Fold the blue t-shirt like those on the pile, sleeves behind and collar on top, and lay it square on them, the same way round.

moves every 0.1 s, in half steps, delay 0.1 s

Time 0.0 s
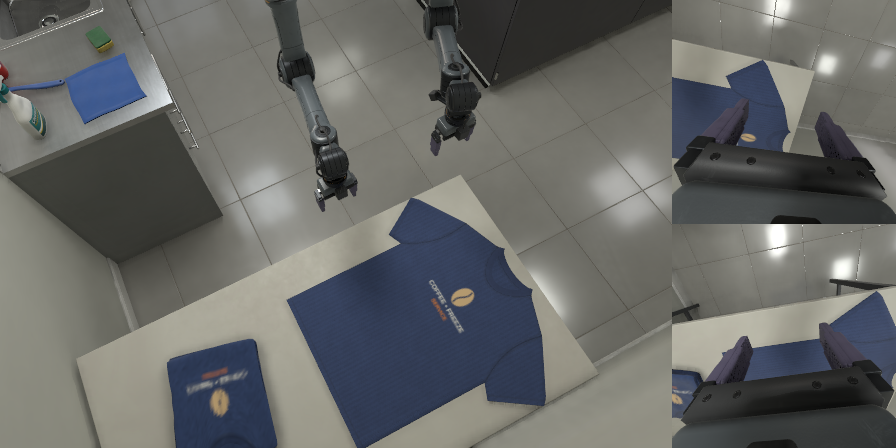C565 R480861433500600499589500545094e452815520 L562835463499600501589501546094e559805551

hold
B500496500
B500487499
B500475499
B499463499
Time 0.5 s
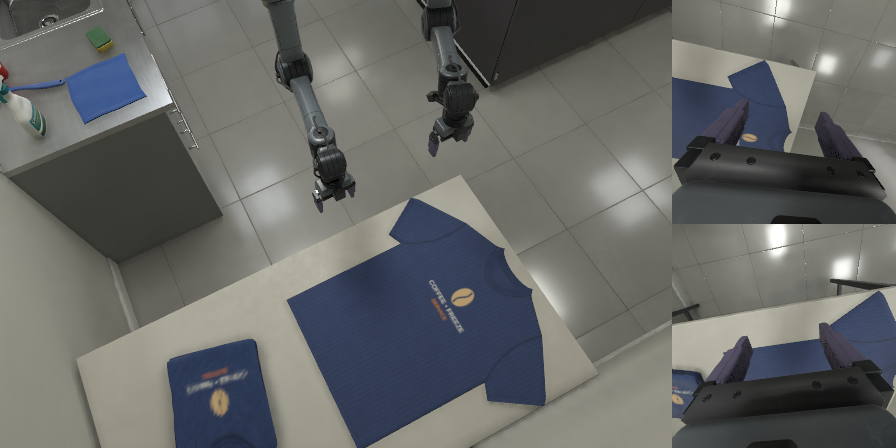C565 R475861431500600499589500545094e447815517 L557835461499600501589500546094e554805548

B499453498
B499445497
B499439497
B499437498
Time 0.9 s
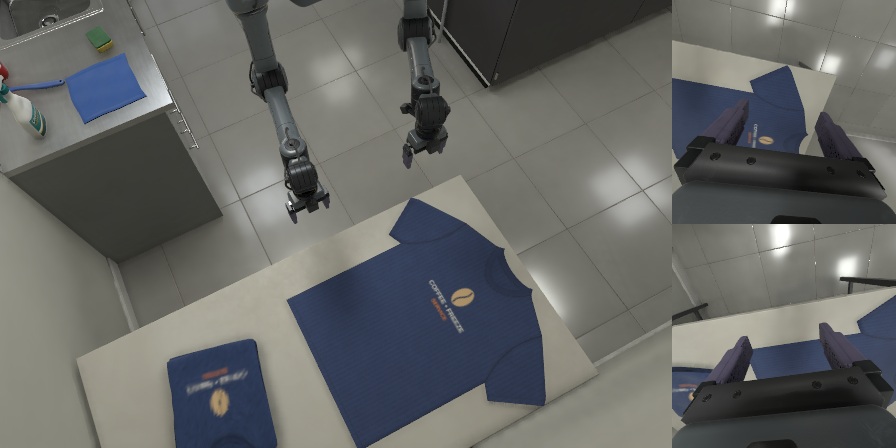C565 R456861422500600499589500545094e432815510 L538835451499600501589501546094e539805540

B499438498
B499441498
B499446498
B499454498
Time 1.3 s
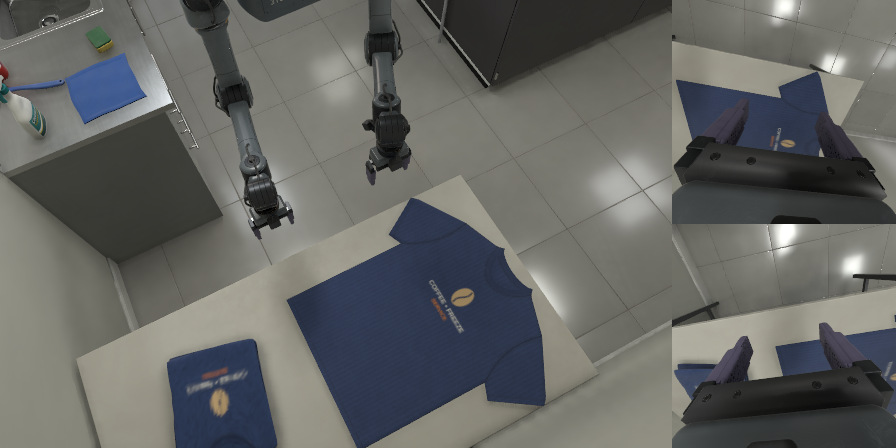C565 R428861409500600499590500544094e402815496 L510835438499600501589501545094e509805525

B499465498
B500477499
B500489500
hold
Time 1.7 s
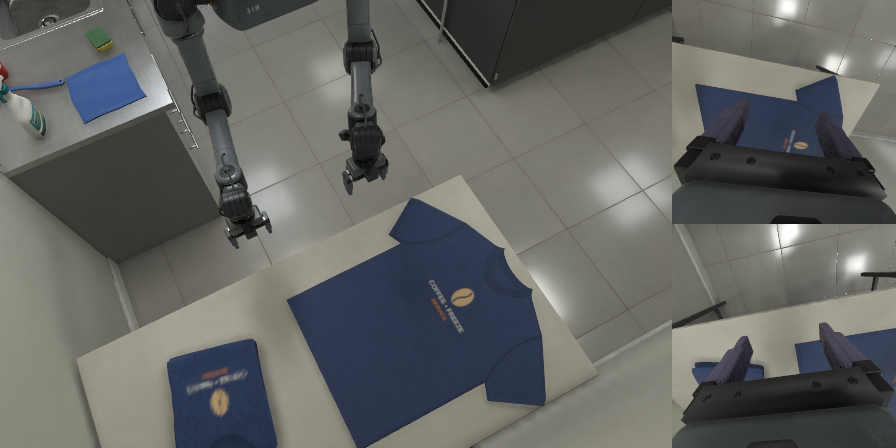C565 R417861404500600499590500544094e391815492 L500835433499600501589501545094e498805520

hold
hold
hold
hold
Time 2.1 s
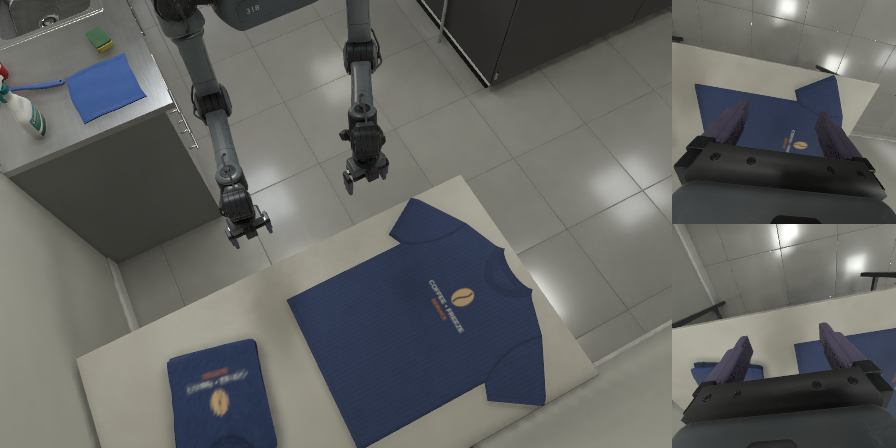C565 R418861405500600499590500544094e391815492 L500835433499600501589501545094e499805521

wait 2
R500506500 L500506500
R500518500e500518500 L500518500e500518500
R500534500e500536500 L500534500e500536500
R500546502e500544500 L500546500e500544500
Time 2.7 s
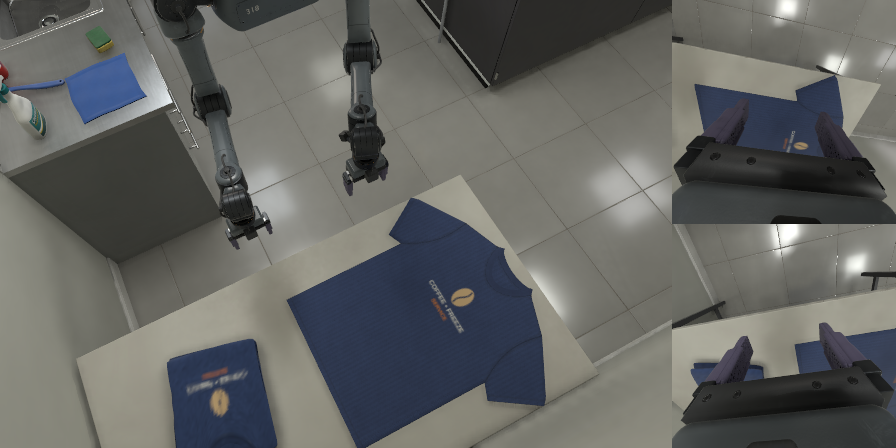C565 R418864405500600499590500544094e391818492 L500838433499600501589501545094e499809521

R500550500e500542500 L500550500e500542502
R500548500e500540500 L500548500e500542502
R500540500e500540500 L500542500e500540500
R500538500e500540500 L500538500e500540500
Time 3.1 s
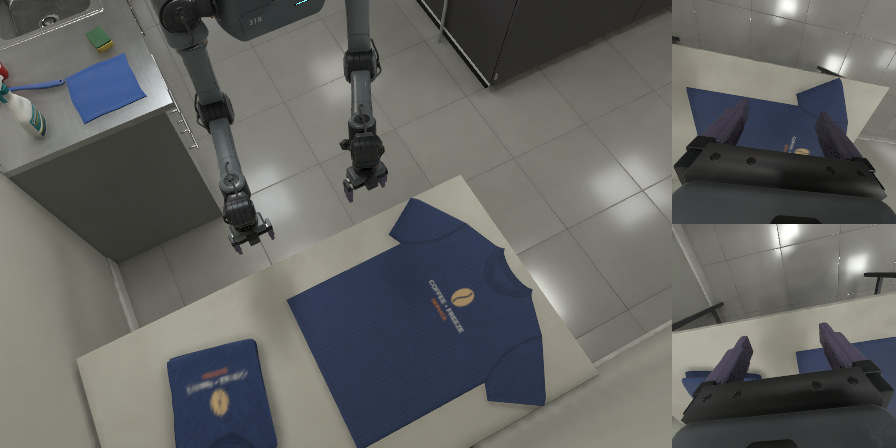C565 R418875405500600499590500544094e391827492 L500849433499600501589501545094e499818521

R500538500e500540500 L500538500e500540500
R500538500e500540500 L500538500e500540500
R500536500e500540500 L500536500e500540498
R500528500e500540498 L500528500e500538496
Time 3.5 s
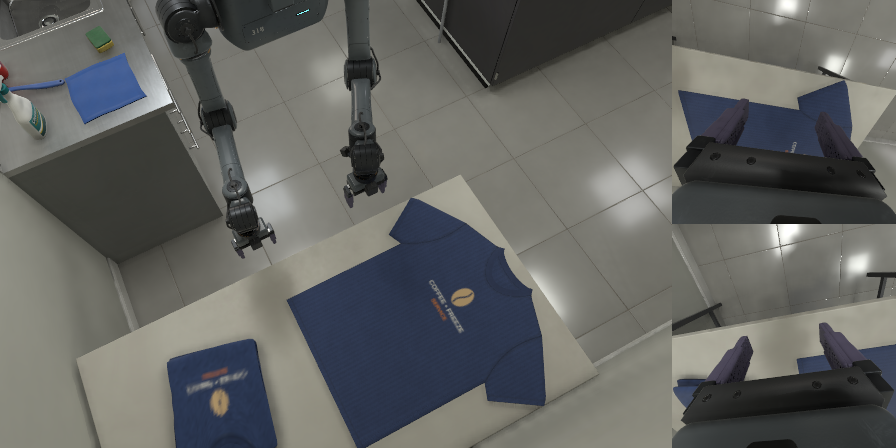C565 R418883405500600499590500544094e391836492 L500857433499600501589501545094e499827521

R500514500e500526498 L500514500e500524498
hold
R500500498
hold
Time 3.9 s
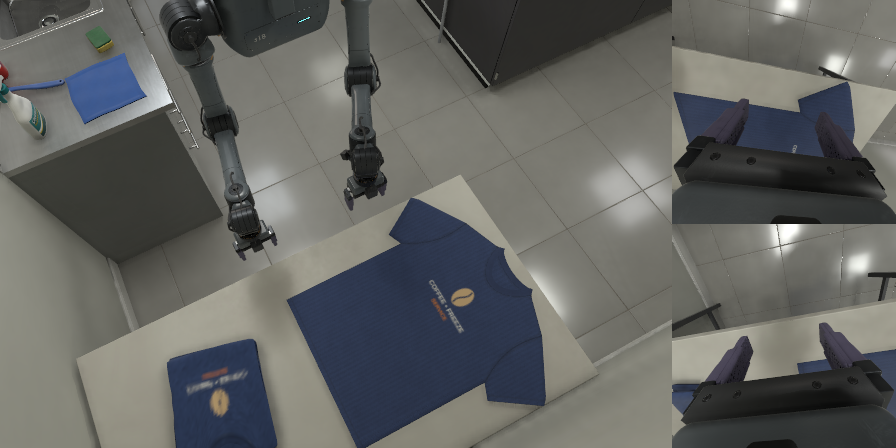C565 R418885405500600499590500544094e391840492 L500860433499600501589501545094e499830521

hold
R508500492500496500500 L516506496500502500500
R516500480500492500500 L536508490
R528496468500486500500 L560510482500504500500
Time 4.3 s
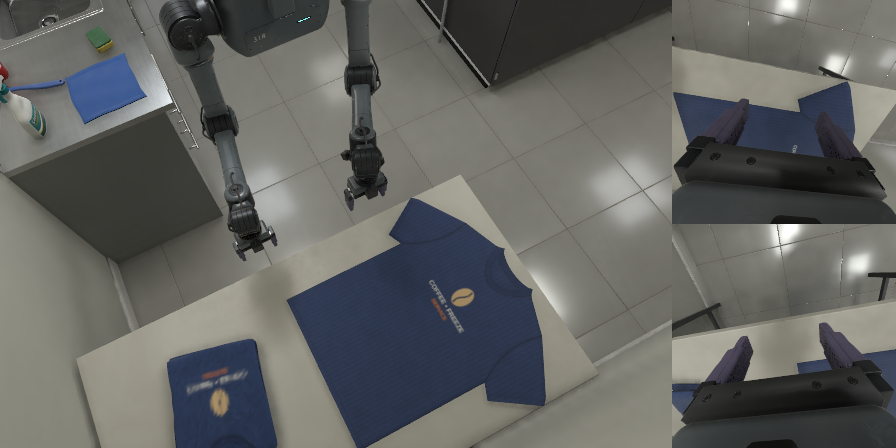C565 R418886404500600499589500545094e392839491 L501860433499600501590501544094e499830520

R536492460500480500495 L576512476500506500495
R540488452500476500500 L590514474500508500500
R542484448500474500493 L598514474500510500493
R540484448500474500500 L598514476500510500500
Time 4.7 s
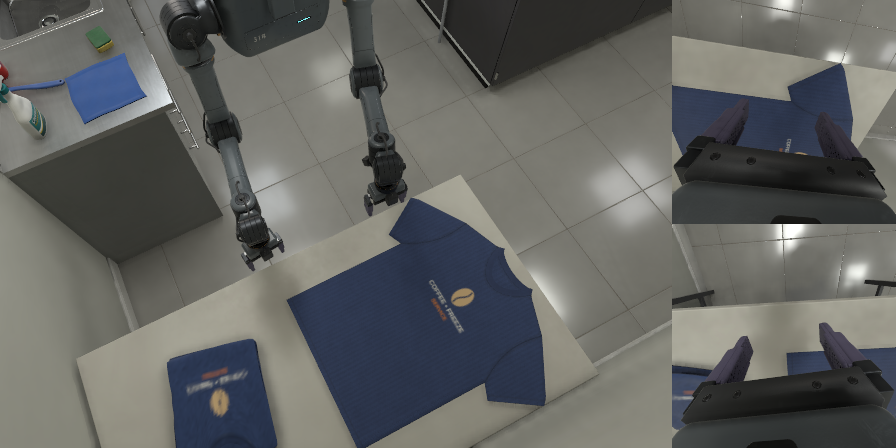C565 R427884395500600500581500559094e397835478 L520863428498600502592501539094e506825514

R538486452500474500495 L594510476500510498500
R534484456498474498500 L584508482498508498500
R530482458498474498500 L576504486498510500497
R522482464500474500500 L564502494500516500500
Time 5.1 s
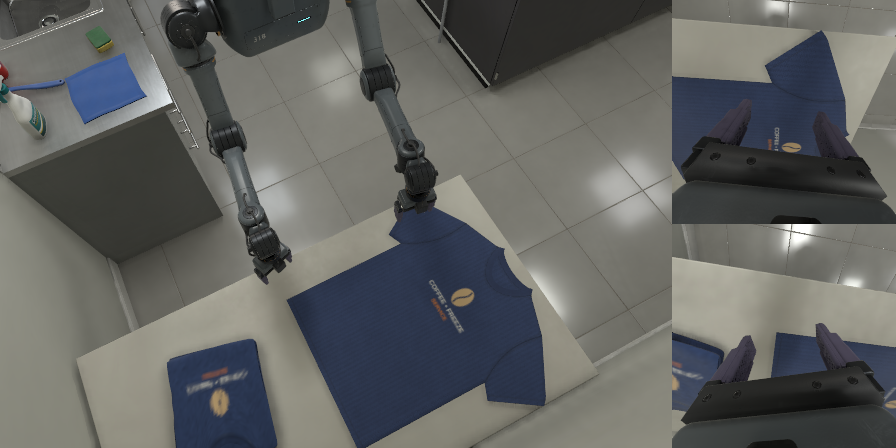C565 R435880384501600499567500574085e402829468 L540865423499600501595501533084e514819509

R518480468500472500500 L556498496500522500500
R514478472500472500500 L550496498500528500500
R512478474500474500496 L550492500500530500500
R512476476500474500500 L546490502500532500500
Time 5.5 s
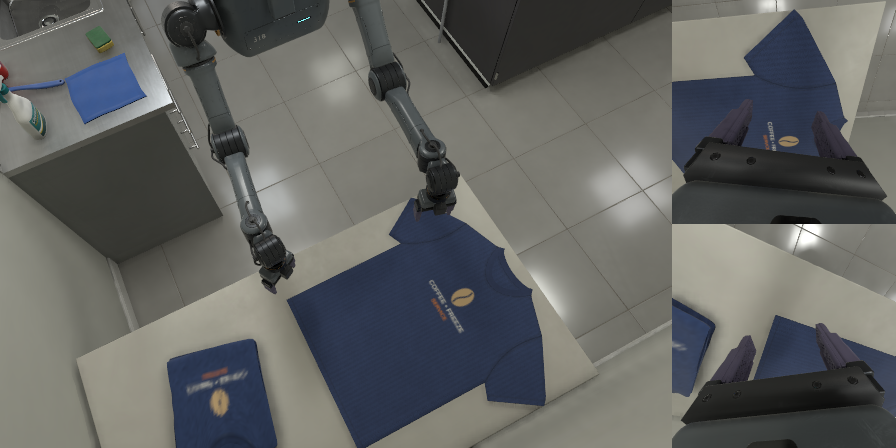C565 R439876378501600500550500586085e405823460 L552865422499600502599501515084e520814506

R510476478500474500500 L542488504498532498497
R508476480500474500505 L540486504498532498507
R508476482500474500500 L538484504500532500505
R508472480500474500500 L538480504502530500500e530474490
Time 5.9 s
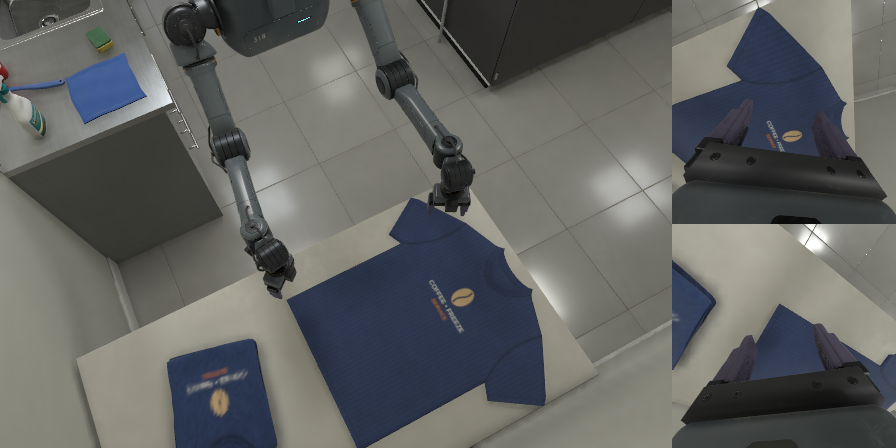C565 R440871374501600500535500594080e406820456 L560863423500600501600500493084e524812506

R508468482500474500500 L538478504500530500500
R508468484500474500500 L536476504500532500500
R510468484500474500497 L534476506500532500500
R510464484500474500500 L532472504500532500500
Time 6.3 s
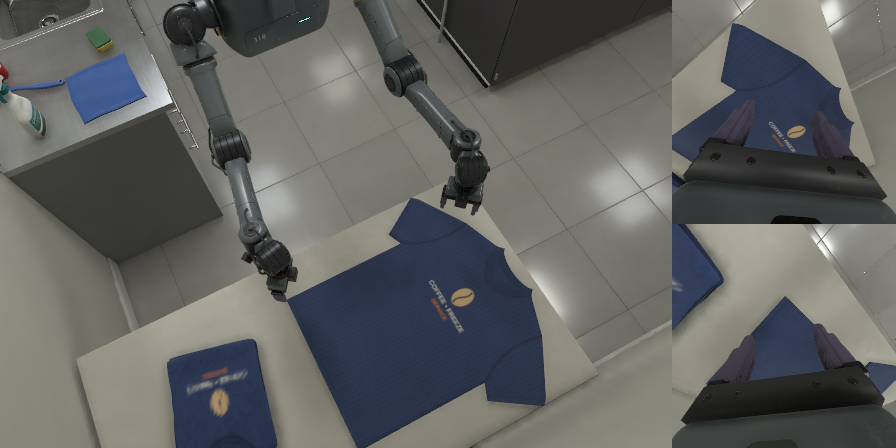C565 R442864370501600500513500599077e408814451 L569857424501600502594500466079e531806504

R508460484500474500500 L532470502500532500497
R508458482500474500500 L532466500500530500507
R510458480500472500500 L530466500500530500500
R510456478500474500500 L528464498500532500500
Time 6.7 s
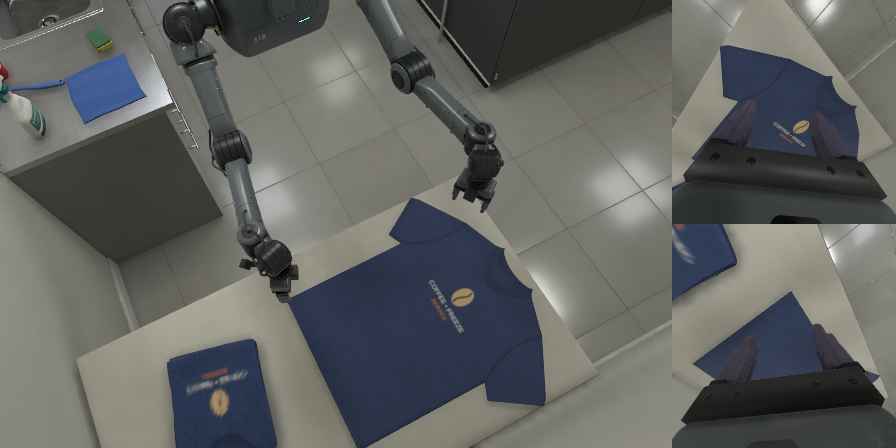C565 R444856366501600500495500600077e410810447 L575851425501600502585500447076e535801502

R510450478500476500496 L530460498500532500500
R512442478500476500500 L530452496500528500500
R516432478500478500495 L528440494500528500496
R518418476500480500506 L528424492500528500500
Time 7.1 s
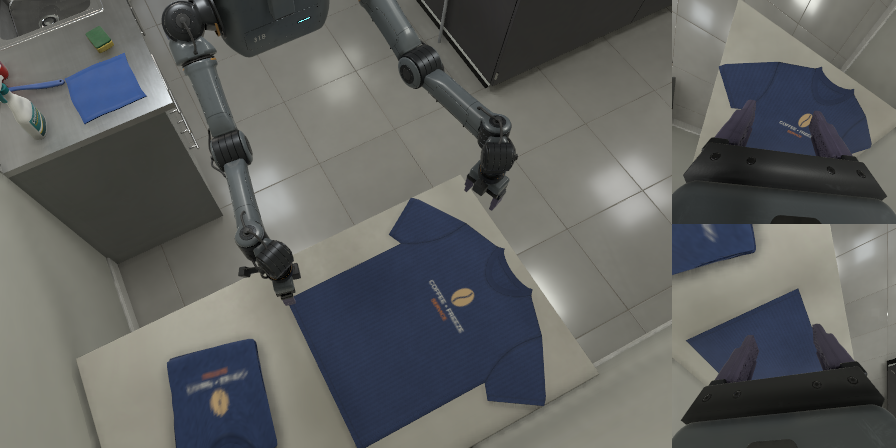C565 R447843361501600500473500596072e413798440 L582841424501600501568500427076e541790499

R518408476500480500500 L528414492500528500495
R518410476500482500500 L524414490500524500505
R514420480500484500500 L518422492502520500500
R508438486500488500500 L512442494502516500500
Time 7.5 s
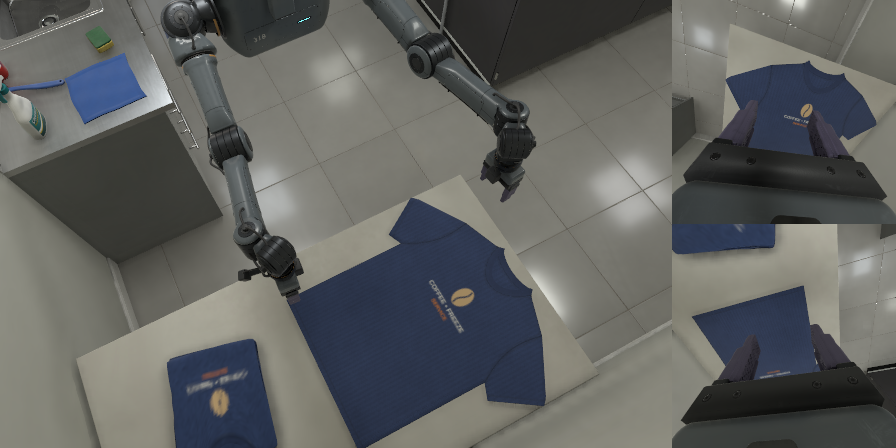C565 R451824356500600500460500591072e415783434 L588822422501600501552500415071e545774497

R506458490500492500503 L508460496500512500500
R502480496 L502482500
R500492498500498500495 L500494500
hold
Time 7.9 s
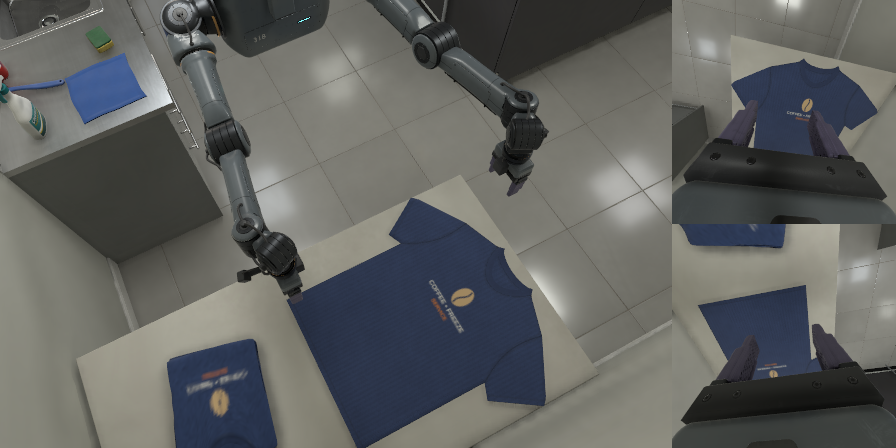C565 R452816354500600500455500589075e416777432 L590815422502600501546500411071e546770496

R500500500
R500502500500500500505
hold
R500500500
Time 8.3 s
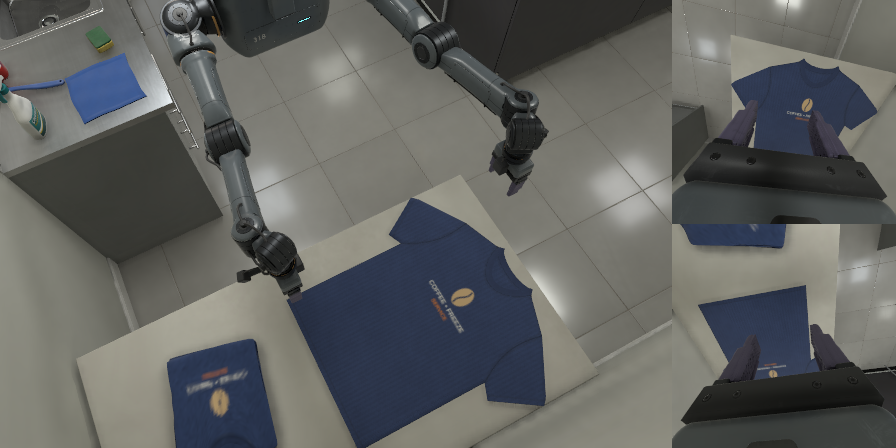C565 R452816354500600500454500589070e416777432 L589815422502600501546501411071e546769496

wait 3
R500502500 L500502500
R500506500 L500506500
R500514500e500516500 L500514500e500516500
R500524500e500526500 L500524500e500526500
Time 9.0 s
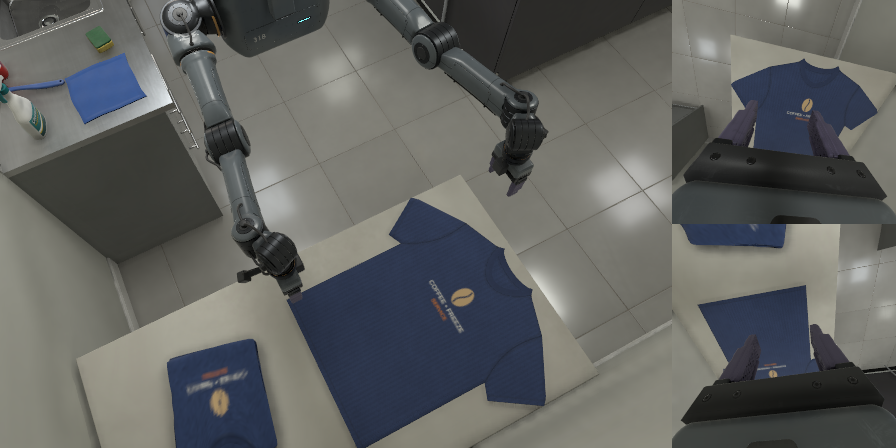C565 R452817354500600500454500589070e416778433 L589816422502600501546501411071e546771496

R500530502e500532500 L500530502e500530500
R500534500e500534500 L500532500e500534500
R500542500e500542500 L500542500e500542500
R500548500e500546500 L500550500e500546500
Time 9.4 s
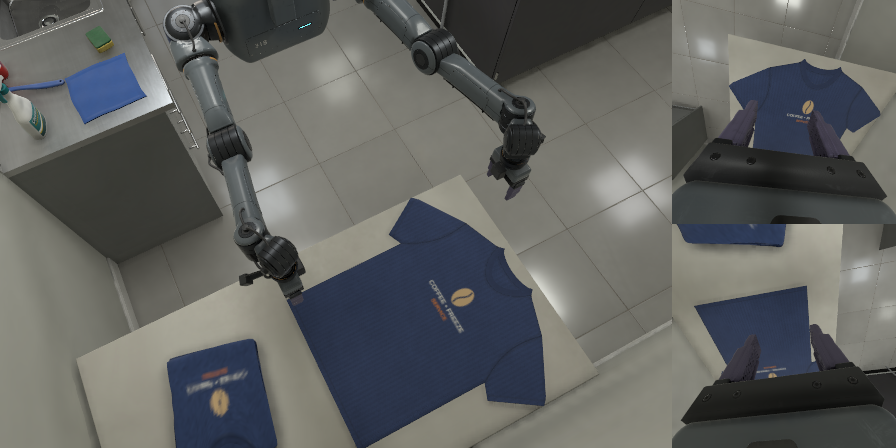C565 R452823354500600500454500589070e416784433 L590822422502600501546500411071e546776496

R500554500e498548500 L500554500e500548500
R500550500e498548500 L500550500e500546500
R500546500e500546500 L500546500e500546500
R500546500e500546500 L500544500e500546500
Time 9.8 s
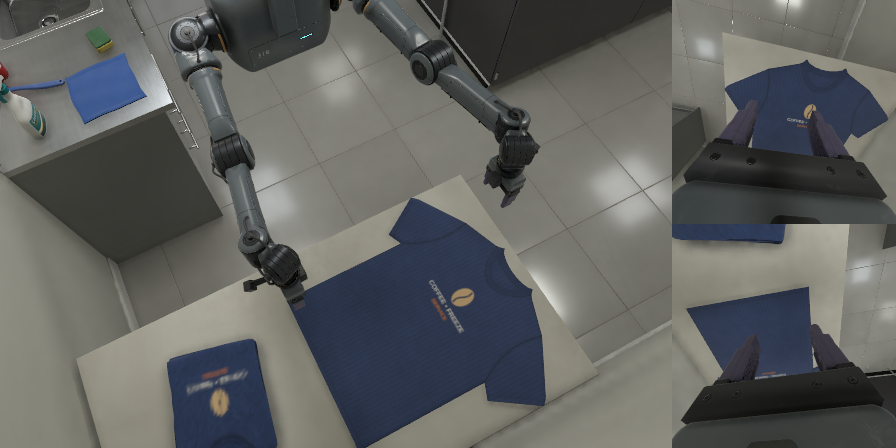C565 R452835354500600500454500589070e416797433 L589835422501600501546501411071e546789496

R500544500e500544500 L500544500e500544500
R500542500e500544500 L500542500e500542500
R500542500e500544500 L500542500e500544500
R500544500e500544500 L500544500e500546500
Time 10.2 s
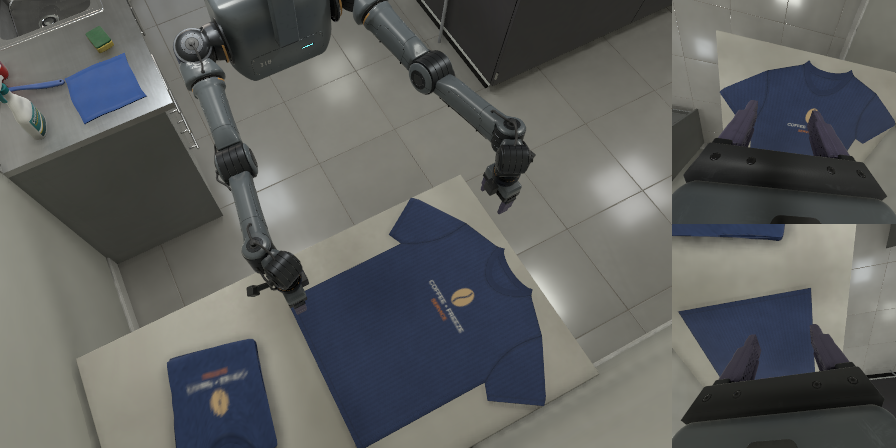C565 R452844354500600500454500589070e416804433 L589843422502600501546501411071e546797496

R500546500e500544500 L500546500e500544500
R500546500e500544500 L500544500e500544500
R500546500e500544500 L500544500e500544500
R500542500e500544500 L500542500e500542500
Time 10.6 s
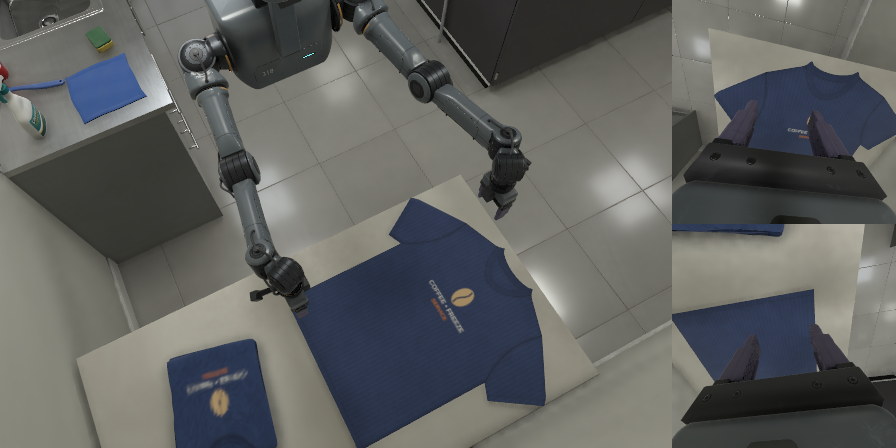C565 R452855354500600500454500589070e415816433 L589854422502600501546501411071e546809497

R500542500e500544500 L500544500e500544500
R500544500e500544500 L500544500e500544500
R500542500e500542500 L500542500e500542500
R500542500e500542500 L500542500e500542500
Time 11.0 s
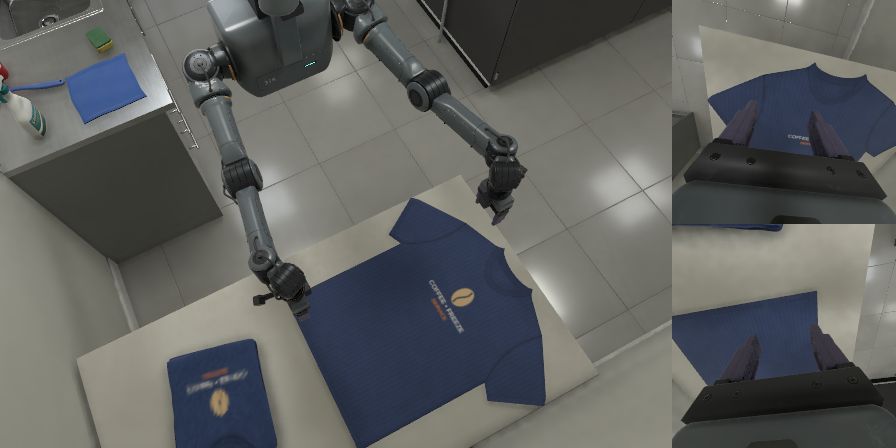C565 R452865354500600500454500589070e416826433 L589864422502600501546501411071e546819497

R500542500e500542500 L500542500e500544500
R500544500e500544500 L500544500e500544500
R500542500e500544500 L500542500e500542500
R500542500e500544500 L500542500e500542500
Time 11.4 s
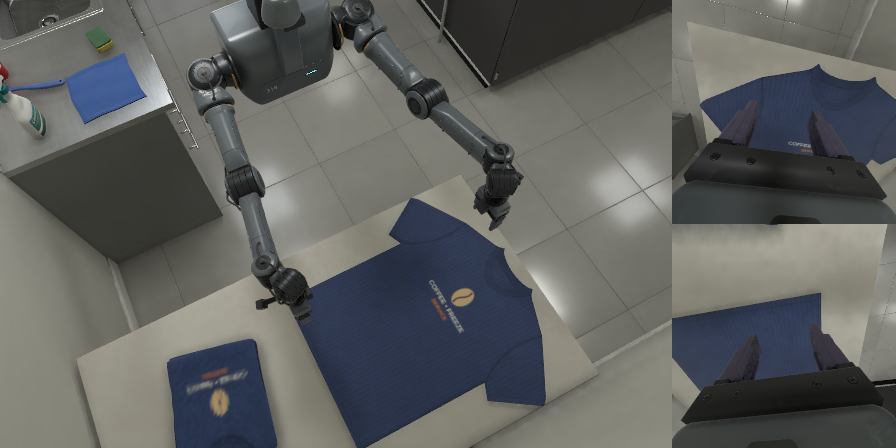C565 R452873354500600500454500589070e416833433 L589872422501600501546501411071e546826497

R500544500e500544500 L500542500e500544500
R500544500e500544500 L500544500e500544500
R500542500e500544500 L500544500e500544500
R500544500e500544500 L500546500e500544500
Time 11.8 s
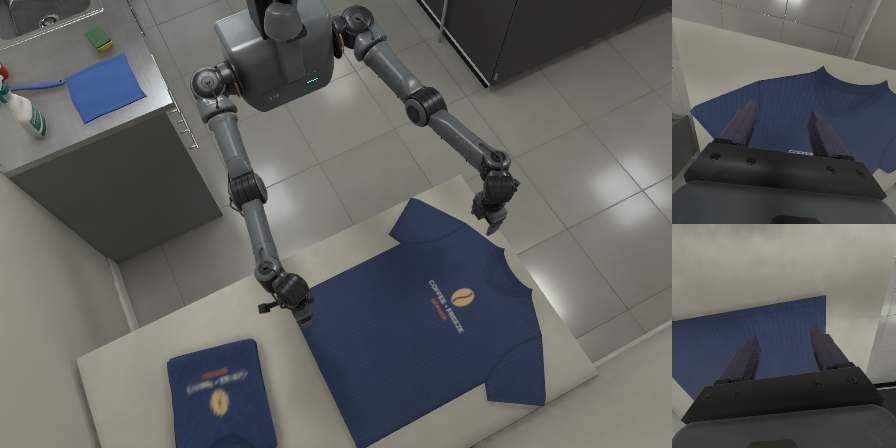C565 R452883354500600500454500589070e416843433 L589882422502600501546501411071e546835497

R500544500e500544500 L500544498e500544500
R500544500e500544500 L500544500e500544500
R500542500e500542500 L500540500e500544500
R500536500e500540500 L500534500e500540500
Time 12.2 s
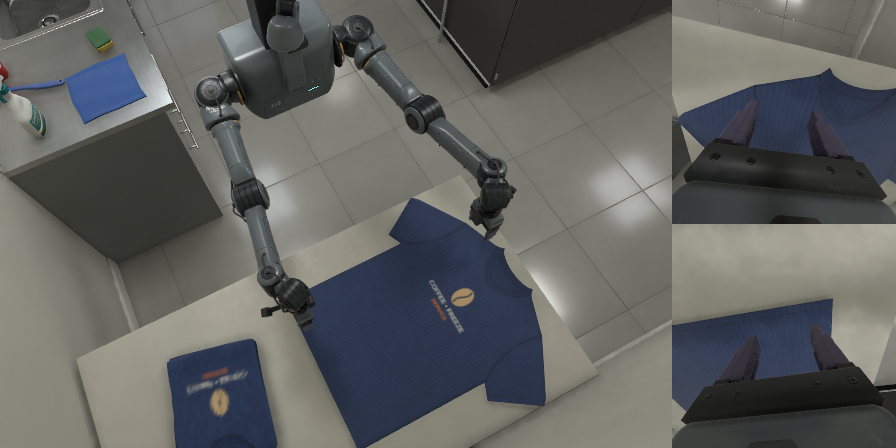C565 R452893354500600500454500589070e416853433 L589892422502600501546501411071e546845496

R500528500e502536500 L500528500e500534500
R500520500e500524500 L500522500e500526500
R500512500e500514500 L500514500e500514500
Le500506500
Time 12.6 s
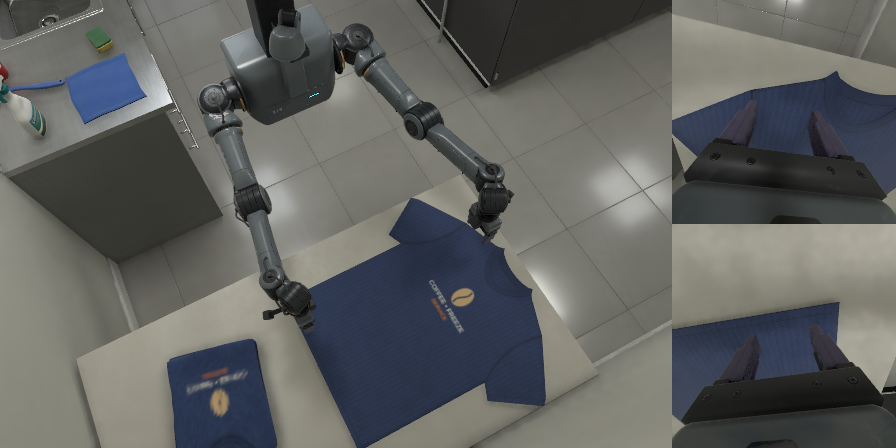C565 R452899354500600500454500589070e416861433 L589898422502600501546500411071e546853496

hold
hold
R500502500
hold
R500502500 L500502500
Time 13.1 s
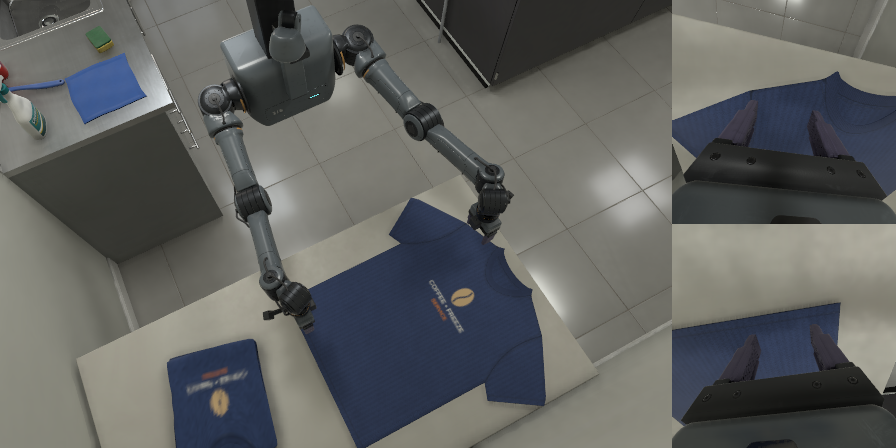C565 R452900354500600500454500589070e416861433 L589899422502600501546500411071e546853496

R502506498 L502506498
R502510498500502500500 L502510498
R502516496 L502514496
R502522494 L502522496500502502500
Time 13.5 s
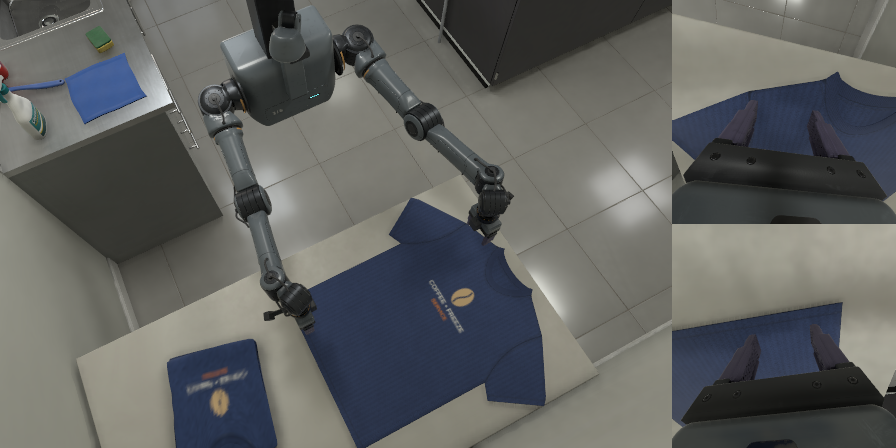C565 R452902354500600500455500589070e415860432 L590901421501600501546501411071e546853496

R502526492 L502528494
R504528490500502498500 L504530494
R506526492 L504528494
R504524492 L502524494498502500500
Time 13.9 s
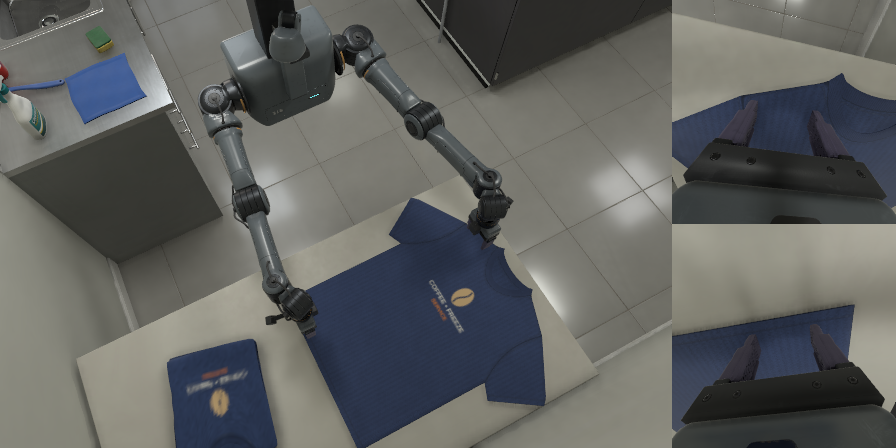C565 R453908352501600501456500590070e415858431 L590907420500600502546501411071e547852496

R502518494 L502518496
R502512496500502500500 L502514498
R502508498 L502508498
hold
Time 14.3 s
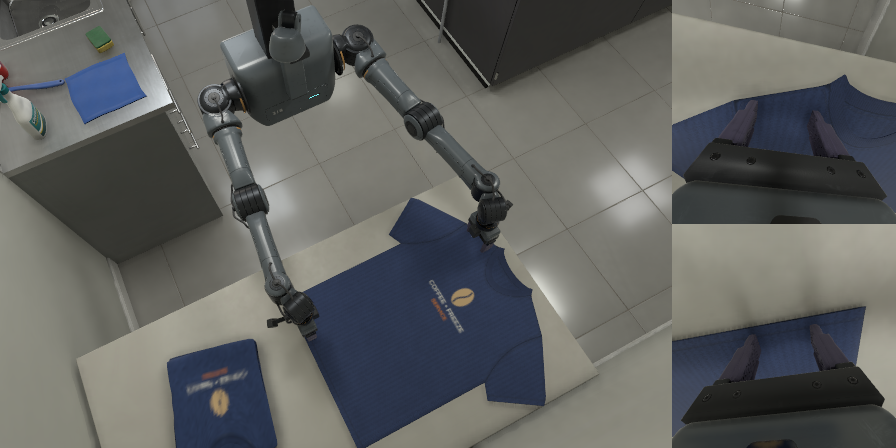C565 R453911351501600501457500590070e415855431 L591910420500600501545501411071e546852496

hold
hold
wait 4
R502502500
R502504500 L500504500
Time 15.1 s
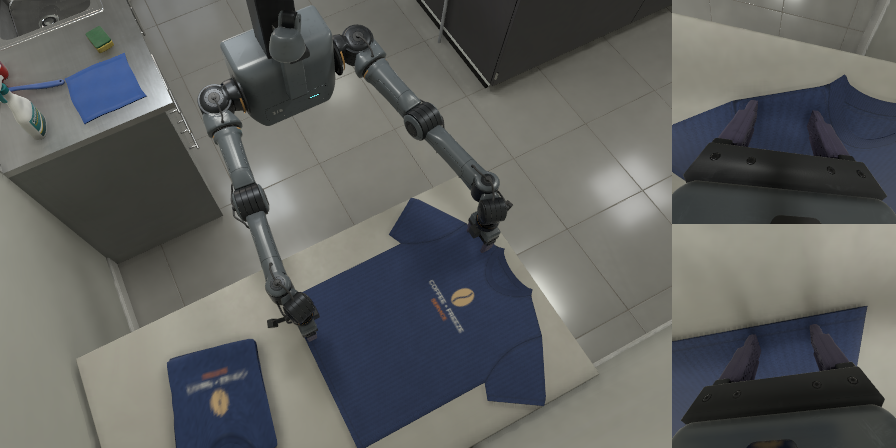C565 R453911351501600501457500590070e415855431 L591910420501600501545500411071e546852496

R500506500 L500506500
R498506500 L500508500
R498508500 L500508500
R500508500 L500506500
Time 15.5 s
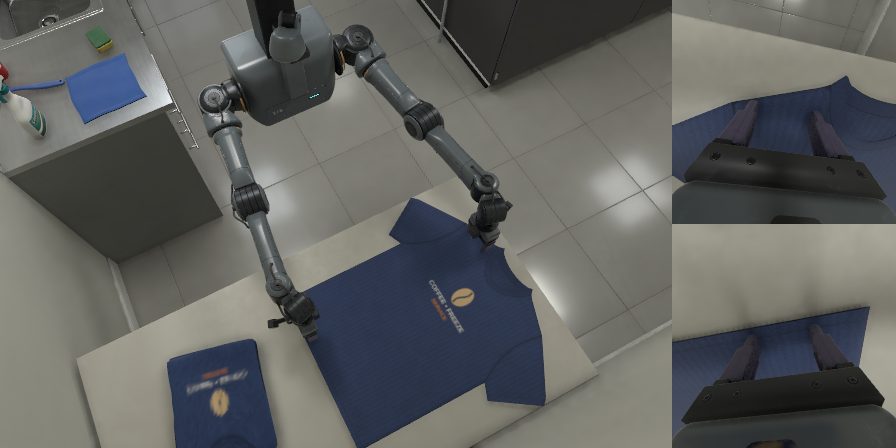C565 R453912351501600501457500590070e415855431 L591912420500600501545501411071e546852496

R500508500 L500506500500500500497
R500508500 L500508500500500500490
R500508502 L500508500500500500490
L500508502502500500490
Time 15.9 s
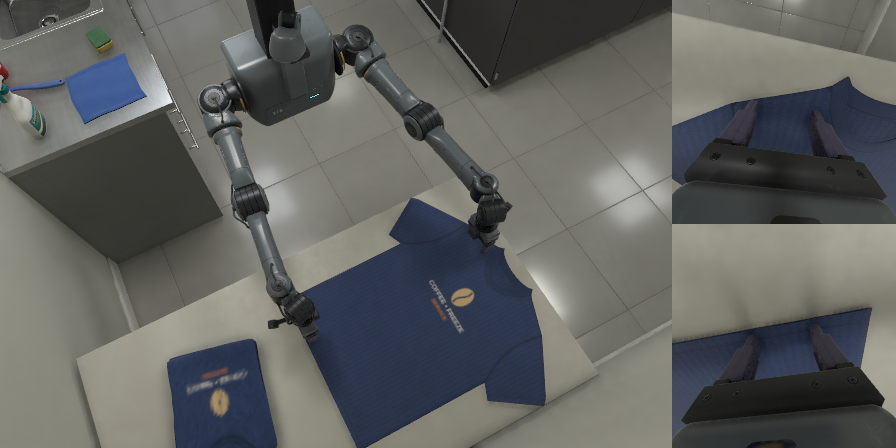C565 R453913351501600501457500590070e415855431 L591912419501600501545500411067e546852496

R500508502500500500494 L498510504502500500504
L498508504
L498508504
hold
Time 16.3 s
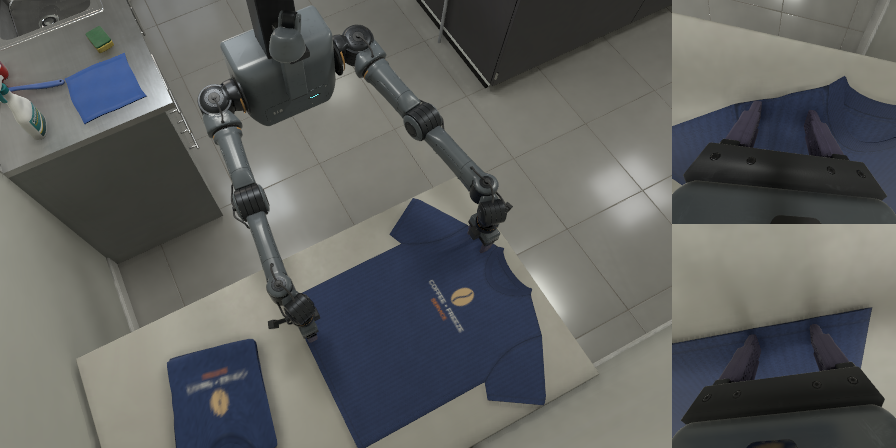C565 R453913351501600500457500590067e415855431 L591912419501600501545500411061e546852496

hold
hold
R498508504500500500494 L498508504500500500497
hold
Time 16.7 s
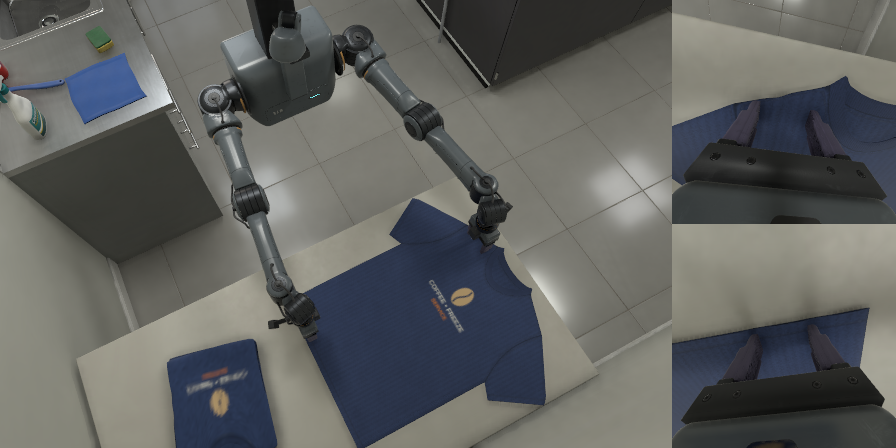C565 R453913351501600500457500590059e415856431 L591912419501600501545500411065e546852496

hold
R498510504
hold
hold
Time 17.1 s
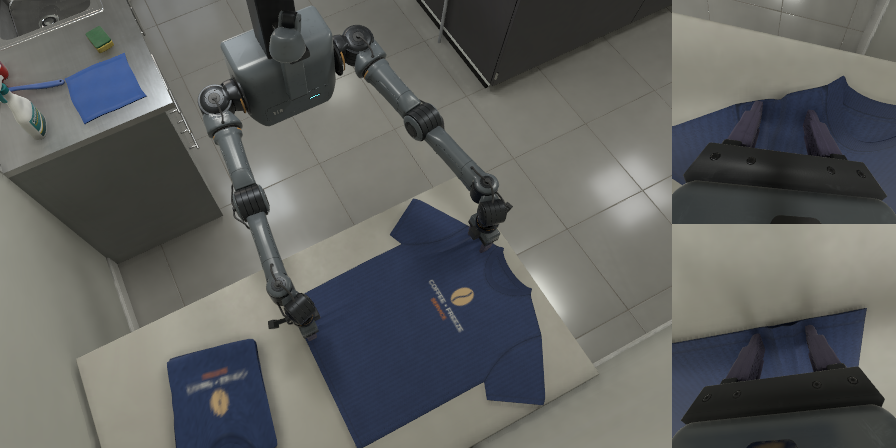C565 R453913351501600500457500590059e415856431 L591912419501600500545500411058e546852496

R498508504502500500494 L498510504502500500494
hold
R498510504500500500494
hold
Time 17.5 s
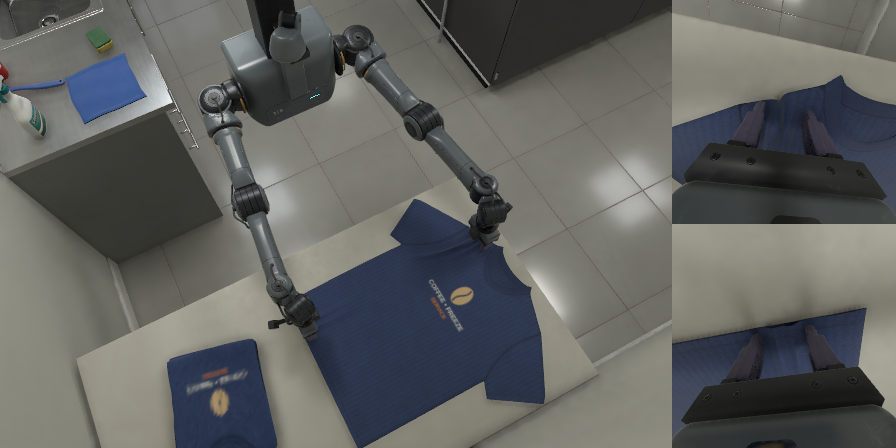C565 R453913351501600500457500590059e415856431 L591912419501600501545500411052e546852496

L498508506
hold
R498508504500500500494 L496508504500500500494
hold
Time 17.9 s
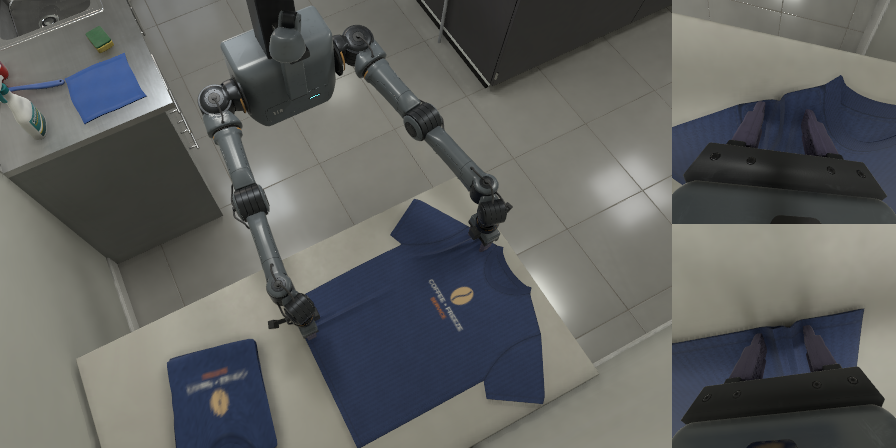C565 R454913351501600500457500590047e415856431 L591912419501600500545500411052e546852496

R498510504 L498510506
L498510506502500502500
hold
hold
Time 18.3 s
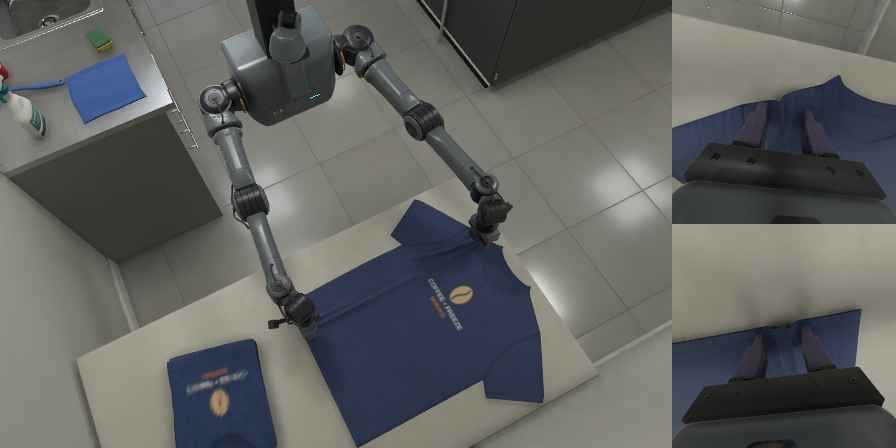C565 R454913351501600500457501590047e415856431 L591912419500600501545500411046e546852496

R498508504502500500494 L498508504502500500494
hold
R498510504500500500494
L496510506500500500500
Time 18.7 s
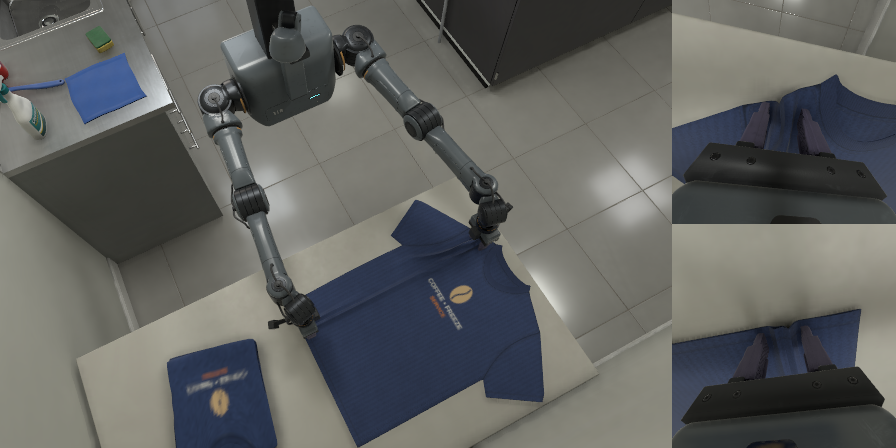C565 R454913351501600500457500590047e415856431 L591912419501600501545501411040e546851496

R498508504
hold
R498510504
hold
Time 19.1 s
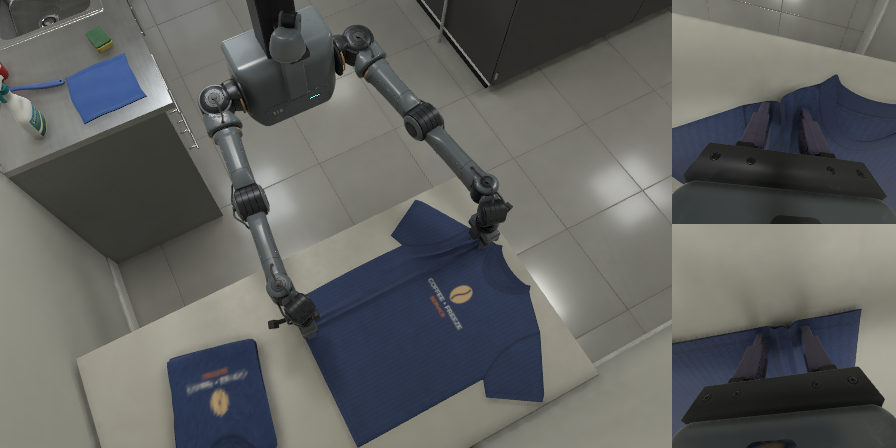C565 R454913351501600500457500590042e415856431 L591912419501600500545500411040e546852496

hold
hold
R498510504500500500493 L496508506502500500494
hold
L498510504
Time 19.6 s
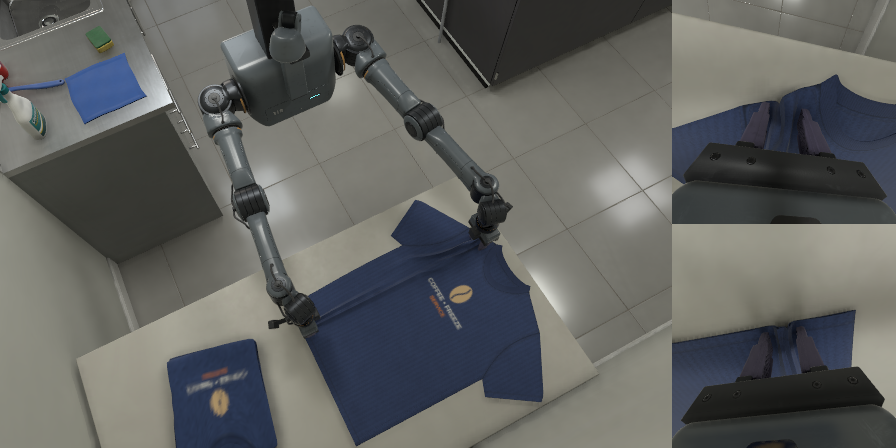C565 R454913351501600500457501590035e415856431 L591912419501600501545500411040e546852496

L498510504
hold
hold
R498508504502500500494 L496510506502500500494
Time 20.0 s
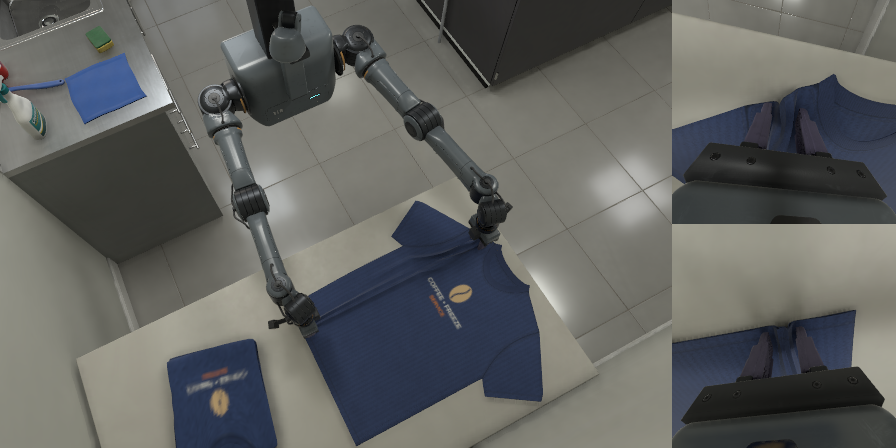C565 R454913351501600500457501590035e415856431 L591912419501600501545500411035e546852496

hold
R498510504
hold
L498510506500500502500
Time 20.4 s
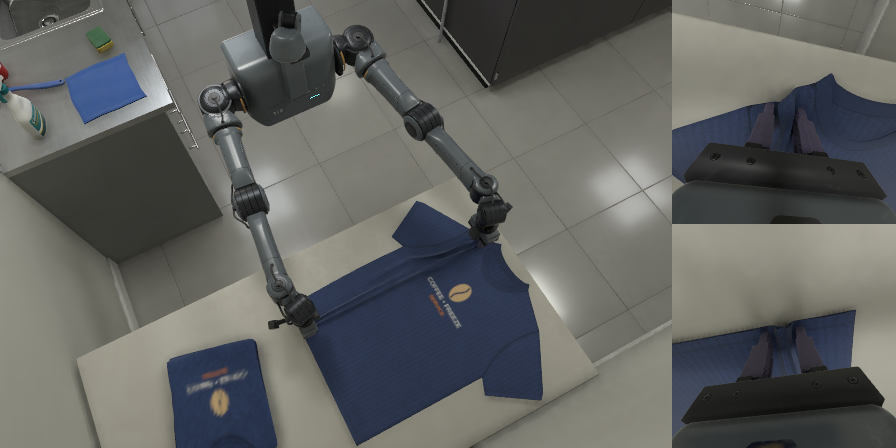C565 R454913350501600500457500590031e415855431 L591912419501600501545500411029e546852496

R498508506
R498508506500500500494 L496508506502500500494
L496510506502500500500
R496510504
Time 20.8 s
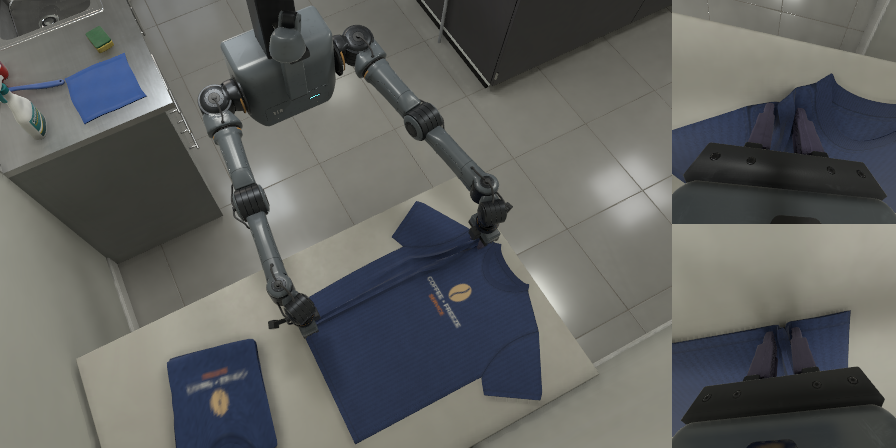C565 R454913351501600500457501590023e415856431 L591912419501600501545500411029e546852496

hold
hold
hold
R498510504502500500494 L498510506502500500494
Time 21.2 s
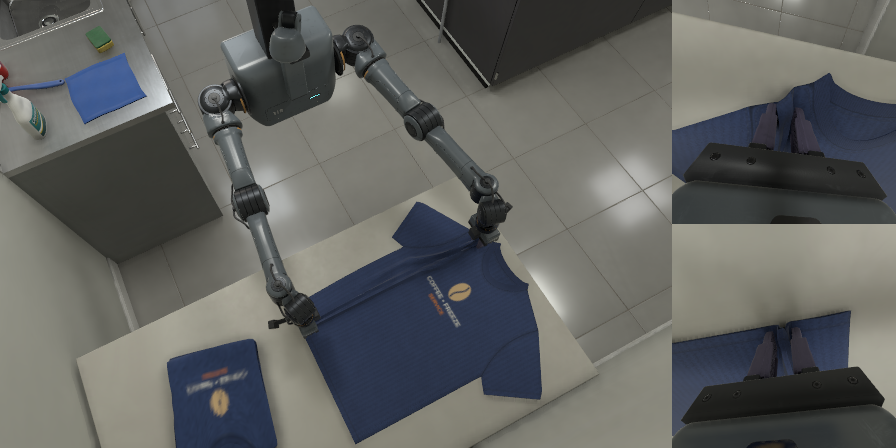C565 R454913351502600500457501590023e415856431 L591912419501600500545500411023e546852496

hold
hold
L498508506
R496508504
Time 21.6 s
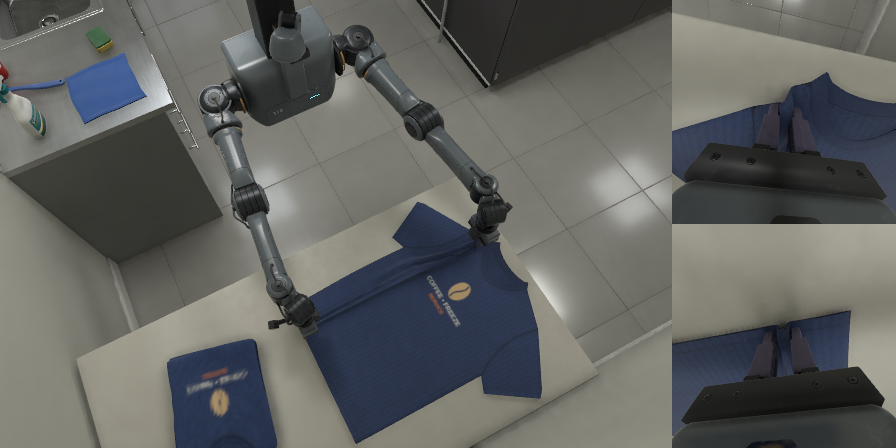C565 R454913351502600501457500590023e415855431 L591912419501600501545500411018e546852496

hold
R498508506500498502494 L498510506500500500493
hold
R498510504500500500500 L498510506502500502500
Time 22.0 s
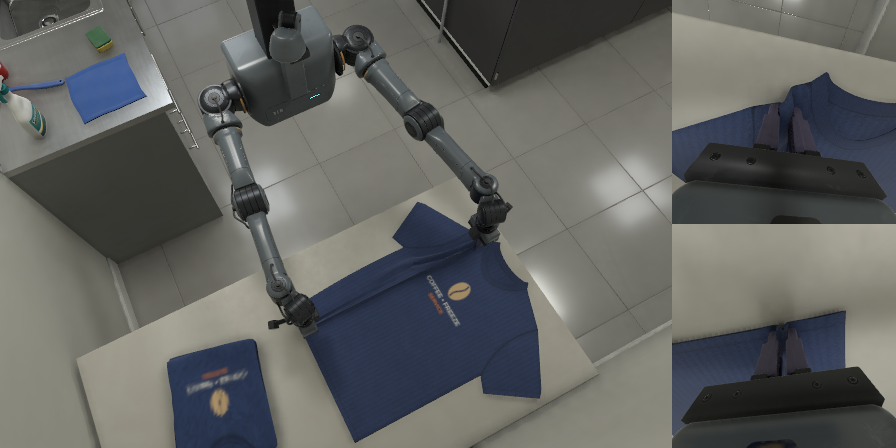C565 R454913351501600500456500590012e415855431 L591912419501600500545500411017e546852496

hold
R498508504502500500496 L498508506502500500496
hold
hold
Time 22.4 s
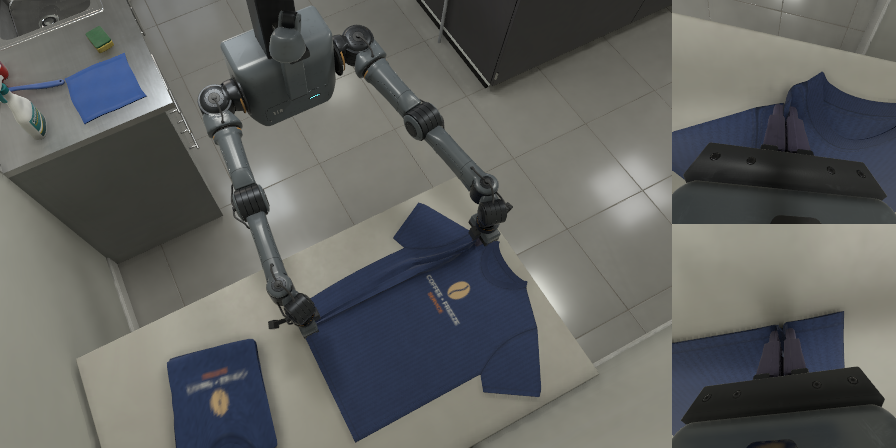C565 R454913350501600500456500590008e415854431 L591912419501600501545500411006e546851496

R498510506500500500500 L498510506
hold
hold
hold
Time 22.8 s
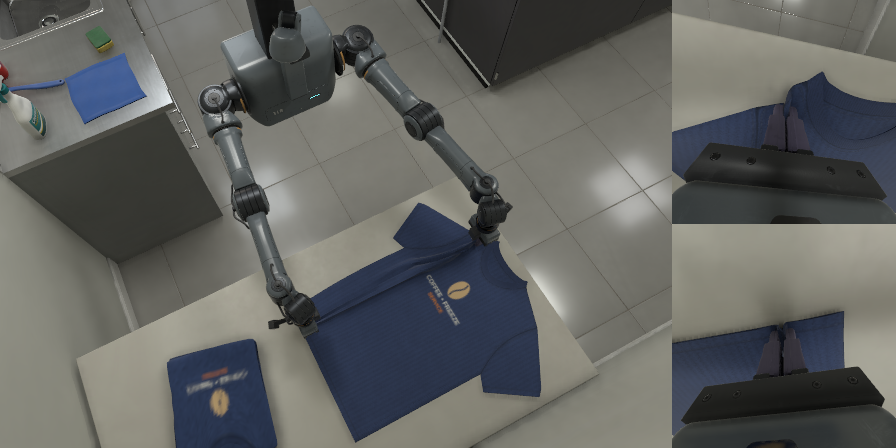C565 R454913351501600500456501590008e415856431 L591912419501600501545500411006e546851496

hold
hold
L498508506
hold
hold
L498510506
hold
hold
hold
hold
hold
L498508506
hold
hold
L498510506
hold
hold
hold
hold
hold
L498508506
hold
hold
L498510506
hold
hold
hold
hold
hold
L498508506
hold
hold
L498510506
hold
hold
hold
hold
hold
L498508506
hold
hold
L498510506
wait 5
L498508506
hold
hold
L498510506
hold
hold
R496504506 L496502506e500510504
R496496506 L496496508e500516502
R496486506 L498484508e500512500
R496474504 L500472504502500500495
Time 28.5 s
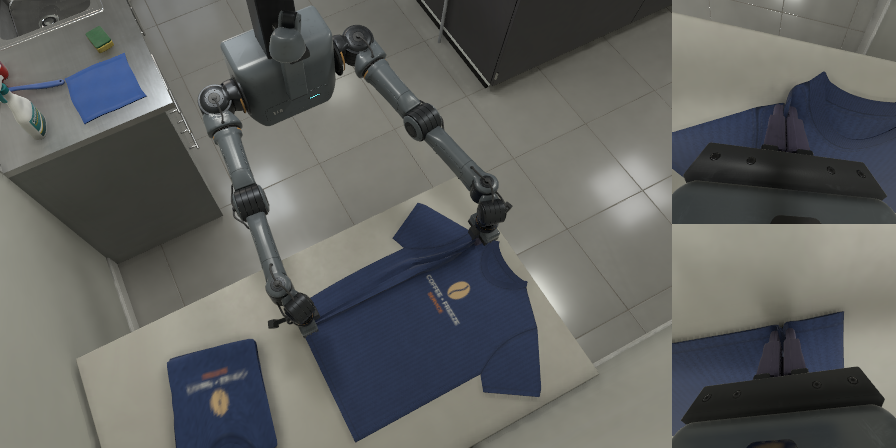C565 R453912351501600500456500590008e415857431 L591911420501600501545501411006e546854496

R496466502 L500464502
R494462504500500502500 L498460504
R494460508 L496460508
R496462510 L496462510
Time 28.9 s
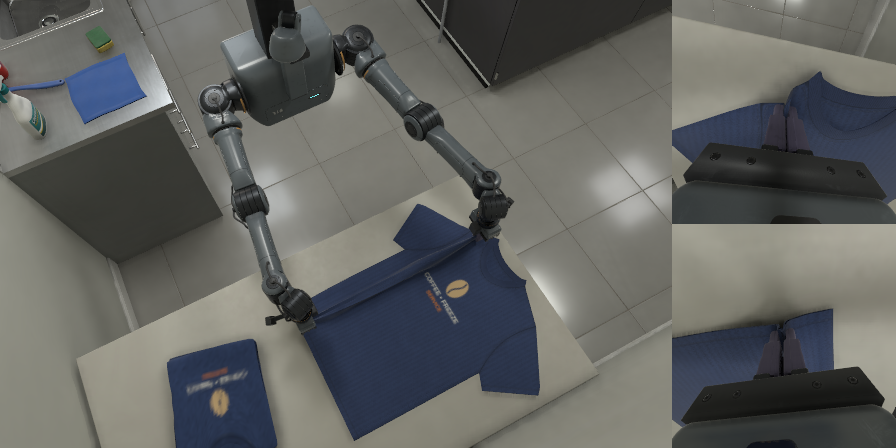C565 R452904352501600500456500590008e415858431 L590903421501600502545501411004e546853496

R496462508502500500500 L496462510
R496460506 L496460510
R494458506 L496460510
R494458508 L498462510
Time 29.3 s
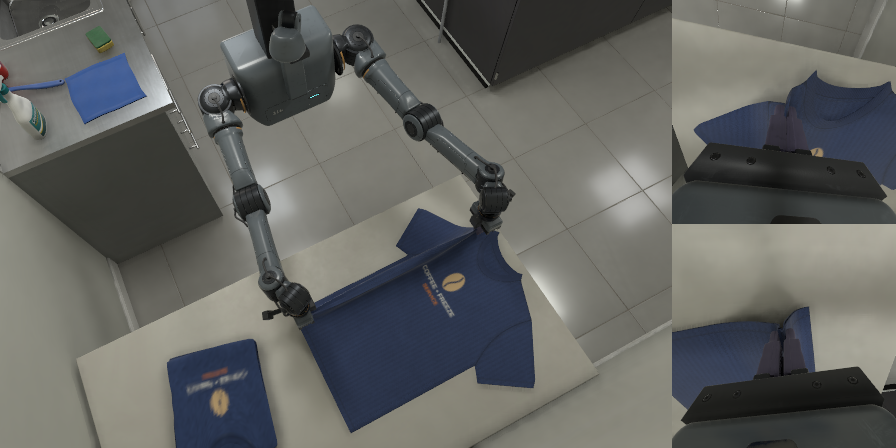C565 R451895354501600501456500590008e416857432 L589894423501600502545501411004e546854496

R496464508 L498464508
R496468506 L498468506
R496476504 L498476504
R498484502 L498484504
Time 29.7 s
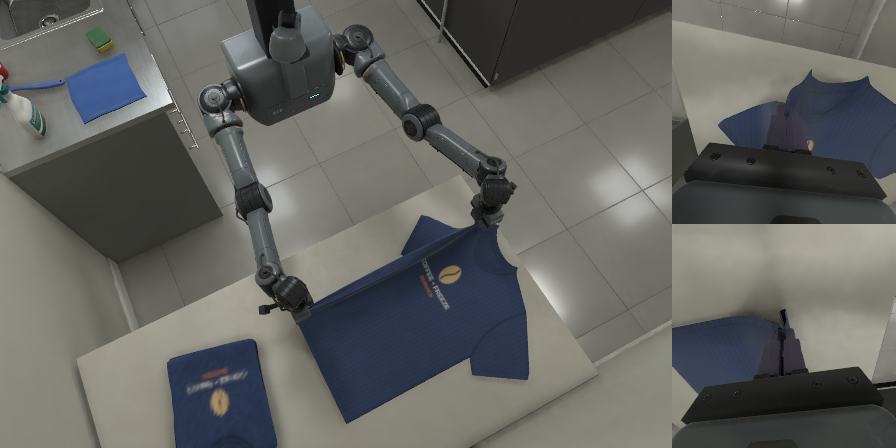C565 R450888355501600501456500590008e417856432 L589887424501600502545501411004e545852495

hold
R498498502 L500496502
hold
hold
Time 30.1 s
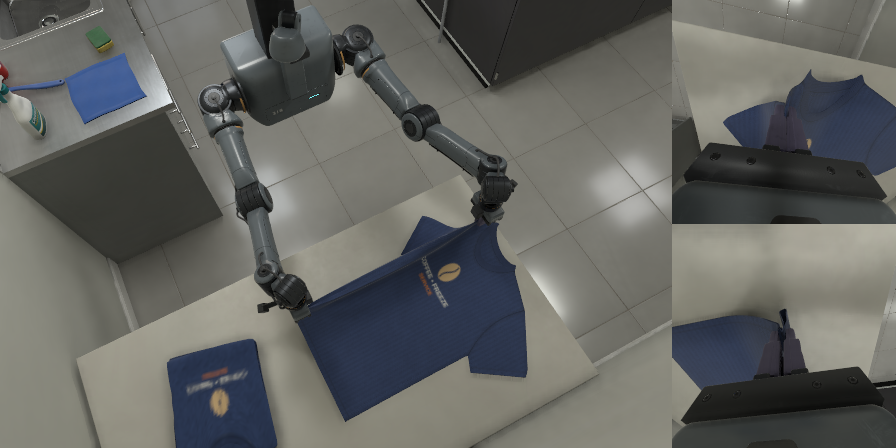C565 R450886356501600501456499590008e417856432 L589885425501600502545501411004e545852495

hold
hold
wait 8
R498500498 L502502502
L504502502
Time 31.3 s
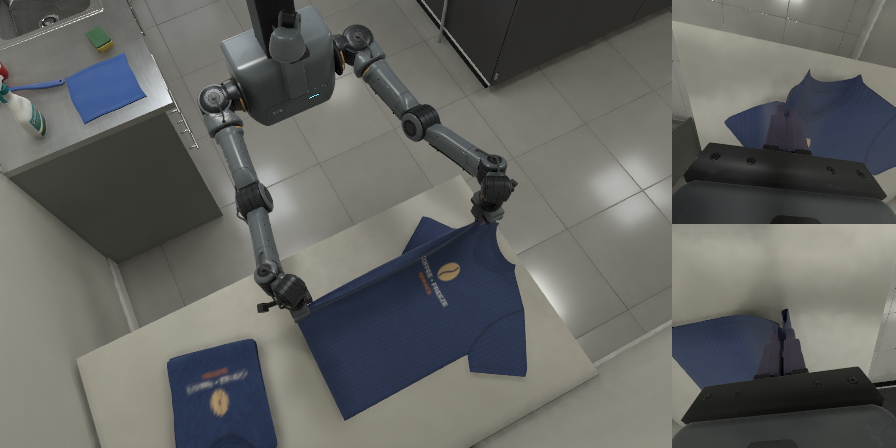C565 R450886356501600501456499590008e417856432 L589885425501600502545501411004e545852495

R496500498 L504500502
R496500498 L504498502
hold
hold
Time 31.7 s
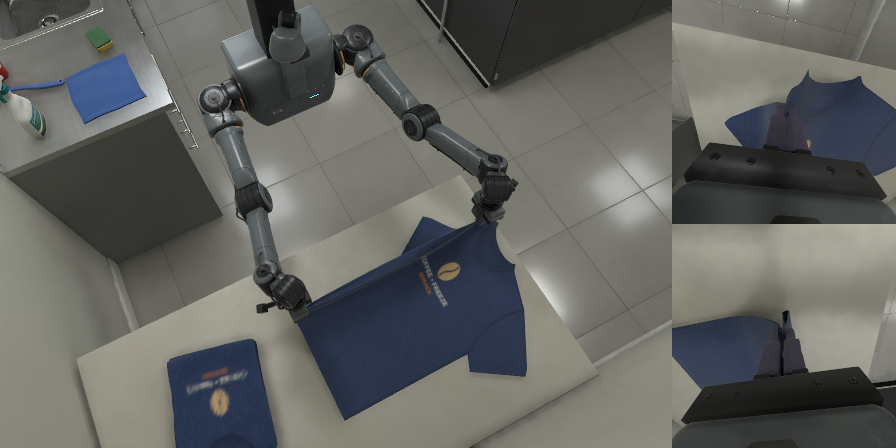C565 R449886355501600501456499590008e417856432 L589885425501600502545501411004e545852495

L502500500
hold
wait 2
R500500500500500500497
R500500500500500500497
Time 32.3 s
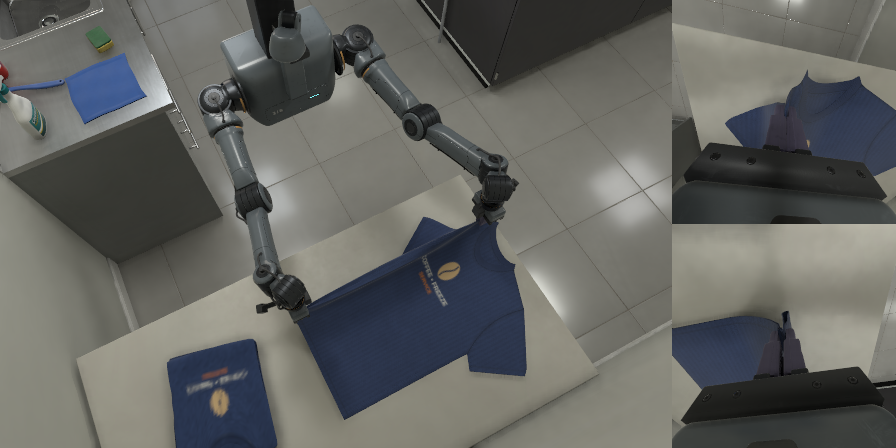C565 R449886355501600501456499590008e417856432 L590885425501600502545501411004e545852495

R500500500500500500497
hold
hold
R498500500500500500497
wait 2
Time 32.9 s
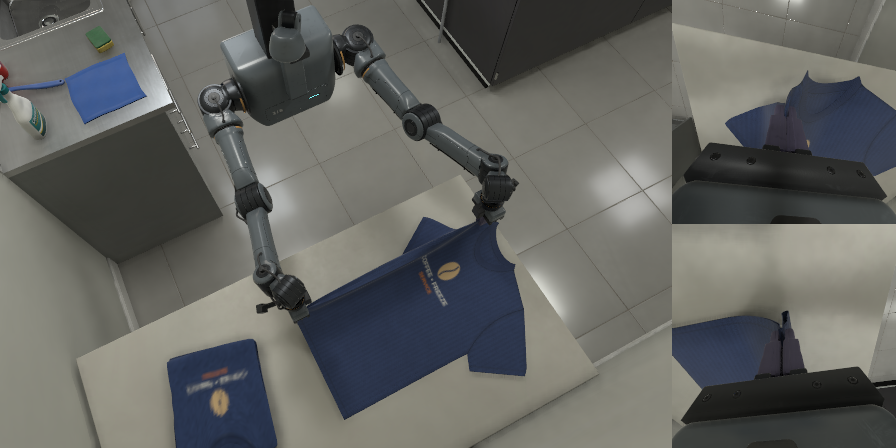C565 R449886355501600501456499590007e417856432 L590885425501600502545501411004e545852495

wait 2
R500496500 L500496500
R500490500e500490500 L500490500e500490500
R500480498e500480500 L500480500e500480500
R500472498e500472500 L502472500e500472500
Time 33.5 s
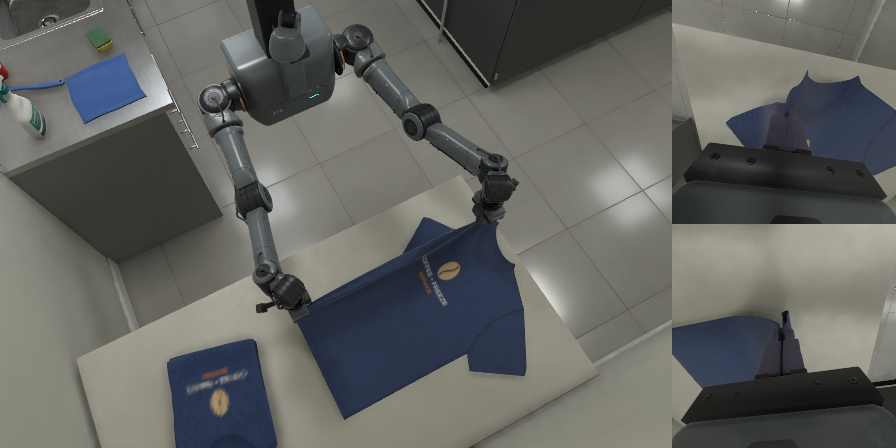C565 R449885356501600501456499590007e417854432 L589884425501600502545501411004e545850495

R498466500e500466500 L502466500e500466500
R498458500e500460500 L500458500e500458500
R500452498e500454500 L500452500e500454500
R500446498e500450498 L502446500e502450500
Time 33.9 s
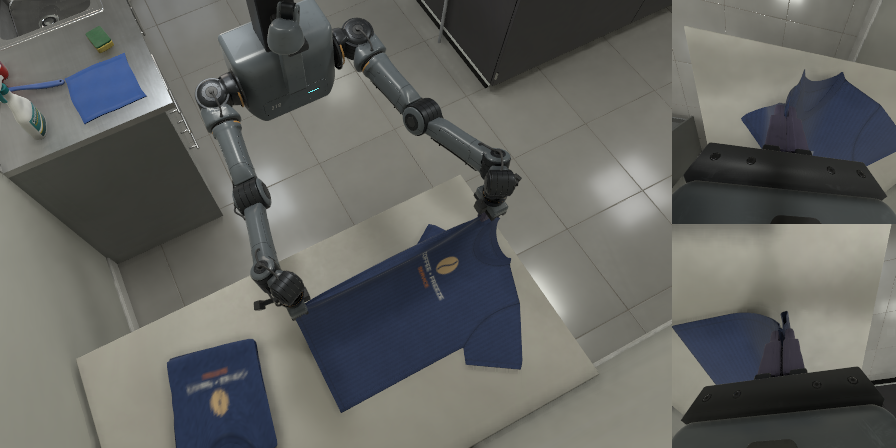C565 R449878355501600501456499590007e417848432 L590877425501600502545501411004e545843495

R500454500e500456498 L502454500e502456500
R500464500e500466500 L500466502e500466500
R498464500e500464500 L500466502e500466500
R498464500e500462500 L500464500e500464500
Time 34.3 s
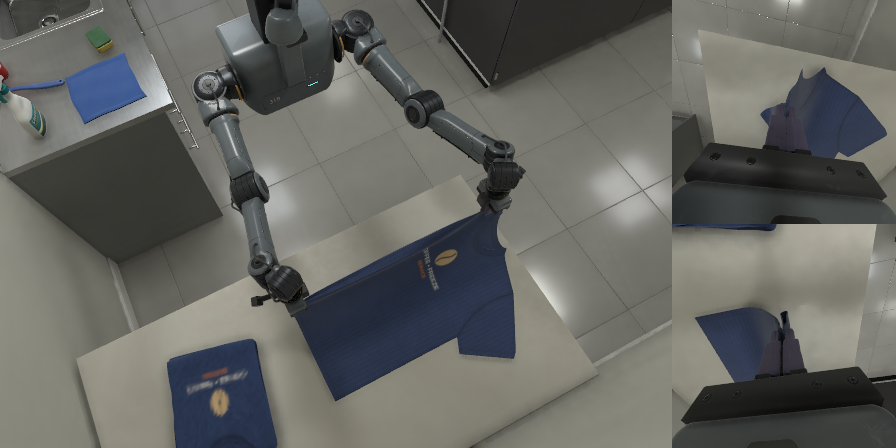C565 R449868355501600501456499590007e417839432 L590867425501600502545501411004e545834495

R500464498e500464500 L500464500e500464500
R500464500e500464500 L500464500e500464500
R500464500e500464500 L502464500e500464500
R500462500e500462500 L502462500e500462500
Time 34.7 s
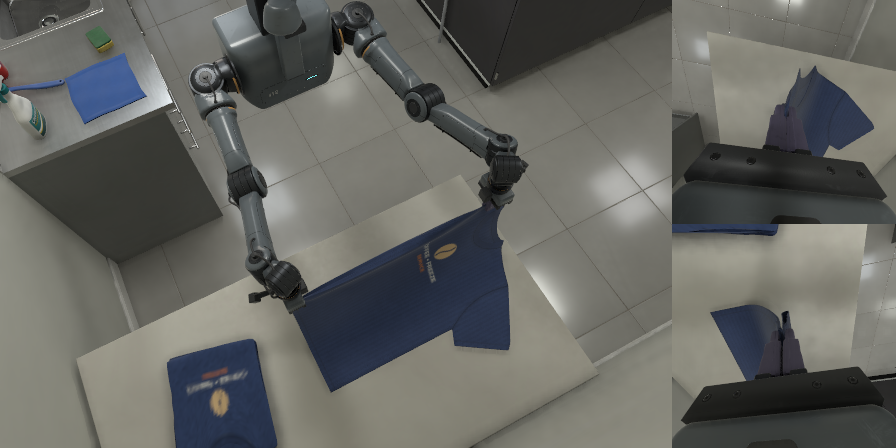C565 R449859355501600501457499590007e417828432 L589858425501600502545501411004e545824495

R500458500e500460500 L500460500e500460500
R500458500e500460500 L500460500e500460500
R498462498e500462500 L500462500e500462500
R498464500e500462500 L502462502e500462500
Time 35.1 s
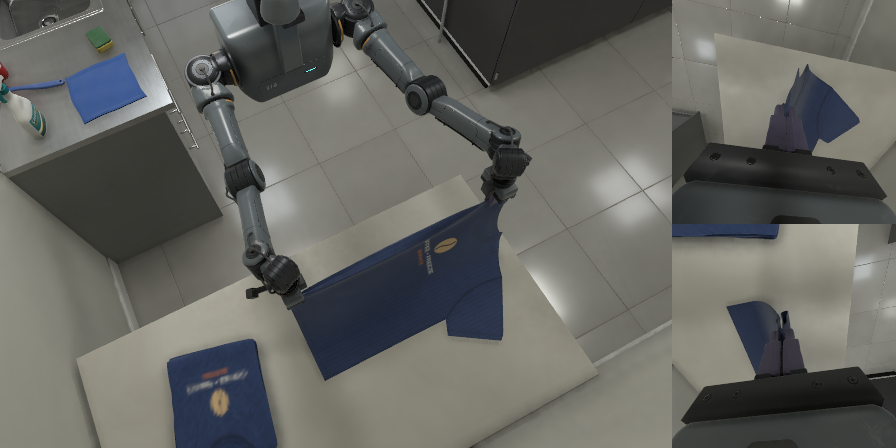C565 R450851355501600501456499590007e417822432 L590850425501600502545501411004e545817495

R500460500e500458500 L500458500e500458500
R500456500e500456500 L500456500e500456500
R500454498e500456500 L502454500e500456500
R500456498e500456500 L502456500e500456500
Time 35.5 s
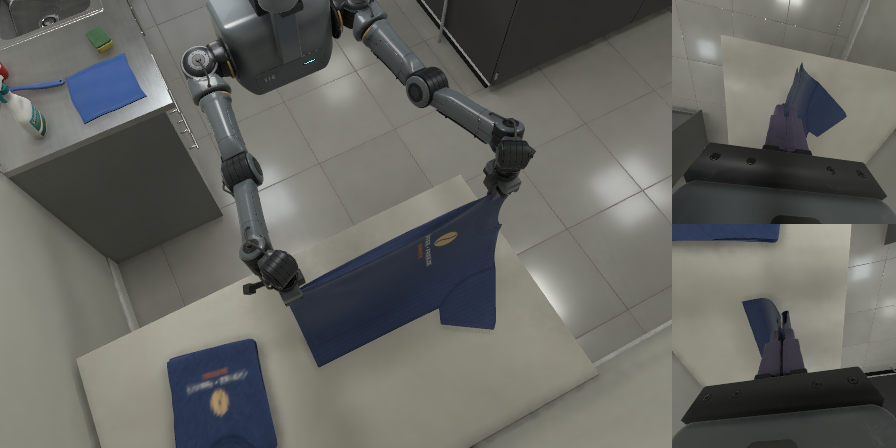C565 R449841355501600501456499590007e417810432 L590840425501600502545501411004e545806495

R498456500e500456500 L500456500e500454500
R498456500e500456500 L500456500e500456500
R500456500e500456500 L500456500e500456500
R500456500e500456500 L502456500e500456500
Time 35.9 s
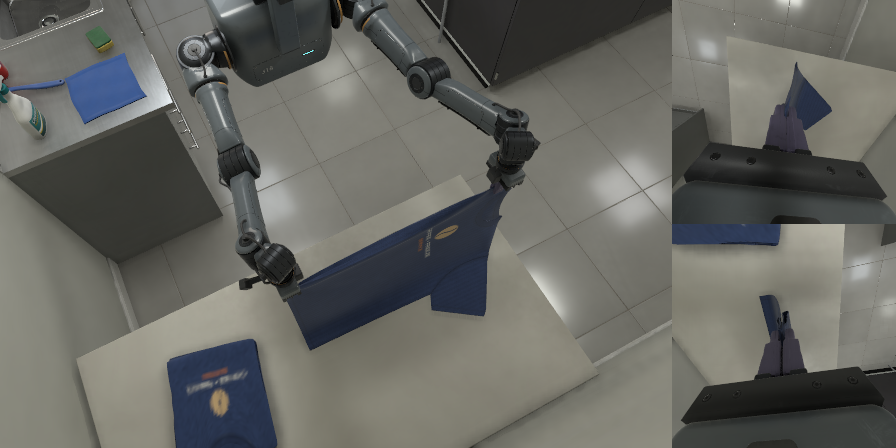C565 R449832355501600501456499590007e417803432 L590831425501600502545501411004e545799495

R500454500e500454500 L502454500e500454500
R500454500e500454500 L500454500e500454500
R500456500e500456500 L500454500e500456500
R498460498e500460500 L500460502e500460500
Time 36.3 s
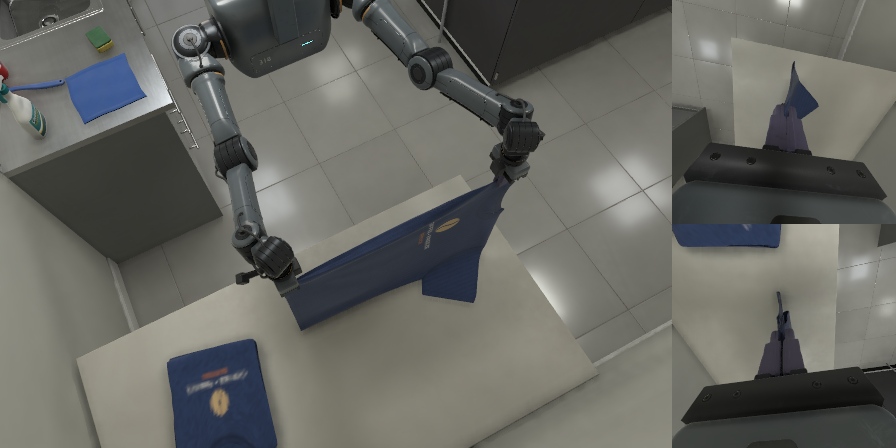C565 R449821355501600501456499590007e417791432 L590820425501600502545501411004e545786495

R498466498e498462500 L502466502e500462502
R500474500e498468500 L502474500e500468502
R500484500e500482500 L500484500e500480500
Re500492500 L500492500
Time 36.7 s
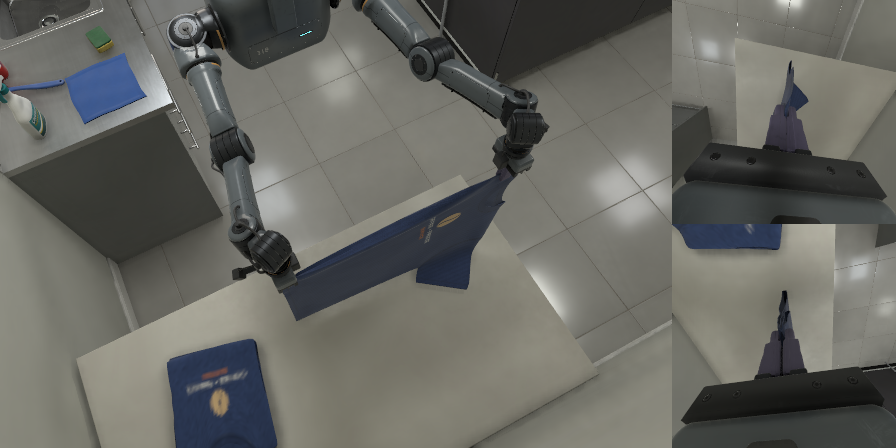C565 R450814355501600501456499590007e417784432 L590814425501600502545501411004e545780495

hold
hold
hold
hold
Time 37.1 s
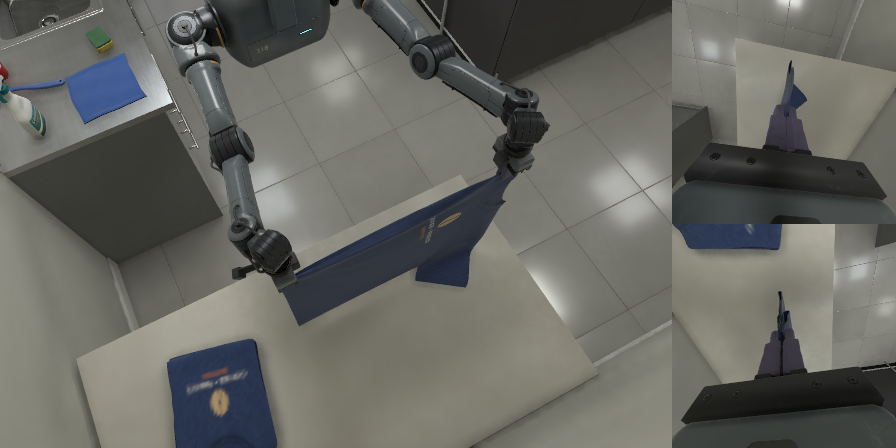C565 R449814355501600501456499590007e417784432 L590813425501600502545501411004e545779495

hold
hold
hold
hold
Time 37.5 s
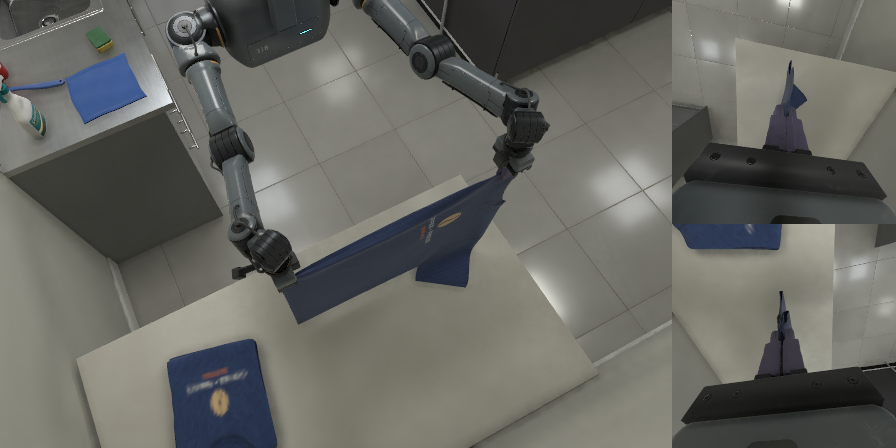C565 R449814355501600501456499590007e417784432 L590813425501600502545501411004e545779495

B498500500
R500498500 B490500500
L500500502 B479500500
B467500500
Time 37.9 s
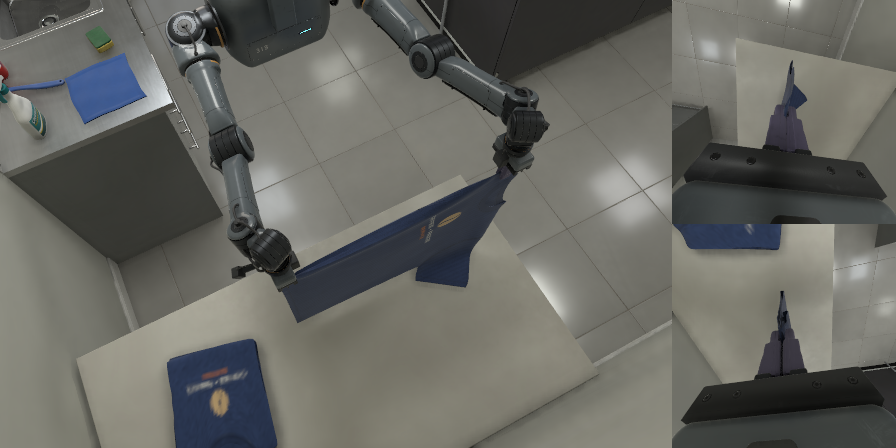C565 R449813356501600501456500590007e416784433 L589813426501600502545501411004e545779497

B457500500
B449500500
B443500500
B438500500
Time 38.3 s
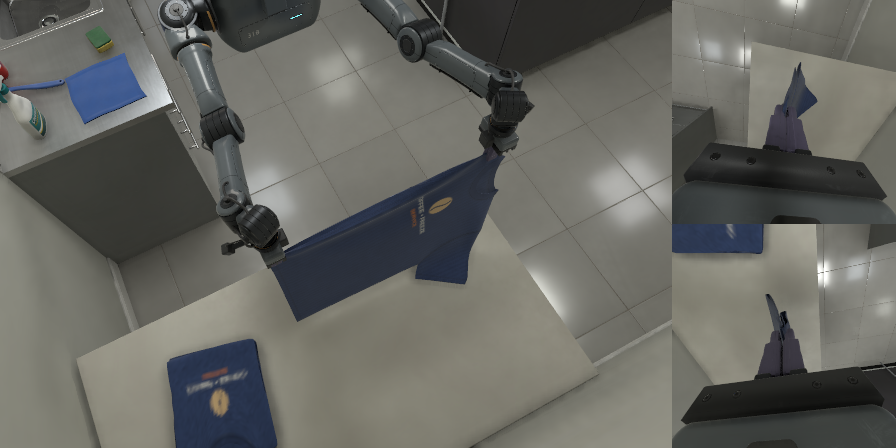C565 R441814373501600501456499590007e408784449 L581813442501600502545501411004e537779513

B435501499
B436501499
B439500500
B443499500
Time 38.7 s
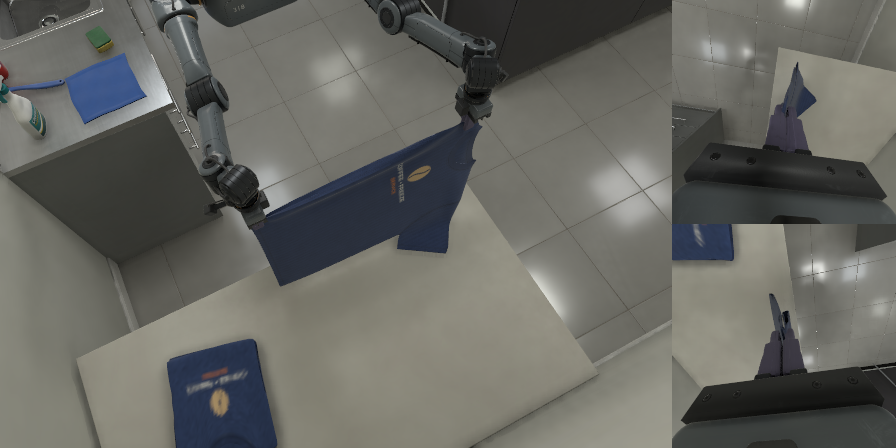C565 R427814401501600501457499590007e393784481 L567813471501600502545501411004e522779544

B449500500
B457500500
B467500500
R500496496 B478500500
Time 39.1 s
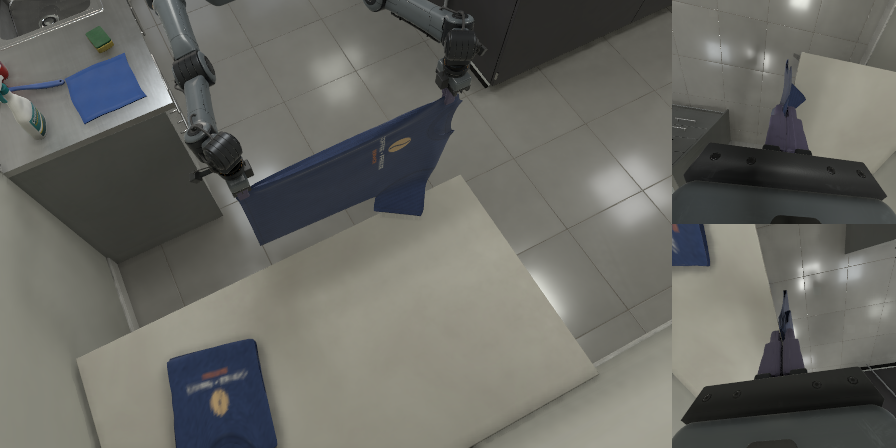C565 R417814421501600501457499590007e384784498 L558813490501600502545501411004e513779561

B490500500
hold
hold
hold
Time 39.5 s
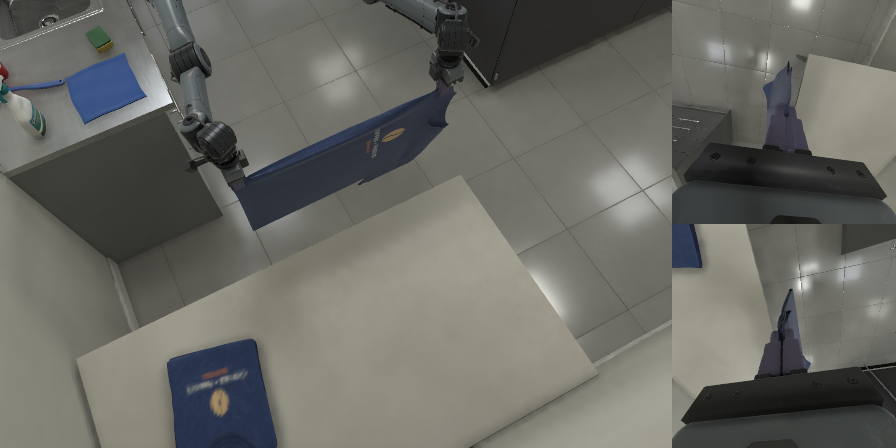C565 R416814424501600501457499590007e383784500 L556813493501600502545501411004e512779563

hold
hold
hold
R500500500 L500500500
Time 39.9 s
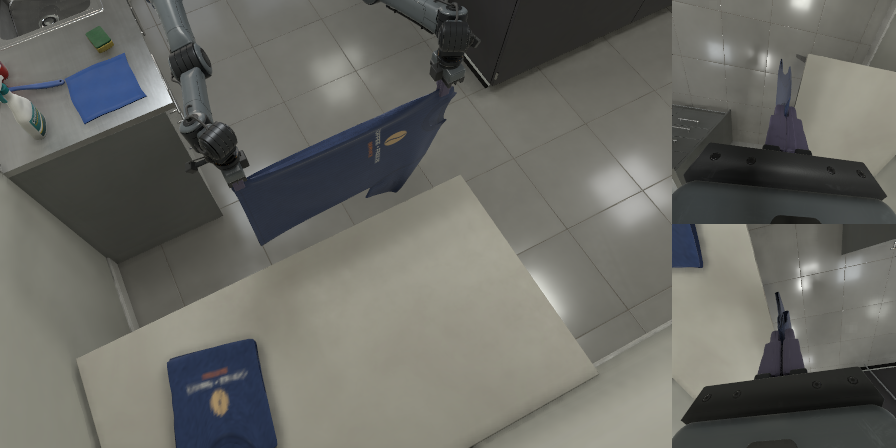C565 R416814424501600501457499590007e383784500 L556813493501600502545501411004e512779563

R500502500 L500502500
R500508500e500508500 L500508500e500508500
R500516500e500518500 L500516500e500518500
R500524500e500526500 L500524500e500526500
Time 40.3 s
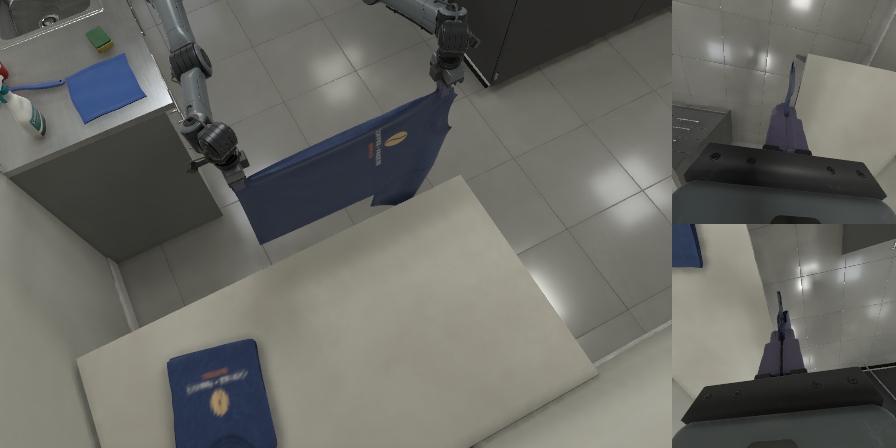C565 R416815424501600501457499590007e383786500 L556814493501600502545501411004e512781564

R500530500e500530500 L500530500e500530500
R498536498e498536500 L502536500e500536500
R498544500e498540500 L502544500e500540502
R500546500e498540500 L500546500e500540502
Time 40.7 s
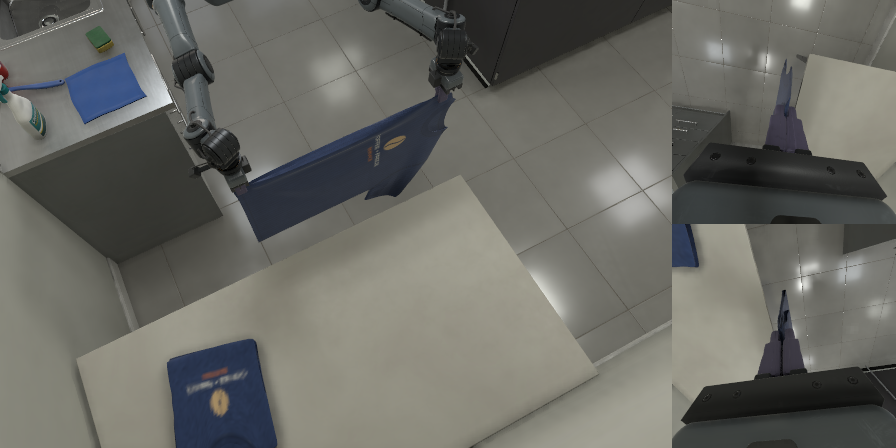C565 R416823424501600501457499590007e383794500 L556822493501600502545501411004e512789564

R500542500e500540500 L500542500e500540500
R500540498e500542500 L502540500e500542500
R500538500e500540500 L500538500e500540500
R500538500e500538500 L500538502e500538500
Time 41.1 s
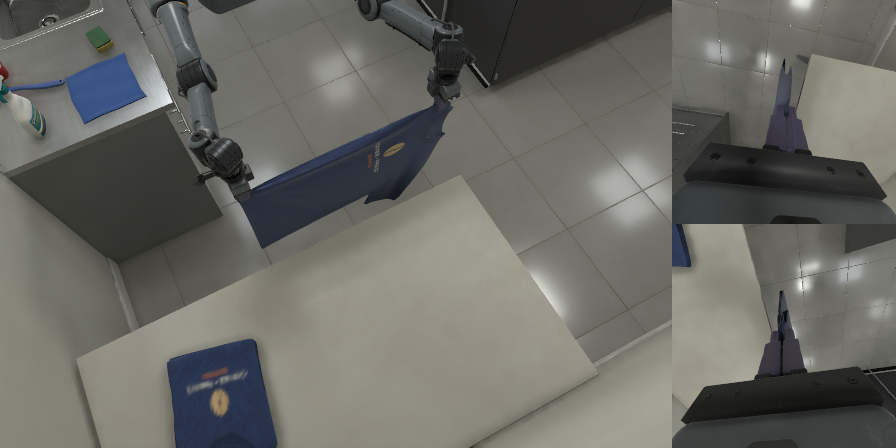C565 R416833424501600501457499590007e383803501 L556832493501600502545501411004e512798564

R500536500e500536500 L500536500e500536500
R498534500e500536500 L502536500e500536500
R498534498e500536500 L502534500e500536500
R500536498e500536500 L500536500e500536500
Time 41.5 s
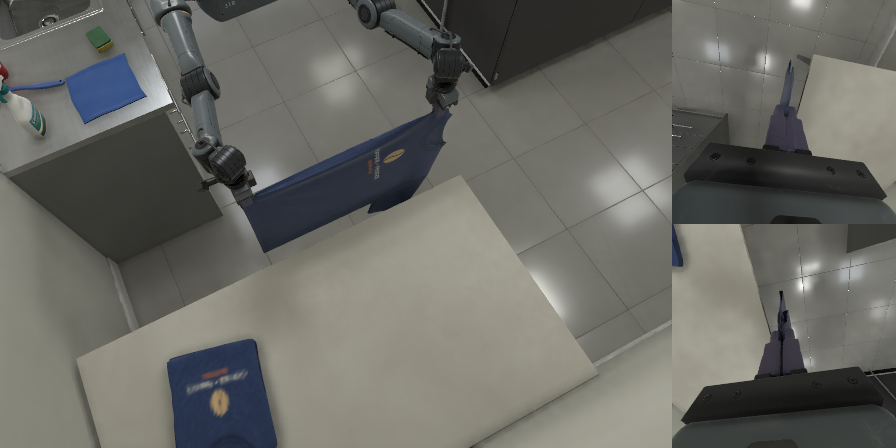C565 R416841424501600501457499590007e383811501 L556840493501600502545501411004e512806564

R500532500e500534500 L500532500e500534500
R500532500e500534500 L500532500e500534500
R500534500e500534500 L502534500e502534500
R500538500e500538500 L502538500e502538500
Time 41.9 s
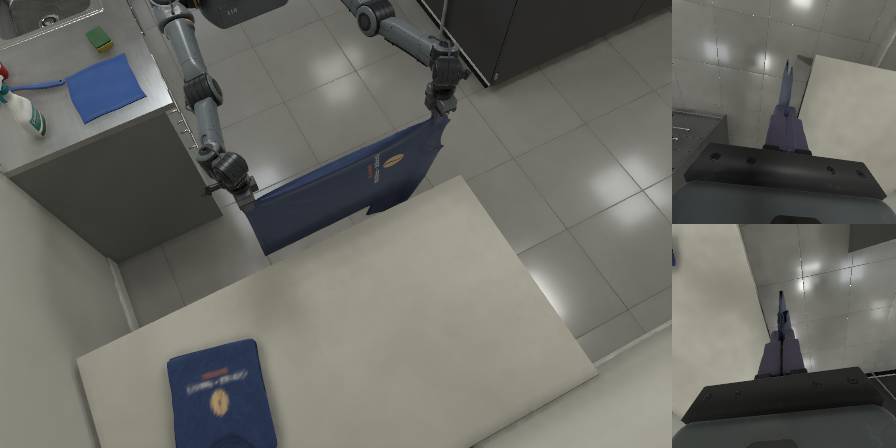C565 R416848424501600501457499590007e383819501 L556847493501600502545501411004e512814564

R500542500e500542500 L500542500e500542500
R498540500e500540500 L500542500e500542500
R498538498e500538500 L500538500e500538500
R500534498e500536500 L502532500e500536500
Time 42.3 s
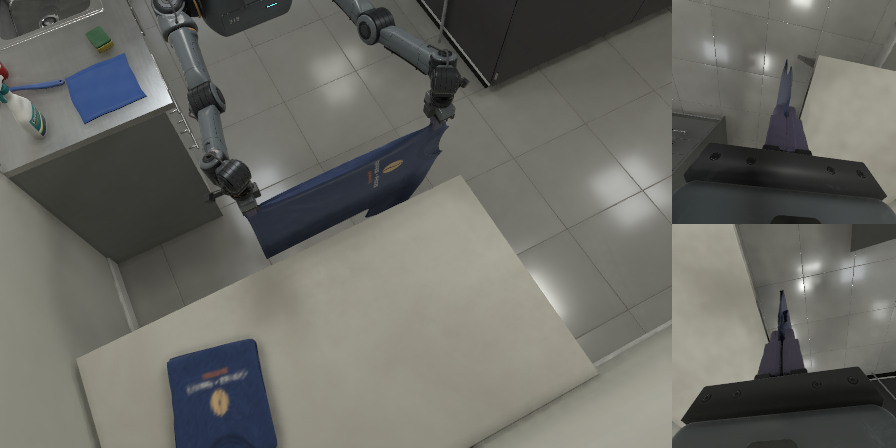C565 R416856424501600501457499590007e383826501 L556856493501600502545501411004e512821564

R500534500e500536500 L502534500e500536500
R500536500e500536500 L500536500e500536500
R500538500e500536500 L500538500e500536500
R498538500e500536500 L500538500e500536500
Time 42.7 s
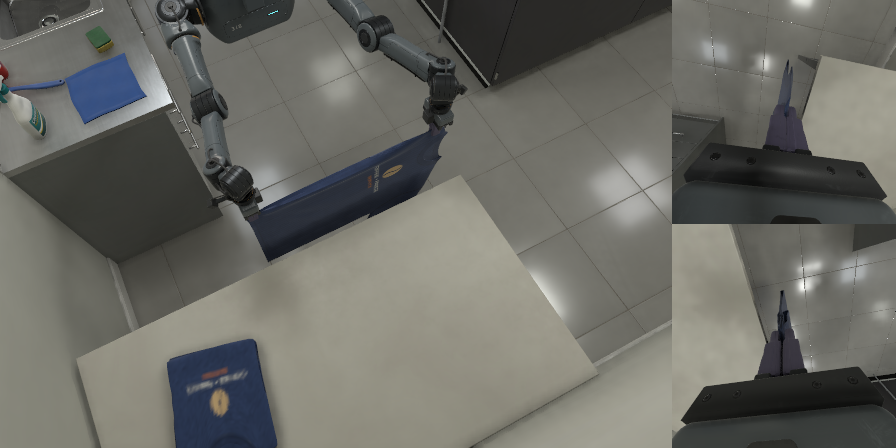C565 R416864424501600501457499590007e383834501 L556863493501600502545501411004e512829564

R498532498e500534500 L502532500e500534500
R500532498e500534500 L502532500e500534500
R500534500e500534500 L500534500e500534500
R500534500e500534500 L500534502e502534500
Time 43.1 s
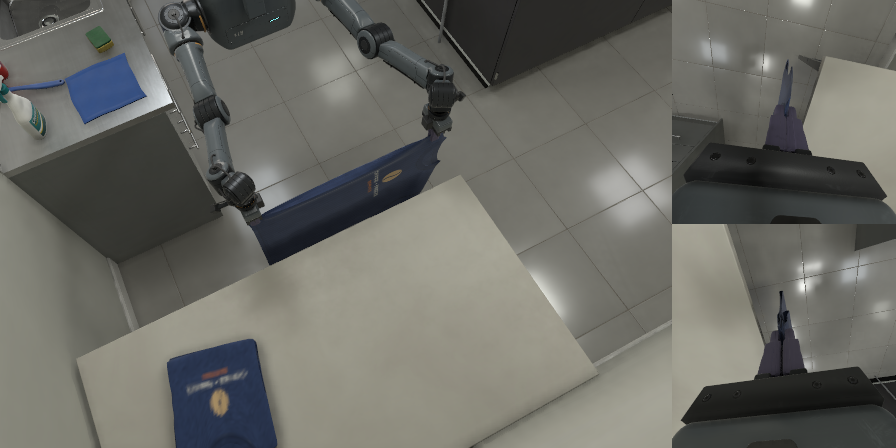C565 R416873424501600501457499590007e383843501 L556872493501600502545501411004e512838564

R500536500e500536498 L500536502e500536500
R500536500e500538500 L502536500e500538500
R500536500e500538500 L502536500e500536500
R500538498e500538500 L500538500e500538500
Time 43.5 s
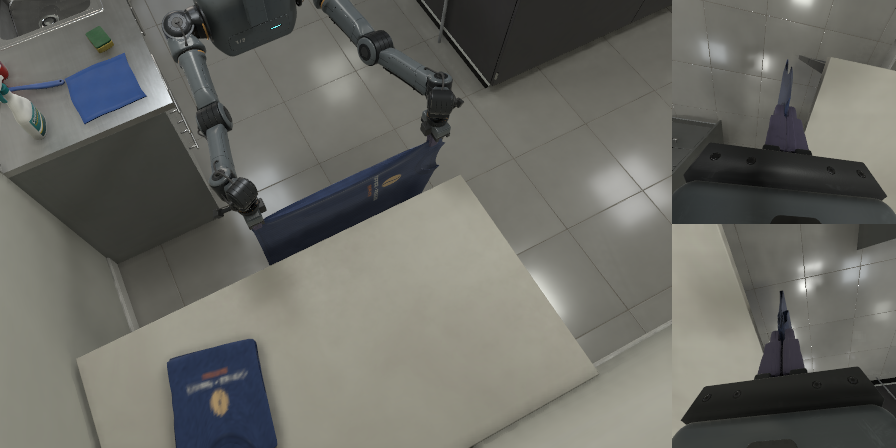C565 R416881424501600501457499590007e383851501 L556880493501600502545501411004e512846564

R498538498e500538500 L500538500e500538500
R498536500e500536500 L500536500e500536500
R500532500e500534500 L500532500e500534500
R500532500e500534500 L502532500e500534500
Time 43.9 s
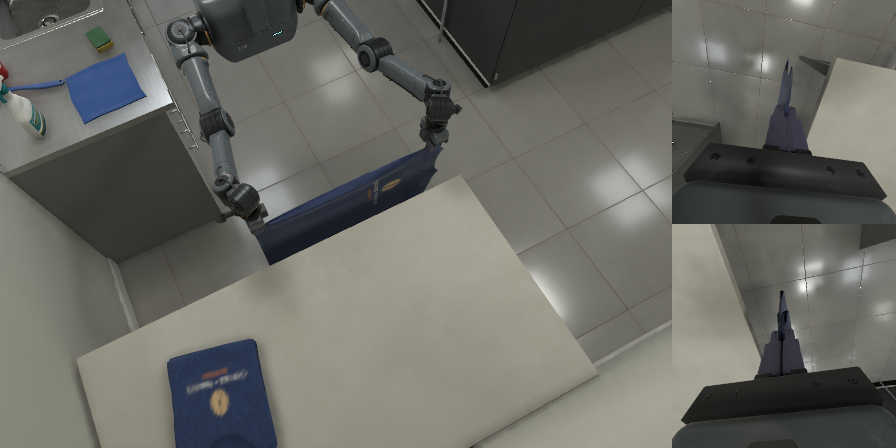C565 R416889424501600501457499590007e383859501 L556888493501600502545501411004e512855564

R500534500e500534500 L502532500e500534500
R500530500e500532498 L500530500e500532500
R500524500e500528498 L500524500e500530498
R498514498e500520498 L500516500e500520500
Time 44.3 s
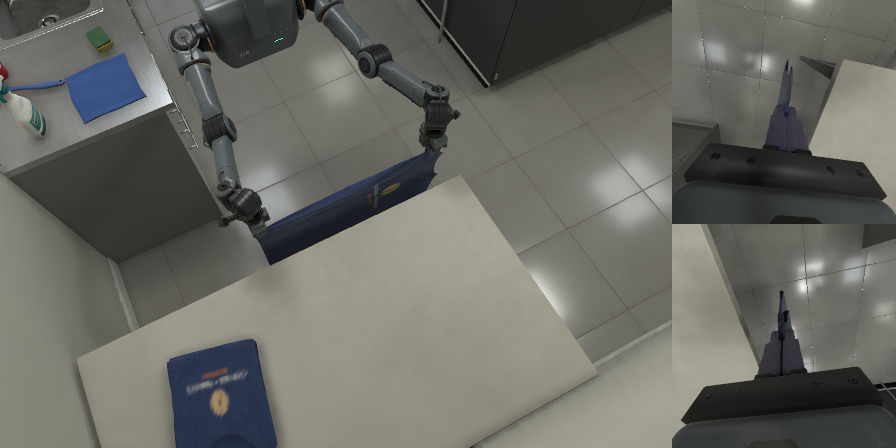C565 R416896424501600501457499590007e383866500 L556895493501600502545501411004e512862564

R500506498 Le500508500
R500502498
hold
L502502500
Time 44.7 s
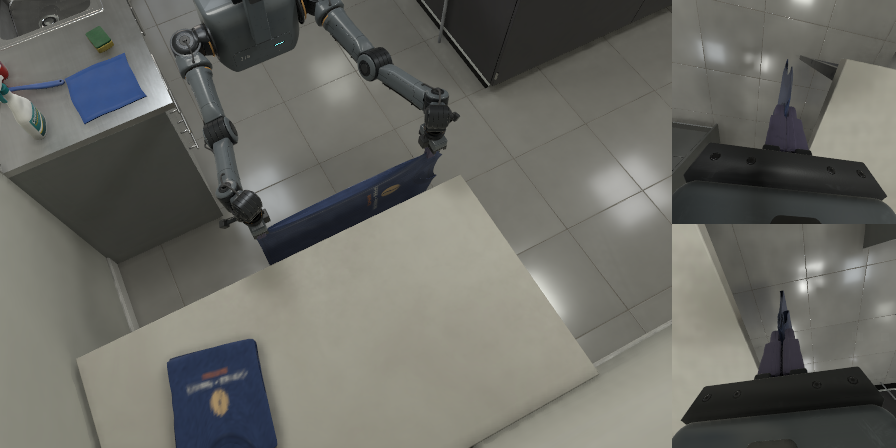C565 R416897424501600501457499590007e383867500 L556896493501600502545501411004e512863563

hold
hold
B502500500
B509501500
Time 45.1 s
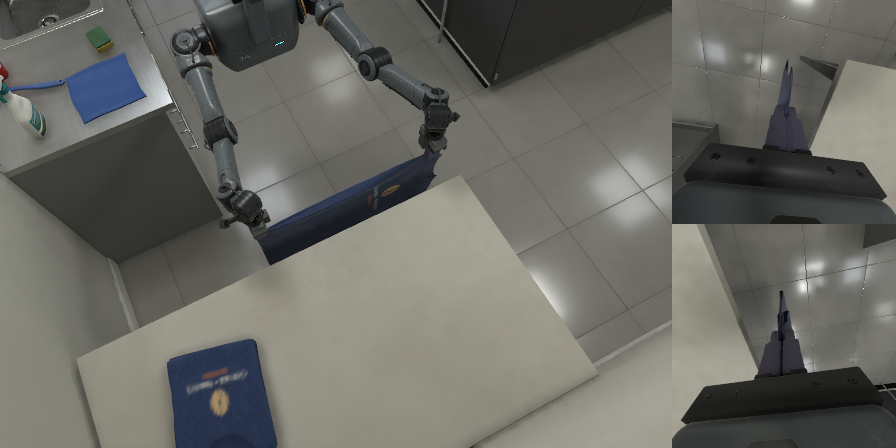C565 R416898424501600501457499590007e383868500 L556897493501600502545501411004e512863563

B520501500
B531502500
B542503500
B550503500
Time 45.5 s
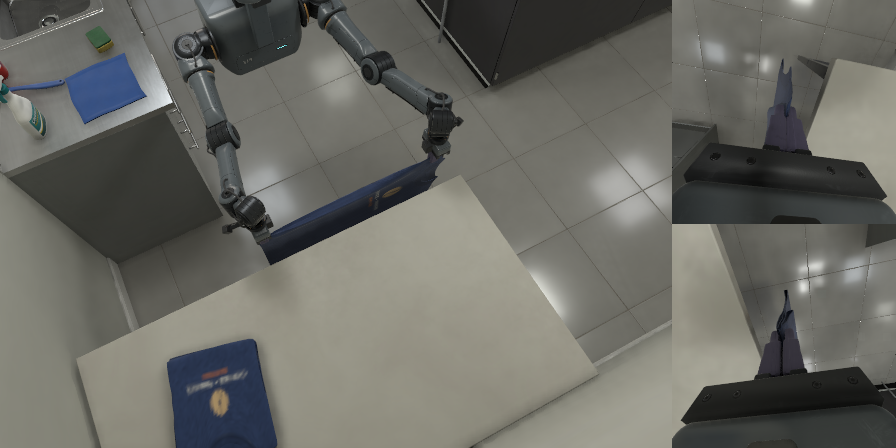C565 R419898418501600501457499590007e387868494 L559897487500600502545502411004e516863557

B557503500
B561504500
B564504500
B564504500
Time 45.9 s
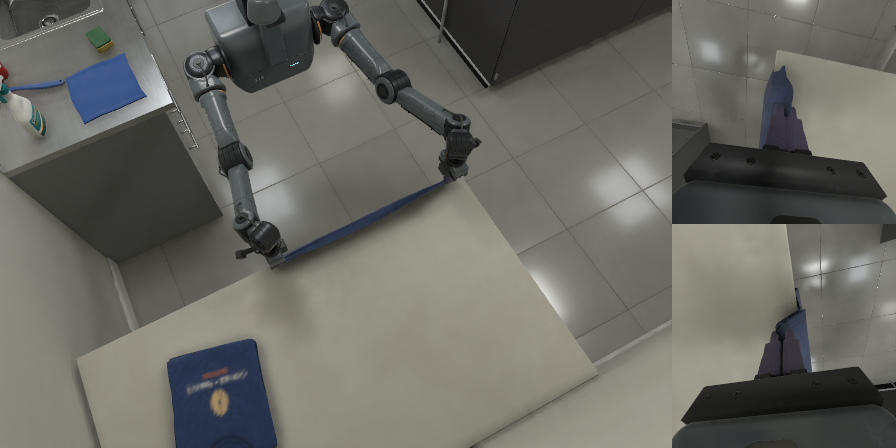C565 R433898393501600501457499590007e403868466 L573897462500600502545501411004e531863529

B563504500
B559504500
B553504500
B546503499
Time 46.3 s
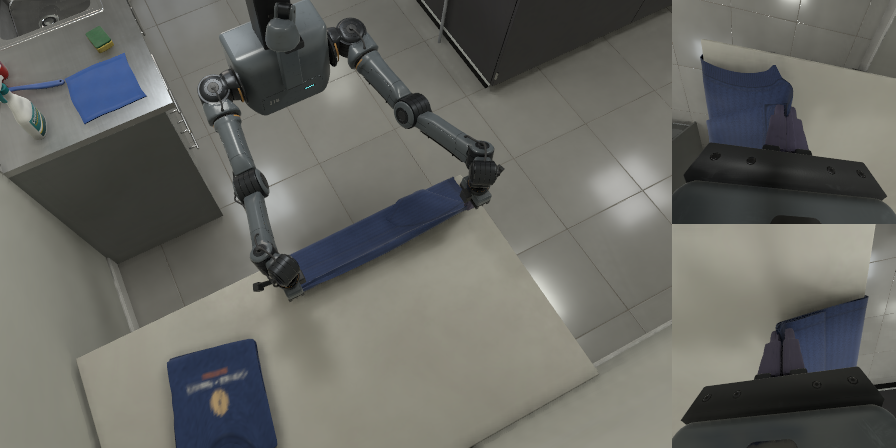C565 R447897369501600501457499590007e416868443 L587896438501600502545501411004e544863507

B537502499
B525501500
hold
hold
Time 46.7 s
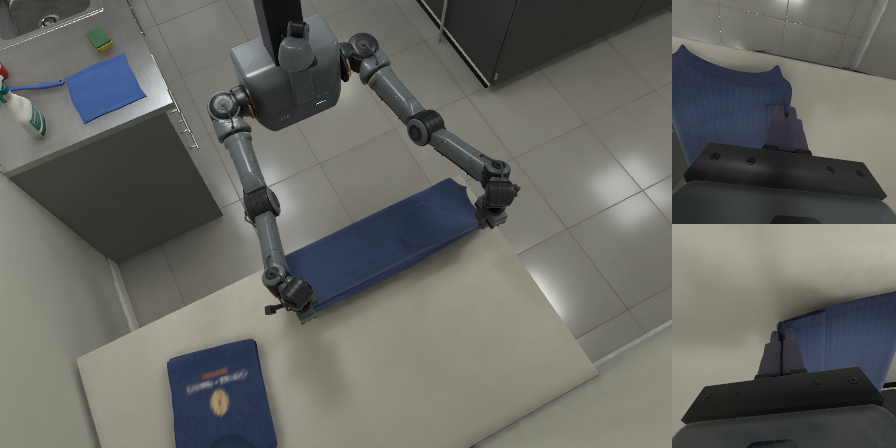C565 R454897356501600501457500590007e421867433 L595896425501600502545501410004e550862496

L496506510
hold
hold
hold
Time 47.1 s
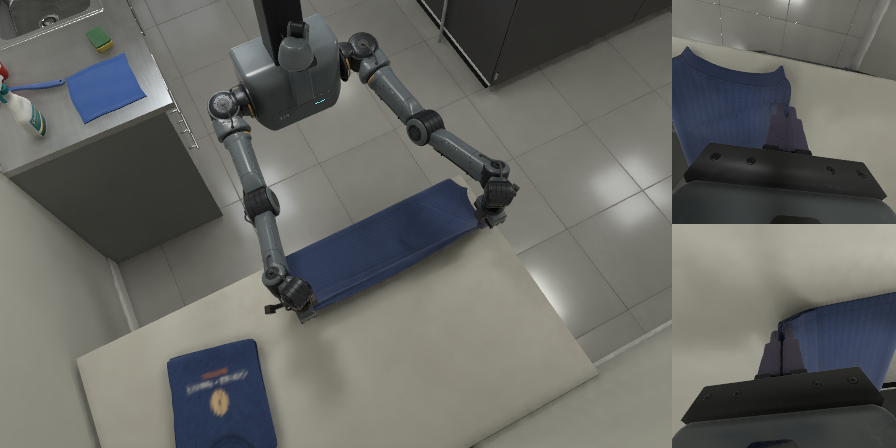C565 R453898358501600501457499590007e421868434 L594897427501600502545501411004e550863497

hold
hold
hold
hold
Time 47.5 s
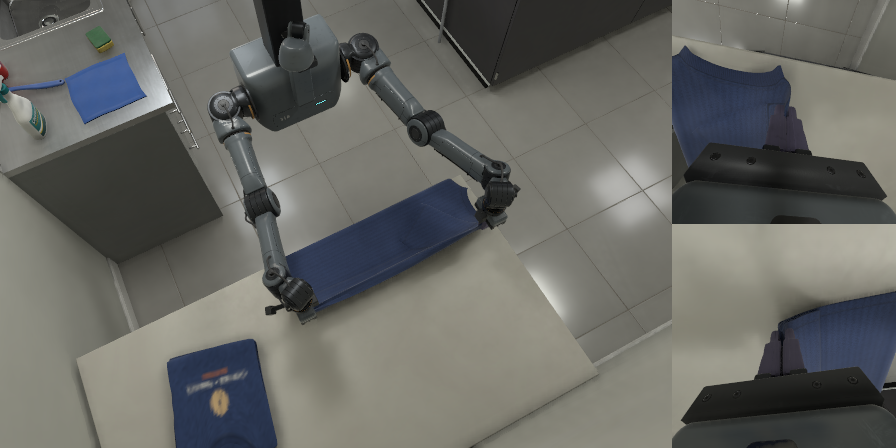C565 R453898357501600501457499590007e421868434 L594897427501600502545501411004e550863497

hold
R500500500
hold
hold
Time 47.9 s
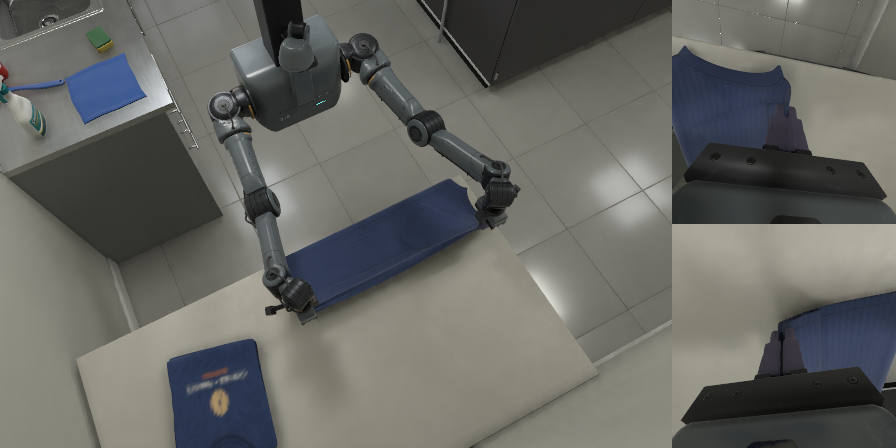C565 R454898357501600501457499590007e421868434 L594897426501600502545501411004e550863497

hold
hold
hold
L500500500
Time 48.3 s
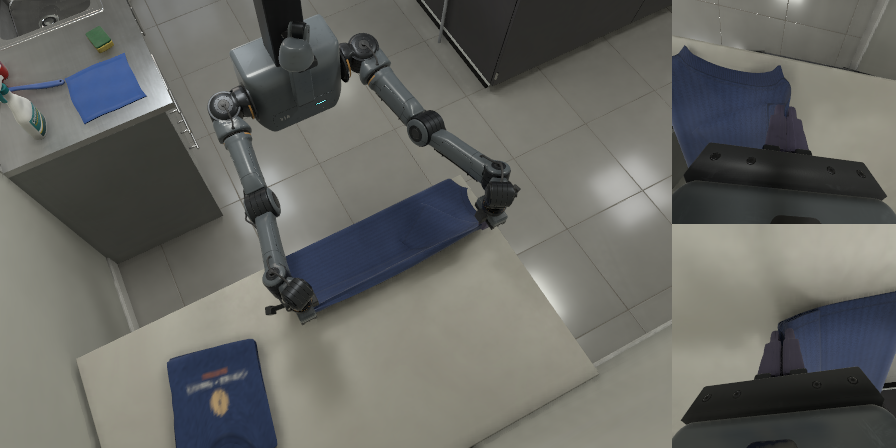C565 R454898357501600501457499590007e421868434 L594897426501600502545501411004e550863497

hold
hold
hold
hold
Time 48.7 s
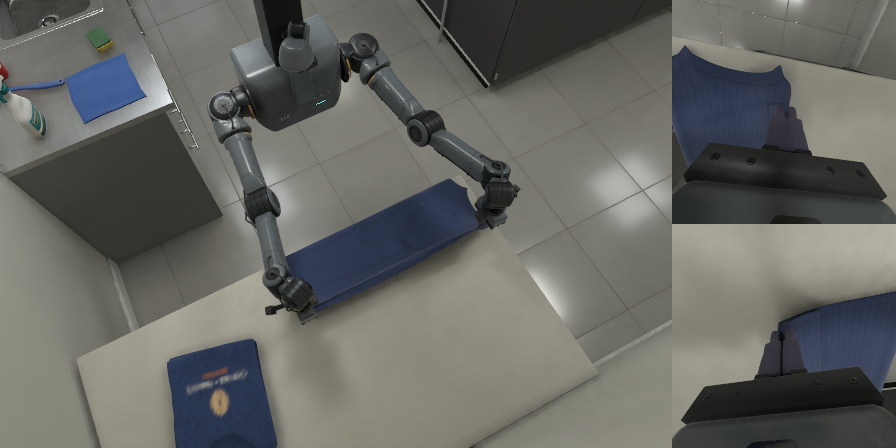C565 R454898357501600501457499590007e421868434 L594897426501600502545501411004e550863497

hold
hold
hold
hold
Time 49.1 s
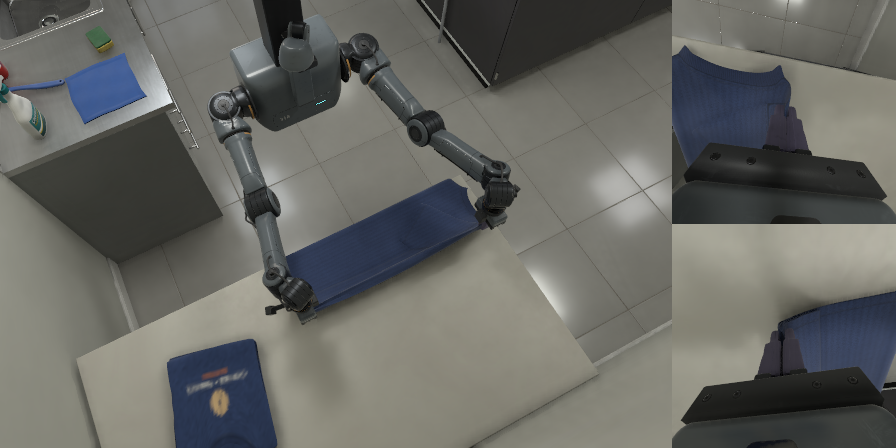C565 R454898357501600501457499590007e421868434 L594897426501600502545501411004e550863497

hold
hold
hold
hold
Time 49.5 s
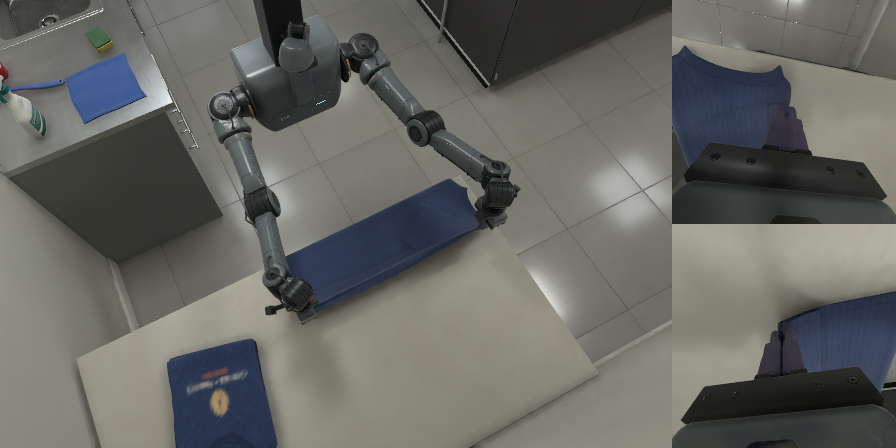C565 R454898357501600501457499590007e421868434 L594897426501600502545501411004e550863497

hold
hold
R502500494498500498500 L504500496498500498500
R504502490494500498500 L506500490494500498500
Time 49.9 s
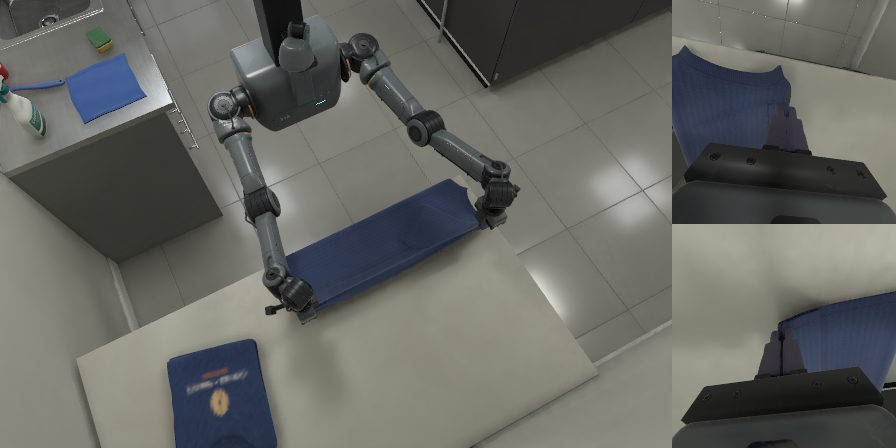C565 R454898357501600501457499590007e421868434 L594897426501600502545501411004e550863497

R506502484490500496500 L508500484490500496500
R510502480486500494500 L512502480488500492500
R512500472484500492500 L516502476484500492500
R514500468482500492500 L516502472480500492500
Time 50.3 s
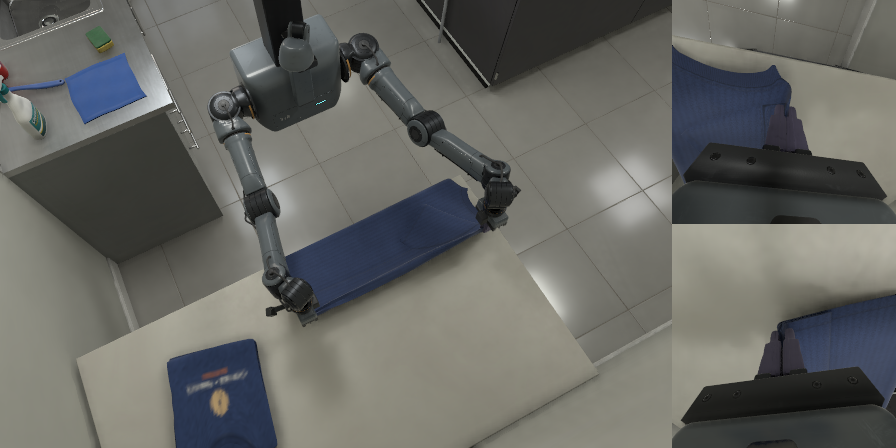C565 R455898353505600493457508590007e420869434 L596897423505600494544493411004e550864497

R514502466480500492500 L518504468480500490500
R514504468480500490500 L518506468482500490500
R514504468480500490500 L518506468480500490500
R514504466480500492500 L518506468480500490500
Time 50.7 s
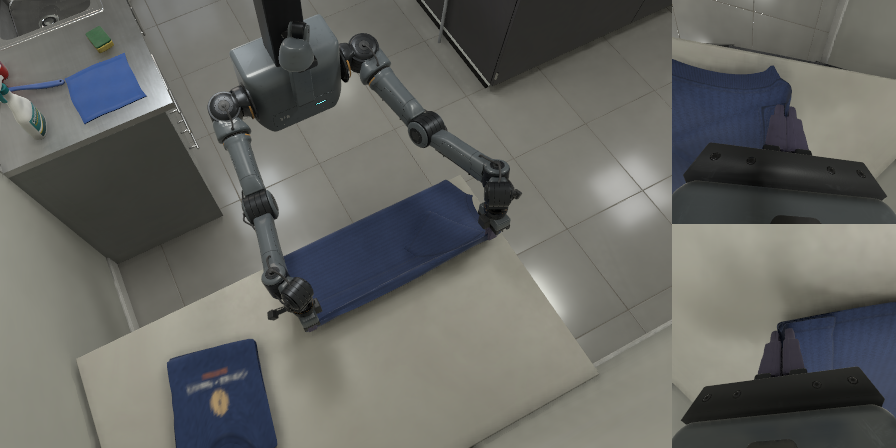C565 R459899346512597479458524588006e419872434 L599898416511597480544477413004e551867499

R514504466480500492500 L518506468480500490500
R514504466480500490500 L516504468480500490500
R516504466480500490500 L516504468480500490500
R516504464480500492500 L518504466480500490500
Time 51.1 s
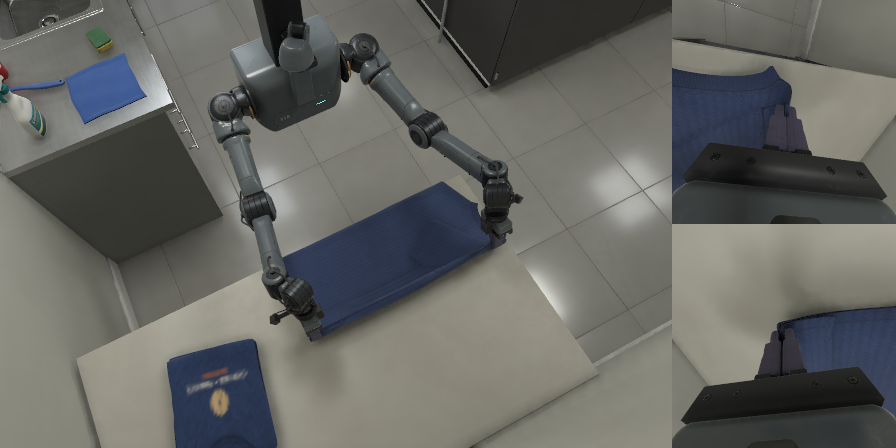C565 R462900339518592466460539583006e417874434 L603900409518593466541462417004e552871500

R516506464480500492500 L520504464480500490500
R516506462480500490500 L520506464480498490500
R514508464480500490500 L520508466480498490500
R512510464480500490500 L520508466480500490500
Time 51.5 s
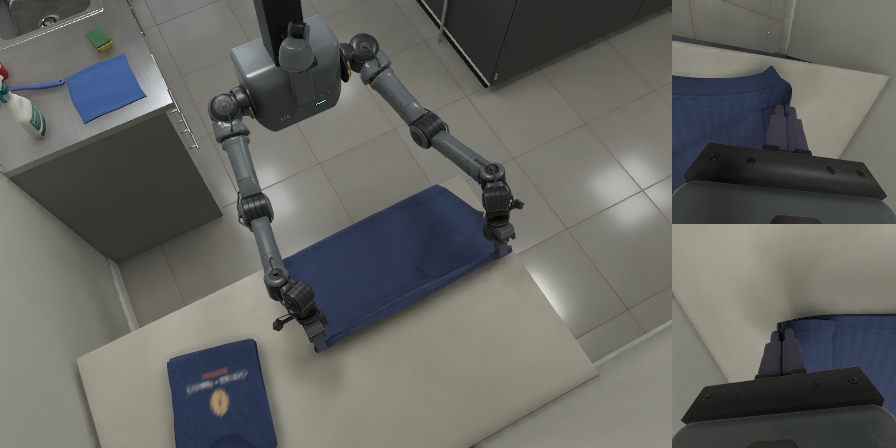C565 R466901331524585453463552577006e415876433 L607901401524585454539448424004e553874502

R514510464480500490500 L520508466482500490500
R516508464480500490500 L518508464482500490500
R518510464480500490500 L520510464480500490500
R518512464480500492500 L520512464480498490500
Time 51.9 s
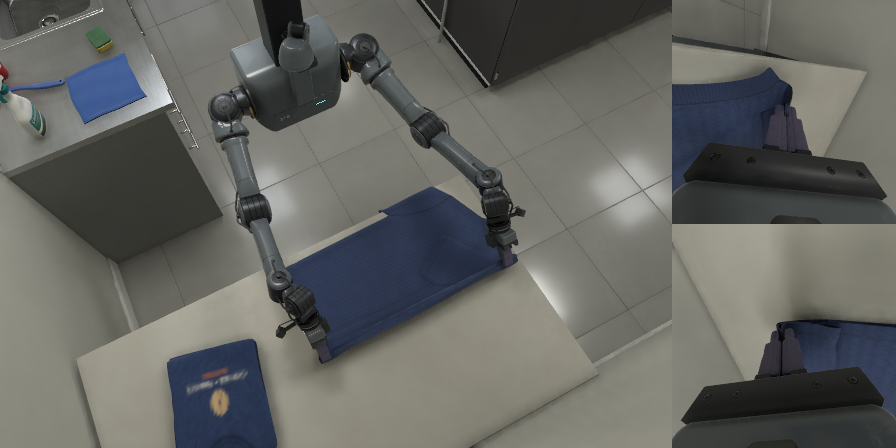C565 R470903324530576442467565568006e414877434 L610903394529577443534436432004e553874502

R516512468482502492500 L518512468482498490500
R512508472484502492500 L514510472484500492500
R508504476488500494500 L512508480488500494500
R506502482492500496500 L508504486492500496500
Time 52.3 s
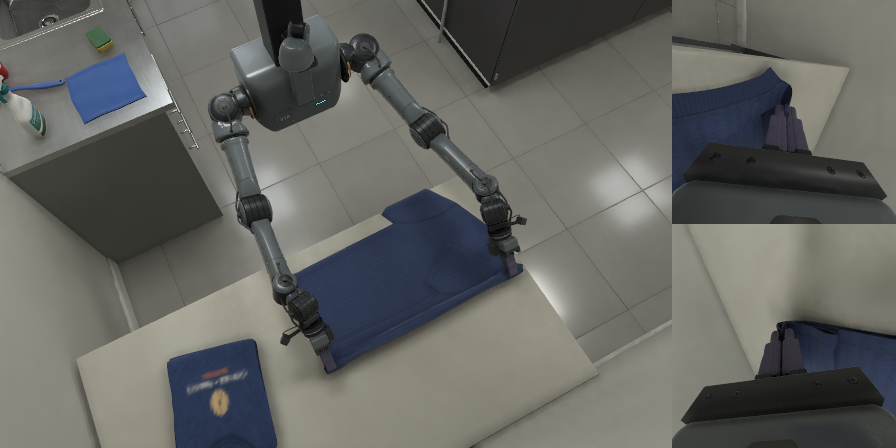C565 R473906318534567434471574560006e414876433 L614905387534567434530426440004e552874502

R502500490494500498500 L506502492
hold
hold
hold
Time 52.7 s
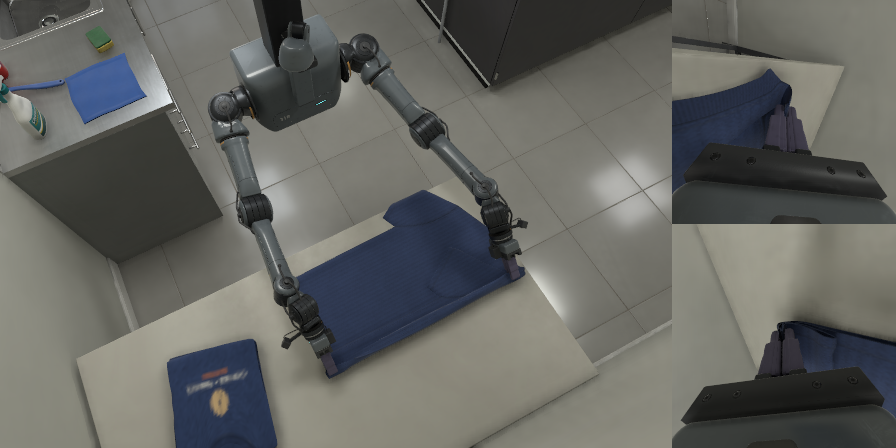C565 R474906316535564432472577558006e415876433 L614906386534565432529424442004e552873501

hold
R500500498500502500513 L500498500498498500515
hold
L502500500500500498500
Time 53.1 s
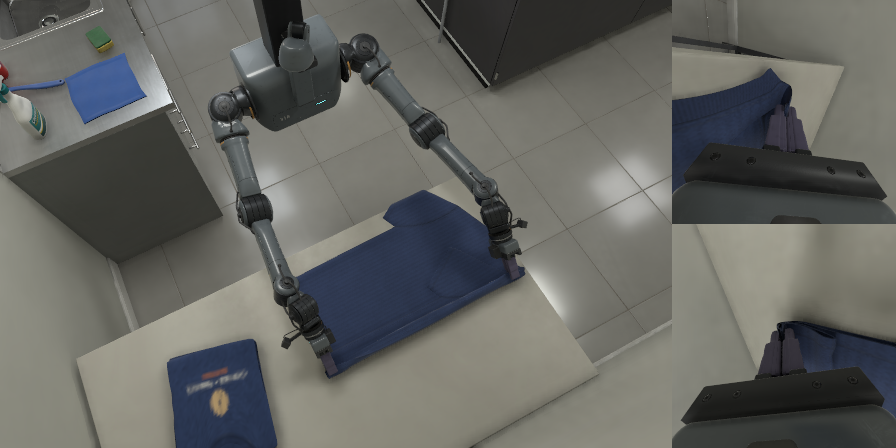C565 R474906316535564432472577558006e415875433 L614905386535565432530424443004e552874501

hold
hold
hold
hold
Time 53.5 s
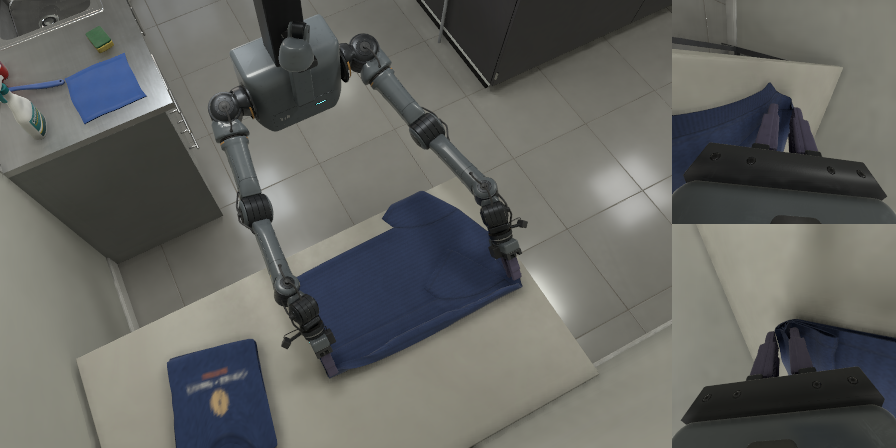C565 R473906316534564432472577558019e415875433 L615905386535565432529424442019e552874501

hold
hold
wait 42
R500498498 L500498498
R502496496498500498500 L500496496498500500500
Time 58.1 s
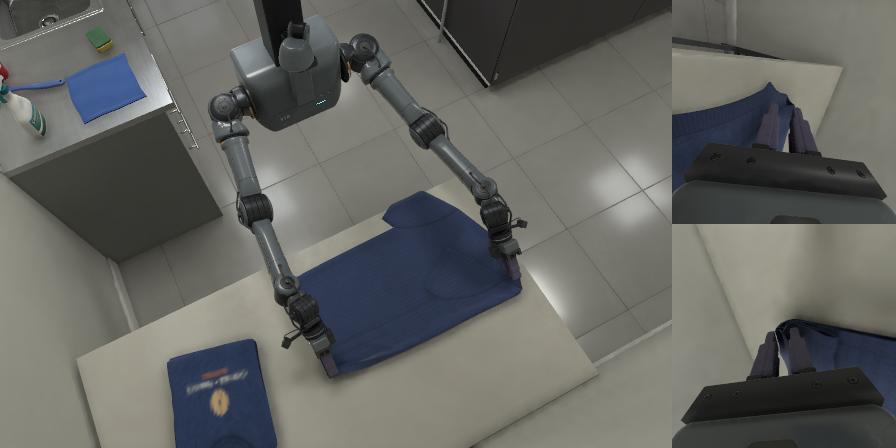C565 R473906316534564431472577558019e415875433 L614905386535565432529424442019e552873501

R502496496496500498500 L500494494496500498500
R502498496496500498509 L502494496496500498509
R500496496 L502494496496500498500
R502494496498500500519 L502494494496498498519
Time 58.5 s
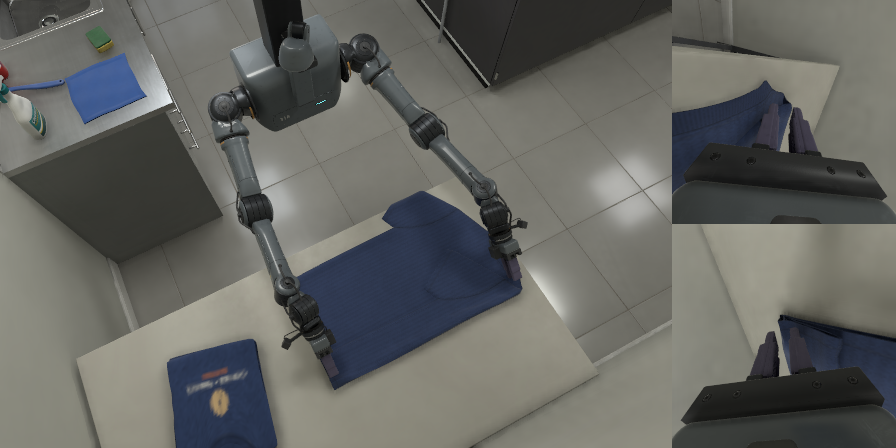C565 R474905315535562430473578556023e415875433 L615904385536562430528422445019e552874501

R502492494496500500500 L500494494
R502494496496500498500 L500494494498500498512
R502494496 L500494496496500498500
R502496494498500498504 L502494496496500498503
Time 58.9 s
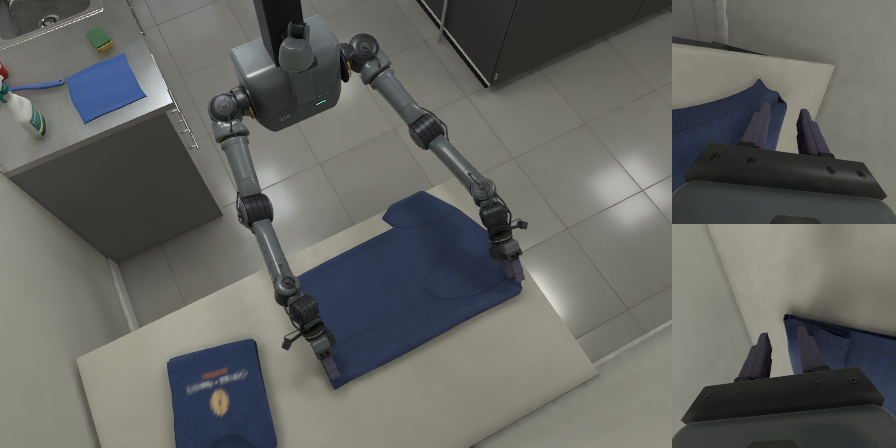C565 R474904314536560429474580554038e415875433 L615903383537560429527420447039e552874501

R504490492496500498500 L504492494496500498500
R506488490494500498504 L506488492494500498504
R508482488492500496500 L506484490492500498500
R506482490492500496500 L506480490492500496500
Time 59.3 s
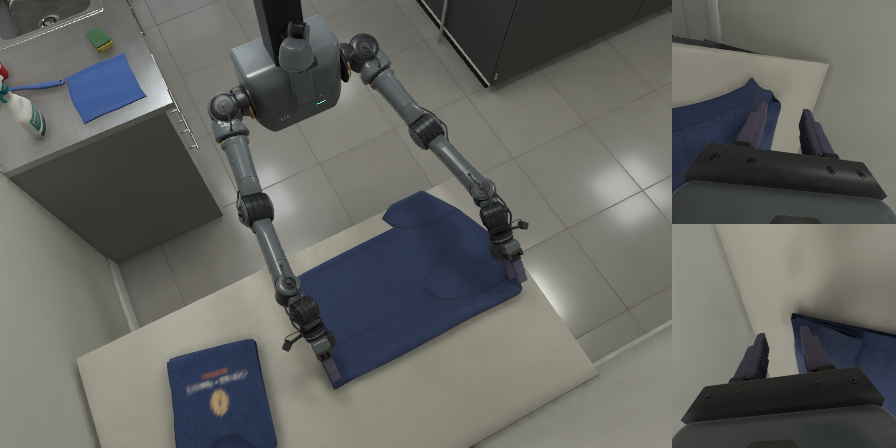C565 R475901311537556426476583551046e416872433 L616900382538556427526417450046e552873501

R504478492494500496500 L504478492494500496500
R502476494496500498504 L502478496496500498504
R502476496 L502476498
R502478498 L502476500
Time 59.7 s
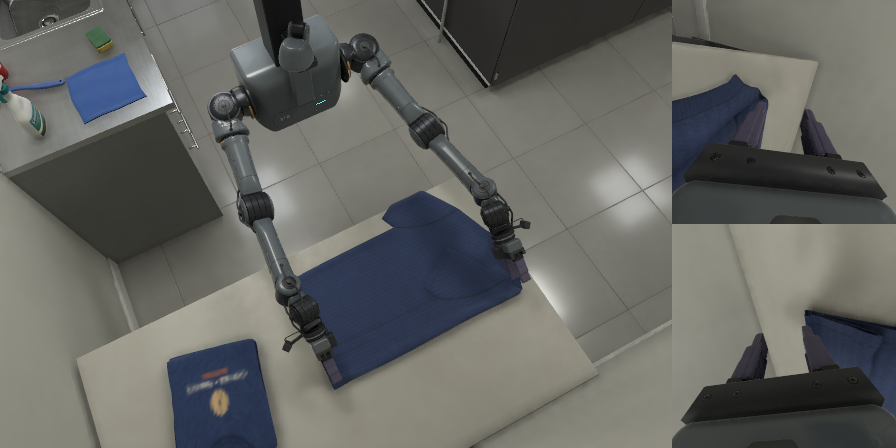C565 R476897310538553424477585548050e416871433 L617896381539553425525415453050e552872500

R502478498 L502476500
R500480500 L502478498
R500484500 L500482498
R500488500500500500505 L498488500500500500505
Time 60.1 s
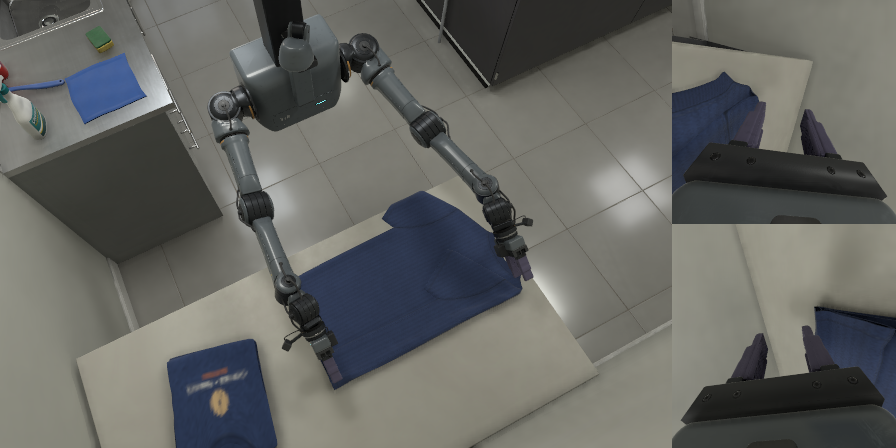C565 R476892310538553424477585548050e416869432 L617890380539553425524415453050e552869500

R500494500
hold
R500500500 L500500500
R500498500500500500497 L500498500500500500505
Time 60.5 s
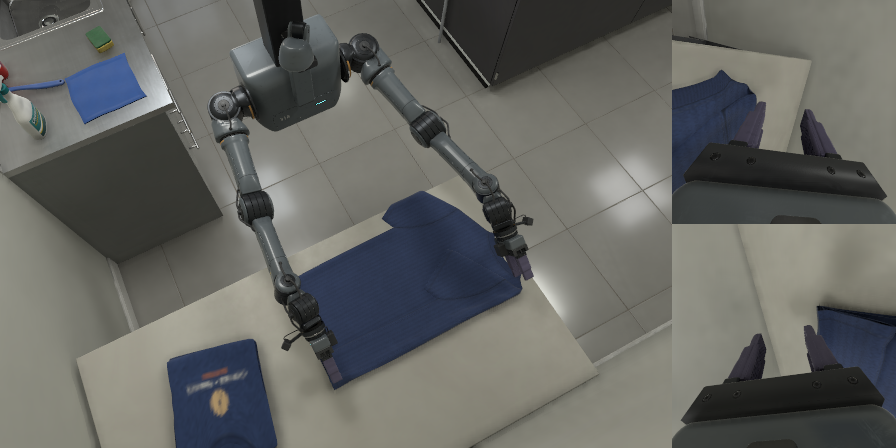C565 R476891310538553424477585548055e416868432 L617890381539553425525415453055e552869500

L500498498500500500497
hold
R500502500500500500507 L500500500
hold
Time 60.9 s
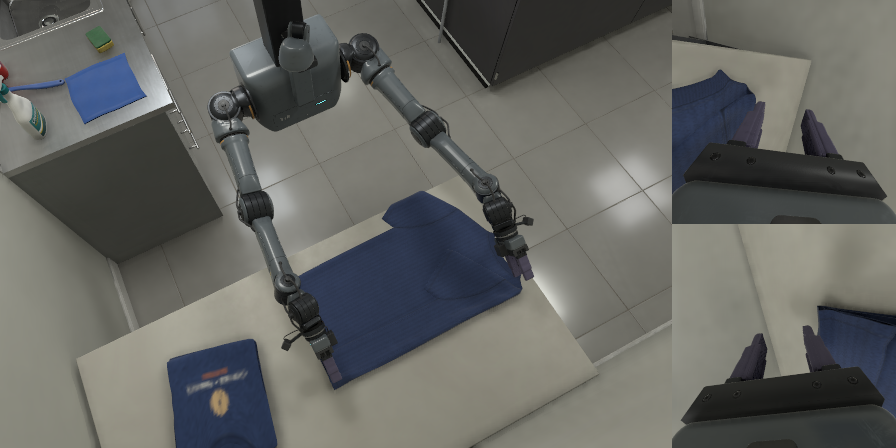C565 R476891310538553424477585548052e416868432 L617890380539553425525415453052e552869500

R500500500
hold
hold
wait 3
R496500508502500500500 L492502508502500502500
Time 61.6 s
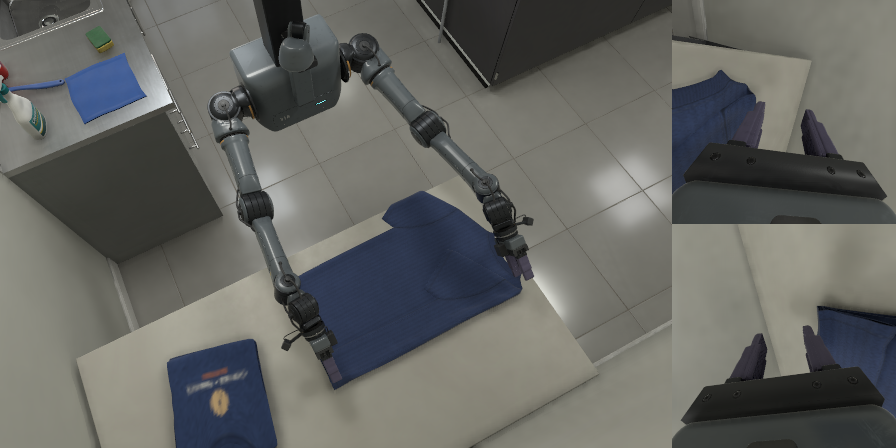C565 R476891310538553424477585548052e416868432 L617890381539553425525415453052e552869500

R490500520506500502500 L482502520506500504500
R482502534512500506500 L472504536512500504500
R478500546516500508503 L464502546516502506503
R474500554518500510500 L456502554518502510500e494548516
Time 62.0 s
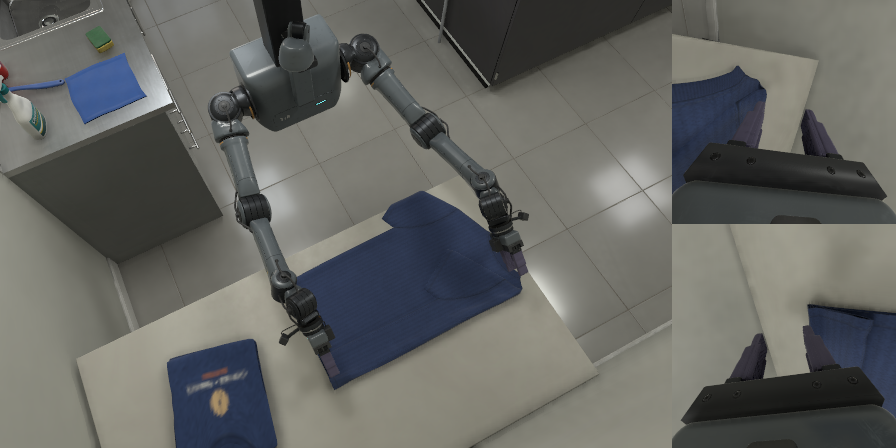C565 R473891317536560429474580555052e412876433 L611890388537560429527420446052e553878504

R470500560520500510500e494540512 L450500560522500512500e484546510
R468502564522500510500e504536514 L446502564524500512500
R468504564524498510503 L446500566522500510495
R468502564524498510495 L446500564522500510500
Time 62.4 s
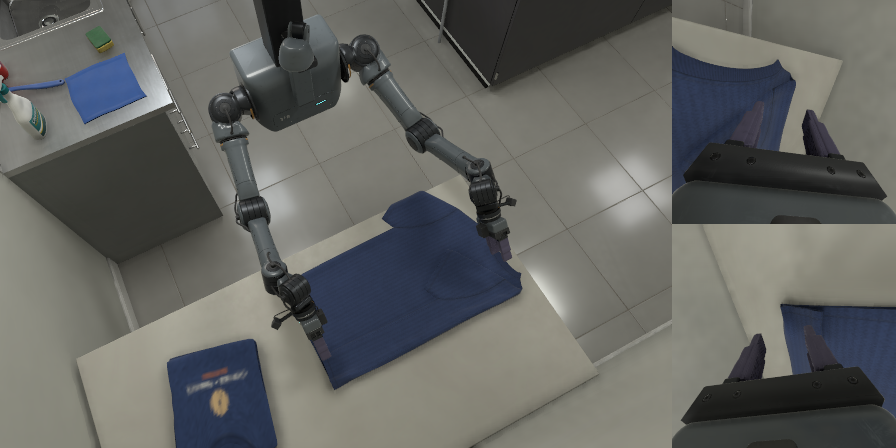C565 R466891331531573439468568566055e412885436 L600890401532573440533432435055e549888505

R468500564524500512500 L448500562524500512500
R468500564522500512500 L448502562524500512500
R470498562522500510505 L448502562524500512500
R474500558522500510500 L450504556522502510500
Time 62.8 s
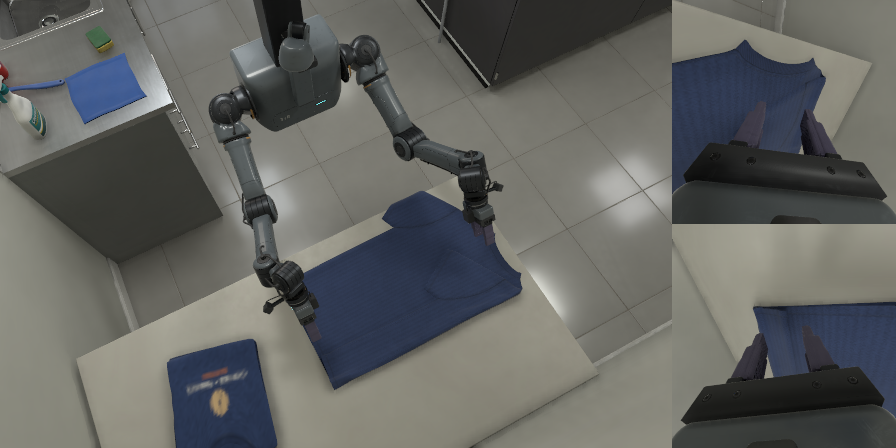C565 R459891344525584452464554576050e418888440 L588890415525584453538447425050e536892499

R478500550520500510500 L456504548520502508500
R484502538514500506500 L468504536516500508500
R490500528510500504500 L478502522510500506500
R496500516 L488500510
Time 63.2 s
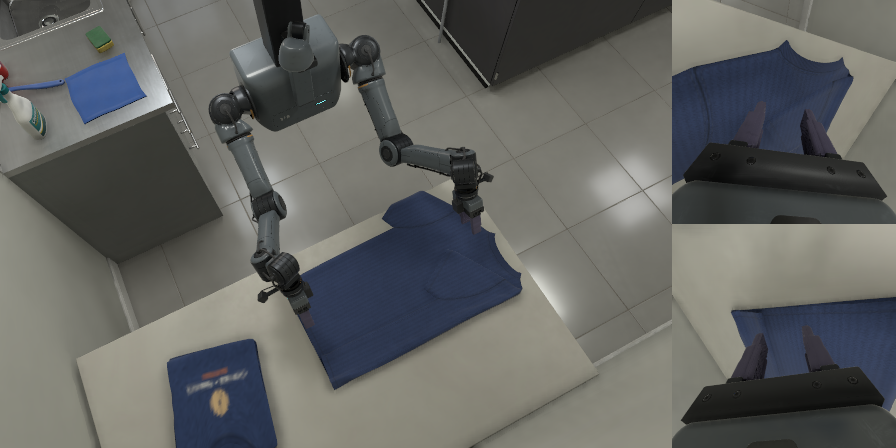C565 R454891353521590461461544581050e424889443 L581891424521590462540457419050e527893496

L494500504
L498500500502500500500
hold
hold
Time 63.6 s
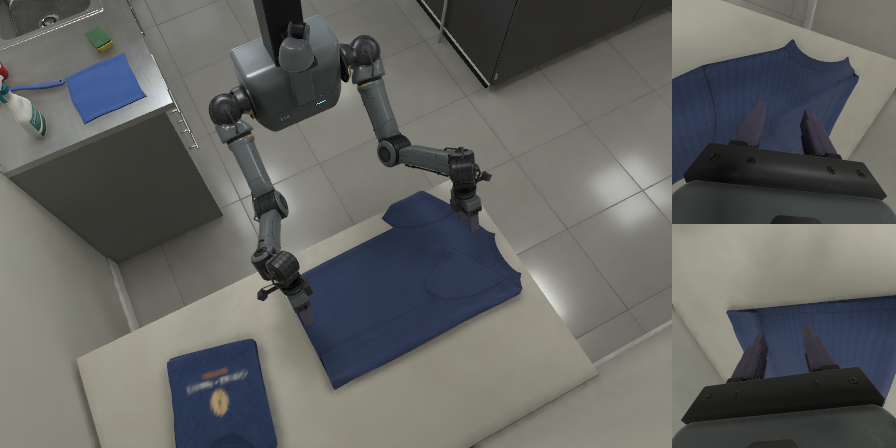C565 R454891354520590462461543581050e424889443 L581891424520591463540458419050e527893496

hold
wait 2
Re498496502 L500500498e500498504
Le500496506
Re496494502 L500502500e500494506
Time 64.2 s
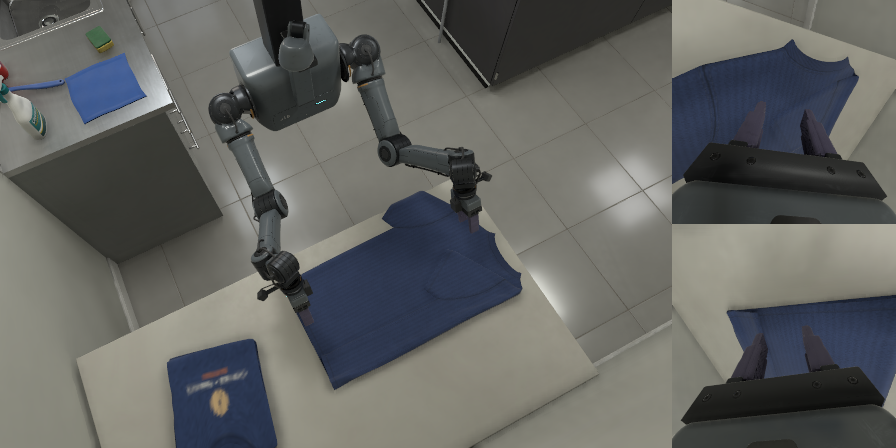C565 R454890354520590462461543581050e424888443 L581891424520591463540458419050e527892496

Re494494504 Le498494506
R500502500e494492504 Le500492508
Re494490504 Le500492508
Re494490504 Le500490510
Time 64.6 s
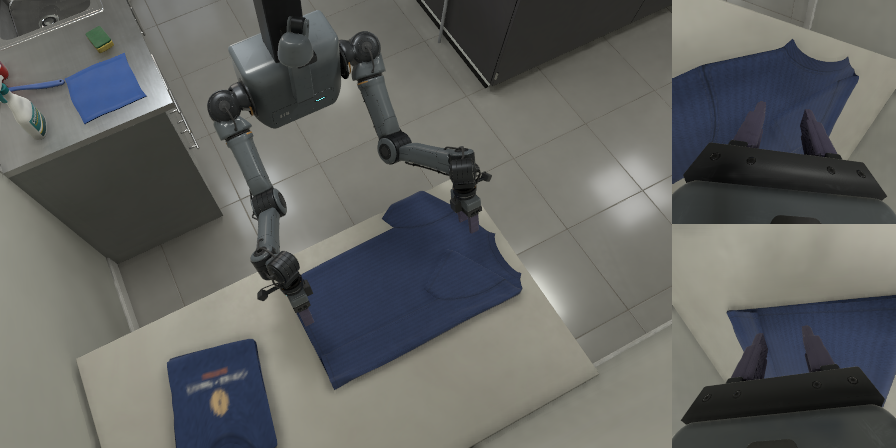C565 R454891354520590462461543581050e423887444 L581891424520591463540458419050e527891498

Re492488506 Le500488510
Re490488506 Le502488512
Re490486506 Le502486514
R500502500e490484506 Le502484514
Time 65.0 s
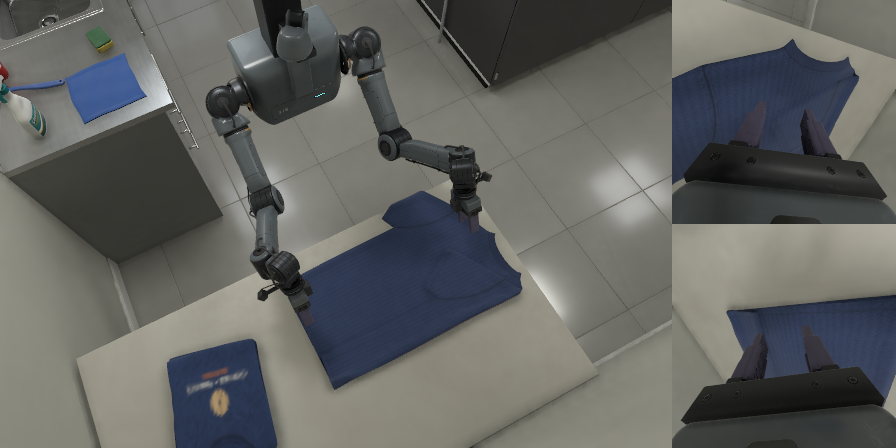C565 R454891354520590462461543581050e421884445 L581891424521591463540458419050e527888500

Re488482506 Le502484516
Re488480508 Le504482516
Re486480508 Le504480518
Re486478508 Le506480520
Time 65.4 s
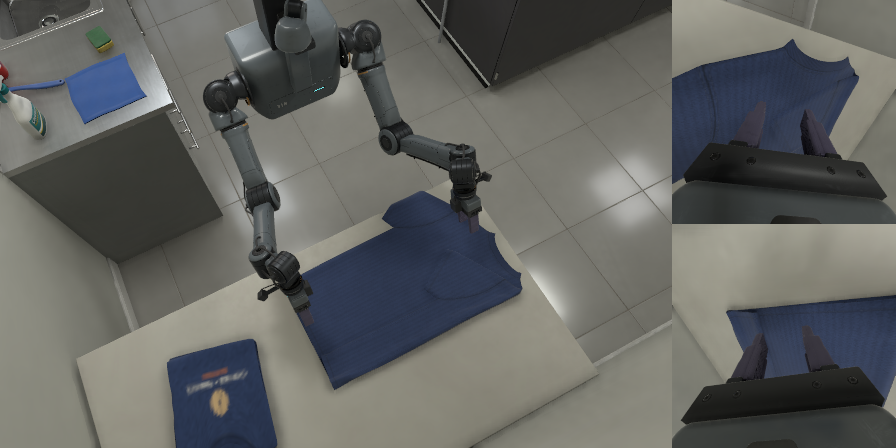C565 R455891354520590462461543581050e418879447 L581891424521591463540458419050e528884504

Re486476508 Le506478520
Re486476508 Le508476520
Re486476508 Le508476520
Re486474506 Le508476520
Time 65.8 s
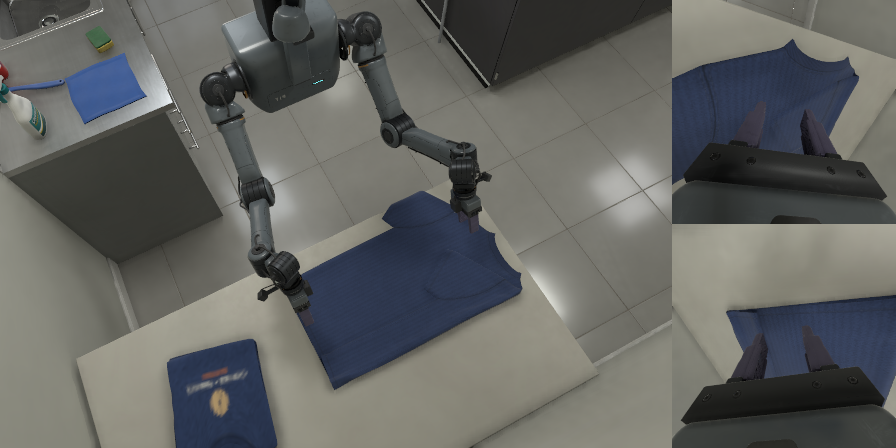C565 R455891354520590462461543581050e415874448 L581891424521591463540458419050e530878508

Re486474506 Le508476520
Re486474506 Le510476520
Re486472506 Le510474520
R500500500e486470506 Le512472522
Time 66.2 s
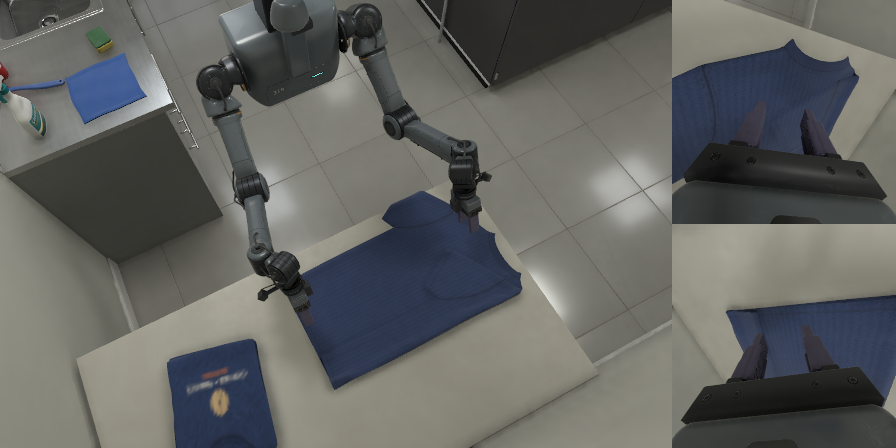C565 R455891354520590462461543582050e411868449 L581891424520591463540458419050e532873513

Re486470506 Le512470522
Re486468504 Le512470522
Re486468504 Le512470520
Re486468504 Le512470520
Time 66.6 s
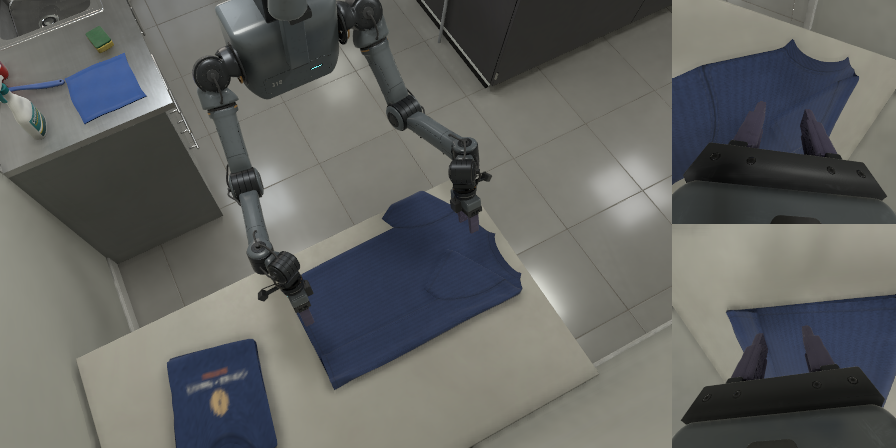C565 R455891354520590462461543582050e409863450 L581891424520591463540458419050e534868516

Re488468504 Le510468520
Re488466504 Le512466518
Re488464502 Le512466518
Re490464502 Le508466516
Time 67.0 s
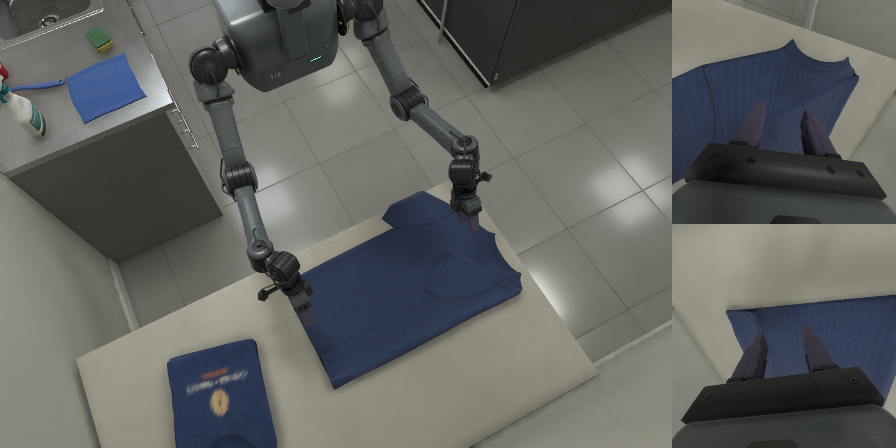C565 R455891354520590462461543581050e405854451 L581891424520591463540458419050e537859522

Re490464502 Le508464516
Re492462502 Le510462514
Re492462502 Le510462514
R500498500e494462502 Le508462512
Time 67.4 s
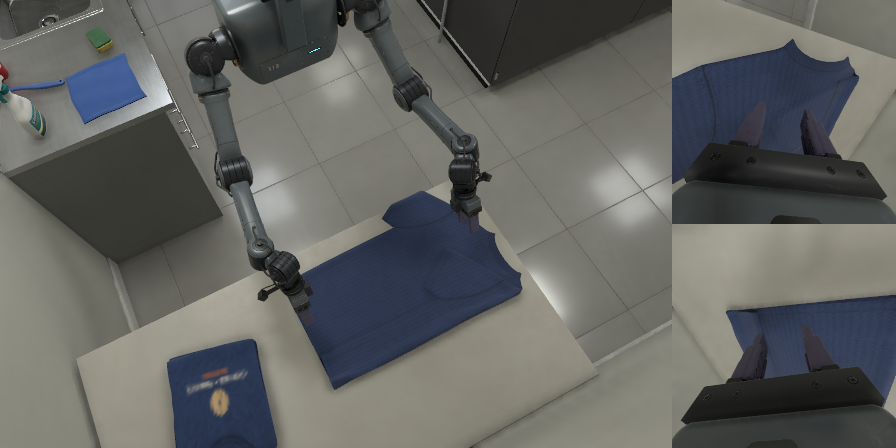C565 R455891354520590462461543582050e403848452 L581891424520591463540458419050e539853524

Re494462500 Le506462510
Re496466500 Le504466508
Re498472500 L500498500e504472506
Re500474500 Le502476504
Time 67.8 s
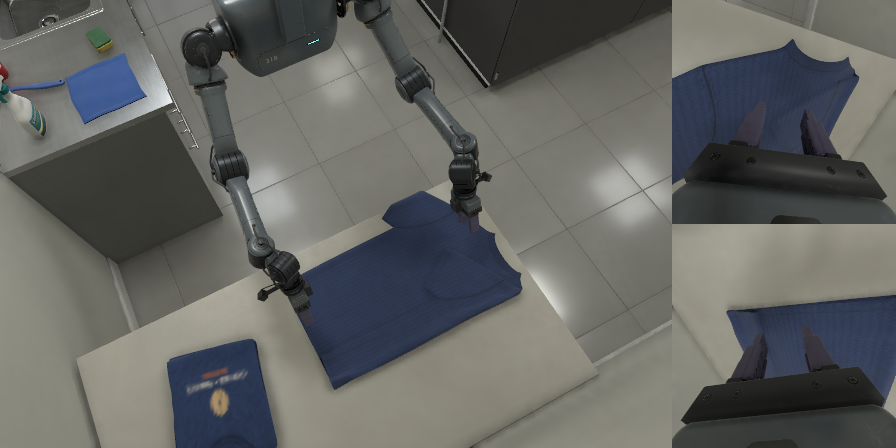C565 R455891354520590462461543581050e402838452 L581891424520591463540458419050e540843527

Re500476500 Le502478504
Re500478498 Le502480502
Re500482498 Le502482502
L500498500
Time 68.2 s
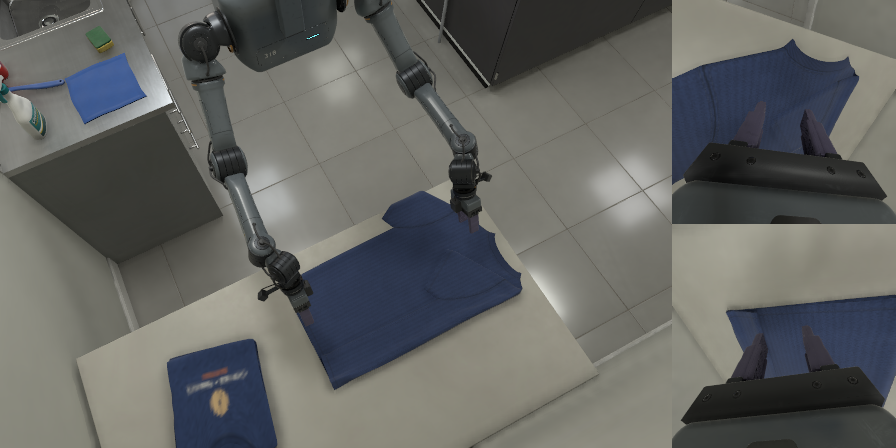C565 R455891354520590462461543581050e401833452 L581891424520591463540458419050e541838527

Re500488500 Le502488500
hold
R500496500
Re502494500 Le500496500
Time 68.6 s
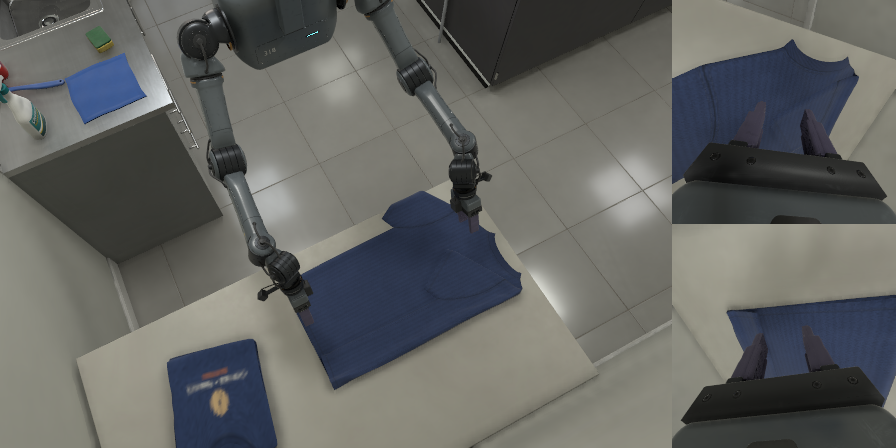C565 R455891354520590462461543581050e401832452 L581891424520591463540458419050e541837527

hold
hold
hold
R500500500
hold
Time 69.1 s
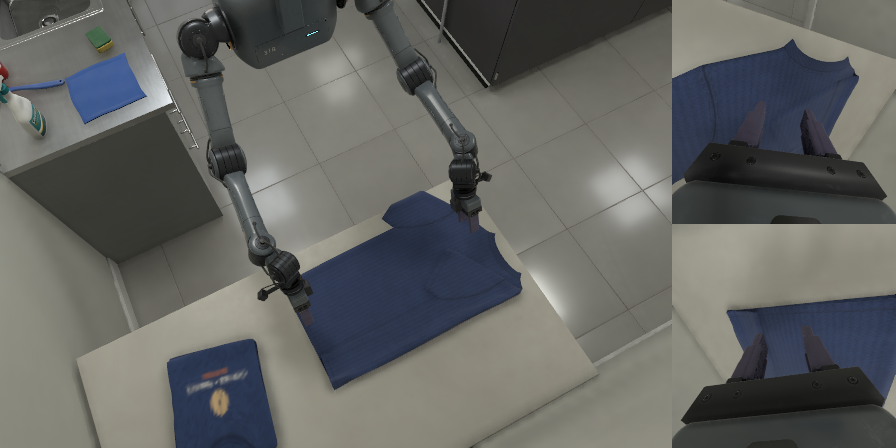C565 R455891354520590462461543581050e402831452 L581891424520591463540458419050e541836527

R498500502502500502500 L496500504
R494504510504500502500 L490504512504500502500
R490508520508500504500 L480508524508500506500
R484514530512500506500 L468512534512500508500
R480516538516498508500 L460514544516500508500
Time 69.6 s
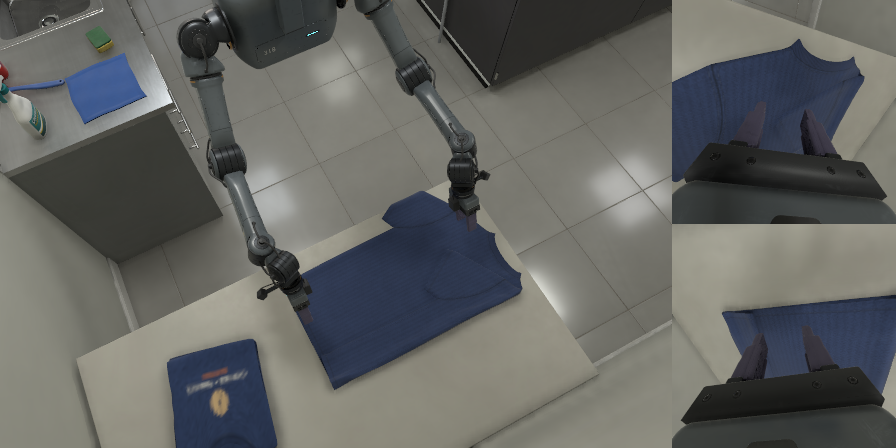C565 R453892356519592465460540583050e401832452 L578892427519592466541461418050e540837528

R476520546518498510500 L456516552518500508500
R476520548520500510500 L454518558520500510500
R476520550520500510500 L450520558520500510500
R476520548520500510500 L448518556520500510500
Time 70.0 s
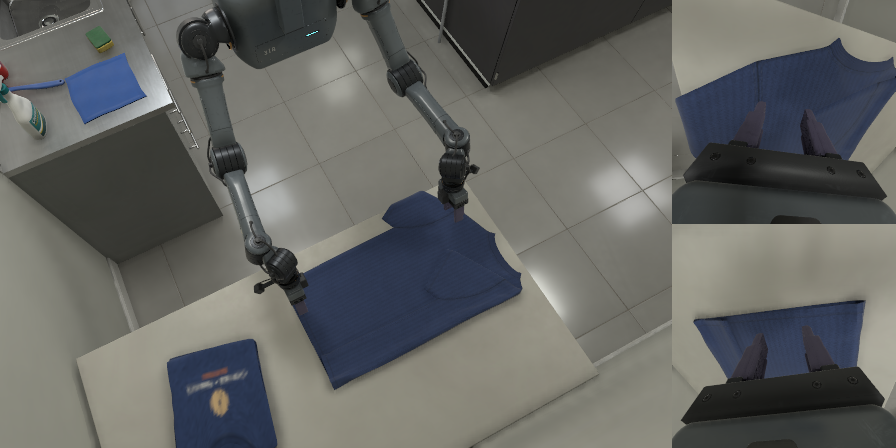C565 R448896367512597479457524587050e402835456 L568895439511597480544477413050e530843531

R474522548522500510500 L444518558520500510500
R478520546520500510500 L448516556520500510500
R480518542518500510500 L456514550518500510500
R482514534514500508500 L466512540516500508500
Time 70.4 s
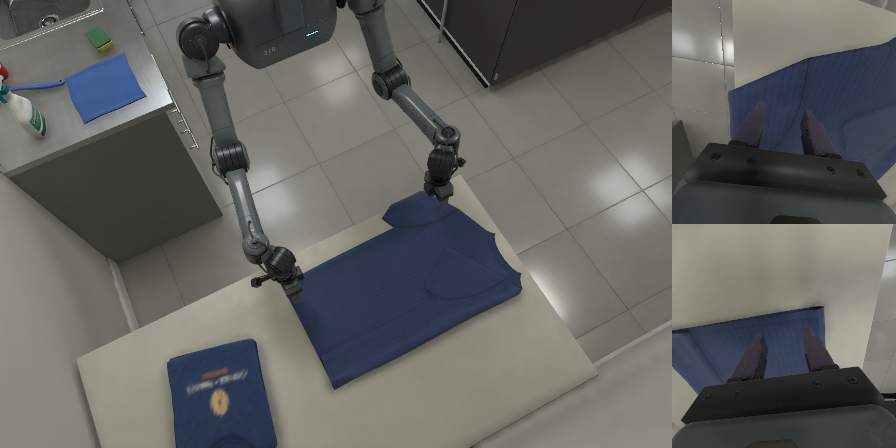C565 R443900376505600492456509589050e403836457 L557899450505600492545490411050e521847532

R486510524510500506500 L474512528512500506500
R492506516506500504500 L484508516508500504500
L494504508
R500500500502500500500
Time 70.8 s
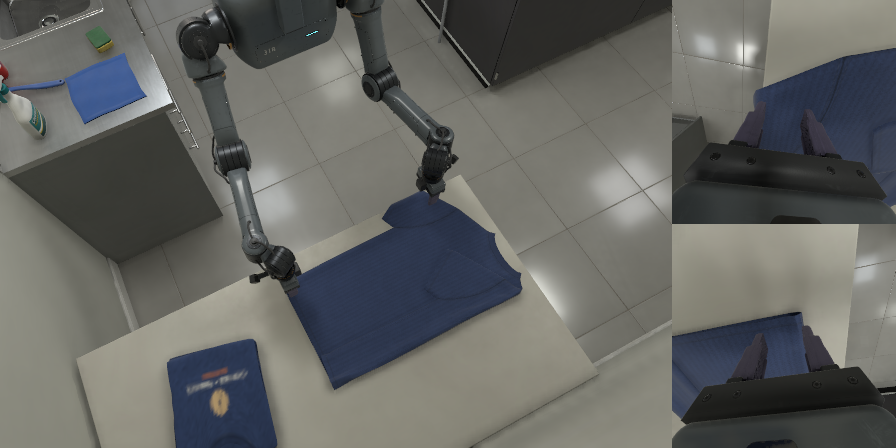C565 R440902382500600500456500590050e404837459 L552901457500600501545501411050e514848532

hold
hold
hold
R502508500 L500508500
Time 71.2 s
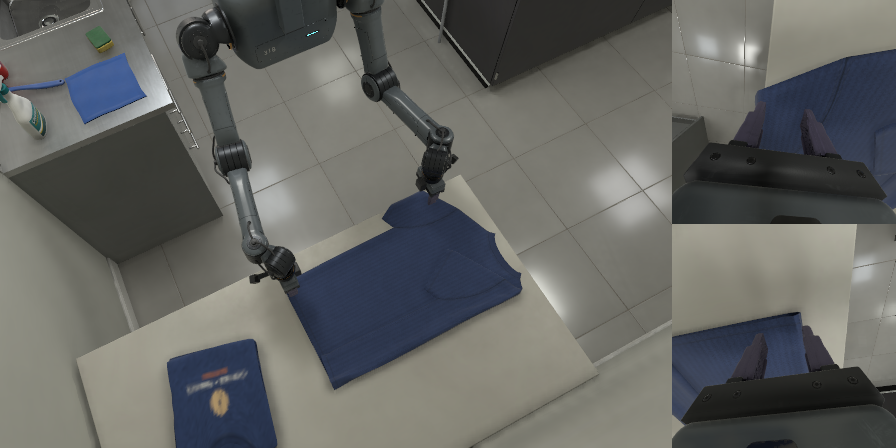C565 R440902382500600501456499590050e404837459 L551901457500600501545501411050e514848531

R502516498 L502518498
R502518496 L502522498500500498500
R502518496 L502522498
R502520498498500500500 L502522498
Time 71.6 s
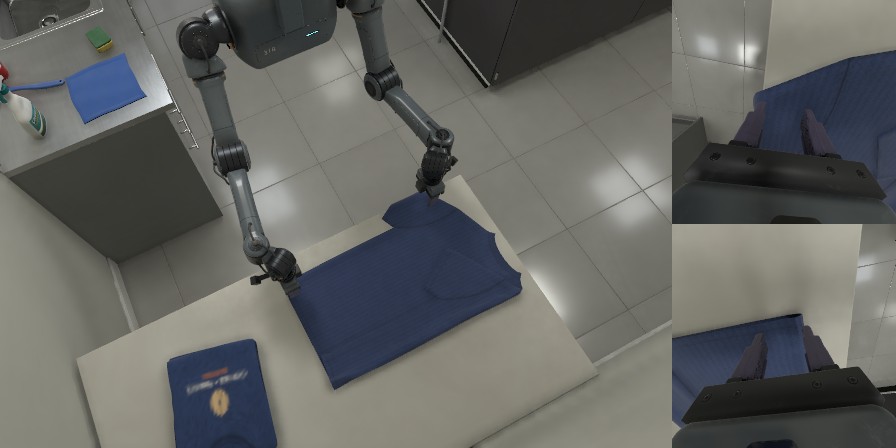C565 R440905381500600501456499590050e403836457 L552905456501600501545501411050e517848533

R502518498 L504520500
R502520498 L502520498
R502518496 L502520498
R502510498 L502512498
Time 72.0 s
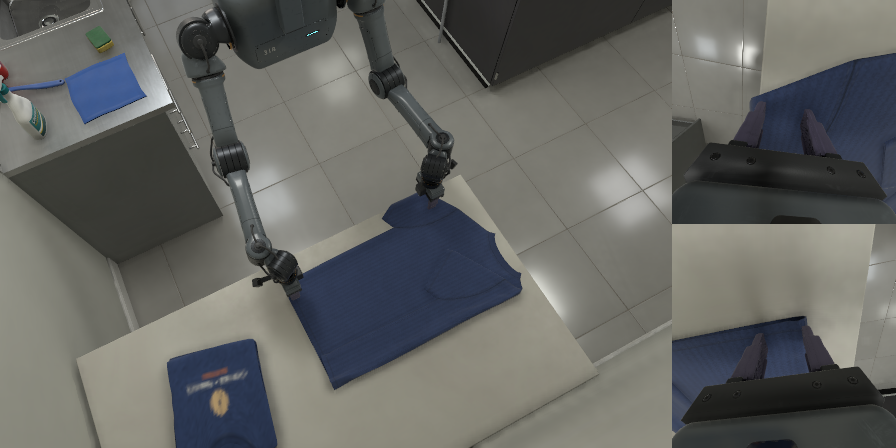C565 R441909381500600500456500590050e403835456 L552909456501600501545501411050e520848534

hold
hold
R500502500
R500504500 L500502500
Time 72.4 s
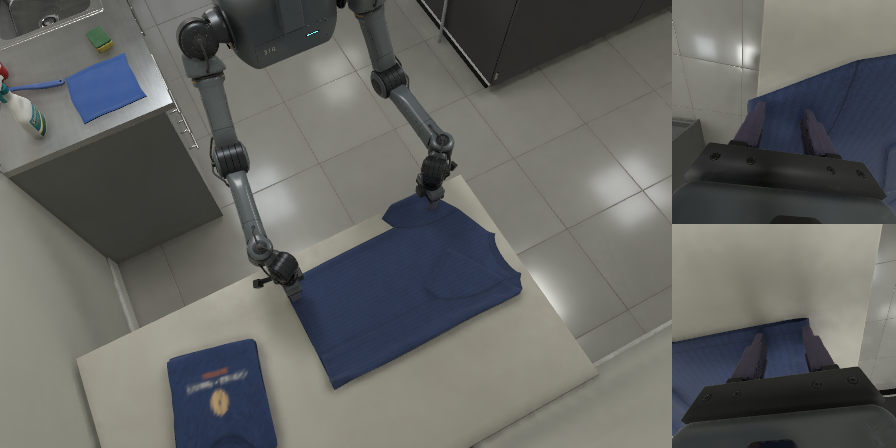C565 R441911381500600500456500590050e403834456 L552911456501600501545501411050e521848534

R500504500 L500504500
R500506500 L500506500
R500506500 L500506500
R500506500 L500506500
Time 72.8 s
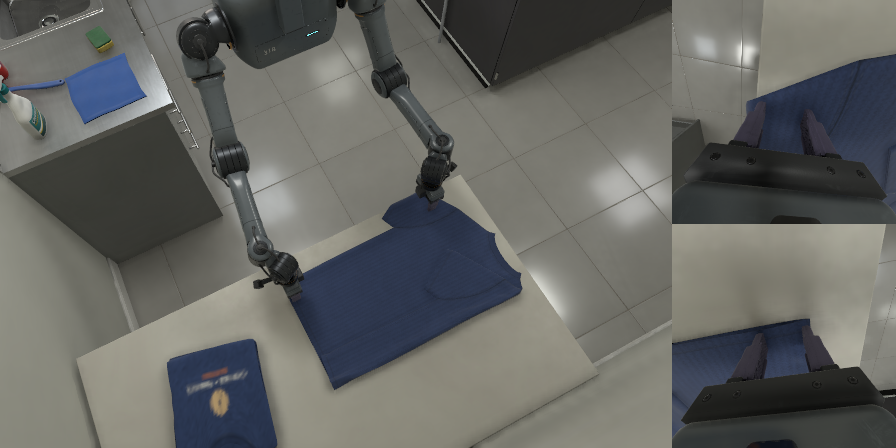C565 R441912381501600500456500590050e403834455 L552912456501600501545501411050e522848534

R500508500500500500490 L500506500500500500490
R500508500500500500490 L500506500
R500506500500500500490 L500508502
R500508502
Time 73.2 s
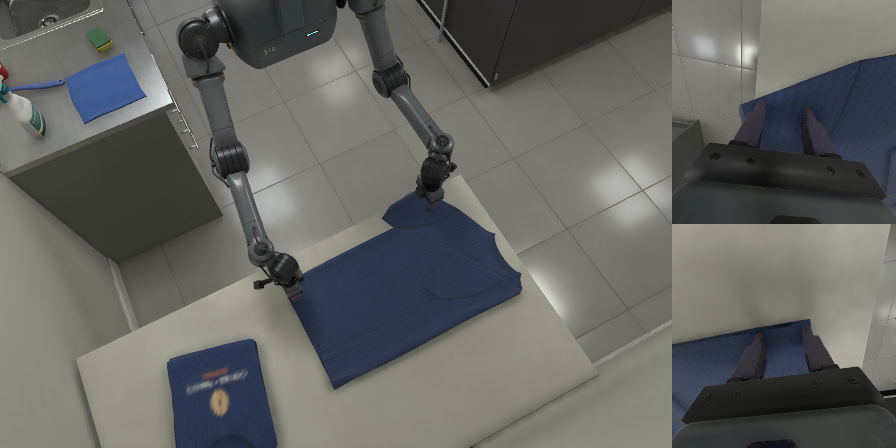C565 R441913380501600500456500590040e403834455 L553912456501600501545500411048e522847535

L498506504
R498506504
R498506504500500500493 L498506504500500500492
hold
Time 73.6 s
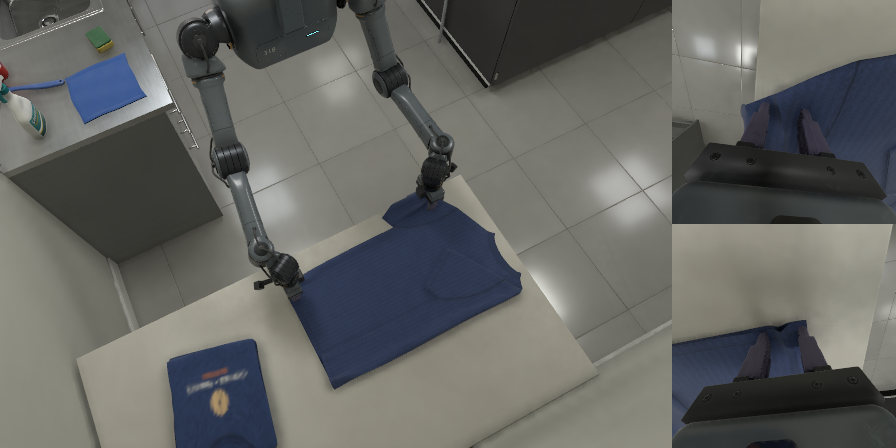C565 R441913380501600500456501590033e403834455 L553912456501600501545500411032e522848535

hold
hold
R498508506502502500490 L498508504500500500492
R498508506502502500490
hold
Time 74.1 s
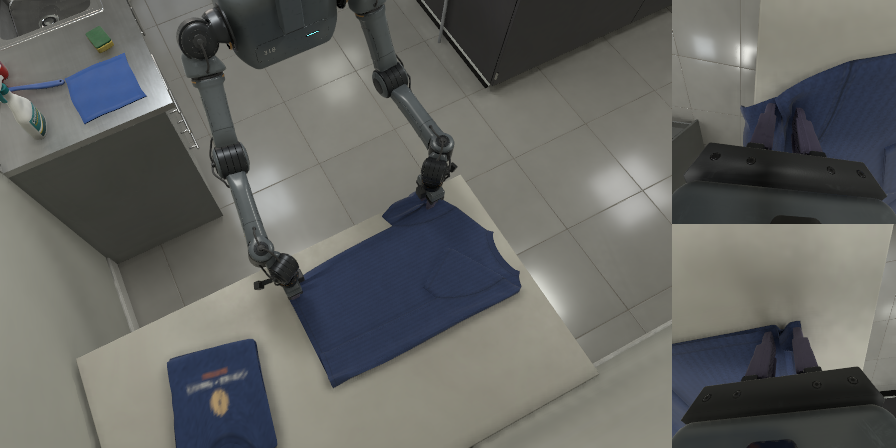C565 R441913380501600500456501590024e403834455 L553912455501600500545500411025e523848535

L496506506
R498508506500500500492 L496506506502500500490
hold
L498506504
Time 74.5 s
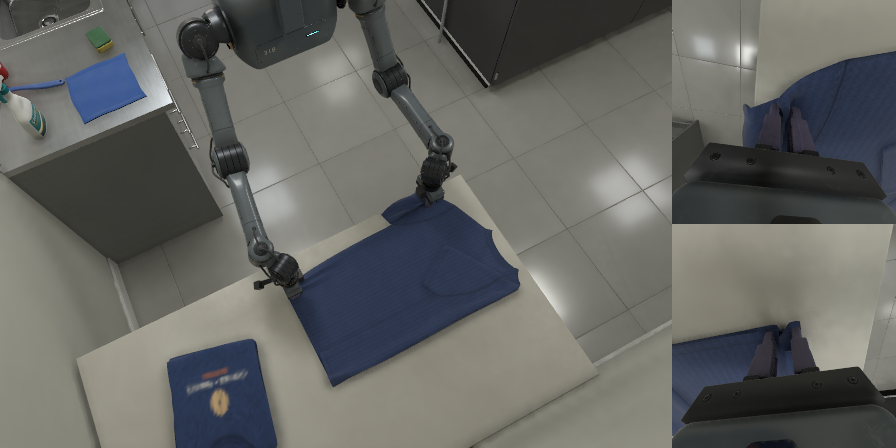C565 R441913380501600499456501590020e403834455 L553912456501600501545500411015e522848535

hold
R498506506502500500492 L498508504500500500494
hold
R498508506 L498506506500500500495
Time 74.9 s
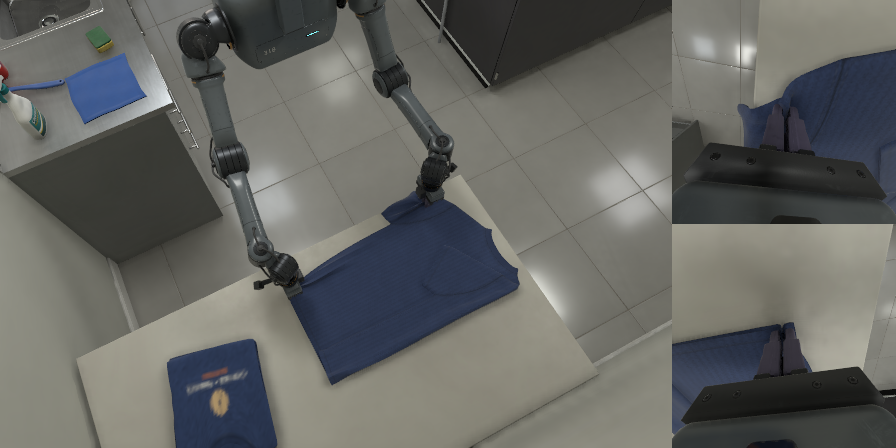C565 R441913380501600500456501590008e403834455 L553912455502600500545500411008e523848535

hold
hold
L498508504
hold
hold
hold
L498506506
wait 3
L498508506
hold
hold
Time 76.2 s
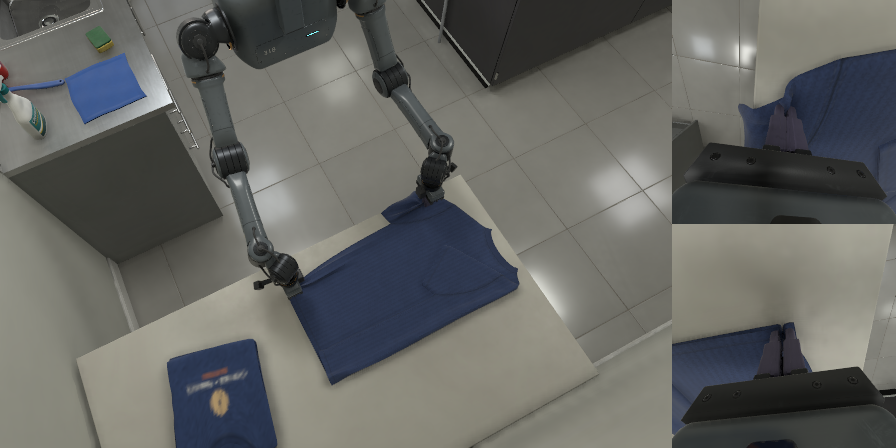C565 R441913380501600500456501590008e403834455 L553912455502600500545499411004e523848535

hold
hold
hold
hold
hold
hold
L498506506
hold
L498508504
hold
hold
hold
L498506506
hold
hold
hold
L498508506
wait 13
L498506506
hold
L498508504
hold
hold
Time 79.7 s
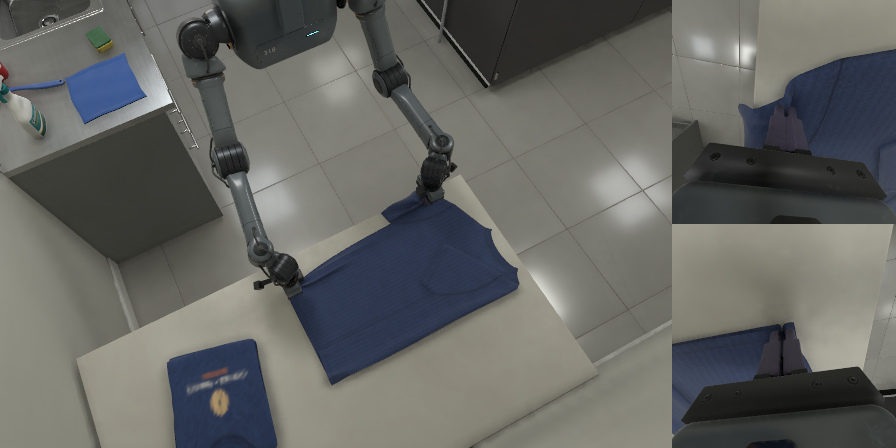C565 R441913380501600500456501590008e403834455 L553912455502600500545499411004e523848535

hold
hold
L498506506
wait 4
R498508506502500502497 L498508504502500502492
Le486506506
R498508504500500500500 Le476512512
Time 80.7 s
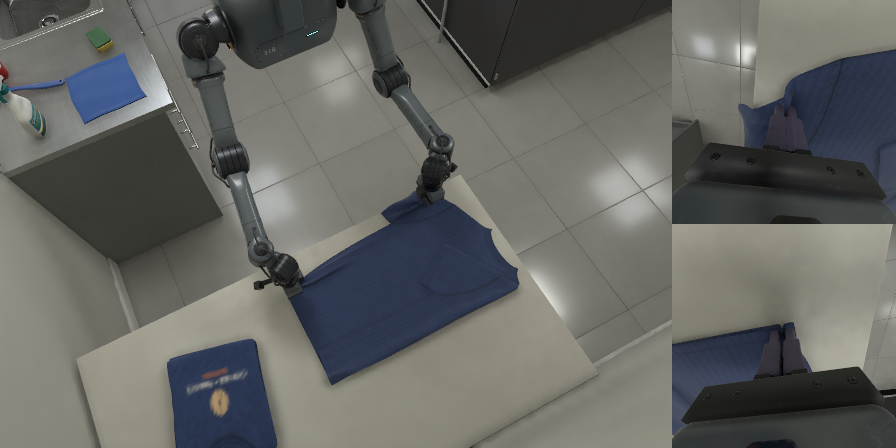C565 R441913380501600500456500590008e403834455 L553912455501600501545500411004e521848535

hold
L496508506e484510512
R498508506502500500497 Le480510514
hold
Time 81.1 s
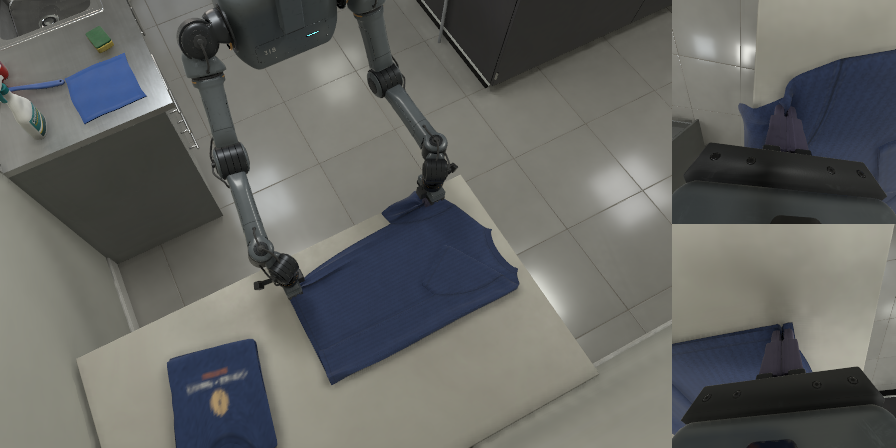C565 R441913380501600500456501590004e403834455 L553912455501600500545500411003e517850537

Le490504508
R496508508 L496506508
R492504514 L494502514502500500500
R490502522502500502500 L492500522
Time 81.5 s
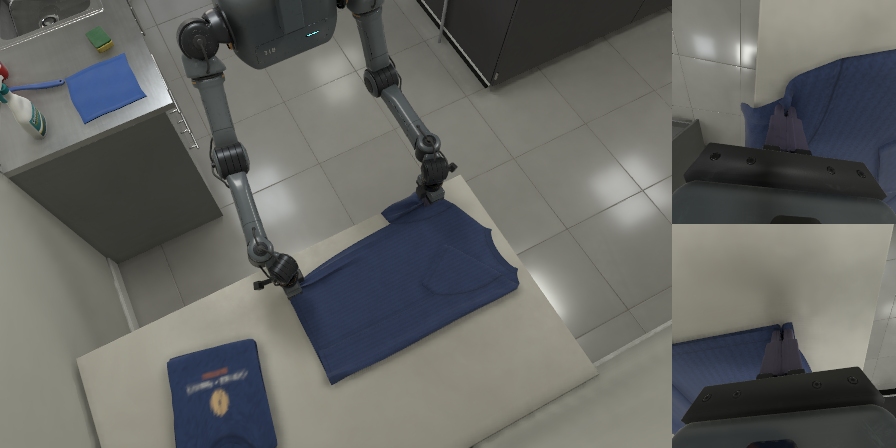C565 R441913380501600500456501590004e403835456 L552912456501600501545500411003e515851538

R486500528 L490496530
R486500534502500502500 L488496536502500502500
R484500542 L484498542
R480500548 L482498548502500500500
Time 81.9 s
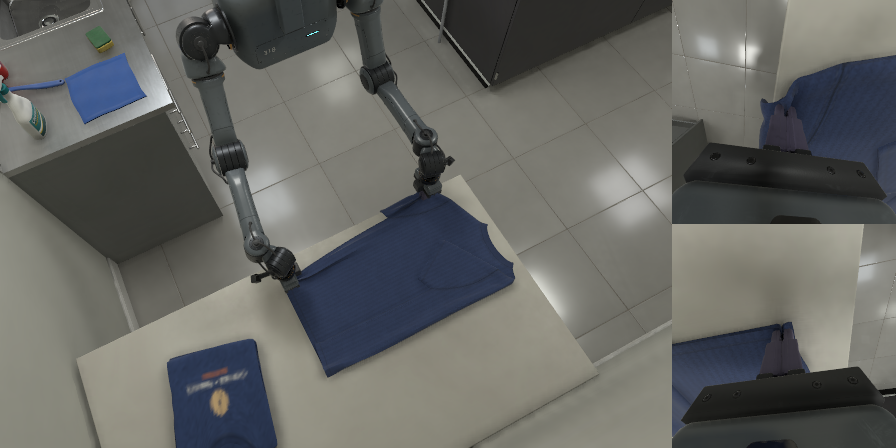C565 R438912386500600501456500590004e401839460 L550911462500600502545501411003e512852542

R476502552 L480500554
R476502554 L480502556
R478502556 L480502556
R480502554 L480500556
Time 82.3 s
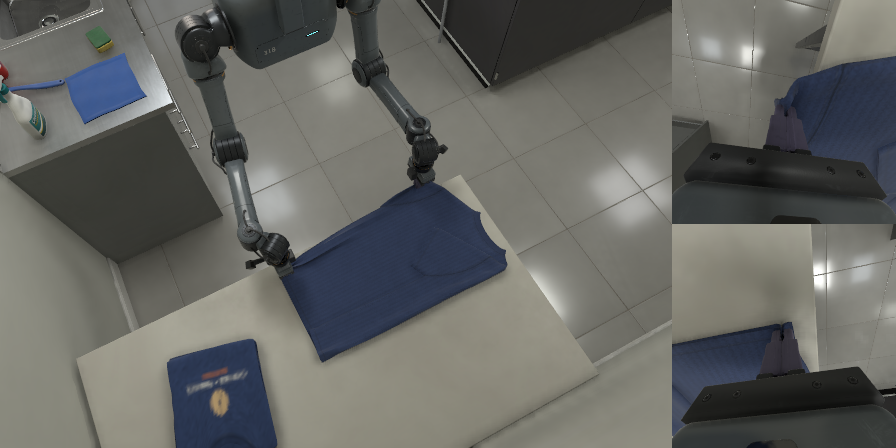C565 R433912398500600501456500590004e399847472 L546911474500600502545502411003e506855552

R482502552 L480500554
R482500548 L480500548
R482500544 L482500542e480500544
R486500536 L486500536
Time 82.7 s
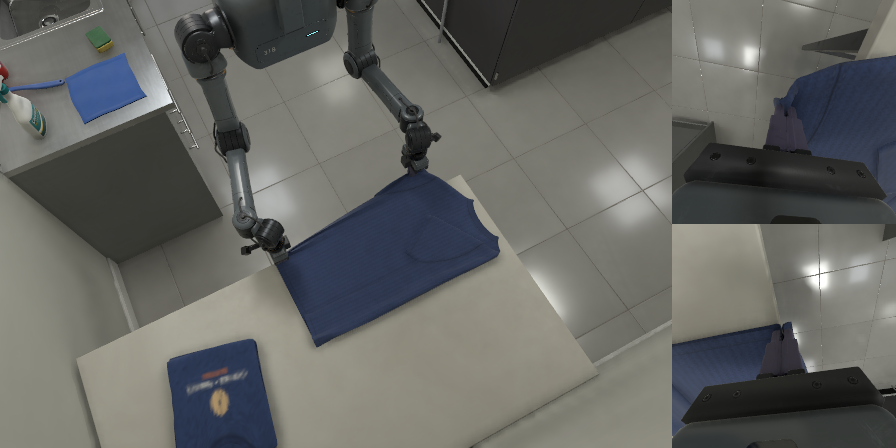C565 R429912410500600501456499590004e398853488 L541911486500600502545502411003e498856565

R490500528 L490502528
R494498520 L492500518
R496498510 L496496508
R498498504 L502488498
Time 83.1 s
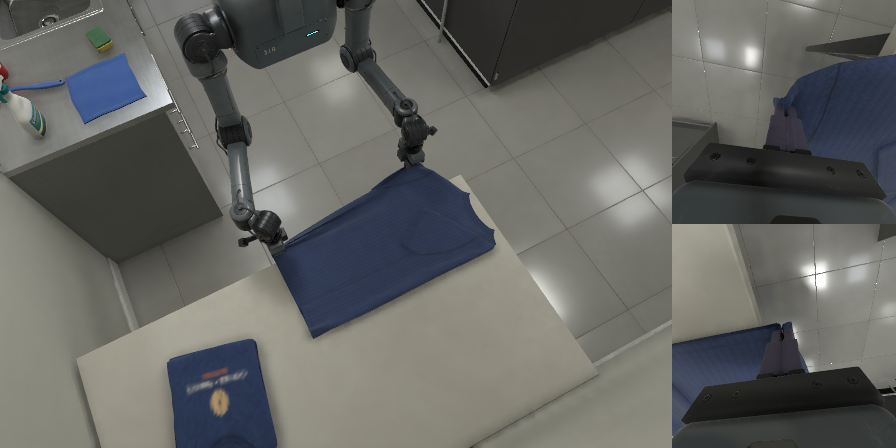C565 R427912415500600501456499590004e399854492 L539911491500600502545502411003e496856569

R502492498 L506476490
R504486492 L510462486
R504484490 L512454480
R504484490 L512452476
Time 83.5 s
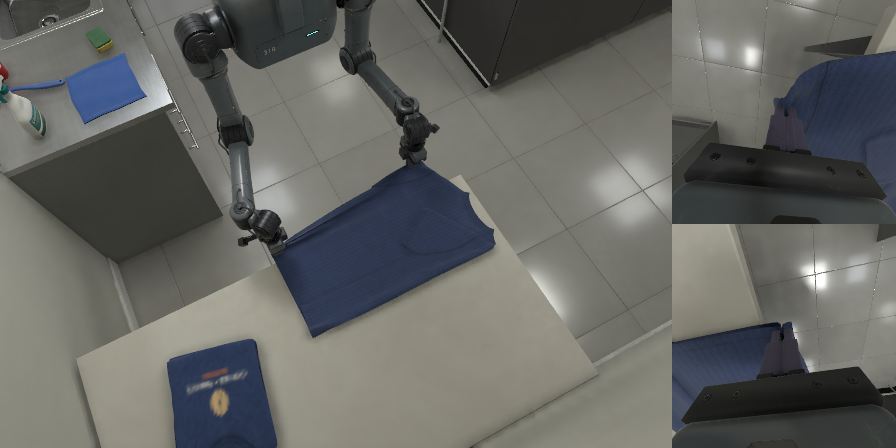C565 R428909414500600501456499590004e401853492 L541903488500600502545502411003e496856565

R506484490 L512456476
R506486490 L514462474
R506490490 L516470472
R506492488 L518476470
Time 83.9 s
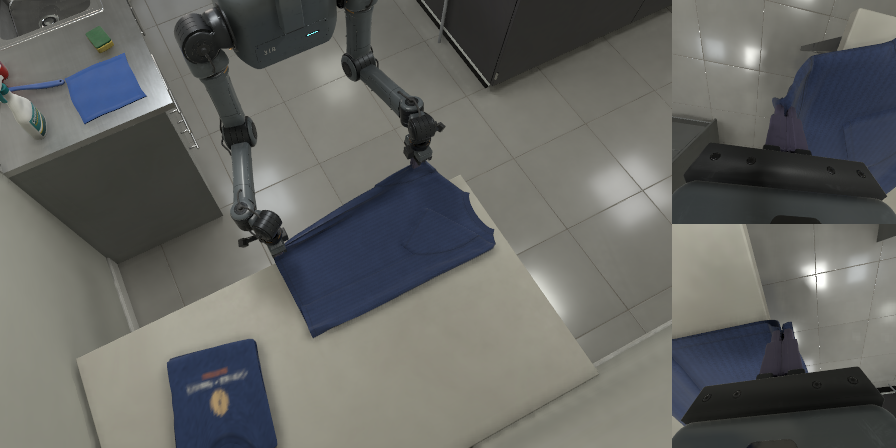C565 R429906412500600501456499590004e403853490 L544895482500600502545502411003e499856557

R508492486 L518478466
R508492484 L520478462
R508492484 L520480458
R508494482 L520484458
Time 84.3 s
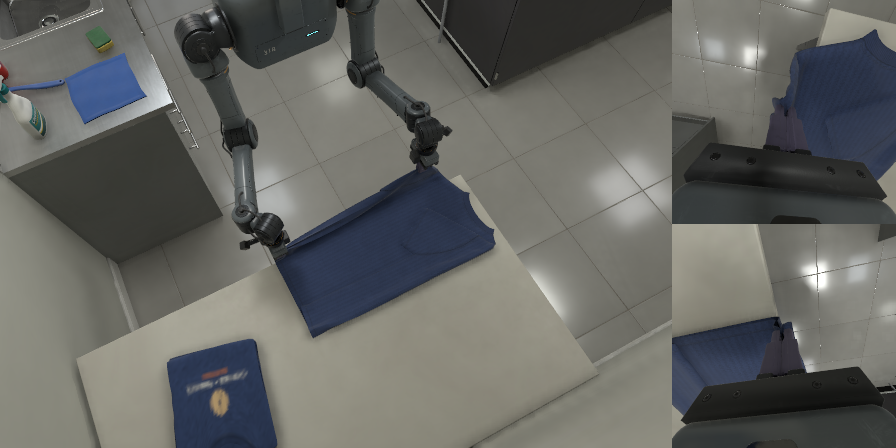C565 R430905409500600501456499590004e404852488 L548890475500600502545502411003e502855551

R506496482 L520486460
R506498484 L520488462
R508496486 L518492462
R508498486 L518498462
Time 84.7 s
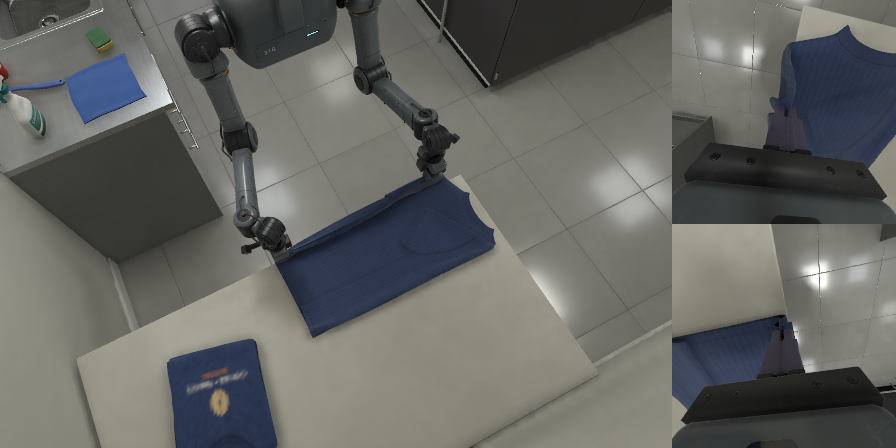C565 R432904405500600501456499590004e404851484 L552888466500600502545502411003e508853542

R506502486 L520504460
R506502486 L520510460
R506502486 L520514460
R508504486 L520516462
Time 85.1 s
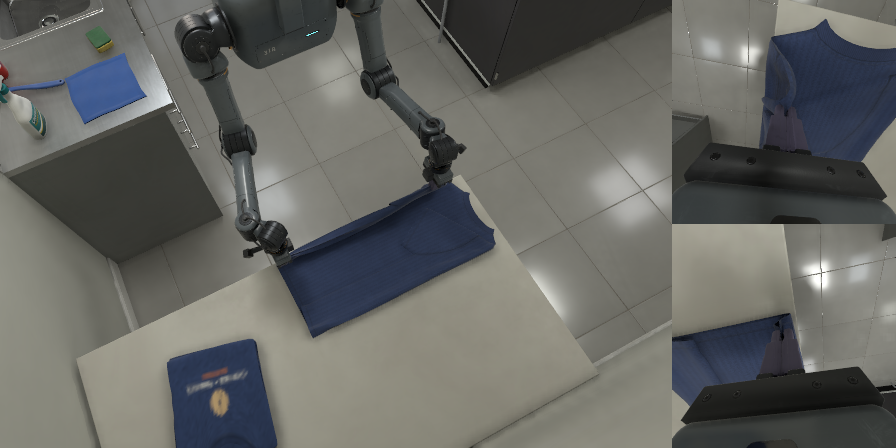C565 R434904402500600501456499590004e404849480 L557890457500600503545502411003e514849534

R508506486 L518520464
R508504486 L518522464
R506506488 L518524464
R506508488 L516524466
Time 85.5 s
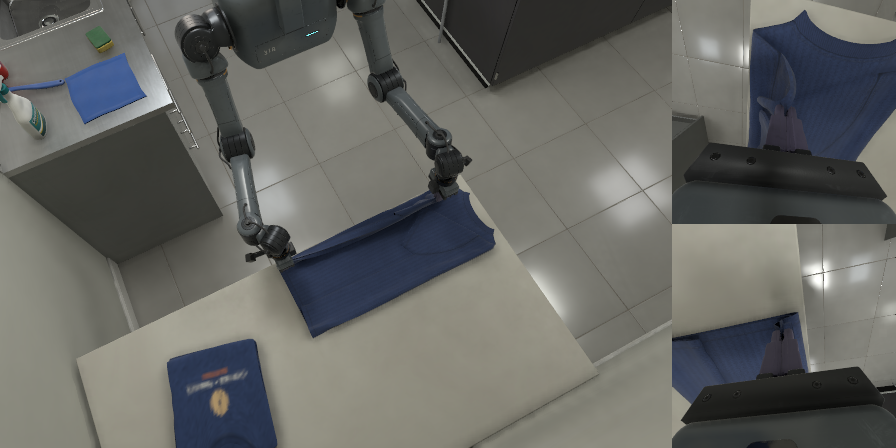C565 R435906399500600501456499590004e403848476 L561894449500600503545502411003e520845527

R506508490 L514526470
R504508492 L514526474
R504508494 L512526478
R504508494 L510524482
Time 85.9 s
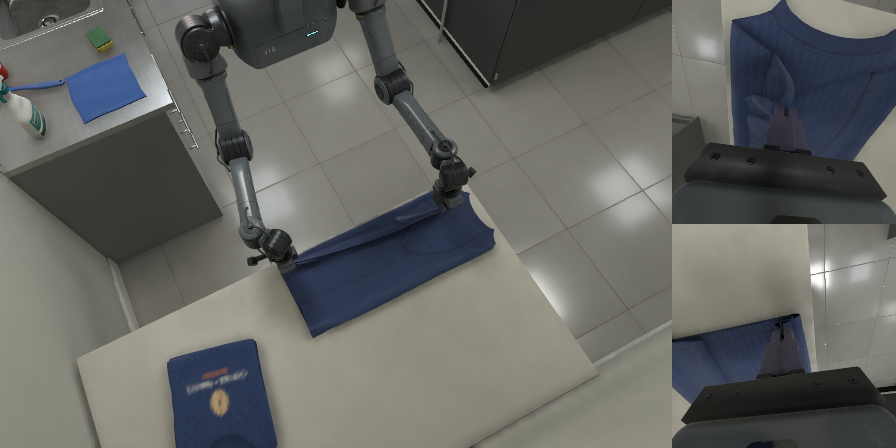C565 R436907397500600501456499590004e402847474 L564900443500600503545502411003e523842523

R502506494 L506520488
R500504496 L504512492
hold
hold
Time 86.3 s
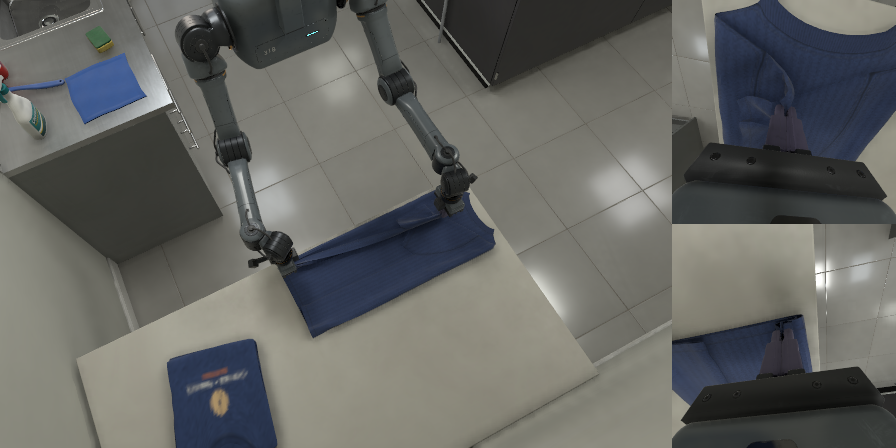C565 R437908396500600501456499590004e401846472 L565903441500600502545502411003e526839520

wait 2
L500502498
R502502498 L502504496
L504506494
R500502496 L504508494498500500500
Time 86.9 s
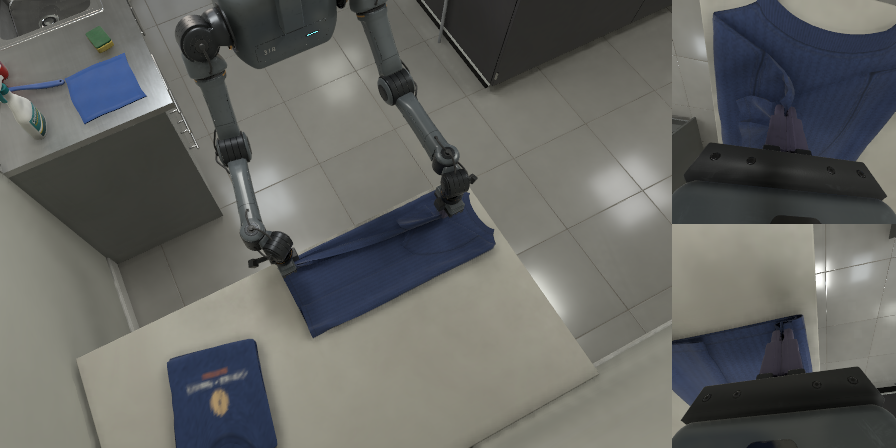C565 R437909396500600501456499590004e401846472 L565904440500600502545502411003e526839520

R500504496 L504510492
R500504498498498500500 L504510492
R500502496 L506510490498500498500
R500502498 L506508492
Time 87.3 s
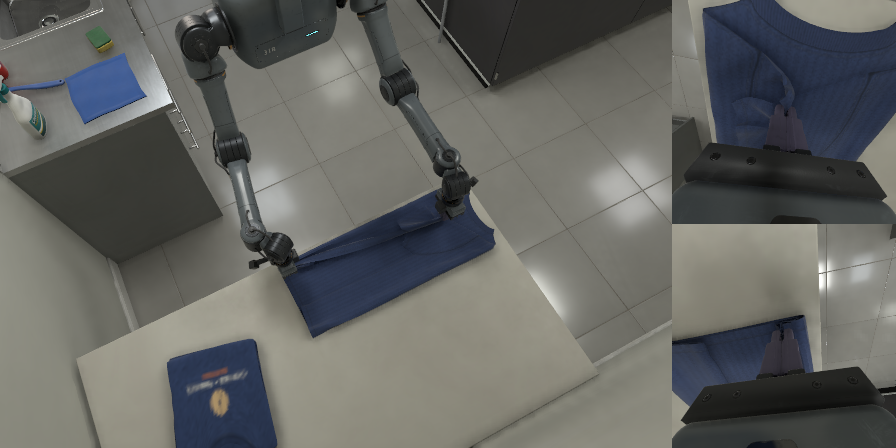C565 R437909395500600500456500590004e401846471 L566906439500600502545501411003e527837518

R500502498 L502506494
L502504496
hold
hold
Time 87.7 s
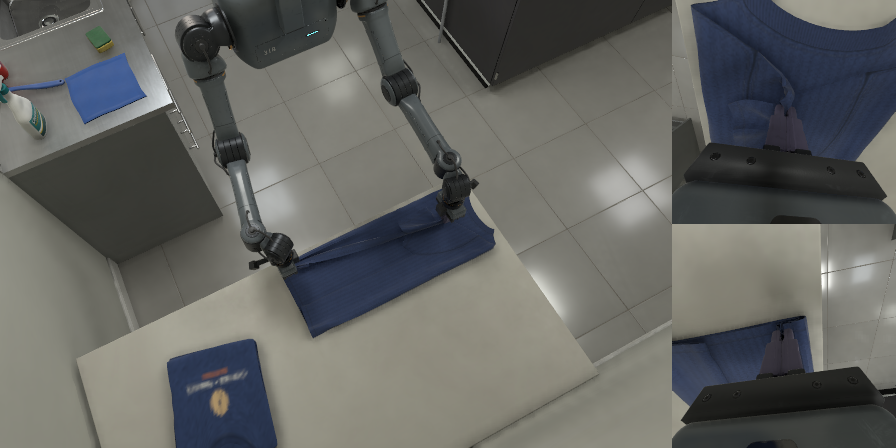C565 R437909395500600500456500590004e400845471 L567907437501600501545500411003e528836517

R500502500500500498515 L500498500500500500515
hold
R500500500500500500500 L500500498
hold
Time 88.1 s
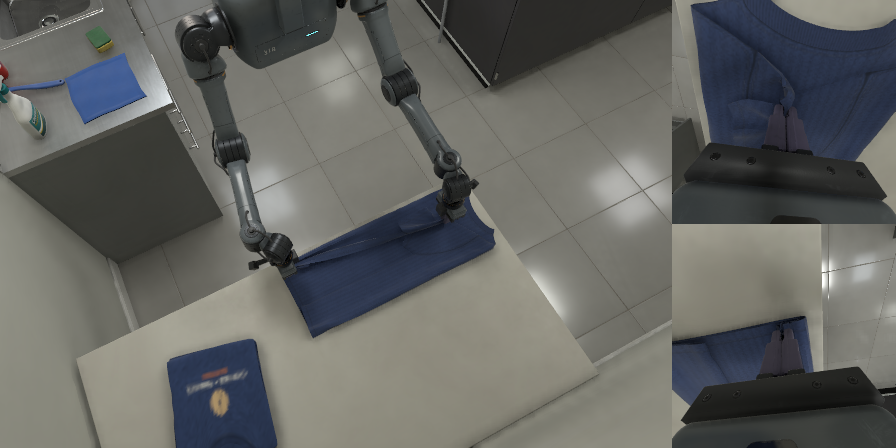C565 R437910395501600500456500590004e401845471 L567907437501600501545500411019e528836517

hold
hold
R500500500500500500519 L500500500500500500519
R502500496 L502500496
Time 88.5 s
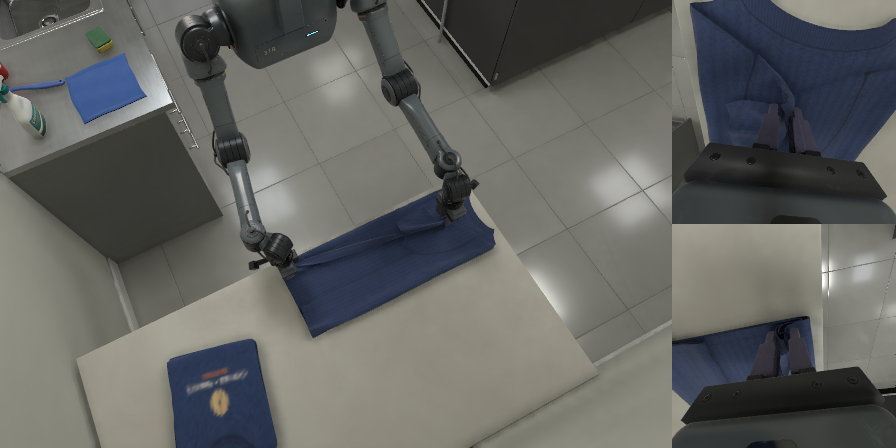C565 R437909395501600500456500590033e401845471 L567907437501600501545500411032e528836517

R504498490 L506498492
R506496486 L506498488
R508496484 L506498486
R508494484 L506496486
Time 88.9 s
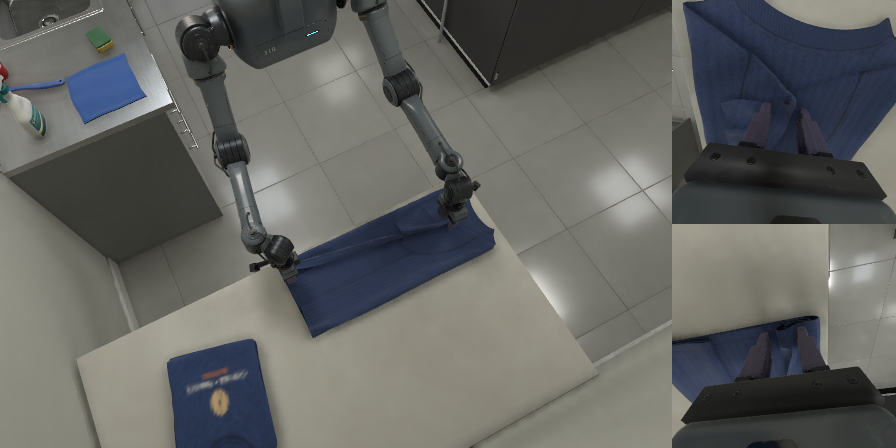C565 R438909392501600500456500590038e401844468 L568907435501600501545500411037e530833514

R506492486500500500505 L506492486500500500505
R506486488 L506486486
R506482490500500500509 L506480488500500500509
R508474490 L506472490
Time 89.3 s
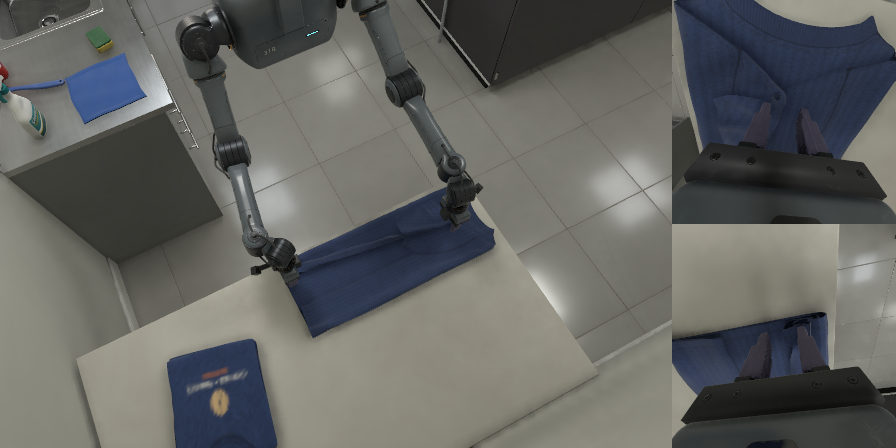C565 R440906389501600500456500590038e403842465 L569904432501600501545500411047e531829511

R508466488500500500514 L506464490500500500505
R506460490 L506460490
R502460494 L504458494
R500464498 L500464498
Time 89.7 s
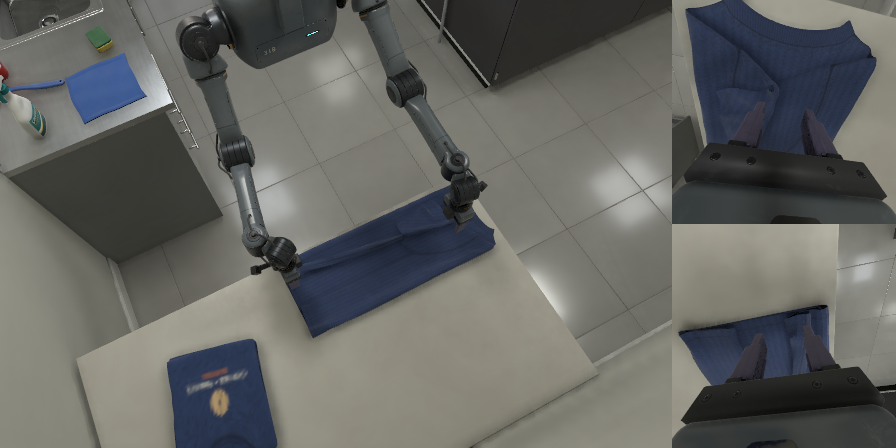C565 R441898387501600500456500590052e406841465 L571895430501600501545500411052e532829511

R500472500 L498474500
R498484500 L498486500
hold
R500500500
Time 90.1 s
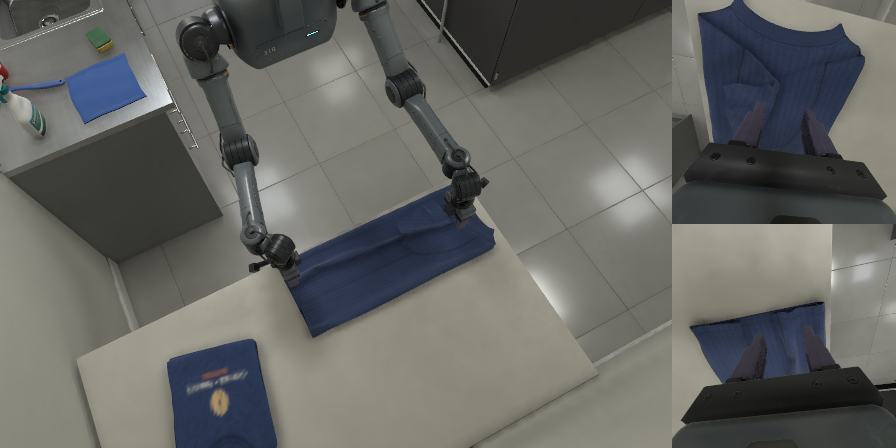C565 R441894387501600500456500590052e408841465 L570892430501600501545500411052e531829511

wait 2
R504500500 B500500499
R508500502 B500499497
R514500502500498500500 B500499495
R518500500500496500500 B500499494
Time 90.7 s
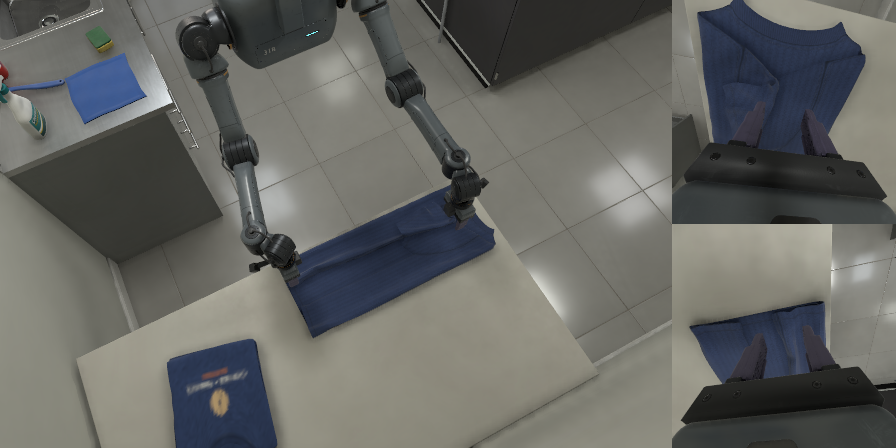C565 R441894387501600500456500590052e408840465 L569892429501600501545500410052e531829510

R524500500500496500500 B500498492
R530500502500496500500 B500497489
R532500504500496500500 B500497487
R538500504500494500500 B500497485
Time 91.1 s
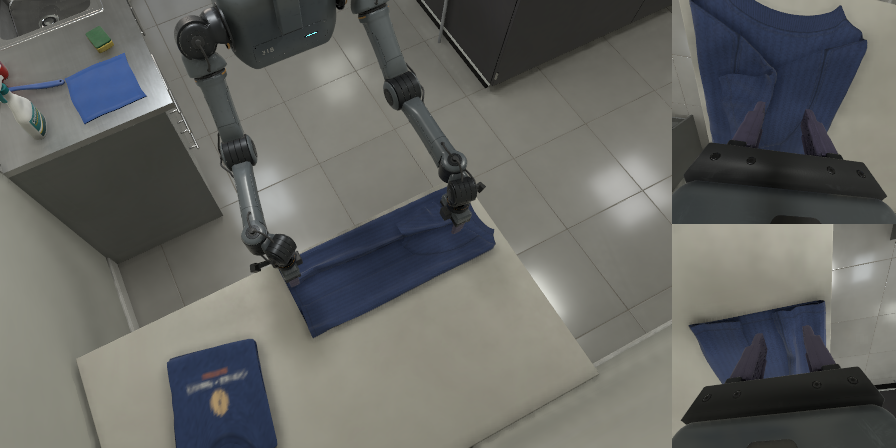C565 R442894387501600500456500590052e407839464 L566892426501600501542500409052e529829508

R544500504500492500500 B500497484
R546500504500492500500 B500496483
R550500504500492500500 L500500500 B500496481
R554500504500492500500 B501496480
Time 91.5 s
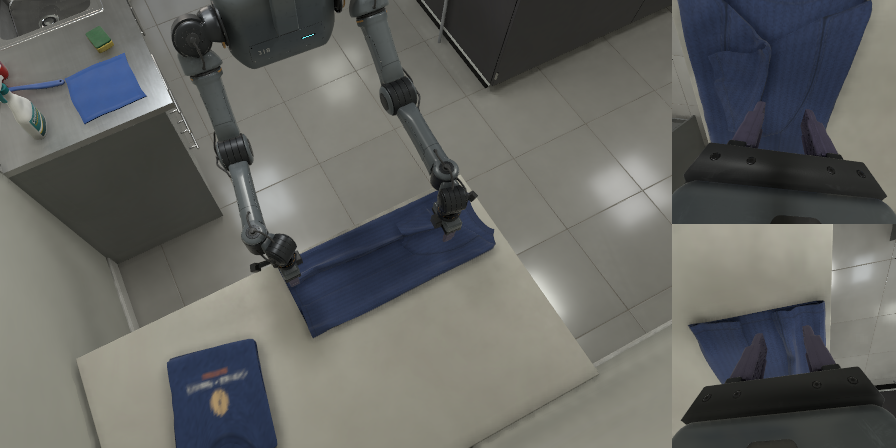C565 R442894387500600500455500589052e403836463 L558892418501600501537500407052e525829501

R558500506500492500500 B501495479
R560498506500492498500 B501495478
R558500508500492500500 B500495477
R560500508500490500500 B500495477
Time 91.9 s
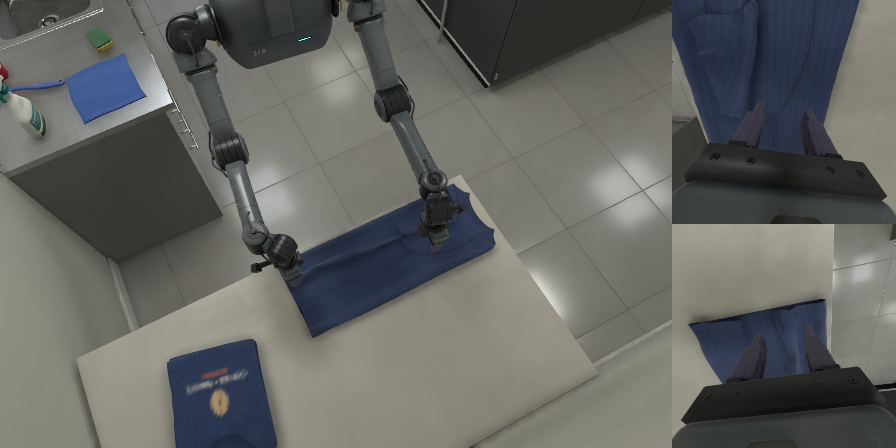C565 R442894387501600500456500590052e401833462 L547892410501600501531500405052e520829495

R564500508500490500500 B501495477
R562498506500490500500 B501495476
R562498506500490500500 B501495476
R560500508500490498500 B501495477
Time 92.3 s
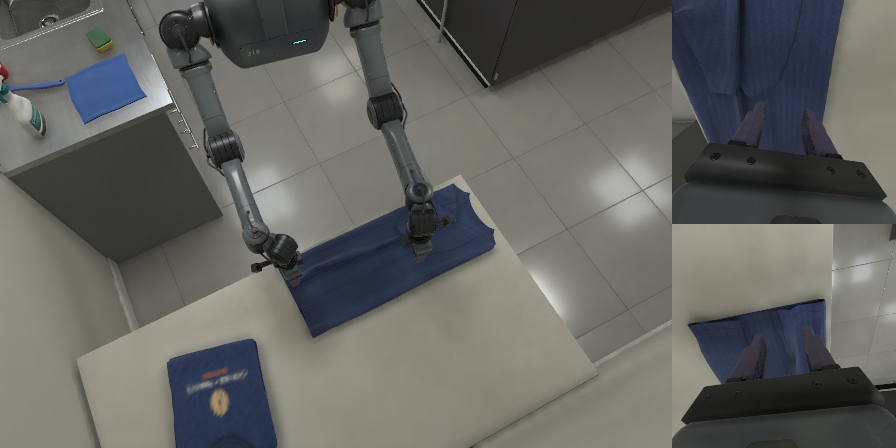C565 R442894387500600500455500589052e399828461 L535892401501600501524500403052e514829488

R560500510500490498500 B501495477
R560500508500492500500 B501495478
R556500508500492500500 B501495479
R554500508500492500500 B501495480
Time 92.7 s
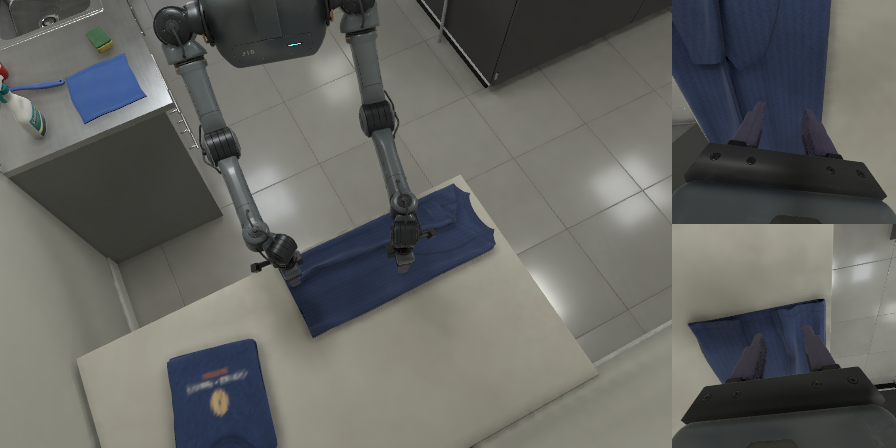C565 R442894387501600501455500589052e398822460 L523892394501600501517500402052e508829482

R548500508500492500500 B501496481
R546498506498492500500 B500496482
R542500504498494500500 B500497483
R538500506500494500500 B501497485
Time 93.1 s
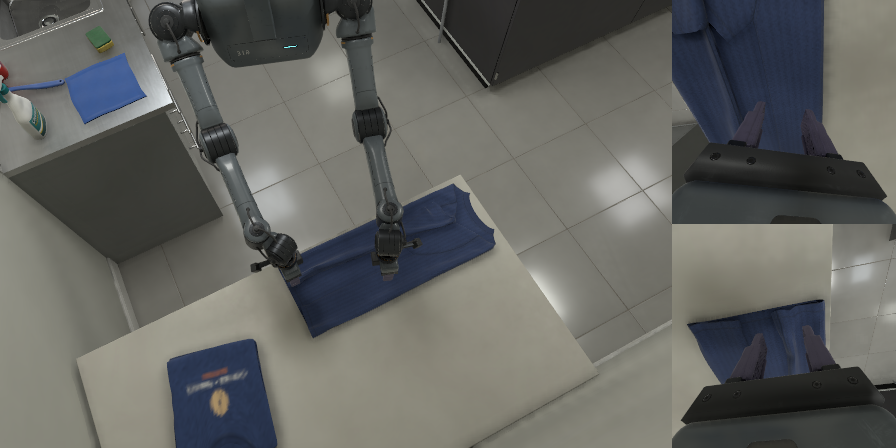C565 R442894388501600500455500589052e398817460 L512892388501600501512500401052e502829477

R534500504500494500500 B501497487
R530498502500496500500 B500497489
R522500504500496500500 B500498491
R518500504 B500499493
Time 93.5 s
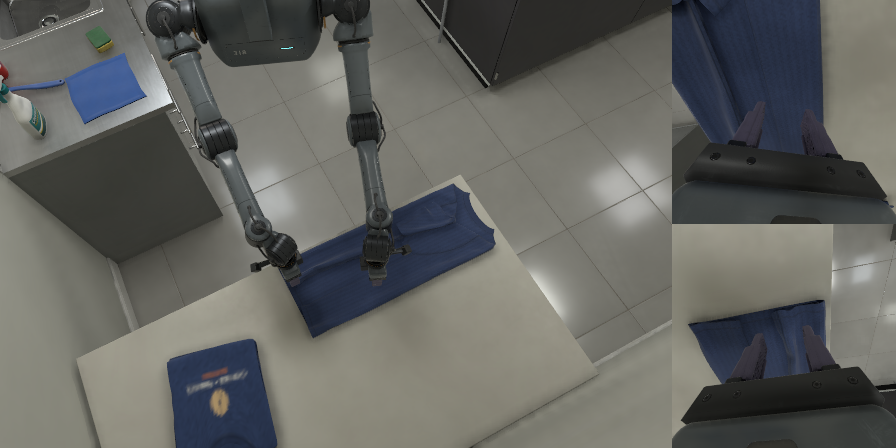C565 R442894387500600500455500589052e398813460 L505892385501600500508500400052e500829475

R512500500 B500500495
R508500498
hold
hold
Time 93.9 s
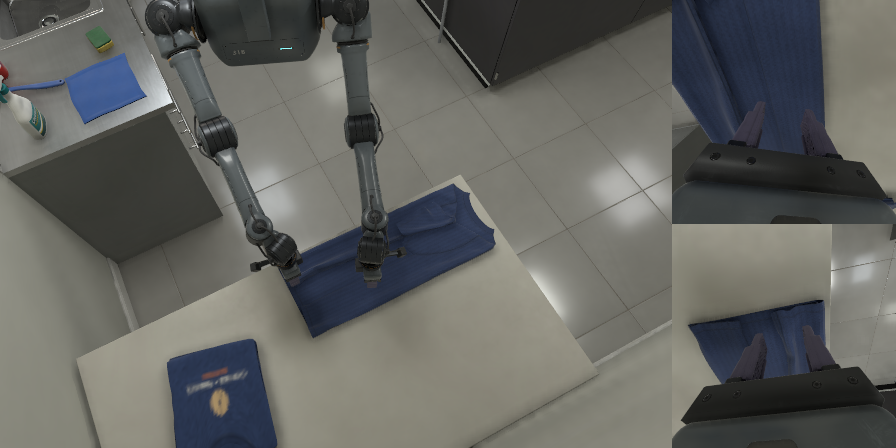C565 R442894388501600500455500589052e399810460 L503892384501600500507500400052e498829474

hold
R500500500
hold
R500498500e496510502
Re494520502 L500498500e498512500
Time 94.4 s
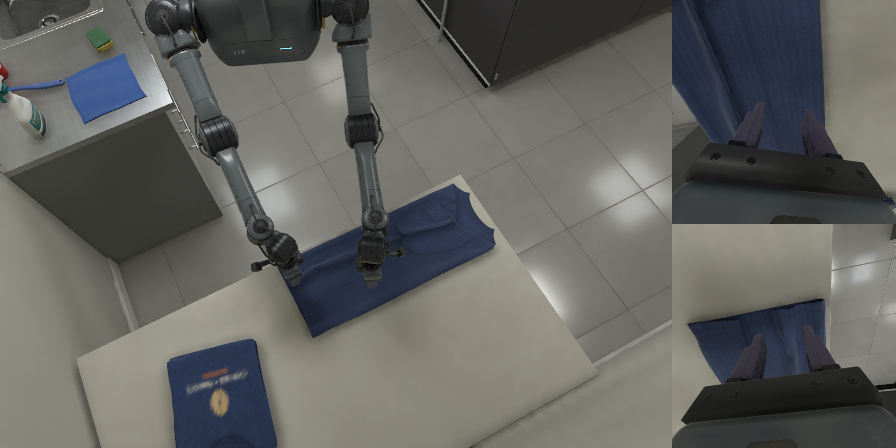C565 R442894388500600500455500590052e399810460 L503892384501600500507500400052e498829474

Re494526502 Le498518502
Re494530502 Le498522500
Re494534502 Le498526500
Re494538504 Le498530500
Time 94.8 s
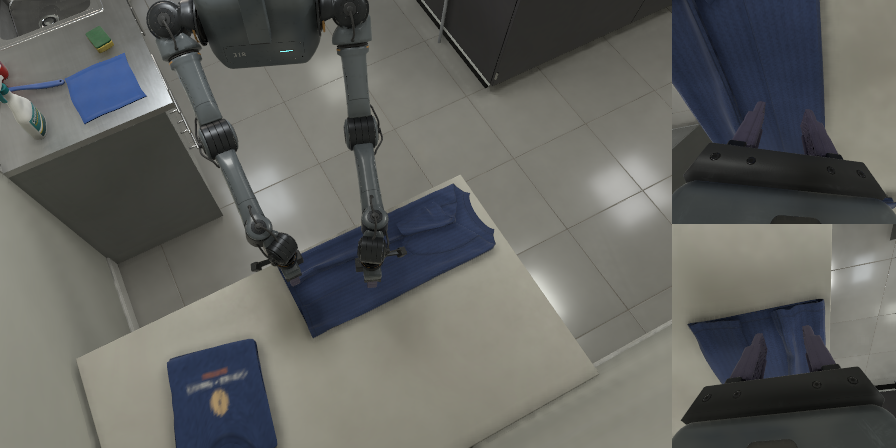C565 R442894388500600500455500590052e398817461 L503892384501600500507500400052e498834474

Re496540504 Le496532500
Re498542504 Le496534498
R500498500e500542502 Le496536498
Re502542502 Le496536496
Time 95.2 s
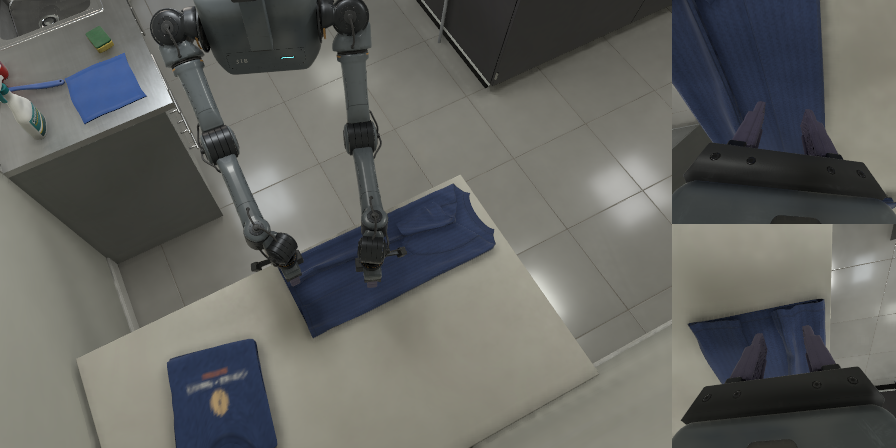C565 R442894388500600500455500590052e397824461 L503892384501600500507500400052e497840474

Re504542502 Le496536496
Re506542502 Le496536494
Re506542502 Le496536494
Re508540502 Le496534494
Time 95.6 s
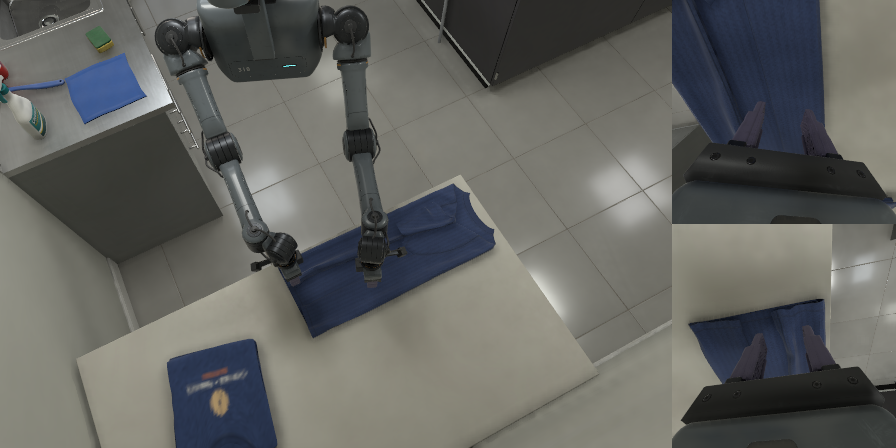C565 R442894388501600500456500590052e398836462 L503892384501600500507500400052e496850473

Re508536502 Le496532492
Re508534500 Le496532492
Re510534500 Le496532492
Re510534502 Le498532492
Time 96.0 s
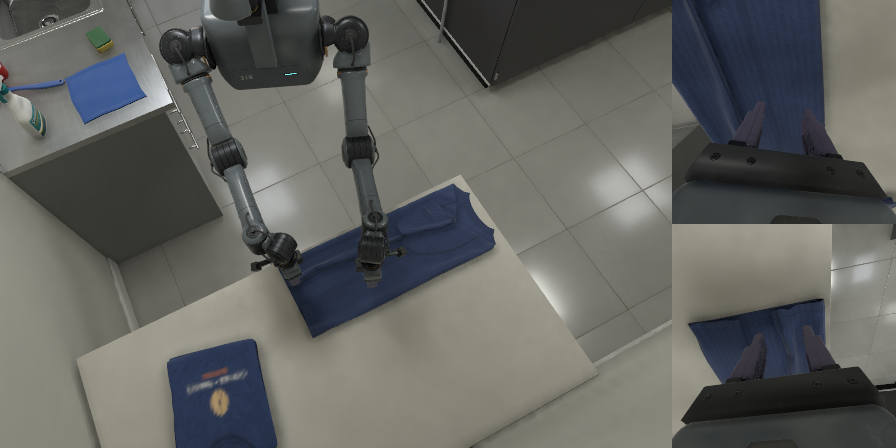C565 R442894388501600500455500590052e400844462 L503892384501600500507500400052e495857471

Re510534500 Le498530492
R500502500e510528500 Le498526492
Re508522500 Le498520492
Re506518500 L500502500e498516494
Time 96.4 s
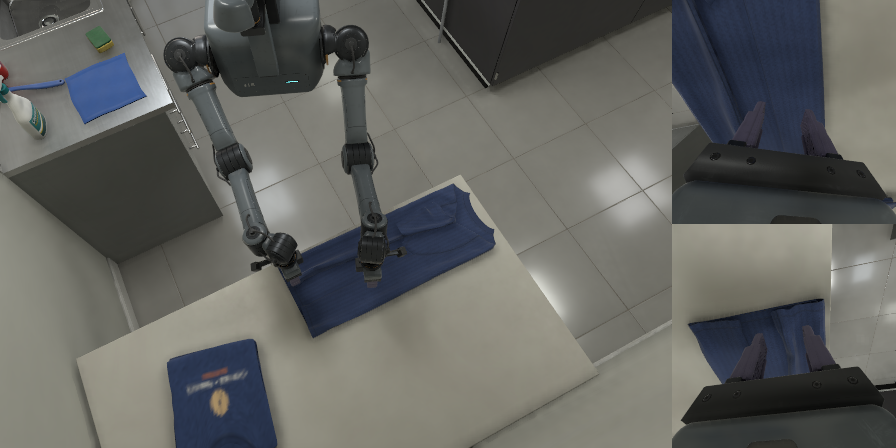C565 R442894388501600500456500590052e402851463 L503891384501600500507500400052e495863470

Re506514500 Le498514496
hold
R500502500e502506500 Le500506498
hold
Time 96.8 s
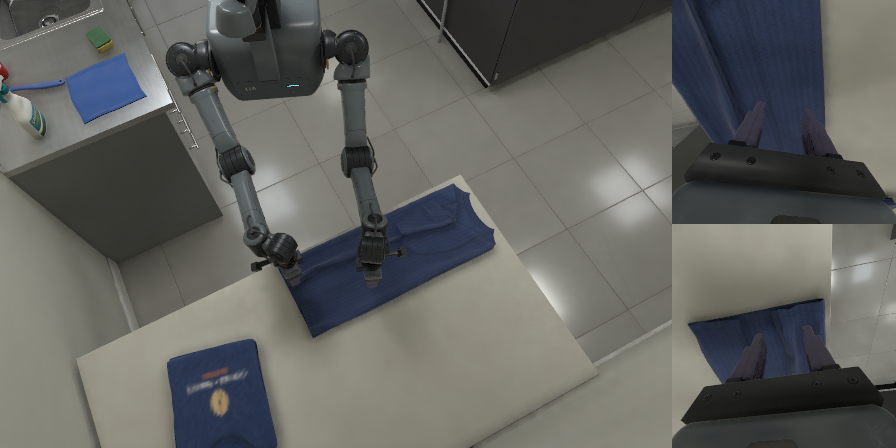C565 R442894388501600500455500590052e403853463 L503892384501600500507500400052e495865469

hold
hold
hold
R498502500500504500500 L498502494498502498500
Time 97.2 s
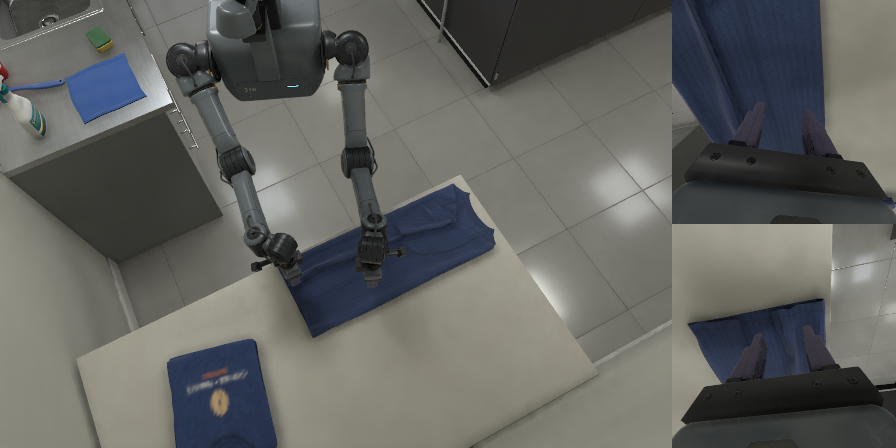C565 R442894388500600500455500590052e403853463 L503892384501600500507500400052e495865469

R498502502498510498500 L494502488496506498500
R498502504498516498500 L490500482496512498500
R498504506498520496504 L486502478494514496504
R498504506498524496500 L484502470492516494500
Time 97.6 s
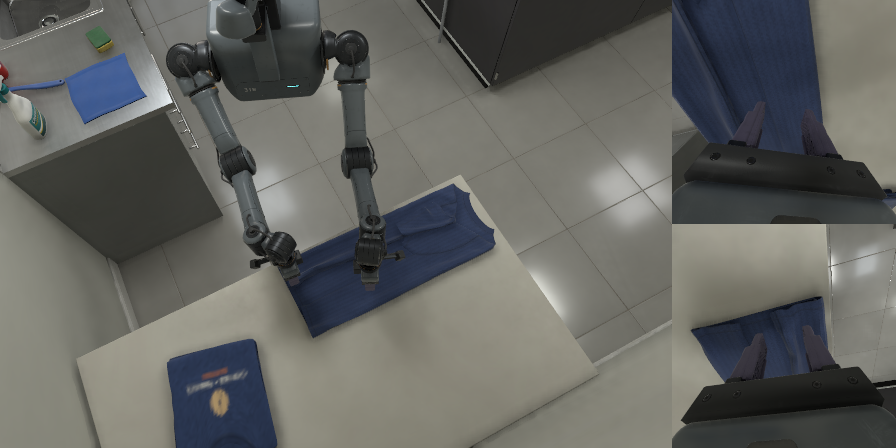C565 R442894388502600499466502594052e403857465 L501892380503600497499497400052e494864468

R496504508496526496500 L484502468490520494500
R496506508496528496500 L482500468490520494500
R496506506498528496505 L482502472490518494505
R498502502498516498500e496518512 L488500484494512496500
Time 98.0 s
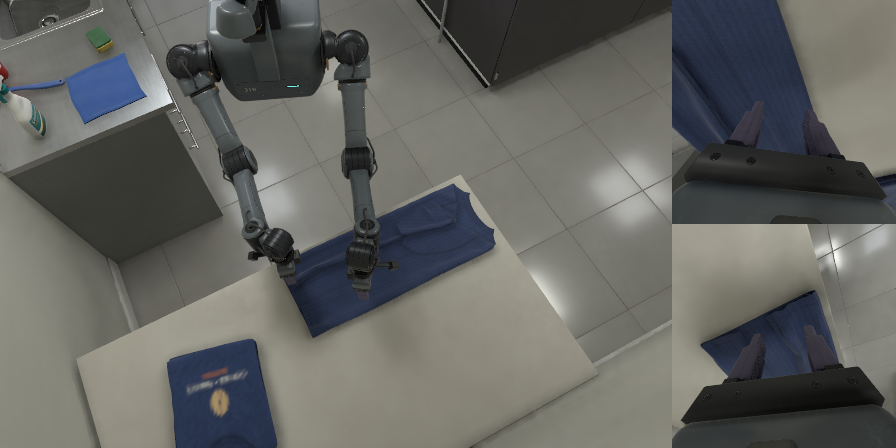C565 R441895390505600495486505599057e403862468 L497892374507599489484490402057e495862466

R500500500500506500497 L496500494498504498497
R500500500500500500500e494514506
Re492516508
R500502502
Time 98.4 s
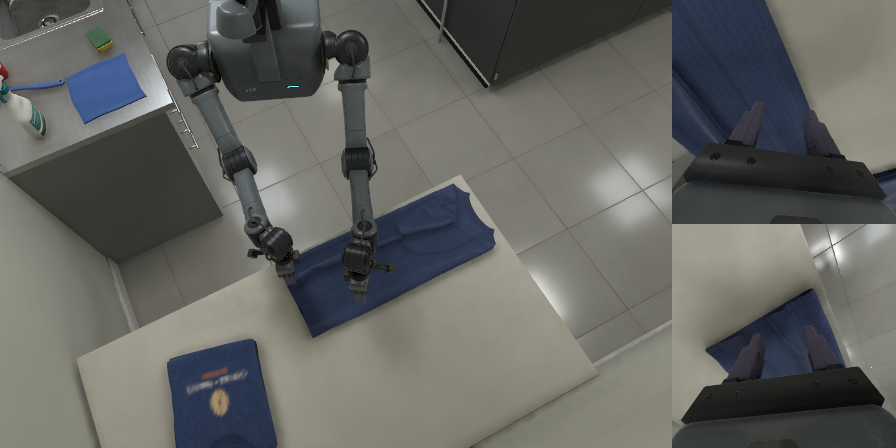C565 R441896390505600495488505599054e401865470 L497892373508599488482490402054e495862466

Re492506502
hold
hold
Re492502498
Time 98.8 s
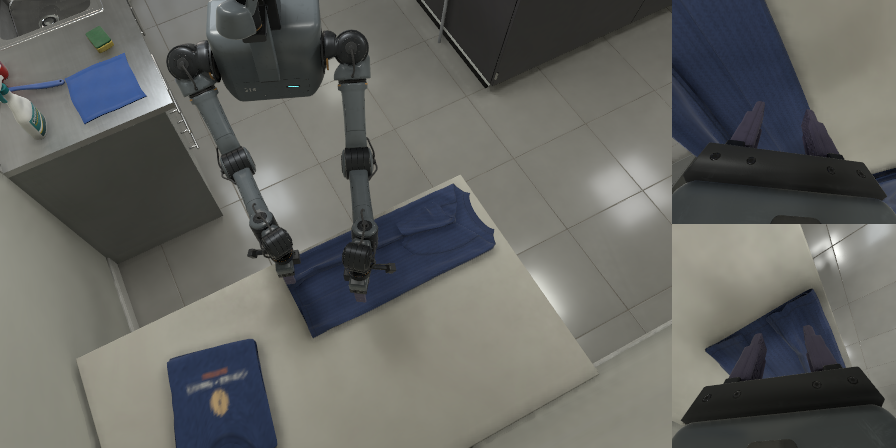C565 R441895390505600495488506599054e400865470 L497892373508599488482490402054e495861466

R500502502500508498500 L496500494498504500500
R498504504498518498500 L488502482494512496500
R496504508496526496504 L480502474490518494504
R496504508496530496500 L478504474490520494500
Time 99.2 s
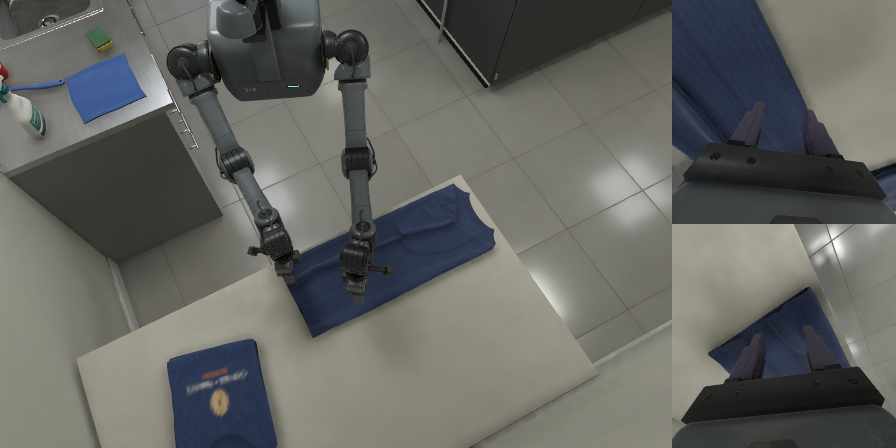C565 R441896391506600494497507600054e399867470 L495892370509598485476487404054e495861466

R498504508496530496500 L478504478490520494500
R500504506496528496500 L478502478490520494500
R498504506498528496500 L478502480490520494503
R498506504498528496500 L476502482490522494500
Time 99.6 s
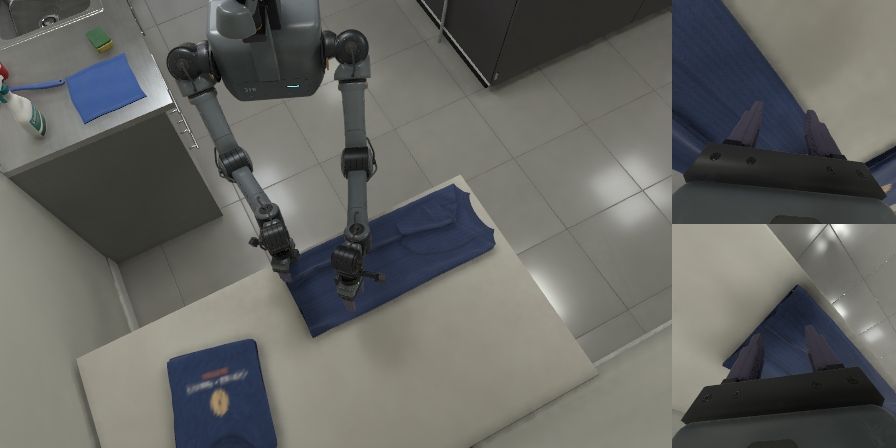C565 R441897392507599489522509597058e396871473 L489893365511596475459481411058e494860465

R500506506496528494500 L474502484490520492500
R500504508496528492500 L472502486494520488500
R500506510498528492500 L470502486496520486500
R502504508498528492500 L466502484496520486500
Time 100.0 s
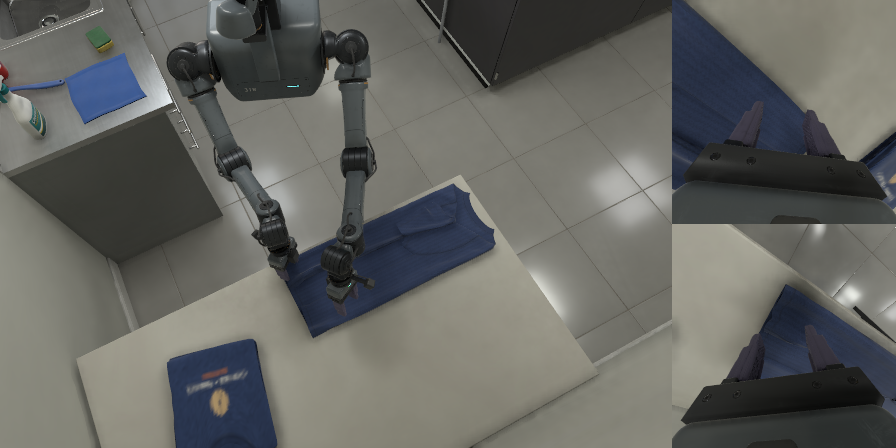C565 R441898394510598485543510590058e395874476 L483894361514594468444481419057e494858464

R504502508498528490500 L466504484498520486504
R502504510498528490500e492510508 L468506486498520486500
R502504510496528492500 L468506488496520488500
R504504510496528492500 L466508490496520488500
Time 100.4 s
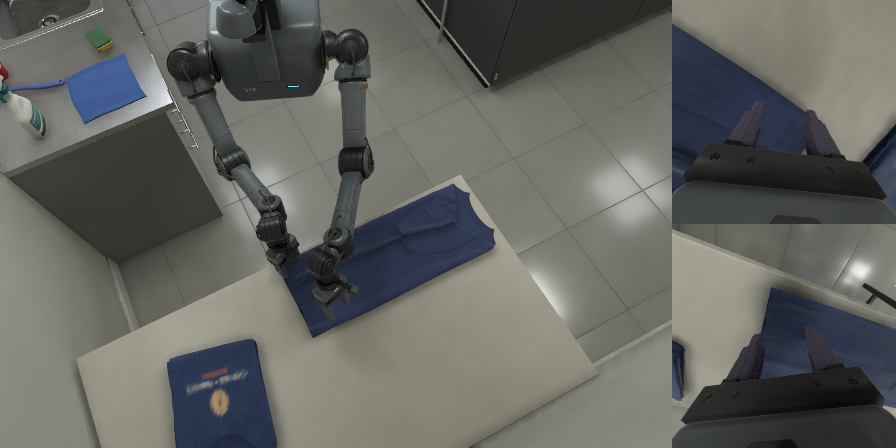C565 R441899395513597480562508578058e393877478 L476895358519591464431486429057e493855462

R506504510498528490504 L466506490496520486505
R504506508498526490500 L470508488498520486500
R504506506498526492500 L474510490498520486500
R504508506498528492500 L476512490496520486500
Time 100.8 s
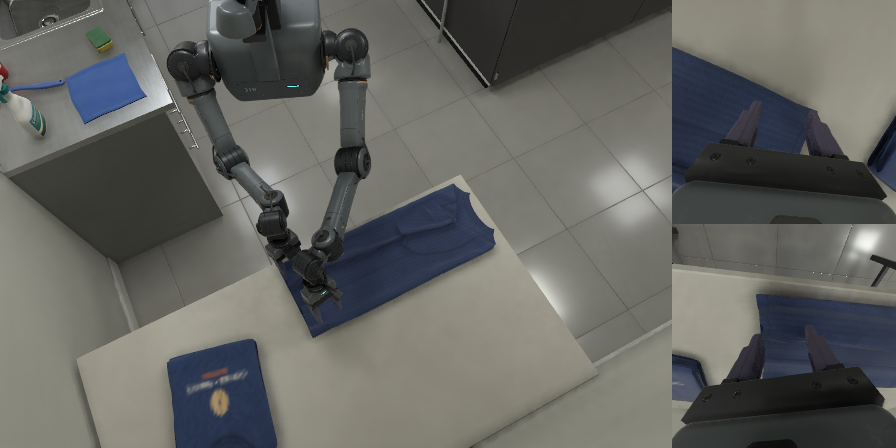C565 R442900397515596475577504563061e392879481 L469897356523588459420493441062e491852460

R504508504498528492500 L478516492496520486500
R502510504498528492500 L484516494496520486500
R500516502498522492500 L488520496498516490503
R500528500498514494500 L496528496498510494500
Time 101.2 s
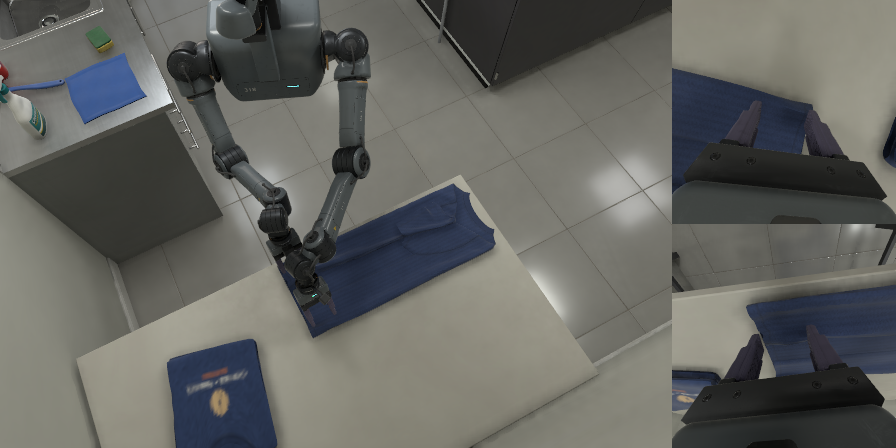C565 R443902397515594471588500547062e391881483 L466901354525585453412500453062e490851460

R500532500498506498503 L498534496
R500530500500502500500 L500534498500500498500
R500522500 L498524498500500500495
R500510500
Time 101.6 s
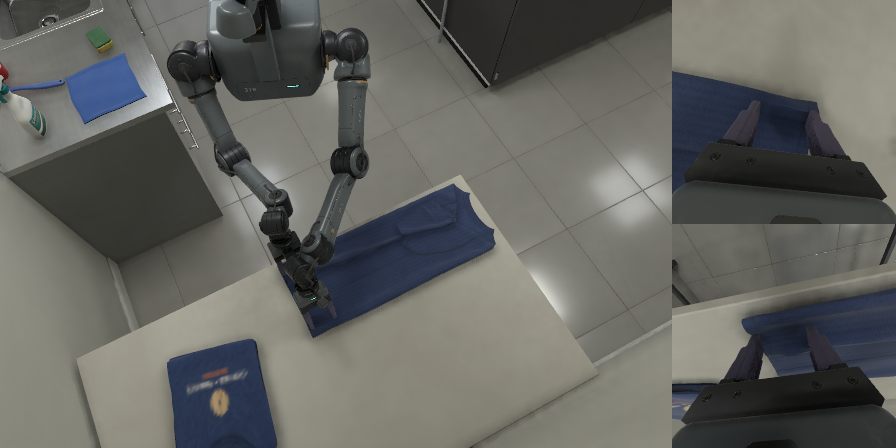C565 R443908398515594470590499544062e392882486 L465907354526584452411501454065e489851460

R500502500500500500503
R500500500500500500495 L500500502500500500505
hold
hold
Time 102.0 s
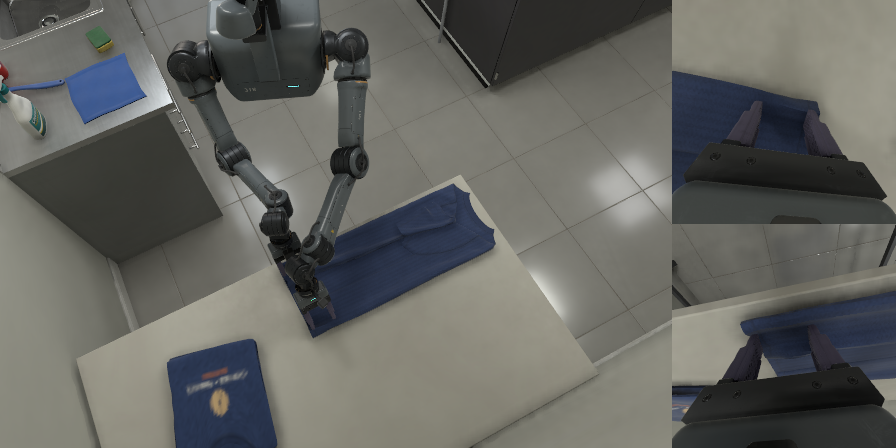C565 R443909398515594470590499544065e392882486 L465908354525584452411501454059e489851460

hold
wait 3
R500502500 L500502500
R500504500 L500504500
R500506500 L500506500
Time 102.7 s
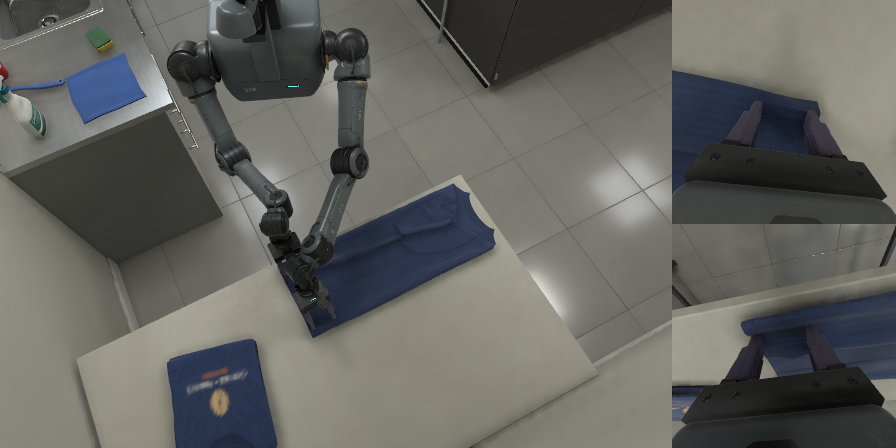C565 R443909397515594470590499544060e392883486 L465908354525584452411501454060e489851460

R500508500 L500508500
R500508500 L500508500
R500506500 L500506500
R500506500500500500490 L500506500500500500490
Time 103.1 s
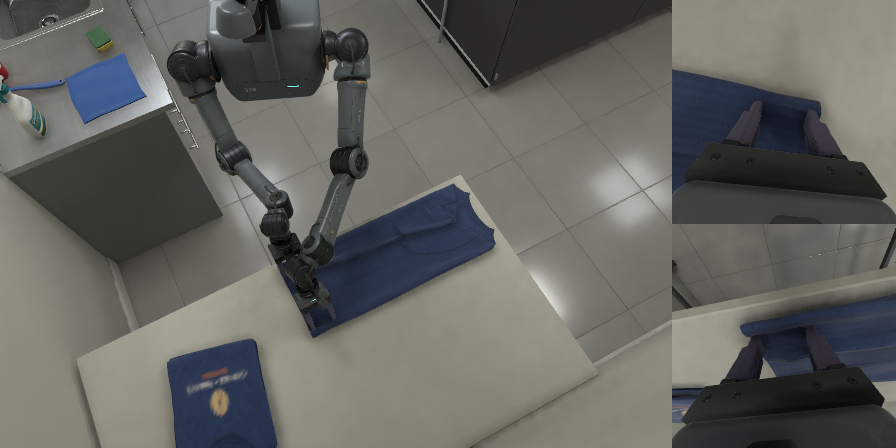C565 R443910397515594470590499544060e393883487 L465909354525584452411501454060e489851460

R500508500 L500506500
L500508500
R500506502 L500508500
R500508502
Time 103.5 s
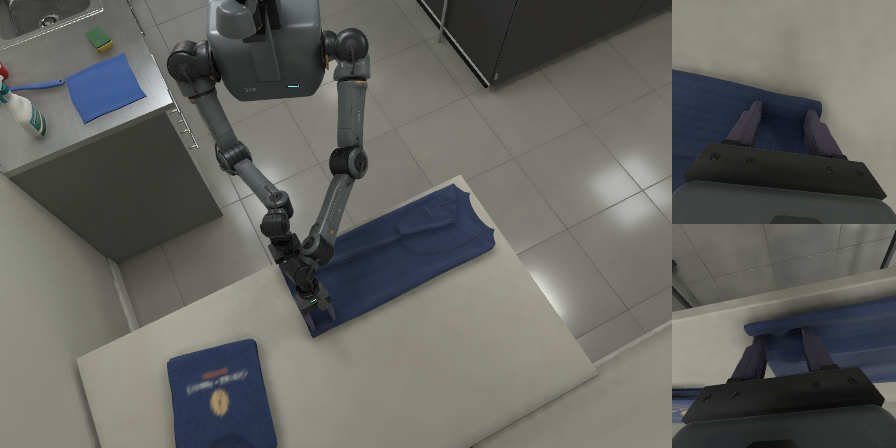C565 R443911397515594470590499544050e393883487 L465910354525584452411501454059e488851460

R500508502500500500500
R500506502 L502508504
hold
R500506502500500500490 L502508504502500498490
hold
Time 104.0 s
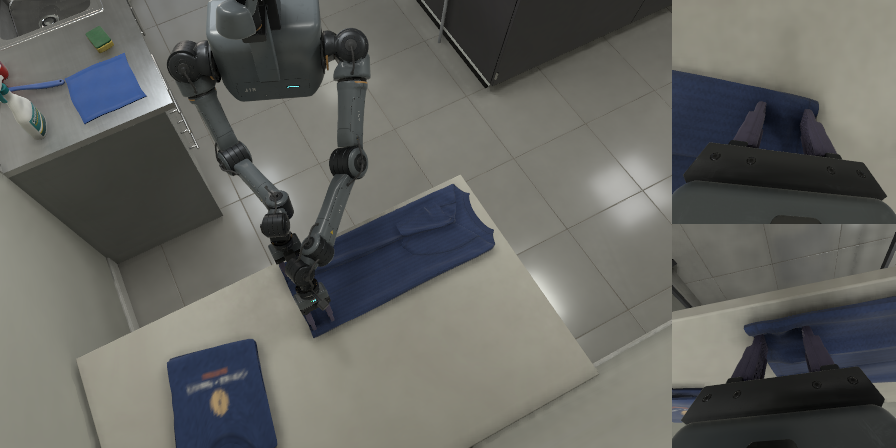C565 R443911397515594470590500544050e393883487 L465910353525584452411501454043e488851460

hold
hold
hold
R498508504
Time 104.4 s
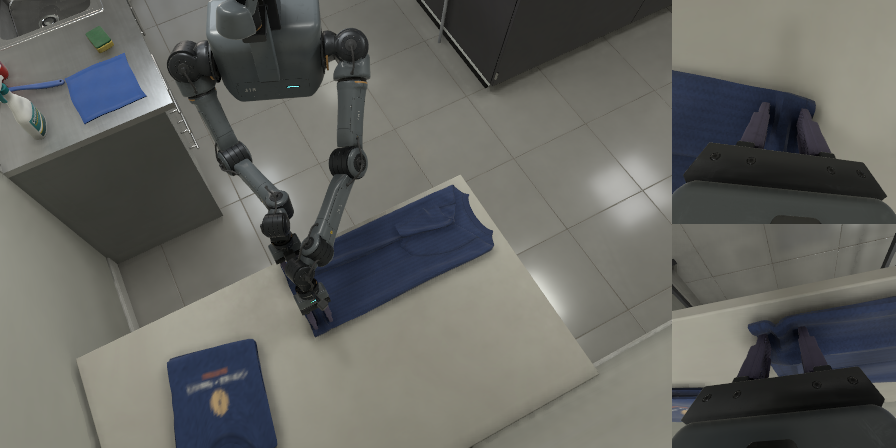C565 R443911397515594469590500544040e393883487 L465910353526584452411501454040e488851460

R498508504500500500490 L502510504502500500490
hold
hold
L502508504
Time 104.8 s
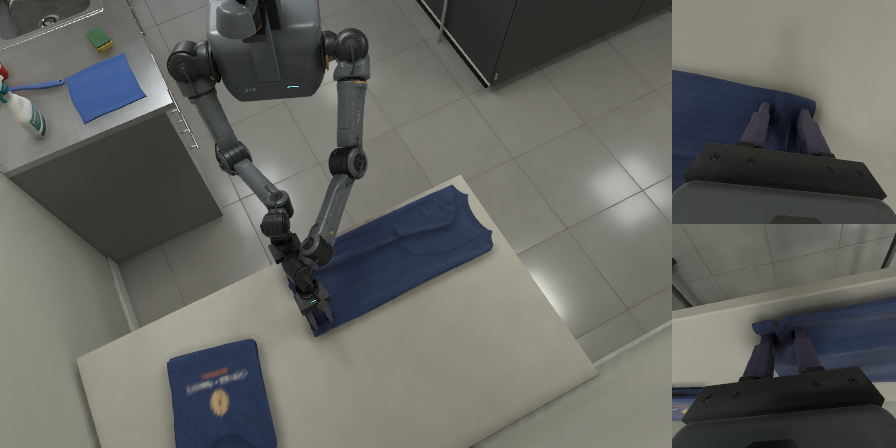C565 R443911397515594469590500544031e393883487 L465910353525584452411501454040e488851460

R498508504502500500500
hold
hold
hold
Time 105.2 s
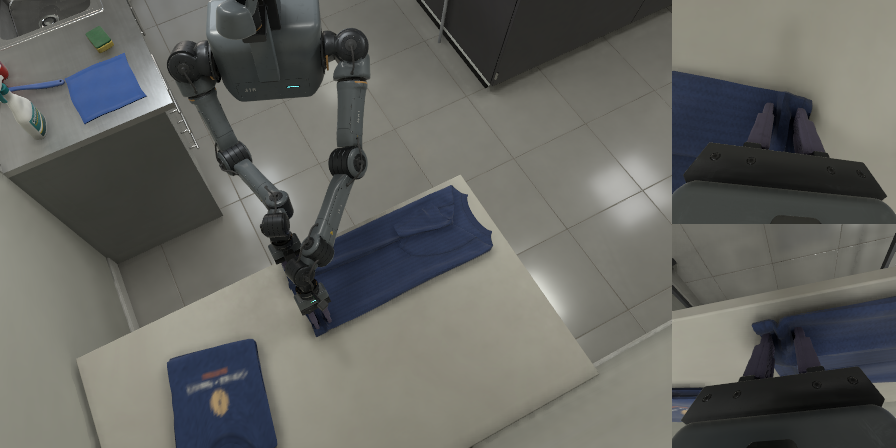C565 R443911397515594469590500544031e393883487 L465910353525584452411501454030e488851460

R500506502502500500490 L502510504500500500490
hold
R500508504 L502508506502500500497
hold
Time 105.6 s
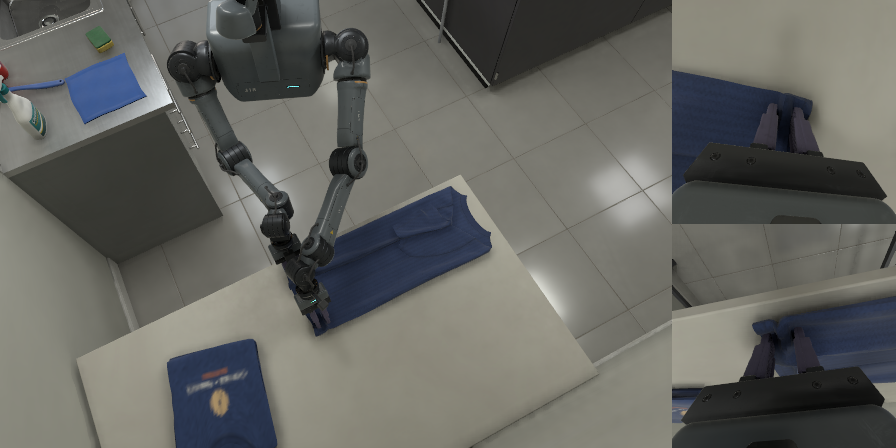C565 R443911397515594470590500544021e393883487 L465910353525584452411501454019e488851460

R498508504500500500497 L500510504
hold
R500508504500500500491 L500508504500500500490
hold
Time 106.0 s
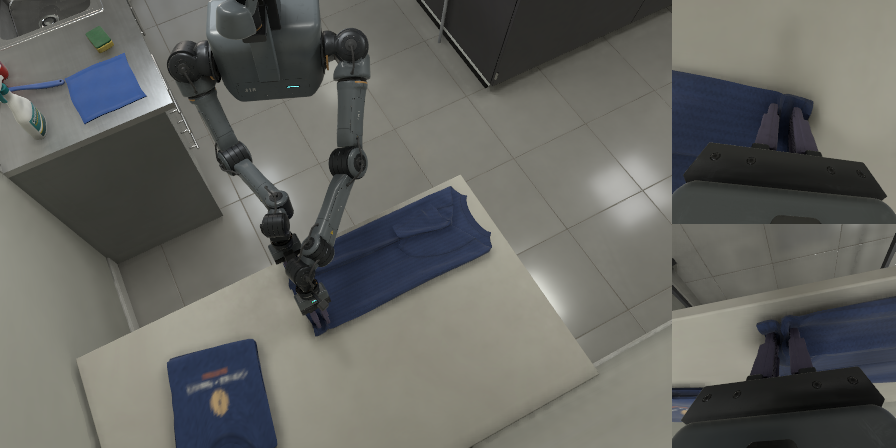C565 R443911397515594469590500544013e393883487 L465910353525584452411501454013e488851460

hold
L502510504
R500506504502500500494 L502510504502500500495
R500508504502500500494 L502508504502500500495
hold
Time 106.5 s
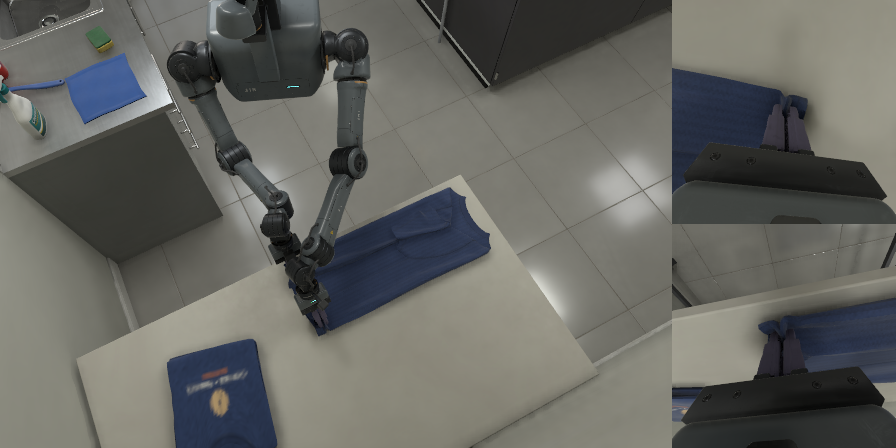C565 R443911397515594469590500544007e393883487 L465910353525584452411501454008e488851460

hold
L502510504
hold
R498506504
hold
R500508504
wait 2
R500502504500500498500 L502502506500500498500
R500494504498500498500 L502496506
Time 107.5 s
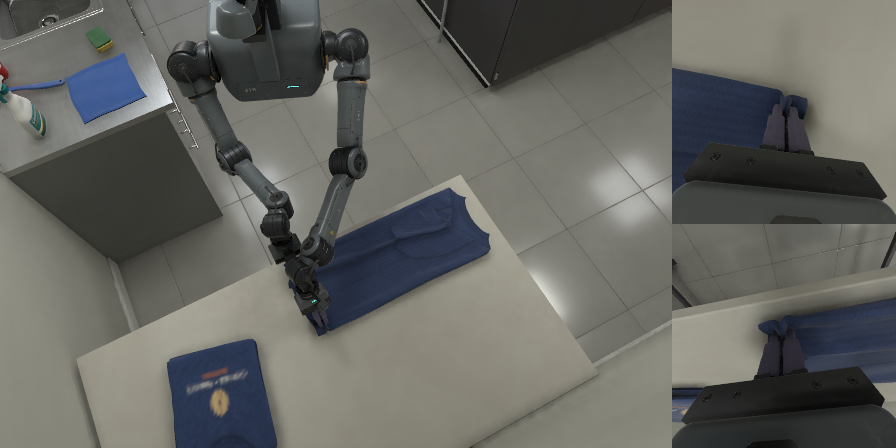C565 R443911397515594470590500544007e393883487 L465910353525584452411501455008e488851460

R500486506496500498500 L502486504498500498500
R502476506496500498500 L502476502
R504468504494500496500 L504468502498500498500
R506464502492500496500 L508464502496500498500
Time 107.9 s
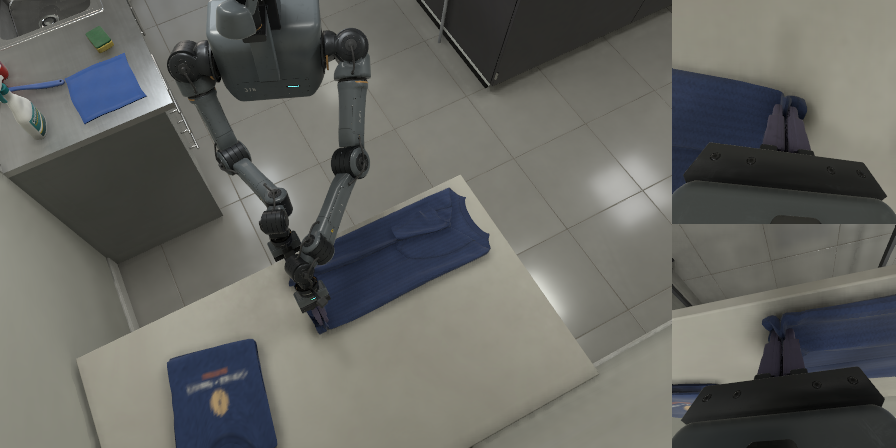C565 R443908398517593467590499544007e392884488 L466907354526583451411502455007e490852460

R508464504490500496500 L508462504496500498500
R510462506490500494500 L510464504496500498500
R510464506490500494500 L512466504496500498500
R512464506492500496500 L512466504496500498500
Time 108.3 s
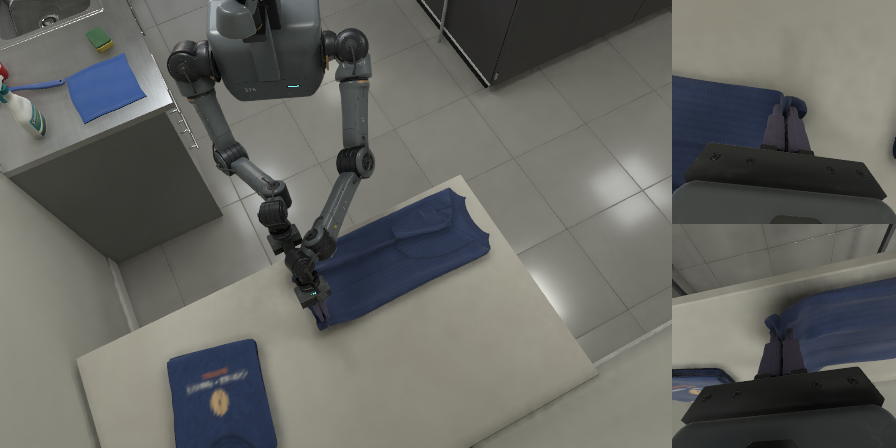C565 R445898399521589460590499544007e389884488 L468898355528581448411502455007e495854461

R514466506492500496500 L514468504496500498500
R514470506492500496500 L514472506496500498500
R510480504494500496500 L510480506
R506488504 L506488504
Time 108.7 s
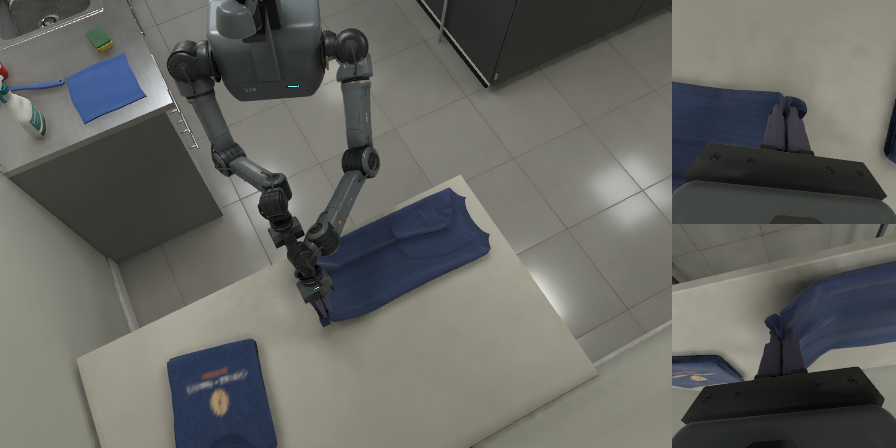C565 R448891401523586455590499544007e388884487 L471891356529579446411502455007e498855462

R504494502 L502494500
hold
hold
hold
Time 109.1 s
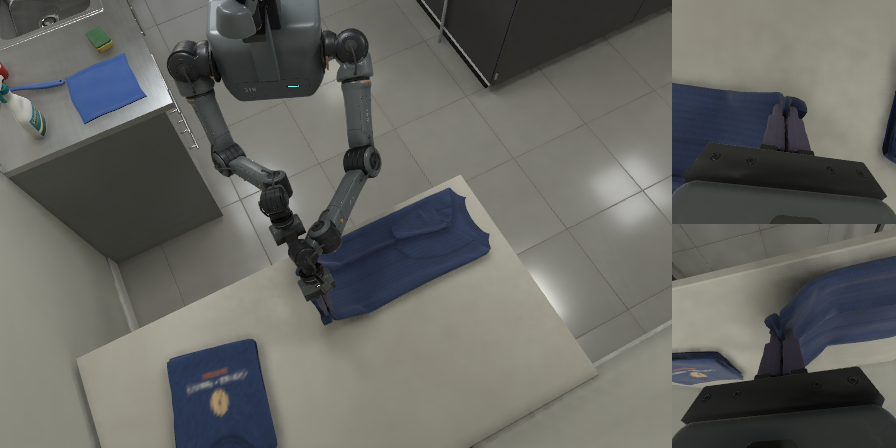C565 R448890401524586454590498544007e388884487 L471890357529579446411502455007e499855462

R498500500498500500500 L500500500498500500500
R498496500 L500498500
R500486500e500486498 L500486500e498488500
R500470500e502468498 L500468498e498470500
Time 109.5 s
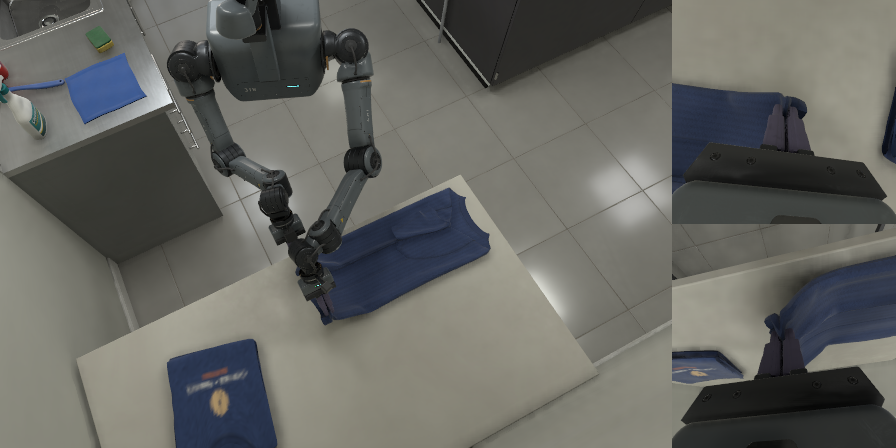C565 R448889401524585454590499544007e388883486 L471889357529579446411502455007e499854462

R500456498e500458498 L500456498e498458500
R500454498e500456498 L500456500e498458500
R500460500e500458500 L500460500e498458500
R500472502e502466504 L500472500e500466500
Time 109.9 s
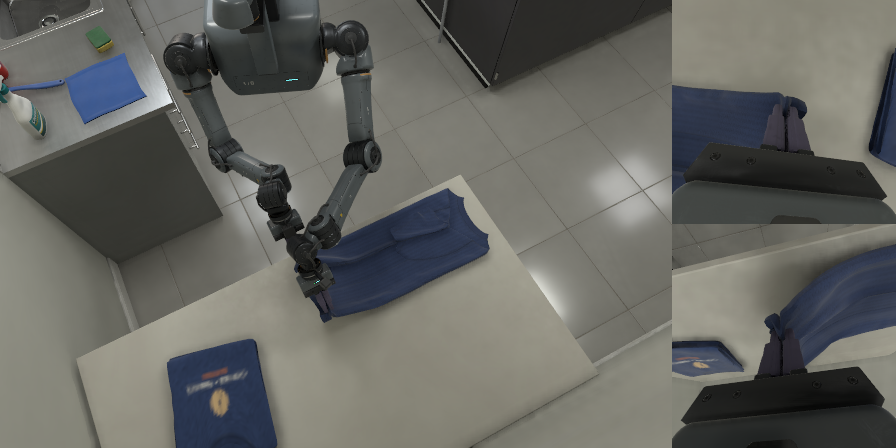C565 R448879401524585453590499544007e388874486 L471879357529579446411501455007e499845462

Re502484504 L500488500
R500498500
hold
R500498500
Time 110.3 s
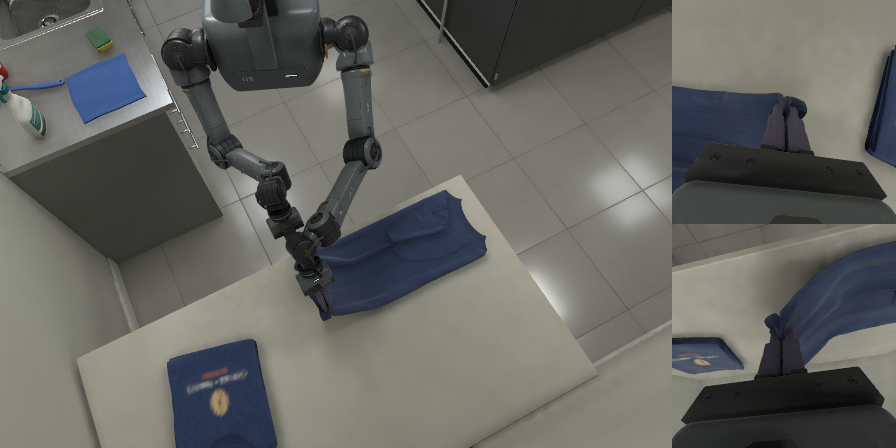C565 R448878401524585454590499544007e388871486 L471878357529579446411502455007e499843463

hold
hold
B499503500
B496510500
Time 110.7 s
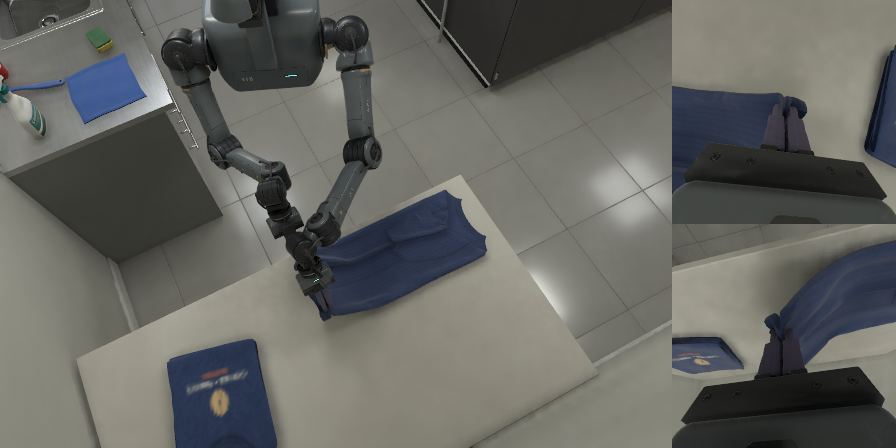C565 R448878401524585453590499544007e388871486 L471878357529579446411501455007e499843462

B492520500
B488530500
B484538500
B481545500
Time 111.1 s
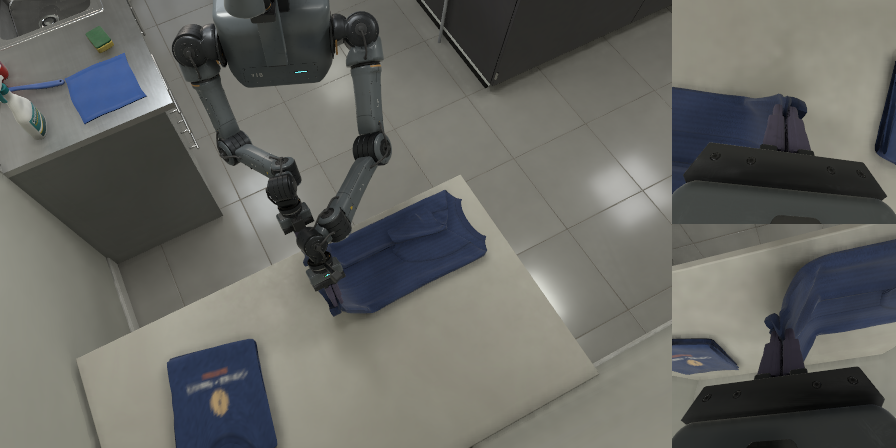C565 R460878406524585453590499544007e400871492 L483878362529579446411502455007e511843468

B479551501
B477556501
B476560500
B475561500
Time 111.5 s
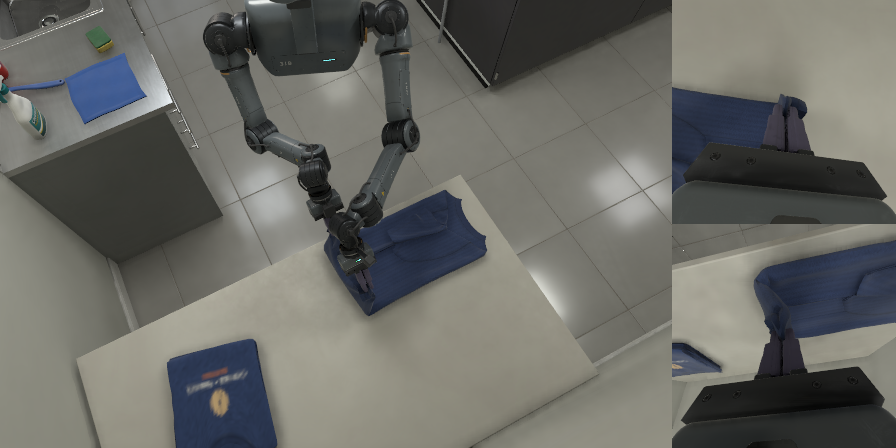C565 R484878418524585454590499544007e424871503 L507878374529579446411501455007e535843480

B474561500
B474561500
B475558500
B477554501
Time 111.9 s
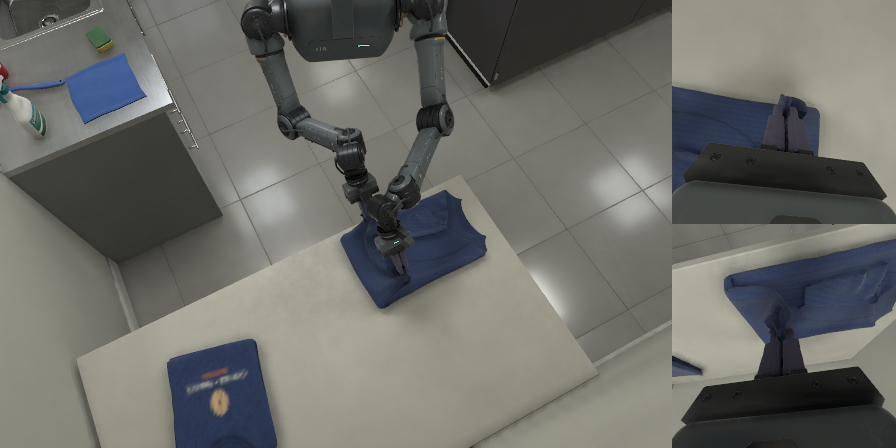C565 R507878429524585454590499544007e444871513 L530878385529579446411502455007e554843489

B479549501
B482543500
B485535500
B488527500
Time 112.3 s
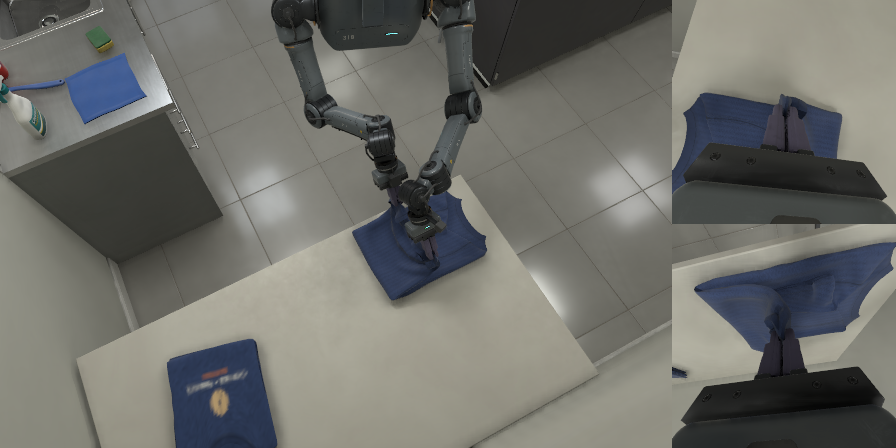C565 R528878439524585454590499544007e465871524 L551878395529579446411502455007e576843500

B492517500
B497508500
hold
hold
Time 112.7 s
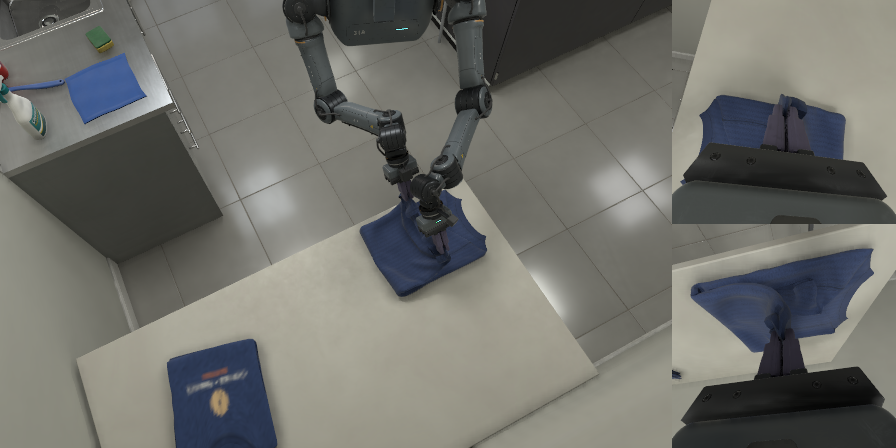C565 R534878442524585454590499544007e473871528 L557878398529579446411501455007e584843504

hold
hold
hold
hold
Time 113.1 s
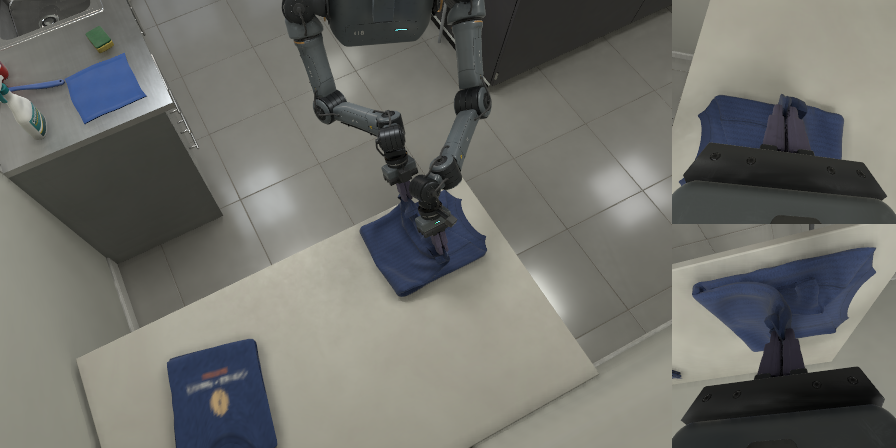C565 R534878442524585454590499544007e473871528 L557878398529579446411502455007e584843504

hold
hold
Re498504508
hold
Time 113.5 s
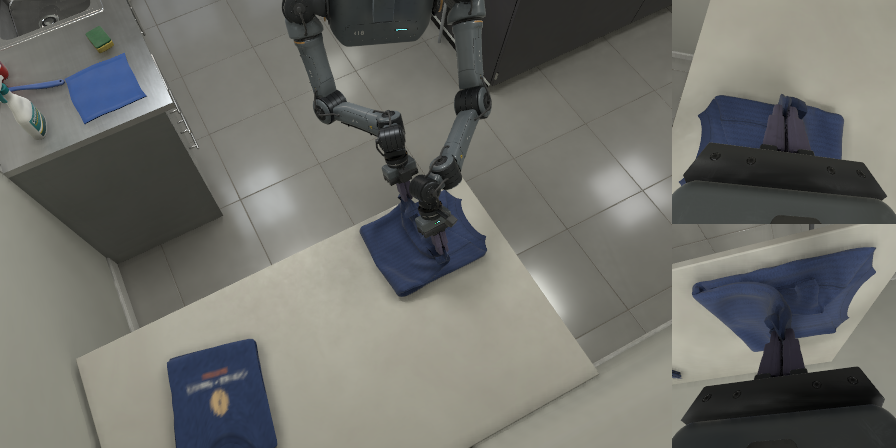C565 R534878442524585454590499544007e473872528 L557878398529579446411501455007e584843504

Re496510514
hold
Re500508514
hold
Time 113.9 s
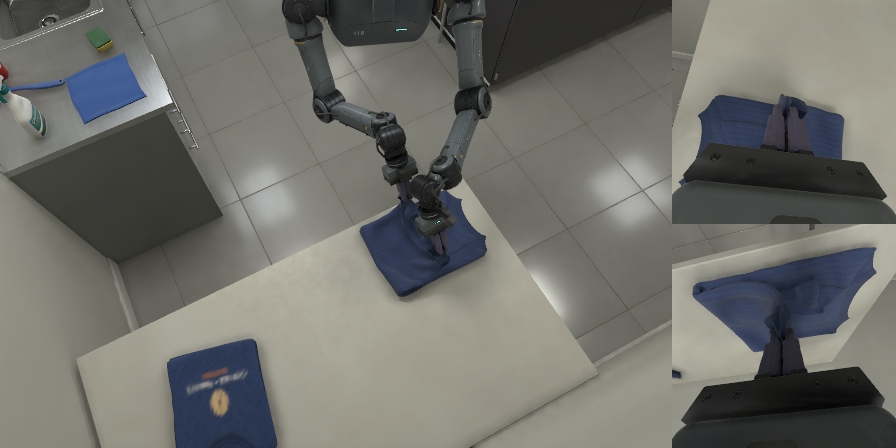C565 R534878442524585454590499544007e473873531 L557878398529579446411501455007e584843504

hold
Re506504510
hold
hold
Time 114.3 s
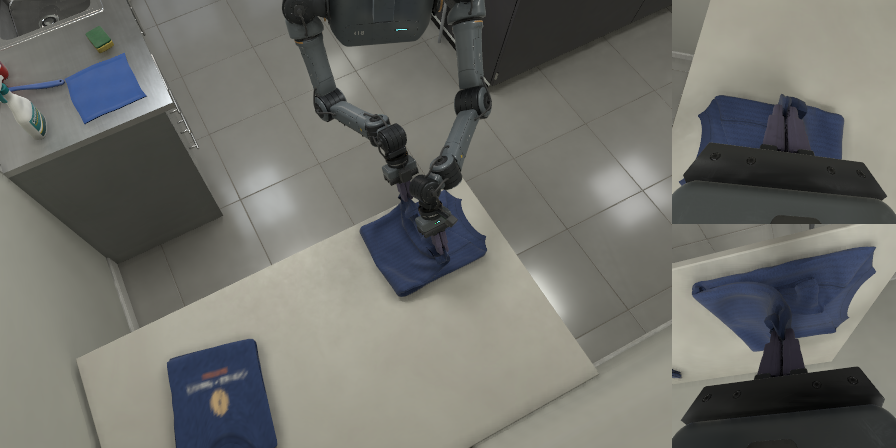C565 R534878442524585454590499544007e473874532 L557878398529579446411501455007e584843504

R504504500 L502504500
R508508500502500500500 L506510502
R512514502 L512516504502500500500
R514520504502500502500 L514518504
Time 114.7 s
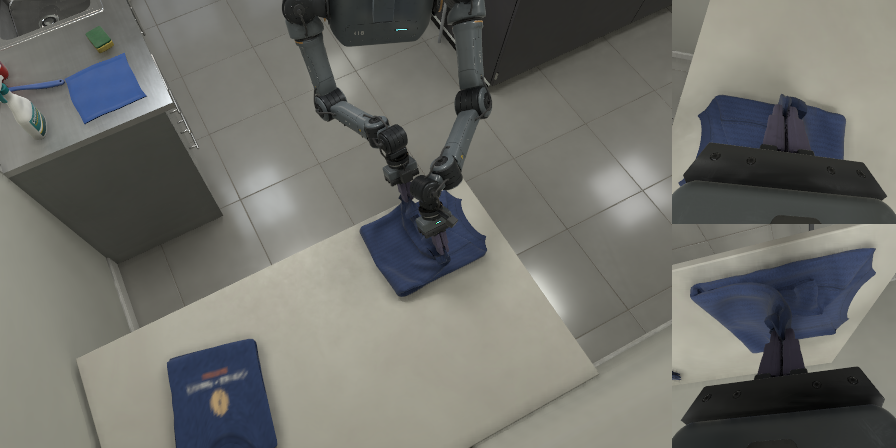C565 R535880442524586454590499544007e474874532 L558880399529579446411502455007e585844505

R516524506504500502500 L516522504
R518526506504500502500 L518526504502500502500
R520526506504500502500 L520530506
R520526506506500502500 L518530506502502500500
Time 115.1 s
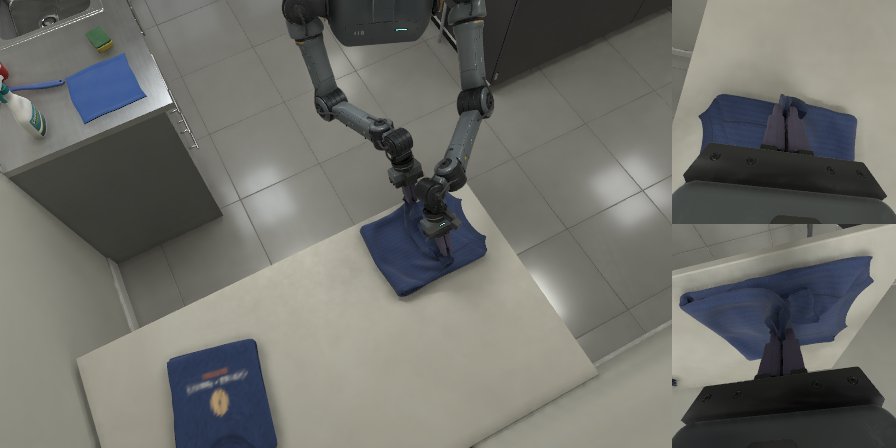C565 R539885444522587457590499544007e474874532 L562885400528580447411501455007e588846506

R522526508506500502500 L516528506502502500500
R522528508504502502500 L518528506502500502500
R520530506504502502500 L520530506502500502500
R520530506504500502500 L520528506502500500500
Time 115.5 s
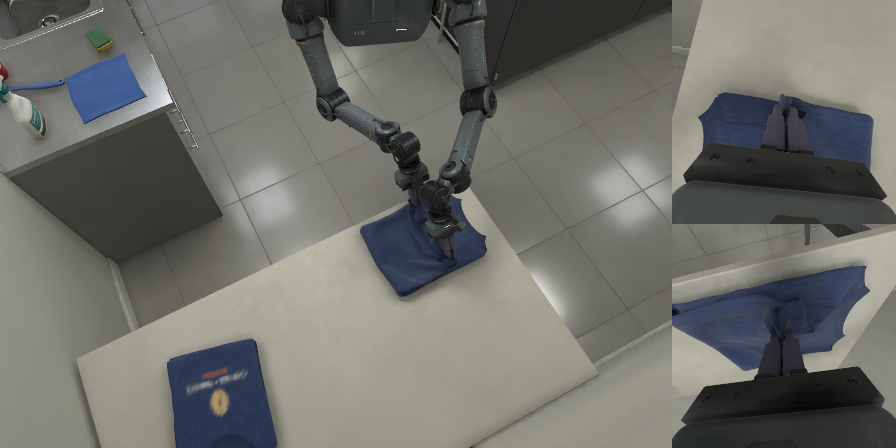C565 R544892445520589460590499543007e476873532 L566892401527581448411502455007e590848508

R522530506504500502500e504496494 L520528506502500500500
R524528508504500502500e504494492 L520528504
R520528506504500502500 L518528504502500502500
R522530506506500502500 L516528506
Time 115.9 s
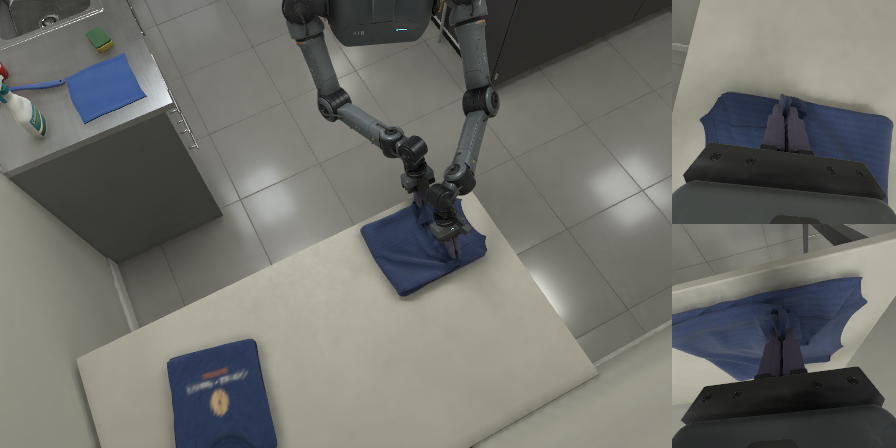C565 R549898446518591463590499543007e477872530 L570898402527582449410502456007e592849509

R520528506 L518526506502500500500
R516522506504500500500 L516522504502500500500
R510516504 L510514502502500500500
R508510502 L506510502
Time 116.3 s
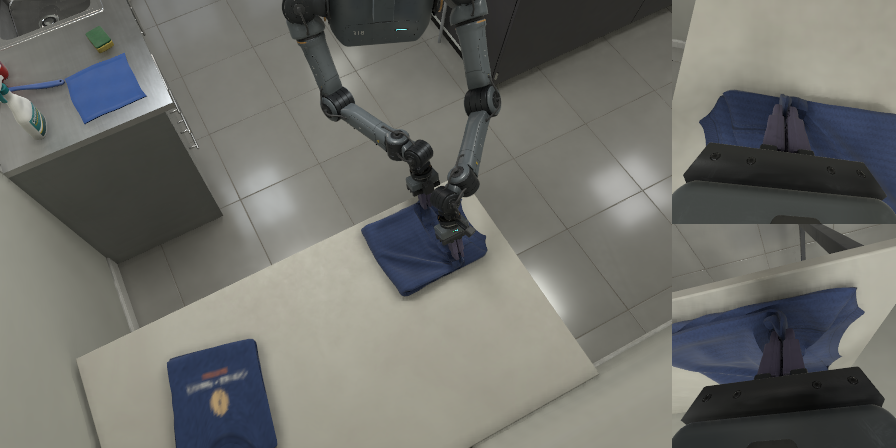C565 R552903448518592466590498543007e479871530 L573903403526583451410502456007e594850510

L504506502
hold
L500500500
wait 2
R500500500502500502517 L500500500500500500516
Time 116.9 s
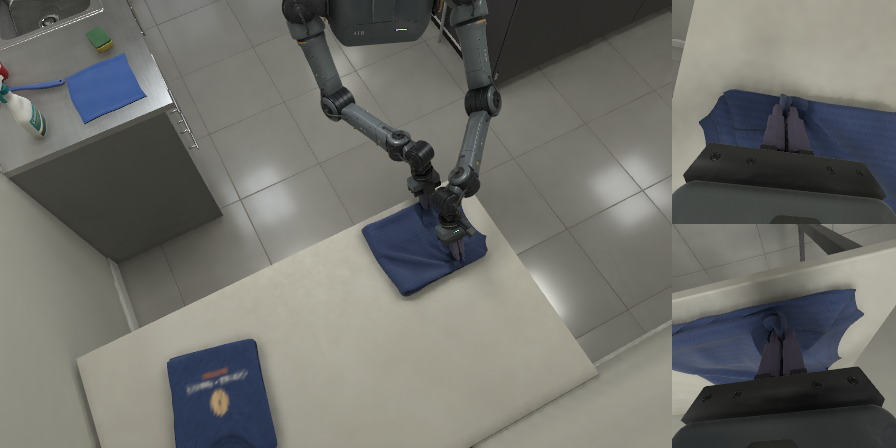C565 R553904448518592465590498543007e480871530 L573904403526583451410502456007e594850511

hold
R502500500500500500500
hold
hold
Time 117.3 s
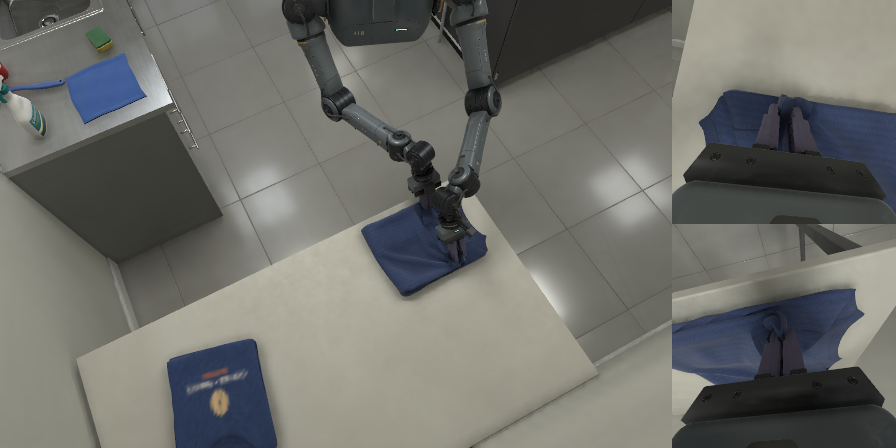C565 R553904448517592466590499543016e480870530 L573904403526583451410502456023e594850511

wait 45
R500500500500500500523 L500500500500500500523
L502498500
R502498500500500500540 L502498502500500500540
R504496502500500500540 L504498502500500500540
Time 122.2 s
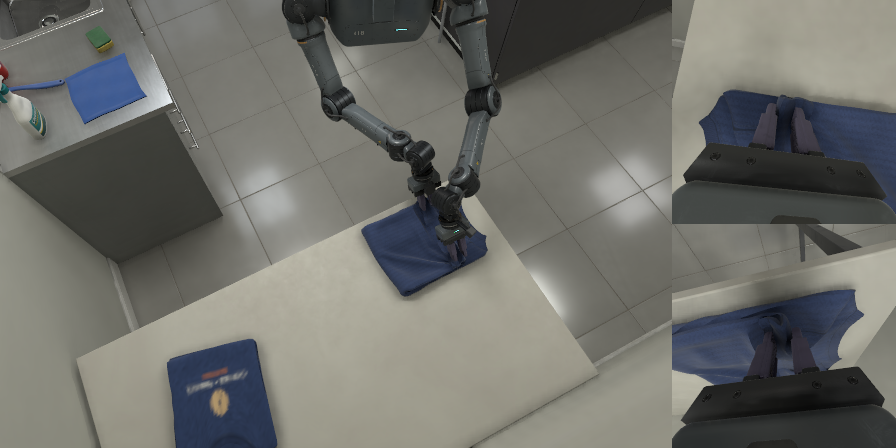C565 R553904448517592466590499543024e480870530 L573903403526583451410502456023e594850511

R506496504500500500538 L506498502500500500540
L506500502500500500531
R504500502e496498492 L504502504
R504500502 L504500504
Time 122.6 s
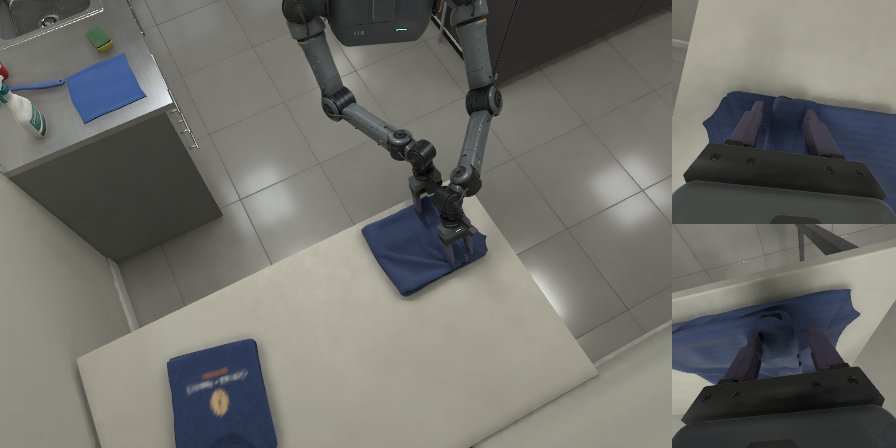C565 R554903448517592466590499543066e480870530 L575903404526583451410502456063e595851511

R502500500 L504500502
R504500502
hold
hold
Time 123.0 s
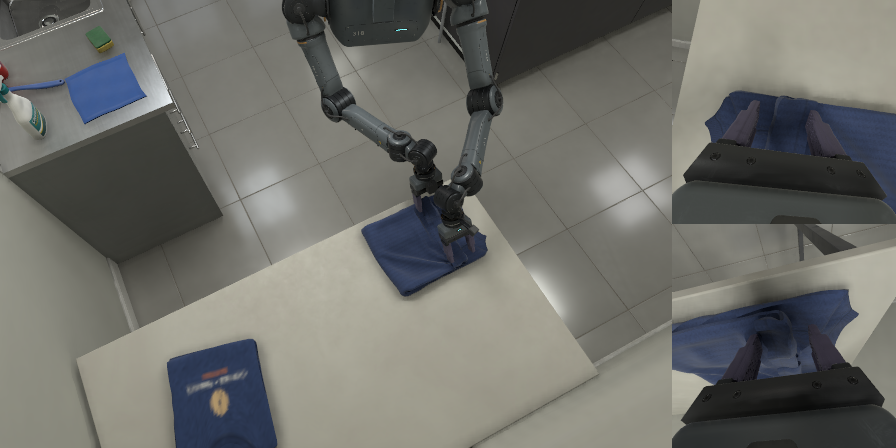C565 R555903449517592466590499543066e480870528 L575903404526583451410502456066e596851512

hold
R498500498500500500528 L498498498500500500528
R496498498 L496498498
R492498496 L494498496
R492500496 L494500496
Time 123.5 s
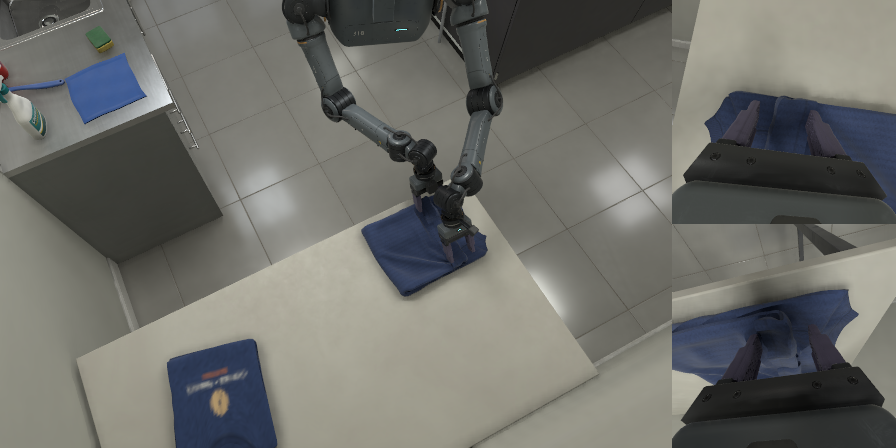C565 R554903448517592466590499543071e480870528 L575903404526583451410502456071e595851511

R494500498 L494500498
R496500498 L496500498
hold
L498500500
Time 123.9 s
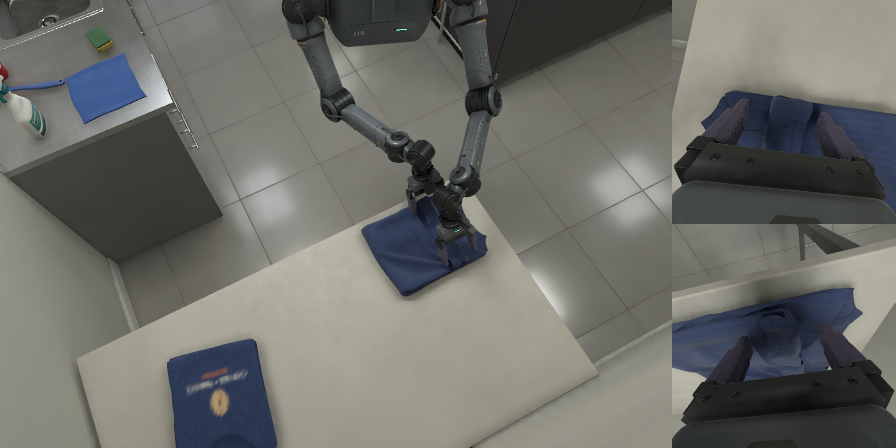C565 R553903448517592466590499543094e479870528 L574903403526583451410502456094e594850511

R500502500 L498502500
R500506500 L500506500
R500508500 L500506500
R500508500 L500506500
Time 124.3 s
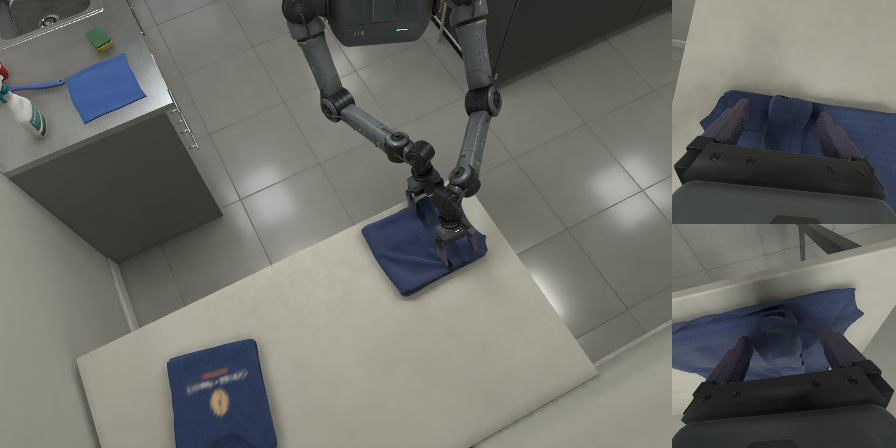C565 R553904448517592466590499543094e479870528 L574904403526583451410502456094e594850511

R500506500
L500502500
hold
hold
hold
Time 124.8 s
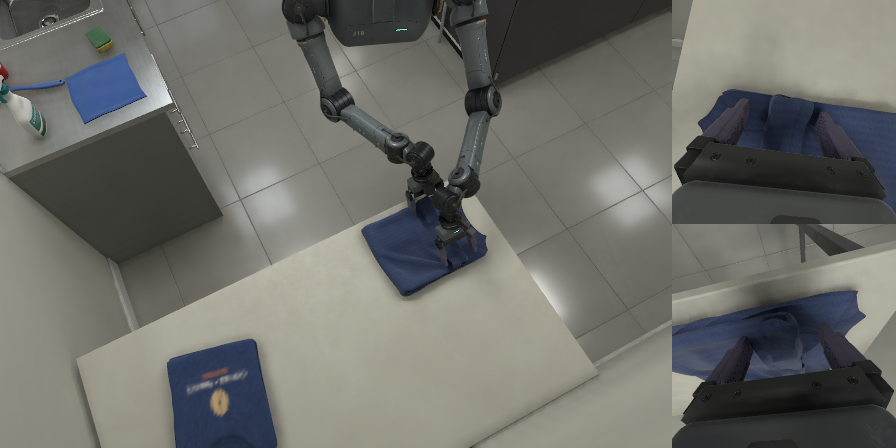C565 R553905448517592466590499543094e479870529 L574904403526583451410502456094e594850511

hold
Re494494490
hold
Re494492482 L500500500
Re494490478
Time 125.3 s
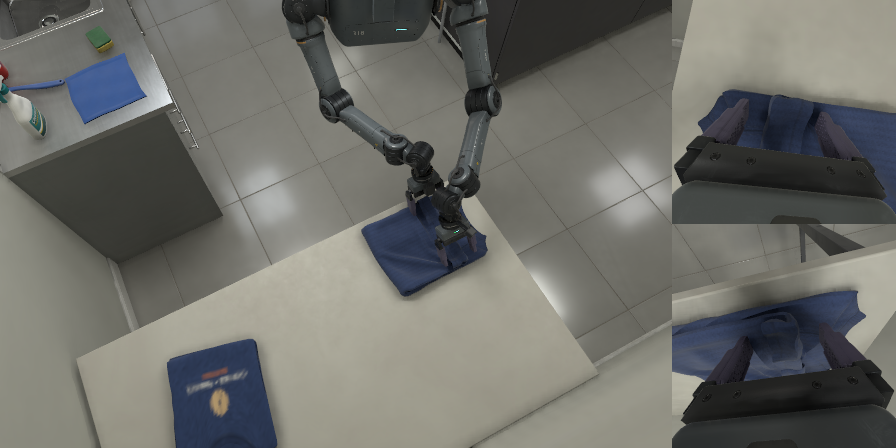C565 R553905448517592466590499543094e478869526 L574904403526583451410502456094e594850511

hold
hold
hold
B499501500
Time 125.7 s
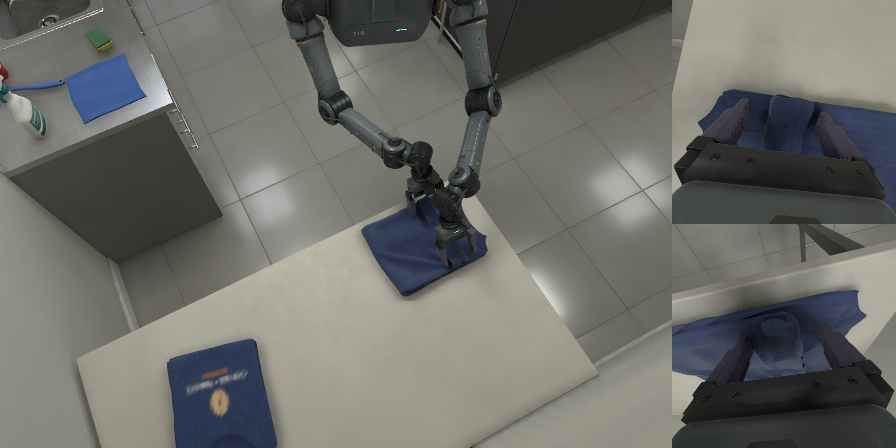C565 R553905448517592466590499543094e478868524 L574904403526583451410502456094e594851511

B496509500
B490522500
B485535500
B484539501
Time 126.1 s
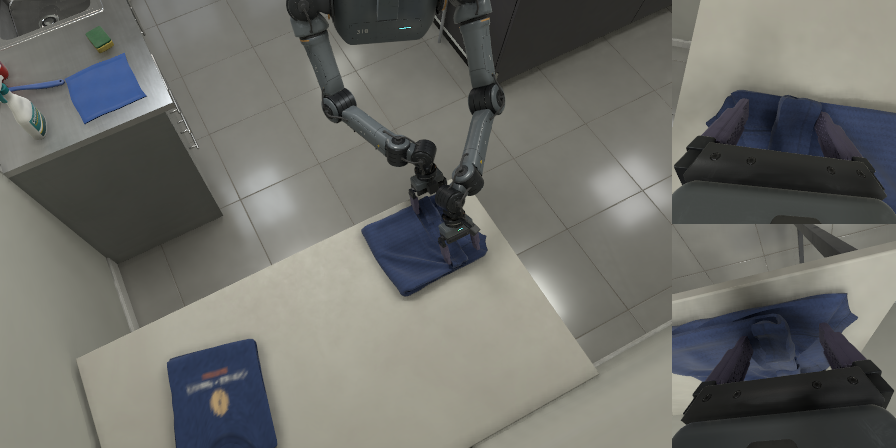C565 R560905452517592466590499543094e486868529 L581904407526583451410502456094e602850515

B486534501
B491520500
hold
hold
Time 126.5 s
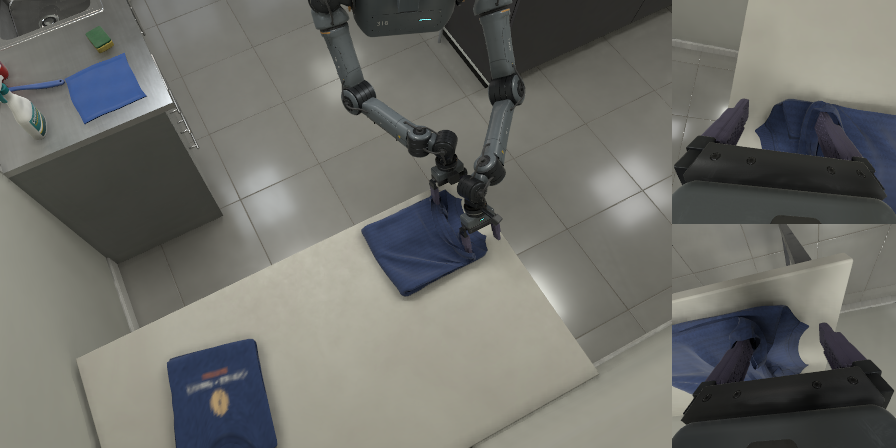C565 R572905457517592466590499543094e496868534 L593904413526583451410502456094e613851520

hold
hold
hold
hold
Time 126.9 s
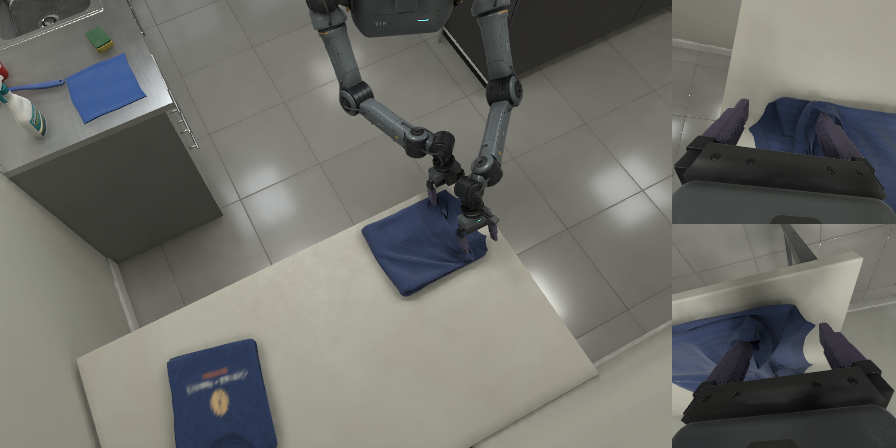C565 R570905457517592466590499543094e495868533 L591904412526583451410502456094e612851520

hold
hold
hold
hold
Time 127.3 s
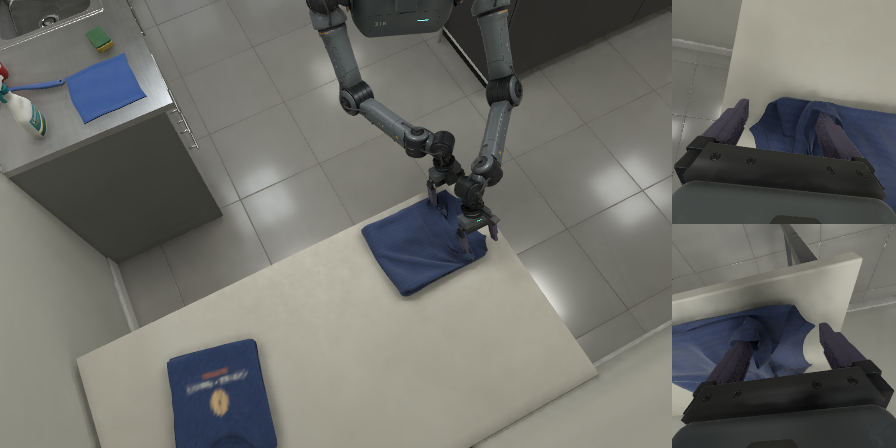C565 R570905457517592466590499543094e495868533 L591904412526583451410502456094e612851520

hold
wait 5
B500501500
B499502500
hold
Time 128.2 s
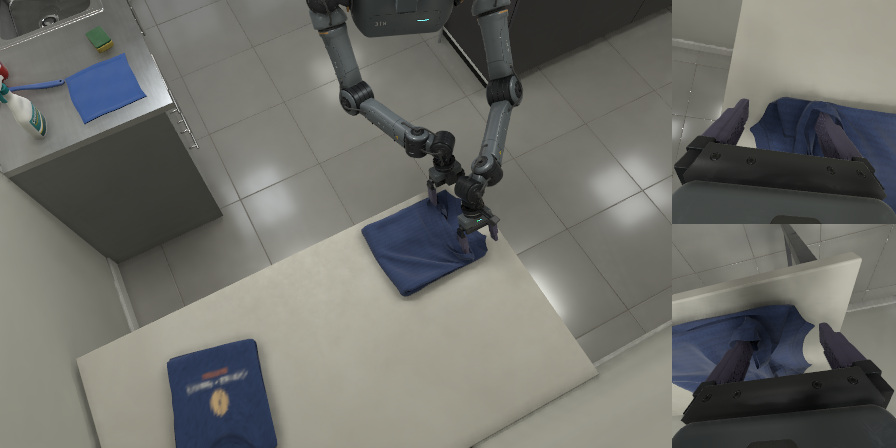C565 R571905457517592466590499543094e496868533 L592904412526583451410502456094e612851520

B499502500
B499503500
B499504500
B498504500
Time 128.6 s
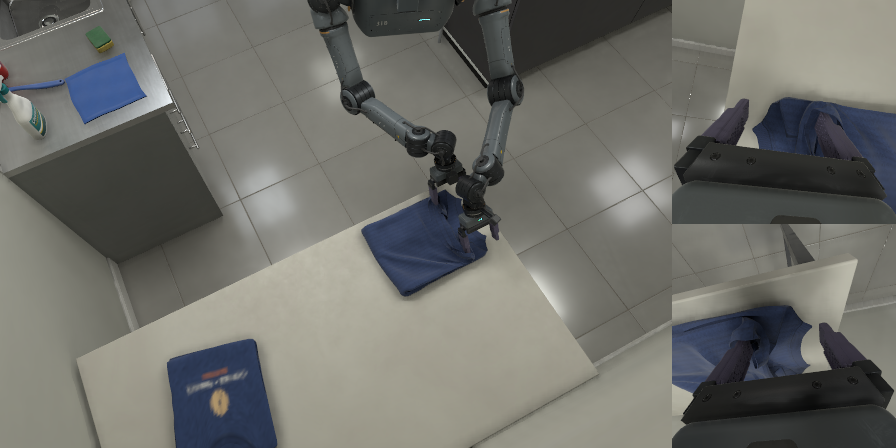C565 R571905457517592466590499543094e496868534 L593904413526583451410502456094e613851520

B498504500
B498504500
B498504500
B498504500
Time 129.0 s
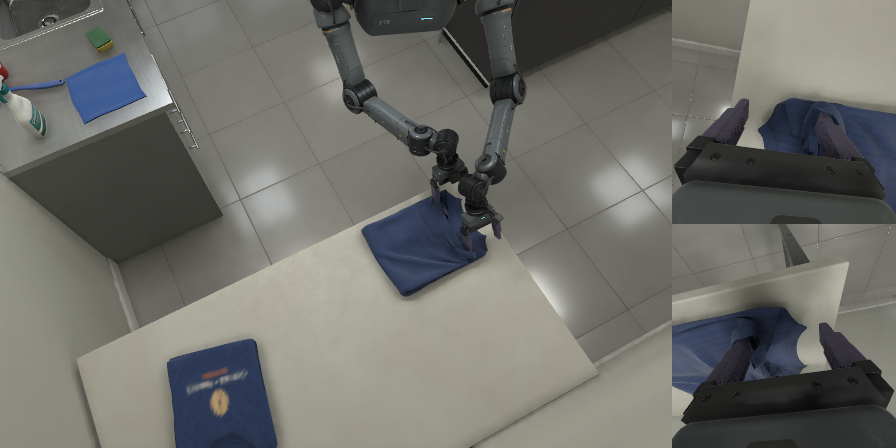C565 R574905458517592466590499543094e499868535 L595904414526583451410502456094e615851521

B498504500
B498505500
B498505500
B498505500
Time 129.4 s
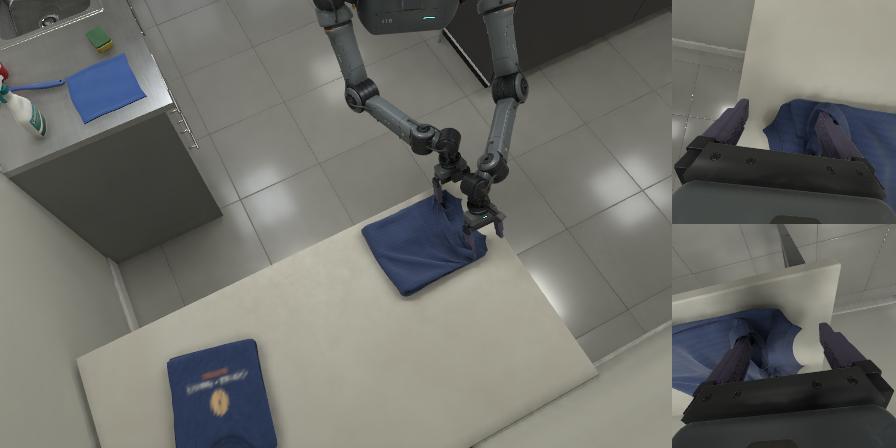C565 R576905459517592466590499543094e501868536 L597904415526583451410502456094e617851522

B498505500
B498505500
B498504500
B498504500
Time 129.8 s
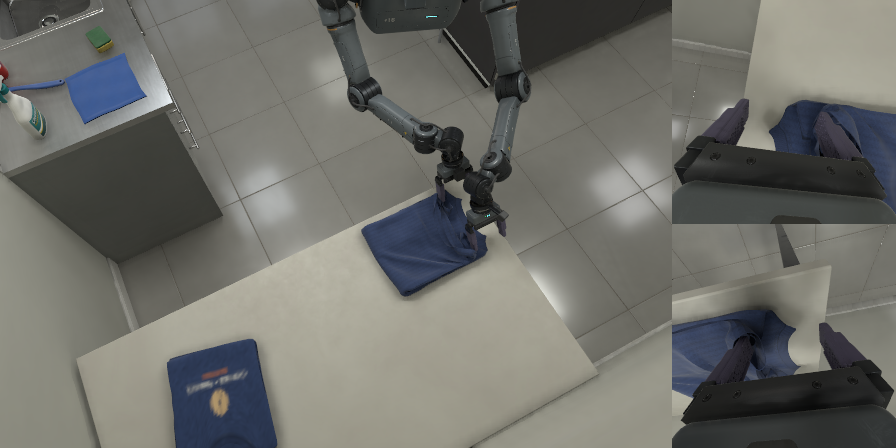C565 R577905460517592466590499543094e502868537 L599904416526583451410502456094e619851523

B499504500
B499504500
B498504500
B498504500
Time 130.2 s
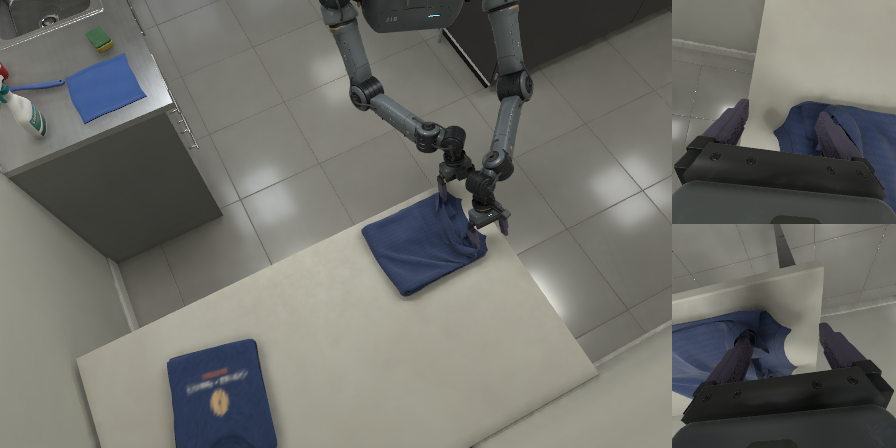C565 R579905461517592466590499543094e504868538 L600904417526583451410502456094e621851524

B499503500
B499502500
B499502500
hold
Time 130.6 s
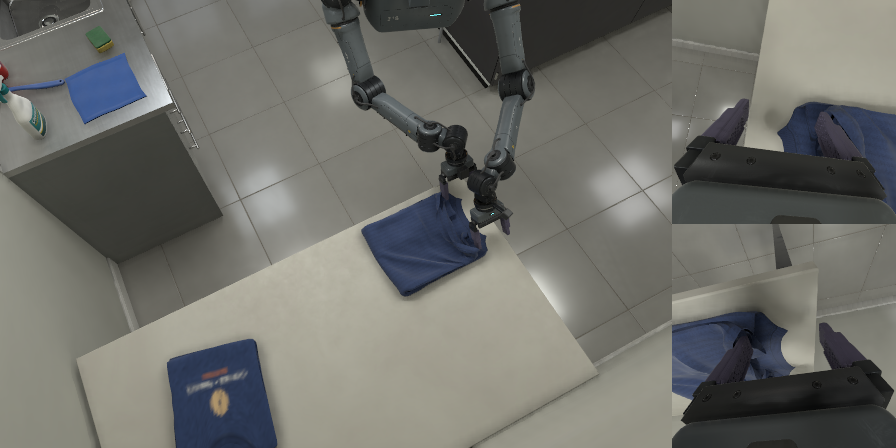C565 R580905462517592466590499543094e505868538 L601904417526583451410502456094e622851525

B500501500
hold
B500501500
hold
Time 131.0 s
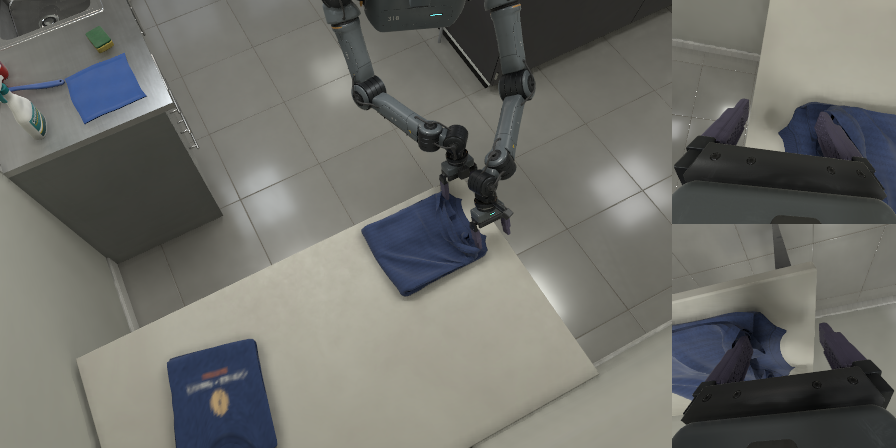C565 R581905462517592466590499543094e506868538 L602904417526583451410502456094e622851525

hold
hold
hold
hold
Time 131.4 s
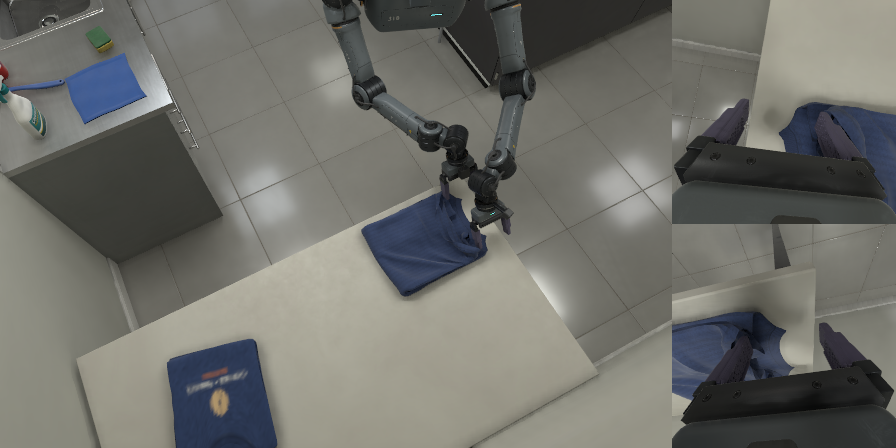C565 R581905462517592466590499543094e506868538 L602904417526583451410502456094e623851525

R508494504 L508494502
R514488508500500500494 L516486506
R514480506 L524478508
R506474500498500500473 L528474510500502500494
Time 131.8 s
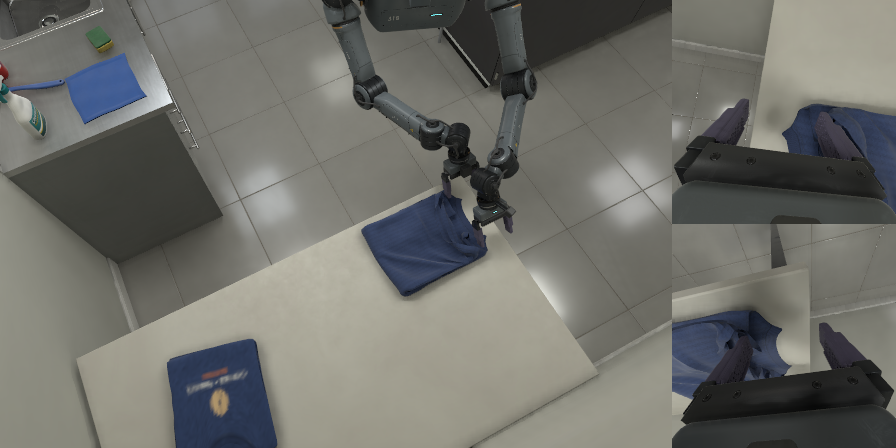C565 R583903463517592466590499543094e508868539 L605902419526583451410502456094e625851526

R492466480496500498500 L530470510
R478464462496500498472 L530470510502500500490
R470474452498500498500 L528476510
R466488452498500498492 L524486508500500500500
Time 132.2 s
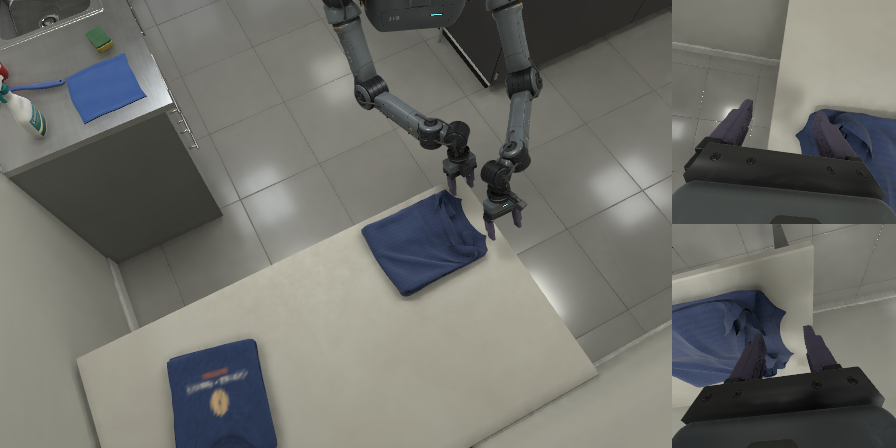C565 R579896456519591464590498543053e508866536 L611895421526583451410502456084e629852528

R466496454 L522492508
R466500456498500500493 L518494508500500500497
R468500454 L518496506
R466502454500502500493 L518496504
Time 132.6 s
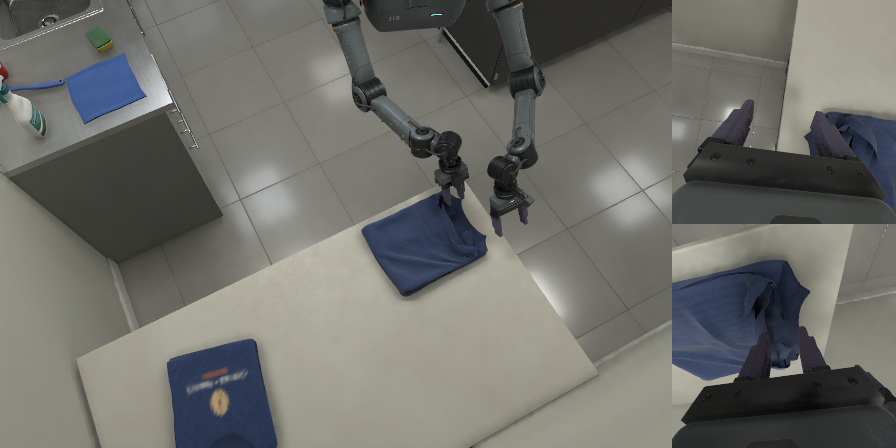C565 R572895446519591463590499543038e505864532 L616894423526583451410502456081e631853530

R466502454 L516496504
R464504454498500500493 L514498504
R462504454 L514498506
R460506456498500500493 L512498506500500500496
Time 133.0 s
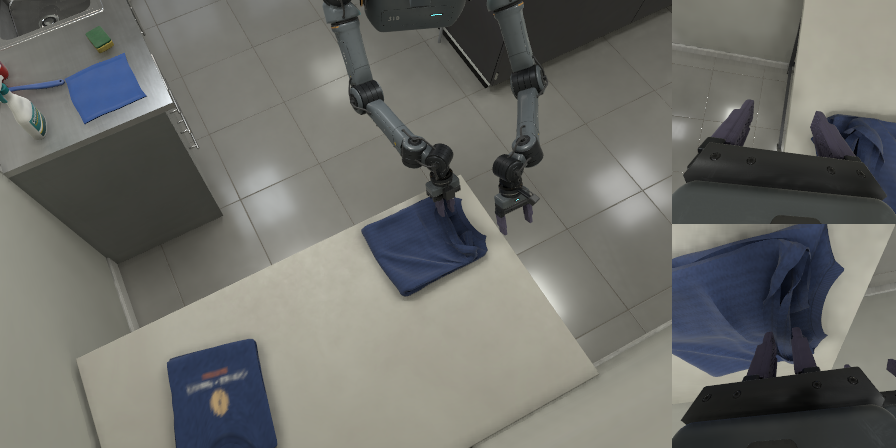C565 R564896436519591462591499543024e503860527 L619893424526583451410502456081e633854531

R460506454 L510498504
R460510454500500498494 L510498502500500500495
R462510458 L506498502500500500505
R466512464 L504500502
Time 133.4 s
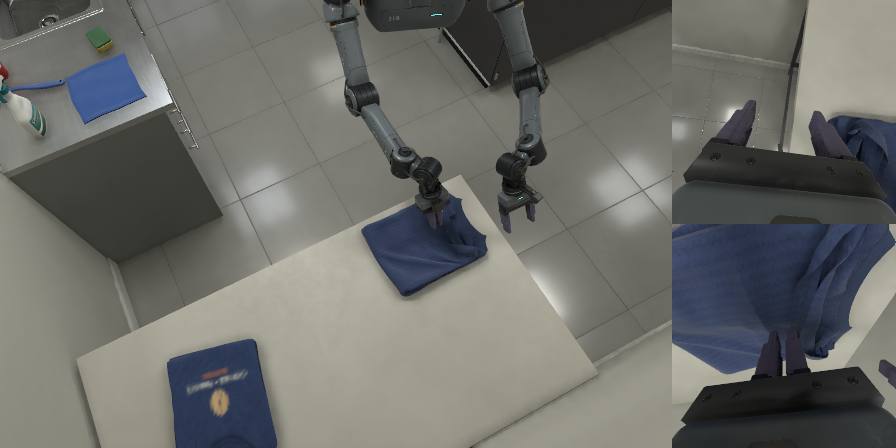C565 R555898426520590462590498543012e499856522 L621893424526583451410502456076e634854532

R474512474
R482508482
R490504490
R496502496498500500503
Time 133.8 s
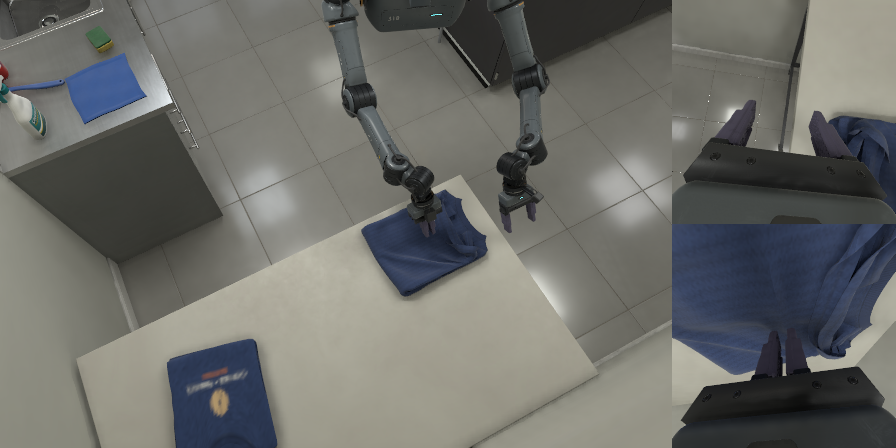C565 R551900421520590462590498543012e498853519 L621893424526583451410502456076e634854532

R500500500
hold
hold
R500500500500500500495
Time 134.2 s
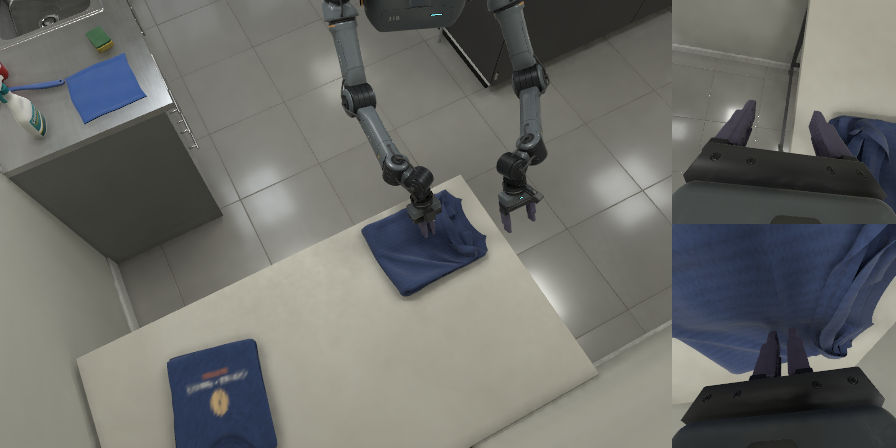C565 R551900421520590461590498543015e497854520 L621893424526583451410502456076e634854532

hold
hold
R502506498500500500504
R506512494500500500506
R510518490
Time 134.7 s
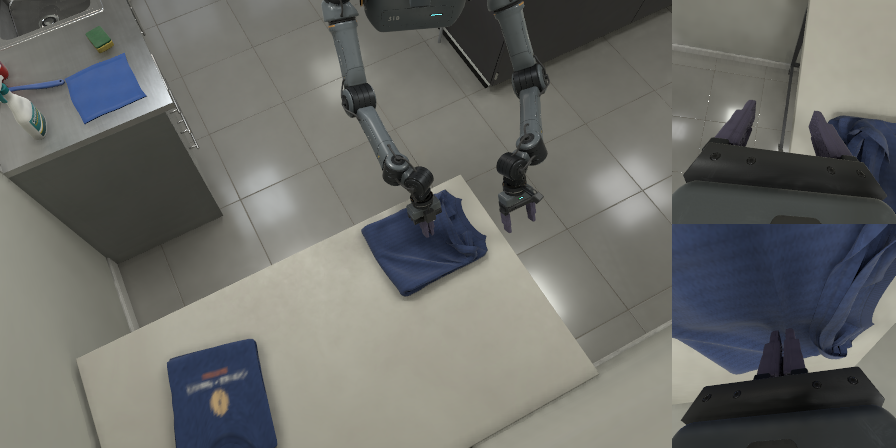C565 R551901421520590462590498543005e498853519 L621893424526583451410502456076e634854532

R514522490500500500495
R518524492
R522522496
R522514502
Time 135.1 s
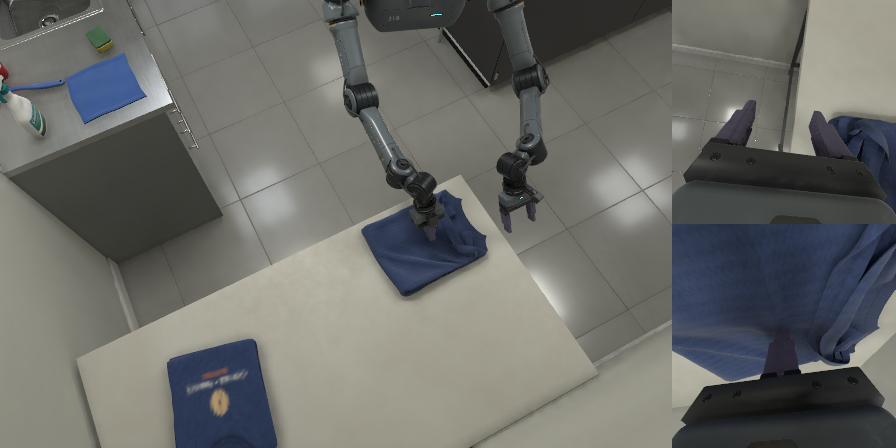C565 R555906419520590462590498543000e500850517 L621893424526583451410502456076e634854532

R522508508
R524504512
R530502516
R534500518
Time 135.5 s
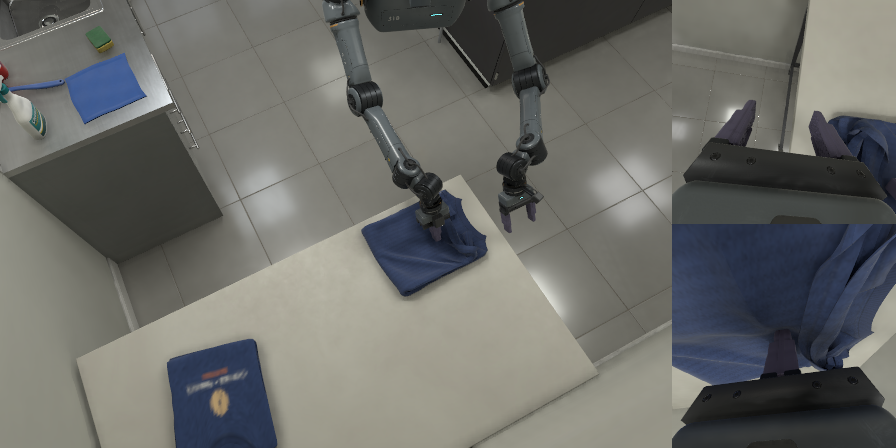C565 R559908421520590461590498543000e502850518 L621893424526583451410502456076e634854532

R534502518
R532502516502500500500
R532502516
R532500516
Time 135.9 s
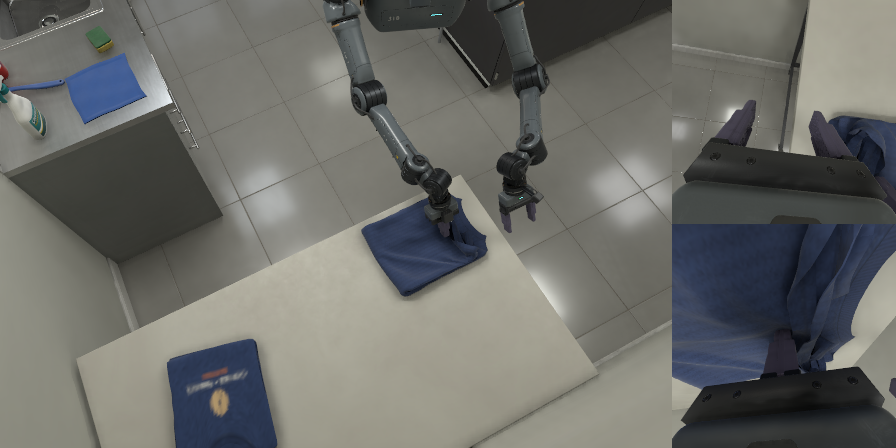C565 R566908424520590462590498543000e506850519 L621893424526583451410502456076e634854532

R530500518
R530500516
R532500514
R532498514
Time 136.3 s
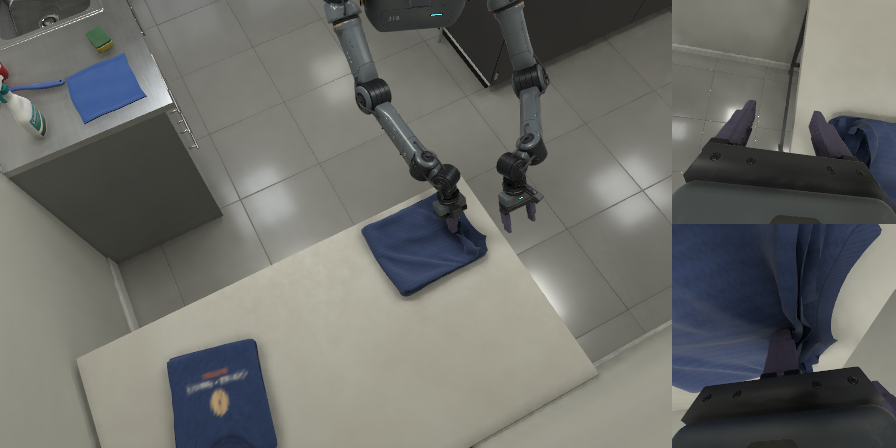C565 R574908428520590462590498543000e510850521 L621893424526583451410502456076e634854532

R532498516
R532498518
R530498518
R528494516
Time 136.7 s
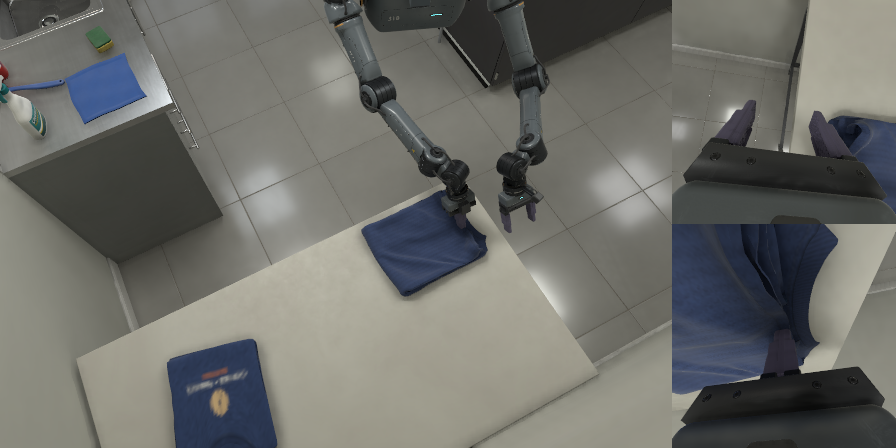C565 R580908432520590462590498543000e513849522 L621893424526583451410502456076e634854532

R524488516
R518482514
R512478512
R506476512
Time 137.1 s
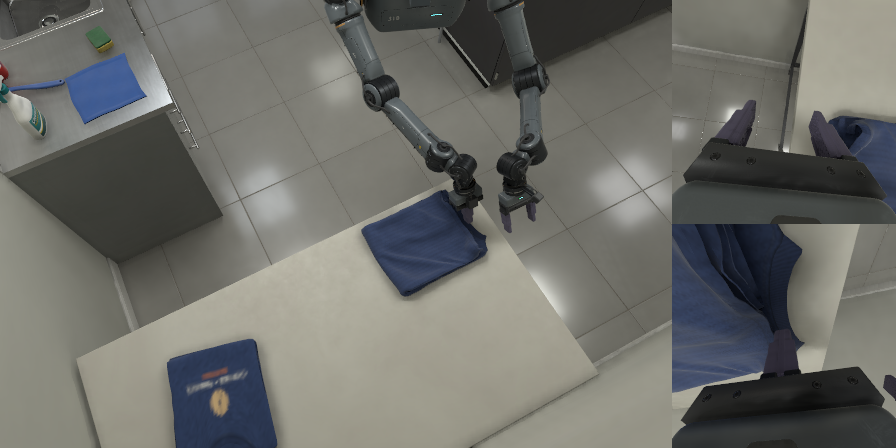C565 R586904435520590462590498543000e515850523 L621893424526583451410502456076e634854532

R502476512
R500480508
R498484504
R498490502
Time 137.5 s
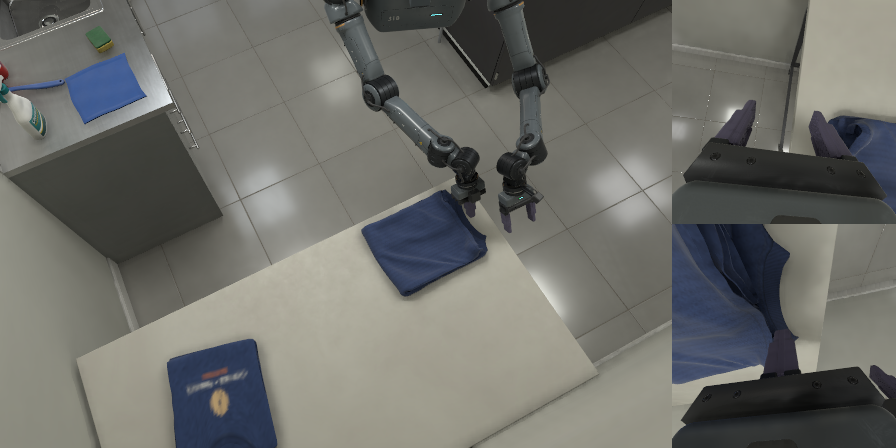C565 R587900437520590462590498543000e514852524 L621893424526583451410502456076e634854532

hold
hold
hold
R498498506502500502514 L492500498502498502503
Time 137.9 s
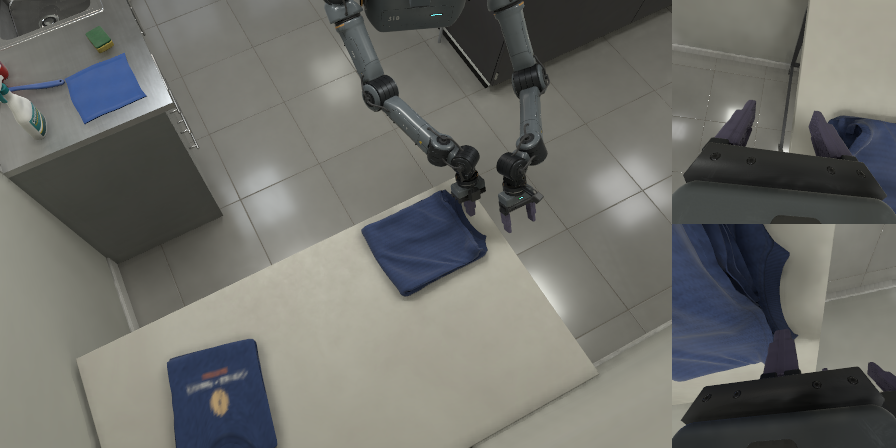C565 R586899438520590462590498543000e514852524 L621893424526583451410502456076e634854532

R494496514504498504516 L484502494502498502496
R486494522508498506500 L472502490504498502500
R480494528510498506531 L466504488506496504493
R478492534512496506500 L458504484506494504500
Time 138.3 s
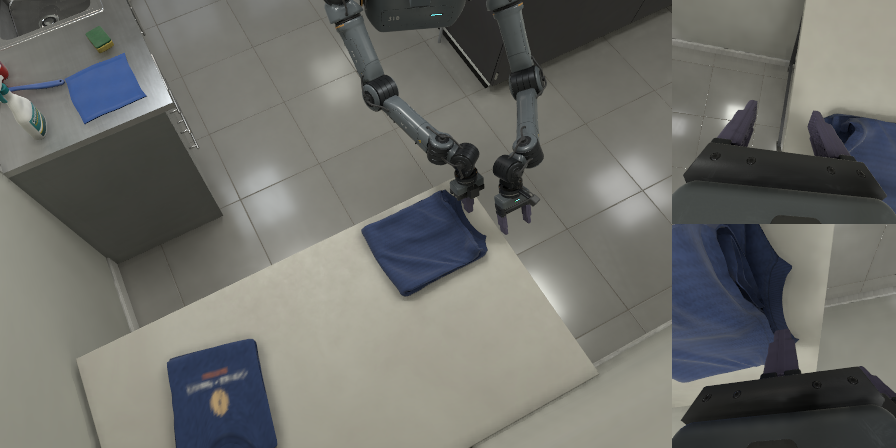C565 R584898441517593466590499543000e514853526 L617893423525585453411502455068e631853530

R476494536514494508500 L458504484506496504500
R484496524e502500500 L472502490
Re498490490
R500500502502500502515 L498500500500498500497
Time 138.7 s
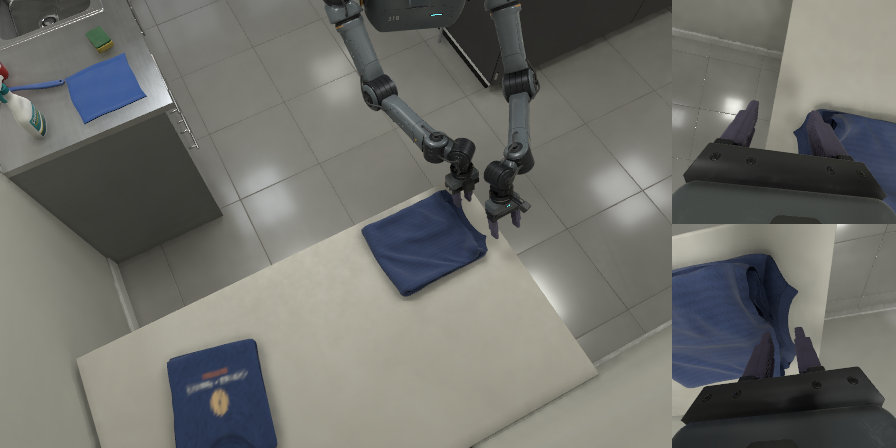C565 R580897447514595473589500546031e514856528 L610894420524587457412501453069e624850525

R492498516508498504500 L482502494502496502500
R480494532512496506500e510504508 L464504486506496504500
R482496524e506496498 L470502488
Re500482484
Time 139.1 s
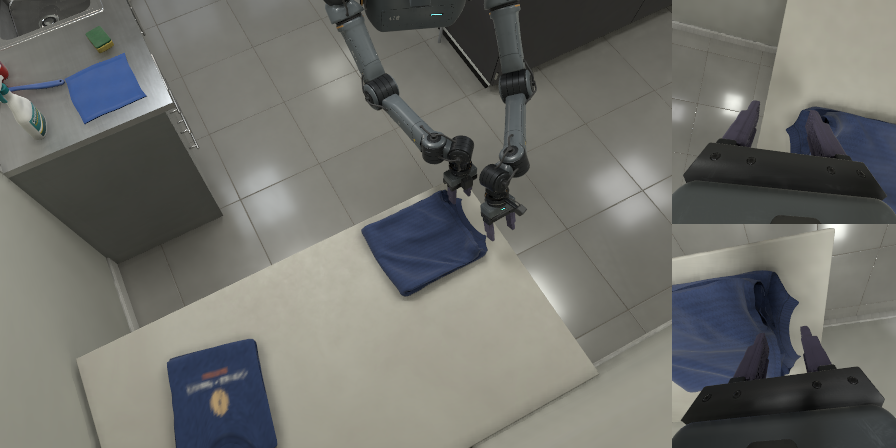C565 R577896452512597479588500548046e515855528 L604895418524588460413501451066e620847522

R502500500502500502500e498474474
Re498470472
Re494468470
R498498500e490464468
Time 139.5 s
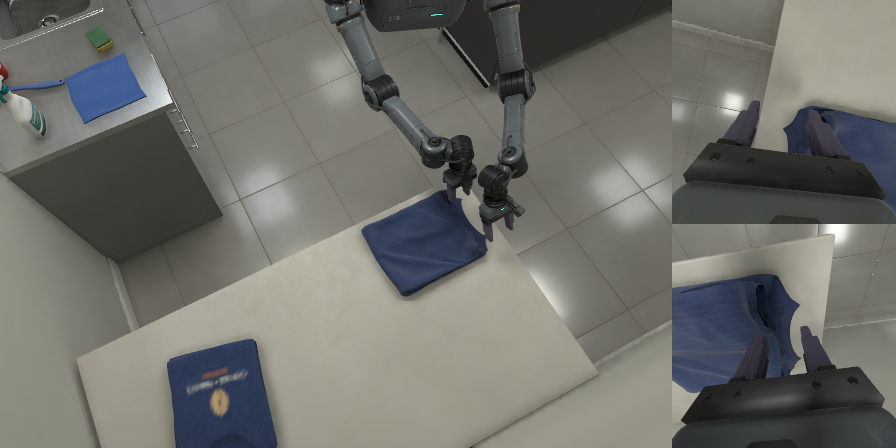C565 R578896452511597479588500548046e515851524 L605895418524588460413501451066e620848522

Re490462468
Re488462470
Re488462472
Re488462472
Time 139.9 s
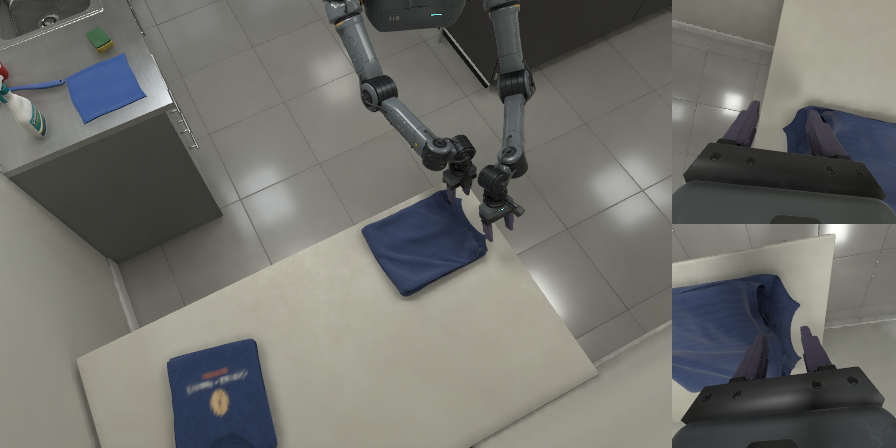C565 R578896452511597479588500548046e512841516 L605895418524588460413501451066e620847522

Re488464474
Re486454470
Re482440462
R500500500e480426456
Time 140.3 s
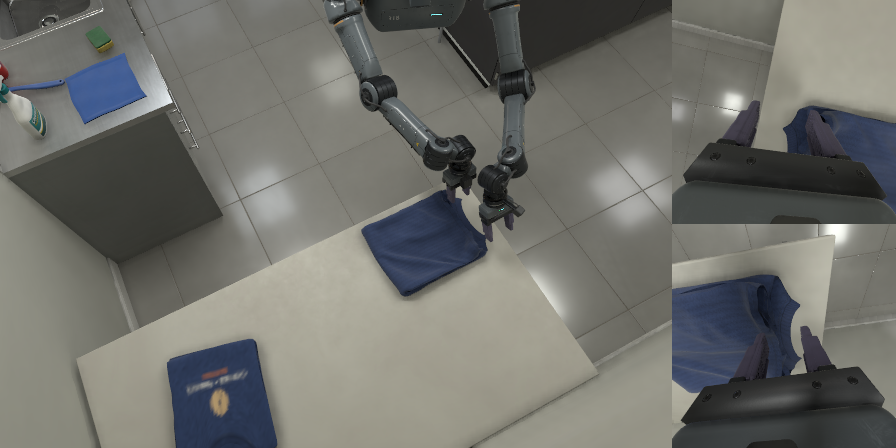C565 R577896452511597479588500548046e512840515 L605895418524588460413501451066e620847522

Re476410448
R486502498502502502500e482422460
Re488442474
Re496458484
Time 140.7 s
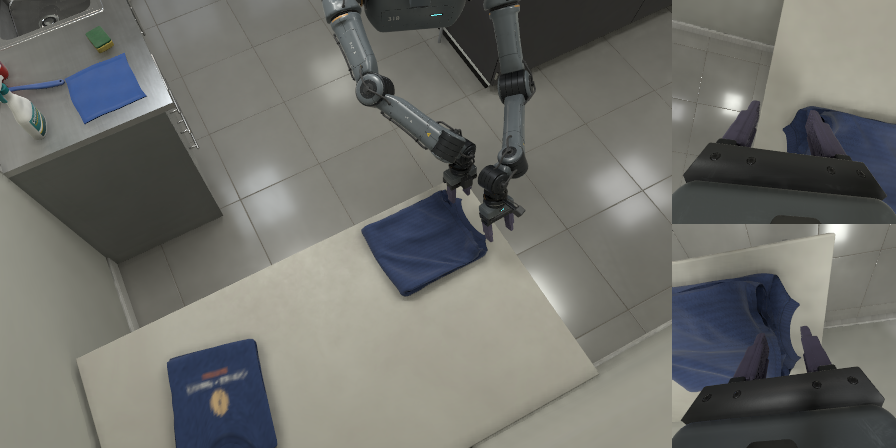C565 R577896452511597479588501548046e509825507 L605894418524588459413501451066e620847522

Re498462488
R500498498e500462490
Re500464492
Re502462492
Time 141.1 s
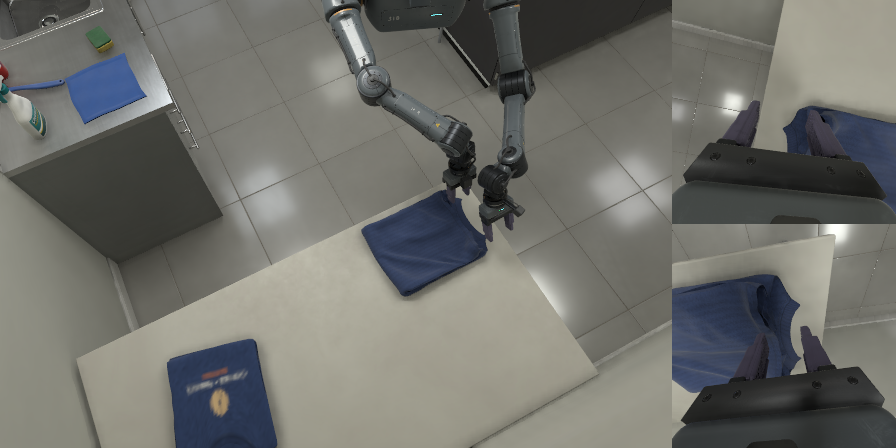C565 R577896452511597479588500548046e509817505 L605894418524588460413501451066e620847522

Re500462494
Re502462496
R496498506502500502511e502464498 L494500498502500502503
R488496516506498504500e498476496 L480502492504498504500
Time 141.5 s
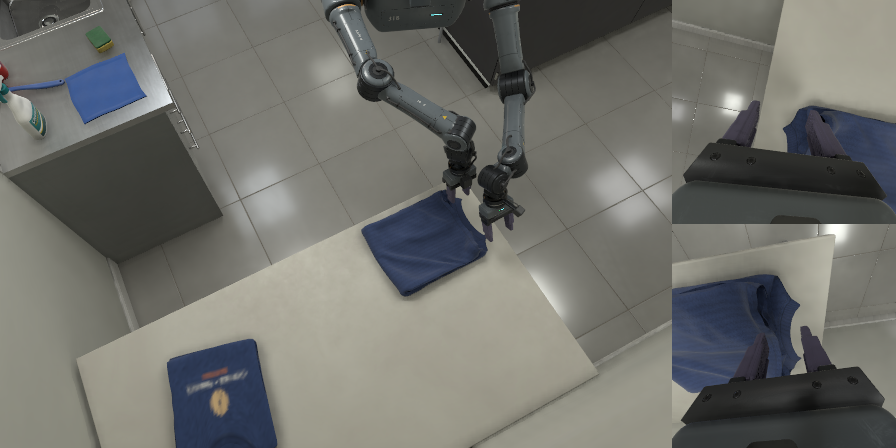C565 R577896452511597479588500548046e509811504 L605895418524588460413501451066e620847522

R482496522510496504516 L470502488504496504496
R482496520508498504500 L472502490
R490496514506498504500 L482500494502498502500
L494500498502498500506
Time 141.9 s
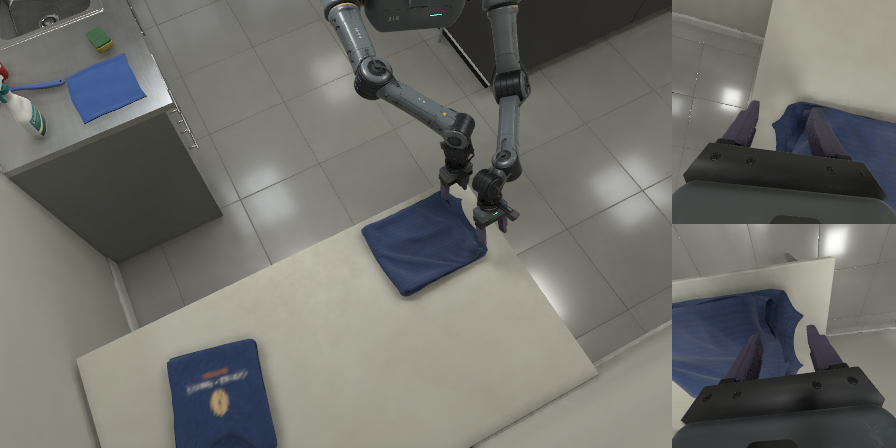C565 R574895456508599485587500549062e508808503 L599895416522590463414500449062e614844519

R502500502
hold
hold
hold
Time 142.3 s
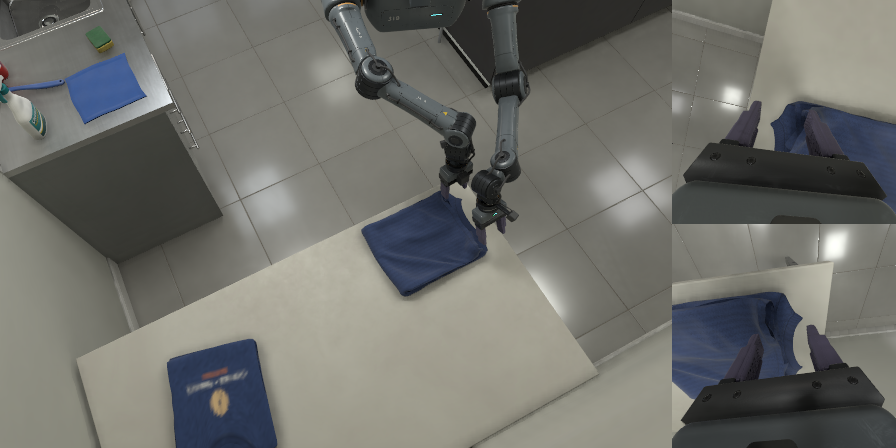C565 R574895457508599486587500550062e508808503 L599895416523590463414501449062e614843518

hold
hold
B501498500
B504491499
B508480498
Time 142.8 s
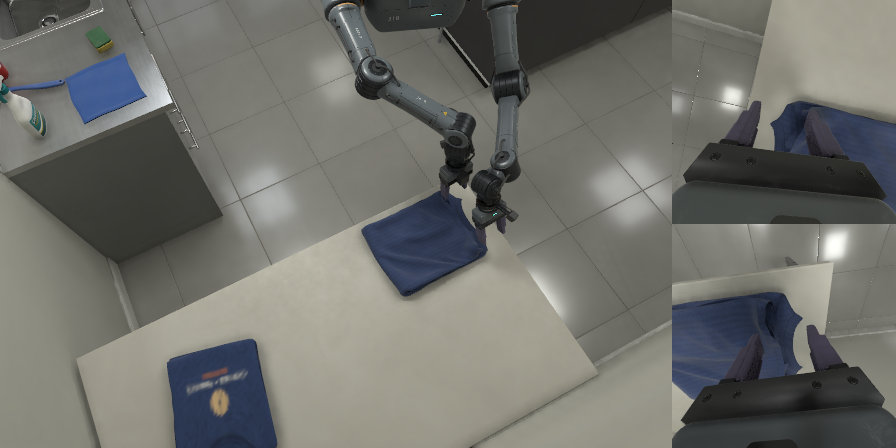C565 R574895457508599486587500550062e508808503 L599895416523590463414501449062e614843518

B513469497
B518459496
B521451495
L498500498 B524445494
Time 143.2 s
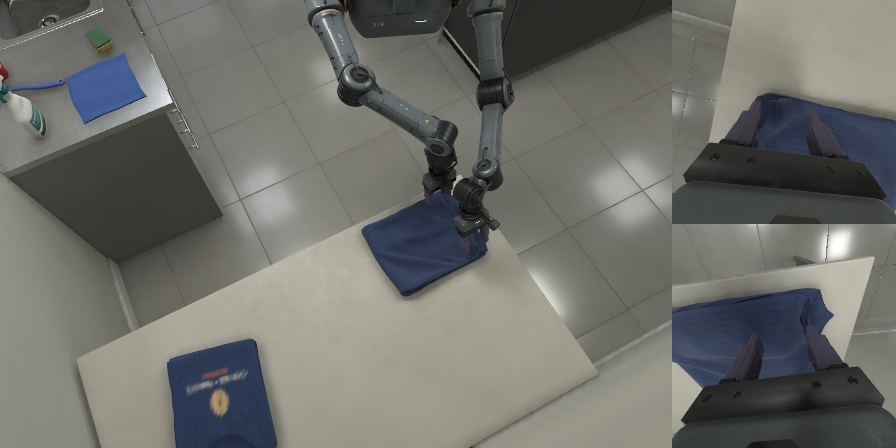C565 R555895447508599486587500548062e489808495 L579895406522590463414501450062e595843509

B525443494
B525443494
B524445495
B522451495
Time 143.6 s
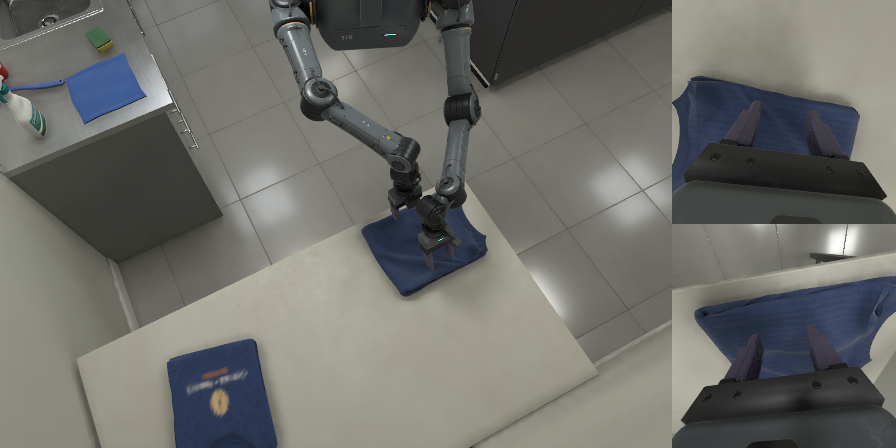C565 R527895435507599485588500547062e463808484 L551895393521590462413500451062e569843495

B519458496
B515466496
B510476497
B505488499
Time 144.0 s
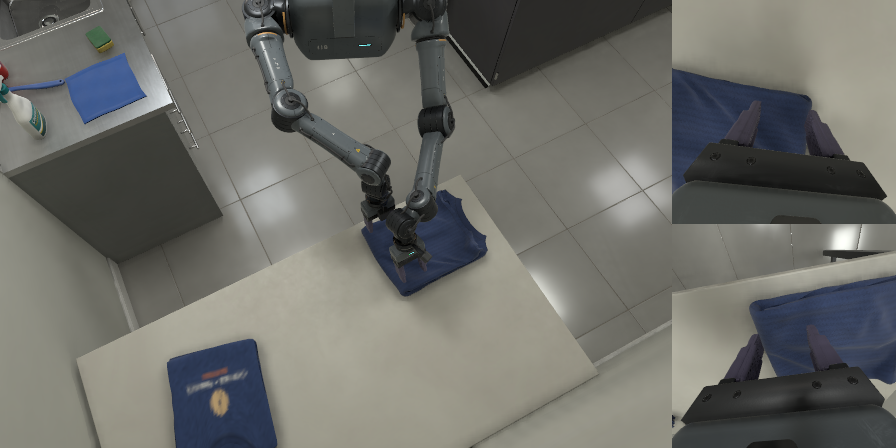C565 R509895427507599485589500546062e446808477 L533895385521590462412500452062e553843487

hold
hold
hold
hold
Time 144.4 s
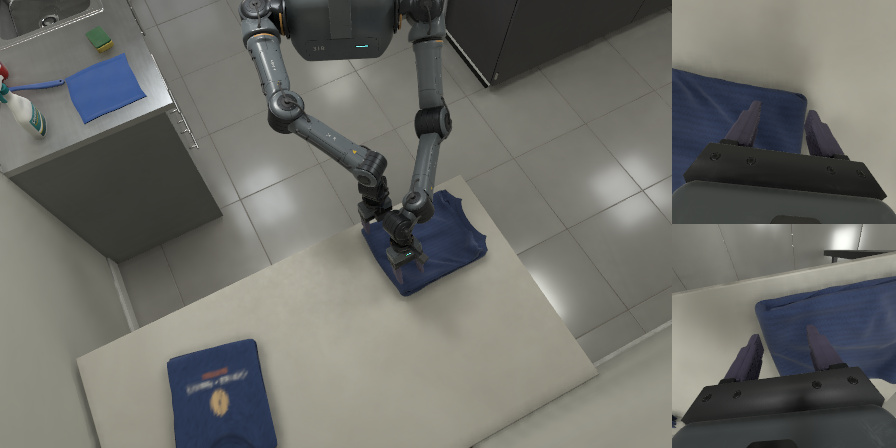C565 R510895427508599486589500546062e446808477 L534895385521590462412501452062e552843487

hold
hold
hold
hold
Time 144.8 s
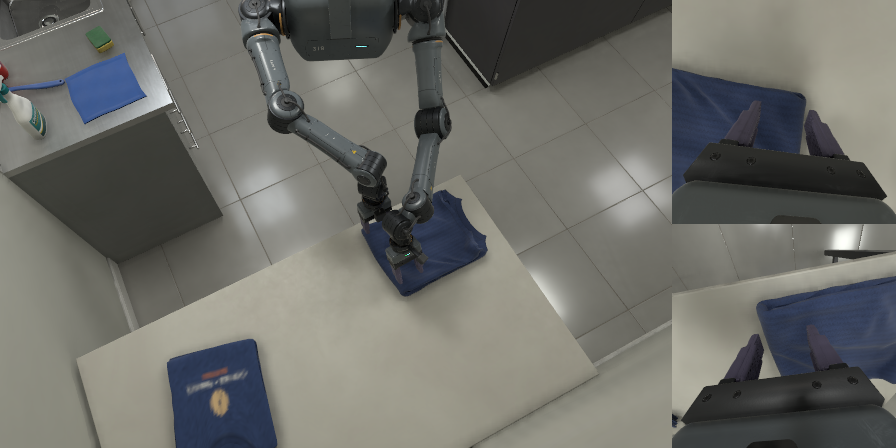C565 R510895427507599485589500546062e446808477 L533895385521590462412501452062e552843487

hold
R500506500 L500506500
R500512500 L502512500
R500522502 L502518500
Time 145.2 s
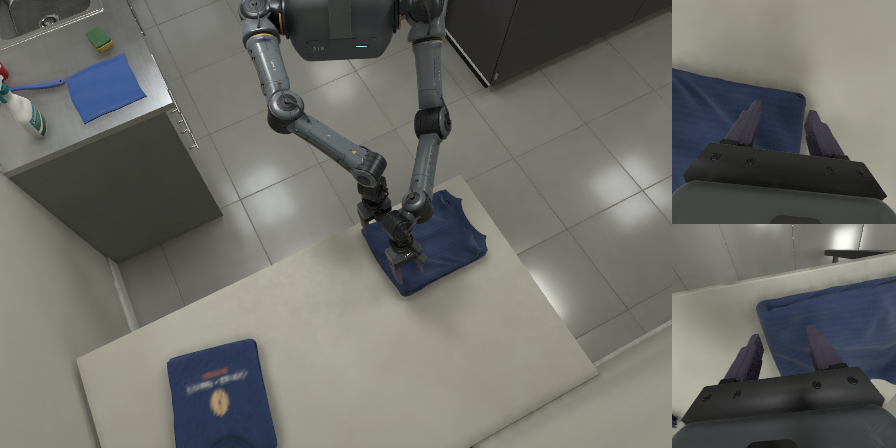C565 R509896427507599486589500546062e446808477 L533896385521590462412500452062e552843487

R502530500 L502524500
R502536498 L500530498500502500500
R502536498 L502532498
R500532500 L500530500
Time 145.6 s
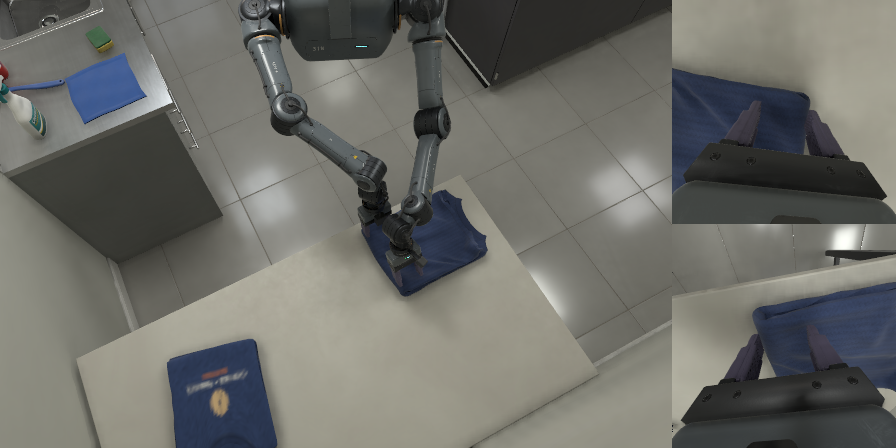C565 R510904427507599486589500546062e448813478 L533903385521590462412501453062e552843487

R500530500 L500528500
R500522500500502500500 L500522500498502500500
R500516500 L500514500
L502508500
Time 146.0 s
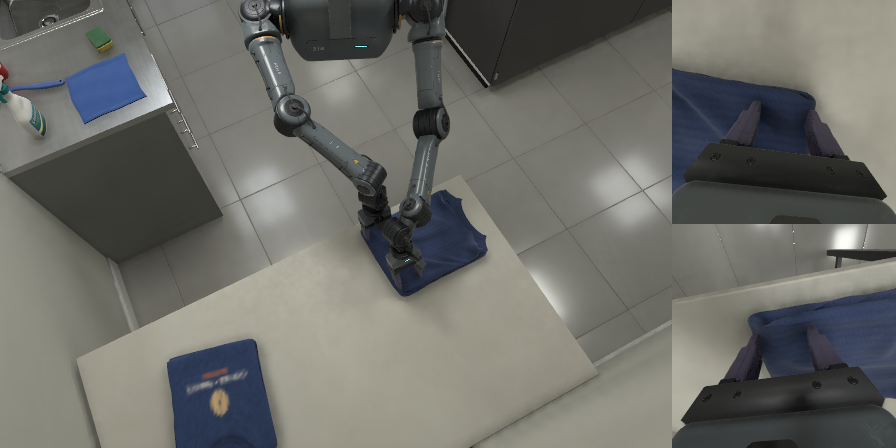C565 R510909427507599486589500545062e449816479 L533907385521590461411500454062e552844487

hold
hold
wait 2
R500502500 L500504500
R500504500 L500506500
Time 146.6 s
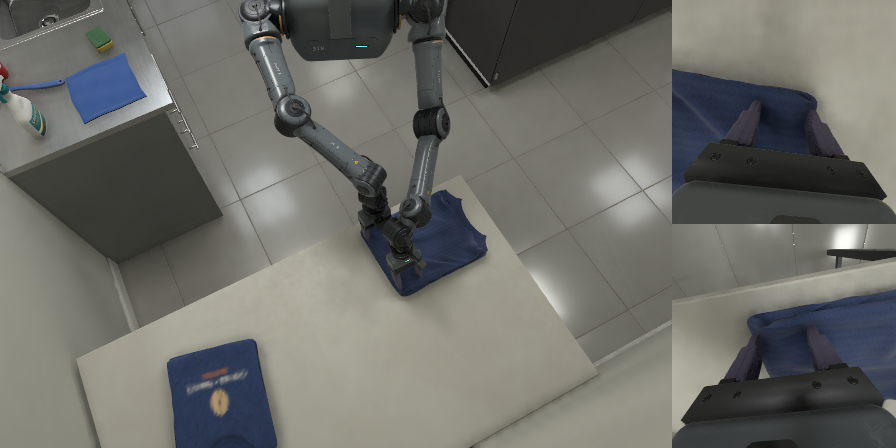C565 R510909427507599485589500545062e449816479 L533908385520590461411500454062e552844487

R500506500 L500506500
R500506500 L500506500
R500506500
R500506500500500500490 L500504502500500500490
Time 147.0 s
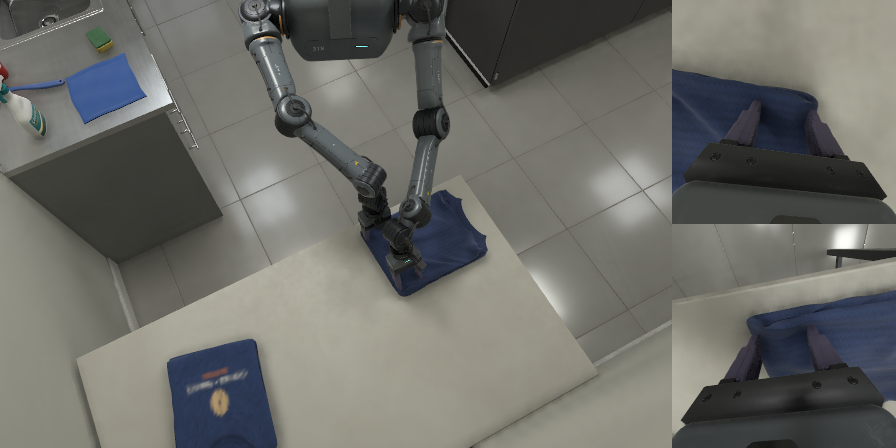C565 R510910427507599486589500545062e450817479 L533909385520590461411500454062e551844487

L500506502
R500504502 L500506502
R500506502 L500506502
R500506502500500500497 L500506502502500500497
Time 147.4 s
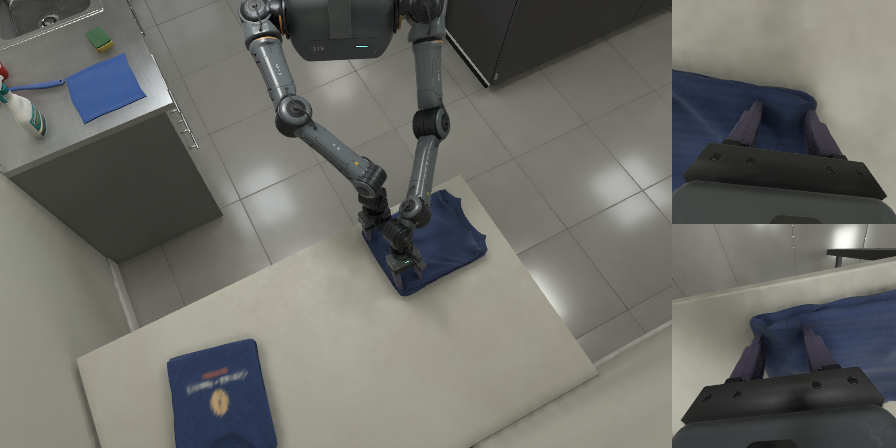C565 R510910427507599486589500545052e450817479 L533909385520590461411500454053e551844487

L500506502
R498506504500500500490 L500508502500500500490
R498506504500500500490
hold
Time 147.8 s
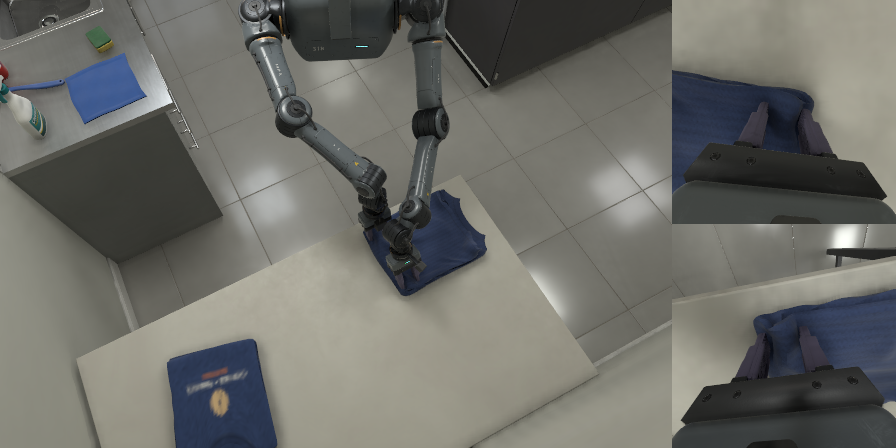C565 R510911426508599485589500545040e450817479 L533909385520590461411500454041e551844487

R498508504
R498508504500500500490 L500508502500500500490
hold
R498508504500500500490 L500510504502500500490
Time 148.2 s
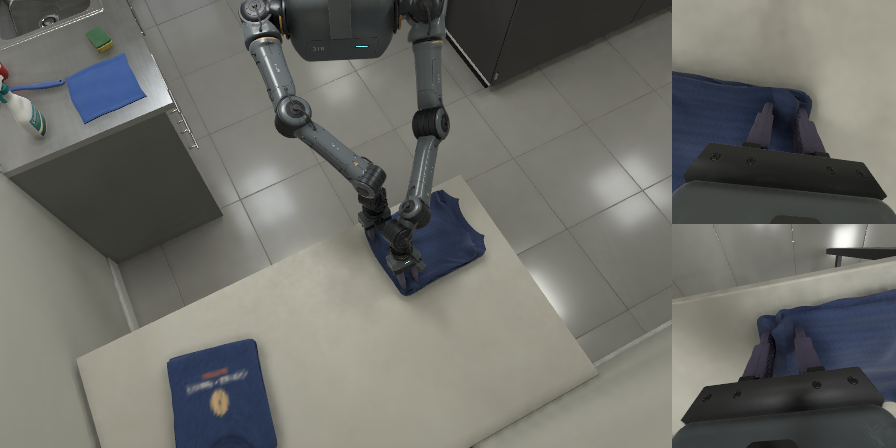C565 R510911426508599485589500545031e449817479 L533909384520590461411500454032e551844487

hold
L500508504500500500497
R498508504
R498506504500500502490 L502510506500500500490
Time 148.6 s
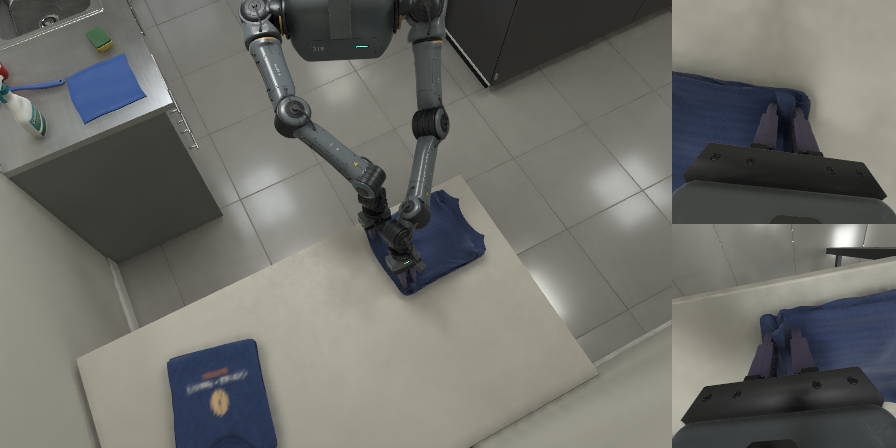C565 R510911426508599485589500545023e449817479 L533909384520590461411500454021e551844487

R498508504500500502490
R498508504502500500495 L502508504502500500497
hold
R498508504500500500494 L500510504500500500494
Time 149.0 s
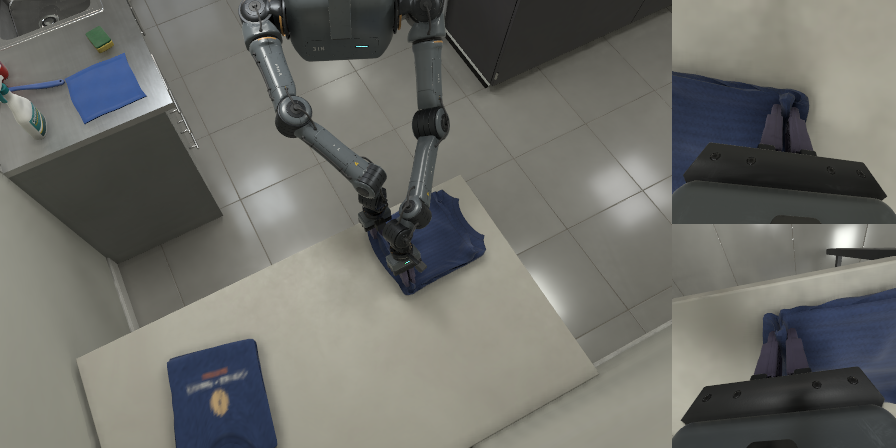C565 R510910426508599486589500545013e450817479 L533909384520590461411500454011e551844487

R498508504500500500494 L500508504500500500494
R498508506500500500495
R498508504500500500495 L500510504
R498508504500500502495
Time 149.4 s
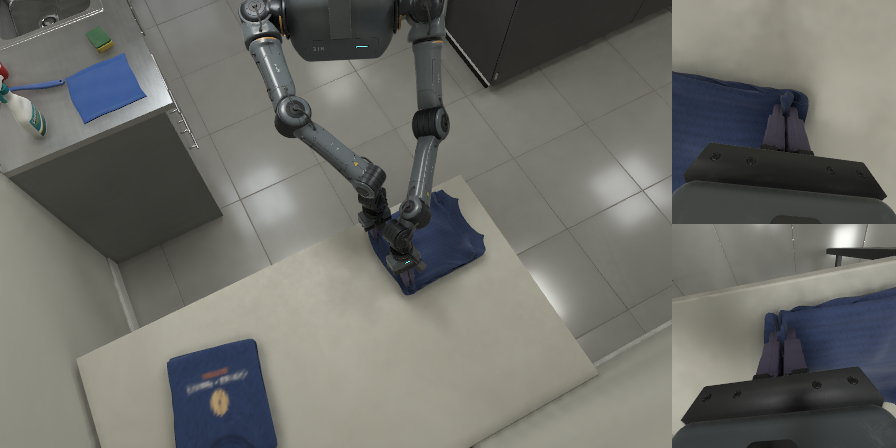C565 R510910426508599485589500546009e449817479 L533909384520590461411500454007e551844487

hold
L500508504
hold
hold
R500506506502500500514 L502508506500500500510
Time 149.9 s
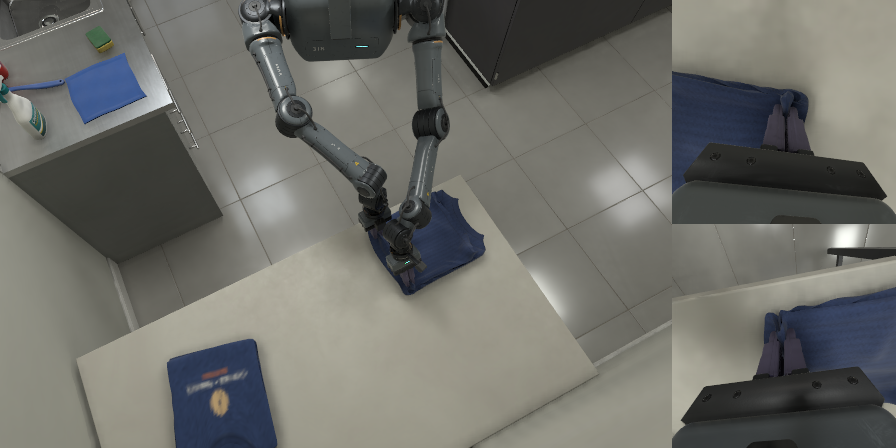C565 R510910426507599485589500546009e450817479 L533909384520590461411500454007e551844487

R504506508502500500517 L504508508500500500519
R506506510 L508508508
R508506512500500500527 L512508510502500500526
R510506512 L512508510
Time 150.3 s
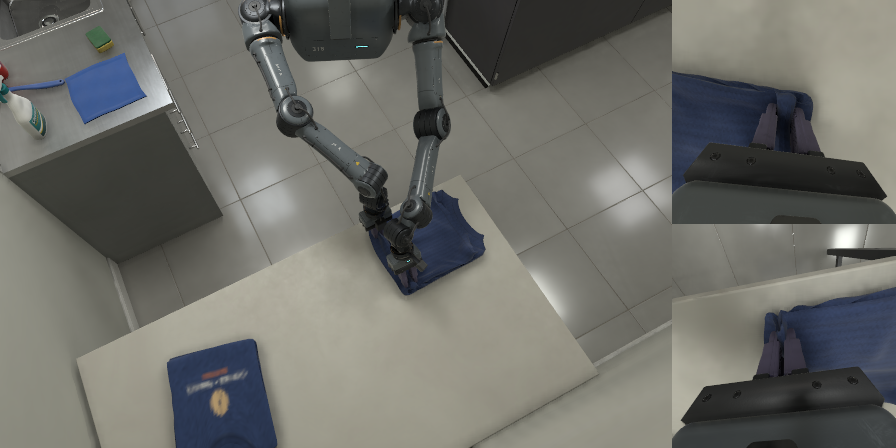C565 R511910427507599485589501545009e451817480 L534909385520590461411500454035e553845488

R512506510500500498536 L512508510502500500510
R510506508 L514506510
R510506508502500500519 L512506508500500498509
R512504510 L512508508
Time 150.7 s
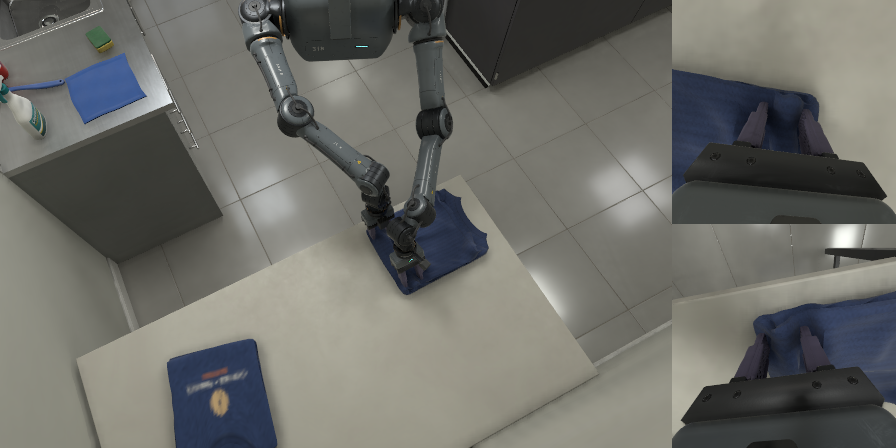C565 R513911428508599485589500545053e452818480 L536909386520590461411500454053e555846489

R512504510500500500507 L512506508502498500507
R510504508 L512506508
R508504506 L508508508500500500500
hold
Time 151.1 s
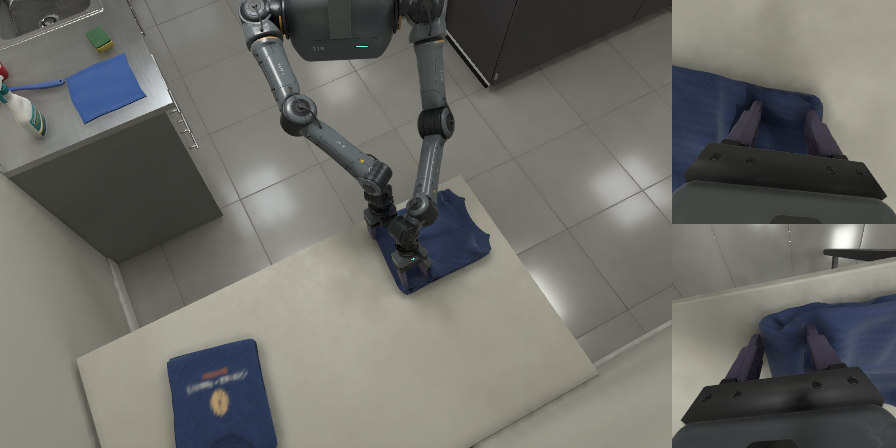C565 R515911429508599485589500545060e454818481 L538909387520590461411500454060e556847490

R504502506 L506506506
R502492504 L504496504
R500480502 L504484504
R496472500 L498474500
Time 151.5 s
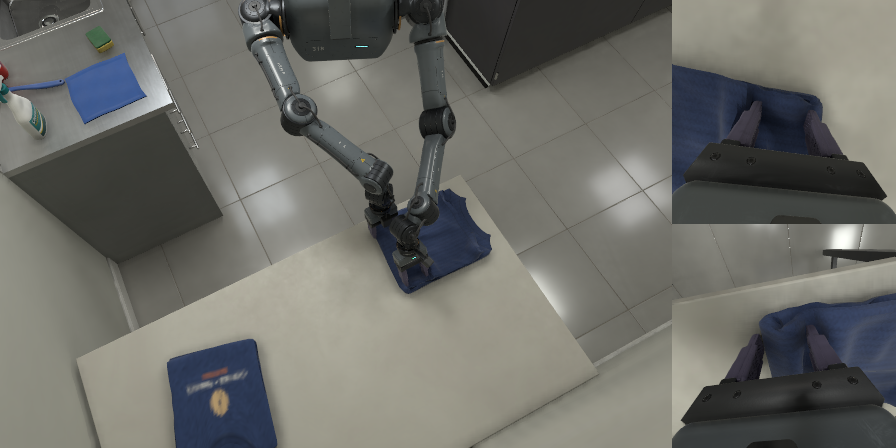C565 R515909429508599485589500545060e454817481 L538909388520590461411500454060e557848490

R494472496 L494472496
R494482496 L494480496
L498494498
R500500502
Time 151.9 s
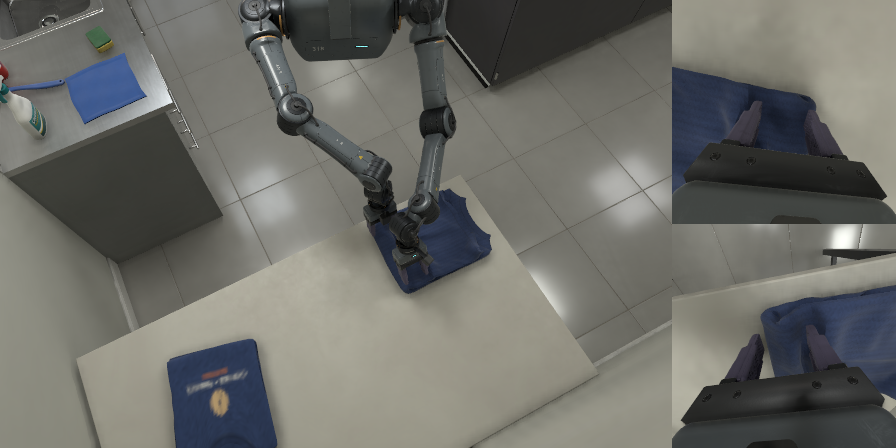C565 R514905429508599485589500545060e451814479 L538904387520590461411500454060e557847490

hold
R500500498500500500503 L498500500500500500503
R498500498500500500503 L494500498502500498500
R496500498502500498496 L490500494502500498496
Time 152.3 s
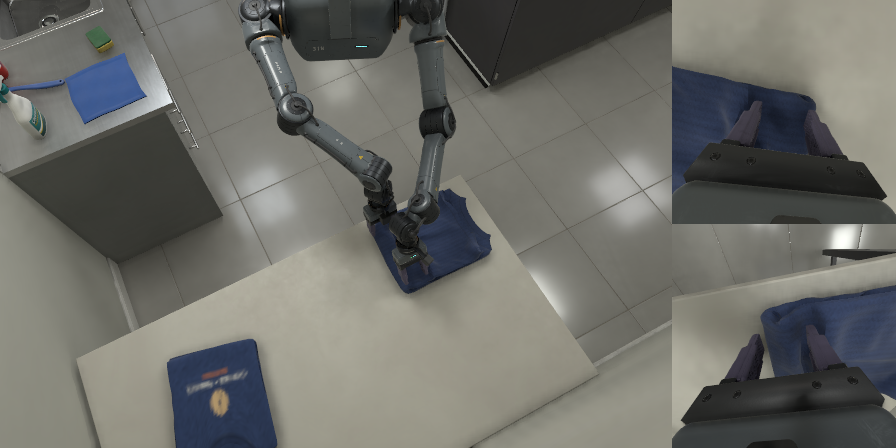C565 R514905429508599485589500545063e451814479 L537904387521590462411501454060e556846489

R492500496502500496500 L486500490502500496500
R492500496502500494489 L482500488502500494491
R492500496504500492500 L478500488504500494500
R492502496504500492500 L482500488504500492491
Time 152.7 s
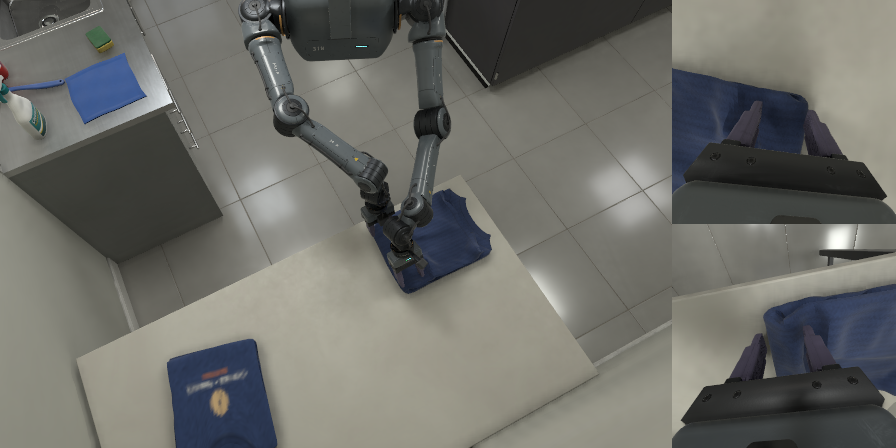C565 R513904428511599487589496545052e448815478 L534904385524590463411504454053e552843487

R496504498504500494500 L486502492504500494500
R498508498 L492506498502500496500
R500514500502500498500 L498512500
R500520500500498498503 L500518500500500498500
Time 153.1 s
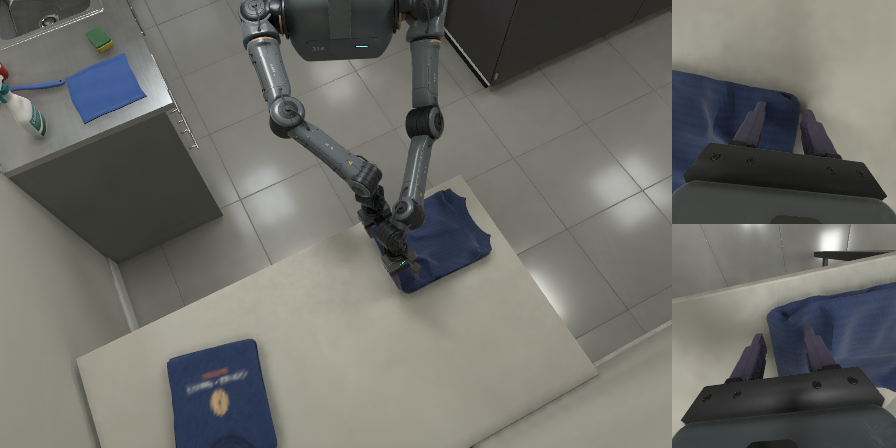C565 R512906427515598489589492545052e446816478 L531905384527590465412509454050e546838484

R500518498 L498516500
R500514498 L498512498
hold
R500502500500502500495
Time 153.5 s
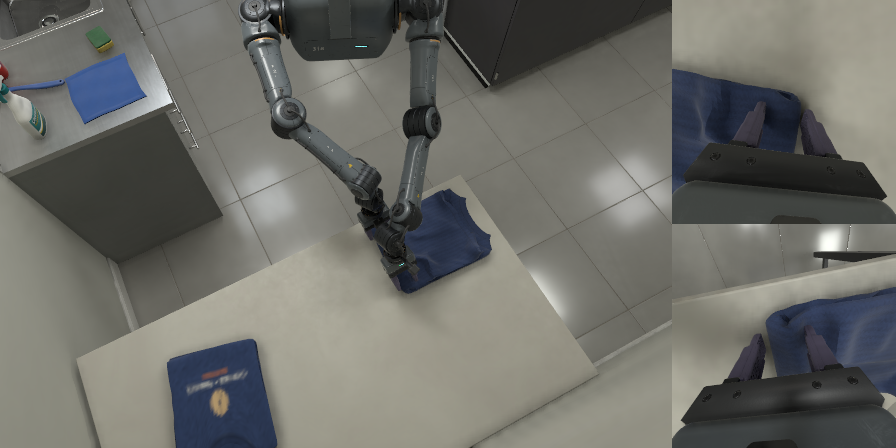C565 R512909427515598489588491546055e446818478 L531908383528590465412509454050e543837483

hold
hold
hold
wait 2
R500502500 L500504500
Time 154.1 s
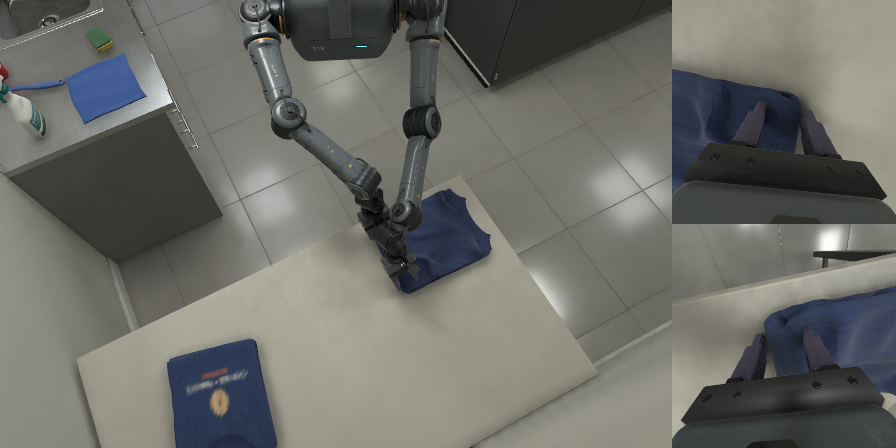C565 R512909427515598489589491545050e446818478 L531908383528590465412509454050e543837483

R500506500 L500506500
L500506500
R500506500 L500506500
R500506500 L500506502
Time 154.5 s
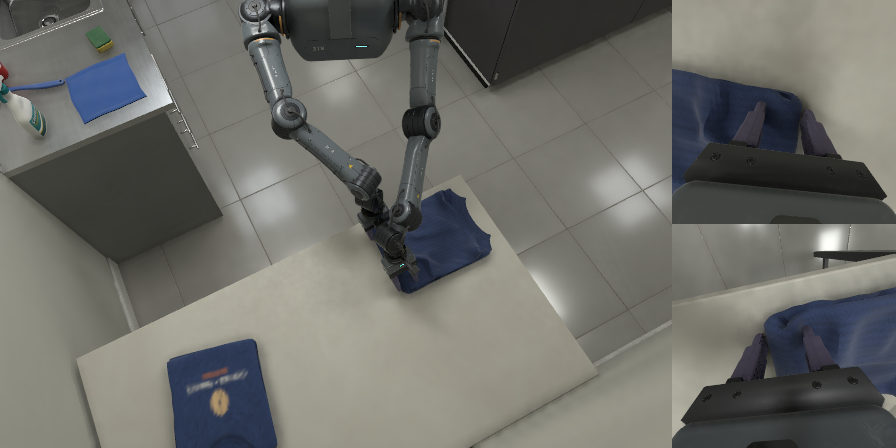C565 R512910427515598489589491545050e447819479 L531909383528590465412509454050e543836483

R500504502500500500492 L500506502500500500490
R500502500 L500506502500500500490
R500502500 L500506500500500500490
hold
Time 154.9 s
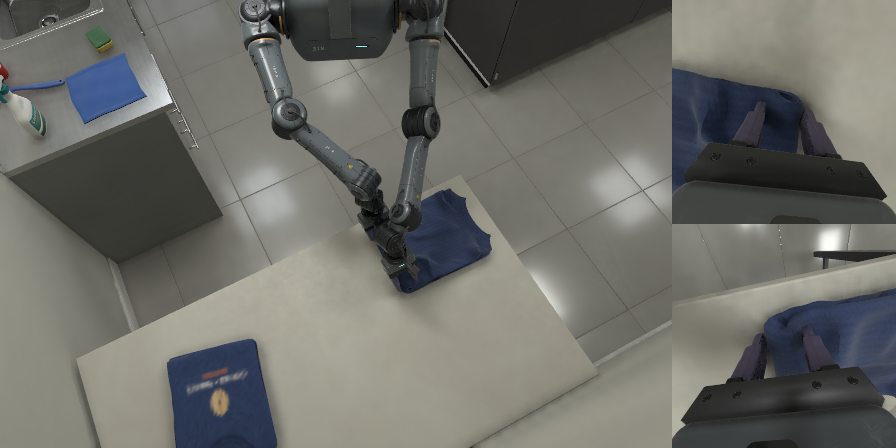C565 R512911427515598489589491545048e447819479 L531910383528590465412509454044e542837483

hold
L498506502
R500504500
hold
R498504502 L500504502500500502504
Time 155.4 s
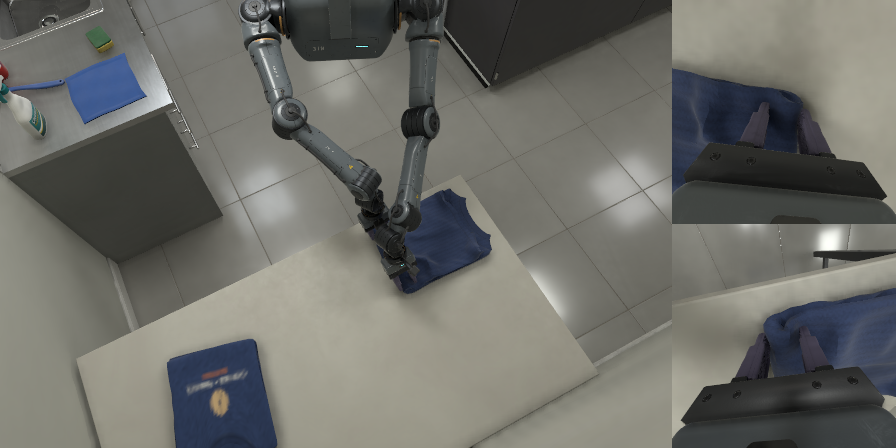C565 R512911427515598489589491545043e447819479 L532910383528589465412510454041e542836483

R498504502
L498506500
hold
R498506502 L500506502500500500497
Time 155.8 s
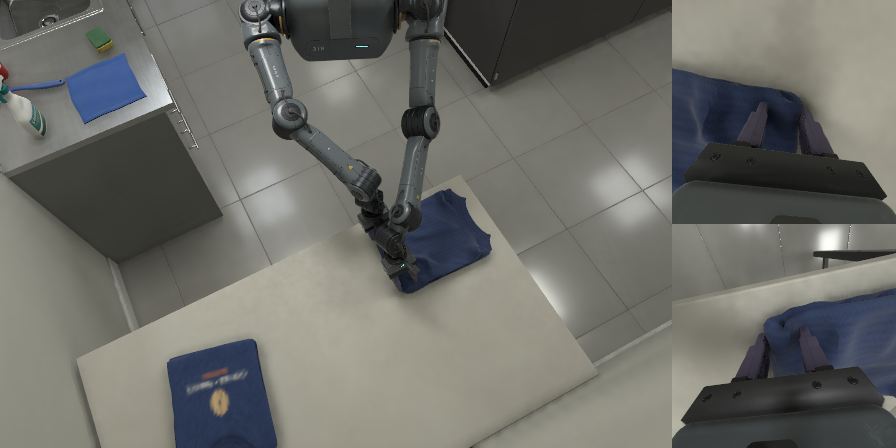C565 R512911427516598489589491545043e447819479 L531910383528590465412509454045e542836483

hold
hold
hold
hold
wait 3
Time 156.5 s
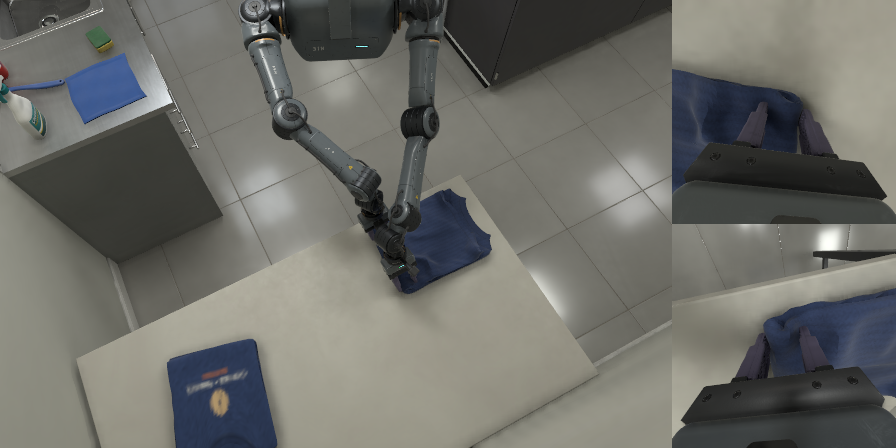C565 R512911427516598489589491545043e447819479 L531910383528590465412510454045e542836483

hold
R498506502
L500508502
hold
R498506502500500502490 L500506502500500502490
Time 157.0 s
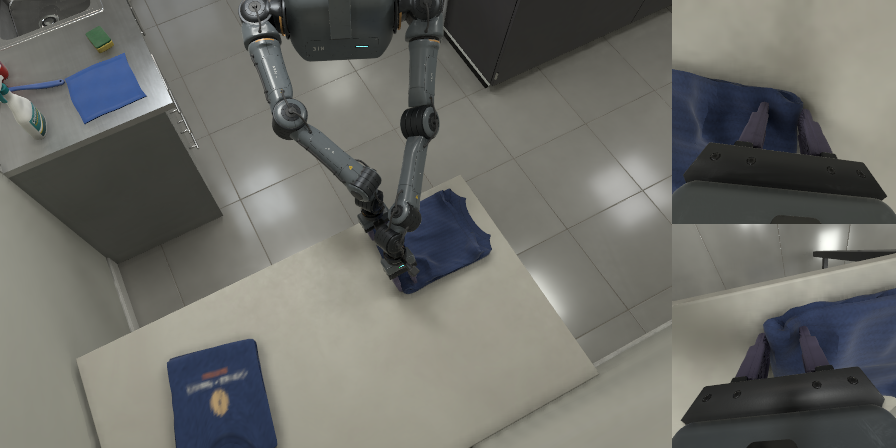C565 R512911427516598489589491545043e447819479 L531910383528590465412510454043e542836483

hold
hold
R498504502
L500506504
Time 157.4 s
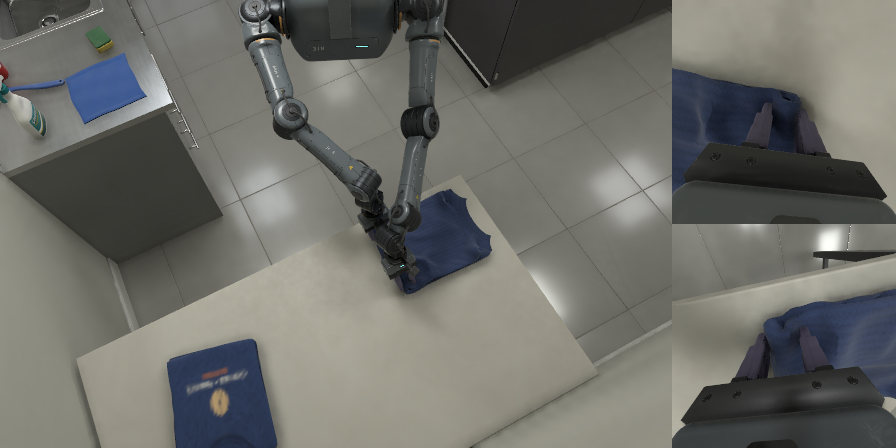C565 R512911427516598490589491545033e447819479 L531910383528590465412509454033e542836483

R498506502
R498506502500498502490 L500508502500500500491
R498506502500498500490
L498506504
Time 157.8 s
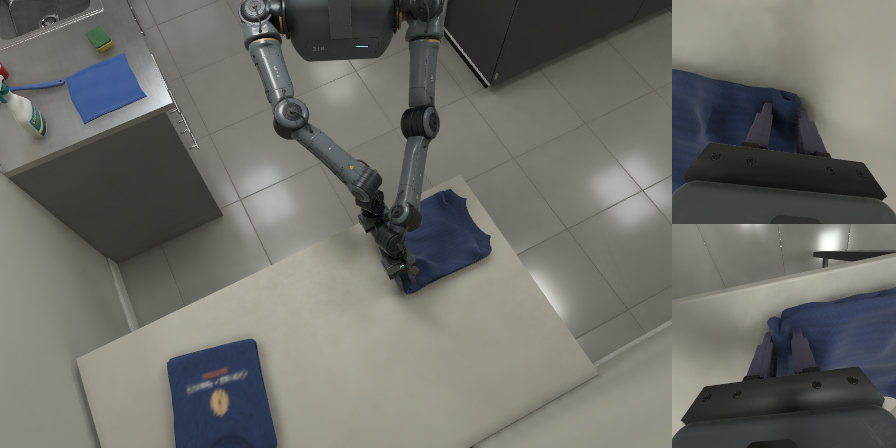C565 R512911427516598490589491546024e448819479 L532910383528590465412510454030e542836483

hold
R496506504500500502492 L500508504500500502490
L500506502500500502490
hold
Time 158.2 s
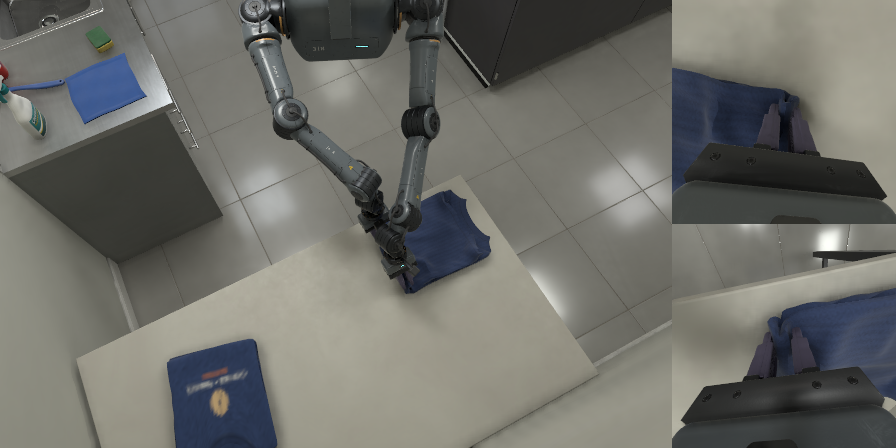C565 R512911427516598490589491545021e447819479 L532910383528590465412509454017e542836483

L498508504
R498506504500500502491 L498508504500500500492
L500506504
hold
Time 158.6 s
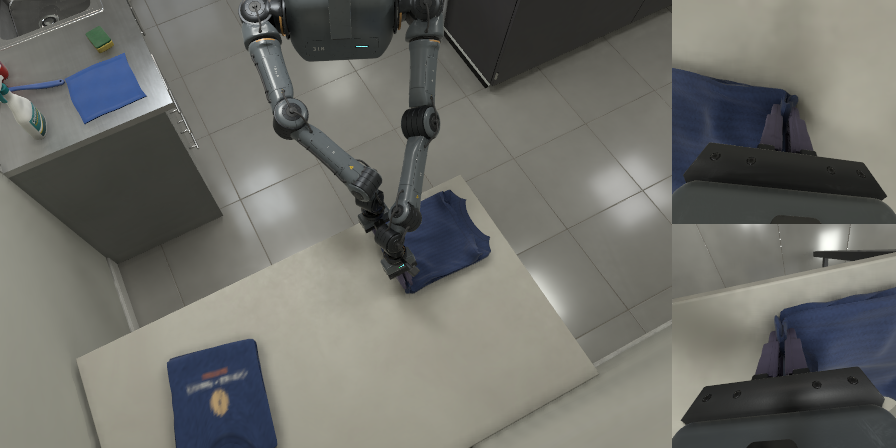C565 R512911427515598489589491545010e447819479 L531910383528590465412510454011e542836483

hold
R496506504500500500495 L500508502500500502494
R496506504500500500495 L500508502500500500494
R498506504 L500506504502500500495
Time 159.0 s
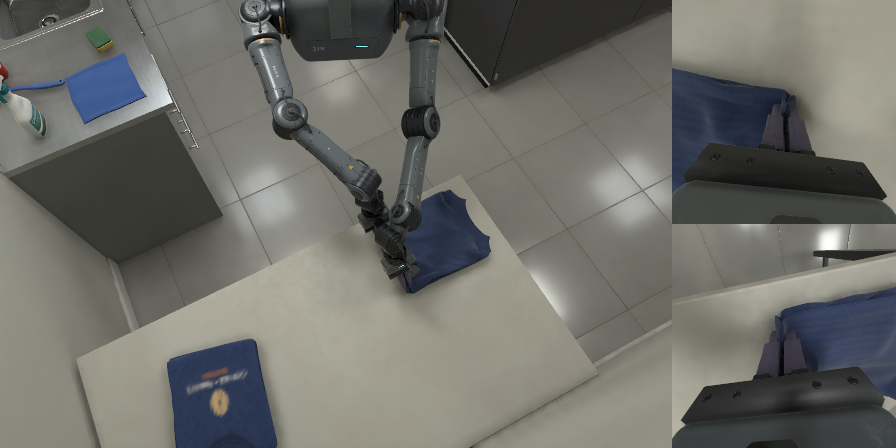C565 R512911427516598489589491545009e447819479 L531910383527590465412509454009e542836483

L502506504502500500495
L502506504500498500495
hold
L502508504500500500500
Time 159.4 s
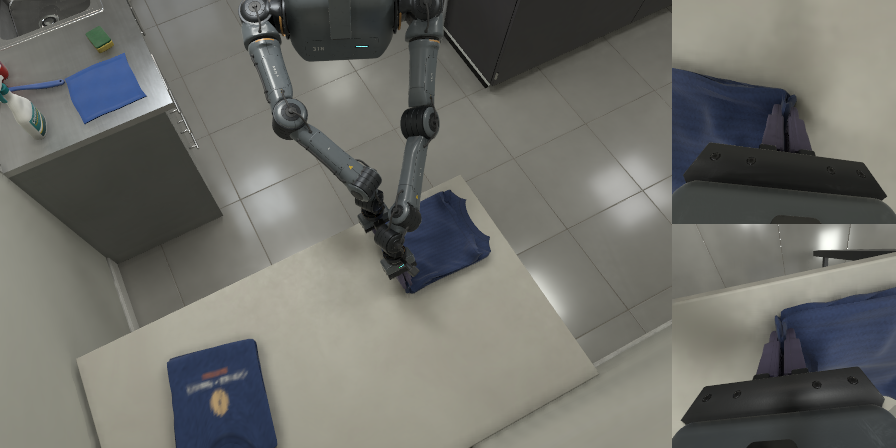C565 R512911427516598489589491545009e447819479 L531910383528590465412509454009e542836483

hold
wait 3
R496500504500500502500 L502502504500500502500
R496492504498502504500 L502494504498502504500
R498484502496502506500 L504486502496502506500
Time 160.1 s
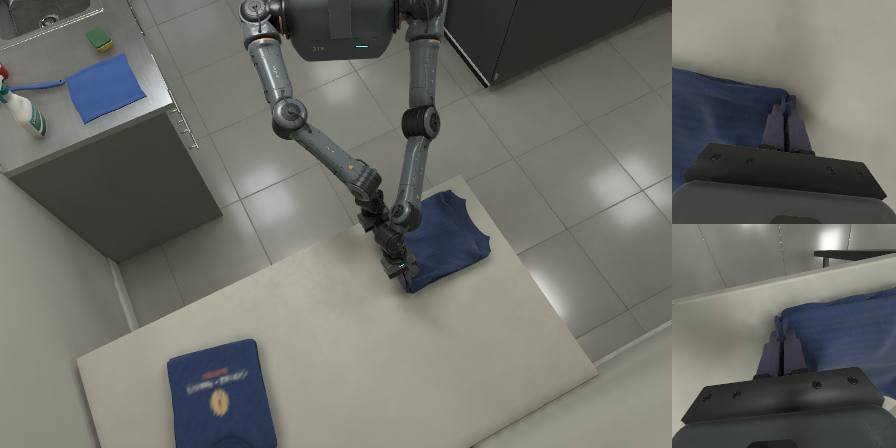C565 R512910427514598488589492545009e447819478 L531909383526590465411508454009e544838484

R500474500496502506500 L504478500496502506500
R500464498494504506500 L504468500496504508500
R498460498492504508500 L502462500494504508500
R498458498492502510500 L504464500492502510500
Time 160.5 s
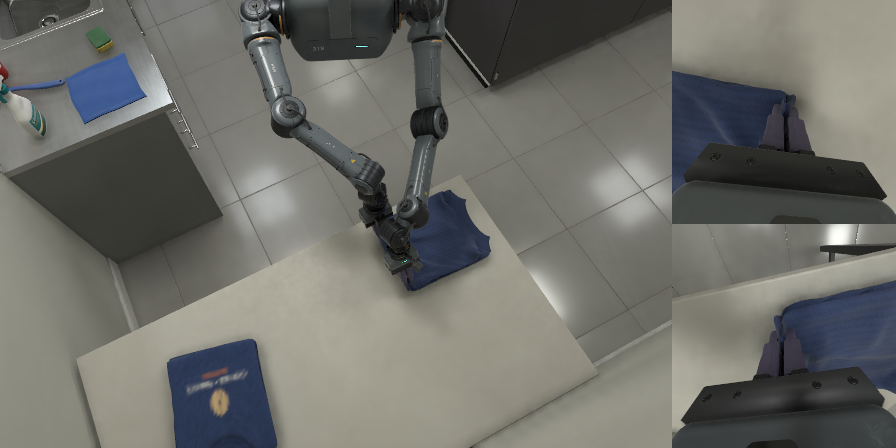C565 R512903427509598483590499543009e446814478 L532903384521590461410501456009e551841486

R502460500490500510500 L504464498492500510500
R502458498490498510500 L506462498492498510500
R502458498490498512500 L506460496490498512500
R502458498490498512500 L508460496490498512500
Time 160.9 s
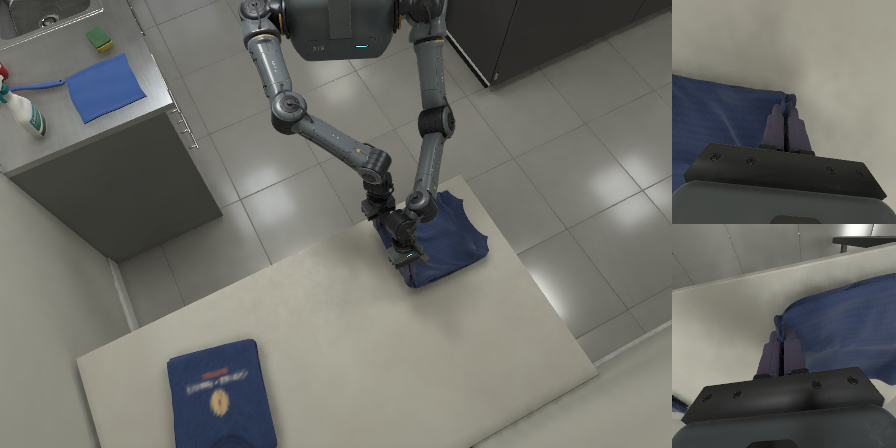C565 R512894426502597476590509543009e448809477 L533894383514588455411491456009e557845488

R504460498490498512500 L510460498490498510500
R502460496490498510500 L508458498490498510500
R502462498490498510500 L508460498492498512500
R504464496490498510500e520470506 L506464496492498510500
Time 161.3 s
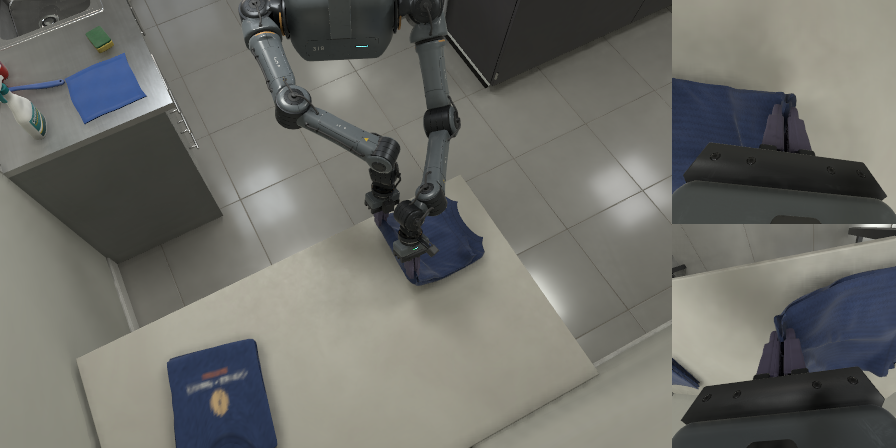C565 R512886426496595470588518544009e451805478 L535886383509586450412482455009e559847490

R504470496492498510500e520470508 L506468496492498508500
R502476498494498508500e518472508 L504476496494498506500
R502484498e514476506 L502484496496498506500
R502492498498500502500e506488504 L500494498
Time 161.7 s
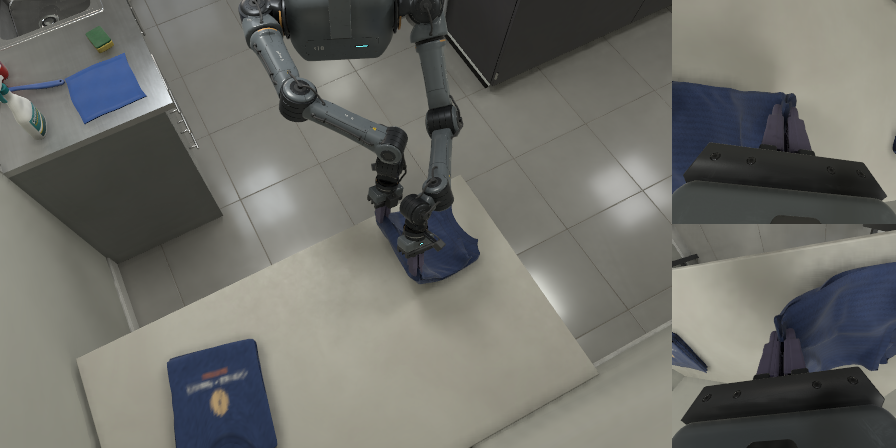C565 R513880425491593464586525544009e456797480 L536879382504584445414475455009e561848491

Re502496502 L500498500
hold
hold
hold
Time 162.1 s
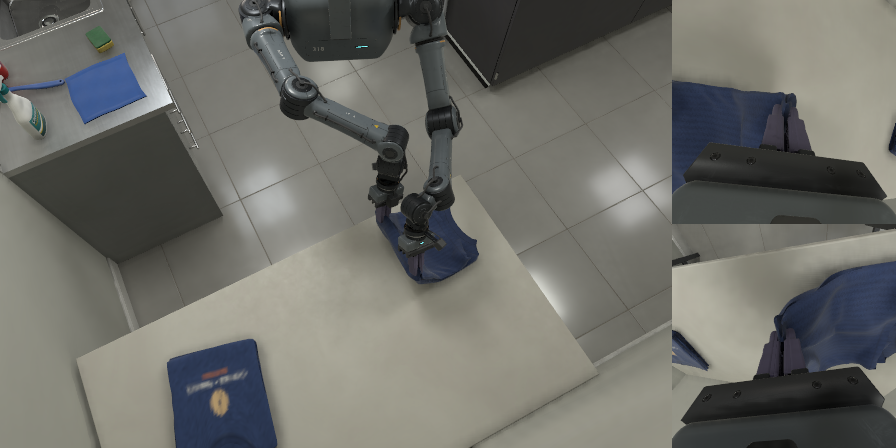C565 R514879425491593464586526544009e456797480 L536879382504584445415474455009e561848491

hold
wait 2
R500492500498498502500 L500492498496500502500
R500482498496498506500 L500482498494498506500
R498474496494496508500 L502472498494496508500
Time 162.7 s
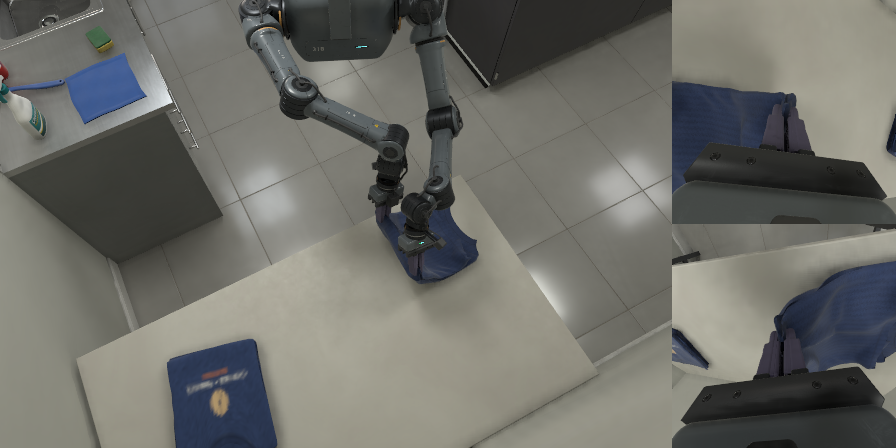C565 R514877425489592462585528544009e457796480 L536877382503583444415472455008e561849492

R498468494492494510500 L504464496492494510500
R496460492490492512500e516464510 L502458492490494512500
R496454492488492514500e518458514 L502456492490492514500e496506506
R496454492488492514500e518462514 L502452492488492516500
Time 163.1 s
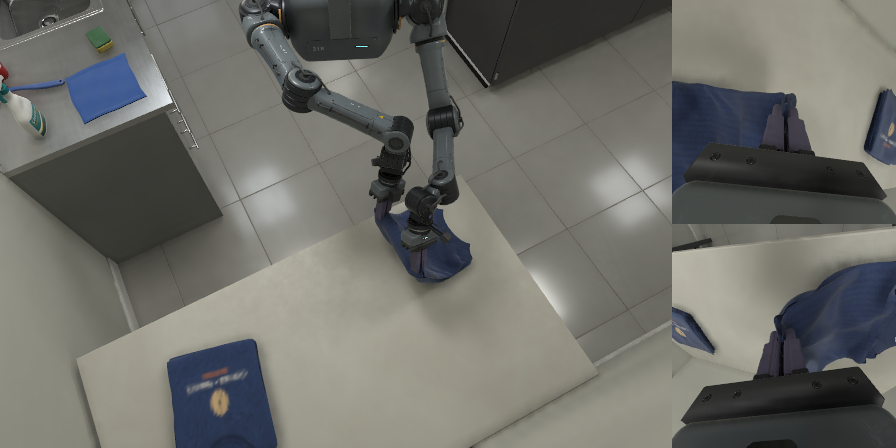C565 R513869423484588455580538546008e460789482 L537868381499579438421462453008e561849492

R492456492488492516500e518460518 L500454492488492516500
R490456488488492516500e512464516 L502454490488492514500
R490456486488492514500e508472512 L502456490488492514500
R488456484488492514500 L500456490488492514500
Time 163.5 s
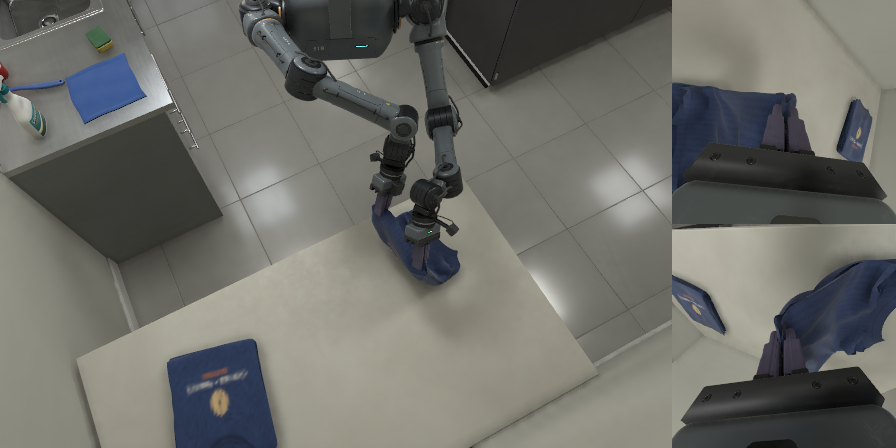C565 R511859421478581446572551547008e462781485 L537859379494573432428449452008e560850493

R488456484488492514500 L498458492488492516500
R488458484488492514500 L500458494488492516500
R488460484488492514500 L500460494488492514500
R488460484488492516500 L498462494488492514500
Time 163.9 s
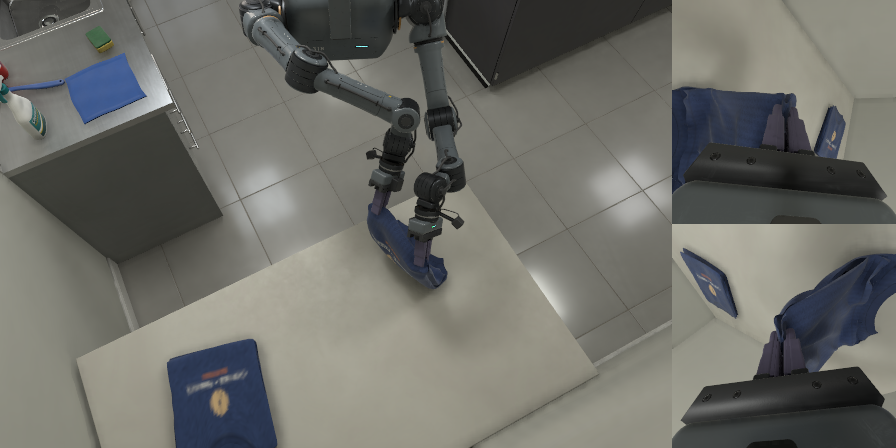C565 R508850418474574438563562547008e463777487 L537849378490566425437438453008e560851493

R486462482488492516500 L498464496490492514500
R488464482488490514500 L496464496490492514500
R486464480488490512500 L494466494490490514500
R484464478490490510500 L494466494490488512500
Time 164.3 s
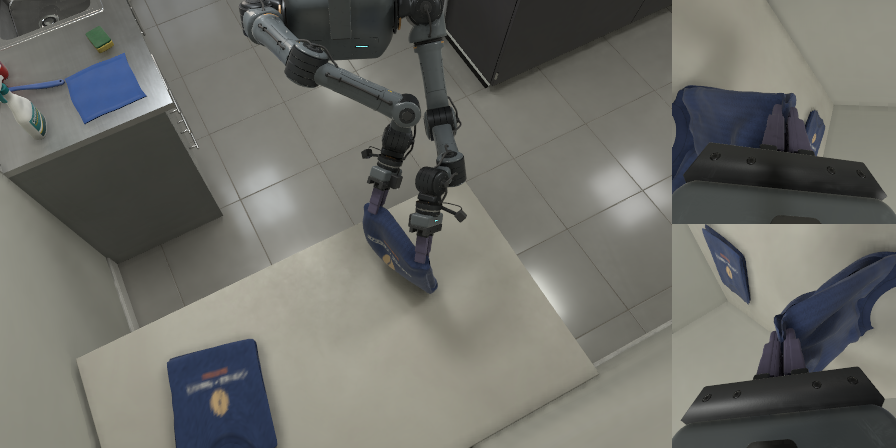C565 R506843414471566431554571545008e463774488 L536843377489560420446429454008e560852493

R484464476492488510500 L496464496490488510500
R484464474492488510500 L496464496490486510500
R482466470492488510500 L494464494490486508500
R480466470492488510500e480474502 L494464494490488510500
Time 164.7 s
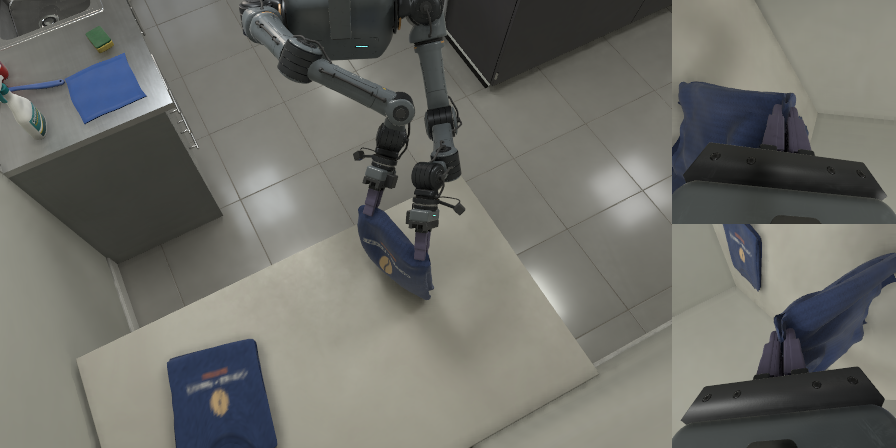C565 R502836409473560424545577545008e460770488 L535835376493553416456422455008e560852494

R476466468490488510500 L494464494492488510500
R474466466490488510500 L492468494492486510500
R474468466492488510500 L490466494490486510500
R472468464492488510500e466488492 L490468494490488510500
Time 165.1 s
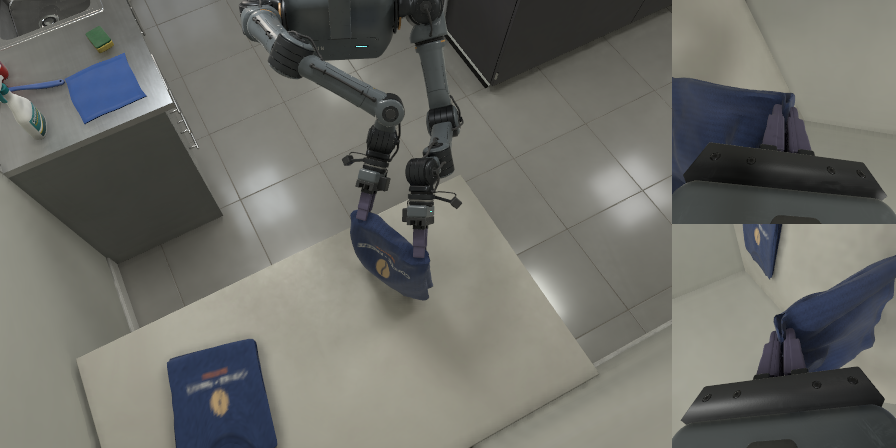C565 R497828402476552418535583543008e454765488 L533828375498547412466417456008e562850493

R472470464492488510500 L490470494492488510500
R470472466492488510500 L490472494492486510500
R468472468492488510500 L490472494490486508500
R468474470492488510500 L488476494490488510500
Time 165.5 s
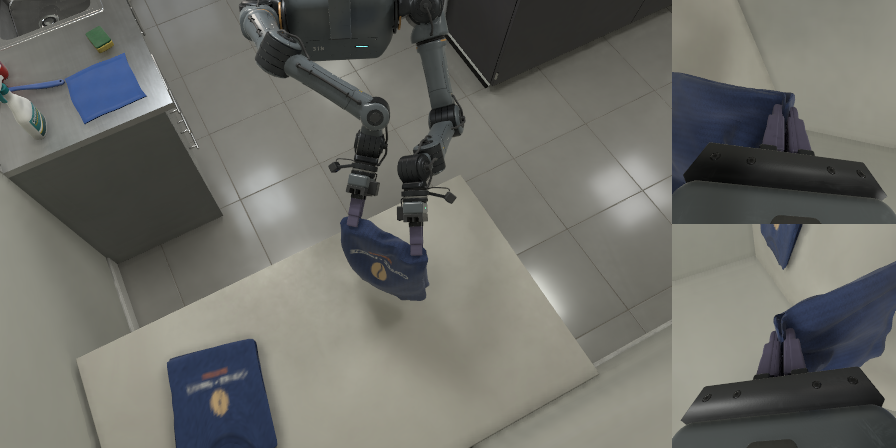C565 R490821393480545413524588541008e445761487 L531820373504541409478411459008e564846491

R468474470490488510500 L486478494492488510500
R468478474490488510500 L486480492492488510500
R466482476492488510500 L486482492492488510500
R464484478494488508500 L484486494492488508500
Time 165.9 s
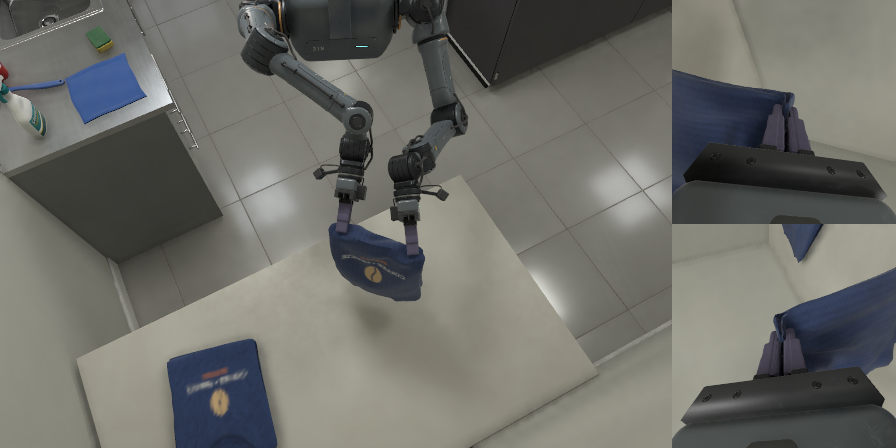C565 R484817388484539409515592537008e439758486 L528816372509536407486408463008e565843489

R462486478494488504500e442496494 L482486494492490504500
R462488478494490502500e438502492 L480488496494492504500
R462488478494490502500e440504494 L478488498494494504500
R462488478494490504500e436508496 L472490500494494502500
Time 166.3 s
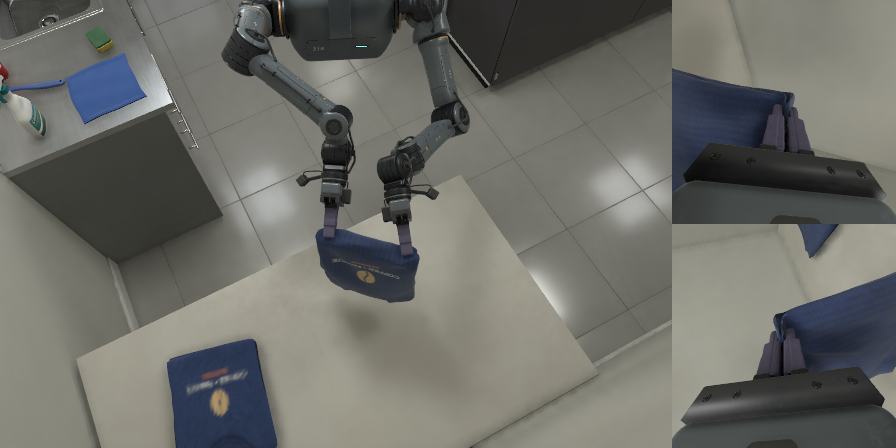C565 R475814382492534406509594533008e424757485 L523813371514531406493406467008e565838486

R460488478494490502500e432512496 L470488502494492502500
R460488478494490502500e430516498 L466488504494492504500
R458488480494490502500e432514502 L464488504494492504500
R456492480494488502500e438508508 L462490506494492504500
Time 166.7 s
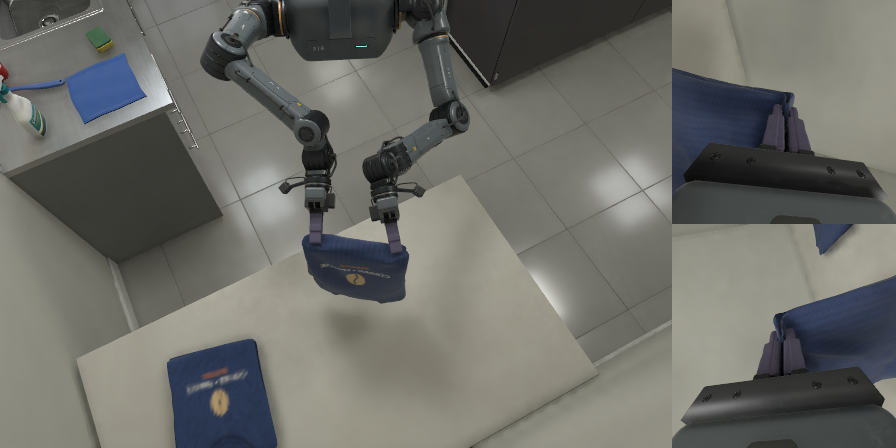C565 R467812378497530405505595530008e413759485 L517811372519528406496405471008e563834484

R454490478492488502500e440508510 L460488506494492504500
R456492478494490502500e440518508 L456490506496492504500
R458492480494490502500e442524506 L452488508494494504500
R456492478494490502500e444526508 L450490510494494502500
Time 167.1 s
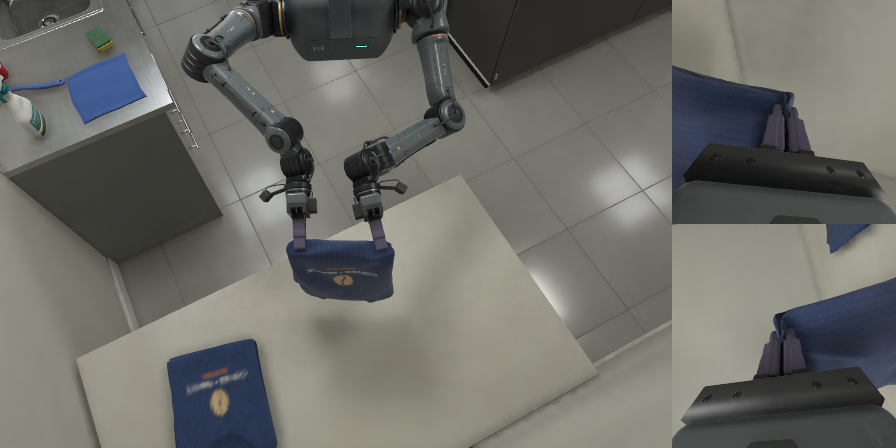C565 R457810373506526404501597526008e397763487 L506809373524524406500403475008e557827480

R456494476494490504500e446530508 L448492512494492502500
R456496474494488504500e450532508 L444494514494492504500
R454496474492488502500e454532508 L440494514494494504500
R454496474492490502500e458534508 L440496516494494504500
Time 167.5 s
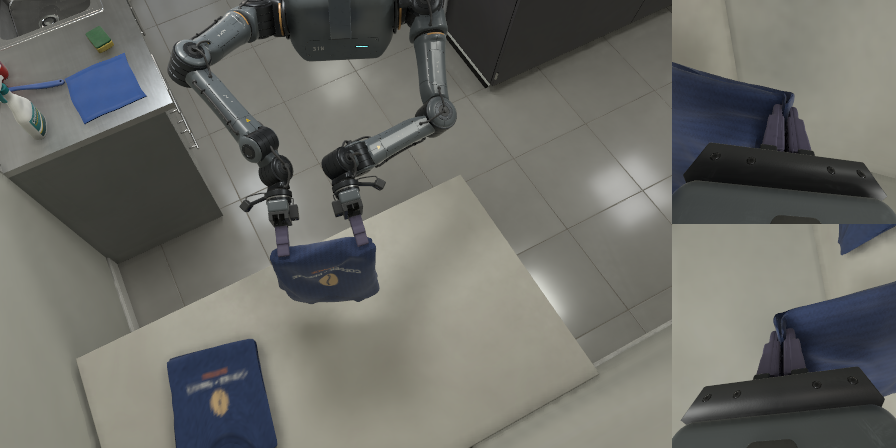C565 R447809368513522403497598522008e386770488 L494807376528521406503402479008e549820477

R454496474494490502500 L442496516494492504500
R458496478494490502500 L448496514496494502500
R464496482496492502500e478518506 L456496512496494502500
R474498486496494500500e482520504 L468498510
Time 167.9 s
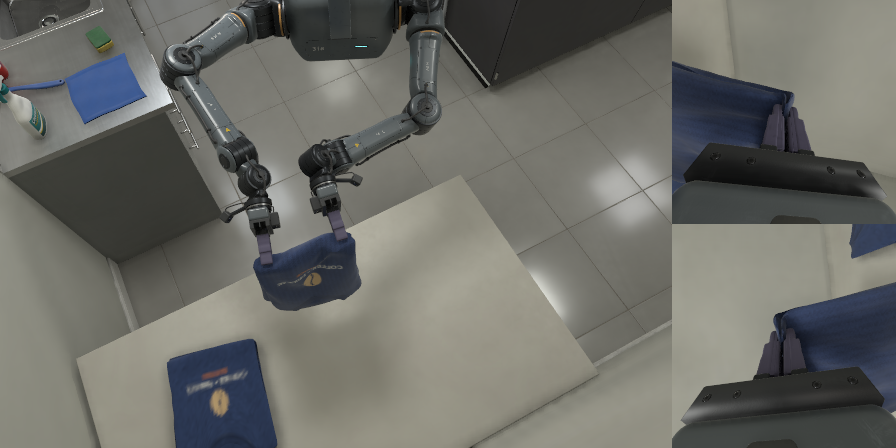C565 R438808363519519404494598518008e380775490 L482807379532518407506402483008e538815477

R480500490496496500500e486518502 L476498506498498502500
R488502494e492512502 L488500502
hold
hold
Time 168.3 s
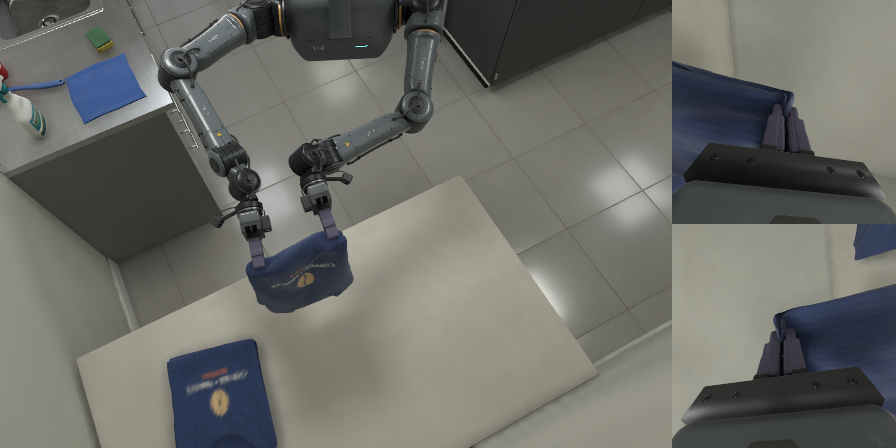C565 R435808362521517404494598516008e378777490 L479807380533518407507402484008e535814477

hold
hold
hold
hold
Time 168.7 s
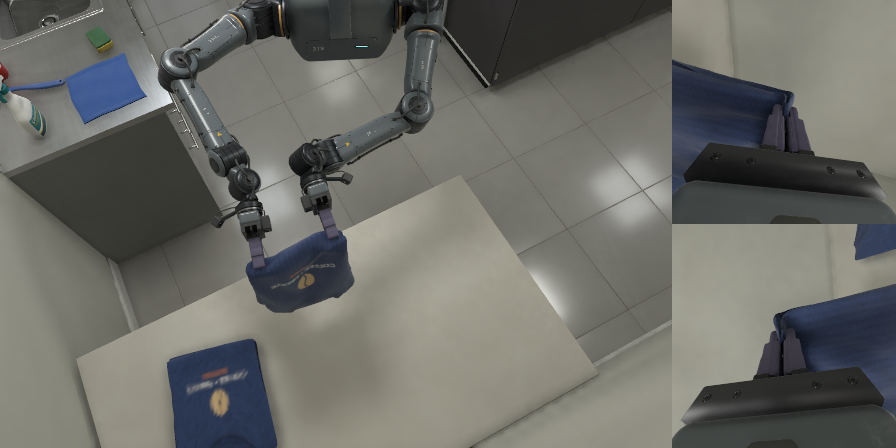C565 R435808362521517404494598516008e378777490 L479806380533518407507402484008e535814477

hold
hold
hold
hold
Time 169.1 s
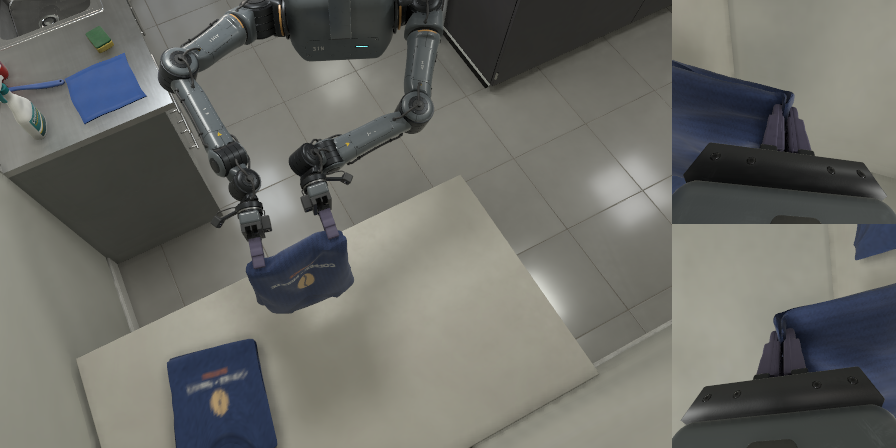C565 R435808362521517404494598516008e378777490 L479806380533518407507402484008e535814477

B502496499
B507488495
B513476491
B518464488
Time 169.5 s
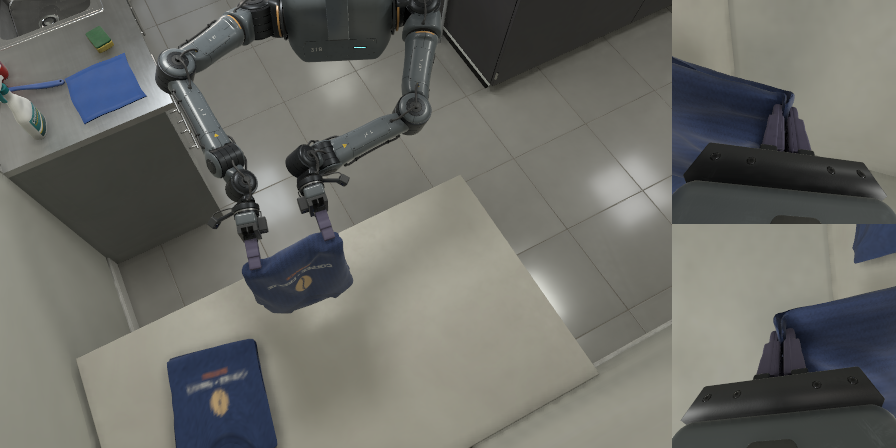C565 R428808360520517403495598517008e372777489 L472807377532518407506402483008e529814473

B522455485
L496498500 B526449482
B528446481
B529446481
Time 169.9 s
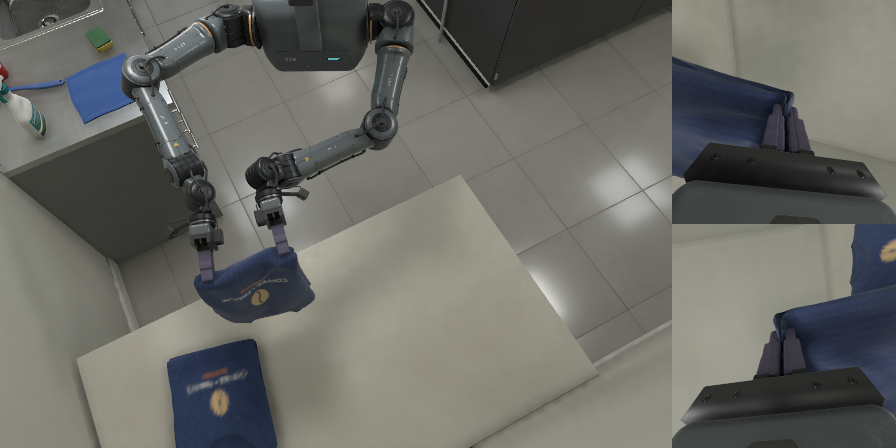C565 R394808352514517403495598517008e346777484 L440806367527518405506402483008e502814460

B529448482
B527452483
B522459486
B517468489
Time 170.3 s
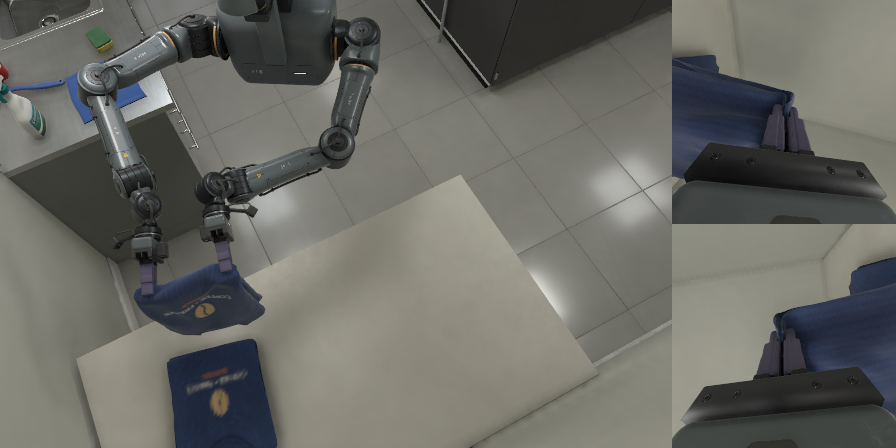C565 R365808345510517402496598517008e326777480 L411806358523518404505402483008e480814450

B512479492
B506490496
hold
hold
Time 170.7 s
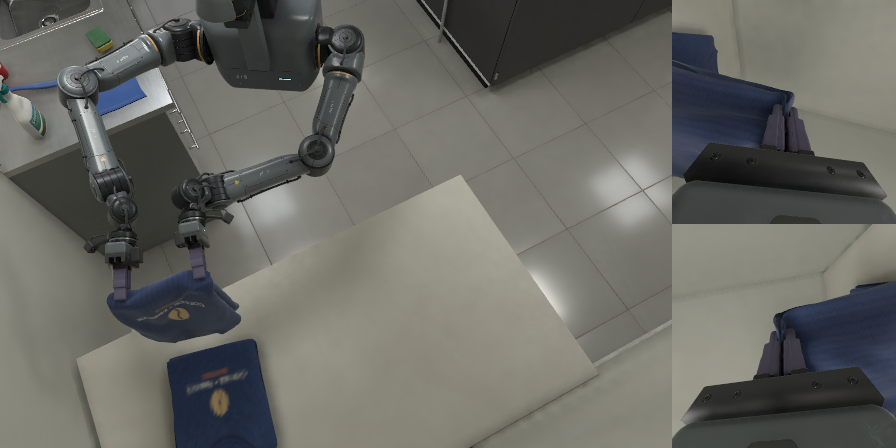C565 R352808343508517402496598517008e313777478 L398806355521518404505402483008e467814444

hold
hold
hold
hold
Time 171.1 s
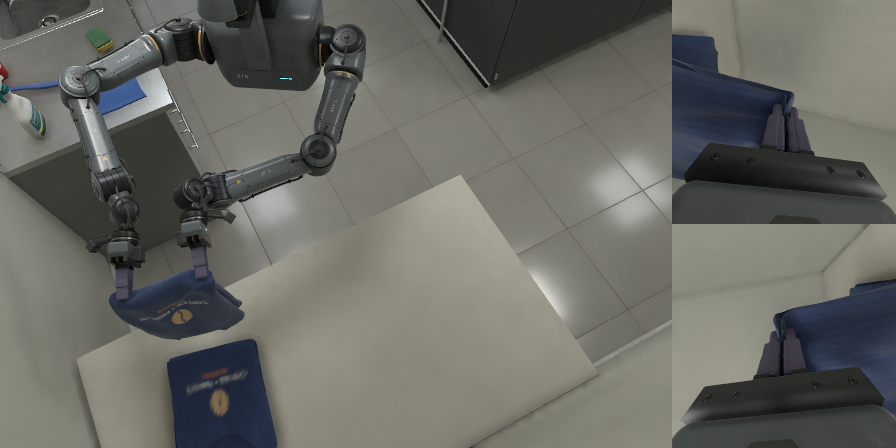C565 R353808343508517402496598517008e314777478 L399806356521518404505402483008e468814445

hold
hold
hold
hold
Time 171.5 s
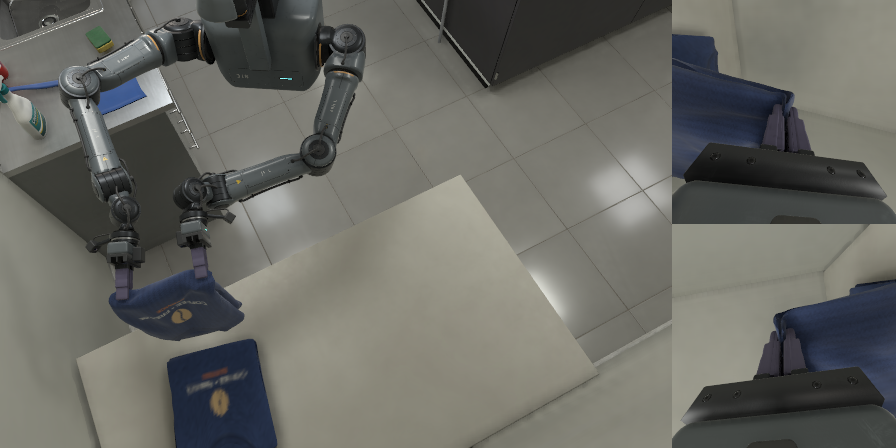C565 R353808343508517402496598517008e314777478 L399806356521518404505402483008e468814444

hold
hold
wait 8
R500498500e500506502 Le500506500
Re500510502 L500498500e498510500
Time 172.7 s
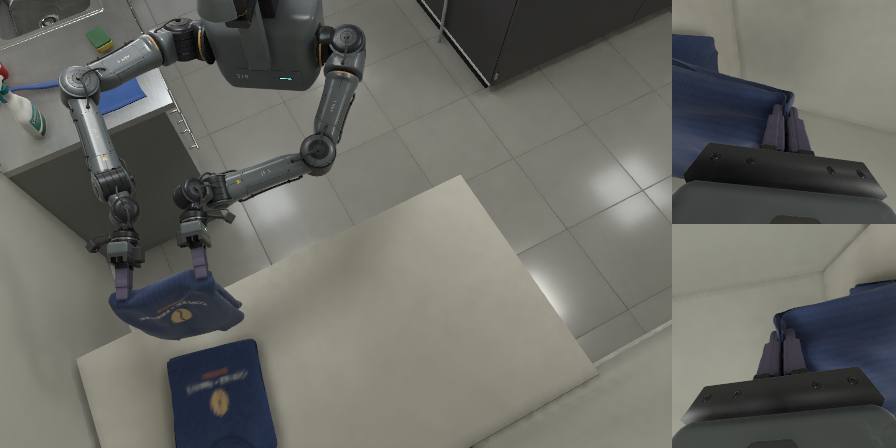C565 R353808343508517402496598517008e314777478 L399806356521518404505402483008e468814444

Re502512502 Le498512500
Re502512504 Le498512498
Re502516504 Le498514500
Re502516504 Le496516500
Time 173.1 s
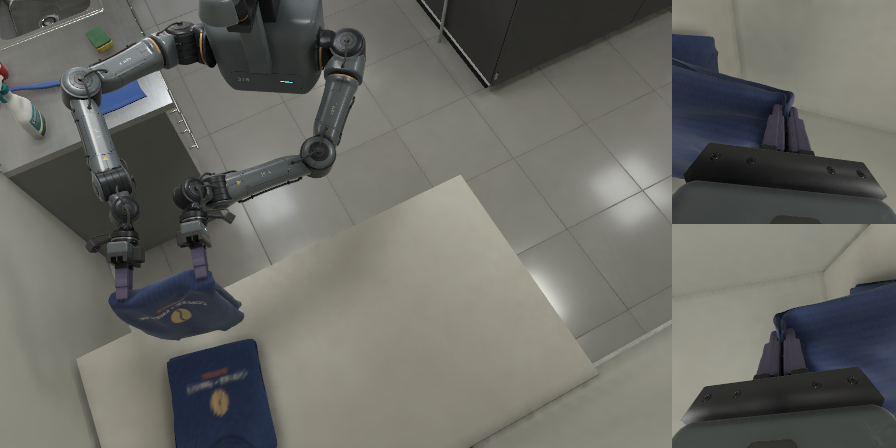C565 R353808343508517402496598517008e314781479 L399806356521518404505402483008e467817444

Re504518504 Le496520500
Re504522504 Le496522500
Re504524504 Le494522500
Re504524504 Le494520500
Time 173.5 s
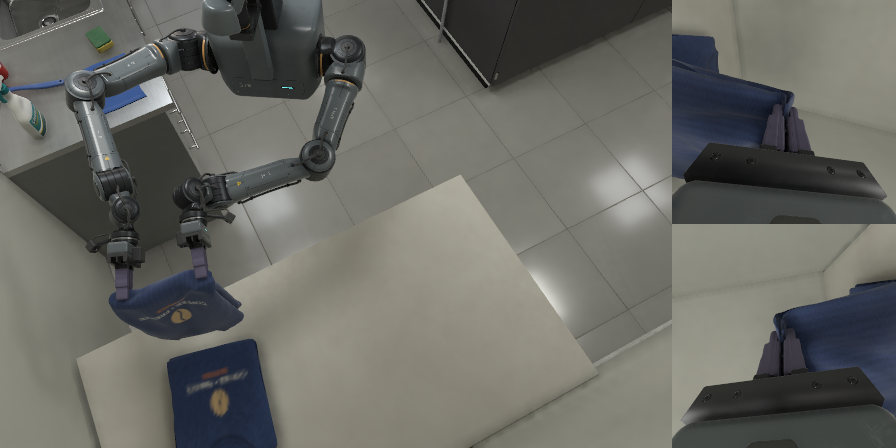C565 R353808343508517402496598517008e315785480 L399806356521518404505402483008e466822444

Re504524504 Le494520500
Re506522504 Le494520500
Re506522504 Le492520502
Re506524502 L500498500e492520502
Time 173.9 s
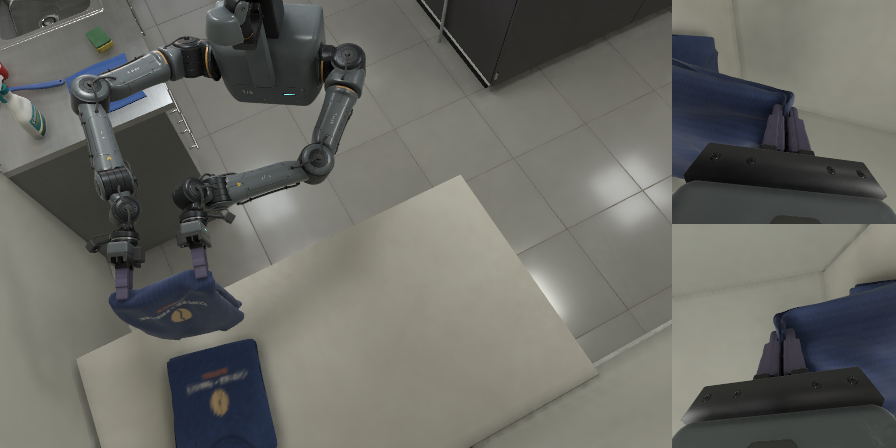C565 R353808343508517402496598517008e316790481 L399806356521518404505402483008e464827445

Re508524502 Le492520502
Re508524502 Le492520502
Re508524502 Le492520502
Re510524502 Le492520504
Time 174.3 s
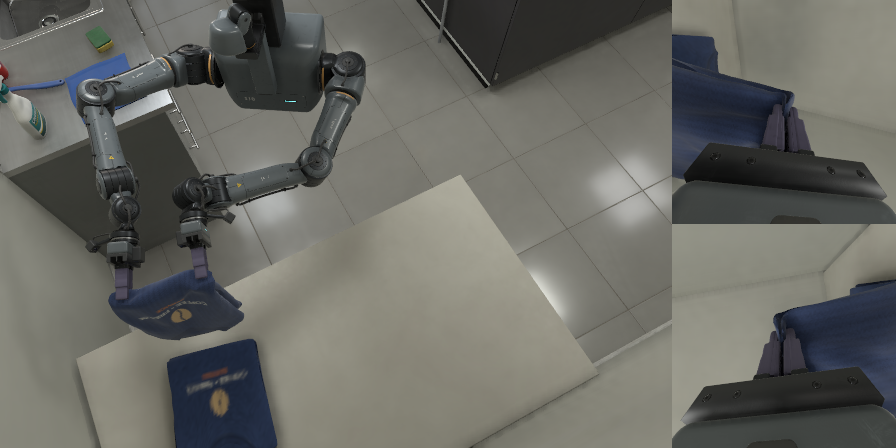C565 R353808343508517402496598517008e317796481 L399806356521518404505402483008e462831445

Re510526502 Le490520504
Re510526502 Le490520504
Re512526502 Le490520506
Re510522500 L500500500e490518506
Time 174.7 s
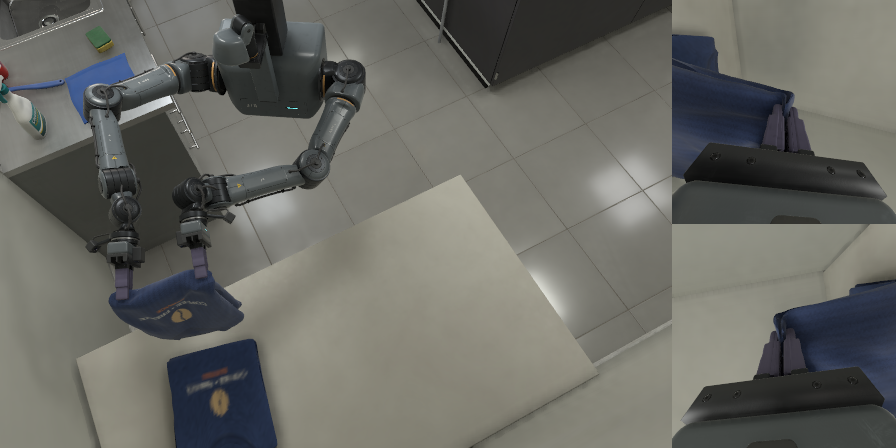C565 R353808343508517402496598517008e319800481 L399806356521518404505402483008e461835446

Re508518500 Le492514504
Re506514500 Le494508504
Re506512500 Le496508502
hold
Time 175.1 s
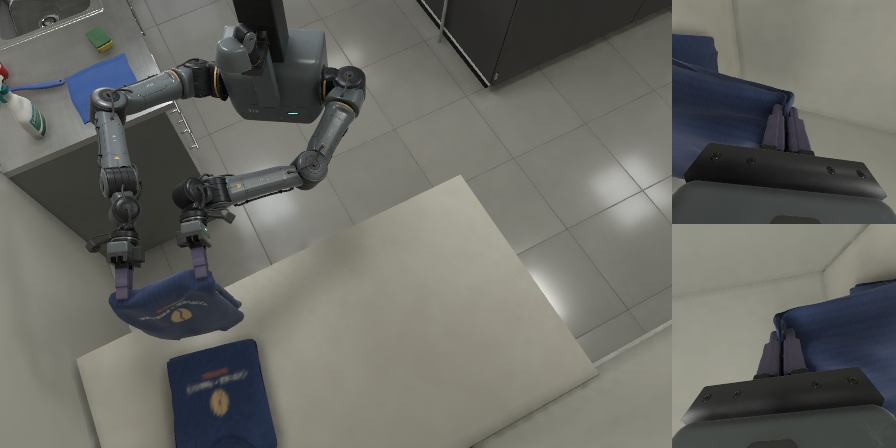C565 R353808343508517402496598517008e321805482 L399806356521518404505402483008e458838447

R500502500 L500502500
hold
hold
L500500500
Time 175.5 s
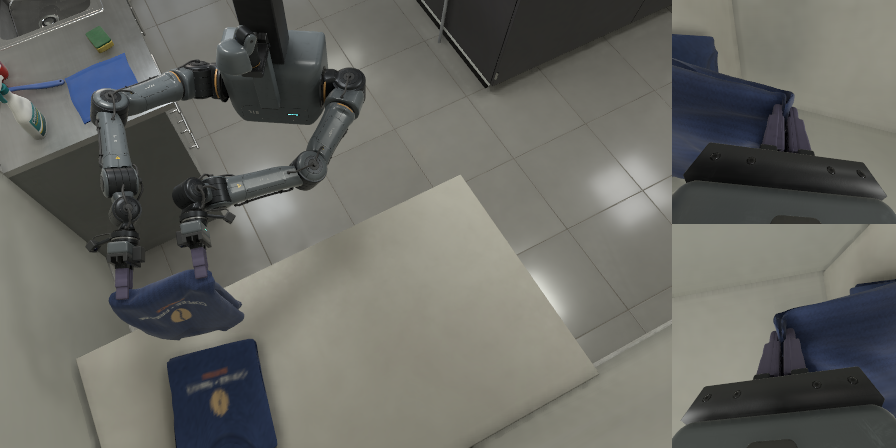C565 R353808343508517402496598517008e321805482 L399806356521518404505402483008e458838447

hold
hold
hold
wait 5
R484500562500504500500 L482498564498504502500
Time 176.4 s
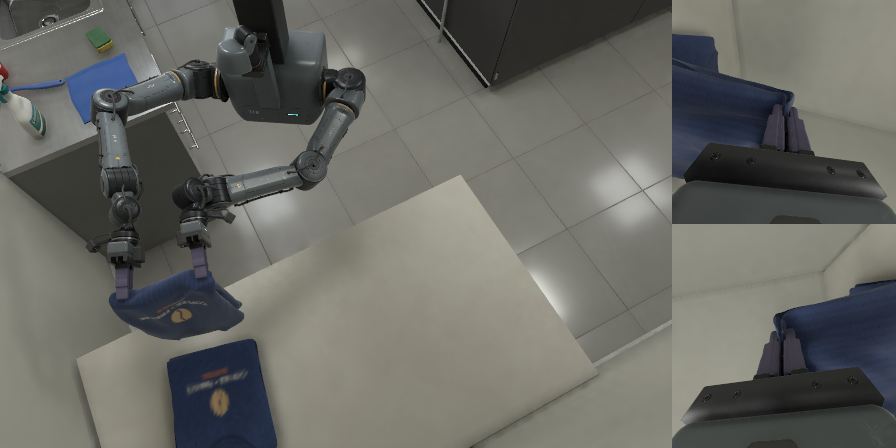C565 R353808343508517402496598517008e321805482 L399806356521518404505402483008e458838447

R467500624500508502500 L463500628500508502500
R457500652498508502500e409500612 L455506656502508502500
R461496648500510502500 L459500650500508502500
R463478636500514502500 L465482638500512504500
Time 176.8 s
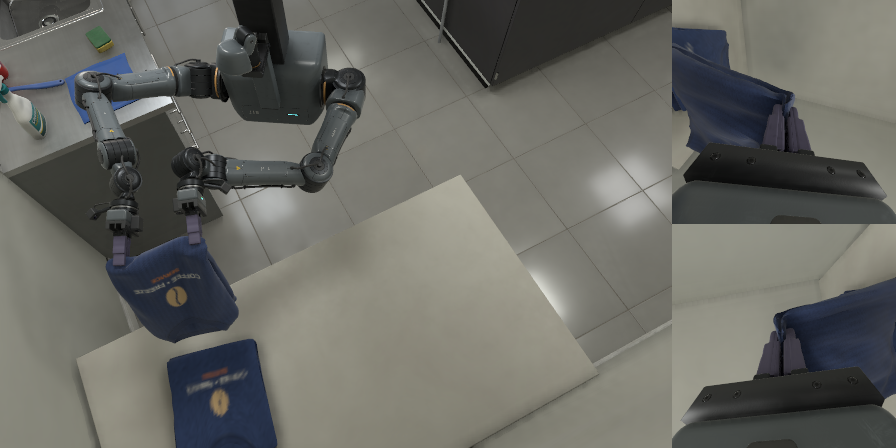C565 R345808373501517401497599517008e303805504 L391806386513517402505402483008e463838445

R480474564500512504500 L486476564500510504500
R512488428500506502500e548472446 L516482428500506502500
R537506336e593472382 L539496336
R543518330e597494378 L545514330498500500500
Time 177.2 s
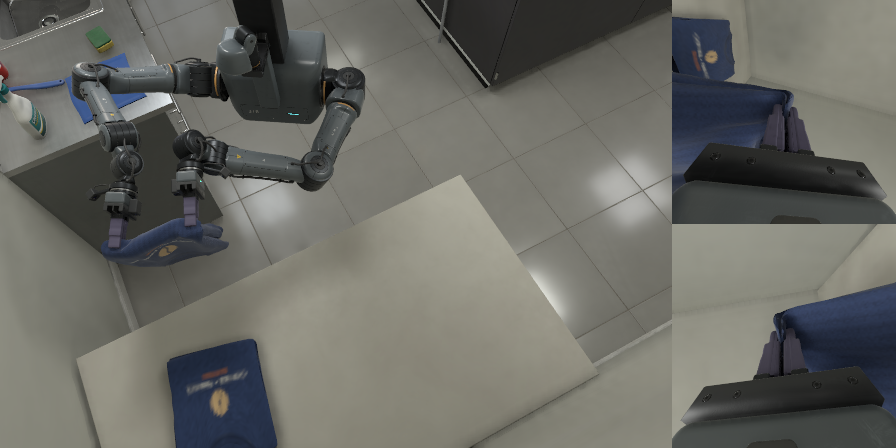C565 R345805370496517402496598517008e304803504 L391803383509519402505402481008e463838445

R537530358e591512392 L541532360
R533536374e596524398 L535542376e490530502
R531534376e606538403 L535540376e484514504
R527526392e600542418 L533532394
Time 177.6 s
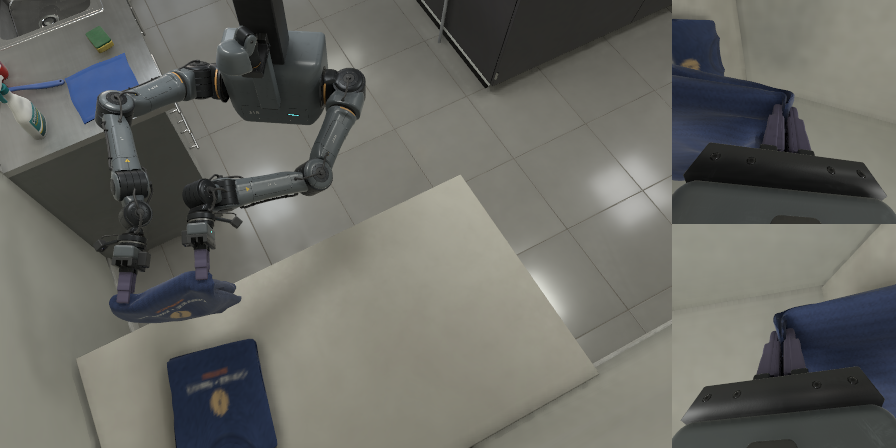C565 R354812335496517402496598518008e331807474 L400811349509519402505402482008e461846446

R520522416 L526524418
R514524434 L520524434
R510562442 L516562440
R510666448 L516672444
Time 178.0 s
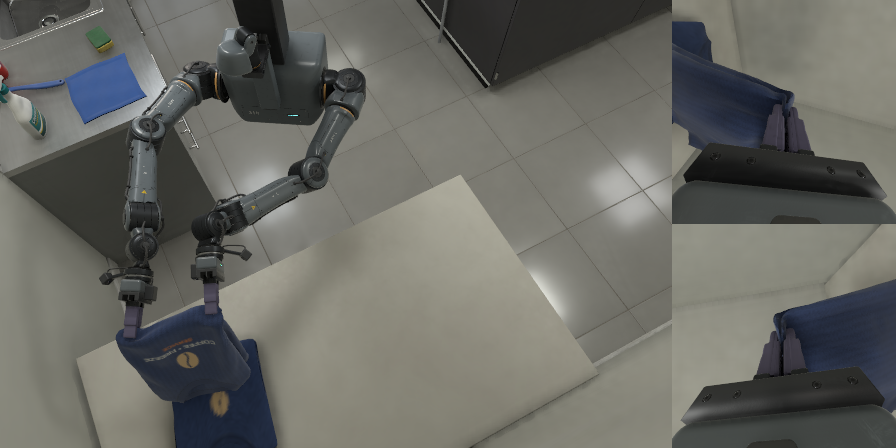C565 R358820319497517402496598517008e350818462 L405819333509518402505402482008e458845447

R506766460 L516776458
R502810488e494656474 L508818492
R496790514e502648492 L496796524
R490704540e466588510 L486710546
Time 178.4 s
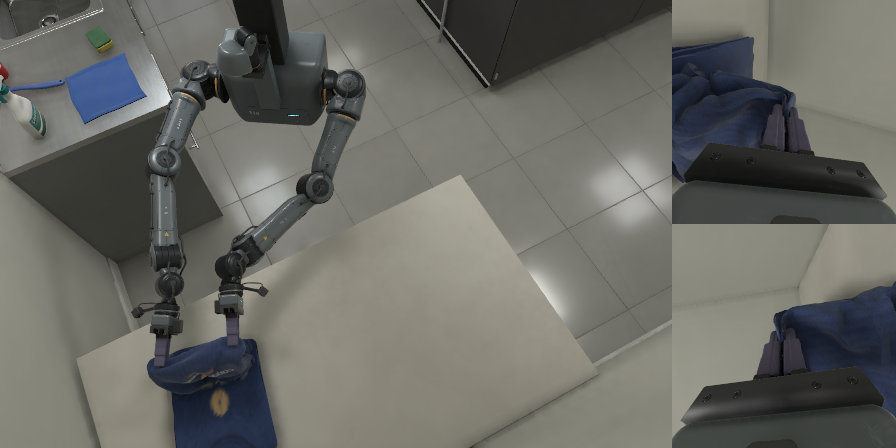C565 R360873314496517402496598517008e350841457 L407873328509518402505402483008e461867448

R484616554e434528518 L480618554
R484546536 L484550532
R494518512 L496520510
hold
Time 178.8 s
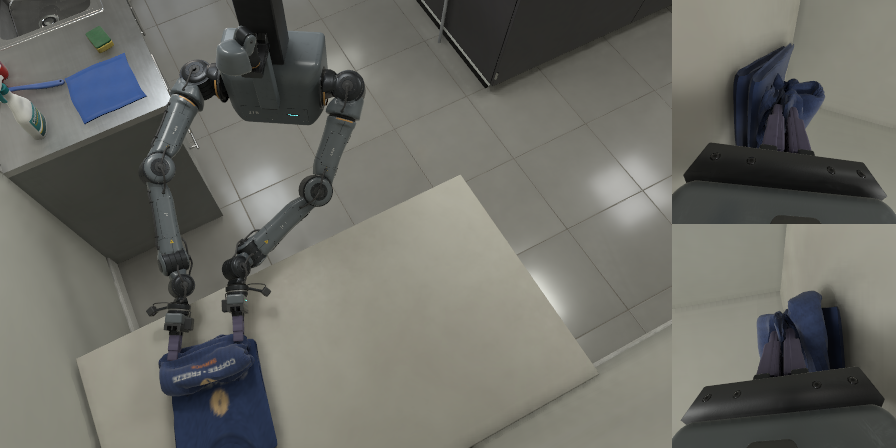C565 R357895323496516401496599516008e341853459 L404895337509517402506402483008e461883454

hold
L500504502
hold
hold
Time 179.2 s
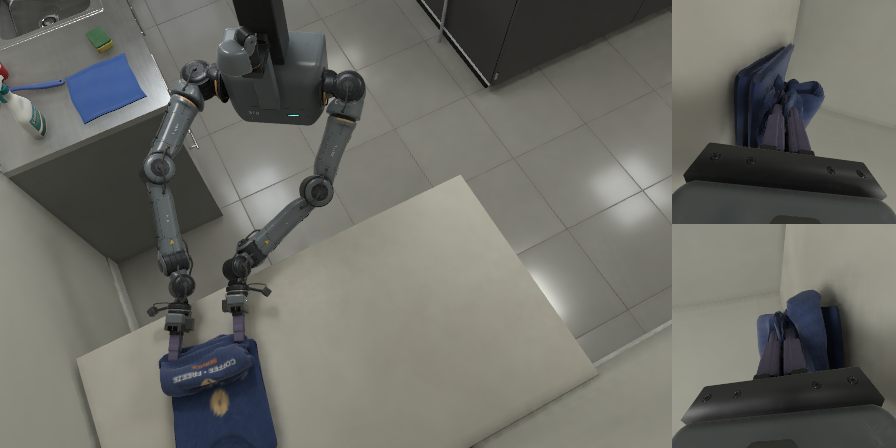C565 R357895323496516401496599516008e341853459 L404896337508517402506402483008e461883454

hold
hold
hold
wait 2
R500494502 L502494500
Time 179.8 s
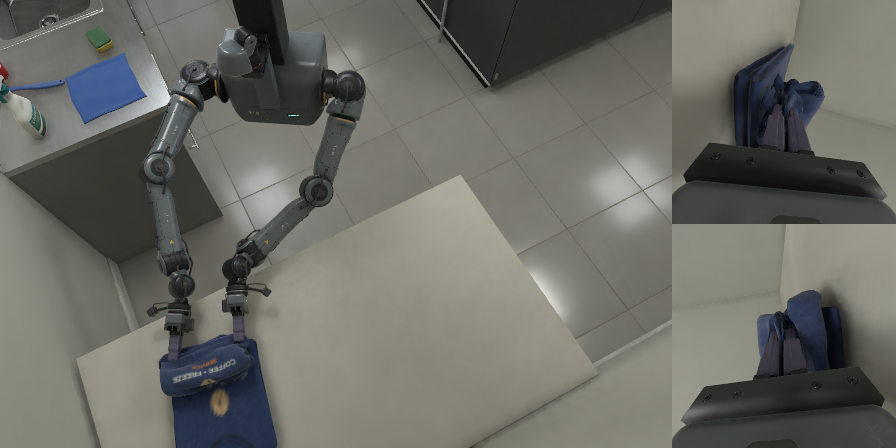C565 R357895322496516401496599516008e341853459 L404895337508517402506402483008e461883454

R502484504 L500482498
R502468502 L500468496
R502456498 L500456496
R502446498500498500500 L500444494500498500500
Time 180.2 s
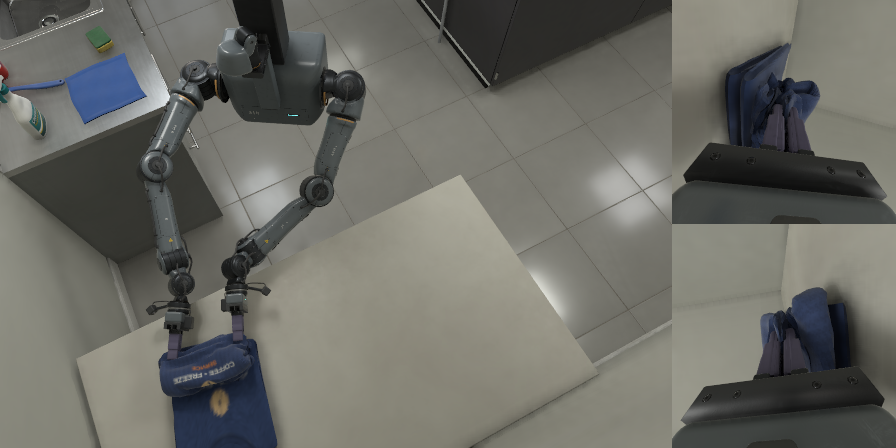C565 R358891323496516401496599517008e339848460 L404891336509518402505402483008e462880452

R502440500 L500438494
R500436500 L498436494502498498500
R500436500500498500500e492458506 L500438494
R502438502 L500436496500498500500
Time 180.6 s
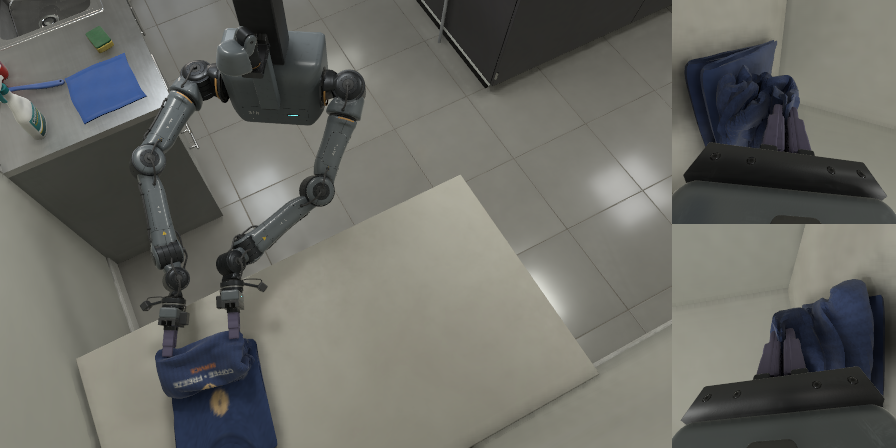C565 R358879323497517401496599517008e336843461 L404879335510518402505402482008e462876451

R504440504 L500436496
R502438504502498500500 L498438498500498500500
R500436502 L500438500
R498438500500498500500 L500438500500498500500
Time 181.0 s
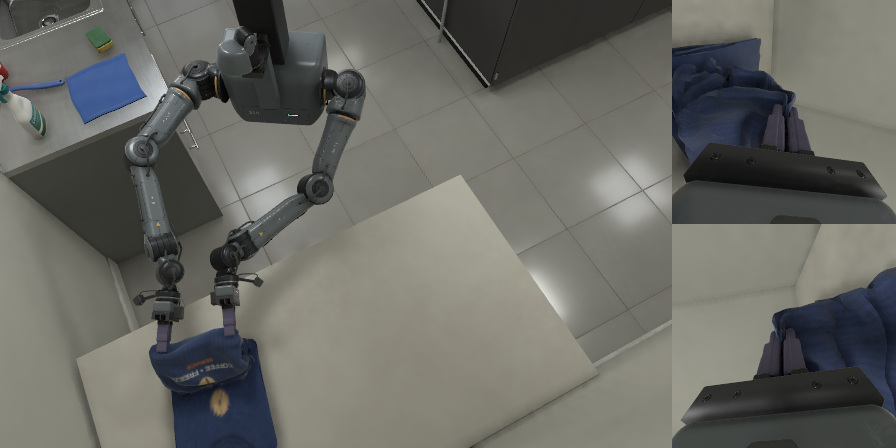C565 R359864324499517402496598518008e334833463 L404863334511519402504402482008e461868448

R500438498e502468508 L500438500500498500500
R500438498500498500500e506466506 L500438500500498500500
R500438500500498500500 L500436500500498500500
R500440500500498500500 L500436502
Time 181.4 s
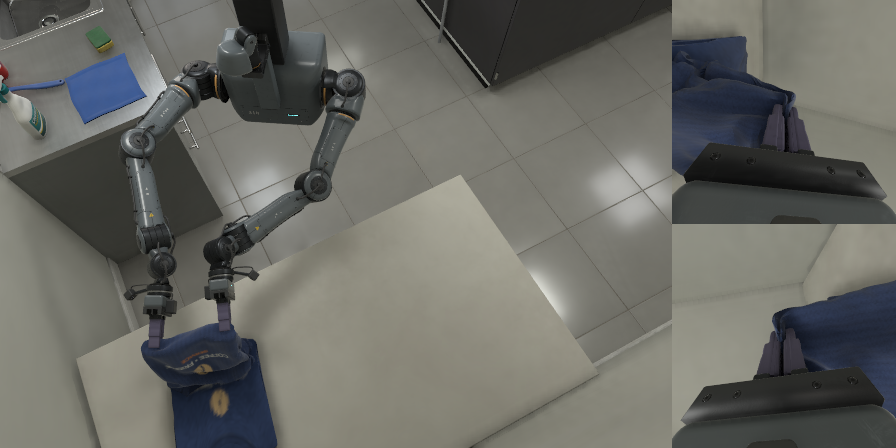C565 R358850324500517402496598517008e335826464 L404850334513519403505402481008e459861447

R500438500500498500500 L500436502498498500500
R500438500 L500438502498496500500
R498438502498498500500 L500436500
R498438502 L498436502500498500500
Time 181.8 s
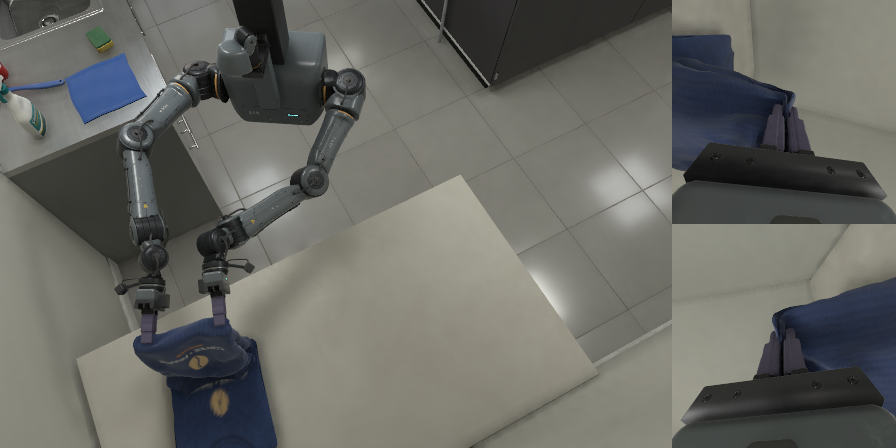C565 R358837324502518402496598518008e335821465 L404836335515519403504402482008e457853447

R498436504500496500500 L500438504500498500500
R500438504e510470508 L498440506500496500500
R498438506500496500500e510470508 L498440506500496500500
R498436506e512474508 L496438506500496500500
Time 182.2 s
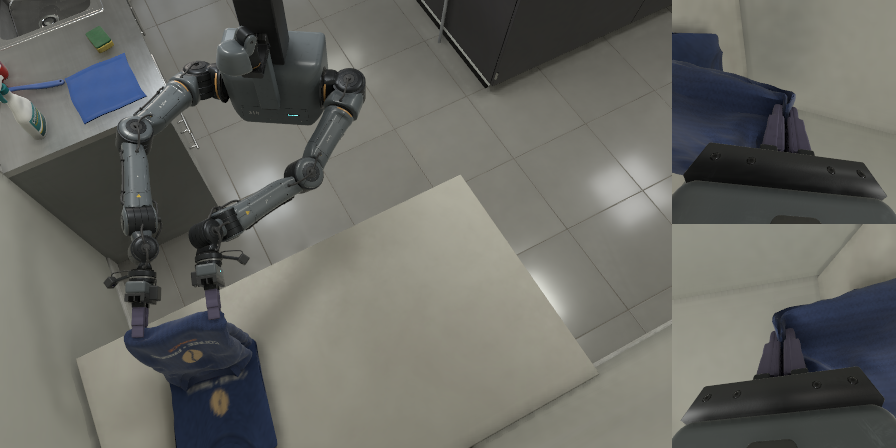C565 R358823325504518402496598517008e337815467 L404822336517519403505402481008e453843449

R498438508500496498500e510476506 L498440508
R500444508 L498444510498498500500
R498452508500498500500 L498454508498496500500
R498464506 L498466508
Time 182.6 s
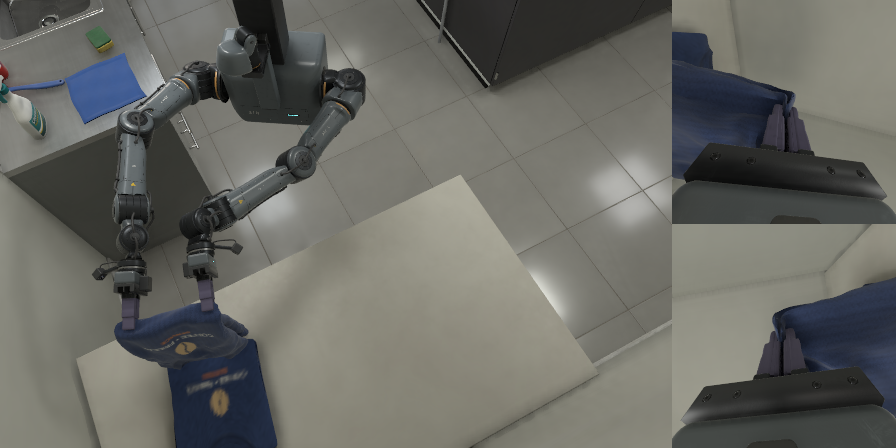C565 R358810327507518402496598518008e339810468 L403810337519519404505402482008e448833453

R498474504498498500500 L496476506
R500488502 L500486502
L500494500500500500500e502492500
hold
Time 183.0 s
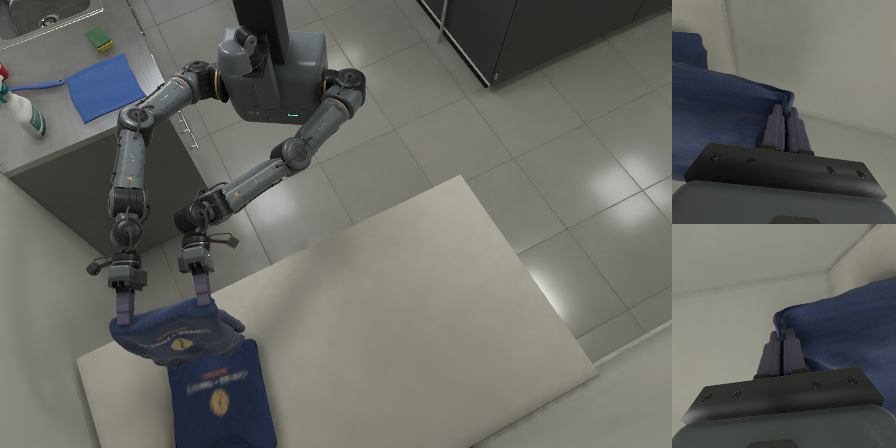C565 R357806327508517402496598517008e340809469 L403805339520519404505402482008e447830454

L500500500
hold
hold
hold
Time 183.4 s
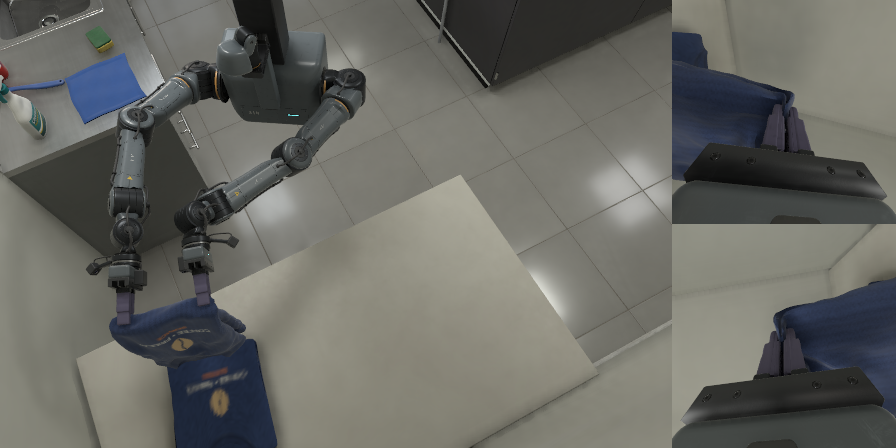C565 R357806327508517402496598517008e340809469 L403805339520519404505402482008e448830454

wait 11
R492498532500502500500 L492496532
R484496566e416486548 L484496568498502500500
R476494580500504500500 L480500582498504502500
R478496580500504502500 L480502582
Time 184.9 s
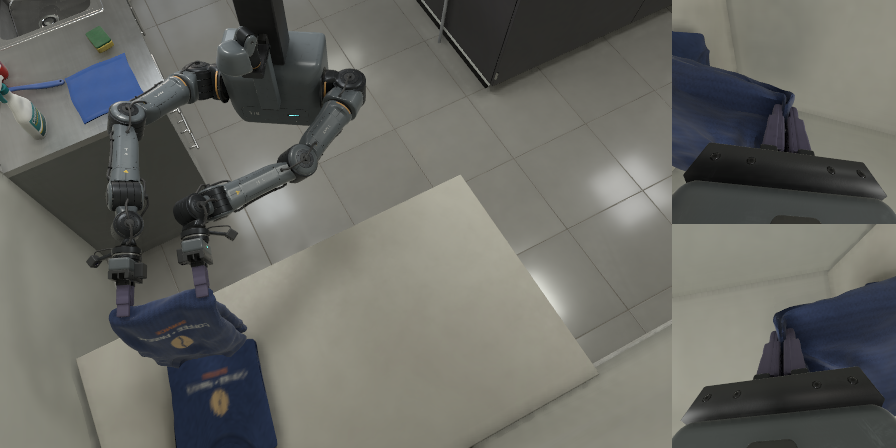C565 R355806336506517402496598517008e326807477 L401805348519518403505402482008e455838448

R480494578 L482498580500502500500
R478496576500504500500 L480498580500504500500
R476496586e440494564 L478498588
R467498626500502500500e420502596 L467496628500500502500
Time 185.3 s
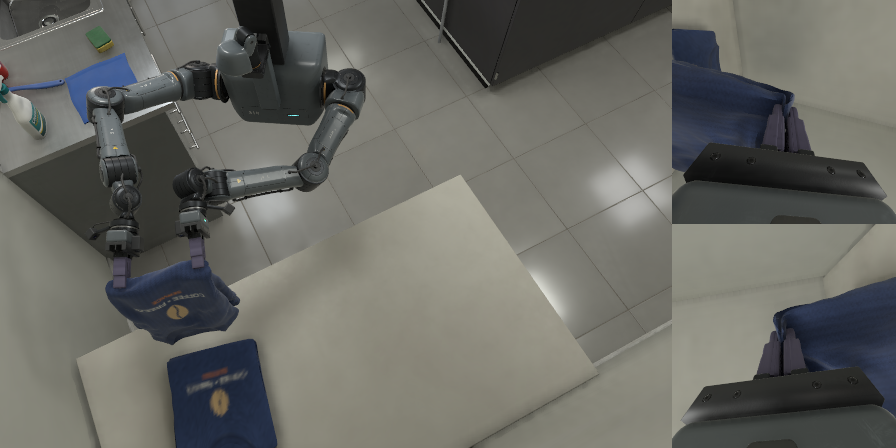C565 R351805354503517402496598517008e312806490 L396805366516518403504402483008e461839446

R457500670e401520626 L457494670
R463502642e425526604 L465500642
R484500564 L486502564
R512498458 L512498456
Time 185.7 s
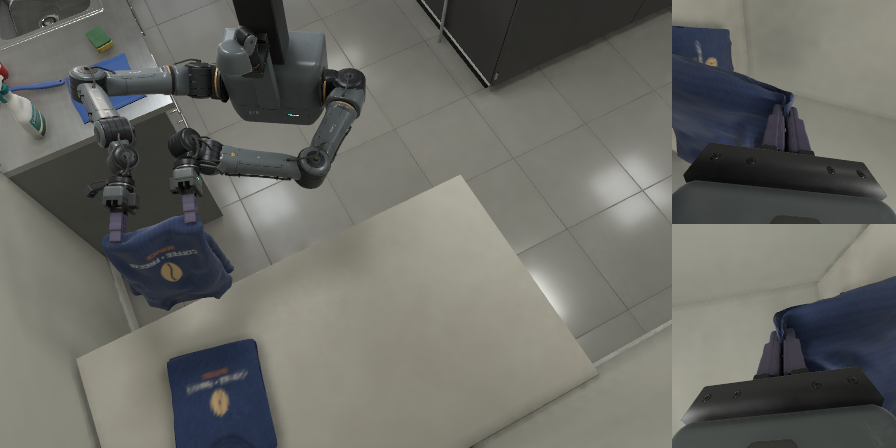C565 R343805383503517402496598517008e297809510 L389804395515518403505402483008e461832447

R537496368 L535494362
R549500326e601474372 L547498316
R541500350e601484390 L541502342e480532504
R527500394e580498420 L529504390e482514506
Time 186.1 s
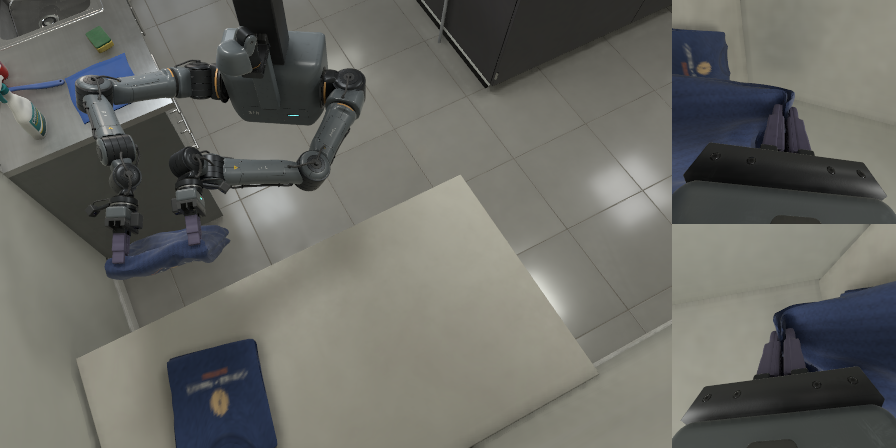C565 R351804356503518402496598518008e315805487 L396804366517519403505402482008e459840447

R518502416e570506436 L520504416e492498504
R516500418e574510438 L518502418e494484504
R518500414e584516438 L520500414e490472508
R516500414 L520500416e480460516
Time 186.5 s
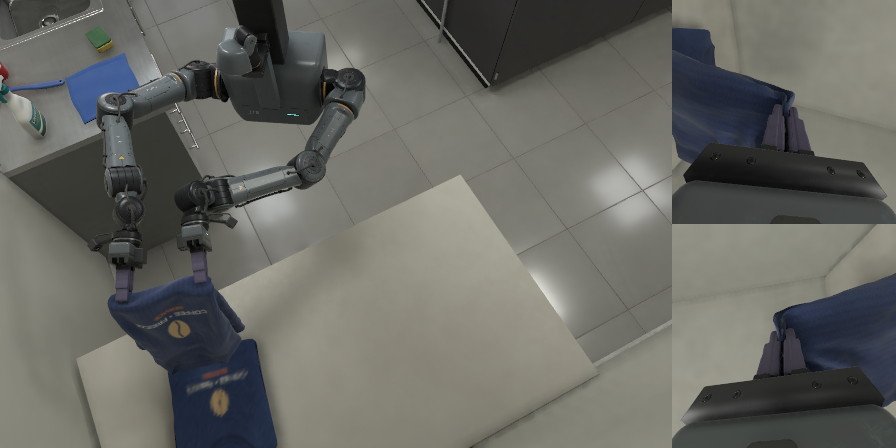C565 R355805339503518402496598518008e327806477 L400805350517518403505402482008e457838448

R512500438 L514502438e478460518
R506500474 L506500474
L500500496
hold
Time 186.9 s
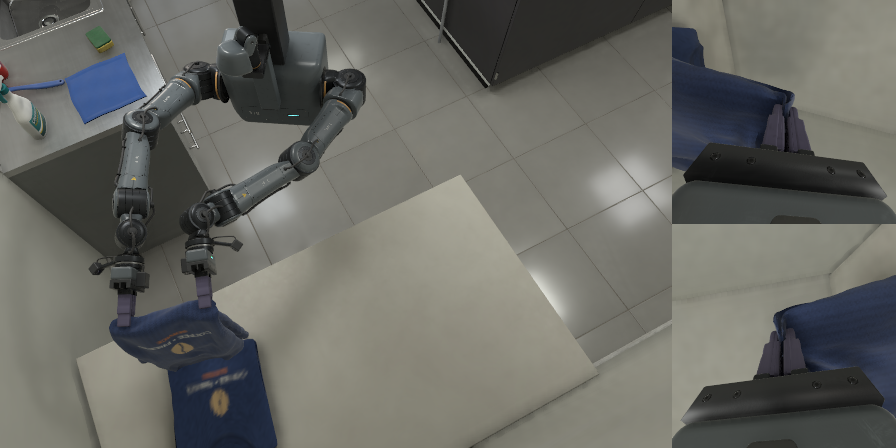C565 R358805326503518402496598518008e344810467 L404805337516518403505402483008e453831451

R498498498
hold
hold
hold
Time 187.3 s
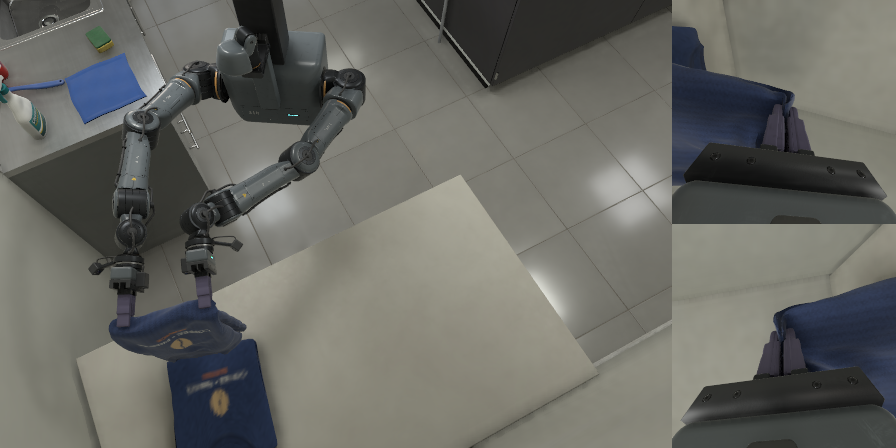C565 R358805326503517402496598517008e344810467 L404805337516518403505402483008e453831450

hold
hold
hold
hold
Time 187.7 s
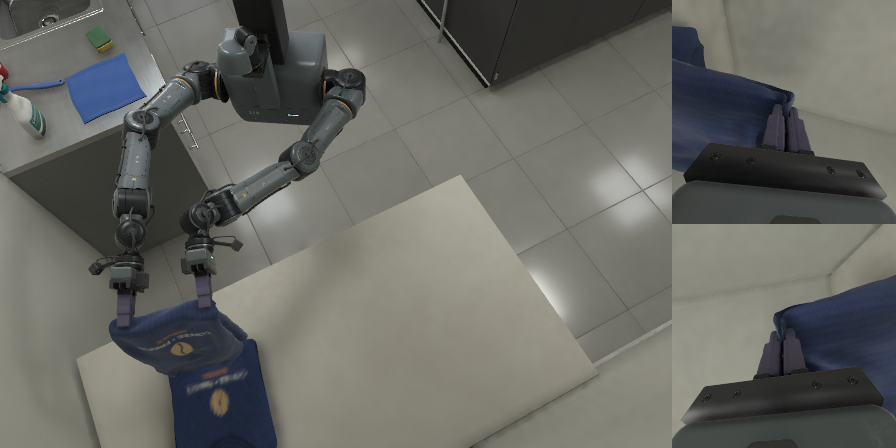C565 R358805326503517402496598517008e344810467 L404805337516518403505402483008e453831450

hold
hold
hold
hold
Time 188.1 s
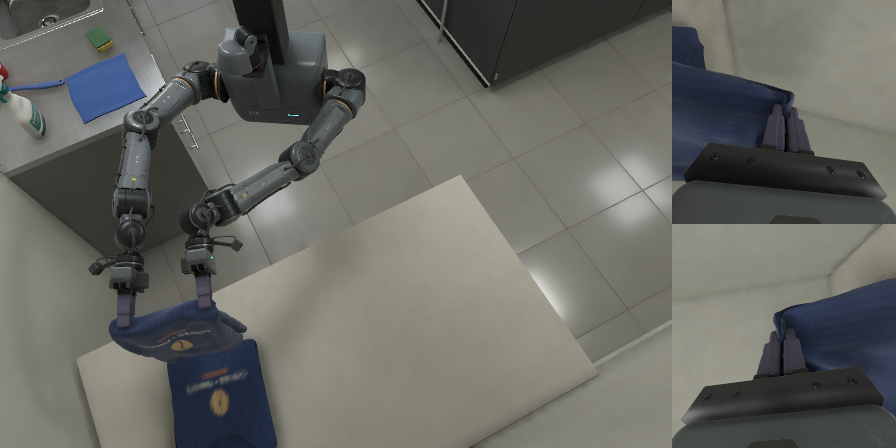C565 R358805326503517402496598517008e344810467 L404805337516518403505402483008e453831451

hold
hold
hold
hold
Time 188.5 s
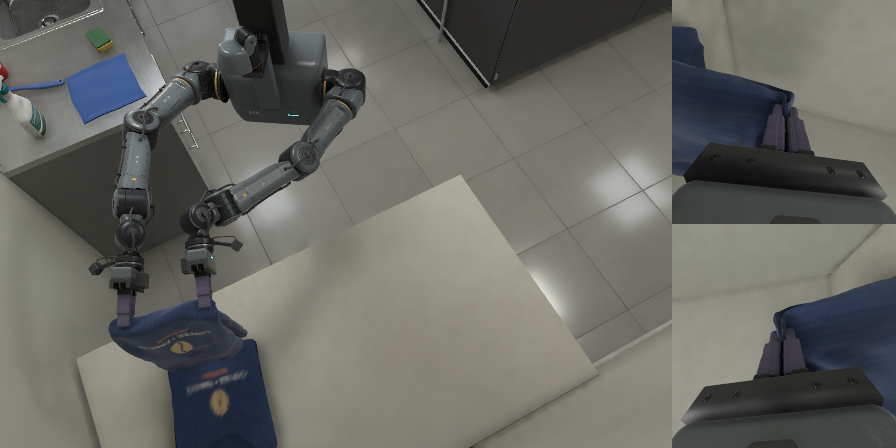C565 R358805326503517402496598517008e344810467 L404805337516518403505402483008e453831451

hold
hold
hold
hold
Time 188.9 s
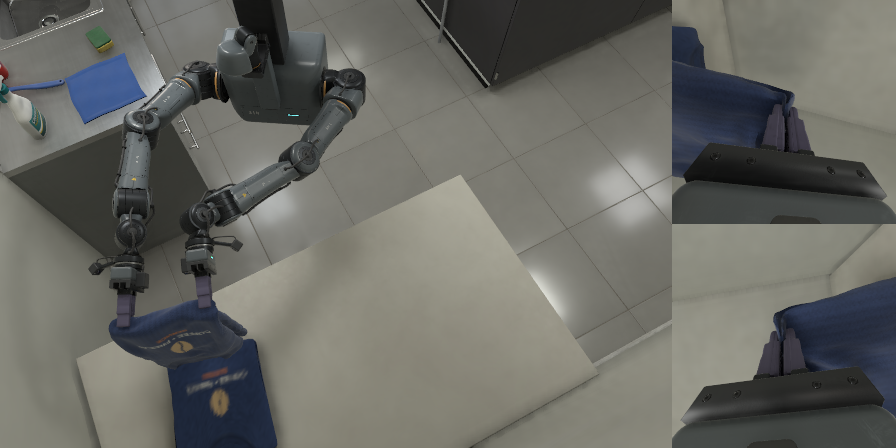C565 R358805326503517402496598517008e344810467 L404805337516518403505402483008e453831451

hold
hold
hold
hold
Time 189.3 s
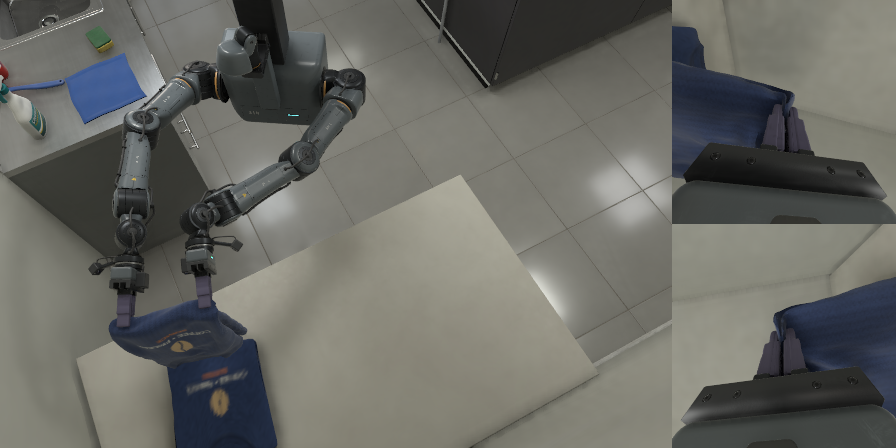C565 R358805326503517402496598517008e344810467 L404805337516518403505402483008e453831451

hold
hold
hold
B500500504
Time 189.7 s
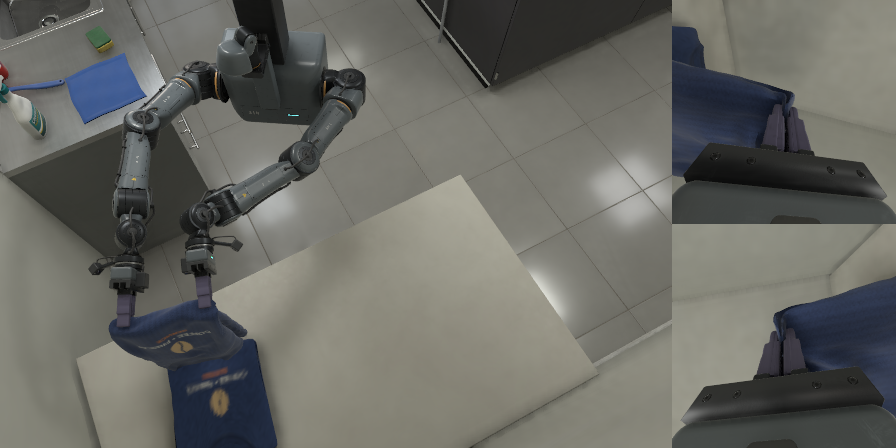C565 R358805326503517402496598517008e344810467 L404805337516518403505402483008e453831451

B500500515
B500500530
L502498498 B500500545
B500500556
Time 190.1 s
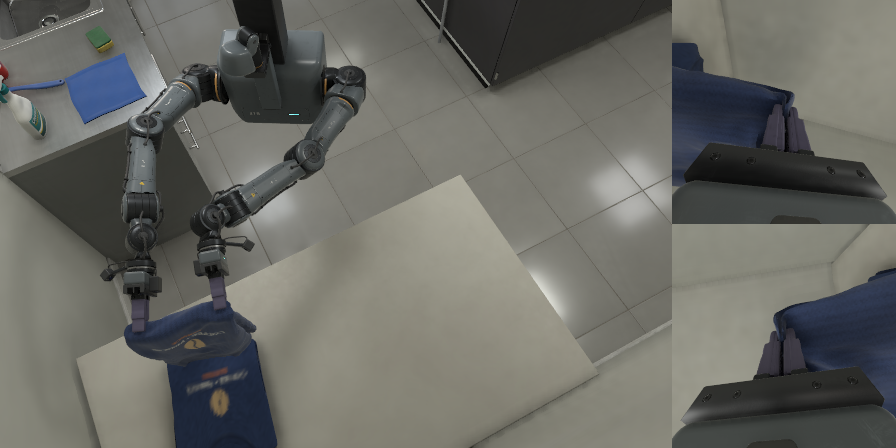C565 R376805321511517402495598517008e351810460 L421805335524518405507402483008e460831453

B500500564
B500500569
B500500570
B500500569
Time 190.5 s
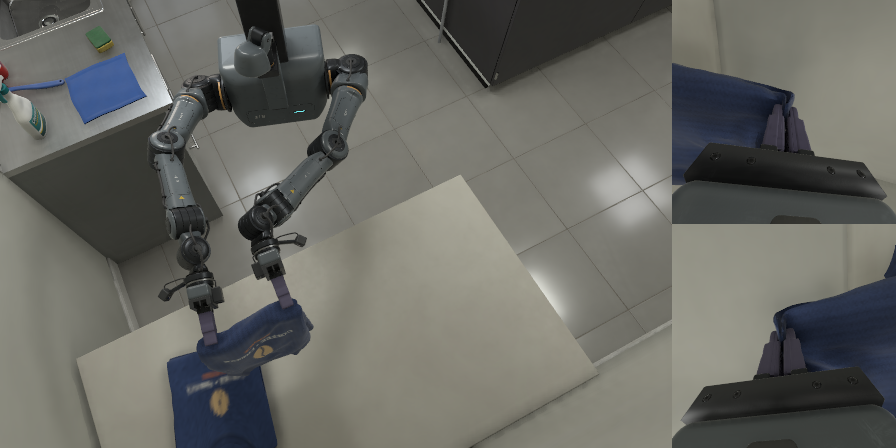C565 R423805314531517406492598516008e369810445 L464805338543518411510402485008e478831461

B500500563
B500500555
B500500544
B500500530
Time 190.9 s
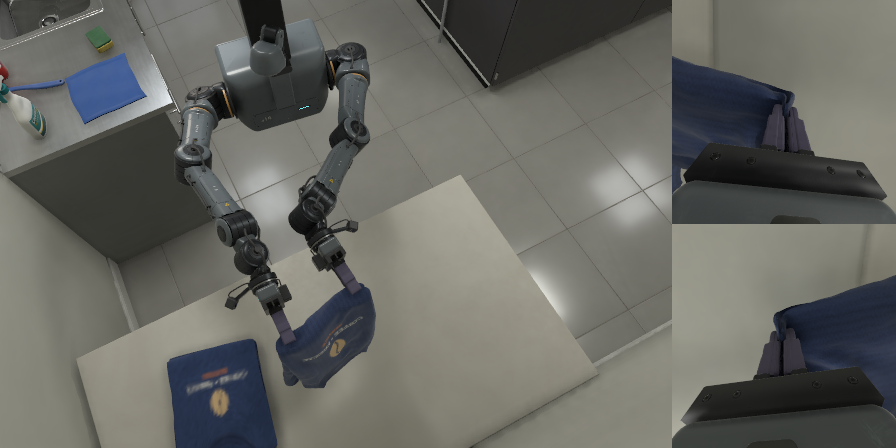C565 R462805317546517413489598514008e387810436 L498805347557518420512402487008e492831471

B500500515
hold
hold
hold
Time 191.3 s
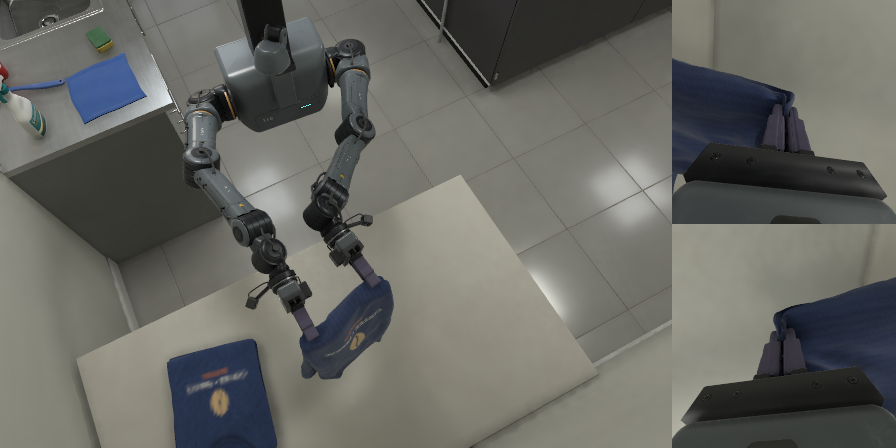C565 R468805317548517414489598514008e390810435 L503805348559518422513402487008e493831472

hold
hold
L500500500
hold
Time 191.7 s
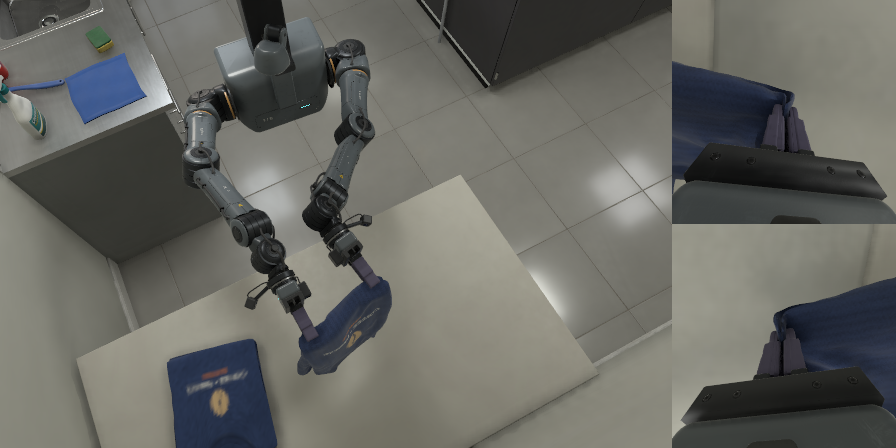C565 R468805317549517414489598514008e389810435 L503805348559518422512402487008e493830472

hold
hold
hold
hold
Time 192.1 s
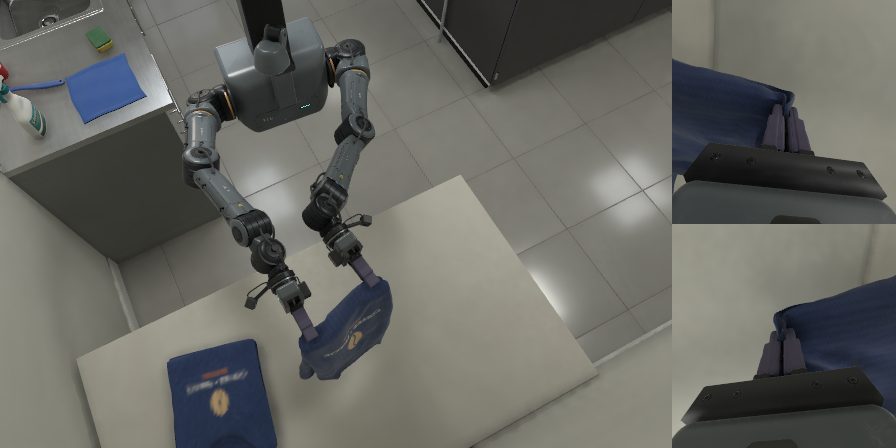C565 R468805317549517414489598514008e390810435 L503805348560518422512402487008e493831472

hold
hold
hold
hold
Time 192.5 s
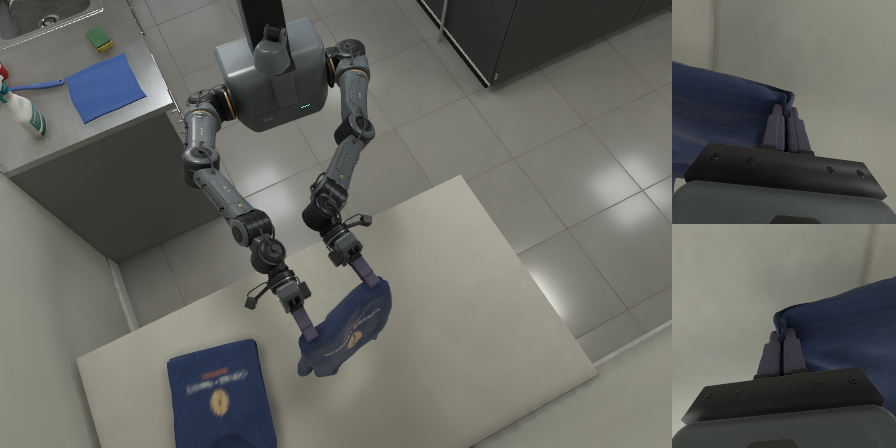C565 R468805317549517414489598514008e390810435 L503805348560518422513402487008e493831472

hold
hold
hold
hold
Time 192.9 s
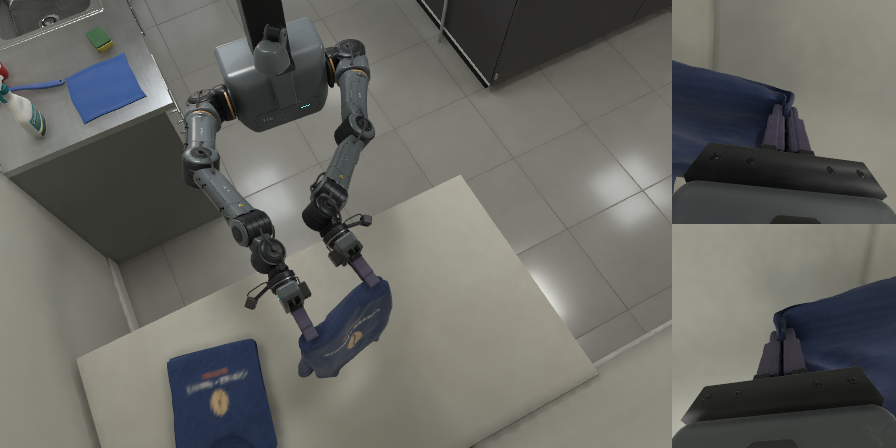C565 R468805317549517414489598514008e390810435 L503805348560518422513402487008e493831472

hold
hold
hold
hold
hold
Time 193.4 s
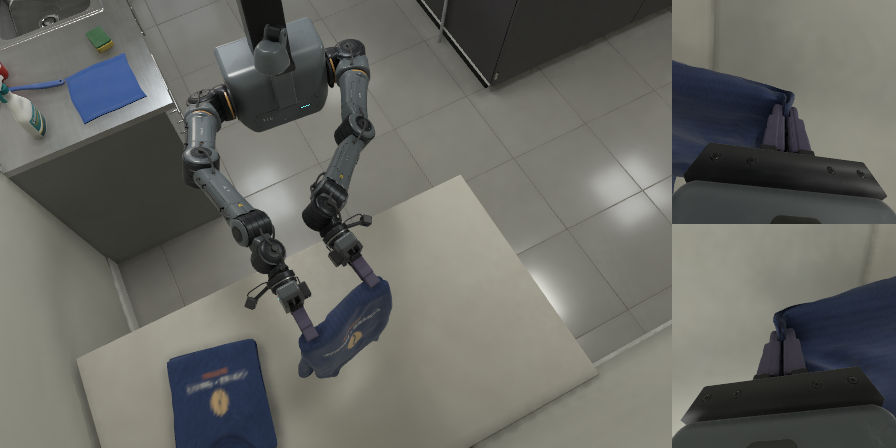C565 R468805317549517414489598514008e390810435 L503805348559518422513402487008e493831472

hold
R504502508 L508500504500502500500
R512504516500502500500 L518502508500504500500
R518508526 L530508514500506500500
R526512536500504500500 L538510520500508500500
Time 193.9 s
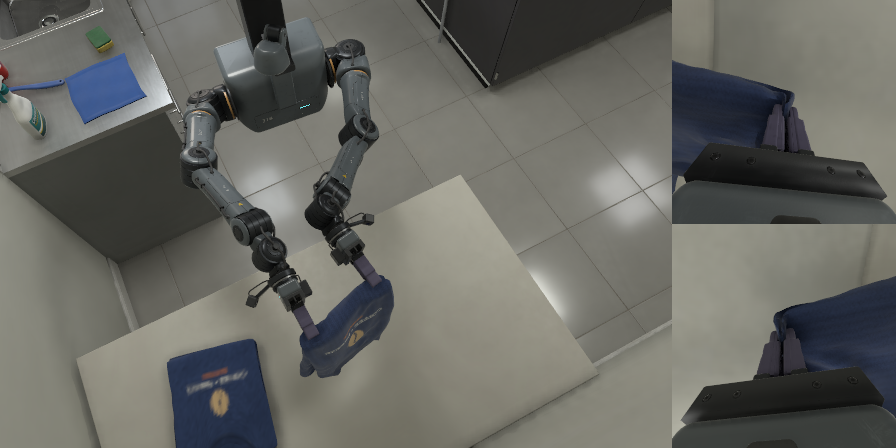C565 R470805320548517414489598514008e387809435 L505805350558518420512402487008e501835472

R528516542500506498500 L544516524500510502500
R532520546500504498500 L546518528498512502500
R530522544500504500500 L542522528498514500500
R528522542500504500500 L536524526500512500500
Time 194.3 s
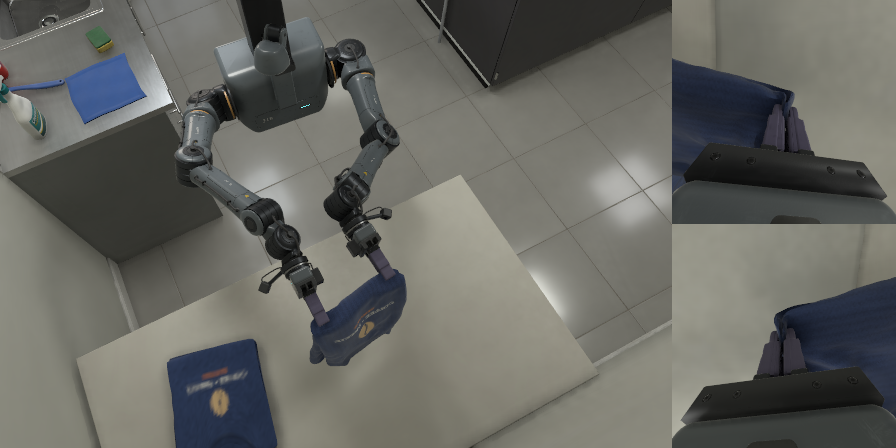C565 R476809329545517412491599514008e385808436 L515809356551518416511402486008e518848475

R522526538500504500500 L530526524500512500500
R514530534500506498500 L524528522500512500500
R508532532e494496500 L518530520500512500500
R506532530502504500500 L514530516500512500500
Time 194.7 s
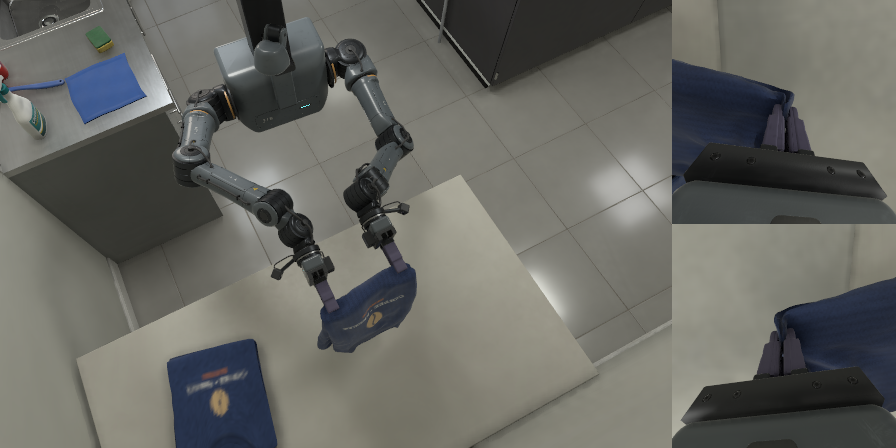C565 R480816338542517411492599515008e383808436 L521815361543518412509402485008e526859479

R498534524 L508532512500510500500
R494538520 L500534510500506500500
R492544516500498498500 L494538512498504502500
R492548516 L490544514
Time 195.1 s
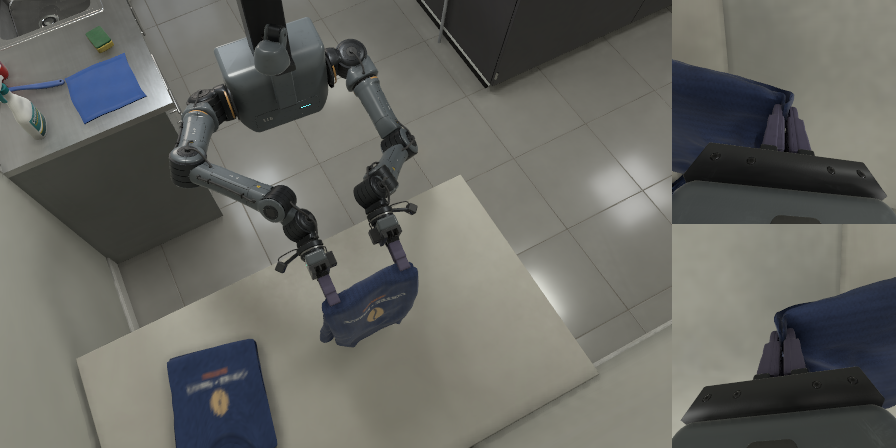C565 R480823343541517410492598516008e379809435 L522822364537518409508402484008e529868483

R492552516500496500500 L490550518500500500500
R494550516500494500500 L492550520
R492548518e476510496 L490548522
R490544520500496500500e478506498 L490544524
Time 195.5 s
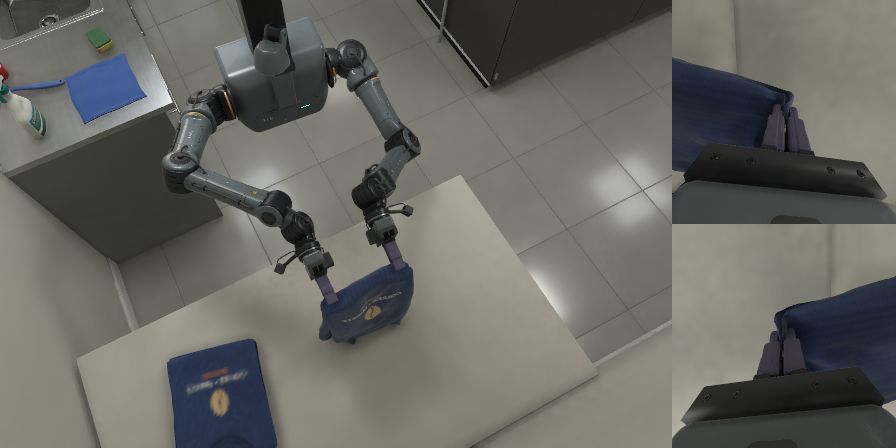C565 R478835347544517412493598516008e374813433 L520833368537518409508402484008e533875487

R488540524 L488540526
R486540526500498500500 L488538526
R486536530500496500500 L486538528500502502500
R482532532 L486534530
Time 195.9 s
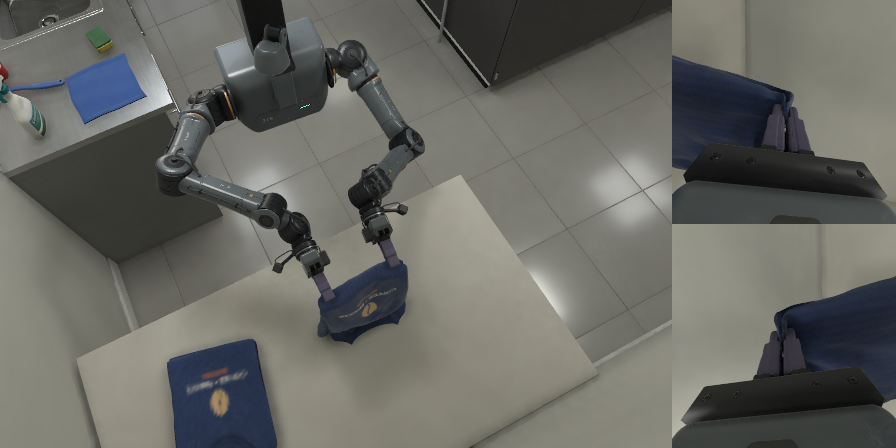C565 R475844352546517413493598516008e368815432 L517842374537518409509402484008e537880492

R482528532500498500500 L486532530
R486524528e480502502 L488526528500500500500
R488516522500498500500e484496504 L490518522
R492508516 L492512514
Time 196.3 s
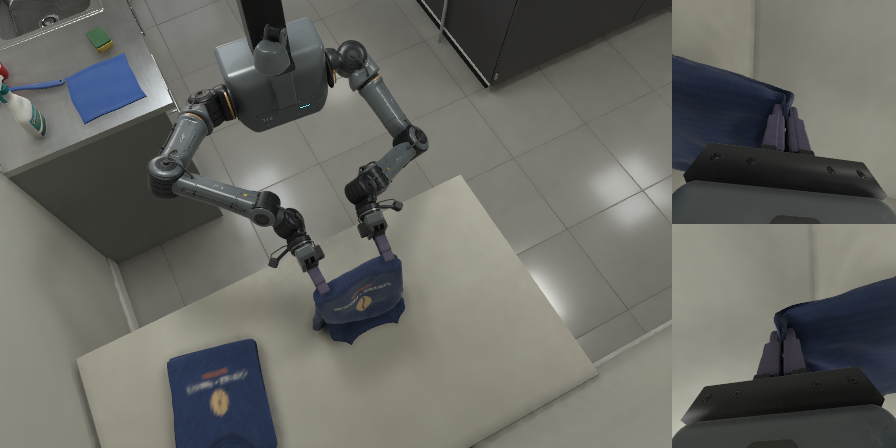C565 R471850359547518414492598516008e363816433 L514848381536518408509402484008e540883497

R494504506
R498502502 L500502502
hold
L500500500
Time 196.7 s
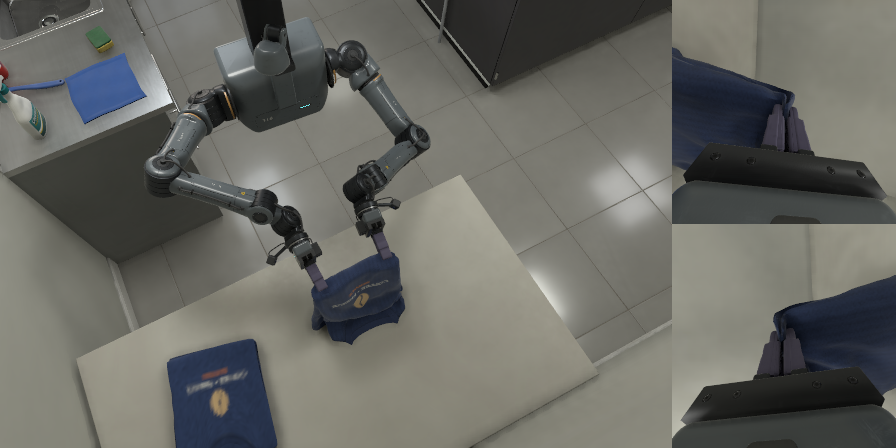C565 R470850361548518414492598516008e362816433 L513850382536518408509402484008e541883497

hold
hold
hold
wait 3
R498504506 L496504506500502500500
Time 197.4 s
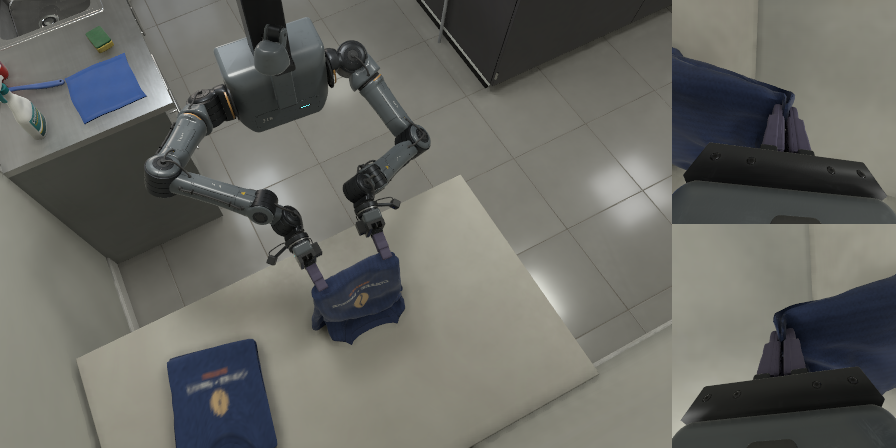C565 R471850361548518414492598516008e362816433 L513850382536518408509402484008e541883497

R494510514 L492510514
R490518524 L488518524
R486524532500498498500 L484524532
R482528536 L480528538498502502500
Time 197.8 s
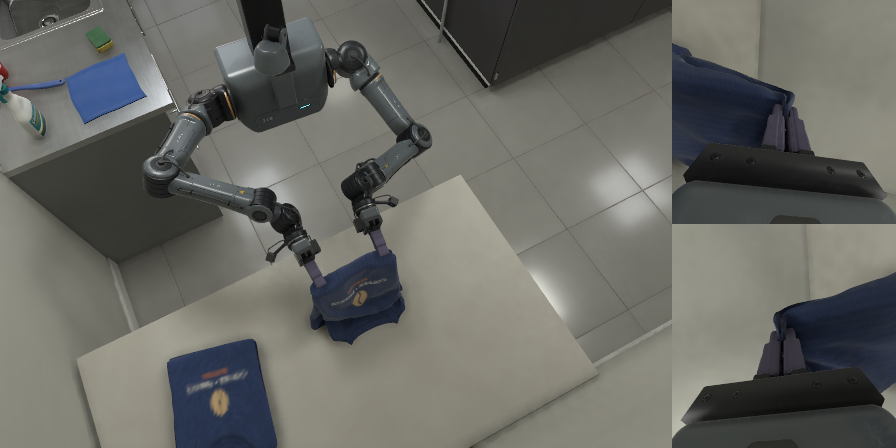C565 R469853365548517414493598516008e361817433 L511853386535518408508402484008e542884499

R480532540 L478532542
R480534540500498500500e478504504 L480536544500502500500
R480536540e480504504 L480536542500502500500
R480538538498498500500e480510502 L480540540
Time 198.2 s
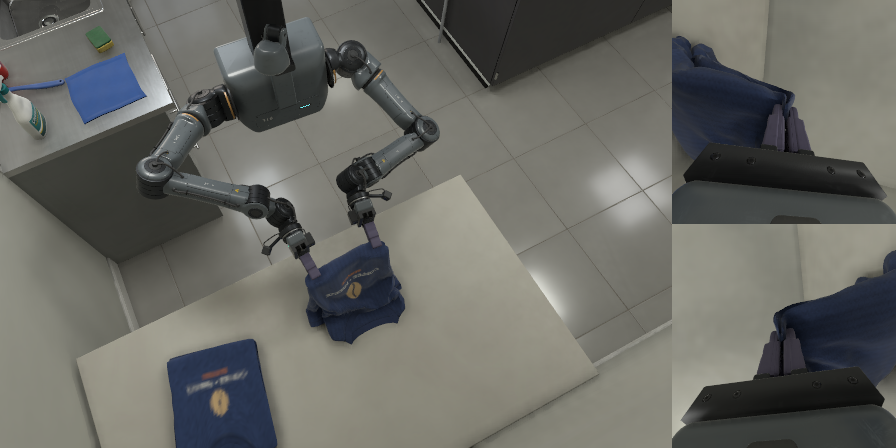C565 R464861374549517415493598516008e354819434 L506861396533518407508402484008e551881506

R480544538e482510502 L480540538
R480544540500498500500e484508502 L480542538500502500500
R482544540500496500500e480520500 L480544538
R482544538e476534498 L480544538
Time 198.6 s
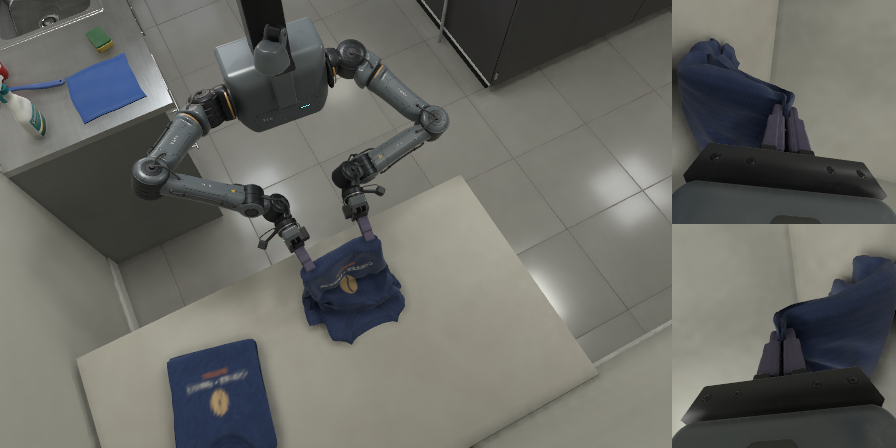C565 R460870382551517415493599516008e351821434 L502869404532517407508402485008e556871507

R480546536500498500500e478536498 L480544538500502502500
R482544538500496500500e484534498 L480546538
R482542538498496498500e496530494 L482548538500502500500
R482542538e510528488 L482548538
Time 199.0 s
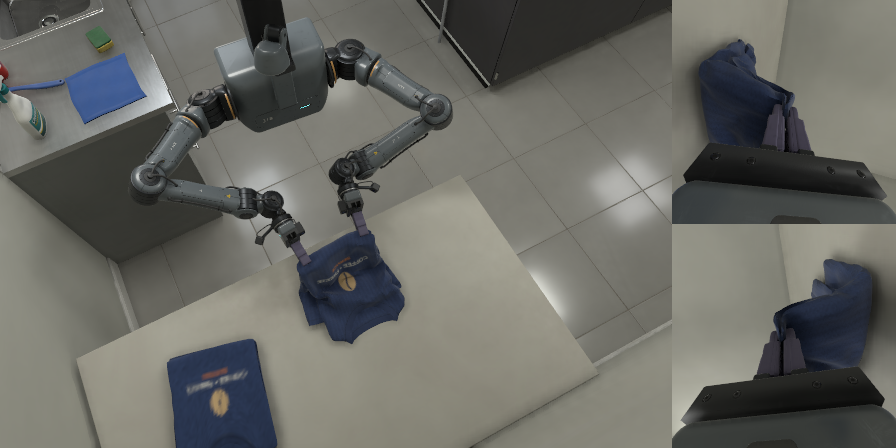C565 R455881392553517417493599516008e346830433 L497880413530516406509401486008e555843501

R482540536498498498500e524528486 L482550538502502500500
R484542536e534540480 L482550540500504500500
R484544536498496498500e536560482 L484548538e428428462
R484546536496496498500e526582486 L484546536500502500500e458466480
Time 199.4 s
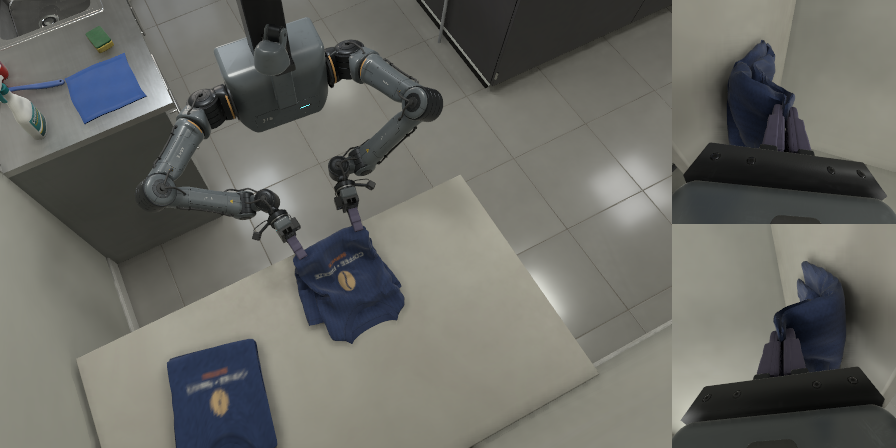C565 R451891400555516418494599515008e351839430 L494890421528515405508401487008e539821491

R482544536e510598496 L482548540500502500500e474496484
R482544538e494604506 L480544542500504500500e474506480
R480542538496498498500e474610522 L480544540e476518478
R482540538494498498500e456620540 L480542538498504500500e474526478
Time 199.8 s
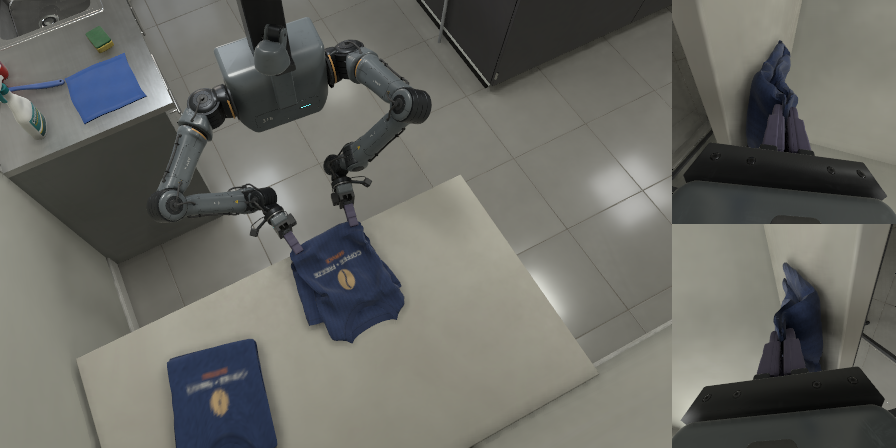C565 R447900409556515419494599514008e350861431 L490900430526515405507401486008e532821486

R482538538494498498500e454616550 L480540538494504500500e474532474
R484534536494500496500e462594552 L482536536494504500500e476536478
R486528530494500496500e472572546 L484530532494506498500e480536480
R490522522494500498500e478552538 L488522524e484530486
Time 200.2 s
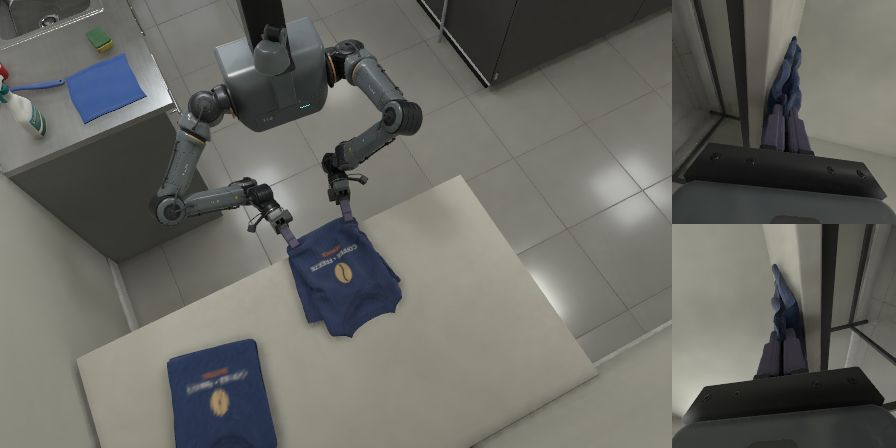C565 R444907416556511418496599511008e343879439 L486907437523511403506401490008e528827482

R492516518494500498500e484536528 L490516516496504500500e490524492
R494508510e490518516 L494508508498502500500e496514496
L498502504
hold
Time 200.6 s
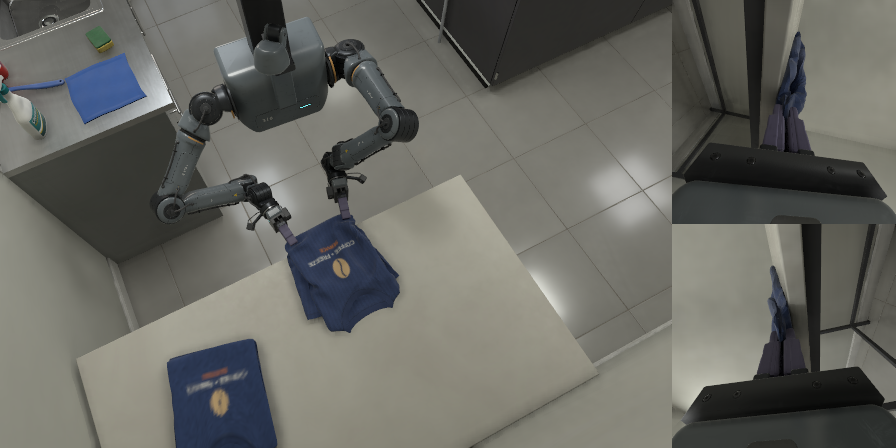C565 R442910419556508418497600508008e339887446 L484910440521509403505400492008e526832480

hold
R500500502500500500539
R500500502
hold
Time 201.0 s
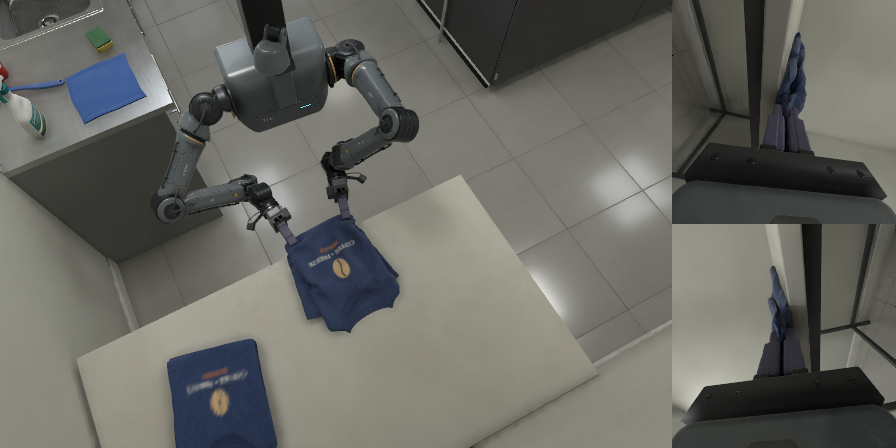C565 R442910419556508418497600508012e339887446 L484910440521509403505400492008e526832480

hold
hold
hold
hold
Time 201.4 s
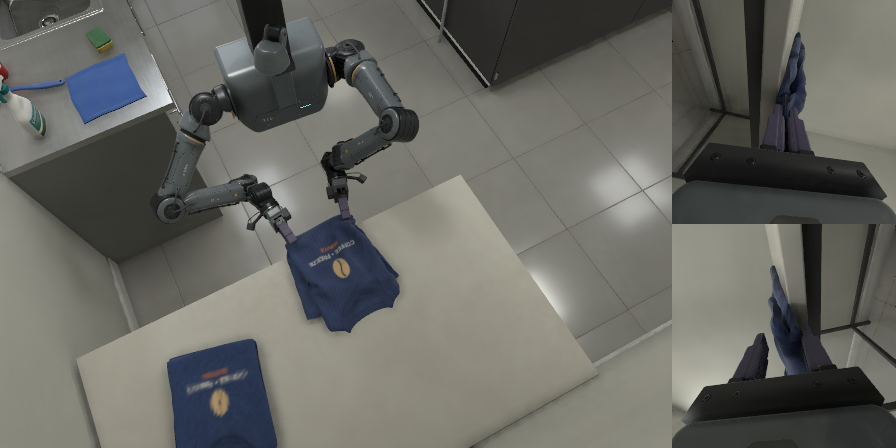C565 R442910419556508418497600508047e339887446 L484910440521509403505400492008e526832480

R504500502
R510502504498500498500e504520510
R516502506496502498500e508538520
R522502512496504498500e516550526
R530500516e526554528
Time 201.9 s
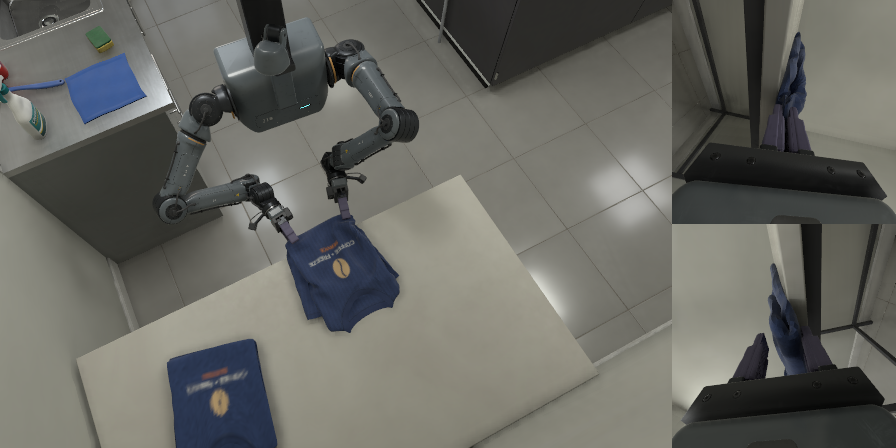C565 R445910420556506417498600506047e342895449 L484910440521509403505400492008e526832480

R536500516498504500500e532556530
R536500516498504500500e536556534
R534502518498504500500e536552536
R532502520500504500500e536550538
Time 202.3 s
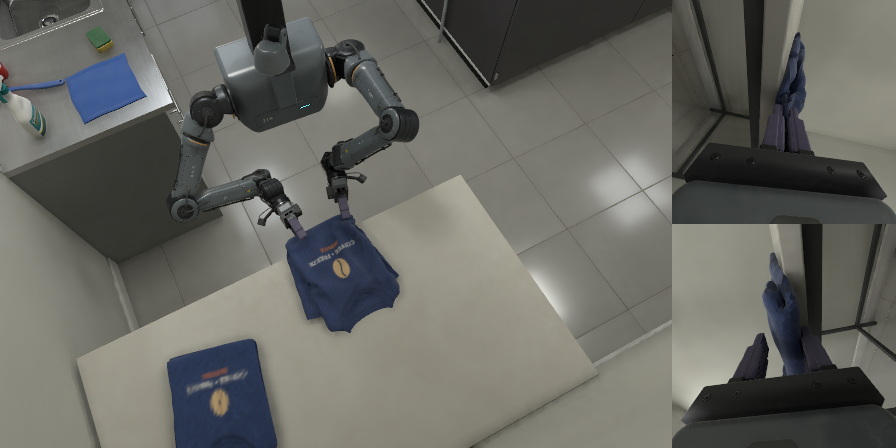C565 R451910423554505416498600505047e347904454 L484909440521509403505400492008e526832480

R532500520500504498500e538548538
R532498518498504498500e536544540
R528498516e532538540
R522500512500502500500e524528534
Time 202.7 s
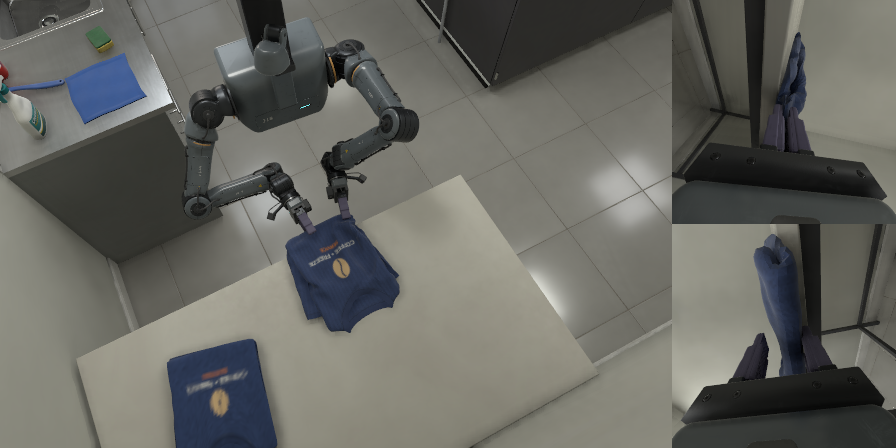C565 R459910427551504414499600504047e357916465 L484910440521509403505400492008e526832480

R514502508500502500500e518522528
R508500506e510512516
Re504504506
hold
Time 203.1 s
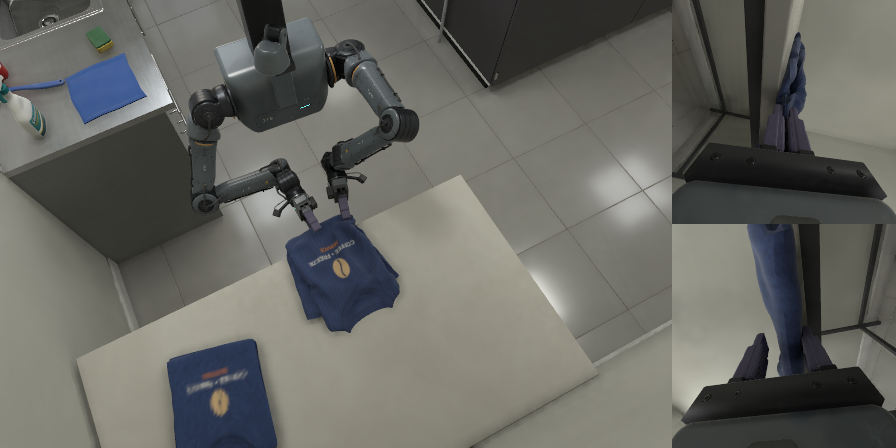C565 R462910429550504413499600504047e359919469 L484910440521509403505400492008e526832480

hold
L500500500500500500539
hold
hold
hold
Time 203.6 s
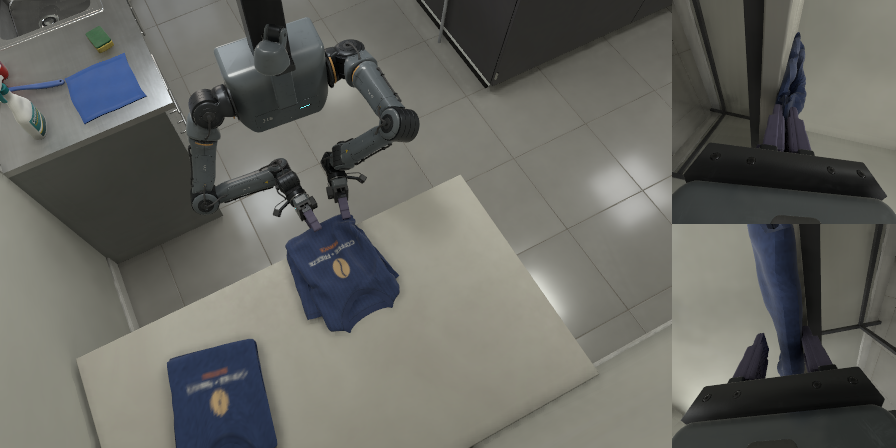C565 R462910429550504413499600504047e359919469 L484910440521509403504400492008e526832480

hold
hold
hold
hold
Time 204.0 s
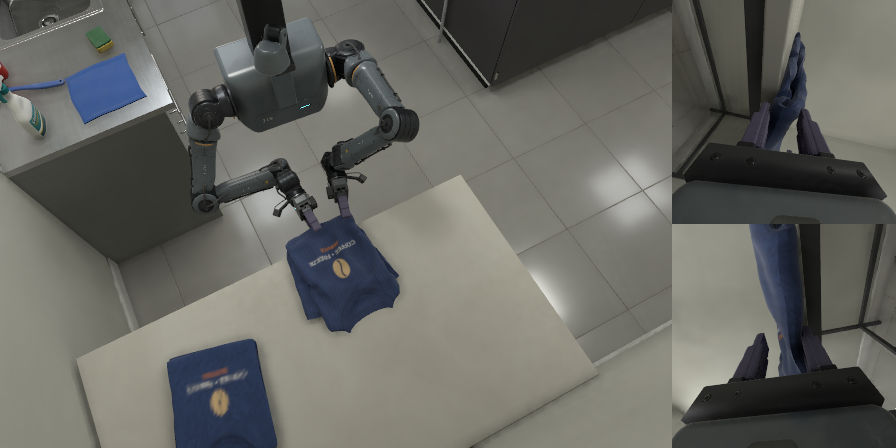C565 R462910429550504413499600504047e359919469 L484910440521509403505400492047e526832480

hold
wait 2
R502500498500502500500 L512500508e510498504
R502500498500504500500e506510518 L530500516502498500500e526498512
R504498500500506500500e510516528 L548498524504496502500e544500522
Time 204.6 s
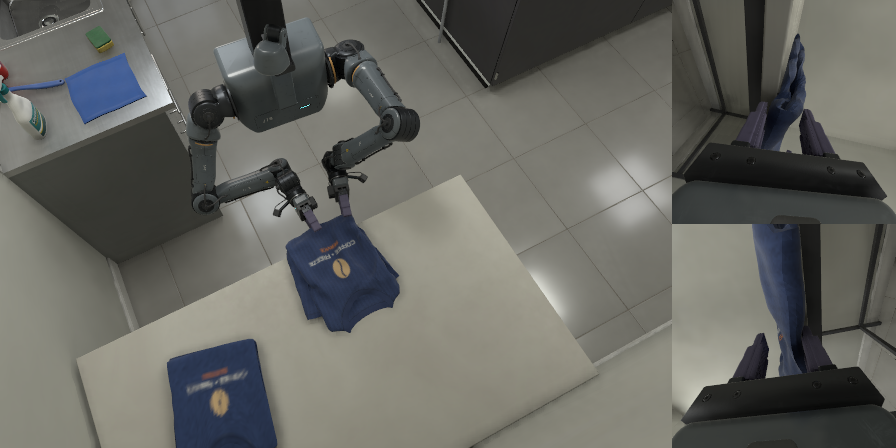C565 R462910428549504413499600504047e360920470 L487910442521510403505401491047e528832481

R502500500500508502500e516518528 L560498530504496502500e556502530
R502500498498508502500e520520528 L562500530504494502500e558504536
R502498498498510500500 L556496526506494502500e558500540
R502498498500512500500e534520534 L544478512508494502500e568492554
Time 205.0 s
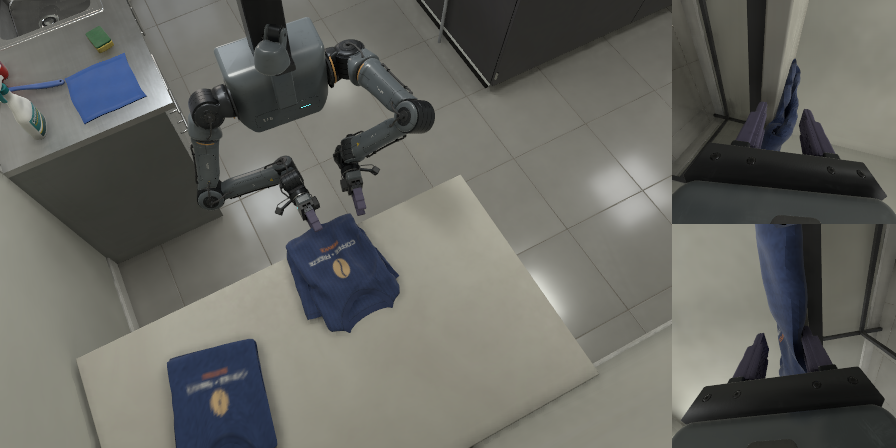C565 R463910428544503410499600503047e363923475 L499909448524513404507401488047e537832486

R504500498500514500500 L536454498508494504500e580484574
R504502500500516500500e538520544 L536436486508494504500e588486592
R502500500500514500500e534518548 L536428476508494502500e585498604
R500502502500510500500e524514540 L538432464506494502500e568504594
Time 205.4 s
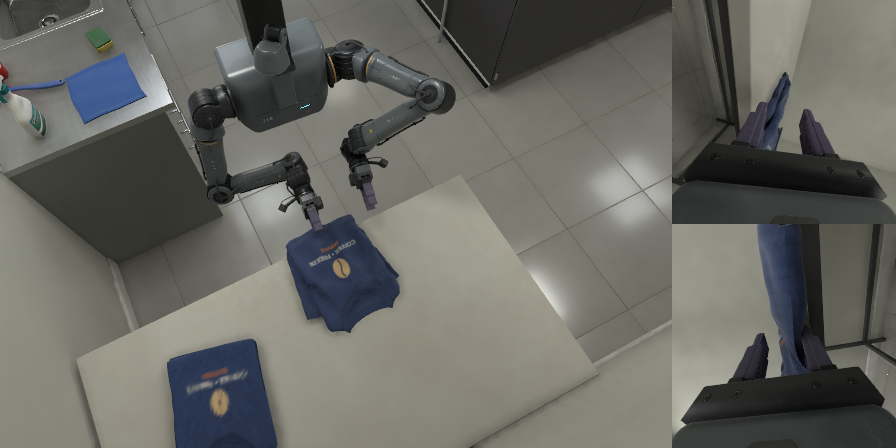C565 R463910428533504406499600503047e372928486 L508896446528521406510402482047e559829508

R500500500500506500500e516510530 L538442456504496502500e542494570
R500500496500506500500e512506524 L540448446504496500500e520482546
Re512504522 L542454438502494500500e510478530
R502500498498504500500e510504524 L544458438502494500500e506478524
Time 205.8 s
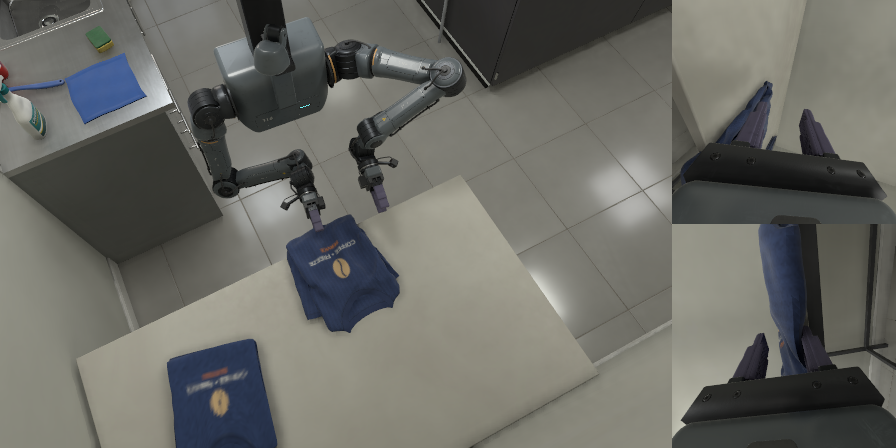C565 R463910427529504404499600503047e375930491 L517885434532524408511403479047e565827520

R500500500500504500500e512506524 L544458440504496500500e502478518
R500500502500504500500e512504524 L544460446504496500500e500478514
R500500500500504500500e510504524 L546464452502494500500e500482512
L550466460502494500500e502484518
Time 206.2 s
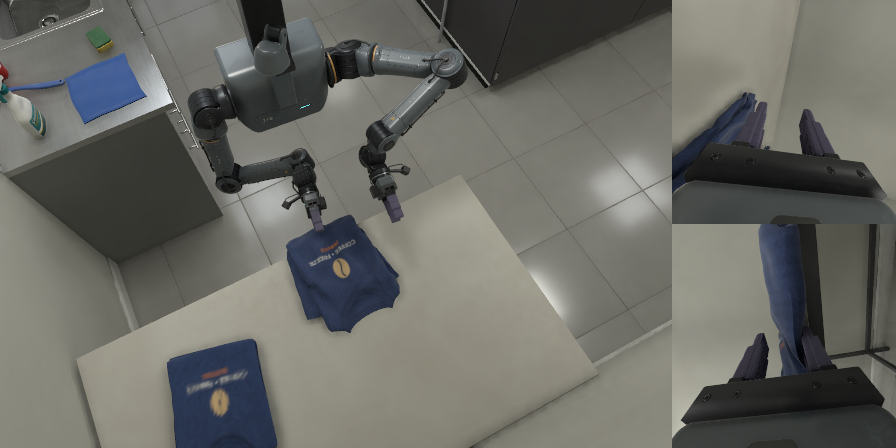C565 R464910427526503404499600503047e377931497 L527876422536526410512403477047e565823523

L554468468504496500500e506486524
L560470474504496500500e510492532
L566470478504494500500e510494532
L576474486504494500500e512500538
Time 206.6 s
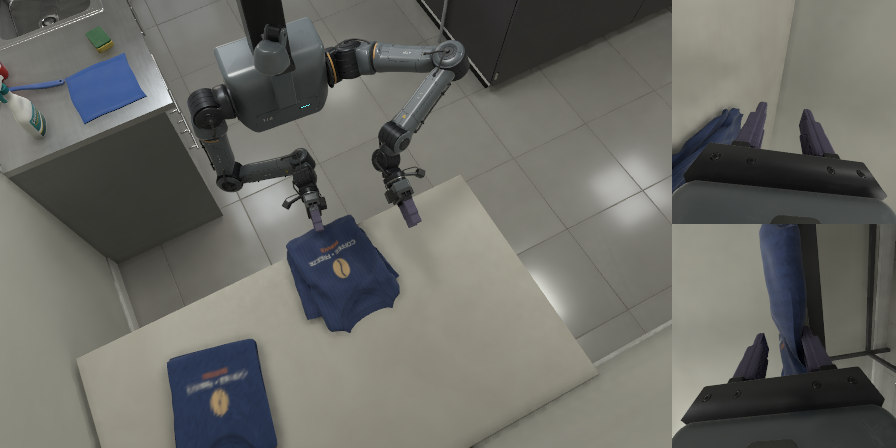C565 R464910427526503403499600503047e377931497 L541870416539529413513404475047e567821529

L582476492504496500500e514502544
L578480496502496500500
L568480498502496500500
L552488500502496500500
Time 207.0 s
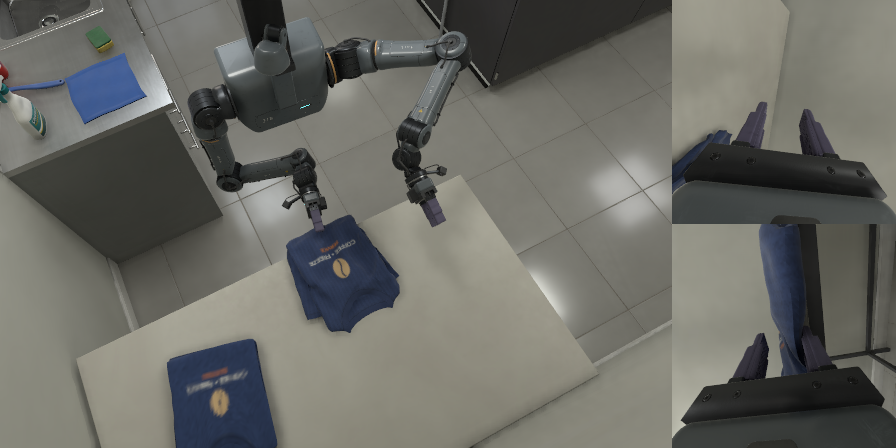C565 R464910427526503403499600503047e377931497 L557865415542531415514405473047e570822538

R498500500 L534490500e510520516
L518496500e508520510
L508500500
hold
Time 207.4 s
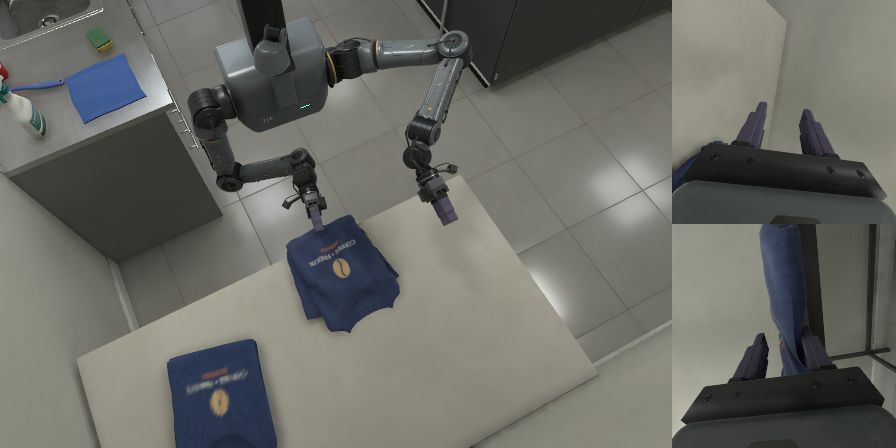C565 R463910427526503403499600503047e377931497 L562864415543531415514405473047e571825540

L500498500
R500500500500500500481
hold
hold
hold
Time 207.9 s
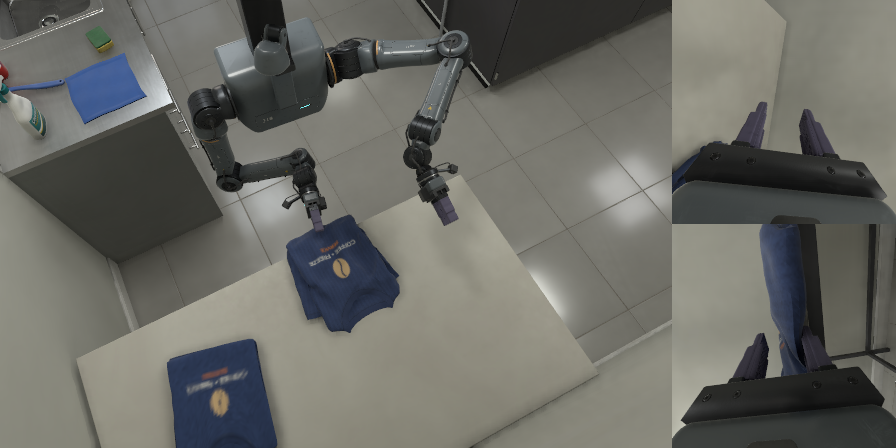C565 R463910428526503403499600503038e377931497 L562863415543531415514405473047e571825541

hold
hold
R500500500500500500486
hold
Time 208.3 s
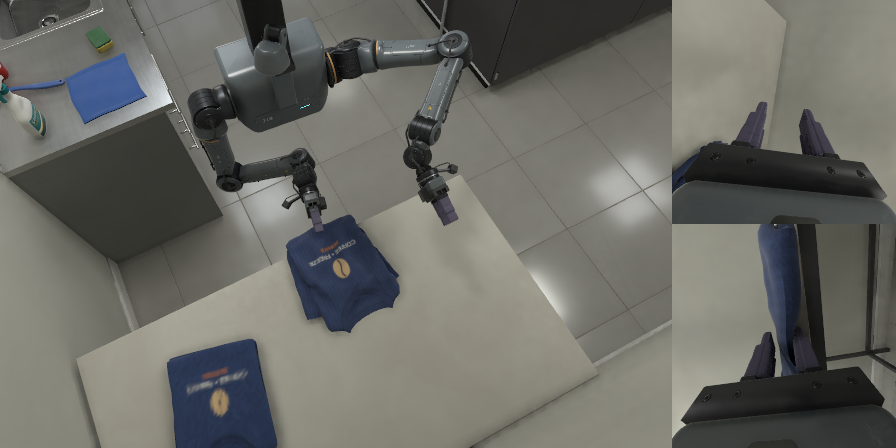C565 R463910427526503403499600503021e377931497 L562863415543531415514405473047e571825541

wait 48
R500500500500500500493
R500500500500500500493
R500500500500500500493
hold
hold
hold
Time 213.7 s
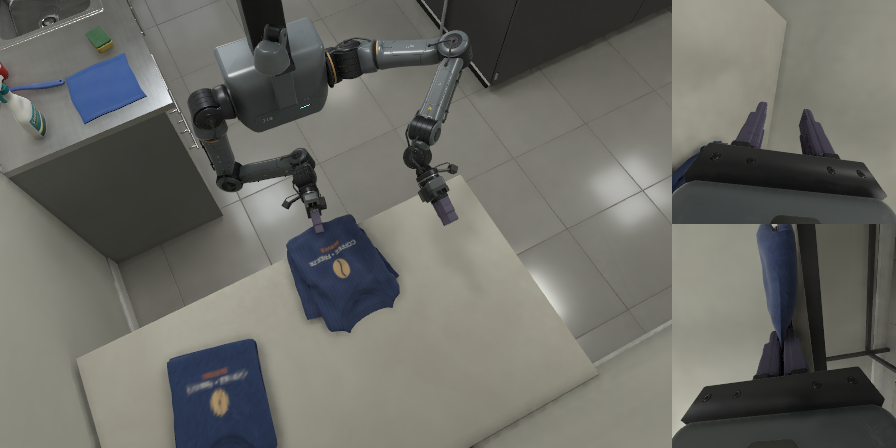C565 R463910428526503403499600503009e377931497 L562863415543531415514405473047e571825541

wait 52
R502498500
R502492498e506500508
R502486496e510502516
R502476496502500502500e516502524
R504468494e526502530
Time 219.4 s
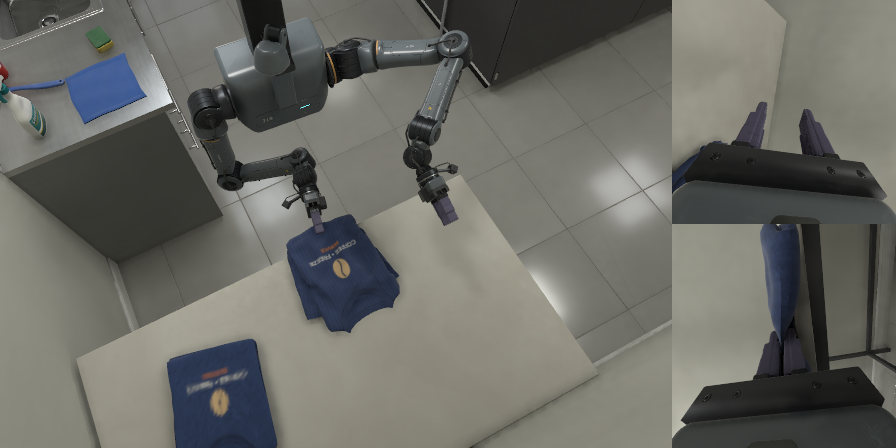C565 R464908427526504403499600503009e379931500 L562864414543531415514405473047e571825541

R506462490504502502500e534500534
R508458486e542498530
R508456484e540496514
R506456484502500502500e536496496
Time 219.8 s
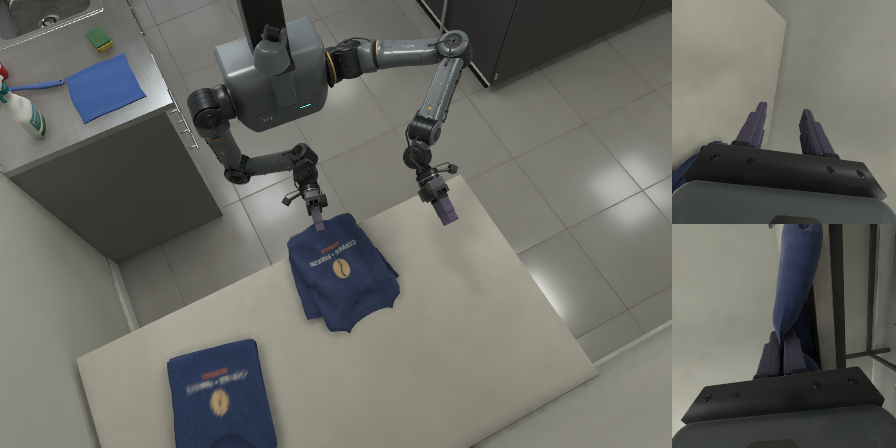C565 R465900424525506403497600506009e388931506 L562863415543531415514405473047e571825540

R508454482
R510456480
R510458480
R510460480 L500500500
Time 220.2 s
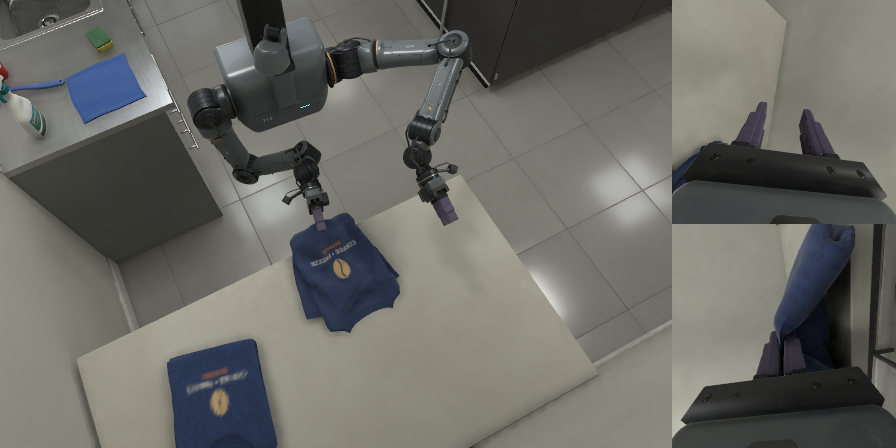C565 R467891421525507403496600507009e394930504 L562863414543531415514405473047e571824540

R512460478e536486464
R512460476e532482444
R512462476502500500500e526480440
R510468478e522480446
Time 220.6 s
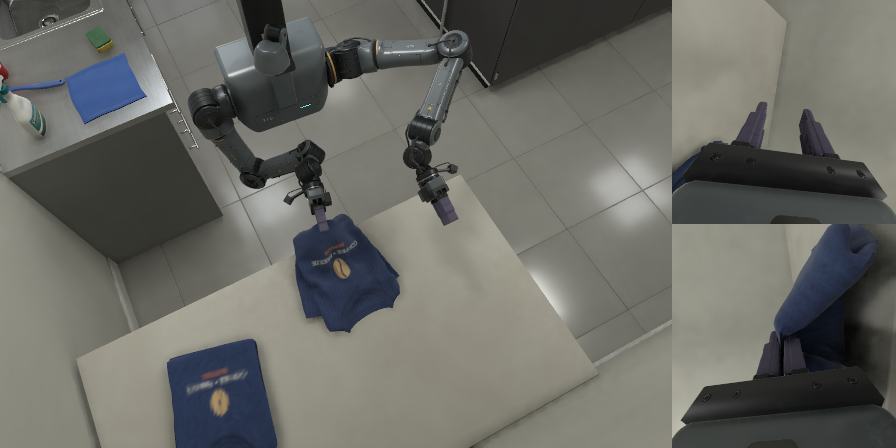C565 R470881416525508403497600507009e403926493 L562863415543531415514405473047e571824540

R508476484e516484464
R506484490
R504492496
hold
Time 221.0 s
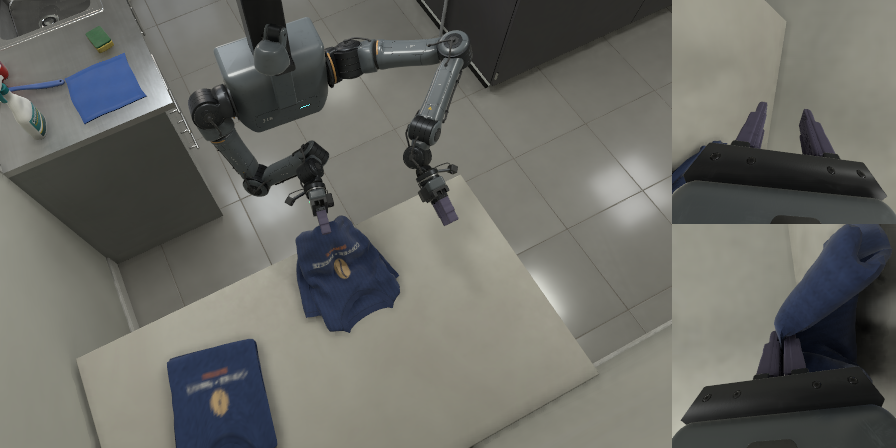C565 R471876412525508404497600508009e406923488 L562863414543531415514405473047e571824540

hold
hold
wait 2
R502492494e504496486
R506484488e508490474
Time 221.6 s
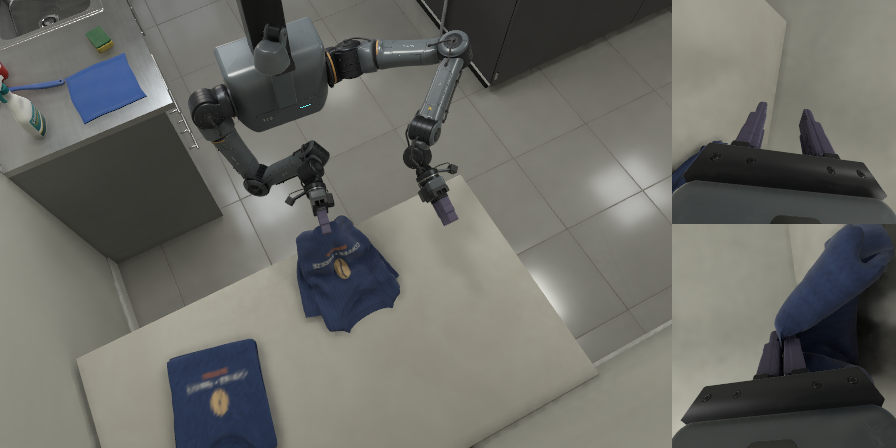C565 R471876412525509404497600508009e406923487 L562864415543531415514405473047e571824540

R510476478e516484472
R514470470
R518462466
R518458462
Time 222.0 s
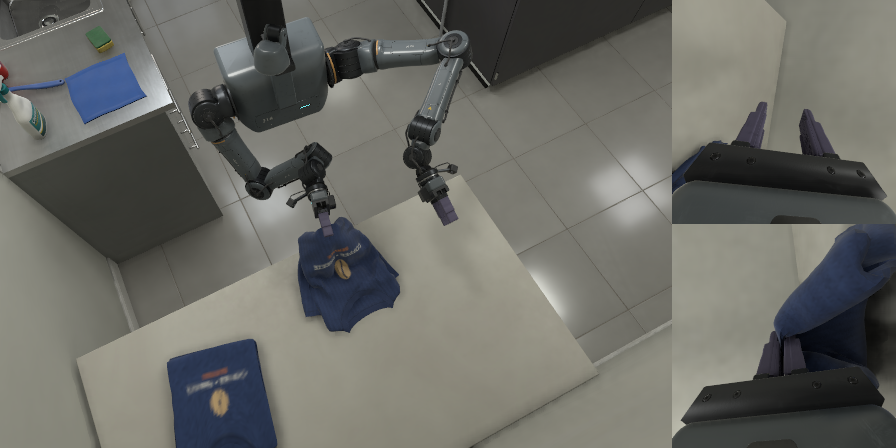C565 R474871407525508404497600508009e411918481 L562863414543531415514405473047e571824540

R520458460
R522460458
R522460456
R522460456
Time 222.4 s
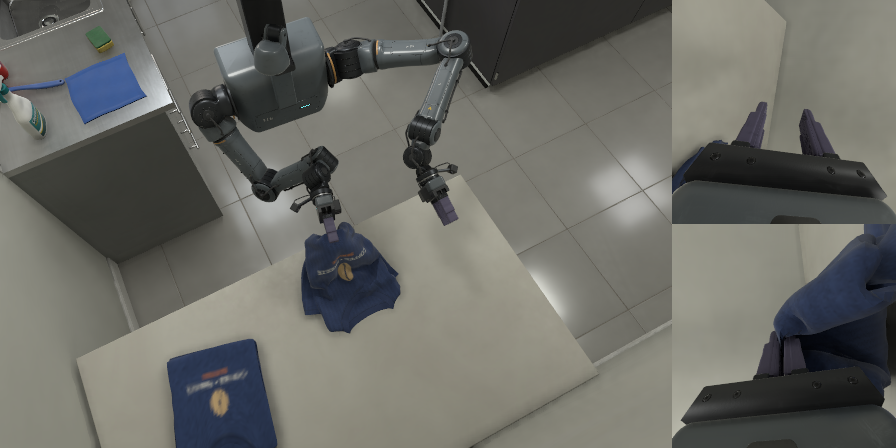C565 R478863399525509403496600508009e417913477 L562863414543531415514405473047e571824540

R522462456
R522464458e510466458
R522466456498498500500e504464456
R522466452e508468468
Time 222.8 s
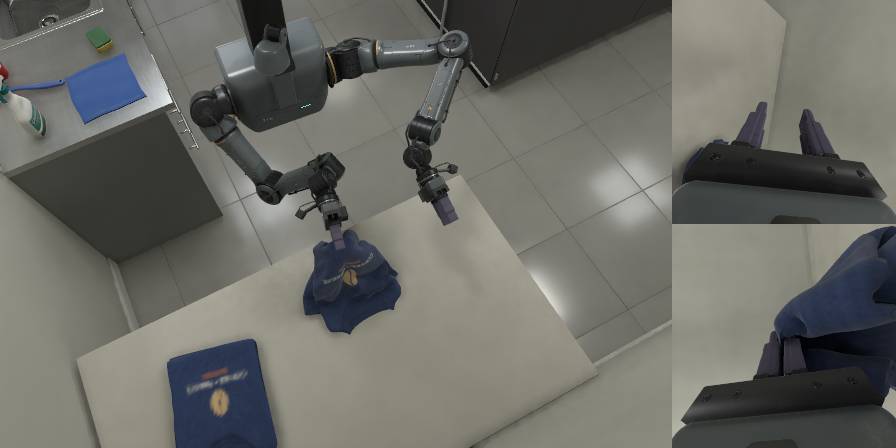C565 R483854389525508404497600508009e422906469 L562864415543531415514405473047e571825540

R524468452e510466468
R524468454e498460454
R522468454498500500500e486454444
R520468452e492458456
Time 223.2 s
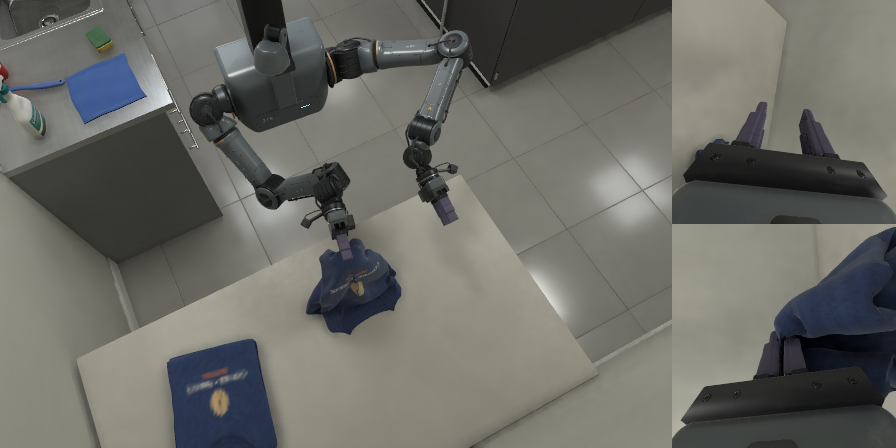C565 R488847379525508404496600507009e423897461 L562864415543531415514405473047e571825540

R518474456e502470476
R518480464e508476488
R516486472e504482490
R512492480498500498500e498486488
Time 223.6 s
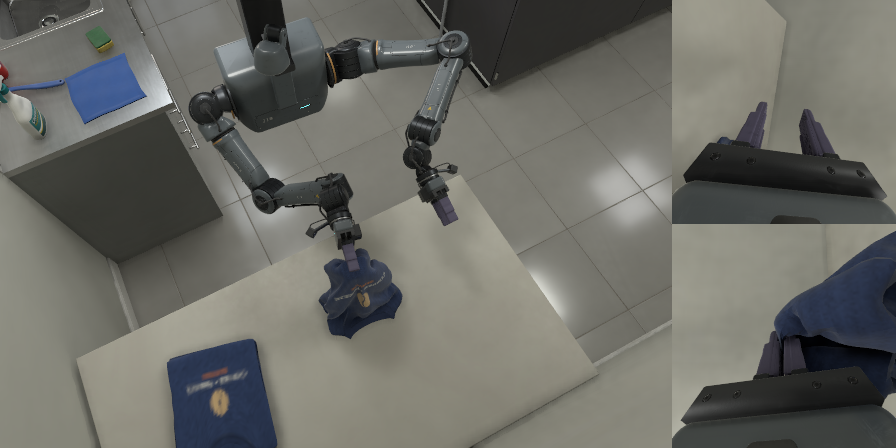C565 R493841368525507403496600507009e423888453 L562863415543531415514405473047e571824540

R504494490
hold
R500500500500498500500
hold
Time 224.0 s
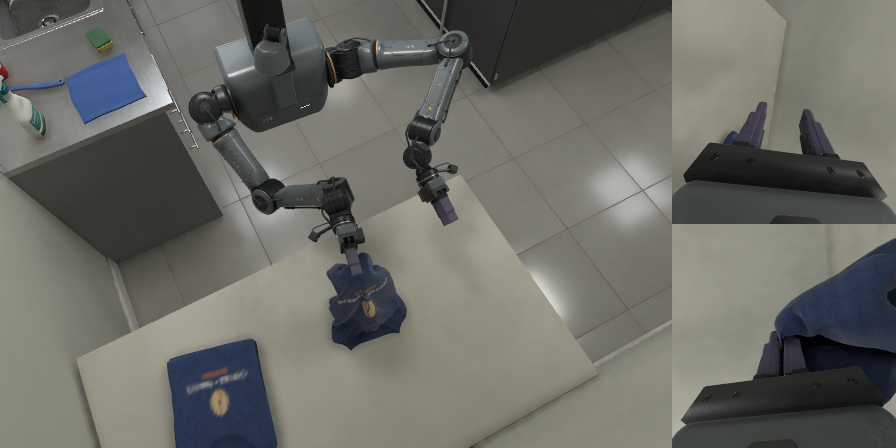C565 R494840367525507403497600506009e423887452 L562863414543531415514405473047e571825540

hold
hold
hold
hold
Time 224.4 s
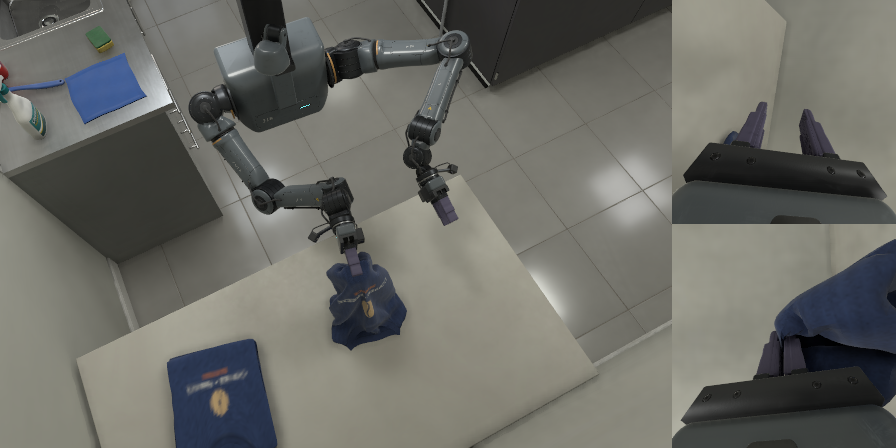C565 R494840366526507404497600506009e423887452 L562863414543531415514405473047e571825540

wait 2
R498496498 L500498500
R500488498e500488500 L500490500e500488498
R500474500e500474500 L500474500e500474498
R500460500e502462500 L500460498e500462498
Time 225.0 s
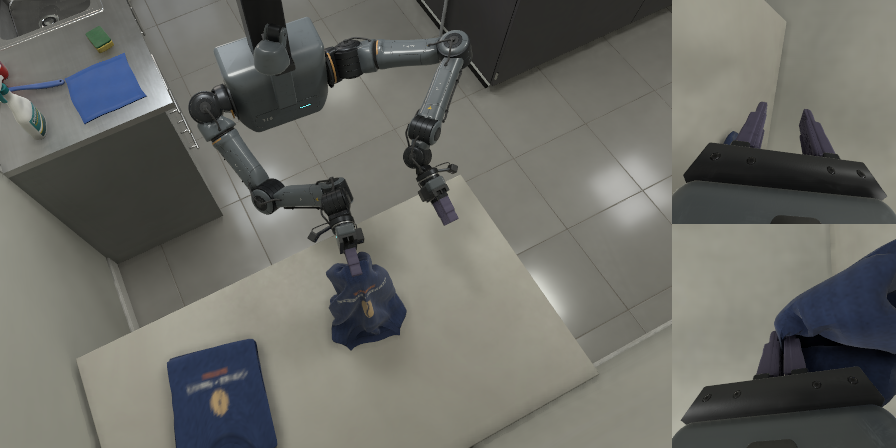C565 R494839366526507404497600506009e423885452 L562862415543531415514405473047e571822540

R500452500e502454498 L500452498e500458498
R500446500e504448496 L500446500e500454500
R500452500e502452498 L500454500e500456500
R500456500e502456500 L500458500e500458498
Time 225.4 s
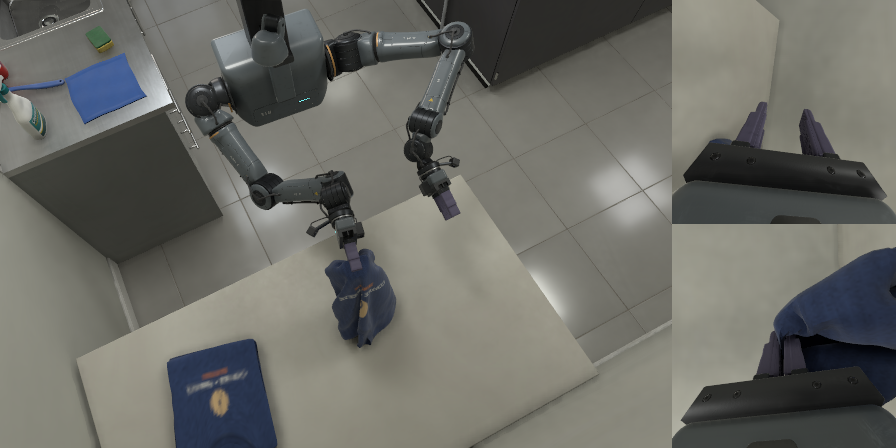C565 R494829366526507404497600506009e423877452 L562852414543531415514405473047e571814540

R500458500e500458500 L500460500e500458498
R500456500e500458500 L500458500e500456500
R500456500e500456500 L500456500e500456500
R500458500e500456500 L500456500e500458498
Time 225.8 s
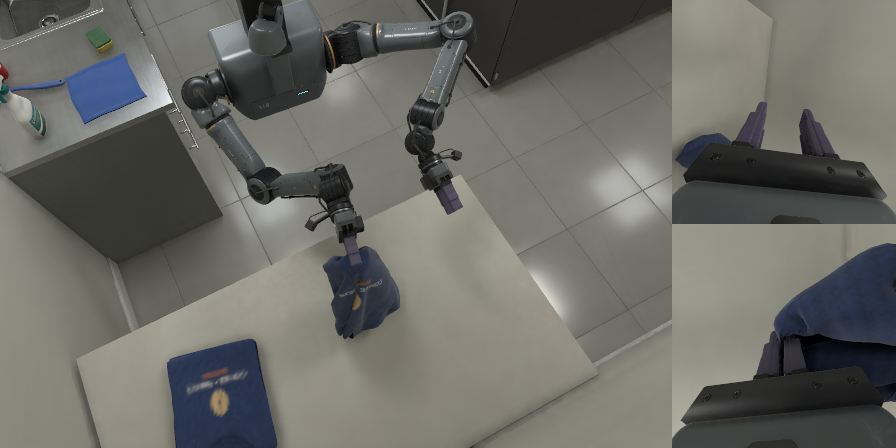C565 R494818366526507404497600506009e423865452 L562842414543531415514405473047e571802540

R500458500e500458500 L500460500e500458498
R500466500e498462502 L500466500e500460498
R500478500e498474502 L500478500e500470498
hold
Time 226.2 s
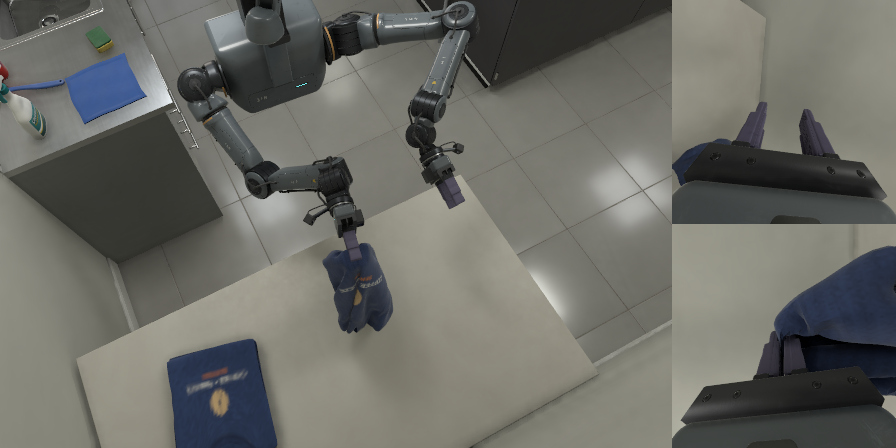C565 R494810366526507404497600506009e423857452 L562833414543531415514405473047e571794540

R500500500
hold
hold
hold
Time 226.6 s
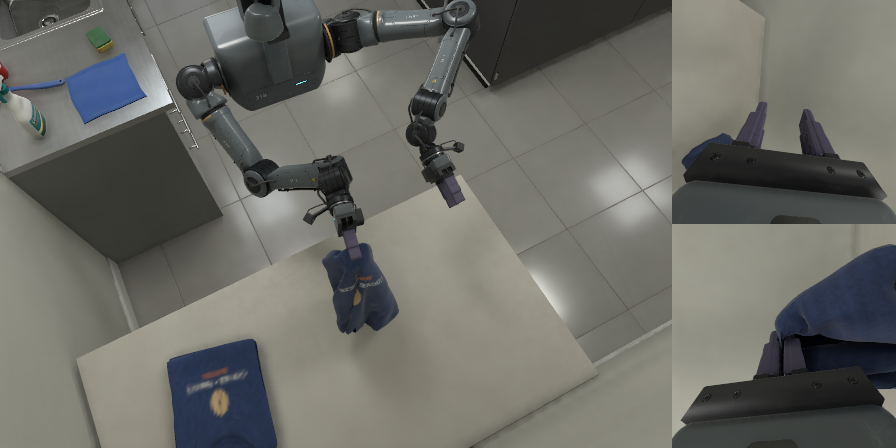C565 R494810366526507404497600506009e423857452 L562833415543531415514405473047e571794540

hold
hold
hold
hold
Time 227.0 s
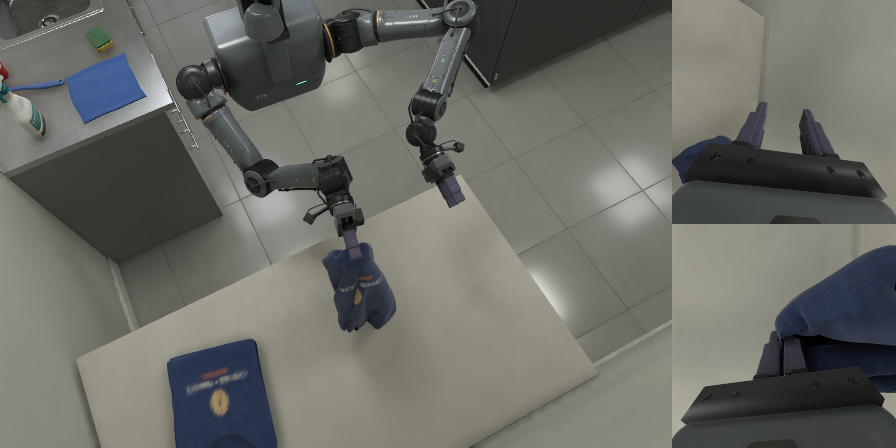C565 R494810366526507404497600506009e423857452 L562833415543531415514405473047e571794540

hold
hold
hold
hold
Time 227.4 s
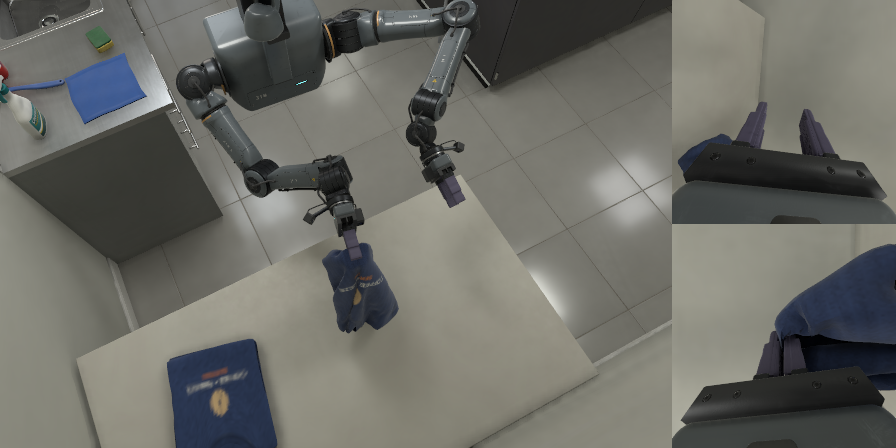C565 R494810366526507404497600506009e423857452 L562833415543531415514405473047e571794540

hold
hold
hold
hold
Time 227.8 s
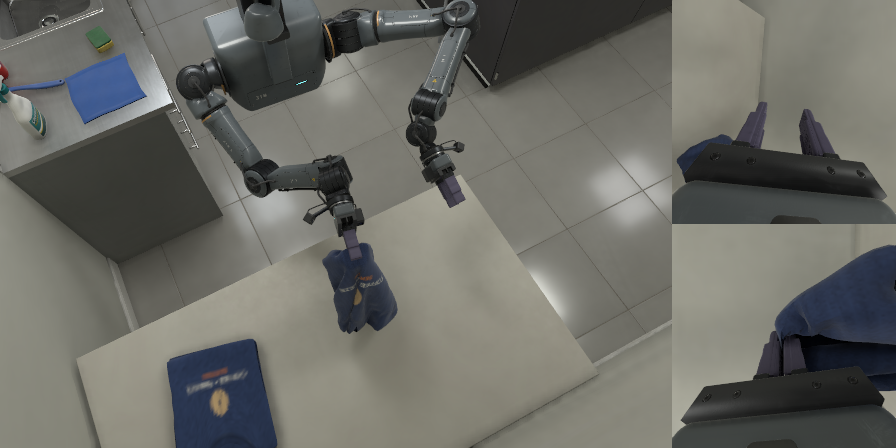C565 R494810366526507404497600506009e423857452 L562833415543531415514405473047e571794540

hold
hold
hold
hold
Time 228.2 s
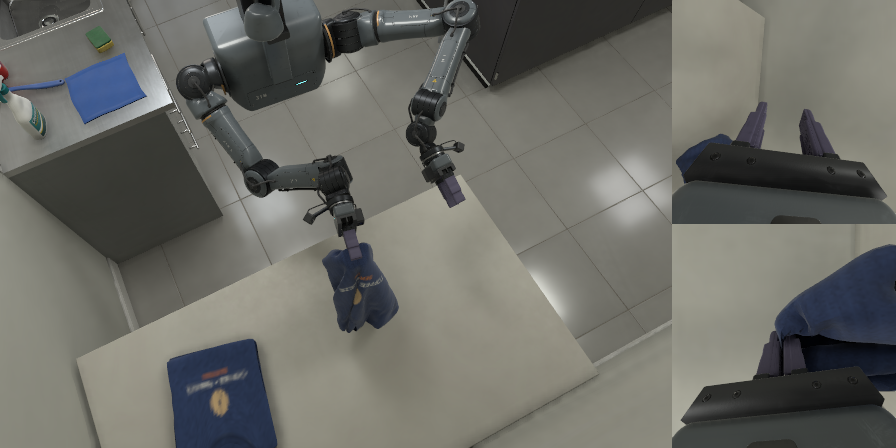C565 R494810366526507404497600506009e423857452 L562833415543531415514405473047e571794540

hold
hold
hold
hold
hold
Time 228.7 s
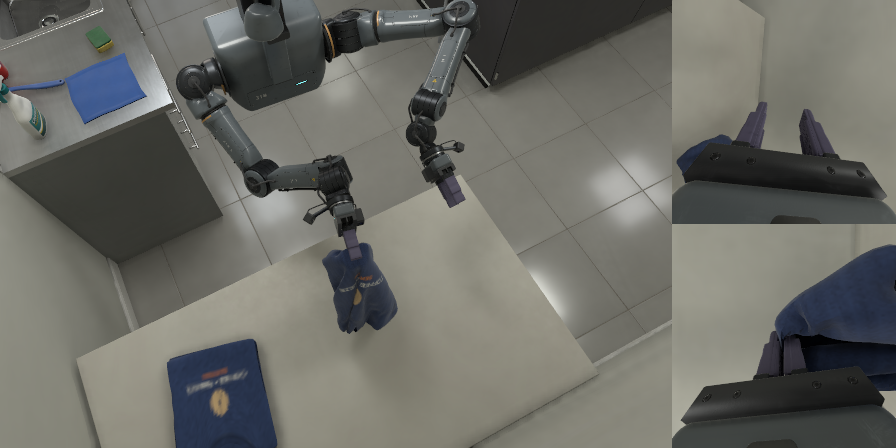C565 R494810366526507404497600506009e423857452 L562833415543531415514405473047e571794540

hold
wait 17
L490502500498500504505
L478506502496500508500
L462512502492500514500
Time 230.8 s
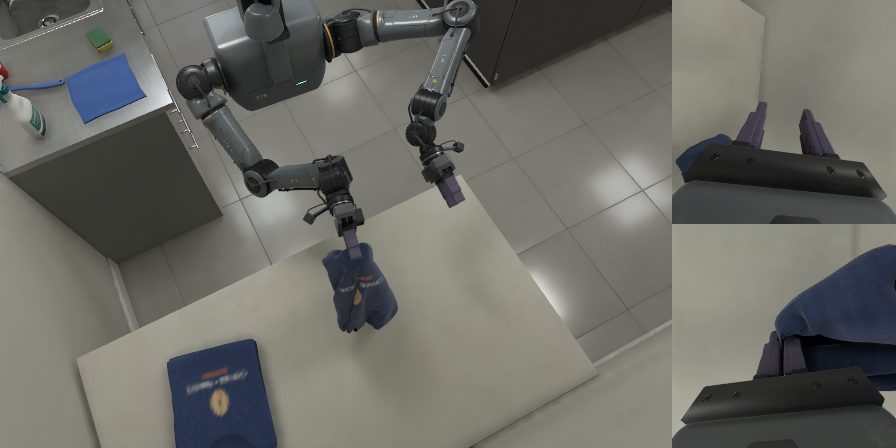C565 R494810366526507404497600506009e423857452 L561833415542531415516405474047e571794540

L452516502488500518509
L442516504486502520500
L436516506484502524505
L436518506482500526500e500512486
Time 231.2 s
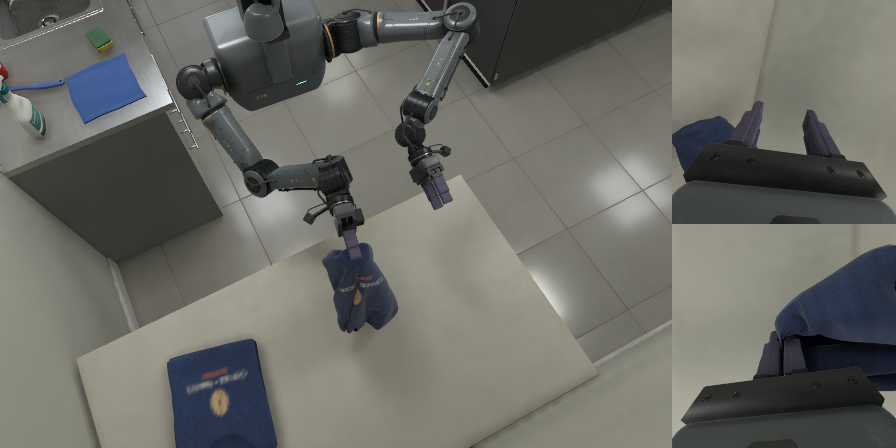C565 R494810366526507404497600506009e423857452 L551836415538529412527406481057e572796538

L438518504482500524504e498510482
L438516502484502524500e498514482
L440518502484502524505e498516482
L442516502482502526500e496514476
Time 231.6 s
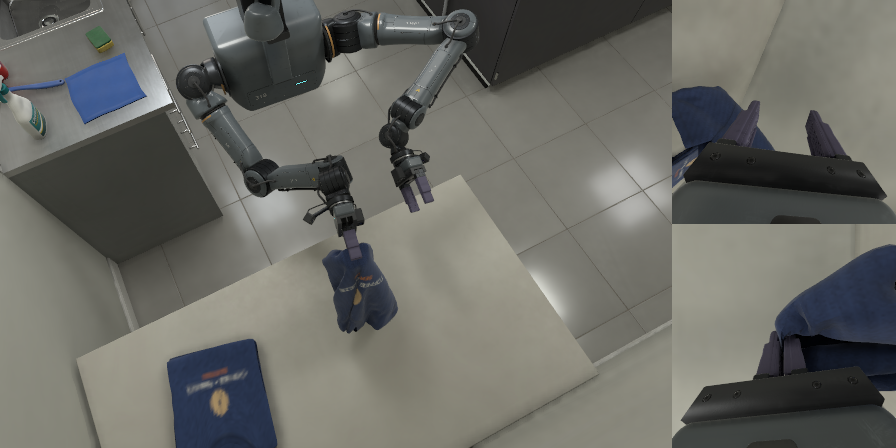C565 R494810366526507404497600506009e423857452 L537840416533524409545411493066e571799534

L442516500482502524505e494508472
L442514498484502524500e488504462
L446514498484502524500e486506456
L450512496484502526500e486516454
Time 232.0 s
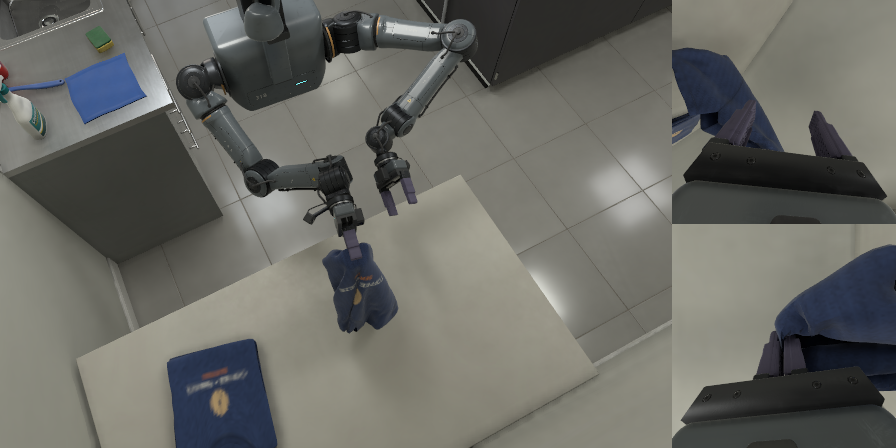C565 R494810366526507404497600506009e423857452 L523844416527517405563422504076e569802525

L454512496486500528505e482518450
L454512496488500528500e474512444
L454512494488500526503e466510436
L456514494488500528500e458510428
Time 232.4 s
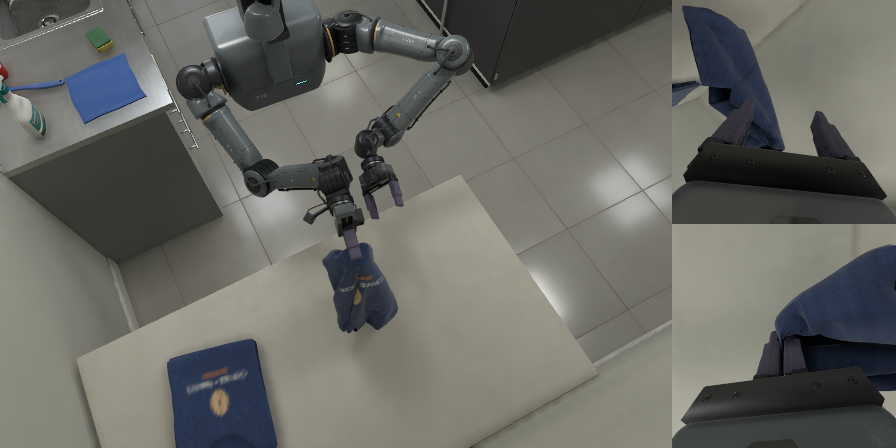C565 R494810366526507404497600506009e423857452 L512847416524513404578438511084e564806513

L458514494486500528503e450514422
L460512492486498528500e442520422
L458514492488500526500e446540436
L460510492488500524500e472598468
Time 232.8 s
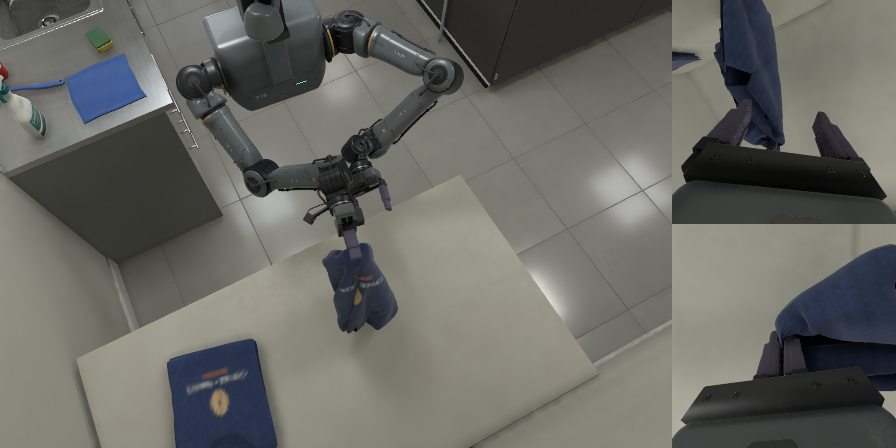C565 R494810366526507404497600506009e423857452 L503850415522509403589457516087e553812498

L466510492490500522500e494646504
L474510494490498522505e494652524
L474504492488498524500e478620518
L470508486486498526500e468598508
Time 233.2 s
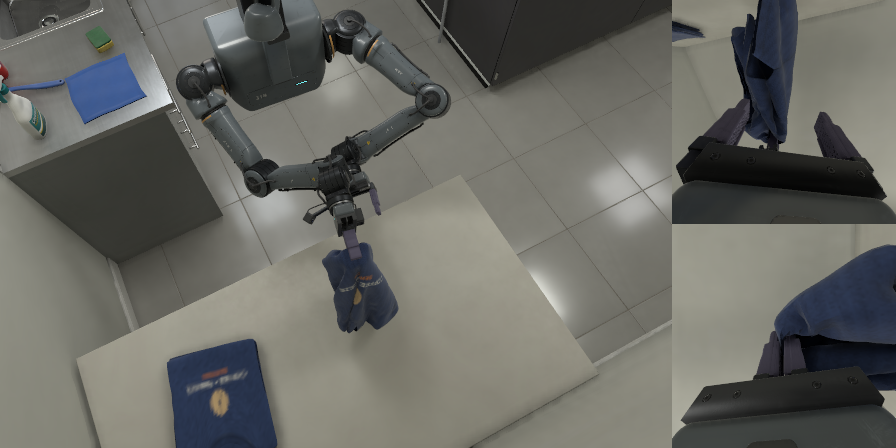C565 R494810366526507404497600506009e423857452 L495853413521506402595474519092e550841500

L466502482486500526500e466572502
L470500474490500524500e470554500
L484498458494500518500e480538504
L496500448496500514500e490520504
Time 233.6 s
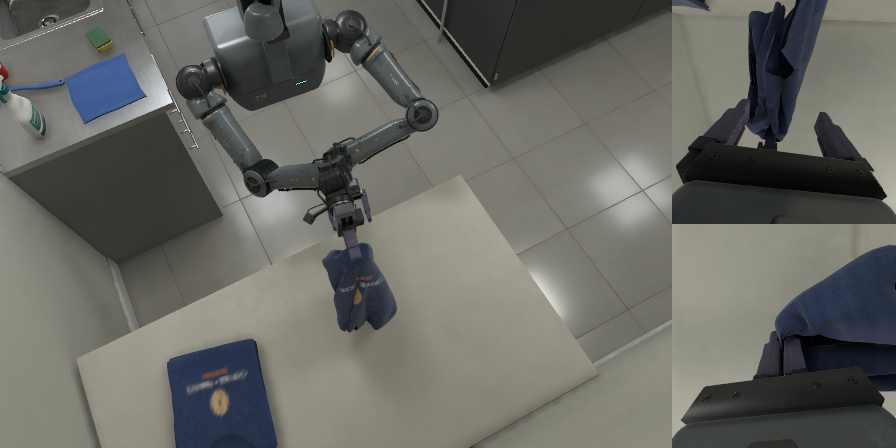C565 R494810366526507404497600506009e423857452 L489853408521502402598494521092e544854501

L502500454498500510500
L502498470498502506500
L502498488
L502500498
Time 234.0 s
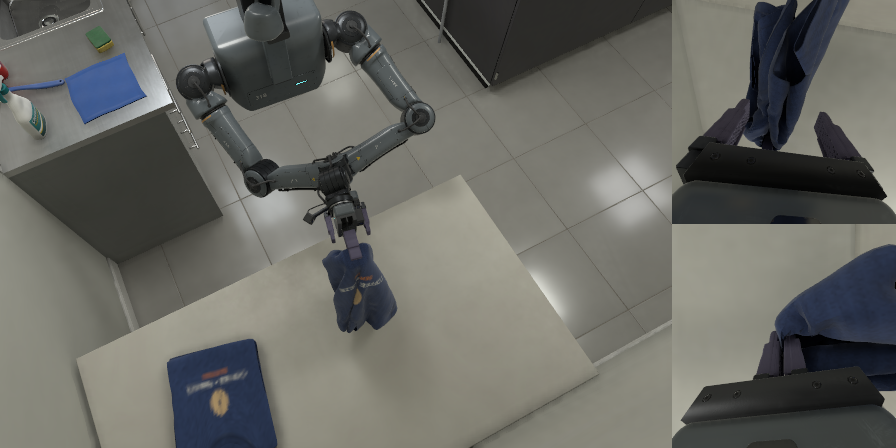C565 R494810366526507404497600506009e423857452 L489853399521501402598501521092e543854501

hold
hold
hold
hold
L498500500
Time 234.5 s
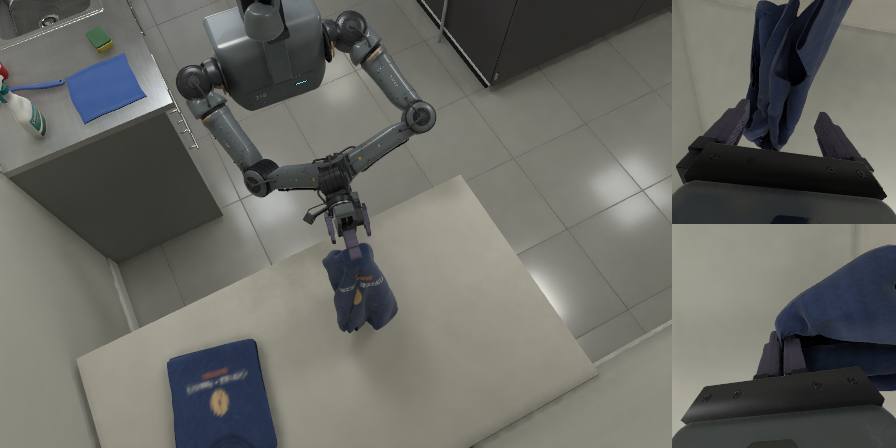C565 R494810366526507404497600506009e423857452 L489853400520501402598501520092e544854501

hold
hold
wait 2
L502500494
L504500486
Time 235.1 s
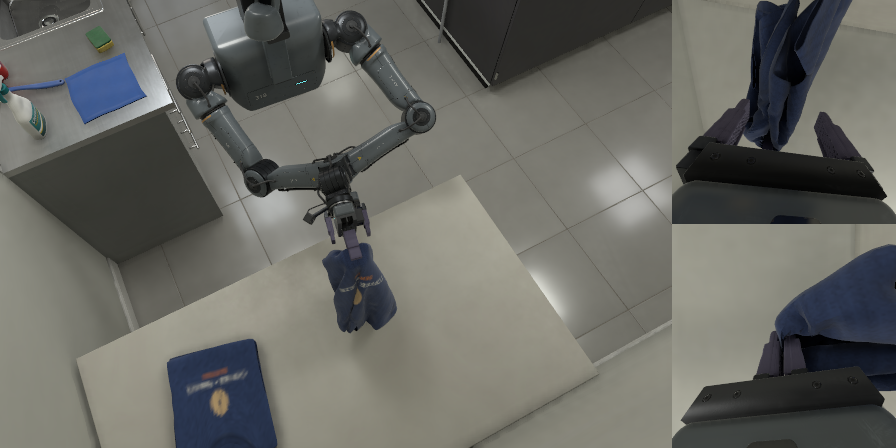C565 R494810366526507404497600506009e423857452 L489853399520501402598501520092e543854501

L506500478
L508500470
L510502464
L512502460500498500495e496494492
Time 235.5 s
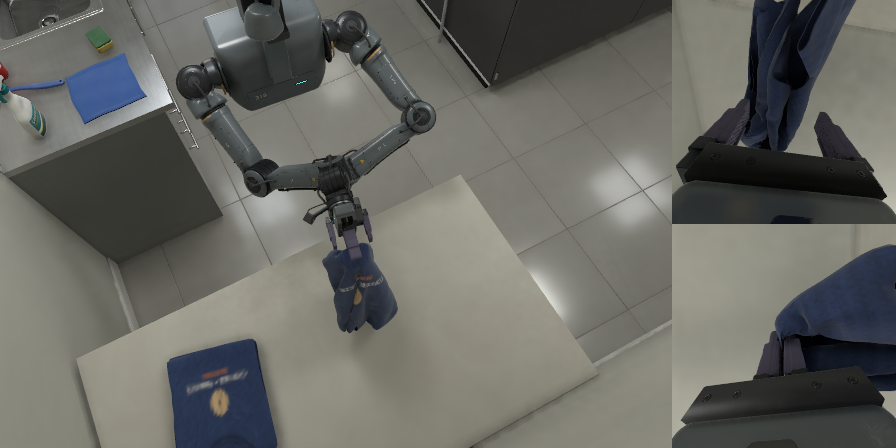C565 R494810366526507404497600506009e423857452 L490853394520501402598501520092e543854500

L514502458e496492492
L514502460500500500494
L514504464502500500504
L510502470
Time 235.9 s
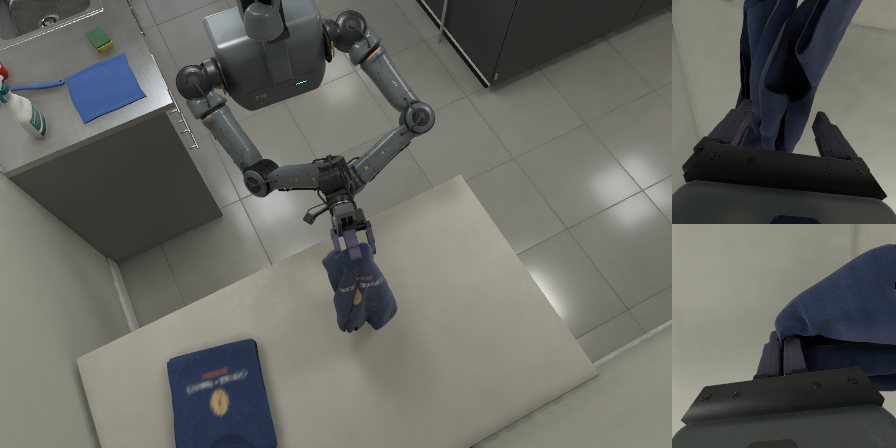C565 R494810366526507404497600506009e423857452 L494854384521502402598501521086e542853499

L506500478
L504500484
L504500492
L502500498500500500503
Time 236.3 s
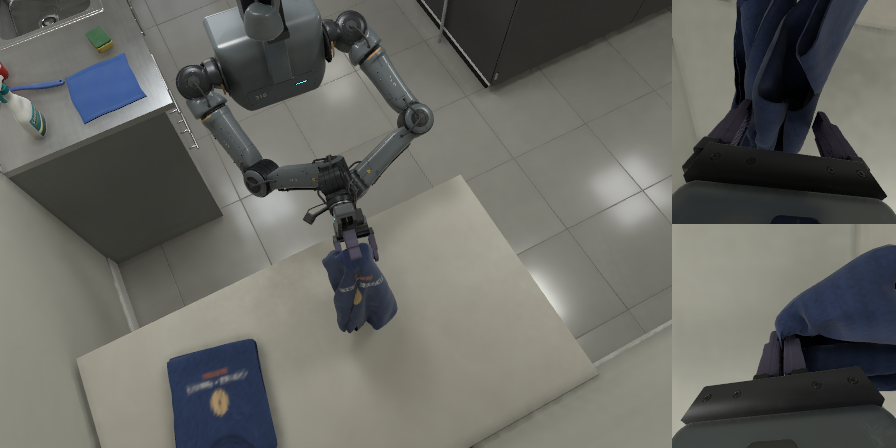C565 R494810366526507404497600506009e423857452 L495854380521502402598501521086e541854498

hold
L500500500500500500471
hold
hold
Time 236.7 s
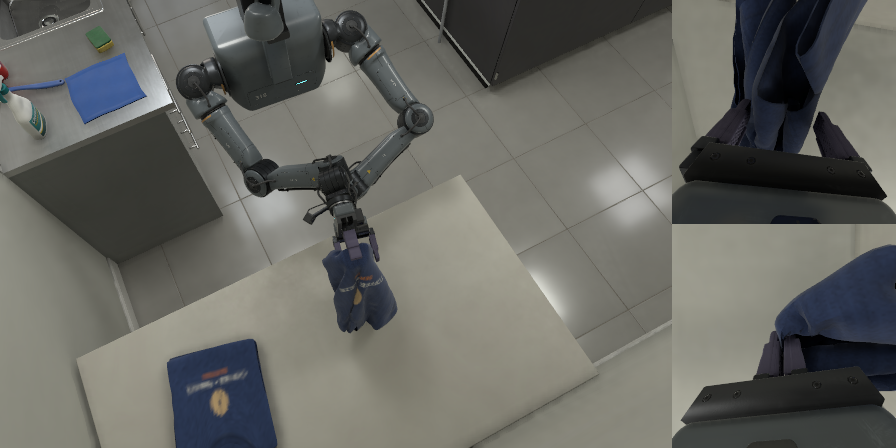C565 R494810366526507404497600506009e423857452 L495854380521502402598501521089e541854498

hold
hold
hold
hold
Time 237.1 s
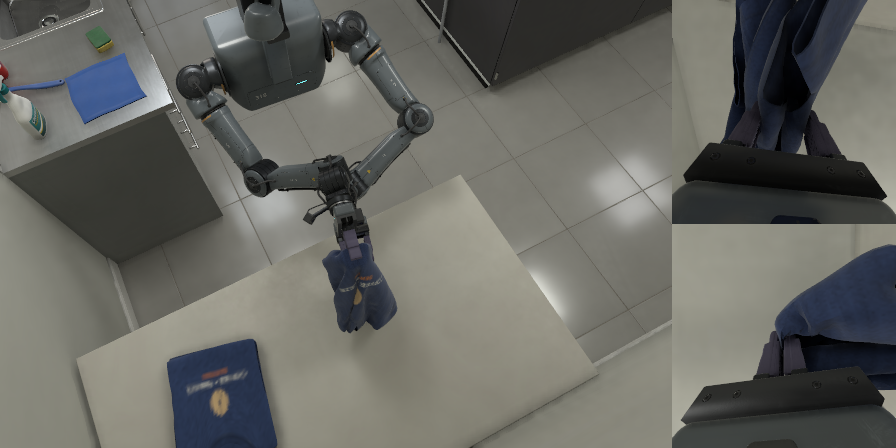C565 R494810366526507404497600506009e423857452 L495854380521502402598501521057e541854498

hold
hold
hold
hold
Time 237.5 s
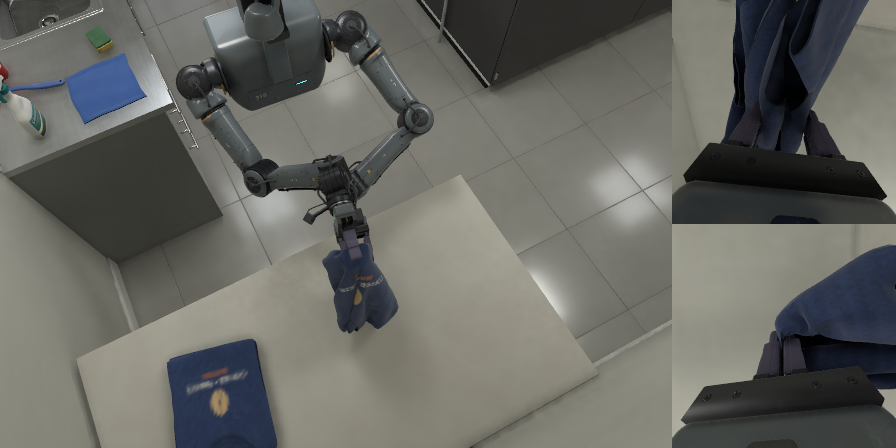C565 R494810366526507404497600506009e423857452 L495854380521502402598501521057e541854498

hold
hold
hold
hold
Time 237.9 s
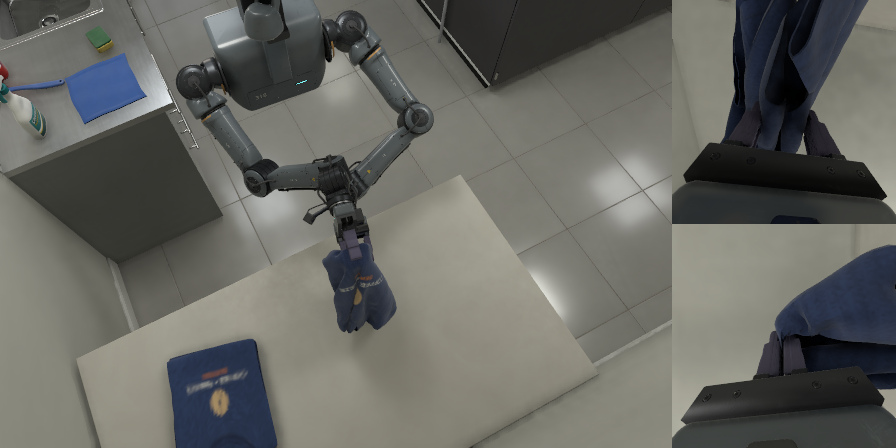C565 R494810366526507404497600506009e423857452 L495854380521502402598501521057e541854498

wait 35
L500500500500500500490
L500500500500500500490
L500500500500500500490
L500500500500500500490
L500500500500500500490
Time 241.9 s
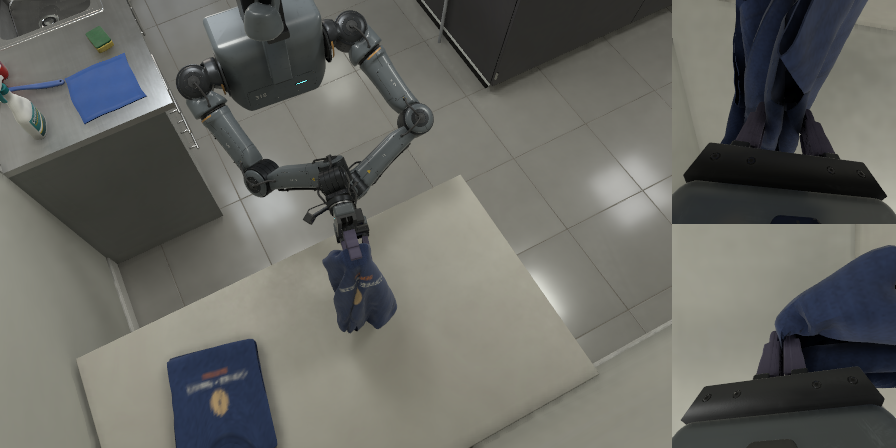C565 R494810366526507404497600506009e423857452 L495854380521502402598501521041e541854498

L500500500500500500490
L500500500500500500490
hold
hold
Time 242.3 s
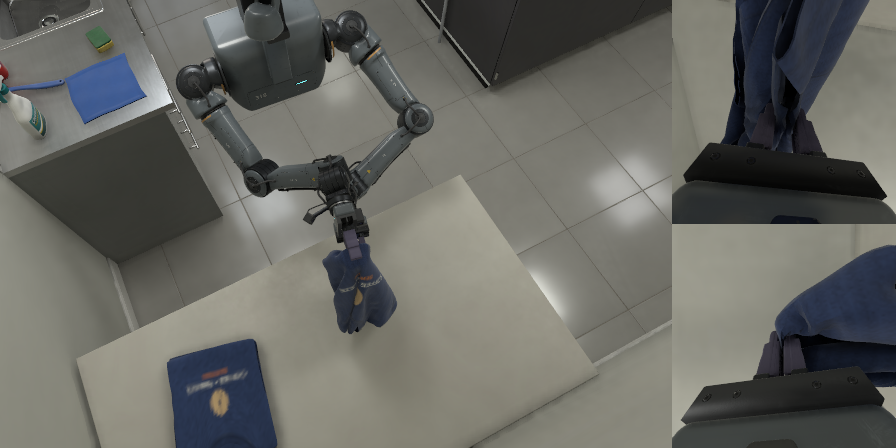C565 R494810366526507404497600506009e423857452 L495854380521502402598501521027e541854498

hold
L500500500500500500490
L500500500500500500490
L500500500500500500492
L500500498500500500491
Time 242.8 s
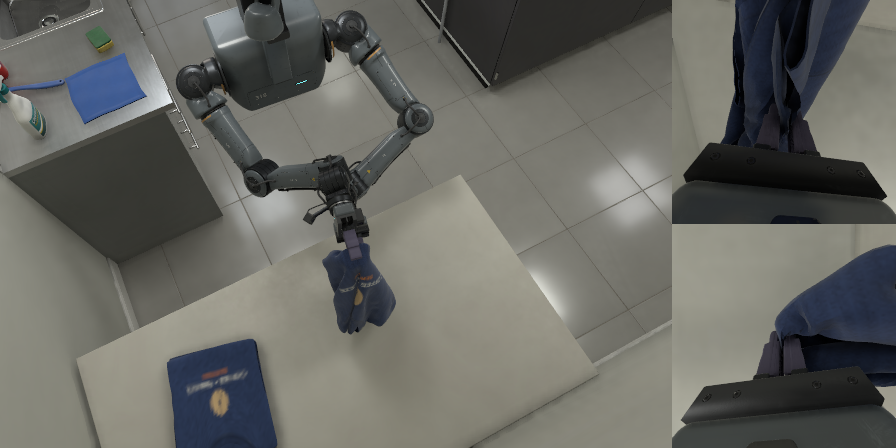C565 R494810366526507404497600506009e423857452 L495854380521502402598501521012e541854498

L500500498500500500494
L500500500500500500494
L500500500500500500494
hold
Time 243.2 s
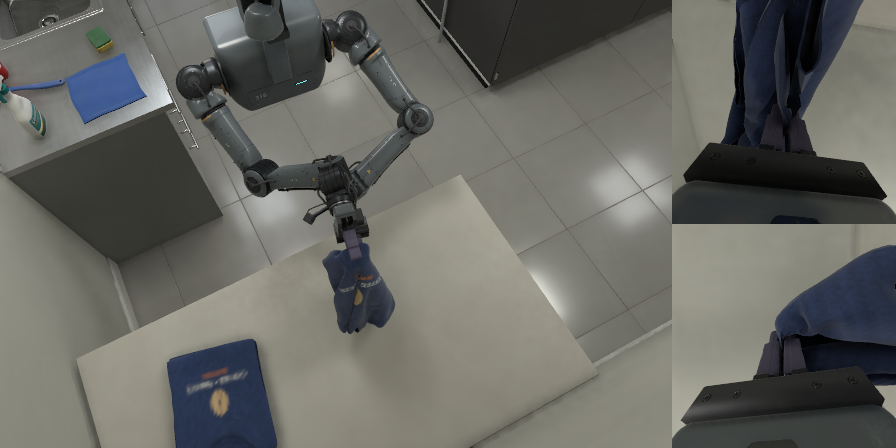C565 R494810366526507404497600506009e423857452 L495854380521502402598501522011e541854498

hold
hold
hold
L506498502500500496500
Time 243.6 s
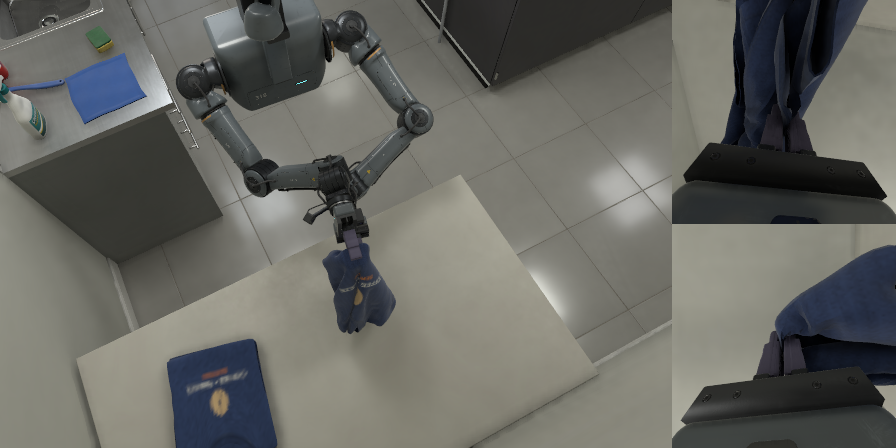C565 R494810366526507404497600506009e423857452 L495854380522502402598501522011e541854498

L512496504502500492500
L520494506504500486500
L526490506506500482500
L532488508508500478500e532474514
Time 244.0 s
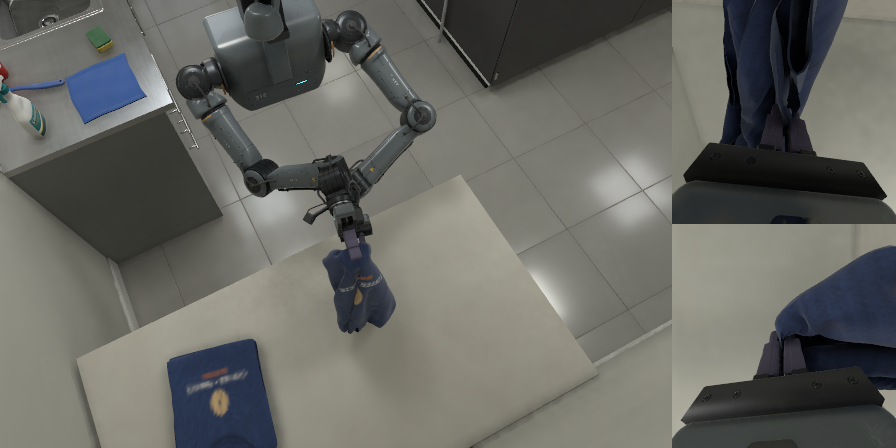C565 R494810366526507404497600506009e423857452 L499853381522502403597491522011e544851500

L534486510508500476500e536470518
L536486510510500474500
L536486510510500474500
L534482510508500474500
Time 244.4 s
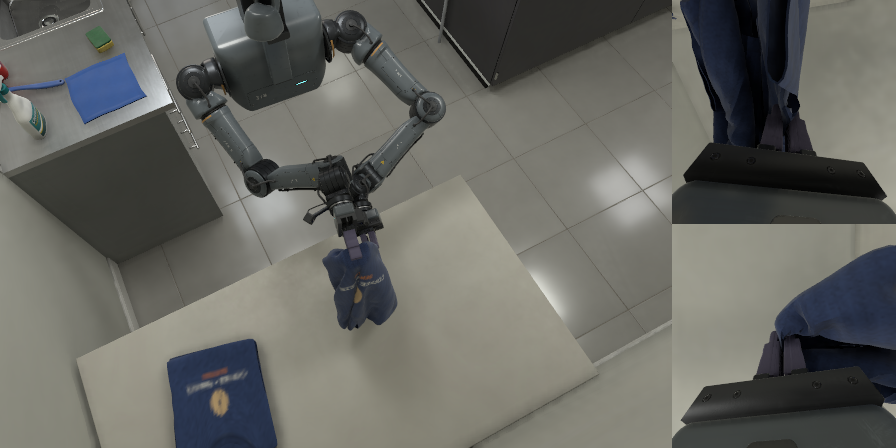C565 R494810366526507404497600506009e423857452 L507850384523505403593471521011e551846504

L530482510510500476500
L530482508510500474500
L530480508508500474500
L530478508508498474500
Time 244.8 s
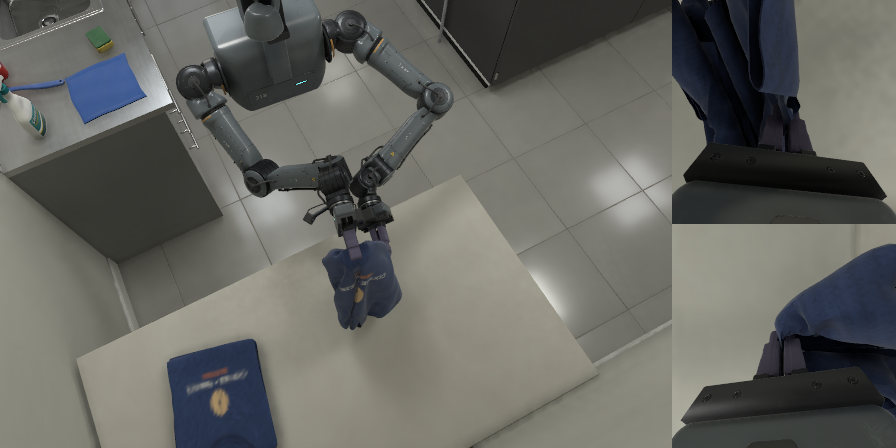C565 R494810366526507404497600506009e423857452 L513846386524507403586452518011e557841508

L530474508510498474500e520470514
L530474506510498474500e520470516
L530472504510500476500e518474516
L528472504510500476500
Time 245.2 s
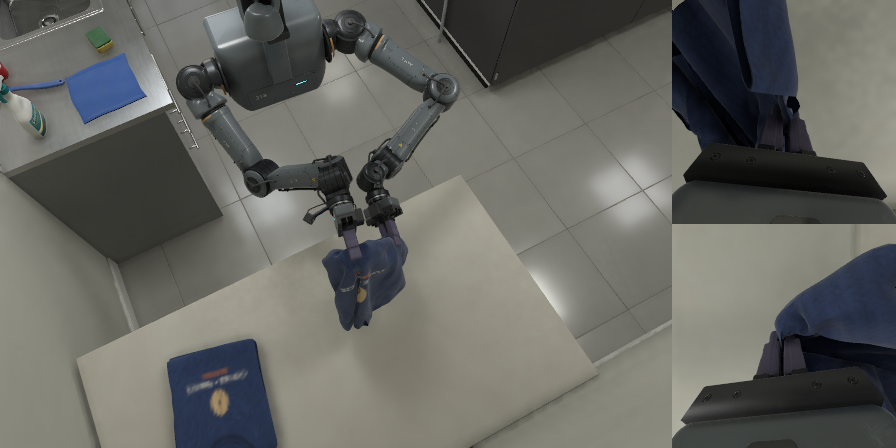C565 R494810366526507404497600506009e423857452 L520840387527509404575436515011e561835511

L526472504508498474500
L524472504508498474500
L522472502510500474500
L520472502510500474500
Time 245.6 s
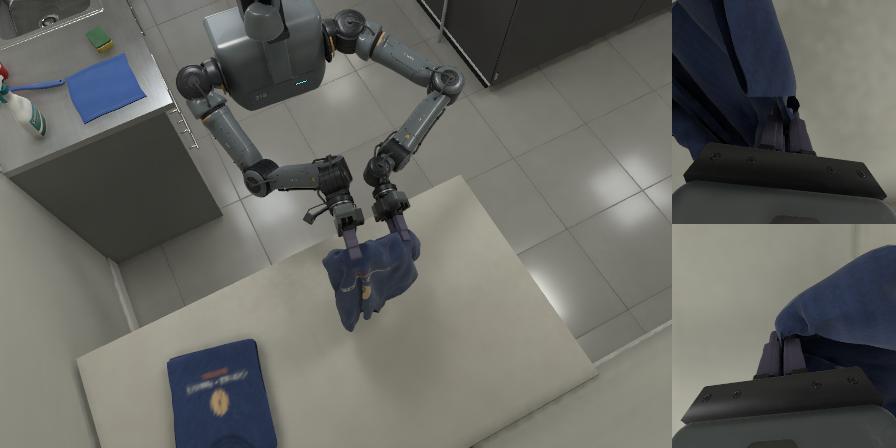C565 R494810366526507404497600506009e423857452 L525834388530510405561421511011e563830513

L518470502508498474500
L516470502510498474500
L516468500510500474500
L514468500510500476500
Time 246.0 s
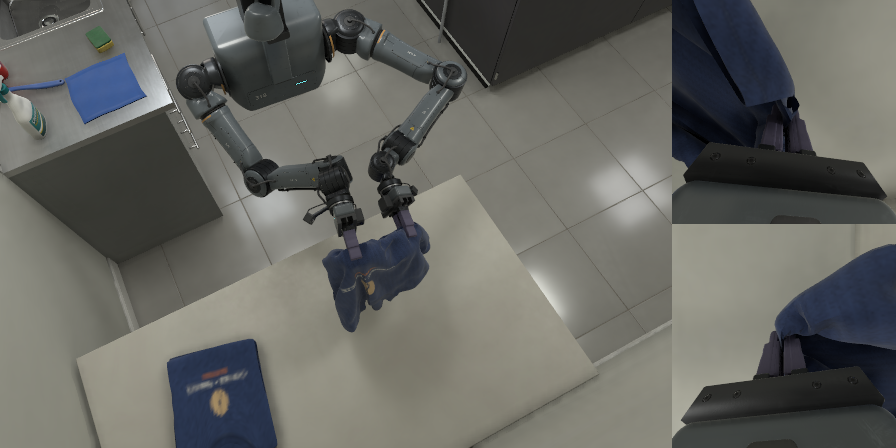C565 R494810366526507404497600506009e423857452 L529827388532510406544410505010e564826514

L514468502508500476500
L512466502508500474500e506472502
L510466502510500474500
L510464502510500474500
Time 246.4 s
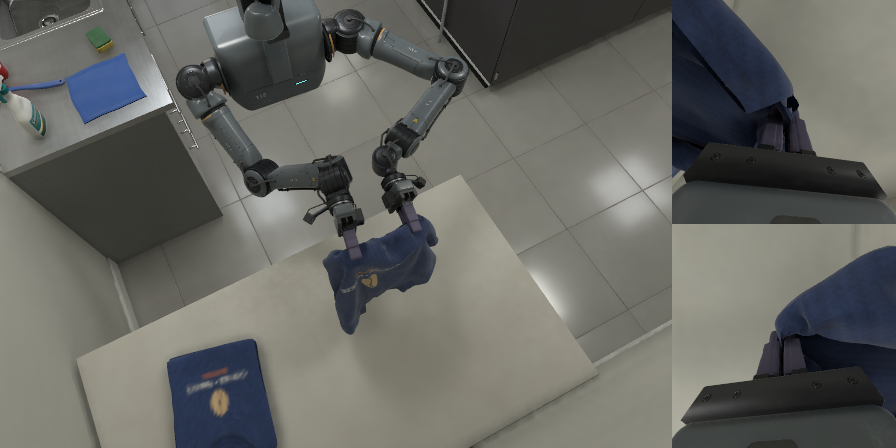C565 R494810366526507404497600506009e423857453 L532820389534510407527404499010e565821514

L508466500510500474500
L508468500508500478500
L506472498506500480500
L504480498506500484500
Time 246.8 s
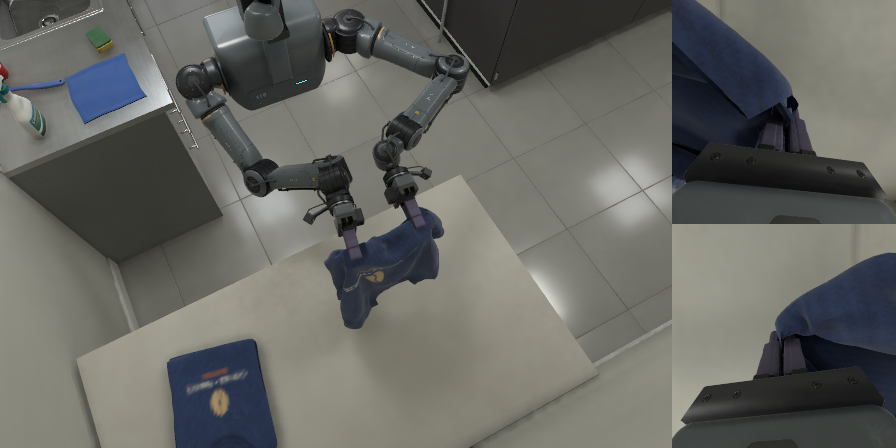C565 R494810366526507404497600506009e423857453 L533813389536510407510401493010e565817514

L500486498504498490500
L500492500502500494500
hold
L500500500
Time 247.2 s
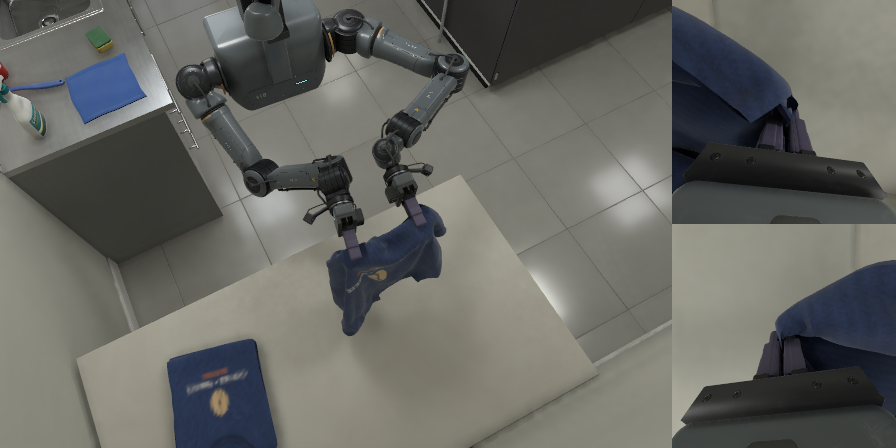C565 R494810366526507404497600506009e423857453 L534812389537510408505401491010e564816513

hold
hold
hold
hold
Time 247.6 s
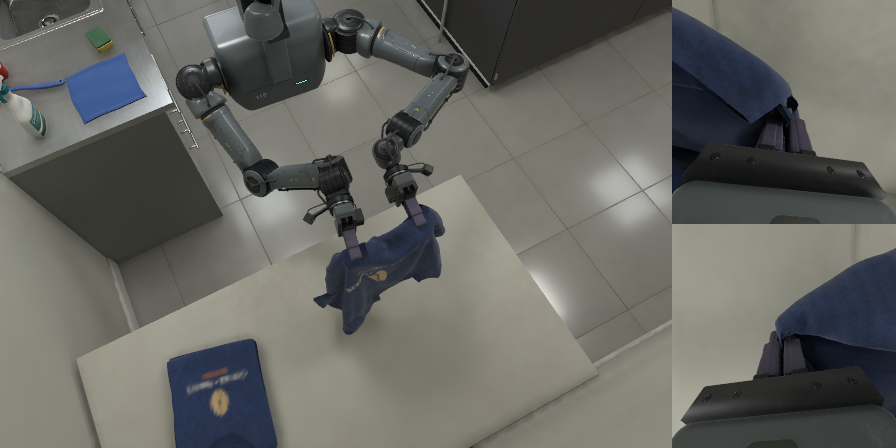C565 R494810366526507404497600506009e423857453 L533812389537510408505401491010e564816513

hold
hold
hold
hold
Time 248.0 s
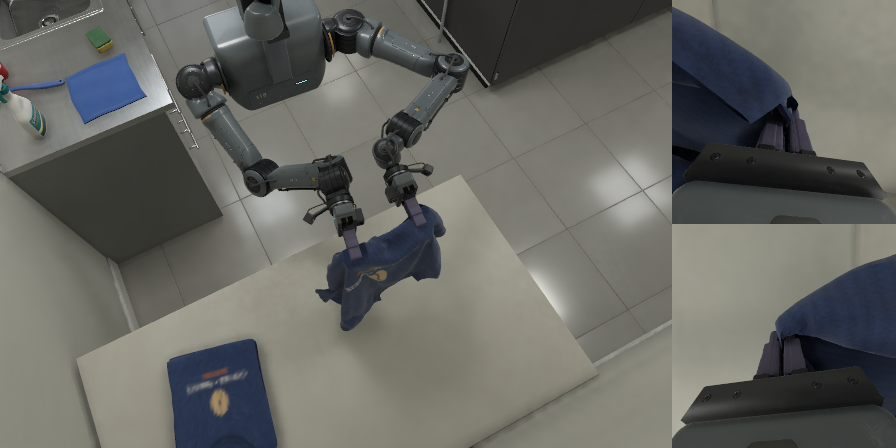C565 R494810366526507404497600506009e423857453 L533812389537510408505401491010e564816513

hold
hold
hold
hold
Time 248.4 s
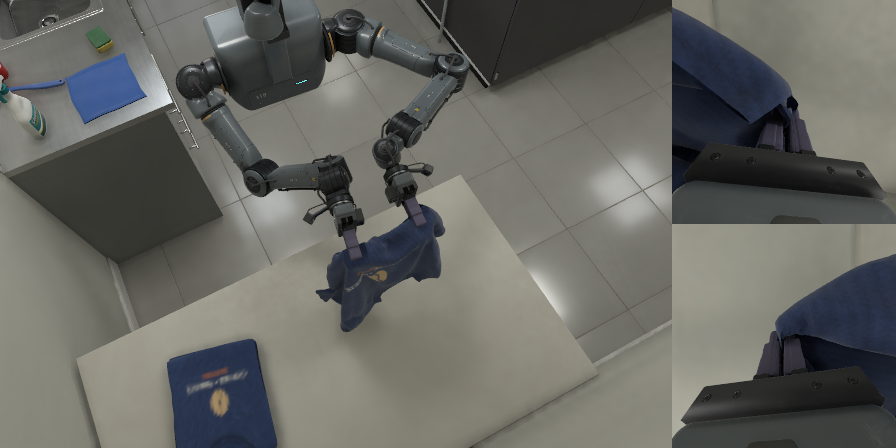C565 R494810366526507404497600506009e423857453 L533812389537510408505401491010e564816513

Le502492500
hold
Re498494502 Le502486502
R500502500e496492504 L500502500e502484502
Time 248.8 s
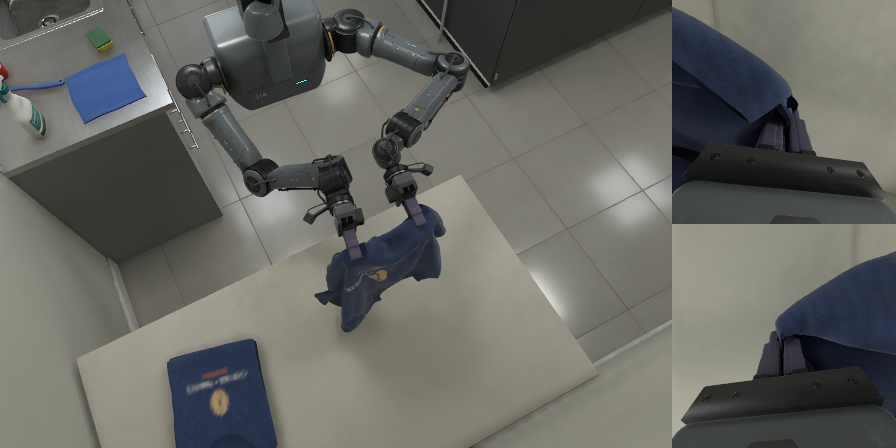C565 R494810366526507404497600506009e422856453 L533812389537510408505401491010e564815513

Re494492504 Le502482502
Re496492504 Le502484502
Re496492504 Le502482502
Re494490506 Le502480502
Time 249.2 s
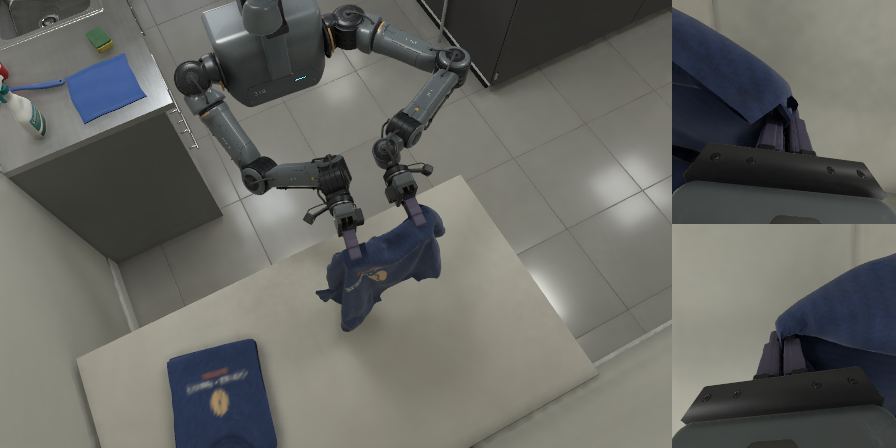C565 R494810366526507404497600506009e421855454 L533812389537510408505401491010e565812514

Re494488506 Le502478502
Re494486506 L500502500e502476502
Re492486508 Le500474502
Re492484508 Le500472500
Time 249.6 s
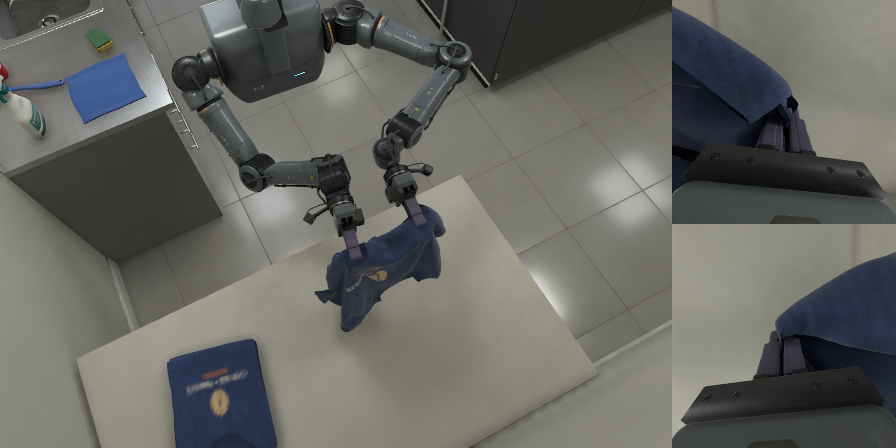C565 R494810366526507404497600506009e420852455 L533812389537510408505401491010e565806514

Re492484508 Le500470500
Re492484508 Le500468500
Re492480508 Le498466498
Re490480510 Le498466496
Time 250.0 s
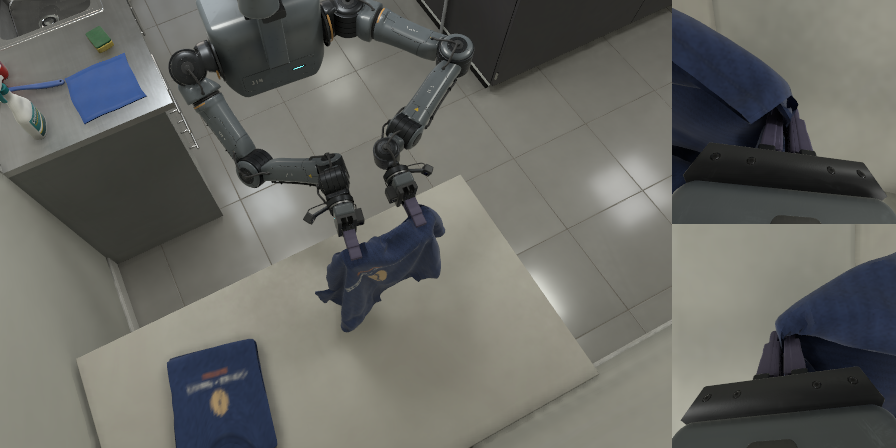C565 R494810366526507404497600506009e418848457 L534812389537510408505401491010e565799514

Re490478510 Le498466496
Re490478510 Le496464494
Re492476510 Le496464494
Re492476510 Le496466492
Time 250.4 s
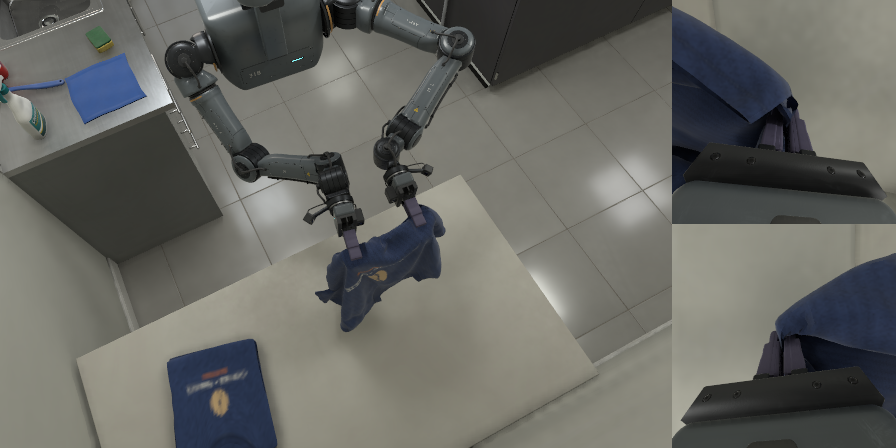C565 R494810366526507404497600506009e416844459 L533812389537510408505401491010e565793514

Re492474510 Le494468492
Re490472510 Le494466490
Re490472510 Le492462488
Re492472510 Le492464488
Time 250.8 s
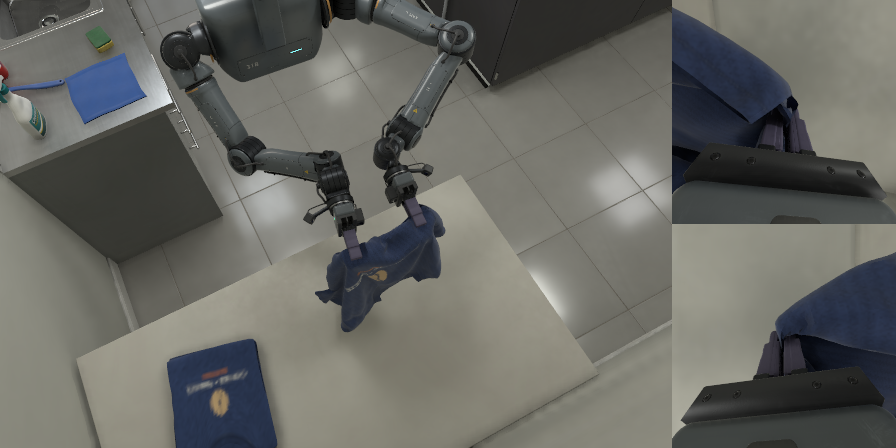C565 R494810366526506404497600506009e414839461 L533812389537510408505401491010e564786512

Re494472510 Le492468488
R500500500e494470510 Le492470488
Re494468510 Le490468486
Re494468508 Le490468486
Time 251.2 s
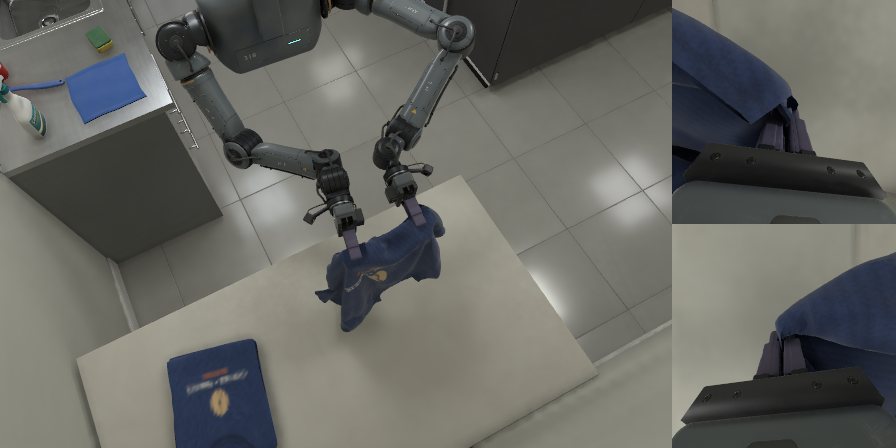C565 R494810366525507404497600506009e412831464 L533812389537510408505401491010e562776509

Re496468508 Le490472486
Re496468508 Le488474486
Re496466508 Le488474486
Re498464508 Le488474486
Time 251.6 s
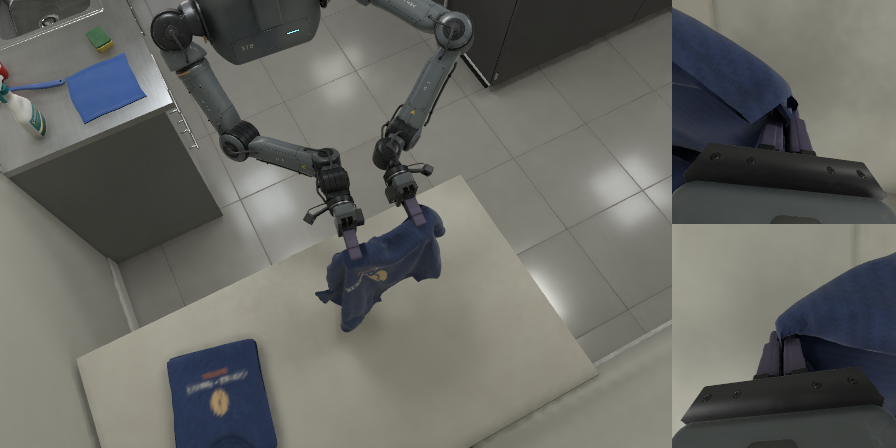C565 R494810366526507404497600506009e411823466 L533812389537510408505401491010e559770506

Re498464508 Le486474486
Re498464508 Le486474486
Re500464508 Le486476488
Re502462508 Le486478488
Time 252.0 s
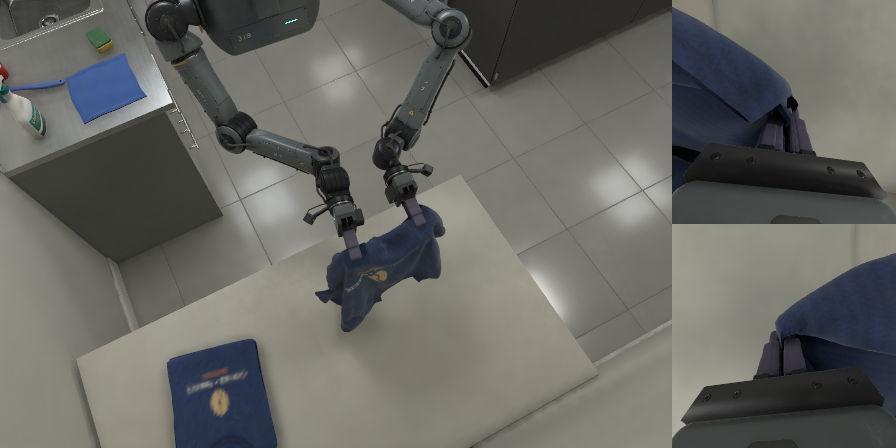C565 R494810366526507404497600506009e410815468 L533812389537510408505401491010e557765504

Re502462508 Le486478488
Re502462506 L500500500e486478488
Re504462506 Le486480490
R500498500e504460506 Le484482490
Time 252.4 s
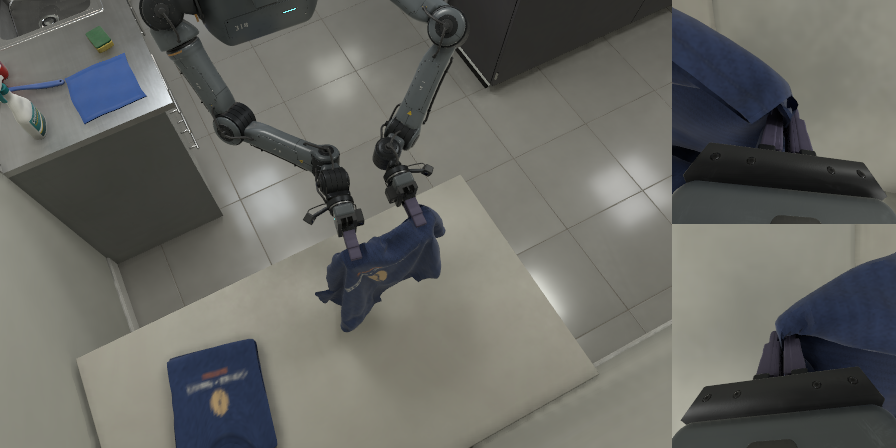C565 R494810366526506404497600506009e410807470 L533812389537510407505401491010e553760502

Re506458506 Le484482490
Re506458504 Le484482492
Re506464504 Le486484492
Re508468504 Le488488494
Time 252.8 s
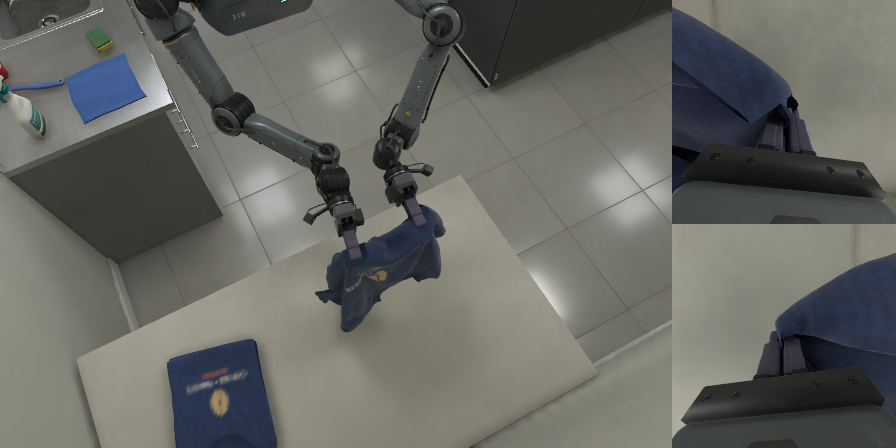C565 R494810366526506404497600506009e412798471 L534812389537510407505401491010e550756500

Re508472504 L500498500e488490496
Re508472502 Le490490496
R500498500e508474502 Le490490496
Re508476500 Le490490496
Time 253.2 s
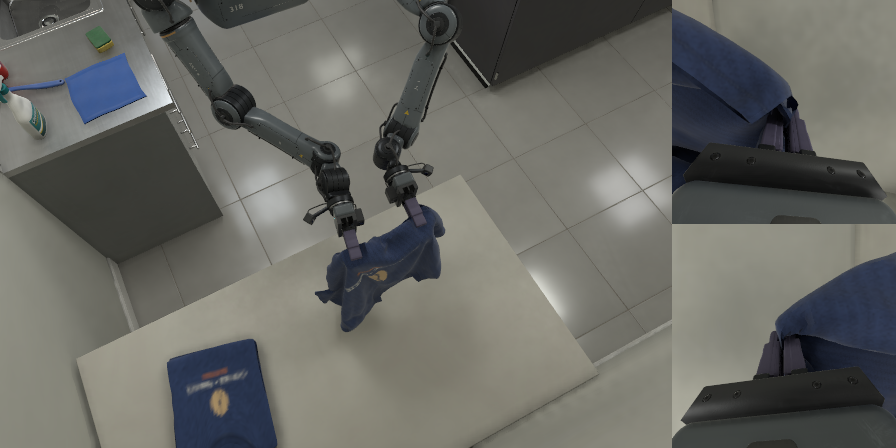C565 R494810366526506404497600506009e413792472 L534812389537510408505401491010e548754499

Re506478500 Le490492496
Re506480500 Le492494498
hold
Re506486502 L500498500e494494498
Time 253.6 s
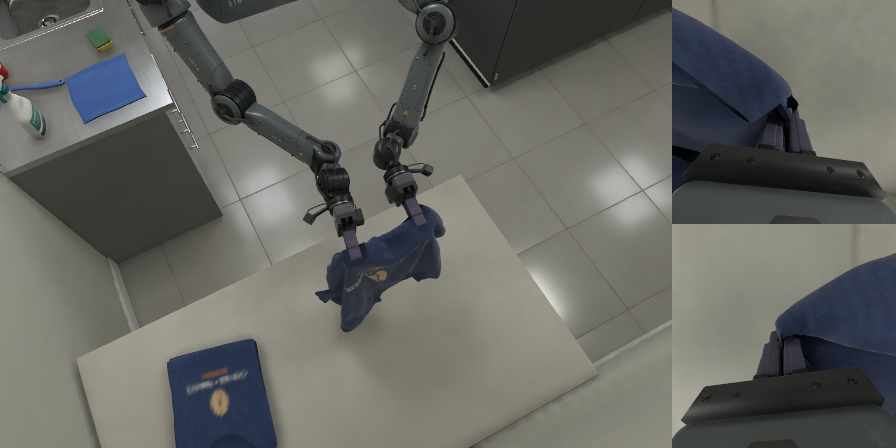C565 R494810366526506404497600506009e414788472 L534812389537510407505401491010e546753499

R500498500 Le494494498
hold
hold
hold
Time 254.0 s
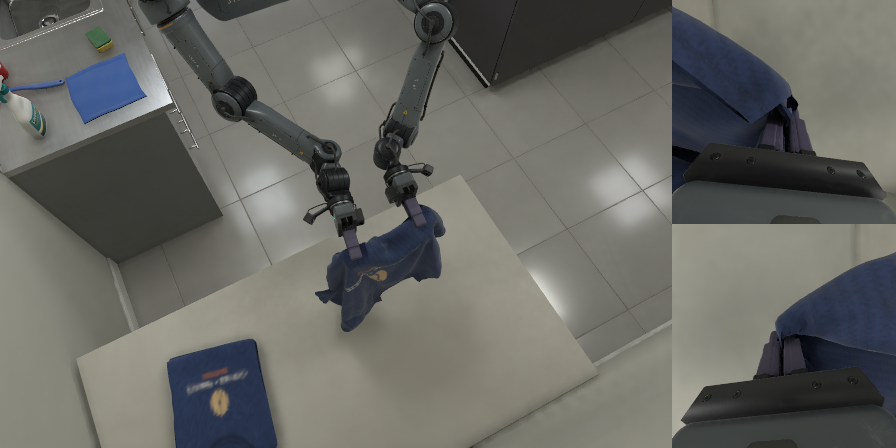C565 R494810366526507404497600506009e415786472 L533812389537510407505401491010e545752498

hold
hold
hold
hold
hold
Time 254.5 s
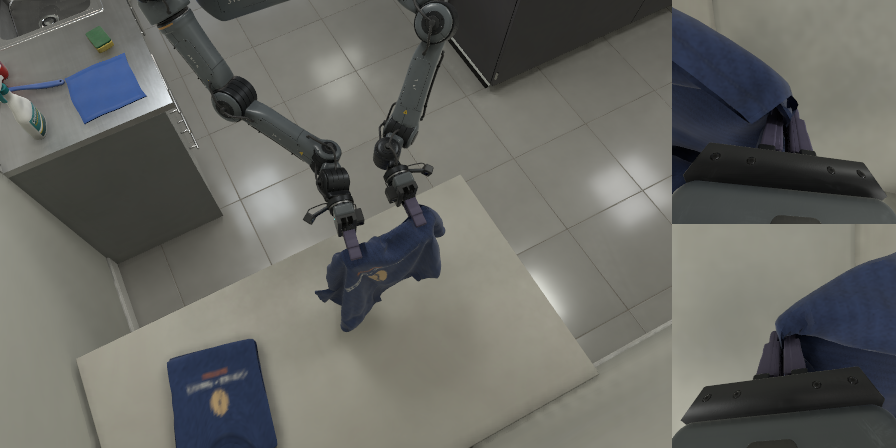C565 R494810366526507404497600506009e415786472 L534812389537510408505401491010e545752498

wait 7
B499504498
B497511496
B495518494
B493525492
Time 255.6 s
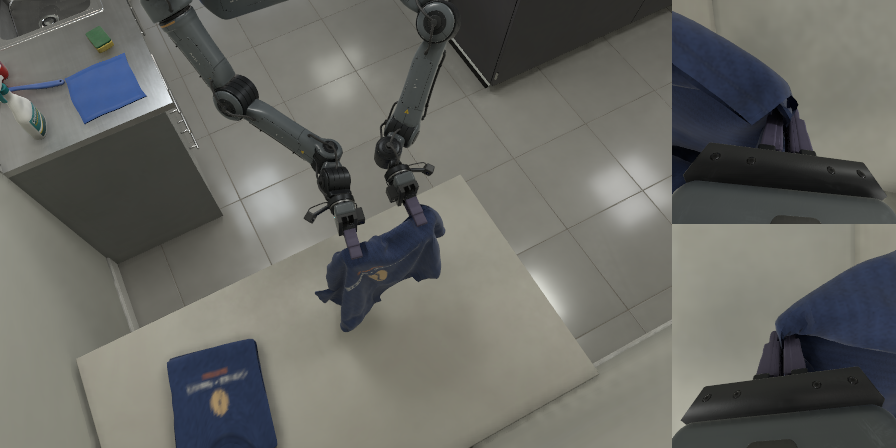C565 R495810368525507403497600506009e418786475 L535812390536510407505401491010e548752500

B491532489
B490538487
B489544485
B487550483
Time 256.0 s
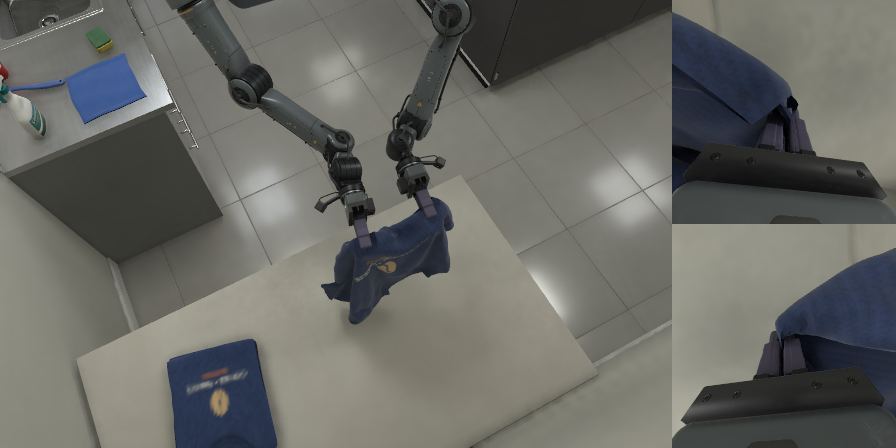C565 R501810375522507403497600506009e425786482 L542812395533510406504401491010e557752504

B486554481
B485558480
B485562479
B484565478
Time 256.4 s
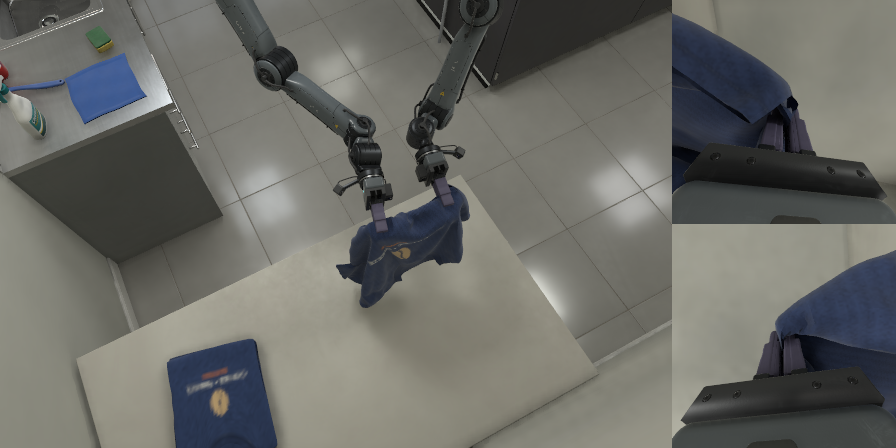C565 R511810385516507401498600506009e442786497 L553812403527510404504401491010e574752510

B483567477
B482568477
B483568477
B483568476
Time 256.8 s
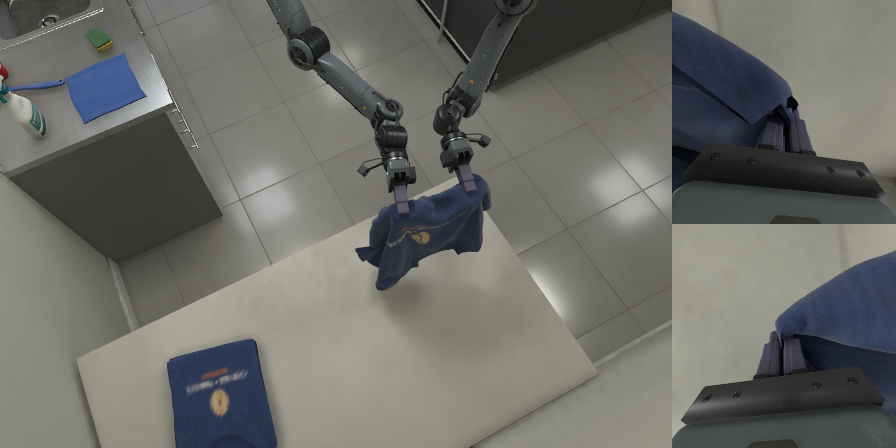C565 R526810397509507401498600507009e463786513 L569812413520510403503401490010e596752518

B483567476
B483566477
B484564479
B485560480
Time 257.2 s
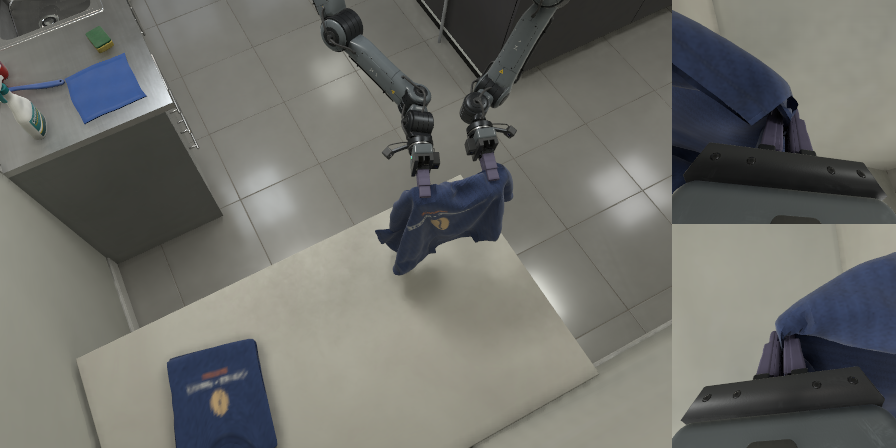C565 R540810408502507400499600507009e486786528 L584812420513510401502401490010e619752523

B485556481
B486552482
B488547484
B490541486
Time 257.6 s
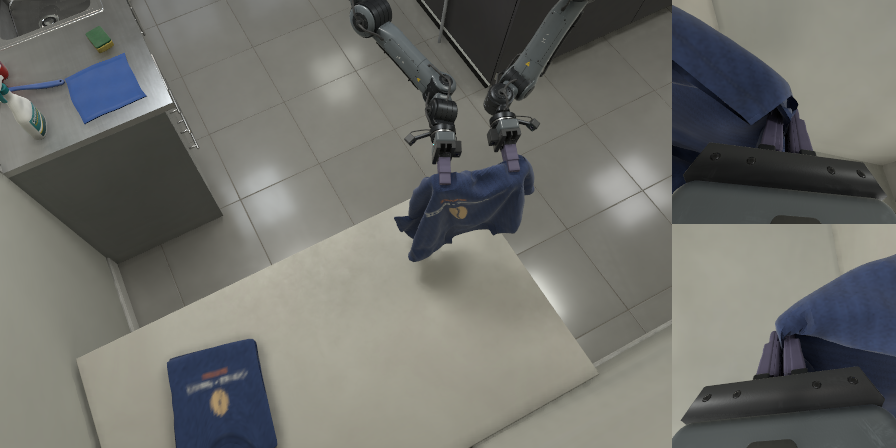C565 R554810417495507400499600507009e511786542 L599812427507510401502401490010e643752528

B491535488
B492529490
B494522492
B496515495
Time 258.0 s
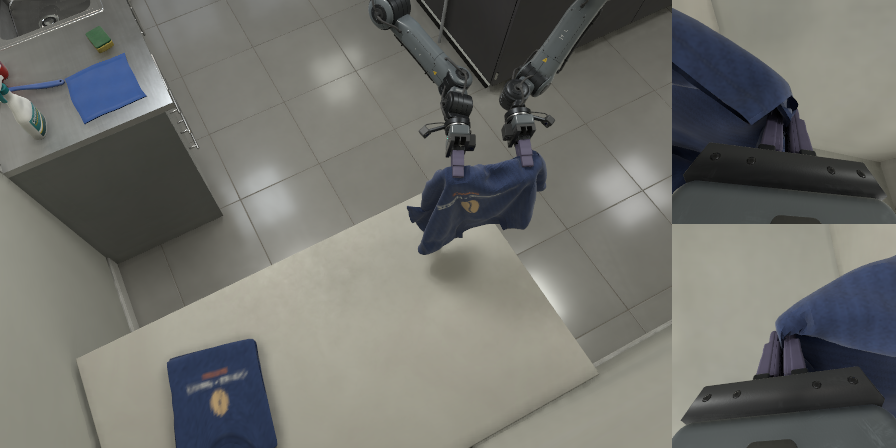C565 R561810421492507401500600507009e520786547 L606812429504510401501401490010e652752529

B498507497
hold
hold
hold
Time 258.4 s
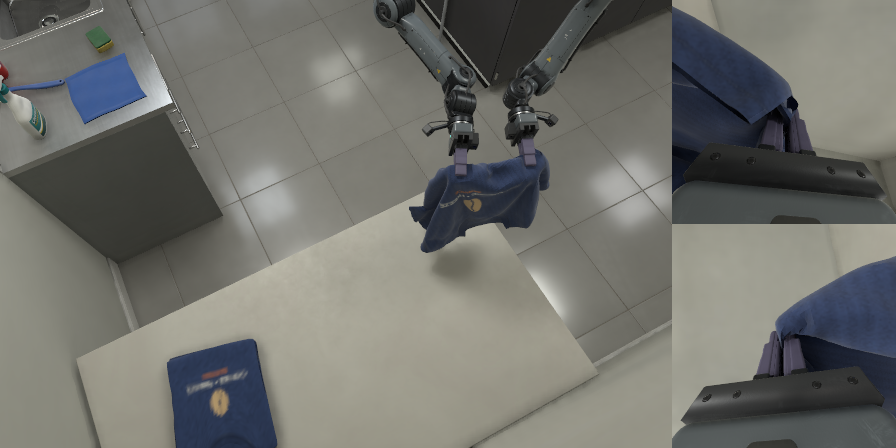C565 R561810422492507401499600507008e523786548 L607812429503510401501401490010e655752529

hold
hold
hold
L500500500e506514508
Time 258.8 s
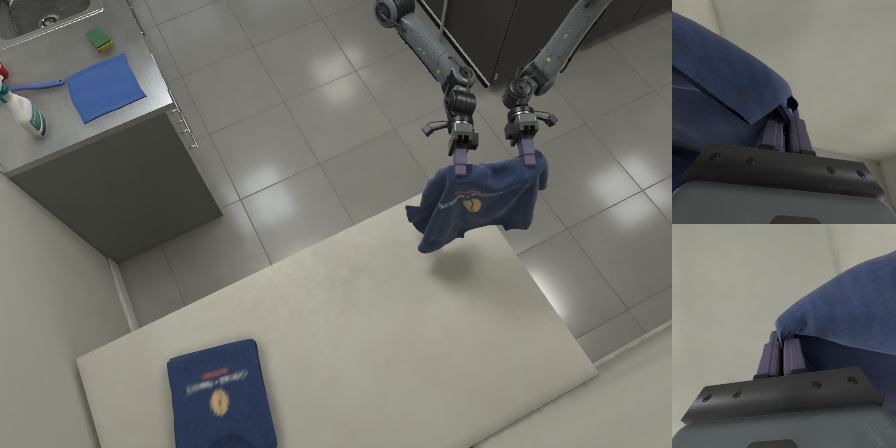C565 R562810422492507401499600507008e523786548 L607812430503510401501401490010e655752529

Le512532520
Le512540526
Le510542528
Le508544530
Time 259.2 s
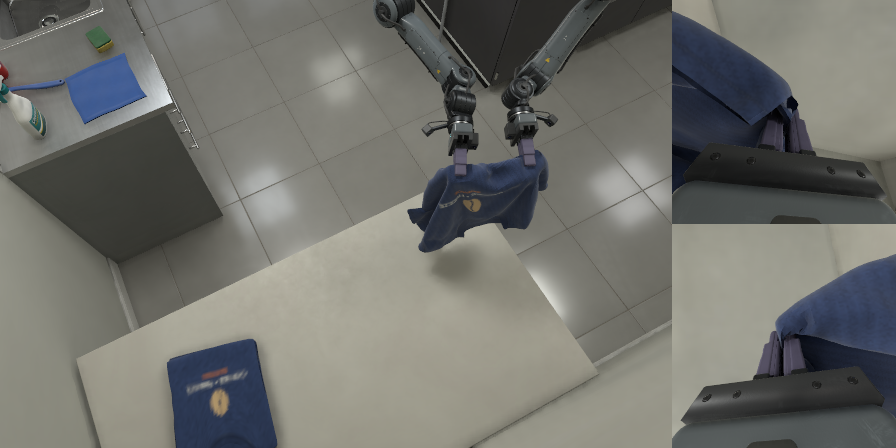C565 R562810422492507401499600507008e523786548 L607812429503510401501401490010e657760534

Le506544530
Le504542530
Le500542532
Le496542532
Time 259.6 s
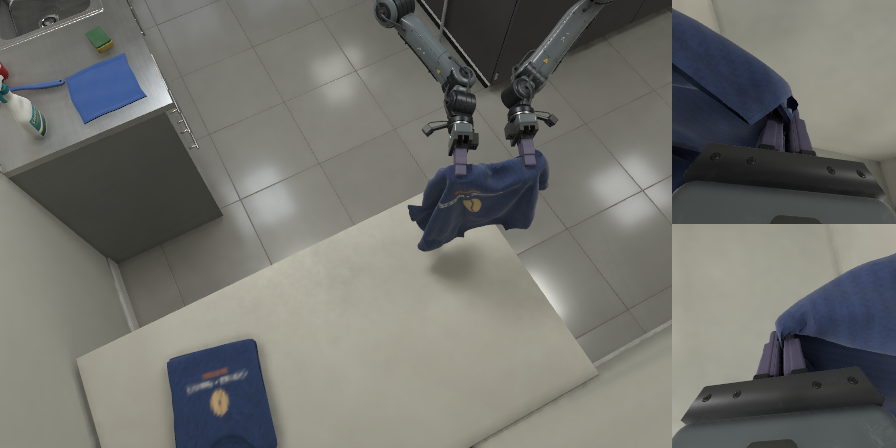C565 R562810422492507401499600507008e523786548 L607812429503510401501401490010e658767539

L498500500e494542532
Le490542532
Le488540534
Le486538534
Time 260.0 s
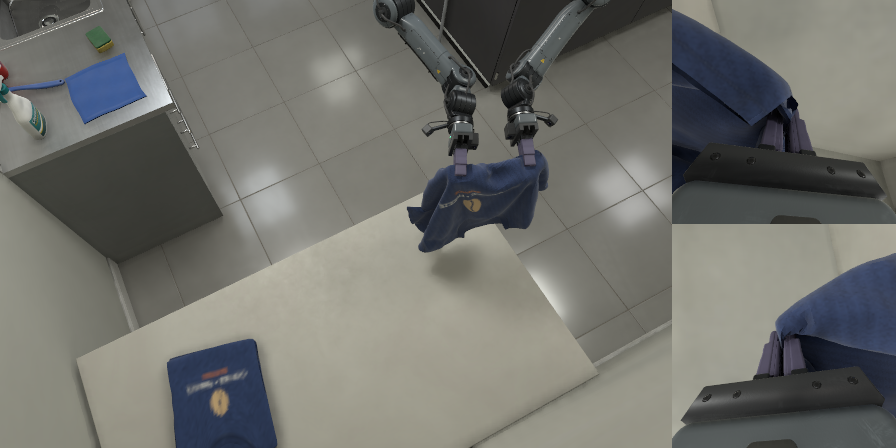C565 R562810422492507401499600507008e523786548 L607812429503510401501401490010e656778548

Le482538534
Le478538534
Le476536534
Le476532530
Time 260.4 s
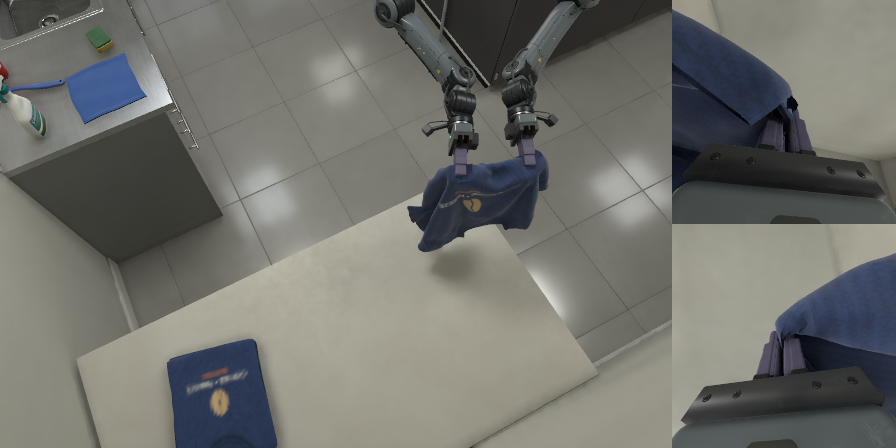C565 R562810422492507401499600507008e523786548 L607812429503510401501401490010e653785554

Re488494488
Re478488476
Re476486474
Re476486474
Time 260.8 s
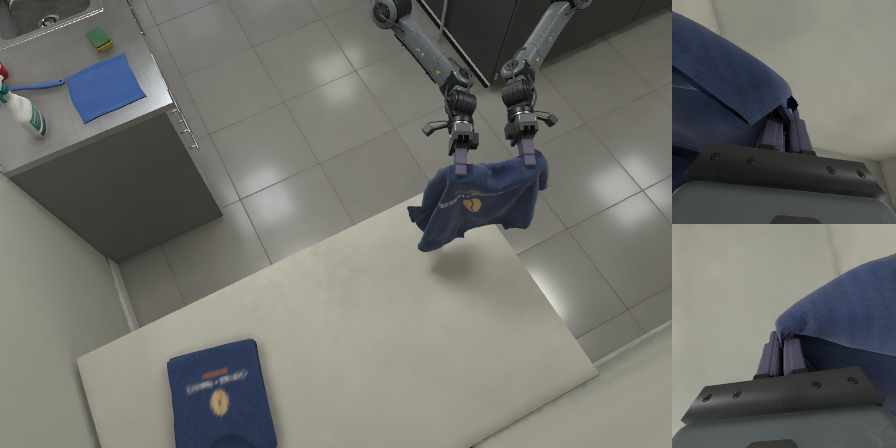C565 R562810422492506401499600507008e520784544 L607812429503510401501401490010e650788557

R500500500e476484474
Re478482474
Re480480474
Re480478474
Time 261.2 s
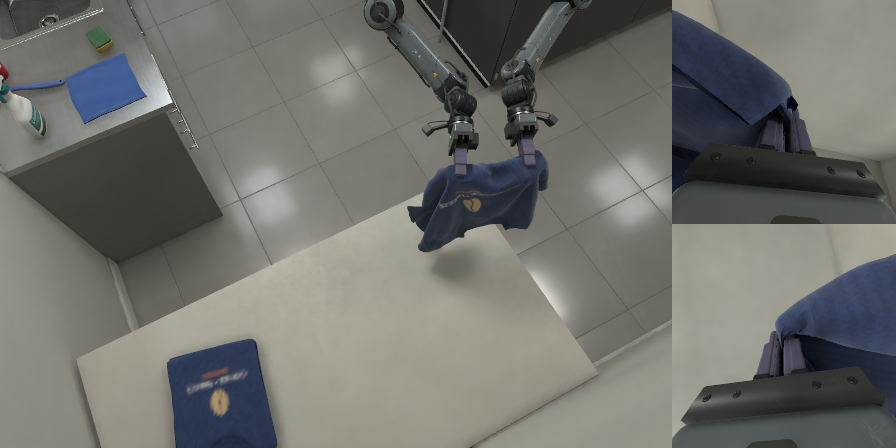C565 R562810422492506401500600506008e515780539 L607812429503510401501401490010e650788557

Re480478474
Re480476474 L500500500
Re480474474
Re482470474
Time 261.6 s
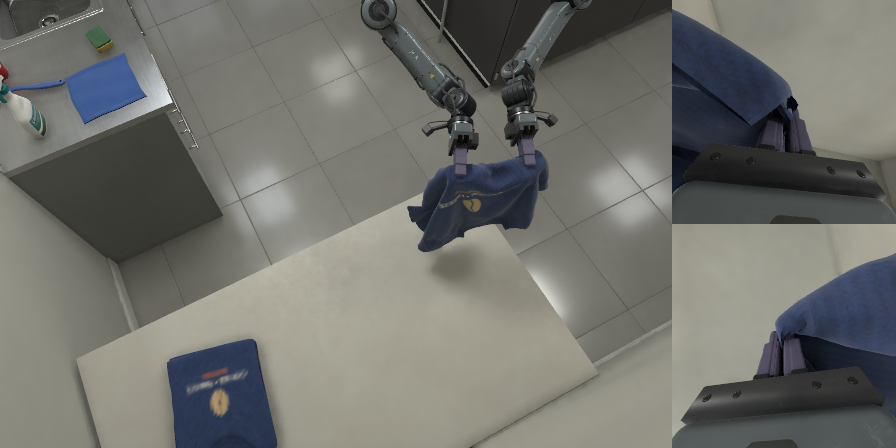C565 R562810422492506401499600506008e512776534 L607812430503510401501401490010e650788557

Re484468474
Re486466474
Re488466474
Re488464474
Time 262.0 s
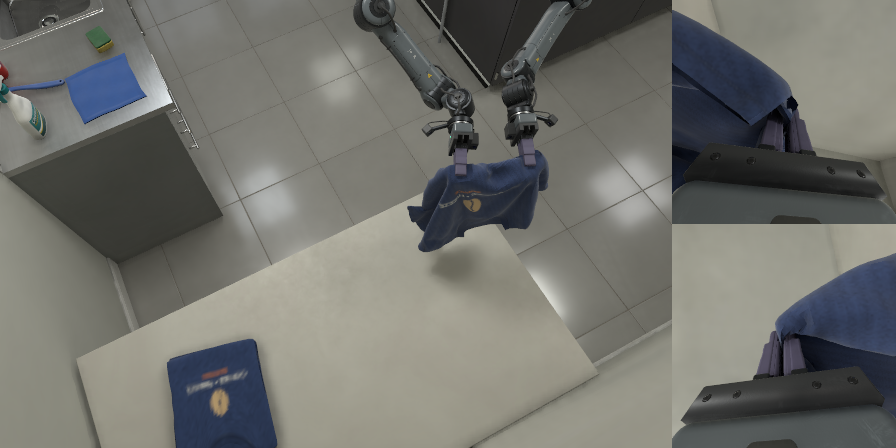C565 R562810422492506401500600506008e508768527 L607812430503510401501401490010e650788557

Re492462476
Re494462478
Re496462478
Re500462480
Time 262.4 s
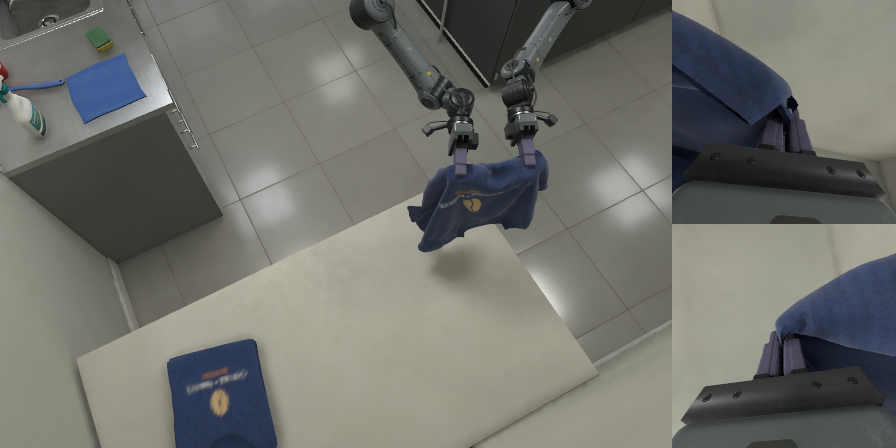C565 R562810422492506401499600506008e507760522 L607812430503510401501401490010e650789557

Re502468484
R502500502504502498500 L504500496504502498500
R504502508508504498500 L504500494506502496500
R506502510512506496500 L508500488510504494500
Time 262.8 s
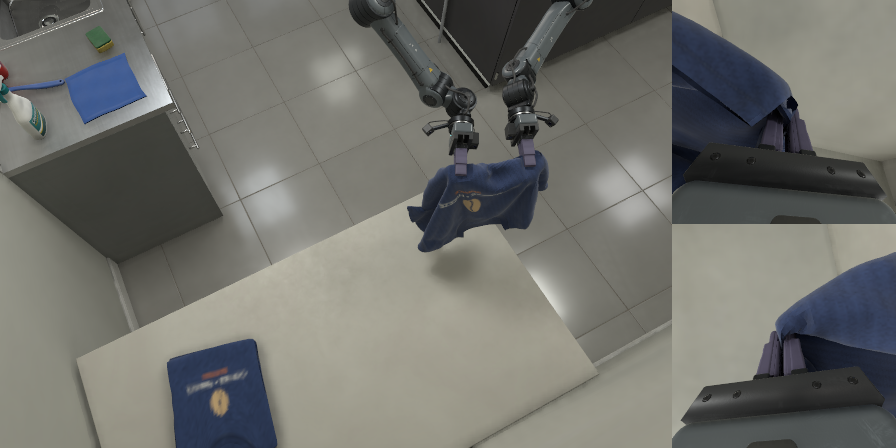C565 R562810423490509401501600509008e506756520 L607812429503512401500401488010e651788557

R510502512514506494500 L506502486514506494500
R510502514516506494500 L508500484516506494500
R508502516518508494500 L508498484518506492500
R508502516518508492500 L508498484518506492500
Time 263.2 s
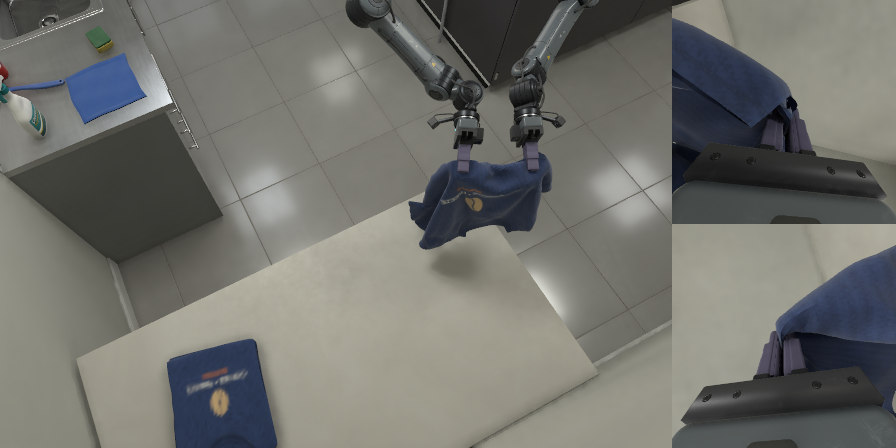C565 R564811426486521403506598521008e503757520 L609812426499524403495403476010e655785555

R512502516518508492500 L508500484518508492500
R510502516518508492500 L508500484518508492500
R510500514518508492500 L510500484518506492500
R510502516520508494500 L508498484518506492500
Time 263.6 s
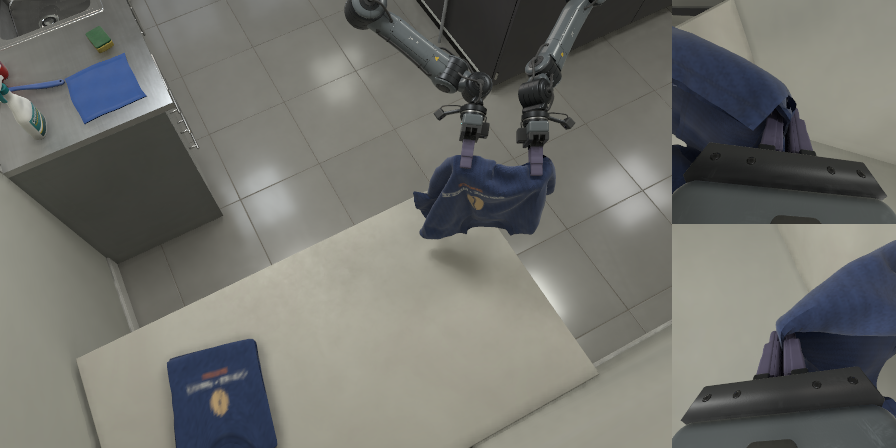C565 R566811429482534408512594532008e502759521 L610812423496535406489407466010e657782552

R512502516520508494500 L506502486518508490500
R512504516518508492500 L506500486518508492500
R512504516518510492500 L504500488520506492500
R512502516518508492500 L502500490520506492500
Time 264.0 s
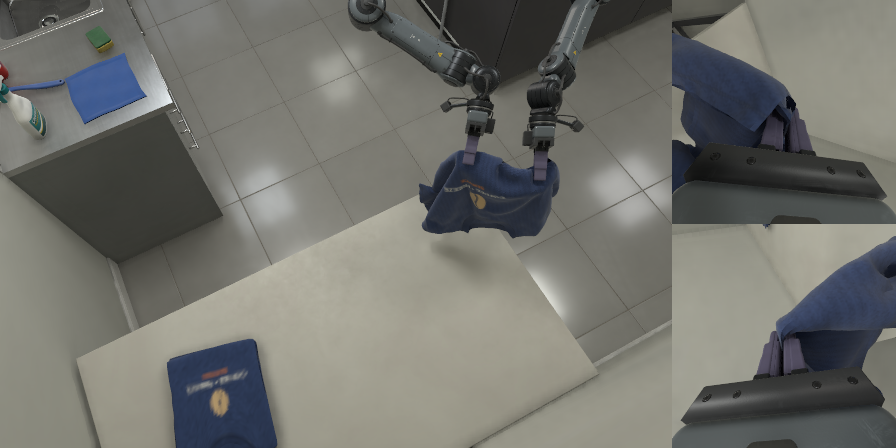C565 R569812433478550416521586546008e504764525 L612812419494549413480414453010e657777547

R512502516518508494500 L502500490518508492500
R512504514518508494500 L504502490518508492500
R512504514518510492500 L502500492518506492500
R512504514518510492500 L502500494518506490500
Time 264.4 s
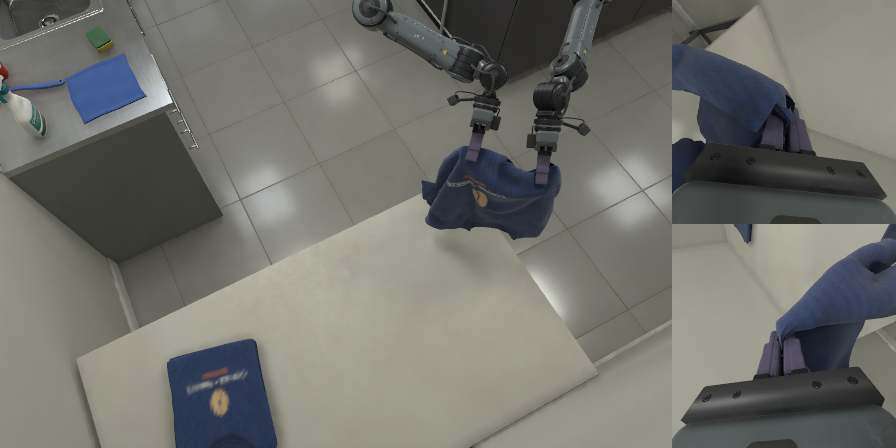C565 R571812436477561424527579555008e508767527 L612812417493559420473421444010e655774543

R512502514516510490500 L502500496516508488500
R514502514514510488500 L502500496512510486500
R512502516510512488500 L500502496508512484500
R512502516510514488500 L500502496508512484500
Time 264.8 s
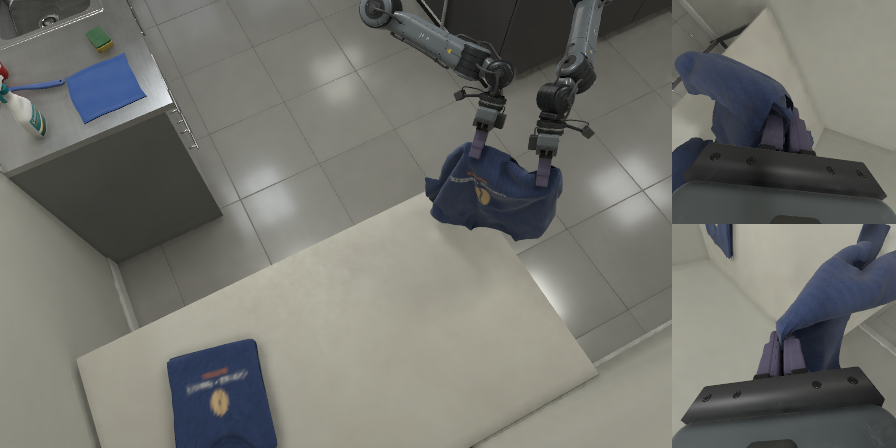C565 R574813440476571434540569561008e514770530 L613812416494568427461431439010e652768537

R512502514510514486500 L500502496508512484500
R514502512510514486500 L498502494506510484500
R512504514510514486500 L496502494506510482500
R514504514510514486500 L494504496508512482500
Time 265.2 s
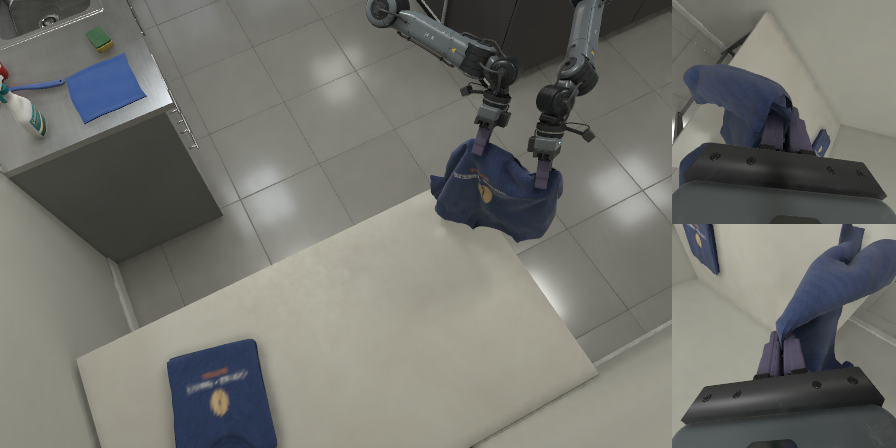C565 R577814443478579443553559561008e519771532 L612813415497572431448440439010e649764533

R512504512510514488500 L496502494508512484500
R512504512510514488500 L496504496508512484500
R512504512510514486500 L494504496508512482500
R512504512510514486500 L496504494508510482500
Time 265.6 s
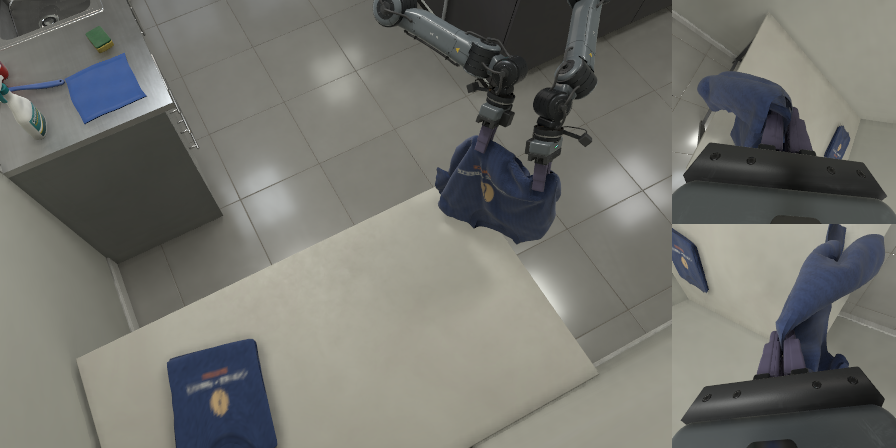C565 R579815445480584450563550559008e523772533 L611814414499576435437449441010e646761530

R512504512510514486500 L494504494506510484500
R512502512508512486500 L494506496506512484500
R514504514510512488500 L494506496508512484500
R514504512510514488500 L494504494508512482500
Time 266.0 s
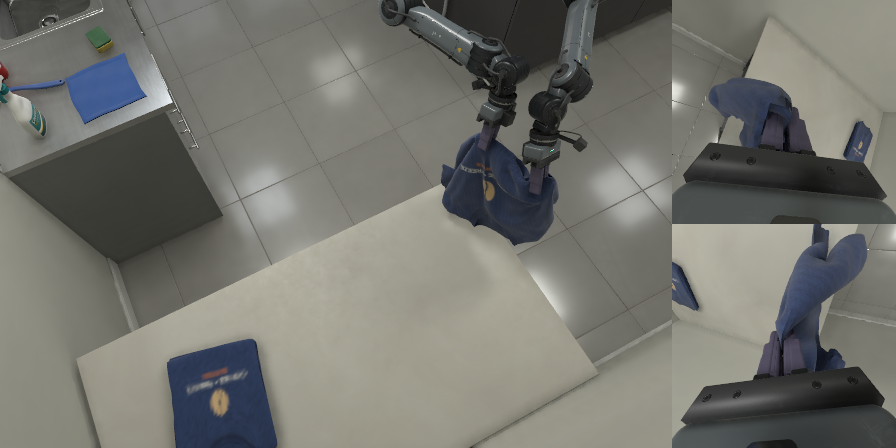C565 R582815448485590458574539555008e526772535 L610815413504579439427461445010e641757526

R516504510510514486500 L494504494508512482500
R514504512510514486500 L492506496508510484500
R512504512510514486500 L492504494506510484500
R512504510508512488500 L494504496506510484500
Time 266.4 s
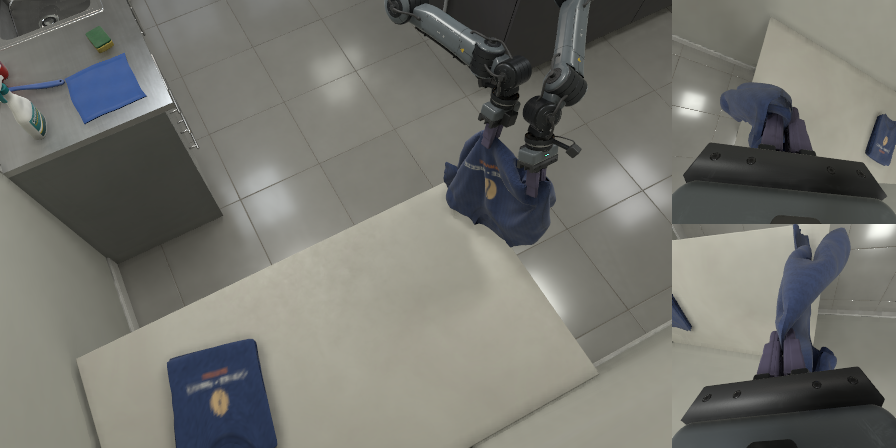C565 R585816450490594467583526550008e531771536 L609816412509582443418473449010e634751522

R510504508506510490500 L494504498504508488500
R508502506506506492500 L496504498504506490500
R504502504504504496500 L498502498502506494500
hold
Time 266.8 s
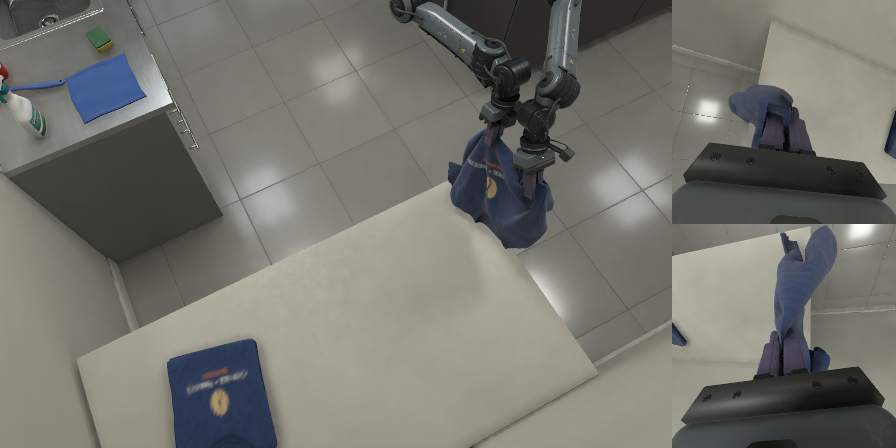C565 R587817452495596472588518545008e533771538 L607817411512583445413482454010e626747520

L500500502500500498500
R500498500
hold
hold
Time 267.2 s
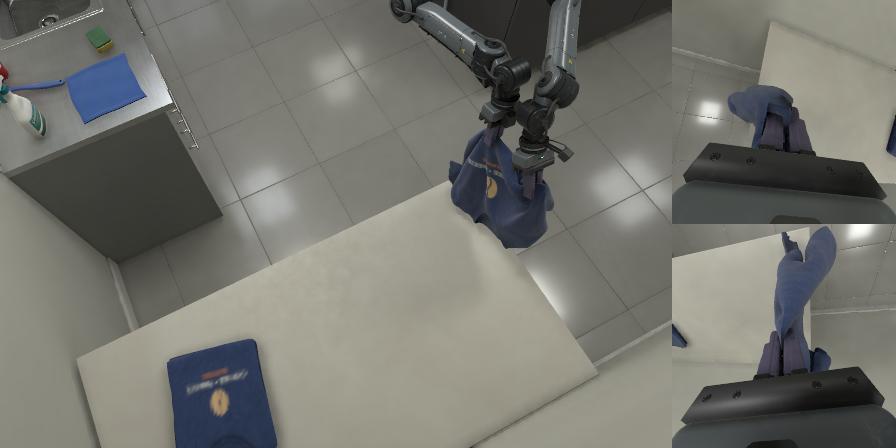C565 R587817452494596472588518545008e533771538 L607817411513583445413483454010e626748520

hold
hold
hold
hold
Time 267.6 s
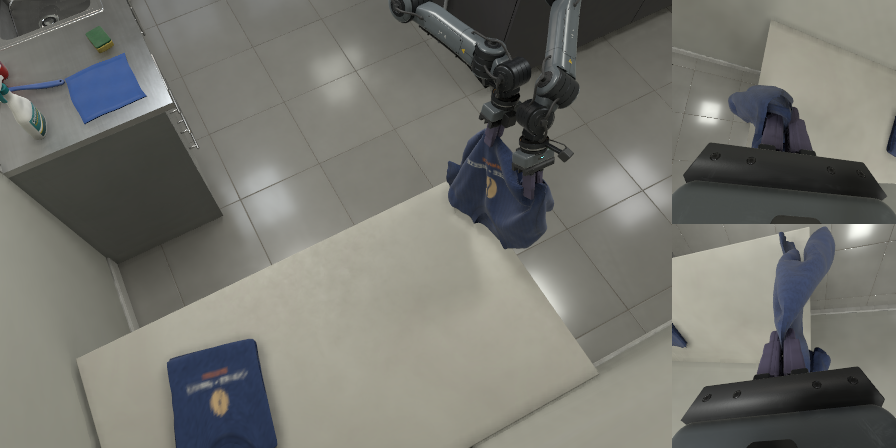C565 R587817452494596472588518545008e533771538 L607817411513583445413483454010e626748520

hold
hold
hold
hold
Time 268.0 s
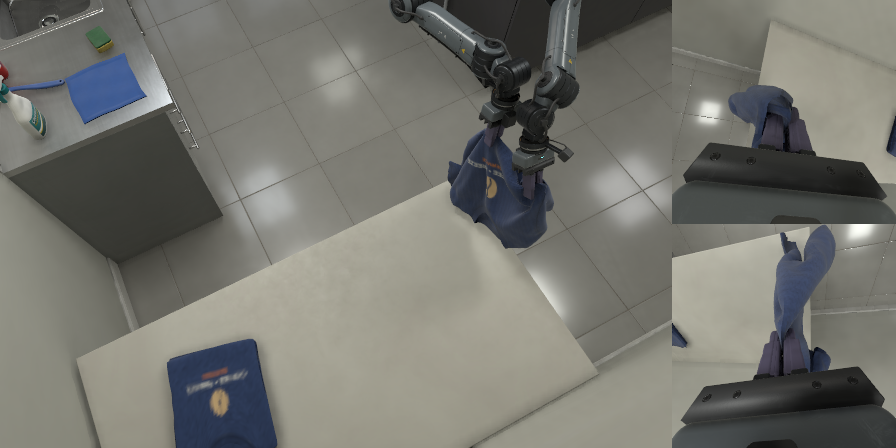C565 R587817452494596472588518545008e533771538 L607817411513583445413483454010e626748520

hold
hold
hold
hold
hold
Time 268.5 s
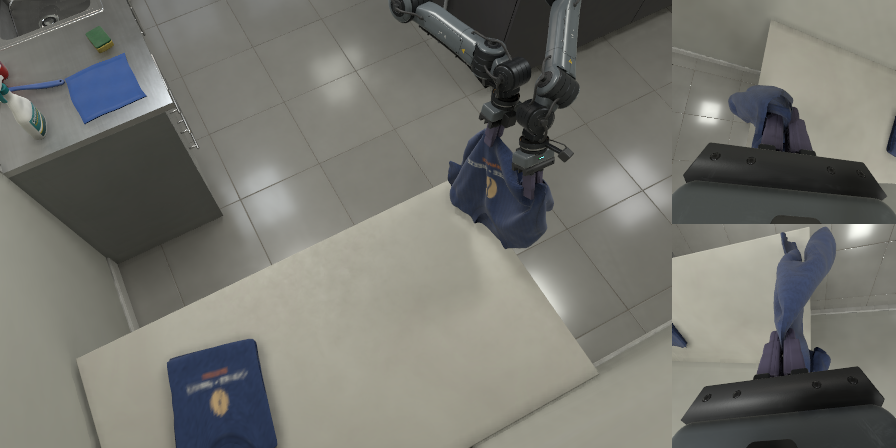C565 R587817452494596472588518545008e533771538 L607817411513583445413483454010e626748520

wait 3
R500500500
R500510500e498508498 L500510498e496508500
R500526500e498524498 L500526498e496524500
R498540500e498538500 L500542502e498538500
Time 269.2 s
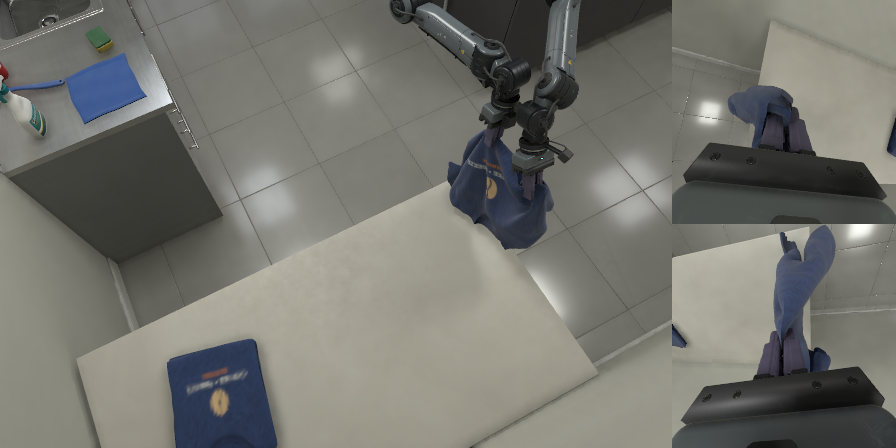C565 R587819452494596472588518545008e533772538 L608819411513583445413483454010e626748520

R500550500e500544502 L502550502e496542500
R500548500e500544502 L502548500e496542500
R502544500e500542500 L500544498e496542500
R502540500e500542500 L500540498e500542500
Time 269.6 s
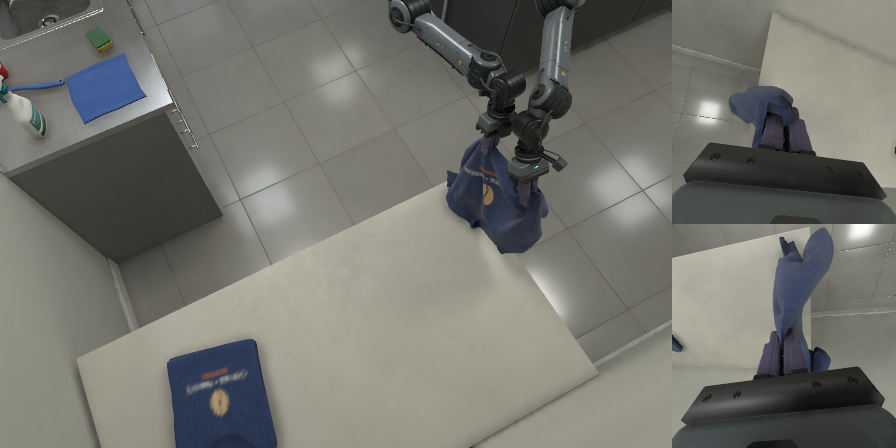C565 R587830452494596472588518545008e533781538 L608829411513583445413483454010e625757520

R500534500e500542500 L500536500e504542500
R500522500e498536500 L500524500e508534500
Le504516500
hold
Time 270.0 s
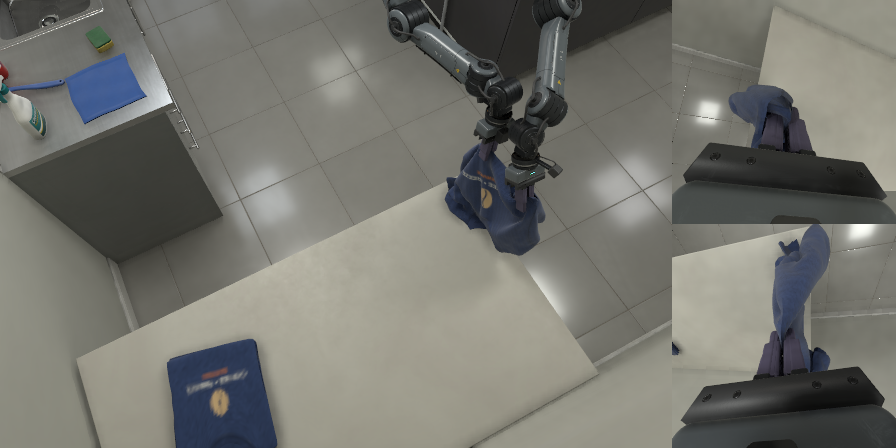C565 R587836452494596472588518545008e533790537 L608836411513583445413483454010e626766520

hold
hold
hold
B500499500
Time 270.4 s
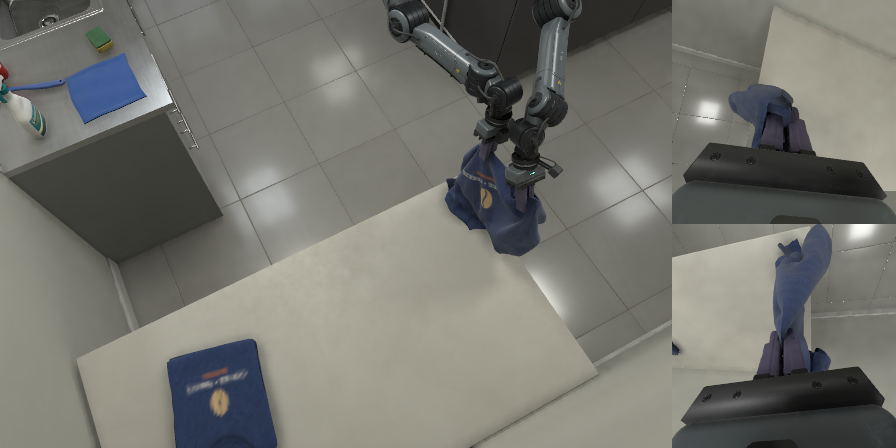C565 R587836452494596472588518545008e533790537 L607836411513583445413483454010e626766520

B504493500
L500500500 B510481500
B517468500
B522458500
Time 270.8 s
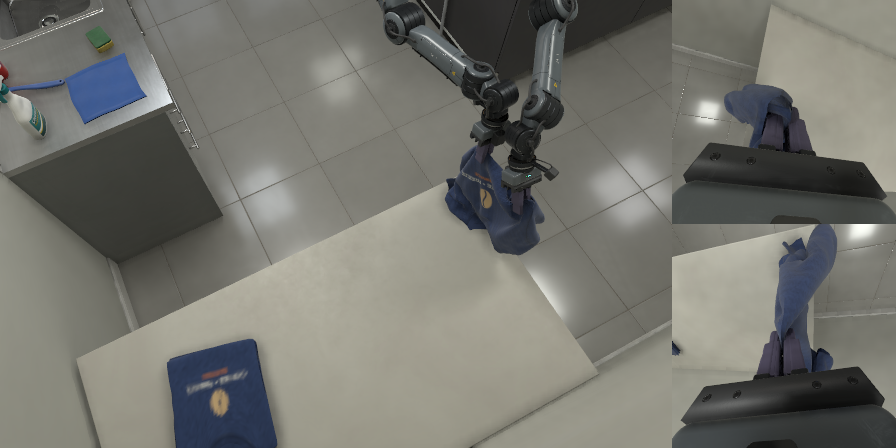C565 R580836448494596472588518545008e525790533 L601836407513583445413483454010e619766516

B525451500
B527448500
B526449500
B523455500
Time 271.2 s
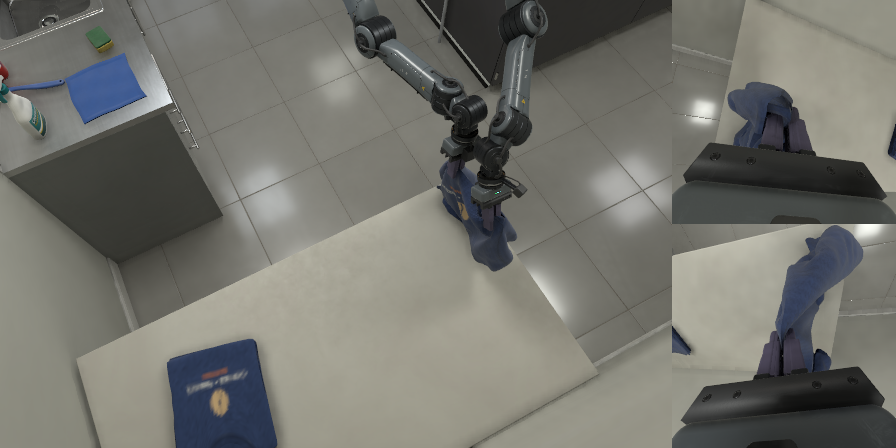C565 R560836437494596472588518545008e509790524 L581836397513583445413483454010e602766507

B519464500
B513475500
B506488500
hold
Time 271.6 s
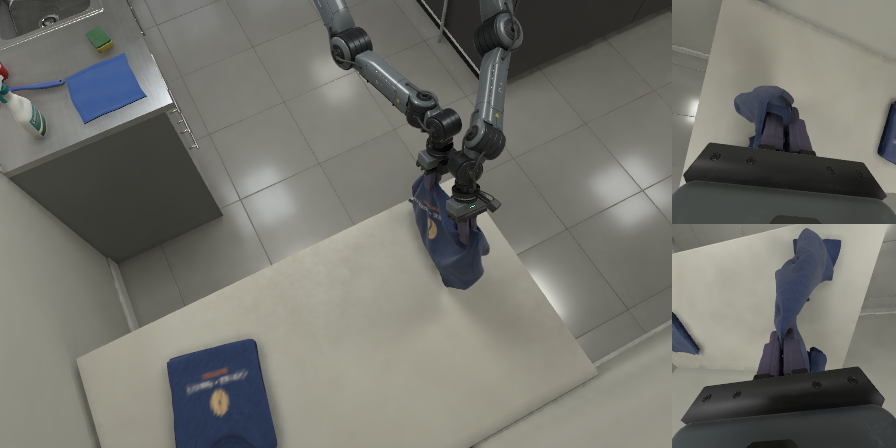C565 R546836429494596472588518545008e493790515 L566836388513583445413483454010e586766498

hold
hold
hold
hold
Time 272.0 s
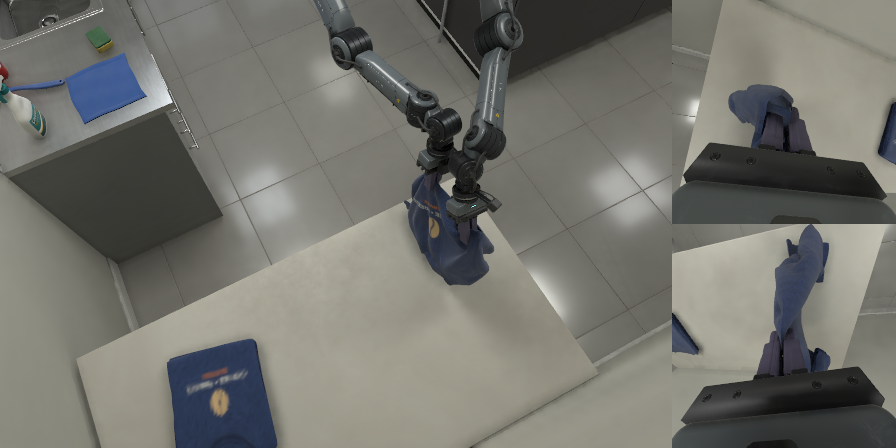C565 R547836429494596472588518545008e492790515 L567836389513583445413483454010e586766498

hold
hold
R500502500 L500502500
R500512500e500514500 L500514500e500514500
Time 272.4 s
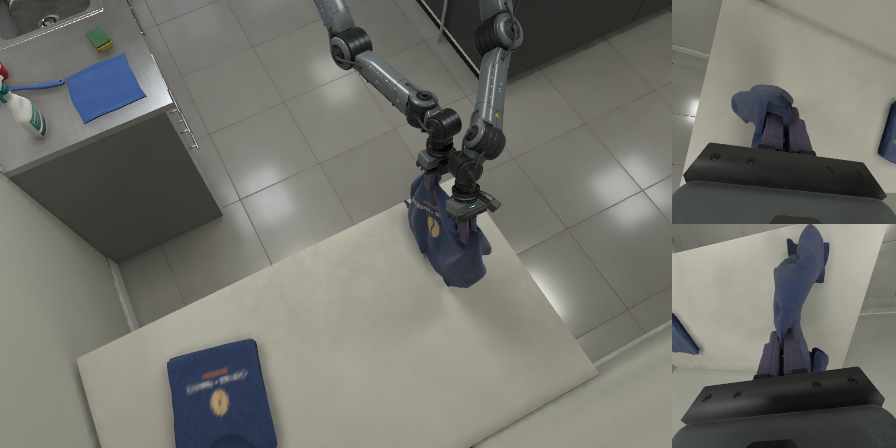C565 R547836429494596472588518545008e492790515 L567836389513583445413483454010e585766498

R500528500e500530500 L500530500e500530500
R500542502e500540500 L500544502e498540500
R500550500e500542502 L500550500e494542500
R500550500e500542500 L500548498e494542500
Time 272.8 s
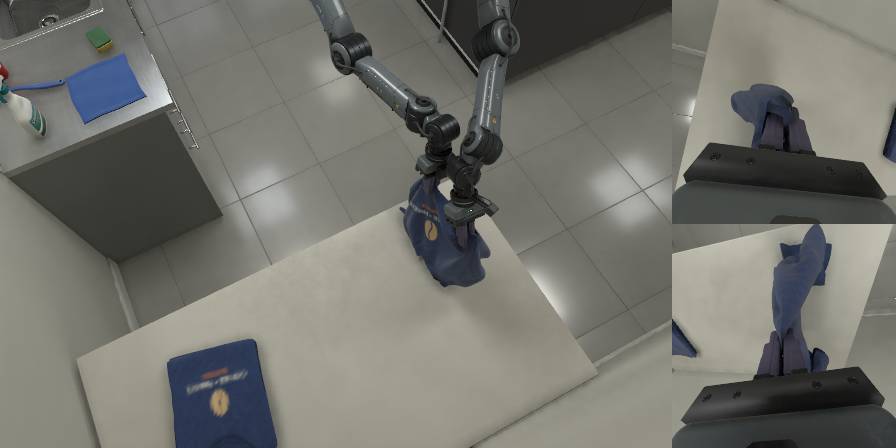C565 R546845429494596472588518545008e492797515 L567845389513583445413483454010e585774498

R500542500e500542500 L500542500e500542500
R500540500e500542500 L500540500e502542500
R502540500e500542500 L502540500e500542500
R500542500e500542500 L500542500e500540500
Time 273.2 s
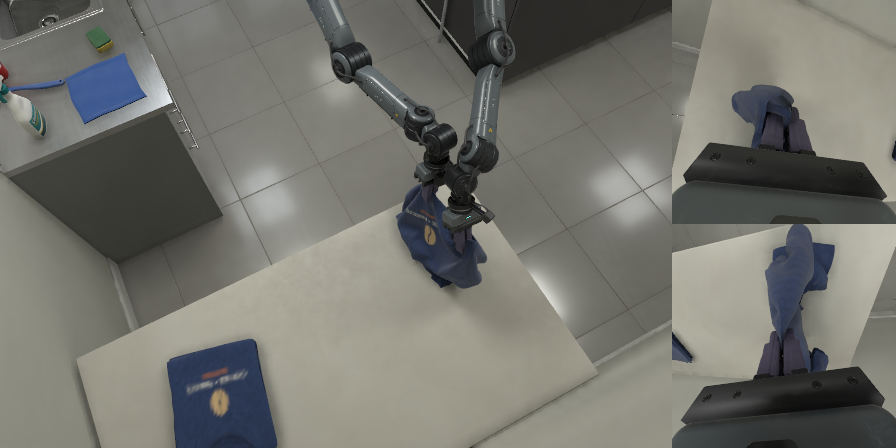C565 R547854430494596472588518545008e492807515 L567854389513583445413483454010e584783498

R500540500e500542500 L500540498e500540500
R500534500e500540500 L500534498e502540500
R500524500e500536498 L500524500e508536500
hold
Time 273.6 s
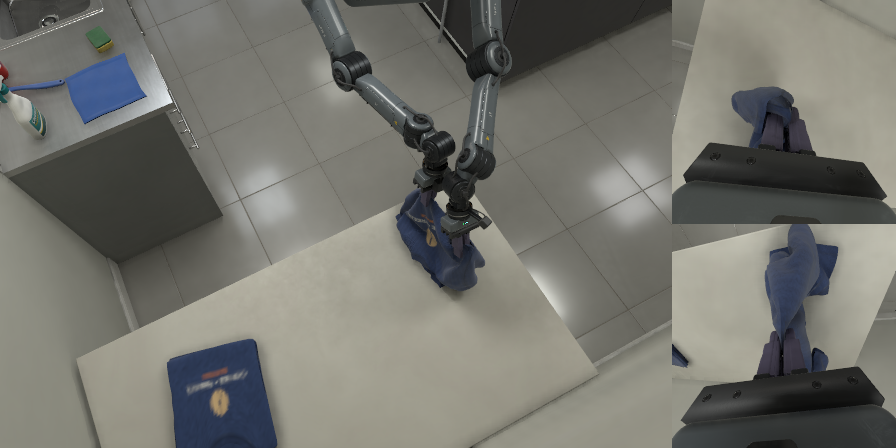C565 R547862430494596472588518545008e492815515 L567862389513583445413483454010e585792498

hold
R500498498
hold
hold
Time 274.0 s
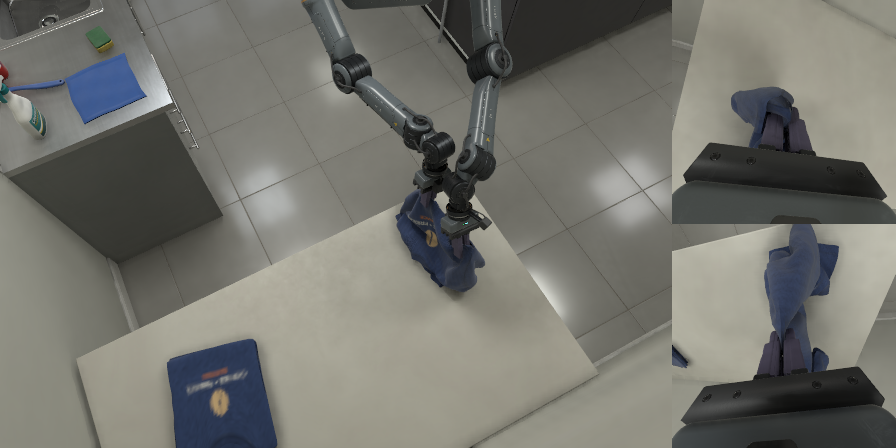C565 R546862429494596472588518545008e492816515 L567862389513583445413483454010e585792498

hold
B503494500
B508482500
B515467500
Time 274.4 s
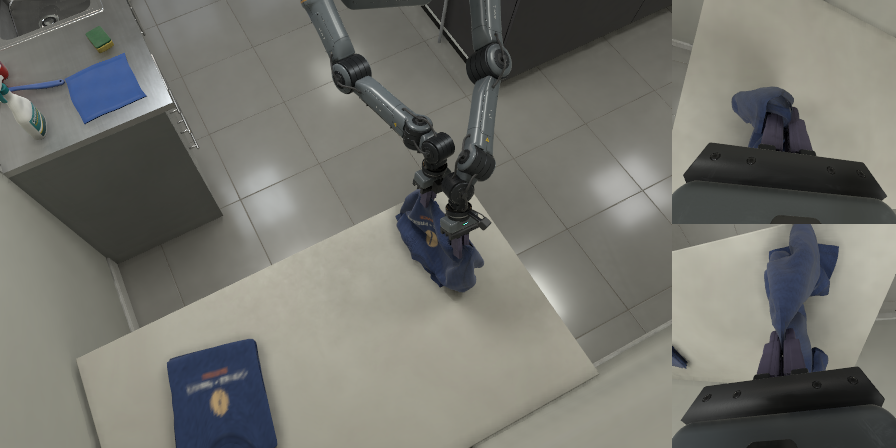C565 R544862428495596473588518545008e489816513 L565862388513583445413483454010e582792496

B520457500
B521453500
B520455500
B517464500
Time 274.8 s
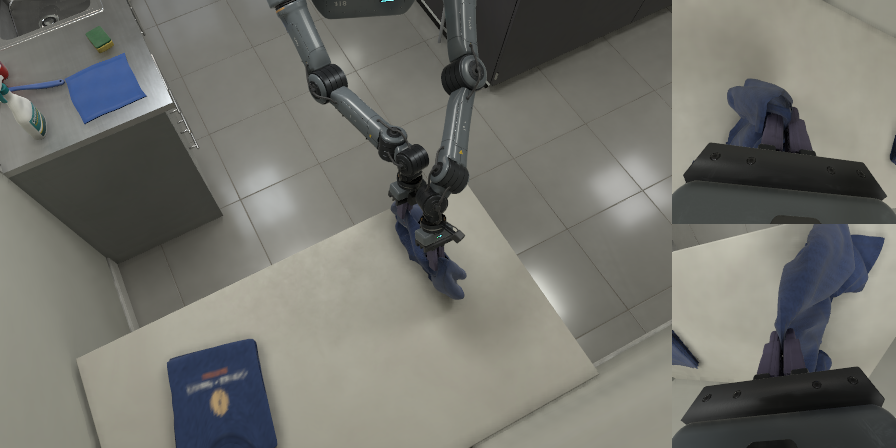C565 R524862418494596472588518545008e470816504 L544862378513583445413483454010e563792487

B511476500
hold
hold
hold
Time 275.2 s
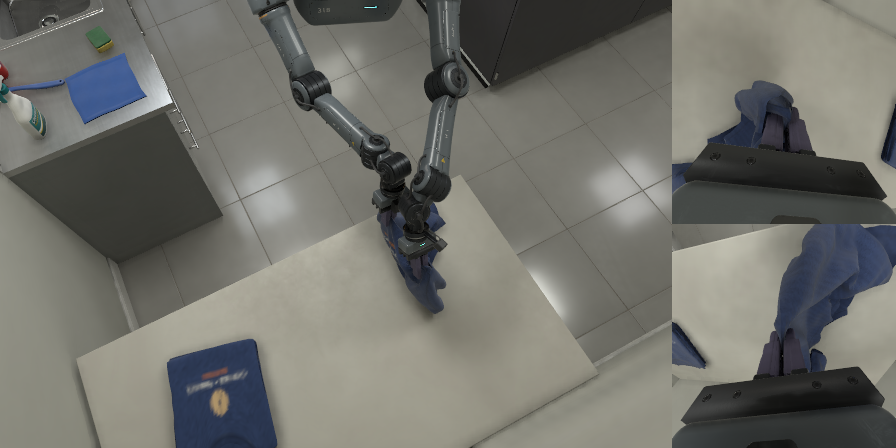C565 R518862416495596473588518545008e464816501 L538862375513583445413483454010e557792484

hold
hold
hold
hold
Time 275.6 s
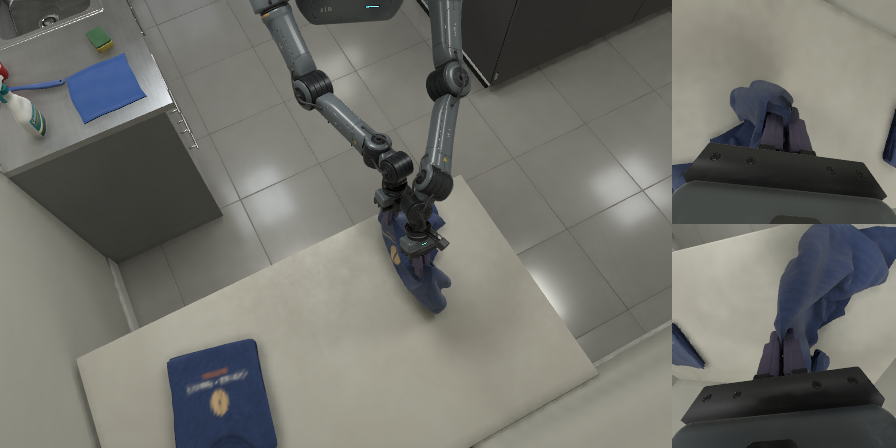C565 R518862416494596472588518545008e464816501 L539862375513583445413483454010e557792484

hold
hold
hold
hold
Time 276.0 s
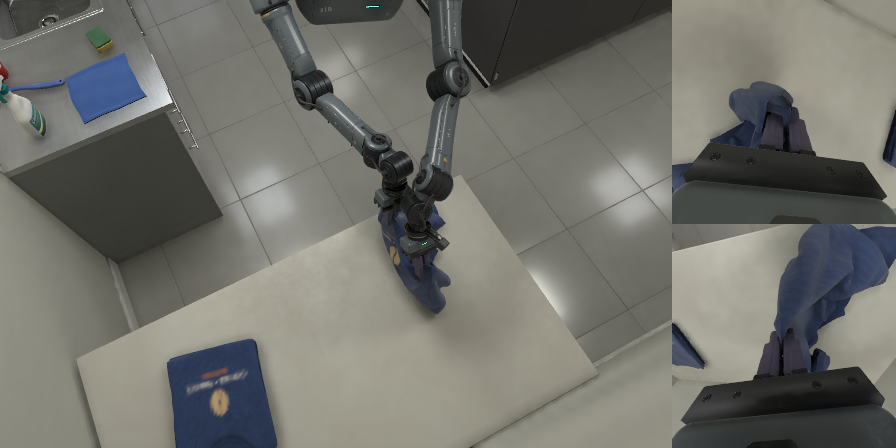C565 R518862416494596472588518545008e464816501 L539862375513583445413483454010e557792484

hold
hold
hold
hold
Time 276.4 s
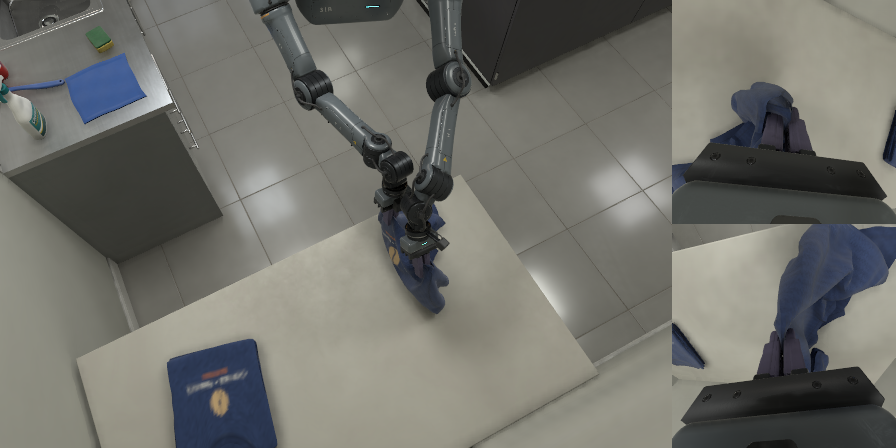C565 R518862416494596472588518545008e464816501 L539862375513583445413483454010e557792484

hold
hold
hold
hold
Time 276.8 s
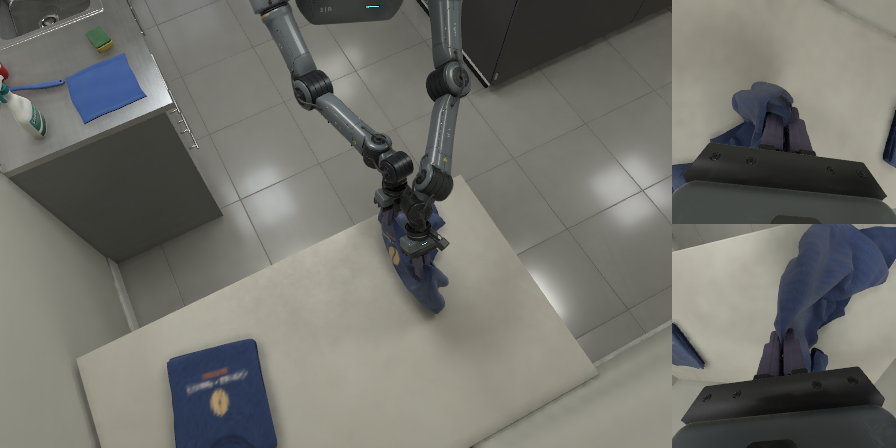C565 R518862416494596472588518545008e464816501 L539862375513583445413483454010e557792484

hold
hold
hold
hold
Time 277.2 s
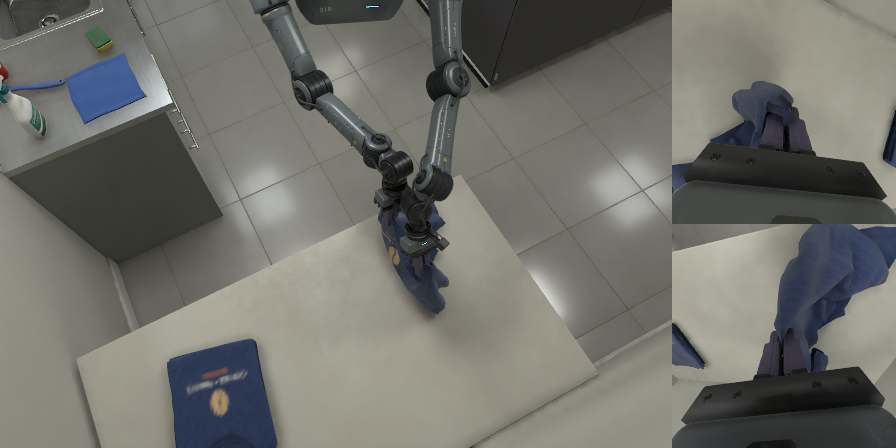C565 R518862416494596472588518545008e464816501 L539862375513583445413483454010e557792484

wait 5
R500504500 L500504500
R500518500e500518500 L500518500e500518500
R500536500e500536500 L500536500e500536500
R500548502e500544500 L500550502e498546500
R500548500e500542500 L500550500e494542500
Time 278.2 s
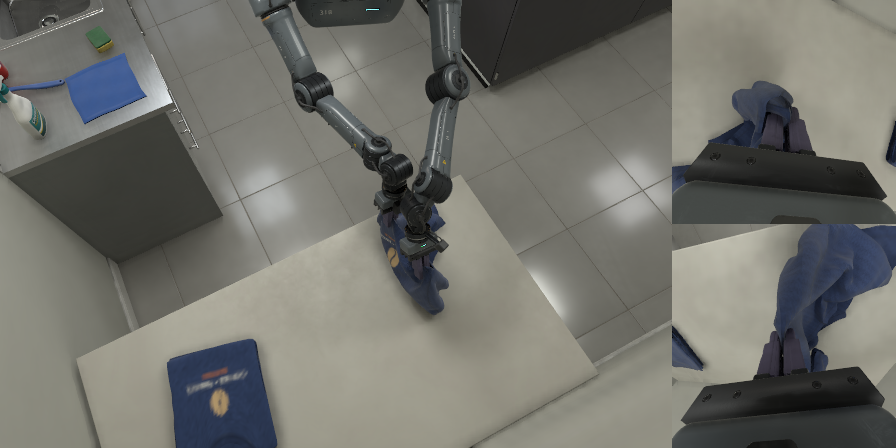C565 R518867416494596473588518545008e464820501 L539866375513583445413483454010e557796484

R500546498e500542500 L500546498e496542500
R500542500e500542500 L500540498e500542500
R500534500e500540500 L500534500e504540500
R500520500e500534500 L500522500e508532498
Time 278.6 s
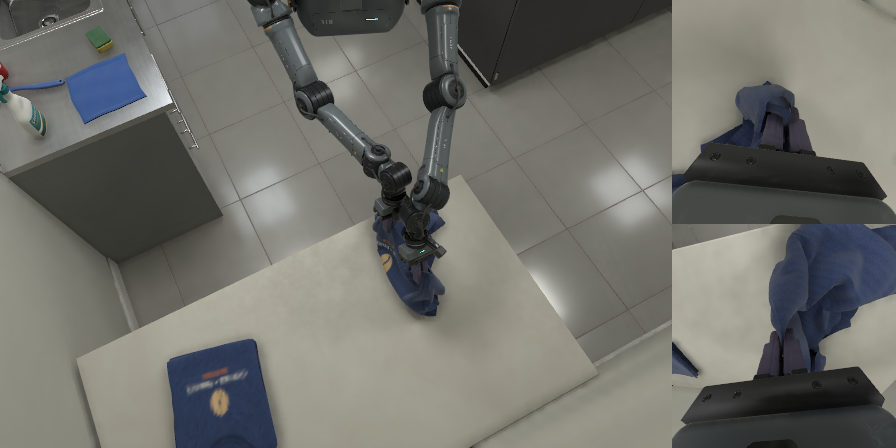C565 R518878416494596473588518545008e464831501 L539878375513583445413483454010e556808484

hold
hold
hold
hold
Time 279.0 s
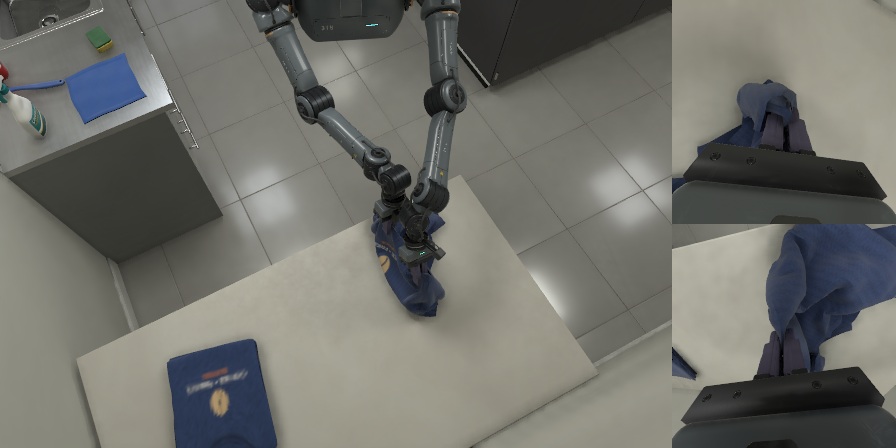C565 R518879415494596472588518545008e464833501 L539879375513583445413483454010e557810484

hold
hold
B503493500
B509480500
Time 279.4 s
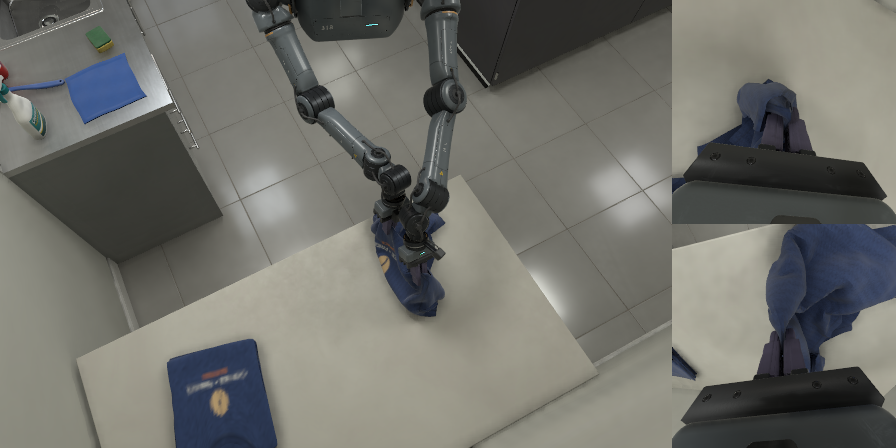C565 R518879416495596472588518545008e463833501 L539880375513583445413483454010e556810484

B516466500
B520457500
B522454500
B520458500
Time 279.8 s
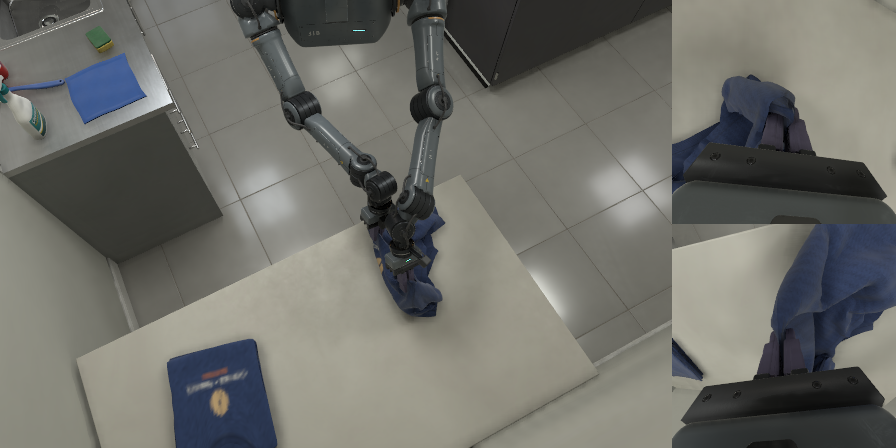C565 R502879408494596472588518545008e446833492 L523880367513583445413483454010e539810475

B515468500
B508482500
hold
hold
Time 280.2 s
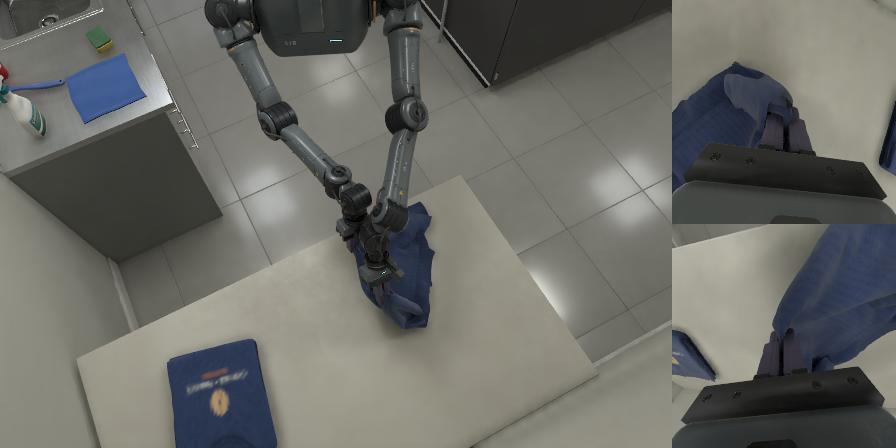C565 R490879401494596472588518545008e437833488 L510879361513583445413483454010e529810470

L506500502
hold
R496500498
hold
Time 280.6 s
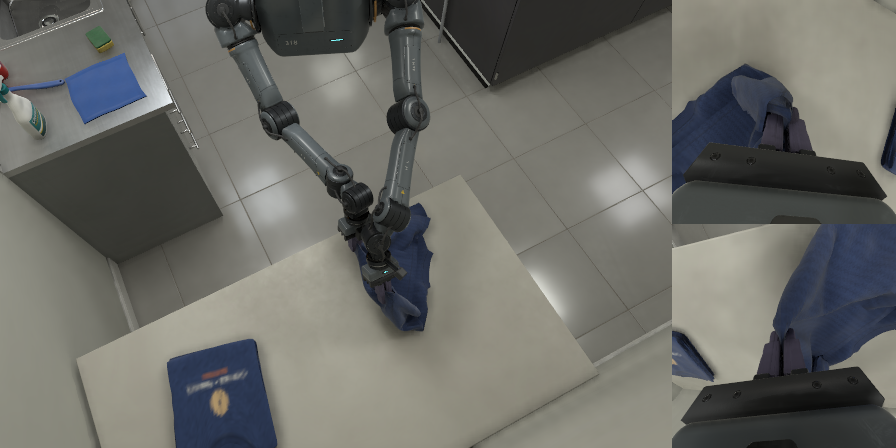C565 R491879402494596472588518545008e437833488 L512880362513583445413483454010e530810471

hold
hold
hold
hold
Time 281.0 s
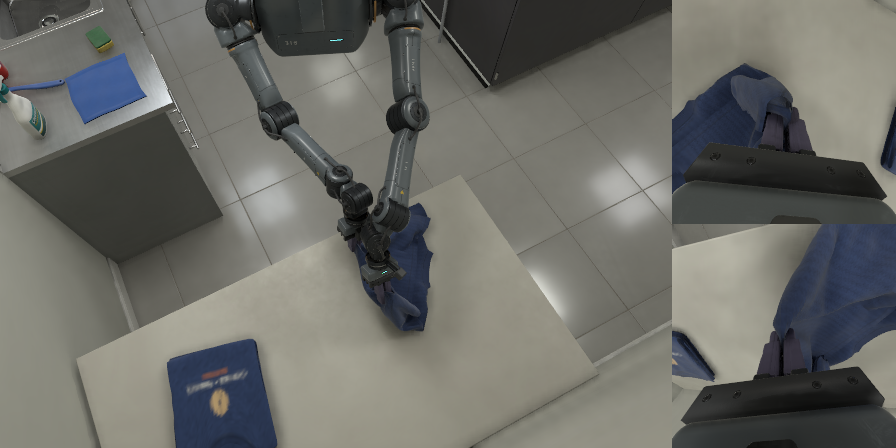C565 R492879402494596472588518545008e437833488 L512880362513583445413483454010e530810471

R500504500 L500506500
R500518500e500518500 L500518500e500518500
R500536500e500536500 L500536500e500536500
R500548502e500546500 L502550502e498546500
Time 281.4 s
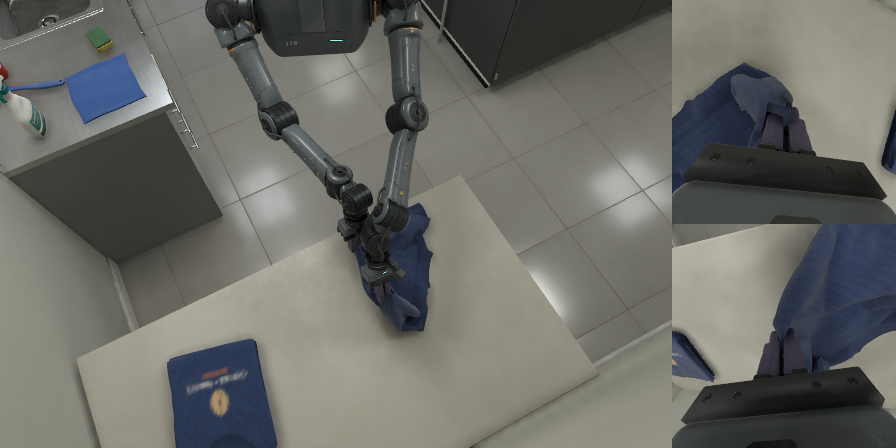C565 R491882402494596472588518545008e437837488 L512882361513583445413483454010e530814471

R500550500e500544500 L500550500e496544500
R500548500e500544500 L500546498e496544500
R500540500e500542500 L500540500e500542500
R500526500e500540500 L500528500e508538500
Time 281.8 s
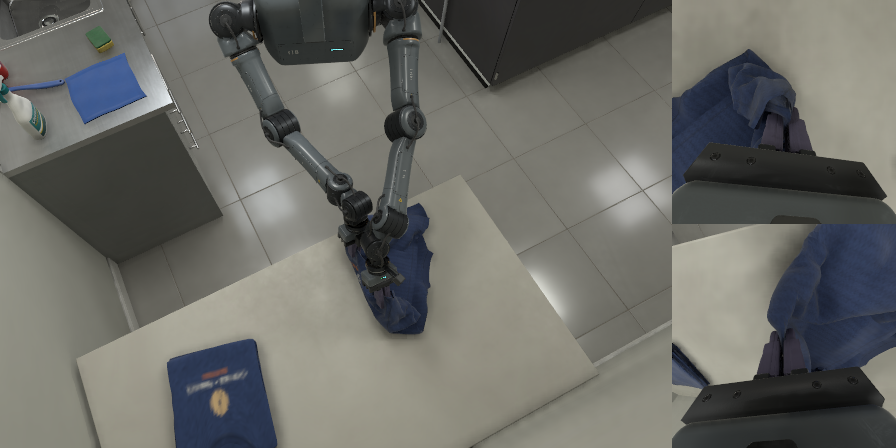C565 R491893402494596473588518545008e437847488 L512893361513583445413483454010e529824471

R500512500 L500512500
hold
hold
hold
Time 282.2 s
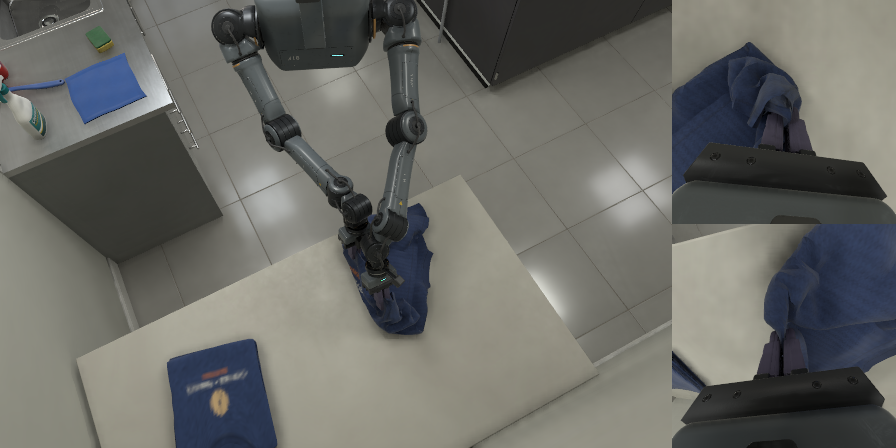C565 R491895402495596472588518545008e437849488 L512896362513583445413483454010e530826471

hold
hold
hold
hold
B500499500
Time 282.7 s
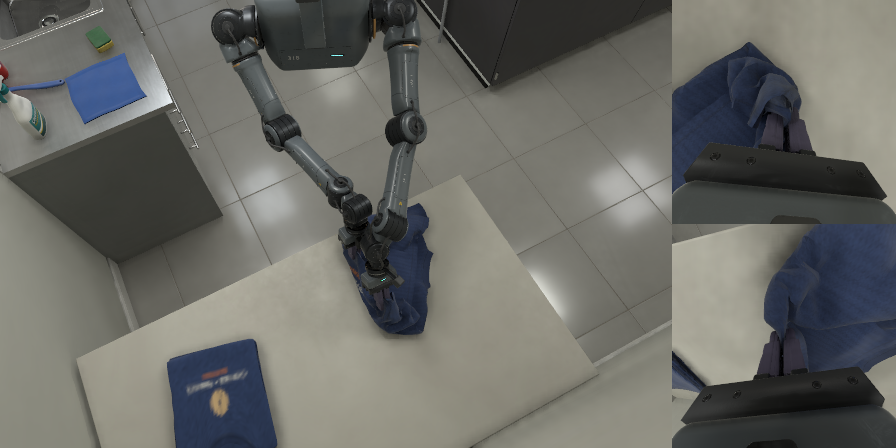C565 R491896402494596472588518545008e437849488 L512896362513583445413483454010e530826471

B504491500
B510478500
B514467500
B515464500
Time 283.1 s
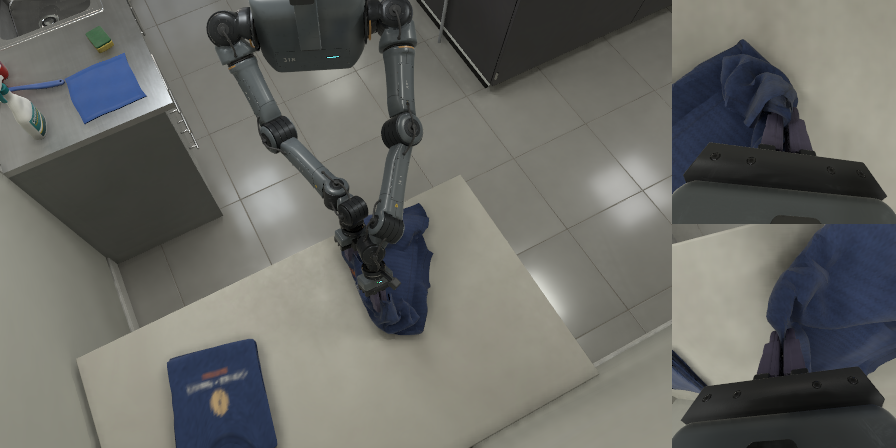C565 R486896400495596473588518545008e433849486 L507896359513583445413483454010e526826469

B513470500
B507485500
hold
hold
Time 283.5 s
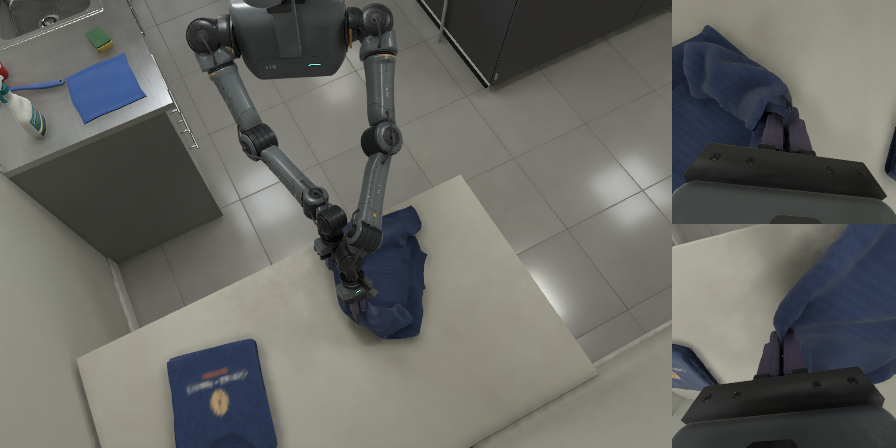C565 R474896394494596472588518545008e421849480 L494896353513583445413483454010e513826463

hold
hold
hold
hold
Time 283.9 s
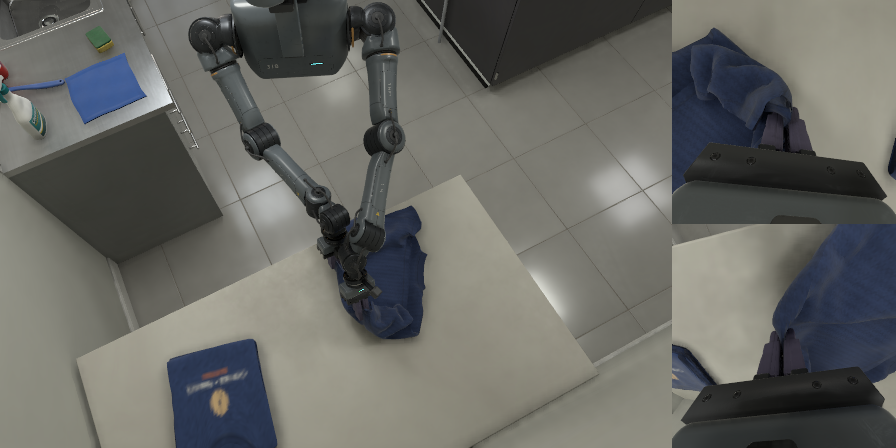C565 R475896395494596472588518545008e421849480 L496896354513583445413483454010e514826463

hold
hold
hold
hold
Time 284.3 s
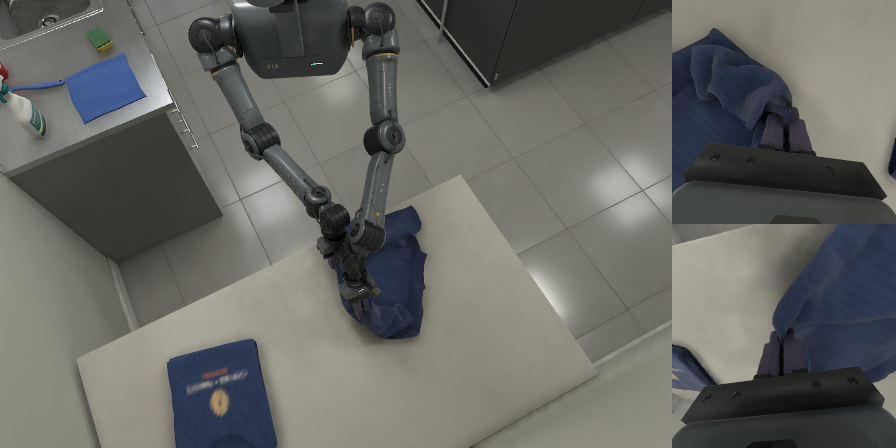C565 R476896395494596472588518545008e421849480 L496896354513583445413483454010e514826463

R500506500e500508500 L500508500e500508500
R500520500e500520500 L500520500e500520500
R500530502e500530500 L500530500e500530500
R500526502e500528500 L500526500e500526500
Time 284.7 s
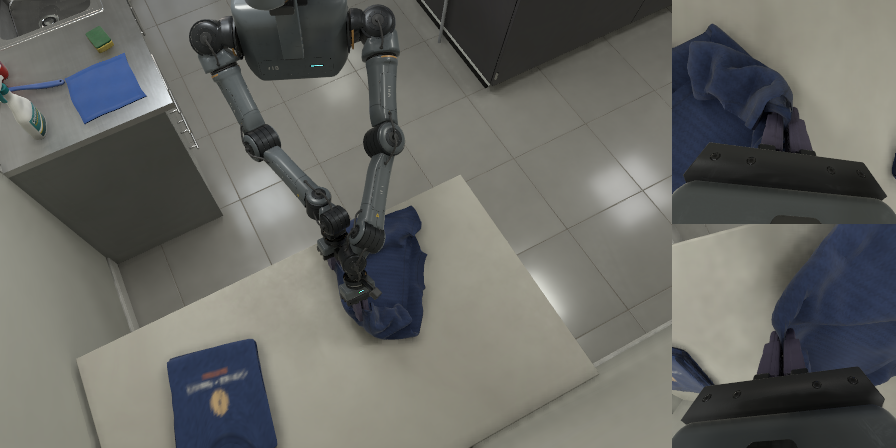C565 R475900395494596473588518545008e421853480 L496900354513583445413483454010e514830463

R500512500
hold
hold
hold
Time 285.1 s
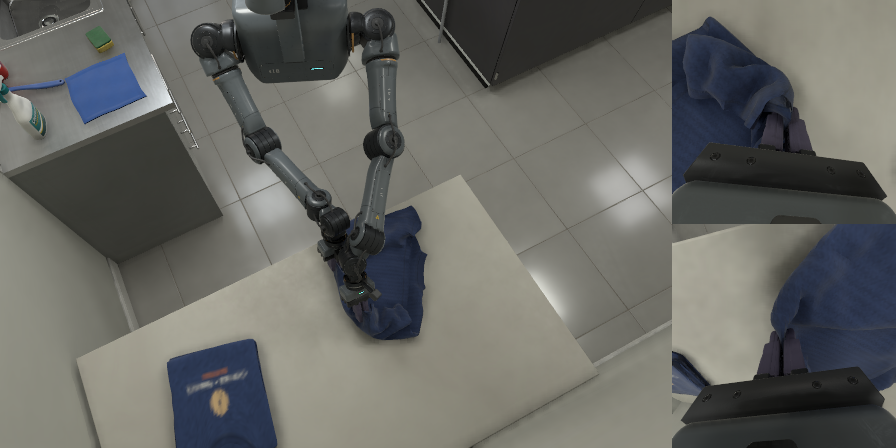C565 R476901395494596472588518545008e421855480 L496901354513583445413483454010e514832463

L500502502
hold
R500500500500500500515 L502500500500500500514
L500500500500500500513
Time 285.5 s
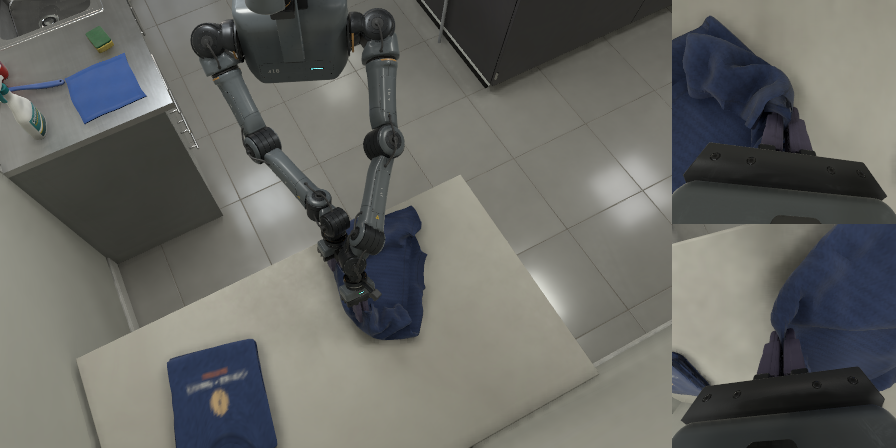C565 R475901395494596472588518545008e421855480 L496901354513583445413483454010e514832463

hold
hold
hold
hold
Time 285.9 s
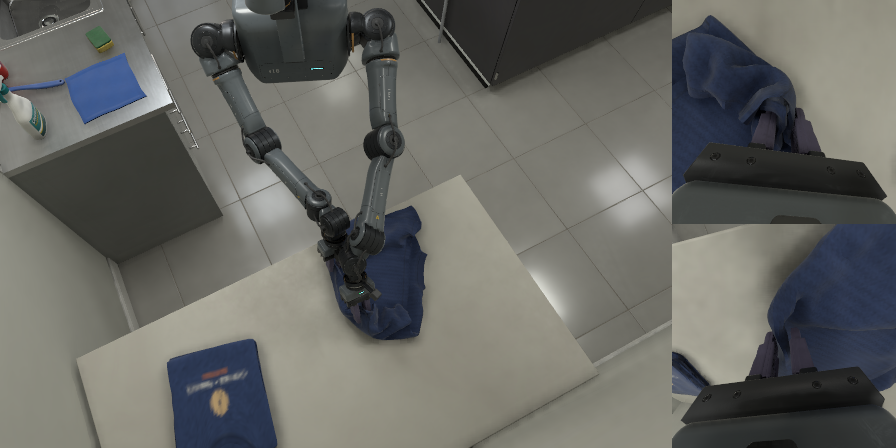C565 R475901395494596472588518545023e421855481 L496901354513583445413483454023e514832463

hold
hold
R500500500500500500524 L500500500500500500524
hold
hold
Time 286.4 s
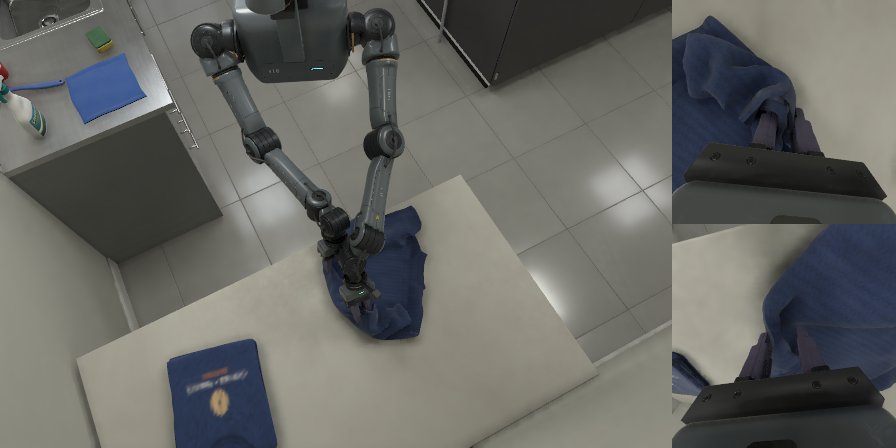C565 R475901395494596472588518545047e421855480 L496901354513583445413483454028e514832463

hold
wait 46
R500500500500500500509 L500500500500500500509
R500496500 L500496500
R500490500 L500490500
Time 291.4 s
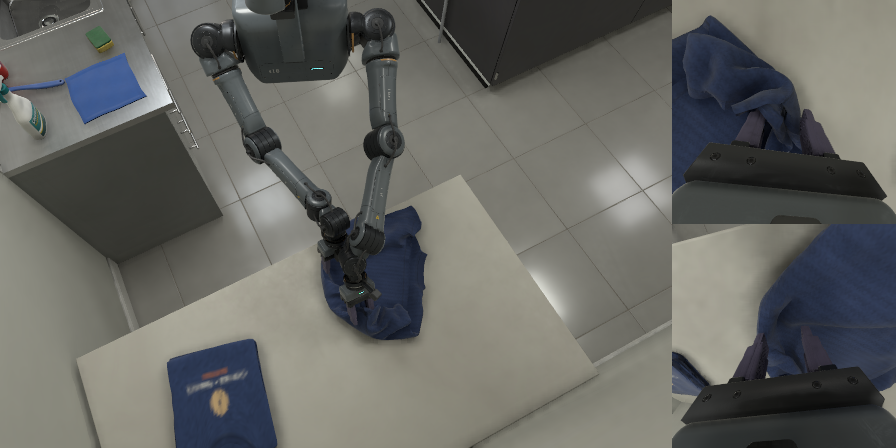C565 R475901395494596472588518545047e421855480 L496901354513583445413483454047e514832463

R500480500 L500480502
R500468500 L498468508
R504456500 L498456514
R510444504 L502446516
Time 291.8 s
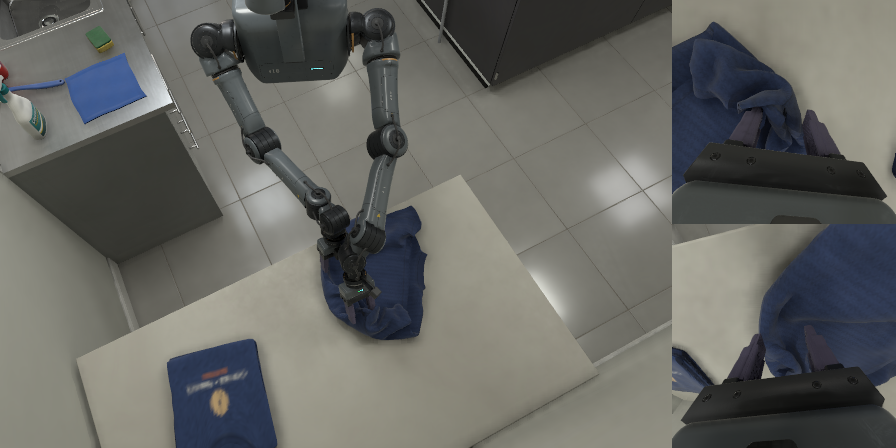C565 R475897395494596472588518545056e421855480 L495897355513583445413483454056e518831464

R518436508 L506438518
R518434508 L508436522
R516438508 L510440522
R516448508 L508450518
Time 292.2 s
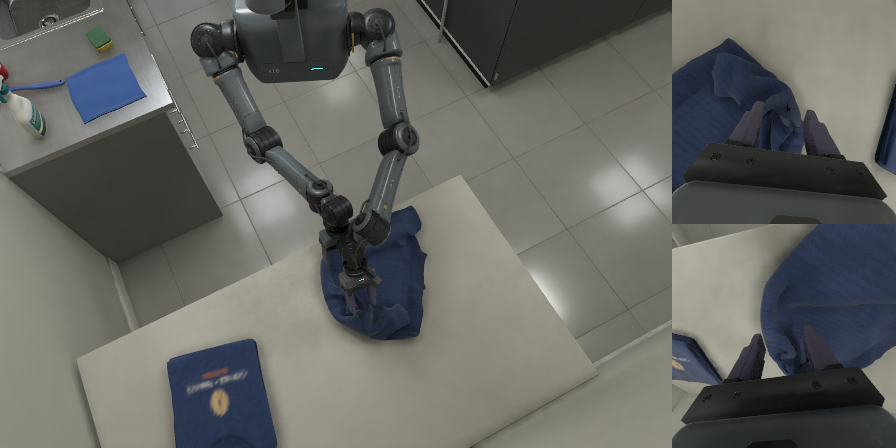C565 R479882397495596472588518545056e424850478 L497882360513582445413483454056e527830464

R512466506 L508464512
R506480504 L506478508
hold
R502500500
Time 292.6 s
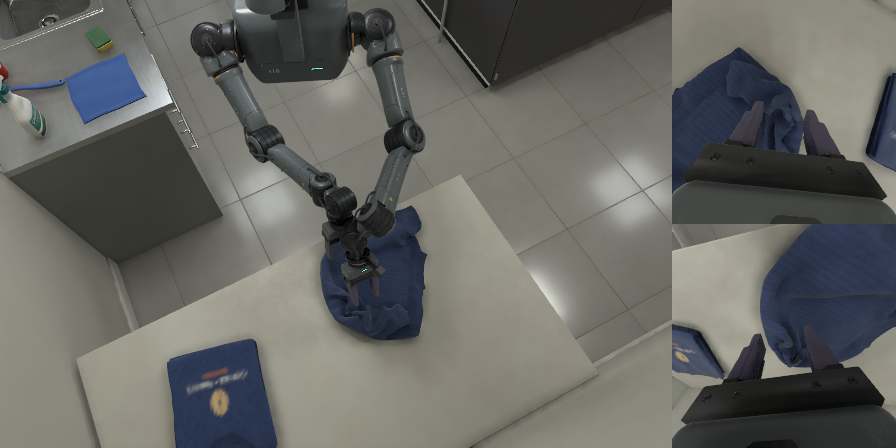C565 R481875398494596472588518545056e425848477 L498875362513583445413483454056e529829464

hold
R500500500
hold
L500500500
hold
L502500500
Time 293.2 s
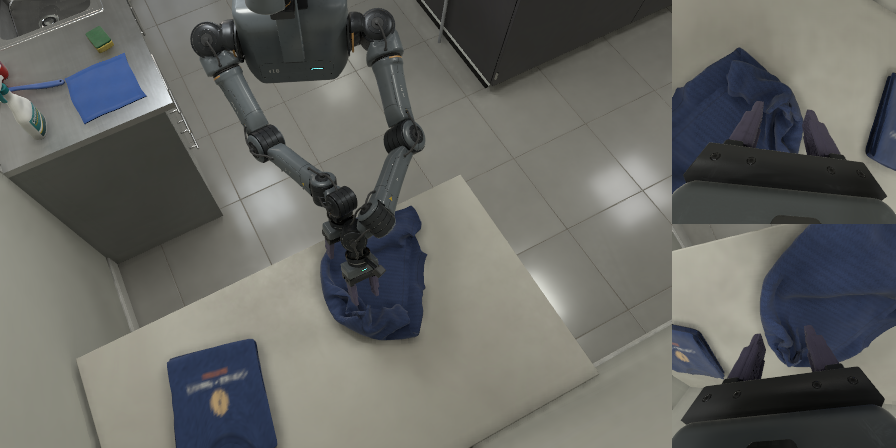C565 R481875398494596472588518545056e426848477 L498875362513583445413483454056e529829464

hold
hold
hold
B500500503
B500500514
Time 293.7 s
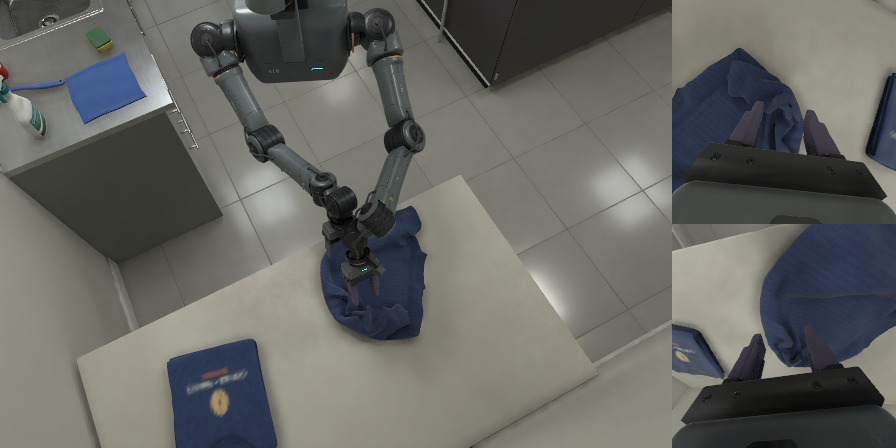C565 R481875398494596472587518545056e426848477 L499875362513583445413483454056e529829465

B500500529
B501499544
B501499557
B501499565
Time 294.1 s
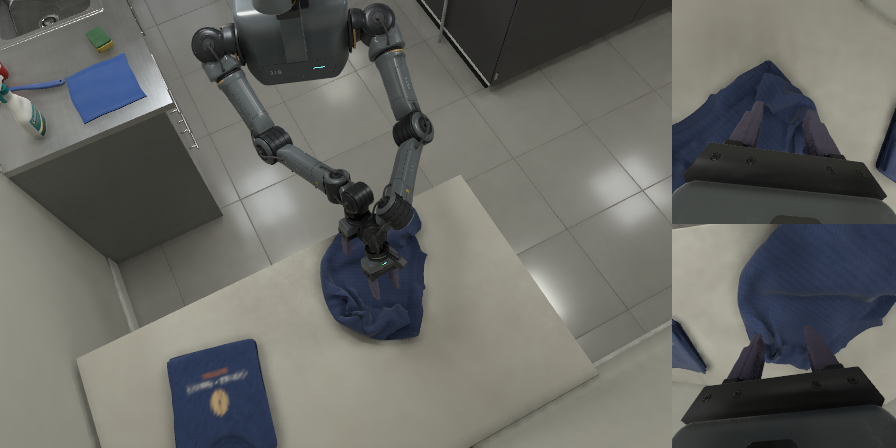C565 R500875403498596472581518556056e435848475 L522875370520583447420483443056e539829475

B501499569
B501498568
B501498563
B501499555
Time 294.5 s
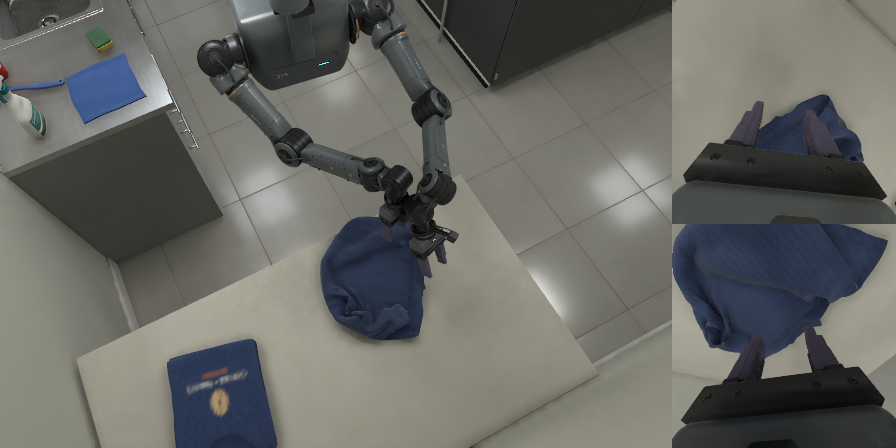C565 R529875416504596472568518571056e451848473 L557875388530583452433483428056e553829495

B501499543
B500500528
B500500512
hold
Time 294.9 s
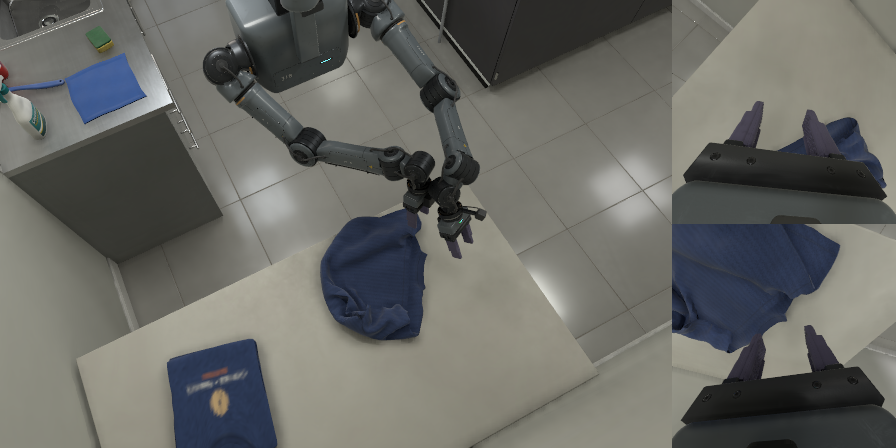C565 R541875424506596473561518577056e457848473 L572875398534583455440483422056e557829504

hold
hold
hold
hold
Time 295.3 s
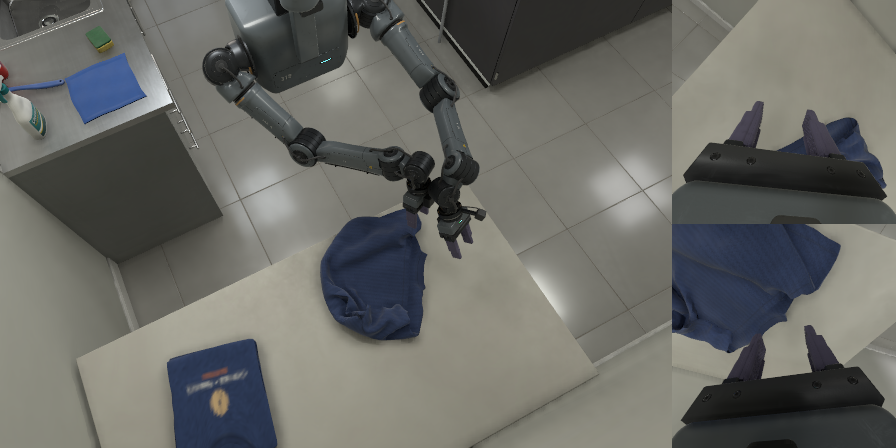C565 R541875423506596473561518577056e457848473 L571875398534583455440483422056e557829504

hold
hold
hold
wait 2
Re498496500 L500502500e500498502
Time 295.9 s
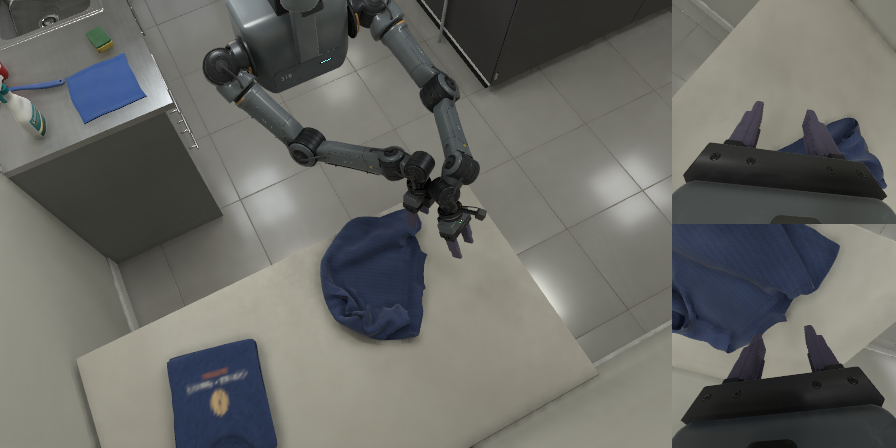C565 R541875423506596473561518577056e458848473 L571875398534583455440483422056e557829504

R500502500e498490502 Le500492502
Re496486502 Le500488504
Re496482504 L500502500e500484504
Re494476504 Le500480506
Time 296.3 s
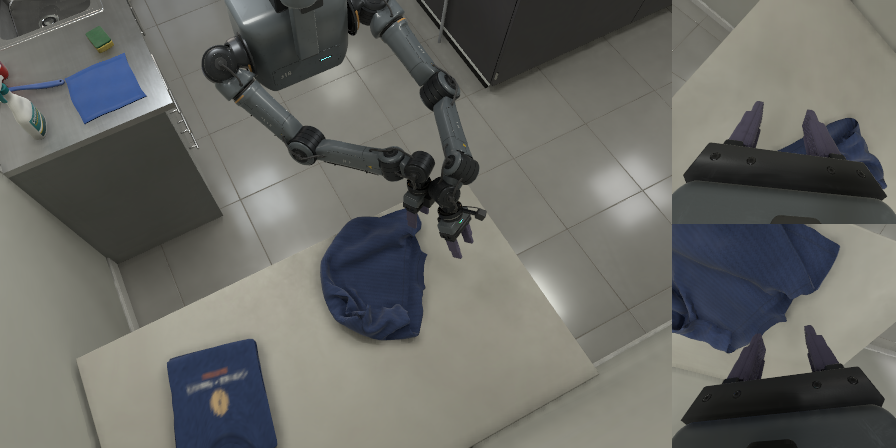C565 R541875423506596473561518577056e457845474 L571875398534583456440483422056e557826504

Re494472504 Le498478506
Re494472504 Le498476506
Re496472506 Le498476504
Re496472506 Le498476504
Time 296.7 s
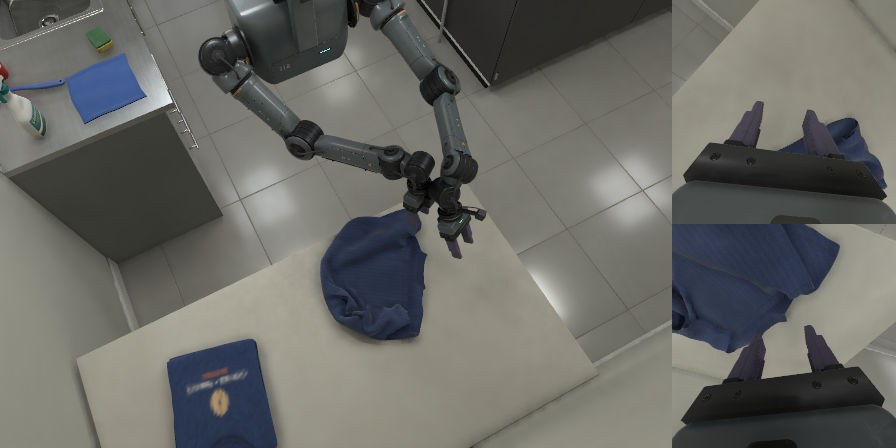C565 R541875423506596473561518577056e456840474 L571875398534583456440483422056e557822505

Re496472504 Le496478504
Re496474502 L500498500e496480504
R500498498e498480502 Le498484502
Re498486502 Le498488502
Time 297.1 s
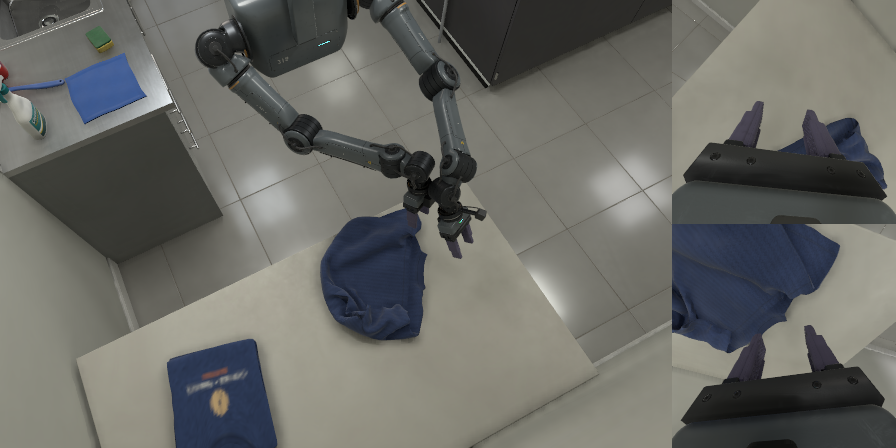C565 R541875423506596473561518577056e455833475 L571875398534583455440483422056e556816506

hold
hold
hold
hold
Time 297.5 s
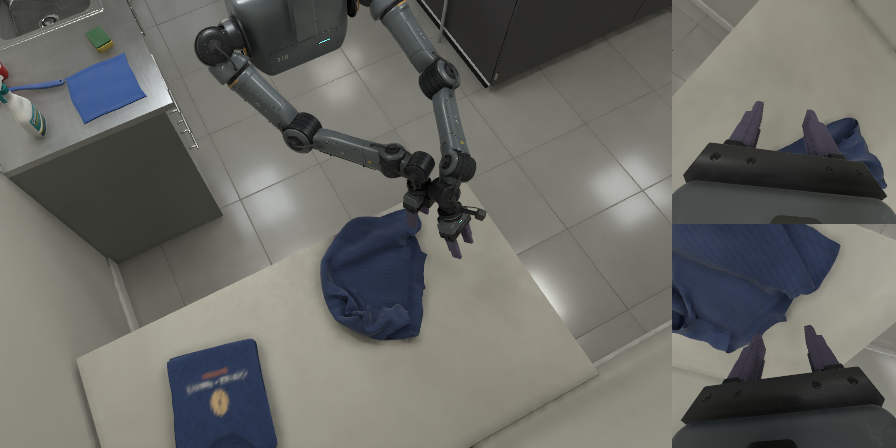C565 R541875423506596473561518577056e455832475 L571875398534583455440483422056e556816506

R500502502500496500504 L502498504500496502500
R498508504500490500500 L506500508500492506504
R496514506502484500500 L508500514500488510500
R496518508502480500507 L512500520500484512500
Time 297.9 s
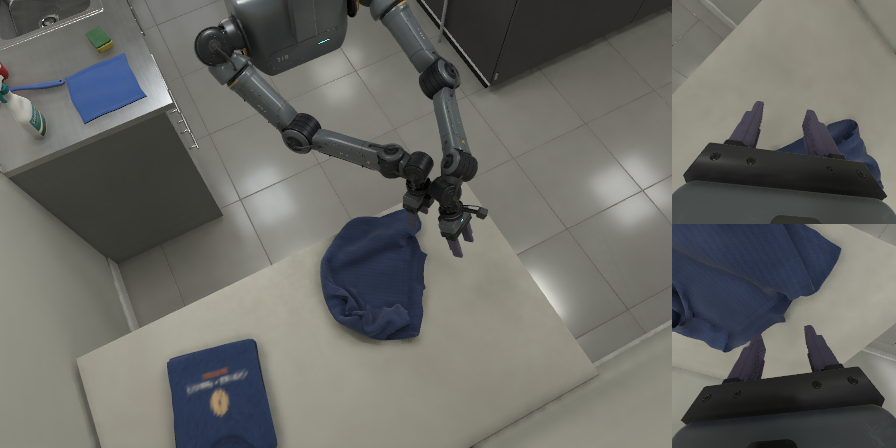C565 R541877424508596474556518581056e454834476 L572875400533584457445480419056e556816507

R496524510502476502500 L514500524500478516500
R496526510504472502510 L516502528500476518505
R496526508504470500500 L516502526500476518500
R496524510504470500512 L516502524500476518500
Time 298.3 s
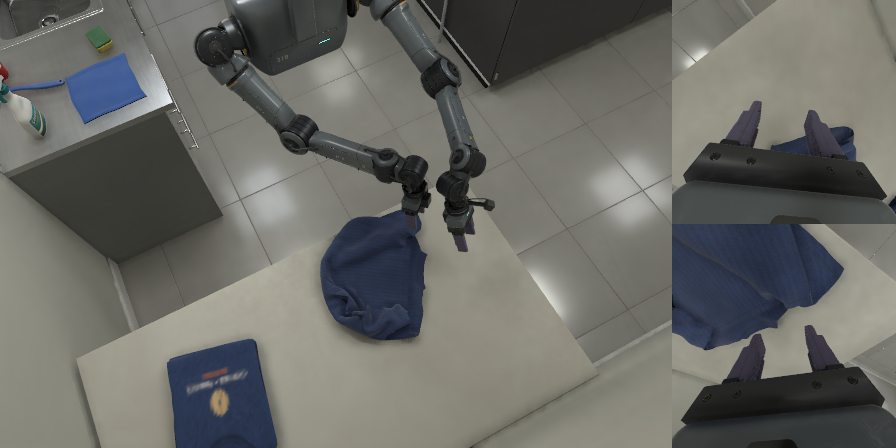C565 R540882426512597478538516591066e451838477 L576875405529588462463474411061e557818509

R496524510504470500500 L514502526500476518500
R498524508502470500503 L514502526500476518500
R498524508502472502500e494500494 L512502526500476518500
R498524508504472502503e496494490 L512502526500476518500
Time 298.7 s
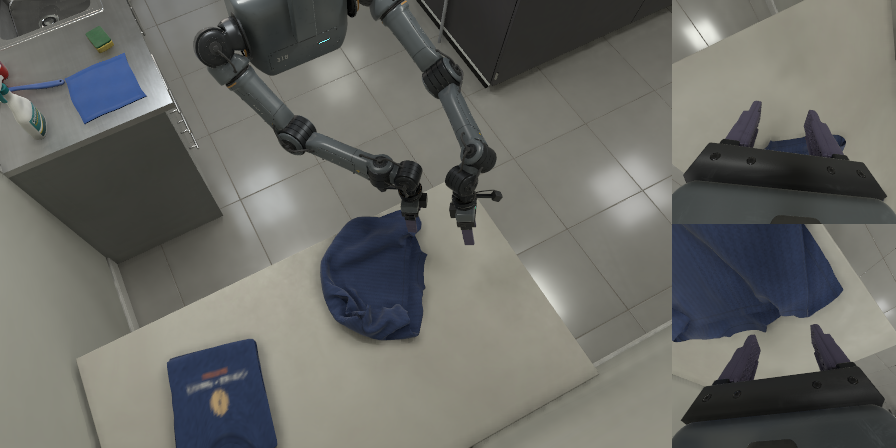C565 R539887428516597483519514597072e450840478 L578876410524591466481470406061e558819510

R498522504504470500500 L512504524500476518500
R498522506504470500500 L510504524502476518500
R498520508502470504500 L508504526504478514500
R498518506500470506503 L508504524504480510500
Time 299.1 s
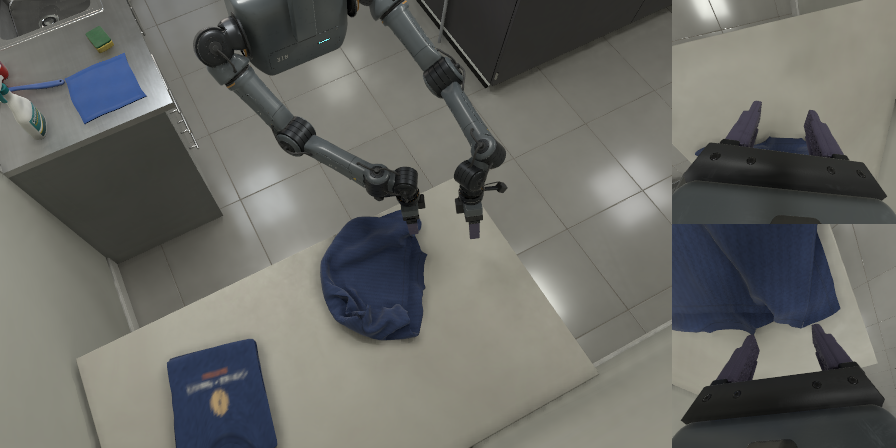C565 R538892430518598489496512599075e450839477 L581876416517594470502470405061e559819511

R498518506498472506500 L508506524504482508500
R498520506498472508500 L508506524504482508500
R498520506498470508500 L508506526504482508500
R500520504498470506500 L508506526504482508500
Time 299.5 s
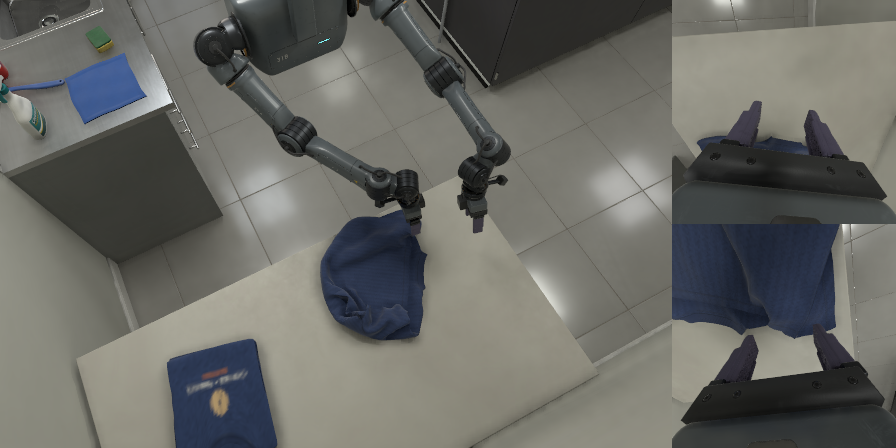C565 R538897431514599491471512595078e451836475 L582878422515596476520473406061e560820512

R498526502498476506500 L508508526506482508500
R498528500500482504505 L508512530506480510500
R498530500500490502500 L508510528506478510500
R500530500 L508512528508480508500
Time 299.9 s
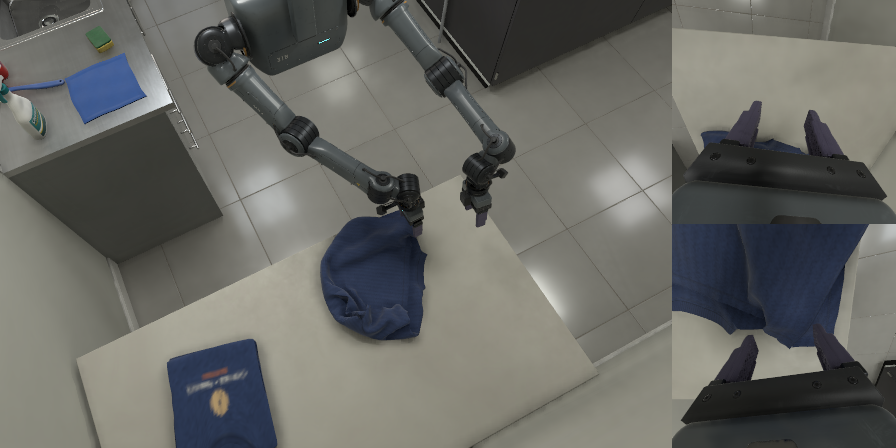C565 R537903432512599493457512590078e453833473 L584880428511598482536479409061e560821513

R500526500 L504510522506484506500
R500520500500500500497 L502508516504490504500
L500504510502496502500
R500504500 L500500504
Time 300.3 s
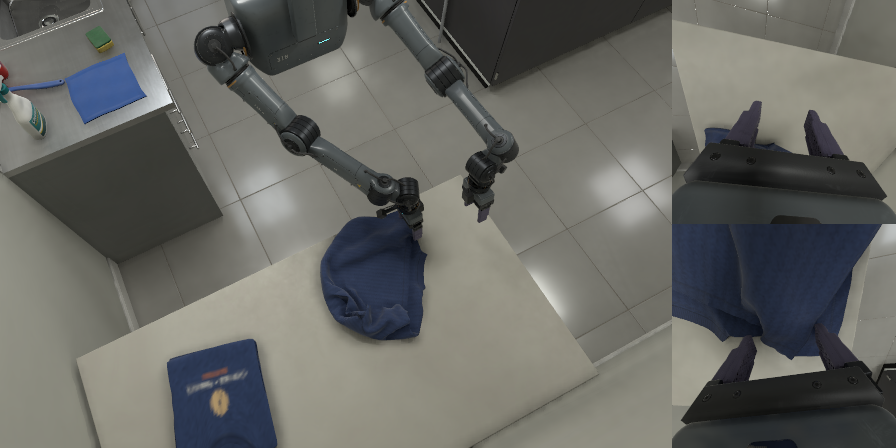C565 R537908432512599493457512589083e453832473 L585882432509599486544483412061e560821513

R500500498500500500507
hold
hold
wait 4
R498500498504500502500
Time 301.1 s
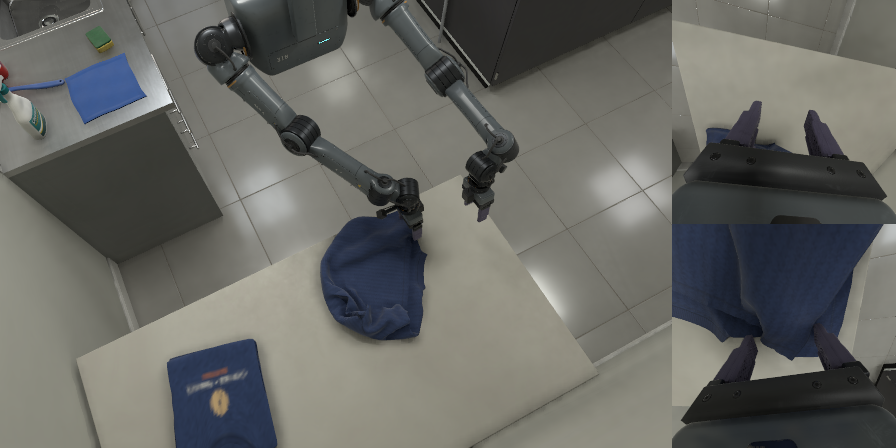C565 R537908432512599493457512589080e454831473 L585881432509599486544483412061e561821513

R496502498508500504500
R498502496508500506500
R498502500508500506500
R498500502506500502500
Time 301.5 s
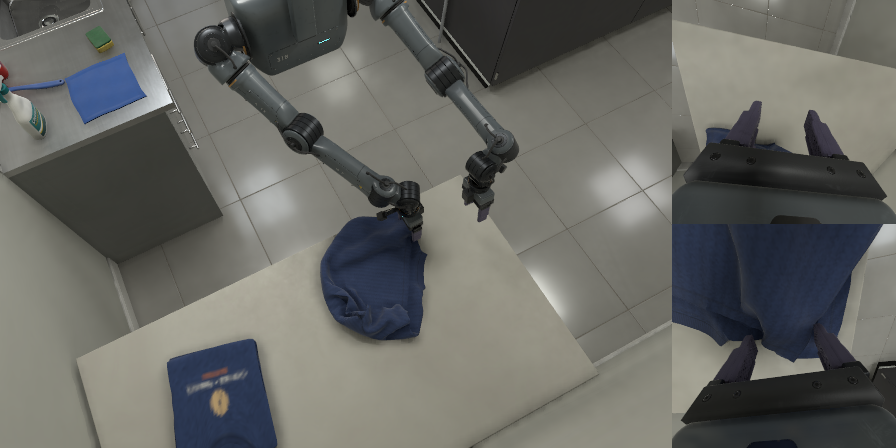C565 R537908431509600498457506590080e458824471 L585881432509599486544483412061e561821513

hold
hold
R502500498500500500481
R502500498
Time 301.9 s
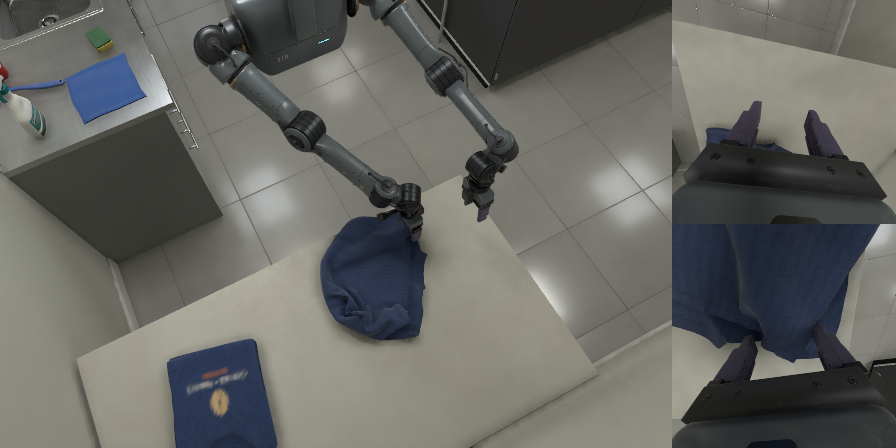C565 R536908431508600500457504590080e459823471 L585882432509599486544483412061e561821513

hold
hold
hold
hold
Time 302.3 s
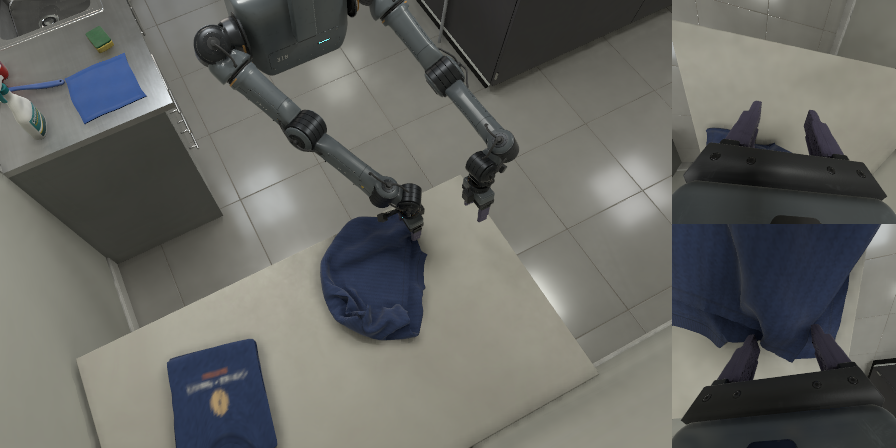C565 R537908431508600500457504590066e459823471 L585881432509599486544483412061e561821513

hold
hold
R500500500500500500490
R500500500500500500490
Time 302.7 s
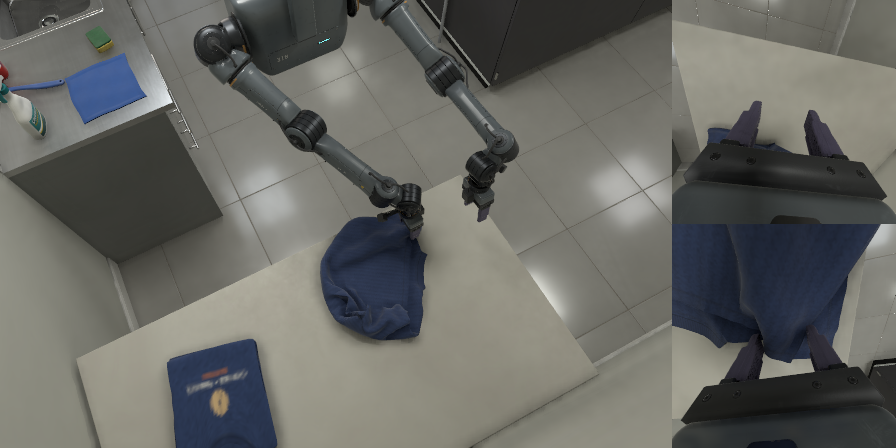C565 R536908431508600500457504590054e459823471 L585881432509599486544483412061e561821513

R500500500500500500490
hold
hold
hold
R500500500500500500490
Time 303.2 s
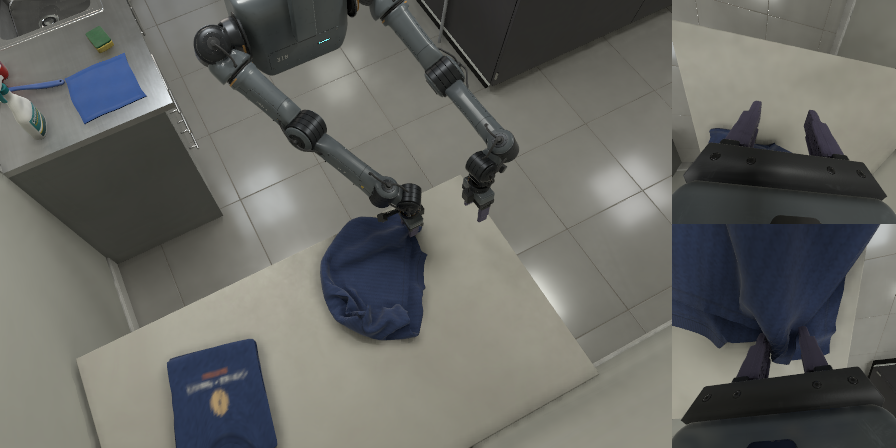C565 R536908431508600500457504590041e459823471 L585881432509599486544483412061e561821513

R500500500500500500490
R500500500500500500492
hold
hold
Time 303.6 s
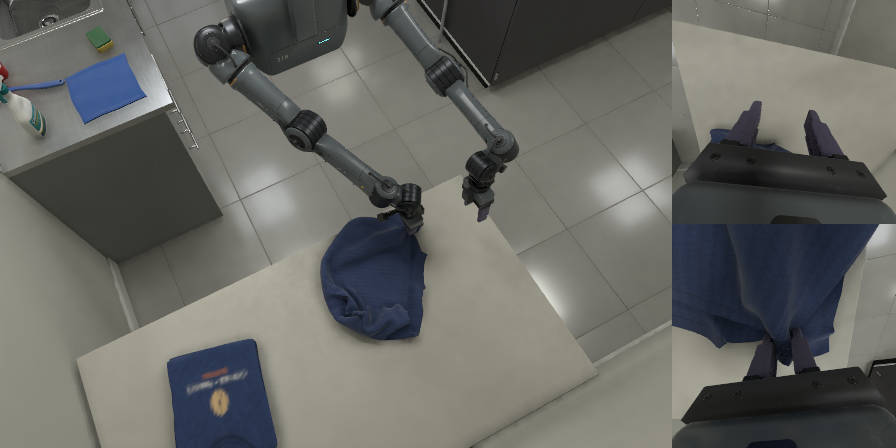C565 R536908431508600500457504590023e459823471 L585881432509599486544483412061e561821513

hold
R500500500500500500490
R500500500500500500490
R500500500500500500496
hold
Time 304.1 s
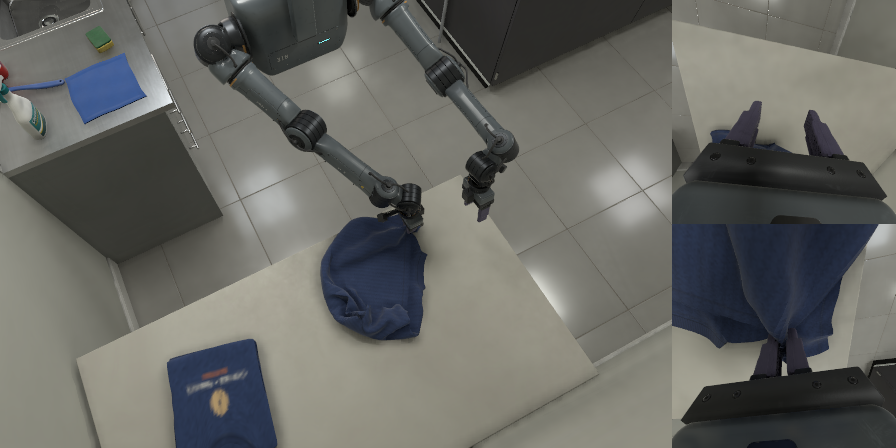C565 R536908431508600500457504590010e459823471 L585881432509599486544483412061e561821513

R500500500500500500495
R500500502500500500495
hold
hold
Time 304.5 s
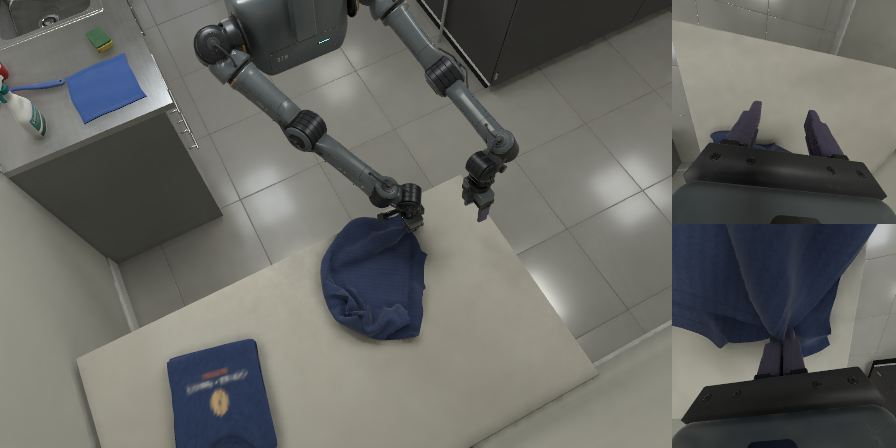C565 R536908431508600500457504590007e458823471 L585881432509599486544483412061e561821513

hold
hold
R500494500
R500486498
R498478496500500498500
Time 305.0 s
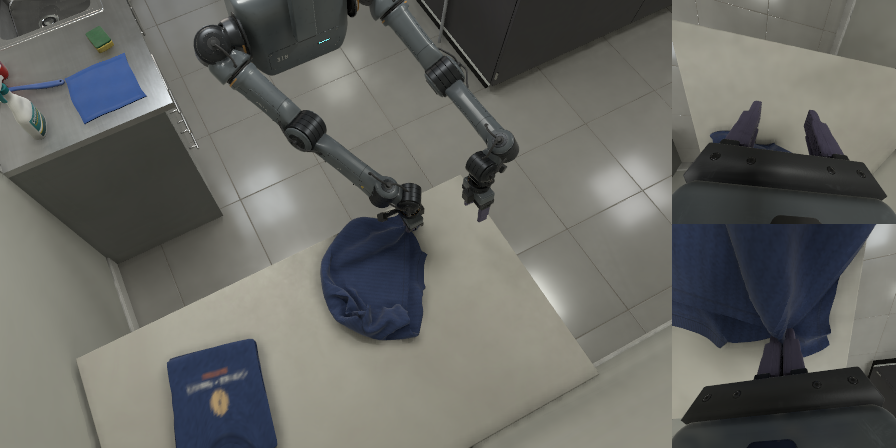C565 R536907431508600500457504590007e458824471 L585881432509599486544483412061e561821513

R496470496500500496500
R492464498500498496500
R488460496
R488460494498500498500
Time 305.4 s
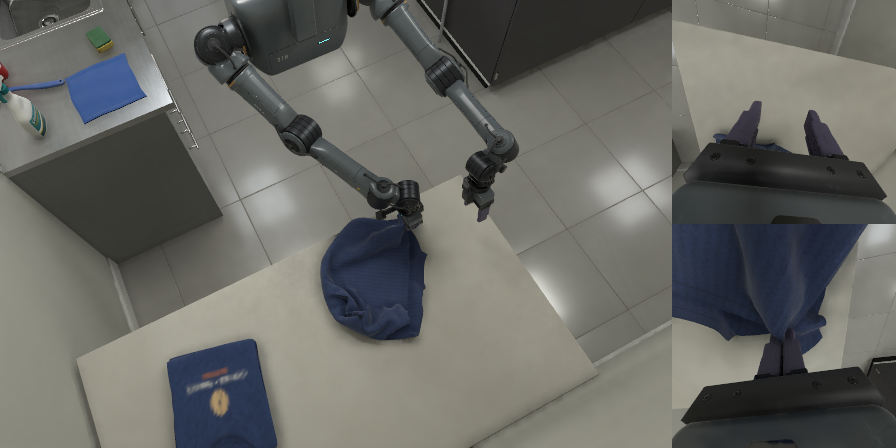C565 R535900431511599500456505590007e453830471 L585881432509599486544483412061e561821513

R486462492498500500500
R482464492498500502500
R482464492498500502500
R480466492496500502500
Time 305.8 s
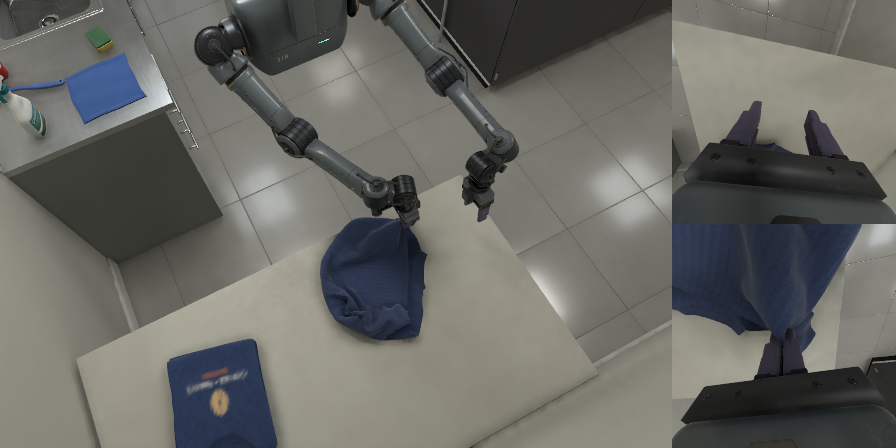C565 R532893429511599498456507590007e451833471 L585881432509599486544483412061e561821513

R478466492
R476470494498500502500
R478472494498500502500
R482480496
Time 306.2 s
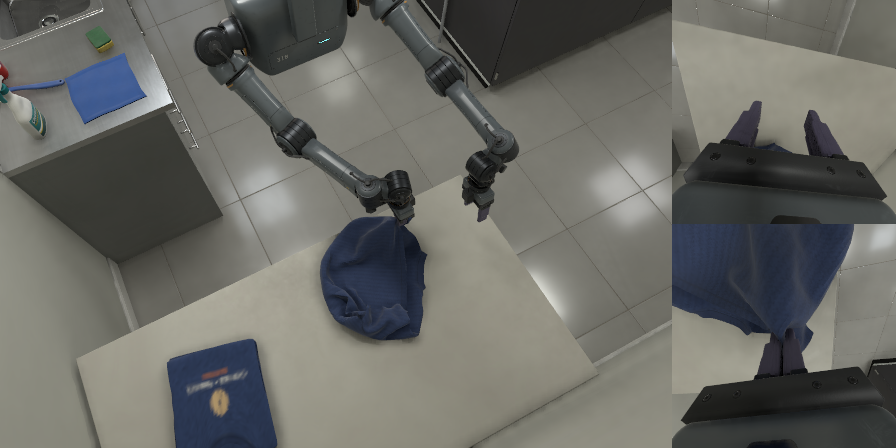C565 R527884427510599495456508589007e450836474 L585881432509599486544483412061e561821513

R486488496498500500500
R492494498
hold
hold
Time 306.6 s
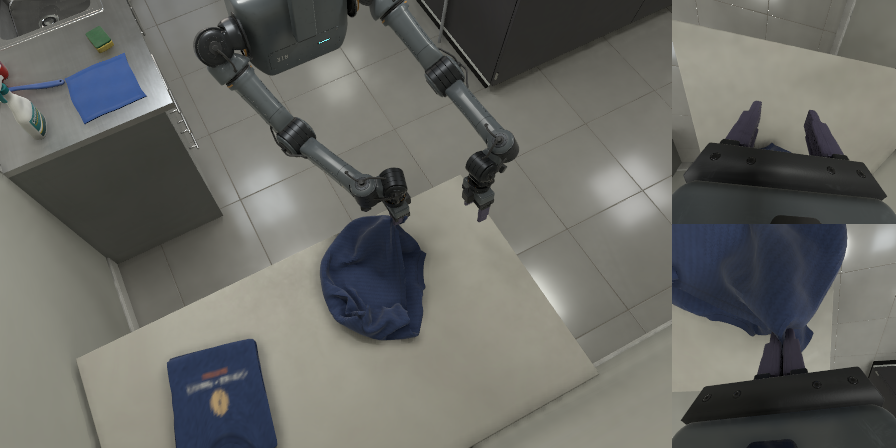C565 R524882426510599494456509589007e450838476 L585881432509599486544483412061e561821513

hold
hold
hold
R502500502
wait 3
L492500498498500502500
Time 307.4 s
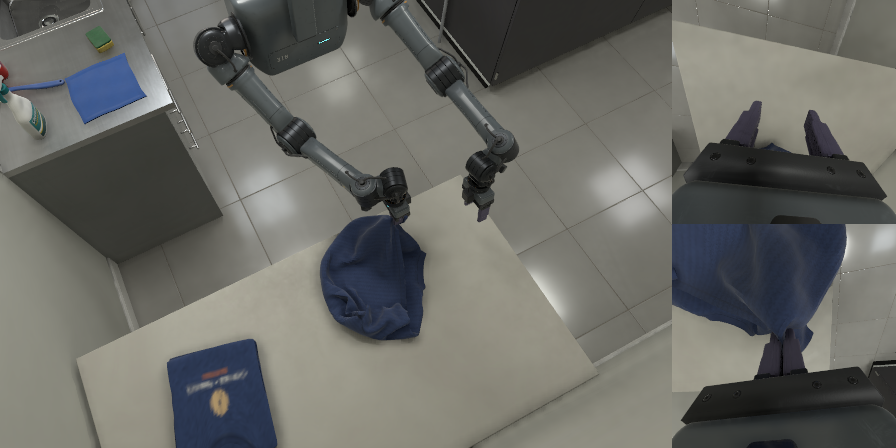C565 R524882427510599495456509589007e450838476 L585881432509599486544483412061e561821513

R498500500 L484500494498500506503
R496500500e500496496 L474502492498500510500
R494500500e502494496 L464502488496500514497e482512492
R494498498 L454506486496500518500e472522492
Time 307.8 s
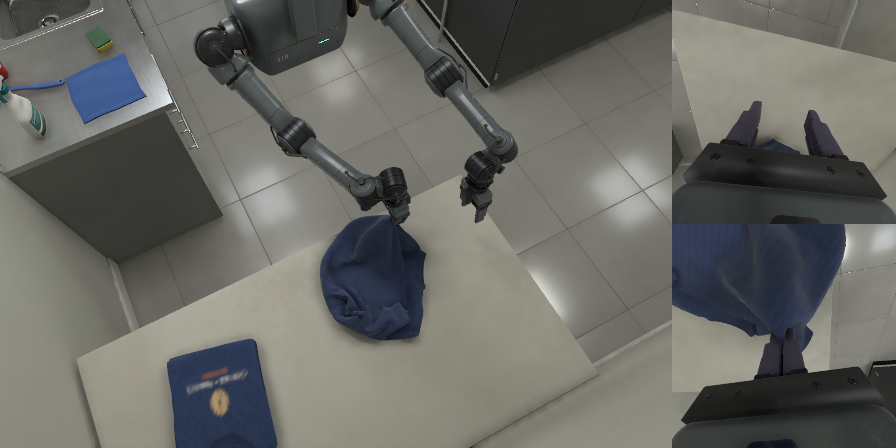C565 R524882427510599495456509589007e450837475 L582882431505599485544484412061e560821513

R494500500 L450508484496502518493e472518490
R494500500 L450508482494502518500e480510492
R496500500500502500500e502496496 L452508482494502520500e484506492
R496500500 L452510484494502520500e486506494
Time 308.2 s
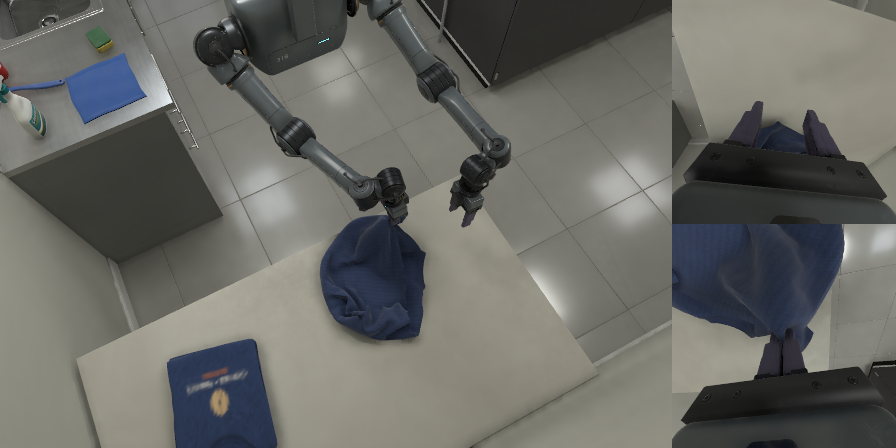C565 R522882427510599494456509589007e450837475 L570883427490598480546487412057e554825510

R494500498 L450512484494502520497
R492500498 L452512486494500518500
R494500498e502496496 L450512484496500518500
R494500500e504494494 L450514482498502516500
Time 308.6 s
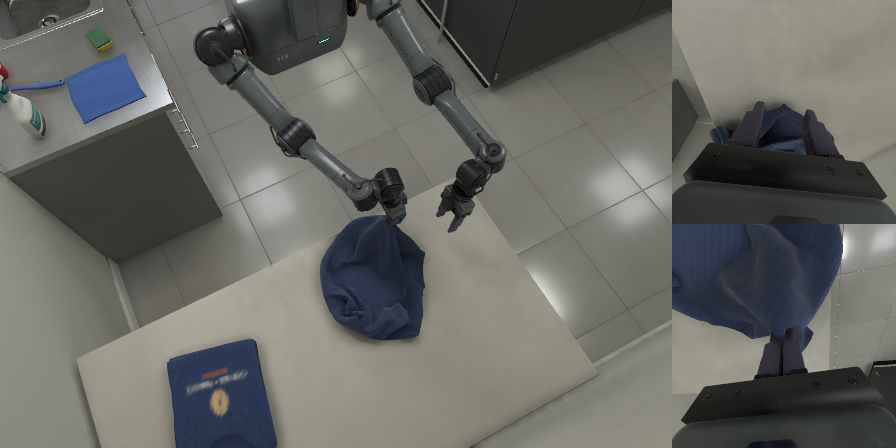C565 R521882426510599494457509590007e450837475 L561885424477595477546489412054e551826509

R494500498502500498500 L452514482498502514500
R494500498 L448516482498502514500
R494500500500500498500 L446520482500502514500
R494502500500500498500e498498496 L450520482500502512500
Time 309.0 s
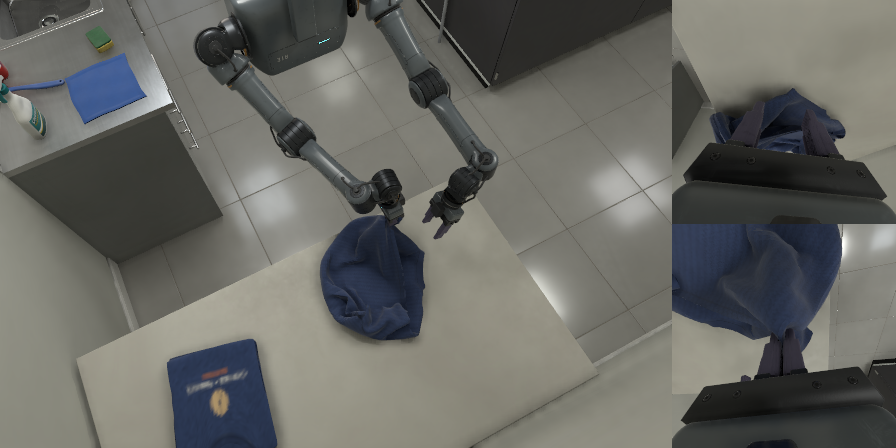C565 R520882426511599495457509590007e450837475 L550889420466591476546494412054e548826507

R494502498502500498500 L452520484500502512500
R496502498502500496500 L458524486500502512500
R498504500 L466530488500502512500
R498506500 L476536490500500508500e490492490
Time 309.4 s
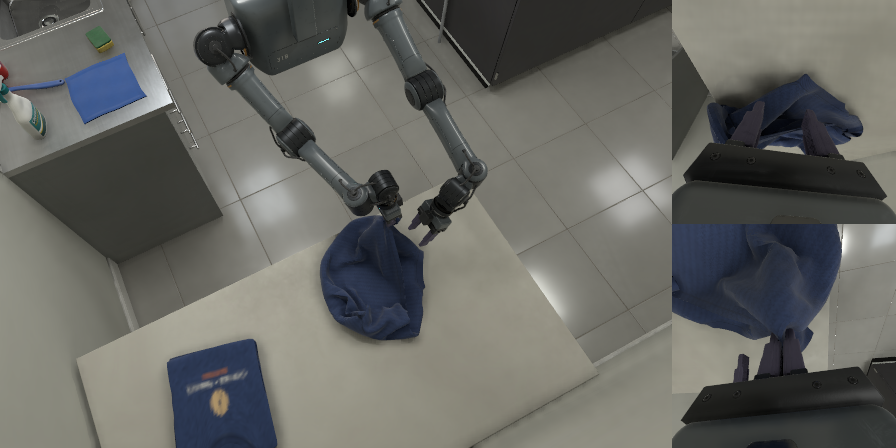C565 R519883426513599496457509590007e449837474 L538894416456587477545499411054e544821502

R500506498e494510504 L480538490e484510498
R498508498e492512506 L484542496e484518502
R500508500 L488540498e486518504
R502506498 L494532496e488514502
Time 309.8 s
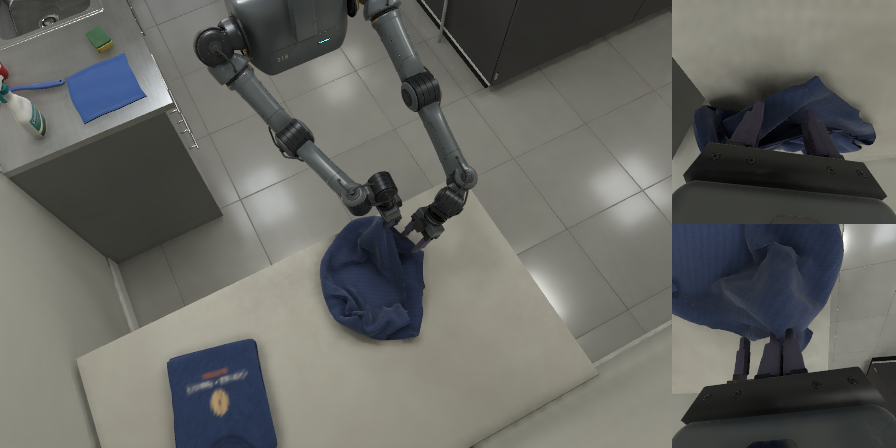C565 R519884426513599496457509590007e448839475 L534902414454586477545500411054e542822501

L498522494498500500500e492508502
R500502498 L500512498e496504502
Le498502500
hold
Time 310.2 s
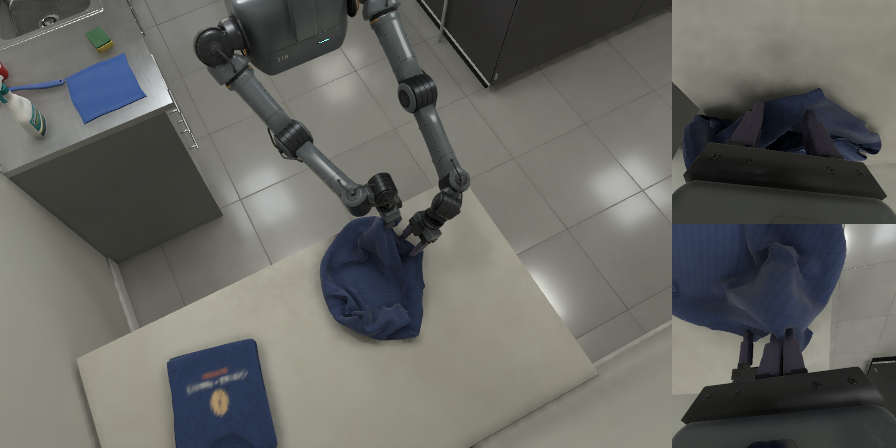C565 R519885425513599496457509590007e447839474 L533907414454585477545500411054e540824502

hold
R500498500
hold
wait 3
Le500504500
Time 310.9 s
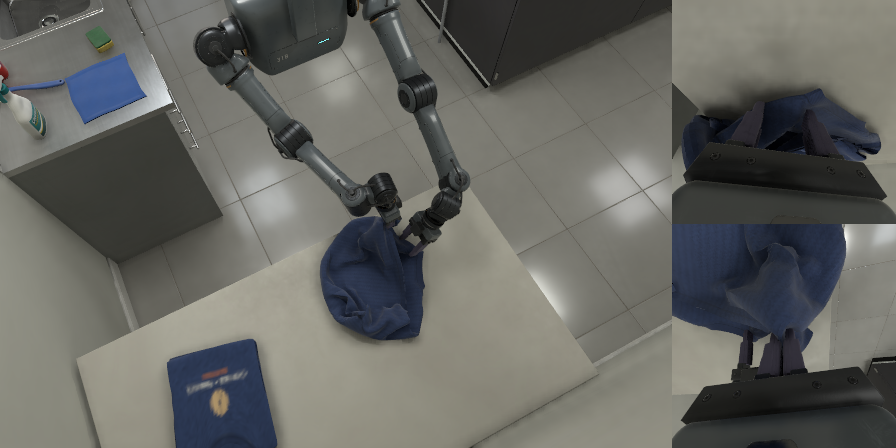C565 R519885425513599496457509590007e448839474 L533907414454585476545500411054e540824502

Le500510500
L500502500
hold
hold
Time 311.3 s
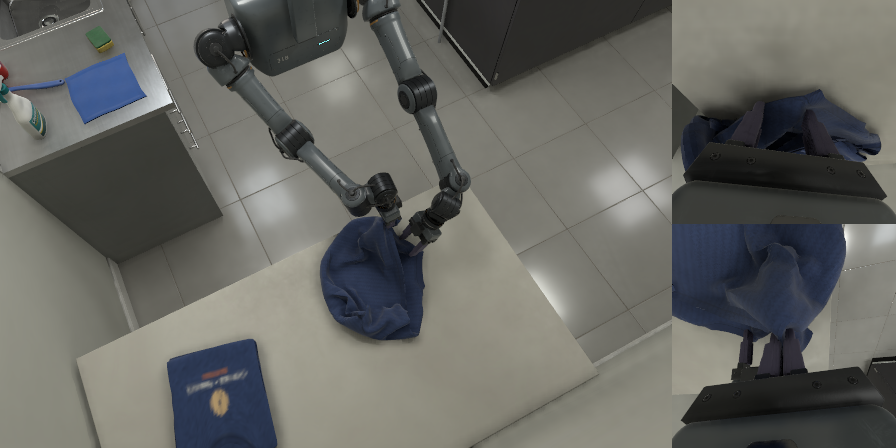C565 R519885426513599496457509590007e448840475 L533907414454585476545500411054e540826502

hold
hold
L498502498e496506500
L494504496e492510500
L492504496e492510500
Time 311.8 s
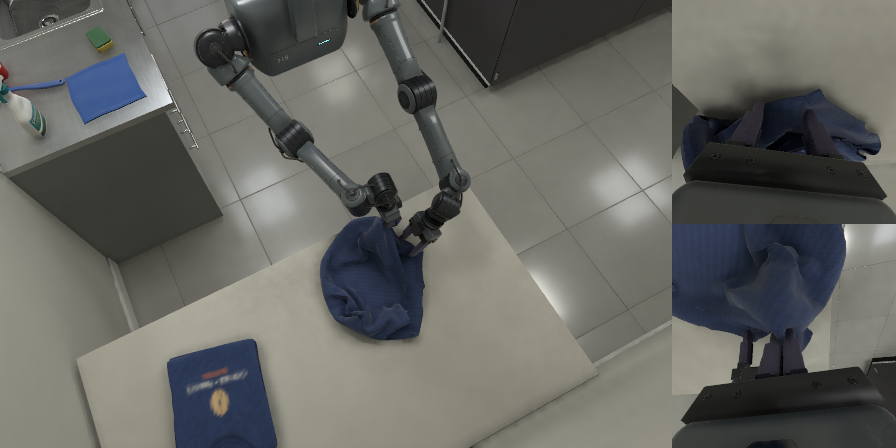C565 R519885425513599496457509590007e448840475 L533908414454585476545500411054e539827502

L494504498e492508500
L496506498e490508502
L496506498e490508502
L496506498e492508500
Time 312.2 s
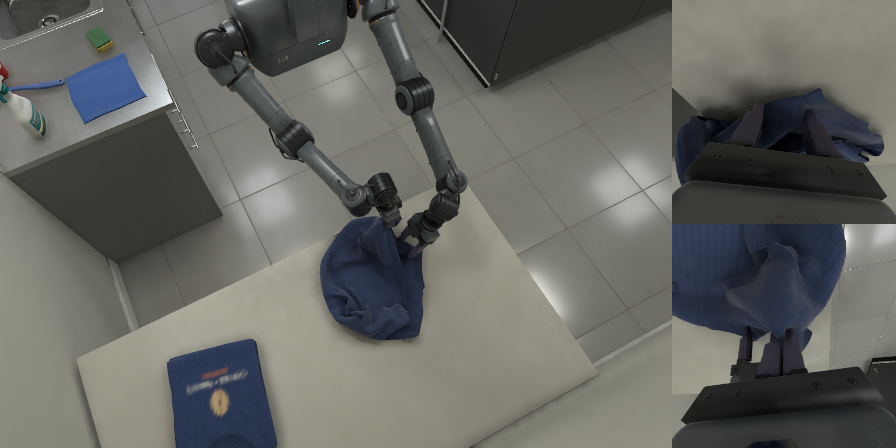C565 R519885425513599496457509590007e448840475 L532908413454585476545500411054e537828502

L496504498502500500500e492506500
L498502498e494504500
hold
hold
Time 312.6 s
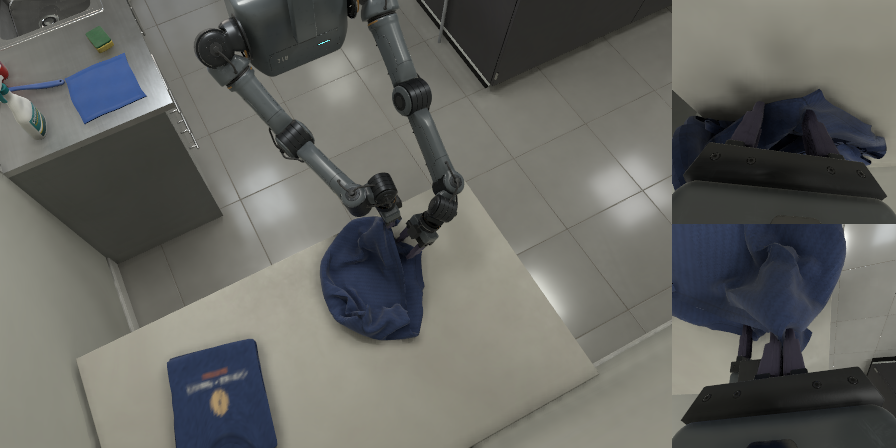C565 R519885425513599496457509590007e448840475 L531909413454586477545501411054e536829502

L500500500
hold
L500504500
L500506500
L500506500
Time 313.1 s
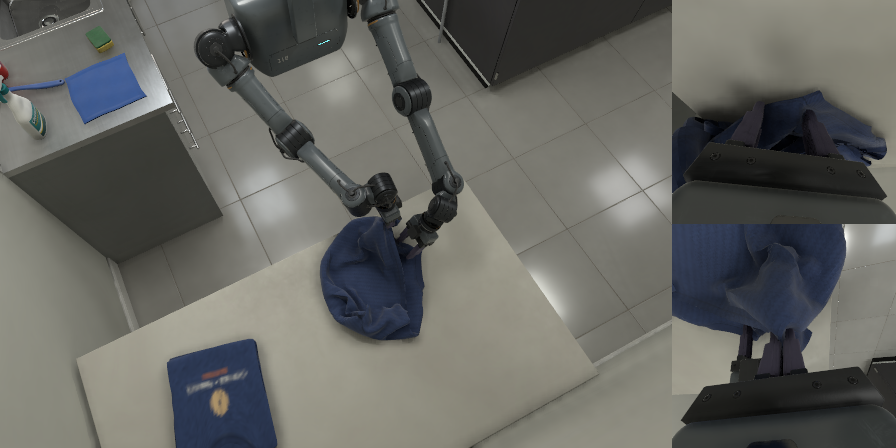C565 R519885425513599496457509590007e448840475 L531910413454586477545501411054e536829502

L500506500500500500490
L500506500
R500500500 L500508500
L498506502
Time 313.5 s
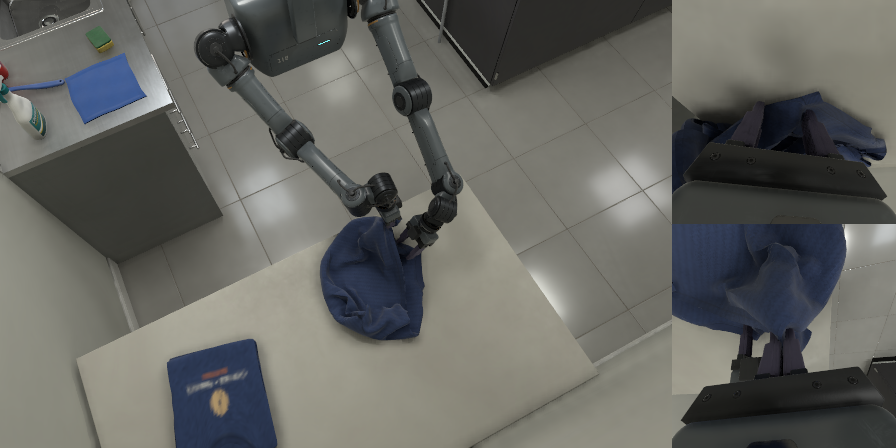C565 R519885425513599496457509590007e448840475 L531910412454585477545500411049e536829502

L496506506502500502497
hold
L498508506502500500490
hold
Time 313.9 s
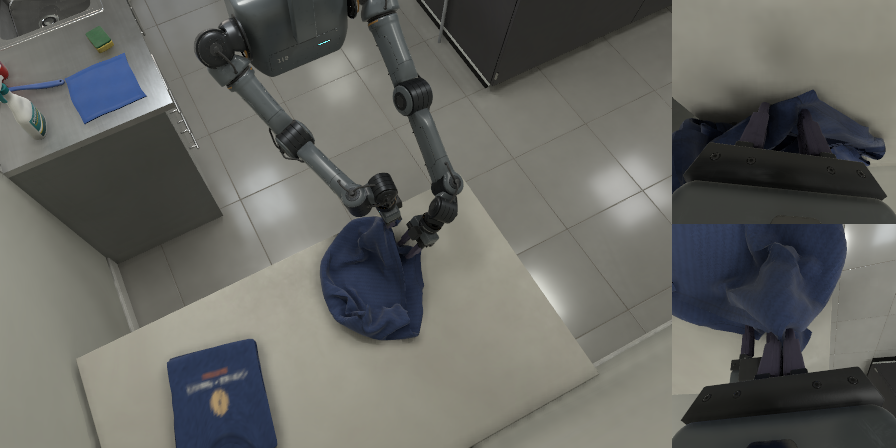C565 R519885425513599496457509590007e448840475 L531910412453585476545500411035e537828502

hold
hold
L496508506502500500490
hold
hold
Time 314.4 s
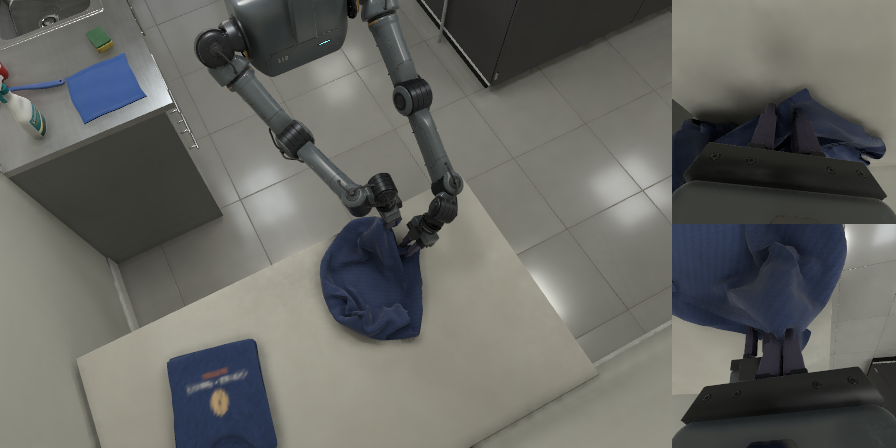C565 R519885425513599496457509590007e448840475 L532910412454585476545499411022e537828502

hold
L496506508502500502490
hold
L496508506502500500497
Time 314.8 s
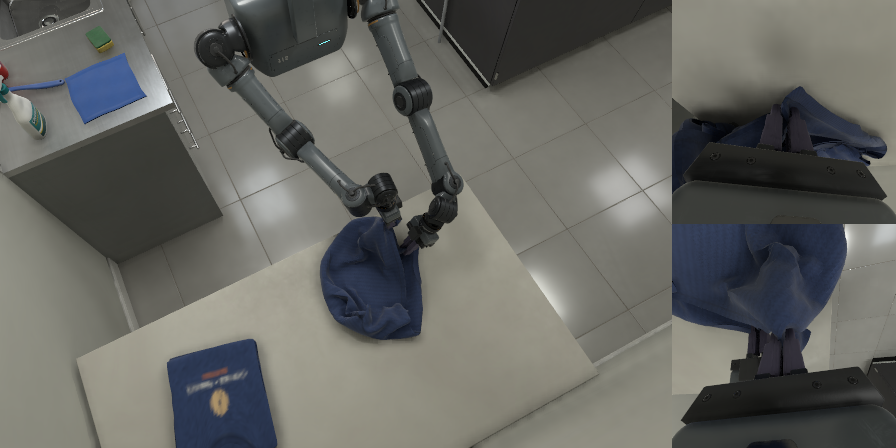C565 R519885425513599496457509590007e448840475 L531910412453585476545500411012e537828502

hold
L496508506502500500495
hold
hold
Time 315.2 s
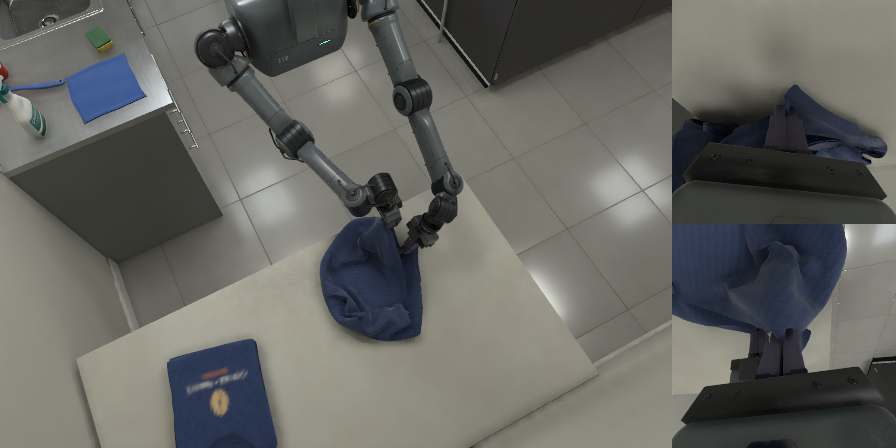C565 R519885425513599496457509590007e448840475 L531910412453585476545500411004e537828502

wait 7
R496500500
R492498498
R492498498
R494500500500500502500
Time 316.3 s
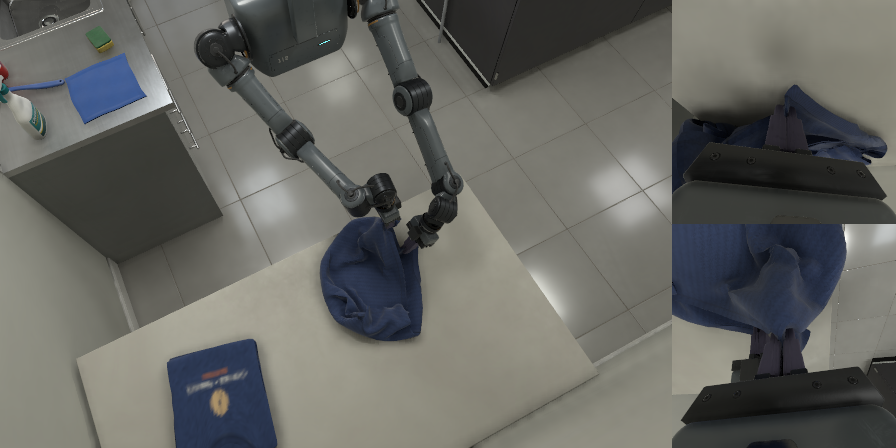C565 R518885425513599496457509590007e448840475 L531910412453585476545500411004e537828502

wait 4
R498500502
hold
hold
hold
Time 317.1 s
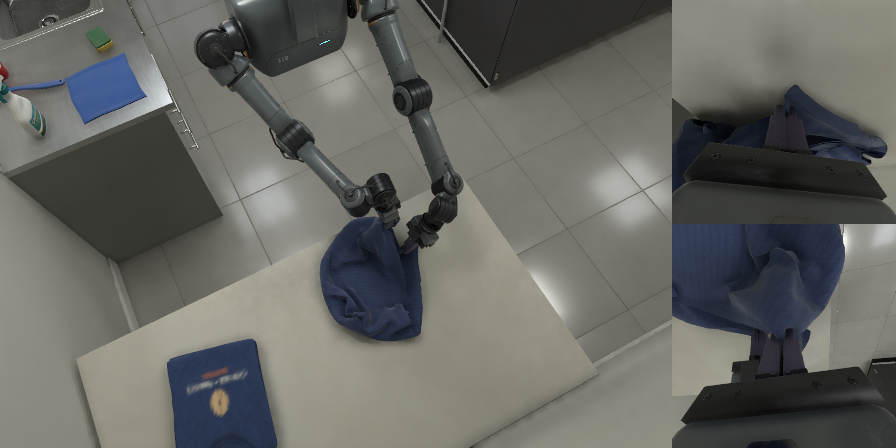C565 R518885425513599496457509590007e449840476 L531910412453585476545500411004e537828502

R496500500498500500500
R492500496496500500500
R490502492496500498500
R490502492496500498500
R490500492496500500500
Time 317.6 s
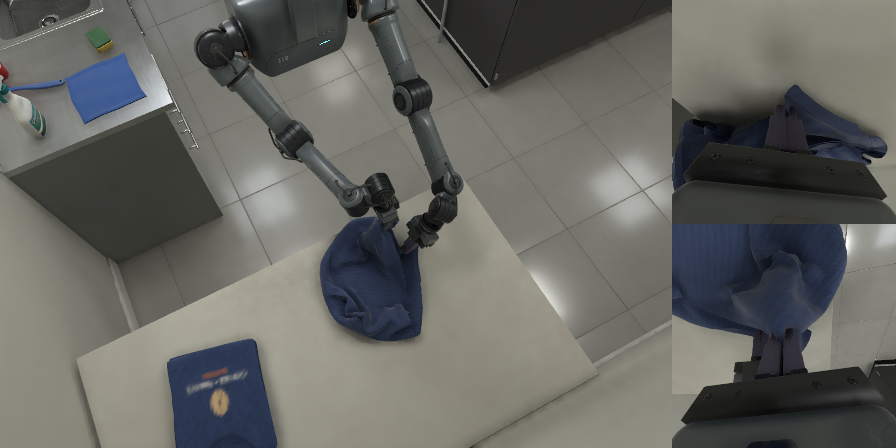C565 R516885423514599494457512590007e447842476 L531910412453585476545500411004e537828502

R492500494494500500500
R490500492494500498500
R490500494496500498500e488514506
R490498492496500500500e488514506
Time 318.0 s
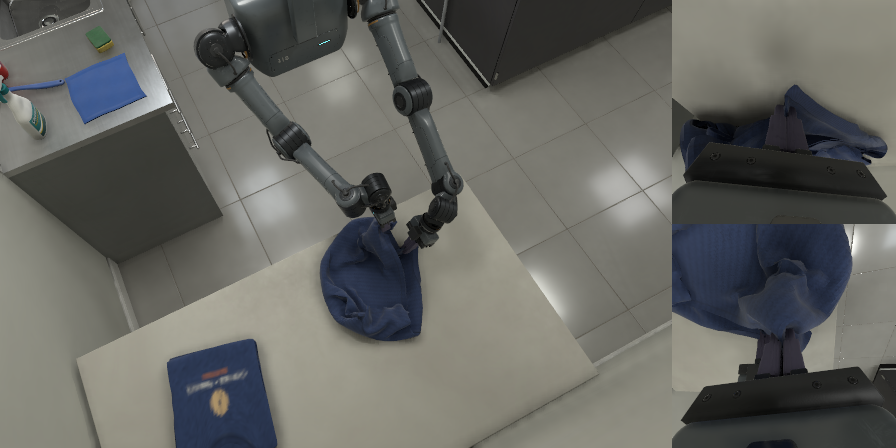C565 R514885422515598490457516589007e445844476 L531910412453585476545500411004e537828502

R490500494494500500500
R492498492494500498500
R492498492496500498500
R490500492496500500500
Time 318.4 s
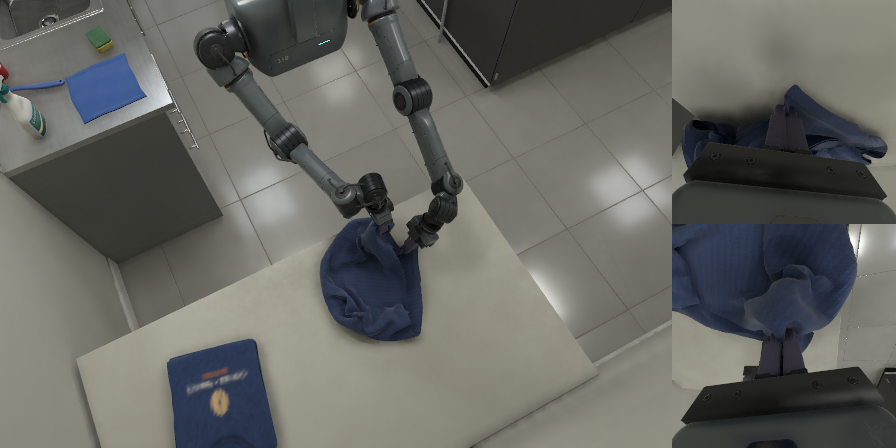C565 R513884420515598487458519589007e443845476 L531910412453585476545500411004e537828502

R490500494494500500500
R490498494494500498500
R490500494496500498500
R490500494496500498500
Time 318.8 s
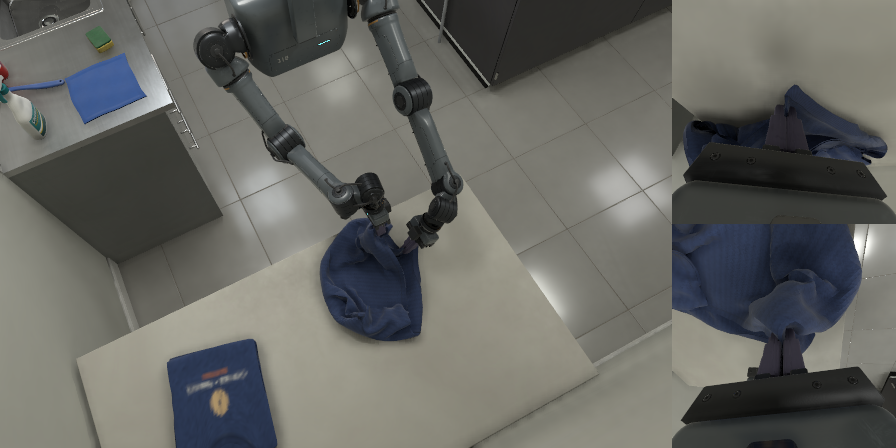C565 R511884418516597483458523588007e440847476 L531910412453585476545500411004e537828502

R490498492496500500500
R490498492496500500500
R490498492496500500500
R490500494496500500500
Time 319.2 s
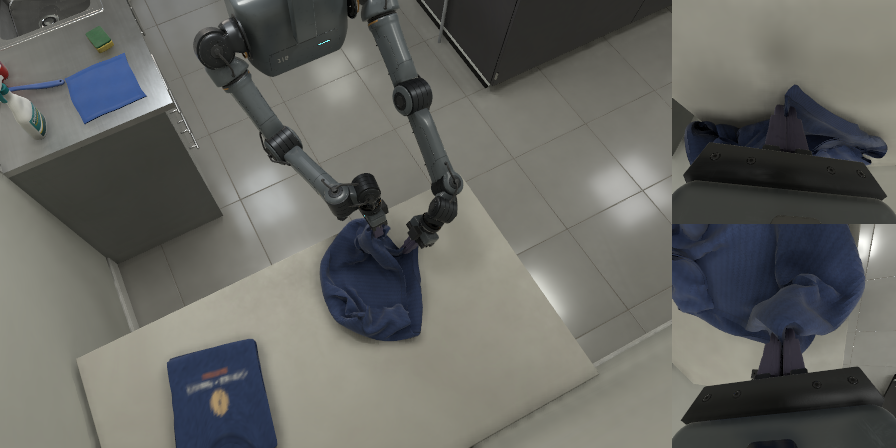C565 R509884416517596480458526587007e438848475 L531910412453585476545500411004e537828502

R490500494496500500500
R490500494
R490498494498502500500
R490498494
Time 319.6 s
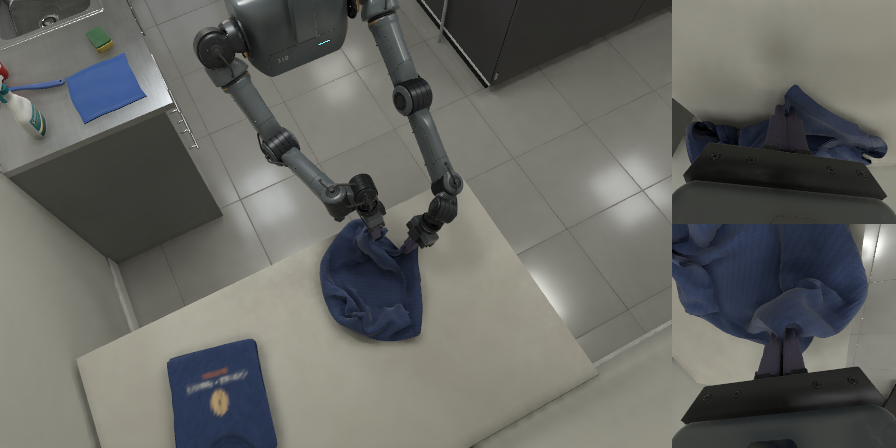C565 R507884415517596478458527586007e436849475 L531910412453585476545500411004e537828502

R490500494
R490500492498500502500
R488498492
R488496494
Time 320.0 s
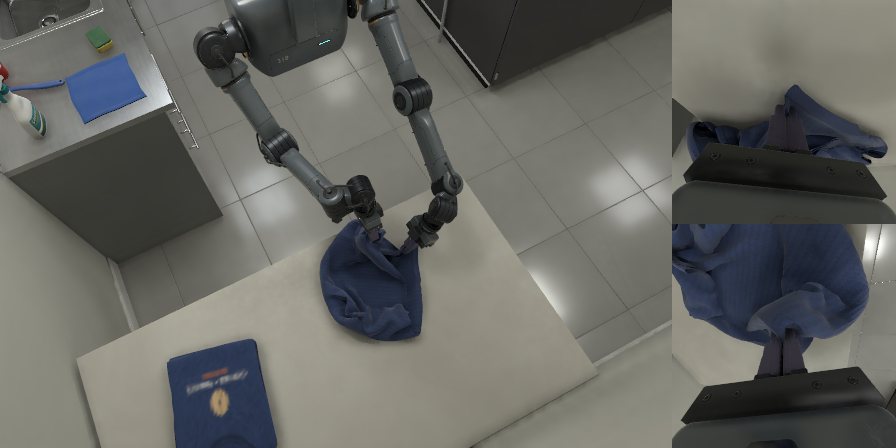C565 R506884413517596477458528586007e436849474 L531910412453585476545500411004e537828502

R490496496498500500500
R490496496
R488498494498500502500
R490496494e496506504
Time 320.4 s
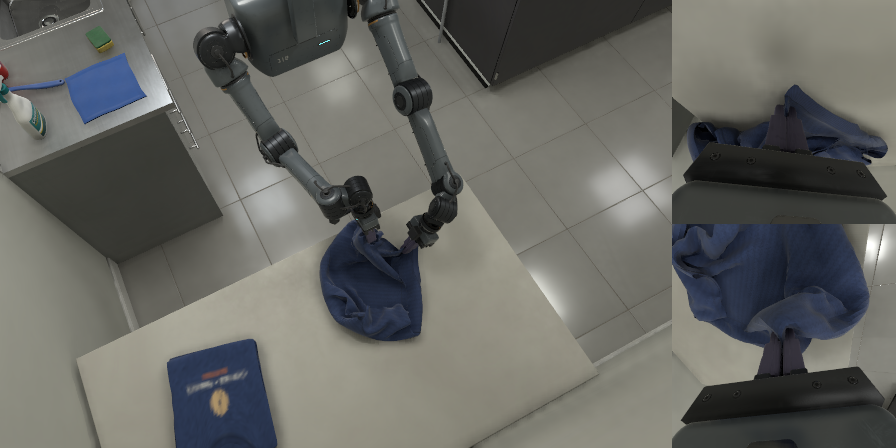C565 R503883412517596476458529586007e435849474 L531910412453585476545500411004e537828502

R490496492e496506506
R488496494 L498508506
R488496494498500502500
R490496496
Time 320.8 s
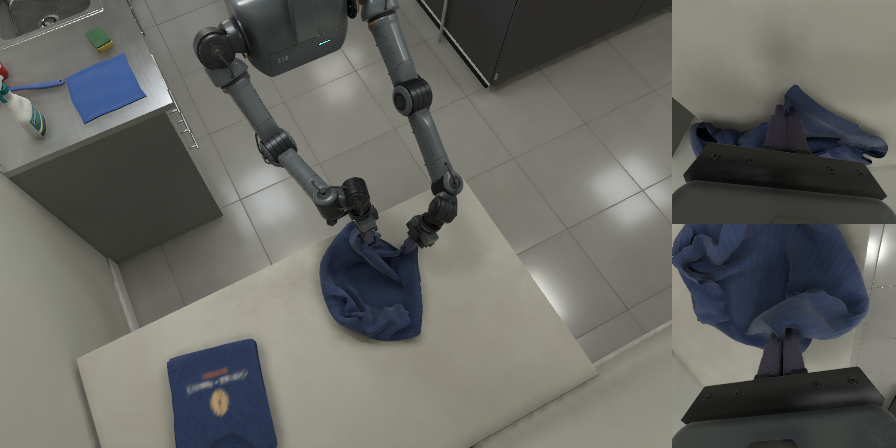C565 R501882410516596476458529586007e434850475 L531910412453585476545500411004e537828502

R490494494
R488494494498502500500
R488494494496502502500
R488496494
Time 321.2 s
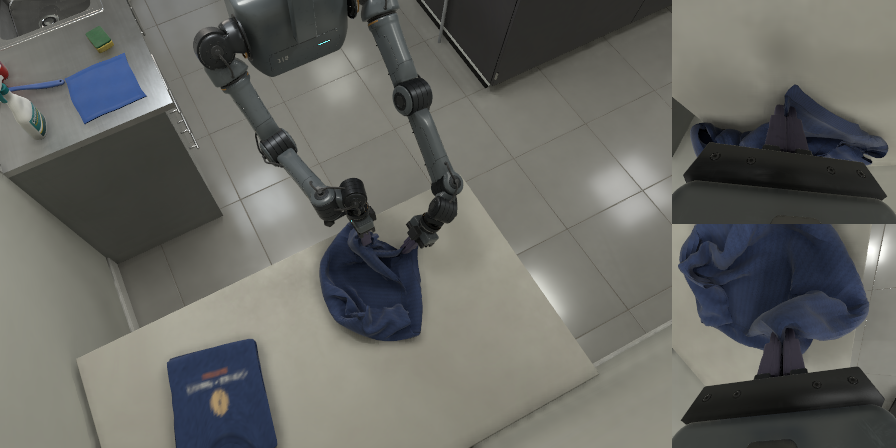C565 R499881409516595474459530586007e434851475 L531910412453585476545500411004e537828502

R488494492
R488494492
R488492494498500502500
R488492496
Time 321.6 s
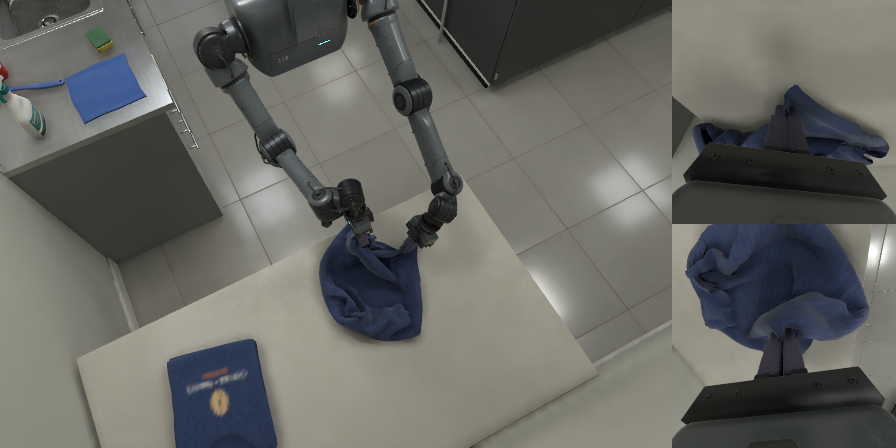C565 R498881408516595474458530586007e434850475 L531910412453585476545500410004e537828502

hold
hold
hold
hold
hold
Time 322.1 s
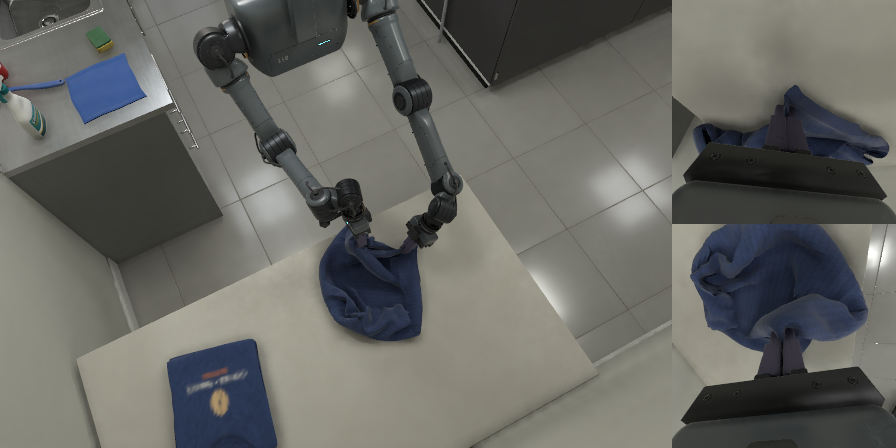C565 R497880407515595473458531585007e434851476 L531910412453585476545500410004e537828502

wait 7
R498498500
R494496498
R492496498
R490496496
R490496496
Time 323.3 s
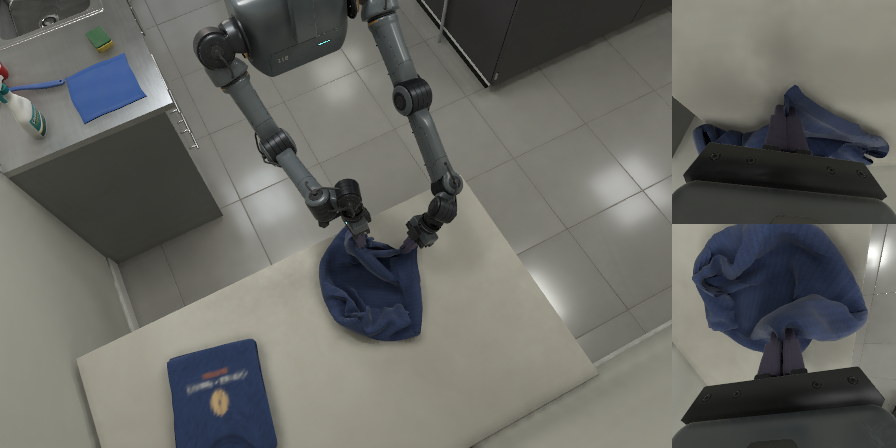C565 R495879406515595473458531585007e434851476 L531910412453585476545500410004e537828502

R490496496e494506506
R490494496498500500500
R488494496
R488494496
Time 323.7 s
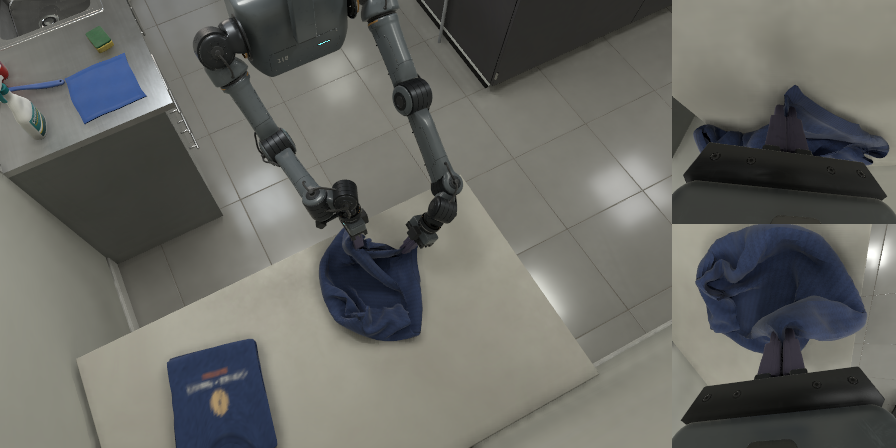C565 R494879406515595473458531585007e433852477 L531910412453585476545500410004e537828502

R488494496
R488494494
R488494494
R488492494
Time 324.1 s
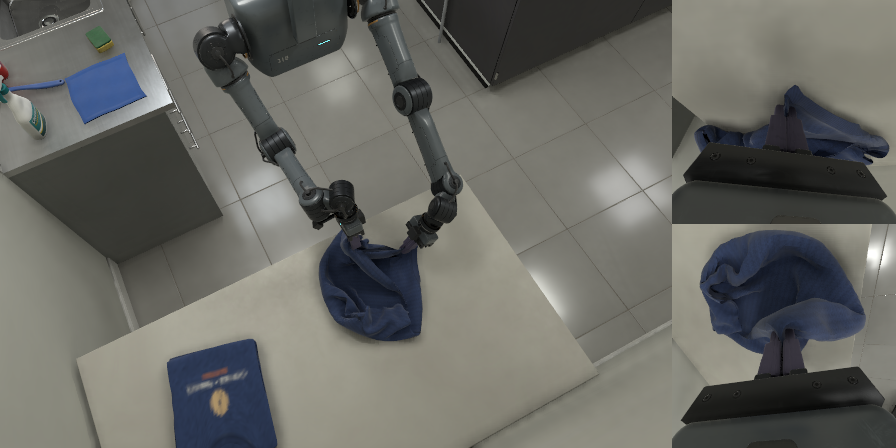C565 R492878404516595473458531585007e434852477 L531910412453585476545500410004e537828502

R488494496
R486494494498502502500
R486492494
R486492494
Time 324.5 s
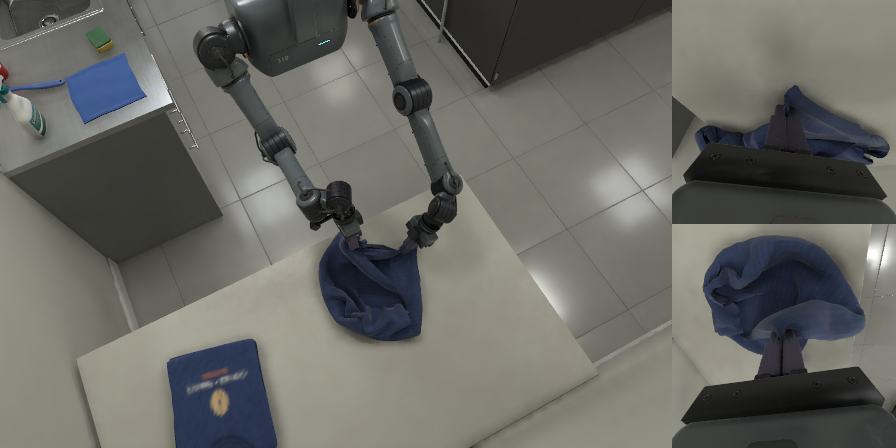C565 R490877404516595473458531585007e434852478 L530910412453585476544500410004e537828502

R488492494
R488494496
R488494496
hold
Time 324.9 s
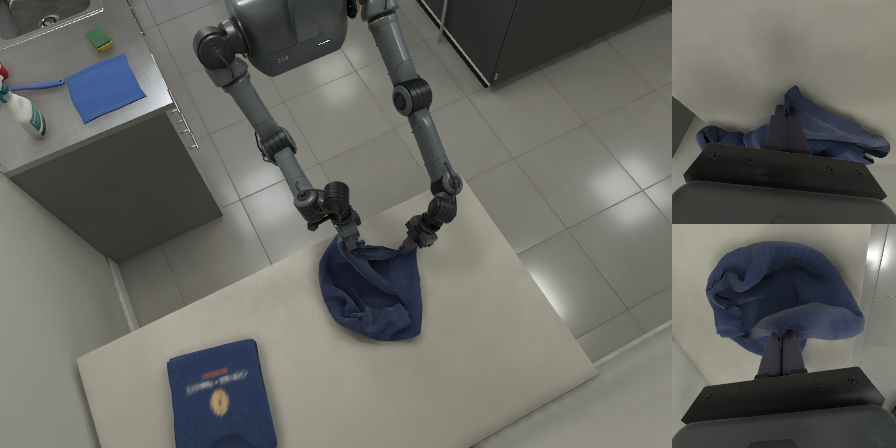C565 R488877403516595473458531585007e434852478 L530910412452585476544500410004e537828502

hold
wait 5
R494494496
R492494496
R490492496
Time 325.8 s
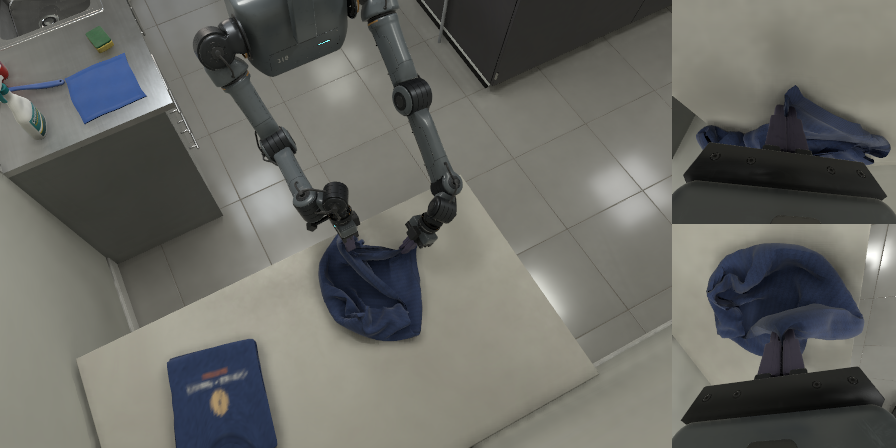C565 R488877403516595473458531585007e434852478 L530910412452585476544500410004e537828502

R490492496
R490492496
R490492496
hold
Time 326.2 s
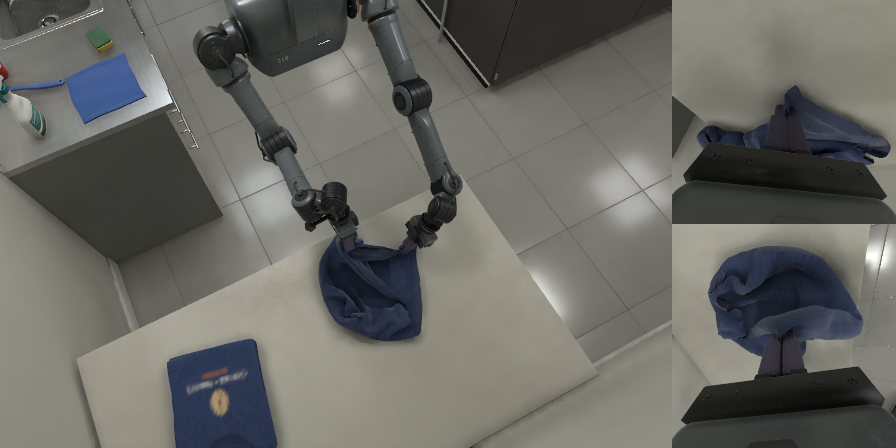C565 R487876402516595473458531585006e434852478 L530910412452585476544500410004e537828502

R496496498
hold
hold
hold
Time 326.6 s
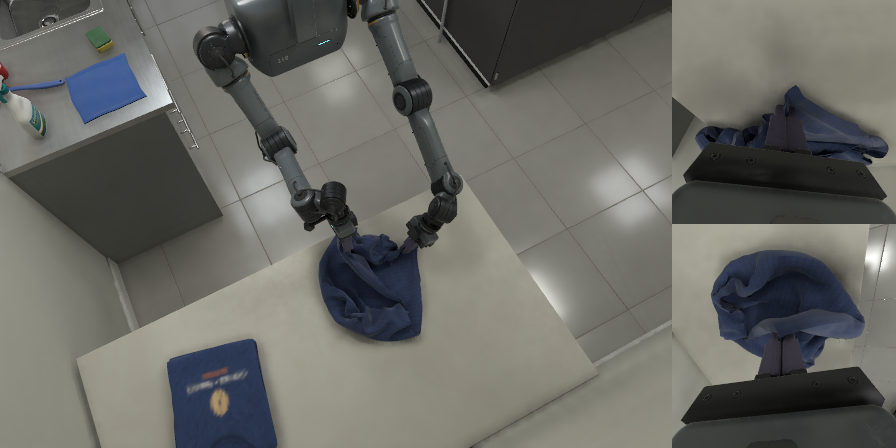C565 R486875402515595472458532585006e434852478 L531910412453585476545500411004e537828502

hold
hold
R496496498 L504500506502498498500
R492490494 L506490510500498496500
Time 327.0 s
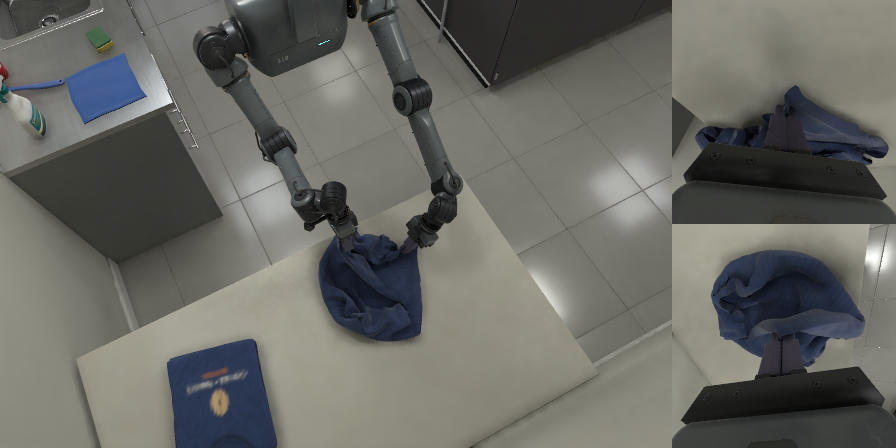C565 R486875402515595472458532585006e434852478 L531910412453585476545500411004e537828502

R488482488 L510474510498500492500
R486478482e502496496 L512464512498500490500
R482472476500500498500e498498494 L518456512498498490500
R478470476e498496492 L524452516496498488500
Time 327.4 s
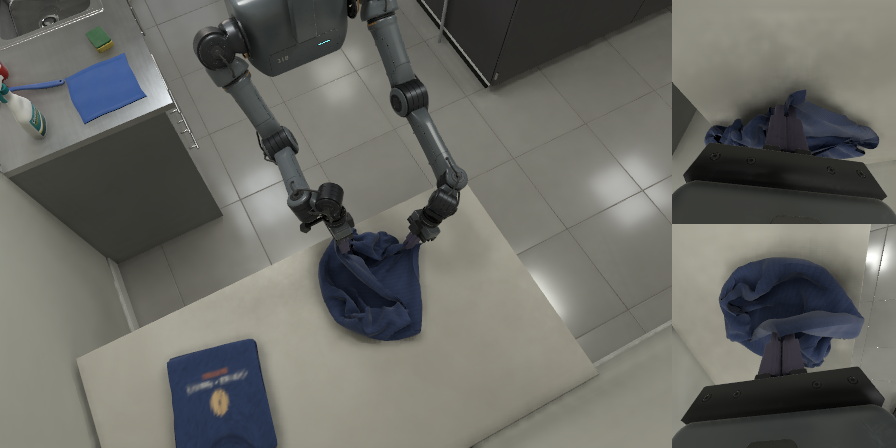C565 R483871399515595472458532585006e436851478 L534904414460588475546496411004e535835506

R478468476498502498500e500494490 L530452516496498486500
R480466474496502498500e500492488 L532454516498496484500
R480466474496500498490e500492486 L536456514500496484500
R480466474e498494486 L540460516500498484500
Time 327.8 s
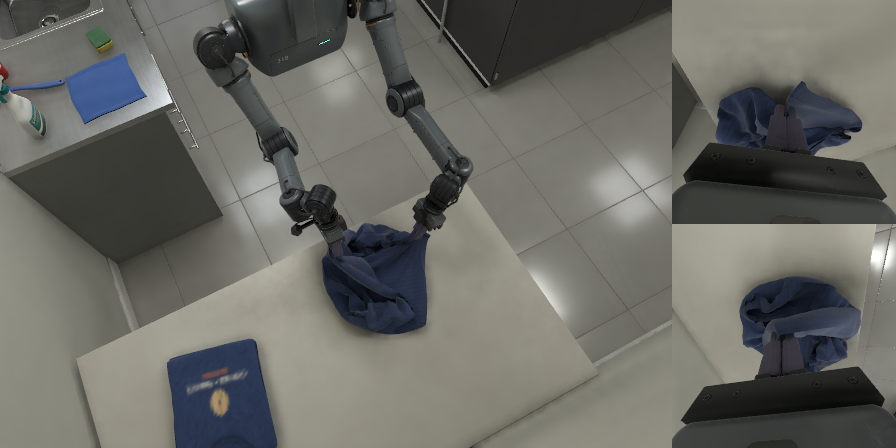C565 R478863392517594471459534585006e436849475 L541893418472592472547487413004e532841510

R480466474496500500500e500490484 L542462516498498482500e484510502
R482466474496500500500e502486482 L544460518498498482500e470512502
R482466474496500498500e504484482 L542462518498498484500e466510500
R484466476496500498500 L546464518498496482500e470512502
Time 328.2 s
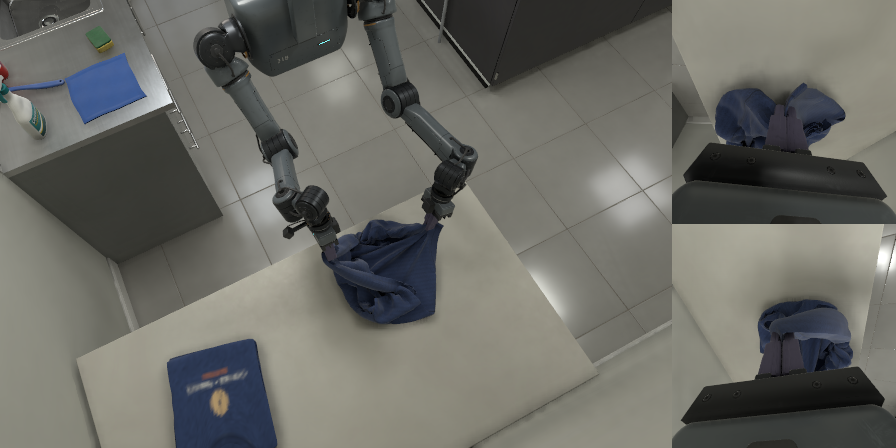C565 R474856387518593468460536584006e436846471 L551884422484594470546480414004e527843510

R484466478496500500500 L546464520500496482500e478512504
R484468476496500500500 L546462520500496482500e484510506
R484466474496502498500 L546464516498496482500e496508508
R486466474 L546464516498498482500e504508508
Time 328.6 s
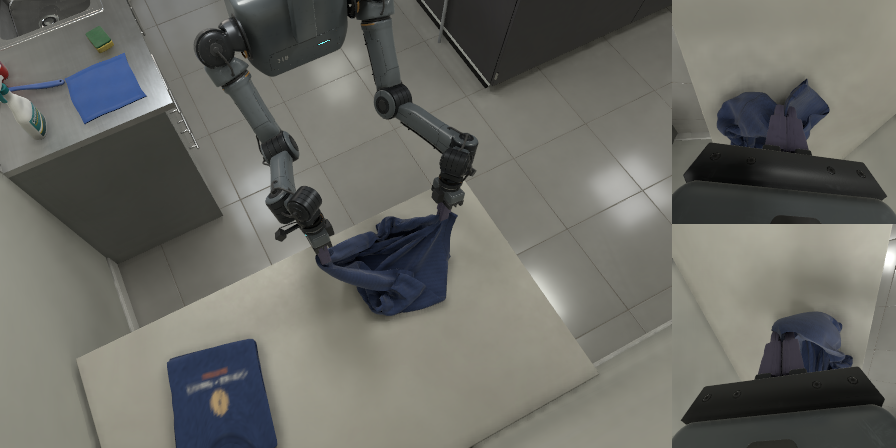C565 R470848381519592466460539583006e437843467 L561876427498595469546473415004e524845511

R488464476496500498500 L546462516498498484500e506504506
R488464476 L544462514498498488500e506500502
R488464476496500498500 L540462512498498490500e508494496
R490462476494500498500 L538458510498498490500
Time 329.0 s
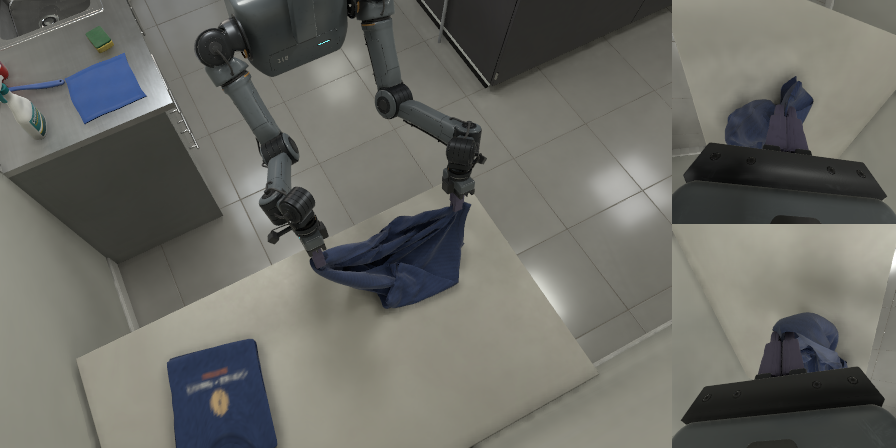C565 R468840376520591464461542582006e438838463 L570868430507594467544467416004e525845511

R490462478494500498500 L540458512498498492500
R490460480496500498500 L540460512498498494500
R490460480496500498500 L540458510498498492500
R490460478496500498500 L542458508498498492500e518492498
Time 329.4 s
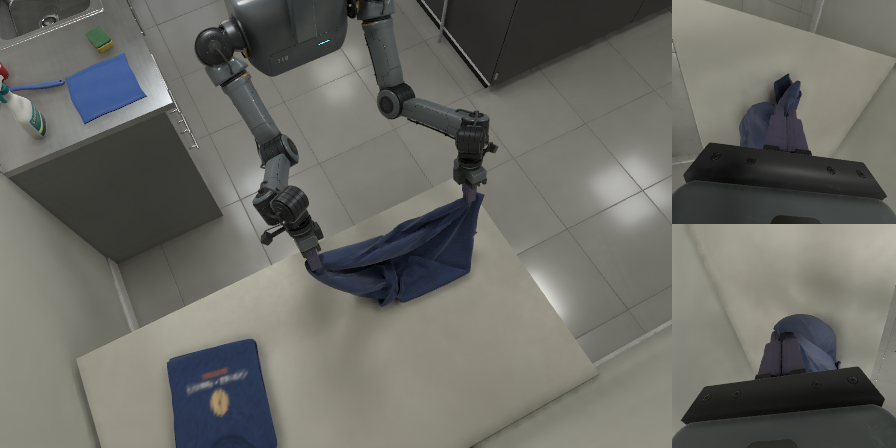C565 R466832371522589460461545580006e438834458 L579859432513593466543464417004e527842509

R492460476496500498500 L542458506498500492500
R494458476494500498500 L540458506498500492500
R496460478 L536462506498498492500
R494466484496500498500 L530466506498498494500
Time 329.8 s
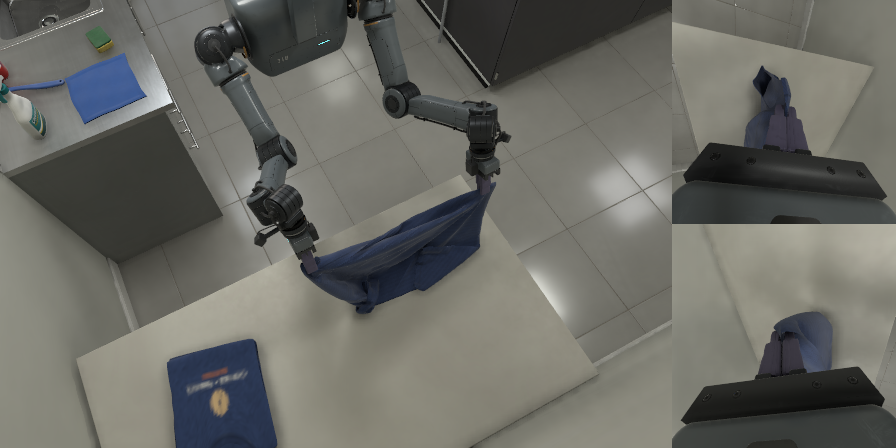C565 R464823366523588458462548579006e437828454 L587850434519592465541460418004e531839508

R494474488 L522474504498498496500
R496482490 L516482504
R498490494 L510490502500500498500
R500496498498500500500
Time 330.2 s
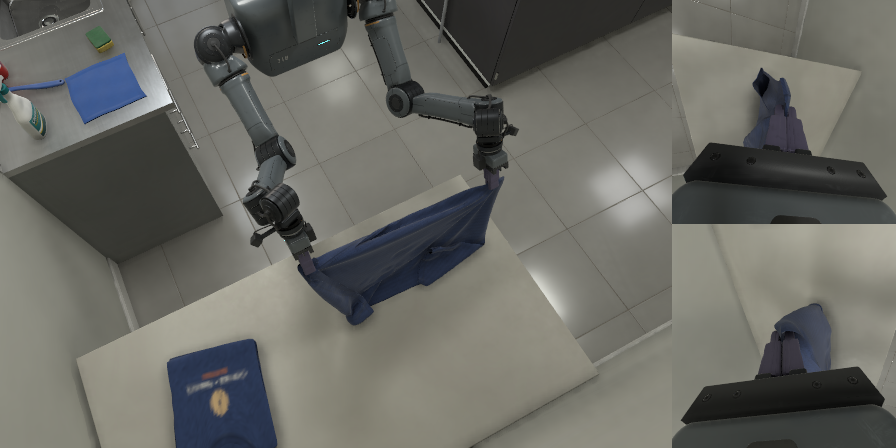C565 R464819364524587457462549578006e437825452 L591845434520591464541459419004e533837507

hold
hold
hold
hold
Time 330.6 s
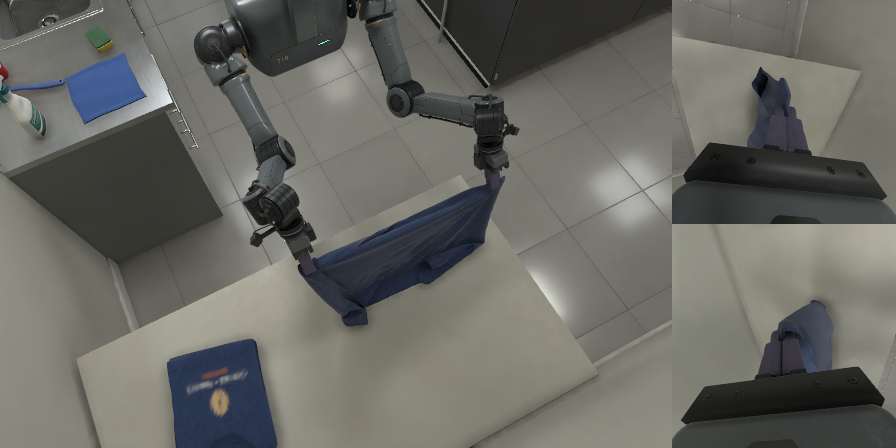C565 R464819364524587456463550578006e437826452 L591845435521591464541459419004e533837507

hold
hold
hold
hold
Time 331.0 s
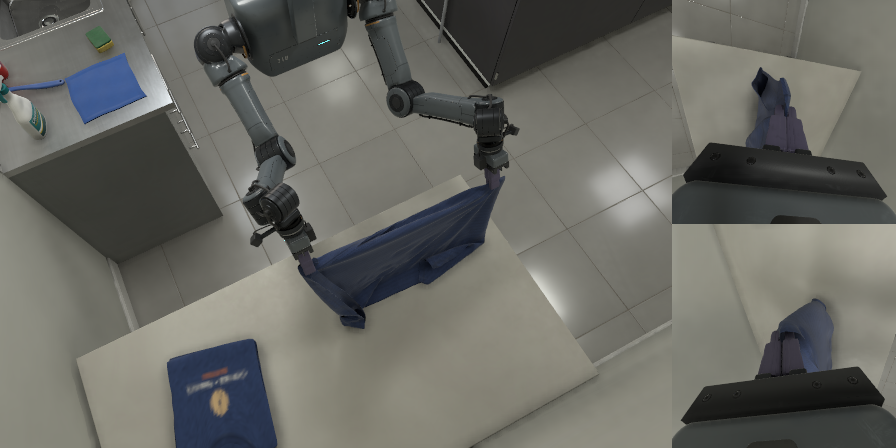C565 R464819364524587456463550578006e437826452 L591845435521591464541459419004e533837507

hold
hold
hold
hold
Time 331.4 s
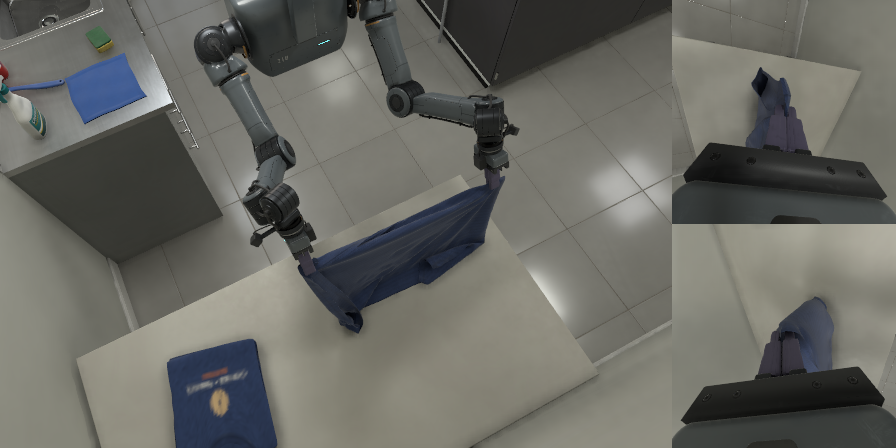C565 R464819364524587456463550578006e437826452 L591845434521591464541459419004e533837507

hold
hold
hold
hold
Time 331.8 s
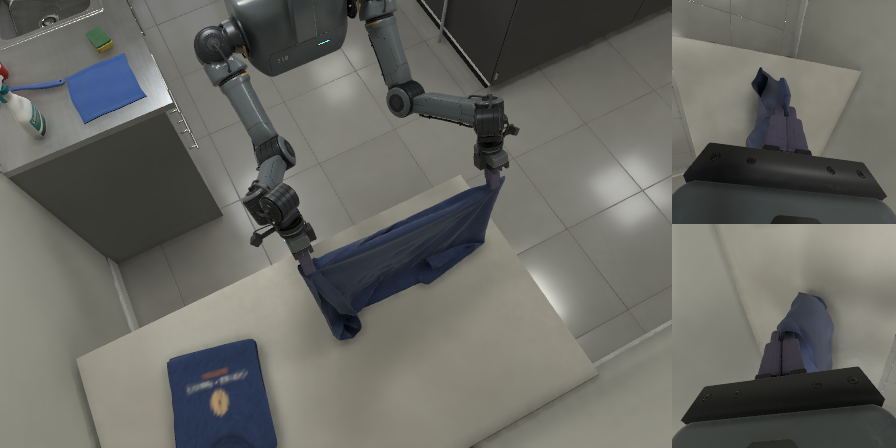C565 R464819364524587456463550578006e437826452 L591845434521591464541459419004e533837507

hold
hold
hold
hold
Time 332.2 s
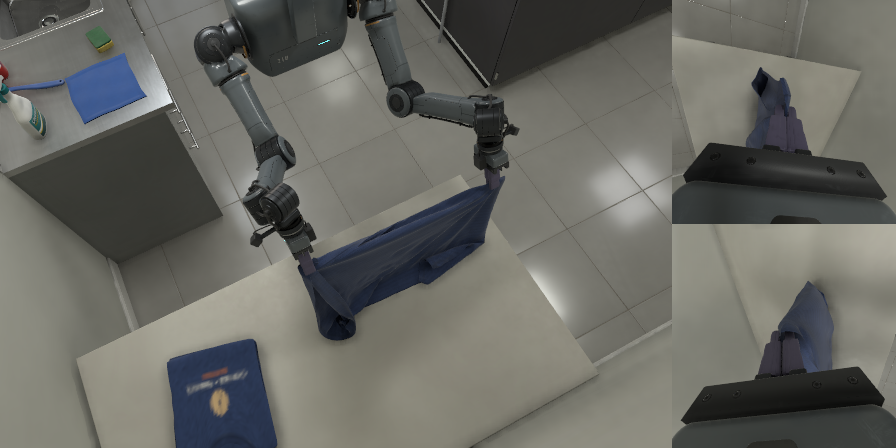C565 R464819364524587456463550578006e437826452 L591845434521591464541459419004e533837507

hold
hold
hold
hold
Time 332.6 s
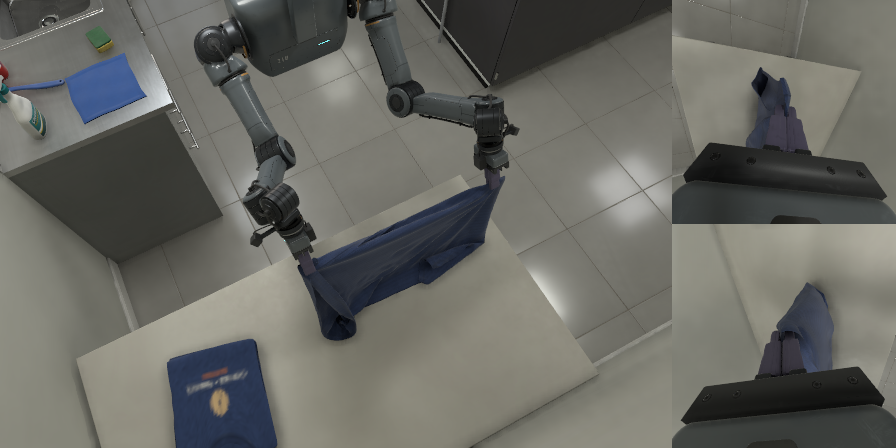C565 R464819364524587456463550578006e437826452 L591845434521591464541459419004e533837507

R498496500 L502496500
R498486500e502484500 L502486500e500486500
R500472500e500470500 L500474500e500472500
R500460500e500460500 L500460500e500462500
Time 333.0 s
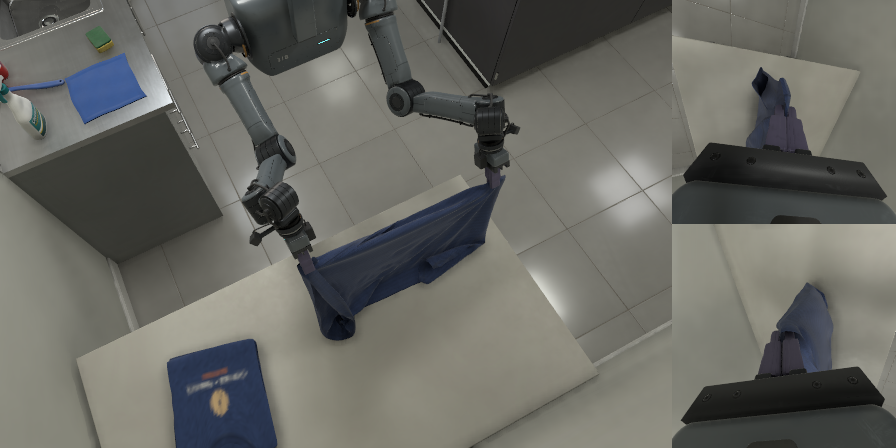C565 R463817364524587456463550578006e437824452 L591843435521591464541459419004e533836507

R498452500e500456498 L500452500e498458498
R500450500e500454496 L500450500e498456496
R500454498e500456498 L502456500e500458498
R500460500e500458498 L502460500e500460500
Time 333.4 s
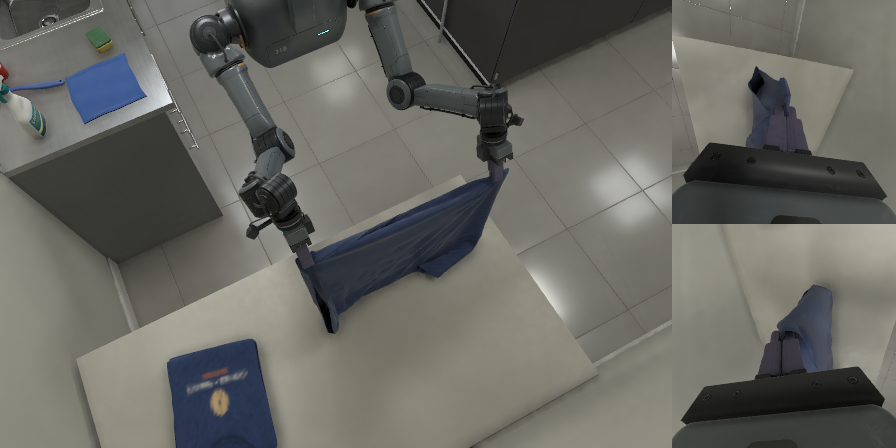C565 R464805364524587456463550578006e438813451 L591832434521591464541459419004e533824506

R500460500e500460500 L502460500e500460500
R500462500e498462500 L500462500e500462502
R498458500e498460500 L500458500e500460502
R498458500e498458500 L500458500e500460502
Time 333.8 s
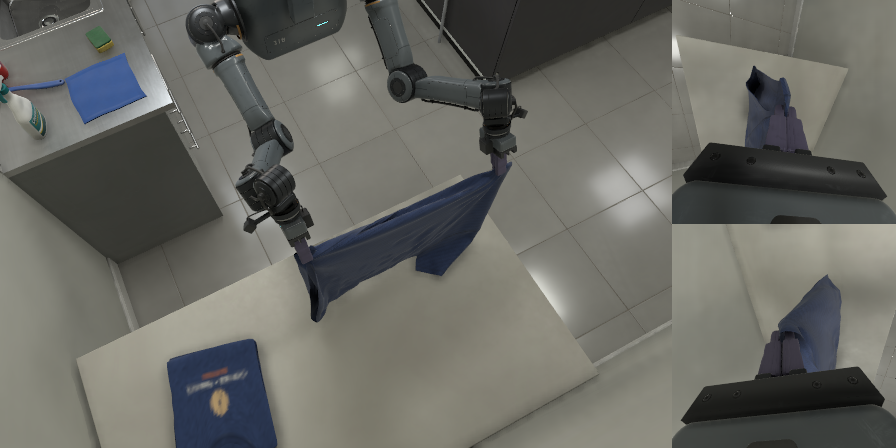C565 R464798364524587456463550578006e438806451 L591824434521591464541459419004e533818506

R500458498e500458498 L502458500e500460500
R500462500e500460498 L502462502e500462500
R498462500e498462500 L500462500e500462502
R500460500e498460500 L500460500e500460502
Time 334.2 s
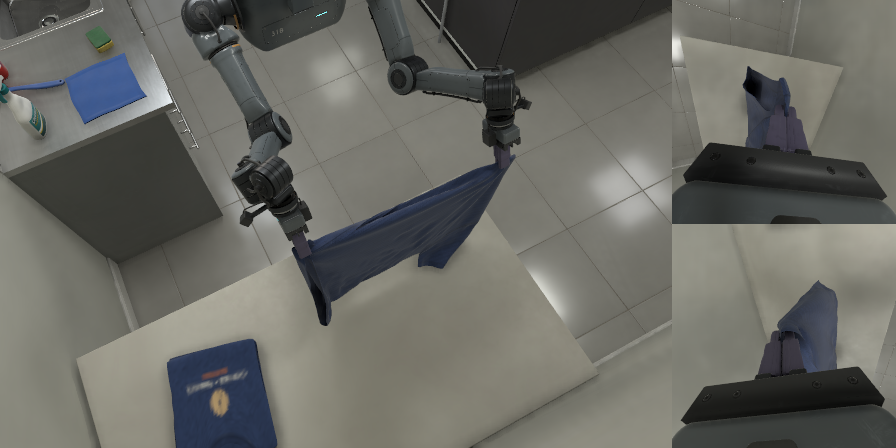C565 R464789364524587456463550578006e438797451 L591815435521591464541459419004e533809506

R500460500e498460500 L500462500e500460502
R500470500e496466502 L502470500e502466506
R498486500e496480502 L502484500e502480506
R498496500e498494500 L500496502
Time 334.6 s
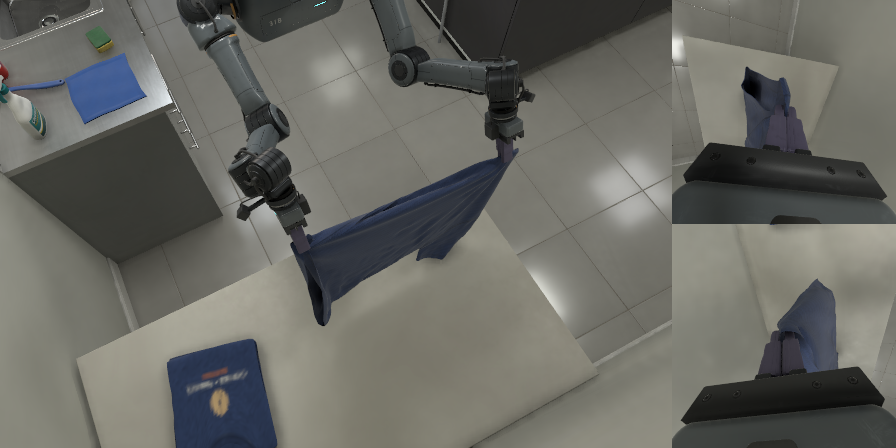C565 R464781364524587456463550578006e437788452 L591808434521591464541459419004e533799507

hold
hold
hold
hold
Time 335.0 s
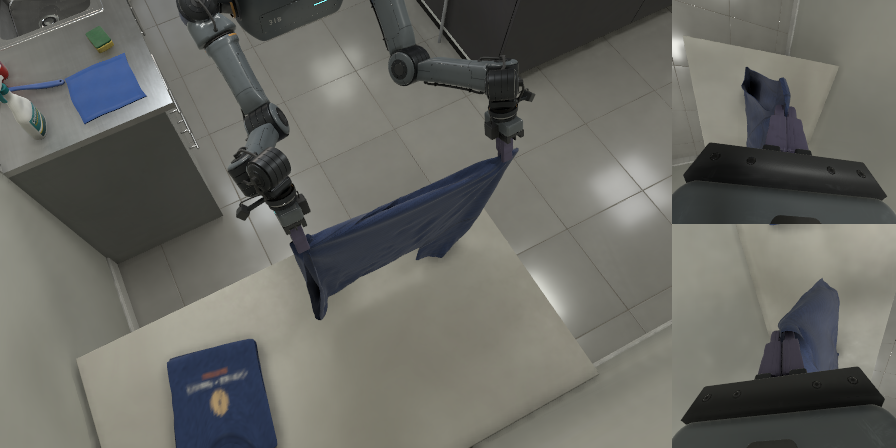C565 R463781364524587456463550578006e437788452 L591808435521591464541459419004e533800507

hold
B496499500
B487498500
B475497500
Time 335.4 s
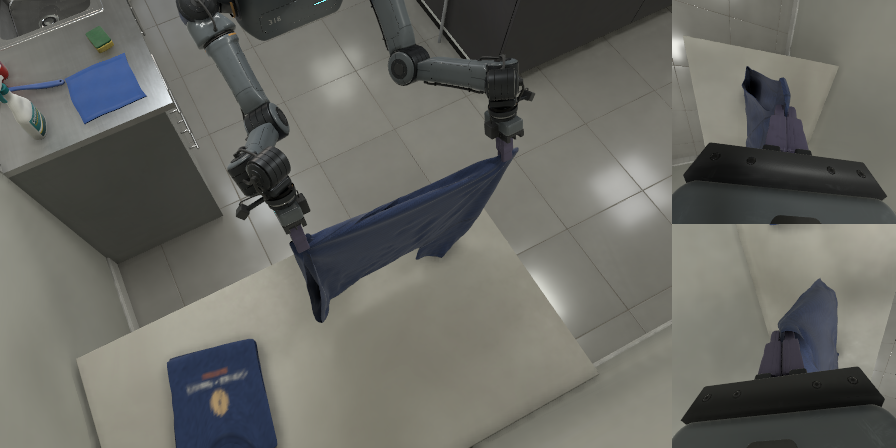C565 R463781365524587456463550578006e437788452 L591808435521591464541459419004e532800507

B463495500
B454493500
B446492500
B441492500
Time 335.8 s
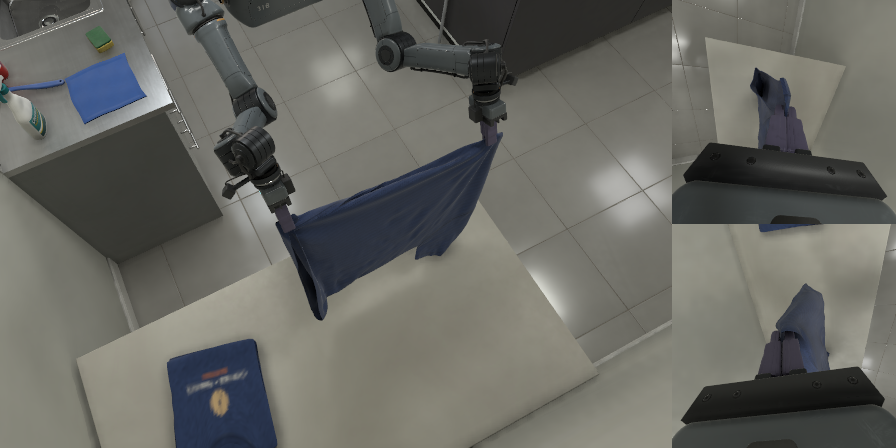C565 R451781382524587456463550578006e425788470 L579808452521591464541459419004e521799525

B438492500
B436491500
B437491500
B441491500
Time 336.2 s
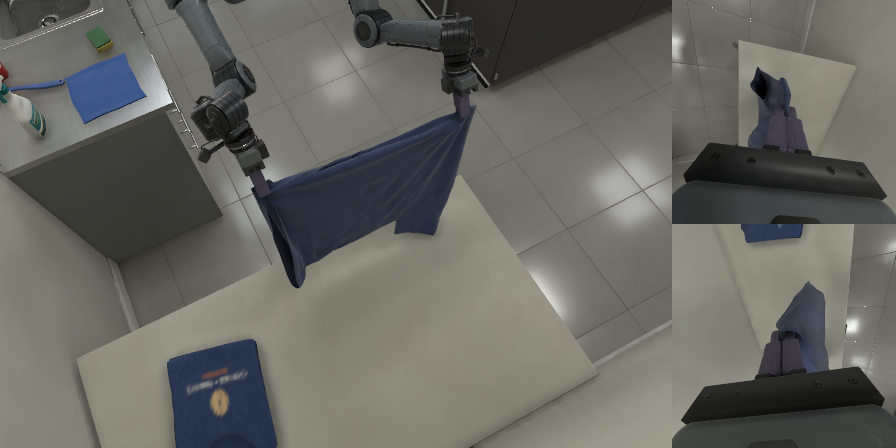C565 R438781403524587456463550578006e413788487 L565808473521591464541459419004e509799542

B448493500
B456494500
B465495499
B475496500
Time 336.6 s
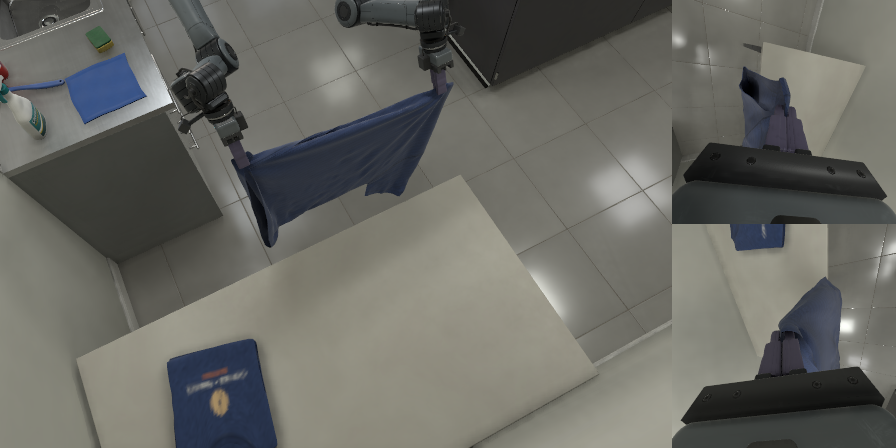C565 R424782423524587456463550578006e398788510 L551808493521591464541459419004e493800565

B487498500
hold
hold
hold
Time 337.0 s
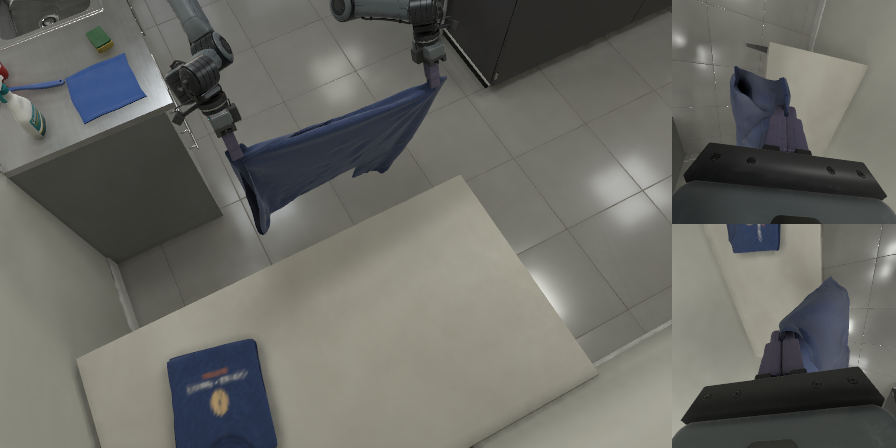C565 R422781425524587456463550578006e396788513 L550808495521591464541459419004e492800568

hold
hold
hold
L500500500
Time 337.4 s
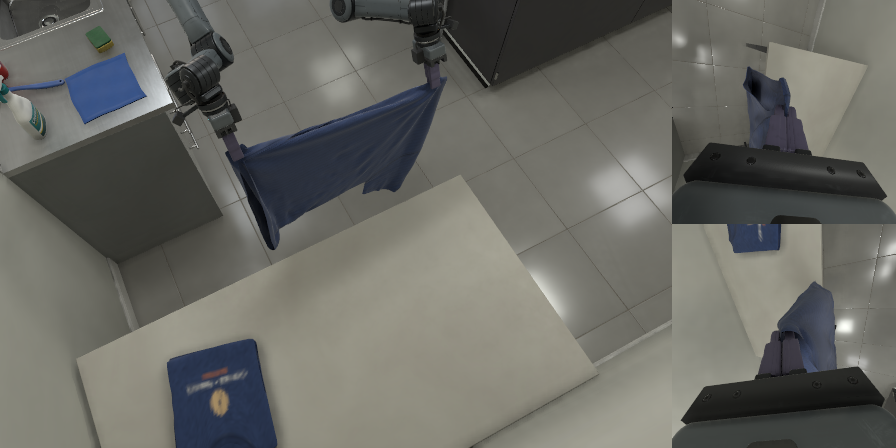C565 R422781425524587456463550578006e396788513 L550808495521591464541459419004e492800567

R500500500
hold
hold
hold
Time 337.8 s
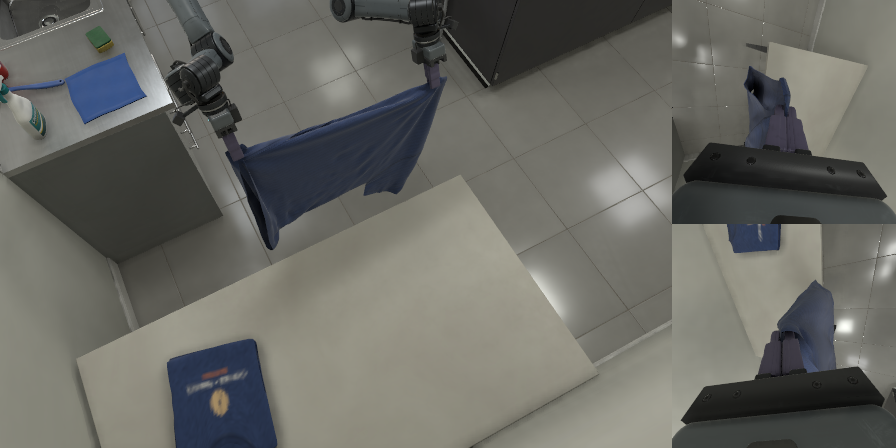C565 R422782425524587456463550578006e396788513 L550808495521591464541459419004e492800568

hold
hold
hold
hold
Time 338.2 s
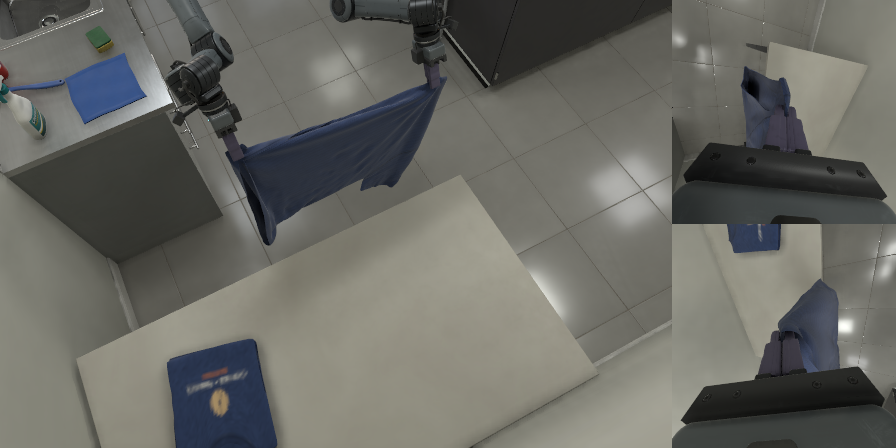C565 R422782425524587456463550578006e396788513 L550808495521591464541459419004e492800568

hold
hold
hold
hold
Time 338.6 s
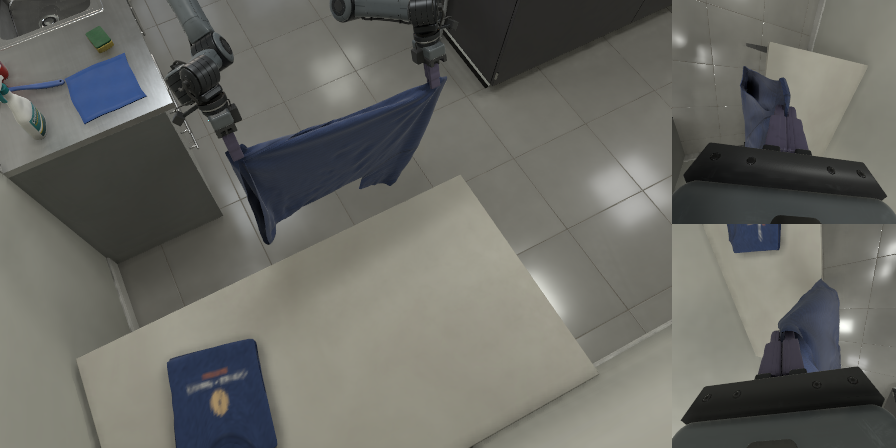C565 R422782425524587456463550578006e396788513 L550808495521591464541459419004e492800568

hold
hold
hold
hold
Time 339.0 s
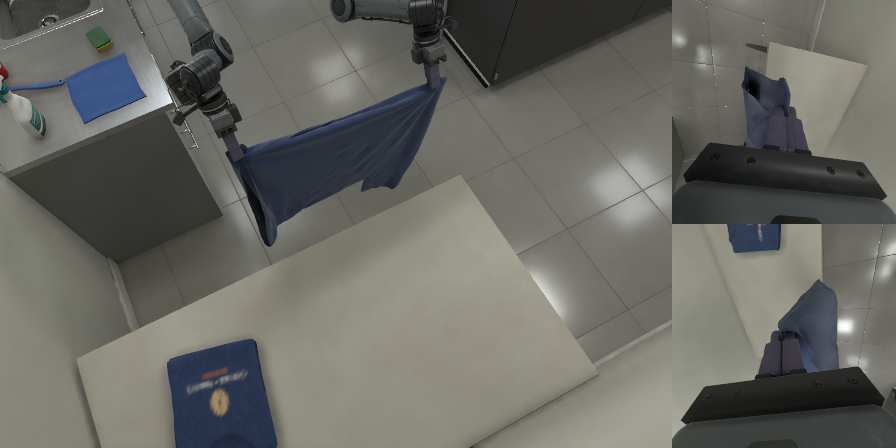C565 R422781425524587456463550578006e396788513 L550808495521591464541459419004e492800568

hold
hold
hold
hold
hold
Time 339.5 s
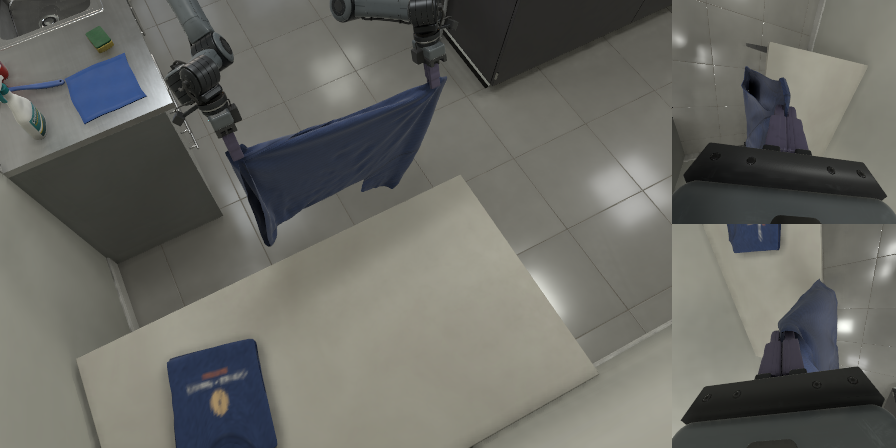C565 R422782425524587456463550578006e396788513 L550808495521591464541459419004e492800568

R500500500
R500506500e500506500 L500506500e500506500
R500514500e500514500 L500514500e500514500
R498520500e500522500 L500522500e500522500
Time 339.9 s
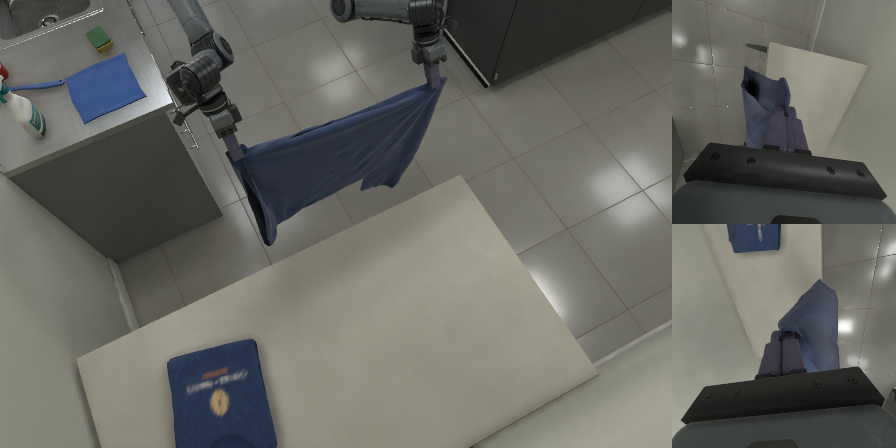C565 R422783425524587456463550578006e396790513 L550809495521591464541459419004e492801568

R498526500e500528500 L502526500e500528500
R500534500e500534500 L502532500e500534500
R500540500e500540500 L500540500e500540502
R500546500e498544500 L500548500e502544504
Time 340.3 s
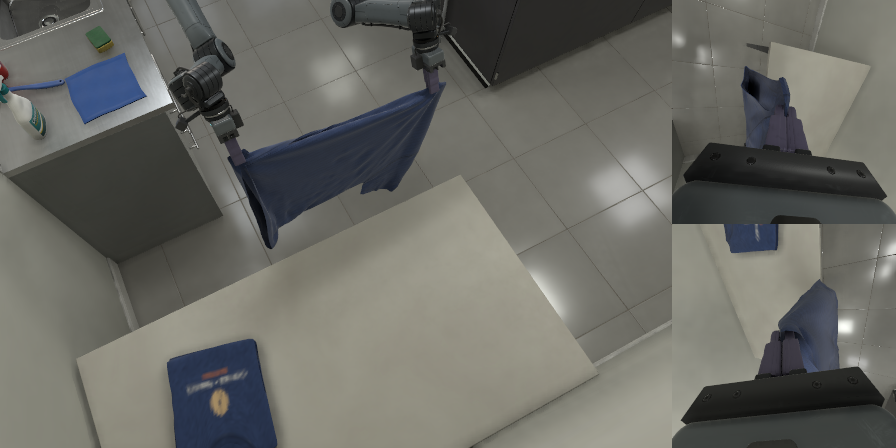C565 R422789425524587456463550578006e396797513 L550816495521591464541459419004e492808568

R498548500e498546502 L500550500e502546506
R500546500e498544500 L502544500e502544504
R500542498e498542500 L502542500e500542502
R500540498e500540500 L500540500e500542500
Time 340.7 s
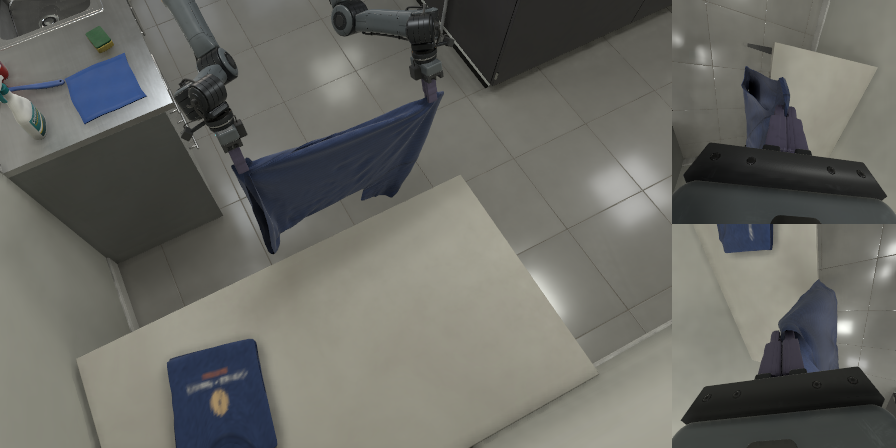C565 R422800425524587456463550578006e395807513 L550826495521591464541459419004e492818568

R500538500e500540500 L500540500e498542500
R500538500e500542500 L500540500e500542500
R500540500e500542500 L502540500e500542500
R500542500e500542500 L502542500e500542500
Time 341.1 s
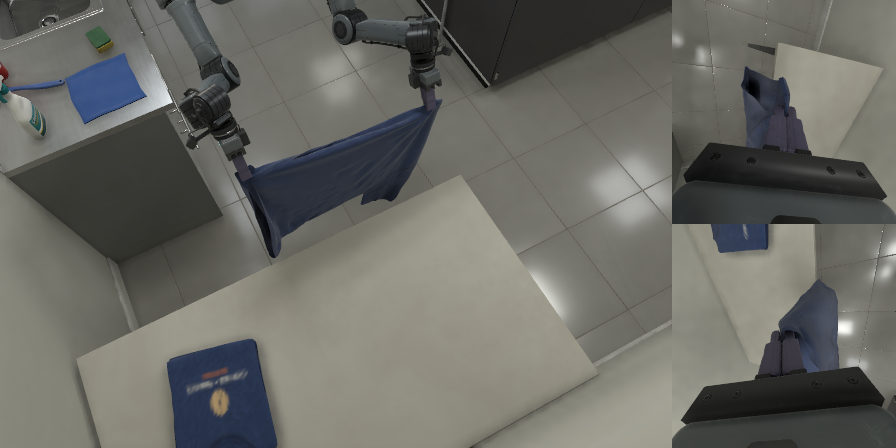C565 R422809425524587456463550578006e395816513 L550836495521591464541459419004e492827568

R500544500e500542500 L500544500e500544502
R498542500e500542500 L500540500e500542500
R498542500e500542500 L500540500e500542500
R500540498e500540500 L500540500e500542500
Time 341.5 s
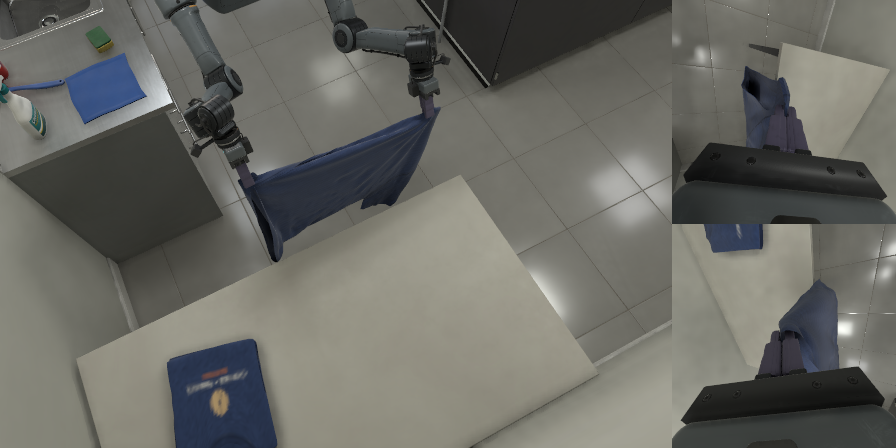C565 R422819425524587456463550578006e396826513 L550845495521591464541459419004e492837568

R500538500e500540500 L500540500e500542500
R500540500e500542500 L502542500e500542500
R500544500e500544500 L502544500e500544502
R500542500e500542500 L502542502e500544500
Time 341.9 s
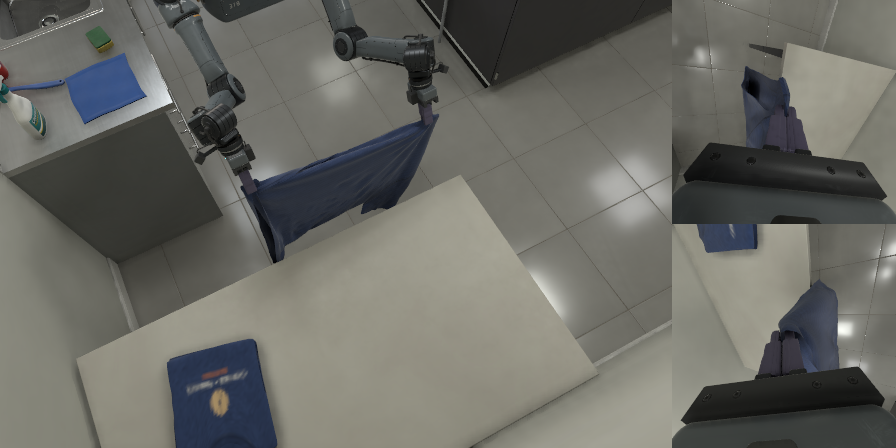C565 R422828425524587456463550578006e396835513 L550854495521591464541459419004e492846568

R498542500e500542500 L500542500e500542500
R500540498e500542500 L500540500e500542500
R500540498e498542500 L500540500e500542502
R500538500e500540500 L500540500e500540500
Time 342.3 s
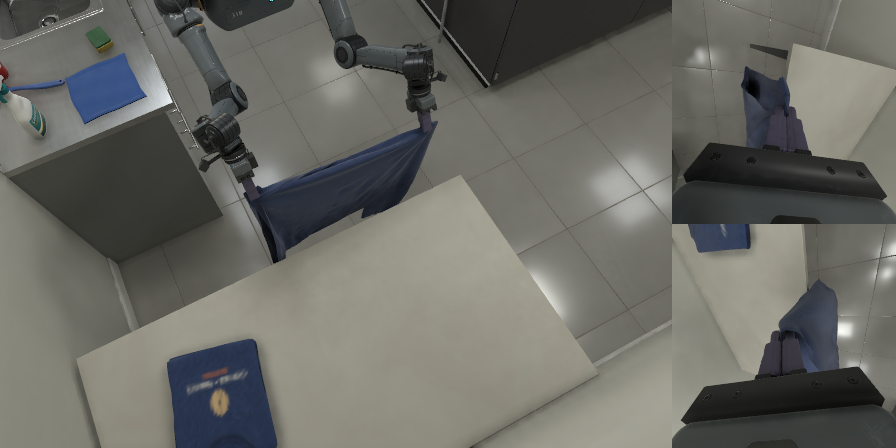C565 R422837425524587456463550578006e395844513 L550864495521591464541459419004e492855568

R498540500e500540500 L502540500e500540500
R500540500e500542500 L502540500e500542502
R500542500e500542500 L500542500e500542502
R500540500e500540500 L500540500e500542502
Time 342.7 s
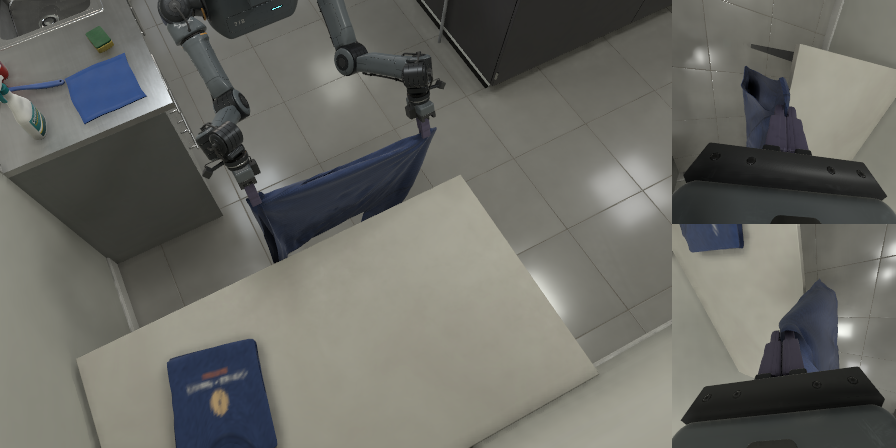C565 R422845425524587456463550578006e395851513 L550871495521591464541459419004e492862568

R500538500e500540500 L500538500e500540500
R500538500e500540500 L502540500e500540500
R498540500e500540500 L500540500e500542500
R498542500e500540500 L500542500e500542502
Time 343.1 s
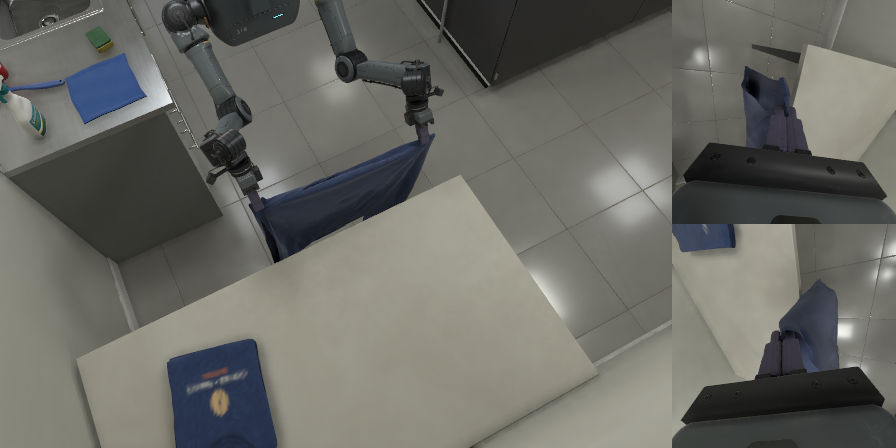C565 R422854425524587456463550578006e395860513 L550880495521591464541459419004e492871568

R500538500e500538500 L500538500e500540500
R500540498e500540500 L502538500e500540500
R500538498e500540498 L502538500e500540500
R500534500e500538498 L500536500e498540498
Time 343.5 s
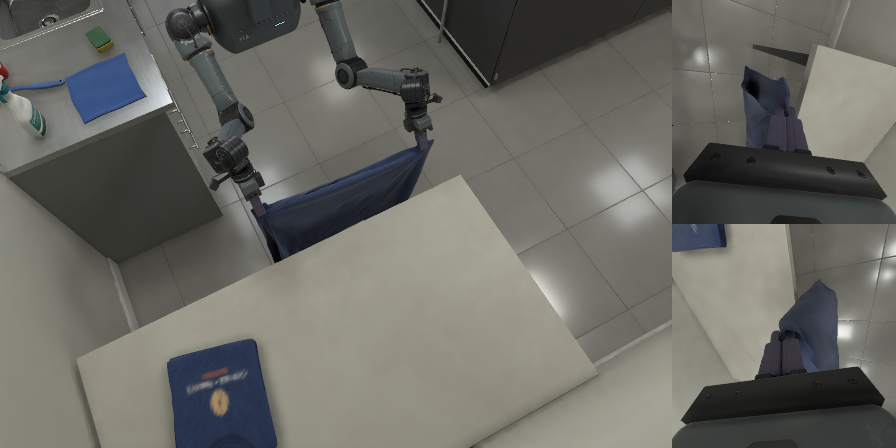C565 R422864425524587456463550578006e396871513 L550890495521591464541459419004e492882568

R500528500e502534498 L500528500e498536494
R500522500e502526498 L502522500e498526496
R498514500e500514500 L502514500e500516500
hold
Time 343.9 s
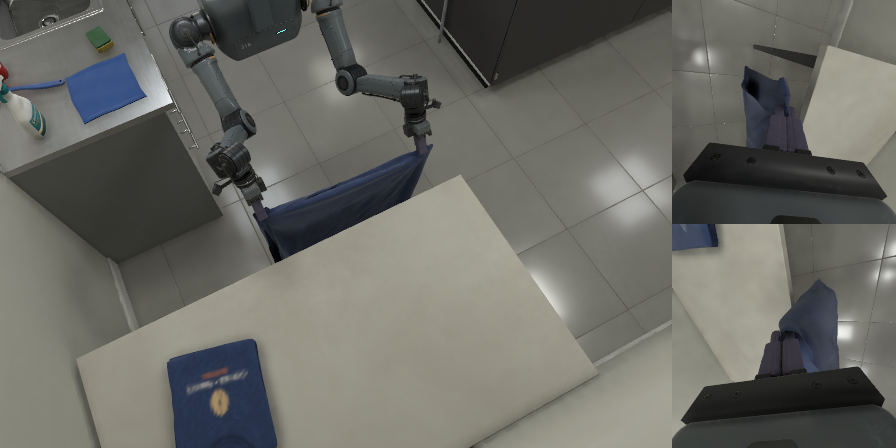C565 R422870425524587456463550578006e396877513 L550896495521591464541459419004e492888567

hold
hold
hold
R502506494498500500500
R504512486
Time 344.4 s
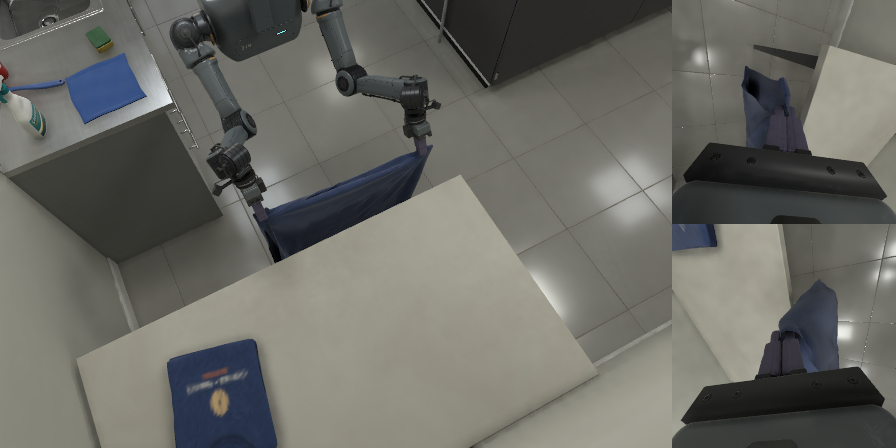C565 R422870425524586456463550578006e396877513 L550896495521591464541459419004e492888568

R508518480496500498500
R512522476494500496500
R516530472492500496500
R518534468492500496500
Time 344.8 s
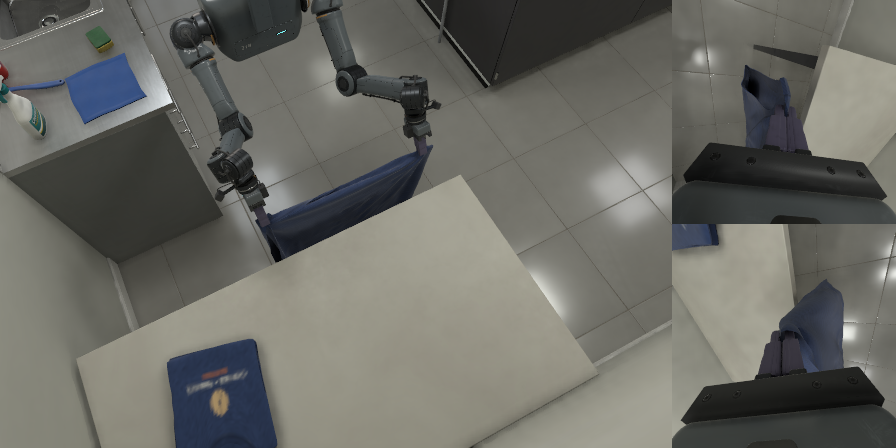C565 R425875421525585453464553576006e390879511 L550896495521591464541459419004e492888568

R516534466492500496500
R516536466492498496500
R516538468490498496500
R516538470490500494500
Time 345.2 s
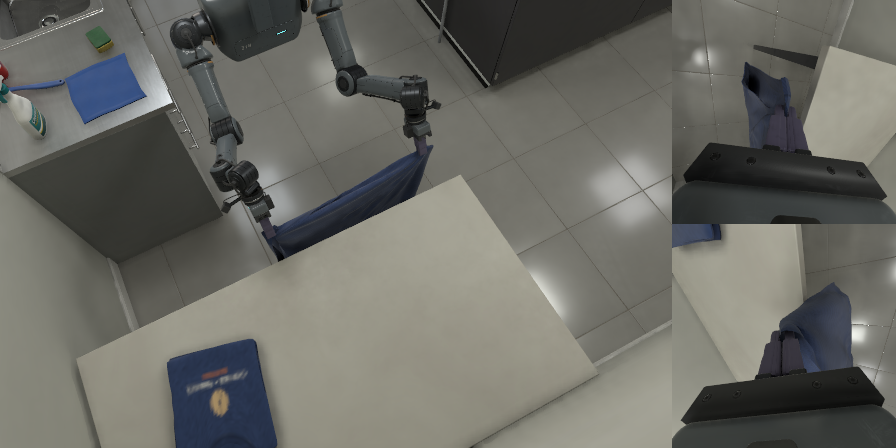C565 R428883413528581449465558573006e382881508 L550897495521591464541459419004e492888568

R514540472492500494500
R512542472492500496500
R510538474492500496500
R506534478492500496500
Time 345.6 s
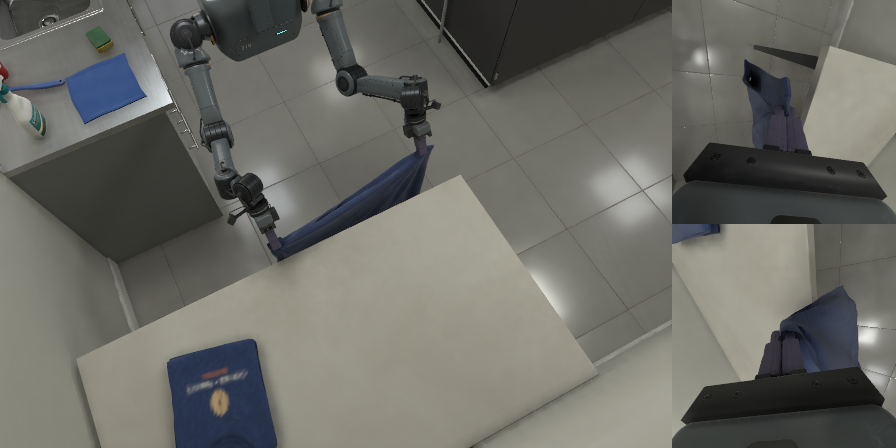C565 R431891407530577444467564570006e375882507 L550897495521591464541459419004e492888568

R506526484494500498500
R504520490496500498500
hold
R500502498
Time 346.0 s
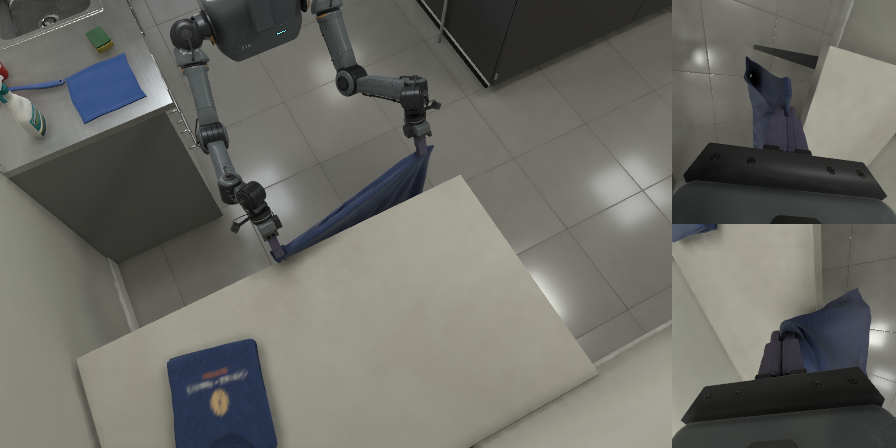C565 R432897404532575441468567567006e372883507 L550897495521591464541459419004e492888568

hold
L500500500
hold
B505500500
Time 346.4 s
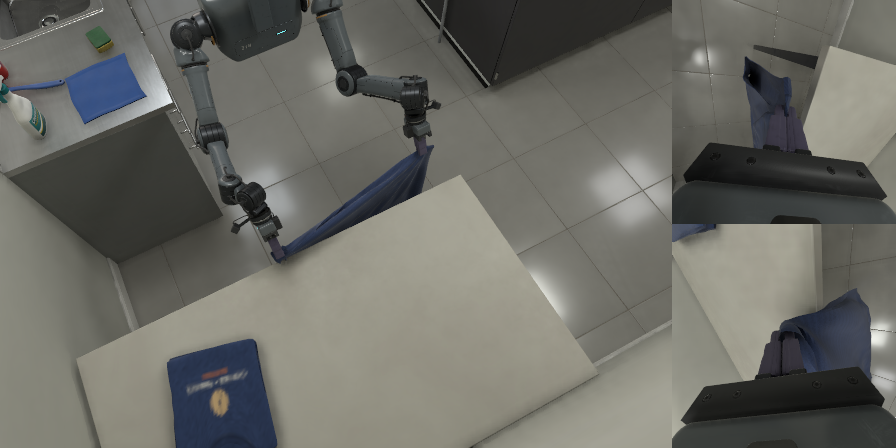C565 R432897404532574441468567567006e372883507 L550897495521591464541459419004e492888568

B514500500
B526501500
B537501500
B547501500
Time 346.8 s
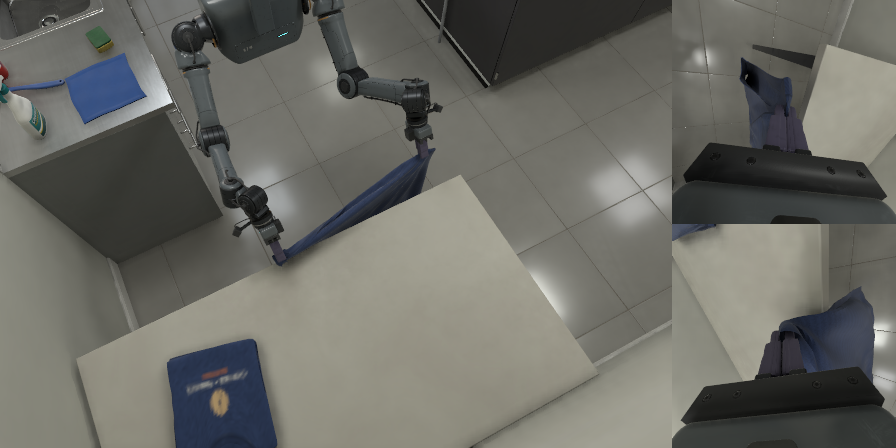C565 R435897398532574441468567567006e377883498 L553897489521591464541459419004e496888559

B555501500
B560501500
R502498496 B563501500
B564501500
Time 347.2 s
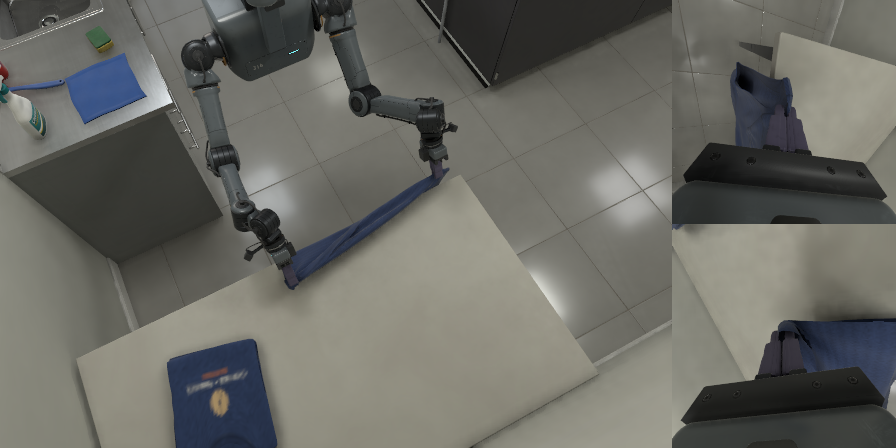C565 R445897379532574441468567567006e385883481 L563897470521591464541459419004e505888542

B562501500
B558501499
B551501499
B543501500
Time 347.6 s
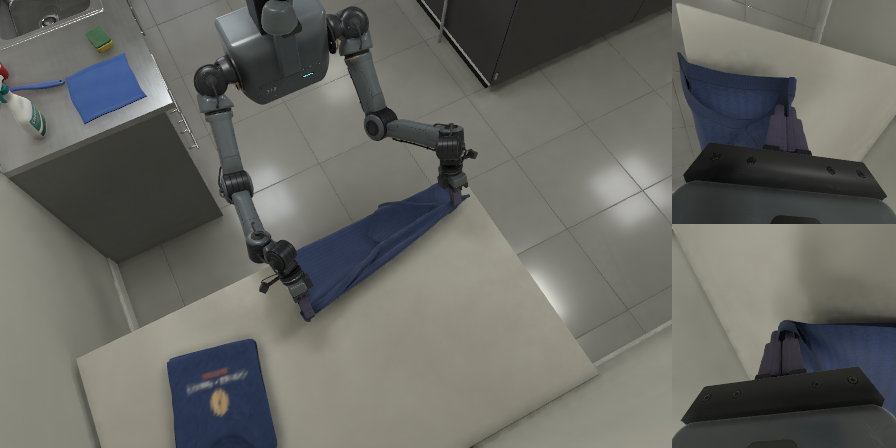C565 R459896351532574441468567567006e400883452 L577896442521591464541459419004e520888512

B533500500
B521500500
B509500500
hold
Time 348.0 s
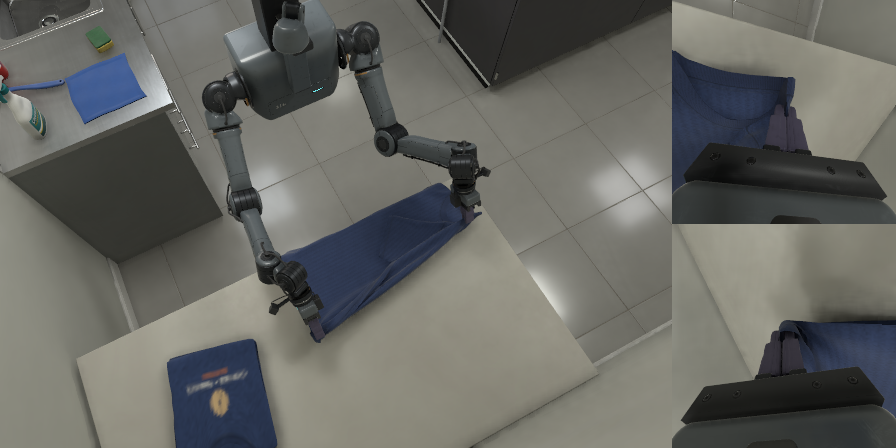C565 R465896339532574441468567567006e405883443 L582896430521591464541459419004e524888503

hold
hold
hold
hold
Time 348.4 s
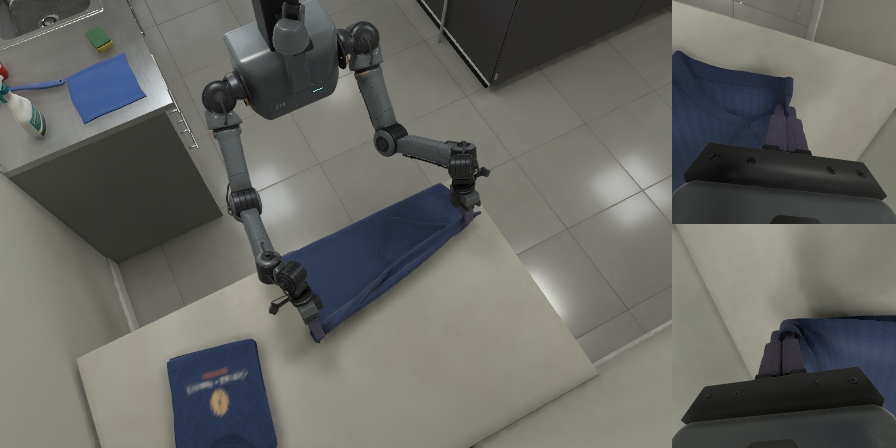C565 R464897341532574441468567567006e404883443 L582897432521591464541459419004e524888503

hold
hold
hold
hold
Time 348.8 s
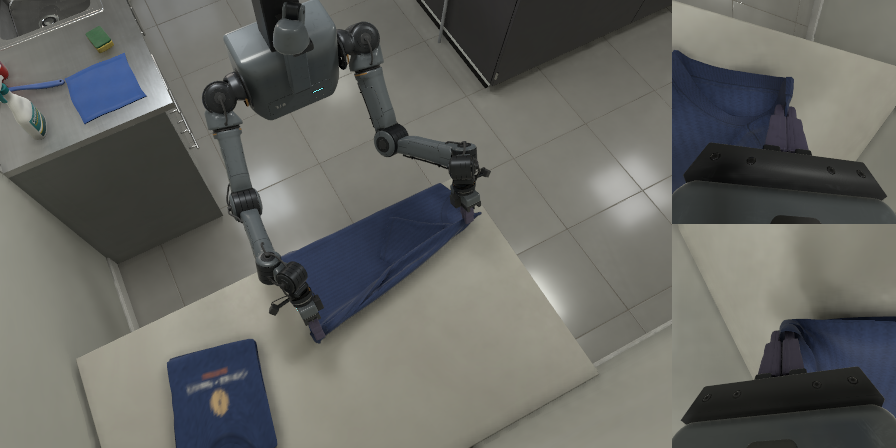C565 R465897340532574441468567567006e405883443 L582897431521591464541459419004e524888503

hold
hold
R502502494498500500500 L502502494498500498500
R506506486 L506504486496500498500
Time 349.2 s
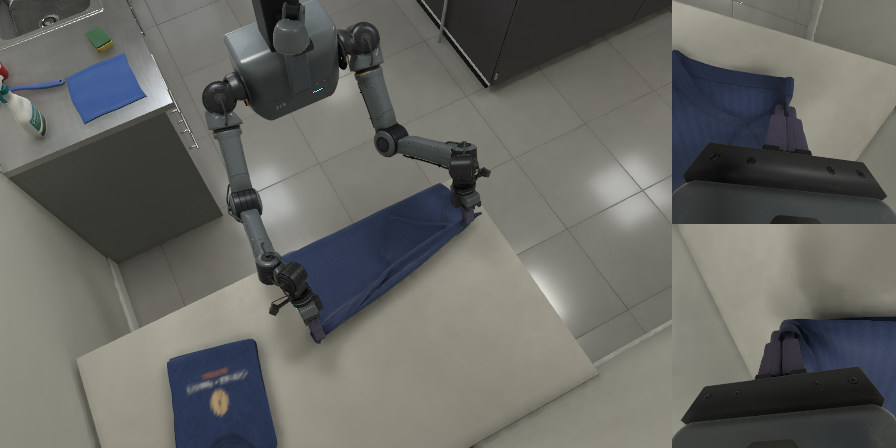C565 R465897340532574441468567567006e405883443 L582897431521591464541459419004e524888503

R512508478496500498500 L512508478494500498500
R516510470 L516510472492500496500
R518512464494500498500 L518512468490500494500
R520514462492500496500 L520514462490500494500
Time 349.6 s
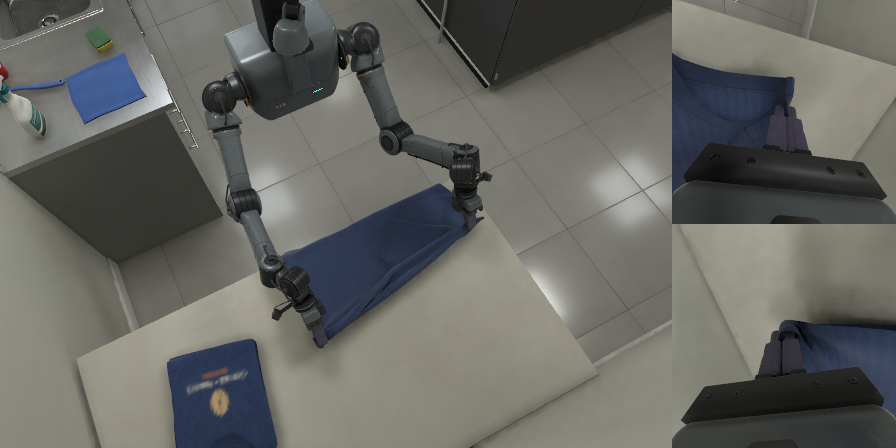C565 R468899334533573439469569566006e405878440 L585899426523589460540454421004e532889508

R520516462492500496500 L520514460488500496500
R520516460492500498500 L520514460488500496500
R520516458492500498500 L520514460488502494500
R518516458494500496500 L520514458488502494500
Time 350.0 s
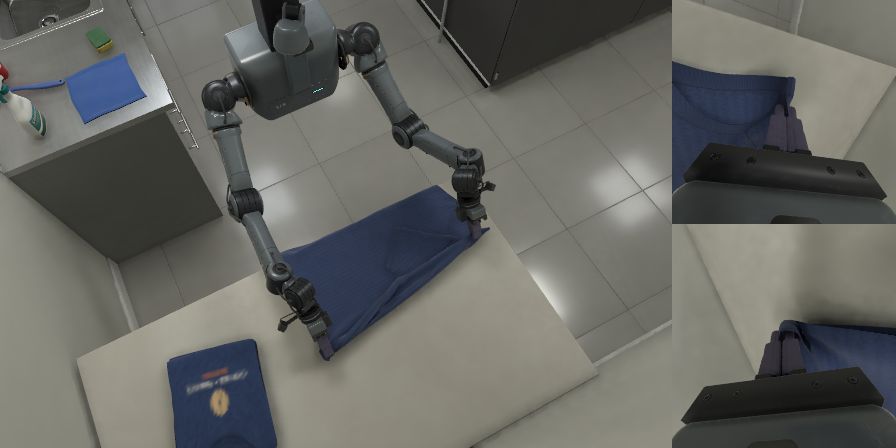C565 R472903326534568436471573562006e409871437 L589902417526585454538447424004e543887513

R516514462494500496500 L520512462488500496500
R514508466494502498500 L518510468490500496500
R504502470494502498500e542434492 L512508478492500496500
R506504484e538444498 L510504484494500496500
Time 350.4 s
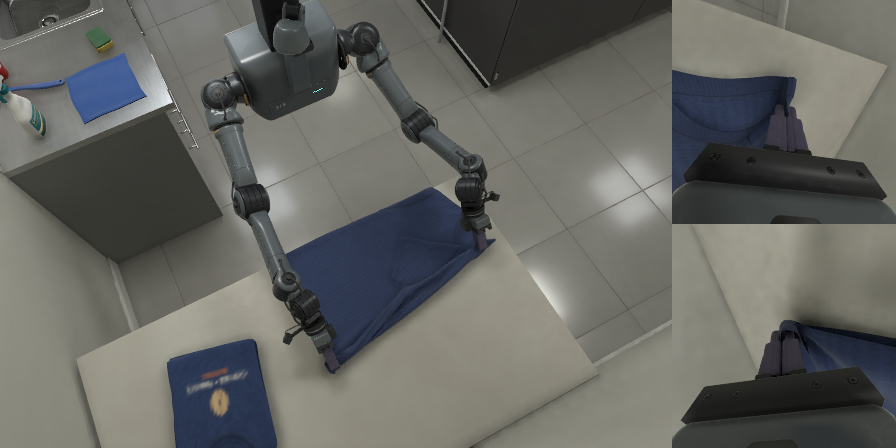C565 R475905318536565433473576559006e418856435 L593905410528581448536441428004e548885516

R508510500e524470500
R506506504500500502500e512490500 L502500498
Re502500500
hold
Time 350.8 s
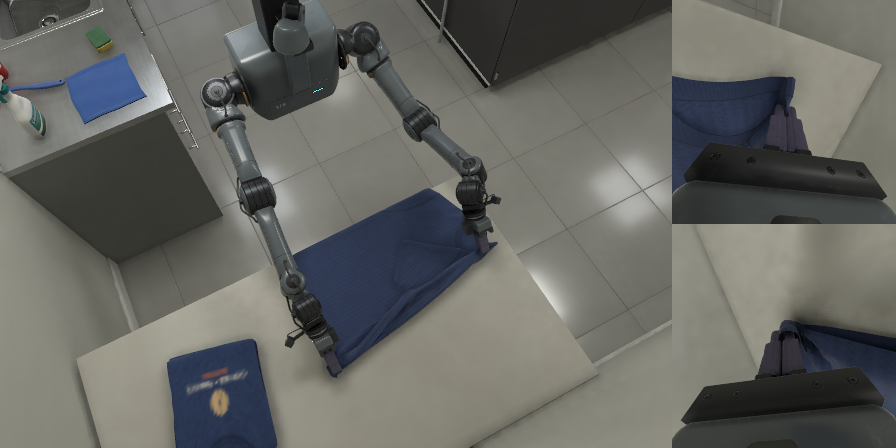C565 R476906317536564432473577558006e421853435 L594906408529579446535439429004e548885516

hold
L502498500
hold
hold
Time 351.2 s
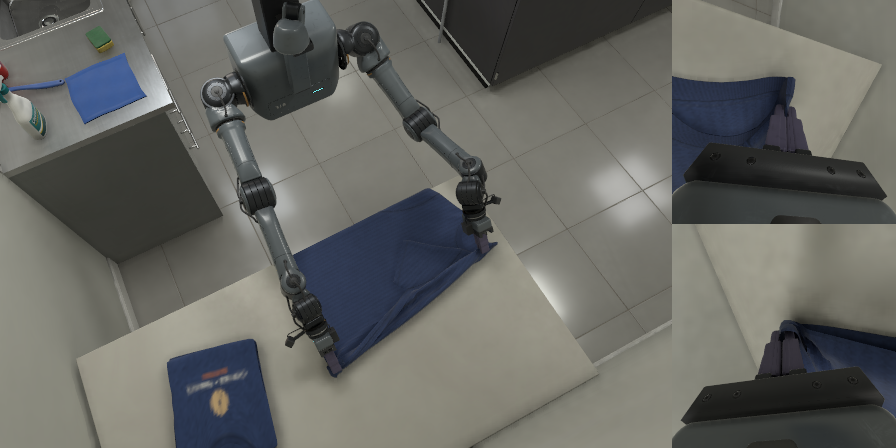C565 R476906317536564432473577558006e420853435 L594905408529579446535439429004e548884516

L500498500
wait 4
R500500500500500500532 L502500498500500502534
hold
hold
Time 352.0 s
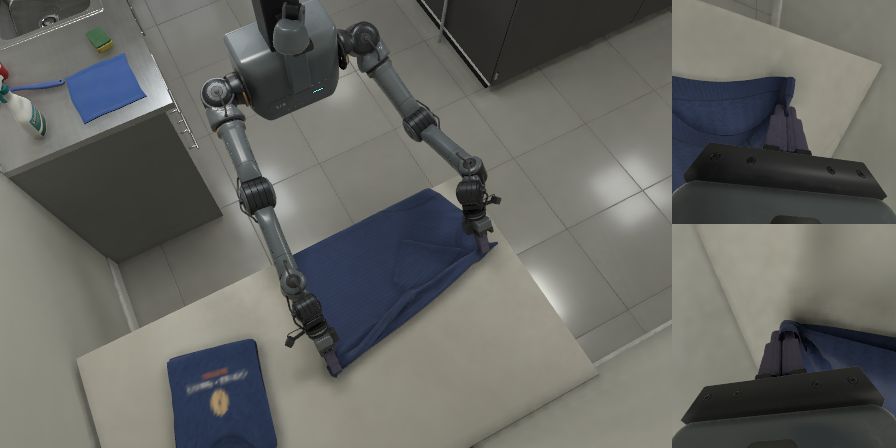C565 R476906317536564432473577558007e420853435 L594905408529580446535439429004e548884515

hold
L500500502
hold
hold
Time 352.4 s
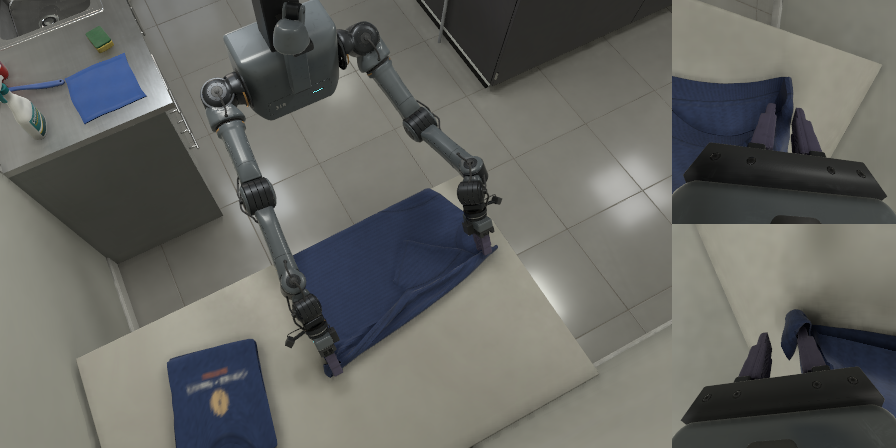C565 R476906317536564432473577558038e420853435 L594905408529579446535439429038e548884515

hold
R500500500500500500514 L500500500500500498514
R500496500e500508500 L500494498
R502490500e502518504 L502490496
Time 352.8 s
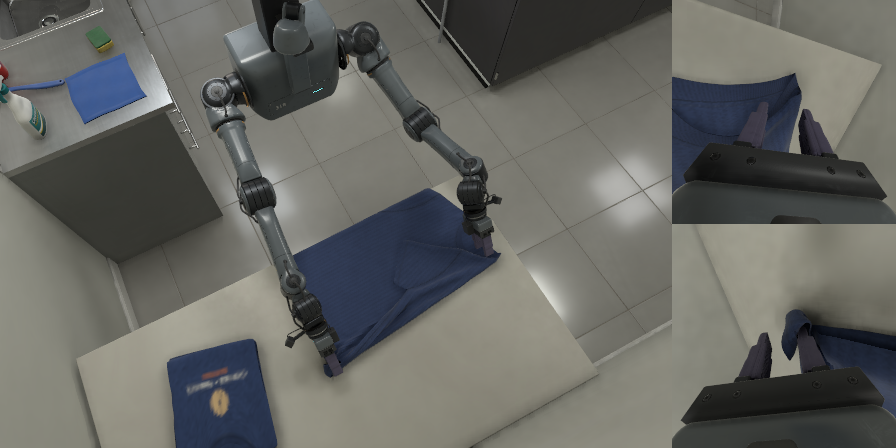C565 R476906317536564432473577558038e420853435 L594905408529579446535439429051e548884516

R502486500e500522506 L502488494498500502500
R500488502e498522502 L502488494
R500486500e498512502 L502486494
R500486500500500502505 L502484494502498500505
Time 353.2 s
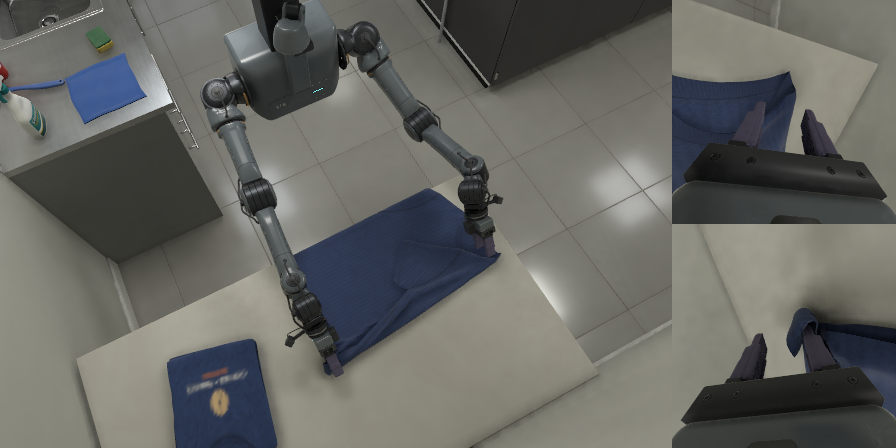C565 R477903317536564432473577558052e420857436 L594902407529579446535439429052e549882514

R500474502502500502500 L502476498
R498468504504500502504 L500468500504500502509
R496466506506500502500 L500466502506500504500
R496466506506500502505 L500464502506500504514
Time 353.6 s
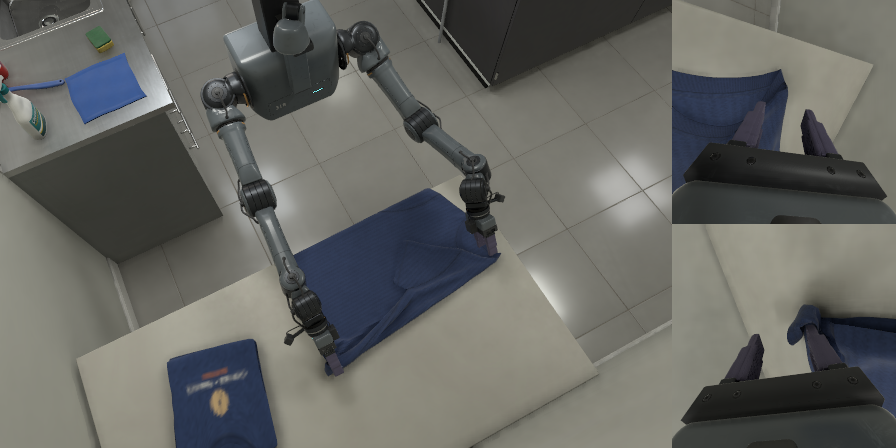C565 R476898318535566434472575560061e420859436 L595897407528581448536441428057e548878510

R496464504506500502500 L500464502506500502500
R496466504504500504500 L496468502506500502500
R498478502502500502500 L498480502
hold
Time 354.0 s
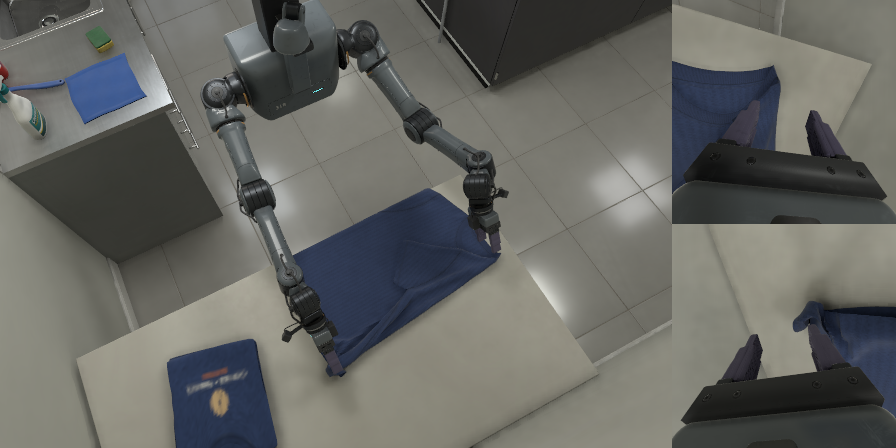C565 R476890318533569436470572562066e419857435 L594889407527583451538444426066e548874506

L500500502
hold
R500500500
hold
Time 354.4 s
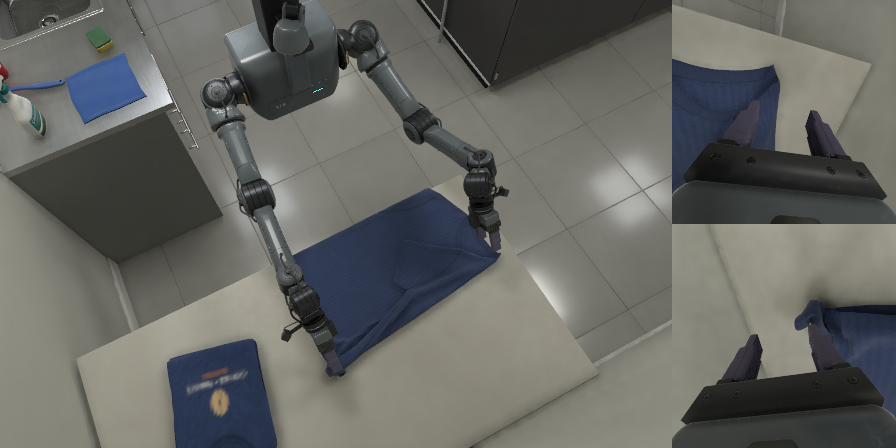C565 R475890319534569436470572563066e419857435 L594889407527583451538445426066e548874506

hold
L498502498
hold
L500500500
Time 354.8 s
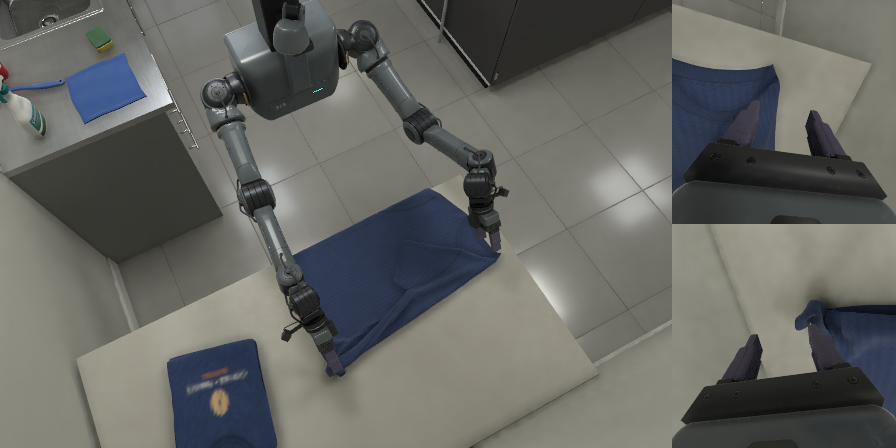C565 R475890319534569436470572563066e419857435 L594889407527583451538445426066e547874506

hold
hold
R496500508504500502500 L500500502502500502500
R492500516508500504504 L498500504506500504504
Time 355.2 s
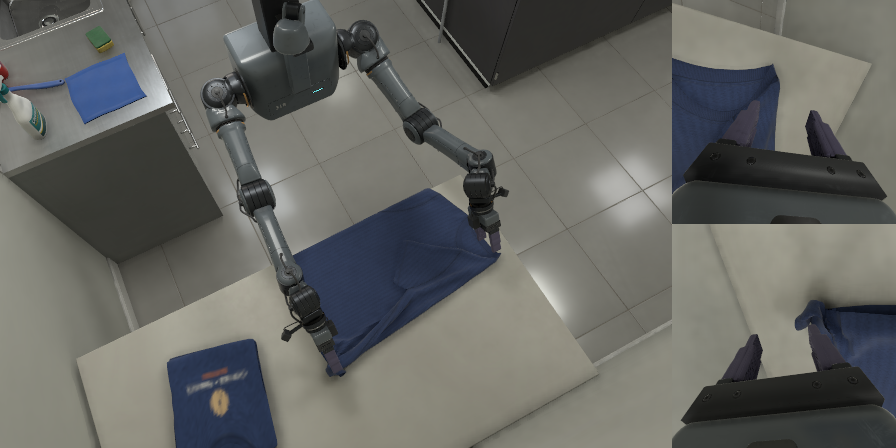C565 R475890319533570437470571563066e419857436 L594889407526584452538445426066e547873506

R488500526512500506500 L496500508510500504500
R484500534516500508503 L494502510514500506500
R480502540520500510500 L492502514516500508500
R480500542522500512500 L490502516518500510500
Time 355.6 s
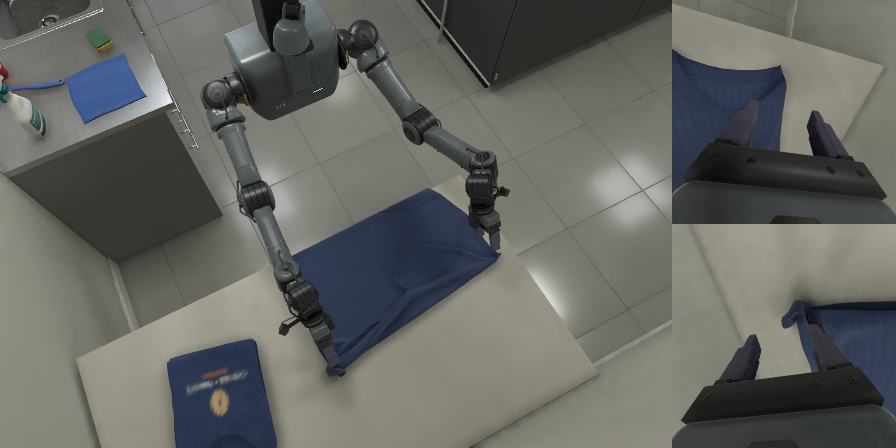C565 R472890325529577444467563570070e418861436 L593889409523588459540453421070e547870504

R480500542524500512500 L490502514518502510500
R480500540524500512500 L492502514520502508500
R482498540524498510500 L492504516520500508500
R484498540524498510505 L492506516518500510500
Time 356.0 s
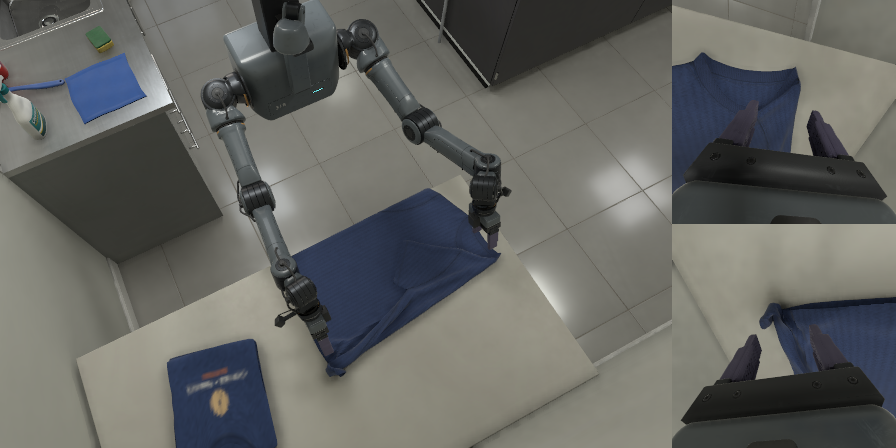C565 R467890335522589460461545580069e419861436 L591890413515595473542469415070e546862499

R486502538524500512500 L492508516516500508500
R486506534524500512500 L494506514516500508500
R484510532524500512500 L494508514516500508500
R484512532524500512497 L494510514516500508500
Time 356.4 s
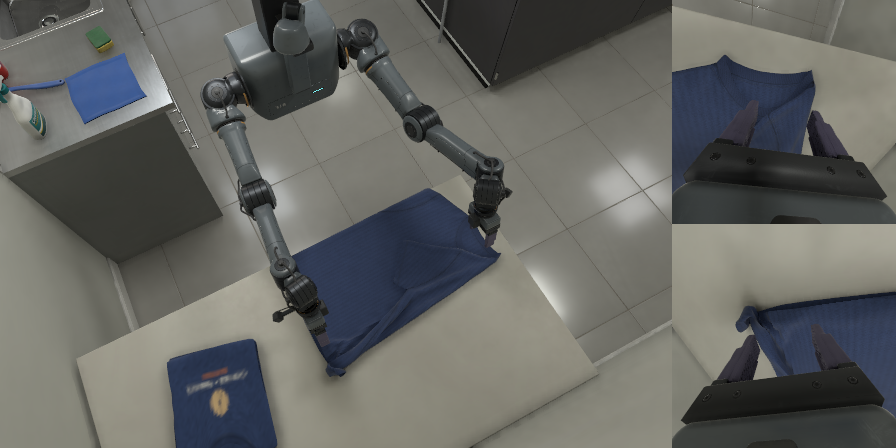C565 R464891342515596475458529586074e420858436 L590891416509598484544481412070e546858498

R484516532522500512500 L492514514516498508500
R486518530522500512500 L494512514514500506500
R488518524522500512507 L494512512514500506500
R492512518518500510500 L494510510512500506500
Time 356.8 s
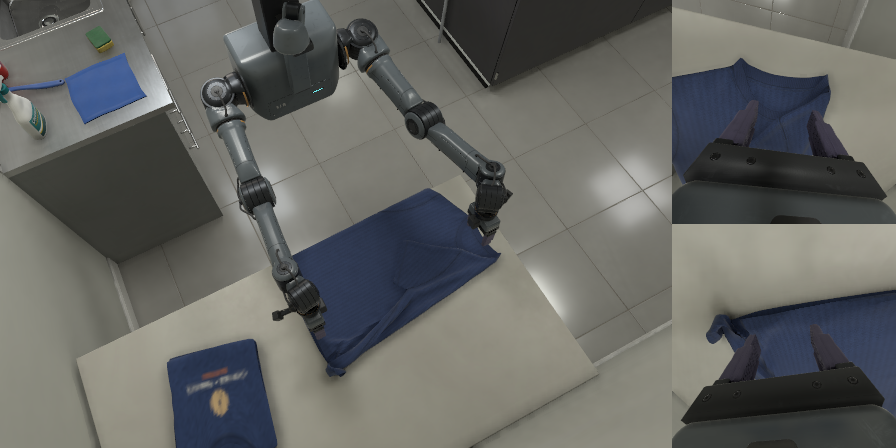C565 R461895350505600494456508590071e421848434 L588895419503600496545495411070e547850497

R494508514512500506500e510458498 L496508506508500504500
R494508514508500504500e514482502 L498506506506500502500
R496506510506500504500e510488502 Le498496500
R498502502502500502500
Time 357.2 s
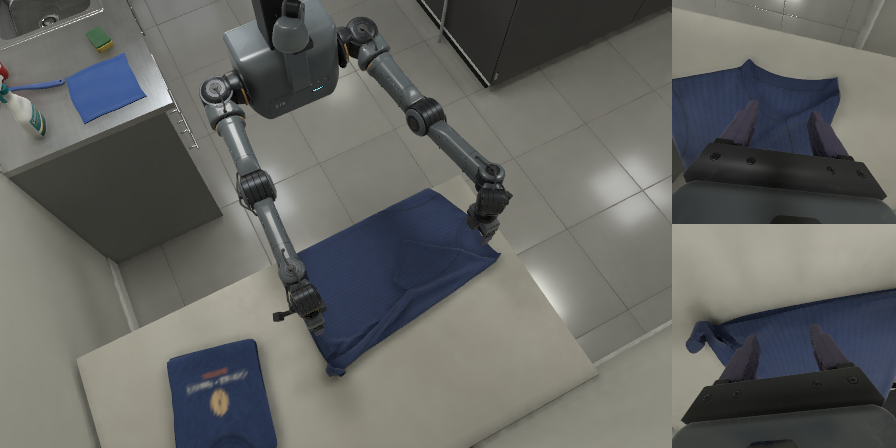C565 R459896352501600501456500590071e423840434 L587896420501600501545500411070e548847497

hold
hold
L500502500
hold
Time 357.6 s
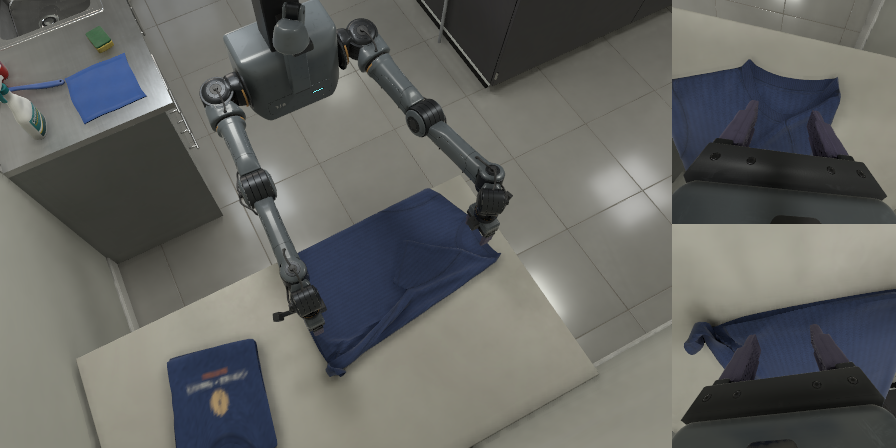C565 R459896352501600501456500590071e423839434 L587896420501600501545500411070e548848497

hold
hold
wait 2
B499500500
B491500500
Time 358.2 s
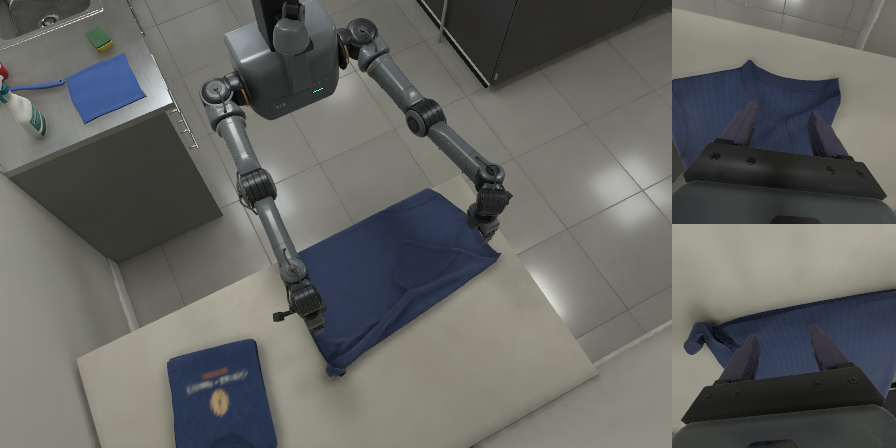C565 R459896352501600501456500590071e423839434 L587896420501600501545500411070e548848497

B476499500
B461499500
B451499499
B447499499
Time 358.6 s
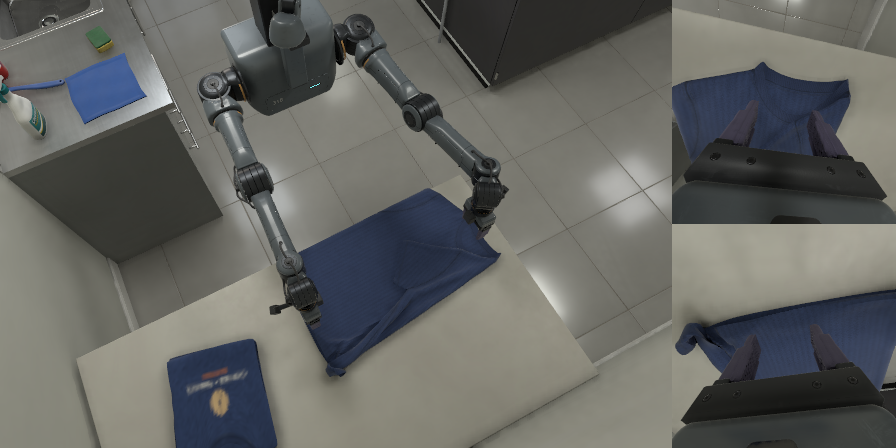C565 R456895359501600501456500590071e418839442 L584895427501600501545500411070e543848505

B450499500
B460499500
B475499500
B490500500
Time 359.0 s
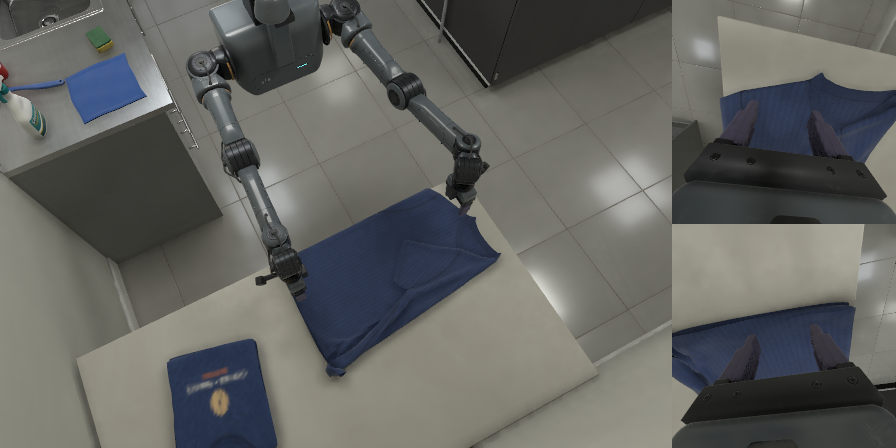C565 R444897382501600501456499590071e407839463 L572896449501600501545501411070e532848526

hold
hold
hold
hold
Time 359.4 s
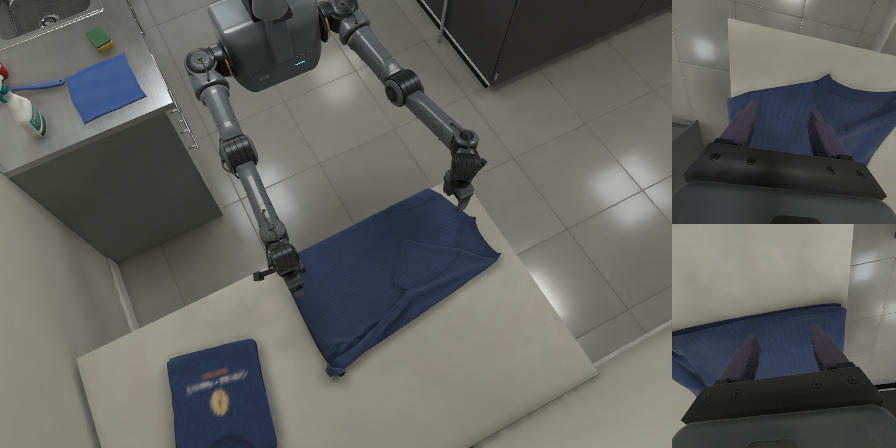C565 R444896381501600501456500590071e408839464 L572896449501600501545500411070e532848526

hold
hold
hold
hold
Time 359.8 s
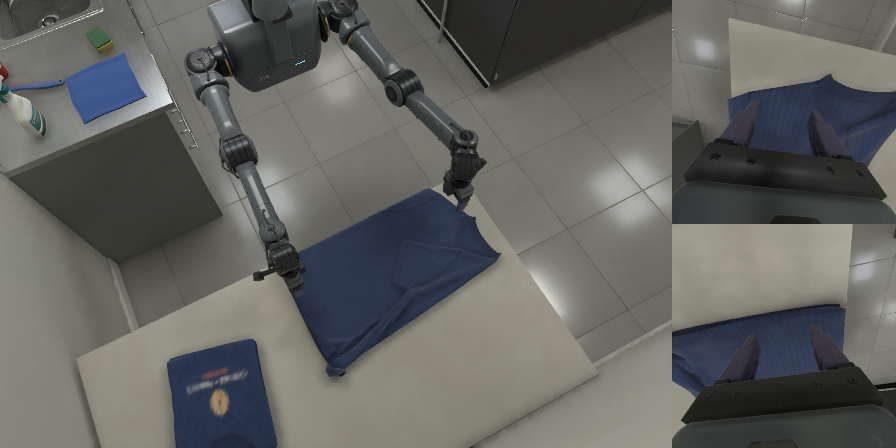C565 R444896381501600501456500590071e408839464 L572896449501600501545500411070e533848526

hold
B501500500
B509500500
B519501500
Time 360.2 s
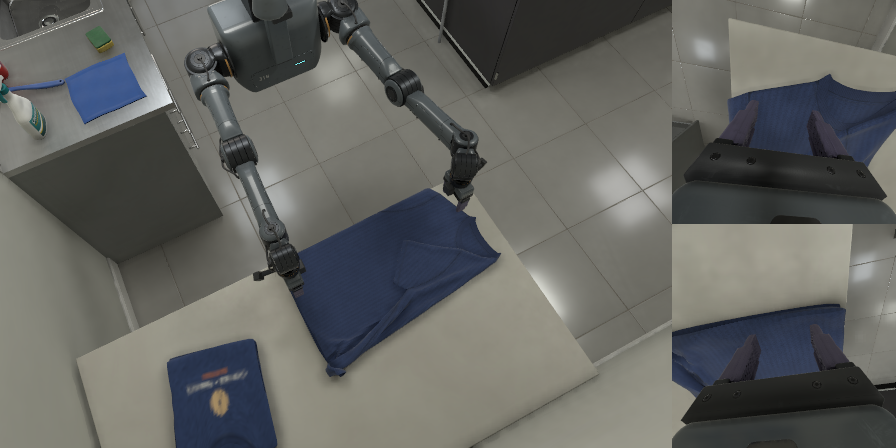C565 R444896382501600501456499590071e408839462 L572896449501600501545500411070e533848525

B522501500
B515500500
hold
hold
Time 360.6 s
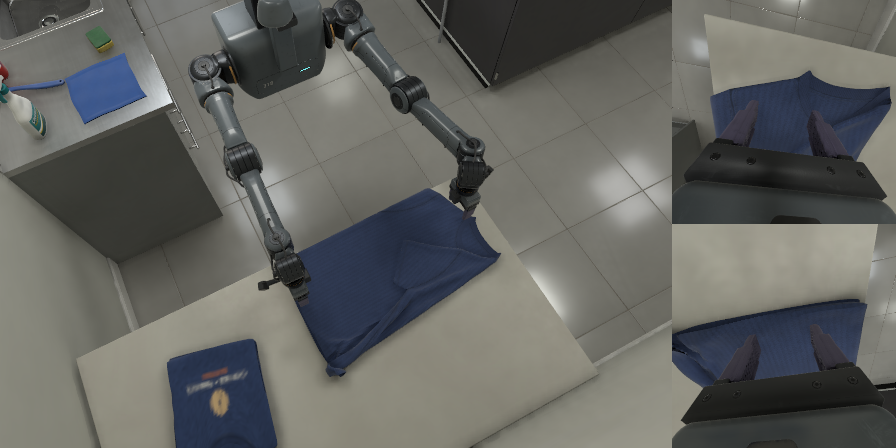C565 R448895373501600500456500590071e411839457 L577895441502600500545500411070e536848519

hold
hold
hold
hold
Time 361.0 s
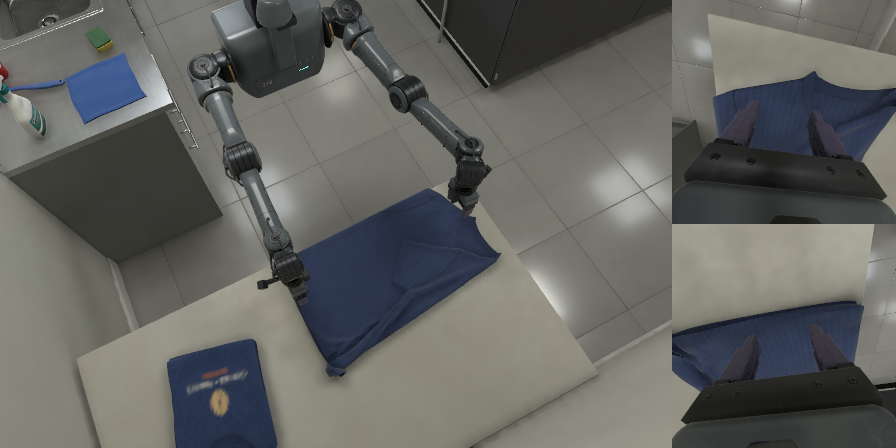C565 R447896375501600501456500590071e411839457 L576896443501600501545500411070e536848519

hold
hold
hold
hold
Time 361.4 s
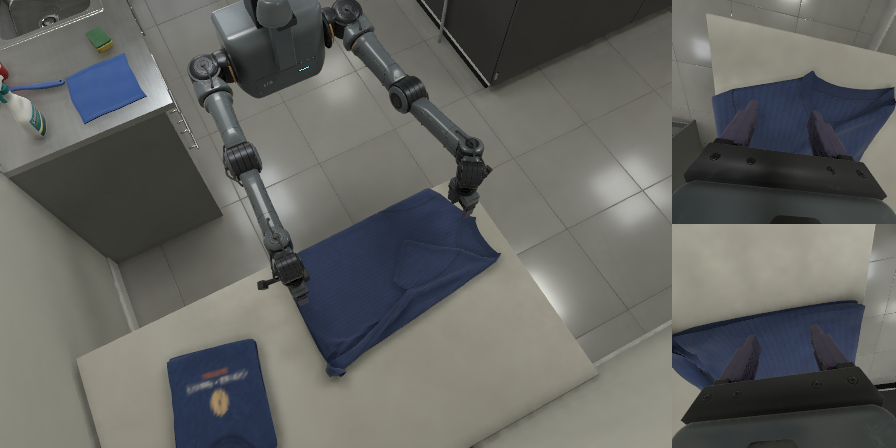C565 R447896375501600501456499590071e411839457 L575896443501600501545500411070e536848519

R500506500e500506500 L500506500e500506500
R500522500e500520500 L500522500e500520500
R500534502e500534500 L500534502e500534500
R500534502e500536500 L500534502e500536500
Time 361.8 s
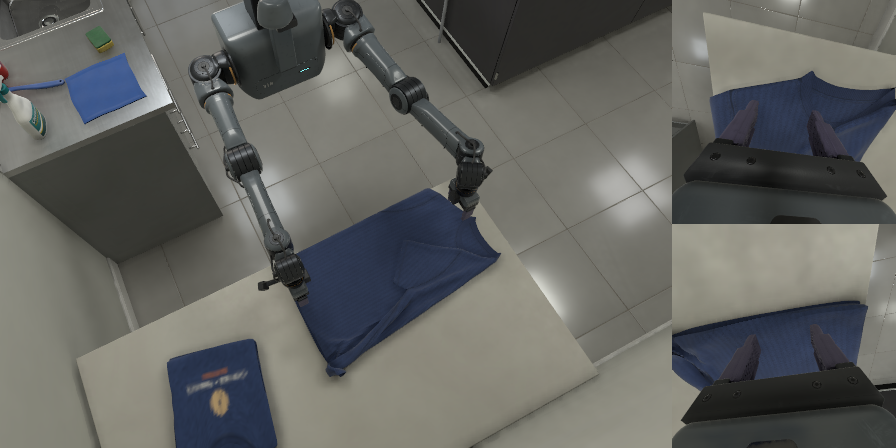C565 R447900375501600501456500590071e411844457 L576899443501600501545500411070e536853519

R500524500e500526500 L500524500e500526500
hold
R500500498
hold
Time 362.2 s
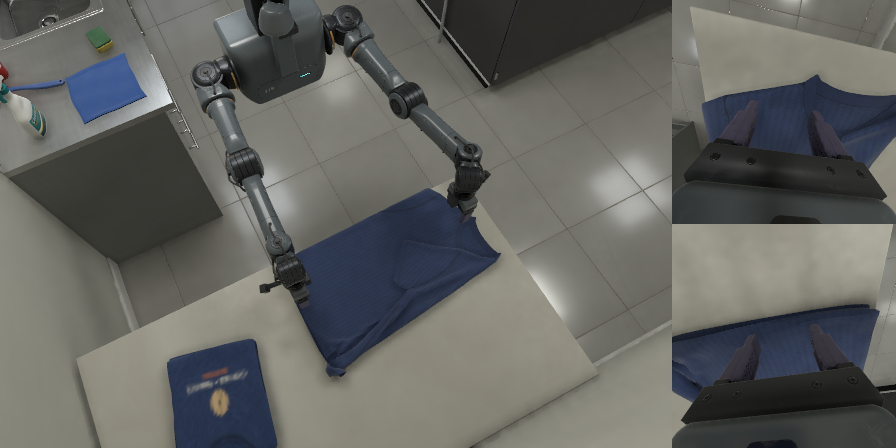C565 R447904375501600501456499590071e411847457 L576903443501600501545500411070e536856519

hold
hold
R504502504e502524502 L496500502
R508502508500500500503e502548504 L494500506
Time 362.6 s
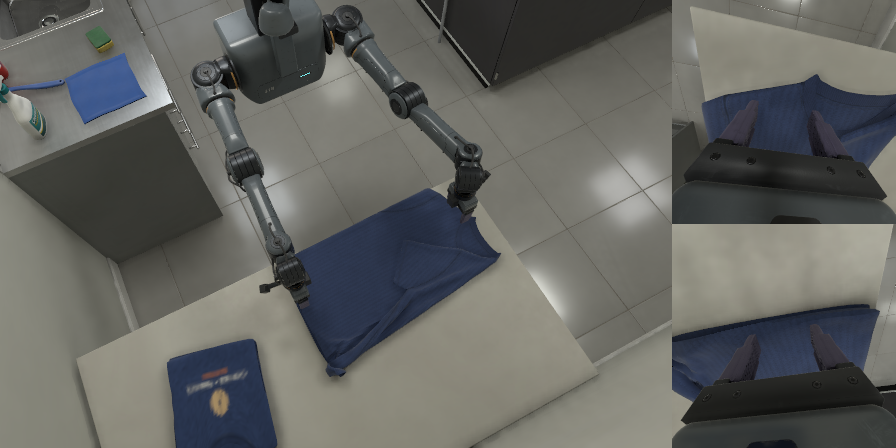C565 R447904375501600501456500590071e411849457 L575903443501600501545500411070e536856519

R514504514 L490502510
R516504518500500500497 L488502514
R520504520 L486506514
R520506520500500500493 L486508514
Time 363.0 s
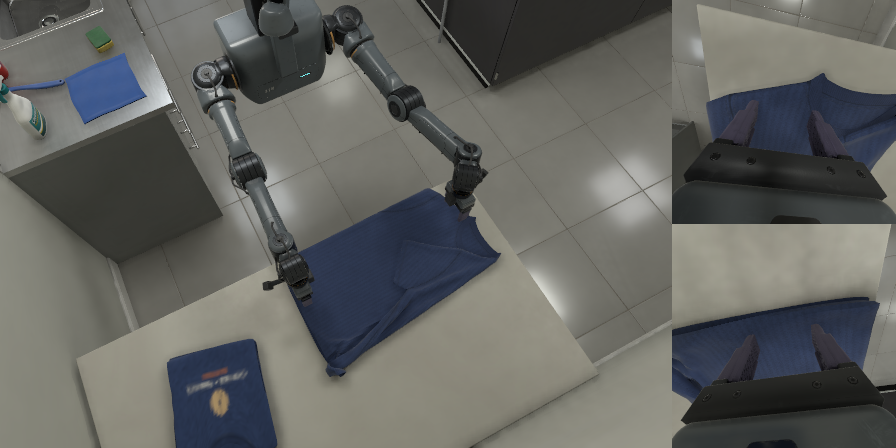C565 R450904377501600501456500590074e412857458 L574904445501600501545500411070e534861519

R516508516 L488510512
R512510514 L492510508
R510512508 L496512506502500502500
R510514506 L498514504
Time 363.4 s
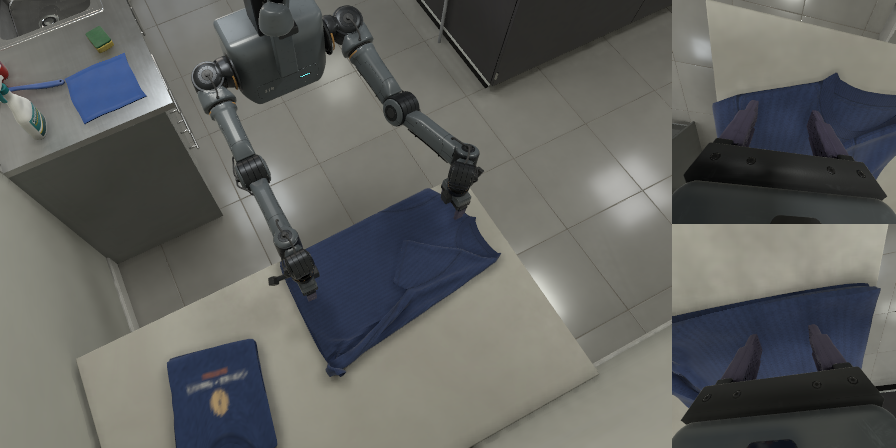C565 R454906381501600501456500590067e414864461 L571906447501600501545500411070e531867519

R506518502 L502516500
R504520502 L502518500
R502518500 L500516500
R500514500 L500512500
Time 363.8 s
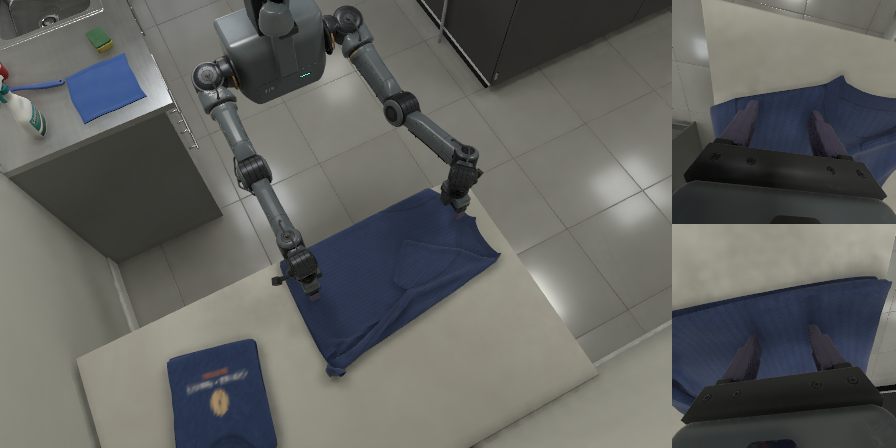C565 R455909382501600501456500590067e414865461 L571909448501600502545501411070e532867520

R500506498 L500506500
hold
hold
hold
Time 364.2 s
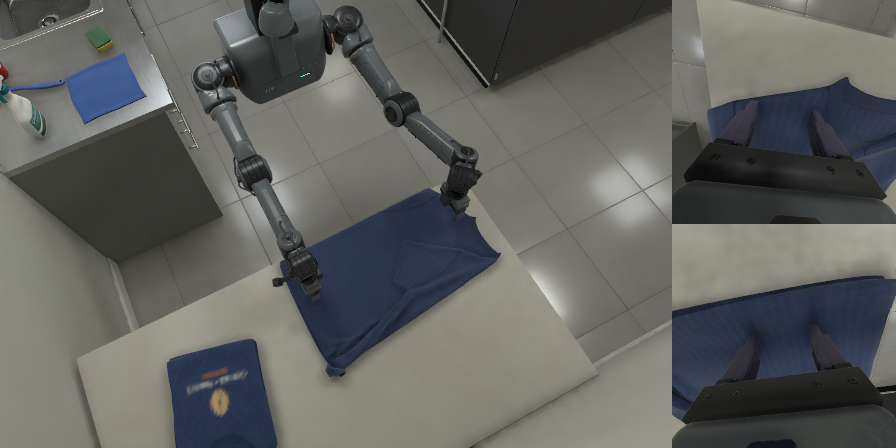C565 R455911382501600501456500590067e414865461 L571911448501600502545501411070e532868520

hold
R500504500 L500502500
R500506500 L500506500
R500506500 L500508500
R500506500500500500490 L500506500500500500490
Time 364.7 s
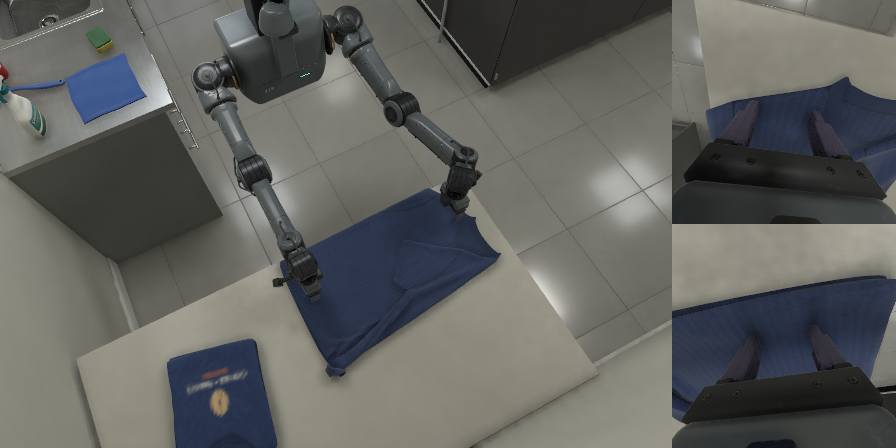C565 R455912382501600501456500590067e414865461 L571912448500600502545501411070e532868520

R500506500500500500490 L500506500
R500508502500500500490 L500508500
R500508502500500500490 L500508502
hold
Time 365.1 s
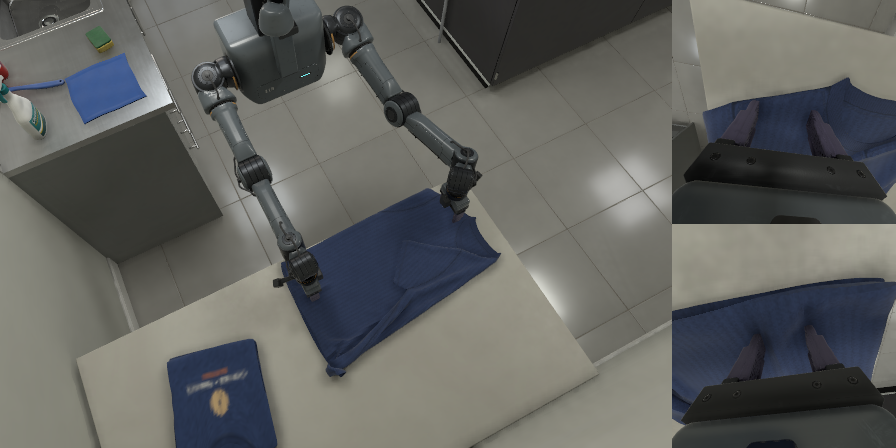C565 R455913381501600500456500590057e414865461 L571912447501600501545501411060e532869520

R498508504 L498508504500500500497
hold
L498510504
R498508504500500500490 L498510504502500500490
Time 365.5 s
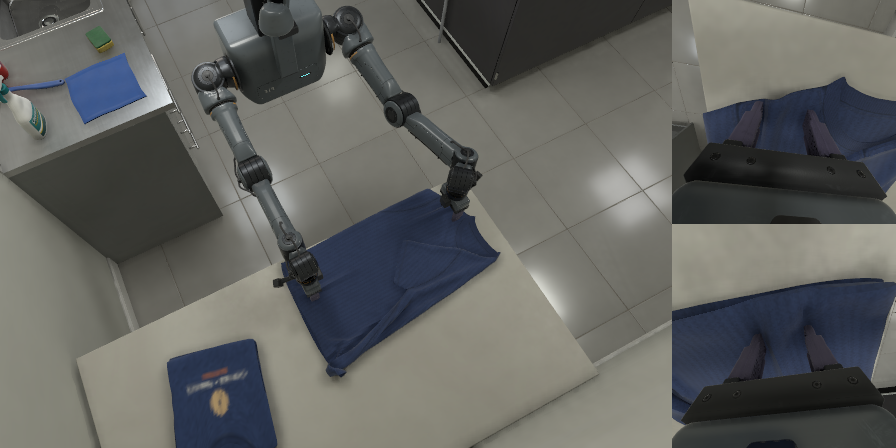C565 R455913381501600500456500590055e414866461 L571912447501600501545500411057e532869520

L498508504
R498508504502500500497
hold
R498508504502500500490 L498508504500500500490
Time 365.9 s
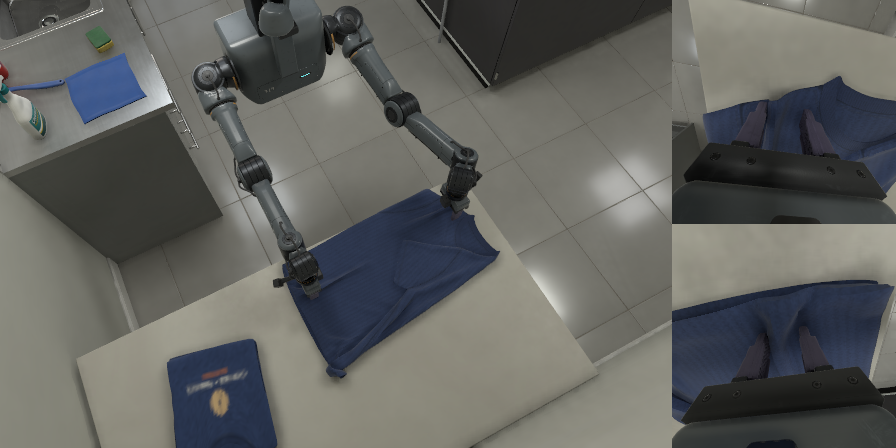C565 R455913381501600500456500590042e414866461 L571912447501600501545501411047e532869520

L498508504500500500490
L496508504500500502497
R498510504
R498510504500500500490 L498510504502500500490
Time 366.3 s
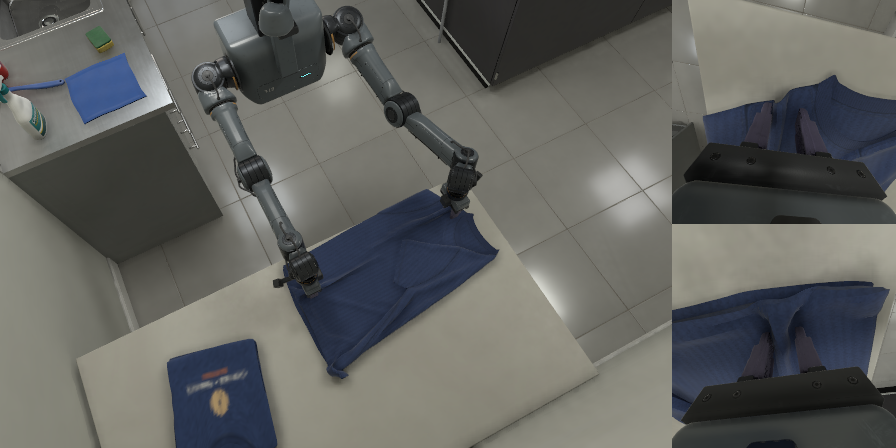C565 R456913381501600500456500590033e414865461 L571912447500600501545500411035e532869520

hold
R498508506502500500497 L498508506502500500497
hold
R498508504502500500490 L496508504500500500490
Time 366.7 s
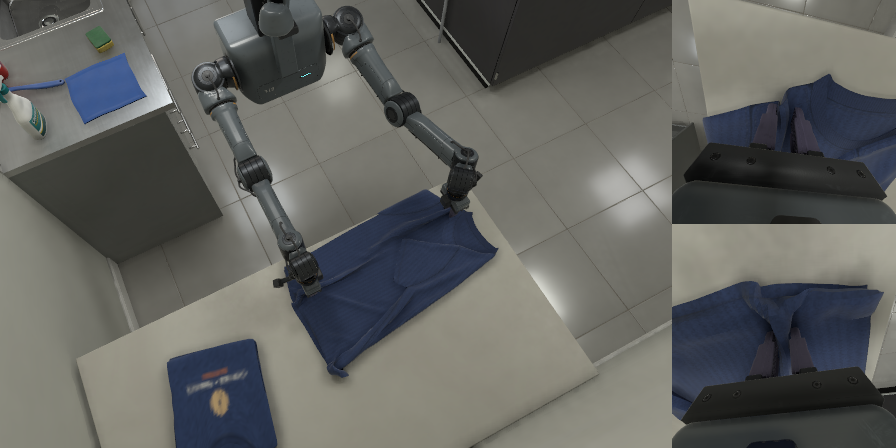C565 R455913381501600500456500590020e414865461 L571912447501600501545501411022e532869520

hold
L498510504500500500497
R498510504
R498510504500500500494 L496510504502500502495
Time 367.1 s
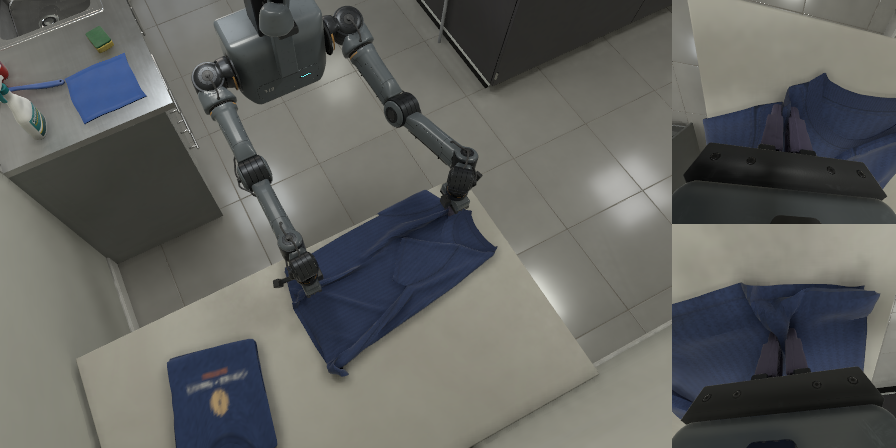C565 R456913381501600500456500590012e414865461 L571912447501600501545500411010e532869520

R498508506500500500494 L496508504502500502495
hold
R496510504
hold
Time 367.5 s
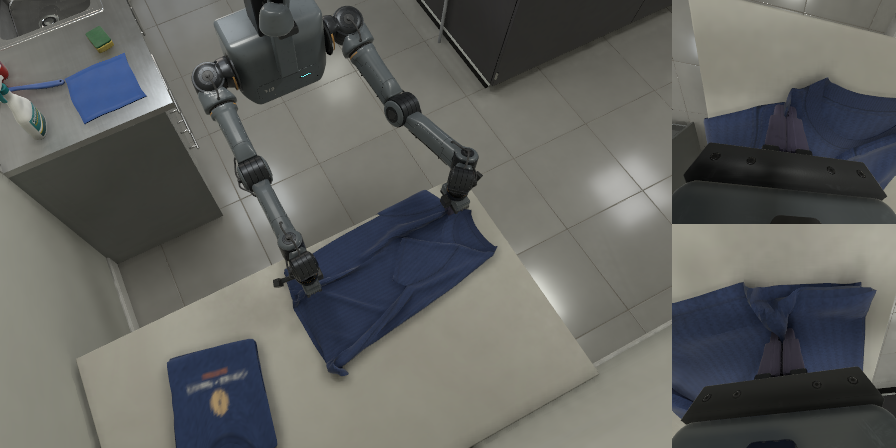C565 R456913381501600500456501590007e414866462 L571912447501600501545501411004e532869520

L498510504500500500490
R496508504
hold
L498508504
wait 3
R496504506 L496508504
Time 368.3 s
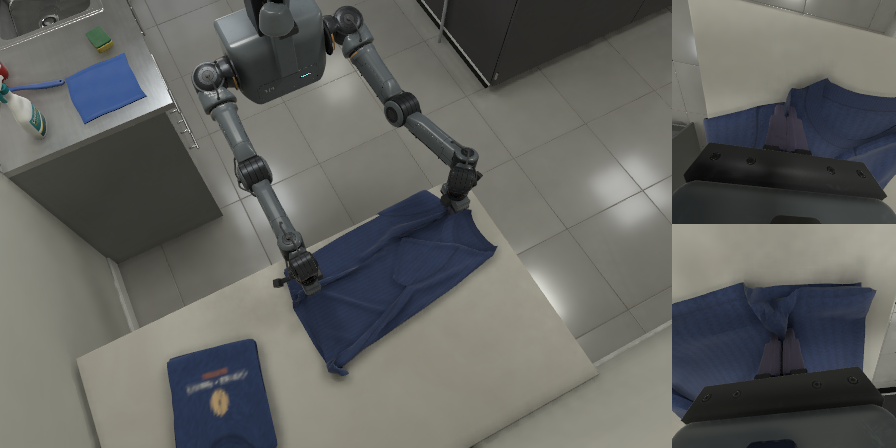C565 R456913381501600500456501590007e414866461 L571912447501600501545501411004e532869520

R496498506 L496506506
R498492506
R498482504 L496504504
R500476504502500500500 L496504504502500500500
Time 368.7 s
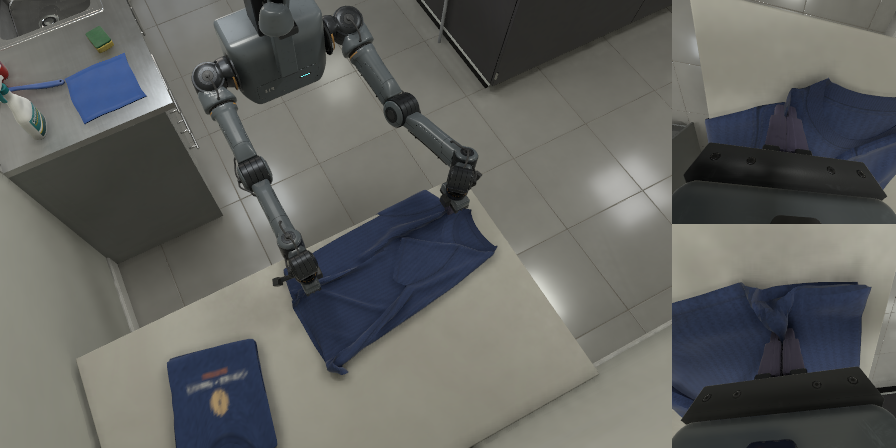C565 R455910382501600500456500590007e414867462 L571912448501600501545500411004e532869520

R502474506 L496502502
R504474506
R504474504 L498500502
R508474504
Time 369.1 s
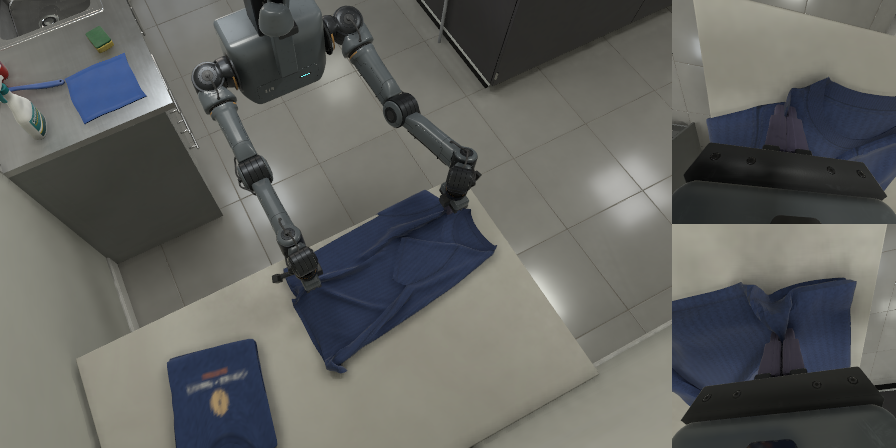C565 R456905383501600501456499590007e415865461 L571912448501600502545501411004e532869520

R512474506
R512478508 L500500500
R512482508
R510488506
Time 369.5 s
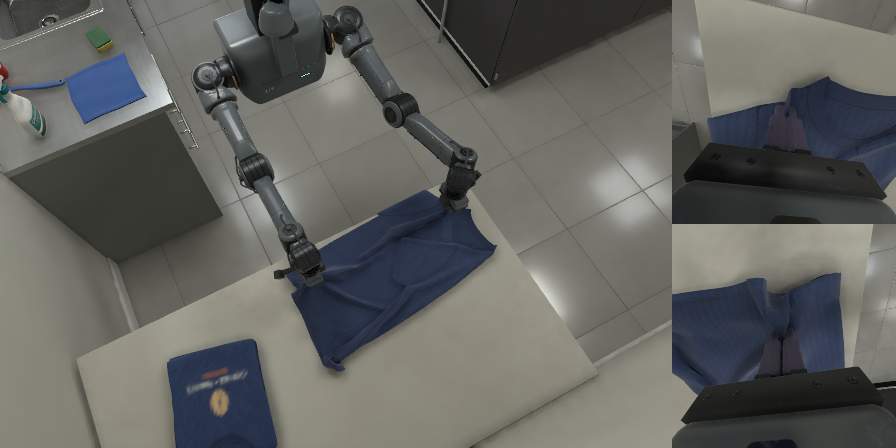C565 R459900385501600501456499590007e416863462 L571912448501600502545501411004e532869520

R508492504 L502500500
hold
hold
hold
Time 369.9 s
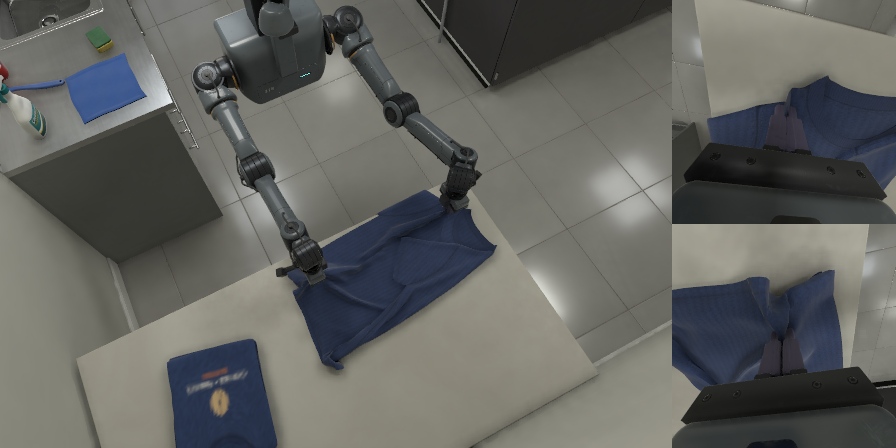C565 R459899385501600501456499590007e417862462 L571912448501600502545501411004e532869520

R498500500
hold
R500500500
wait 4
R498504498
R498510496
R496516494
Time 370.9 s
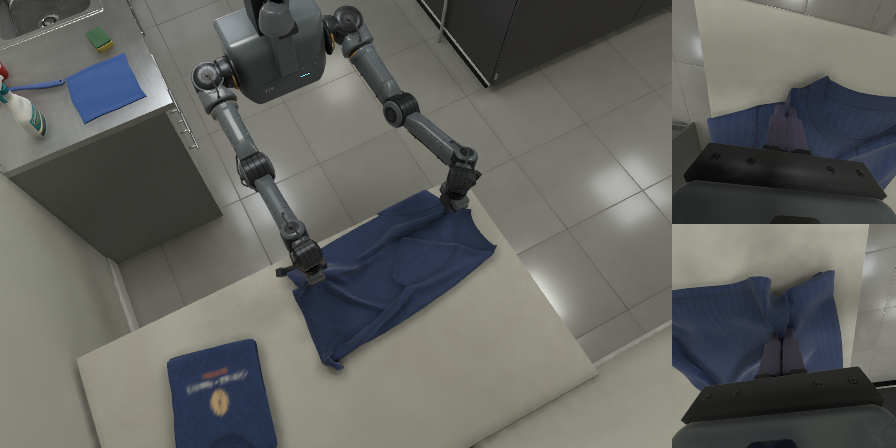C565 R459899385501600501456499590007e417862462 L571912448501600502545501411004e532869520

R494520494
R490524492
R490528492
R490528492
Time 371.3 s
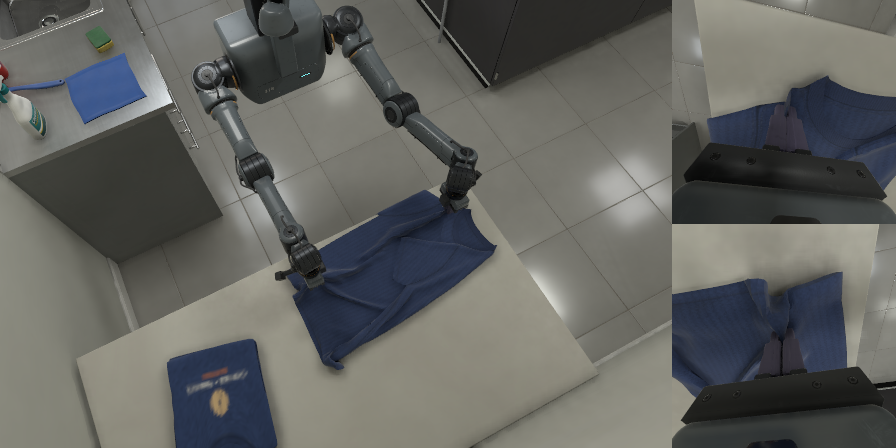C565 R458904383501600501456499590007e415862461 L571912448501600502545501411004e532869520

R492530494
R494526494498500500500
R494524496
R494518496
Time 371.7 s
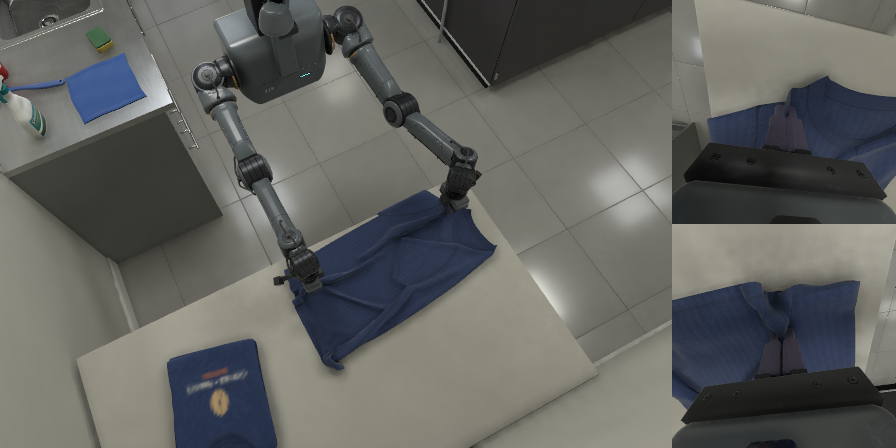C565 R456909382501600501456500590007e415863461 L571912448501600502545501411004e532869520

R496512498500500500522
R498506500
hold
R498502500
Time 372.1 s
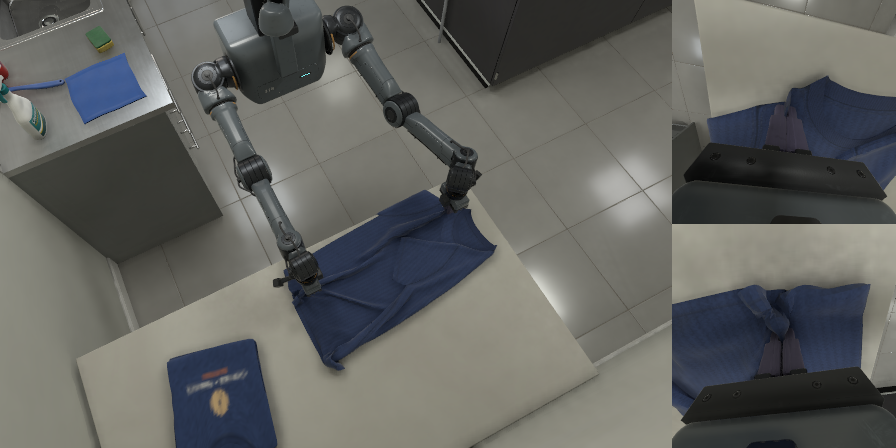C565 R455912382501600500456500590016e414865461 L571912448501600502545501411004e532869520

hold
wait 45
R500500500500500500528
hold
hold
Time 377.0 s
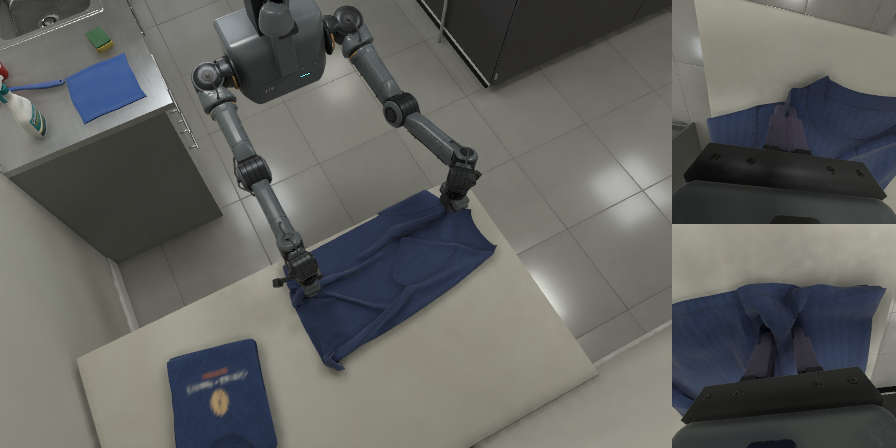C565 R455912381501600500456500590029e414865461 L571912448501600502545501411004e532869520

hold
hold
hold
R500500500500500500523
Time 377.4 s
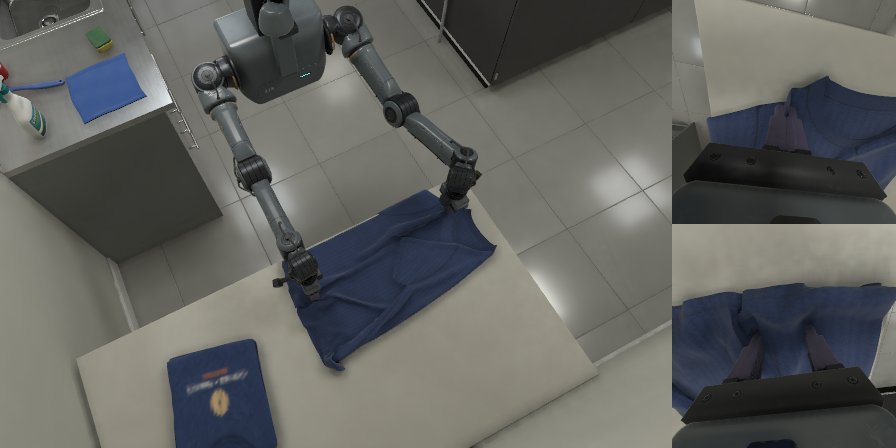C565 R455912381501600500456500590056e414865461 L571912448501600502545501411004e532869520

hold
hold
hold
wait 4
R502500500
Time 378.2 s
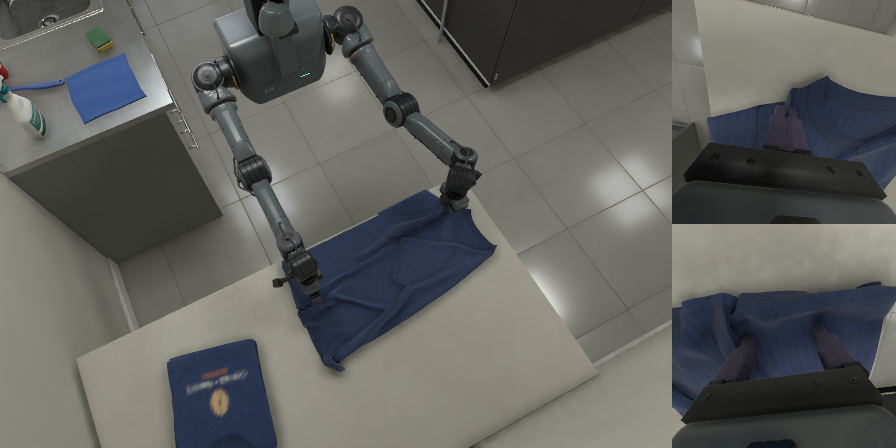C565 R455912381501600500456500590079e414865461 L571912448501600502545501411004e532869520

hold
hold
hold
R500494500
R500488500500500500497
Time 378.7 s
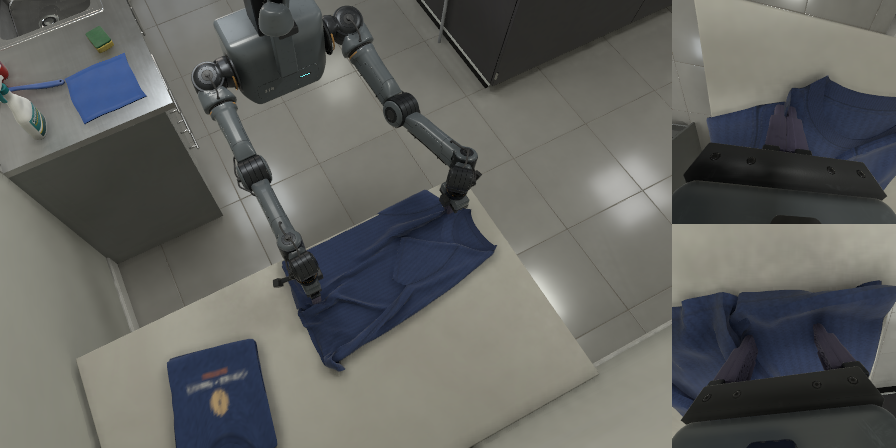C565 R455912381501600500456500590079e414864461 L571912448501600502545501411004e532869520

R498478500
R494472500502500500495
R490474498502500500505
R488476496 L498500500
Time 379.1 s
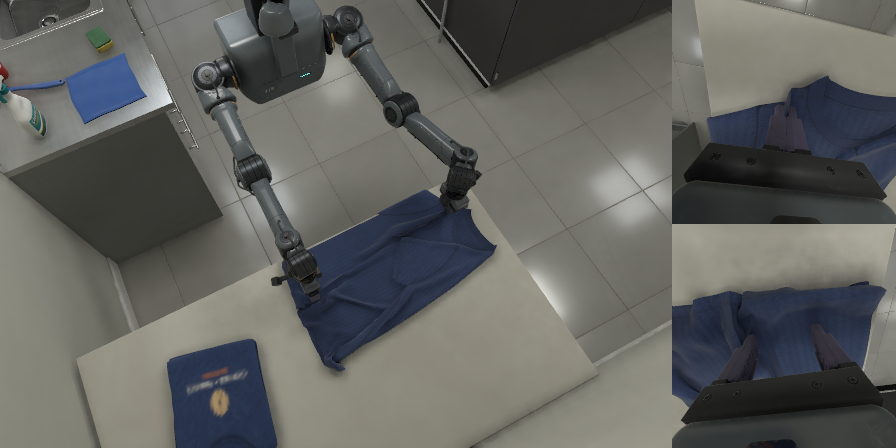C565 R454906381501600501456499590074e414863460 L571912448501600502545501411004e532869520

R484480492
R480484490
R474486486
R468488484500500500496
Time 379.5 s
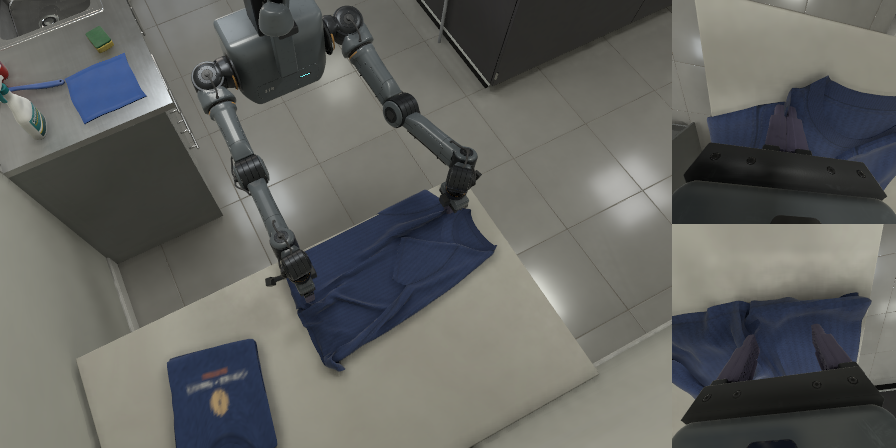C565 R450903379501600501456499590074e412860459 L571912448501600502545501411004e532869520

R466492482
R470496484
R476498488500500500507
R484500492
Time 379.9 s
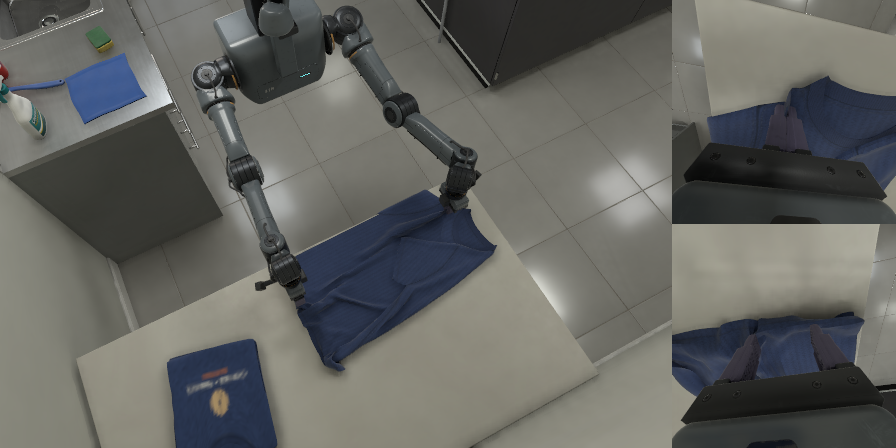C565 R443901376501600501456499590070e408858457 L571912448501600502545501411004e532869520

R492500496
hold
hold
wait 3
R508502504500500500497
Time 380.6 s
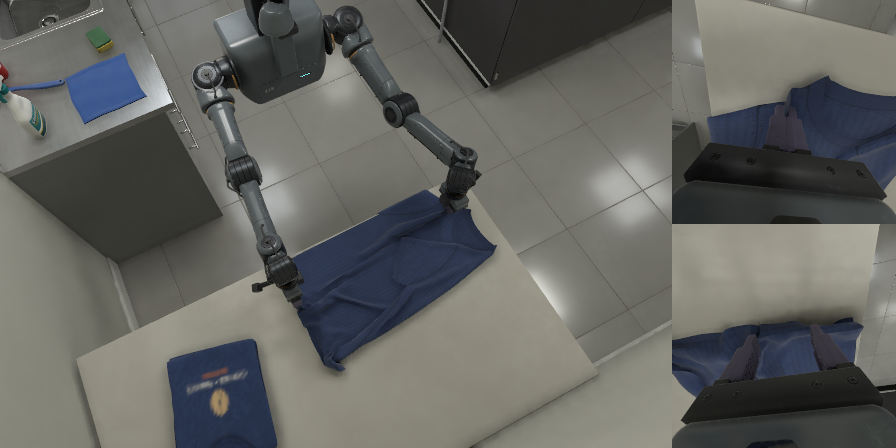C565 R442901375501600501456499590071e408858457 L571912448501600502545501411004e532869520

R516502508500500500492
R524504514
R530506516498500500485
R532510518
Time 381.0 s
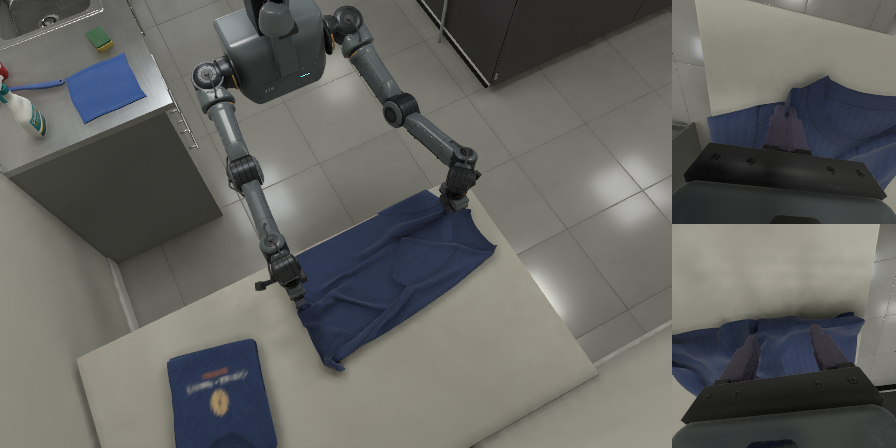C565 R446902377501600501456500590070e410861458 L571912448501600502545501411004e532869520

R532512518500500500488
R528518516
R524522514
R518526512
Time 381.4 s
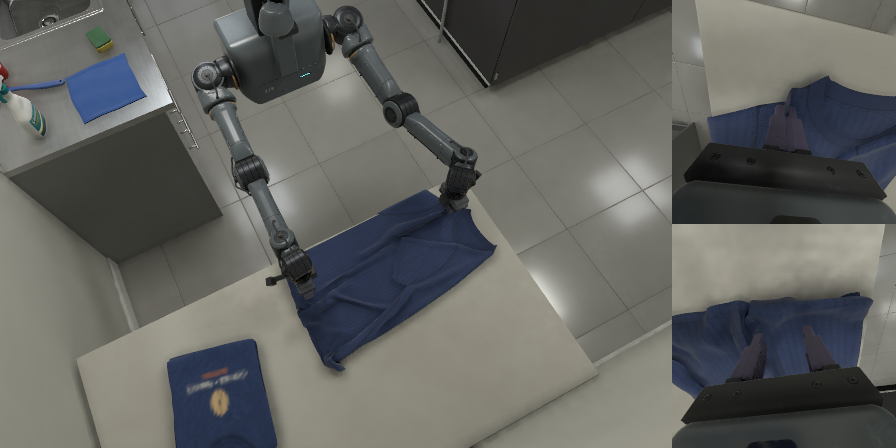C565 R452904380501600500456500590052e413863460 L571912448501600502545501411004e532869520

R514526508
R508524504
R504518502
R502510502
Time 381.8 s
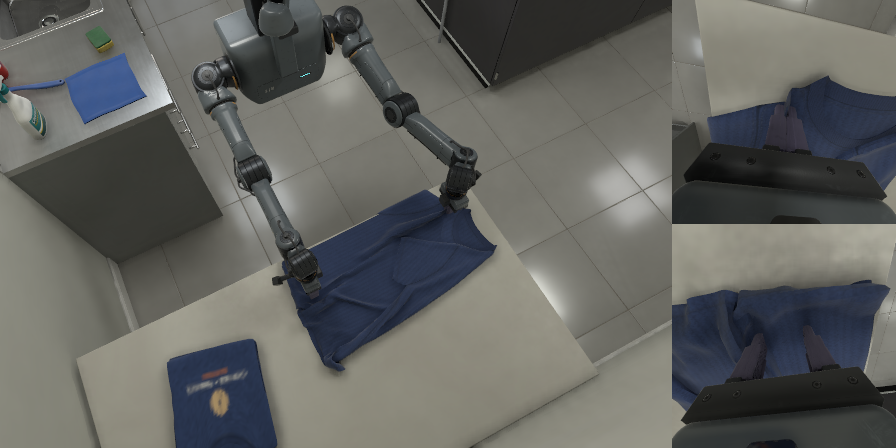C565 R455910382501600500456500590052e414865461 L571912448501600502545501411004e532869520

hold
hold
hold
R498502500
R498504500
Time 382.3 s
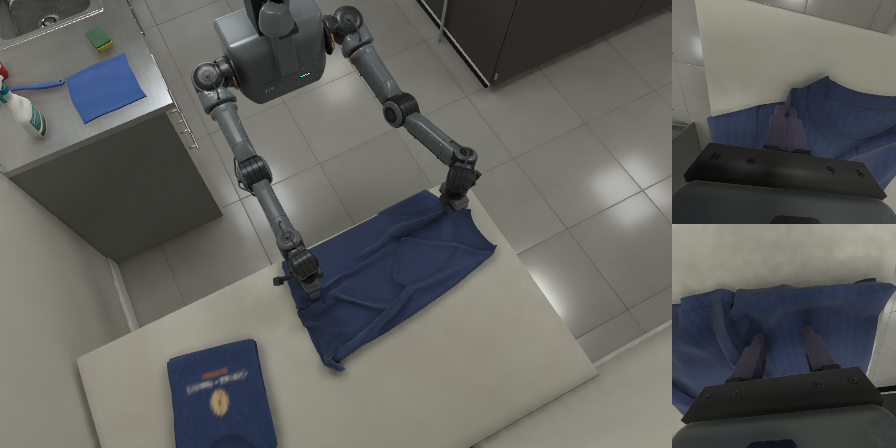C565 R456911382501600500456500590052e414866462 L571912448501600502545501411004e532869520

R500506500
R500508500
R500506500500502500490
R500506500500500500490
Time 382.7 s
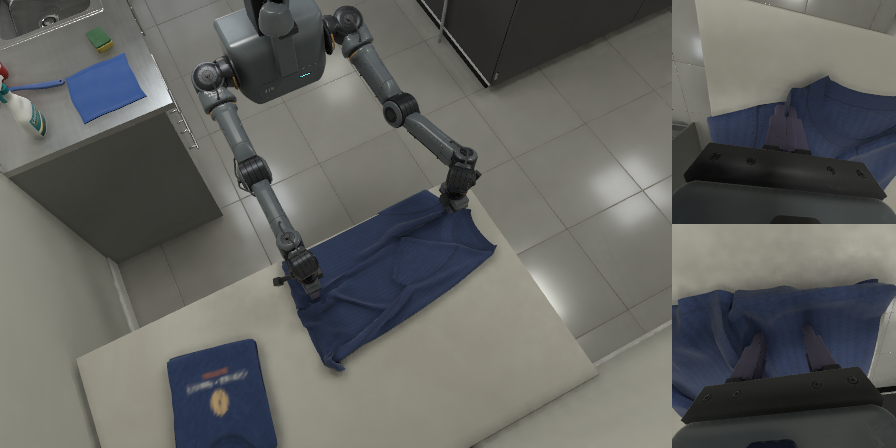C565 R456912382501600500456500590052e414867462 L571912448501600502545501411004e532869520

R500506500500500500490
R500506500
R500508502
R500508502500500500495
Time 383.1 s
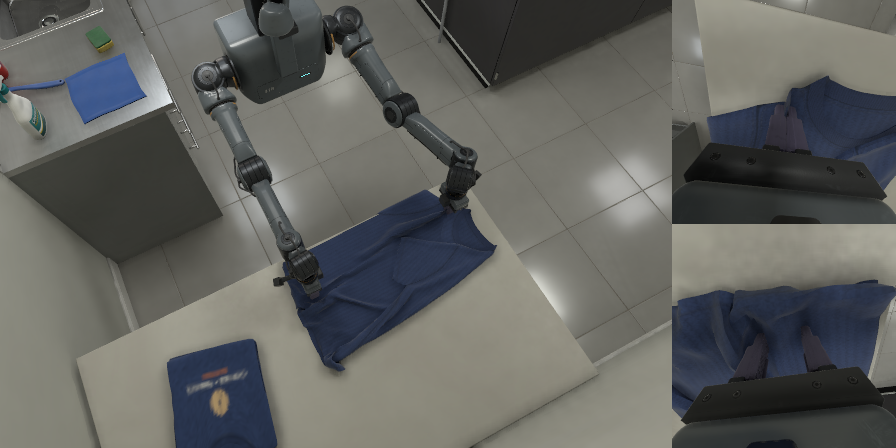C565 R456913382501600500457500590042e414867462 L571912448501600502545501411004e532869520

hold
hold
hold
hold
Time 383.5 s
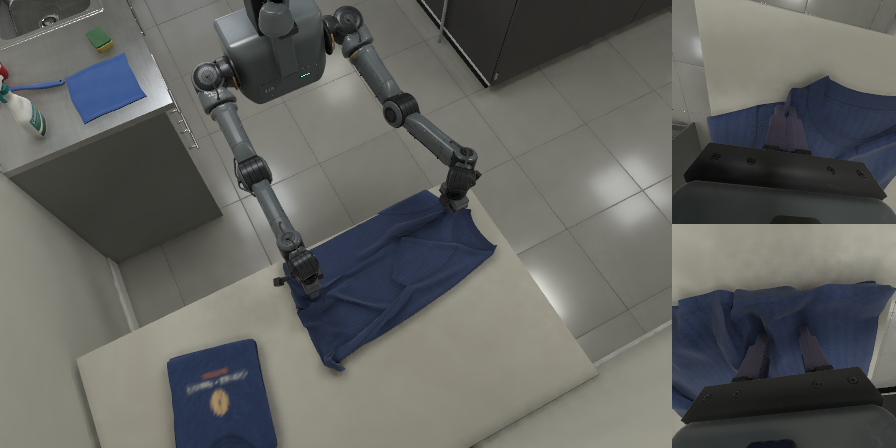C565 R456913382501600500457500590040e414866462 L571912448501600502545501411004e532869520

hold
hold
R498508502500500500490
R498508502500500500490
R500508504502500500496
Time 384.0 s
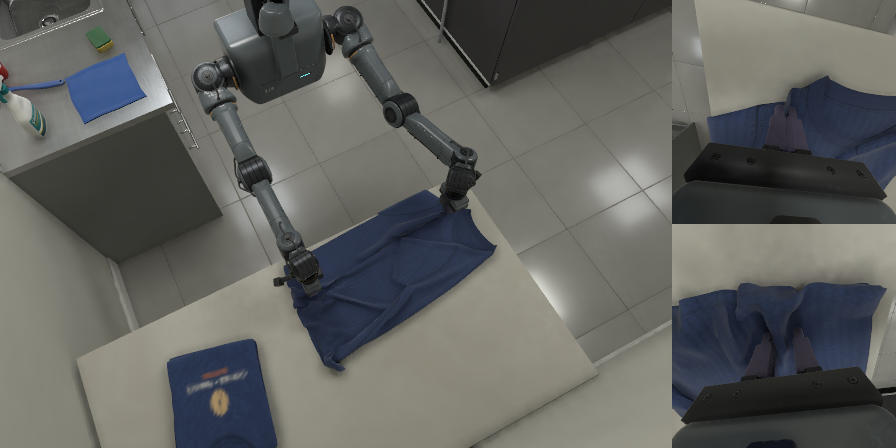C565 R456913382501600500456501590027e414867462 L571912448501600502545501411004e532869520

hold
hold
hold
R498510502500500500490
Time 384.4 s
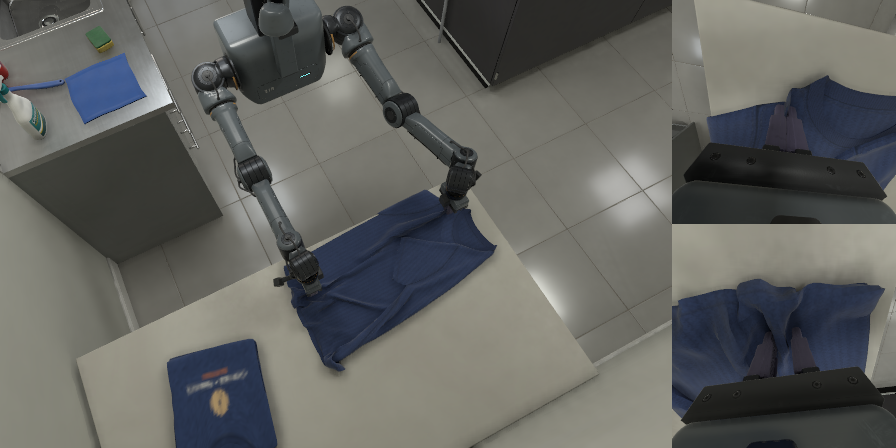C565 R456913382501600500456500590024e414866462 L571912448501600502545501411004e532869520

R498508502500500500490
R498508504500500500495
L500502502
hold
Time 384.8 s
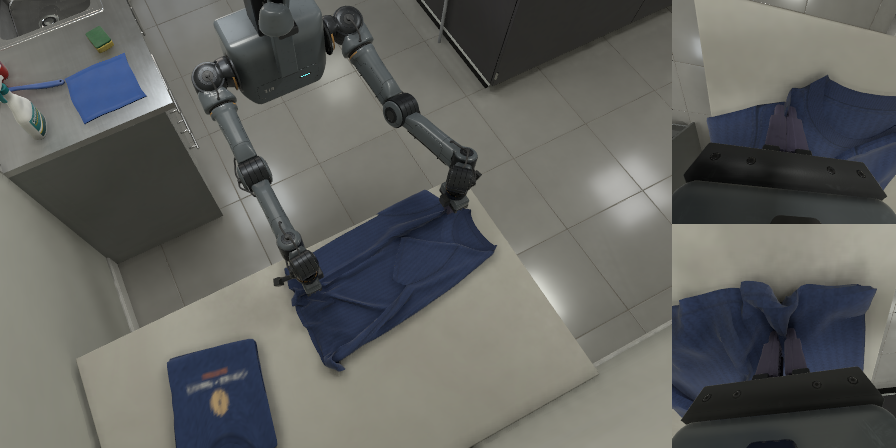C565 R456913382501600499456501590010e414867462 L571912448501600502545501411004e532869520

R500510502502500500500
R500510502502500500495
R498508504502500500495
hold
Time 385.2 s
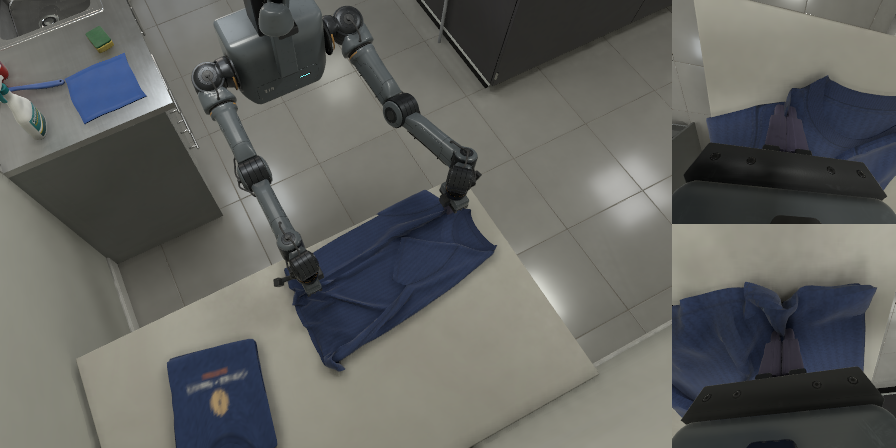C565 R456913382501600500456500590005e414866462 L571912448501600501545501411004e532869520

hold
R498508504500500500500
R498510504500500500490
hold
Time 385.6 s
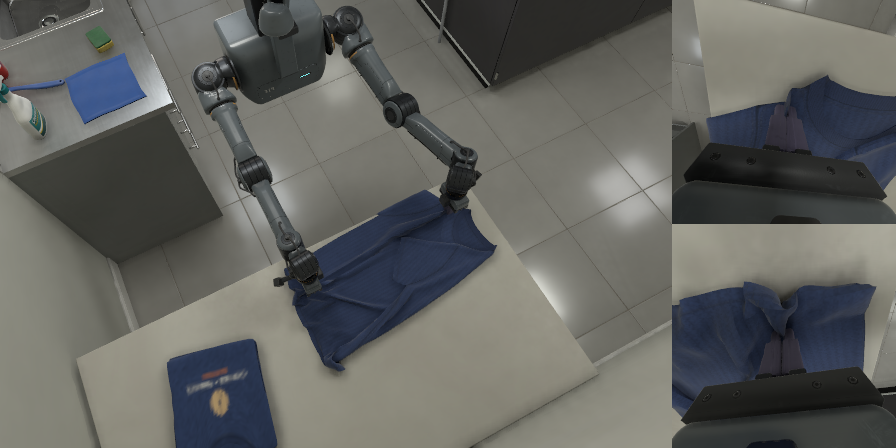C565 R456913382501600499456501590005e414867462 L571912448501600502545501411004e532869520

hold
R498500504
R498498504
R500490504502500500500
R502480504
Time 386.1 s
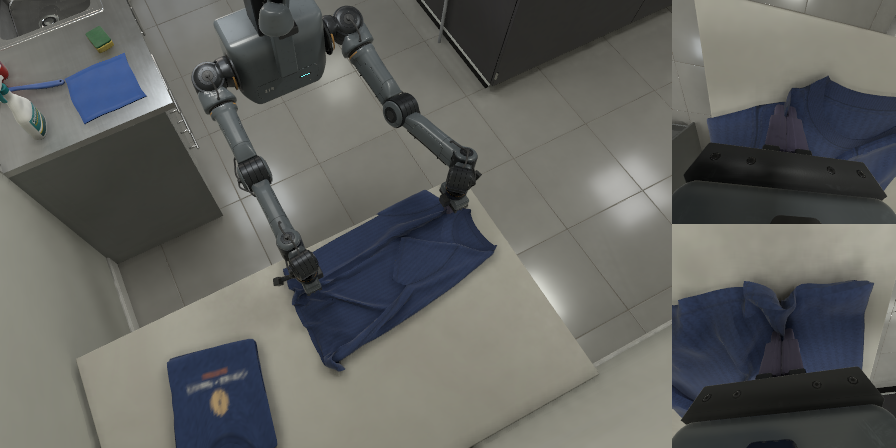C565 R456912383501600500456500590005e414867462 L571912448501600502545501411004e532869520

R506474502
R510474504
R512474506
R514474508
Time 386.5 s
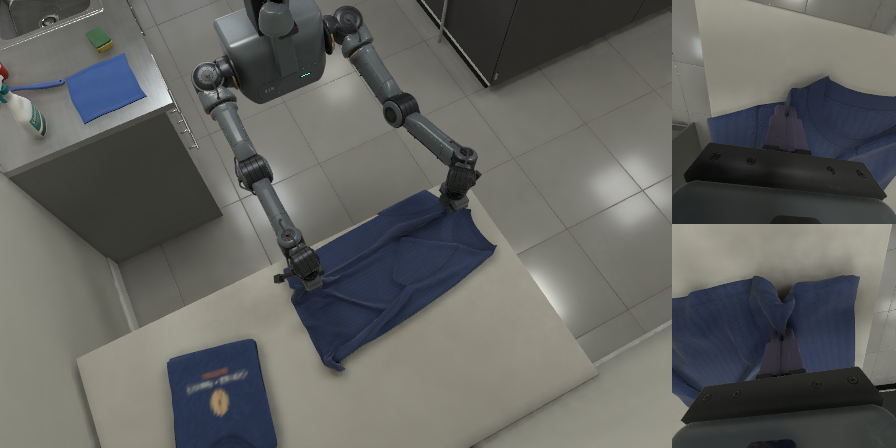C565 R457906384501600501456500590005e415865462 L571912448501600502545501411004e532869520

R518478512502500500500
R522482514
R522490512
R522500510
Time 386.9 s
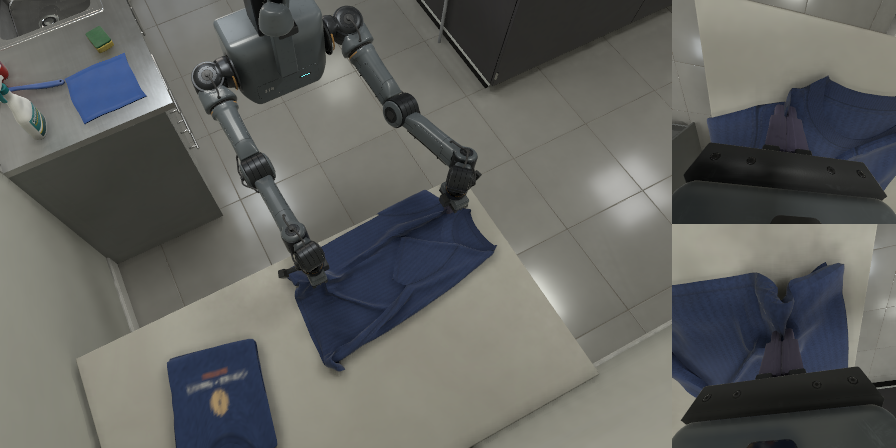C565 R462902386501600501456499590005e417863462 L571912448501600502545501411004e532869520

R522514510
R522522510
R520524510
R518522510
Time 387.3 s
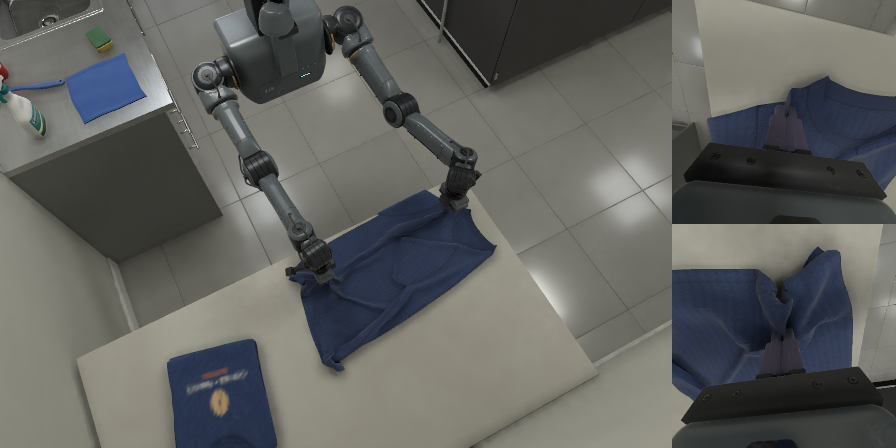C565 R467906388501600502456499590005e420863464 L571912448501600502545501411004e532869520

R516522510
R516522510
R516522508
R512520506
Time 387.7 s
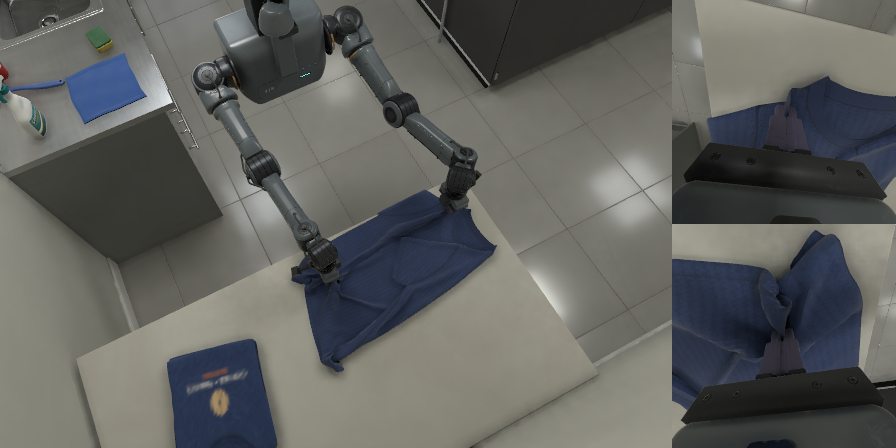C565 R470911390501600501456499590005e421864465 L571912448501600502545501411004e532869520

R508516504
R506512502
hold
hold
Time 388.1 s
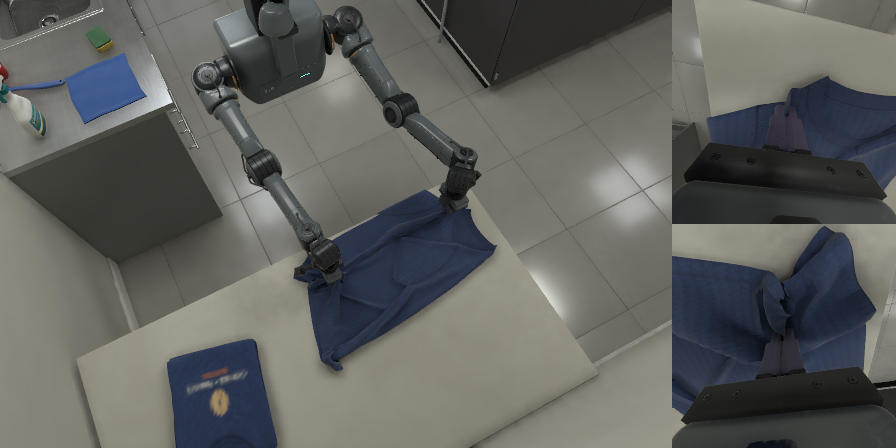C565 R471912391501600501456499590005e422863465 L571912448501600502545501411004e532869520

hold
R500508502500500500523
R500506502500500500540
R500506502500500500540
R500506502500500500540
R498506502500500500540
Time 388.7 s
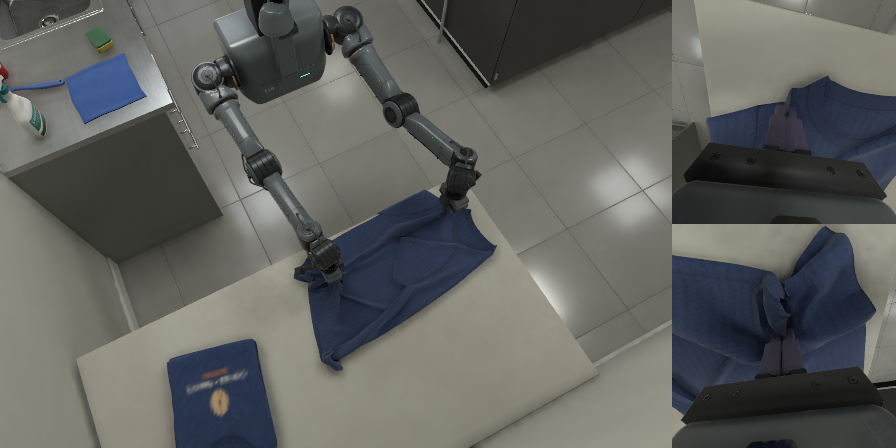C565 R472912391501600501456499590019e422863465 L571912448501600502545501411004e532869520

R498506502500500502530
hold
R498506502500500500500
hold
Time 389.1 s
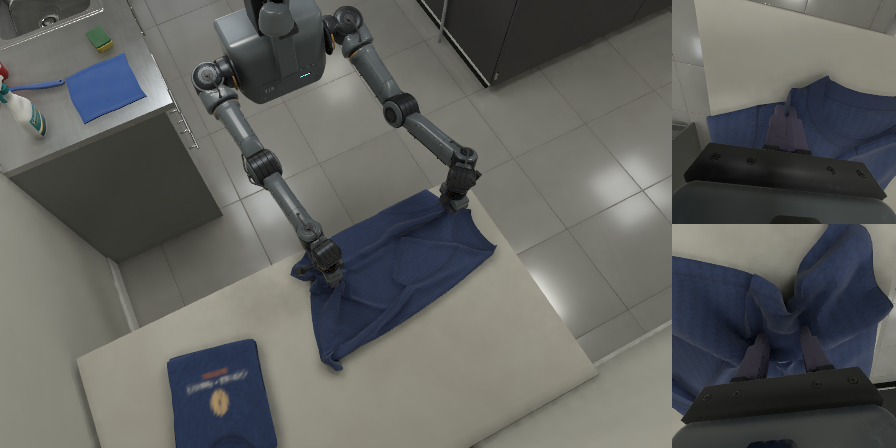C565 R472912391500600501456499590044e422863465 L571912448501600502545501411004e532869520

hold
hold
R498506502500500500524
hold
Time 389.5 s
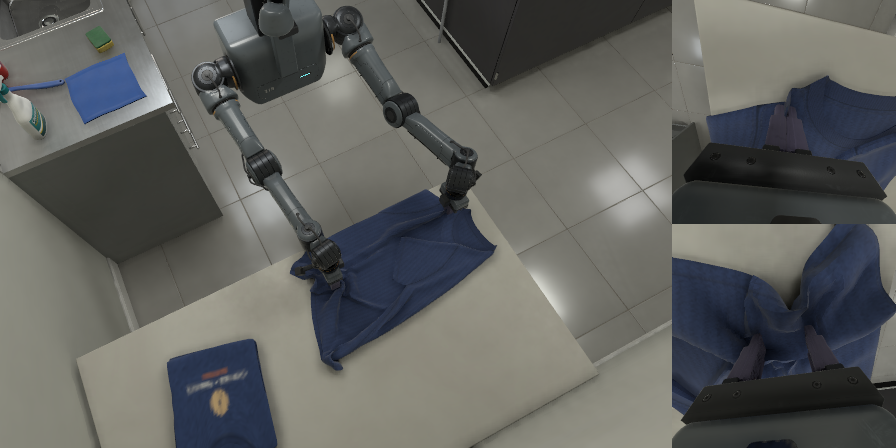C565 R471912391501600501456499590063e422864465 L571912448501600502545501411004e532869520

hold
hold
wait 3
R498500502500500500497
R498492502
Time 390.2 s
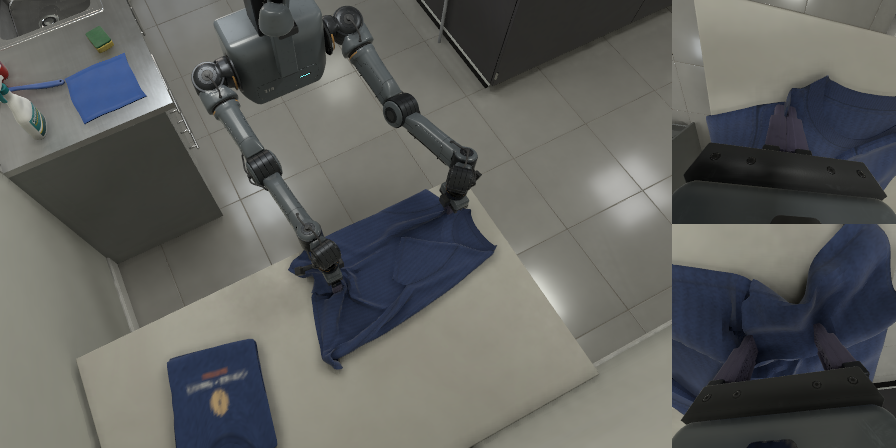C565 R471912391501600501456499590080e422864465 L571912448501600502545501411004e532869520

R498482500
R498472498498500500495
R496468496
R494472496
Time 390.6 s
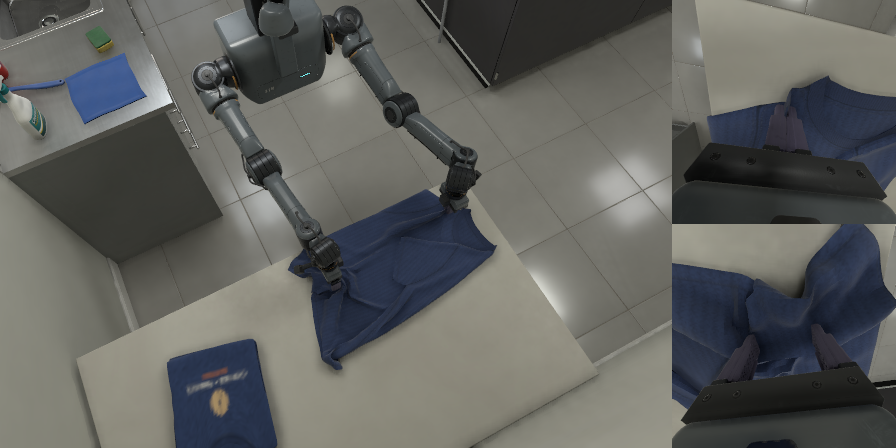C565 R471908391501600500456500590074e421863465 L571912448501600502545501411004e532869520

R488474494
R480478490
R472480486
R470484482500500500497
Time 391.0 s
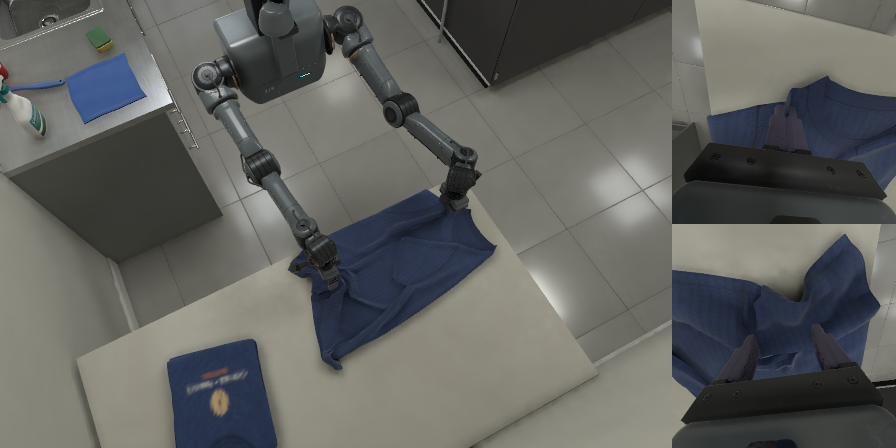C565 R468902389501600501456500590074e420862464 L571912448501600502545501411004e532869520

R468488482
R466492482500498502496
R472496486500498502506
R482498490500500500500
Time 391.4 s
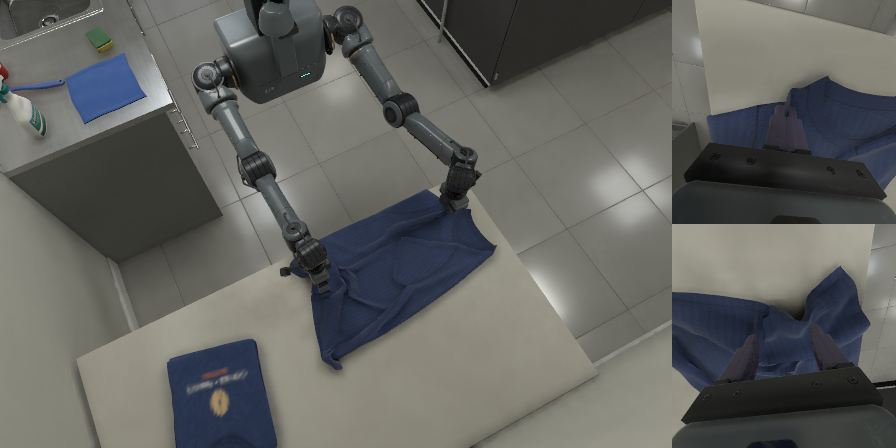C565 R461900385501600500456500590070e417861462 L571912448501600502545501411004e532869520

R492500494
R498500498
hold
hold
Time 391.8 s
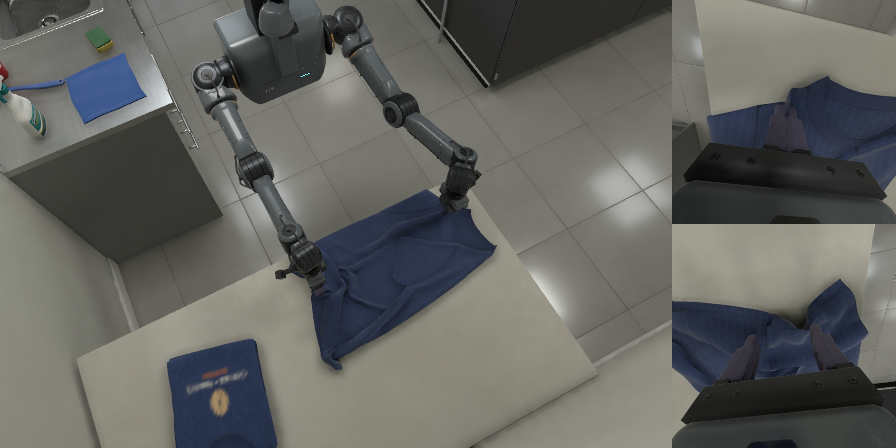C565 R459900384501600500456500590070e416860461 L571912448501600502545501411004e532869520

R500500500
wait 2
R502504500500504500500
R506510498500508500500
R508518496500512500500
R508522496500514500500
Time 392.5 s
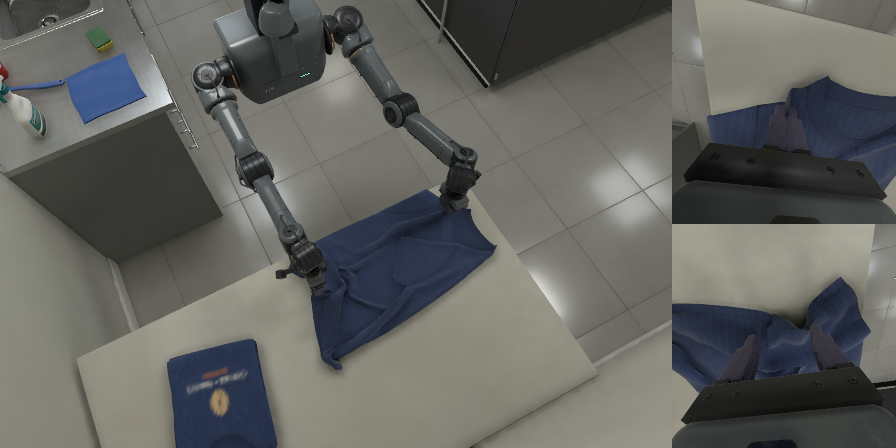C565 R460901383501600500460500591070e416859461 L571912448501600502545501411004e532869520

R506528498500514500500
R504530498500510500500
R502530500
R500524500
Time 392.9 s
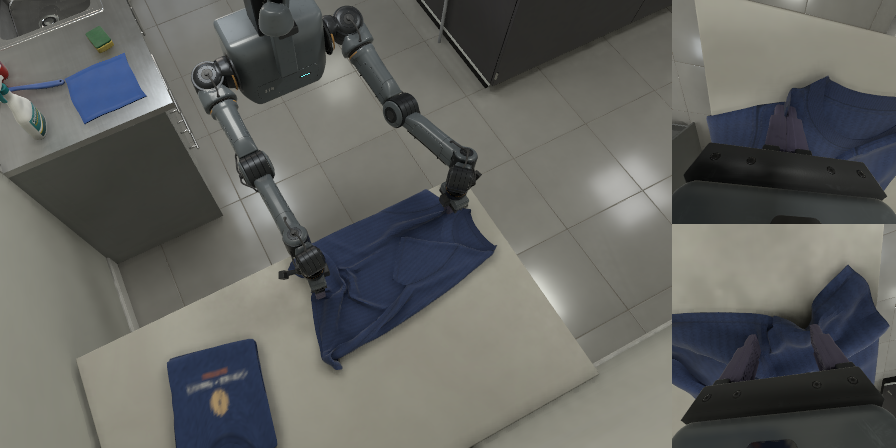C565 R461907383500600501467499594070e417858461 L571912448501600502545501411004e532869520

R498520502
R498514500
hold
hold
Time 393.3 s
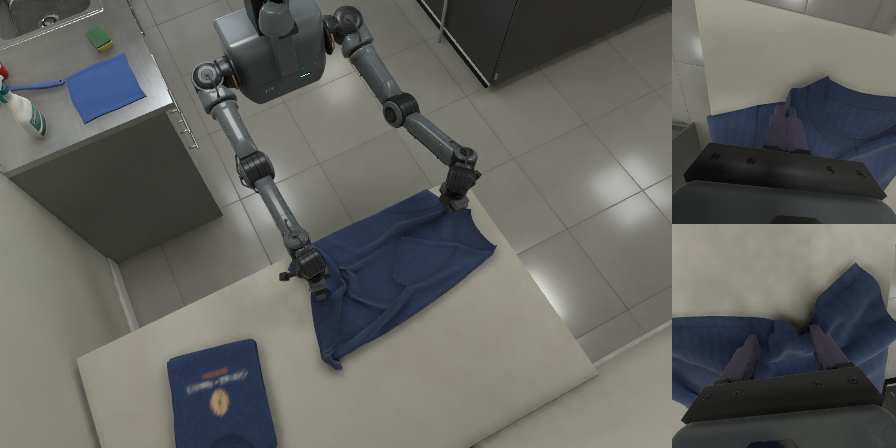C565 R461911383500600501468499595070e417859461 L571912448501600502545501411004e532869520

R500500500
hold
hold
hold
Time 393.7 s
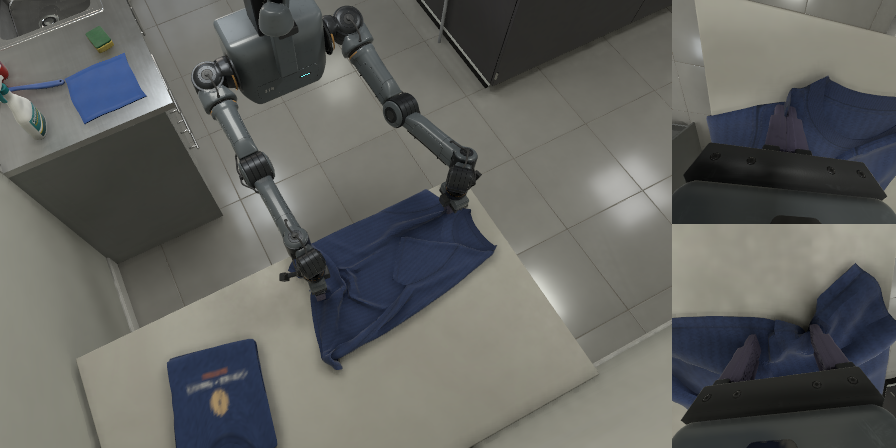C565 R461911383501600501468500595070e417860461 L571912448501600502545501411004e532869520

R500504500
R500506500
R500506500
R500506500498500500490
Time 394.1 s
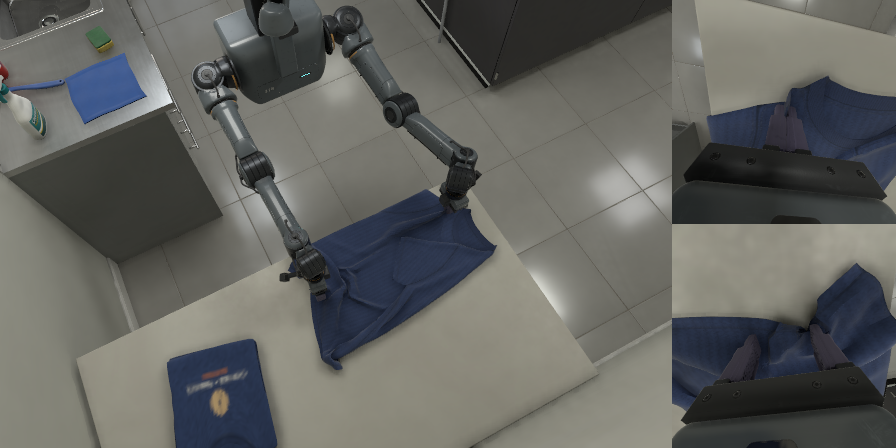C565 R461912383501600501468500595070e417860461 L571912448501600502545501411004e532869520

R500508500500500500490
R500508502500500500490
R500508500
R500508502500500500490
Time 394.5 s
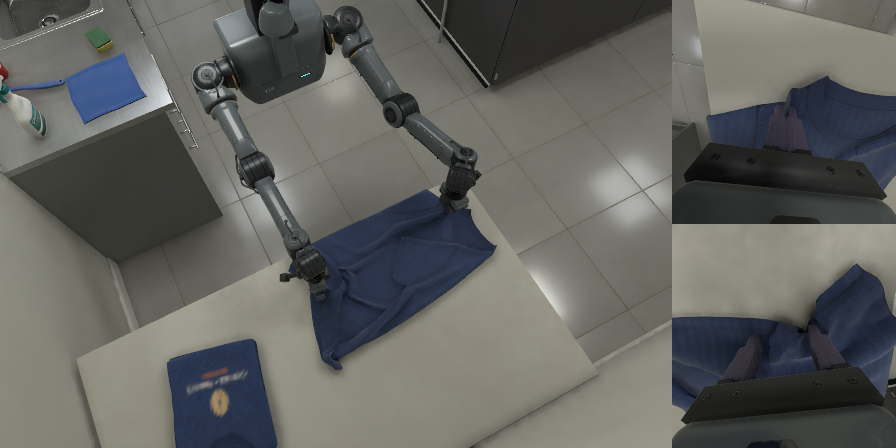C565 R461912383501600500468500595061e417860461 L571912448501600502545501411004e532869520

hold
hold
hold
R500508500498500500490
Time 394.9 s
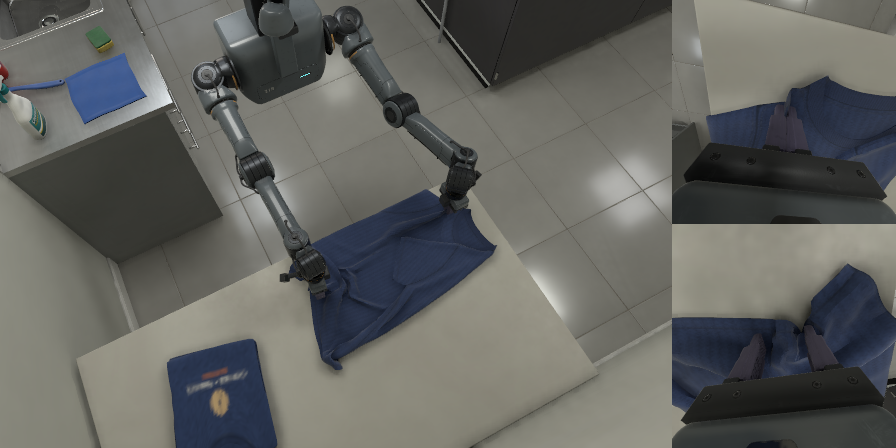C565 R461912383501600501467500595055e417860461 L571912448501600502545501411004e532869520

R500508500498500500490
R500508502500500500497
hold
hold
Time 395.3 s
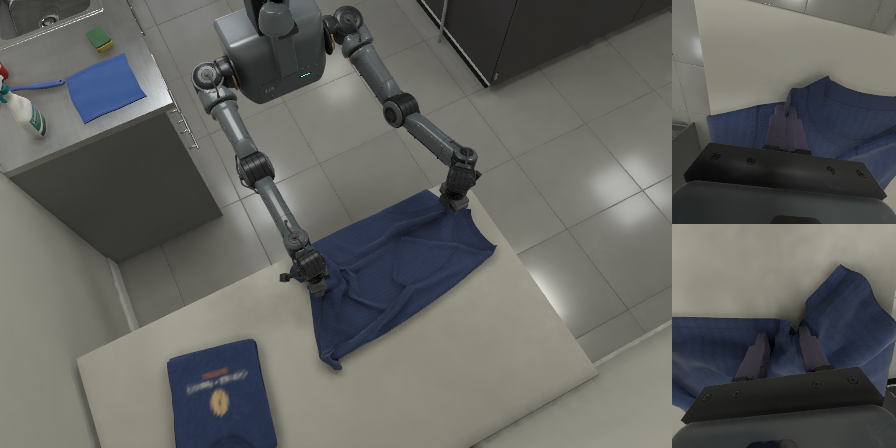C565 R461912383501600501467500595043e417860461 L571912448501600502545501411004e532869520

R500508502498500500497
hold
R500508500500500500500
R500508500500500500490
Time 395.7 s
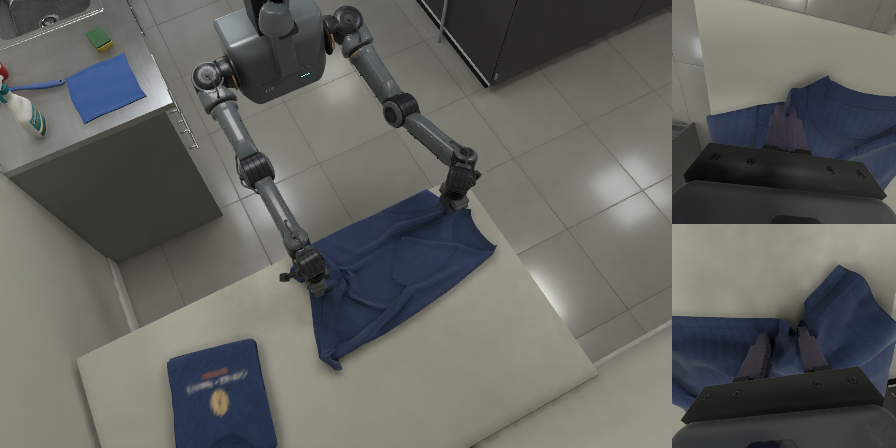C565 R461912383501600500467500595040e417862462 L571912448501600502545501411004e532869520

R500508500500500500490
R500508502500500500497
hold
hold
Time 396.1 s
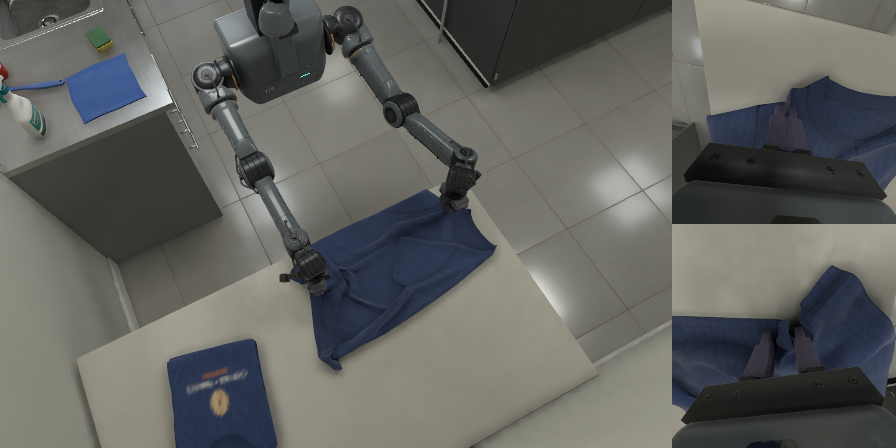C565 R461912383501600501467500595030e417860461 L571912448501600502545501411004e532869520

hold
hold
hold
R500508502500500500490
R500508502500500500490
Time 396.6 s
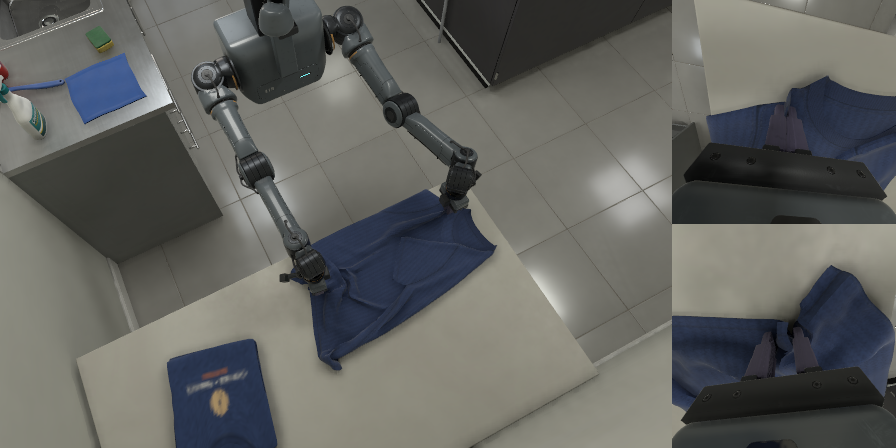C565 R461912383501600501467500595021e417860461 L571912448501600502545501411004e532869520

R500508502498500500496
hold
hold
hold
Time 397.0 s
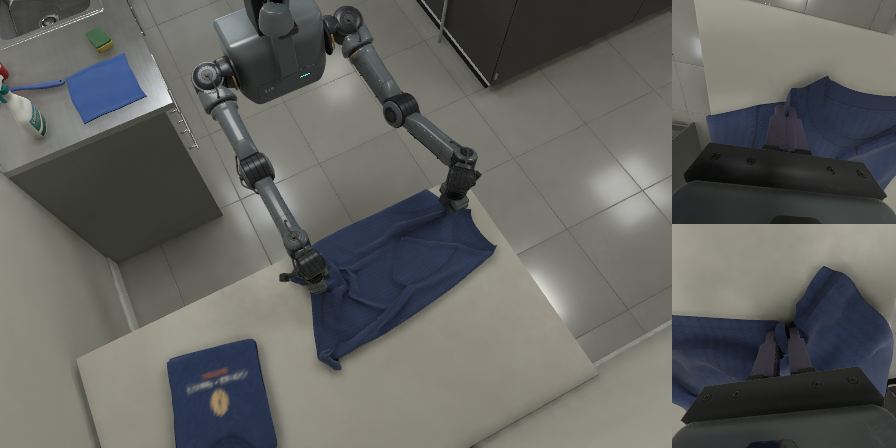C565 R461912383501600500467501595018e416862462 L571912448501600502545501411004e532869520

hold
hold
R500508502500500502493
R500508502500500502493
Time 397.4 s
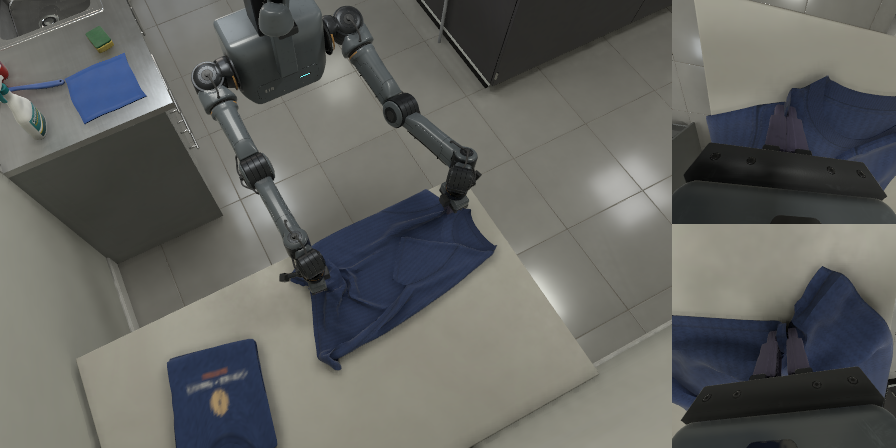C565 R461912383501600500467501595008e417861462 L571912448501600502545501411004e532869520

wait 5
R500510502
hold
hold
R498508502
hold
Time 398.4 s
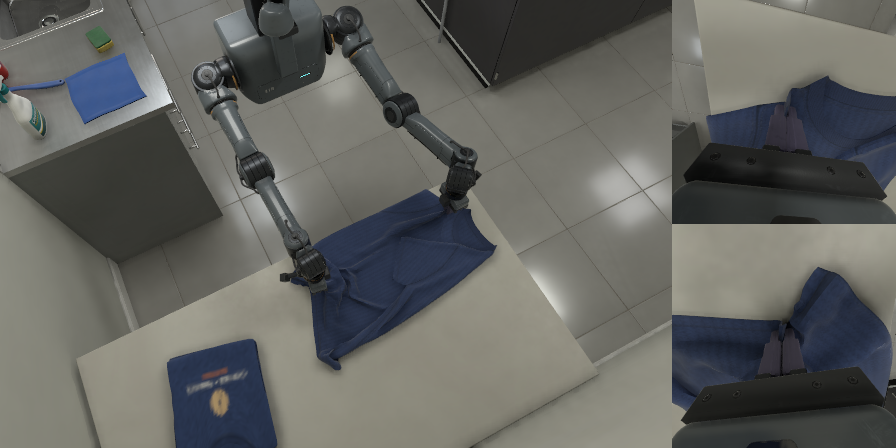C565 R461912383501600500467500595006e417861462 L571912448501600502545501411004e532869520

hold
hold
R500510502
hold
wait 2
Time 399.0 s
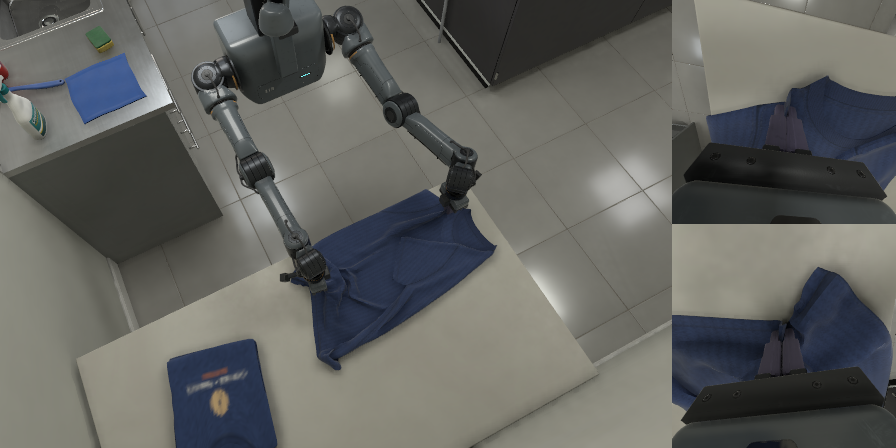C565 R461912383501600500467500595006e417861462 L571912448501600502545501411004e532869520

R498508502
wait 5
R500510502
hold
hold
R498508502
hold
hold
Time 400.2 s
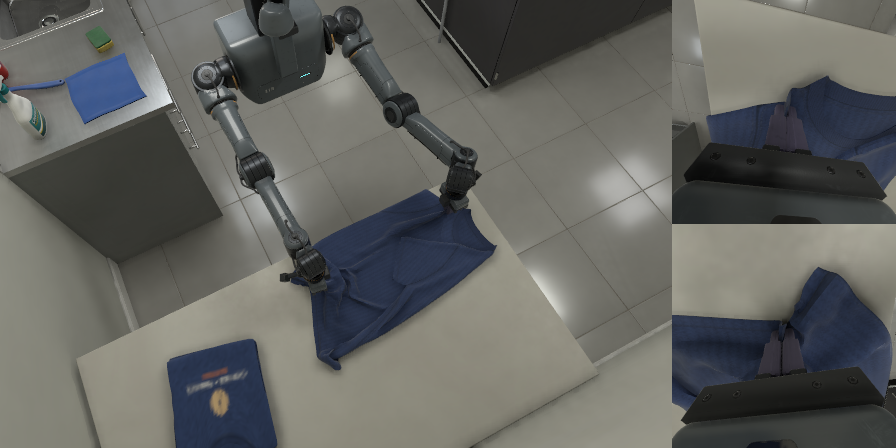C565 R461912383501600500467500595006e417861462 L571912448501600502545501411004e532869520

hold
hold
R500510502
hold
hold
R498508502
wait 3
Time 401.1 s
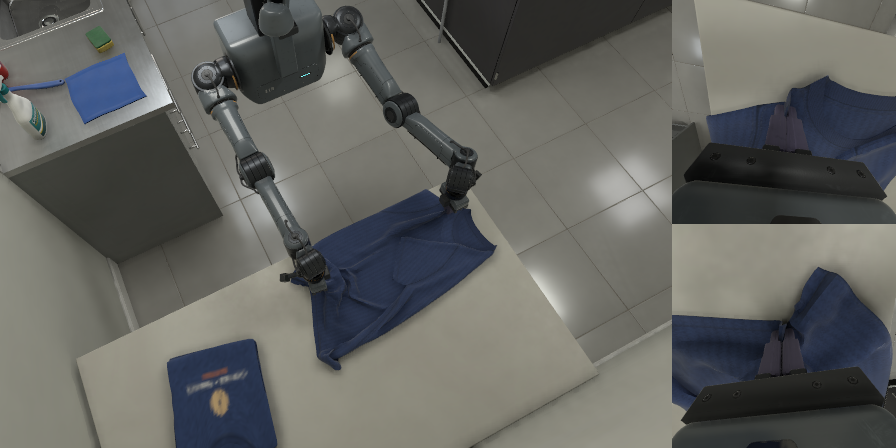C565 R461912383501600500467500595006e417861462 L571912448501600502545501411004e532869520

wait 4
R500510502
hold
hold
R498508502
hold
hold
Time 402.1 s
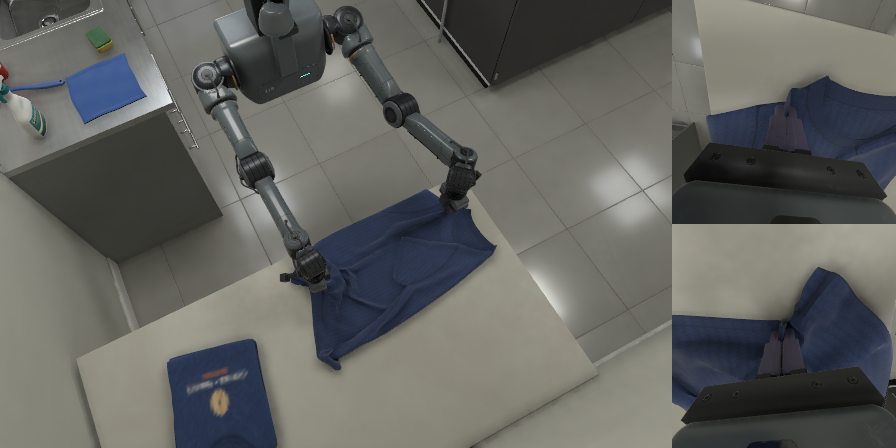C565 R461912383501600500467500595006e417861461 L571912448501600502545501411004e532869520

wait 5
R500504502500500500497
R498506502
R498506504
hold
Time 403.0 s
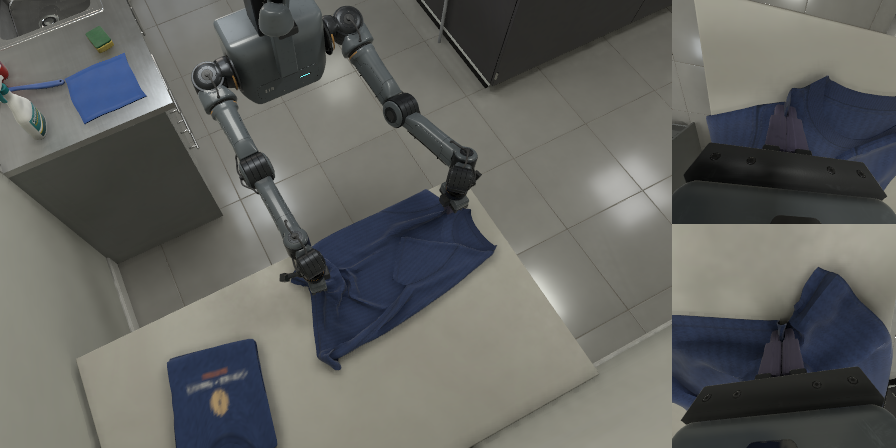C565 R461912383501600500468501595003e416862462 L571912448501600502545501411004e532869520

hold
R500504502
R500504502502500500497
hold
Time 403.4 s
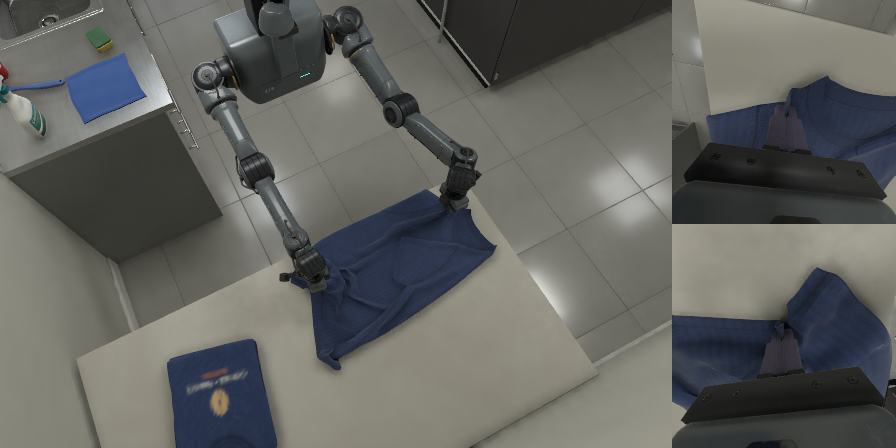C565 R461912383501600500468500595003e416861462 L571912448501600502545501411004e532869520

hold
hold
R496498502 L500496502500500498500
R492492500498498500500 L502492502498500498500
R488484496496496500500 L502486500496500498500
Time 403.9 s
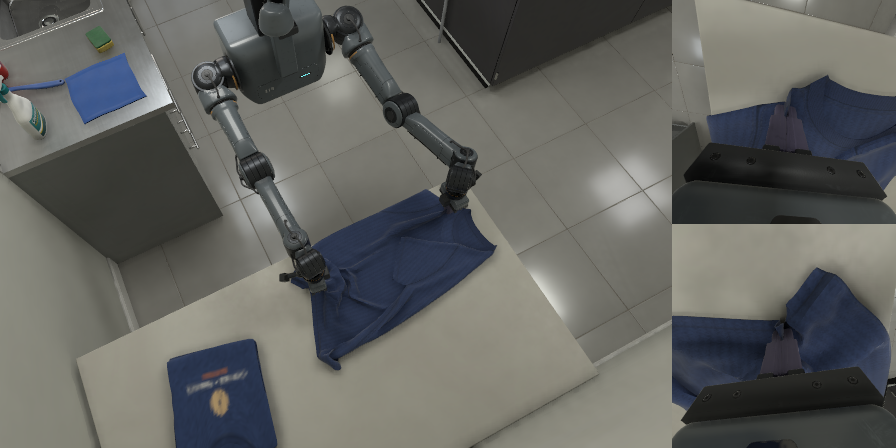C565 R461912383501600500468500595003e416861462 L571911448501600501545501411004e531870520

R484476492496496498500 L502480500496500498500
R480470490496496498500 L502472498496500498500
R476468490496494498500 L502470498494500498500
R476464492494494498500 L504468498494500496500e480524498
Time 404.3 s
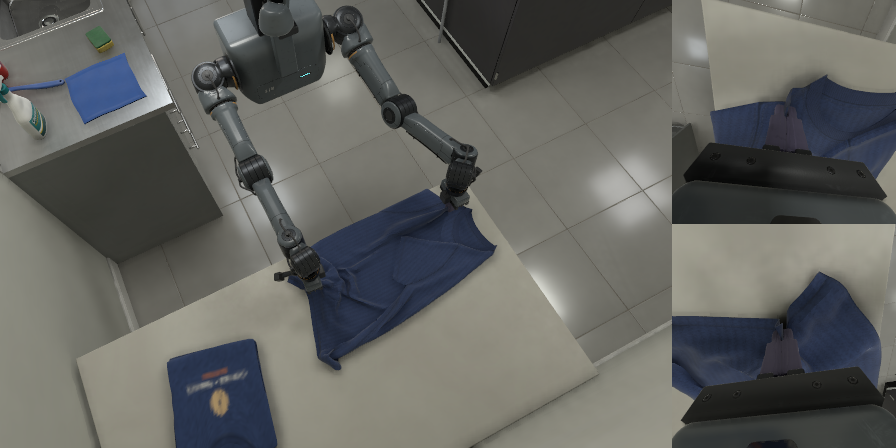C565 R457906381502600497464504593003e414866462 L571906448503600498545497411004e529870519

R476466492494496498500 L504468500496500496500e474540502
R476466494494496498500 L500468498494500496500e480534504
R474464492494496496500 L502466498494500496500e488524506
R474466494494496498500 L502464496494500498500e496516506
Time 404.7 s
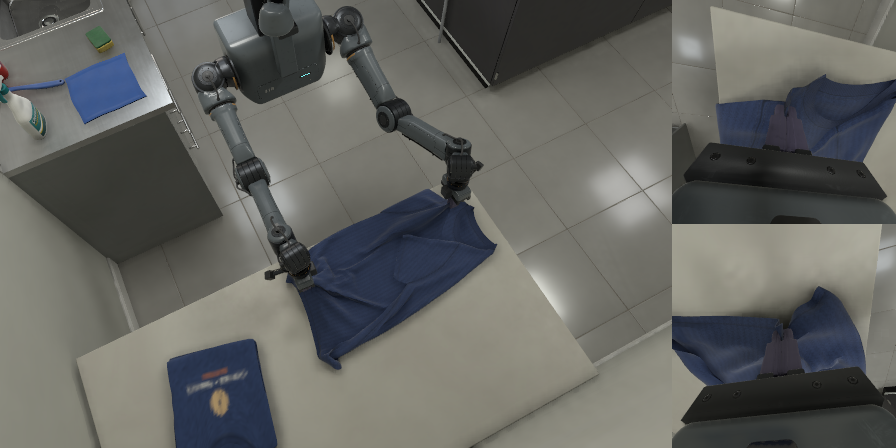C565 R451898380505600492461509592003e411870461 L572899448505600493545492411004e525877520

R474468496496496498500 L502464496494500498500e500508504
R474468496496496498500 L504464496494500496500e502504504
R472468496494496498500 L504464496494500496500e506502504
R476472498494498498500 L502468496494500496500e508500504
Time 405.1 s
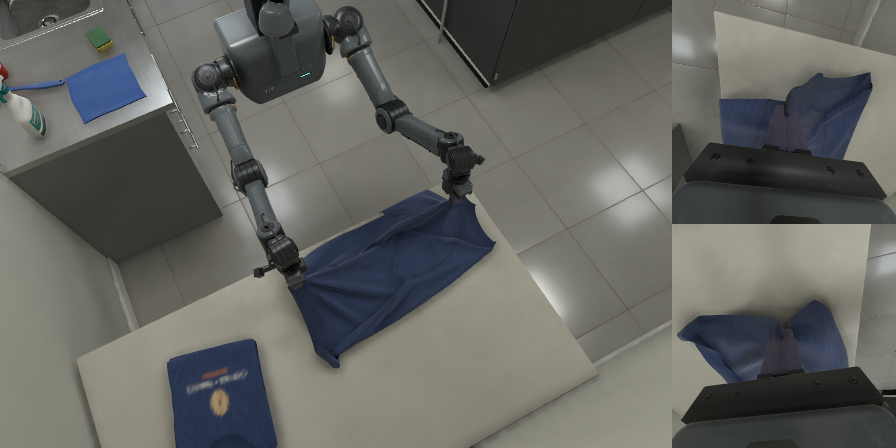C565 R445891379507599489458513590003e409872461 L572891447508599489544487411004e526878520

R480476498496498498500 L502472496e508496504
R486480500496498498500 L504478498496500498500e510496504
R490486500 L504482498e508496502
R494492500 Le504496500
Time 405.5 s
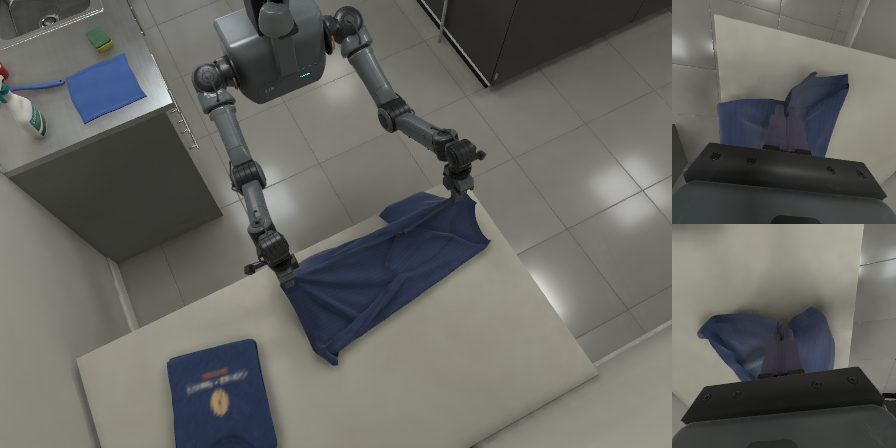C565 R441886378509598485458517589003e408873461 L573885446509599486544483412004e528877521

R498498500500498500500
hold
R500500500
hold
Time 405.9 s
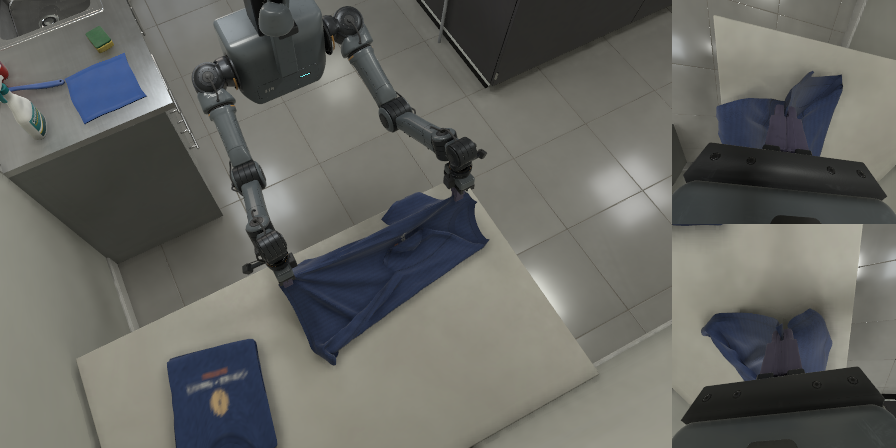C565 R441886378509599485457517589003e408872461 L573885446509599486544483412004e528877521

hold
hold
R500498500498500500500 L500498500
R498498500 L502496500498500498500
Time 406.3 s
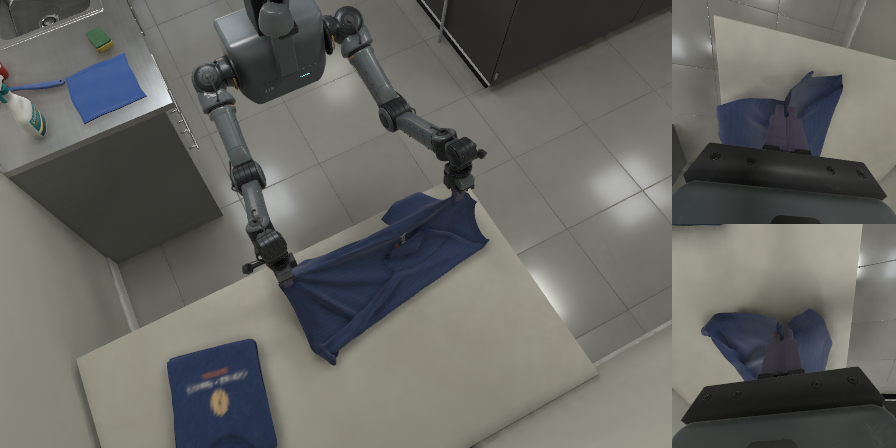C565 R441885378509598485457517589003e408873461 L573885446509599486544483412004e528877521

R498496500498500498500 L502494500496500498500
R496494498496500498500 L504494500496500498500
R496494498494500498500 L504492498496500498500
R496492496494500498500 L506492498494500498500
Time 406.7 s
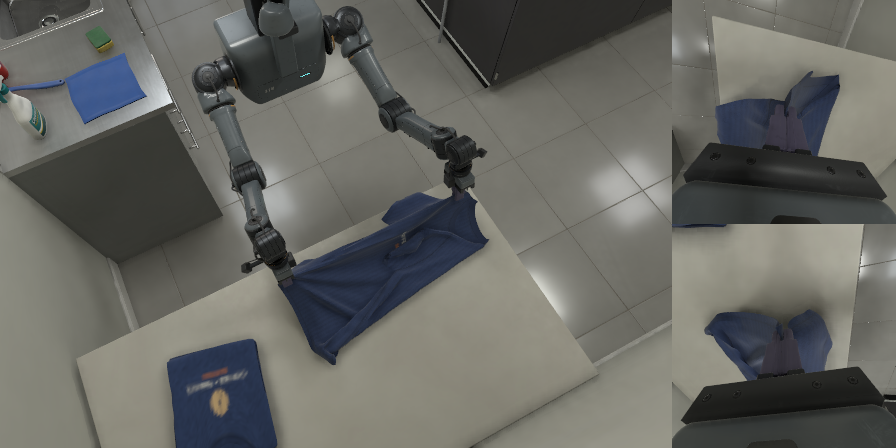C565 R440885378510598483457520588003e408874462 L573884446511598483544480412004e528877521

R496492496496500498500 L506494500
R496494498496500498500 L504496500496498498500
R498496498496500498500 L504494500
R498498500 L502496500498500498500
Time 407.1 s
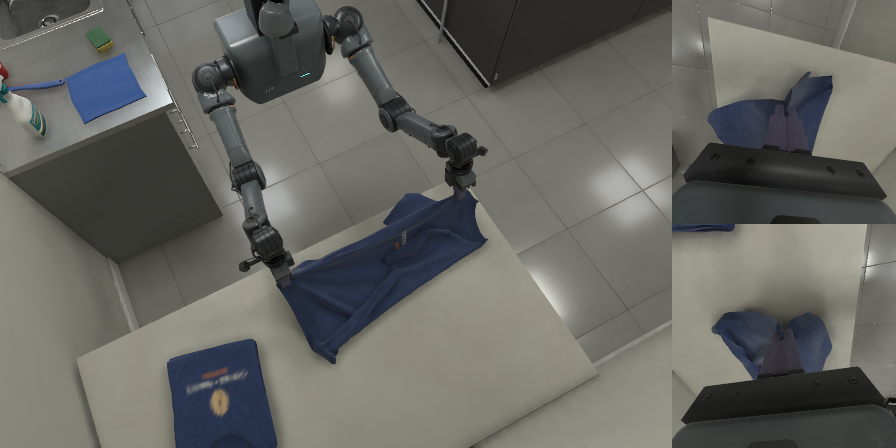C565 R439883378511597479458524587003e408875462 L574882446512597480544477413004e528878522

hold
hold
hold
R500496500 L502498500
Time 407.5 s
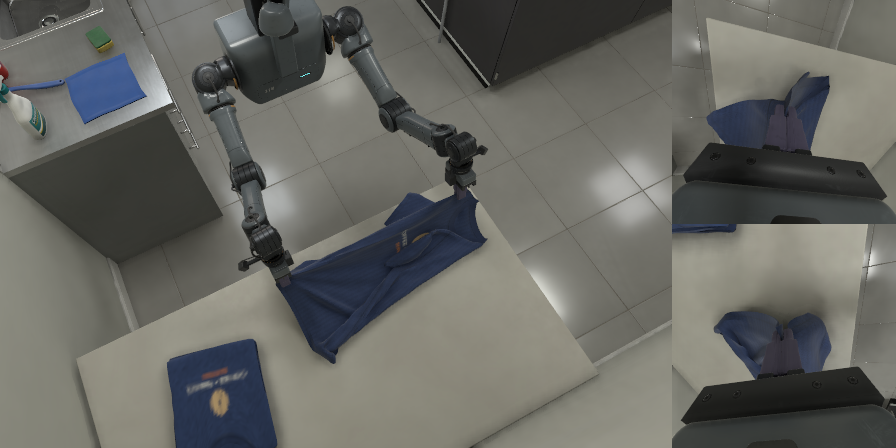C565 R439883378512597479458524587003e408875462 L575882446513597480544476413004e528878522

R500490500e500492500 L502490500e502492502
R500482498e498484500 L502482500e502482502
R500476498e498476500 L500474500e500476502
R500470500e500470502 L500470500e500470500
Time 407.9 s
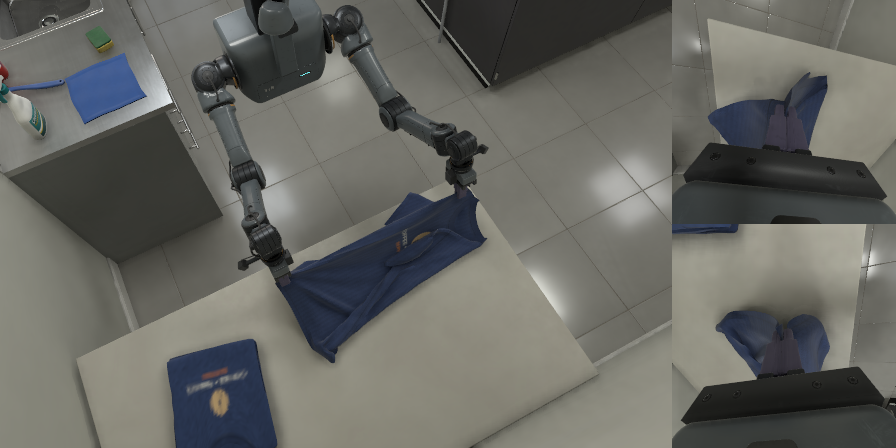C565 R439880378512597479458524587003e407872462 L575879446512597480544476413004e528875522

R500462500e500464502 L500462500e500462500
R500454500e500458500 L500456500e500456500
R498448498e502454498 L500448500e502452498
R498452498e502456498 L502450500e502454498
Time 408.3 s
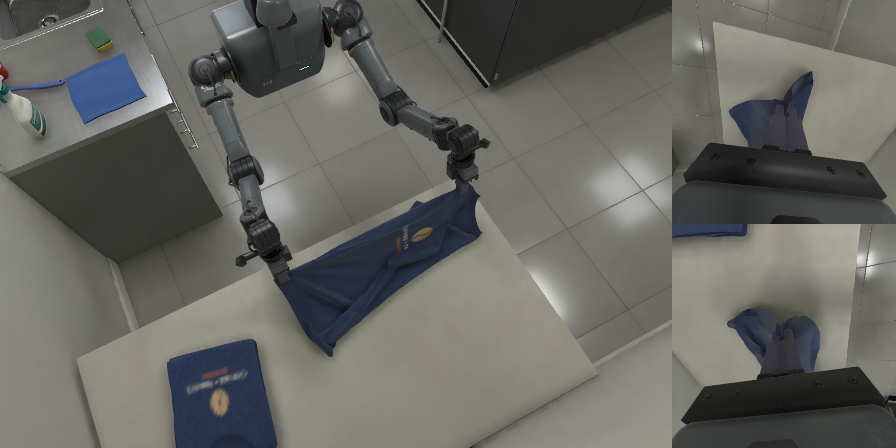C565 R439872378512597479458524587003e407865462 L575872446512597480544476413004e528868522

R500460500e500460500 L502458500e500460500
R500460502e500460500 L500460500e500460500
R500458500e500460500 L500458500e500458500
R500460498e500462500 L500460500e500460500
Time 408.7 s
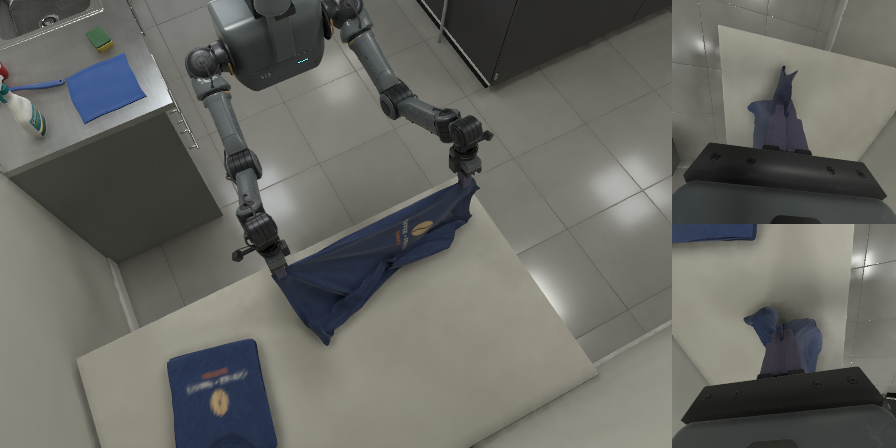C565 R439861378512597479458524587003e408853462 L575860446512597480544476413004e528856521

R500460498e500462500 L500460500e500462500
R500462500e500462500 L500462500e500462500
R500462500e500464502 L500462500e500462500
R500462500e500464502 L500462500e500462500
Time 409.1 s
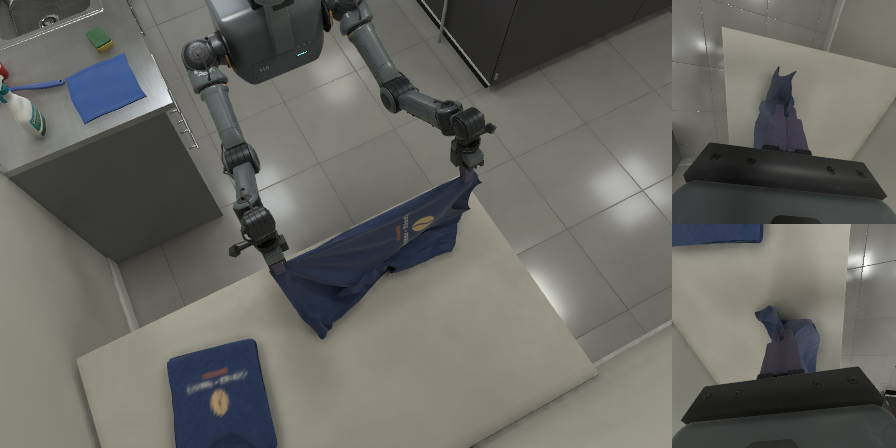C565 R439853378512597479458524587003e408845462 L575852446512597480544476413004e528848521

R500462500e500464502 L502462500e500462500
R500462500e500462502 L502462500e500462500
R500462500e500462502 L500462500e500462502
R500458500e500460500 L500460500e500460502
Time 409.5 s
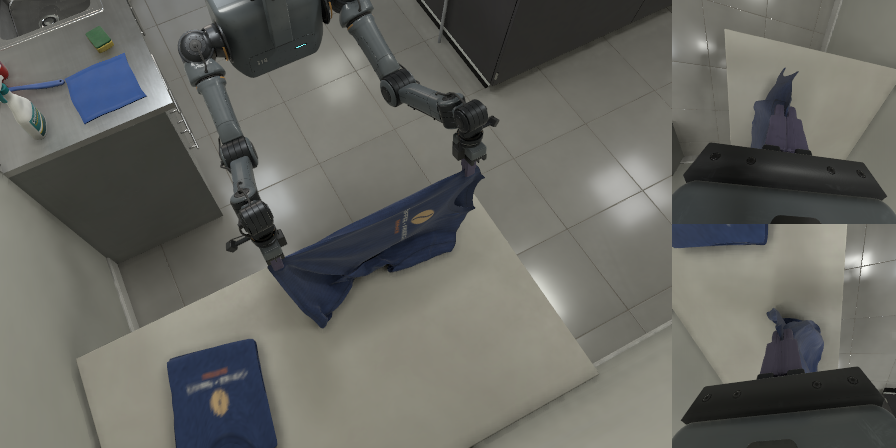C565 R439845378512597479458524587003e408838462 L575844446513597480544476413004e528841521

R500458500e500460500 L500458500e500460500
R498460498e500462500 L502460500e500460500
R498460498e500460500 L500458500e500460500
R500460500e500460500 L500460500e500460500
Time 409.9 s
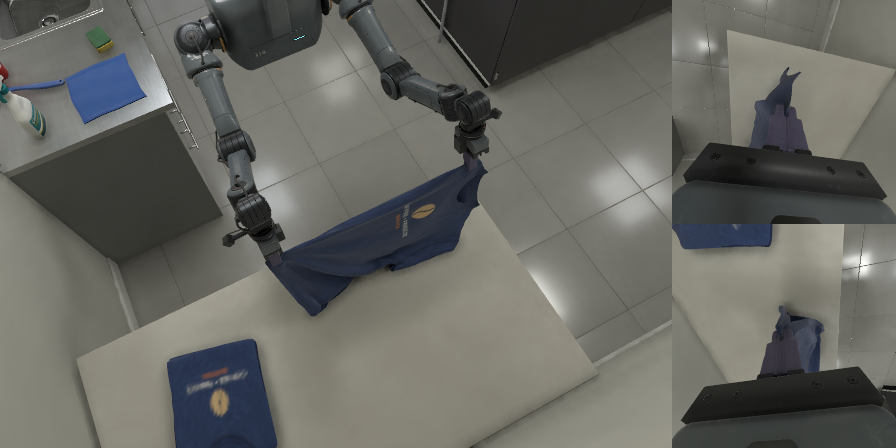C565 R439835378512597479458524587003e408827462 L575835446512597480544476413004e528830521

R502458500e500460500 L500458500e500458500
R500458500e500460500 L500458500e500458500
R498460500e500462502 L502460500e500460500
R500462500e500462502 L502462500e500462500
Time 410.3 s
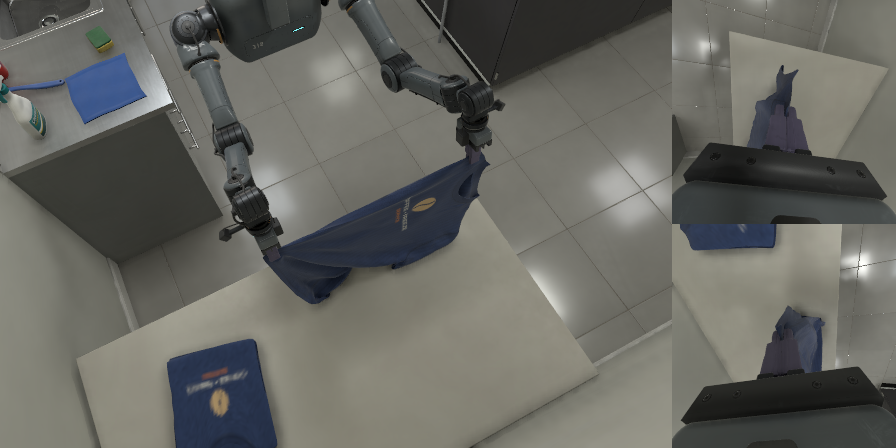C565 R439826378512597479458524587003e408818462 L575825446513597480544476413004e528821521

R500458500e500460500 L500458500e500460500
R500458498e500460500 L500458500e502460500
R500462498e500462500 L500462500e500462502
R500462500e500462502 L500462500e500460500
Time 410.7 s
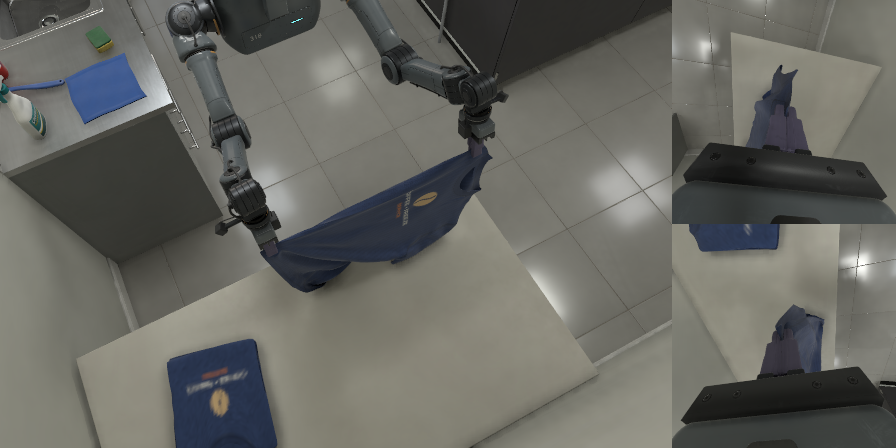C565 R439818378512597479458524587003e408812462 L575818446512597480544476413004e528814521

R500460500e500462502 L500460500e500460500
R500458500e500462500 L502458500e500460500
R500460500e500462500 L502460500e500460500
R500464500e500464502 L500464500e500462502
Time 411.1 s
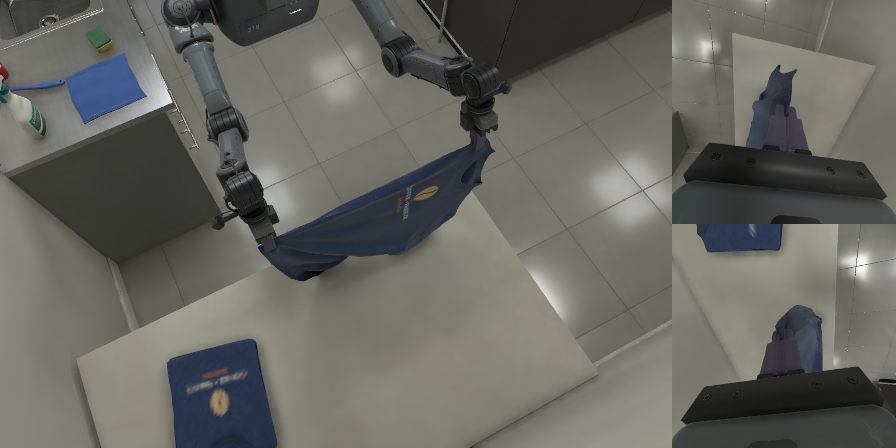C565 R439809378512597479458524587003e408801462 L575808446513597480544476413004e528804521

R500472498e500468504 L500472500e498466504
R498480498e500476502 L500480500e498476502
R500488500e500488502 L500488500e500488500
R500494500 L500494500
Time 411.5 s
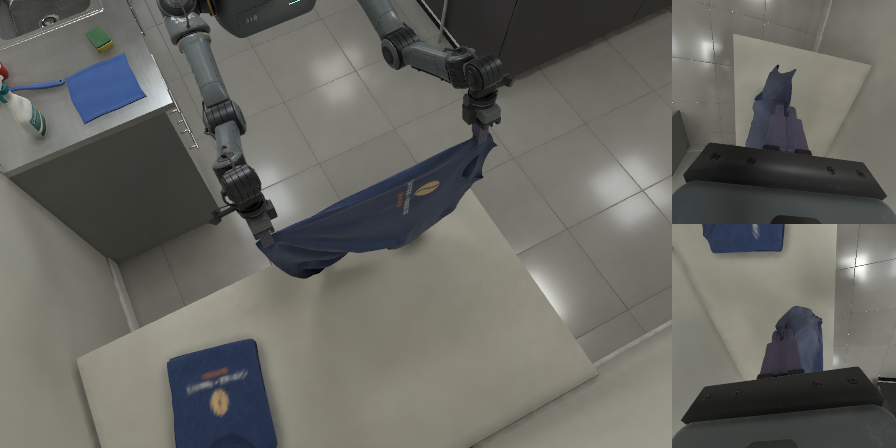C565 R439803378512597479458524587003e407795462 L575802446512597480544476413004e528798522

hold
hold
hold
hold
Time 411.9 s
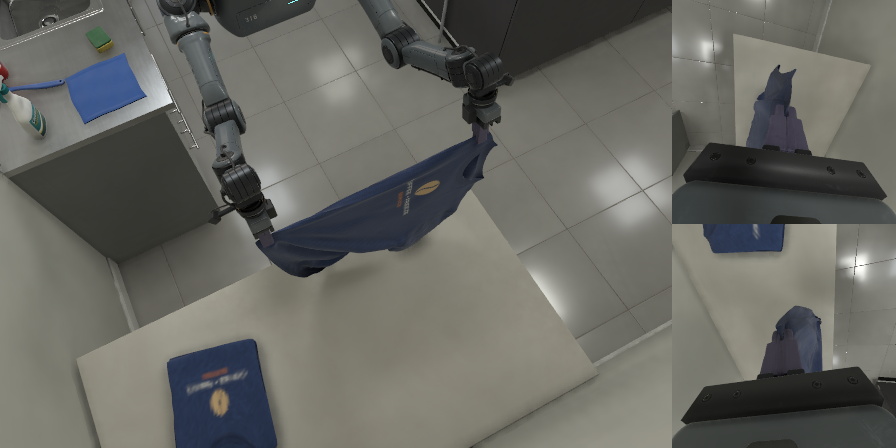C565 R439803378512597479458524587003e407795462 L575802446512597480544476413004e528798522

hold
B493500500
B481499500
B466499500
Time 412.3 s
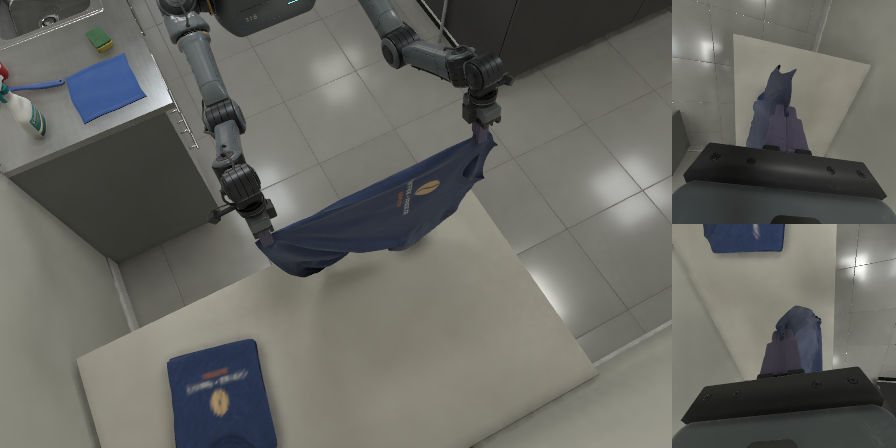C565 R439802379512597479458524587003e406795465 L574802447513597480544476413004e526798525

B454499500
B446499500
B441498500
B441498500
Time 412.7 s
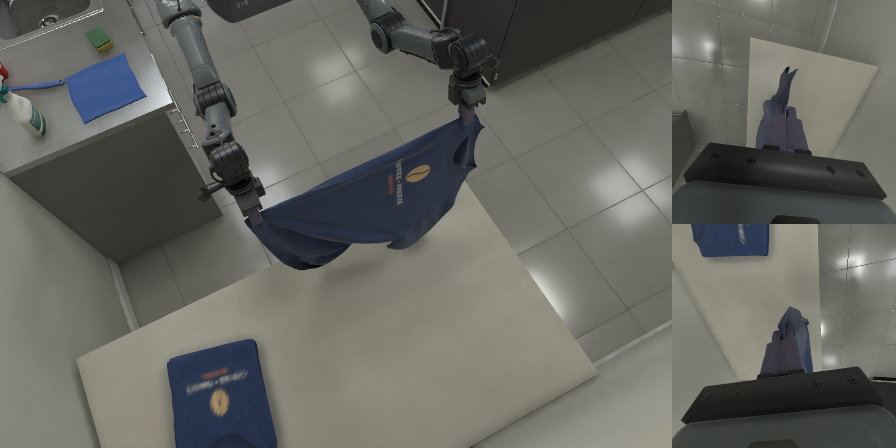C565 R429803398512597479458524587003e395795485 L564802466513597480544476413004e516798545

B446499500
B453499500
B464499500
B478499500
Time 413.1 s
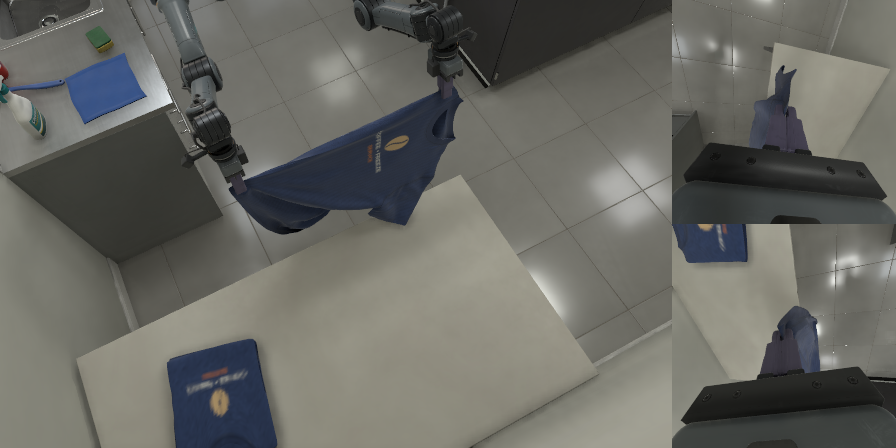C565 R418803419512597479458524587003e386795504 L554802487513597480544476413004e506798564

hold
hold
hold
hold
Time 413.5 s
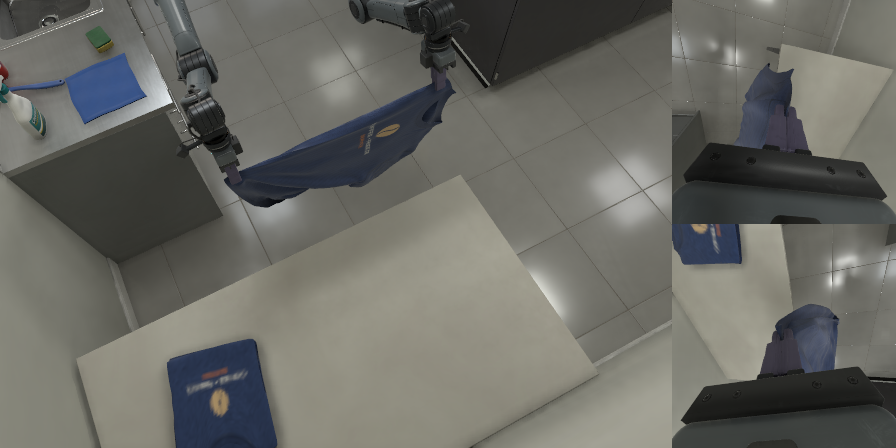C565 R417803421512597479458524587003e385795505 L552802489513597480544476413004e506798565

hold
hold
hold
R500500500 L500500500
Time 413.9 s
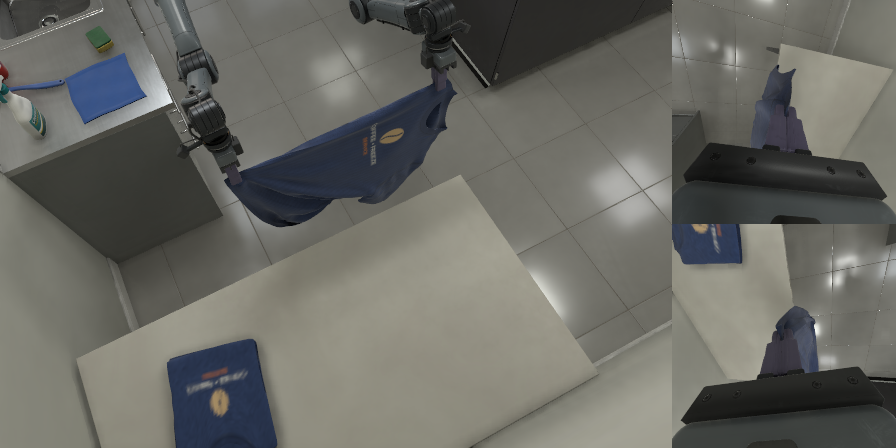C565 R417803421512597479458524587003e385795505 L552802489512597480544476413004e506798565

hold
hold
hold
hold
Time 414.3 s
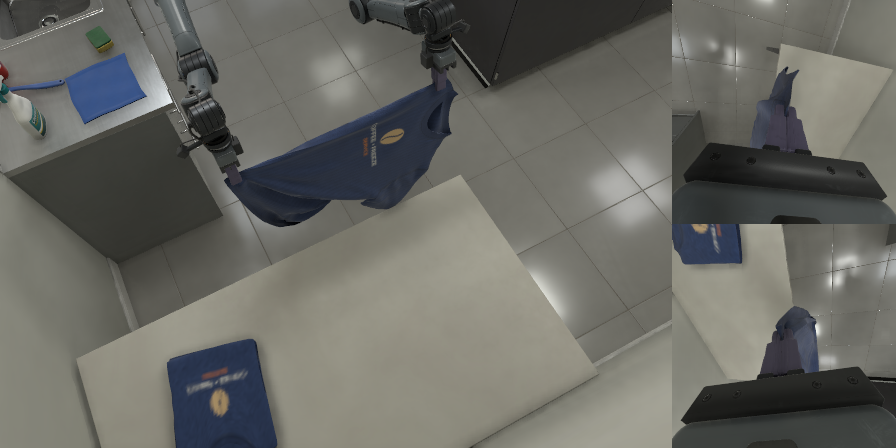C565 R417803421512597479458524587003e385795506 L552802489513597480544476413004e506798565

hold
hold
hold
hold
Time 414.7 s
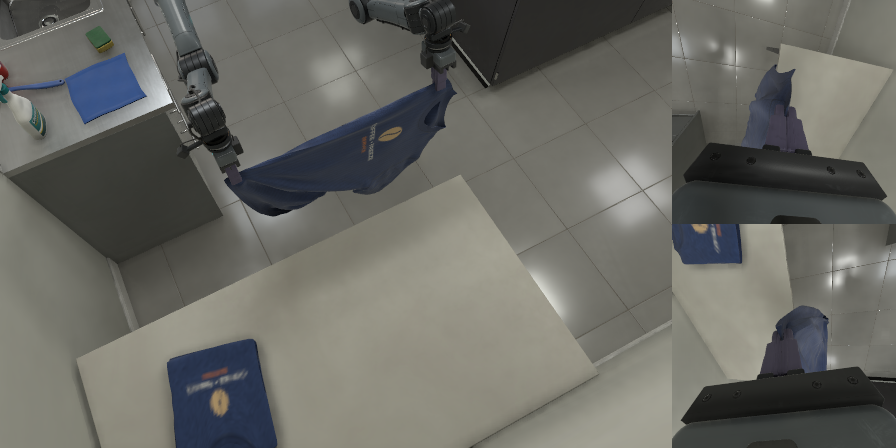C565 R417803421512597479458524587003e385795506 L552802489512597480544476413004e506798565

hold
hold
hold
hold
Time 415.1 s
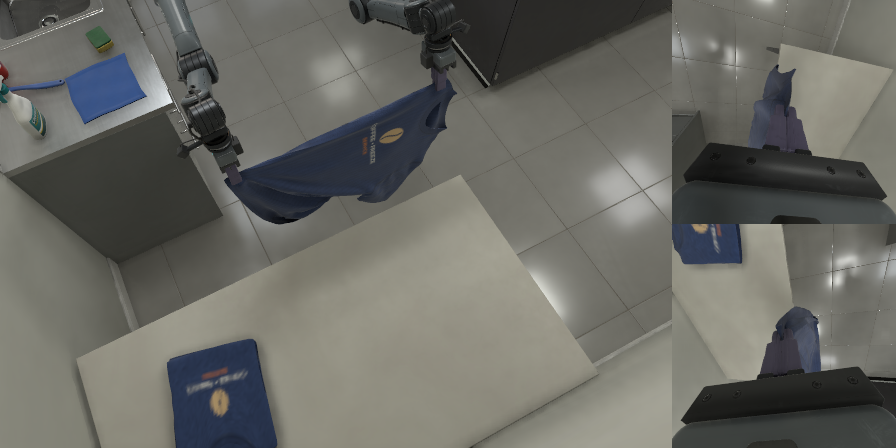C565 R417803421512597479458524587003e385795506 L552802489512597480544476413004e506798565

hold
hold
hold
hold
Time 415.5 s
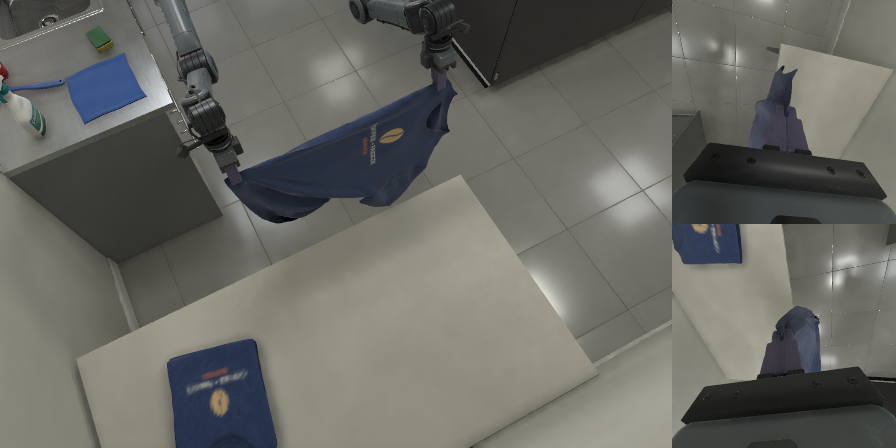C565 R417803421512597479458524587003e385795506 L552802489512597480544476413004e506798565

hold
hold
hold
hold
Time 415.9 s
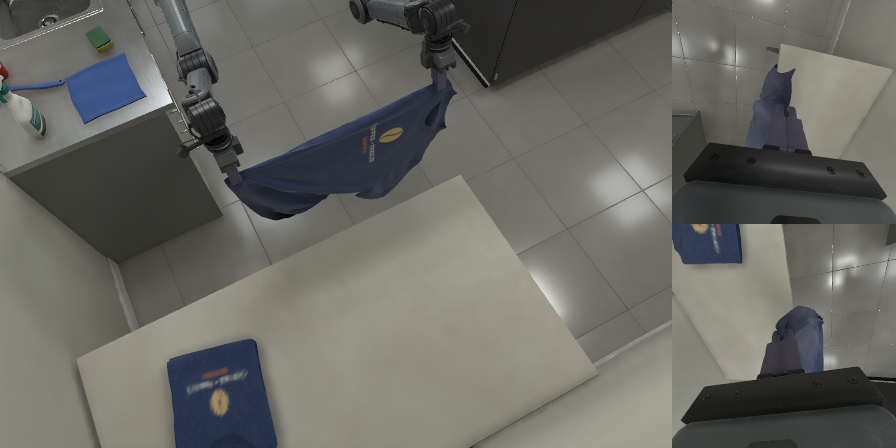C565 R417803421512597479458524587003e385795506 L552802489512597480544476413004e506798565

hold
hold
hold
hold
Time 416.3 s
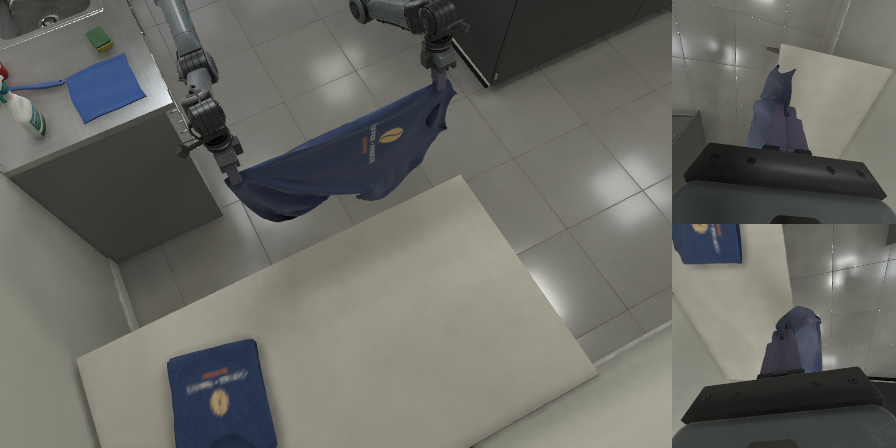C565 R417803421512597479458524587003e385795506 L552802489512597480544476413004e506798565

hold
hold
hold
hold
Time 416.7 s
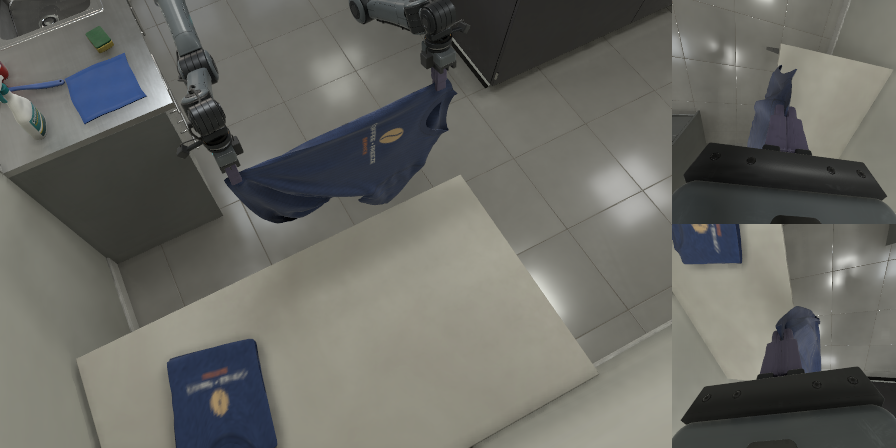C565 R417803421512597479458524587003e385795506 L552802489512597480544476413004e506798565

hold
hold
hold
R500504500 L500504500
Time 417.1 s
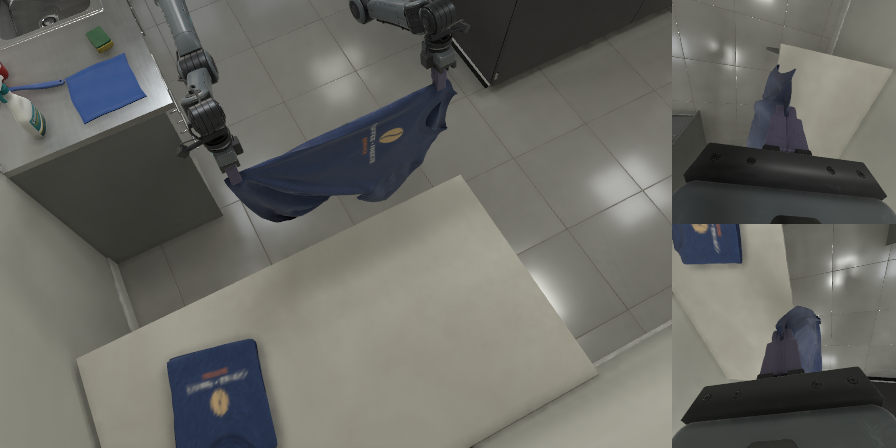C565 R417803421512597479458524587003e385795506 L552802489512597480544476413004e506798565

R500512500e500512500 L500512500e500512500
R500520500e500520498 L500520500e500520500
R500526500e500526498 L500526500e502528498
R500530498e500532498 L500530500e502532498
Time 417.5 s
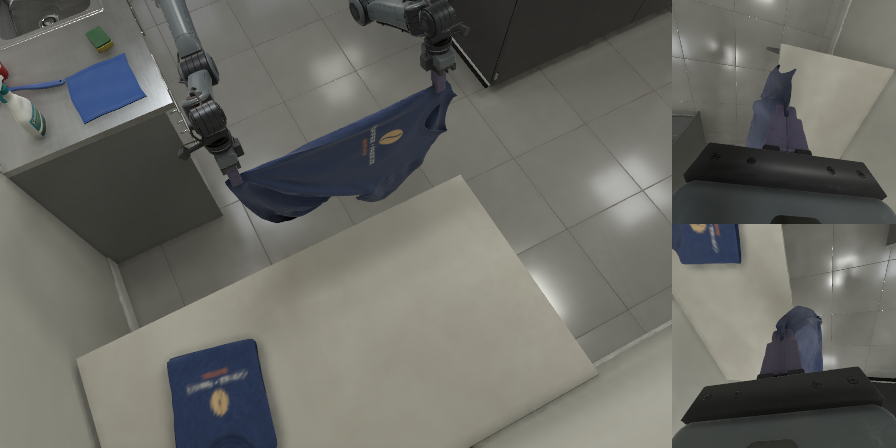C565 R417806421512597479458524587003e385798506 L552805489512597480544476413004e505801566

R500538500e500540500 L502538500e500538500
R500544500e498542502 L502544500e500542502
R500548500e498544502 L500548500e498544502
R498546500e498542502 L500546500e498544502
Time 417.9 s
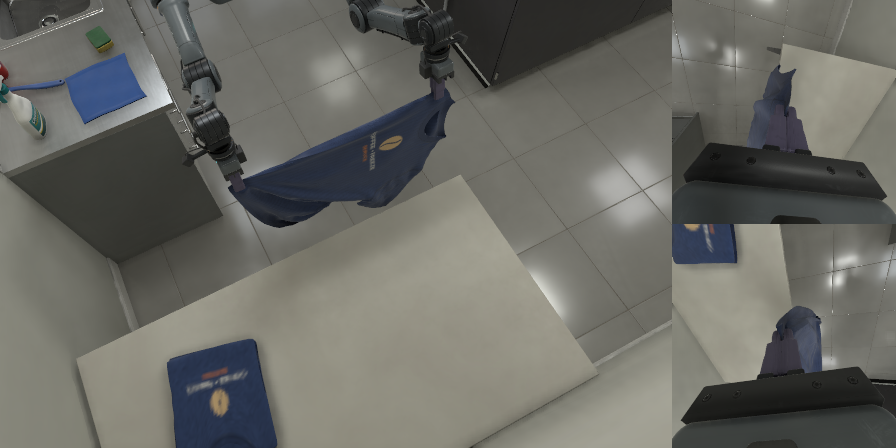C565 R417815421512597479458524587003e385808506 L552815489512597480544476413004e505811566

R498538500e500538500 L500538500e500538500
R500534500e500536500 L500534500e502536500
R502532498e500534498 L502532500e502536500
R500536500e500538498 L502536500e500538498
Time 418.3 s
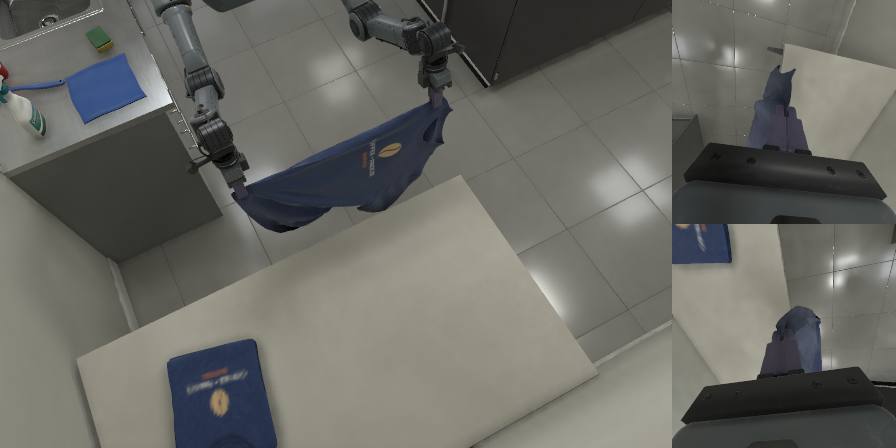C565 R417823421512597479458524587003e385815506 L552822489512597480544476413004e505818566

R498540500e500542500 L500540500e500540500
R500542500e500542500 L498542500e500542500
R500542500e500542500 L500544500e500542500
R500540500e500540500 L502540500e500540500
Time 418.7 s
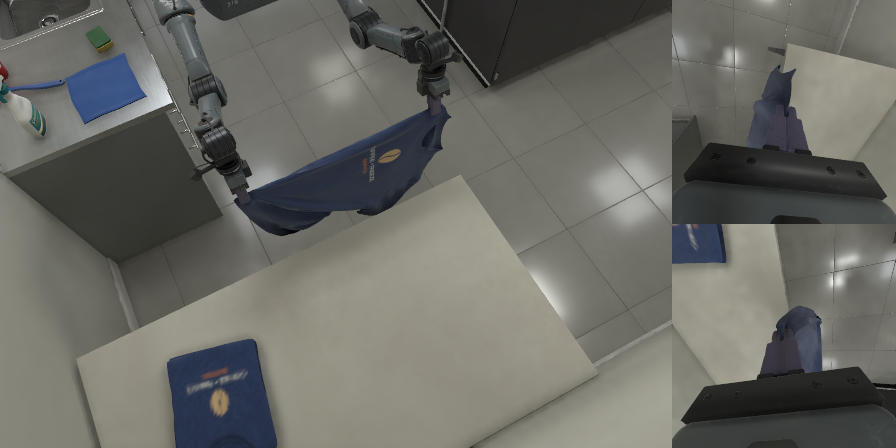C565 R417833421512597479458524587003e385826506 L552833489512597480544476413004e505829566

R500538498e500538500 L502536500e500538500
R500538498e500538498 L500536500e500538500
R500536500e500538500 L500538500e500538500
R500538500e500538500 L500538500e500538500
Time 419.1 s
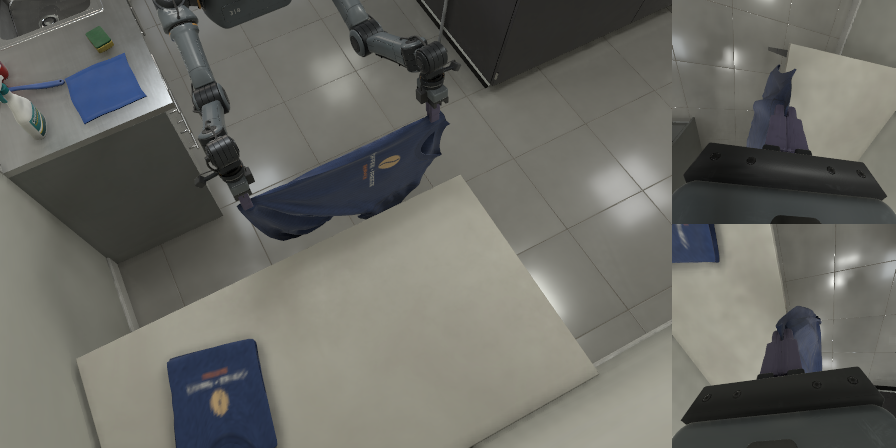C565 R417842421512597479458524587003e385834506 L552841489513597480544476413004e505838566

R500538500e500538500 L500538500e500538500
R500534500e500538498 L500534500e502536500
R500538500e500540500 L500538500e502538500
R500540498e498540500 L502538500e500538500
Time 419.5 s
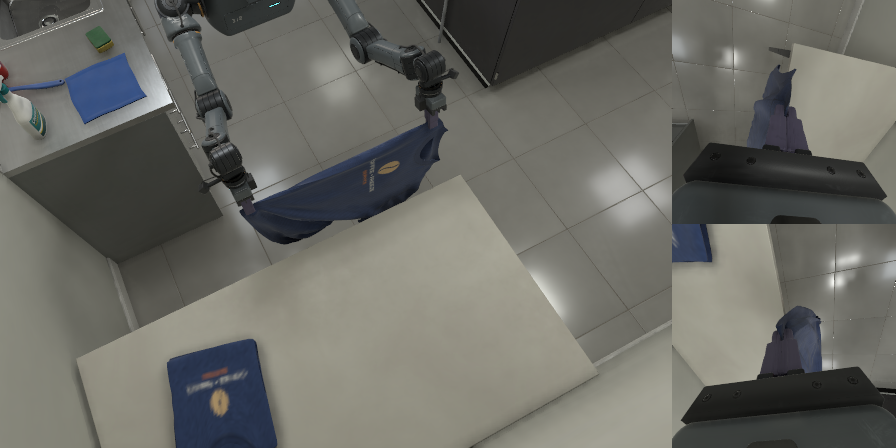C565 R417850421512597479458524587003e385843506 L552849489512597480544476413004e505846566

R500538500e500538500 L500538500e500538500
R498536500e500538500 L500536500e500538500
R500536500e500538500 L502536500e500538500
R500536500e500538498 L502536500e500536500
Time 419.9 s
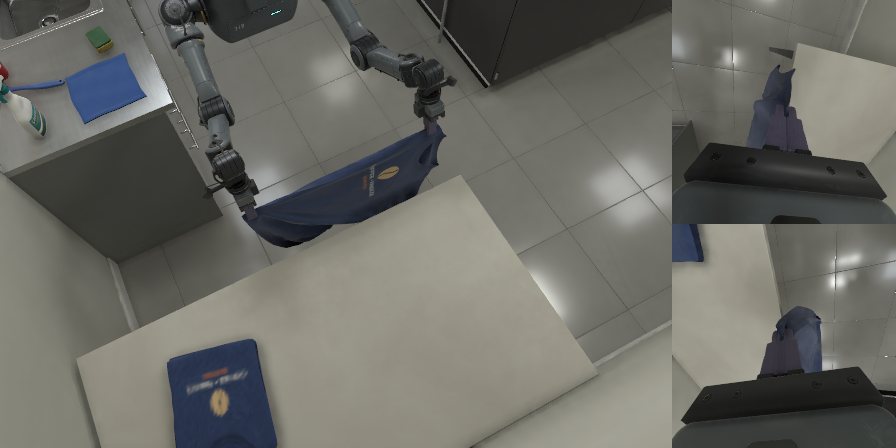C565 R417859421512597479458524587003e385851506 L552858489513597480544476413004e505854566

R500538500e500538500 L500538500e500538500
R500536498e500538500 L500538500e500538500
R500538498e500538500 L500538500e500538500
R500534500e500536498 L500534500e502536500
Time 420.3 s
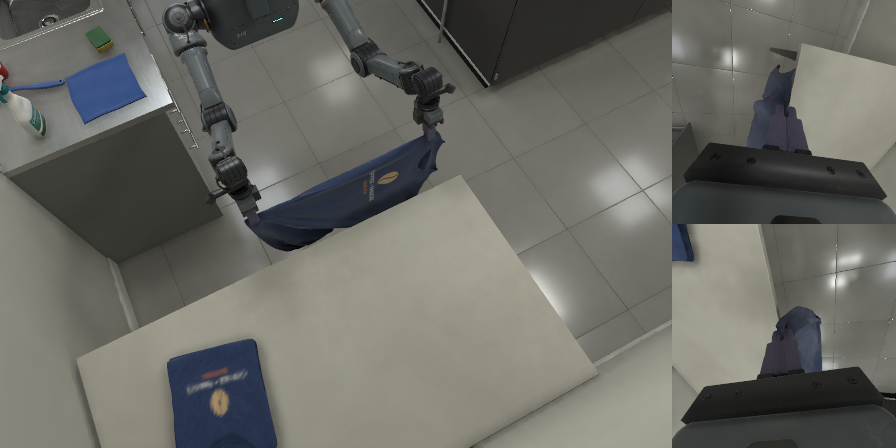C565 R417867421512597479458524587003e385860506 L552866489513597480544476413004e505863566

R500534500e500538500 L500534500e502536500
R500538500e500538500 L502538500e500538500
R500538500e500538500 L500538500e500536500
R500536500e500536500 L500536500e500536500
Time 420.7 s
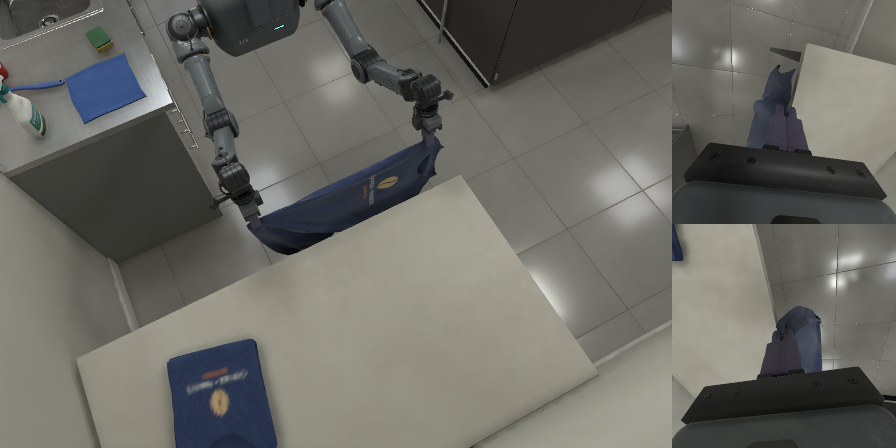C565 R417874421511597479458524587003e385866506 L552873489513597480544476413004e505869566

R498536498e500536500 L502536500e500536500
R500536498e500536498 L500534498e500536498
R500534500e500538498 L500534500e500538498
R500532500e500538498 L500532500e502536498
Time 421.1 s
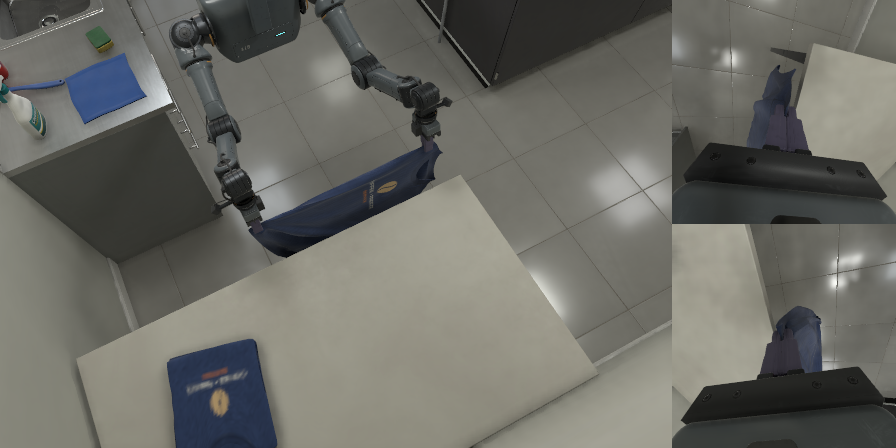C565 R417883421512597479458524587003e385876506 L552882489513597480544476413004e505879566

R500526500e500532498 L500528500e502532498
R500520500e500524498 L502520500e502524498
R500512498e500514498 L502512500e502514500
R500506498
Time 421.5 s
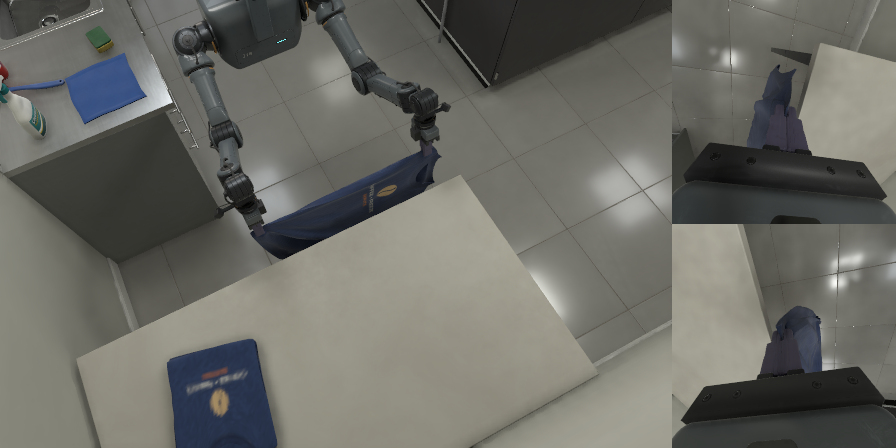C565 R417889421512597479458524587003e385881506 L552888489512597480544476413004e506884565

hold
hold
L500502500
hold
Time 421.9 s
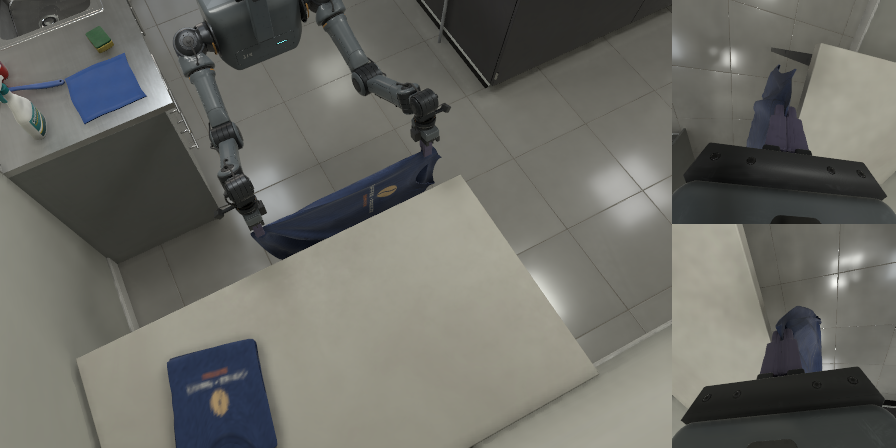C565 R417889421512597479458524587003e385881506 L552888489512597480544476413004e506884566

hold
B504500500
B513500500
L502498496 B524501500
B535501500
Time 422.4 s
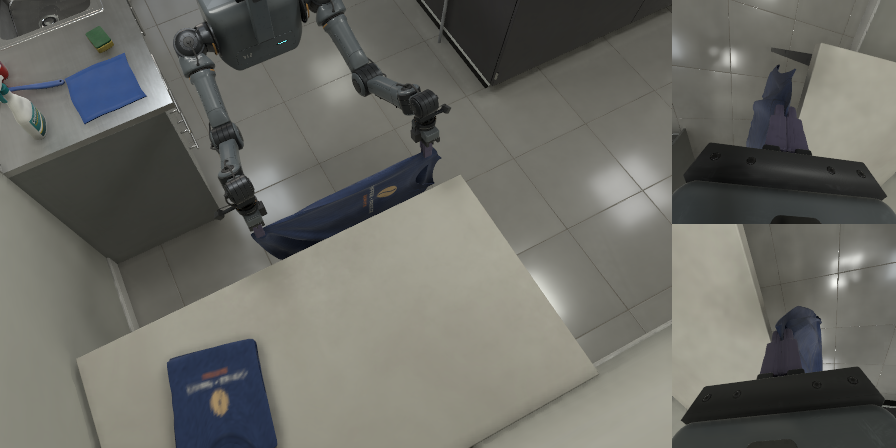C565 R418890419511597479458524587003e387882501 L553889487512597480544476413004e508885561

B545501500
B553501500
B559502500
B563502500
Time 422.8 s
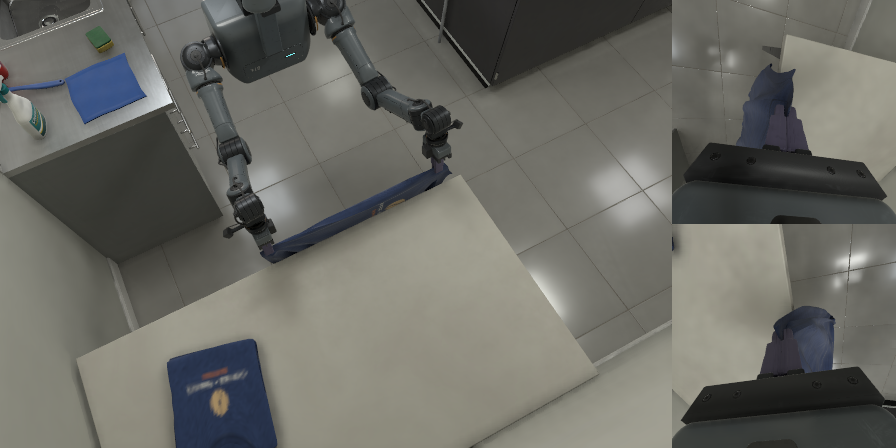C565 R426889403512597479458524587003e394881487 L561888471512597480544476413004e515884547

B564502500
B564502501
B561501501
B555501500
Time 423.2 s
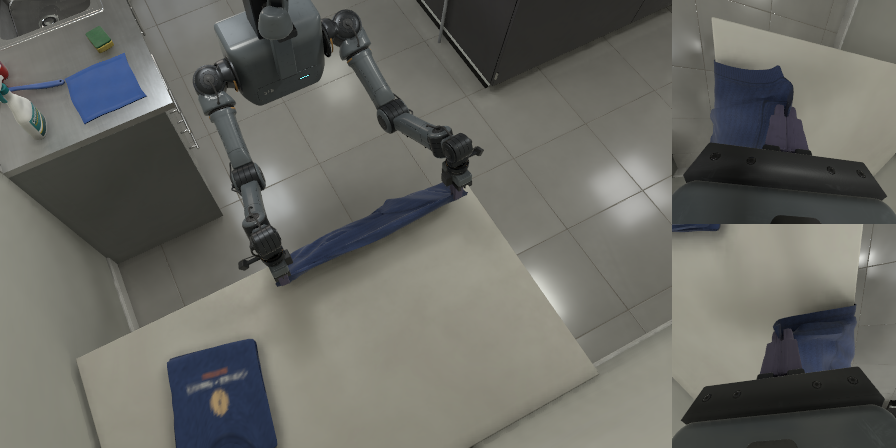C565 R441889374512597479457524587003e411881456 L576888443512597480544476413004e531884516

B548501500
B539501500
B529501500
B517501500
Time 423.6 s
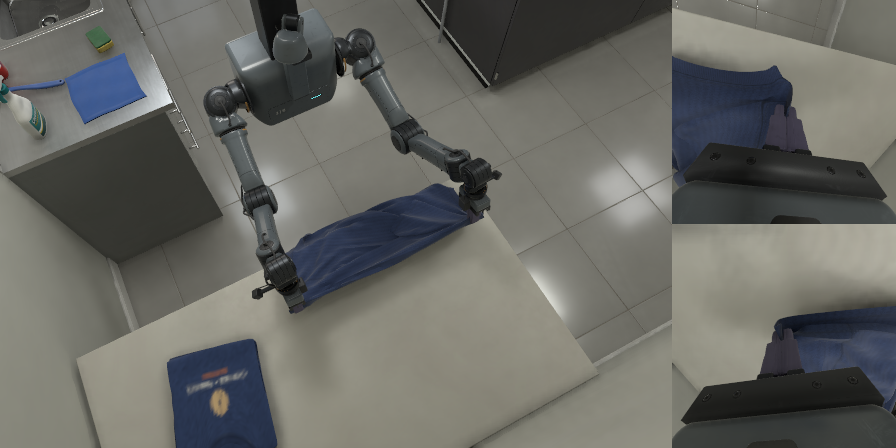C565 R450889358512597479457524587003e417881442 L585888426513597480544476413004e538884503

B506500500
hold
hold
hold
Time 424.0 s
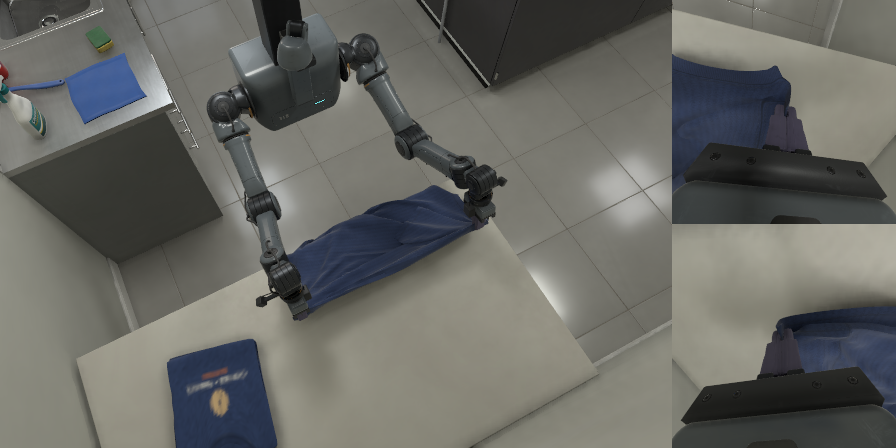C565 R451889355511597479457524587003e419881439 L586888423512597480544476413004e540884499

hold
hold
hold
hold
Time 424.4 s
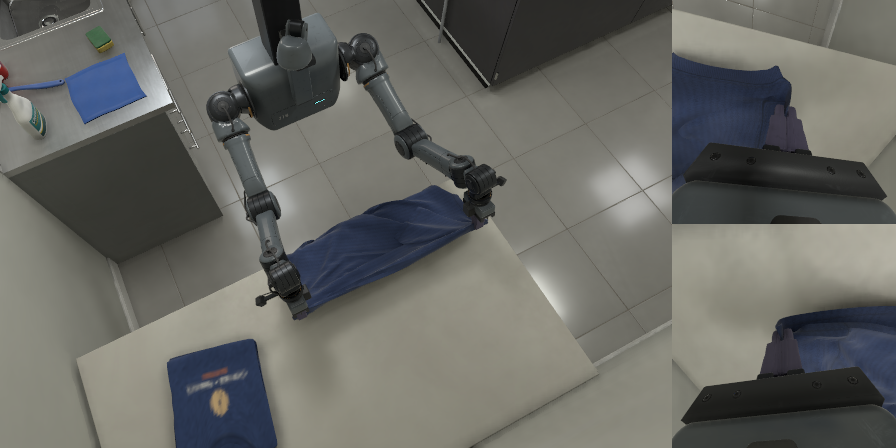C565 R451889354512597479457524587003e419881439 L587888422513597480544476413004e540884499

hold
hold
hold
R504502494498500498500 L502502494498500498500
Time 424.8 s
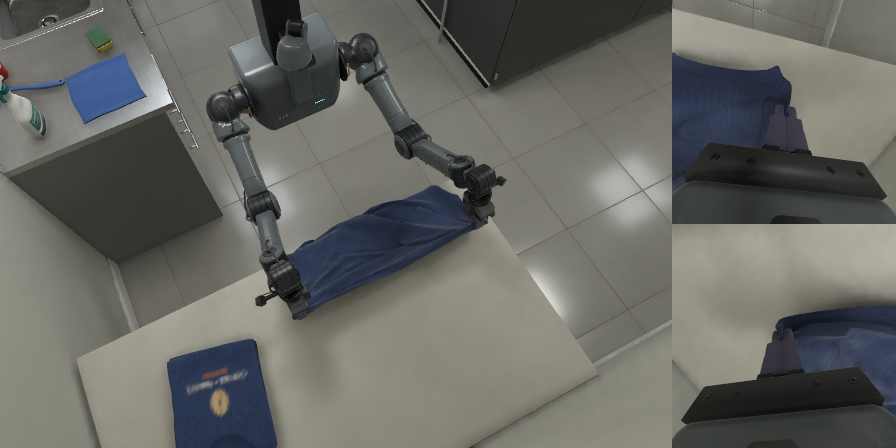C565 R451889354512597479457524587003e419881439 L587888423513597480544476413004e540884499

R506506488494500498500 L506506486494500498500
R510510480492500496500 L512510478492500496500
R514514474490500496500 L516512474490500494500
R516516466486500494500 L518514468486500494500
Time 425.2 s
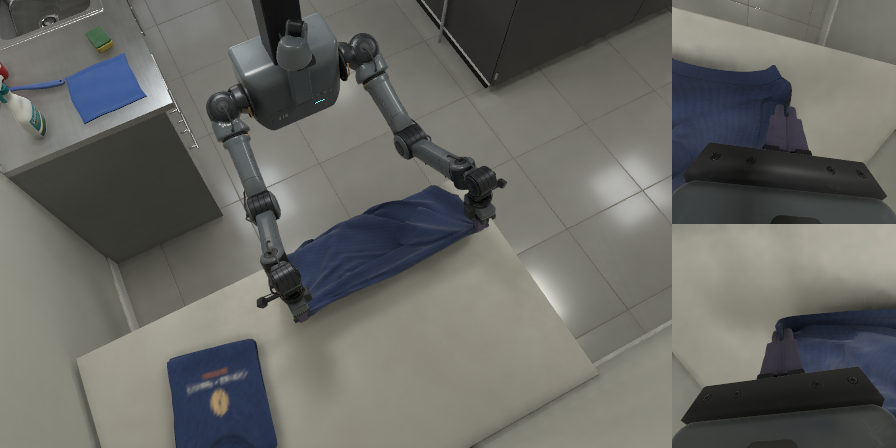C565 R453891351514596475458528586003e419882438 L588890419515596476543472414004e540884499

R516518462484500492500 L520518462484500494500
R518518460484500492500 L520520462484500492500
R520516460484500492500 L520518462484500492500
R520518462484500492500 L520518462484500492500
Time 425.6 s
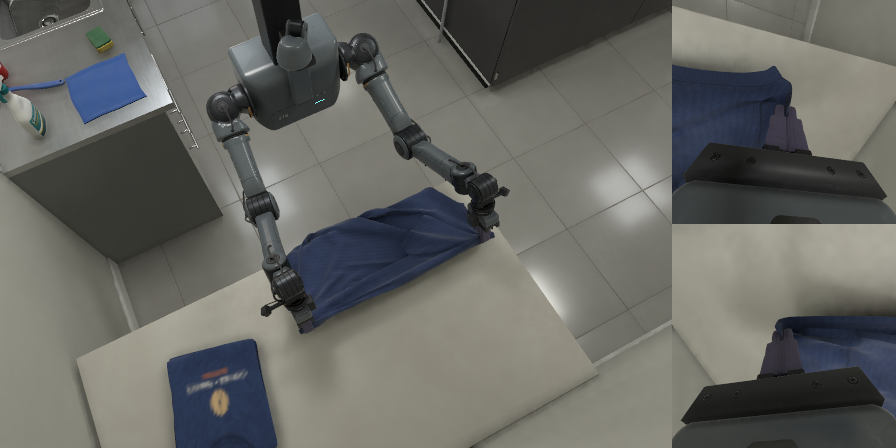C565 R457895343518592465460540582003e418882438 L593894411519592466542461418004e539885499

R520518464484500492500 L518518464484500492500
R518518464482500492500 L518520464482500492500
R518520464482500492500 L518518464482500492500
R518520462482500492500 L518518464482500492500
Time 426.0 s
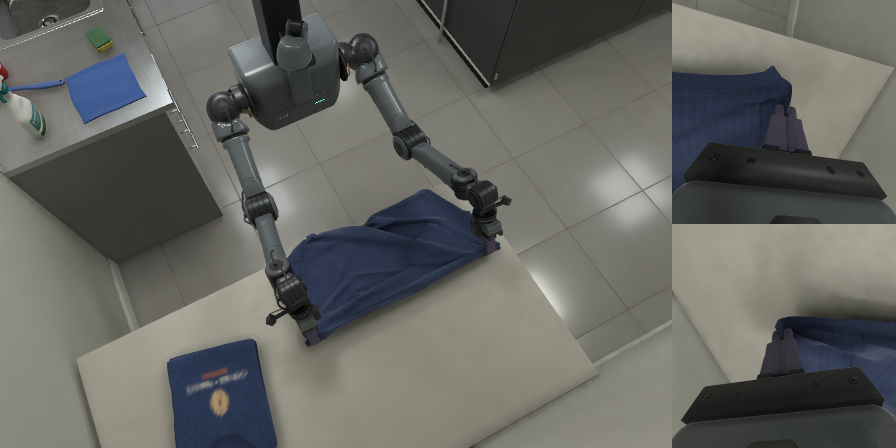C565 R461899335524586454462552577003e417883438 L597898403524586455539449423004e539886499

R518520460482500492500 L518516464482500490500
R518520462482500490500 L518516464482500490500
R518520464482500490500 L520516464482500490500
R516518468482500492500 L518514466484500492500
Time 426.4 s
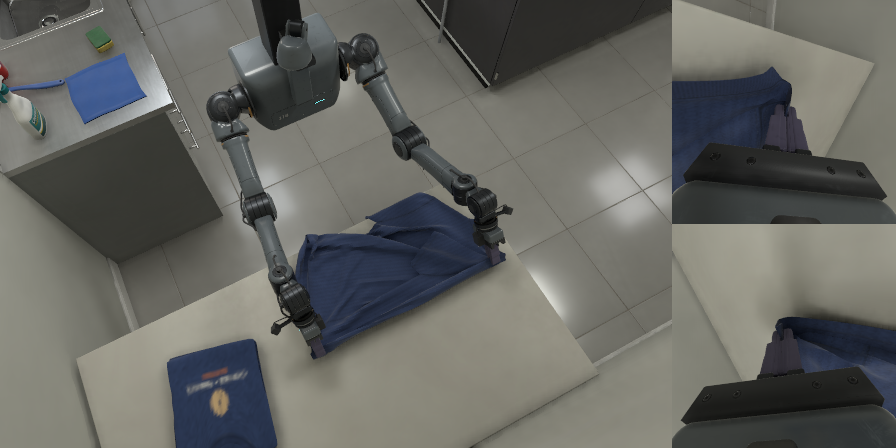C565 R465903327528579445465562571003e416883438 L600902396529579446536439430004e539887499

R514516472486500494500 L516512472486500494500
R510512478490500494500 L512508478488500494500
R508506484492500496500 L508506486492500496500
R504504492 L504504494496500498500
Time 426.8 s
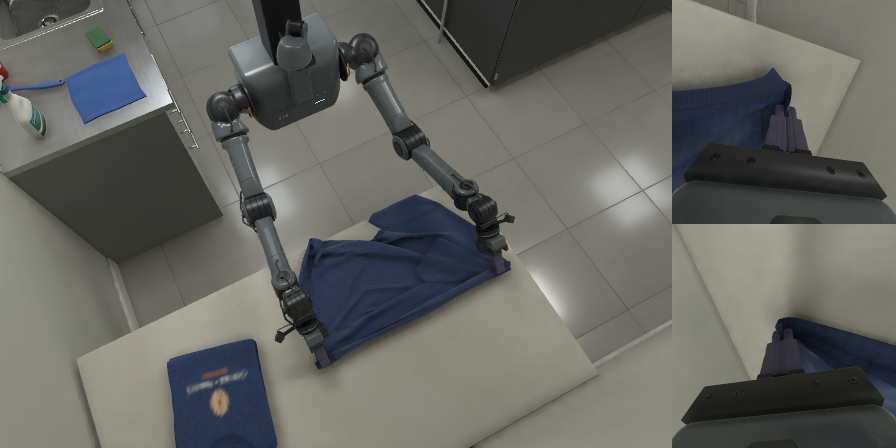C565 R468907321533570437469571563003e416882437 L604905390532571437532429437004e539886499

hold
hold
hold
hold
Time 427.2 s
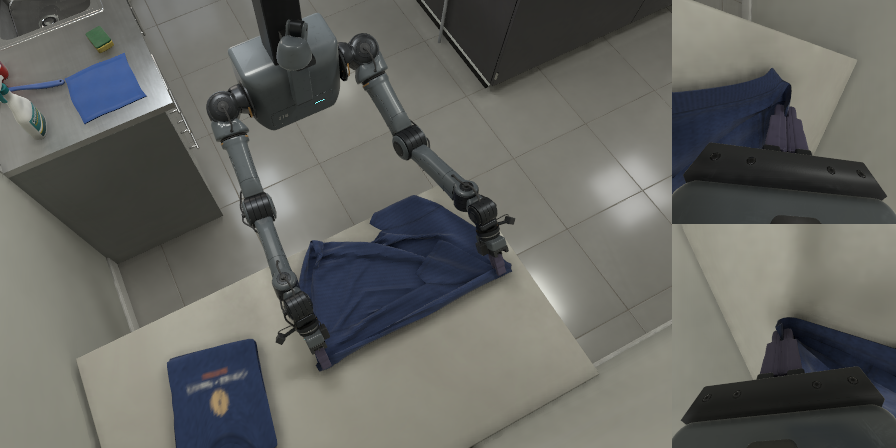C565 R469907320533570436469572563003e416882437 L604905389533570437532429438004e539886499

hold
hold
hold
hold
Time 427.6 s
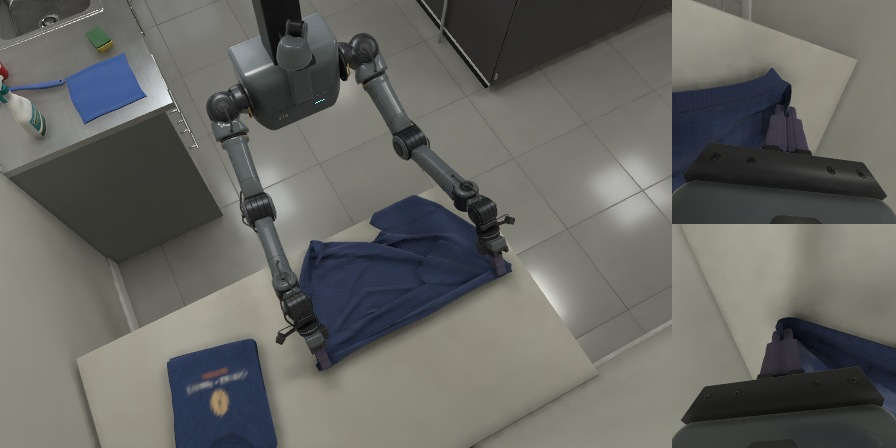C565 R469907320533570436469572563003e416882437 L604905389533570437532429438004e539886499

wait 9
R500500500500502500535
hold
hold
hold
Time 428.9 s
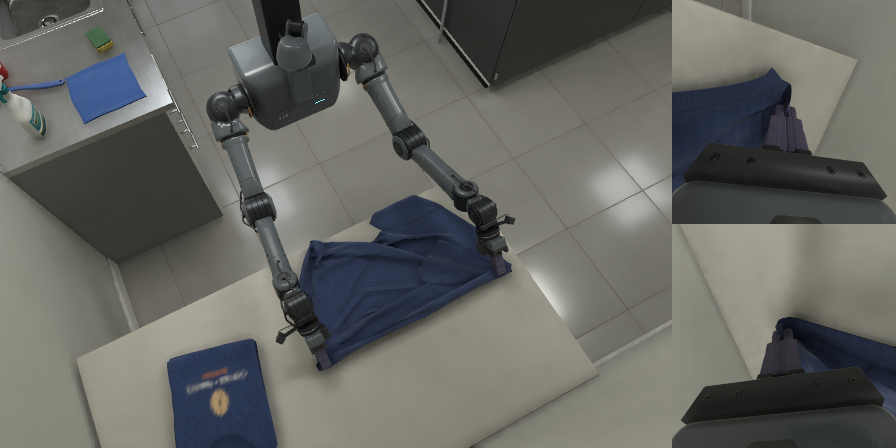C565 R469907320532570436470571563007e416882438 L604905389533570437532429438004e539886499

hold
hold
R500500500500500500505
R500496498498498498500
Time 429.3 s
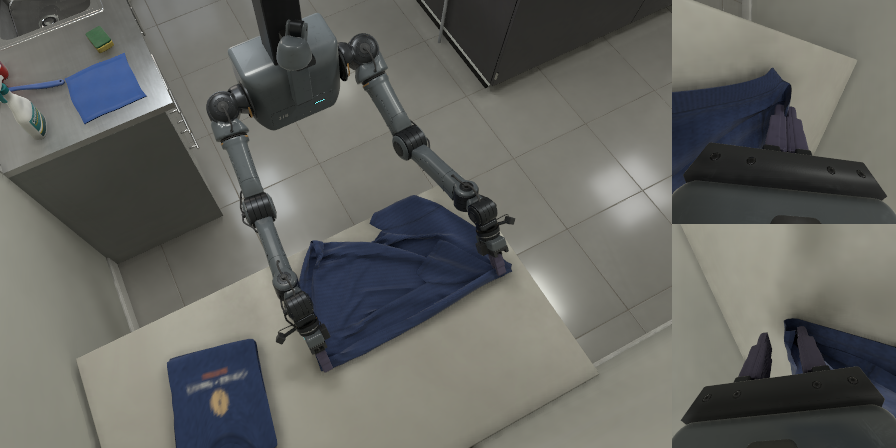C565 R469907320532570436470572563042e416882437 L604905389533570437532429438004e539886499

R502496496
R502494496498500498500
R504490494
R504492494498500498500
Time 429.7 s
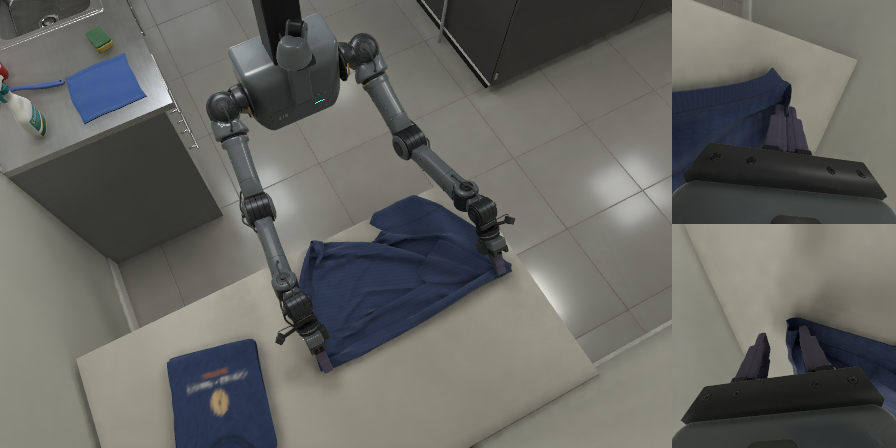C565 R469906319534568435471573562043e416881437 L604905389533570437532429438004e539886499

R504490494496500498504
R502486494498500498500
R500478496500500500505
R500468496502500500500
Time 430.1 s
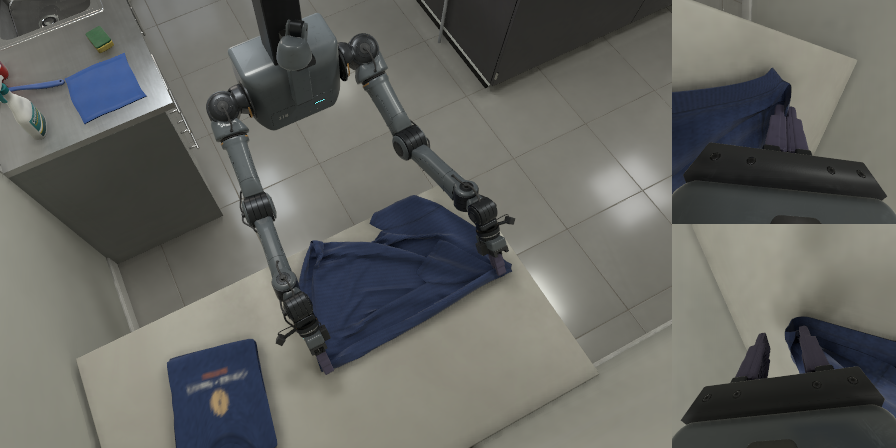C565 R470904318534567434471574561043e416880437 L604905389533570437532429438004e539886499

R502458494504500502504
R500458494506500502500
R496464498506500504500
R490476508512500506500
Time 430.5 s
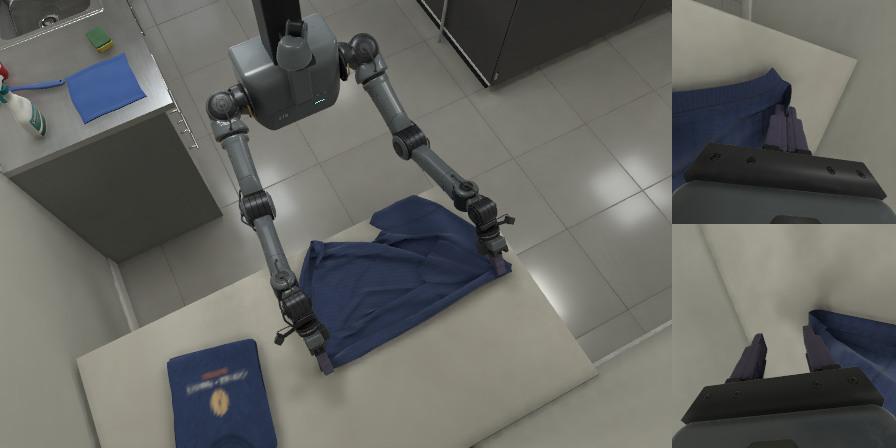C565 R469895317534569436471572563052e417871434 L604905389533570437532429438004e539886499

R482484520520500510503
R474490532522500512500
R468492542522500512500
R466496548524500512500
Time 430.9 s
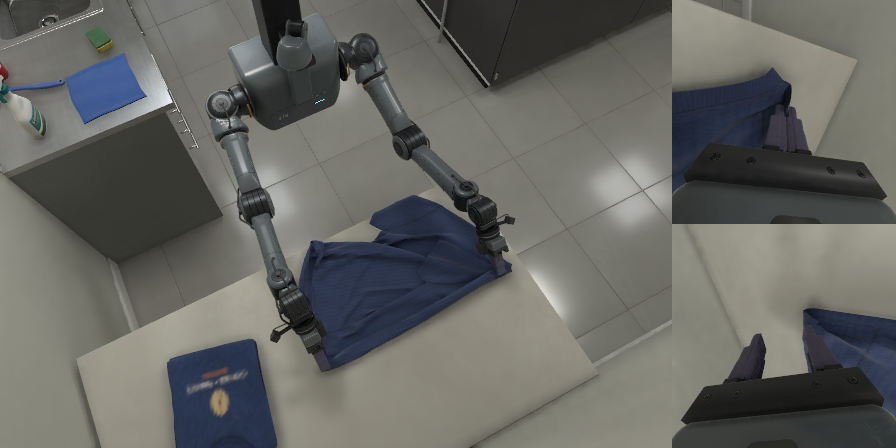C565 R466891321529578445466562571055e417867433 L604905389533570437532429438004e539886499

R468500548524500512500
R474504544524500512500
R480508542522500510504
R488512538520500510500
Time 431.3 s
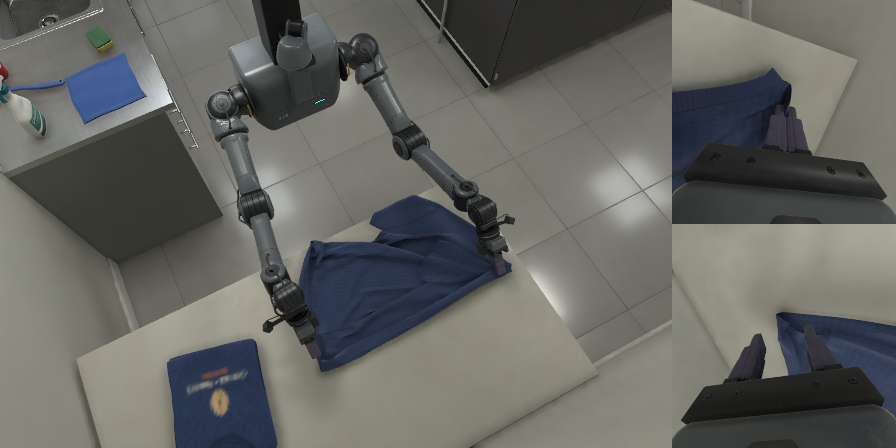C565 R459891331521589460461546580055e417869433 L604905389533570437532429438004e539886499

R490520534520500510500
R492518526516500508500
R496512518510500504497
R498508510504500502500
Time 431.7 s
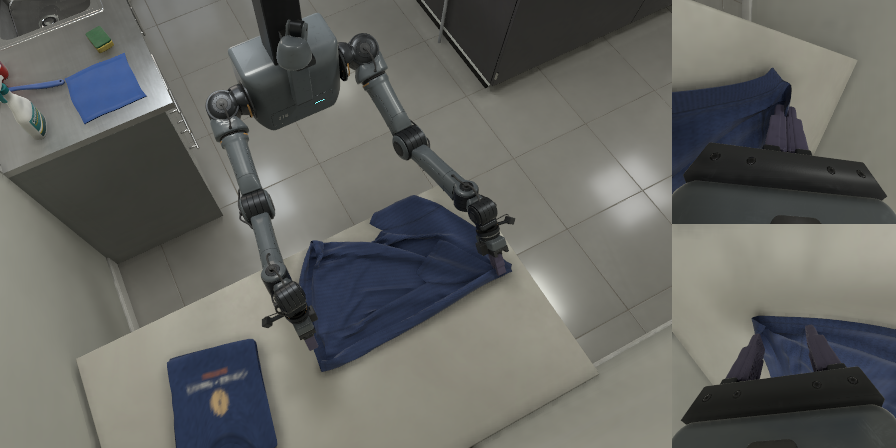C565 R456895339515595473459531586059e417869434 L604905389533570437532429438004e539886499

hold
R500500500500500500507
hold
hold
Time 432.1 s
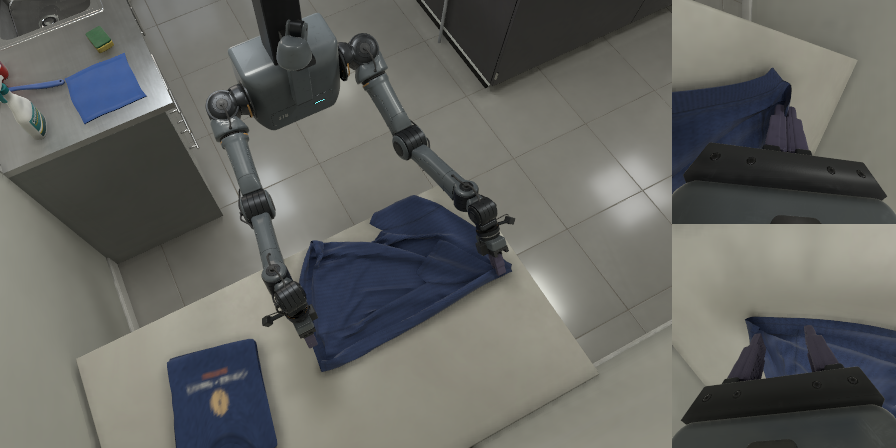C565 R456895340514595474458530586056e417870434 L604905389533570437532429438004e539886499

hold
hold
R502500500502506500500
R504500500502512498500
R504498502502518496500
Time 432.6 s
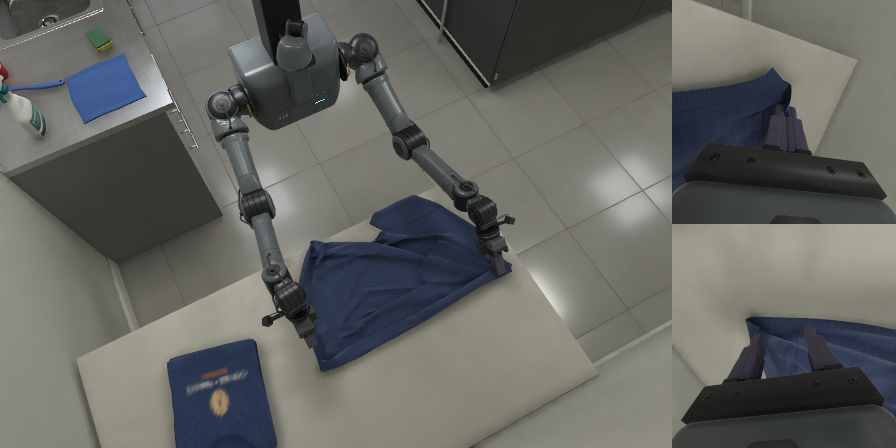C565 R456895340514596474461529588056e418869434 L604905389533570437532429438004e539886499

R504500502504522494500
R506502504506528492500
R506502504506532492500
R506502504506534492500
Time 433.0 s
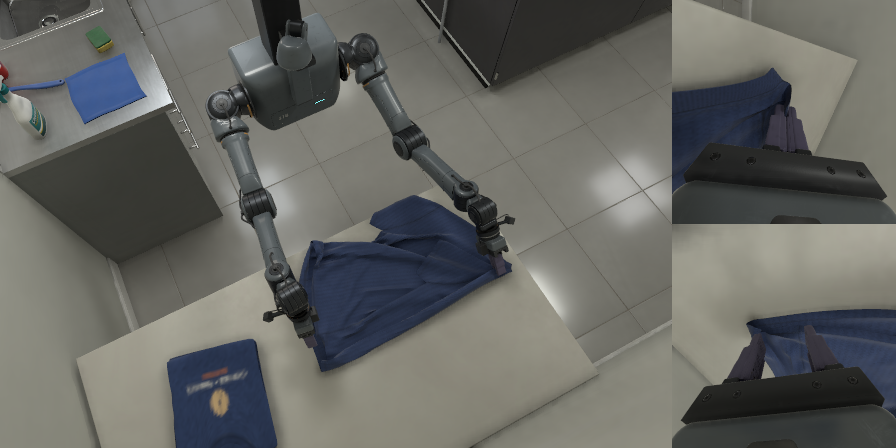C565 R457895340514596475477528593056e418869434 L604905389533570437532429438004e539886499

R506504504506534492500
R506504504506534492500
R506504504506534492500
R508504504504534492500
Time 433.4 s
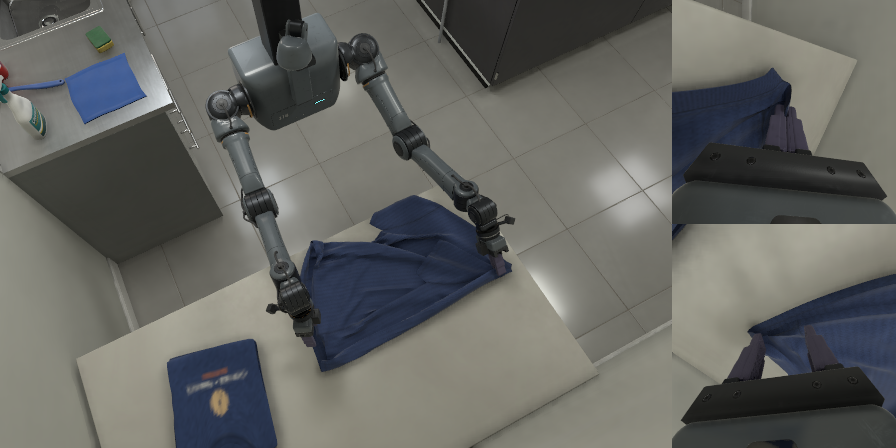C565 R459896341513596476503524597056e420870435 L604905389533570437532429438004e539886499

R508504504504534492500
R506506504506534492500
R506506504506534492503
R506504502506534492500
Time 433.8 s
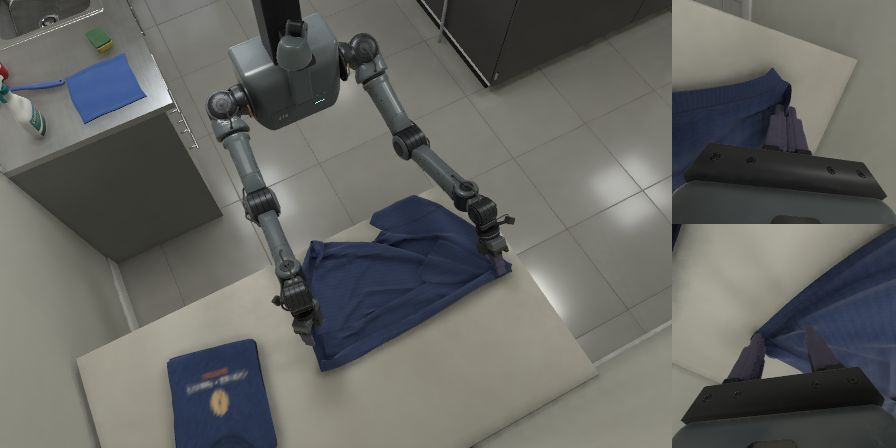C565 R461897342513596476533518592056e422870435 L604905389533570437532429438004e539886499

R506504504506534492500
R506504504506534492500e512490504
R506506504506534492503
R508506504506534494496
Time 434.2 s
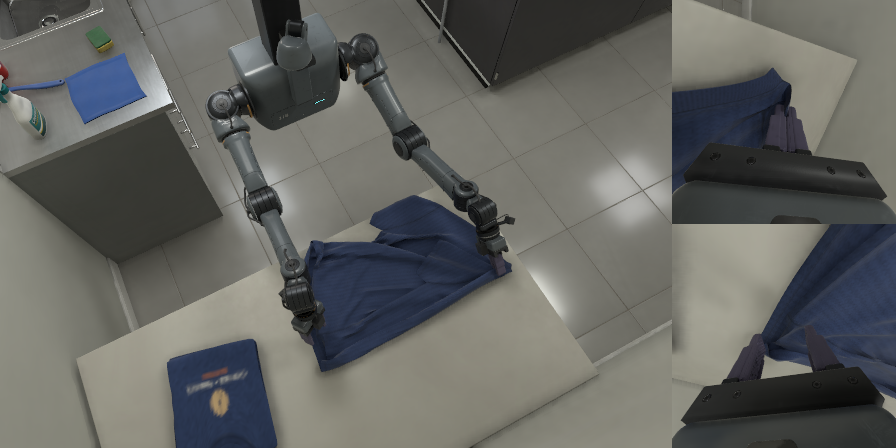C565 R462898342513597477557511581059e424868436 L604905389533570437532429438004e539886499

R508510504506534494500
R506510504506534494500
R506510506506534494506
R506512506504534494500
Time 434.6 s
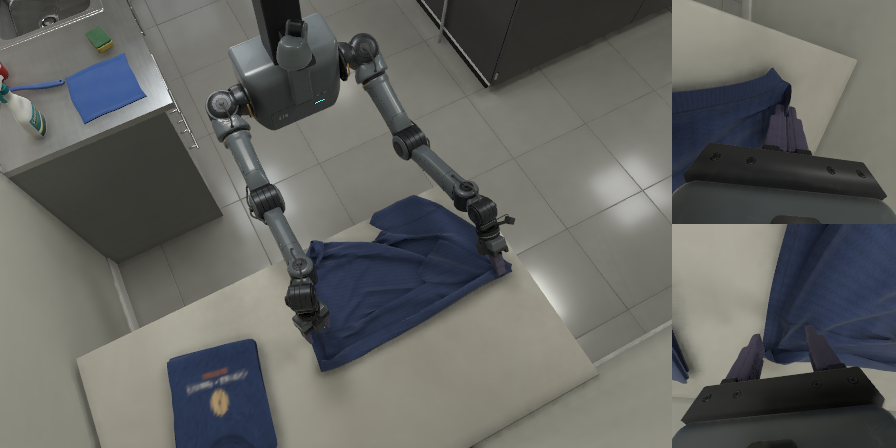C565 R463900343512597478575506566059e425866436 L604905389533570437532429438004e539886499

R506516504504534494500
R504520502506530494500
R502520500504522496500
R500528500502512498500
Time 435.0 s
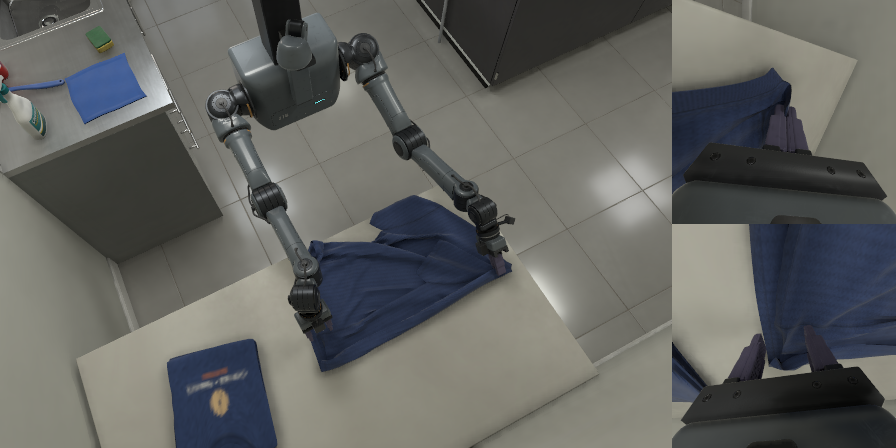C565 R464904344511597480590499544055e427865437 L604905389533570437532429438004e539886499

R500534500
R500530500
R500520500
hold
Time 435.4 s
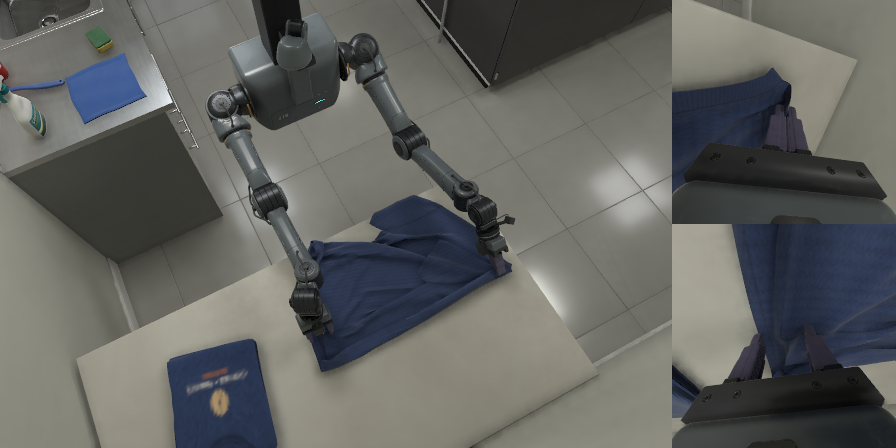C565 R464910344511597480591498541055e427867437 L604905389533570437532429438004e539886499

R500502498
hold
R500500500
R500500500500500500487
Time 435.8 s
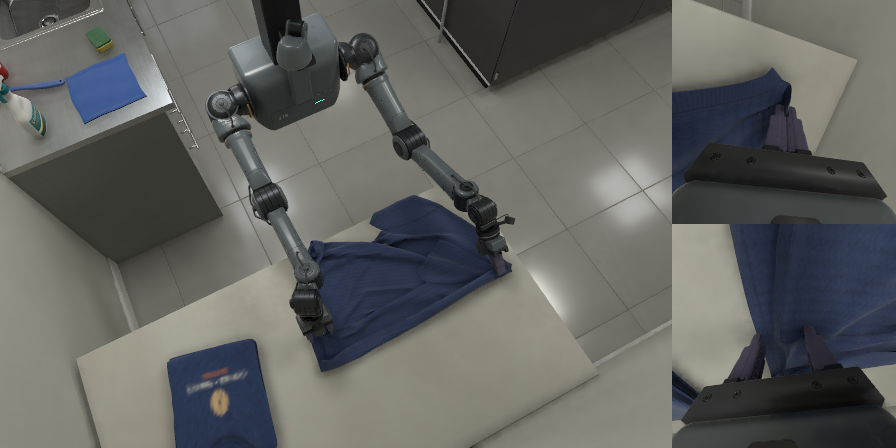C565 R464911343511597480591498541055e427867437 L604905389533570437532429438004e539886499

R500500500
hold
hold
R500500500500500500486
hold
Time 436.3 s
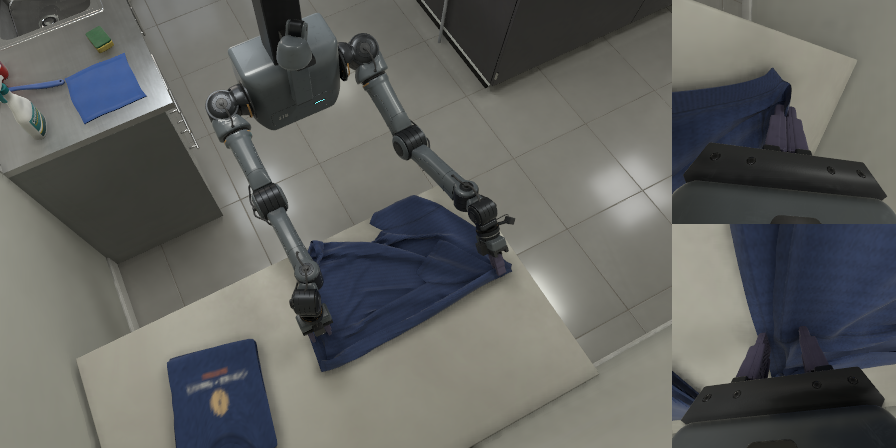C565 R464911344511597480591498541035e427867437 L604905389533570437532429438004e539886499

hold
hold
R500500500500500500486
hold
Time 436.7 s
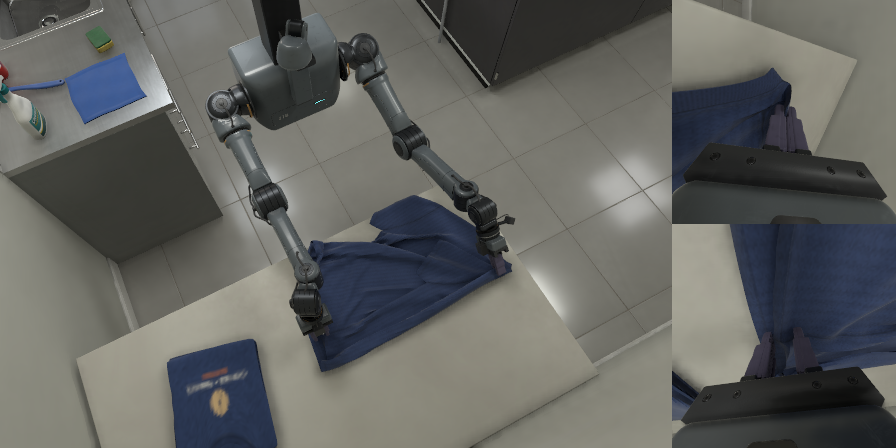C565 R464911344511597480591498541014e427867437 L604905389533570437532429438004e539886499

hold
hold
R500500500500500500493
R500500500500500500493
R500500500500500500495
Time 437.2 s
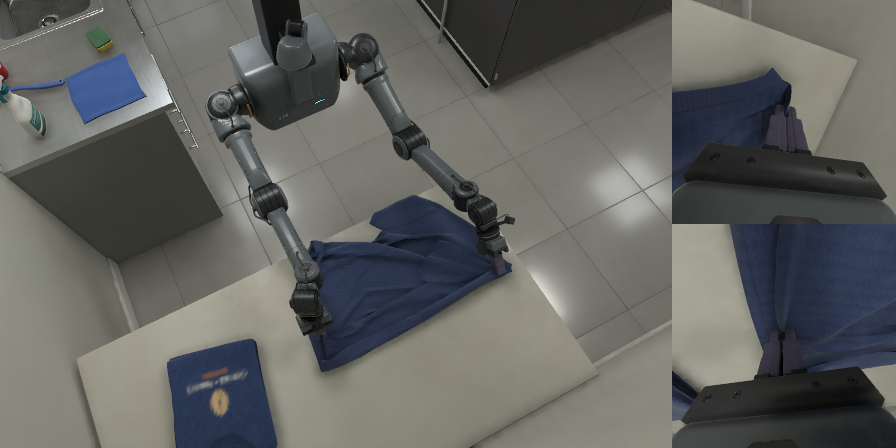C565 R464911344511597480591498541004e427867437 L604905389533570437532429438004e539886499

hold
hold
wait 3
R500494500
R500490498
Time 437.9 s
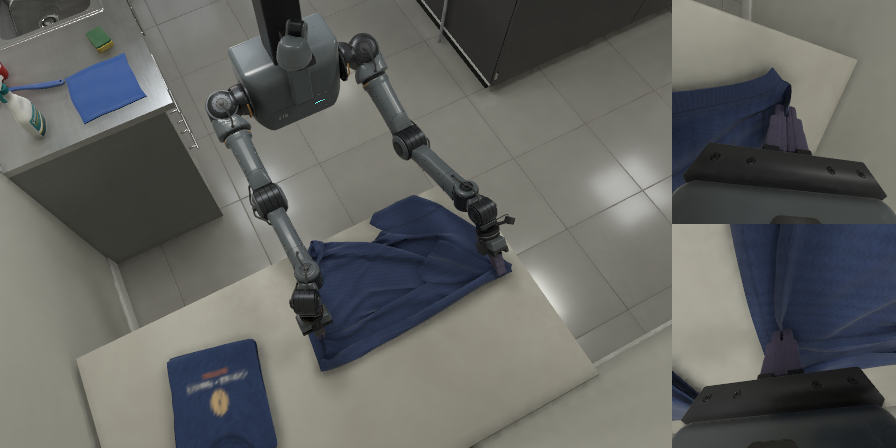C565 R464910344511597480591498541002e427867437 L604905389533570437532429438004e539886499

R500482498
R500476498
R500470498
R500468500
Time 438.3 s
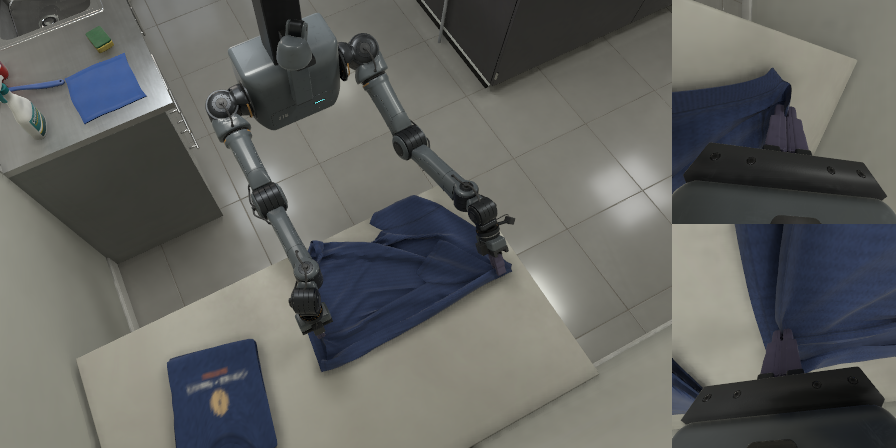C565 R464905343511597480591498541002e427864437 L604905389533570437532429438004e539886499

R500468500
R500468500
R498470500
R498476500
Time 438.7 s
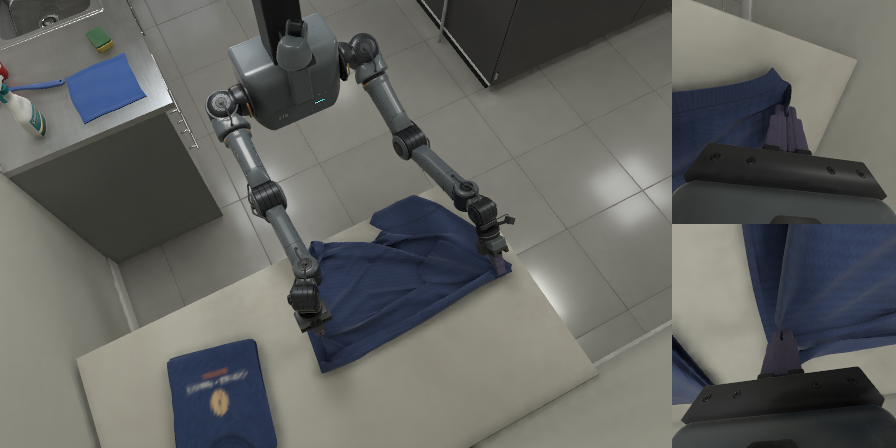C565 R464899343511597480591498541002e427861436 L604905389533570437532429438004e539886499

R500480498
R500486498
hold
R500498500
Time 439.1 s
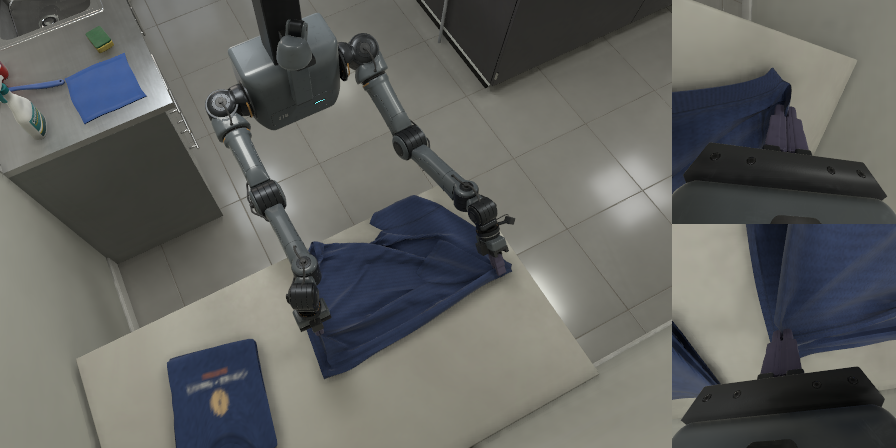C565 R464895343511597480591498541002e427859436 L604905389533570437532429438004e539886499

hold
R500500500
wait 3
R500492498496500498500 L500496502
R500482498492500498500 L498492504502500500500
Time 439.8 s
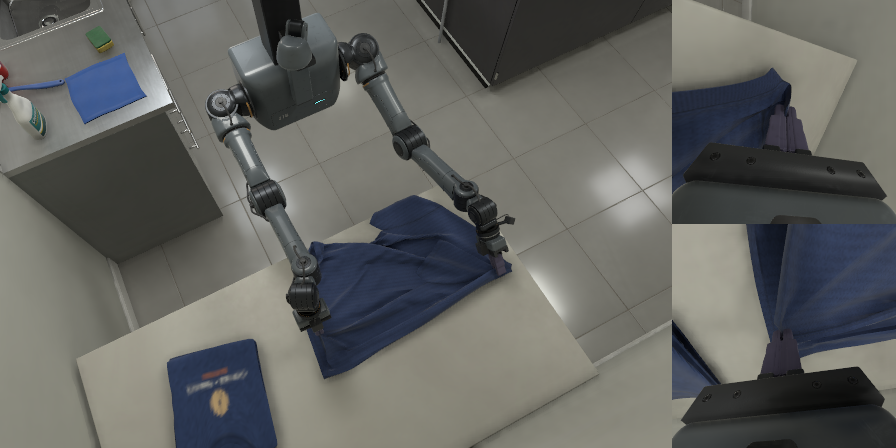C565 R464895343511597479591498541002e427860436 L604905389533570437532429438004e539886499

R498472500490500496500 L494488508504500502500
R496462500486500494500 L494484510506500502500
R494456498484500492500 L492480514506500502500
R496452498482500490500 L490476518508500502500
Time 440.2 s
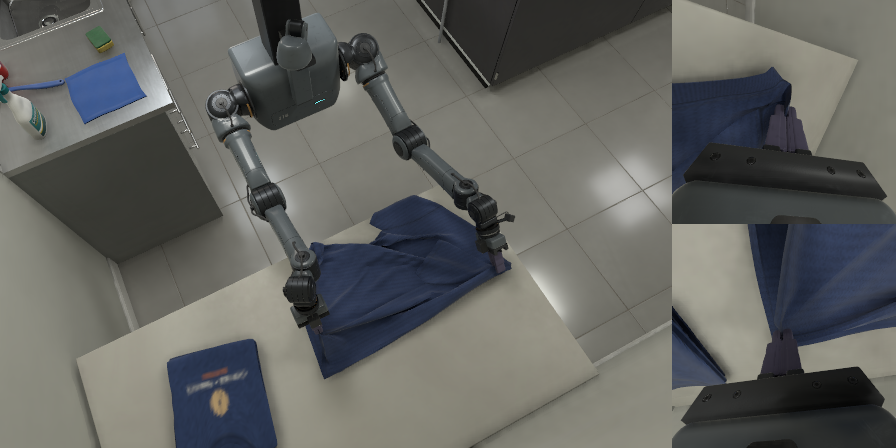C565 R463888343515594470591498541002e425868436 L603902391532573439532431435004e539886499

R496448498480500490500 L490474520508500502500
R494448500480500492500 L490472522508500504500
R496448500482502492500 L488474526510500504500
R498448500482500490500 L484472528512500506500
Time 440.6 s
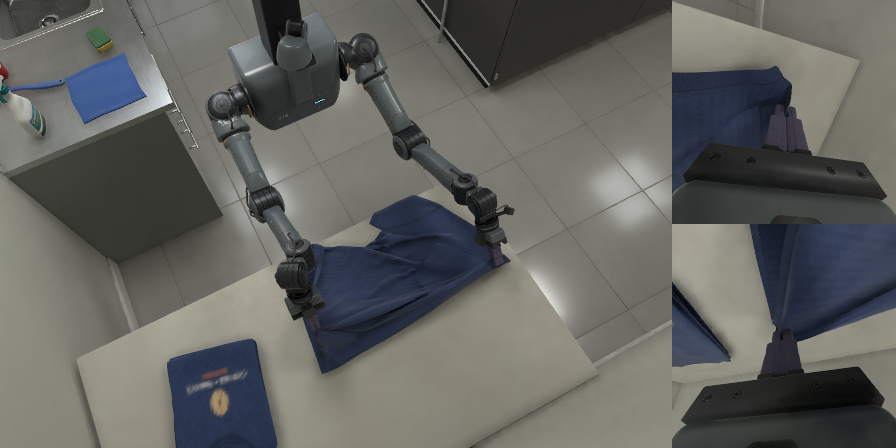C565 R462878343521588458591498541002e424872437 L601897395531576443534435432004e539886499

R496448502482500490500 L484472530512500506500
R496450504482500490500 L482472532512500506500
R496450504482500492500 L480472538512500506500
R494454504484500492500 L480470542512500506500
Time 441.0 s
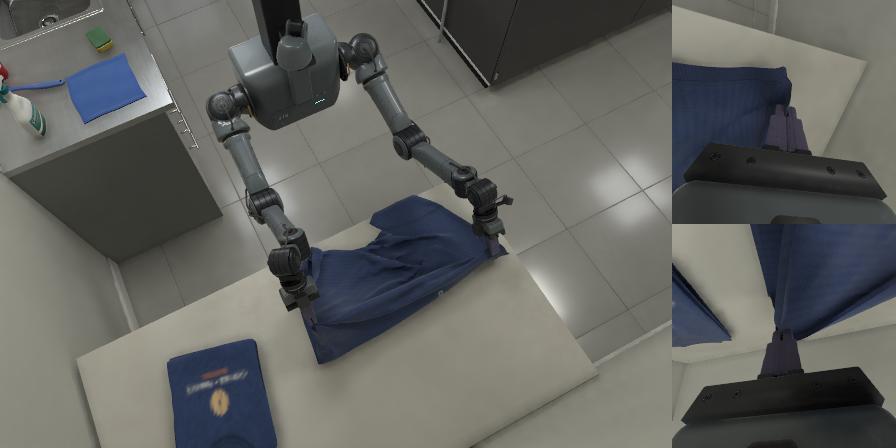C565 R462866343527580447591497542002e423876438 L597891402527582450536443426004e539886499

R494456504484500492500 L482472540512500506500
R494462502486500492500 L482476534510500506500
R496472502490500494500 L486482526508500504500
R498482500492502496500 L492488520506500502500
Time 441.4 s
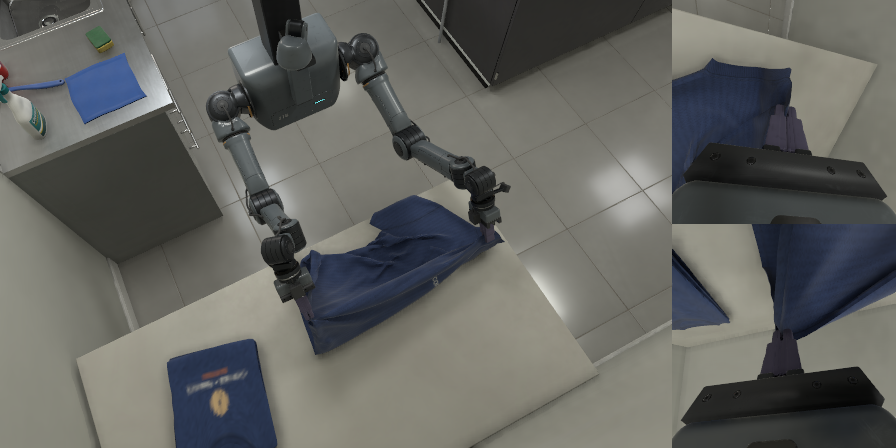C565 R460856344532571437591496542002e422878438 L592884411524587457539451422004e539886499

L496494512
R500498500
hold
hold
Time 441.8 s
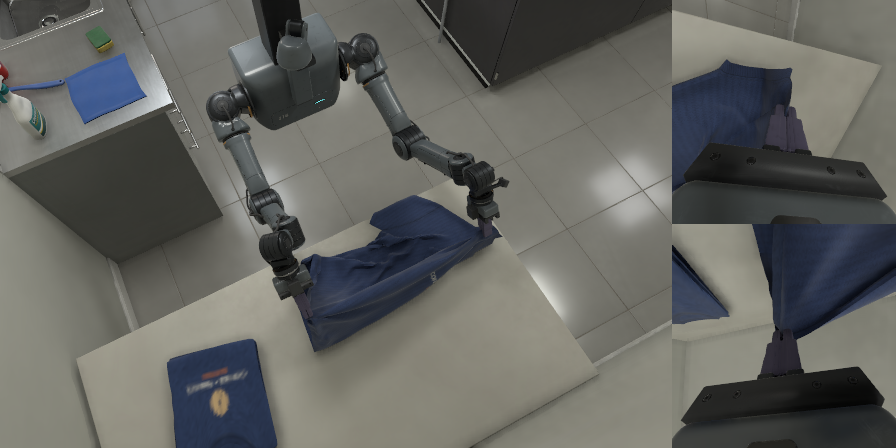C565 R460854344533569435591496542002e422878439 L591883413523588459539453421004e539886499

hold
hold
L502498500
hold
hold
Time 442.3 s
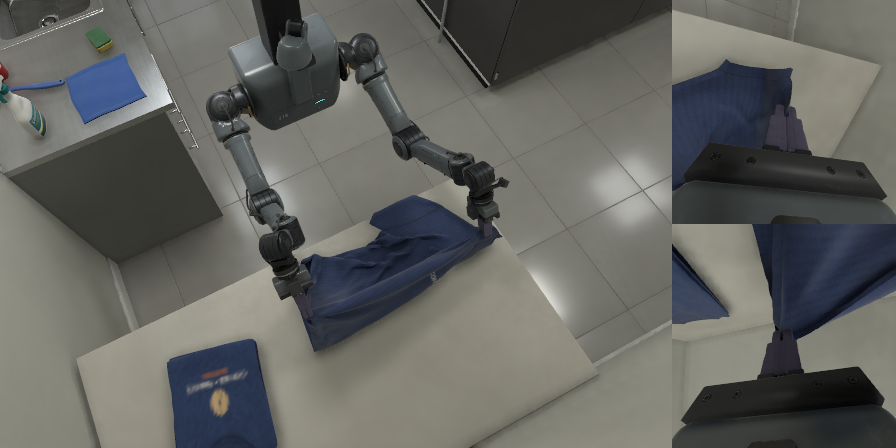C565 R460854344533569435591496542002e422878439 L592883413523588459539453421004e539886499

hold
hold
R500496500e502488498 L500496500
R500488500e502480498 L500488500e502486498
R500478500e500478498 L500478498e502476498
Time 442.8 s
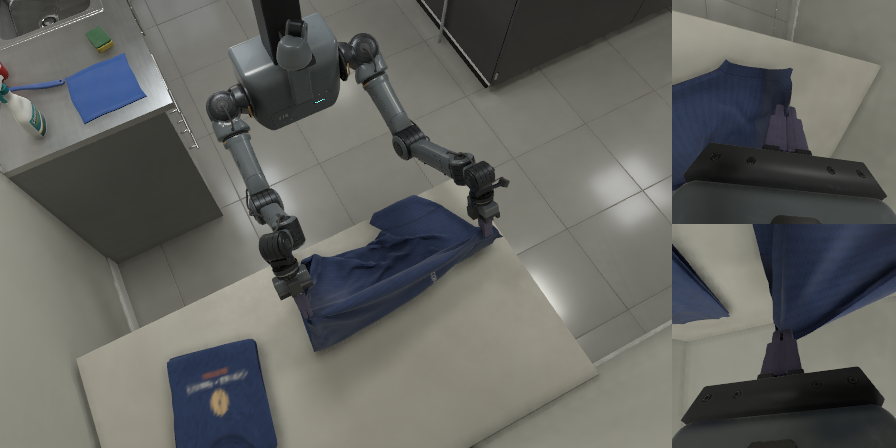C565 R460854344533569435591496542002e423876438 L592882413523588459539453421004e539885499

R500472498e500472500 L500472498502500502500e502470500
R500464498e500464500 L500466500e502464500
R500456500e500460500 L500458500e502460500
R500450500e500454498 L500452500e502456500
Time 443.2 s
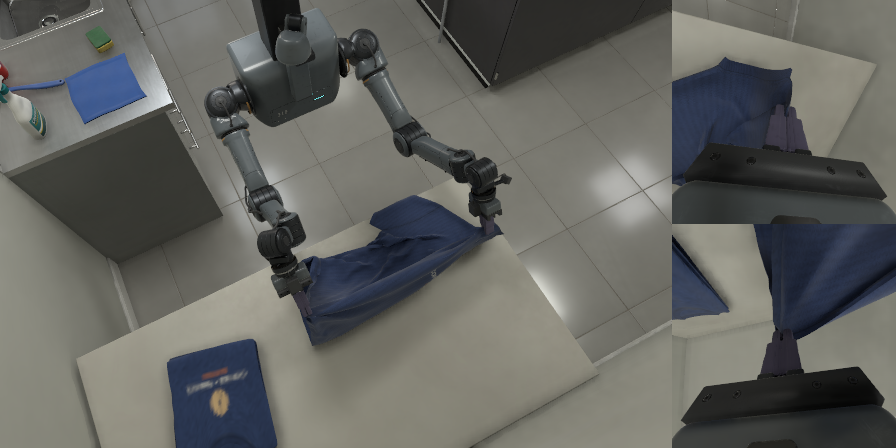C565 R460847344533569435591496542002e423869438 L592875413522588459540453421004e539877498

R500454500e500456498 L500454500e500458500
R500460500e500460500 L502460500e500462500
R500462500e500464500 L500462500e500464500
R500464500e500464500 L500464500e500466500
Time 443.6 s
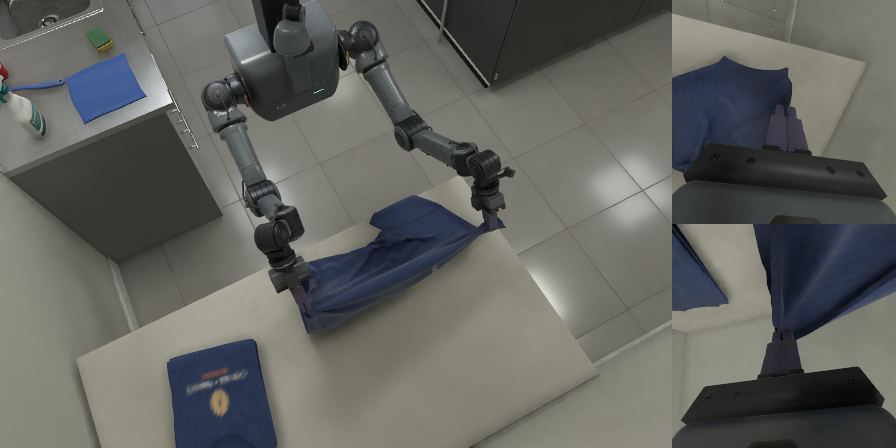C565 R460838344533569435591496542002e423861438 L592866413522589459540454421004e539870498

R498468500e500468502 L500468500e500468502
R500466500e500466502 L500464500e500466502
R500464500e500464500 L500462500e500464500
R500466500e500466500 L502466500e500466502
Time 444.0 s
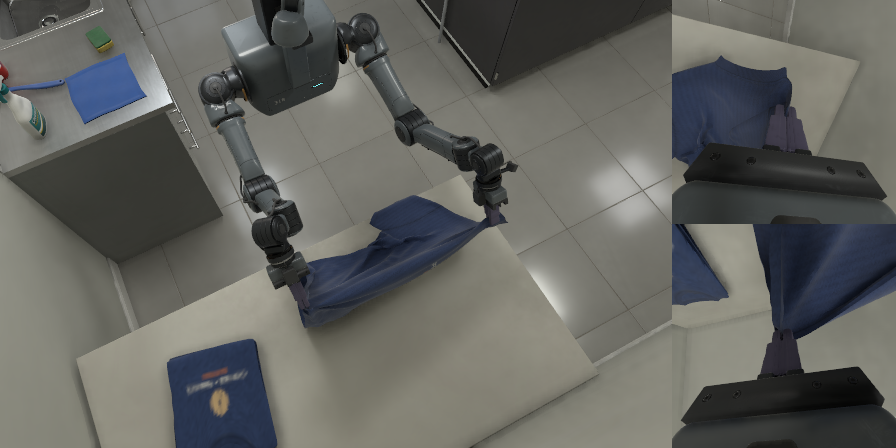C565 R460829344533569435591496542002e423852438 L592858413522588459539453421004e539860498

R500466498e500466502 L500466500e498466502
R500460500e500460500 L500460500e500462502
R500458500e500460500 L500460500e500462500
R500460498e500462500 L502462500e500464500
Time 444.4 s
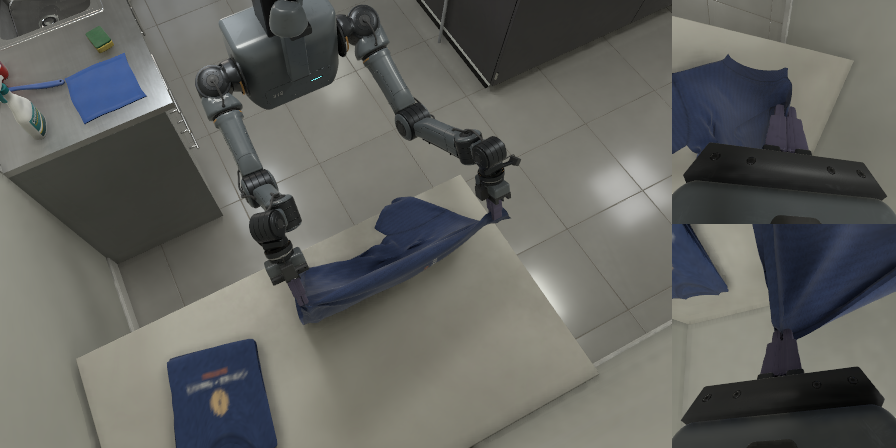C565 R460821344533569435591496542002e423843438 L592849413522588459539453421004e539852498

R500466500e500466500 L500466500e500466502
R500466500e500466502 L500464500e500466502
R500464500e500464500 L500462500e500464500
R500464500e500464500 L502464500e500466500
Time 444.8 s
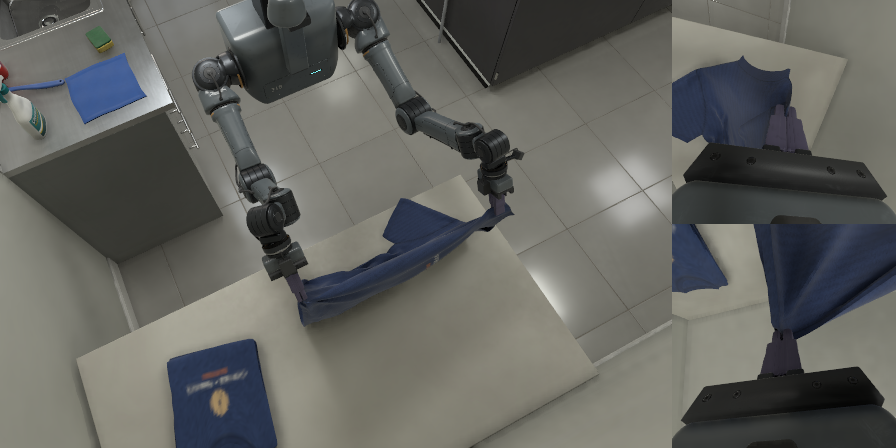C565 R460814344533569435591496542002e423838438 L592843413522589459539454421004e539846498

R500464500e500466500 L500466500e498466500
R498464500e500464500 L500466500e498466502
R498464500e500464500 L500464500e500464502
R500464500e500464502 L500464500e500464502
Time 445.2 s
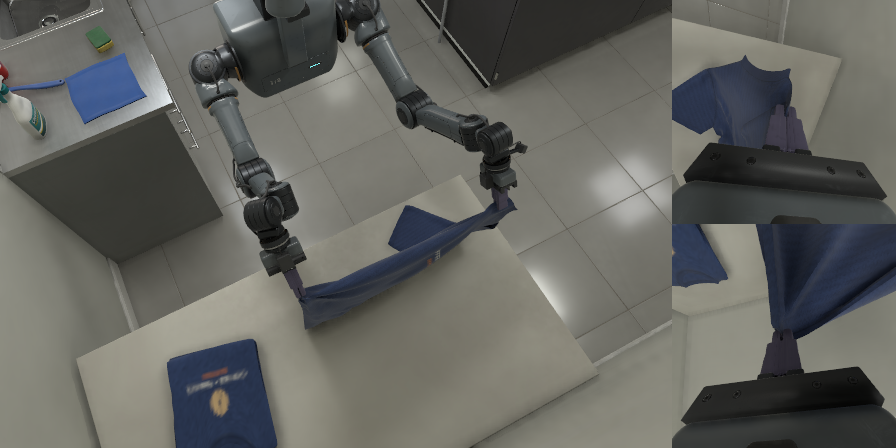C565 R460806344533569435591496542002e423830438 L592835413522589459540453421004e539838498

R500462500e500462502 L500462500e500462502
R500458500e500458500 L500458500e500460500
R500460498e500460500 L500460500e500462500
R500462498e500464500 L500464500e500464500
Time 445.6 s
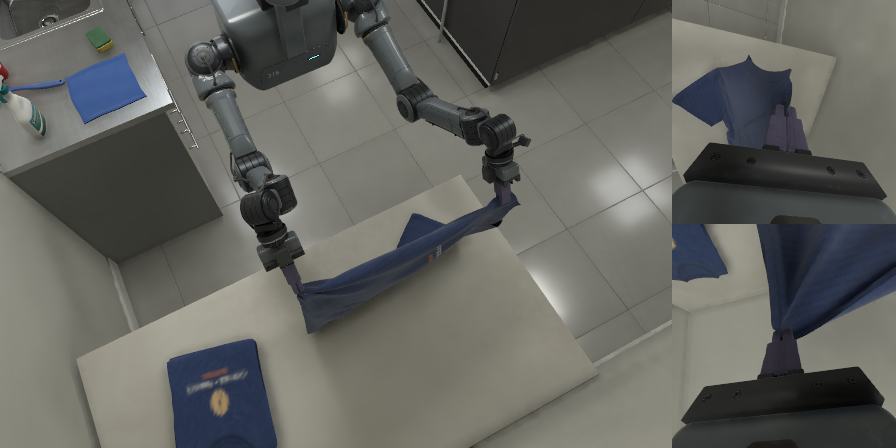C565 R460797344533569435591496542002e423819438 L592825413522589459539453421004e539828498

R500464500e500464500 L500462500e500464500
R500464500e500464500 L500464500e500464500
R500464500e500466502 L502466500e500466502
R500464500e500464502 L500464500e500464502
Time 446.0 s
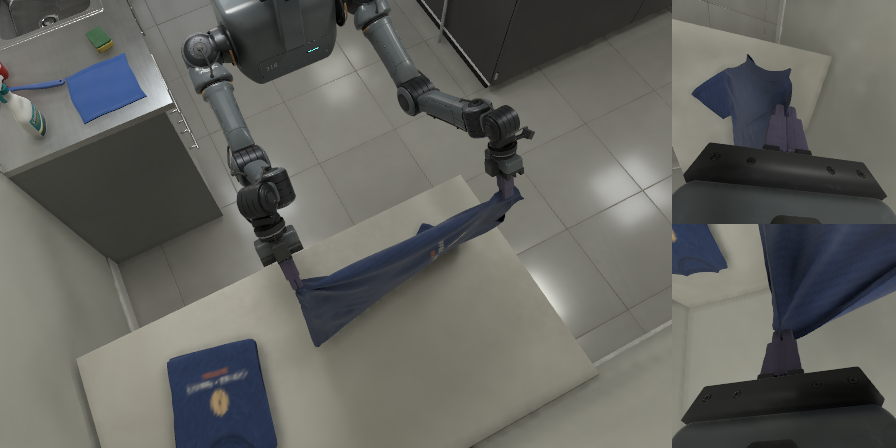C565 R460789344533569435591496542002e423811438 L592817413522589459540454421004e539820498

R500464500e500462502 L500462500e500462502
R500466500e500464502 L500466500e498464502
R500472500e500470502 L502474500e498470502
R500480500e500480502 L500482500e498480502
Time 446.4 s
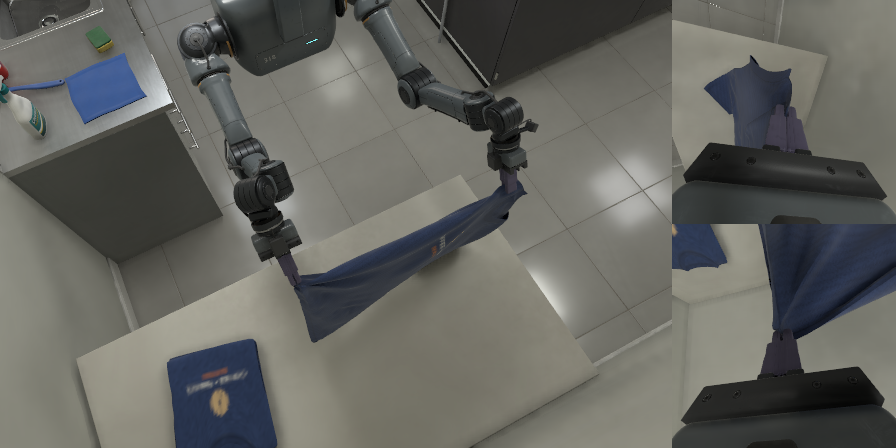C565 R460781344533569435591496542002e423804438 L592810413522589459540453421004e539812499

R500490500 L500490500
hold
hold
hold
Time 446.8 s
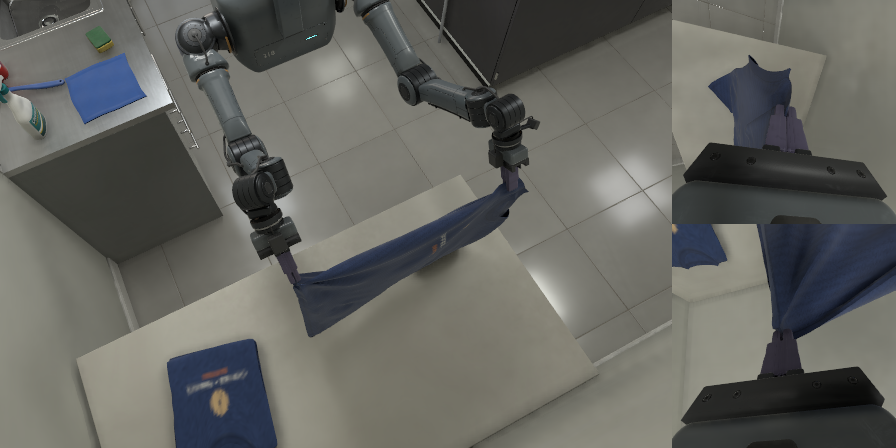C565 R460780344533569435591496542002e423803438 L592808413522589459540454421004e539811499

hold
hold
B499500500
B493500500
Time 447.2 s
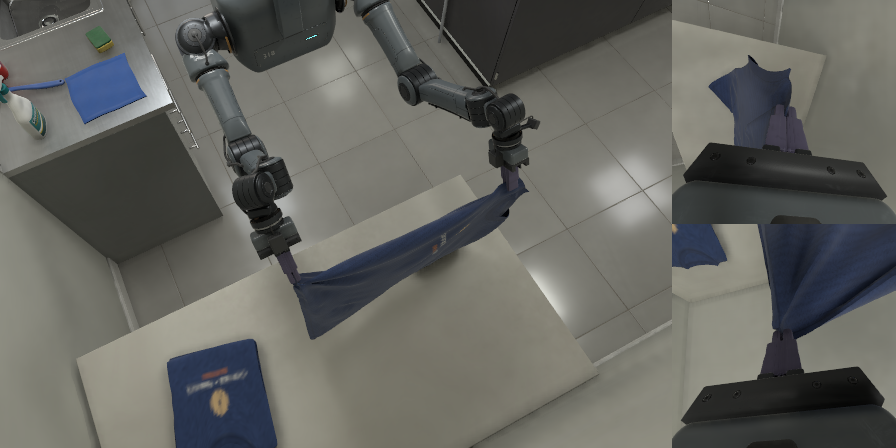C565 R460780344533569435591496542002e423803438 L592808413522589459540454421004e539811499

B482500500
B471499500
B461499500
L498502502 B452499500
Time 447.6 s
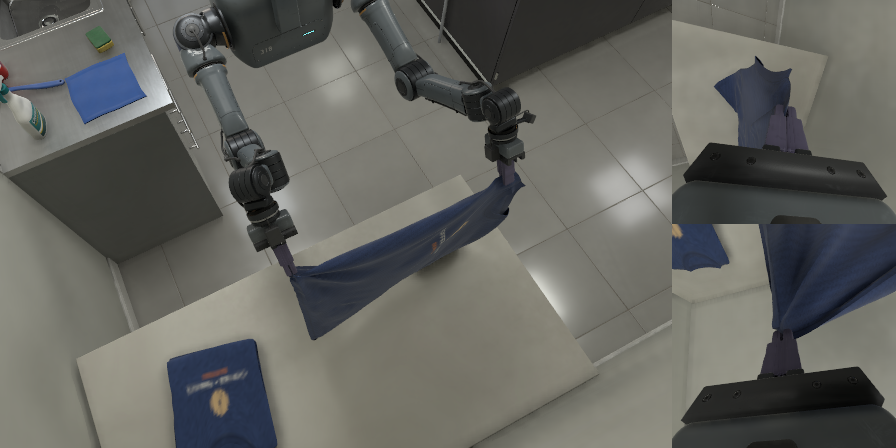C565 R457779350533569435591496542002e420803444 L589808419522589459540454421004e536810505

B445499500
B439499499
B436499499
B435498500
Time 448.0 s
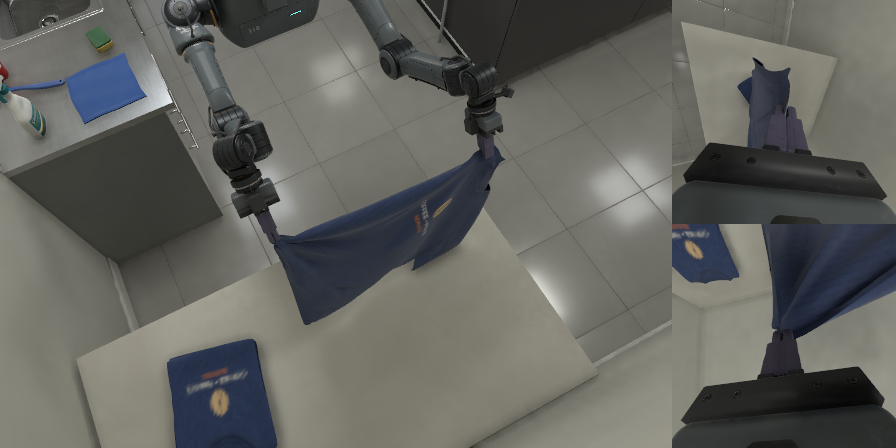C565 R444779375533569435591496541002e405803472 L576808443522589459539454421004e522811532

B435498500
B436499500
B440499500
B446499500
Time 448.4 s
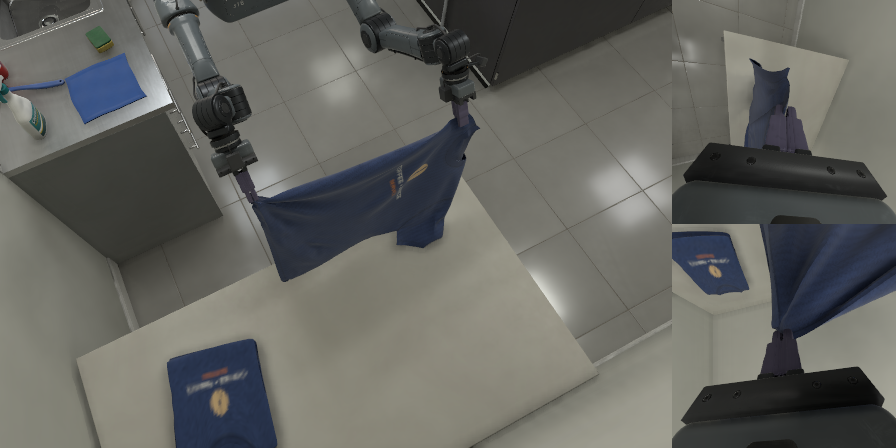C565 R431780400533569435591496541002e393803497 L563808469522589459539454421004e509811557

B454499500
B463499499
B472499499
B482500500
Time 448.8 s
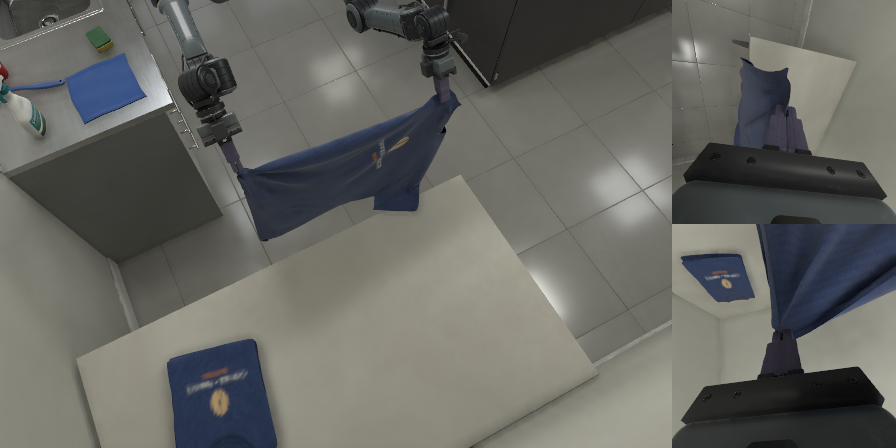C565 R423780416533569435591496541002e386803510 L555808485522589459539454421004e502811570

hold
hold
hold
hold
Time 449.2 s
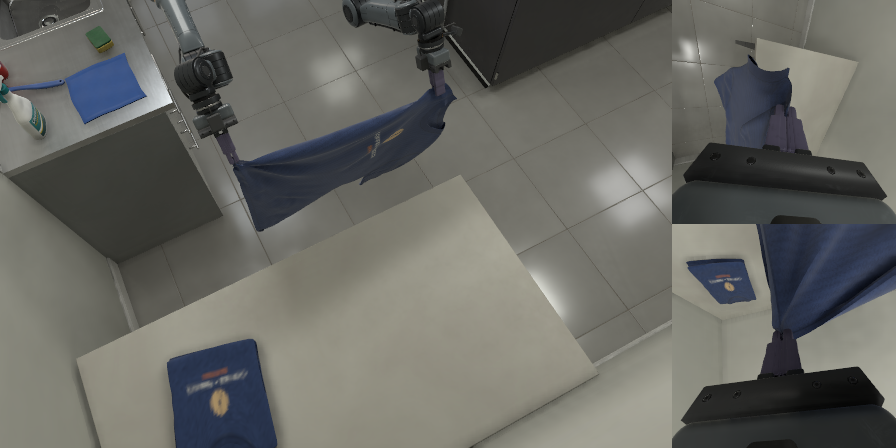C565 R421779420533569435591496541002e384803514 L553808488522588459539453421004e501811574

hold
hold
hold
hold
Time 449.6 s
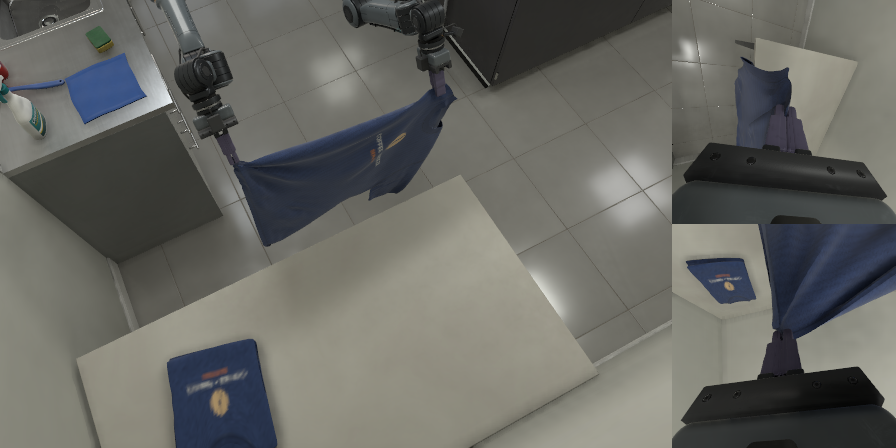C565 R421779420533569435591496541002e384803514 L553808488522589459539454421004e501811574

hold
hold
R500502500 L500502500
R500508500e500508500 L500508500e500508500
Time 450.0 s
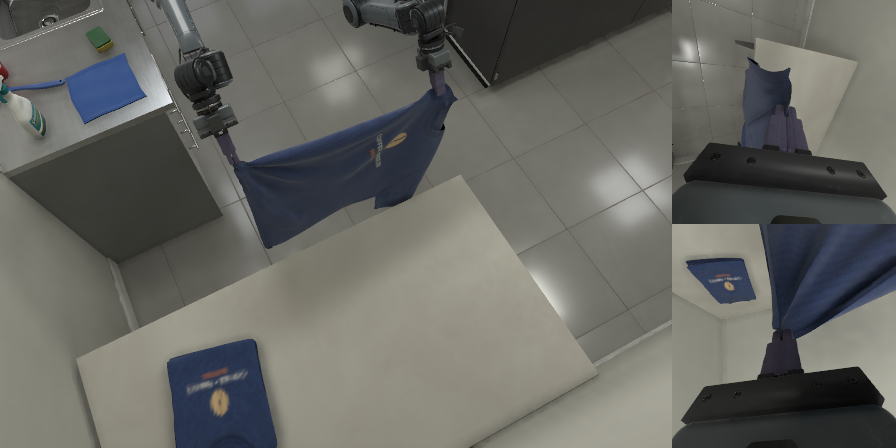C565 R421779420533569435591496541002e384803514 L553808488522589459539454421004e501811574

R500516500e500516500 L500516500e500516500
R500522500e500522500 L500522500e500524500
R500528500e500530500 L500528500e500530500
R500536500e500538500 L500536500e500536500
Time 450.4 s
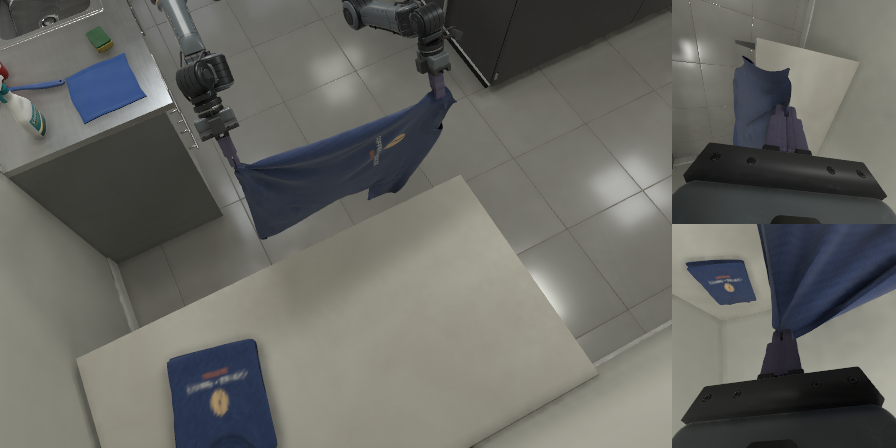C565 R421784420533569435591496541002e384808514 L553812488522589459539454421004e501816574

R500544500e500542500 L500544500e500542500
R500550500e500548502 L500550500e500546502
R500550500e500548502 L500550500e500546502
R498544500e500544502 L500544500e500544502
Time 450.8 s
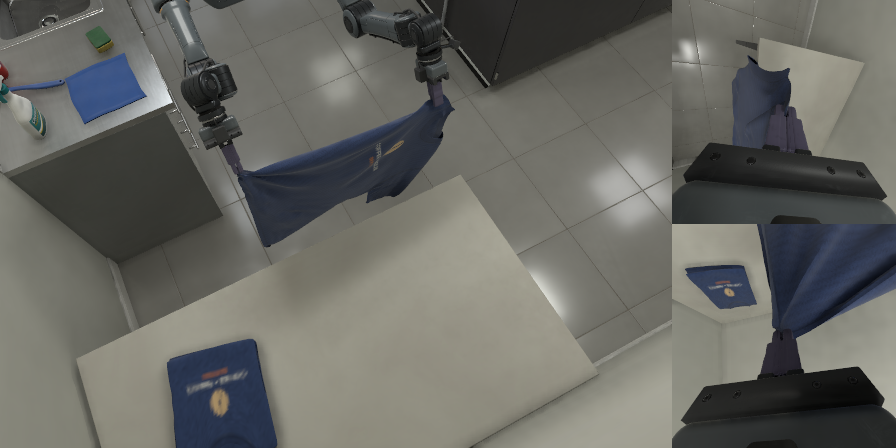C565 R421794420533569435591496541002e384818515 L553822488522589459539454421004e500826574

R500540498e500542500 L502540500e500540500
R500540498e500540500 L502538500e500540500
R500540500e500540500 L500538500e500540500
R500538500e500538500 L500538500e500538500
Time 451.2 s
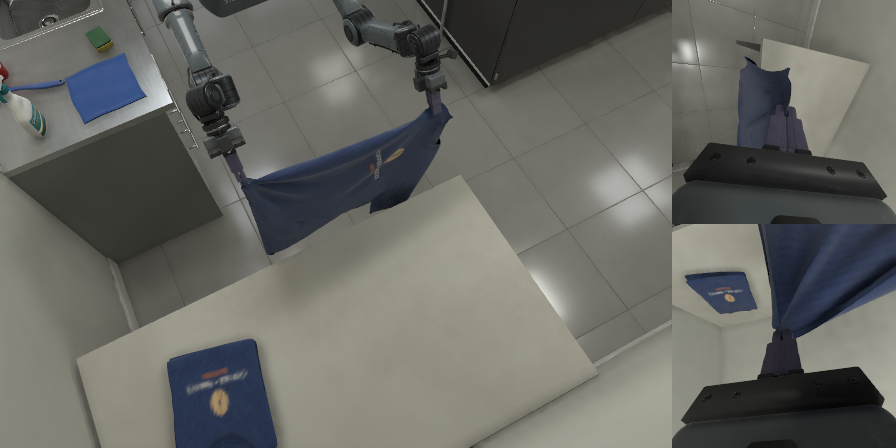C565 R421803420533569435591496541002e384827515 L553832488522589459539454421004e500835574

R498536500e500536498 L500536500e500538500
R500538500e500540500 L500538500e500540500
R500538500e500540500 L500538500e500540500
R500542500e500542500 L500542500e500540500
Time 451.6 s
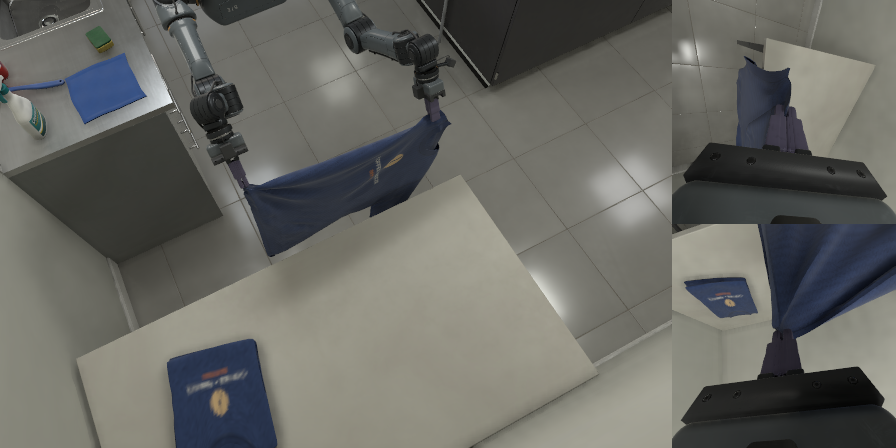C565 R421812420533569435591496541002e384836515 L553840488522589459539454421004e500843574

R500540500e500542500 L500542500e500540500
R500540500e500540500 L500540500e500540500
R498538500e500538498 L500536500e500538500
R500540500e500540500 L500540500e500540500
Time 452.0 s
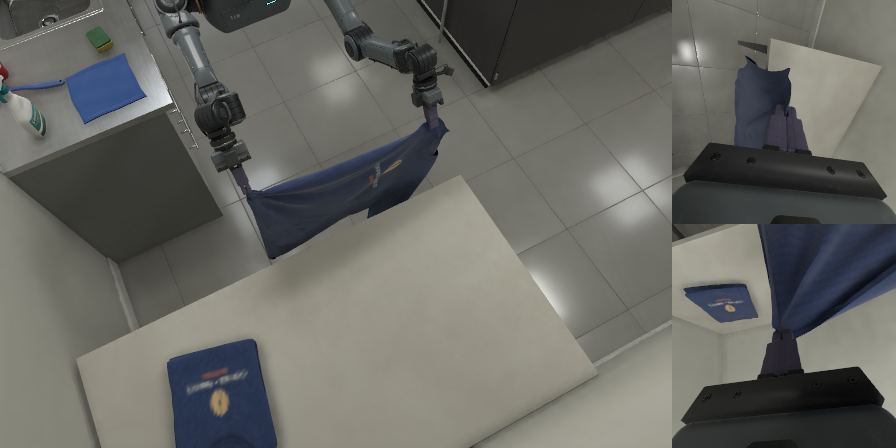C565 R421821420533569435591496541002e384845515 L553849489522589459539454421004e500852574

R500540500e500540500 L500540500e500540500
R500538500e500540500 L500538500e500540500
R500540498e500542500 L502540500e500540500
R500538498e500540500 L502540500e502540500
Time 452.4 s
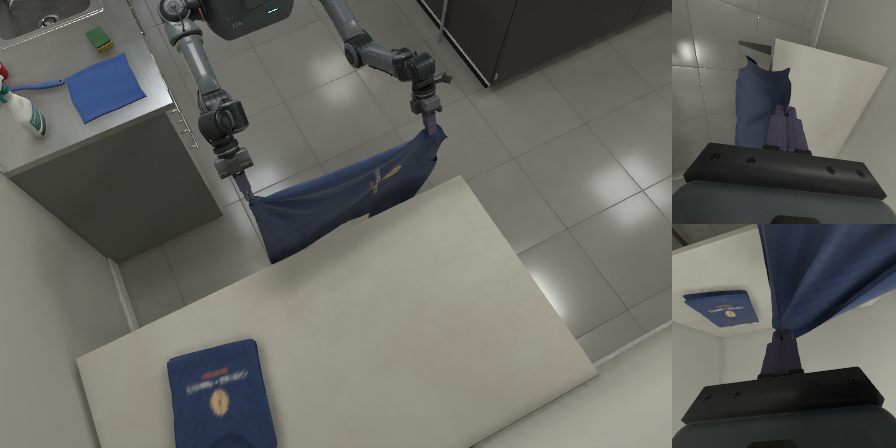C565 R421829420533569435591496541002e384851515 L553857488522589459539454421004e500859574

R500540500e500540500 L500540500e500540500
R500540500e500540500 L500540500e500540500
R500542500e500542500 L500542500e500542500
R500540500e500542500 L500540500e500542500
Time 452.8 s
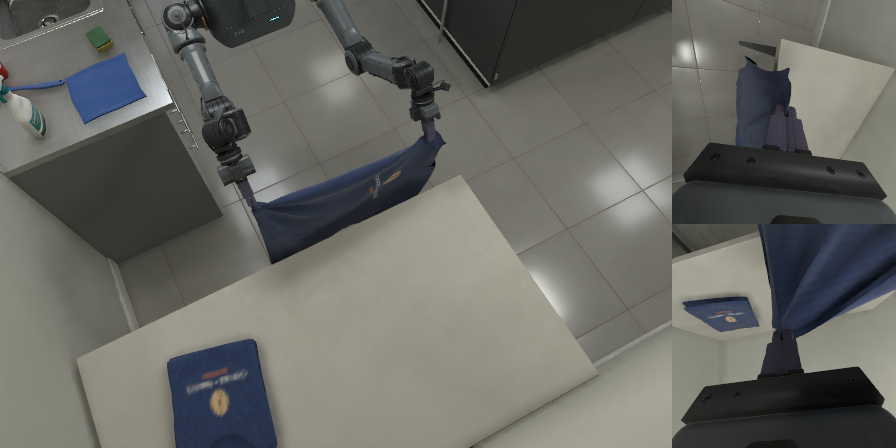C565 R421839420533569435591496541002e384863515 L553867488522589459539454421004e500870574

R500542500e500542500 L500540500e500542500
R498542500e500542500 L500540500e500542500
R500540500e500542500 L500540500e500542500
R500542500e500542500 L500542500e500542500
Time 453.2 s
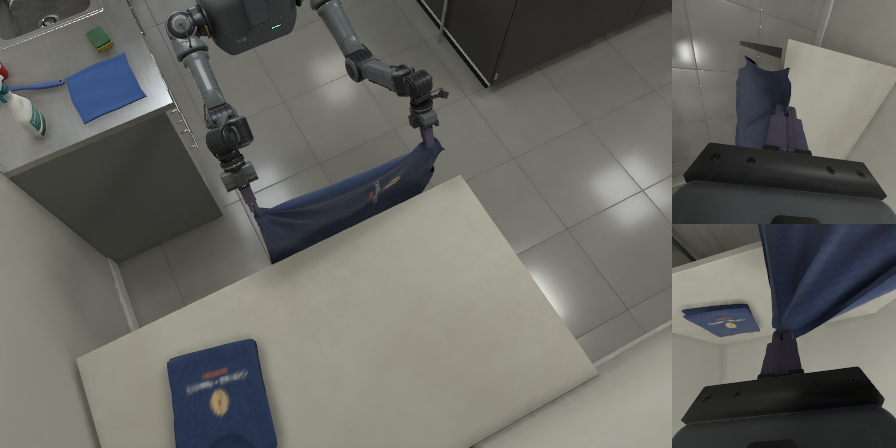C565 R421848420533569435591496541002e384872515 L553876488522589459539454421004e500880574

R500542500e500542500 L502542500e500542500
R500540500e500542500 L502542500e500542500
R500534500e500538498 L500536500e500538498
R500528498e500532496 L500530500e502534498
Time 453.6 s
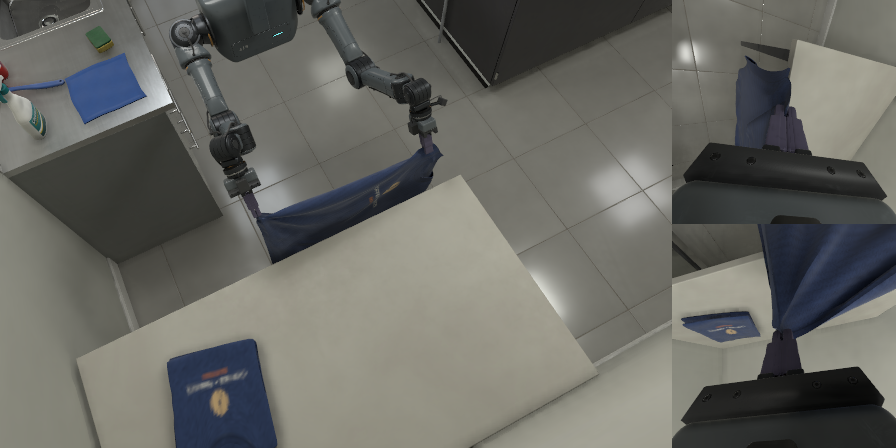C565 R421857420533569435591496541002e384881514 L553886489522589459539454421004e500889574

R500522498e500524498 L500522500e502526498
R500514500e500516500 L500514500e502516500
hold
R500502500
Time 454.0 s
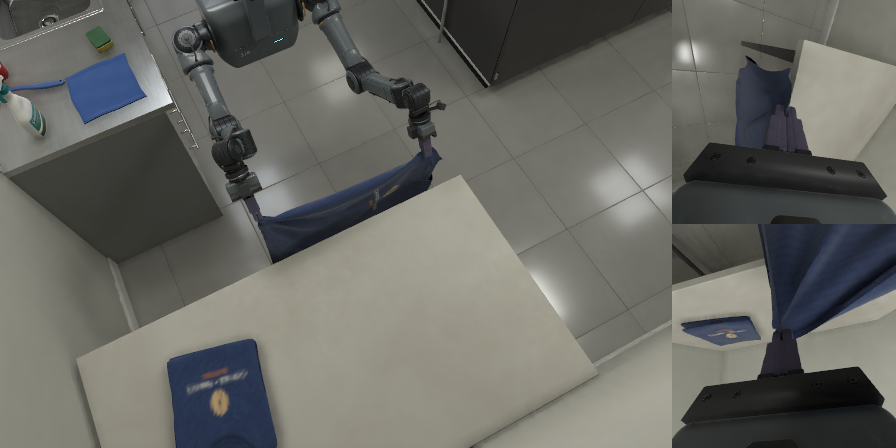C565 R421861420533569435591496541002e384885514 L553890489522589459539453421004e501893574

hold
hold
hold
B501500500
B507500500
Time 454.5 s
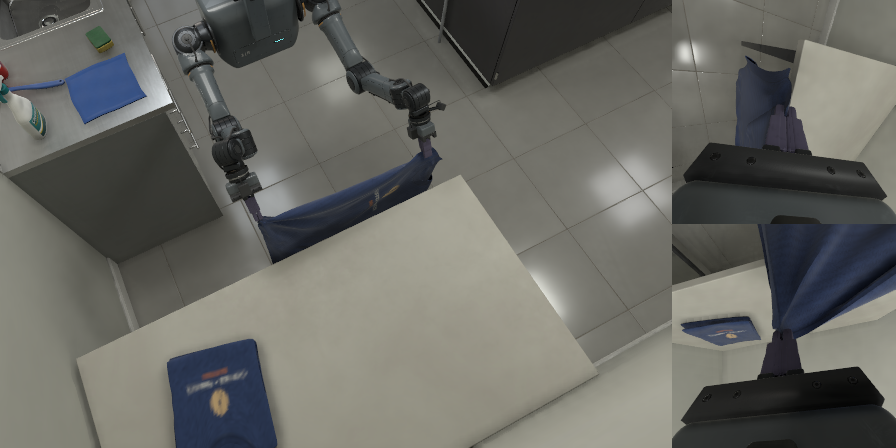C565 R421861420533569435591496541002e384885514 L553890489522589459539454421004e501893574

B517500500
B528501501
B538501501
B547501501
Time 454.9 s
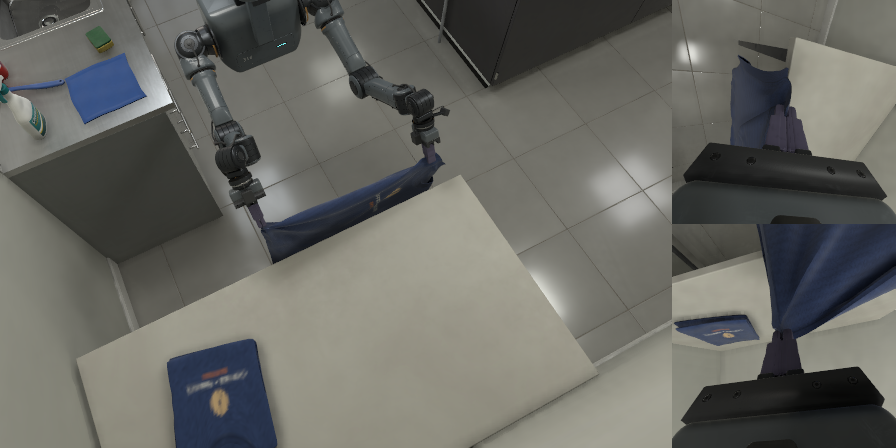C565 R426862410533569435591496542002e389885504 L558890479522589459539454421004e506893564

B555501502
B560502502
B564502502
B565502502
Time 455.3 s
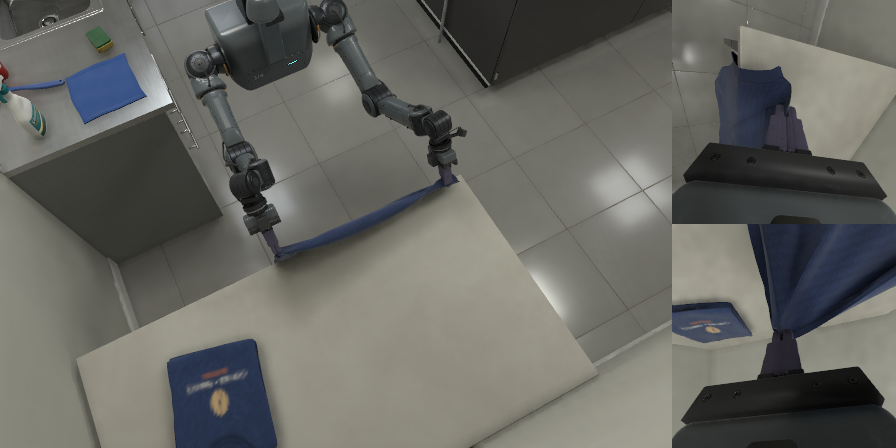C565 R440862387533569435591496542002e402885481 L571890457522589459540454421004e518893542

B565502502
B563501501
B559501501
B552501501
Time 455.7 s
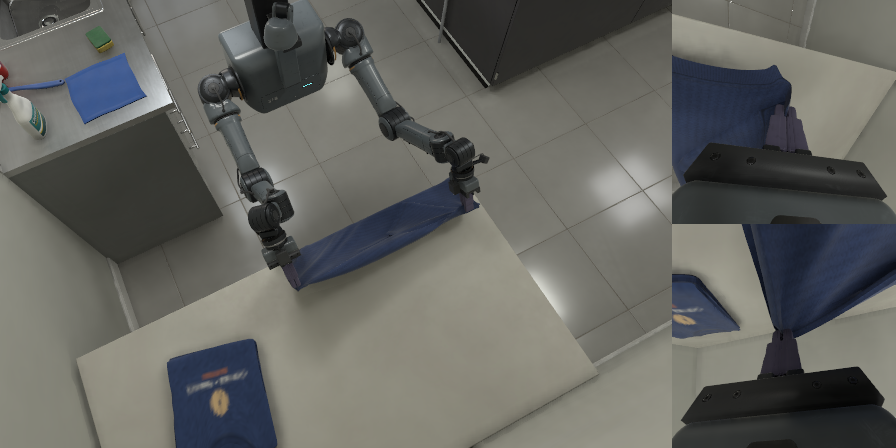C565 R452861365533569435590496542002e412885462 L583890435523589459540454421004e528893523

L500502502 B545501501
B536501501
B526501501
B516501501
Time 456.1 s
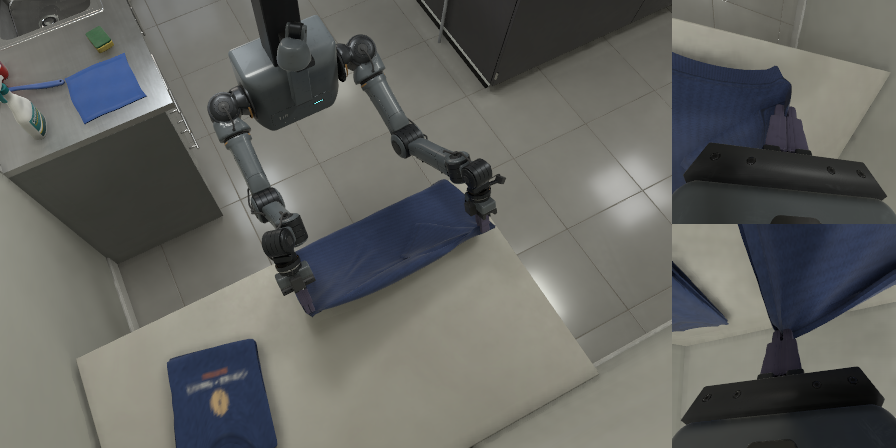C565 R462861347534569435590496543002e423885441 L593889418523589459540453421004e539892503

hold
hold
hold
hold
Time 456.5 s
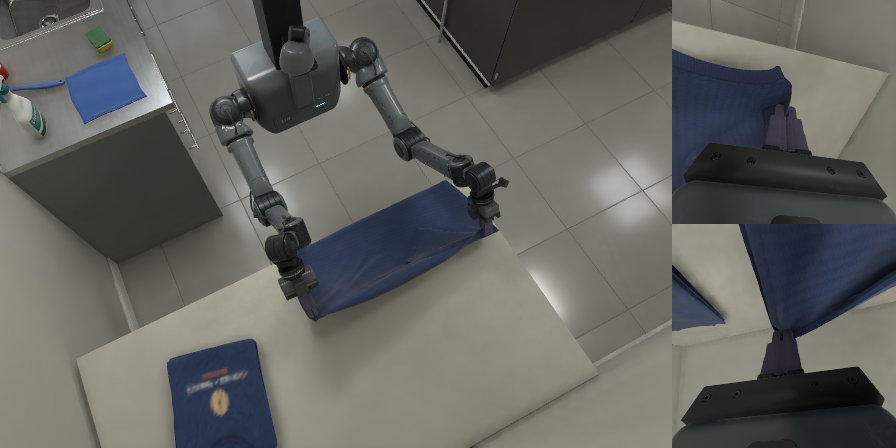C565 R463862347534569436590496543002e424885440 L593890418523589460541454421004e540893502

hold
hold
hold
hold
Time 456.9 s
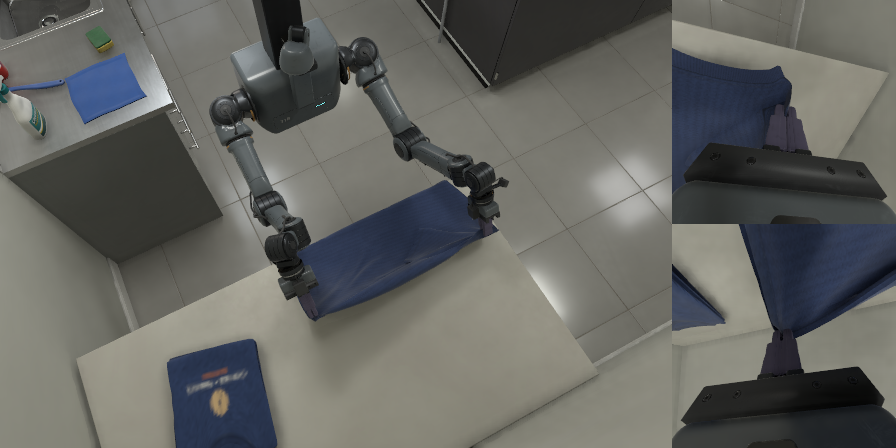C565 R463861346534569436590496543002e424885440 L594890417523589460541454421004e540893502

hold
R504500494 L502502494498500500500
R506500488498500498500 L506504488496500498500
R510498482496500498500 L510506482494500496500
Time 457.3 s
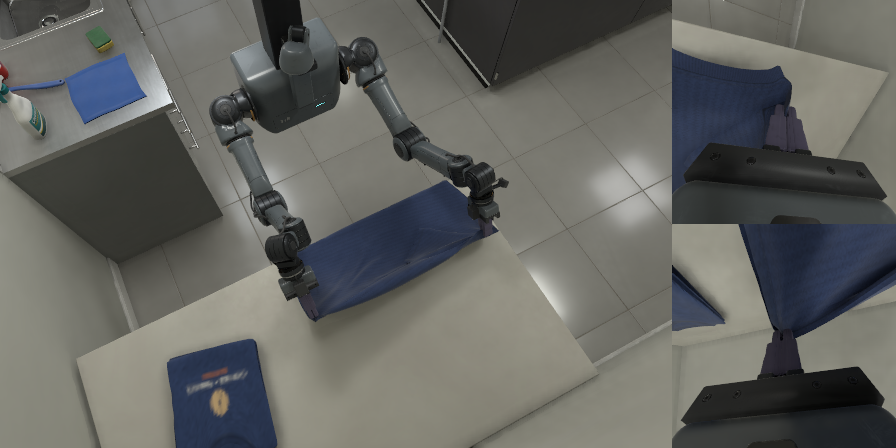C565 R464862346534569436590496543002e425884440 L594890416523588459541453422004e540893502

R512500476494502498500 L514510478494500496500
R518500470494502498500 L516512470492500496500
R520500466494500496500 L518514464488500494500
R522498466494500496500 L518514462488502494500
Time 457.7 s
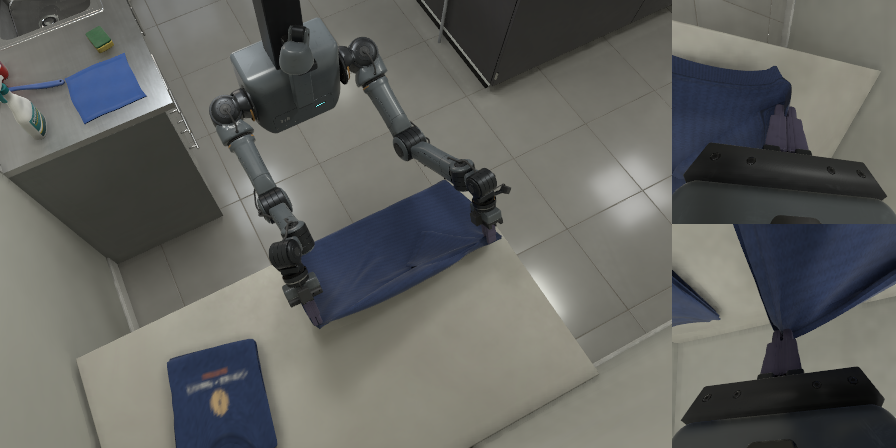C565 R467862339535565433590496543002e430881442 L597893410526584453539446425004e540892501

R520500468494502496500 L518514464488502494500
R522502468492502498500 L518512464488500494500
R522502466492500498500 L518514464488500494500
R522502466494500496500 L518514466488500494500
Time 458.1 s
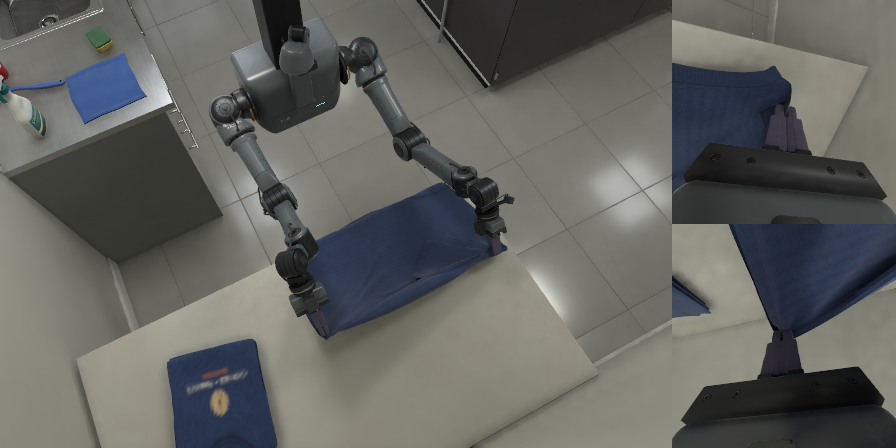C565 R472862332536561430590496543002e434876442 L601896402529579446535439429004e540890500

R520500466492502496500 L518516466488500494500
R520500466492502496500 L518514466488500494500
R520500466492500496500 L518512466488500492500
R522502466492500496500 L518512468490500492500
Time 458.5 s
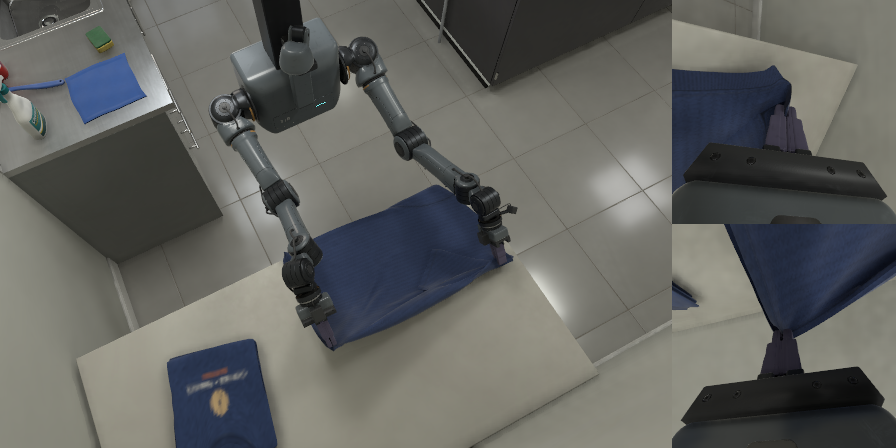C565 R476862325537557427590495542002e435872442 L605899395532574440533432434004e540888500

R522502464490500496500 L518516468490500494500
R522504464490500496500 L518514468488500496500
R520504466492500494500 L516514468488500494500
R518504468492500494500 L516514470490500494500
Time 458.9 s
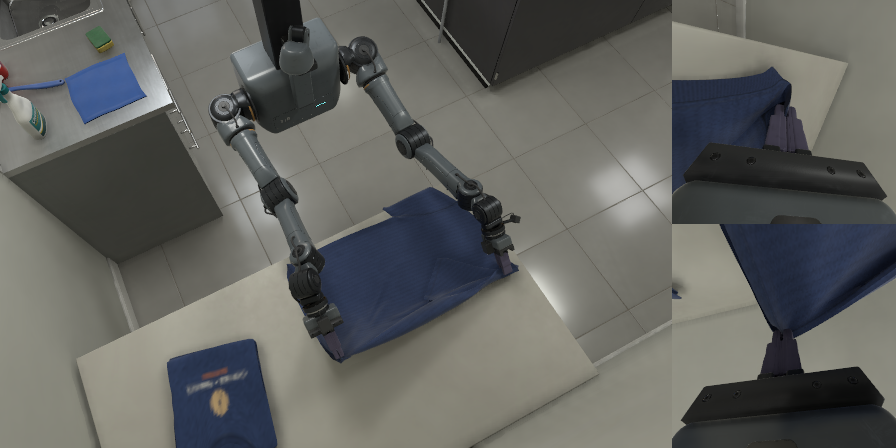C565 R482863317539550423590495543002e434864440 L609903387535566434529425441004e542883498

R514504472494500496500 L514512472492500496500
R510502478494500498500 L512508478494500496500
R508500486 L508504486496500498500
L504502494
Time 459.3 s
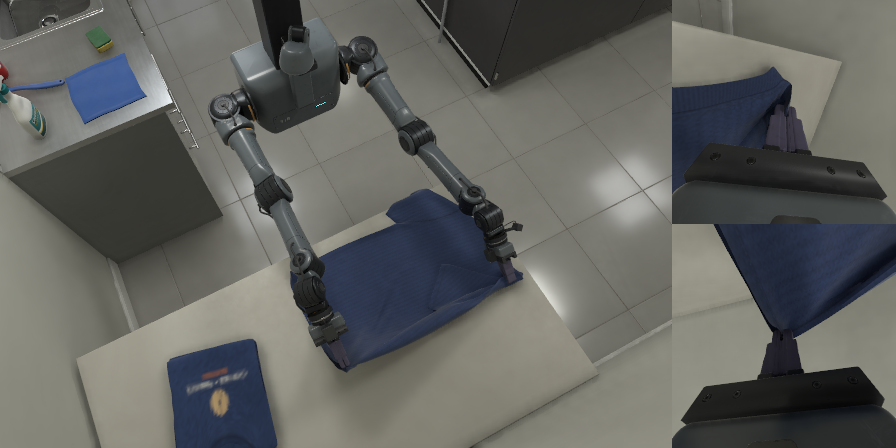C565 R485864312540546421590495543002e431856438 L611905382537562431528422444004e544874497

R500500498
L500500500498500498500
hold
hold
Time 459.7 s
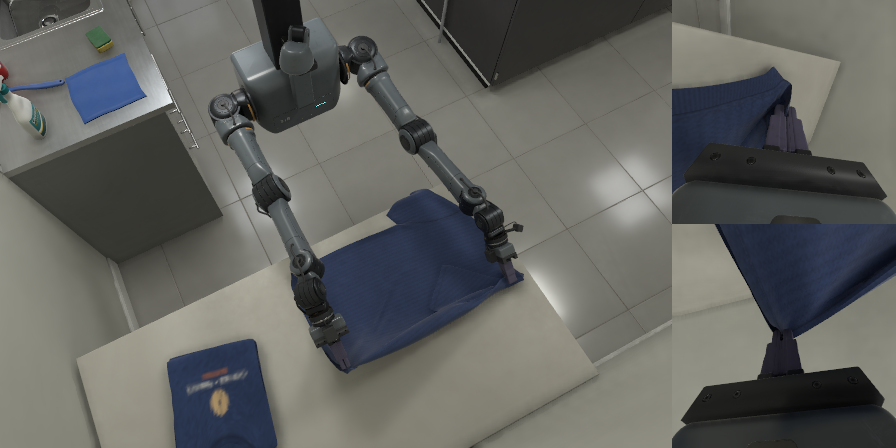C565 R485864312540546421590495543002e430855438 L611905382537562431527421444004e543875497

hold
R500506498
R498512498
R498520496502500500500
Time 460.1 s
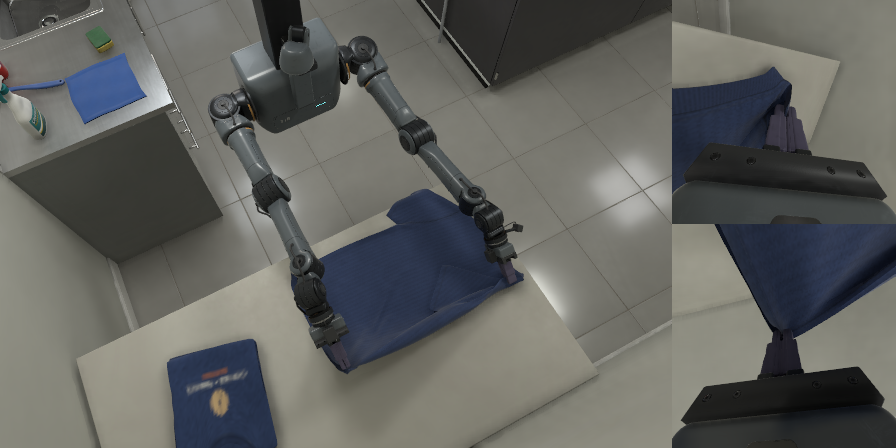C565 R484865312540547421590495543002e430856438 L612905382537562431527421445004e543875497

R498526496
R496530496502500502500
R496536496504500502500
R496534496504500502500
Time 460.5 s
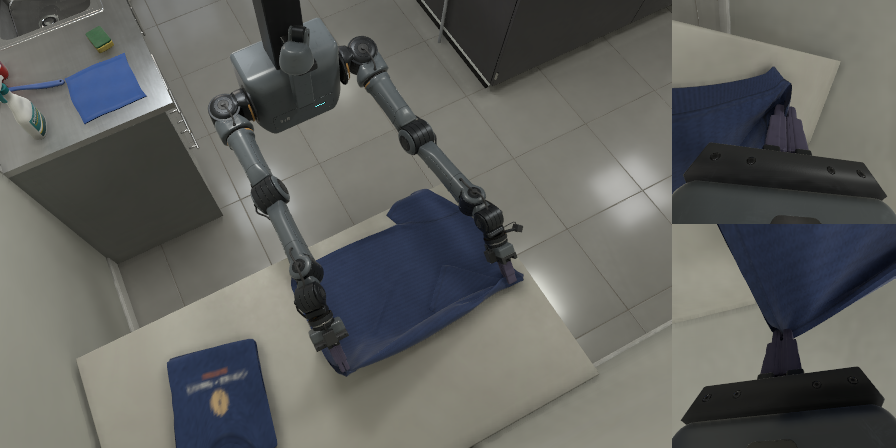C565 R484872311540549422590495543002e428855437 L611905382537562431527421444004e543875497

R496532498504500502500e490498494
R496530500506500502500e484490490
R494530504508500504500e482504488
R488530510512500506500e488534494 Le498498496
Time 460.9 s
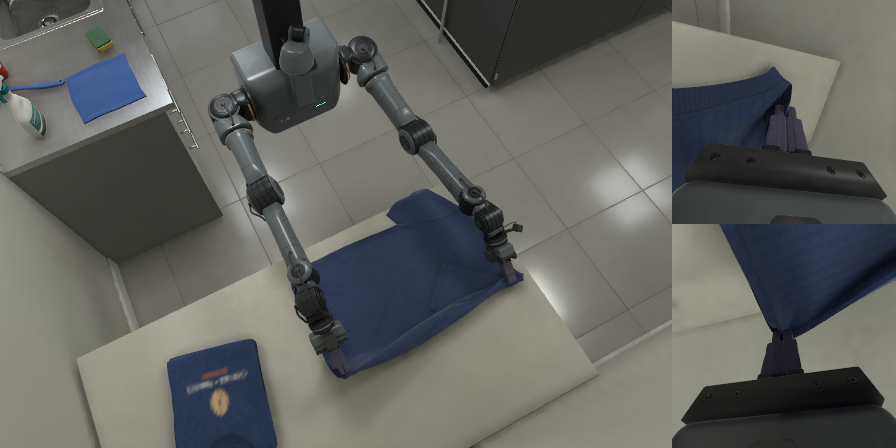C565 R483878311539553424590495543002e425854435 L612905382537562431527421445004e543876497

R488534516514498506500e498552502
R490526520512498504500e502556504 Le502494500
R488530526512500506500
R488520526512500506500
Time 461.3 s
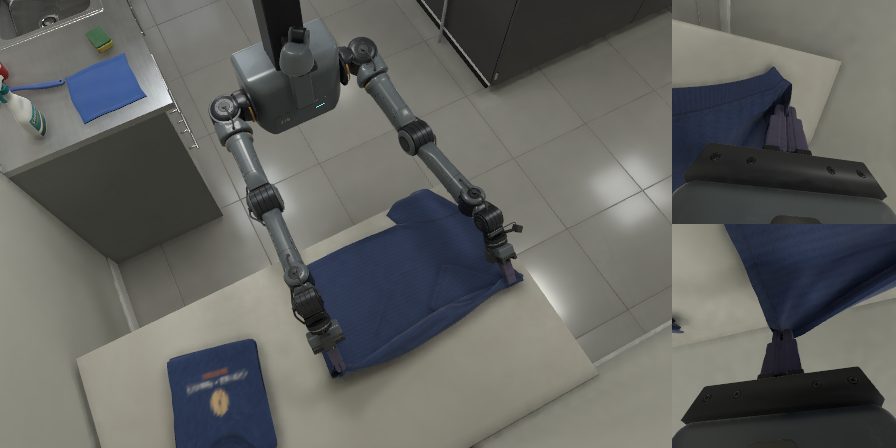C565 R480884314537560429590495543002e425864435 L611905382537562431527421444004e543876497

R488526524516500508500
R488516524516500508500
R488516524516500508500
R488518526516500508500
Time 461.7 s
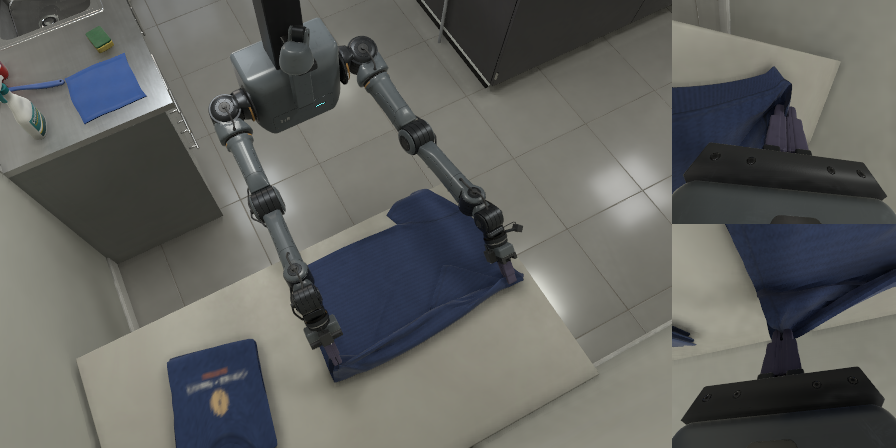C565 R478889320533570437590495542002e425870436 L611905382537562431527421445004e543875497

R484518526516500508500
R484516526516500508500
R486516526516500508500
R486516526516500508500
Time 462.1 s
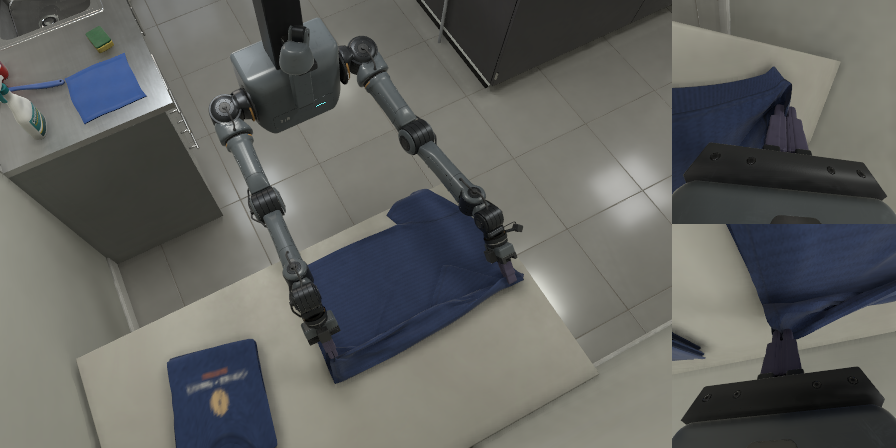C565 R474893326528580447591496542002e425872437 L611905382537562431527421444004e543875497

R486520526516500508500
R488522526516500508500
R488522524516500508500
R488522524516500510500
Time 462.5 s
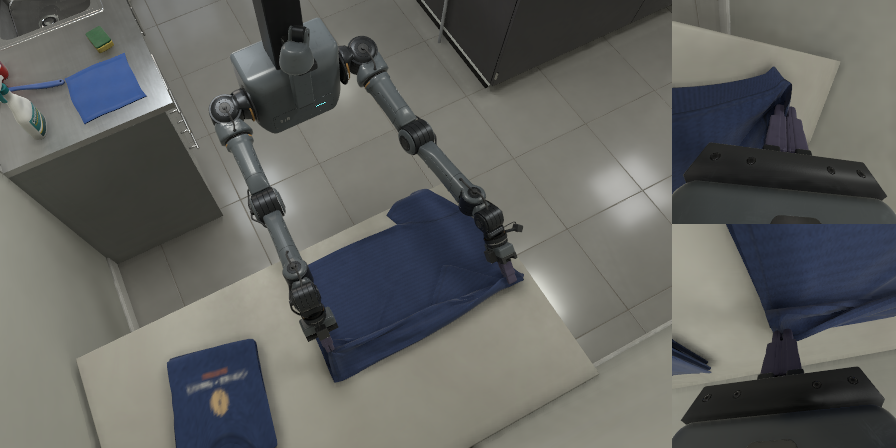C565 R471898332523587457591496542002e424873436 L611905382537562431527421444004e543875497

R488524524516500510500
R490526522516500508500
R490524522516500506500
R490522520514500506500
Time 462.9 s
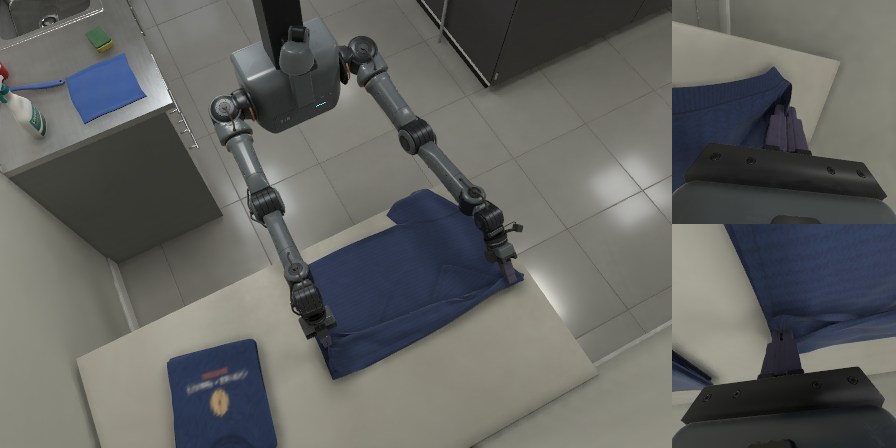C565 R469903337518593468591497541002e424871436 L612905382537562431527421445004e543875497

R490518516512500506500
R494516512510500506500
R498512508506500504500
hold
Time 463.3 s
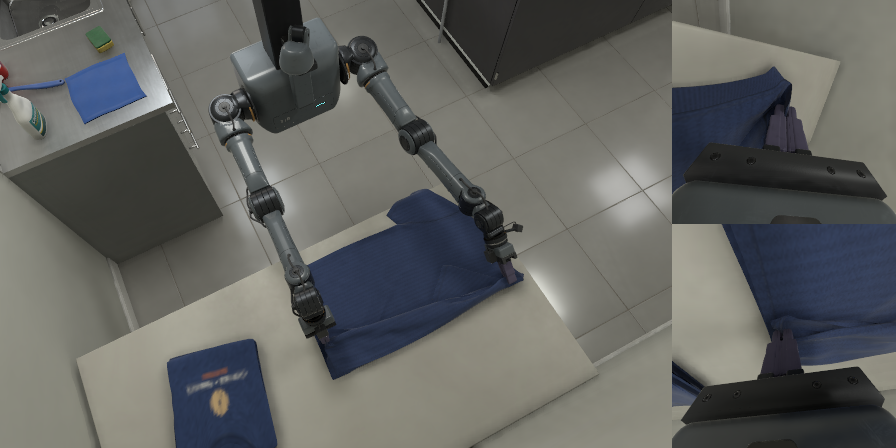C565 R468907339514596474591498541002e424869436 L611905382537562431527421445004e543875497

R500502502
hold
hold
hold
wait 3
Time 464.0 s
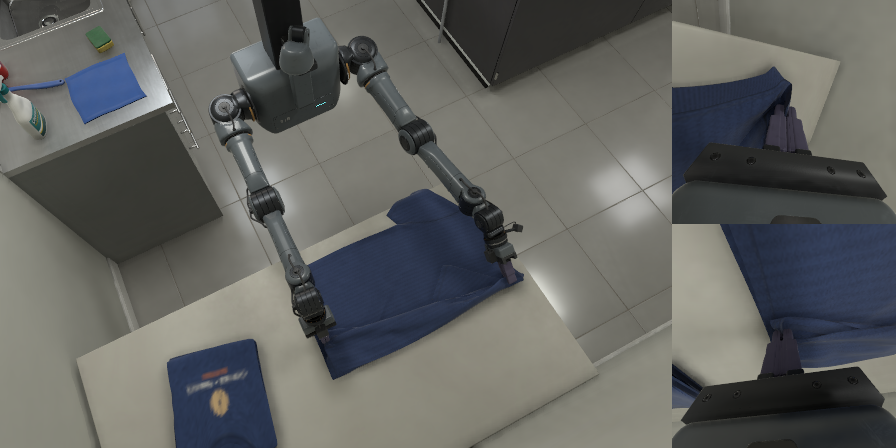C565 R468907340514596474591498541002e424870436 L611905382537562431527421444004e543875497

R500500500500500500526 L500500500500500500524
hold
hold
hold
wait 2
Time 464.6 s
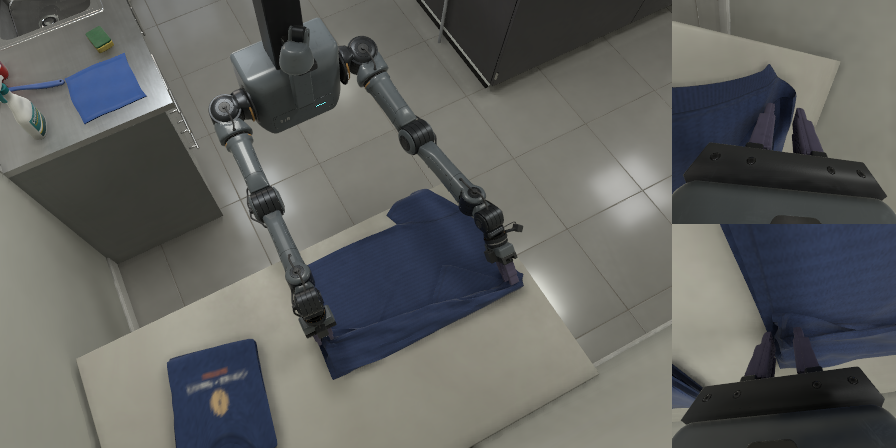C565 R468907340514596474591498541028e424870436 L611905382537562431527421444028e543875497

R500500500500500500509 L500500500500500500510
L502498498
R498498500 L502496496498500500500
R498496502502500502500 L502494494496498498500
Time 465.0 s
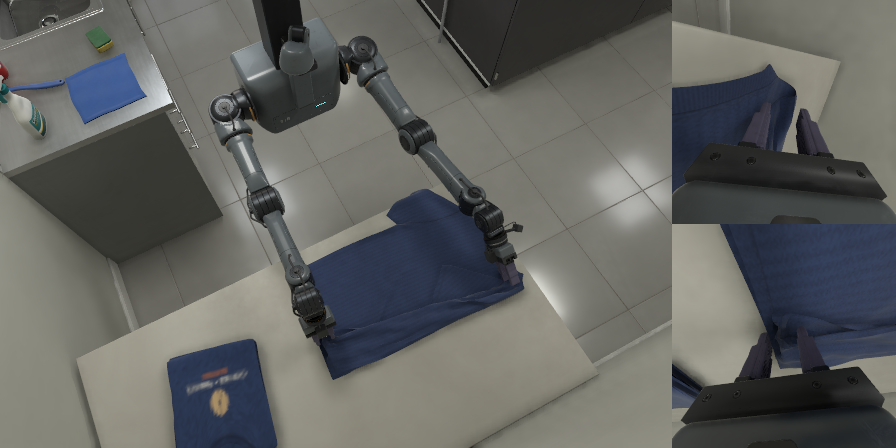C565 R468907340514596474591498541037e424870436 L612905382537562431527421444038e544874497

L502496494496498498500
R498496500 L502494492496500498500
R500496502500502500504 L504492494496500498504
R500494502 L504494496496500498500
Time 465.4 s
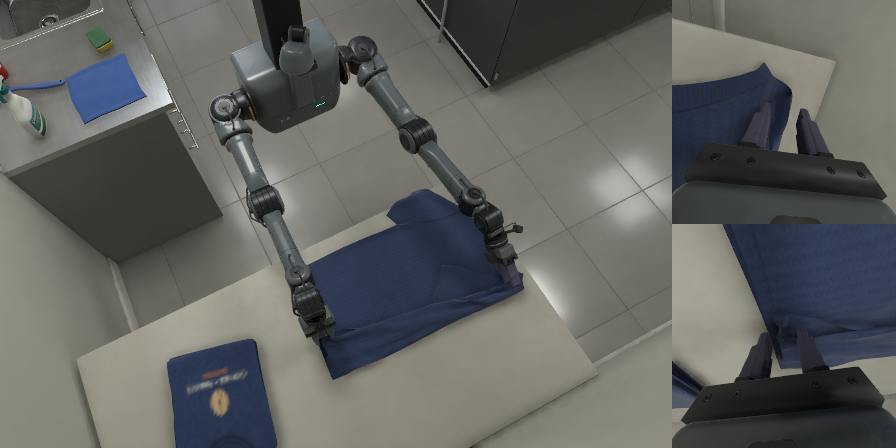C565 R467907340513596475591498541037e424869436 L612904380538559429526419447038e544872496

R500494502500500500503 L504494496
R498488500 L502490494496500498500
R500480500 L504484492494500496504
R500476500 L502486492494500498500
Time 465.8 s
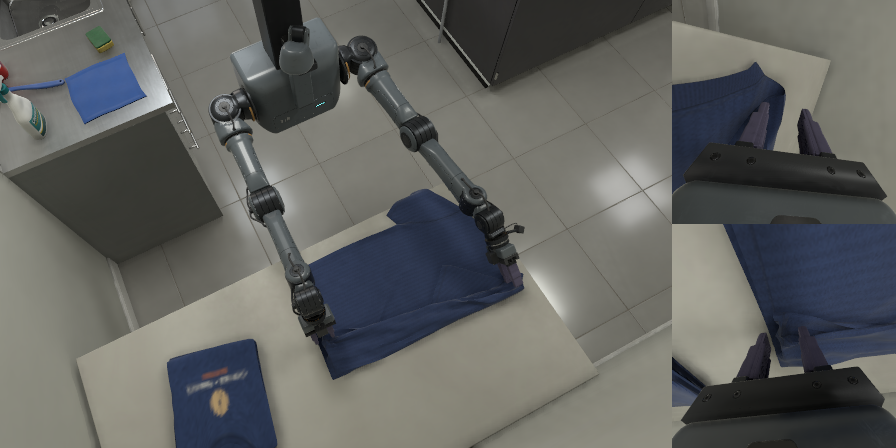C565 R467904340513596475591498540040e424868436 L613902379539556427525417450046e544870496

R500472502500500500504 L504476492494500496500
R500472502498496500500 L502478496496500498500
R500472504498492502507 L500478498498500500504
R496474506496490502500 L498478500
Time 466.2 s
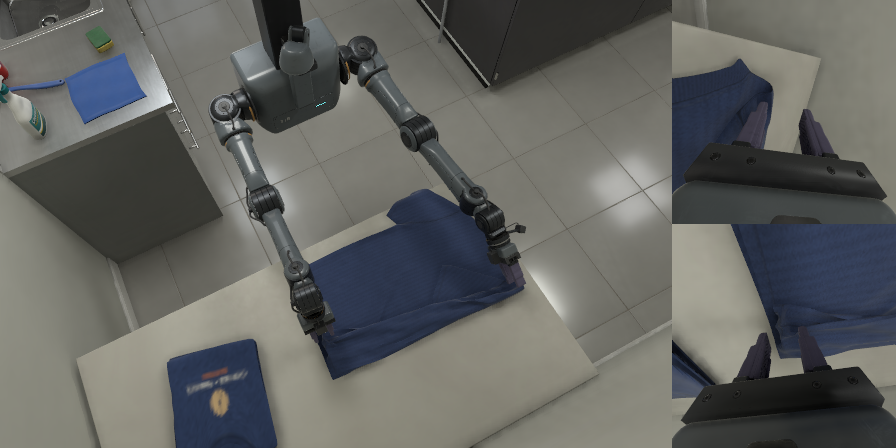C565 R467899341513596474591499542040e424867436 L614898378540553425524415453046e544869496

R496474506496490502500 L498474500
R496478508496490502500 L498476502502500500500
R496476506496490502503 L498478502
R496484506498492502500 L498484502
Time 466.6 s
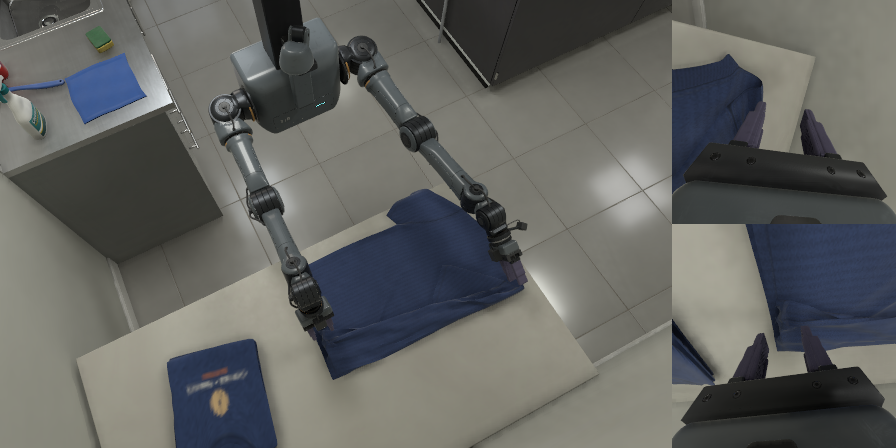C565 R466893342514595472587502549050e424870436 L613892378540553426524415452050e544869496

R496488504500494500500 L498488502500500500505
R498494502
hold
L500500500
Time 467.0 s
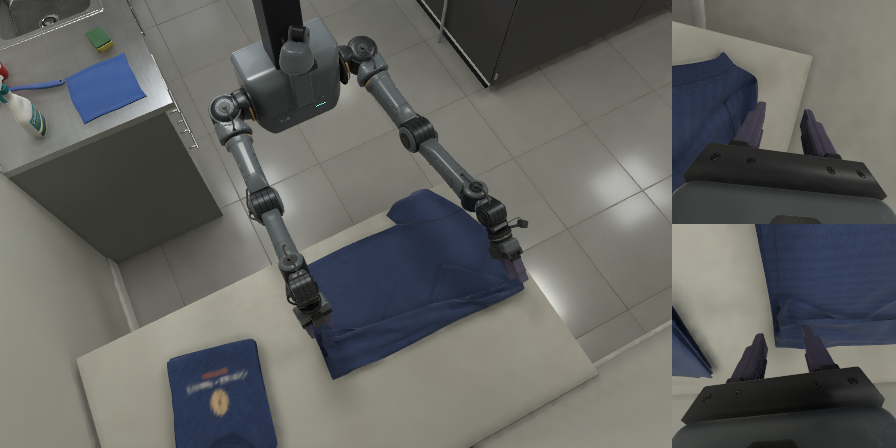C565 R466891343514595472585502552050e424870436 L613890379540553426524416452055e544870496

L500500500500500500497
L500500500
hold
hold
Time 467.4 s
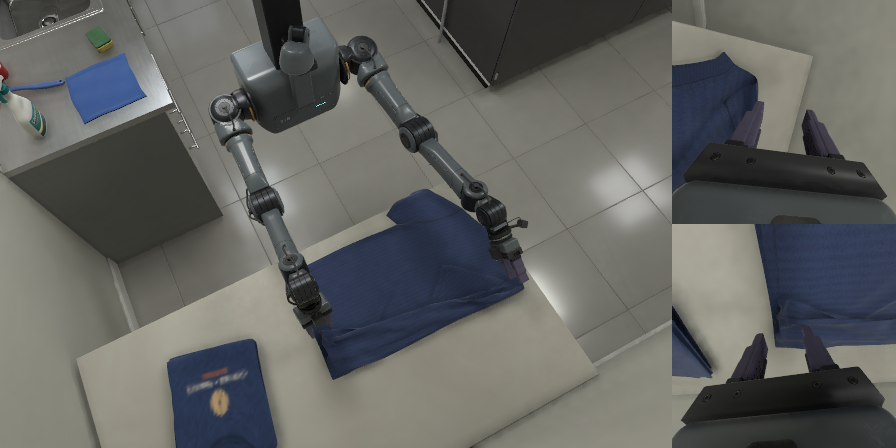C565 R466891343514595472585502552050e424870436 L613890379540553426524415452052e544870496

hold
R500498502498496502500 L498500504502500502500
R498498506496490504500 L494498510504500502500
R498498506496484504500 L490496516506500502500
R498496506496482504500 L486496518506500504500
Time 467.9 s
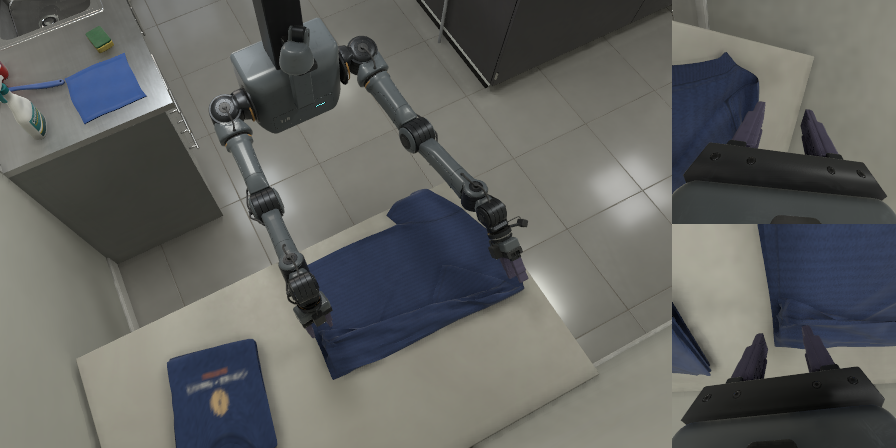C565 R466890344514595471582505557050e424873436 L612889380540555427525417450052e543874496

R498496504496488504500 L490498512
Re494498496 L496500504502500500500e494506496
Le494498494
Re492480492
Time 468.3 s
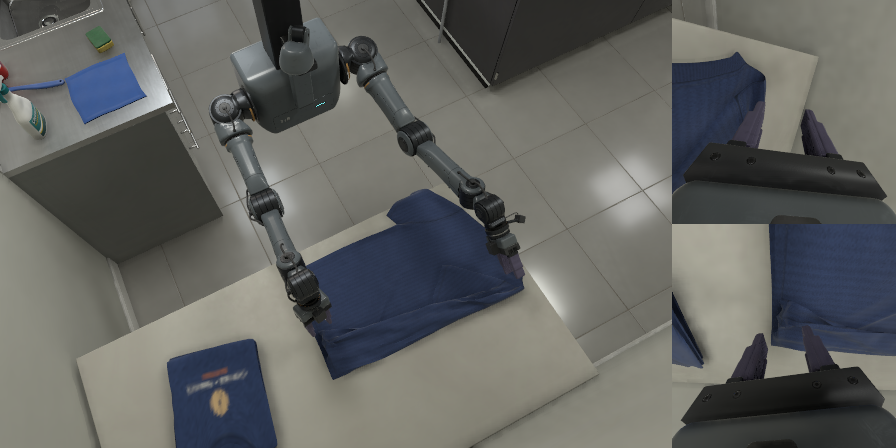C565 R465890345514594470578508562050e423873436 L610889382539558428526418448052e542876496

hold
R500500500e490476492
Re488468490
Re484462490
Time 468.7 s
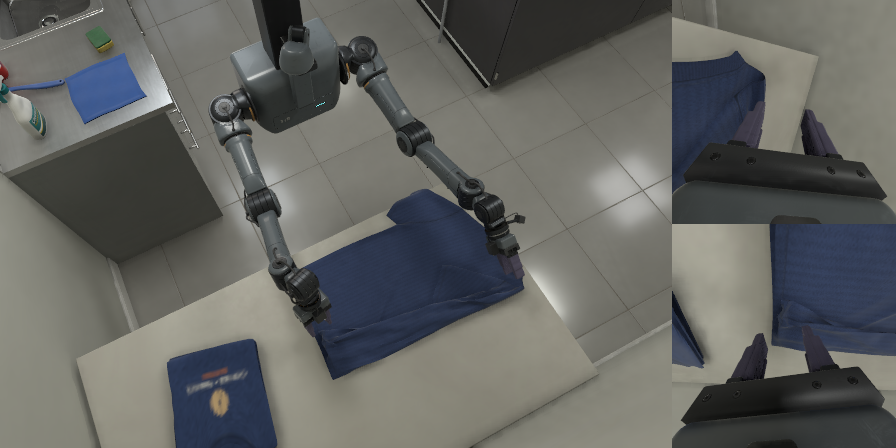C565 R466890345514594470578508562050e421868434 L610889382539558428526418448052e542876496

Re484458490
Re486452490
R500498502500494500500e486458494 L496498506502500502500
R498496506496482504500e492482496 L488496518506500504500
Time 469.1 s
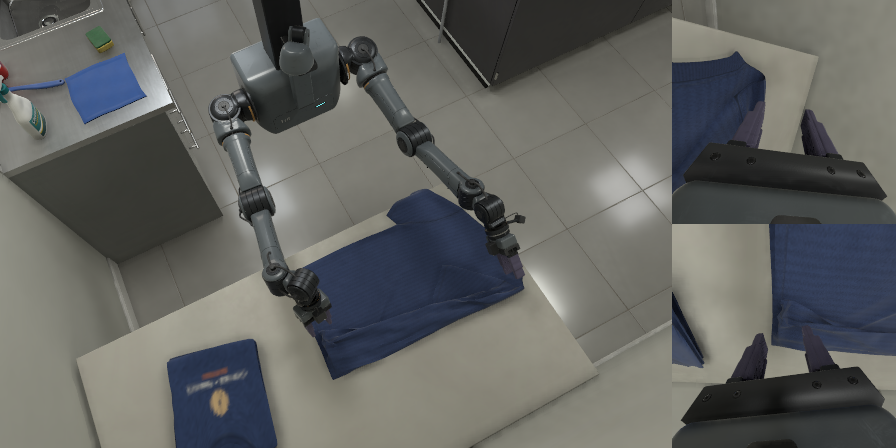C565 R465890344514594470578508562050e417859432 L610889382539558428526419448052e541877496

R496498512494472508500 L480496526510500506500
R494498514494470508500 L476500532512500506500
R494494512494470508500 L474496532512500506503
R494498510494470508500 L474498530512500506500
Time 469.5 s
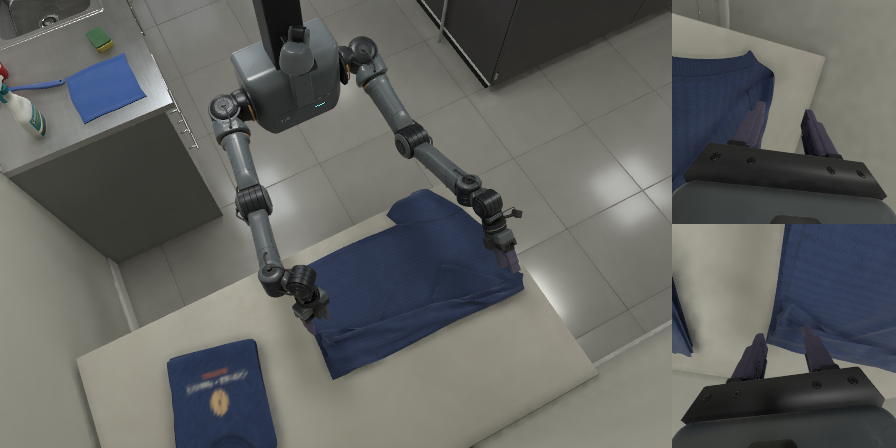C565 R465889347515594469563515576050e417859432 L606888388536565433529424442052e540883497

R494498510492472508500 L474496528512502506500
R496498510492472508500 L474498530512502506500
R498498510494476506500e498492496 L478500526510500504503
R498498504498488504500e490474496 L488500512504500502496
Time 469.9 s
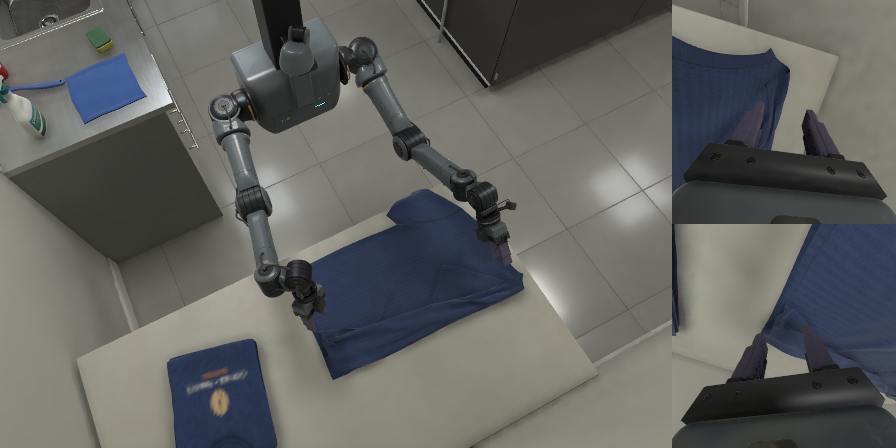C565 R464888349517593467544523587050e416860432 L600887395533571438532430436055e539887498

R498498500e488464496 Le498500498
Re488464498
Re490466500 L502500500500500500506
Re494464500
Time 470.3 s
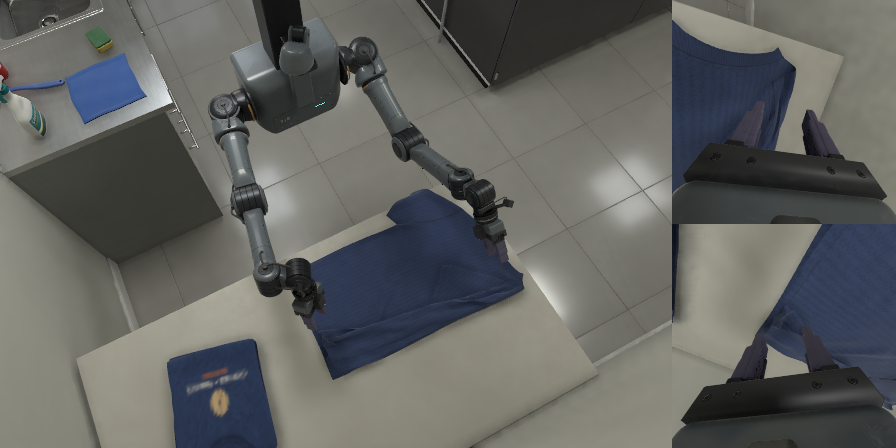C565 R463888350517593467541524588050e414853431 L599887395533572439532431435054e538888498

Re494464504
Re502466502
R500500500e504470504
Re504474506
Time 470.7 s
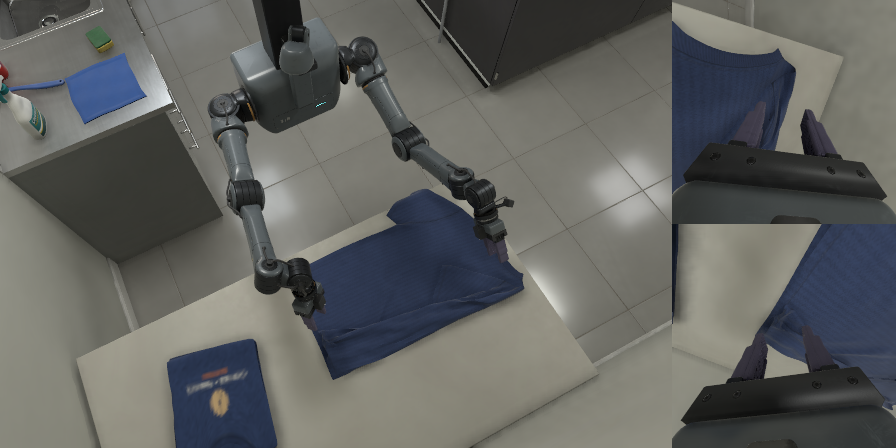C565 R463888350517593467541524588050e414845432 L599887396533572439532431435051e538887498

Re506476506
Re510476508
R500500500e512476510
Re514480508
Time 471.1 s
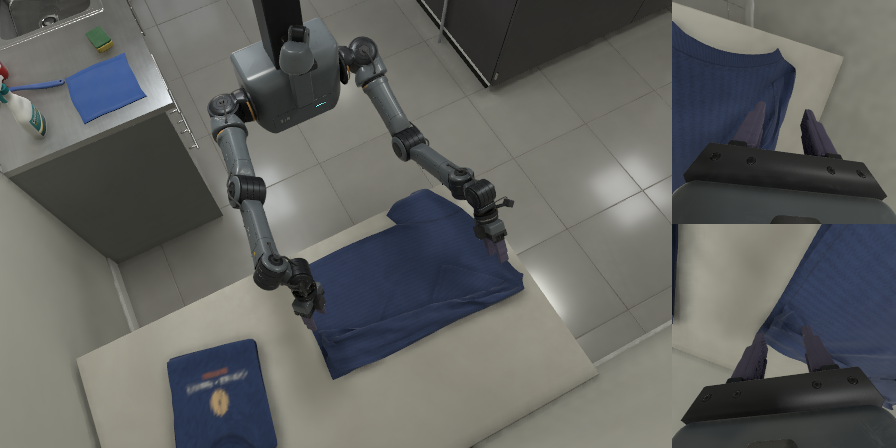C565 R463888350517593467541524588050e415842433 L599887396533572439532431435051e538887498

Re514482508 L500498500
R500500500500498500500e518484510 L498500502502500502503
R502498500498492502500e520486510 L492500508504500502500
R502492498496488502500e512488508 L490500512504500502500
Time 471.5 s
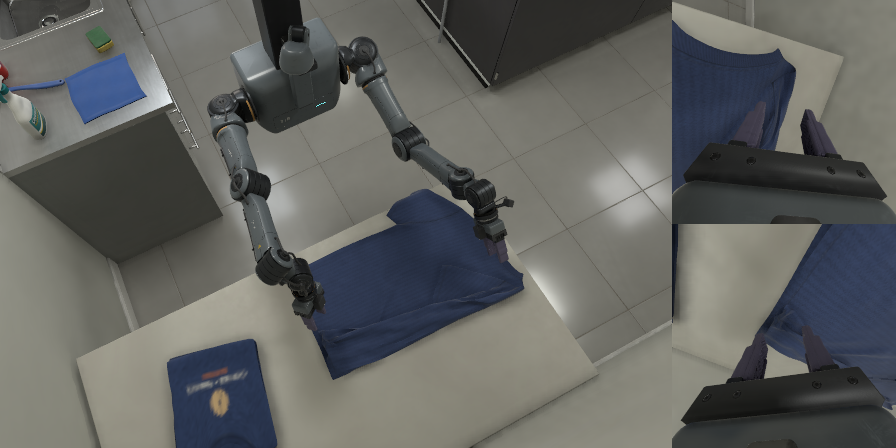C565 R463888350517593467540524588050e419837435 L599887396532573440533432435051e538887498

R504472488490488500500e478492496 L488500514504500502500
R498490502492488502500e438496478 L488500514504500502496
R490522524500482510500e426498478 L482500518508500504500
R488526526500476512500e440496486 L474500526510500506500
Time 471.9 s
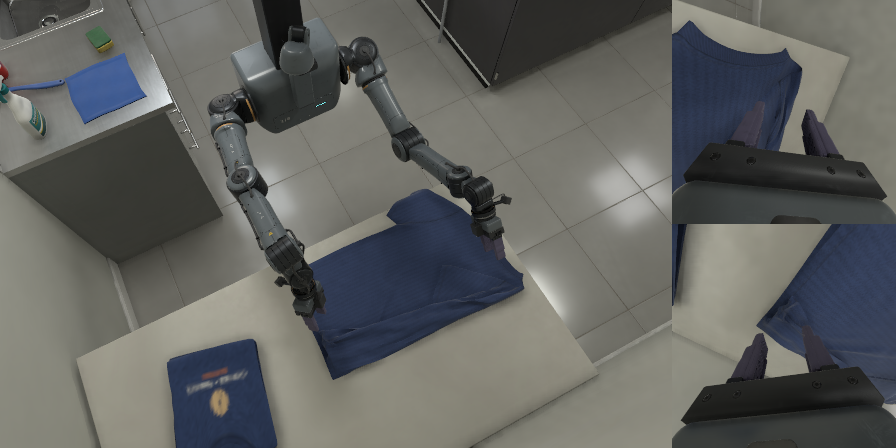C565 R464886350518592464530529591050e409836433 L596887399531575442534434432054e538890499

R494508516496472510500e456490494 L472498532510500506507
R496502512494470510500e464488498 L474504532512500506500
R496500510492470510500e464484500 L474502532512500506500
R494502510492470510500e466486500 L470504532512500506500
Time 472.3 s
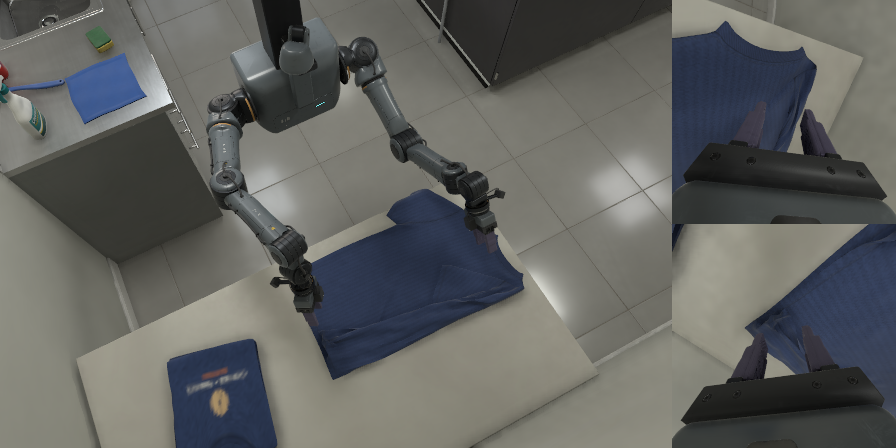C565 R462888354518592465508534594050e401833432 L590887406528581449536442427050e537893500

R494500510492472510500e470484502 L468504532512500506500
R494500512492472510500e474482502 L468504534510500506500
R496502512492470510500e474480504 L470504534510500506500
R496504512494470508500e476484504 L470506536512500506500
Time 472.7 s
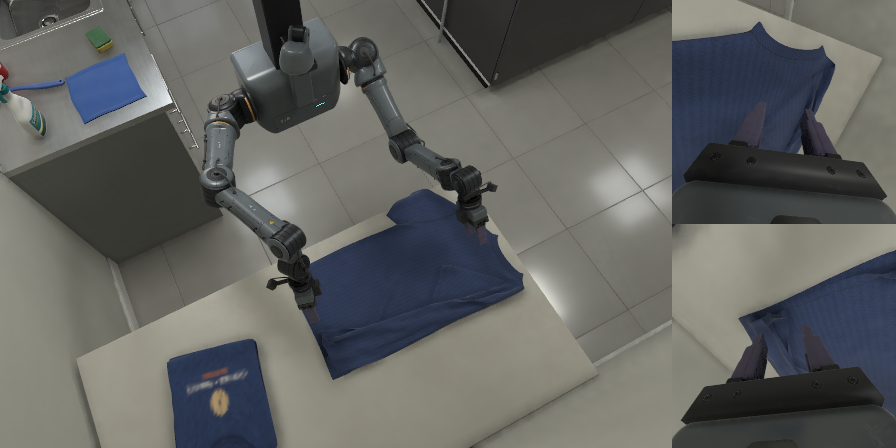C565 R461889356519591463485540590050e394829432 L583888413524586455539449423050e535896501

R496504510494474508500 L472506532512500504500
R496502508494478508500 L476506528510500504500
R498502506494482506500 L480504522508500504500
R498500504496486504500 L486504516
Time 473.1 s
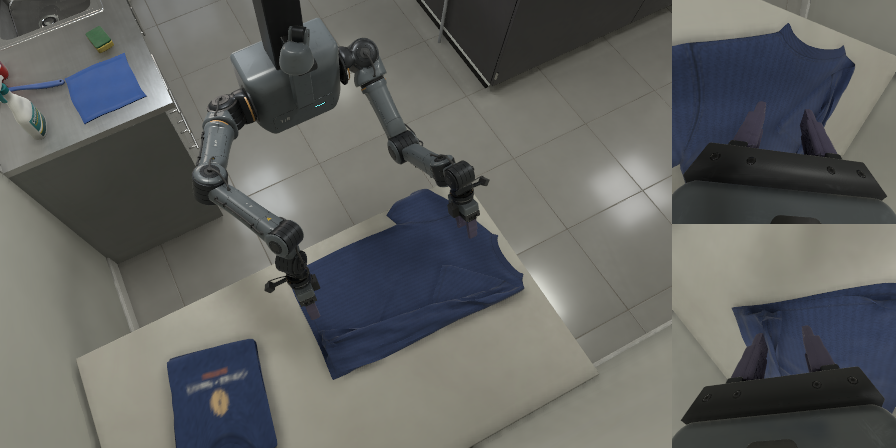C565 R460890359520590463465542584050e390828433 L578889420521590462540456420050e535899503

R498500502 L492502508502500502500
R500500502500498502500 L496502504502500502500
L500500500
R500500500
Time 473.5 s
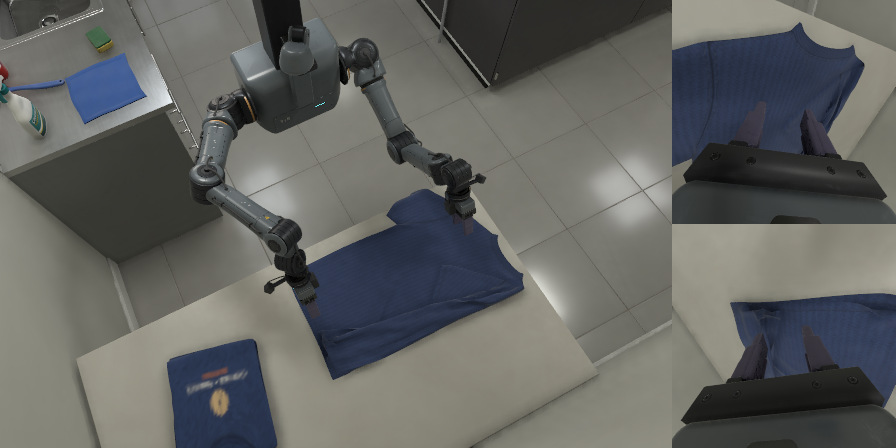C565 R459890359521590463460543581050e390828433 L576890422520591464541458419050e534900503

hold
hold
hold
L500500500
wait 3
L498502500
Re498496500 Le500500504
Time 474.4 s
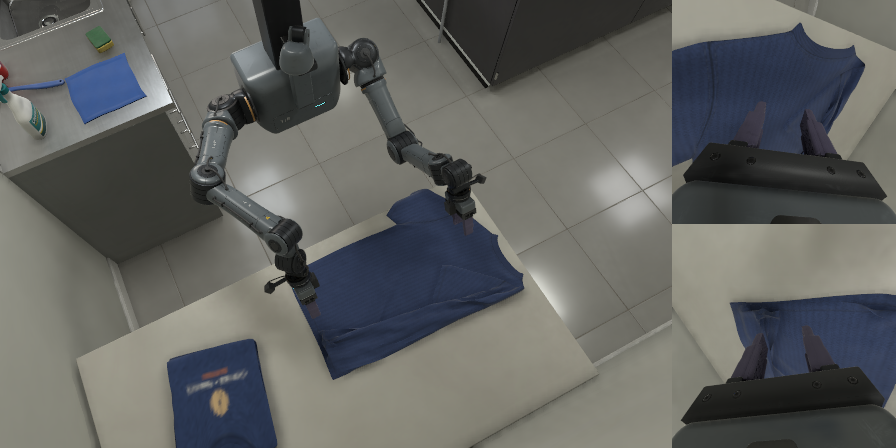C565 R459890359520590463460543581050e390828433 L576890422520591464541459419050e535900503

hold
Re496494498 Le498494504
R500502500e496492496 Le496494506
Re496490496 Le496492506
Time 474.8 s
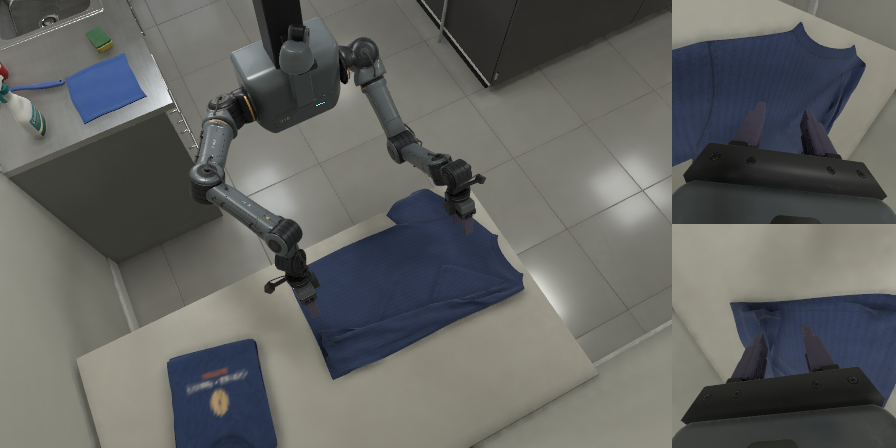C565 R459890359520590463460543581050e389826432 L576890422520591464541459419050e534899504

Re496492496 Le496494506
Re496488498 Le496492506
Re496486496 Le496490508
R500502500e496486496 Le496488510
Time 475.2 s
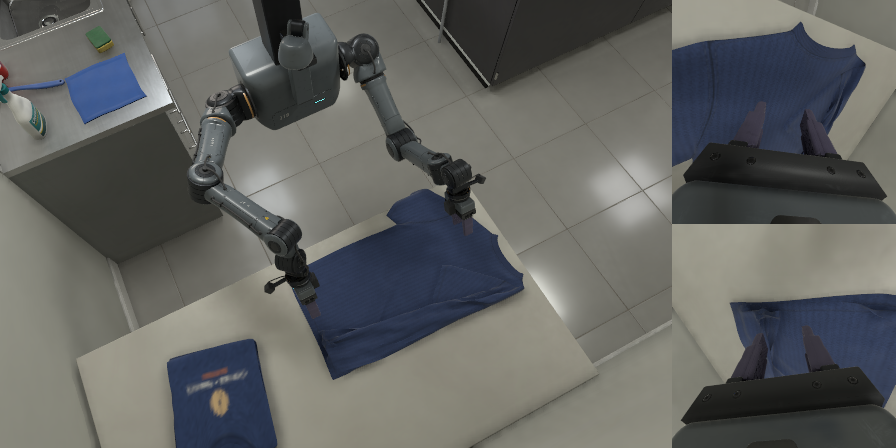C565 R459890359521590463460543581050e389825432 L576890422520591464541458419050e533897505

Re496486496 Le494488510
Re496484496 Le494486510
Re496482496 Le494484512
Re496482496 Le492482512
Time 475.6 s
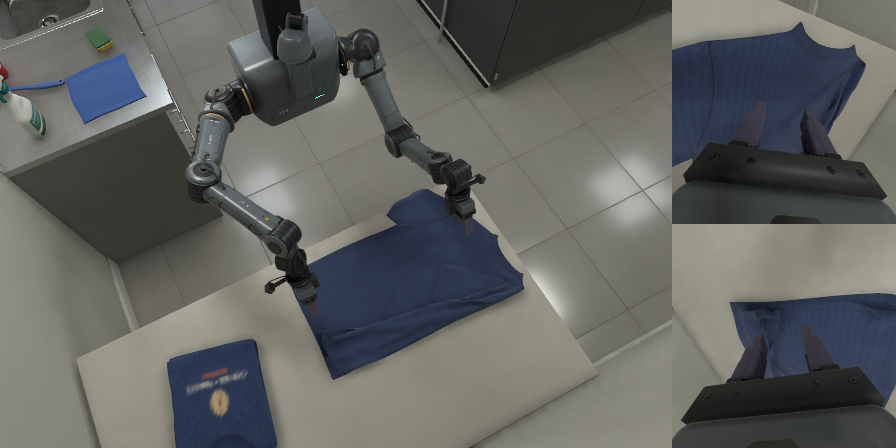C565 R459890359520590463460543581050e388820431 L576890422520591464541459419050e532893507

Re496480496 L502502500e492482512
Re496480496 Le492480514
Re498480496 Le492478514
Re498478496 Le492478514
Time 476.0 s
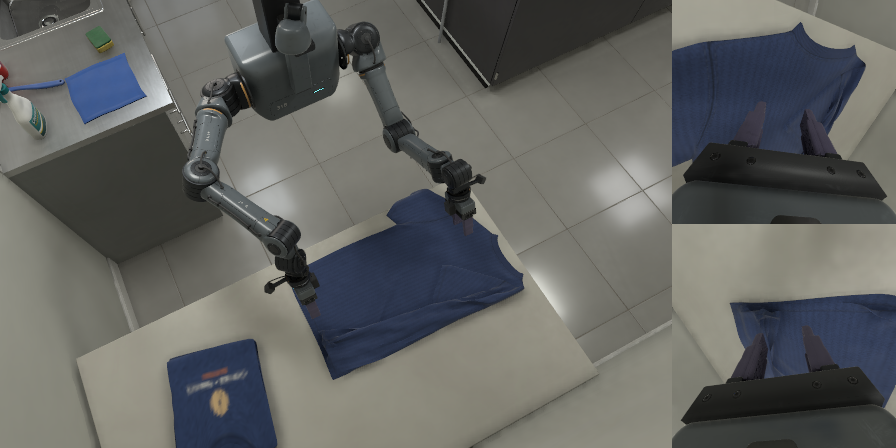C565 R459890359520590463460543581050e388817430 L576890422520591464541459419050e531890509

Re498480496 Le492478514
Re500480496 Le492476512
Re500480496 Le492476512
Re500480496 Le492476512
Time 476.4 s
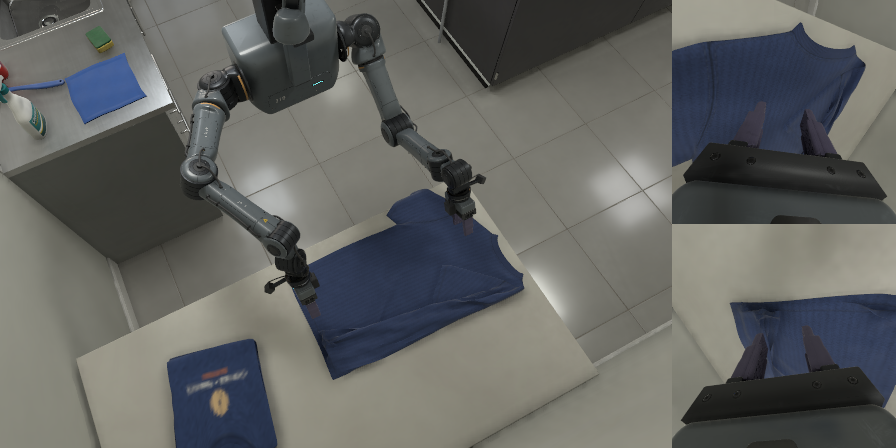C565 R459890359520590463460543581050e388812429 L576890422520591464541459419050e529885512

Re502480498 Le492474512
Re502480498 Le492474512
Re502480498 Le492474512
Re502480498 Le492472512
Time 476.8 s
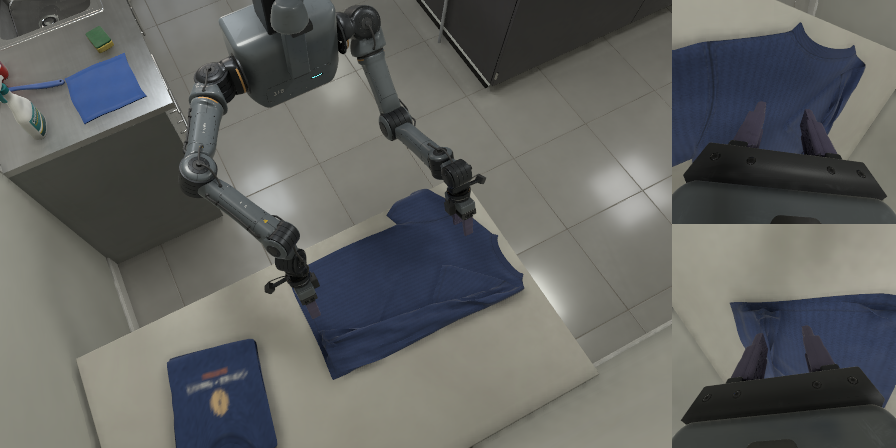C565 R459890359520591463460543581050e389807428 L576890422520591464541459419050e527878515

Re504480498 Le492470510
Re504480498 Le492472510
Re504480498 Le494472510
Re504482498 Le494470510
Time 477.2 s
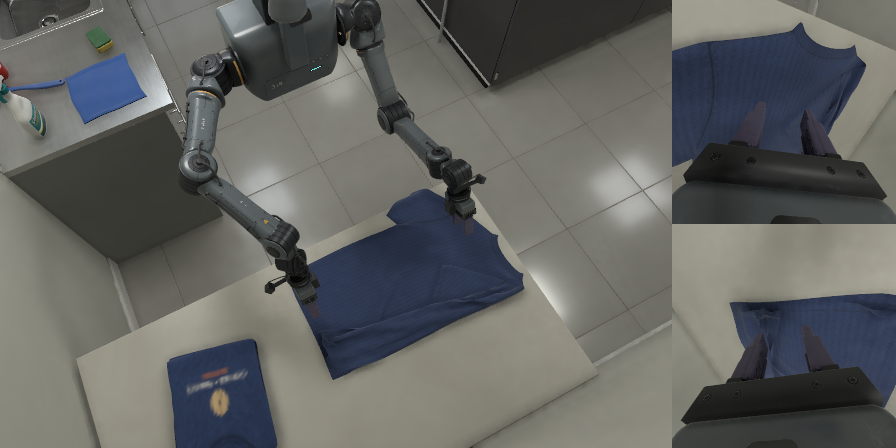C565 R459890359520591463460542581050e390803428 L576890422520591464541459419050e526871517

Re504482500 Le494470510
Re506482500 Le494470508
Re506482500 Le494470508
Re506482500 Le494468508
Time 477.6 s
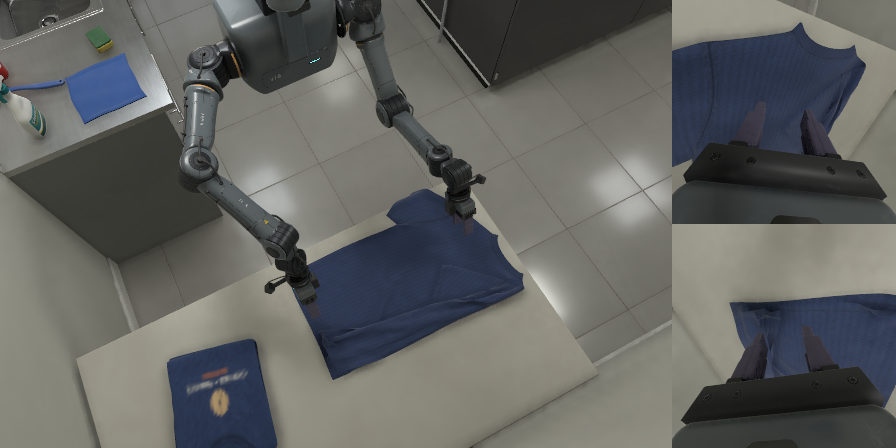C565 R459890359520590463460543581050e391799428 L576890422520591464541459419050e524864519

Re506482500 Le494466508
Re508482500 Le494466508
Re508482502 L500498500e494466506
Re508482502 Le494466506
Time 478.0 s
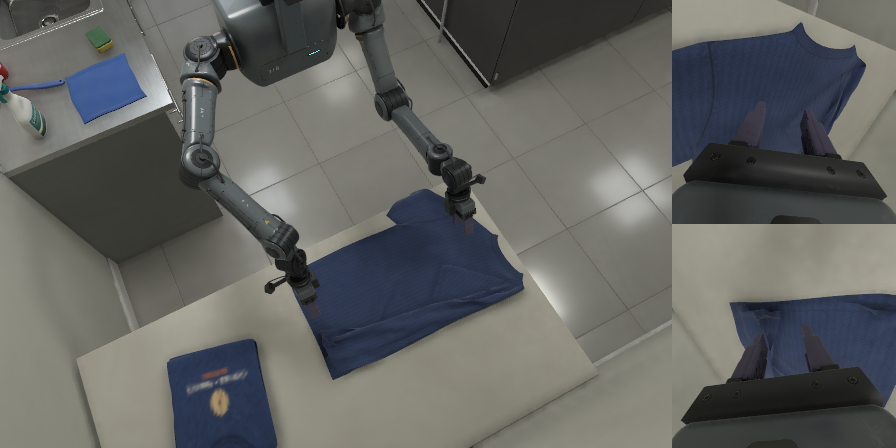C565 R459890359520590463460543581050e393796428 L576890422520591464541459419050e524858520

Re508484502 Le496466506
R500498500e508486502 Le498472504
R500498500e506488502 Le498476504
Re506490502 Le498478502
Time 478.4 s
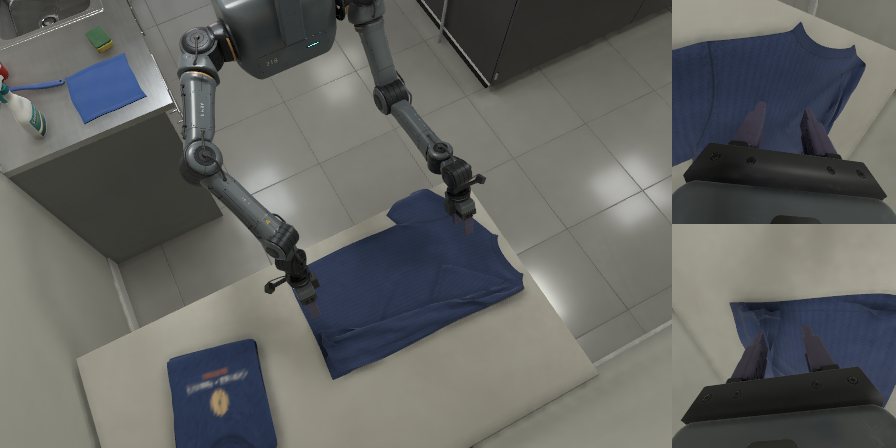C565 R460890359521590463460543581050e395792428 L576890422520591464541459419050e523850521

Re504492502 Le498480502
Re504492502 L500498500e498484502
Re504494502 Le498486502
R500498500
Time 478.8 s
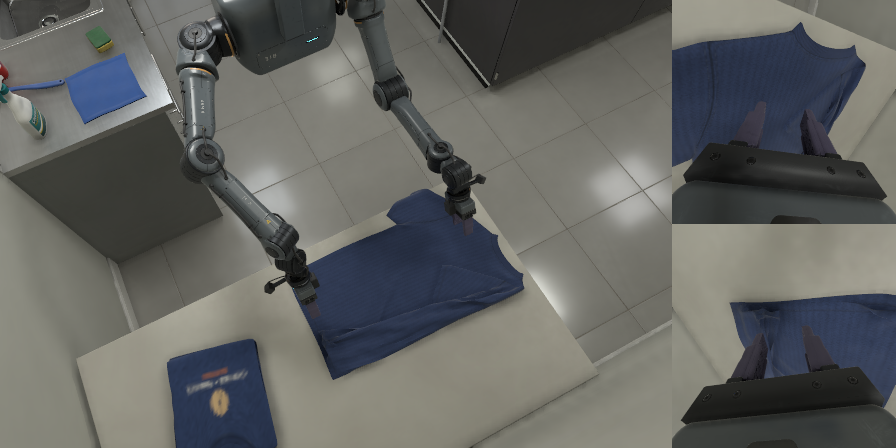C565 R459890359520590463460543581050e397790429 L576890422520591464541459419050e522846521

Re502494500 Le500490502
hold
L500498500
hold
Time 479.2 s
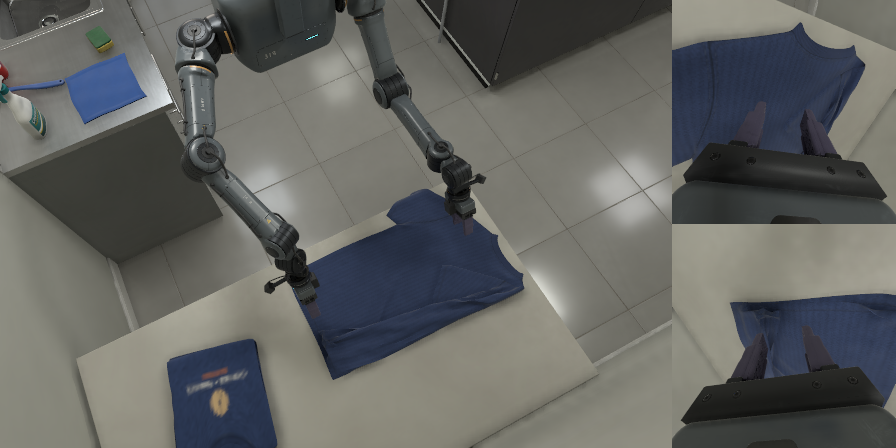C565 R459890359520590463460543581050e397790429 L576890422520591464541458419050e522845522

hold
hold
R494502510504500502500 L492502512504500502500
R488506522508500504500 L482506526508500504500
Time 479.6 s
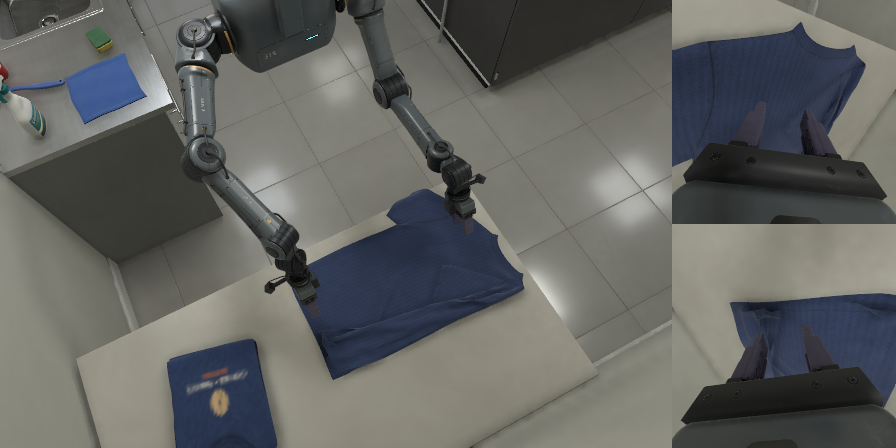C565 R459890359520591463460542581050e397790429 L576890422520591464541459419050e522845522

R482512536512500506500 L470514542512500506500
R478516548516500508500 L462520554516500508500
R470520560522500510500 L456520564520500510500
R466522566524500512500 L450520570524500512500
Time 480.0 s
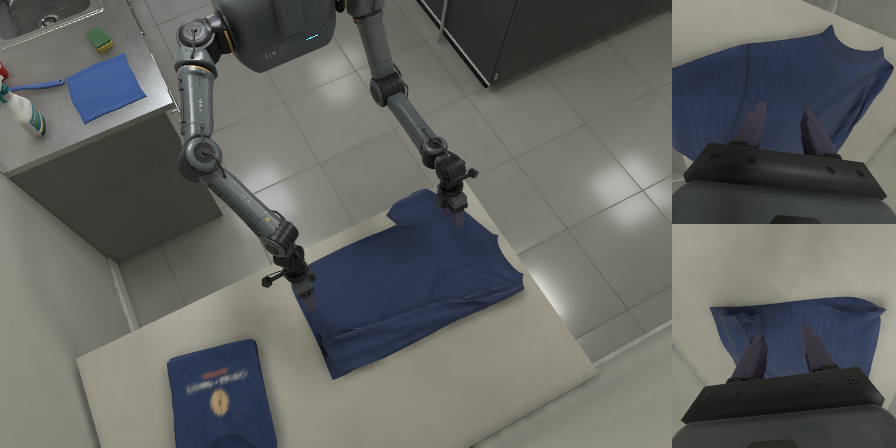C565 R454893370514596475458529586050e395789429 L567894434514596476543472414050e519850528

R464524570526500512500 L446522570524500514500
R464522570524500512500e498496498 L446524570524500514500
R468522564522500512500 L450520566524500512500
R474518552520500510500 L456516560520500510500
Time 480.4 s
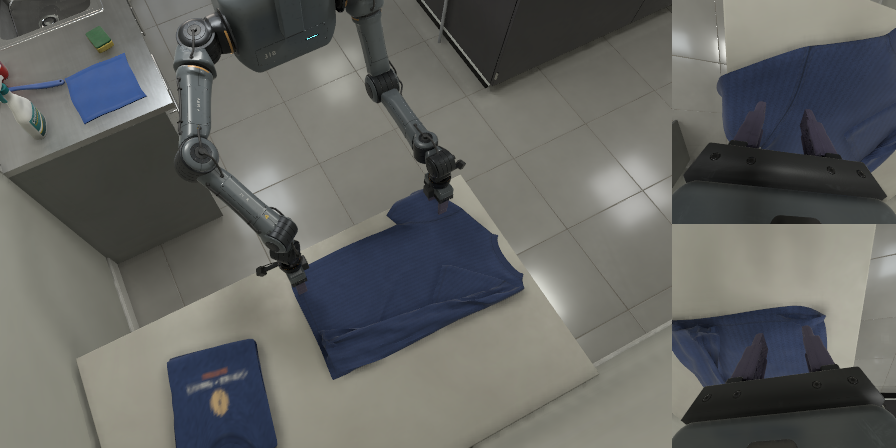C565 R446898385506600492456510589050e393789428 L556898449505600493545491411050e516854535

R482514540516500508500 L468514546514500508500
R486510528510500506500 L476510530510500506500
R492506514 L488504514
hold
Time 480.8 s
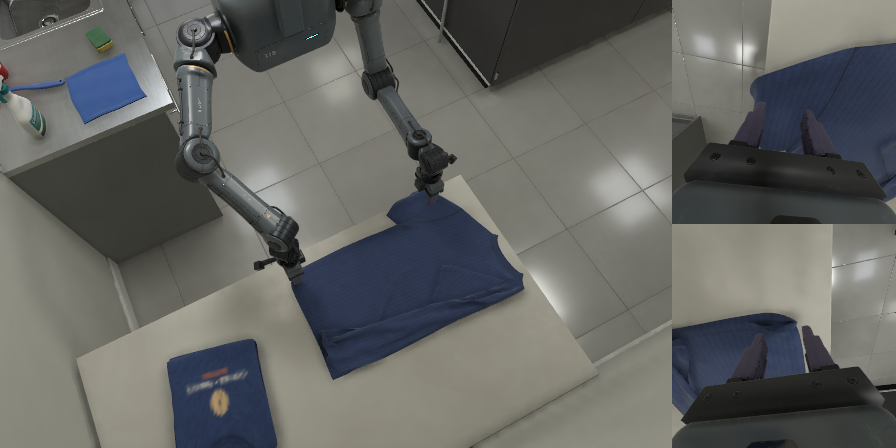C565 R443901391501600500456501590050e393790429 L550900456501600500545500411050e513855539

hold
hold
hold
R500504502 L500504500
R502510502 L502510500
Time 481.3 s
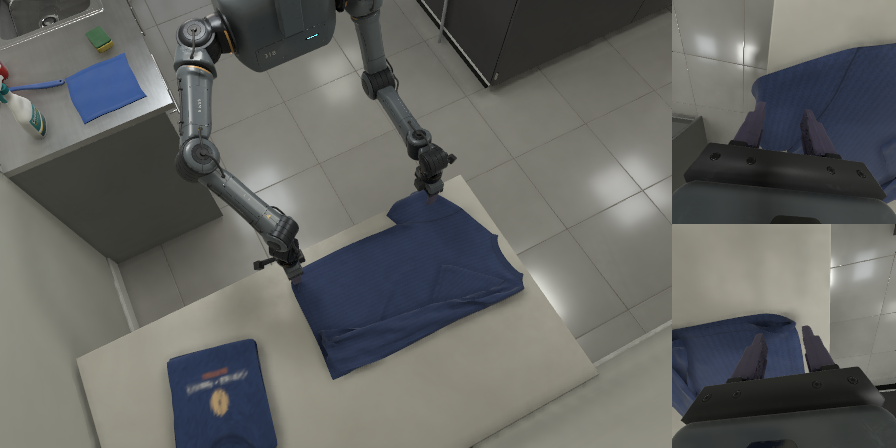C565 R443901391501600500456501590050e393790429 L550901456501600500545500411050e513855539

R504516504 L504516502502500500500
R504522504502500500500 L508520504
R502526504 L510524506
R502530506500500502500 L510528506
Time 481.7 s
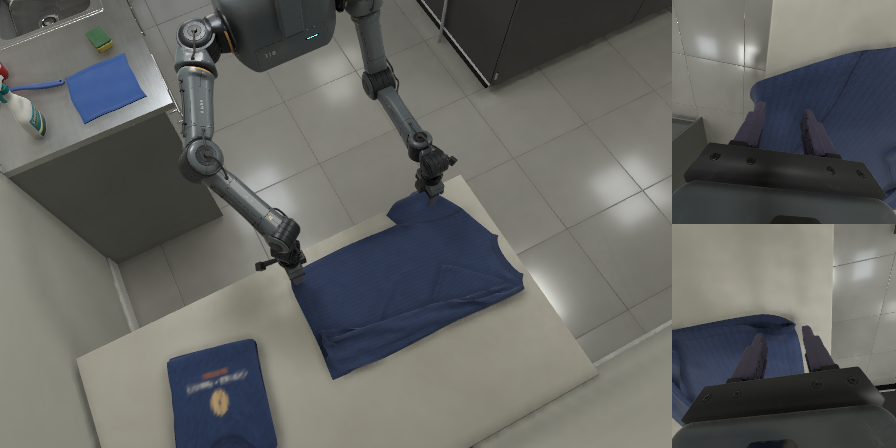C565 R444906392501600501456500590050e396794429 L552905457501600501545501411050e514855539

R504528506 L508526504500502500500
R504522504 L508522502
R502516502 L506516502
R502510500 L504512502
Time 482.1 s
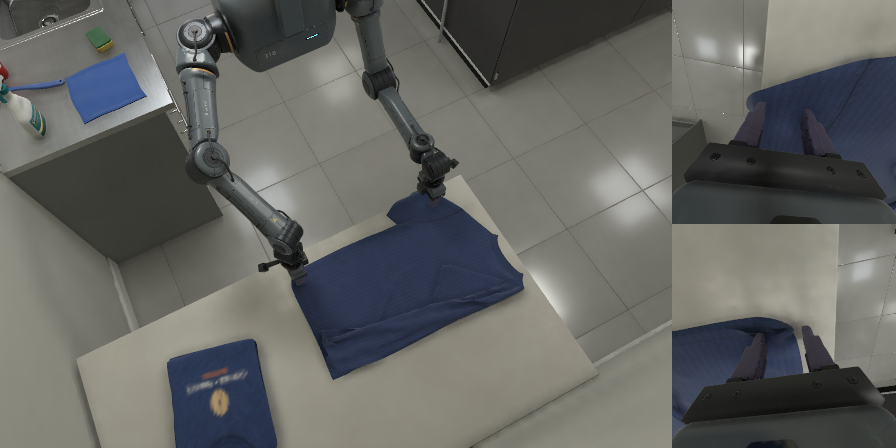C565 R444910393500600501456499590050e398796430 L553910458501600502544501410050e514855539

R502506500 L502506500
hold
hold
R498500500
hold
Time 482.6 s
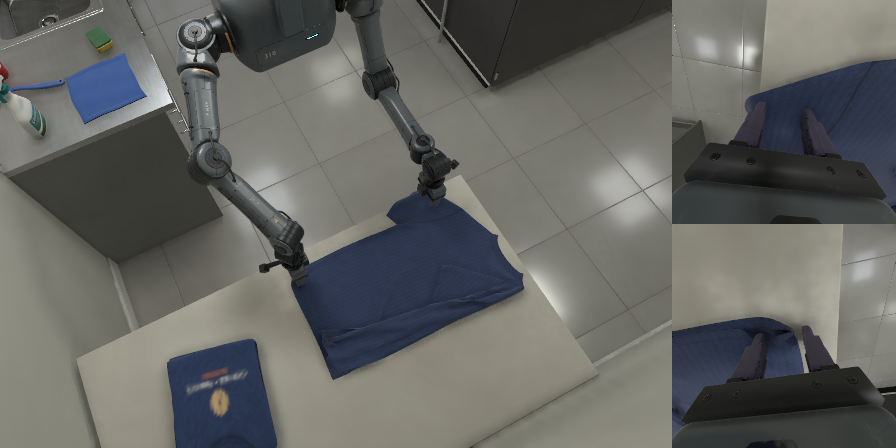C565 R445911393500600501456500590050e399798431 L554911458501600501544501410050e514855539

hold
L500502500
R500504500 L500504500
R500506500 L500506500
R500506500 L500506500
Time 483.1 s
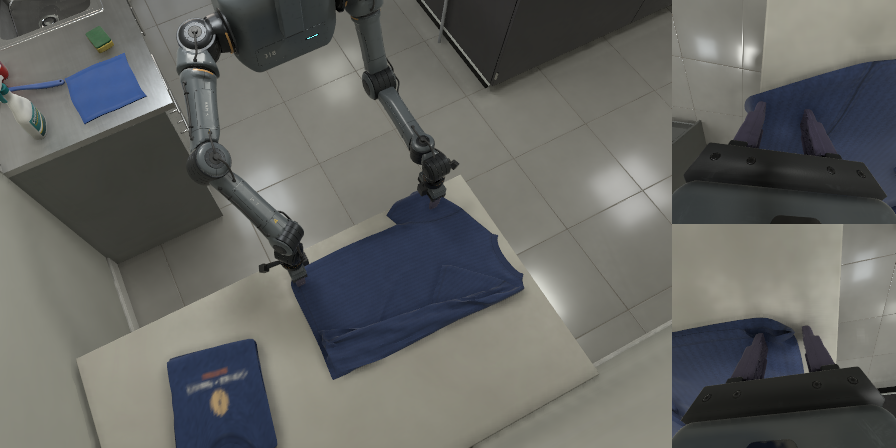C565 R444912393500600501456500590050e399798431 L554911458501600501544501410050e514855539

R500504500500500500490 L500506500500500500490
L500506500
L500508502
hold
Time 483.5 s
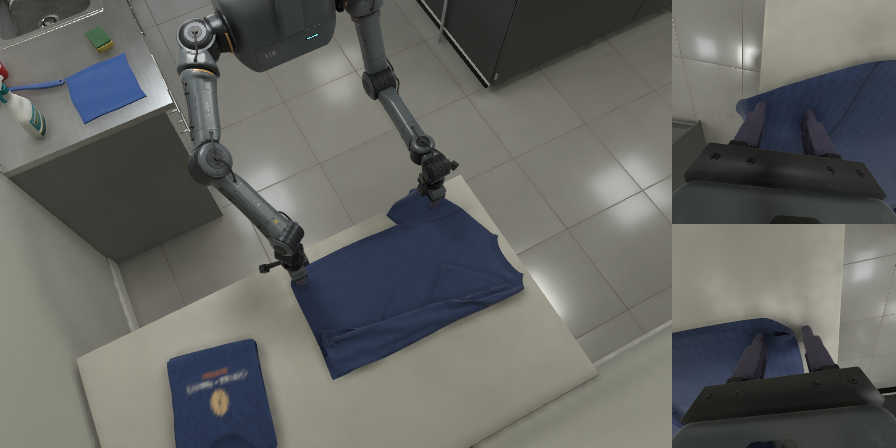C565 R445912393500600501456500590046e399798431 L554912458501600501544501410050e514855539

hold
R498504502
R498506502
hold
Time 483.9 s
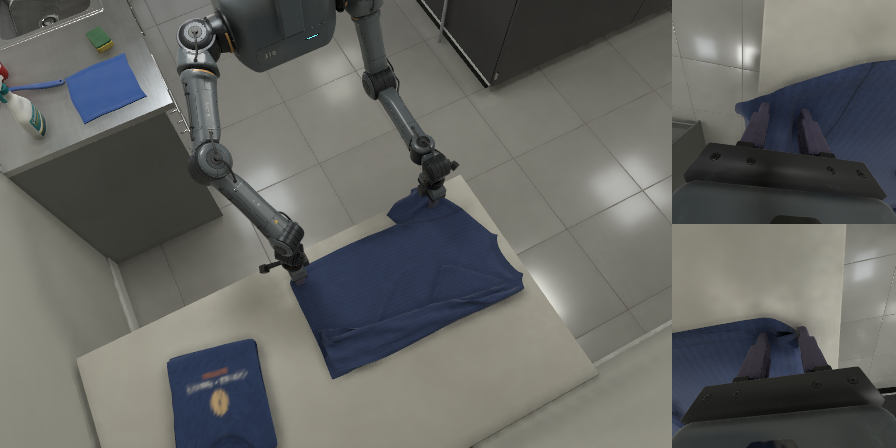C565 R445913393501600500456500590040e399798431 L554912457501600501544501410040e514855539

hold
hold
hold
L498506504
hold
hold
hold
R498506502
hold
L498508502
hold
hold
L498506504
R498504502
hold
hold
R498506502
hold
L498508504
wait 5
R498504504 L498506504
hold
R498506502
L498508504
hold
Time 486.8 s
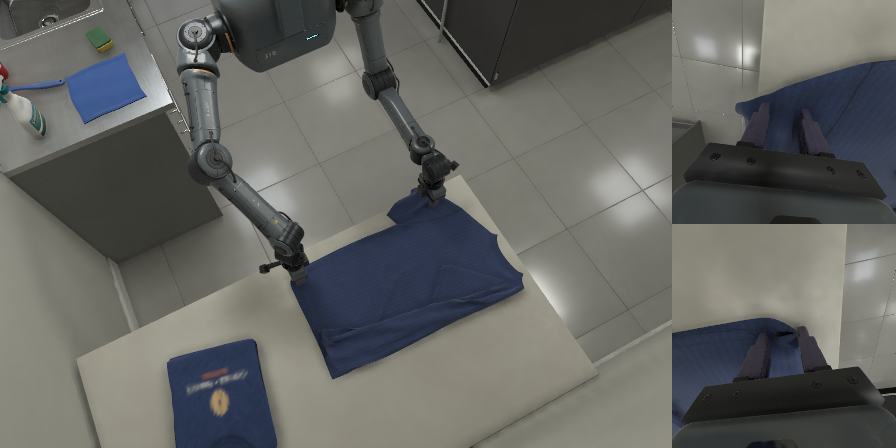C565 R445913393501600500456500590040e399798431 L554912457501600501544501410040e514855539

hold
hold
hold
L498506504
hold
hold
L498508504
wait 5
L498506504
R498506504502500500490 L498506504502500500490
hold
L498508504
hold
hold
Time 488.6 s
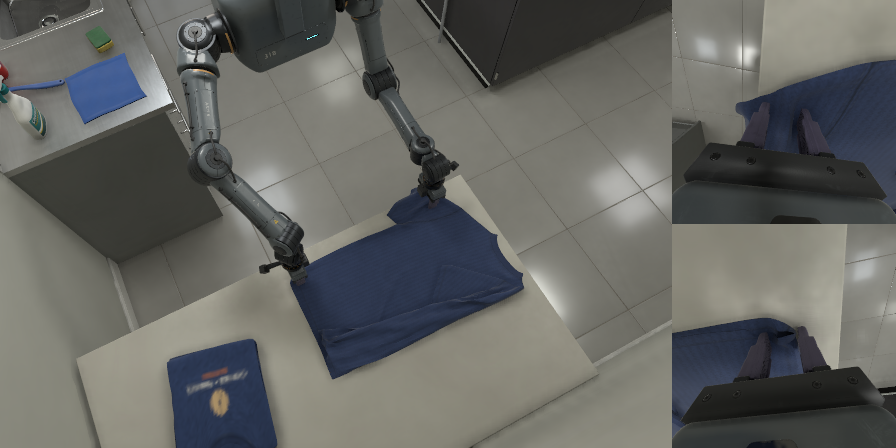C565 R445913393501600500456500590030e399799431 L554912457501600502544501410031e514855539

L498508504500500500497
hold
hold
R498508504500500502490 L498506504500500500491
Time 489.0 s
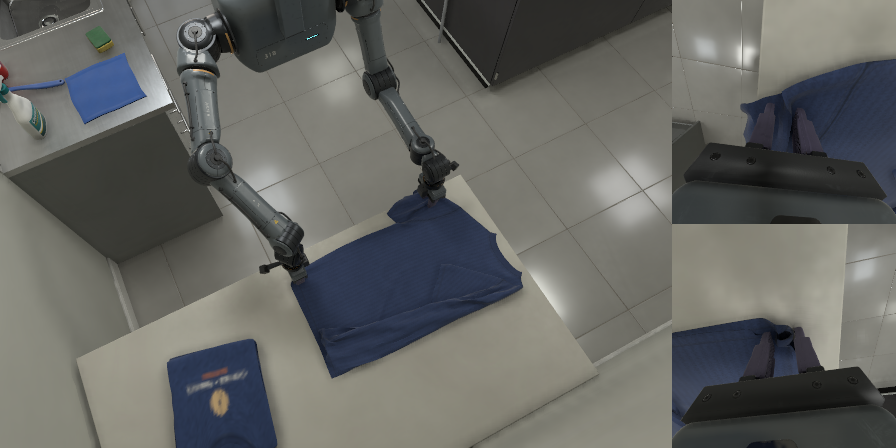C565 R445913393501600500456500590030e399799431 L554912457501600501544500410028e514855539

hold
R496506504502500500500 L498508506
hold
hold
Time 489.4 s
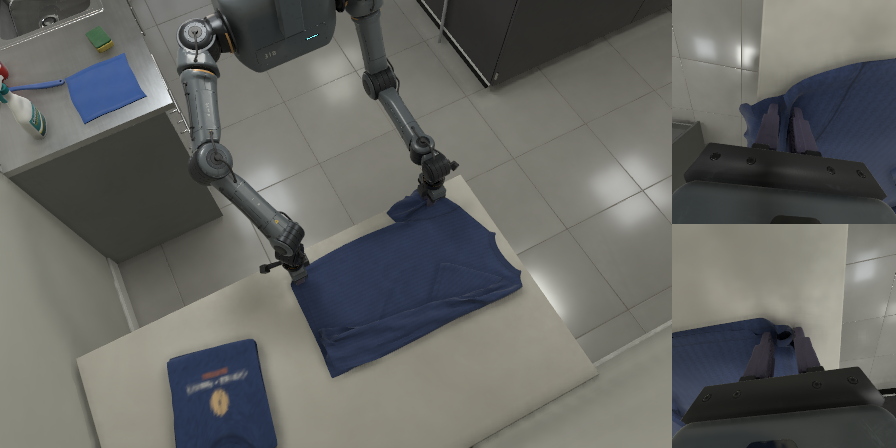C565 R445913392501600500456500590026e399799431 L554912457501600501544500410019e514856539

R498506506502500502497
L498508504502500502504
R498508506
R498508506500500500491 L498508506502500500490
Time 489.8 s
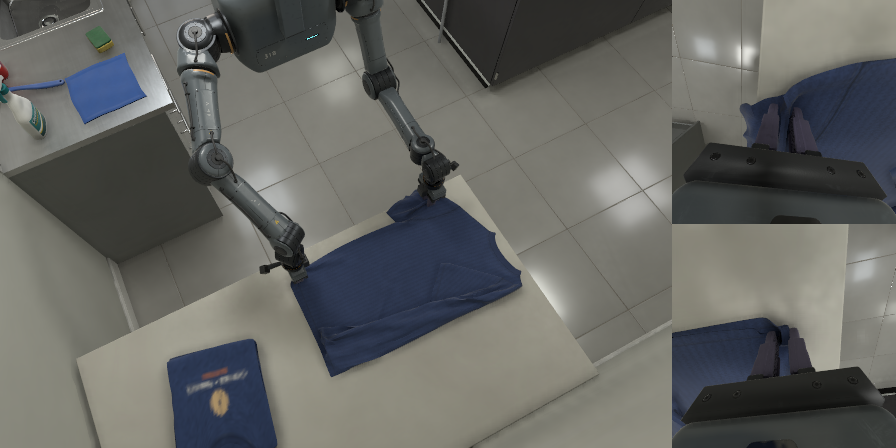C565 R445913392500600500456500590018e400799431 L554912457501600501544501410019e514855539

hold
R496506508502500500500
L498506504
hold
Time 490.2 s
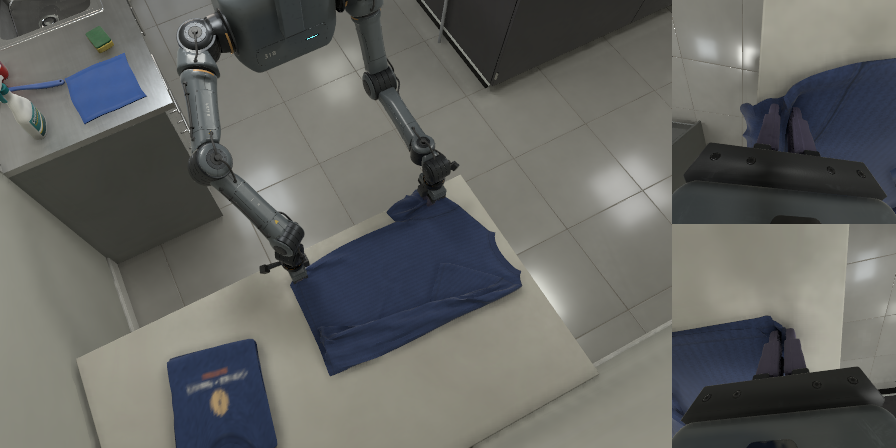C565 R445913392501600500456500590009e399799431 L554912457501600502544501410009e514855539

hold
R496508504502500500495 L498508506500500500495
R496508504502500500495
R496506506500500502495
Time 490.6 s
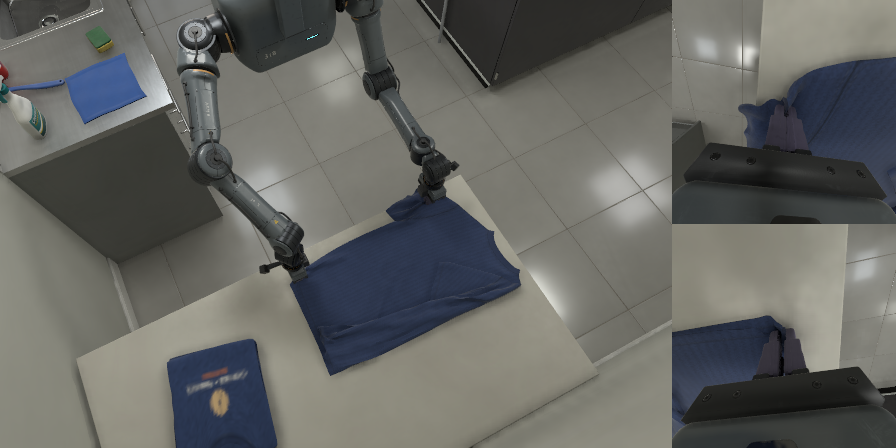C565 R445913392501600501456500590009e399799431 L554912457501600501544501410003e514855539

hold
hold
R498508504502500500500 L496508506500500500490
hold
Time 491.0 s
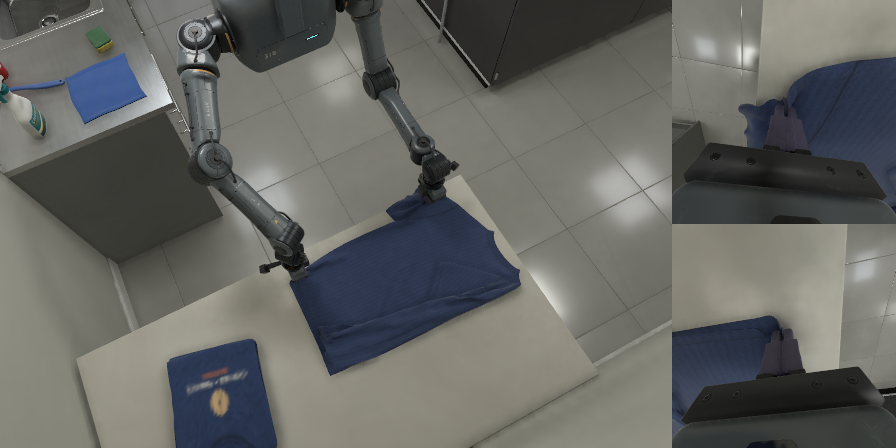C565 R445913393501600500456500590004e399799431 L554912457501600501544500410003e514855539

hold
R496506504
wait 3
R496502508 L496504510502500502500
R494498512 L492500514
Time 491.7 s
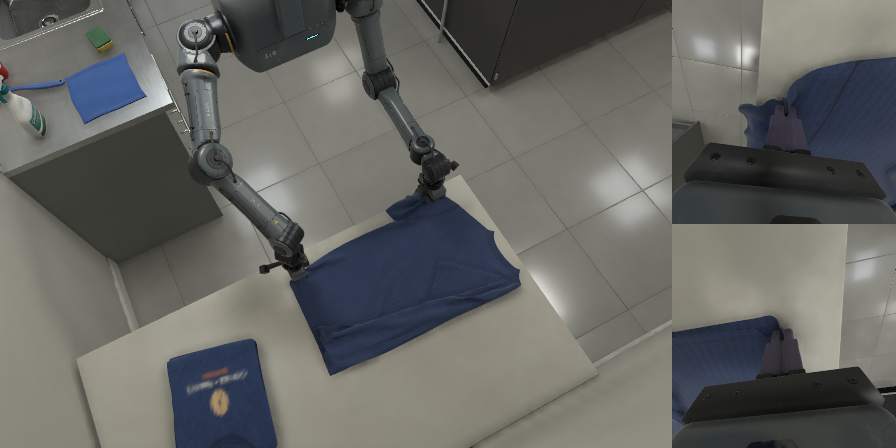C565 R445913393501600500456500590004e399799431 L554912457501600501544500410003e514856539

R490496518 L490498518502498500500
R490494520500498500500 L490496522502498500500
R488494524 L488496526
R488496526500500500490 L486498530
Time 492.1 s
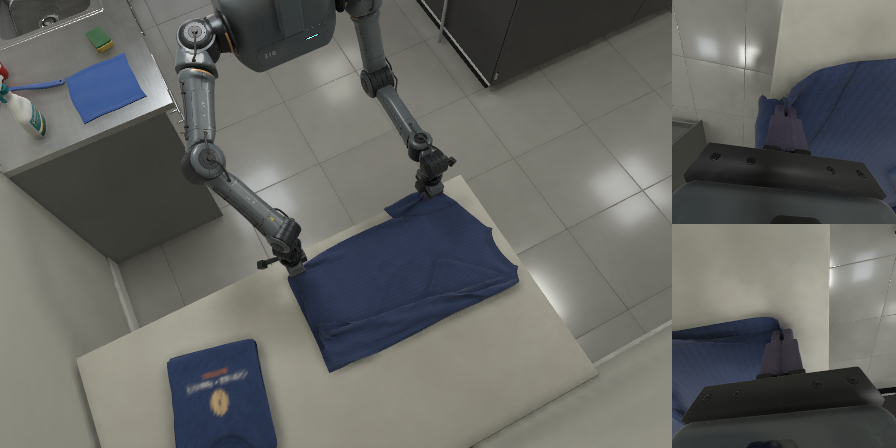C565 R442911397501600500456500590004e393797430 L552911462501600502545501411003e512857543

R486500528 L486500530
R486500528 L486500532
R486500528 L486500532
R484500528 L486502532
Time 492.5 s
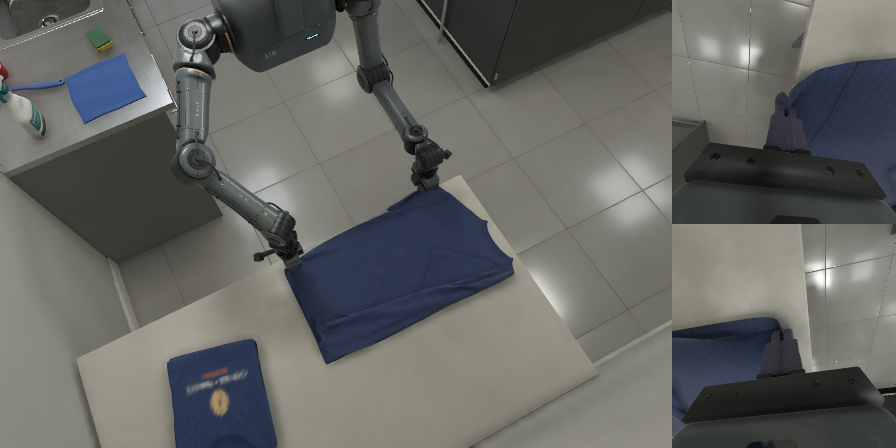C565 R439911403501600500456500590004e387796430 L548911469501600502545501411003e509859550

R484500530502500500500 L486500532
R484500532 L484500534
R484500532 L484500534
R484502530 L484500534
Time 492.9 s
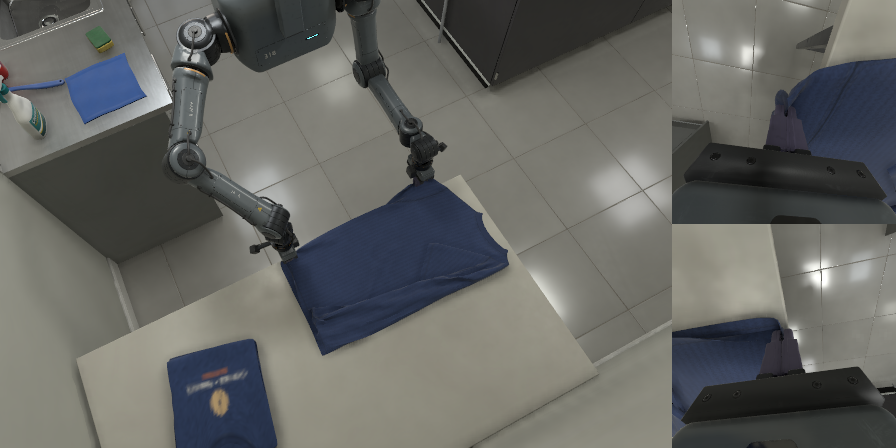C565 R436911410501600501456500590004e381795430 L545911476501600502545501411003e505861557

R484502532 L484500532
R484502534e478494502 L484502534
R484502536e480494502 L482502534
R484502534e482496502 L484500534
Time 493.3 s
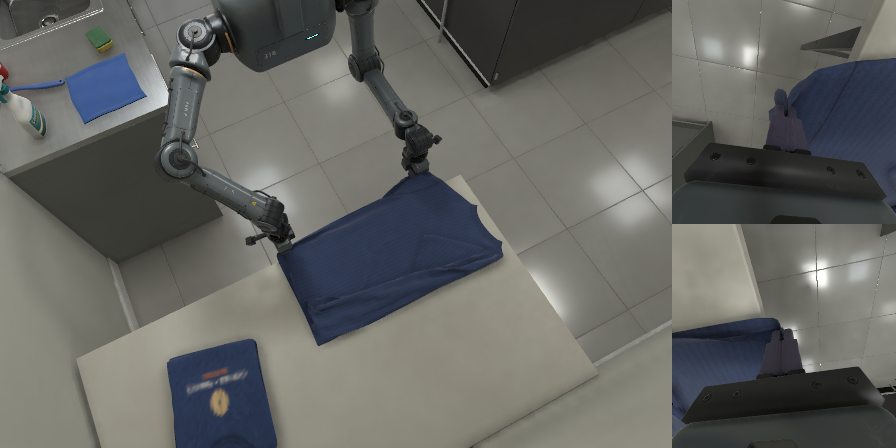C565 R433911416501600501456500590004e378795430 L542911483501600502545501411003e503862562

R484502532 L484500532
R486500528 L486502528
R488500522 L490502522
R492500514 L494500514
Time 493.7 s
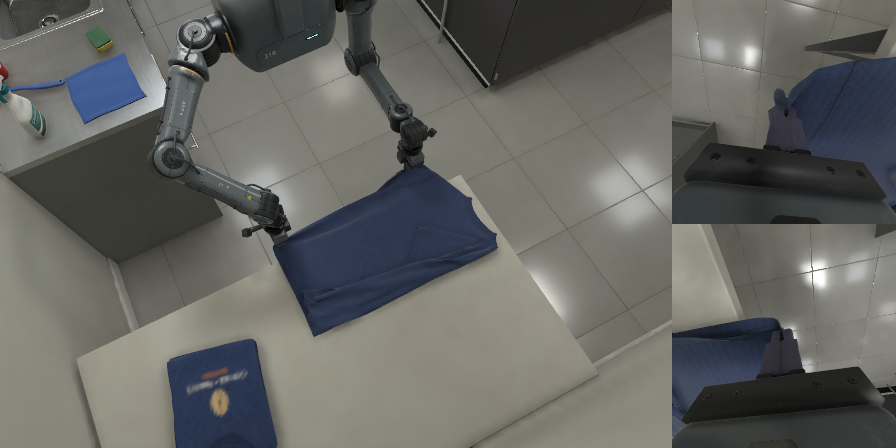C565 R429911423501600501456500590004e372794431 L538911490501600502545501411003e499862570

R496500506 L496500506
hold
R500500500 L500500500
hold
hold
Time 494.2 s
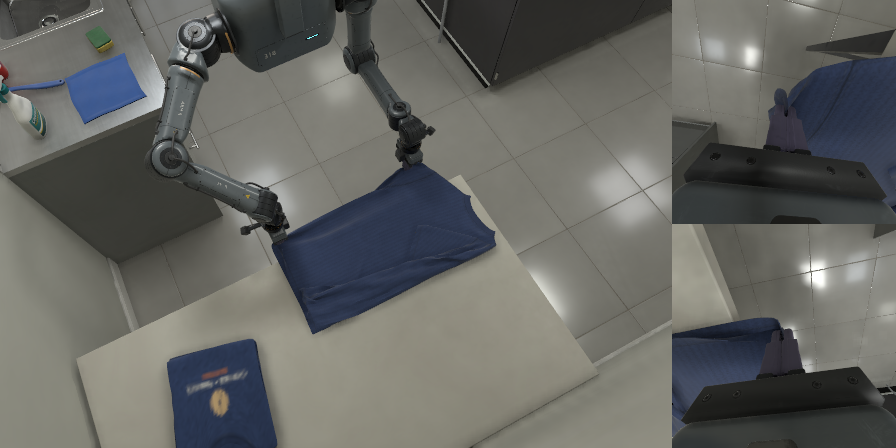C565 R429911424501600501456500590004e372794431 L538911491501600502545502411003e498862571

hold
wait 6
R500496498 L500494498
R502490496 L502484494
R504482494 L506474490
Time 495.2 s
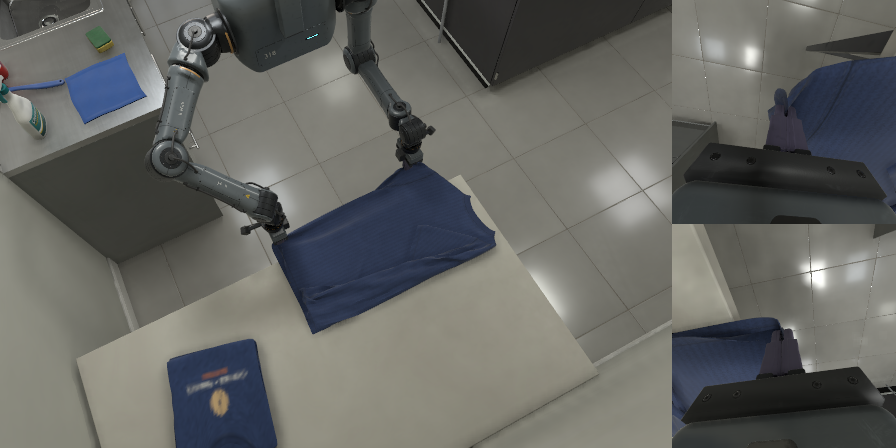C565 R429910424501600501456500590004e372794431 L538910490501600502545502411003e499862571

R506476490 L508468488
R506472488 L508462484
R508470486 L506458480
R508472482 L510458476498502500500
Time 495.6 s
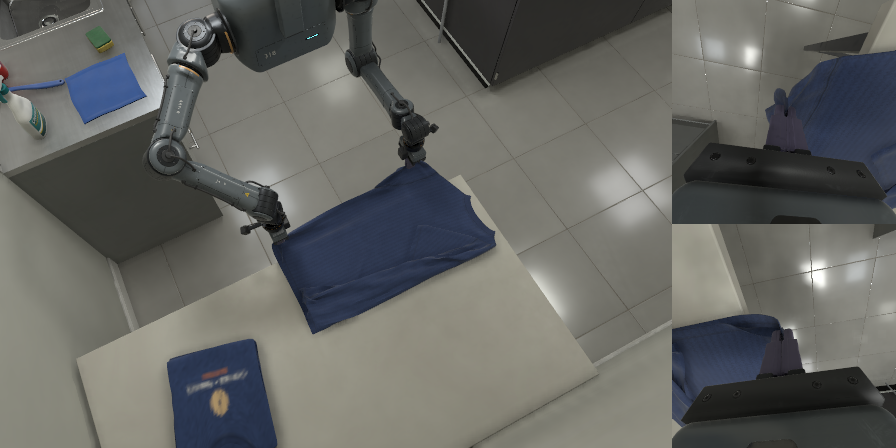C565 R430904421501600501456500590004e371791431 L540901487501600502545502411003e501862566

R510474482 L512462474
R510478482500500500500 L514466472
R510480480 L514468470
R512480476 L518470468
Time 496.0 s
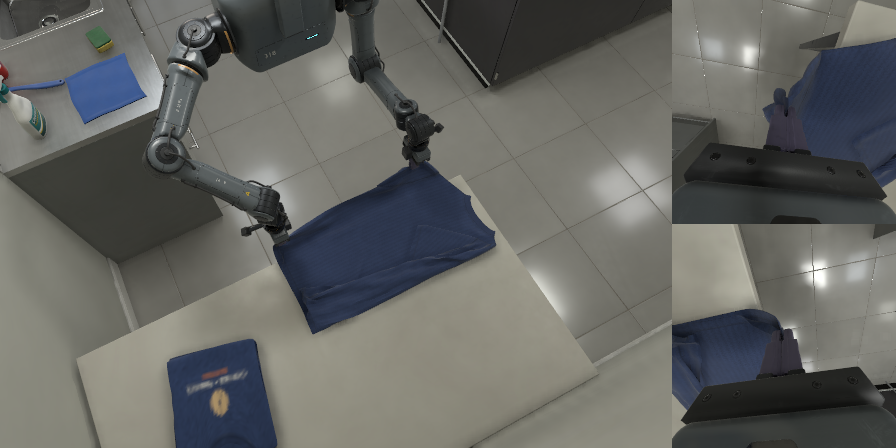C565 R432900418501600501456500590004e372789430 L542894481501600501544501410003e503862561

R514482474 L520472466
R514482472 L520474462
R516482472 L520476458
R516484470 L522480456
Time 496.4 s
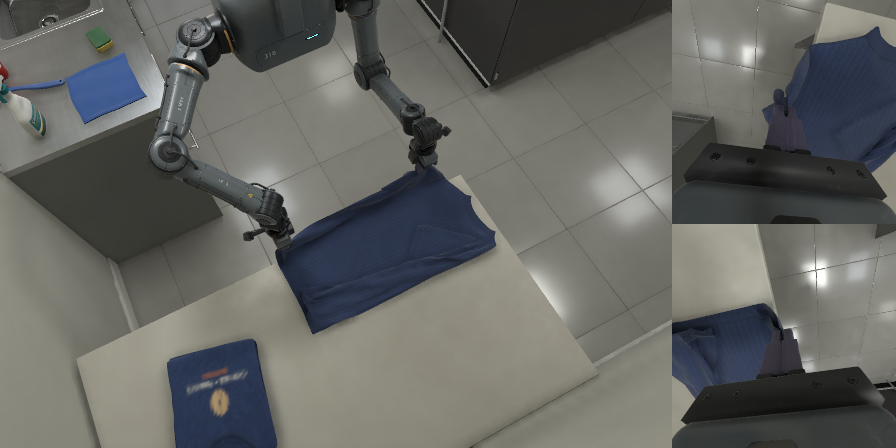C565 R436895411501600501456500590004e376787429 L547888472501600501544501410003e509859550

R516488470e522488496 L524484456
R514490470 L522488456
R514492472 L522492458
R514498470 L520500458
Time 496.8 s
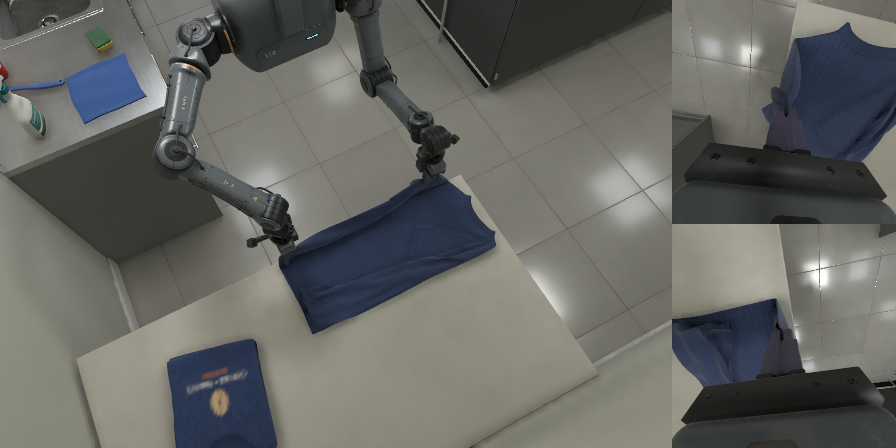C565 R439893405501600501456500590004e381785428 L552885463500600501545501410003e513856540

R516504470 L520506458
R514508472 L522512458
R514508472 L524514458
R512510472 L522516458
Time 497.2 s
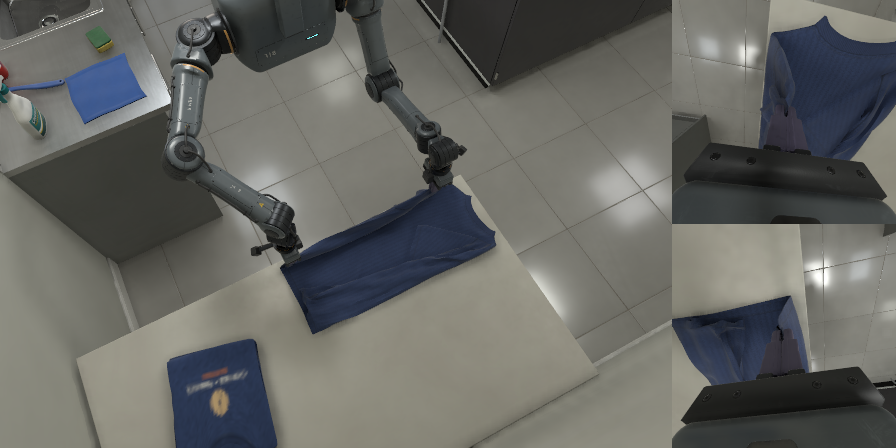C565 R442894398501600501456500590004e387787428 L557887453500600502545501410003e517852532

R512512472 L520518458
R512516474 L518522462
R512516476 L518524466
R514518478 L516528468
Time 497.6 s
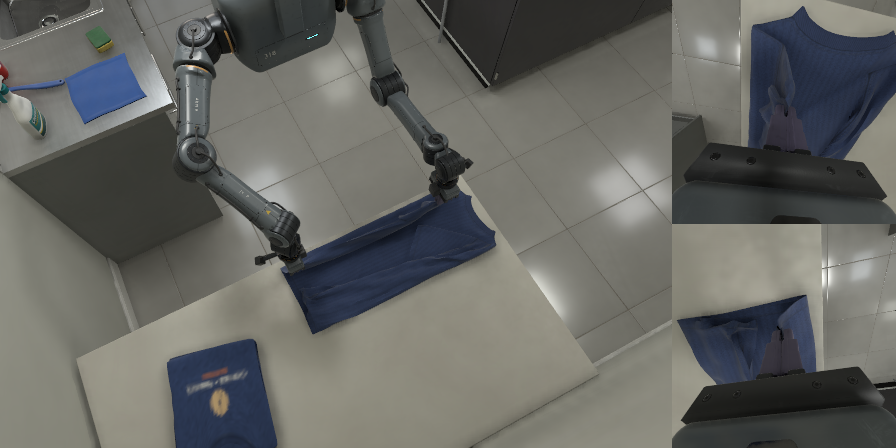C565 R445897392501600501456500590004e394789429 L561892445500600502544501410003e521847525

R512522478 L516532470
R510528482 L516536474
R510532482 L514538478
R510530486 L510536480
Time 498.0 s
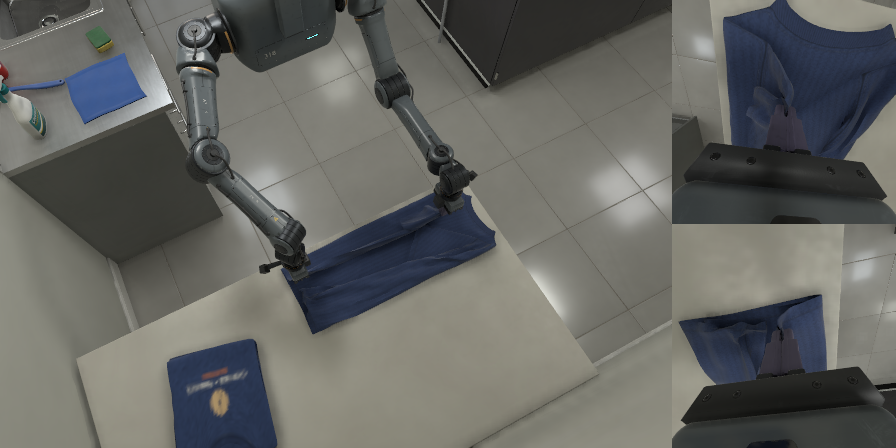C565 R447903388501600501456499590004e401794430 L564900439500600502545501410003e524842519

R508526486 L508532482
R504520490 L506526486
R502514494 L504518492
L502508496
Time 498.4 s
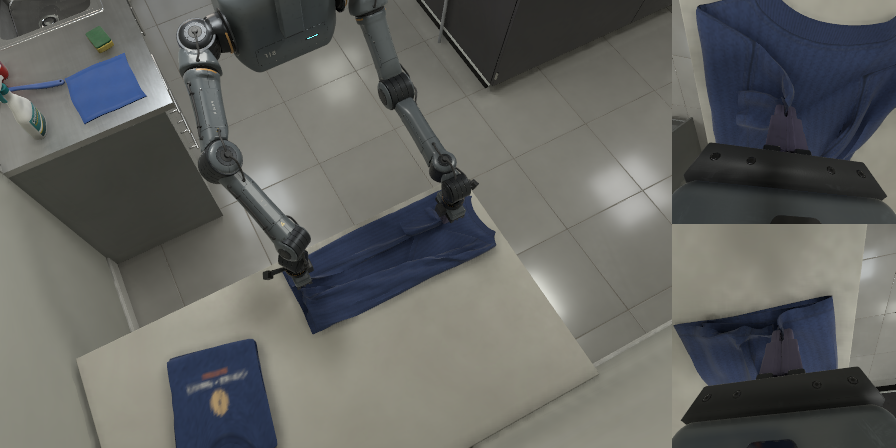C565 R449908386501600501456500590004e407798432 L566906436501600501545501410003e526839516

L500502498
R500500500
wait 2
R500500500500500500515 L500500500500500500516
hold
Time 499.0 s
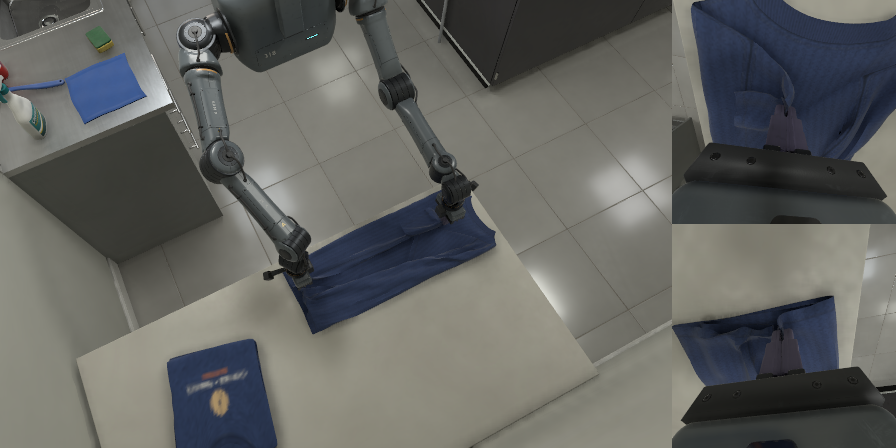C565 R449908386501600501456500590004e407799432 L566906436501600501545501410003e526839516

hold
hold
hold
hold
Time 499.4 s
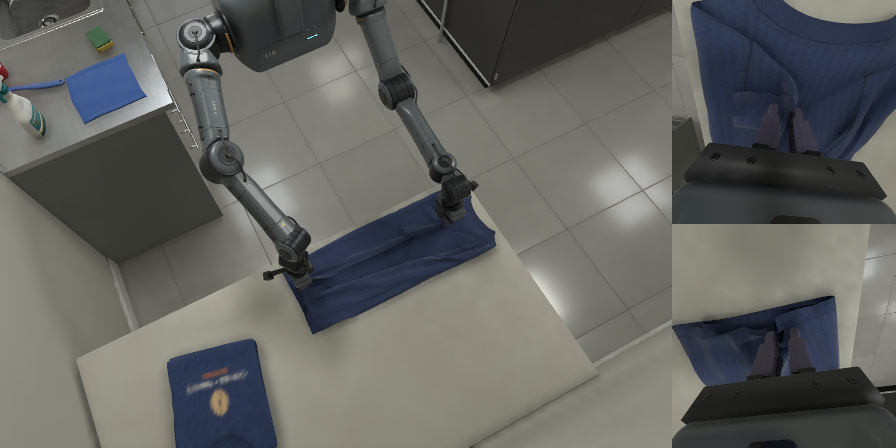C565 R449908386501600501456500590019e407799432 L566906436501600501545501410019e526839516

R500500500500500500519 L500500500500500500518
R502500496 L502500496
R504498492 L504498492
R506498488 L506496488
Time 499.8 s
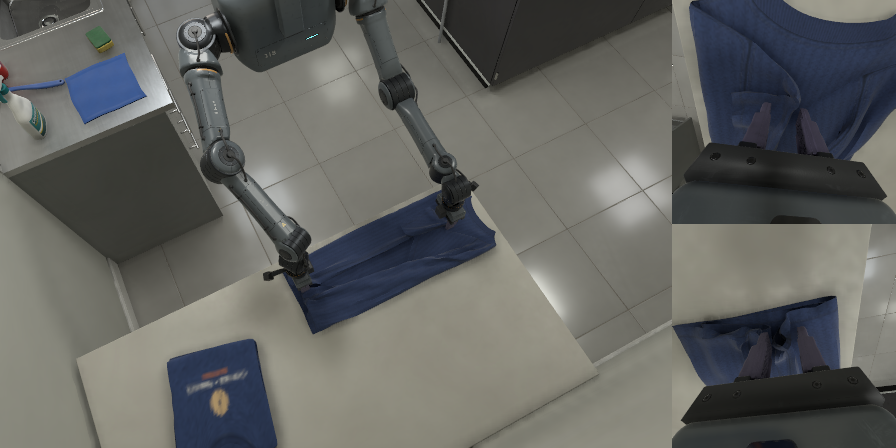C565 R449908385501600501456500590038e408799433 L566906435501600501545501410037e527838515

R508498486 L508496486
R508498486 L508496486
R506498486500500500505 L508496486500500500505
R506492486 L506492484
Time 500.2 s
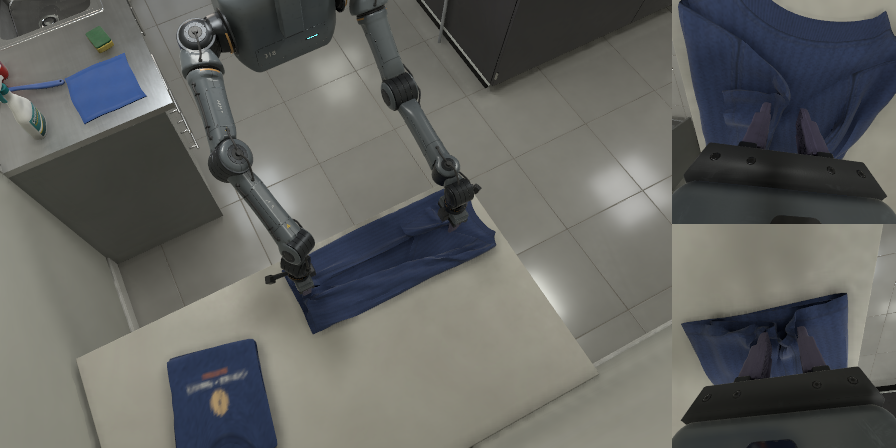C565 R451908382501600501456500590038e413801434 L568905432501600501545501410037e529833511

R506486486500500500509 L506486484500500500510
R506476488 L506476488
R506468490500500500514 L506466490500500500506
R504462494 L502464494
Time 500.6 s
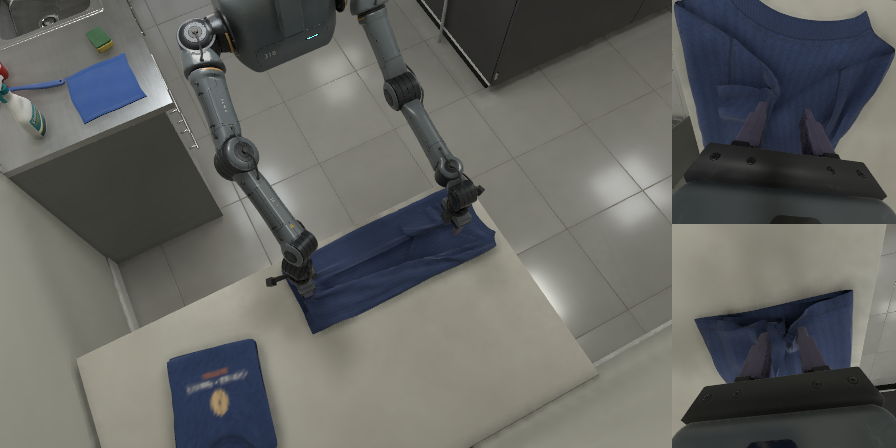C565 R452903379501600501456500590038e416799435 L569900429501600501545501410051e530830509

R502460498 L500462498
R498464502 L498466502
R496474506 L496474506
R496484506 L498484506
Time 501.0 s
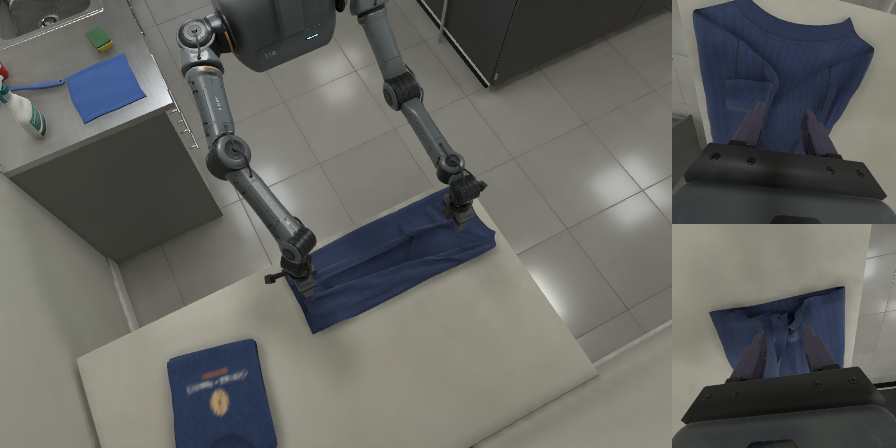C565 R452895380501600501456500590052e411793432 L569893429501600501545501410051e529832510

hold
hold
L500500500
hold
R498500500500504500500 L498498498500502500500
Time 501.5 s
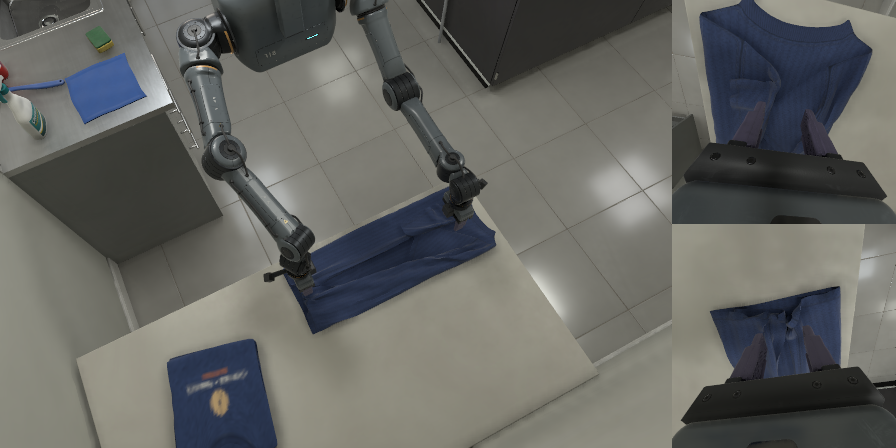C565 R452894380501600501456500590052e410792431 L569892429501600501545501410051e529832510

R498500502498508498500 L498496496500504498500
R496502504498514496500 L498492490500508496500
R492504506500520496500 L496488488500514496500
R490504510500524494500e464496492 L496484484500518496500
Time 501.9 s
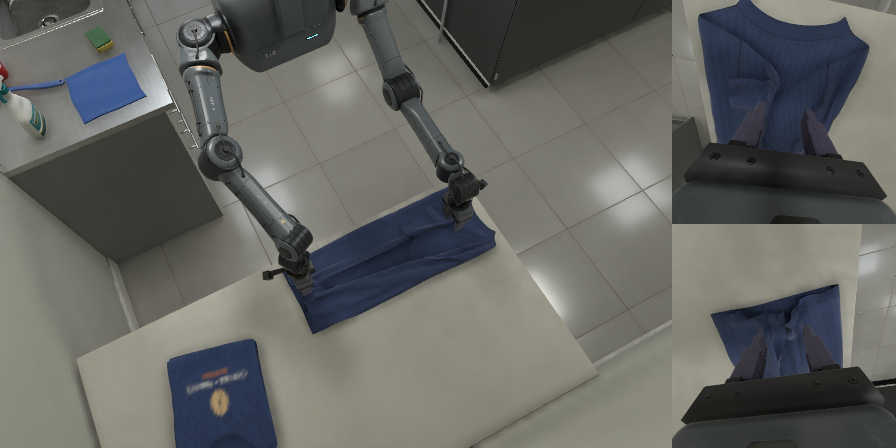C565 R451895381503600500464501593052e405792430 L568891428503600501540500408051e529831509

R492504512500528494500e458496494 L498480482500518494500
R490504510500530494500e458502496 L496480480500520494500
R490504508498532492500e454506496 L494482482502520494500
R490504508498532492500 L494480480502520494500
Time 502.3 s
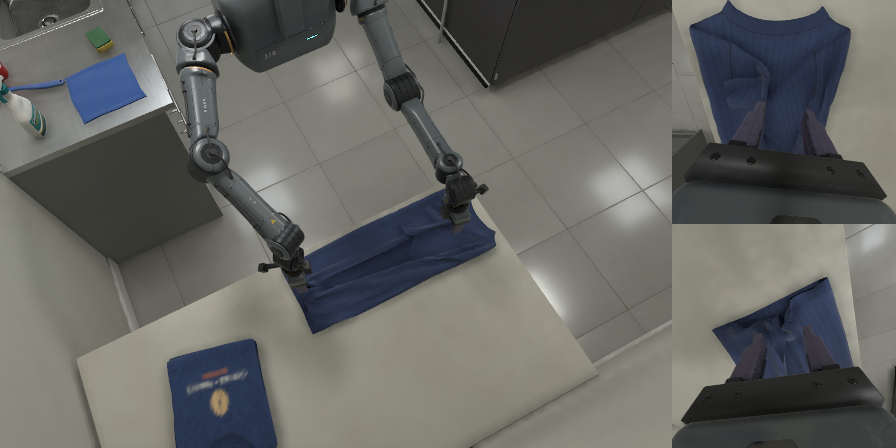C565 R449895383506600499482502598052e398792429 L568888425506600501528499404051e530830508

R488506510500530492504 L494480480500520494504
R490504510500530492500 L494480482500520494500
R490502510500530494500 L494480484502520494500
R490502510500530494500 L494482482502520494500
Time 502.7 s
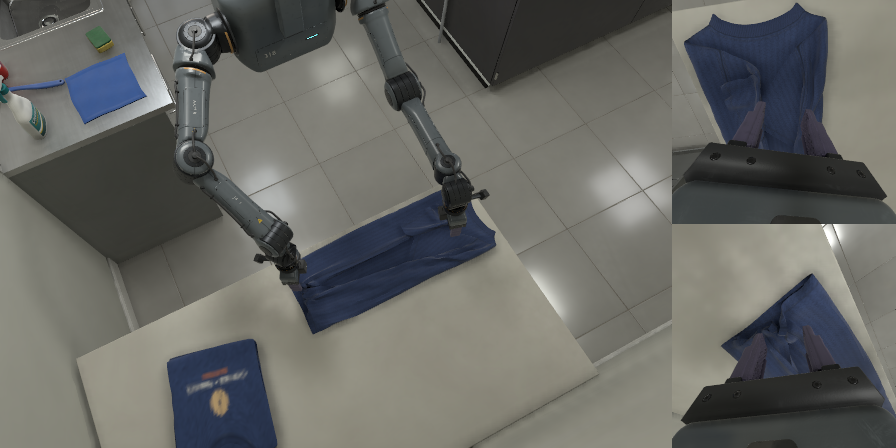C565 R447896385512599495509504600056e387794429 L566883420512599500511499401051e530825505

R492504510500532492497 L496480480500520494504
R490506512500532492500 L494480480500520494500
R490506512498530494500 L494482480500520494500
R490504510498530494500 L494480480500520494500
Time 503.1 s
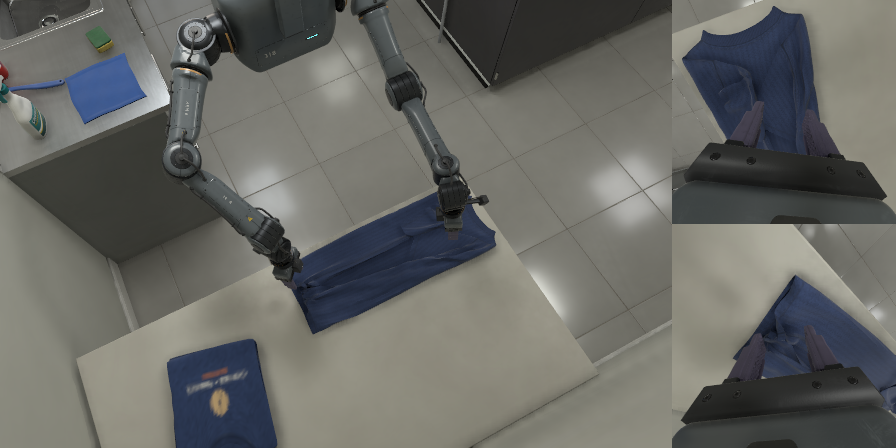C565 R445897387516598492532503595056e379796431 L565878416516599499496500400055e530822502

R490504510500530492500 L496480480502520494500e494488490
R490504510500530492500 L496482482502520494503e496488490
R488506510500530494500 L494482482500520494500
R492504508498530492500e474502506 L496482482500520492495
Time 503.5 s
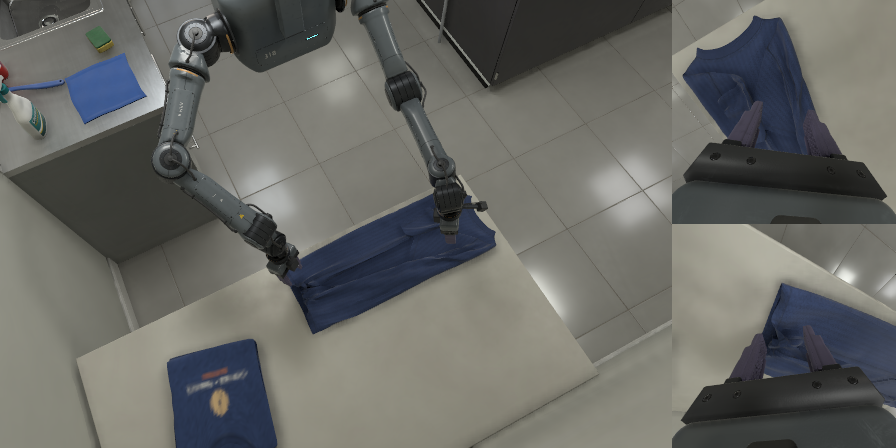C565 R443898389518597487553501584053e372798432 L564874412521598497480501402058e530819500

R490506510498532492500 L496480480500520494500
R488504510500532494504 L494480480502522494500
R490504510500530494500 L494480480502522494506
R492504510498530492500 L494480480500520494500
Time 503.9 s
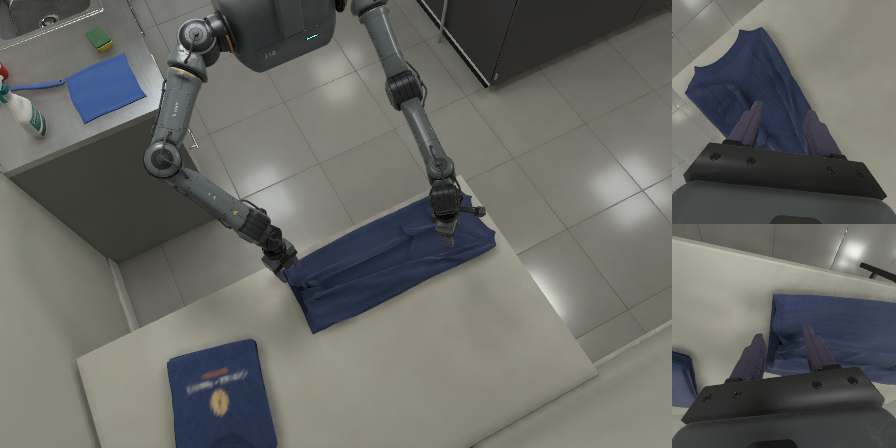C565 R441899390519596482570499571053e368799433 L563870408524597494467503406058e530816499

R490506510500530492500 L492478480500520494500
R490504510500528494505 L492482484500518494500
R492502508498526494500 L496484484500516496500
R494502506500520496497 L498488488502512496500
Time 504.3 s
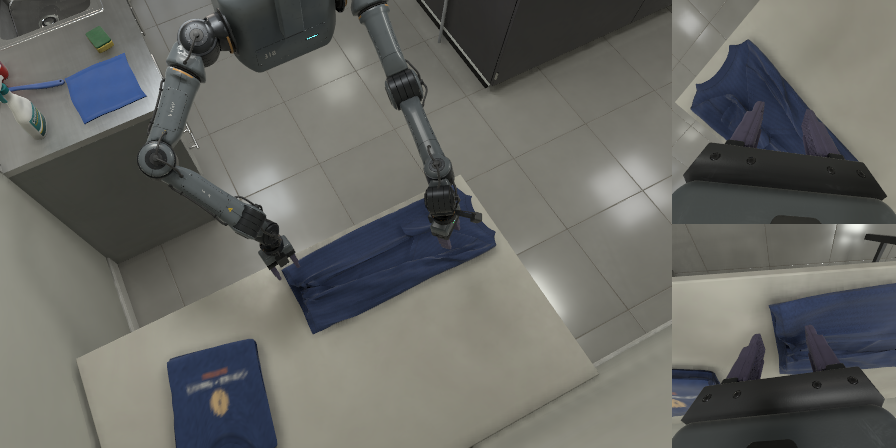C565 R438900392520595476586495552058e362802436 L561866403528595490452505413054e529812496

R494502506500514496500 L496490492500508496500
L498494494500506498500
R498500502500502500500
hold
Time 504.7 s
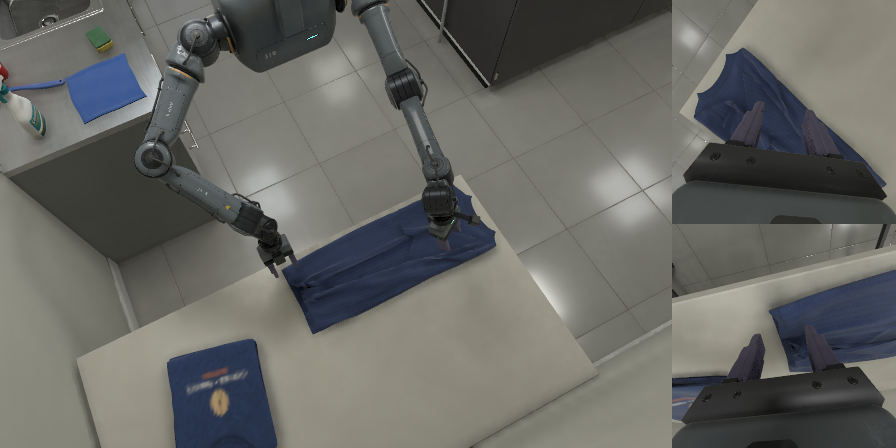C565 R437900393520595474590493544055e361802437 L561864402529595489447507416054e529811496

R502500500
hold
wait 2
R502500500
R504500500 B500500499
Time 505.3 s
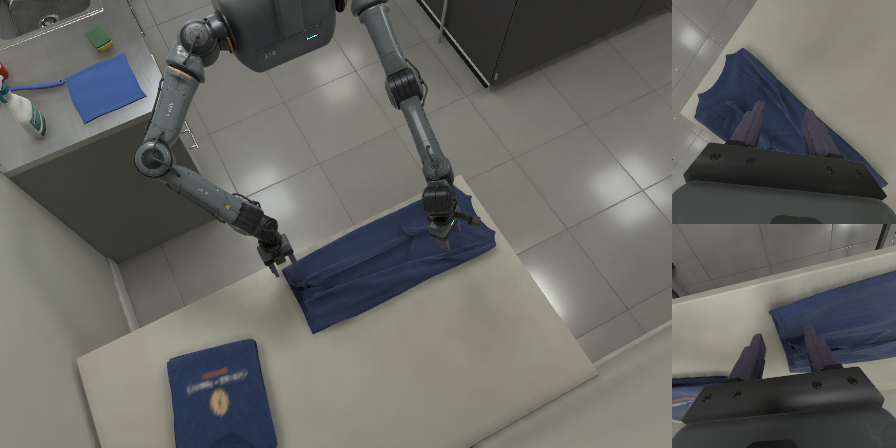C565 R437900393519595474590493544055e361802437 L561864402529595489447507416054e529811495

R506500500500498500500 B500500497
R510500500 B500499495
R514500502500498500500 B500499494
R518500502500496500500 L498500500 B501499493
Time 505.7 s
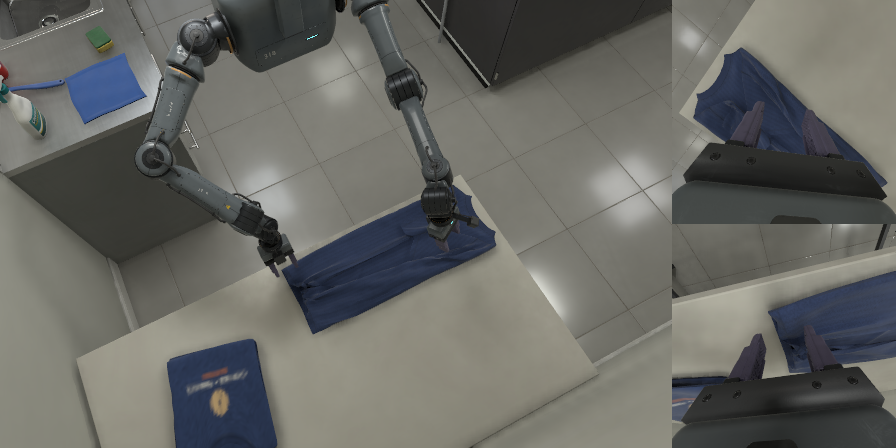C565 R438900393519595475590493544055e361803437 L559864400529595489446507416054e528811494

R524500502500496500500 B501498491
R528500502500496500500 B501498489
R526500502500496500500 B501498488
R532500504500494500500e524498492 B501498486
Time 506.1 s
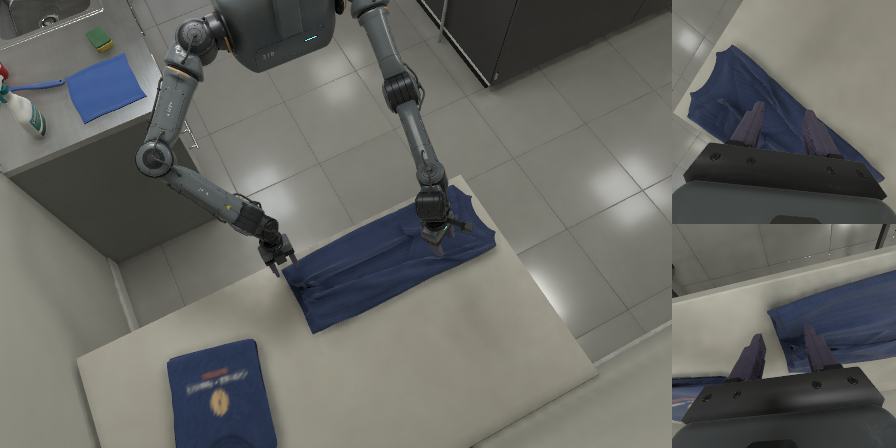C565 R438900393519595475590493544055e361803437 L555864397529595488444507418054e527811492

R538500504500494500500e530498490 B501498485
R540498502500494500500 B501497484
R540500504500492500500 B501497483
R542500504500492500500 B501497481
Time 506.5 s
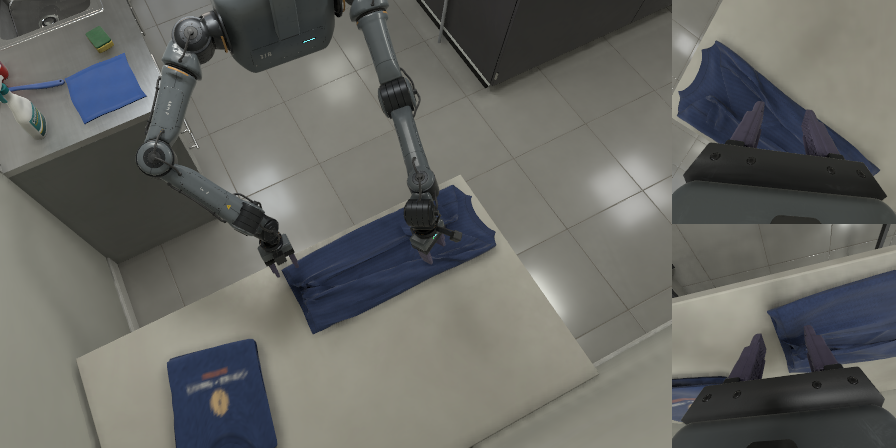C565 R438900393520595475590493544055e361804439 L546864390528595487440507421054e522811486

R548500506500492500500 B501497480
R552500506500492500500 B501497479
R552500504500492500500 B502497479
R552500506500492500500 B502496478
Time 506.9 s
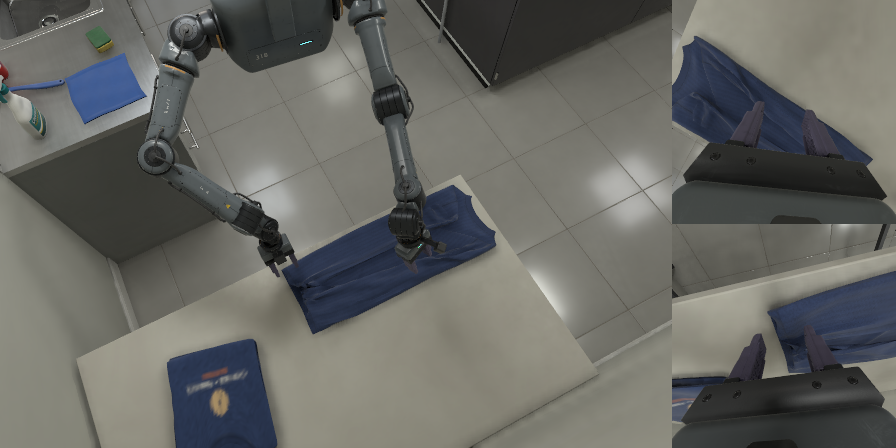C565 R438900394520595475590493544055e362806441 L535864383527595485435507425054e517811479

R554498506500490500500e542498490 B502496477
R556500506500490500500e544498490 B501496476
R558500506500490500500e546502492 B501496476
R556502508500490500500e544504494 B502496477
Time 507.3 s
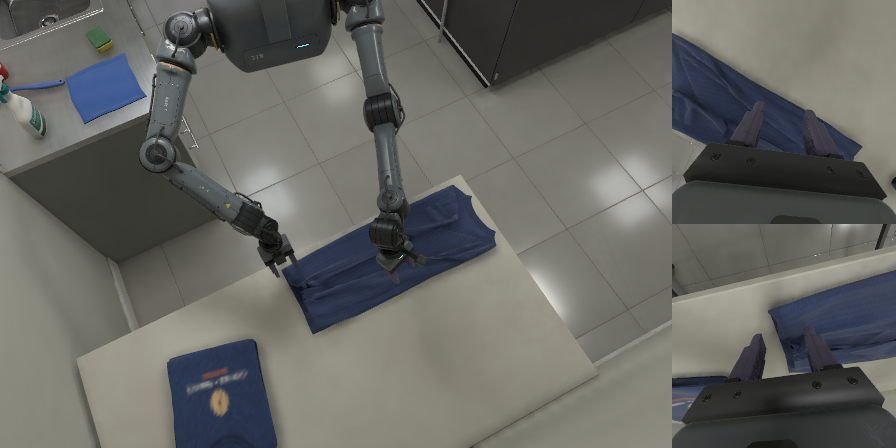C565 R438900393520595475590493544055e363806443 L522864375526595483429507429054e510811473

R556500506500490500500e544502494 B502497476
R558500506500492500500e546502494 B502497476
R560500508500492500500 B501496476
R558500506500490500500 B501496476
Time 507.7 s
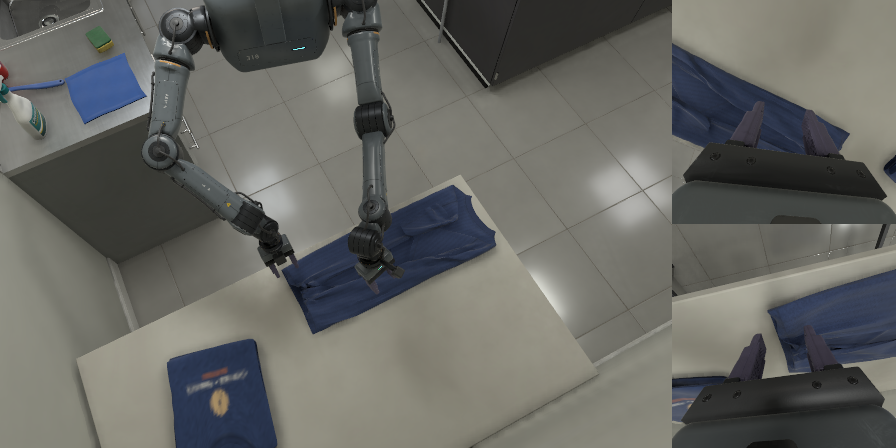C565 R438900393520595475590493544055e364807445 L508864368525595481424507435054e504811466

R554498506500490500500 B501496476
R556498506498490500500 B501496477
R556500504498490500500 B501496477
R552502506500492500500 B502496478
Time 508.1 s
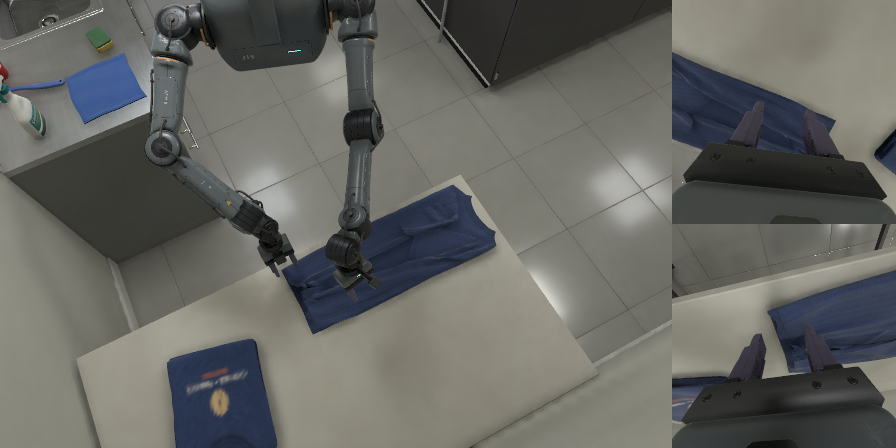C565 R438900393520595474589493544055e366807449 L493864363523595479420507440054e496811461

R550500506500492500500 B502497479
R548498504500492500500 B501497480
R548500506500492500500 B501497480
R544502506500492500500e540494496 B501497481
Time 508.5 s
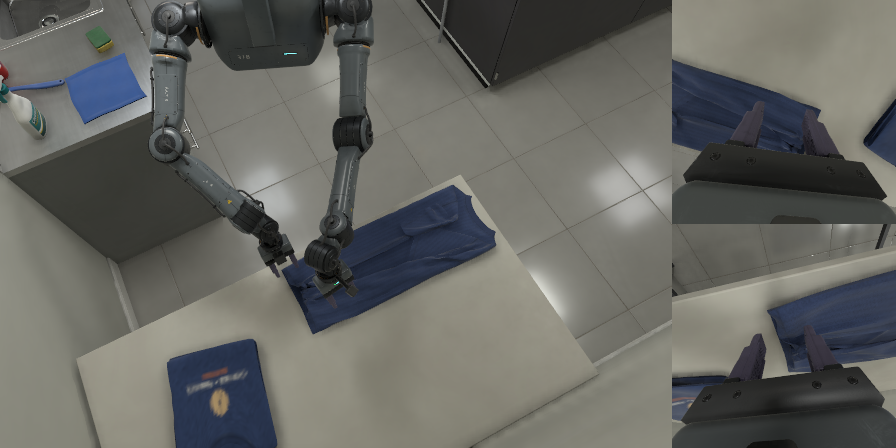C565 R438900393520595474590493544055e368808452 L480864358522595478416507446054e489811456

R540500504500494500500 B501497483
R540498502500494500500 B501497484
R536500504500494500500 B501498485
R530500504500494500500 B501498486
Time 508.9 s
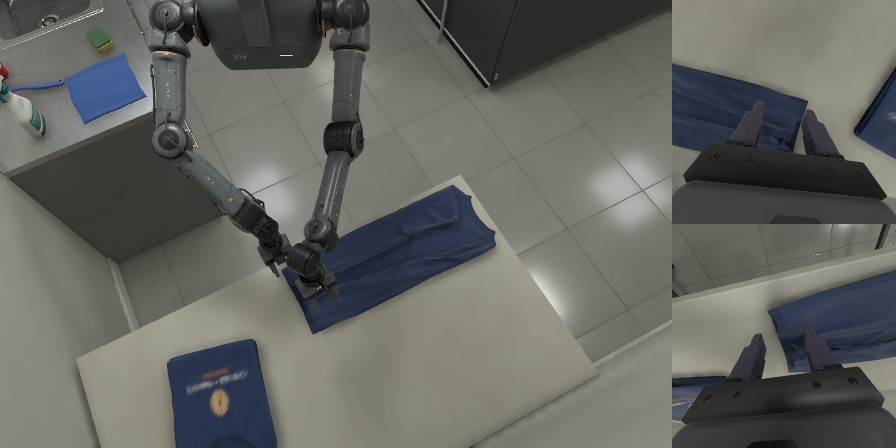C565 R438900393520595475590493544055e370807454 L469864356521595477414507450054e484811453

R528500504500496500500 B501498488
R524500502500496500500 B501499490
R520500502500496500500 B500500491
R516500500 B500500492
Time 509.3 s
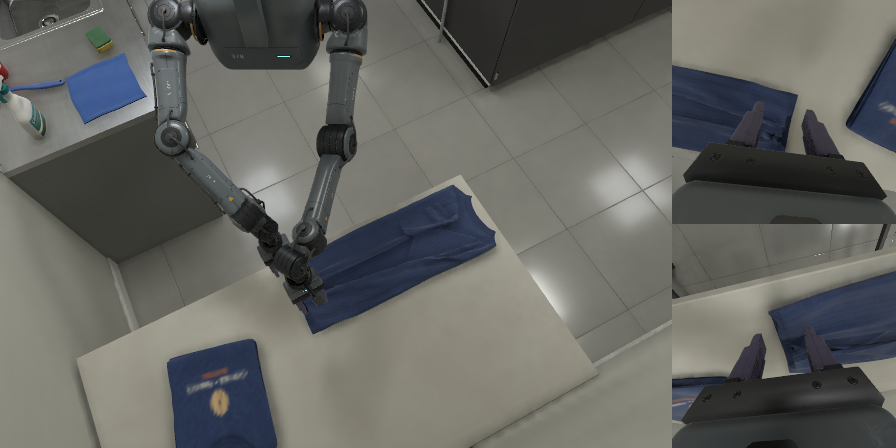C565 R438900393519595475590493544055e371807456 L461864354520595476412507453054e480811451

R512500502500498500500 B500500494
R508500500 B500500496
hold
R504500500
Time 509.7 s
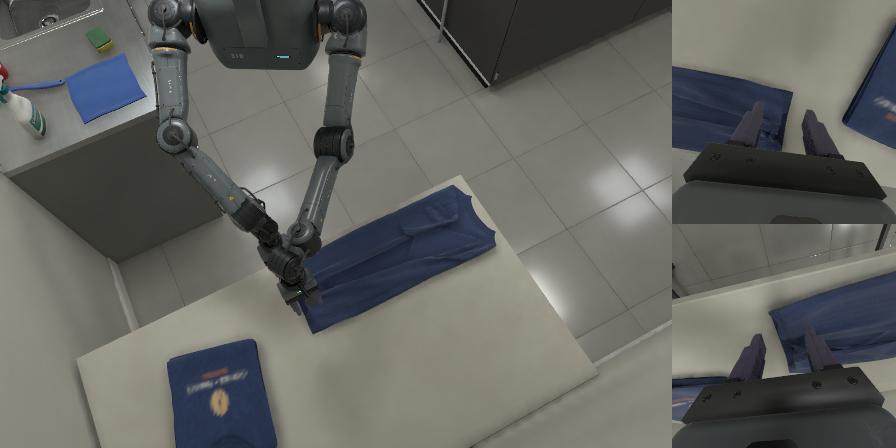C565 R438900393519595475590493544055e372807457 L458864354520595476411507455054e479811450

hold
hold
hold
L500502500
L500506500
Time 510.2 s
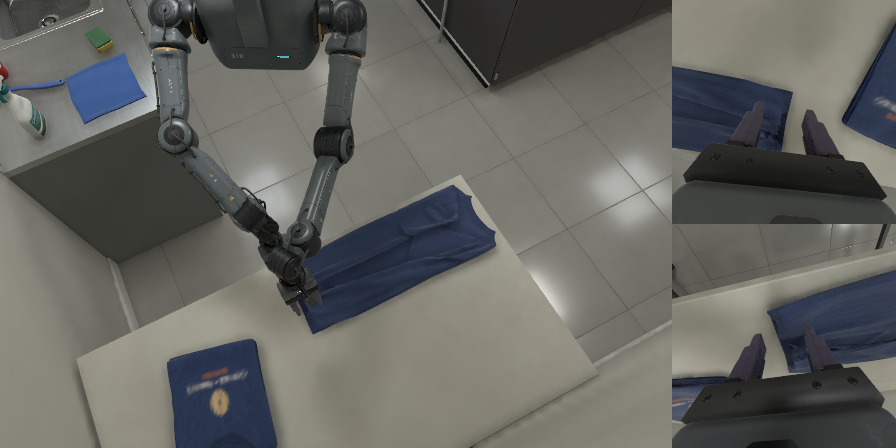C565 R438900393519595475590493544055e372807457 L459864354520595476411507455054e479811450

R500498500e494506498 L500510500e500512500
Re492510496 L500516500e500522500
Re490512494 L500522500e500526500
Re490514494 L500526500e500526500
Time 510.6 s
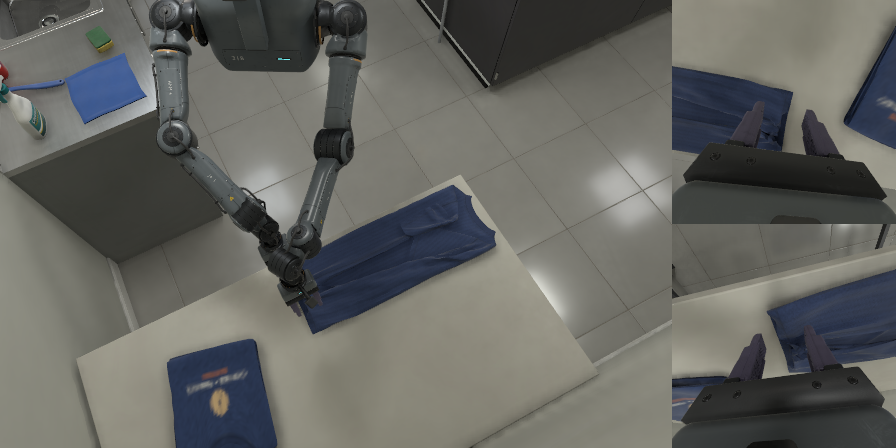C565 R438900393519595474590493544055e371809456 L459868354520595476411507455054e479815451

Re490516494 L500530500e500530500
Re490518494 L500534500e500534500
Re490520494 L500538500e500538500
Re490520494 L500540500e500540500
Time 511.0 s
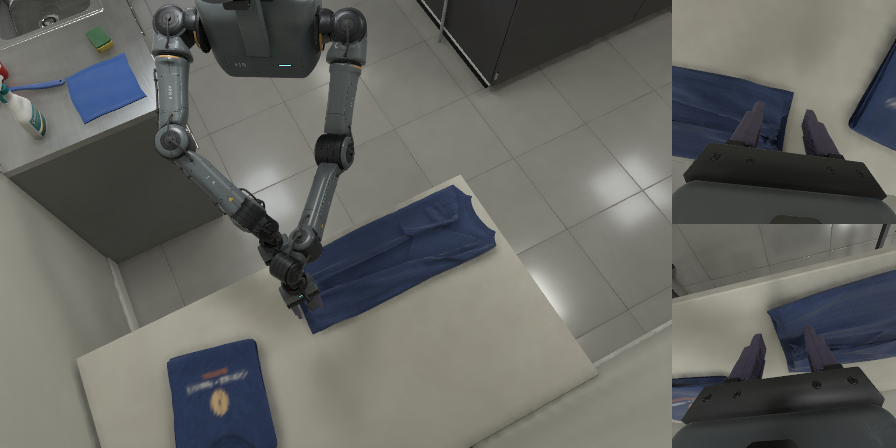C565 R438900394519595474590493544055e368813455 L459875354520595476411507455054e479822450

Re490520494 L500542500e500540500
Re492520494 L500542500e500540500
Re494520494 L500542500e500540500
Re494520496 L500540500e500540500
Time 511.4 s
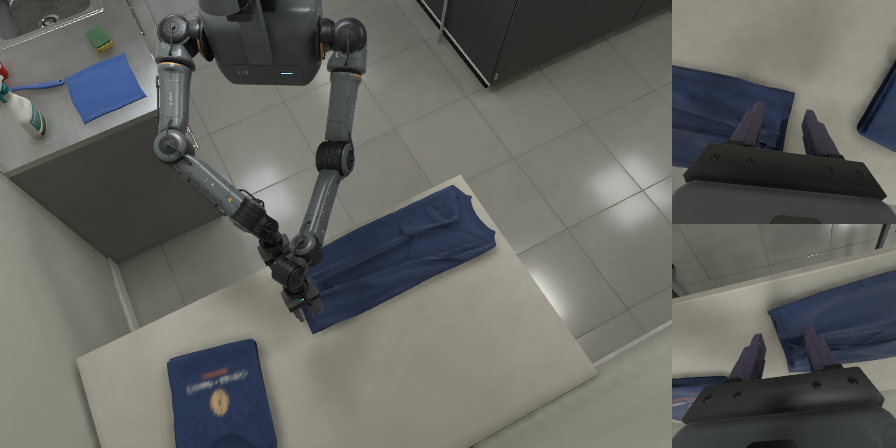C565 R438900393519595474590493544055e366818454 L459885354520595476411507455054e479831450

Re494520496 L500540500e500540500
Re494520496 L500538500e500540500
Re496520496 L500536500e500540500
Re498518496 L500530500e500536500
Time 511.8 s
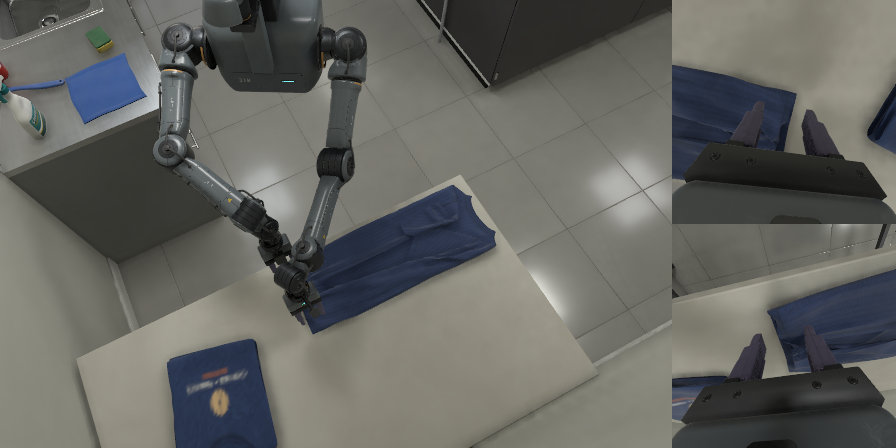C565 R438900394519595474590493544055e365822453 L459893354520595476411507455054e479840450

Re498514498 L500526500e500530500
R500502500e498512498 L500522500e500522500
Re500510498 L500518500e500516500
L500512500e500512500
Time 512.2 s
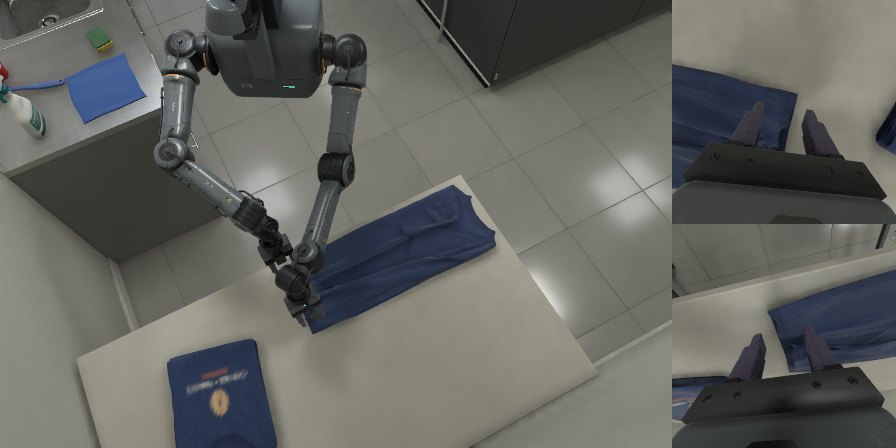C565 R438900393519595474590493544055e365824453 L458898354520595476411507455054e479844451

L500506500
hold
hold
L500502500
hold
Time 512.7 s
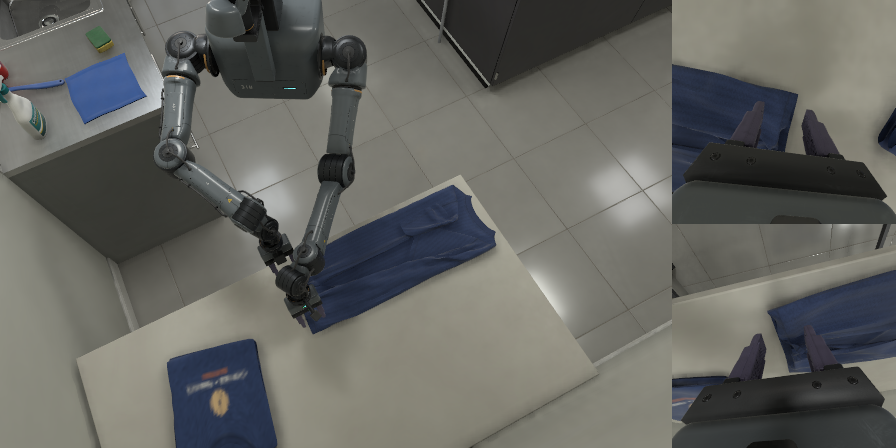C565 R438900393519595474590493544055e364825452 L458899354520595476411507455054e479846450

hold
R500504500 L500502498
R500506498 L500508498
R500512498 L500514498
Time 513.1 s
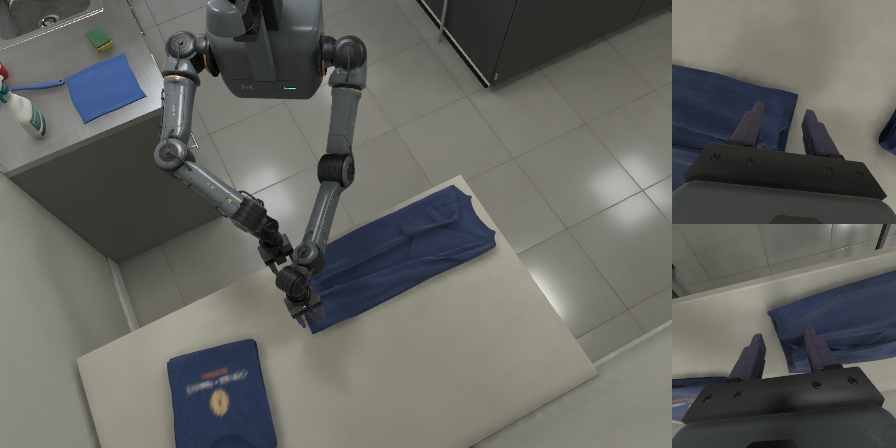C565 R438901393519595474590493544055e365826452 L459900353520595476411507455054e479845450

R502516498 L500518496
R502520498 L502522494
R502524496 L502524492
R502524496 L500524494
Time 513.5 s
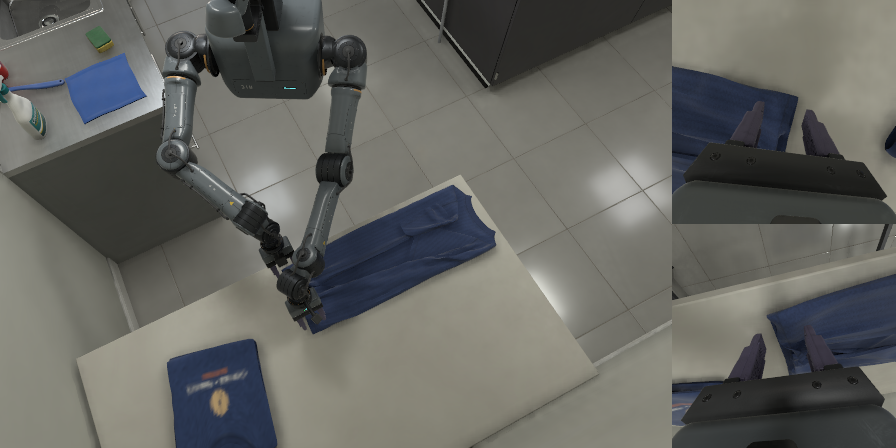C565 R438905393519595475590493544055e366828453 L459904352520595476411507455054e477842449

R502522496 L498524496
R500518496 L498518496
R500512498 L500512496
R500506498 L500506498
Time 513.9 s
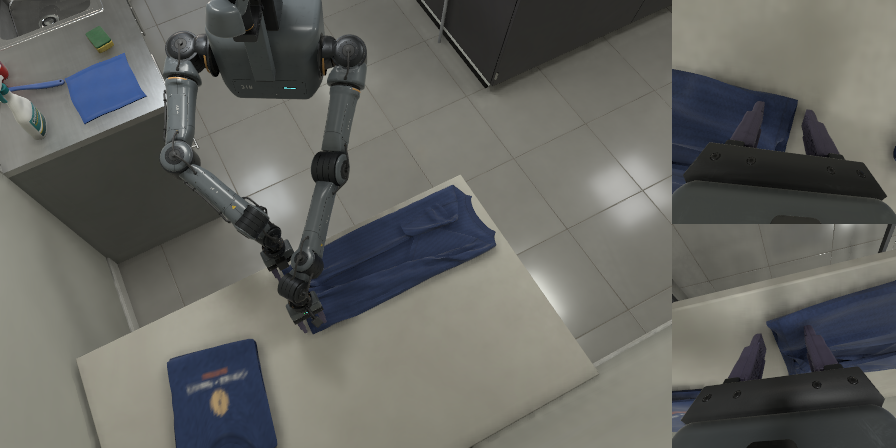C565 R439909392519595475590493544055e367830453 L459908351520595476411507455054e475838448

hold
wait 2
R500502500 L500502500
R500504500 L500504500
R500506502 L500506500
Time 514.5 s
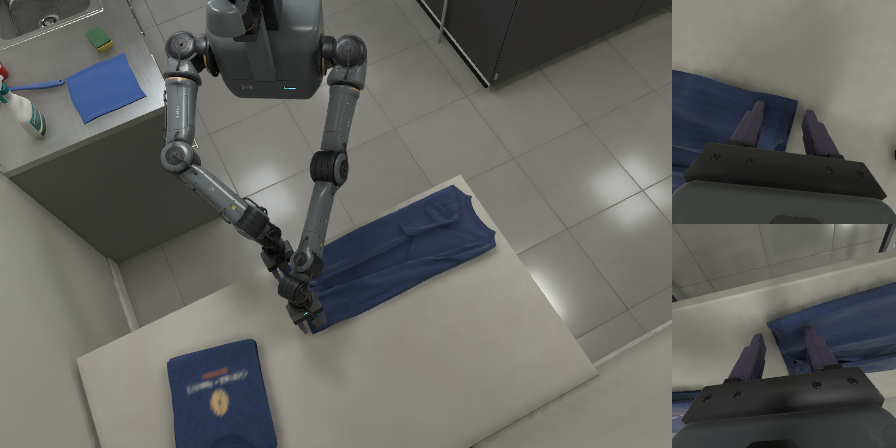C565 R439909392519595475590493544055e367830453 L459909351520595476411507455054e474838448

R500506500 L500506500
R500506500 L500506500
R500506500500498500491 L500506500500500500491
hold
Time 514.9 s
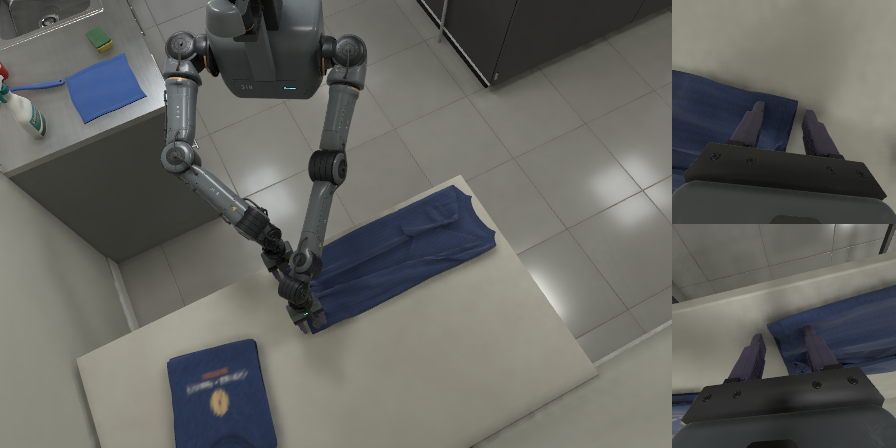C565 R439911392519595475590493544055e368831453 L459910351520595476411507455054e473837448

hold
hold
R500502500500502500491 L500502500500500500491
hold
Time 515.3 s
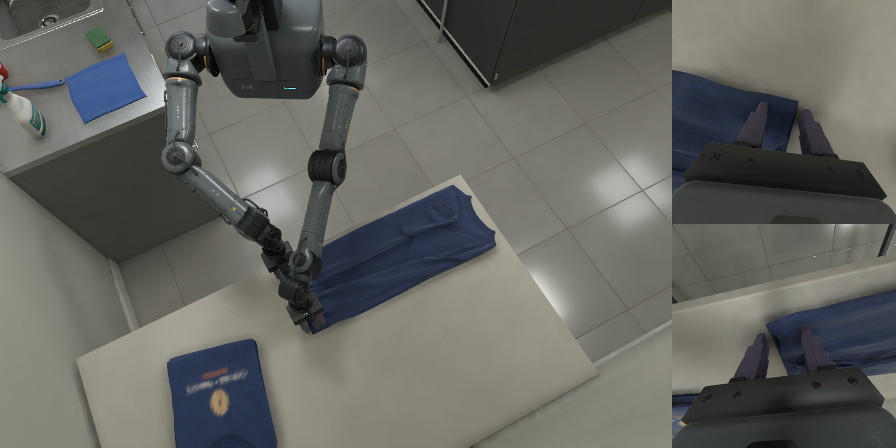C565 R439911392520595475589493544046e368831453 L459911351520595476411507455045e473837448

R500502500500500500497 L500502500
R500504500 L500504500
R498504500500500500493 L500506500500500500491
R498504500 L500506500
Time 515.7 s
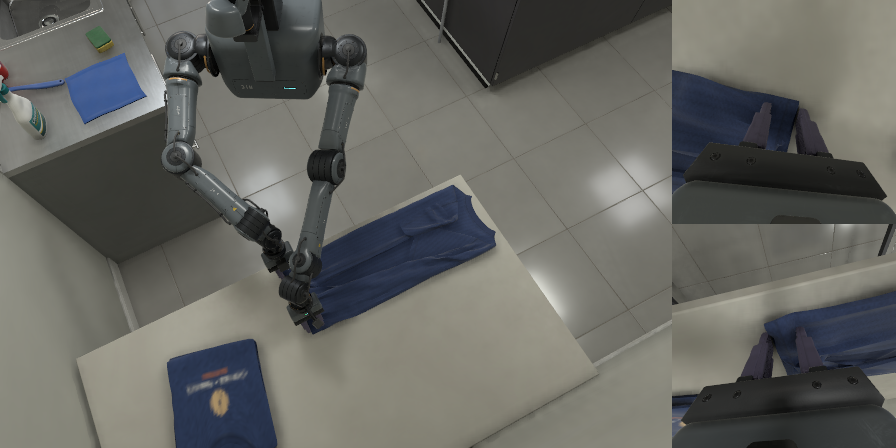C565 R439911392520595475590493544034e368831453 L459911351520595476411507455036e472836448

L498506500
L498506502
R498506500
L500508504
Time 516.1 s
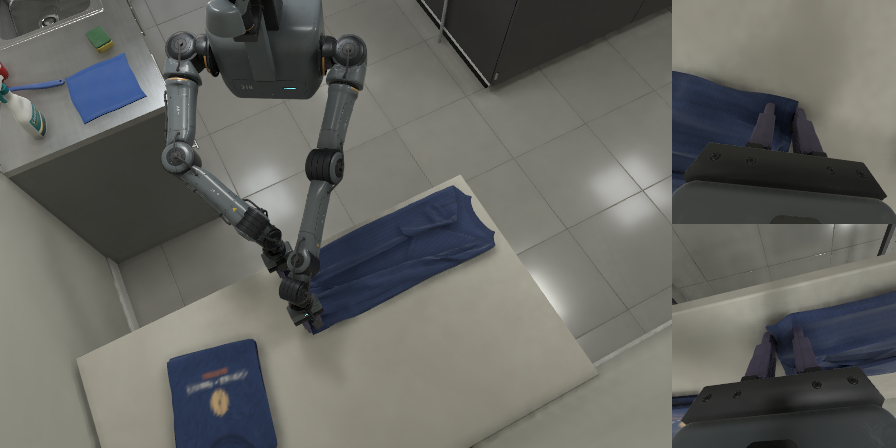C565 R439911392520595475590493544027e368831454 L459912351520595475411507455027e471835448

hold
hold
R498504502500500502491 L500508504500500500491
hold
R498506500 L500506504
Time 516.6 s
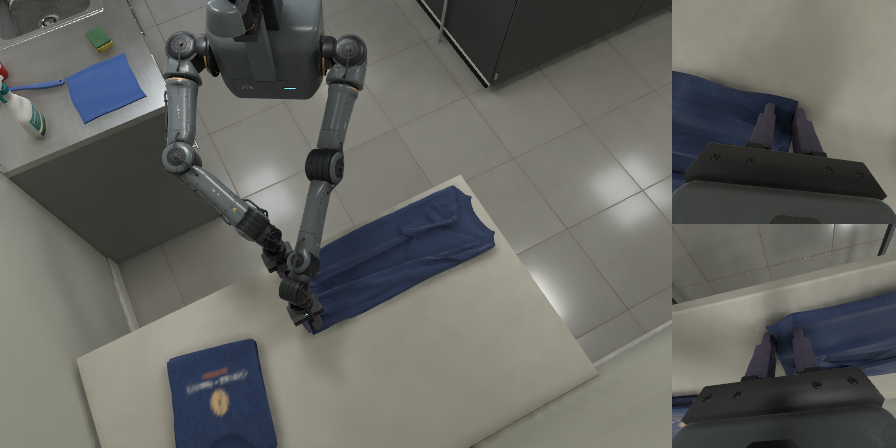C565 R439911392520595475590493544027e368831453 L459912351520595475411507455027e471835448

hold
hold
R496506502
L500508504
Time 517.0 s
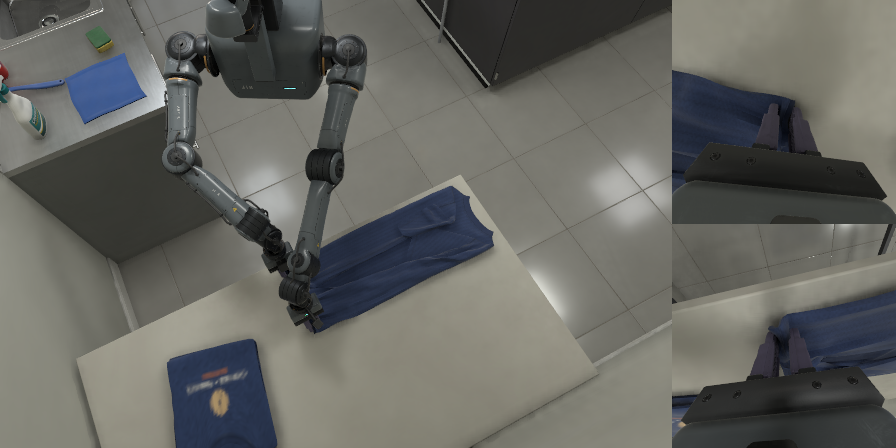C565 R439911392520595475590493544019e368831453 L459912351520595475411507455018e472835448

hold
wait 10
R496504502
R496506502
hold
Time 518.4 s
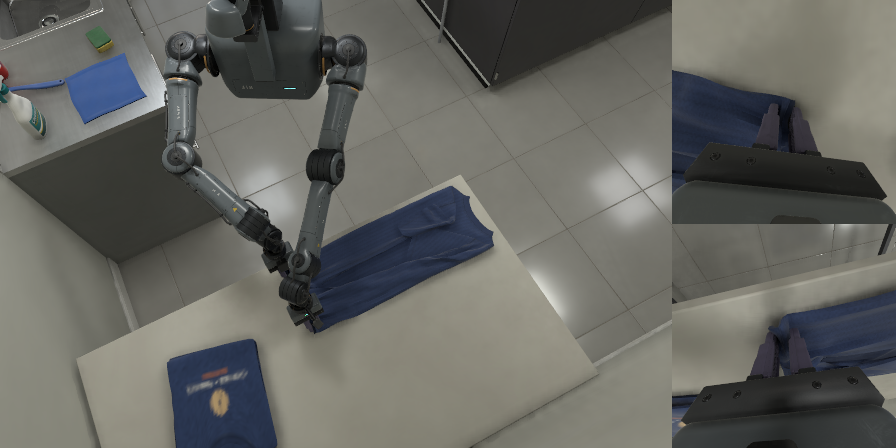C565 R439911392520595475590493544019e368831453 L459912351520595475411507455018e472835448

hold
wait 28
R496506502500500500491 L500508504500500500491
hold
hold
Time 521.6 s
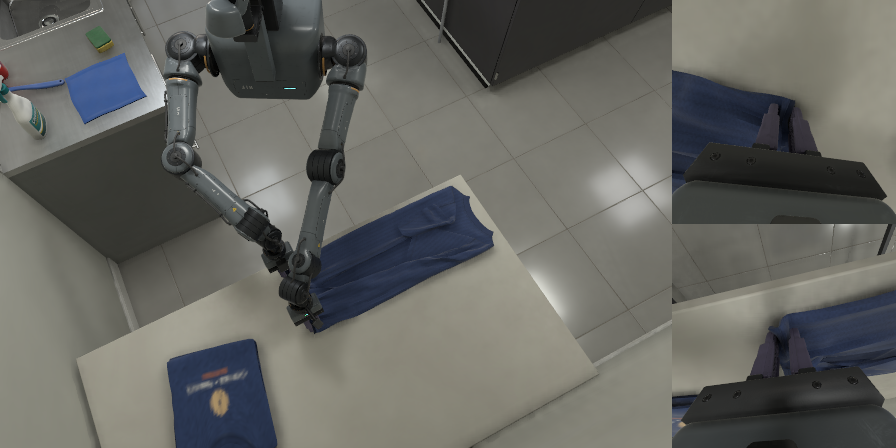C565 R439911392520595475590493544019e367831454 L459912351520595475411507455018e472836448

hold
hold
L498508504
hold
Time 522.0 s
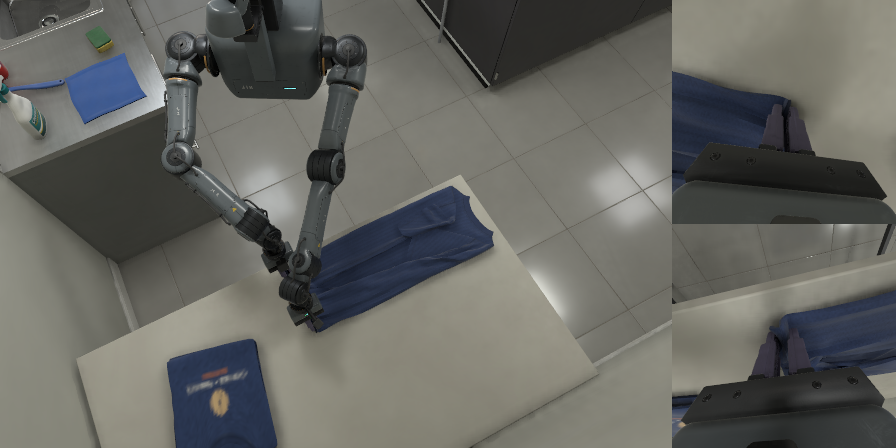C565 R439911392520595475589492544011e367831454 L459912351520595475411507455009e472836448

hold
R496508502500500502495 L498508504502500500495
R496506502500500502495 L498508504502500500495
L498508504500500500495
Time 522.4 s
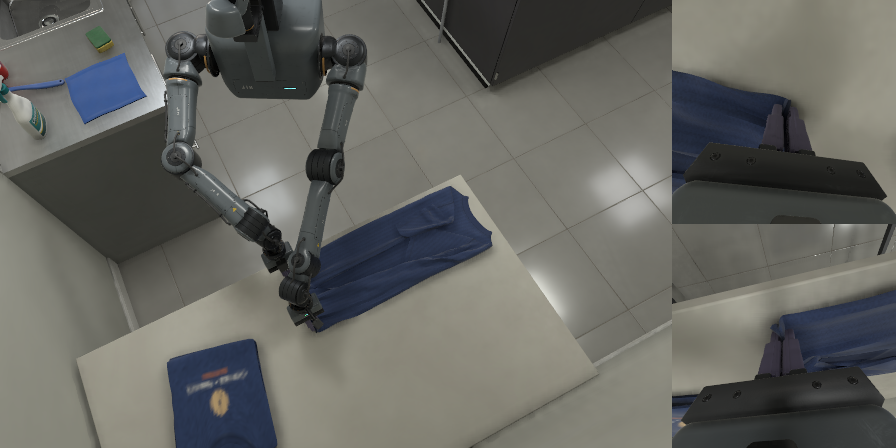C565 R439911392520595475590493544006e368831453 L459912351520595476411507455009e471835448

hold
hold
L500508504
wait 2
L500508504502500500490
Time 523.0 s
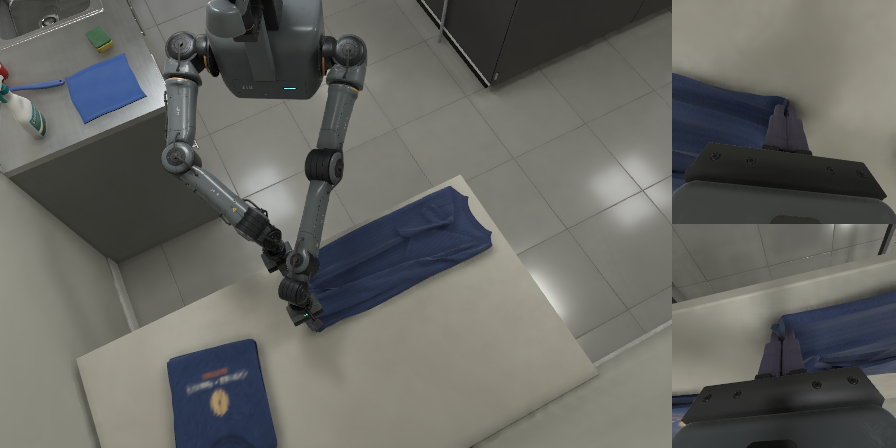C565 R439911392520595475590493544006e368831453 L459911351520595475411507455004e471835448

hold
hold
L500510504
hold
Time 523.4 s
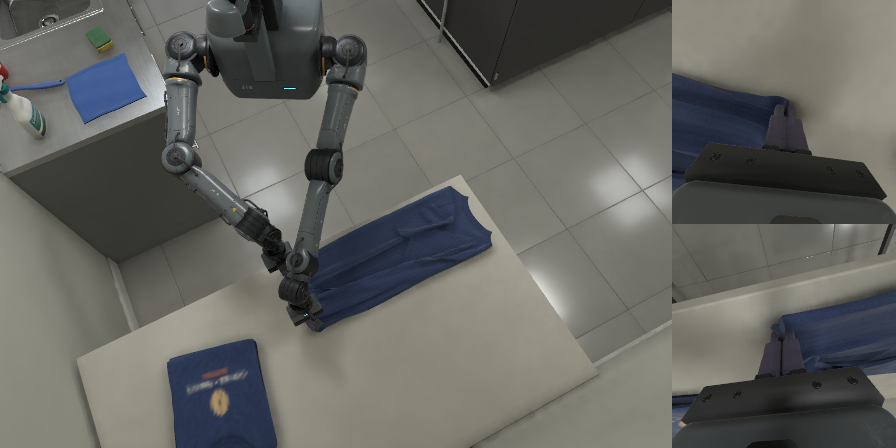C565 R439911392520595475590493544006e367832453 L459911351520595475411507455004e471835448

hold
L500508506
hold
L502508504
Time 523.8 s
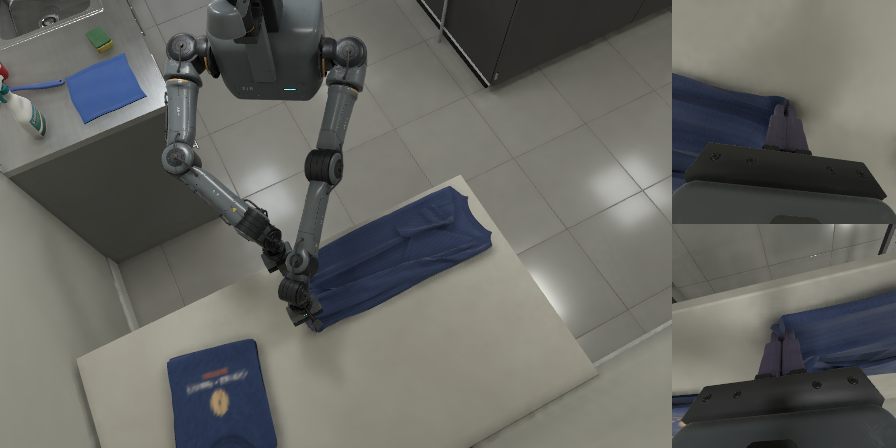C565 R439911392520595475590493544006e367832453 L459911351520595476411508455004e471835448

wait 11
R498508502
hold
R498506504
hold
hold
hold
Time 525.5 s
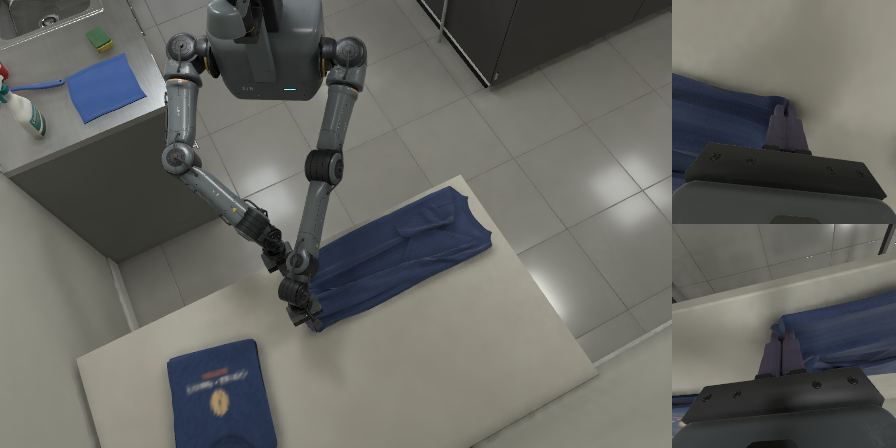C565 R439911392520595475590493544006e367832453 L459911351520595476411507455004e471835448

hold
hold
hold
hold
hold
hold
R498508502
hold
R498506504
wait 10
R498508504
hold
hold
R498502504 L500500504498500502500e522514498
R498496504498500502500 L502494504e536534504
R500486504496500502490 L506484504496500502500
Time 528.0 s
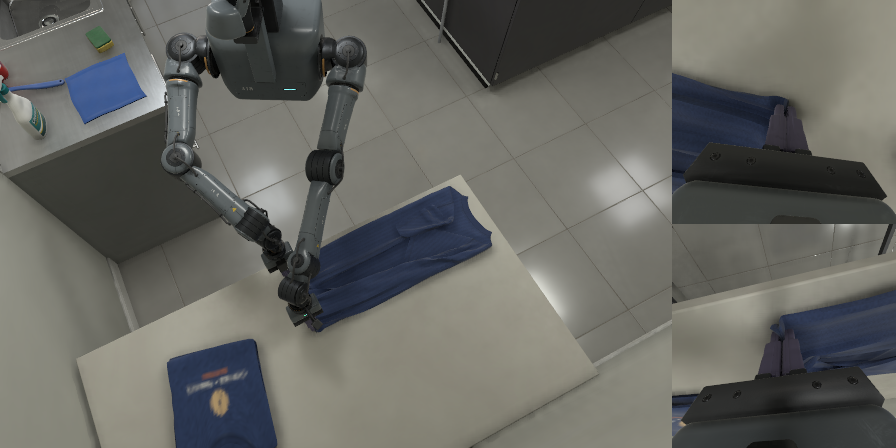C565 R439911392520595475590493544006e367832453 L458911351520595475411507455004e473836448

R500476502496502502500 L504476504494500502500
R502468502496502502500 L504468504494500502500
R506464502496500502500 L506464504494500502500
R508462504496500502500 L510464506
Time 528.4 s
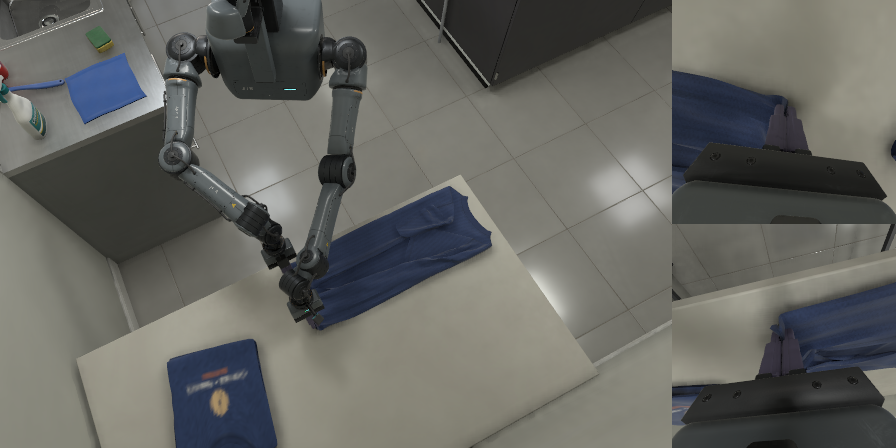C565 R439905393518594471590496544005e366829453 L459905352518594471411504455004e482848451

R512464506496500502500 L514464506496500500500
R514464506496500502500 L514464506496500500500
R516464506496500502500 L516464506496500500500
R514468506496500500500 L514468506496500500500
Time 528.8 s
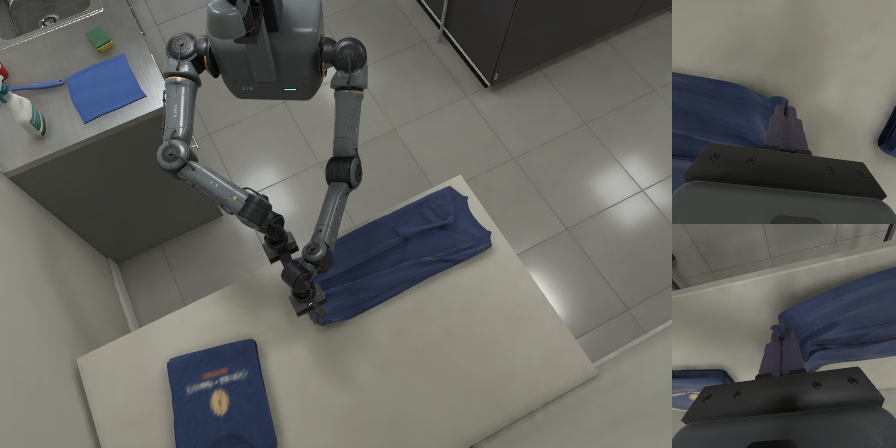C565 R442897394517593468590498544005e367825452 L462897354518593468411502455004e486853452

R514474506496500500500 L512474506
R510480504 L510482506498500500500
R508484504 L508488502
hold
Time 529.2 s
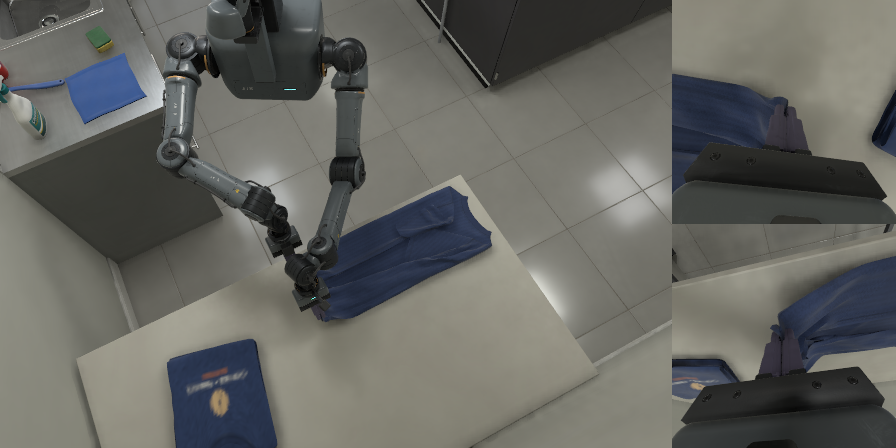C565 R444892395517593466590499544005e367824452 L465892355518592466411501455004e487855453

hold
hold
hold
hold
R500498500 L500496500
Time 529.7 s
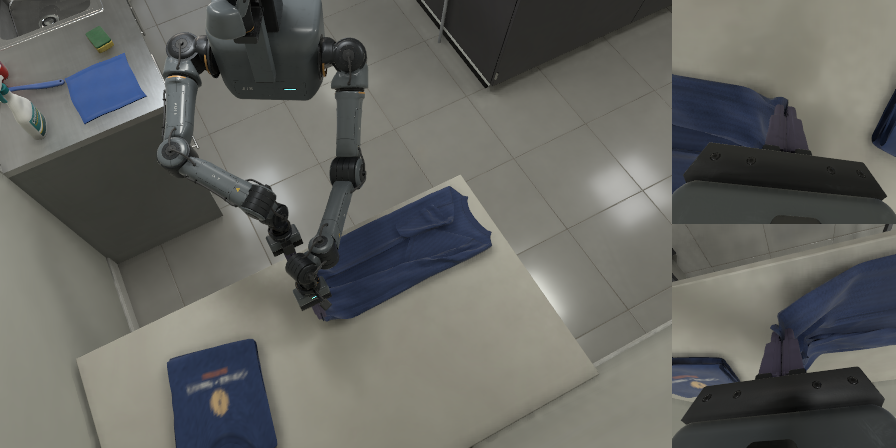C565 R445891395517593466590499544005e368823452 L465891355518592466411501455004e487855453

R500486500e500480500 L500484500e500490502
R500468500e500462500 L500468500e500474502
R500456498e500456500 L498458498e500462502
R500454498e500458500 L500456498e500458500
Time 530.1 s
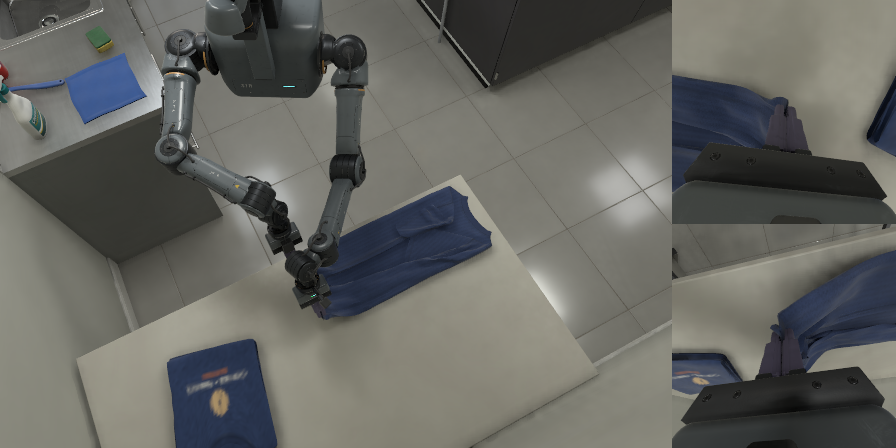C565 R445885395517593466590499544005e368817452 L465885355518592466411501455004e487850454

R500458500e500460500 L500460500e502460500
R500472500e500466500 L500470502e502466502
R500488500 Le502482502
hold
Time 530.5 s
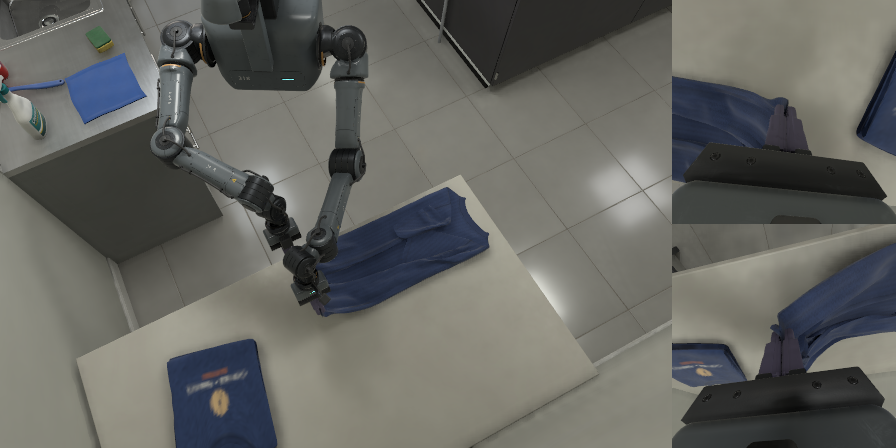C565 R445878395517593466590499544005e368810452 L465878355518592466411501455004e487843454

hold
hold
L500498498
hold
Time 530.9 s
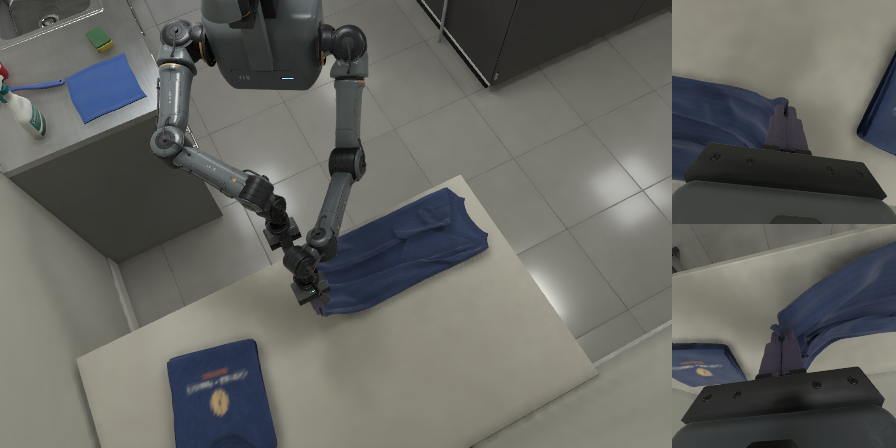C565 R445879395517593466590499544005e368810452 L465879355518592466411501455004e487843454

B498503500
B495508500
B491515500
B487523500
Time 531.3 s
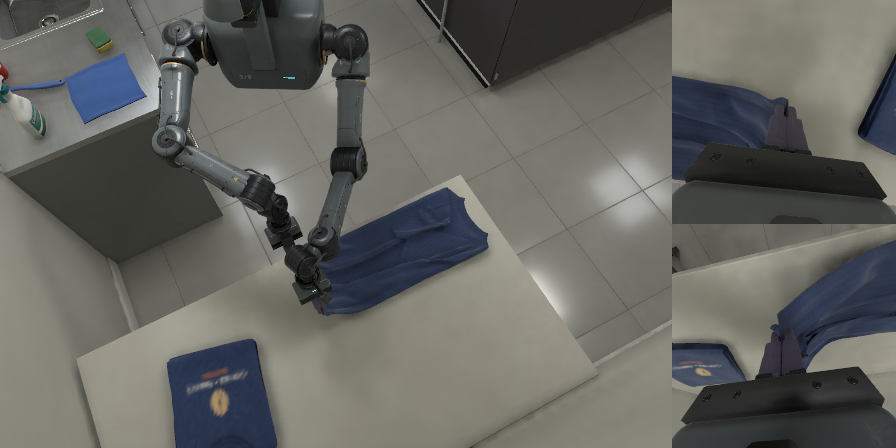C565 R448879397517593466590499544005e371810454 L468879356518592466411501455004e490843456

B483530500
B479536500
L502500500500500502500 B476541500
B473546499
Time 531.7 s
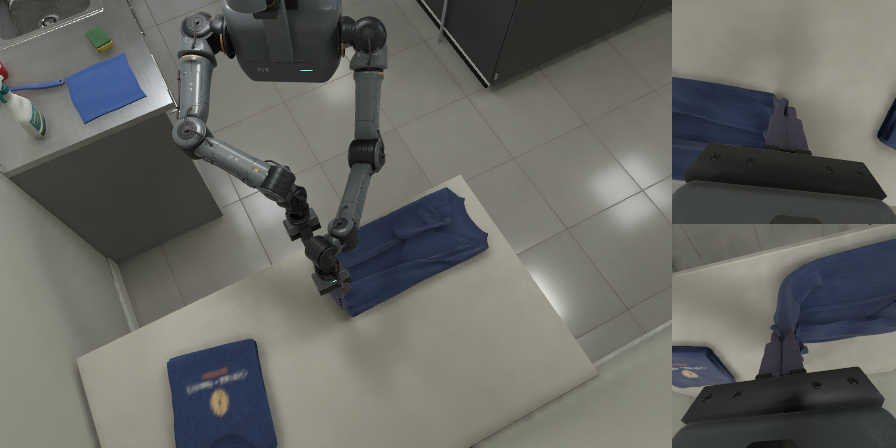C565 R464879405517593466590499544005e387810461 L484879364518592466411501455004e506843463

B470550499
L502500502 B468553500
B467556500
B466559500
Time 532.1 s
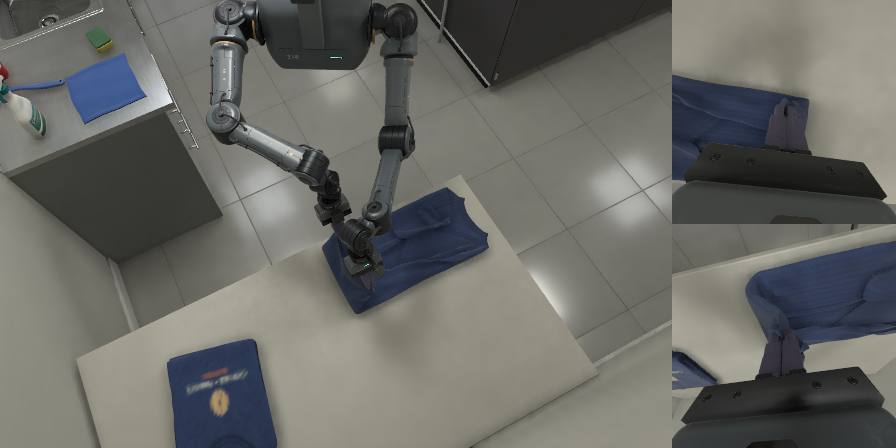C565 R488879417517593466590499543005e411810473 L508879377518592466411501455004e530843475

B465560500
B464560500
B464560499
B466558499
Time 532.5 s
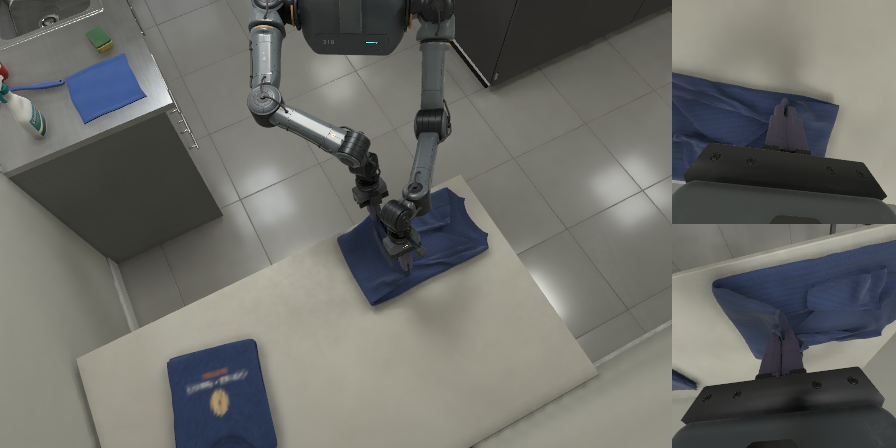C565 R512879429517593466590499543005e432810484 L533879388518592466411501455004e551843486

B467556500
B469553500
B471550500
B473546500
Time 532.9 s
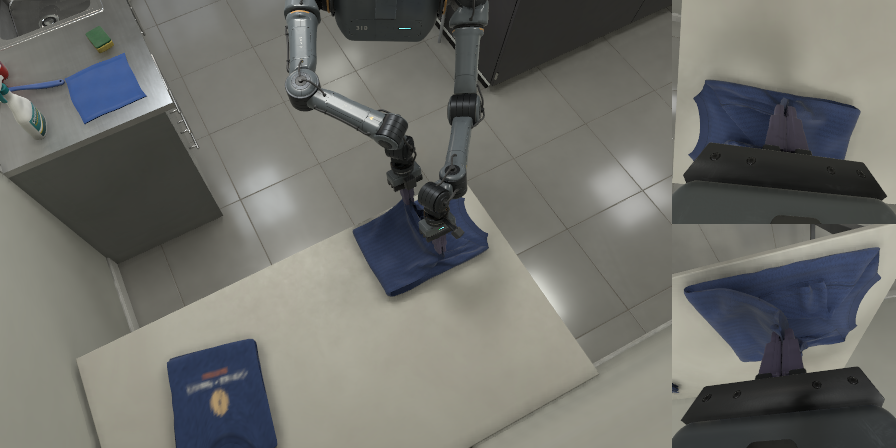C565 R541879443517593466590499543005e464810499 L561879402518592466411501455004e583843501

B476541500
B479535500
B483529500
B487522499
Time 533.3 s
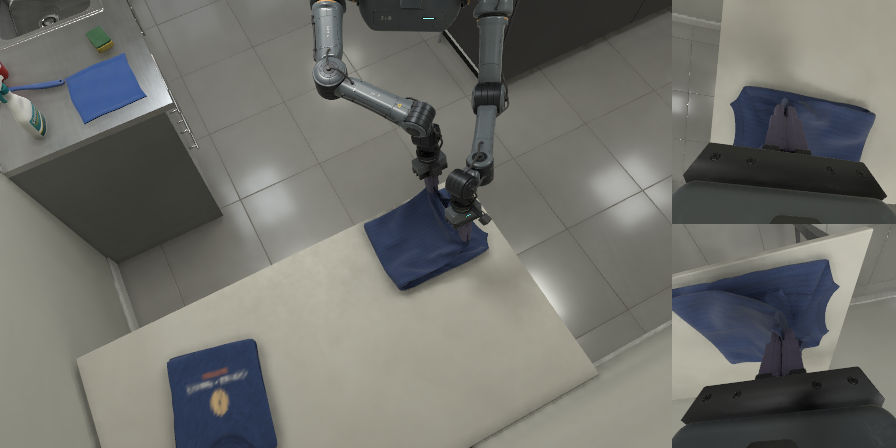C565 R557879451517593466590499543005e480810508 L578879411518592466411501455004e599843509

B491515499
B495508500
hold
hold
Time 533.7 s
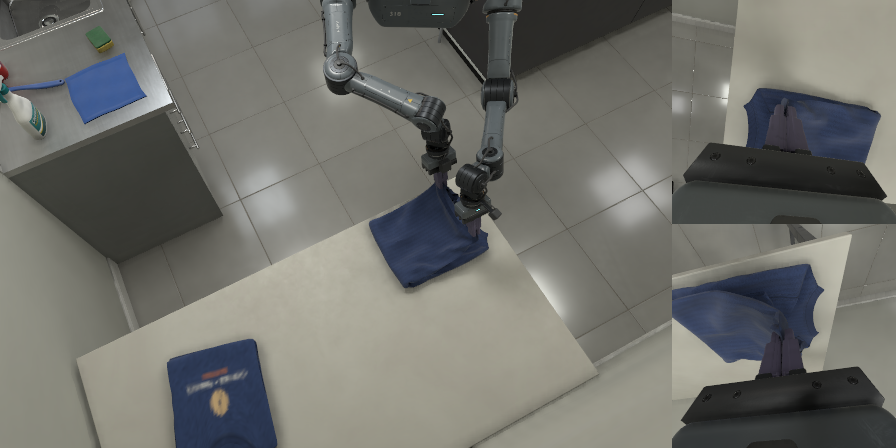C565 R562879453517593466590499543005e485810510 L582879413518592466410501455004e604843512

hold
hold
hold
hold
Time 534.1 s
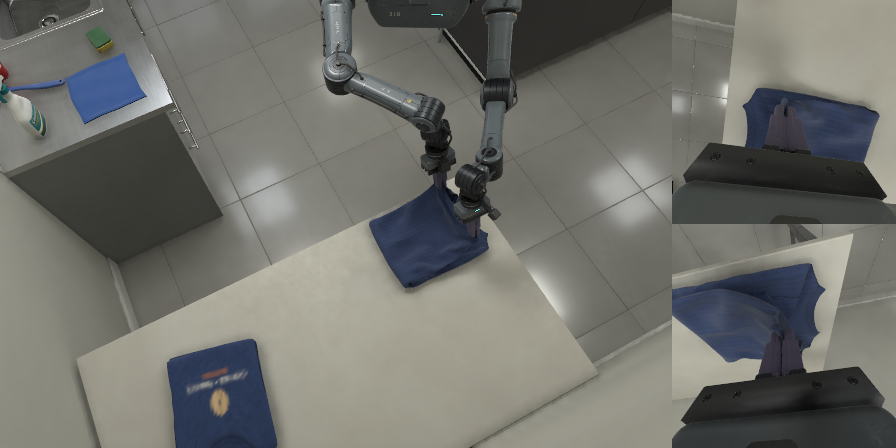C565 R561879453517593466590499543005e484810510 L581879413518592466411501455004e604843511

hold
R502504500 L502504500
R506510502 L506510502
R510516504 L510516504
R512522506502500500500 L512520504
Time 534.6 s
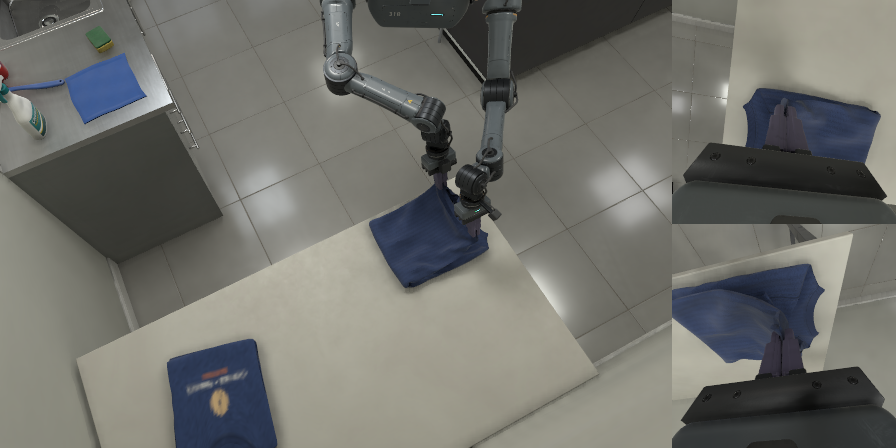C565 R562880453517593466590499543005e486811510 L582880413518592466410500455004e604844512

R516526508 L514524504502502500500
R518528510502502500500 L516528506
R518530508 L516530506
R516532506502500502500 L516530506
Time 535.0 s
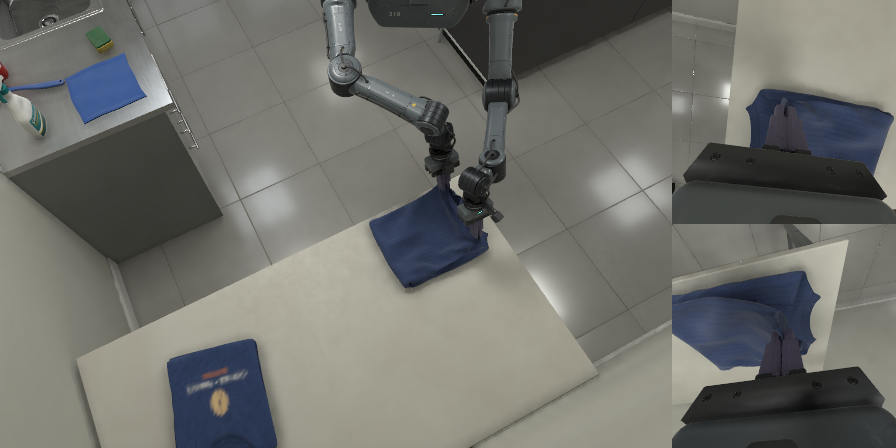C565 R566886455517593468591498542005e489814511 L585886414517593466410501456004e607846514

R516532506 L514532506502500500500
R516530504502500500500 L514532506
R514532504502502500500 L512534506502502500500
R514532506502502500500 L512534506
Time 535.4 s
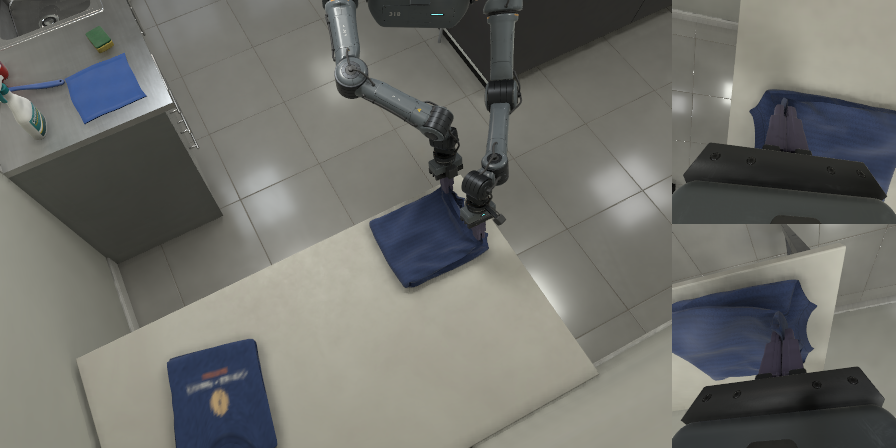C565 R569893456516594469591498542005e494818512 L589893415517593467410502456004e609849515

R516532504502502502500 L514534504
R516532504 L514532504500502500500
R514530504502500500500 L514530504
R510526504502500500500 L508528504
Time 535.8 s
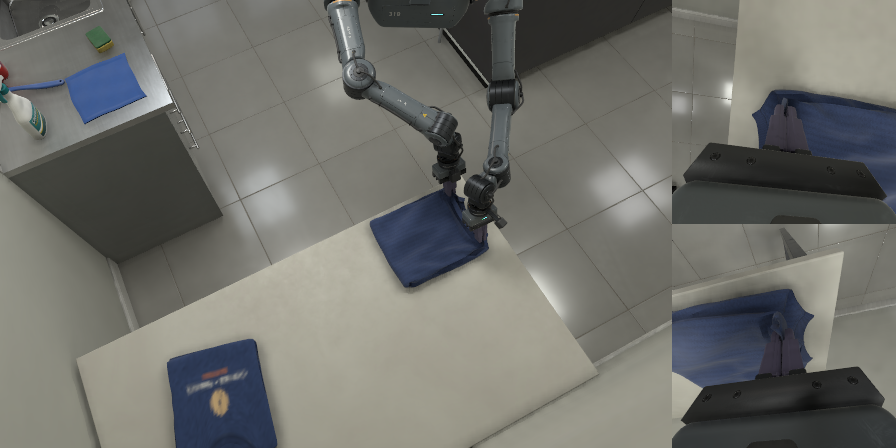C565 R572900457515594470591499541005e499821513 L592900416517593468409502458004e611850516

R506520502502502500500 L504520502502500500500
R504512502 L504512500
R502506500 L502504498
hold
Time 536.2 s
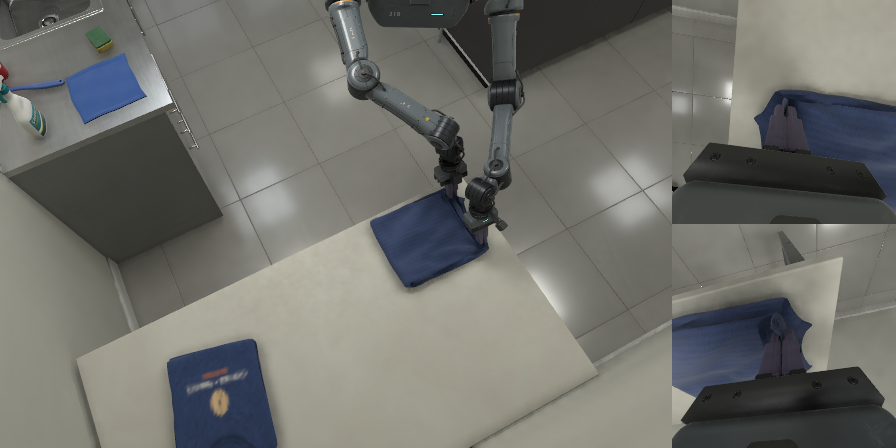C565 R574904457515595471591498541005e501822514 L593904417517593469409502458004e612850516

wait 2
L500500500
hold
R500500500500500500514 L500502500500500500515
R500504500 L500504500
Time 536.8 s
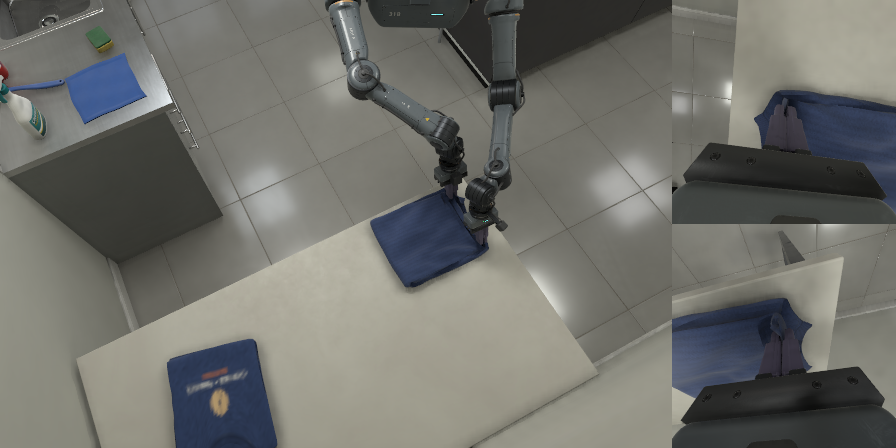C565 R574904457515595471591498541005e501822514 L593904417517593469409502458004e612850516

R502506500500500500530 L502506500500500500532
R504508502 L504506500
R508506504500500500531 L508506502500500500540
R510506506 L510506504500500500527
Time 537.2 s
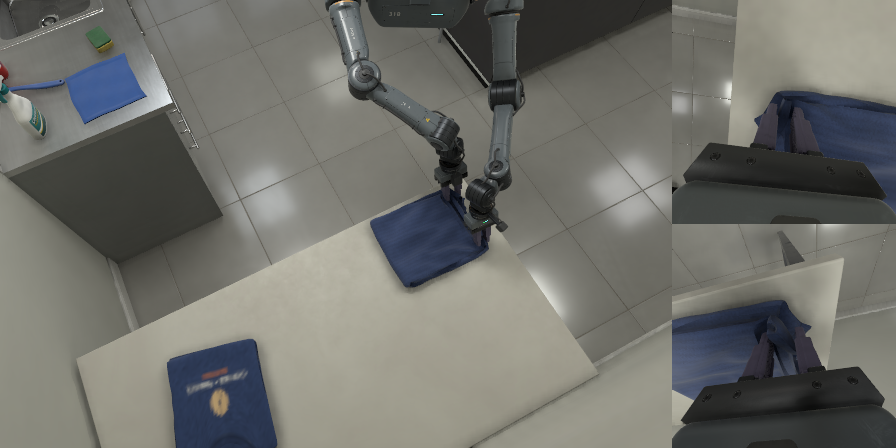C565 R574906458515595471591498541046e502823514 L593906417517593469409503458036e612851517

R514504508500500500510 L514504506500500500520
R516504510 L516502508
R516502508 L516500508
R514500506 L514500508
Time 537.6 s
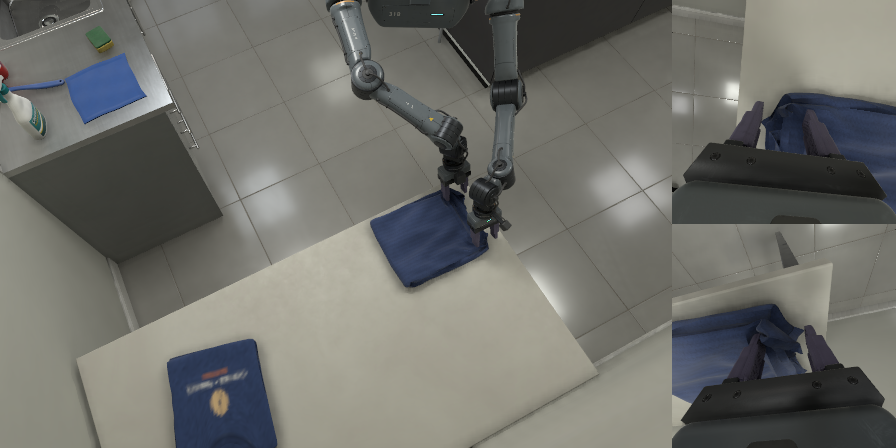C565 R578906460515595471591498541056e505824515 L597906418517593469409503458056e614853518

R510498504 L510500506
R506500504 L506500504
R504500502
hold
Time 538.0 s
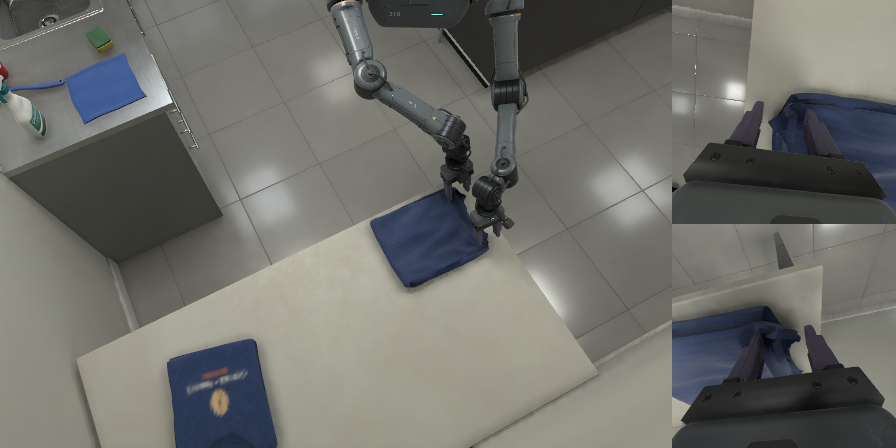C565 R579906460515595471591498541056e506824515 L598906419517593469409503458056e616854519

hold
L500500500
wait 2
R498500500502500502500 L500500500502500502500
R496498500504500504500 L500498498504500506500
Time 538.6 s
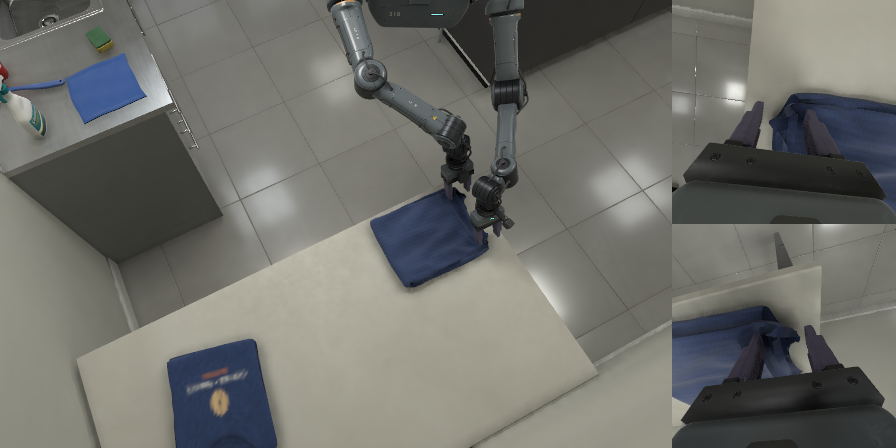C565 R579906460514595472591498541056e507824515 L598906419517594469409502458056e615854519

R496496500504500506500 L498496496506500508500
R494498498506500508500 L496496496508502508500
R494498500508500510500 L496498496510502510500
R494496498508500512500 L496500496510500514500
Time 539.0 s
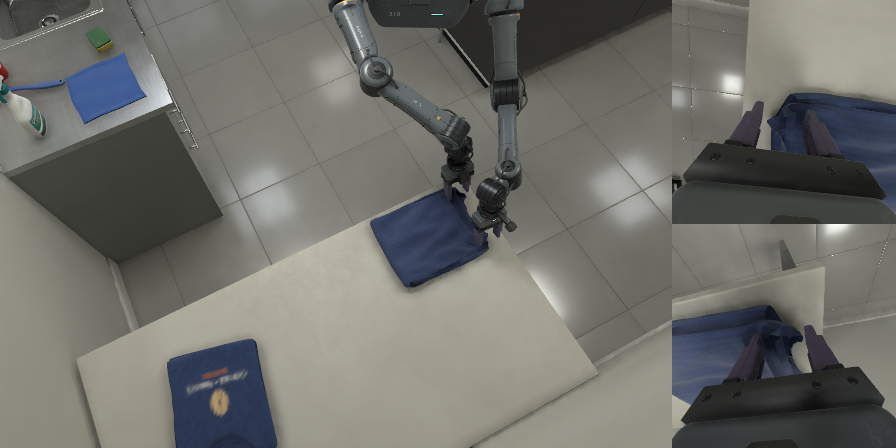C565 R578906460509597476591502541056e513821517 L598906419510596475409499458056e613850516

R500492492504502510500e546504520 L496500494510500514500
R496502498504500510500e532526522 L494504494512500512500
R502512506504496506500e514548522 L492506496510502510500
R502510502502498506500e498560522 L494506498508502510500
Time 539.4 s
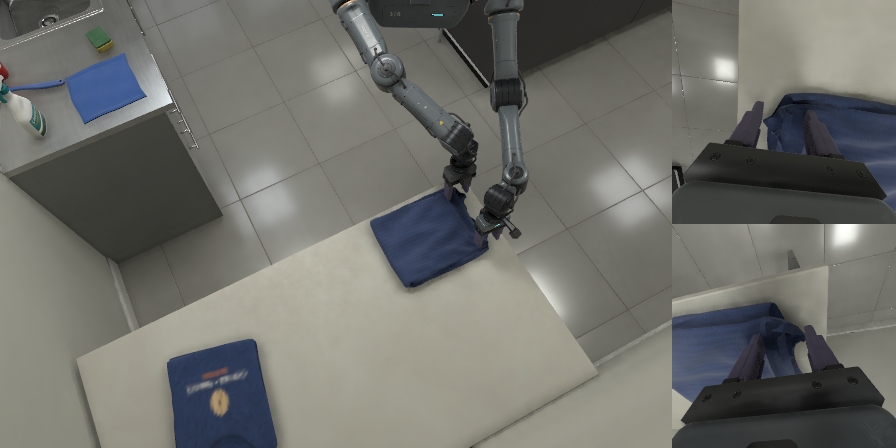C565 R578906460503598480590506542056e520826521 L596906417501598483409493459056e611843512

R480512504506504510500e492560520 L498508500506500508500
R478514502506504508500e494540514 L498508500
R488512498 L498510500
R498508498 L498508500
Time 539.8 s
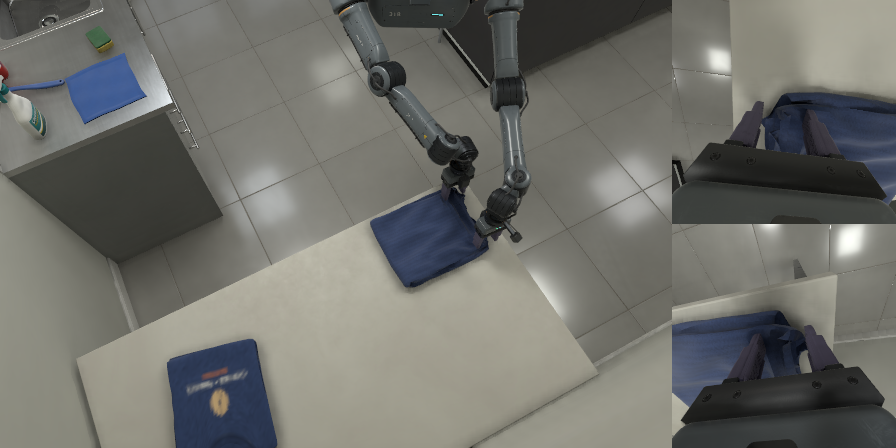C565 R575909460498599483591509541056e519835524 L596908417497599485409491458056e610840510

R502506498
L500502500
hold
R500500500
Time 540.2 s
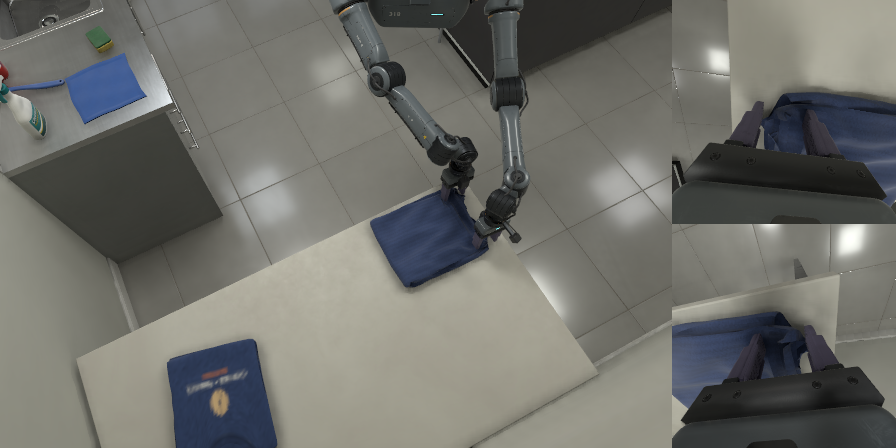C565 R575910460498598483591509541056e519835524 L596909417497599485410491458056e610840510

L500500500
hold
R500502500 L500504500
R500506500 L500506500
R500506500 L500506500
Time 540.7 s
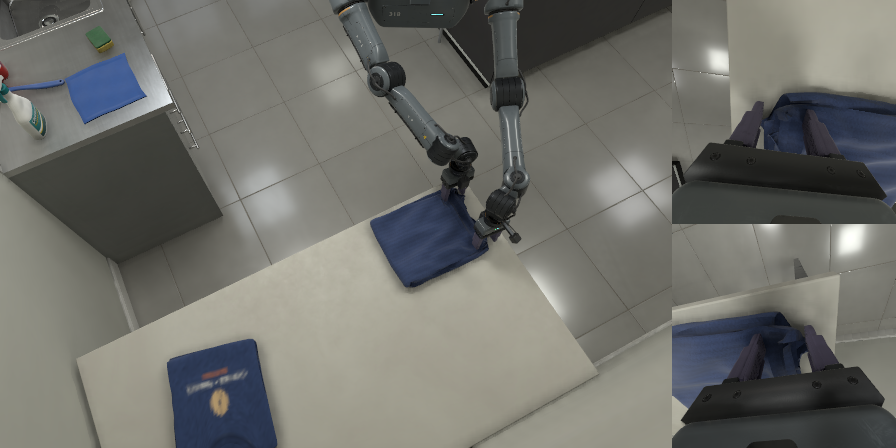C565 R575910460498598483591509541056e519835524 L596910417497599485409491458056e610840510

R500506500500500500490 L500504500500500500489
R500506500
R500506500
R500506500
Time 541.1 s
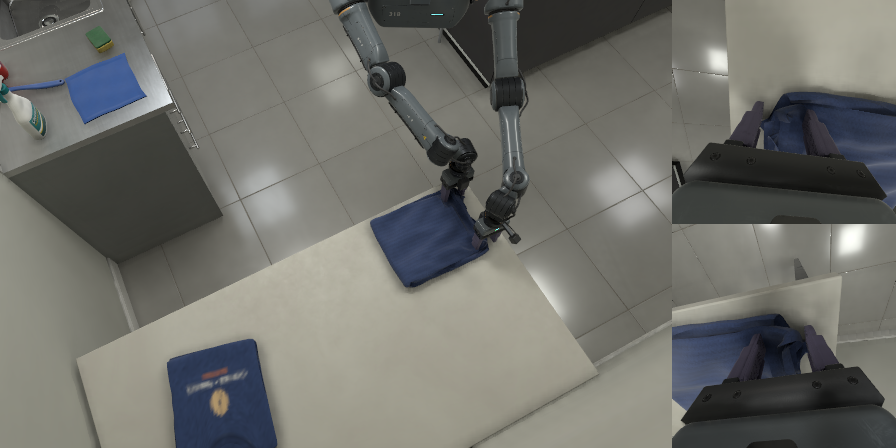C565 R575911460498598483591509541056e519835525 L596910417497599485409491459051e610840510

hold
R500504502500500500497 L502504500
R502504502 L502506500
R502504502 L500506502
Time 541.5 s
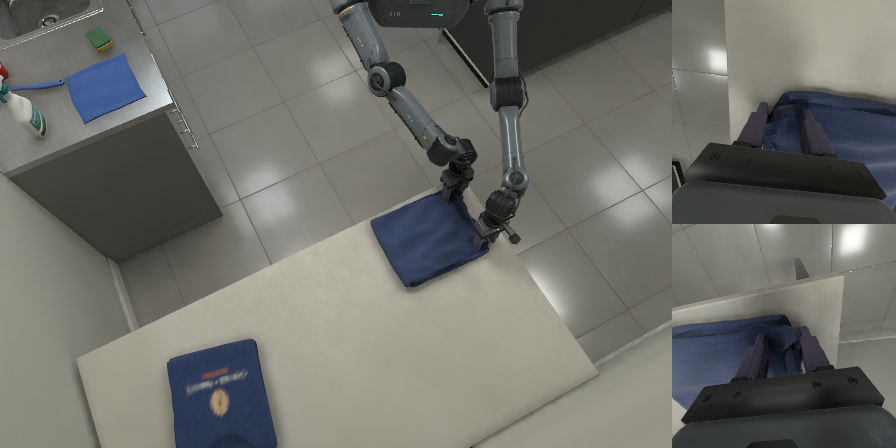C565 R575912460497598482591510541044e519835525 L596911417497599485409491458045e610840510

R502504502502500498490 L500506502500500500490
L500506502
L500506500
hold
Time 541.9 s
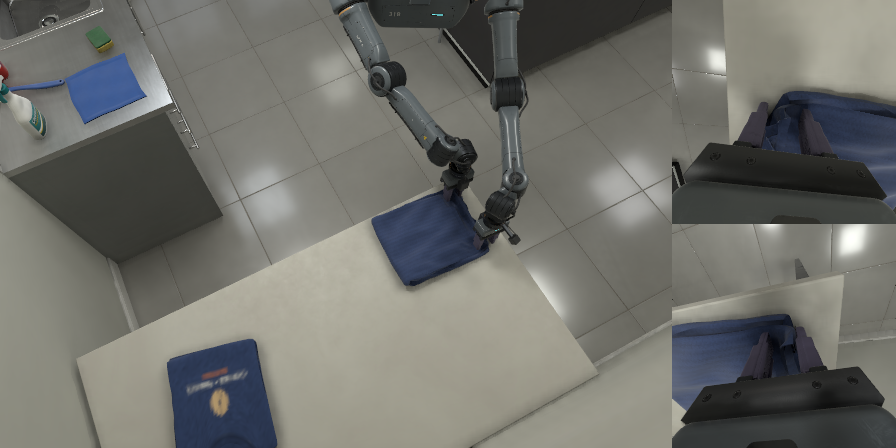C565 R575911460497598483591509541034e519835525 L596912417497599485410491458035e610840510

L502506502500500500497
L502506504
hold
hold
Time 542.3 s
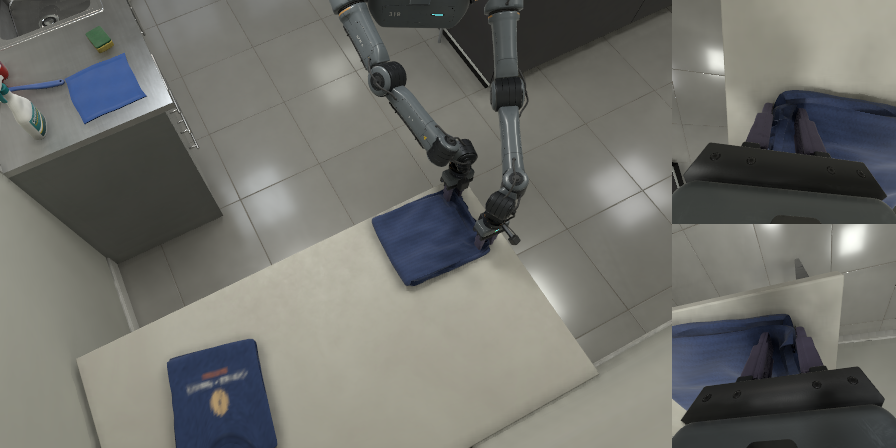C565 R575911460497598483591509541034e519835525 L596912417496599485410490459032e610840510

R500506504500500498490 L502508504502500498490
R500506504500500498490
R500506502500500500490
hold
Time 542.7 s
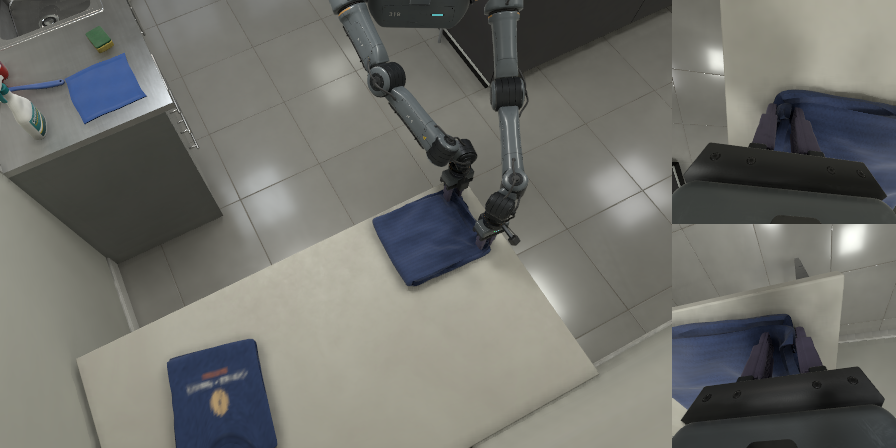C565 R575911460497598482591510541025e519835525 L596912417497599485409491459023e610839509

R502506504502500498497
L502506506
hold
R502504504
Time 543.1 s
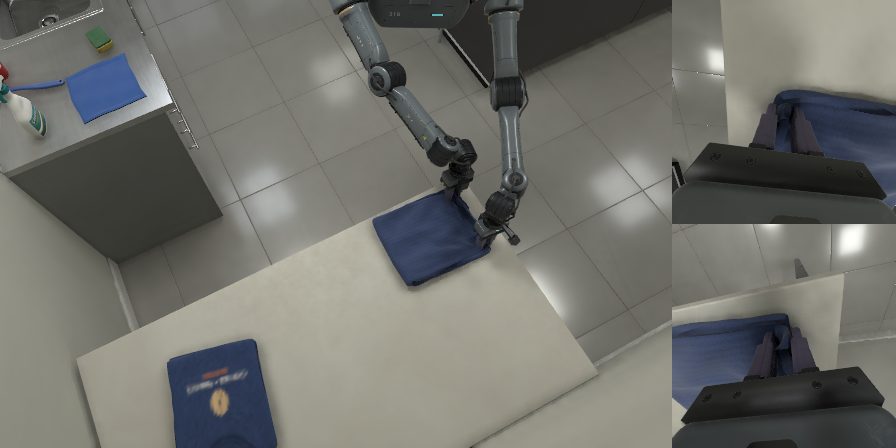C565 R575911460498599483591509541023e519835525 L596912417497599485409491459023e610839509

R502504504500500500490 L502508504500500500490
R502506504500500500490 L502508504500500500490
R500506504500500498497 L504508506500500498490
hold
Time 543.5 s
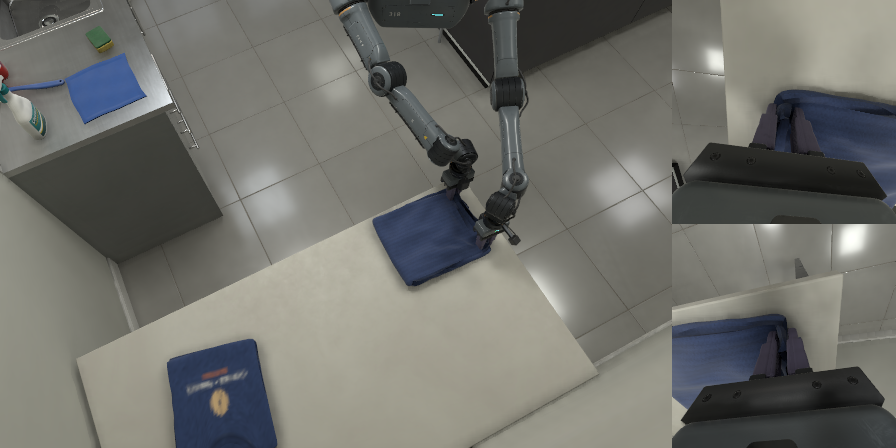C565 R575911460498598483591509541013e519835525 L596912417497599484409490459014e610840510

L502508506502500498497
hold
R500506504502500500493 L502508506502500500494
R500506504502500500493 L502508506502500500494
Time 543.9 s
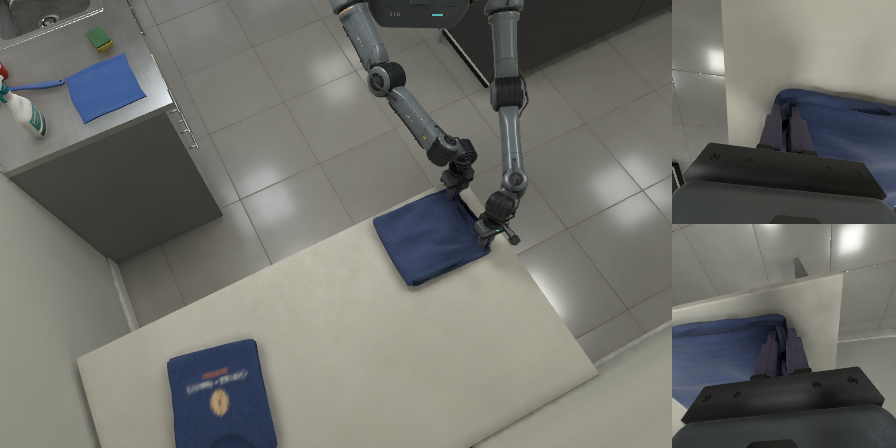C565 R575911460498598483591509541008e519835525 L596911417497599485409490459007e610839510

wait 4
L502506506
hold
L500508506
L500508504
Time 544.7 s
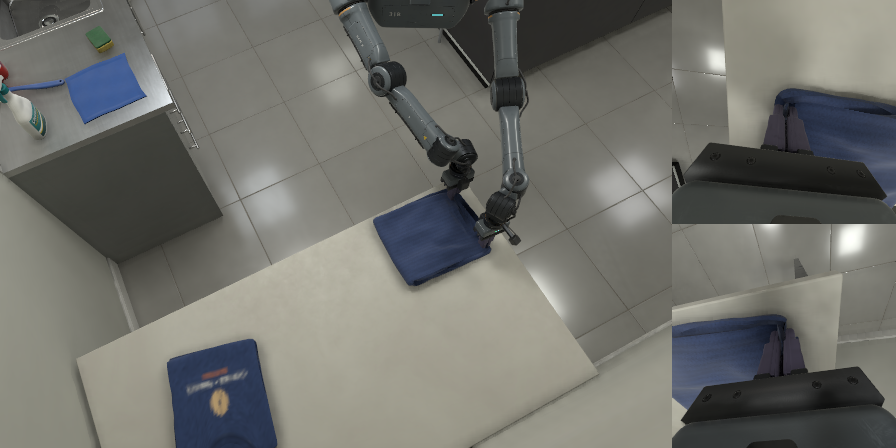C565 R575911460498599483591509541008e519835525 L596911417497599485409491459007e610839509

hold
hold
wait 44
R498502504 L500504504
R498500504 L500502504
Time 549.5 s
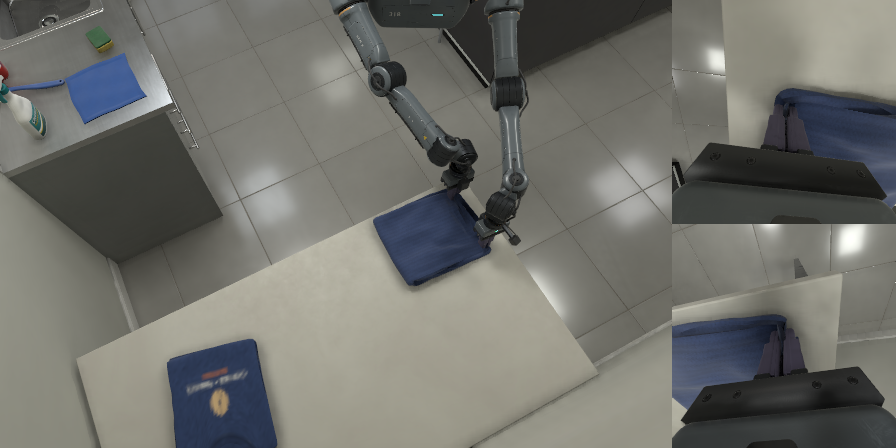C565 R575911460498599483591509541008e519835525 L596911417497599485409491459007e610839509

R496498502 L498498502
R494494500 L496494502
R490494498 L492492500
R488494496 L488494498
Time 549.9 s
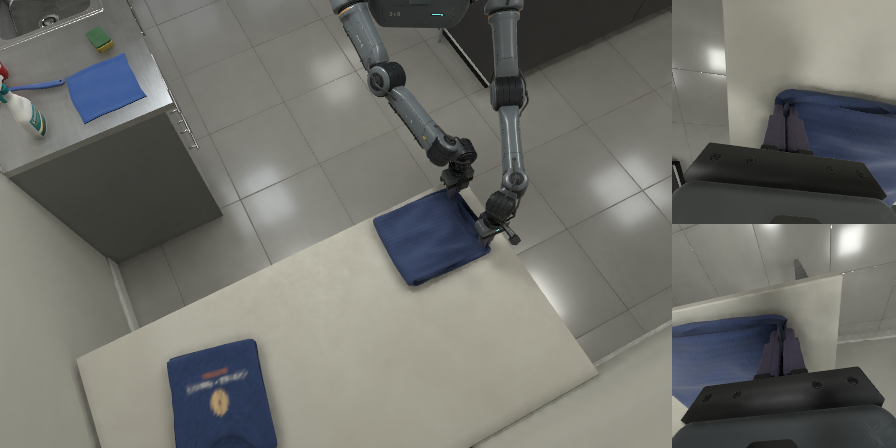C565 R575910460498599483591509541007e518835524 L595910417497599486409491458006e610839509

R488496494 L486496494
R488498492 L486498494
R488498494 L488496494
R492498498500500500511 L492498496500500500512
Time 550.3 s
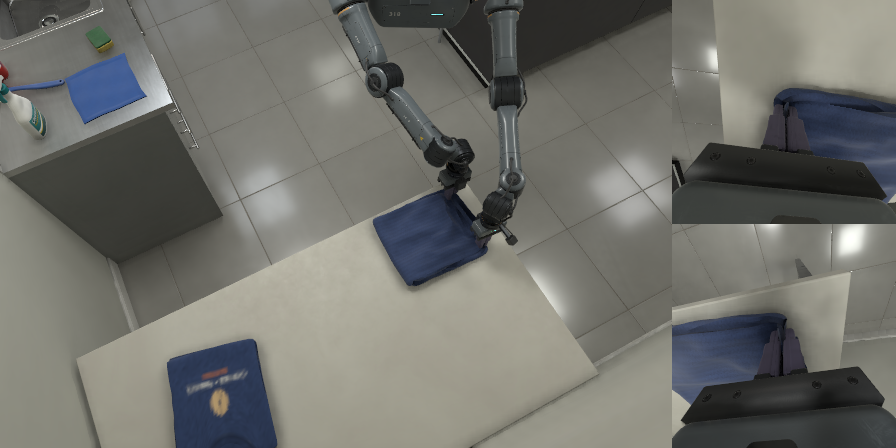C565 R572909459498599483591509541007e516835523 L592909416497599486409491459006e608836508

L496500498
hold
hold
hold
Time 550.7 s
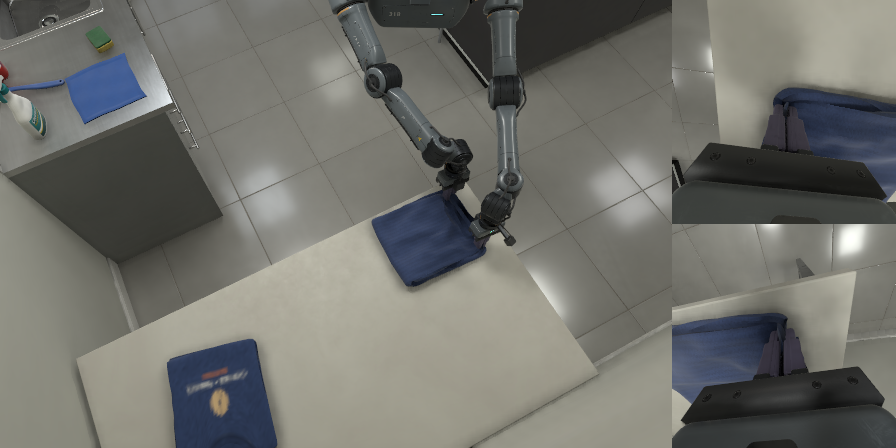C565 R571909459498599483591509541019e516835523 L592909416497599486409491459012e607836508

hold
R500500500500500500517 L500500500500500500517
R502500502 L502500500
R506500502500500500516 L504500502500500500516
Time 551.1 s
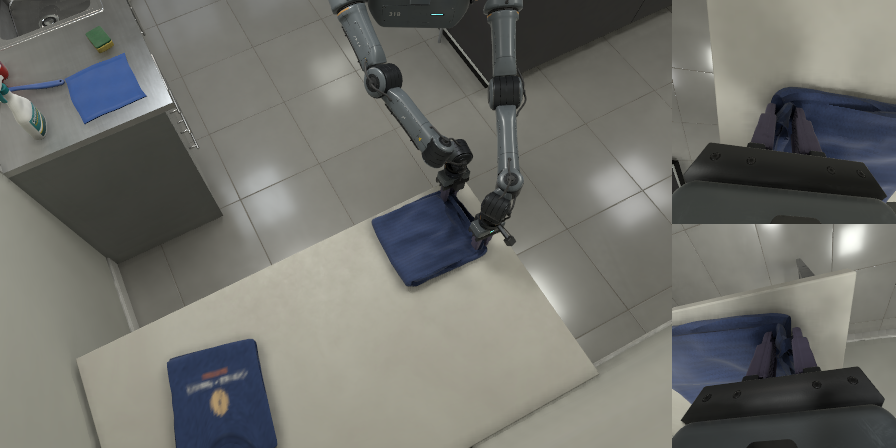C565 R571909459498599483591509541032e516835523 L592909415497599486409491459032e607836508

R508498504 L508498504
R510498506500500500508 L512498506500500500508
R510498506 L512498506
R508498504 L510498506
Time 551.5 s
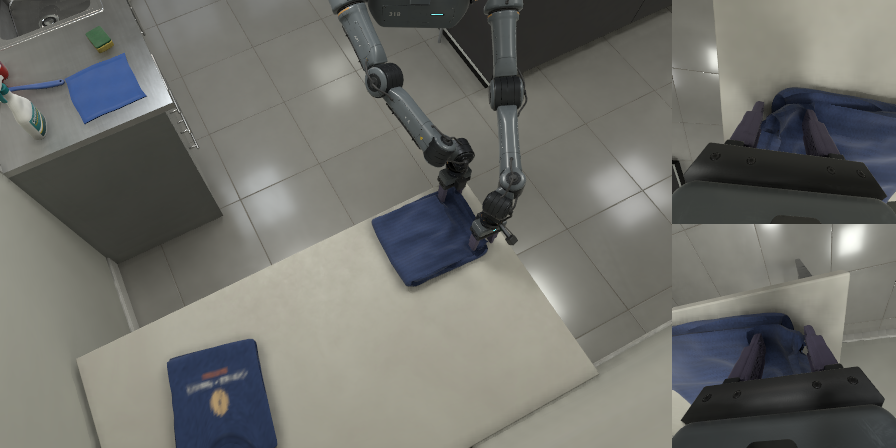C565 R573909460498599483591509541057e517835524 L594909416497599486409491459056e609838509

R506498504 L506498504
R506500504 L504500502
L502500502
R502500500
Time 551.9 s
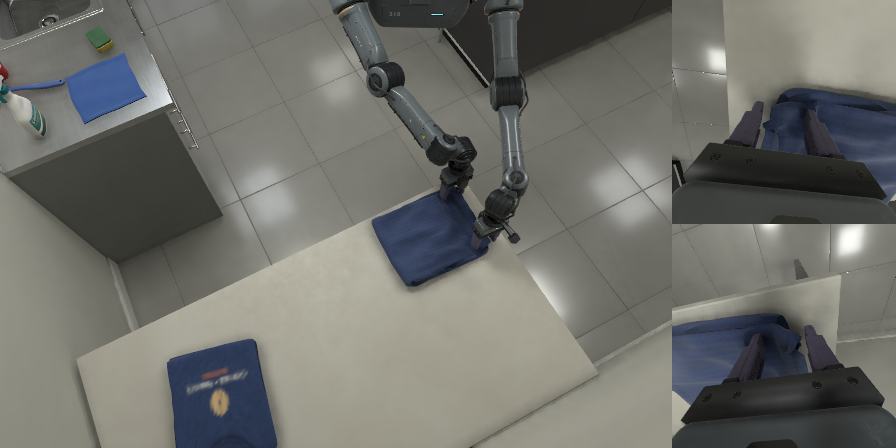C565 R575908460498599483591509541057e518835524 L595908417497599485409491459056e610839510

hold
hold
hold
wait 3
R498500502 L500500496
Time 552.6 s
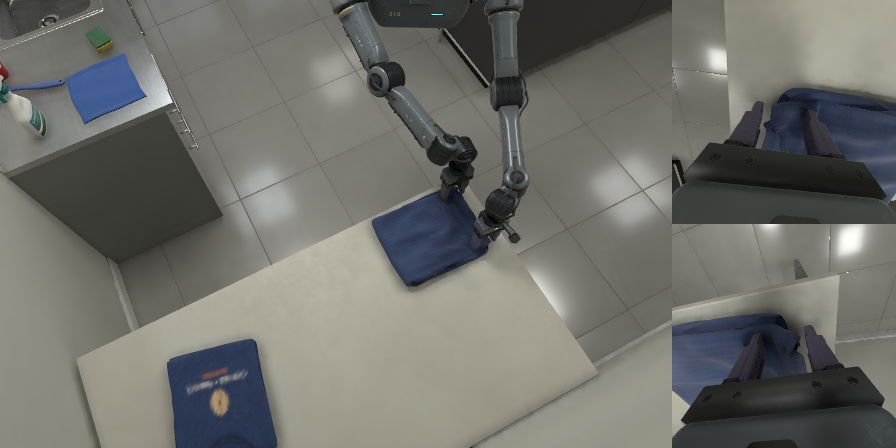C565 R575908460498599483591509541057e518835524 L595908417497599486409491459056e610839510

R498502502498500502500 L500500496502500502500
R496502502 L500500494504500504500
R494502502500502504500 L500500494504500506500
R494504500 L500500494504500504500
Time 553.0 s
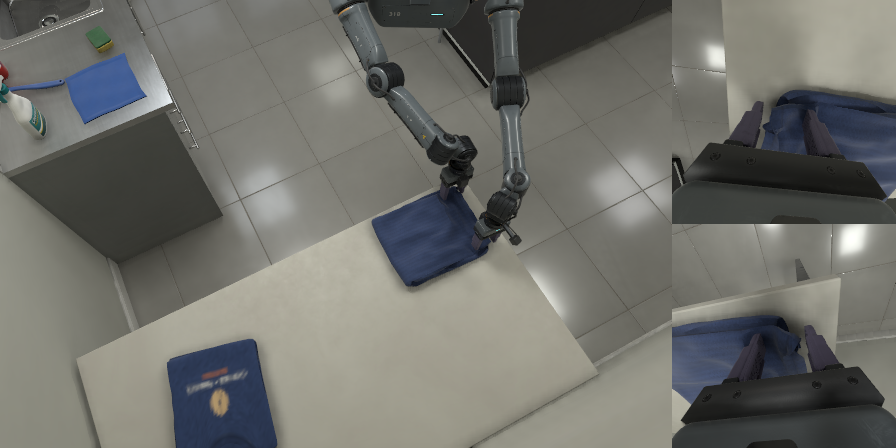C565 R574909461496598483591511540057e518836524 L595908416494599488410489458056e609834507

R498506500 L500504498
R498508500 L500506498
R500510502 L500510500
R500508502 L500508498
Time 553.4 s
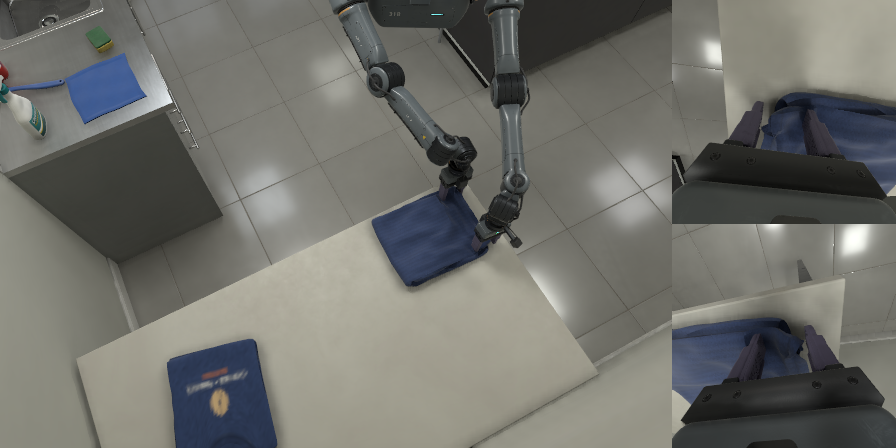C565 R574910461496598483591511540057e518836525 L595910416493599489410489458056e608831506

R500506500 Le498508504
hold
hold
L500502500
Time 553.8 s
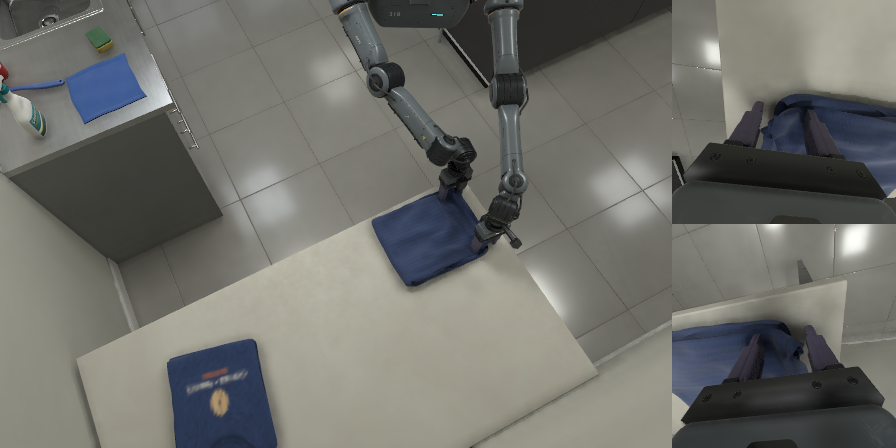C565 R573911461496598483591511540057e518836525 L595910415493599489410489458056e608832506

hold
hold
hold
R500502500 L500502500
R500504500 L500504500
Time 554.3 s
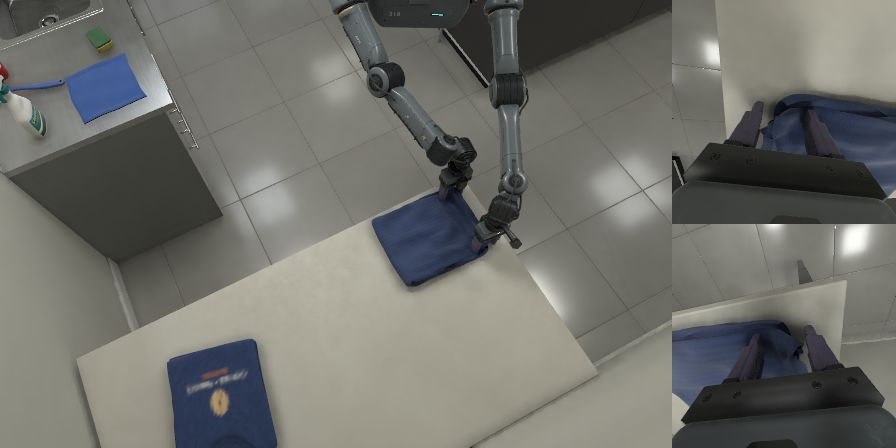C565 R574911461496598483591511540057e518836525 L595910415494599489410489458056e608831506

R500506500 L500506500
R500506502500500500492 L500506500500500500492
R500504500
R498504498500500500488 L496502500498500502488
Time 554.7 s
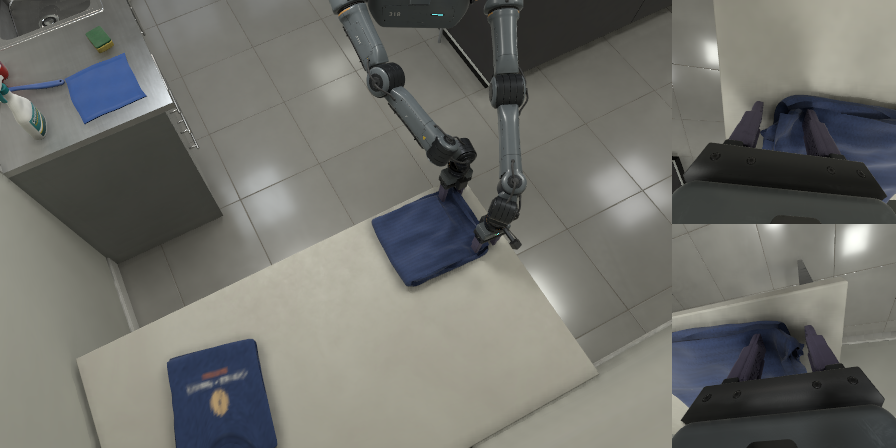C565 R574912461495598483591511540057e518836525 L595912415493599489410489458056e607831506

R496504498498500502500 L496500498
R494504498498500502484 L498502498500500502495
R496504498500500502500 L494504498498500504500
R496504500500500502495 L496504500498500502496
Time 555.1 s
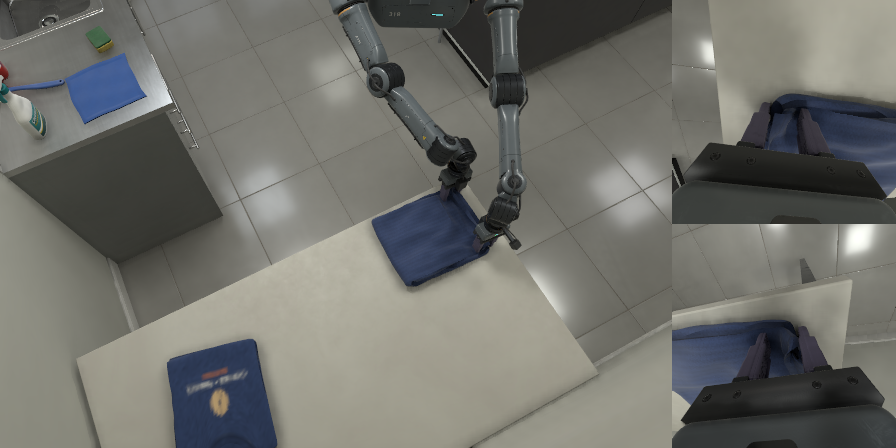C565 R573912460494598482591513540041e518836525 L594912415492599488410487458039e607830506

R496504500498500502500 L498504500498500502500
R494504500498500502496 L494506500498500504496
R494504500498500504500 L494506500
R494506500498500504496 L494506500498500504495
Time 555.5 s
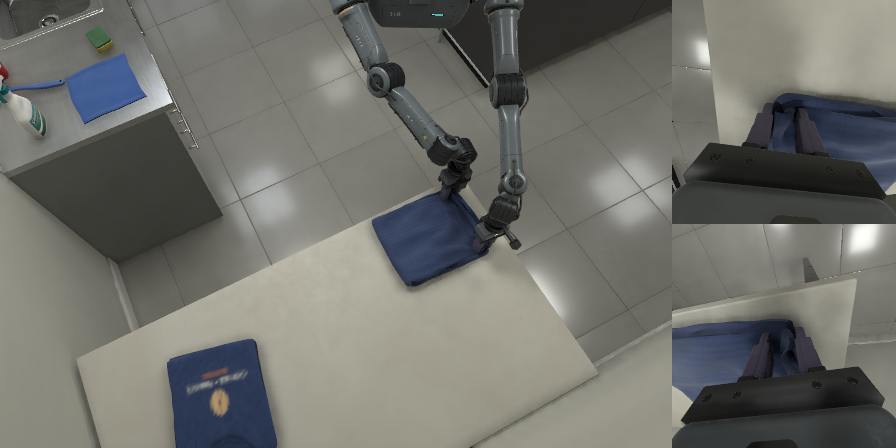C565 R572912460491598480590516540032e518836525 L594912414490599486410485458032e608831506

R492506498498500504500 L492506500498500506500
R494504500498500504495 L494506500498500506496
R492504500498500506500 L492506500496500506500
R492506500498500506496 L492506500496500506495
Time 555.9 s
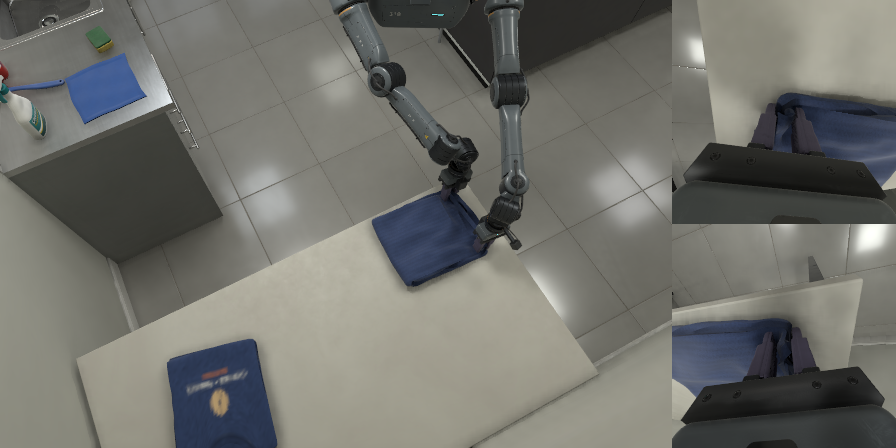C565 R571912459488597478590520540024e519836525 L593912414486598485411480459025e609832506

R492504498498500506500 L492506500496500506500
R492504498496500508494 L492506500496500508495
R490506498496500508500 L492506498496500510500
R490506500496500508495 L494506500496500510495
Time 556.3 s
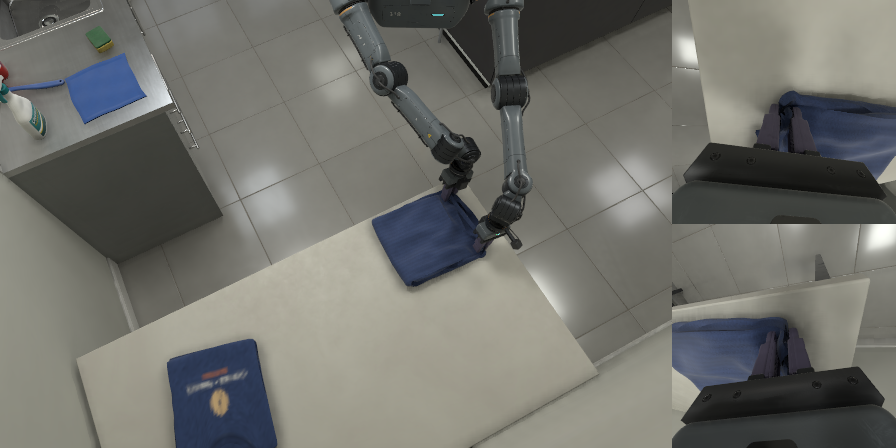C565 R571912459483596476588526539017e521835525 L592912413480596482412475459017e610834507

L492506500496500506500
R490506500500502502493 L492506500498500502493
R490506498500502502500 L490506500
R488508500 L492508502
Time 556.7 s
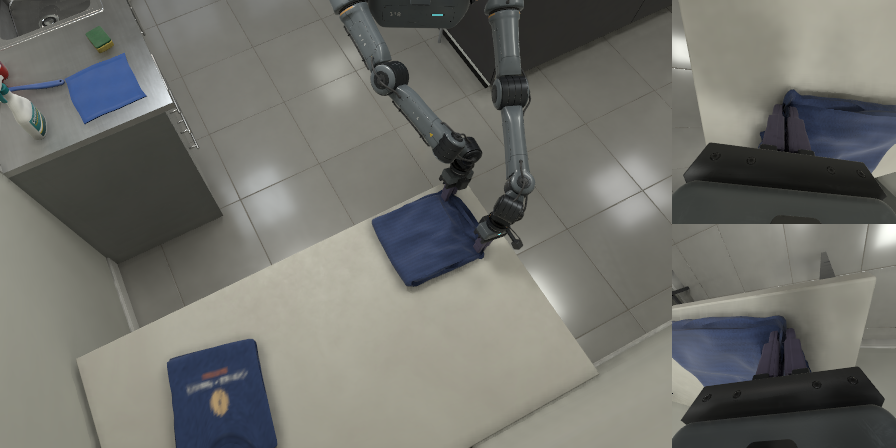C565 R570911458480595474588529538009e521835526 L591911412478596480413472460008e610835507

L494510504
R490508502 L494510504
L494508504
hold
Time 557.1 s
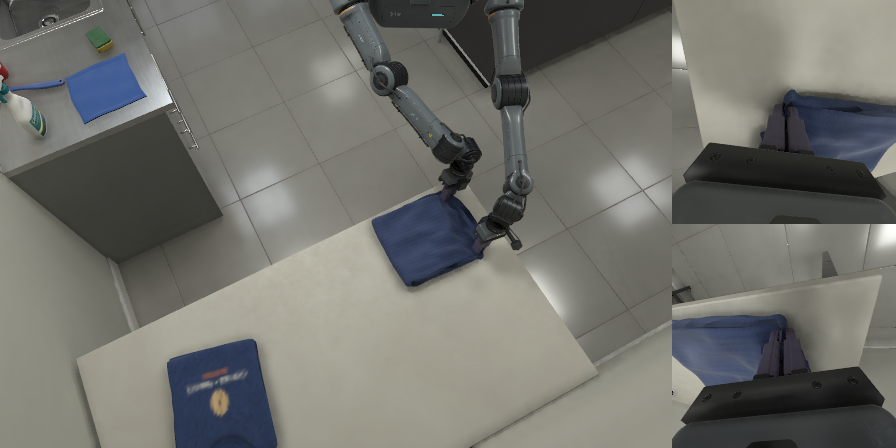C565 R569911458480595474588529538008e520836526 L590911412478595480413471460008e610834507

R492506504 L496508506
hold
hold
L496506504
hold
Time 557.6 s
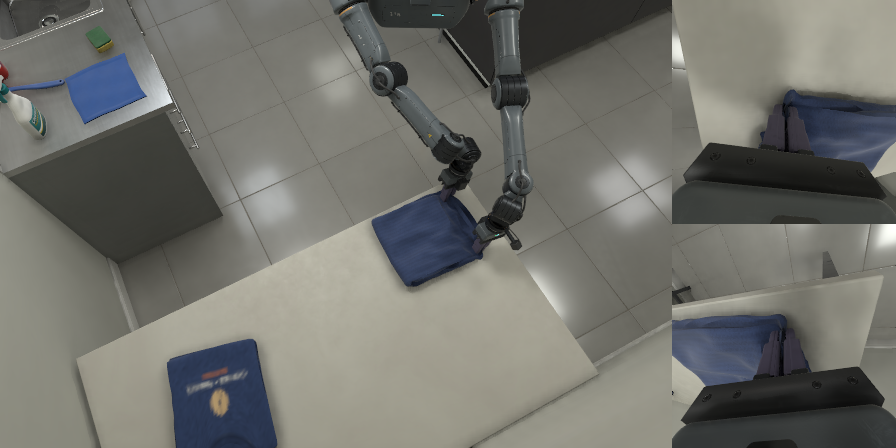C565 R569911458480595474588529538008e520836525 L590911412478595480413471460008e610834507

hold
L498508506
hold
hold
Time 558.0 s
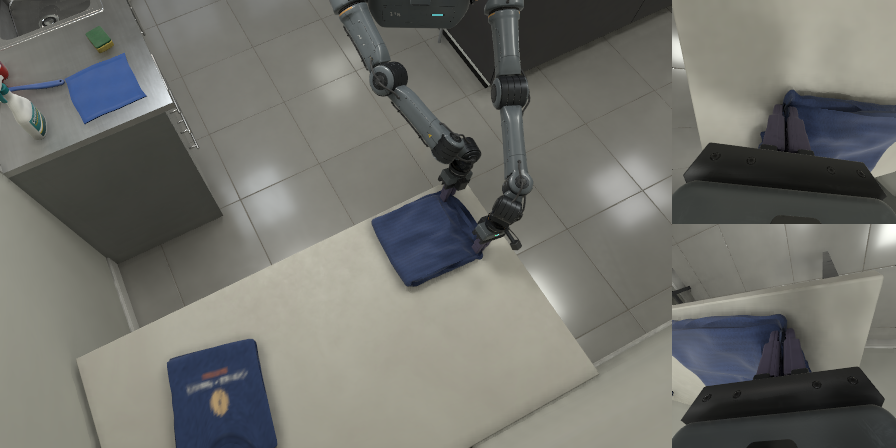C565 R569911458480595474588529538008e520836525 L590911412478595480413471460008e610834507

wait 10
R494506504
hold
hold
hold
hold
hold
hold
R494508502
hold
R494506504
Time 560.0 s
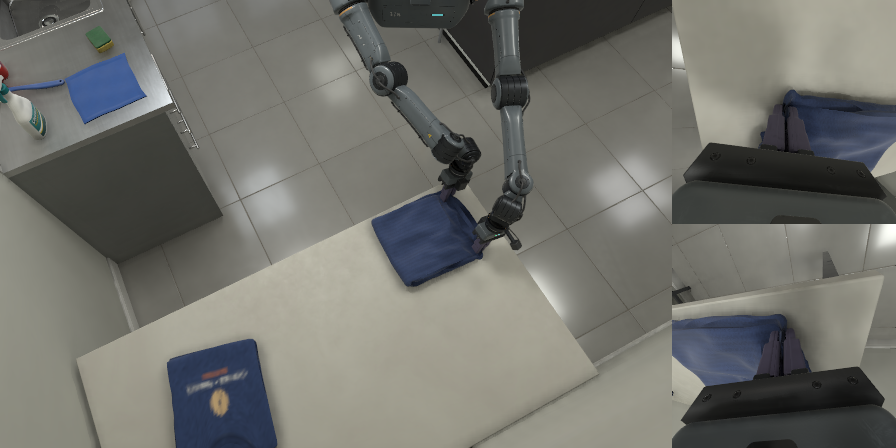C565 R569911458480595474588529538008e520836525 L590911412478595480413471460008e610834507

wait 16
R494508504
hold
hold
hold
Re492514504
R494506504 L498506504
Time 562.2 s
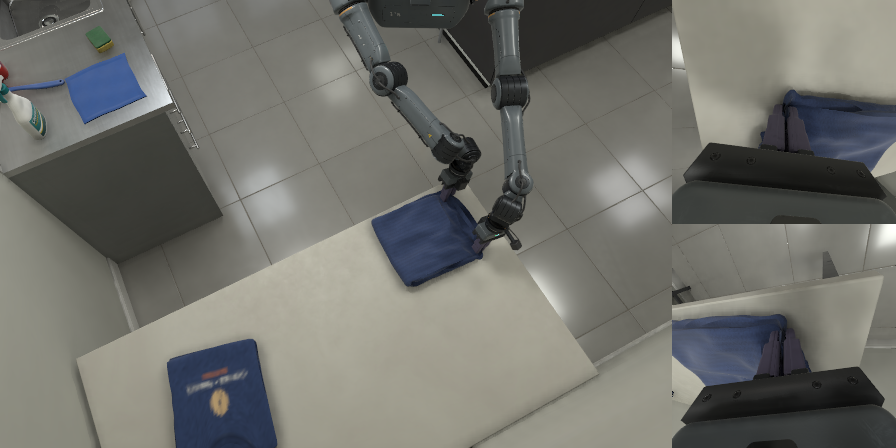C565 R569911458480595474588529538008e520837526 L590911412478595480413471460008e610834507

R494502502500498500500 L498502504500498498500
R494498500500498498500 L496496504498498498500
R494490502498498496500 L496490504498498496500
R494482502496498496500 L496484502496498496500
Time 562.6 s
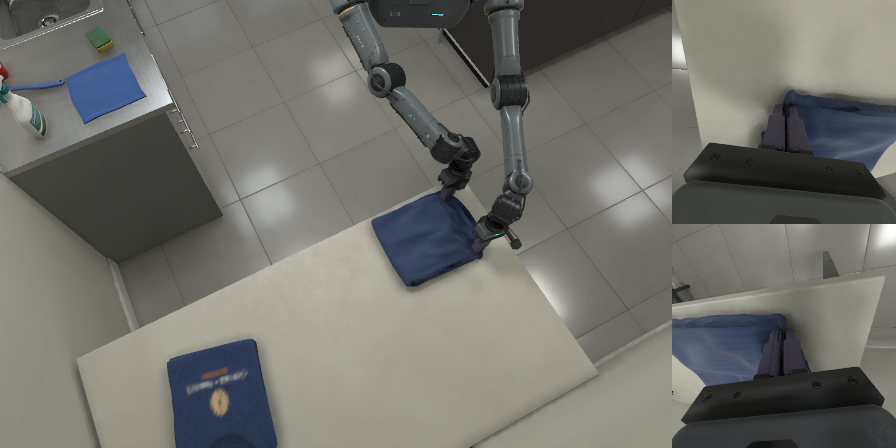C565 R569911458482595474588528539008e517839526 L590910412479595479413472459007e610837508

R492476498496496496500 L496478500494496494500
R494474496496496496500 L496474496492496494500
R494472494494496496500 L496470494492496494500
R496470496494496496500 L496470494494496494500
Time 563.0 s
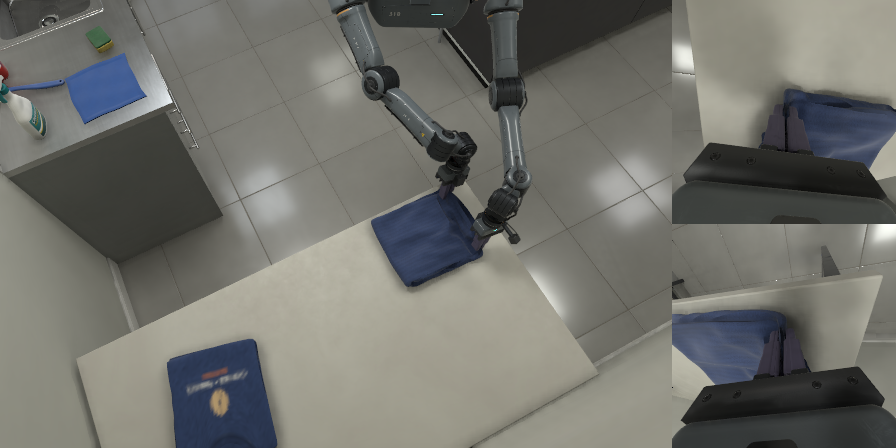C565 R567905458486594470588526541008e513841525 L589905412484595474413474458007e610843511

R494470496494498496500 L496470496494496494500
R494472494494498496500e488520508 L496472496492498496500
R494472492496498496500e490524512 L494472492492498496500
R492474492496498496500e492522512 L494472492492498494500
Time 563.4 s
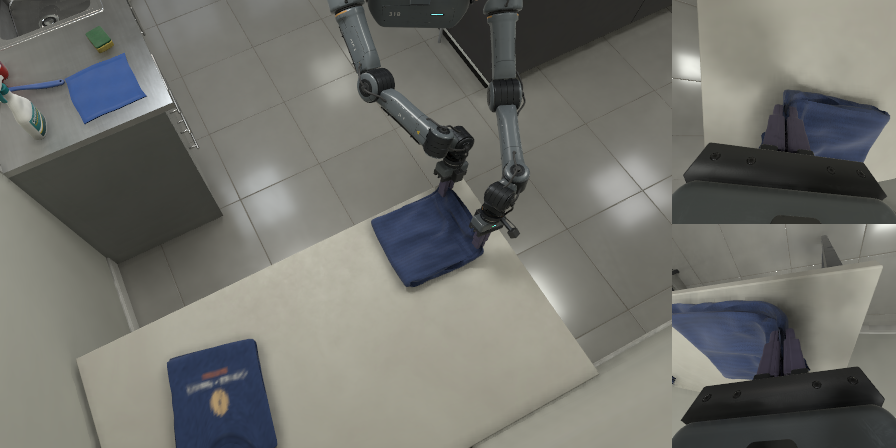C565 R566899456490593465587525542008e510845527 L588898411488594468413475458007e609846513

R492472488494498496500e490520510 L492470488492498494500
R492474488494498496500e492518508 L494472488494498496500
R494474490494498498500e494512506 L494474490494498496500
R496478492494500498500e494510506 L494478492494498496500
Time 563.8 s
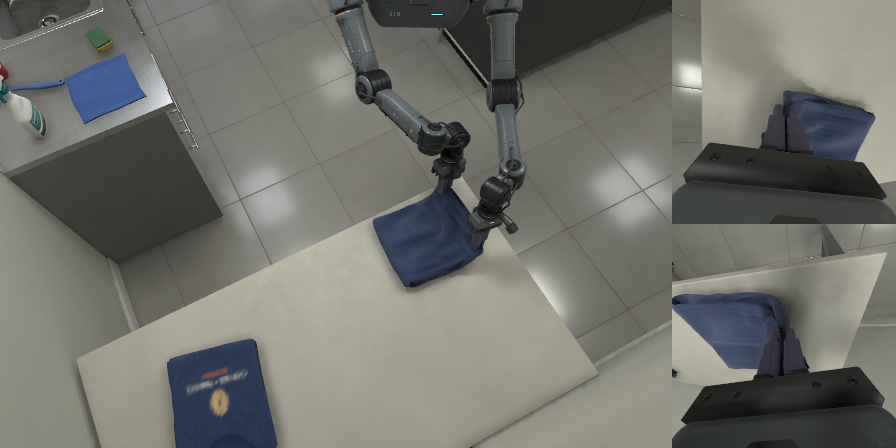C565 R564893454493592462588524542008e508849529 L586892409492593463413476458007e609846513

R498484494496500498500e494508504 L494484492494498498500
R496490494e496508502 L496490494496498498500
R498494496498500500500
hold
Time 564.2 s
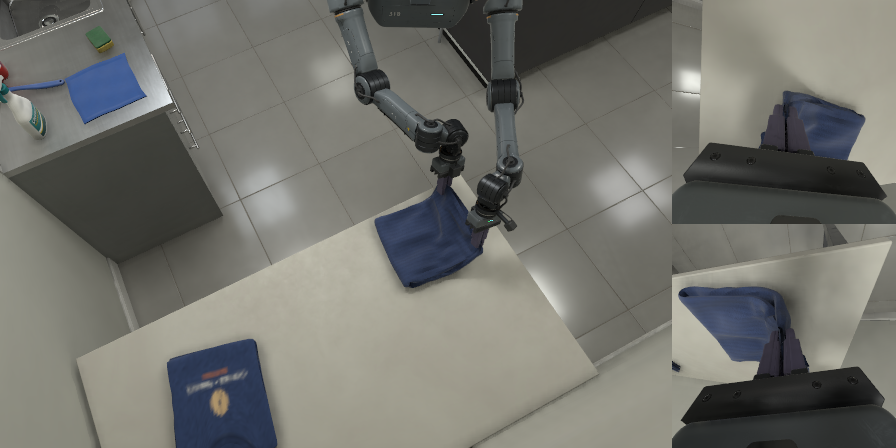C565 R564889453494591459588524541008e508850529 L585889407495592460413476457007e609846513

hold
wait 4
L500498498
R500494498500498498500 L498492496498500500500
R498484494498498498500 L496484492496500498500
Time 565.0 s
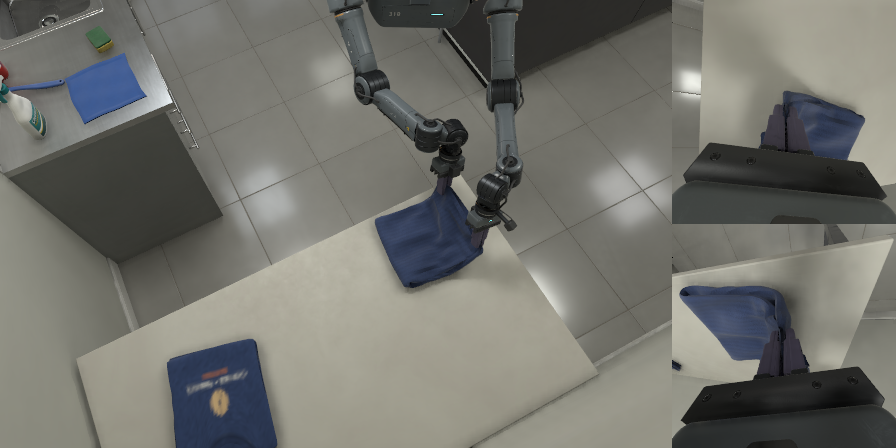C565 R564889453494591459588524541008e508850529 L585889407495592460413476457007e609845513

R496474492496500498500 L494476490494498496500
R496468490494500498500 L492466486490498496500
R492462486494498498500e500504504 L492458484488498496500
R490454484494496498500 L490456482488496496500
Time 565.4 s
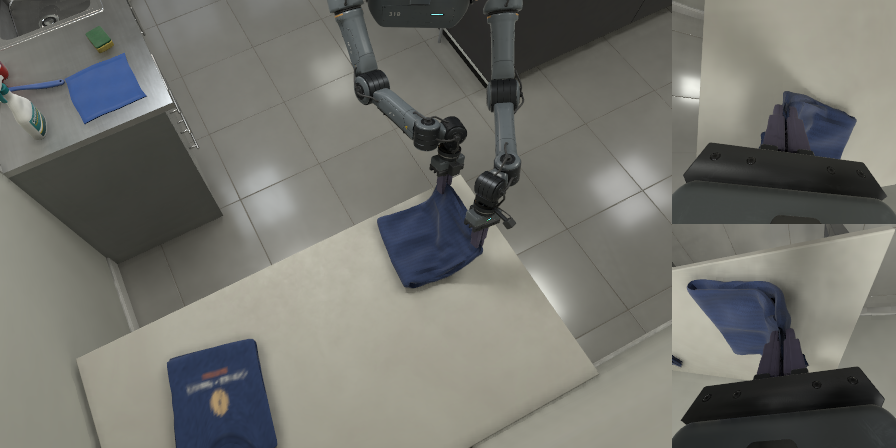C565 R563884451496590456588524541008e508850529 L584884405497590456413476458007e609845513

R490454484492496502500 L488454482488494502500
R488454482492496510500 L490452482488494508500
R488454480492496516500e504486490 L492452482488494512500
R488452480490494518500e502484488 L494450482488492514500
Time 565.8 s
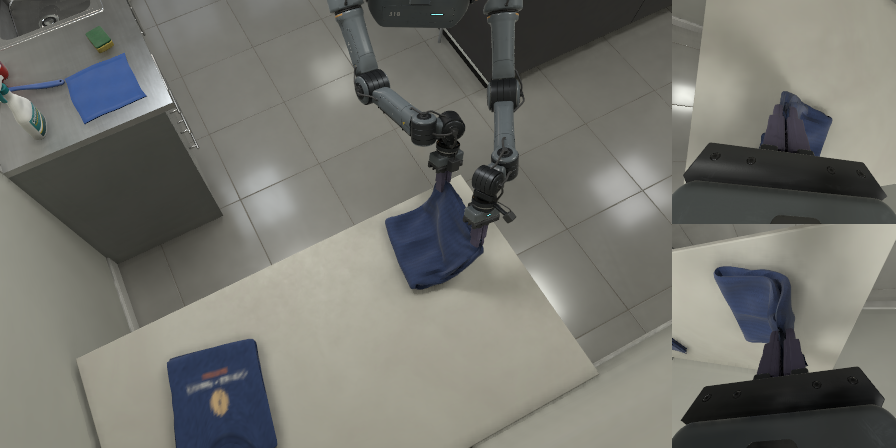C565 R560873447494587451586530543008e509848528 L581872401497585447415470457007e608843512

R484452482490494518500 L494452484486492516500
R480450482490494518500 L492452484486492516500
R480450480490494518500 L494454486488490516500
R480452480490494518500 L494452484488490516500
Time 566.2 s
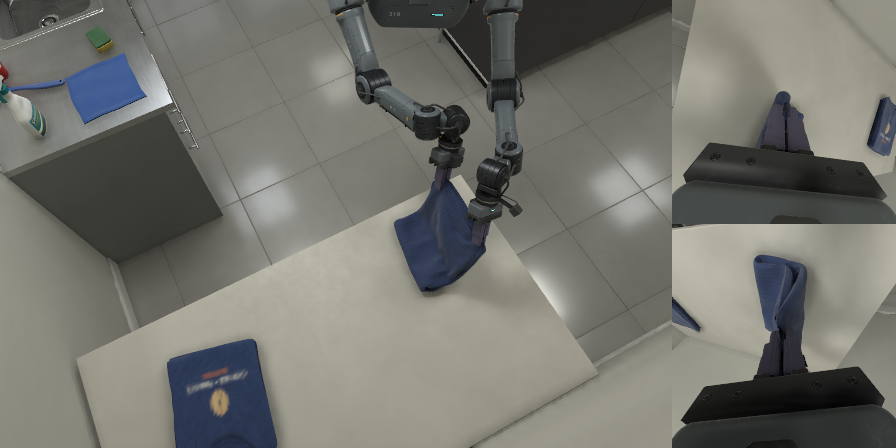C565 R557862443485582444579544544008e509844525 L580862398491578439422456455007e608844512

R478454480492494518500 L494454486488492516500
R478454480492494520500 L494456488486492516500
R478456480490494520500e484480486 L492458490486492516500
R478456480490492518500e478484486 L490462490488492516500
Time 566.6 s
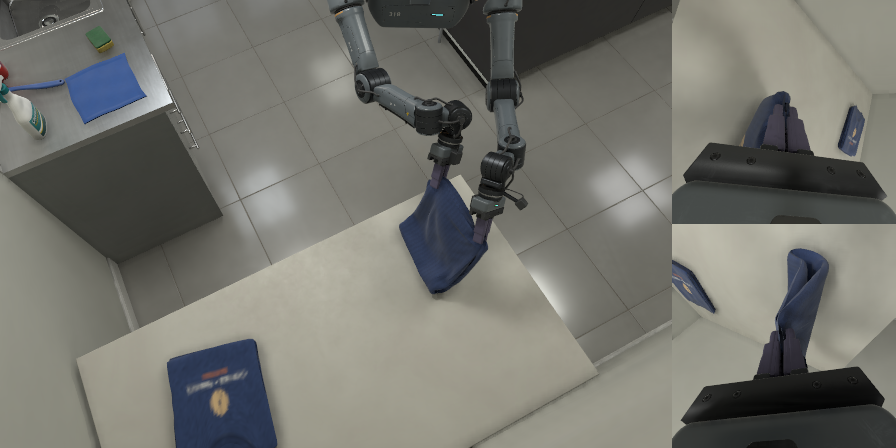C565 R552852438477575438569558544008e507839522 L579852395486571431431443455007e607844512

R474460480492492516500e476486486 L488464490488490516500
R474464478492492516500e476486486 L490466492488490514500
R474466480492488514500e474488488 L490466494490488514500
R472464480492486512500e472488488 L488466496492486512500
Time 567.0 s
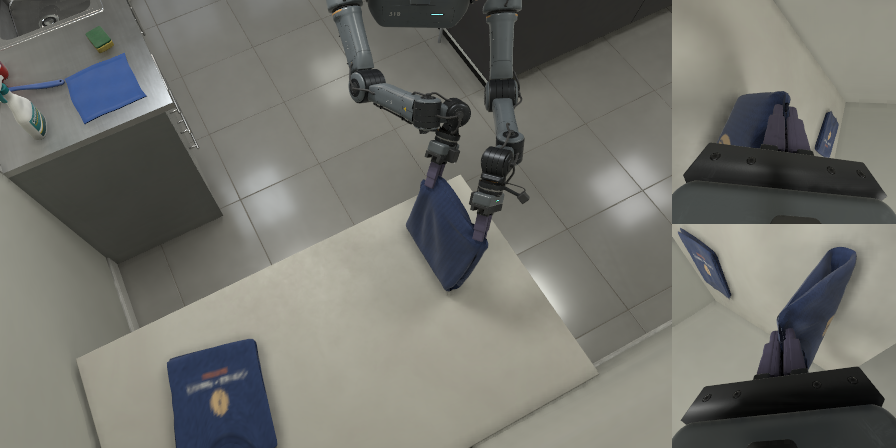C565 R547844434472568432558568544008e502836519 L576844393484563424442431456007e607845513

R468466478492486512500e470486488 L486466498492486512500
R466470478492488514500e466484488 L488468498492486512500
R466470478492488514500e460486488 L488470500490484512500
R466468478492486512500e454486490 L486470504490484512500
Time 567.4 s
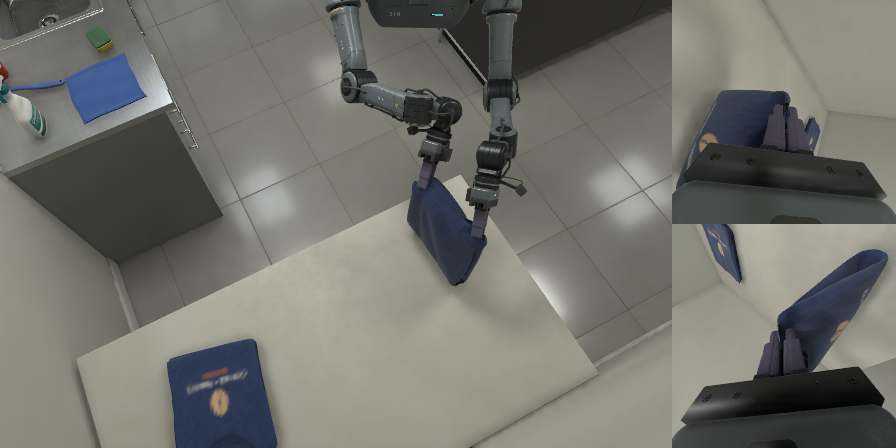C565 R540838430473562426548575545008e497833517 L574837393486558419452425455007e606846513

R466470476492486512500e452480492 L484472506492486512500
R464470474492486512500 L484470504492486512500
R462472472492486512500 L486472504492484512500
R460472474492486512500 L484470506492486512500
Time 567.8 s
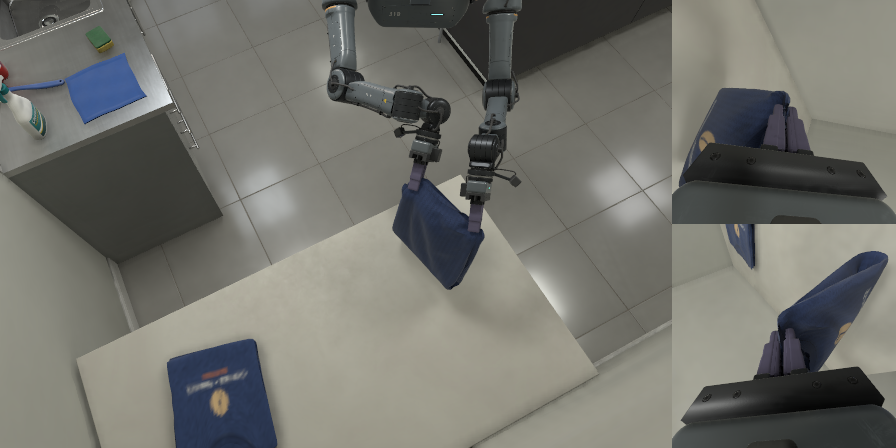C565 R533831425475555420536582545008e486829514 L571831394490551415465418455007e606846514

R458474474494486512500 L484472508492486512500
R458476474494486512500 L486474510492486510500
R462480476494488510500 L488478510494486510500
R466484480494490510500 L488480508494488510500
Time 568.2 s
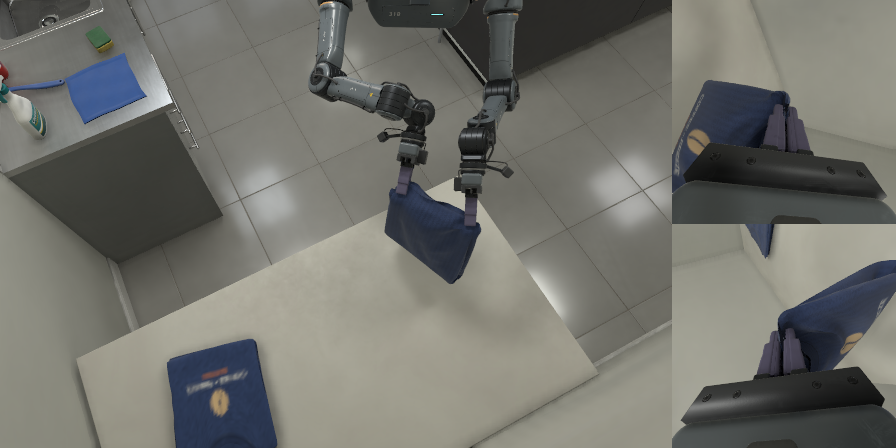C565 R523825418480547414522587543008e470819513 L567825396497545411478412457006e607845513

R474488486496492508500 L488484506494492506500
R482492490496494504500 L492490504496494504500
R492496496498496502500
hold
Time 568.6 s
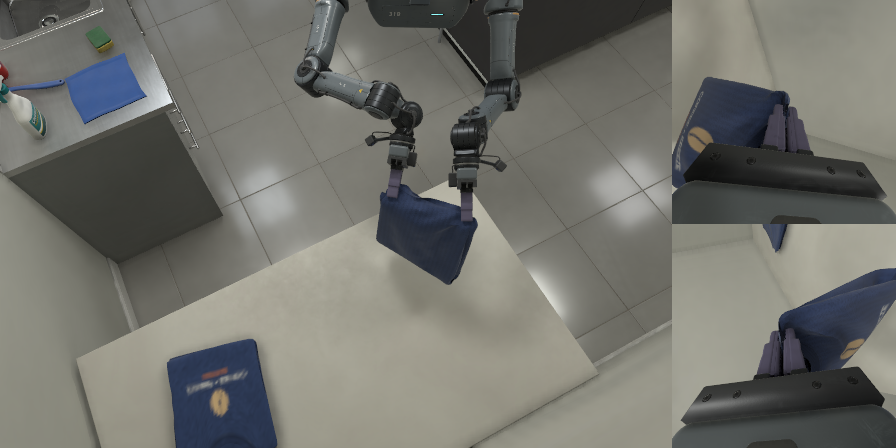C565 R518823415482544412516590541008e463815514 L565822397500542409485410459006e608844512

hold
hold
L500500500
hold
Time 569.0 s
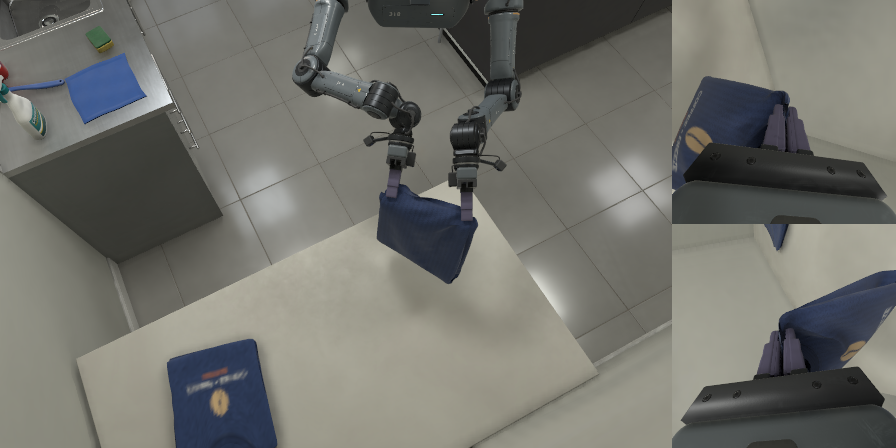C565 R518823415482544412516590541008e463815514 L565822397500542409485410459006e608844512

hold
hold
hold
hold
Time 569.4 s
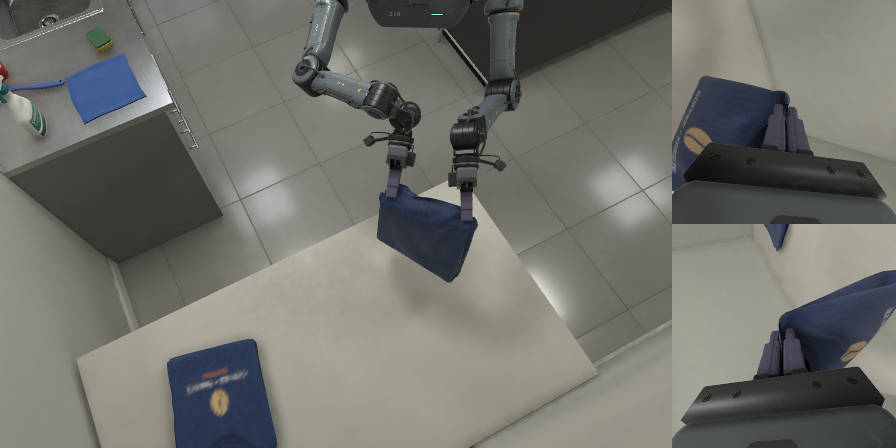C565 R518823415482544412516590541008e463816514 L565822397500542409485410459006e608845512

hold
hold
hold
R494498502 L496498506
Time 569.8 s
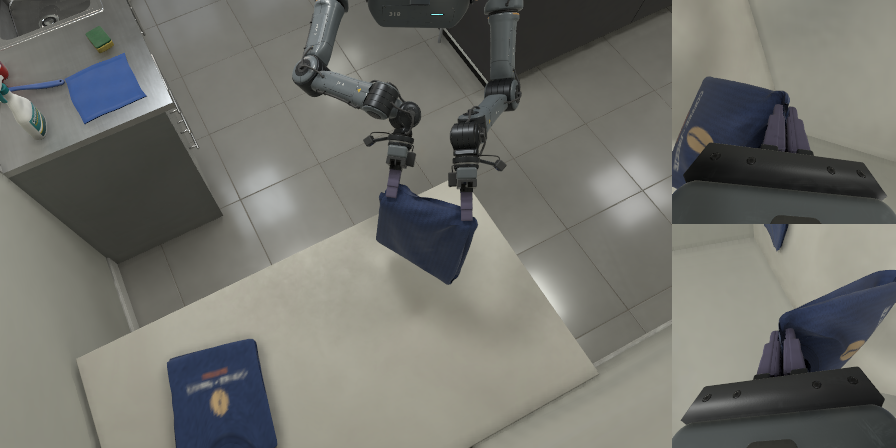C565 R518823415482544412516590541008e463816514 L565822397500542409485410459006e608845512

R488496504500498500500 L490498512500500502500
R482498508 L484498516
R476498512500496502500 L478496520502498504500
R472496514502496502500 L474496524502498504500
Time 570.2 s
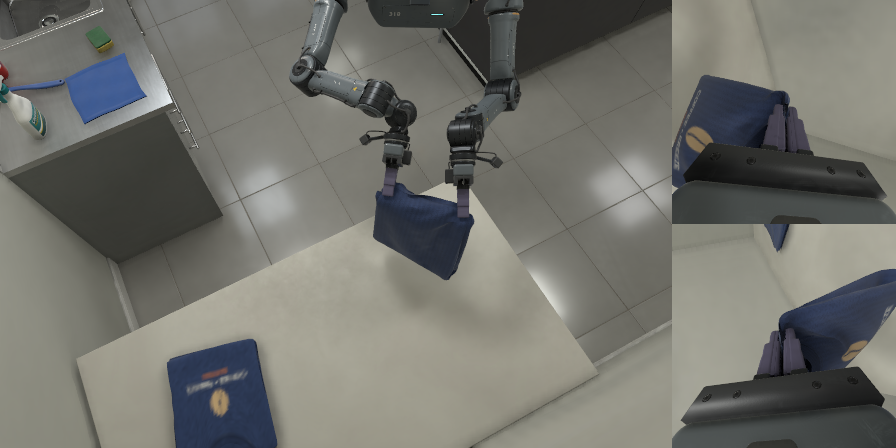C565 R514822417484544412515590542008e459817515 L561821400500543410487410458006e607845513

R468494514502496502500 L468496528502498504500
R468496514502494502500 L468498530502498504500
R468496514502494502500 L468498530
R468496514502494502500e466498512 L470498530502500504500
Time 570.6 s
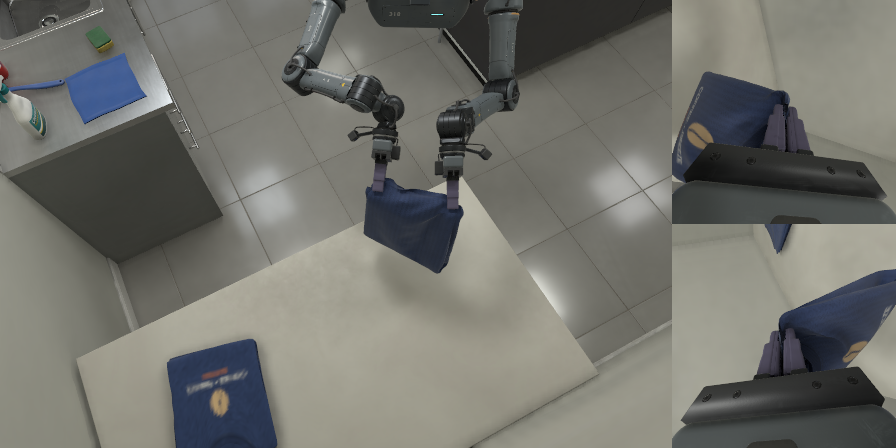C565 R508822420487545412512589544008e455818517 L555821406500543410489410457006e607845513

R468498514502494502500 L472496532
R466496516500496502500 L468496532502498504500
R470496516500496502500 L468496530502498504500
R468496516502494502500 L468498530502498504500
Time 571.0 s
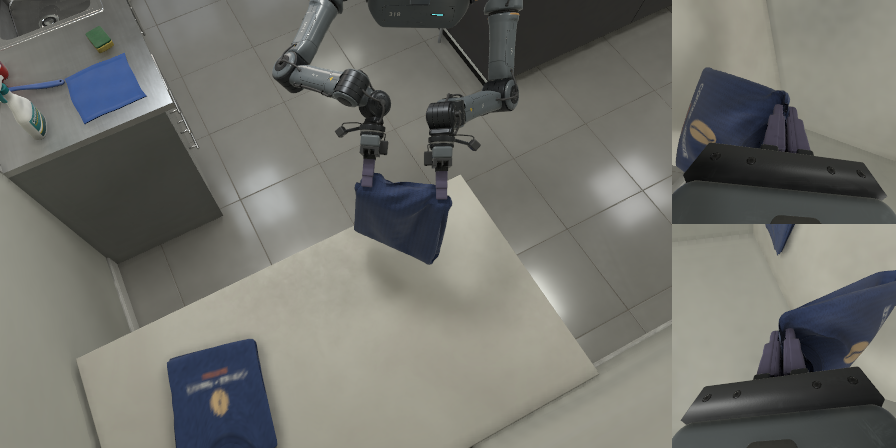C565 R501821423489545412509589545008e448818520 L548820413499545410492411456006e606845513

R468496514502494502500 L470498530502498504500
R468496514502496502500 L470498530502500504500
R470498516502496502500 L468498530502500504500
R470498518502494502500 L470496530502498504500
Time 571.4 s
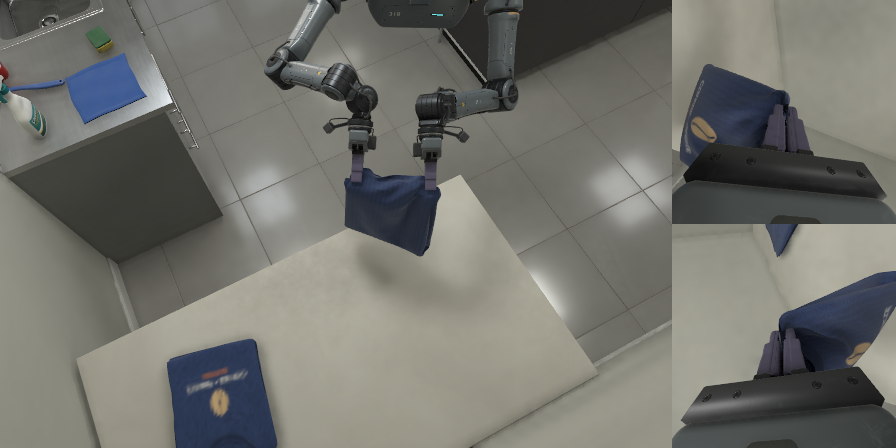C565 R493820427493547412506588546008e440819525 L541820421498546411495411454006e605843512

R470496518502494502500 L470496530502498504500
R470496516502494502500 L470496530502500504500
R468496514500494502500 L470496532502500504500
R466496514500496502500 L470496530502498504500
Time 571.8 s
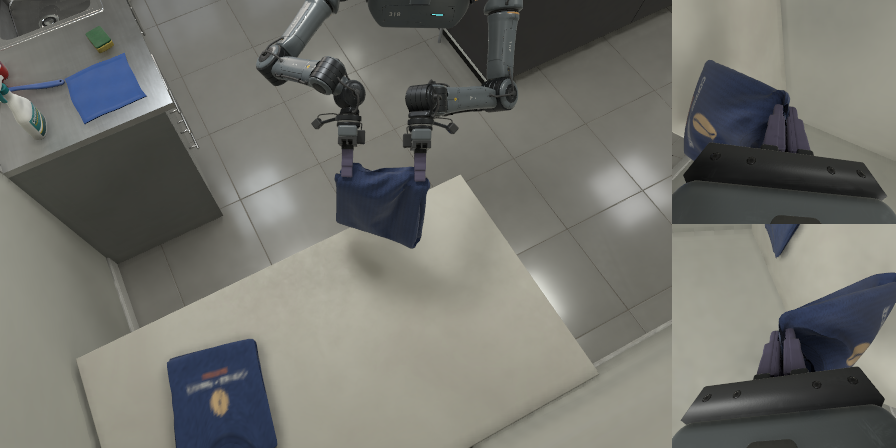C565 R487820431496548412503588548008e435819528 L535819427497547412498412453006e604842511

R468496514502496502500 L468498528502498504500
R468496512502494502500 L470496528502498504500
R468496512502494502500 L470496530502498504500
R466498514502494502500 L468498530502500504500
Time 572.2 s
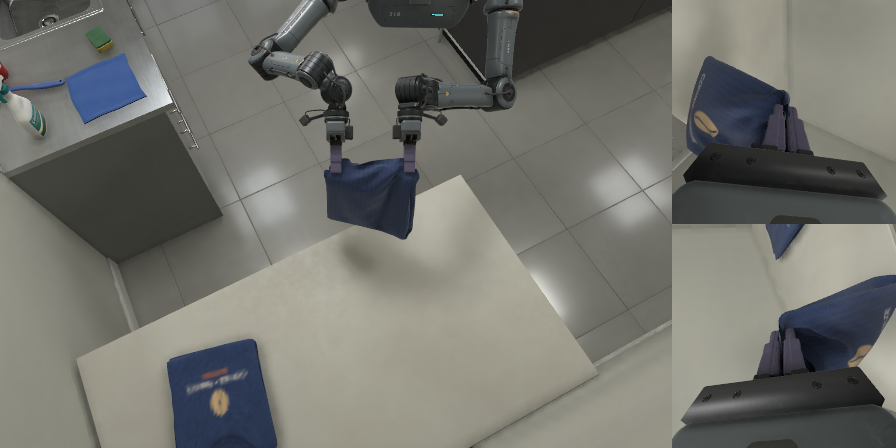C565 R479819434499549413500587549008e427819534 L528818434497548413502413452006e601838509

R466496514 L468496528502500504500
R466496516500496500500 L470496530502498504500
R468496516502494502500 L470496530502498504500
R468496516502494502500 L470496528502500504500
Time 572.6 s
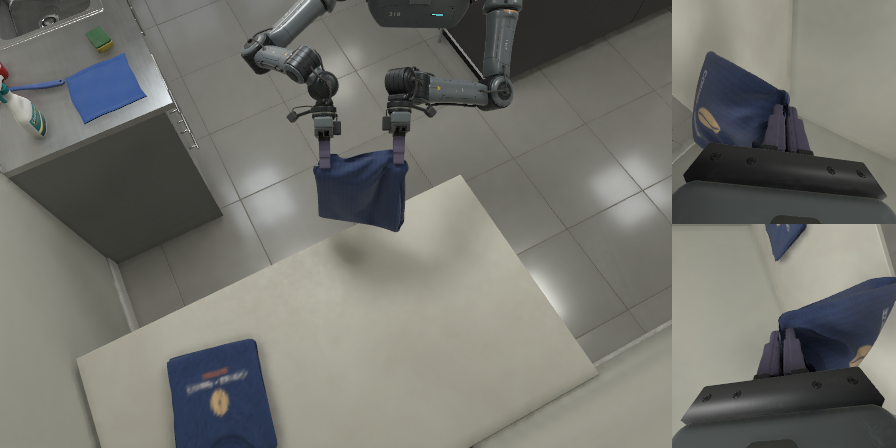C565 R472818437502550413497587550008e422818540 L521818440497549413505413450006e598836508

R468496514502494502500 L468496528502500504500e480482496
R468498514502494502500 L468498530502498504500
R468496514500494502500 L468498530500498504500
R468496514500496502500 L468498532502498504500
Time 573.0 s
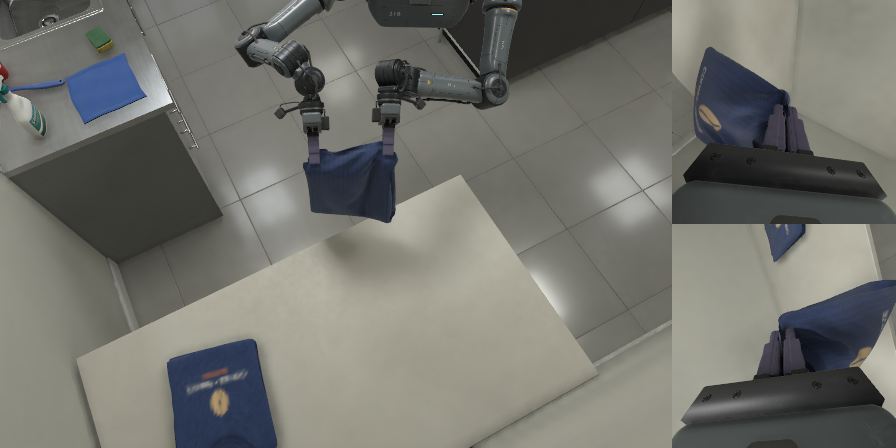C565 R465817441505551414494586550008e417818547 L514817447496550414508414450006e594832507

R466494514502496502500 L470496532502500504500
R466496514502494502500 L468496532502500504500
R468498514502494502500 L468498532502498504500
R472496514 L472498528502498504500
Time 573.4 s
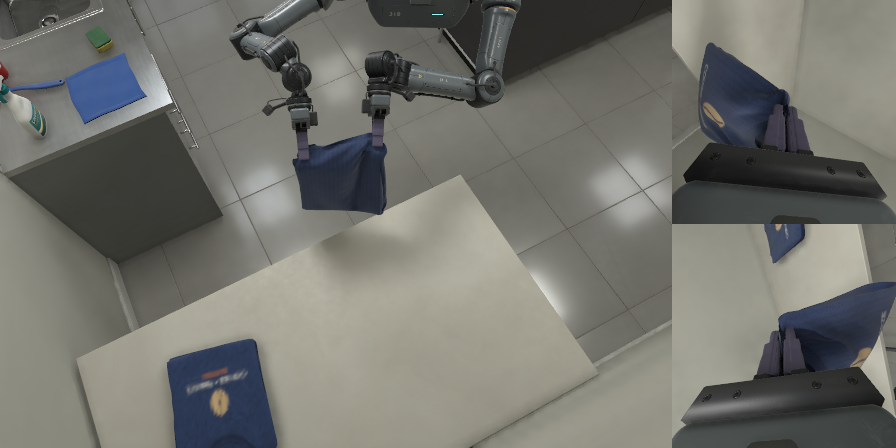C565 R457817444507552415490585551008e413816553 L507817454495551414511415448006e589829507

R476496512500496500500 L476496522
R482500508 L484498516502500502500
R488500506502498502500 L488498512
R494498502 L494498506500500502500
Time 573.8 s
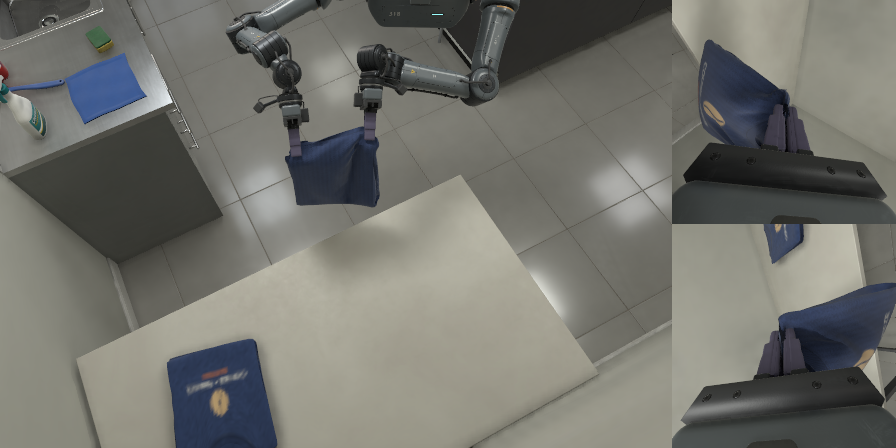C565 R453816446509553415489585552008e410815557 L502816458494552415512416447006e585827508

hold
hold
hold
hold
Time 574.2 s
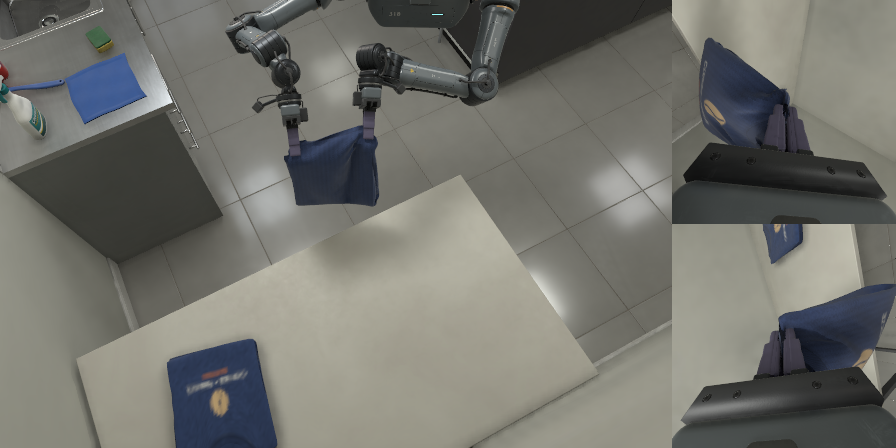C565 R453816446509553416489585552008e410815556 L502816458494552415513416448006e585827508

hold
R498500500
hold
hold
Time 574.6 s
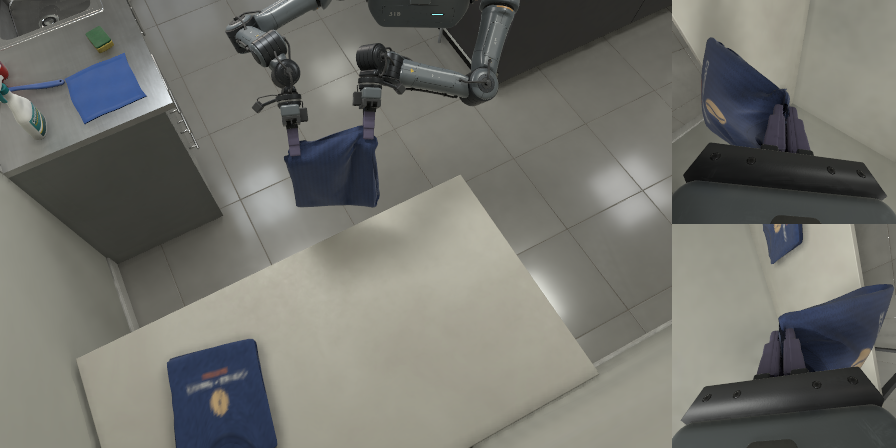C565 R453816446509553416489585552008e410815557 L502816458494552415513416448006e585827508

hold
B501499500
L500500500 B503494500
R498498498 B507488500
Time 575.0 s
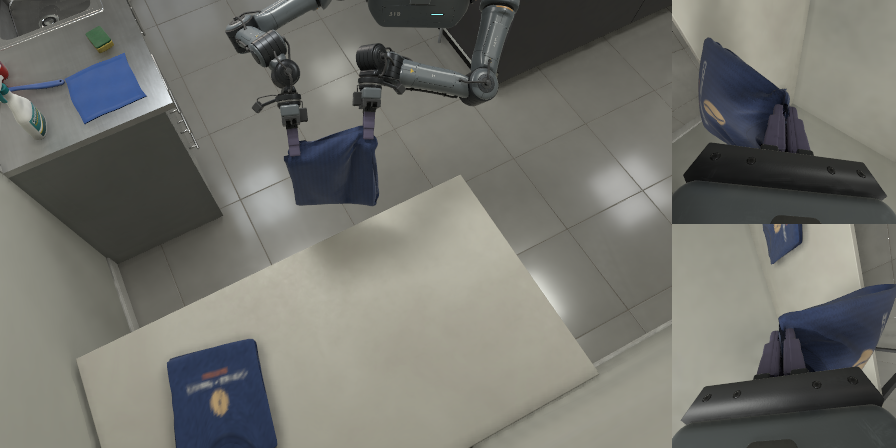C565 R453816446509553416489585552008e410815557 L502816458494552415513416448006e585827508

B511481500
B515474501
B519467501
B522461501
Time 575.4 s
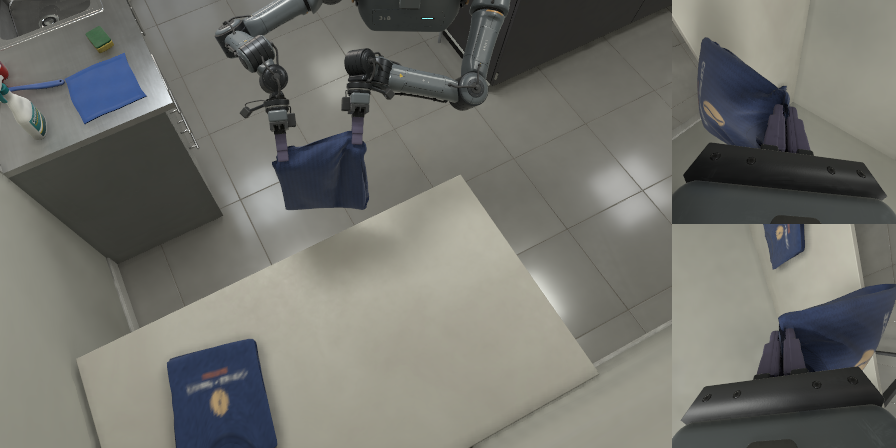C565 R441816440509553416489585552008e398815550 L490816452494552415513416448006e573827502

B525456501
B527452501
B530448501
B532444501
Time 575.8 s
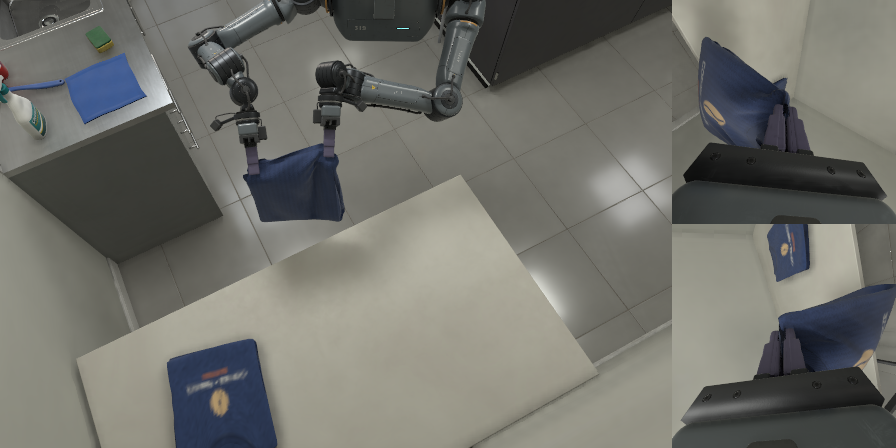C565 R423816431509553416489585552008e383815543 L472816443494552415513416448006e558827495

B533441501
B534440501
B535440501
B535440501
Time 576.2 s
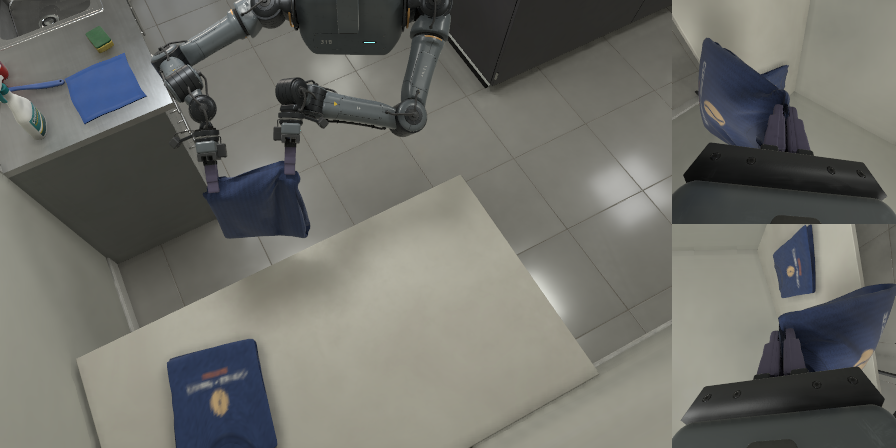C565 R393816416510553416488585552008e349815526 L442816429495552415513416448006e525827479

B534441501
B533442501
B531445501
B529448501
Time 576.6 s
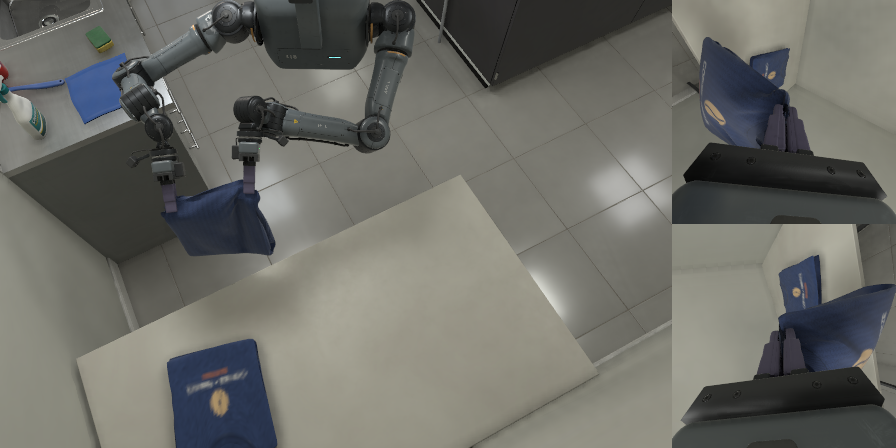C565 R367816402510553416488585552008e323815513 L416816415495552415513416448006e498827466

B527452501
B525457501
B521463501
B518469501
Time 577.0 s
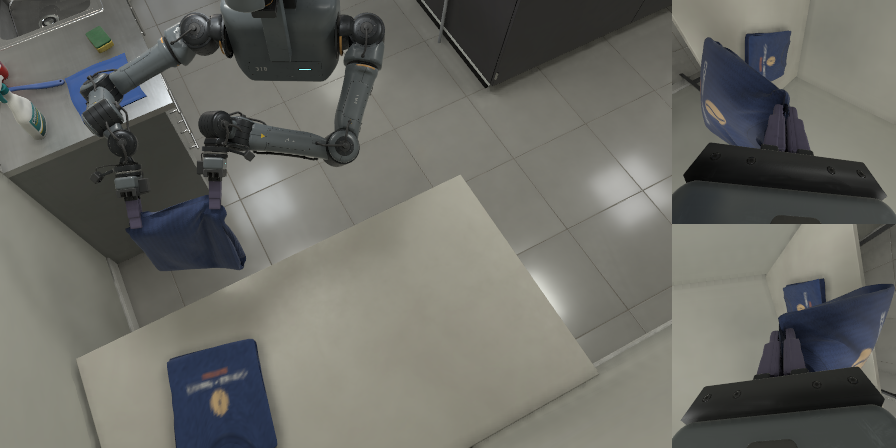C565 R347816392510553416488585552008e303815503 L396816405495552415513416448006e479827456

B514475501
B510482500
B507489500
hold
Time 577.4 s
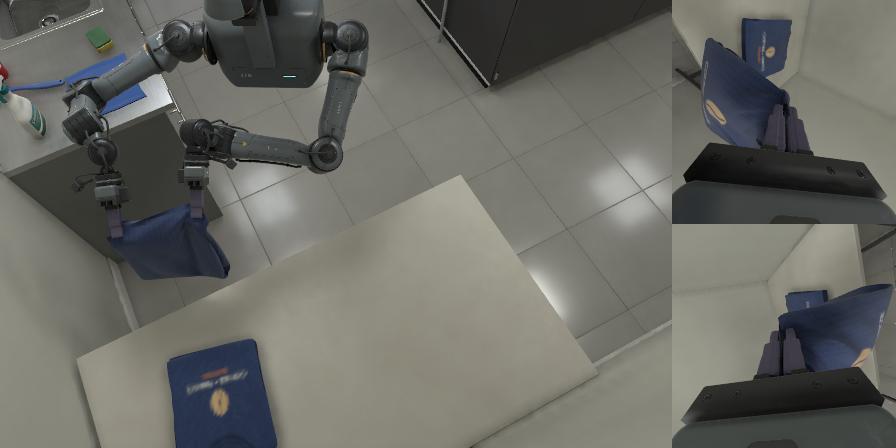C565 R338816388510553416488585552008e294815498 L387816401495552415514416448006e470827452

hold
hold
hold
hold
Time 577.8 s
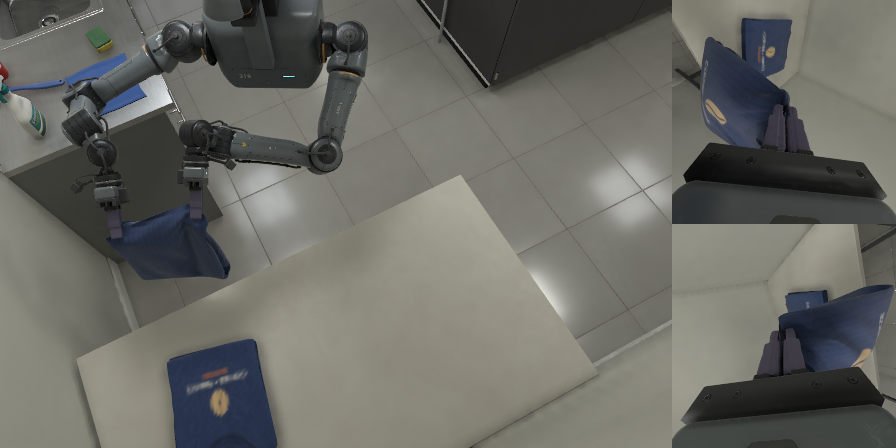C565 R339816388510553416488585552008e294815498 L388816401495552415513416448006e470827452

hold
hold
hold
hold
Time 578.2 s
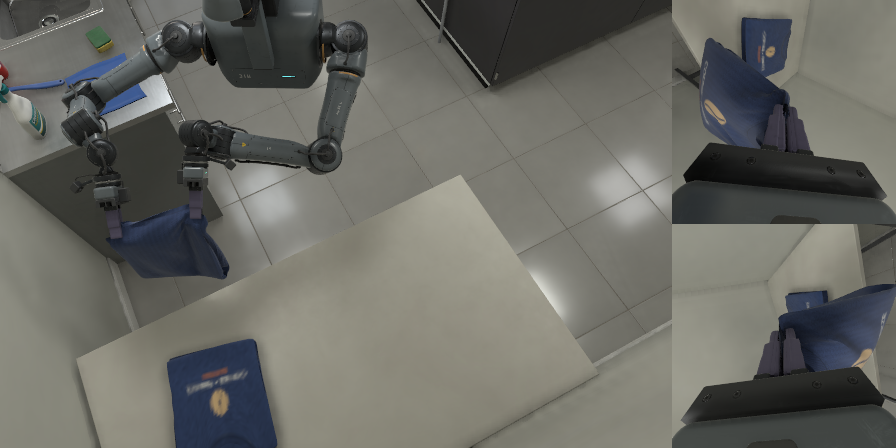C565 R339816388510553416488585552008e294815498 L388816401495552415513416448006e470827452

hold
R500500500
hold
hold
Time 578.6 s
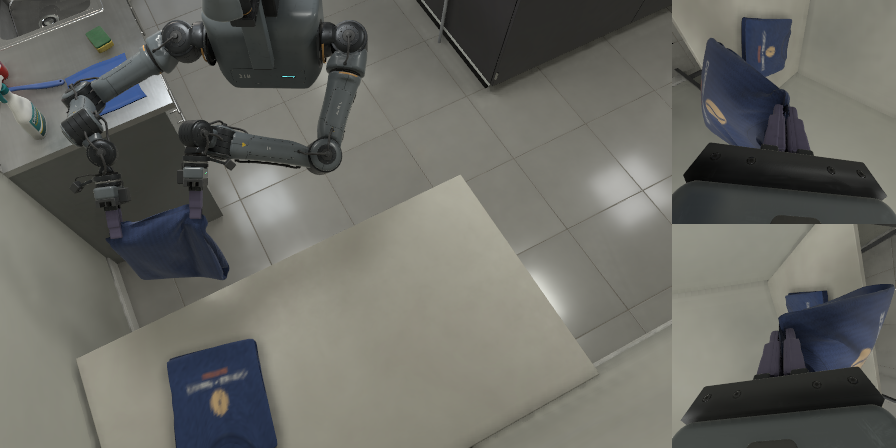C565 R339816388510553416488585552008e294815498 L388816401495552415513416448006e470827452

hold
hold
hold
hold
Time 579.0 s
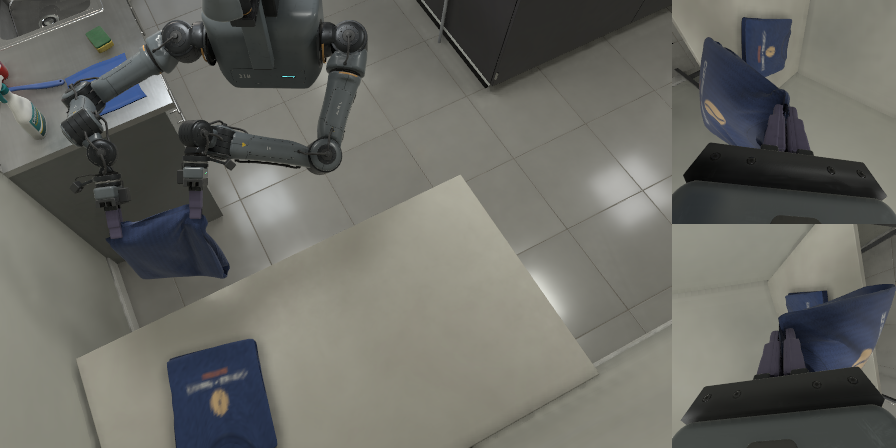C565 R339816388510553416488585552008e294815498 L388816401495552415513416448006e470827452

hold
hold
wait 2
B497499500
B489494500
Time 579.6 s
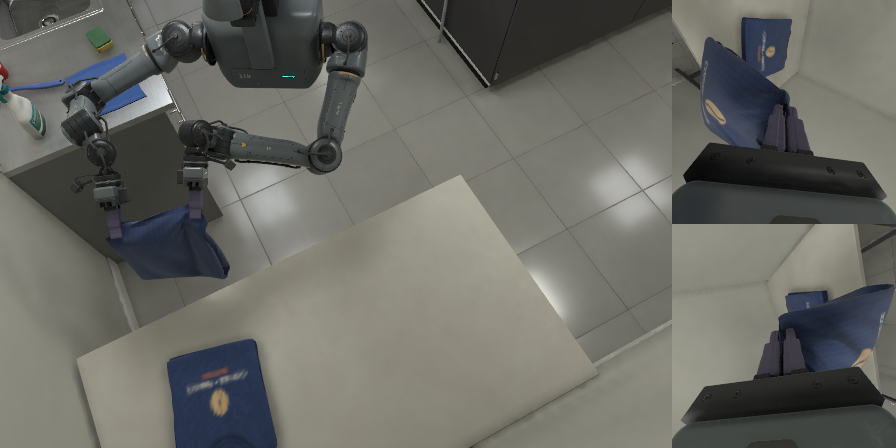C565 R339816388510553416488585552008e294815498 L388816401495552415513416448006e470827452

B478487500
B472483500
B476486500
B489493500
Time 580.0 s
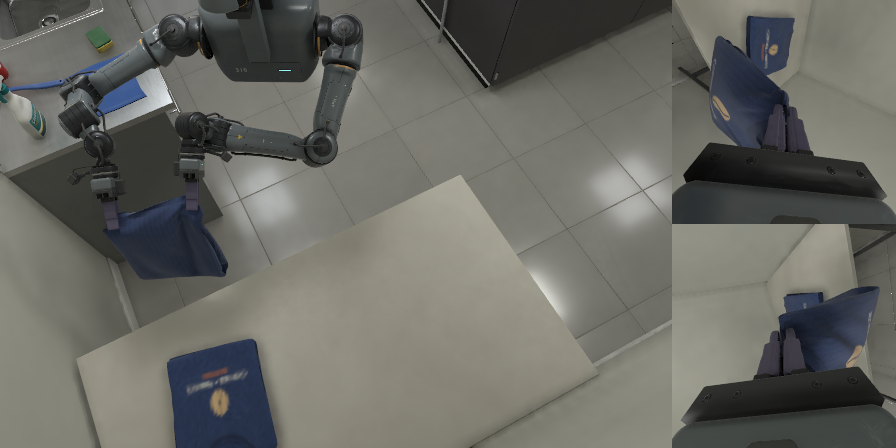C565 R333816398510553416488585552008e289815509 L382816411495552415513416448006e465827463

hold
hold
hold
hold
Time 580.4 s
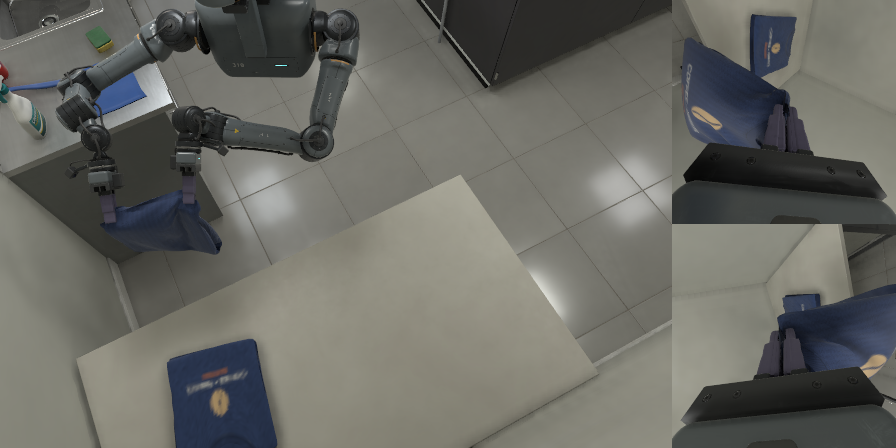C565 R333816399510553416488585551008e289815509 L382816411496552415513416448006e464827463

hold
hold
hold
hold
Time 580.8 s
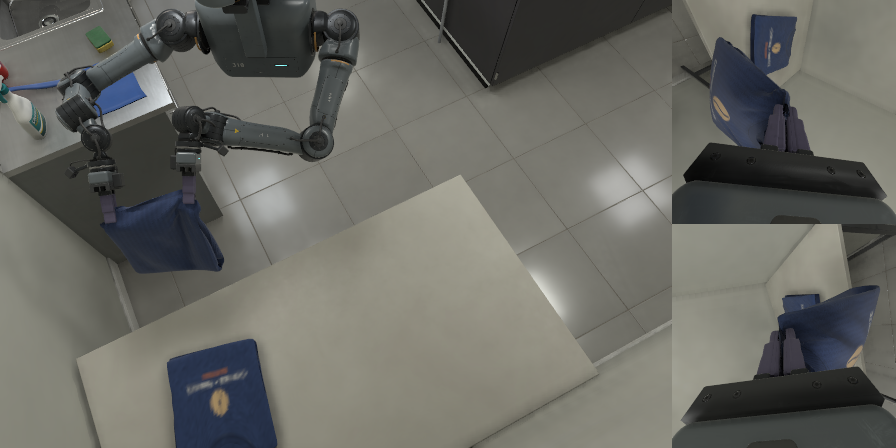C565 R333816399510553416488585552008e289815509 L382816412495552415513416448006e464827463

R500506500 L500506500
R500516500e500516500 L500516500e500516500
R500526500e500528498 L500526500e500528500
R500536500e500536500 L500536502e500536500
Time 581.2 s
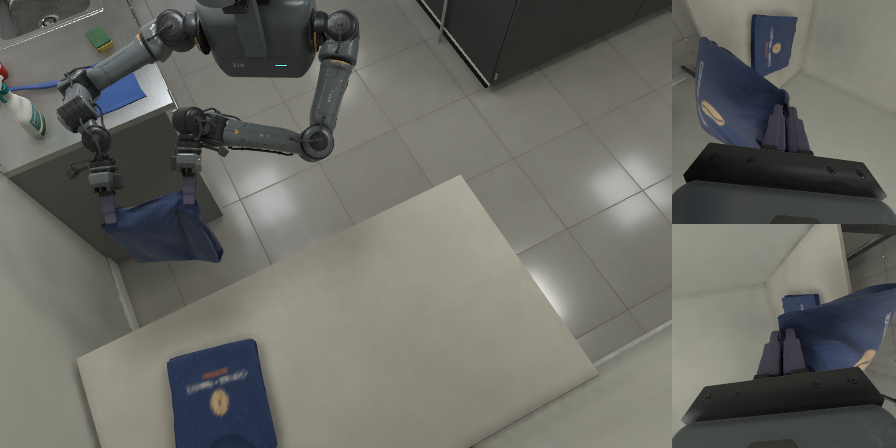C565 R333819399510553416488585552008e289819509 L382819412495552415513416448006e464831463

R500544500e498540504 L500544500e502540500
R500550500e498544504 L500550500e502546500
R500546500e500544502 L500546500e502544500
R500540500e500542500 L500542500e502540500
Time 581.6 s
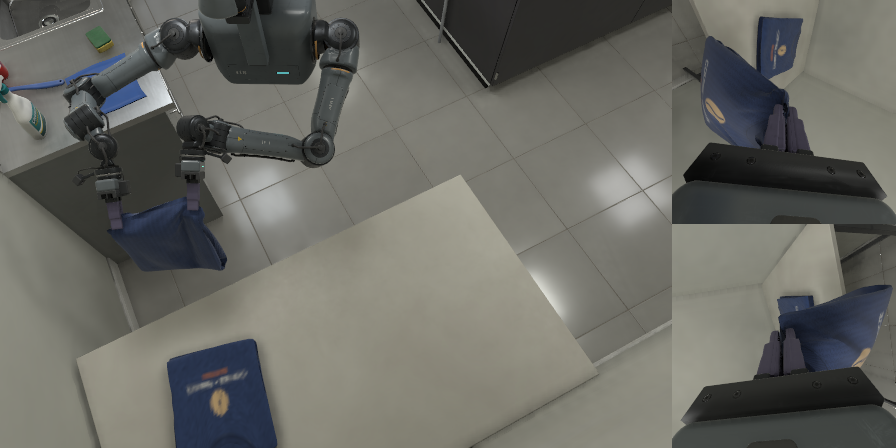C565 R333829399510553416488585552008e288828510 L382829412495552415513416448006e465840463

R500536500e500538500 L500536500e500538500
R500538500e500538500 L500538500e500540500
R498540500e500540500 L500540500e500540500
R500538500e500540498 L502538500e500540500
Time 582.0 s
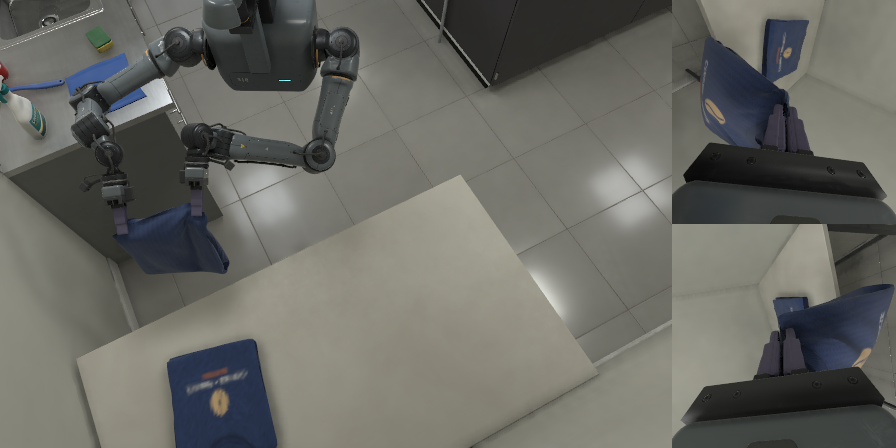C565 R333836399510553416488585552008e288834510 L382836412495552415513416448006e465847463

R500542498e500542500 L502540500e500542500
R500544498e500544500 L500542500e500542500
R498542500e500542500 L500542500e500542500
R500540500e500542500 L500542500e500542500
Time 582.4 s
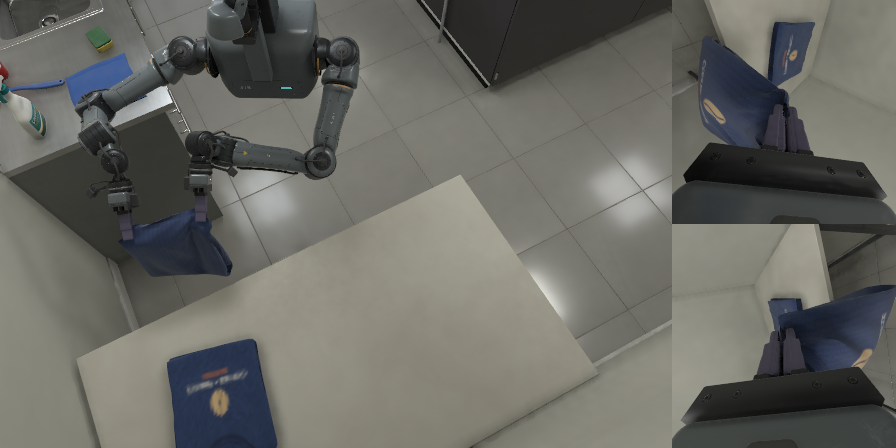C565 R333846399510553416488585552008e288844510 L382846412495552415513416448006e465856463

R500540500e500542500 L500542500e500542500
R500542500e500544500 L500542500e500542500
R500542500e500544500 L500542500e500542500
R500538500e500540498 L500538500e500540500
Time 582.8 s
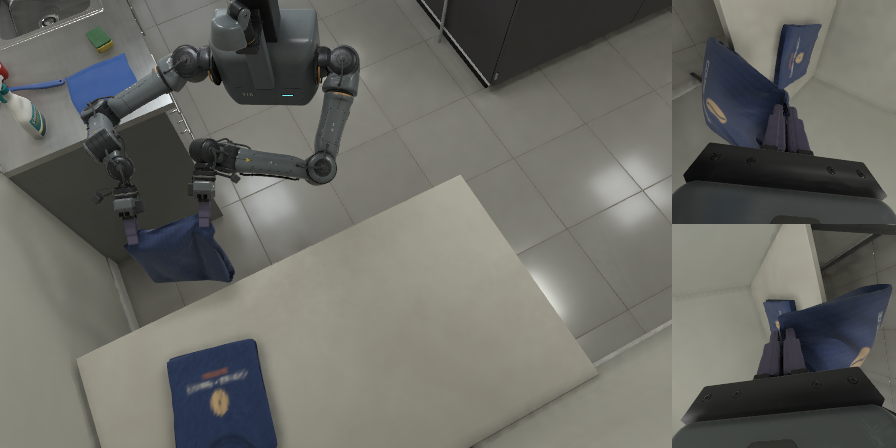C565 R333856399510553416488585552008e288856510 L382856412495552415513416448006e465868463

R498532500e502538496 L500532500e498536500
R498522498e502530494 L500520500e496528500
R500510498 L500508500
hold
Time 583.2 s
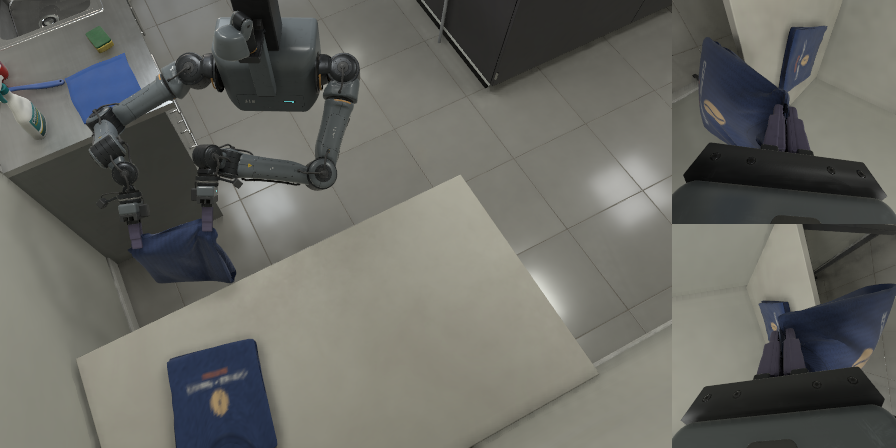C565 R333862399510553416488585552008e289862509 L382862412495552415513416448006e464874463

hold
hold
hold
hold
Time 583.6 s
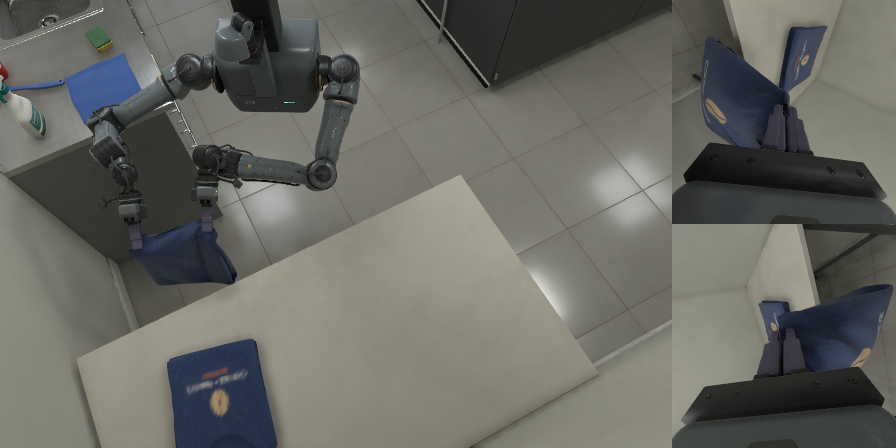C565 R333862399510553416488585552008e289862509 L382862412495552415513416448006e464874463

hold
hold
hold
hold
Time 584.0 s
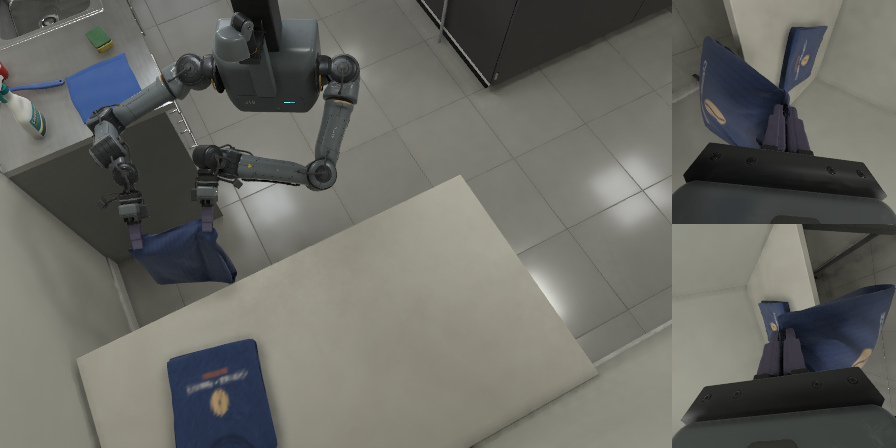C565 R333862399510553416488585552008e289862509 L382862412495552415513416448006e464874463

hold
hold
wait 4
B502501500
B511505500
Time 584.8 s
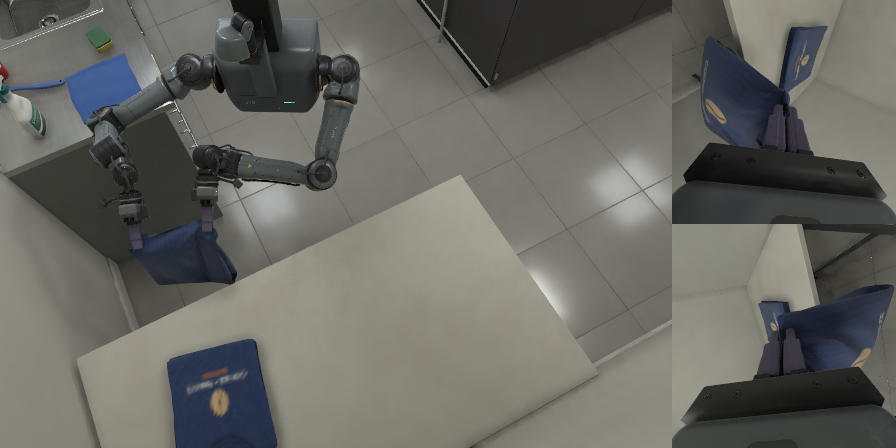C565 R333862399510553416488585552008e289862509 L382862412495552415513416448006e464874463

B524511500
B532516500
B529516500
hold
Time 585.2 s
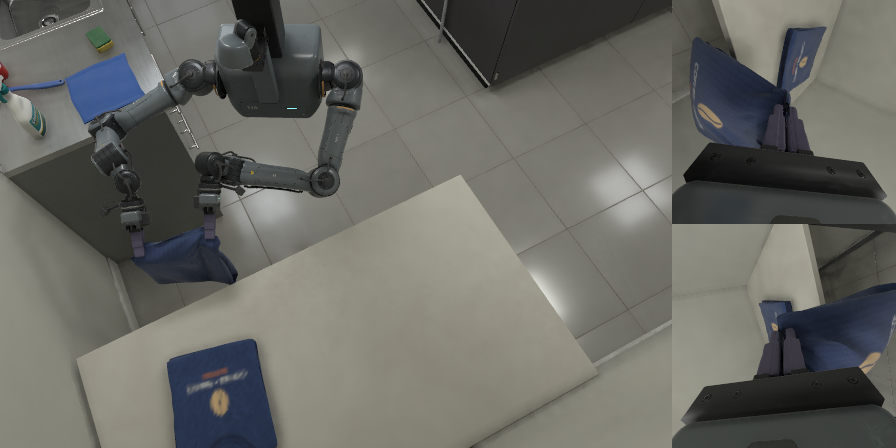C565 R338862388510553416488585551008e294862497 L386862401495552415513416448006e470874451

hold
hold
hold
L504496490
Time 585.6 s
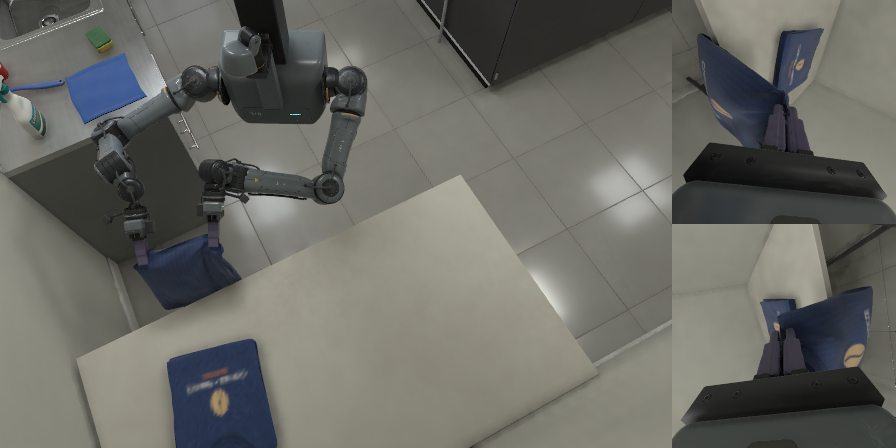C565 R338863388510553416488585552008e294862496 L387863401495552415513416447006e470874450

hold
hold
hold
hold
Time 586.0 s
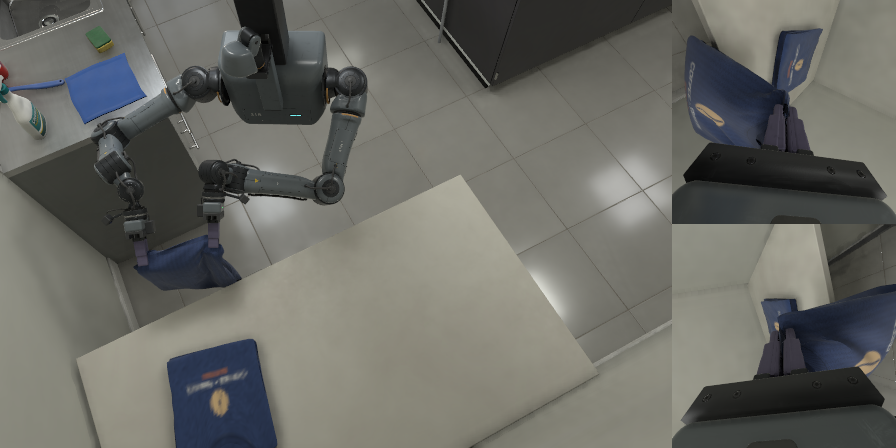C565 R339862387510553416488585552008e294862496 L387863400495552415513416448006e470874450

hold
hold
hold
hold
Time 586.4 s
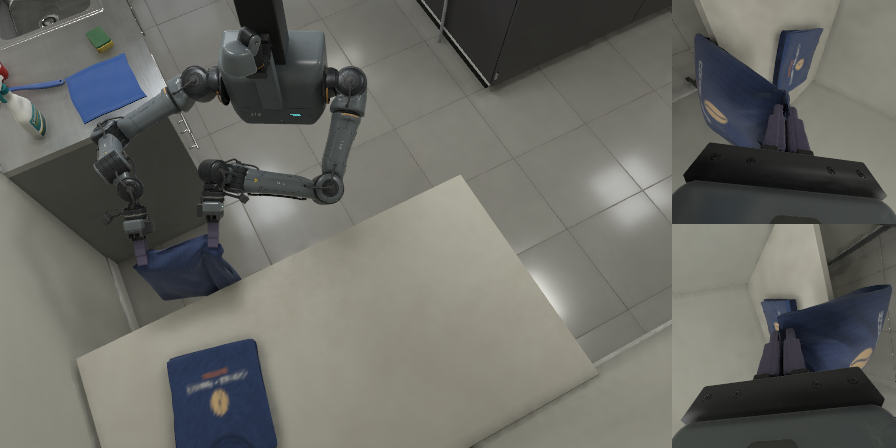C565 R339862386510553416488585552008e294862496 L387862399495552415513416448006e470874450

hold
hold
hold
hold
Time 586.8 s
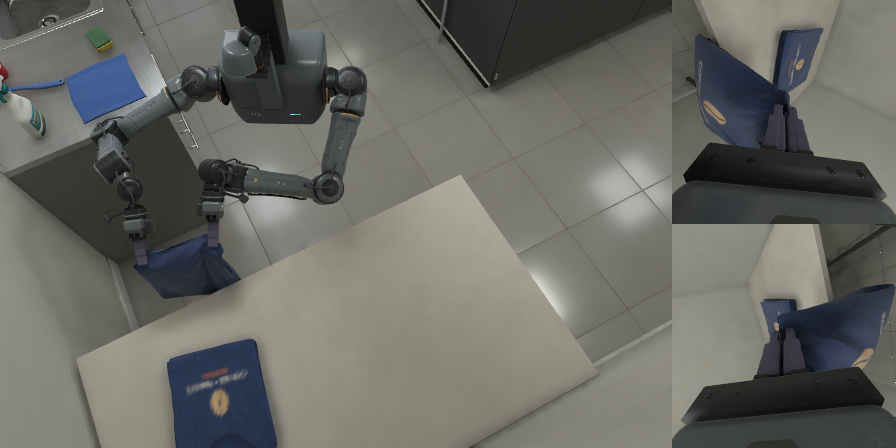C565 R339862386510553416488585552008e294862496 L387862400495552415513416448006e470874450

hold
hold
hold
L500500500
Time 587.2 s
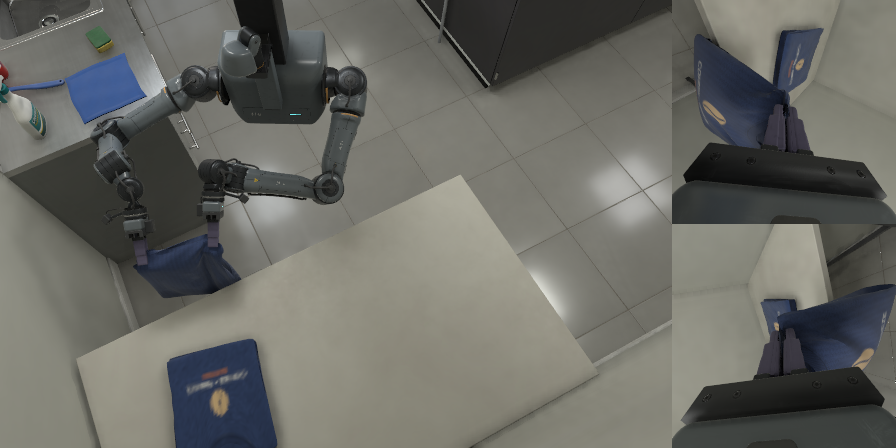C565 R339862387510553416488585552008e294862496 L387862400495552415513416448006e470874450

hold
hold
hold
hold
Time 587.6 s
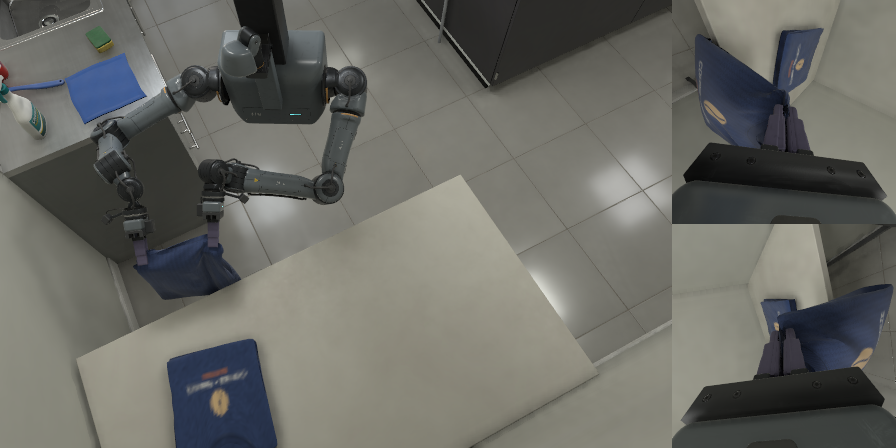C565 R339862387510553416488585552008e294862496 L387863400495552415513416448006e470874450

hold
hold
hold
hold
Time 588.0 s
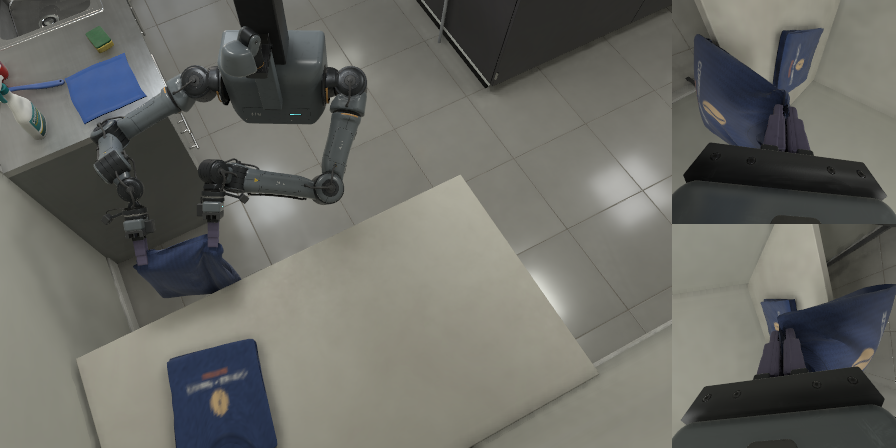C565 R339862387510553416488585552008e294862496 L387863400495552415513416448006e470874450

hold
hold
hold
hold
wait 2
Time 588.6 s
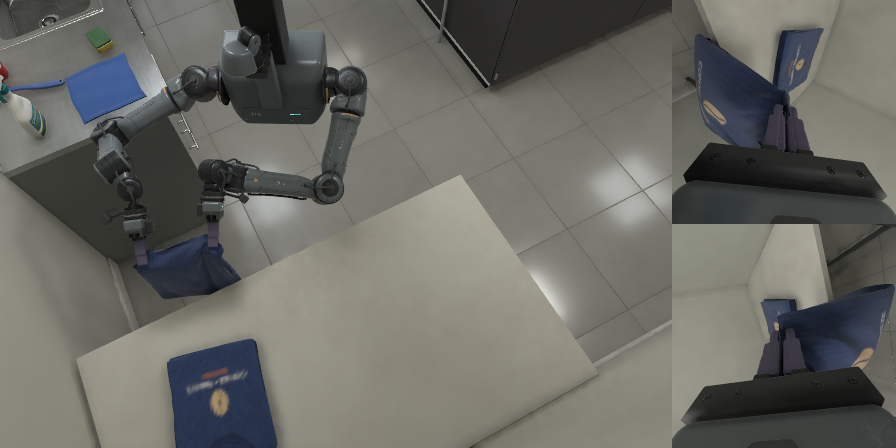C565 R339862387510553416488585552008e294862496 L387863400495552415513416448006e470874450

hold
Re506514494
Re514528486
Re520534480
Re522536480
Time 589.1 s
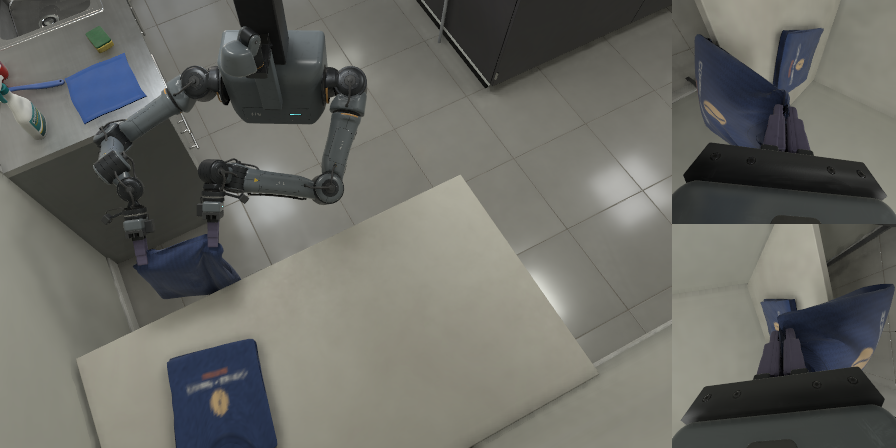C565 R339862387510553416488585552008e297866494 L387863400495552415513416448006e470874450

R500500498e522530480
R502502494e516520486 L502502496
R504506490 L504504490
R506508482 L506506482
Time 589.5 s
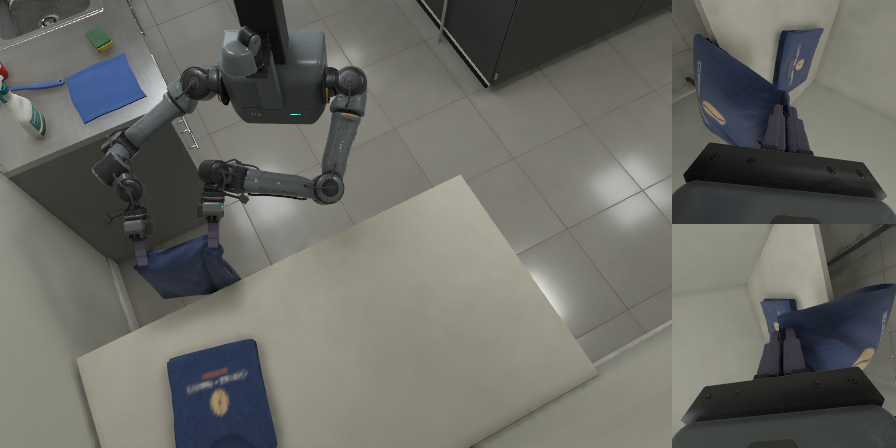C565 R339863385510553416488585552008e300871491 L388863399495552415513416448006e470874451

R508510476 L508508476
R510510472 L512508470
R510512470 L512510470
R510514470 L512512470
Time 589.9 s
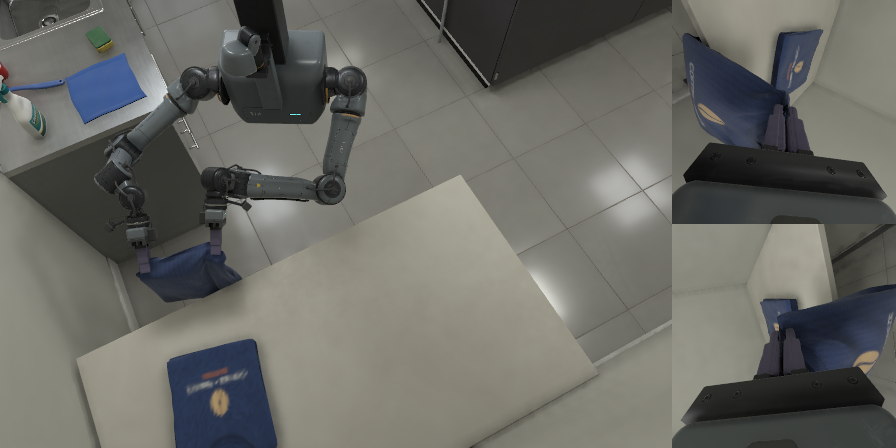C565 R341865380510553416488585552008e303872488 L390865393495552415513416448006e471877451

R510514472 L510514470
R510514470 L510514470
R510514468 L512514470500498500500
R510514470 L512512470
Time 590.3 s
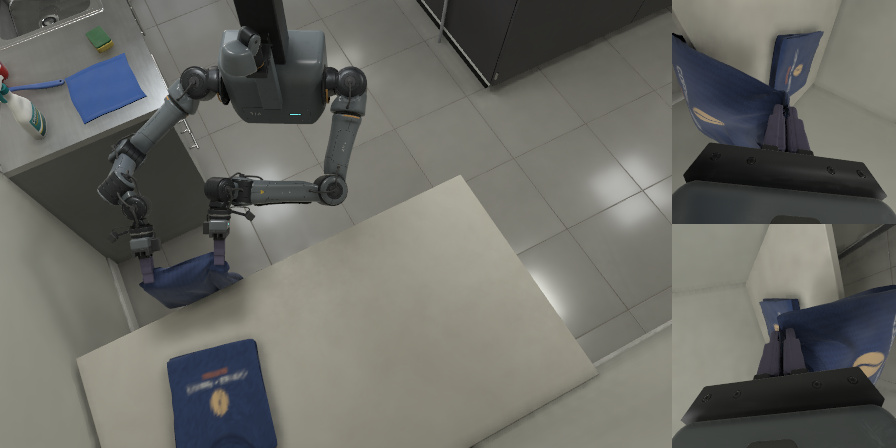C565 R343869373510553416488585552008e306874484 L392868386496552415514416448006e472880452

R510514470 L512512468498500500500
R510514470 L510514470
R510516470 L510514470
R510516470498502502500 L510514470
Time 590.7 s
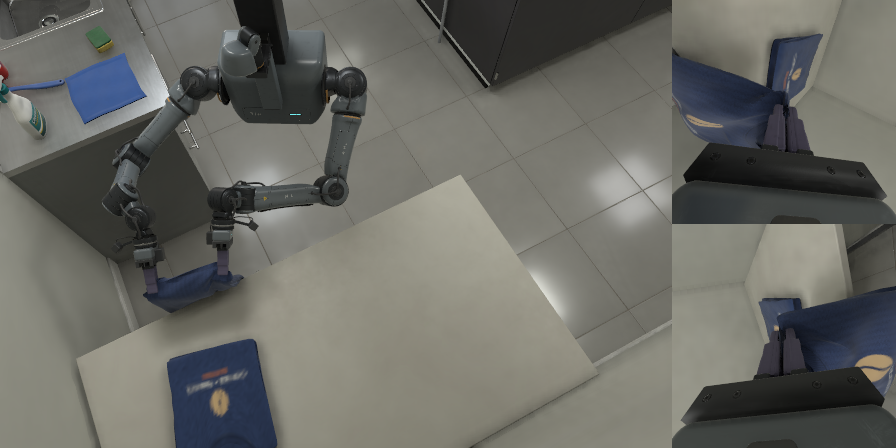C565 R346872366510553416488585552008e310875481 L395871379496552415514416448006e472882453

R512518470 L510516468
R512518472 L512518470
R510516472498502500500 L510516472498500500500
R508516470 L510516470
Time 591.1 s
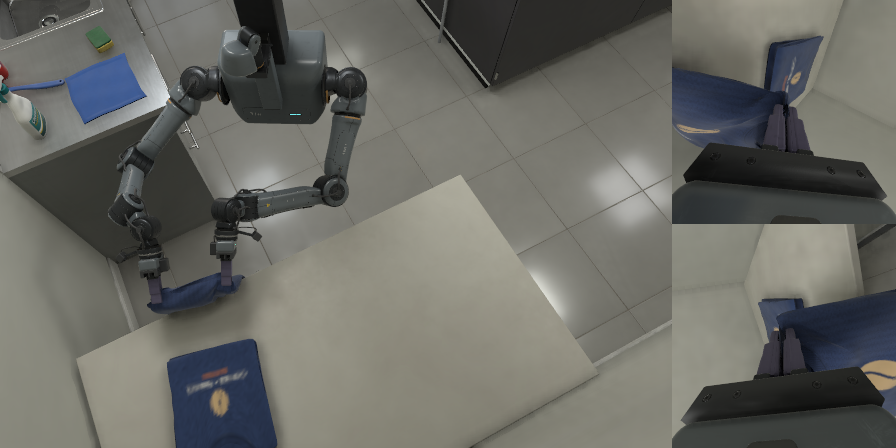C565 R348876361509552415488585551008e312876479 L397875373496552414513415448006e472884454

R508518470498502502500 L510516470498500500500
R510516470496502502500 L508518470
R510518470 L508516470498502500500
R508518470498502500500 L510516472
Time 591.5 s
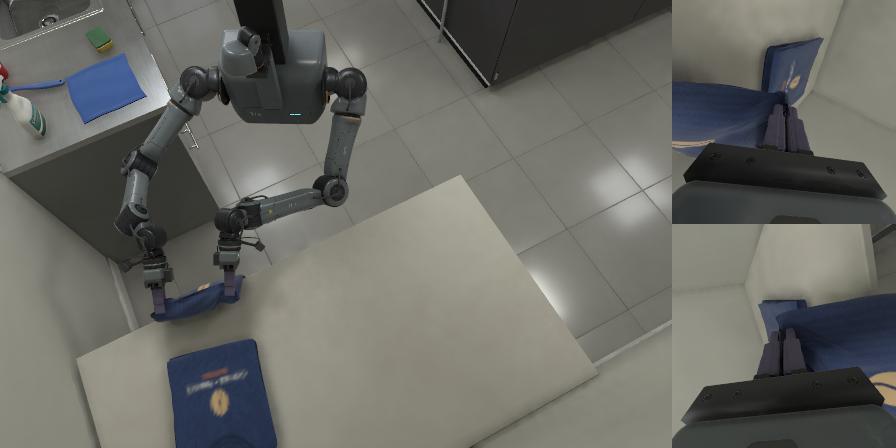C565 R350880354508551414488586550008e316877476 L399879366496551414513415449006e472886455

R510518470 L508518470496500500500
R508516470498502502500 L508518468
R508516468498502502500 L508518468
R506516468498502502500 L510518470498502500500
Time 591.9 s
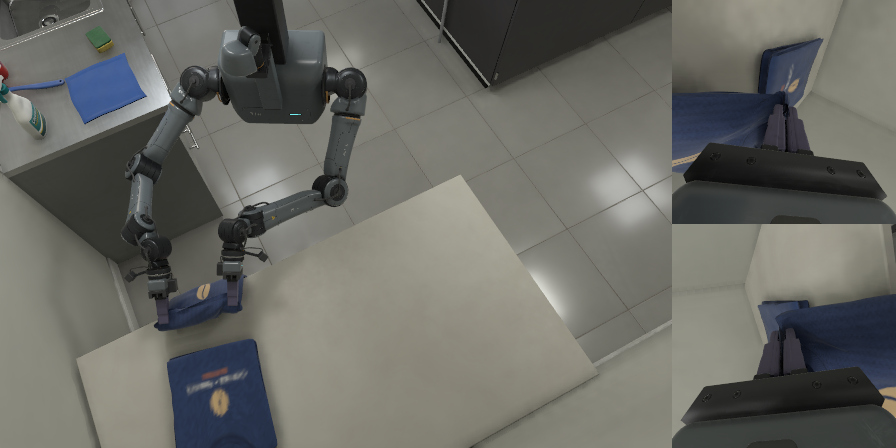C565 R352884346506550414488586549008e320877472 L401883359496549413513414451006e471887456

R508514470498502500500 L510514470
R510512470496502500500 L510512468
R510512468 L508510468498502502500
R508512468498502502500 L510510468496502502500e492504504
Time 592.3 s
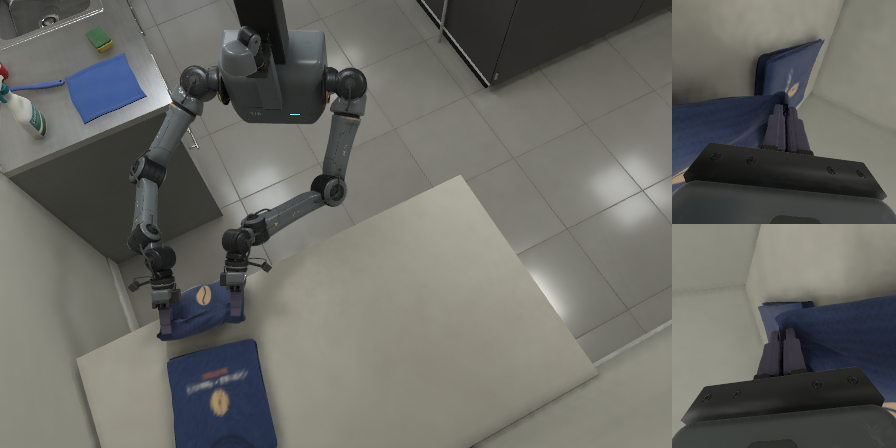C565 R354887340505549413488587548008e325877469 L403886352495548413513414451006e471887457

R508510466496504500500 L510512468e492500502
R508510466 L508512468498502500500
R506510466498502500500 L510510468498502500500
R508512466498502502500 L510510468496502502500
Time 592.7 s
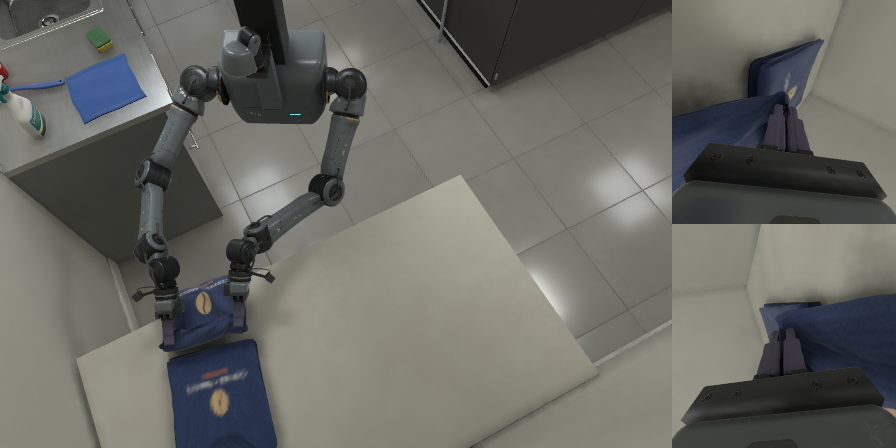C565 R356890332504548412489588547008e330875465 L405889345493547412512413452006e469886456

R510510466496502502500 L510510468
R508512468 L510510468498502500500
R508510468498502500500 L508508468498502500500
R508510466498502500500 L506508466
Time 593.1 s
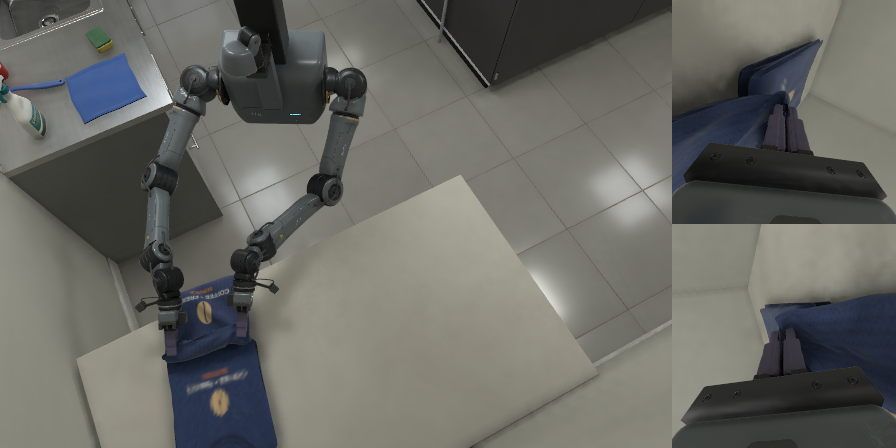C565 R358892326502546411489588546008e336873462 L407891339492546411512412454006e468885456

R510510466 L506510466498500500500
R510510466498500500500 L510510466
R510510466 L510508468498500500500
R508512468498500500500 L508508470
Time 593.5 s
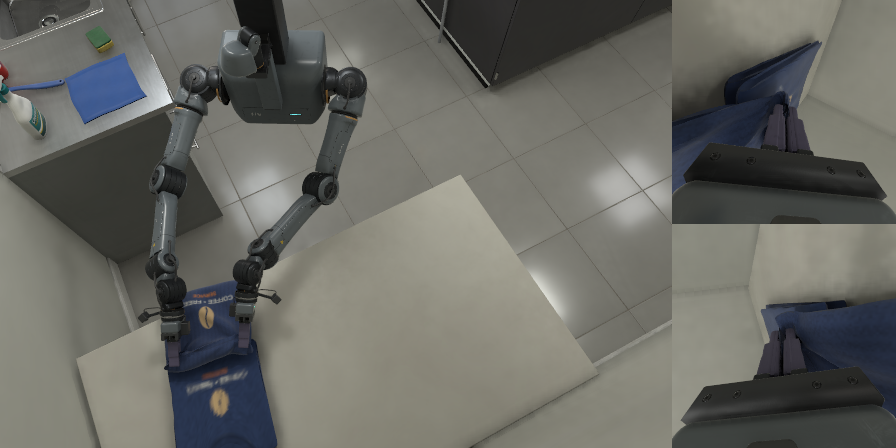C565 R360895318502545411489589545008e348866455 L408893331492544411512412455006e464878454

R504502472496502500500 L506510474
R494482476494502502500e556466486 L504506484498500500500
R492486484496502502500e546474492 L504504490
R506522498504500500500e536482496 L504502494
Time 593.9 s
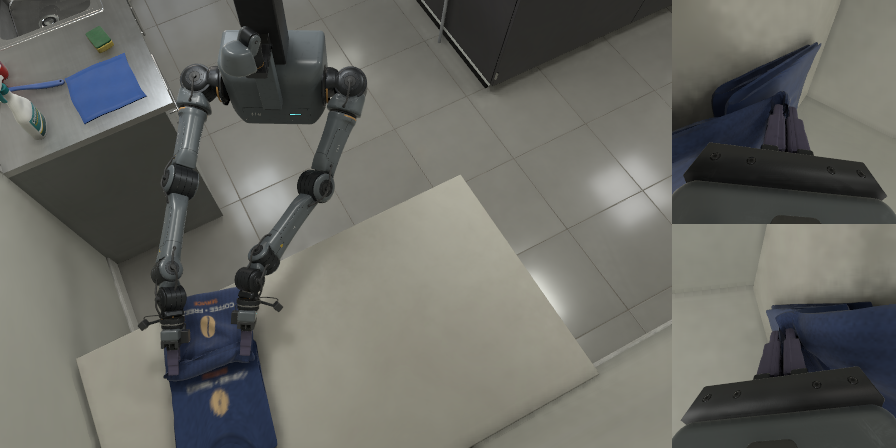C565 R360893313502543410489590542008e360859452 L409895326492544410512411456006e461873453

R512526504e518490496 L502502498
Re504498500
R498502500
hold
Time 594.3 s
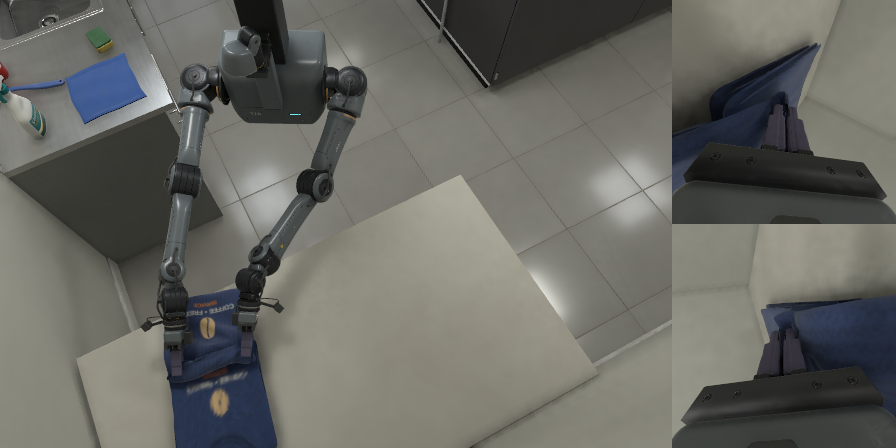C565 R361896313502544410489589544008e362857451 L410895326492544410512411456006e461872453

hold
hold
R500500500 L500500500500500500512
hold
hold
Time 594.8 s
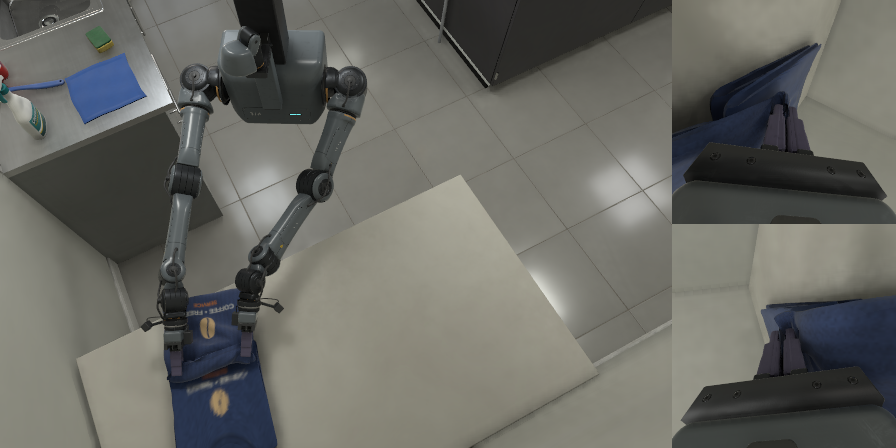C565 R361896313502544410489589544008e362858452 L409895326492544410512411456006e461872453

hold
hold
hold
hold
hold
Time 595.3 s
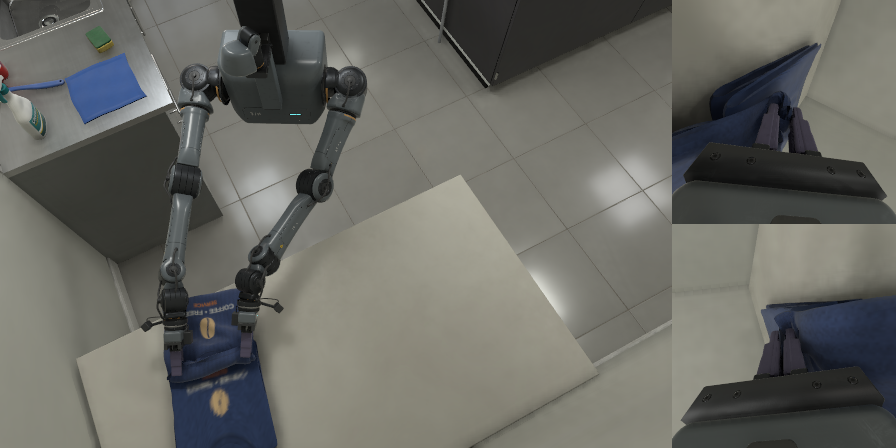C565 R361896313502544410489589544008e362857451 L410895326492544410512411456018e461872453

L500500500500500500510
L500498498
L500494498500500498504
L500492498
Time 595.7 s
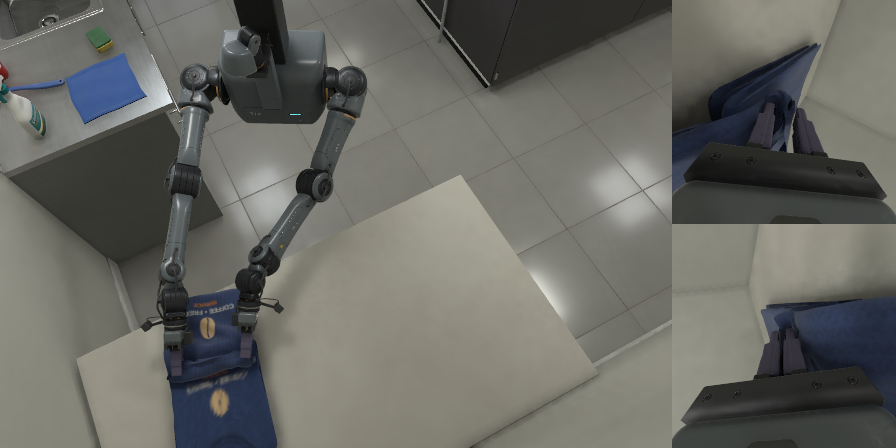C565 R361896313502544410489589544008e362858452 L410895326493544410512411456032e461871453

L502490496498502500504
L502490490496506502500
L504492484494508502500
L504492482492510502500
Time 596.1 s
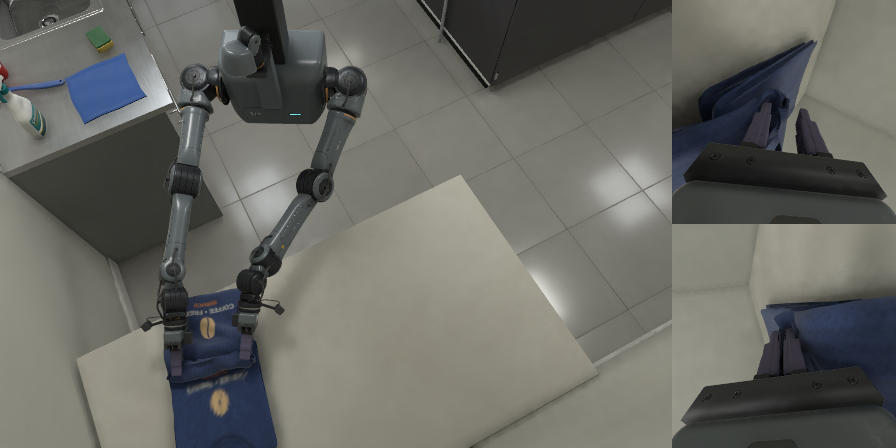C565 R361896313502544410489589544008e362858452 L410892324489541409511410458036e461870452

L504494484492510504500
L504496486494510504500
L506496486494512504504
L504494486494512502500
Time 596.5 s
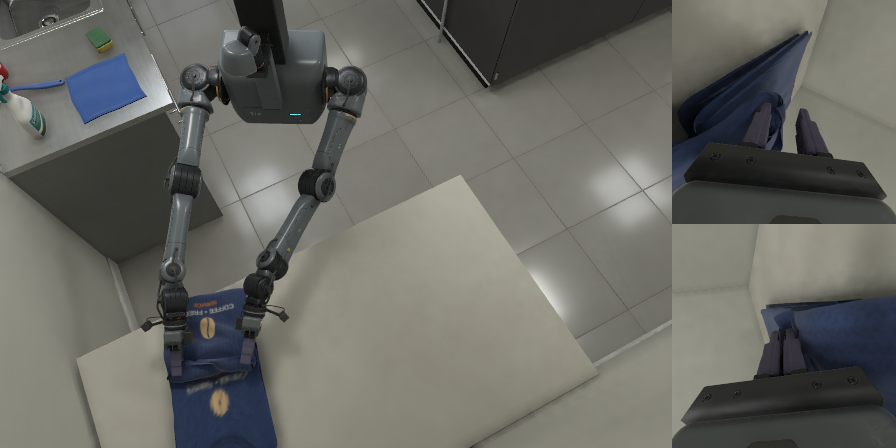C565 R361896313502544410489589544008e362858452 L411891320481536409510408462036e464869451

L504492488494510502500
L502490488492508502500
L504490486490506500497
L504484488490506500500
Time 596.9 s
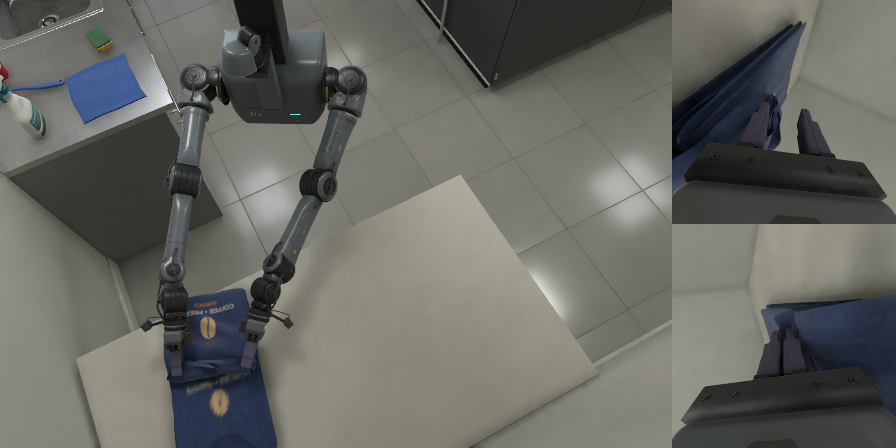C565 R361896313502544410489589544008e362858452 L412889317474530408508406467040e463865450

L502482494492504500500
L502484496494502498500
L502482498494500498500
L500480498494500500500
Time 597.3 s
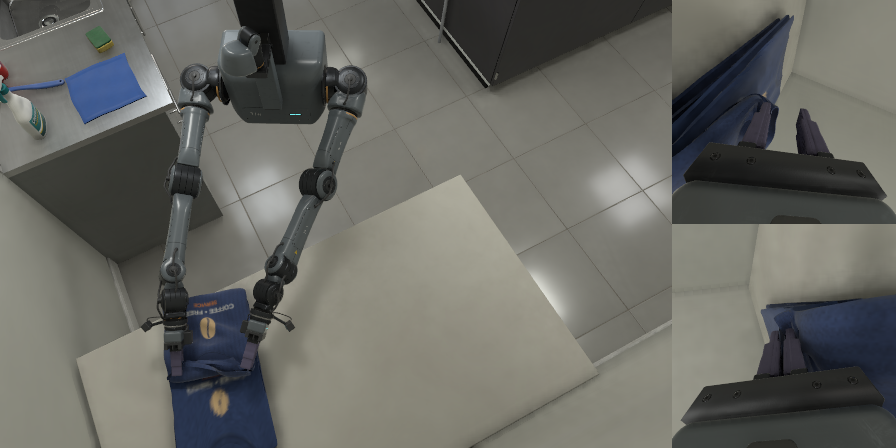C565 R361896313502544410489589544008e362858451 L412886316473526407507404471038e464864450

L502480498496502500500
L502478498496502498500
L502480500496500498500
L500480502
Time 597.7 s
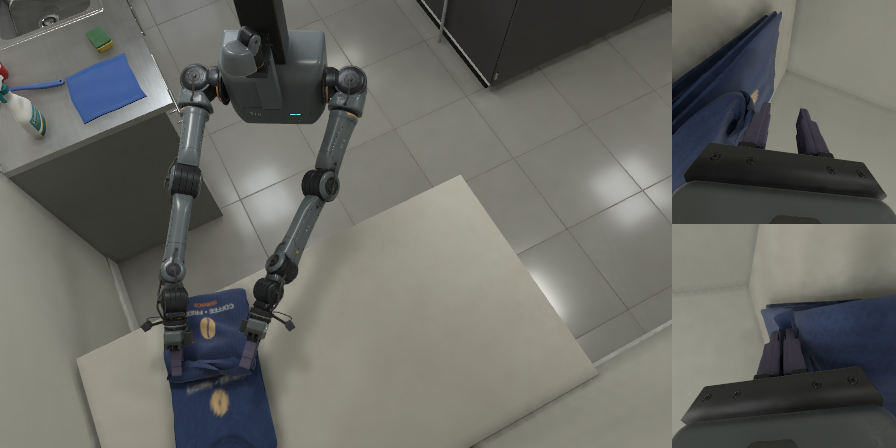C565 R361896313502544410489589544008e362858452 L413881316472522407506403475038e467866449

L500482502
L502480504502498500500
L504480506504496500500
L504482506506496500500
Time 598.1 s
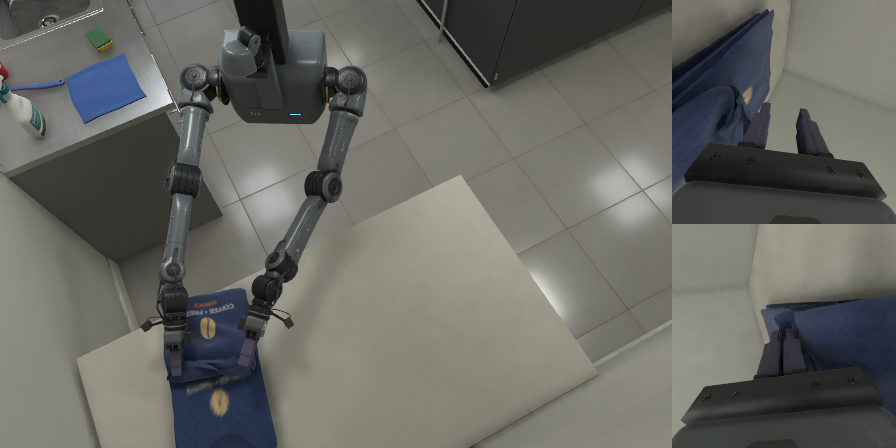C565 R361896313502544410489589544008e362858452 L413877317474524406506404474038e469867449

L500482508506496502500
L502484510
L504488512504498500500
L504490510
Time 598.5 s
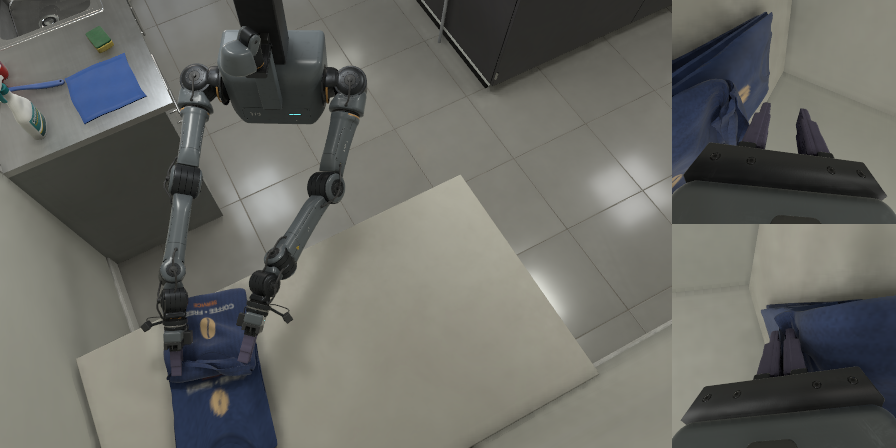C565 R361896313502544410489589544008e362858452 L414873319476527407508405470038e471869449

L500490506502498500500
hold
L498496502
hold
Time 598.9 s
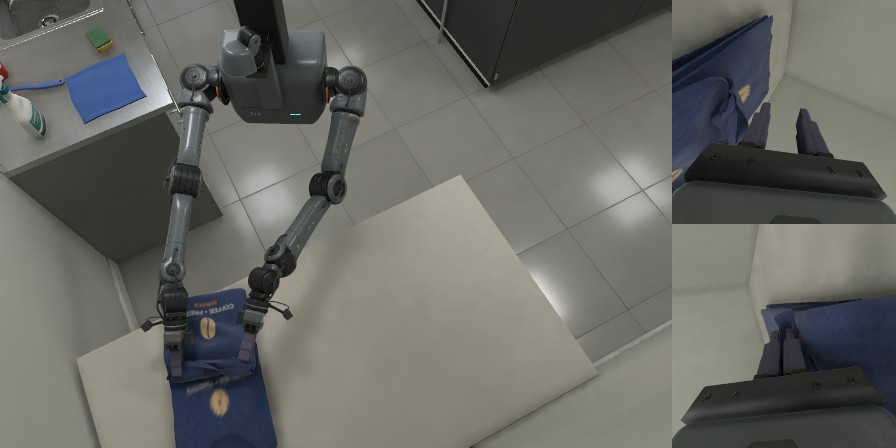C565 R361896313502544410489589544008e362858452 L414872320477528407508405470038e471869449

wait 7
R498500500
hold
hold
hold
hold
R498500500
B500500501
hold
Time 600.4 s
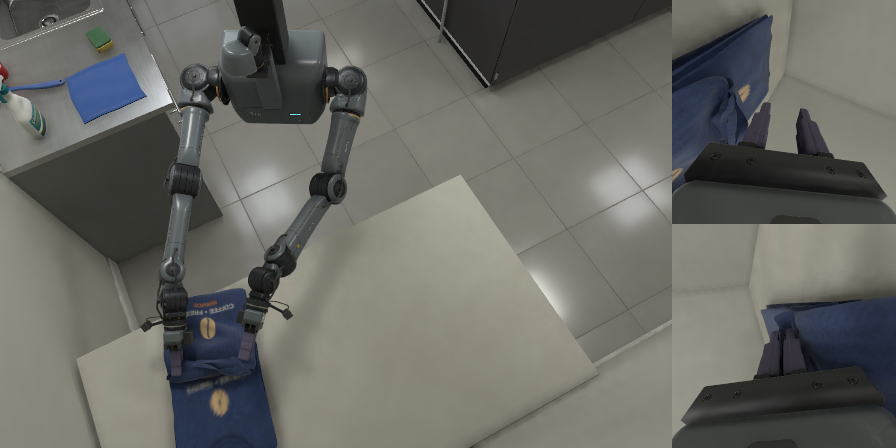C565 R361896313502544410489589544008e362858451 L414872320477528407508405470038e472869449

hold
hold
R498500500
Re502490498
hold
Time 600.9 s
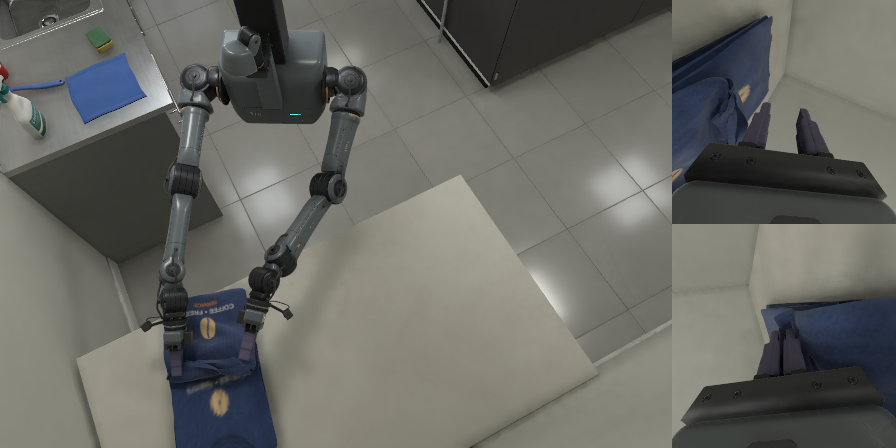C565 R361896313502544410489589544008e363857451 L414872320477528407508405470038e472870449

R500500500
hold
hold
B500500501
hold
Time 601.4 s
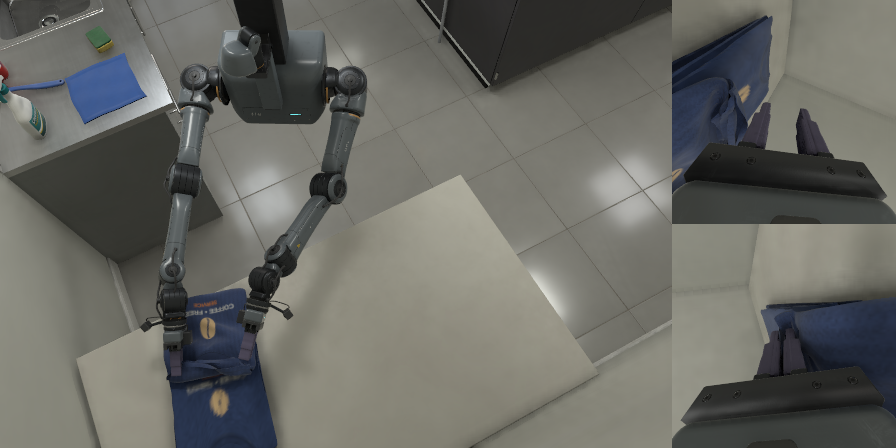C565 R361896313502544410489589544008e363856451 L414872320477528407508405470038e472870449

hold
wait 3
R498500500 B500500501
R496500502
R496500502 B500500501
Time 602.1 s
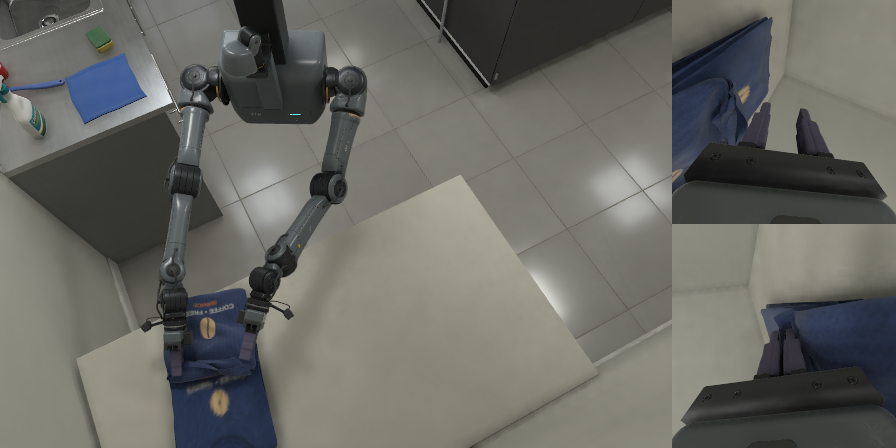C565 R361896313502544410489589544008e364855451 L415872320477528407508405470038e472870449

hold
hold
hold
hold
hold
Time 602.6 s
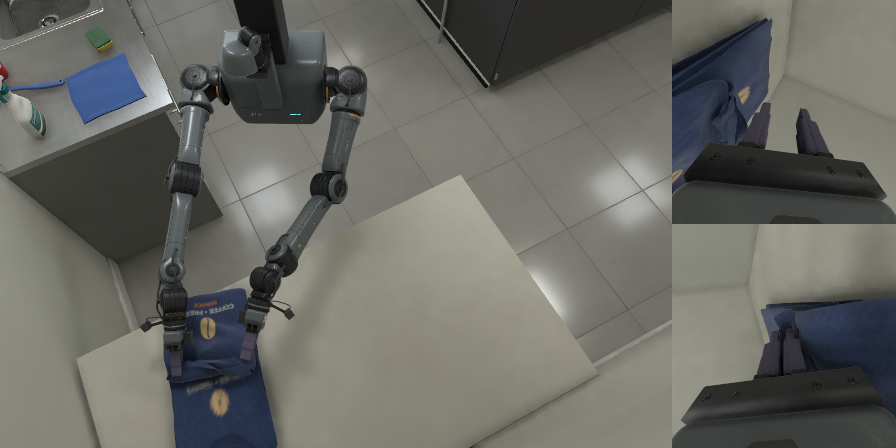C565 R361896313503544410489589544008e364854451 L415872320477528407508405470038e472870449

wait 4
Re494514502
R498498500e480536504
R498502504e462550508
R500502506e466546512
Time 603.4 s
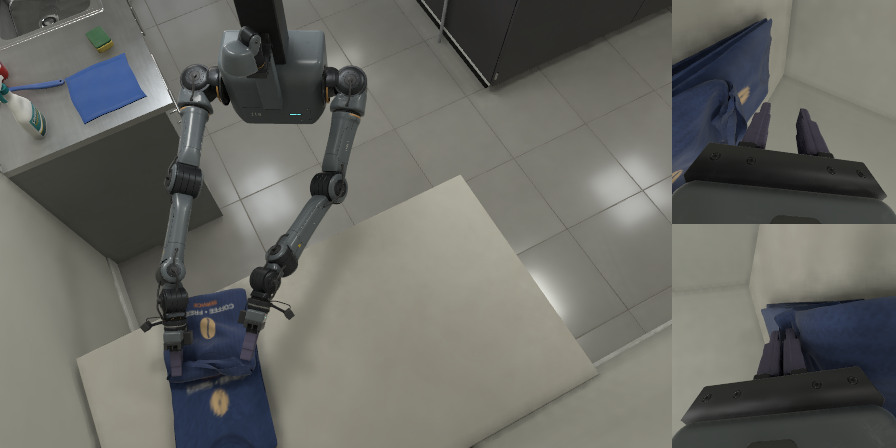C565 R361896313502544410489589544008e360860452 L415872320477528407508405470038e472870449

R500500508
R500498508
R500496510
R500496510
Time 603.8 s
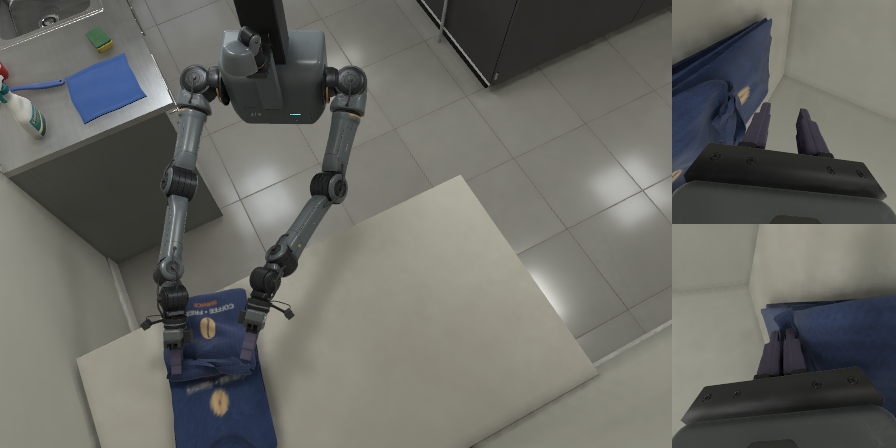C565 R361896315502544410489589544008e354867454 L415872320477528407508405470038e472870449

R500498508502500500500
R500498504
R500498502
R500500502
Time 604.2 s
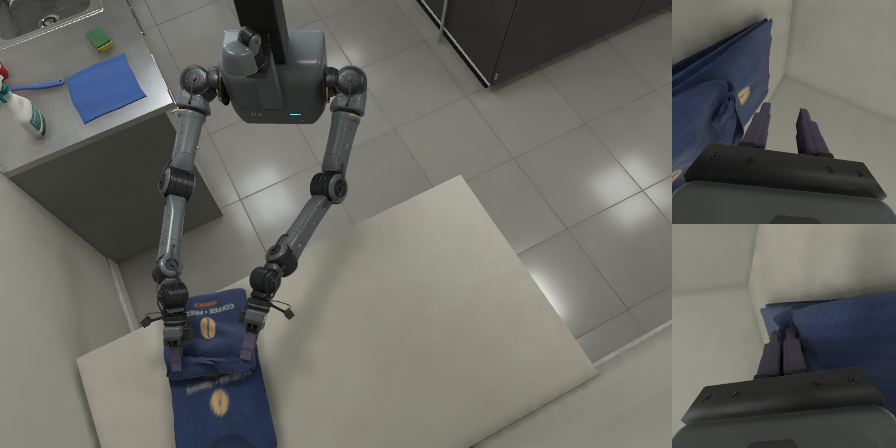C565 R361895316502545411489589544008e352869455 L415872320477528407508405470038e472870449

hold
hold
hold
hold
hold
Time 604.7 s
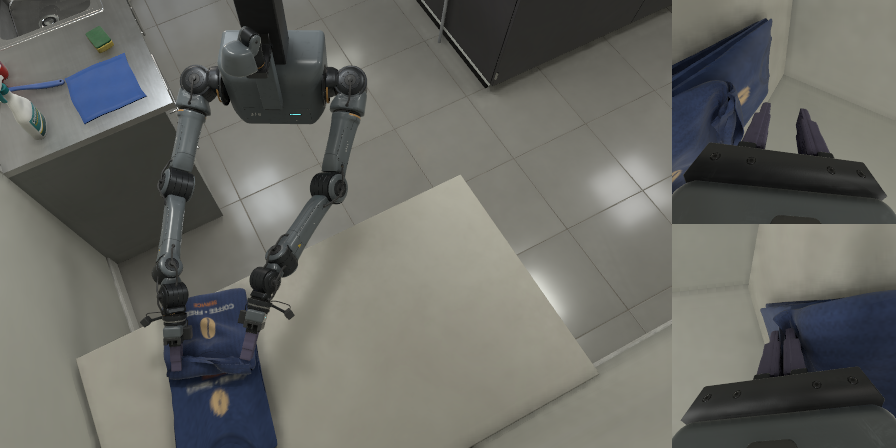C565 R361895316502545411489589544008e352869455 L415872320477528407508405470038e472870449

hold
R502500502
hold
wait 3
R496500500
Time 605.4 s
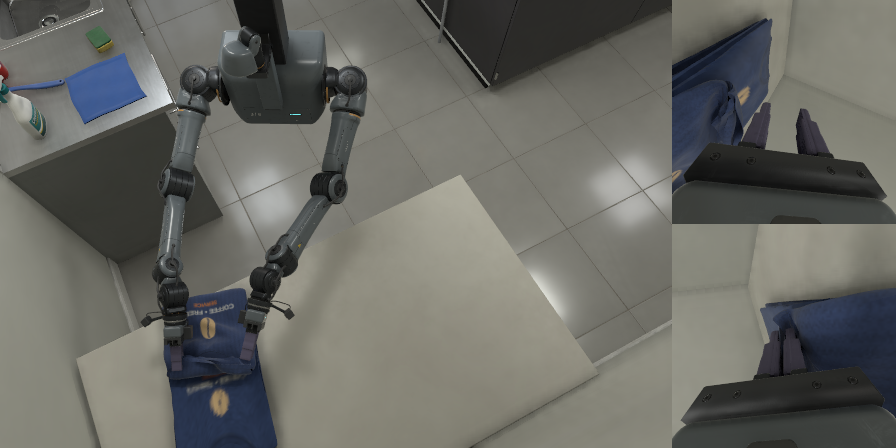C565 R361895317502545411489589544008e352870455 L415872320477528407508405470038e472870449

R492500502500502500500 B500500502
R488500504 B500500504
R484500506500502500500 B500500506
R476500508500504500500 B500500507
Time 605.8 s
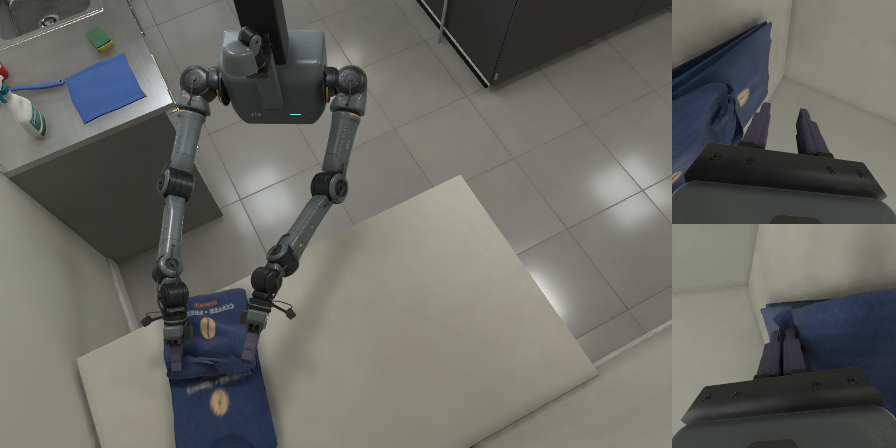C565 R361895316502545411489589544008e351870455 L417872320478528407508405470038e473870449

R472500510 B500500509
R466502512500504500500 B500500510
R462502512500504500500 B500500512
R460502512500504500500 B500500513
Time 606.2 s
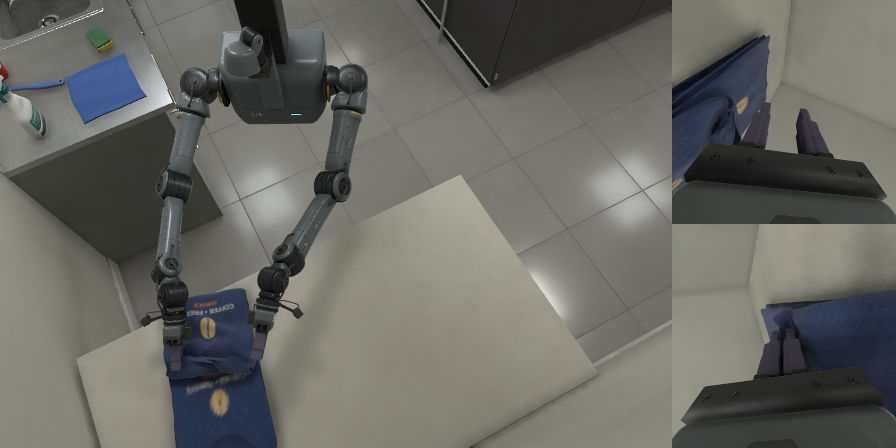C565 R361895317502545411489589544008e349873455 L423872319481528406509405470038e475870450

R454500514500506500500 B500500515
R450500518500508500500 B500500516
R446500518500508500500 B500500517
R442500520500506500500 B500500519
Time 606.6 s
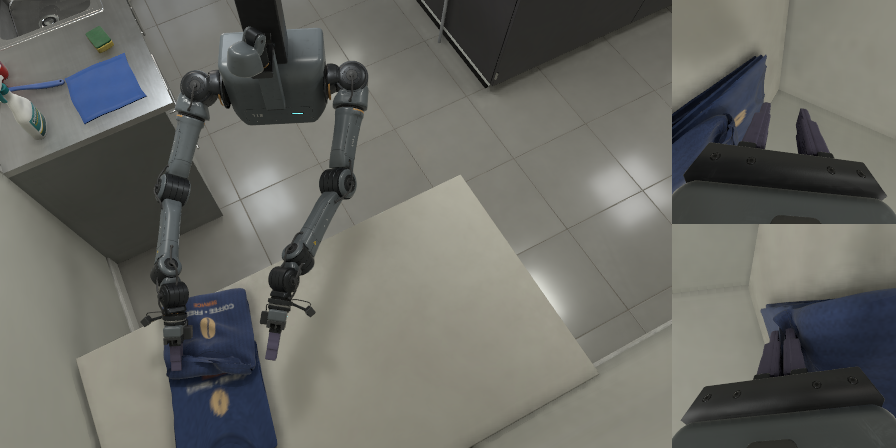C565 R361895317502545411490589544008e346877454 L435872319486528405511405471038e480870453

R438500520500506500500 B500500520
R436500520500508500500 B500500520
R434502522500508500500 B500500521
R432500524500510500500 B500500522
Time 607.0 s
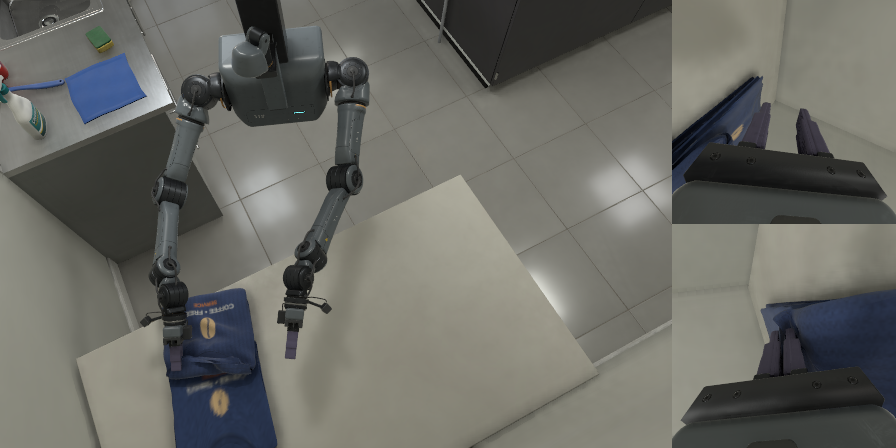C565 R361895316502545411489589544008e342880453 L449872320492528404512405471038e486870456

R430500524500510500500 B500500523
R428500524500508500500 B499500523
R426502524500508500500 B499500524
R426500526500510500500 B500500524
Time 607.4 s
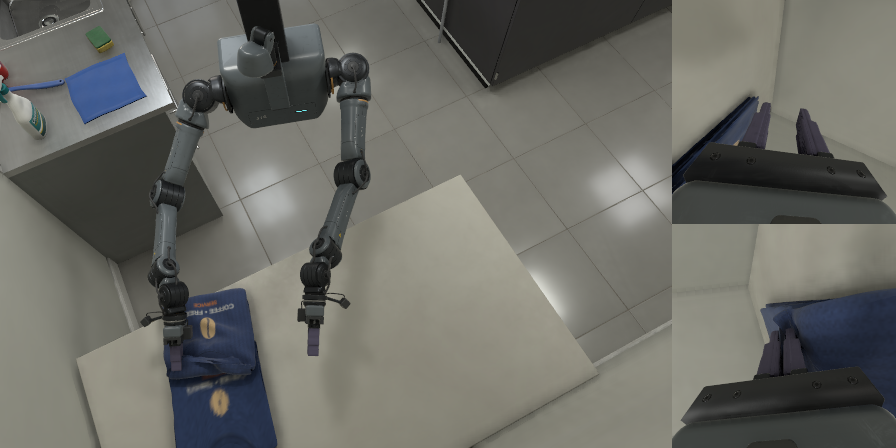C565 R361895317502545411489589544008e339883452 L465872322498528404515405472038e492870461

R426500526500510500500 B500500524
R426500524500510500500 B500500524
R424500524500510500500 B500500524
R426500524500510500500 B500500524
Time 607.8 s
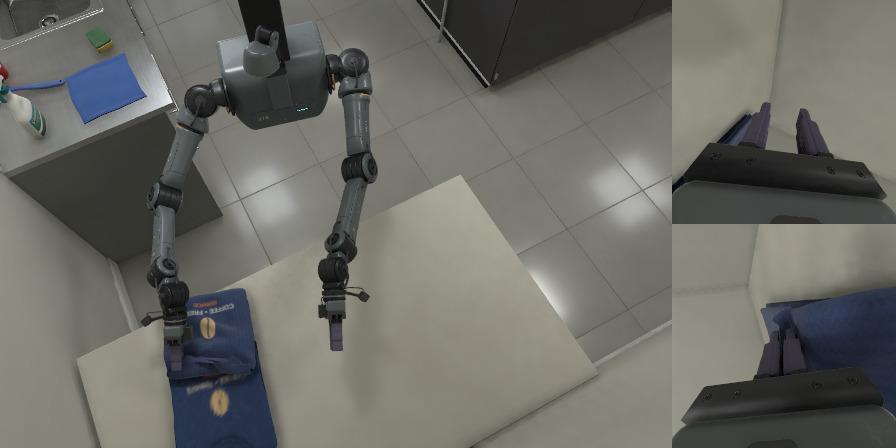C565 R361895317502545411490589544008e337884451 L479872325505528404516405473038e496870464

R426500524500508500500 B500500524
R428500524500508500500 B500500523
R430500522500508500500 B500500522
R434502522500508500500 B500500522
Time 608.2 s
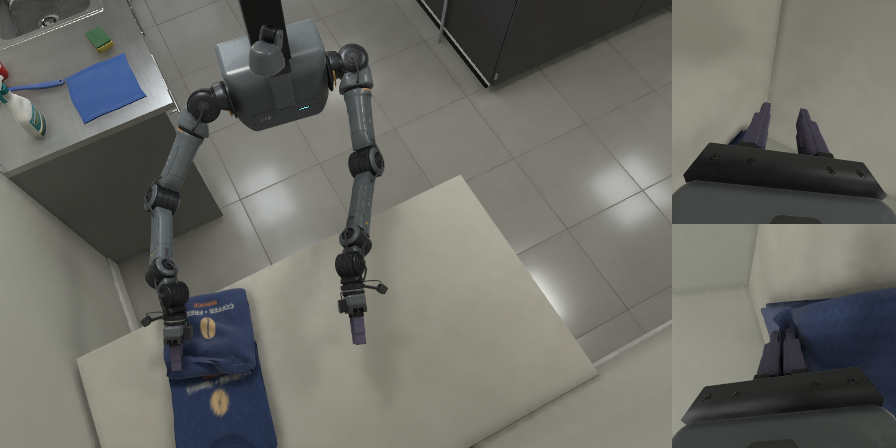C565 R361895317502545411490589544008e335885450 L495872329512528405518405475038e502870470

R434500522500508500500 B500500521
R438500520500508500500 B500500520
R440500520500508502500 B500500519
R444500518500508502500 B500500518
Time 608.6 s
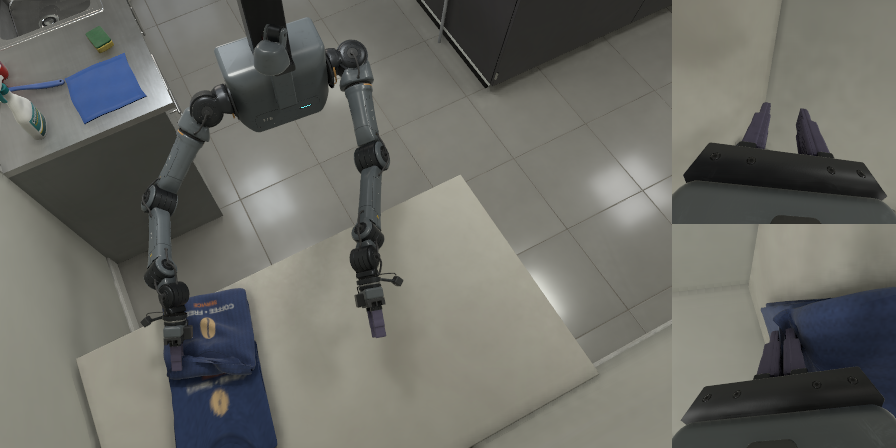C565 R361895316502545411489589544008e332885449 L510872334518528406520405476038e507870475

R448500516500508500500 B500500517
R452502516500506500500 B500500516
R456500514500504500500 B500500515
R460500512500504500500 B500500513
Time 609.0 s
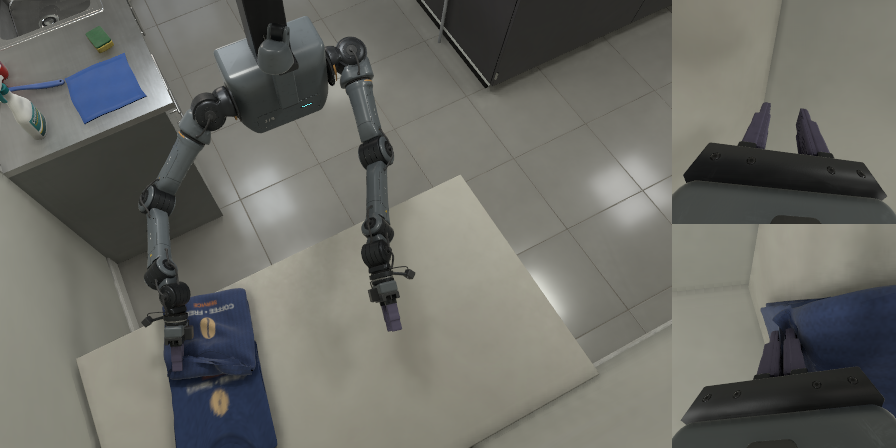C565 R362895316502544410489589544008e331885448 L519872338522528407521405477038e510870478

R464500512500504500500 B500500511
R468500510500504500500 B500500510
R474500508500504500500 B500500509
R480500506 B500500507
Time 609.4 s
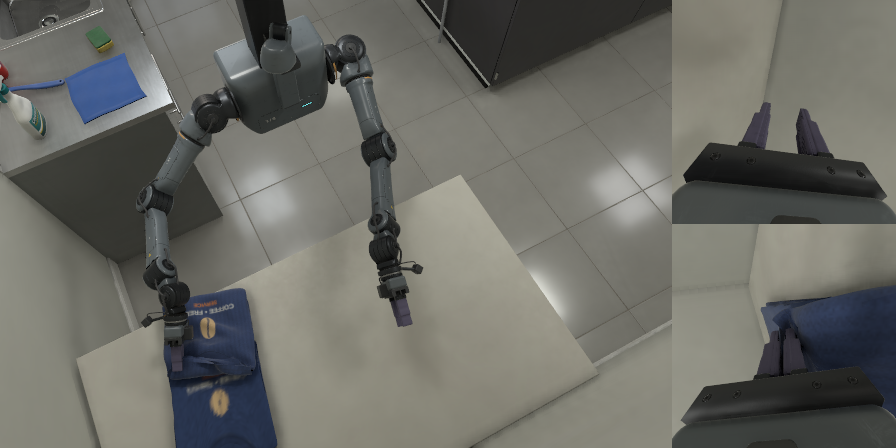C565 R362895316503544410489589544008e330883447 L526872341526528408522405478038e512870482

R486500504500502500500 B500500505
R490500504 B500500503
R494500502
hold
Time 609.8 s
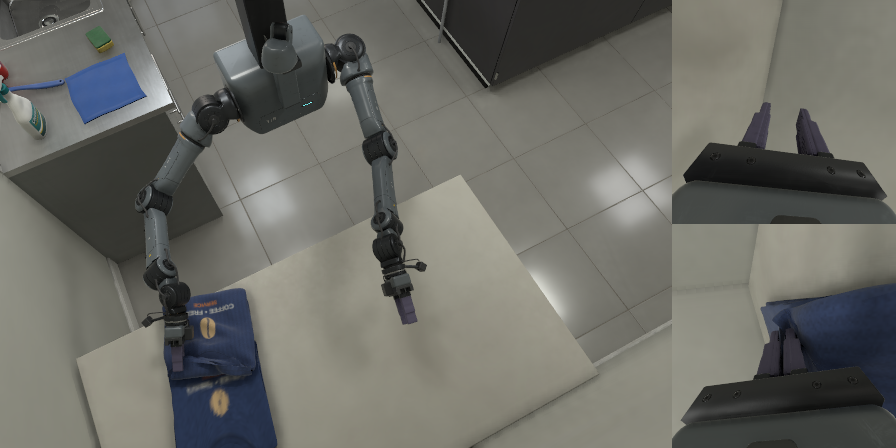C565 R362895316503544410489589544008e329883447 L528872342527528408522405478038e513870483

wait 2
R500500500
R498500500
R496500502 B500500501
R494500502 B500500502
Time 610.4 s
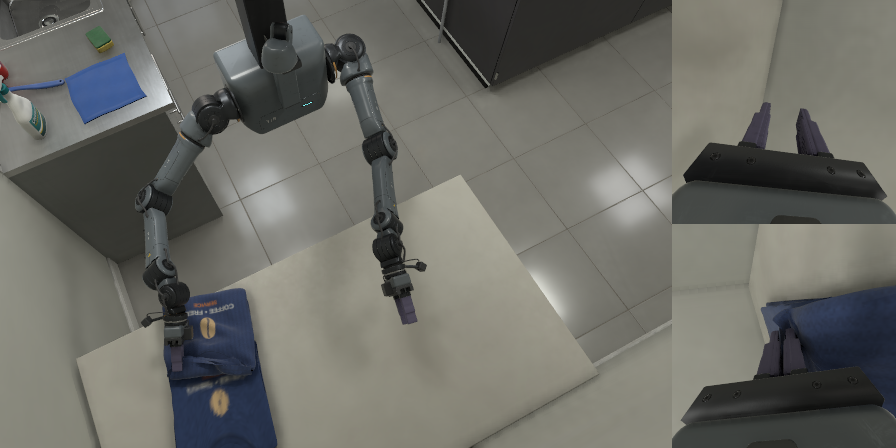C565 R362895316503545410489589544008e329883447 L529872342527528408522405478038e513870483

R490500504500502500500 B500500503
R486500504 B500500504
R482500506500502500500 B500500506
R478500506500502500500 B500500507
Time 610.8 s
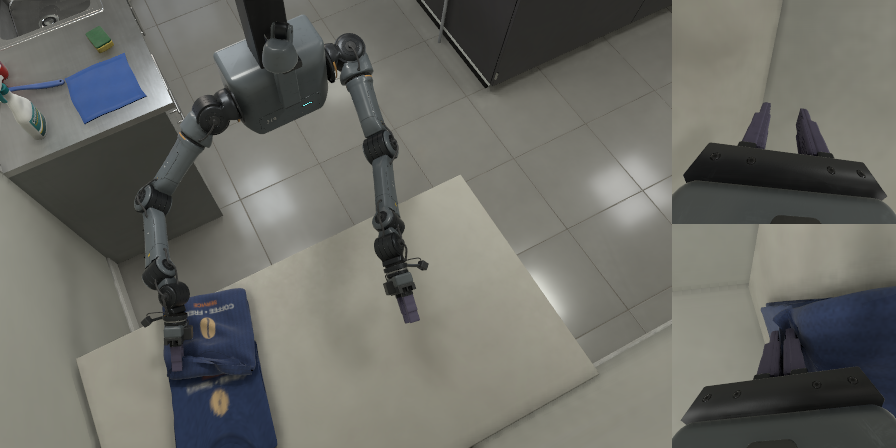C565 R361895316503545410489589544008e329882447 L531872343528528408522405478038e514870483

R476500508500504500500 B500500508
R472500510500504500500 B500500509
R468500510500504500500 B500500510
R466500510500504500500 B500500511
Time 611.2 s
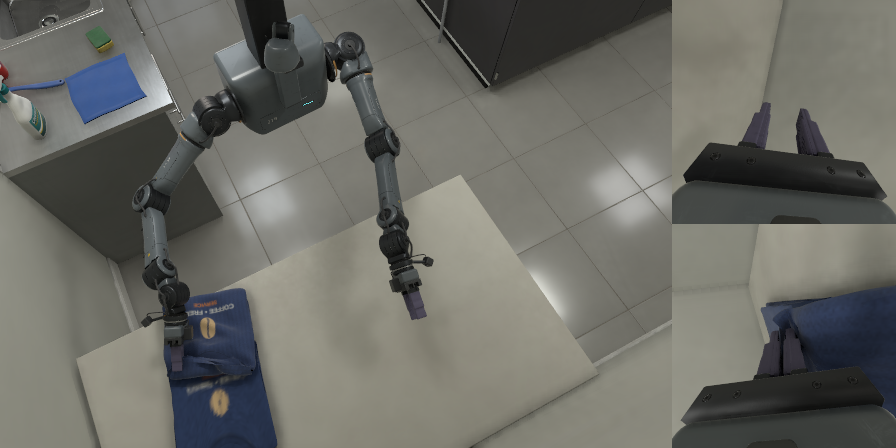C565 R362895316503544410489589544008e328881447 L536872347531528409523405479038e515870486

R462502512500504500500 B500500512
R458500514500506500500 B500500513
R454500516500506500500 B500500514
R452500516500506500500 B500500515
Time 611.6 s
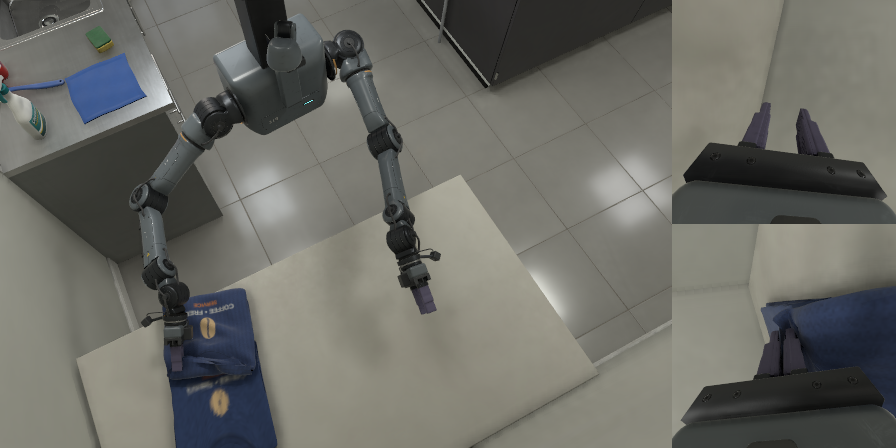C565 R361895316503544410489589544008e326878447 L544872351534528410524405480038e518870490

R450502516500506500500 B500500516
R448500516500506500500 B500500517
R444500518500508502500 B500500518
R442500520500508500500 B500500519
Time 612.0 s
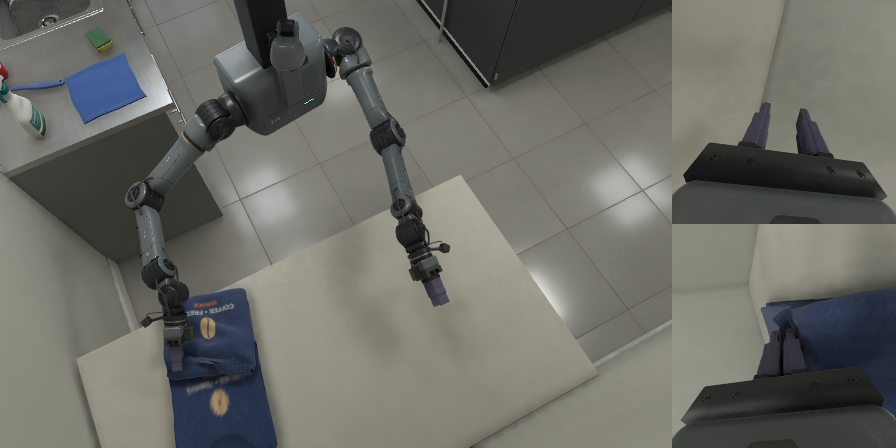C565 R361895316502544410489589544008e325875446 L554872357539528412525405481038e520870494

R440500520500508500500 B500500520
R438500520500508500500e476496528 B500500520
R438500520500508500500e478502530 B500500521
R436500522500508500500e482512532 B500500522
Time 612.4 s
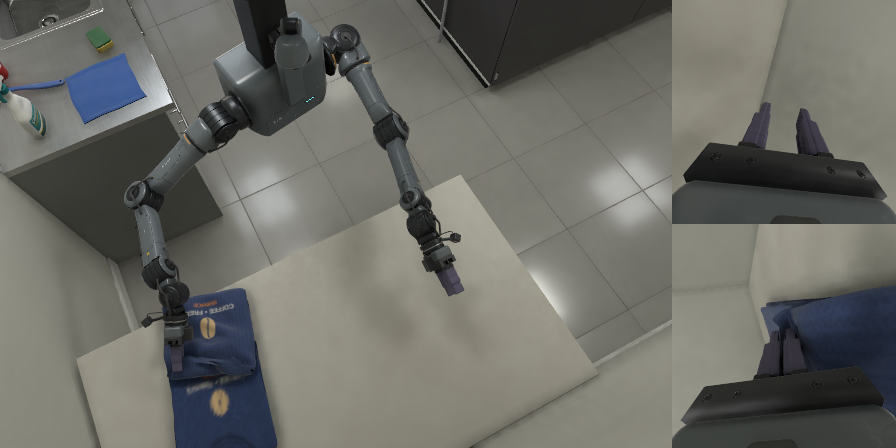C565 R362895316503544410489589544008e325875446 L565872365544528415526405483038e523870500

R432500522500508500500e484520534 B500500522
R430502524500510500500e486524534 B500500522
R428500524500510500500e486524534 B500500523
R426500524500510500500e486522536 B500500524
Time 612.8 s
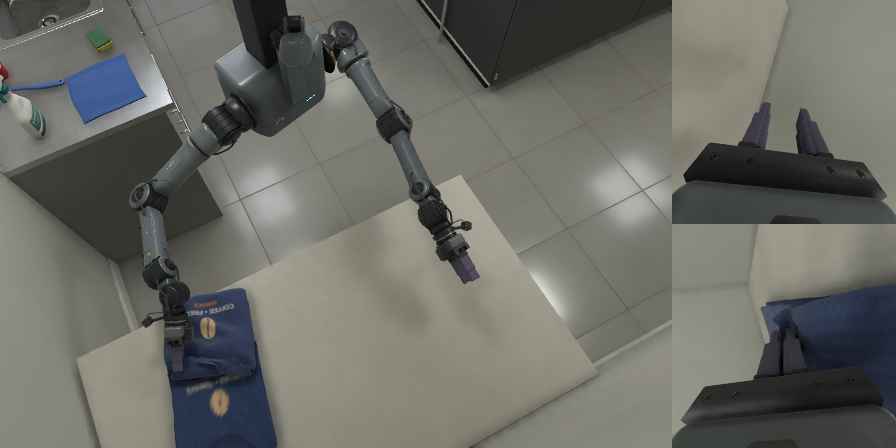C565 R362895316503544410489589544008e328879447 L577872375550528418527405484038e526870507

R426500524500510502500 B500500524
R426500524500510502500 B500500524
R424502524500510500500 B500500524
R424500524500510500500 B499500524
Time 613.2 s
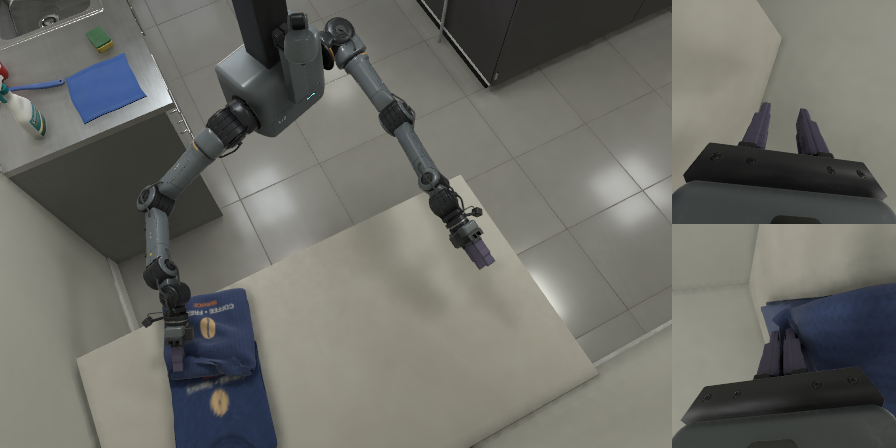C565 R362895316503544410489589544008e332884447 L589872386556528422528405486038e528870514

R424500524500510500500 B499500525
R424500524500510500500 B500500525
R424502526500510500500 B500500525
R426500524500510500500 B500501524
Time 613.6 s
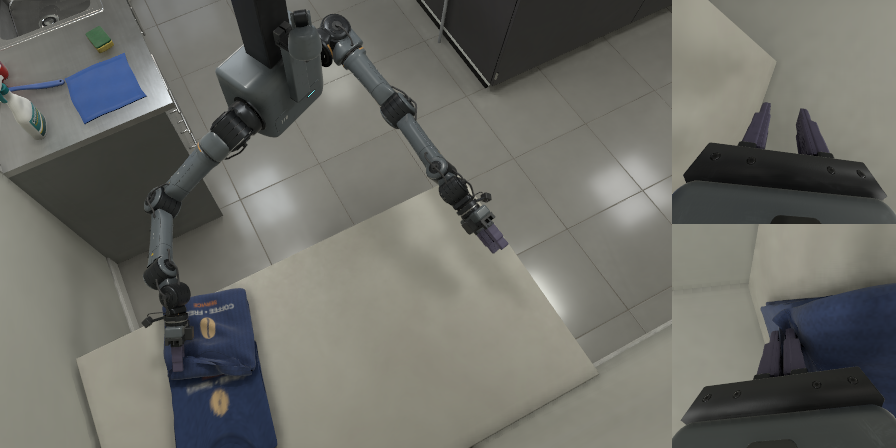C565 R362895316503544410489589544008e337888447 L600872399562528426529405489038e530870521

R424500524500510500500 B500500524
R424500526500510500500 B500500524
R426500524500510500500 B500500524
R426500522500508500500 B500500524
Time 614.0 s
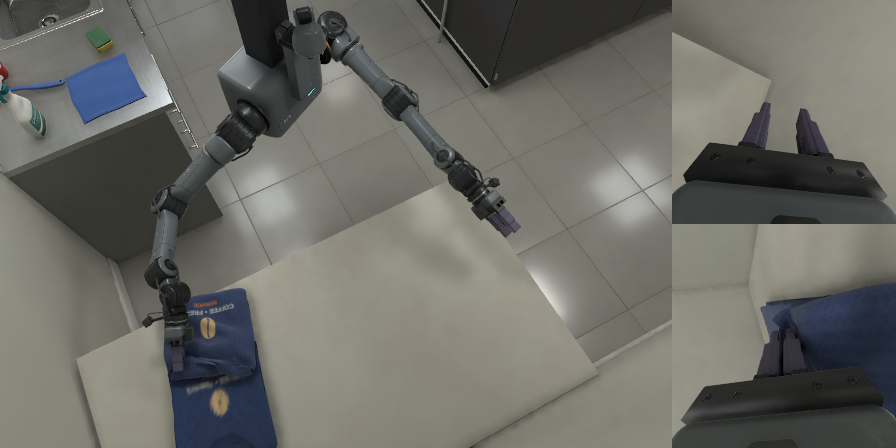C565 R362895316503544410489589544008e341890448 L611872412567528431530405491038e531870529

R428500524500508500500 B500500524
R428500524500510500500 B500500523
R430500522500510500500e484500528 B500500523
R432500522500510500500 B500500522
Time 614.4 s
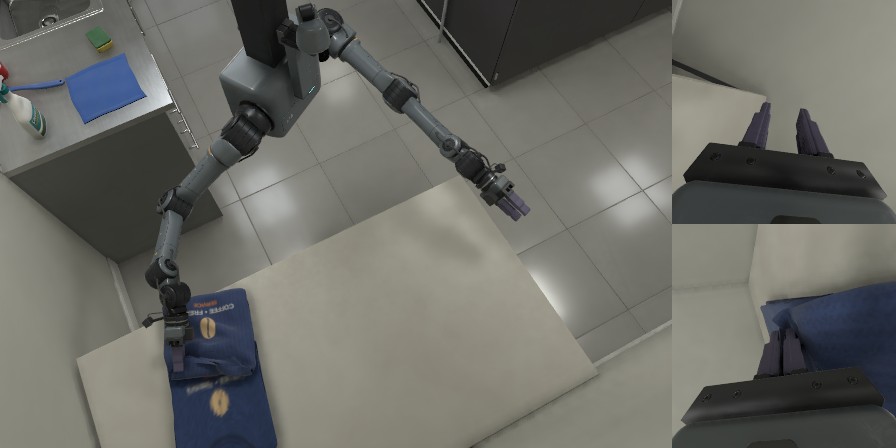C565 R363895316503545411489589544008e344891448 L619872424571528436530405493038e532870535

R434500522500508500500 B500500522
R436500520500508500500 B500500521
R438500520500508500500 B500500520
R440500518500508500500 B500500519
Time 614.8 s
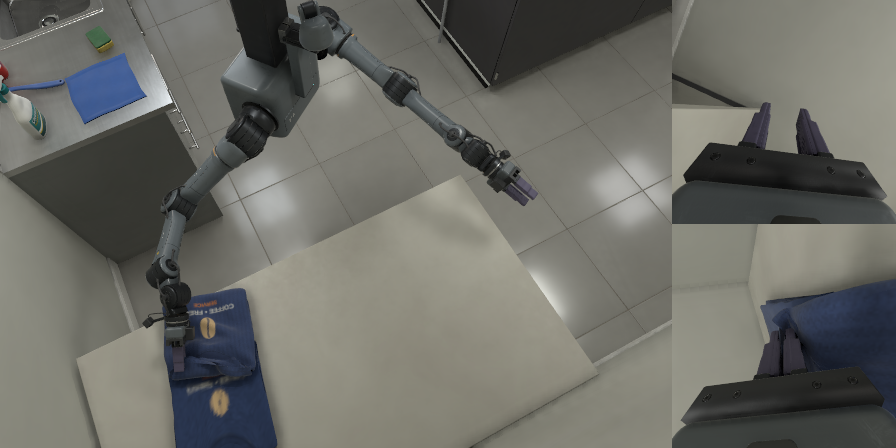C565 R363895316503545411489589544008e347892448 L626872437575528441531405495038e532870541

R442500518500508500500 B500500519
R444500518500508500500 B500500518
R448500516500506500500 B500500517
R450502516500506500500 B500500517
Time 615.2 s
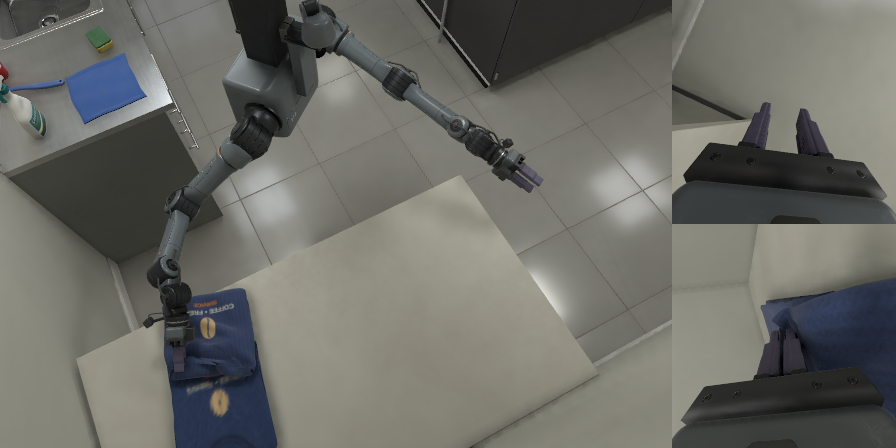C565 R363895316503545411489589544008e350892448 L632872448579528445531405496038e532870547

R452500514500506500500 B500500516
R456500514500506500500 B500500514
R458500512500506500500 B500500513
R462500512 B500500513
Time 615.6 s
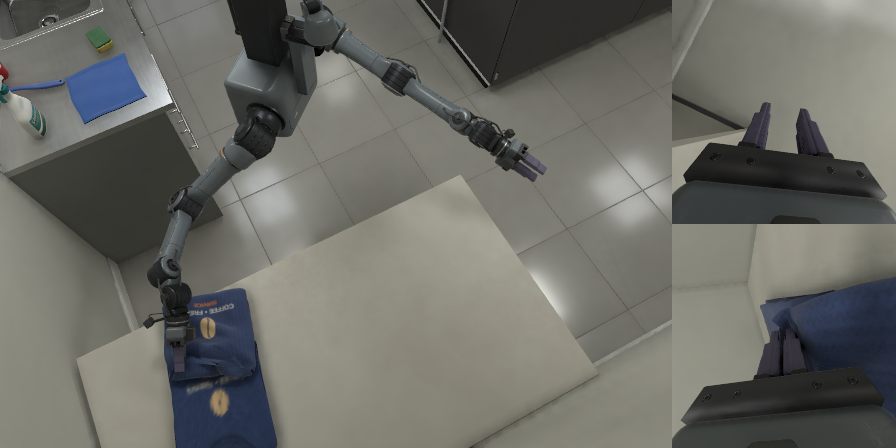C565 R363895316503545411489589544008e353892448 L636872459581528449531405498038e531870553

R466500510500504500500 B500500512
R468500510500504500500 B500500510
R472500508500504500500 B500500509
R476500508 B500500508
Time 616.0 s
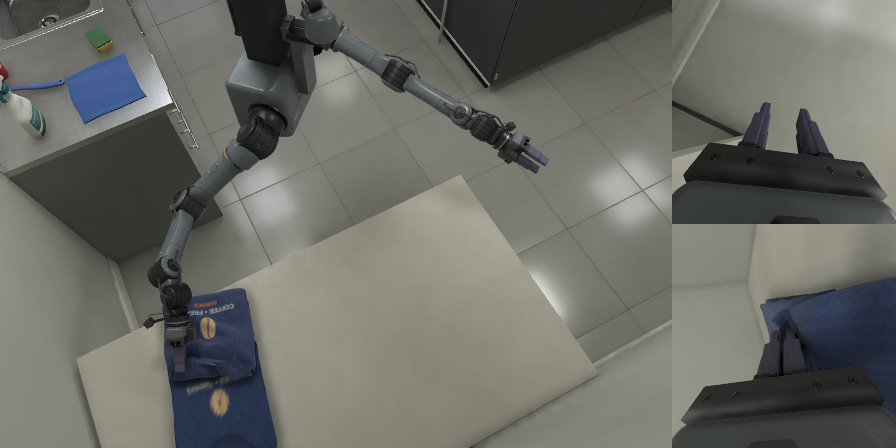C565 R364895316504545411489589544008e355892448 L639872465583528452531405499038e531870557

R480500506500502500500 B500500507
R482500504500502500500 B500500505
R486500504500502500500 B500500504
R490500504500502500500 B500500504
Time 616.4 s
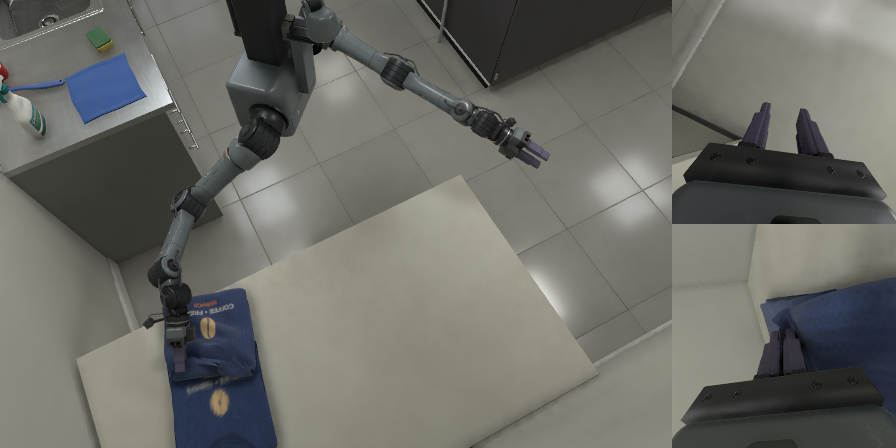C565 R364895315504545411489589544008e356891448 L640872469584528453531405500038e531870558

R494500502
hold
hold
hold
R500500498502500500500
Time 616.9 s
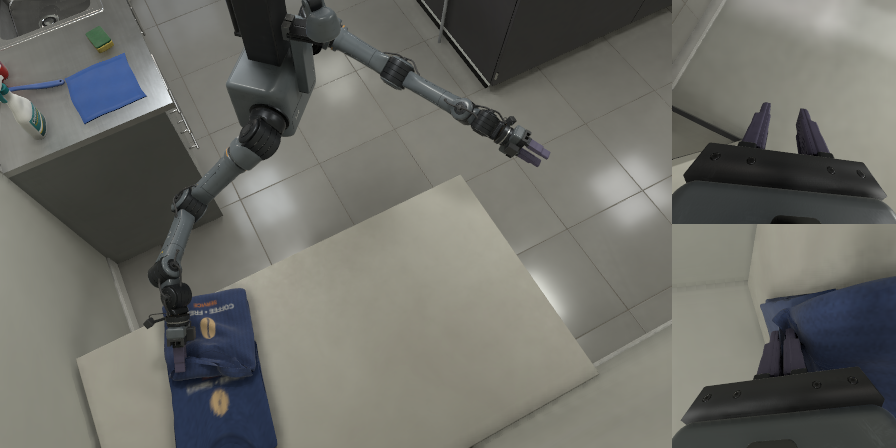C565 R364895315504545411489589544008e356891448 L640872470584528454531405500038e531870559

R500500498506500500500
R498500494508500502500
R498500492512498504500
R498500490514498502500e502476468
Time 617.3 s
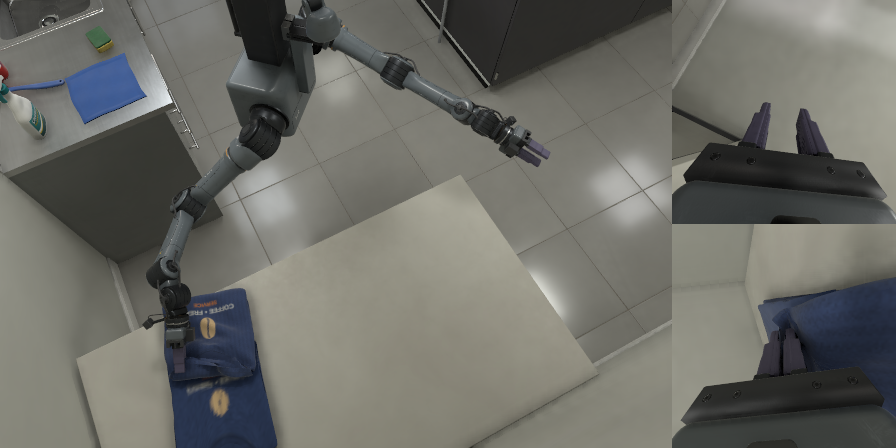C565 R364895315503549413488587548008e355888444 L641872470584528454531405500038e531870559

R498500488516498502500e510478462
R498500490516500504500e512478460
R500500490516500504500e512476460
R498502490518498502500e514474460
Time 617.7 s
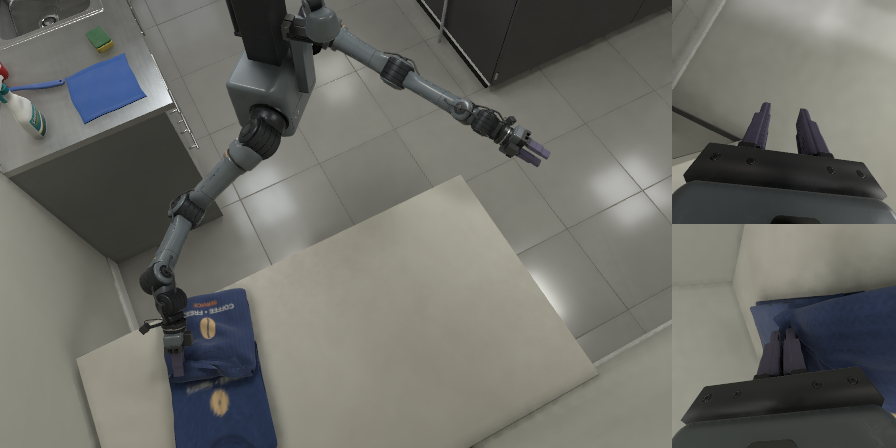C565 R363895313503559419485580558008e358883436 L641872470584528454531405500038e531870559

R498502490518498502500e516470458
R498500490516500504500e516470460
R500502492516500504500e516470462
R498502492518498504500e516464462
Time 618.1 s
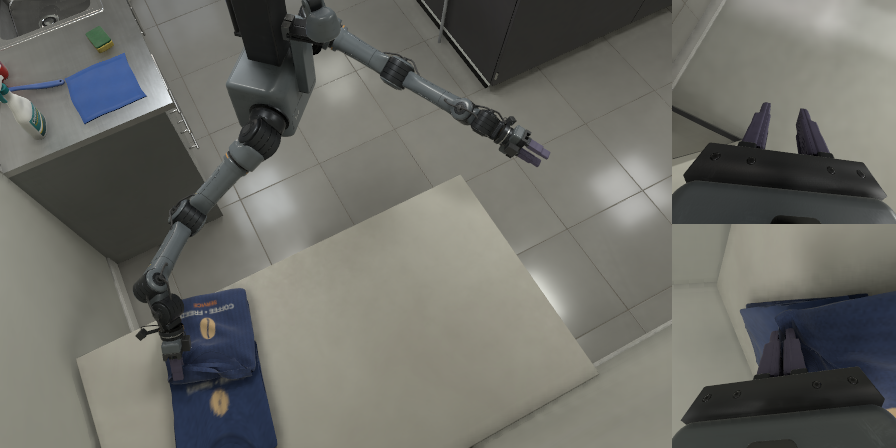C565 R363895311502569427483572568008e361877428 L640872470584528454531405500038e531870559

R498502490518498502500
R498500490516500502500
R500502492516500504500e522464466
R500502492516500504500e528464462
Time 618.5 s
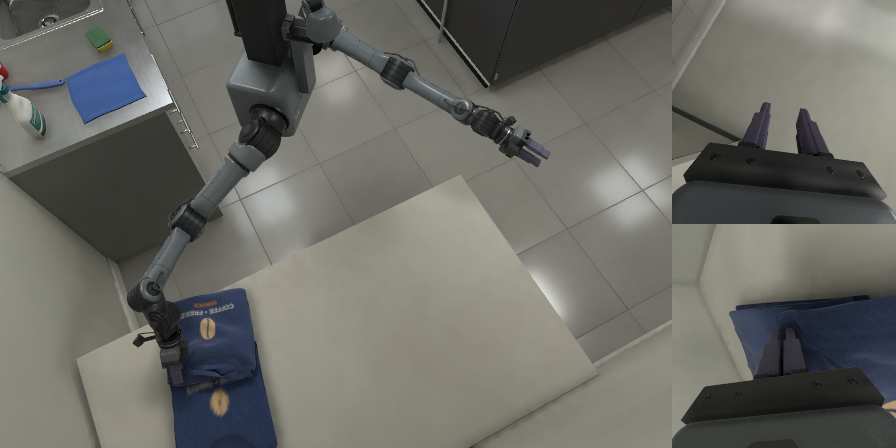C565 R362896309502578437481562576008e365868420 L640872470584528454531405500038e531870559

R502504492516500502500e530460462
R498504492516500502500e532454462
R498502492516500504500e534450464
R498502490516500504500e536450466
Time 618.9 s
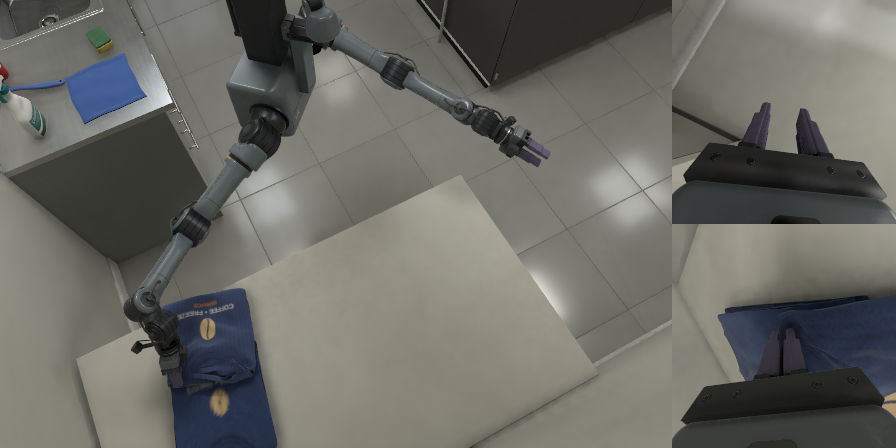C565 R362897307501585447480552583008e372859412 L641872470584528454531405500038e531870559

R500502490516500502500e540450466
R498500490516500502500e542452470
R502504492516498504500e538454474
R502508494514498504500
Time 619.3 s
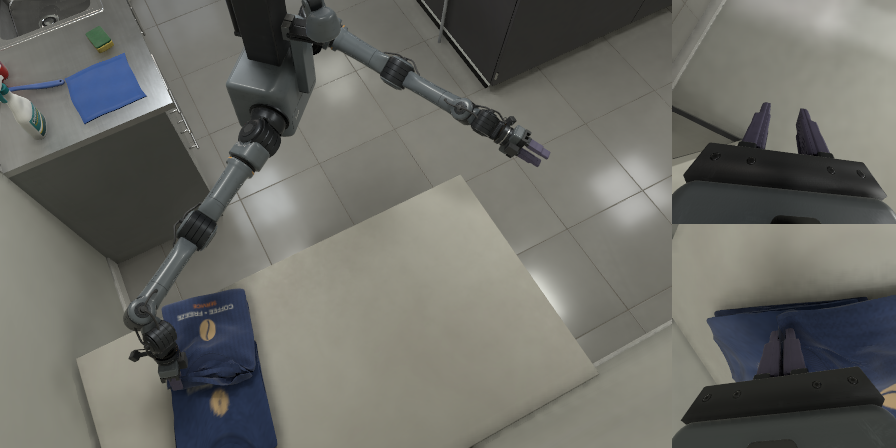C565 R362897305500591458478541589008e381848405 L641872470584528454531405500038e531870559

R502506496512500502500
R502504498510500502500
R500504498508500502500
R500502498
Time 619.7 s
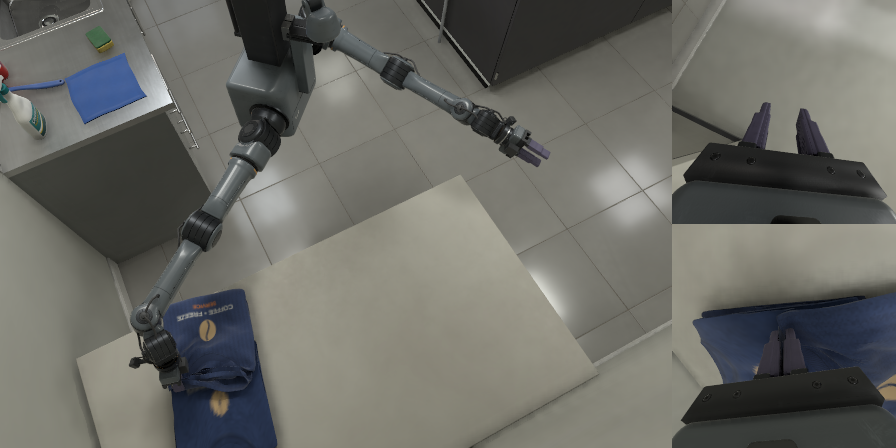C565 R363898305499594467477532592008e384845404 L640872470584528454531405500038e531870559

hold
hold
hold
R500500500500500500511
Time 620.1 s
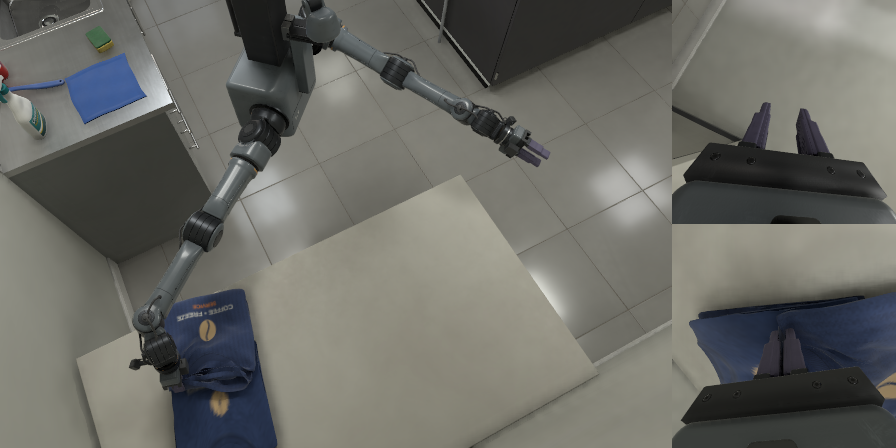C565 R363898305498595468477531592008e385845404 L640872470584528454531405500038e531870559

hold
hold
hold
R500500500500500500512
R500500498498500500500
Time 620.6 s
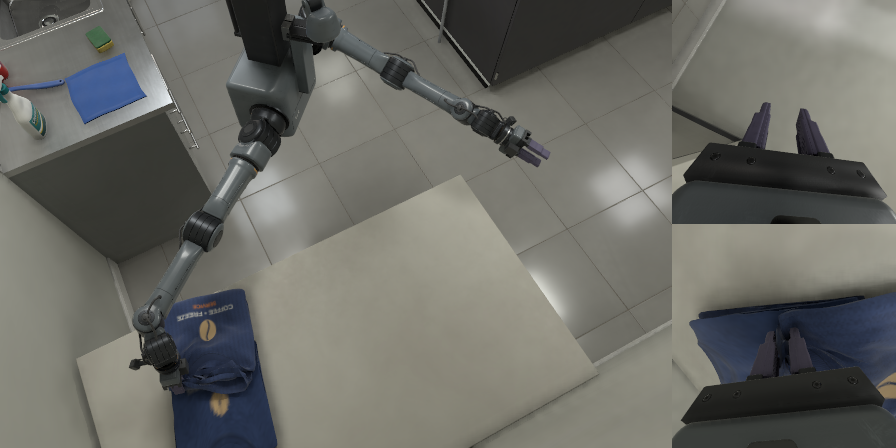C565 R363898305498595468477531592030e385845404 L641872470584528454531405500038e531870559

R500500494496500500503
R500502492494502500500e498508502
R502502488492502500503e498514502
R502500484490502500500e498510500
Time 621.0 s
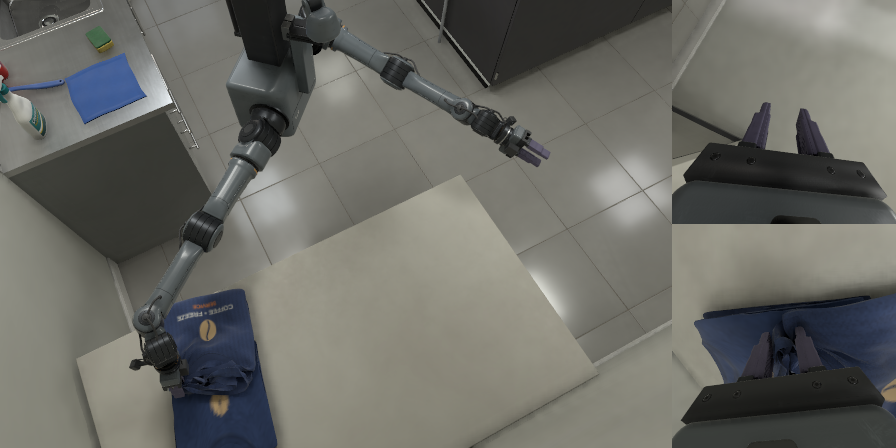C565 R363898303498593465478534591036e384846404 L641872470584528454531405500038e531870559

R502500482488500500500e496510500
R502500482486500502500e494512502
R504500482486502502500e494516504
R502500480486502500500e492520504
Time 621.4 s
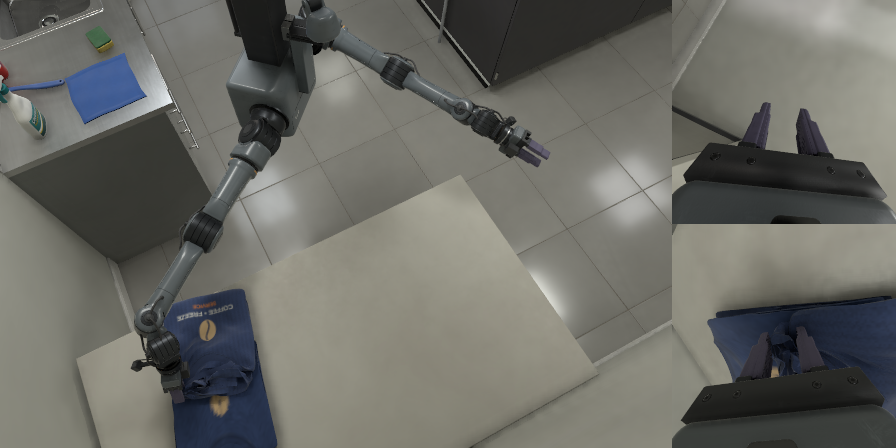C565 R364898299496589455478543588036e383849404 L640872470584528454531405500038e531870559

R502502480486502500500e492522506
R502502480488502500500e494524504
R504502480488502500500
R506502480486502498500
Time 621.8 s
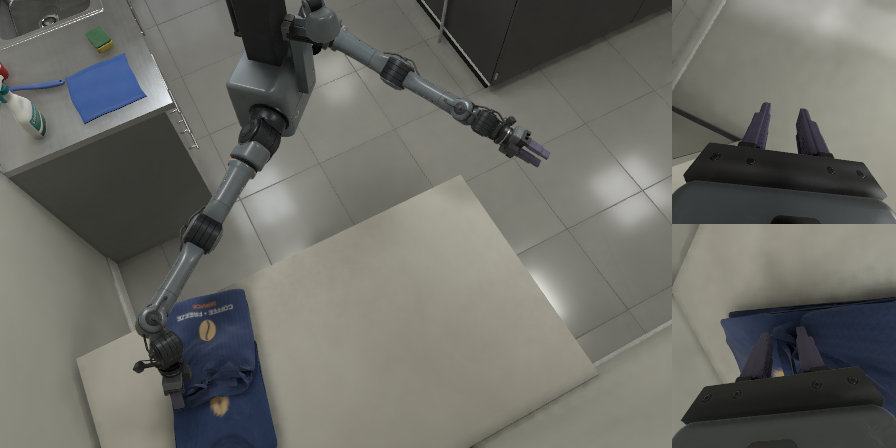C565 R364898295496585447479551584036e382854405 L640872470584528454531405500038e531870559

R504502478486502498500
R504502478488502500500
R504502476488502500500
R504500480488500500500
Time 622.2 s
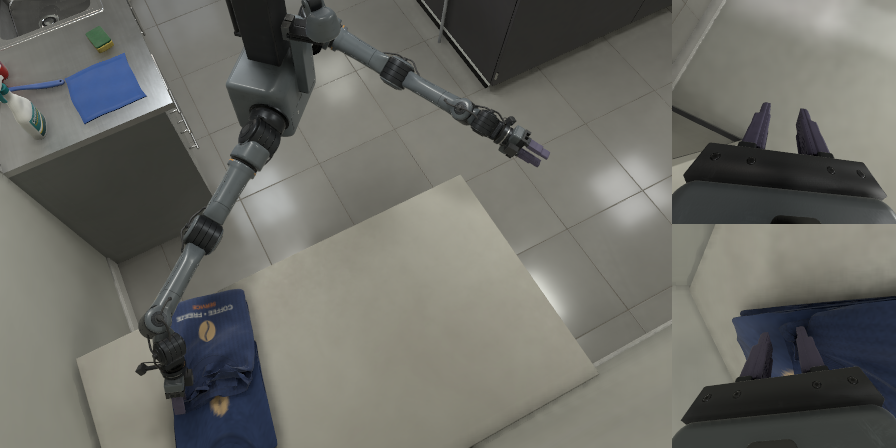C565 R366898291496580441481557580036e381856406 L640872470584528454531405500038e531870559

R504502484488500500505
R502500490490502498500
R504492494496500498503
R504488494498500500500
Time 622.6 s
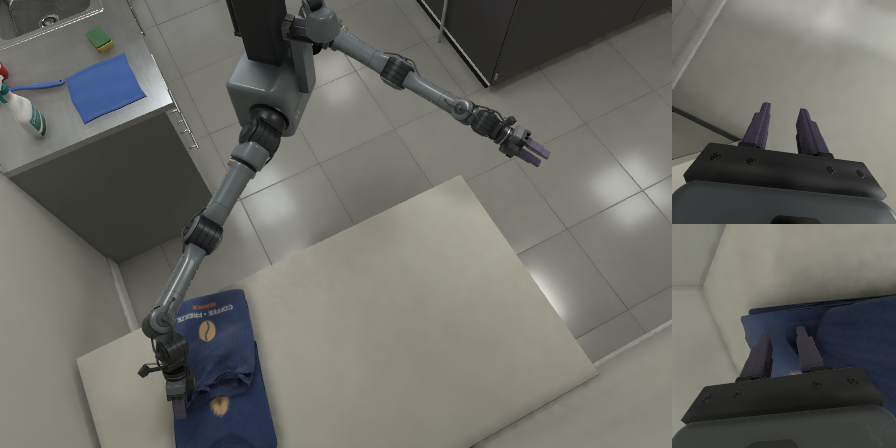C565 R367897288496576435482563575041e381859406 L640872470584528454531405500038e531870559

R506486494
R508482498
R508478500500500500503
R506478500
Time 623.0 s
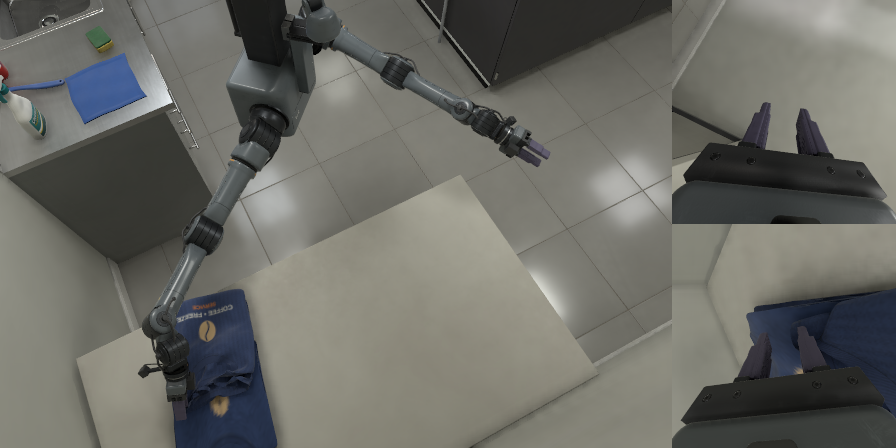C565 R368894287496576435482563575039e381857406 L641872470584528454531405500038e531870559

R506478500
R506482500
R504488502
R502494502
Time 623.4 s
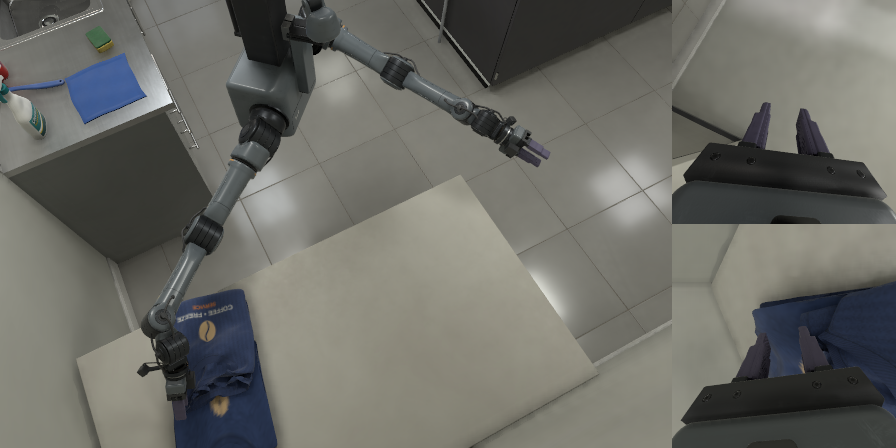C565 R370890287496576435481564575042e382856406 L641872470584528454531405500038e531870559

hold
hold
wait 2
R502500500500496504504
R506502502502492506503
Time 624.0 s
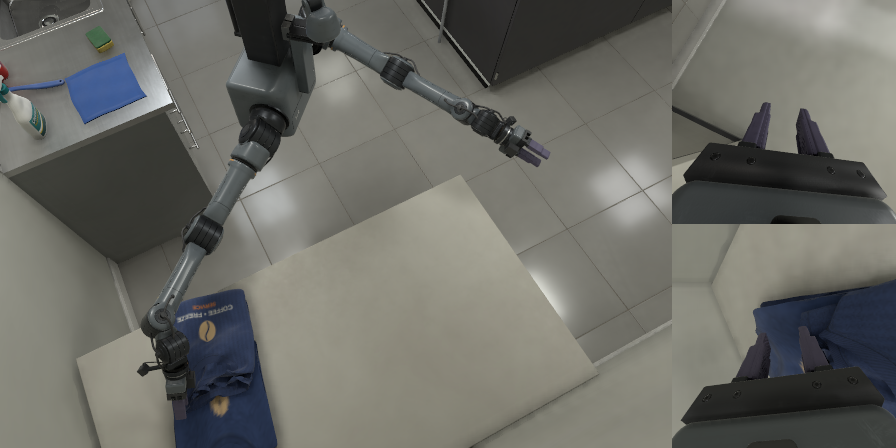C565 R370889287496576435480563575042e381856406 L641872470584528454531405500038e531870559

R508502504502486508500
R510500504500480512500
R512500506500476516500
R514502508502474518505e498506502
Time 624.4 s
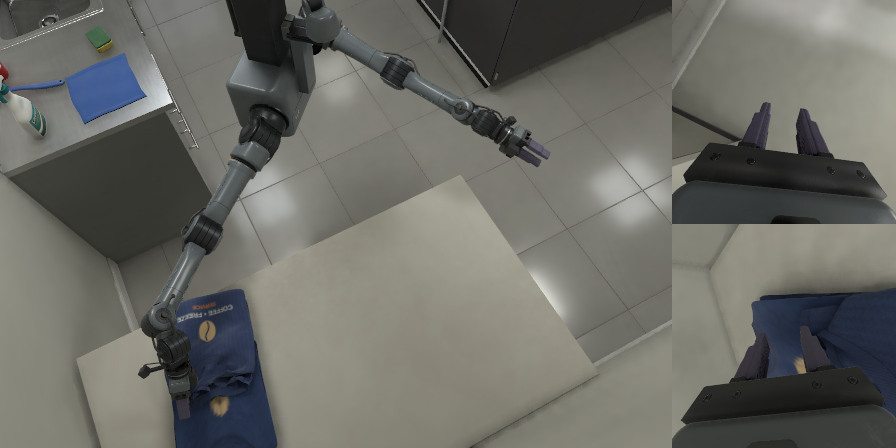C565 R372890289498576435464560571045e381857406 L641872470584528454531405500038e531870559

R516500506502474518500e502506500
R518500506502472516507
R516500506502472516500
R516500506502474518507
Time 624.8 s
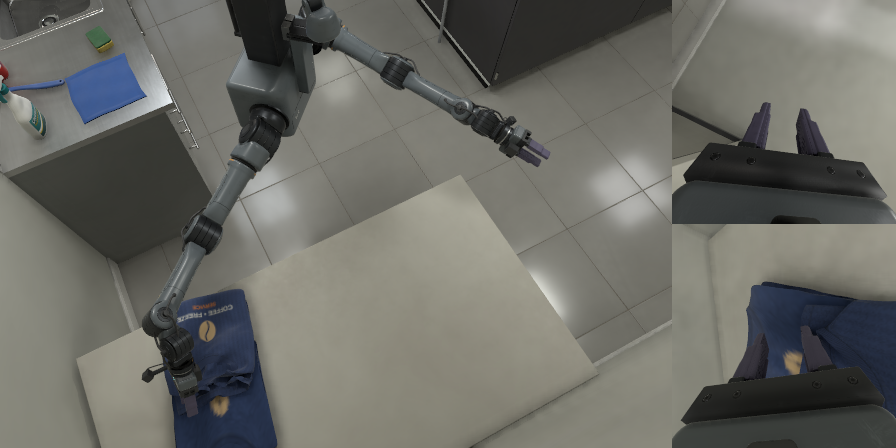C565 R375890290501577436442553562052e380857406 L641872470584528454531405500038e531870559

R518498508502474518500
R516500508502472518500e502508500
R516502508502472516500
R516502506502474516505
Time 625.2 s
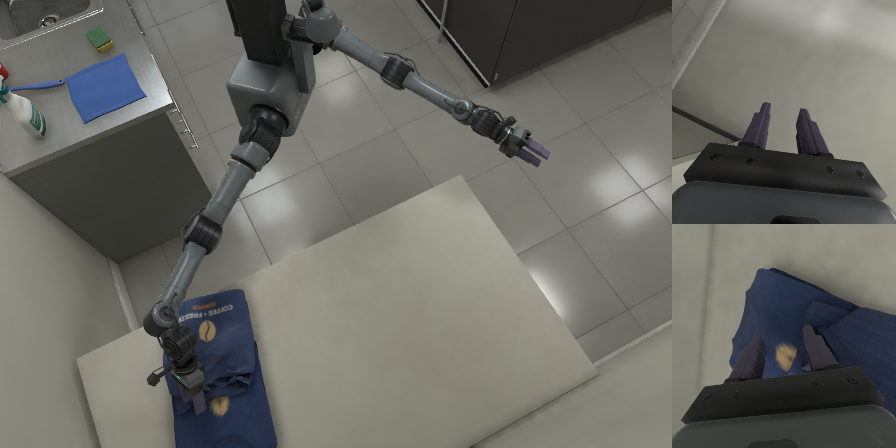C565 R378890292504578438424543549054e381858406 L641872470584528454531405500038e531870559

R516500506500472518500
R516500506500472518500
R516500506502474518500
R516500506502474516504e506494496
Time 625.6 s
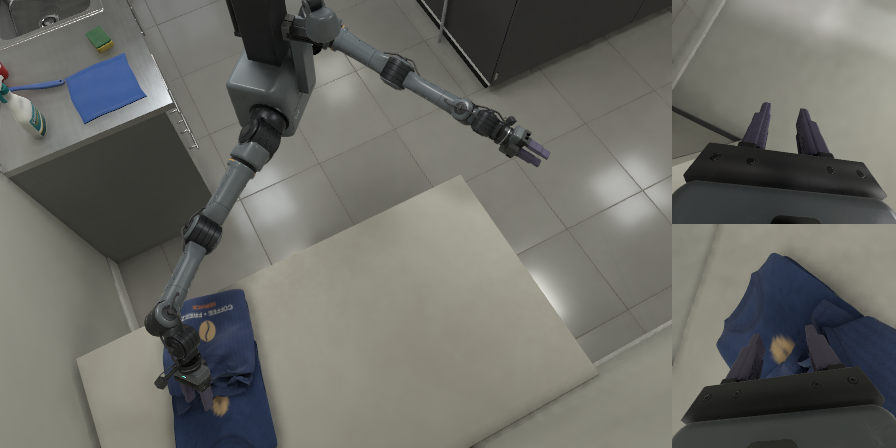C565 R382890293506579439411531532059e381857406 L640872470584528454531405500038e531870559

R516500506502472516500e508500496
R516500506502472518503
R516500506502474518500
R516500506502474518500
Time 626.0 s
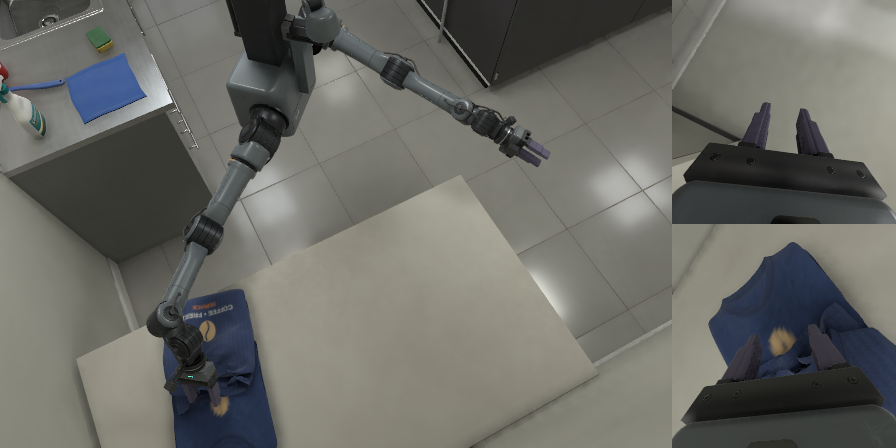C565 R385890294507581442402518513066e382856406 L641872470584528454531405500038e531870559

R516500506502472518500
R516500506502472516504
R514500506502476514500e508500496
R512500506500480514500e506506498
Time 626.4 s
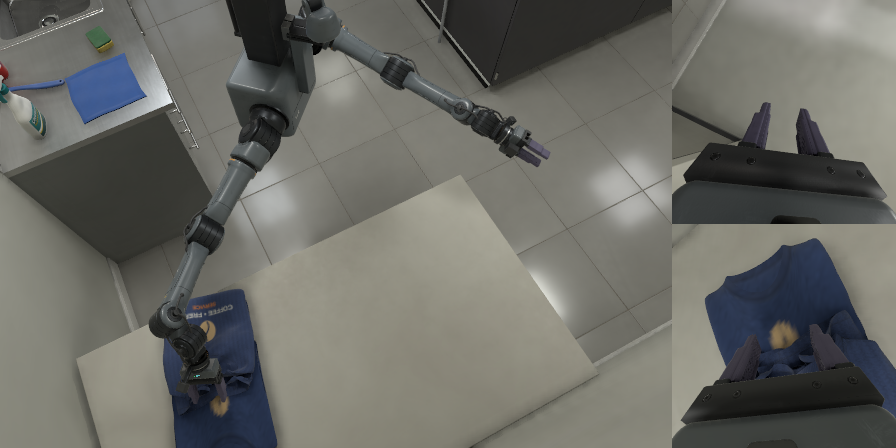C565 R388890296509583444400506493070e383855405 L640872470584528454531405500038e531870559

R510500506500484510500e506504498
R506500504502490508500
hold
R500500500500498500500
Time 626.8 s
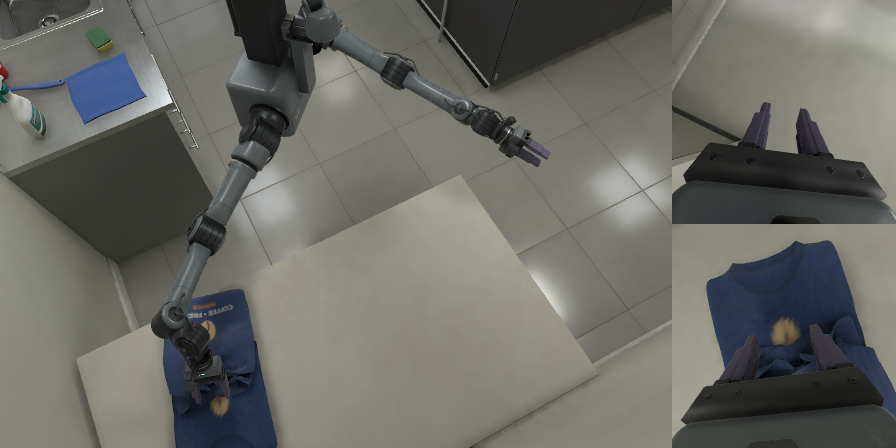C565 R390890296508583445401499485070e384855404 L641872470584528454531405500038e531870559

hold
hold
R500504502
R500506504
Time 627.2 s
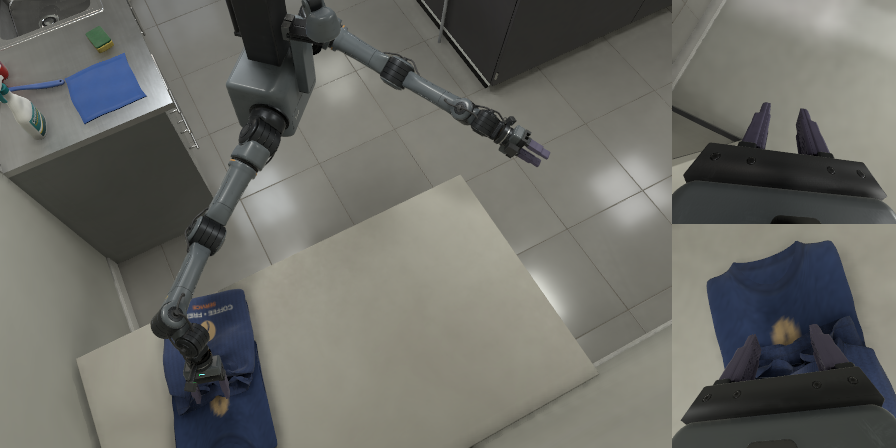C565 R390890297509583445401500484070e384855405 L640872470584528454531405500038e531870559

R498510508
R496514512
R496518512500498500500
R496522510
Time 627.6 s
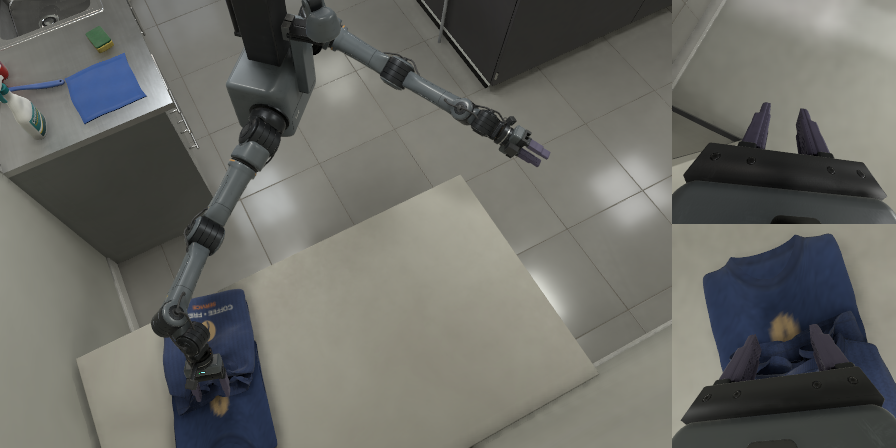C565 R389893299509583445401500484070e381859406 L640872470584528454531405500038e531870559

R498522508
R498522506
R500520504500498500500
R500520502
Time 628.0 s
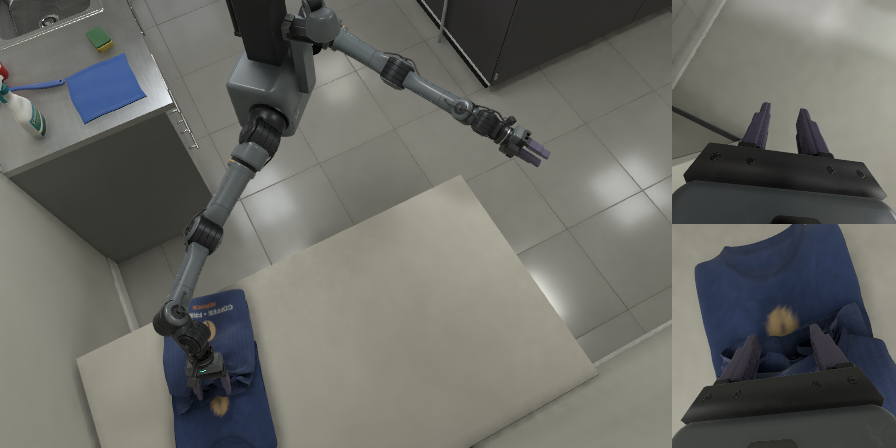C565 R389898300509583445401500483070e380863408 L641872470584528454531405500038e531870559

R500514500
R500510500
hold
hold
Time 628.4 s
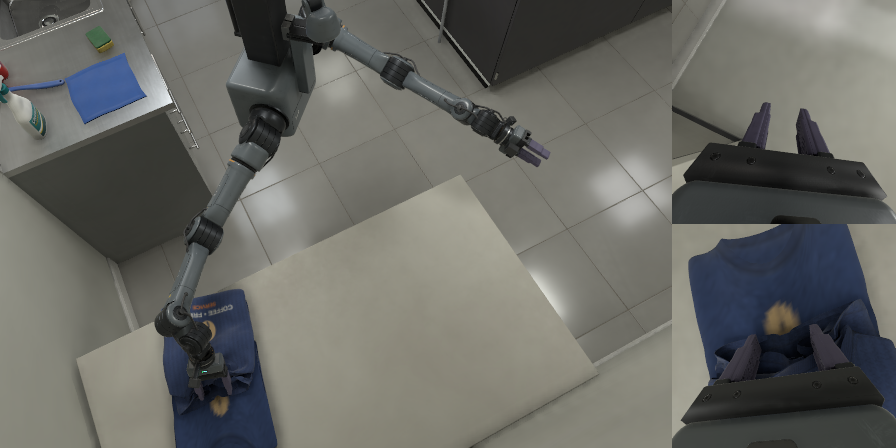C565 R389900300509583445402500483070e379864408 L641872470584528454531405500038e531870559

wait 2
R500502500
R500504500
R500504500
R500504500
R500506498
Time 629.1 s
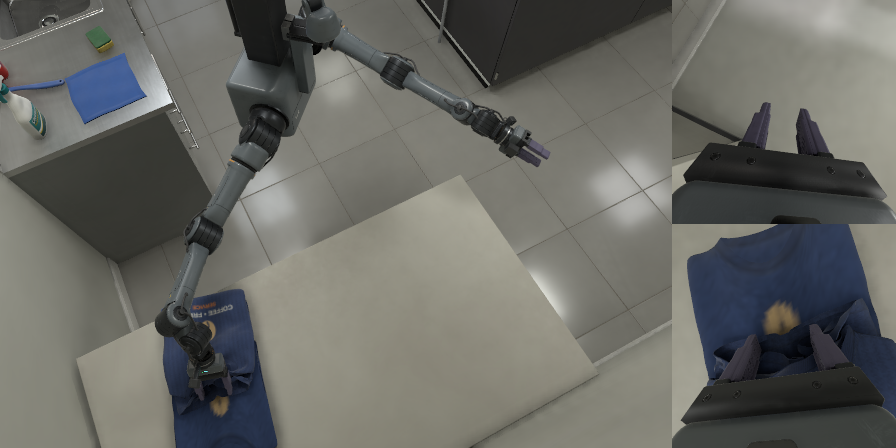C565 R389901300509583445402500483070e379864408 L641872470584528454531405500038e531870559

R500506498
R500504496498500498500
R502504492
R502504488496500500500
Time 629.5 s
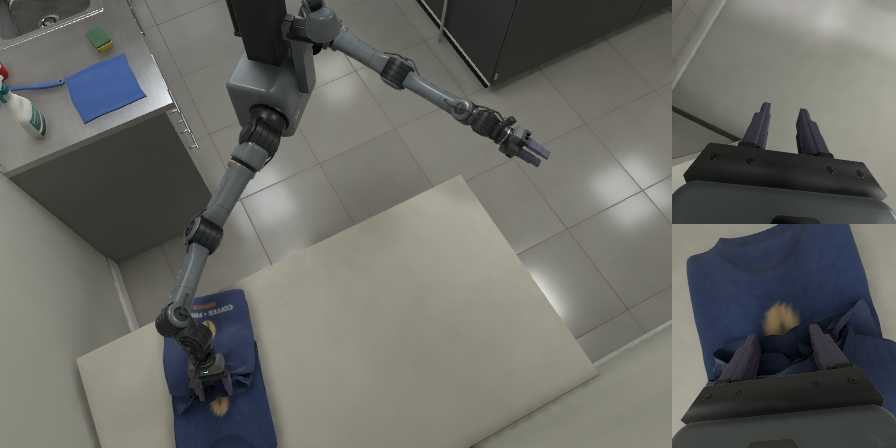C565 R389901299510583445402500483070e379864408 L640872470584528454531405500038e531870559

R504504484496500500500
R504504486496500498500
R504504484496500498500
R504502484496500498500
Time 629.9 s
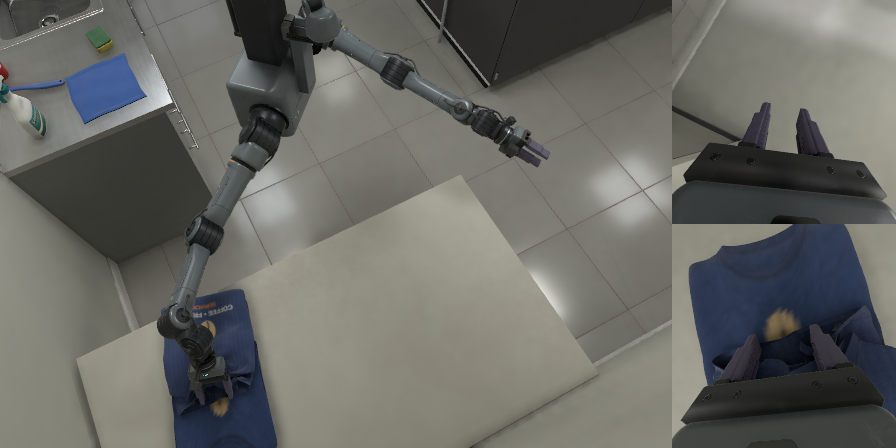C565 R389901296510581442401500483070e380864408 L640872470584528454531405500038e531870559

R504502484494500498500
R504502484494500498500
R504502484494498498500
R506502484496498498500
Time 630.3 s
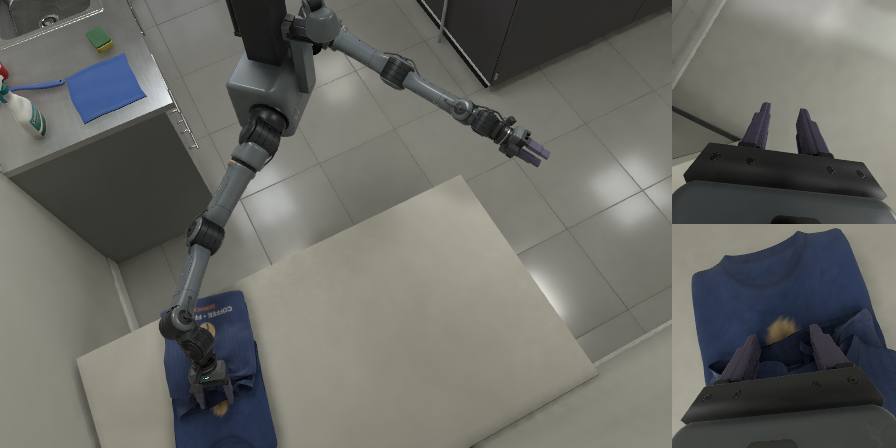C565 R390901293510579440401500483070e381864408 L640872470584528454531405500038e531870559

R504502486496500498500
R504502490
R502504492
hold
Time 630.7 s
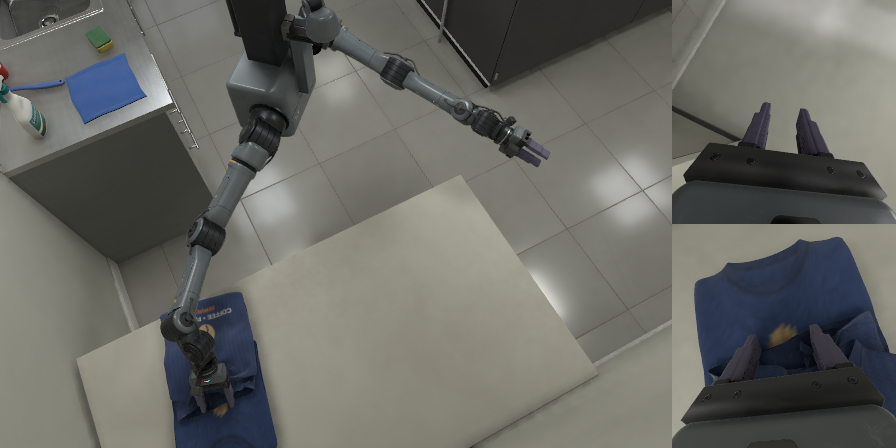C565 R391901291510578438401500483070e382863407 L640872470584528454531405500038e531870559

hold
hold
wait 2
R500496498500500500500
R500490498498502498497
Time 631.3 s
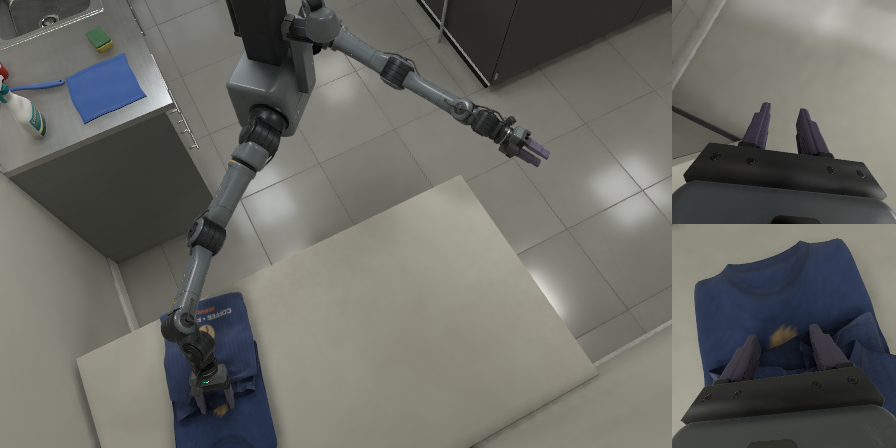C565 R391901291510578438401500483070e382863407 L640872470584528454531405500038e531870559

R502482498498504498503
R502476498500506500496
R502474498502508500500
R500478500502510500497
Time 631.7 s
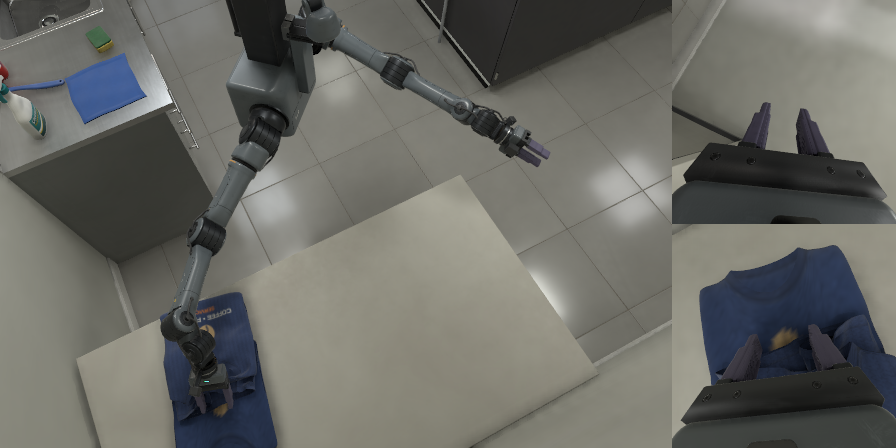C565 R391897290508577437401500487072e382861406 L640872470584528454531405500038e531870559

R500486500502516500500
R500494502502522502500
R500496502502526502500
R500498502500526502497
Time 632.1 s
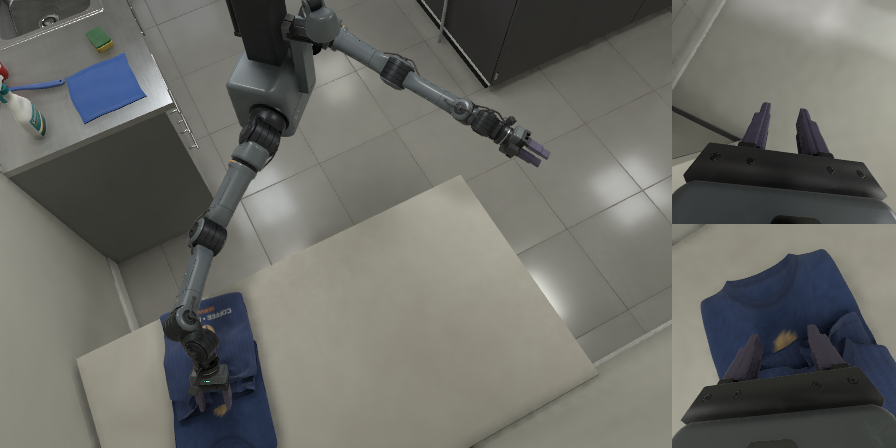C565 R391894291499578438400500501064e384860405 L640872470584528454531405500038e531870559

R500498502500526504507
R498498504502526504500
R500498502502526502500
R502500502502526502496
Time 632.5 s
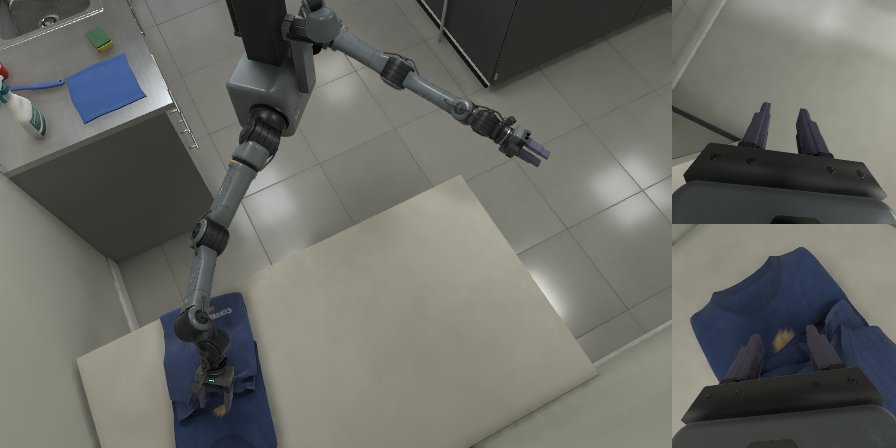C565 R391893291485579440402498521061e386859404 L640872470584528454531405500038e531870559

R502500504502526502500
R500498504502526502495
R500500504502526504505
R502500504502526504500
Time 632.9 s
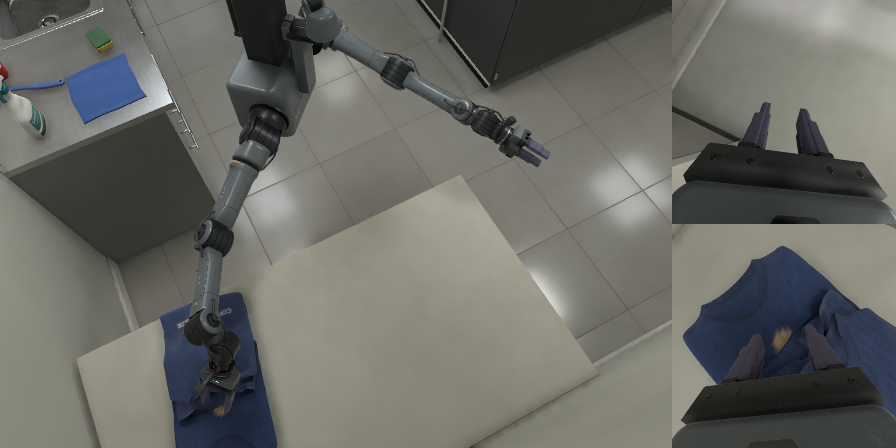C565 R391893292473579445408496540056e391855401 L641872470584528454531405500038e531870559

R502502502502524502500
R500500502502524502496
R494496502502520502500
R496492500500516502500
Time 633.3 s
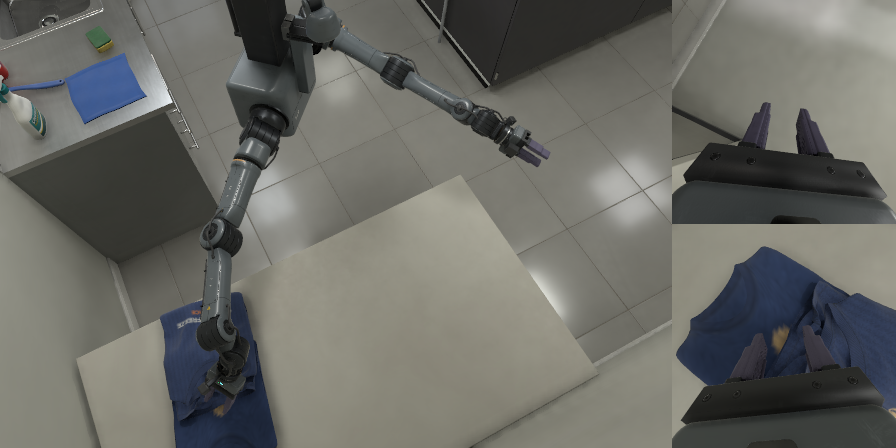C565 R391893293461579452417493556052e403842398 L640872470584528454531405500038e531870559

R500490500500512502500
R504494502502512500500e568490494
R502506504502508500500e546502496
R502510504504504502503e518508498
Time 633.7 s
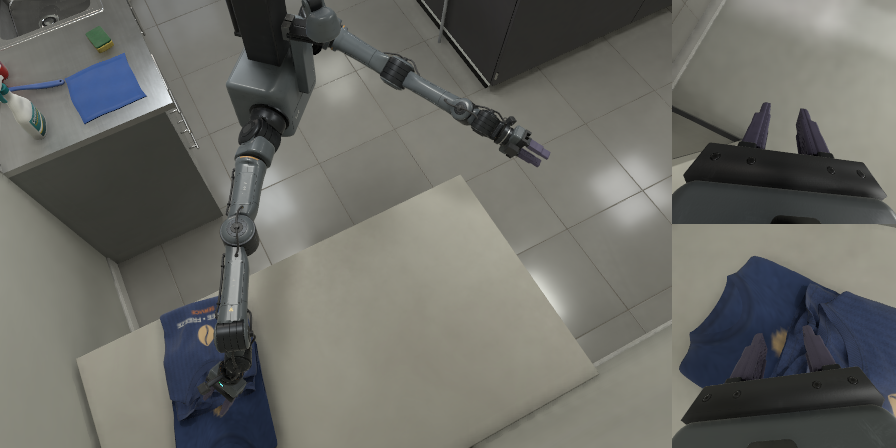C565 R391892293457579456423493563052e417838396 L641872470584528454531405500038e531869559

Re504504500
R498500500
R498500498500500500500
R502500498500500500503
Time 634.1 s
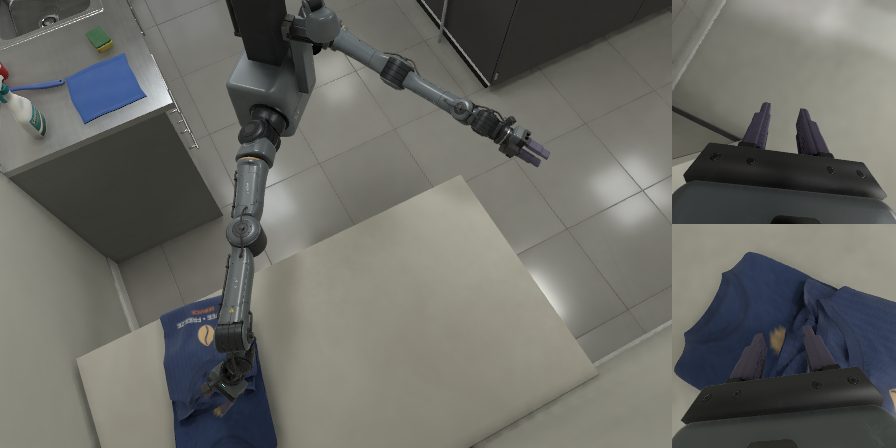C565 R391893293456579457424492564052e418839396 L640872470584528454531405500038e531870559

R500500500500500500496
hold
hold
hold
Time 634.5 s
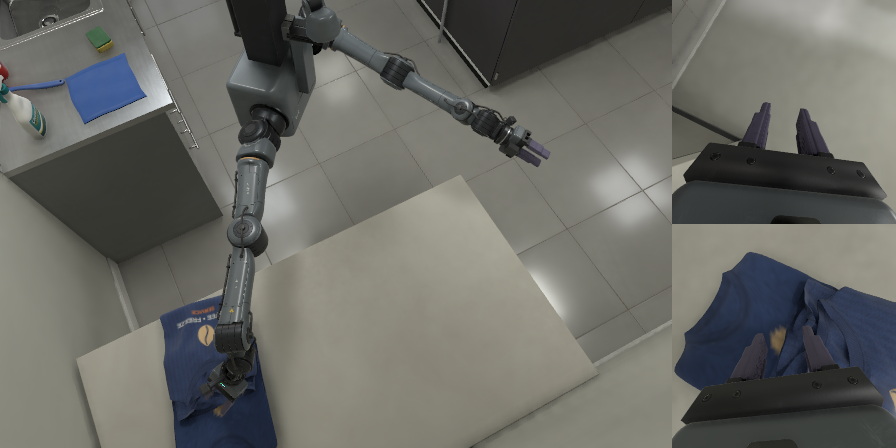C565 R391893293456579457424492564051e418839396 L641872470584528454531405500038e531870559

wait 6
R498498500
R496496498498500500500
R492492496
R486486494496500502500e486496500
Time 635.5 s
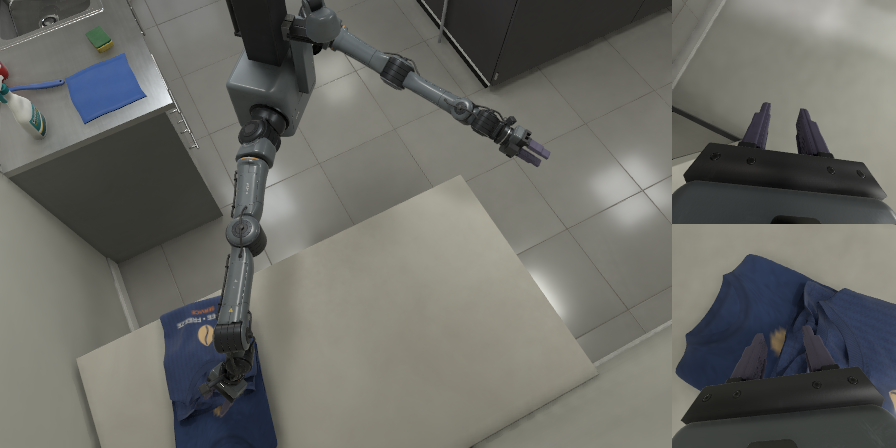C565 R390892293456578457424492564051e417839396 L641872470584528454531405500038e531870559

R484482490494500504500e480496502
R478480488494500504500e478498502
R474480490494502504500e478498502
R470480490494502504500e476500502
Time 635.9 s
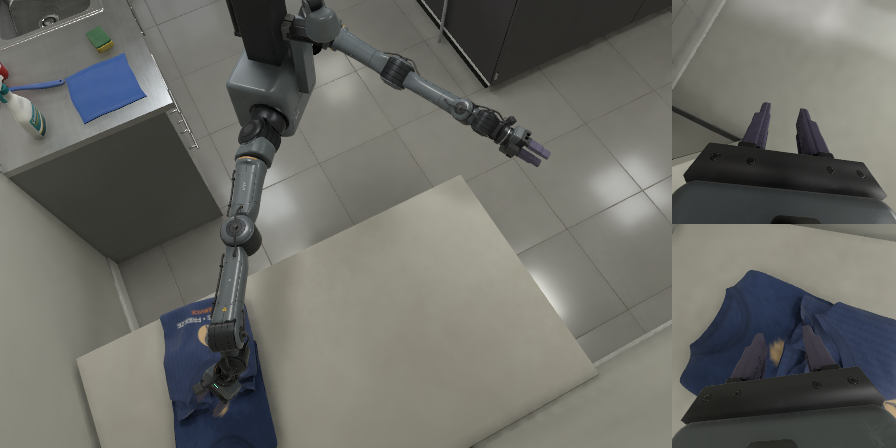C565 R386888290453575454424493565051e412838397 L641872470584528454531405500038e531870559

R468480488494502504500e474502502
R468482490494504504500e472506504
R468484492494504504500e472506504
R466490494496504504500e472510504
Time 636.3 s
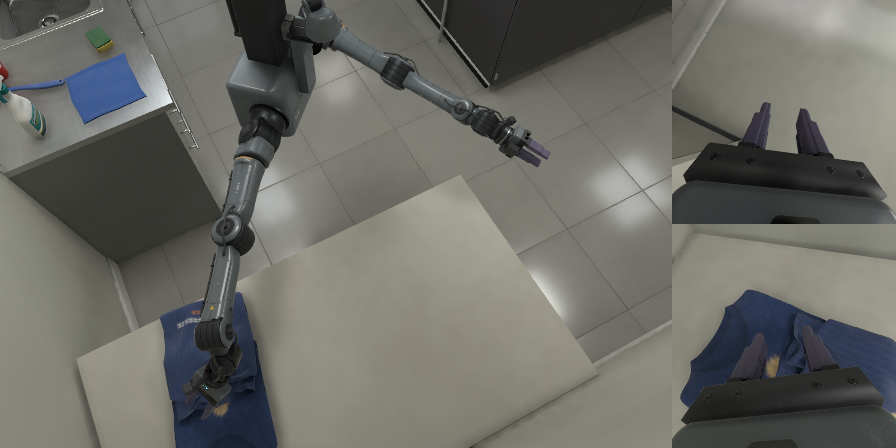C565 R379884288450572452426494567051e407839397 L641872470584528454531405500038e531870559

R468494496496506504500e472516504
R472498500496506504500e474518504
R478504500498506504500e478518504
R486508502500506502500e480522504
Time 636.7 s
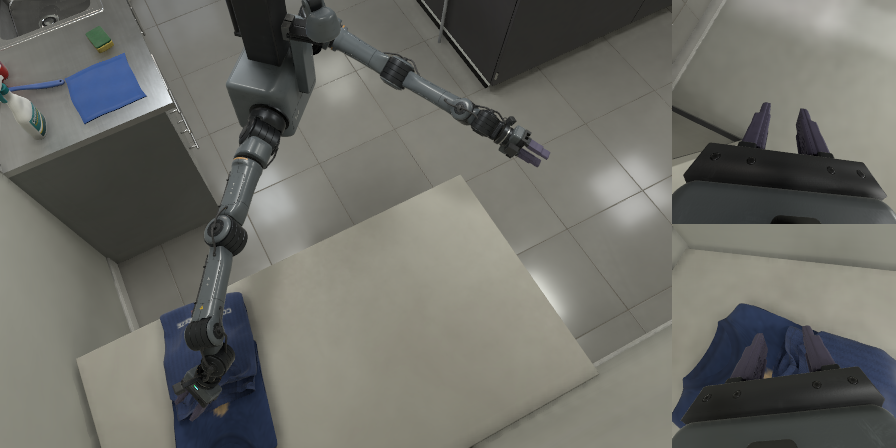C565 R373883288447570452429493570051e402841398 L640872470584528454531405500038e531870559

R490514504502506502500e484526504
R500516504502506500500e490528502
R506518506502506498500e492528502
R514520506504504498500e498528502
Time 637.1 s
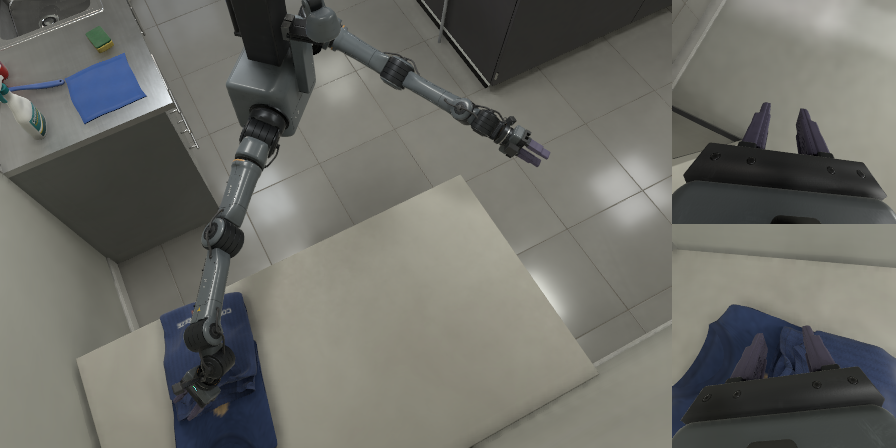C565 R372887289445571456432492573051e398848399 L641872470584528454531405500038e531869559

R520520506506502498500
R528516506504502496500
R530516508504504496500
R534514508506502496500
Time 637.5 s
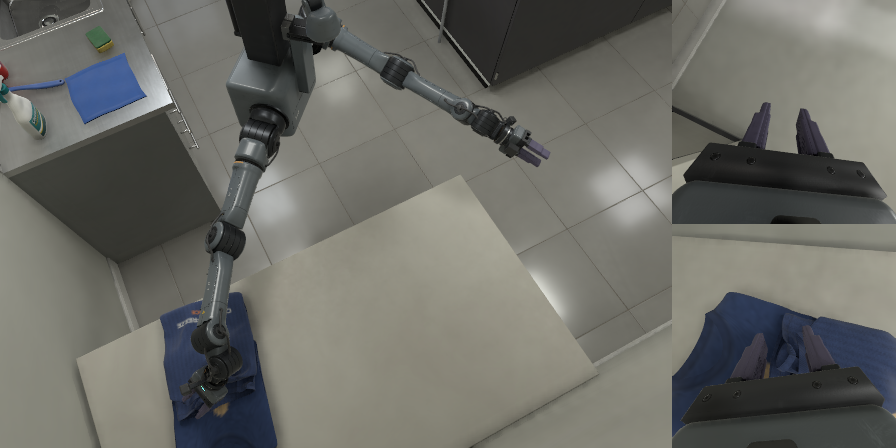C565 R378891291445573460434491574051e399854399 L641872470584528454531405500038e531869559

R536510506506502496500
R536508506506500496500
R536506506504500496500
R532504504504500496500
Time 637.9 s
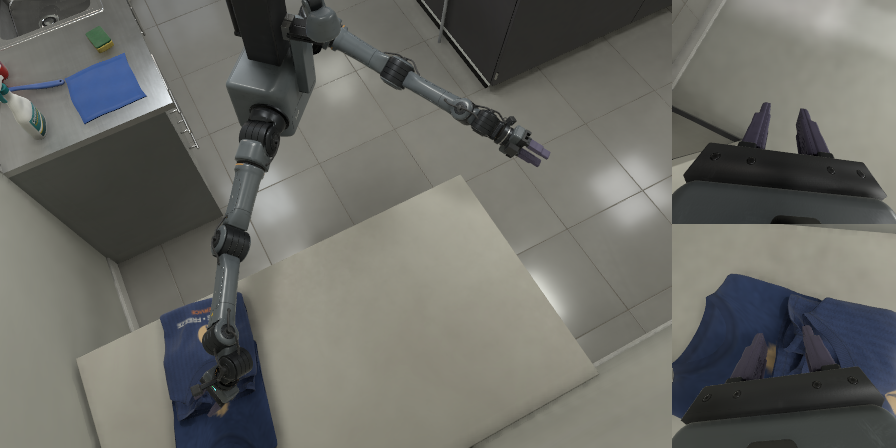C565 R385892292447576463434490574051e402857398 L641872470584528454531405500038e531869559

R528500504504500496500
R522500504
R516500504502500498500
R510500502
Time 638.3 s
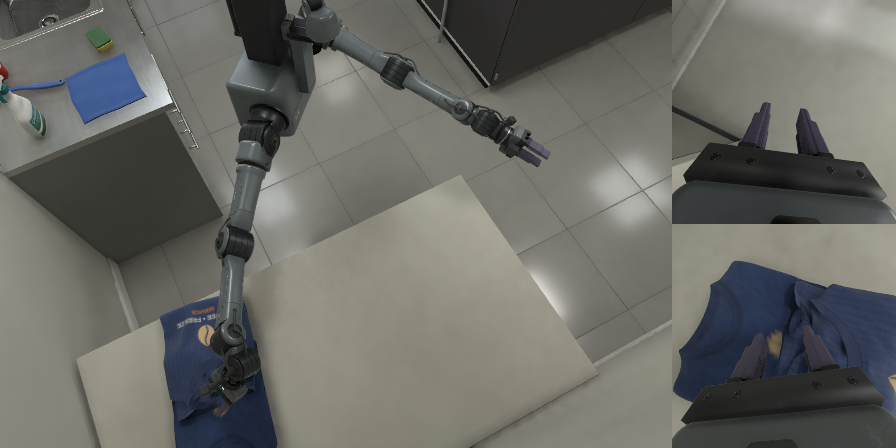C565 R391893293449579465434490574051e405859398 L641872470584528454531405500038e531869559

R504500500
hold
R500500500
hold
R500500500500500500503
R500502500
R500504502
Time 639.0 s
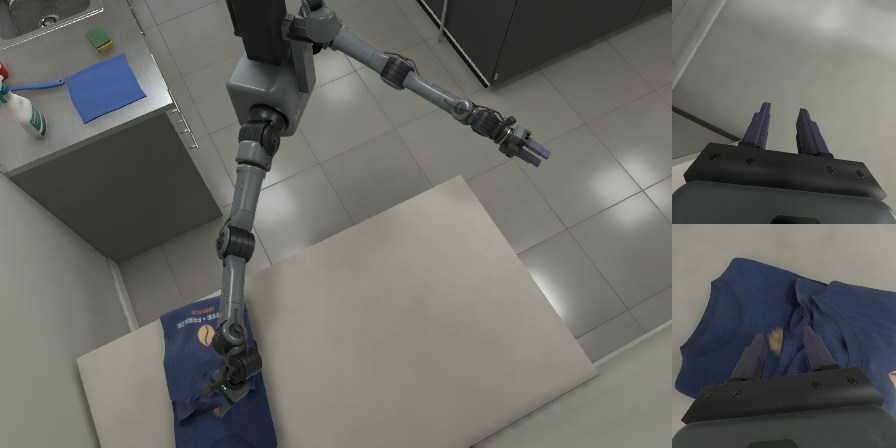C565 R391893293449579465434490574051e405859398 L641872470584528454531405500038e531869559

R498506502500500500496
R498510504
R498514504
R498516504500500500506
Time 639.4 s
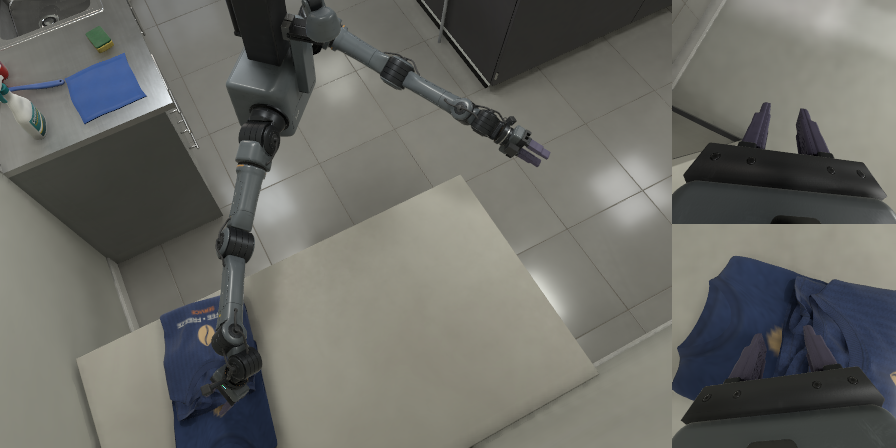C565 R391894294449579465433490574054e405860398 L641872470584528454531405500038e531869559

R498518504
R500518502
R500516502
R500512502
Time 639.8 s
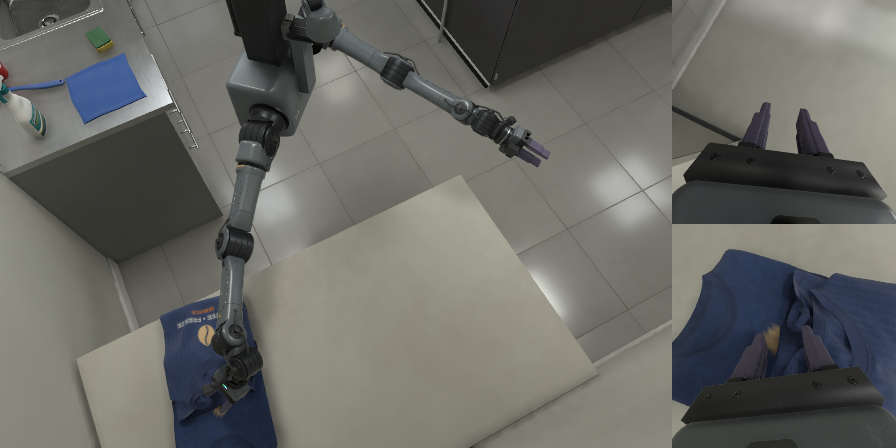C565 R391898295449579465434490574050e404862399 L640872470584528454531405500038e531869559

R500510502
R500508500
hold
R500502500
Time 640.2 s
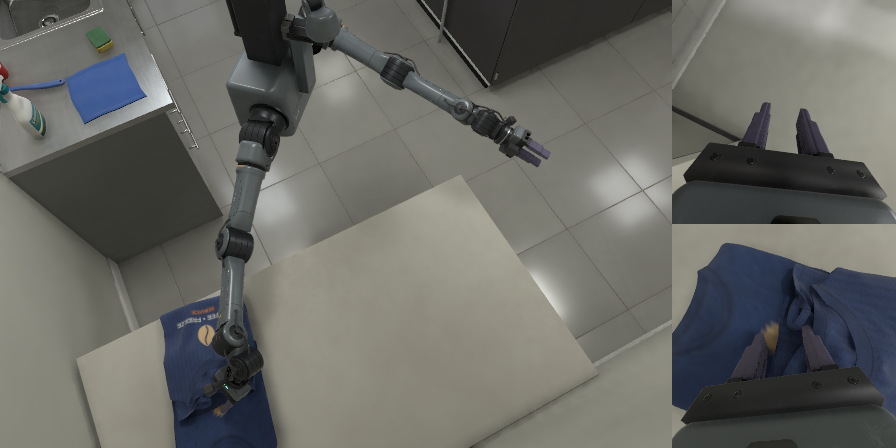C565 R391900295449579465433490574050e403863399 L641872470584528454531405500038e531869559

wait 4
R500502500
R500506500
R500506500500500498492
R500504502
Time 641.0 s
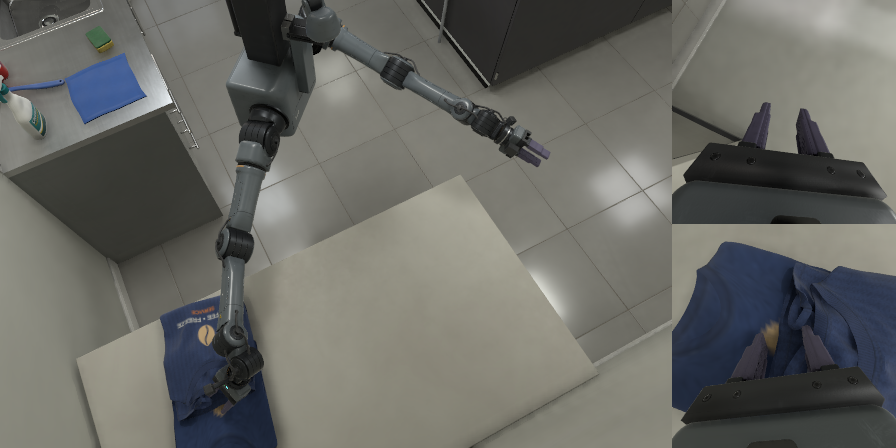C565 R391901295449579465433490574050e403863399 L641872470584528454531405500038e531869559

R498502502502500502488
R496502504
R496502504502500502484
R496502504502500502500
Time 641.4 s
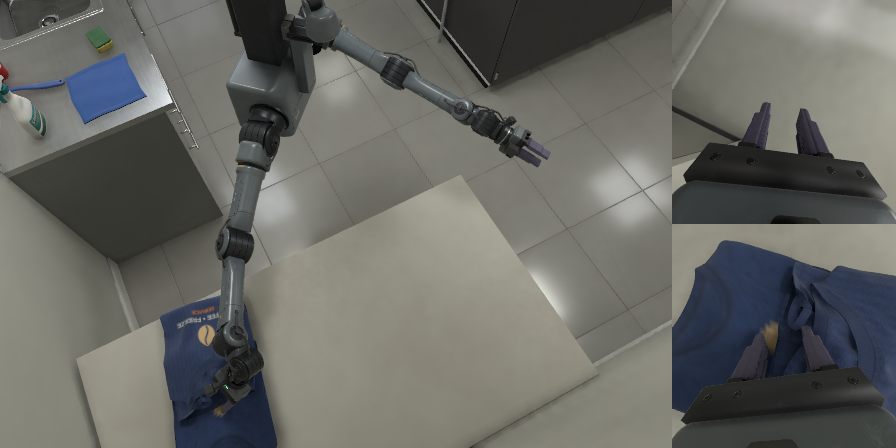C565 R390901295449579466433489574036e403863399 L641872470584528454531405500038e531869559

R496502504504500502495
R496502506504500502500
R496504506502500502496
R496504504502500504500
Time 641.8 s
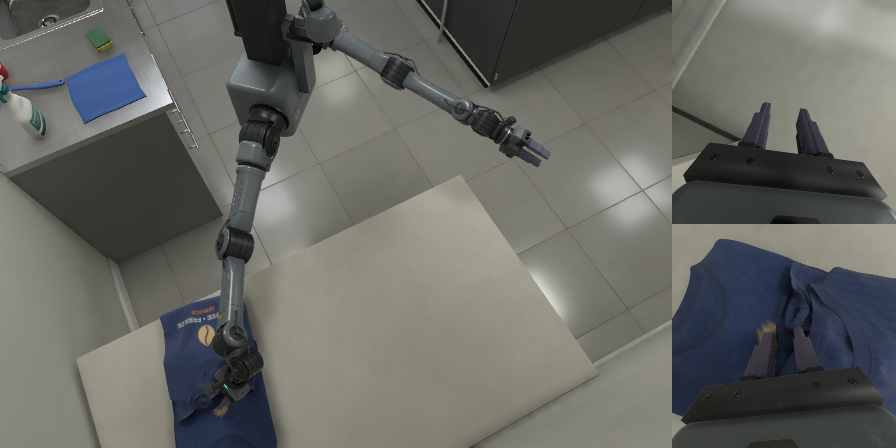C565 R390901296448579467434487574025e403863399 L641872470584528454531405500038e531869559

R496504504504500504496
R496504506506500504500
R496504506506500504495
R494504506506500506500
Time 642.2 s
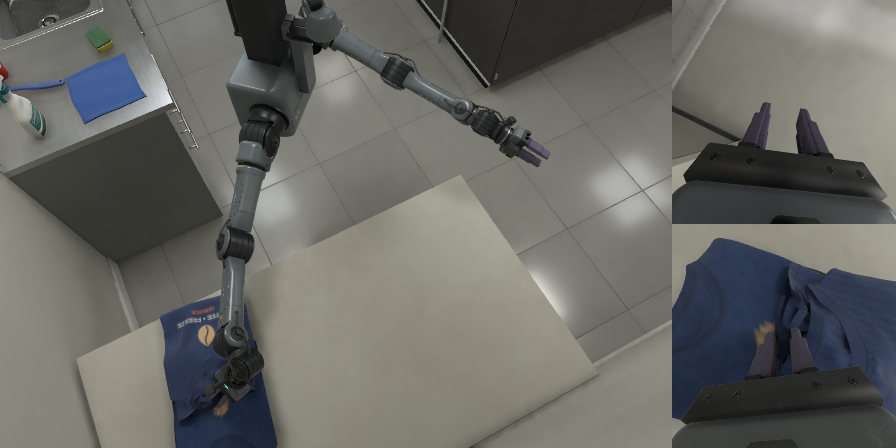C565 R389901297446578469434483573017e404862399 L641872470584528454531405500038e531869559

R494504506506500506496
R496504506508500506500
R496504506508500506496
R494506508506500504500
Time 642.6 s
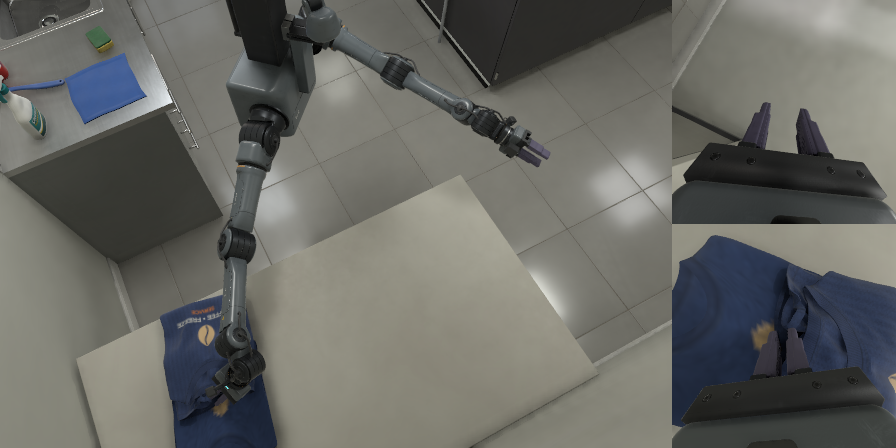C565 R389901297443577472434478572013e405862398 L641872470584528454531405500038e531869559

R494506508504500502495
R494506508502500502495
R496506506
R496506506
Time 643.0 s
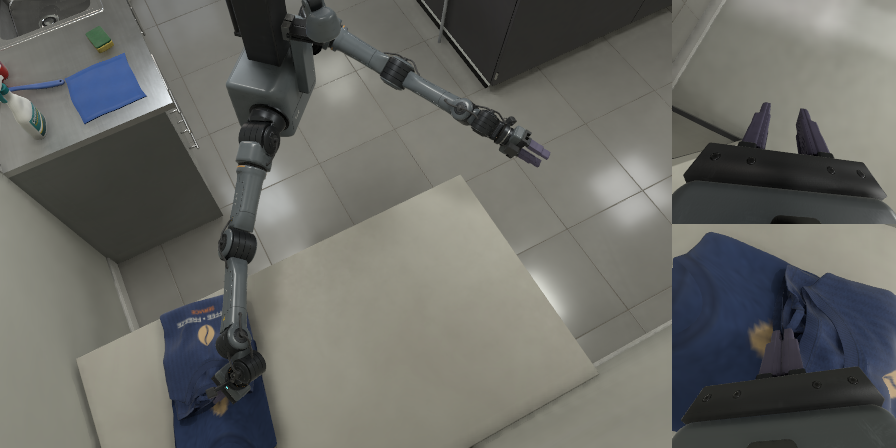C565 R388901298441577474435475572004e405862399 L641872470584528454531405500038e531869559

R494508508
R496506506502500500490
R496506506
hold
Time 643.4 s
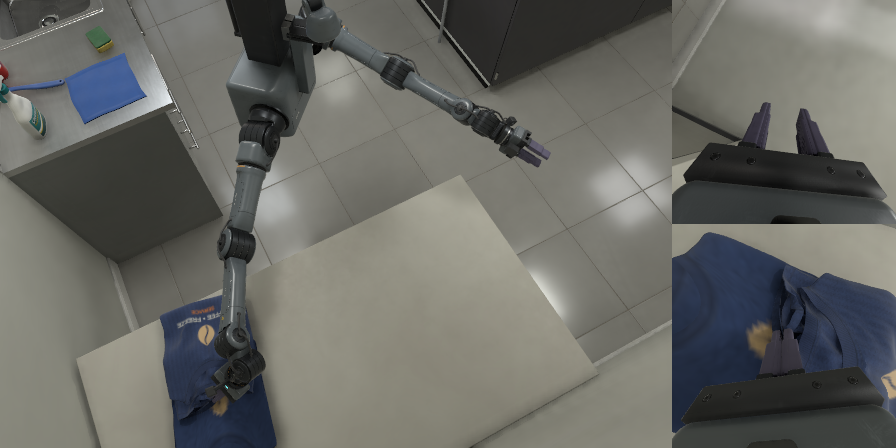C565 R387901299441577474435474571004e405862399 L641872470584528454531405500038e531869559

hold
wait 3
R500502502500500500500
R500502502498502498500
R500498500496502496500
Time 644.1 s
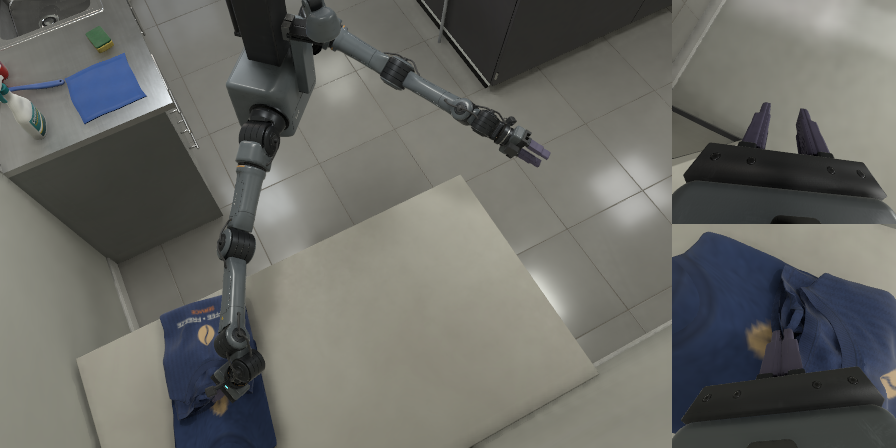C565 R387901299442577474435475572004e405862399 L641872470584528454531405500038e531869559

R502492498494500496500
R502492496494500496500
R502494494494500496500
R504496492492498494500
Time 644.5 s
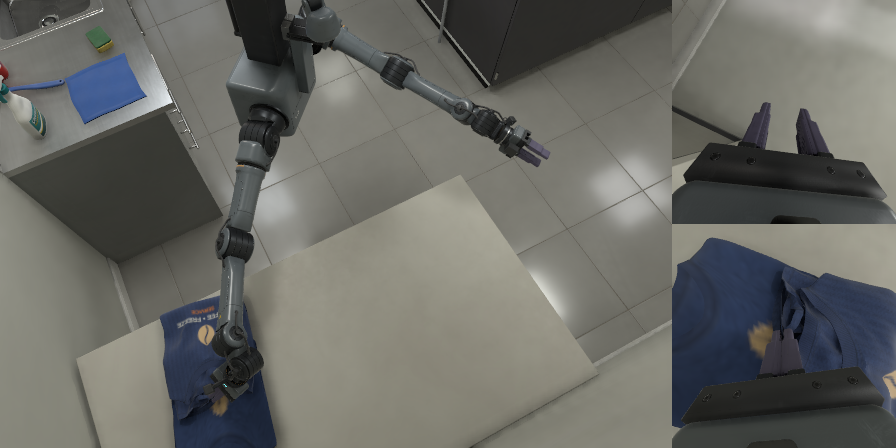C565 R388900298444577471435480573004e403862399 L640872470584528454531405500038e531869559

R504496490492498494500
R504498490492498496500
R506500490492498496500
R506500488492498496500
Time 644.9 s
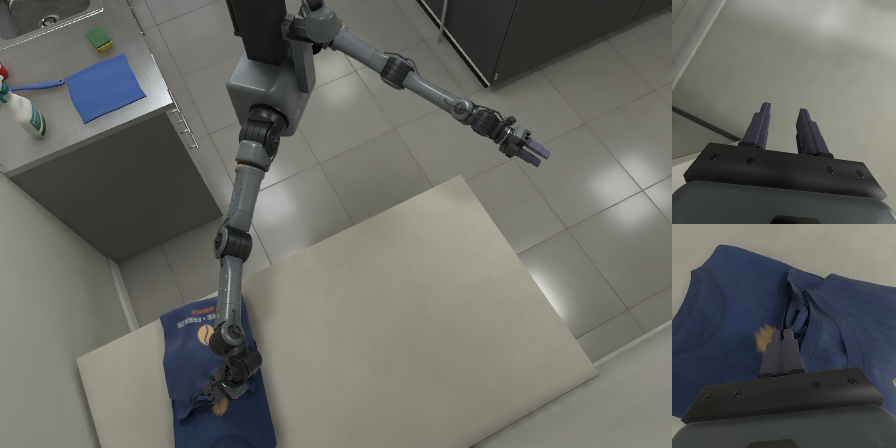C565 R389900296447578465433487573004e402862399 L640872470584528454531405500038e531869559

R504498488492498496500
R504498488492496494500
R504498486492496494500
R506498486492498496500
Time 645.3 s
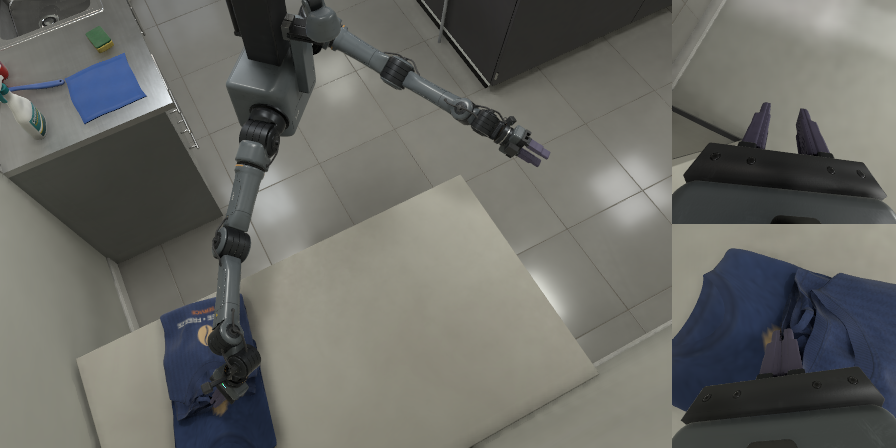C565 R389900294451577460431493572004e401862400 L640872470584528454531405500038e531869559

R506498486492498496500
R508500484492498496500
R506500484490498496500
R506500482490498494500
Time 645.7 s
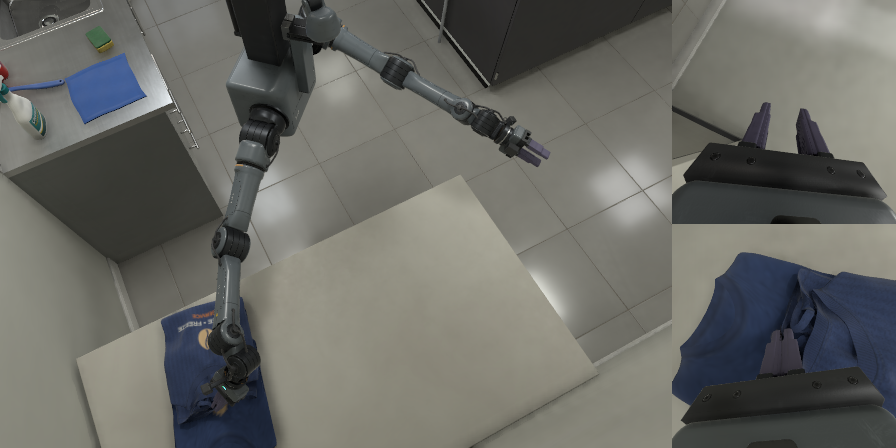C565 R391899291453576455430500572004e400862400 L641872470584528454531405500038e531869559

R506500482492496494500
R508498482492498496500
R506498484494498498500
R506500488496498498500
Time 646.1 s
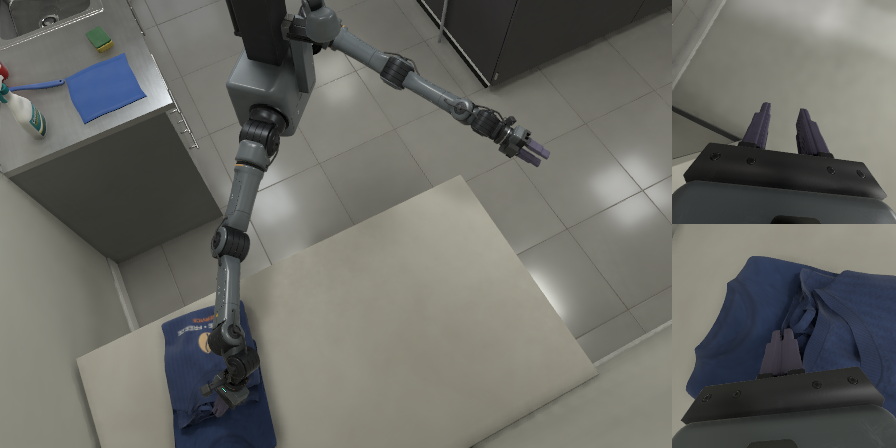C565 R392899287456575451429505570003e400862400 L640872470584528454531405500038e531869559

R504498490496498498500
R502500494
hold
hold
hold
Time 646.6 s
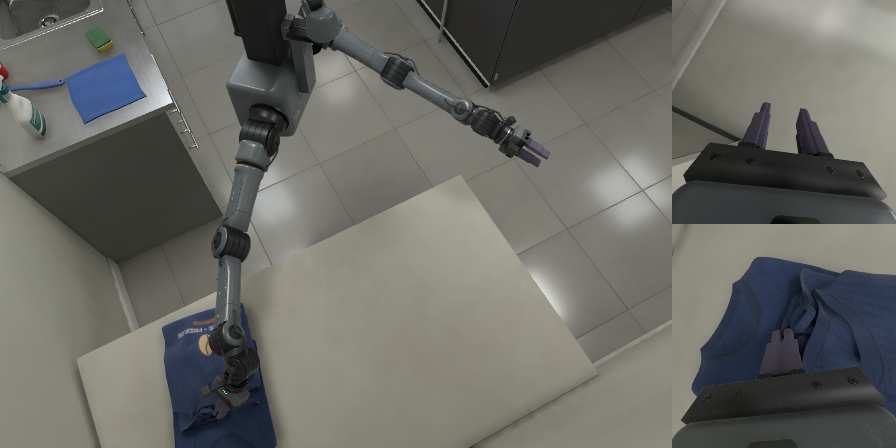C565 R393899286457575449428507570003e401862399 L641872470584528454531405500038e531869559

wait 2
R500500496
hold
R502498498
hold
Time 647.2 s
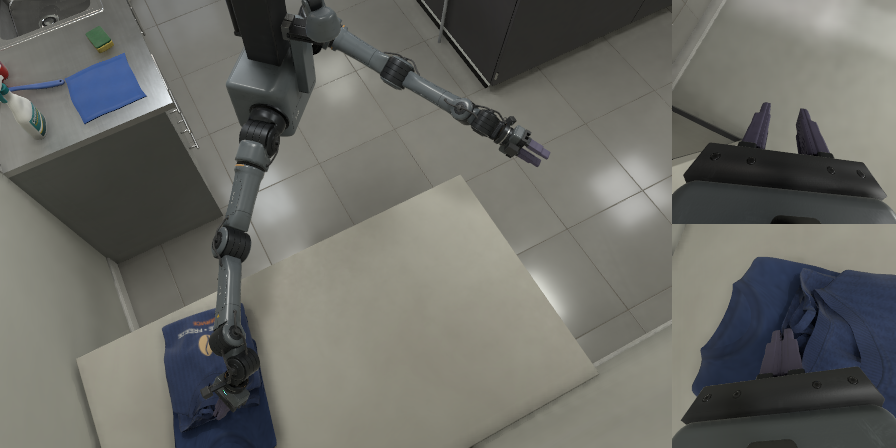C565 R393899286457575449428507570003e401862399 L641872470584528454531405500038e531869559

hold
hold
R502500496498500498500
R502500494496500496500
R502500490494500496500
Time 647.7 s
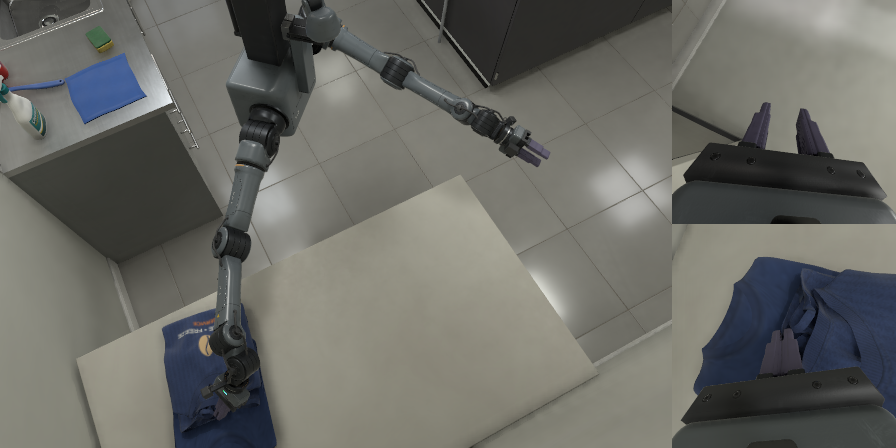C565 R393899285458575448429509570003e401862399 L641872470584528454531405500038e531869559

R504500488492498496500
R506498486490498494500
R506498482490498494500
R506498480488498494500
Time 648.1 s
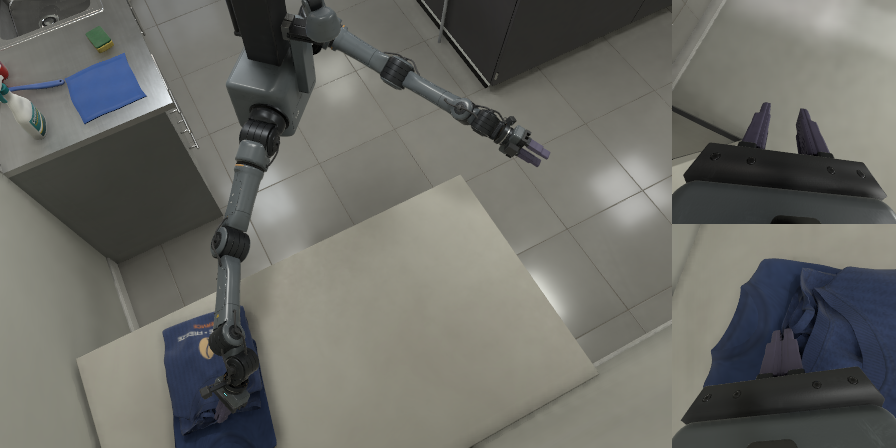C565 R394899282462573443428516568003e400862400 L640872470584528454531405500038e531869559

R506498482488498494500
R506498482488498494500
R506498482490498494500
R508498482490498494500
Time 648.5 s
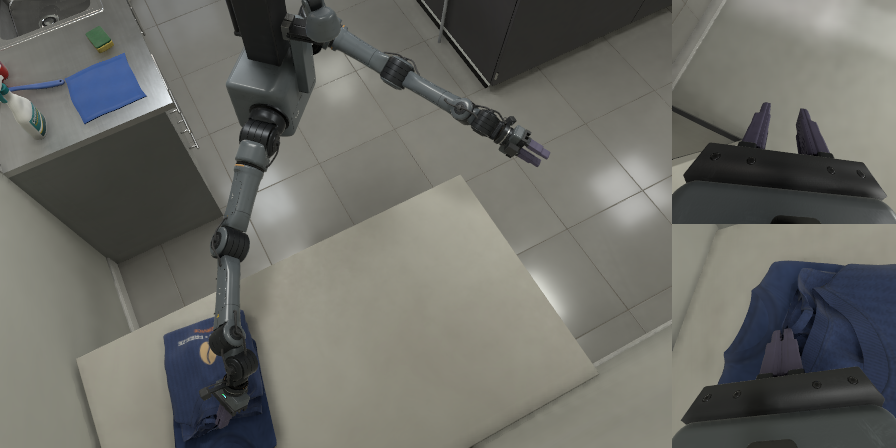C565 R395899279465570437429524566003e400863400 L640872470584528454531405500038e531869559

R508496482488498492500
R506498482488498494500
R506498482488498494500
R506498482490498494500
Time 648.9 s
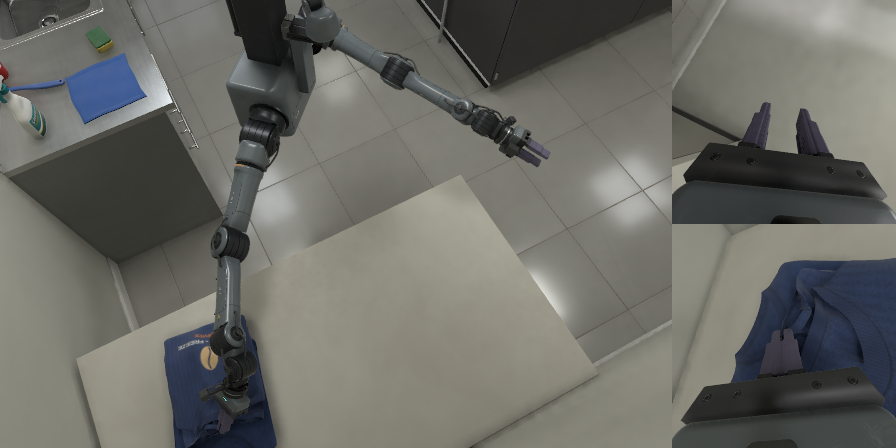C565 R397899275469566431429533563003e399864400 L640872470584528454531405500038e531869559

R506498482490498494500
R506496482488498492500
R506498482488498492500
R506498482490498494500
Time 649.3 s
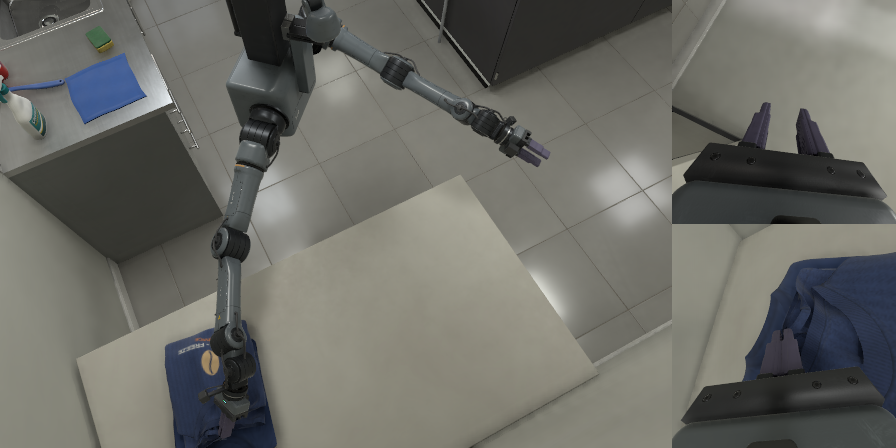C565 R398898272473562426430540559003e400865400 L641872470584528454531405500038e531869559

R506498482490498494500
R506496482490498494500
R506496482490498494500
R504498482490498494500
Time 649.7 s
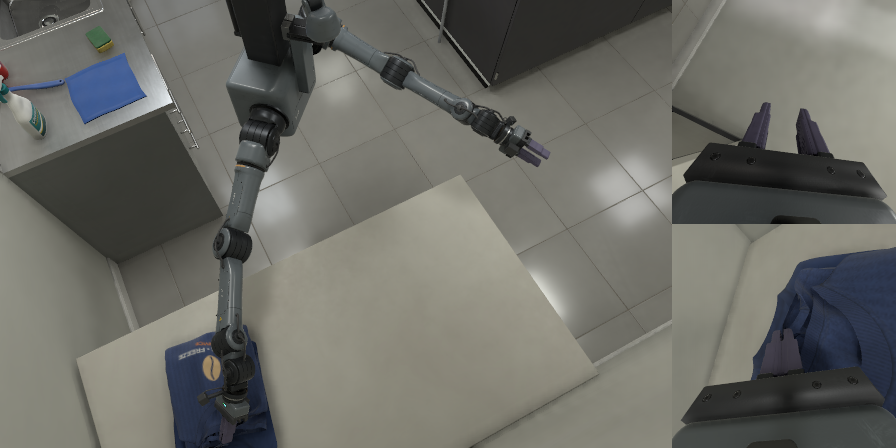C565 R399898268477557421432548555003e402865400 L641872470584528454531405500038e531869559

R506498484490498492500
R506498484490498494500
R504498486490500496500
R502500490494500496500
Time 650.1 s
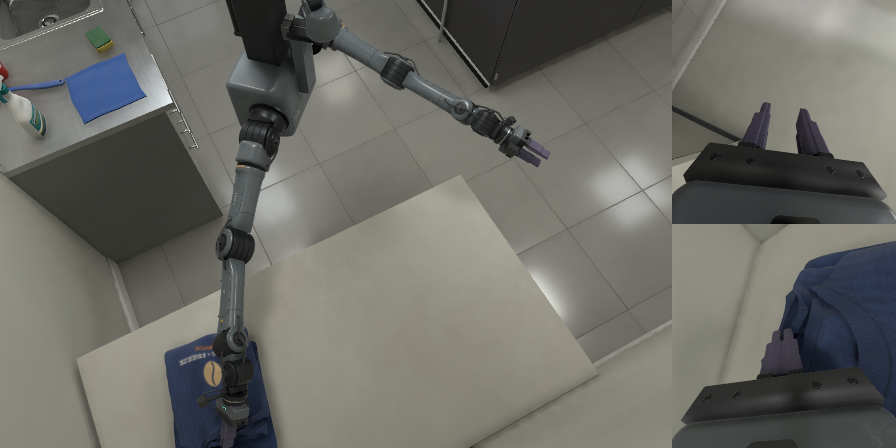C565 R400898265480553417433555551003e404865399 L640872470584528454531405500038e531869559

R502500492496500496500
hold
R502500498
hold
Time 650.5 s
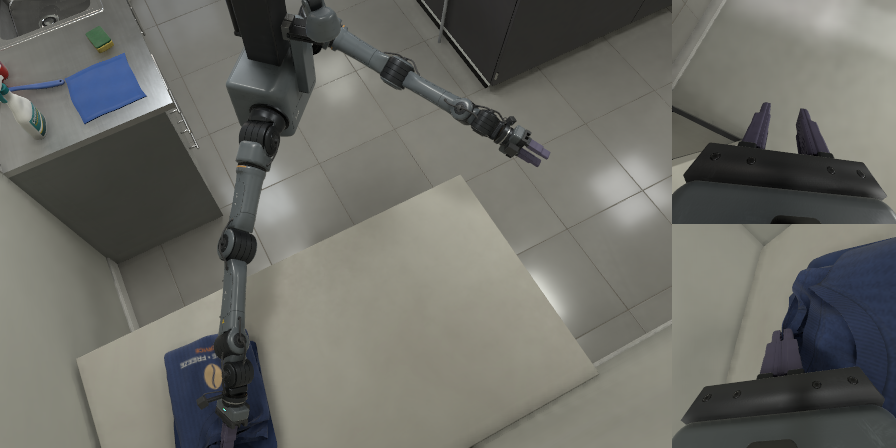C565 R400898264481552416434557550003e405864399 L640872470584528454531405500038e531869559

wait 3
R500500498500498500515
R500500498500498500514
R500498500498500500500
hold
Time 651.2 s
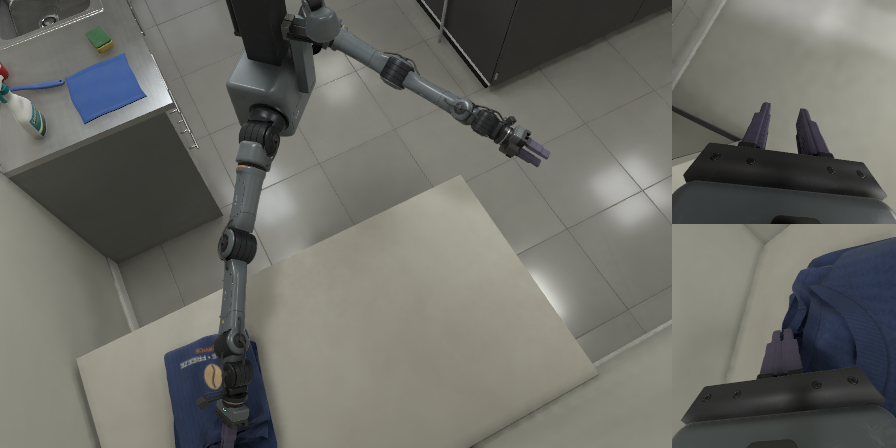C565 R400898264482552416434556549003e405864399 L640872470584528454531405500038e531869559

hold
hold
R500500498
hold
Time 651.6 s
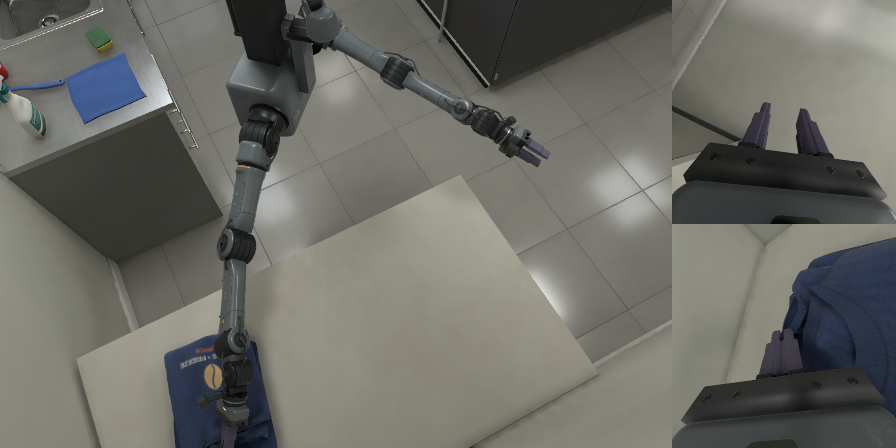C565 R401897264482551416434557549017e404865399 L641872470584528454531405500038e531869559

R500500500500500500509
R500500500
R500498498500500500511
R500494494498500498500
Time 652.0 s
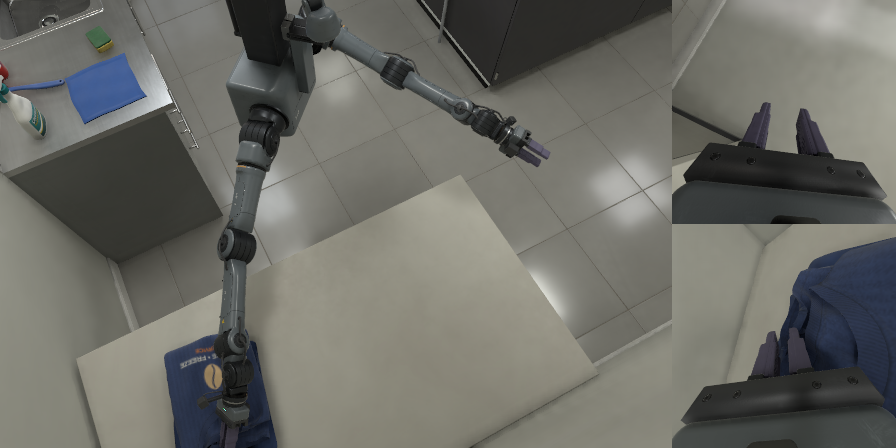C565 R400898264482551416434557549019e405864399 L640872470584528454531405500038e531869559

R500492492
R502494490496500498500
R504492488494500496500
R504490492
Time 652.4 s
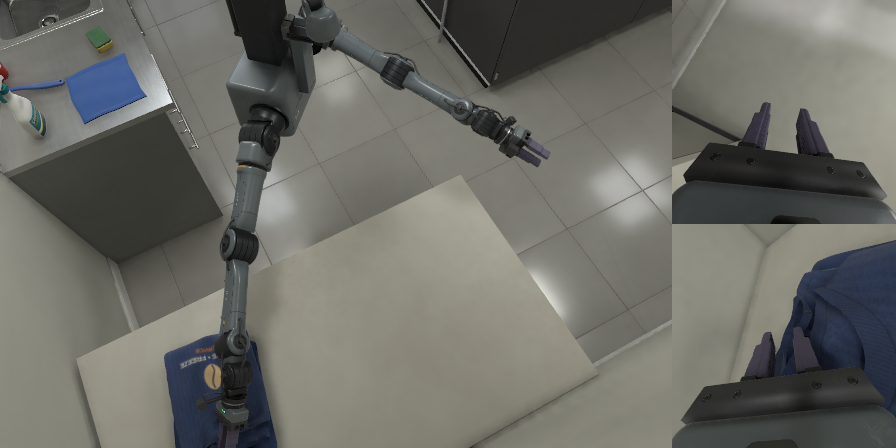C565 R401896262483549415435559548028e408862398 L640872470584528454531405500038e531869559

R502488496498500500504
R498488500500498502500
R498490502502496502505
R498488502502496502500
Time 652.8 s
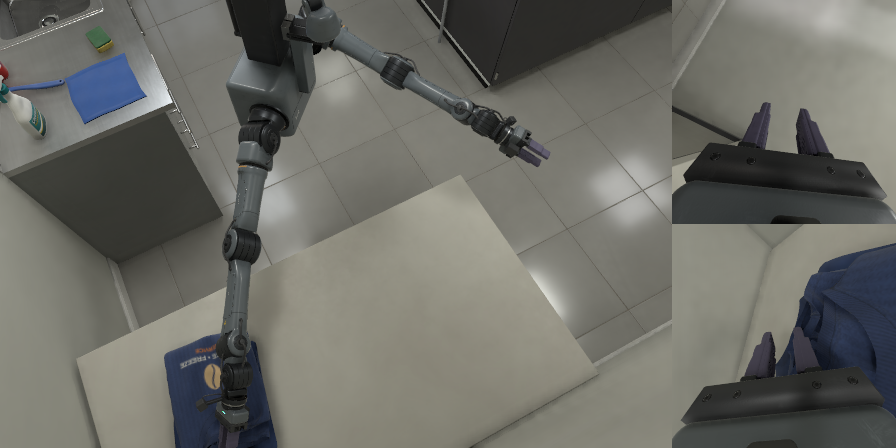C565 R401894261484549414435560546028e408861398 L641872470584528454531405500038e531869559

R500486502502496502500
R500484502502496502500
R500484502502496502504
R498484502
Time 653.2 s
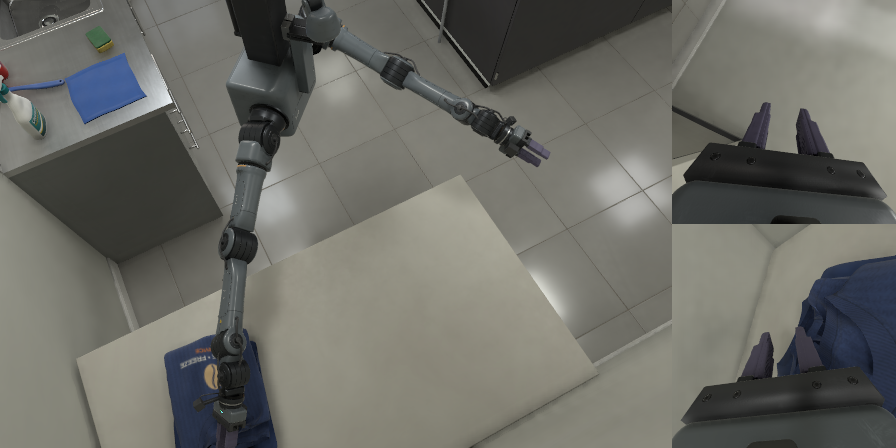C565 R401891261485550414432558545037e406860398 L641872470584528454531405500038e531869559

R498484502500498502500
R498490502
R500494502502498502500
R500496502
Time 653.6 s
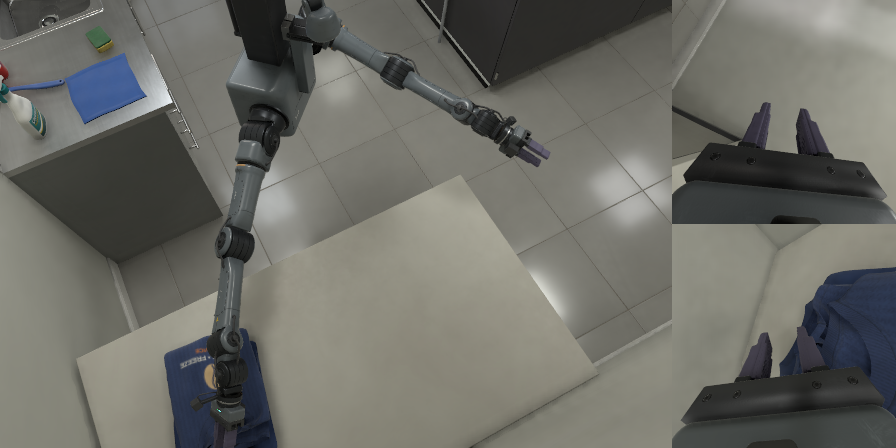C565 R400888262486550414431557545037e404859398 L640872470584528454531405500038e531869559

R500498500
hold
hold
hold
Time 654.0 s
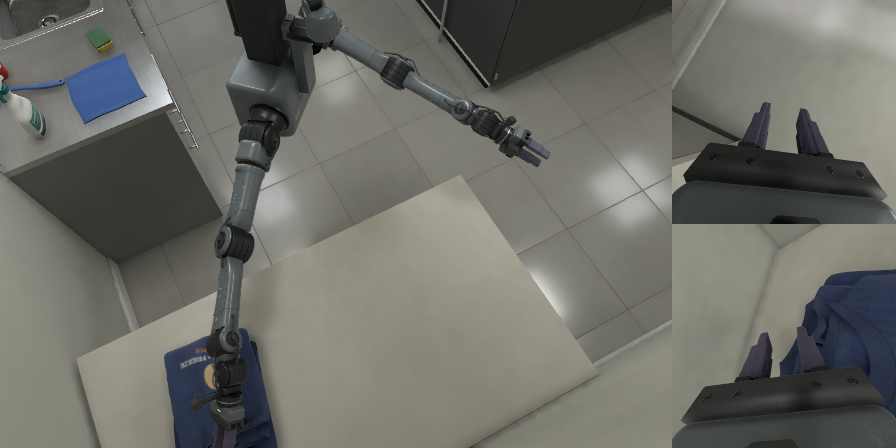C565 R400887262486550415430556545037e404858398 L641872470584528454531405500038e531869559

hold
R500498502500496502505
R498496504502494506504
R496494506504492510500
R496494508506488512508
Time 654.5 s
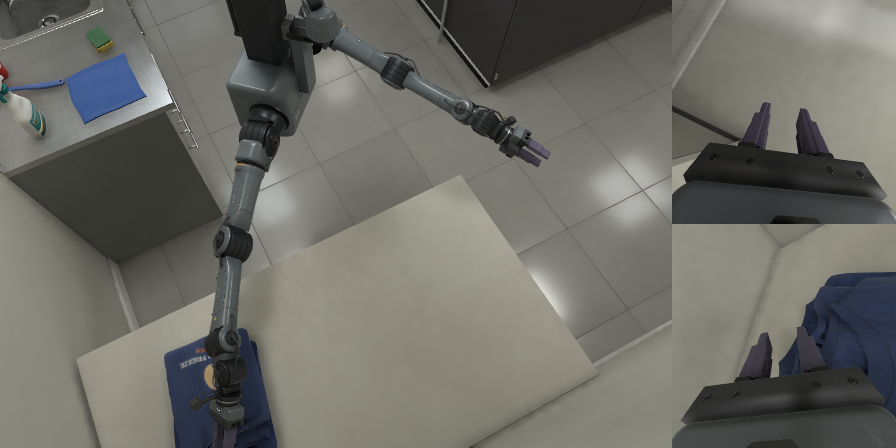C565 R400887262487551415428554543037e403858398 L641872470584528454531405500038e531869559

R496494510508484514500
R494494514508484516506e480492504
R494492516508484516500
R494494518510484518504
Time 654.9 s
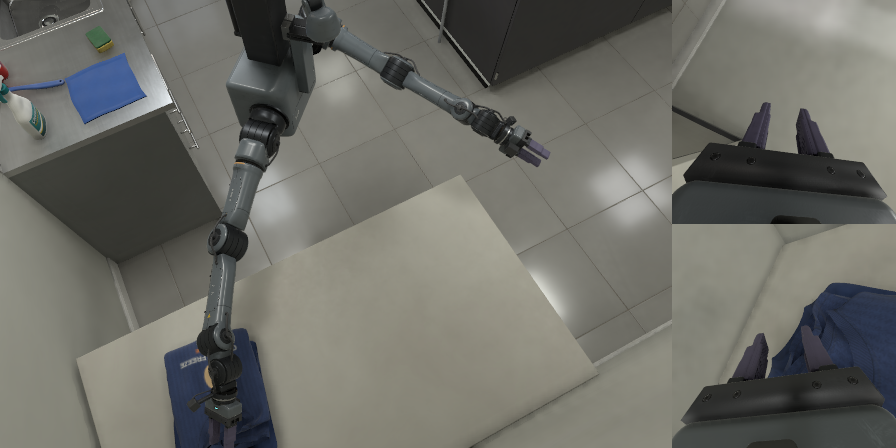C565 R399885265491554416417543537048e398856399 L641872470584528454531405500038e531869559

R496492516510482518500
R496492516508482516503
R494494518508484516500
R492498520510484518504
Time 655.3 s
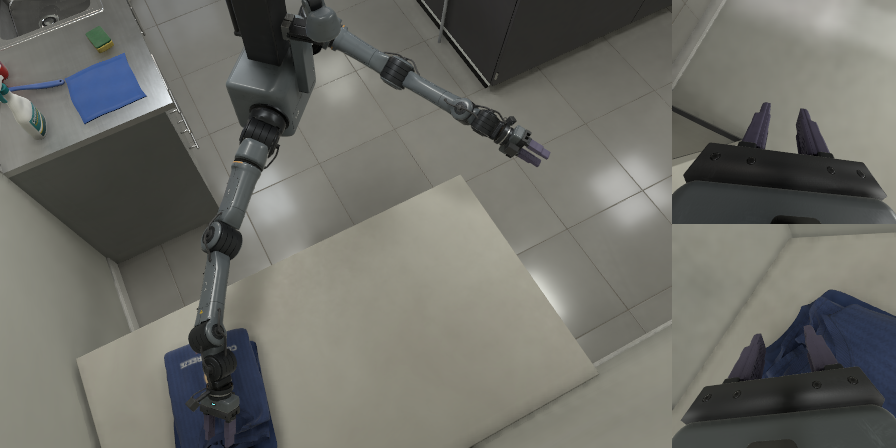C565 R398884269494558419408529528055e394855400 L641872470584528454531405500038e531869559

R494496520510484518500
R494496520508482518503
R492496522508482516500
R492498524508484516504
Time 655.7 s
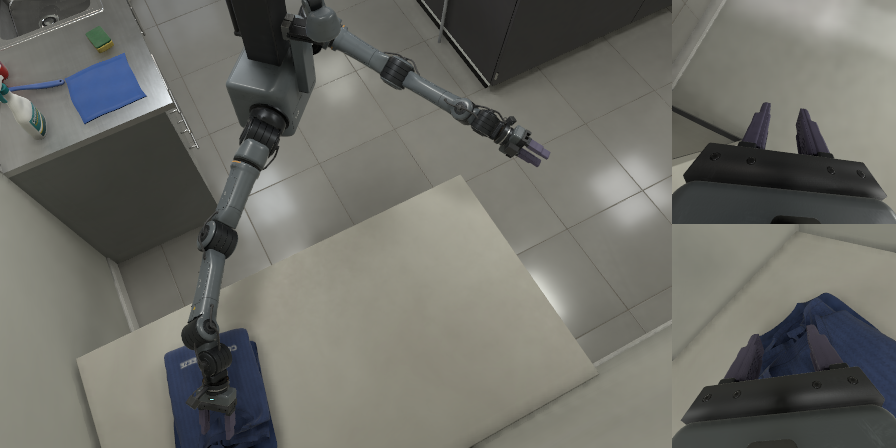C565 R396883273496563422402514517062e391856402 L641872470584528454531405500038e531869559

R492498522508484518500
R492500524510484516500
R494500526510486510500
R494502528510490504506
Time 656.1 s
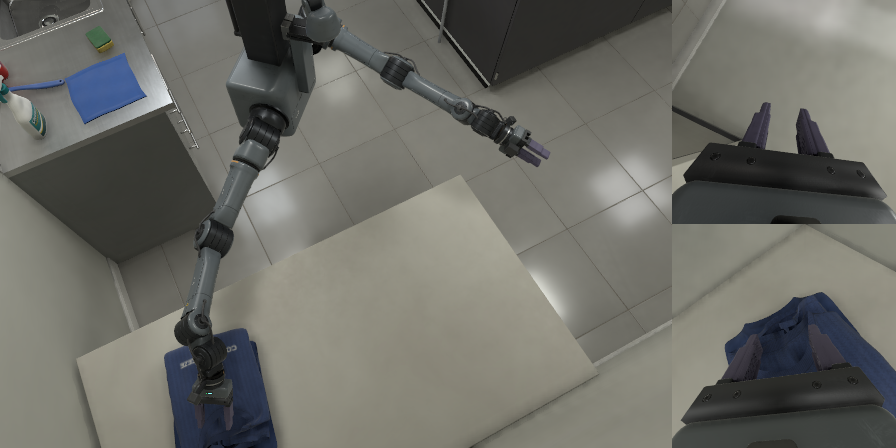C565 R394882279497568426400502505066e388857403 L641872470584528454531405500038e531869559

R492502532510492502500
R492500536510492500503
R490502538512492500500
R490502538512492500503
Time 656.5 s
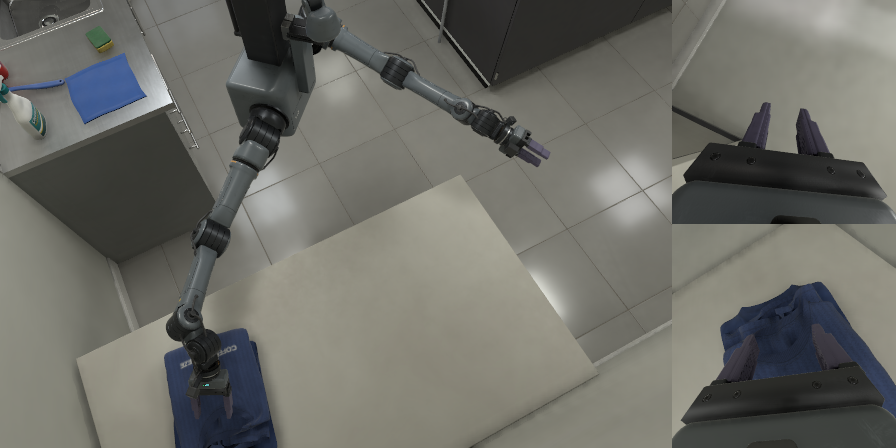C565 R392882286501573431400500498075e386860404 L641872470584528454531405500038e531869559

R490502538512492500500
R492502538510492500503
R494502536510492500500
R494504534512492500503
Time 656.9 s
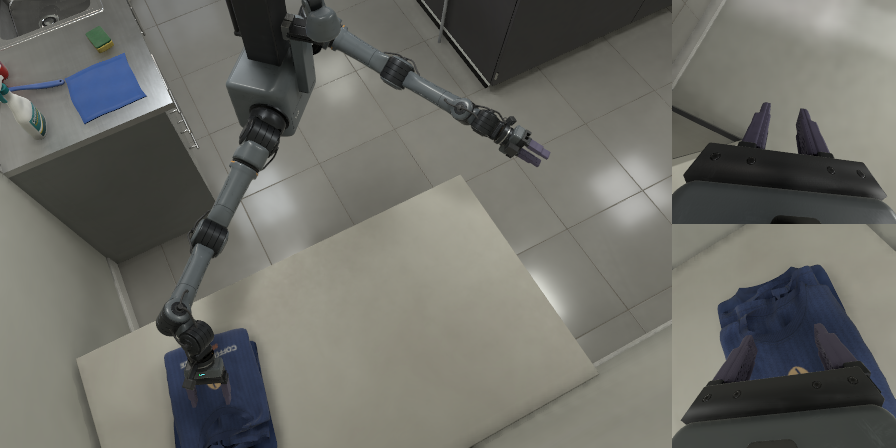C565 R390883294505578438400500492081e384861405 L640872470584528454531405500038e531869559

R494504528512492500500
R494504524510494502500
R496510518508494502500
R498516514506496500500
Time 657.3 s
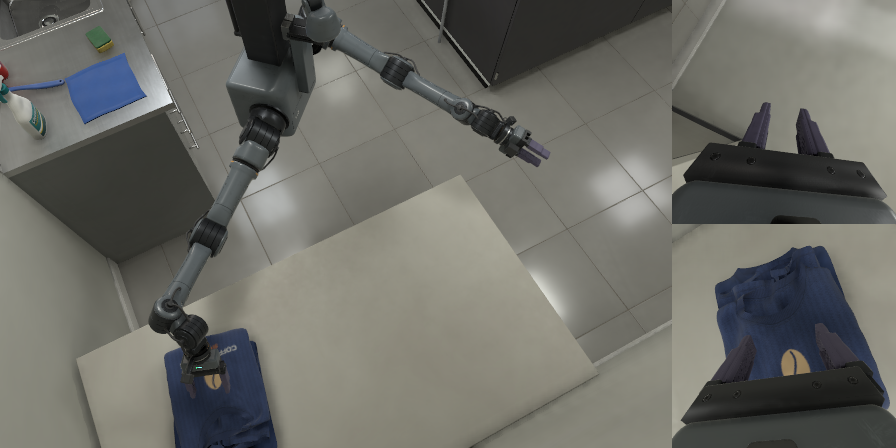C565 R389883300508582444401501487084e384860405 L641872470584528454531405500038e531869559

R498522510504498500500
R498526508504498500500
R500524504
R500518502
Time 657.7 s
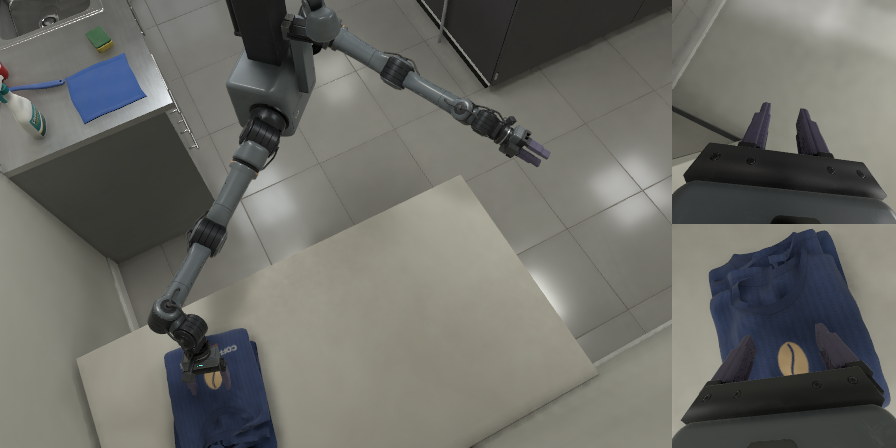C565 R389889302509584447401501485084e383862406 L641872470584528454531405500038e531869559

hold
R500502500
hold
hold
R502502500500498500500
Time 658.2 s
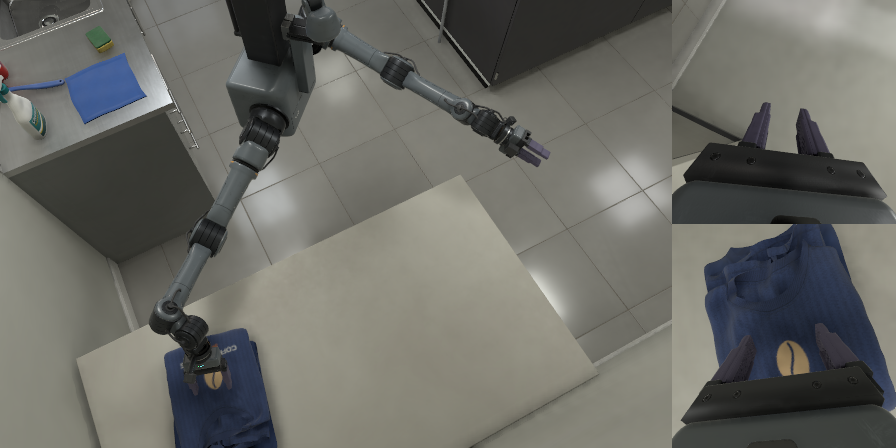C565 R389890303509584447401501485084e383862406 L641872470584528454531405500038e531869559

R502506498
R502510496
R502512496
R502514496500498502500
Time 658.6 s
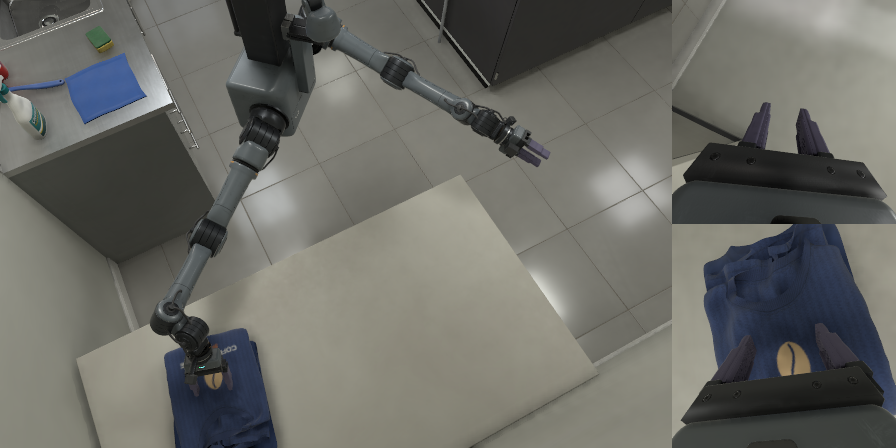C565 R389892302509584447401501484084e383863406 L641872470584528454531405500038e531869559

R502516496
R500516494498498500500
R500516494
R500516496
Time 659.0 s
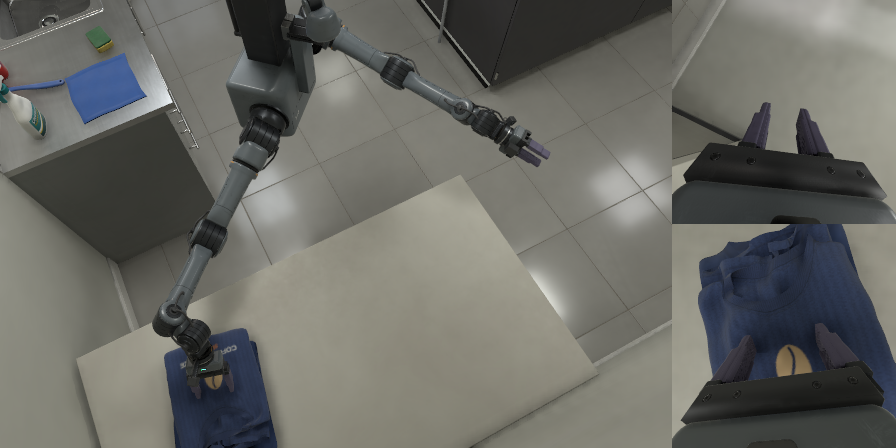C565 R389896301510584447402500482084e383864407 L641872470584528454531405500038e531869559

R502514498498500500500
R500510498
R500506498
hold
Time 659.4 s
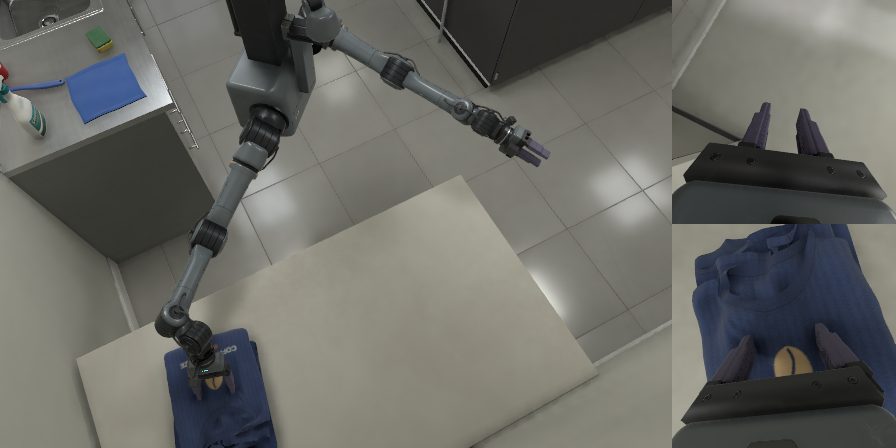C565 R389898300510584446402500482084e383866407 L641872470584528454531405500038e531869559

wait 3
R500502500
hold
R500502500
R500504500
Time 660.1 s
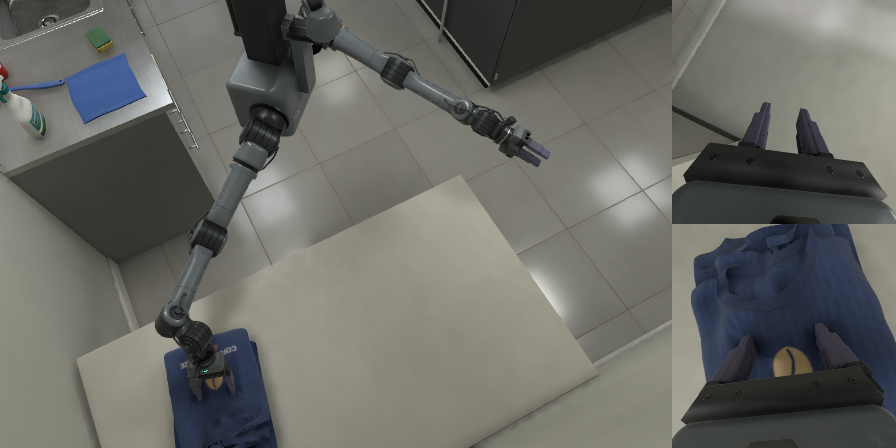C565 R389898300510584446402500482084e383866407 L641872470584528454531405500038e531869559

R500502498
R502502496498500498500
R502500492
R502502490496500500500
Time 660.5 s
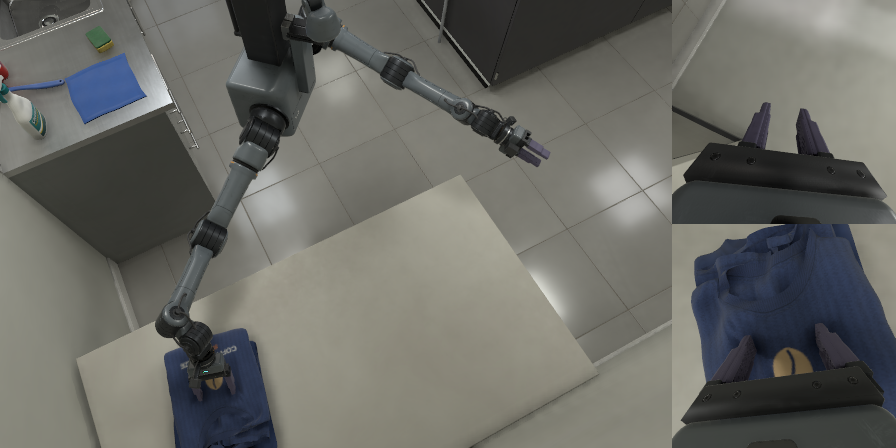C565 R390899299510583445402501482084e383866407 L640872470584528454531405500038e531869559

R504500488496500500500
R504502488496500500500
R504500486496500500500
R504502486496500498500
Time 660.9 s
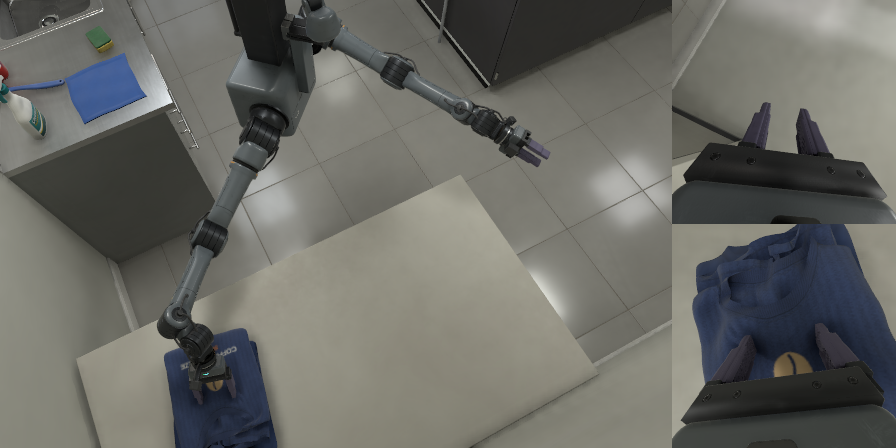C565 R390899297510582443402500482084e383866407 L641872470584528454531405500038e531869559

R504500484496500498500
R504500484496500500500
R504500484496500500500
R504502486496500498500
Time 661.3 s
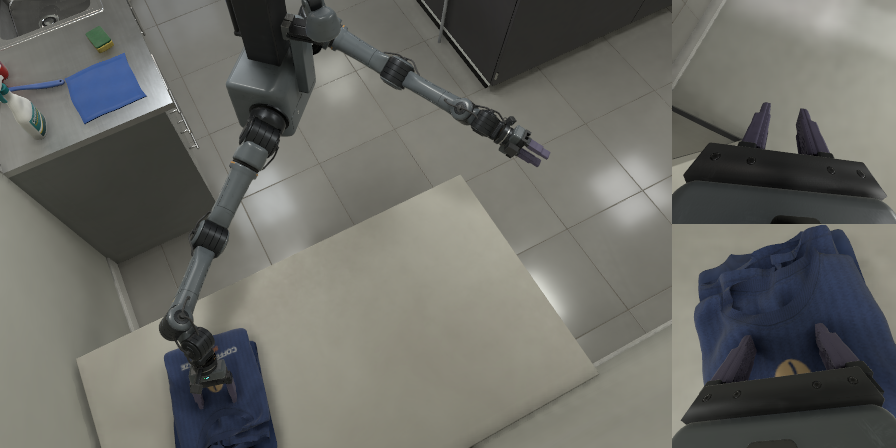C565 R391899294511580441402500482084e384865406 L640872470584528454531405500038e531869559

R504502486496500498500
R504500486496500500500
R504500486494500500500
R504502486
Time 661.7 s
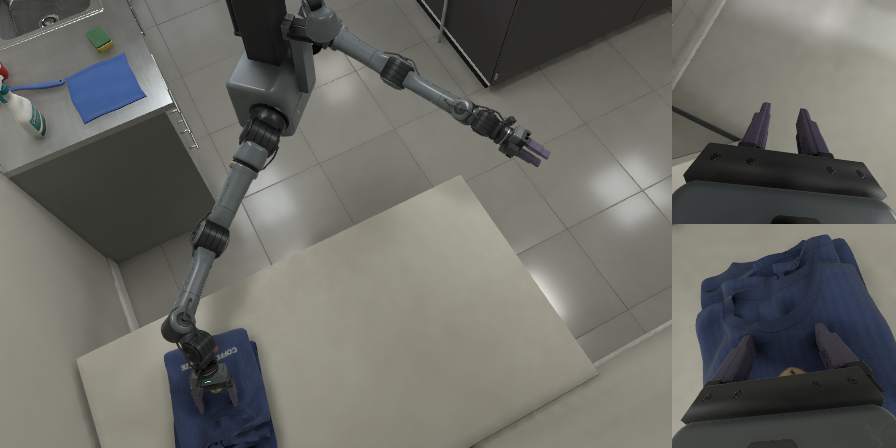C565 R392899290511578438402500482084e385865406 L641872470584528454531405500038e531869559

R504502486496500498500
R504500486496500498500
R502500486496500500500
R504500488496500500500
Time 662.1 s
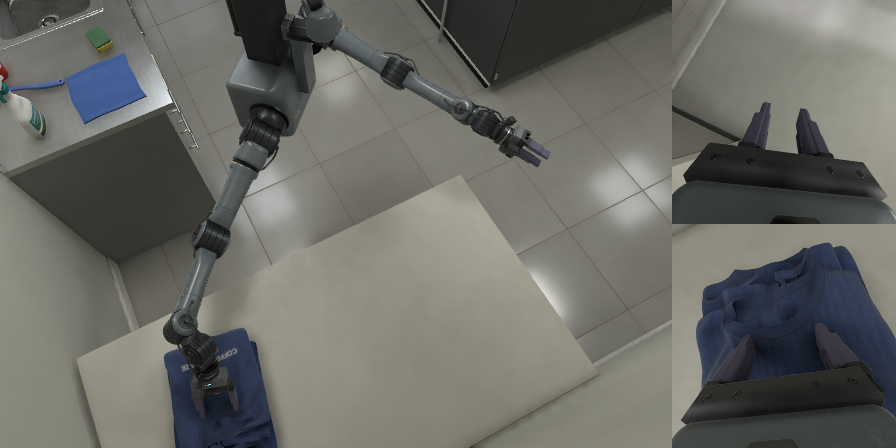C565 R393899288512576436402500482084e385864405 L640872470584528454531405500038e531869559

R502502490
R502502494498500500500
hold
hold
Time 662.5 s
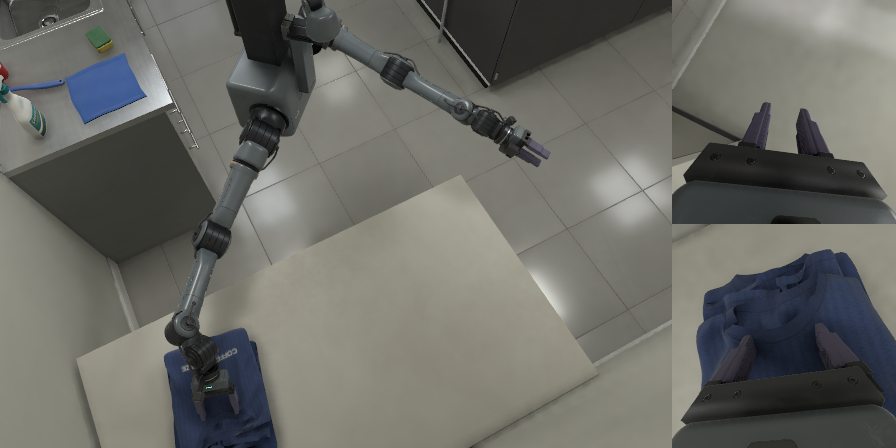C565 R393899286511575435402500482084e386863405 L640872470584528454531405500038e531869559

hold
R500496500
R500490498500500498497
R500484498498500498500
R500480498
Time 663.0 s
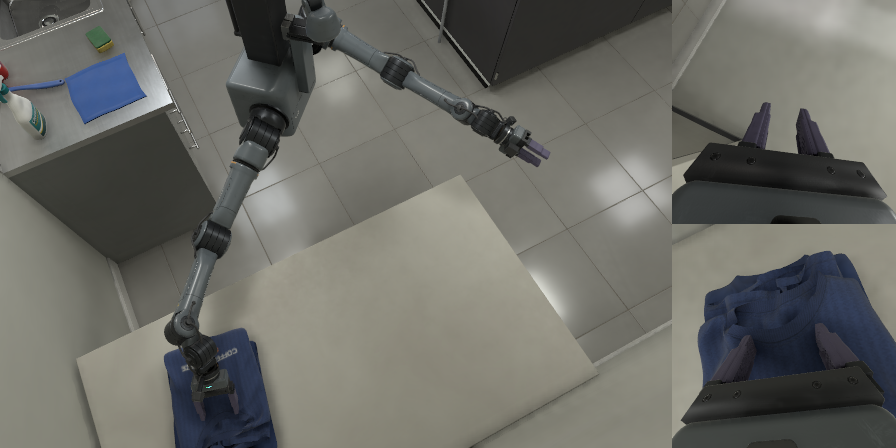C565 R393898286512575435402501482084e386863405 L641872470584528454531405500038e531869559

R500478498498502500500
R502476496498502500497
R502482494498502500500
R502488492498504500491
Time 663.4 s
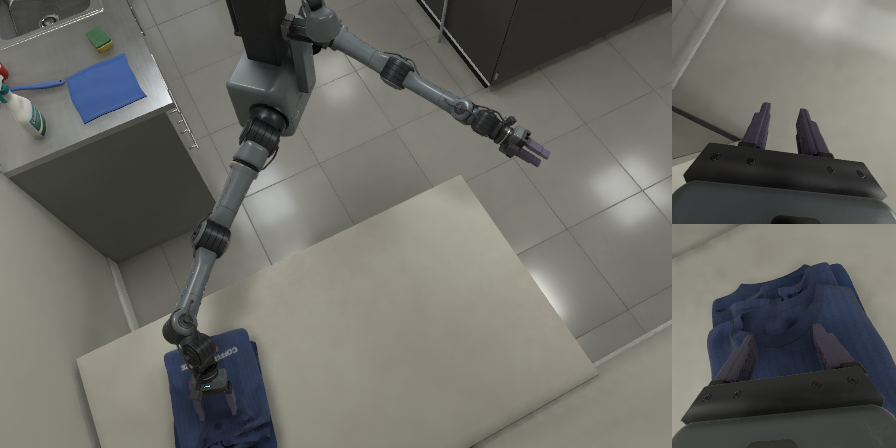C565 R393893285512574433401501483078e386861404 L641872470584528454531405500038e531869559

R502492490494506500500
R502492488490508498491
R504498484490508498500
R506498480492508500492
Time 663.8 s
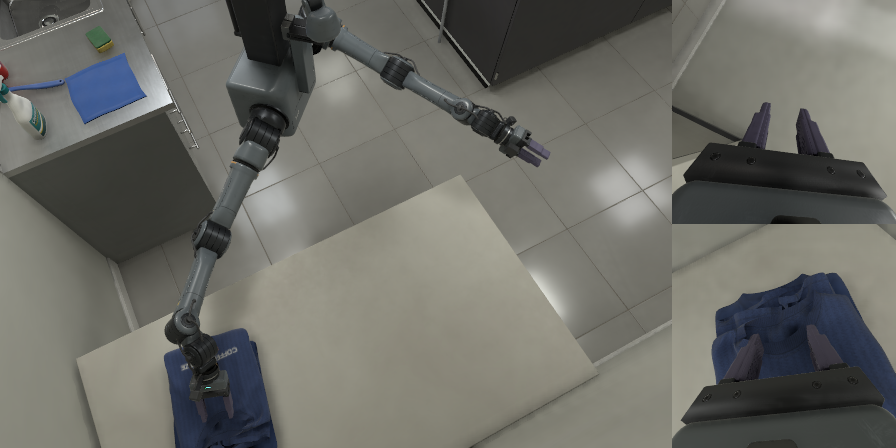C565 R394891283509571430401501488060e386863405 L641872470584528454531405500038e531869559

R508496476492508500500
R508494474490508498493
R506496476490508498500
R504498480492508500497
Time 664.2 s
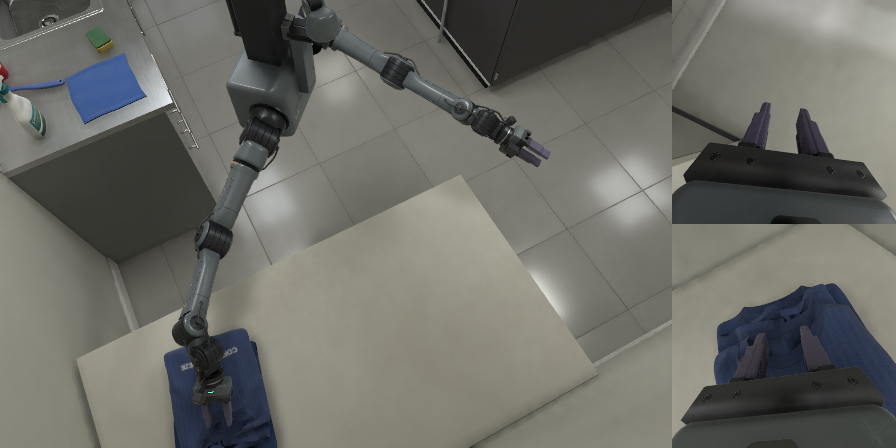C565 R395890277505565425400501494045e388863404 L641872470584528454531405500038e531869559

R504498484494506500500
R504498488
R502500492498500500500
R500500498498500500500
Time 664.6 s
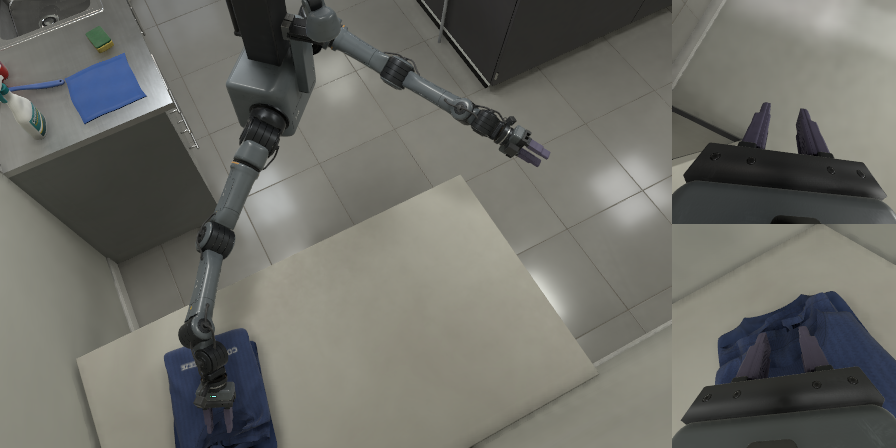C565 R396890274502563422400501498042e389862403 L641872470584528454531405500038e531869559

hold
hold
hold
hold
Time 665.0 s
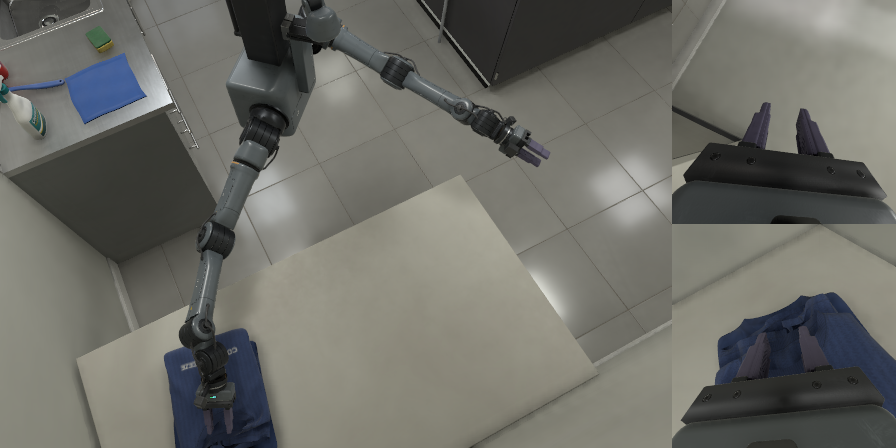C565 R396890274502562422400501498042e389862403 L640872470584528454531405500038e531869559

R502504500
R502508500
R502510500
R502512500
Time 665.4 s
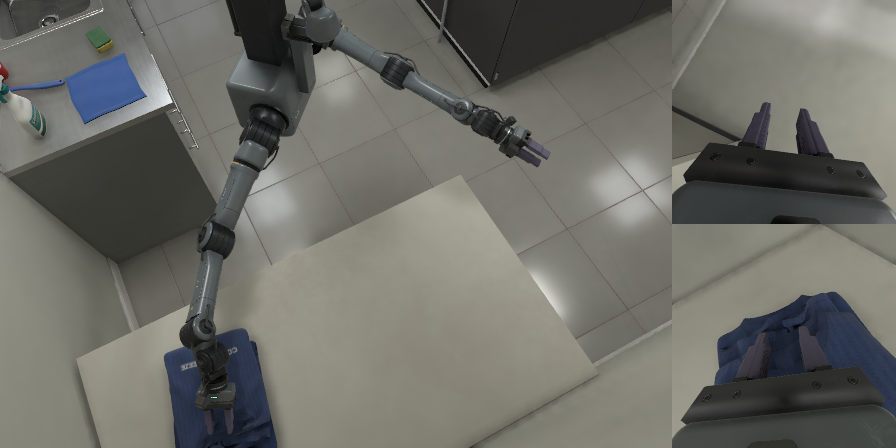C565 R397891274502562422400501498042e389863403 L641872470584528454531405500038e531869559

R502514500
R502516500
R502518498
R502518498
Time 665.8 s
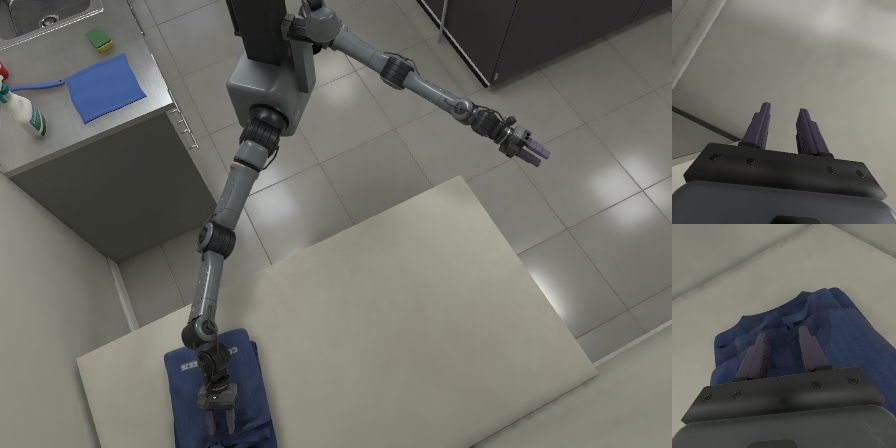C565 R397895274502562422400501498042e389864404 L641872470584528454531405500038e531869559

R500514498
R498514498
R500512500
R500508500
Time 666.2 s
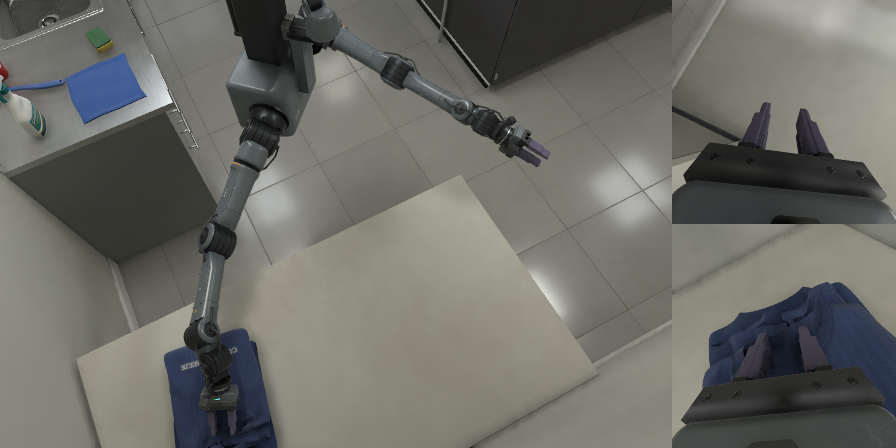C565 R397898274502562422400501498042e389865404 L641872470584528454531405500038e531869559

hold
hold
hold
R500500500500500502495
hold
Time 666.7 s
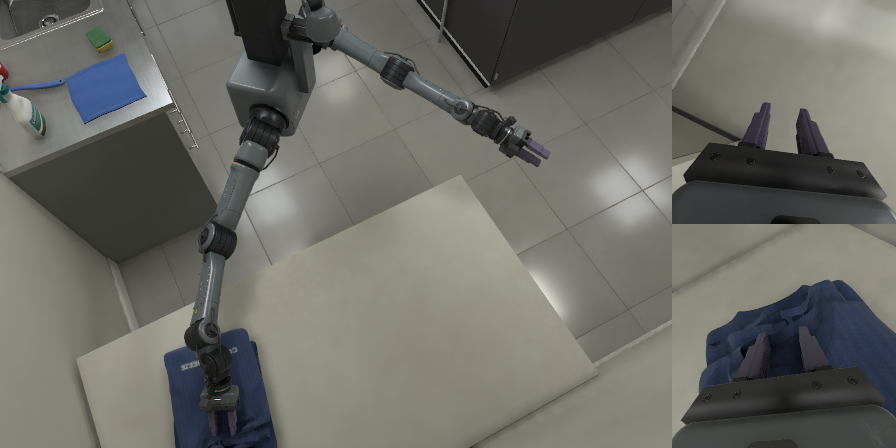C565 R397899274502562422400501498042e389865404 L641872470584528454531405500038e531869559

hold
hold
hold
hold
R502500500500500500495
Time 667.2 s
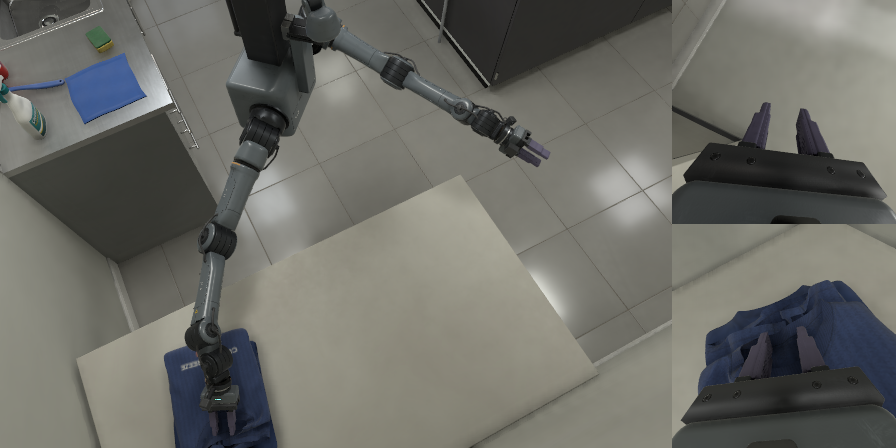C565 R397899274502562422400500498037e389865404 L640872470584528454531405500038e531869559

hold
hold
hold
R500500500500500498494
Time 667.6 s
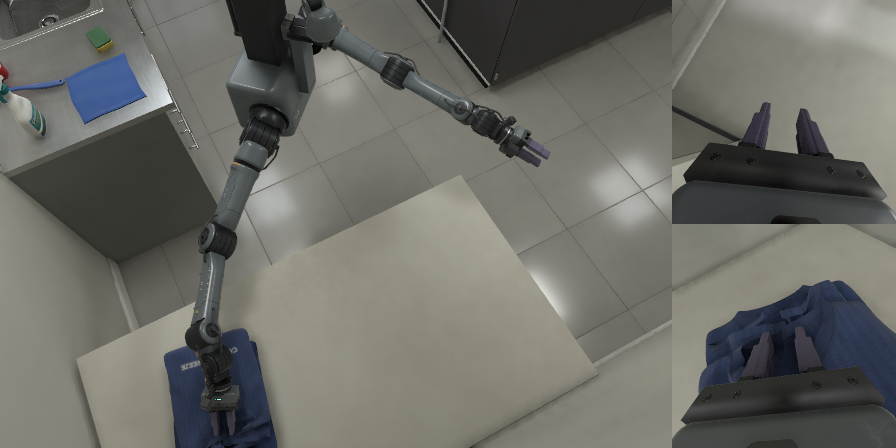C565 R397899274502562422400500498032e390865404 L641872470584528454531405500038e531869559

hold
hold
hold
R500500500500500500495
hold
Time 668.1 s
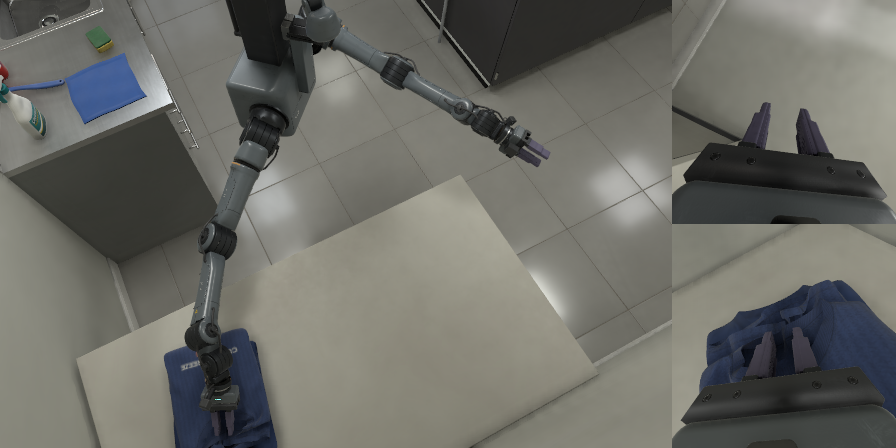C565 R397898274502562422400501498021e390865404 L641872470584528454531405500038e531869559

hold
hold
R500500502500500500494
hold
hold
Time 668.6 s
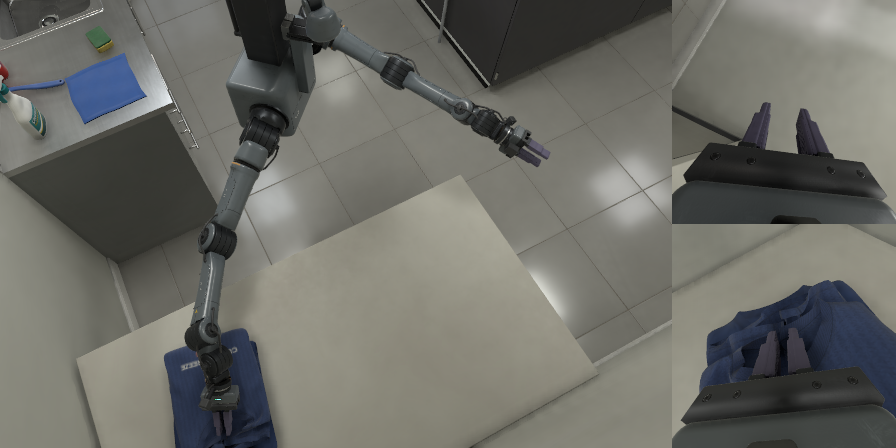C565 R397898274502562422400501498015e389865404 L641872470584528454531405500038e531869559

hold
R500500500502500500495
hold
hold
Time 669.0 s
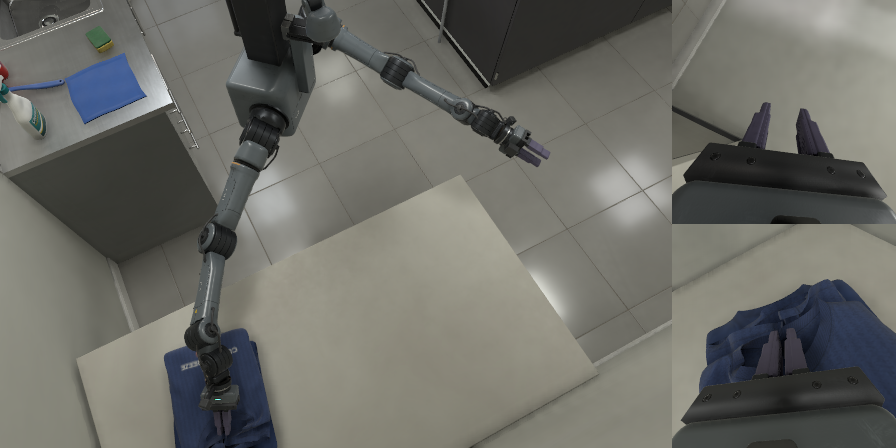C565 R397898274502563422400501498010e390864404 L641872470584528454531405500038e531869559

hold
R500500500498500500497
hold
hold
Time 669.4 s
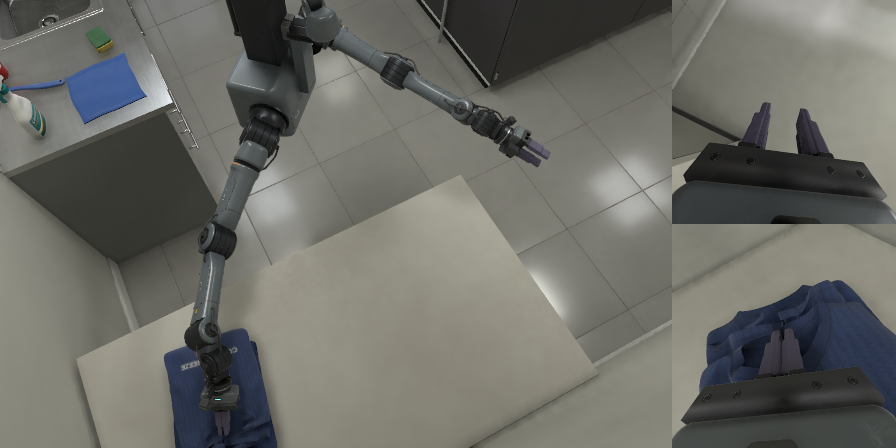C565 R397898274502562422400501498005e389865404 L640872470584528454531405500038e531869559

hold
R502502500500500500497
hold
hold
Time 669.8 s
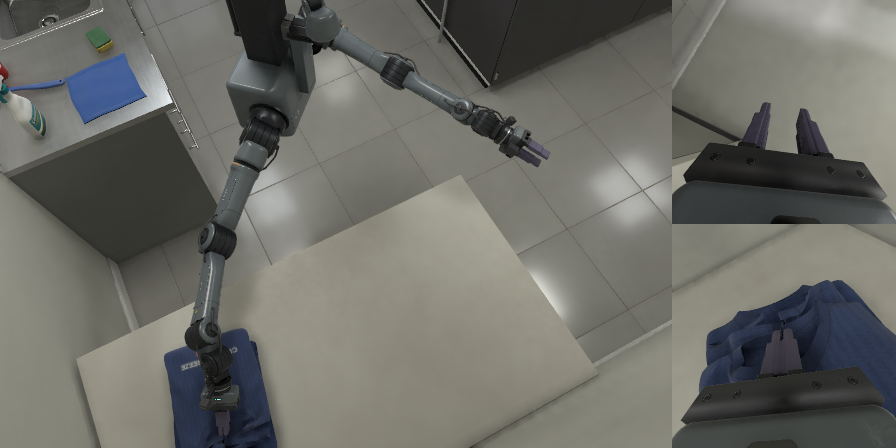C565 R397899274502562422400501498003e389865404 L640872470584528454531405500038e531869559

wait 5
R500498500
R500496498
R500492498
R500488498498500500500
R500486498
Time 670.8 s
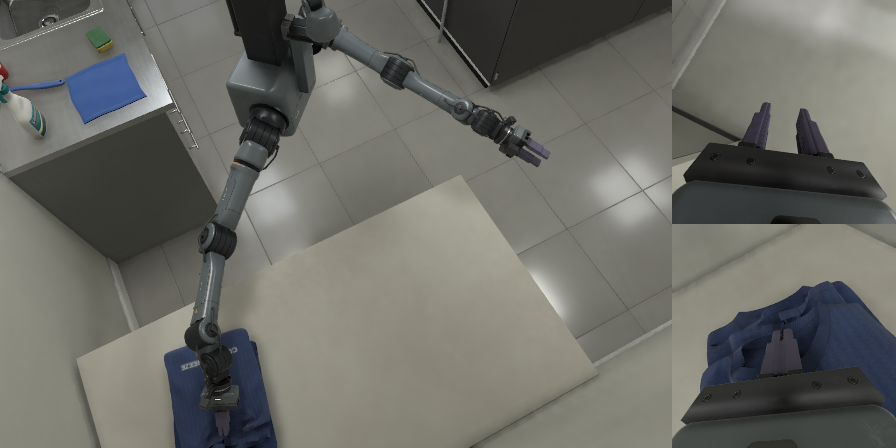C565 R397897274502562422400501498003e389864404 L641872470584528454531405500038e531869559

R498488498498500500500
R500490496496500500500
R500492496
R500494496496500500500
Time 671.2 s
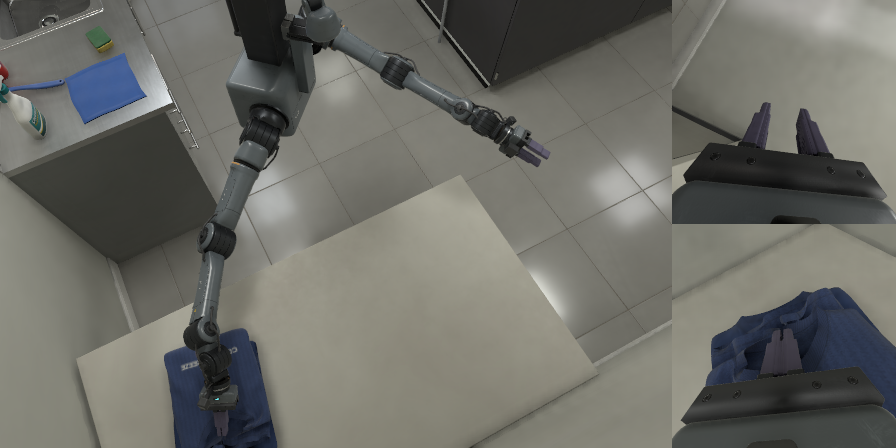C565 R397895273502560420400501498003e389864404 L640872470584528454531405500038e531869559

R500494494496502500500
R500496492496502500500
R502494492496502500500
R504494490494502500500
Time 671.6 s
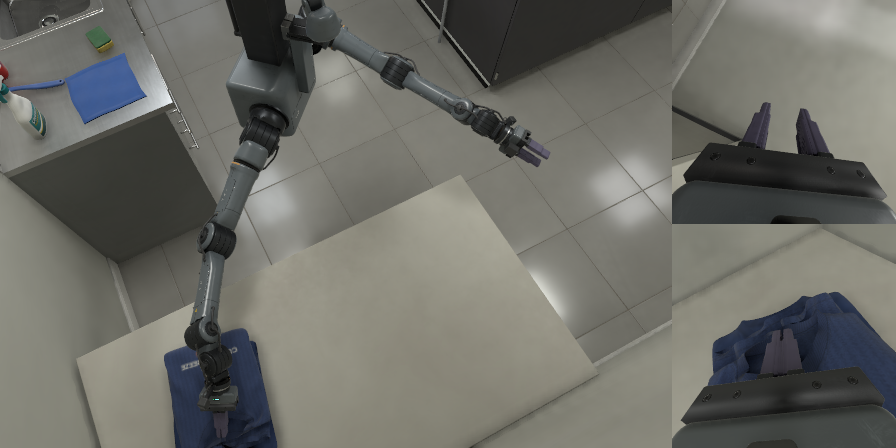C565 R397894272501558419400501499003e389864404 L641872470584528454531405500038e531869559

R504496488494502502500
R504498488496502502500
R504496486496502500500
R504496486494502498500
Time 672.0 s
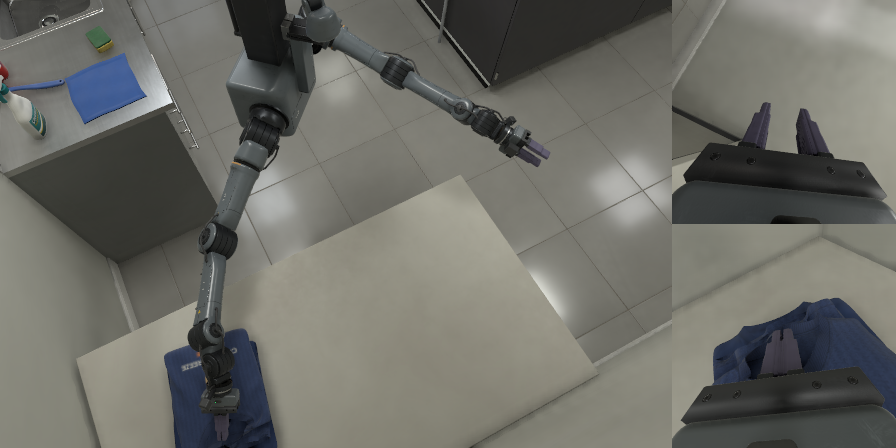C565 R398893269499555417400500501003e391863403 L641872470584528454531405500038e531869559

R502498488
R500500492498500500500
R502498494498500502500
R500500496
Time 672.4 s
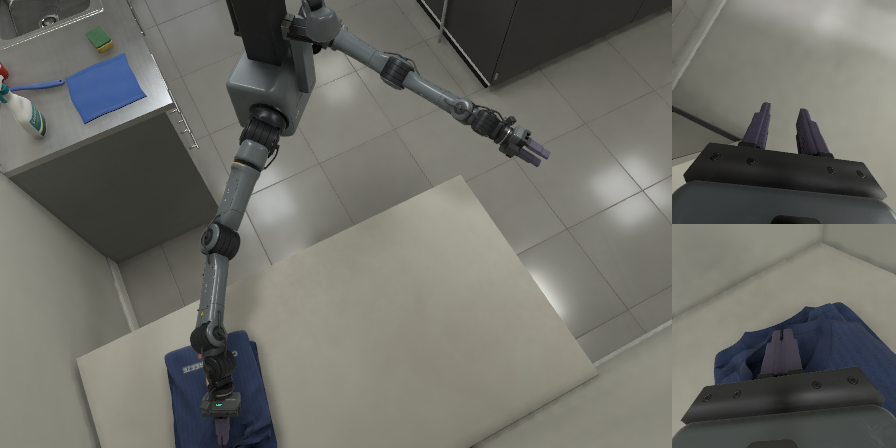C565 R398893267499553415400500501003e393862402 L641872470584528454531405500038e531869559

hold
hold
hold
hold
R502500496498500500500
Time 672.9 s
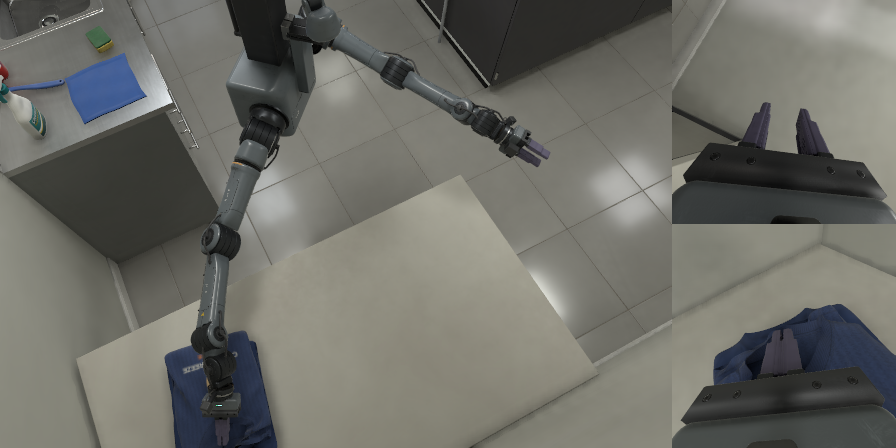C565 R398893267499553415400500501003e393862402 L640872470584528454531405500038e531869559

R502500494
R502500492496502500500
R502500492494502500500
R504500490492502500500
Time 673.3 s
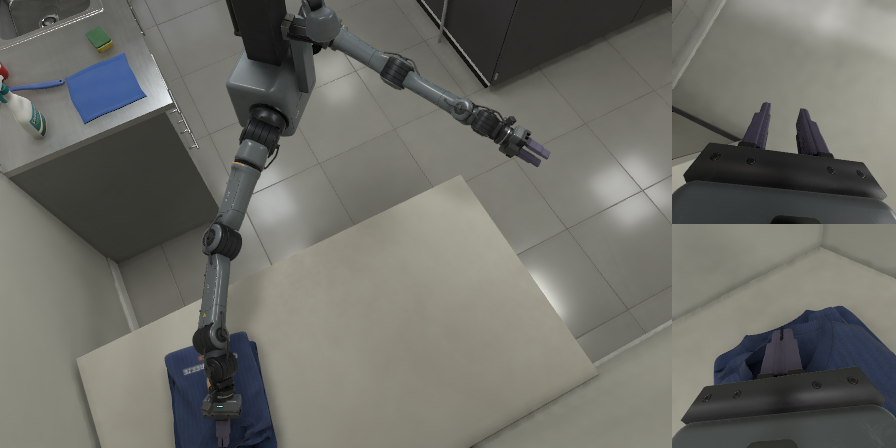C565 R399893265498550414400500502003e394862401 L641872470584528454531405500038e531869559

R506500488492502500500
R506500486492500500500
R504498486492500500500
R504498486492502500500
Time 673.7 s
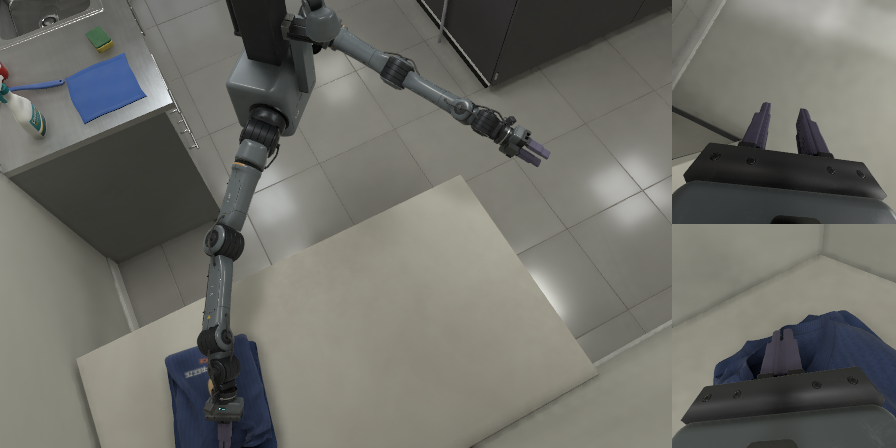C565 R400893263498545411400500503003e396862401 L641872470584528454531405500038e531869559

R504498486494502500500
R506498486492502500500
R506498488492502500500
R504502488494500500500
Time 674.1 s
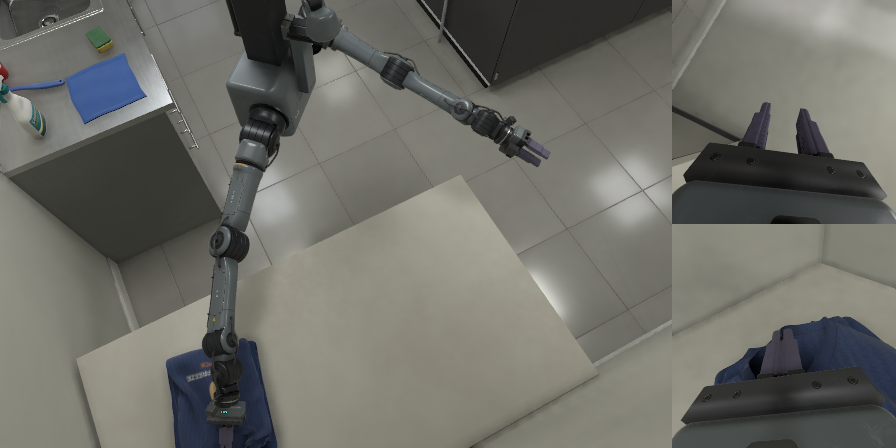C565 R401893260496540409400501504003e400862400 L641872470584528454531405500038e531869559

R502498488492500500500
R504496488492502500500
R504500490494502500500
R504498492
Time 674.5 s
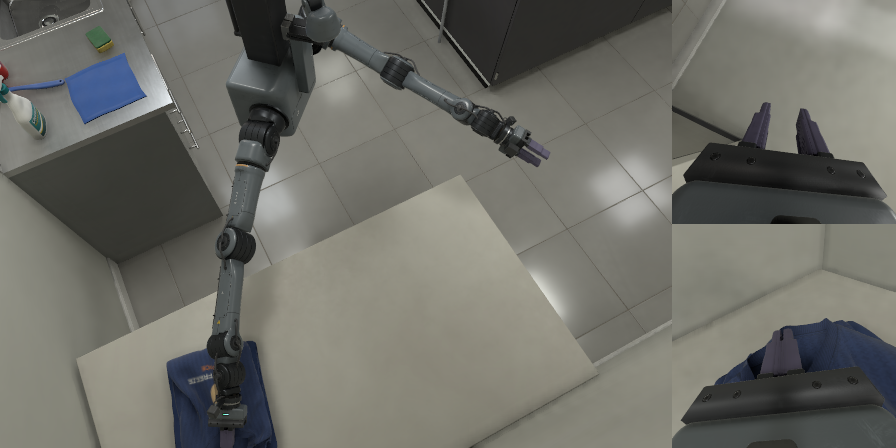C565 R402893258496536407400501505003e404861399 L640872470584528454531405500038e531869559

R502500494498500500500
hold
hold
hold
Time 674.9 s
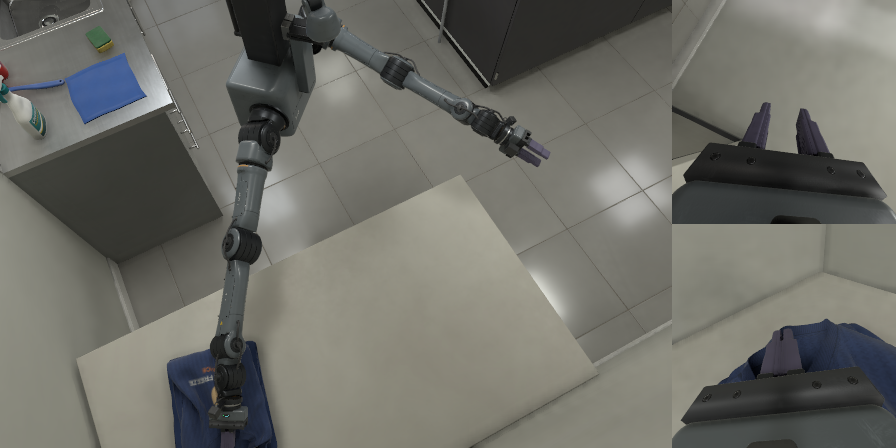C565 R402892257496535406400501505003e409860398 L641872470584528454531405500038e531869559

hold
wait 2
R500500498500500500521
hold
hold
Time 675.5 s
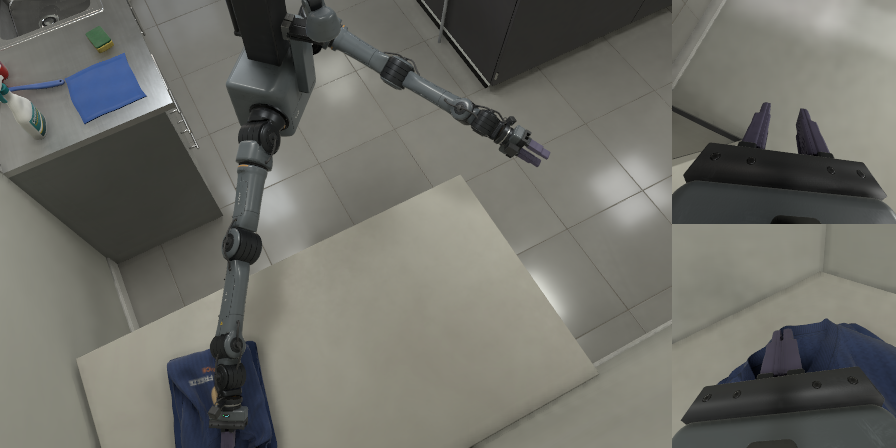C565 R402893257496535406400501505003e410859397 L640872470584528454531405500038e531869559

Re498506504
hold
hold
R500498500500500500518
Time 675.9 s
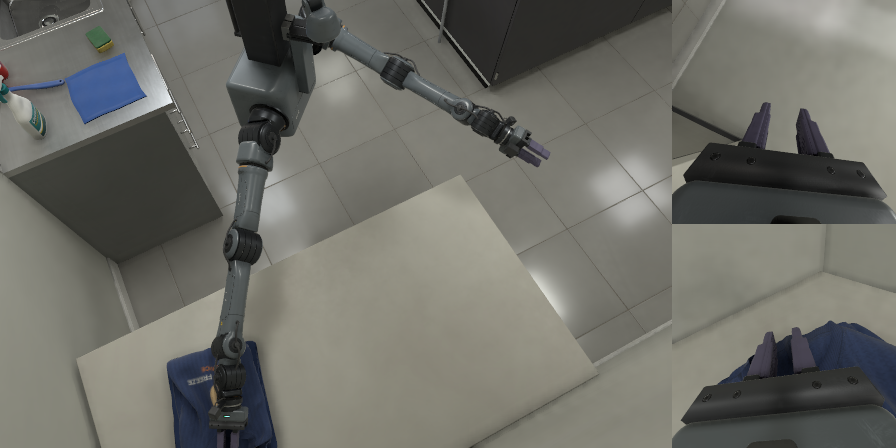C565 R402893257496535406400501505024e410860397 L640872470584528454531405500038e531870559

R498502500e504494500
R496506502502500500506e510488496
R496502502504500500500e504492500
R498492504506500500500e484500500
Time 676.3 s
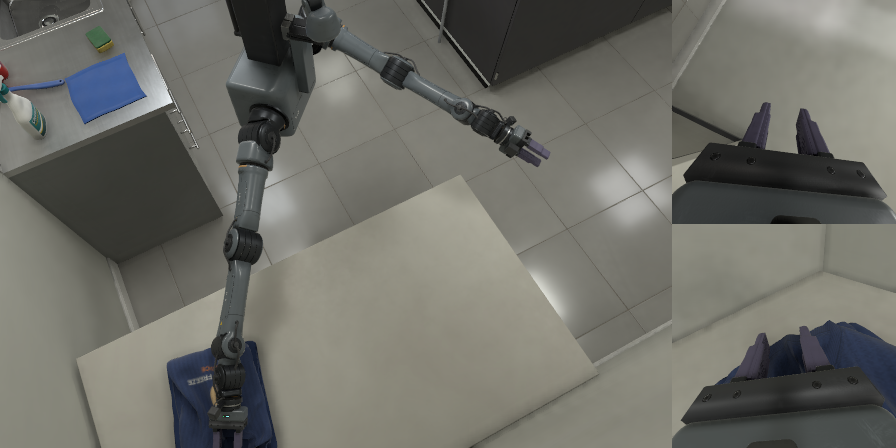C565 R401893257496536407400501505044e411858397 L641872470584528454531405500038e531869559

R498478504506500500500e474498504
R498464504506500502504e474488500
R500460504508500500500
R498466508510498500500
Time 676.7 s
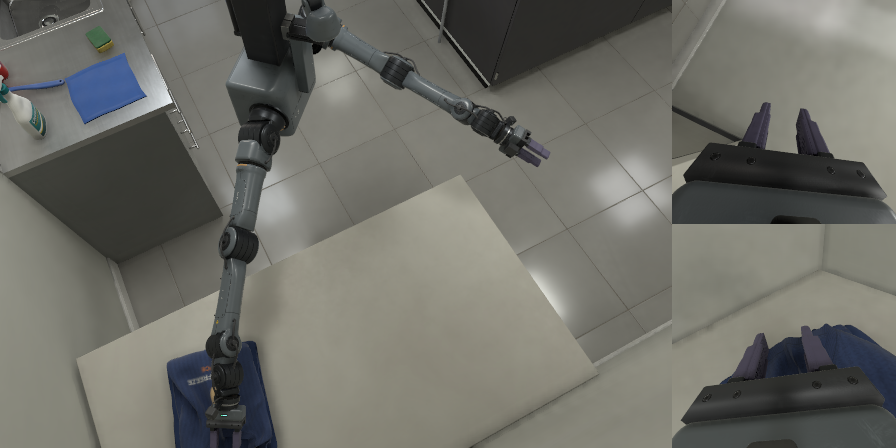C565 R401889258496539408400500505048e407857398 L640872470584528454531405500038e531869559

R496472514512498500500
R494476520514498500504
R492478524516496498500
R494478526516496498500
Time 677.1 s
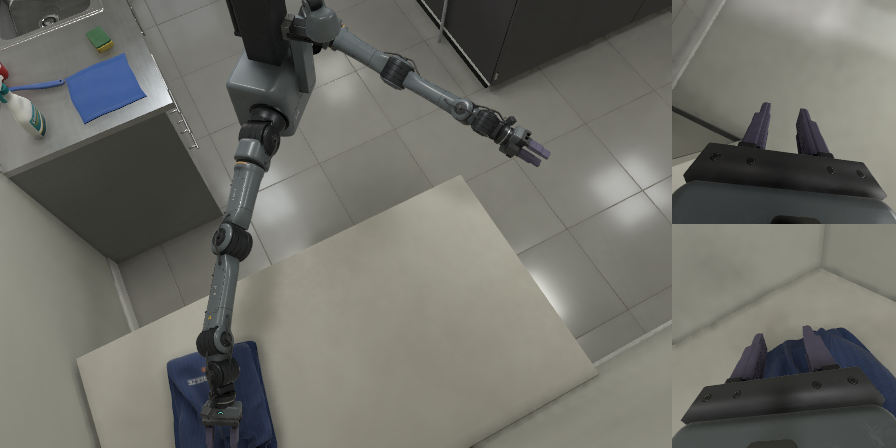C565 R400882261497549413400500503052e402850398 L640872470584528454531405500038e531869559

R500480522512496500500e488458500
R500486522510496500500e492456500
R498490524512496500500e494460502 Le500500500
R486486532516498498503e484460506
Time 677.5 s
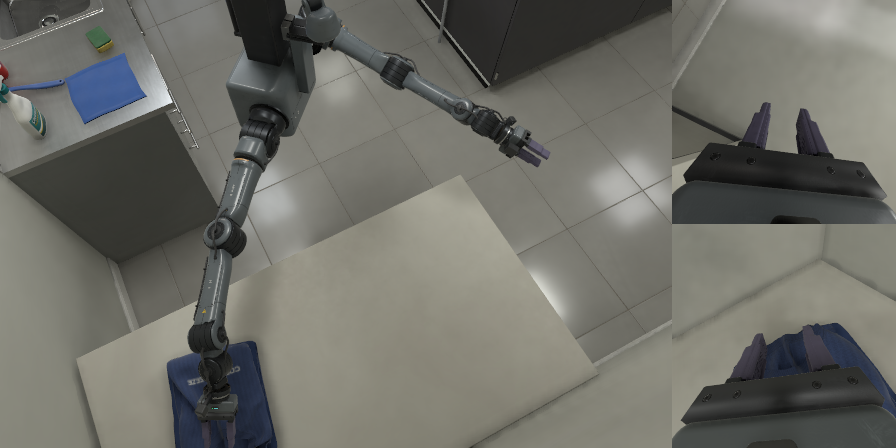C565 R400879265500556417400500500052e400842398 L640872470584528454531405500038e531870559

R482482532516498500500e482464510
R488498534516498502505e482478506
R488492534516498500500e490474508
R492494534516496500506e500478502
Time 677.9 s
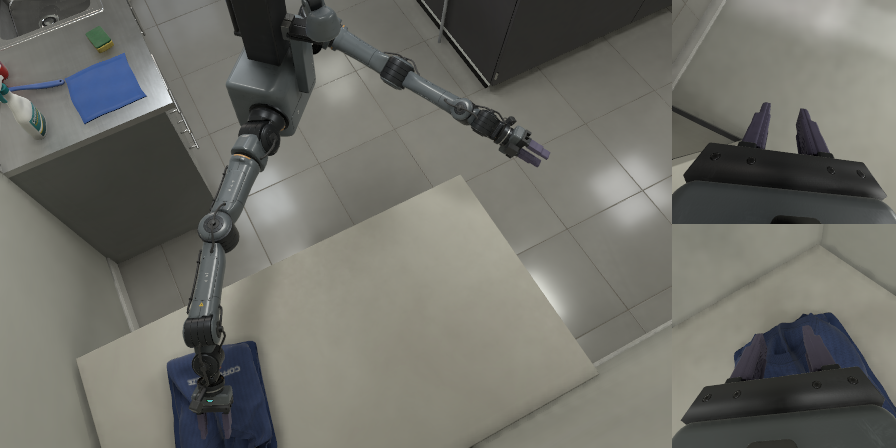C565 R397875272501565424400500499057e397836400 L640872470584528454531405500038e531869559

R492494532514494502500
R492496530514494500500
R490496532514494500500
R490498534516496502504
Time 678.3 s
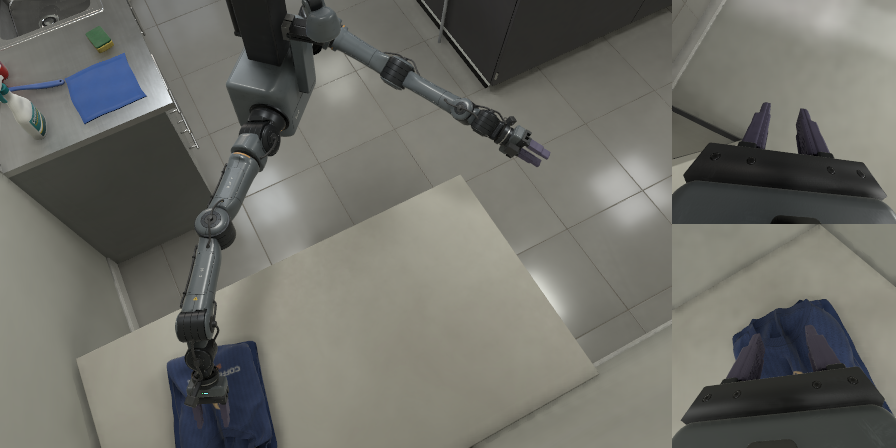C565 R395874278503572430400500496058e397833400 L641872470584528454531405500038e531869559

R492496534516496502500
R492498532514494500500
R490498532514494500500
R490500532514496502503
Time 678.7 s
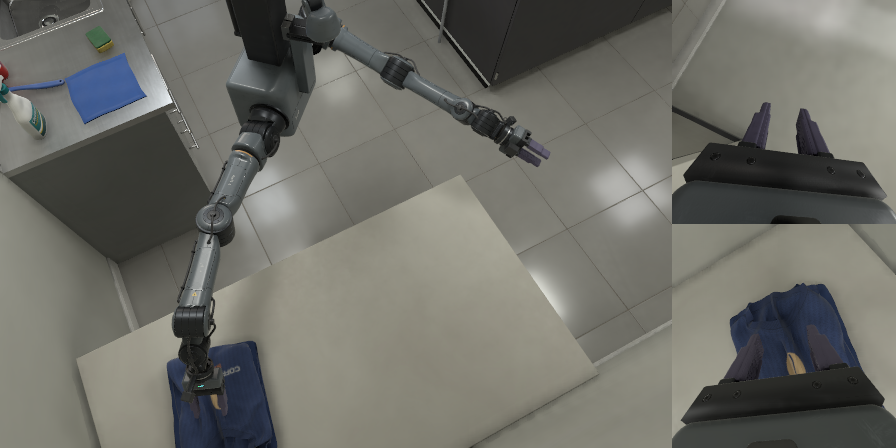C565 R393873286506580440400500491062e398828401 L641872470584528454531405500038e531869559

R492500530512496502500
R496500524510496500500
R496500518508496500500
R498500510
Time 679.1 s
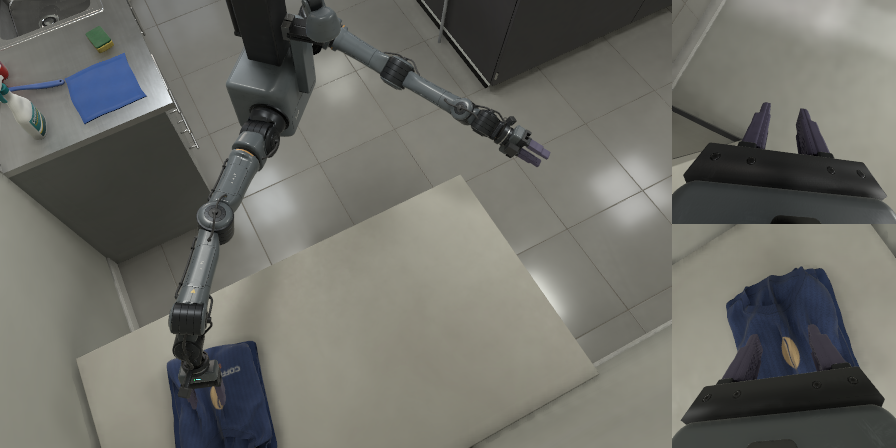C565 R391873291506584446401500489065e399826401 L641872470584528454531405500038e531869559

R500500504
R500502502
hold
hold
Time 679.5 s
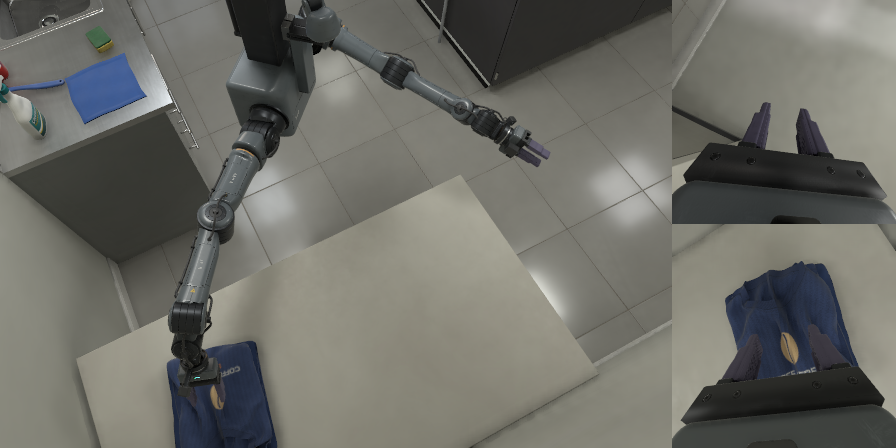C565 R391873293507585448401500488065e398826401 L640872470584528454531405500038e531869559

hold
R498500502500504500504
R498502504500510500500
R496506506500514500500
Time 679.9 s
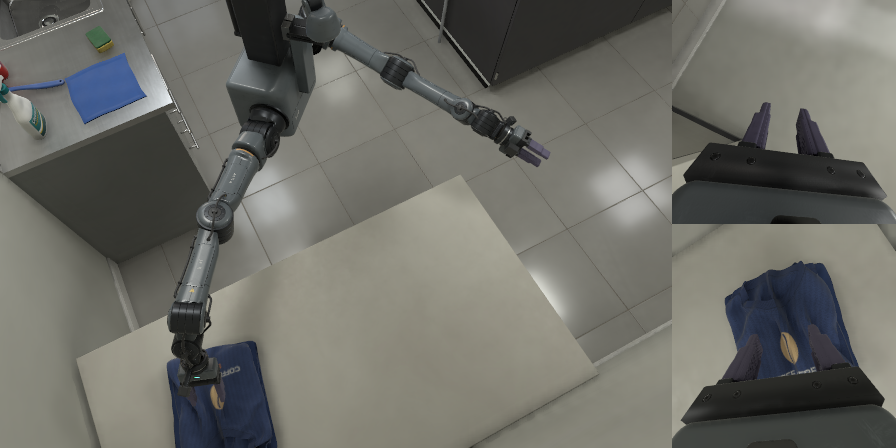C565 R391873293505585448401500490065e397826402 L641872470584528454531405500038e531869559

R496506510502518500500
R496506512502522500500
R496506512500524500500
R496508514500524500500
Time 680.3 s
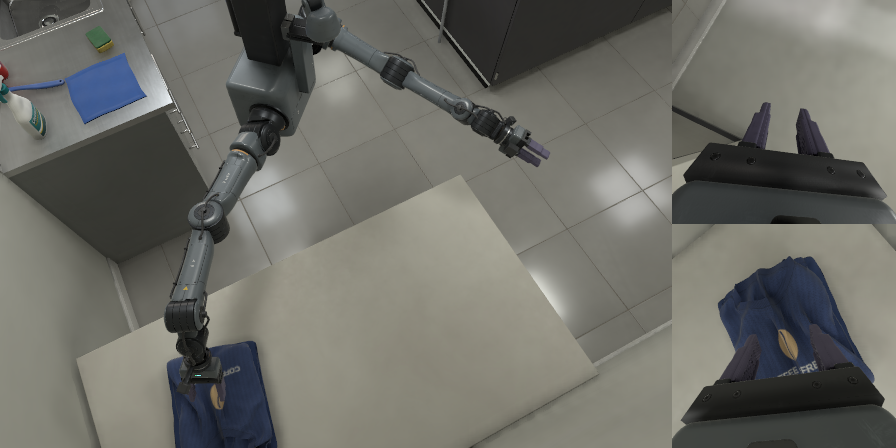C565 R390875295498585448400500505069e391829403 L641872470584528454531405500038e531869559

R494508514500526500503
R494508514500526500500
R494508514500526500500
R492508514500526500500
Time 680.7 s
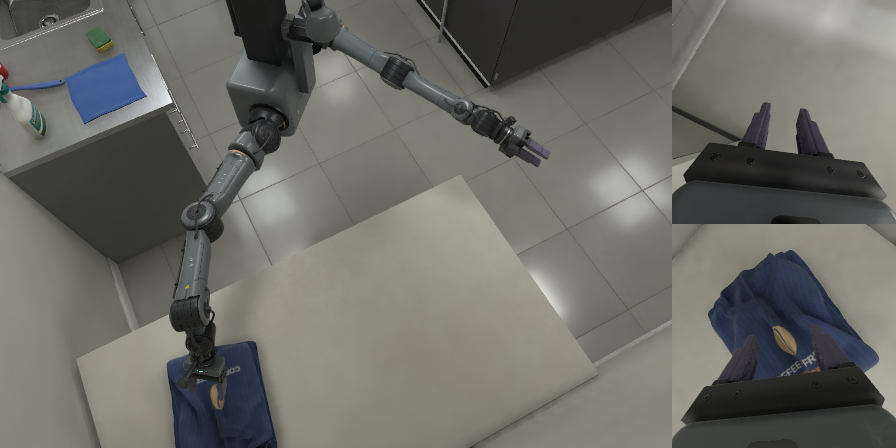C565 R389876298488585449403500524072e387831404 L641872470584528454531405500038e531869559

R492508514502526500503
R494510514502526500500
R496510512500526500500
R496508514500526500500
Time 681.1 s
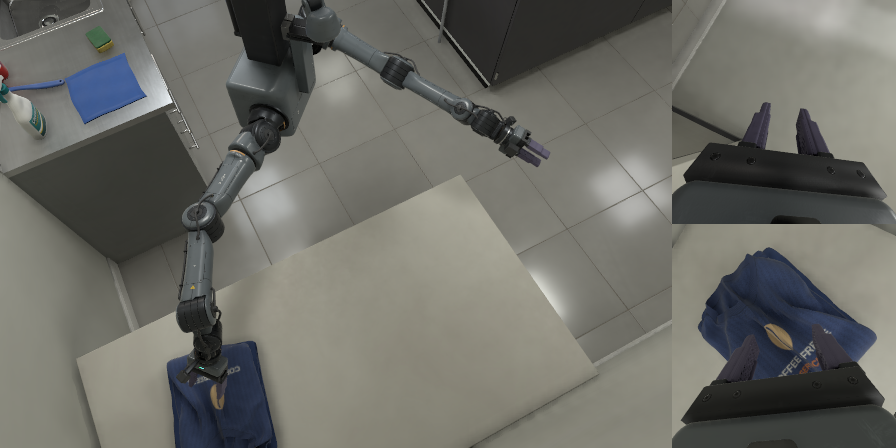C565 R388878301478586453410500543075e389831403 L641872470584528454531405500038e531869559

R494508514502526500503
R494510514502526500500
R494510514500524500500
R494508514500524500500e518486494
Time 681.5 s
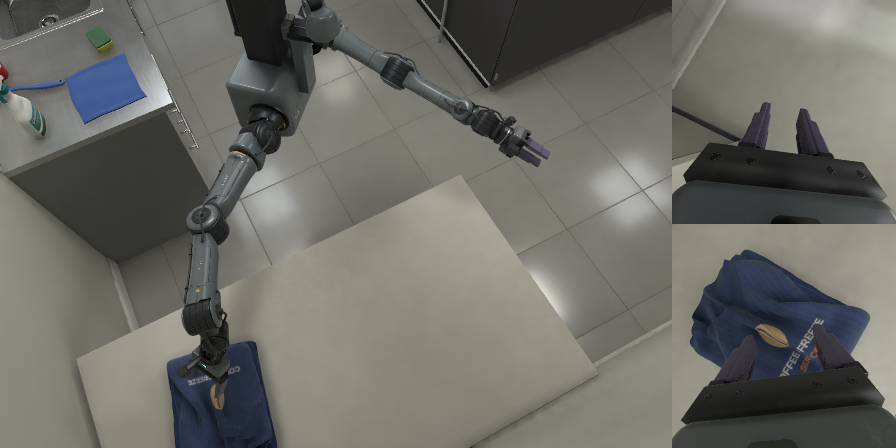C565 R387880304470586458419500558078e392832402 L641872470584528454531405500038e531869559

R492508514500526500503e526472494
R494508514500526500500e530472494
R496508514502526498500e538480494
R496508514502526500500e542484494
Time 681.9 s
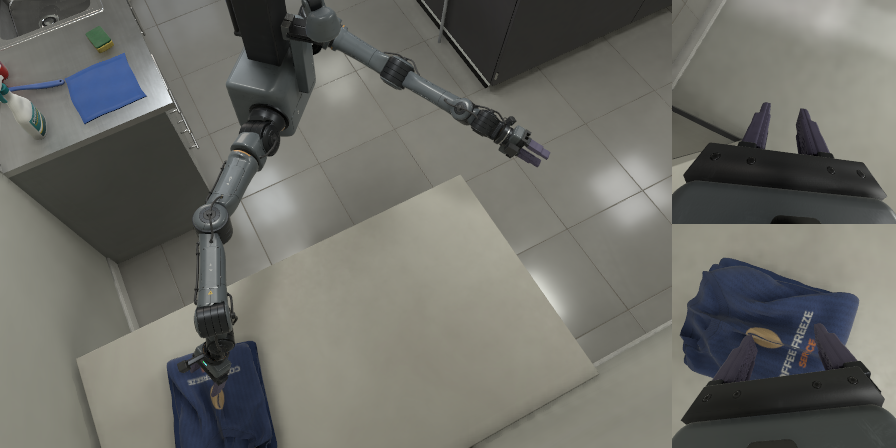C565 R385882307463586464431500573081e397828401 L640872470584528454531405500038e531869559

R494508514500526500503e540488492
R496508514500524500500
R496506512500520500500
R498504508500516500500
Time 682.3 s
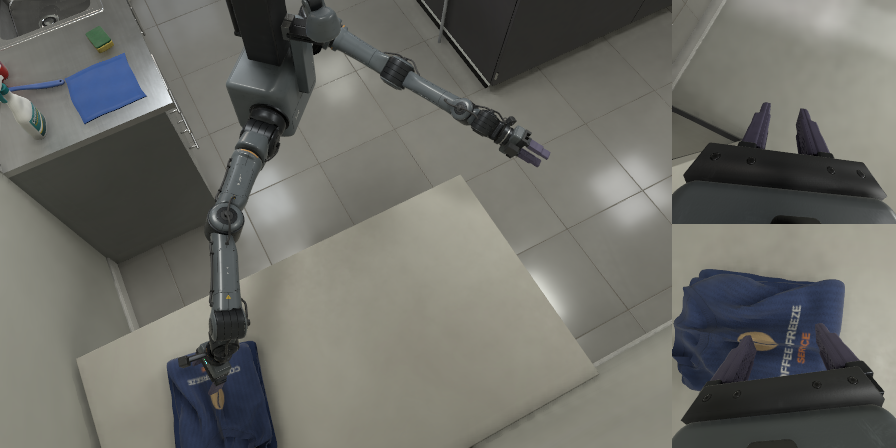C565 R385884310457586473448501586084e407826399 L641872470584528454531405500038e531869559

R498504506502512500500
hold
R500500502500502500500
hold
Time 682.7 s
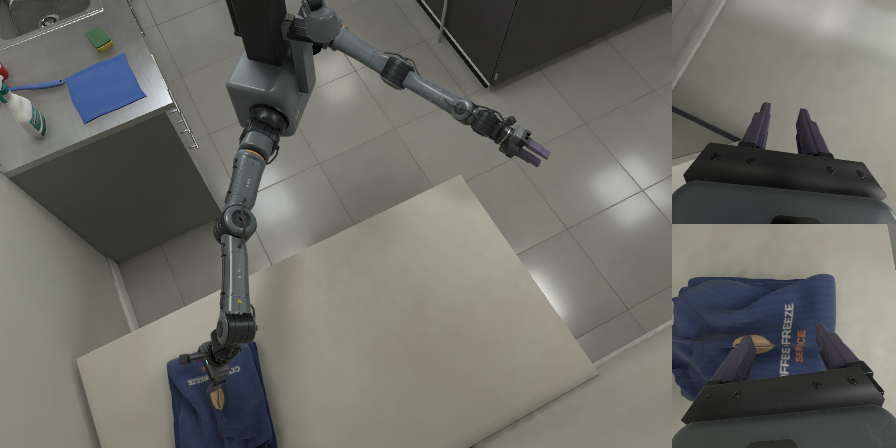C565 R384884311455586477455500589084e412827398 L641872470584528454531405500038e531869559

R498500500
hold
hold
R502502500
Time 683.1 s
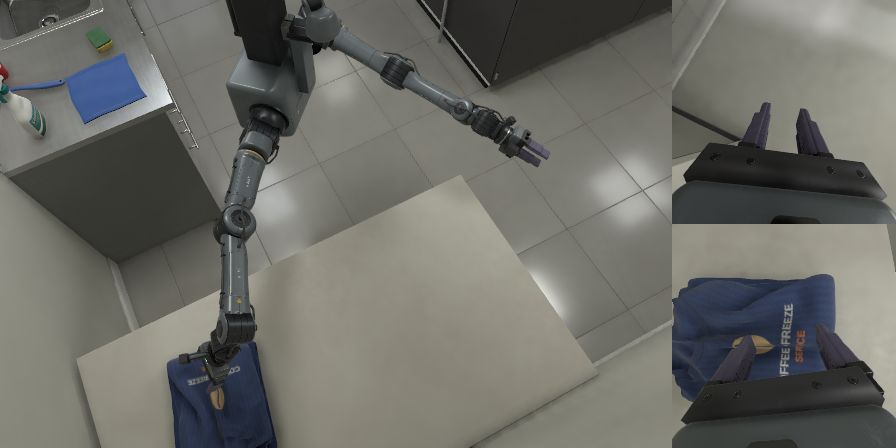C565 R384884311455586477455500589084e411827398 L640872470584528454531405500038e531869559

R506504502e494490502
R510508504e490488504
R514512504
R514516504
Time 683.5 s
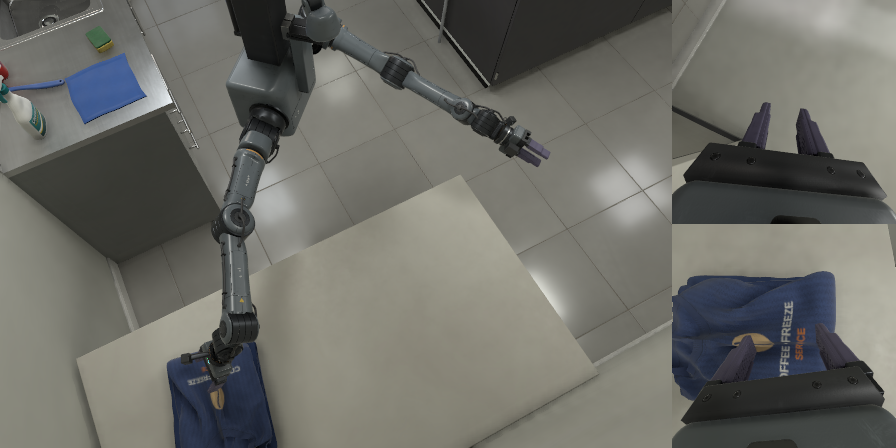C565 R386885312455586477455500589084e410826399 L641872470584528454531405500038e531869559

R514518504
R514520504e490496504
R512520504
R508518504
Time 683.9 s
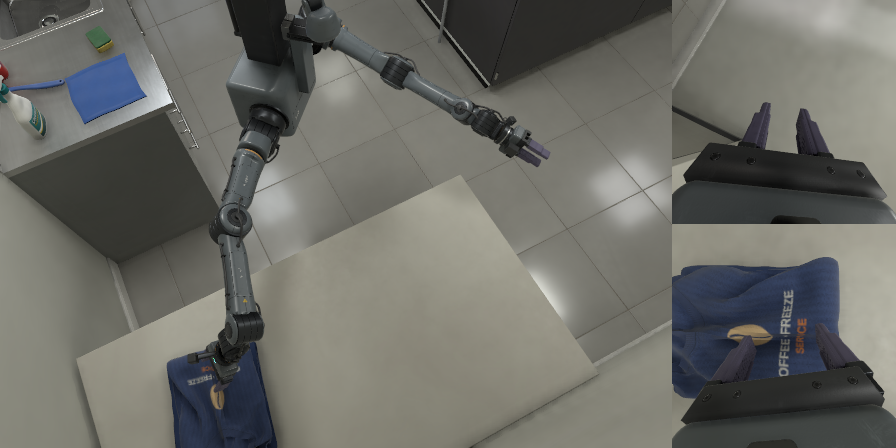C565 R389889313455586477455500589084e408825399 L641872470584528454531405500038e531869559

R504520502
R504522500e500502500
R502526500e498500502
R502522500e498500502
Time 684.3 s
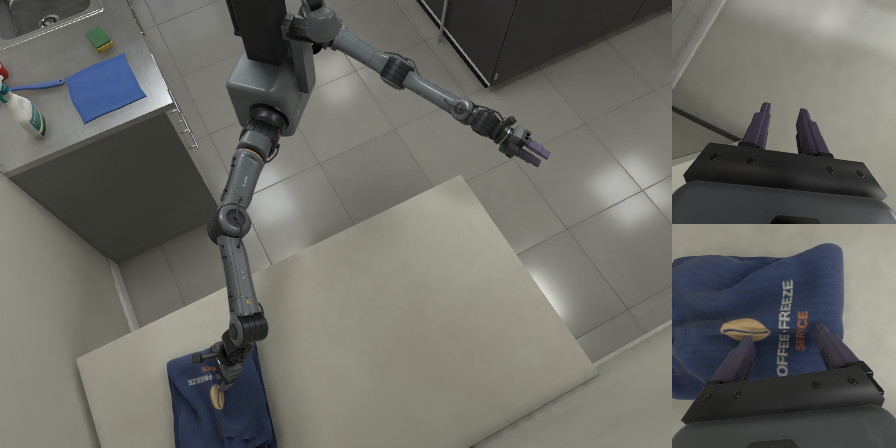C565 R390894313455586477455500589084e408826399 L640872470584528454531405500038e531869559

R502518500e500502500
R500514500
R500510500
R500506500
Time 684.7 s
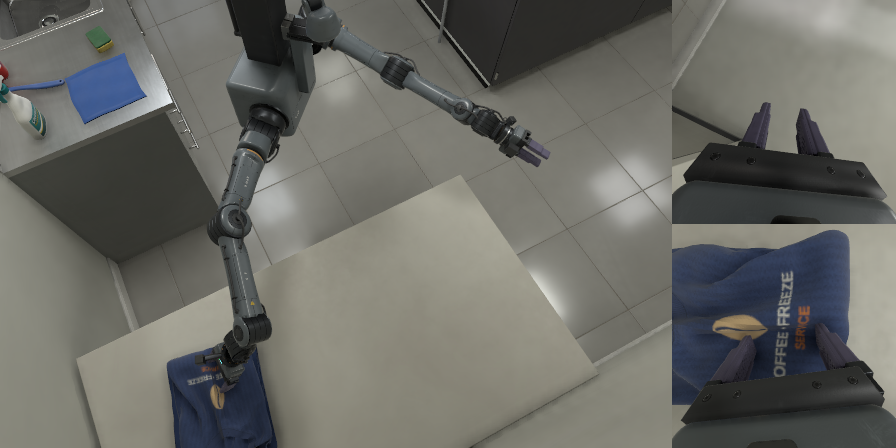C565 R390898313455586477455500589084e408827399 L641872470584528454531405500038e531869559

hold
hold
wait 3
R500502502
hold
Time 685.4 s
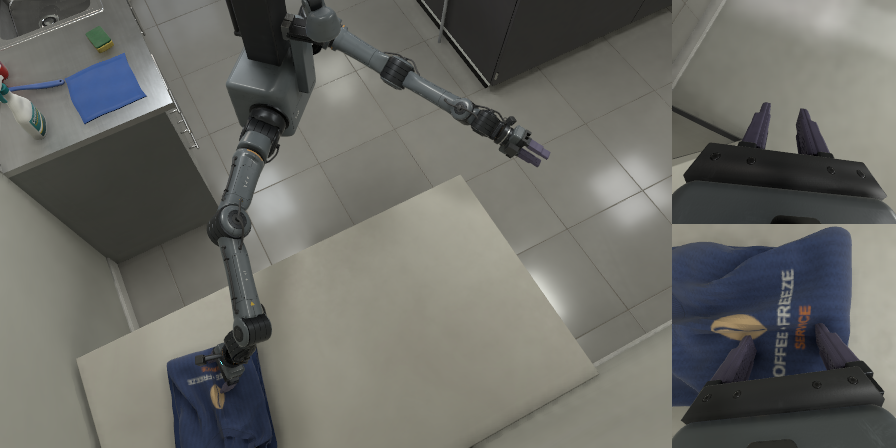C565 R390898313455586477455500589084e407827399 L641872470584528454531405500038e531869559

hold
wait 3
R498502502
R498504502
hold
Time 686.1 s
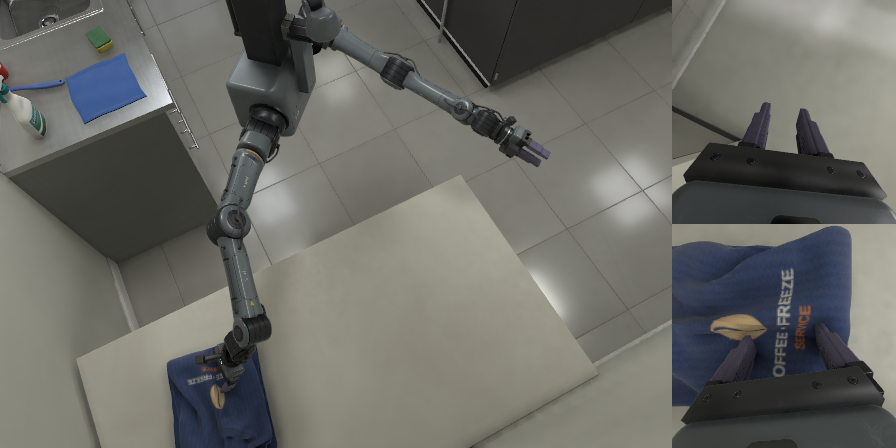C565 R390899313455586477455500589084e407827399 L641872470584528454531405500038e531869559

hold
hold
R502502502
R504504502
R508502502
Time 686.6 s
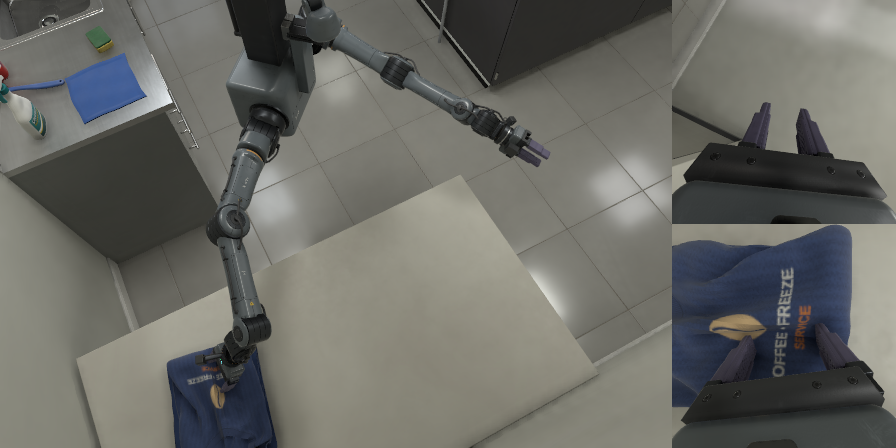C565 R390899313455586477455500589084e407827399 L641872470584528454531405500038e531869559

R510502502
R514502504
R516502504
R516502504
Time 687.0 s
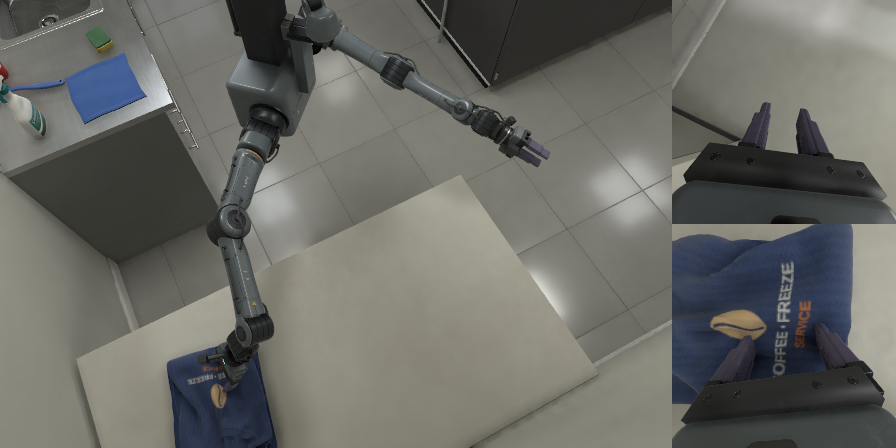C565 R393899314455586477455500589084e408827399 L640872470584528454531405500038e531869559

R516504506502498498500
R516502506
R514502506
R516504506
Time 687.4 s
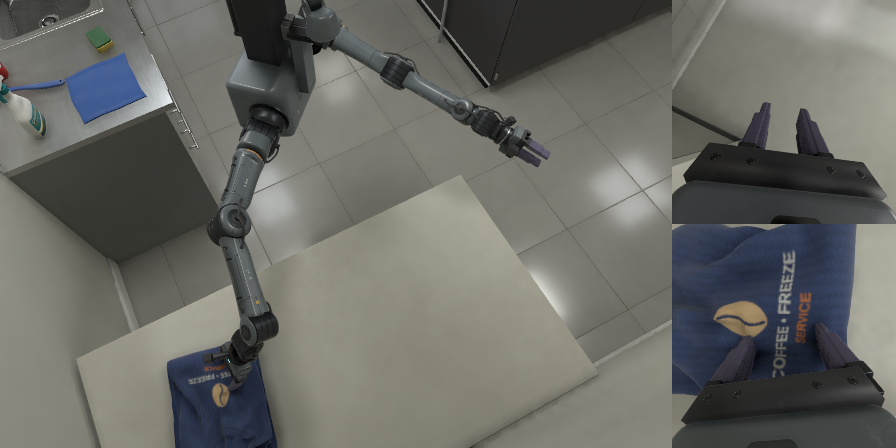C565 R396899315456587477454500589084e408826399 L640872470584528454531405500038e531869559

R516502504
R516502504502500498500
R516504506
R516504506
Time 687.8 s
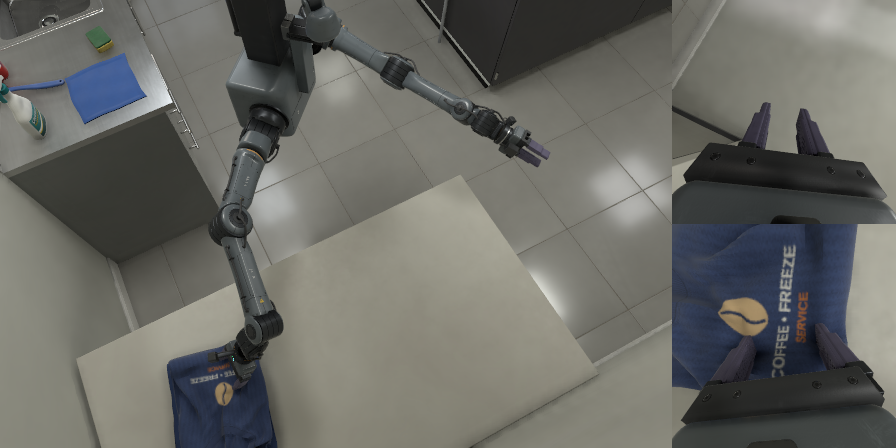C565 R399900316456587478454500589084e409826399 L640872470584528454531405500038e531869559

R516502506500500498500
R516502506
R518504504
R518504504502500498500
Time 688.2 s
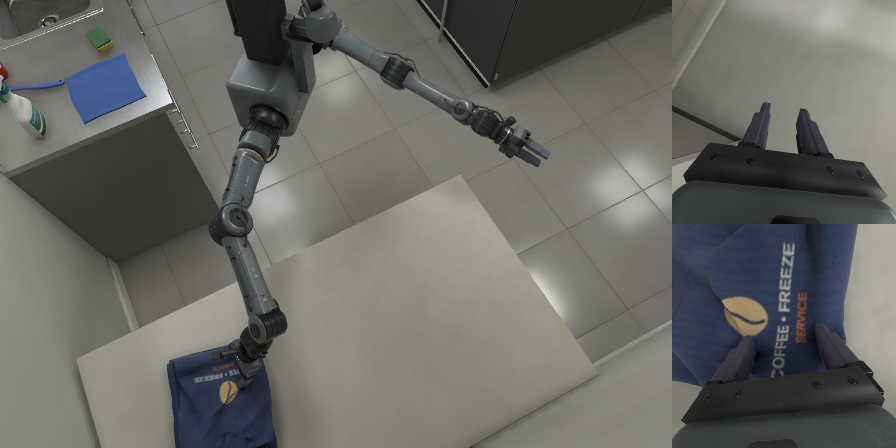C565 R402900317457587477455501589084e410825399 L640872470584528454531405500038e531869559

R518502506
R516502506
R514504506
R512504504
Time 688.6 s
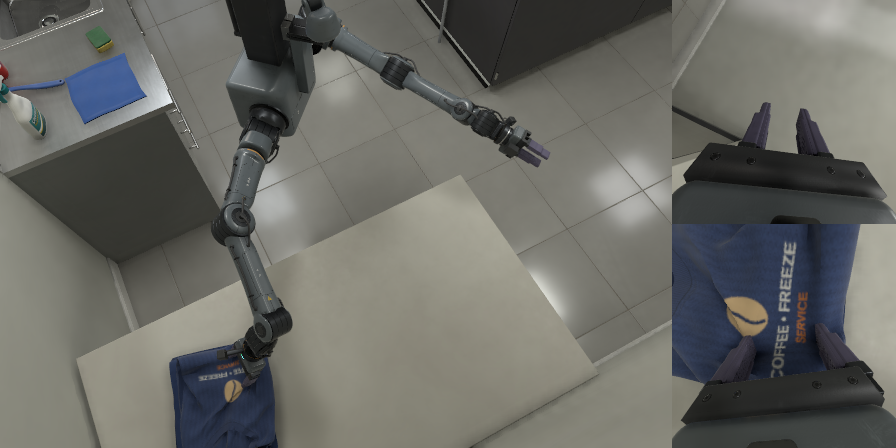C565 R406900317457587478455500589084e411825399 L640872470584528454531405500038e531869559

R508502504
hold
hold
hold
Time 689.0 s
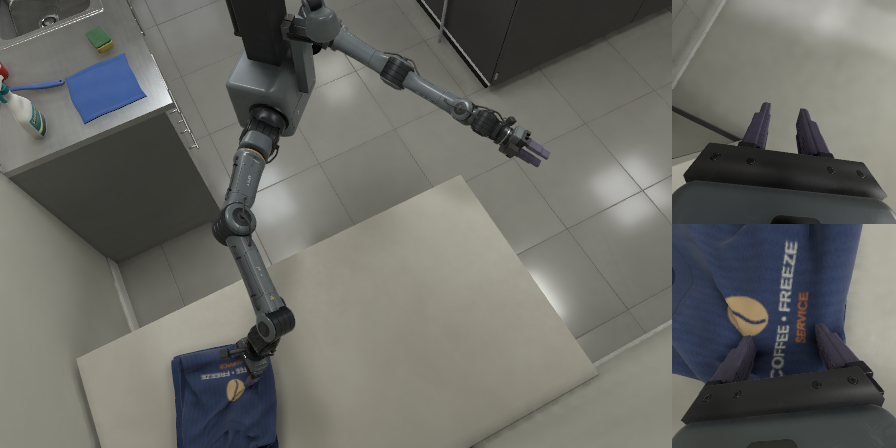C565 R407900318457588478455501589084e412825399 L640872470584528454531405500038e531869559

hold
R504498502
R506494502
R508490500502500498500e514488502
R506484500e514482504
R506478500e512480504
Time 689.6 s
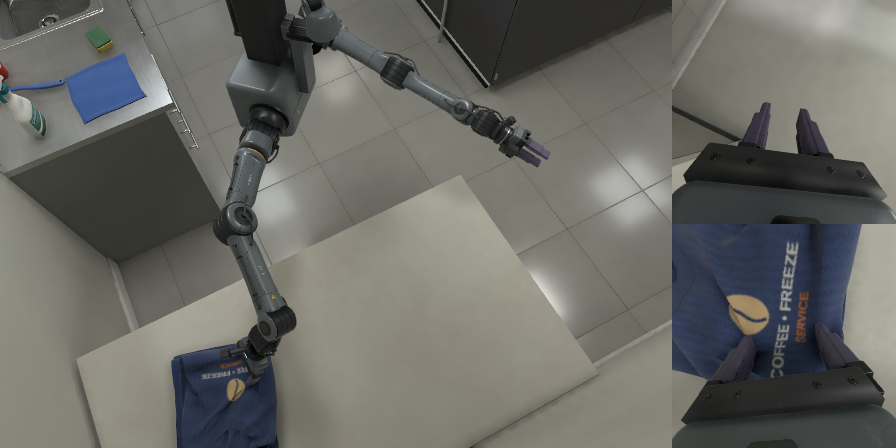C565 R408899318458588478455500589084e413823399 L640872470584528454531405500038e531869559

R504476500e510482504
R502474500e508482506
R500474500e508484506
R498474500e508482506
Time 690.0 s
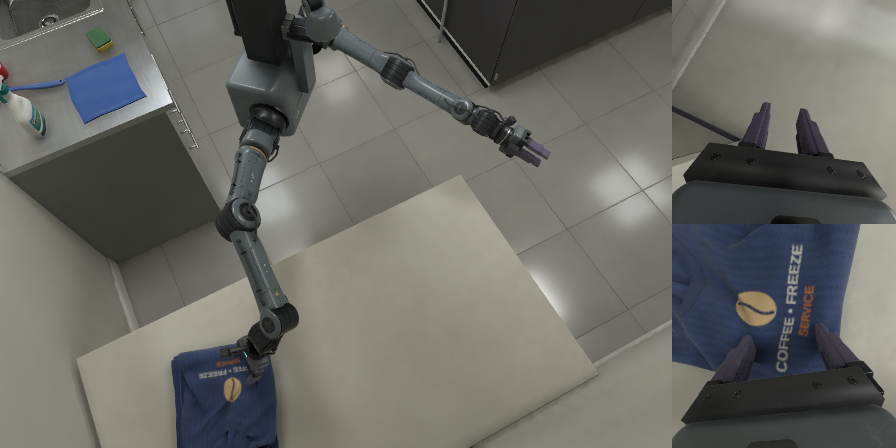C565 R409893318458588478455500589084e416818401 L641872470584528454531405500038e531869559

R498476500e508484504
R498478498e506488504
R496480498e506486506
R496484500e506488504
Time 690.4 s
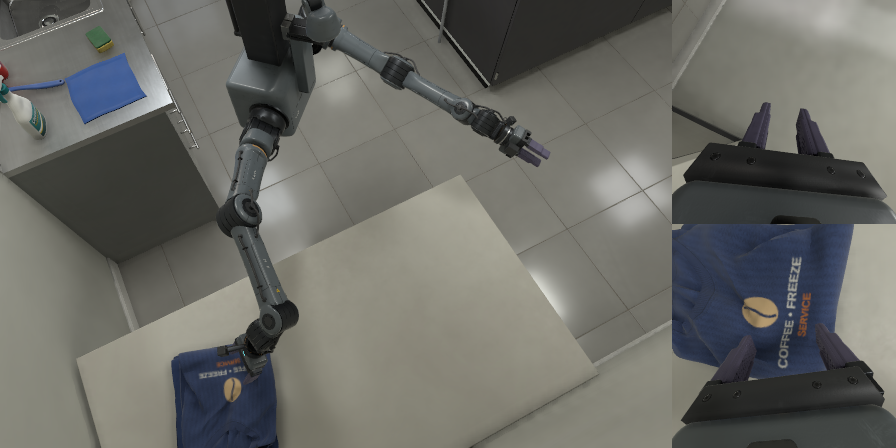C565 R408888317458588478455500589084e417815402 L641872470584528454531405500038e531869559

R496488500e506490504
hold
hold
hold
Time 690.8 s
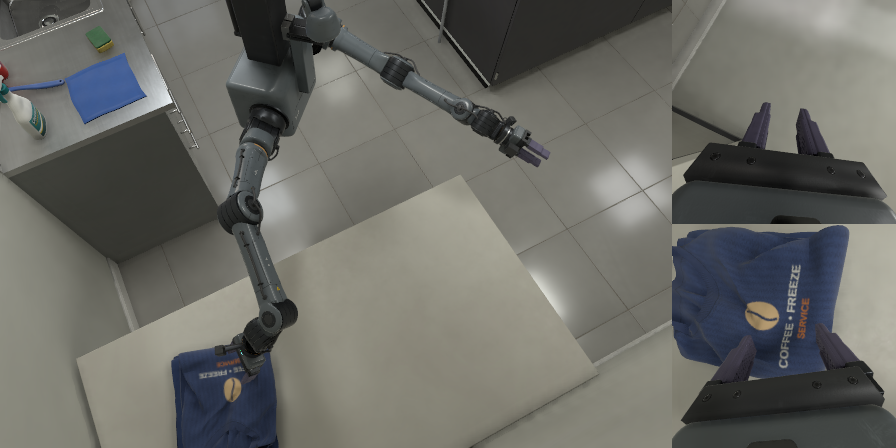C565 R407886317458588479455500589084e418814402 L641872470584528454531405500038e531869559

R490500496
R476496492
R462494488500500502500e498494504
R448494488498500504500
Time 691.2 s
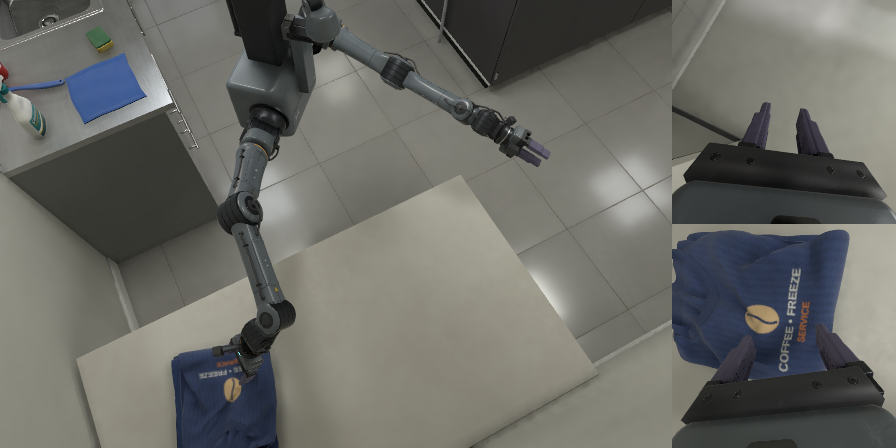C565 R404885316458588478455500589084e417814402 L641872470584528454531405500038e531869559

R438494486498500504500
R430496482498500504500
R426500482
R428502482498498504500
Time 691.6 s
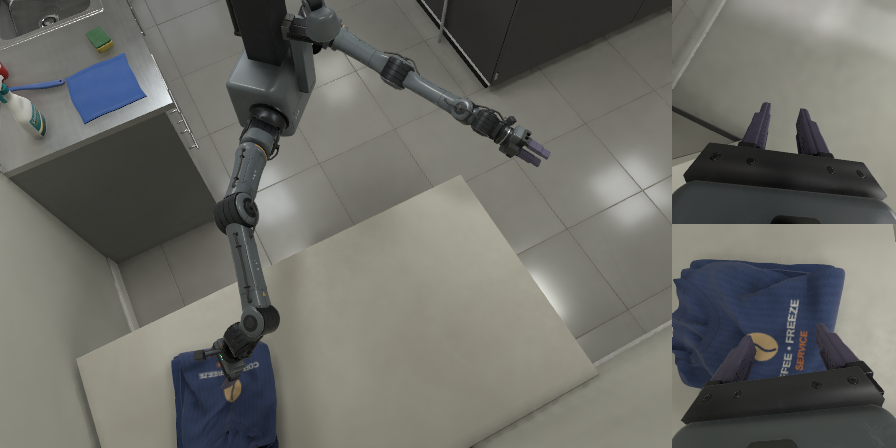C565 R392884313455587478455500589084e414815402 L641872470584528454531405500038e531869559

R434506486
R444508490498500502500
R458508492
R472506494
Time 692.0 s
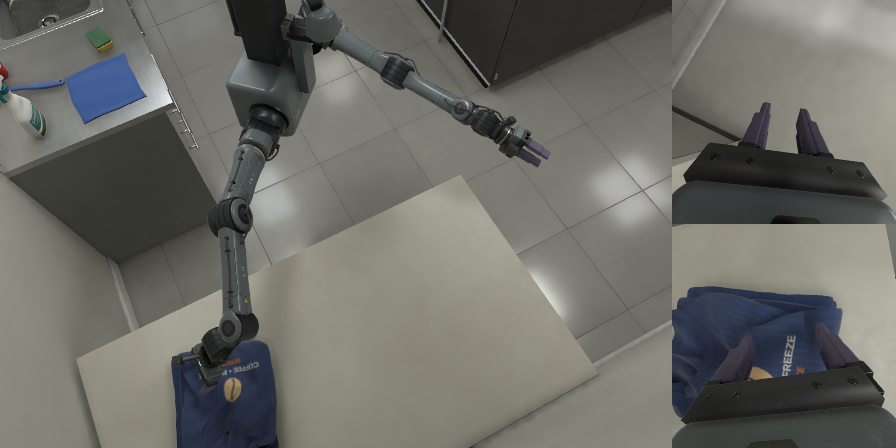C565 R377886310454586476454500589084e409820400 L640872470584528454531405500038e531869559

R486504496
R496502498
hold
hold
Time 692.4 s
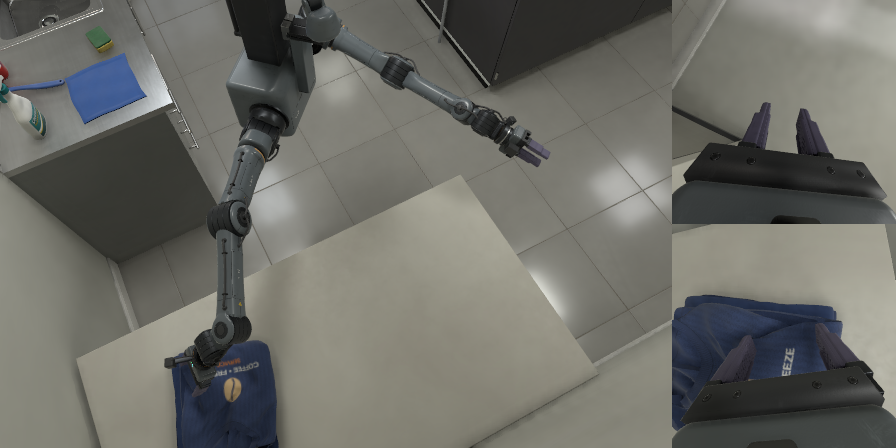C565 R374887309454586476454500589084e409821400 L641872470584528454531405500038e531869559

R500504500
R500510500
R500518500
R502524500
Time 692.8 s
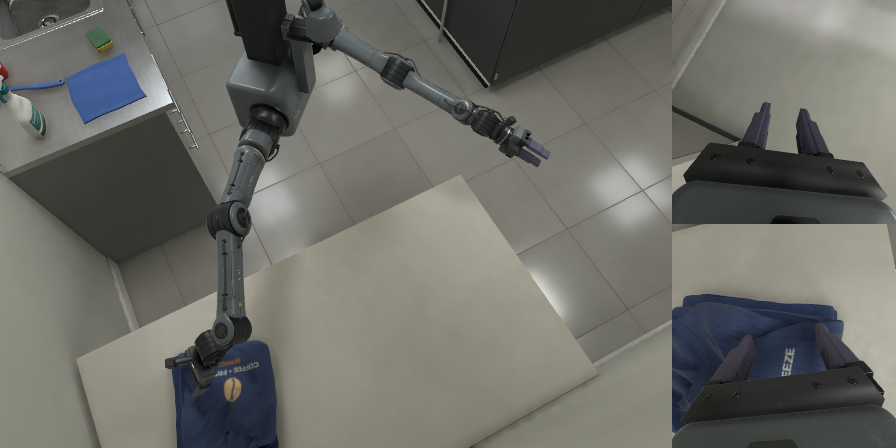C565 R374889309454586476454500589084e409822400 L641872470584528454531405500038e531869559

R502530500500500502500
R500532500
R500530500
R500526498
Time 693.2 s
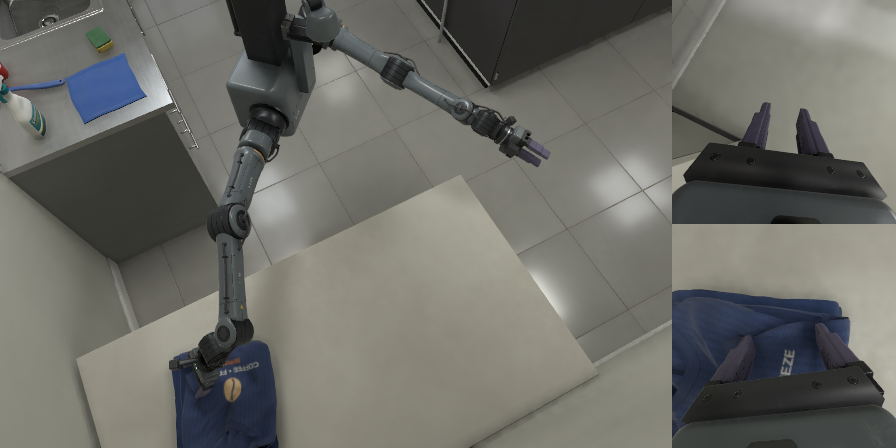C565 R374895309453585476454500589084e408825399 L641872470584528454531405500038e531869559

R502520500
R502514502500502500500
hold
R500504500
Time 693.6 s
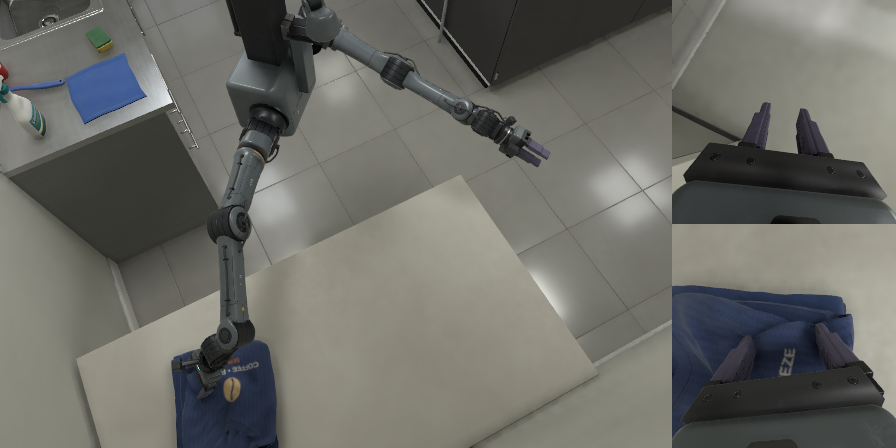C565 R374898309453585477455500589084e408826399 L640872470584528454531405500038e531869559

hold
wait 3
R498502500
R494502498
R492504498
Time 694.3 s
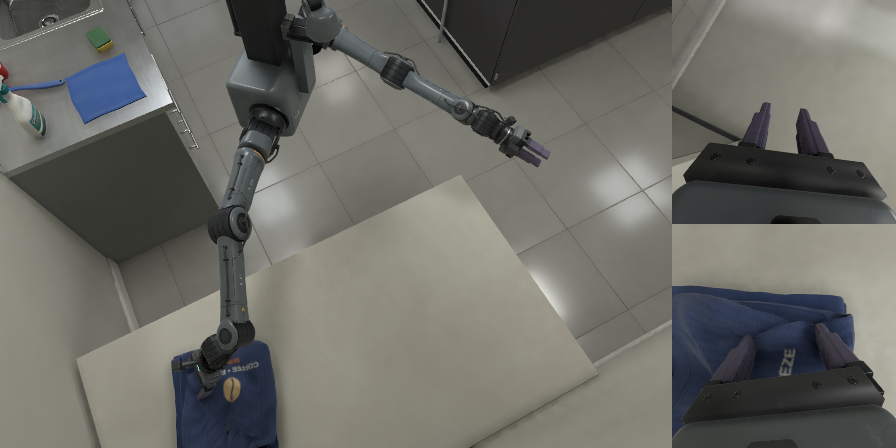C565 R374899309453585477455500589084e408827399 L641872470584528454531405500038e531869559

R490502498
R488502498498498500500
R486502498
R486502498
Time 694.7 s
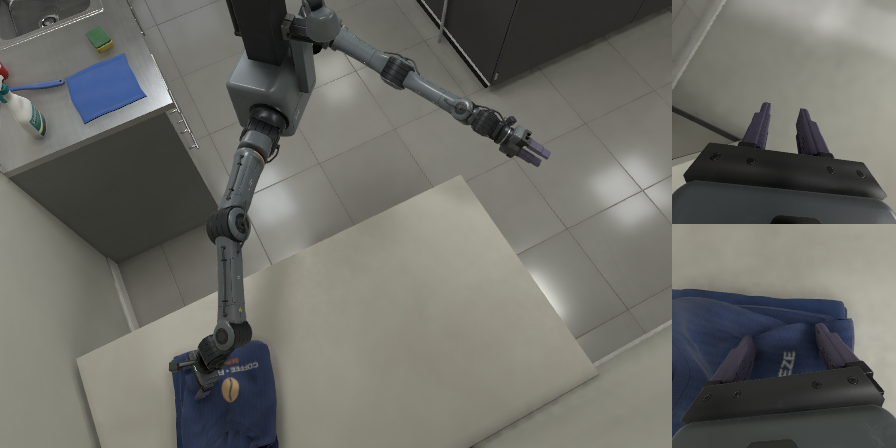C565 R372899309453585476454501589084e406827399 L641872470584528454531405500038e531869559

R486502496
R488504496
R488504498
R488502498
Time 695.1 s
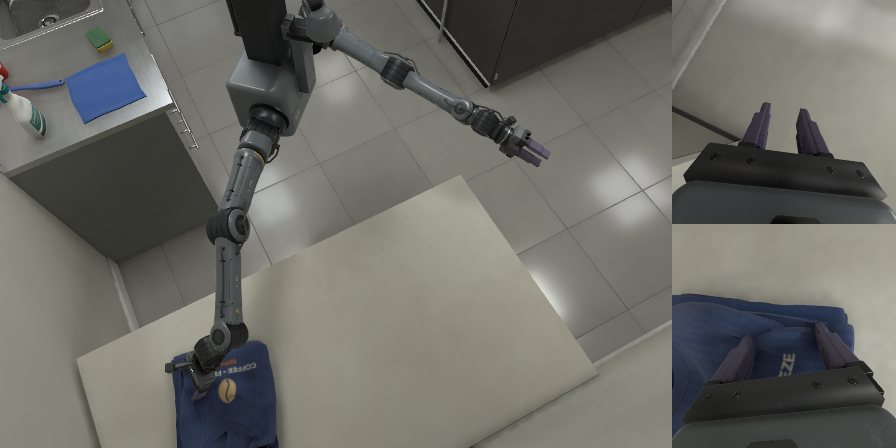C565 R369899308453585476454500589084e406829399 L641872470584528454531405500038e531869559

R490502498500500500500
R492504500
hold
hold
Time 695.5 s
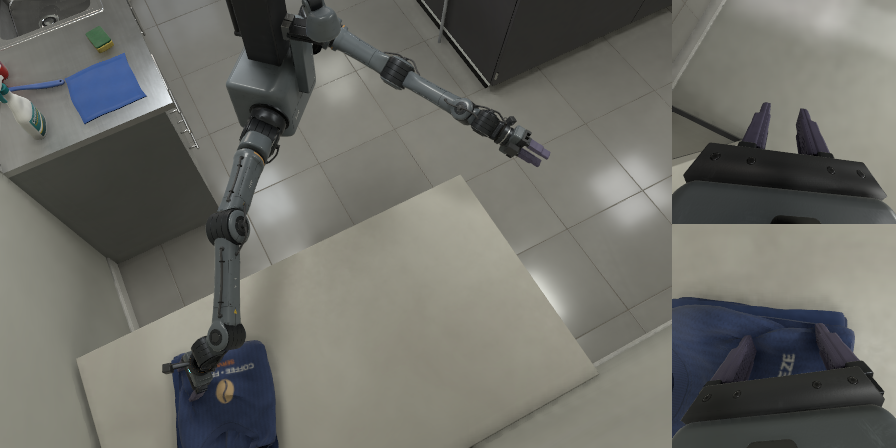C565 R368899308454585476454501589084e406829399 L641872470584528454531405500038e531869559

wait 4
R496502500
hold
R494504500
R490502498
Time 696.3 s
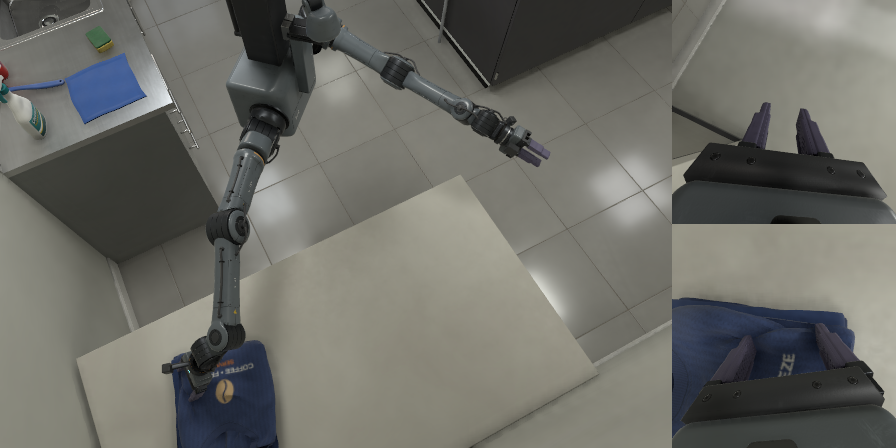C565 R367899307454585476454501589084e406830399 L641872470584528454531405500038e531869559

R488502498
R488504498
R488504498
R488502498
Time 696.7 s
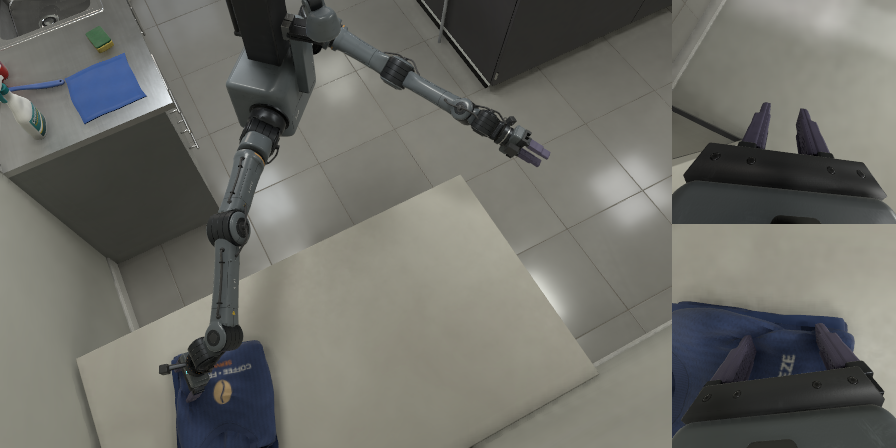C565 R365899307454585475454501589084e406831398 L641872470584528454531405500038e531869559

R488504500
R488504500
R490502498
R492504500
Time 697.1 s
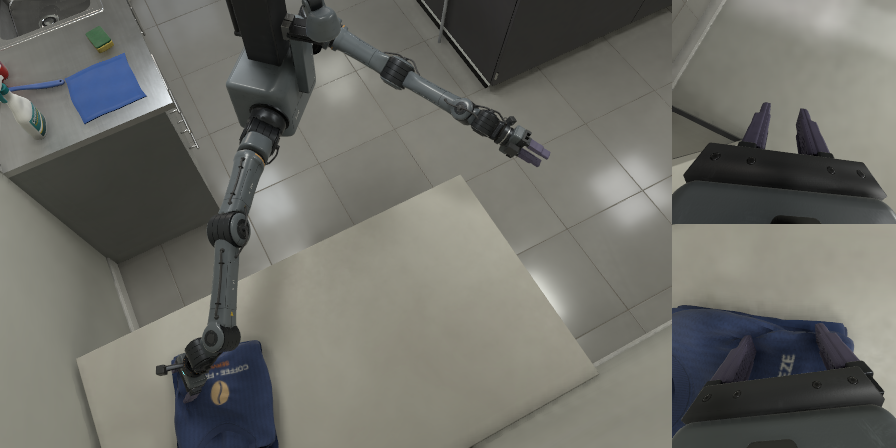C565 R364899306454585475454501589084e406832398 L641872470584528454531405500038e531869559

hold
R496502502
hold
hold
hold
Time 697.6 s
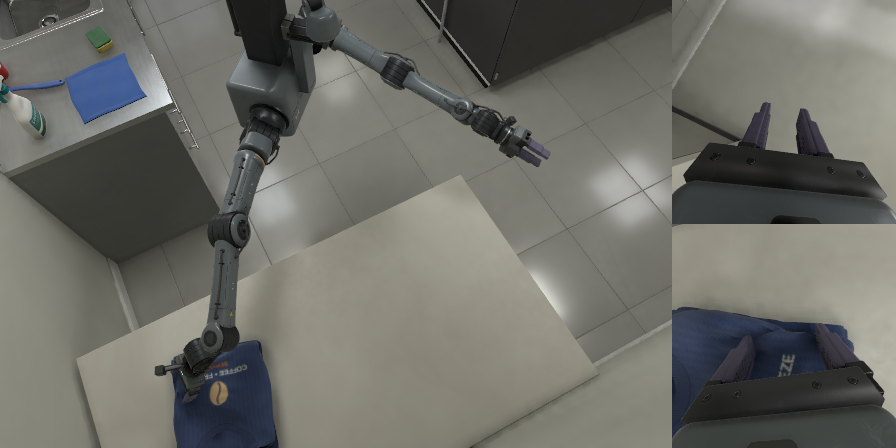C565 R363899306454585475454501589084e406833398 L641872470584528454531405500038e531869559

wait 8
R498494500
R496486500
R496476500
R498466500
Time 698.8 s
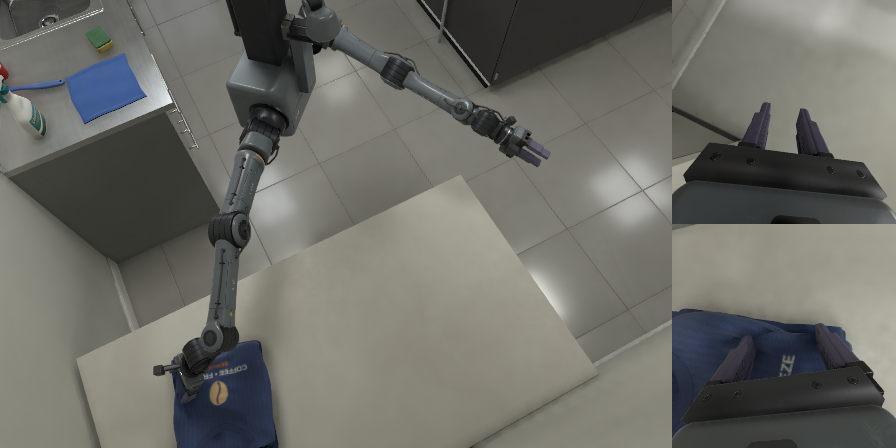C565 R362897306454585476454501589084e407832398 L641872470584528454531405500038e531869559

R500454500502502500500
R504448502
R512446504
R516450506
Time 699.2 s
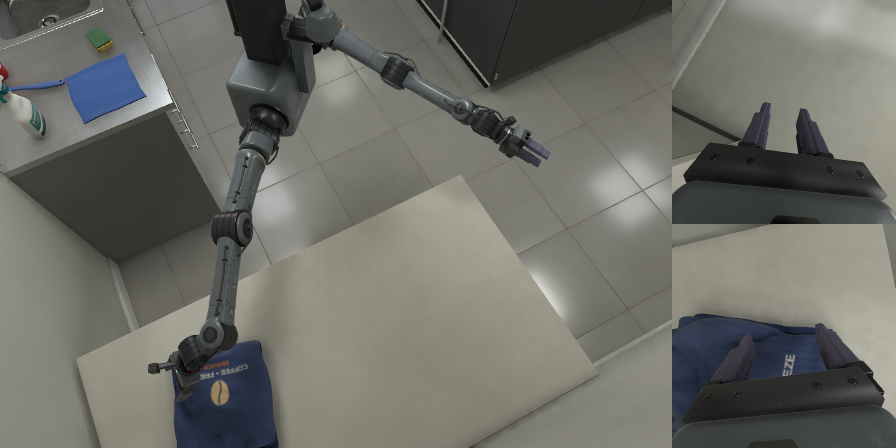C565 R363886307453585477455500589084e409829398 L641872470584528454531405500038e531869559

R522458506
R526468506
R530474508500500498500
R534478508
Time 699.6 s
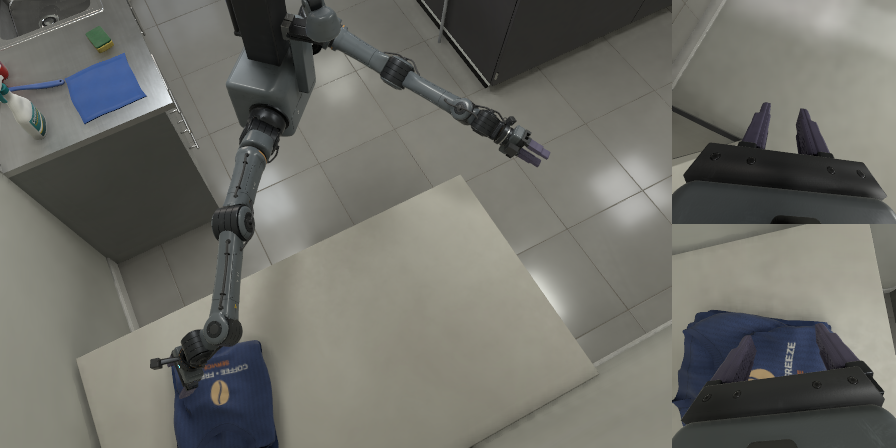C565 R369878308454586476455500589084e411823400 L641872470584528454531405500038e531869559

R540480508502500498500
R544482508
R552484510502500498500
R556486512
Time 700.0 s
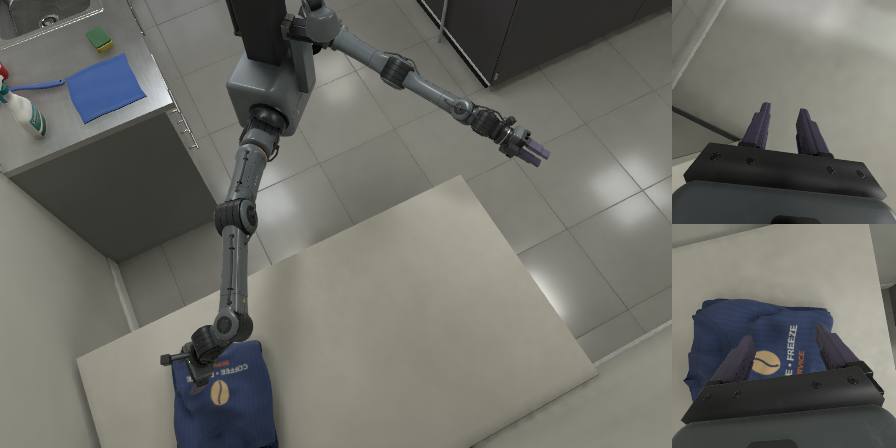C565 R377874309455586477455500589084e414819400 L641872470584528454531405500038e531869559

R552490512
R546494510500500498500
R536498508
R526500506
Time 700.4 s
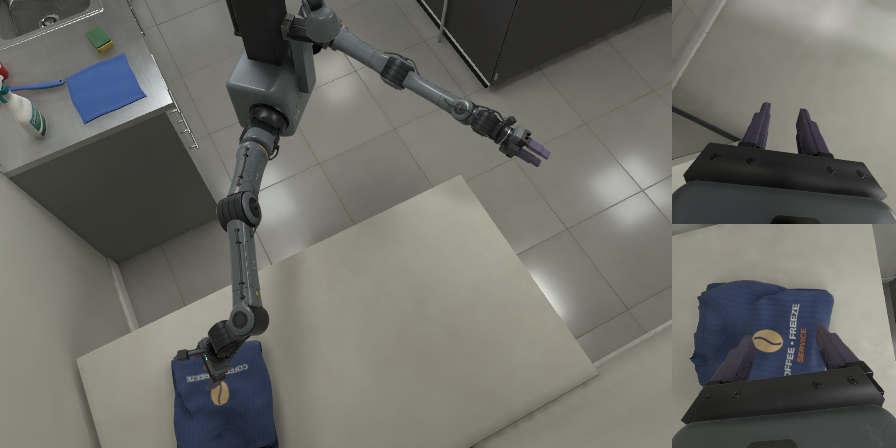C565 R389872312456587477455500589084e417813403 L641872470584528454531405500038e531869559

hold
R504500500
hold
hold
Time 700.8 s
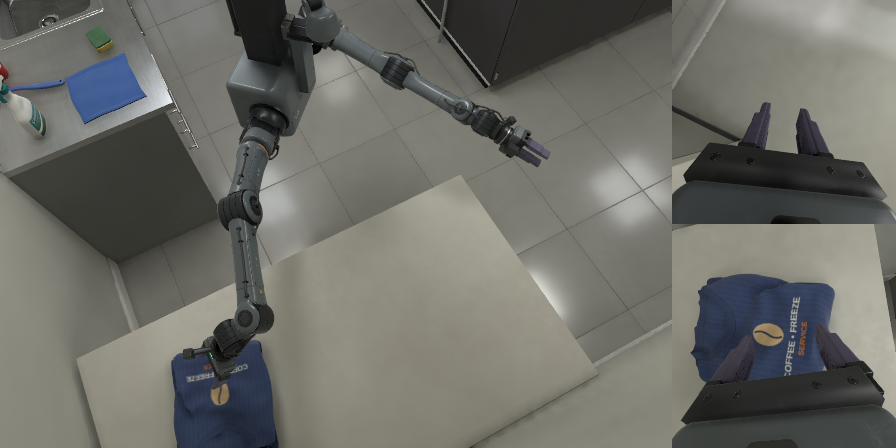C565 R391872312456587477455500589084e418812403 L641872470584528454531405500038e531869559

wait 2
R506504504
R512508508
R522514512502500498500
R528522514
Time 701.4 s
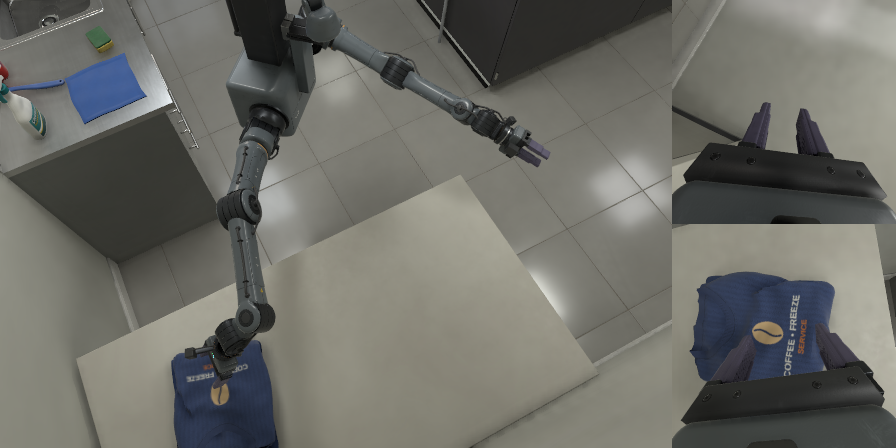C565 R392873313456587477455500589084e417811403 L641872470584528454531405500038e531869559

R532528516e496484508
R532532518e498482508
R526536516502500498500e498490506
R522536512e494500502
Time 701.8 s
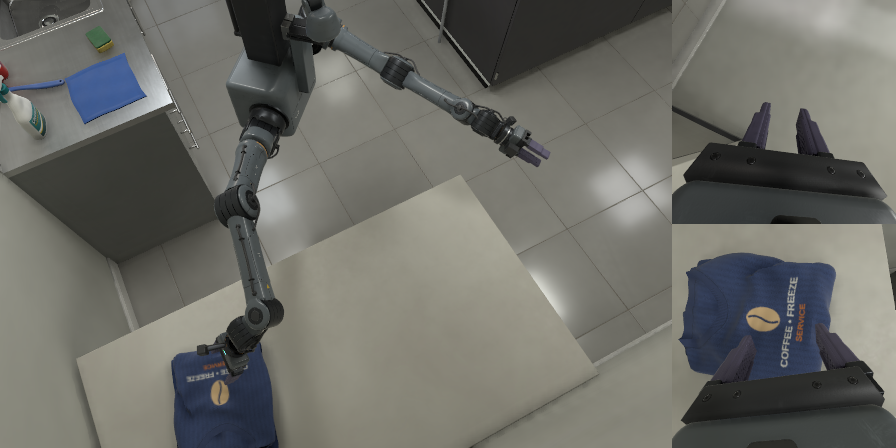C565 R399880317457587478455500589084e417808405 L641872470584528454531405500038e531869559

R514536508
R508538504
R504542502
R504544502
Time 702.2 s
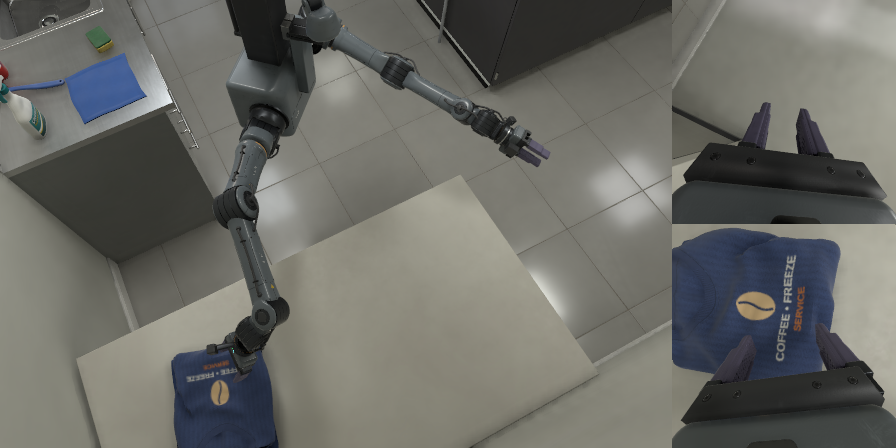C565 R402888319457588479455499589084e415811404 L641872470584528454531405500038e531869559

R504542500
R502536500
R500526498
R500520498
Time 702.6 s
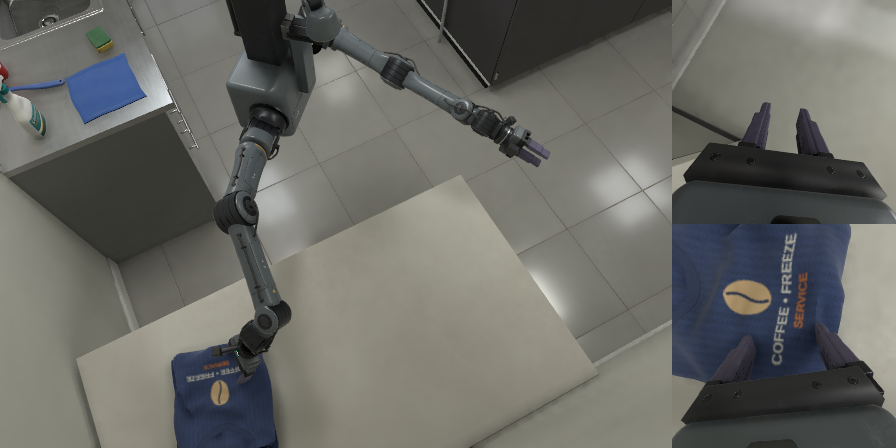C565 R403897319457588479455499589084e415814402 L641872470584528454531405500038e531869559

R500512500
hold
hold
hold
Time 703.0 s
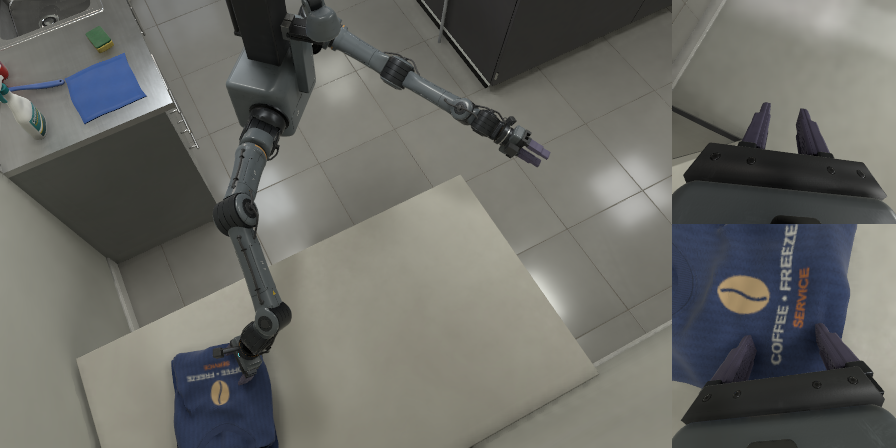C565 R403899319457588479455500589084e415815402 L640872470584528454531405500038e531869559

R500502500
R500506500
hold
R500506500
hold
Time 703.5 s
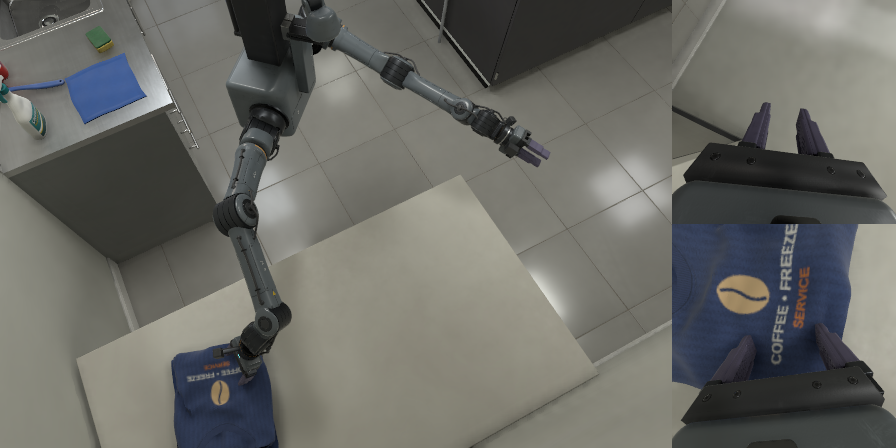C565 R403899318457588479455500589084e415815402 L640872470584528454531405500038e531869559

R500506502
R500506502
hold
R500506502
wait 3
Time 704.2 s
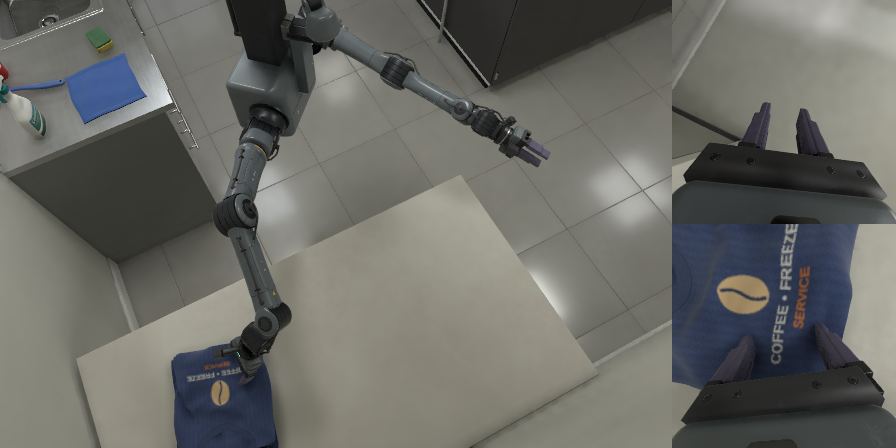C565 R403900318457588478455500589084e414815402 L640872470584528454531405500038e531869559

R500498502
R500492502
R500482500
R498470500
R500460500
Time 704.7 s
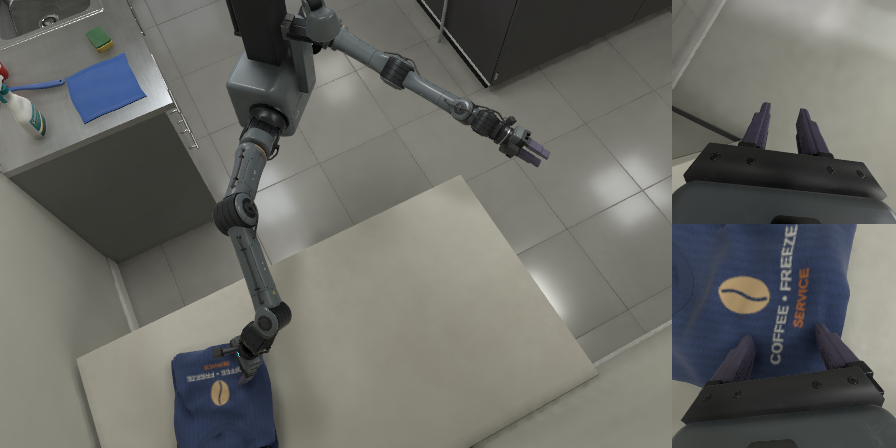C565 R403897319457588479455500589084e415814402 L641872470584528454531405500038e531869559

R500458500
R500460502
R500466502
R500476502
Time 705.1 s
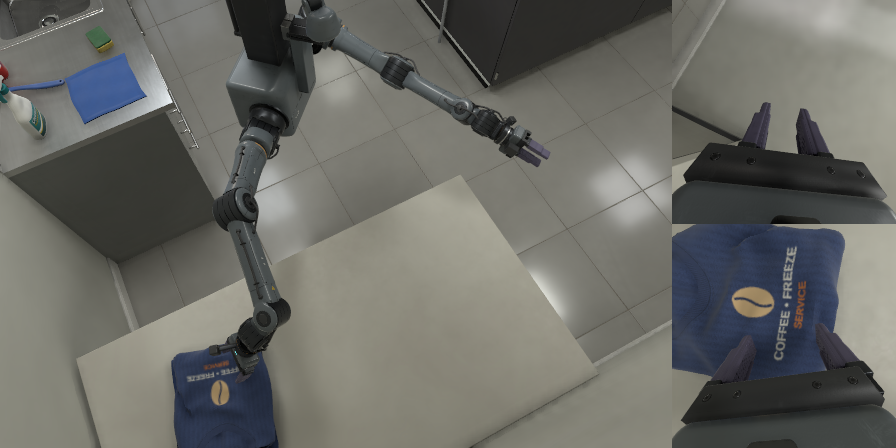C565 R403888319458588479455500589084e416810404 L641872470584528454531405500038e531869559

R500482500498500500500
hold
R498498500
hold
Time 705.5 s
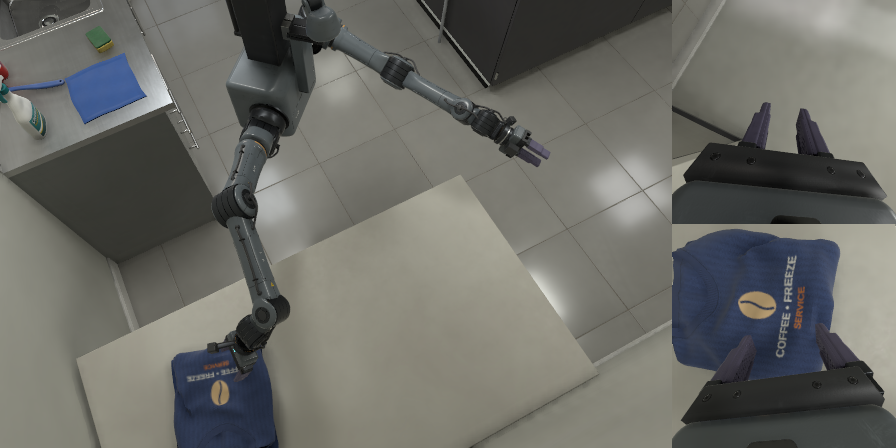C565 R403885319458588478455500589084e415808405 L640872470584528454531405500038e531869559

R500500502
hold
R502498500500500500505 L500500500500500500514
R506492502
R514484506 L500500500500500500528
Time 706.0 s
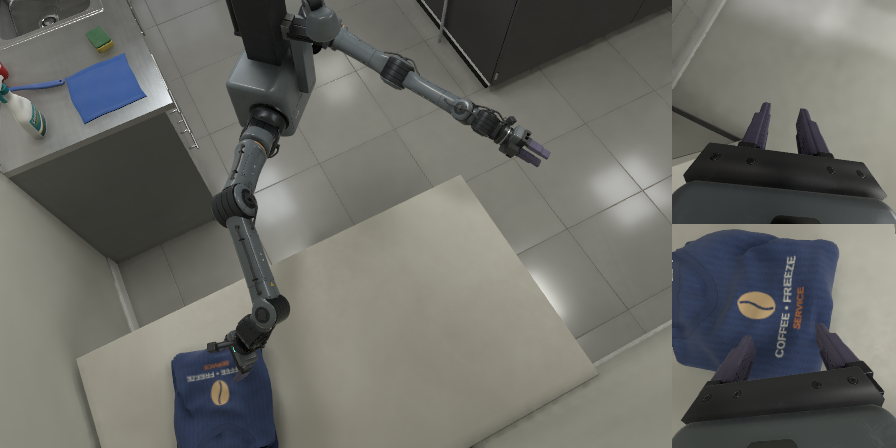C565 R403885319458588478455500589084e415808405 L641872470584528454531405500038e531869559

R526472508
R534460512500500498503 L500500500500500500534
R542456516e528468516
R548456520502500500500e540466520 L500500500500500500519
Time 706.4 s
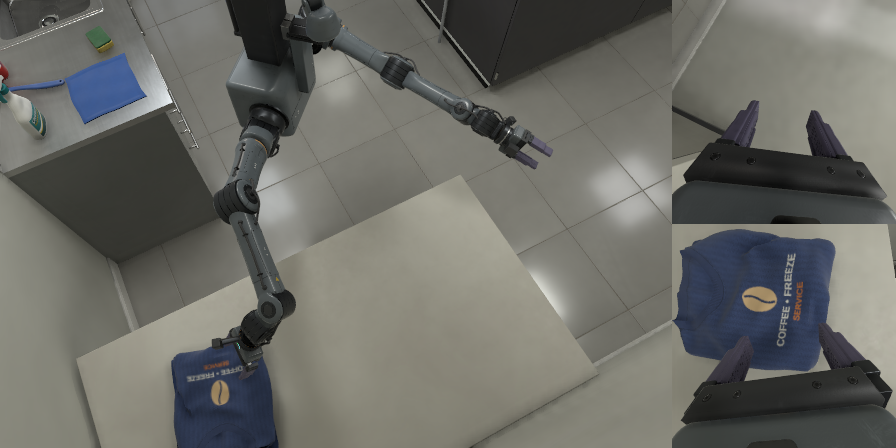C565 R409878321458588478455501589092e419803408 L641872470584528454531405500080e531869559

R552464522e536472518
R554474524e528478514
R554480526
R556484530
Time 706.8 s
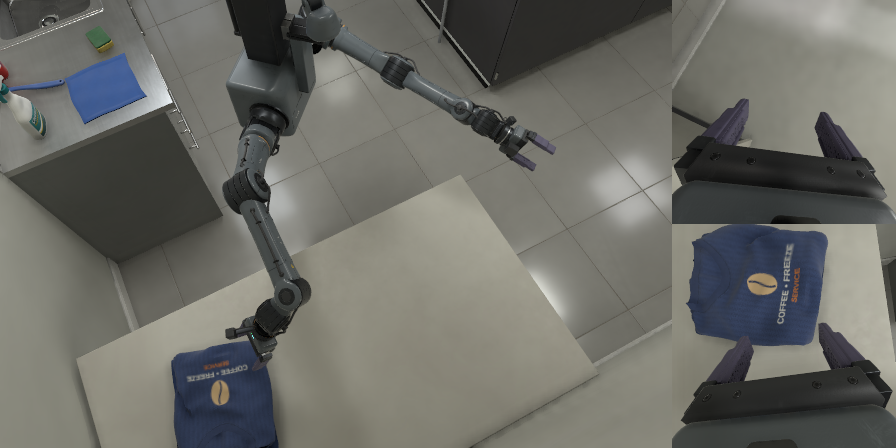C565 R419871326458588478454500589092e425798410 L641872470584528454531405500094e531869559

R560484532
R562486532e532480520
R562488532e540480524
R562492532e538484520
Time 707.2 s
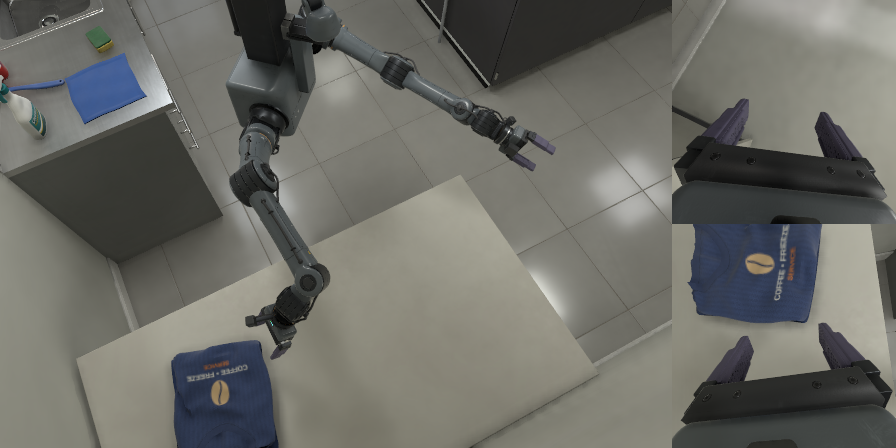C565 R433867333458588478455500589092e433793416 L641872470584528454531405500094e531869559

R558494528
R550496524
R538498520
R526500516
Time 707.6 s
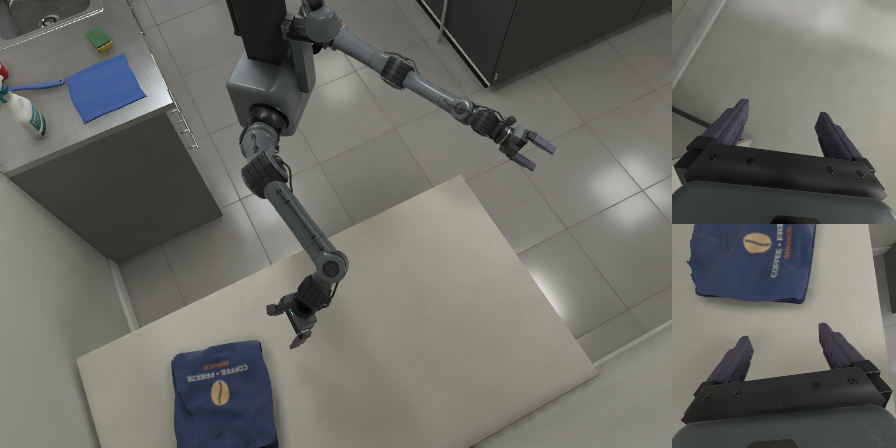C565 R446866339458588478454500589092e438791418 L641872470584528454531405500094e531869559

R512500508
hold
hold
hold
hold
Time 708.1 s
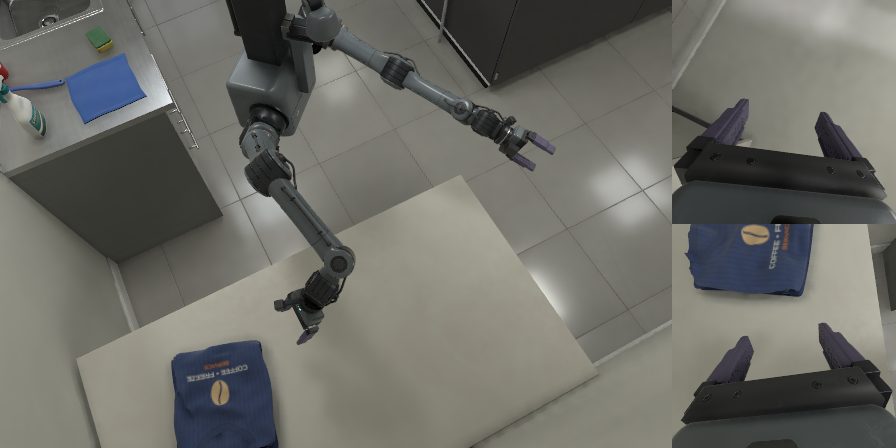C565 R448866341458588479455500589092e439791419 L641872470584528454531405500094e531869559

hold
L500500502
hold
hold
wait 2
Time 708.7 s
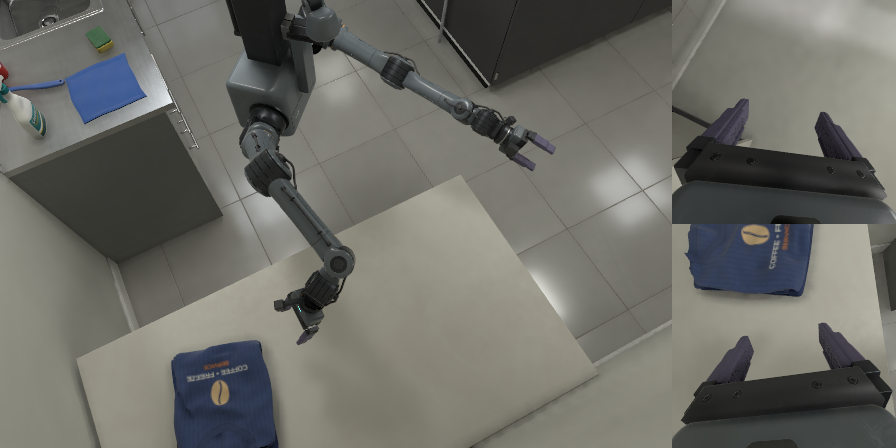C565 R448866341458588479455500589092e439791419 L640872470584528454531405500094e531870559

hold
hold
hold
hold
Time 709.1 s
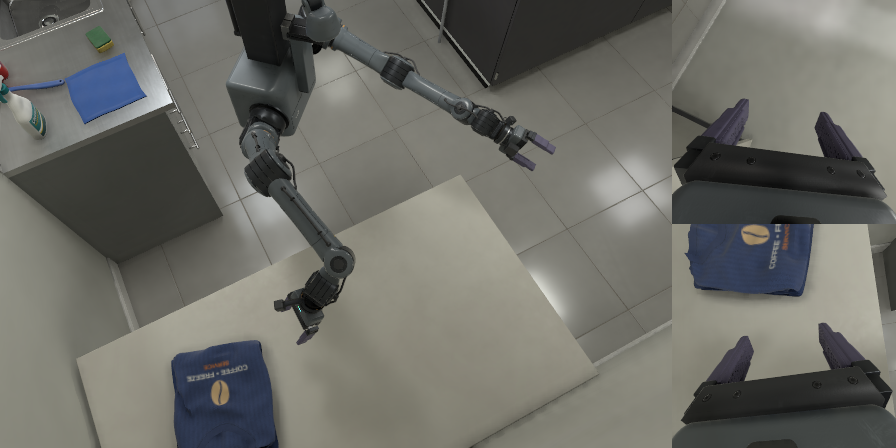C565 R448866341458588479455500589092e439791419 L641872470584528454531405500094e531869559

hold
hold
hold
hold
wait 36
done
